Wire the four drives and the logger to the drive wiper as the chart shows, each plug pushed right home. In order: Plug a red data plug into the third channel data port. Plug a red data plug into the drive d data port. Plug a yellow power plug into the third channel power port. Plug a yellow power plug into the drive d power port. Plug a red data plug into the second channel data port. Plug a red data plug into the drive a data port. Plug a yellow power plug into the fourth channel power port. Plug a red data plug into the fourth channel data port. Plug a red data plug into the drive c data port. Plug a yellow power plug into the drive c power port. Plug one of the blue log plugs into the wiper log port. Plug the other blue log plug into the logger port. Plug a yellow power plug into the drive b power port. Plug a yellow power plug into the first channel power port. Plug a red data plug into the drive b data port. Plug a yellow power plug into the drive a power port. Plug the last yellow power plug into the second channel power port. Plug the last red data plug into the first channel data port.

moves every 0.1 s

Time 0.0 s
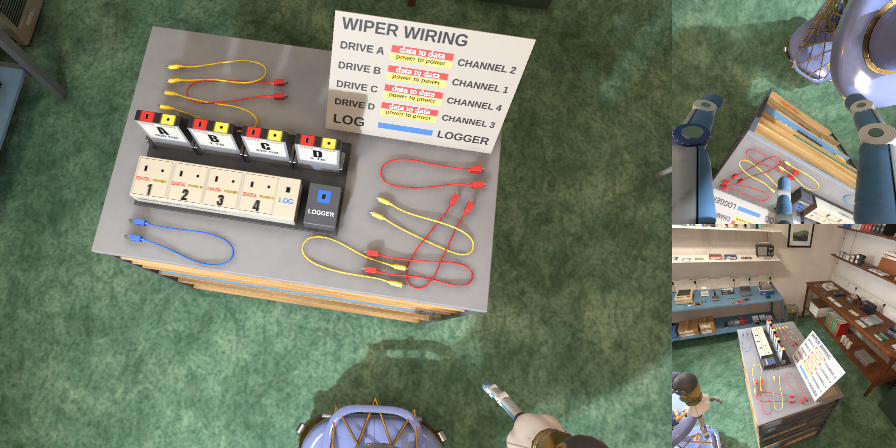C576 R578731213498600502400498504142t500418647i571541647m429541647e543658140

hold
R500497500
R500491500e500491500
R500482500e500482500
R500475500e500477500
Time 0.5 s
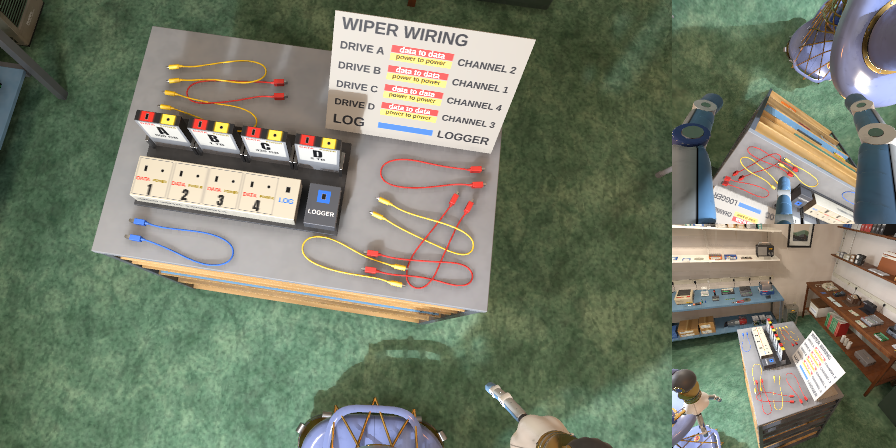C576 R578725213498600502400498504142t500418647i571541647m429541647e543654140

R500474500e500478500
R500476500e500478500
R500478500e500478500
R500479500e500478500
R500484500e500478501
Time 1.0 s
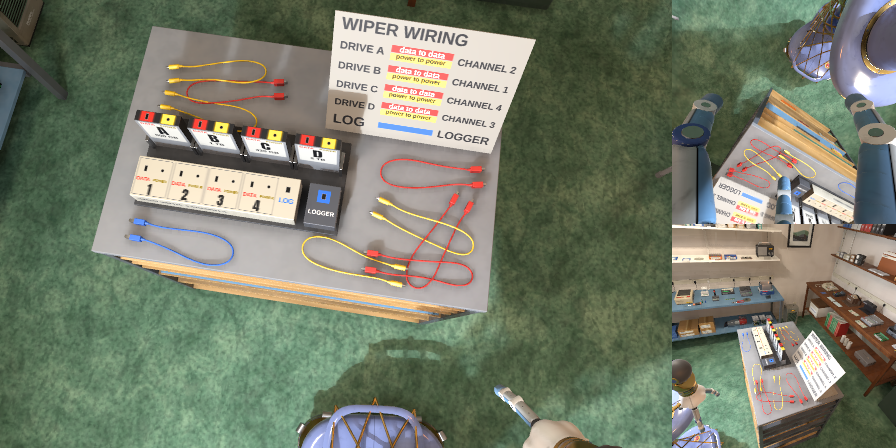C576 R578713213498600502400498504142t500418647i571541647m429541647e543643140

Re500486501
hold
R500500500
hold
hold
hold
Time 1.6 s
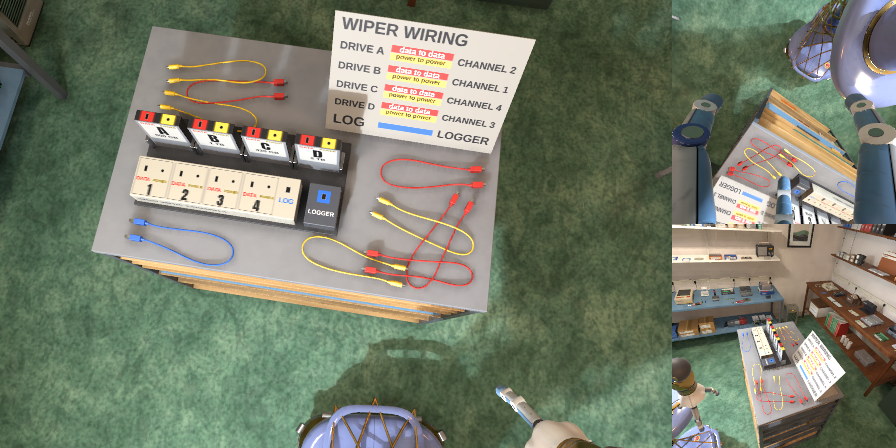C576 R578712213498600502400498504142t500418647i571541647m429541647e543639140

B504501499
B512504497
B520507494
B527509492
B534510490
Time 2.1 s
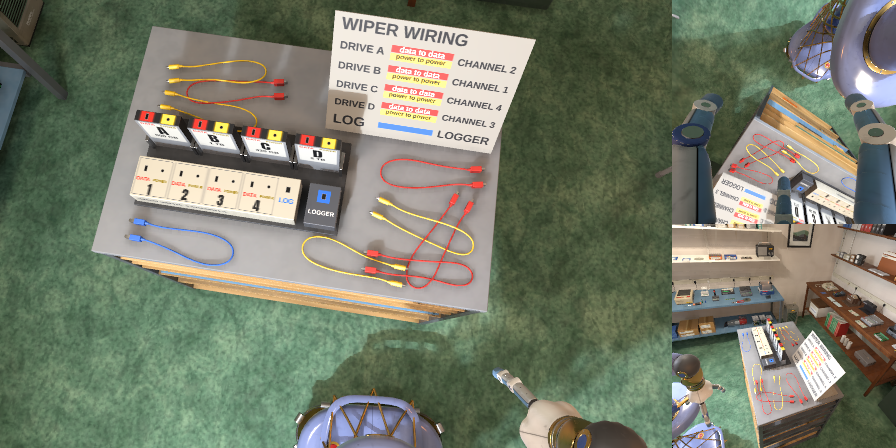C576 R577712221498600502400498506142t500418647i571541647m429541647e541639147

B541512488
B545514486
B547515486
B548515486
B547515486
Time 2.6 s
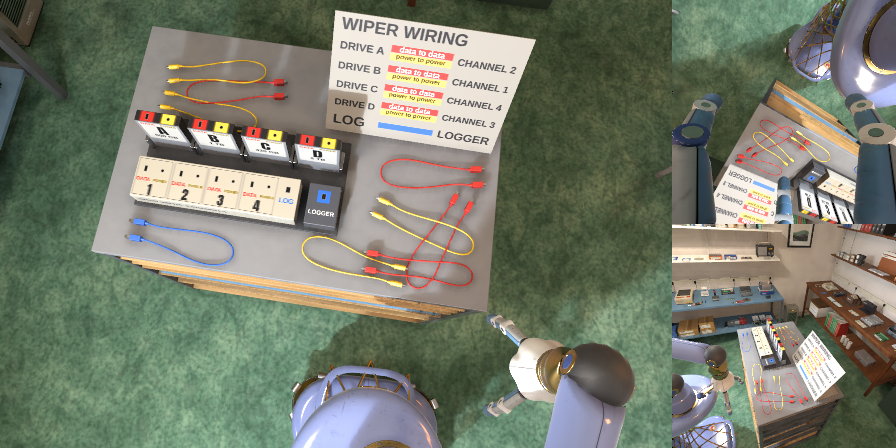C576 R575712243498600502401498511142t500418647i571541647m429541647e535639170

B545514487
B541513488
B536511489
B530509491
B522507494
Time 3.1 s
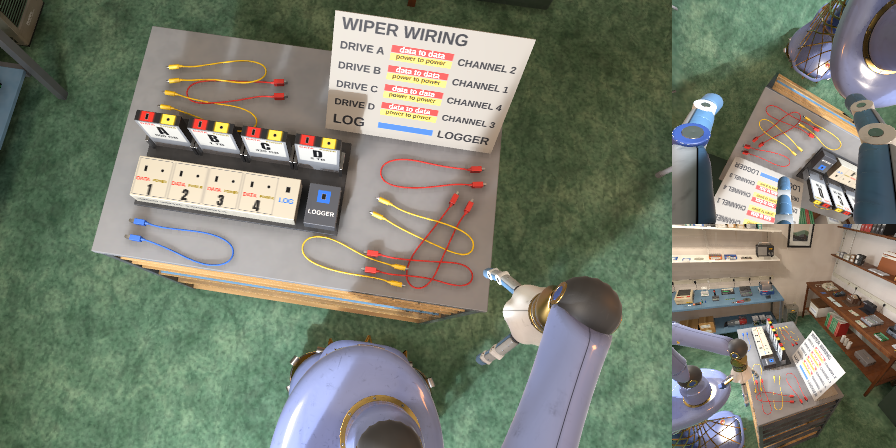C576 R574712261498600502401498514142t500418647i571541647m429541647e532639190

B513504496
hold
hold
hold
hold
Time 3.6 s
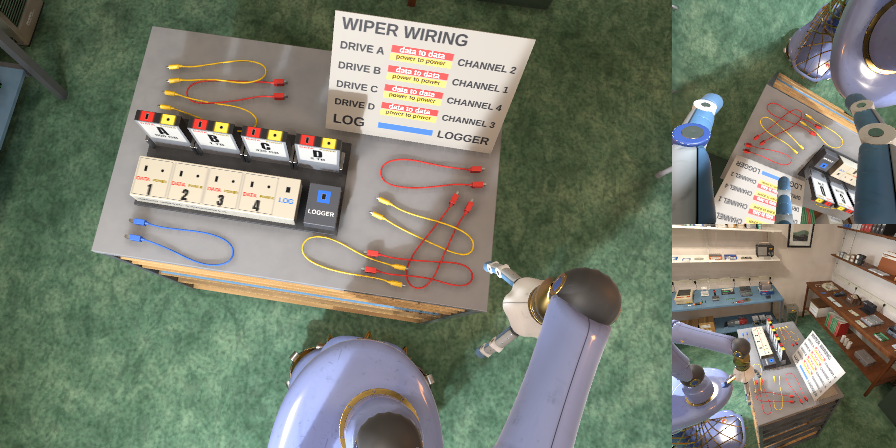C576 R574712263498600502401498515142t500418647i571541647m429541647e531639194

hold
hold
hold
hold
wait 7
R502512516493507497500t500504500i497498500m503498500
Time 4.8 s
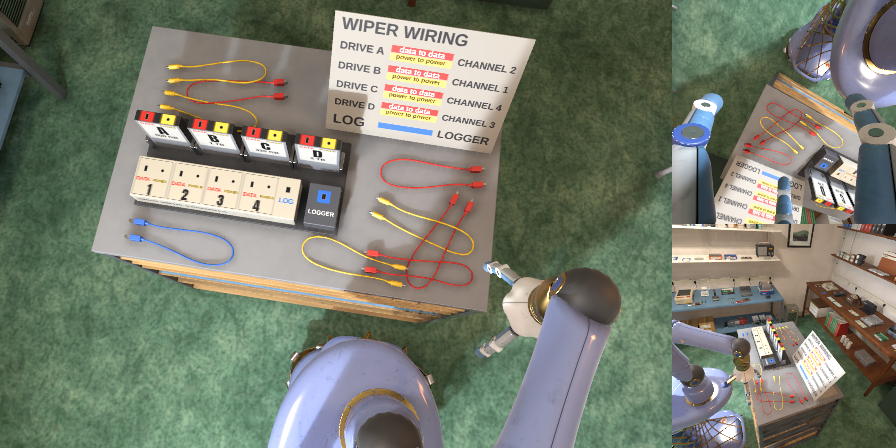C576 R575713263498600502401498516142t500418647i571541647m429541647e531639194

R504524532487515494500t500509500i492495500m508495500
R505533544486519493500t500512500i490494500m510494500
R505535545489519492500t500510500i491495500m509495500
R507537546492520492500t500507500i491495500m509495500
R507539550495520492500t500506500i491495500m509495500
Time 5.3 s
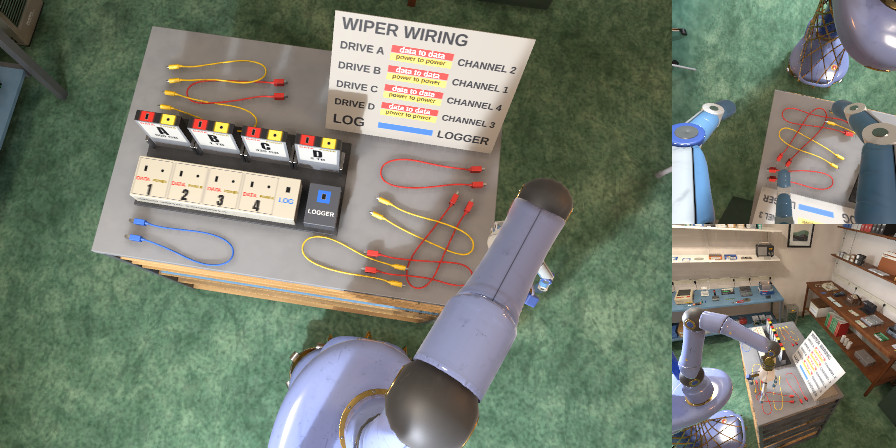C576 R578730284507597479413517546116t500433647i557533647m443533647e526642234

R507541551499520493500t500505500i491495500m509495500
R506540549502520493500t500506500i491495500m509495500
R506539548505520494500t500507500i491495500m509495500
R507539549507520495500t500508500i490495500m510495500
R508539549508521496500t500508499i490494499m510494499e506537540
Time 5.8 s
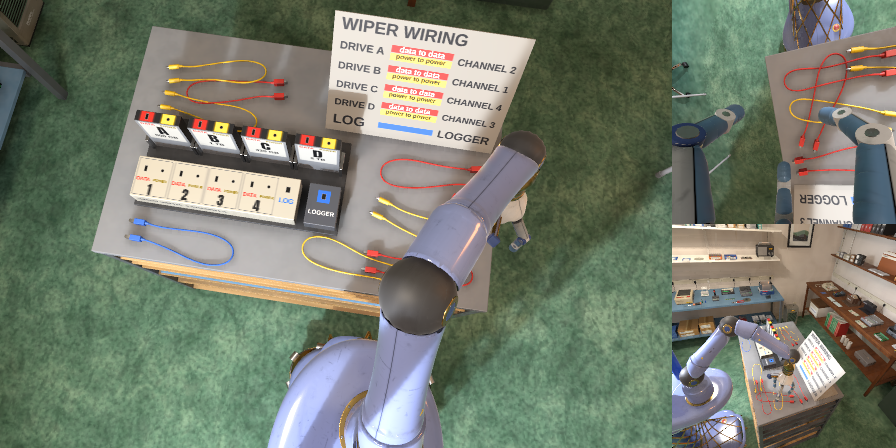C576 R581751309509597479437522575089t500444647i543525647m457525647e526659264

R509539549509521497500t500508499i490494495m510494495e508538537
R508538550510521498500t500508500i490494491m510494491e512538531
R508538550512521499500t500508500i489494487m511494487e516537526
R508538550513522501500t500511495i490494490m510494490e518540523
R508538549513522502500t500512491i491494494m509495494e520540520
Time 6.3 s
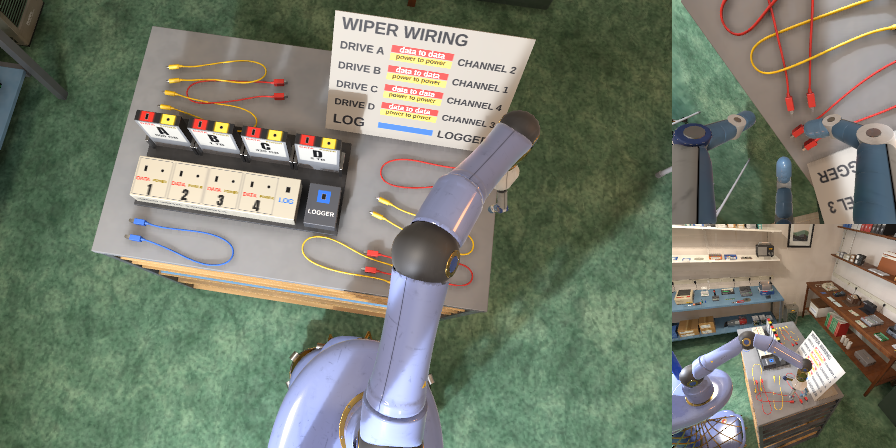C576 R585771335505600492471509595053t500458644i527515634m473515634e533680281

R507533542511519503500t500512488i491495498m509495498
R505526532510515503500t500512491i495497500m505497500
R503514518507509501500t500509495i495498500m504497500
R501504508t500507498m503498500
Rt500505499i498499500
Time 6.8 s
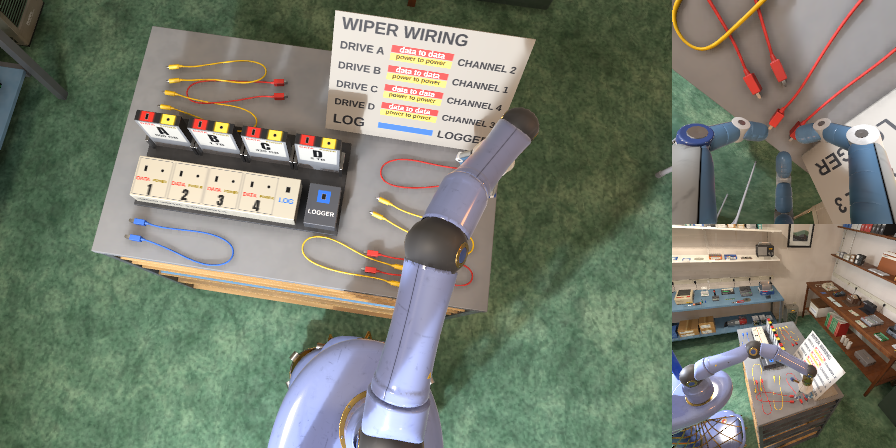C576 R586781346502600501489499599031t500474633i519511633m481511633e539693286

Rt500504500
Rt500505500
hold
hold
hold
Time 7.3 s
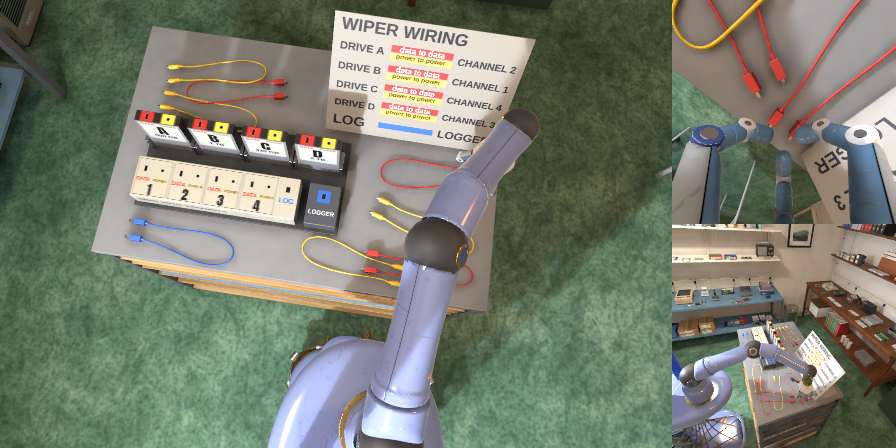C576 R586781346502600502489498599026t500479633i518511633m482510633e539692285

R495513497500498501500
R490527494500496501500
R489535494
R492533497501498500500
R496524499
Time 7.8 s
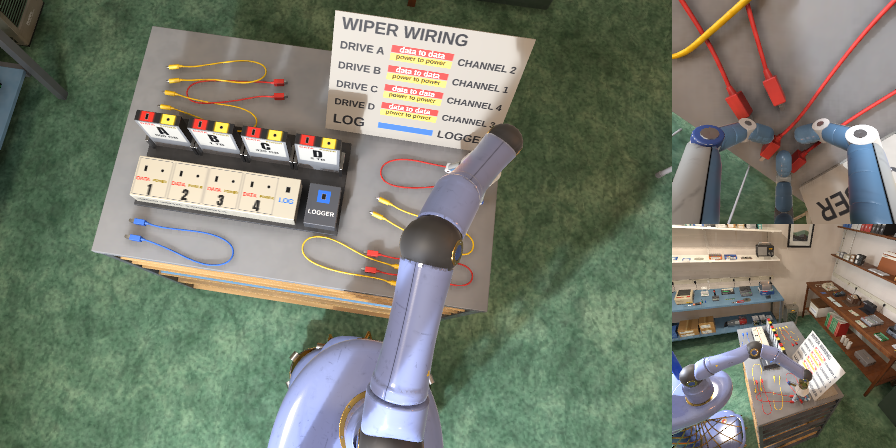C576 R583795344501600503484498599026t500479633i518511633m482510633e538696287

R499513499
hold
Rt500498501
hold
Rt500497502
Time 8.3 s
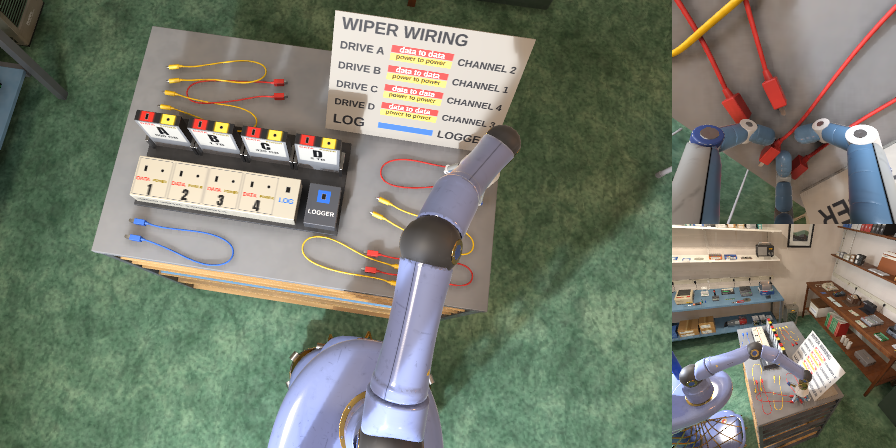C576 R583795344501600502484498599025t500481631i518511633m482510633e538697287

hold
R499501500t500497503
R500496500t500496503
R500494501501505500500
R499495502501510500500
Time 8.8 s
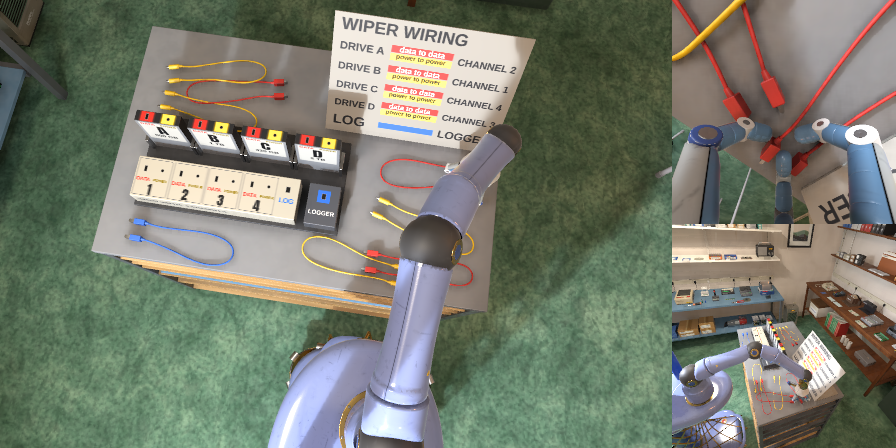C576 R582794344501600502488498599028t500477634i518511633m482510633e538696287

R498497503501513500500t500501499
R499499502500514500500t500502499
R500499502500515500500
R499499502500515500500t500501499
R499502501500510500500
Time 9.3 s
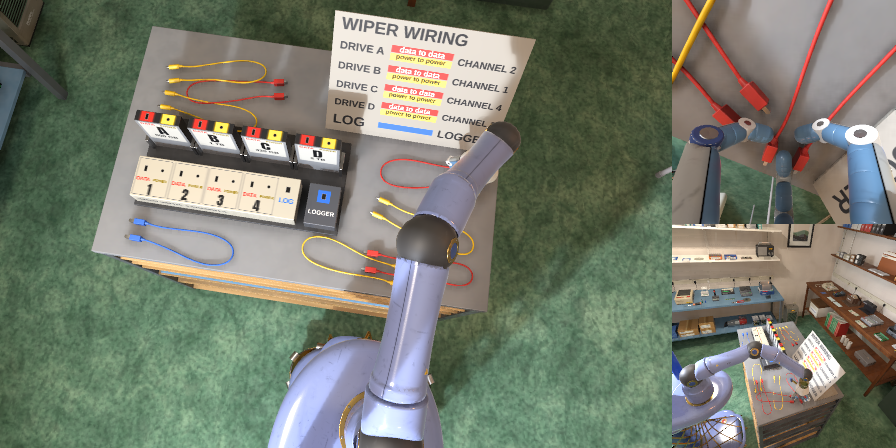C576 R581793345502600502514498599026t500479633i518511633m482510633e537697287

R500506500e497506502
R500508500500501500500
R499508501
R500505501
R500503500
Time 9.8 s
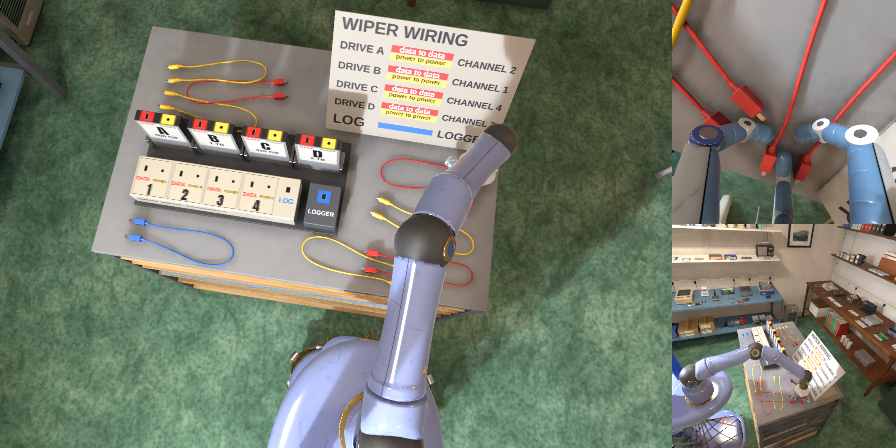C576 R581797346502600502516498599026t500479633i518511633m482510633e536700288

hold
hold
R501499499500492500500t500501500i499499500m501500500
R502499497500484500500t500505500i496497500m504498500
R502500496500481500500i495497500
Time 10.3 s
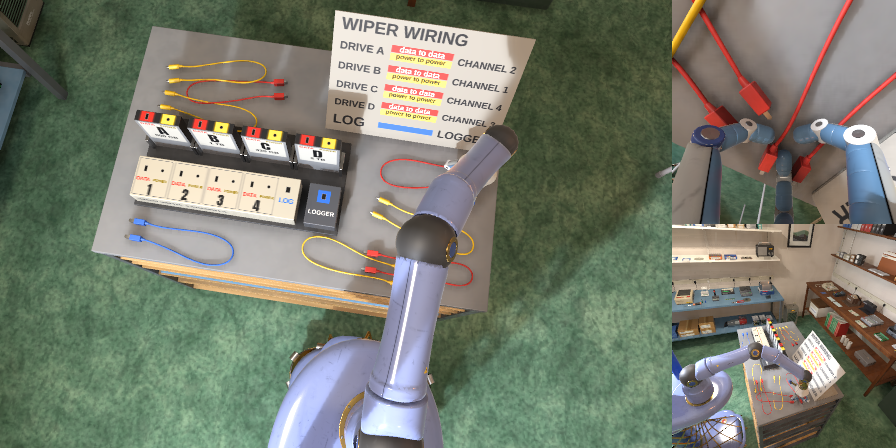C576 R582797345502600502501498600022t500481633i516509633m484509633e537699288

R502500496500482500500t500504500m504497500
R501500498500487500500t500504500i495497500m504497500
R501499499500492500500t500504500i495497500m504497500
Rt500504500i495497500m505498500
Rt500498500i495497500m500500499
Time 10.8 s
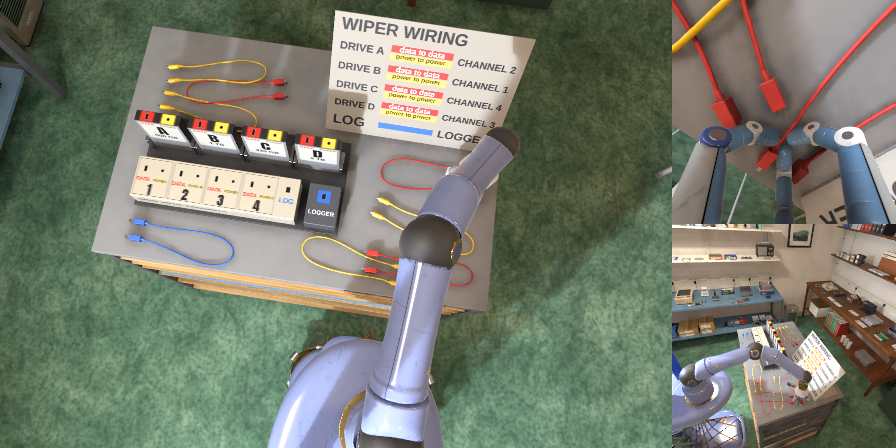C576 R583797344501600502484498599011t500486633i511506634m489507634e538697287

Ri495497499
Rt500498499i494497499m499500499
Ri495497499
Ri495497499
Ri495497499
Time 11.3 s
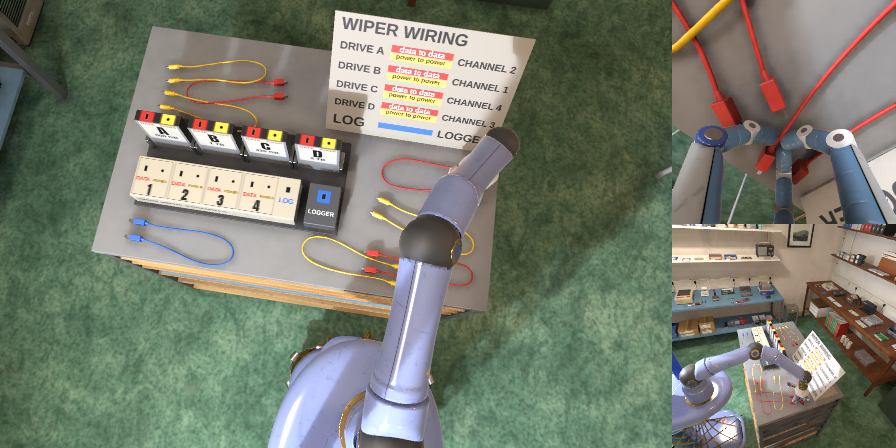C576 R583797344501600502484498599008t500483633i504502633m488507632e538698287

Rt500503499i497499498m502499499
Rt500507497i494496494m507496495
Rt500510495i490494490m512493492
Rt500510494i488493489m512493491
R500499499t500508495i489494490m510494493
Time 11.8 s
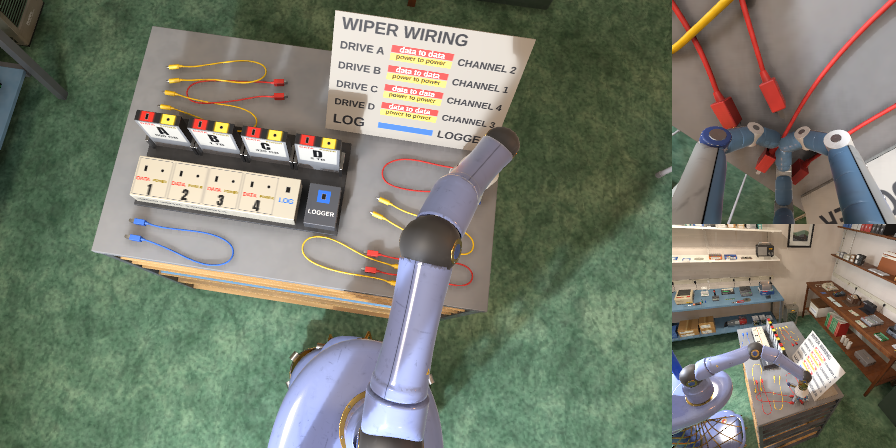C576 R583797344501600502484498599000t500488631i502501631m491505630e538698287

R500498500t500505497i492495494m507497496
R500495500
R500491500
R499480500t500506497m507496496
R499466500
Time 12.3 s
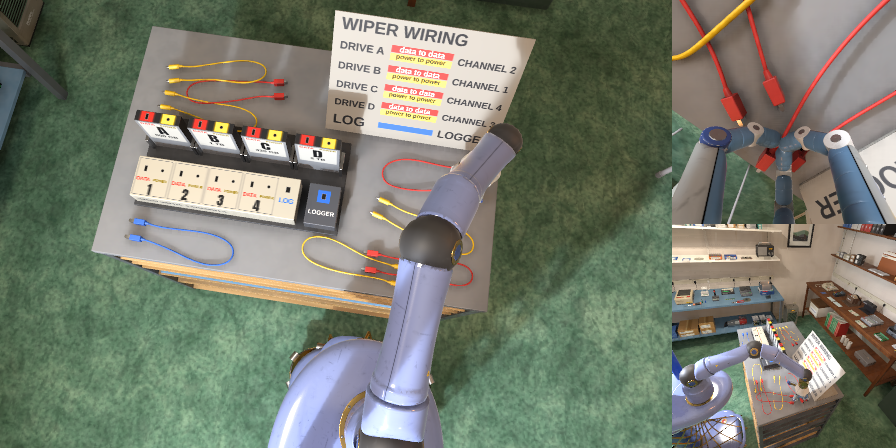C576 R582791344501600503484498599000t500487632i502501632m491505631e538695287

R500457500t500499501i501501501m501500502
R501455500m503499502e495480492
R501468500
R500485500m504497500
Rm506496498
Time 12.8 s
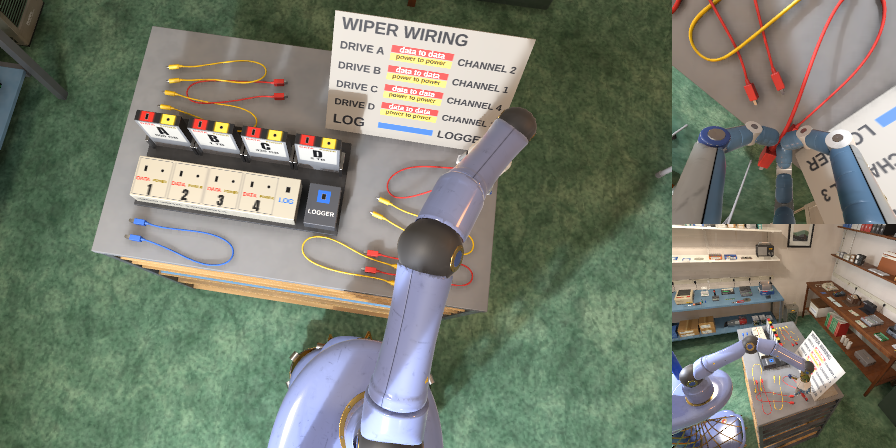C576 R582775344501600503484498599004t500485633i504502633m492505634e536686283

Ri499499499m506496498
Rm507496498
Rm507496498
R493497500502504501500t500502499i497499498m504498497
R472487500509515505500t500507496i491496493m509495492
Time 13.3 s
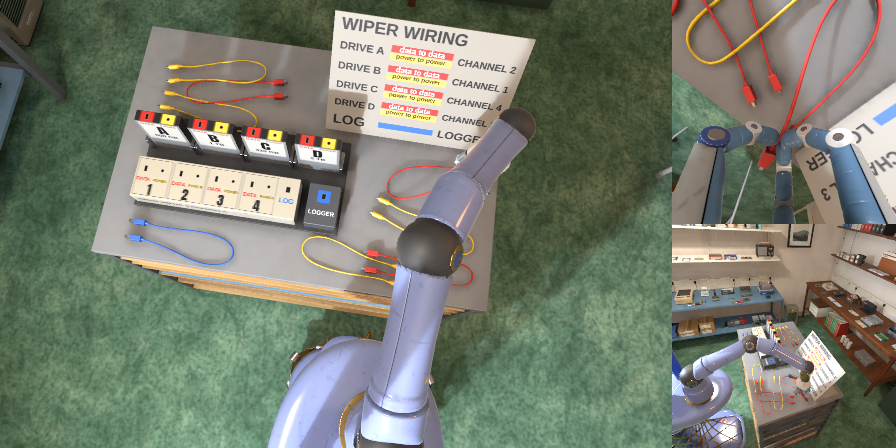C576 R580775344500600505489495599003t500485633i506502634m494503635e535686283

R451478500515525508500t500509494i488495490m512494489
R442477498516530509500
R441481498514530509500t500508495i487494490m512494490e464459470
R439484497513528510500t500507496i489495492m510494492e466465469
R437486497513526510500i487495491m512494491e469469468
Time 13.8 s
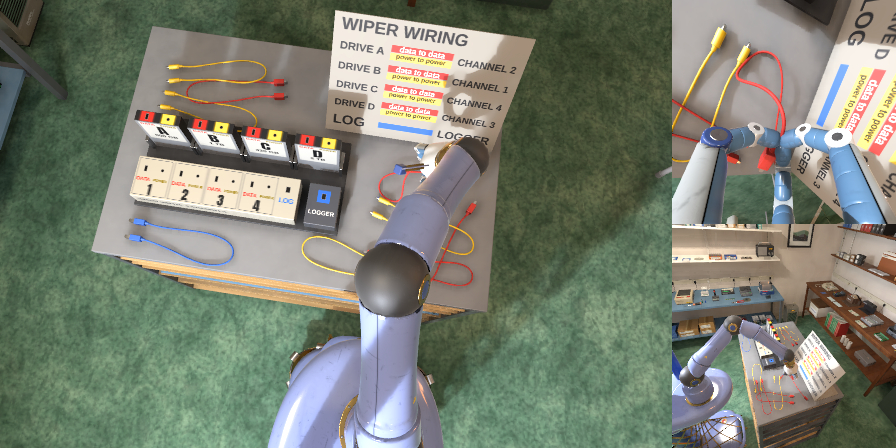C576 R549765344494594533541472587000t500488632i505500633m495502633e519664269

R436487497512524509500t500509495i486494489m514493489e472474468
R437489499511522509500t500510493i484493486m516492486e474479470
R437490499510521509500t500511492i482492484m517491484
R437490499510520509500t500512491i480491482m519490482
R436490499510519508500t500513490i480491481m520490481
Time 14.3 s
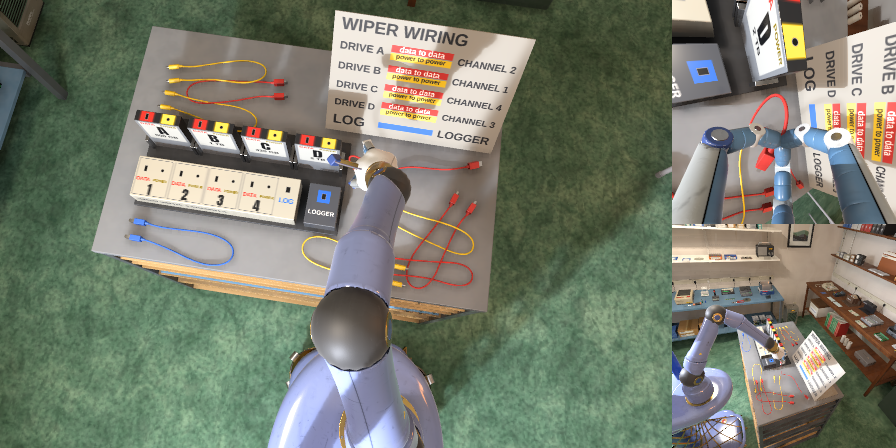C576 R516759344497585553575467557000t500489632i505500632m495501633e505653254

R437492499510517508500
R440494500510516508500
R444496499510514507500e508496496
R444495498510514507500e510498502
R444493499511514507500t500513491
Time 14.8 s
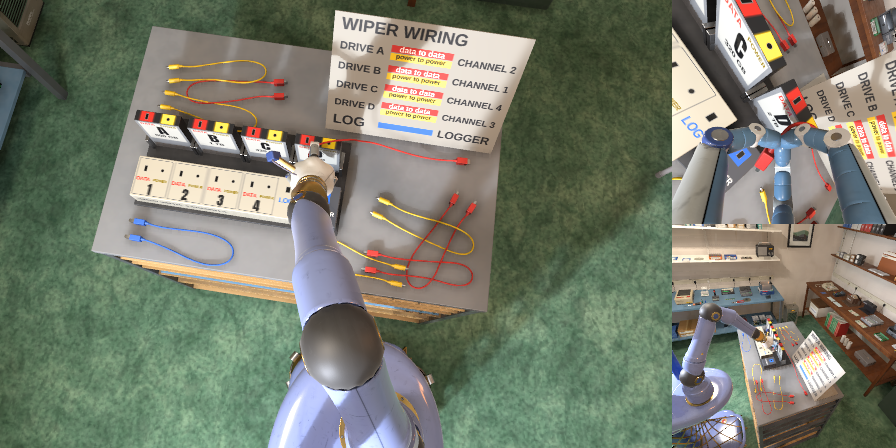C576 R486757344504574567591470528000t500489631i505500632m495501633e502651249

R438496499513514508500
R434500500515514509500
R433501500516514511500
R434503499517515512500
R434506500518515513500
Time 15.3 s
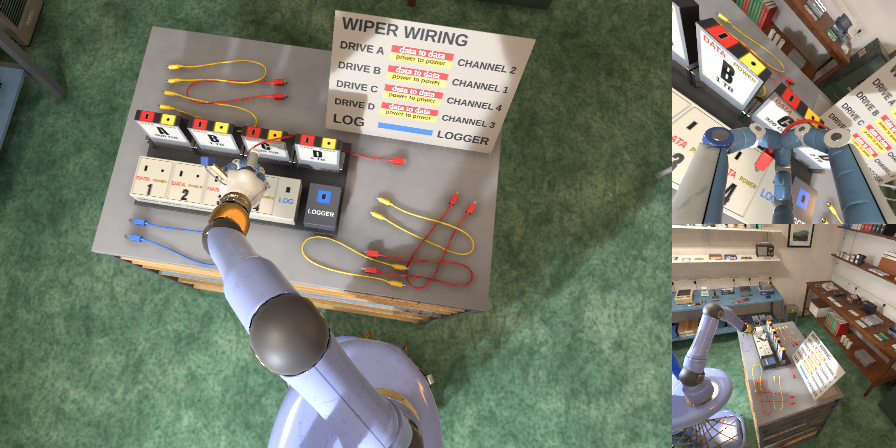C576 R452756345512556582599485496000t500490631i504500632m495501633e486660252

R437509501518514514500
R447511500516512513500
R462510499512509511500
R480505499507504506500
hold
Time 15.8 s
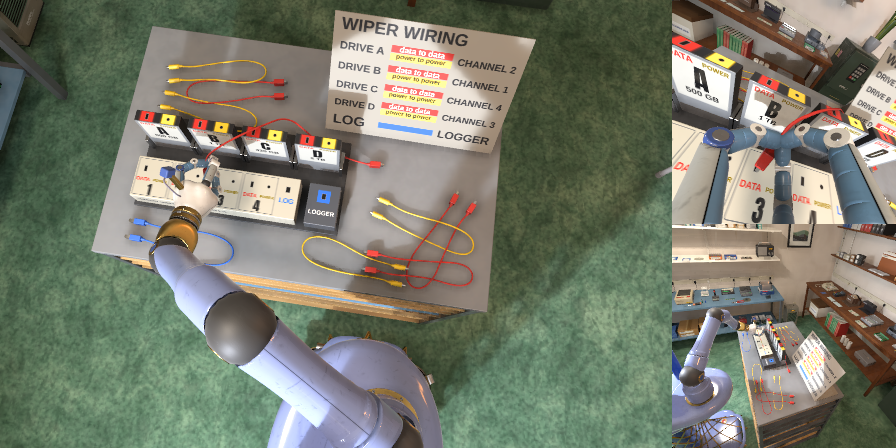C576 R431760345517541589597506478000t500490631i504500632m495501633e469677254

hold
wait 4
R500500500
hold
R500500501
hold
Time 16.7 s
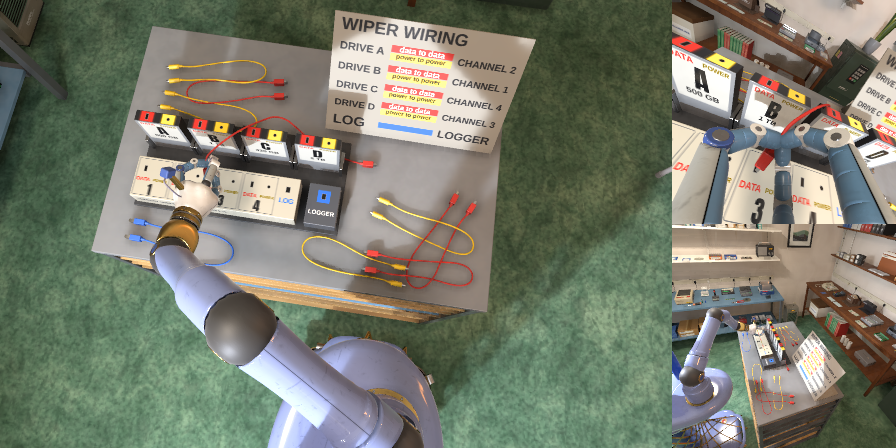C576 R432760345517541590598505479000t500490631i504500632m495501633e469677254

hold
hold
R501501500503493498500
R501504500506486496500
R501505499507483495500
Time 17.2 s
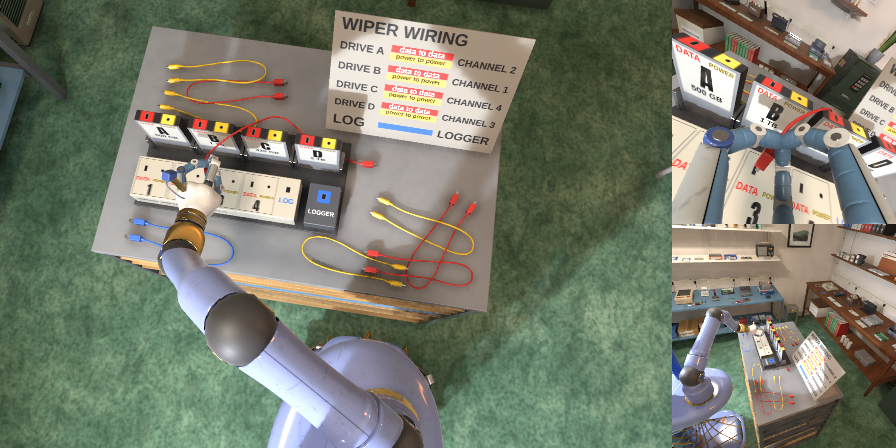C576 R432761346510537593599503488000t500490631i504500632m495501633e469676254

R500505499506484495500
R500504499503489497500
hold
hold
hold
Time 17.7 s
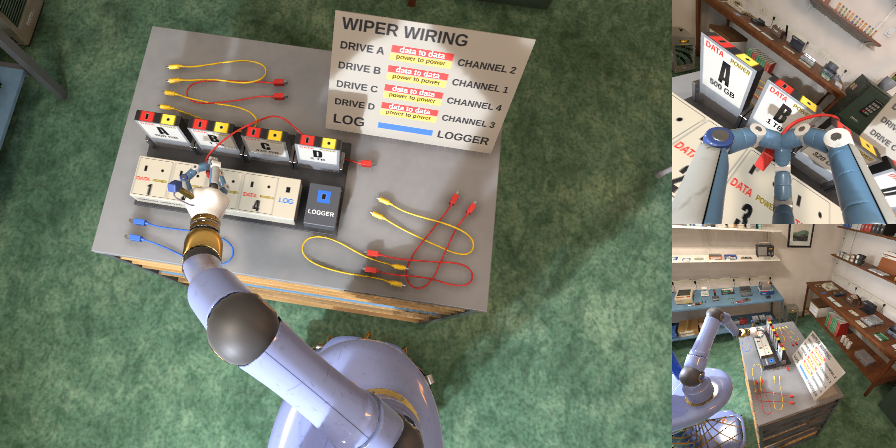C576 R431762345496532595600499504000t500490631i504500632m495501633e469676254

hold
hold
hold
R499504502500499500500
R497510504501498499500
R498515504
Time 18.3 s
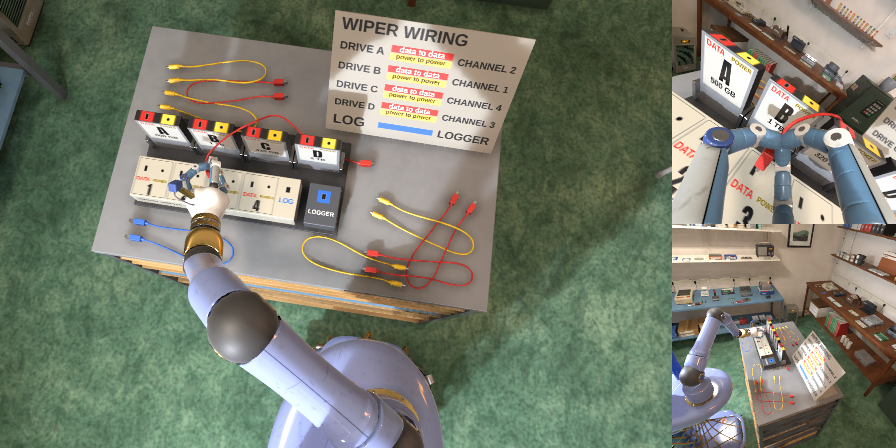C576 R431764346495531595600498505000t500490631i504500632m495501633e469677255

R499516502
R501514501
R502510502
R502507502
R501504502
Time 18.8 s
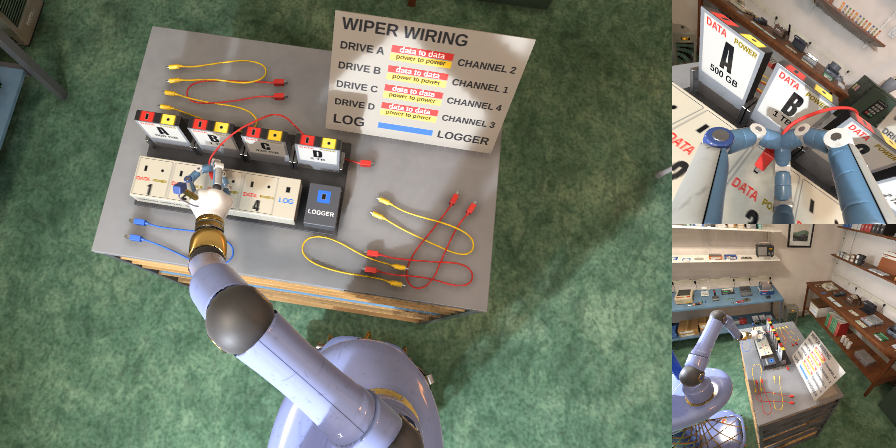C576 R431770347495531595600498506000t500490631i504500632m495501633e467682258

R501503501e497503499
R501503501
R501503500
R501503500499500500500
R501503498497500500500
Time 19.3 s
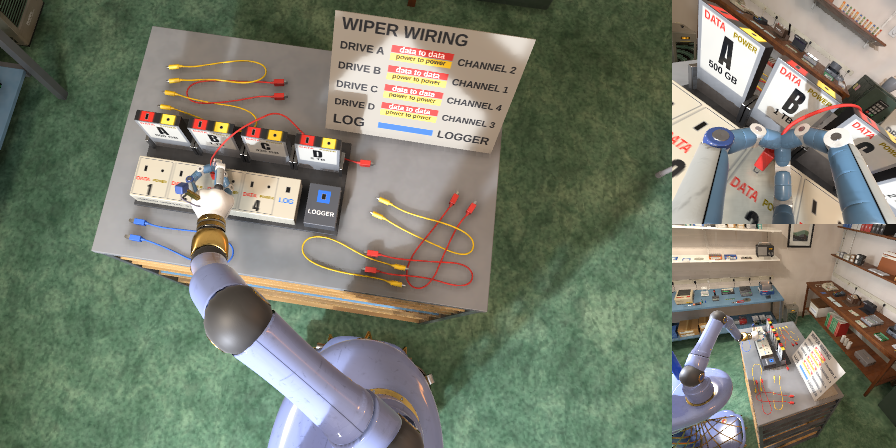C576 R431772348495531595600498506000t500490631i504500632m495501633e466684258

R500503495495500500500
R500503493493500499500
R500503493492500499500
R500504494
R500503497
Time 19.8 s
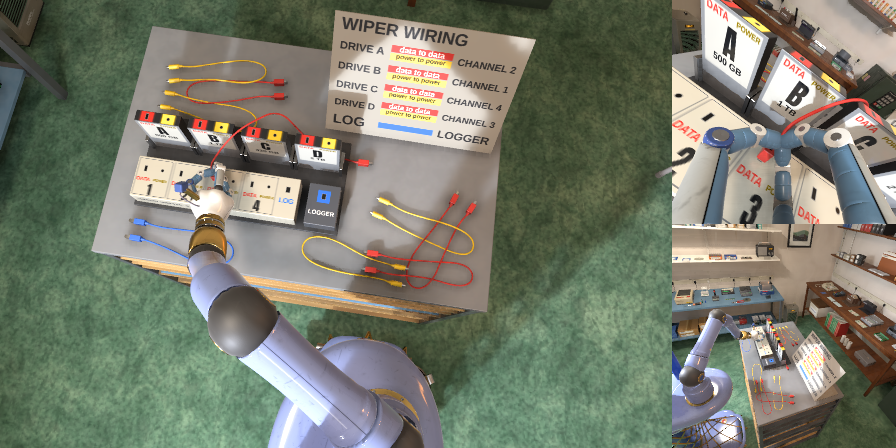C576 R432773345495540591600498506000t500490631i505500632m495501633e468680257

hold
hold
hold
hold
hold
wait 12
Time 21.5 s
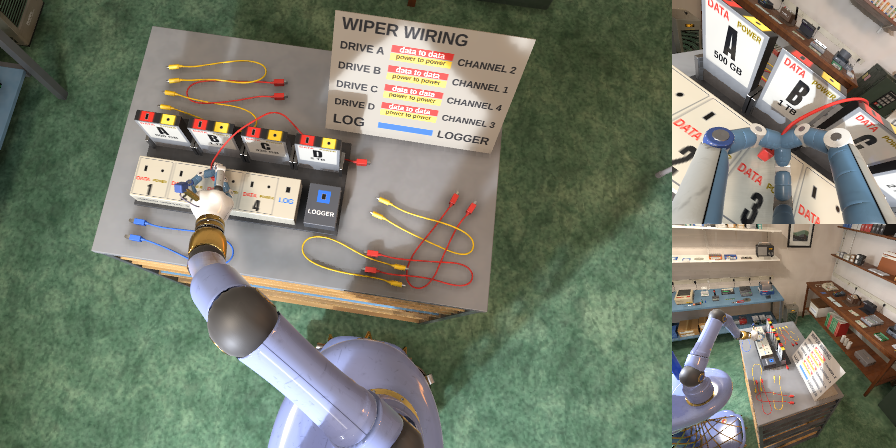C576 R432773345495540591600498506000t500490631i505500632m495501633e468680257

hold
hold
hold
R500505499496500499500
R500508499494500499500
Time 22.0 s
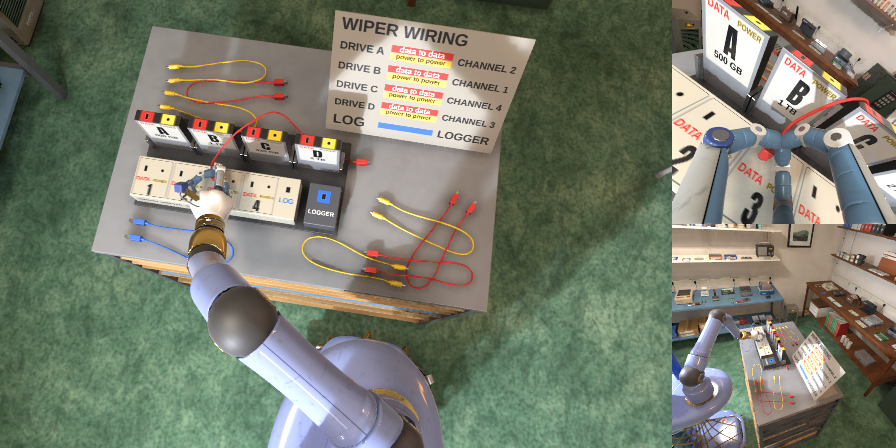C576 R431773345496542591600498506000t500490631i505500632m495501632e469679257

R500509497
R500509496
R498507498
R497507500
R499508503498499499500
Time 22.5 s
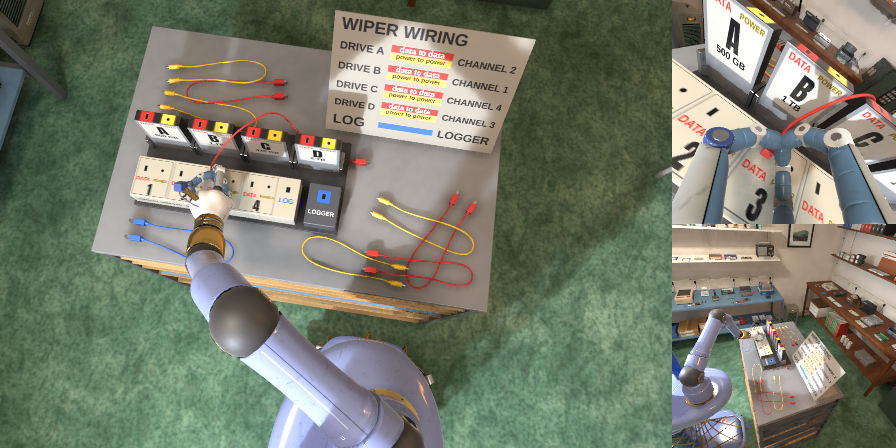C576 R431774344496544589600498506000t500490631i505500632m495501632e469679257

R502508504
R504508501
R504508497
R502508497
R500508497
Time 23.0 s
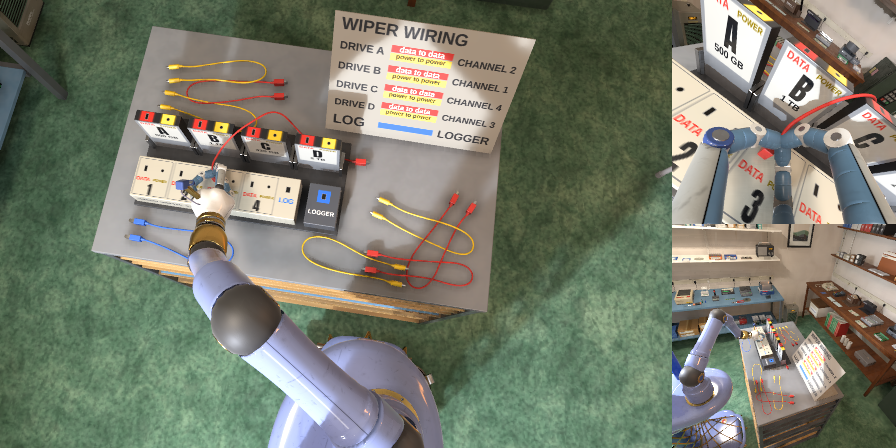C576 R432774345495545589600499506000t500490631i505499632m495501632e470679258

R499508497
hold
hold
R500505498t500510492i482493484m517492484
R501503498t500502497i494500493m506498493
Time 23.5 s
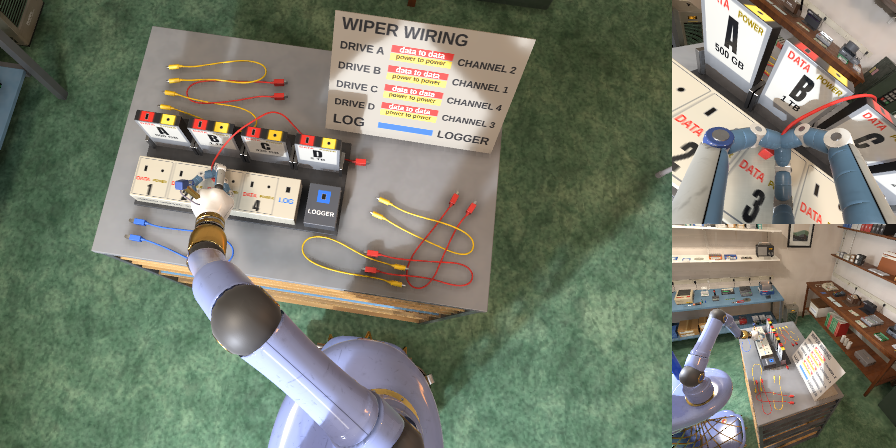C576 R432774345495546589600498506000t500490631i505500632m495501632e470679258

R501502498500500499500t500493500i508508499m492506499
R501502497t500489502i514511501m487509501
R500500493t500489503i515511502m486509501
R501495489t500493502m492505501
R502491483t500498500i504502500m495503500
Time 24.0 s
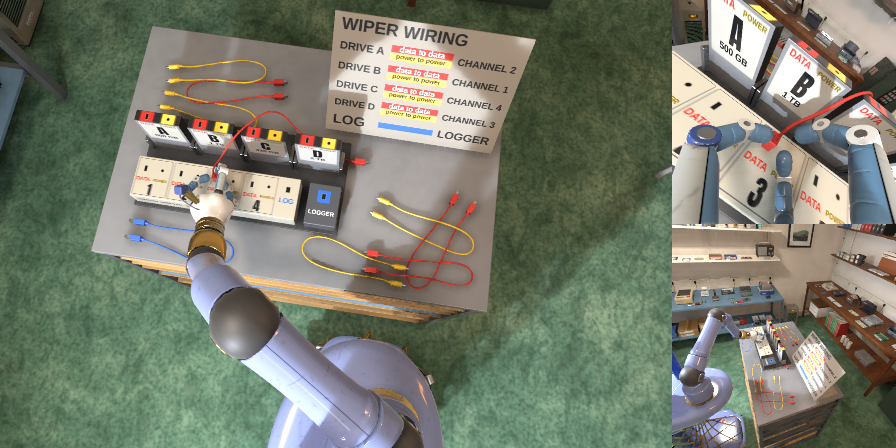C576 R432773341495546589600498506028t500478633i519511633m482511632e470677256

R502488478i500499500m499501500
R502483469t500501500i499499500
R503476462t500501500m501499500
R504468461
R504462465
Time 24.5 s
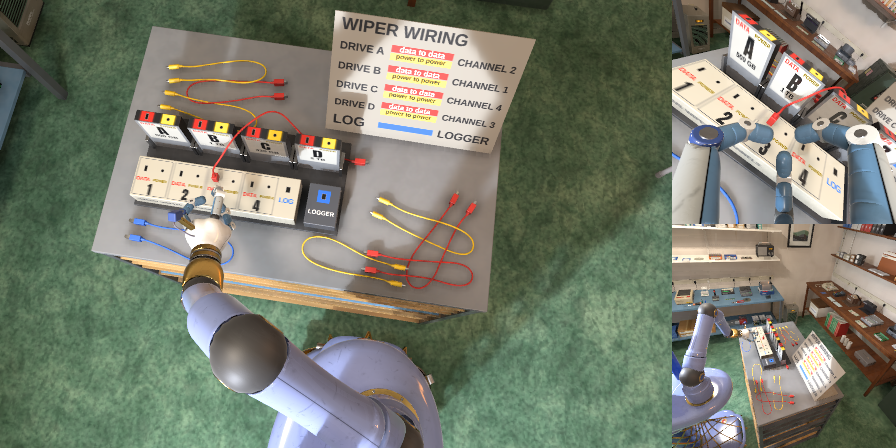C576 R433761324495545589600498507027t500479633i519511633m482511632e473665246

R503458472
R502458478
R501471487
hold
hold
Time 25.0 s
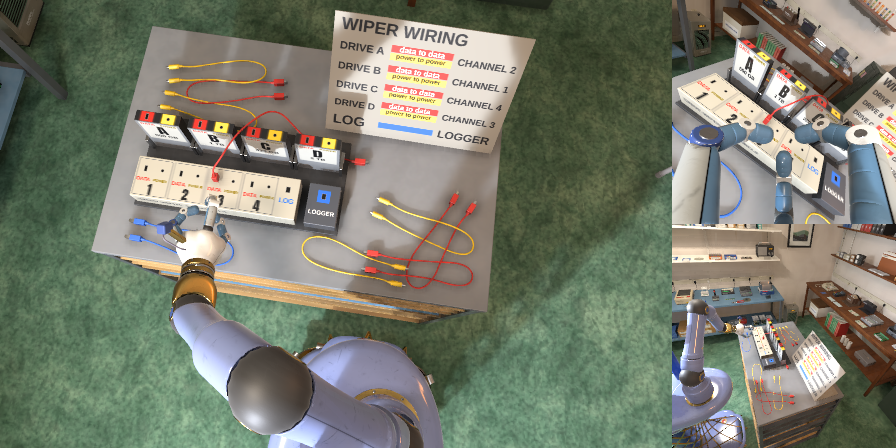C576 R434747316495546589600498506026t500479633i519511633m482510632e482654237

hold
R512476506498494498500
R524453513497488495500
R536445518497487493500
R539452521498488492500
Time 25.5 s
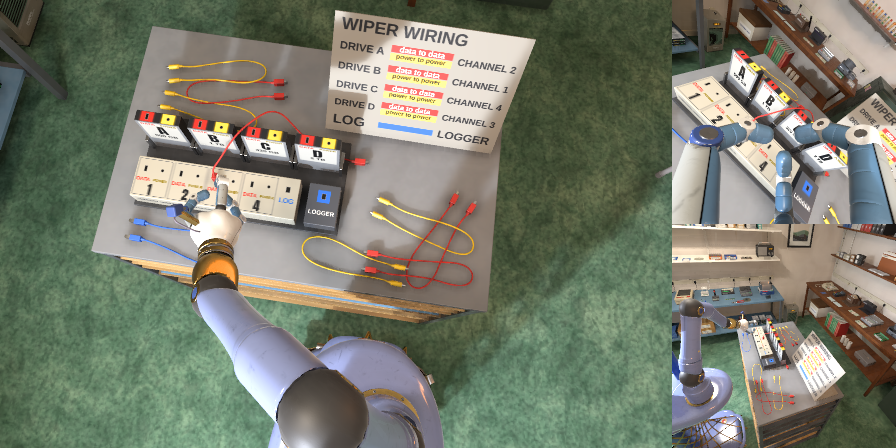C576 R444731322486549586597491521026t500479633i519511633m482510632e497645231

R544462525498489491500
R551472529498490490500
R556486532496490488500
R556498532495490487500
R552507530494491487500
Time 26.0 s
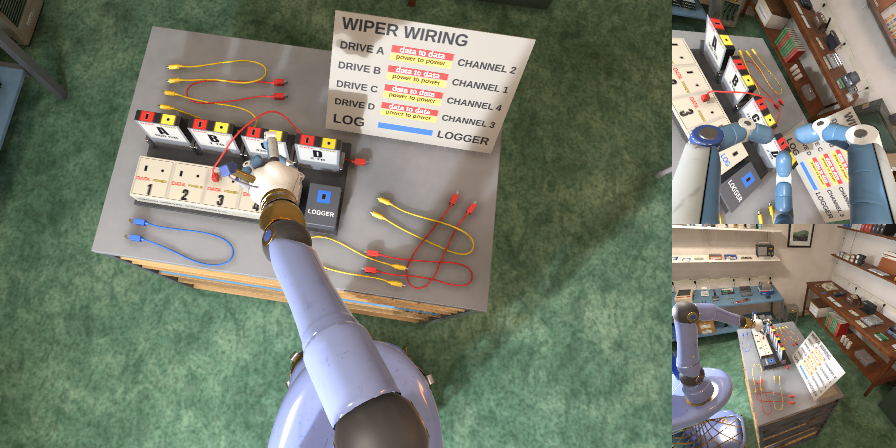C576 R471722337481558579588474540026t500479633i519511633m482510632e512640225

R547513526494491488500
R541519523493490488500
R540523523492490489500
R539530523491487489500
R541537523490483488500
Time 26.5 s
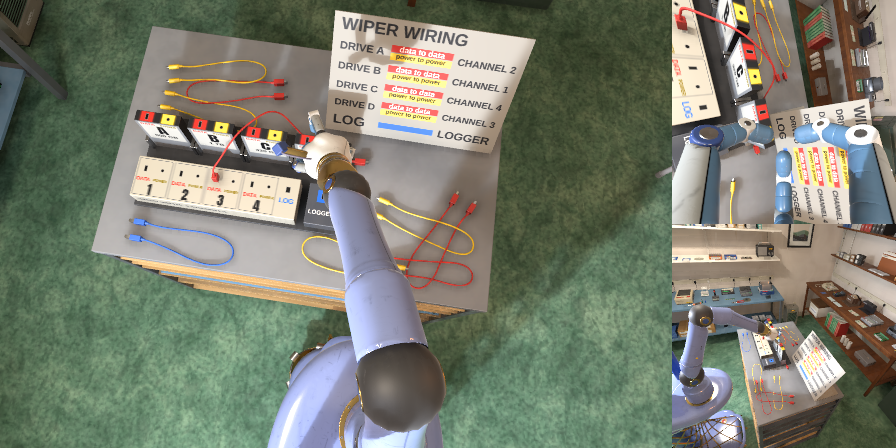C576 R493735348480572566571463561026t500479633i519511633m482510632e518644239

R542543523489480488500
R539548521489478489500
R535552520489476490500e526535551
R531555519489473491500
R528557518490471491500
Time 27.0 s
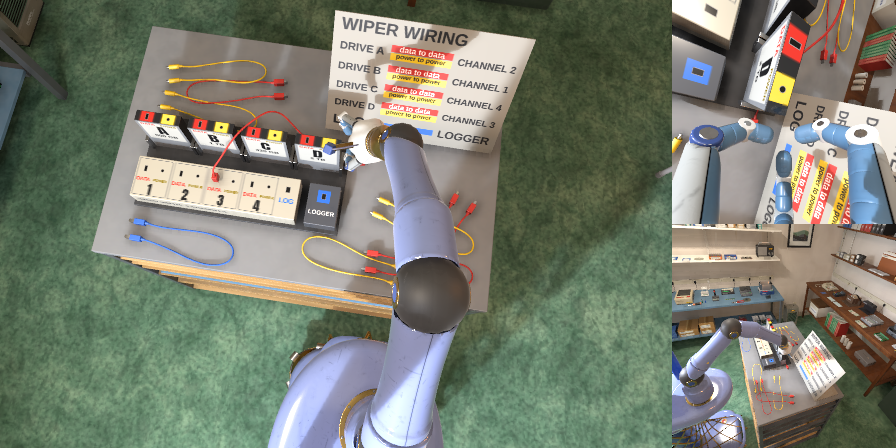C576 R512761358472588539530469590026t500479633i519511633m482510632e530659264

R525557517491469492500
R521550513493472493500
R516541510495477495500
R508525505497486497500
R502510502499494499500
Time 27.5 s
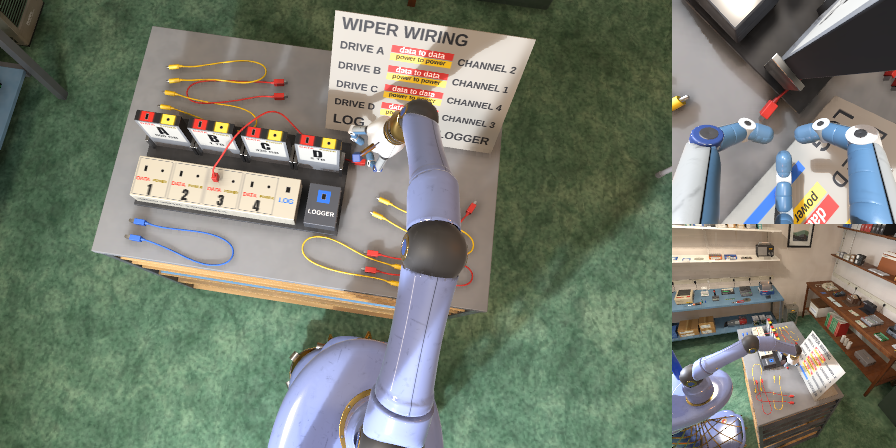C576 R521782363469593517489478597026t500479633i519511633m482510632e537684282

hold
hold
hold
R489510497498498500500
R478521493495496500500
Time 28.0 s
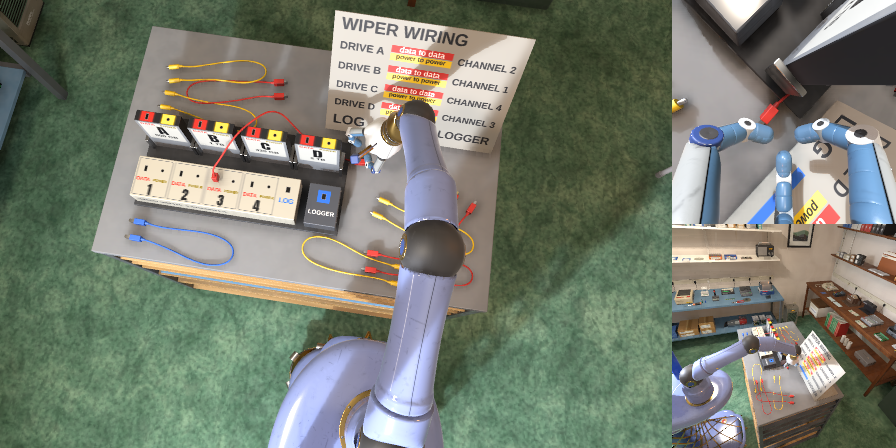C576 R518785362469594515487480597026t500479633i519511633m482510632e536686283

R475530494495497500500
R480530497
R488523498
R494513499500500500500
R498506501
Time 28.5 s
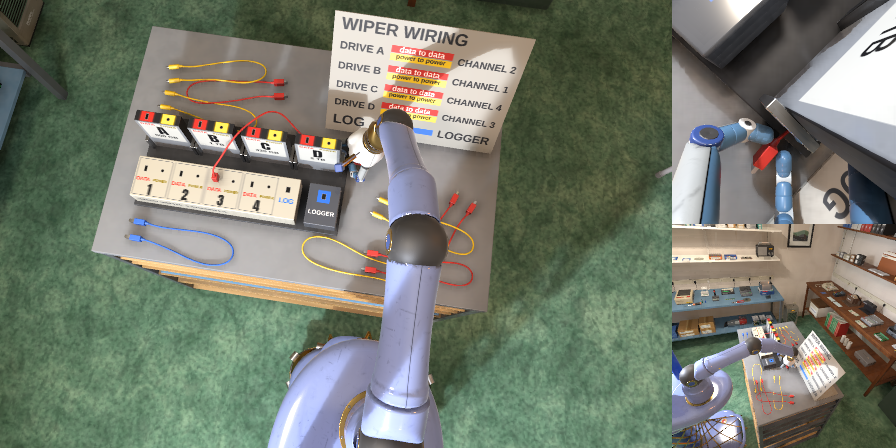C576 R510796361468594511485483597026t500479632i519511633m482510632e532693287

hold
R500500499
hold
R500500500
Rt500502500i498499500m502499501
R500500499499504500500t500504500i496498500m504498500
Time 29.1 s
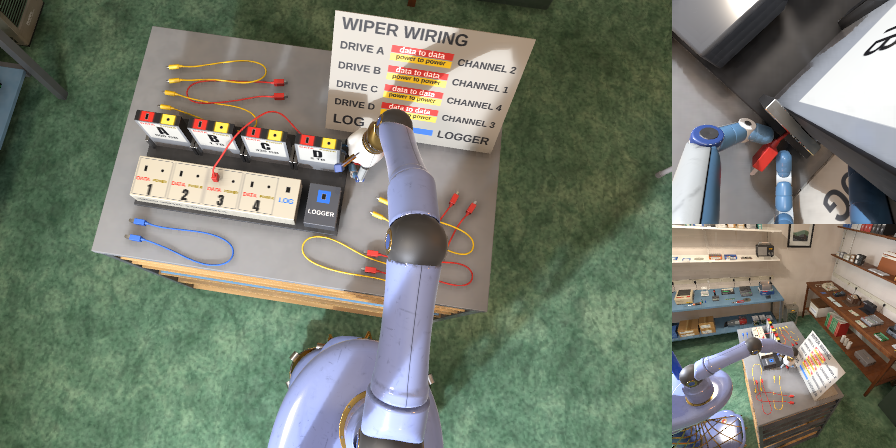C576 R510796361468594511485483597025t500479633i518510633m483510632e532694287

R501501498499508500500t500504500i496498500
R501501498499510500500t500504500i496498500m504497500
R501501498499510501500t500504500i496497500m503497500
R500500498500507500500t500504500i496497500m503497501
R500501499502503499500t500504499i495497499m501499500
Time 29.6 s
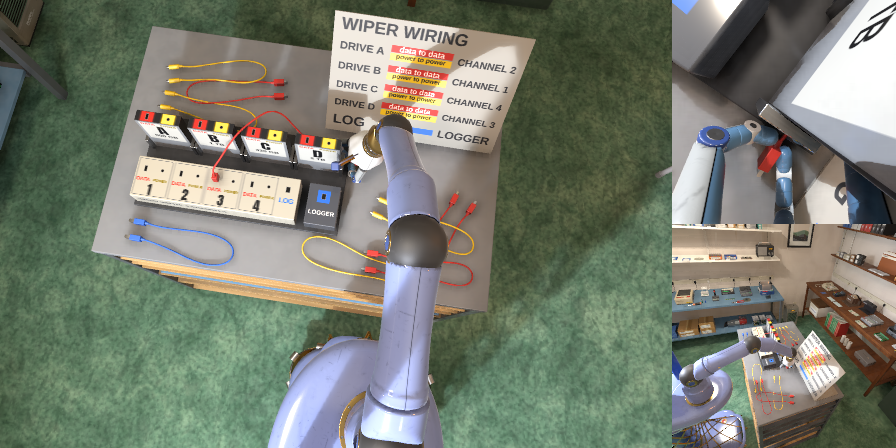C576 R511796360470594515500484599016t500484633i516509634m488507633e531691286

R503502499502501498500t500499499i494496499m499500500
R506502500500500497500
R509503499500501493500
R511503498502501489500i492496498
R513504498500501488500
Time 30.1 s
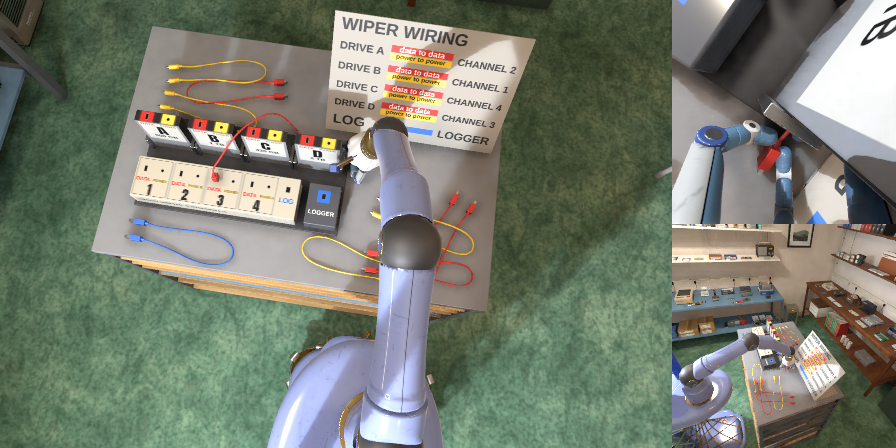C576 R513796360479596518499481598018t500483632i518508635m487507633e528687285

R513504499497501489500
R511505499496500492500
R504501500498500496500i493497498
R501501499499500498500i494497499
hold
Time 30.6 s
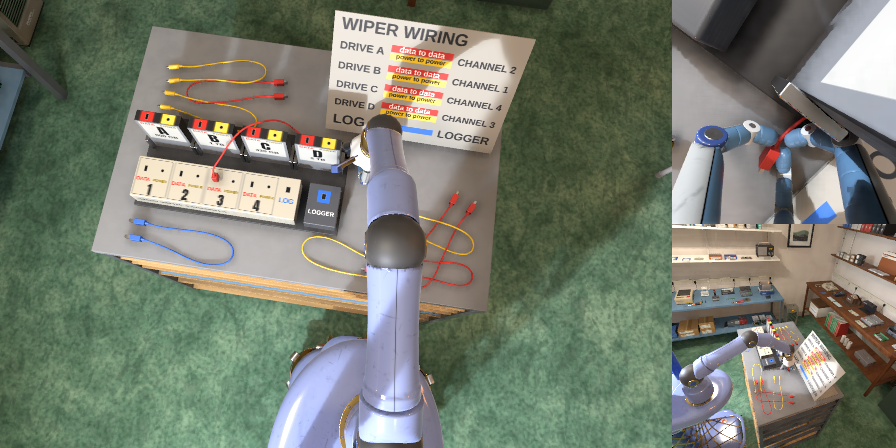C576 R517797359489598515498485599011t500484632i507505633m487507633e523688286

Ri495497500
Ri495497499
R500500500i495497499
R500499500t500503499i496497496m504498497
R500497500t500508496i490494490m511494492
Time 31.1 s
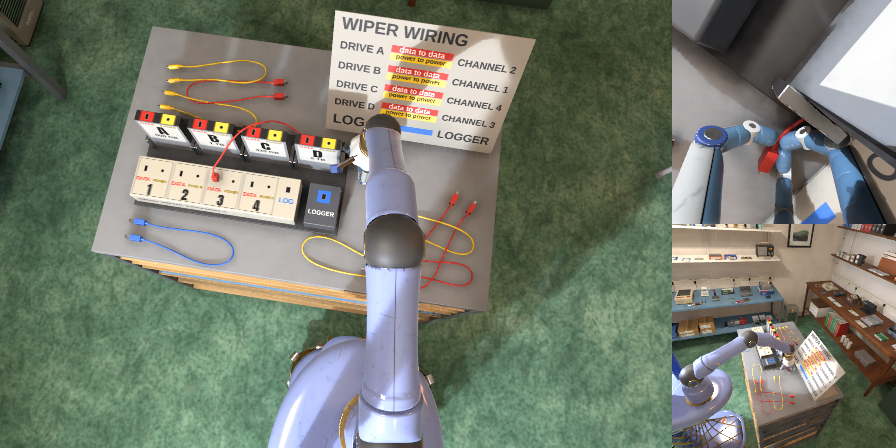C576 R517797359490598515498485599007t500484632i502502633m487507632e522688286

R500493500t500513492i486491484m517491487
R501488500t500508496i490493491m511494493
R503476498t500505498i493495495m506496497
R506463496
R507457494i492495494m507496496
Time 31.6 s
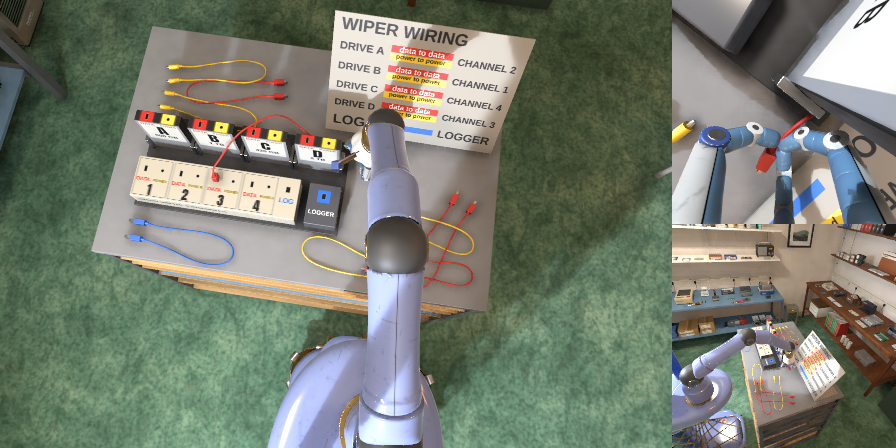C576 R518787358490598515498485599001t500487631i501501632m491505631e523682282

R507459494t500507497i491494493m508495495
R505474496t500508495i489493490m510494493
Rt500510494i487492488m512493491
Rt500509494i488493489m511494492
Rt500506497i491495493m508496495
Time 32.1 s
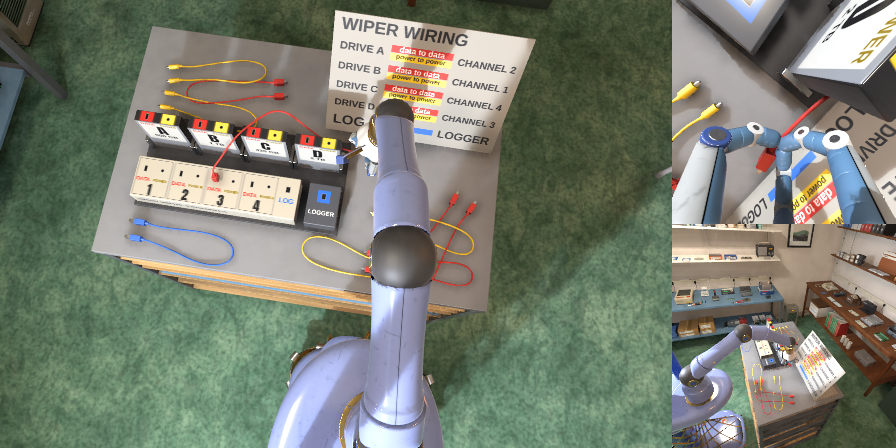C576 R520776357490598515498485599000t500487632i501501632m491505631e524675278

R500498500500501500500
R497484500506512502500i492495494m507496496
R492466500515526504500
R489455497520534506500
R488453497522536509500t500507495i490494491m509495493
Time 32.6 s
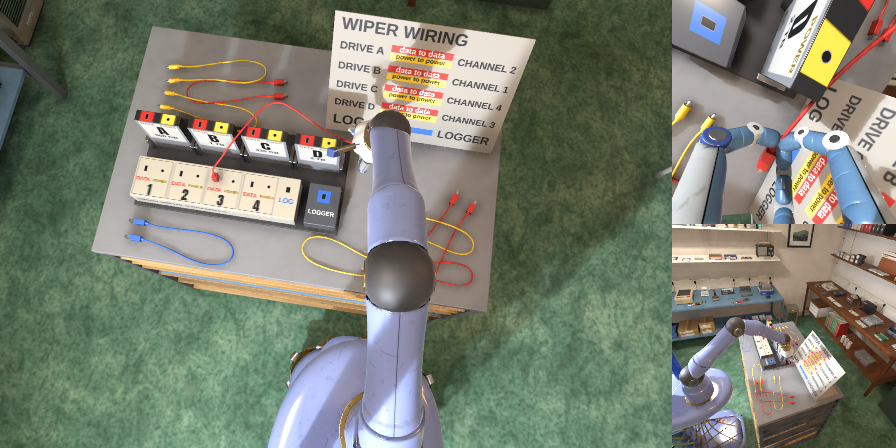C576 R517765357492594534528469591001t500487632i501501633m491505632e520663268

R487455499522534512500t500509495i489493490m511494492
R484456500523532515500t500510494i487492488m512493491
R481457500524530518500t500511493i486492487m513493490
R480458500525529520500t500511492i485491485m514492488
R477459502526526523500
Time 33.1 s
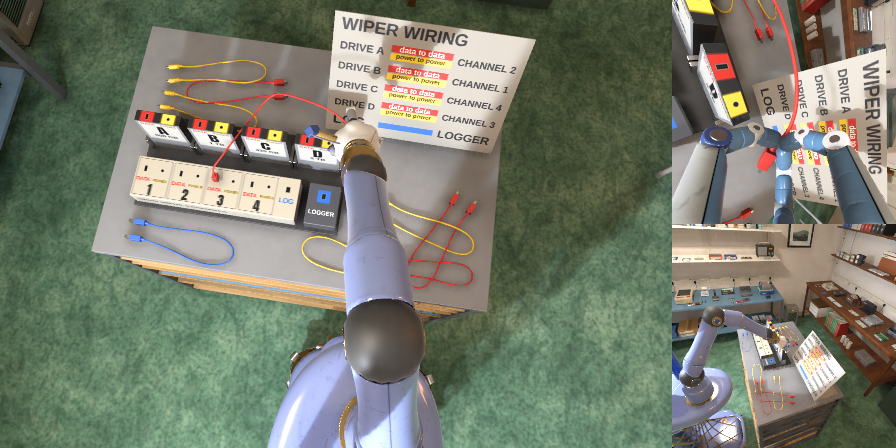C576 R508742358499570572580458542000t500488632i501501633m492505632e514649249

R473460503526523524500m514492489
R464471505527520526500t500511493i485491486
R453485506527517528500
R458506506523513524500
R472523505517510518500
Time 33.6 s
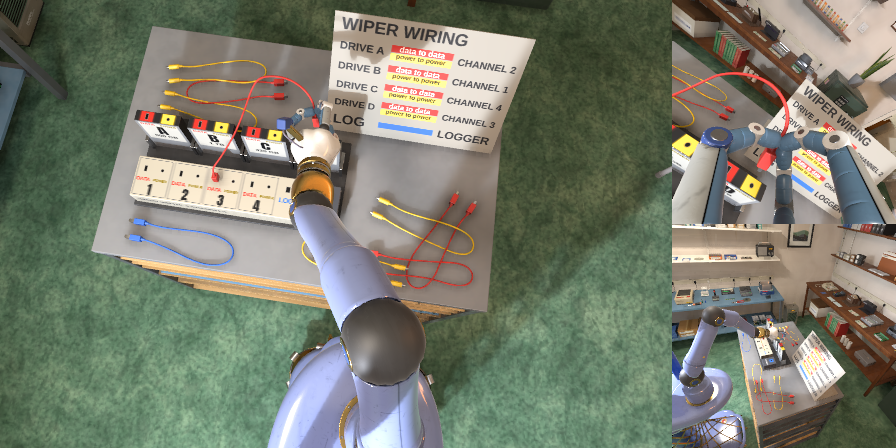C576 R489729362506533594600492497000t500489632i501501633m492505632e513650252

R486523503511506510500
R494512501i484491486
Rt500507495i487493489m511494491
Rt500504498i491495494m507496496
Ri492496494
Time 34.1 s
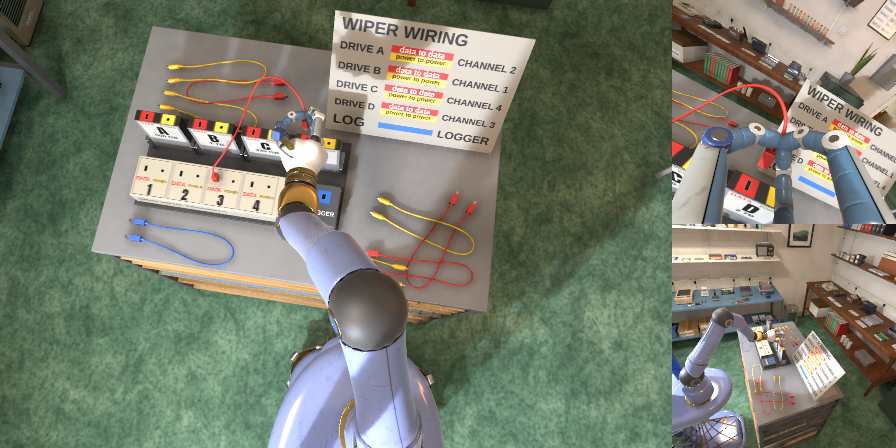C576 R486735362508524597600502491000t500489632i502500633m492504632e510656259

hold
hold
hold
hold
hold
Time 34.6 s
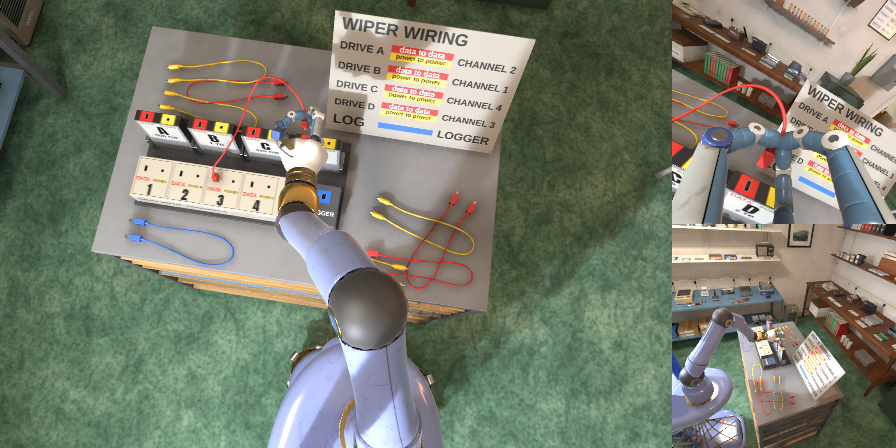C576 R486735362508524597600502491000t500488632i502500633m491504632e510656260

R500500500
R500503499500499500500t500506496i490495492m508496494
R500513493502496501500m509495493
R500523488503493503500
R500524492t500507496i489494491m510495493
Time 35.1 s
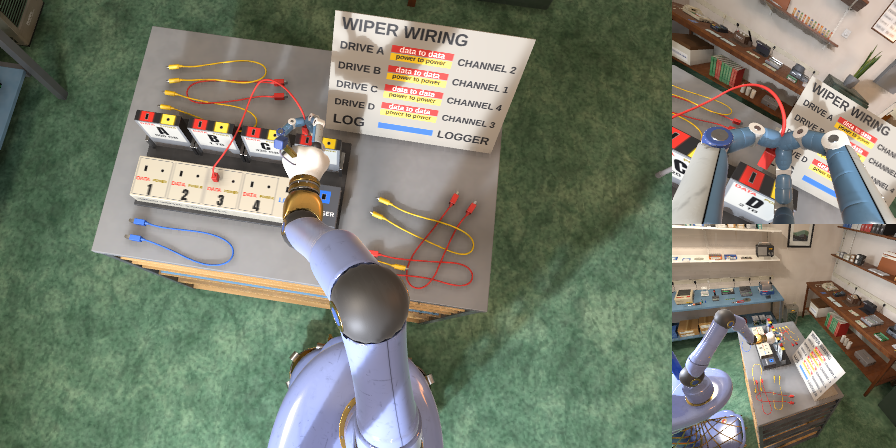C576 R485740360503522597600503496000t500489632i501500633m492504632e511658262

R501520498501498501500t500509494i487493488m512494491
R501514502t500507495i488494490m510495492
R502510504t500506496i490495492m509495494
R502507504
R502505503
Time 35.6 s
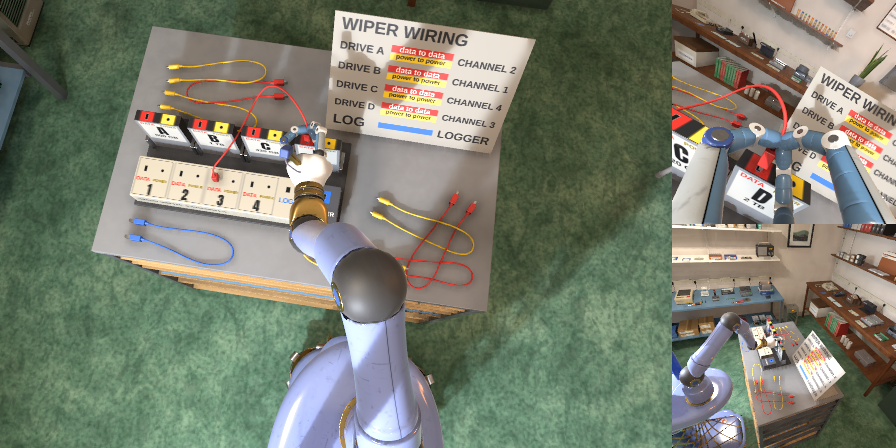C576 R486747361501521598600504498000t500489632i501500633m492504632e511663268

R501503502
R501503501
R500504501t500507496i489494491m510495493
R500504500499500500500t500508494i487493488m512494491
R500504498495499500500t500510493i485492486m513493489
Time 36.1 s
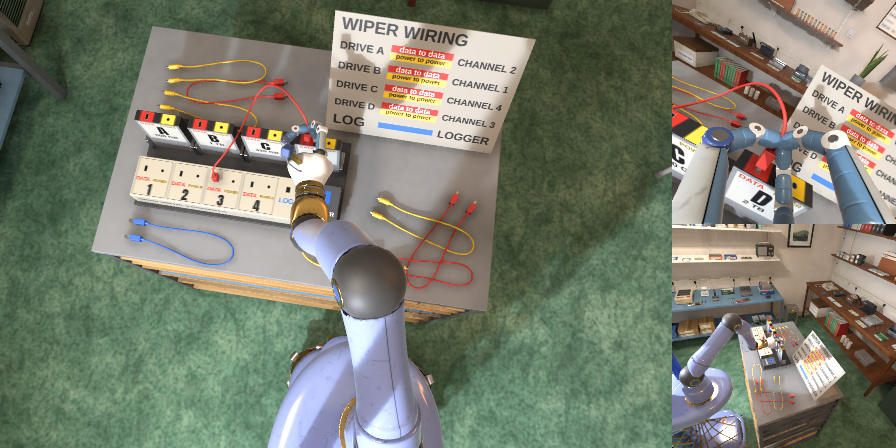C576 R486748361501522598600504498000t500489632i502500633m492504632e511664269

R500504496490499500500t500511492i483491484m515492487
R500504495487500499500t500513491i482490482m517491486
R500504495487500499500t500514490i480490480m518490484
hold
R500504498496500500500
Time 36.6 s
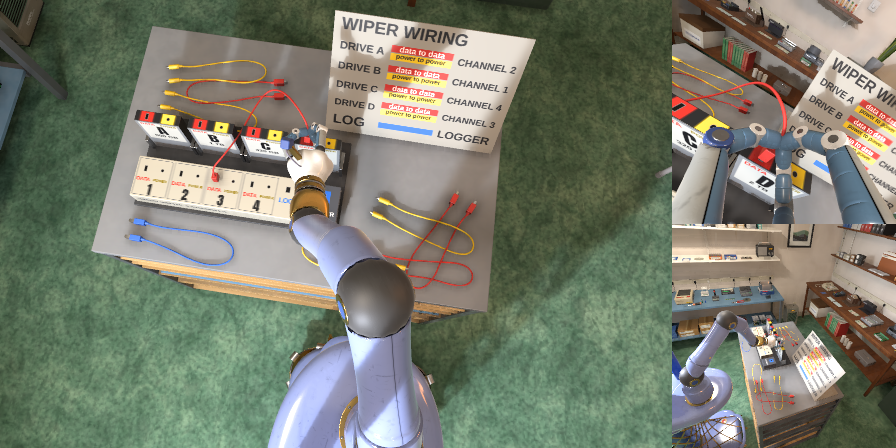C576 R486749359500537593600504498000t500490632i501500633m492504632e513659263

hold
hold
hold
R500506500494500499500
R500508499489500499500
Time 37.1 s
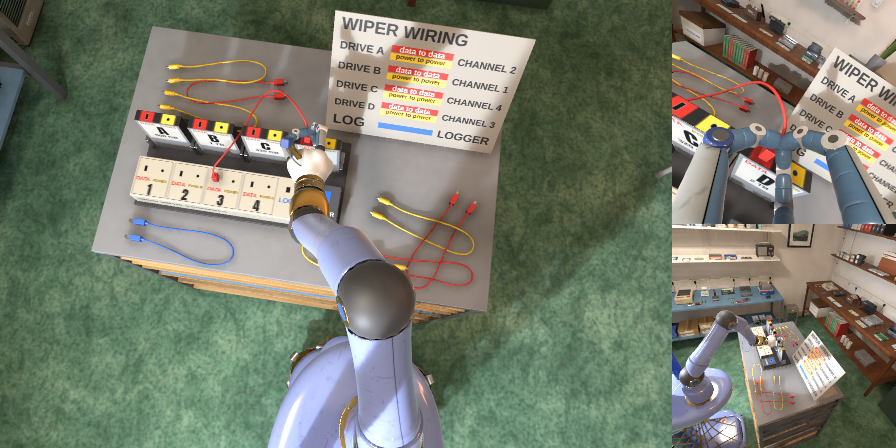C576 R486749359501540592600504498000t500490632i501500633m492504632e513658262

R500509497491500500500
R500509497
R498509499
R497510502
R499510504
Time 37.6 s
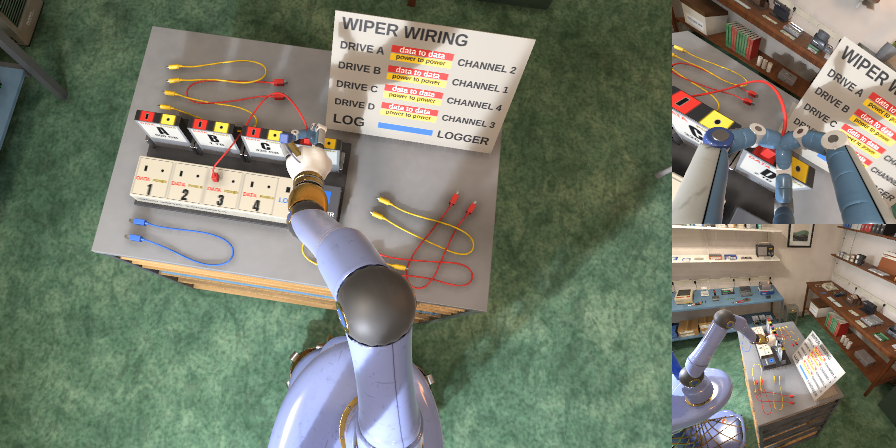C576 R486750359501546589600504497000t500490631i501500633m493504632e513657261

R502510504
R504510502
R505510500
R503510499
R501510499i481490481
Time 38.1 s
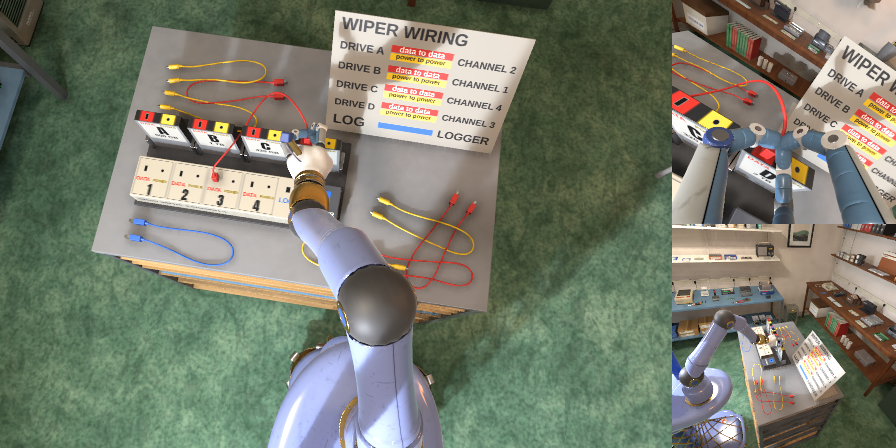C576 R486750359500546589600504498000t500489631i501500632m492504632e513657261

R500510500
hold
hold
R501507500t500511492i483491484m515491486
R501504500t500503497i496499493m506497494
Rt500493501i511507499m494504499
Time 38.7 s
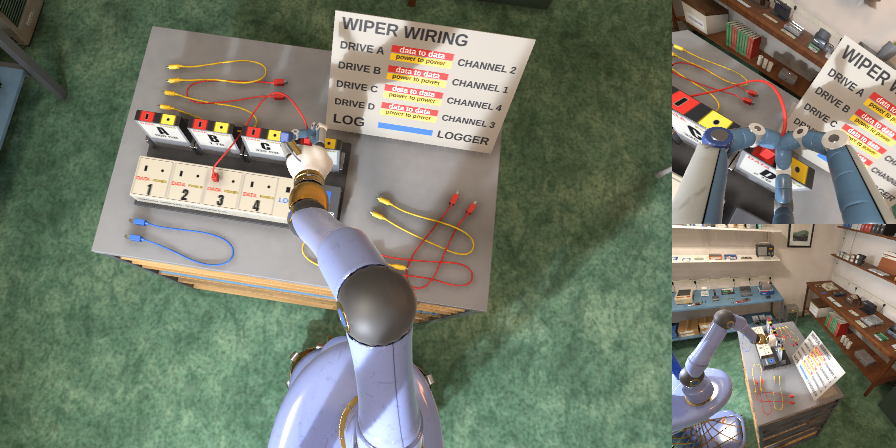C576 R486750359501547588600504497000t500489631i502500632m492504631e513657261

R501504499t500490501i517511500m489507501
R501501494t500489503i518511501
R501496489t500492502i511507502
R501491483t500497501i504502501
R501488478t500501500
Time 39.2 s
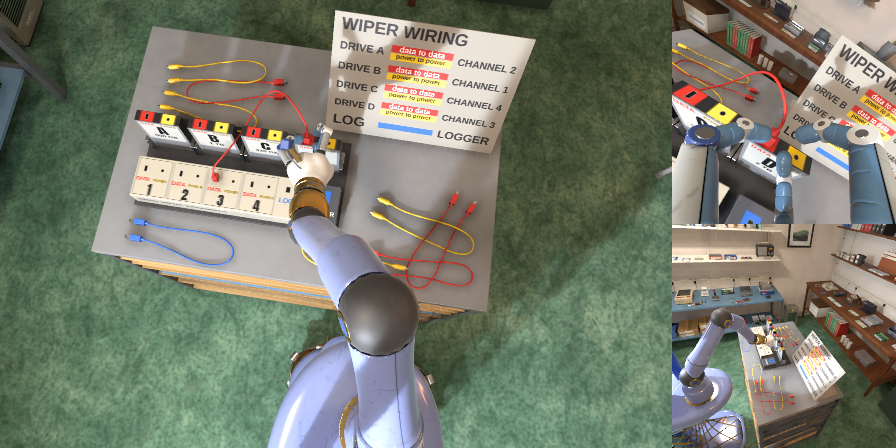C576 R487748354501547588600503497028t500477633i519511632m482511633e513655258

R500485474i499499500
R499481472
R499477472
R500474474
R501471478
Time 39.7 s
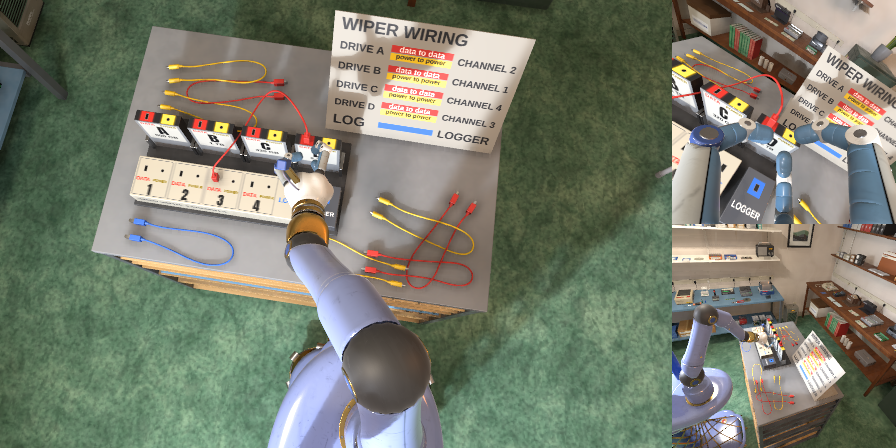C576 R487737340500547588600503498027t500479633i518510632m481511633e514646243

R501471483
R500481491
hold
hold
hold
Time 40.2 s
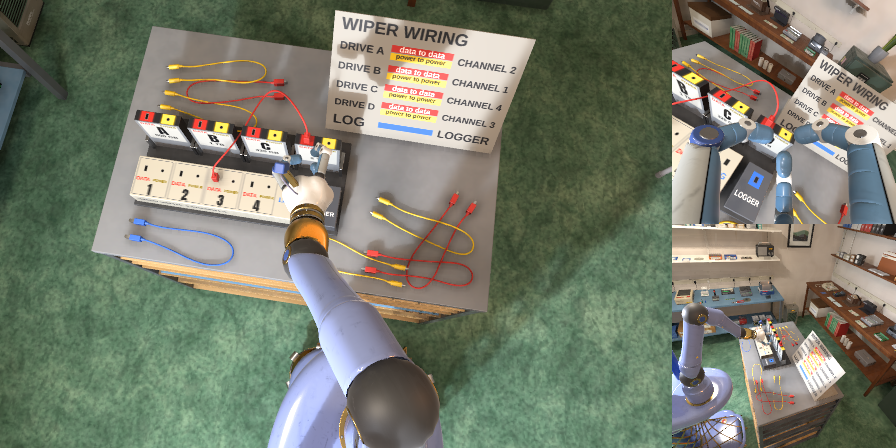C576 R487731337501547588600503497027t500479633i518510632m481511633e516642233

hold
B500505500
B500514501
B500525501
B501533502
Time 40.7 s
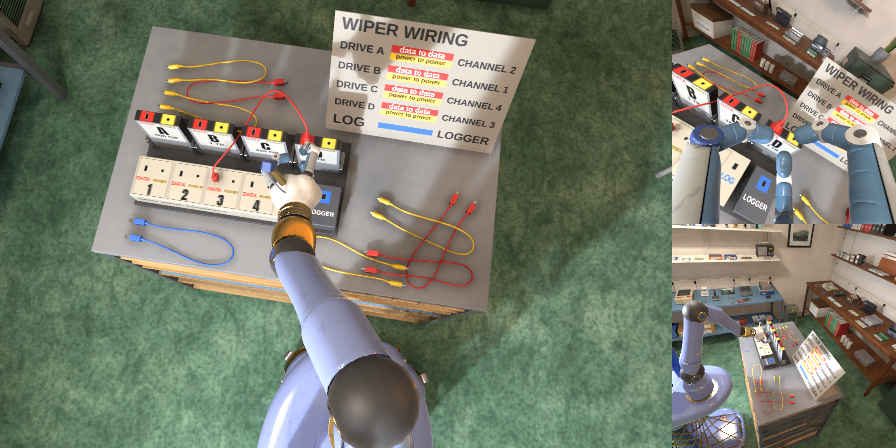C576 R479731338500547588600503498027t500479633i518510632m481511633e510642234

B501539502
B500543503
B500546503
B500546502
B500542502
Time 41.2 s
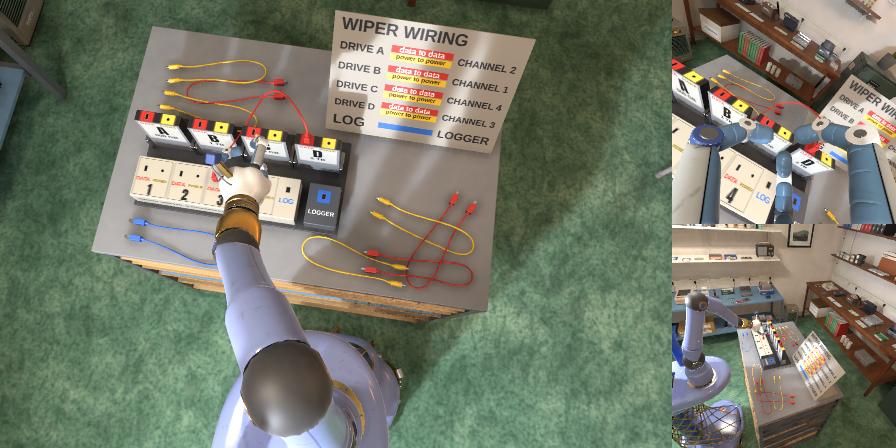C576 R456731341500547588600503498027t500479633i518510632m481511633e488642238

B500536502
B500528502
B500519501
hold
hold
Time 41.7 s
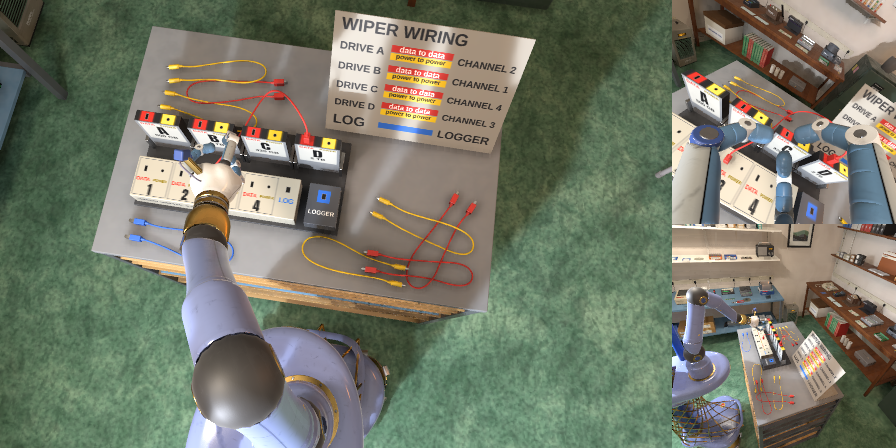C576 R445731342500547588600503499027t500479633i518510632m481511633e475642240

hold
hold
hold
hold
hold
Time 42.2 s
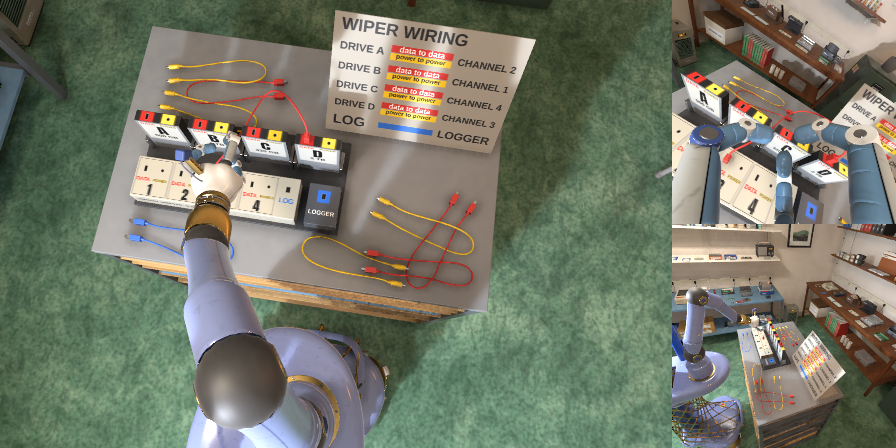C576 R445731342499547588600503499027t500479633i518510632m481511633e475642240

hold
R519510487493496493500
R537521475485492486500
R547525467481490484500
R547524467480490486500
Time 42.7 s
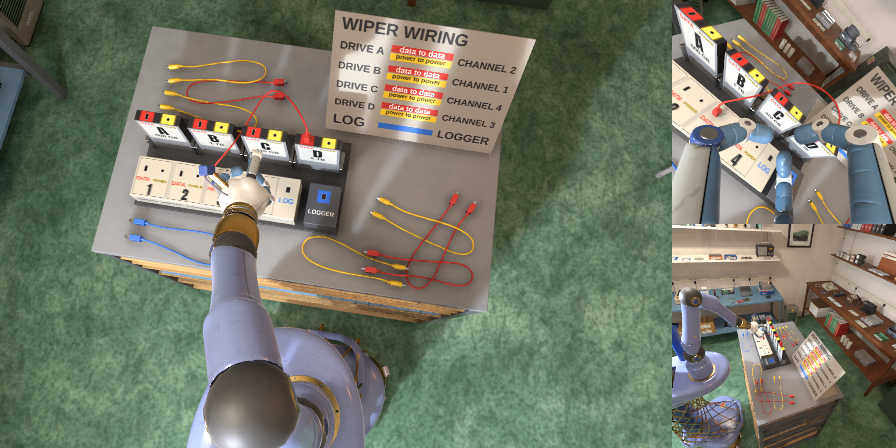C576 R460739332500564577599487511027t500479633i518510632m481511633e479640233

R548525467480491489500
R548526467480492492500
R543524471482493495500
R537521476484494497500e501500501
R536522477484495498500
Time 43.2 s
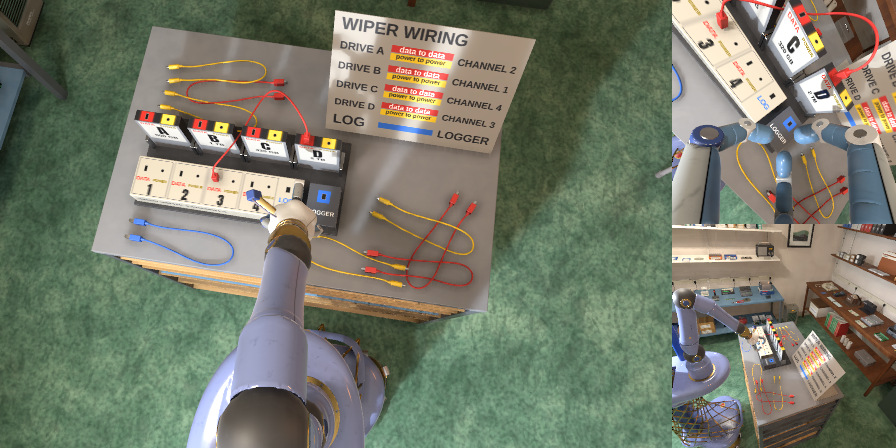C576 R480750316499584555594482529027t500479633i518510632m481511633e483638227

R538524475482494498500
R546527471480494498500
R549527469479494499500
R550527468480498500500
R549527467482503500500
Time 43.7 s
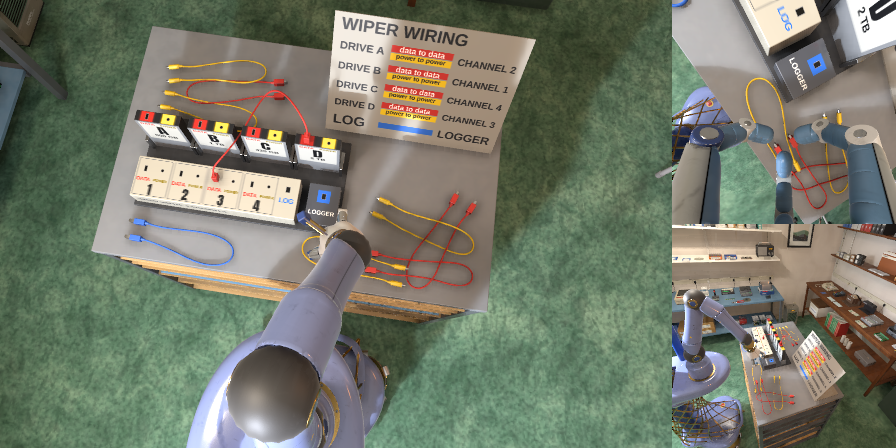C576 R504764300496597524591493540027t500479633i518510632m481511633e484641237

R547527467485509499500
R547526467487514498500
R547526467489516498500
R546527468489516498500
R539523473491513498500
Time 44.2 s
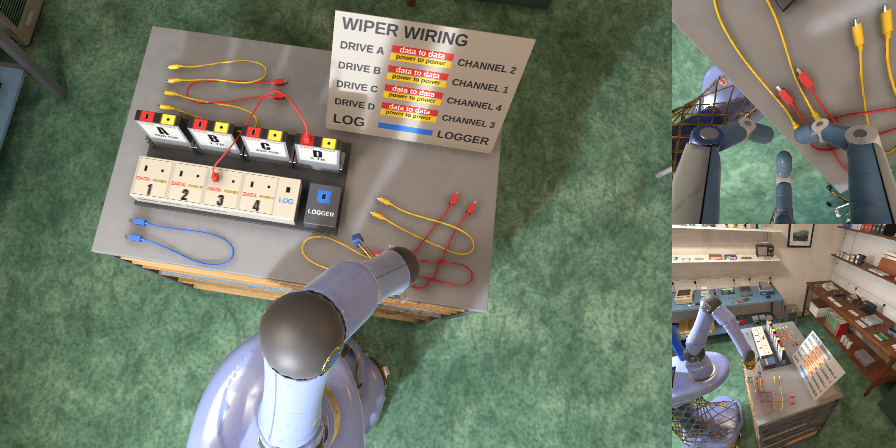C576 R527777282501600503598499518027t500479633i518510632m481511633e491647252

R531517479493510498500
R518509488496506498500
R506504495
hold
hold
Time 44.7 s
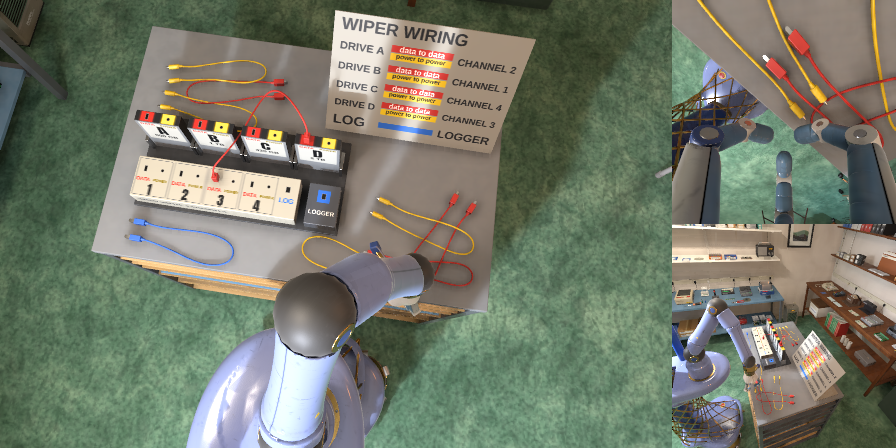C576 R533781278502600499599498511027t500479633i518510632m481511633e494650258

hold
R495513507500496500500
R490527513500493500500
R490536513500494500500
R494536509500497500500
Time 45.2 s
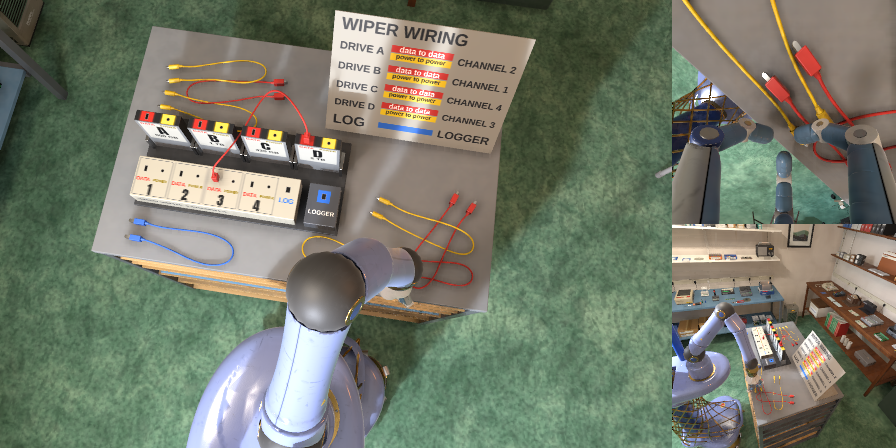C576 R530792282503600498598498518027t500479633i518510632m481511633e497656265

R497526503
R498514501
hold
hold
Ri501500502
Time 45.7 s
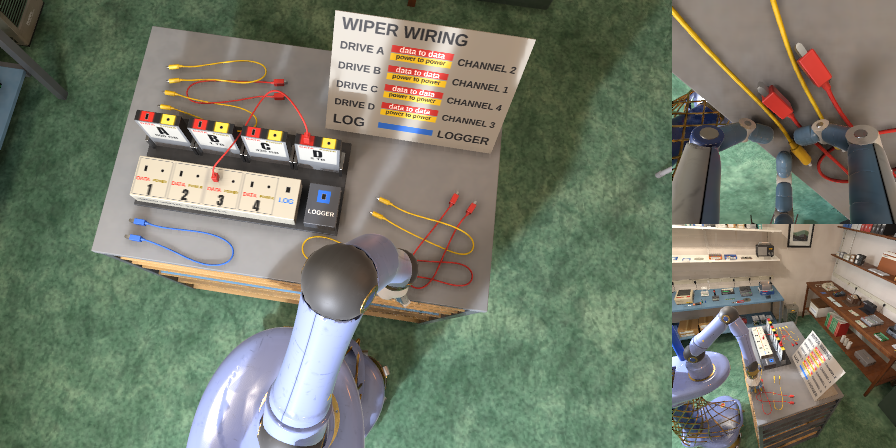C576 R529797283503600499598497519026t500479633i517510631m481511633e502660268

hold
R500502500t500503500i500499502m502498500
R501503501t500505500i497498501m504497500
R503504503t500505500
Rt500504500i498498502m505498500
R502504501499500500500t500504500i498499502m505498500
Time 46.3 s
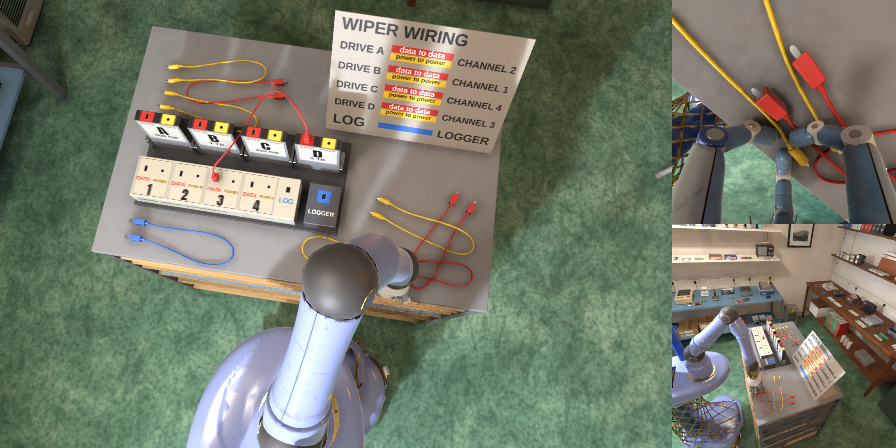C576 R530797284503600499598497519016t500484633i514507630m485508633e502660269

Rt500504500i498500502m505498500
Rt500504500i498500502m504497500
Rt500504500i502502502m500499500
Rt500505500i502503502
R500503499t500505500m499501500
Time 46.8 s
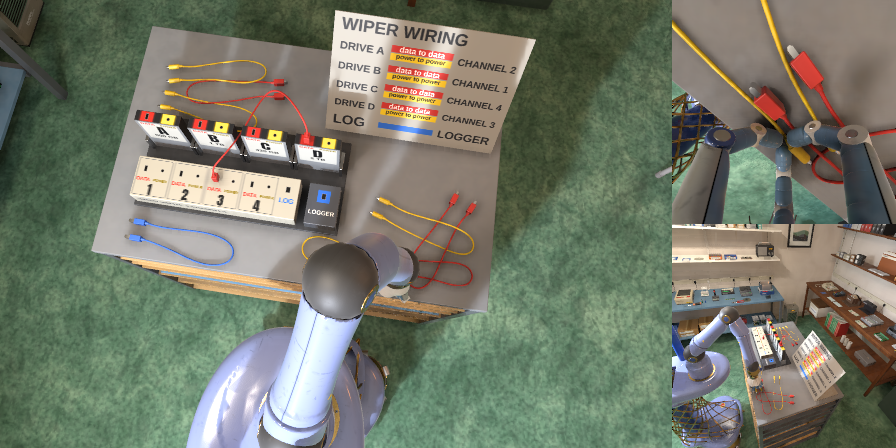C576 R530797284503600500598497519008t500491633i513505630m489506633e502660269

Rt500505500
R500503500t500505500
Rt500505500
Rt500505500
Rt500503498i497499500m506497497
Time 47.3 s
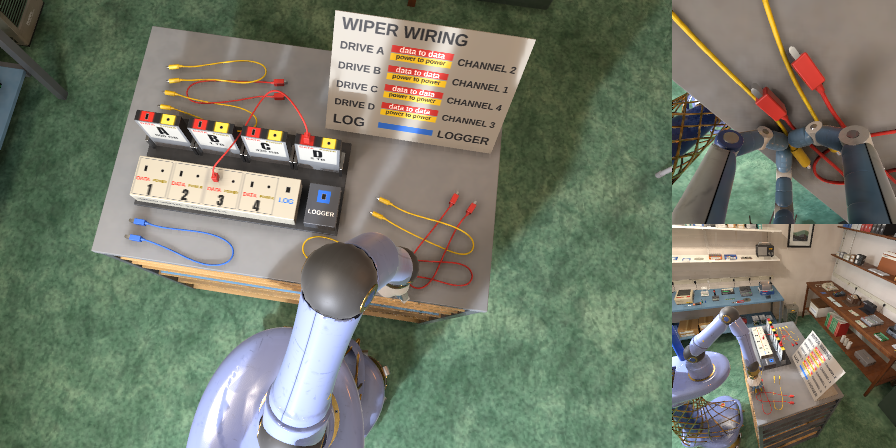C576 R530797284503600499598497519005t500497633i513507630m488507633e502660269

Rt500506494i492496496m511494493
Rt500509492i488494493m514492490
Rt500508493i490495495m511494492
R501502499i490495495
R500500499t500509493i489494494m511494492
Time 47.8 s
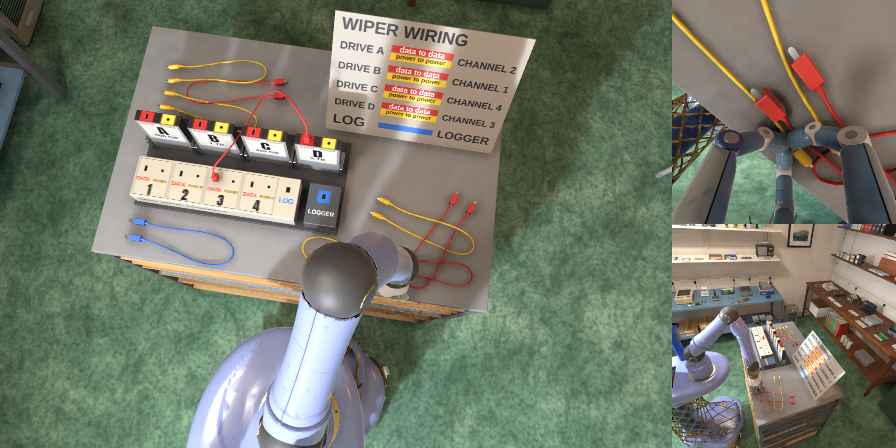C576 R530797284503600499598497519001t500498632i511506630m492505631e502660269

R500497499m511493491
R500492499t500510492i488494493m512493490
R500479500
R500465501t500507495i492496496m509495494
R500457501i493496497m507495495
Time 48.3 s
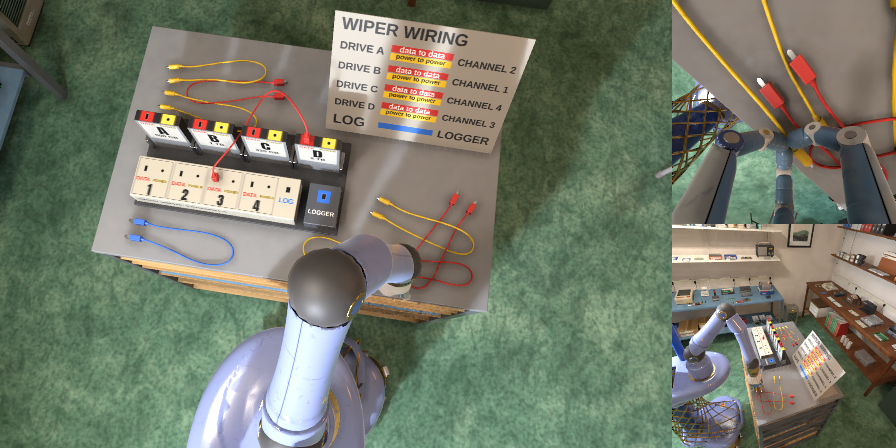C576 R530789284503600499598497519000t500498633i511506630m492505631e496656265

R500457500t500504497i496498499m504497497e475480476
R500470499t500504497m504498497
hold
Rt500505496i495498498m505497496
Rm506496496
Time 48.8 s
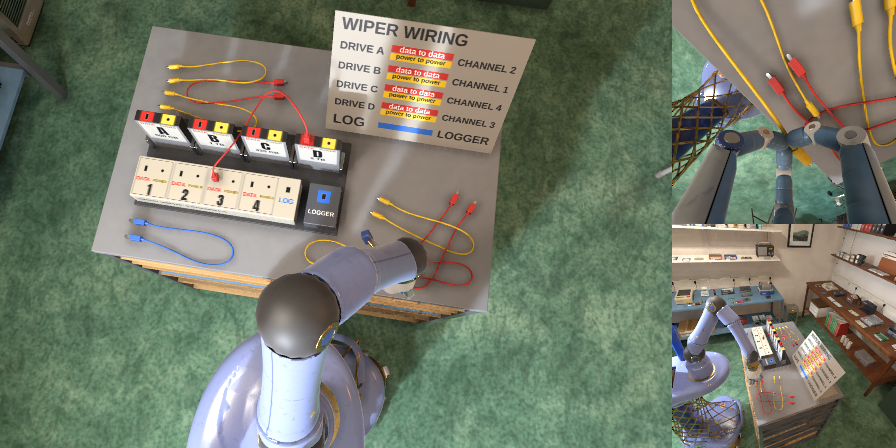C576 R530777284503600499598497519001t500497633i512506631m491505632e489650257

Rt500506495i494497497m507496495
R486498504500501500500i493497497
R465495510500504500500t500507495
R449494514500506500500
R445494514500507500500
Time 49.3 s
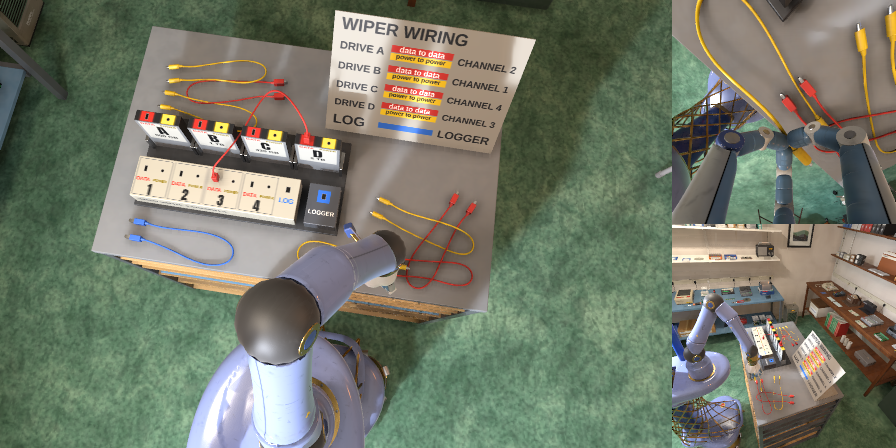C576 R518775288503600498599497514001t500498633i511506631m492505632e482648255

R446494514500507500500t500508494i492496495m509495494
R446494513500507501500t500509493i490495494m510494493
R445495513500506501500t500510492i489494493m511493491
R445496514500506501500t500510491i488493492m512492490
R444497513500507501500t500511491i487493492m513492490
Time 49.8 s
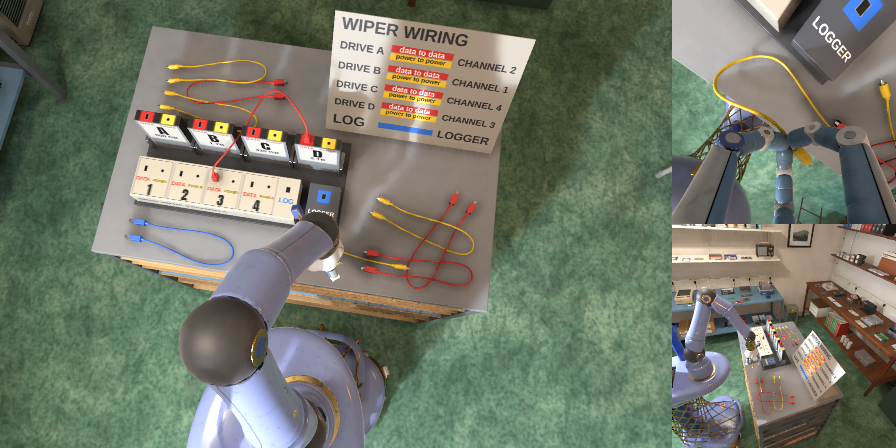C576 R489773295503600498600497503000t500498633i511506631m492505632e468647250

R444499512500507500500t500511490i487493491m513492489
R445500510500506500500t500512490i486492490m514491488
R445500508500506501500e472506493
R446500507500507501500
R446499508501507501500
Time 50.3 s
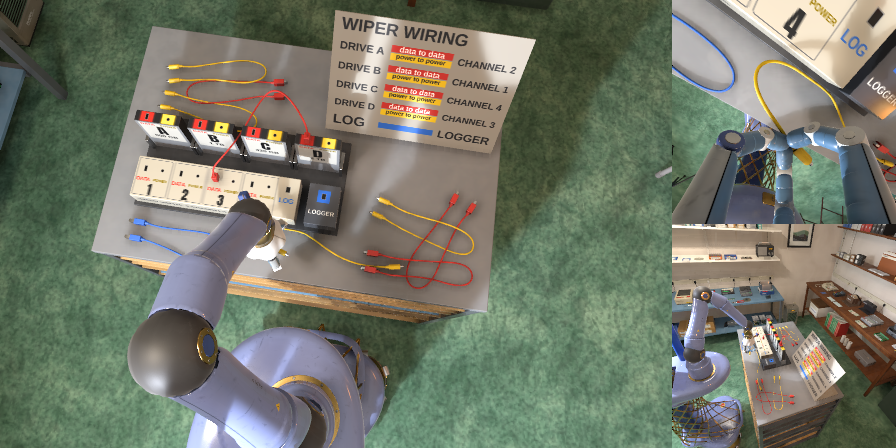C576 R461772300503600497599497490000t500498633i511506631m492505632e453650246

R445499509501506501500
R445500508500506501500
R445500507500507501500
R444501507500507501500
R444501507500506501500
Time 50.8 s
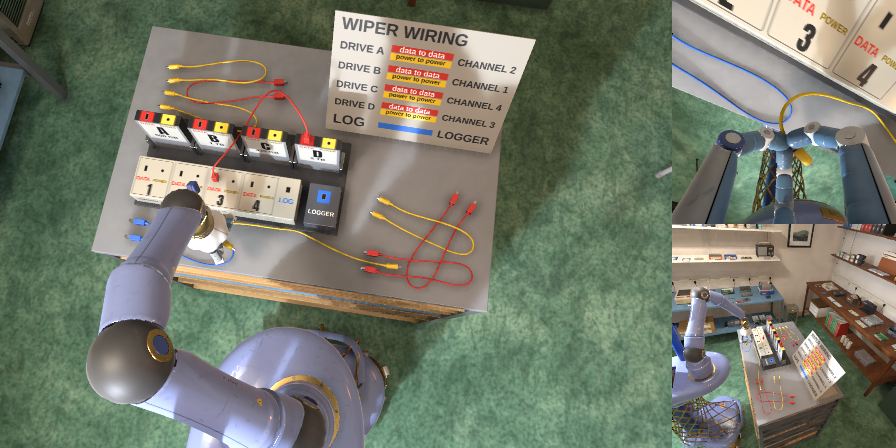C576 R432772304502600497598497478000t500498633i511506631m492505632e439656244

R444501507500506500500
R445500508501506500500
R445499509501507501500
R464492511497504508500
R493482513492500519500
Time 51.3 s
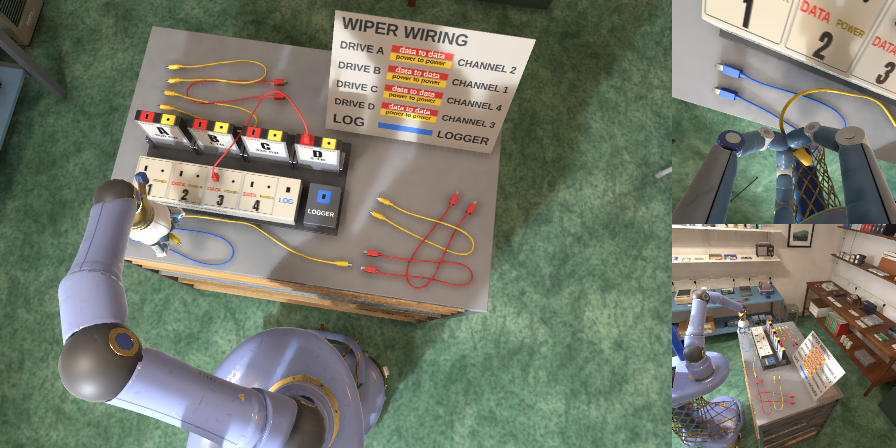C576 R405772309500600495595499469000t500498633i511506631m492505632e428666245

R515474517491498529500e545481532
R523474520493497533500
R524477522498496534500
R527478525503497535500
R530481527510499535500
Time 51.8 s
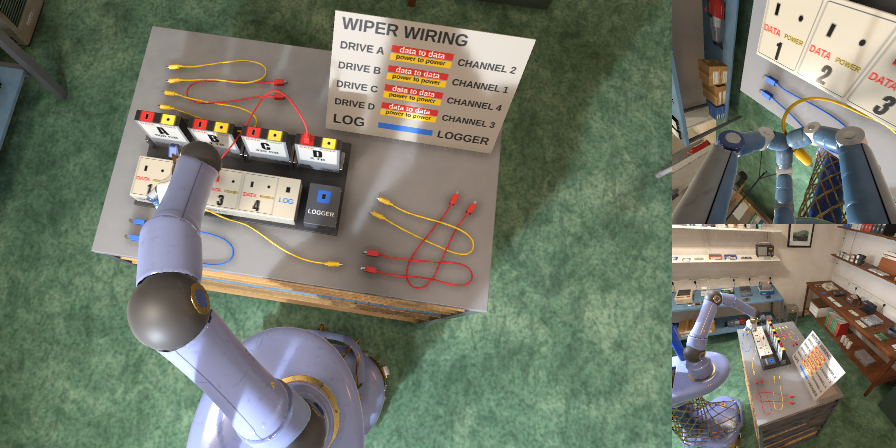C576 R413759318449585486584546472000t500498633i511506631m492505632e452659260

R532484528516501534500
R532489528521503531500t500510492i489494494m511493491e539505523
R532494528526506527500t500507494i493496496m508495494e533509522
R532500527530508522500t500505496i496498499m504497497e528513522
R533506526533510516500m505497496
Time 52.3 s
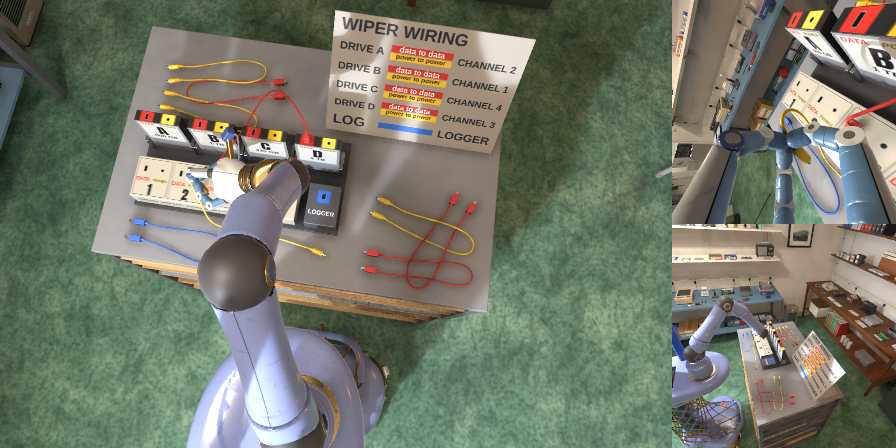C576 R427753333414549516549587496000t500498634i511505631m492505633e470662272

R529511523531510510500i495498498m506496496
R522514517527509505500t500507495i494497497m507496495
R513511510518506501500i493497496m507495495
R507505504508503500500t500508494i492496495m508495494
R502501500502501500500t500508493m509494493
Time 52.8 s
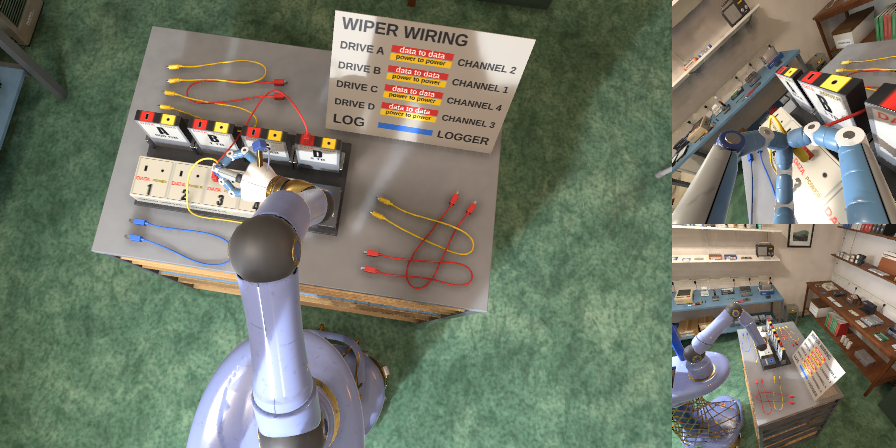C576 R437757341414530542543587525000t500498634i511506632m492506633e477669280

hold
Rt500507495i493496496m507495495
hold
hold
hold
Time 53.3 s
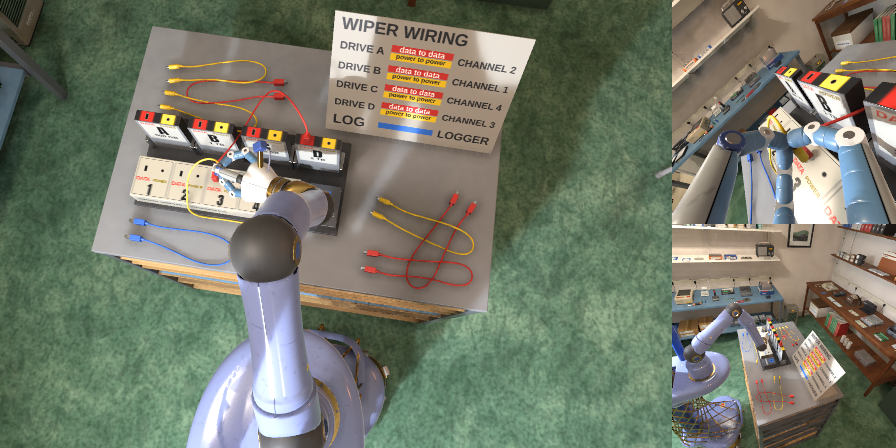C576 R437758341414530542543587525000t500498634i511506632m492506633e477669280

hold
hold
R499499499
hold
hold
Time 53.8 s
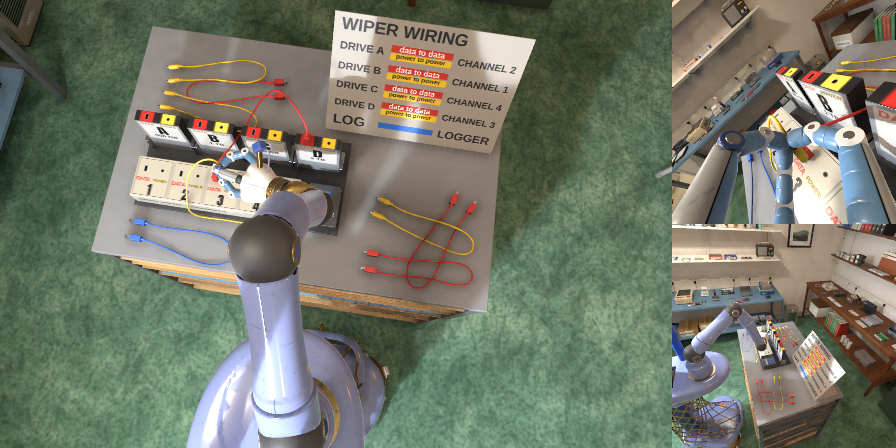C576 R437757341414530542543587525000t500498634i511506632m492506633e477669280

hold
R508509500503498495500t500508494i492496495m509494494
R514518500506497491500t500508493i491495494m509494493
R509521500505498493500
R499518500
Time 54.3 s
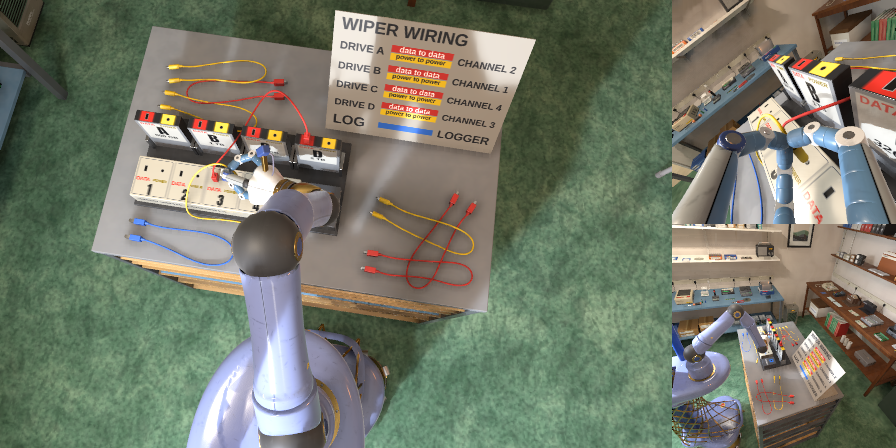C576 R440764341416535542549581531000t500498634i511506632m492506633e477672282

R493514500
R493511500
R494508500
R495506500
R497505500
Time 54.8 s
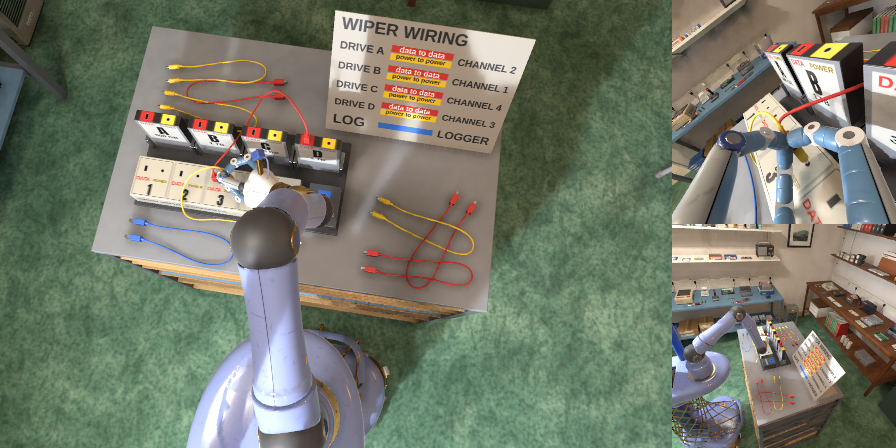C576 R437769341416535542549581531000t500498634i511506632m492506633e476676285

R498505499e495504502
R498504499
R498504500
hold
R501502500t500507494i493496495m508495494
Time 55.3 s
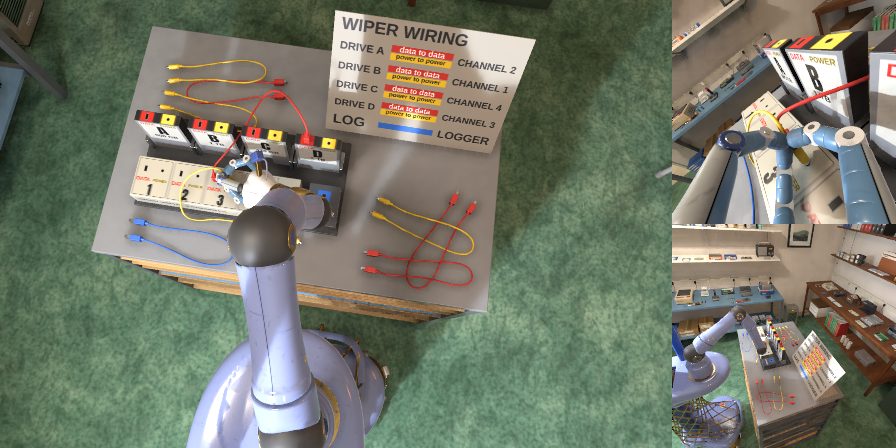C576 R436771341416535542549581531000t500498634i511506632m492505633e474678286

R502502499499500497500t500505496i495498498m505496497
R503503498497500495500
R504503498497500494500
R504503498496500494500t500506495i494498497m506496496
Rt500507495i493499496m507496495
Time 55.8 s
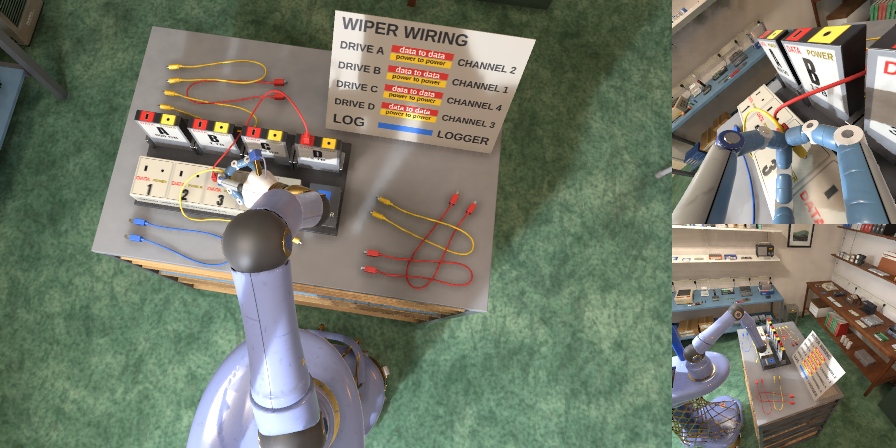C576 R437772340419543540555578528001t500497635i512504633m492505633e473675284

R501503499499500498500t500508494i492499495
Rt500509494i491498495m508495494
R501503500499500499500t500509493i491498494m509495493
Rt500510493i490497494m509494493
Rt500510492i489497493m510494492
Rt500511492
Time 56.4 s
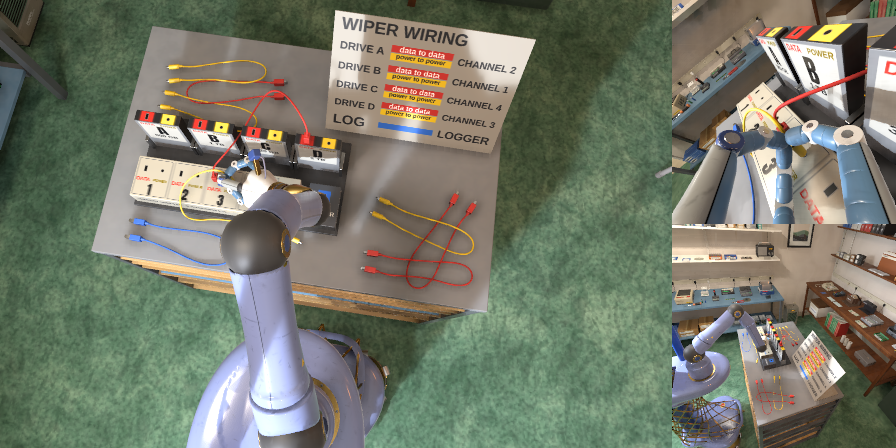C576 R437772340419544539556578528000t500497634i512504632m492505633e473674283

R501505499498500497500t500511491i488496492m511493491
R501507499497500495500t500512491i487496491m512493490
R503508498
R503508498498500498500t500513490i486496490m513492489
R501509498t500510492i489498493m510494492
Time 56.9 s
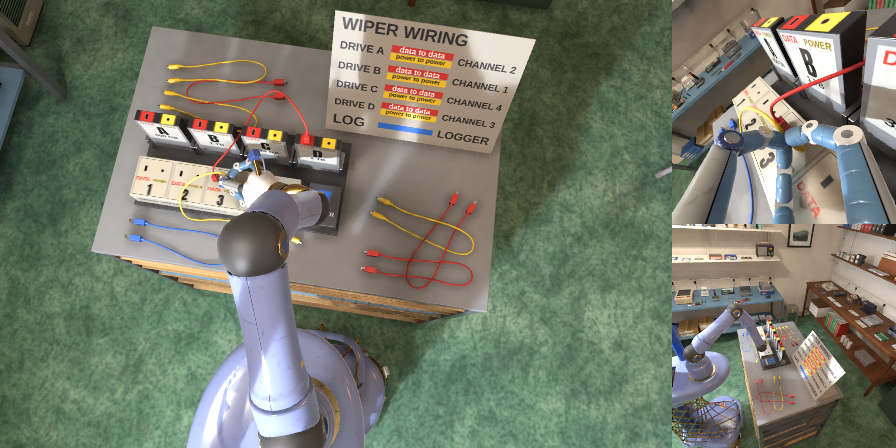C576 R438773340421548538560576527000t500497634i512503632m492505633e472673282

R496506498
R494506500t500511492i489497493m511494491
R494506503i488497493m511493491
R498507504t500512491i487496492m512493490
R502507503t500513491
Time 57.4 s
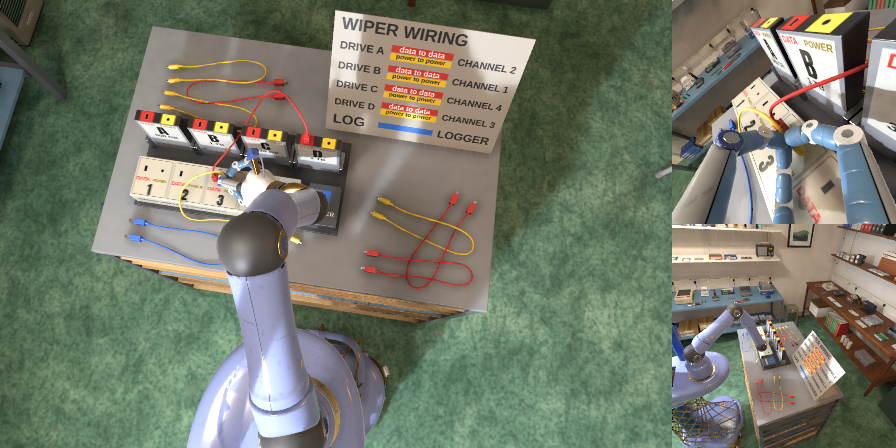C576 R438774341421548538560576527000t500496634i512503631m492504633e472674282

R502507500t500512491
R500507498t500510493i491498495m509495493
Rt500507496i494501498m505497497
Rm505498497
Ri494501498
R498506500
Ri495500498
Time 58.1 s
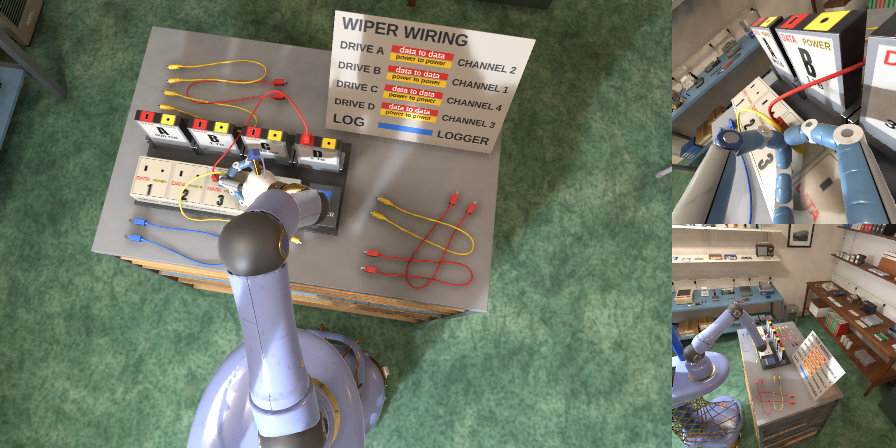C576 R438774340421548538560576527001t500496634i512502632m492504633e472674283

R498503500t500501497i498502499m501500498
R498501500t500491498i503505500m495503499
Rt500484500i506507501m490506500
R500500499t500483502i507507502
R504498497t500490500i506508503
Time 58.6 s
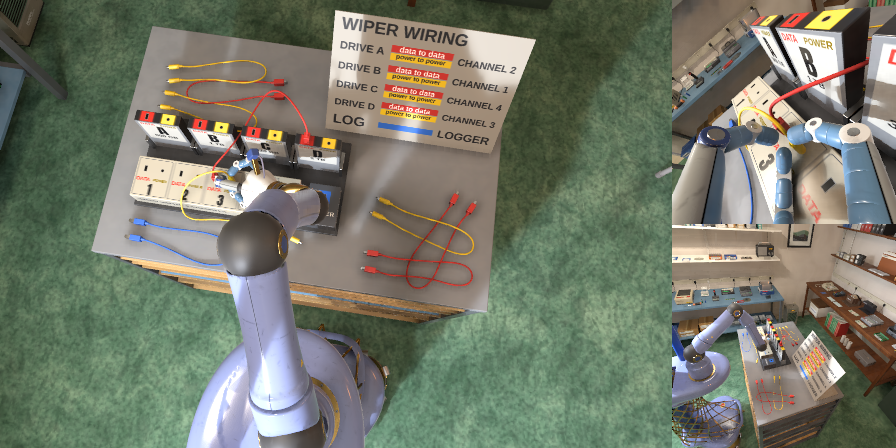C576 R438774340422549538560576526019t500482634i517506631m485508632e472673282

R509495495i503506502m496503501
R515491493i500503500m497502500
R520488490i499500500m499501500
R528481486e510485489
R533474482500500500500
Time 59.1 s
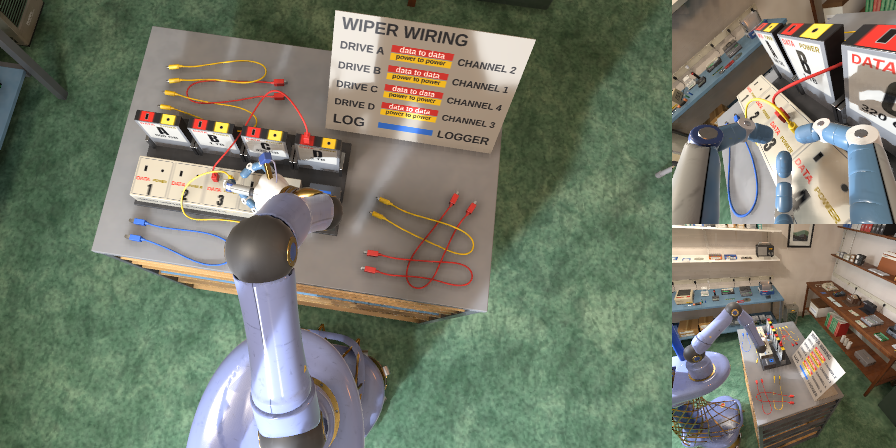C576 R447768336422549538560576526028t500478633i519511633m481511633e476668279

R533468482
R531464484
R526460487
R520459489
R511472494
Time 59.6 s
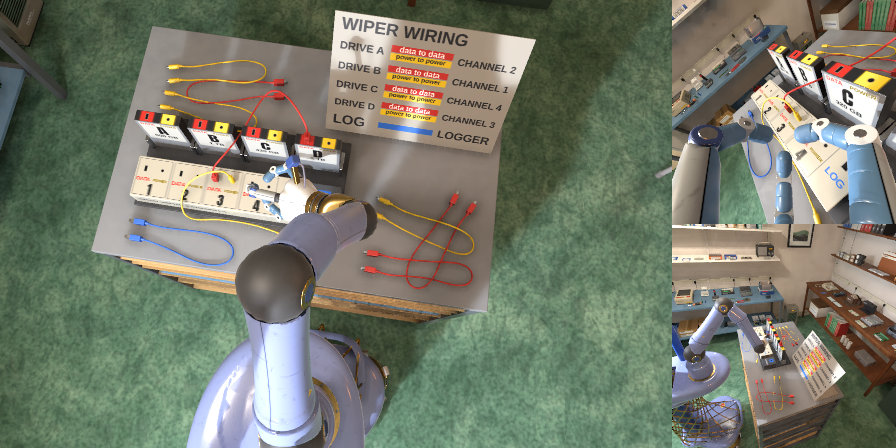C576 R461750328422549539560575526027t500478633i519510633m481511633e482655266

R504489498
hold
hold
R507516487488499485500
R515532474477499470500e478488481
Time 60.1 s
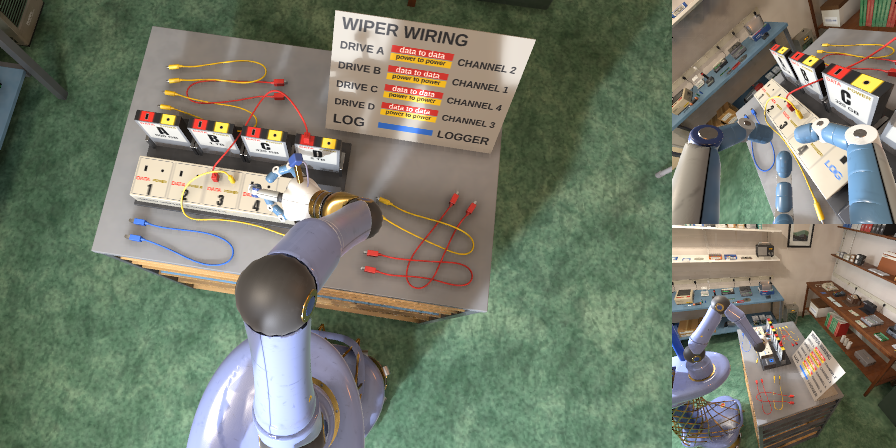C576 R463750325425557535565573522027t500478633i519510633m481511633e482653262

R519541467475500460500e469488478
R520543467480500456500e463493481
R519542469487498455500
R517540470492496457500
R513535473497494463500
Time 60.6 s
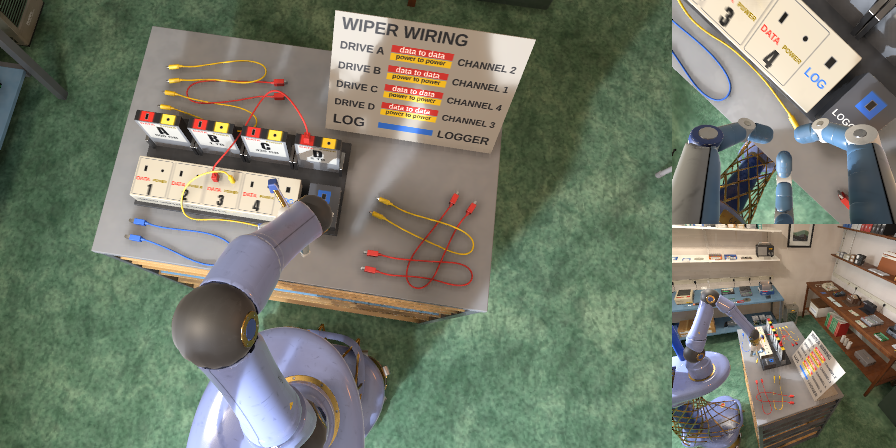C576 R474773308484598510598516508027t500478633i519510633m481511633e464650254

R510528478500493472500
R506516487501495483500
R503506495
hold
hold
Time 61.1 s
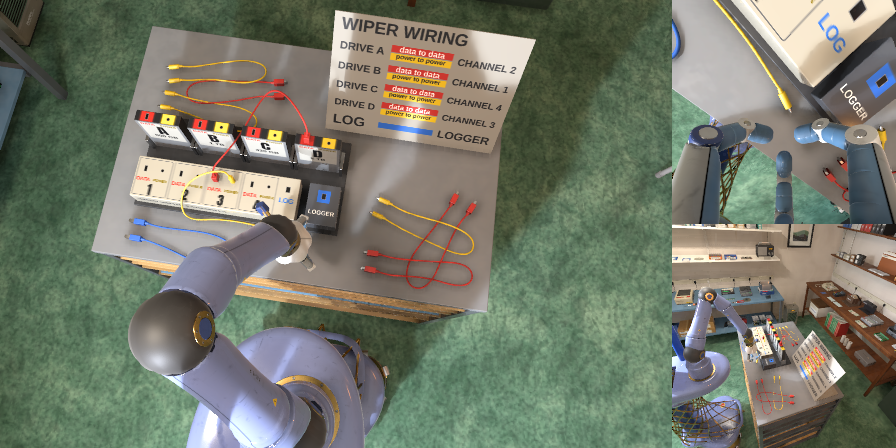C576 R478781302509599510598489515027t500478633i519510633m481511633e453653252

hold
R495512509496500500500
R491526516493500500500
R490536516493500500500
R494535510
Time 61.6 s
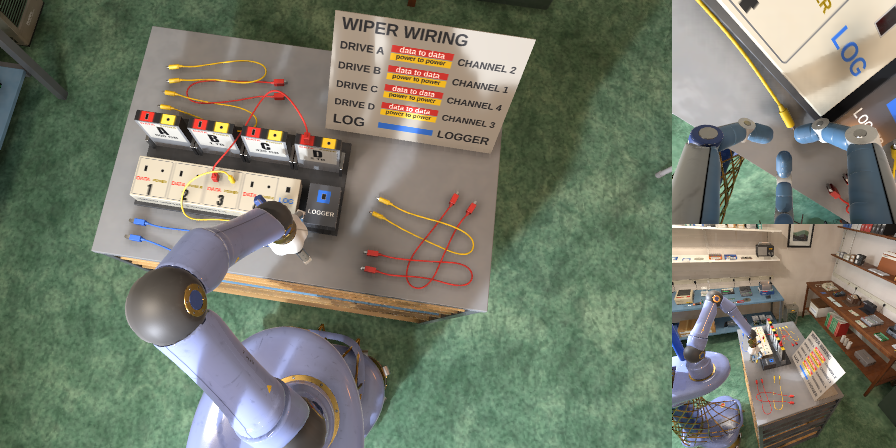C576 R475790307510599502598490515027t500478633i519510633m481511633e448662262

R498525504499500501500
R500513501
R501504500
hold
Ri500501500
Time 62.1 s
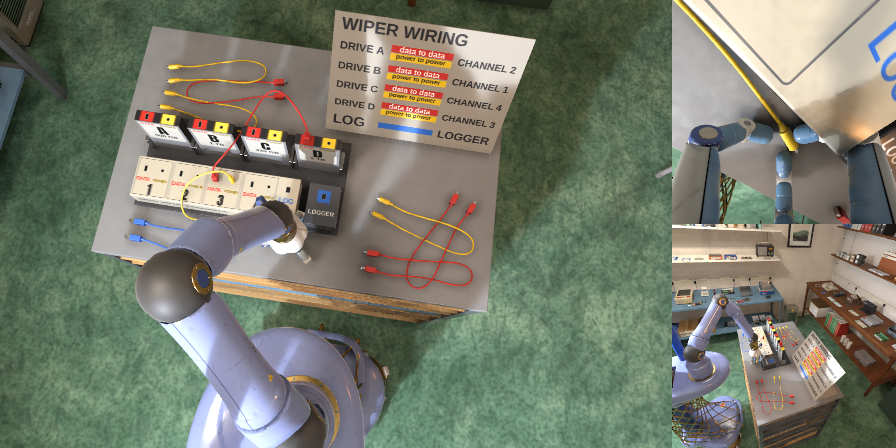C576 R475796308509600502598491515027t500478633i519510632m481511633e448667268

hold
R500501499
R498501493499500501500
R496501487499500502500i499501501
R496500485499500503500
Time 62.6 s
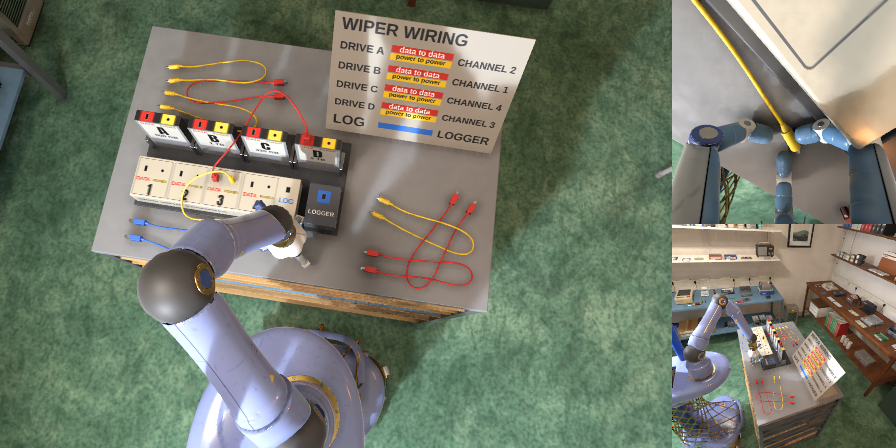C576 R473797305508600501599492515027t500479633i518511633m481511633e449666267

R496500485498500503500
R496501485498500503500
R497499486498500503500
R499493492
R500486498
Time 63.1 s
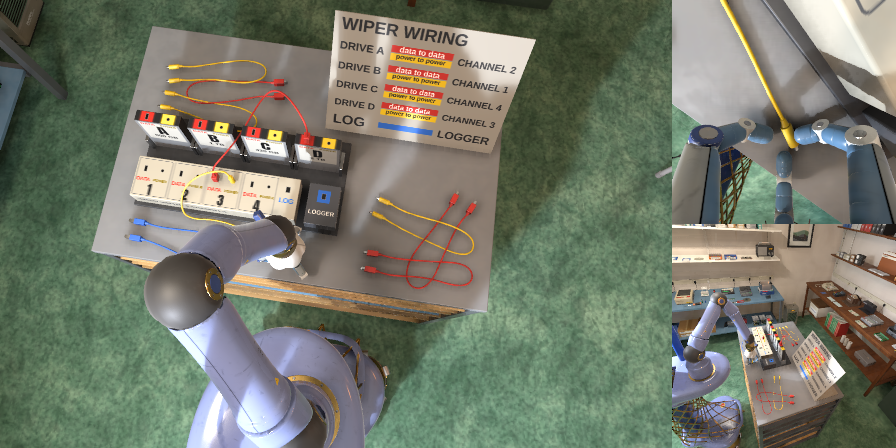C576 R472795299503600499599497516027t500479633i518511633m481511633e453662265

R503477498e497488483
R506472495e500484479
R505480496e501489485
Re500497494
hold
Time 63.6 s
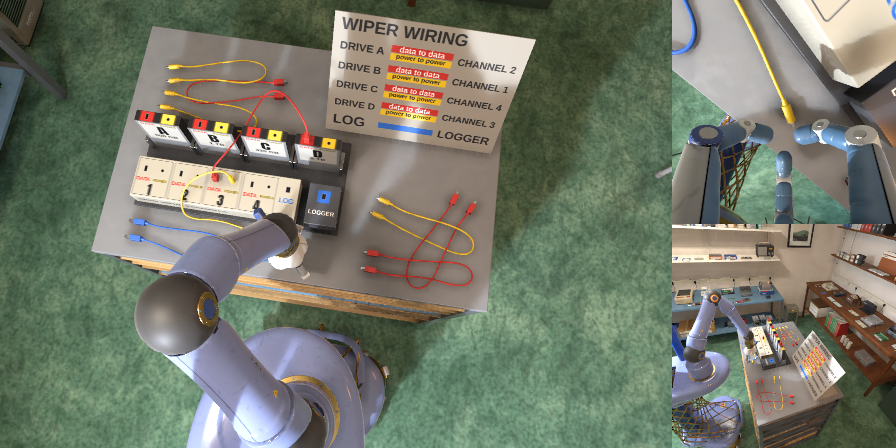C576 R474786297503600498599497516027t500479633i518511633m481511633e453657258

hold
hold
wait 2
R496502505500507500500
R491505509501514501500
R489508511501517501500
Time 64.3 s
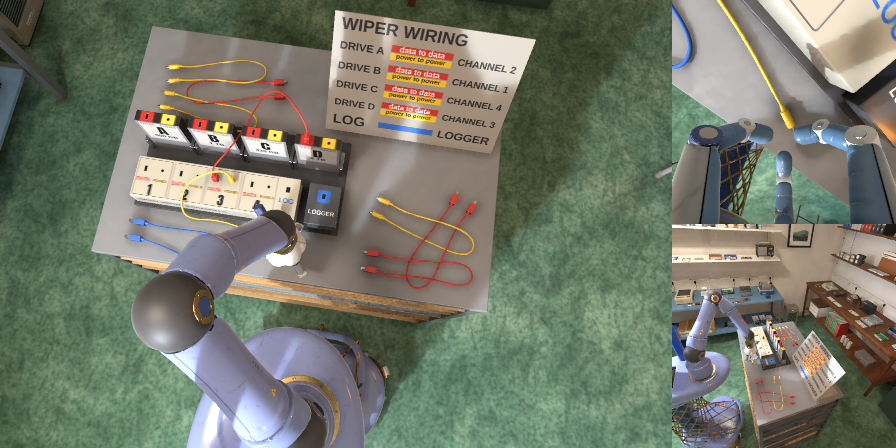C576 R472787299503600498600497506027t500479633i518511633m481511633e451658259

R489510510500516500500
R491517508500512500500
R493523506500507500500
R497520504
R498512501501501501500
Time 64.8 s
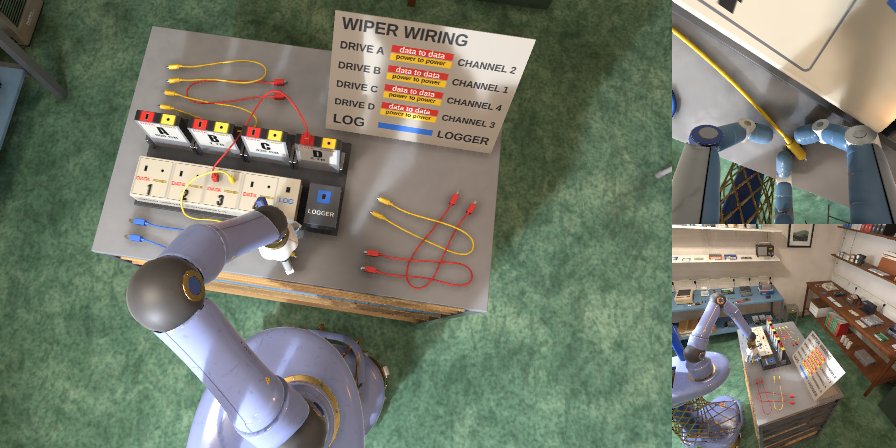C576 R468796303503600497599497488027t500479633i518511633m481511633e446666265

hold
Ri501500500
Rm500499500
hold
R500501500t500503500i498498500m502498500
Rt500505500i496497500m504498500
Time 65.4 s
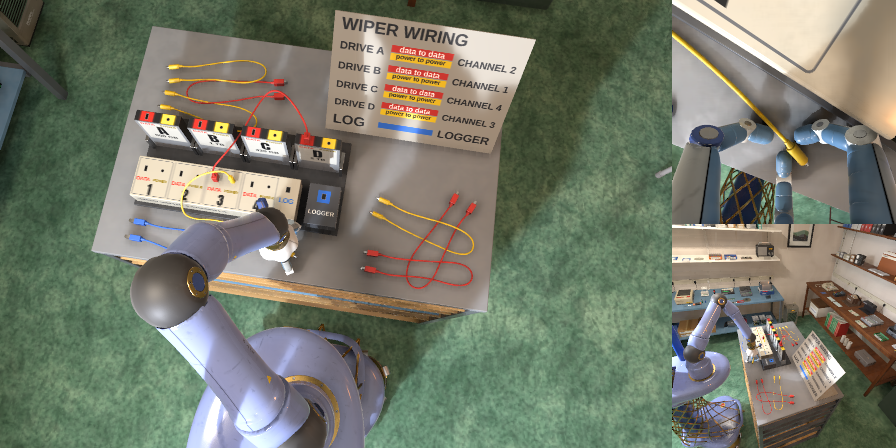C576 R468797304502600499599498487024t500480632i517510632m483510632e447666266

R500501501
Rt500504501i496498501m504498501
Rt500503501i496498501m503498501
Rt500503501i496498501m503498501
Rt500504500i496497500m504498500
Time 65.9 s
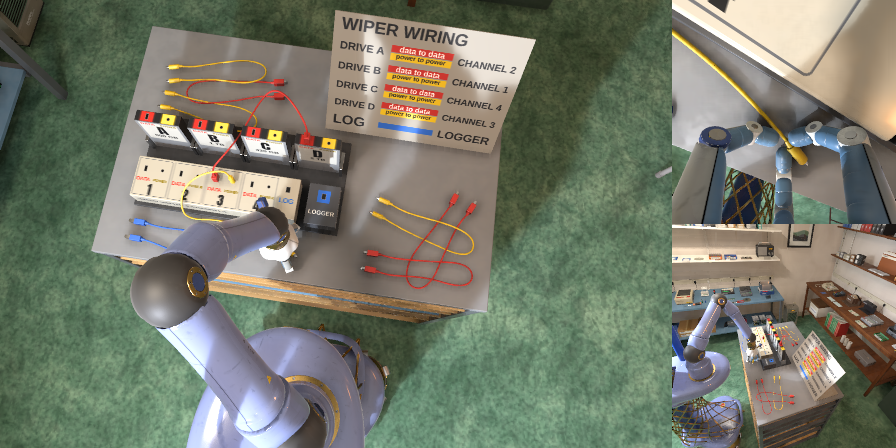C576 R468797304502600499599498487013t500486633i512507633m487507633e447666266

Rt500504500i501500500m500501500
Rt500505500m499501500
Rt500505500
R501501499t500505500
Rt500505500
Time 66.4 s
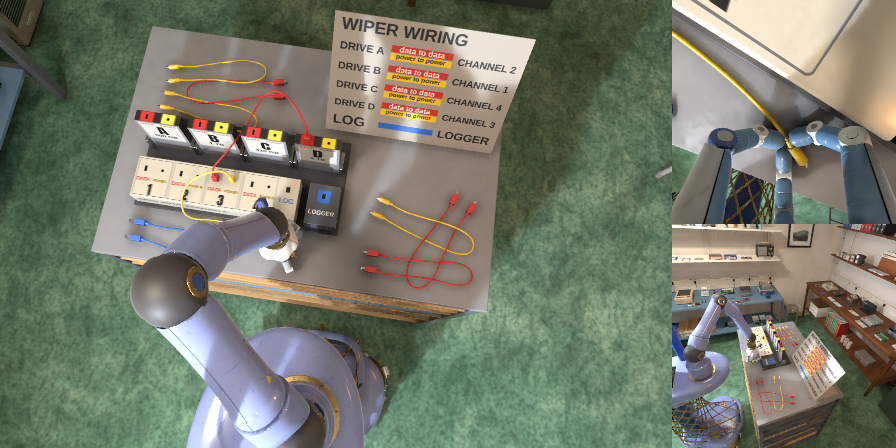C576 R468797304502600499599498487009t500493633i513507632m487508632e447666266

Rt500505500
Rt500505500
Rt500505500
R500501500t500501499i497498499m502499499
Rt500504496i492495495m508496495
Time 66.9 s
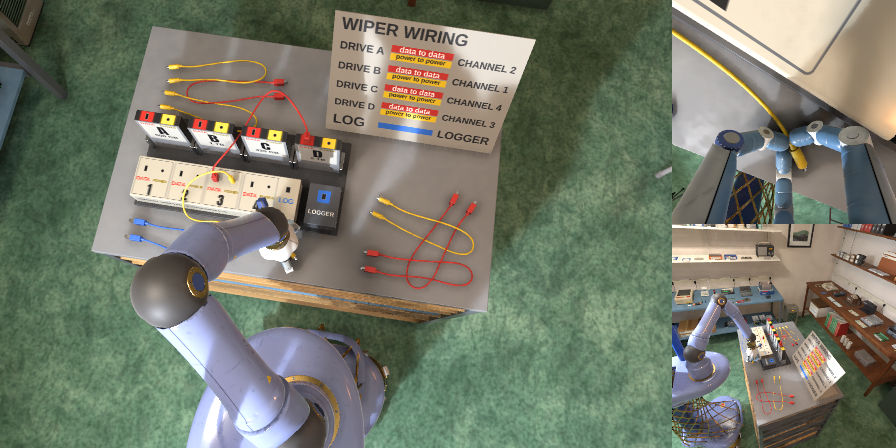C576 R468797304502600499599498487006t500497632i513508632m487507632e447666266

Rt500508493i487492491m513493491
R500499499t500512490i482490486m516491487
R500498499m514492489
R500495500t500508494i488492491m510494493
R501490500t500508494
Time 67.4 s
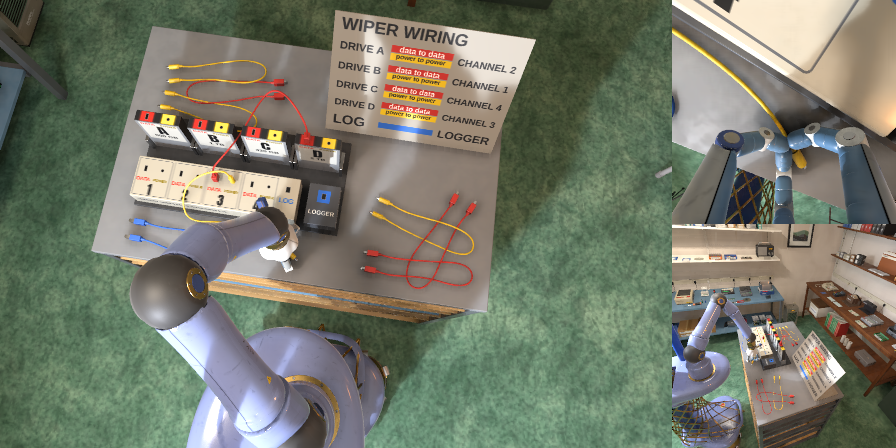C576 R468796304502600499599498488000t500498631i510507631m491505630e447666265

R501478501
R501465501i488492491m510494492
R500458500t500509493i487491490m511494491e496481471
R500459499t500511492i485490489m513493490e498482472
R500472500t500512490i483489486m515492488e500488481
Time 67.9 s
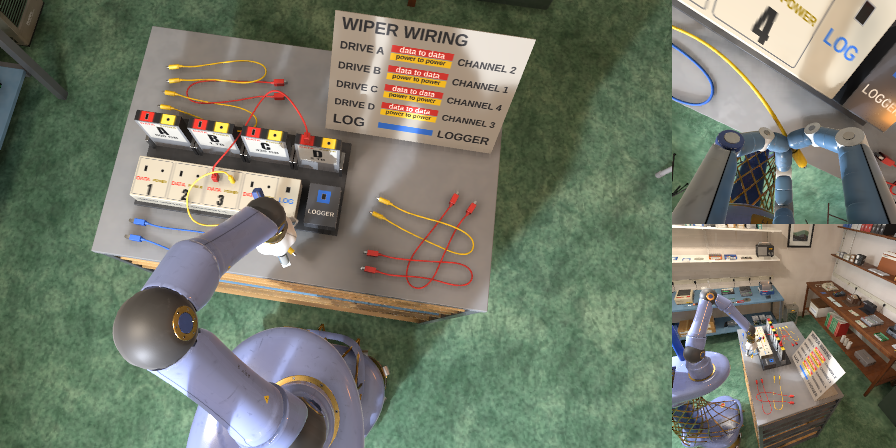C576 R468778304501600499599499488000t500499631i510507631m491505630e447657254

R501488500t500513489m515491487e501496493
Rt500512490m515492488e499500499
Rt500509493i488492491m511494492
R500499501m510494492
R506490511502507509500t500508494i489492492m510494493
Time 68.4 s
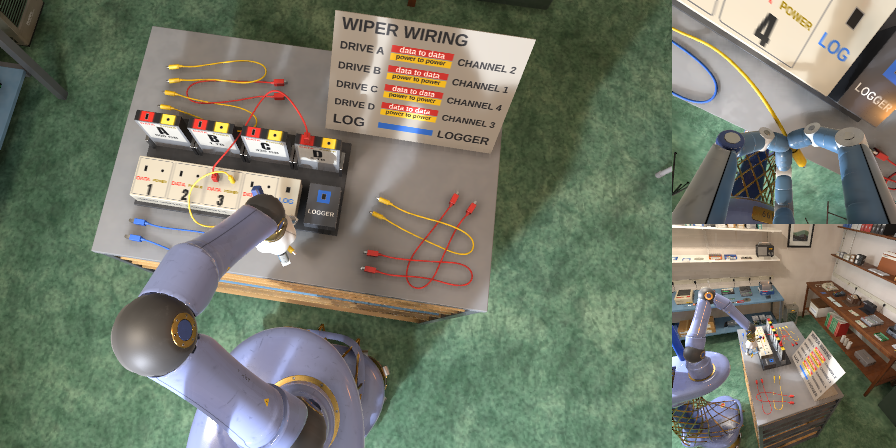C576 R468776304501600499599499487000t500499632i510507632m491505631e447656252

R513479524507515521500m509495493
R521470535512519528500t500509493i487492490m511494492
R523466541517518530500t500510492i486491489m512494491
R523463545521516529500t500511491i485490488m513493489
R524461547525514526500e538498508
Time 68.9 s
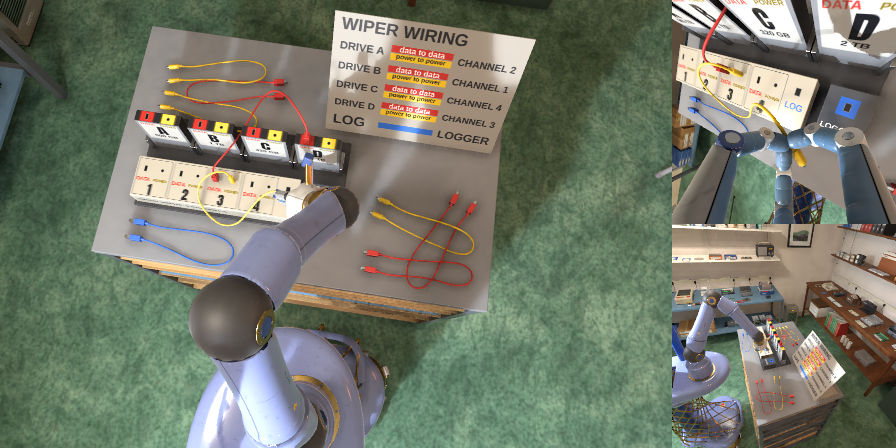C576 R477759325459586530580550467000t500499632i510507632m492505631e471650256

R525460548529512522500e529502508
R524461548532511517500m513493490e524505511
R525462548535510512500t500511492e519507514
R524462548536510508500
R522468542532509504500
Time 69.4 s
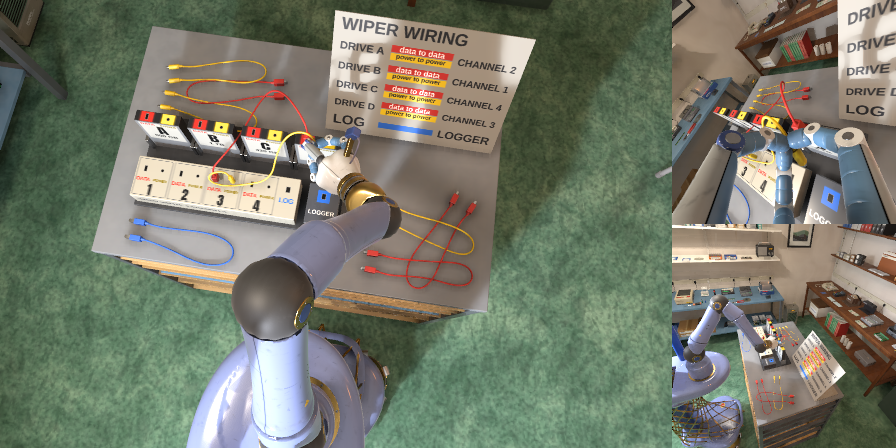C576 R489739350451545575561579493000t500499632i510507632m492505631e482652262

R518474535527507501500
R511484521518505500500
R504493509
hold
R500500500
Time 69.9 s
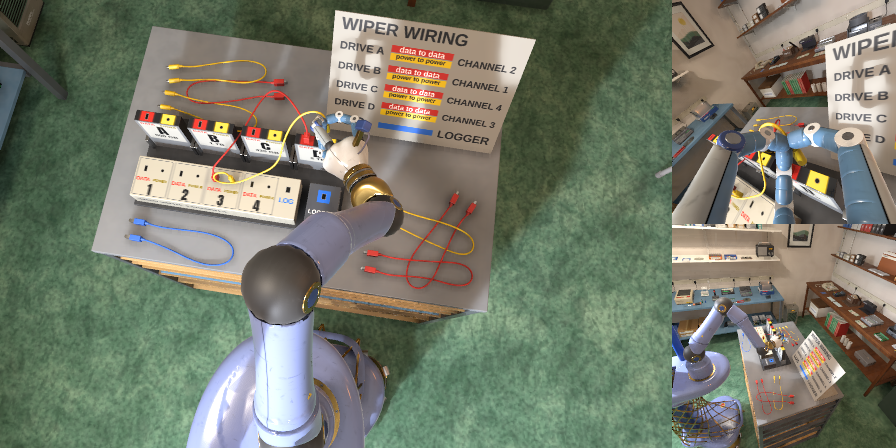C576 R493733358456528585561579505000t500499632i510507632m492505631e484656267

hold
hold
hold
R503513498499500499500t500512490i483489486m515491488
R506526497497500498500t500513489i482488484m516490486
R505528498
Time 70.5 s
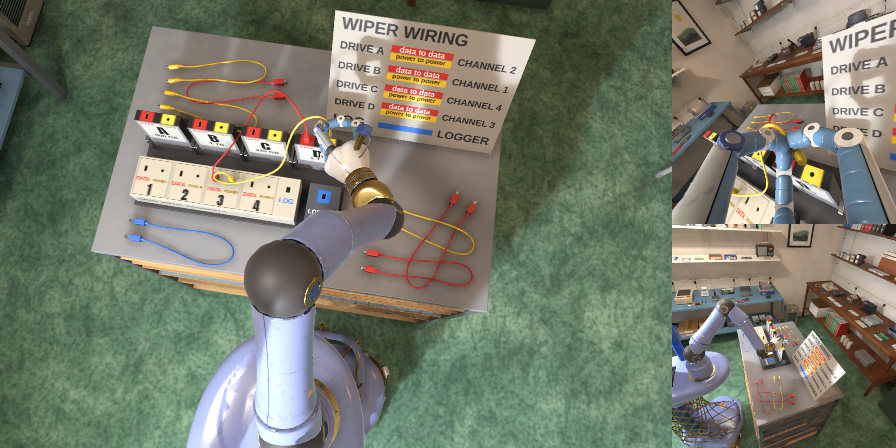C576 R494738357456530585562579504000t500499632i510507632m492505631e484658270

R501521500t500514489i482488484
R499514501t500511492i486491489m512493490
R498510502t500510493m511493491
R497507501
R498504501t500510492m512493491
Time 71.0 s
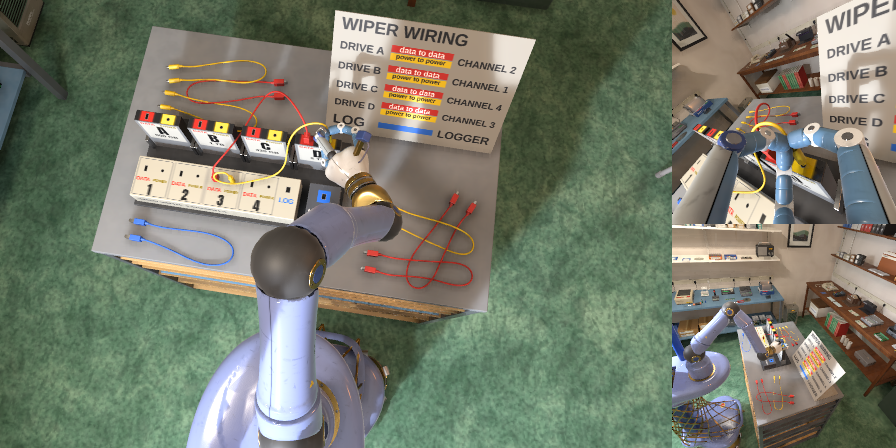C576 R494746358456531584562578503000t500499632i510507633m492505631e485663275

R498503501
R499503501e496504503
R499503500m512493490
R500503500t500511491i485490487m513492489
R501503499t500512490i483489486m515491488
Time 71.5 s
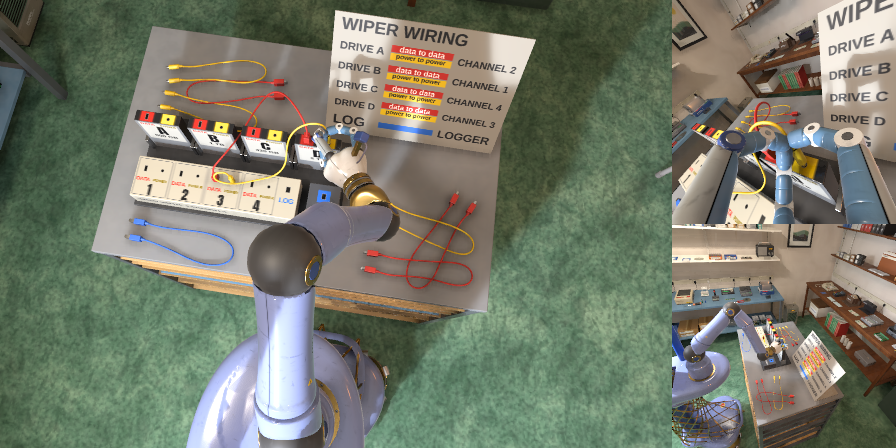C576 R493747358456531584562578503000t500499632i510507633m492505632e484664276

R502504498t500514489i482488484m516490486
R502504498t500514488i481488483m517490485
R502505498t500514489i482489484m516491486
Rt500511491i485490487m513493489
Rt500509494i488492491m510494493
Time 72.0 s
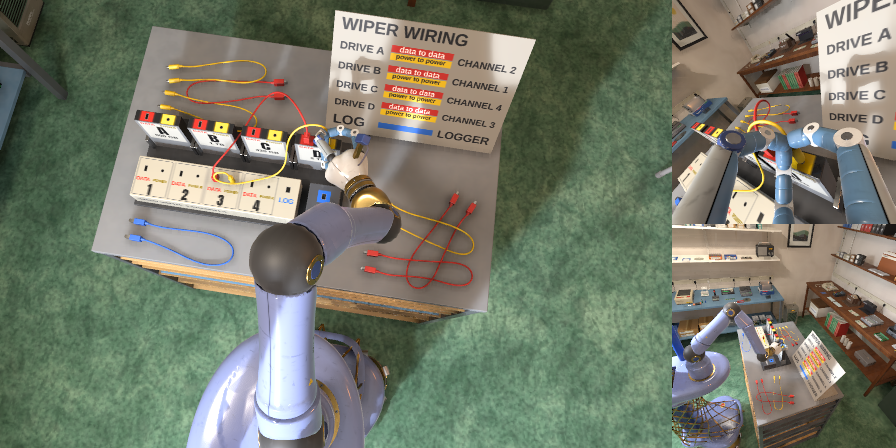C576 R494748357456531585562578504000t500499633i510507633m492505632e484664276

Rt500506496i492494494m506496496
R500503500t500505497i495496496m503498498
hold
R500504500m504499497
R500506499
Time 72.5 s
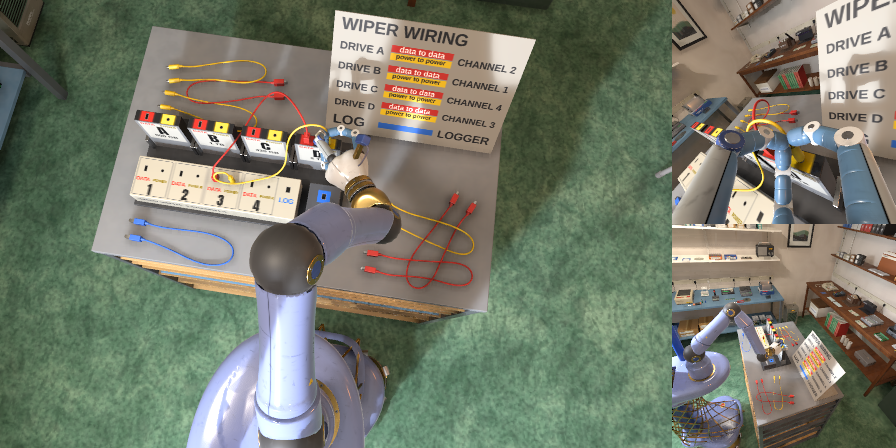C576 R494748357456531585562578504001t500497634i512506634m491504632e484665276

R501507498i493497495
R501508497
R499507498
R496507500i490499495
R497506504t500507495i489499494m506498496
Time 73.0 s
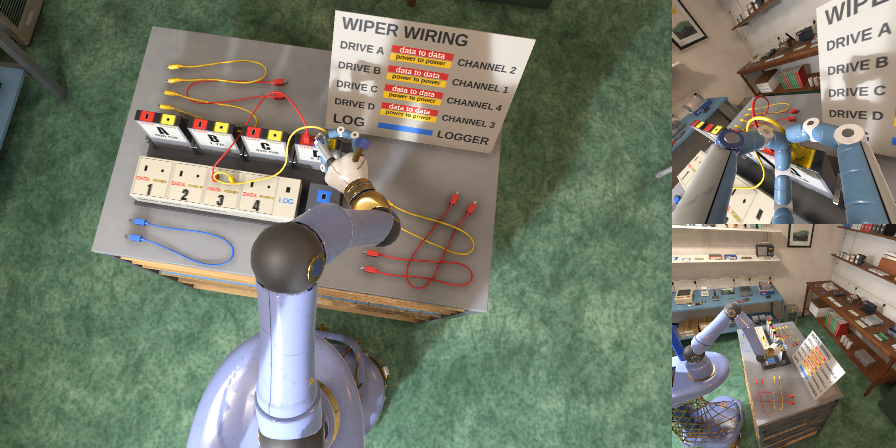C576 R493749356456530585562578504003t500497634i514503634m491504632e485665277

R500506506i488499494
R503505505t500506496i490500495m505498497
R505505502
R503505500
R500505499
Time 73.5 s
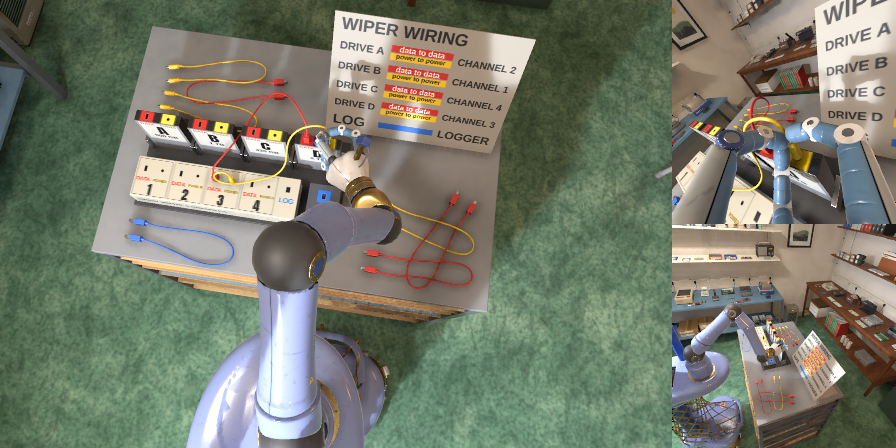C576 R494750357456530585562578504003t500497634i515502634m490503632e485666277

hold
R499505500
hold
hold
R500502500t500505497i492499496m504500498
R500499501t500498498i495500497m501501499
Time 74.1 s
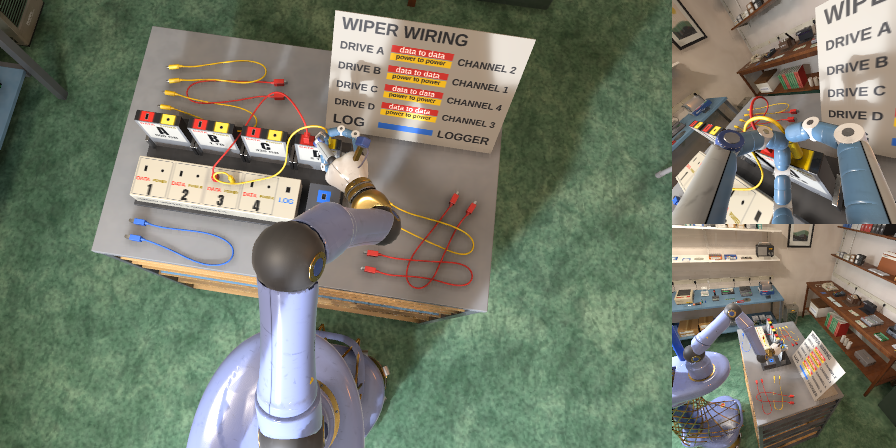C576 R494750357456531585562578504003t500497634i515502634m490504632e485666277

R500498502496502505500t500491499i498502498m498503500
R501497502493504511500t500488499i500503499m497503500
R502497502492505514500t500489500i500504500m498503501
R502497502492505514500t500492500i500505500m498503501
R502496503493505513500t500495500i499504500m499502500
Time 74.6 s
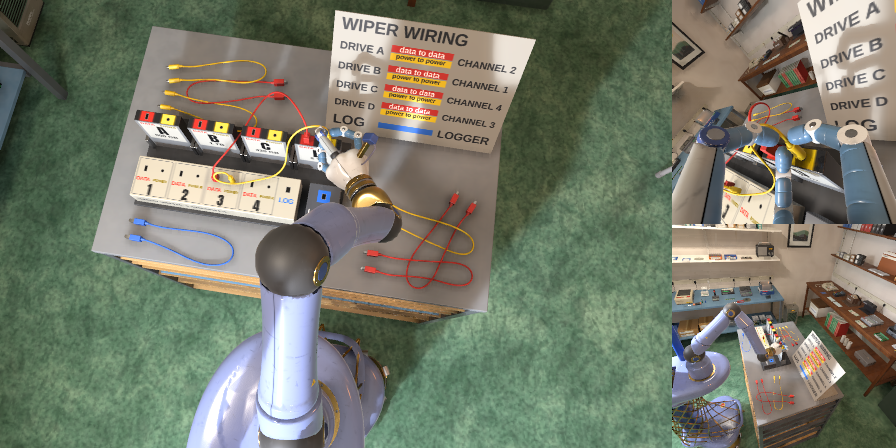C576 R494748358456532584547588491015t500485632i514506633m487507633e487664275

R502497502492505513500i499502500m500501500
R501498501492504514500
R501499501492504514500t500499501
R501499501492505513500
R500500500493505512500t500500501
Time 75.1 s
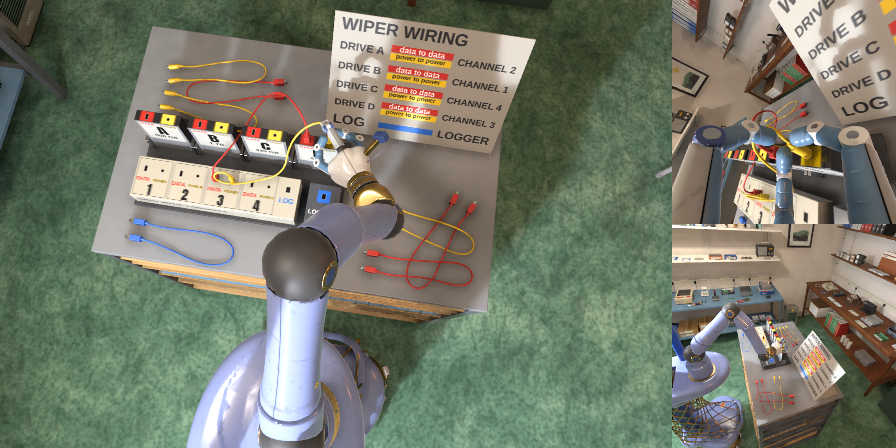C576 R495747359455533583524594475017t500482632i513508633m487508633e489662274

R500500500496503508500t500501501
hold
R500500500t500501501
hold
Rt500502500i499499500m501499500
Rt500506500i500499500m504497500
hold
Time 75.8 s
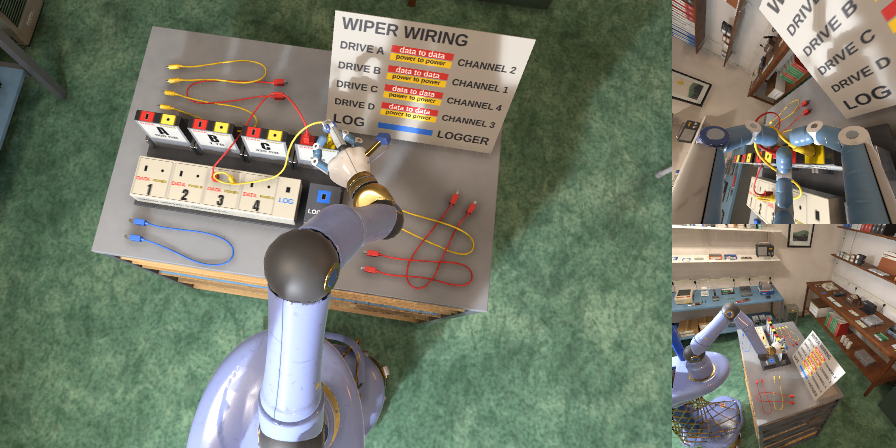C576 R495747358455533583516594472014t500485633i513508633m488507633e490662273

R500501500t500506499m504497500
Rt500506499m504498500
Rt500501499m504498500
Rm505498500
Ri500501500m505497500
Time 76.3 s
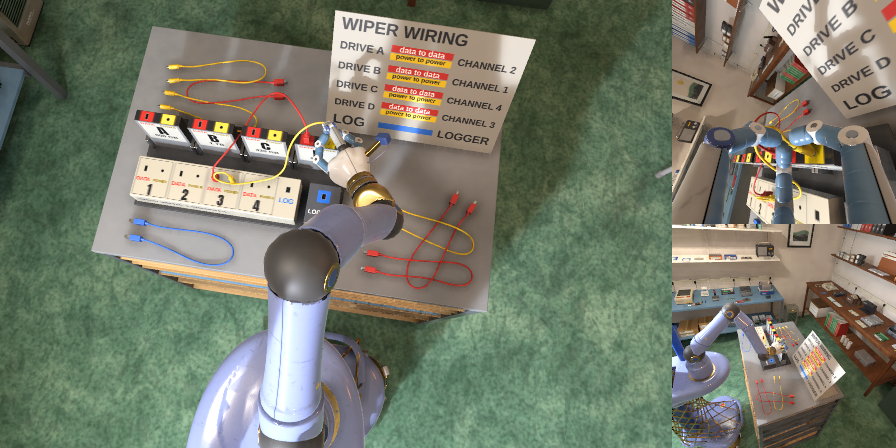C576 R495747358455533583516594472007t500488634i514507633m494504633e490662274

Rm502499500
Rt500507496i492496495m506496494
Rt500513491i484492488m514492486
Rt500516488i479489483m518490481
Rt500511492i484492488m514493487
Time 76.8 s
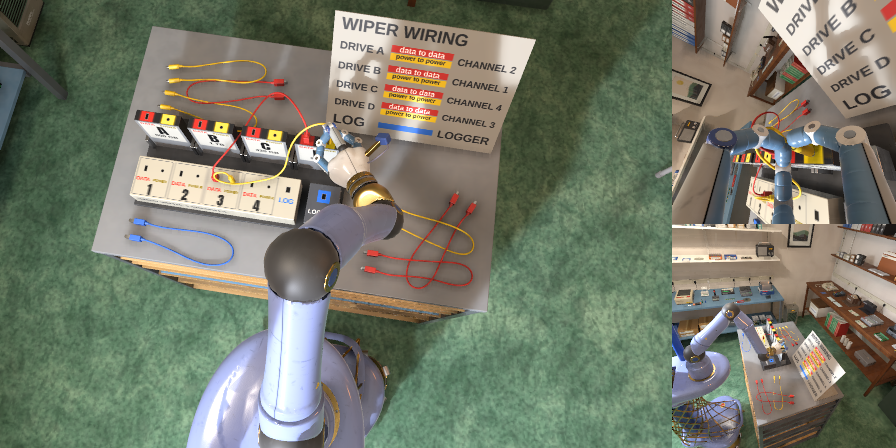C576 R495748359455533583516594471000t500492631i511505631m496501631e490662274

Rt500509494i486493490m513493489
R500500500t500511492i484492488m515492486
R500502500t500512491i482491486m517491484e497502503
R500504500t500514489i480490483m519490481
R500505500t500515488m520490480
R500506499i480490483
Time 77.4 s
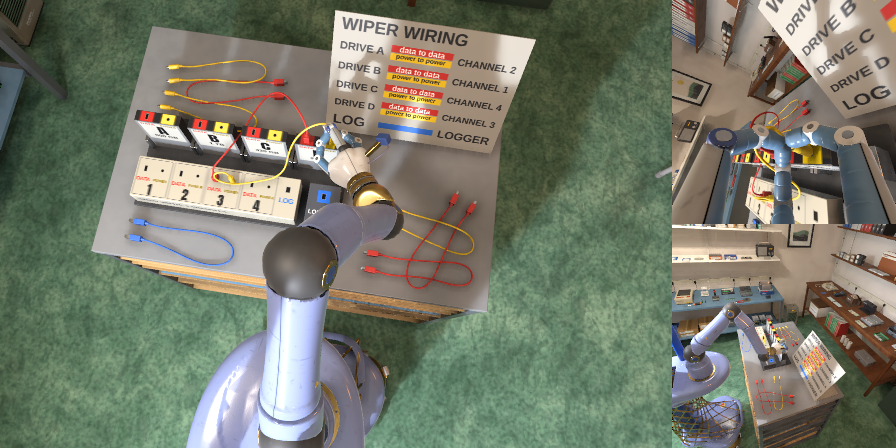C576 R495748358455533583517595472000t500492631i511504631m495501631e489663275

R500507499
R499507501
R499507501
hold
R500507499
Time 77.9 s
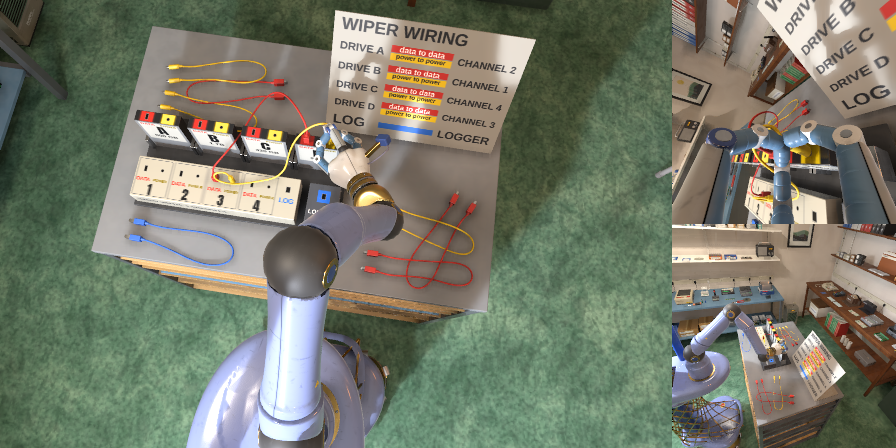C576 R495749358455532583517595472000t500492631i511502630m495500631e489664275

hold
hold
hold
R500507499
R499508498
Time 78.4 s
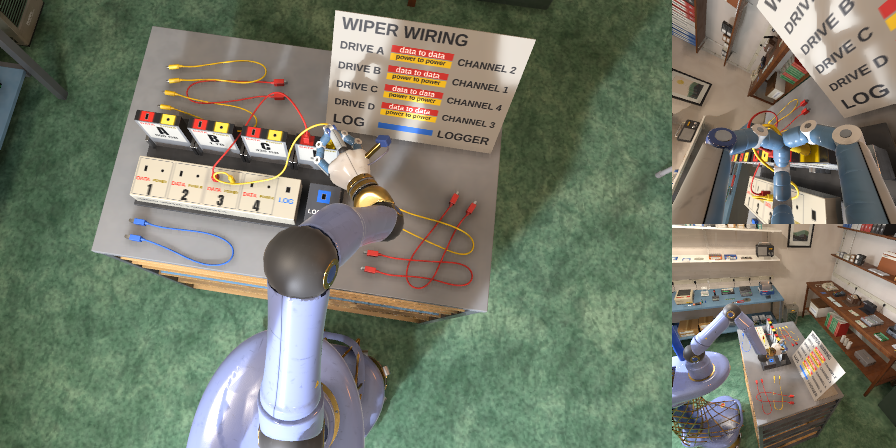C576 R496749358455532583517595472000t500492631i511502630m495500631e489664275

R499508499
R498507502
R499505503
R501505503
R503506502
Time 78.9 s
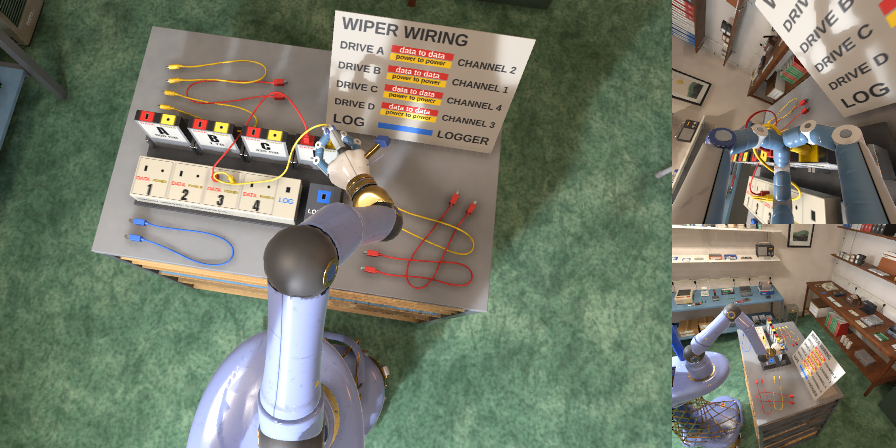C576 R495750358455533583517595472000t500492631i510502630m495500631e489664276

R503506500
hold
R500506500
hold
hold
R500504501t500513490i483494486m518492483
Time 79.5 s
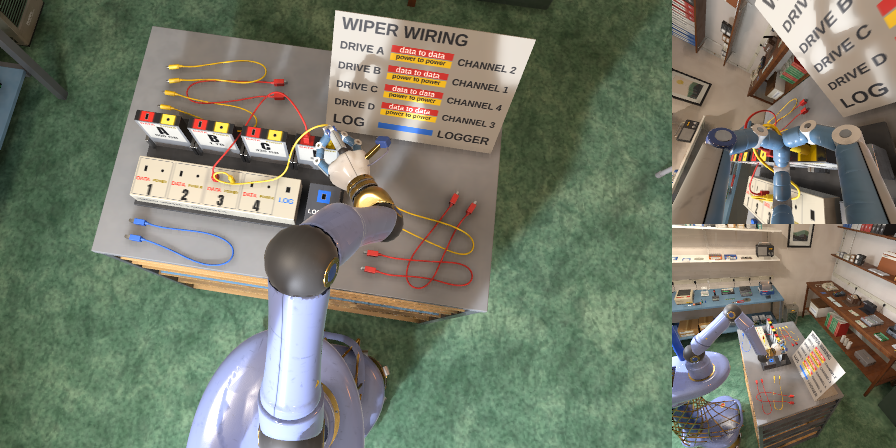C576 R495750358455532583517595472000t500492631i510502630m495500631e489664276

R500503501t500503496i492499494m507499493
Rt500491501i504505501m492507500
R501502500t500487503i508508503m487511502
R503500496t500487503i509509503m486512503
R506497491t500489502i508509503m489509503
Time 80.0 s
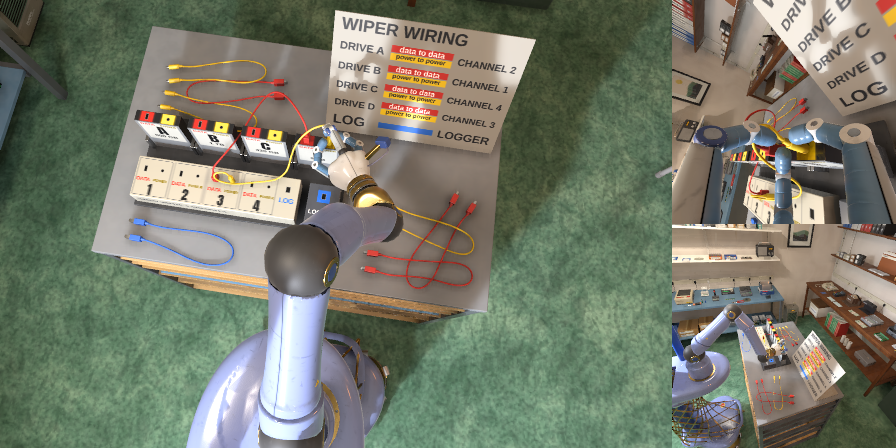C576 R496750357455533583517594471021t500481633i517507632m485509632e490664275

R509494484i503505501m496503501
R511492479t500496500i499502500m500499500
R513490475t500502500i498500500
R514487472t500504500
R514481472i499499500m501500500
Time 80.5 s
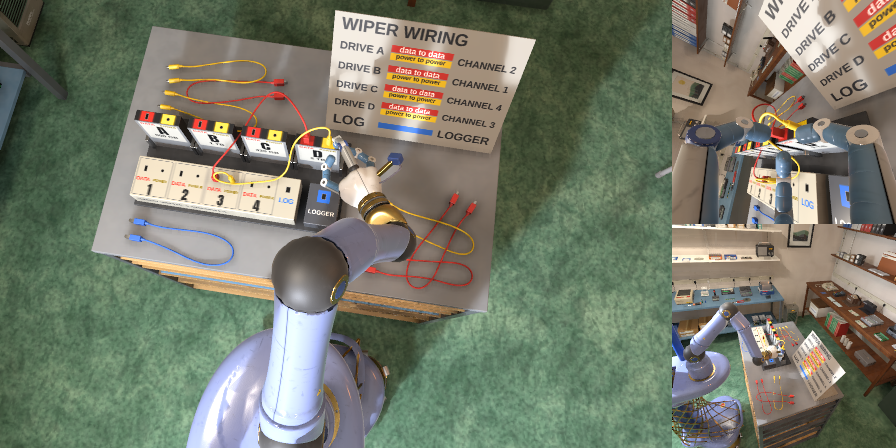C576 R502746346456533583516594471029t500477633i519511633m481510633e493659269

R512477475
R510473480
R507472486e496483475
R504481492
R501493498
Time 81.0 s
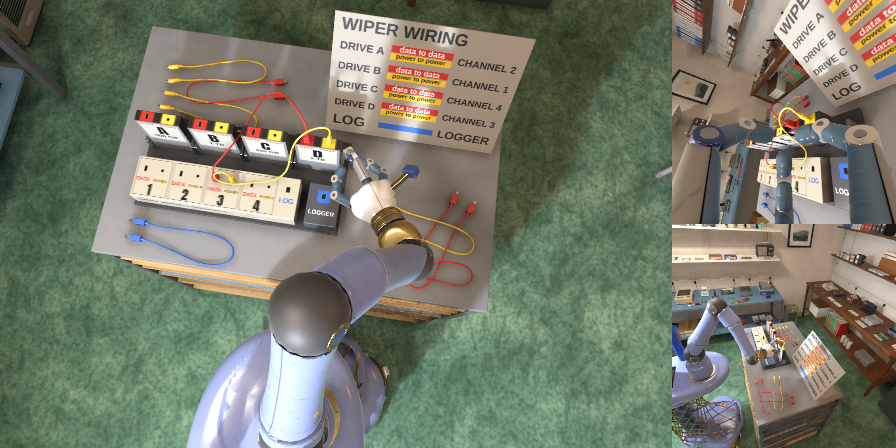C576 R506733337455533583516594471027t500479633i518511633m482511633e493650258

hold
hold
R505514487485503506500
R510528474471506512500
R514535468464509513500
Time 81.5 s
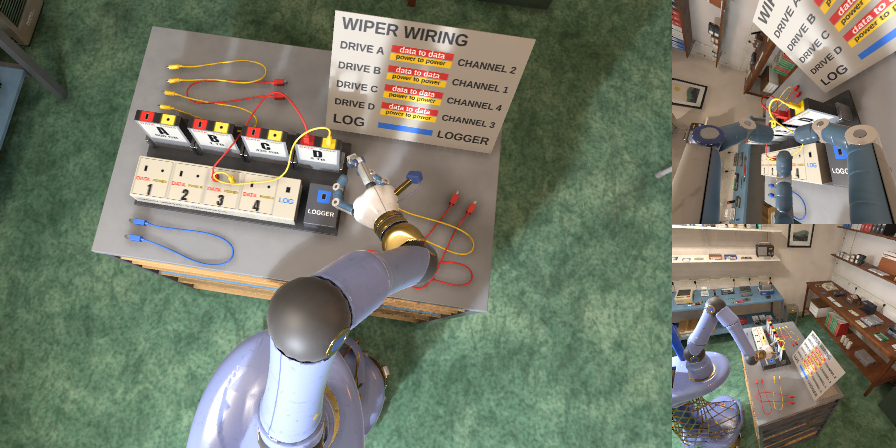C576 R508739332455545577507588453027t500479633i518511633m482511633e493649256

R514536468463511510500
R515537468463513506500
R515538467462514502500e488503508
R514539467462515498500e482505513
R513540467463516493500e477509518
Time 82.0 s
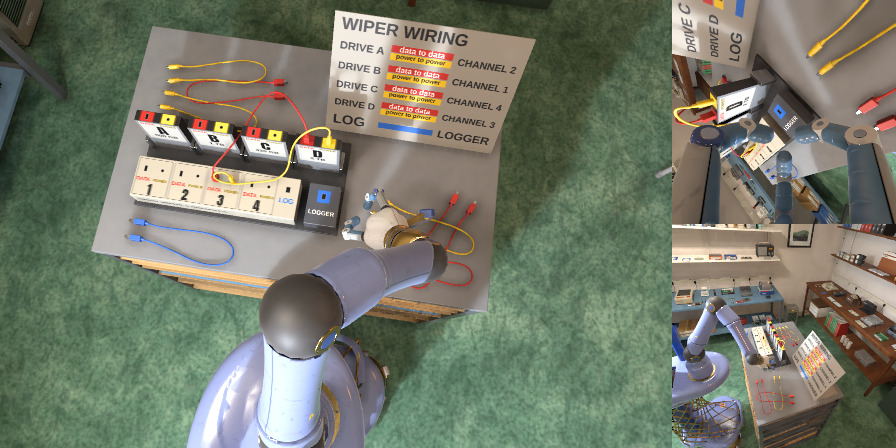C576 R516760315464581545482542411026t500479633i518511633m482511633e489650258

R512540468464515487500e470515523
R512540469466513483500e462522530
R510534475472510481500e459526529
R507525481480506483500e461525524
R504514489489502489500
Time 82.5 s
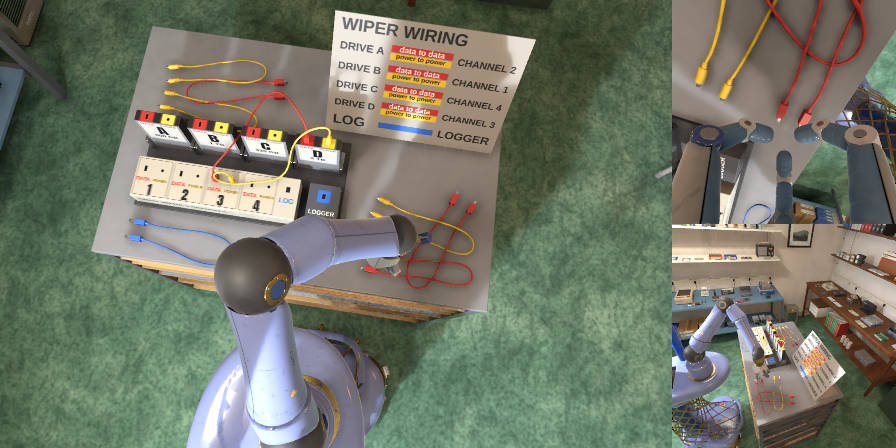C576 R523779300493600503467500406026t500479633i518511633m482511633e473660271

R501505496495500495500
hold
hold
hold
R509513500
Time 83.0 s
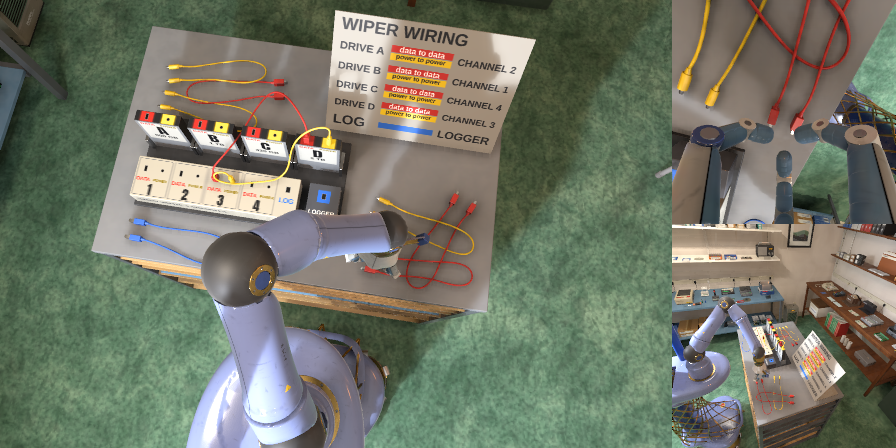C576 R523781299497600498467498406026t500479633i518511633m482511633e470662272

R518527500500499500500
R518535500
R511534500
R504525499
R501513500
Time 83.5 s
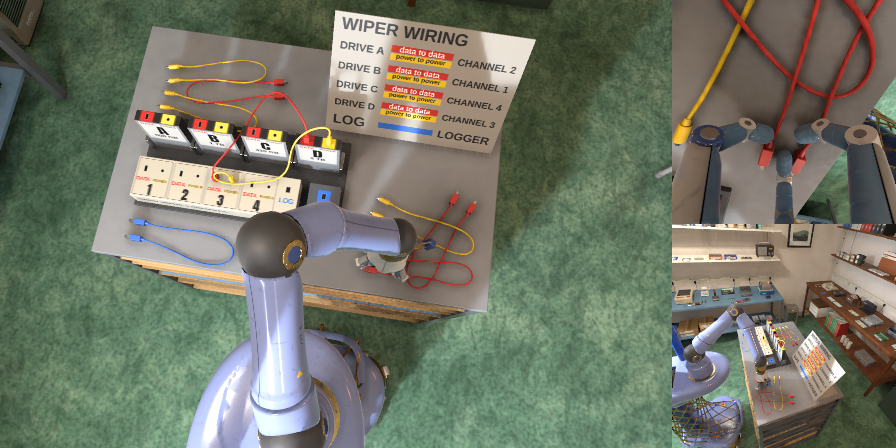C576 R529796298497600498467497406026t500479633i518511633m482511633e479672282

R500504500
R500501500
hold
hold
R500499501501492500500t500501500i498499500m501499500
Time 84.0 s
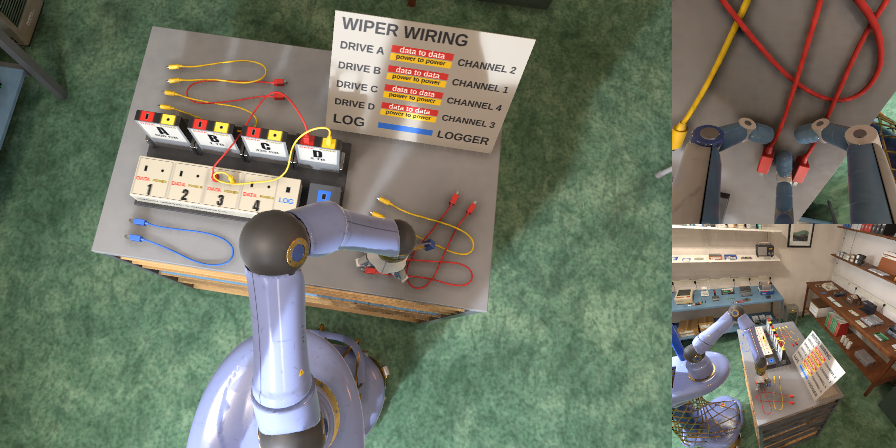C576 R529797299497600498467497406026t500479633i518511633m482511633e479672282

R499499502500484500500t500504500i495497500m504497500
R499500503500480500500t500505500
R498500504500481500500t500505500i495497500m504497500
R499500502500487500500t500504500i495497500m505498500
R499499500500493500500t500504500i495497500m505498500
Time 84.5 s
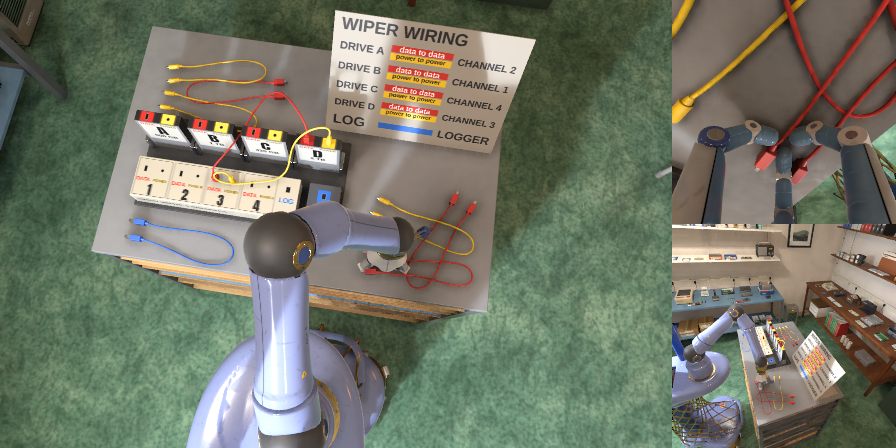C576 R528797300498600498496498400014t500485633i512507633m487507633e481671281

R500499500500497500500t500505500i495497500m505498500
R500499500t500505499i495497499m505497499
Rt500506499i495497499m504497500
Rt500506499i494497499m504497500
Rt500506499i496498499m504497500
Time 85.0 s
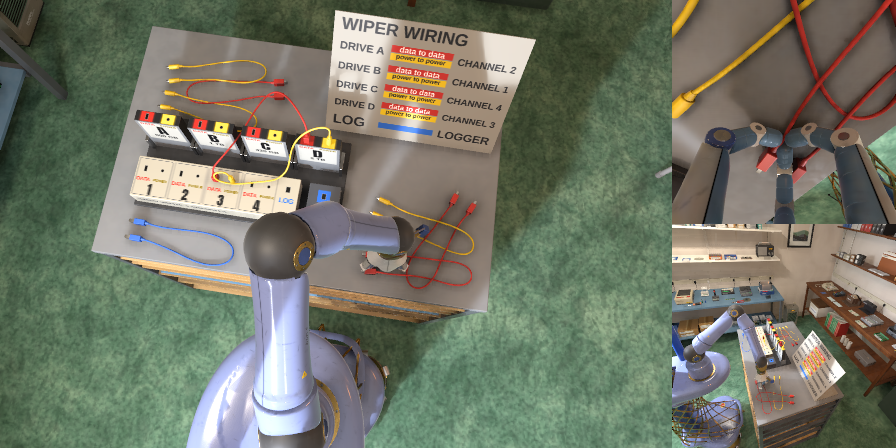C576 R528797300498600498498498400004t500489634i508505635m492505633e481670281

R500499500t500501498i498499498m505496499
Rm506496499
Rm506495498
Rt500503498i497498498m502498498
Rt500507496i493496495m505496495
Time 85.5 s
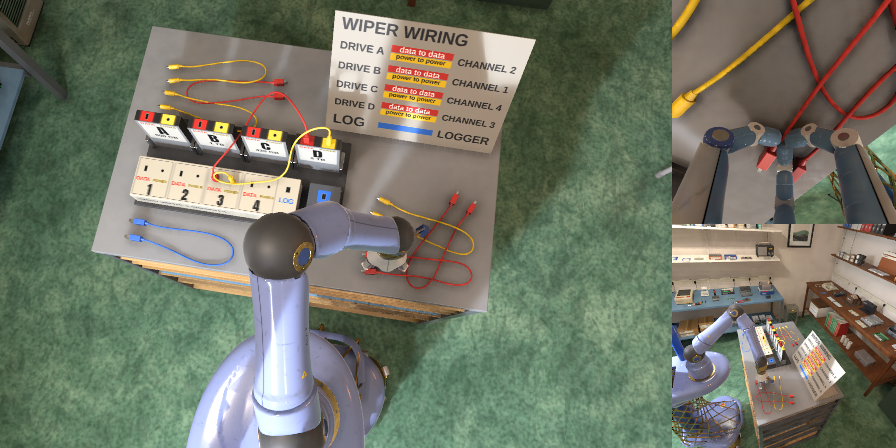C576 R528796300498600498498498400002t500488634i508505634m496503634e481670281

Rt500509494i491494493m507495492
Rt500509494i490494492m509494491
R501498500t500509494
R500494500
R500488500
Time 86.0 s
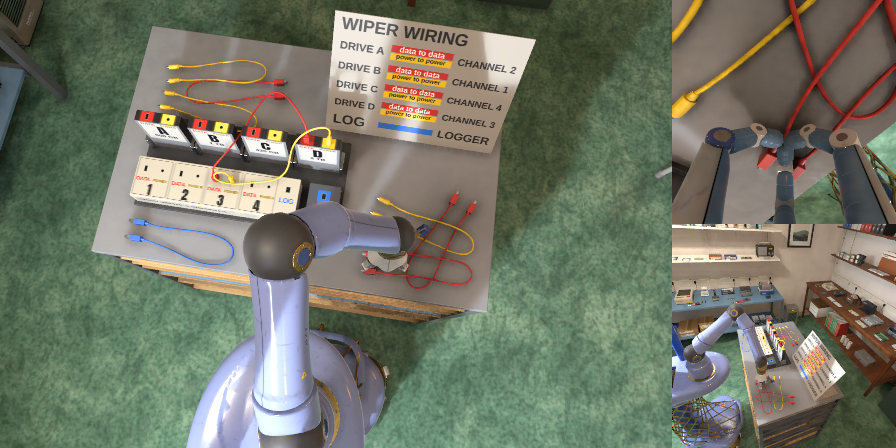C576 R529795300498600498498498400000t500490633i506504633m496504633e481670281

R499476500m509493492
R499464500
R500457499i490493492m510493491
R501459499t500510493i488493490m512492489
R501474500t500511492i486491488m513491487
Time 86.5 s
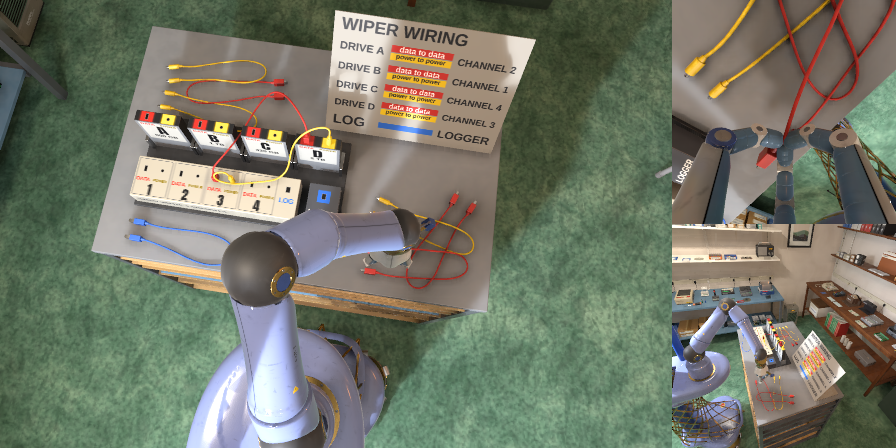C576 R528778300498600498498498400000t500491633i506504633m496504633e476660271

Rt500513490i484490486m515490485
R500499501t500514489i483490484m516489483
Rt500510493i487492490m512492489
R499499500t500507496i491494494m508494493
R484498500500497500500i491495494
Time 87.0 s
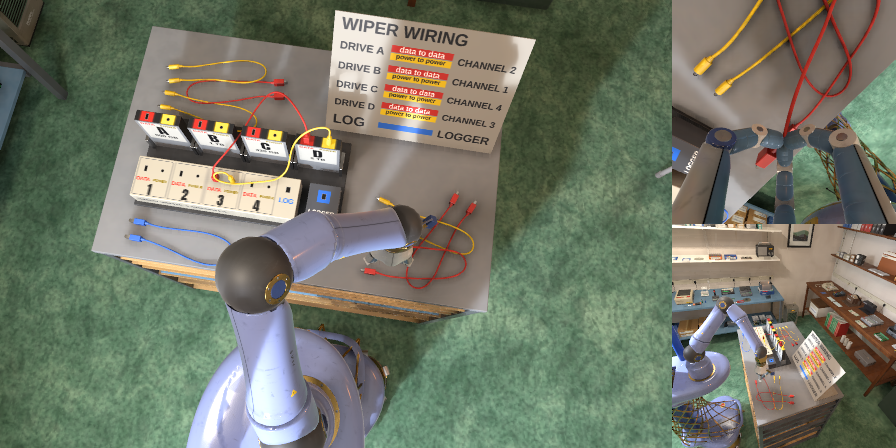C576 R528776300498600498498498400000t500491633i506504633m496503633e475659270

R462496500500492500500t500507496i492495494
R447494500500489500500
R443494500500489500500m507495494
R443494500500489500500t500507495i491494493m508494492
R444495501500489501500i492495494m508494493e474493476
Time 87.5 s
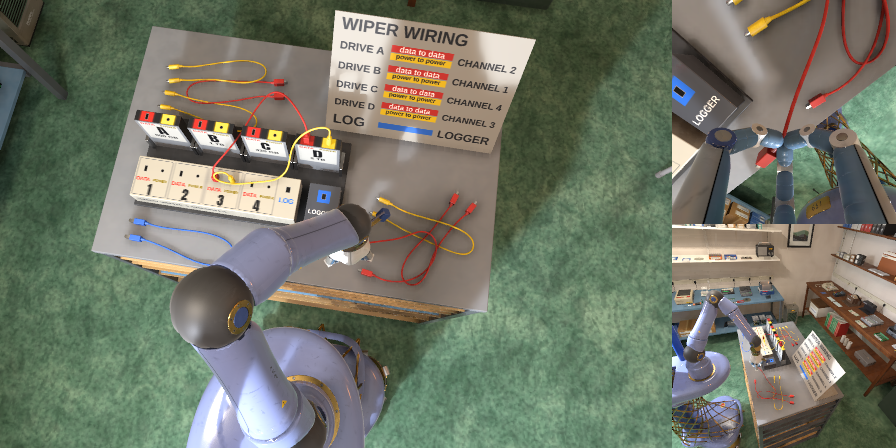C576 R503773300499600498515498401000t500491633i507504633m496504633e462653258

R444496502500489501500t500506496m507495494
R443498504499489501500t500507495i491494493m508494492
R442498505499488500500t500506496i492495494m507495494
R441499505500488500500
R441499505500489501500
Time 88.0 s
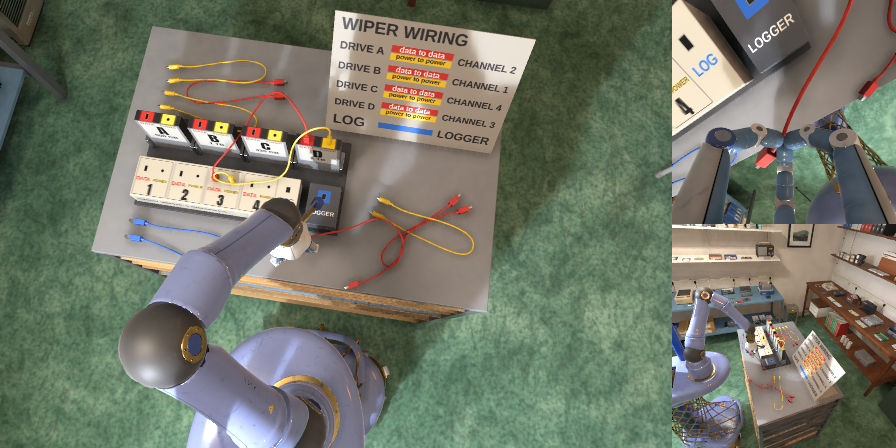C576 R473772302500600497535497406000t500490633i507504633m496504633e450652248

R442499505500489501500
R443500505500489501500t500507495i491494493m508494492
R443500504500489501500t500508494i490493492m510493491
R444500504500489501500t500510493i488493490m511492489
R443499503500489501500t500508494i490494492m510493491
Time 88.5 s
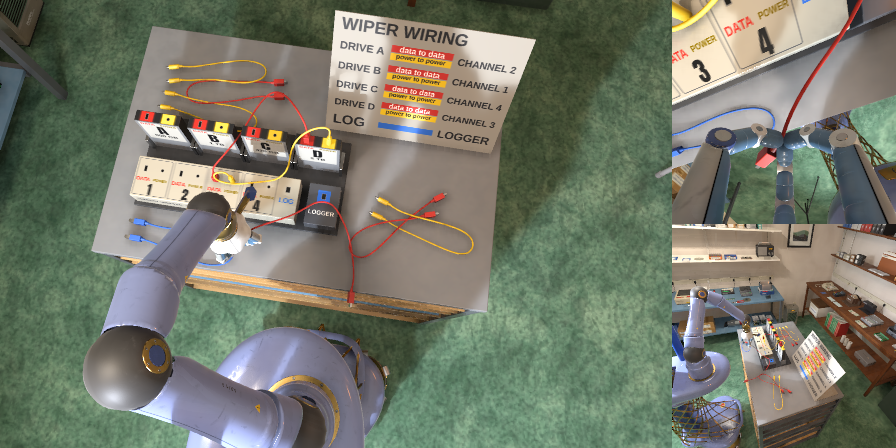C576 R443772304500600497553497415000t500491633i507504633m496504633e439656242

R443499503500489501500t500509494i488493491m511492490
R442500504500489501500t500511492i487492489m512492488
R443501504500489501500t500512492i486491488m514491487
R443501503500489501500t500512491i485491487m515490486
R444500503501489501500m514491487
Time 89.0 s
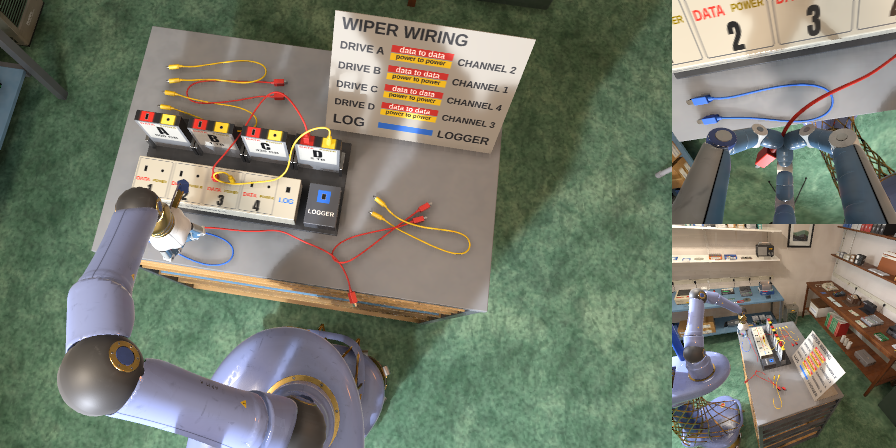C576 R413772305501600497569497428000t500491633i506504632m496503633e429663240

R445500505501489501500t500511492i486491488
R444500505500489501500t500510493i487492490m512492489
R444499504500489501500t500511492i486491488m514491487
R444499502500489501500i485491487m515491486e481526503
R445500501501489501500
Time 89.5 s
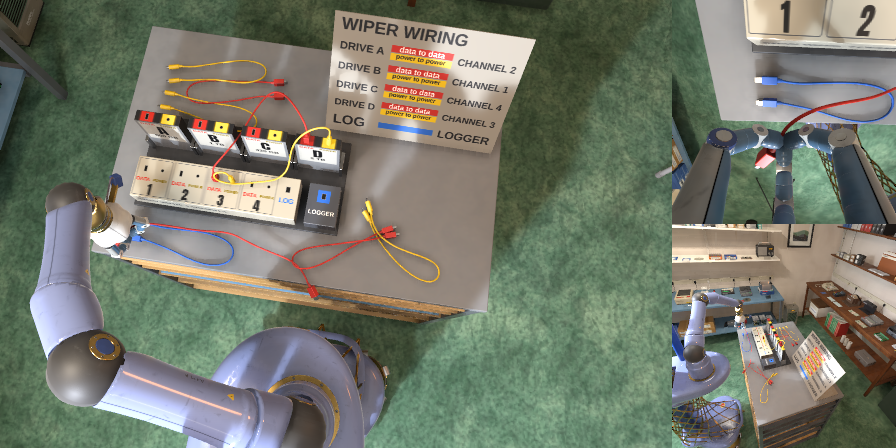C576 R384771307502600497582497443000t500492632i506503632m496502632e419675242

R468498509505491509500t500511492
R502494521510494520500
R528488529519496524500
R535488532528496520500
R534489531534495510500
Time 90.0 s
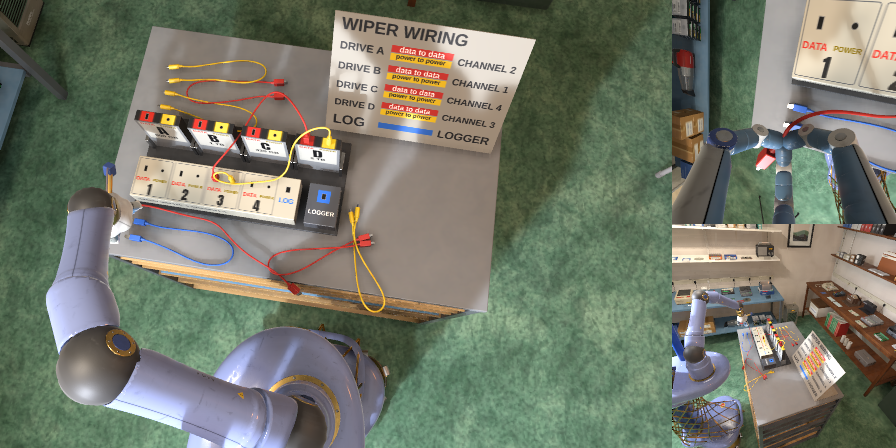C576 R382768318474594520584532457000t500492632i506503632m496502632e428664243

R534490531537495501500
R532491531538496492500
R530491531537498484500
R526493528535499479500
R525493526533501476500
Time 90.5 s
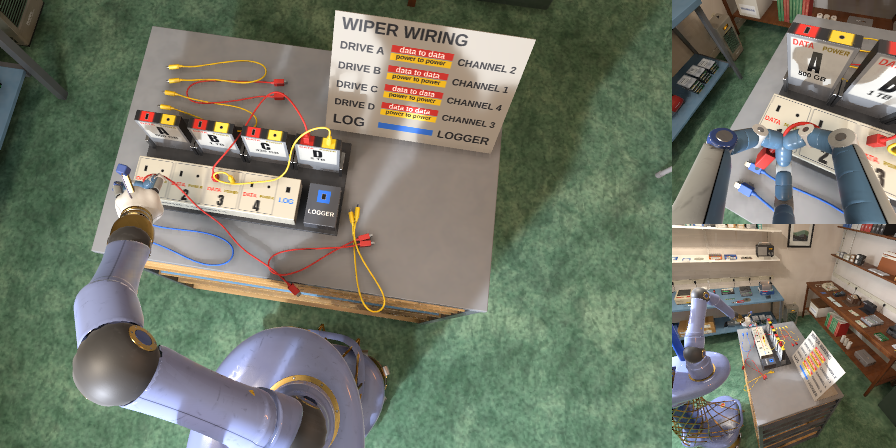C576 R397763334483569571593536488000t500492633i506503632m496502632e433660242

R527492527531504473500e453536479
R526491527529507471500e451546480
R522491524525510473500e457549485
R518492520520511478500
R513495512513508485500
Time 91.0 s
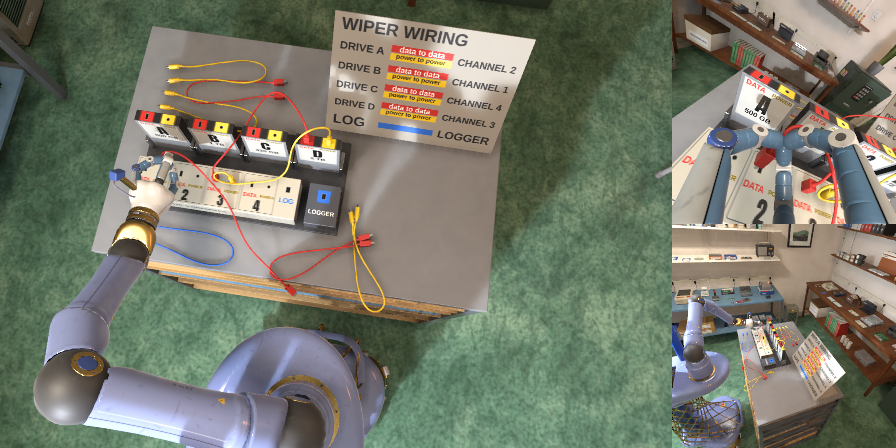C576 R408759348515531594599497485000t500492633i506503632m496502632e413680235

R508498505
Ri486492488m515492487
R502499500501501499500t500508494i490494492m510494491
Rt500506496i493496495m507496494
hold
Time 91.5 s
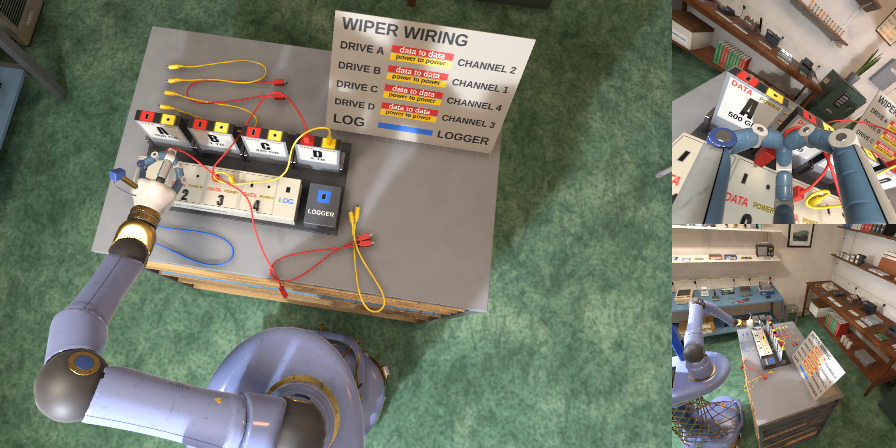C576 R410759349520525595598492481000t500491633i506504632m496502632e411684235

Rt500506496
Rm508495494
hold
hold
hold
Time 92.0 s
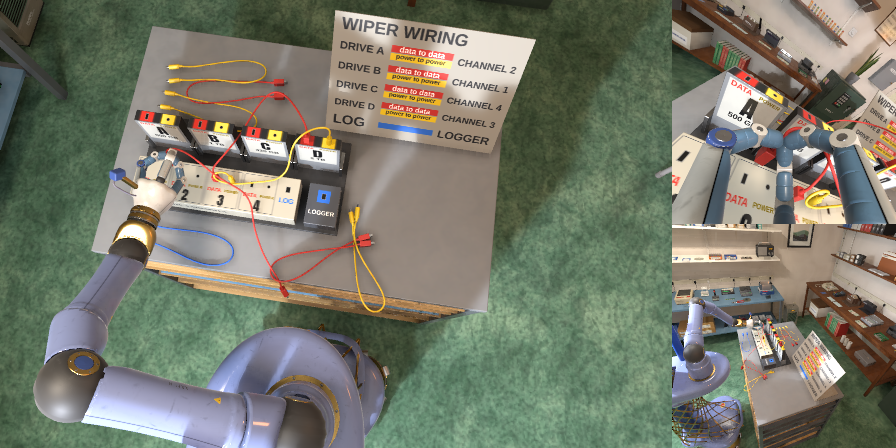C576 R410759349521525595598492481000t500491633i506505632m495503633e411684235

hold
hold
hold
hold
hold
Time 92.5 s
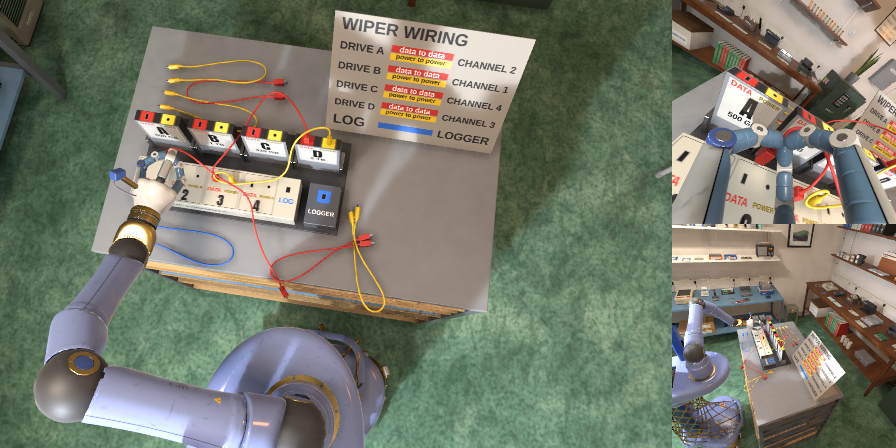C576 R410759349521525595598492481000t500491633i506505632m495503633e411684235

hold
hold
R510481493497506502500
R519462485494511503500
R524453479493514504500t500507495i492494494
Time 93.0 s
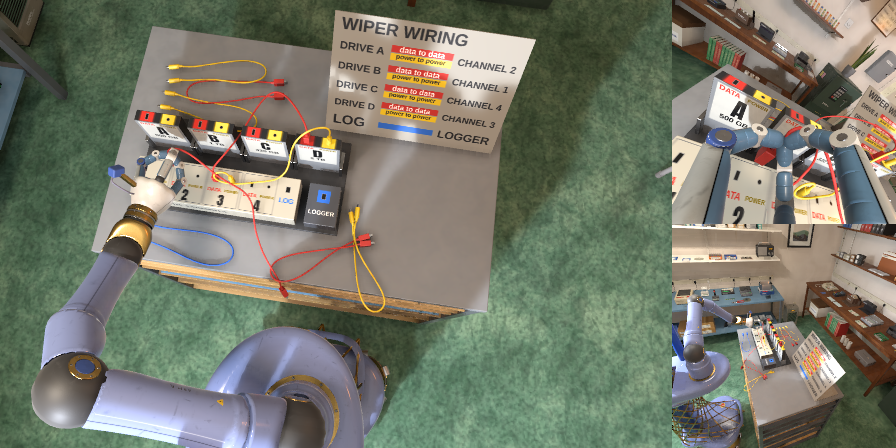C576 R414751347527529592596493474000t500491633i506505632m495503633e415676233

R525455477493516503500t500508495i490493493m510493492
R526457475494517502500t500509493i489493491m511493490
R528458474495517502500t500510493i487492490m513492489
R530460473496517501500t500511491i486491488m514491487
R532462472496517500500t500512491i485491487m515490486
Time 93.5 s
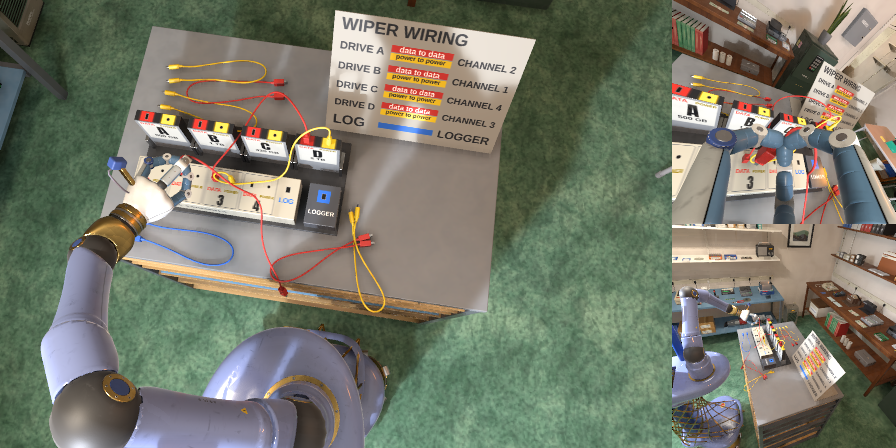C576 R428730334548539578586494450000t500491633i506504632m496503633e433655229

R532465470497518499500
R532466468499518499500i485491487m515491486e522485488
R532468466500518498500
R531470465500518497500
R532473464501518496500
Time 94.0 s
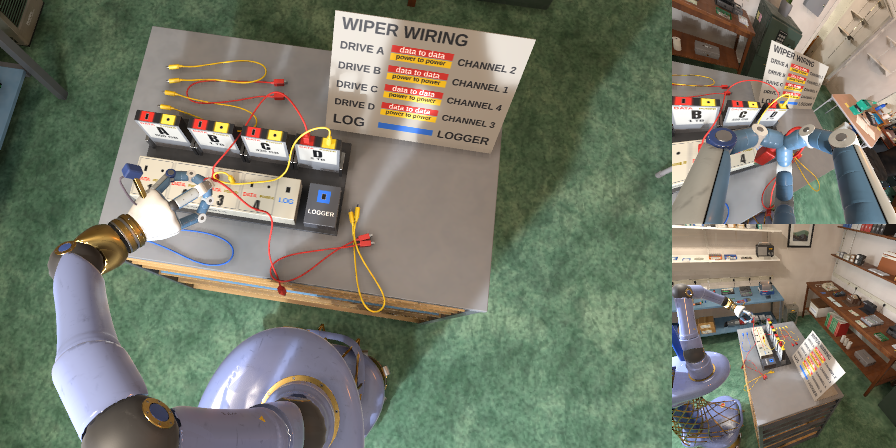C576 R445713317569540560568492427000t500491633i506504632m496503633e447646223

R533476463502518495500
R535478462503518494500
R536480461504517493500
R536479461505516493500
R533478463505515493500
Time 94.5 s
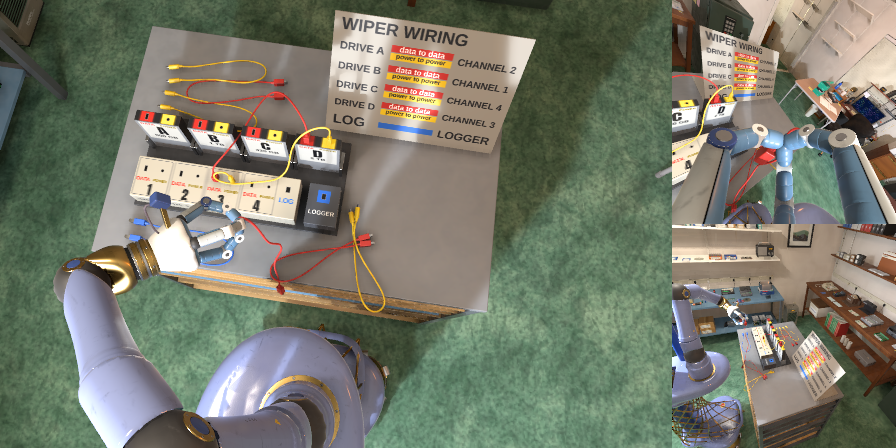C576 R463701297586530541545492411000t500491633i506504632m496503633e460641220

R521477476503511494500
R508476490
R501476499
R500477500
R500477500
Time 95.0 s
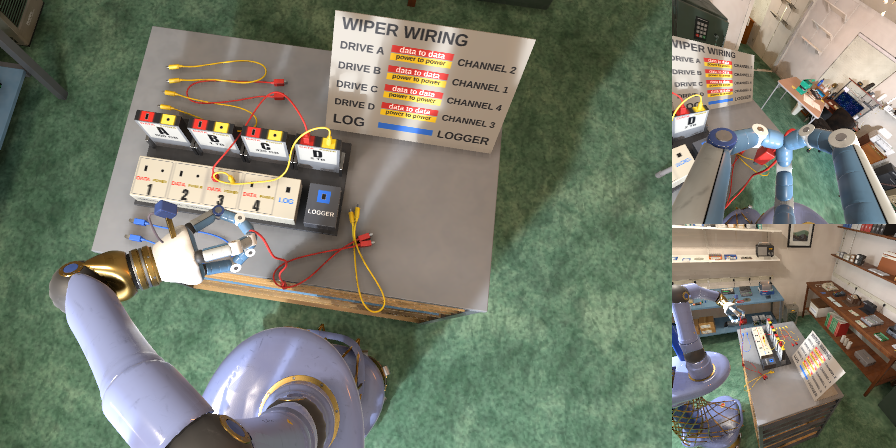C576 R469689291591525533536492407000t500491633i506504632m496503633e469639220

R500477501
R500477500
R500478500t500510492i487492489m513492488
R500486500t500509494i489493491m512493490
Rt500506496i493495495m508495494
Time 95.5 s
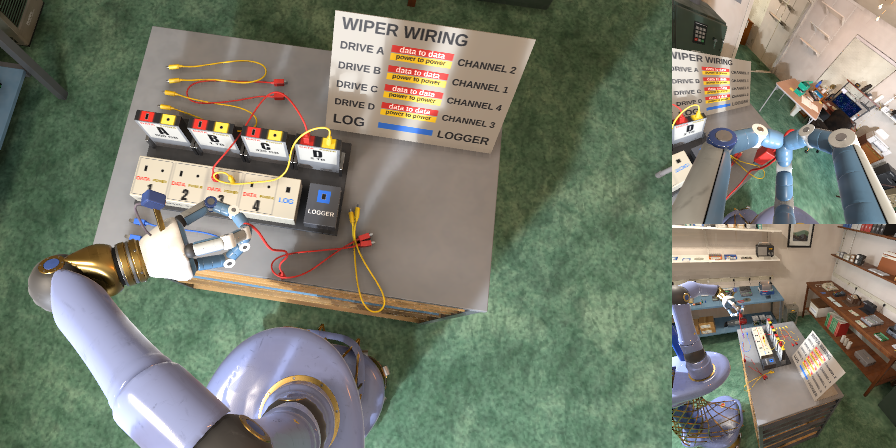C576 R469679291591525533536492407000t500491633i506504632m496503633e473638220

hold
hold
hold
hold
hold
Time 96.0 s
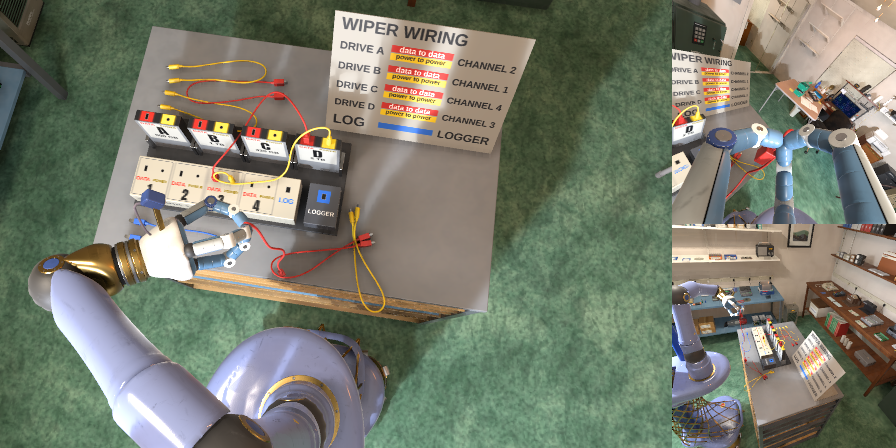C576 R469679291591525533536492407000t500491633i506504633m495503633e473638220

hold
hold
hold
hold
hold
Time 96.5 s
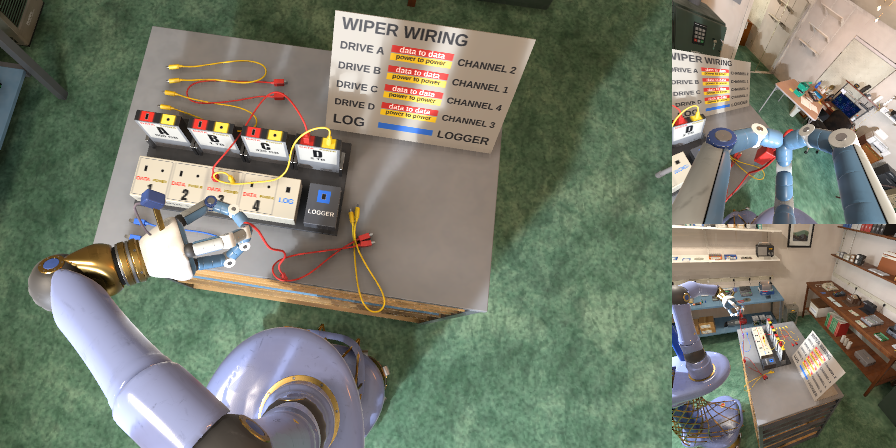C576 R469679291591525533536492407000t500491633i506504633m495503633e473638220

hold
hold
hold
hold
R502499508
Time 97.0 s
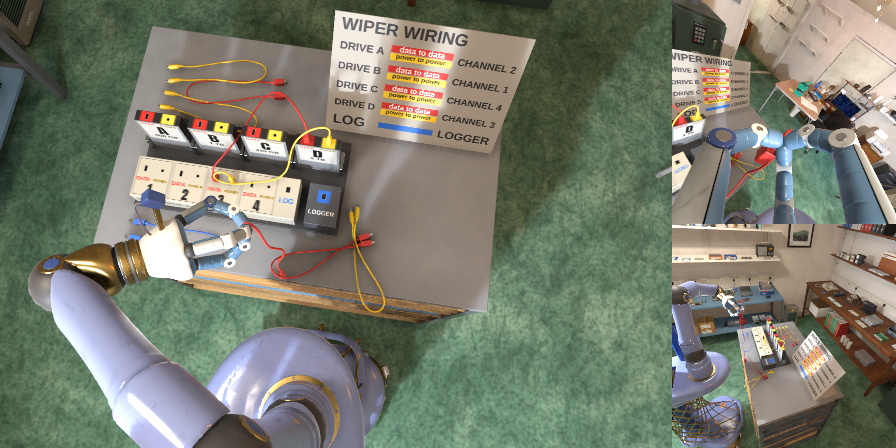C576 R469679291591525533536492407000t500491633i506504633m495503633e473638220

R504498517
R505497522
R504497521
R505498521t500508494i491495493m509495492
R505498520t500509494i490494492m511494491
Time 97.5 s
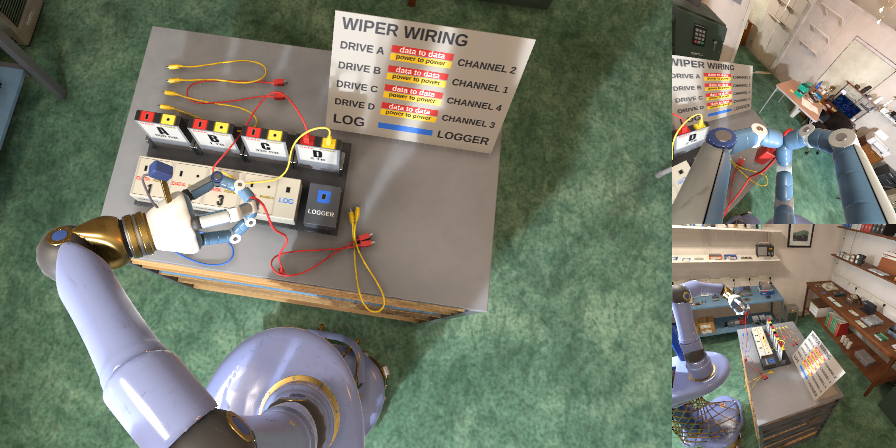C576 R471678301591525532535492407000t500491633i506504633m495503633e468639221

R504499513t500510493i488493490m512493489
R502498505t500511492i487492489m514492488
R499491498t500510493i488493490m512493489
R497483496t500506496i493495495m508495494
R497479496
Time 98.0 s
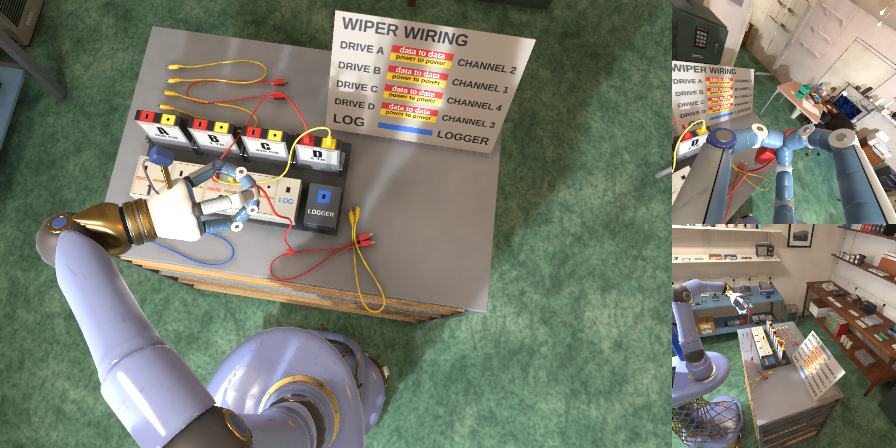C576 R471674303591525533536492407000t500491633i506504632m495503633e468639222

R497478498
R497478498
R498479497500500500500
R499487498
R500495499
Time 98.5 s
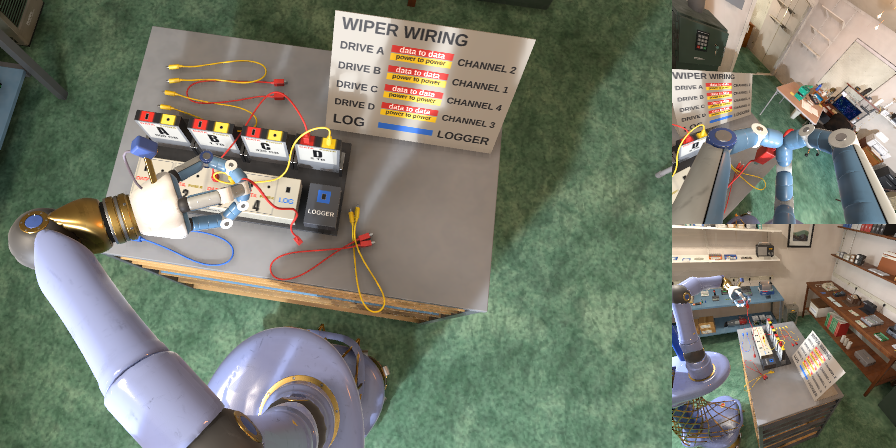C576 R470664302591526533536492407000t500491633i506504633m495503633e470639221

hold
hold
hold
hold
hold
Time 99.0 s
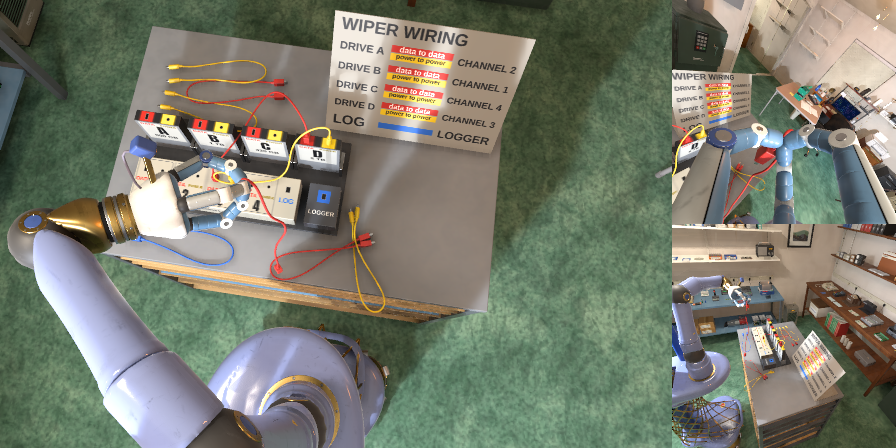C576 R470664302591525533536492407000t500491633i506504633m495503633e470639221

hold
hold
hold
hold
hold
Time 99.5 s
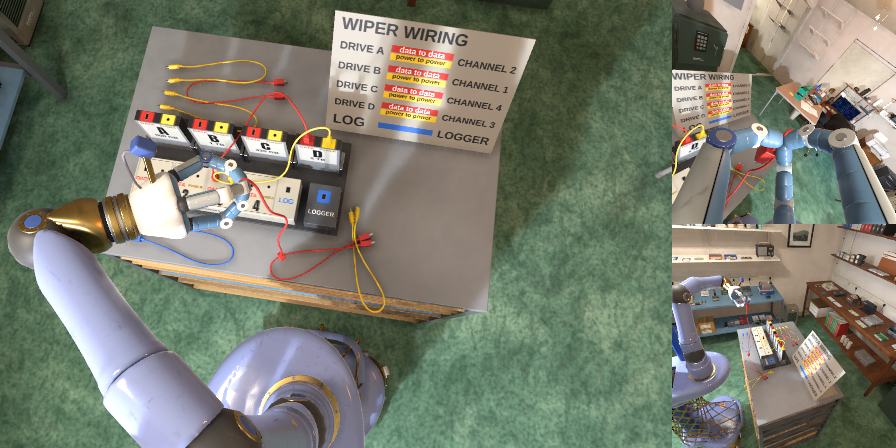C576 R470664302591525533536492407000t500491633i506503633m495503633e470639221

hold
hold
hold
hold
hold
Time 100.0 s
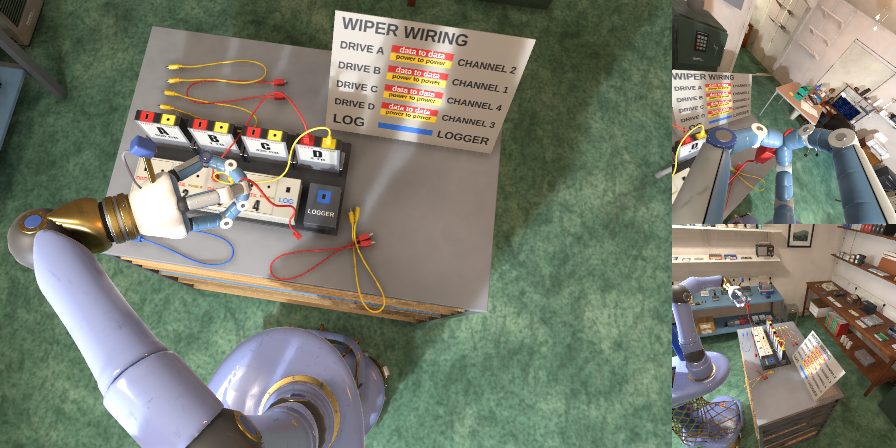C576 R470664302591525533536492407000t500490633i506503633m495503633e470639221

hold
hold
hold
hold
hold
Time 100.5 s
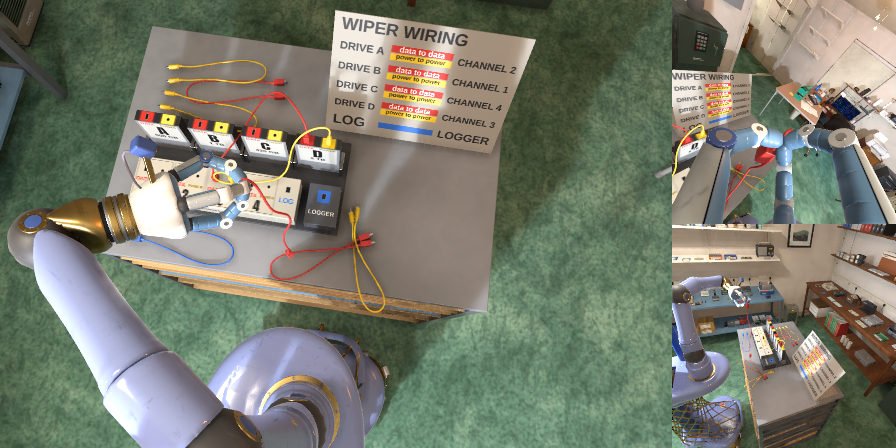C576 R470664302591525533536492407000t500491633i506503633m495503633e470639221

hold
hold
hold
hold
hold
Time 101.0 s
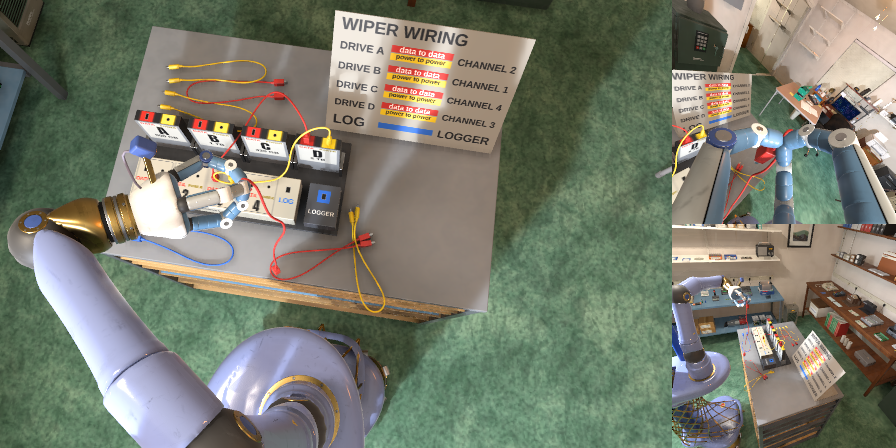C576 R470664302591525533536492407000t500491633i506503633m495503633e470639221

hold
hold
hold
hold
hold
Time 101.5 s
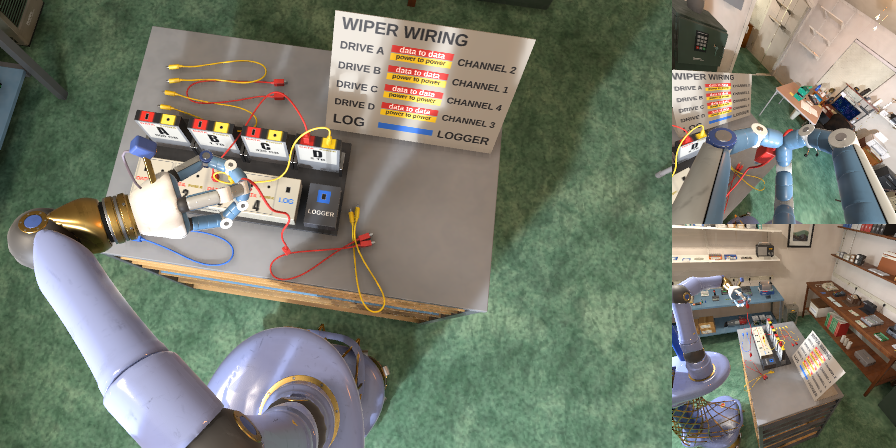C576 R470664302591525533536492407000t500491633i506503633m495503633e470639221

hold
hold
hold
hold
hold
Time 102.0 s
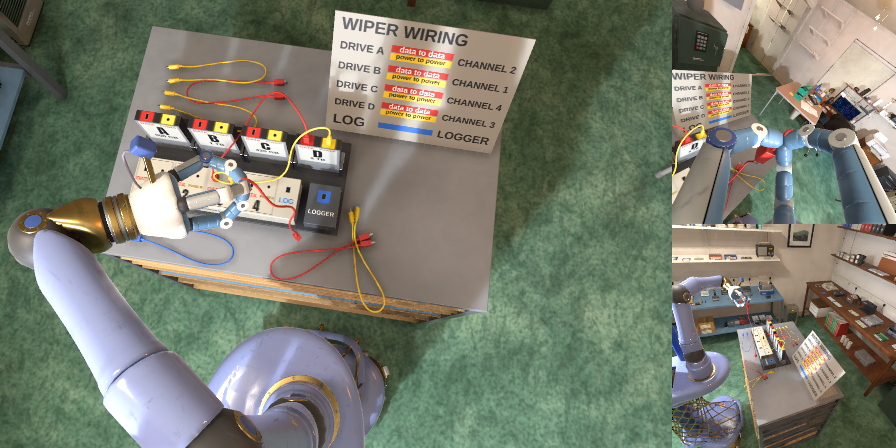C576 R470664302591525533536492407000t500491633i506503633m495503633e470639221

hold
hold
hold
hold
hold
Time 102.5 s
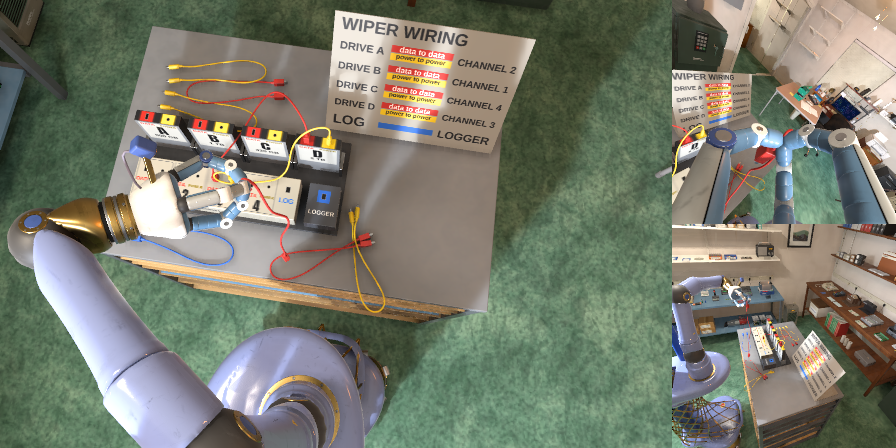C576 R470664302591525533536492407000t500491633i506503633m495503633e470639221

hold
hold
R499501500
R492506498
R485512495e484502497
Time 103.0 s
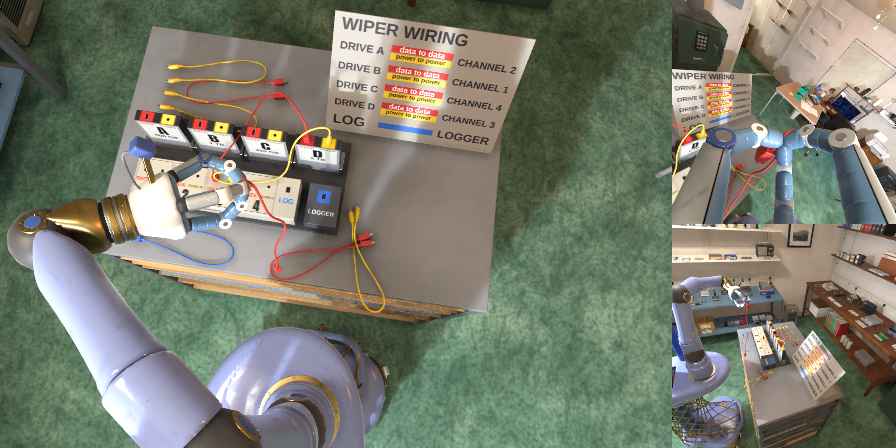C576 R469665302591525533536492407000t500491633i506503633m495503633e469639221

R479516494
R478519494
R480521496t500508494i491495493m510495492
R482522497t500509494i490494492m511494491
R486523498t500510493i488493490m512493489
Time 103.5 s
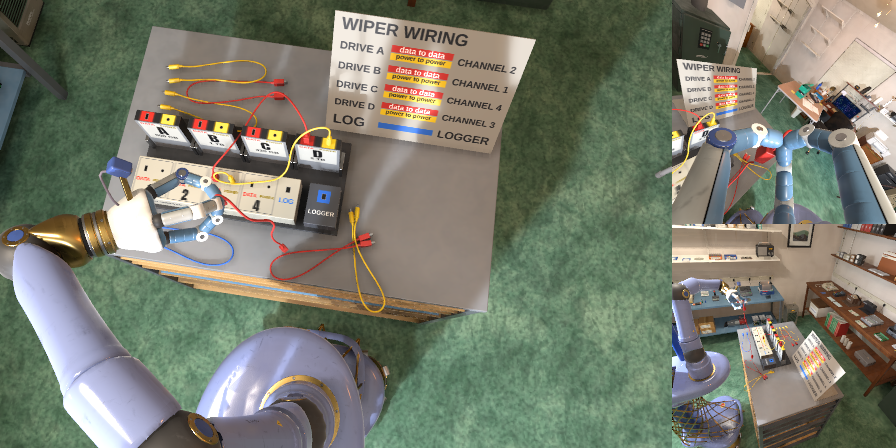C576 R459675299591525533536492407000t500491633i506504633m495503633e458641220

R489523499t500511492i487492489m514492488
R487524501t500512491i486491487m515491486
R483527502i485491487
R479530503
R476533505499499501500t500512491
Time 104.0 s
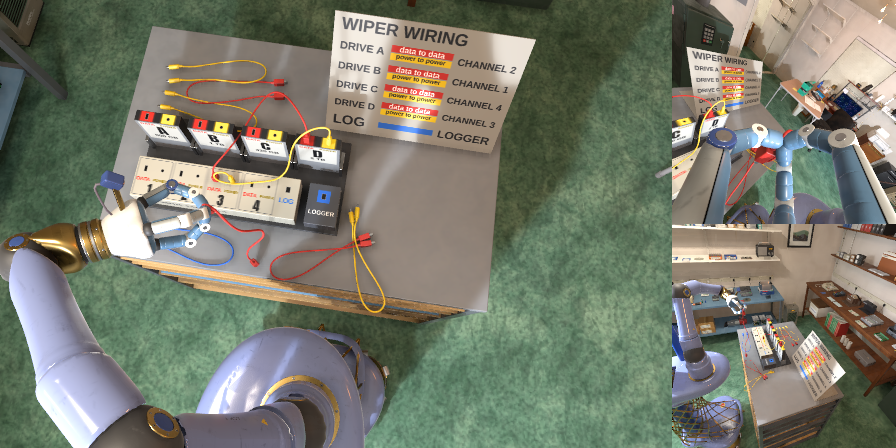C576 R450689300591524533535492407000t500491633i506503632m495503633e447646221

R474537506498493503500
R474539507497486506500e489506496
R475539507496482507500e496502493
R475539507497481506500
R474539509498480504500
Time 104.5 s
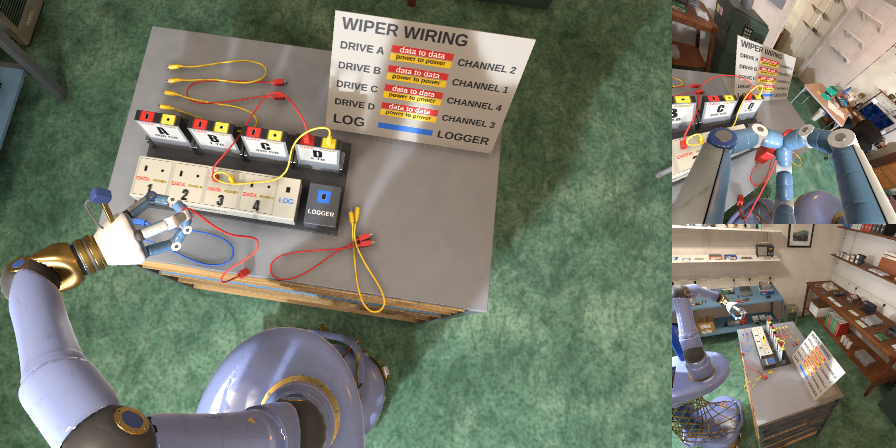C576 R436709304580532551556491417000t500491633i506503632m495503633e439650220

R474538509499480503500
R474537509500480502500
R474537509501480501500
R473537510502480499500
R471537510503480498500e477518492
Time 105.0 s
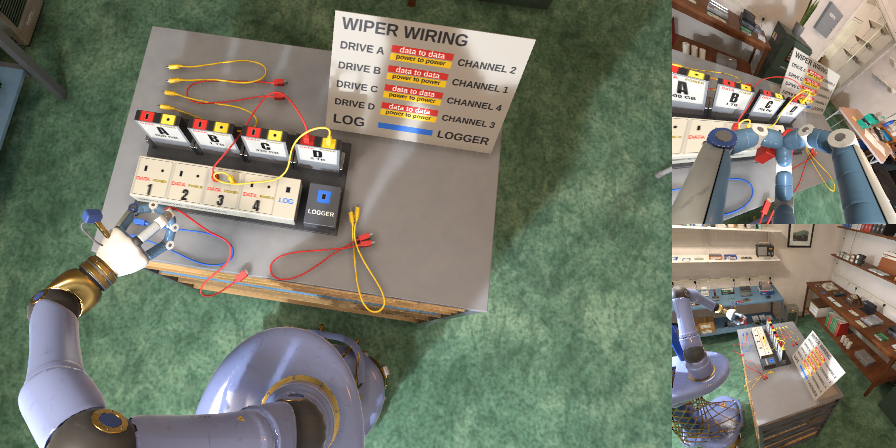C576 R422729309558532575580492441000t500491633i505503632m495502633e431655219

R470536511504480497500
R472533514505481497500
R483529525502487497500
R493524538499493498500
R499522547497496498500
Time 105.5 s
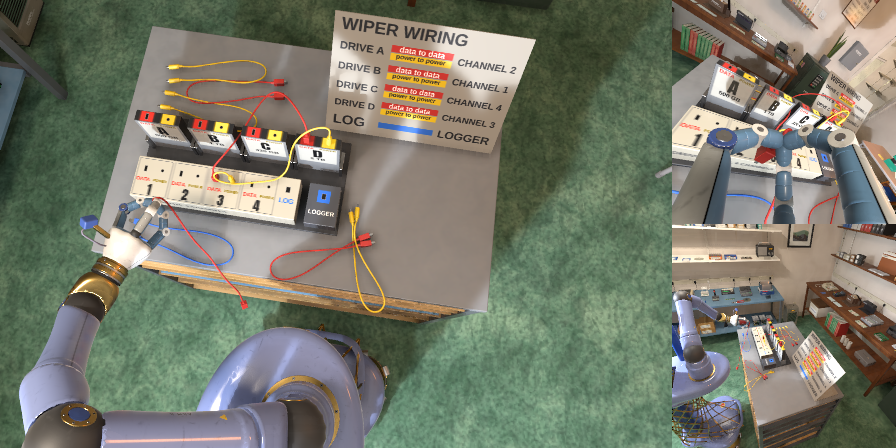C576 R411745321540526588592490461000t500491633i506503632m495502633e418668221

R500521549496496498500e487522528
R500521550496495498500
R500520549496494498500
R501518541497495498500
R501514531497495498500
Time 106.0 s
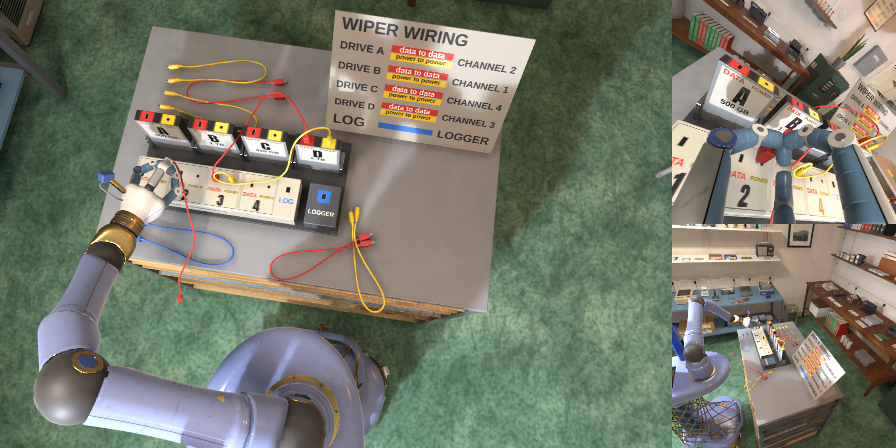C576 R411757345536530588593483468000t500491633i506503632m495502633e413680236

R500507517
R501501507
Rt500511492i487493489m514493488
R500499500t500507495i491495494m509495493
Rt500506496i493496495m508496494
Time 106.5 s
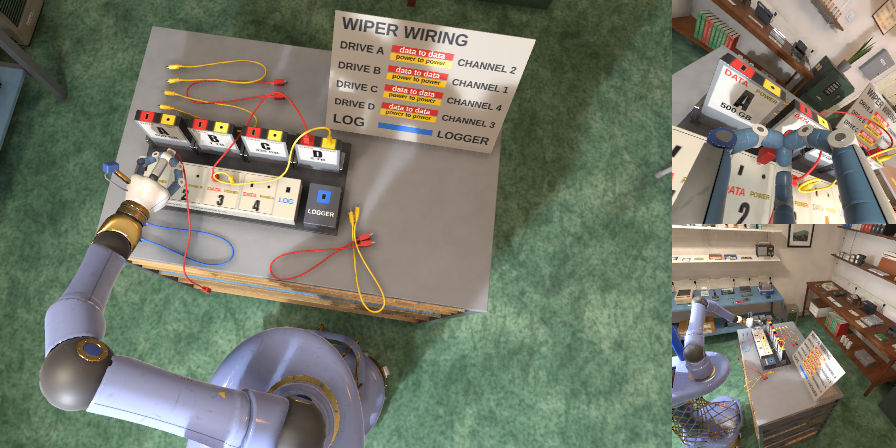C576 R411759349533531589594482471000t500491633i506503632m495502633e413682239

hold
hold
hold
hold
hold
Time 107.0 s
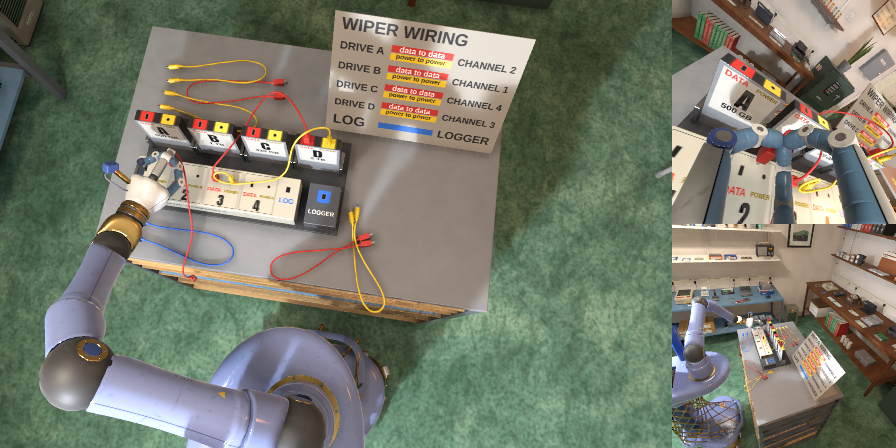C576 R411759349533531589594482471000t500491633i506503632m495502633e413682239

hold
Ri492496494
Rt500507495m509495493
Ri492495494
Rm510495493
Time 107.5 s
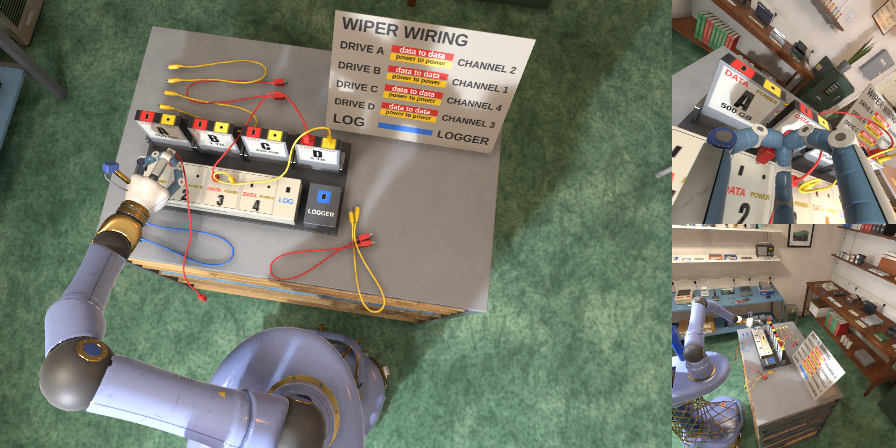C576 R411759349533531589594482471000t500491633i506503632m495502633e413682239

Ri491495493
Rt500508494m510495492
hold
Ri490495493m511494492
Ri490494492m511494491
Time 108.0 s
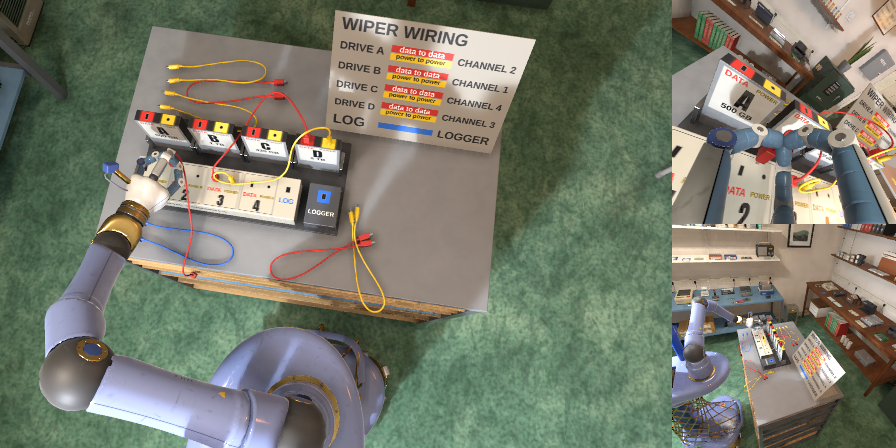C576 R411759349533531589594482471000t500491633i506503632m495502633e413682239

Rt500509494
Ri489494492m512494491
Rt500509493i489494491
Rm512493490
Rt500509493
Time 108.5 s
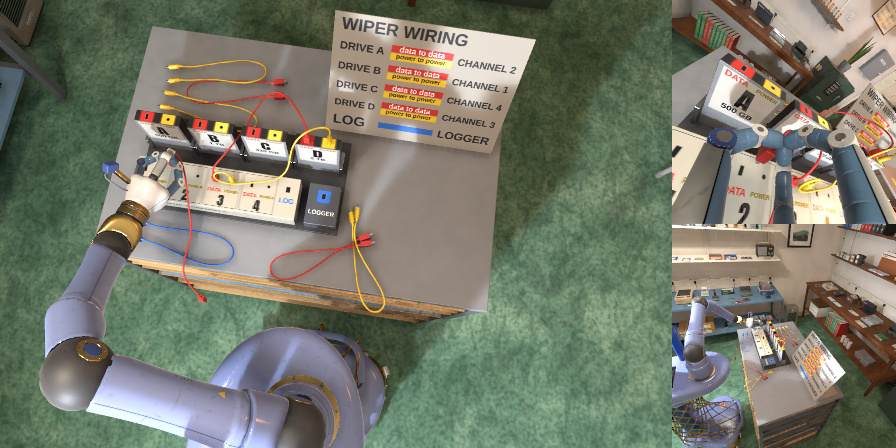C576 R411759349533531589594482471000t500491633i506503632m495502633e413682239

Rt500510493i488493491m513493490
hold
Ri488493490m513493489
Rt500510492m514493489
Ri487493489
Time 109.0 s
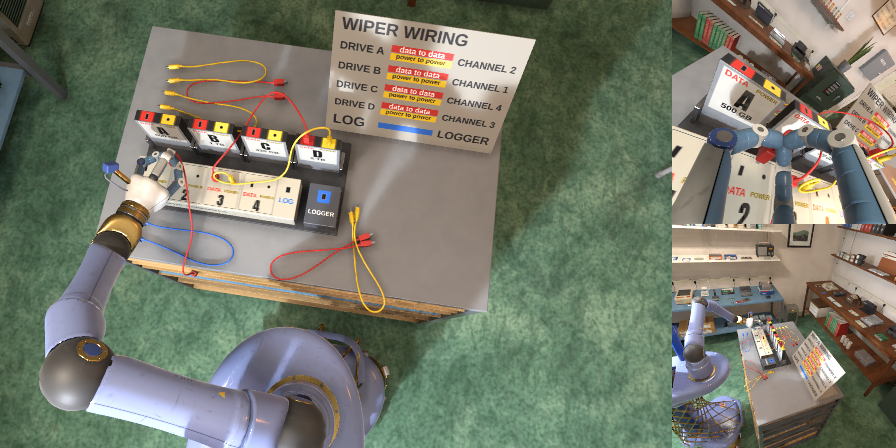C576 R411759349533531589594482471000t500492633i505503632m495502633e413682239

Rt500511492m514492488
hold
Rm515492488
Ri486492488m515492487
Rt500511491
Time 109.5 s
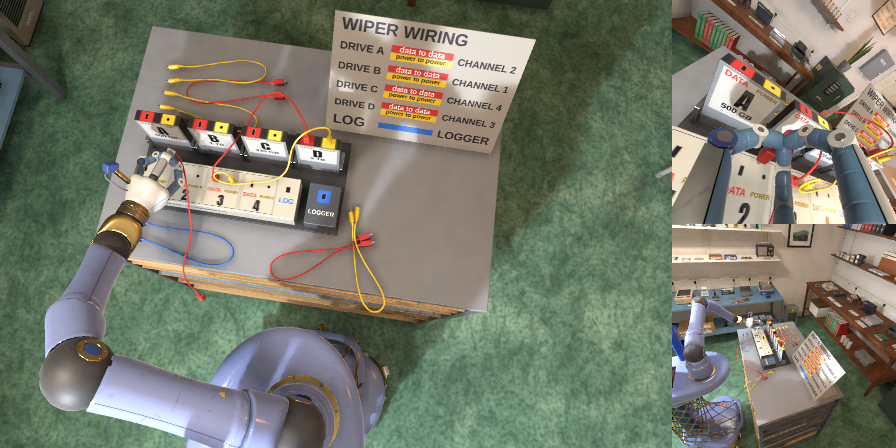C576 R411759349533531589594482471000t500492633i506503632m495502633e413682239

hold
Rt500512491i485492487m516492486
hold
hold
hold
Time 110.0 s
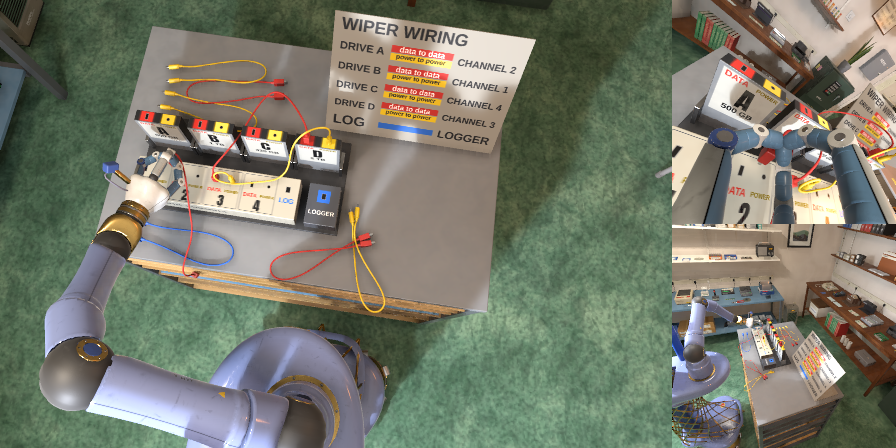C576 R411759349533531589594482471000t500492633i505503632m495502633e413682239

R515488492498506502500
R530476483495512503500
R537470480494515504500
R536471481495516503500e524468497
R536470483495517502500m516491486e523472497
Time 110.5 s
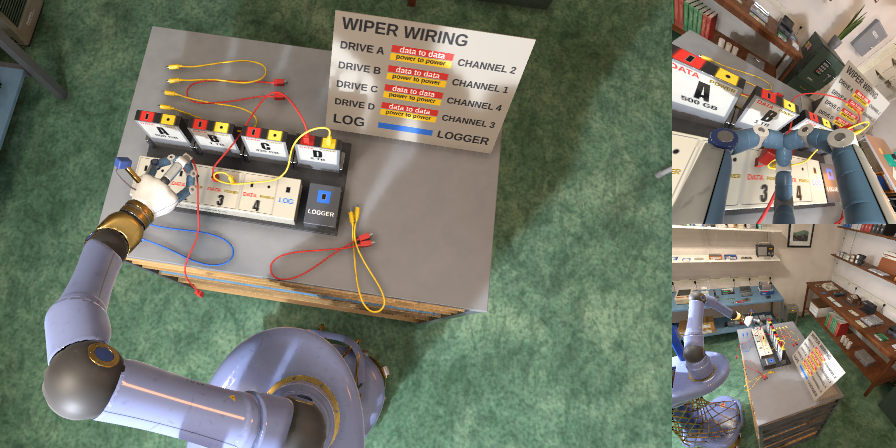C576 R424749342547539580588484456000t500492633i506503632m495502633e422668238

R537469482496517501500
R537469482497517501500
R535470482498518500500
R533470481499518499500
R532469480500518498500
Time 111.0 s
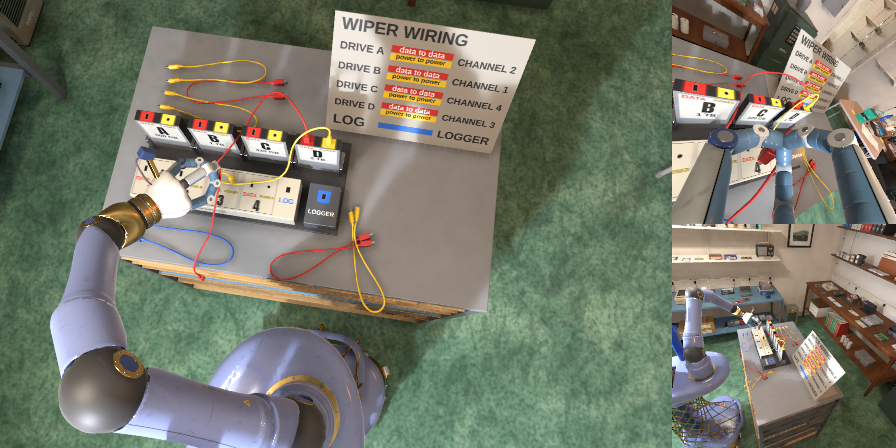C576 R442733332567543561572483433000t500492633i506503632m495502633e434657236

R531468478500518497500
R529468477501517497500
R528468477502517496500
R528467477502517495500e508494493
R527467476503517493500
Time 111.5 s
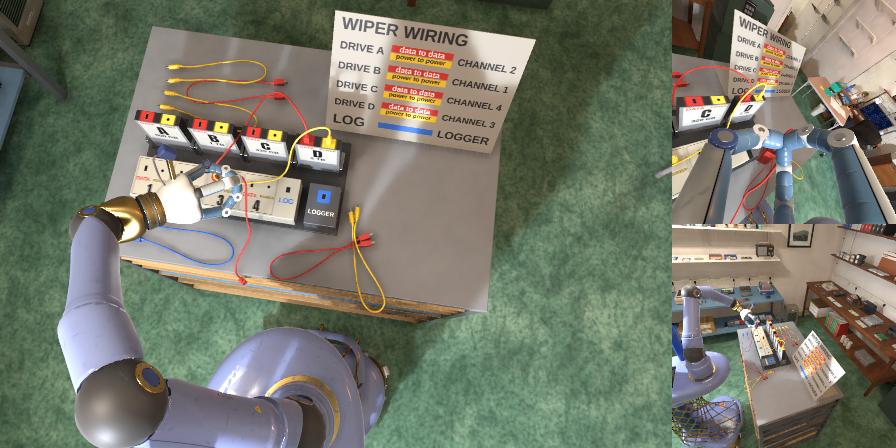C576 R458717320583538540549482415000t500492633i506503632m495502633e441651232

R523468476504515493500
R514470482503510495500
R504472489
R498473492
R497474493
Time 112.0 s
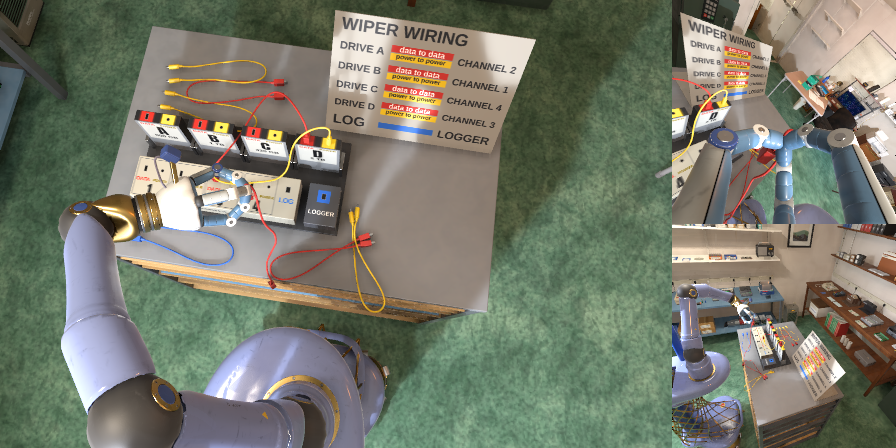C576 R464701312590531529536482408000t500492633i506503632m495502633e447647229

R496474493
R496475494
R496475494
R496474493
R496473493
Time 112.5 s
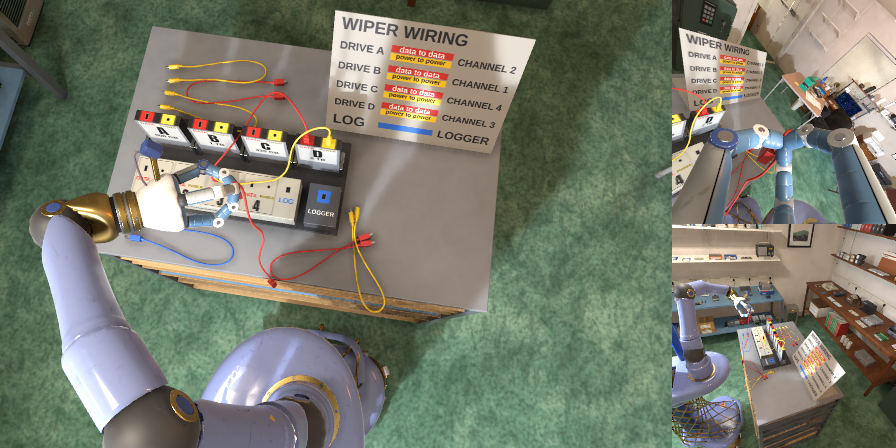C576 R462688308590531529536482408000t500492633i506503632m495502633e453644226

R496473494
R496474495
R497476495
R498485497
R499495499
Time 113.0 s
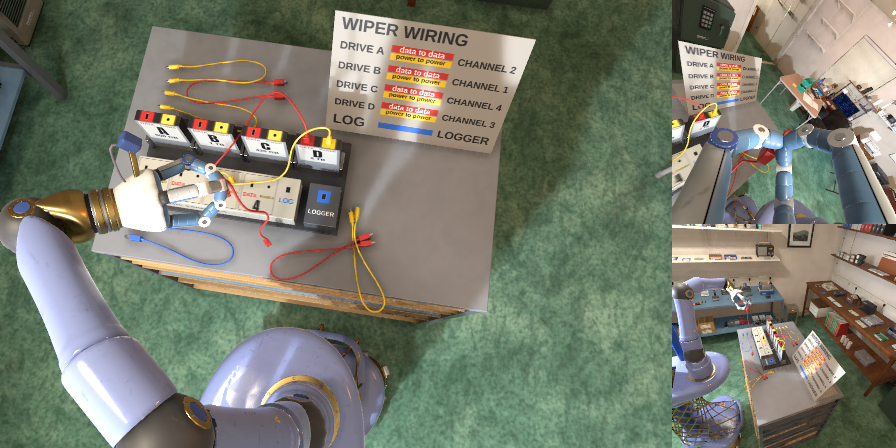C576 R460676306590531529536482408000t500492633i506503632m495502633e457642224

R500504500
R500509500
R500511499
R500511500
hold
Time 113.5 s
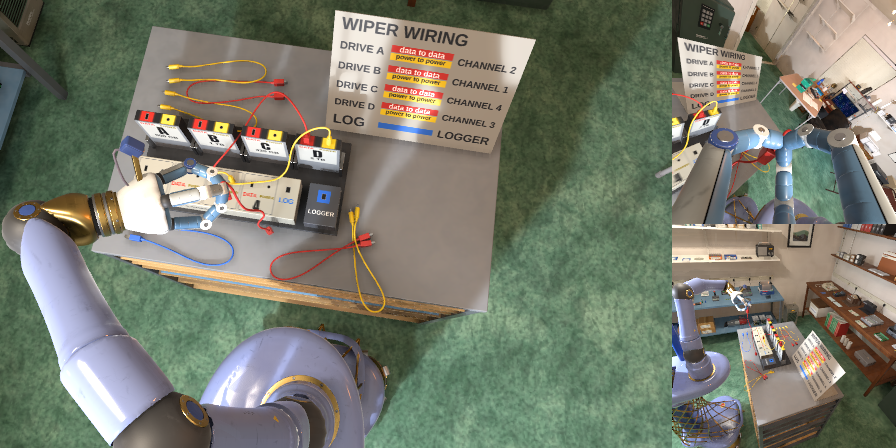C576 R460680306591531529535482408000t500492633i506502632m495502633e456643225

R501502500
hold
hold
hold
hold
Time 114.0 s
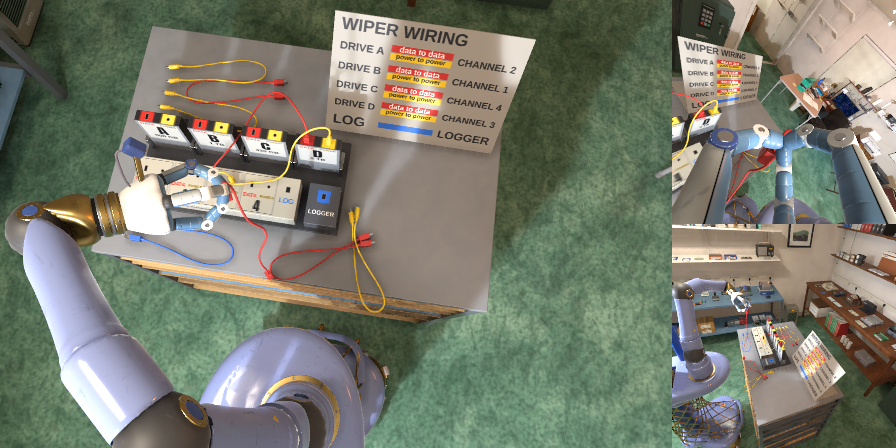C576 R460681306591531529535482408000t500492633i506502632m495502633e456643225

R500499505
R500499511
R500501514e488505504
R500503513
R497504510500500500500
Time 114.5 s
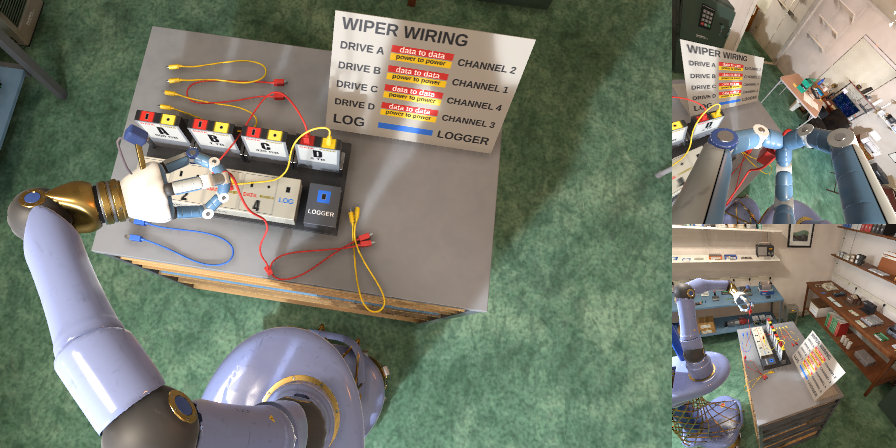C576 R460681310591531529535482408000t500492633i506502632m495502633e451645226

R493505509500499500500
R486507510500496500500
R479509511500492500500
R472512513500487500500
R467516516500484500500
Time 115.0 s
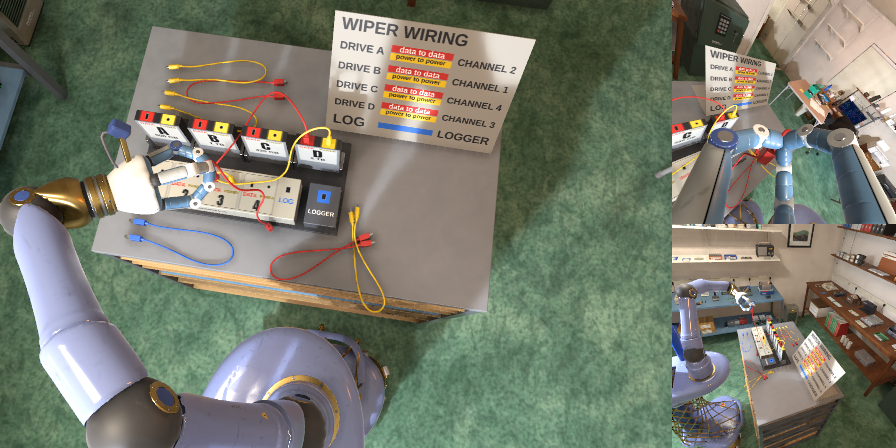C576 R451685316587531538544482412000t500492633i506502632m495502633e446647228

R462520518500483500500
R458524520500483501500
R455529520500483501500
R455532520500483500500e477515502
R456534520500482500500e477516502
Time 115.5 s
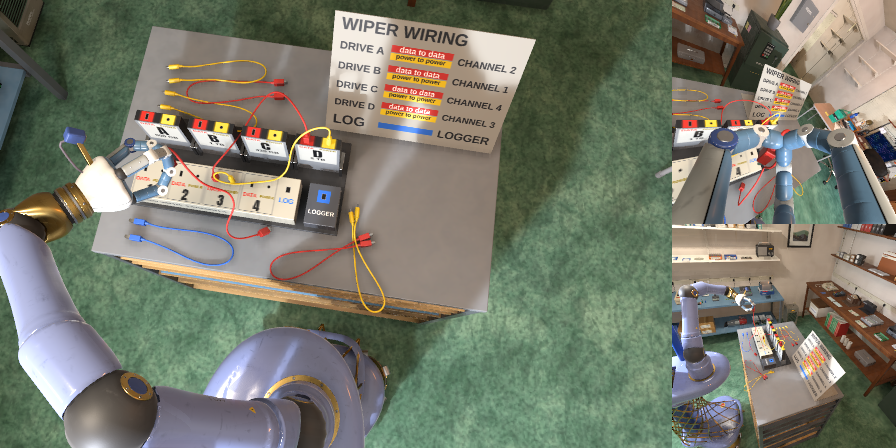C576 R429699327573531561567482428000t500492633i506502632m495502633e436653230

R456536520500482501500
R458539520500482501500
R460543519500482501500
R465546517500482501500
R473547515500482501500
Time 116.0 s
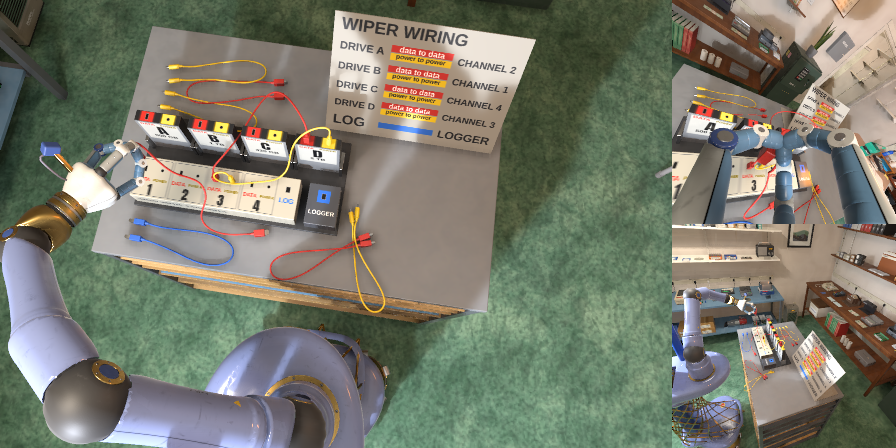C576 R407720337552531580585482451000t500492633i506502632m495502633e426663233

R484548513500482501500e486514499
R494549512500483501500
R505547511500487502500
R514543511501493503500
R518540511501496504500
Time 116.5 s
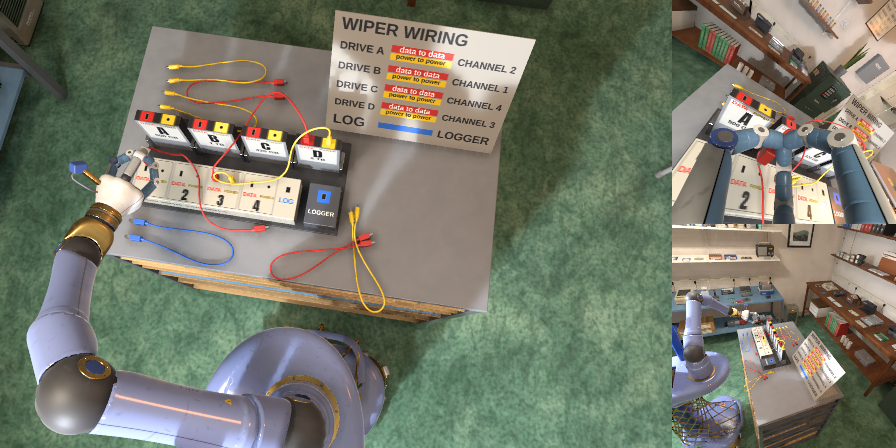C576 R405744344532530590595484472000t500492633i506502632m495502633e418671234

R517538511500496504500
R514533509499497504500e489519506
R511526507499498503500
R506515503
R502505501500499501500
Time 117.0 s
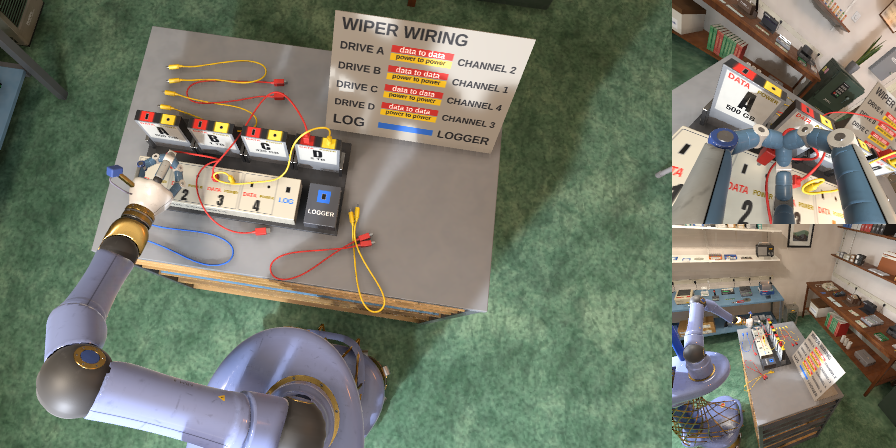C576 R411759348526532591596489476000t500492633i506502632m495502633e413680237

hold
R500499500
hold
hold
hold
hold
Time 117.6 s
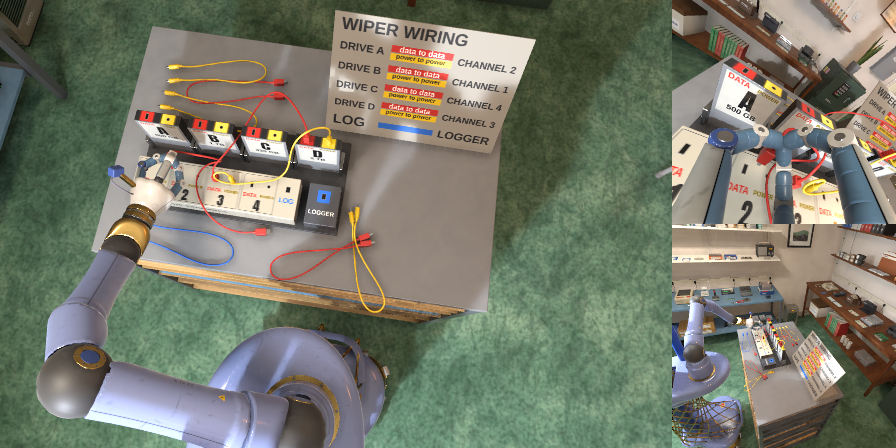C576 R411759348526532591597490476000t500492633i506502632m495502633e413680237

R500502502501495501500
R500505503502491501500
R500507502502489501500
R499506502502489502500
R500504502501492502500
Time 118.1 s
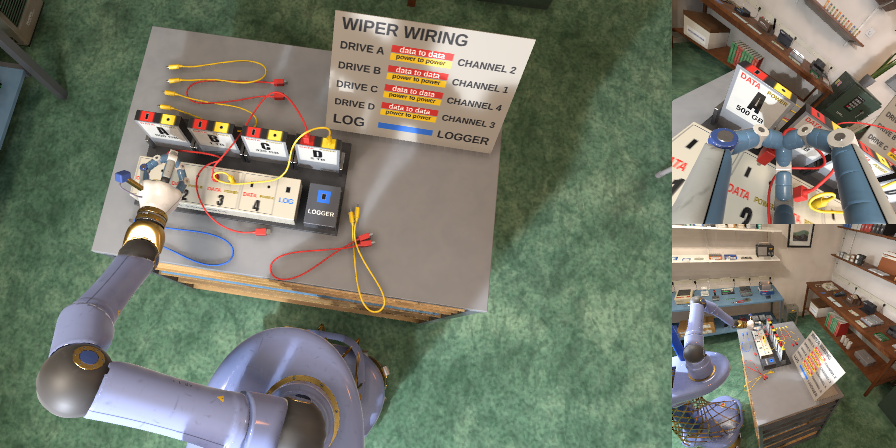C576 R410762349510530595599492491000t500492633i506502632m495502633e413681237

hold
hold
hold
hold
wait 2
R495504491t500514489i482491484m519490483
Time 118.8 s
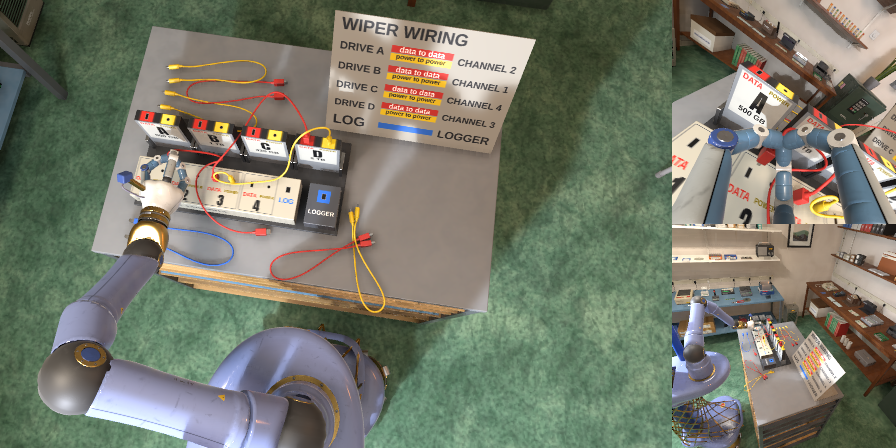C576 R410762349509530595600493493000t500492633i506502632m495502633e413681238

R491508484501499500500t500514488i482490483m519489482
R494513489i481490483
R501515500
R505515507t500515488
R505511507e496512506
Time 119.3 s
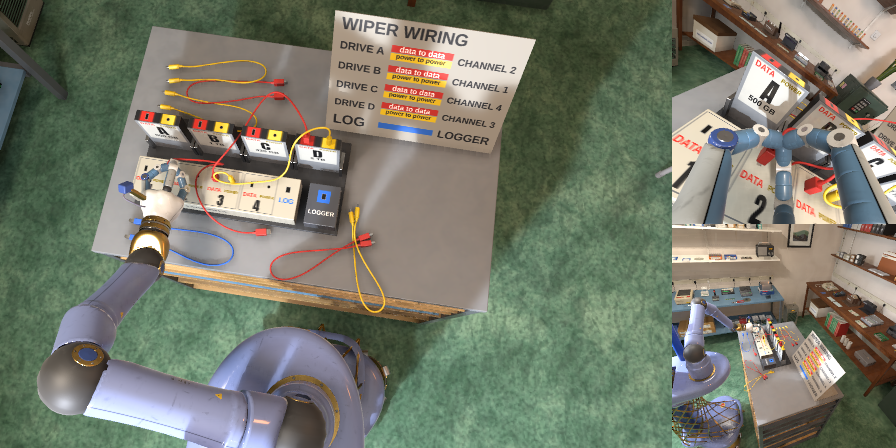C576 R409768347508529595600493494000t500492633i505502632m495502632e411685238

R504509506
R503507505
R503505504
R502503502
R501503501
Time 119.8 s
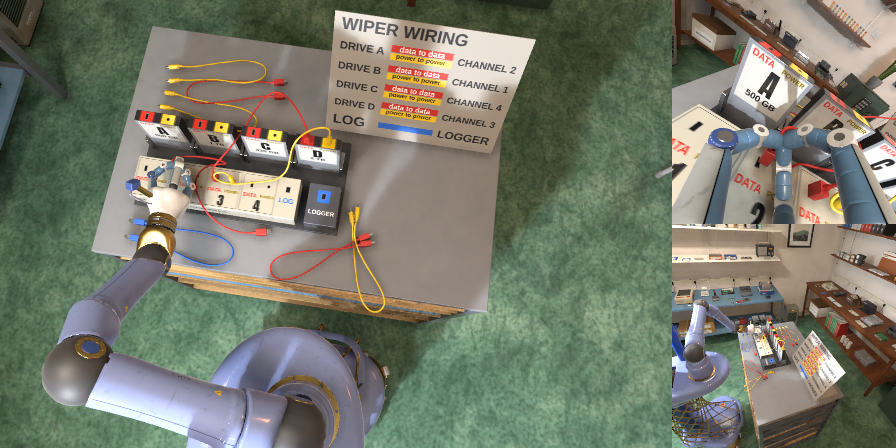C576 R410771349508529595600493494000t500492633i506502632m496502632e410689240

R501505501
R501505501
R501506501499500499500
R500506500496500499500
R500507499493500500500m519489482
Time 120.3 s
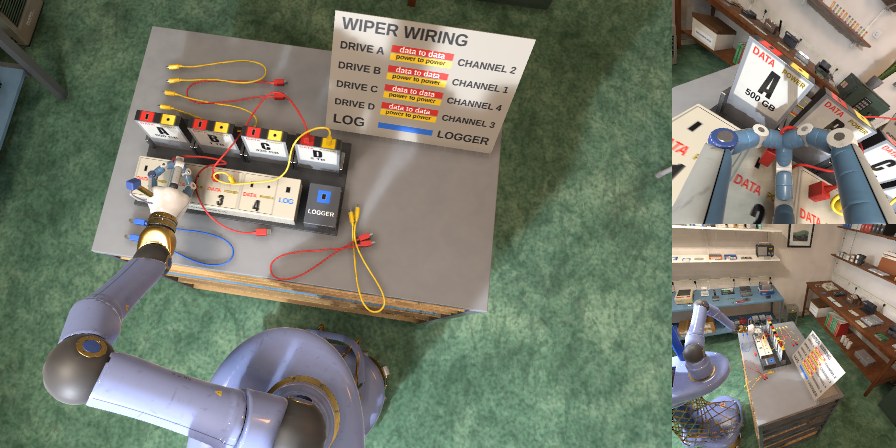C576 R410772349508530595600493494000t500492633i506502632m496503632e410689241

R500508498490500500500
R501508498490500500500
R501508498493500500500
hold
hold
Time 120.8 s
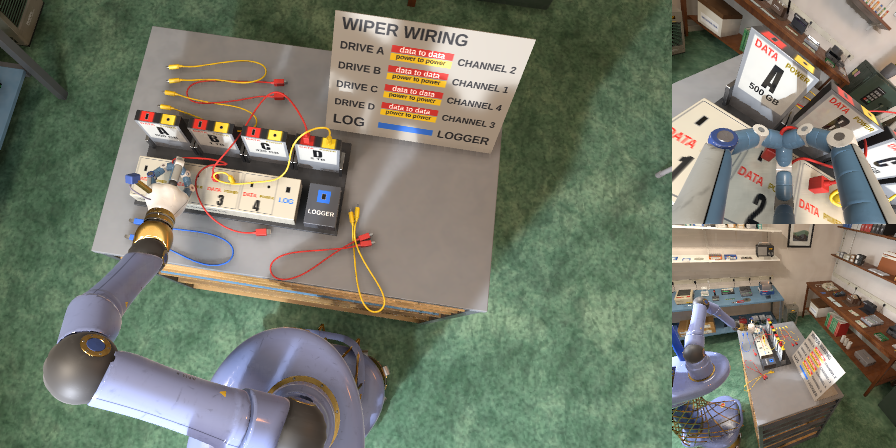C576 R410772348508540591600494494000t500492633i506502632m496503632e413683241

hold
hold
R500507500
R500502500
R501497500
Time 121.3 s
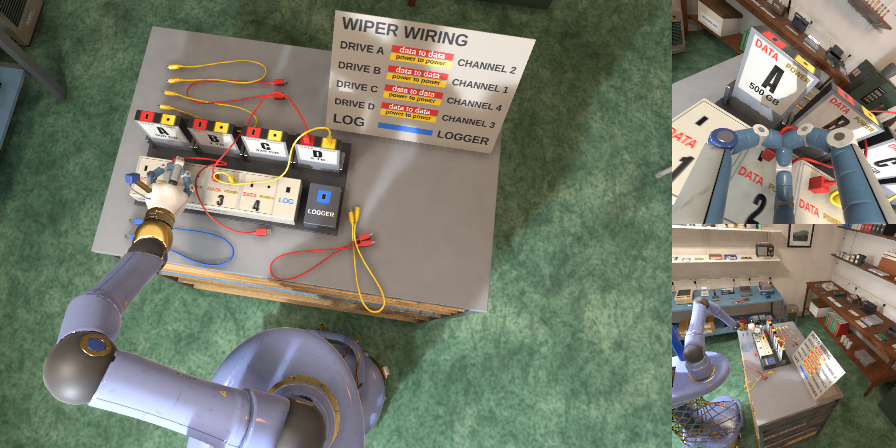C576 R410772348508541591600494494000t500492633i506502632m496503632e413683241

R501497500
hold
hold
R500499500
hold
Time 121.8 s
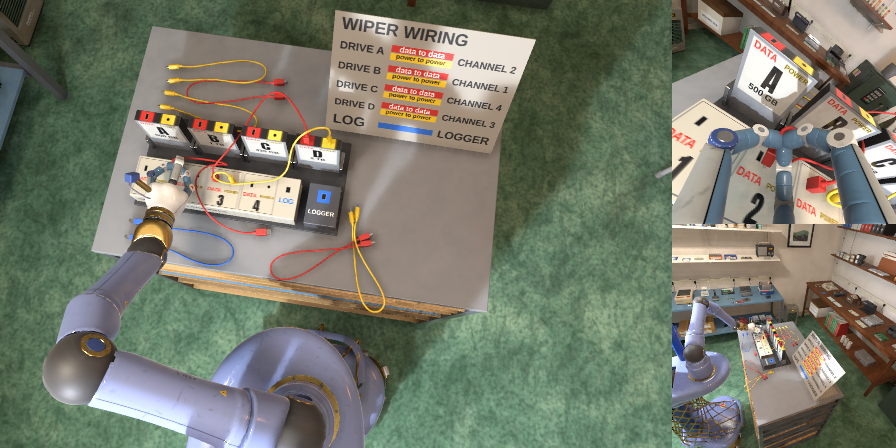C576 R410771348508541591600493495000t500492633i506502632m496503632e414682241

hold
hold
hold
hold
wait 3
R500499501501499504500
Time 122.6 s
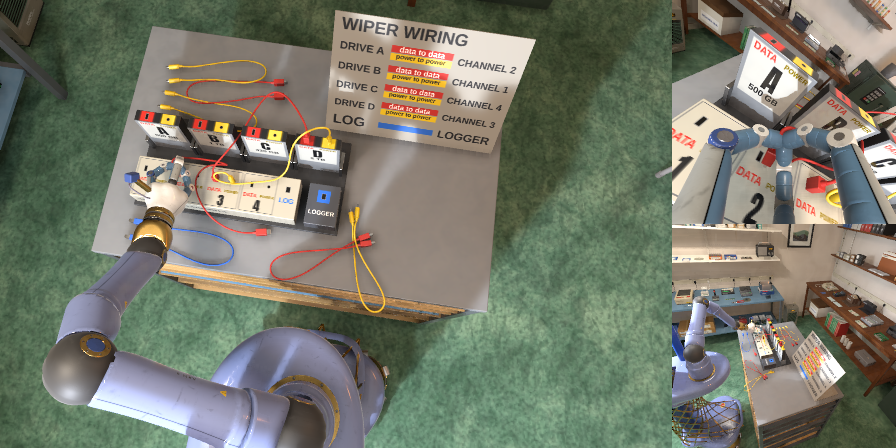C576 R410771348508541591600493495000t500492633i506502632m496503632e414682241

R499498502503498509500
R500498502503498512500t500514489i483492485m518490484
R500499502503498512500t500510492i487494490m513492489
R500500501502498507500t500507494i490496493m510494492
hold
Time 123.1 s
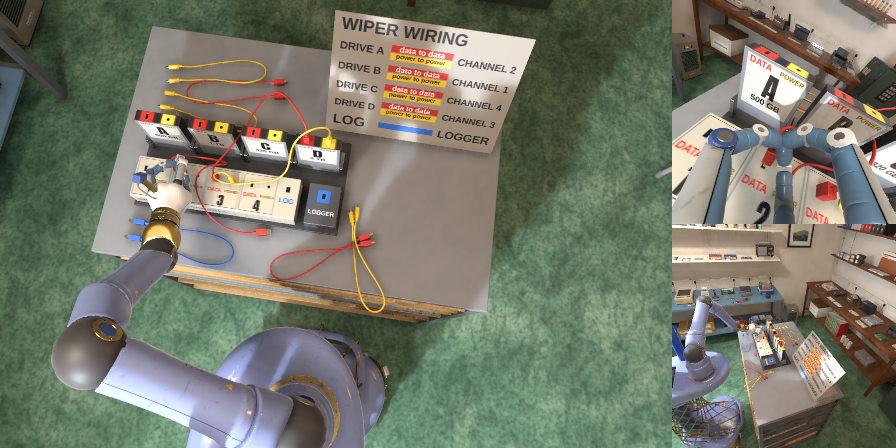C576 R410770349499537593600509498000t500492633i506502632m496503633e417680246

Rt500508494m511494492
R500500500i489496492
Rt500509493m511493491
Ri488495491
R500500500m512493490
Rt500510493
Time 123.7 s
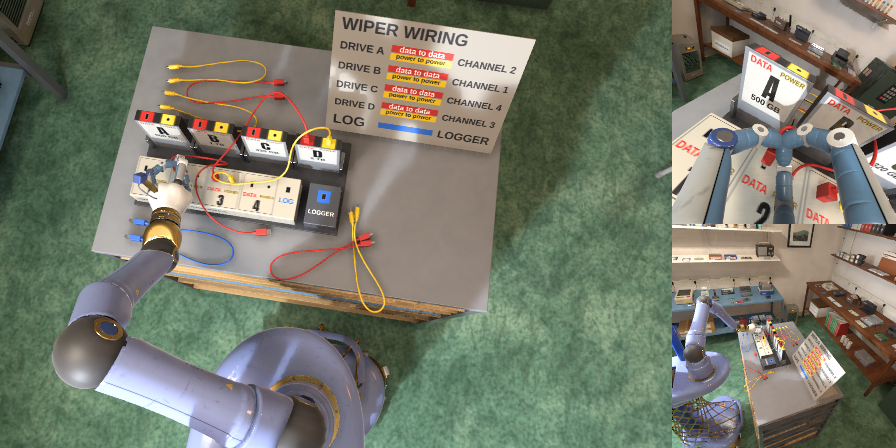C576 R410770349498537593600509498000t500492633i506501632m496503633e417680246

Ri487495490m513492489
Rt500510492
Rt500511492i486494490m514492489
R500502500i486494489m514492488
R500504500
R500504501t500511491i485493488m515491487
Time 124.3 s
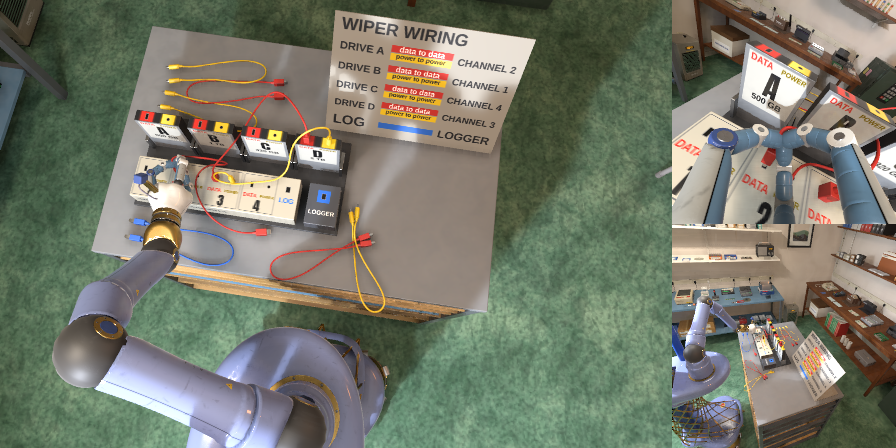C576 R410771349498537593600509498000t500492633i506502632m496503633e417680247

R501504501t500512491
R501503500
R500503499i484493487m516491486
R500502498497500500500t500513489i483492485m517490484
R500502496495500500500t500515488i481491483m519489482
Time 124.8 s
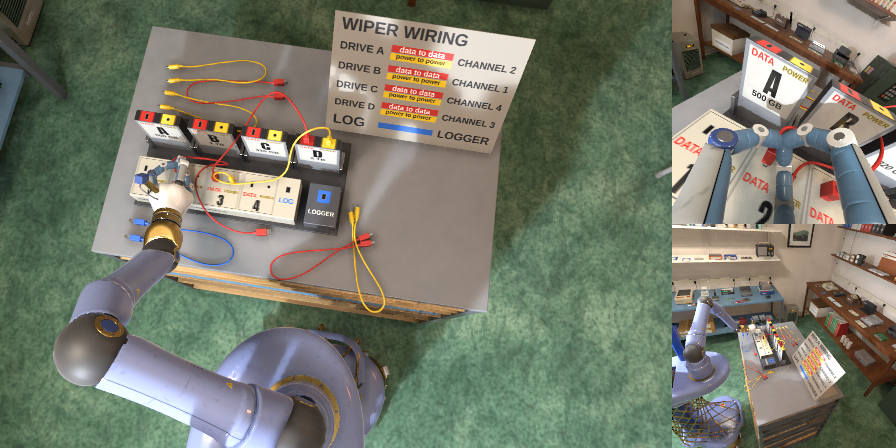C576 R410772349498539592600510498000t500492633i506502632m496503633e417681247

R501503495493500500500t500515487i481491482m519488481e503492497
R501503495493500500500
R500503497495500500500
Rt500515488
hold
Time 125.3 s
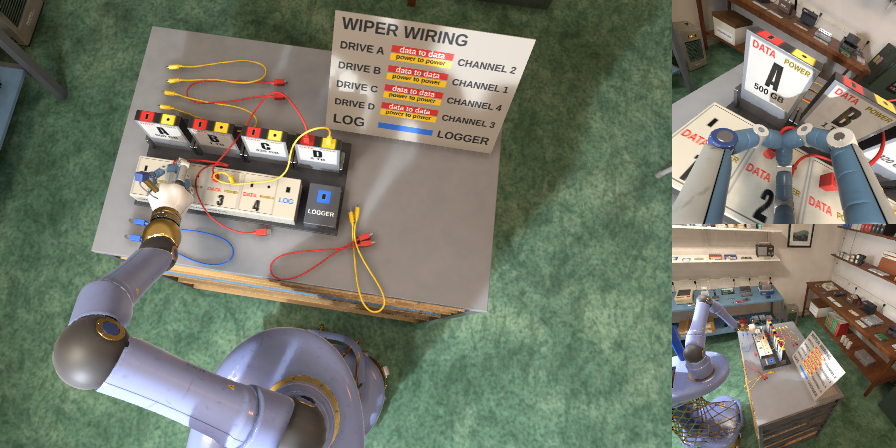C576 R410773347498546589599510497000t500492633i506501632m496503632e419677246

hold
hold
R500505499496500499500
R500507498494500499500
R501508497495500499500
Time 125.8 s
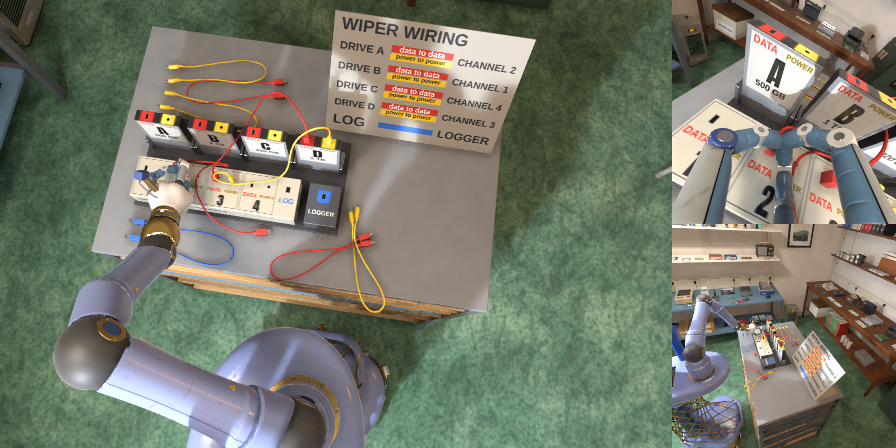C576 R410774347498550587600509497000t500492633i506501632m496503632e419677246

R500508497
R498508499
R496509502
R499509504i481491483
R503509504
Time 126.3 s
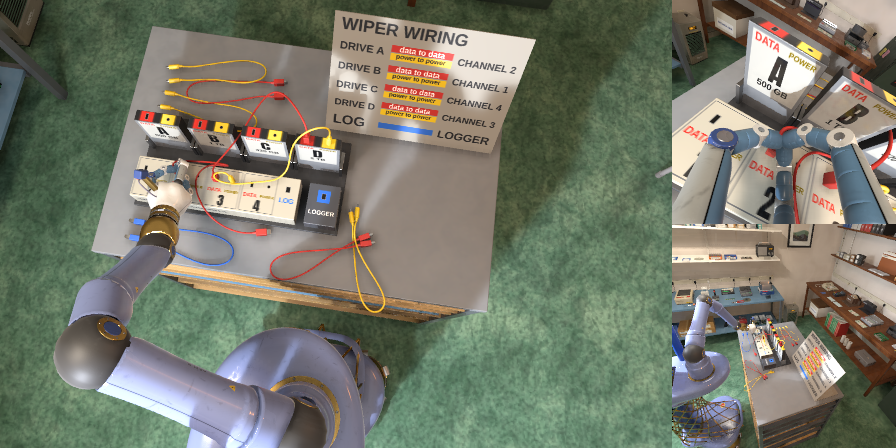C576 R410774347498550586600509496000t500492633i506501632m496503632e419677247

R505509501
R505508498
R502508497
R499508497
hold
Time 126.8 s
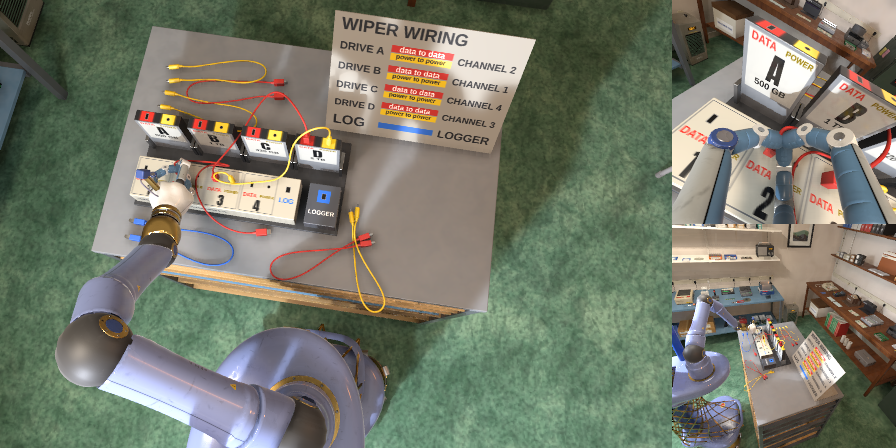C576 R410774347498550587599510496000t500492633i506501632m496503632e420677247

hold
hold
R500505498m519489482
R500503499t500508492i488495489m512493488
R500502499t500496497i501503497m498501496
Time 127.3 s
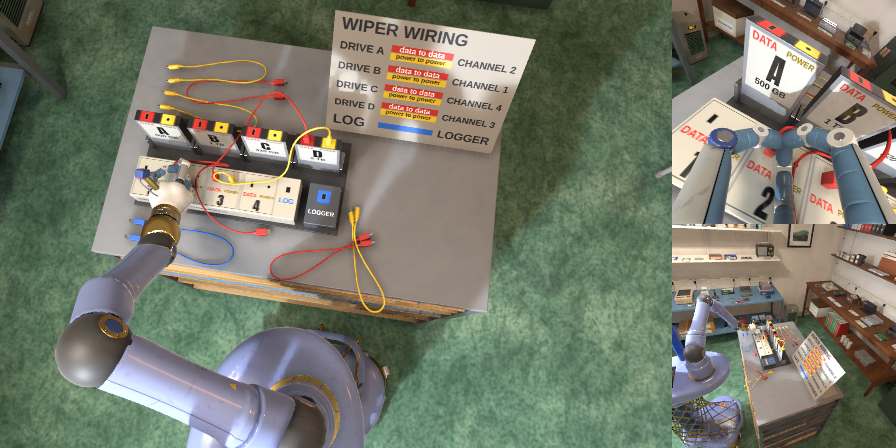C576 R410774347499551586600509496000t500492633i506501632m496503632e420676247

R500502498t500488500i511508500m487507500
R500500493t500487501i513510502m485509501
R501496487t500488501i513509503m487507502
R502490482t500495500i506504501
R502487478t500499500m498501501
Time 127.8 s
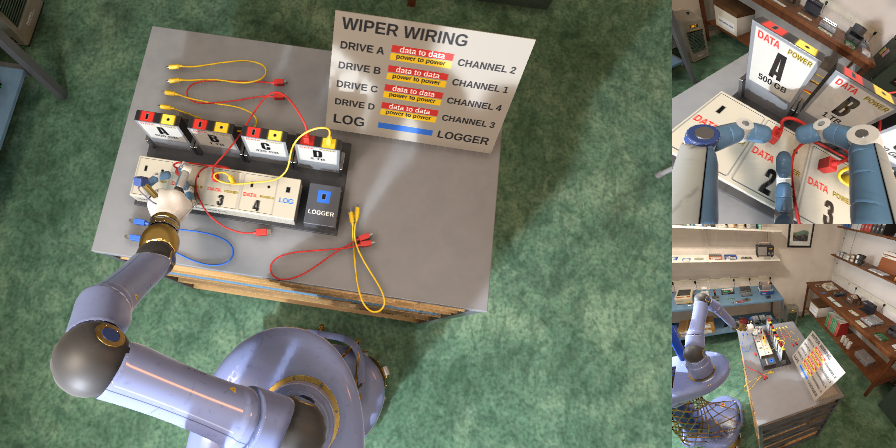C576 R411772341498551586600509497029t500477632i519511632m481511632e421674244

R501480470t500502500i499499500e507479474
R501473463500500500500e511473466
R502467462m501499500e517469463
R502462467e523468464
R501459473e528469467
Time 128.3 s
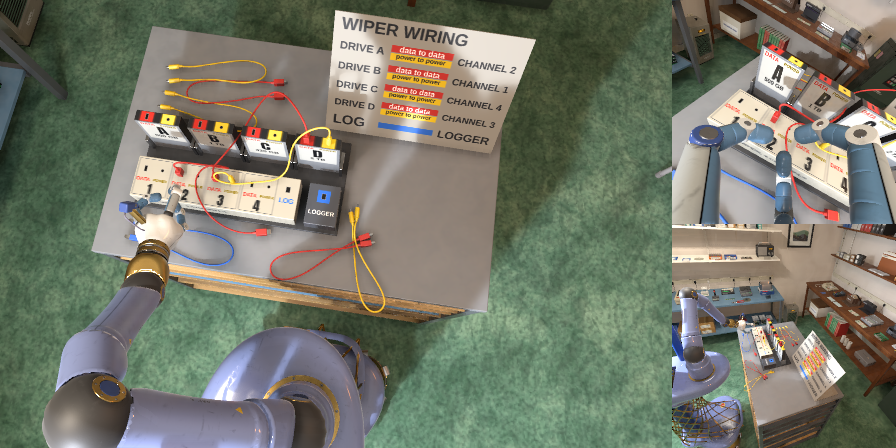C576 R411756324498551586600509497026t500479632i518510632m481510633e428659228

R501459478e531472472
R500473487e521483483
Re507494493
R499499501
hold
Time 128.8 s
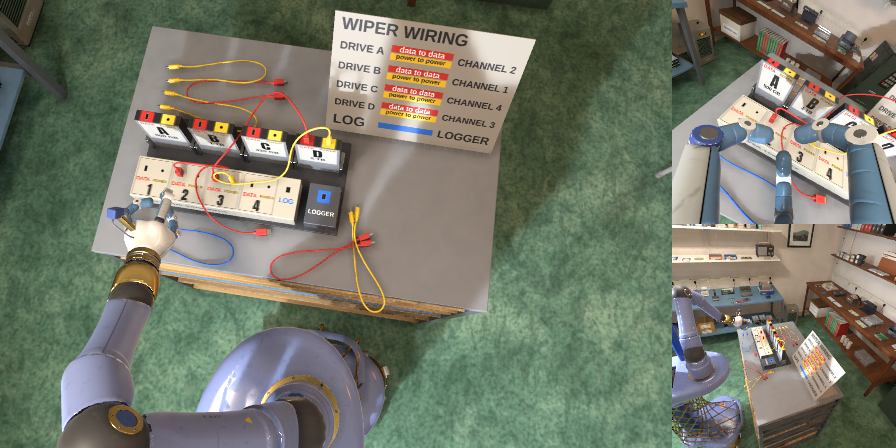C576 R411747319498551586600509497026t500479632i518510632m482510633e437651221

R503501500498499499500
R515510500489490492500
R528520499480481485500
R537525498477475480500
R537526497477473478500
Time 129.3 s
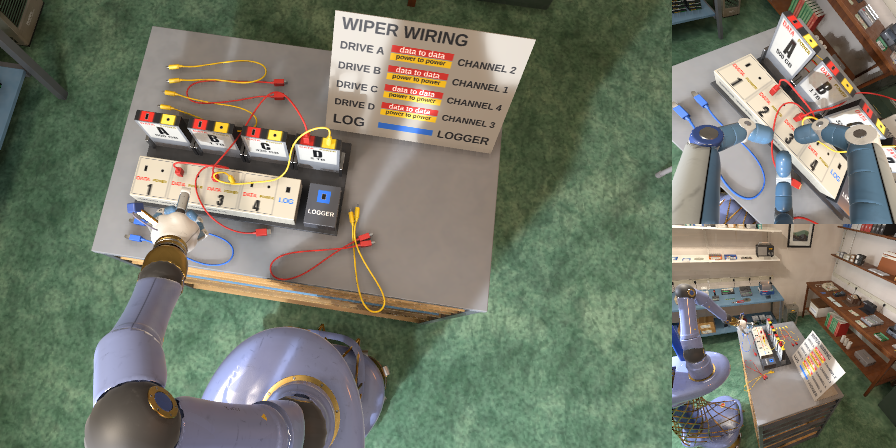C576 R422756318491572568596489524026t500479632i518510632m482510633e446647227

R535525497479472477500
R533524497480472476500
R531522499481471476500
R528522499482471476500
R528521500482471475500
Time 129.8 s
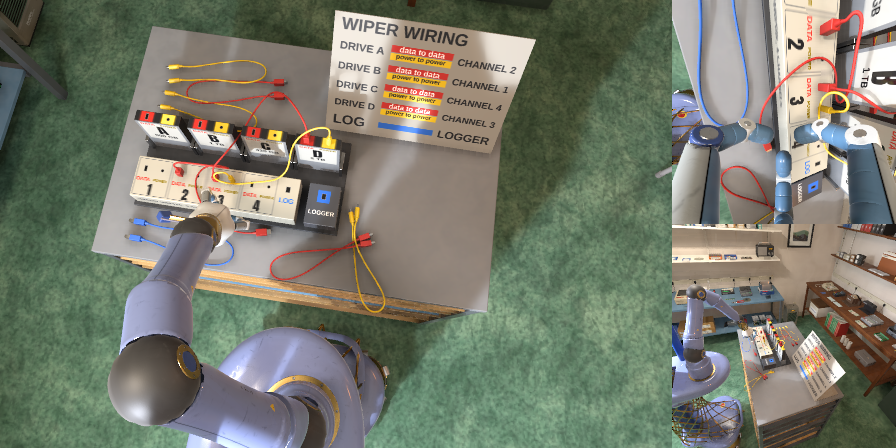C576 R439769315501593537560470574026t500479632i518510632m482510633e450648239

R527520499482472475500
R524520499482472475500
R522519499482473475500
R518516500484477478500
R513512501488483482500
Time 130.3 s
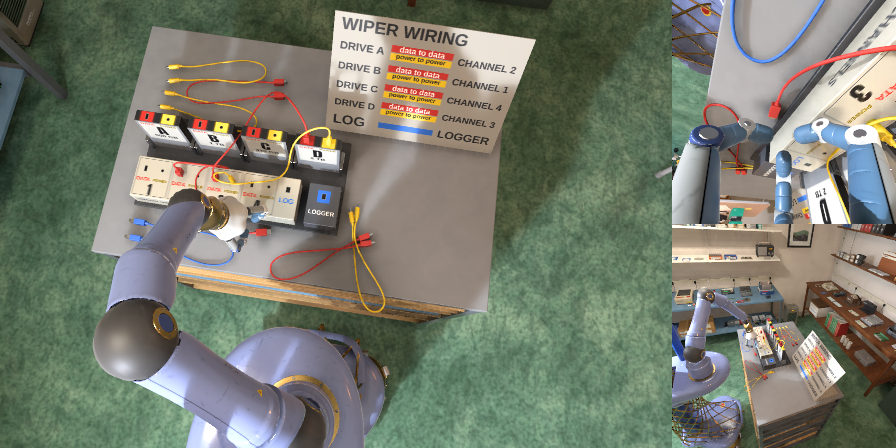C576 R452778315529595514508483598026t500479632i518510632m482510633e440659250

R507507500493490490500
hold
R500500500500500499500
hold
hold
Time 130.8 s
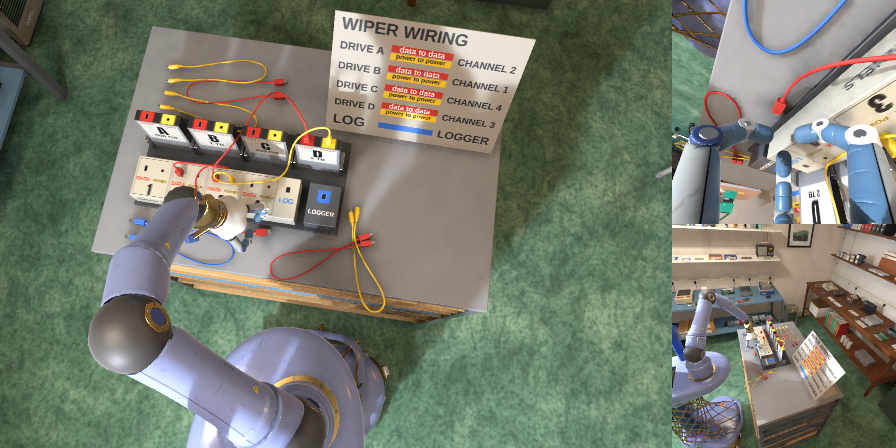C576 R453779315535593512501486599026t500479632i518510632m482510633e437662252

hold
hold
R501514496
R502529494
R502537495
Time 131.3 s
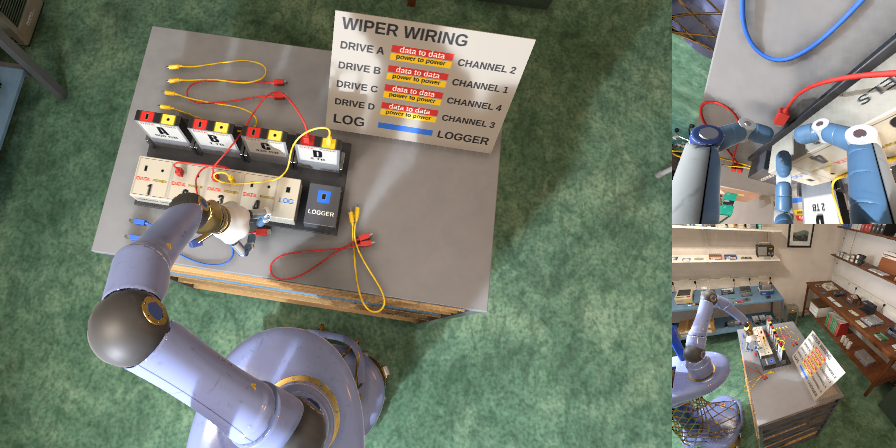C576 R454786313535593512501486599026t500479632i518510632m482510633e435665254

R501535497
R500525498
R500513499
R500504500
hold
hold
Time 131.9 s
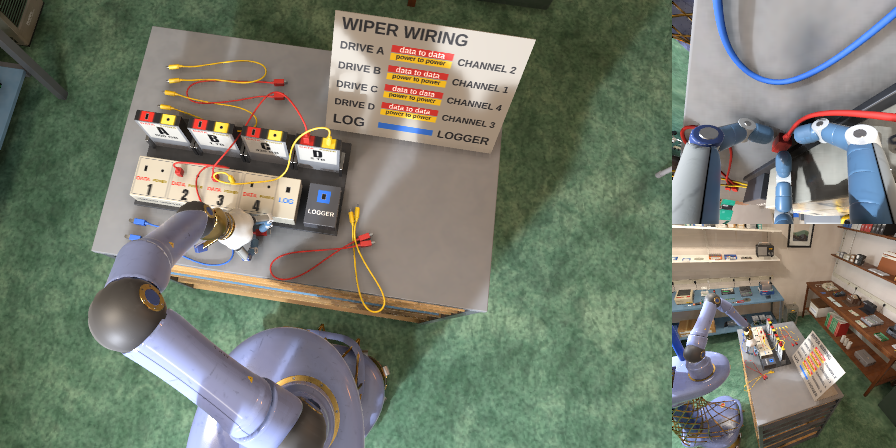C576 R454795313535593513501486599026t500479632i518510632m482510632e432671258

R501501495m500501501
R502501489
R504500485
R505500485
R504500484m499499501
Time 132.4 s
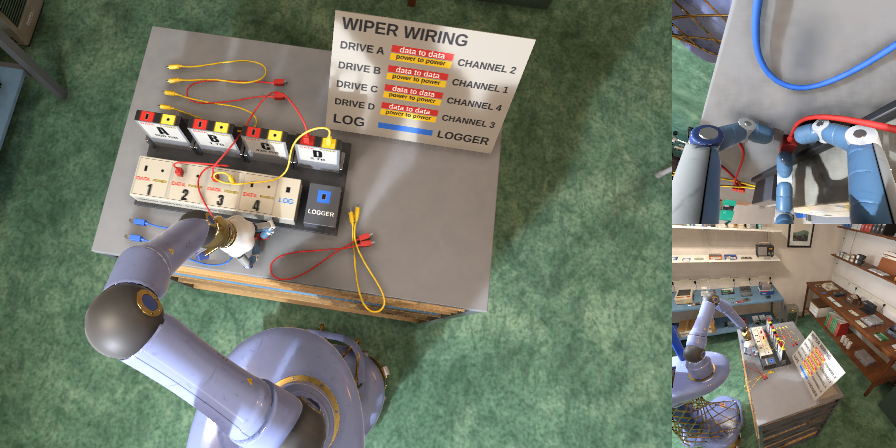C576 R455795308535593513501486599026t500479632i518511633m482511632e432670256

R503499486
R501492492
R500486499500501501500
R500484501500505504500
R501487501501510507500
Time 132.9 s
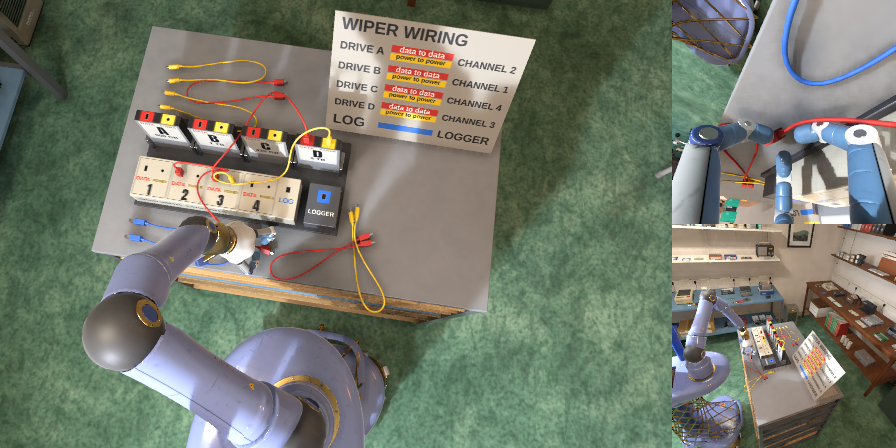C576 R456791304533594512504486599027t500479632i518510633m481511633e435665253

R502490501501514509500
R501493500501516510500
R501494500501517511500
R501494499500517511500
R502494499499517511500
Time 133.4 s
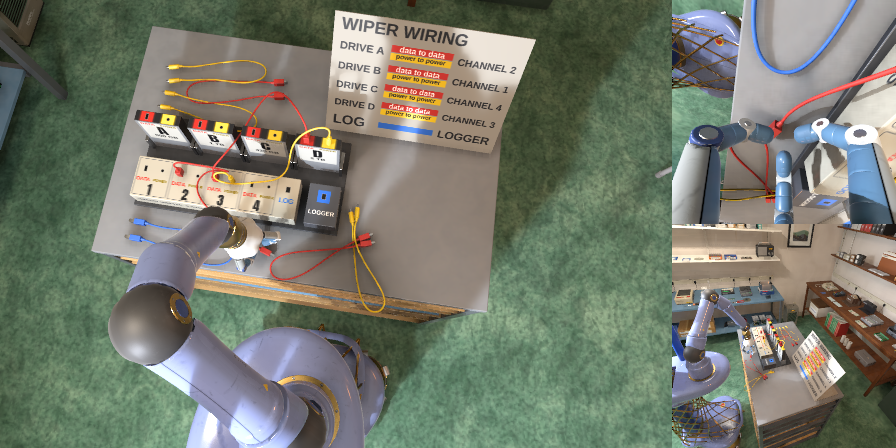C576 R456787304518598507534487593027t500479632i518510633m481511633e445659255

R501495498499517511500
R501495497498517510500
R501495497498515509500
R501497498498510506500
R501498499499504503500
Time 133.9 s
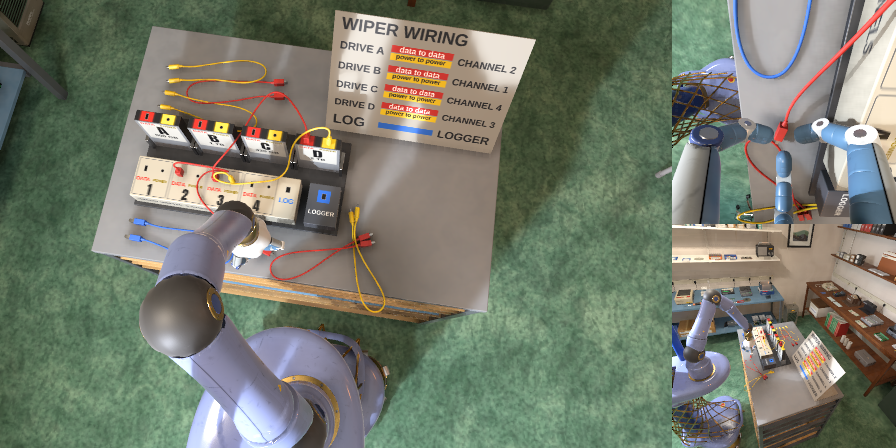C576 R455785303504600501559497581027t500479632i518510633m481511633e455655257

hold
R500500500
hold
hold
hold
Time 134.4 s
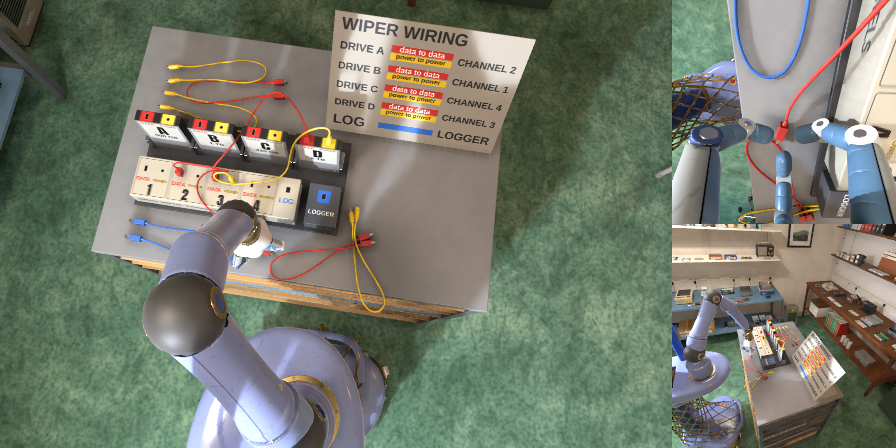C576 R455785303503600501559498581027t500479632i518510633m481511633e455655258

R499501500500507500500
R499503500500515500500
R498504500500518500500
R499504500500518500500
R499503500500518500500
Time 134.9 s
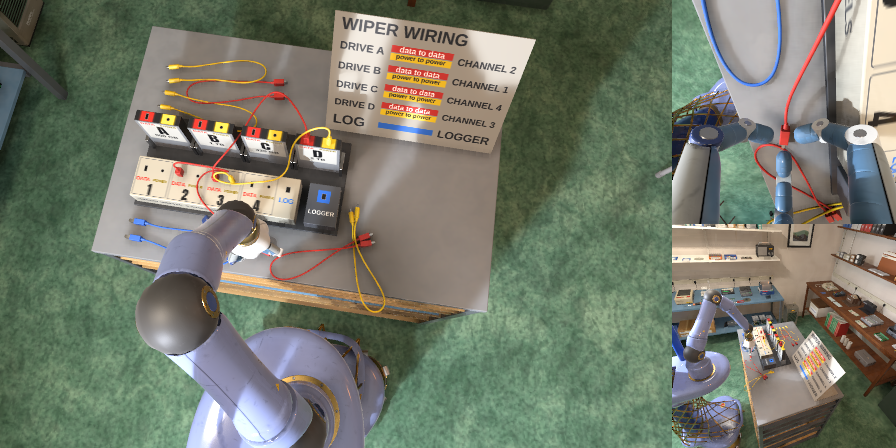C576 R455786303503600500578498562027t500479632i518510633m481511633e453656258

R499503500500518500500
R499504500500518500500e490505499
R499504500500518500500
R499504501500518500500
R500504501500518500500
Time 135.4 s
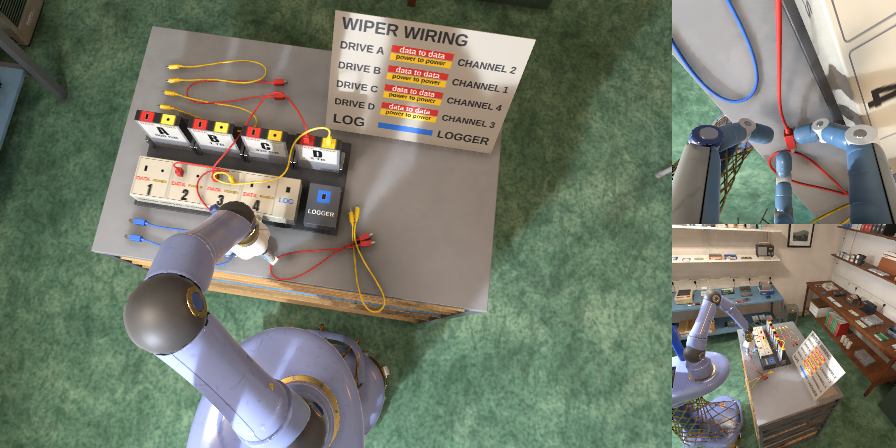C576 R454789303503600499594498534027t500479632i518510633m481511633e449659258

R500504500500518500500
R500504500501518500500
R500504500501518500500
R500505500500518500500
R500510500500514500500
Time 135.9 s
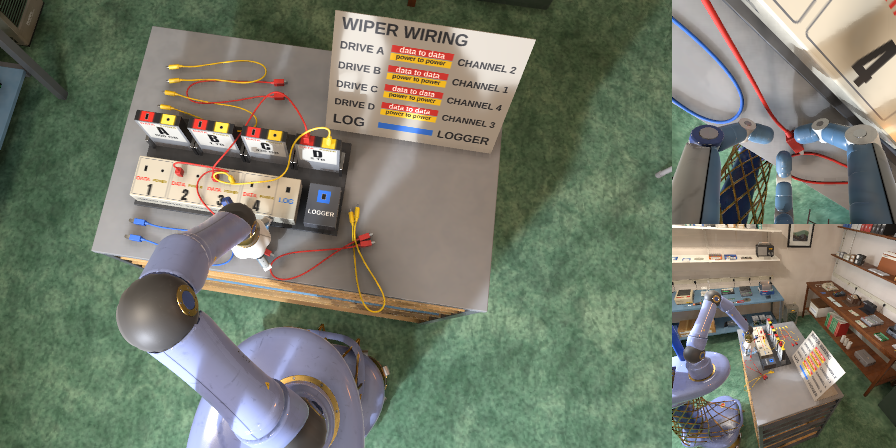C576 R453791303502600498600498502027t500479632i518510633m481511633e445661259

R500516500500510500500
R500515499500505500500
R500510499500502500500
R500504499
hold
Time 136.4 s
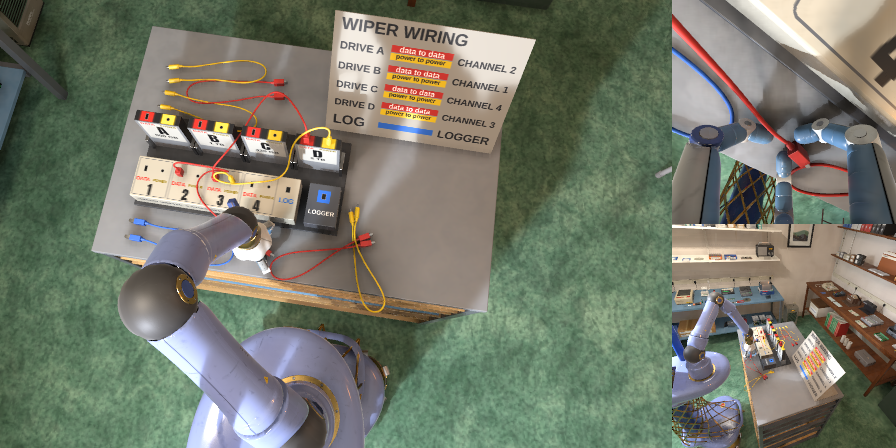C576 R453797303502600498600498495027t500479632i518510633m481511633e444665262

R500500500
hold
Rt500501500i498499500m502499500
R500500500t500505500i496498500m505497500
R500501501i496498500
Rt500504500i496498500m505497499
R501500501t500504500i496498500m505497499
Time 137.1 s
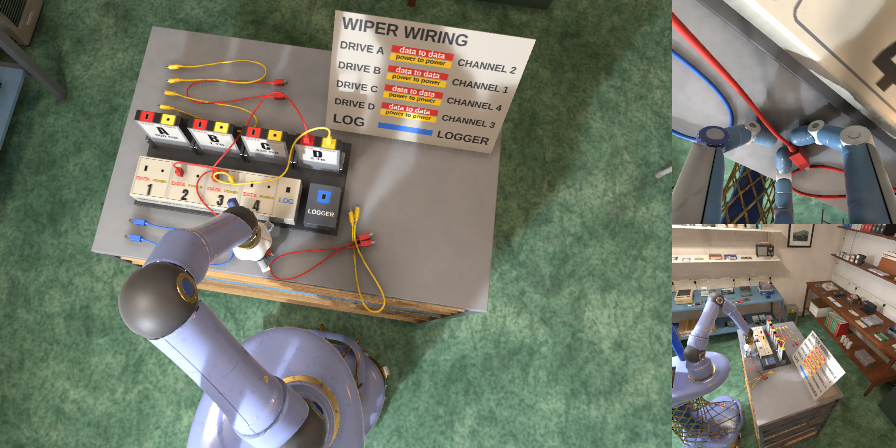C576 R453797304502600498600498495016t500484632i514508633m487508633e444665263

Rt500504500i496497500m505497500
Rt500504500i495497500m504498500
Rt500504500i500500499m500501500
R500499500t500504500i500501499m499501499
Rt500505500
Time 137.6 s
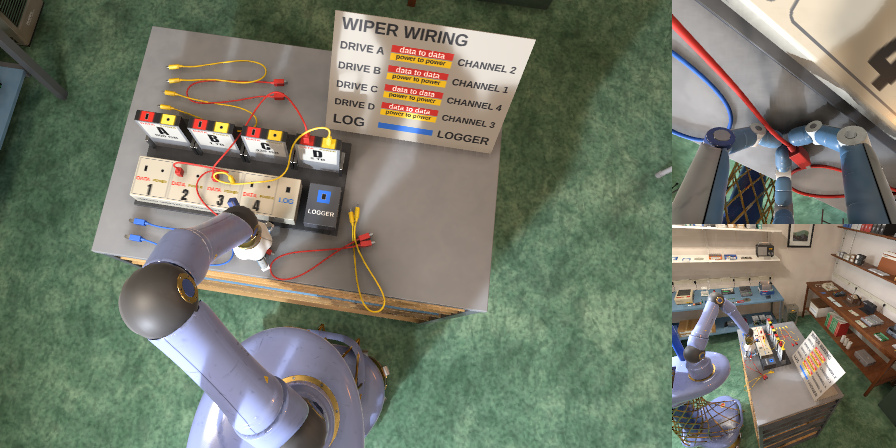C576 R453797304502600498600498495010t500490633i513507633m488507633e444665263

Rt500505500
Rt500505500
Rt500505500
Rt500505500
Rt500501499i498499499m502499499
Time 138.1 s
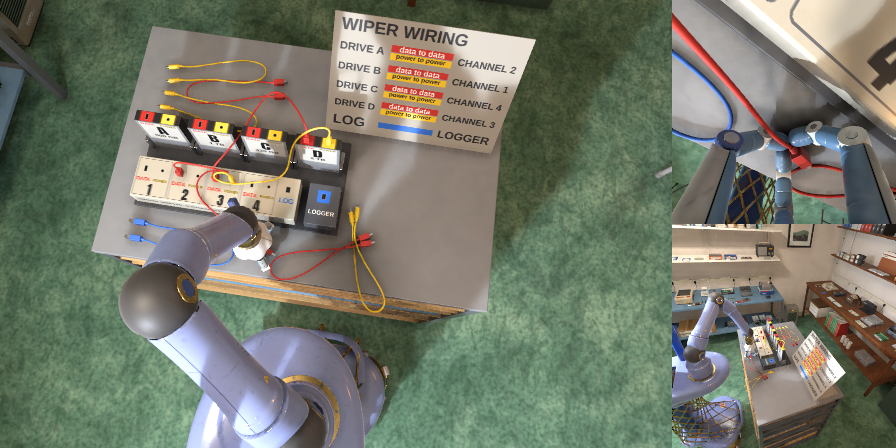C576 R453797304502600498600498495005t500498633i513507633m488507633e444665263

Rt500504496i492495495m508496495
Rt500507494i488493492m512493492
Rt500508494i487493491m513493491
R500499500t500511491i484491487m515491488
R500498500t500512490i484490486m516491487
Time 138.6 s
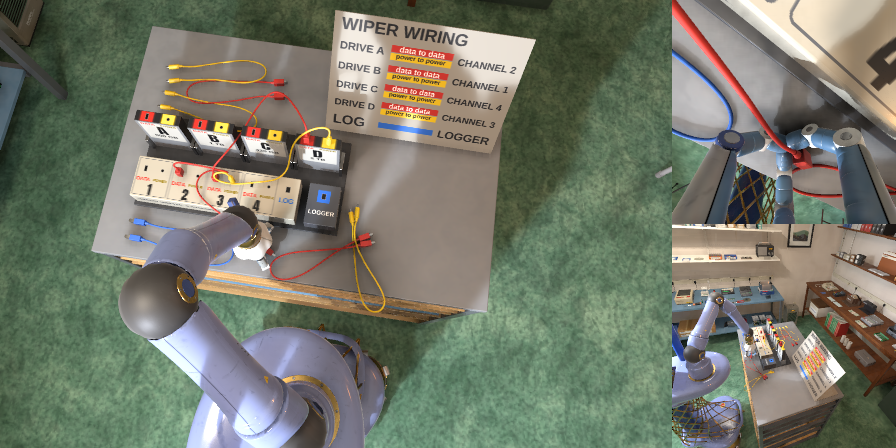C576 R453796304502600498600498495000t500499631i508505630m492505630e444665262

R500495500m516490487
R500492499t500511491
R499481500
R499468501t500512490m516490486
R499459500
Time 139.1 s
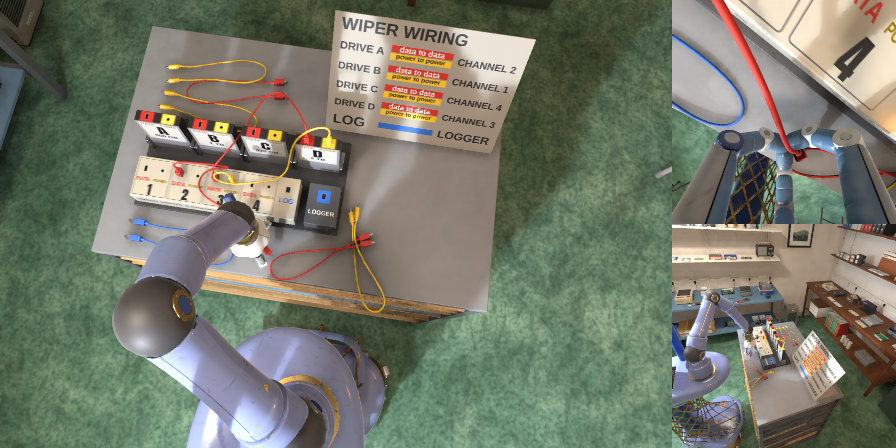C576 R453786304502600499600498495000t500499631i508505630m492505631e445660257

R499457500
R499467500
hold
R500497500
hold
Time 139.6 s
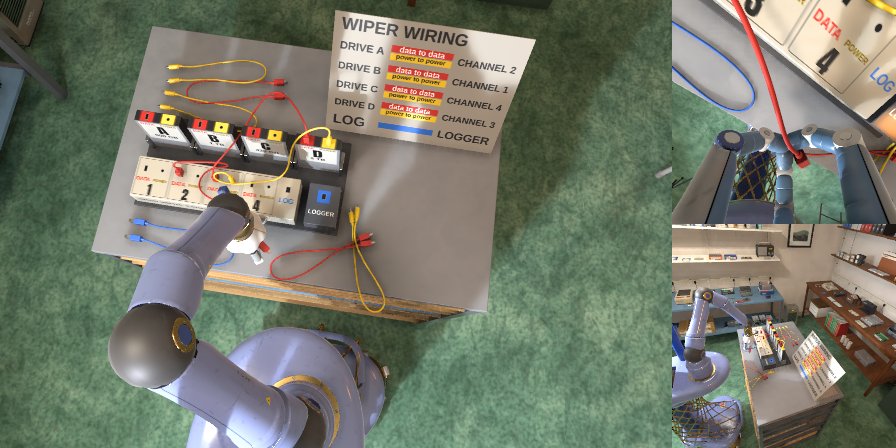C576 R453776304502600498600498495000t500499631i508505630m492505631e447654249

hold
hold
hold
hold
hold
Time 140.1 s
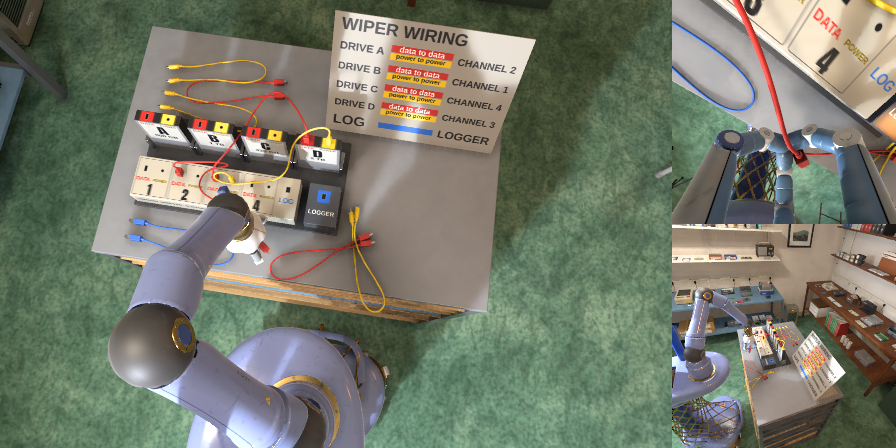C576 R453776304502600498600498495000t500499631i508505630m492505631e447654249

R502511499
R503523498t500511491i486491488m514491488
R503530498t500510493i487492490m513492490
R502530499i488492490m512492490
R501530499500500500500t500509493i489493491m511493491
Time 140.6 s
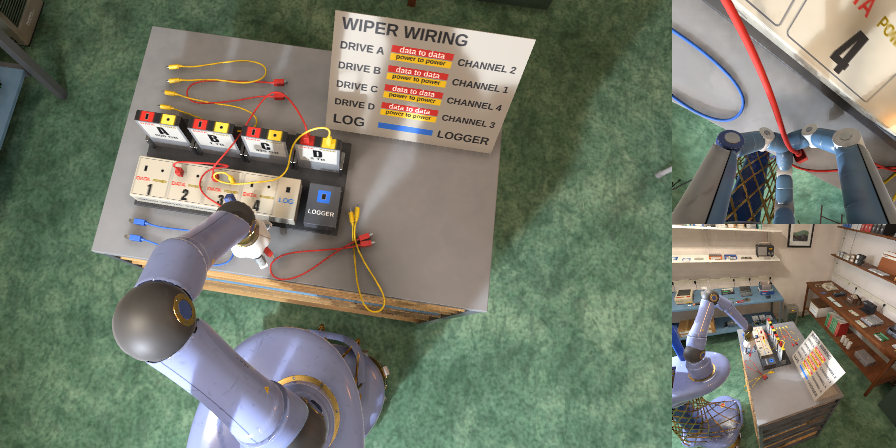C576 R454788303502600498600497495000t500499631i508505631m492505631e445659256

R499529500t500509493
R499522500t500509494i489493492
R500512499m511493492
R500505499i490493492e497503503
hold
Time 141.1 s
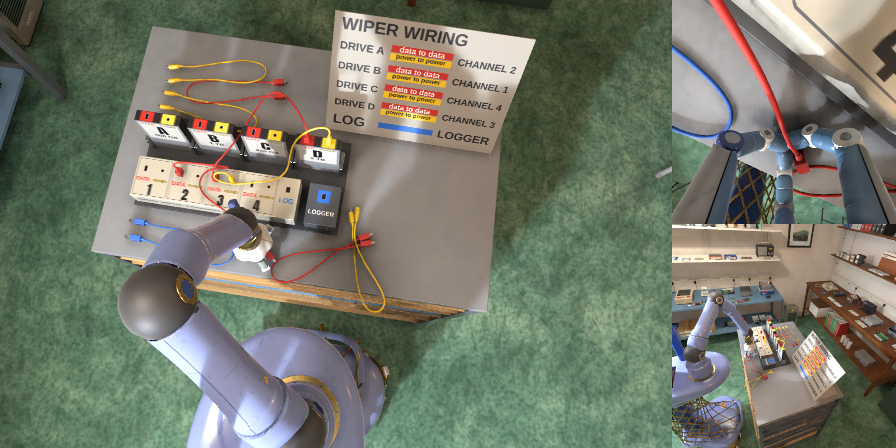C576 R454797303502600498600497495000t500499632i508506631m492505631e444665262

hold
hold
hold
Rt500505495i492494493m508494493
Rt500493499i501499498m499499498
Rt500483501i510505501m490505501
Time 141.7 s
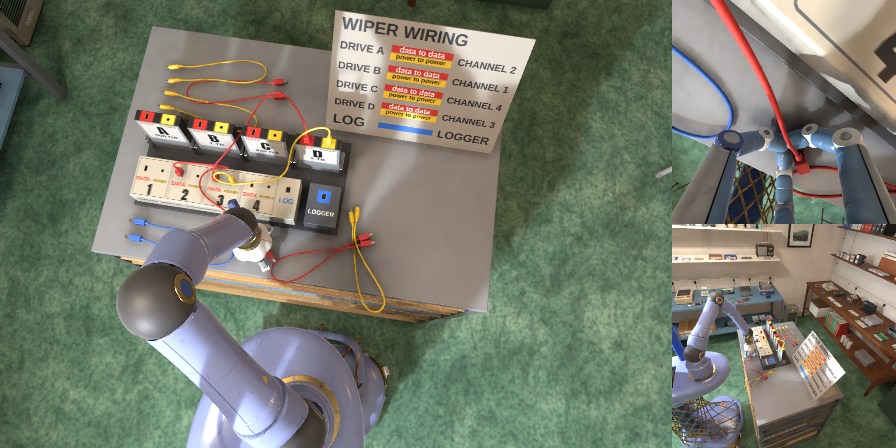C576 R454797303502600498600498495000t500497631i508505631m492505631e443665262

Rt500482501i512507501m488507501
Rt500484501i511507502m489507502
hold
Rt500496500
hold
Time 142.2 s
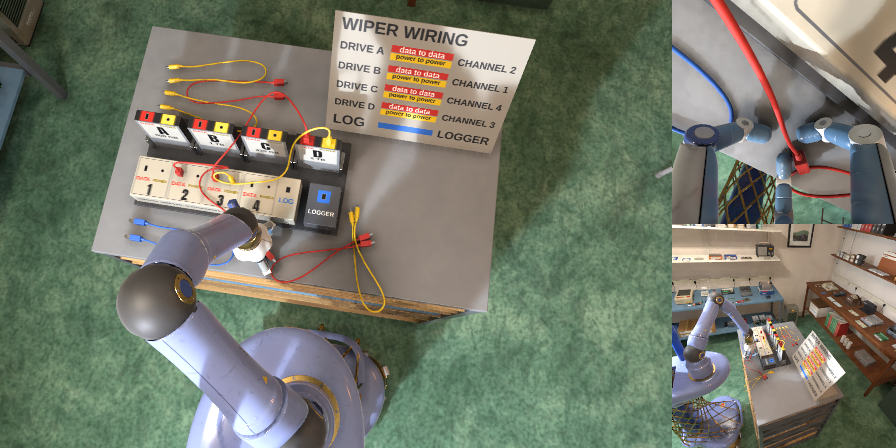C576 R453797303502600498600498495032t500476632i521512632m479512632e443665262

hold
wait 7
R500497500
R500494499
R500489500
R499485502
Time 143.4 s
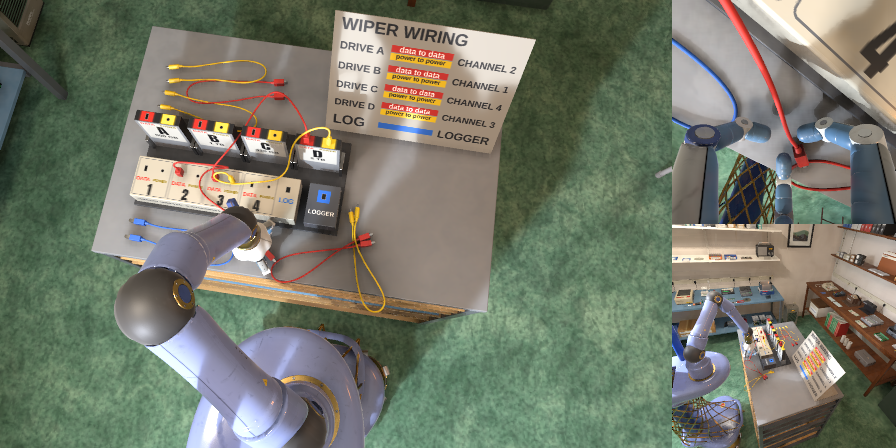C576 R453793303502600498600498495033t500476632i521512632m479512633e443663261

R498485502
R497488501
R498493501
hold
hold
hold
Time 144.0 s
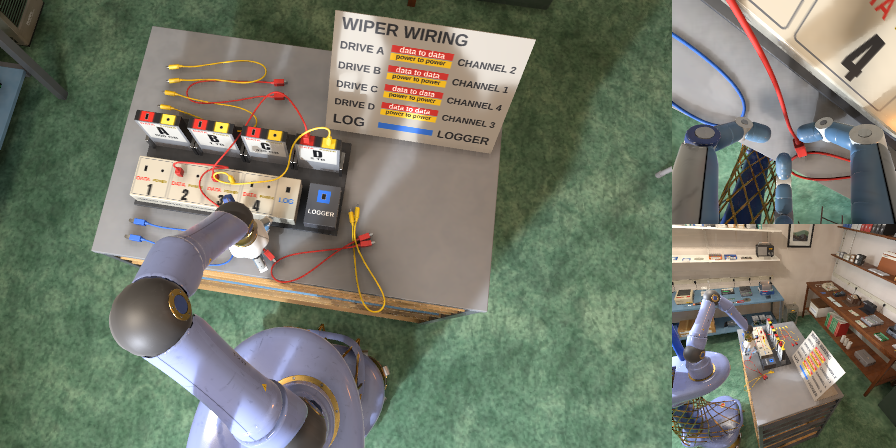C576 R453789303502600498600498495033t500476632i521512632m479512633e443661257

R500499500
hold
hold
Rt500501500
R500497500i499499500m501499500
R501495500500501501500t500504498i495497497m505497497
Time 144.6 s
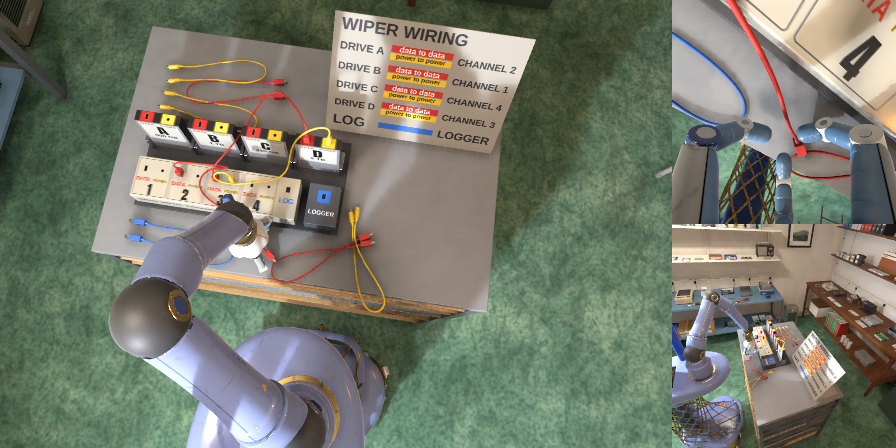C576 R452788304502600498600498495031t500477632i521512632m479512632e443661257

R502498499503505504500t500501500i499500500m501500500
R504503499505511507500t500504499i495497498m505497498
R506505499506514509500t500500501i500500501m500500501
R507506499507514510500t500501499i497498499m503499499
R506506500507514510500t500505498i493496497m507496497
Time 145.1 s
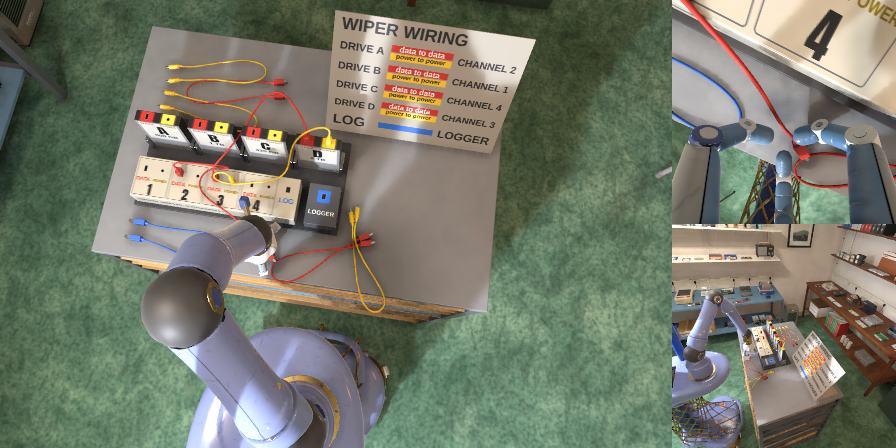C576 R454790304489599509596513475023t500480631i517509631m483510631e454657260

R506505500507514509500t500500501i501501501m499501501
R504506499504509506500
R503508499t500497502
R500509499
R499507500
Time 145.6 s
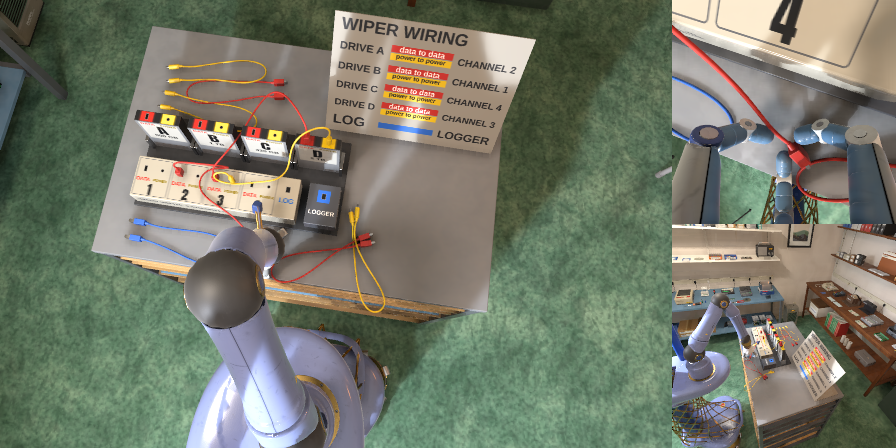C576 R456794304484598514592520466026t500479633i518510632m482510632e467657266

R500504500
hold
hold
hold
R501499500t500506500i496498500m504498500
R501498501
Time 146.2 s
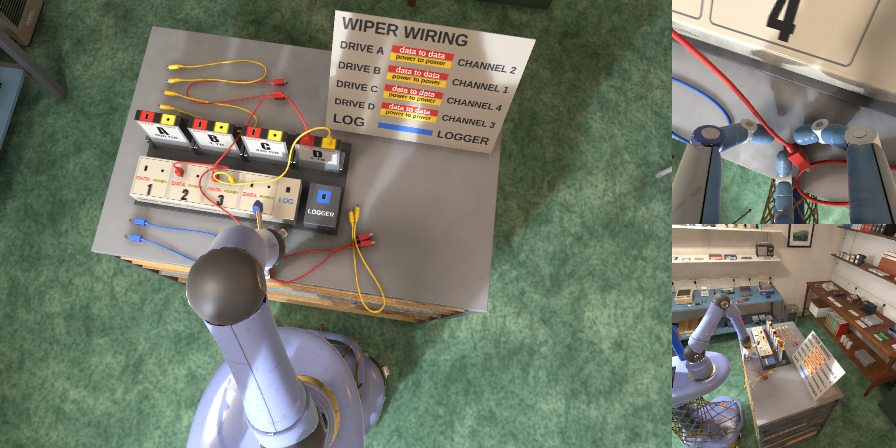C576 R456795304484598515592520466022t500482633i517510632m483510632e467658267

Ri496498500m504498500
Rt500504500i496497500m504497500
Rt500504500i496497500m504497500
Rt500504500i496497500m504497500
Rt500505500i501500500m500501500
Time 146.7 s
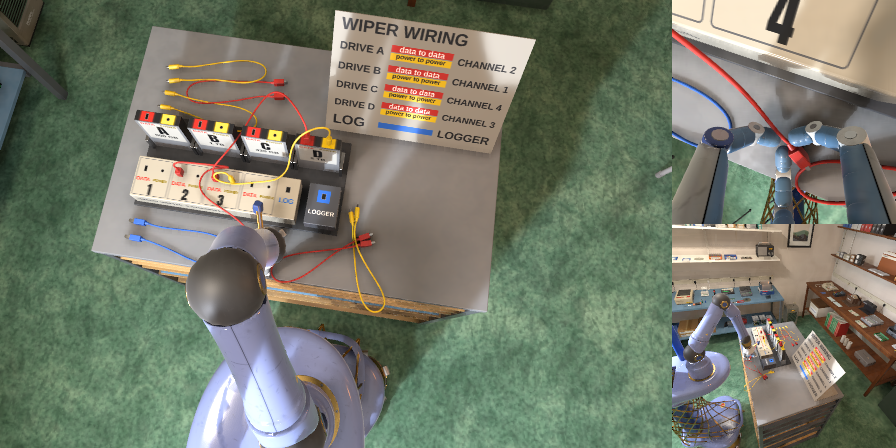C576 R456795304484598515592520466011t500488633i512507633m488506633e467657266

R500499500t500505500m499501500
Rt500505499
R501499500t500506499
Rt500505500
Rt500505500
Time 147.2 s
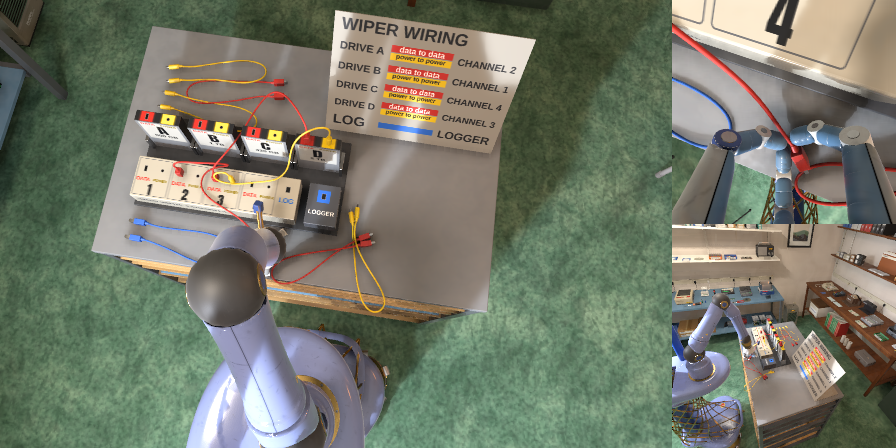C576 R456794304484598515592520466008t500496633i514508633m487507633e467657266

Rt500501499i499499499m501499499
Rt500504497i493496496m507496496
Rt500507494i489493493m511494493
Rt500509493i487492491m513493491
Rt500506496i491494494m507496495
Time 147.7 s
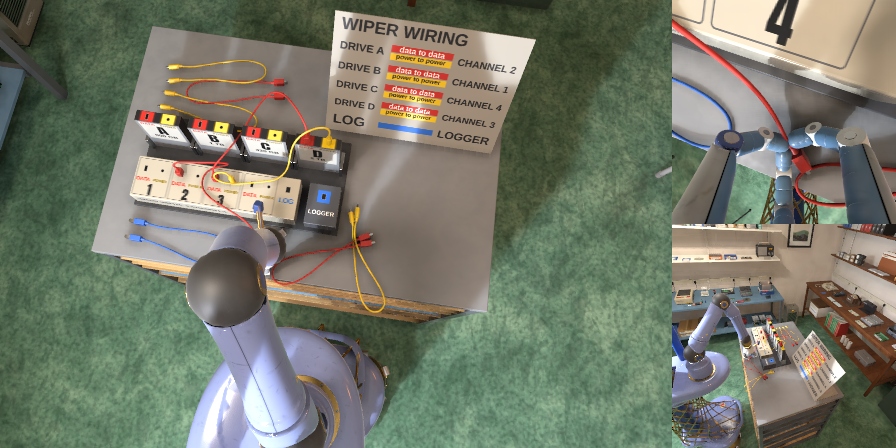C576 R456794304484598515592520466001t500498631i511507632m491505630e467657266

R500499500t500506496i491494494m507496495
R500498500t500507495i490493493m508495494
R500495499m509495494
R500492499i489493492
R496482503t500508494m510495493
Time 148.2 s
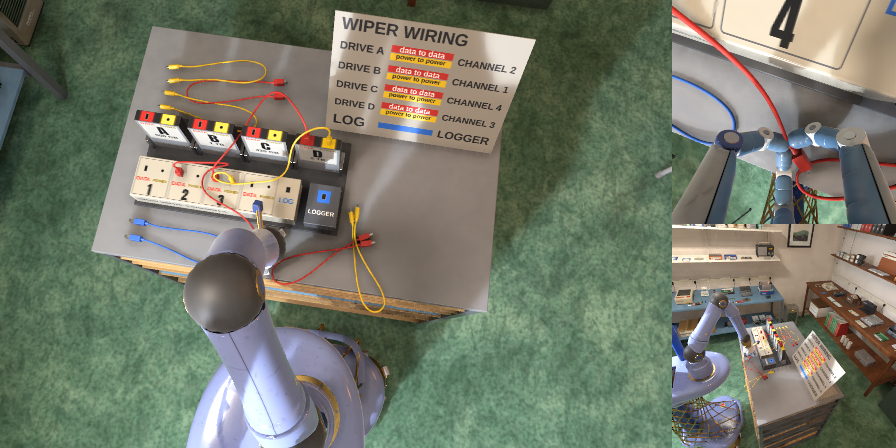C576 R456792304484598515592520466001t500498631i511507632m492505631e467656264

R491469509
R488459512t500509494i488492491m510494492
R487456512t500510492i486491489m512493490
R491466509t500511491i484490487m514492488
R496484504t500512490i483489486m515491487
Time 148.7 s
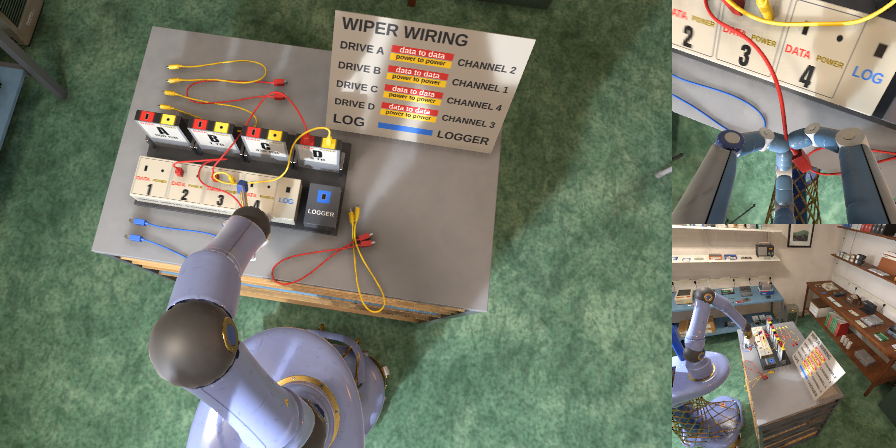C576 R451773309484598515592521466000t500499631i510507631m492505630e461648249

R499497501
Ri483489486m515490487
hold
R495498501i484489486m515491487
R478492506t500511491i485490487m514491488
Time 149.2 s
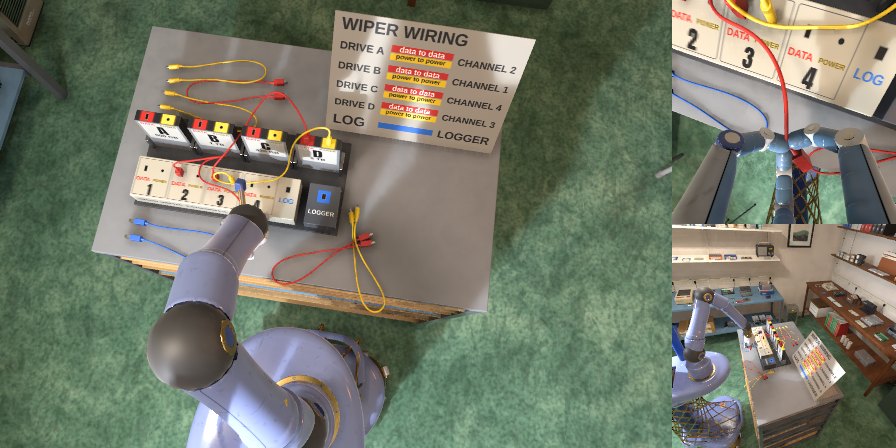C576 R449772309484598514592520466000t500499631i510507631m492505630e460648249

R461487511t500511492i485490488m514492489
R453483514i486490488m513492489
R453482516i486491489m513492490
R454480519t500510493
R455480521
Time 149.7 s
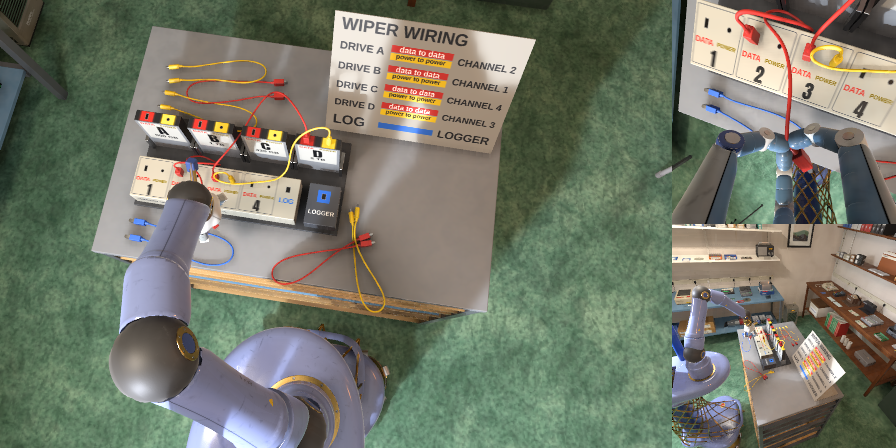C576 R425763318484598514592520466000t500499631i510507631m492505631e449651245

R457479525e476514501
R460479527
R461479529
R466479530503501503500
R476482532512507511500
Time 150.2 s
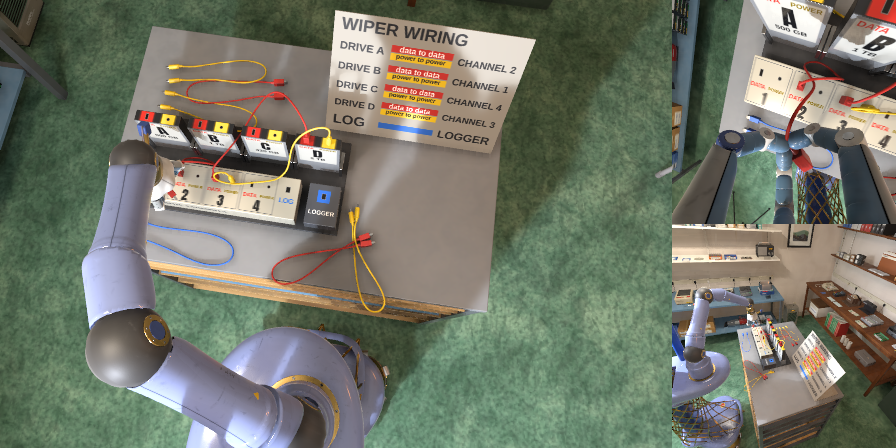C576 R405753333482597517591523466000t500499631i510507632m492505631e438659248

R486483534522513519500
R491483535529517519500
R492482537532519515500
R491483538532520509500
R492483538532522505500
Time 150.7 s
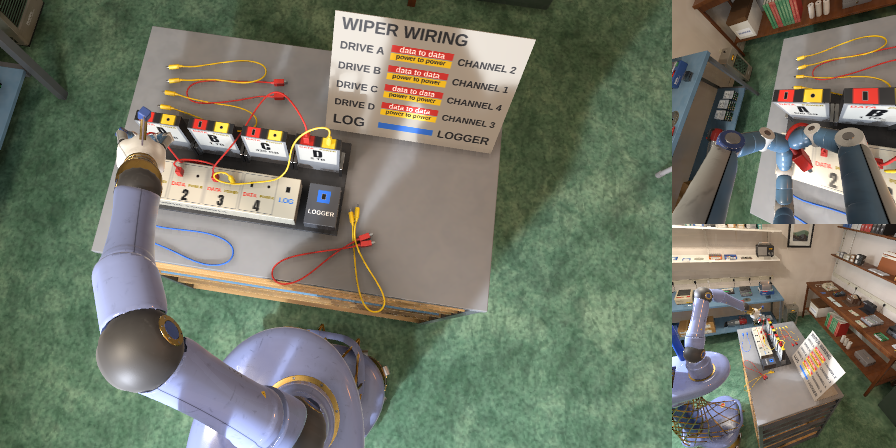C576 R400743353473569567569562463000t500499631i510507632m492505631e443655247

R491483537532524502500
R489483537531527501500i487491489e461533507
R487483536529529502500
R489486533526530504500
R492490525520526505500
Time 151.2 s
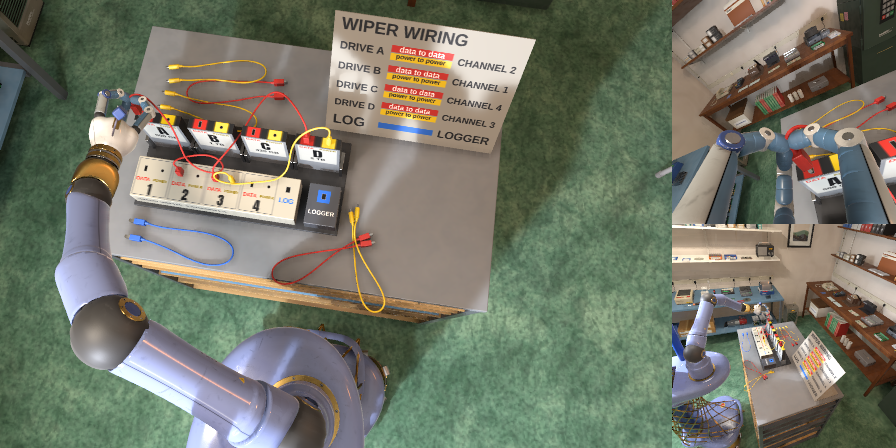C576 R394734373511528595549582470000t500499631i509507631m492505631e426673253

R496494516513519505500
R500497508507510503500
R501500502503504500500
Rt500508494i489492491m511493492
Rt500505497i493494495m506496496
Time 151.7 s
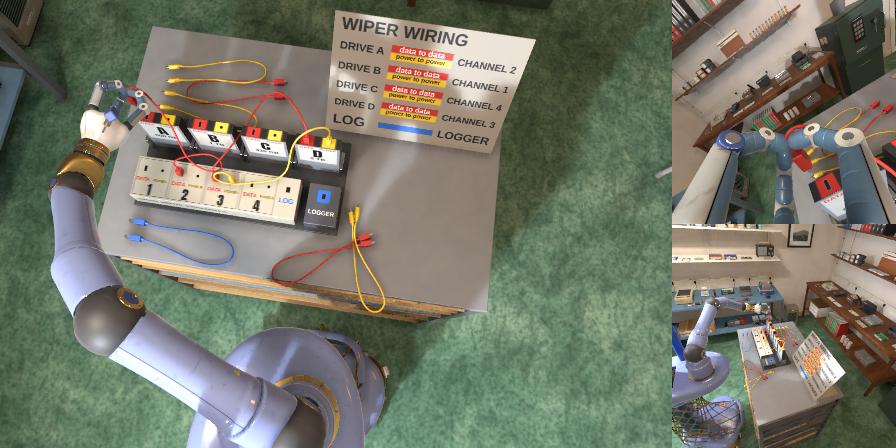C576 R394733376523521595542586471000t500499631i509507632m492505631e421684257

R501499500t500504498i495495496m505497497
hold
hold
R501502499500499501500m506496496
R504513496499497502500t500506496i492494494m507495495
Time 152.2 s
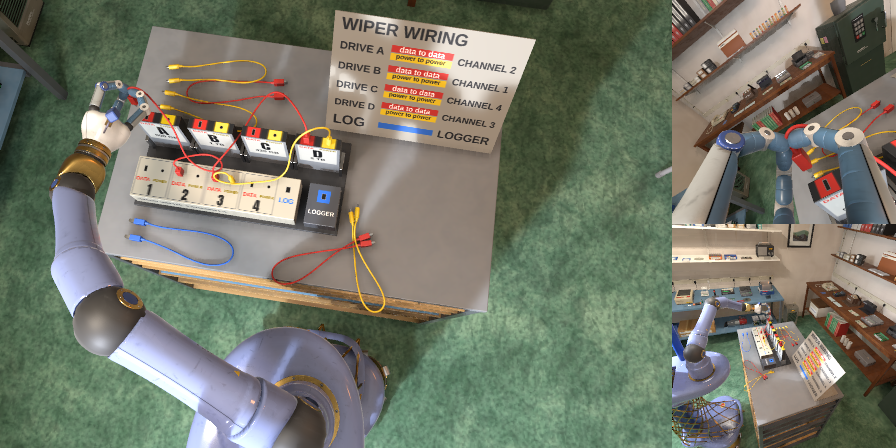C576 R394733376522521595542586472000t500499632i510507632m491505631e421684257

R506524494498495503500m508495495
R505526495498496503500
R502522499
R501515502
R500510503
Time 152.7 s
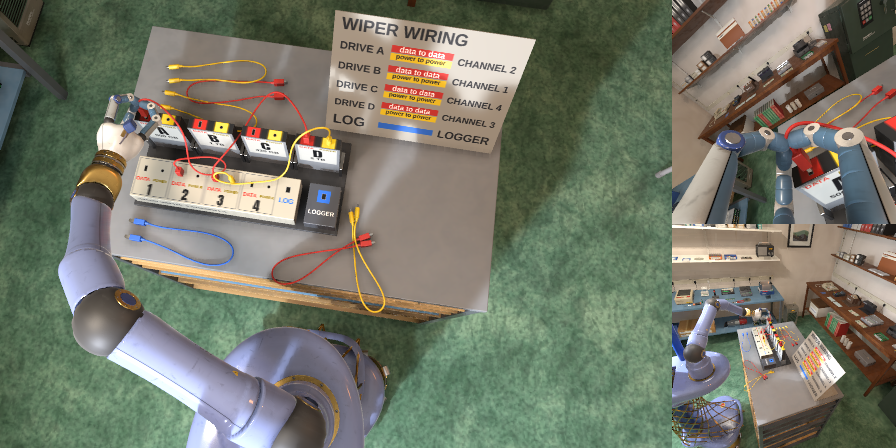C576 R395744375517523596540587472000t500499632i510507632m491505632e420686257

R500507503
R499505503
R499504502
R499504501
R500504501
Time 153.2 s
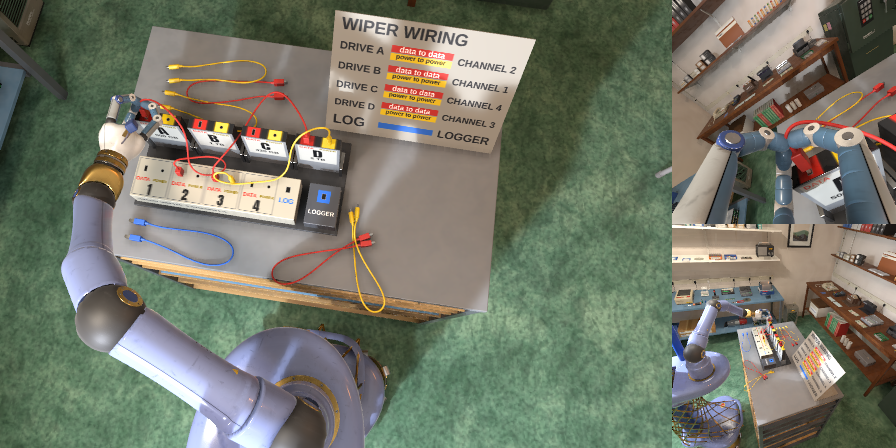C576 R395747376517523596540587472000t500499632i510507632m491505632e419688258

R500503500t500508494i490493492m510495493
R500503499497500501500t500510493i488492490m512494491
R499504497495500501500t500511491i486491488m513493489
R499504496493500501500t500512491i485490487m515492488
R499504496493500501500t500514489i483489485m516491486
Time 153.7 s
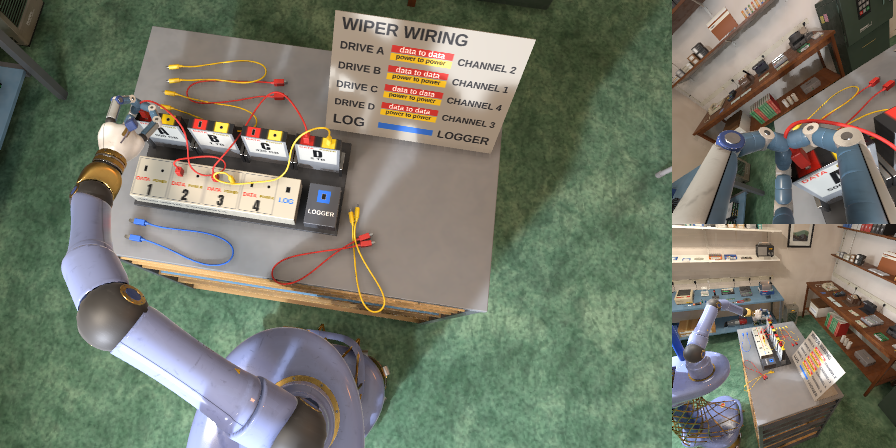C576 R395747375517530594539585466000t500499632i509506632m492504631e421686259

R500504497495500501500i483489484m517491485
hold
Rt500514489
hold
hold
hold
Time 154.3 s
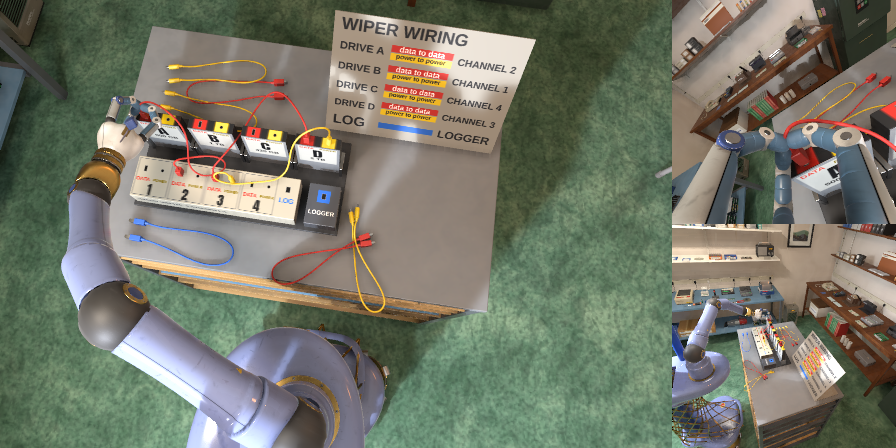C576 R395748374517533593538585463000t500499632i509506632m492504631e422685259

R499506499496500500500
R499508499494500501500
R500509498495500501500
R500508498
R498507499
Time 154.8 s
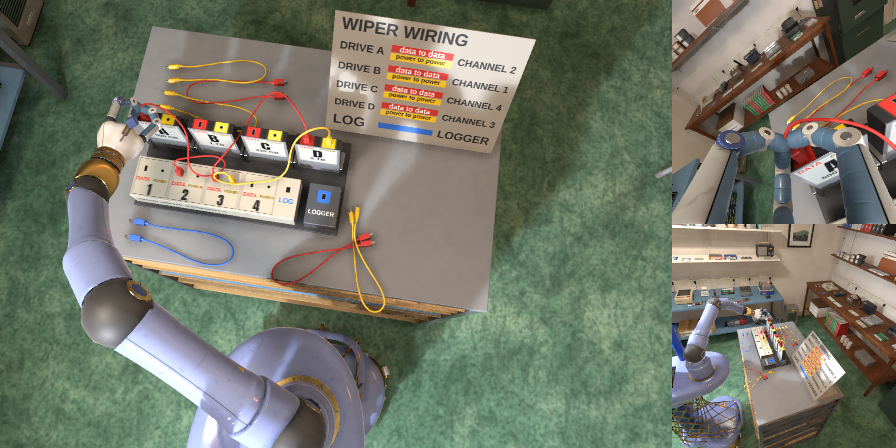C576 R395749374517538591538583459000t500499631i509505632m493502631e423683260

R497507502
R499507504
R502507504
R504508501
R504508499e497501496
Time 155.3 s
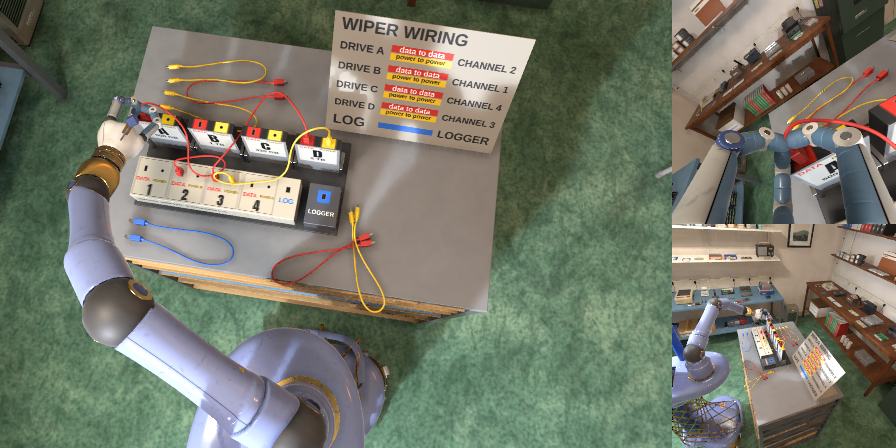C576 R395749374516538591538583459000t500499631i509505632m493502631e424684260

R501508499
R498508500
R498508500
hold
hold
R500506500t500511491i485491486m514494487
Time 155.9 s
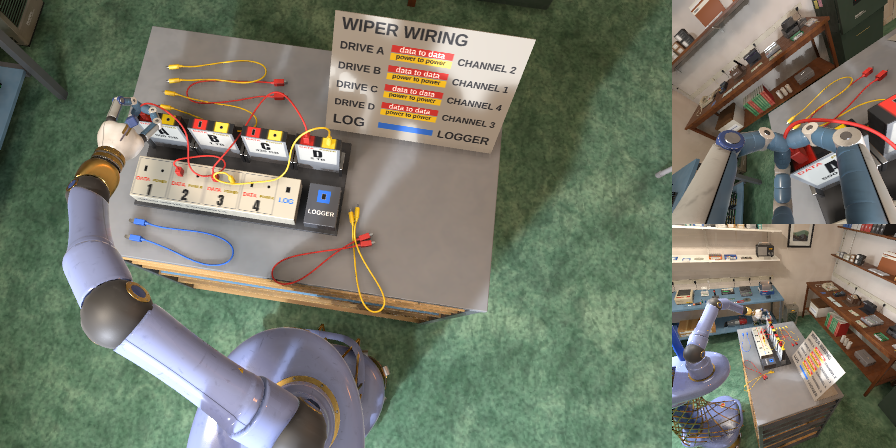C576 R395749374517538591538583459000t500499631i509505632m493502631e423684260

R500504500t500499497i494497494m504499495
R500503500t500486501i505503499m493506500
R499502499t500483502i509506501m489509502
R499499494t500480504i509508502m489510503
R499496488t500487501i506506502m491508503
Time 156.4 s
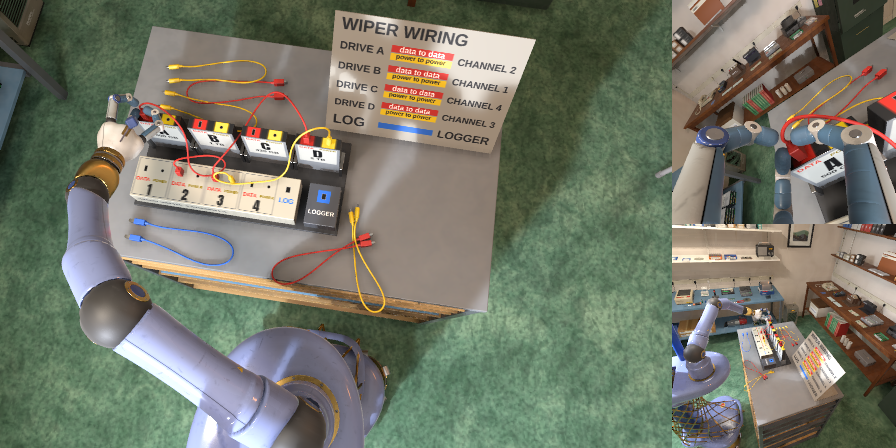C576 R394750373517538591538583458021t500482633i517509632m484508632e423684259

R497493482t500496500i502502501m496503501
R495491477t500501499m500501500
R494488469t500503500m501499500
R493485462
R492483458
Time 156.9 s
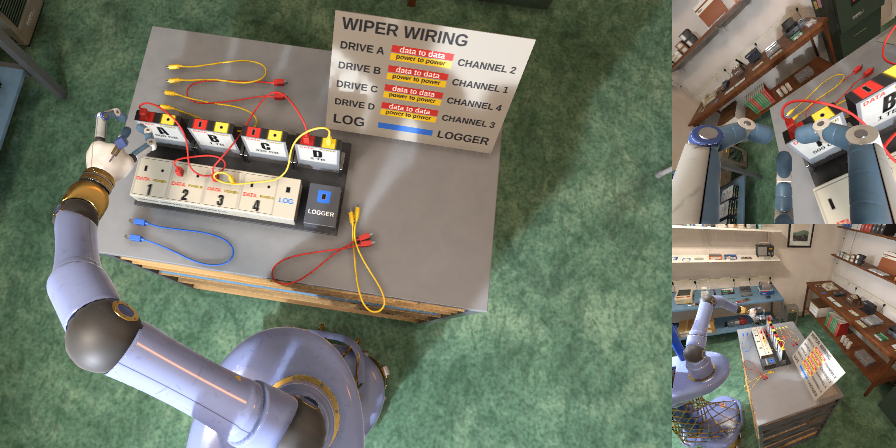C576 R392744360516538591538583459027t500479633i519511633m481511633e423675250

R491481456
R492478458e506478472
R494478462
R497485476
R499494491
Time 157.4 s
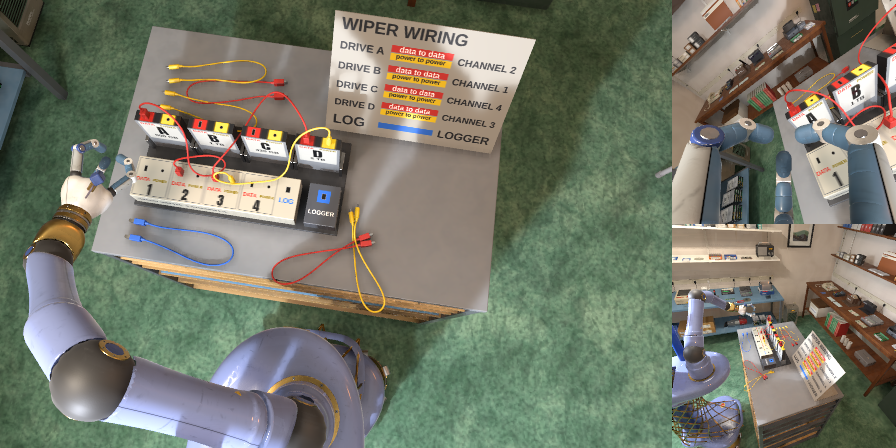C576 R388735340516538591538583459027t500479633i519511633m481510633e426664238

hold
hold
R528499500491490492500
R556499498482479484500
R571503495479474482500
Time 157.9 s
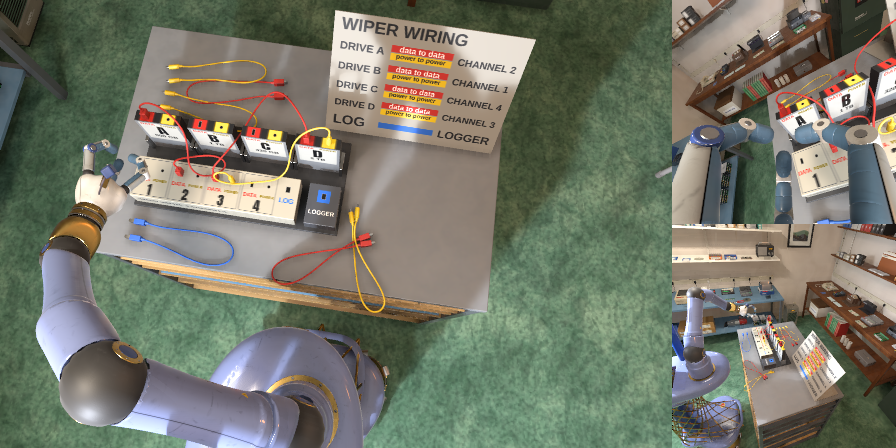C576 R398735340509547588553573456027t500479633i519511633m481510633e437656238

R569509494479474484500
R566513494481475486500
R566515494483476488500
R563516494485478490500
R557517495486480491500
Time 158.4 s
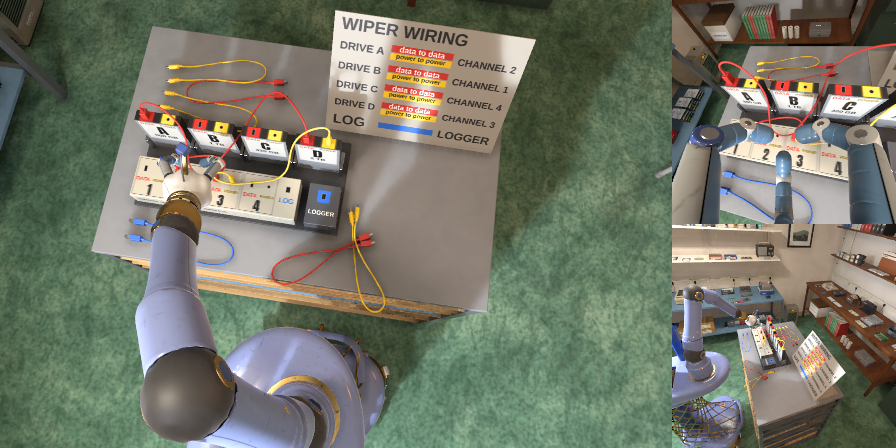C576 R431742336489572569585543469027t500479633i519511633m482510633e463643236

R552518496488482493500e531497512
R549518498489483494500e530499516
R554519498489481494500
R559523497488477493500
R563525497487475493500
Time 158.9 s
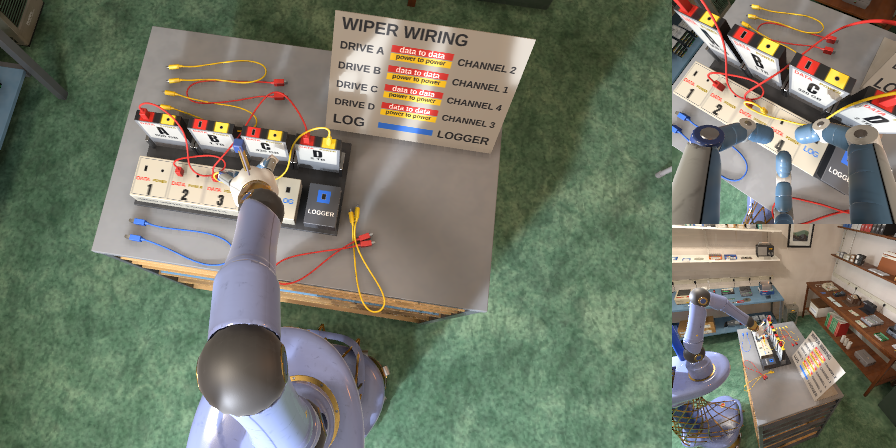C576 R459752333478586547596527494027t500479633i519511633m482510633e477643244

R565527498486473494500
R563528497485471495500
R561528496485469495500
R559530497484466496500
R557533498483464497500
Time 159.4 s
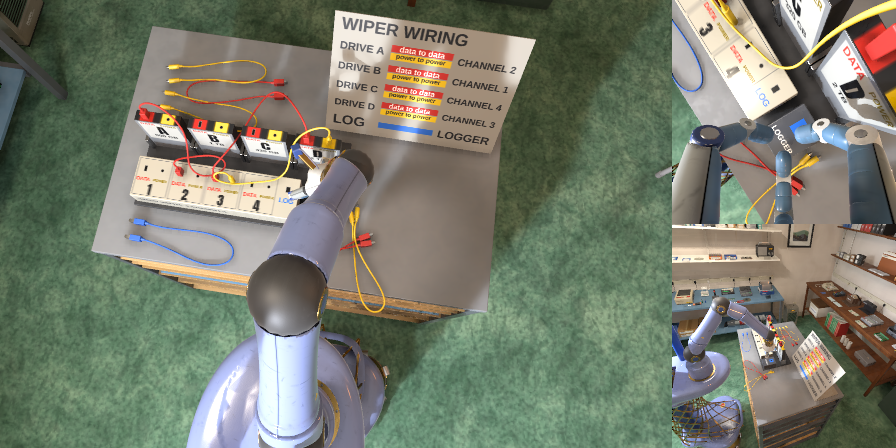C576 R491766329472596509589523540027t500479633i519511633m482510633e487656266

R554534497481463498500
R550533496481464499500
R541529496483469500500
R530524498486476500500
R516513499492487499500
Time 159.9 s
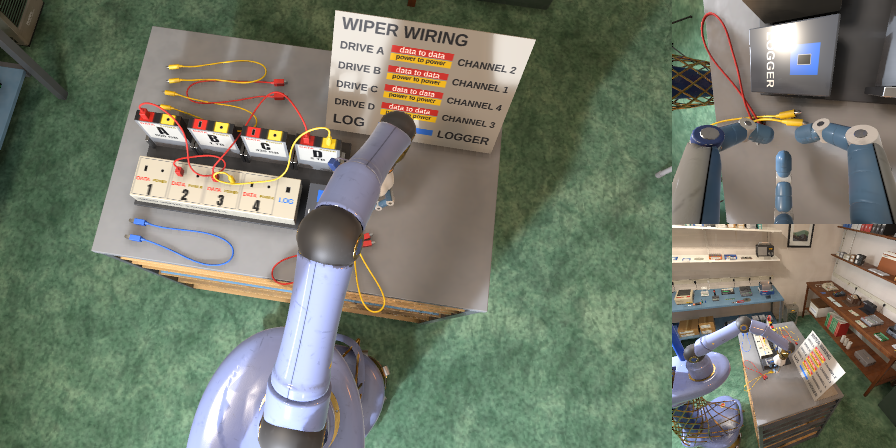C576 R516782326480591464555540573027t500479633i519511633m482510633e499683288

R504505500
hold
R499500500
hold
hold
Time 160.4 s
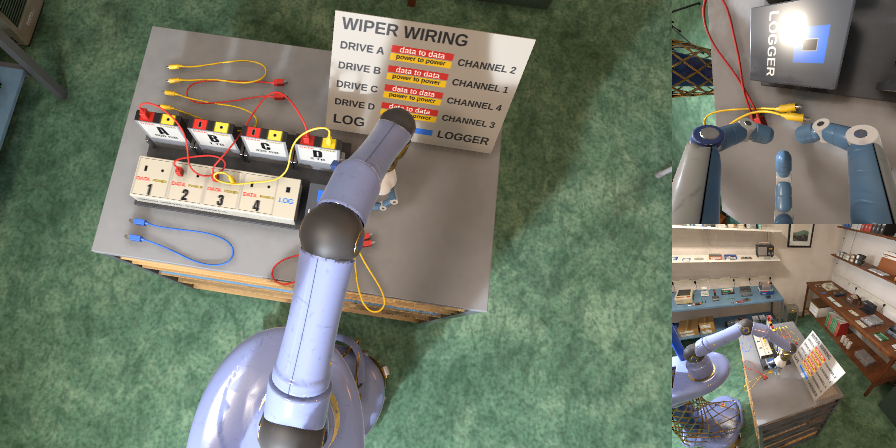C576 R517783326482591462552542574027t500479633i519511633m482510633e499686289

R494509500
R489518501500499500500
R489524501
R494524500e496513506
R498519499e498511505
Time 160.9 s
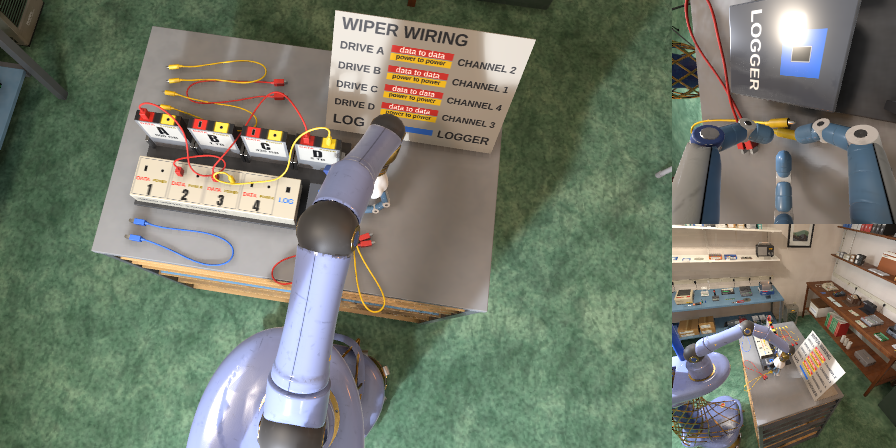C576 R513792326483591461552542575027t500479633i519511633m482510633e497690291

R500511500e499507503
hold
R500501500
hold
hold
R502500498
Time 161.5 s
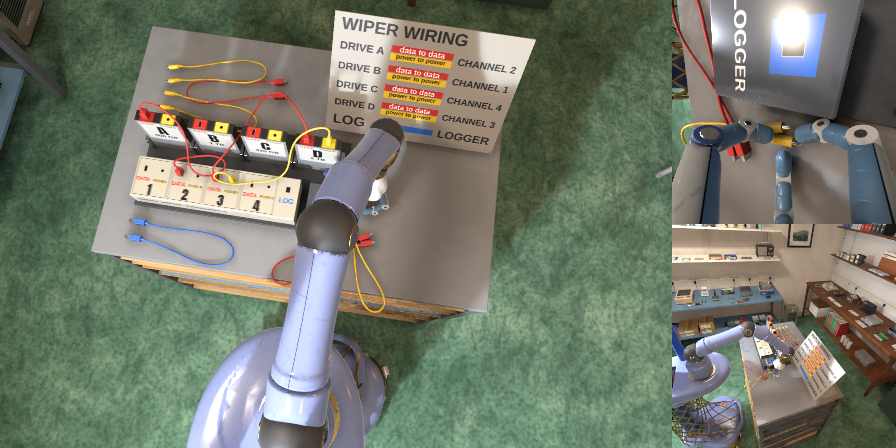C576 R513795326483591461552542575027t500479633i518511633m482510633e497692292

R505500495
R507500493
R507500492
R507500491i499500500
R507500491
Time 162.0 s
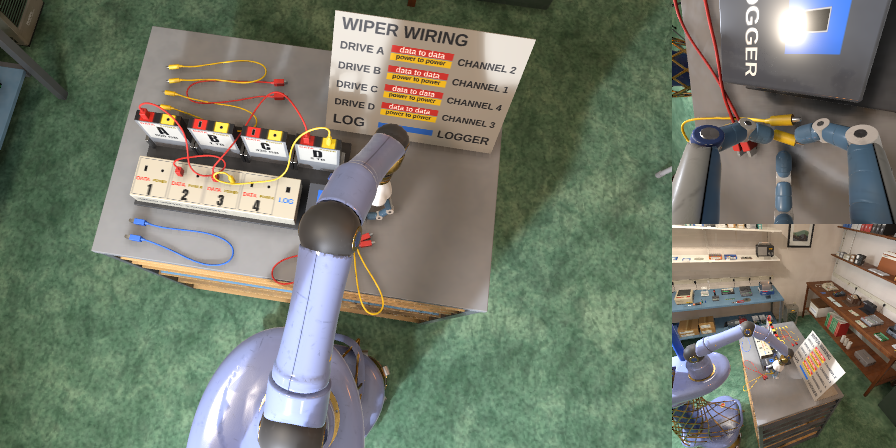C576 R516795323483591462552541575027t500479633i519511633m482510633e499690291

R507500490
R507500490
R509500491
R512500494
R513500494
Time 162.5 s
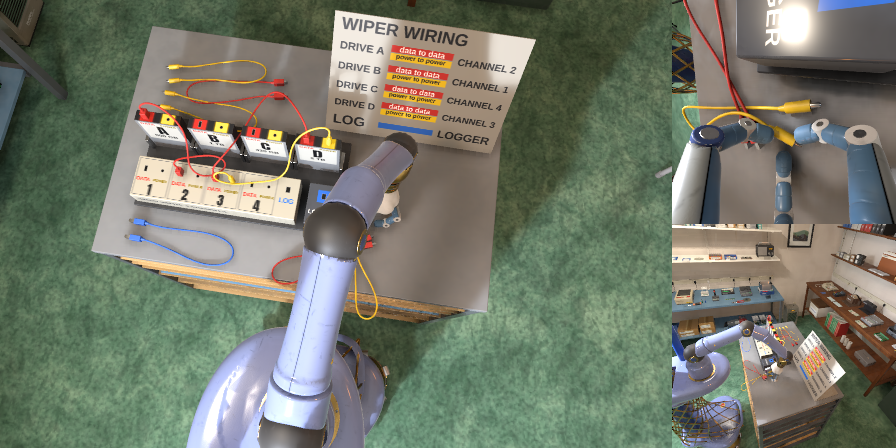C576 R521795319483591462552541575026t500479633i518511633m482510633e501688290

R512499494
R506493497
R501486500501500500500
R499482502505497500500
R500482502508493499500
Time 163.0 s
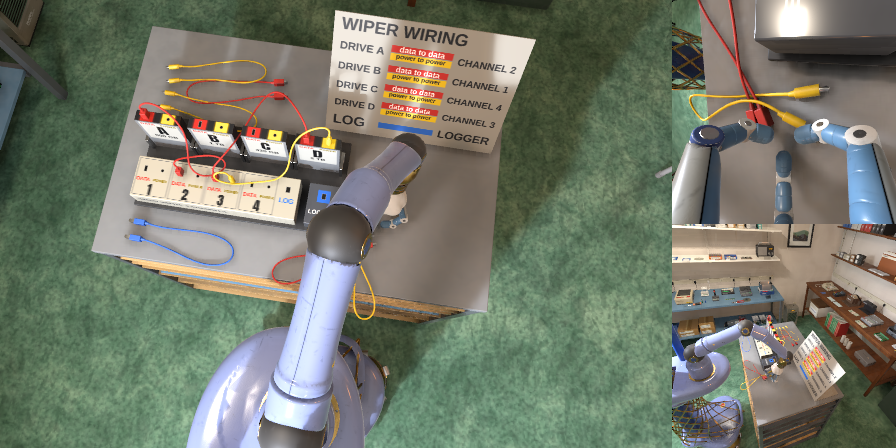C576 R524790317483592464551539577026t500479633i518511633m482510633e502684287

R501485503511490498500
R502488504513488498500
R504491505513488498500
R505493506513488497500
R504495508513488496500
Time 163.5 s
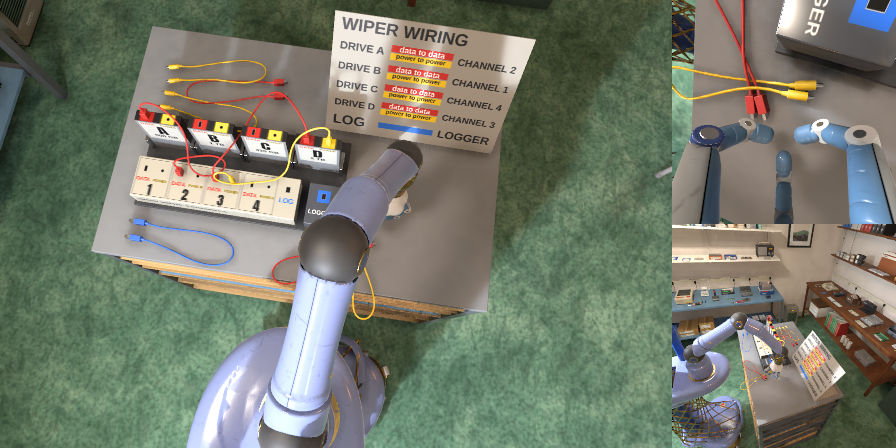C576 R526785320492598483535519592026t500479633i518511633m482510633e500672280

R504496509513487495500
R505497508512487495500
R505497507511488495500
R503498505507493497500
R501499502
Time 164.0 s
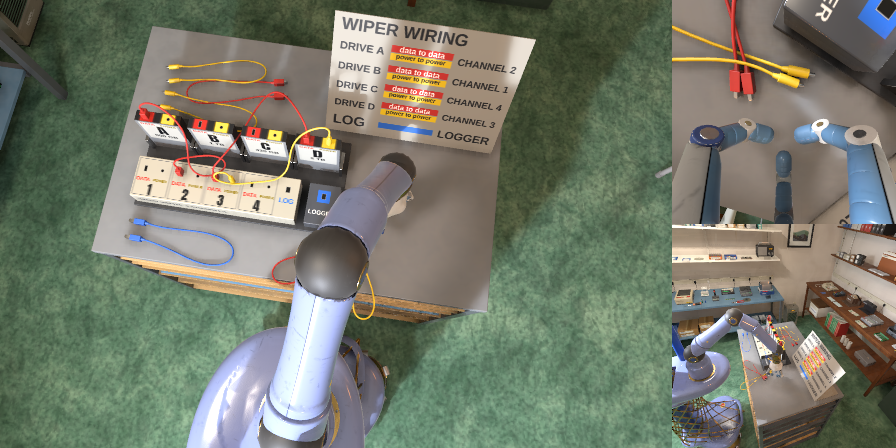C576 R528784325502600501516499599026t500479633i518511633m482510633e499665275

R500500500501500499500
hold
R500500500500500500500
hold
hold
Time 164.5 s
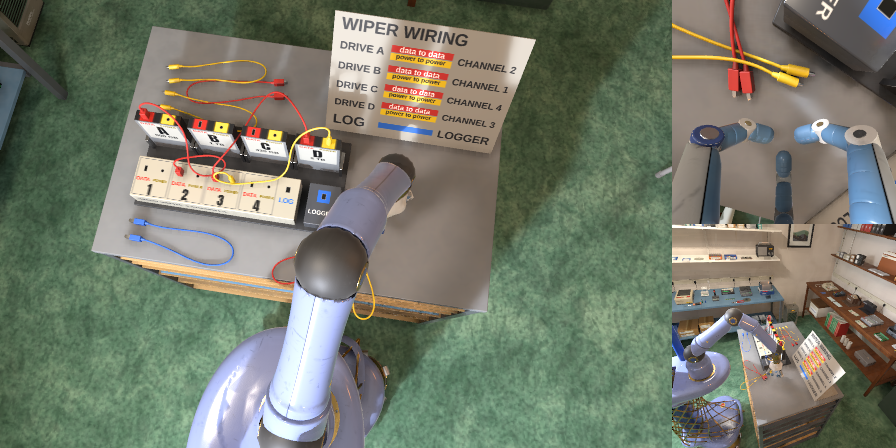C576 R528784325502600502515498599026t500479633i518511633m482510633e499665275

hold
R493499495506506499500
R486499490511511497500
R482498487514513497500i501500500
R482499488514513498500
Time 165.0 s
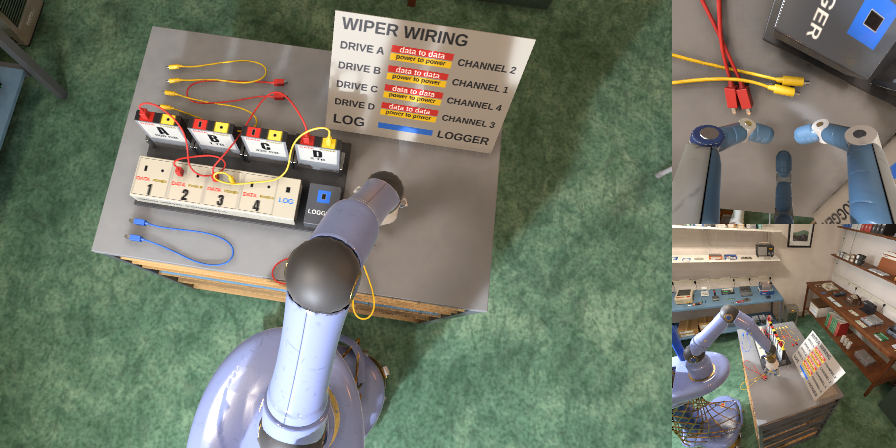C576 R524784322506599514527485595026t500479633i518511633m482510633e496659269

R484499488514514498500
R484499488515514499500
R484502489515513500500
R485507489514512500500
R488516492509508500500
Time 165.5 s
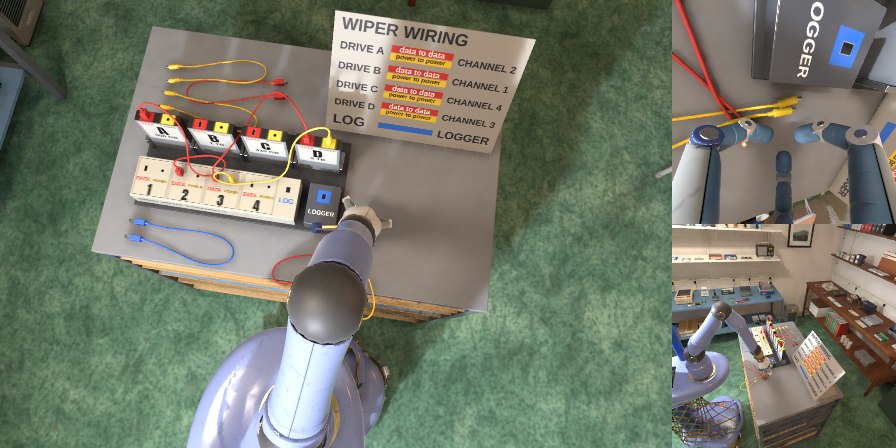C576 R515785317514592537548461579027t500479633i519511633m482510633e499654261

R490524494505503500500
R495521497
R499513499
hold
hold
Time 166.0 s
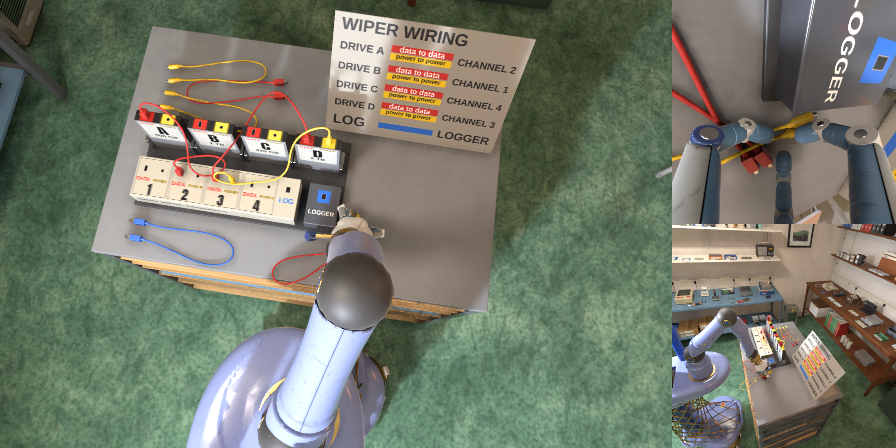C576 R513793315515590540550458576027t500479633i519511633m482510633e506659265

hold
R499500499
hold
R500500500
R505501499
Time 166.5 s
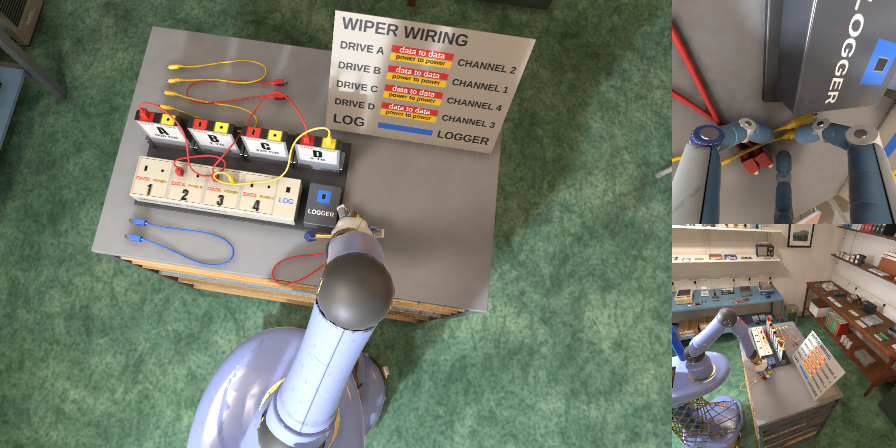C576 R513793315515590540550458576027t500479633i519511633m482510633e506659265

R511502496
R515502495
R516501495
R515501495
R514501495
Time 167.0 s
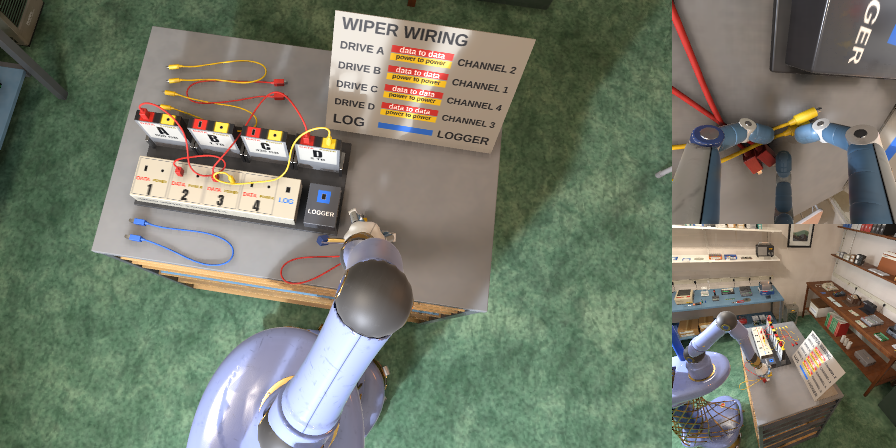C576 R520794313515590540550458576026t500479633i519511633m482510633e512660263

R513500495
R513500496
R512500496t500499500
R512500496
R508495497
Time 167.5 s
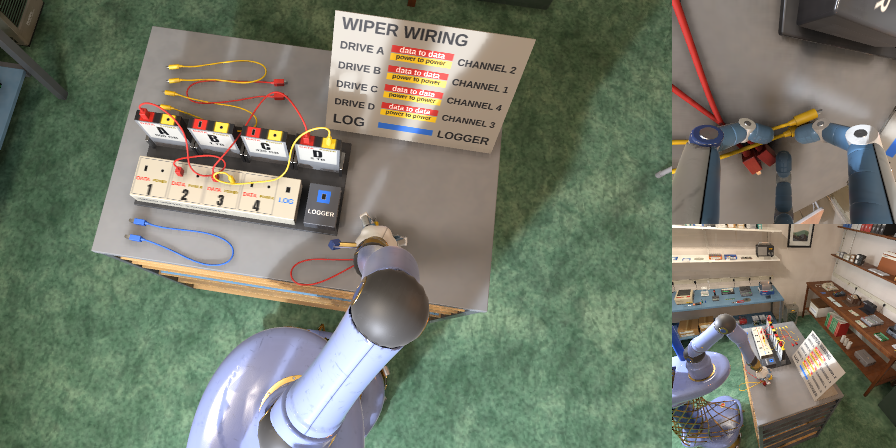C576 R527794310515590540550458576027t500479633i519511633m482510633e517660260

R502488499
R498484500497497500500
R499485501494493499500
R501487502491488498500
R502489503490486497500t500501500
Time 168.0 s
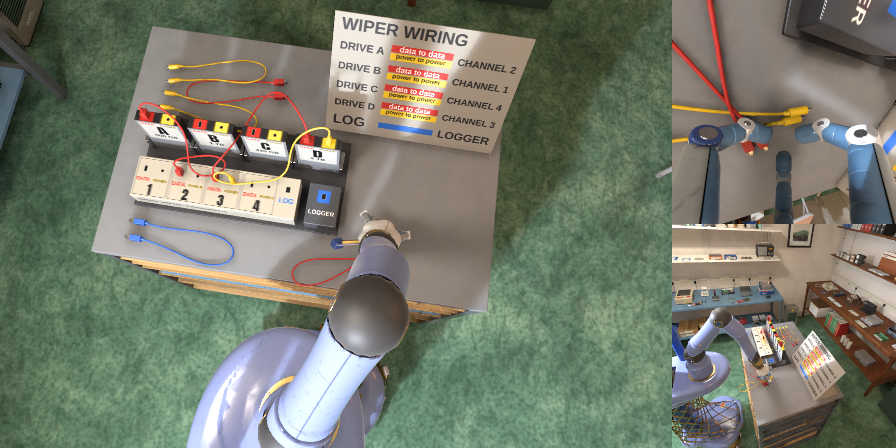C576 R527787311512593533539465585027t500478633i519511633m482510633e510655258

R502492503489484498500
R502493503489484498500
R502494503489484499500
R501494504489484500500
R502494505489484500500
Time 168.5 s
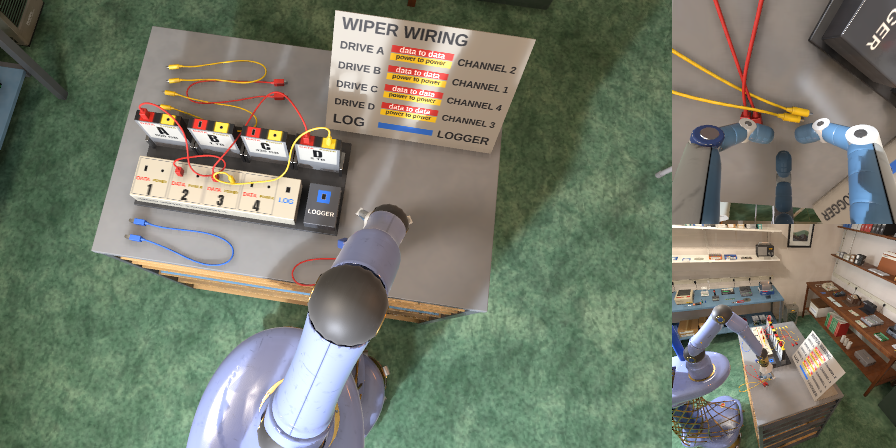C576 R528783312506598518512482598026t500479633i519511633m482510633e504655261

R502495506489484500500
R502496506490484501500
R502496506490483502500e503509511
R502497505493487502500e502507509
R500499503496494501500
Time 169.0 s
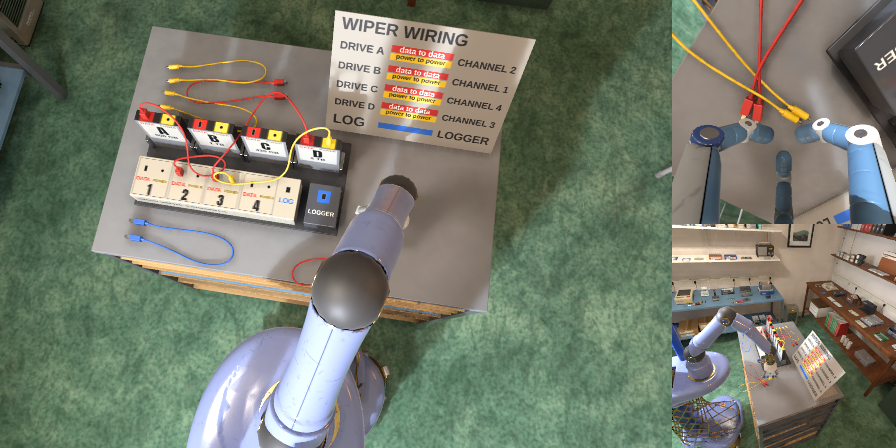C576 R529781315501600503486497599026t500479633i519511633m482510633e505658265

R500500500
hold
hold
R499501500500499500500
R496505498498494502500
R492509496495487505500
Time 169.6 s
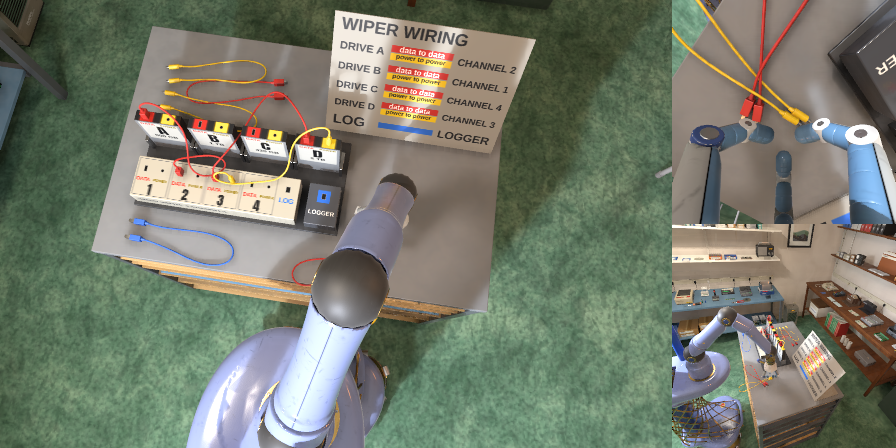C576 R528782314500600501483499599026t500479633i519511633m482510633e505659266

R491512496494484506500
R491514496494484506500
R492518497495487505500
R495521498496491504500
R498517498498495502500
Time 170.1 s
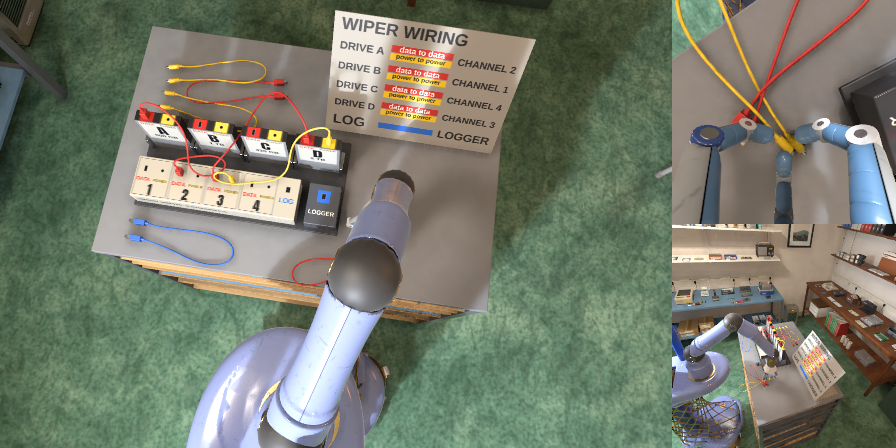C576 R524791312492599491459505591026t500479633i519511633m482510633e510666272

R500510499
R500504500
R500502500
hold
R500501500
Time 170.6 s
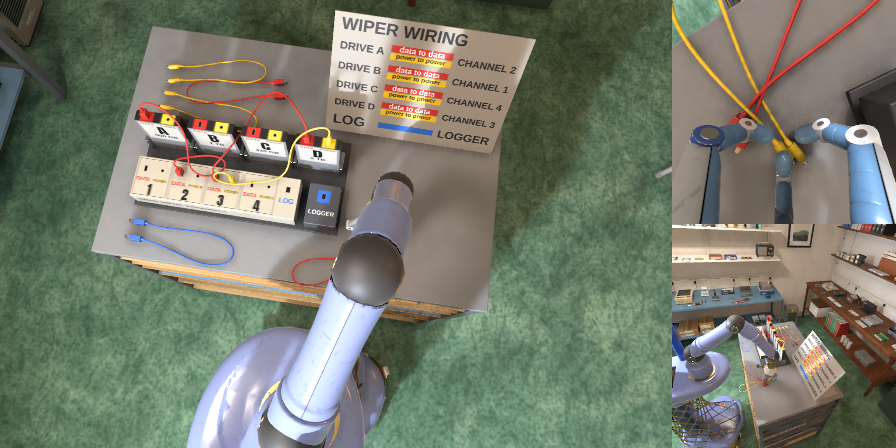C576 R524793312492599490458505591026t500479633i519511633m482510632e511668273

hold
hold
R500500501m499501501
R500500507
R500501514
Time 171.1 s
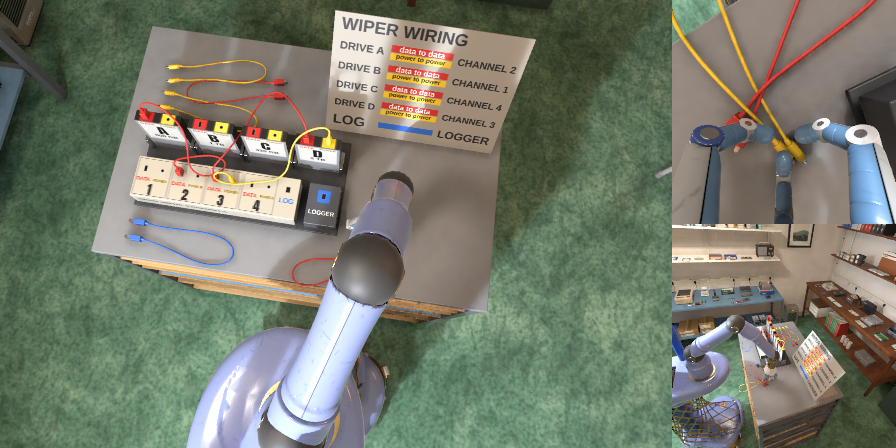C576 R524794313492599490458505591026t500479633i519511633m482510632e511669274

R500501517
R501501517m498502502
R500501517
R500501517m500501501
R500500517m500500499
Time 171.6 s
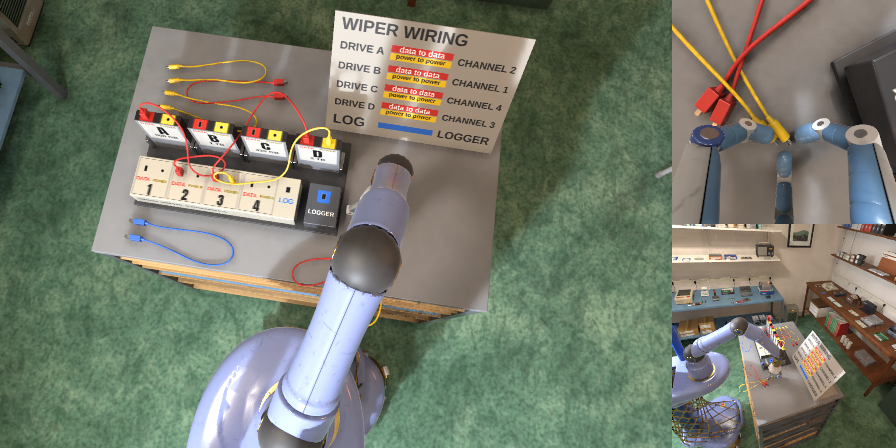C576 R524794322492599490458506590027t500479633i519511633m481511633e511673278

R500500517m501499499
R500500517
R500500517
R500498511
R500496504
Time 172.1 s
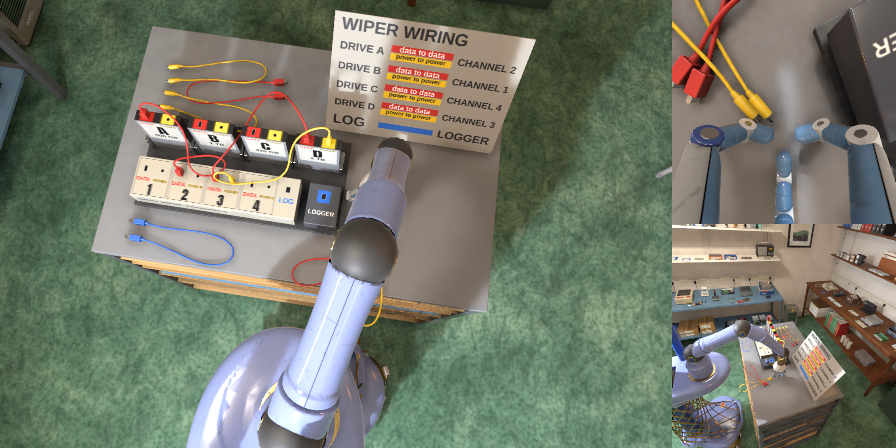C576 R524794330492599490458506590026t500479633i519511633m482511633e510678281

R500492500
R501489500501500500500
R506484502504500498500
R512481504507500495500
R515478504508500494500
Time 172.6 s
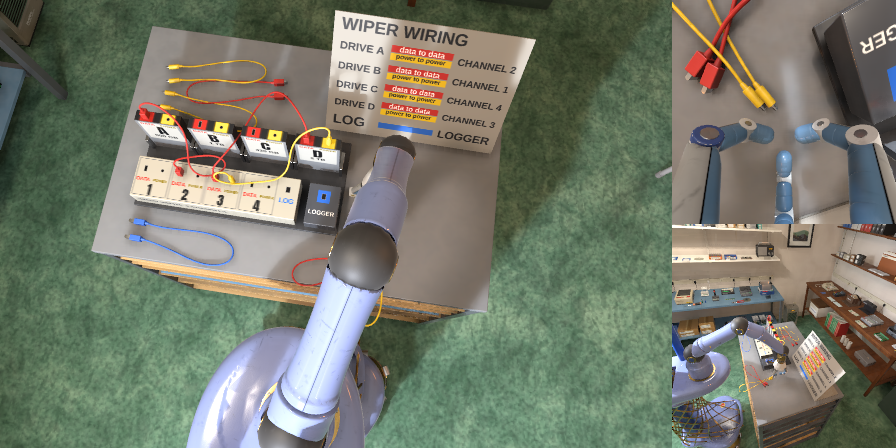C576 R527787331495600495458502591026t500479633i519511633m482511633e510673278

R513480504508500494500
R509487503506500496500
hold
hold
hold
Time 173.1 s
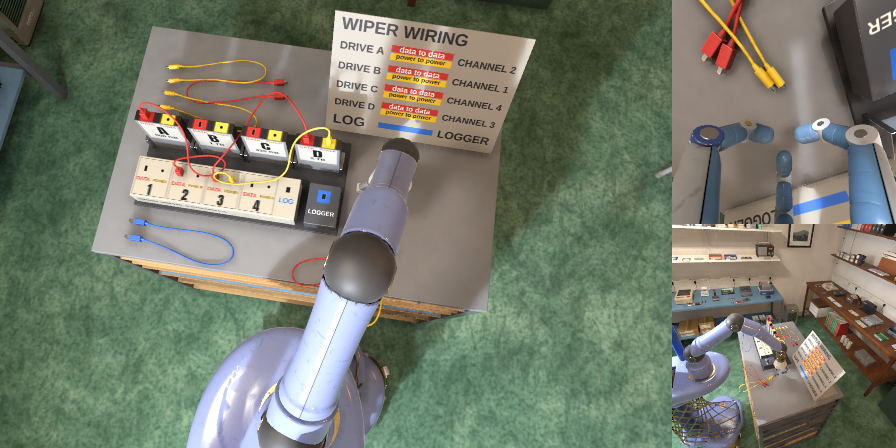C576 R531782333501600504458497591026t500479633i519511633m482511633e508668274

hold
hold
Rt500509502i496498502m503498502
Rt500523507i496500514m503498515
Rt500539504i497502520m501499521
Rt500543495i495502517m502498517
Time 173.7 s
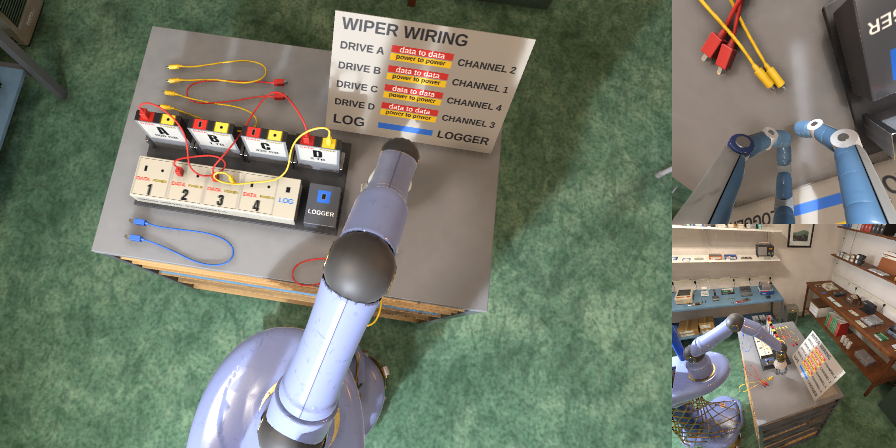C576 R531782333501600503458497591019t500508640i518513650m481511651e508668274

Rt500532490
Ri495499502m504497502
Rt500502500i495498500m504497500
Rt500496504i497497498m503498497
Rt500486509i497495486m505497486
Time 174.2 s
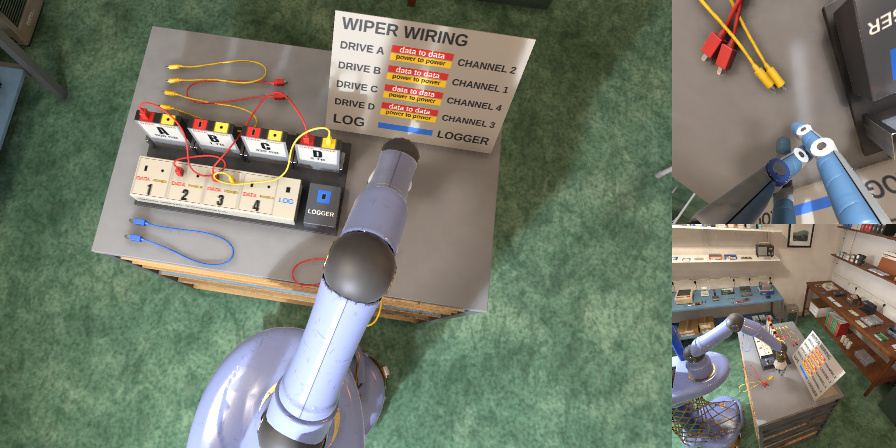C576 R531782333501600503458497591022t500528635i510511653m488506653e508668274

Rt500477512i501496468m502499468
Rt500476510i507500459m495504460
Rt500484507i509504468m492506469
Rt500487506
Rt500491504i503503497m497503496
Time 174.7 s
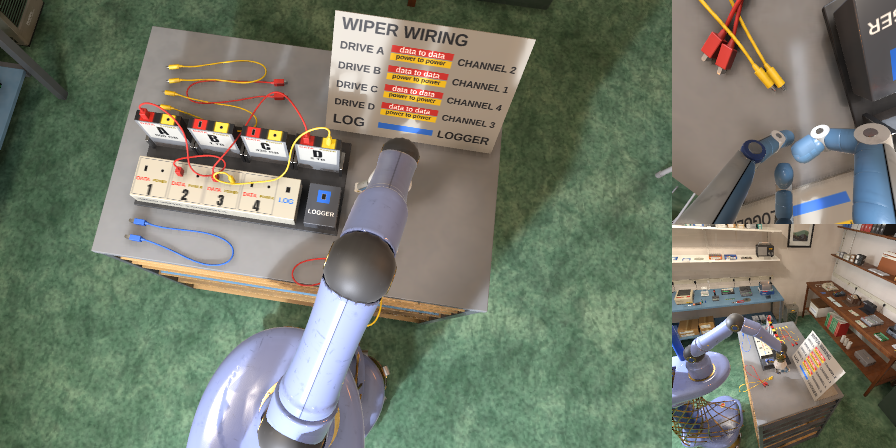C576 R531782333501600503458497591011t500505645i516509610m485509610e508668274

Rt500495502i501501498m498501497
R499499498498502500500t500496501
R497500489490510501500
R494501479481519502500
R493501473476525502500
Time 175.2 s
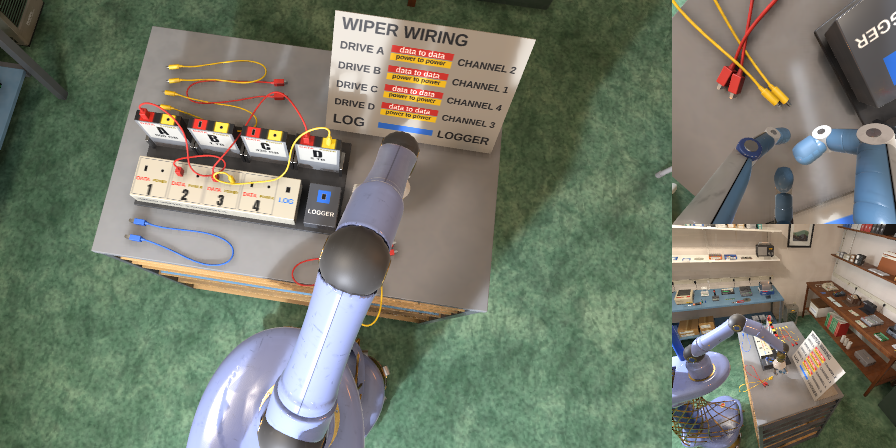C576 R529782326498599486475513596010t500500646i516509609m483509608e507670276

R493500470476527501500
R493500469477528499500
R493501469479527497500
R494502473483524495500
R494501478487519495500
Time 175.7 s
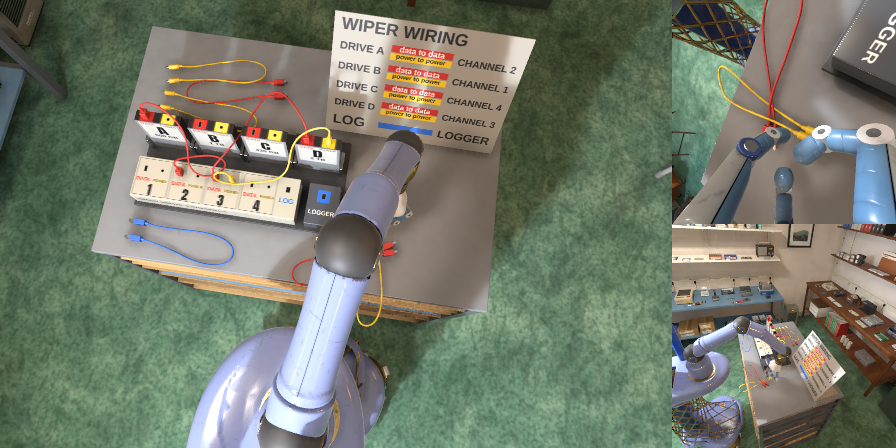C576 R525782310488589456520545587010t500500646i516509609m483509608e505677282

R496500487493511496500
hold
hold
R500500500
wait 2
R501510501
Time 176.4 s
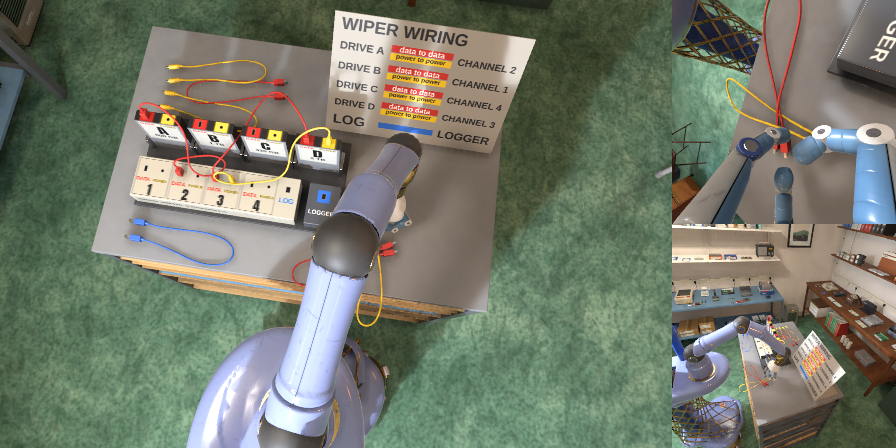C576 R524782308487588454526548584010t500500646i516509609m483509608e504677283

R502519503
R501521503
R500516501
R500511500500500500500
R500506501
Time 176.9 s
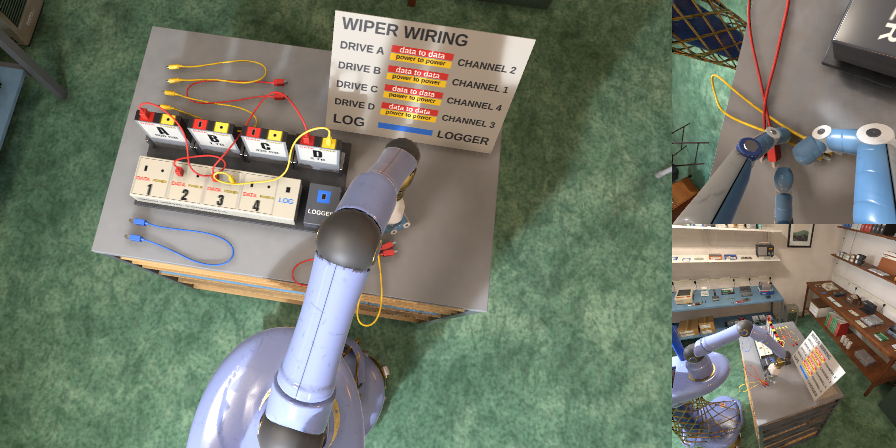C576 R524790309487588453526548584010t500500646i516509609m483509608e505683286

R502504500
R504504499
R505505499
R504505499
R502503499
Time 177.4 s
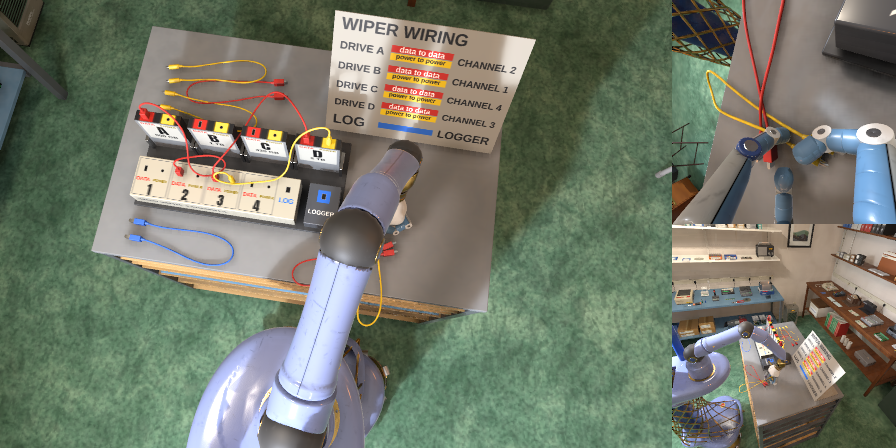C576 R526793309487587453526548584010t500500647i516509609m483509608e507685286

R499502500
R493500501
R486500503
R483500504
R483500504
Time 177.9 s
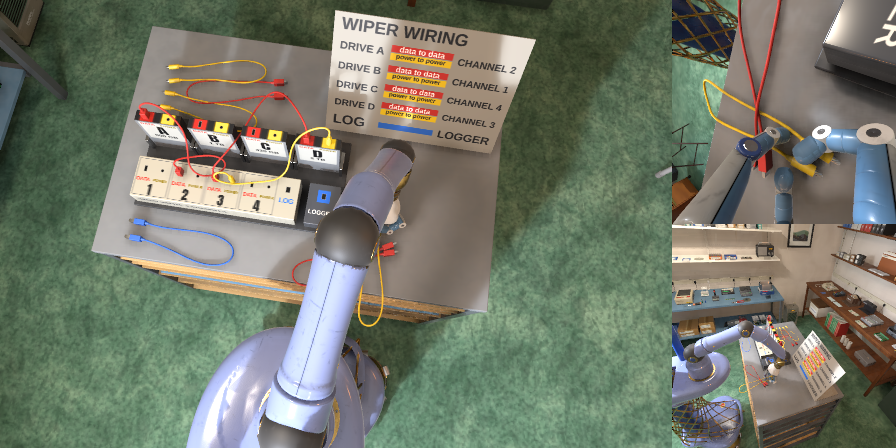C576 R521793310487588453526548584010t500500646i516509609m483509608e504685287

R483500504
R484499504
R489495502
R495487501
R499473500
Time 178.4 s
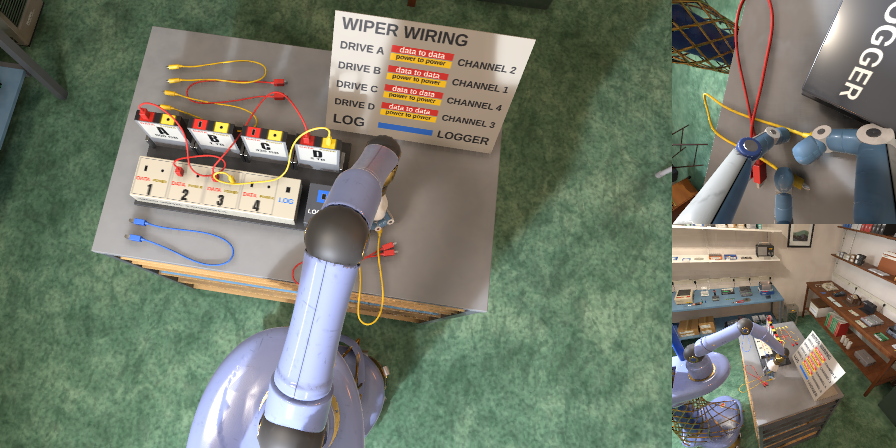C576 R515791311488588453526548584010t500500646i516509609m483509608e501682287

R500463501
R500472500
hold
hold
hold
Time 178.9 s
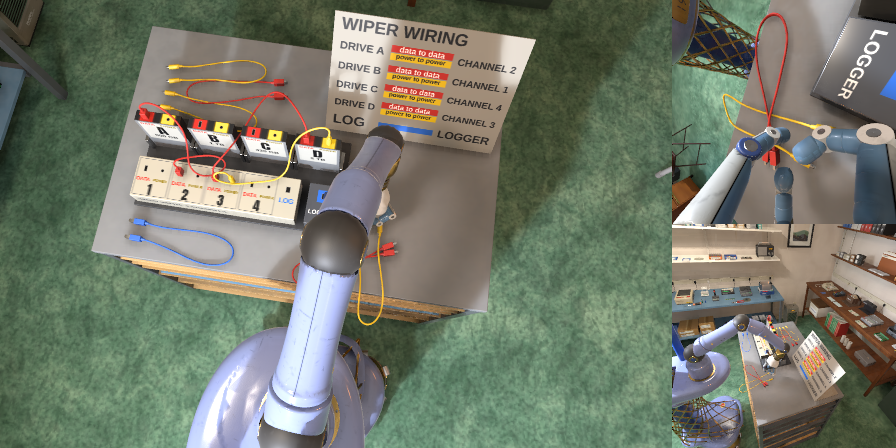C576 R515781312487588454526548584010t500500646i516509609m483509608e500676283

hold
R511501494
R522502488
R527503485
R526504486
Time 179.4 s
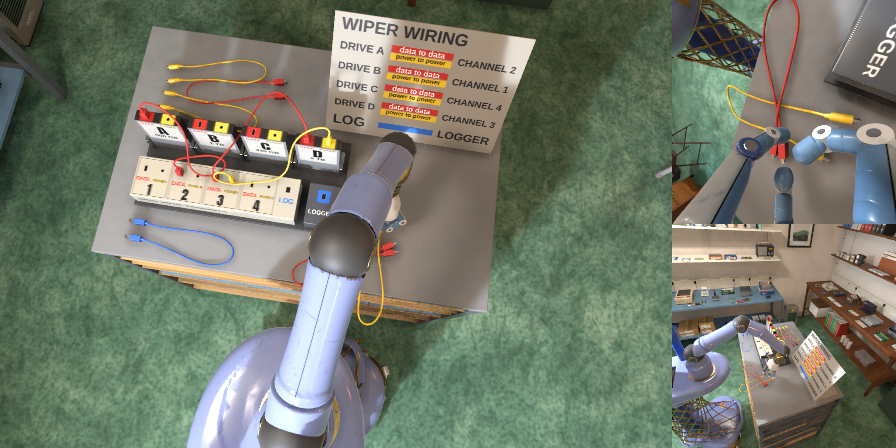C576 R522781308487588453526548584010t500500646i516509609m483509608e504676282

R525505487
R524506487
R519513489
R514518493
R507515496
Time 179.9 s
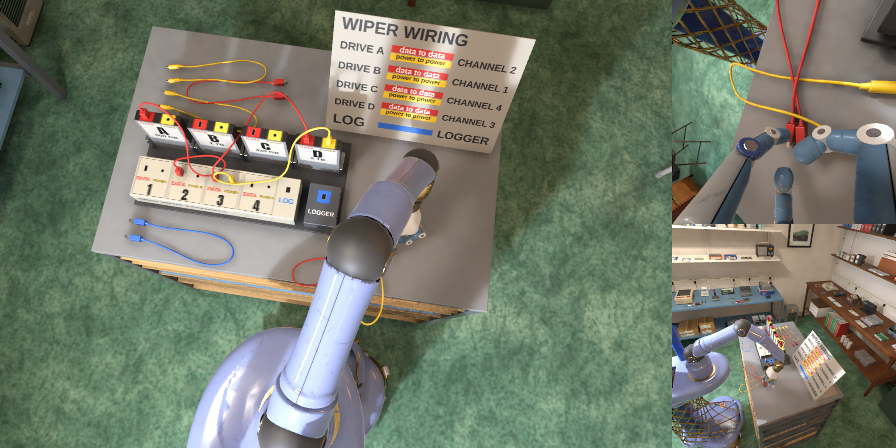C576 R533787302487587453526548584010t500500646i516509609m483509608e509679282

R503509498
R500504500
R500502500
hold
Rt500501500
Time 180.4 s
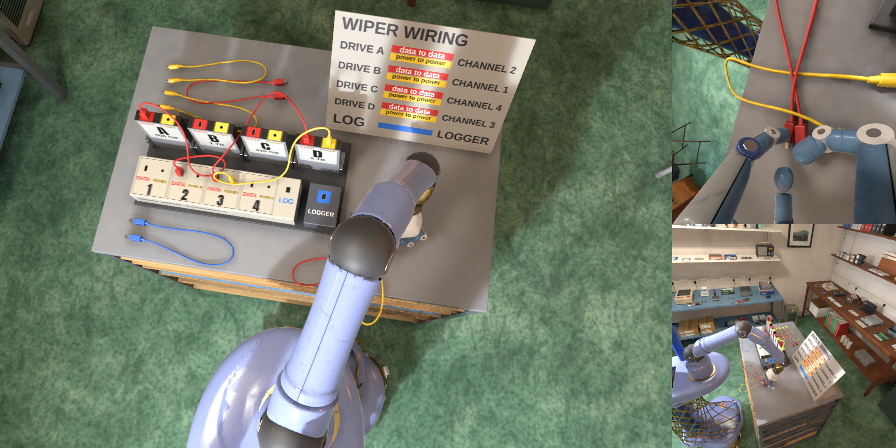C576 R533789301487588453526548584010t500499647i516509609m483509608e510680283

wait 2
R508502500t500501500
R516502501
R520502501
R519502501t500502499
R518502500t500503499
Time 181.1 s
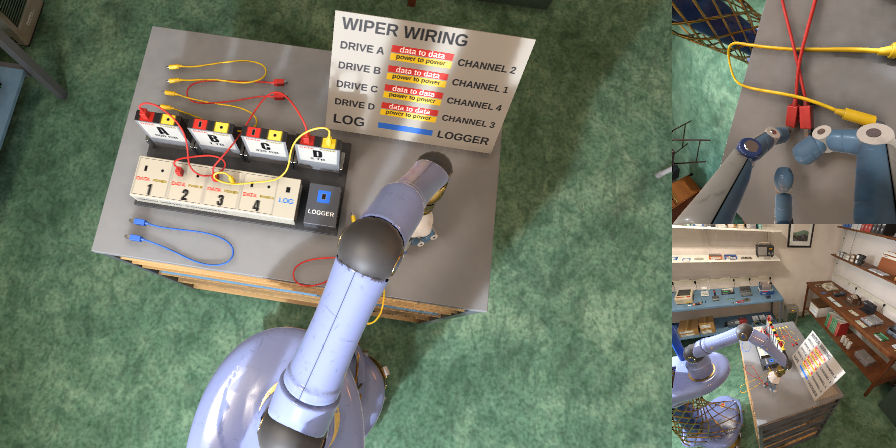C576 R540790302487587453526549583010t500500647i516509609m483509608e514683283

R518501501t500501500
R519500502
R518499502t500499500
R511498501
R504495500
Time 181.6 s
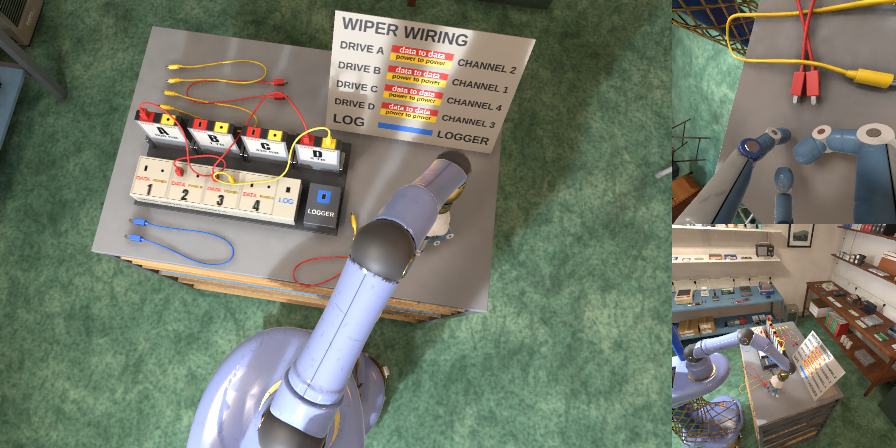C576 R549790303487587453526548584010t500500647i516509609m483509608e518687283

R500486499
R498478499
R493473500
R487472503
R485477503
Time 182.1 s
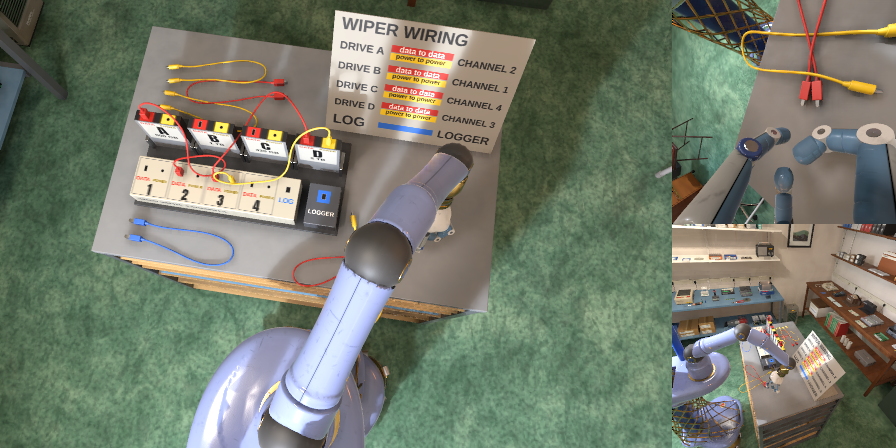C576 R546779303488588454526548584010t500500647i516509609m483509608e515679280

R487485502
R493493501
hold
hold
hold
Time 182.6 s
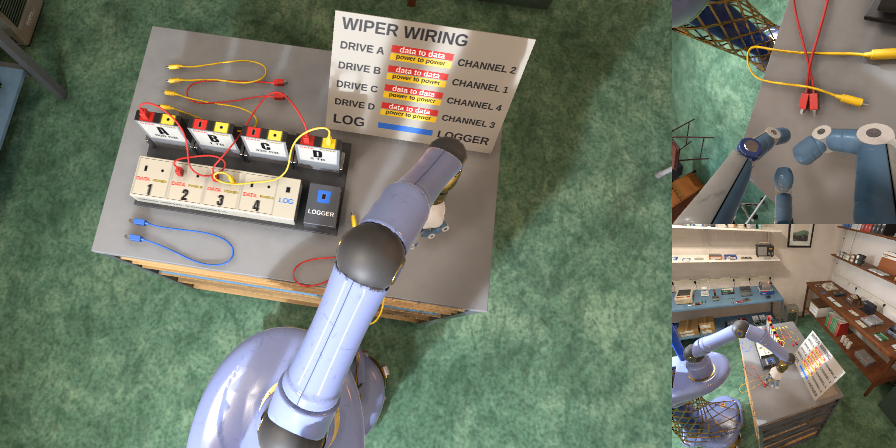C576 R543775303487588453526548584010t500500647i516509609m483509608e513676279

R497504500507487506500
R495508500513474510500
R493509500516467510500
R492510501515465507500
R493510501513464502500
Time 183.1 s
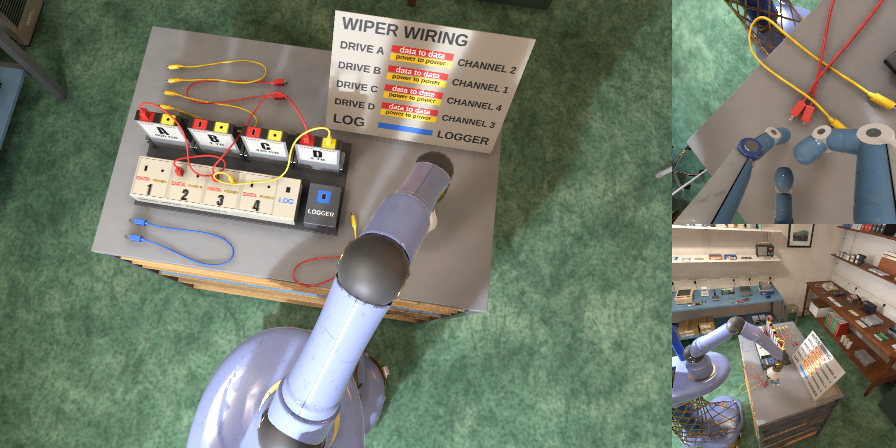C576 R541780304495595469476529593010t500500647i516509609m483509608e513670273

R493509501511463498500
R493508501507462495500
R493507500502462491500
R493507501498463487500
R493507501494465484500
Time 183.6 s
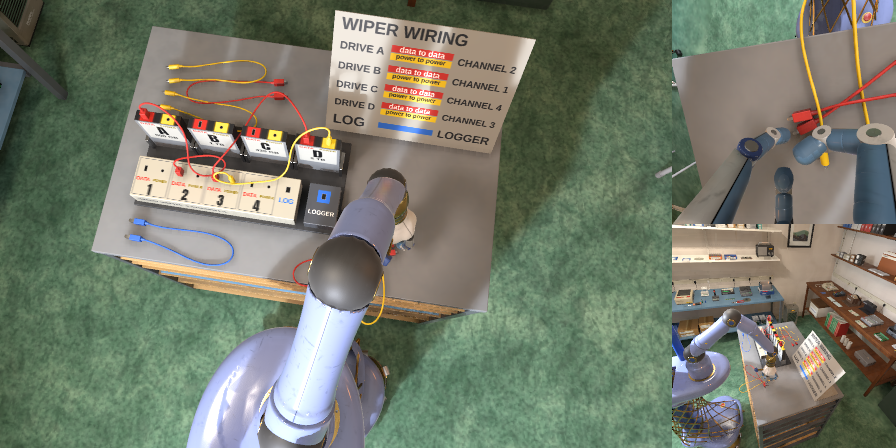C576 R539784305525595480426532559010t500500647i516510609m483509608e504663271

R495505501492470484500
R497503500493478486500
R499501500495488491500
R500500500498496496500
hold
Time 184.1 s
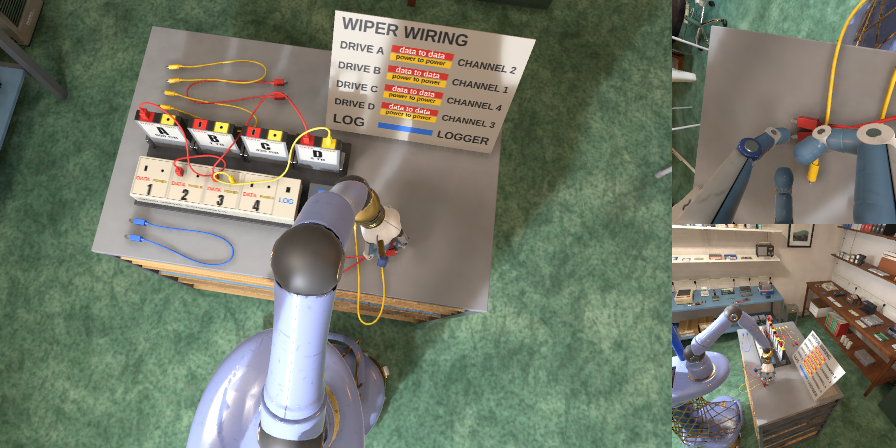C576 R538785306545588482419548534010t500500647i516510609m483509608e492665276

hold
hold
R501507499
R502514498
R501517498
R500514499
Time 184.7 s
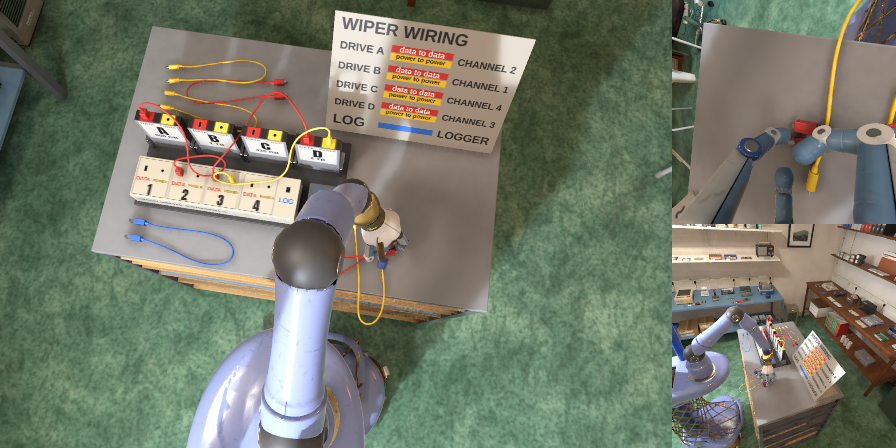C576 R538790305545588482420548534010t500500647i516510609m483509608e491667278

R500510499
R500507499
R500503494
R500501488
R499500485
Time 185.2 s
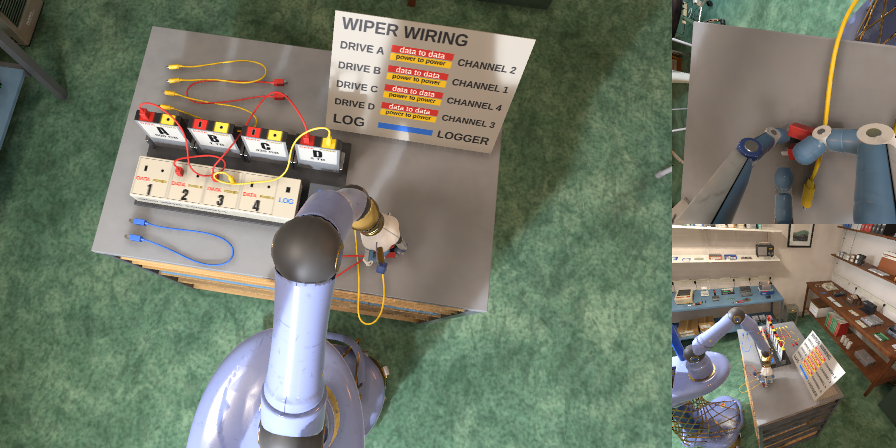C576 R538793303545588482420548535010t500500647i516510609m483509608e491669279

R498499486
R498500491
R499500497
R500500504
R499499507
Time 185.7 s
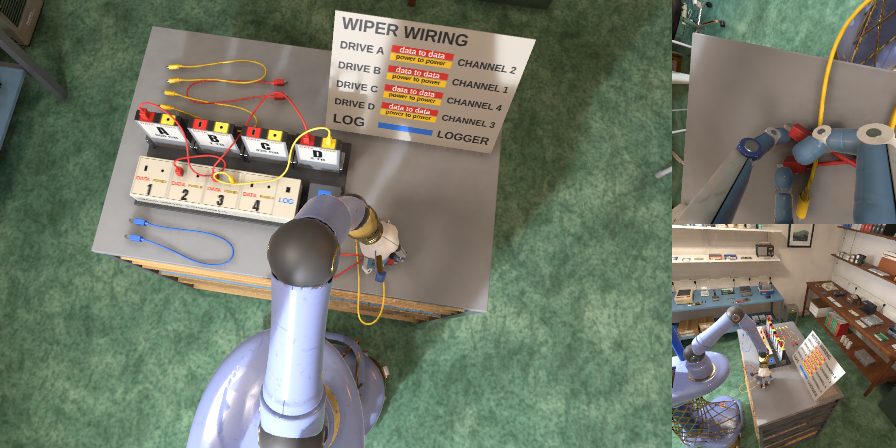C576 R538793300545588482420548535010t500500647i516510609m483509608e490668279

R497499507
R495500505
R495500502
R495500499e493500500
R495499495
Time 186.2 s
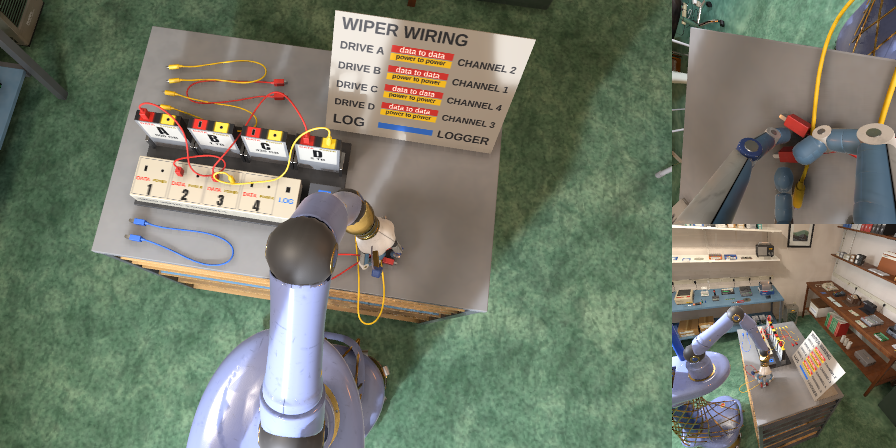C576 R535793302545588482420548535010t500500647i516510609m483509608e489668279

R494499491
R494500487
R495500485
R495500484
R495500484
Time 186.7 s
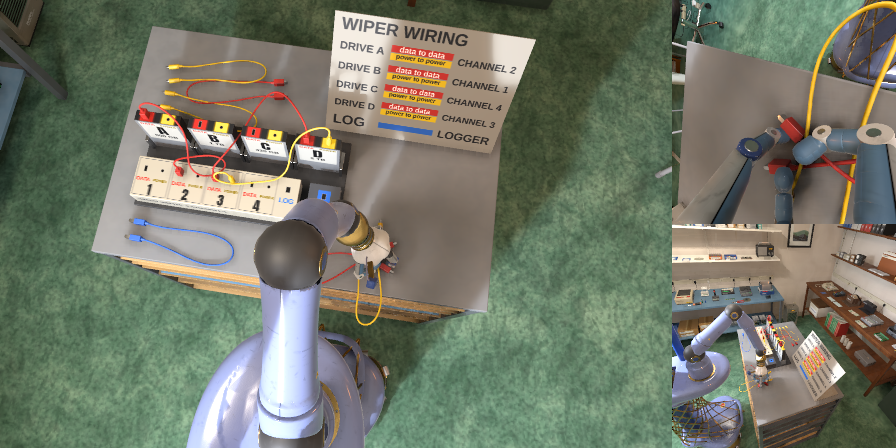C576 R533793295545588482420548535010t500500647i516510609m483509608e485666277

R497495489
R499488496
R500478499
R499472500
R499469500
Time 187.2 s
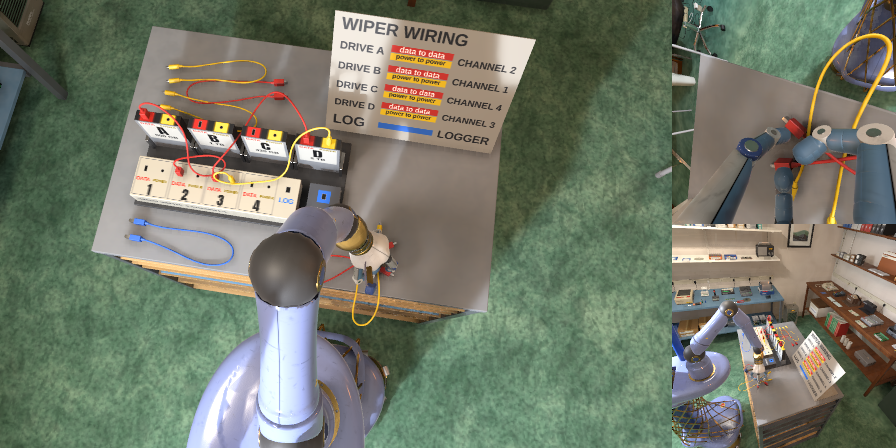C576 R532785293545588482419548535010t500500647i516510609m483509608e485659271

R500472500
R501482500
R500493500
hold
hold
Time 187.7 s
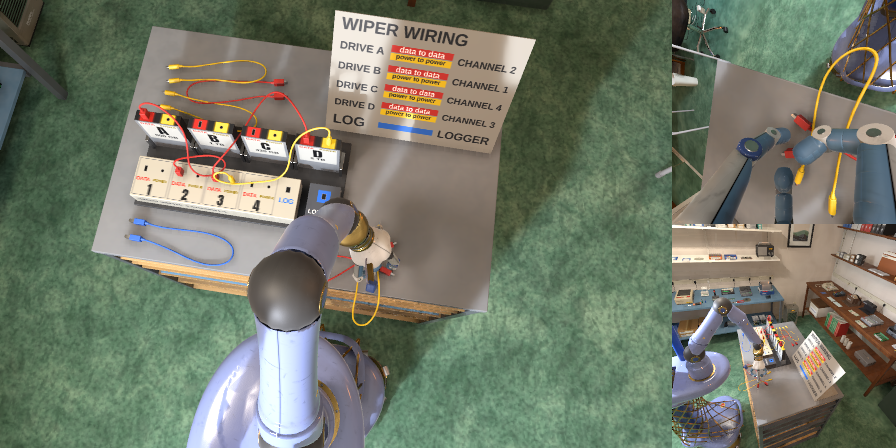C576 R531777293545588482420548535010t500500647i516510609m483509608e486655265

hold
Rt500496502i501500504m499501504
Rt500476507i509505521m492505521
Rt500453508i529517536m471517537
Rt500435501i543525533m457525534
Rt500443494i545526517m455526517
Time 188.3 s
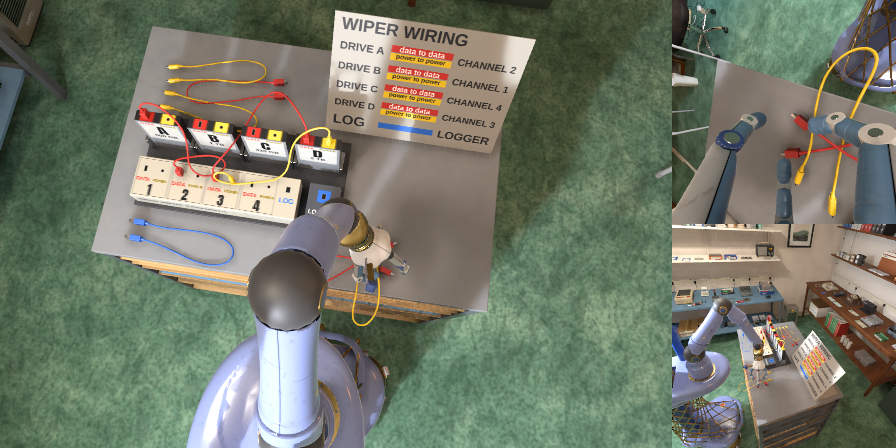C576 R531777293545588482420548535077t500456655i541524643m459524644e486655265

Rt500462491m471517503
Ri515508498m486508498
Ri505503499m495503499
hold
R498501507499497505500t500507500i494497500m505497500
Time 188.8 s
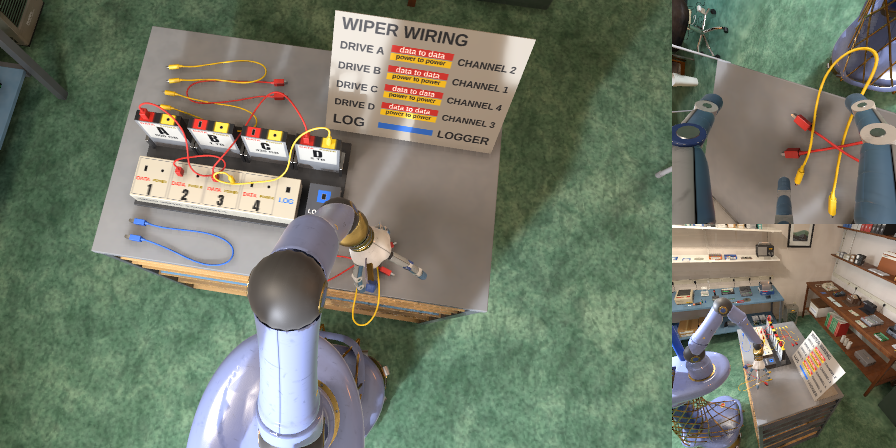C576 R531777293545588482420548535142t500418646i571541646m429541646e486655265

R494502521499493513500t500513500i489494500m511494500
R493503530499489519500t500513500i490494500m510494500
R493503533501487522500t500509500i491494500m509495500
R492503532503486522500t500506500i490494500m510494500
R491503531505485522500t500504500i490494500m510494500
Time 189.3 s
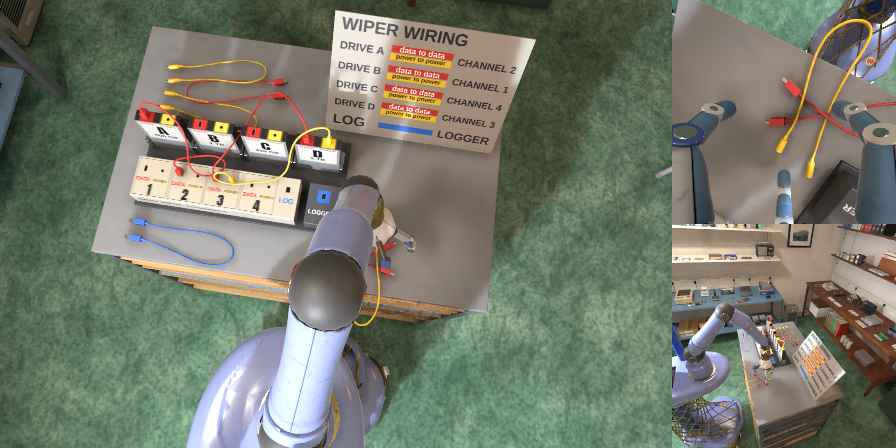C576 R527779307519597487404521517115t500434647i556532647m443533647e500657265

R491504528506485519500t500505500i490495500m509494500
R493504523506488516500t500506500i490495500m510494500
R496502516505492511500t500508500i490494500m510494500
R498500507503496506500t500508500i490494499m510495500
R499500502t500509500i490494495m510494495
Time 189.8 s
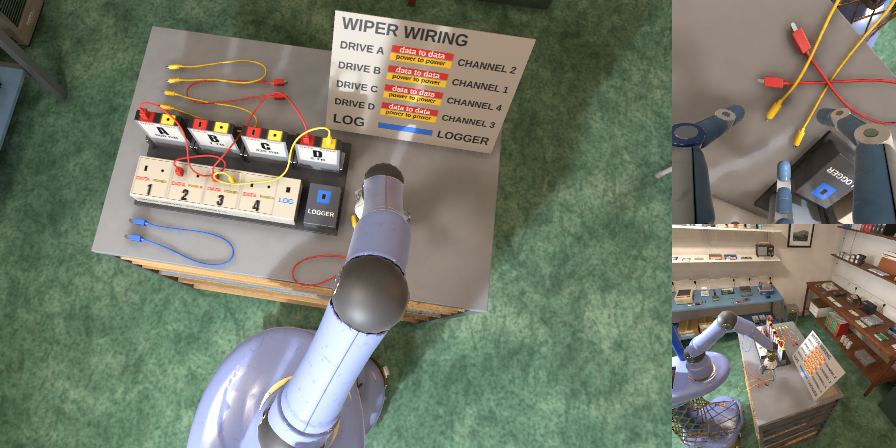C576 R523781317498600497400498500086t500444647i541524647m458524647e511660264

Rt500509500i490494490m510494491
Rt500508500i489494487m511494487
Rt500510496i490494491m510495490
Rt500512491i490495495m510495494
Rt500512489i491495499m509495498
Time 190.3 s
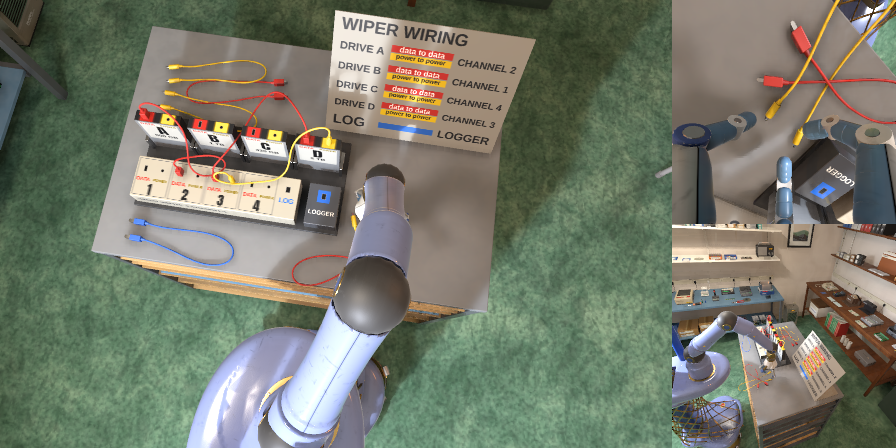C576 R523781317497600497400497500050t500459643i525515633m474515633e512660264

Rt500512490i495497499m505497499
Rt500510494i496497500m505497500
Rt500507497
Rt500505499i498499500
Rt500505500
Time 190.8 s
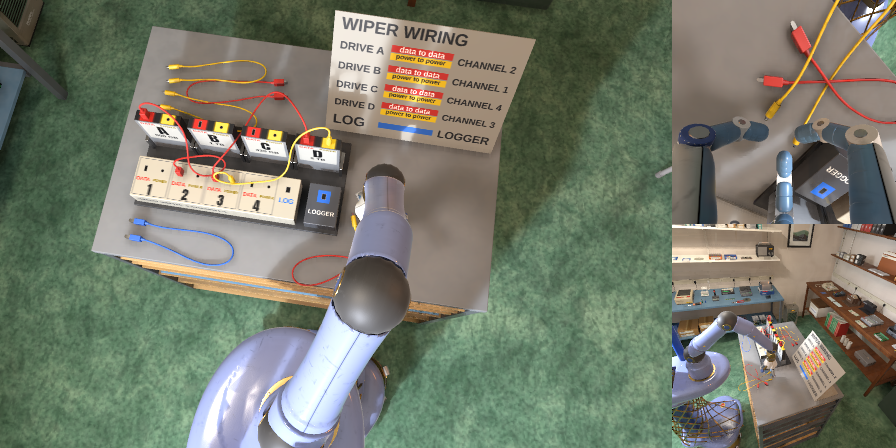C576 R523781317497600497400497500030t500474633i519511633m482511633e512660264

Rt500505500
Rt500503499i498499498m502498498
Rt500504498i494497497m505497497
Rt500501500i501500500m499500500
R502506495i502501501m498501501
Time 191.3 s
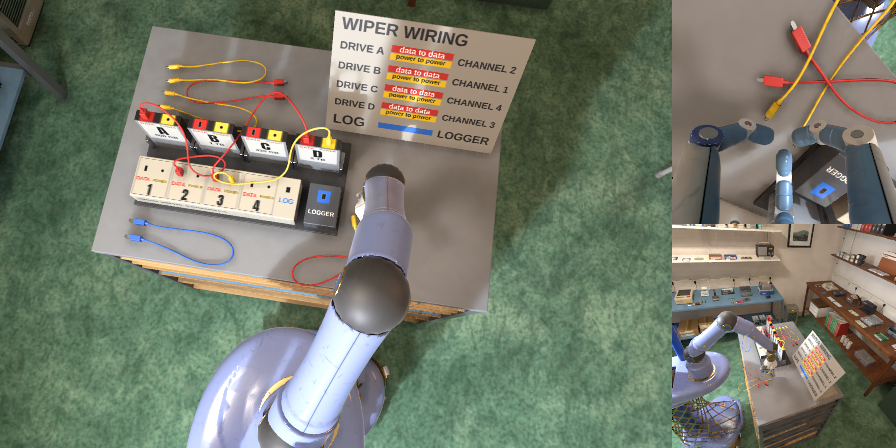C576 R523781317497600497400497500021t500480631i515509631m485509631e512660264

R506518486500499500500
R508529482500498500500
R507535484
R503531490
R501519496
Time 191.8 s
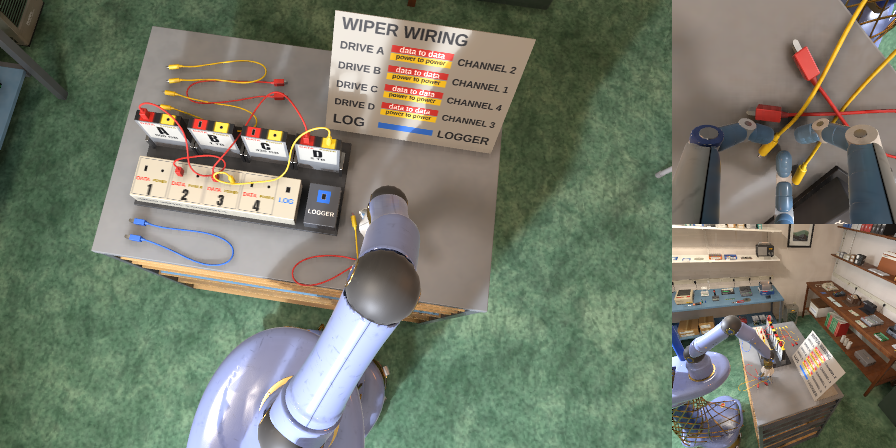C576 R526795311497600497400497498026t500479632i518510632m482510632e516666268

R501508500
hold
R500500500
hold
hold
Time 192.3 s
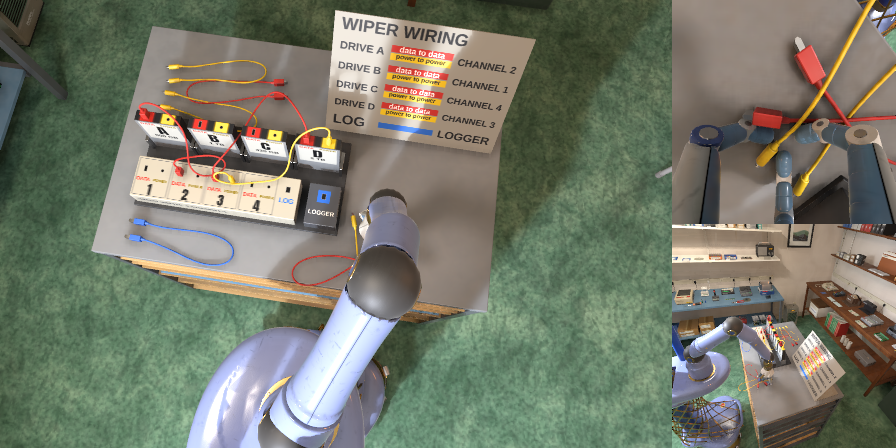C576 R526797310497600497400497498026t500479632i518510632m482510632e516667269

R502499500t500505500i496498500m504498500
R504499499
Rt500505500i496498500m504498500
Rt500504500i496498500m504498500
Rt500504500i496498500m504498500
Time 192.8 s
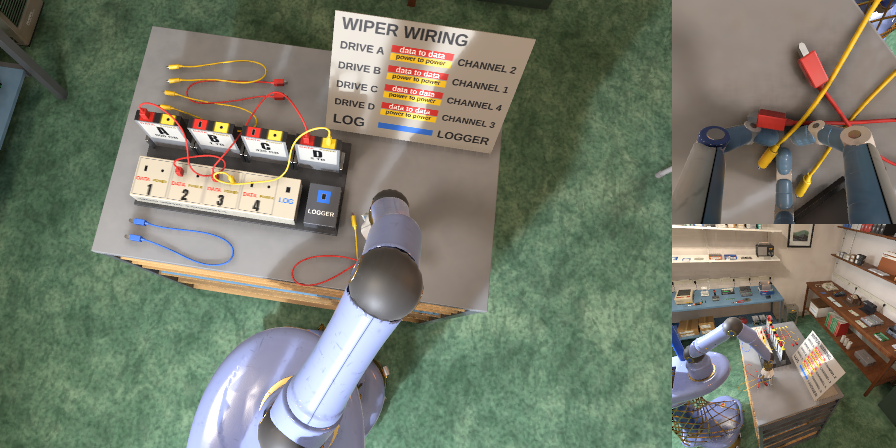C576 R527797310497600497400497498016t500485633i514508632m486508632e517667268

R500499500t500504500i496497500m504498500
Rt500504500i496497500m504497500
Rt500505500i496497500m504497500
Rt500505500i495497500m504497500
Rt500506499i495497499m504497500
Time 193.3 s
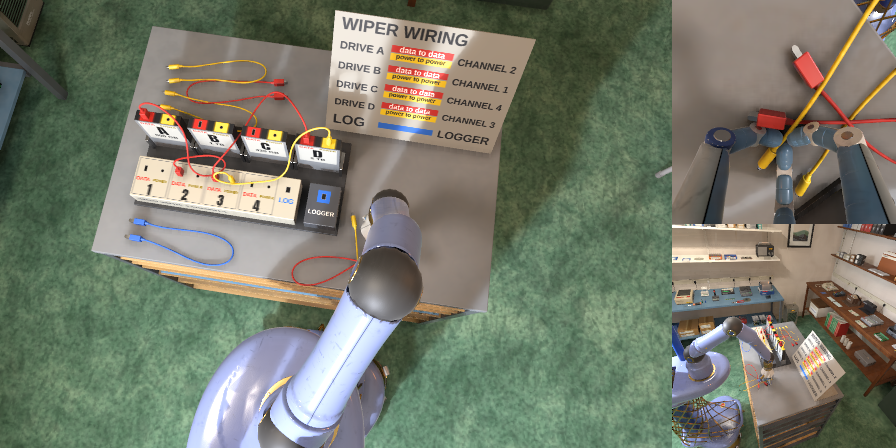C576 R527797310497600497400497498006t500490634i510506634m491506633e517667268

Rt500501498i494496498m505497499
Ri498499498m505496499
Rm506496499
hold
Ri498499498m502498498
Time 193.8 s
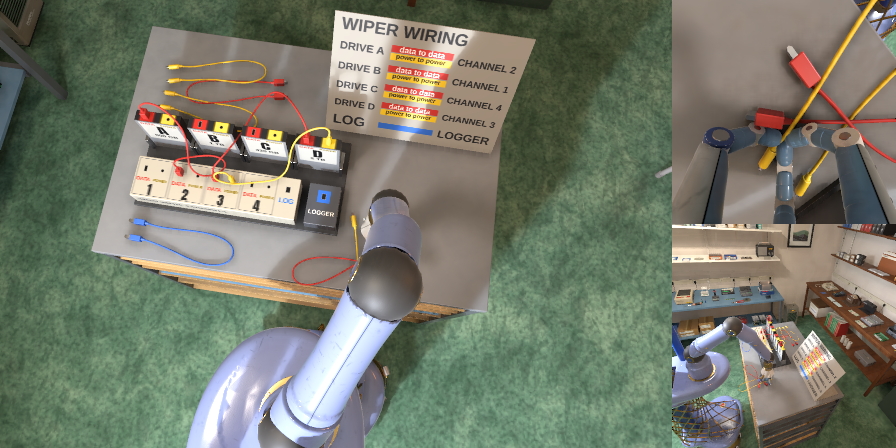C576 R527797310497600497400497498003t500488634i509505634m495504634e517667268

Rt500505497i494496496m505496495
Rt500507495i492495494m507495493
R500499500t500508495i490494493m509494492
R500498500t500508495m509494492
R500495500
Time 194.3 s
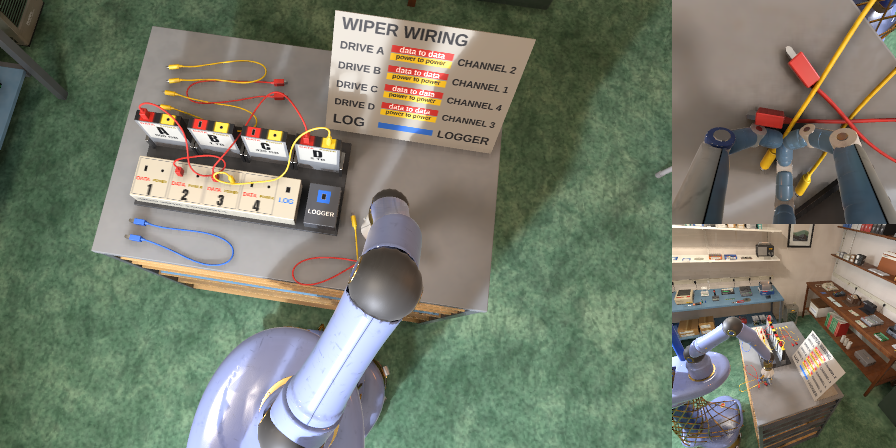C576 R527796310497600497400497498000t500490633i507504632m496503633e517666268

R500491500
R500480500
R499466500
R499458499i491495493
R499457498t500509494i489494491m511493490
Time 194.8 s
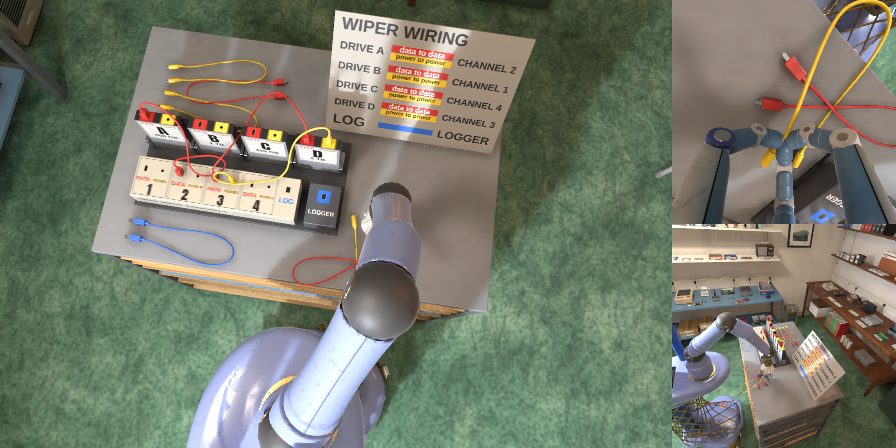C576 R527783310498600497400497498000t500490632i507504632m496503633e514659261

R499470499t500510493i487493490m513492488
R500487500t500511492i486492488m515491486
Rt500512491i484491486m516490485
R500500500
Rt500513491m517490485
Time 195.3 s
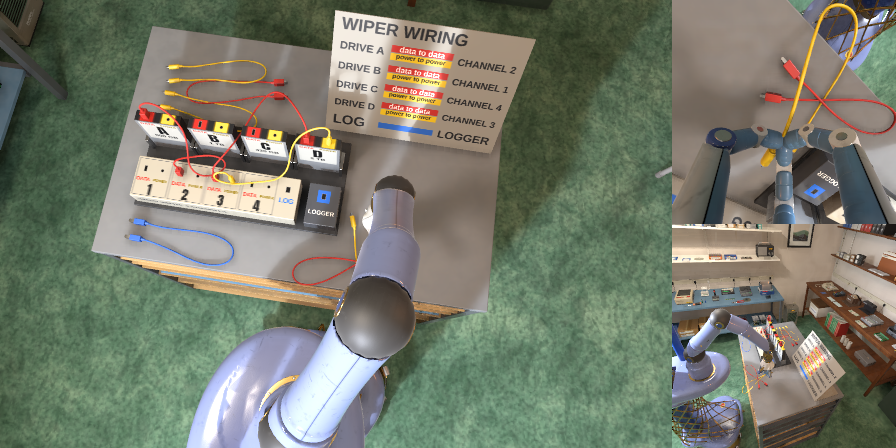C576 R527776310497600497400497498000t500491632i506503632m496502632e512655257

R496499502499495499500t500512491m516491485
R486496508496482494500i485492487
R475493514493470489500m516491486
R468491517491464485500
R467491516491463484500
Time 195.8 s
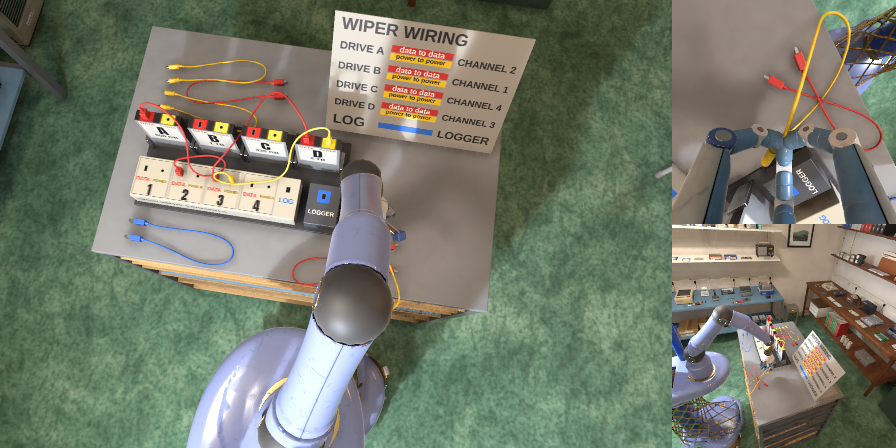C576 R518773315513599490408508463000t500491632i506503632m496502632e504656262

R467491516491464483500m515491486
R467492516492465483500t500511492i485492488
R466492516493465482500
R466491515493465481500m515491487
R466491515494465479500
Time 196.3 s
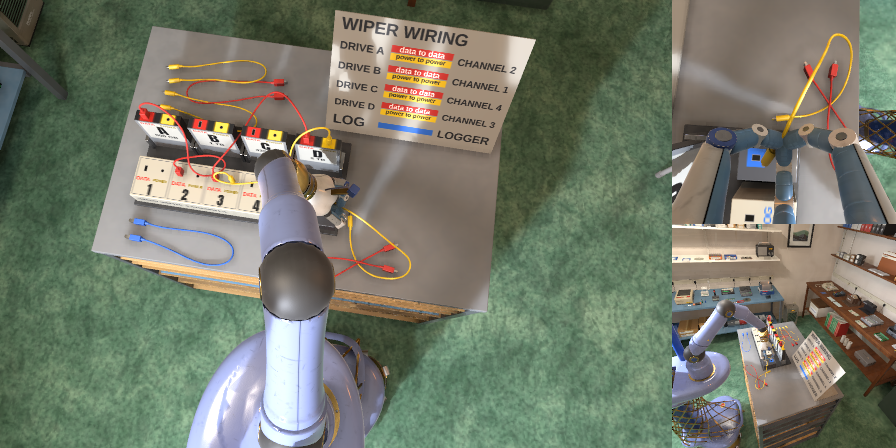C576 R501768323548588496454521414000t500491632i506503632m496502632e487657268

R466491516495466478500
R466492515495467478500
R467492515496467477500
R466491515498467476500
R465490515499468476500
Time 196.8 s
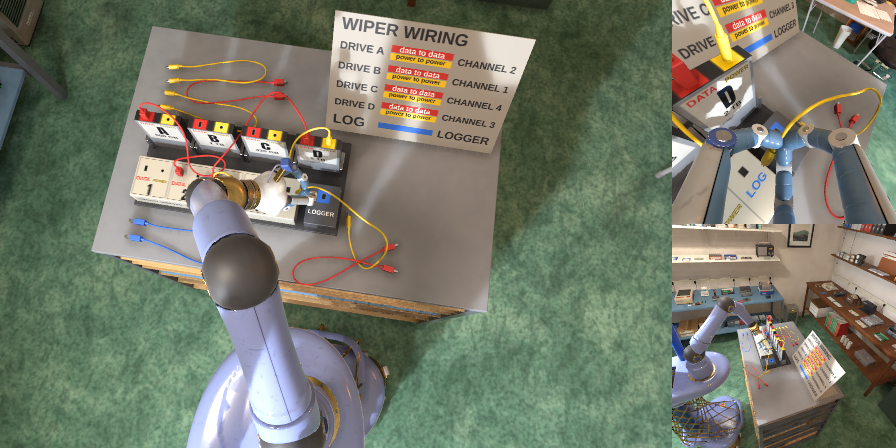C576 R484763332573563527520519404000t500491632i506503632m496502632e468662271

R465490517500468476500
R466491517502470477500
R469493515503474480500
R475495511503481485500
R487498506502490492500
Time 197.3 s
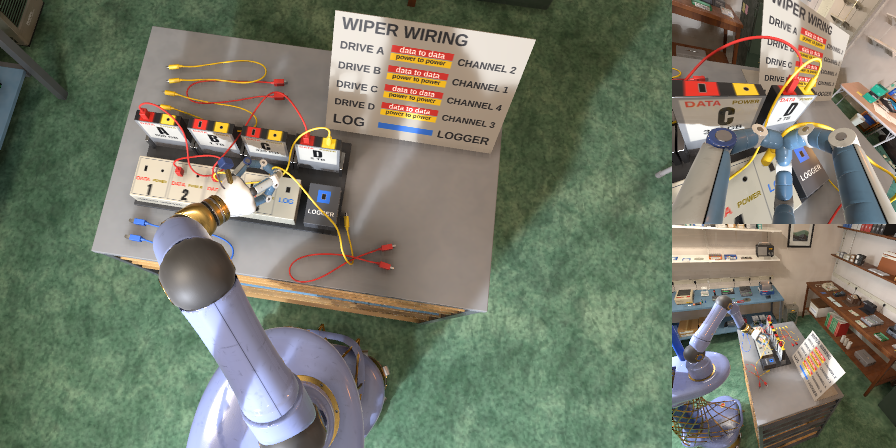C576 R467759341569535563566504425000t500491632i506503632m496502632e455667271

hold
hold
hold
hold
hold
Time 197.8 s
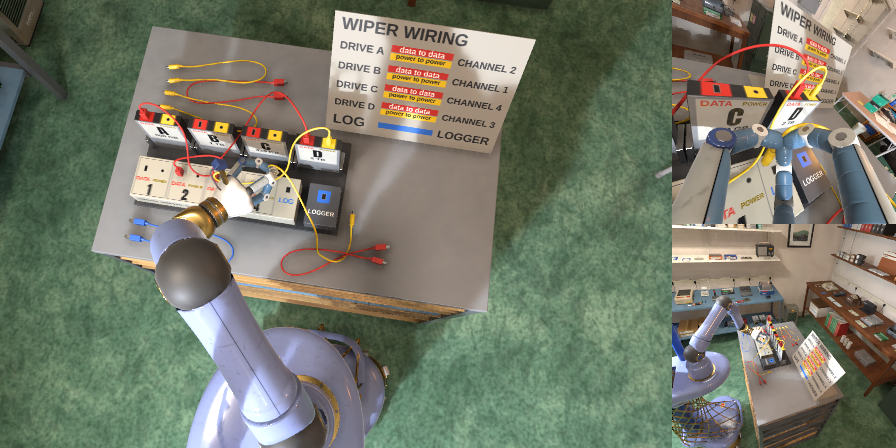C576 R466759341568533565569503427000t500491632i506503632m496502632e454668272

hold
hold
R492508497500501504500
R486517495500502508500i486493488m515492487
R489520496500501507500i486493489
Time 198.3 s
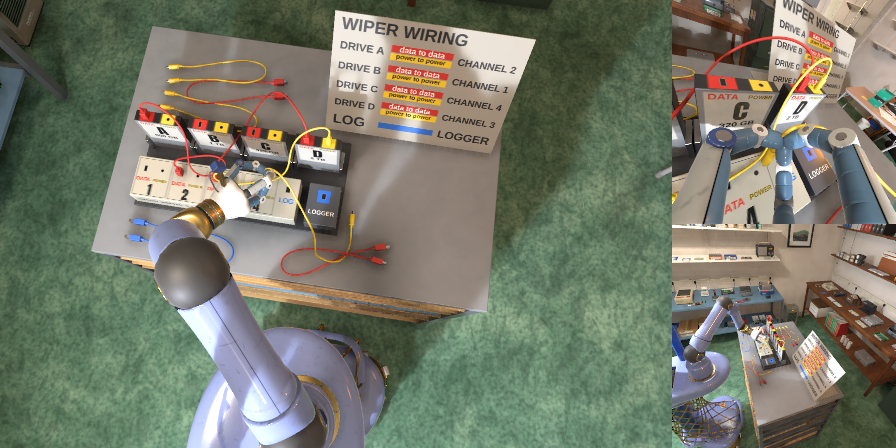C576 R463762340567536565567507426000t500491632i506503632m496502632e453669272

R499517499t500510492m514492488
R505515501
R505512502i487493489
R504509502500500500500
R503507501
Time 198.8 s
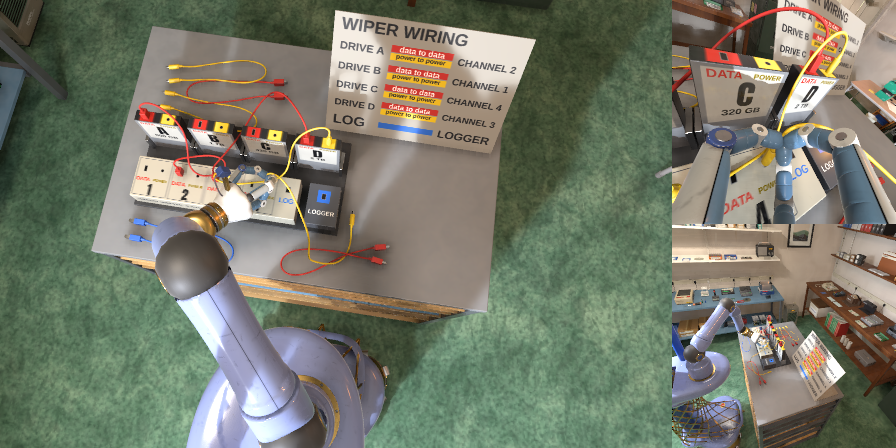C576 R464769341566538564567508426000t500491632i506503632m496502632e451673275

R503505500t500510493
R502504500
R502504500i487493490
R501504501
R501503501
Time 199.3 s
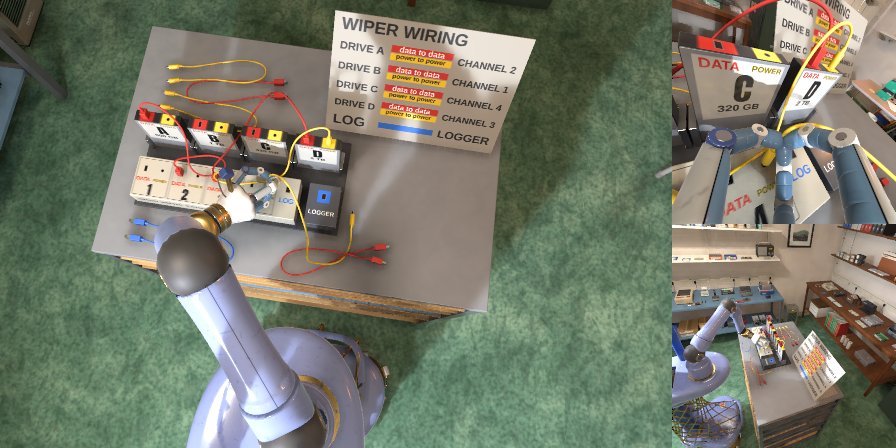C576 R465772341566538564567508426000t500491633i506503632m496502632e451675277

R500502500
R499502499498500502500
R497502498496500504500
R497503497495500505500
R497504496495500505500
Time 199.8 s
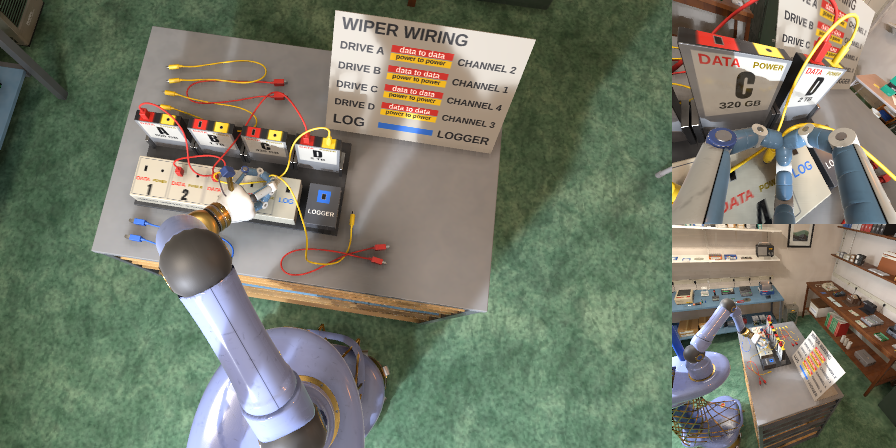C576 R464773340565543563566508426000t500491633i506503632m496502632e453673276

R498503497496500503500
hold
hold
R499506500497500503500
R498509500496500504500t500513490i483491485m517490484
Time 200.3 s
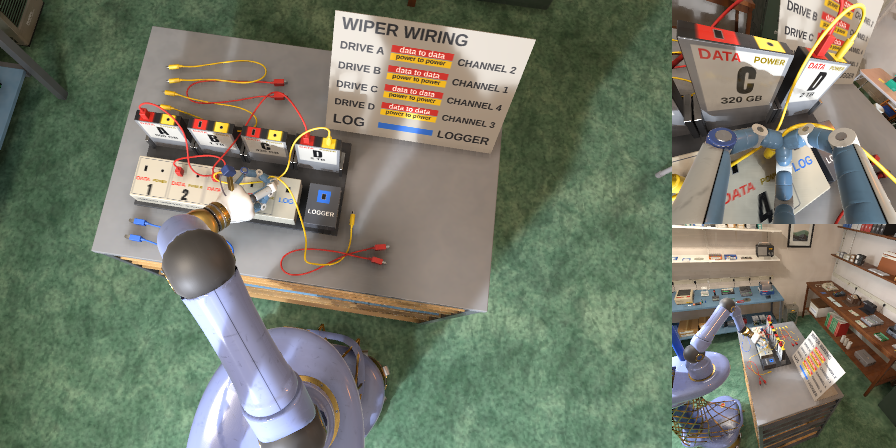C576 R463773340563548561566508425000t500491632i506503632m496502632e454672276

R498510498496500503500t500514489i482491484m518490482
R497508498
R497508500
R498509503
R501509504
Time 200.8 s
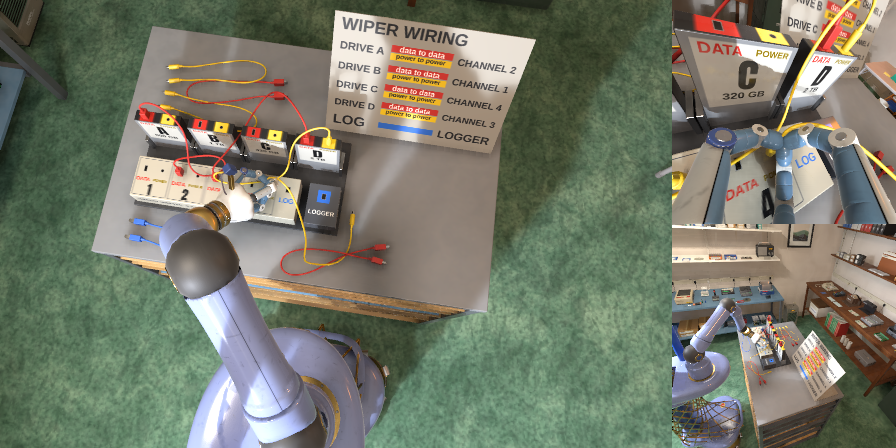C576 R463774340562551559566508425000t500492632i506503631m496502632e455672276

R503509502
R503509499
R502510497
R500510498
R499510500
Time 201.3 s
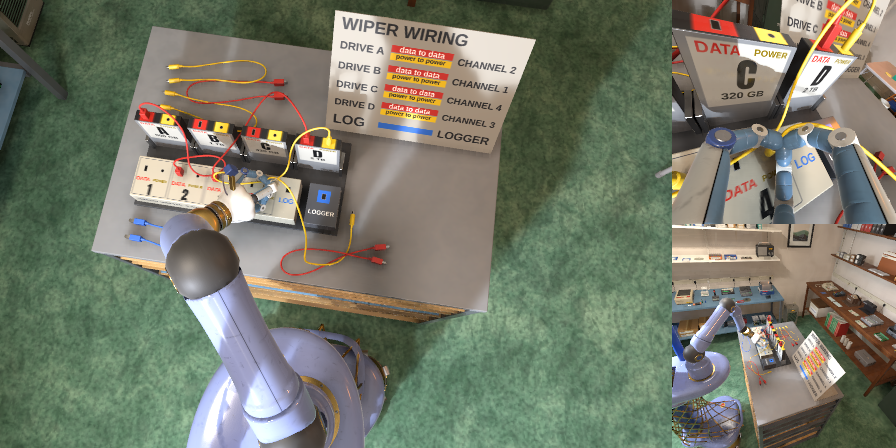C576 R463774339561552560566509425000t500491632i506502631m496502631e455671276

hold
R499510500
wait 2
R499507500t500512492i484492487m516491486
R499504500t500502496i495498494m504498494
Rt500491501i507506500m491506500
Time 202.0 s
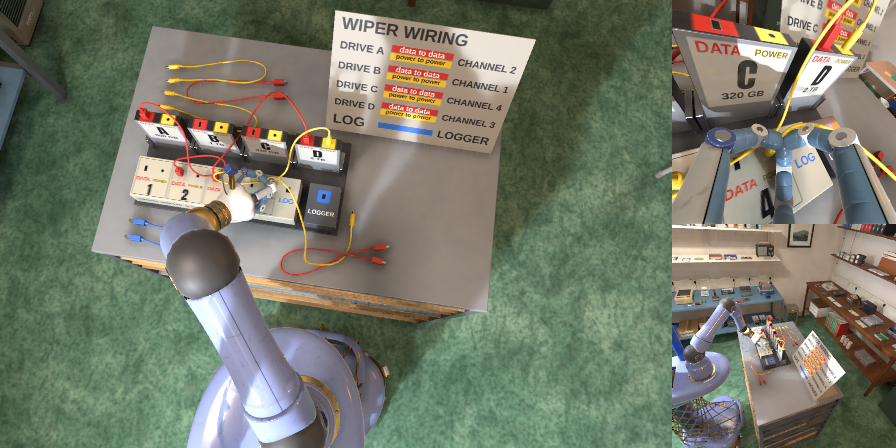C576 R463774339561552559566508425000t500491631i507503630m496502631e456671276

R499503499t500487502i512508501m486509501
R496500496t500487503i513509503m484509502
R493495492t500492501i512507503m488506502
R489491487t500498500i508505502m491504502
R485487484t500501500i503501501m498501501
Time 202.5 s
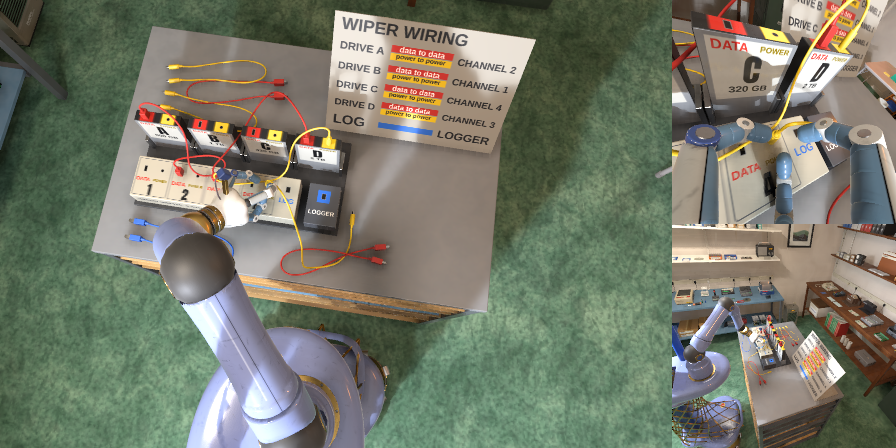C576 R459772335561552559566507425032t500477633i521513633m479512633e454670274

R478480478t500502500i498499500m501499500
R474473473i497498500m503498500
R474467473
R476462477
R480457481
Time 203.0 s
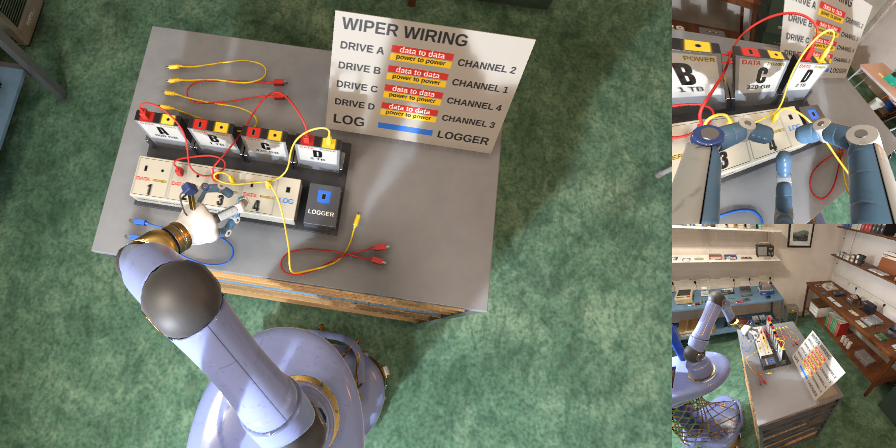C576 R447756323561552560566507426027t500479633i519511633m481510633e453660263

R484458484
R490473490
R497489497
hold
R500500500
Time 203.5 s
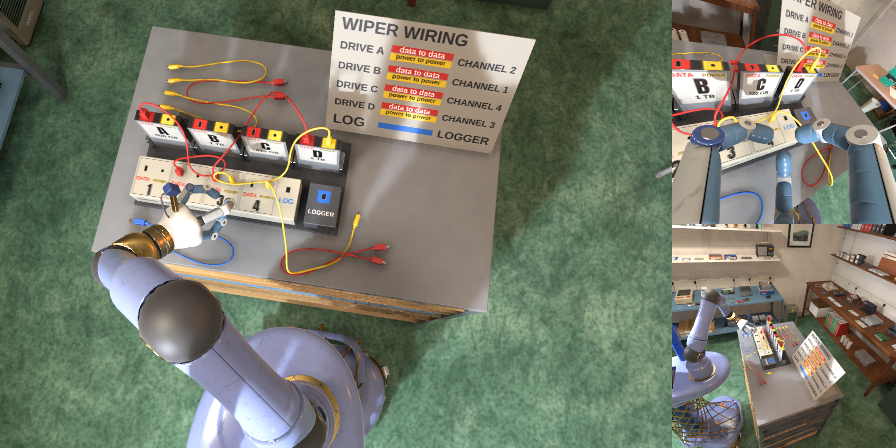C576 R444747320561552559566507425027t500479633i519511633m482510633e455654256

hold
R501501500501501501500
R510504499504511509500
R522509497507523518500
R528511497510531523500
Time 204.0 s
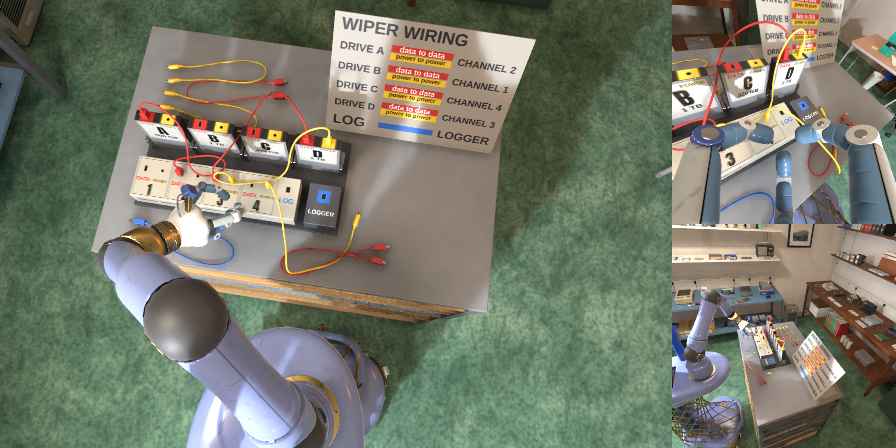C576 R449749319564559550546522414027t500479633i519511633m482510633e456654256

R529511497511535523500
R527511496511536522500
R527511495512536521500
R527510495512536519500
R528510495512537518500
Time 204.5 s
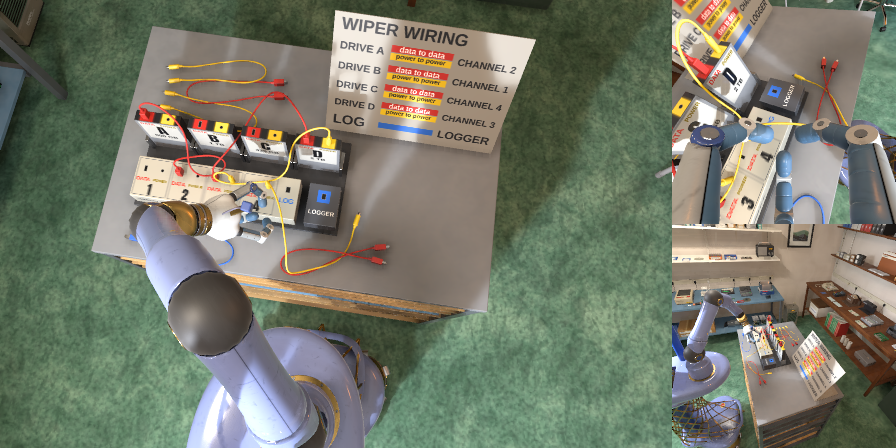C576 R464755316562575523475547415027t500479633i519511633m482510633e464653258

R527510495513537516500
R527509496513538515500
R526509496512538514500
R526510496512539513500
R526510496512539512500
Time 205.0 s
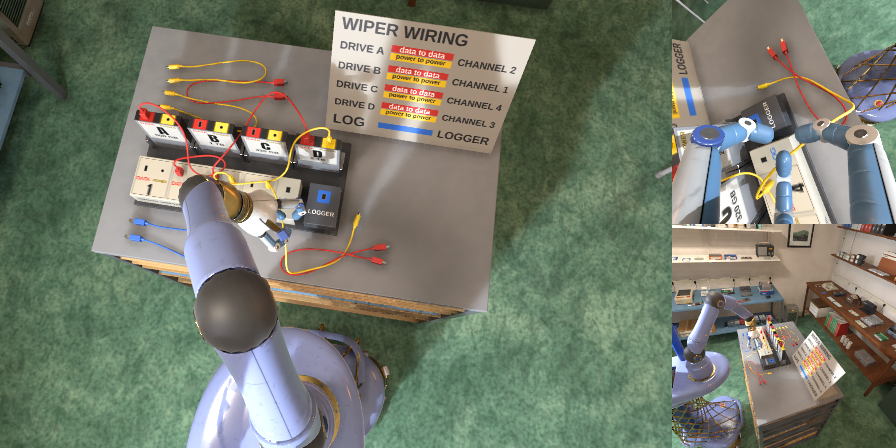C576 R479761313550587502419548466027t500479633i519511633m482510633e471651259

R526510495512540511500
R526510495512540509500
R526510495511540508500
R525510495511541508500
R525509496510541507500
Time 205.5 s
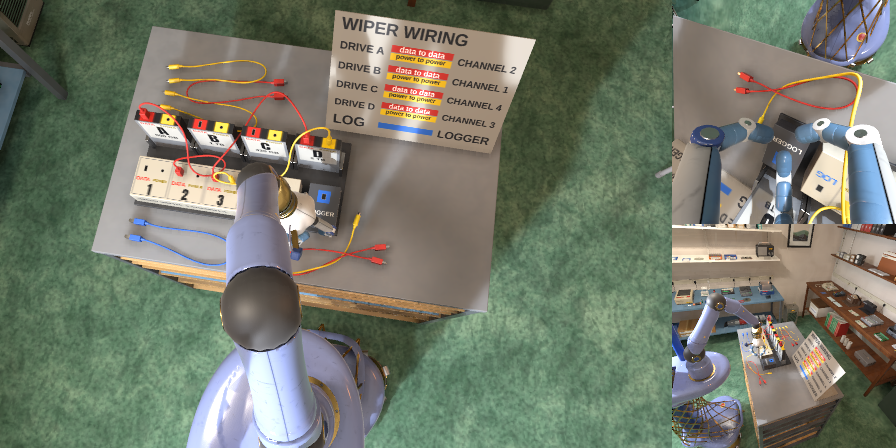C576 R492766309532594491415533540027t500479633i519511633m482510633e479651259

R525509495510541506500
R526509495510541505500
R526509494509541505500
R526509495508541504500
R525509495508542503500
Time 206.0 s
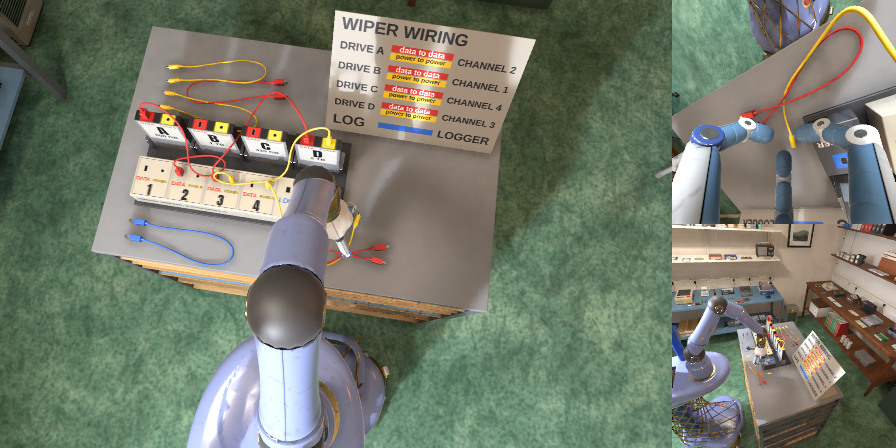C576 R504771306517598489465517592027t500479633i519511633m482510633e486651260

R525509495508542503500
R526509495508542503500
R526509494507542502500
R525510494506542501500
R525510495506542501500
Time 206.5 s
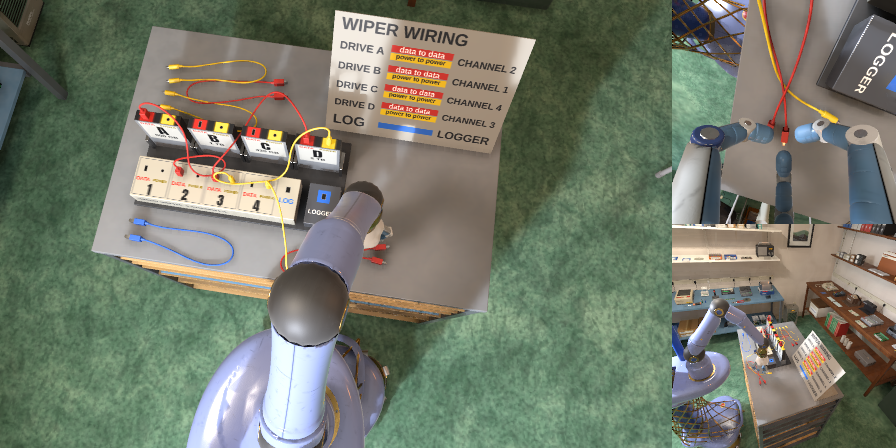C576 R516777303506600493539504592027t500479633i519511633m482510633e492652261

R526510495506542501500
R526510494506541500500
R522509494505537500500
R517507495504530500500
R510504497503518499500
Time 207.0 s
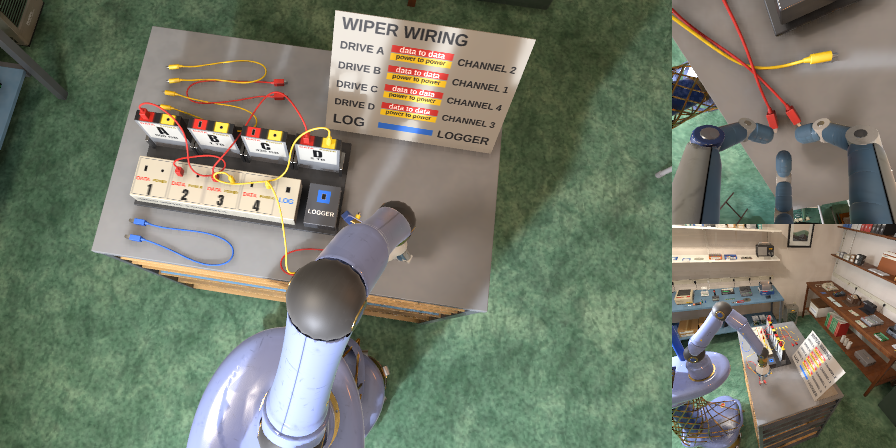C576 R527781301502600499587498550027t500479633i519511633m482510633e498654262

R504501499
hold
hold
hold
R492511505499504501500
R485524509499507501500
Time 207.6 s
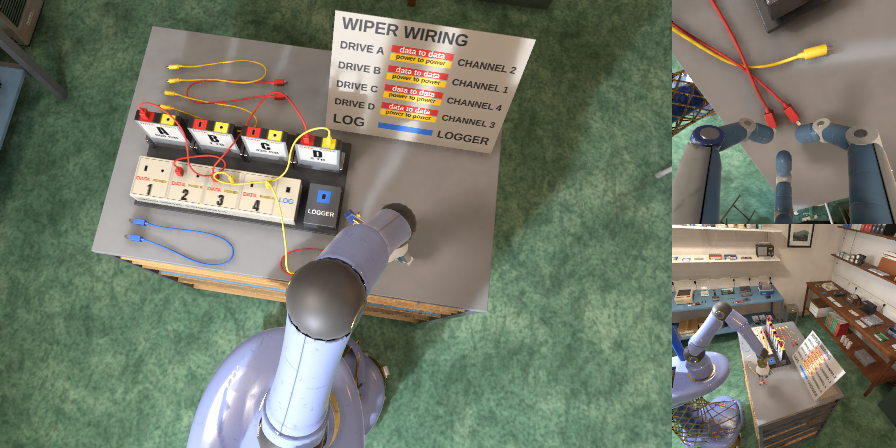C576 R526783301503600499589498546027t500479633i519511633m482510633e497655264

R485533509500506500500
R490533504500504500500
R495524501
R499513500
hold
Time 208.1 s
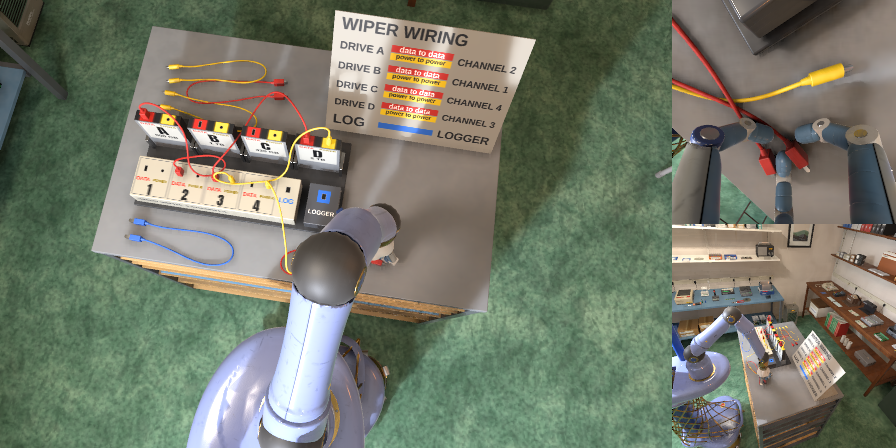C576 R521796304502600498592499540027t500479633i519511633m482510633e498663273

hold
R500501500
hold
hold
R501500503
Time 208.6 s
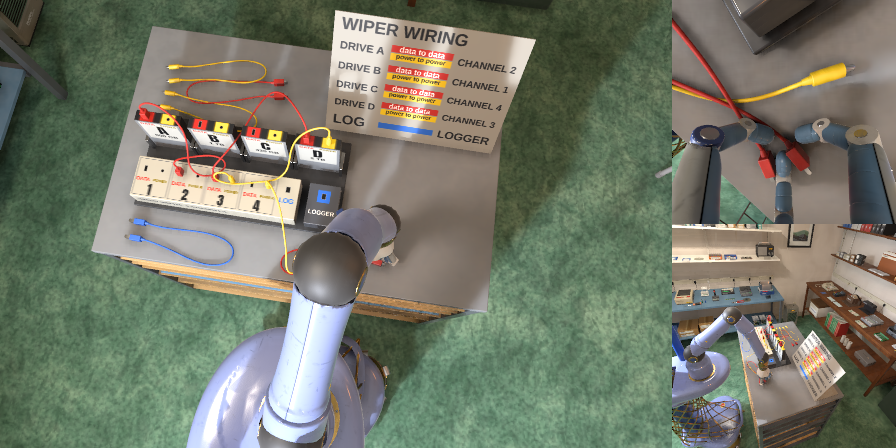C576 R521797304502600498592499540027t500479632i519511633m482510633e499663273

R502500507
R502500511
R502500513
R502500512
R503500512
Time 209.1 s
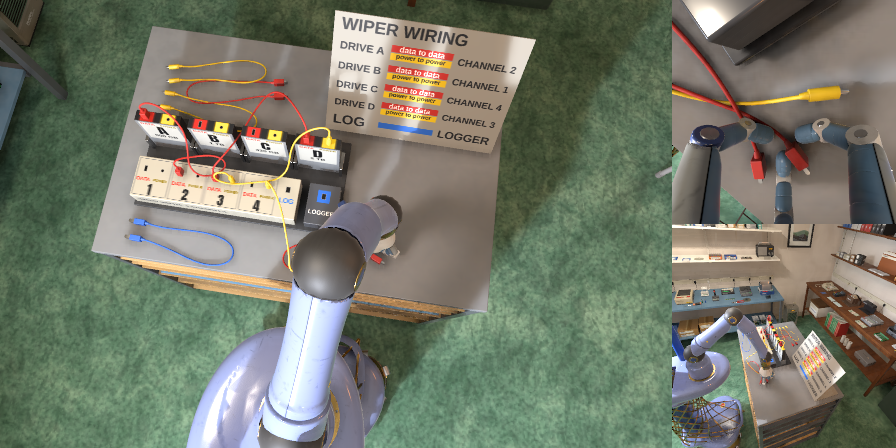C576 R522796309502600498592499540027t500479633i519511633m482510633e498665275

R502495508
R501488502
R499480495501501500500
R499476488501503500500
R499478481500507500500
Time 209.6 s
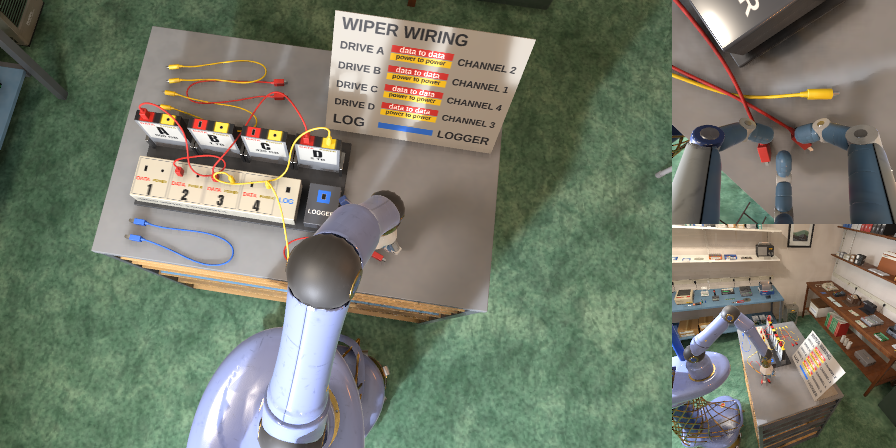C576 R522789308502600499592498538027t500479633i519511633m482510633e496661271

R499483475499511500500
R499488471499514500500
R499490468500514500500
R499493476500510500500
R500497488499505500500
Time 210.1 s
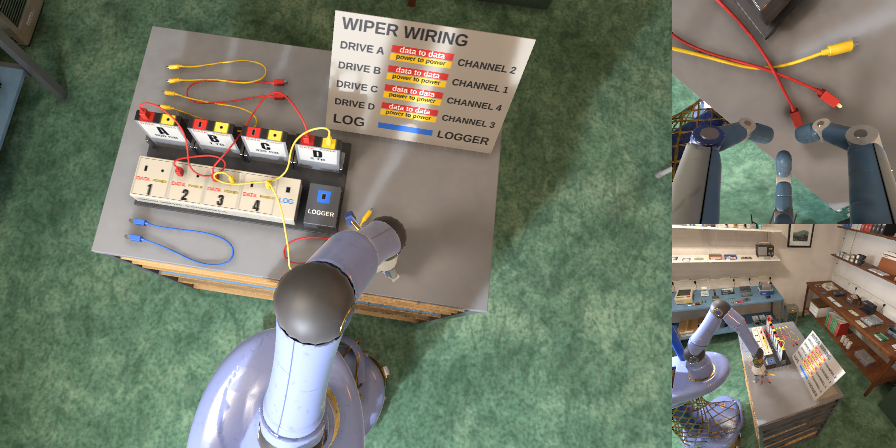C576 R522783295502600499598498518027t500479633i519511633m482510633e494652261

hold
hold
R500500500
hold
hold
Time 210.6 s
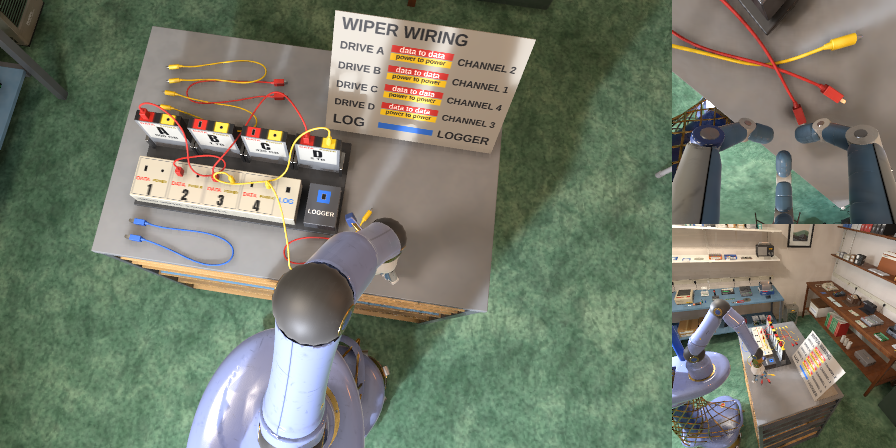C576 R522783294502600498599498517027t500479633i519511633m482510633e494652261

R498504504500507500500
R497507507500514500500
R496509509500517500500
R497510508500517499500
R497510508500518499500
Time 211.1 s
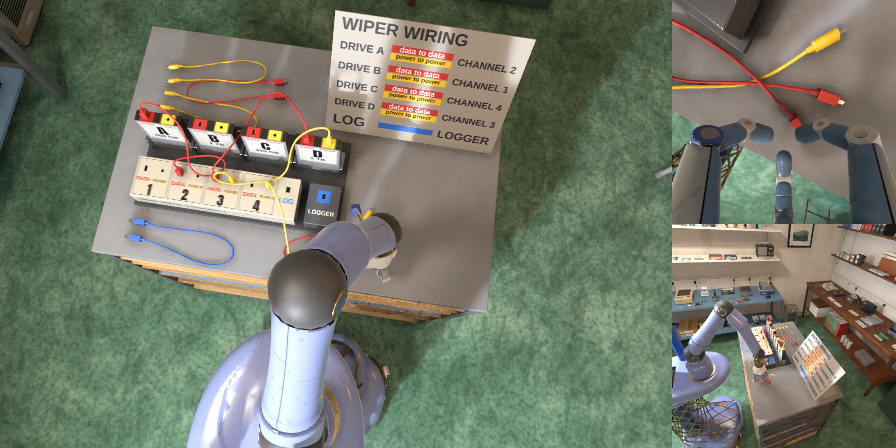C576 R520787298502600497600498492027t500479633i519511633m482510633e492656265

R497512508500517500500
R498519506500512500500
R498524505501506500500
R498520503
R498512501
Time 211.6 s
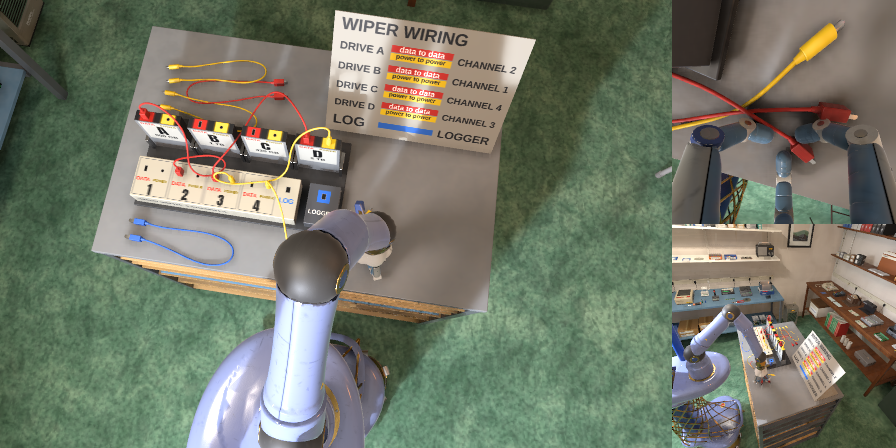C576 R519796301502600497597498477027t500479633i519511633m482510633e493662273

R499505500
R500501500500500500500
hold
hold
R500501501500496500500t500501500i497498500m503499500
R500501501500492500500t500504500i496497500m505498500
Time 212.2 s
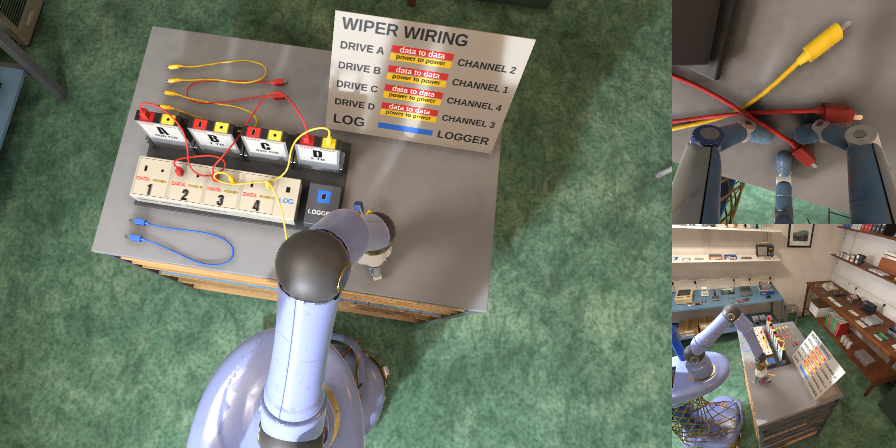C576 R519797301502600498598498480024t500480633i517510633m483510633e493663274

R501501501500490500500i496497500
R501501501500491500500t500504500i496497500m504497500
R501501501500493500500t500504500i496498500m504497500
R501501501500496500500i496498500m504497500
R501500501t500504500i500500501m502499500
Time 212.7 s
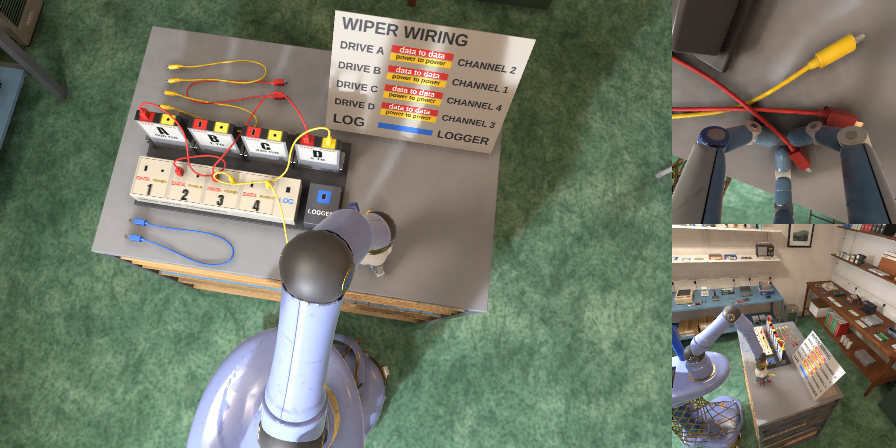C576 R519797301502600498600498492013t500485633i512507633m488506633e494663273

Rt500504500i501500500m500501500
Rt500505500
Rt500505500
Rt500505500
Rt500505500
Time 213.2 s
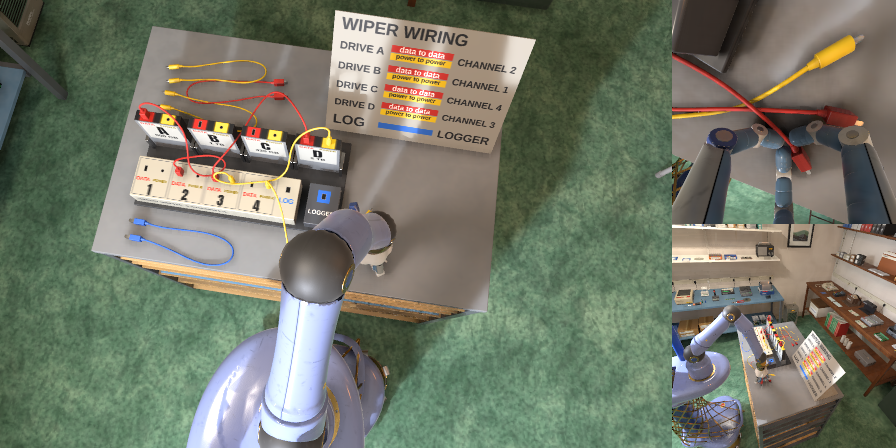C576 R519797301502600498600498492009t500492633i513508633m488507633e494663273

Rt500505500
Rt500505500
Rt500505500
Rt500502499i498498499m502499499
Rt500505496i492495495m508496495
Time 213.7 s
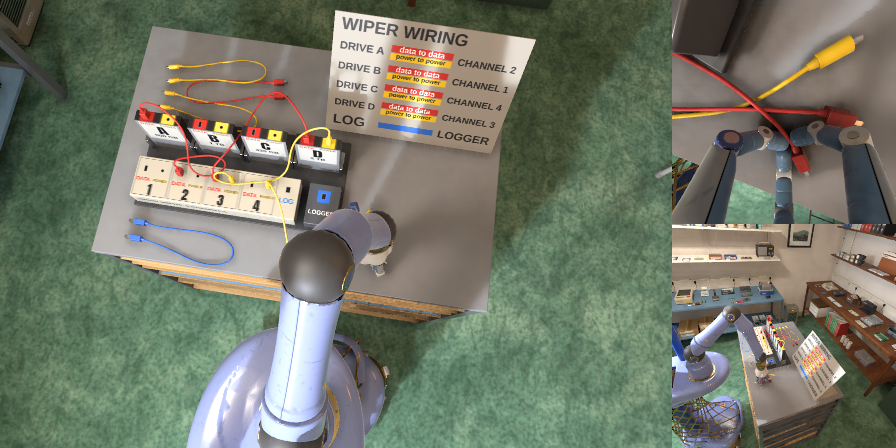C576 R519797301502600498600498492006t500497633i513508633m488507632e494663273

R500500500t500509492i486491490m514492490
R500499500t500513489i482489485m517490486
R500495500t500509493i488492491m511494492
R501491500t500505497i493495496m506496496
R501480501i494495496
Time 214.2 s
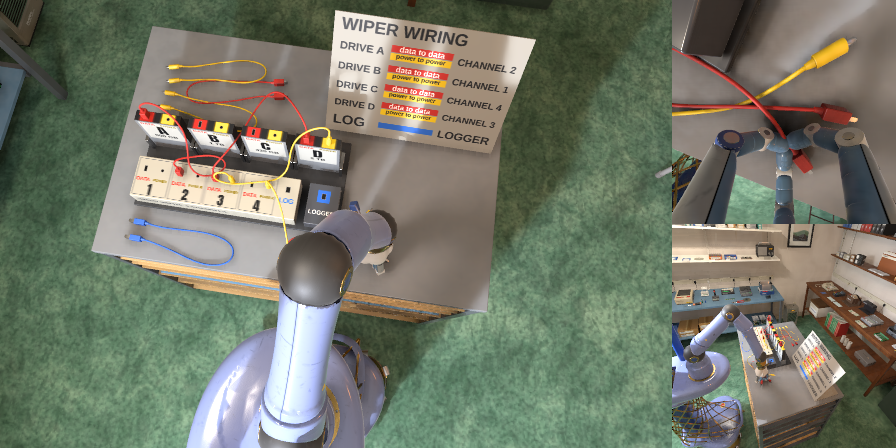C576 R519795301502600498600498492000t500498631i510507631m492505631e494662272

R500468501
R500459500t500506496i492495494m507495495
R500457499t500508494i490493492m509494493
R500469499t500509493i488492491m511493492
R500486500t500510492i486491489m513492490
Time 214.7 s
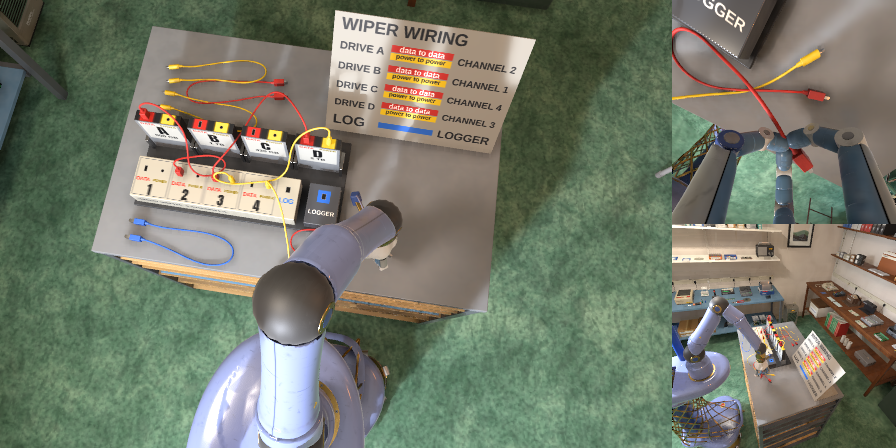C576 R519777301502600498600498492000t500498632i510506632m492505631e488652261

Rt500511491i486491488m514492488
Rt500512491i485491488
Rm515491488
R497497498499495499500i486491488m514491488
R490490494497480498500m514491489
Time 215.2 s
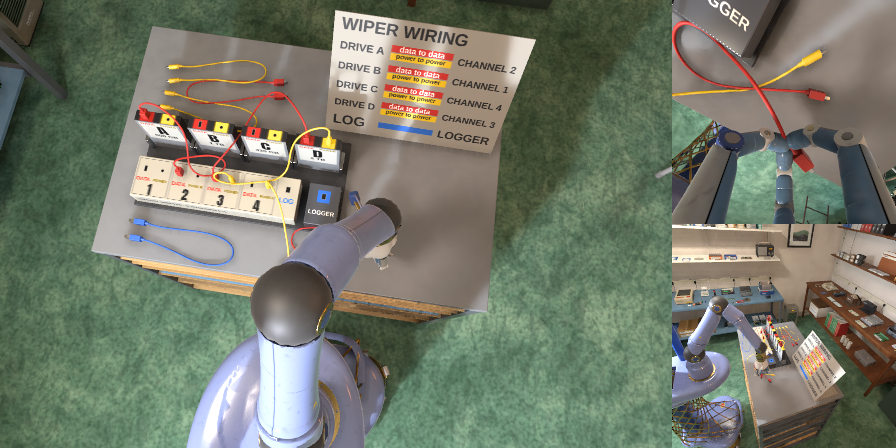C576 R519776301503600497600497498000t500499631i509506631m492505631e487652261

R483483490494466496500t500511492i486491489
R479482490493460494500
R477484493492459494500
R477486496492459493500
R477487499492459493500
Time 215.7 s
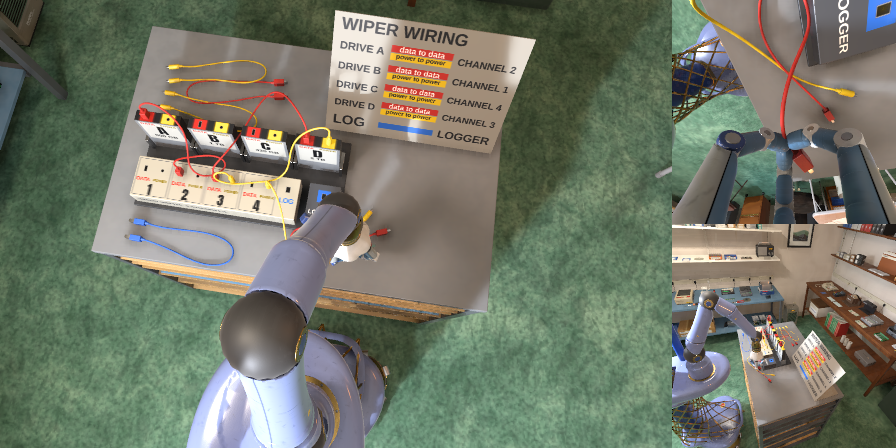C576 R509767296518598492576491565000t500499632i509507631m492505631e480646252

R477487501492459492500i487491489
R476488503492460491500
R477489504492460490500
R477490506491461489500
R477491507491461488500
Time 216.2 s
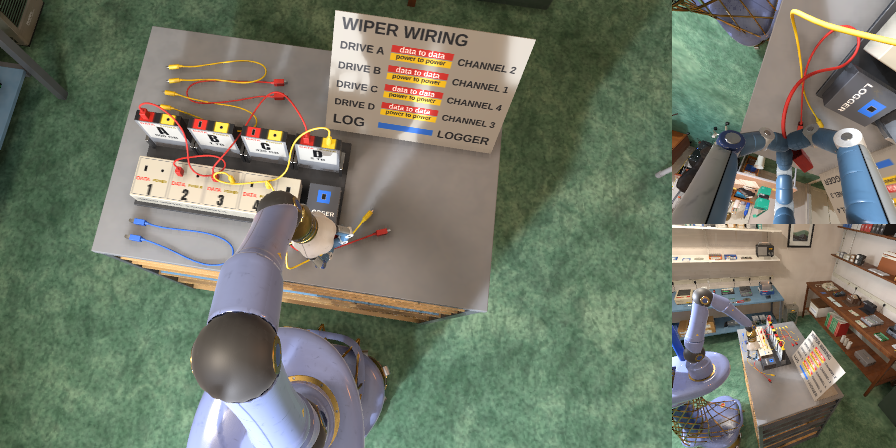C576 R498761299539592499512496599000t500499632i508507631m492505631e474644246

R476492508491461488500
R476493508491462486500
R477494509490462485500
R478494510490463484500
R478494511490464483500
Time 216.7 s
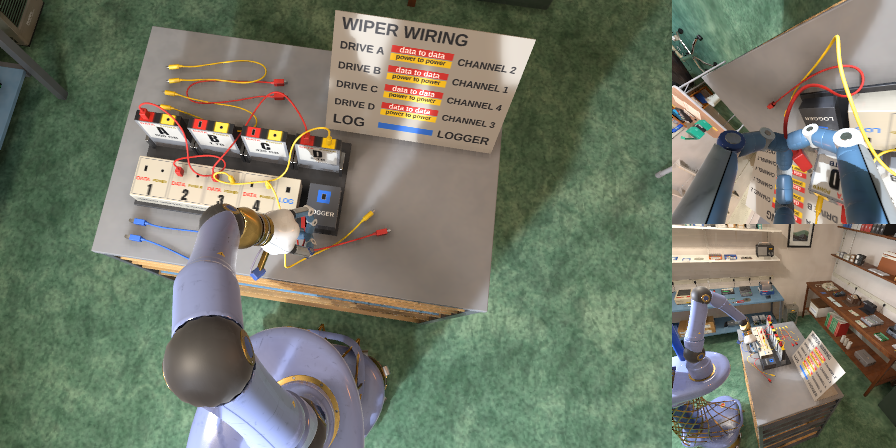C576 R487757304557581517448519583000t500499632i508506631m492505631e466645245

R478495512491464481500
R477496514490464480500
R477497515490465478500
R478498515490466477500
R479498515491467476500
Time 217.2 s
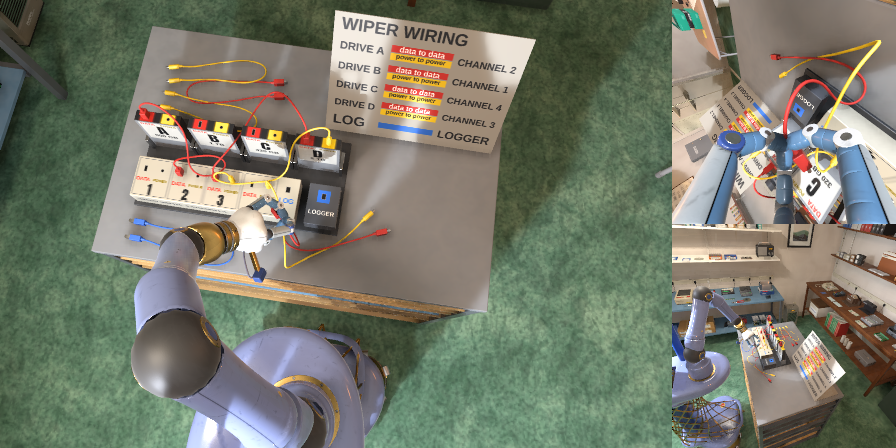C576 R476754313565562543424556533000t500499632i508506631m492505631e456649246

R480498516491468476500
R480499518491469475500
R481501520491469473500
R481502521491470472500
R481502522491470471500
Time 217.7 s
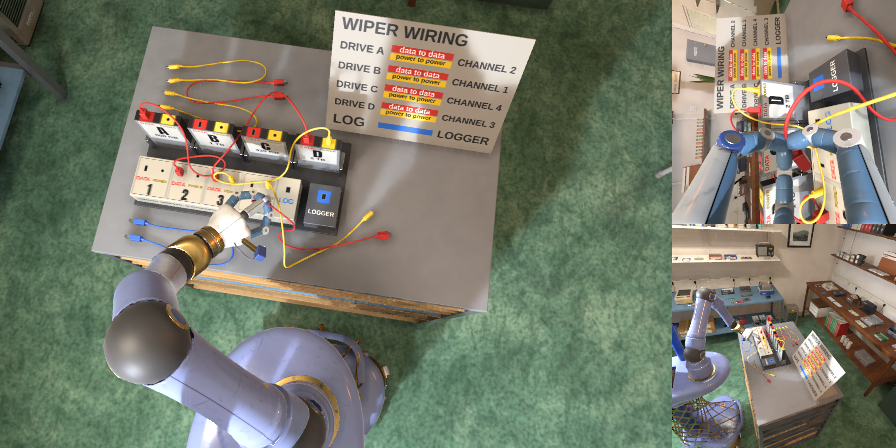C576 R464754325559542569455588484000t500499632i508506631m492505631e445656250

R481503525492471471500
R481505527493472470500
R482506530493472470500
R484506530494474471500
R488506527495478475500
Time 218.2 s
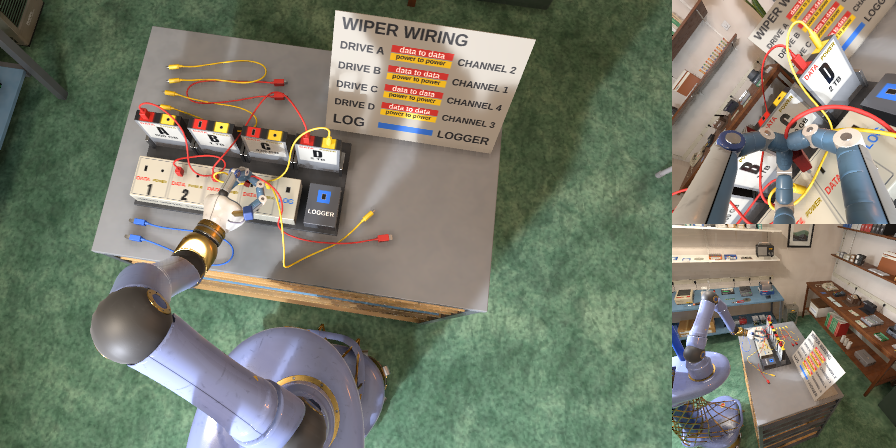C576 R453756340538526589518592465000t500499632i508506631m492505631e436665255

R491506522497483481500
R496504512499491490500
R501501504500497497500
Ri488492490m513492489
Rt500507495i492494495m509494494
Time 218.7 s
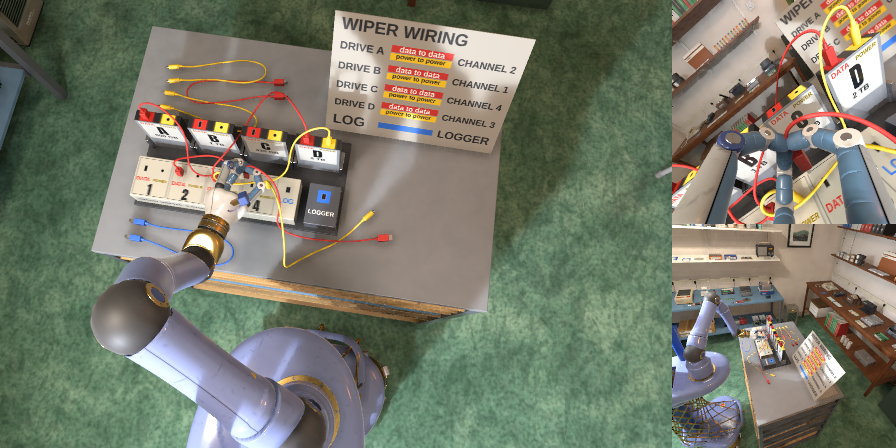C576 R451757344531524592534588466000t500499632i508506631m492505631e434669258

Rt500505497i496496497m506496496
hold
Ri495496496
hold
hold
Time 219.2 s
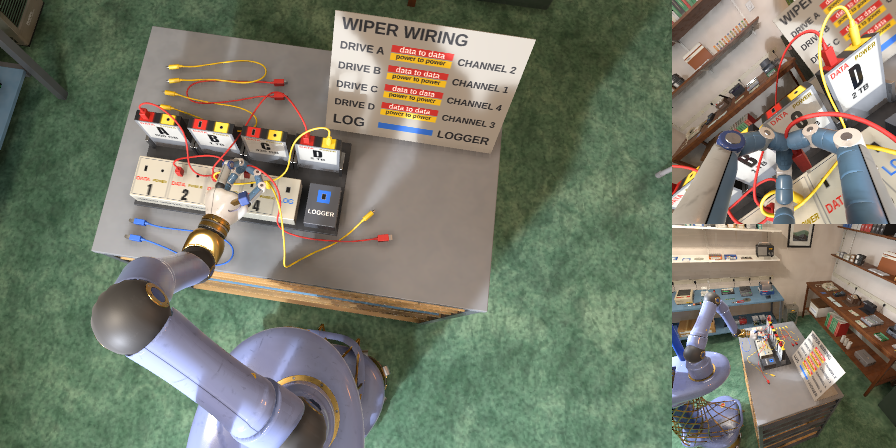C576 R451757345531524592534588466000t500499633i508506632m492505632e434669258

R499505497499495496500
R498510494498490492500
R498512493498488490500
R498512493498487490500
R498511493498487491500e492510503
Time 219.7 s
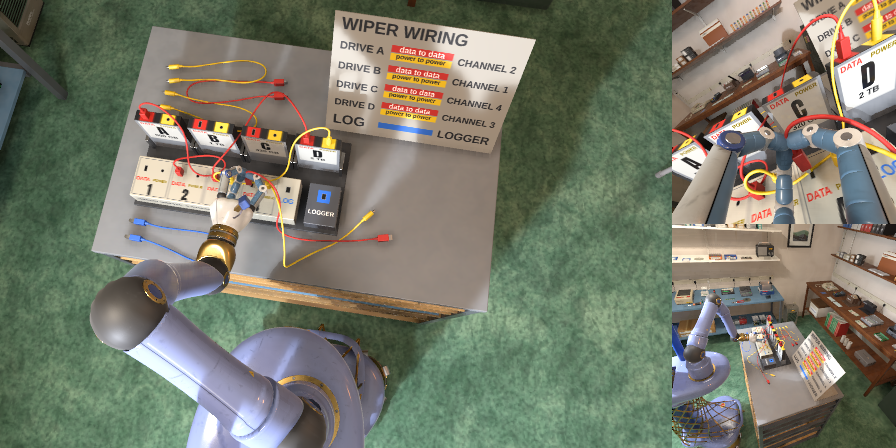C576 R450763342517523596551581471000t500499633i508506632m492505632e432672259

R499512494498488492500e492511504
R499513496499493494500e493513506
R501513499
R501510500
R501506502
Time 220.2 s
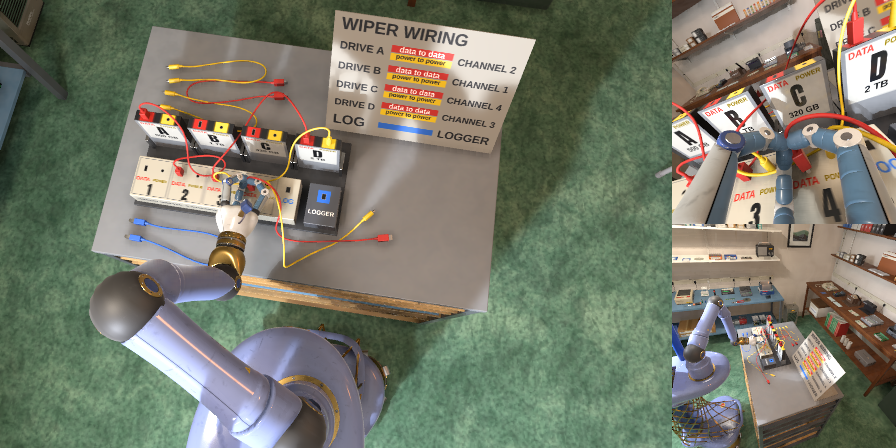C576 R449769340511524597559577475000t500499633i508506632m492505632e429678262

R501503506
R503501510
R503501512
R503500513
R503499514
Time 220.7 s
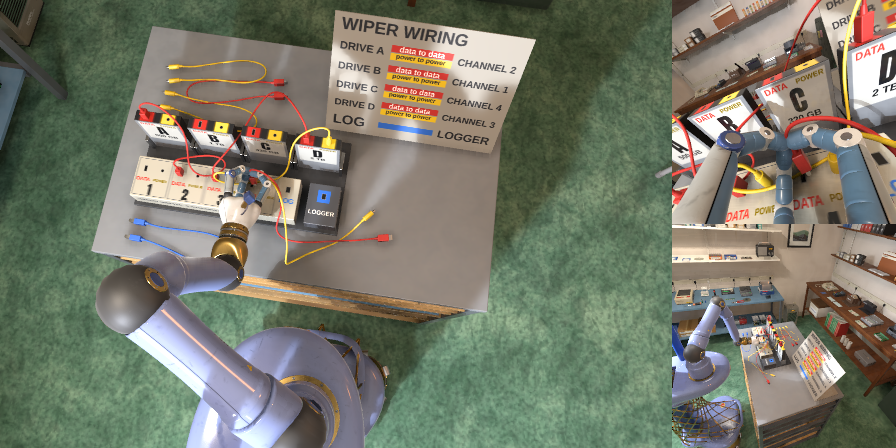C576 R451769346511524597559577475000t500499633i508506632m492505632e430679264

R504499514
R504500513
R503500510
R501499506500499500500
R500498501
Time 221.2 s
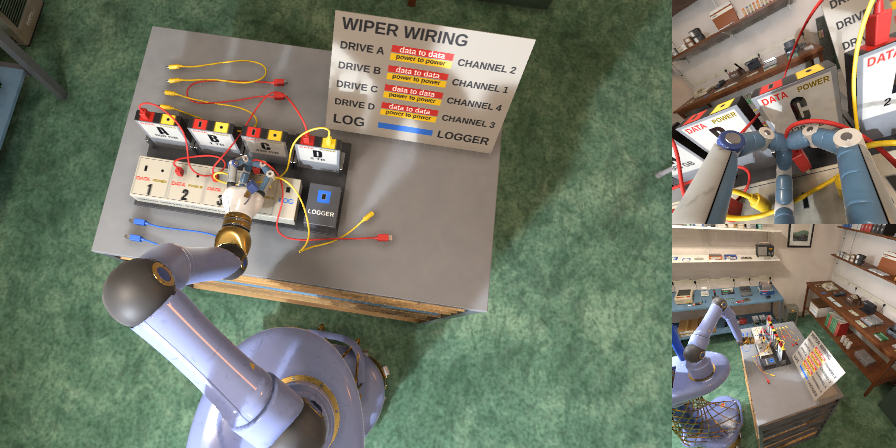C576 R452769351510524597559577475000t500499633i508506632m492505632e432680267

R499493497
R497488493500501501500
R498486491500506504500
R499488491501511507500
R500489492501514509500t500506495i494495495m508495495
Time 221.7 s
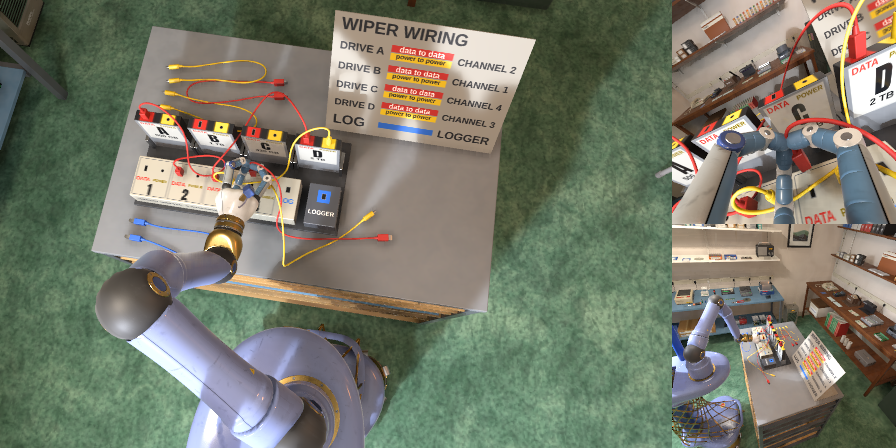C576 R451763347519524595551581470000t500499633i508506632m492505632e432674262

R499490492500514509500t500507494i493494494m509494493
R499491492500509506500t500508493i491494493m510494492
R498493494t500510493i490493492m512493491
R498495496t500508493i491493493m510494492
Rt500505496i495496496m507496496
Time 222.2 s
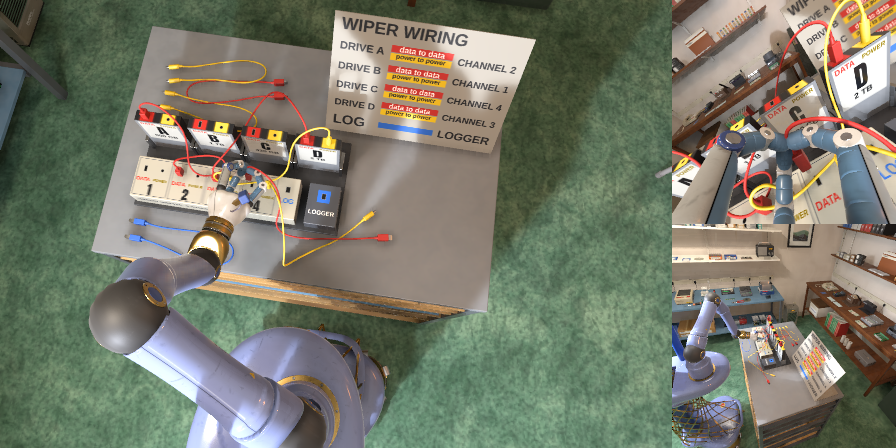C576 R451760344527526593542584465000t500499632i508506631m492505632e433670258

hold
hold
hold
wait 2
R499505495
R499509490500499500500
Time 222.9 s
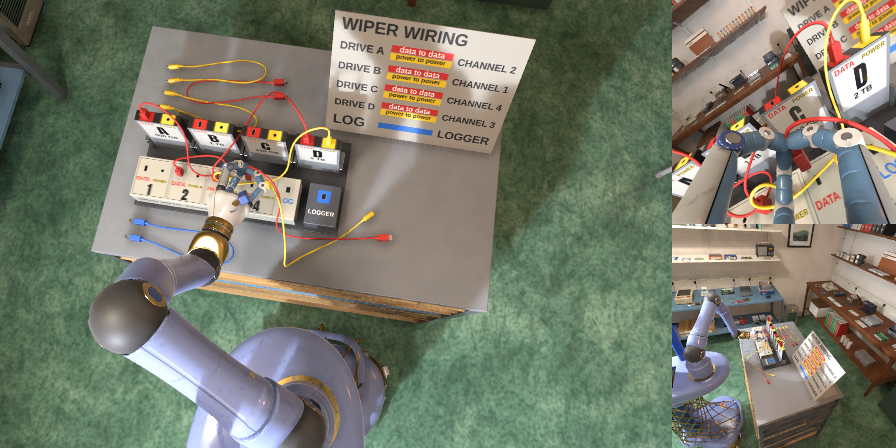C576 R451761344527525593542584465000t500499633i508506631m492505632e433670258

R498511487500498499500
R498511488
R499512491
R499512495
R500508498
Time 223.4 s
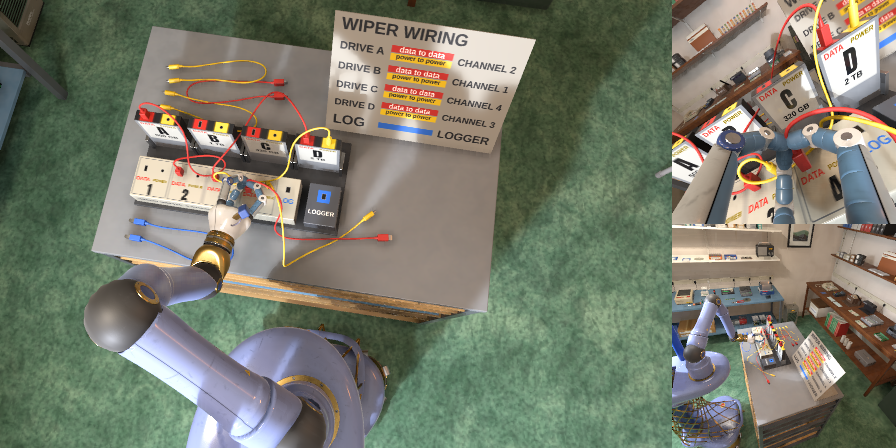C576 R450767338525525593543584466000t500499633i508506631m492505632e429675259

hold
hold
hold
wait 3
R500501502496497496500
R500503505493494493500
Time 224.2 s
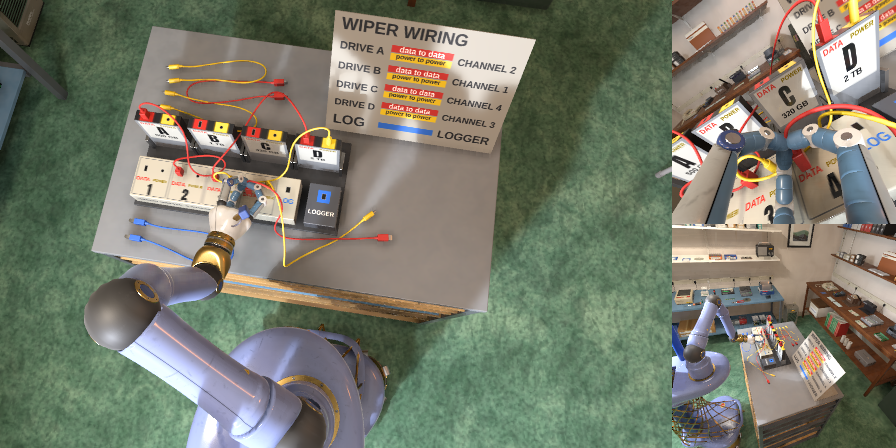C576 R450768339524526593545582465000t500499633i508506631m492505632e429675259

R500504506492493491500
R500505505492494492500
R501504505495496495500
R502504506
R501503508
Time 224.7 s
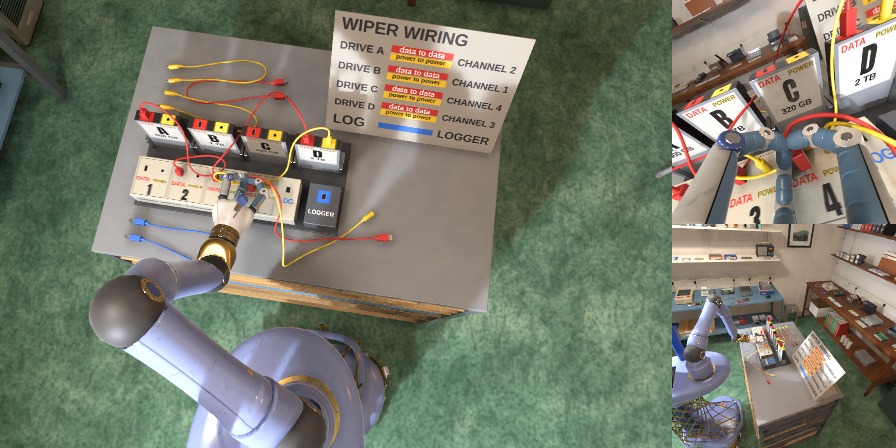C576 R450770342520533592557573461000t500499633i508506631m492505632e431674260

R501501509
R502500509
R503500510
R503500511
R503500511
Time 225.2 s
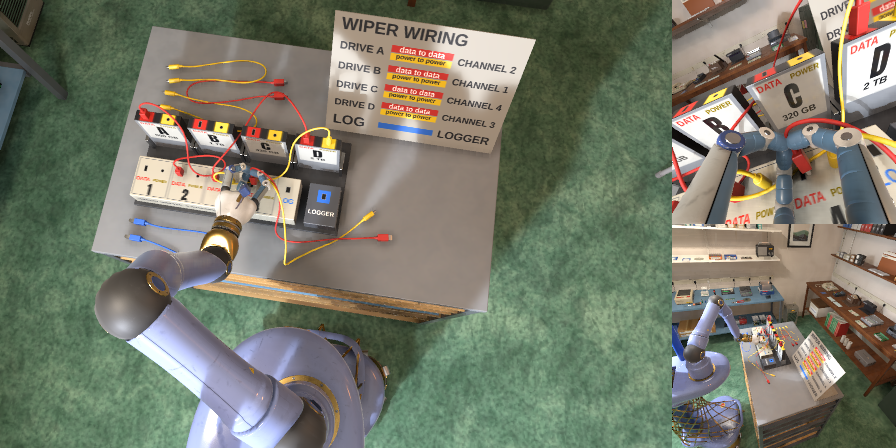C576 R451771347520533592557573461000t500498633i508506631m492505632e432675263

R502500511
R501499511
R501500507
hold
hold
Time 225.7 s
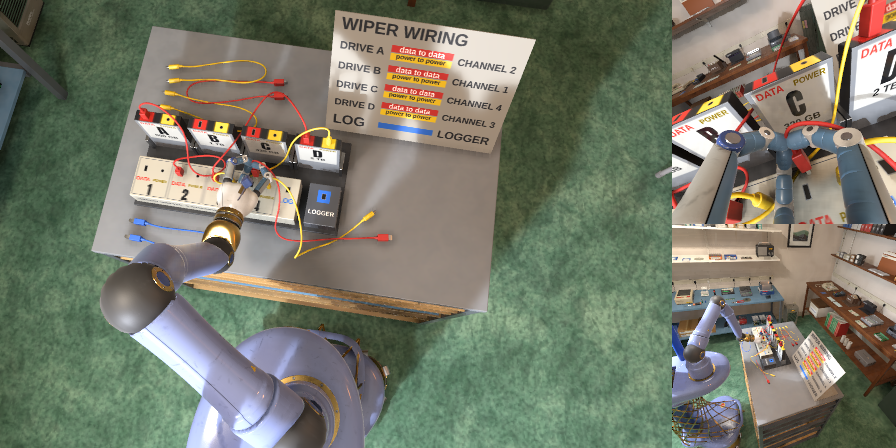C576 R452771351520533592557573461000t500498633i508506631m492505632e433676264

Rt500506496
hold
hold
R500499503
R501498505
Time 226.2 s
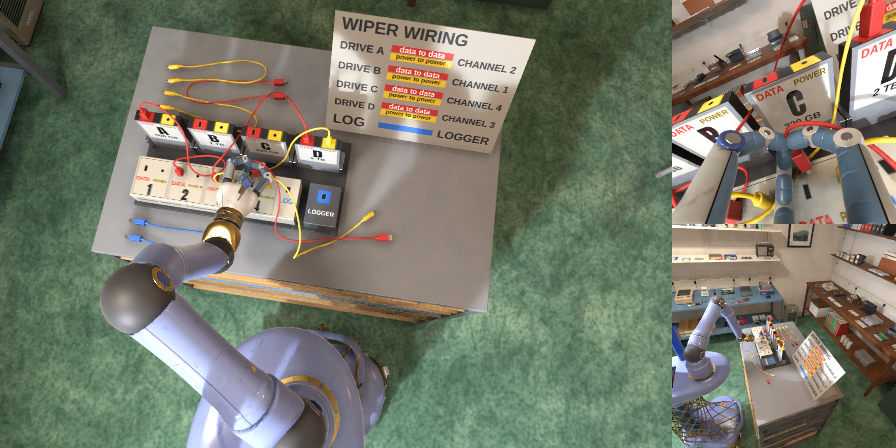C576 R451771351520534592557573461000t500499633i508506632m492505632e433676264

R501498506
R501499505
hold
hold
R500499496e497500496
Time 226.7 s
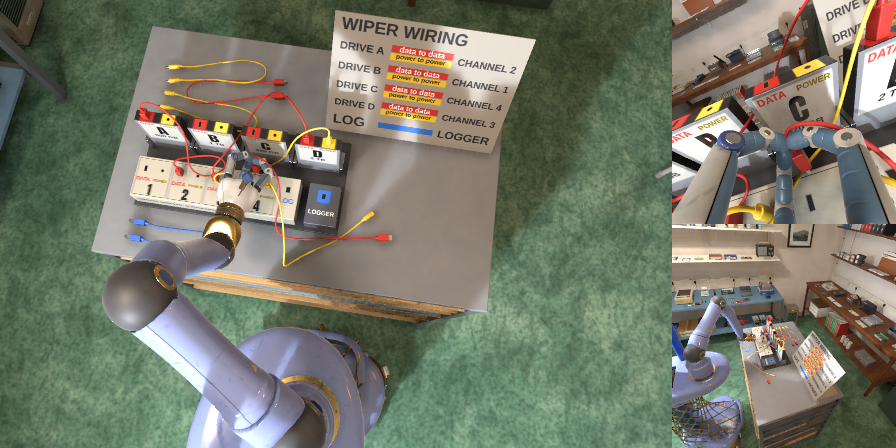C576 R452770353520533592557573461000t500499633i508506632m492505632e434676265

R500499492
R499499489502502502500
R499499489504503504500
R498499489505505506500
R498499489506505506500
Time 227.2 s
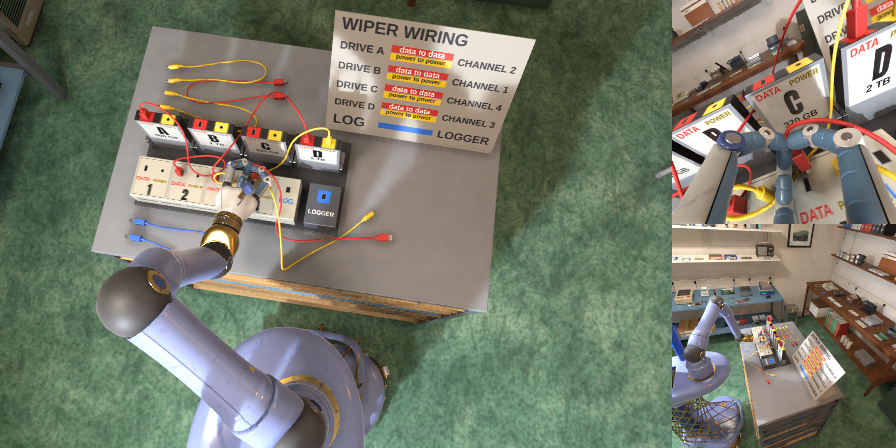C576 R451770348522531593551577463000t500499633i508506632m492505632e431676263

R498499490506505506500
R498500492505504505500
R499500495503503503500
hold
hold
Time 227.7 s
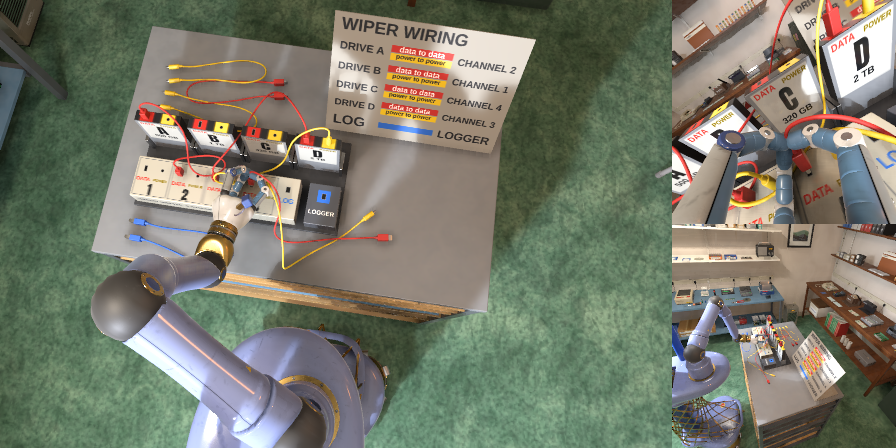C576 R451769345525526593543583465000t500499633i508506632m492505632e429678262

hold
hold
hold
R500499500
R499499499t500507495i493495495m508495494
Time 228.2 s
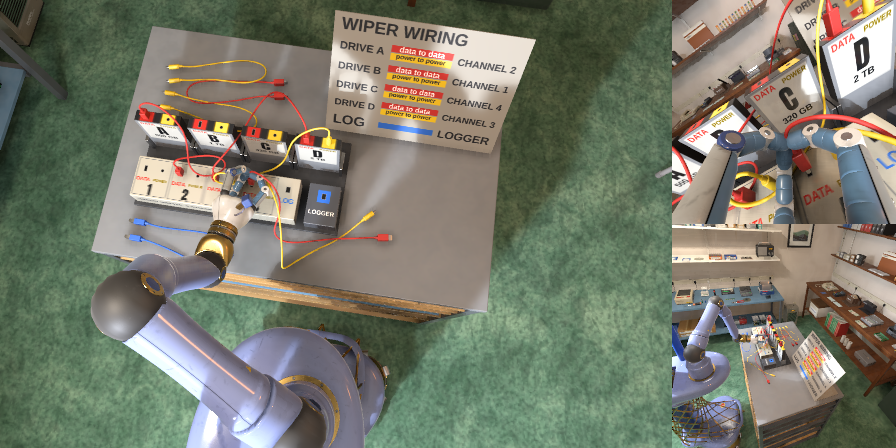C576 R451769345525526593544583465000t500499633i508506632m492505632e429678262

R499501499m509494494
R500502500
R500502501
R500502501500500501500
R500502498497500502500i493494494
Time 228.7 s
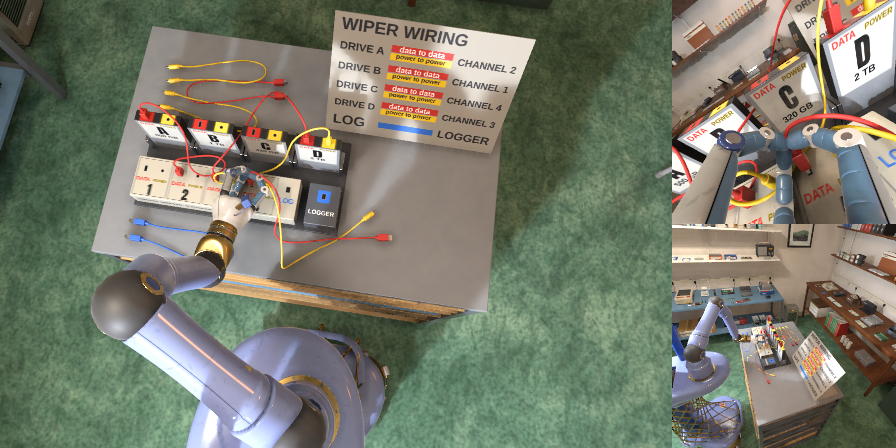C576 R450770345525526593543583465000t500499633i508506632m492505632e429679262

R500502495494500502500
R499501494491500502500
R499501495491500502500m509495493
R500501496494500502500
R500501498497500501500
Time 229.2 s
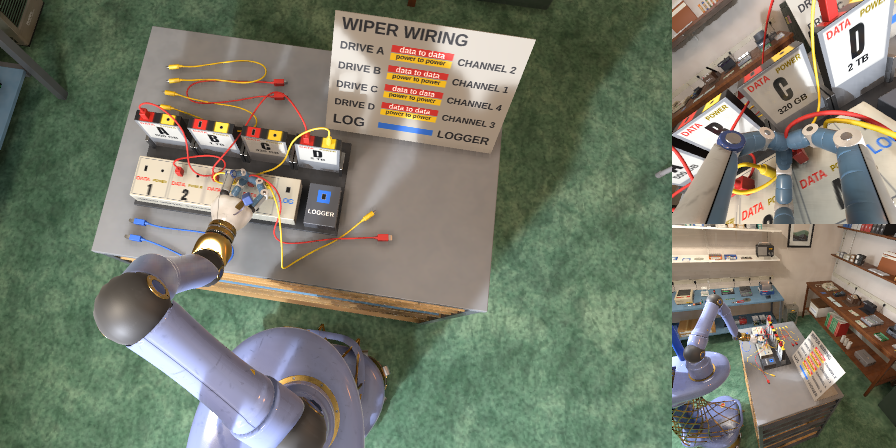C576 R450771342524537590540580456000t500499633i508506632m492505632e433672261

Rt500509493i491494493m511494492
Rt500510492i489493491m513493490
R500501500499500500500t500512490i486491488m515491487
R500502500496500501500t500514489i485490487m517490486
R500505499493500502500t500515488i483489485m518490484
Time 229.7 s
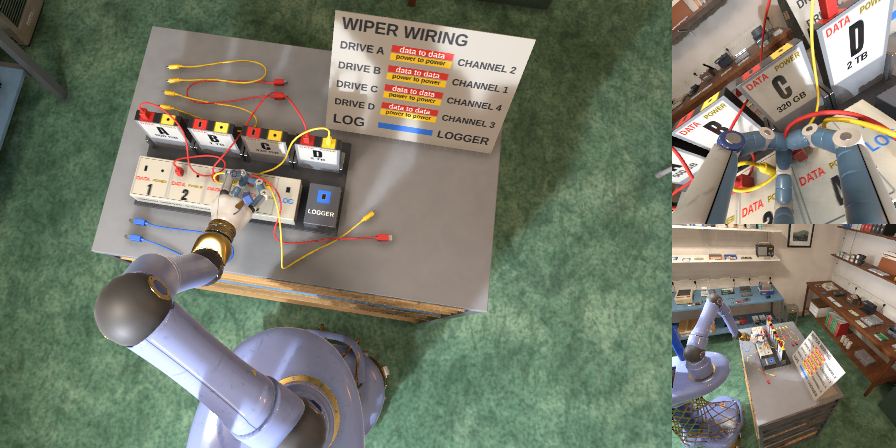C576 R450771342524541588540579453000t500499633i508506631m492504632e434671260

R499506498t500515487
R499506497
R498506500499500500500m518490484
R498506504
R501506506
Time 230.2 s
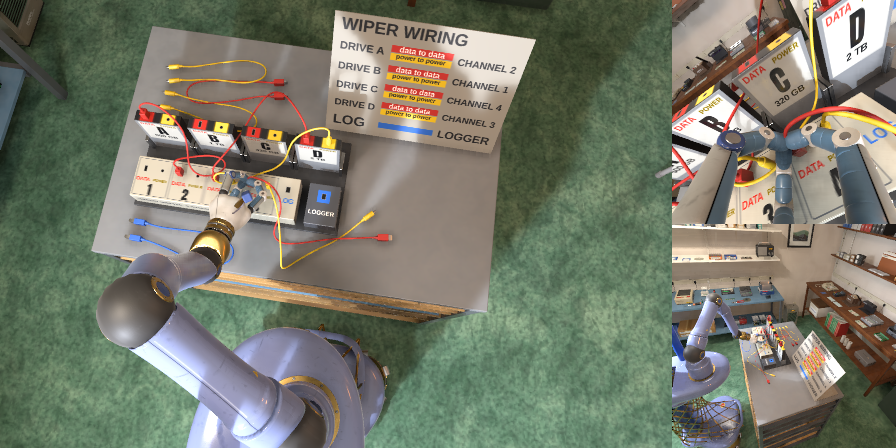C576 R449773342523545586539577450000t500498633i508505631m492504632e435670260

R504505505
R505504500
R504504497
R501504497
R499503498
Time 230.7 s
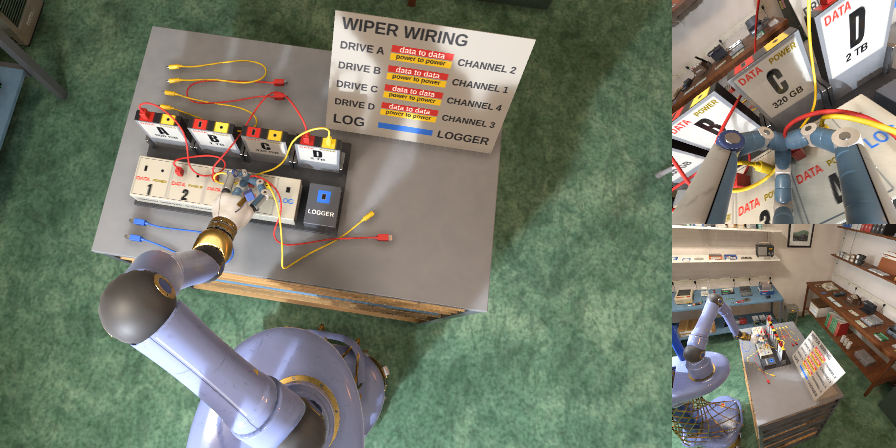C576 R450773342523545586539577450000t500498633i508504631m492503632e435670261

R499503499
hold
hold
R500501499t500513489i485492487m516492486
R500499499t500500495i495497494m506498493
Rt500486500i506504500m494504499
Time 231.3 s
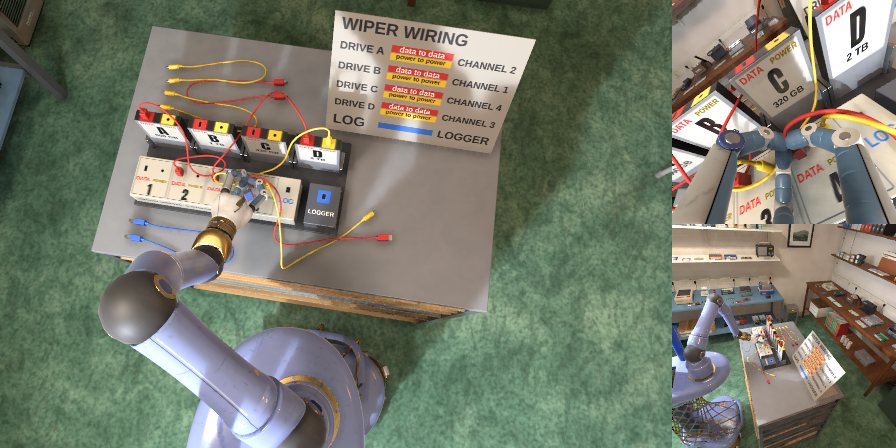C576 R450773342523545586539577449000t500498632i508504631m492504632e436670261

R500499499t500483501i510506502m490507501
R499496494t500481503i511508503
R498494489t500490500i509506502
R496491484t500497499i504503500
R495488480i500500499
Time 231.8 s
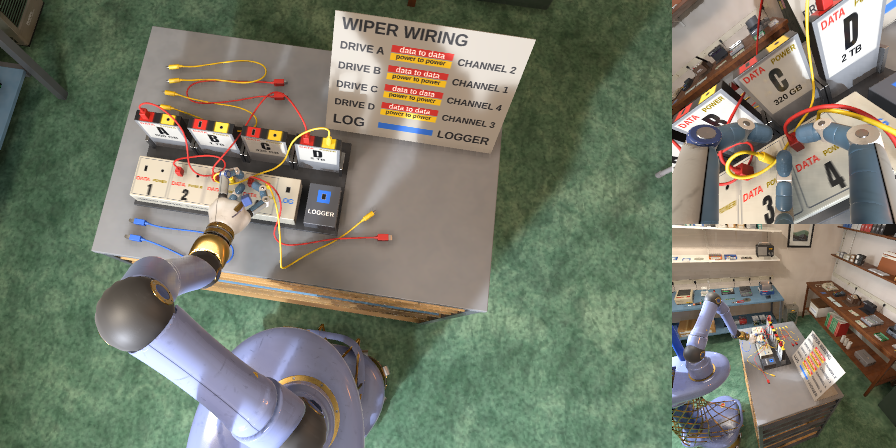C576 R449771338523545586539577449028t500478633i520512633m482510633e436668258

R492482473i498499500
R491474469
R492466472
R495460480
R496456489
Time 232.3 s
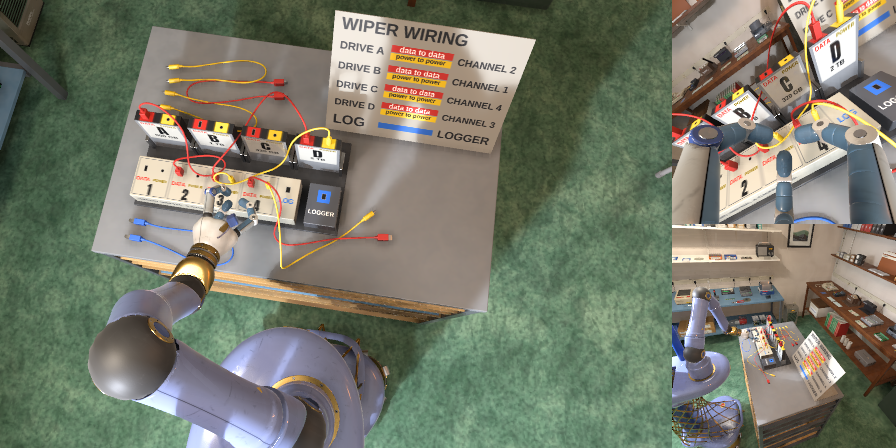C576 R445756325523545586539577450026t500479632i518511633m482511633e443654244

R497457494
R498472497
R499489499
hold
R500500501
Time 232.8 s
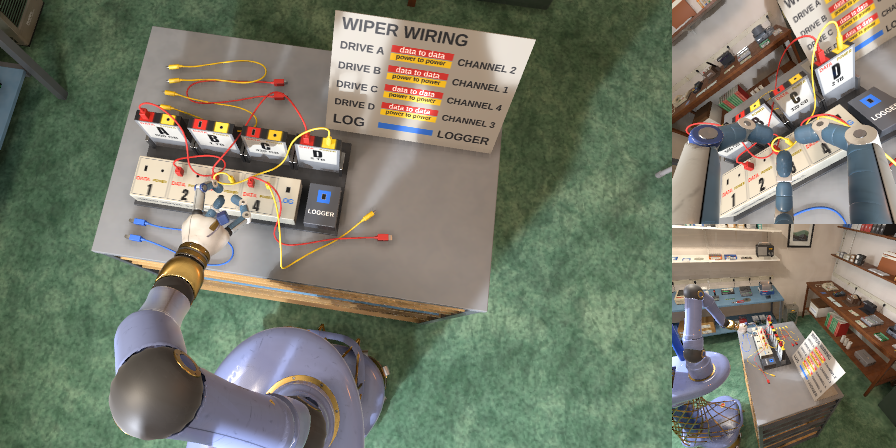C576 R444745323523545586539577449026t500479632i518511633m482511633e452647236

R503501500500502502500
R514506498500513510500
R525511495500526520500
R531514494501533524500
R532514494502535525500e499502506
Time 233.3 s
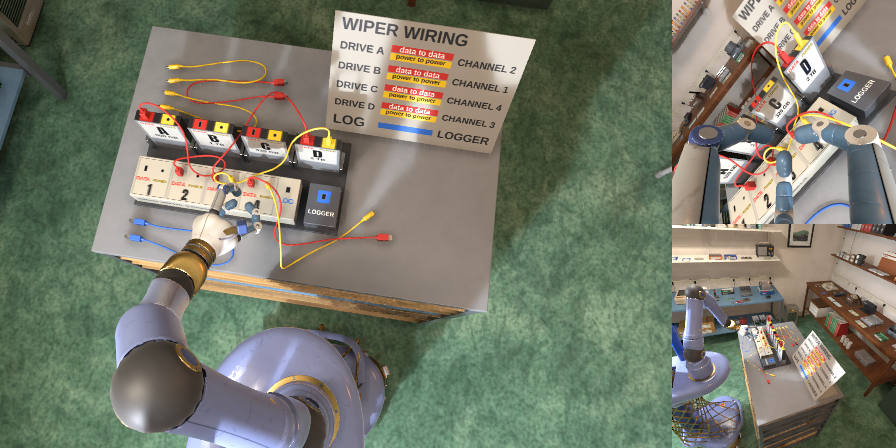C576 R454748322537552577504582443026t500479632i518511633m482511633e452647238

R531514494503535524500e499503507
R530513495504535523500
R529513496505535522500
R528512496505536522500
R528512496506536521500
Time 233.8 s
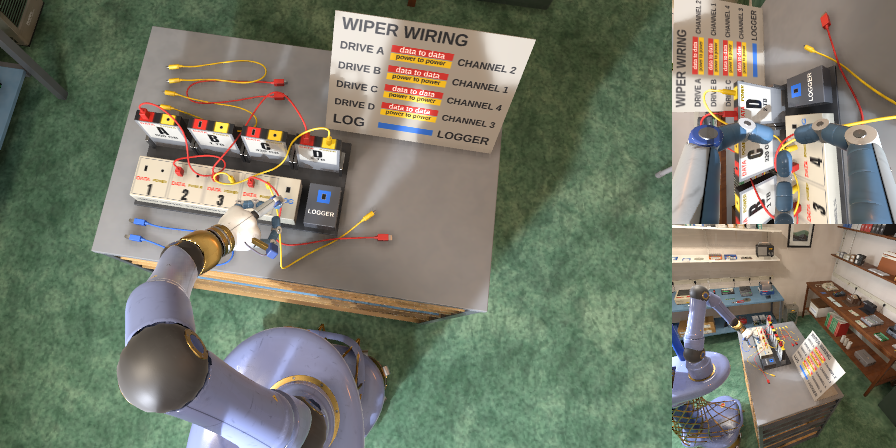C576 R470756318554566553440574469026t500479632i518511633m482511633e453649243

R527511497507536520500
R528510497508537519500
R528509497508537518500
R528509497508537517500
R528510497509537517500
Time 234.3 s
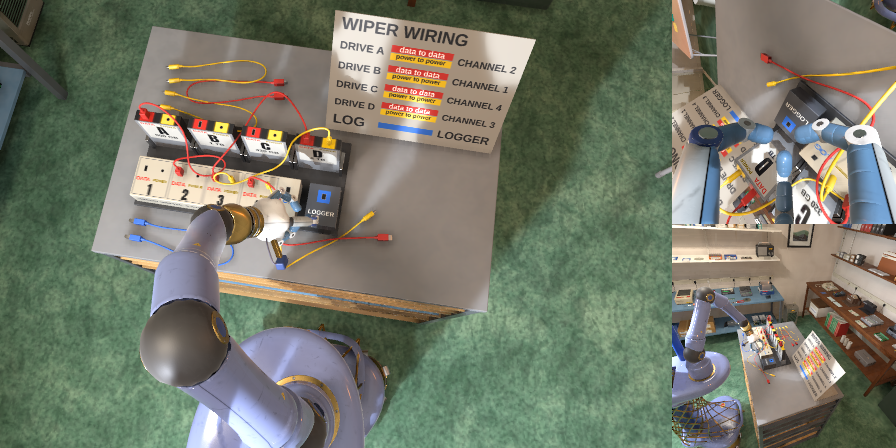C576 R485762315556579526417549529026t500479632i518511633m482511633e458650250

R528510497509538516500
R527510496509538515500
R526510496509538514500
R526510496509539513500
R526510496509539512500
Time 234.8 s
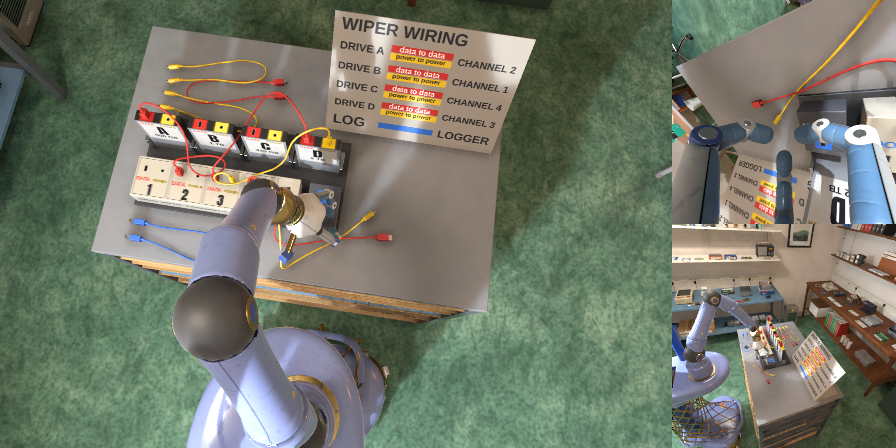C576 R499768312544590505449520584026t500479632i518511633m482511633e467651257

R526511497509539511500
R526510496509539511500
R527510495509540511500
R527509495509540510500
R526510495508540509500
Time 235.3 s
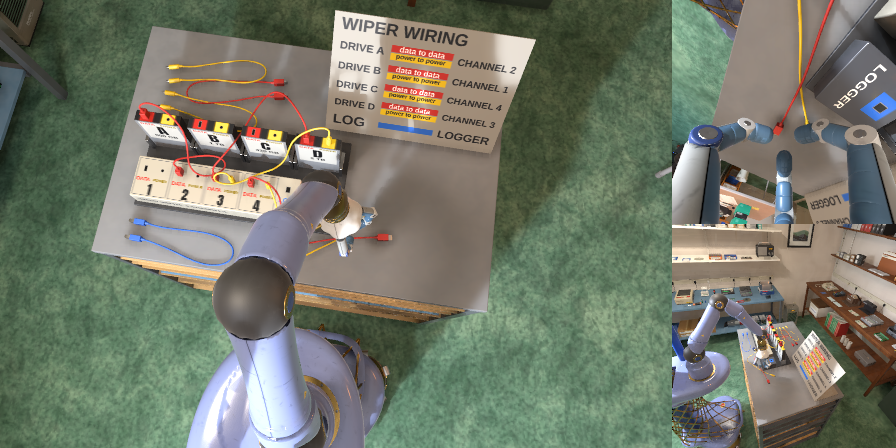C576 R511774309526597495517501599026t500479632i518511633m482511633e477653263

R526510495508540509500
R526510495508540508500
R527510495508540508500
R527510495507539507500
R523508495506534506500
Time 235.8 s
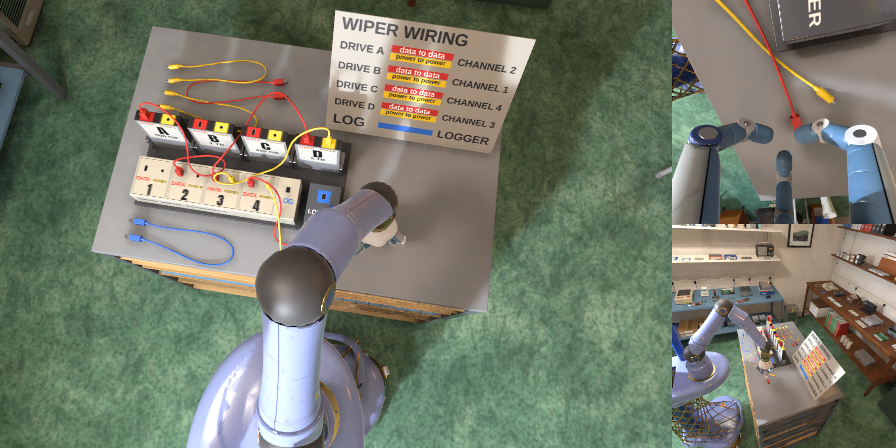C576 R524779307508600496578496562026t500479632i518511633m482511633e489656267

R517507496504527505500
R509504497503515503500
R504501499501505501500
hold
hold
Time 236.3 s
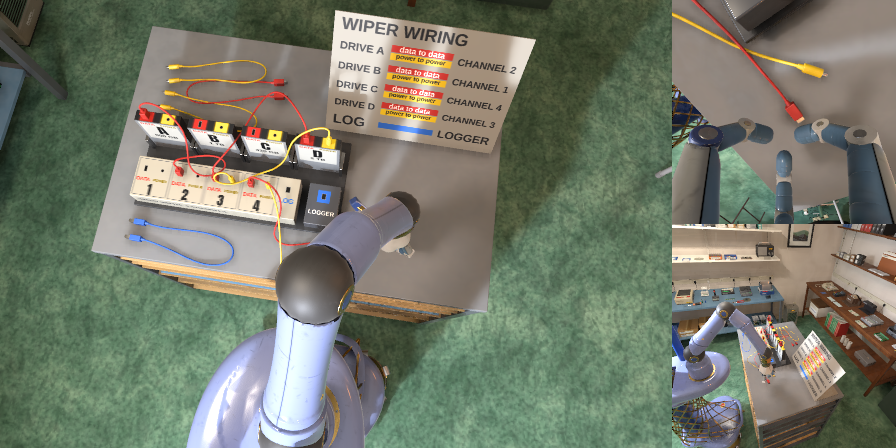C576 R528781306502600499592498540026t500479632i518511633m482511633e494657267

hold
R491513504
R484526508
R485534509500500499500
R490533506
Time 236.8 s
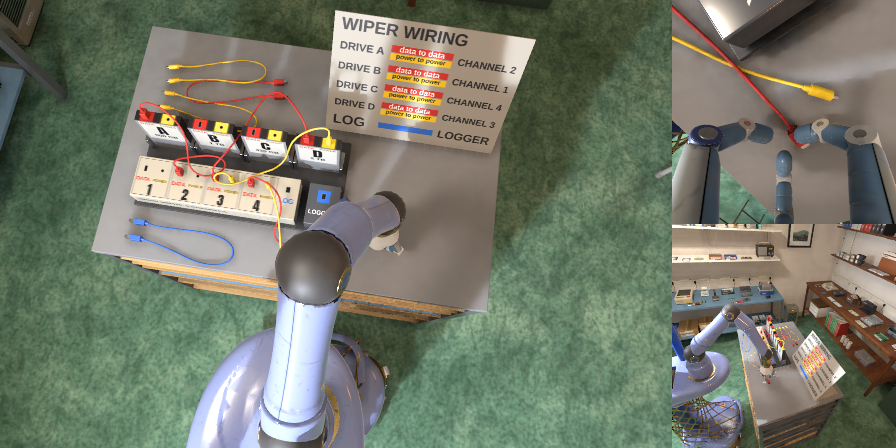C576 R523792309503600499592498540026t500479632i518511633m482511633e493662273

R495525502
R498514501
R500505500
hold
hold
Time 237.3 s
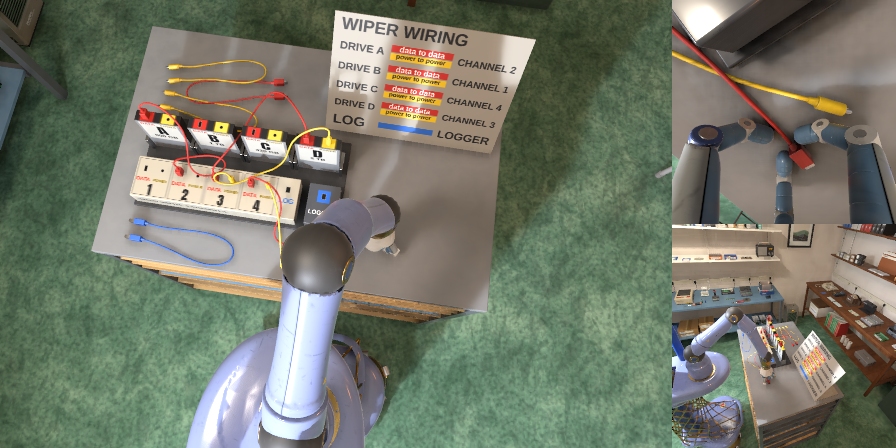C576 R522797309503600499592497540026t500479632i518510632m482511632e494666276

R501500501t500502500i498499500m502498500
R503500502t500504500i496498500m504497500
Rt500504500i496498500
R501500501t500504500i496498500m504498500
Rt500504500i496498500m504498500
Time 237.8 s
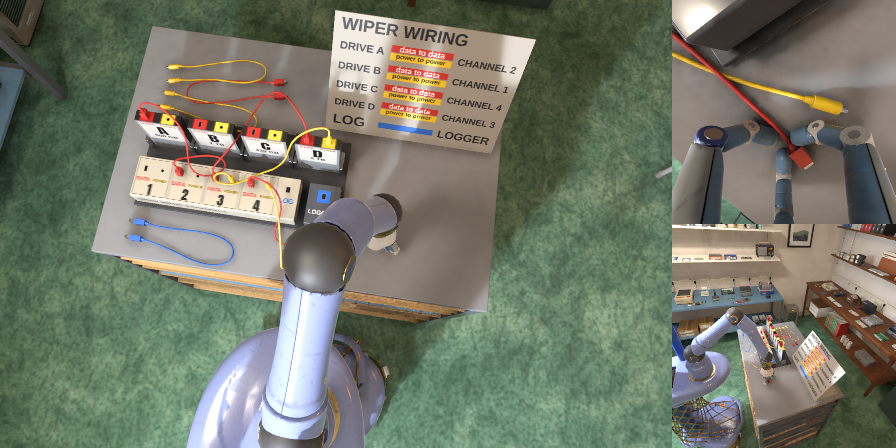C576 R523797310503600499592497540017t500484632i514508633m486508633e495666277

R500499500i496498500m500501500
Rt500504500i501500500m500501500
Rt500504501i501501500
Rt500504500
R500499500t500504500
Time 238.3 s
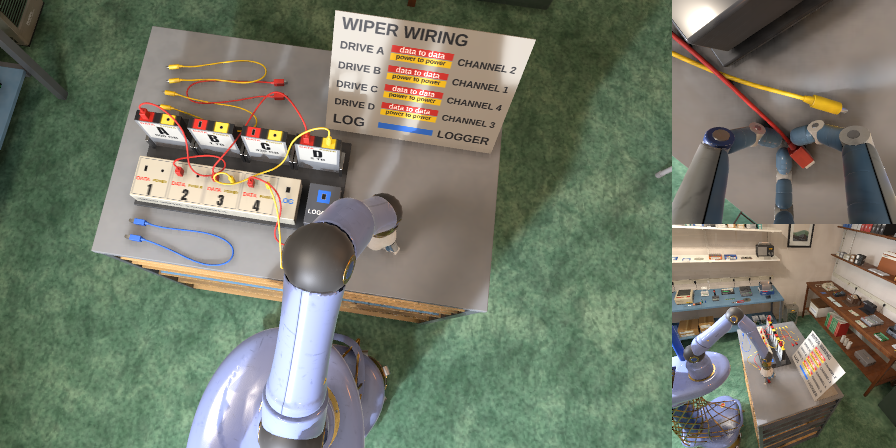C576 R523797310503600499591497540014t500489633i514508633m485509633e495666277

Rt500505500
hold
Rt500505500
Rt500505500
Rt500505500
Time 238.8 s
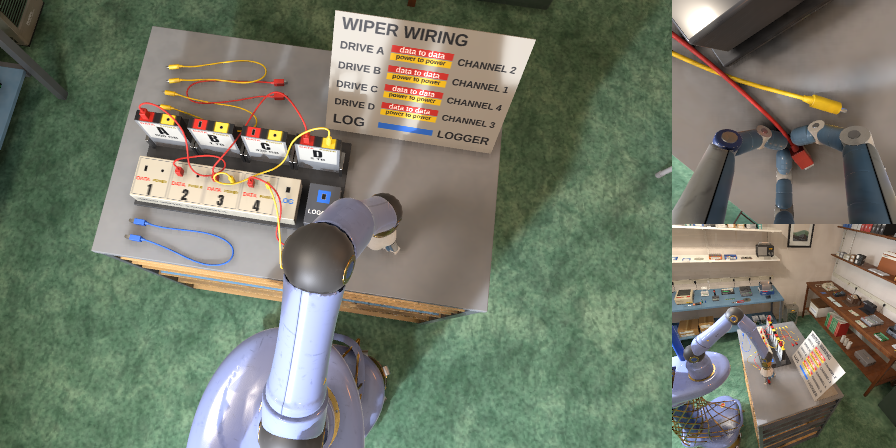C576 R523797310503600499591497540009t500496633i515509633m486509633e495666276

Rt500502498i497498498m503498498
Rt500505496i491494495m508495495
R500499500t500509492i485491489m514491490
R500498500t500511491i483490487m516491488
R500495500t500509494i488492491m510494493
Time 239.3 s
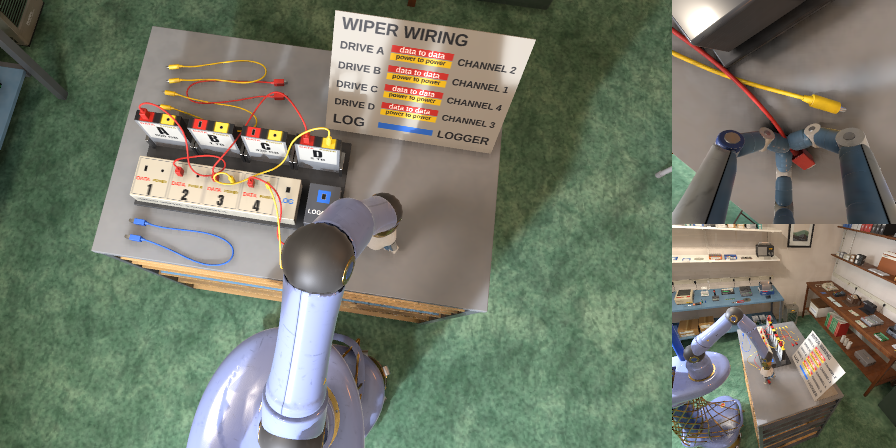C576 R523796310503600499591497540000t500499630i509507631m491505630e495666276

R500492500t500505497i494494496m506497497e494496498
R495481502
R487467506i493494495
R483457507t500506496m507496496
R483456507t500508495i490492493m509495494
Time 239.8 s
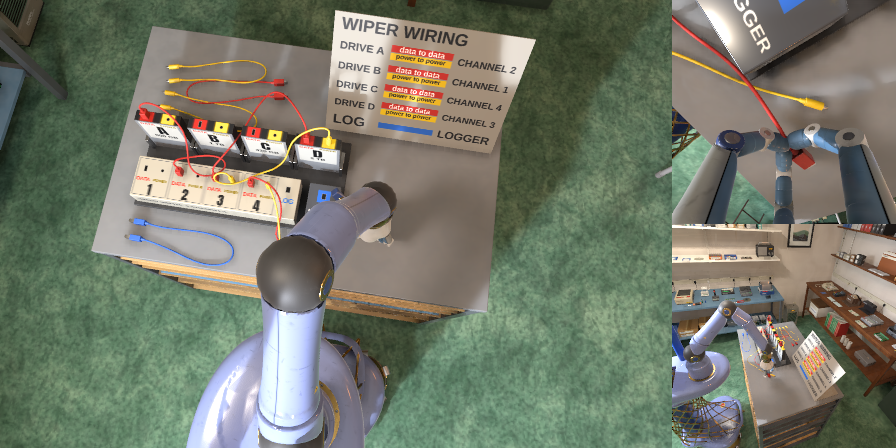C576 R518782312503600500591497540000t500499632i509507632m491505631e488659270

R488469505t500509493i488491491m511494492
R495486503t500511492i486490489m513493490
Rt500511491i486490488m514492489
Rt500508495i491493493m509495494
Rt500506496i494495495m507496496
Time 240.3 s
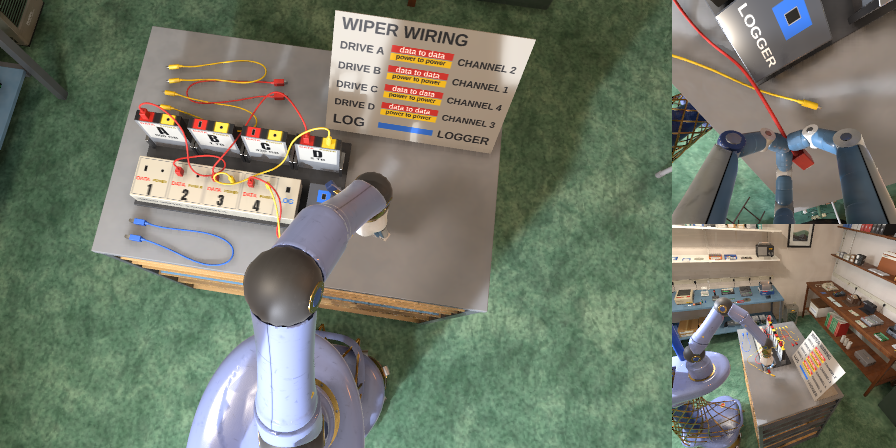C576 R516776313503600499591497540000t500500631i508506631m491505631e485655266

hold
R492495497500503504500t500506496
R474484491501508512500
R459473489502512519500
R452467498503511521500t500507495i492494494m508495494
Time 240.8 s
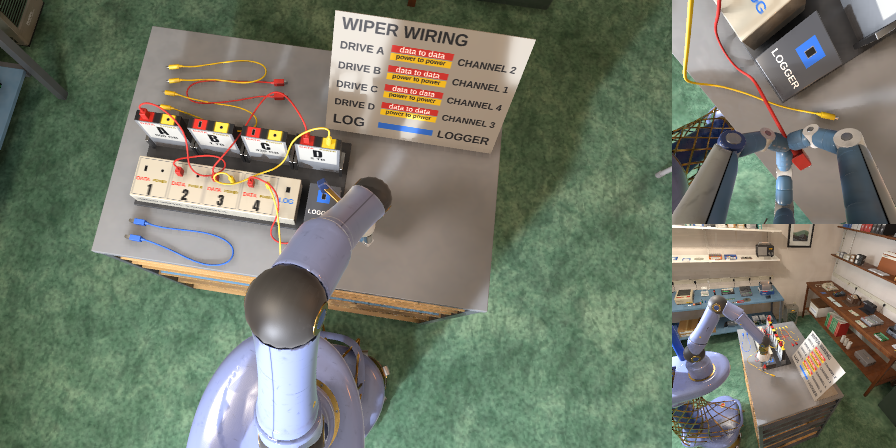C576 R504768310486599502595513529000t500500632i508507632m491506631e486651260

R452467510503508521500t500508494i491493492m510494493
R452469520503506521500t500509493i490492491m511493492
R454470527503504521500t500510492i488491490m512492491
R456470532503503521500t500511491i487491488m513492489
R457472536503502521500i487491489
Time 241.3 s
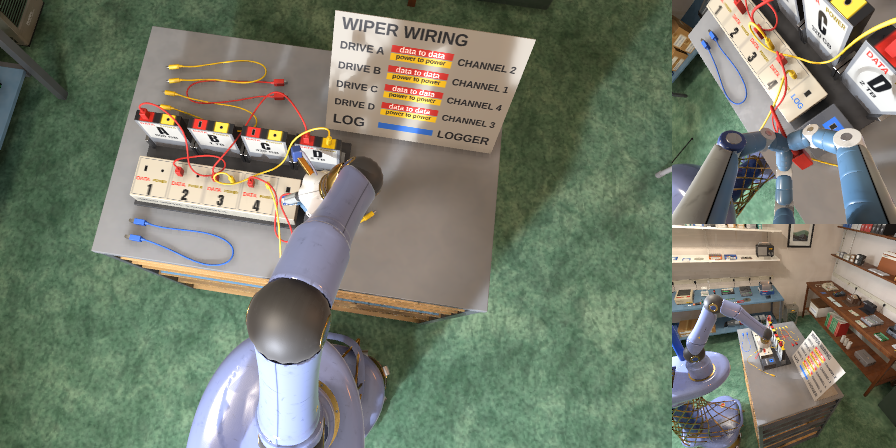C576 R479752323453588509587544523000t500500632i508507631m491505631e487649256

R459474539502502521500m513492490
R461476543502501521500
R463477546503500522500
R465478548503500523500
R468480551504499524500
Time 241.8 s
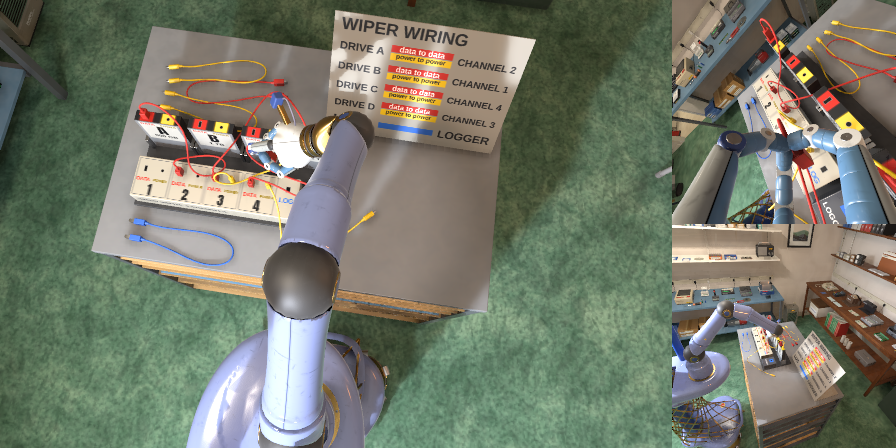C576 R459739346425565512566572524000t500500632i508507631m491505631e490657268

R472483550504499523500
R478487543504499520500
R485491531504499515500
R492495516
R498498505502501503500
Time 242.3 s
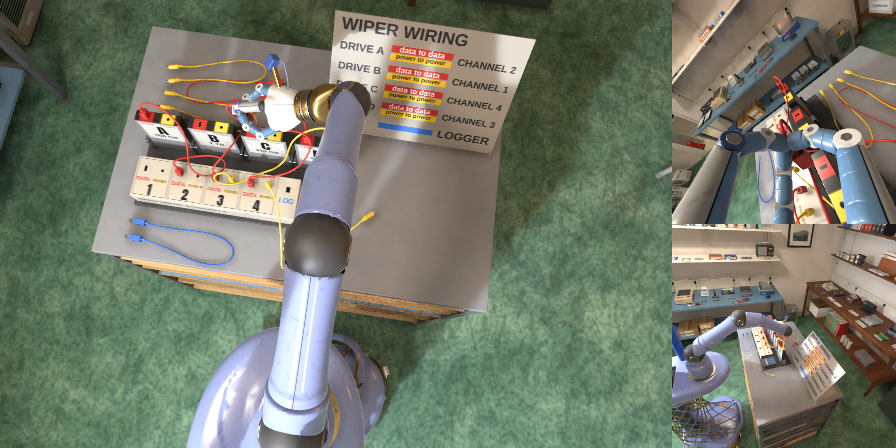C576 R450733362411544512546584529000t500500632i508507631m491505631e494673282

Rt500510492i488491490m512493491
Rt500507495i493493494m508495494
Rt500505497i495495496m505497497
hold
hold
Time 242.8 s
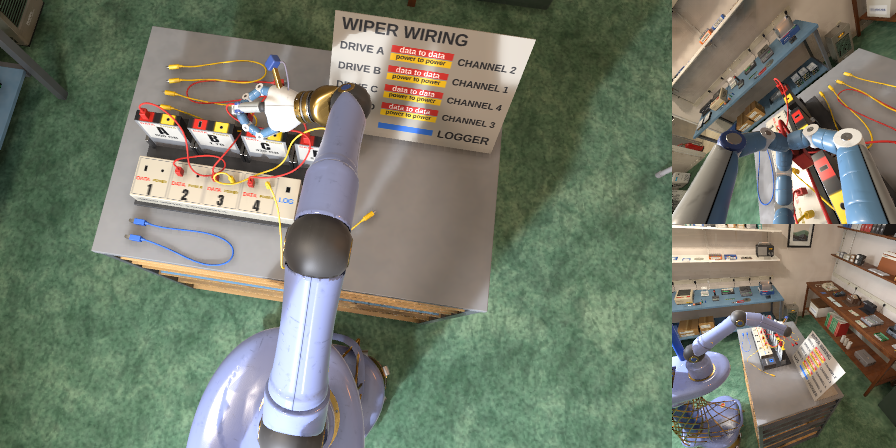C576 R451733362411544513546584530000t500499632i508507632m491505631e494672282

R501512502504504501500t500506496i494494495m507496496
R502523502507507502500t500507495i493494494m508495495e500501500
R502525501505505501500t500508494i492493493m509495494e500504502
R500520500t500507495i493494494m508495495
R499514499
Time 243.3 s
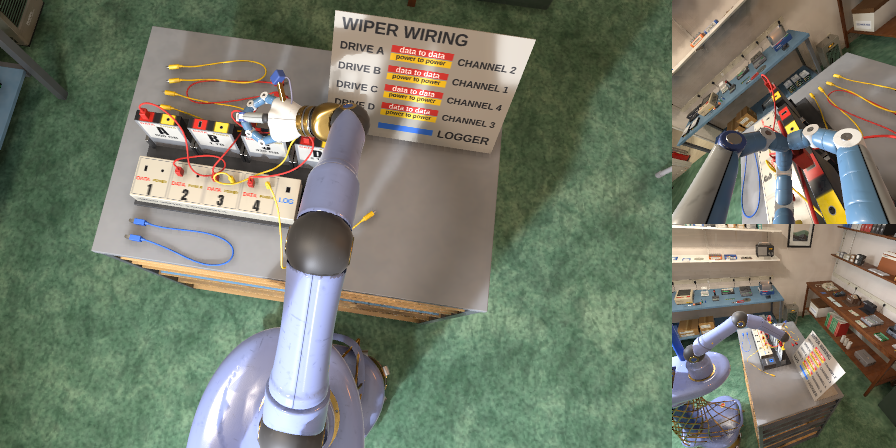C576 R451743363411541522546583532000t500500632i508507632m491505632e495674283

R498510499
R497507499
R497505499
R499503499
R499503499
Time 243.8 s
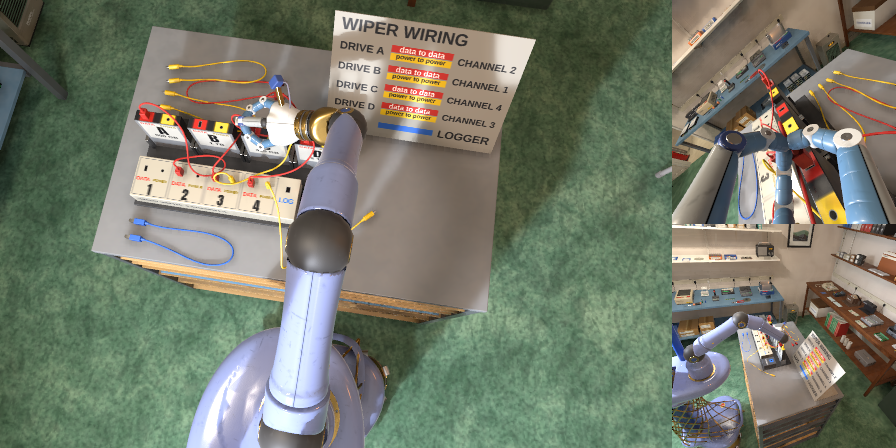C576 R450746362412541522546583532000t500500632i508507632m491505632e495675283

R499502499
R500502499
R503502499500500498500t500508493i491493492m510494492
R506502499499500496500t500508494i492493493m509495493
R507502499499500495500t500509493i490492491m511494492
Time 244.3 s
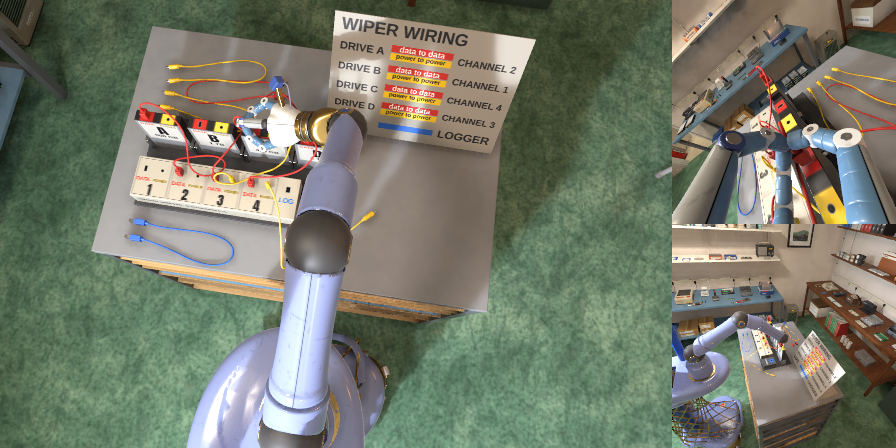C576 R451747361413544521549581532000t500499632i508506632m491505631e495675283

R507502499499500496500t500511492i488491490m513493491
R504502499499500497500t500512491i486490488m514492489
Rt500513489i485490486m516491487
Rt500514488i483489484m517490485
hold
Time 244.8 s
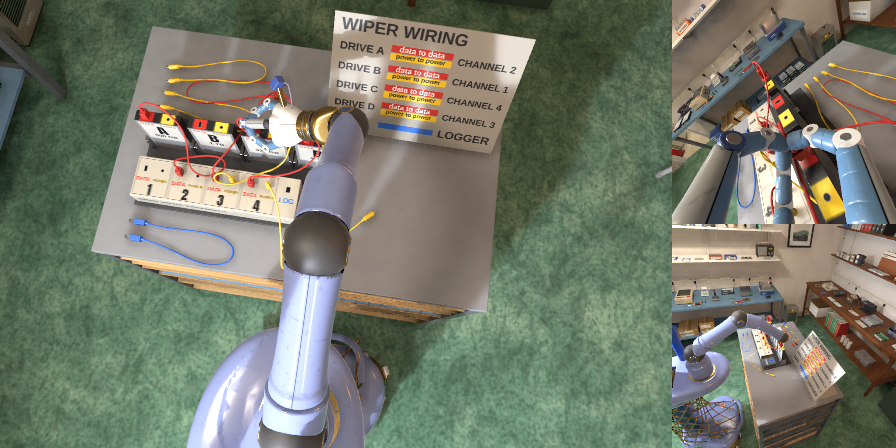C576 R452747361415548521552580531000t500500632i508506632m491505631e494674282

hold
hold
R501505500499500498500
R502508500499500496500
R503508499
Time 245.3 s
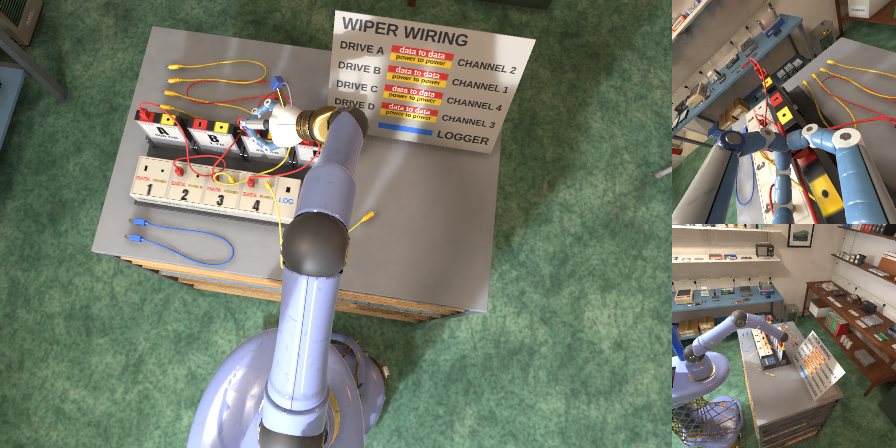C576 R453748361416550521554578531000t500500632i508506631m492503631e493673282

R503508499
R500508499i483489485
R497509499
R495509501
R496508504
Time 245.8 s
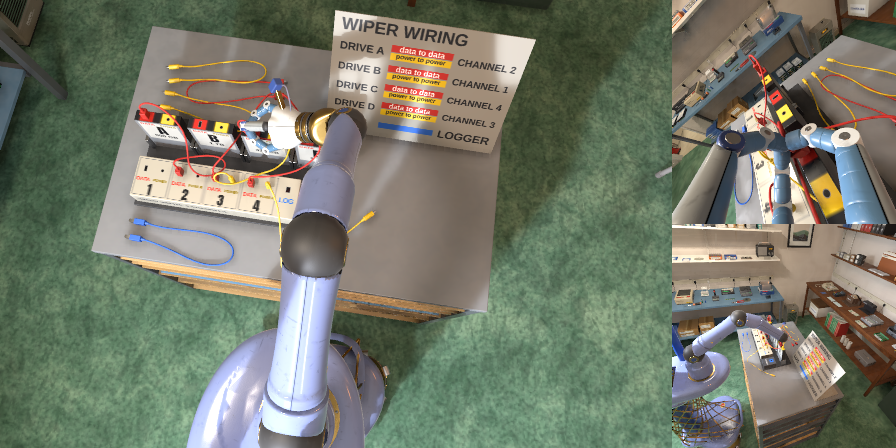C576 R452749361416551521555578531000t500499632i508505631m491502631e493673282

R499507505
R503506504
R503505501
R501505499
hold
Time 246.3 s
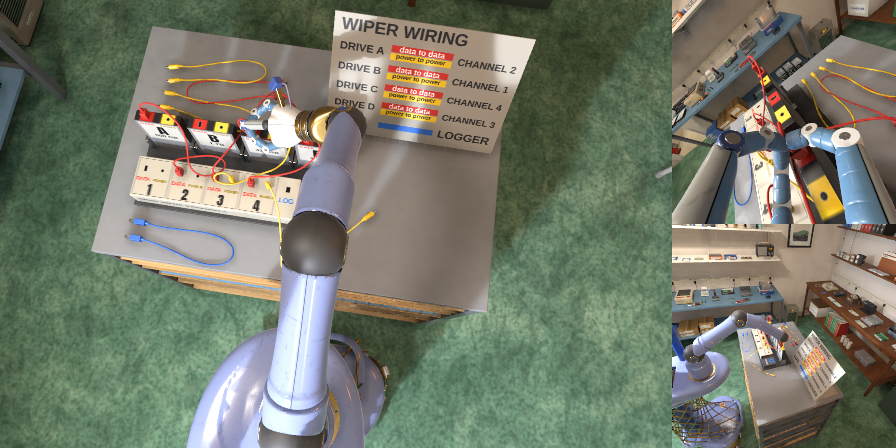C576 R452749361416551521555578531000t500499632i508505631m491502631e493674283

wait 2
R501503500t500512490i485492487m515494487
R501501500t500500496i495497494m506500494
Rt500485502i506503500m495506500
R501501499t500483501i510506502m491508502
R505497498t500480502i510508503
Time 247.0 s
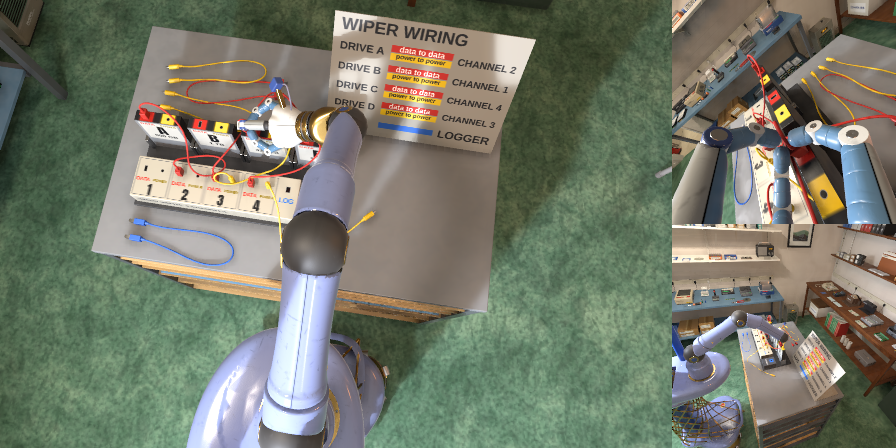C576 R453749361416551521555578530016t500485633i515508632m486506631e493674283

R510494498t500487501i507506502m493508503
R516490496t500496500i503502501m497504501
R522487495t500501500i500500499m499501500
R530484493i499499500
R536481492
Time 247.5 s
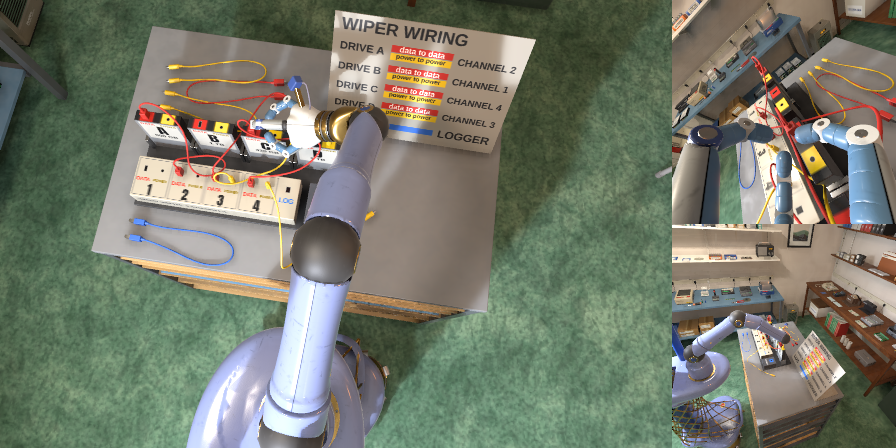C576 R464743358416551521555578530027t500478633i519511633m481511633e497671280

R539479490
R539478490
R538478490
R535480490
R523487493
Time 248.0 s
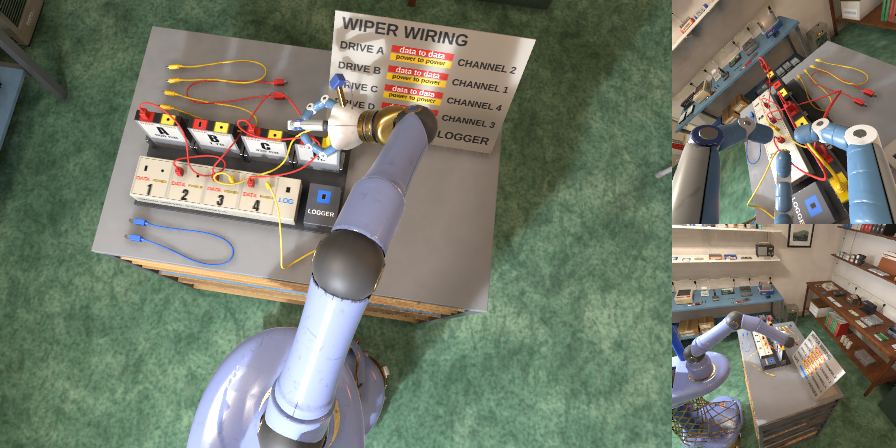C576 R483732353416551521555578530027t500479633i518510633m481511633e505667275

hold
hold
hold
R513485488507500488500
R527473475513501476500
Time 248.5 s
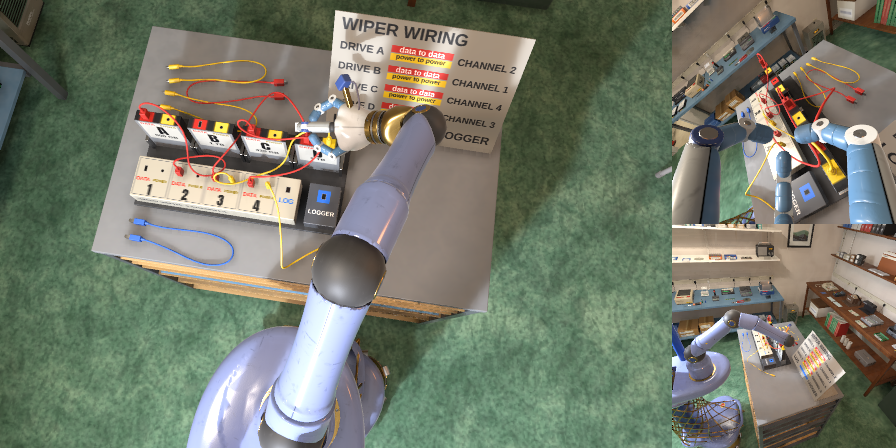C576 R488729351422558524563570535027t500479633i518510633m481511633e504664272

R537483464512500471500e479458457
R541507463507498472500
R541529469502496473500
R537540472500493473500
R531548475498488474500
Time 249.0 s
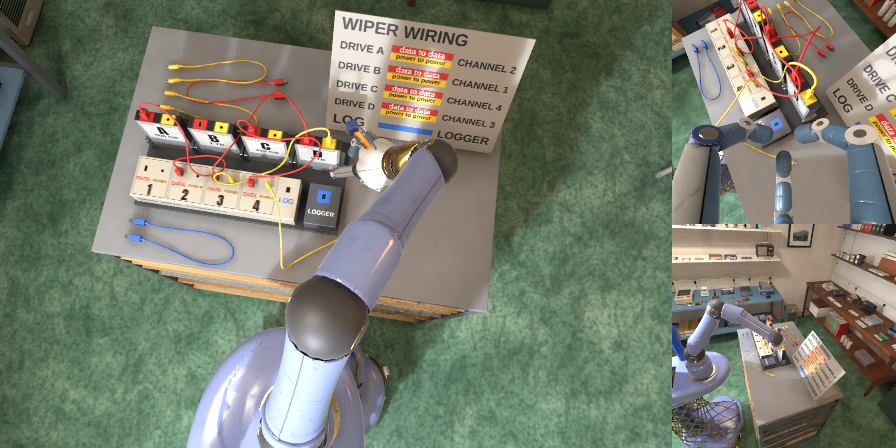C576 R508739334455585527584530546027t500479633i518510633m481511633e498651257

R527552478497485474500
R524555481495482475500
R521555481494479476500
R519556483493475476500
R517555486493473477500
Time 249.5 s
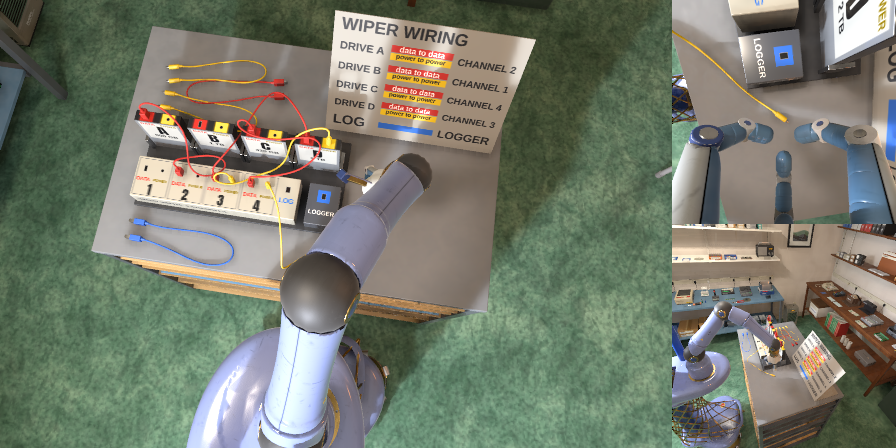C576 R521768323487599509568503574027t500479633i518510633m481511633e496655264

R513549489493475481500
R510540492494479486500
R505524496497487492500
hold
R500501499
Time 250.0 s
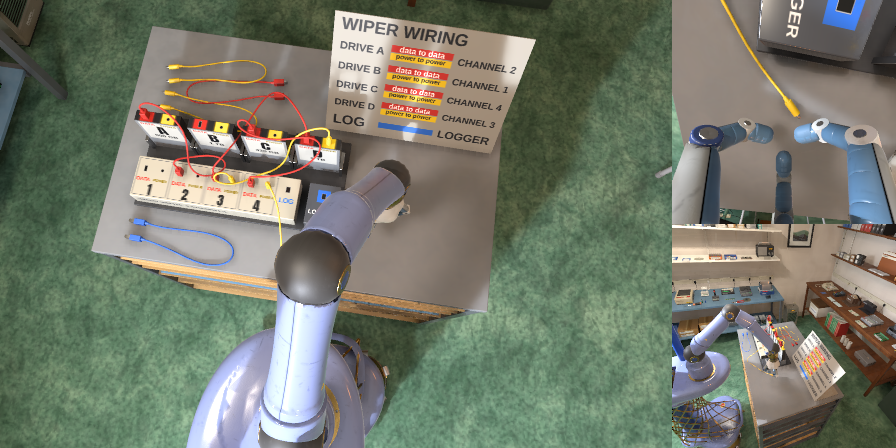C576 R525781320502600501547498588027t500479633i518510633m481511633e493662273

hold
hold
hold
R492508499500501499500
R485516498
R482521498
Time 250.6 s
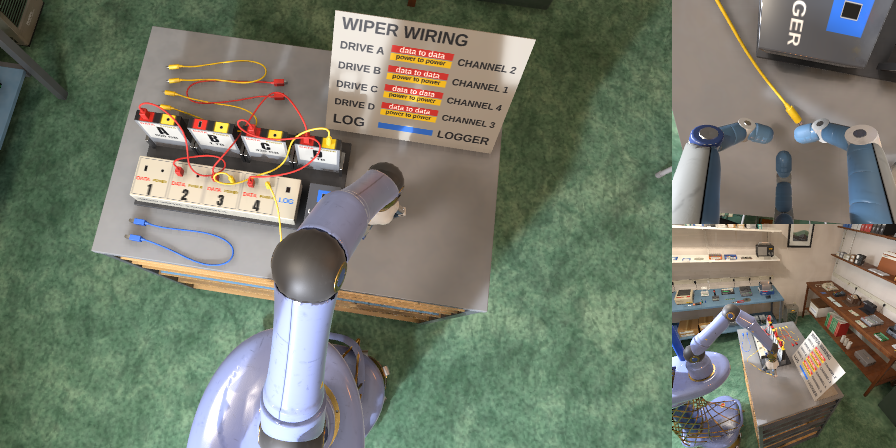C576 R522784320503600501548498588027t500479633i518510633m481511633e491663274

R485522499
R490525499
R494525499
R497519499
R499510499
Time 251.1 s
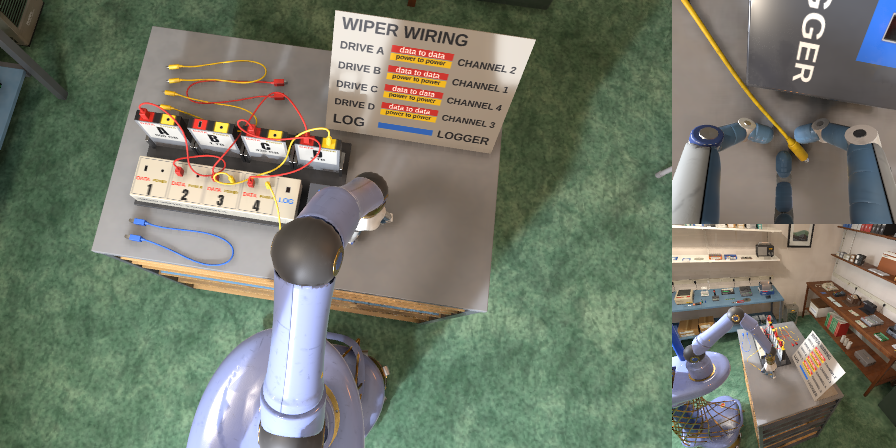C576 R517796319503600501548498588027t500479633i518510633m481511633e491669279

R500504500
hold
hold
Rt500505500i495498500m505498500
R500501500
Ri496498500m504498500
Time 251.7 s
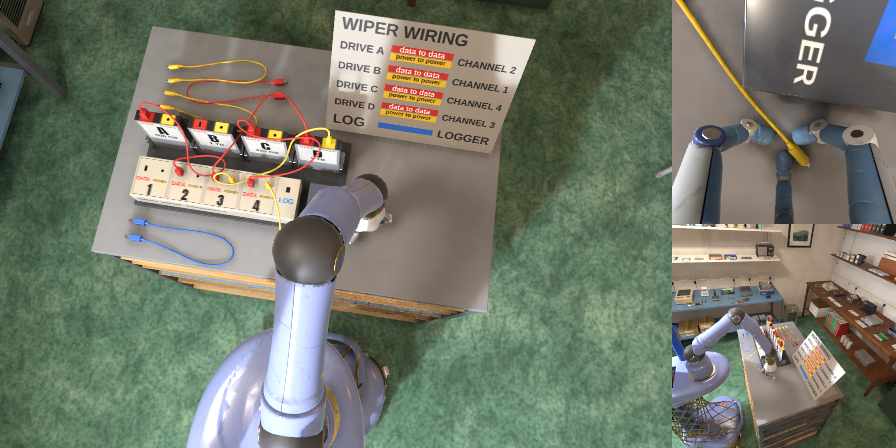C576 R517797319503600501548498588020t500482633i515509633m484509633e491669280

Rt500504500i496497500m504497500
Ri496497500m504497500
Rt500504500m504497500
Rt500504500i500501500m500501500
Rt500504500i501501500m499501500
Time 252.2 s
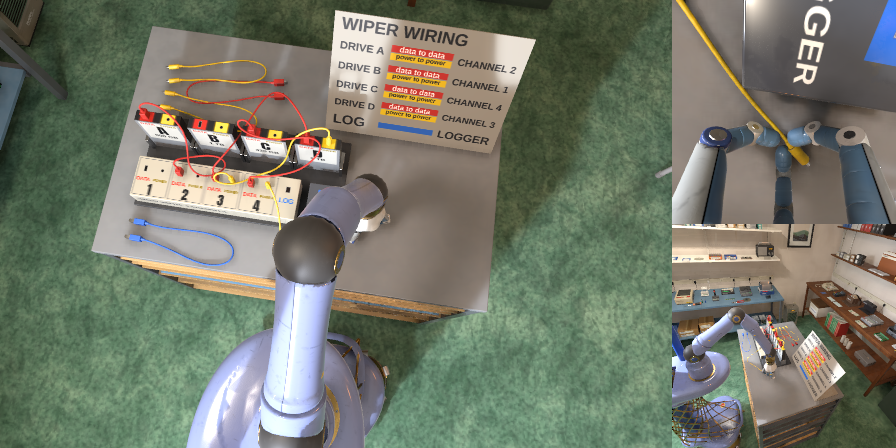C576 R517797319503600501548497588011t500487633i512506633m488506633e491669280

Rt500504500
Rt500504500
R501500500t500504500
Rt500505500
Rt500505500
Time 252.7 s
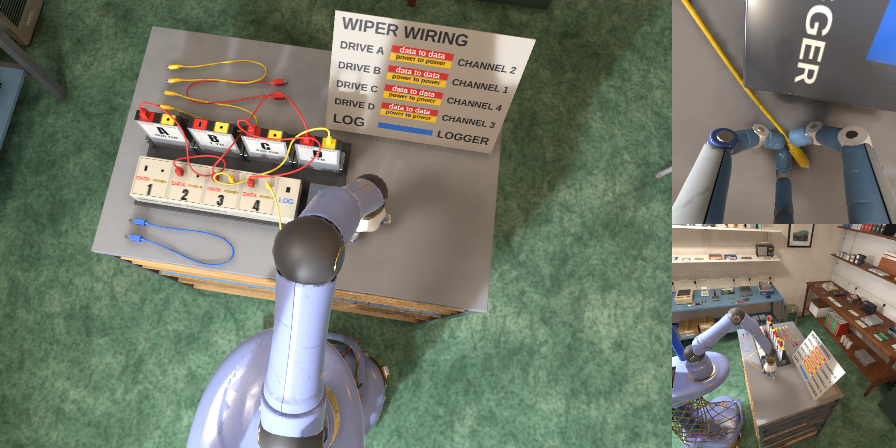C576 R517797319503600501548498588009t500493632i513507632m487507632e492669279

R500500500t500505500
Rt500505500
Rt500502498i497498498m504498498
Rt500505496i491495495m509495495
Rt500508492i486491490m514492490
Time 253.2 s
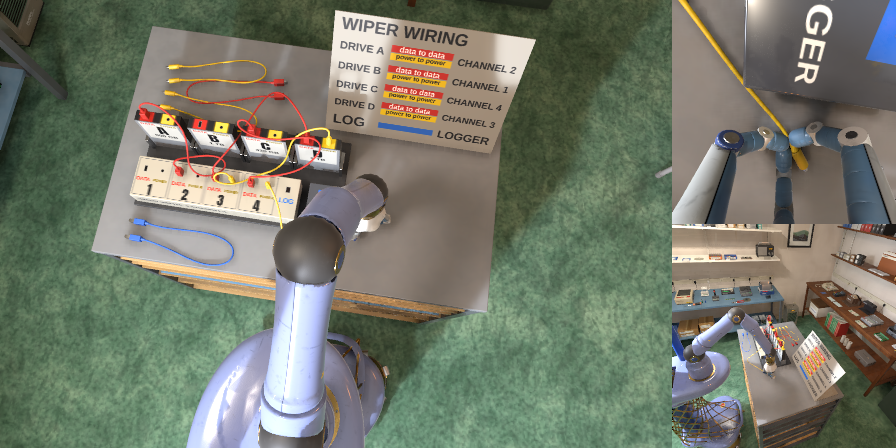C576 R517797319503600501548498588003t500498632i512508632m489506631e492669279

R500498500t500513489i482489485m517490486
R500496500t500511491i485490488m513493489
R499493500t500507495i490493493m508495494
R498487500t500506496i492494495m506496496
R492473502
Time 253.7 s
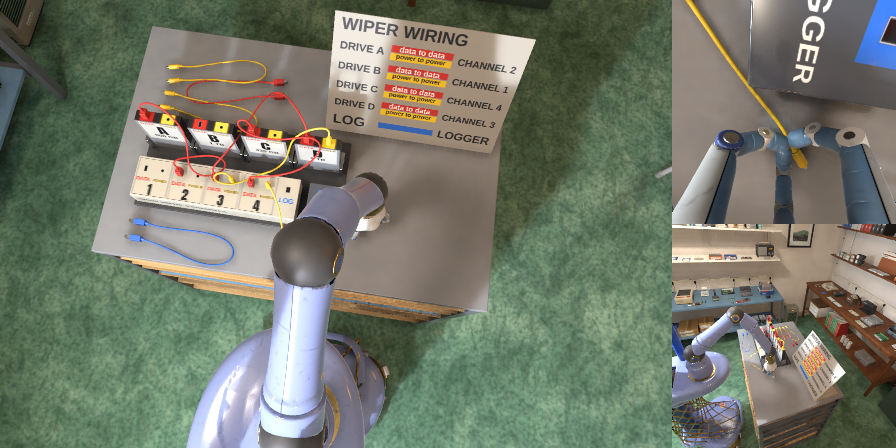C576 R517794319503600501548498588001t500498632i511507632m491505631e491667278

R486461504i491494494
R483456505t500508494i489493492m508496494e479479481
R485462506t500509493i488492491m510495492e482483483
R491478504t500511492i486491489m512493491
R497493501t500511491i485491488m513493490
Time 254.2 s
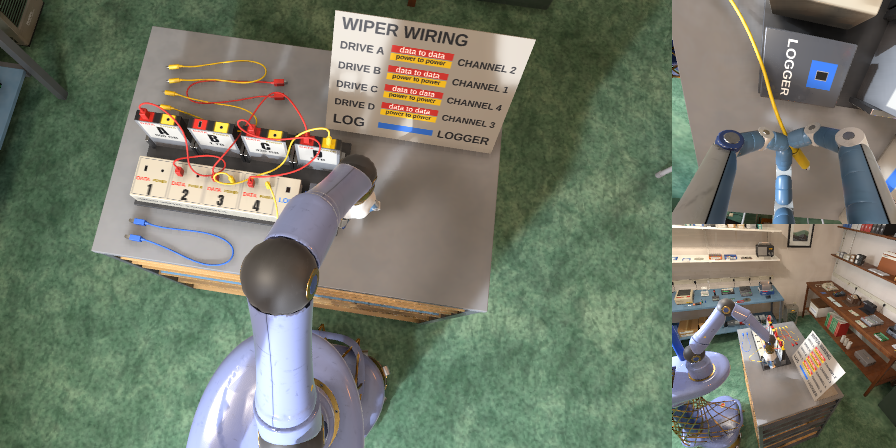C576 R510776322503600501548497588000t500498632i510507632m492505631e483658269

Rt500510492i487491490m511494491
R500500500t500507495i491494494m507496495
hold
R500498500500501501500
R496482504504511508500t500507495
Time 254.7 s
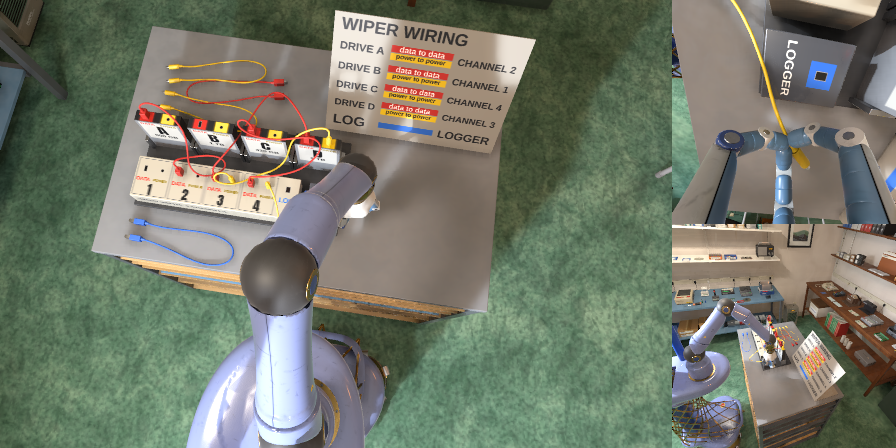C576 R510776322503600501549498587000t500498633i511507633m492505632e483658269

R492461508509523517500m506496495
R487447512512529524500i490493493m508496494
R482444514513530528500t500509494i489493492m509495493
R477444519513528530500t500510492i487492490m510494492
R473444523512525532500t500511492i486491489m512493491
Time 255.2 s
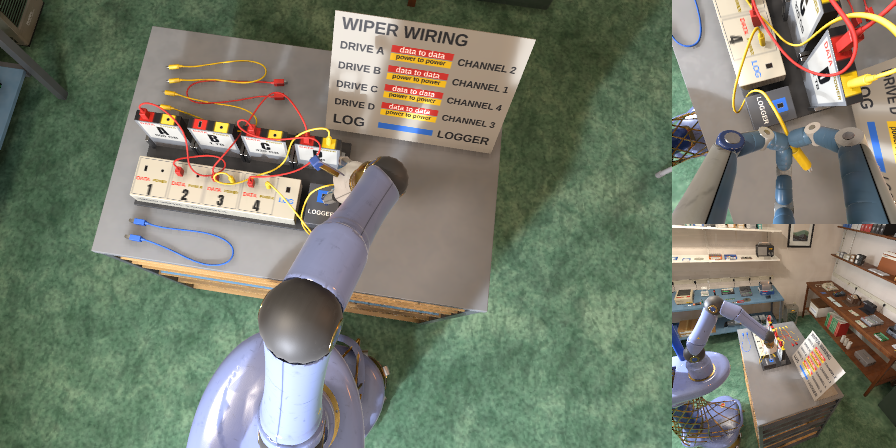C576 R501752329470592526582511557000t500498633i511507633m492505632e491648254

R469447527511522534500t500512490i484490487m513492489
R466452529510519534500m514492489
R461460533508515534500
R456468536506512534500
R453483540504509534500
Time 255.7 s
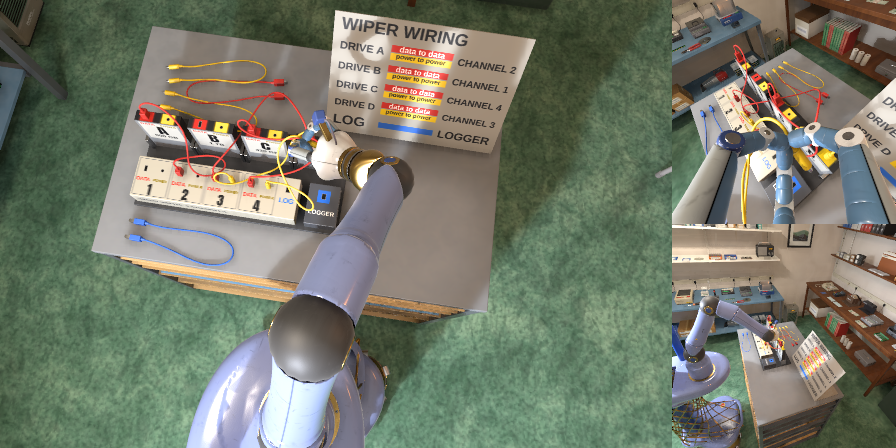C576 R480728346438559552578552535000t500499633i511507633m492505632e494647252

R452498542501508533500
R460514535498507528500
R471525524496507523500e502526535
R484521512496505515500
hold
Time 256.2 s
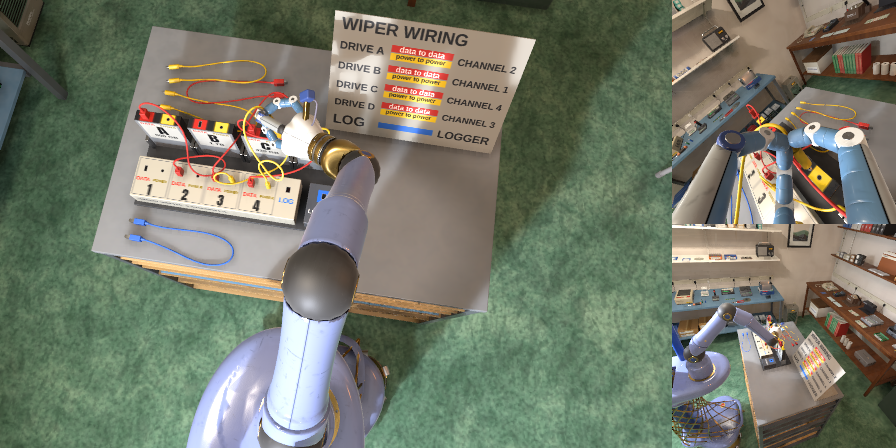C576 R463732361424530558551582524000t500499633i511507633m492505632e496659269

Rt500509493i487491490m510493492
R500500499501501500500t500506496i491494494m506496496
R500500500i492494494
hold
hold
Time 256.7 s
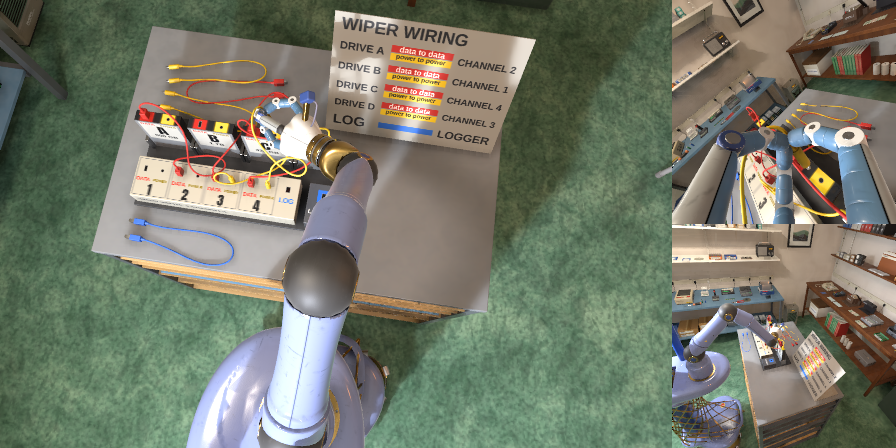C576 R463733361425529559551583524001t500498633i511507634m492505632e496659269

hold
R502512499501500501500t500507495i490494493m507495495
R505524498t500508494i489493492m508495494
R504526500501500501500
R500520500
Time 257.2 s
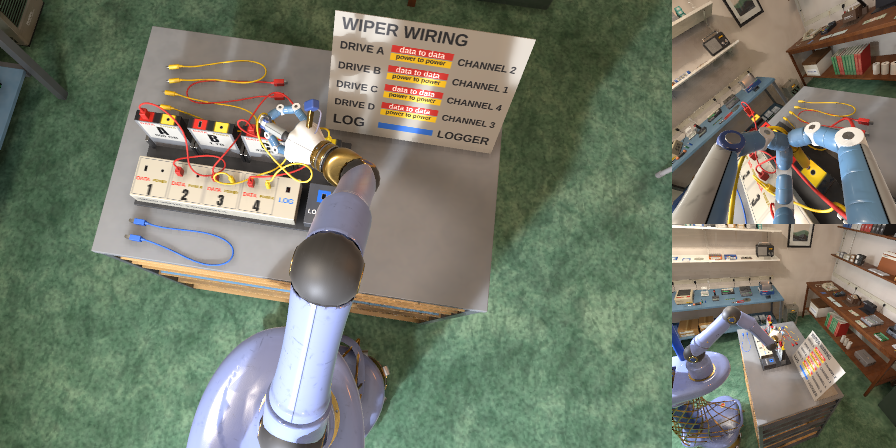C576 R464740361425528559550583525000t500498633i511507634m492505632e498663273

R497515500
R497511500
R497507501
R498504501
R498503501
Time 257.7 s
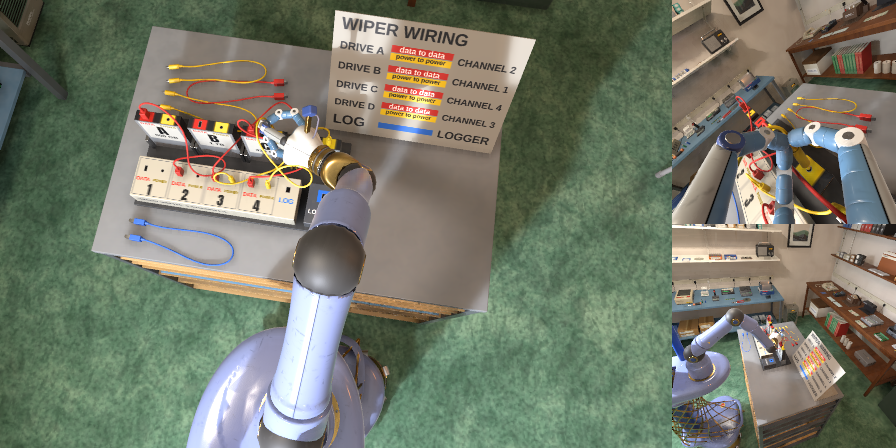C576 R463745361424527559550583525000t500498633i511507634m492505632e498666276

R499503501
R499503500
R500502500
R502502499498500498500
R504502498497500496500t500509493i487492490m510494492
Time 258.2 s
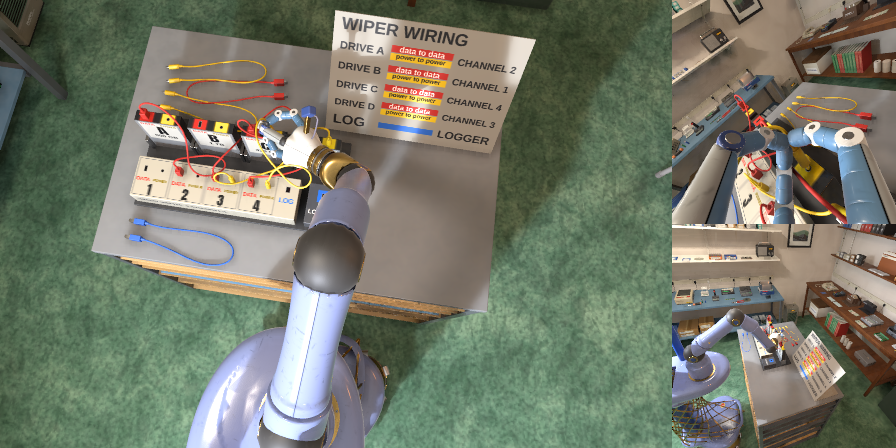C576 R462747361425529559551583524000t500498633i511507634m492505632e498667276

R504502497496500494500t500511491i485491488m512493490
R504503497495500494500t500512490i484490486m513492488
R503503498t500513489i482489485m515491487
Rt500515488i480488483m516490485
Rt500515487i480488482m517490484
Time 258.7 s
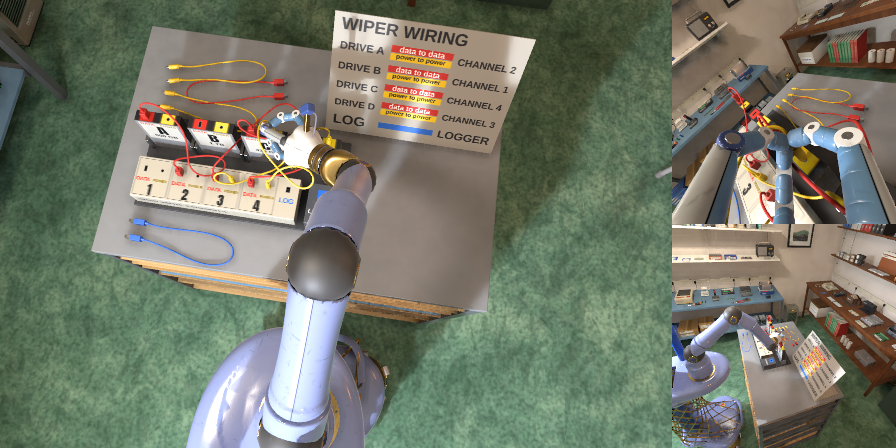C576 R464747360427537557556580520000t500498633i511507633m492505632e497664274

hold
R501502499
R501504499499500498500
R502506499497500496500
R502508499496500496500
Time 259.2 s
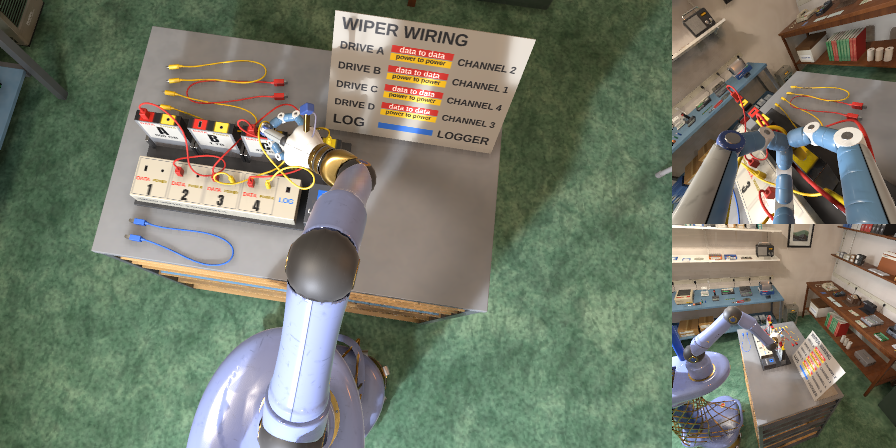C576 R464748360428540557558579519000t500498633i511506633m492505632e496663274

R503508499
R502508498m517490484
R499507498
R496506500t500514489i482490485m515492487
R496506503t500512491i485491488m512493490
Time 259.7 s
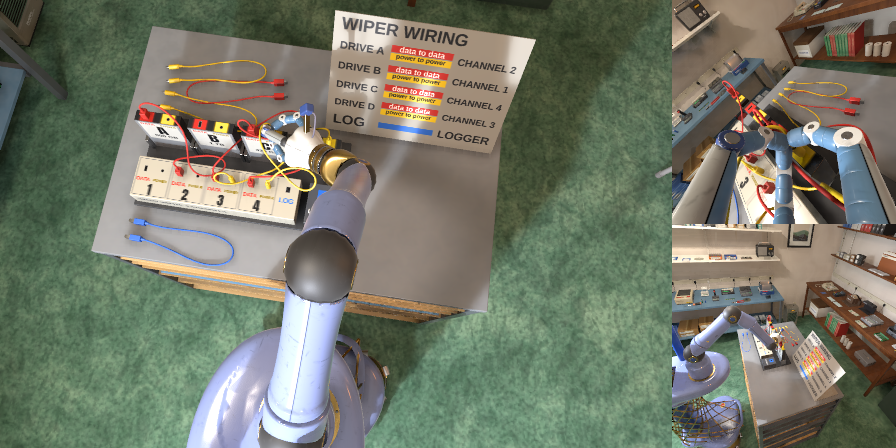C576 R464749360429542556560578518000t500498633i511506633m492505632e496663274

R498506504i484491487m513492489
R502506504t500513490
R502506502i483490486m514492488
R500506500t500514489i482490485m515492487
Rt500515488i482490484m516492486
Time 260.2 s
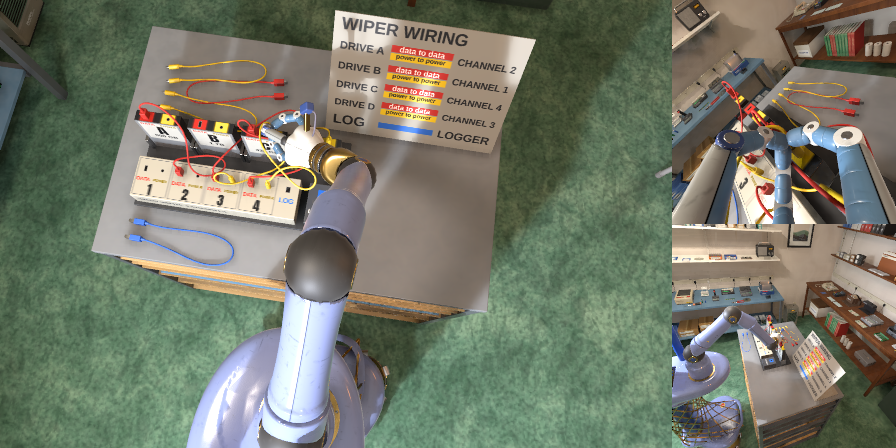C576 R465749360429542556560578518000t500497633i511506633m492504632e496664274

R499506500i481490484
Rt500516488i480489483m517491485
Rt500516487i480489482m517491484
hold
R499505500t500513489i482490484m515492486
R499503500t500501495i492496492m506498494
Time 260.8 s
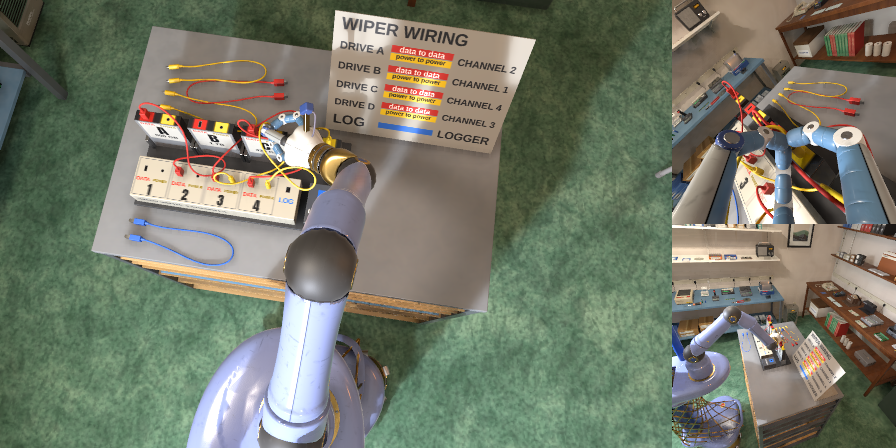C576 R464749360429542556560578518000t500497633i511506633m492504632e496664274

R499502500t500487499i503502498m494504499
Rt500483501i507505500m490507501
R502500498t500482503i508508501
R506497495t500486501i508507501m492506502
R511493491t500491499m496502501
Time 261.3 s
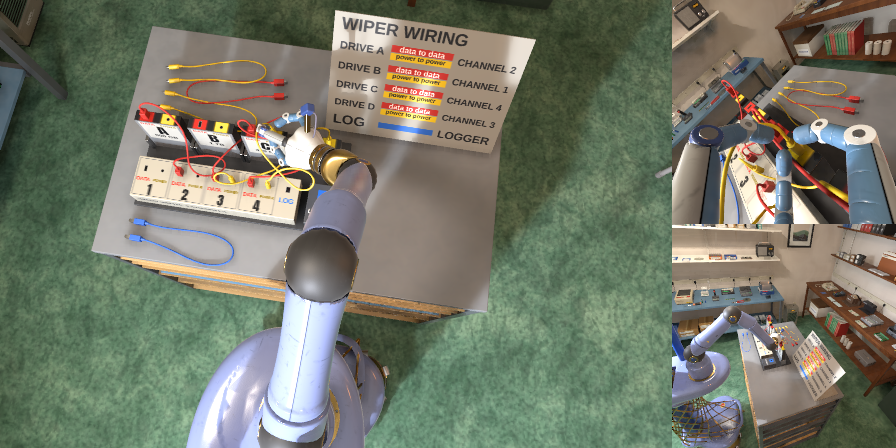C576 R465749359429542556560578517027t500478633i519511632m483510632e496663273

R516491488t500495499i503503500m499501500
R518483487t500501500
R517470488t500504500i500501500
R511470490t500505500i498499500
R505483495i497498500
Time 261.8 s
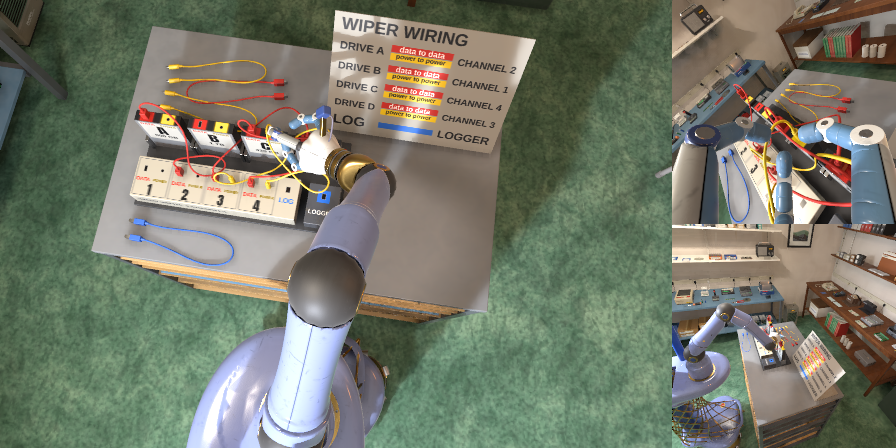C576 R473738353429542556560578517030t500477632i521513632m482511632e498656265

Ri497497500
hold
hold
hold
hold
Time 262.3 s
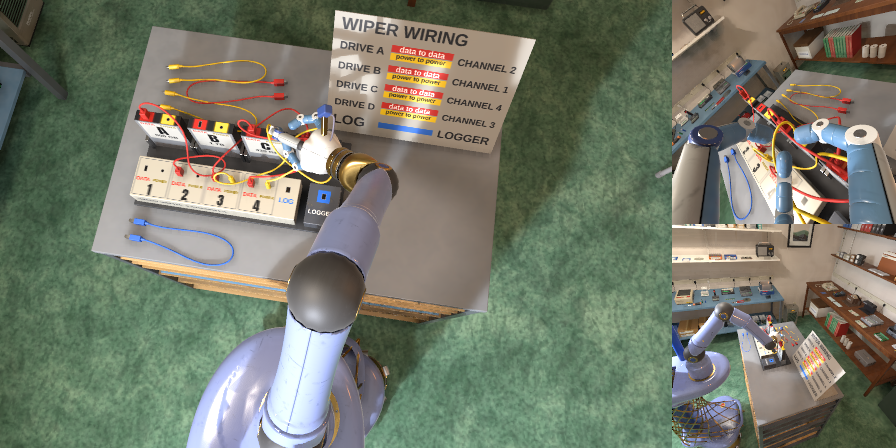C576 R473737353429542556560578517027t500478632i518510632m482511632e498656265

hold
hold
hold
hold
hold
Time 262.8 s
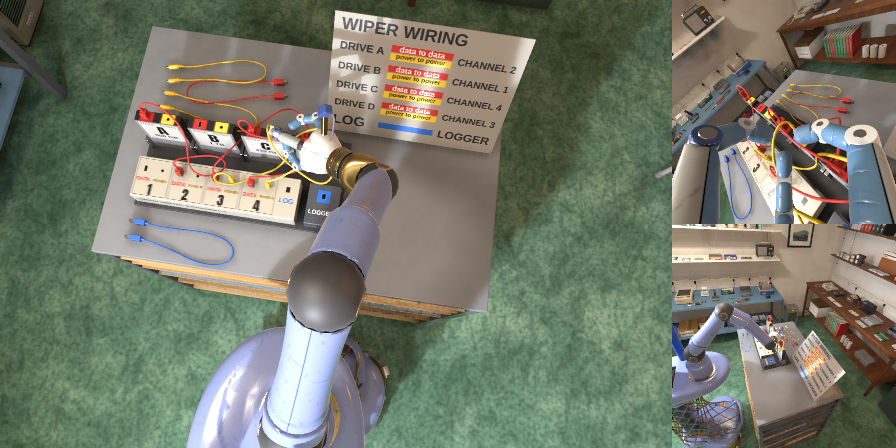C576 R473738353429542556560578517027t500478632i518510632m482511632e498656265

hold
hold
hold
hold
R500482497
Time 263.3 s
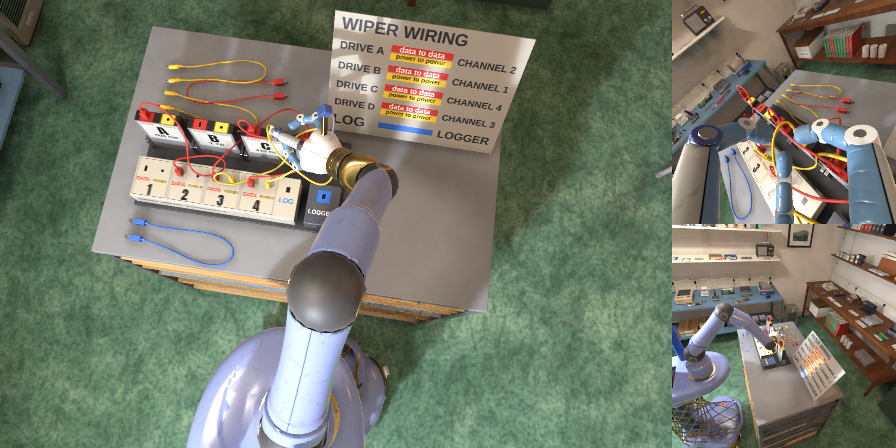C576 R473738353429542556560578517027t500478632i518510632m482511632e498656265

R499465493
R498457486
R497460482
R496463479
R495468477
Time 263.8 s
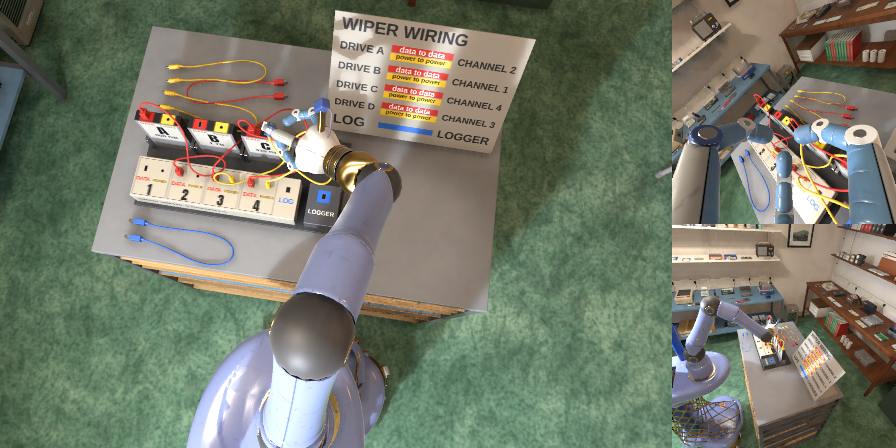C576 R472718346429542556560578517027t500478632i518510632m482511632e493646250

R497481484
hold
R500500501
R500500501
hold
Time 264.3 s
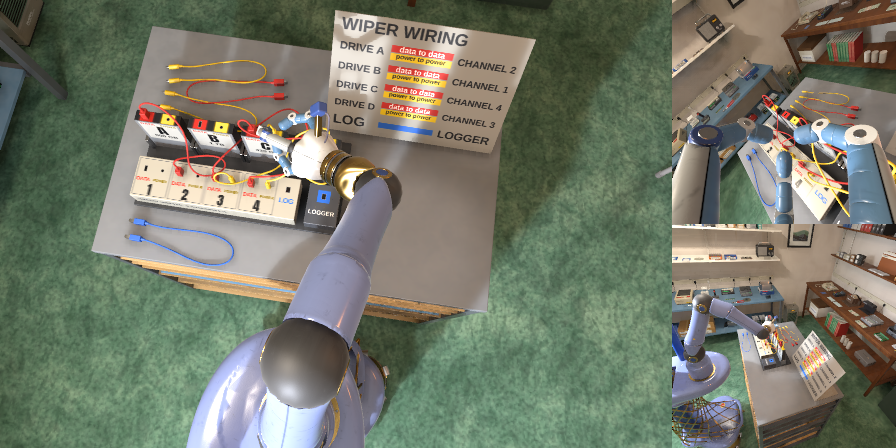C576 R471714342429542556560578517027t500478632i518510632m482511632e492644244

B500504500
B499510500
B498516500
B497522500
B496529500
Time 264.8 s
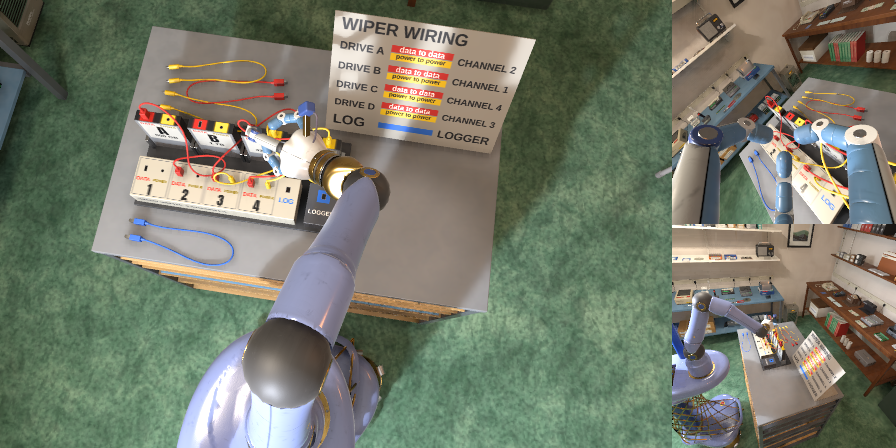C576 R465713342429542556560578517027t500478632i518510632m482511632e486644245

B495535500
B495540500
B494544500
B494547499
B493549499
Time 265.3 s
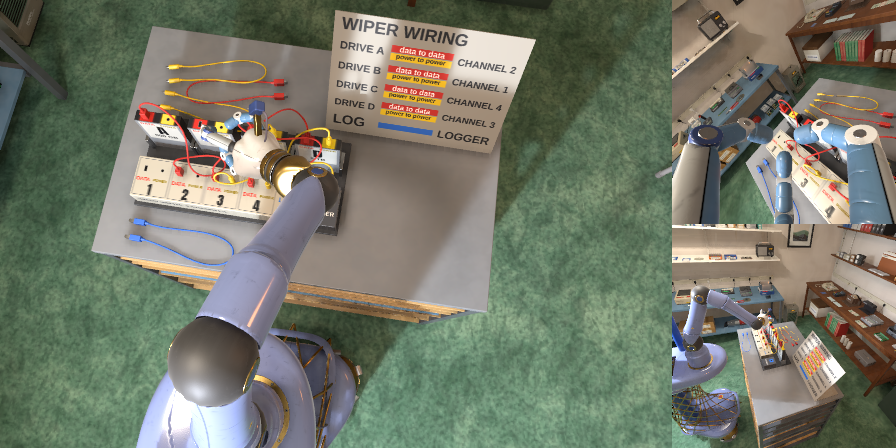C576 R444714342429542556560578517027t500478632i518510632m482511632e465644245

B493551500
B493551500
B494551500
B494550500
B494547500
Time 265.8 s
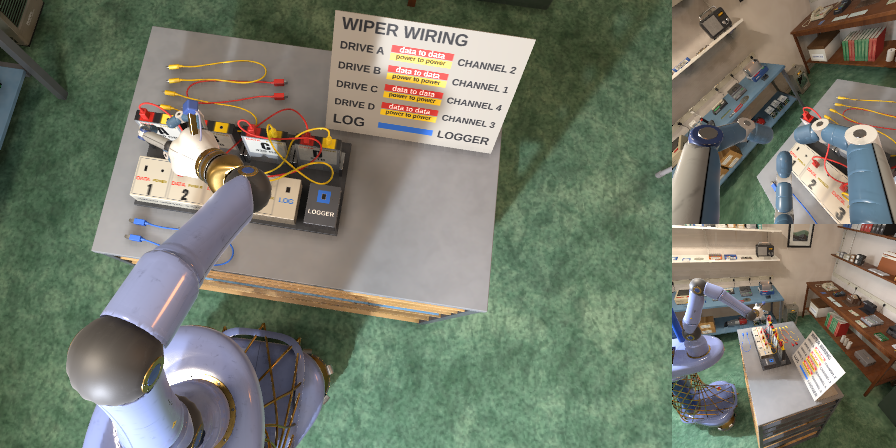C576 R418714343429542556560578517027t500478632i518510632m482511632e438644245

B494543500
B495539500
B496534500
B496529500
B497522500
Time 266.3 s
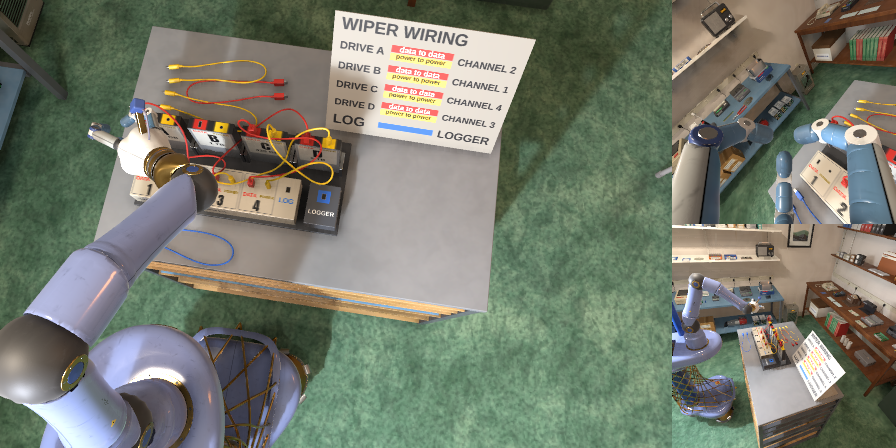C576 R398714343429542556560578517027t500478632i518510632m482511632e419644245

B498515500
B499508500
hold
hold
hold
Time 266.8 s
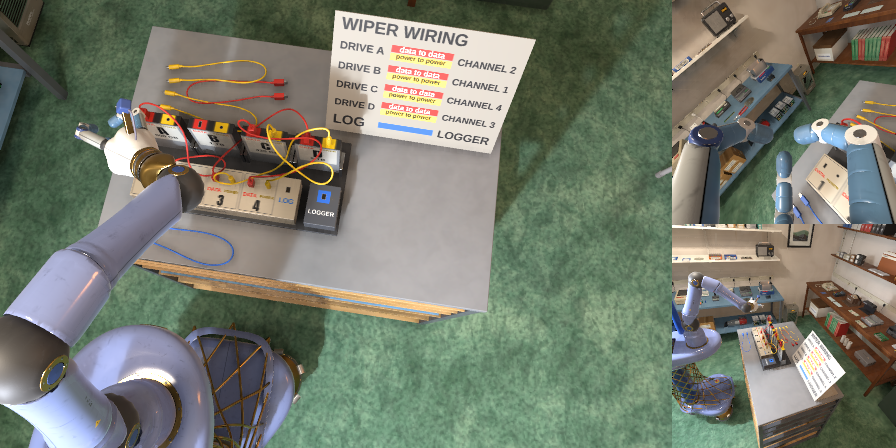C576 R394713343429542556560578517027t500478632i518510632m482511632e415644245

hold
R498511497506490487500
R497522494512480474500
R496527493514474469500
R496527493514472470500
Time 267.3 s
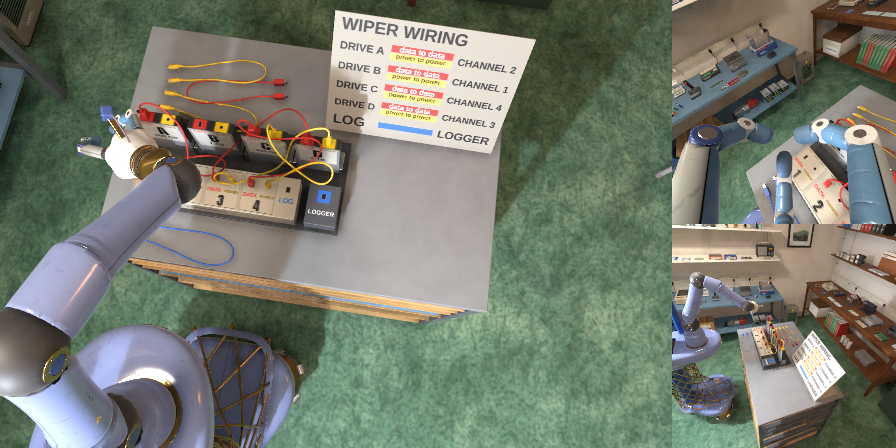C576 R393721340431556546572555542027t500478632i518510632m482511632e414644248

R496528493514470471500
R495528494514469472500
R495527493514468474500
R495526492513468475500
R495526493513466476500
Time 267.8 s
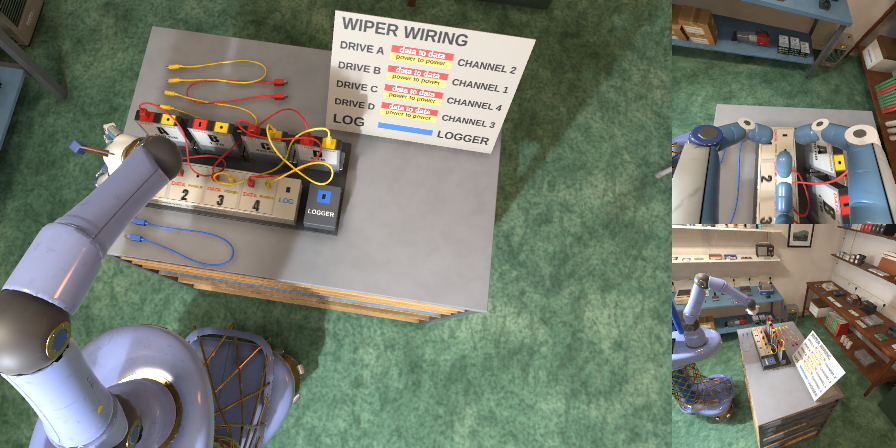C576 R392737336443577528550506586027t500478632i518510632m482511632e412647253

R495526494512465477500
R496526494511464479500
R496526493510463481500
R495526493510462482500
R494526493509462482500
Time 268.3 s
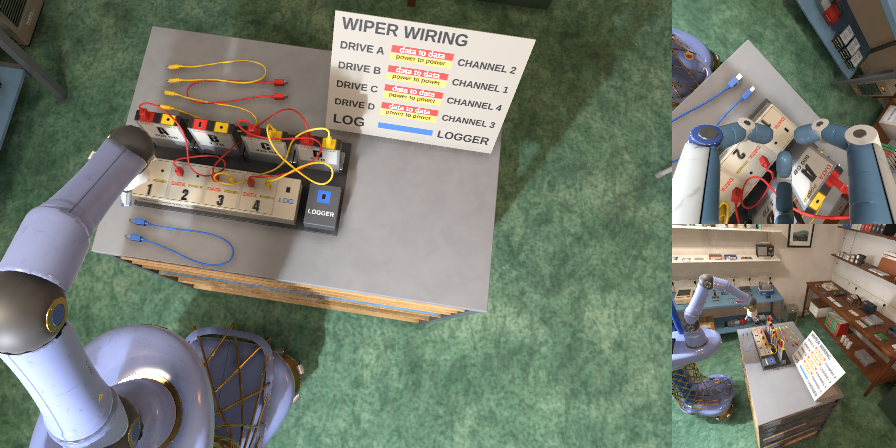C576 R391751332461591513483479596027t500478632i518510632m482511632e409650259

R494526493508461483500
R494526493507460485500
R495526494507460486500
R495525494506459487500
R496525493505459488500
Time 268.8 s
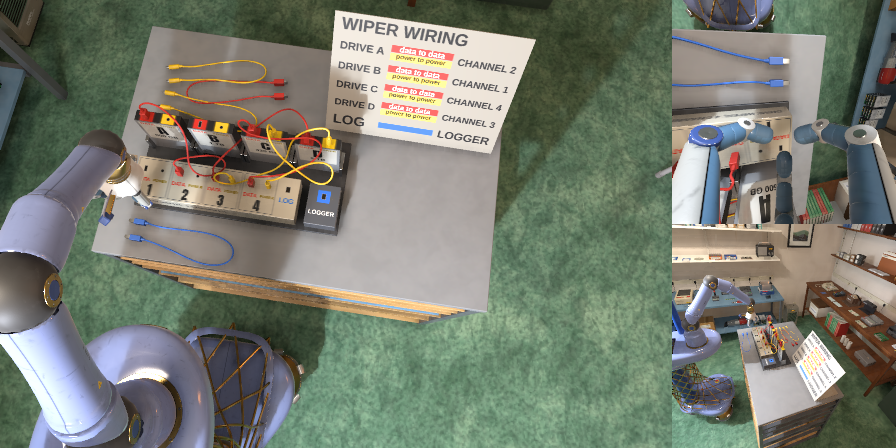C576 R389765330480598505419481556027t500478632i518510632m482511632e405653265

R496527492504459489500
R496527493504459490500e488509511
R495525493503459491500
R496521494502464493500
R497517495501472495500
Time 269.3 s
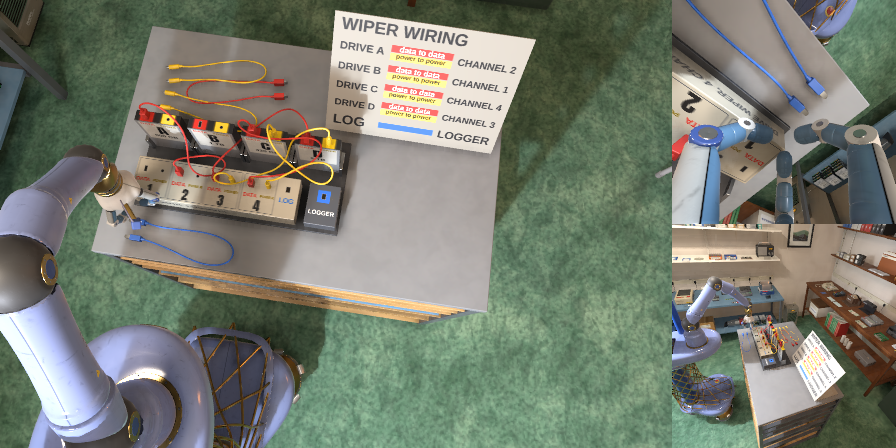C576 R387778327495600501401495486027t500478632i518510632m482511632e400658270

R499510498500485497500
R499503499500495498500
hold
hold
hold
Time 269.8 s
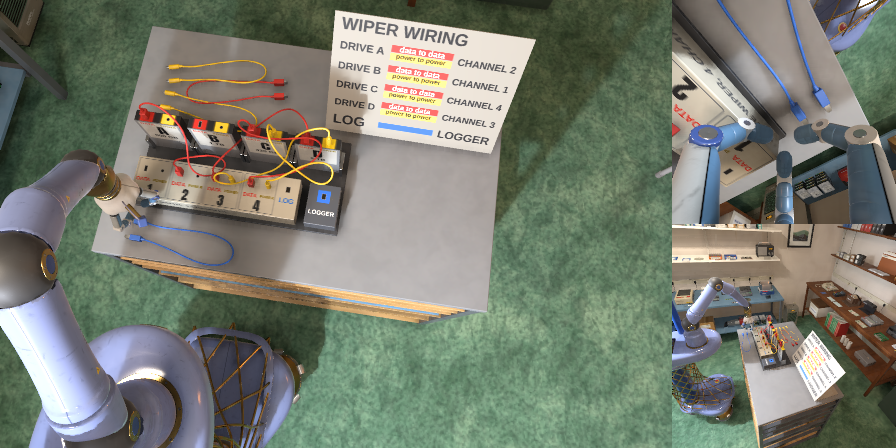C576 R387781326498600501404498473027t500478632i518510632m482511632e399659271

R506508495500497501500t500502500i498499500m502499500
R511516490500494501500t500501500m501499500
R512522489500494500500t500503498i494497497m505497497
R509524491501495500500t500499500i499500500m500499500
R506526493501497500500t500503499i496498498m504497498
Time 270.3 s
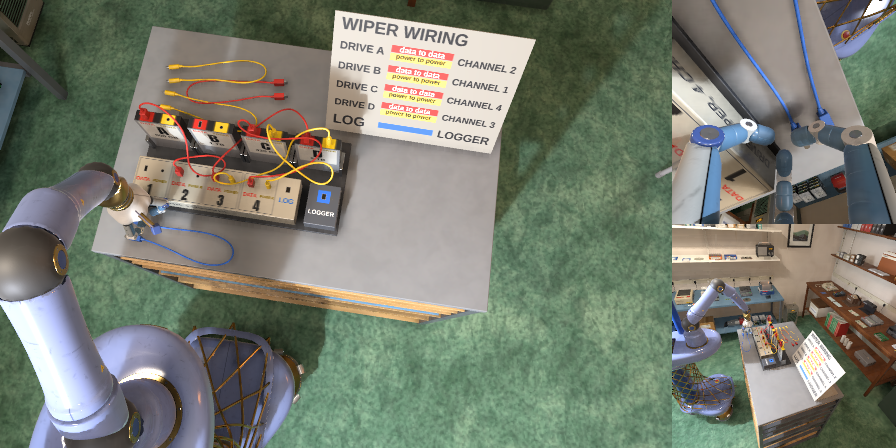C576 R391789323497600501406497465020t500480631i514508631m485509631e402662274

R504525496t500501502i502501502m499500502
R502519498t500502499i498499499m502499499
R501511499t500500501i502501502m499501502
R501504500500500500500i502501501m499501501
hold
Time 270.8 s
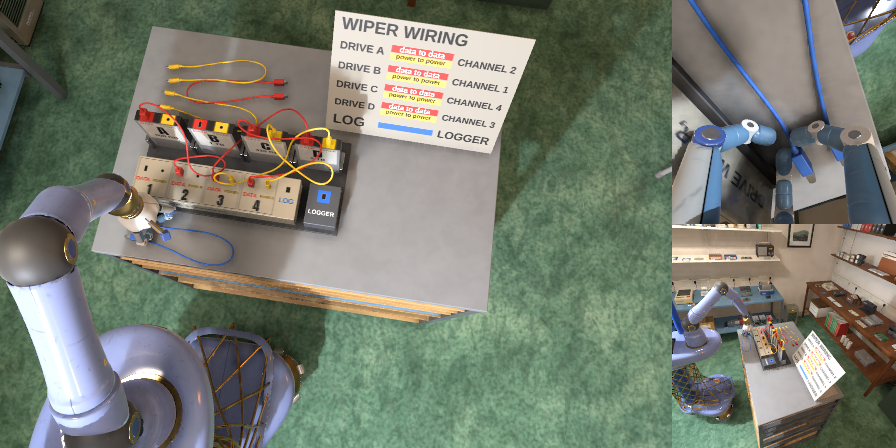C576 R392797321497600501407498464019t500482632i514509632m485509632e402666278

Ri503501501
hold
Rt500501501i501500501m500500501
R498501498500504500500t500505500i496498500m504498500
R495501497500510500500
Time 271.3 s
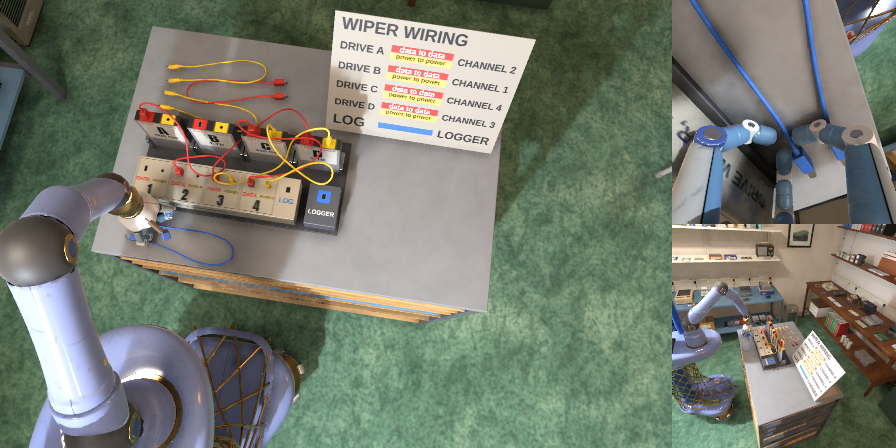C576 R392797321497600501406498466019t500483632i515509632m485509633e401666278

R495502497500509500500t500504500i496498500m504498500
Rt500504500i496498500m504498500
R499501500t500503501i496498501m504498501
R499501500500501500500t500504501
Rt500504500i496498500m499500500
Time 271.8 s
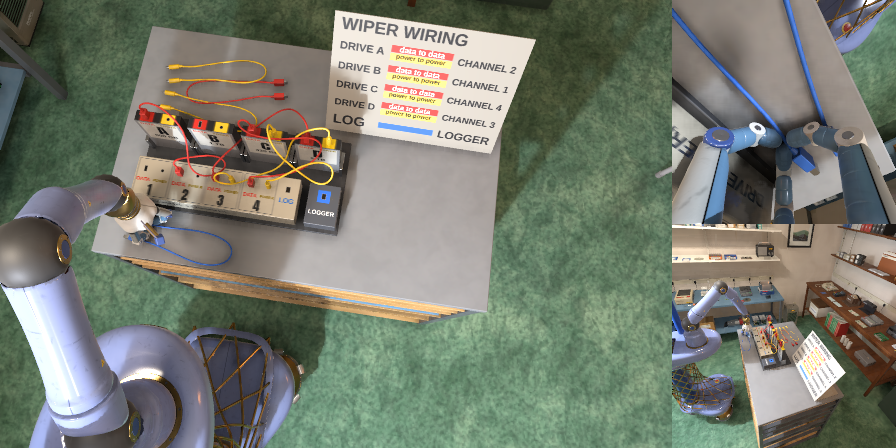C576 R390797321497600502404498474007t500489633i510506633m490505633e400666278

R500501500t500505500i495498500m499501500
Rt500503500i499500500
R500501500t500503498i496497497m506497497
Rt500506495i491494493m512494493
Rt500509492i487491489m515492489
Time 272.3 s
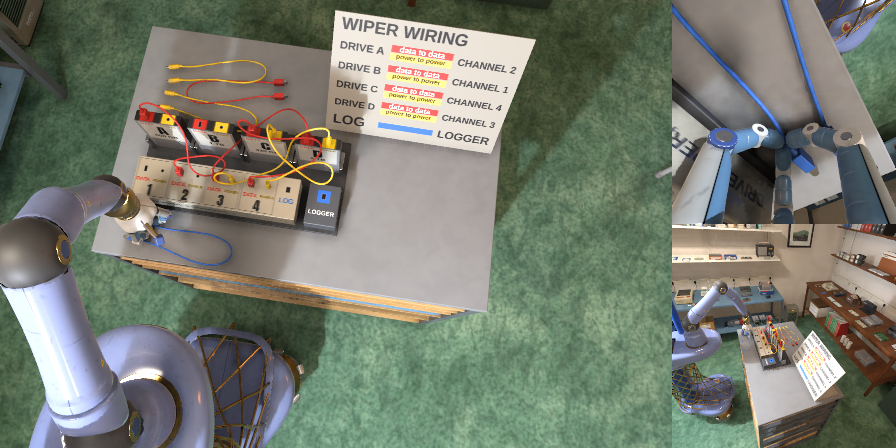C576 R390797321497600502403498474003t500492632i509506632m491504632e400665278

Rt500508493i488492490m512494491
Rt500505497i492495495m507497496
Rt500503499i496497497m504499498
hold
Ri495496497
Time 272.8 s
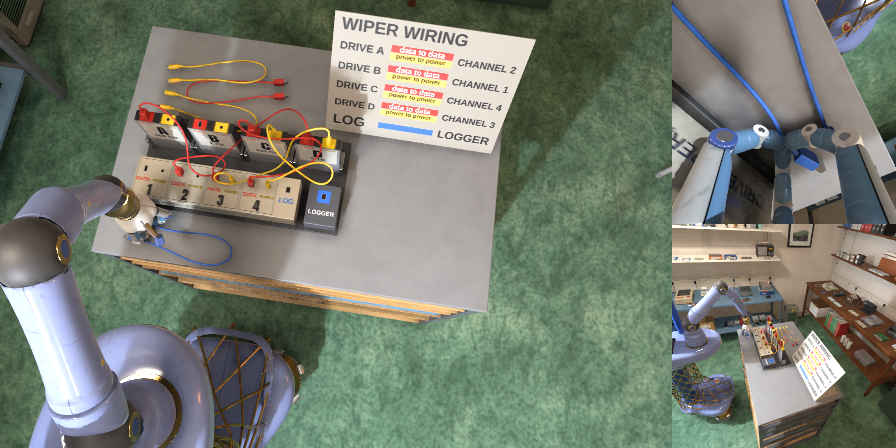C576 R390797321497600502403498474000t500493632i508505632m494502631e400666278

R500499500t500505497i493495495m506498496
R500498500i492494494m507497495
R500496500t500506496
R500493500i492494494
R499485500
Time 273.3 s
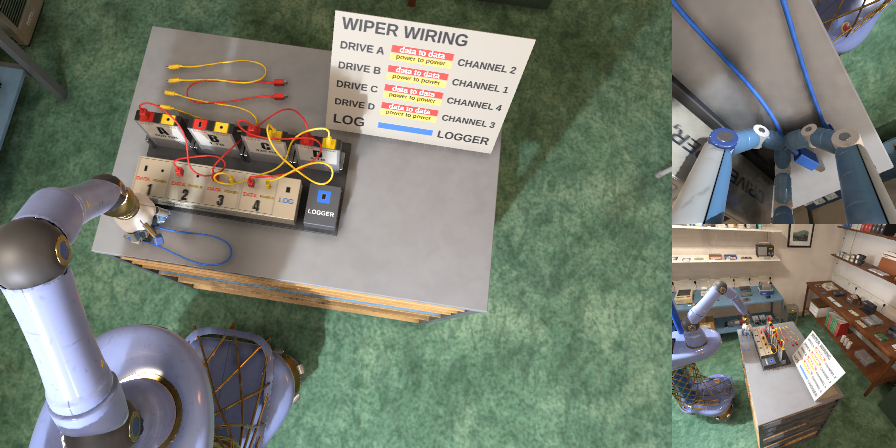C576 R390796321497600502403498474000t500493632i507505632m494502631e400665277

R500471499
R500460499
R500455499i491494493m509497494
R499463500t500508495i489493492m510496493
R500481501t500509494i487492490m512495491
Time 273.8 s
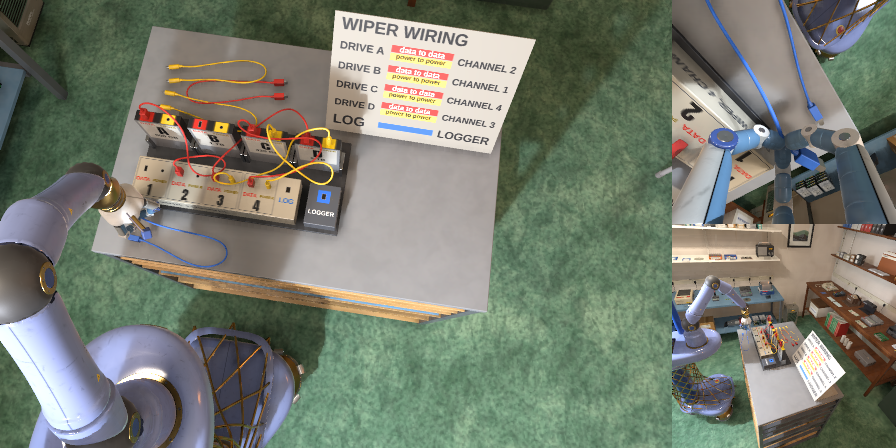C576 R390777320497600502403498474000t500493632i507505632m494502631e402654266

R500495501t500510492i486491488m514494489
Rm514493489
Rt500510492i487491488
Rm514493489
R501500500499501500500t500510493i487491489m513494490
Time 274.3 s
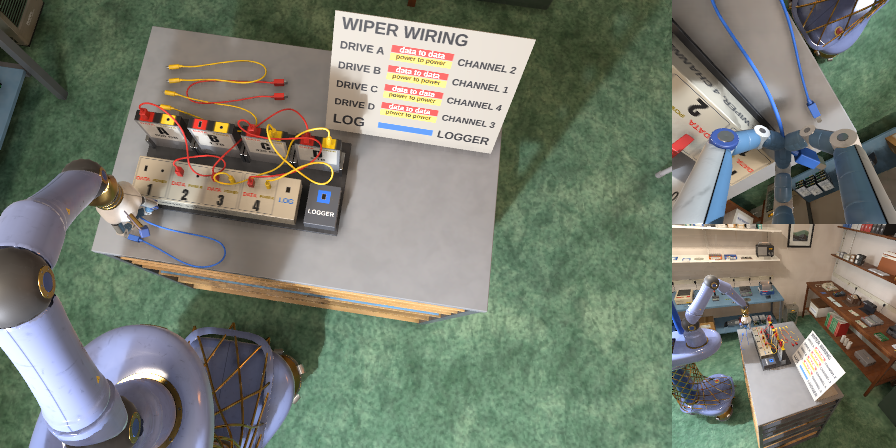C576 R390776321497600502403498474000t500494631i506505631m494502631e402654265

R507498494497513503500t500509494i489492491m512494491
R514496488494528507500t500508495i490493492m511495492e510496495
R520495485493538510500m510495493
R521495486492540511500m511495492
R523494490492540511500i489493491m512494491
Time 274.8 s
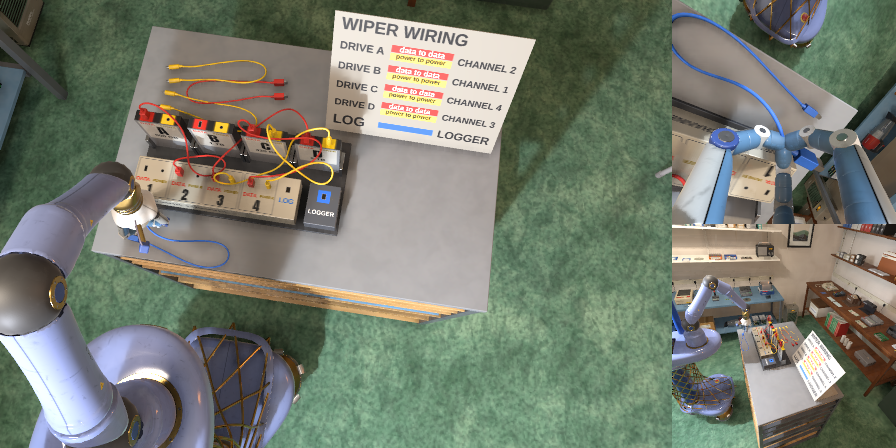C576 R397775315484599497404485522000t500494632i506504631m494503631e408652263

R525494492492540511500
R526494494492540512500m511494492
R525494495492540512500
R525495497492540513500i490493492
R525495498492539513500
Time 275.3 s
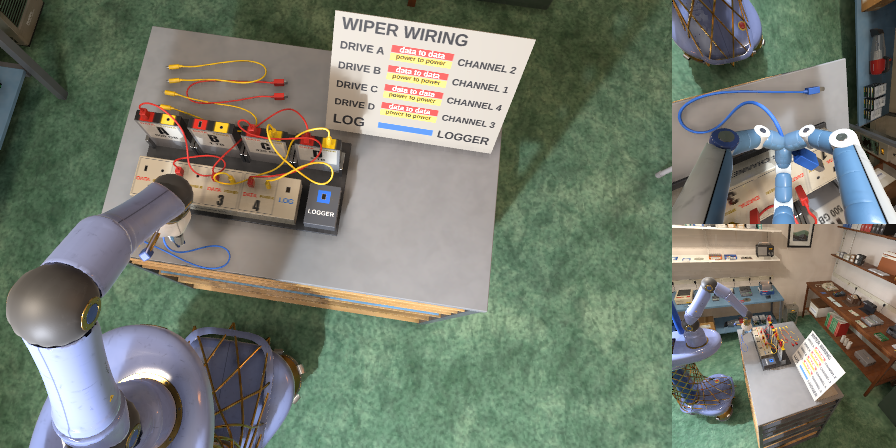C576 R409772311463593503448477582000t500494632i505504631m494503631e419652260

R525495499492539514500
R524495499492538515500m511495492
R524495500493538516500
R524495501493538516500
R523495502493538517500e516503496
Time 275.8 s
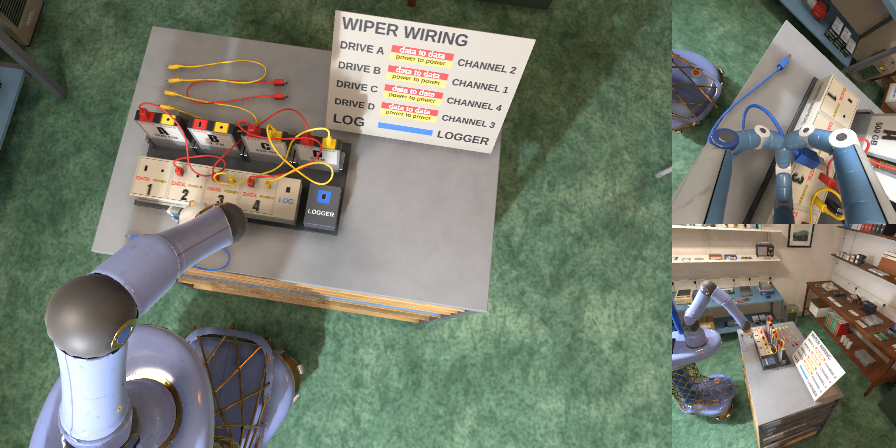C576 R420769311447582522519486597000t500494632i506504632m494503631e430652257

R524496503493537518500
R525496505493537519500
R526496505494537520500
R525496505495536521500
R525495506495536522500
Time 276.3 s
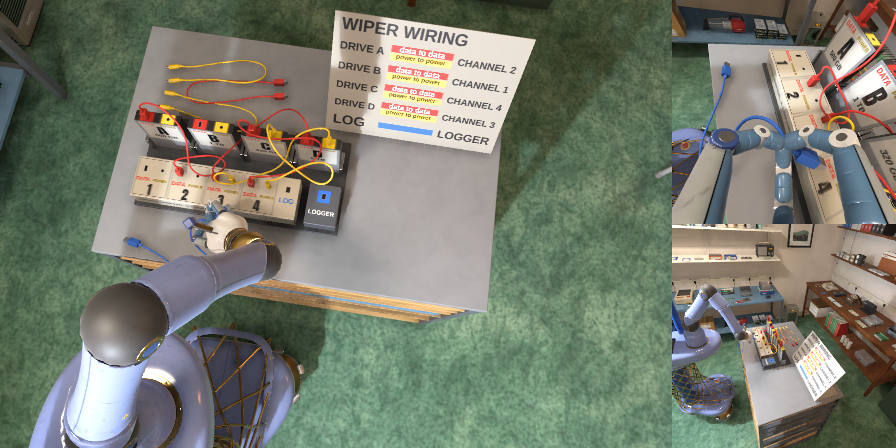C576 R432766314445567550576514564000t500494632i506504632m494503631e439655255

R526496508496535523500
R527496510497535523500
R527496511497535524500
R526495512498534525500
R528494514500534526500
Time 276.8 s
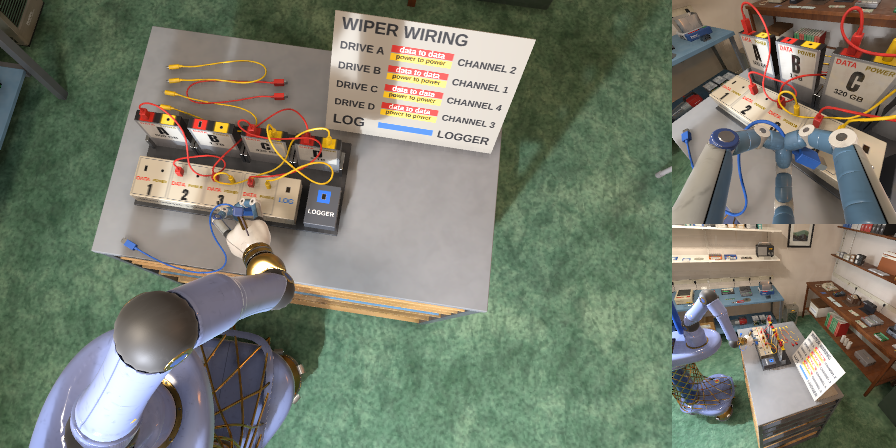C576 R446763321460551576584553508000t500494632i506504632m494503631e447658253

R530493516501533526500
R530492518502533526500
R530493521504533527500
R530494525506532527500
R530494528508531526500
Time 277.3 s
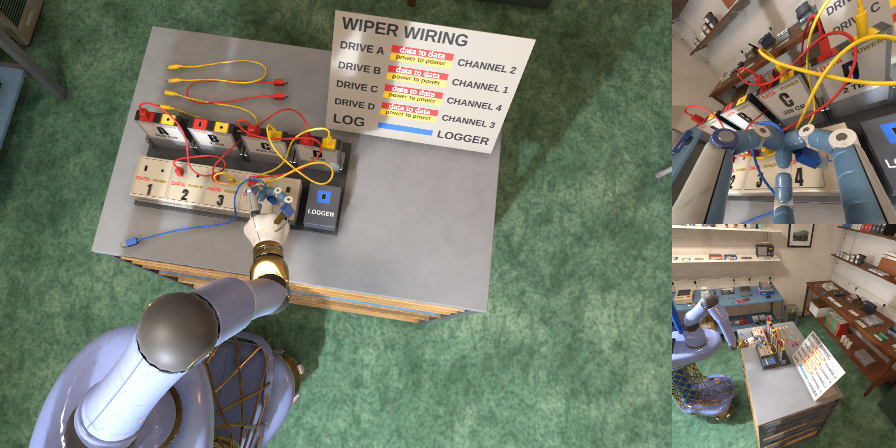C576 R463758332490534593542586473000t500494632i506504632m494503631e452662253

R525495527509527523500
R519496524509522519500
R511497516506514511500
R503498508503506504500
Rt500507495i490494492m509495493
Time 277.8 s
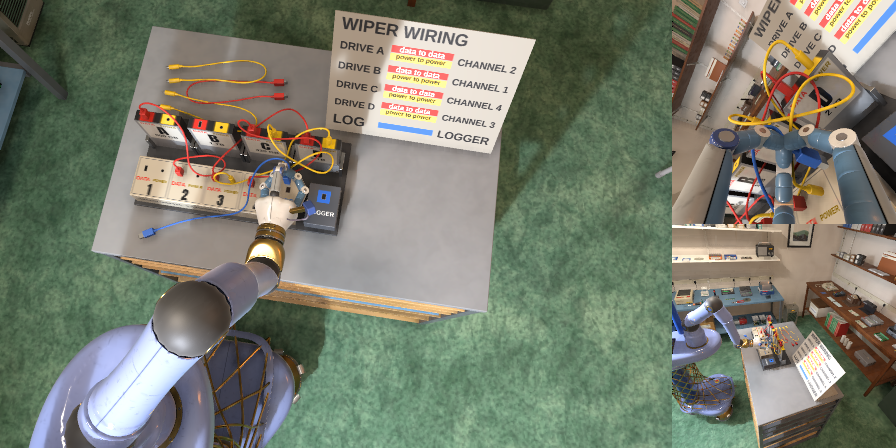C576 R473756342513524596508597475000t500494632i506504632m494503631e454667257

Rt500505497i494496495m506497496
Rt500503498i496497497m504498497
hold
hold
R500500500
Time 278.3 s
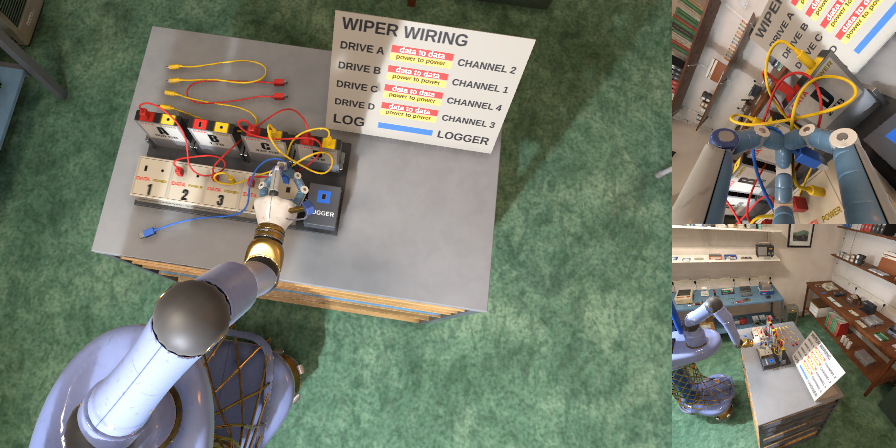C576 R473756342513523596508597476000t500494632i506504632m494503631e454667257

hold
R501502500501500501500
R503509499502499503500
R505515499503499504500
R507518499503499505500
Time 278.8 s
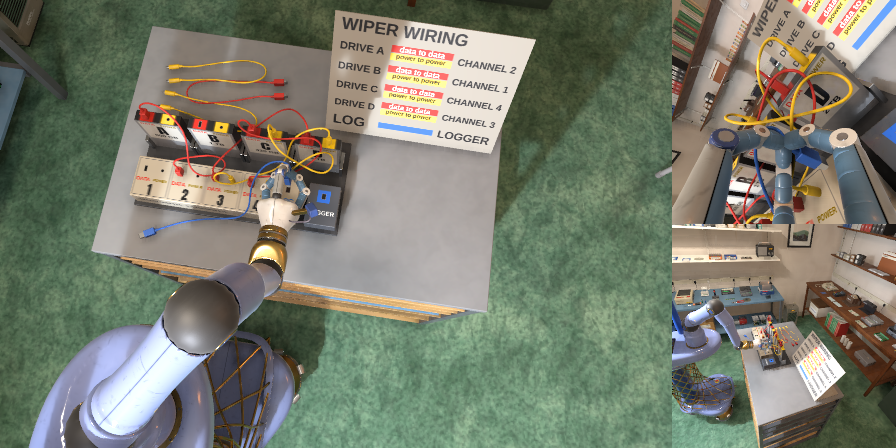C576 R474759342512521597505597478000t500494632i506504632m494503631e458671258

R505517499502499505500
R503510500
R501505500
hold
hold
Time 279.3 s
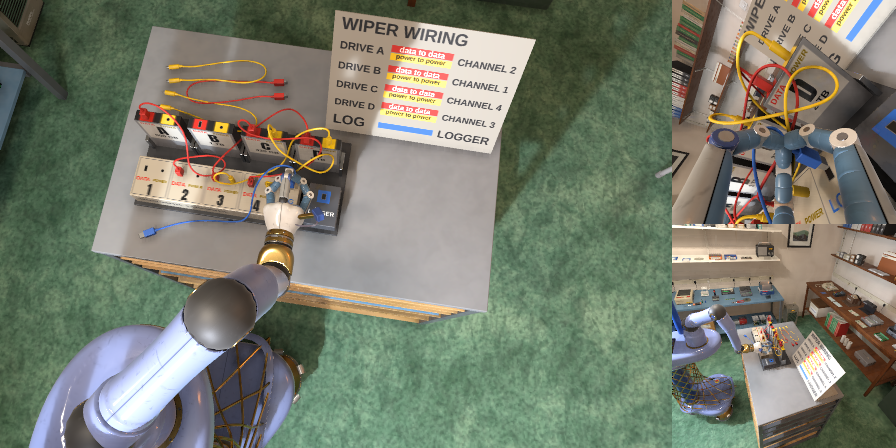C576 R476764341510520598501598480000t500494632i507504632m494503631e461676259

hold
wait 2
R498502497499499500500t500504497i494497495m506497496
R496504494498498500500t500506496i492495494m508496495
R495506497498499500500
R495507502
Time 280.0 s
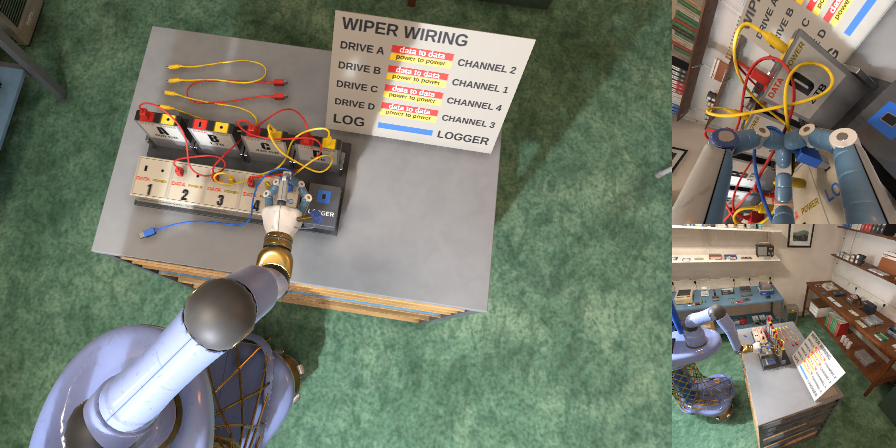C576 R474766340508522597501597478000t500494632i507504632m494503631e461676259

R496506504
R497505504m508496494
R498504503i491495493
R498504504t500507495i490494492m509495493
R498503503t500509493i488493490m511494491
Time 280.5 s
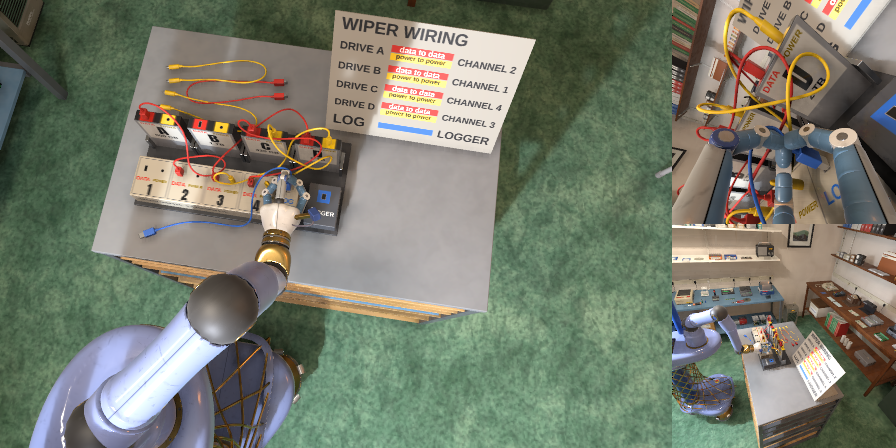C576 R473769342508522597501597478000t500494632i507504632m494503631e462678261

R498502501t500510493i486492489m513493490
R499502498498500500500t500511492i485492487m514492488
R500502495497500500500t500513490i484491485m516491486
R500502494496500500500t500514489i482490483m517491484
R501503493495500500500
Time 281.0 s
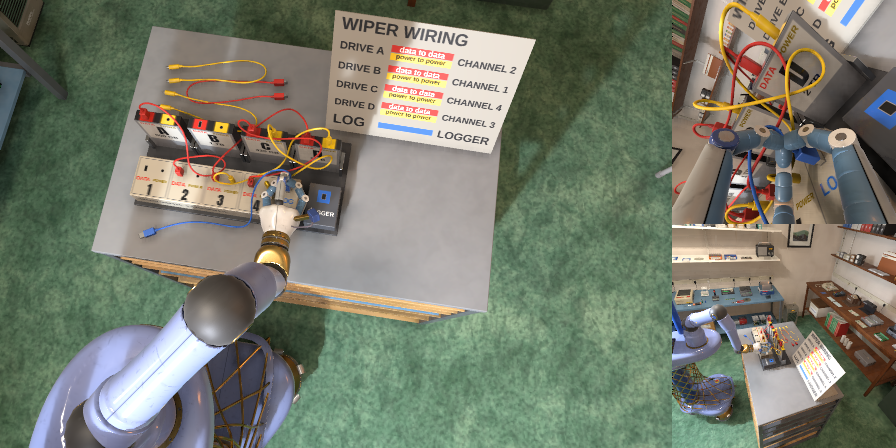C576 R473769340508527596501596473000t500494632i506503632m495503631e461677261

hold
Ri483490484
hold
hold
R500506499498501501500
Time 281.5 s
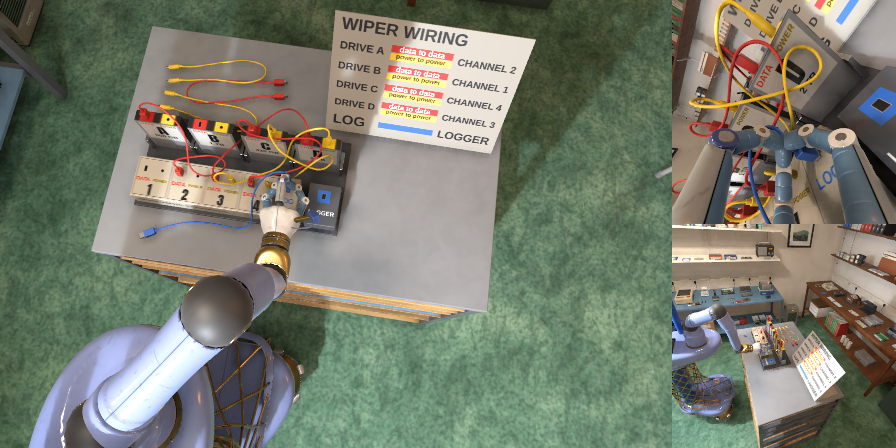C576 R473770339508529595501596471000t500494632i506503632m495503631e460676260

R500510498496501501500
R500511497
R500509497498500500500
R499509499
R498509501
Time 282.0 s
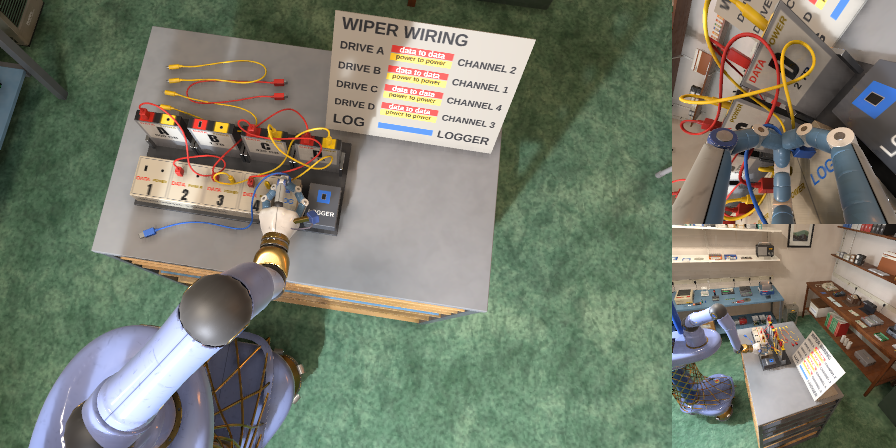C576 R472772339508532595500595468000t500492632i506501631m494500631e460676261

R500508503
R502507504
R504507501
R504507497
R501507497
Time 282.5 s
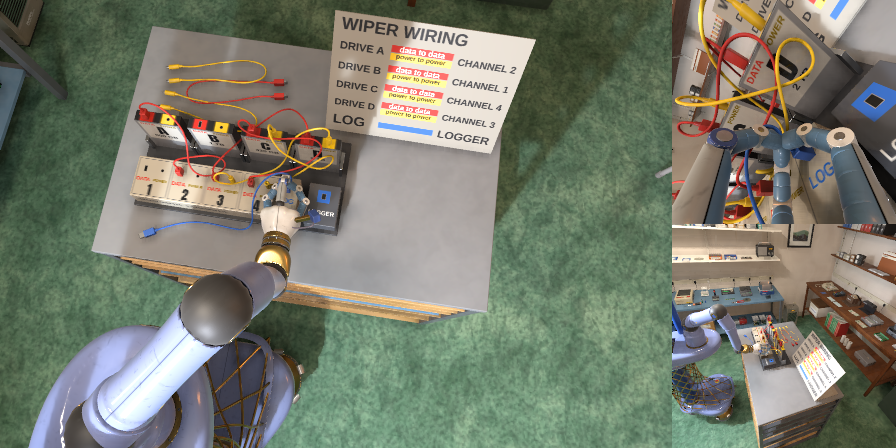C576 R473773339508532594500595468000t500492632i506501631m494500631e460676261

R499507498
R498507499
hold
hold
hold
R500504499t500513491i485494486m515494487
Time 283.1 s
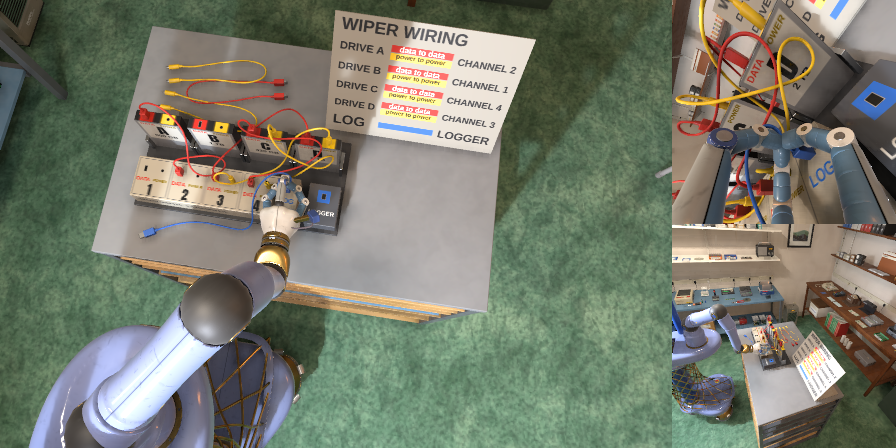C576 R473773339508532594501595468000t500492632i506501631m494500631e460676261

R500501499t500503496i495500494m505500494
R500501499t500491500i508507499m492507500
R499501498t500487502i512509501m487510502
R499499493t500486503i512510502m486511503
R499496488t500489502i509507502m489509503
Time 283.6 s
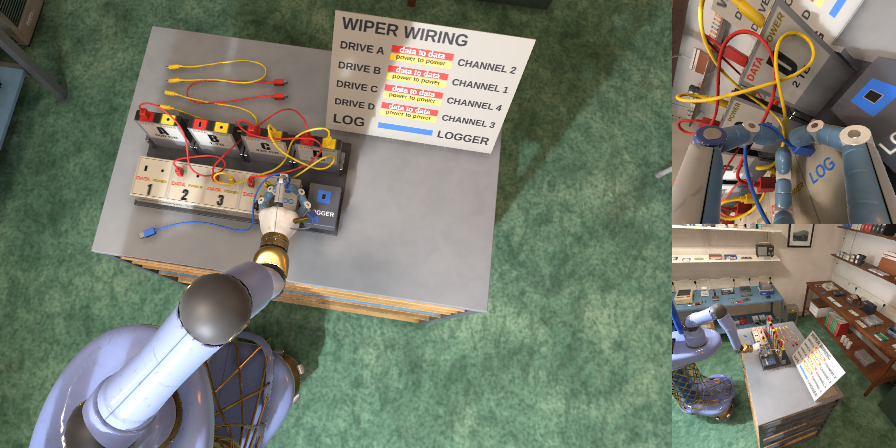C576 R472773338508533594500594467021t500481633i516509632m485509632e460675260

R498494481t500495500i503502501m496503501
R497491476t500501499m500499500
R497486470m502498500
R497479467
R497470472t500501500i499500500
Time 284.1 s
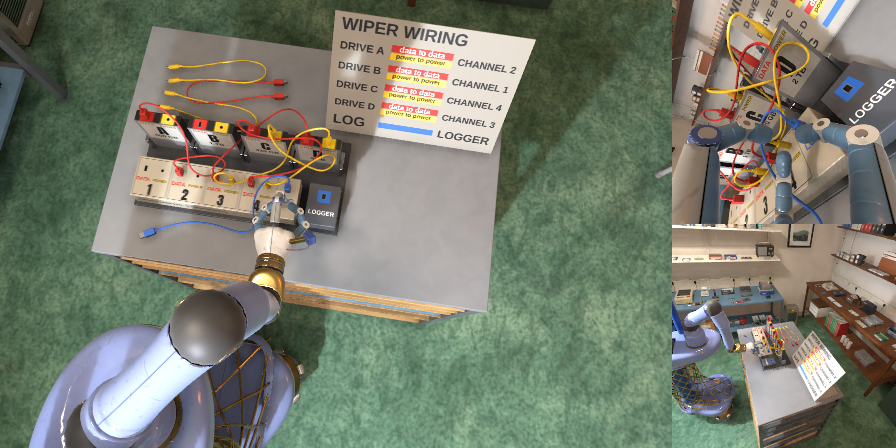C576 R471766325509533594500595467027t500478632i519511633m481511633e459668253

R499461481
R500457489
R501459493
R501473497
hold
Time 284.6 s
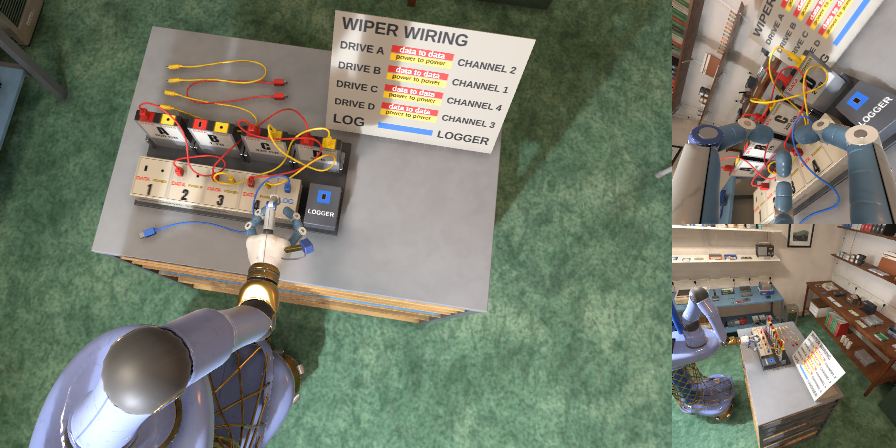C576 R470747319508533594500594467027t500479632i518511633m482510633e446652241

hold
hold
R483506500489503512500
R465512501478507524500
R453514502471511527500
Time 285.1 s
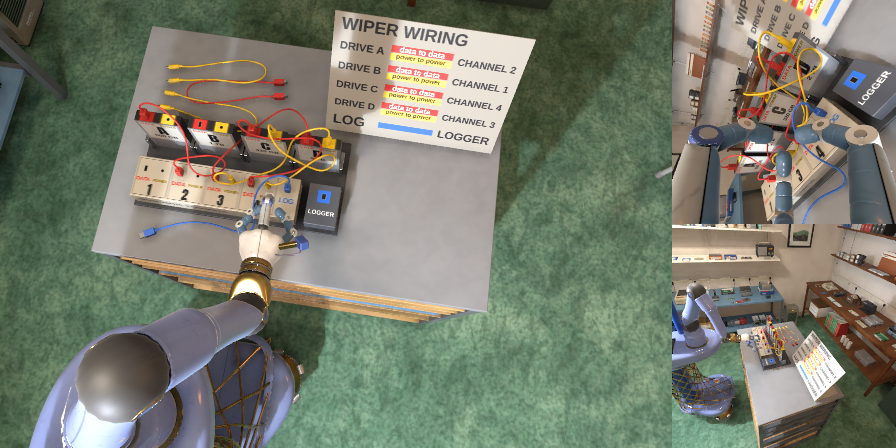C576 R464750319505547588483588455026t500479632i518511633m482510633e439648239

R452516502469513524500
R453516502469517519500
R453517502469520515500
R452518503469523511500e501503508
R454519504471527509500e510510522
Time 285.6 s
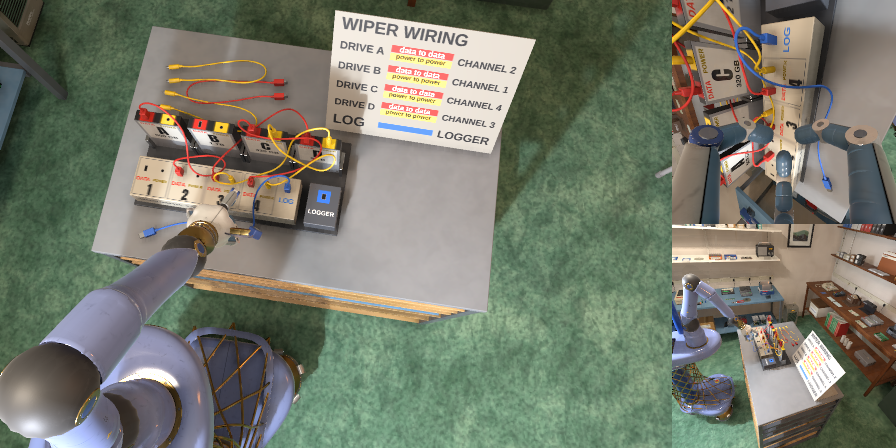C576 R440760320506586550440543432026t500479632i518511633m482510633e425643238

R453520504473530508500e509516537
R451520504475531507500e504521548
R447521504479523506500e500524549
R444524504484512506500
R442525503489501506500
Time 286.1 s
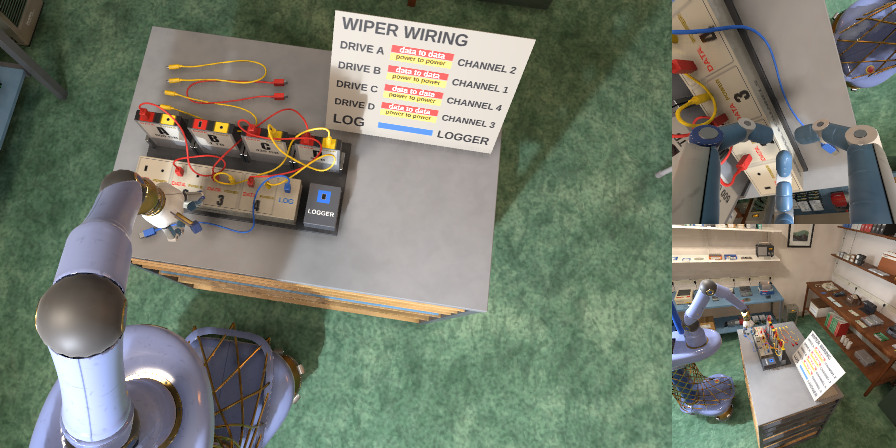C576 R414771321508599509412511454026t500479632i518511633m482510633e426653259

R442524502493493507500
R450520501495491507500
R461516500497493506500
R477509501499496504500
R491504500500498502500
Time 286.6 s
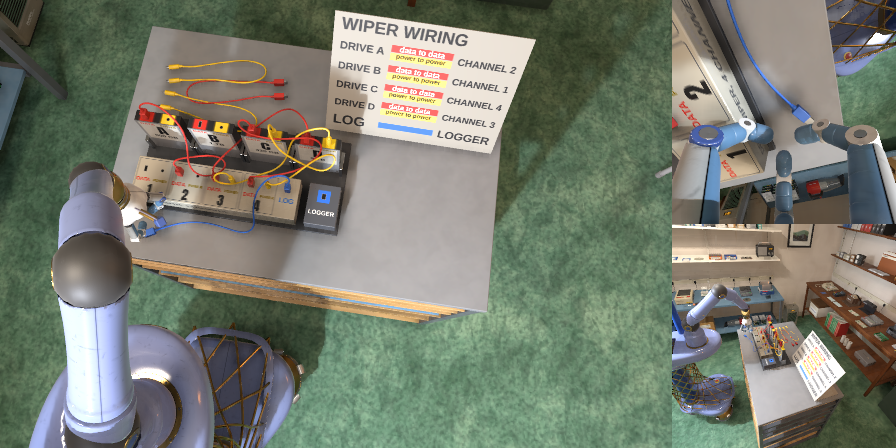C576 R391781321498600501417499445026t500479632i518511633m482510633e423662272

hold
hold
hold
R508512494500497500500
R515526489499494501500
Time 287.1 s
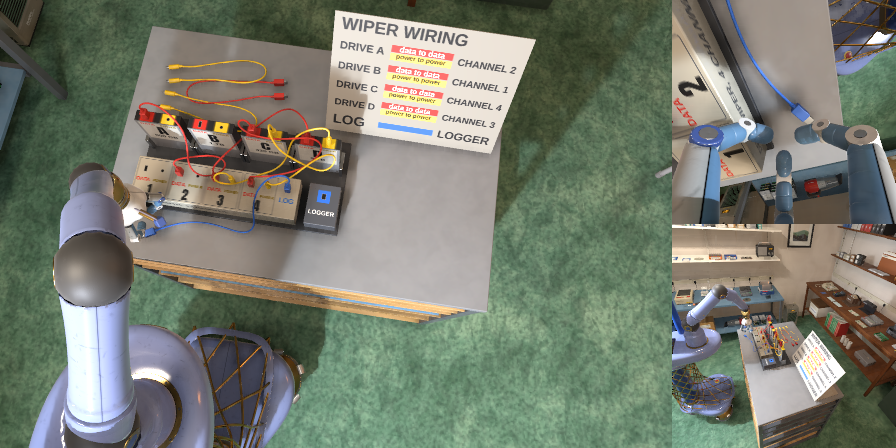C576 R392783321498600501418499443026t500479632i518511633m482510633e424662272

R514536489499495501500
R509536493
R504526496500499500500
R501513499
R501504500
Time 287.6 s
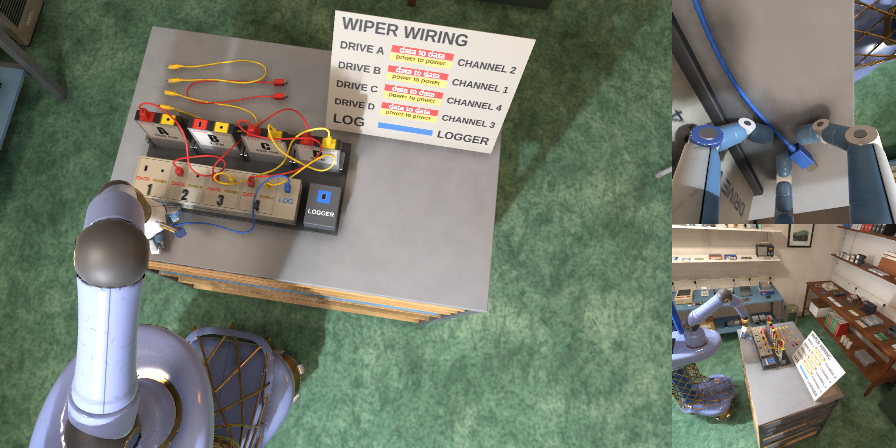C576 R396797317496600500421497439026t500479632i518511632m482510632e425669278

R500502500
hold
Rt500500501
Rt500502501i498498501m502499501
R500502500500497500500t500504501i496497501m504498501
R499502500500493500500
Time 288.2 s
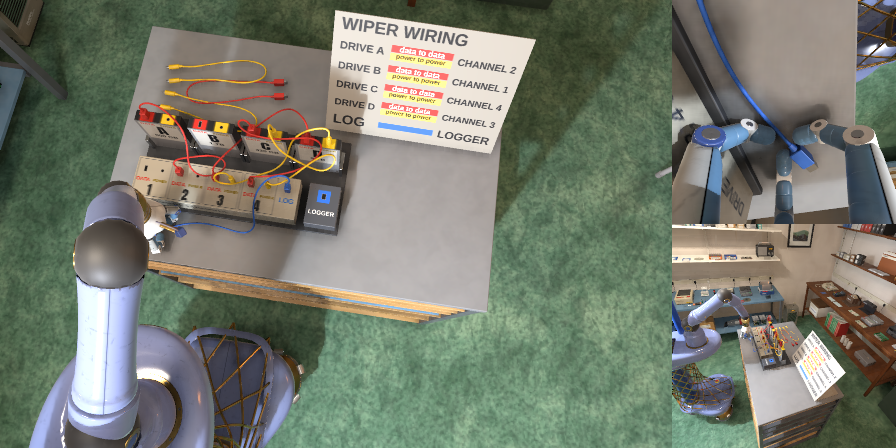C576 R396797317497600500423497437020t500482632i515509632m484509632e425669278

R499502499500491500500t500504500i496498500m504498500
R499502499500491500500t500504500i496498500m504498500
R500502500500494500500i496498500m504498500
R500501500500497500500t500503501i501500501m499501501
Rt500504501
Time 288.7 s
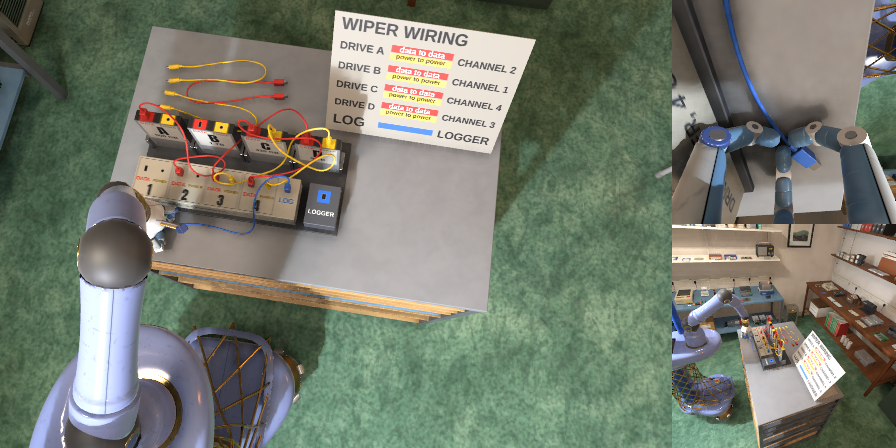C576 R396797317497600500430497429012t500487632i512507632m488506632e426670278

hold
R500500500t500504500m499501500
Rt500504500
Rt500504500
Rt500504500
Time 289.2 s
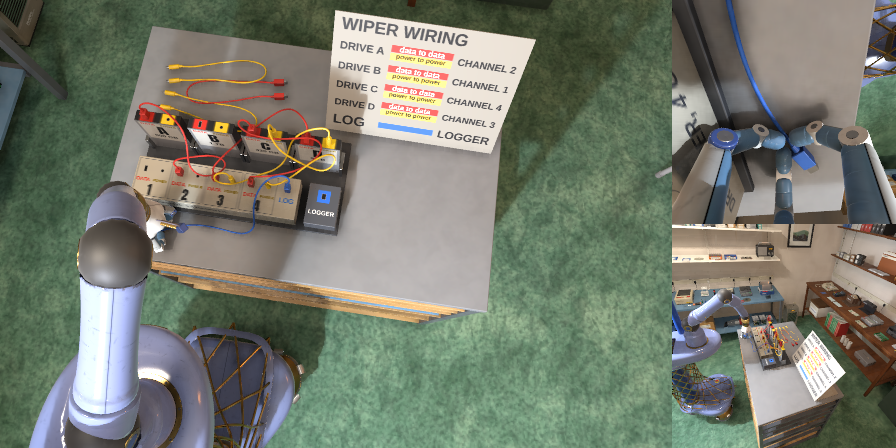C576 R396797317497600500430497429009t500493632i513507632m487508632e426670278

Rt500504500
Rt500505500
Rt500505500
Rt500501499i498499499m502499499
R500500500t500504497i492495496m508496496
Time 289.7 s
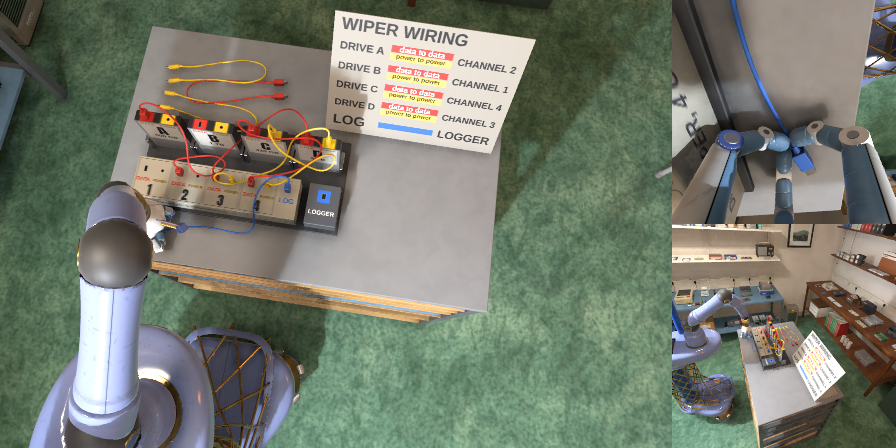C576 R396797317497600500430497429006t500497632i513508632m487507632e426670278

R500499500t500508493i486492491m514492491
Rt500513489i481489485m518490486
R500496500t500511491i485491488m513493490
R500491500t500507495i490493493m508495495
R504480501t500506496i492495495m506496496
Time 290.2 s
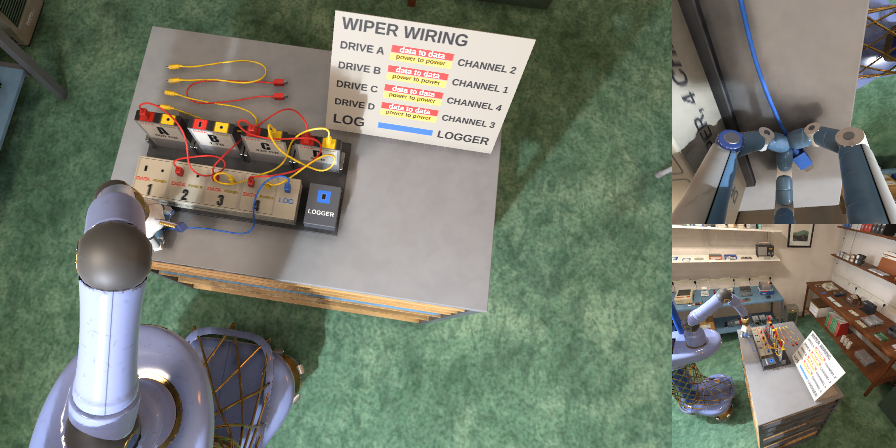C576 R396794317497600500430497429000t500498632i510507632m491505631e427668277

R511467503
R517458504i491494494
R518456504t500508494i489493492m509495493
R512469502t500510493i487492490m510494492
R505486501t500511491i485491488m512493490
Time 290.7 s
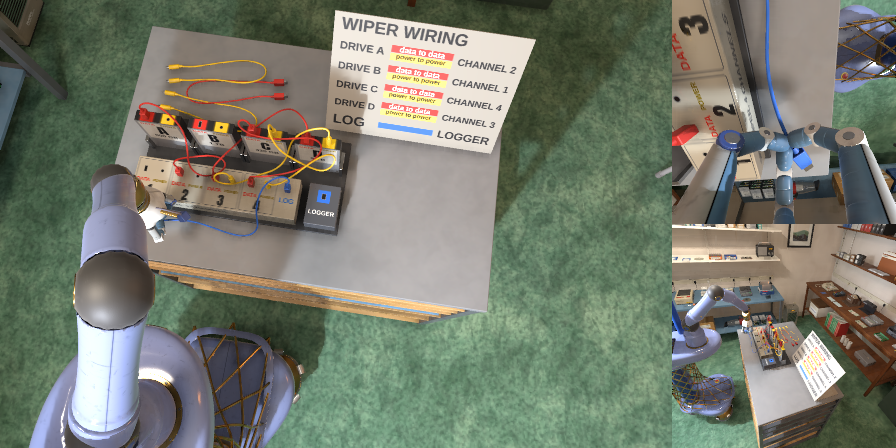C576 R403776319497600500430498429000t500499632i510507632m492505631e432659265

Rt500511491m513492490
Rt500508494i489493492m508495494
Rt500506495i491494494m506496495
hold
hold
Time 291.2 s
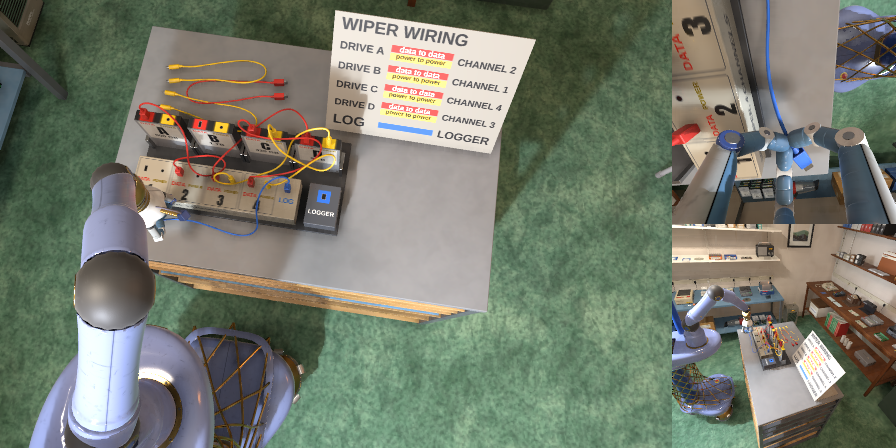C576 R402776319497600500430497429000t500498632i511507632m491505631e432659265

Rt500507495 B500499500
B500491500
B501477500
B502464500
B502455499
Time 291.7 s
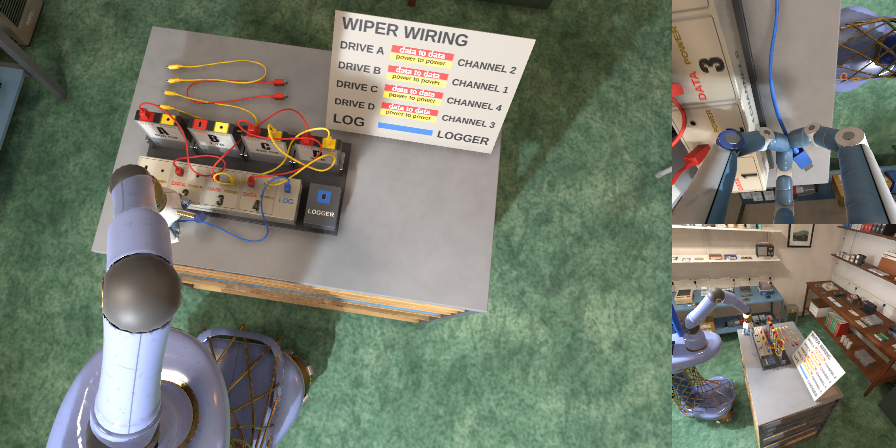C576 R413776318497600500430497429000t500498632i511507632m491505631e440659264

B502452499
B502453499
B502460500
B501471500
B501485500
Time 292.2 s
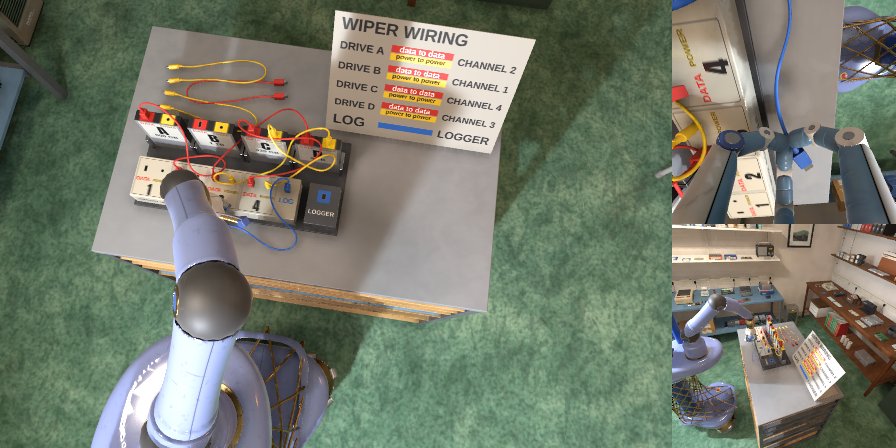C576 R433776316496600500430497429000t500498632i511507632m491505631e462659262

hold
hold
hold
hold
hold
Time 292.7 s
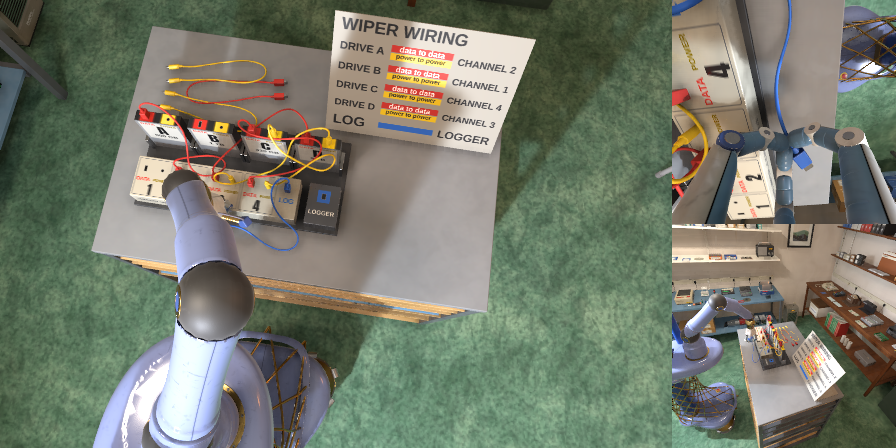C576 R434776316497600500430497429000t500498632i511507632m491505631e463659262

R505491497509487495500
R511482494518474491500i491494494m506496496
R517476491522468490500t500506496i492494494
R522476494522468491500i491494494
R530477498523468493500t500508494i490493492m508495494
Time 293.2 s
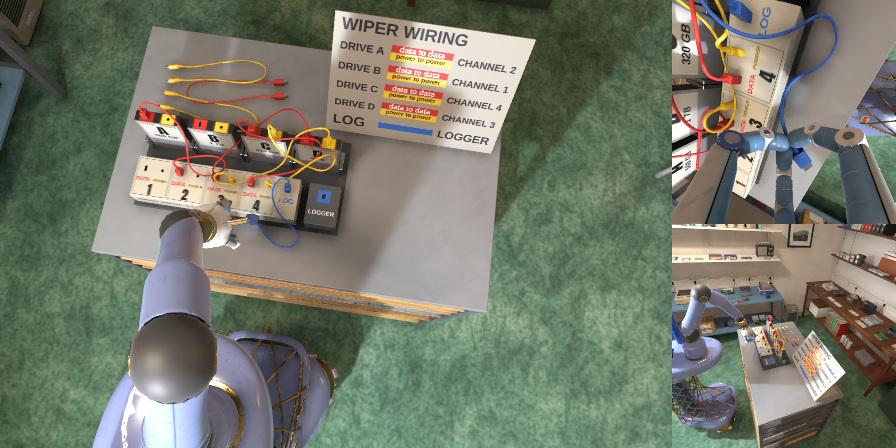C576 R441766315503595532471532410000t500498633i511507633m491505631e456647245

R535477500523468496500t500509493i488493491m509494493
R540478503523469500500t500510492i487492490m511494492e490489472
R544480507523471504500t500511492i486491489m512493491
R546483512525473509500t500512490i485490487m513492489
R548487515527473512500i485490488
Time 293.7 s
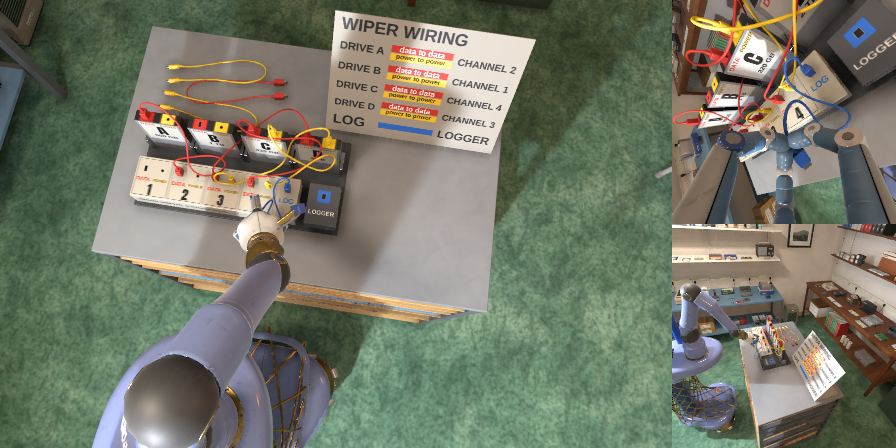C576 R461755318473572563512568428000t500499632i510507632m492506631e458643234

R546492517529474512500t500511491
R542498517530474510500
R538502517530473506500
R535505517530473502500
R531506518529473498500
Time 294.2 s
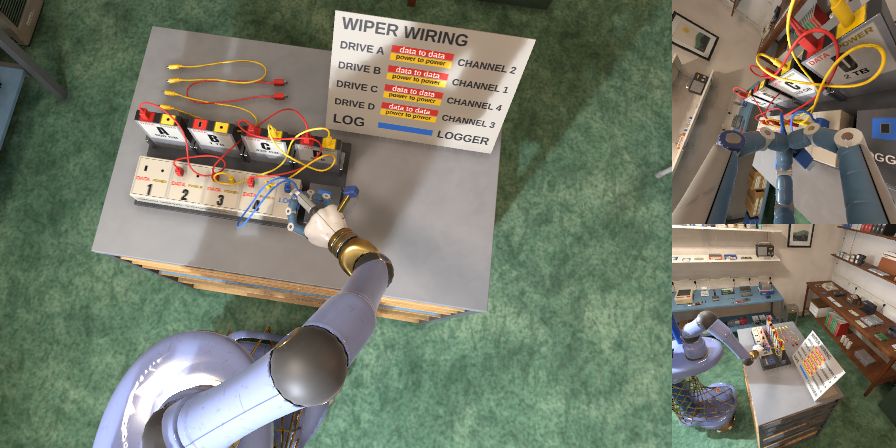C576 R480754325433534566528594481000t500499633i509507632m492505631e492666243

R527507519527473494500
R523508519525473490500
R520509518522475488500t500512490
R515508514517479488500
R511506510513484490500
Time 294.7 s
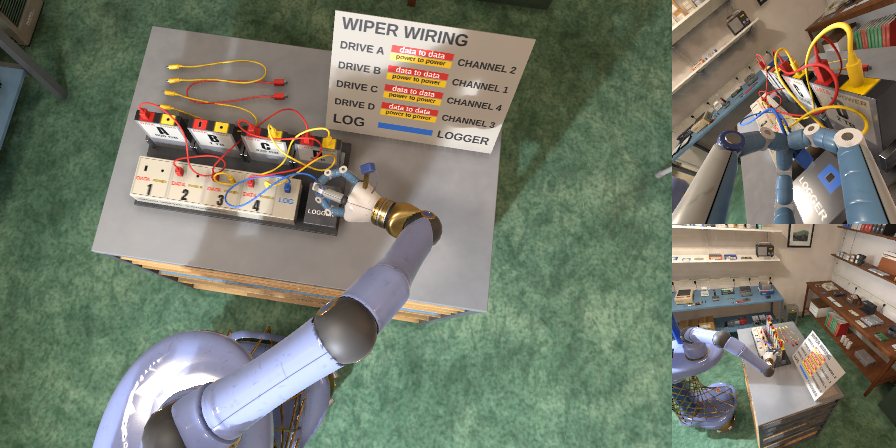C576 R490758332413528542542585532000t500499633i509507632m492505632e504693254

R505503506507491494500
Rt500510492i488491491m511493491
Rt500507495i492493495m507495495
Rt500506496i494494496m505496496
Ri493494495
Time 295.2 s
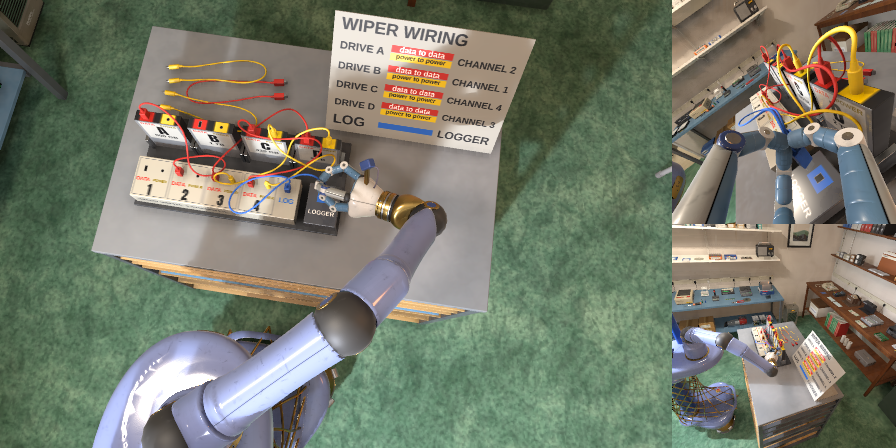C576 R491758333412529538543582537000t500498634i510507633m491505632e504697257

Rt500507494m506496495
hold
hold
R501502500501507502500
R501504500501514504500
R501504499500517504500t500508494i491494494m507496495
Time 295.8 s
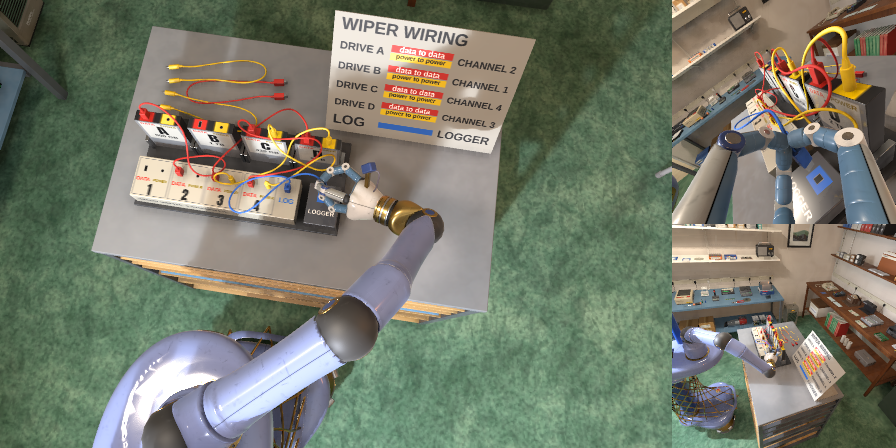C576 R491759333416526547544583534000t500498634i510507633m491505632e505695254

R500504499500517504500t500509493i490493493m509495494
R501504499500518504500t500510492i488492491m510494492
R501505498500516504500t500509493i490493493m509495494
R501503499500510503500t500508494i491494494m507496495
R500501499500504501500t500507494i492494494m506496495
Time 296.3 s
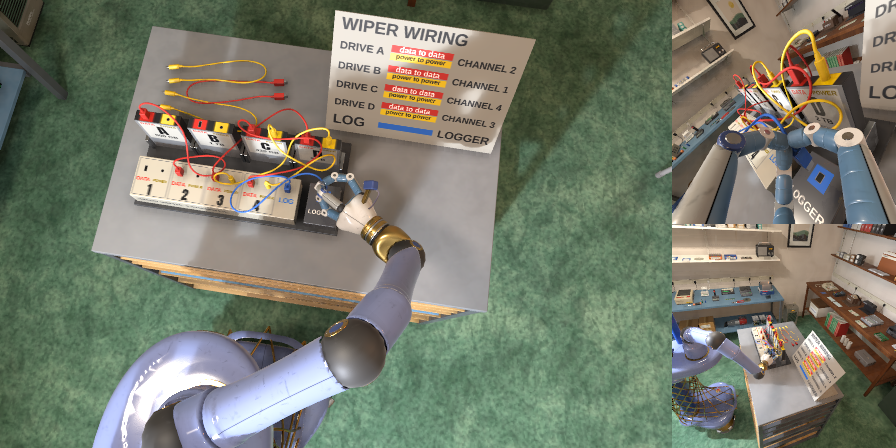C576 R491761333430521568546586521000t500498634i510507633m491505632e507690246

R500500500
hold
hold
hold
hold
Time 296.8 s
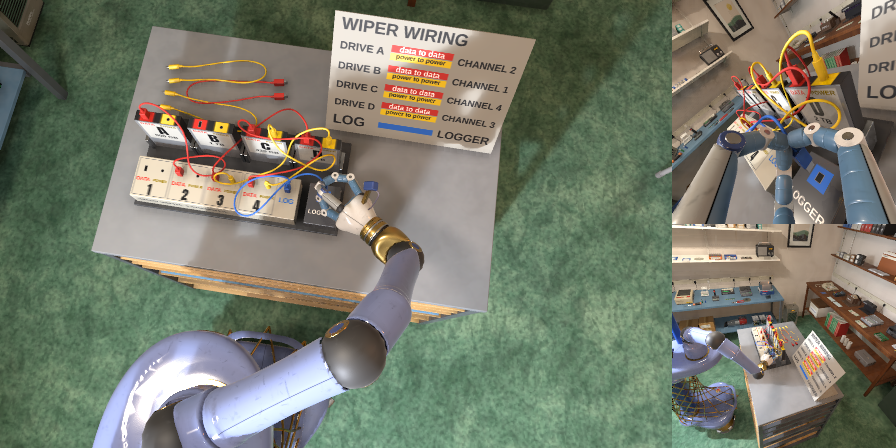C576 R492761334430521569546586521000t500498634i510507633m491505632e507689246

Rt500507495
hold
hold
hold
hold
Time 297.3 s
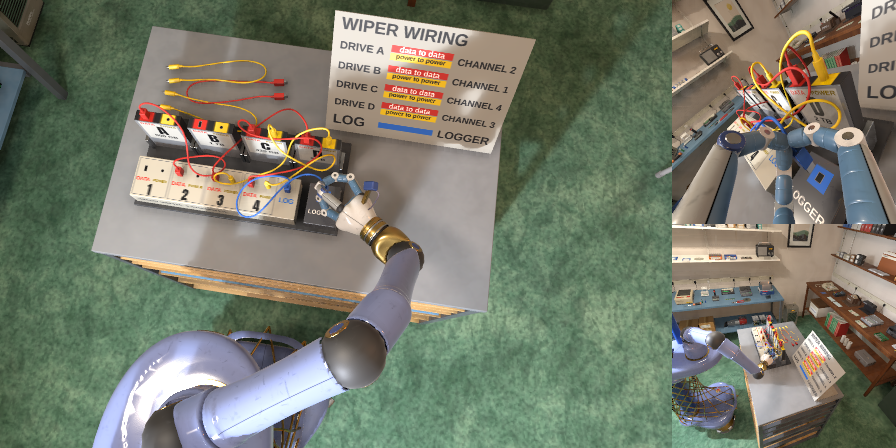C576 R492761334430521568546586521000t500498634i510507633m491505632e507689246

hold
hold
R509503497499499500500t500508494i491494494m507496495
R517506494i490493493m508495494
R511511496
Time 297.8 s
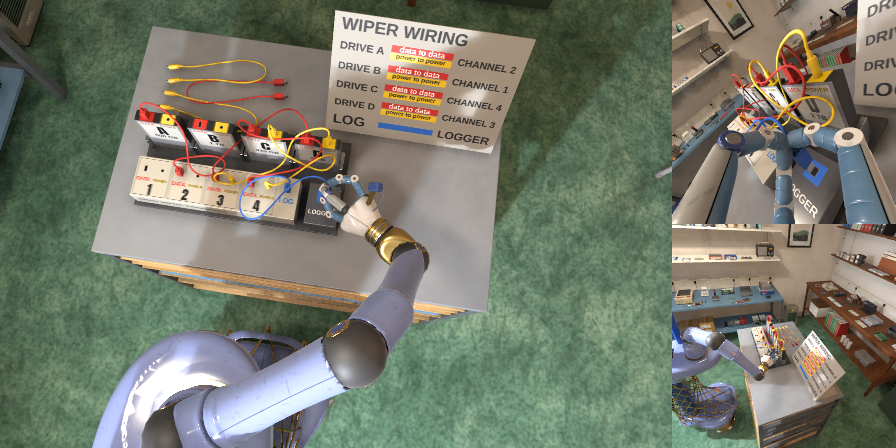C576 R495762332430522568546586520000t500498634i510507633m491505632e508691246

R498514500500499500500
R491513503
R491511503t500508493
R493508503
R494507503
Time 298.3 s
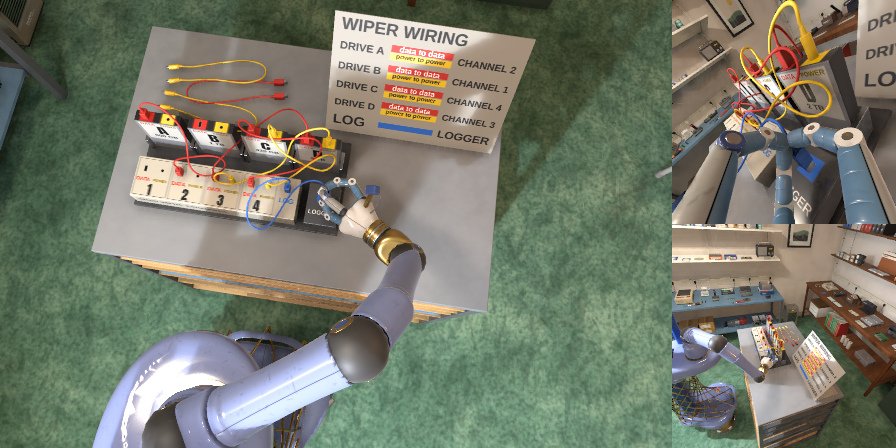C576 R493769333429521567546586521000t500498634i510507633m491505632e509695248

R496506502
R497504501
R498503500
R498503500
R499503500
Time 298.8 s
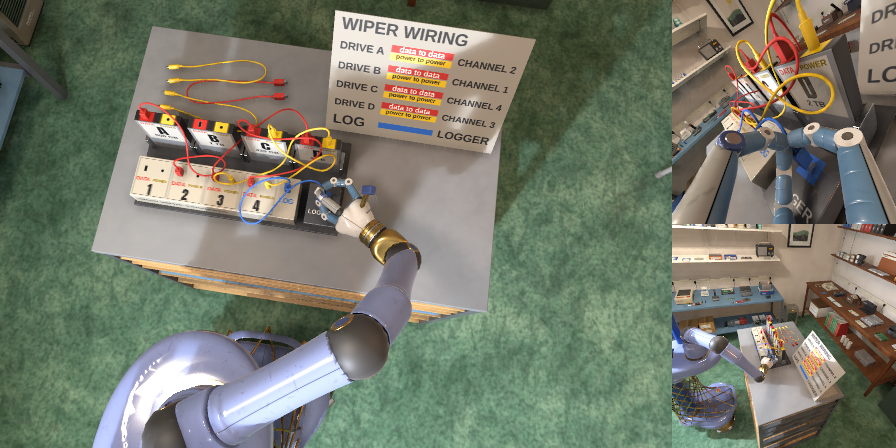C576 R491771334429522567546586521000t500498634i510507633m491505632e509697248

R500502500
R501502499498500497500
R502502499495500495500
R502501499493500493500
R502501498493500493500
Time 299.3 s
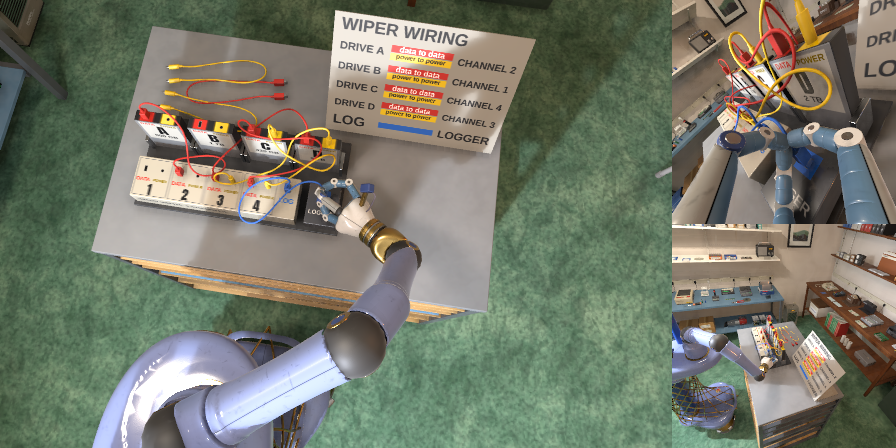C576 R491772333430529566551585516000t500498634i510507633m491505632e507693249

R502501498
Rt500510492i488492490m510494492
Rt500511492i487492490m511494492
Rt500512491i486491489m512493490
Rt500512490i485491488m513492489
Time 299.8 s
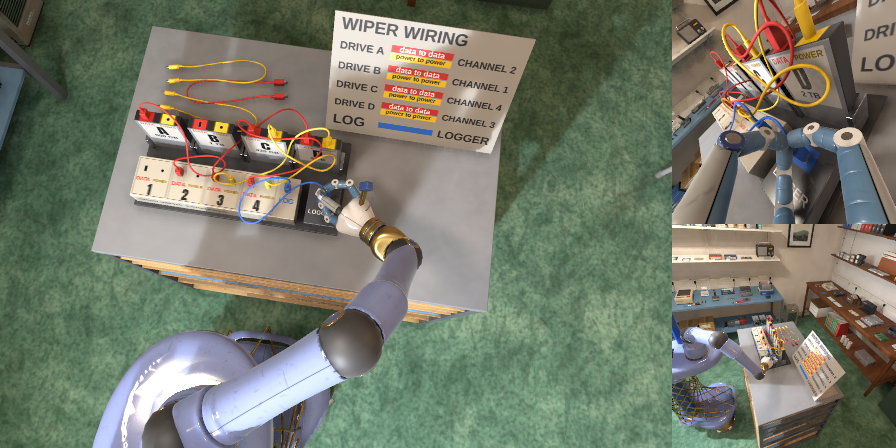C576 R492772333432534564554583513000t500498634i510507633m492505632e506691250

R500503500498500498500t500512490
R500508500496500495500t500514488i483489485m515491487
R501510499495500495500i482489484m516490486
R502509498t500515487i482488483m516490485
R502508498t500513490i485490487m513492489
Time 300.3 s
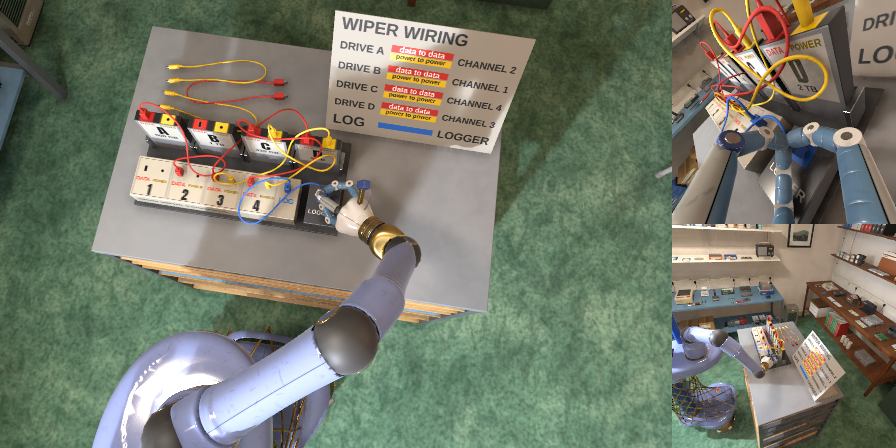C576 R492775333434541563558581509000t500498634i510506633m492504632e504689251

R498508499t500511492i488493491m510495492
R496508501t500509495i491495494m507497495
R497507504t500507496i494497496m503499497
R500506505
R504505503m504499497
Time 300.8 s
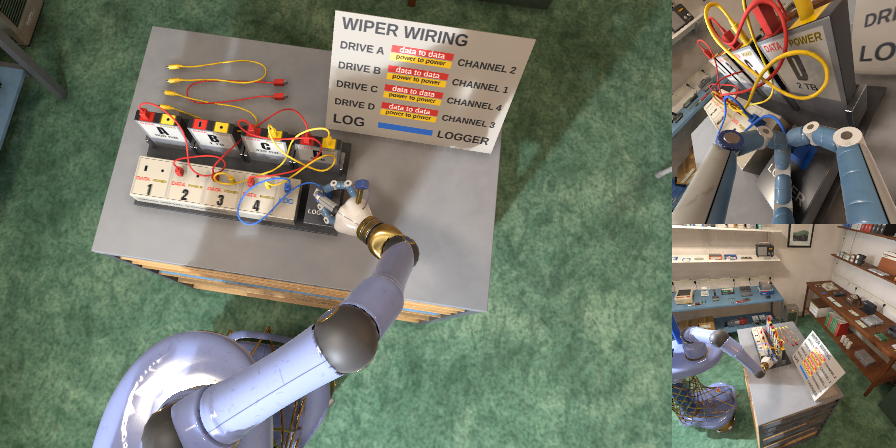C576 R491776333434541563558581509001t500496634i510506634m491503632e504690251

R504505501i493497495m505499497
R502505499t500508495i492496495m506499497
R501504498t500509494i492496494m507499496
Ri491496493
Rt500510493i490495492m508498494
Rt500511493
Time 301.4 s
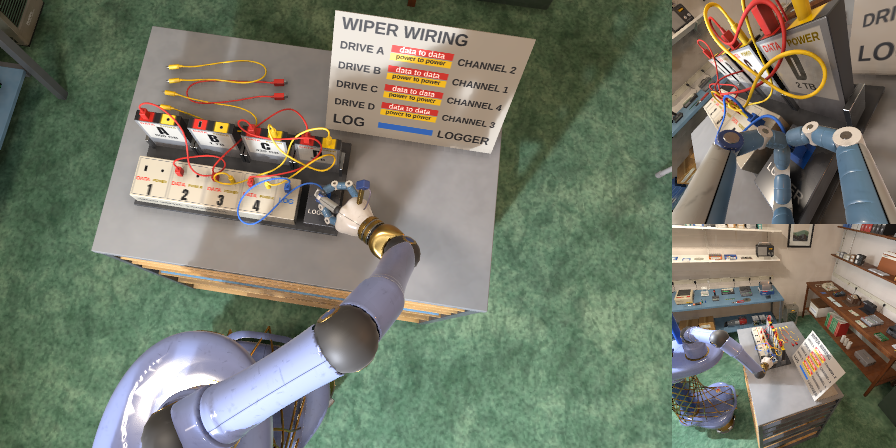C576 R492776333434541563558581509001t500496634i510505634m491503632e504690251

Rt500511492i489494491m509497493
R501503500t500509493i490495492m508498494
R501500500t500500496i496499495m502501497
R501499499t500488499i504503498m494506500
Rt500483500i507505499m491507501
R502498498t500483500i509507501m491506502
R505496495t500492500i506504501m493505502
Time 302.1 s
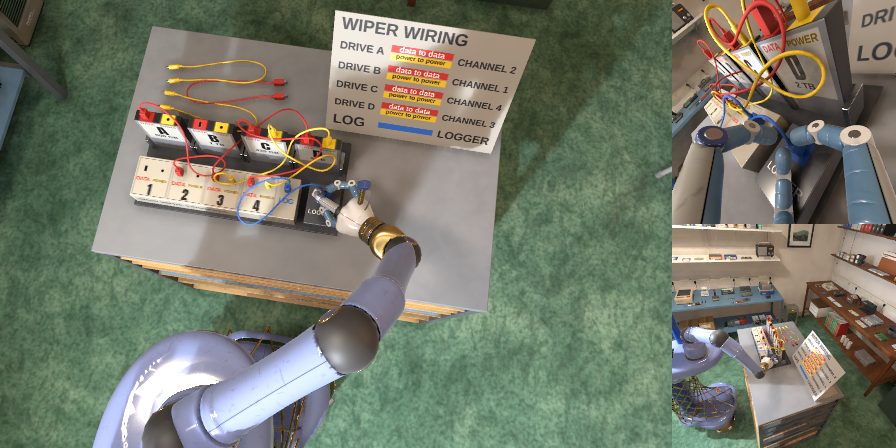C576 R492776333434541563558581509021t500481633i516509632m485508632e504690251

R509494491t500498499m495503501
R514492487m499501500
R520488482
R526482475
R529474471500500500500i499500500
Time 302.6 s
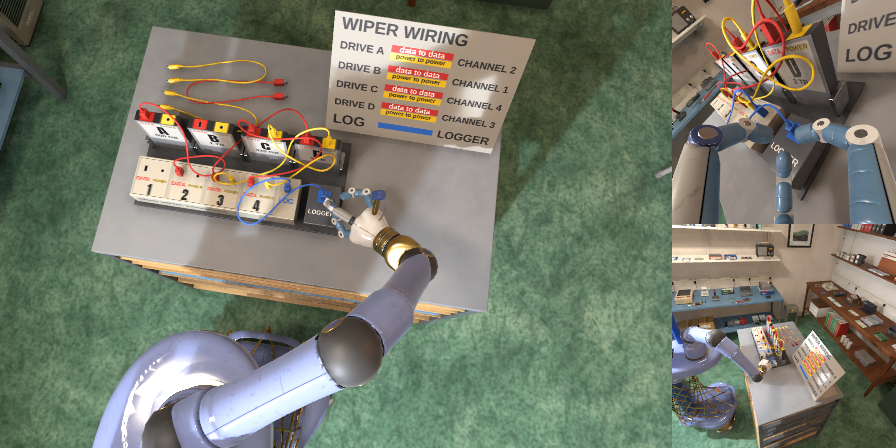C576 R501770325434541563558581509028t500478632i519511633m481511633e506686246

R527467473
R523462477
R519458482
R513465487
R506481494
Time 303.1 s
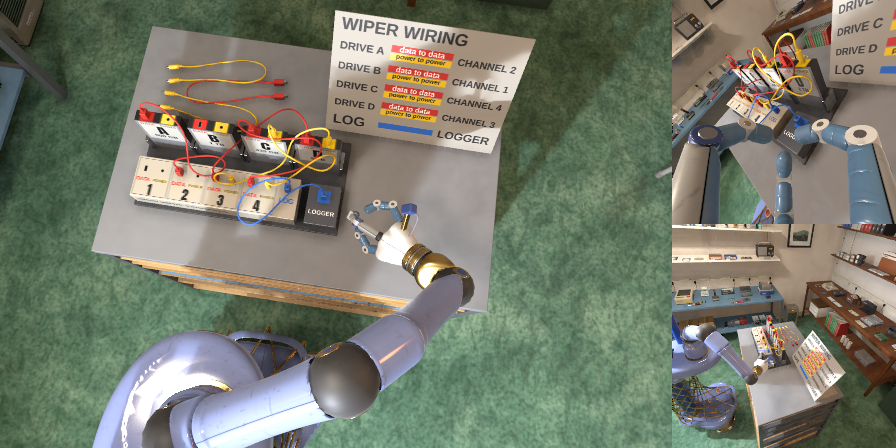C576 R512751313434542563559580508027t500479632i518511633m481511633e503676237

hold
hold
R500500500
R499493494
R497479483
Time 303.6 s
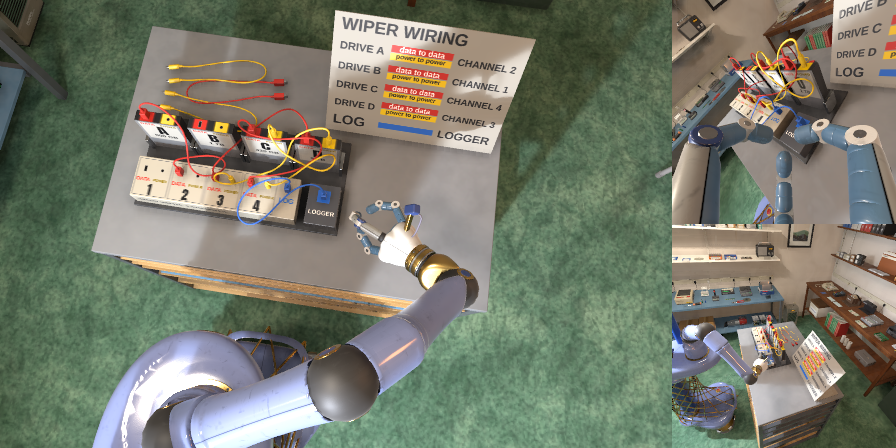C576 R513749312434541563558581509027t500479632i518511633m481511633e503675236

R495468474
R495463470
R497470476
R499484487
hold
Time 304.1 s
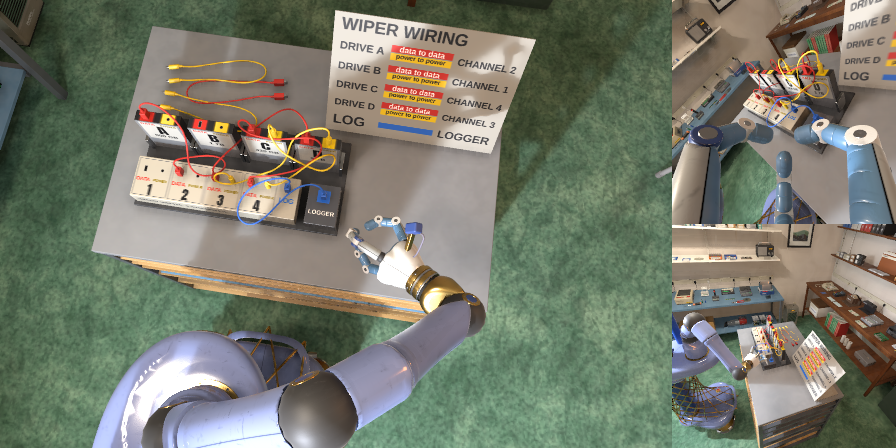C576 R511735301434541563559580508027t500479632i518511633m481511633e495664229

hold
hold
hold
hold
B500503500
B501511500
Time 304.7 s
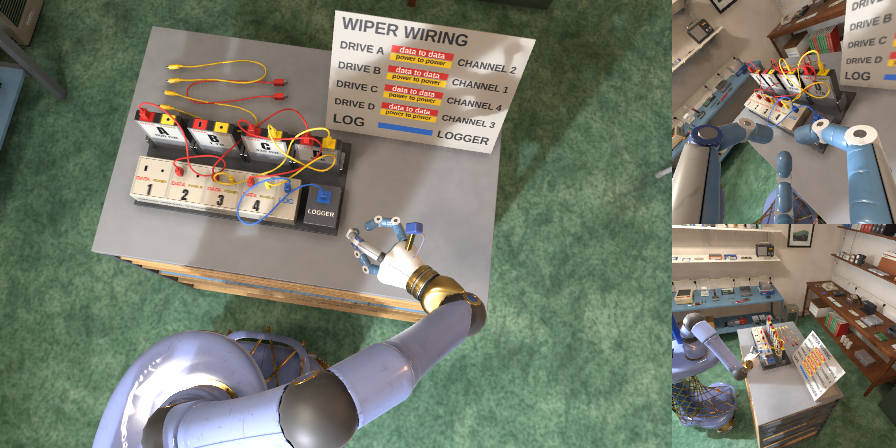C576 R510735301434541563558581509027t500479632i518511633m481511633e495664229

B502520500
B502528500
B502535500
B503542500
B504548500
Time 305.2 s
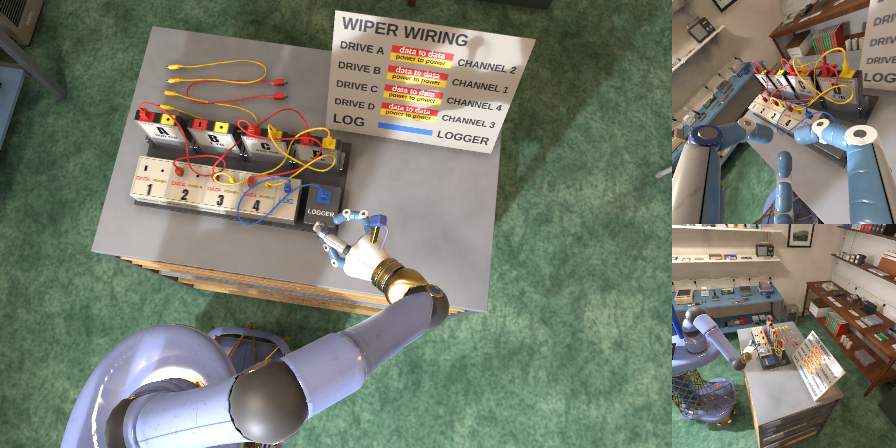C576 R493735305434541563558581509027t500479632i518511633m481511633e480664232

B504554499
B505558499
B505561500
B505563500
B505564500
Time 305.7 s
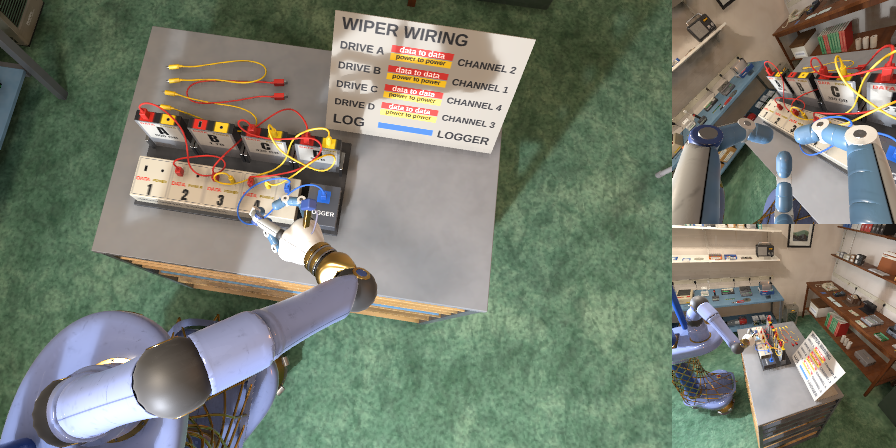C576 R463735311434541563558581509027t500479632i518511633m481511633e451664239

B505562499
B504560499
B504557500
B504552500
B504547500
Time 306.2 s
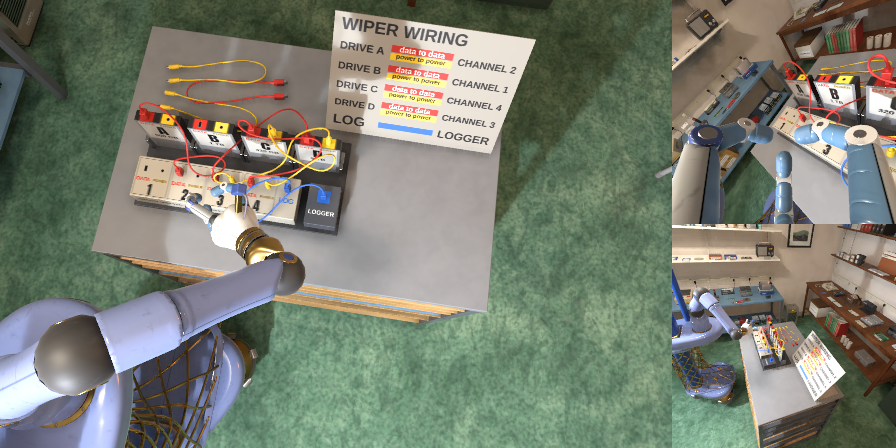C576 R434735318434541563559581508027t500479632i518511633m481511633e421664246

B503541500
B502533500
B502525500
B502517500
hold
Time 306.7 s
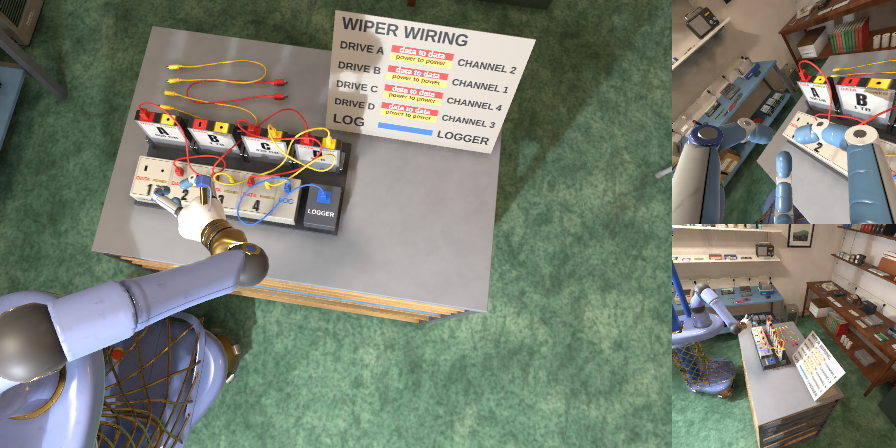C576 R420735321434541563559581508027t500479632i518511633m481511633e406664249

B500503497
B500505492
B500509485
B500513478
B500517471
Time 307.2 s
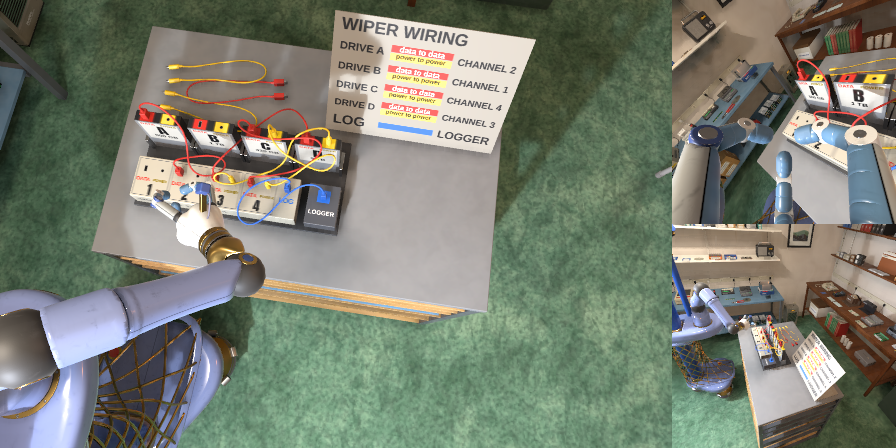C576 R422735318437541566559581506027t500479632i518511633m481511633e403664248

B501522464
B501526457
B501530451
B501533445
B502537439
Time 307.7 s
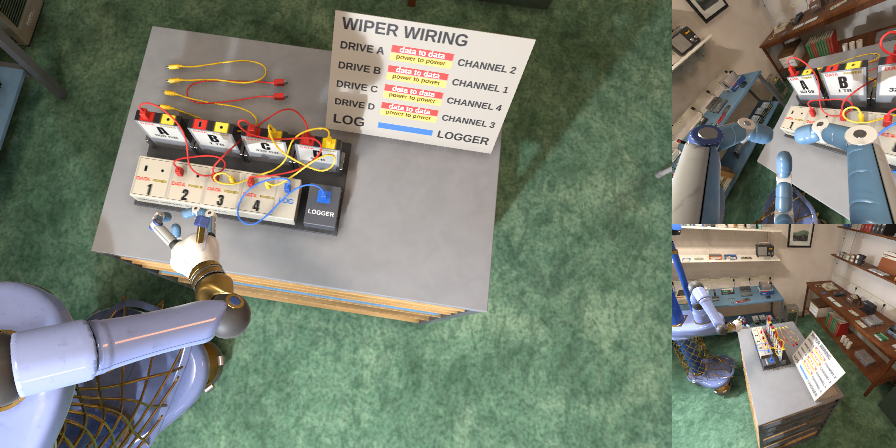C576 R423735306449541576559581495027t500479632i518511633m481511633e393664241

B503540434
B503543430
B503545426
B503547422
B504549419
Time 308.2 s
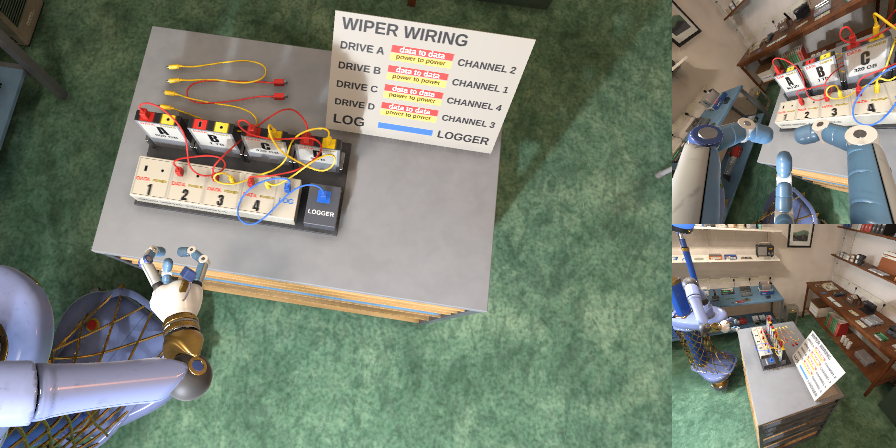C576 R421735289471541586556581480027t500479632i518511633m481511633e376664233

B504551416
B504553414
B504553412
B504554411
B504554411
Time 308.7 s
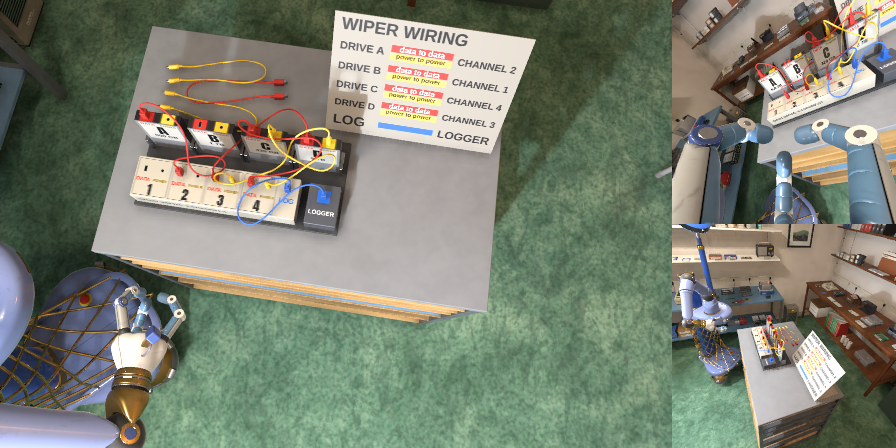C576 R413735270499541591547581464027t500479632i518511633m481511633e353664231

B504554412
B505553413
B504552414
B504551416
B504550418
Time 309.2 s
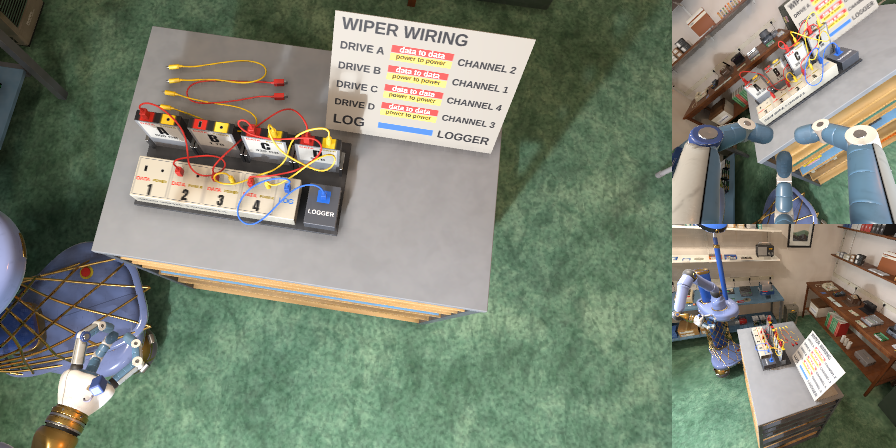C576 R400735254527541587533581451027t500479632i518511633m481511633e331664236

B504548422
B503545425
B502542430
B502540434
B502537439
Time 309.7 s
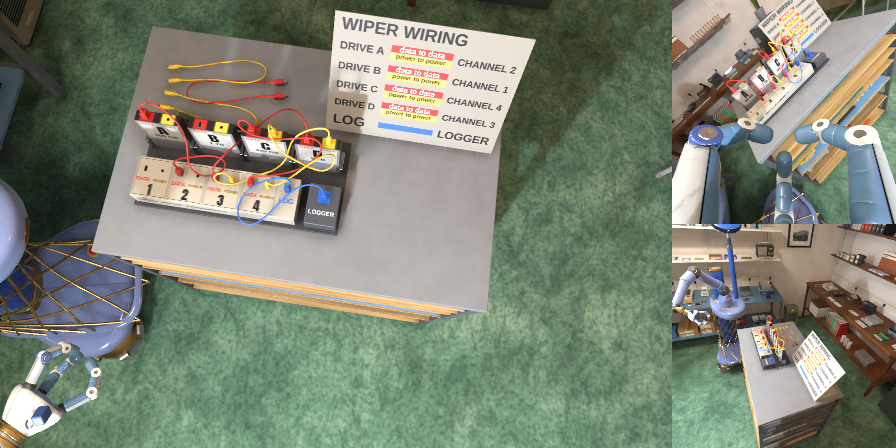C576 R386735245549541577520581444027t500479632i518511633m481511633e314664245

B502534445
B502530451
B501526457
B501522464
B500518470
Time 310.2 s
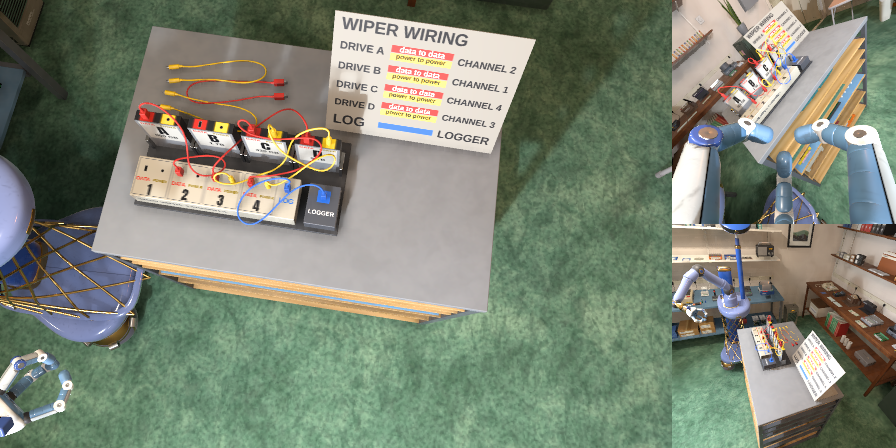C576 R376735241560541568511581442027t500479632i518511633m481511633e305664253

B500514477
B500510484
B500505492
B500503497
B501508500
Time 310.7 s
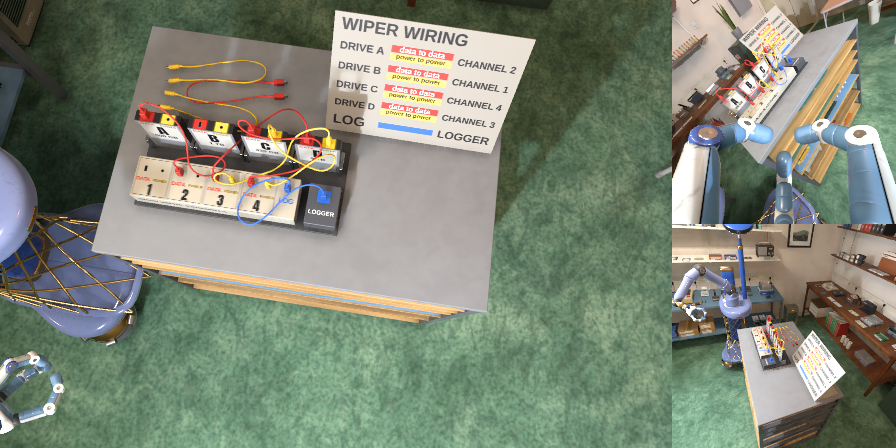C576 R373735240563541566508581442027t500479632i518511633m481511633e302664256

B501516500
B501525500
B502533500
B503540500
B503546500
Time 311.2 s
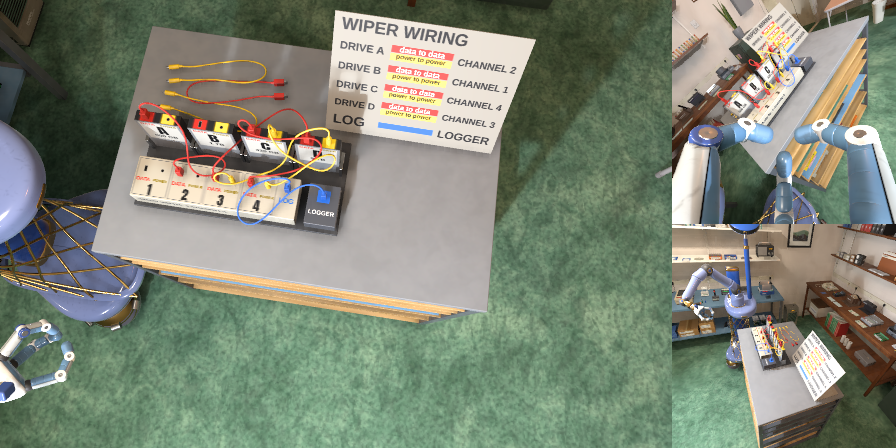C576 R377735256563541566508581442027t500479632i518511633m481511633e305664270

B503552500
B503557500
B503561499
B503563499
B504562499
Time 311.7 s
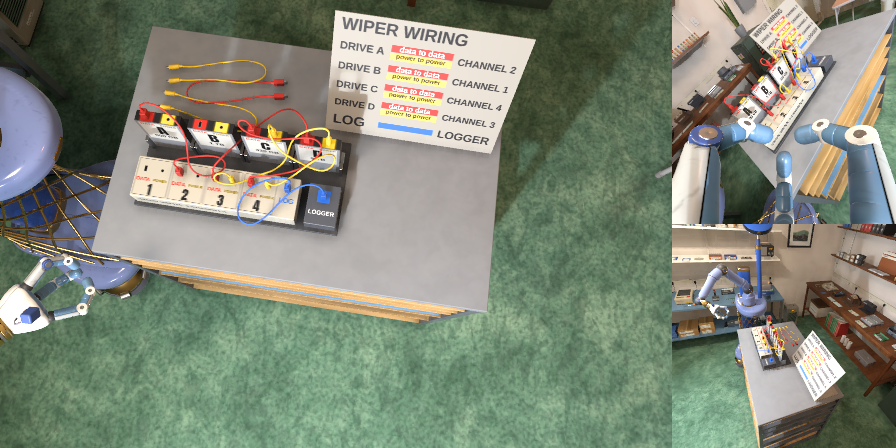C576 R383735286563541566508581441027t500479632i518511633m481511633e311664299

B504561500
B504559500
B503556500
B503551499
B502546499
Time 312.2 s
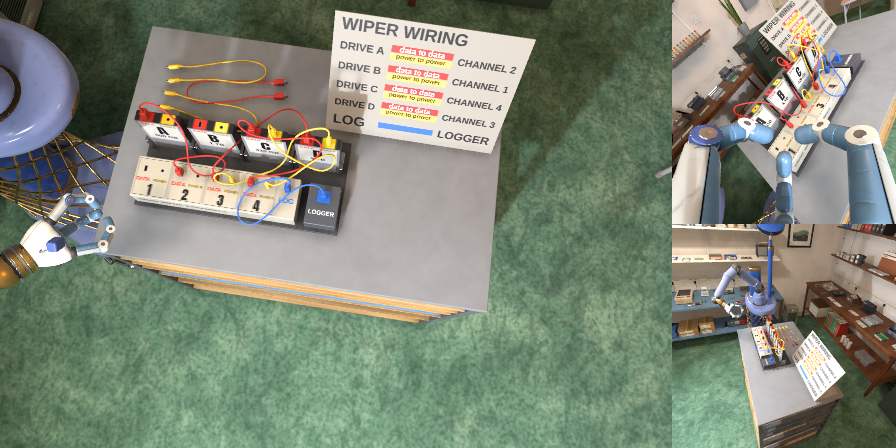C576 R389735314563541565508581441027t500479632i518511633m481511633e317664328

B502539500
B502531500
B502522500
B501513500
hold
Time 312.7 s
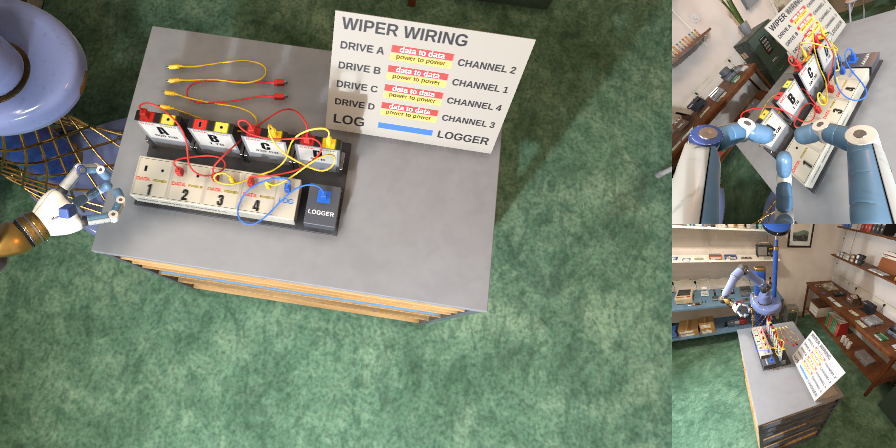C576 R392735326563541565508581441027t500479632i518511633m481511633e320664342

hold
hold
hold
R487488520501500502500
R475478540503501504500
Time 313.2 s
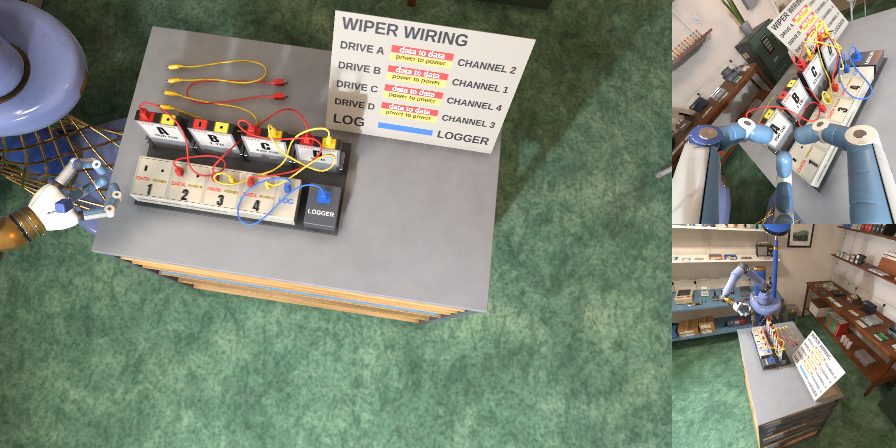C576 R389732331563542566506581442027t500479632i518511633m481511633e319661344

R471477554504500505500
R474484556506498506500
R481495558508495507500
R486504562509494509500
R492510560505494517500
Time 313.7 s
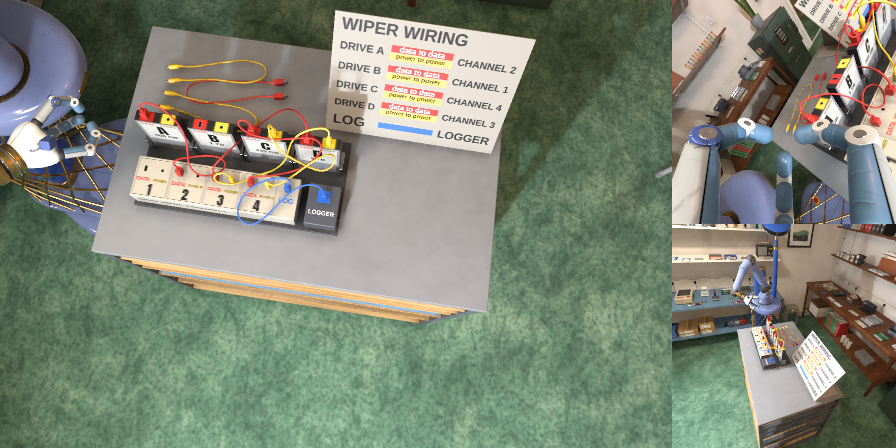C576 R378728361555541573497588452027t500479632i518511633m481511633e315647363

R496513556499495527500
R501517555492497534500
R504521555487498536500
R506528555483499535500
R508534553481500533500
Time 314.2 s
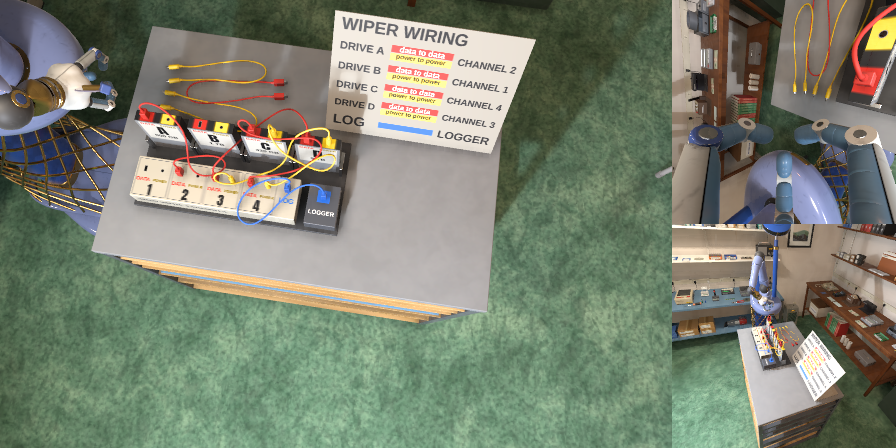C576 R379741389517576563453562437027t500479632i518511633m481511633e318640383

R511537551479501528500
R513537548478503522500
R515537542478506516500
R517536535479508511500
R518536529480509506500
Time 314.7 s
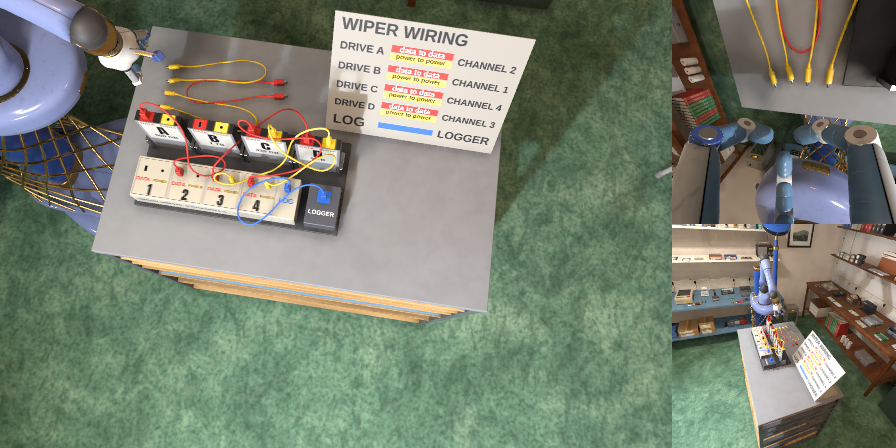C576 R386762410491595530433517427027t500479632i518511633m481511633e331643389

R519535526481509503500
R518535522482510500500
R518533518483510497500
R514528513486509496500
R511521509489507496500
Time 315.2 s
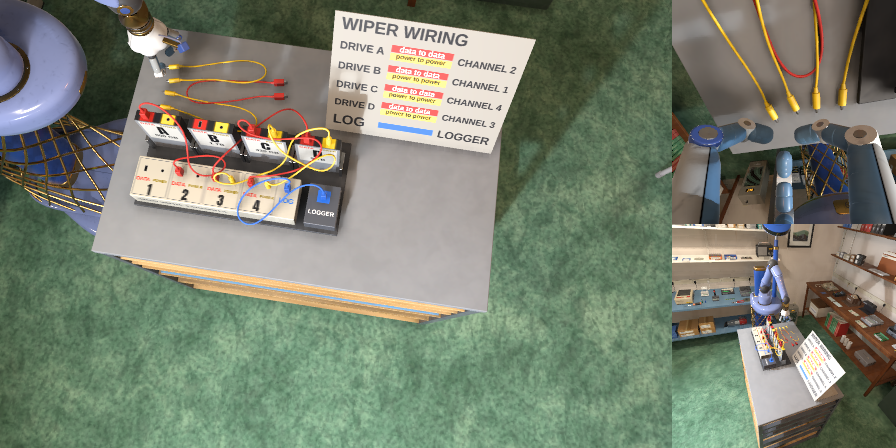C576 R395779420495600504423498436027t500479632i518511633m481511633e349650402

R506512503494504497500
R502504500
R500500498499501499500
hold
hold
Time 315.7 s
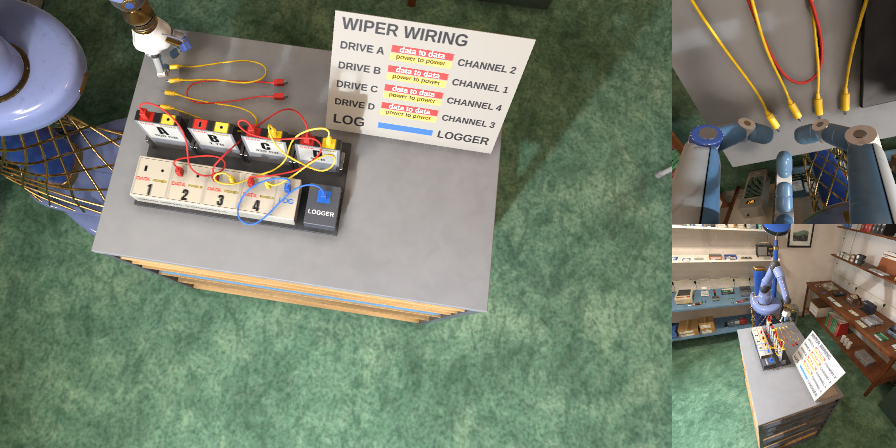C576 R396781421497600500421498439027t500479632i518511633m481511633e351652406

hold
hold
hold
R506508497500498500500
R513517495501495500500e518513502
R516523494501494500500
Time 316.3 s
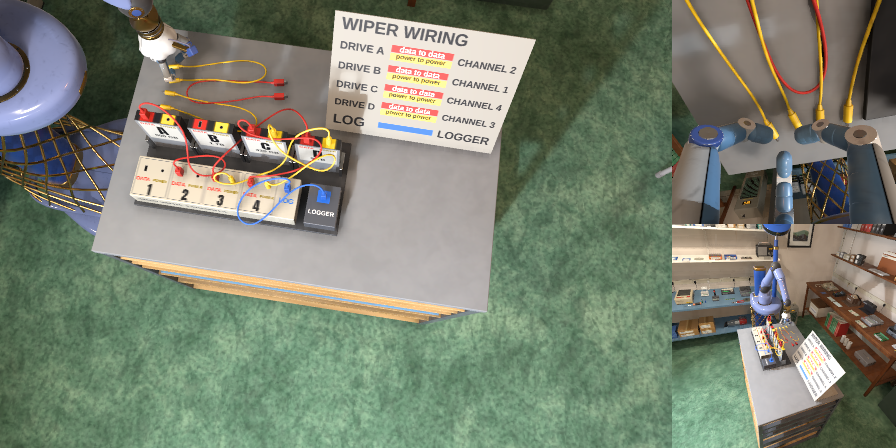C576 R399785419497600500424498435027t500479632i518511633m481511633e354654407

R513524495500495500500
R508525497500497500500
R505524499
R503518499
R500510499
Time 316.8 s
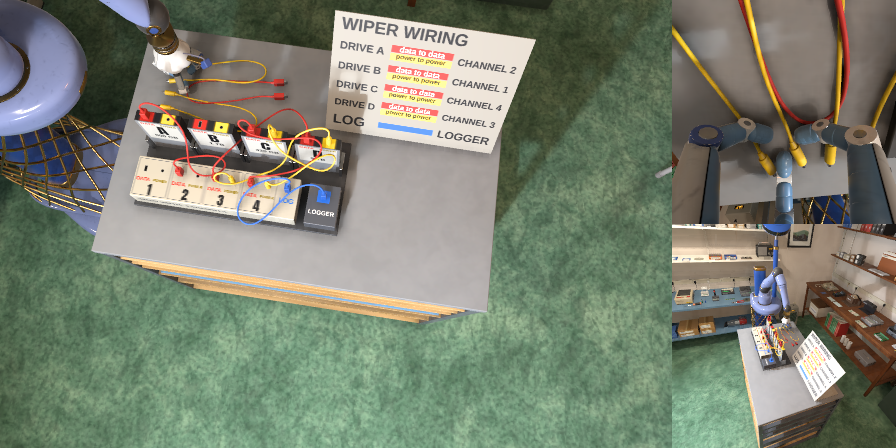C576 R403797418496600500426497432027t500479632i518511633m481511633e364663407

R499504500
hold
Ri501500500
hold
R500501500500501500500t500503500i498498500m502498500
R500501499500505500500t500505500i496498500m504497500
R499501498500510500500e499500507
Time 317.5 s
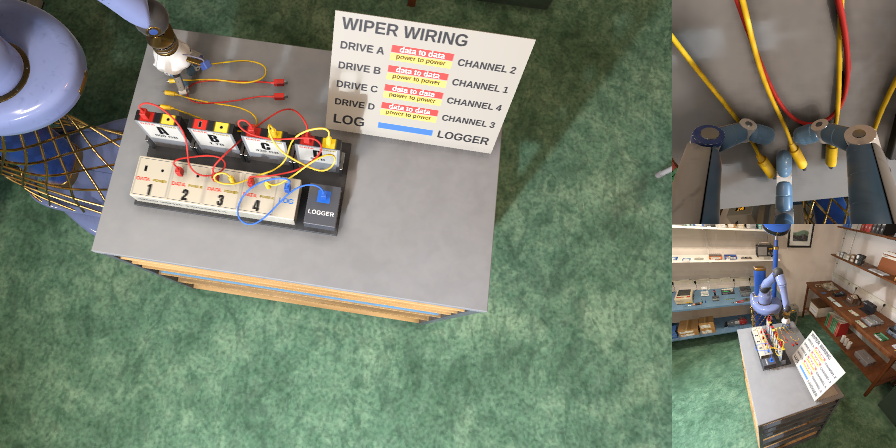C576 R403797418497600500425498434022t500481632i517509632m483510632e364663408

R498501497500513500500t500504500i496498500m504498500
R499501497500513500500t500503501i496498501m504498501e498500511
R500501497500509500500t500503501m504498501
R500500498500505500500t500503501i496498501m504498501
R500501499t500504500i500501500m500501500
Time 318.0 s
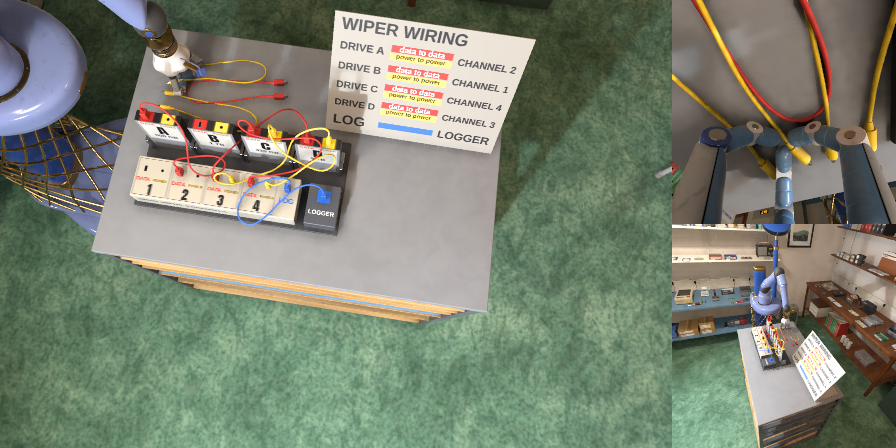C576 R402797417497600501414498448011t500487633i512506633m488506633e363663411

Rt500505500m499501500
R500501500t500505500
Rt500504500
Rt500505500
Rt500505500
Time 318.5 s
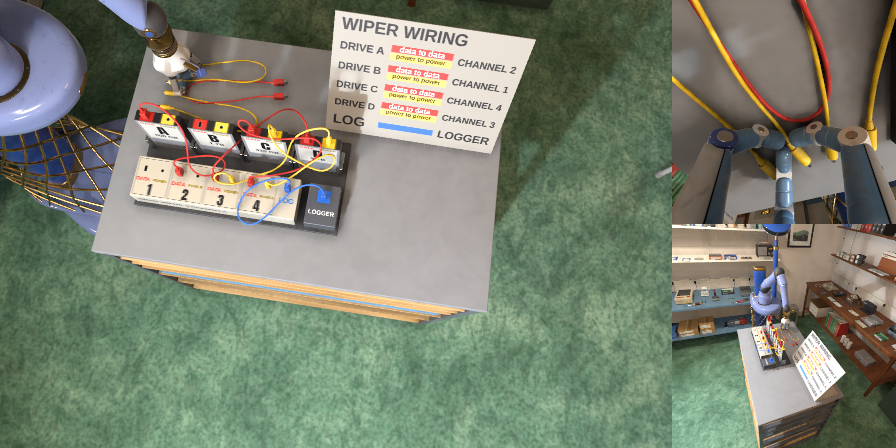C576 R402797417497600501414498449008t500493632i512508632m487507632e363663411

Rt500505500
Rt500505500
Rt500501499i498498499m503499499
Rt500504496i493494495m508496495
Rt500508494i488491492m512493492
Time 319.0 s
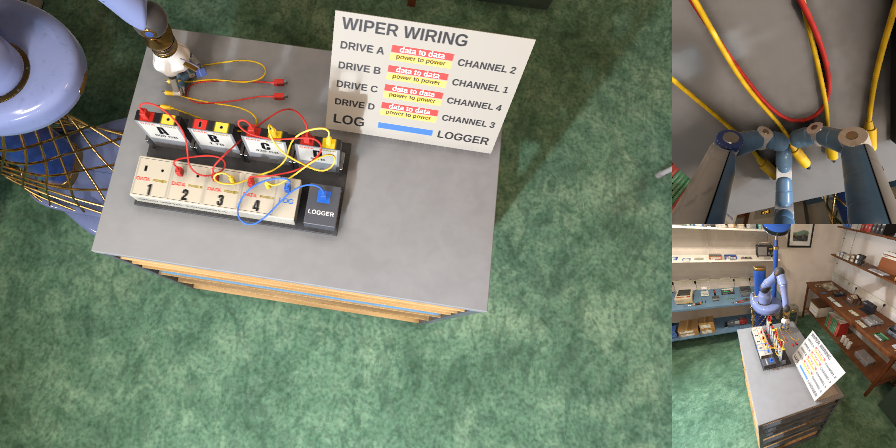C576 R402797417497600501414498449004t500497632i512508632m489506632e363663411

R500499500t500512490i484489487m516491487
R501498500t500509493i488491491m511494492
R500495500t500507495i491493493m508495494
R500492499t500506496i493494495m506496496
R500482499
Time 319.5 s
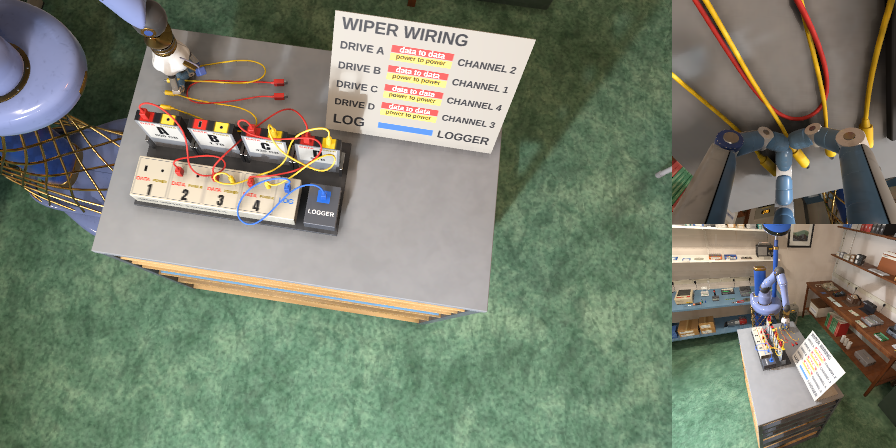C576 R403795417497600501414498449001t500498632i510508632m491505631e362662411

R500469500
R500459501
R500455501t500508495i490492493m509495494
R500466500t500509493i488491491m510494492
R500484500t500511492i486490489m512493490
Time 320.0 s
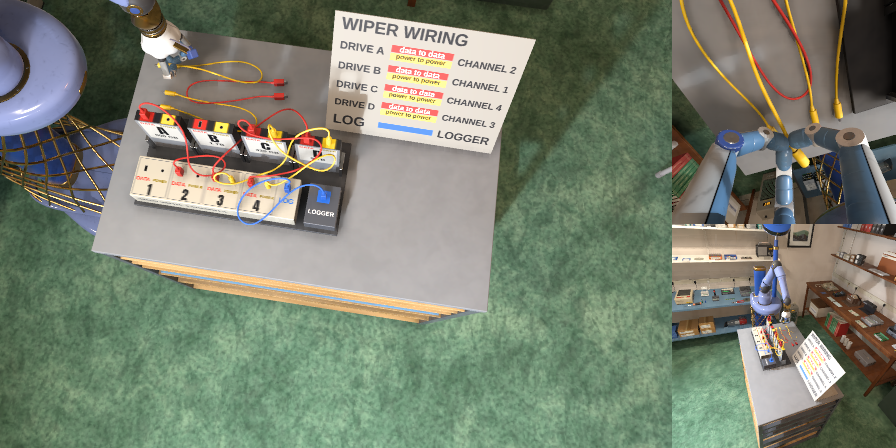C576 R403777417497600501414498449000t500498632i510508632m492505631e350652410

Rt500512490i485489487m514492488
Rt500508494i489492492m509495493
Rt500506495i492493494m507496495
R505493490502506493500t500506496i492494495m506496496
R515482476507515481500t500505497i494494496m505497497
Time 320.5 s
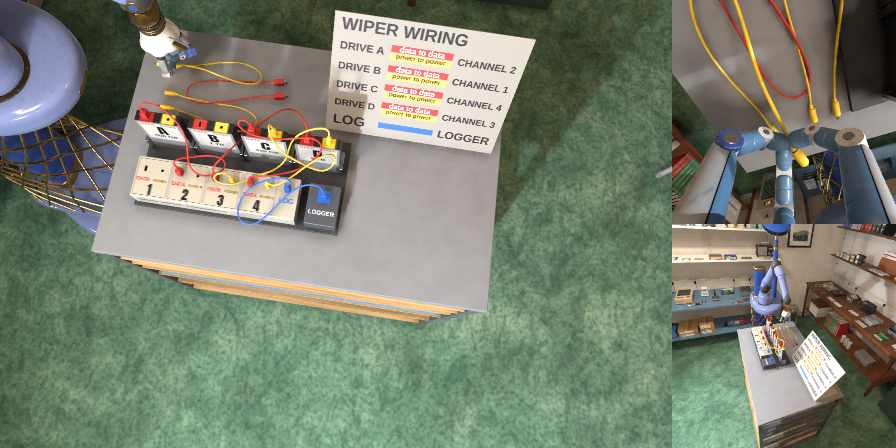C576 R404775416500600502413501451000t500497632i510507632m492505631e348651409

R521473464507521471500t500506496i493494495m506497496
R525469461504522468500i492494494
R526469463499520469500t500508494i491493493m508496494
R526471463494519471500t500509493i489492491m509495493
R526472465490517473500t500510492i488491490m511494491e492497515
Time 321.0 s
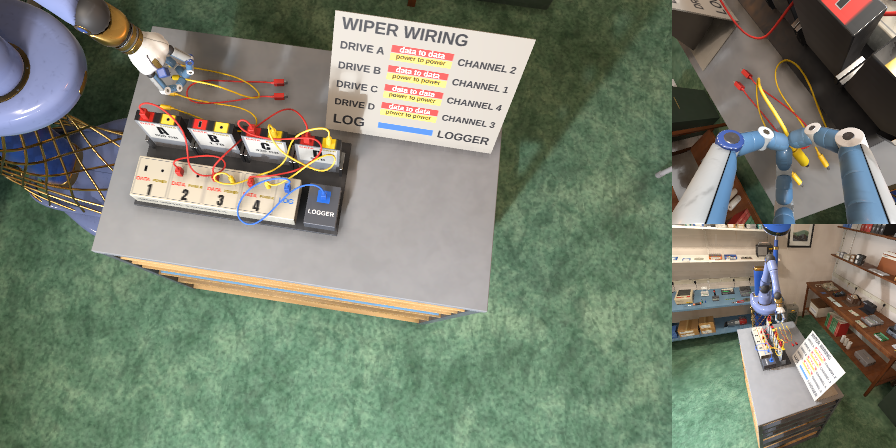C576 R417760397550586497415549483001t500498633i510508633m492505631e334643403

R526472467487517475500t500511492i487491489m512493491e500501519
R527471464484518477500t500512491i485490488m513492489e508505523
R528469463481519478500
R529469462478521480500
R529470462476524482500m513492489
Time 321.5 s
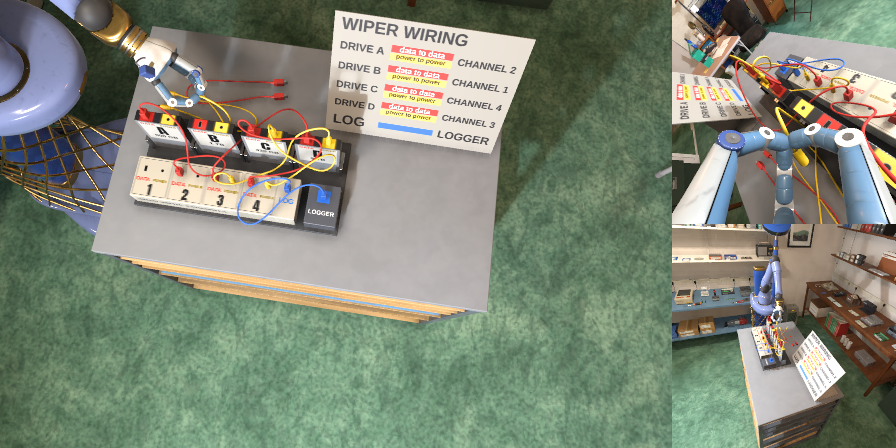C576 R432744377572555457436576489000t500498632i509508632m492505631e339646414

R527472467478523485500
R523476475482521487500
R515484484488515491500
hold
R502498499497502499500t500510492i488490490m511493491
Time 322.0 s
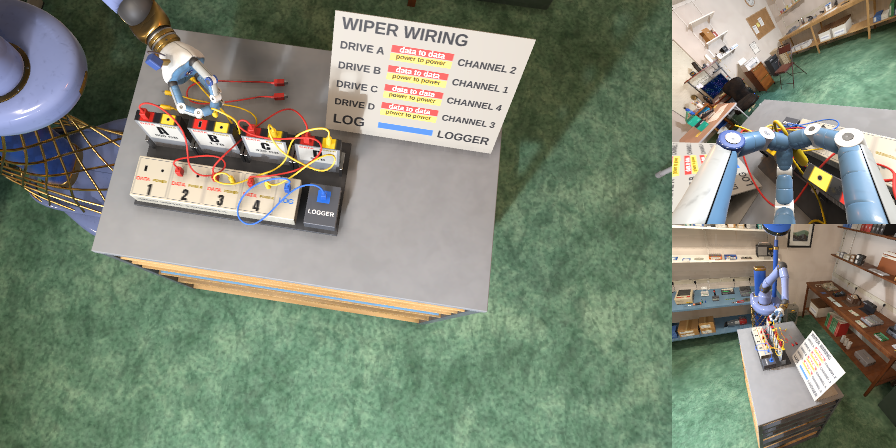C576 R441733364561527426446583486000t500499632i509508632m492505631e351656425

Rt500506495i492493494m507495495
Rt500505496i493494495m506496496
hold
hold
hold
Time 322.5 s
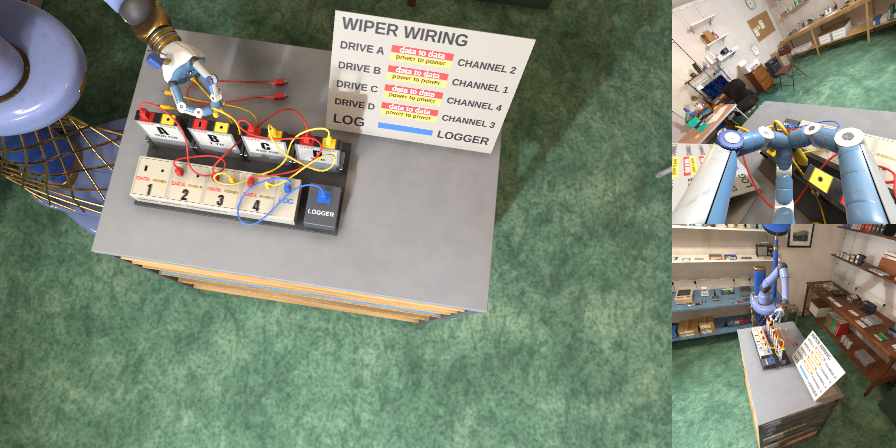C576 R441733364561526425446583485000t500498633i510508633m492505632e352657425

R497512501501499503500t500507495i492493494m507496495
R495523501502499505500i491493493
R497525501m508495494
R500520501t500508494
R502514500500500501500
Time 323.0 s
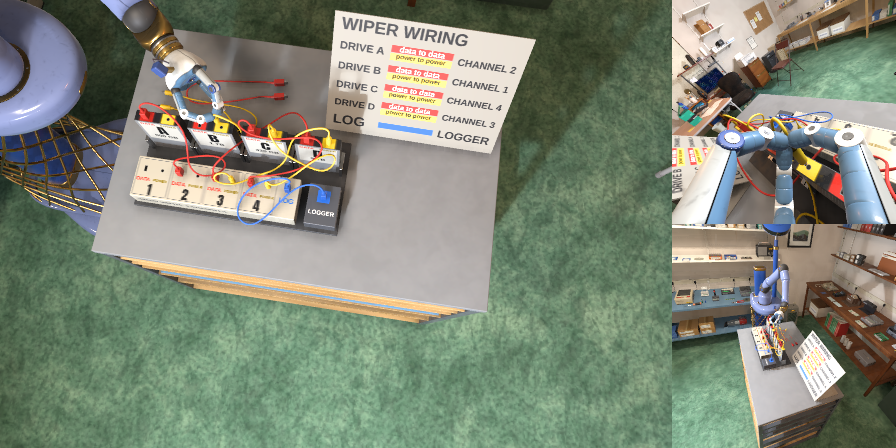C576 R440742365561530426443581486000t500498633i510508633m492505632e355660426

R502510498
R502506498
R501505498
R501504498
R501503498
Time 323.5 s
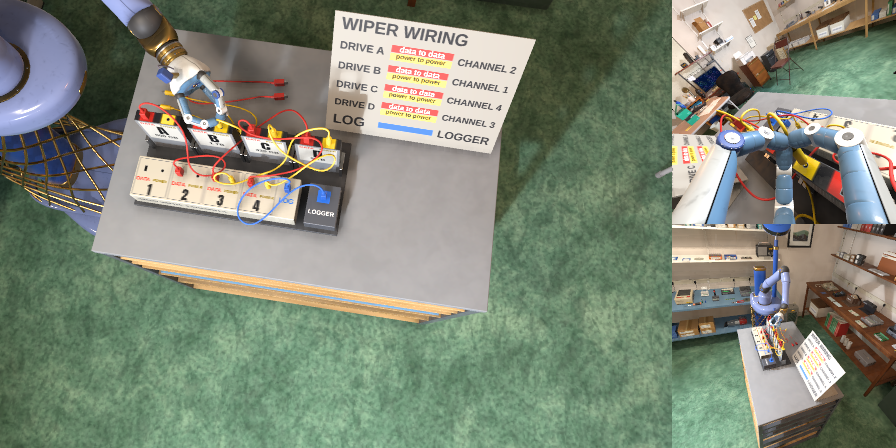C576 R441746364560530426442580486000t500498633i510508633m492505632e358663427

R501503499
R500502500
R499502501t500507495i492493494m507496495
R498502501t500504497i495495496m504498498
R498503501
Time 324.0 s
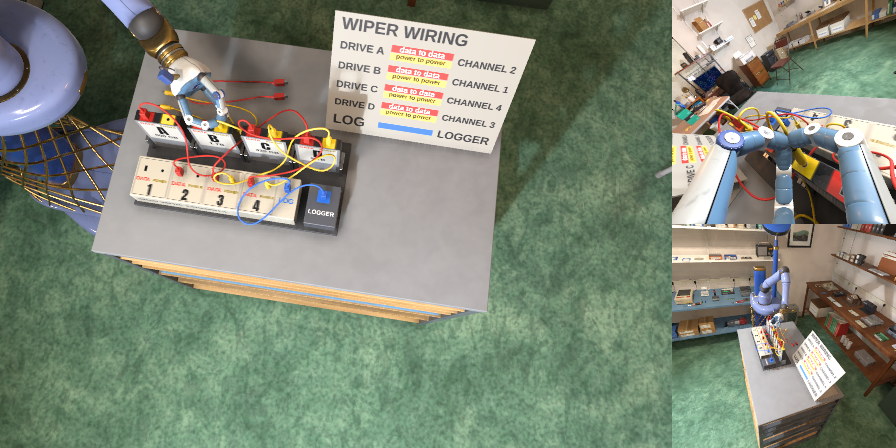C576 R441747364560530426442580486000t500497633i510507633m491505632e359663427

R498503501
hold
hold
hold
R500504500
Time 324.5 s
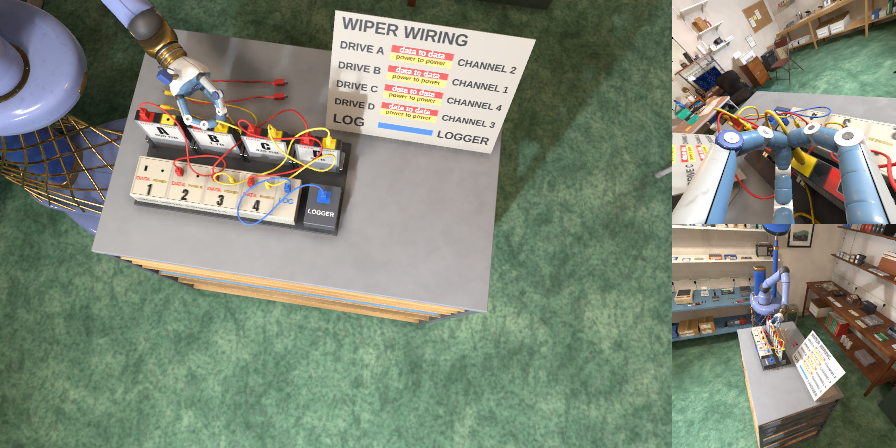C576 R441747364560530426442581486001t500497634i510507633m491504632e359663427

R500506501
R499506502
R498506503t500506496
R501506502
R504505500e503505504
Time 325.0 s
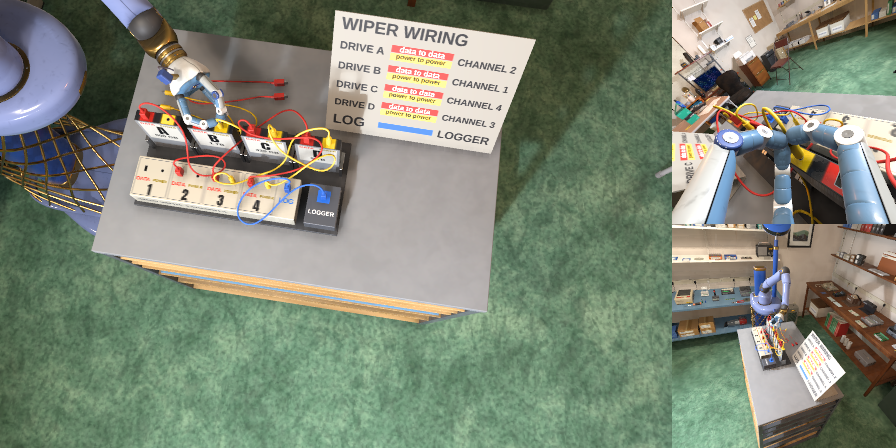C576 R440749365560530426442581486002t500496634i513504633m491503632e360664428

R504505497
R501504495
R497504495
R496504498
R498505500
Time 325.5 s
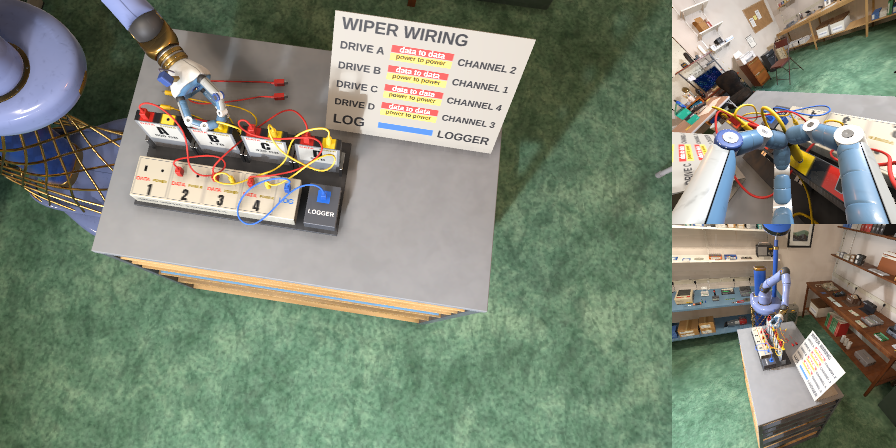C576 R440749364560530426443581486003t500496634i513504633m491503632e360665428

R501505501
hold
R501504501
hold
hold
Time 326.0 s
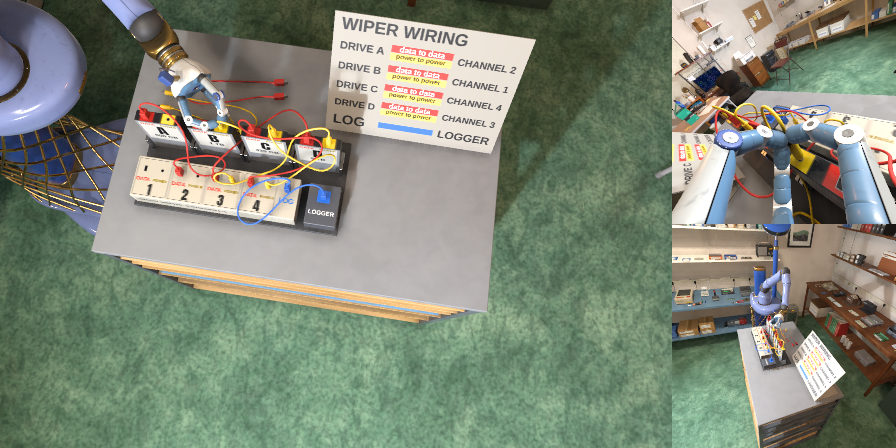C576 R441749365560530426443581486003t500496634i513503634m491503632e360665428

R500505498
R499506497
R498506498
R498506500
R499505501
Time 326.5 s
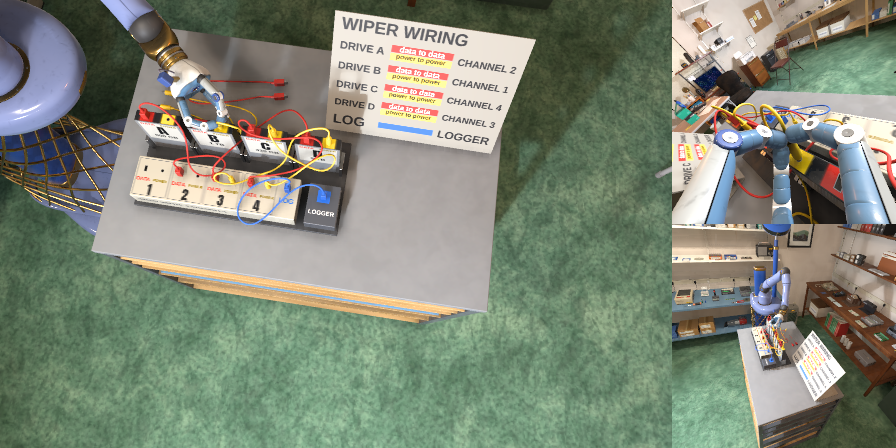C576 R440750364560530426443581486004t500495634i514503633m490502632e360665428

R501504501
R502504500
R502504498t500508495i490500495m506500496
R500504498i489499495
Rt500509494i488499494m507499495
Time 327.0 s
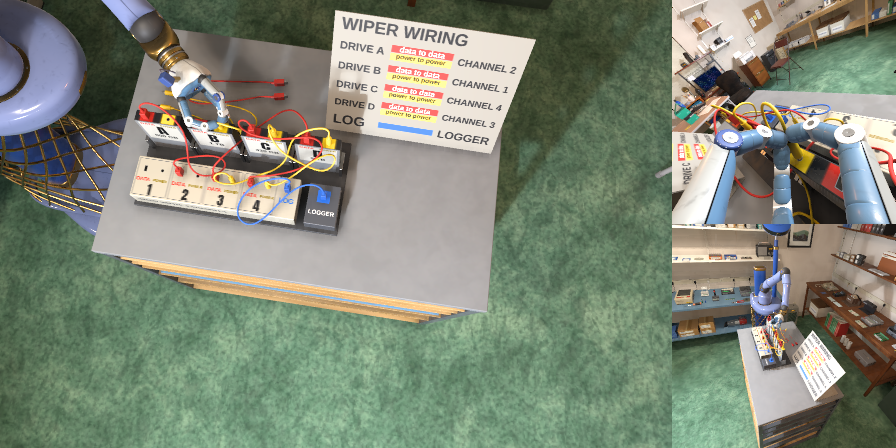C576 R441750364560530426443581486004t500495634i514503633m490503632e360666428

R499504499
Rt500510493i487498493m509498494
Ri486498492
Rt500511492i485497491m510497493
R499503499i486496491
R499500499t500506494i489497493m507499495
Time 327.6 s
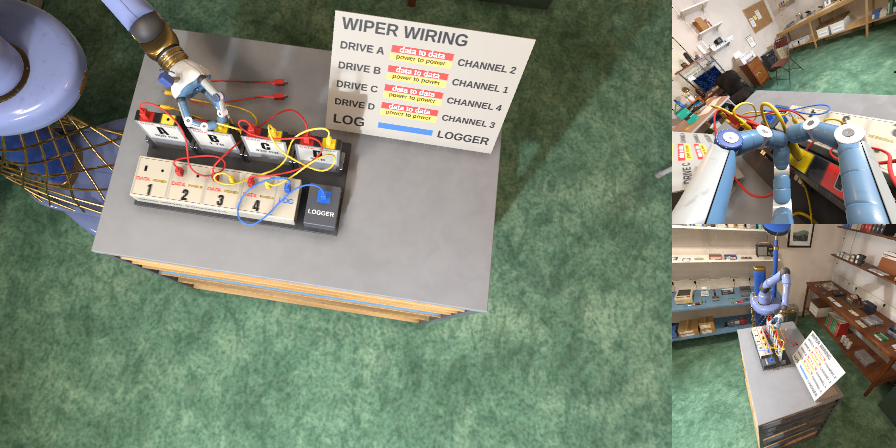C576 R440750364560530426443581486004t500496634i514503633m490502632e360666428

R500497499501500499500t500497497i495500497m501502498
R500496498505502494500t500490499i499503499m497505500
R499495497509504488500t500489500i500503500m497505501
R499495497510505485500t500491500i500504500m498505501
R499495498511505485500t500497500m499504501
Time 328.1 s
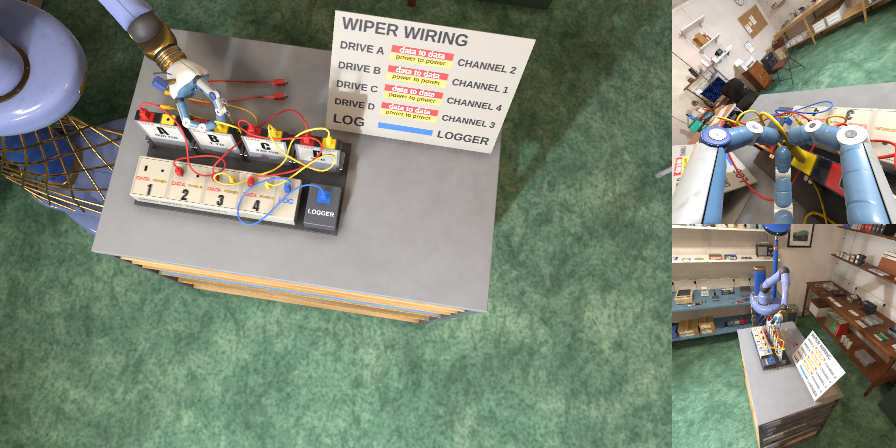C576 R440748363561529427454589497014t500485633i513506632m487507632e360664426

R499496498511505485500
R499497498511505485500t500501500
R499498499511505485500
R499499500510504486500i500499500m500499500
R499500500506503491500
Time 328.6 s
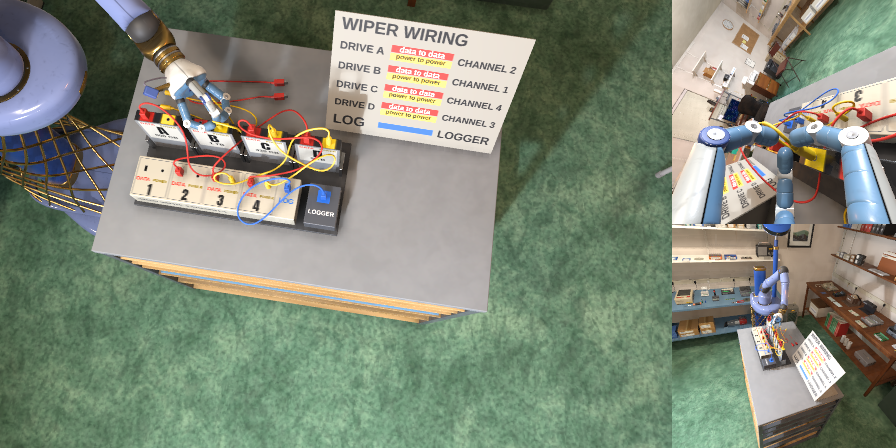C576 R439746363563527427480596518015t500485633i513508632m487509633e359663424

R500500500502501496500
hold
hold
Rt500501499m501499499
Rt500505500i496498501m504497500
R500501500i496498500
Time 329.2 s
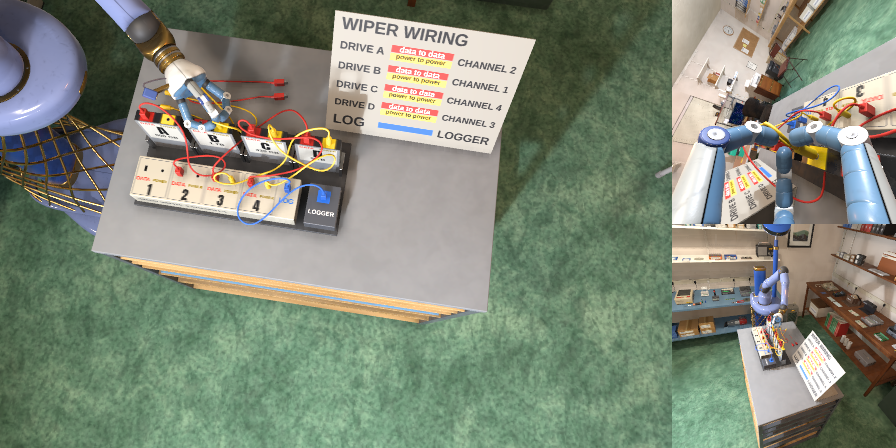C576 R439746363563526427483597520013t500486633i512507633m487507632e360663424

Rt500505500i496497500m504497500
R500502500t500506499i499499499m505497499
R500503500t500506499m505498500
R501505500t500502498i497498498m502499499
R500506500t500508494i487493492m510495492
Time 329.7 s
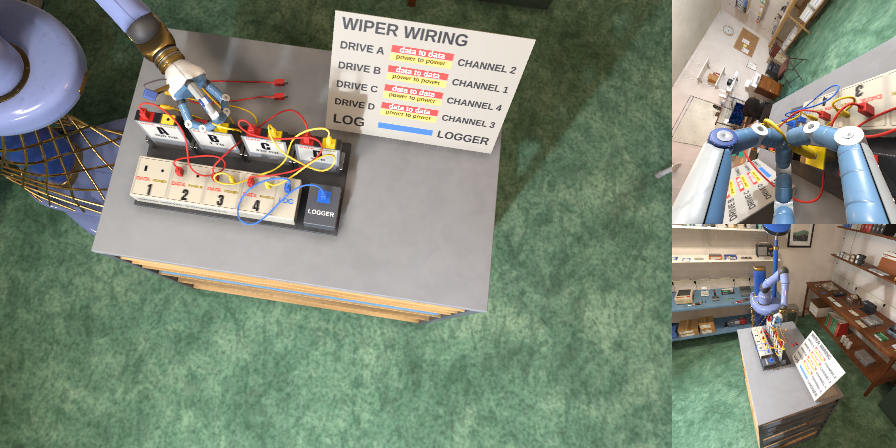C576 R439747363563526427483597520004t500491634i512505633m492504633e360664424

R499507501t500514488i479490483m517491484
R500506501t500518486i476489479m521490480
R502505500i478491481
R502505499m521493482
R501505499
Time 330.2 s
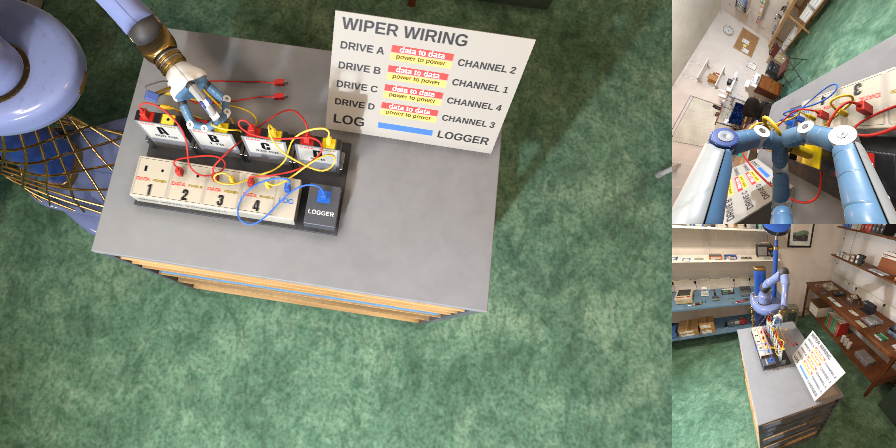C576 R439748363563526427483597520000t500494631i509500631m493499630e361665424

R500505500
Rm521493482
hold
hold
R501505501
R501505502
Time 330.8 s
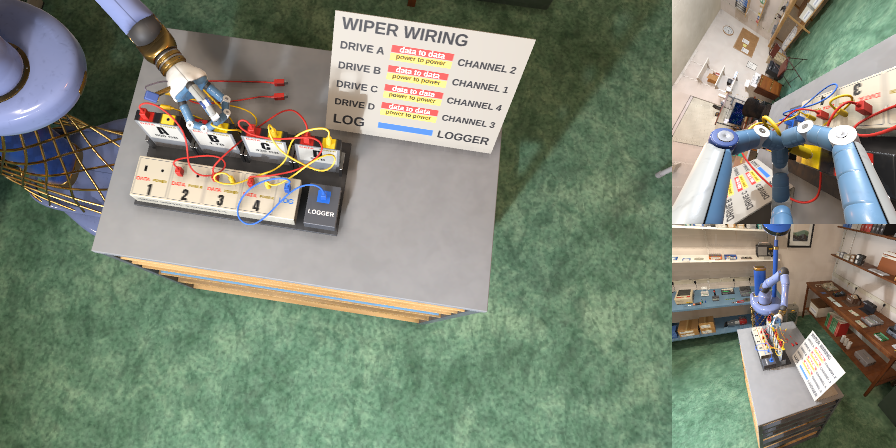C576 R439749363563526427483597520000t500494631i509500631m493499631e362665424

R502505503
R502505504
R502505503
R501504502
R500504500
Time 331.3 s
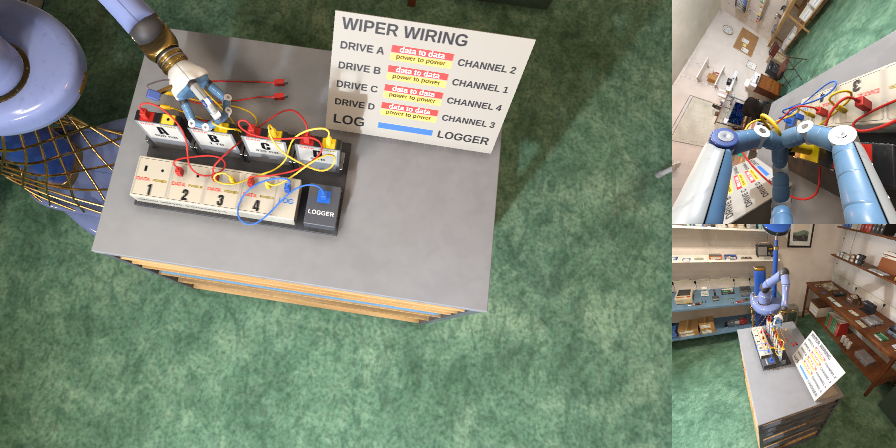C576 R440749364563526427483597520000t500494631i509500631m493499631e362666425

R499503499
hold
R502503498
hold
R503503500
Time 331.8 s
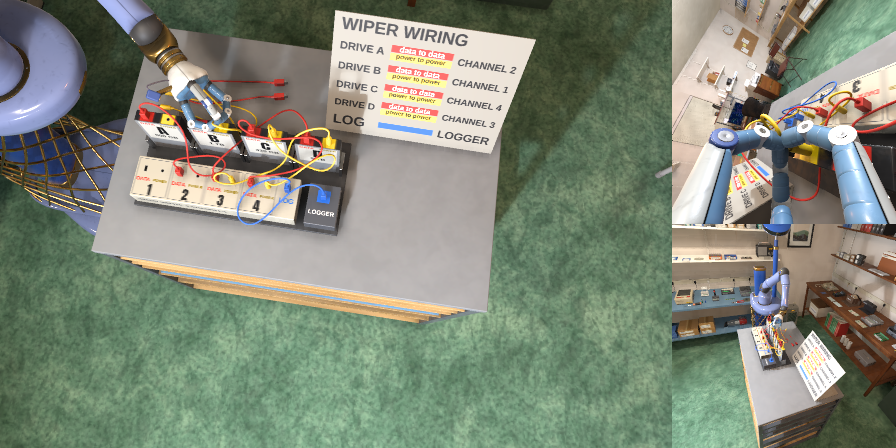C576 R440750364563526427483597520000t500494631i509500630m493499631e362665425

R502503501
R501503501t500514489
hold
hold
R501501500t500512490i481493484m518493484e500502504
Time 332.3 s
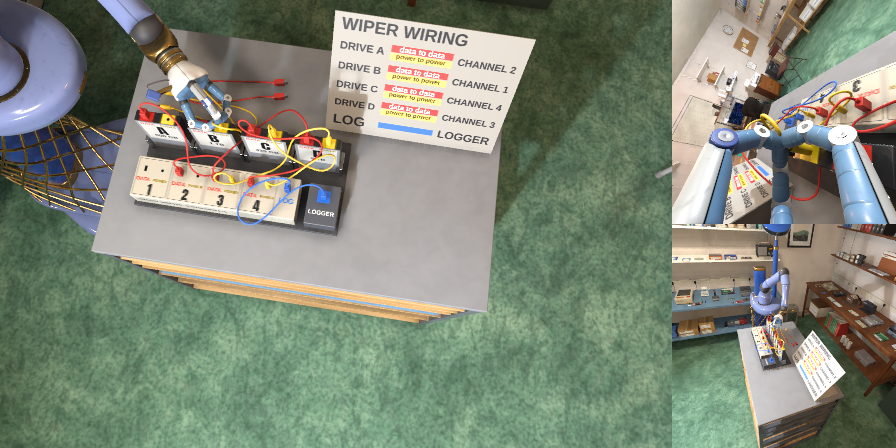C576 R440750364563526427483597520000t500494631i509500630m493499631e362665425

R501500500t500502496i492499493m507499493
Rt500490500i505506500m493507500
R500500501t500485502i510509502m488510502
R497499505t500484503i511510503m487511503
R493497509t500488503i509510503m492508503
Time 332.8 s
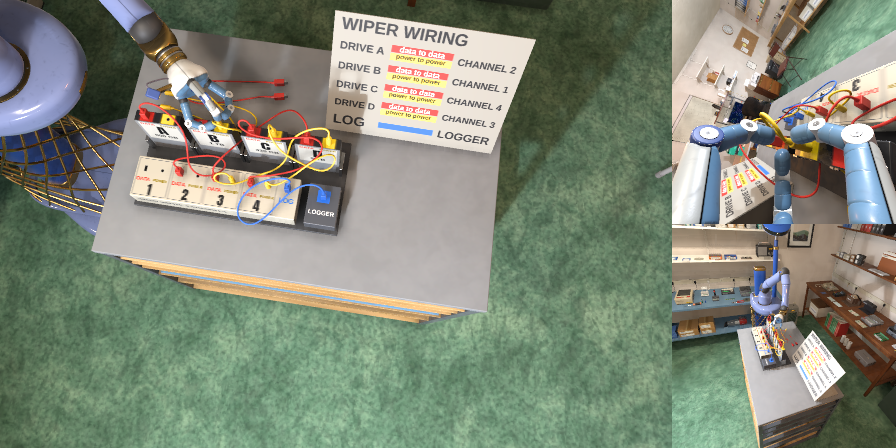C576 R439749365563526427483596520025t500479632i518508632m482509632e361665426

R487495514t500497501i503505501m498503501
R482493519t500501500i499501500
R477490526t500503499
R474489533
R472488535t500501500
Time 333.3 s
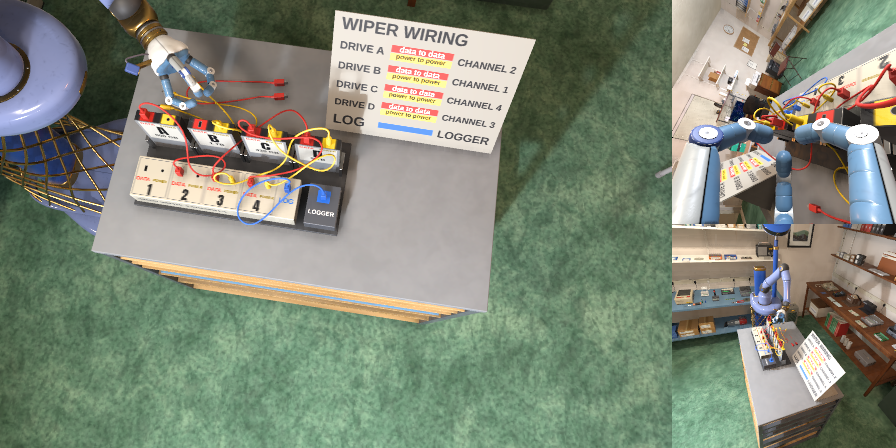C576 R428745378563526427483596520027t500479632i519511632m482510633e353659429

R472486534
R473482532
R475480530
R484486519
R495494507
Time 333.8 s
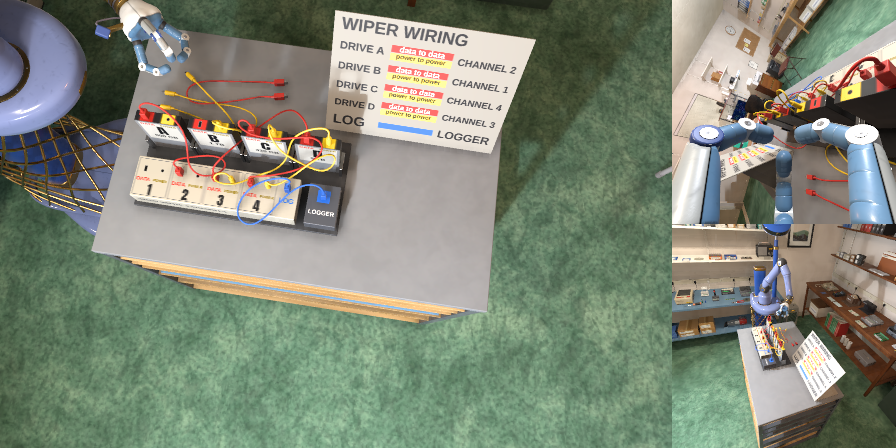C576 R417737392563526427483596520027t500479633i518511632m482510633e340651430

hold
hold
R496510505505489510500
R493520510509478521500
R489526510511473526500
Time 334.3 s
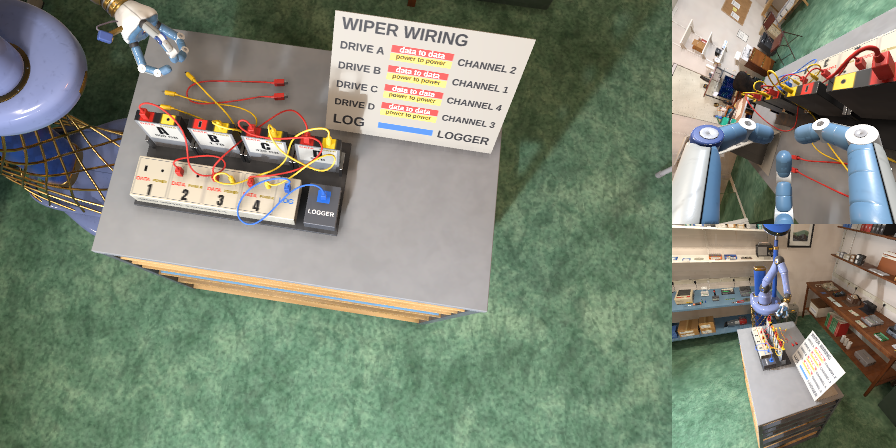C576 R416743395569543442462590522026t500479633i518510632m482510633e336647425

R490528511510472526500
R490530513509470526500
R490530514507470527500
R490529514505469527500
R492528514503469526500
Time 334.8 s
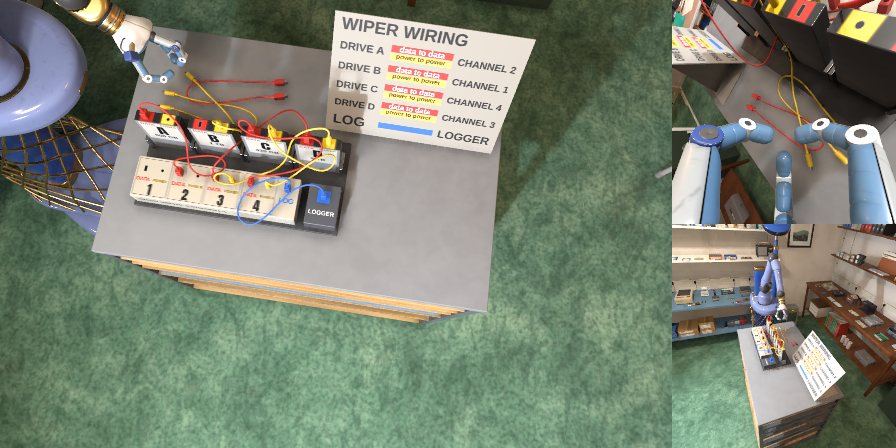C576 R411759403559579484420560499026t500479633i518510632m482510633e329642412

R492527512501469525500
R492525512499468525500
R492524513497467525500
R493524513496467524500e530513503
R495524512495467523500
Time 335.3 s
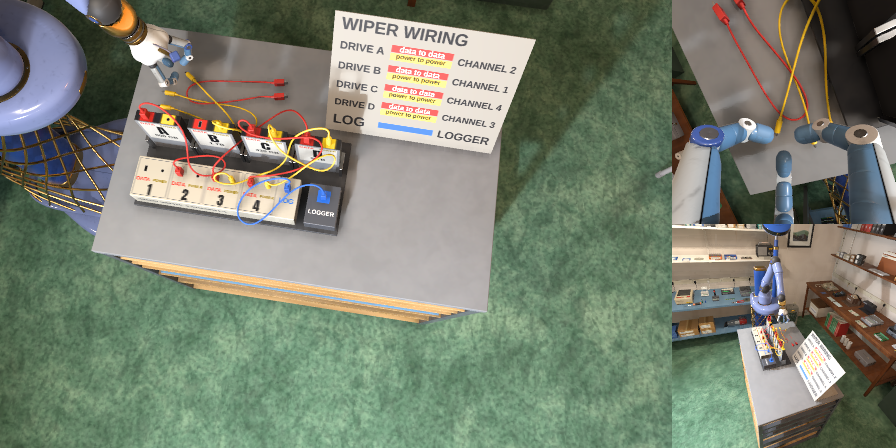C576 R406774411523597503417522448026t500479633i518510632m482510633e340647412

R496522511494468522500
R497518511494473518500
R497514509495479514500
R498508505498488508500
hold
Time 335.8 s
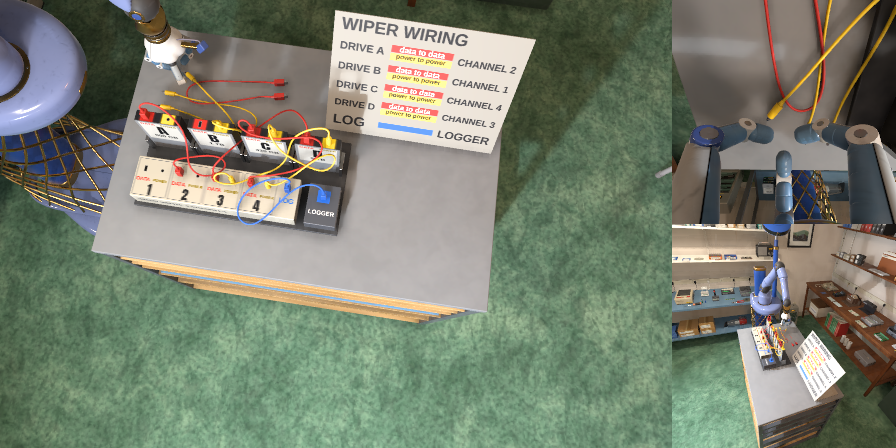C576 R404781415497600499440498420026t500479633i518510632m482510633e353655417

R500500500
R500500500500500500500
hold
hold
hold
R509512497499502499500
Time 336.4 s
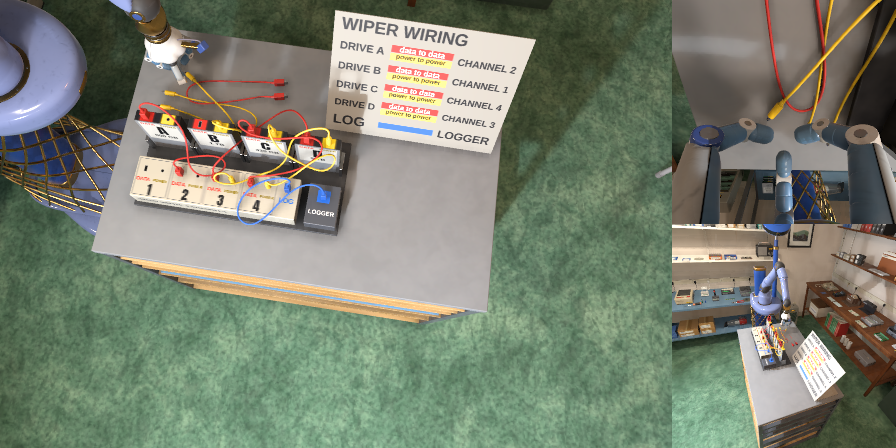C576 R404781415497600499440498420026t500479633i518510632m482510633e353655417

R516526495498503498500
R517535496
R511534497499501499500
R506524498
R502513498
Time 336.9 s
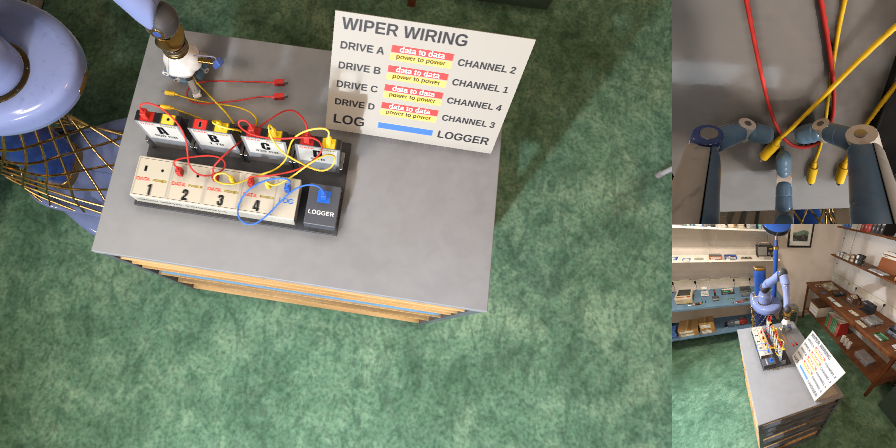C576 R410796414499600497438497422026t500479633i518510632m482510633e364666419

R501504499
R500501500
hold
hold
Rt500502500i498499500m502499500
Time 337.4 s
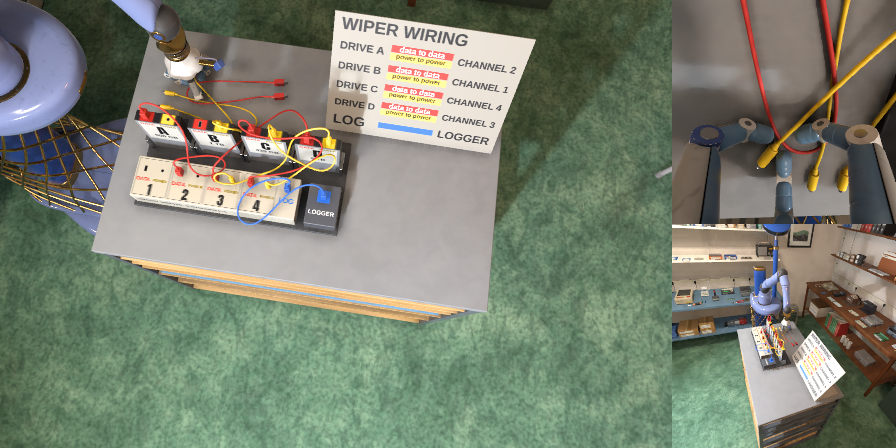C576 R410797413499600497437497422026t500479633i518510632m482510632e365666419

R501500501t500505500i496498500m504498500
Ri496498500
Rt500504500i496498500m504498500
R500499500t500504500i496498500m504498500
Rt500504500i496498500m504498500
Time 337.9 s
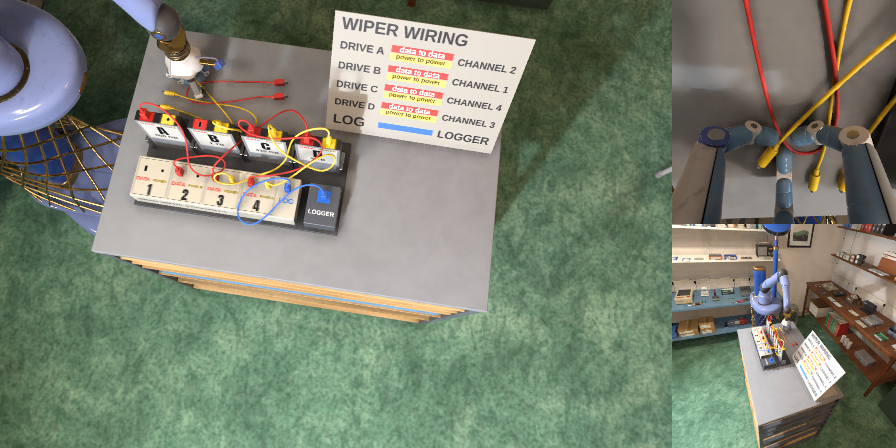C576 R411797414499600497437497422014t500486633i513508633m487508632e365666419

Rt500504500i496497500m504498500
Rt500504500i496497500m504497500
Rt500499500i496497500m504497500
R500499500i495497500m504497500
Ri494497499m504497500
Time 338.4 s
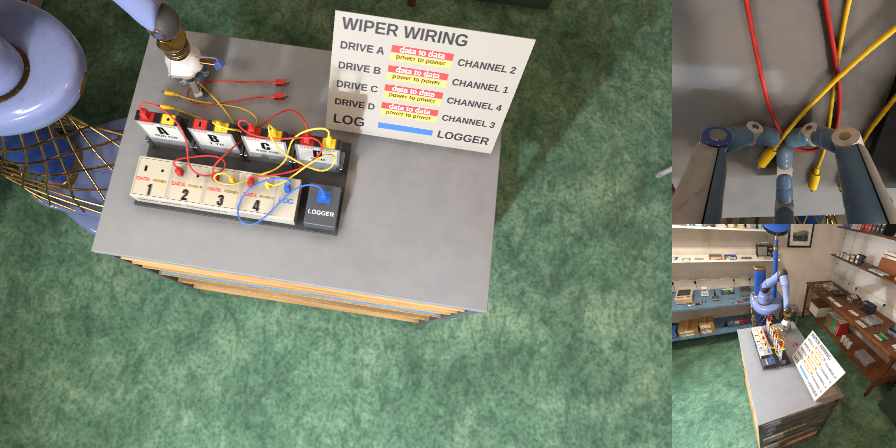C576 R411797414499600497437497422007t500486633i509505634m492505633e365666419

Ri494497499m505497499
R500500499i494497498m505497499
Ri497499498m506496499
Rt500504498i494498496m505497496
Rt500508495i489495491m509495491
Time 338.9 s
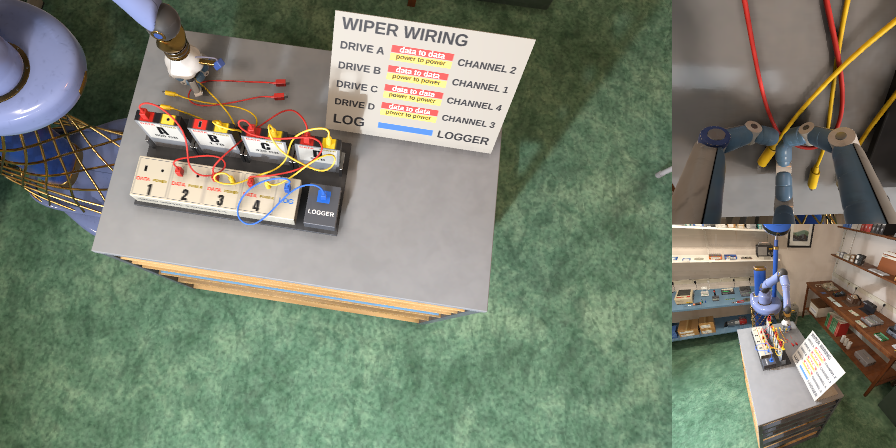C576 R411797413499600497437497422005t500485634i508503635m493503634e365666419

Rt500512493i484493487m514493487
R500499500t500513491i482492484m516491485
Rt500509495i487494490m512494491
R500495500t500507495i488495491m511494492
R500491500
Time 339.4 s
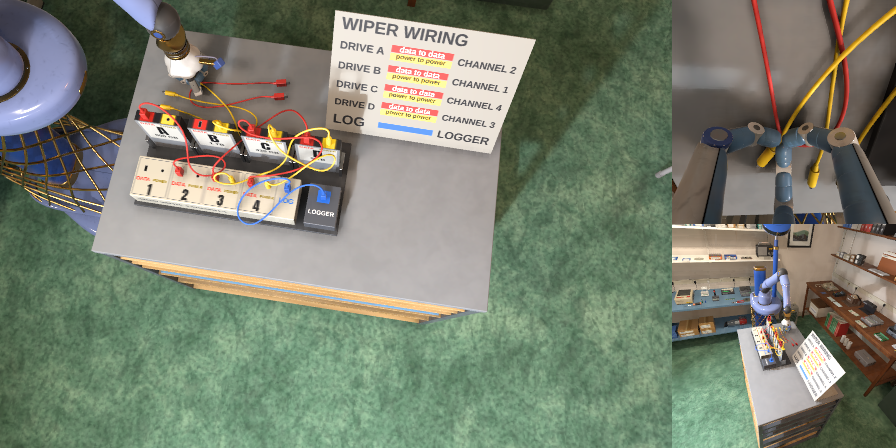C576 R411795414499600497437497422002t500488633i507502634m493503633e364666419

R502480496
R505468490
R508459485m511494491
R509456484t500509494i486494489m513493489
R506468488t500510493i484493487m515492487
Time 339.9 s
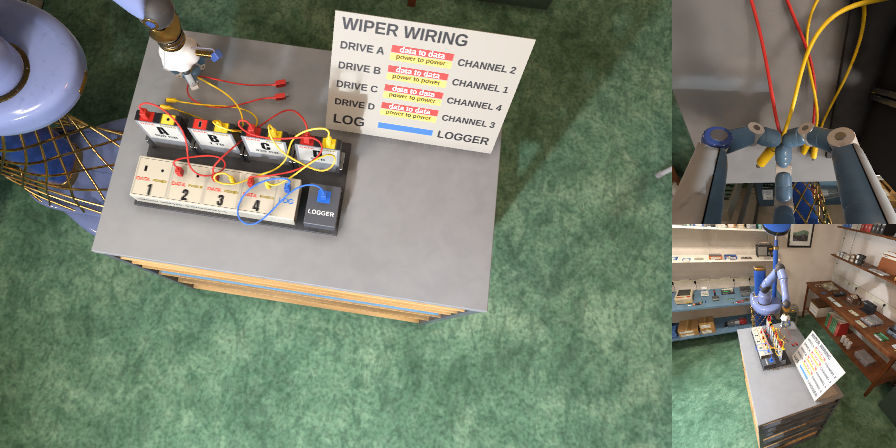C576 R414777408500600497437498422002t500488633i507502634m493503633e356658416

Rt500512491i482492484m517491485
R501498499i481491484m517491484
Rt500508494i486494489m513493490
Rt500507496i488495492m511495492
R499500500
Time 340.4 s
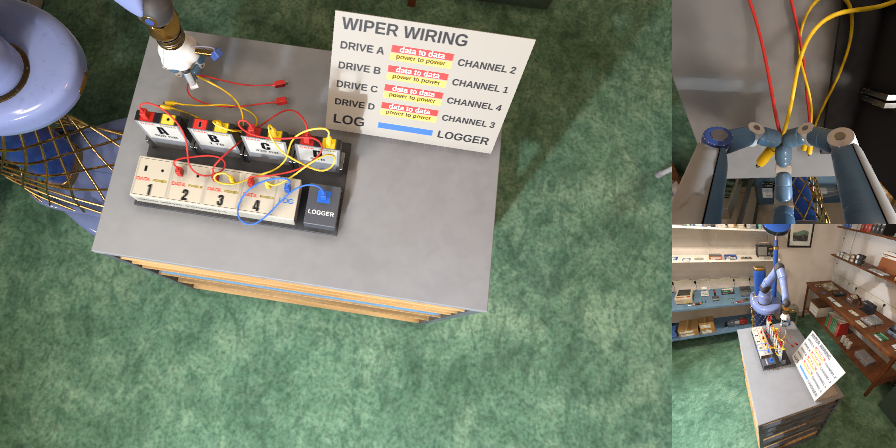C576 R414776407499600497437497422002t500488633i507502634m494503634e355656415

Ri488495491
Rt500507495m511494491
hold
hold
R500506511
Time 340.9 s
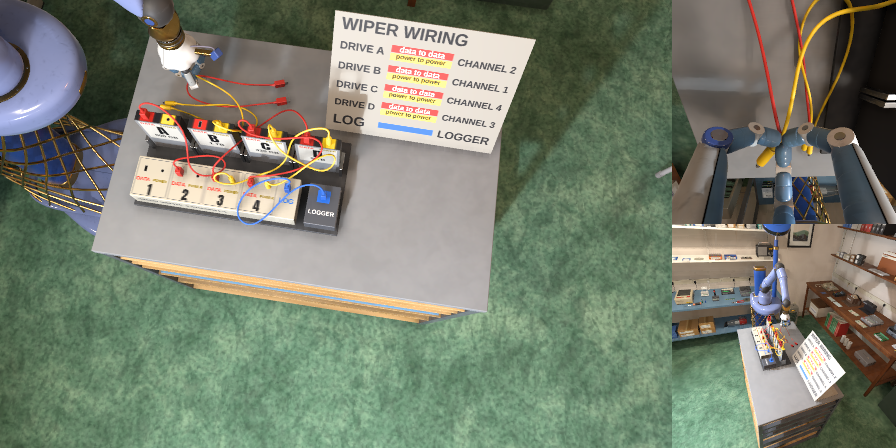C576 R414776407499600497437497422002t500488633i507502634m493503634e355656415

R500513522i488495491m511495492
R500519524i489496492m510495493
R501522519t500506496
R501525514
R500526510
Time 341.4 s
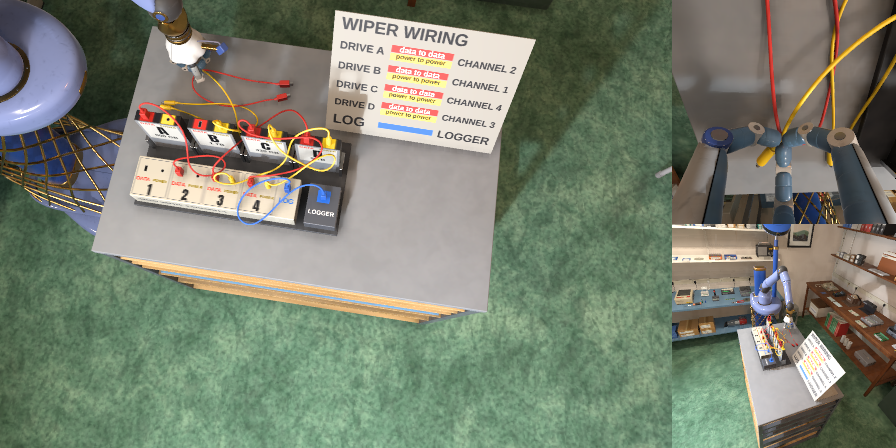C576 R414787417499600497437497422002t500488633i507502634m493503634e360662421

R500517506
R500506502t500507495i487495491m511494491
Rt500506496i489496492m510495493
Ri490496493m509496493
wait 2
Ri505505504
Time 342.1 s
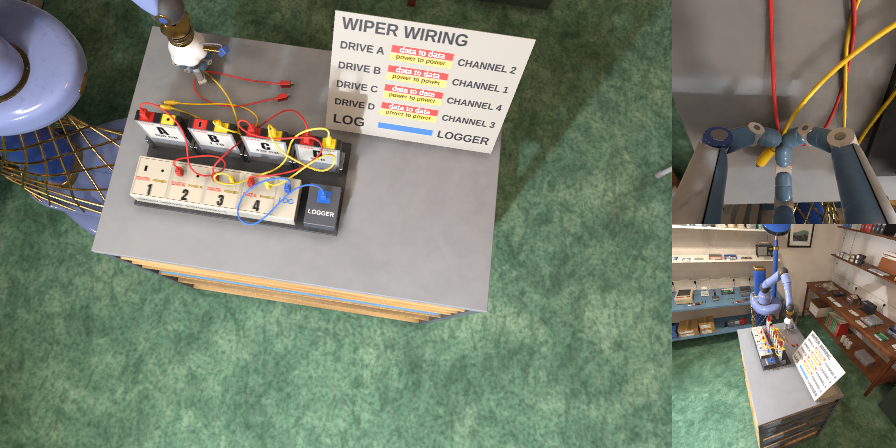C576 R414790418499600497437497422002t500488633i507502634m493503634e362664422

Ri508507505
Ri508507505
Rt500504497i507505505m507494494
Ri505503504m504495497
hold
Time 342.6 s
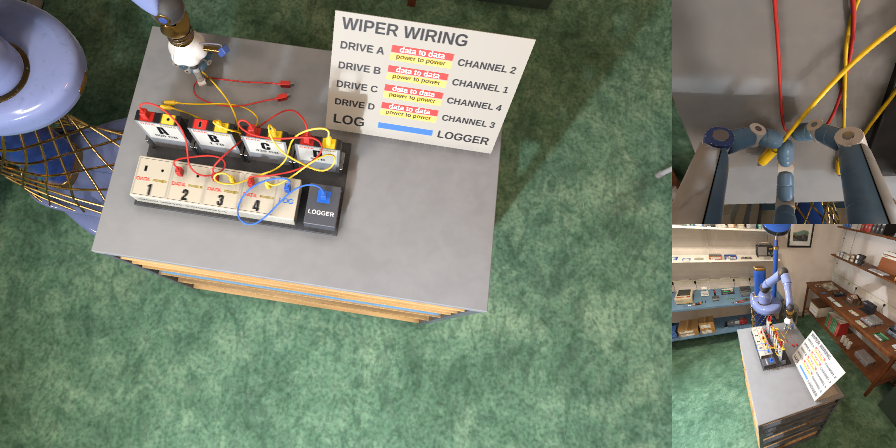C576 R414790418499600497437497422007t500490632i516509640m497504632e362664422

Ri503502503m503495497
hold
hold
Rt500499500i484491491m499499500
Rt500503498i511506501m504496496
Rt500513498i508504493m508493496
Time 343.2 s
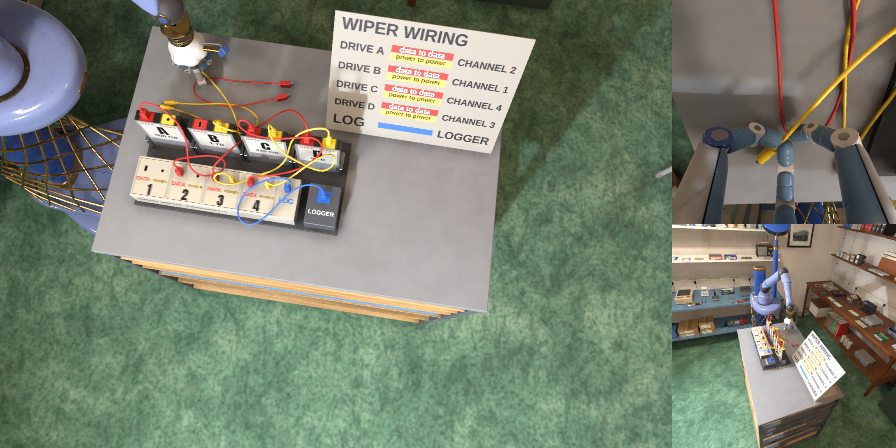C576 R414790418499600497437497422005t500488632i512507639m496504633e362664422

Ri511506493
hold
hold
Rt500509494
Rm508490493
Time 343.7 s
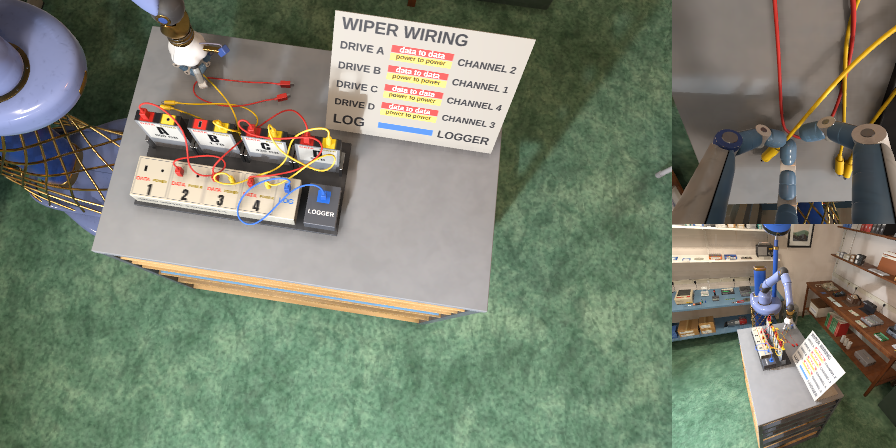C576 R414790418499600497437497422011t500494636i523513633m497507636e362664422

hold
hold
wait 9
R509499508501503500500
R519499517501506501500
R524500522501507501500
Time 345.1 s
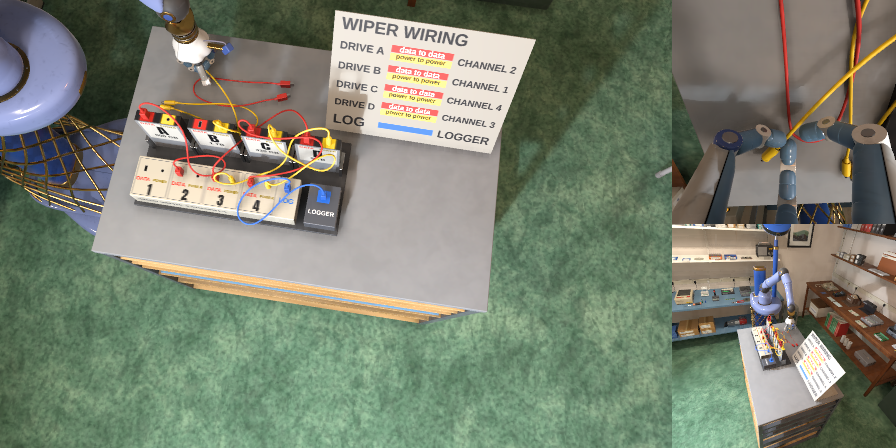C576 R418790421499600498434498425011t500494636i523513633m497507636e363666424

R524503523501507501500
R520510519501508501500
R515517515501507500500
R509517508501504500500
R503511503501502499500
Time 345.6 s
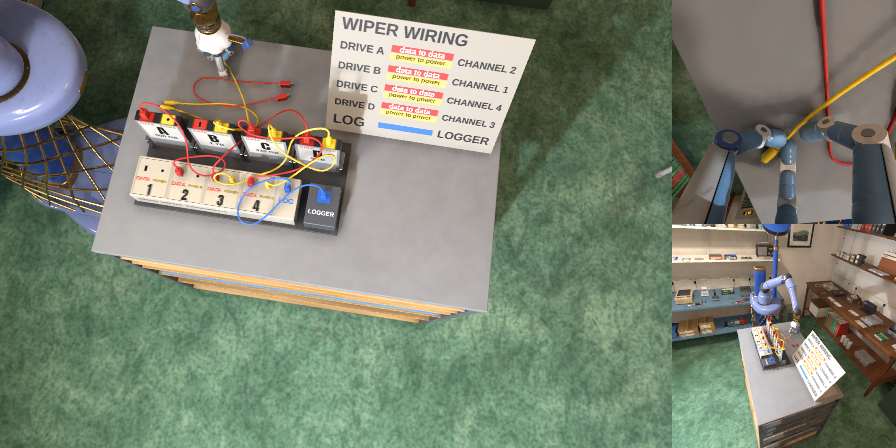C576 R427796430496600500426497433011t500494636i523513632m497507636e369676429

R501505500
Rt500509494i499500499m509489492
Rt500510493m509489491
Ri498499499m510488491
Rm511490490
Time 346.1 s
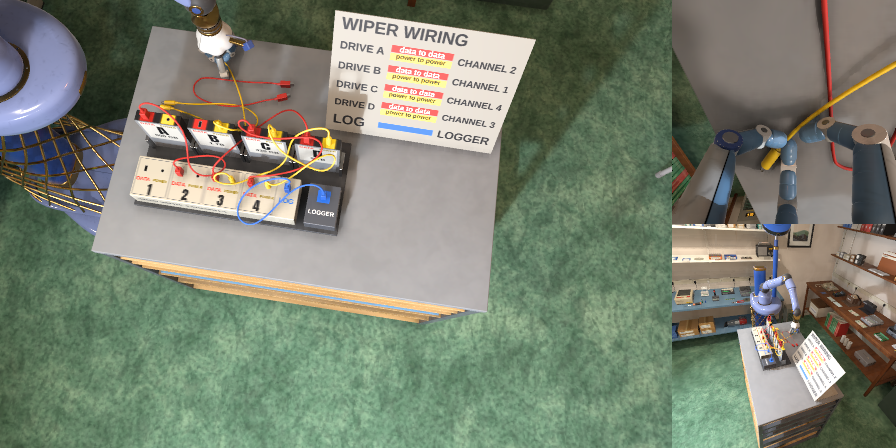C576 R428796430498600500426498433010t500495635i522513632m498508635e369677429

R499502500t500507494i498498499m509491492
Rt500497496i498498500m499497495
Rt500487497i497498501m488503497
Rt500485498m486505498
Rt500486500m484505500
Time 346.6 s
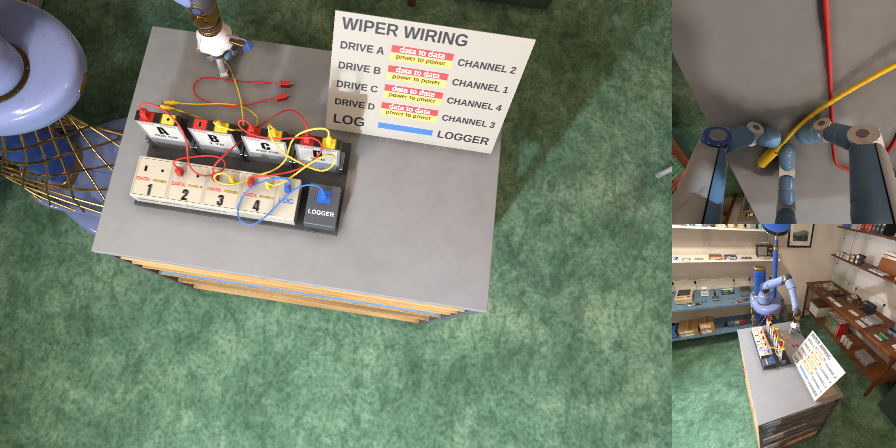C576 R428797430497600500426498433018t500484632i519511632m490509632e369677429

Rt500494500m491502501
Rt500499500
Rm499499500
Rm500499500
hold
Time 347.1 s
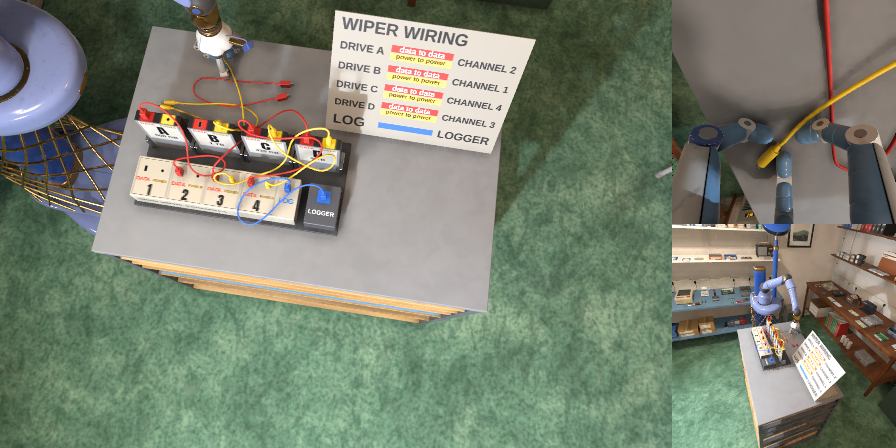C576 R427797430497600500426498433027t500479632i518510632m481511632e369677429

hold
hold
hold
hold
R500497500
R500492499
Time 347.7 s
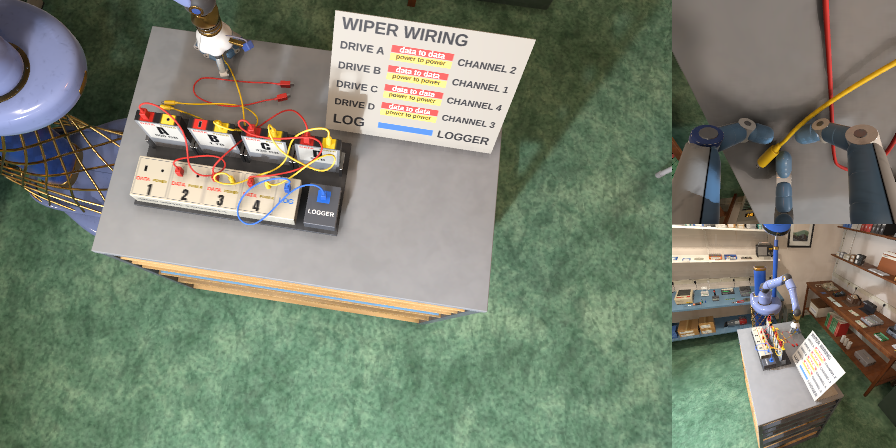C576 R428797430498600500426498433027t500479632i518510632m481510632e369676429

R500486499
R499481499
R494478501e490485496
R486479504
R486485504
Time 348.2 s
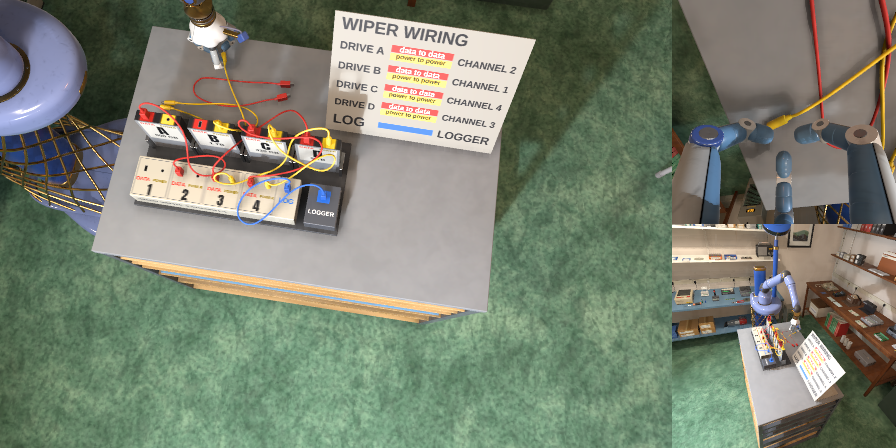C576 R425787431498600500426499433027t500479632i518510632m481510632e364669428

R493493503500500501500
R499499501
hold
hold
R500500499500501500500
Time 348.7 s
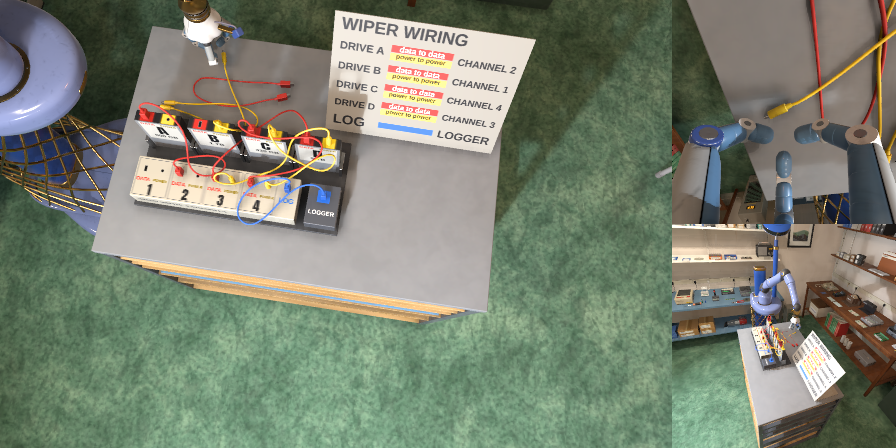C576 R423786432497600500426498433027t500479632i518510632m481510632e363668428

R502502497500507500500
R505505495500514500500
R507506494500518500500
R507507494500519500500
R506507494500519500500
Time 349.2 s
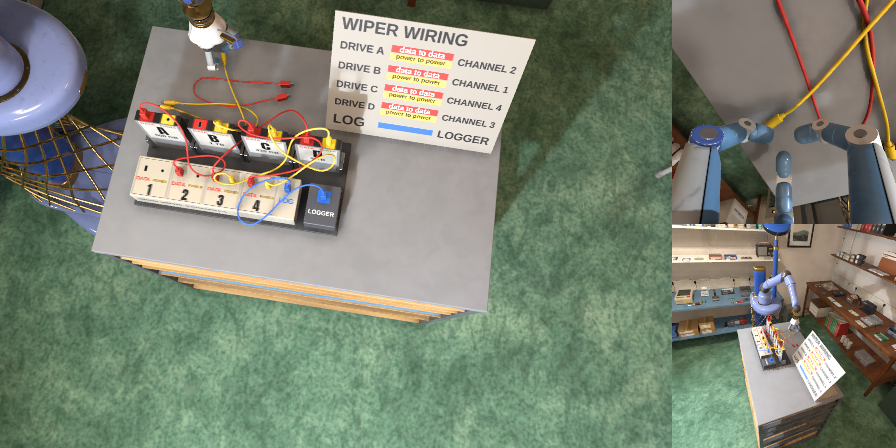C576 R426788429497600501412498452027t500479632i518510632m481510632e365671429

R505509494500518500500
R505517494500514500500
R505523496500509499500
R503520498
R501511499500501500500
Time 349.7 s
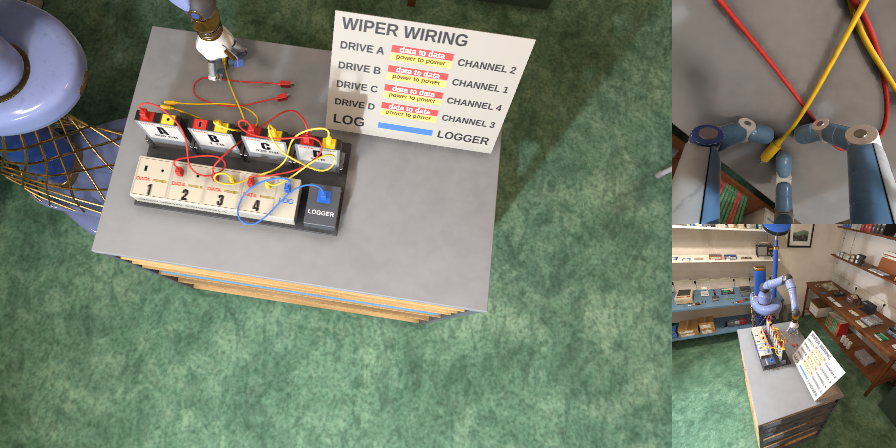C576 R428797427497600501404498472027t500479632i518510632m481510632e369678431

R500504500
hold
R500502500
Rt500500501i500500501
Rt500502501i498499501m502499501
Rt500504501i496498501m504498501
R501503500t500504500
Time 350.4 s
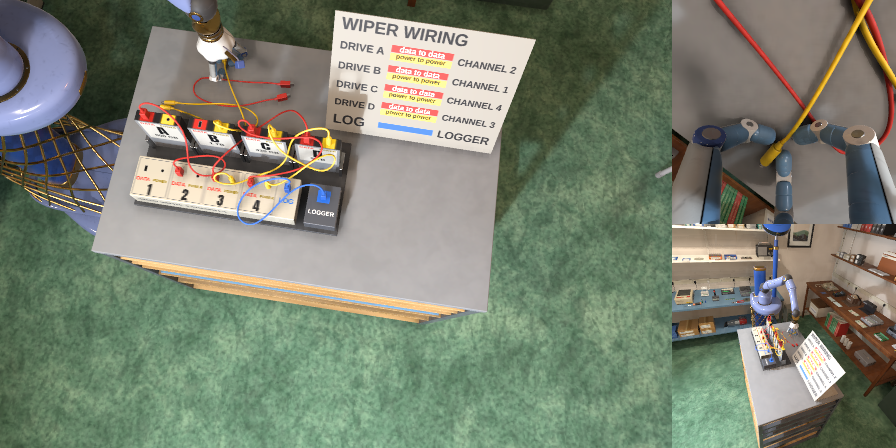C576 R429797427497600502404498472021t500482632i516509632m484509632e370678431

Rt500504500i496498500m504498500
R500502500t500503500i496497500m504498500
Rt500503501m504498501
Rt500503501i497498501m504498501
Rt500499501i496498501m500500501
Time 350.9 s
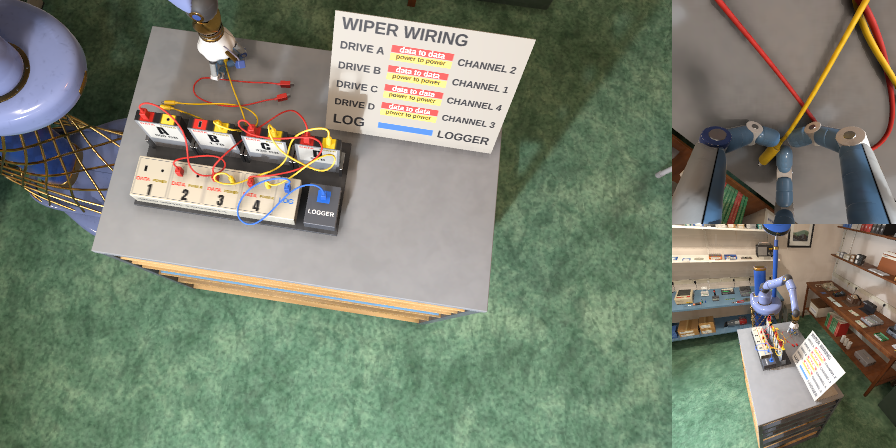C576 R429797427497600502404498473011t500486633i511506633m489507633e370678431

Rt500498500i496498500m499500500
Ri496497500
Ri496497500
R500501501i496498500
Ri496498500
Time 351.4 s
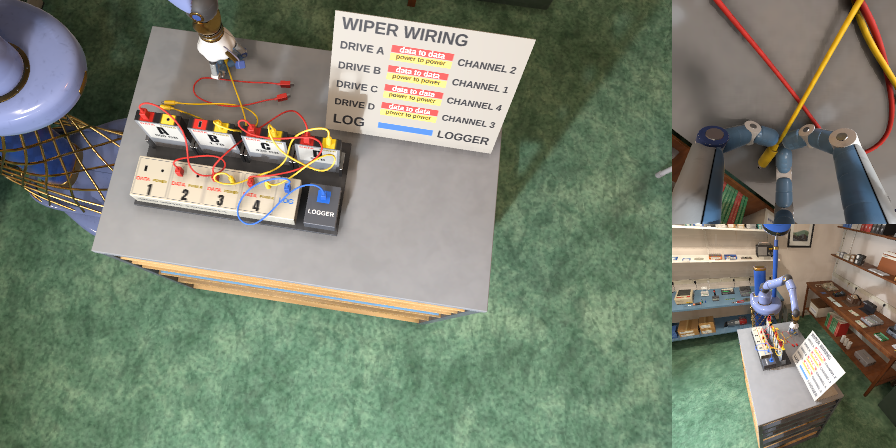C576 R429797427497600502404498473009t500484632i506503632m488507632e370678431

Ri496498500
Ri496498500
Ri496497500
Rt500502499i498499498m502499499
Rt500506497i494496494m507496495
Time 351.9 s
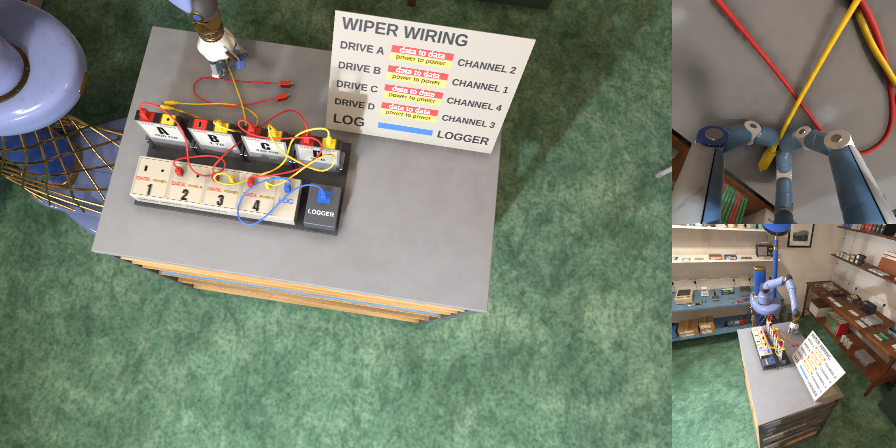C576 R429797427497600502404498473005t500485632i502502632m488507632e370678431

R499500500t500511494i489493489m513492491
R499499500t500514491i484490483m517490486
R499495500i483490484
R499491500i484491485m515492488
R500480494t500507496i488494491m511495493
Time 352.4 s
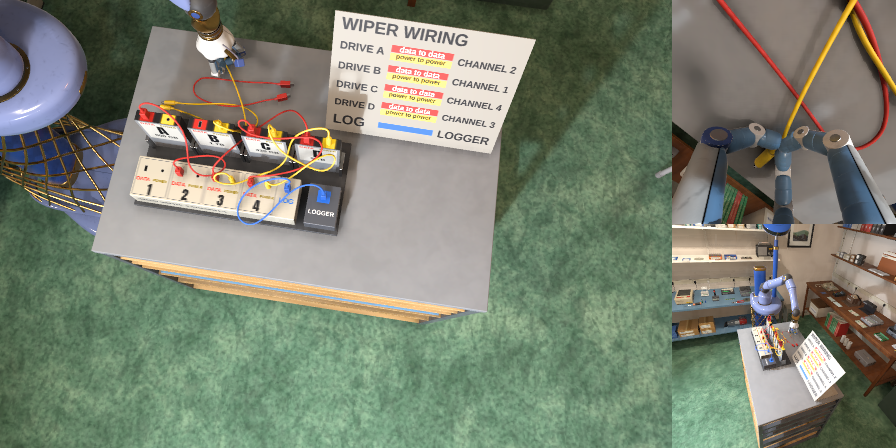C576 R429795427497600502404498472000t500489630i502500630m492504630e369677431

R502467488t500504498i492497495m506498497
R503459483
R503457482t500506497i491495493m508496495
R502469488t500499501i501501501m499501502
R501486494m503499502
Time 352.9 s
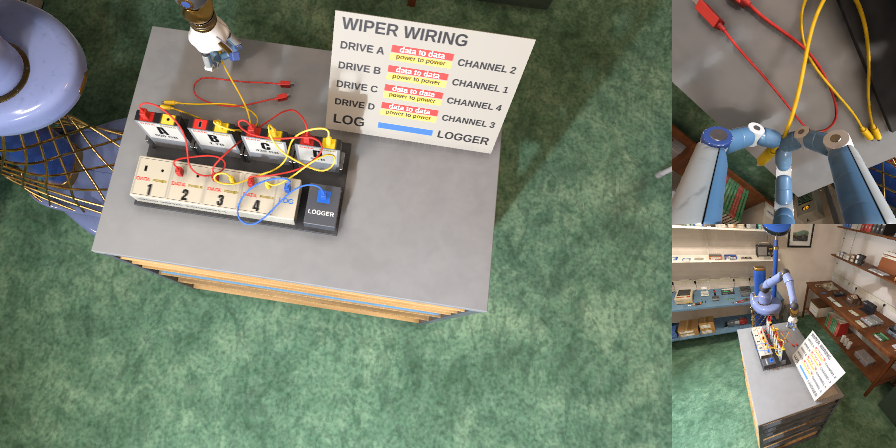C576 R430777419498600502404498472002t500487632i502502632m491505632e363667426

hold
hold
Rm506497499
Rm506496499
Rm507496498
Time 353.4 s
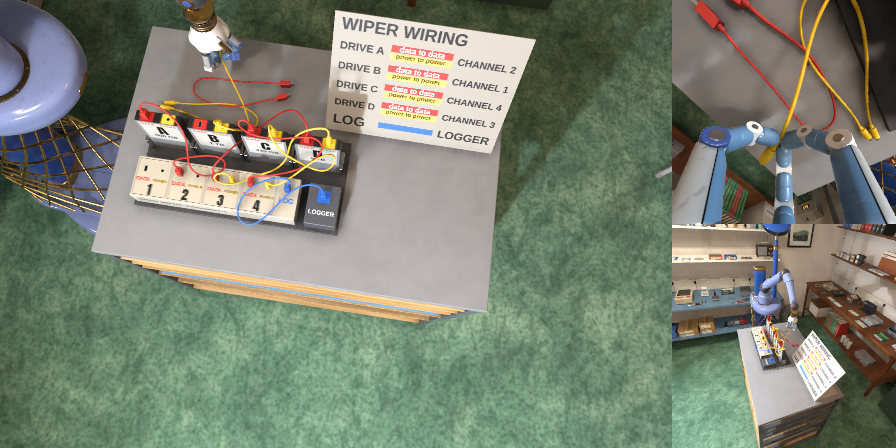C576 R430777419497600502404498472003t500486633i505502634m493504635e363667426

Rm507496497
Rt500504498i495498497m507497495
Rt500510494i487494490m513493488
R500499500t500515490i481490482m519489480
R498483495505489499500t500512492i483492485m518491484
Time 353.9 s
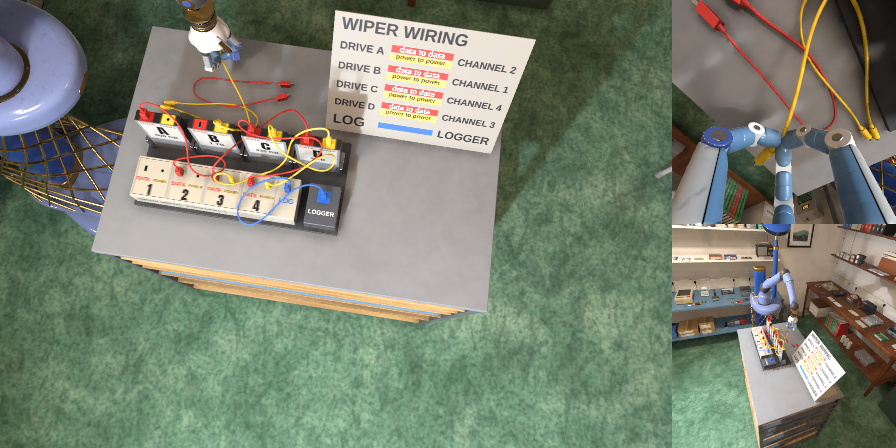C576 R430776419497600502404498471000t500488632i504501633m495502633e363667426

R496460487512474497500t500507495i488494491m512494491
R493445479516464494500t500508495i487494490m513494490
R491442476517461491500i487494489m513493489
R490444474516461488500t500509494
R489446471514462484500
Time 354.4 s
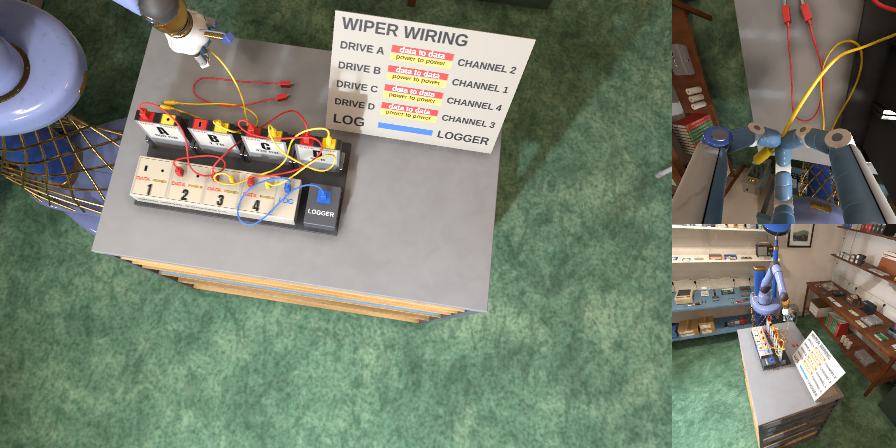C576 R426749409503596528442524422000t500488633i504501633m494502633e352653405

R487449467512463481500m514493489
R485452464511464479500
R482457459509465477500
R480463454507467475500
R478475450506470475500
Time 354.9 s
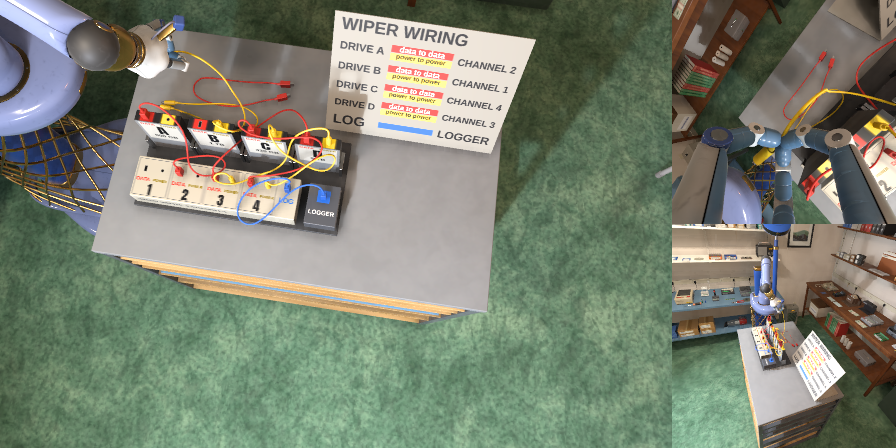C576 R416727389518586548511547412000t500488633i504501633m494502633e337645391

R478488446505472475500
R478504444506473475500
R477519446507474476500
R479533452509475475500
R483543458510476472500
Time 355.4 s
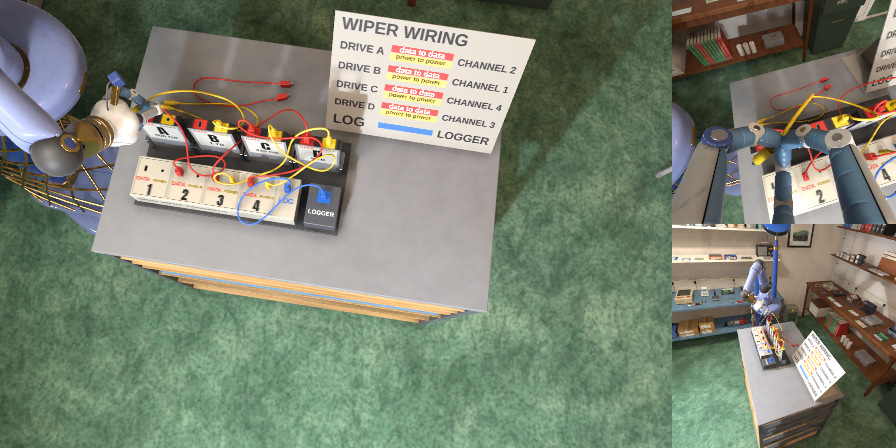C576 R405734363527568568567538436000t500488633i504501633m494502633e340651373

R486550466512478468500
R488554473512480465500
R491549481510485466500
R494540487508490471500
R497524493505495482500
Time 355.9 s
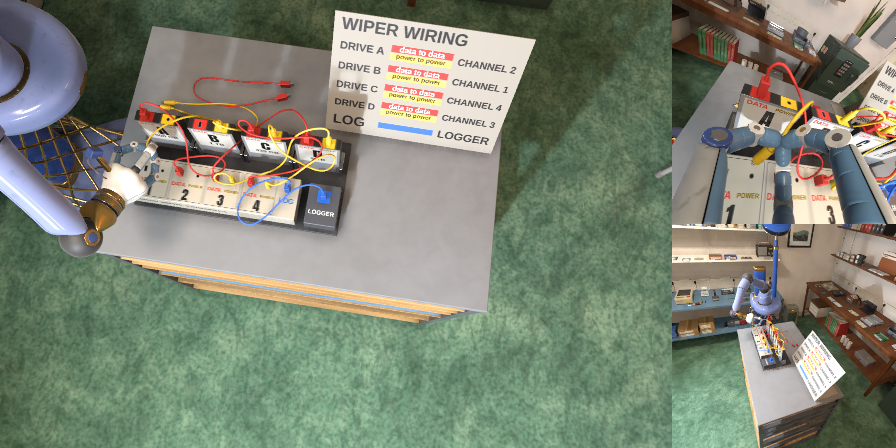C576 R400758352534537586593501463000t500488633i504501633m494502633e346676344

R499510497502498492500
hold
hold
hold
hold
hold
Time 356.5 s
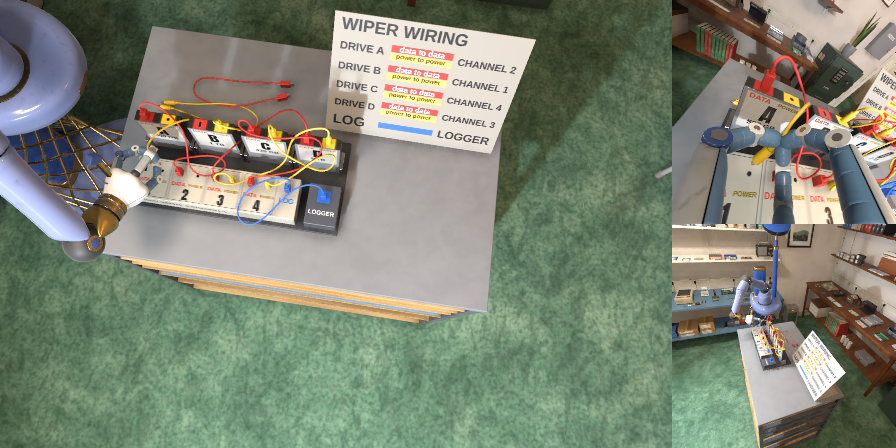C576 R400759351535535587593498464000t500488633i504501633m494502633e346680341

R500502500501499495500
R500505499502498490500
R500507498504497488500
R500506498504497489500
R500504499502498492500
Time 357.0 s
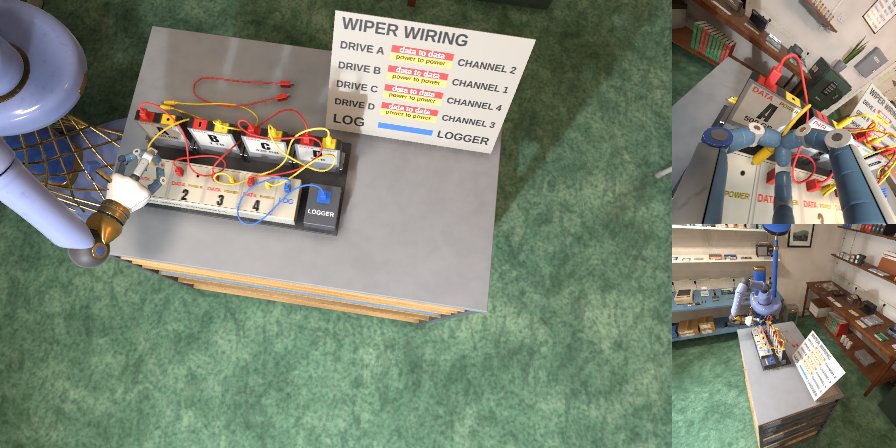C576 R400761351536526590593485467000t500488633i504501633m494502633e345686337

hold
hold
hold
hold
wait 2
R491502493501500500500t500513491i482491484m518491484
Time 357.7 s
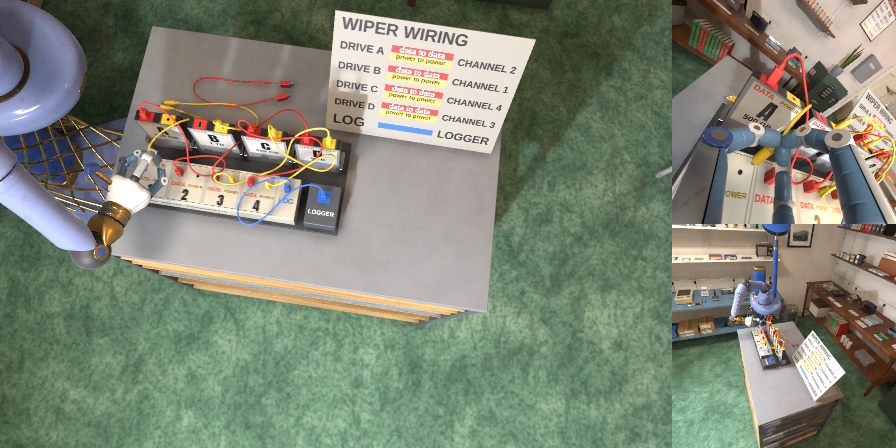C576 R400762351536525590593482467000t500488633i504501633m494502633e345687336

R484506488t500514489i480490481m520490481
R490511492
R502514502
R508514506
R508511506t500510492i484493486m517492486
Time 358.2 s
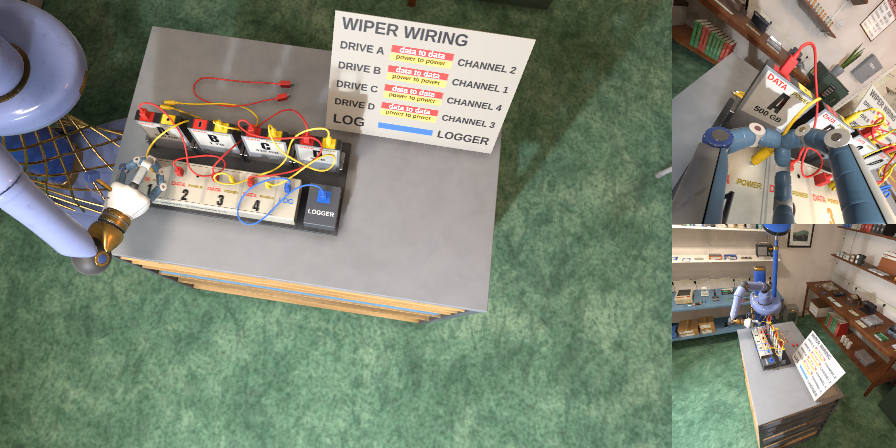C576 R398768349536524590593483467000t500489632i504500633m494502633e345691334

R506508504t500507496i489495492m512495492
R505506504t500506496i489496492m511495492
R504505503
R503504502t500507495
R502504501
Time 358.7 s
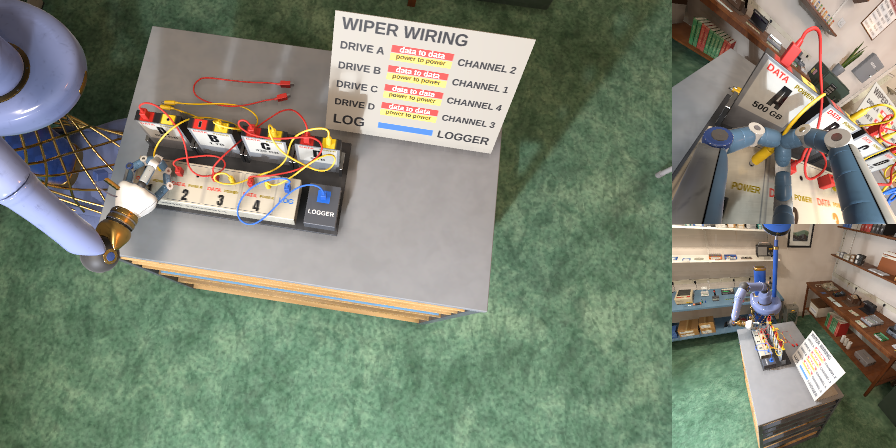C576 R401771351536524590593483467000t500488633i504501633m494502633e346694334

R502504501
R501503501
R500502500499500500500m512495491
R499502499497500501500
R499502498495500502500t500509494i487494489m514493489
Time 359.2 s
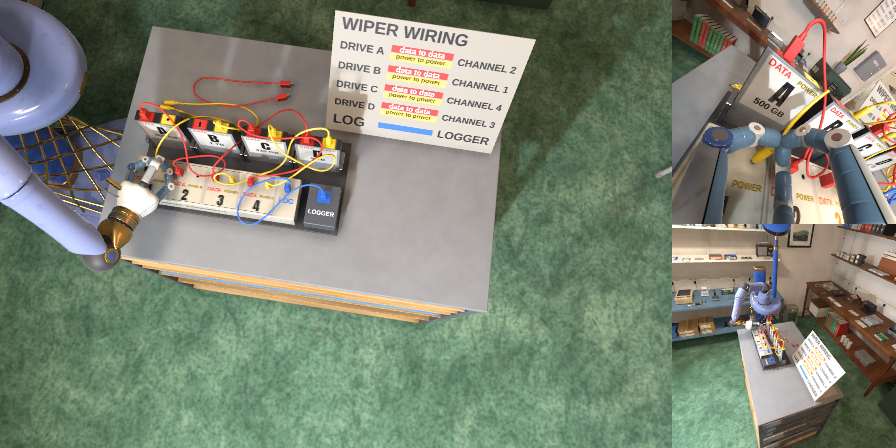C576 R401772351536526589593482468000t500488633i504501633m494502633e347694334

R499502497494500503500t500510492i485493487m516492487
R499503497494500503500t500511491i483492485m517491485
R499503498495500502500t500513490i482491483m519490483
Rt500514489i480490481m520490481
R499502500m521489481
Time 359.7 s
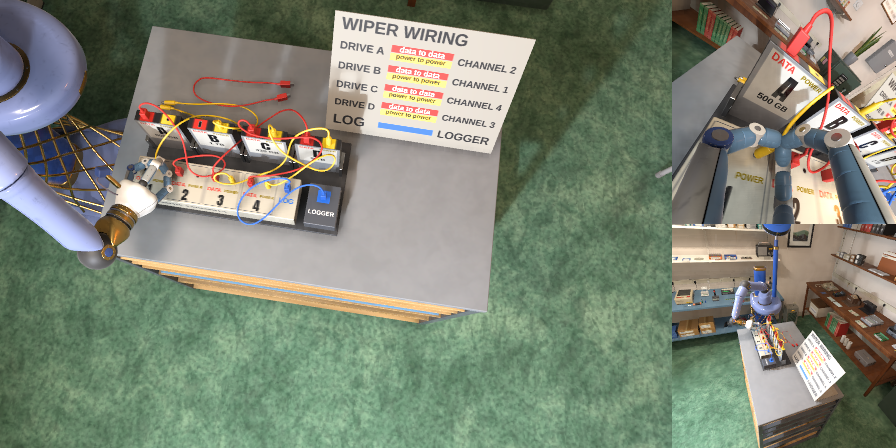C576 R401772350535534587593483469000t500489632i504500633m494502633e347690336

hold
hold
R499505500497500501500
R499508499495500502500
R498509498t500513490
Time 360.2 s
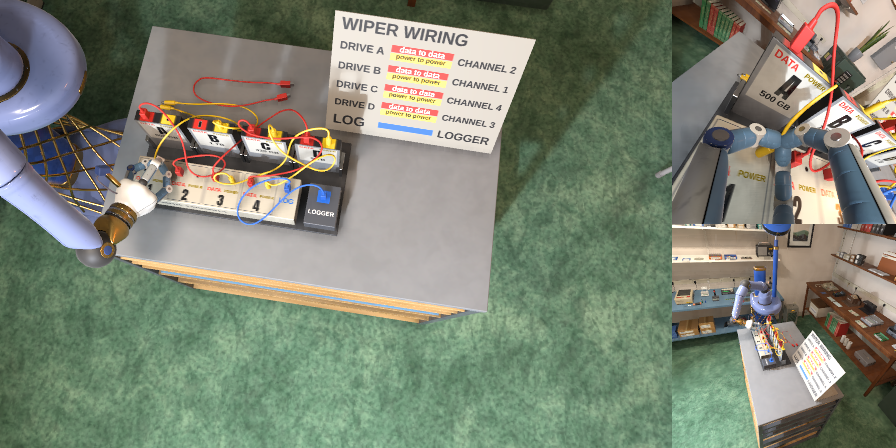C576 R400774349535538586594483470000t500490632i505500632m495502633e347689337

R498509497
R498507499499500500500
R498507502
R501507504
R505507503
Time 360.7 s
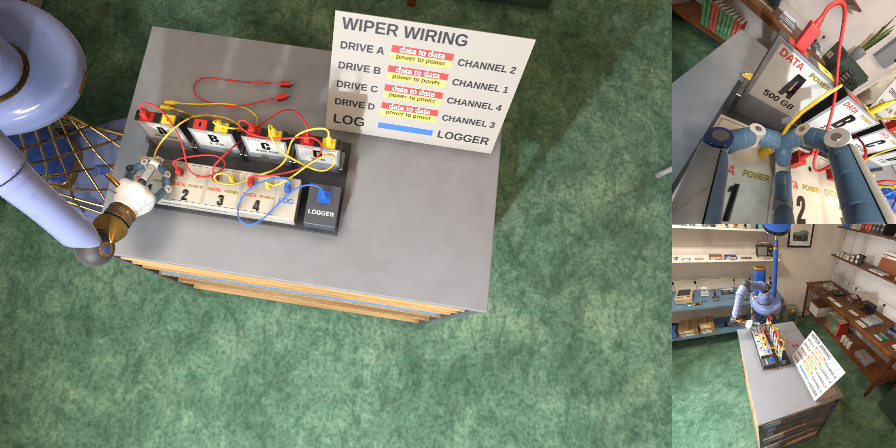C576 R400774350535539585594483470000t500490631i505500632m495502633e347688337

R506507500
R505507498
R502508498
R500508499
hold
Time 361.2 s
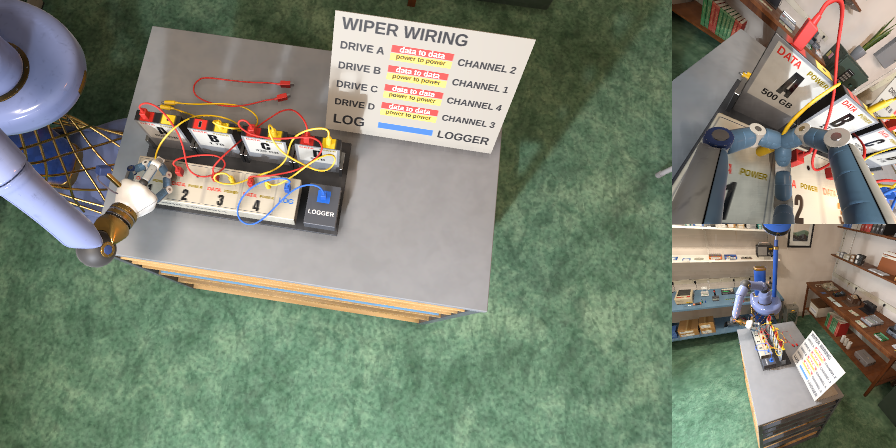C576 R400774349535539585594483470000t500490631i505500632m495502633e348689337

hold
R501505500m520490482
R501502500t500508494i487496488m513494488
Rt500498499i501504497m498502496
R500502500t500490501i512510500m488508500
R498500495t500489502i514511501m486509501
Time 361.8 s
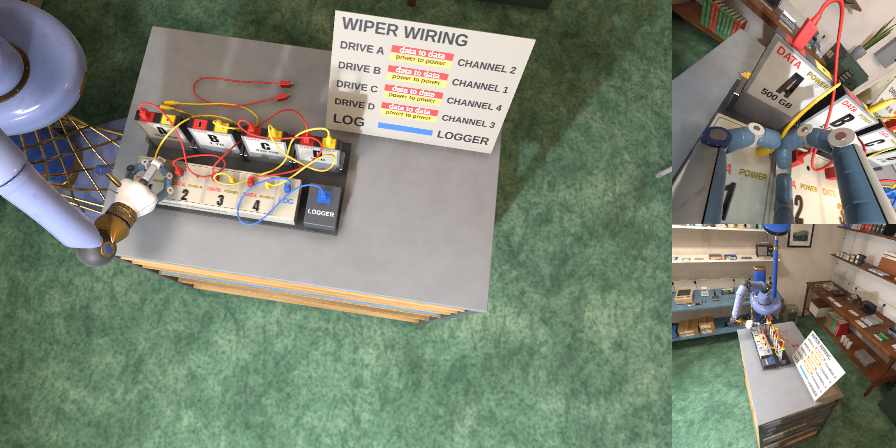C576 R400774349535539585594483470005t500486631i507504631m492504631e347688337

R496497489t500490503i515509502
R493493483t500496501i507504501m495503501
R492490478t500500499i502501500
R490485473t500501499i499499500
R488478471
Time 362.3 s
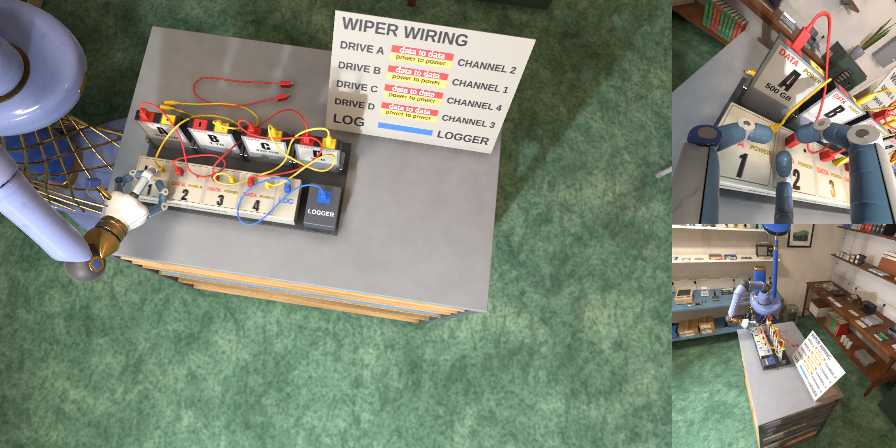C576 R397770340535539585594483470028t500478632i519511632m482511633e344689334

R490469474
R494461481
R497457489
R498457494e496481509
R499472498
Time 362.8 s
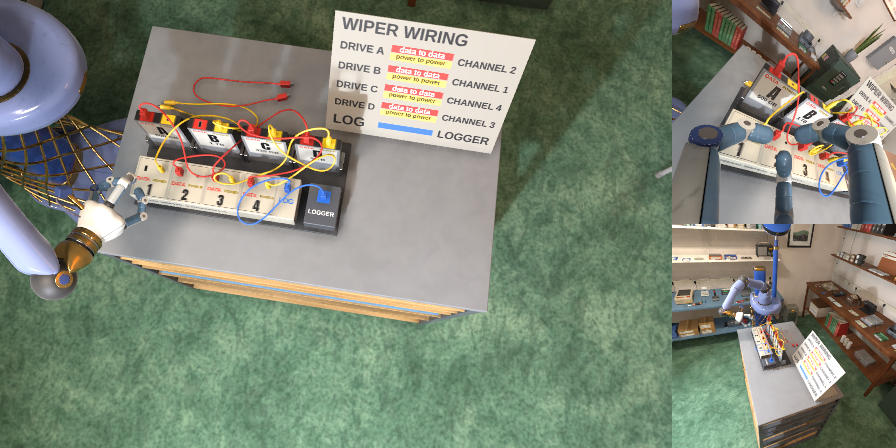C576 R393750331535540585594483470027t500478632i519510632m482511633e340682336

hold
hold
R500500500
R500496502499499500500
R500475511490495503500
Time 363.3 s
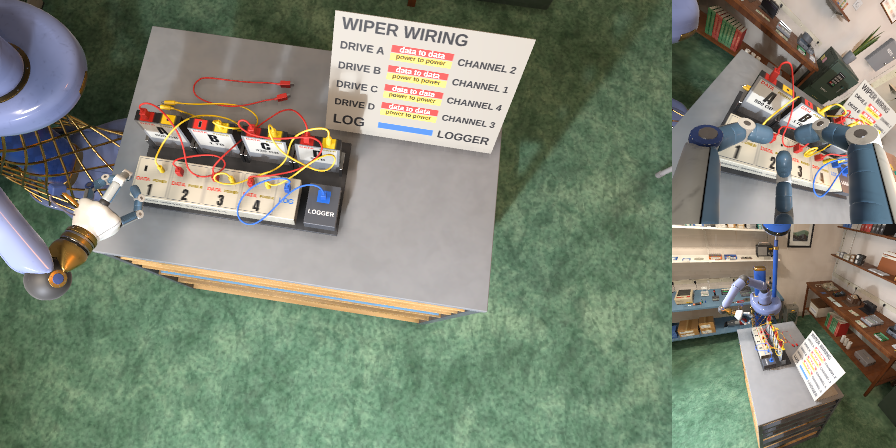C576 R393747331534540585594483470027t500478632i518510632m482511633e340680337

R500453523479491505500
R504443537472488505500
R510447544470485503500
R520458549471481502500
R529469553472478500500
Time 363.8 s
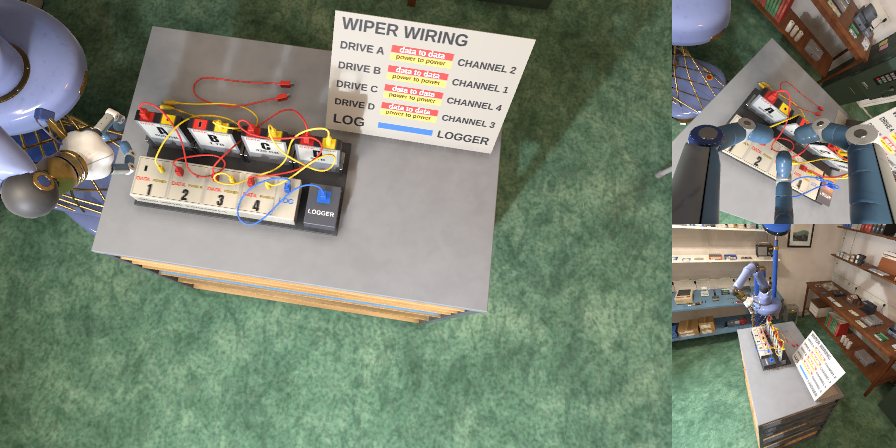C576 R397724348514576564598482500027t500478632i518510632m482510633e338654365

R537483553474477499500
R541496551476477499500
R544510547479479499500
R546521545480480499500
R546529540481482499500
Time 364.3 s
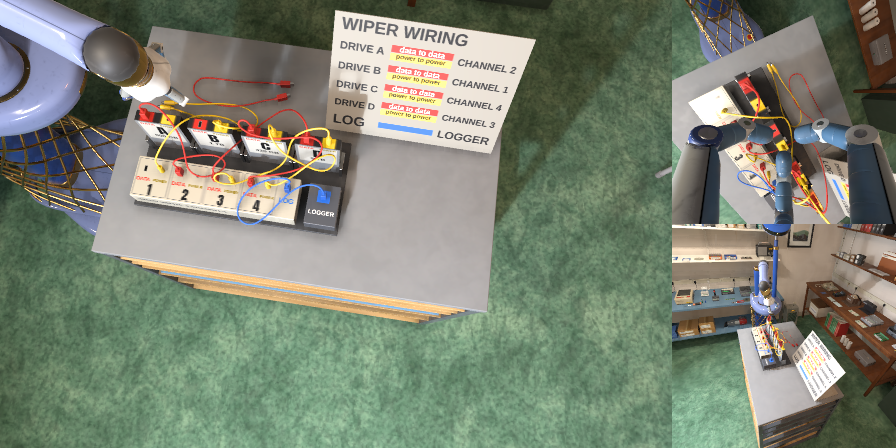C576 R418724372496596529589490545027t500478632i518510632m482510633e347652382

R546533536482483498500
R545537533483485497500
R544541530485487497500
R543546526491491498500
R543549522496494498500
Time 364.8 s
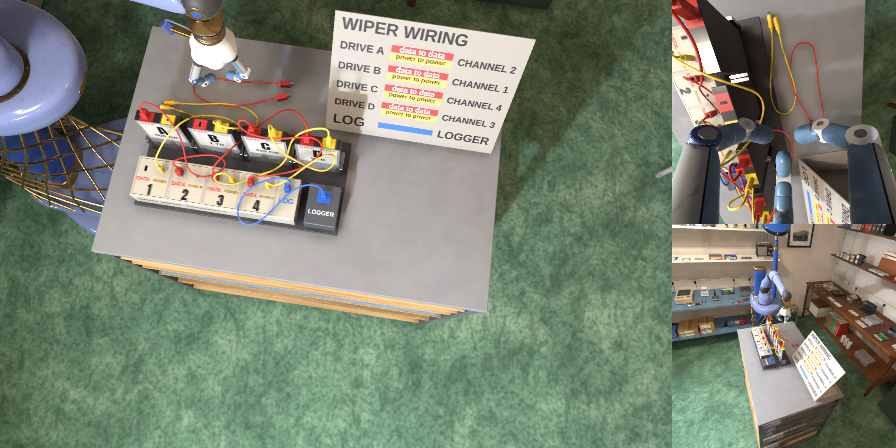C576 R441743388495600502574503567027t500478632i518510632m482510633e367667393

R541552517499496498500
R538553514500496498500
R535556512500497497500
R533557510500498495500
R529549508500499495500
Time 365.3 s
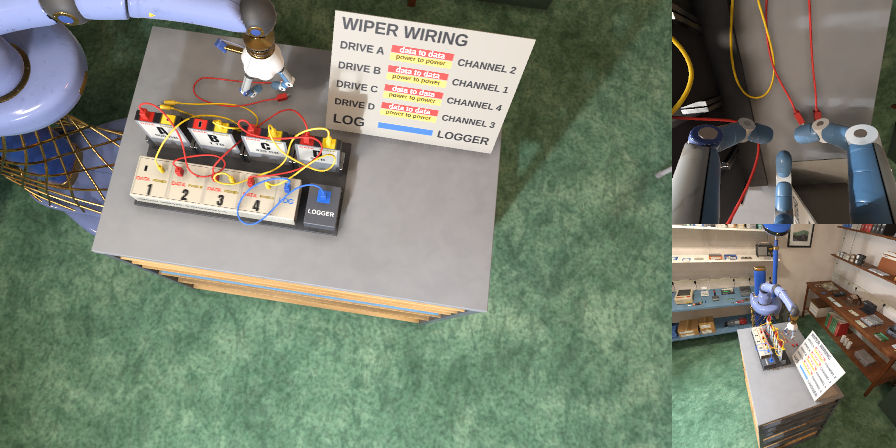C576 R461771396498600500570501572027t500478632i518510632m482510633e384696398

R524538505501499495500
R514523501
hold
hold
hold
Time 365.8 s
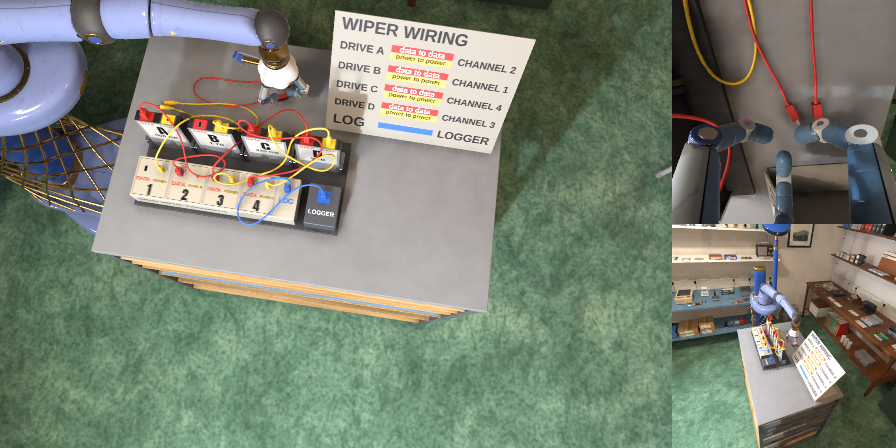C576 R467781398502600501569498572027t500478632i518510632m482510633e387710399

hold
hold
hold
R500500499
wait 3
R491513501499500499500
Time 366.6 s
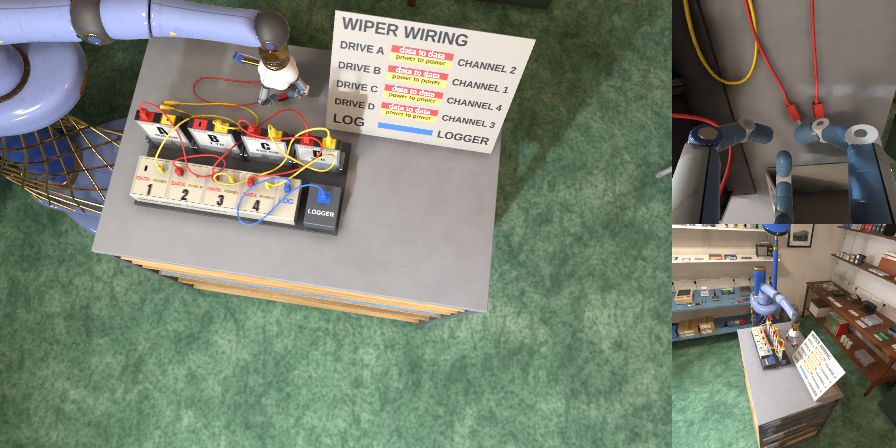C576 R468782397502600501569498572027t500478632i518510632m482510633e387710399

R482526502
R479533502
R486533502
R493525501
R498513500
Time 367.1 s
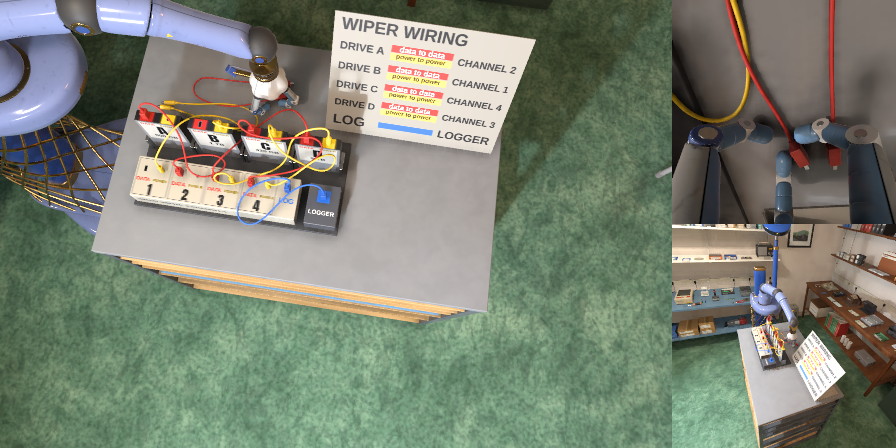C576 R460796398503600500569498572027t500478632i518510632m482510633e386702398

R500504499
hold
R500500500
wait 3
R499500502500506500500t500505500i496498500m505498500
R498499504500511500500
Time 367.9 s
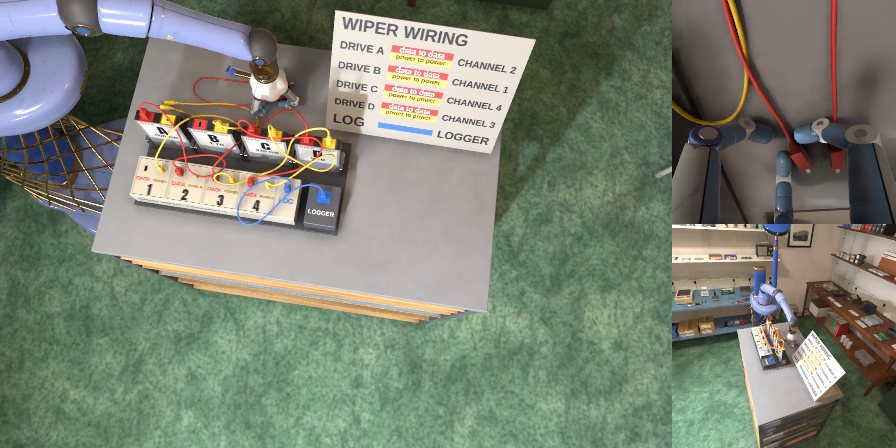C576 R460797398503600500571498570025t500479632i518510632m482510633e386702398

R499499503500509500500i496498500m505497500
R500499502t500504500i496498500m504497500
Ri496498500m504497500
Rt500504500i496498500m505497500
Rt500504500i496498500m505497500
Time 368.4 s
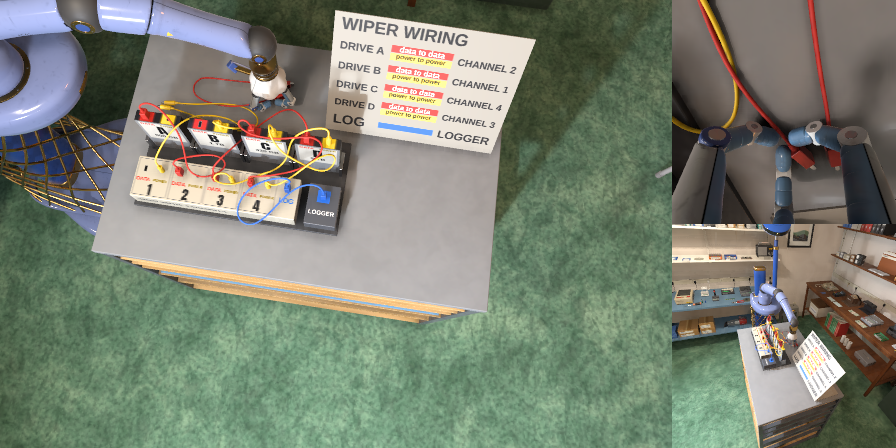C576 R460797400503600500577498564011t500486633i512507633m489506633e386702399

R500499499t500504500i495497500m505497499
Rt500505500i500500499m505497499
R499499500t500505500i500500499m501500499
Rt500505500
R500499500t500505499
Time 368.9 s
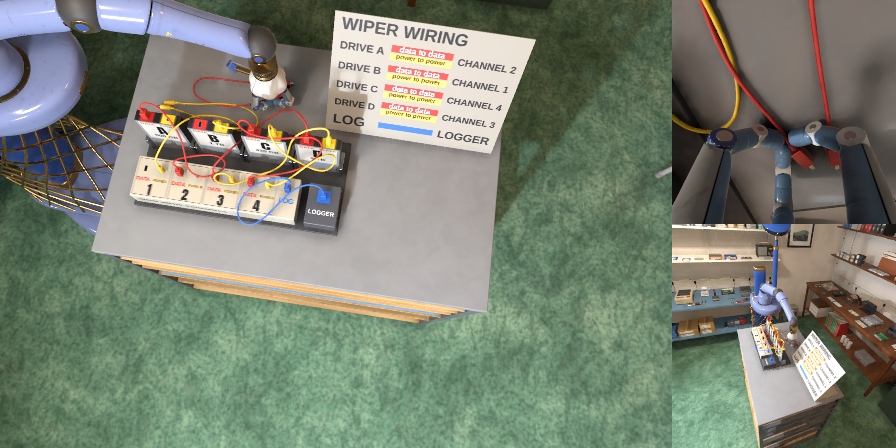C576 R460796399503600500577498564005t500492633i512508633m492504633e386701399

Rt500506499
Rt500506499
Rt500506499
R500500500t500504497i495495497m505497497
Rt500506495i491493494m509494494
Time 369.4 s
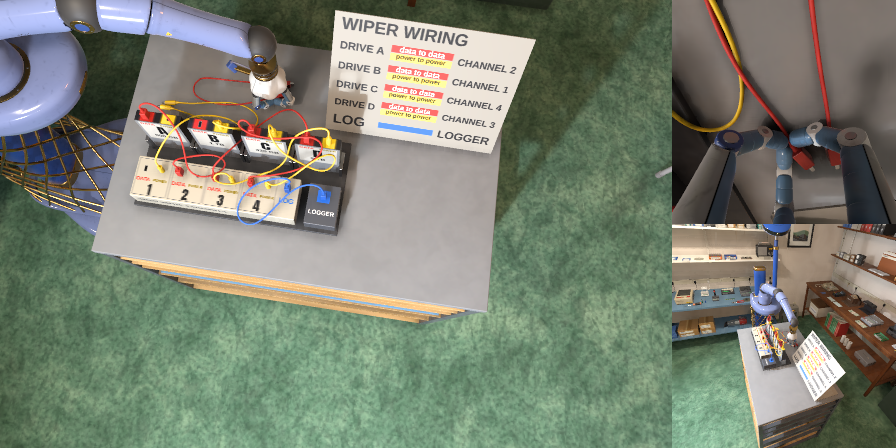C576 R460796399503600500577498564003t500496634i512509634m491506633e386702399

Rt500507494i490492493m511493493
R500498500t500507494i490492493m510494493
R500495500m510494492
R499490500t500508494i490493492m511494492
R495479497
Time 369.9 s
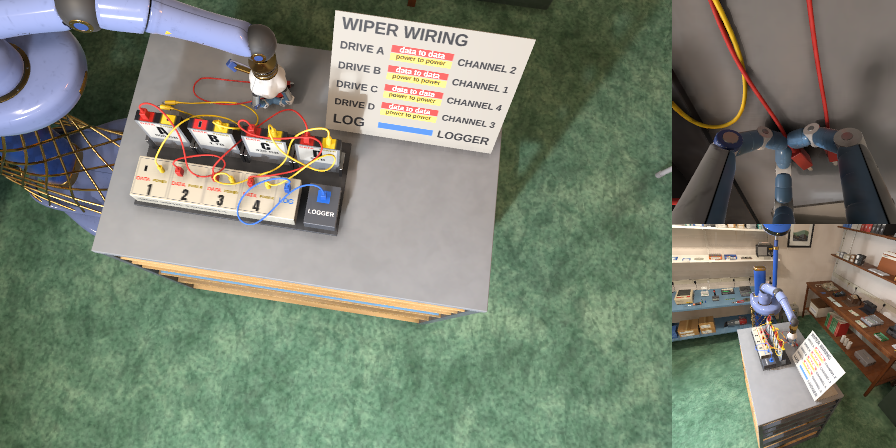C576 R460795399503600500577498564000t500496633i509507633m493504632e385700399

R491465493
R488456489
R487456488t500510492i488492490m513493490
R490469491t500511491i487491488m515492488
R496486496t500512490i485490487m517491486
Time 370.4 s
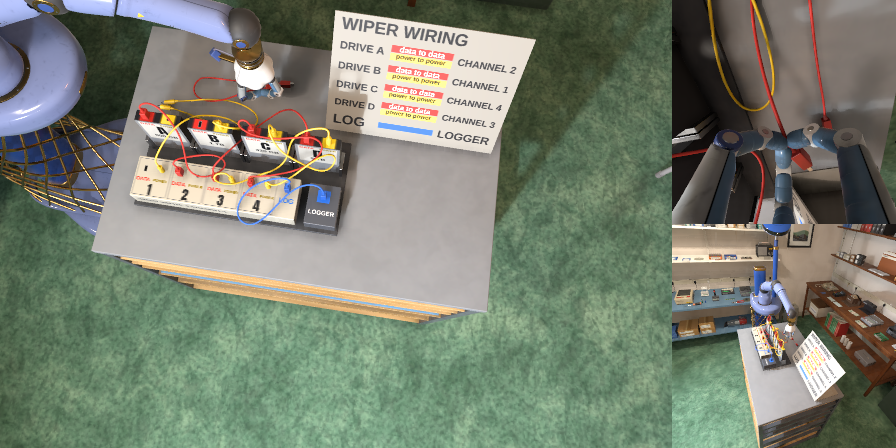C576 R455776395504600500577497564000t500497633i509507632m493504632e379684396

Rt500513489i484490486m517491485
Rt500509493i489492491m513493491
Rt500507495i492494494m510495493
hold
hold
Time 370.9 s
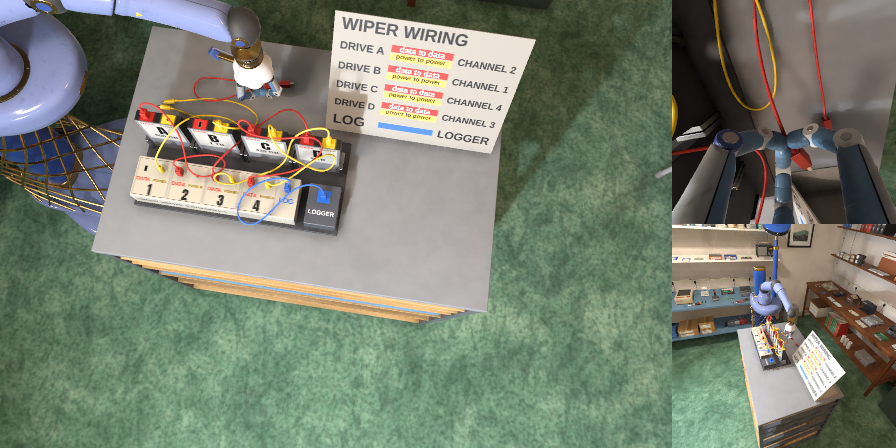C576 R455775395503600500577498564000t500497633i509506633m492504632e379684396

hold
R493480494488487503500m510495493
R486461487476474507500t500507495i493494494
R480450484469470511500i492494493
R477452480468472514500t500508494i491493492m512494492
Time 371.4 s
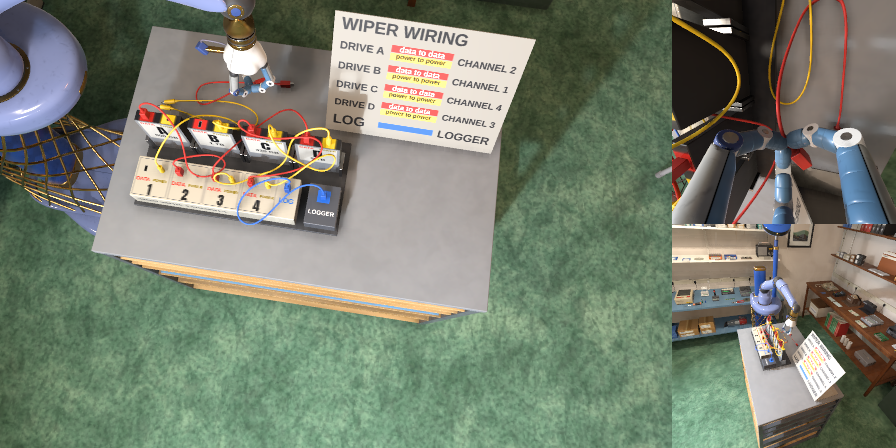C576 R450763390498597474555523580000t500496633i509506633m492503633e376678404

R476453476466474517500t500509493i489492491m513493491
R473455475465477520500t500510492i488492490m514493489
R473458474465480523500t500511491i487491489m515492488
R473463472465483525500t500512490i486490487m517491486
R473470470466486527500
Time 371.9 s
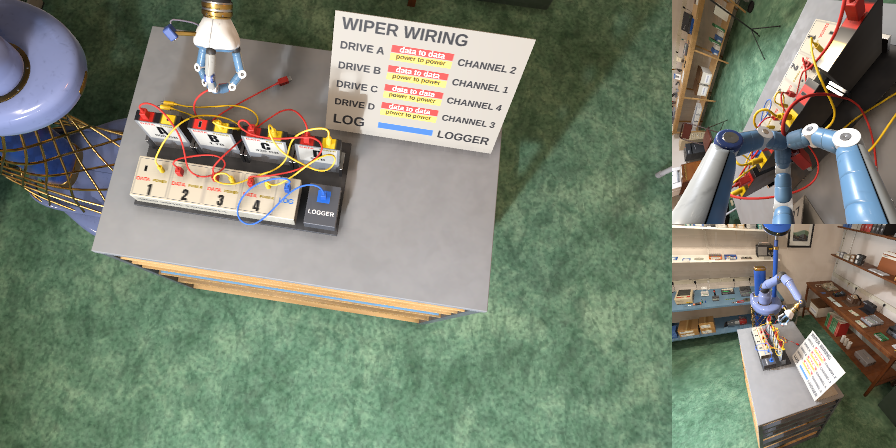C576 R437740375490563423505577563000t500497633i508506632m492503632e369671417

R474477470467488528500
R477487473472492525500
R482497480479495521500m516492487
R490501489487498513500i487491488
hold
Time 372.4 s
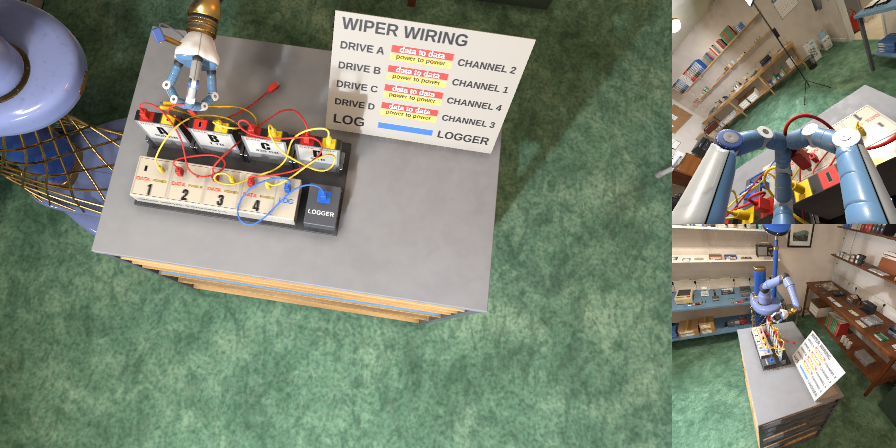C576 R427733364486522403465590526000t500497633i508506632m492503632e370674423

R499500499
hold
hold
hold
hold
R498512503501501502500t500514489i484489485m519490484
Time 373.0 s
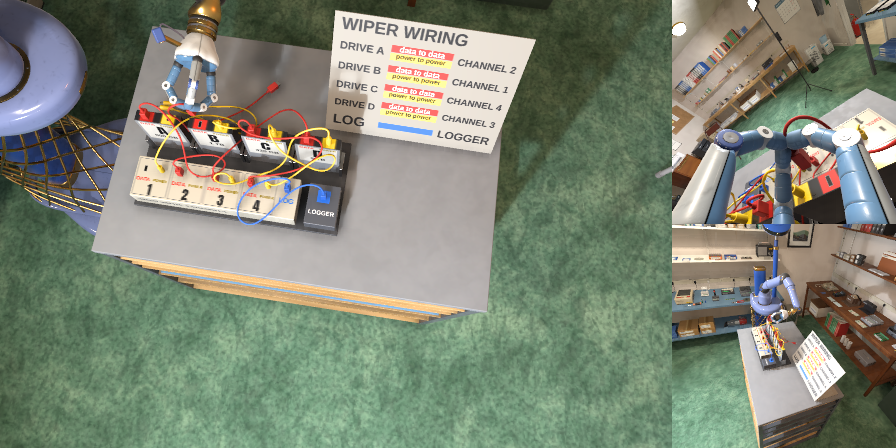C576 R427733364485521403465590525000t500497633i508506632m492503632e370675423

R496524506501502503500t500515488i483489484m520490483
R497526505501501503500
R498520501
R499514497
R500509496
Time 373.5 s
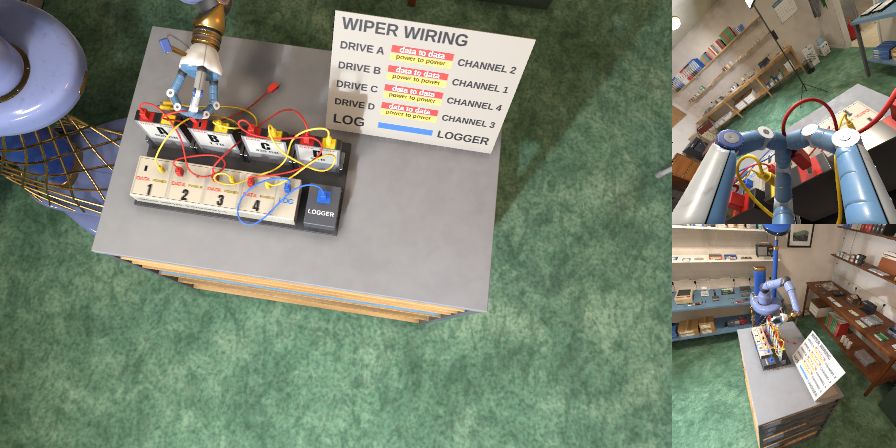C576 R426744364483521404462589526000t500497633i508506632m492503632e374681424

R501506496
R501504497
R501504498
R500503499
R500502499
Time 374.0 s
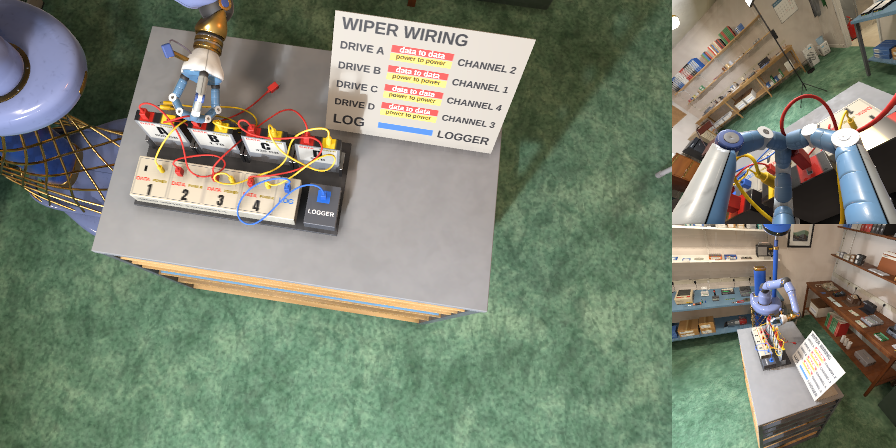C576 R426746363483521404462589526000t500497633i508506632m493503632e375682424

R500503500
R501504501502500500500m520489482
R501504503503500499500t500515487
R501505504504500499500
R500505504505500499500
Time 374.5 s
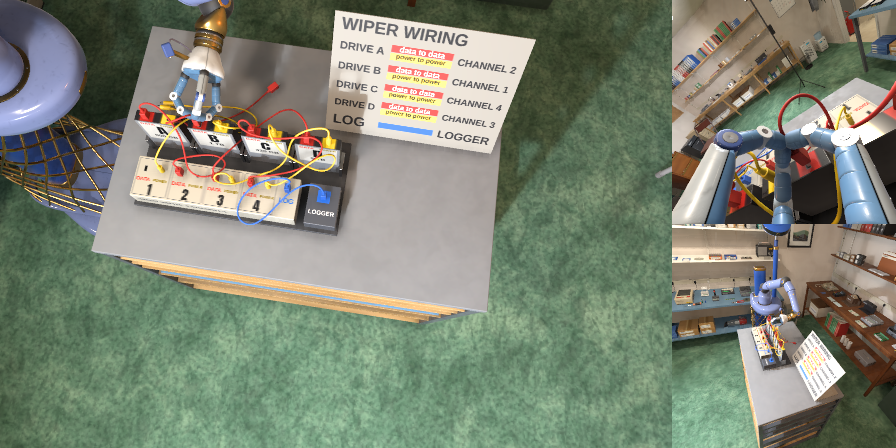C576 R427746365483525405463588530000t500496633i508505632m493502632e374681423

hold
hold
R500504501
hold
R500504501501500500500
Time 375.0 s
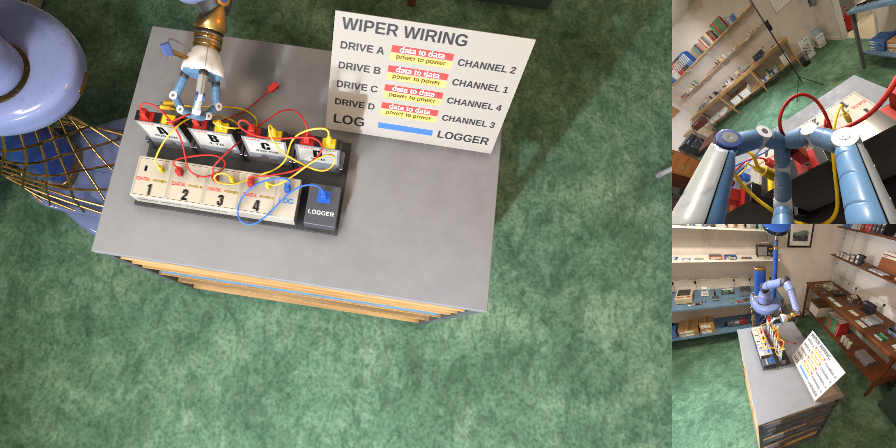C576 R427746365483527405464588532000t500496633i508504632m493502632e374680423

R500506501503500500500
R501508501504500500500
R501509503
R501509504i482491484
R502509502
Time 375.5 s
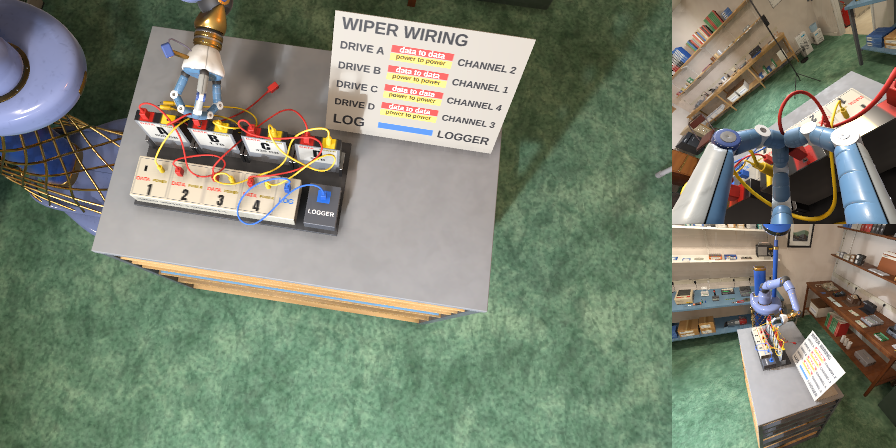C576 R427747365483531406464587535000t500494633i509503632m493500632e374680422

R502510498
R499510496
R496509497
R495505500m518495483
R496505502
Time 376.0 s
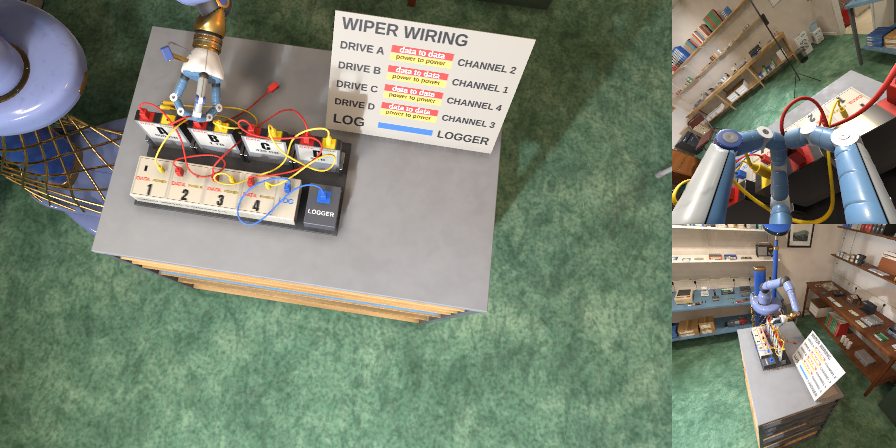C576 R426749365484531406464587535000t500497632i508503631m493497632e374680422

R500505502t500515489
R502504501
R502504500
hold
hold
R500502501t500514489m520495483
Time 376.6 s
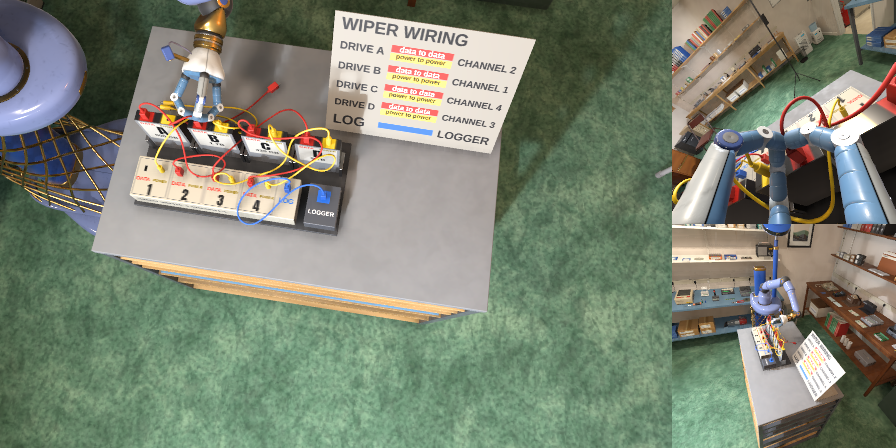C576 R426749365483531406464587535000t500497632i508503631m491496632e374680422

R500501501t500507493i489495491m515498488
R500500500t500493499i500501498m502506496
R500500501t500484500i509506501m492511500
R501499506t500482501i510508502m491512501
R502496512t500483502i510509503m493509502
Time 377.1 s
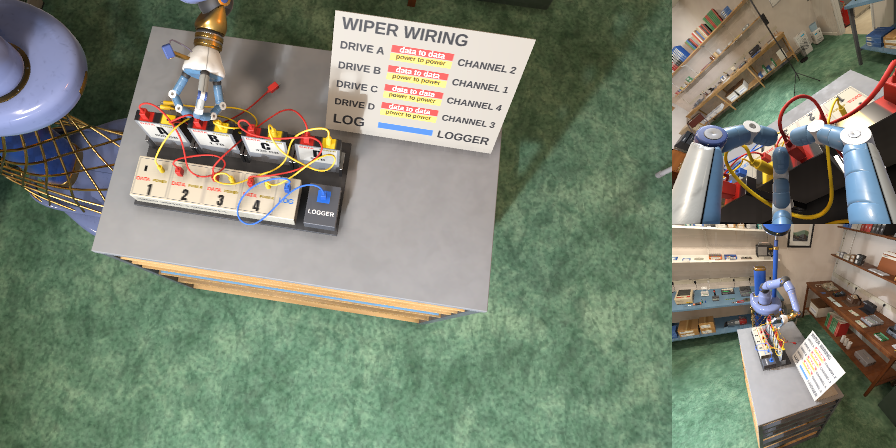C576 R427749367483531406464586535021t500481632i516509632m484506632e374680423

R503495518t500494500i505504501m495507501
R504493522t500499500i501501500m499504500
R505491528t500502500i499499500m500502500
R506488532t500502500
R505483531500500500500
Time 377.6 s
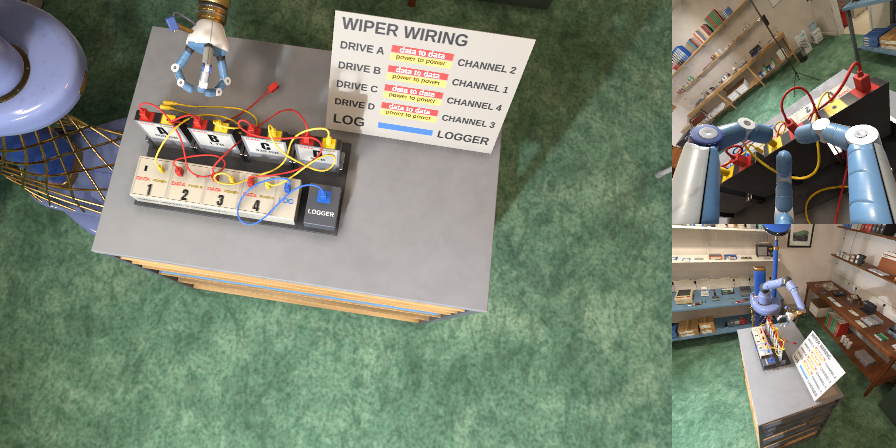C576 R429744380484531406464586535027t500478633i518511633m482511633e373681427

R505478527
R504472522
R503472518
R501481510
hold
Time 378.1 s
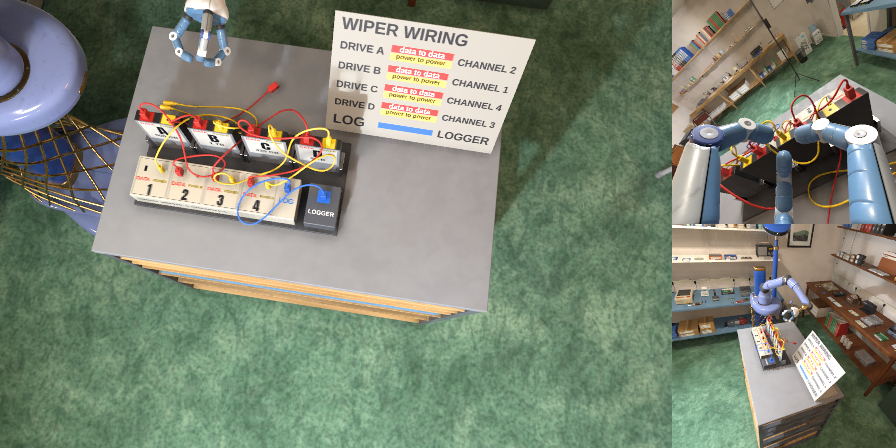C576 R431732389484531406464586535027t500479633i518511633m482511633e370679430

hold
hold
R500500500
Rt500509504i496498502m503498502
Rt500526507i496500514m503498515
Rt500541503i497502520m501499520
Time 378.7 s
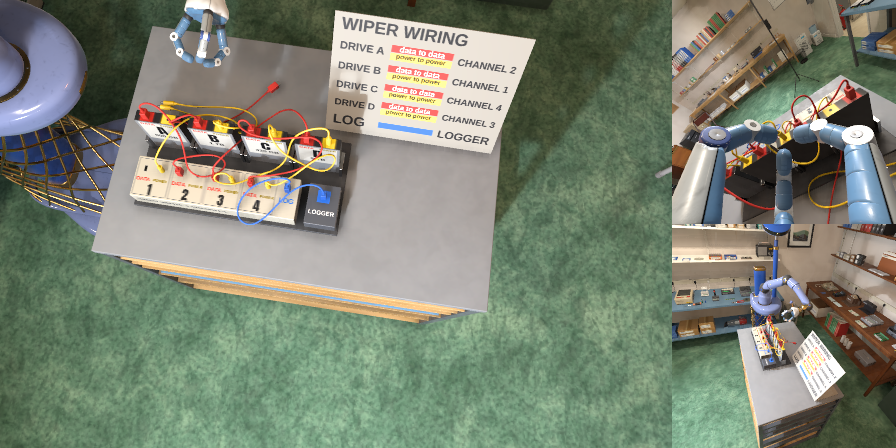C576 R431733389484531406464586535018t500488637i517510637m483510638e370679431

Rt500542495i496502517m502498517
Rt500529491
hold
Rt500505497i495498500m504497500
Rt500499502i497498498m504498497
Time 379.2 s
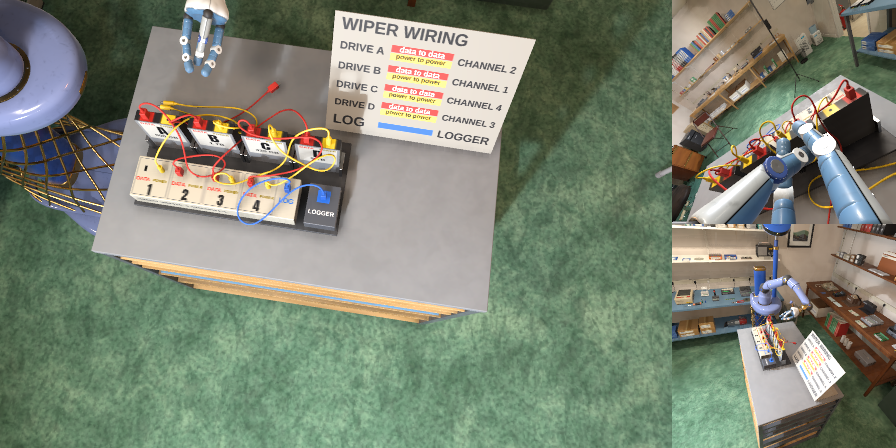C576 R431733389484531406464586535028t500531632i513512655m484508655e370679431

Rt500491506i497496486m505498486
Rt500477513i500496468m502500468
Rt500472513i507500458m495504459
Rt500480509
Rt500485507
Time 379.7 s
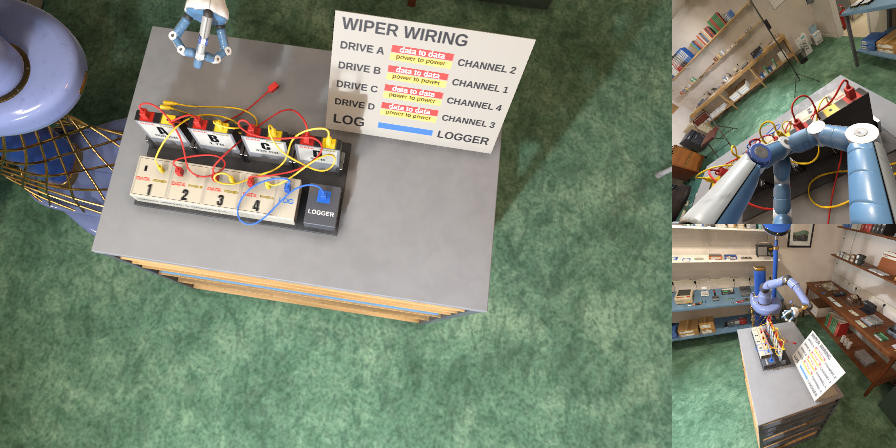C576 R431733389484531406464586535011t500508644i514507615m486507615e370679431

Rt500492503i503503497m497503497
Rt500495501i502501498m498501497
R499503500502501499500t500497501m499500498
R491519502509503493500t500499500i500500498
R482536503517506486500
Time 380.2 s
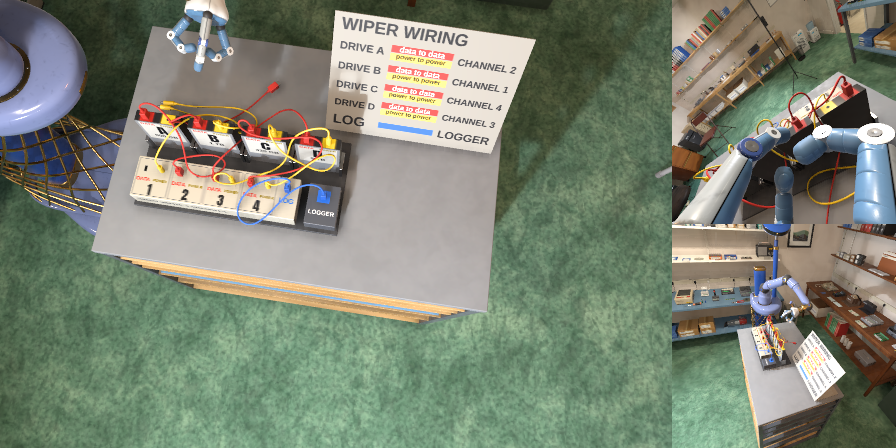C576 R430736389483536408468586540010t500500647i517510609m483510608e370678430

R477546504521511482500
R476548505522516482500
R477549505522520482500
R477547504521524481500
R476547504519529482500
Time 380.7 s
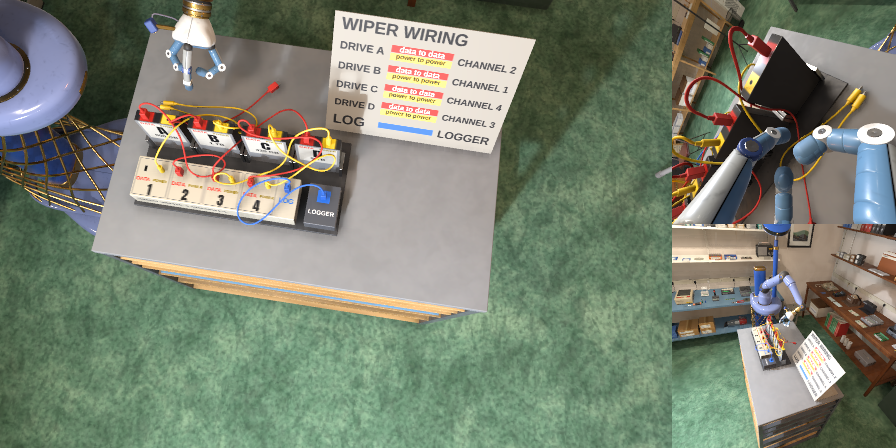C576 R417762392478571433511570571010t500500647i517510609m483509608e367671422

R477546504517531484500
R481539502514528488500
R486529501510522491500e504500489
R493516501506513495500
hold
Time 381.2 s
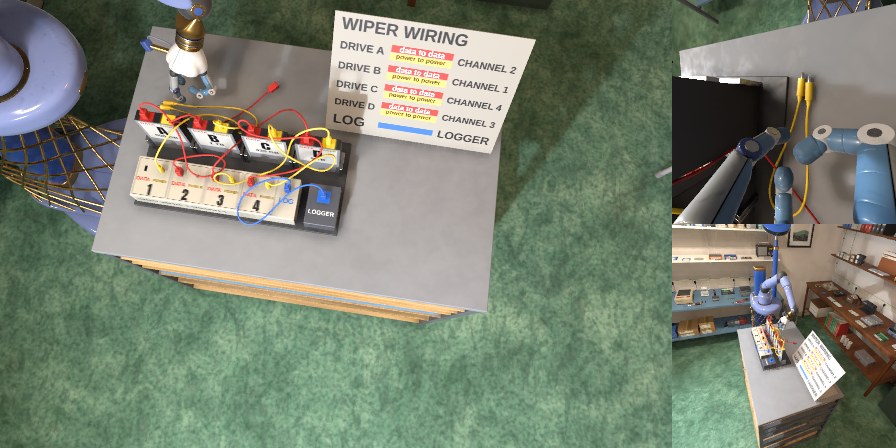C576 R408780394472587460554549568010t500500647i517510609m483509608e369670416

hold
hold
hold
R501514499
R502527498
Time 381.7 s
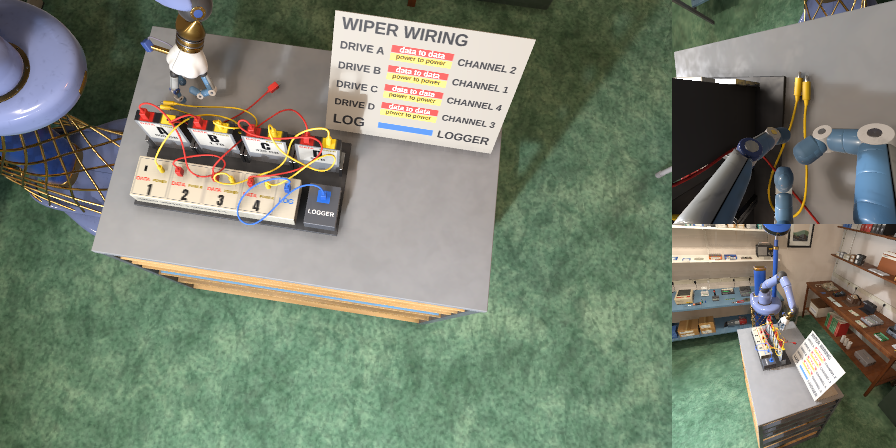C576 R408782394471588461555548569010t500500647i517510609m483509608e370671415

R502529499
R500521500
R499514500
R500509501
R501504506
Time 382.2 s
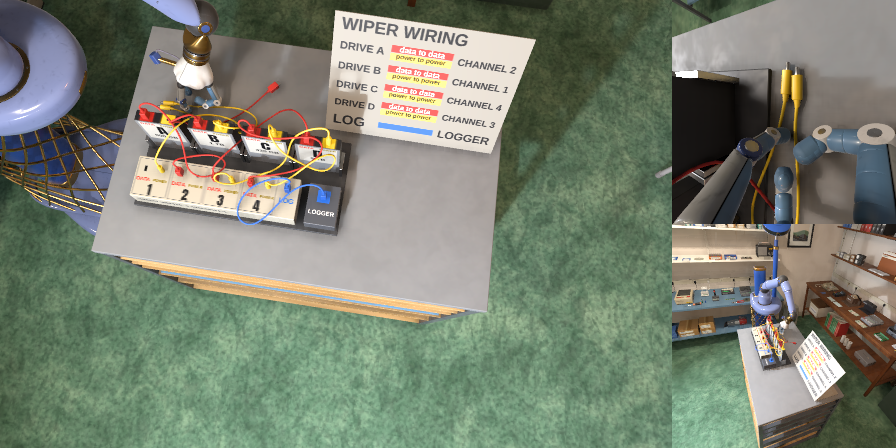C576 R408793394471587461554548568010t500500647i517510609m483509608e374678416

R502501512
R502499518
R502499521
R502500524
R503500526
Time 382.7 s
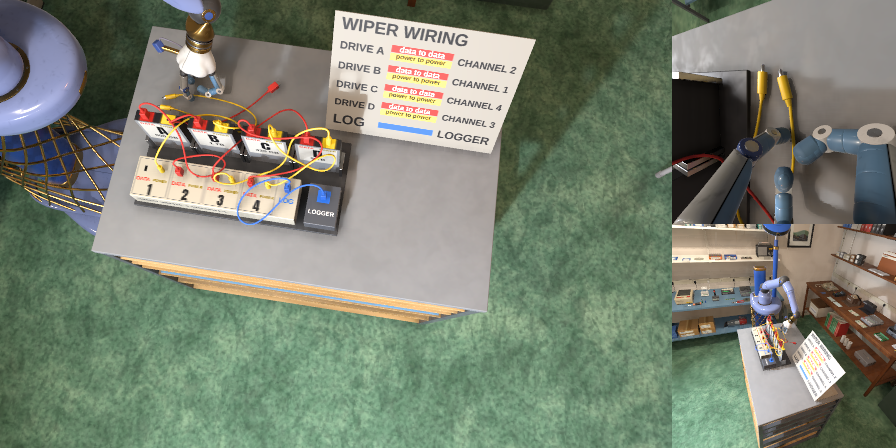C576 R409793403472588461555548569010t500500647i517510609m483509608e374679420

R503500528
R503500527
R502500526
R502499523
R501493513
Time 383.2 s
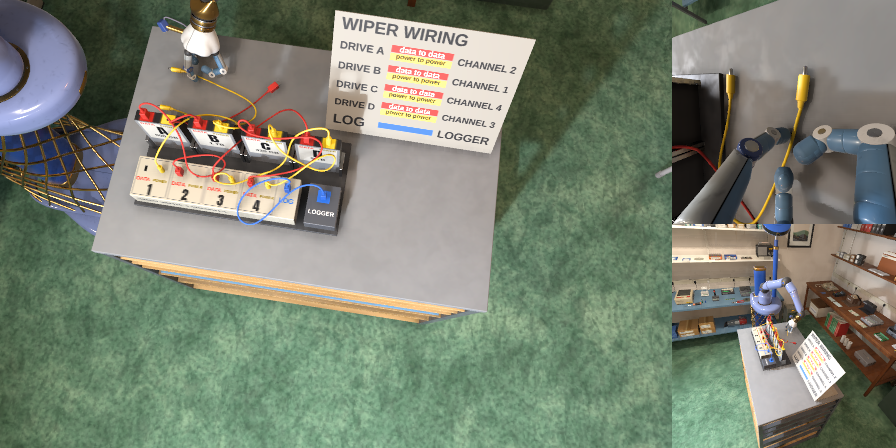C576 R411793417471588461554548569010t500500647i517510609m483509608e374682426

R499486501
R494478485
R489474472
R486479462
R485489457
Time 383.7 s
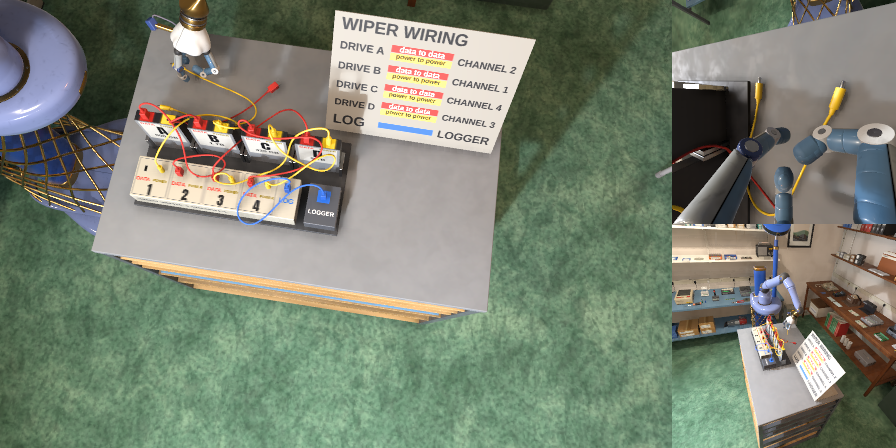C576 R407783408472588461555548569010t500500647i517510609m483509608e369672421

R486497456
R488500459
R491500471
R495500485
R498500495
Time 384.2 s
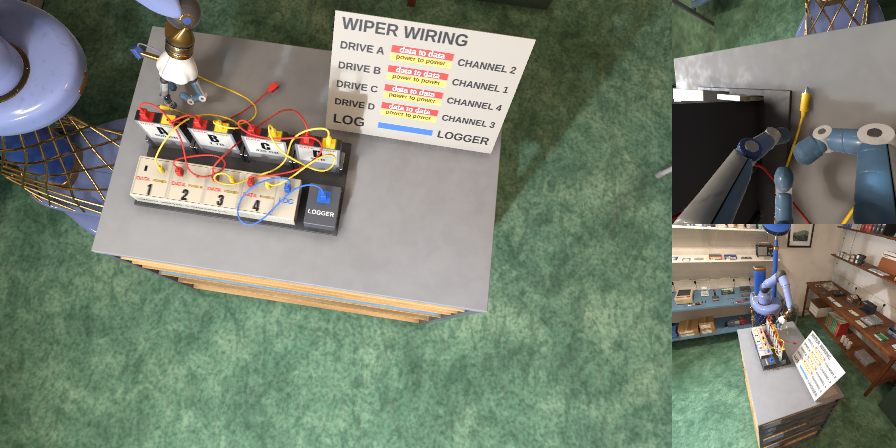C576 R401782391472588461555548569010t500500647i517510609m483509608e367668414

hold
hold
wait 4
R500500501
hold
hold
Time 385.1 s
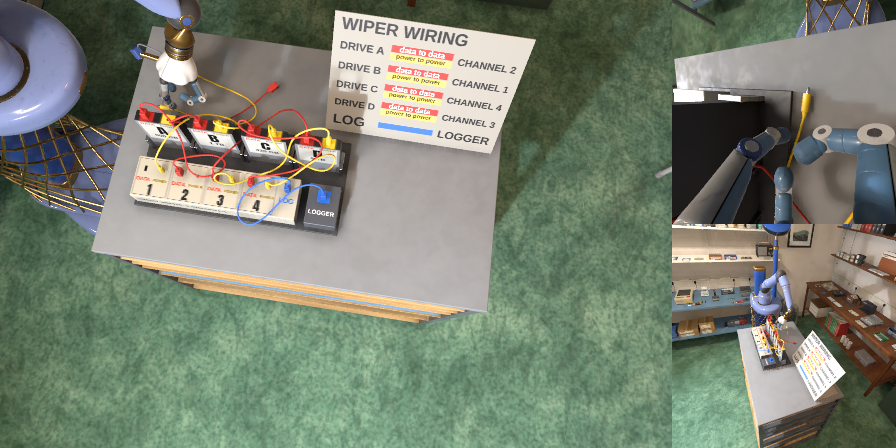C576 R401782391471588461555548569010t500500647i517510609m483509608e367668414

hold
R498510500
R496521500
R497524500
R499519500
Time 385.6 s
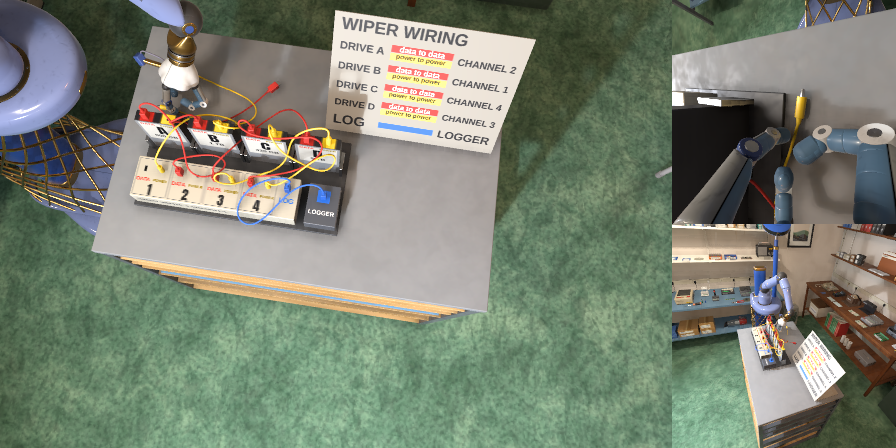C576 R400790391471587461554548569010t500500647i517510609m483509608e370671415

R500512500
R500508501
R501503505
R502501510
R503500514
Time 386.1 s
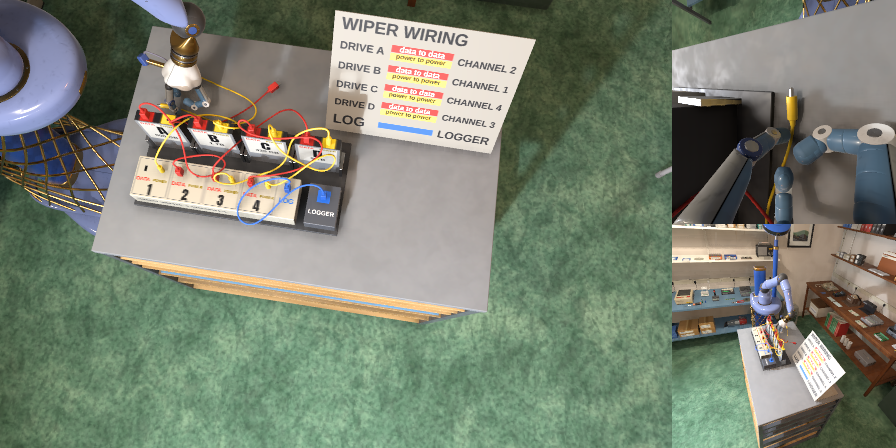C576 R401793394471588461554548569010t500500647i517510609m483509608e372674416

R503500516
R504500518
R504499518
R502493510
R501484504
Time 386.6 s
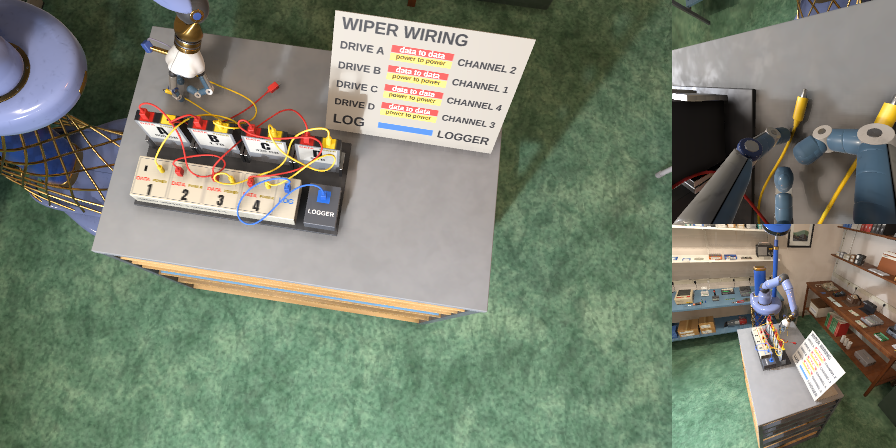C576 R403791401472588461555548569010t500500647i517510609m483509608e372675419

R500471507
R500462516
R501462520
R502468518
R501481510
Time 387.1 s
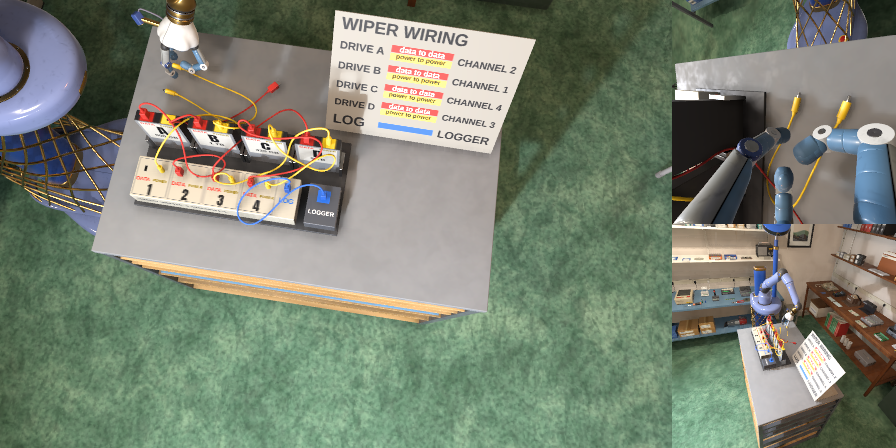C576 R403774409472588461555548569010t500500647i517510609m483509608e364666420

R500493504
hold
hold
hold
Rt500488504i503502511m497502511
Rt500461509i517510531m483510531
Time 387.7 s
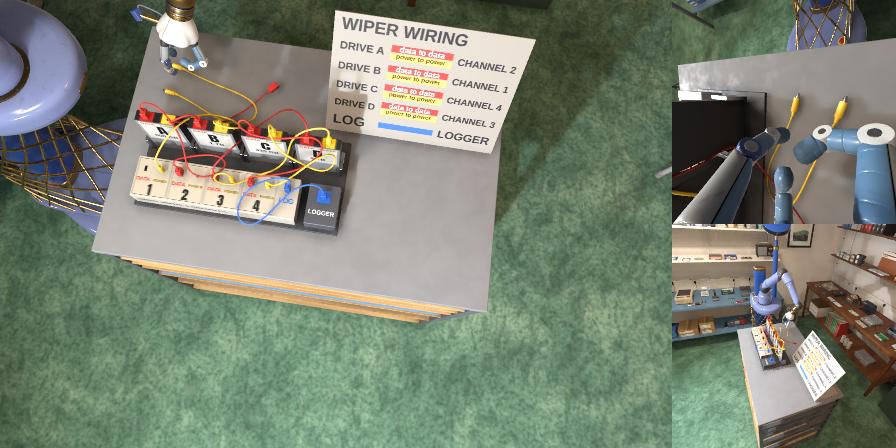C576 R403774409471588461555548569012t500498648i517510611m483510611e364666420

Rt500435504i540523538m460523538
Rt500438498i548528526m452528526
Rt500454491i535520509m465520509
Ri520511499m480512499
hold
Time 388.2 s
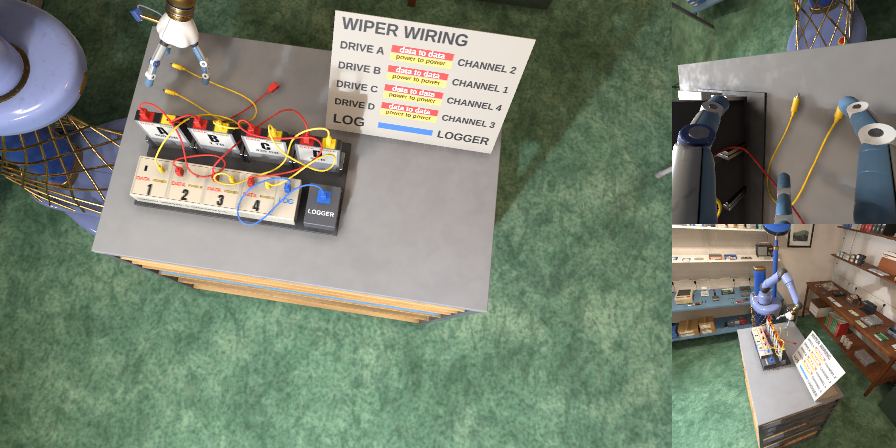C576 R403774409471588461555548569140t500421648i567539648m433538648e364666420

hold
R499501505507485504500t500505500i498499500m502498500
R498503510514470507500t500511500i492496500m508495500
R496504511517463508500t500513500i490494500m510494500
R496504511517462507500t500510499i491495499m509495499
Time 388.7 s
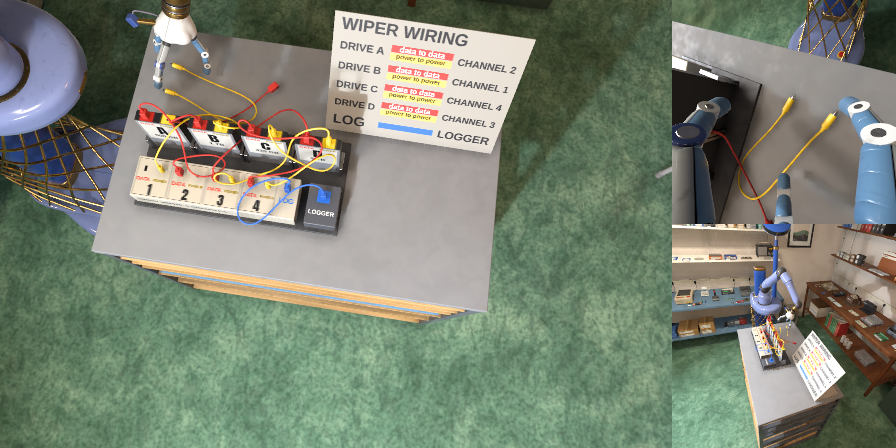C576 R403775412477591466524539589129t500428647i563537647m437536647e362663417

R497504511516461507500t500507499i491495499m509495499e492490489
R497503512515461506500t500504500i491495500m510495500
R497503512514461505500t500504500i490494500m511494500
R497504511513461504500t500505500i490494500m511494500
R497504511513460504500t500507500i490494500m510494500
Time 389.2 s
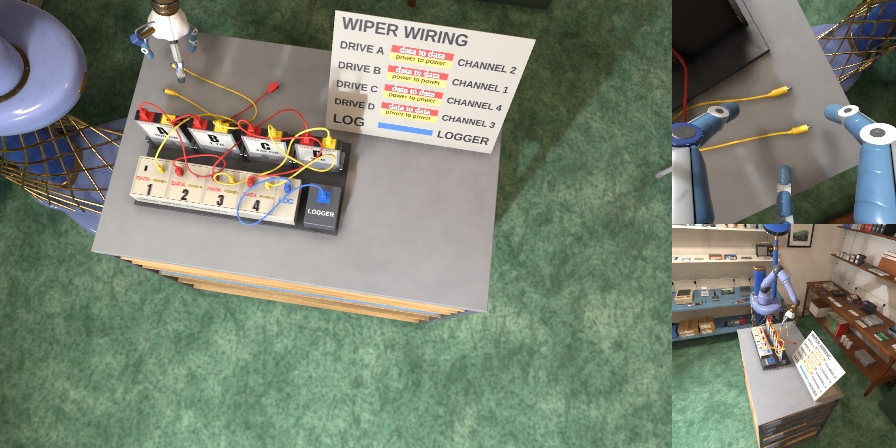C576 R402778419487597478455514588101t500438647i549529647m452528647e359659411

R497504511512460503500t500508500i490494500m510494500
R498504511512460502500t500509500i490494497m510494496
R497504511512460501500t500509500i490494493m510494492
R497503511512459500500t500509500i490494489m510494488
R498503511511460499500t500509499i489494489m511494490
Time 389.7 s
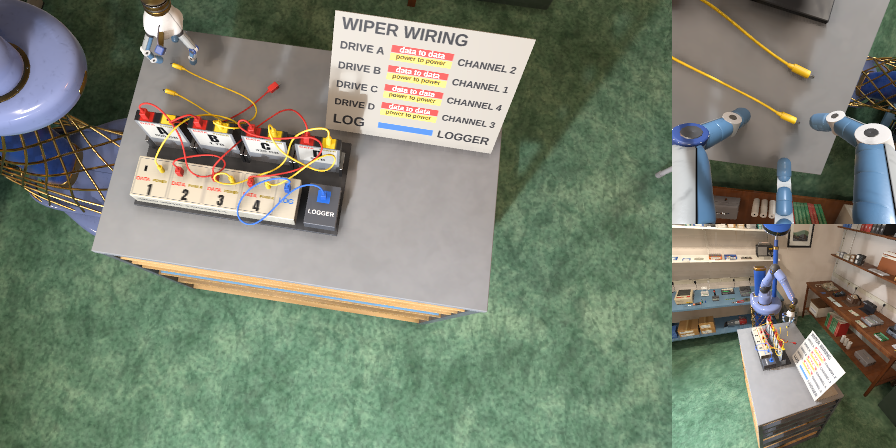C576 R401780426495600492407498536068t500451647i533519640m468519639e358657402

R498503509509466498500t500511493i490494492m510494493
R498503507508474498500t500512489i490494496m510494497
R499502504505485499500t500512488i492495499m505497499
Rt500511492i495497500m504497500
Rt500508496i497498500m503498500
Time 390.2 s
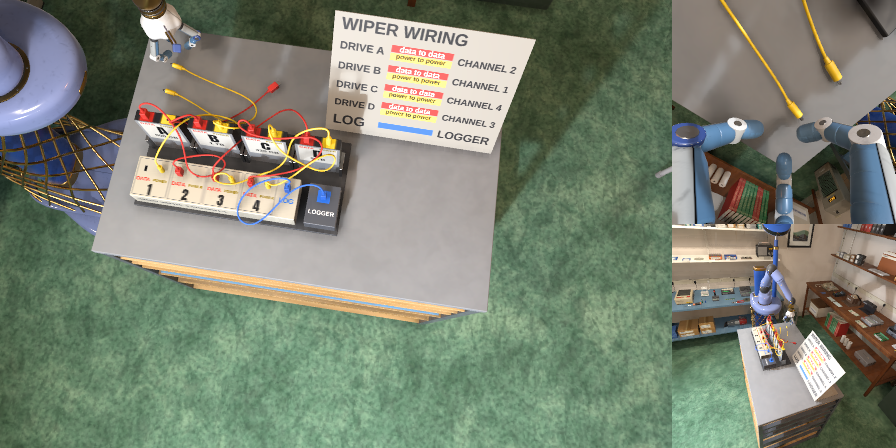C576 R401781430498600502400498497036t500469634i520511633m479512633e358657396

Rt500507499
Rt500505500
Rt500505500
Ri499499499m501500499
Rt500505498i495497497m505497497
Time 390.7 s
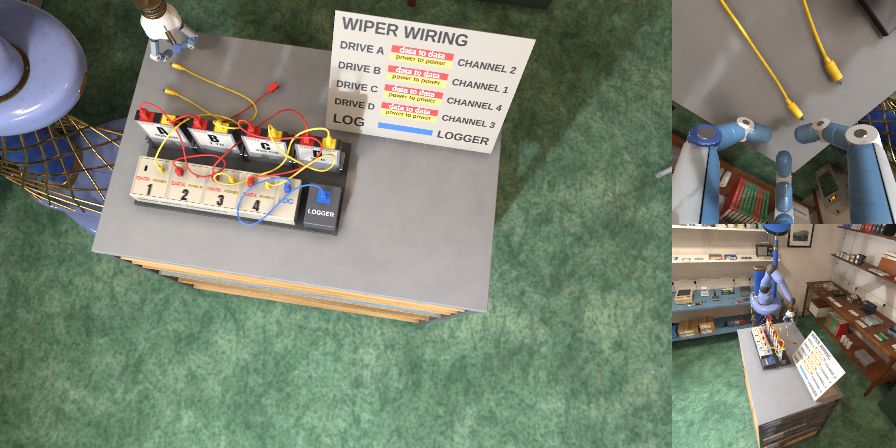C576 R401781430498600502400498497027t500478633i519510633m482510632e358657396

R500502499t500500499i498500499m501499499
R504513492500499500500t500500501i501501501m499501501
R508526484t500499501
R509535484500499500500
R506535489
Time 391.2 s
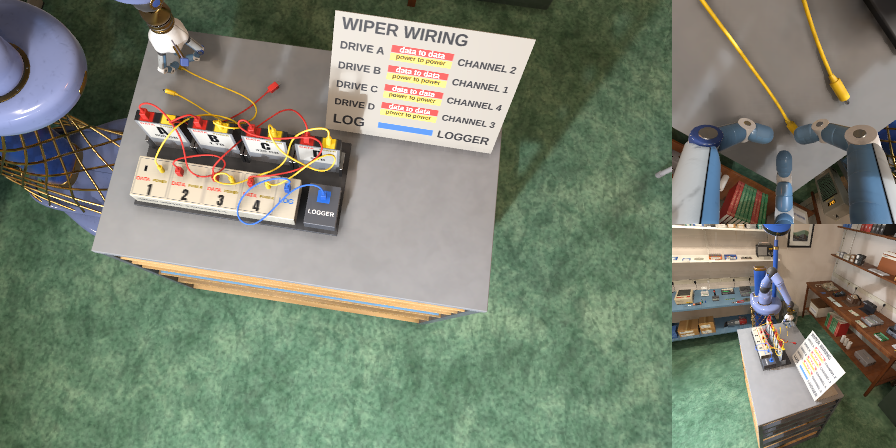C576 R403791425497600502400497496026t500479633i518510632m482511632e364663394

R502525495
R501512498
R500504499
R500502500500500500500
hold
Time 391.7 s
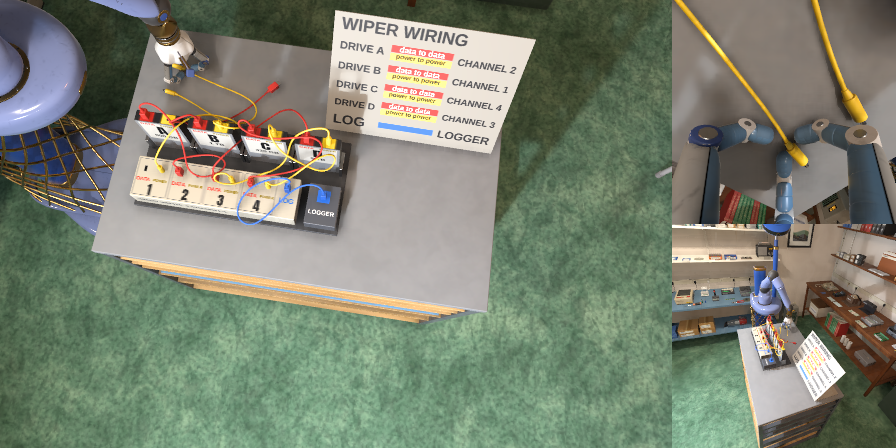C576 R404797424498600502400498496026t500479632i518510632m482511632e368667395

Rt500500501m500500501
Rt500503501i498499501m502499501
Rt500505501i496498501m504498501
R499503500m504497500
Rt500504500i496497500m504497500
Rt500503500i496497500m504497500
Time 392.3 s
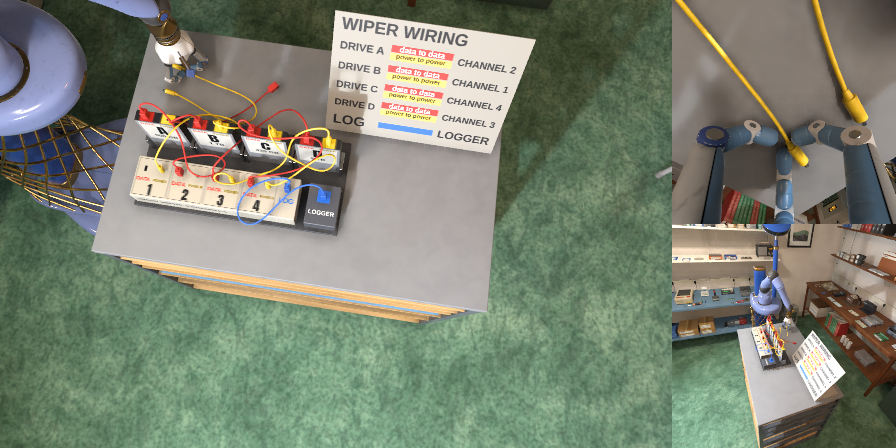C576 R404797424498600502400498496017t500484632i514508632m486508632e368667395

Rt500503501
Rt500503501i497498501m503498501
Rt500503501i501501501m499501501
R500502500t500504501
Rt500504500
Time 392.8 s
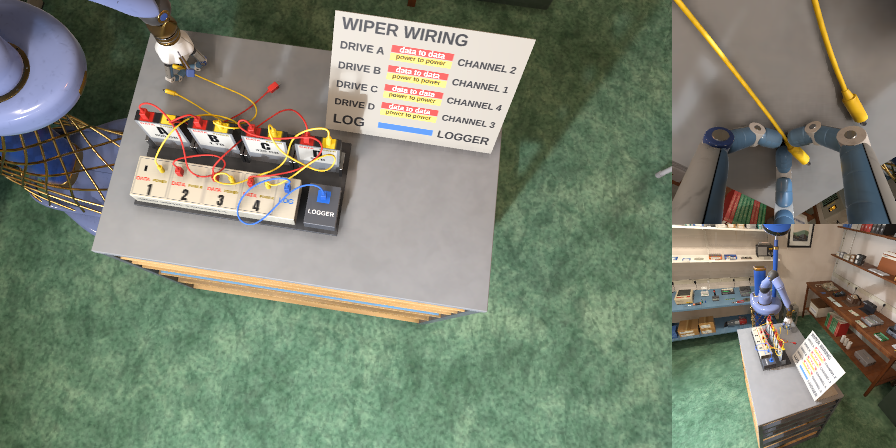C576 R404797424498600502400498496010t500489632i512507632m488507632e368667395

R499502500t500504501
R498501500t500504501
Rt500504501
Rt500505500
Rt500505500
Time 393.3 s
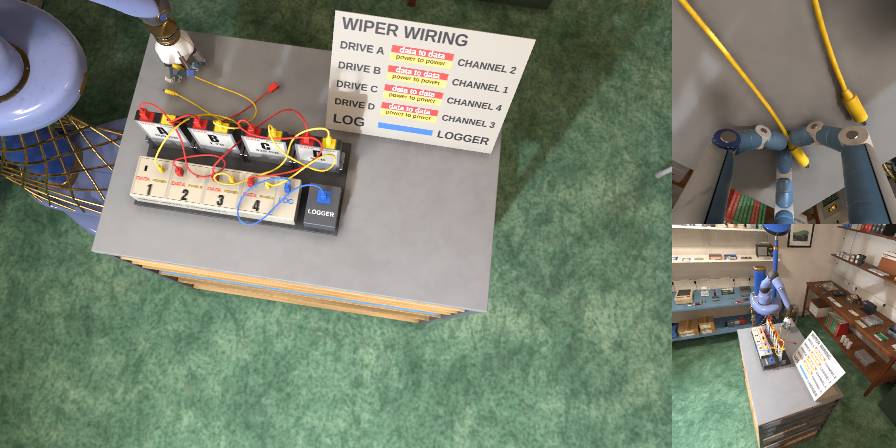C576 R404797424498600502400498496007t500495632i513508632m487508632e368667395

Rt500501500i499499500m501500500
Rt500503498i494496497m506497497
R499501500t500506495i489493493m511494493
R499500500t500511491i484490488m516491488
R499498500t500513489i482489485m516491486
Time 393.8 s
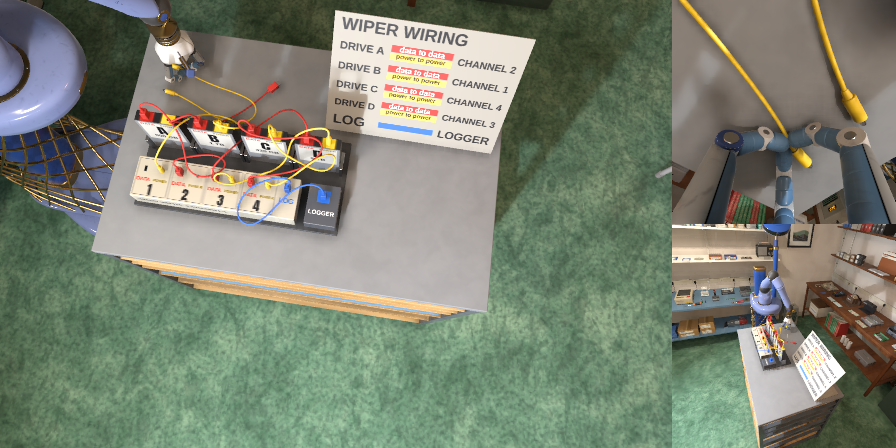C576 R404797424497600502400498496001t500498631i511507631m491505630e368667395

R500494500t500510493i487491490m511493492
R500488498t500509494i488492491m510494493
R501475492m510494492
R502463485
R502457481t500510493i487491490m512493491
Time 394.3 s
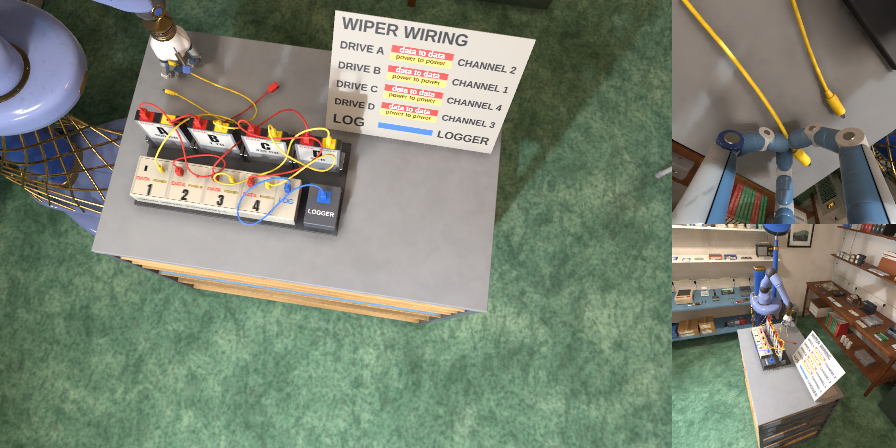C576 R404788421498600502400498496000t500498632i510507632m492505631e362661391

R502460482t500511491i485490488m513492489
R501475489t500513490i483489486m515491487
Rt500513489i482488485m516490486
Rt500512491i484489487m514491488
Rt500509493i488491490m511493491
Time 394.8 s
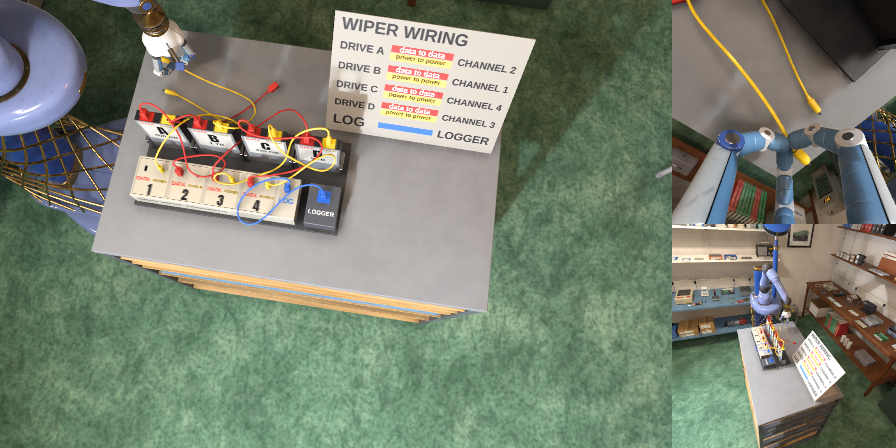C576 R405777416498600502400498496000t500499632i510507632m492505631e355656387

hold
R500487493492504499500t500509493i488491491m510493492
R501465483477512495500m510494492
R502449473467521491500
R503446467465526487500t500510492i487491489m512493491
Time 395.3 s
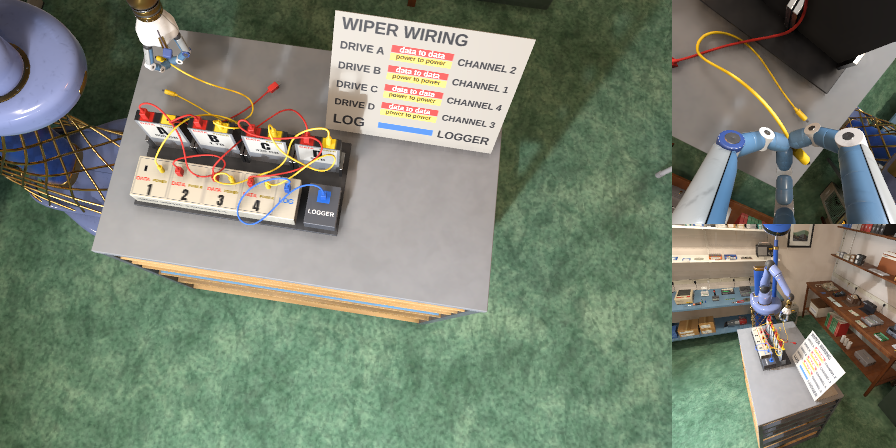C576 R405765409502597476401505511000t500499632i510507632m492505631e348650397

R505450462467529485500t500511492i486490488m513492490
R507454460468530483500t500511491i485490487m513492489
R507459460469530481500
R506463459469529479500
R506468458468527479500i485490488
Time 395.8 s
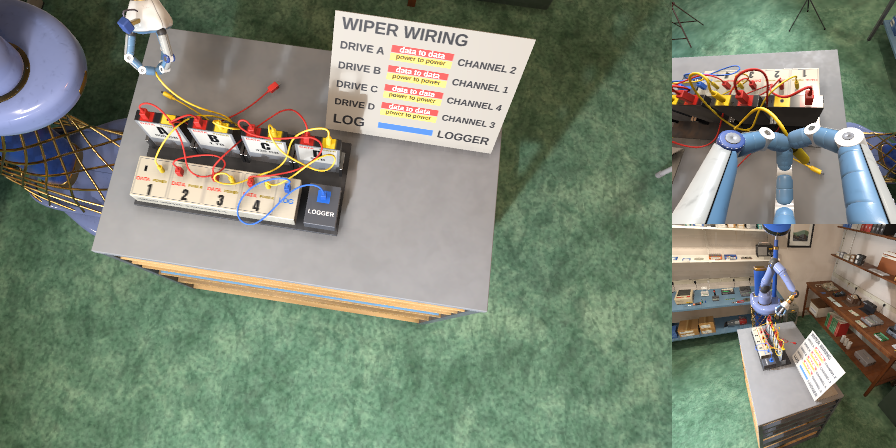C576 R408741387502570428425548545000t500499632i510507632m492505631e347649407

R507475457467526479500
R506484460469522481500
R504494465473518485500
R502499475480511491500
R501500488489505496500
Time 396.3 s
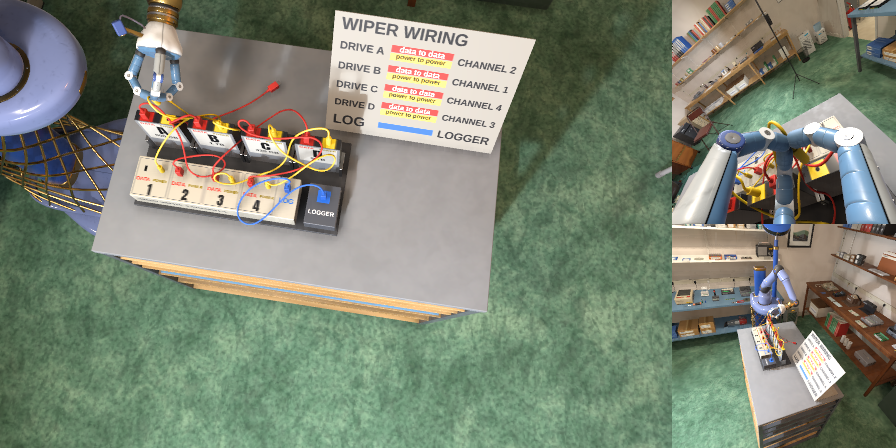C576 R410733367487531406459585534000t500499632i510507632m492505631e360660412

hold
hold
Rt500511492
hold
hold
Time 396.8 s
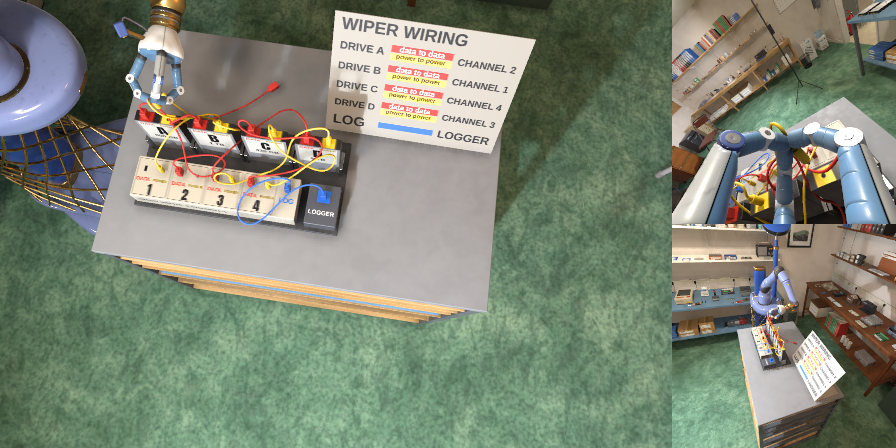C576 R410733367486528405460586531000t500499632i510507633m492506631e361661412

R500500499
hold
hold
hold
R501504505502500501500t500513489i482488484m516490486
R502509510504500501500i482488483
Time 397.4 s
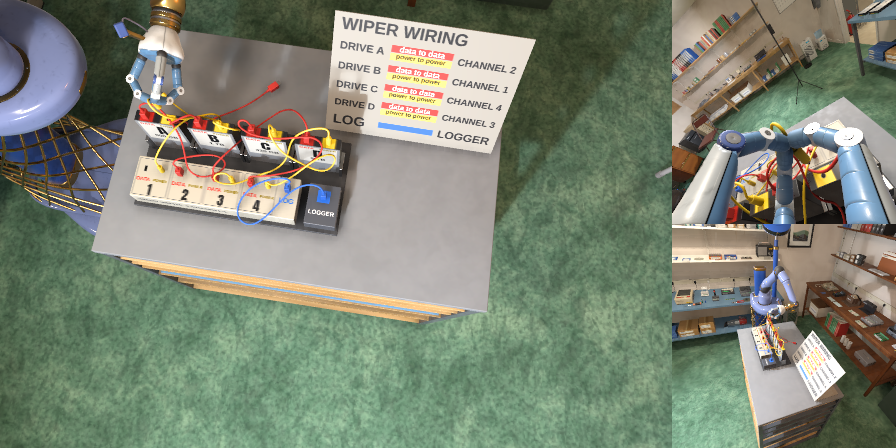C576 R410733367486528405460586532000t500499632i510507633m492506631e362661412

R502515511503500501500m516489485
R502518507i482488483
R501520503t500510492i486490488m512492490
R500518500t500510493i487491489m512492491
R499513497
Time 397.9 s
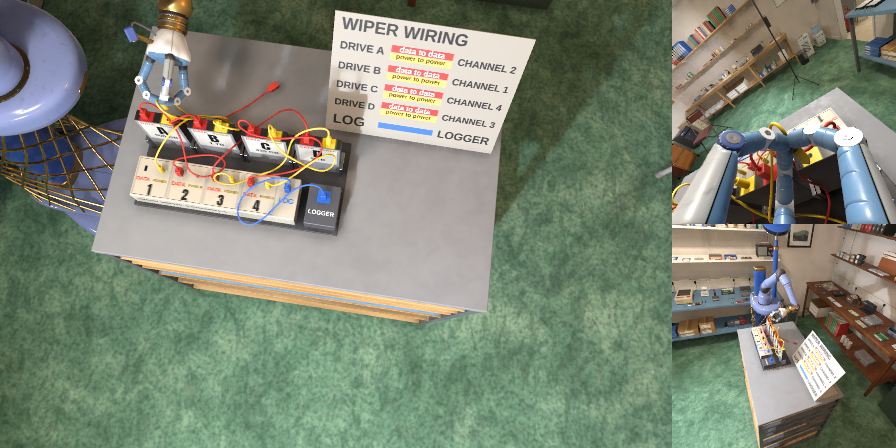C576 R411742370486531406459585534000t500499632i510507633m492506631e366666414

R498507494
R496503492t500510492i486491488
R496501491m512492490
hold
hold
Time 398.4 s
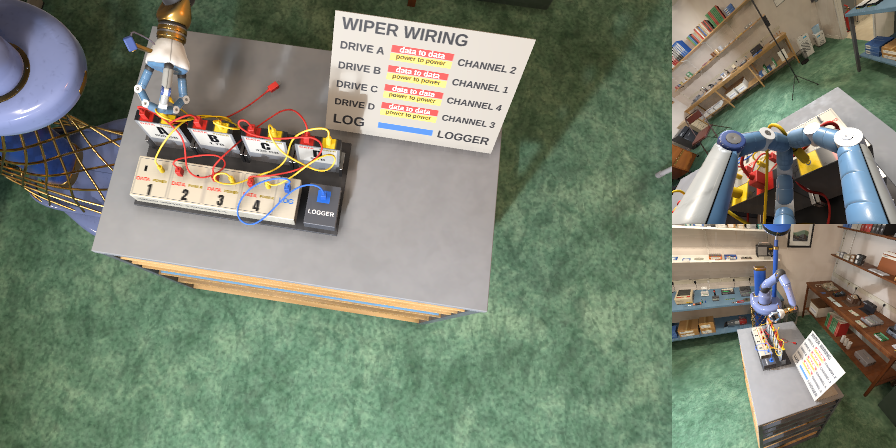C576 R410745367486531406459585534000t500499632i510507633m492506632e366666413

hold
hold
R499500499
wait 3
R500501499500499500500
R501503497
R501504497
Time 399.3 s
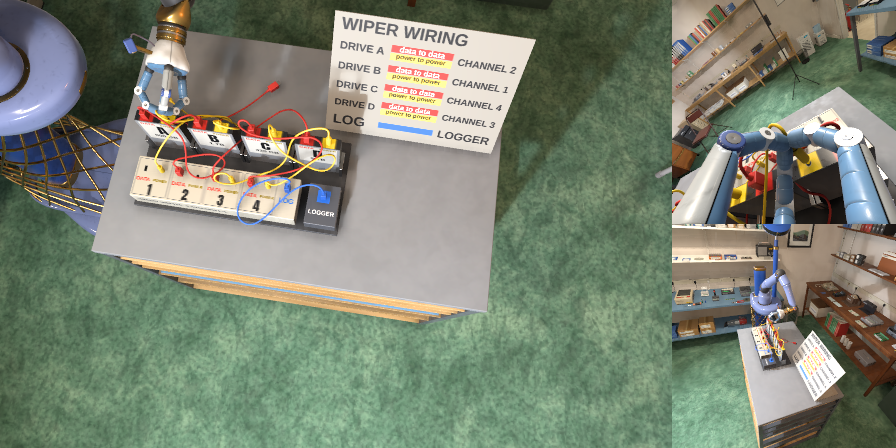C576 R410745366486531406459585534000t500499632i510507633m492506632e366666413

R500504498
R500503499
R500502499
R500502500501500500500
R499503501t500512491i484490487m514491489
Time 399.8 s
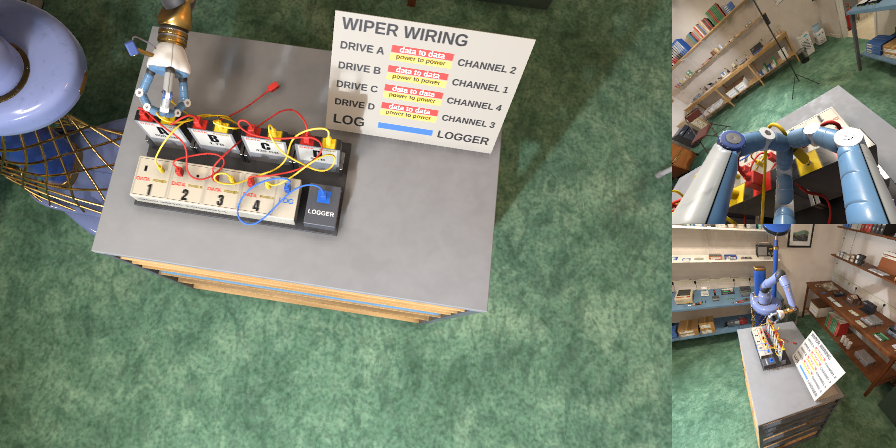C576 R410747366486531406459584534000t500499632i510507633m492505632e367667413

R499503502502500500500t500513490i483489485m515490487
R500503502503499500500t500514488i481488483m517490485
R500502502
hold
hold
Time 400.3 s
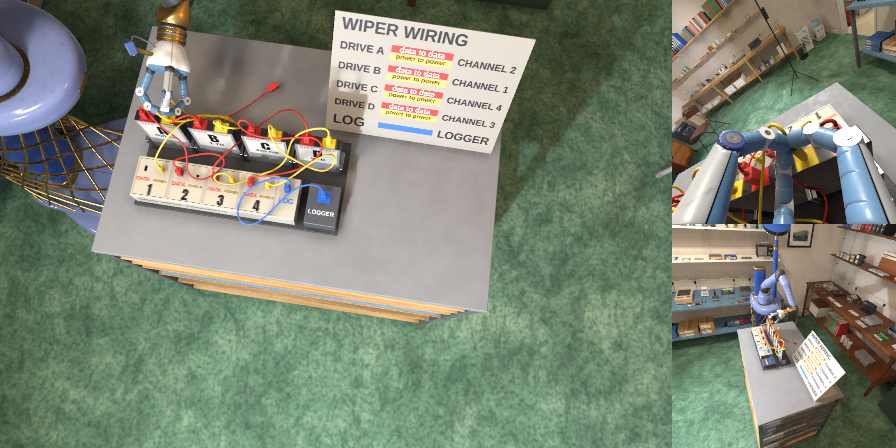C576 R410747367487534407458583536000t500499632i510506633m492505632e366666413

hold
R500504500501500499500
R500506500502500499500
R500507502
R501507503
R503506500
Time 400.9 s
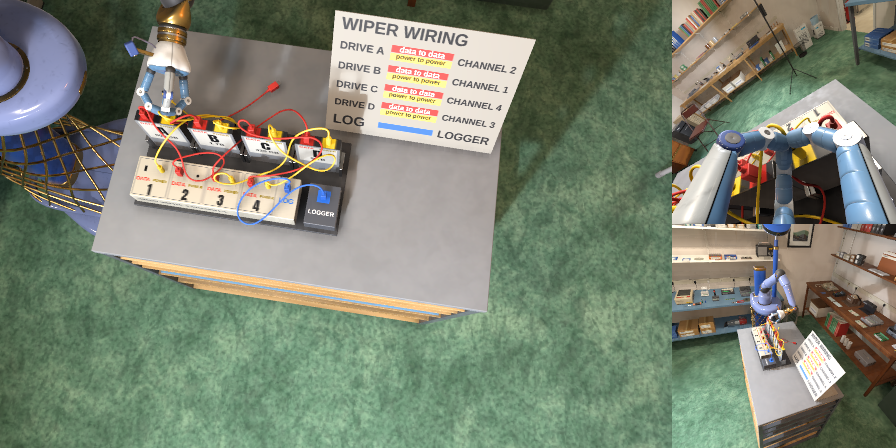C576 R410749368487536407459583538000t500499632i510506633m492504632e367667413

R503505497
R501504495
R498504495
R496504498
R496505500
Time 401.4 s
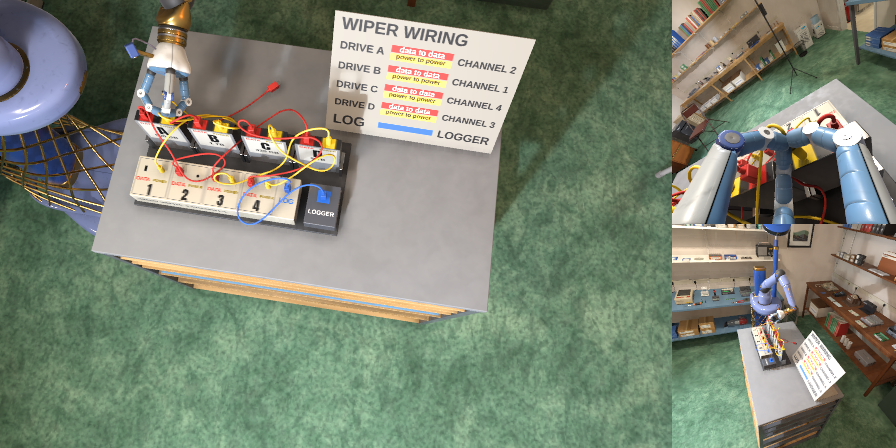C576 R410749367487536407459583538000t500498632i510506633m492504631e367667412

R499505501m517491485
R501505500t500514490i483490485m515492487
Rt500512492i486492488m512494490
Rt500510494i489494491m509496493
Rt500509495i490495493m508497495
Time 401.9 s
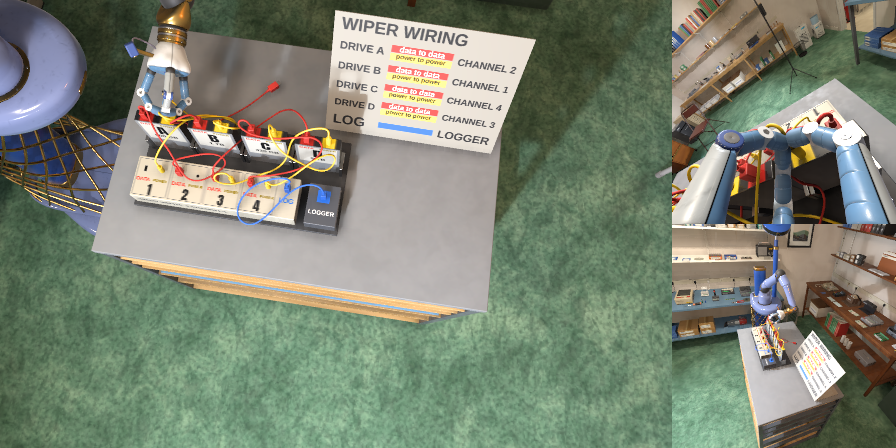C576 R410749368487536407459583538000t500497633i510505633m492503632e367667413

Ri489495492m509497494
R500504498
R500502498t500503496i493497494m505499496
R500501498t500491499i501502497m497503499
R500500498t500484500i507505499m491507501
R500499499t500482501i507506500m491507502
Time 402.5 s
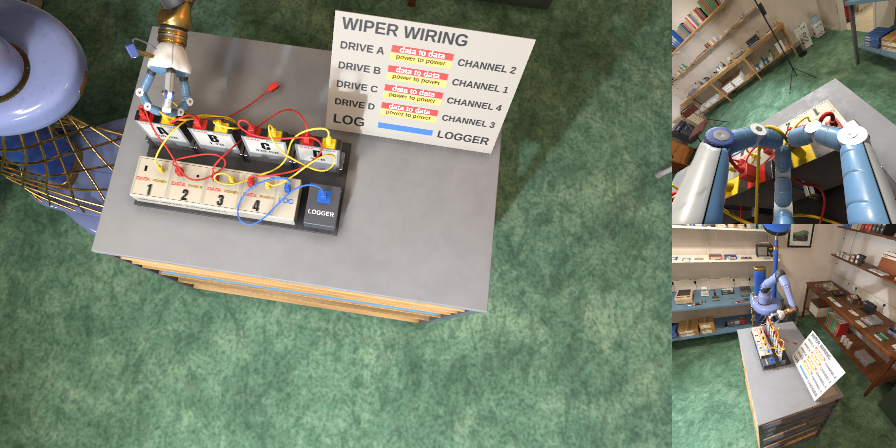C576 R410749367487536408459583538013t500486632i513507631m487507631e367667412

R501498505t500486501i507506501m492506502
R501496511t500494500i507505501
R502494518m499501500
R502490523t500499501
R503481526t500501500i500499500
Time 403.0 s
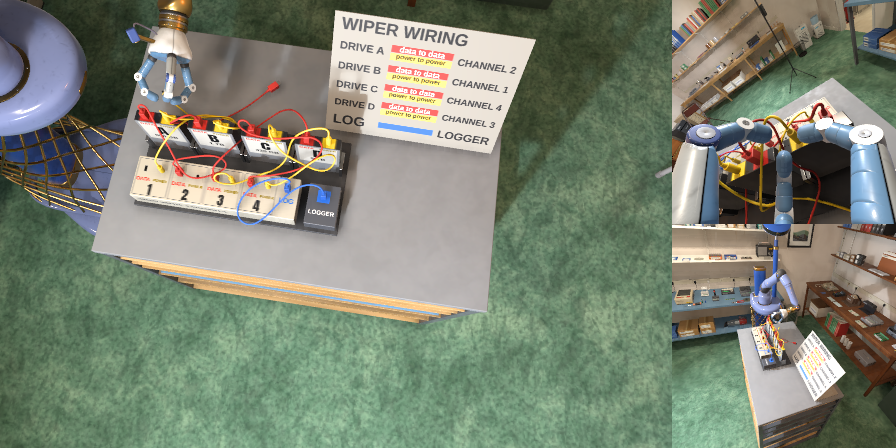C576 R411746375487536407459583538030t500477633i521513632m482511632e366667415

R503471524i498498500
R501462516
R500459507t500501500
R499472502i499499500
hold
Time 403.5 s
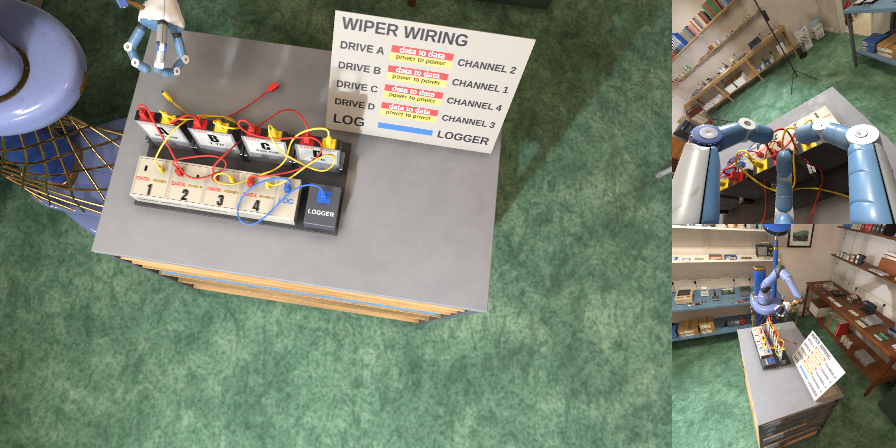C576 R411730381487536408459583538027t500479632i519511632m482511632e359660416

hold
hold
R495516508513492509500
R490533517528483517500
R486543521535478520500
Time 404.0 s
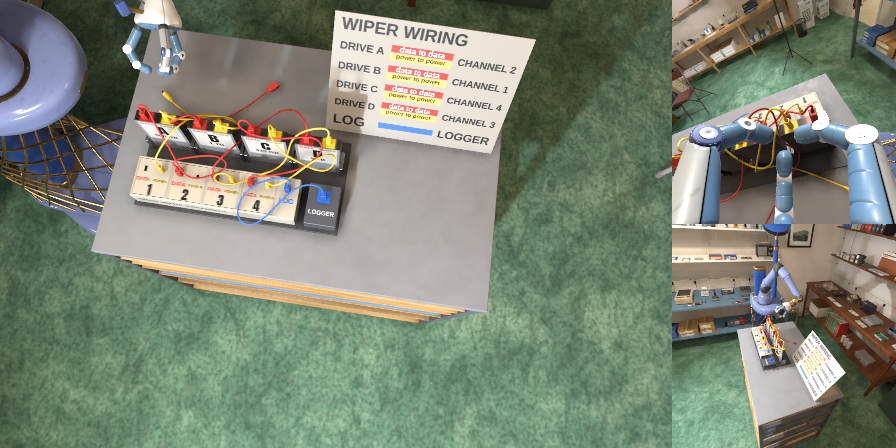C576 R409739386494556417441565548026t500479632i518510632m482511632e356656413

R486547522537477519500
R486551523538477517500
R485553523540477515500
R485556525541478511500
R486556525541480507500
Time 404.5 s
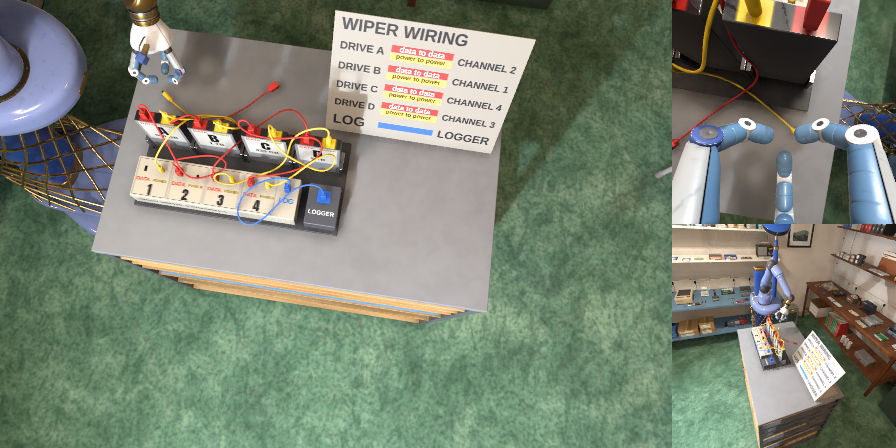C576 R401769400498595468410512542026t500479632i518510632m482511632e349651400

R488548522536486503500
R491536516529492500500
R495520509517497499500
R498507502507499500500
hold
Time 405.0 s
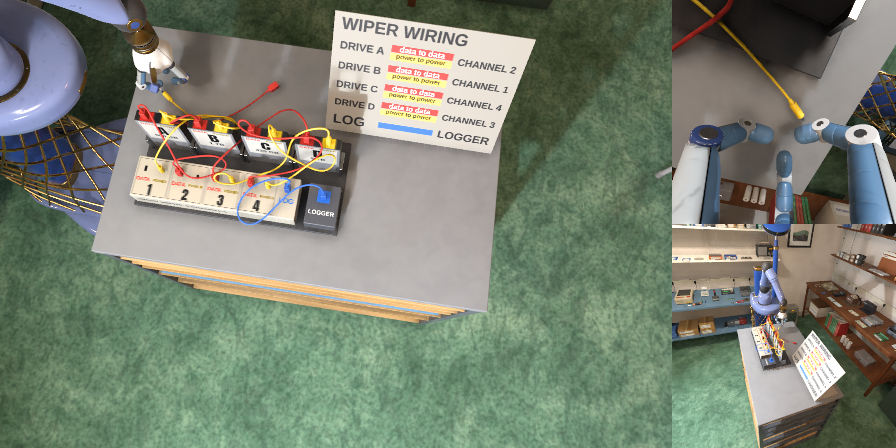C576 R398781407498600501406498533026t500479632i518510632m482511632e352654387

hold
hold
hold
R500513490501500500500
R501526481
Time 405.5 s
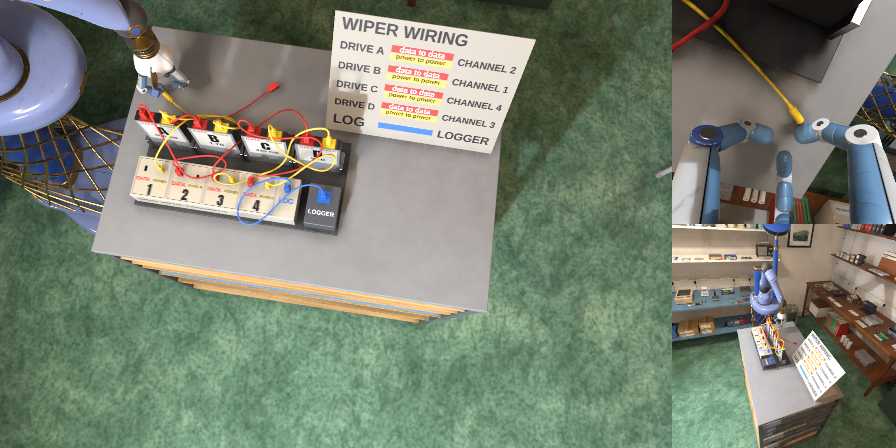C576 R398785404498600502406497533026t500479632i518510632m482511632e354655385

R502534481501501499500
R502533488501500499500
R500523495
R500512498
R499504500
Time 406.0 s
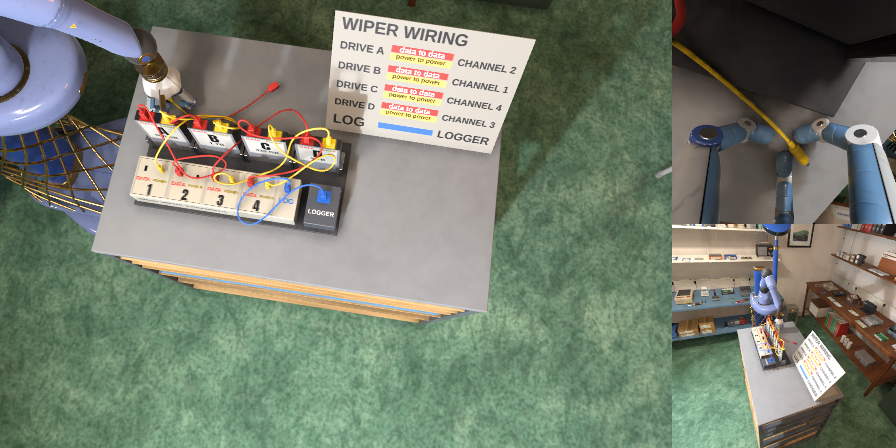C576 R399797400498600503406497533026t500479632i518510632m482511632e362663382

hold
hold
R500500499
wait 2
R500500500500502500500t500504500i496498500m504497500
R500500501500504500500
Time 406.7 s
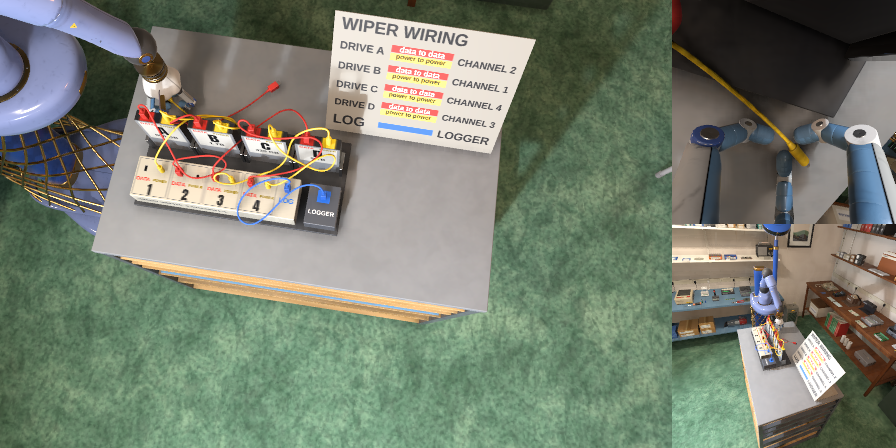C576 R399797400499600503406498535023t500481632i517509632m484510632e362663383

Rt500504500i496498500m504497500
Rt500504500i496498500m504497500
Ri496498500m504498500
Rt500504500i496498500m504498500
Rt500504500i498499500m504498500
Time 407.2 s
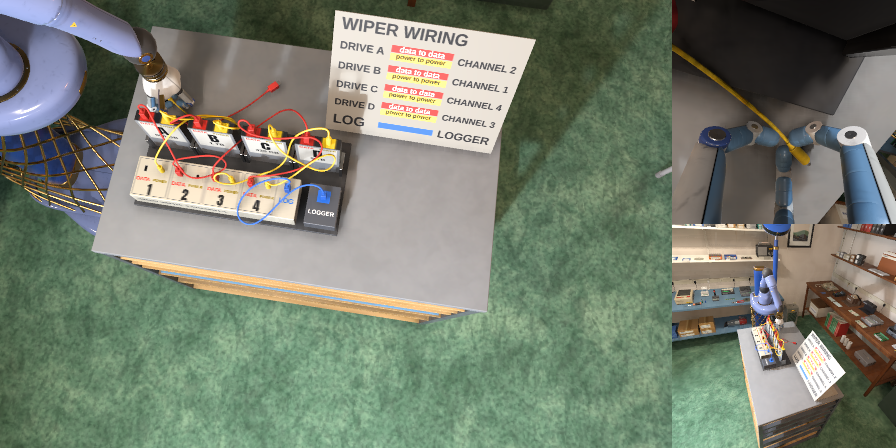C576 R399797400499600503407498536012t500486632i512507633m488506633e362663383

Rt500504500i501500500m500501500
Rt500505500
Rt500505500
R500500500t500505500
Rt500505500
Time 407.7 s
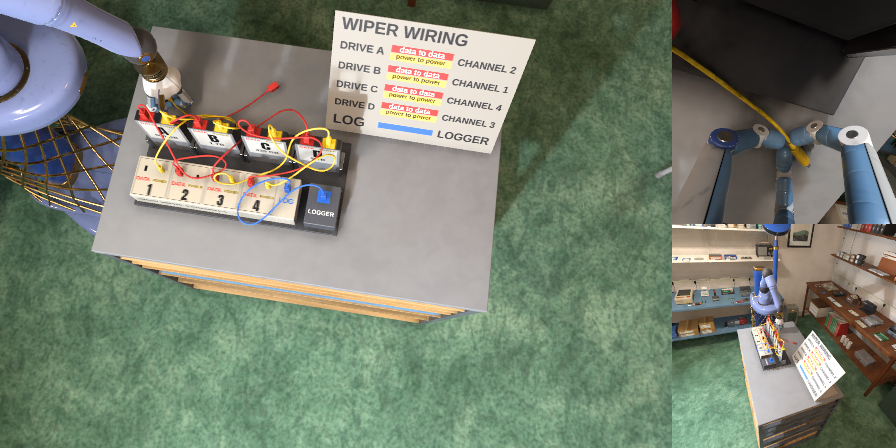C576 R399797400499600503407498536009t500493633i513507633m488507633e362663383

Rt500505500
Rt500505500
Rt500501499i499500499m501499499
Rt500504497i493496496m506496496
Rt500507494i489493493m511493493
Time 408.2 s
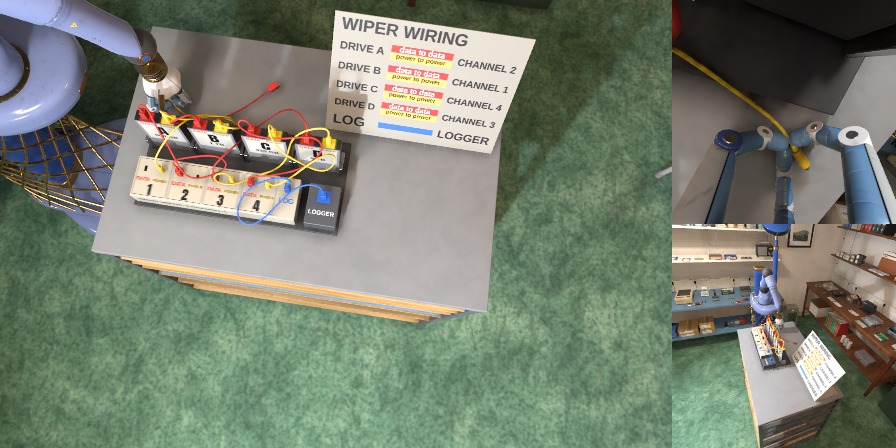C576 R399797400499600503407498536003t500497632i512507632m490506631e362663383

R500499500t500511491i484490488m515491488
R500497500t500513490i483489486m516491487
R500494500t500509493i488492491m511494492
R500491501t500506496i493495495m506496495
R502480506
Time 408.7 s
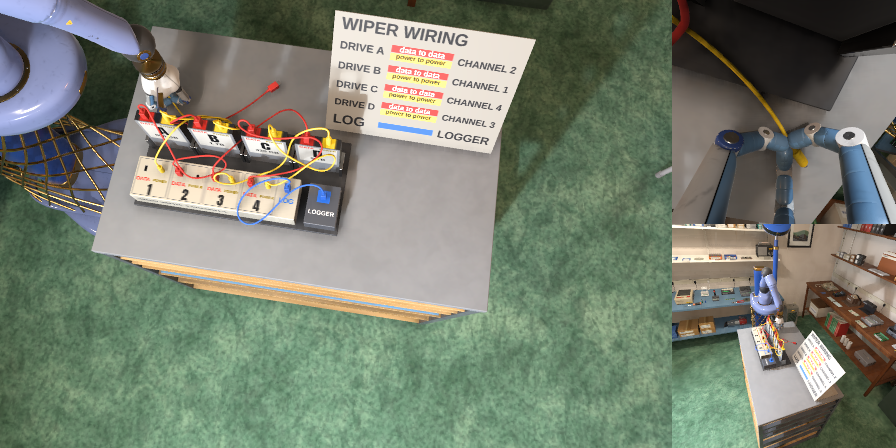C576 R399794401499600503407498536000t500498632i510507632m492505631e360662383

R506467512i492494495m507496495
R508459515m507495495
R508458515t500508494i490493492m509494493
R505469511t500509492i488492490m511493491
R502486505t500511491i486491488m513492489
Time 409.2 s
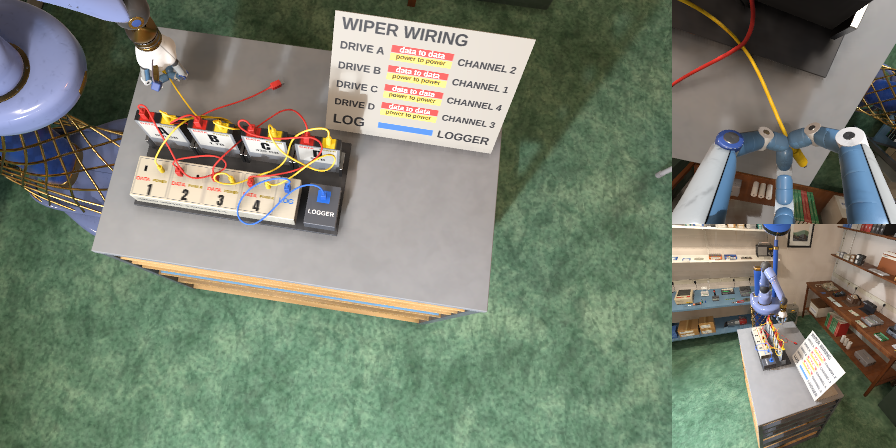C576 R402776407499600503407498536000t500498632i510507632m492505631e351654384

Ri485490488m514492489
Rt500508495i490493493m509494494
Rt500506496i492494495m507495495
hold
Rt500507495
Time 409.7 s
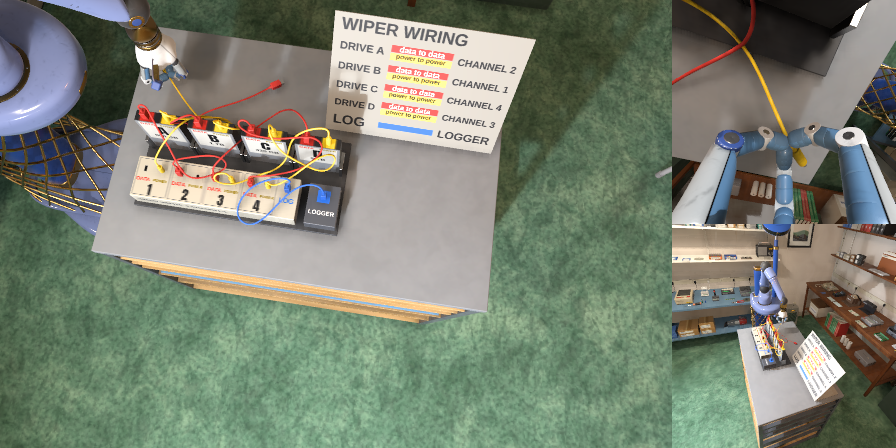C576 R402776407499600503407498536000t500498633i511507632m492505632e351654384

hold
hold
R501481497499517500500
R502464494498534499500m507496495
R503457491498542498500
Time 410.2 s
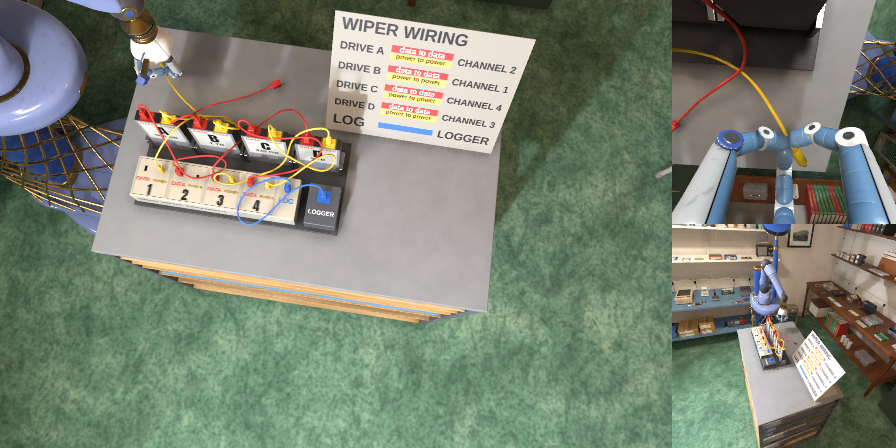C576 R402767405501600502422500563000t500498633i511507632m492505632e346650387

R505459489500542499500t500508494i490493492m509495493
R506461487502541499500t500509493i489493491m510494492
R504462486503541499500t500510492i487492490m511493491
R503463485504541499500t500511492i486491489m512492490
R504464485505541499500t500511491i485490488m514492489
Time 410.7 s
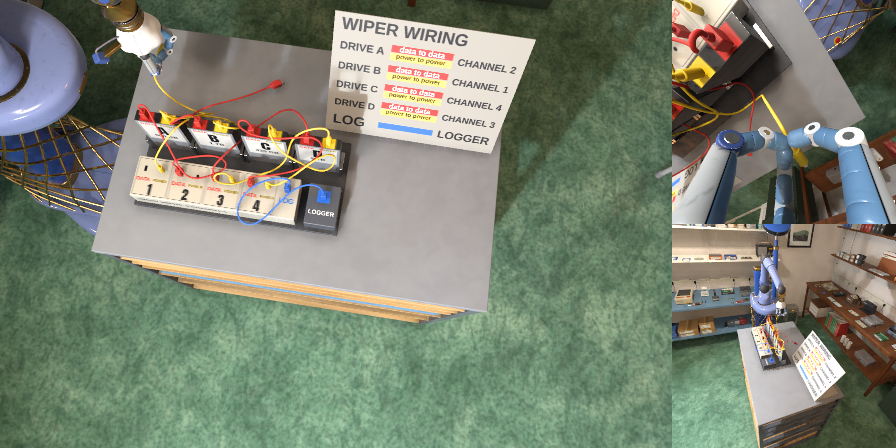C576 R404747397506600504486497599000t500498632i510507632m492505632e333643392

R505467482507541500500
R506469480508541500500t500511491
R507471478510540501500i485491488
R507472476511540501500
R508474474512539502500
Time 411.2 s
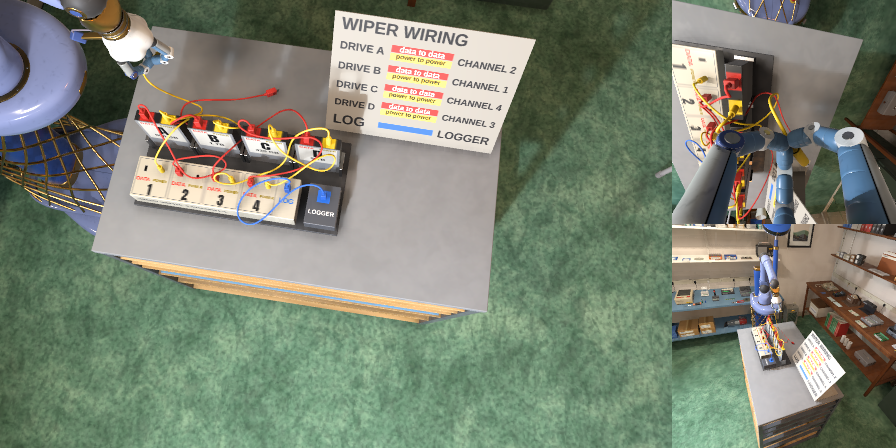C576 R407731387512598515556481581000t500498632i510507632m492505632e327641392

R508476473513539503500
R508481471514538504500
R509486470516537505500
R509494468518536507500
R510501467520535509500m513491489
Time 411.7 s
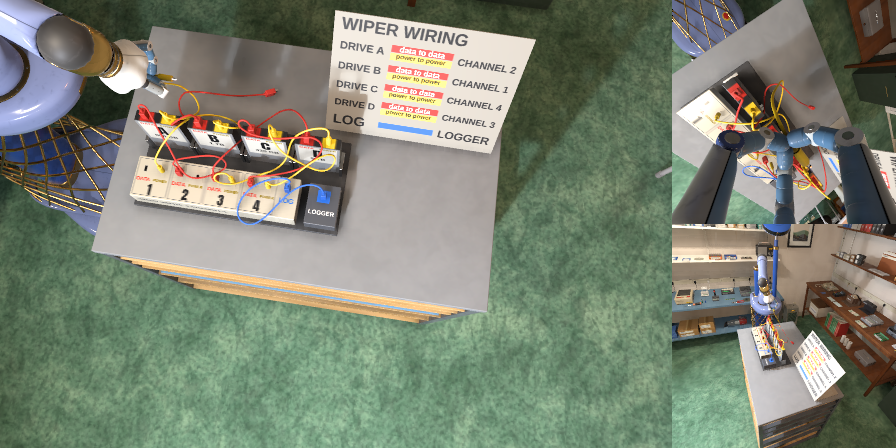C576 R411724372518593532595475521000t500498632i511506632m493506632e330643385

R510509468522534511500
R509515469523532512500
R508521472525530513500
R507525475526529514500
R506528478526527516500
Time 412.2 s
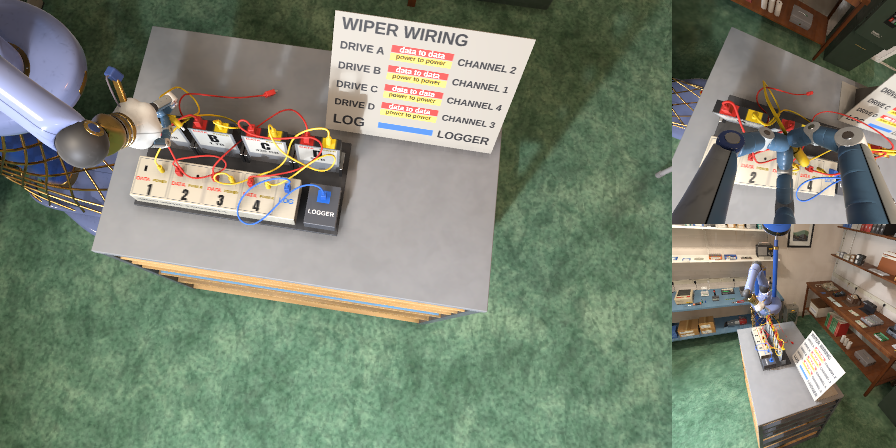C576 R415733359522578559592504461000t500498632i511506633m493505632e341654367

R505531480527526518500
R505533482528524519500
R504535484529523519500
R503536487529521520500
R502536488529520520500
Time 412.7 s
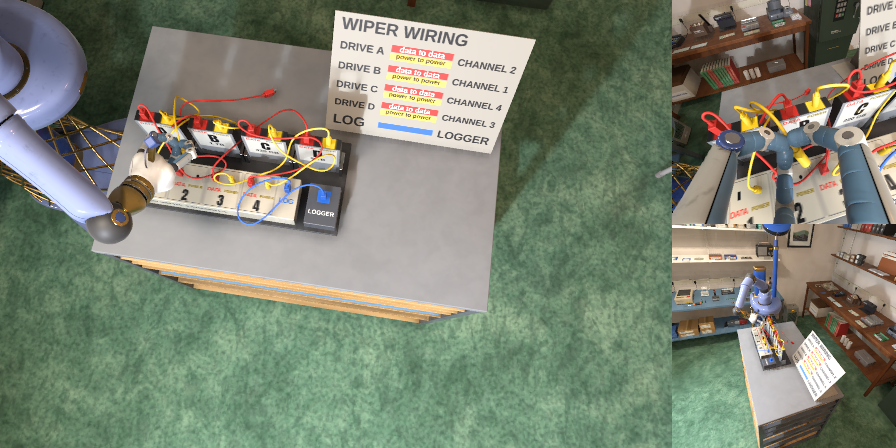C576 R418749352528550582560558445000t500499632i511506633m493505632e350675348

R502532491525516518500
R501525493519512514500
R500514497511506507500
R500505499504503502500t500509493i486493490m511492491
Rt500506496i490495494m507495495
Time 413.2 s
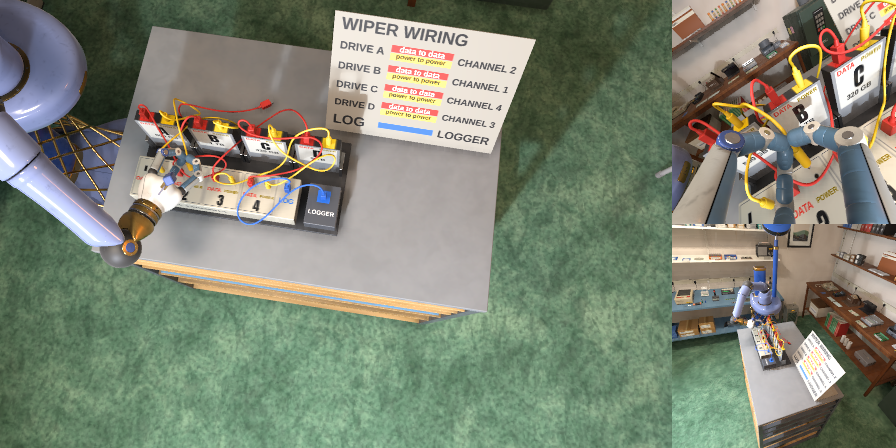C576 R418757349533534588541579454000t500499632i511506633m492505632e353690340

R500499500t500505497i492496495m505496496
hold
Ri491496494m506495496
hold
hold
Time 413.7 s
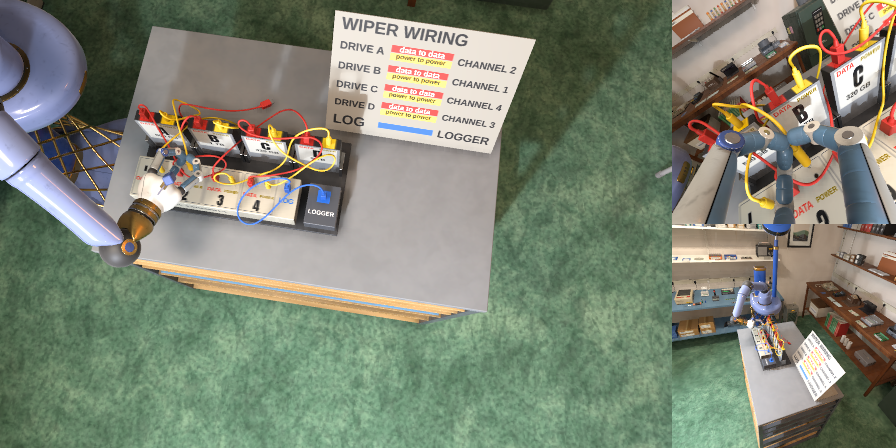C576 R418757349533534588541579454001t500498633i512506634m492506632e352689340

Rt500506496
hold
hold
R500503500504496502500
R500506499507492504500
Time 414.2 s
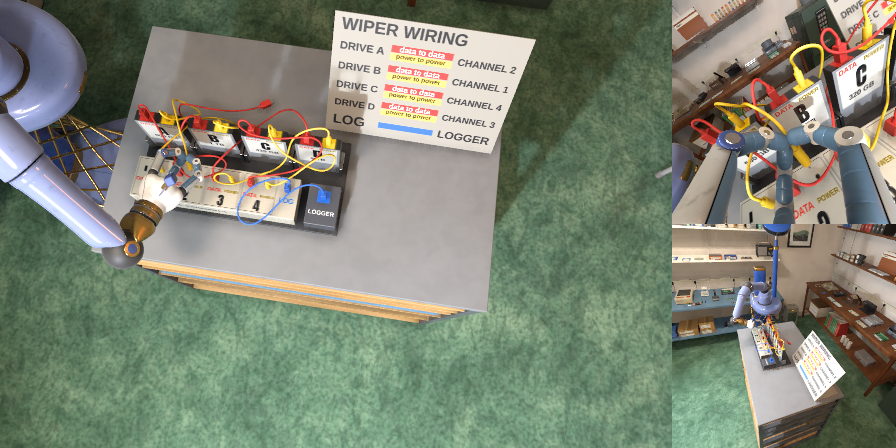C576 R418758349530532590541581458001t500498633i512506634m492506632e353691340

R500509499508489504500t500506495i490495493m507495495
R499508499508490504500i491496493
Ri490495493
R499502500502498501500t500508494i489495491m509494493
Rt500507495i490495493m507495494
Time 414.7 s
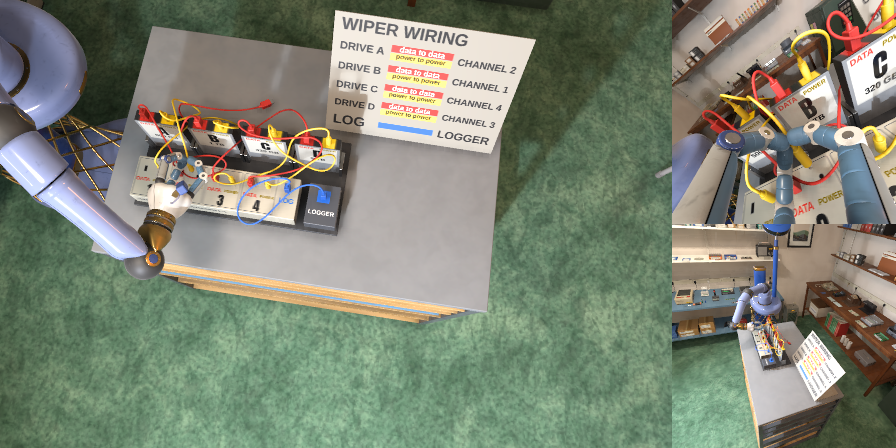C576 R417760349518525595541586470000t500498633i512506634m492506632e357705338

R500500500t500506496i491496494m506495496
hold
hold
Rm507495495
hold
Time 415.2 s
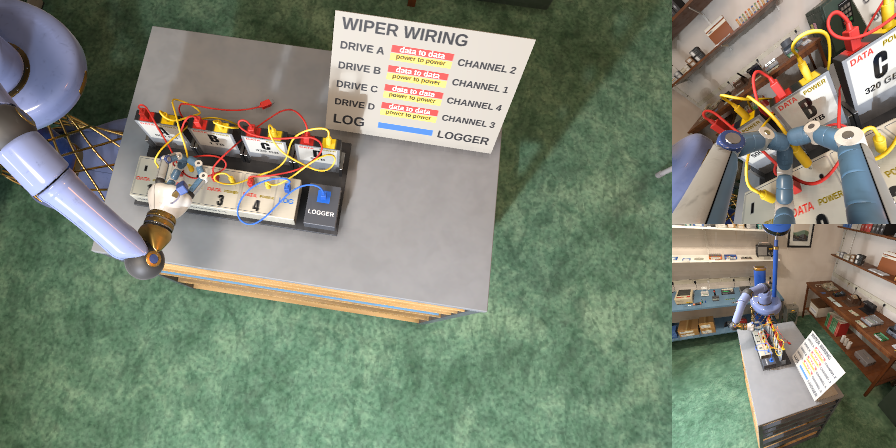C576 R417760349518525595541586470000t500498633i512506634m492506632e357705338

hold
R501506502503500500500t500507495i489495492m508494494
R502513503504500500500
R502517503503500500500
R501515502
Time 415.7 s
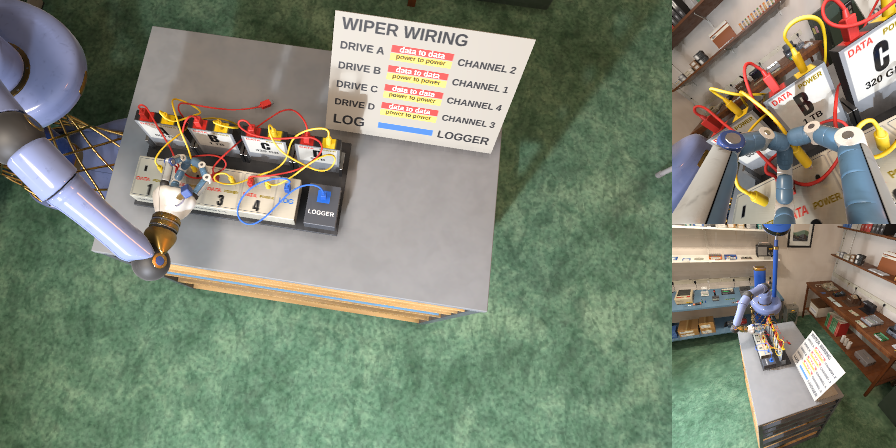C576 R418765350518521596542587473000t500498633i512506634m492506632e358710337

R500512501
R500509499
R500505497
R499502497
R499500498
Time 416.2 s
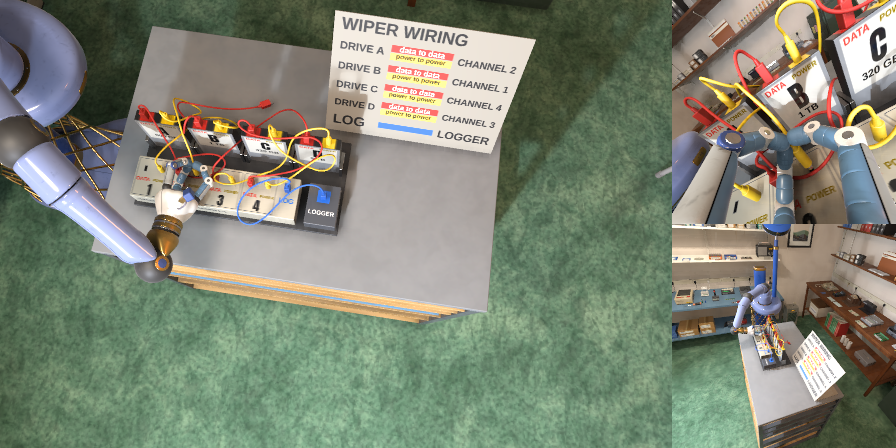C576 R418768349518521596542587473000t500498633i512506634m492506632e358714337

hold
hold
R500500500
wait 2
R503500501
R505500502
R504502502
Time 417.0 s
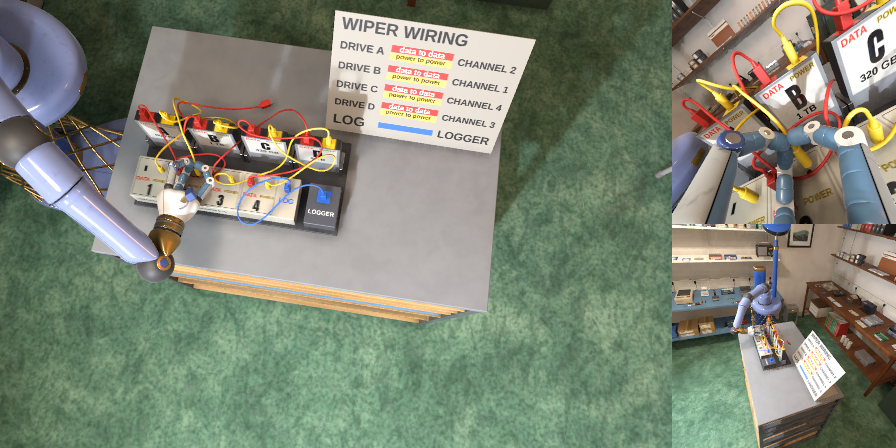C576 R419769349518521596542587473000t500498633i512506634m492506632e359715337

R501503500
R499502496
R498501493
R498501491
R497501490
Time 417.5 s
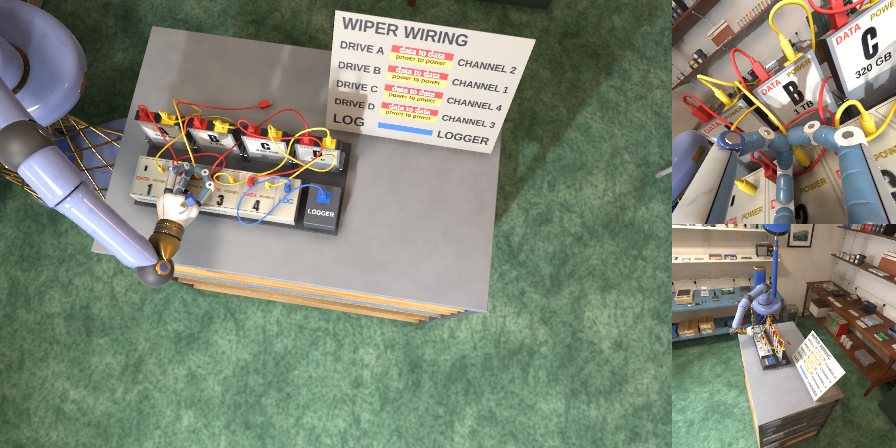C576 R419770346518522596542587473000t500498633i512506634m492506632e358718337

R496500489
R495500490
R497499493
R499497498
R501495506
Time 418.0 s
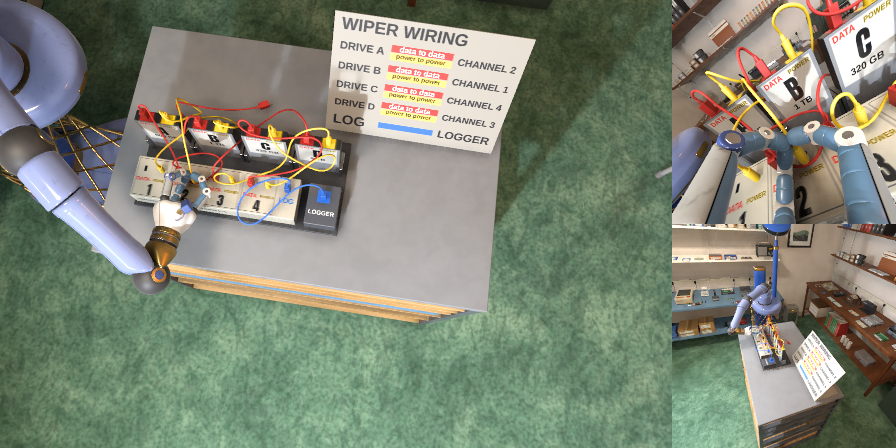C576 R417769343518521596541587473000t500498633i512506634m492506632e357721335

R501495513
R501496514
R500499511
R500500506
hold
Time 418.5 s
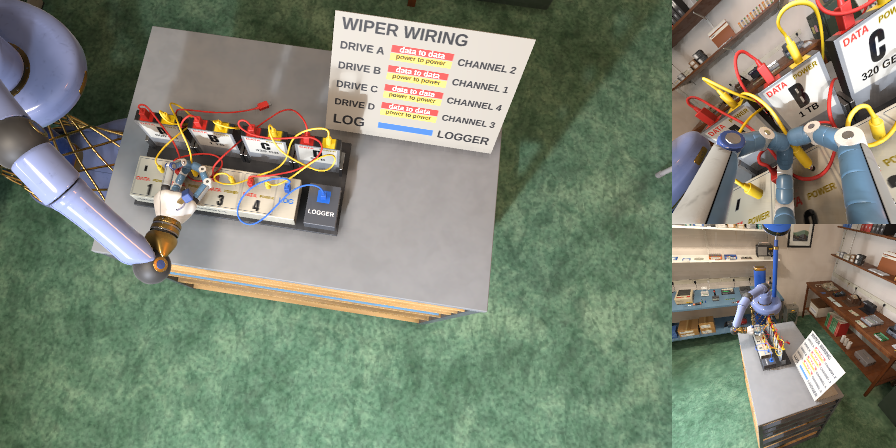C576 R418768348518521596542587473000t500498633i512506634m492506632e358714336

hold
hold
R500500501
hold
hold
hold
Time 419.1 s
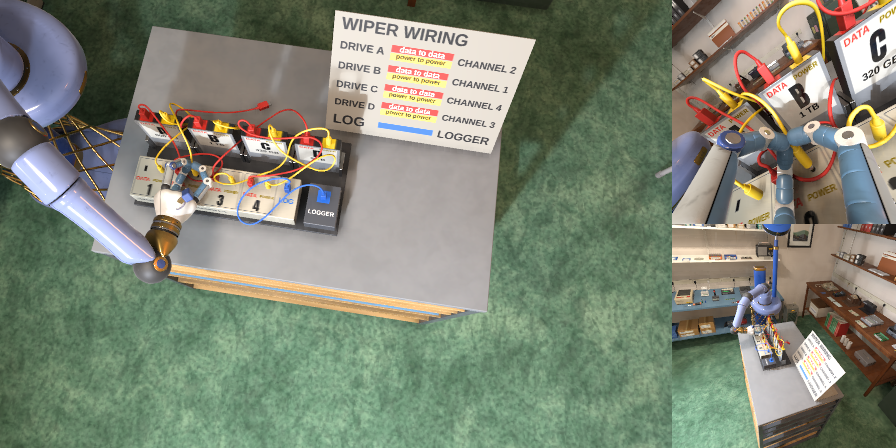C576 R418768349518521596542587473000t500498633i512506634m492506632e358714337

R501502501499500501500
R502505502498500502500
R502506503
R501505503
R500503502
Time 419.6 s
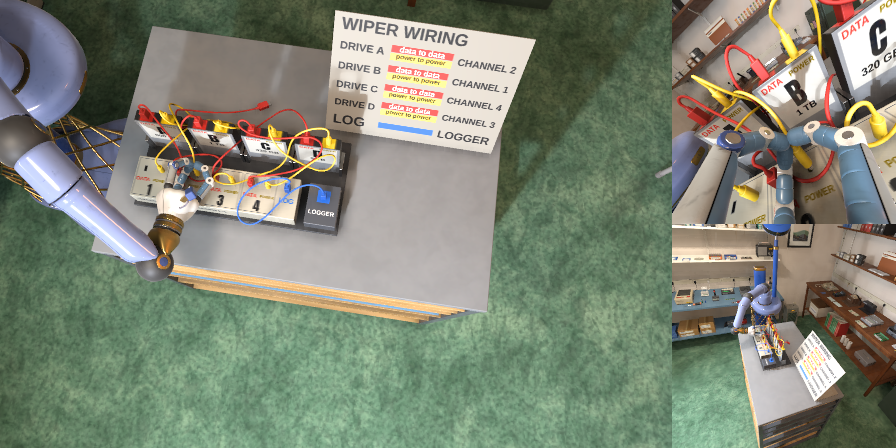C576 R418770350517523596540587472000t500498633i512506634m492506632e359714337

R499502500499500500500
R499502497497500500500
R499502495495500501500
R499502494493501501500t500509493i487493490m510493492
R499503495493500501500t500510492i485492488m512492490
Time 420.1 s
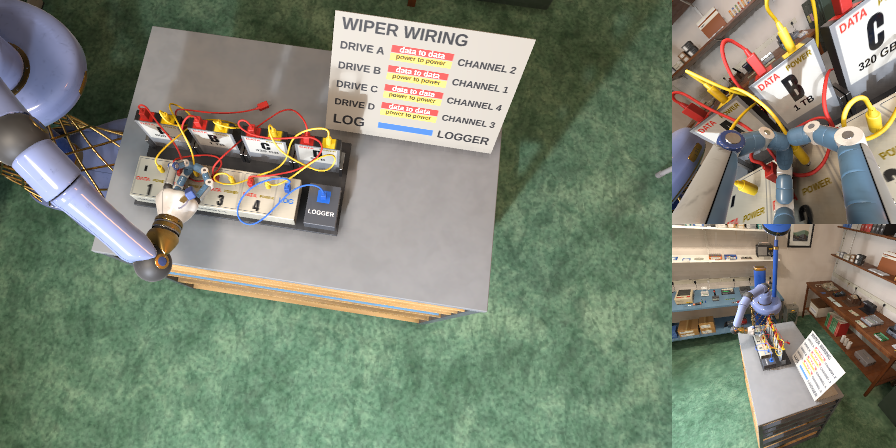C576 R418771348517529594539585466000t500498633i512506634m492505632e359712337

R499502496495500501500t500512490i483492486m514491488
Rt500513489i482491484m515490486
R500502499t500514488i480490483m517489485
Rt500515488i480489482m518489484
hold
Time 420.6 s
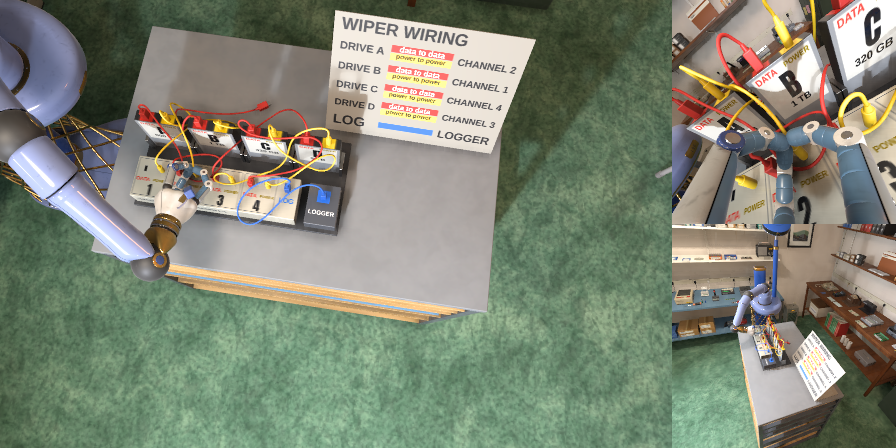C576 R418771347517533593539584462000t500498633i511505633m493505632e359710338

hold
hold
hold
R500504500497500501500
R500506499494500501500
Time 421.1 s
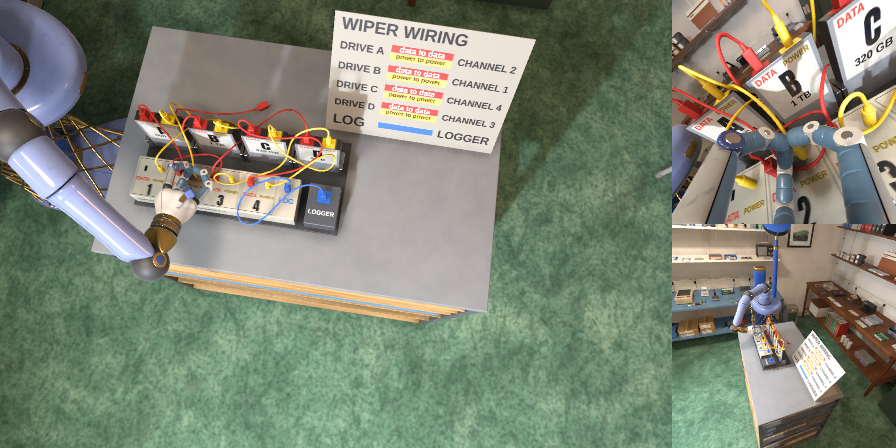C576 R418772347517535592539584461000t500498633i511505633m493505632e359710338

R500507498
R500507497498500501500
R498507500
R497506503t500514488i481490483m517490485
R500505505t500512491i484492487m514491488
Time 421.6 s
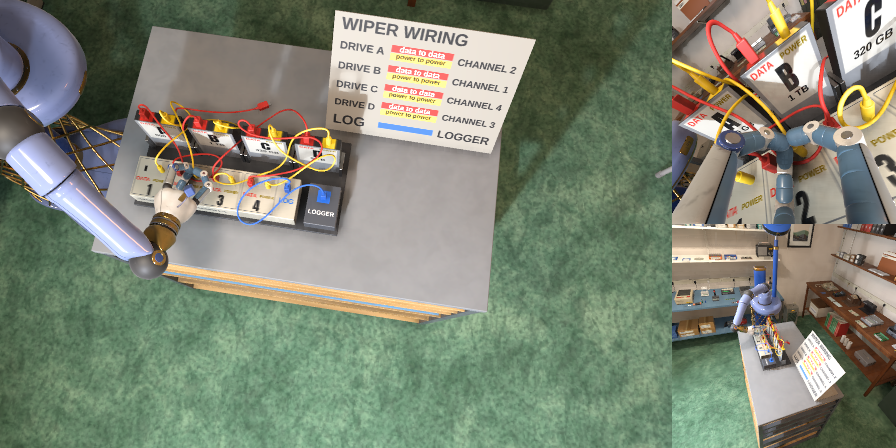C576 R417773347517539591538582458000t500498632i511505633m493505632e359708338

R503505504i483492486
R504506502t500513490m514491487
R504506499i482491485m515491487
R502506499t500514489i481491484m516491486
R499505501t500515489
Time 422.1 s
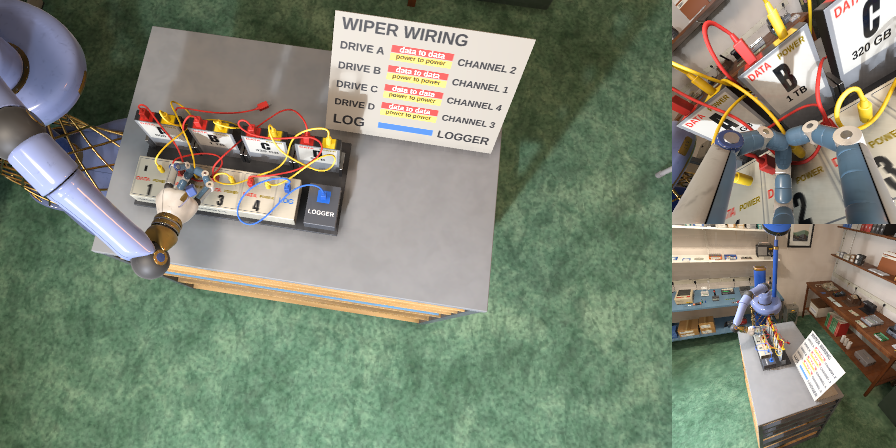C576 R418773347517539591538582458000t500497632i511504633m492504632e359709339

Rt500516488i480491483m517491485
R499505501i480491482m518490484
hold
hold
R500503501t500513489i482492484m515492486
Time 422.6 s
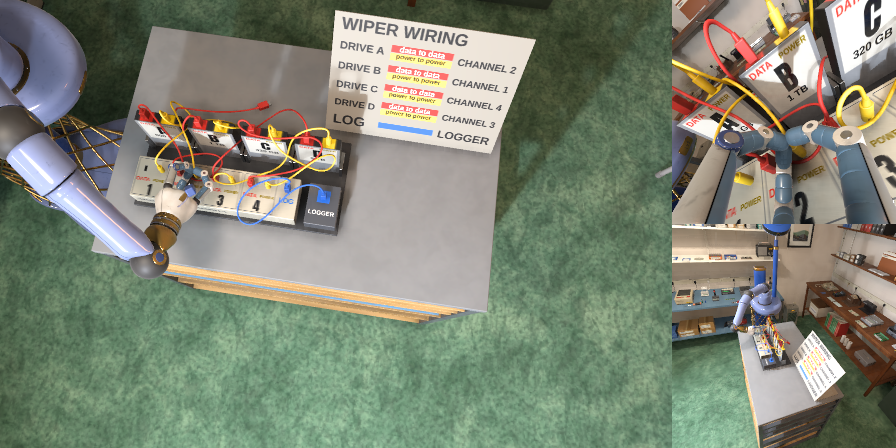C576 R418773347517539591538582458000t500497632i511504633m493504632e359708339

R501501501t500501496i491497492m505497494
R501501501t500487500i503504498m494504500
R500501500t500483502i507506500m489506501
R499499495t500481503i507508500m489507502
R497497489t500489501m489508503
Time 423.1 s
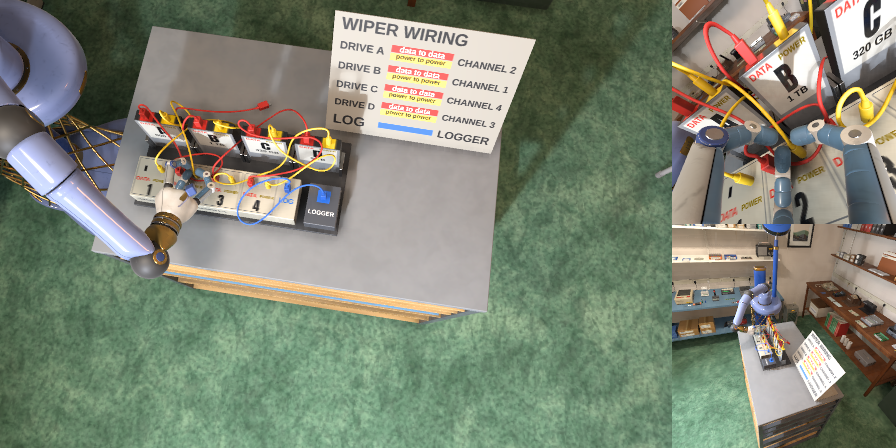C576 R418773347516539590538582457019t500481633i516509632m487506631e359708339

R496495482t500497499i502502500m491508502
R495491479t500501499
R496482480m498503500
R497475484t500501500m502499500
R499470490m503497500
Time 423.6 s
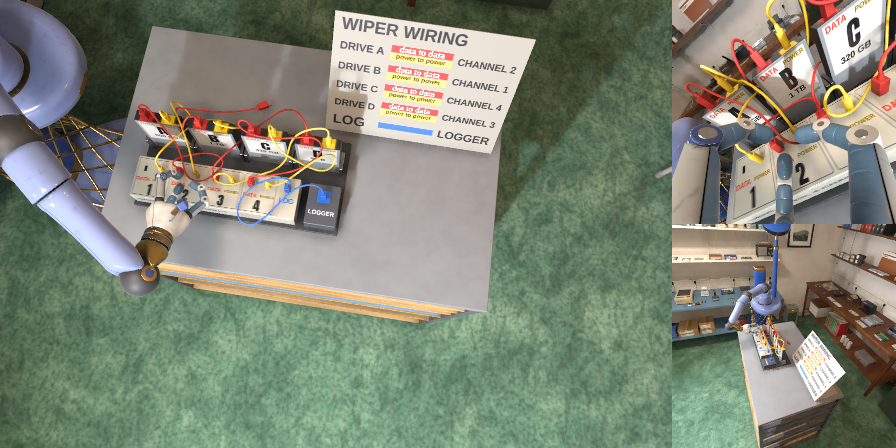C576 R416766337517539590538582457030t500478633i519511632m479513633e357711336

R499470496
R500479499
hold
R500499500
hold
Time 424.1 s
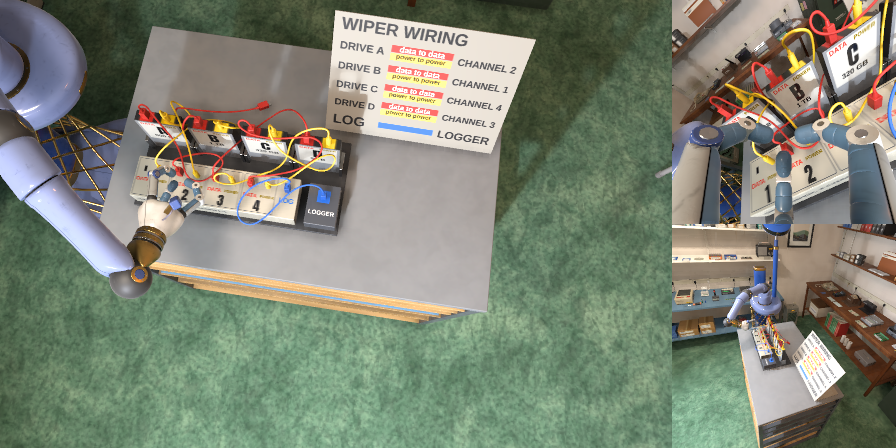C576 R416757336517539591538582458027t500479633i519511632m481510633e356707336

R500496501498499498500
R503474506489493489500
R506451512479487479500
R507441517474482474500
R508443519473480473500
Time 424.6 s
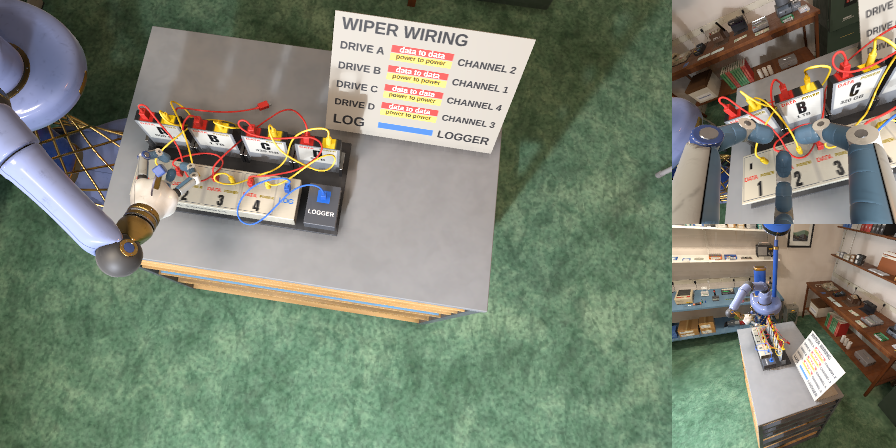C576 R417742340515556581563558448027t500479633i518511632m481510633e354686343

R510446521473478473500
R511448525474476474500
R513452529475474476500
R516459533476473477500
R519468538478471478500
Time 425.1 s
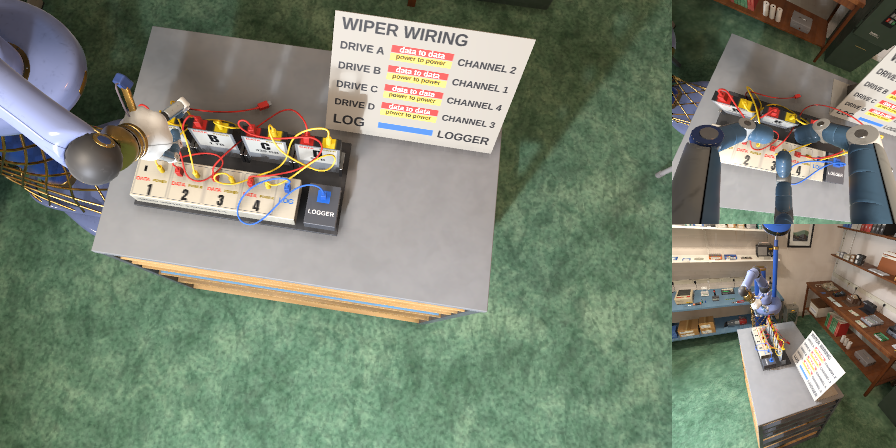C576 R424718352517581556596499471027t500479633i518511632m481510633e349662363

R521478543480469479500
R524495546482466482500
R524511547483464485500
R524526546484462487500
R524536543485461489500
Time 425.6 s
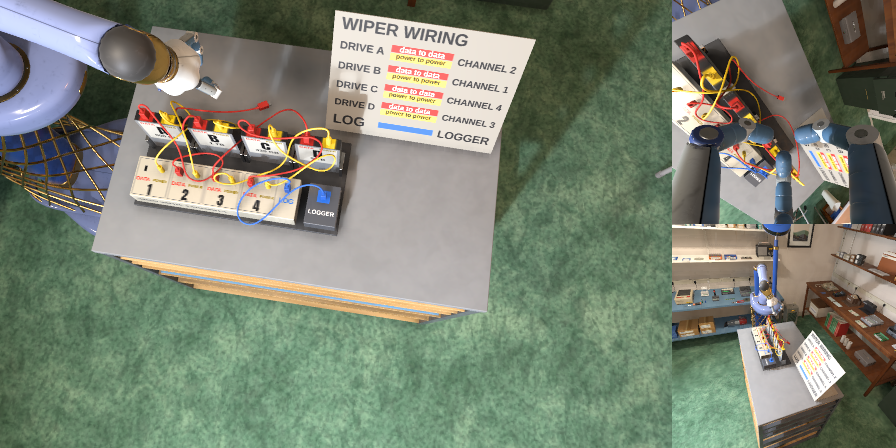C576 R436719374515591538588470537027t500479633i518511632m481510633e352657376

R522545537485460491500
R520552533486460492500
R516556529487460493500
R512558527487459494500
R510560523488459495500
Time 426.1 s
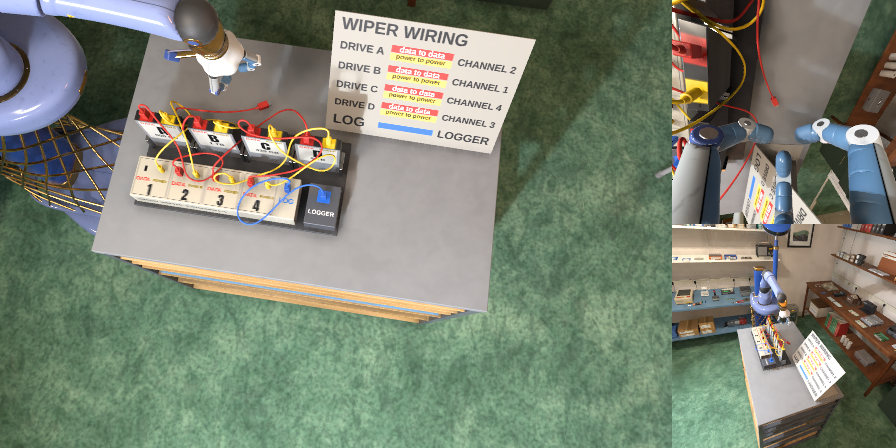C576 R446745391505597522534477591027t500479633i518511632m481510633e365667382

R510561520489459495500
R510563517489459496500
R509563516489460497500
R506554513491465498500
R503541508493473498500
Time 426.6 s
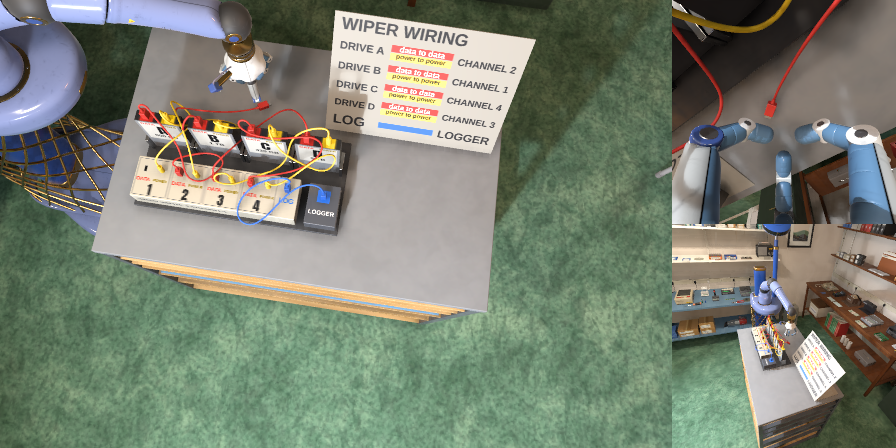C576 R452776400500600506463494593027t500479633i518511632m481510633e377682389

R501523503496485499500
hold
R500501500
R499500500500500499500
hold
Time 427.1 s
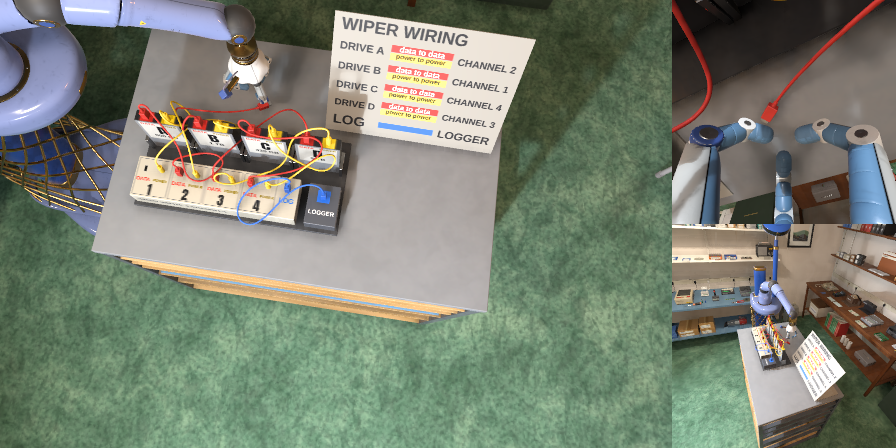C576 R452782401501600503451498587027t500479633i518511632m481510633e379684390

hold
hold
hold
R496510489497496506500
R493521480495493510500
R492530482496494509500
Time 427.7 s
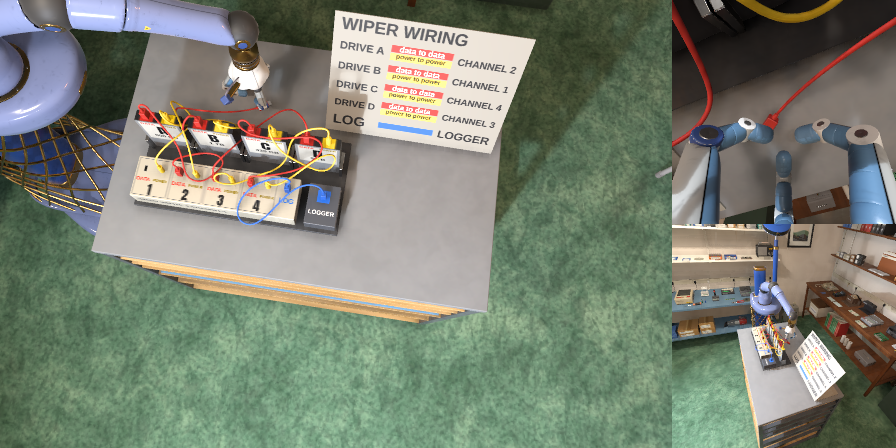C576 R451786397494600499446497584027t500479633i518511632m481510633e381689390

R493530489498496505500
R496522496
R499513499
hold
R499501500
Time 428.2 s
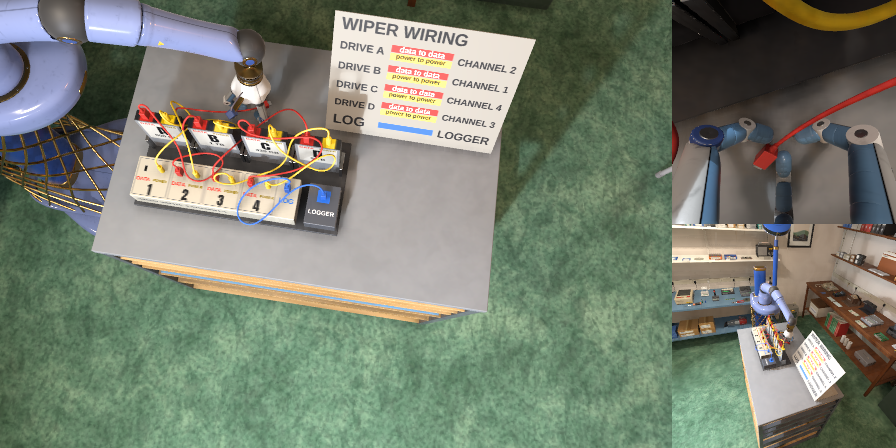C576 R449796394489599497444496583027t500479633i518511632m481510633e383696389

hold
hold
R502500500t500502500i498499501m503499500
R503500499t500504500i496498501m505498500
Rt500504500m505498500
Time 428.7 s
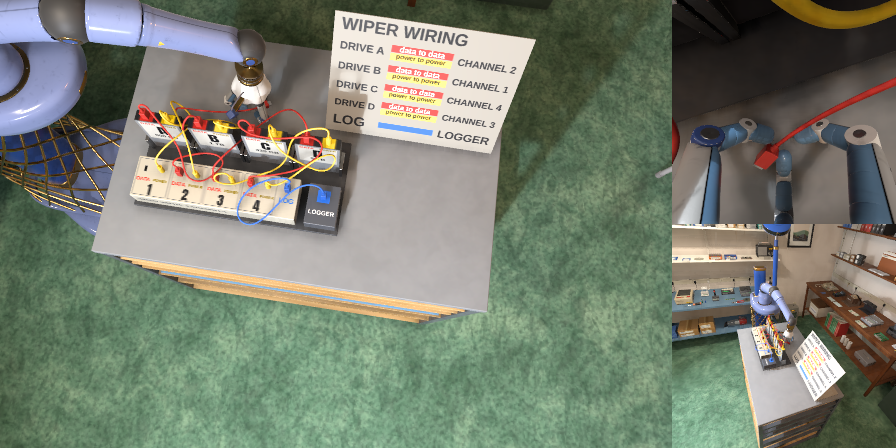C576 R449796394489599497444496583023t500480633i517510633m483510633e383696389

R502500500t500504500i495497500m505497500
Rt500504500i495497500m505497500
R501499500t500504500i495497500m505497500
Rt500499500i495497500m500499500
Ri495497500m499500499
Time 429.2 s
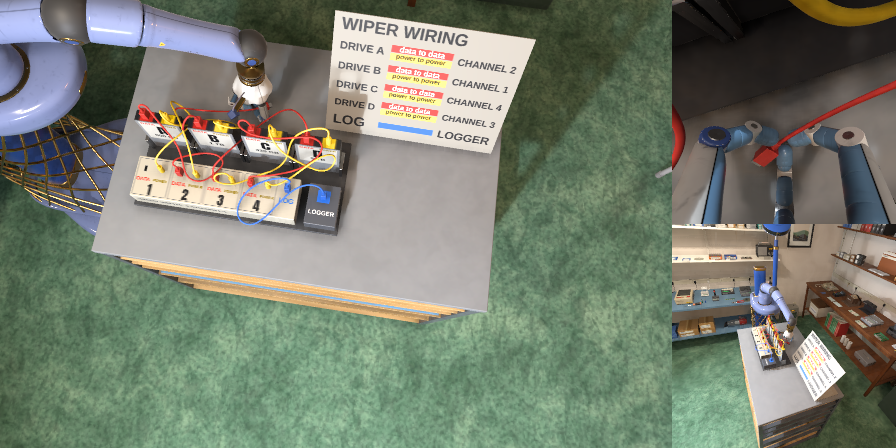C576 R450796394489599497444496583011t500485633i510506633m489507634e384697390

R500499500i495497500
Ri495497499
Ri495497499
Ri495497500
Ri496497500
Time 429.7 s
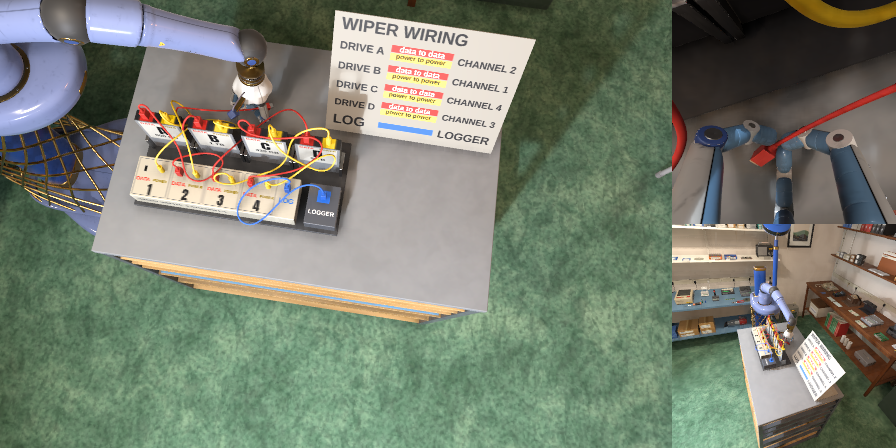C576 R450796394489599497444496583008t500483633i503502633m487508633e384696390

Rt500505498i496498497m505497497
Rt500503500i498499500m502498500
Rt500505500i499499500m504497500
Rt500500501m504498500
R500499500m505497499
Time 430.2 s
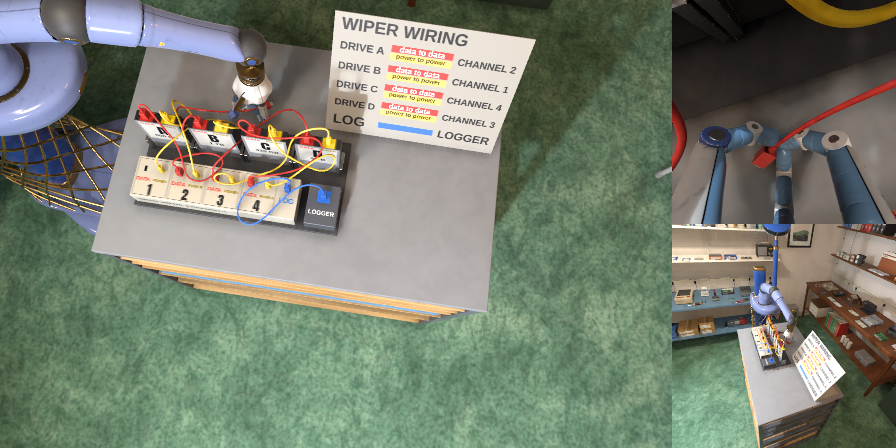C576 R450796394489599497444496583003t500486633i501501634m490506634e384696390

R500498500t500499499m505497499
R500495500m505496499
R500492500m506496499
R495480500m506496499
R487466501m507496498
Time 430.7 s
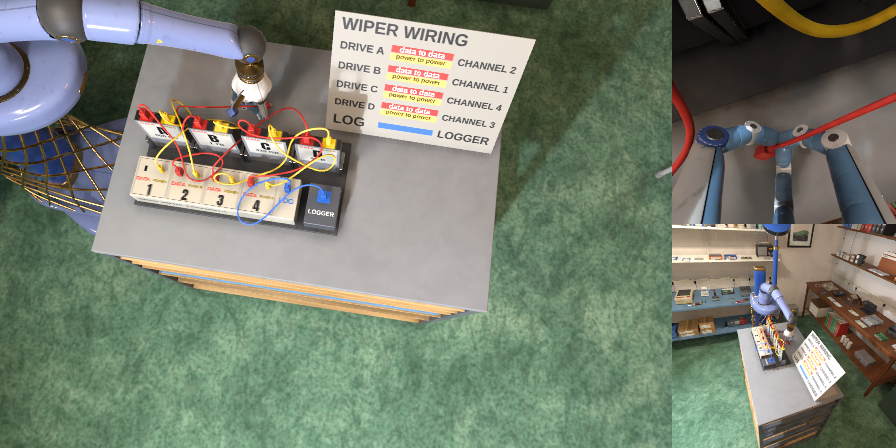C576 R449792394489599497444496583003t500484633i503499634m492504635e382693389

R482457502m508496498
R482456502t500506497i490498493m509495492
R488469502t500511494i483494486m515491485
R495485501t500516489i477491477m521488477
Rt500513491i479492480m520489480
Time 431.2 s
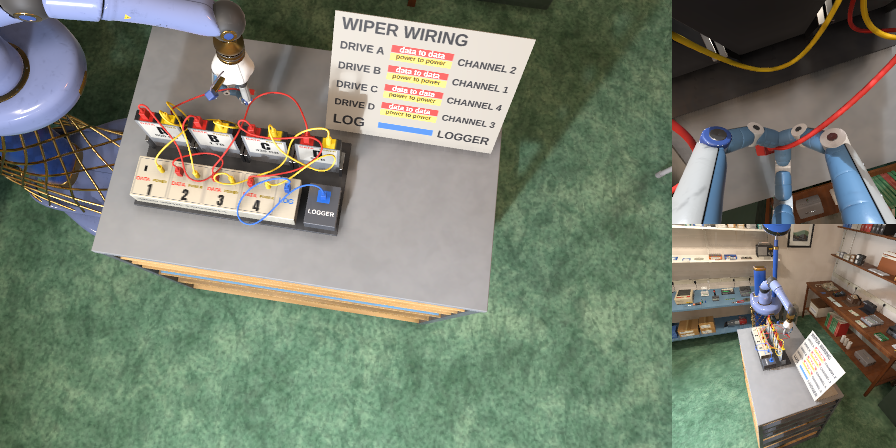C576 R442775395490599497444497583000t500488632i503497633m494502633e375678388

R500500500500500501500t500509494i484496487m516492487
Rt500505497i488498492m511495492
R496501502500499500500
R486505509502494498500
R476509516503490496500t500506496
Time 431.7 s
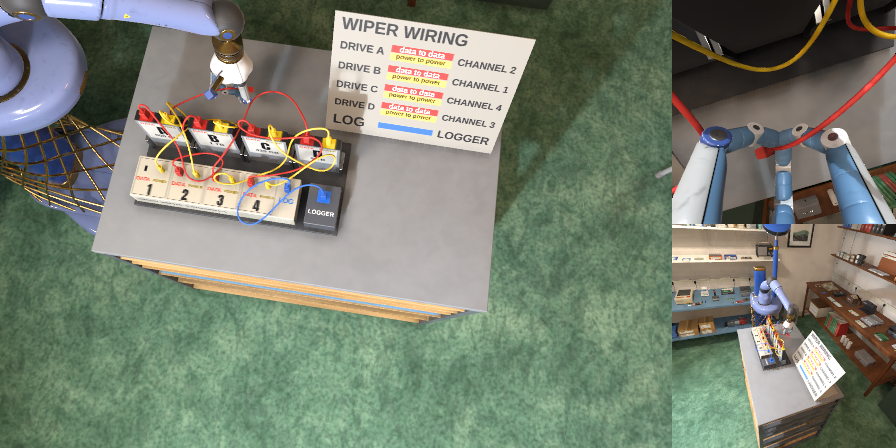C576 R440776397490599498441496581000t500487632i504497633m495502634e374676388

R471511518504488496500i487497490m512494490
R472515517504488496500t500508495i485496489m514493489
R476521514503488496500t500509494i484495487m515492487e491489501
R481526511503489496500t500510493i482494485m517491485e498497502
R487532507t500512492i480493483m518490483
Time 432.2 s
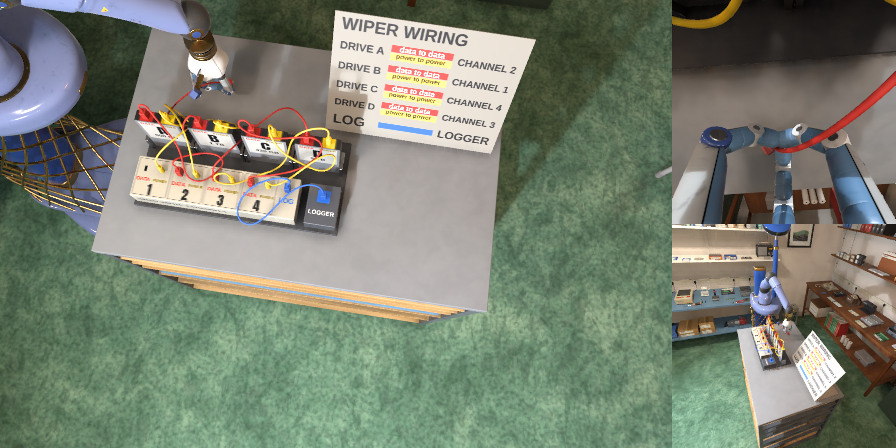C576 R428785405498600502425497566000t500488632i504497633m495502634e369669388

R493533503501498499500t500513490i479492480m520489480
R497526502i478492480
R499516501t500513490m520489480
R500507500
hold
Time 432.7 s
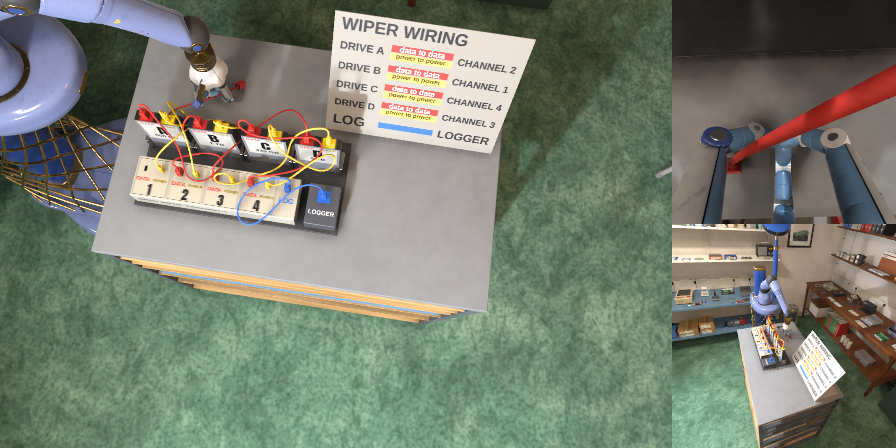C576 R426797406499600503424497565000t500488632i504497633m495502633e373675389

hold
hold
Rt500511493i482493484m518491484
Rt500497505i499503501m501500500
Rt500477513i526518513m476515512
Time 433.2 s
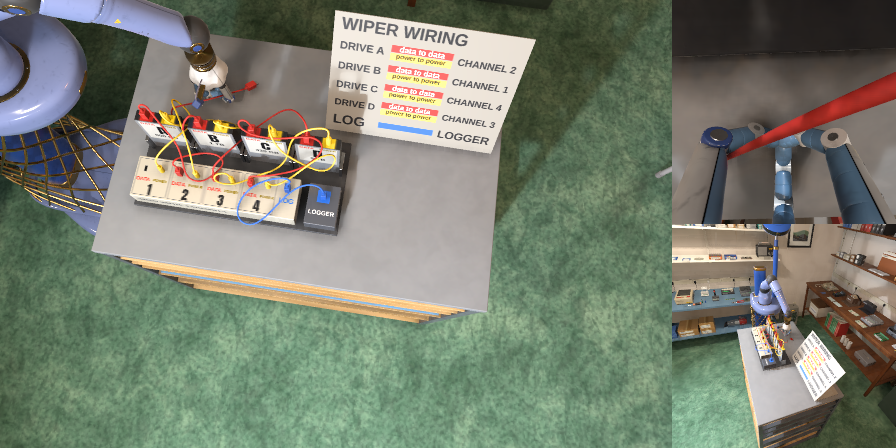C576 R426797406499600503424497565000t500488633i504498633m495502634e373674389

Rt500466514i537524513m464521512
Rt500466511i538525511m464521511
R499507499t500469506i535523506m467519506
Rt500475502i530520503m472516503
Rt500482500i526518501m475514502
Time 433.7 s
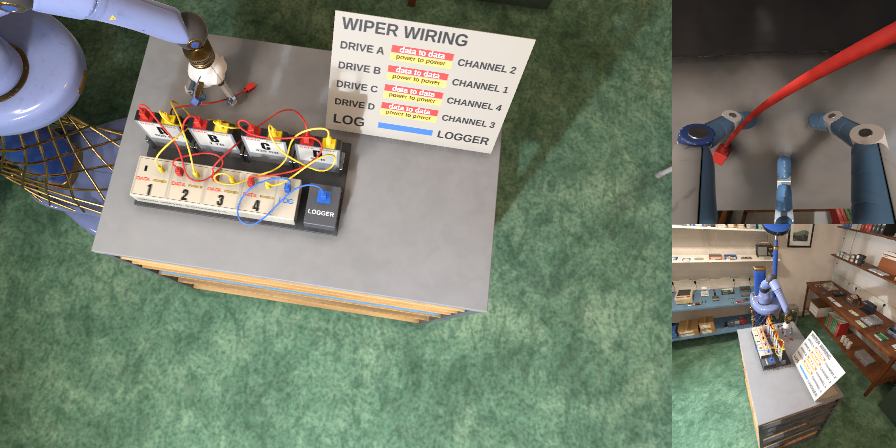C576 R426794406500600503424498565072t500454645i537521645m463521645e372673389

Rt500490498i523515500m479512501
Rt500494500i512507502m489506502
Rt500497502i490493501m506496501
Rt500506503i477486499m517490499
Rt500513502i472484497m522488497
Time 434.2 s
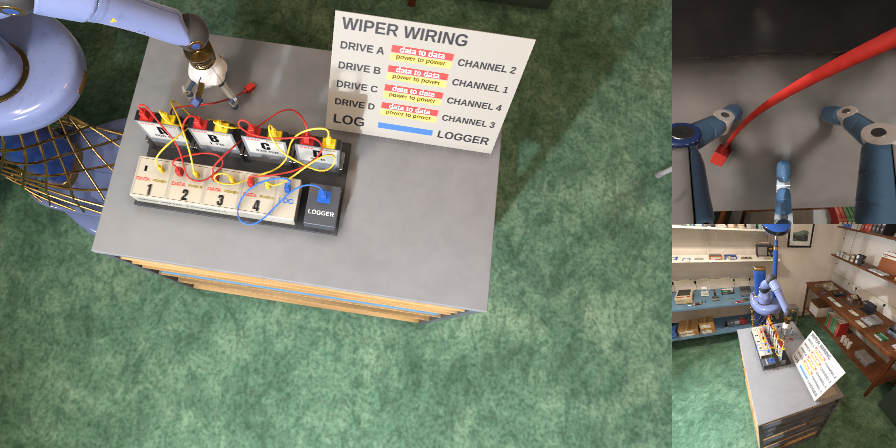C576 R426794406499600504424497565091t500440646i546526645m459522645e372673388

hold
R499511500t500515500i485491497m512493497
R498509502t500510500i499499500m500500501
R498507502t500506501i507504503m492504503
R498506502t500508501i521512505m479512505
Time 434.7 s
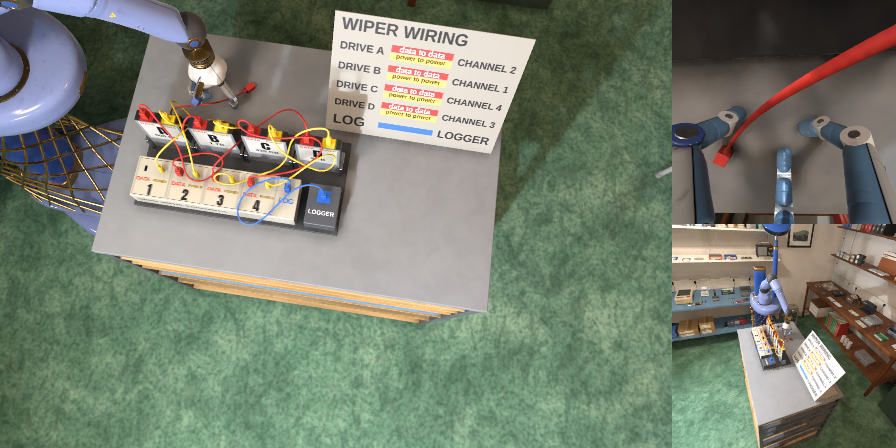C576 R427794406502600501424501565055t500445646i523513642m478513642e371672390

R498504502t500510501i525514504m475514504
R498504501t500510500i526515503m474515503
R499503500t500507500i523513502m477514502
R499502500i518511501m482511501
R499501501t500499500i512507500m487508500
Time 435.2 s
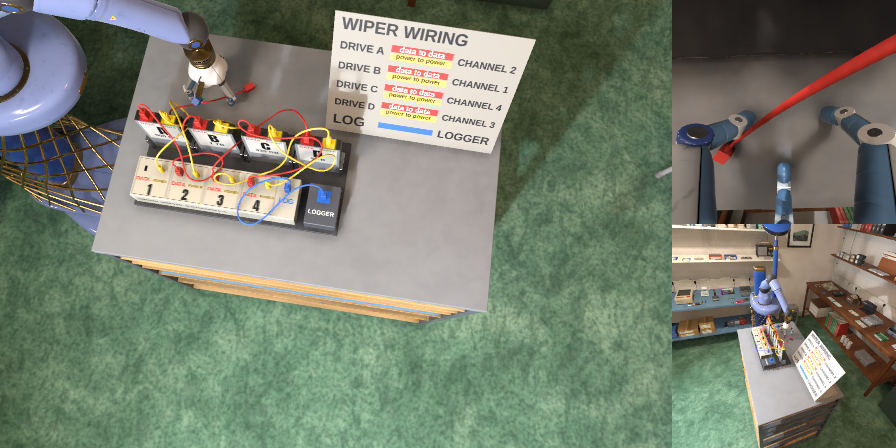C576 R426793406499600503424497565088t500456647i549528647m452528647e371673388

R499500500t500496500i505503500m493504500
R500497500t500496500i495497500m499501500
R500491499t500497500i489494500m509494500
R500486499i489493500m512493500
R500481500i492495500
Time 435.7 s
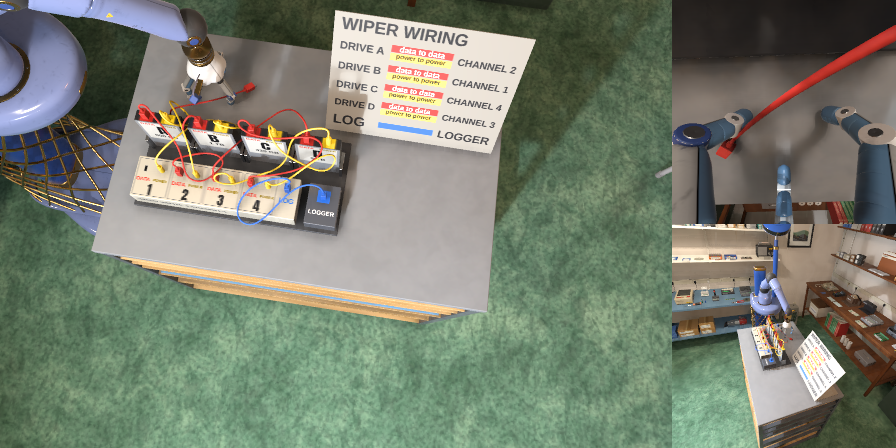C576 R426790406499600503424498565088t500452647i546526647m452527646e370671388

R501479505m506497500
R502481514i498499500
R503486517
R502493511
hold
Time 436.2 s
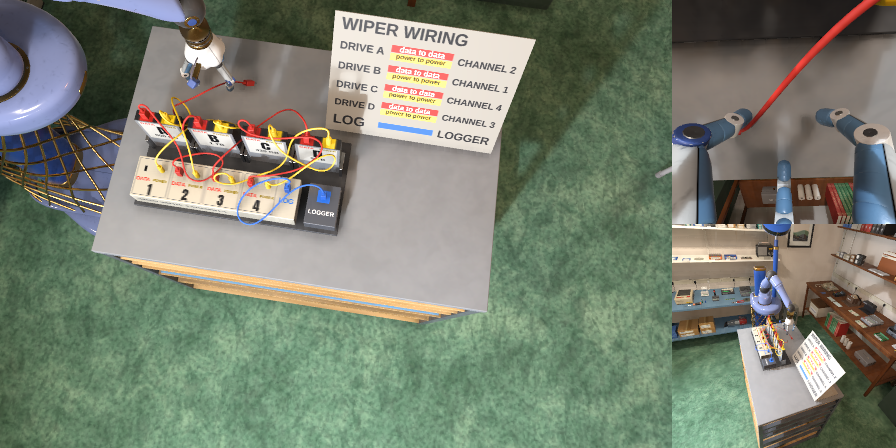C576 R427782411499600503424498565081t500451647i542524647m458524646e367667391

hold
hold
hold
R500500498 B500501500
R500500497 B500503500
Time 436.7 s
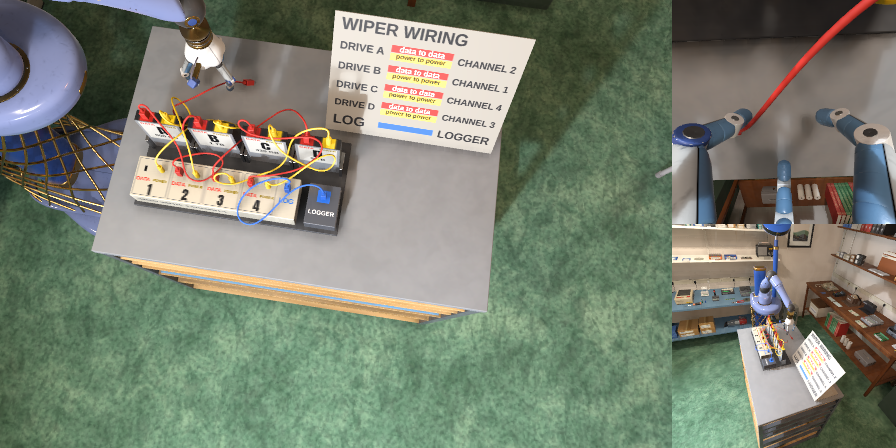C576 R427782411499600503424497565081t500451647i542524647m458524646e367667391

R499500497 B500504500
R499500496 B500505500
R499500494 B500505500
R499500493 B500506500
R499500492 B500507500
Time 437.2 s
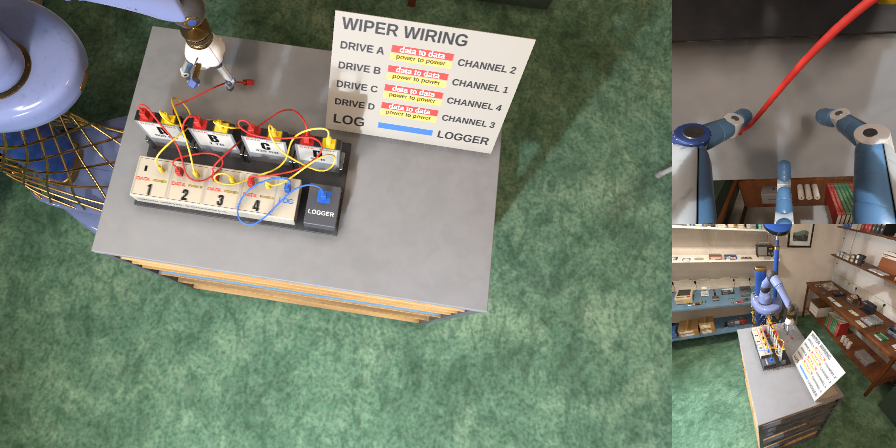C576 R427782411499600503424497565081t500451647i542524647m458524646e367667392

R499500491 B500509500
R499500491 B500510500
R498499490 B500511500
R498499488 B500511501
R498500487 B500512501
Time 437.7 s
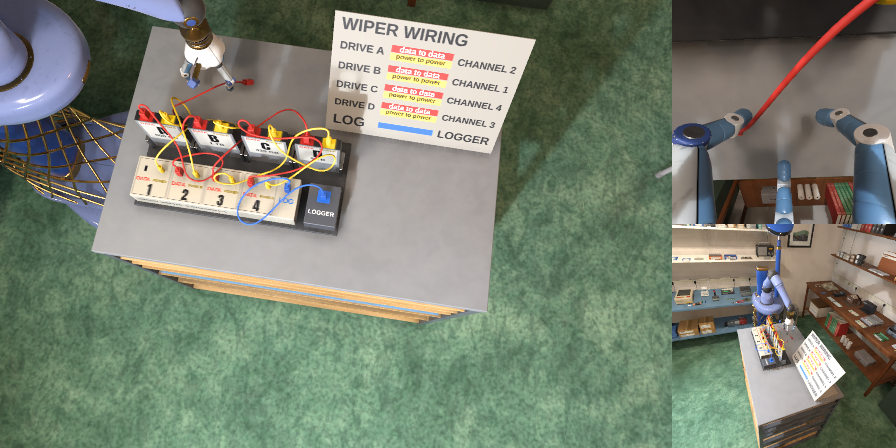C576 R427782411499600503424497565081t500451647i542524647m458524646e367666394

R498500487 B500513500
R498500486 B500514500
R498500486 B499514500
R498500484 B499515500
R497499484 B500516500
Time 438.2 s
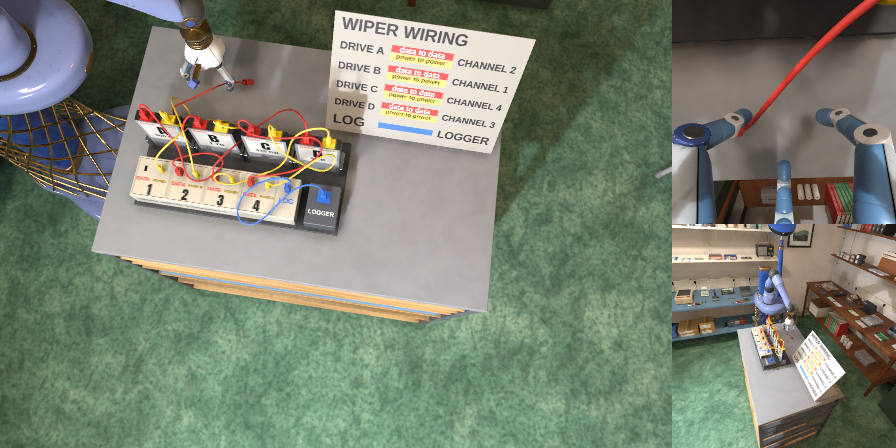C576 R427782411499600503424497565081t500451647i542524647m458524646e366666397

R498500484 B500516501
R498500483 B500516501
R497500482 B500517500
R497500482 B500518500
R498500483 B500518500
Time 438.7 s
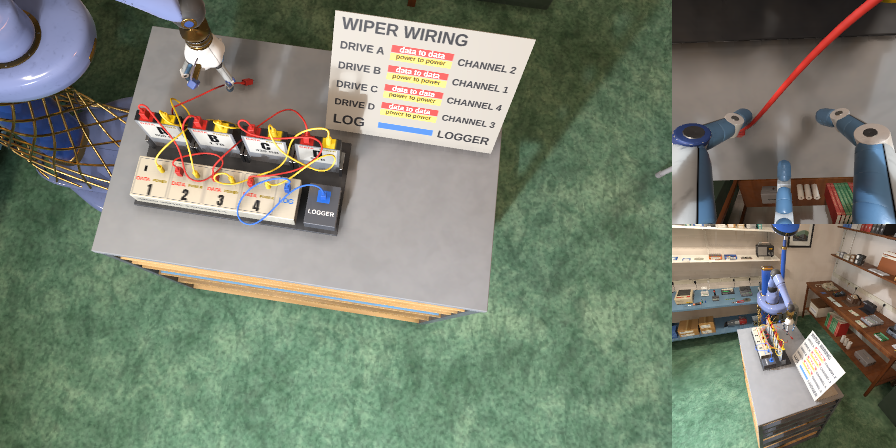C576 R427782411499600503424497564081t500451647i542524647m458524646e366666402

R497499482 B500518500
R497500481 B500518500
R497500482 B499518501
R498500482 B499518501
R498500482 B500518500
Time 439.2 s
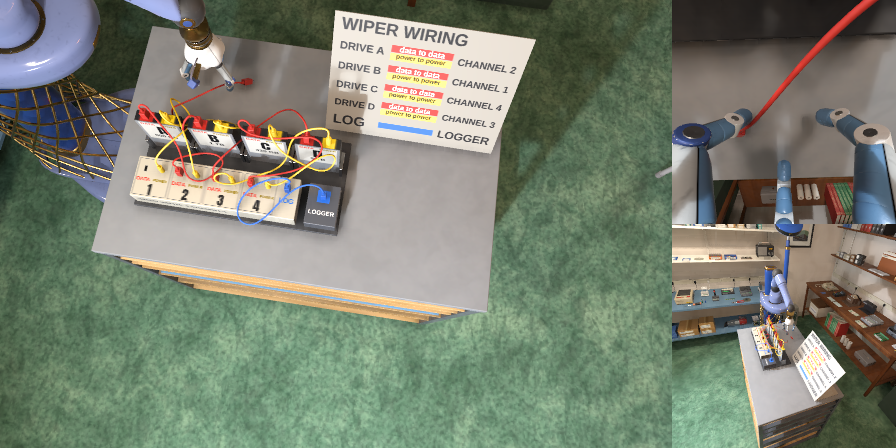C576 R427782411499600503423497564081t500451647i542524647m458524646e365666406

R498500482 B500518500
R498500482 B500517500
R496499482 B500517501
R497499482 B500517501
R498500483 B500517500
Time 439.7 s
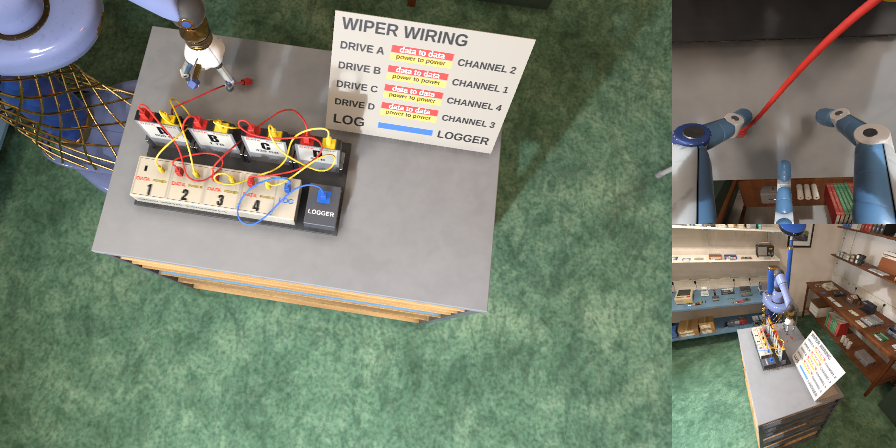C576 R427782411499600503423497564081t500451647i542524647m458524646e365666411

R498500484 B500517500
R498500484 B500516500
R498500485 B500515500
R497500485 B500514500
R498500486500501500500 B499514501
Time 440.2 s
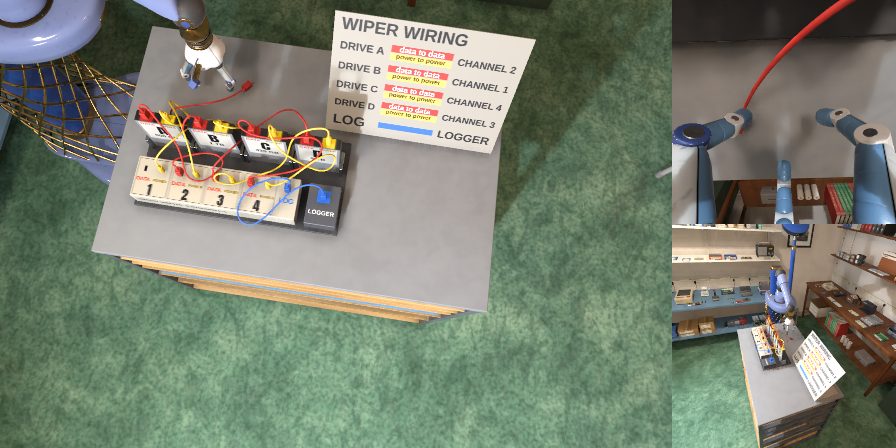C576 R427782410499600503423497564081t500451647i542524647m458524646e364667415

R498500487 B499513501
R498500488 B500512500
R498500488 B500512500
R499500489 B500511500
R498499491 B500510500
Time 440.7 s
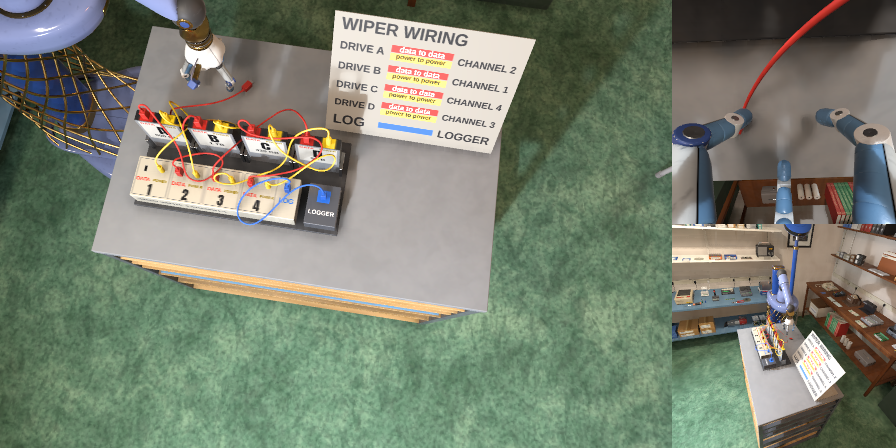C576 R427782411499600503424497565081t500451647i542524647m458524646e364668418

R498499491 B500509500
R499500492 B500508500
R499500494 B500506500
R499500494 B500505500
R499500495 B500505500
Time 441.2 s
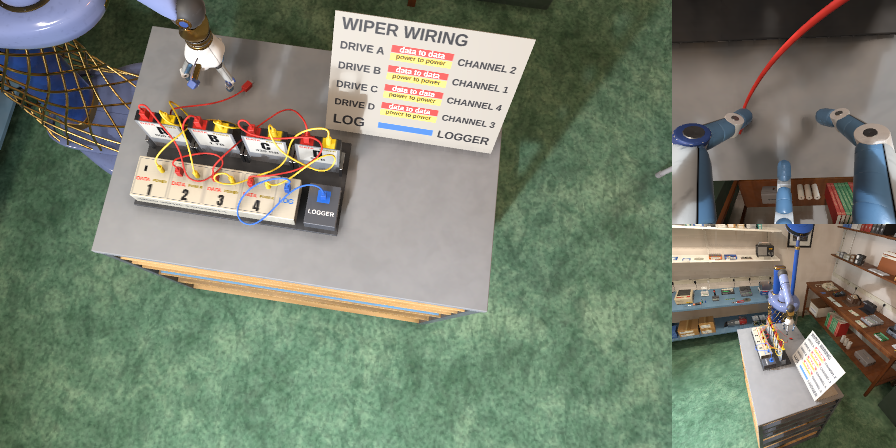C576 R427782411499600503424497565081t500451647i542524647m458524646e364668420

R500499497 B500504500
R500499498 B500503500
hold
R500500499
hold
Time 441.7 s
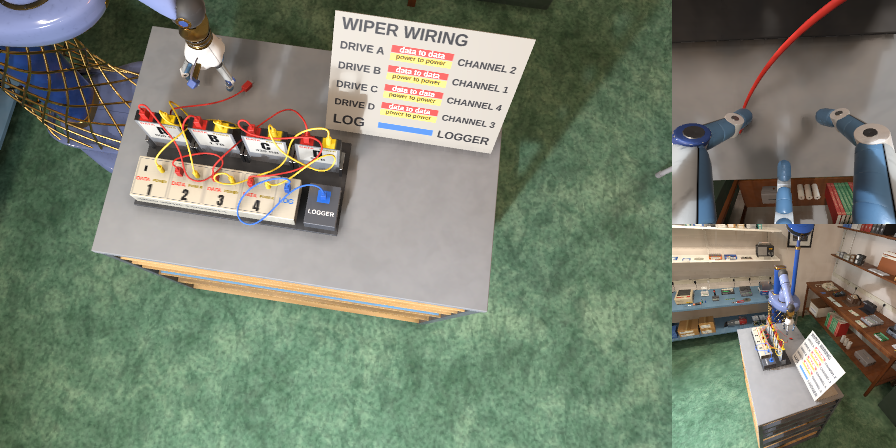C576 R427782411499600503424497565081t500451647i542524647m458524646e364668421

hold
hold
R502492502499506501500t500505499i496498499m504497499
R504485504498512501500t500510494i491495493m509495493
R508485504496516502500t500512491i490494491m510494491
R511490503496518502500t500511488i489494488m511494488
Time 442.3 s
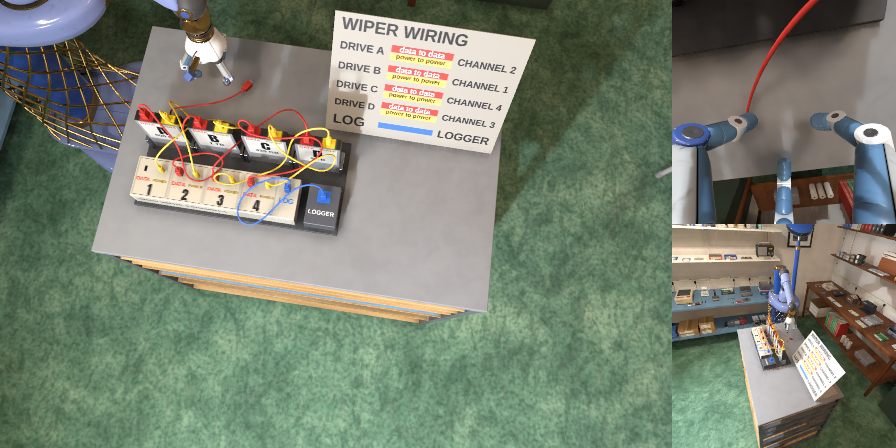C576 R429778412498600500434498575062t500461642i534519641m466519641e365667425

R514495501496519502500t500511491i490494492m510494492
R515499500496519501500t500508495i490495495m510494495
R516502499495518501500i491495498m509495498
R516504498495518501500t500503499i495497499m505497499
R516505498495518501500t500503500i496497500m504498500
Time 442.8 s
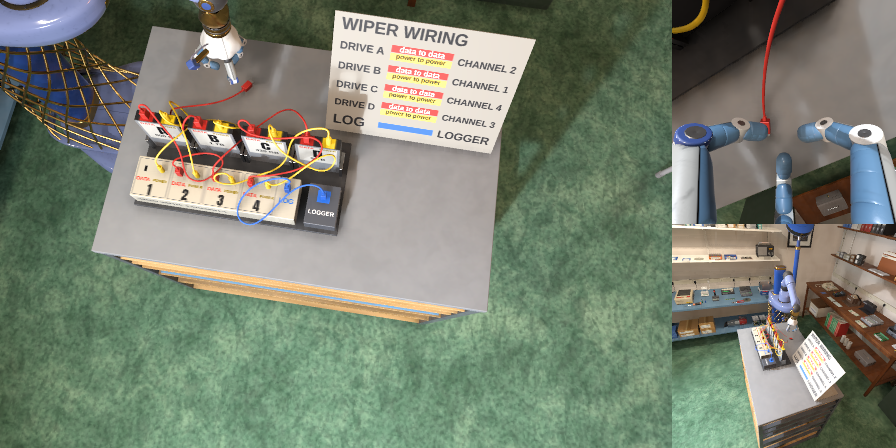C576 R436777411494600494463503593034t500473633i520512633m480512633e372671430

R516505498495518500500t500505500
R516504498494518500500t500502500i499500500m501500500
R515504498494519500500t500504498i496498497m504498497
R515504498494519500500t500502500i499500500m500499500
R516504498494518499500t500502499i497498498m503498498
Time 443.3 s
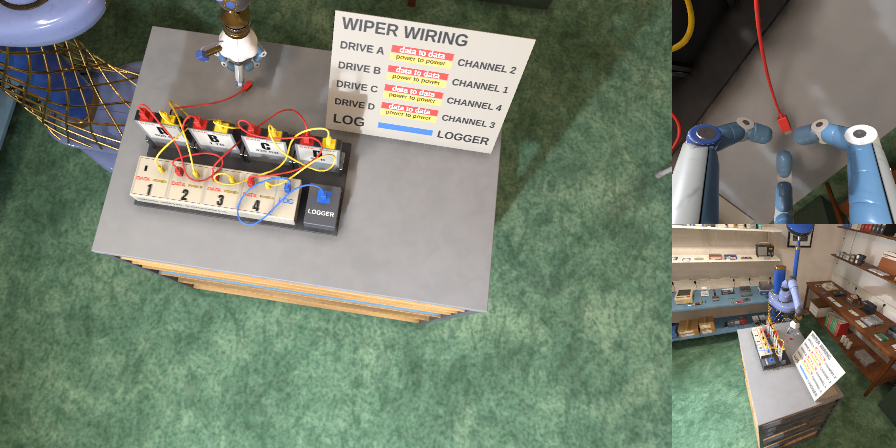C576 R444779409490599487495512599025t500478632i517510631m483510631e381679436

R516505498494517499500t500504498i493496497m507496497
R514505498494516499500t500501501i501501501m499501501
R509503499496511499500t500500501
hold
hold
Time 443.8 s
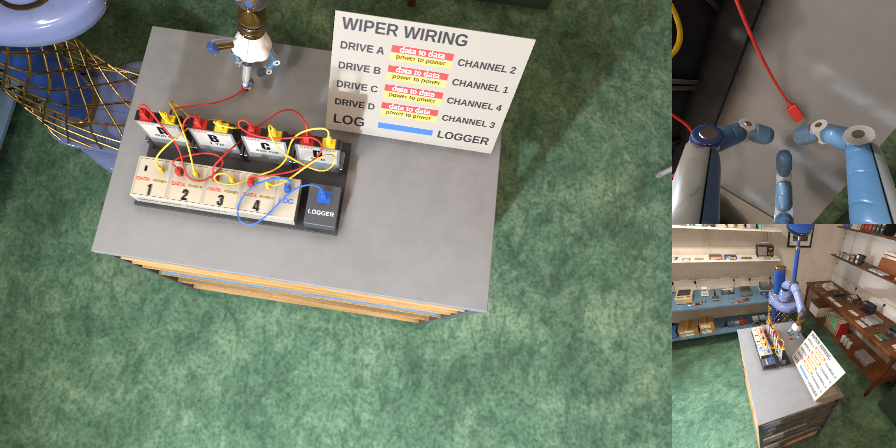C576 R449781408488598482518520596025t500479632i517510632m483510632e386687439

Ri501500500
hold
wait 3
R500500499
hold
hold
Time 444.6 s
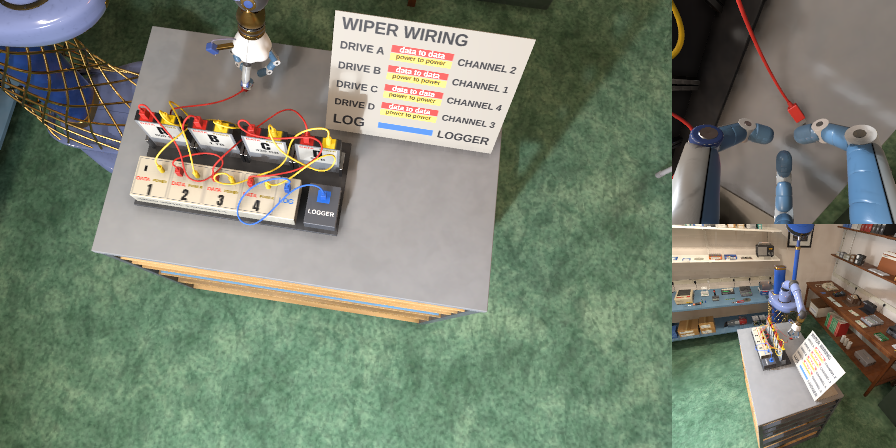C576 R449781408488598482517520596026t500479632i518510633m482511633e386687439

hold
R489510495499501500500
R480521490499502501500
R479529488499502501500
R485530490
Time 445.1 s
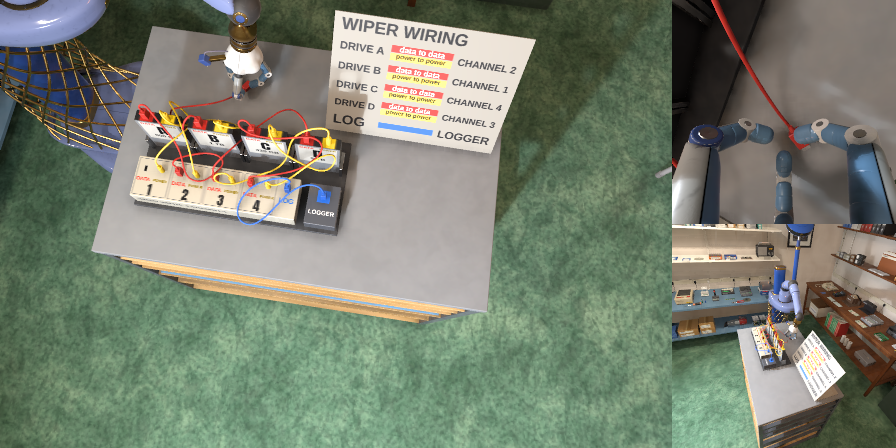C576 R442790404487597481519521596026t500479632i518510633m482511633e385686437

R491523495
R496512497
hold
hold
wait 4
R499500501t500505500i496498500m504497500
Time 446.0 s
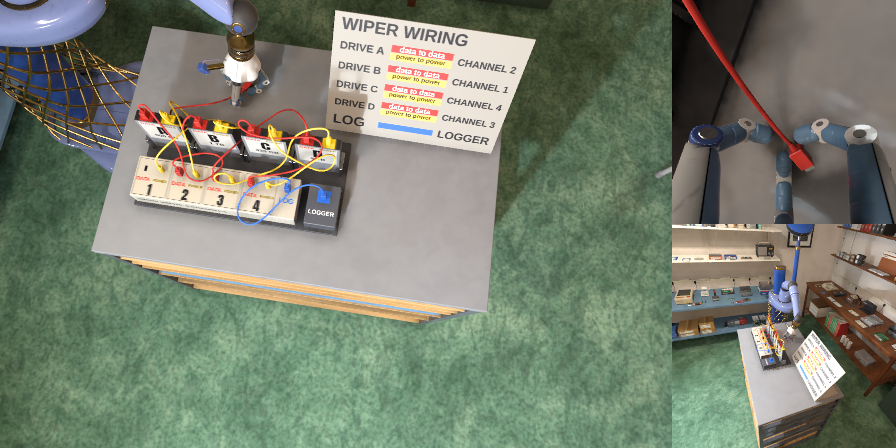C576 R441795403487597481519521596026t500479632i518510633m482511633e386689436

R499499502
R500499502t500505500i496498500m504497500
R500500502t500504500i496497500m505498500
Rt500504500i496497500m505498500
Rt500504500i499500500m501500500
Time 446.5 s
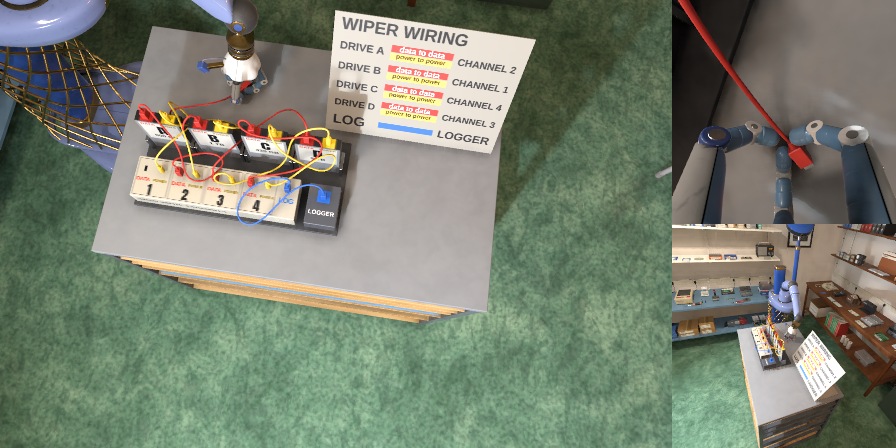C576 R441795404487597481519521596014t500486632i513507633m487507633e386688436

Rt500504500i500501499
Rt500504500m499501499
Rt500504500
Rt500504500
Rt500505500
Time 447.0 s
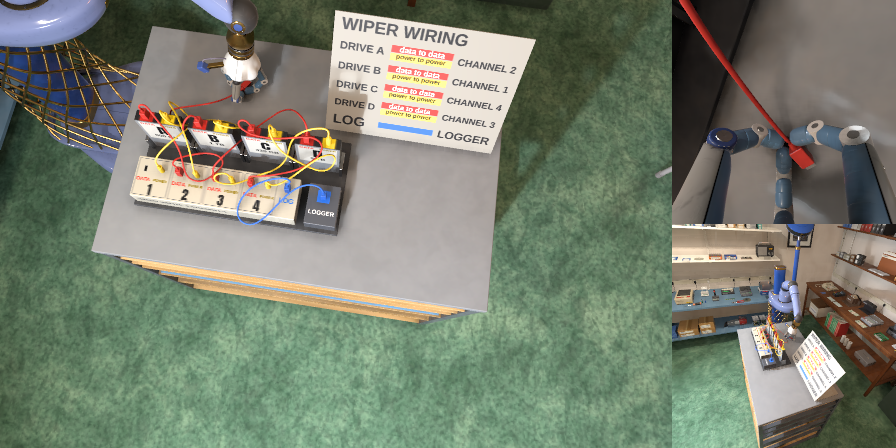C576 R441795404487597481519521596011t500492633i514508633m486508633e386688436

Rt500505500
Rt500505500
hold
Rt500503497i495496497m506497497
Rt500506494i489493493m511494493
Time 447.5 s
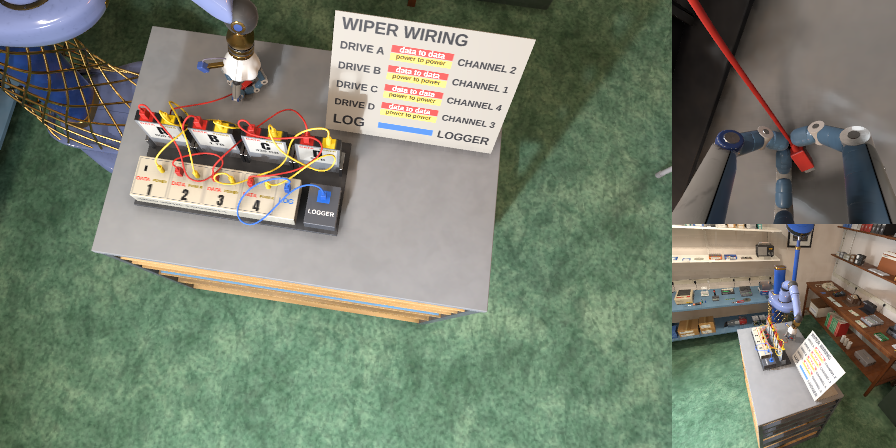C576 R441795404487597481519521596007t500497633i514509632m487508632e386688436

Rt500509493i486491491m514492491
Rt500507495i490493493m509495494
hold
Rt500504498i495495497m504498498
hold
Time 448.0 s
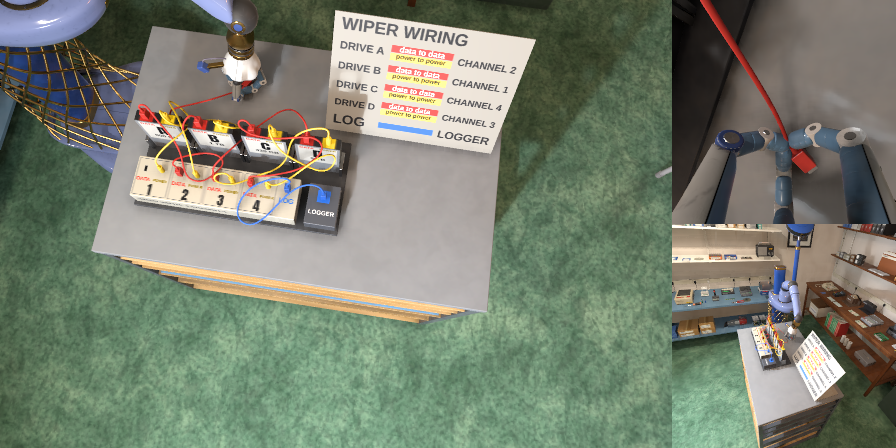C576 R441795404487597481519521596001t500498631i511508632m491505630e386688436

R500498500t500506496i493494495m506497496
R500496499i492494494
R500493500
R499488499
R493476496
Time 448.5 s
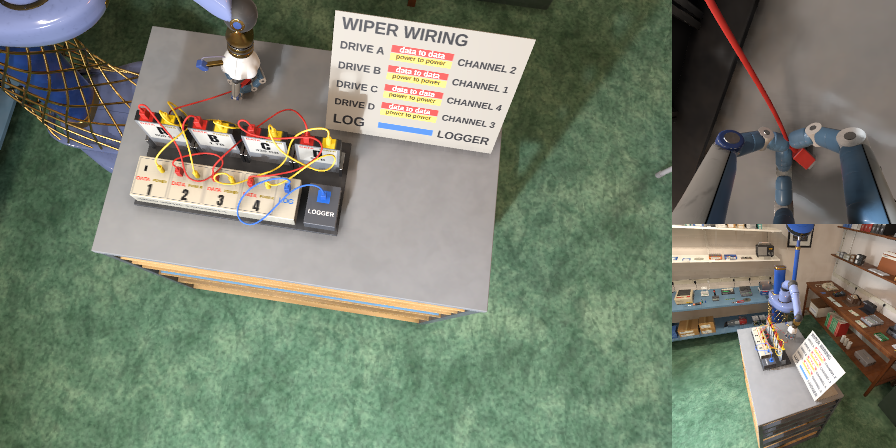C576 R441792404487597481519521596001t500498632i511508632m491505631e385686437

R486464492
R482457491
R483459493t500508494i490492492m508495494
R490474496t500509493i488491491m510494492
R496490498t500510492i486490489m512493491
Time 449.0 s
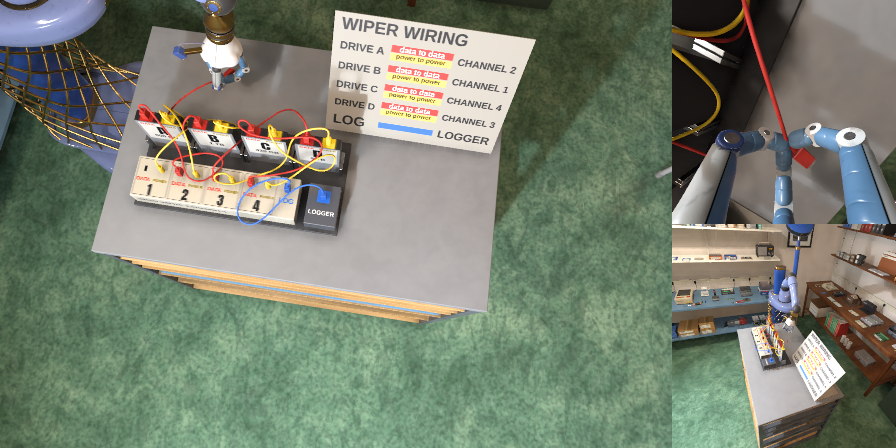C576 R433774400488597481519521596001t500498632i510508632m491505631e376672436

Rt500509493i488491490m511494492
Rt500506496i492494495m506496496
hold
hold
Rm507496495
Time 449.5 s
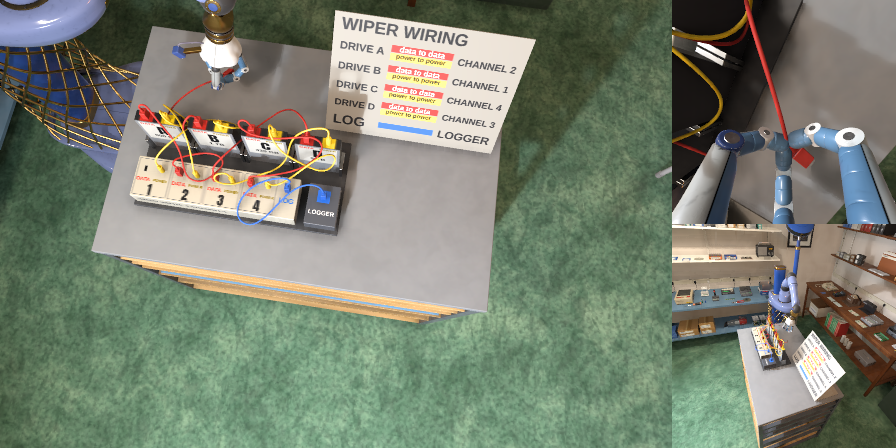C576 R433774400487597481519521596000t500498632i510508632m491505631e376672436

hold
R498491498503508497500m506497496
R496477494508523491500t500506496i493494495
R492466491513534487500i492494494
R490463490516538486500
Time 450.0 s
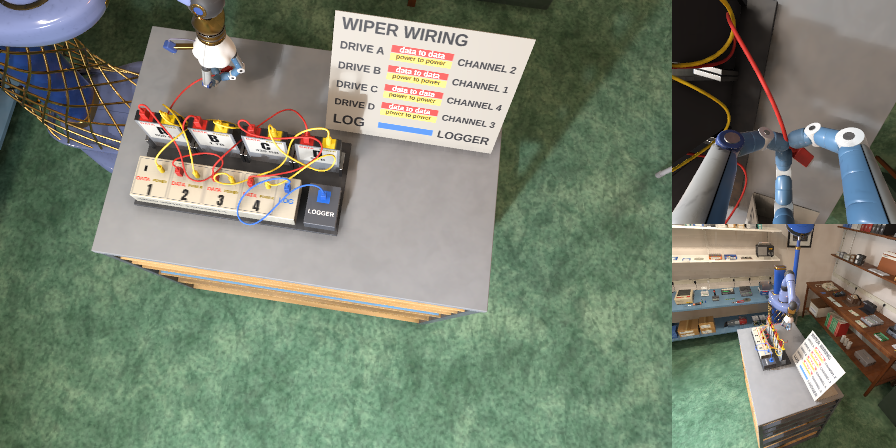C576 R432766399494600493546509588001t500498632i510507632m491505631e370667432

R490464489517538487500t500508495i491493493m508496495
R491464488518538488500t500509494i490492492m509495494
R489465486520538488500t500509493i488492491m510494492
R488465485521538488500t500510492i487491489m512493491
R487465484521537489500t500511491i485490488m513492489
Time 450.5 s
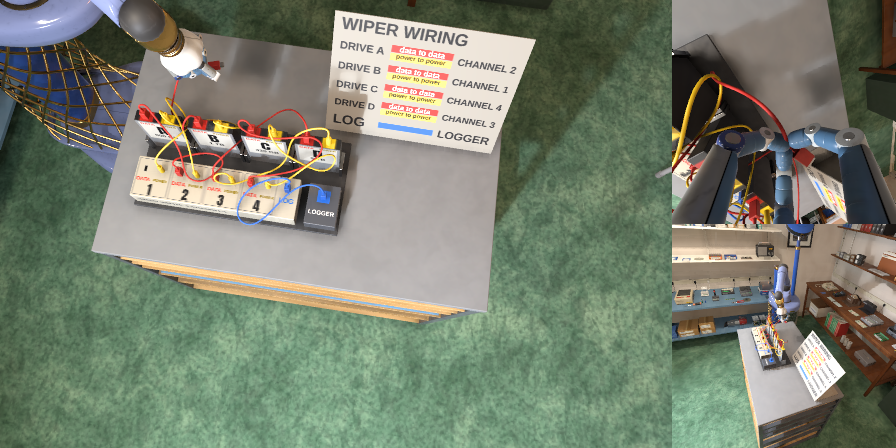C576 R426748393521596520589472536000t500499632i510508632m491505631e354658425

R486466484522536490500
R485468483523536490500i486490488
R484470481524535489500
R482473480525534489500m513492490
R481476479526534490500
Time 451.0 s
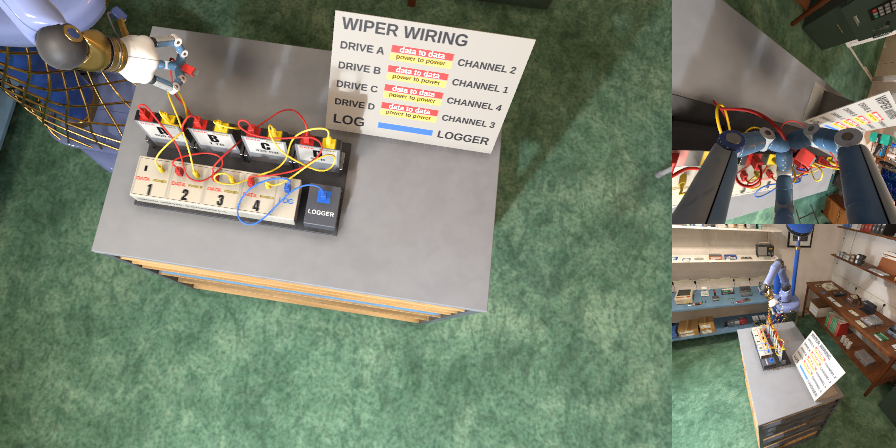C576 R419732386555577531582456464000t500499632i509507632m492505631e338652422

R481479478527533490500
R481483477527532490500
R479488476528531490500
R478494474529531490500
R477501474529530489500
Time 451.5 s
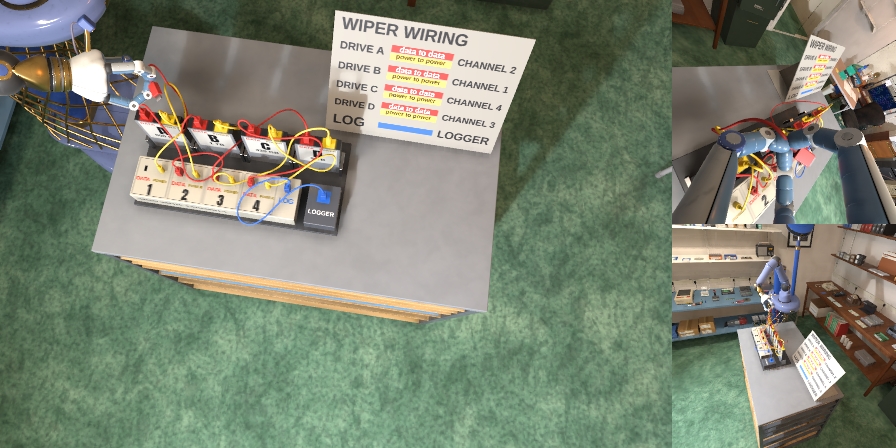C576 R410724374583551522537479410000t500499632i509507632m492505631e327650420

R477508475530529489500
R479514477531528490500
R481519478532527490500
R483523480532526490500
R485526481532526489500
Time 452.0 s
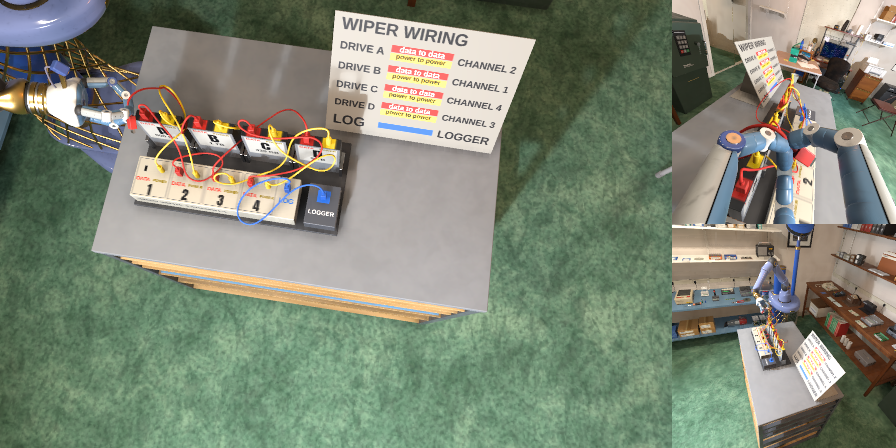C576 R400730362596528499489532406000t500500631i509507632m492506631e322654413

R487530483533526489500
R487534486533526489500
R489537488532526490500
R490539489532527490500
R492539492529525491500
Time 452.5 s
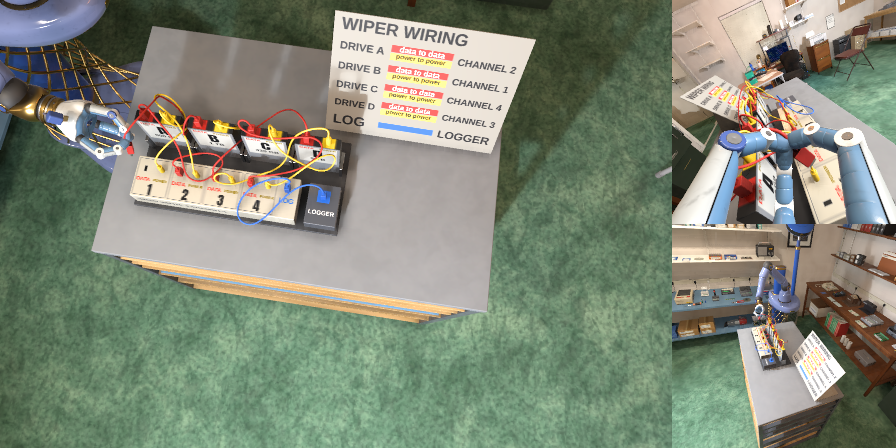C576 R394747353592519467466581452000t500500631i509507632m493505631e320663402

R493535495524521492500
R495524497516515495500
R498511499
R500503500t500509494i488492491m510494492
Rt500505497i492494495m506496496
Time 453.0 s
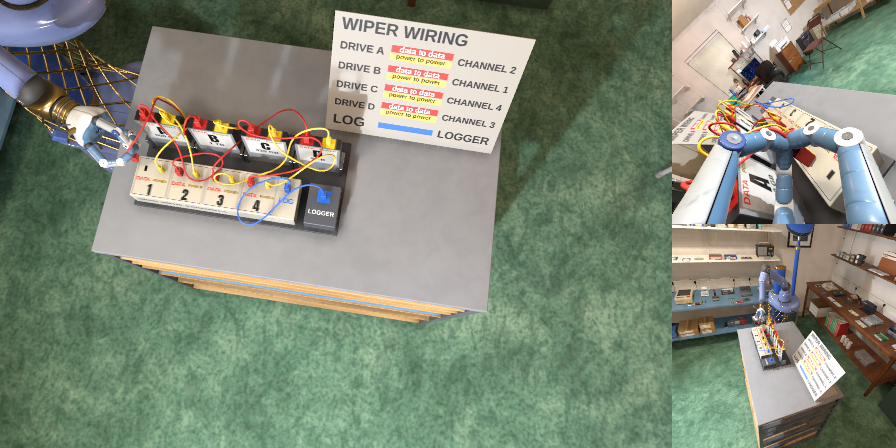C576 R392757351585522452465592481000t500500631i509507632m493505631e321668397

Rt500504498i494495496m504497497
Ri493495495m505497496
Rt500505497
hold
hold
R500504499501505500500t500506496i491494494m506496495
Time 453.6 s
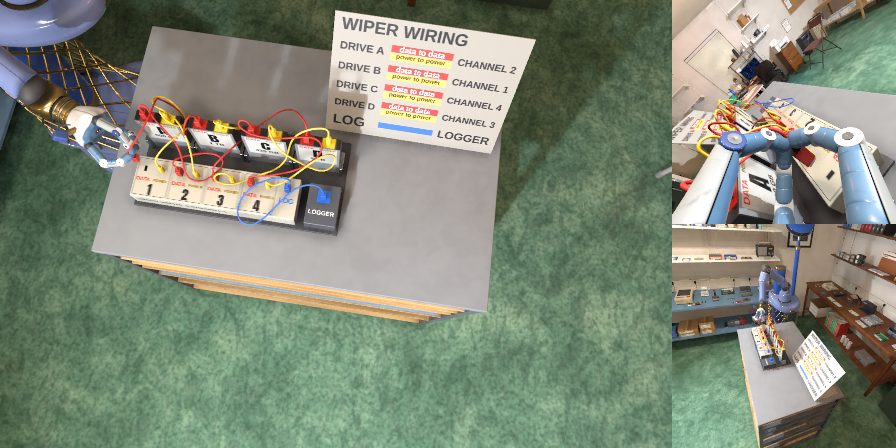C576 R392758350585522452465592481000t500500632i510507633m493504632e321668397

R500508497502510500500i491493493m507496494
R501511498502513500500
R501510498501512500500
R501507499501508500500t500507495i490493492m508495493
R500503500t500506495i491493493m507496494
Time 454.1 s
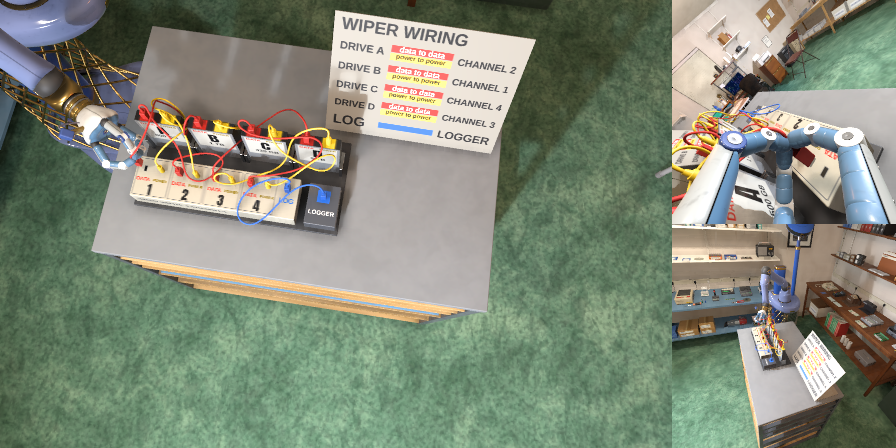C576 R392762349575524439463592490000t500501632i510507633m493505632e326671396

hold
hold
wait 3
R496502500
R493505501499501500500
R495510501
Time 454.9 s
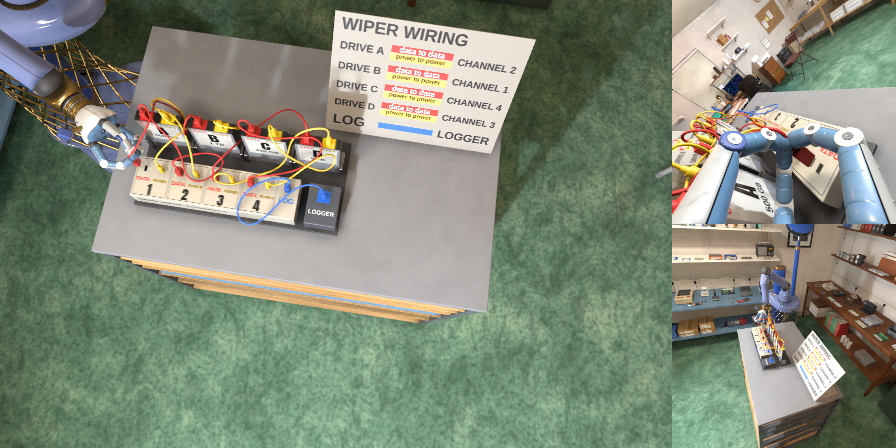C576 R390763349575523438462592489000t500500632i510507633m493505632e326672395

R500515501
R503514500
R504511500
R504507499
R504505499
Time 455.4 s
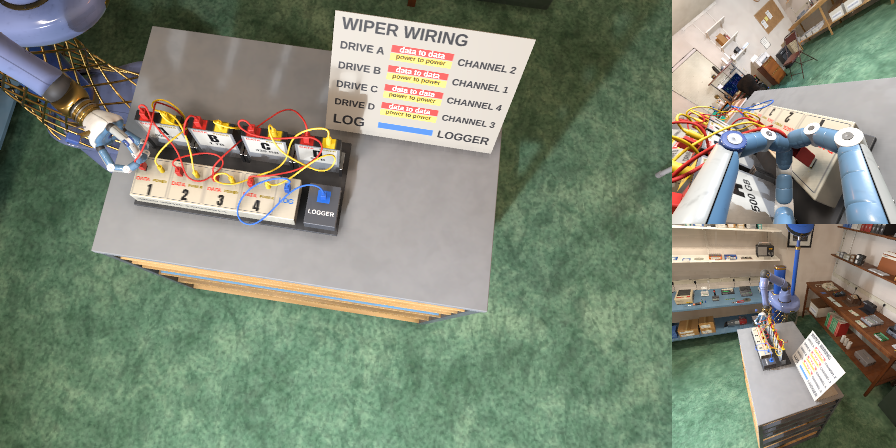C576 R392769349575523437462592489000t500500632i510507633m493505632e328678392

R504503499
R503503500
R502503500
R500503500501500501500t500508495i489492492m509495493
R499503500503500503500t500509493i487491490m511494491
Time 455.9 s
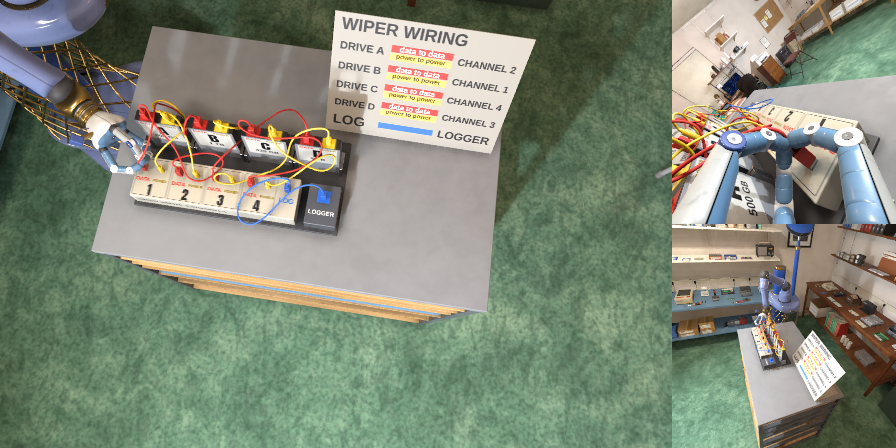C576 R393770349574524438462592490000t500500632i510507633m493504632e329679391

R498503501505500505500t500510492i485490488m512493489
R498503501506500507500t500512490i484490486m514492487
R497504501506500507500t500513489i482489483m515492485
R498503501504500505500t500514489i482489483m516491485
R498503501
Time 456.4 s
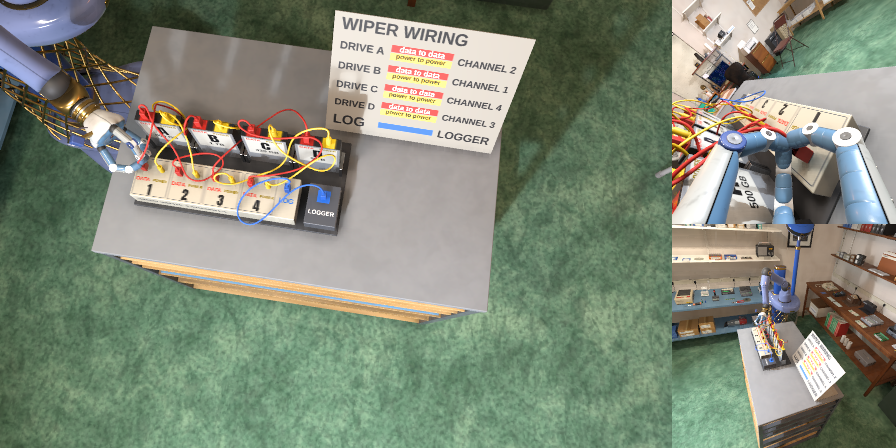C576 R392771349572535440454588496000t500500632i509506632m493503632e329673395

hold
hold
R499504500504501503500
R499506500506501506500i481489483
R497507502505500505500t500514488
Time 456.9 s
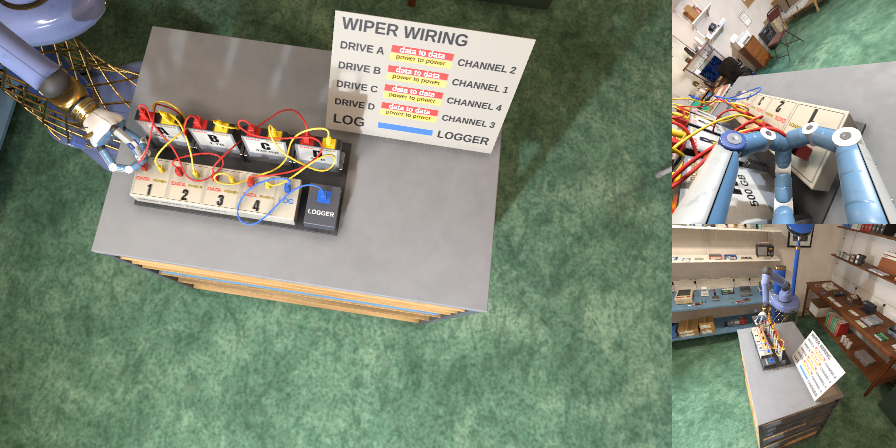C576 R392772350570541441449586501000t500500632i509505632m493503632e329670397

R497507502t500514489i482490484
R500507501501500501500t500512490i484491486m514493487
R504506501t500510493i487493490m511495491
R504506499t500507495i490495493m508497494
R503506496t500505497i493497496m505499496
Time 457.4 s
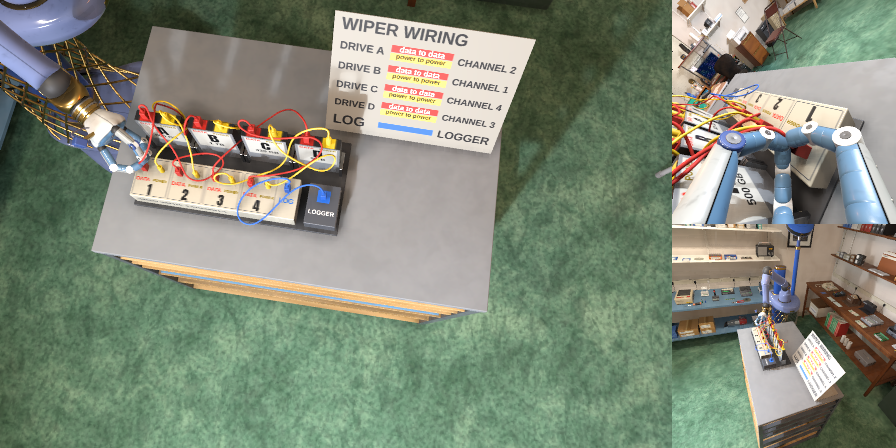C576 R392773350569543442448586501000t500499632i510504633m492503632e330670398

R499506496t500505498i494498497m504499497
R496506498t500506497i493498496m506499497e494505495
R497505499m507498496
R500505500t500507496i491497494m508498495
R502505500t500508495m509498494
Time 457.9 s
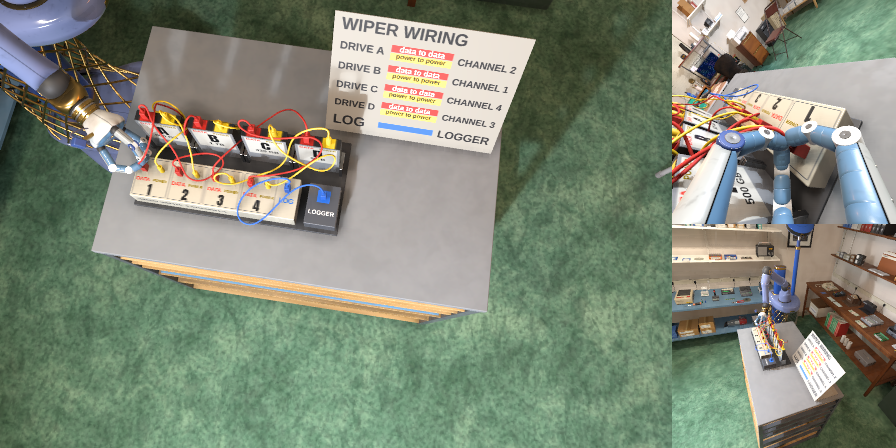C576 R392773350569543442448586501000t500498633i510503633m490503632e328671397

R501505500i490497493m510497494
Rt500509495i489496493
Rt500509494i489496492m511496493
hold
R500502499t500503496i493498494m507499495
R500500499t500490499i501503498m498504499
Rt500483501i507507499m492507500
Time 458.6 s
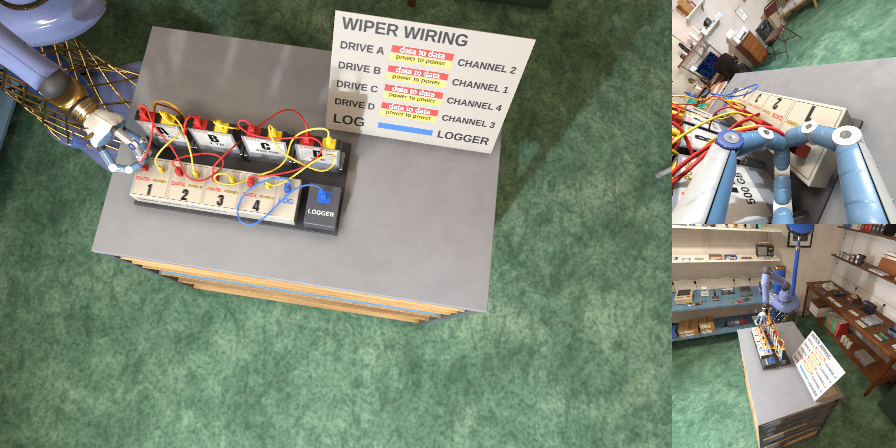C576 R392773350569543442448585501001t500497631i511503632m490503631e329670397

R499500500t500481503i508508501m492507502
R495497503t500483502i508509502m492506502
R491495507t500488500i507508502m496503501
R487492511i503503501m499501500
R484489514t500501500i499499500
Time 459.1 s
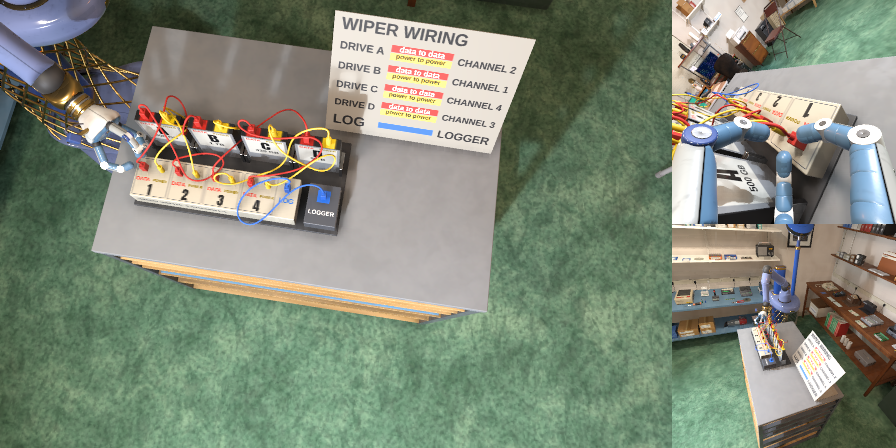C576 R388771352569543442448585502032t500474633i520512633m481511633e327668399

R479482518t500505500
R476474520
R479466518
R485460513
R491456508
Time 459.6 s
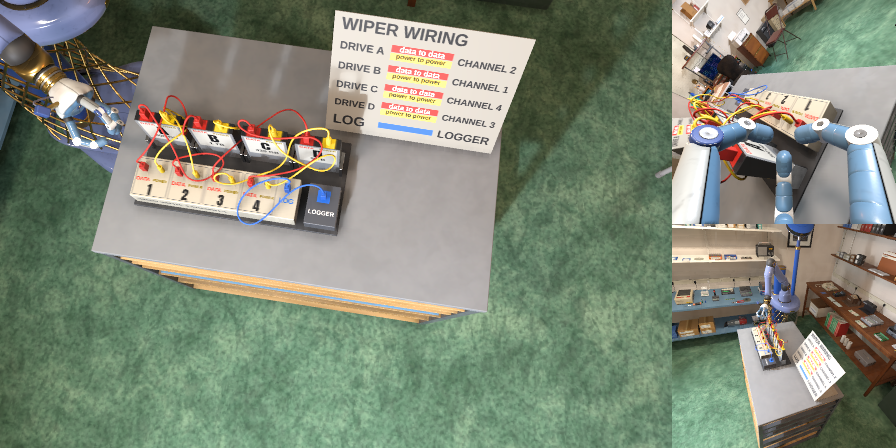C576 R378757361569543442448585502027t500479633i518511633m482511633e320654413

R495457505
R498472502
hold
R501499499
hold
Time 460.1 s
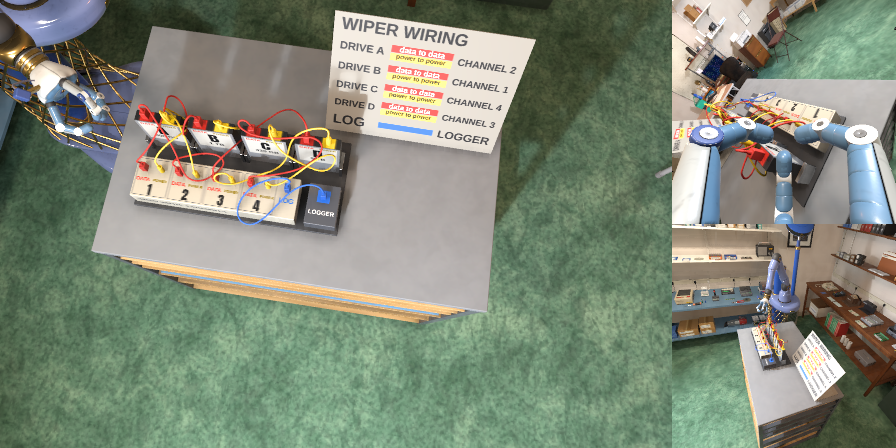C576 R377745362569543442448585502027t500479633i518511633m482511633e318645427

hold
hold
hold
hold
hold
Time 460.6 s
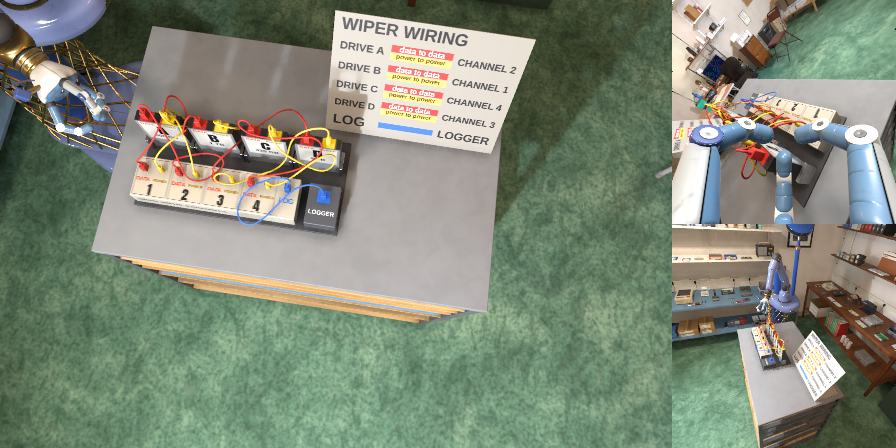C576 R377745362569543442448586502027t500479633i518511633m482511633e318645427

hold
hold
hold
hold
hold
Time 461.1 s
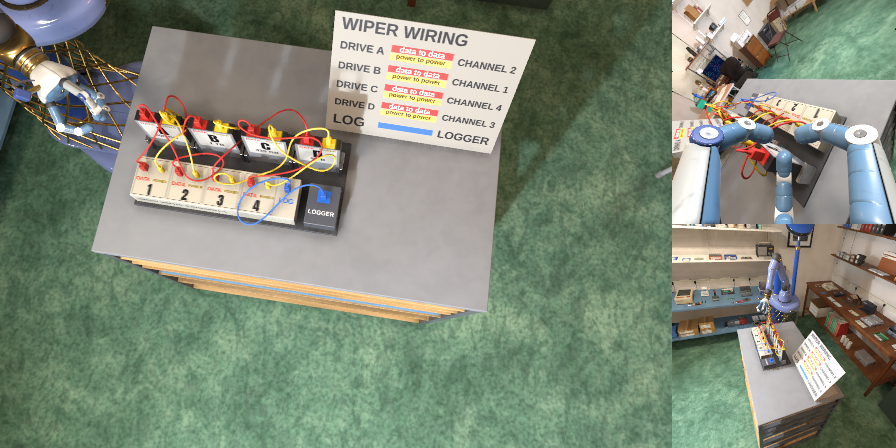C576 R377745362569543442448586502027t500479633i518511633m482511633e318645427

done
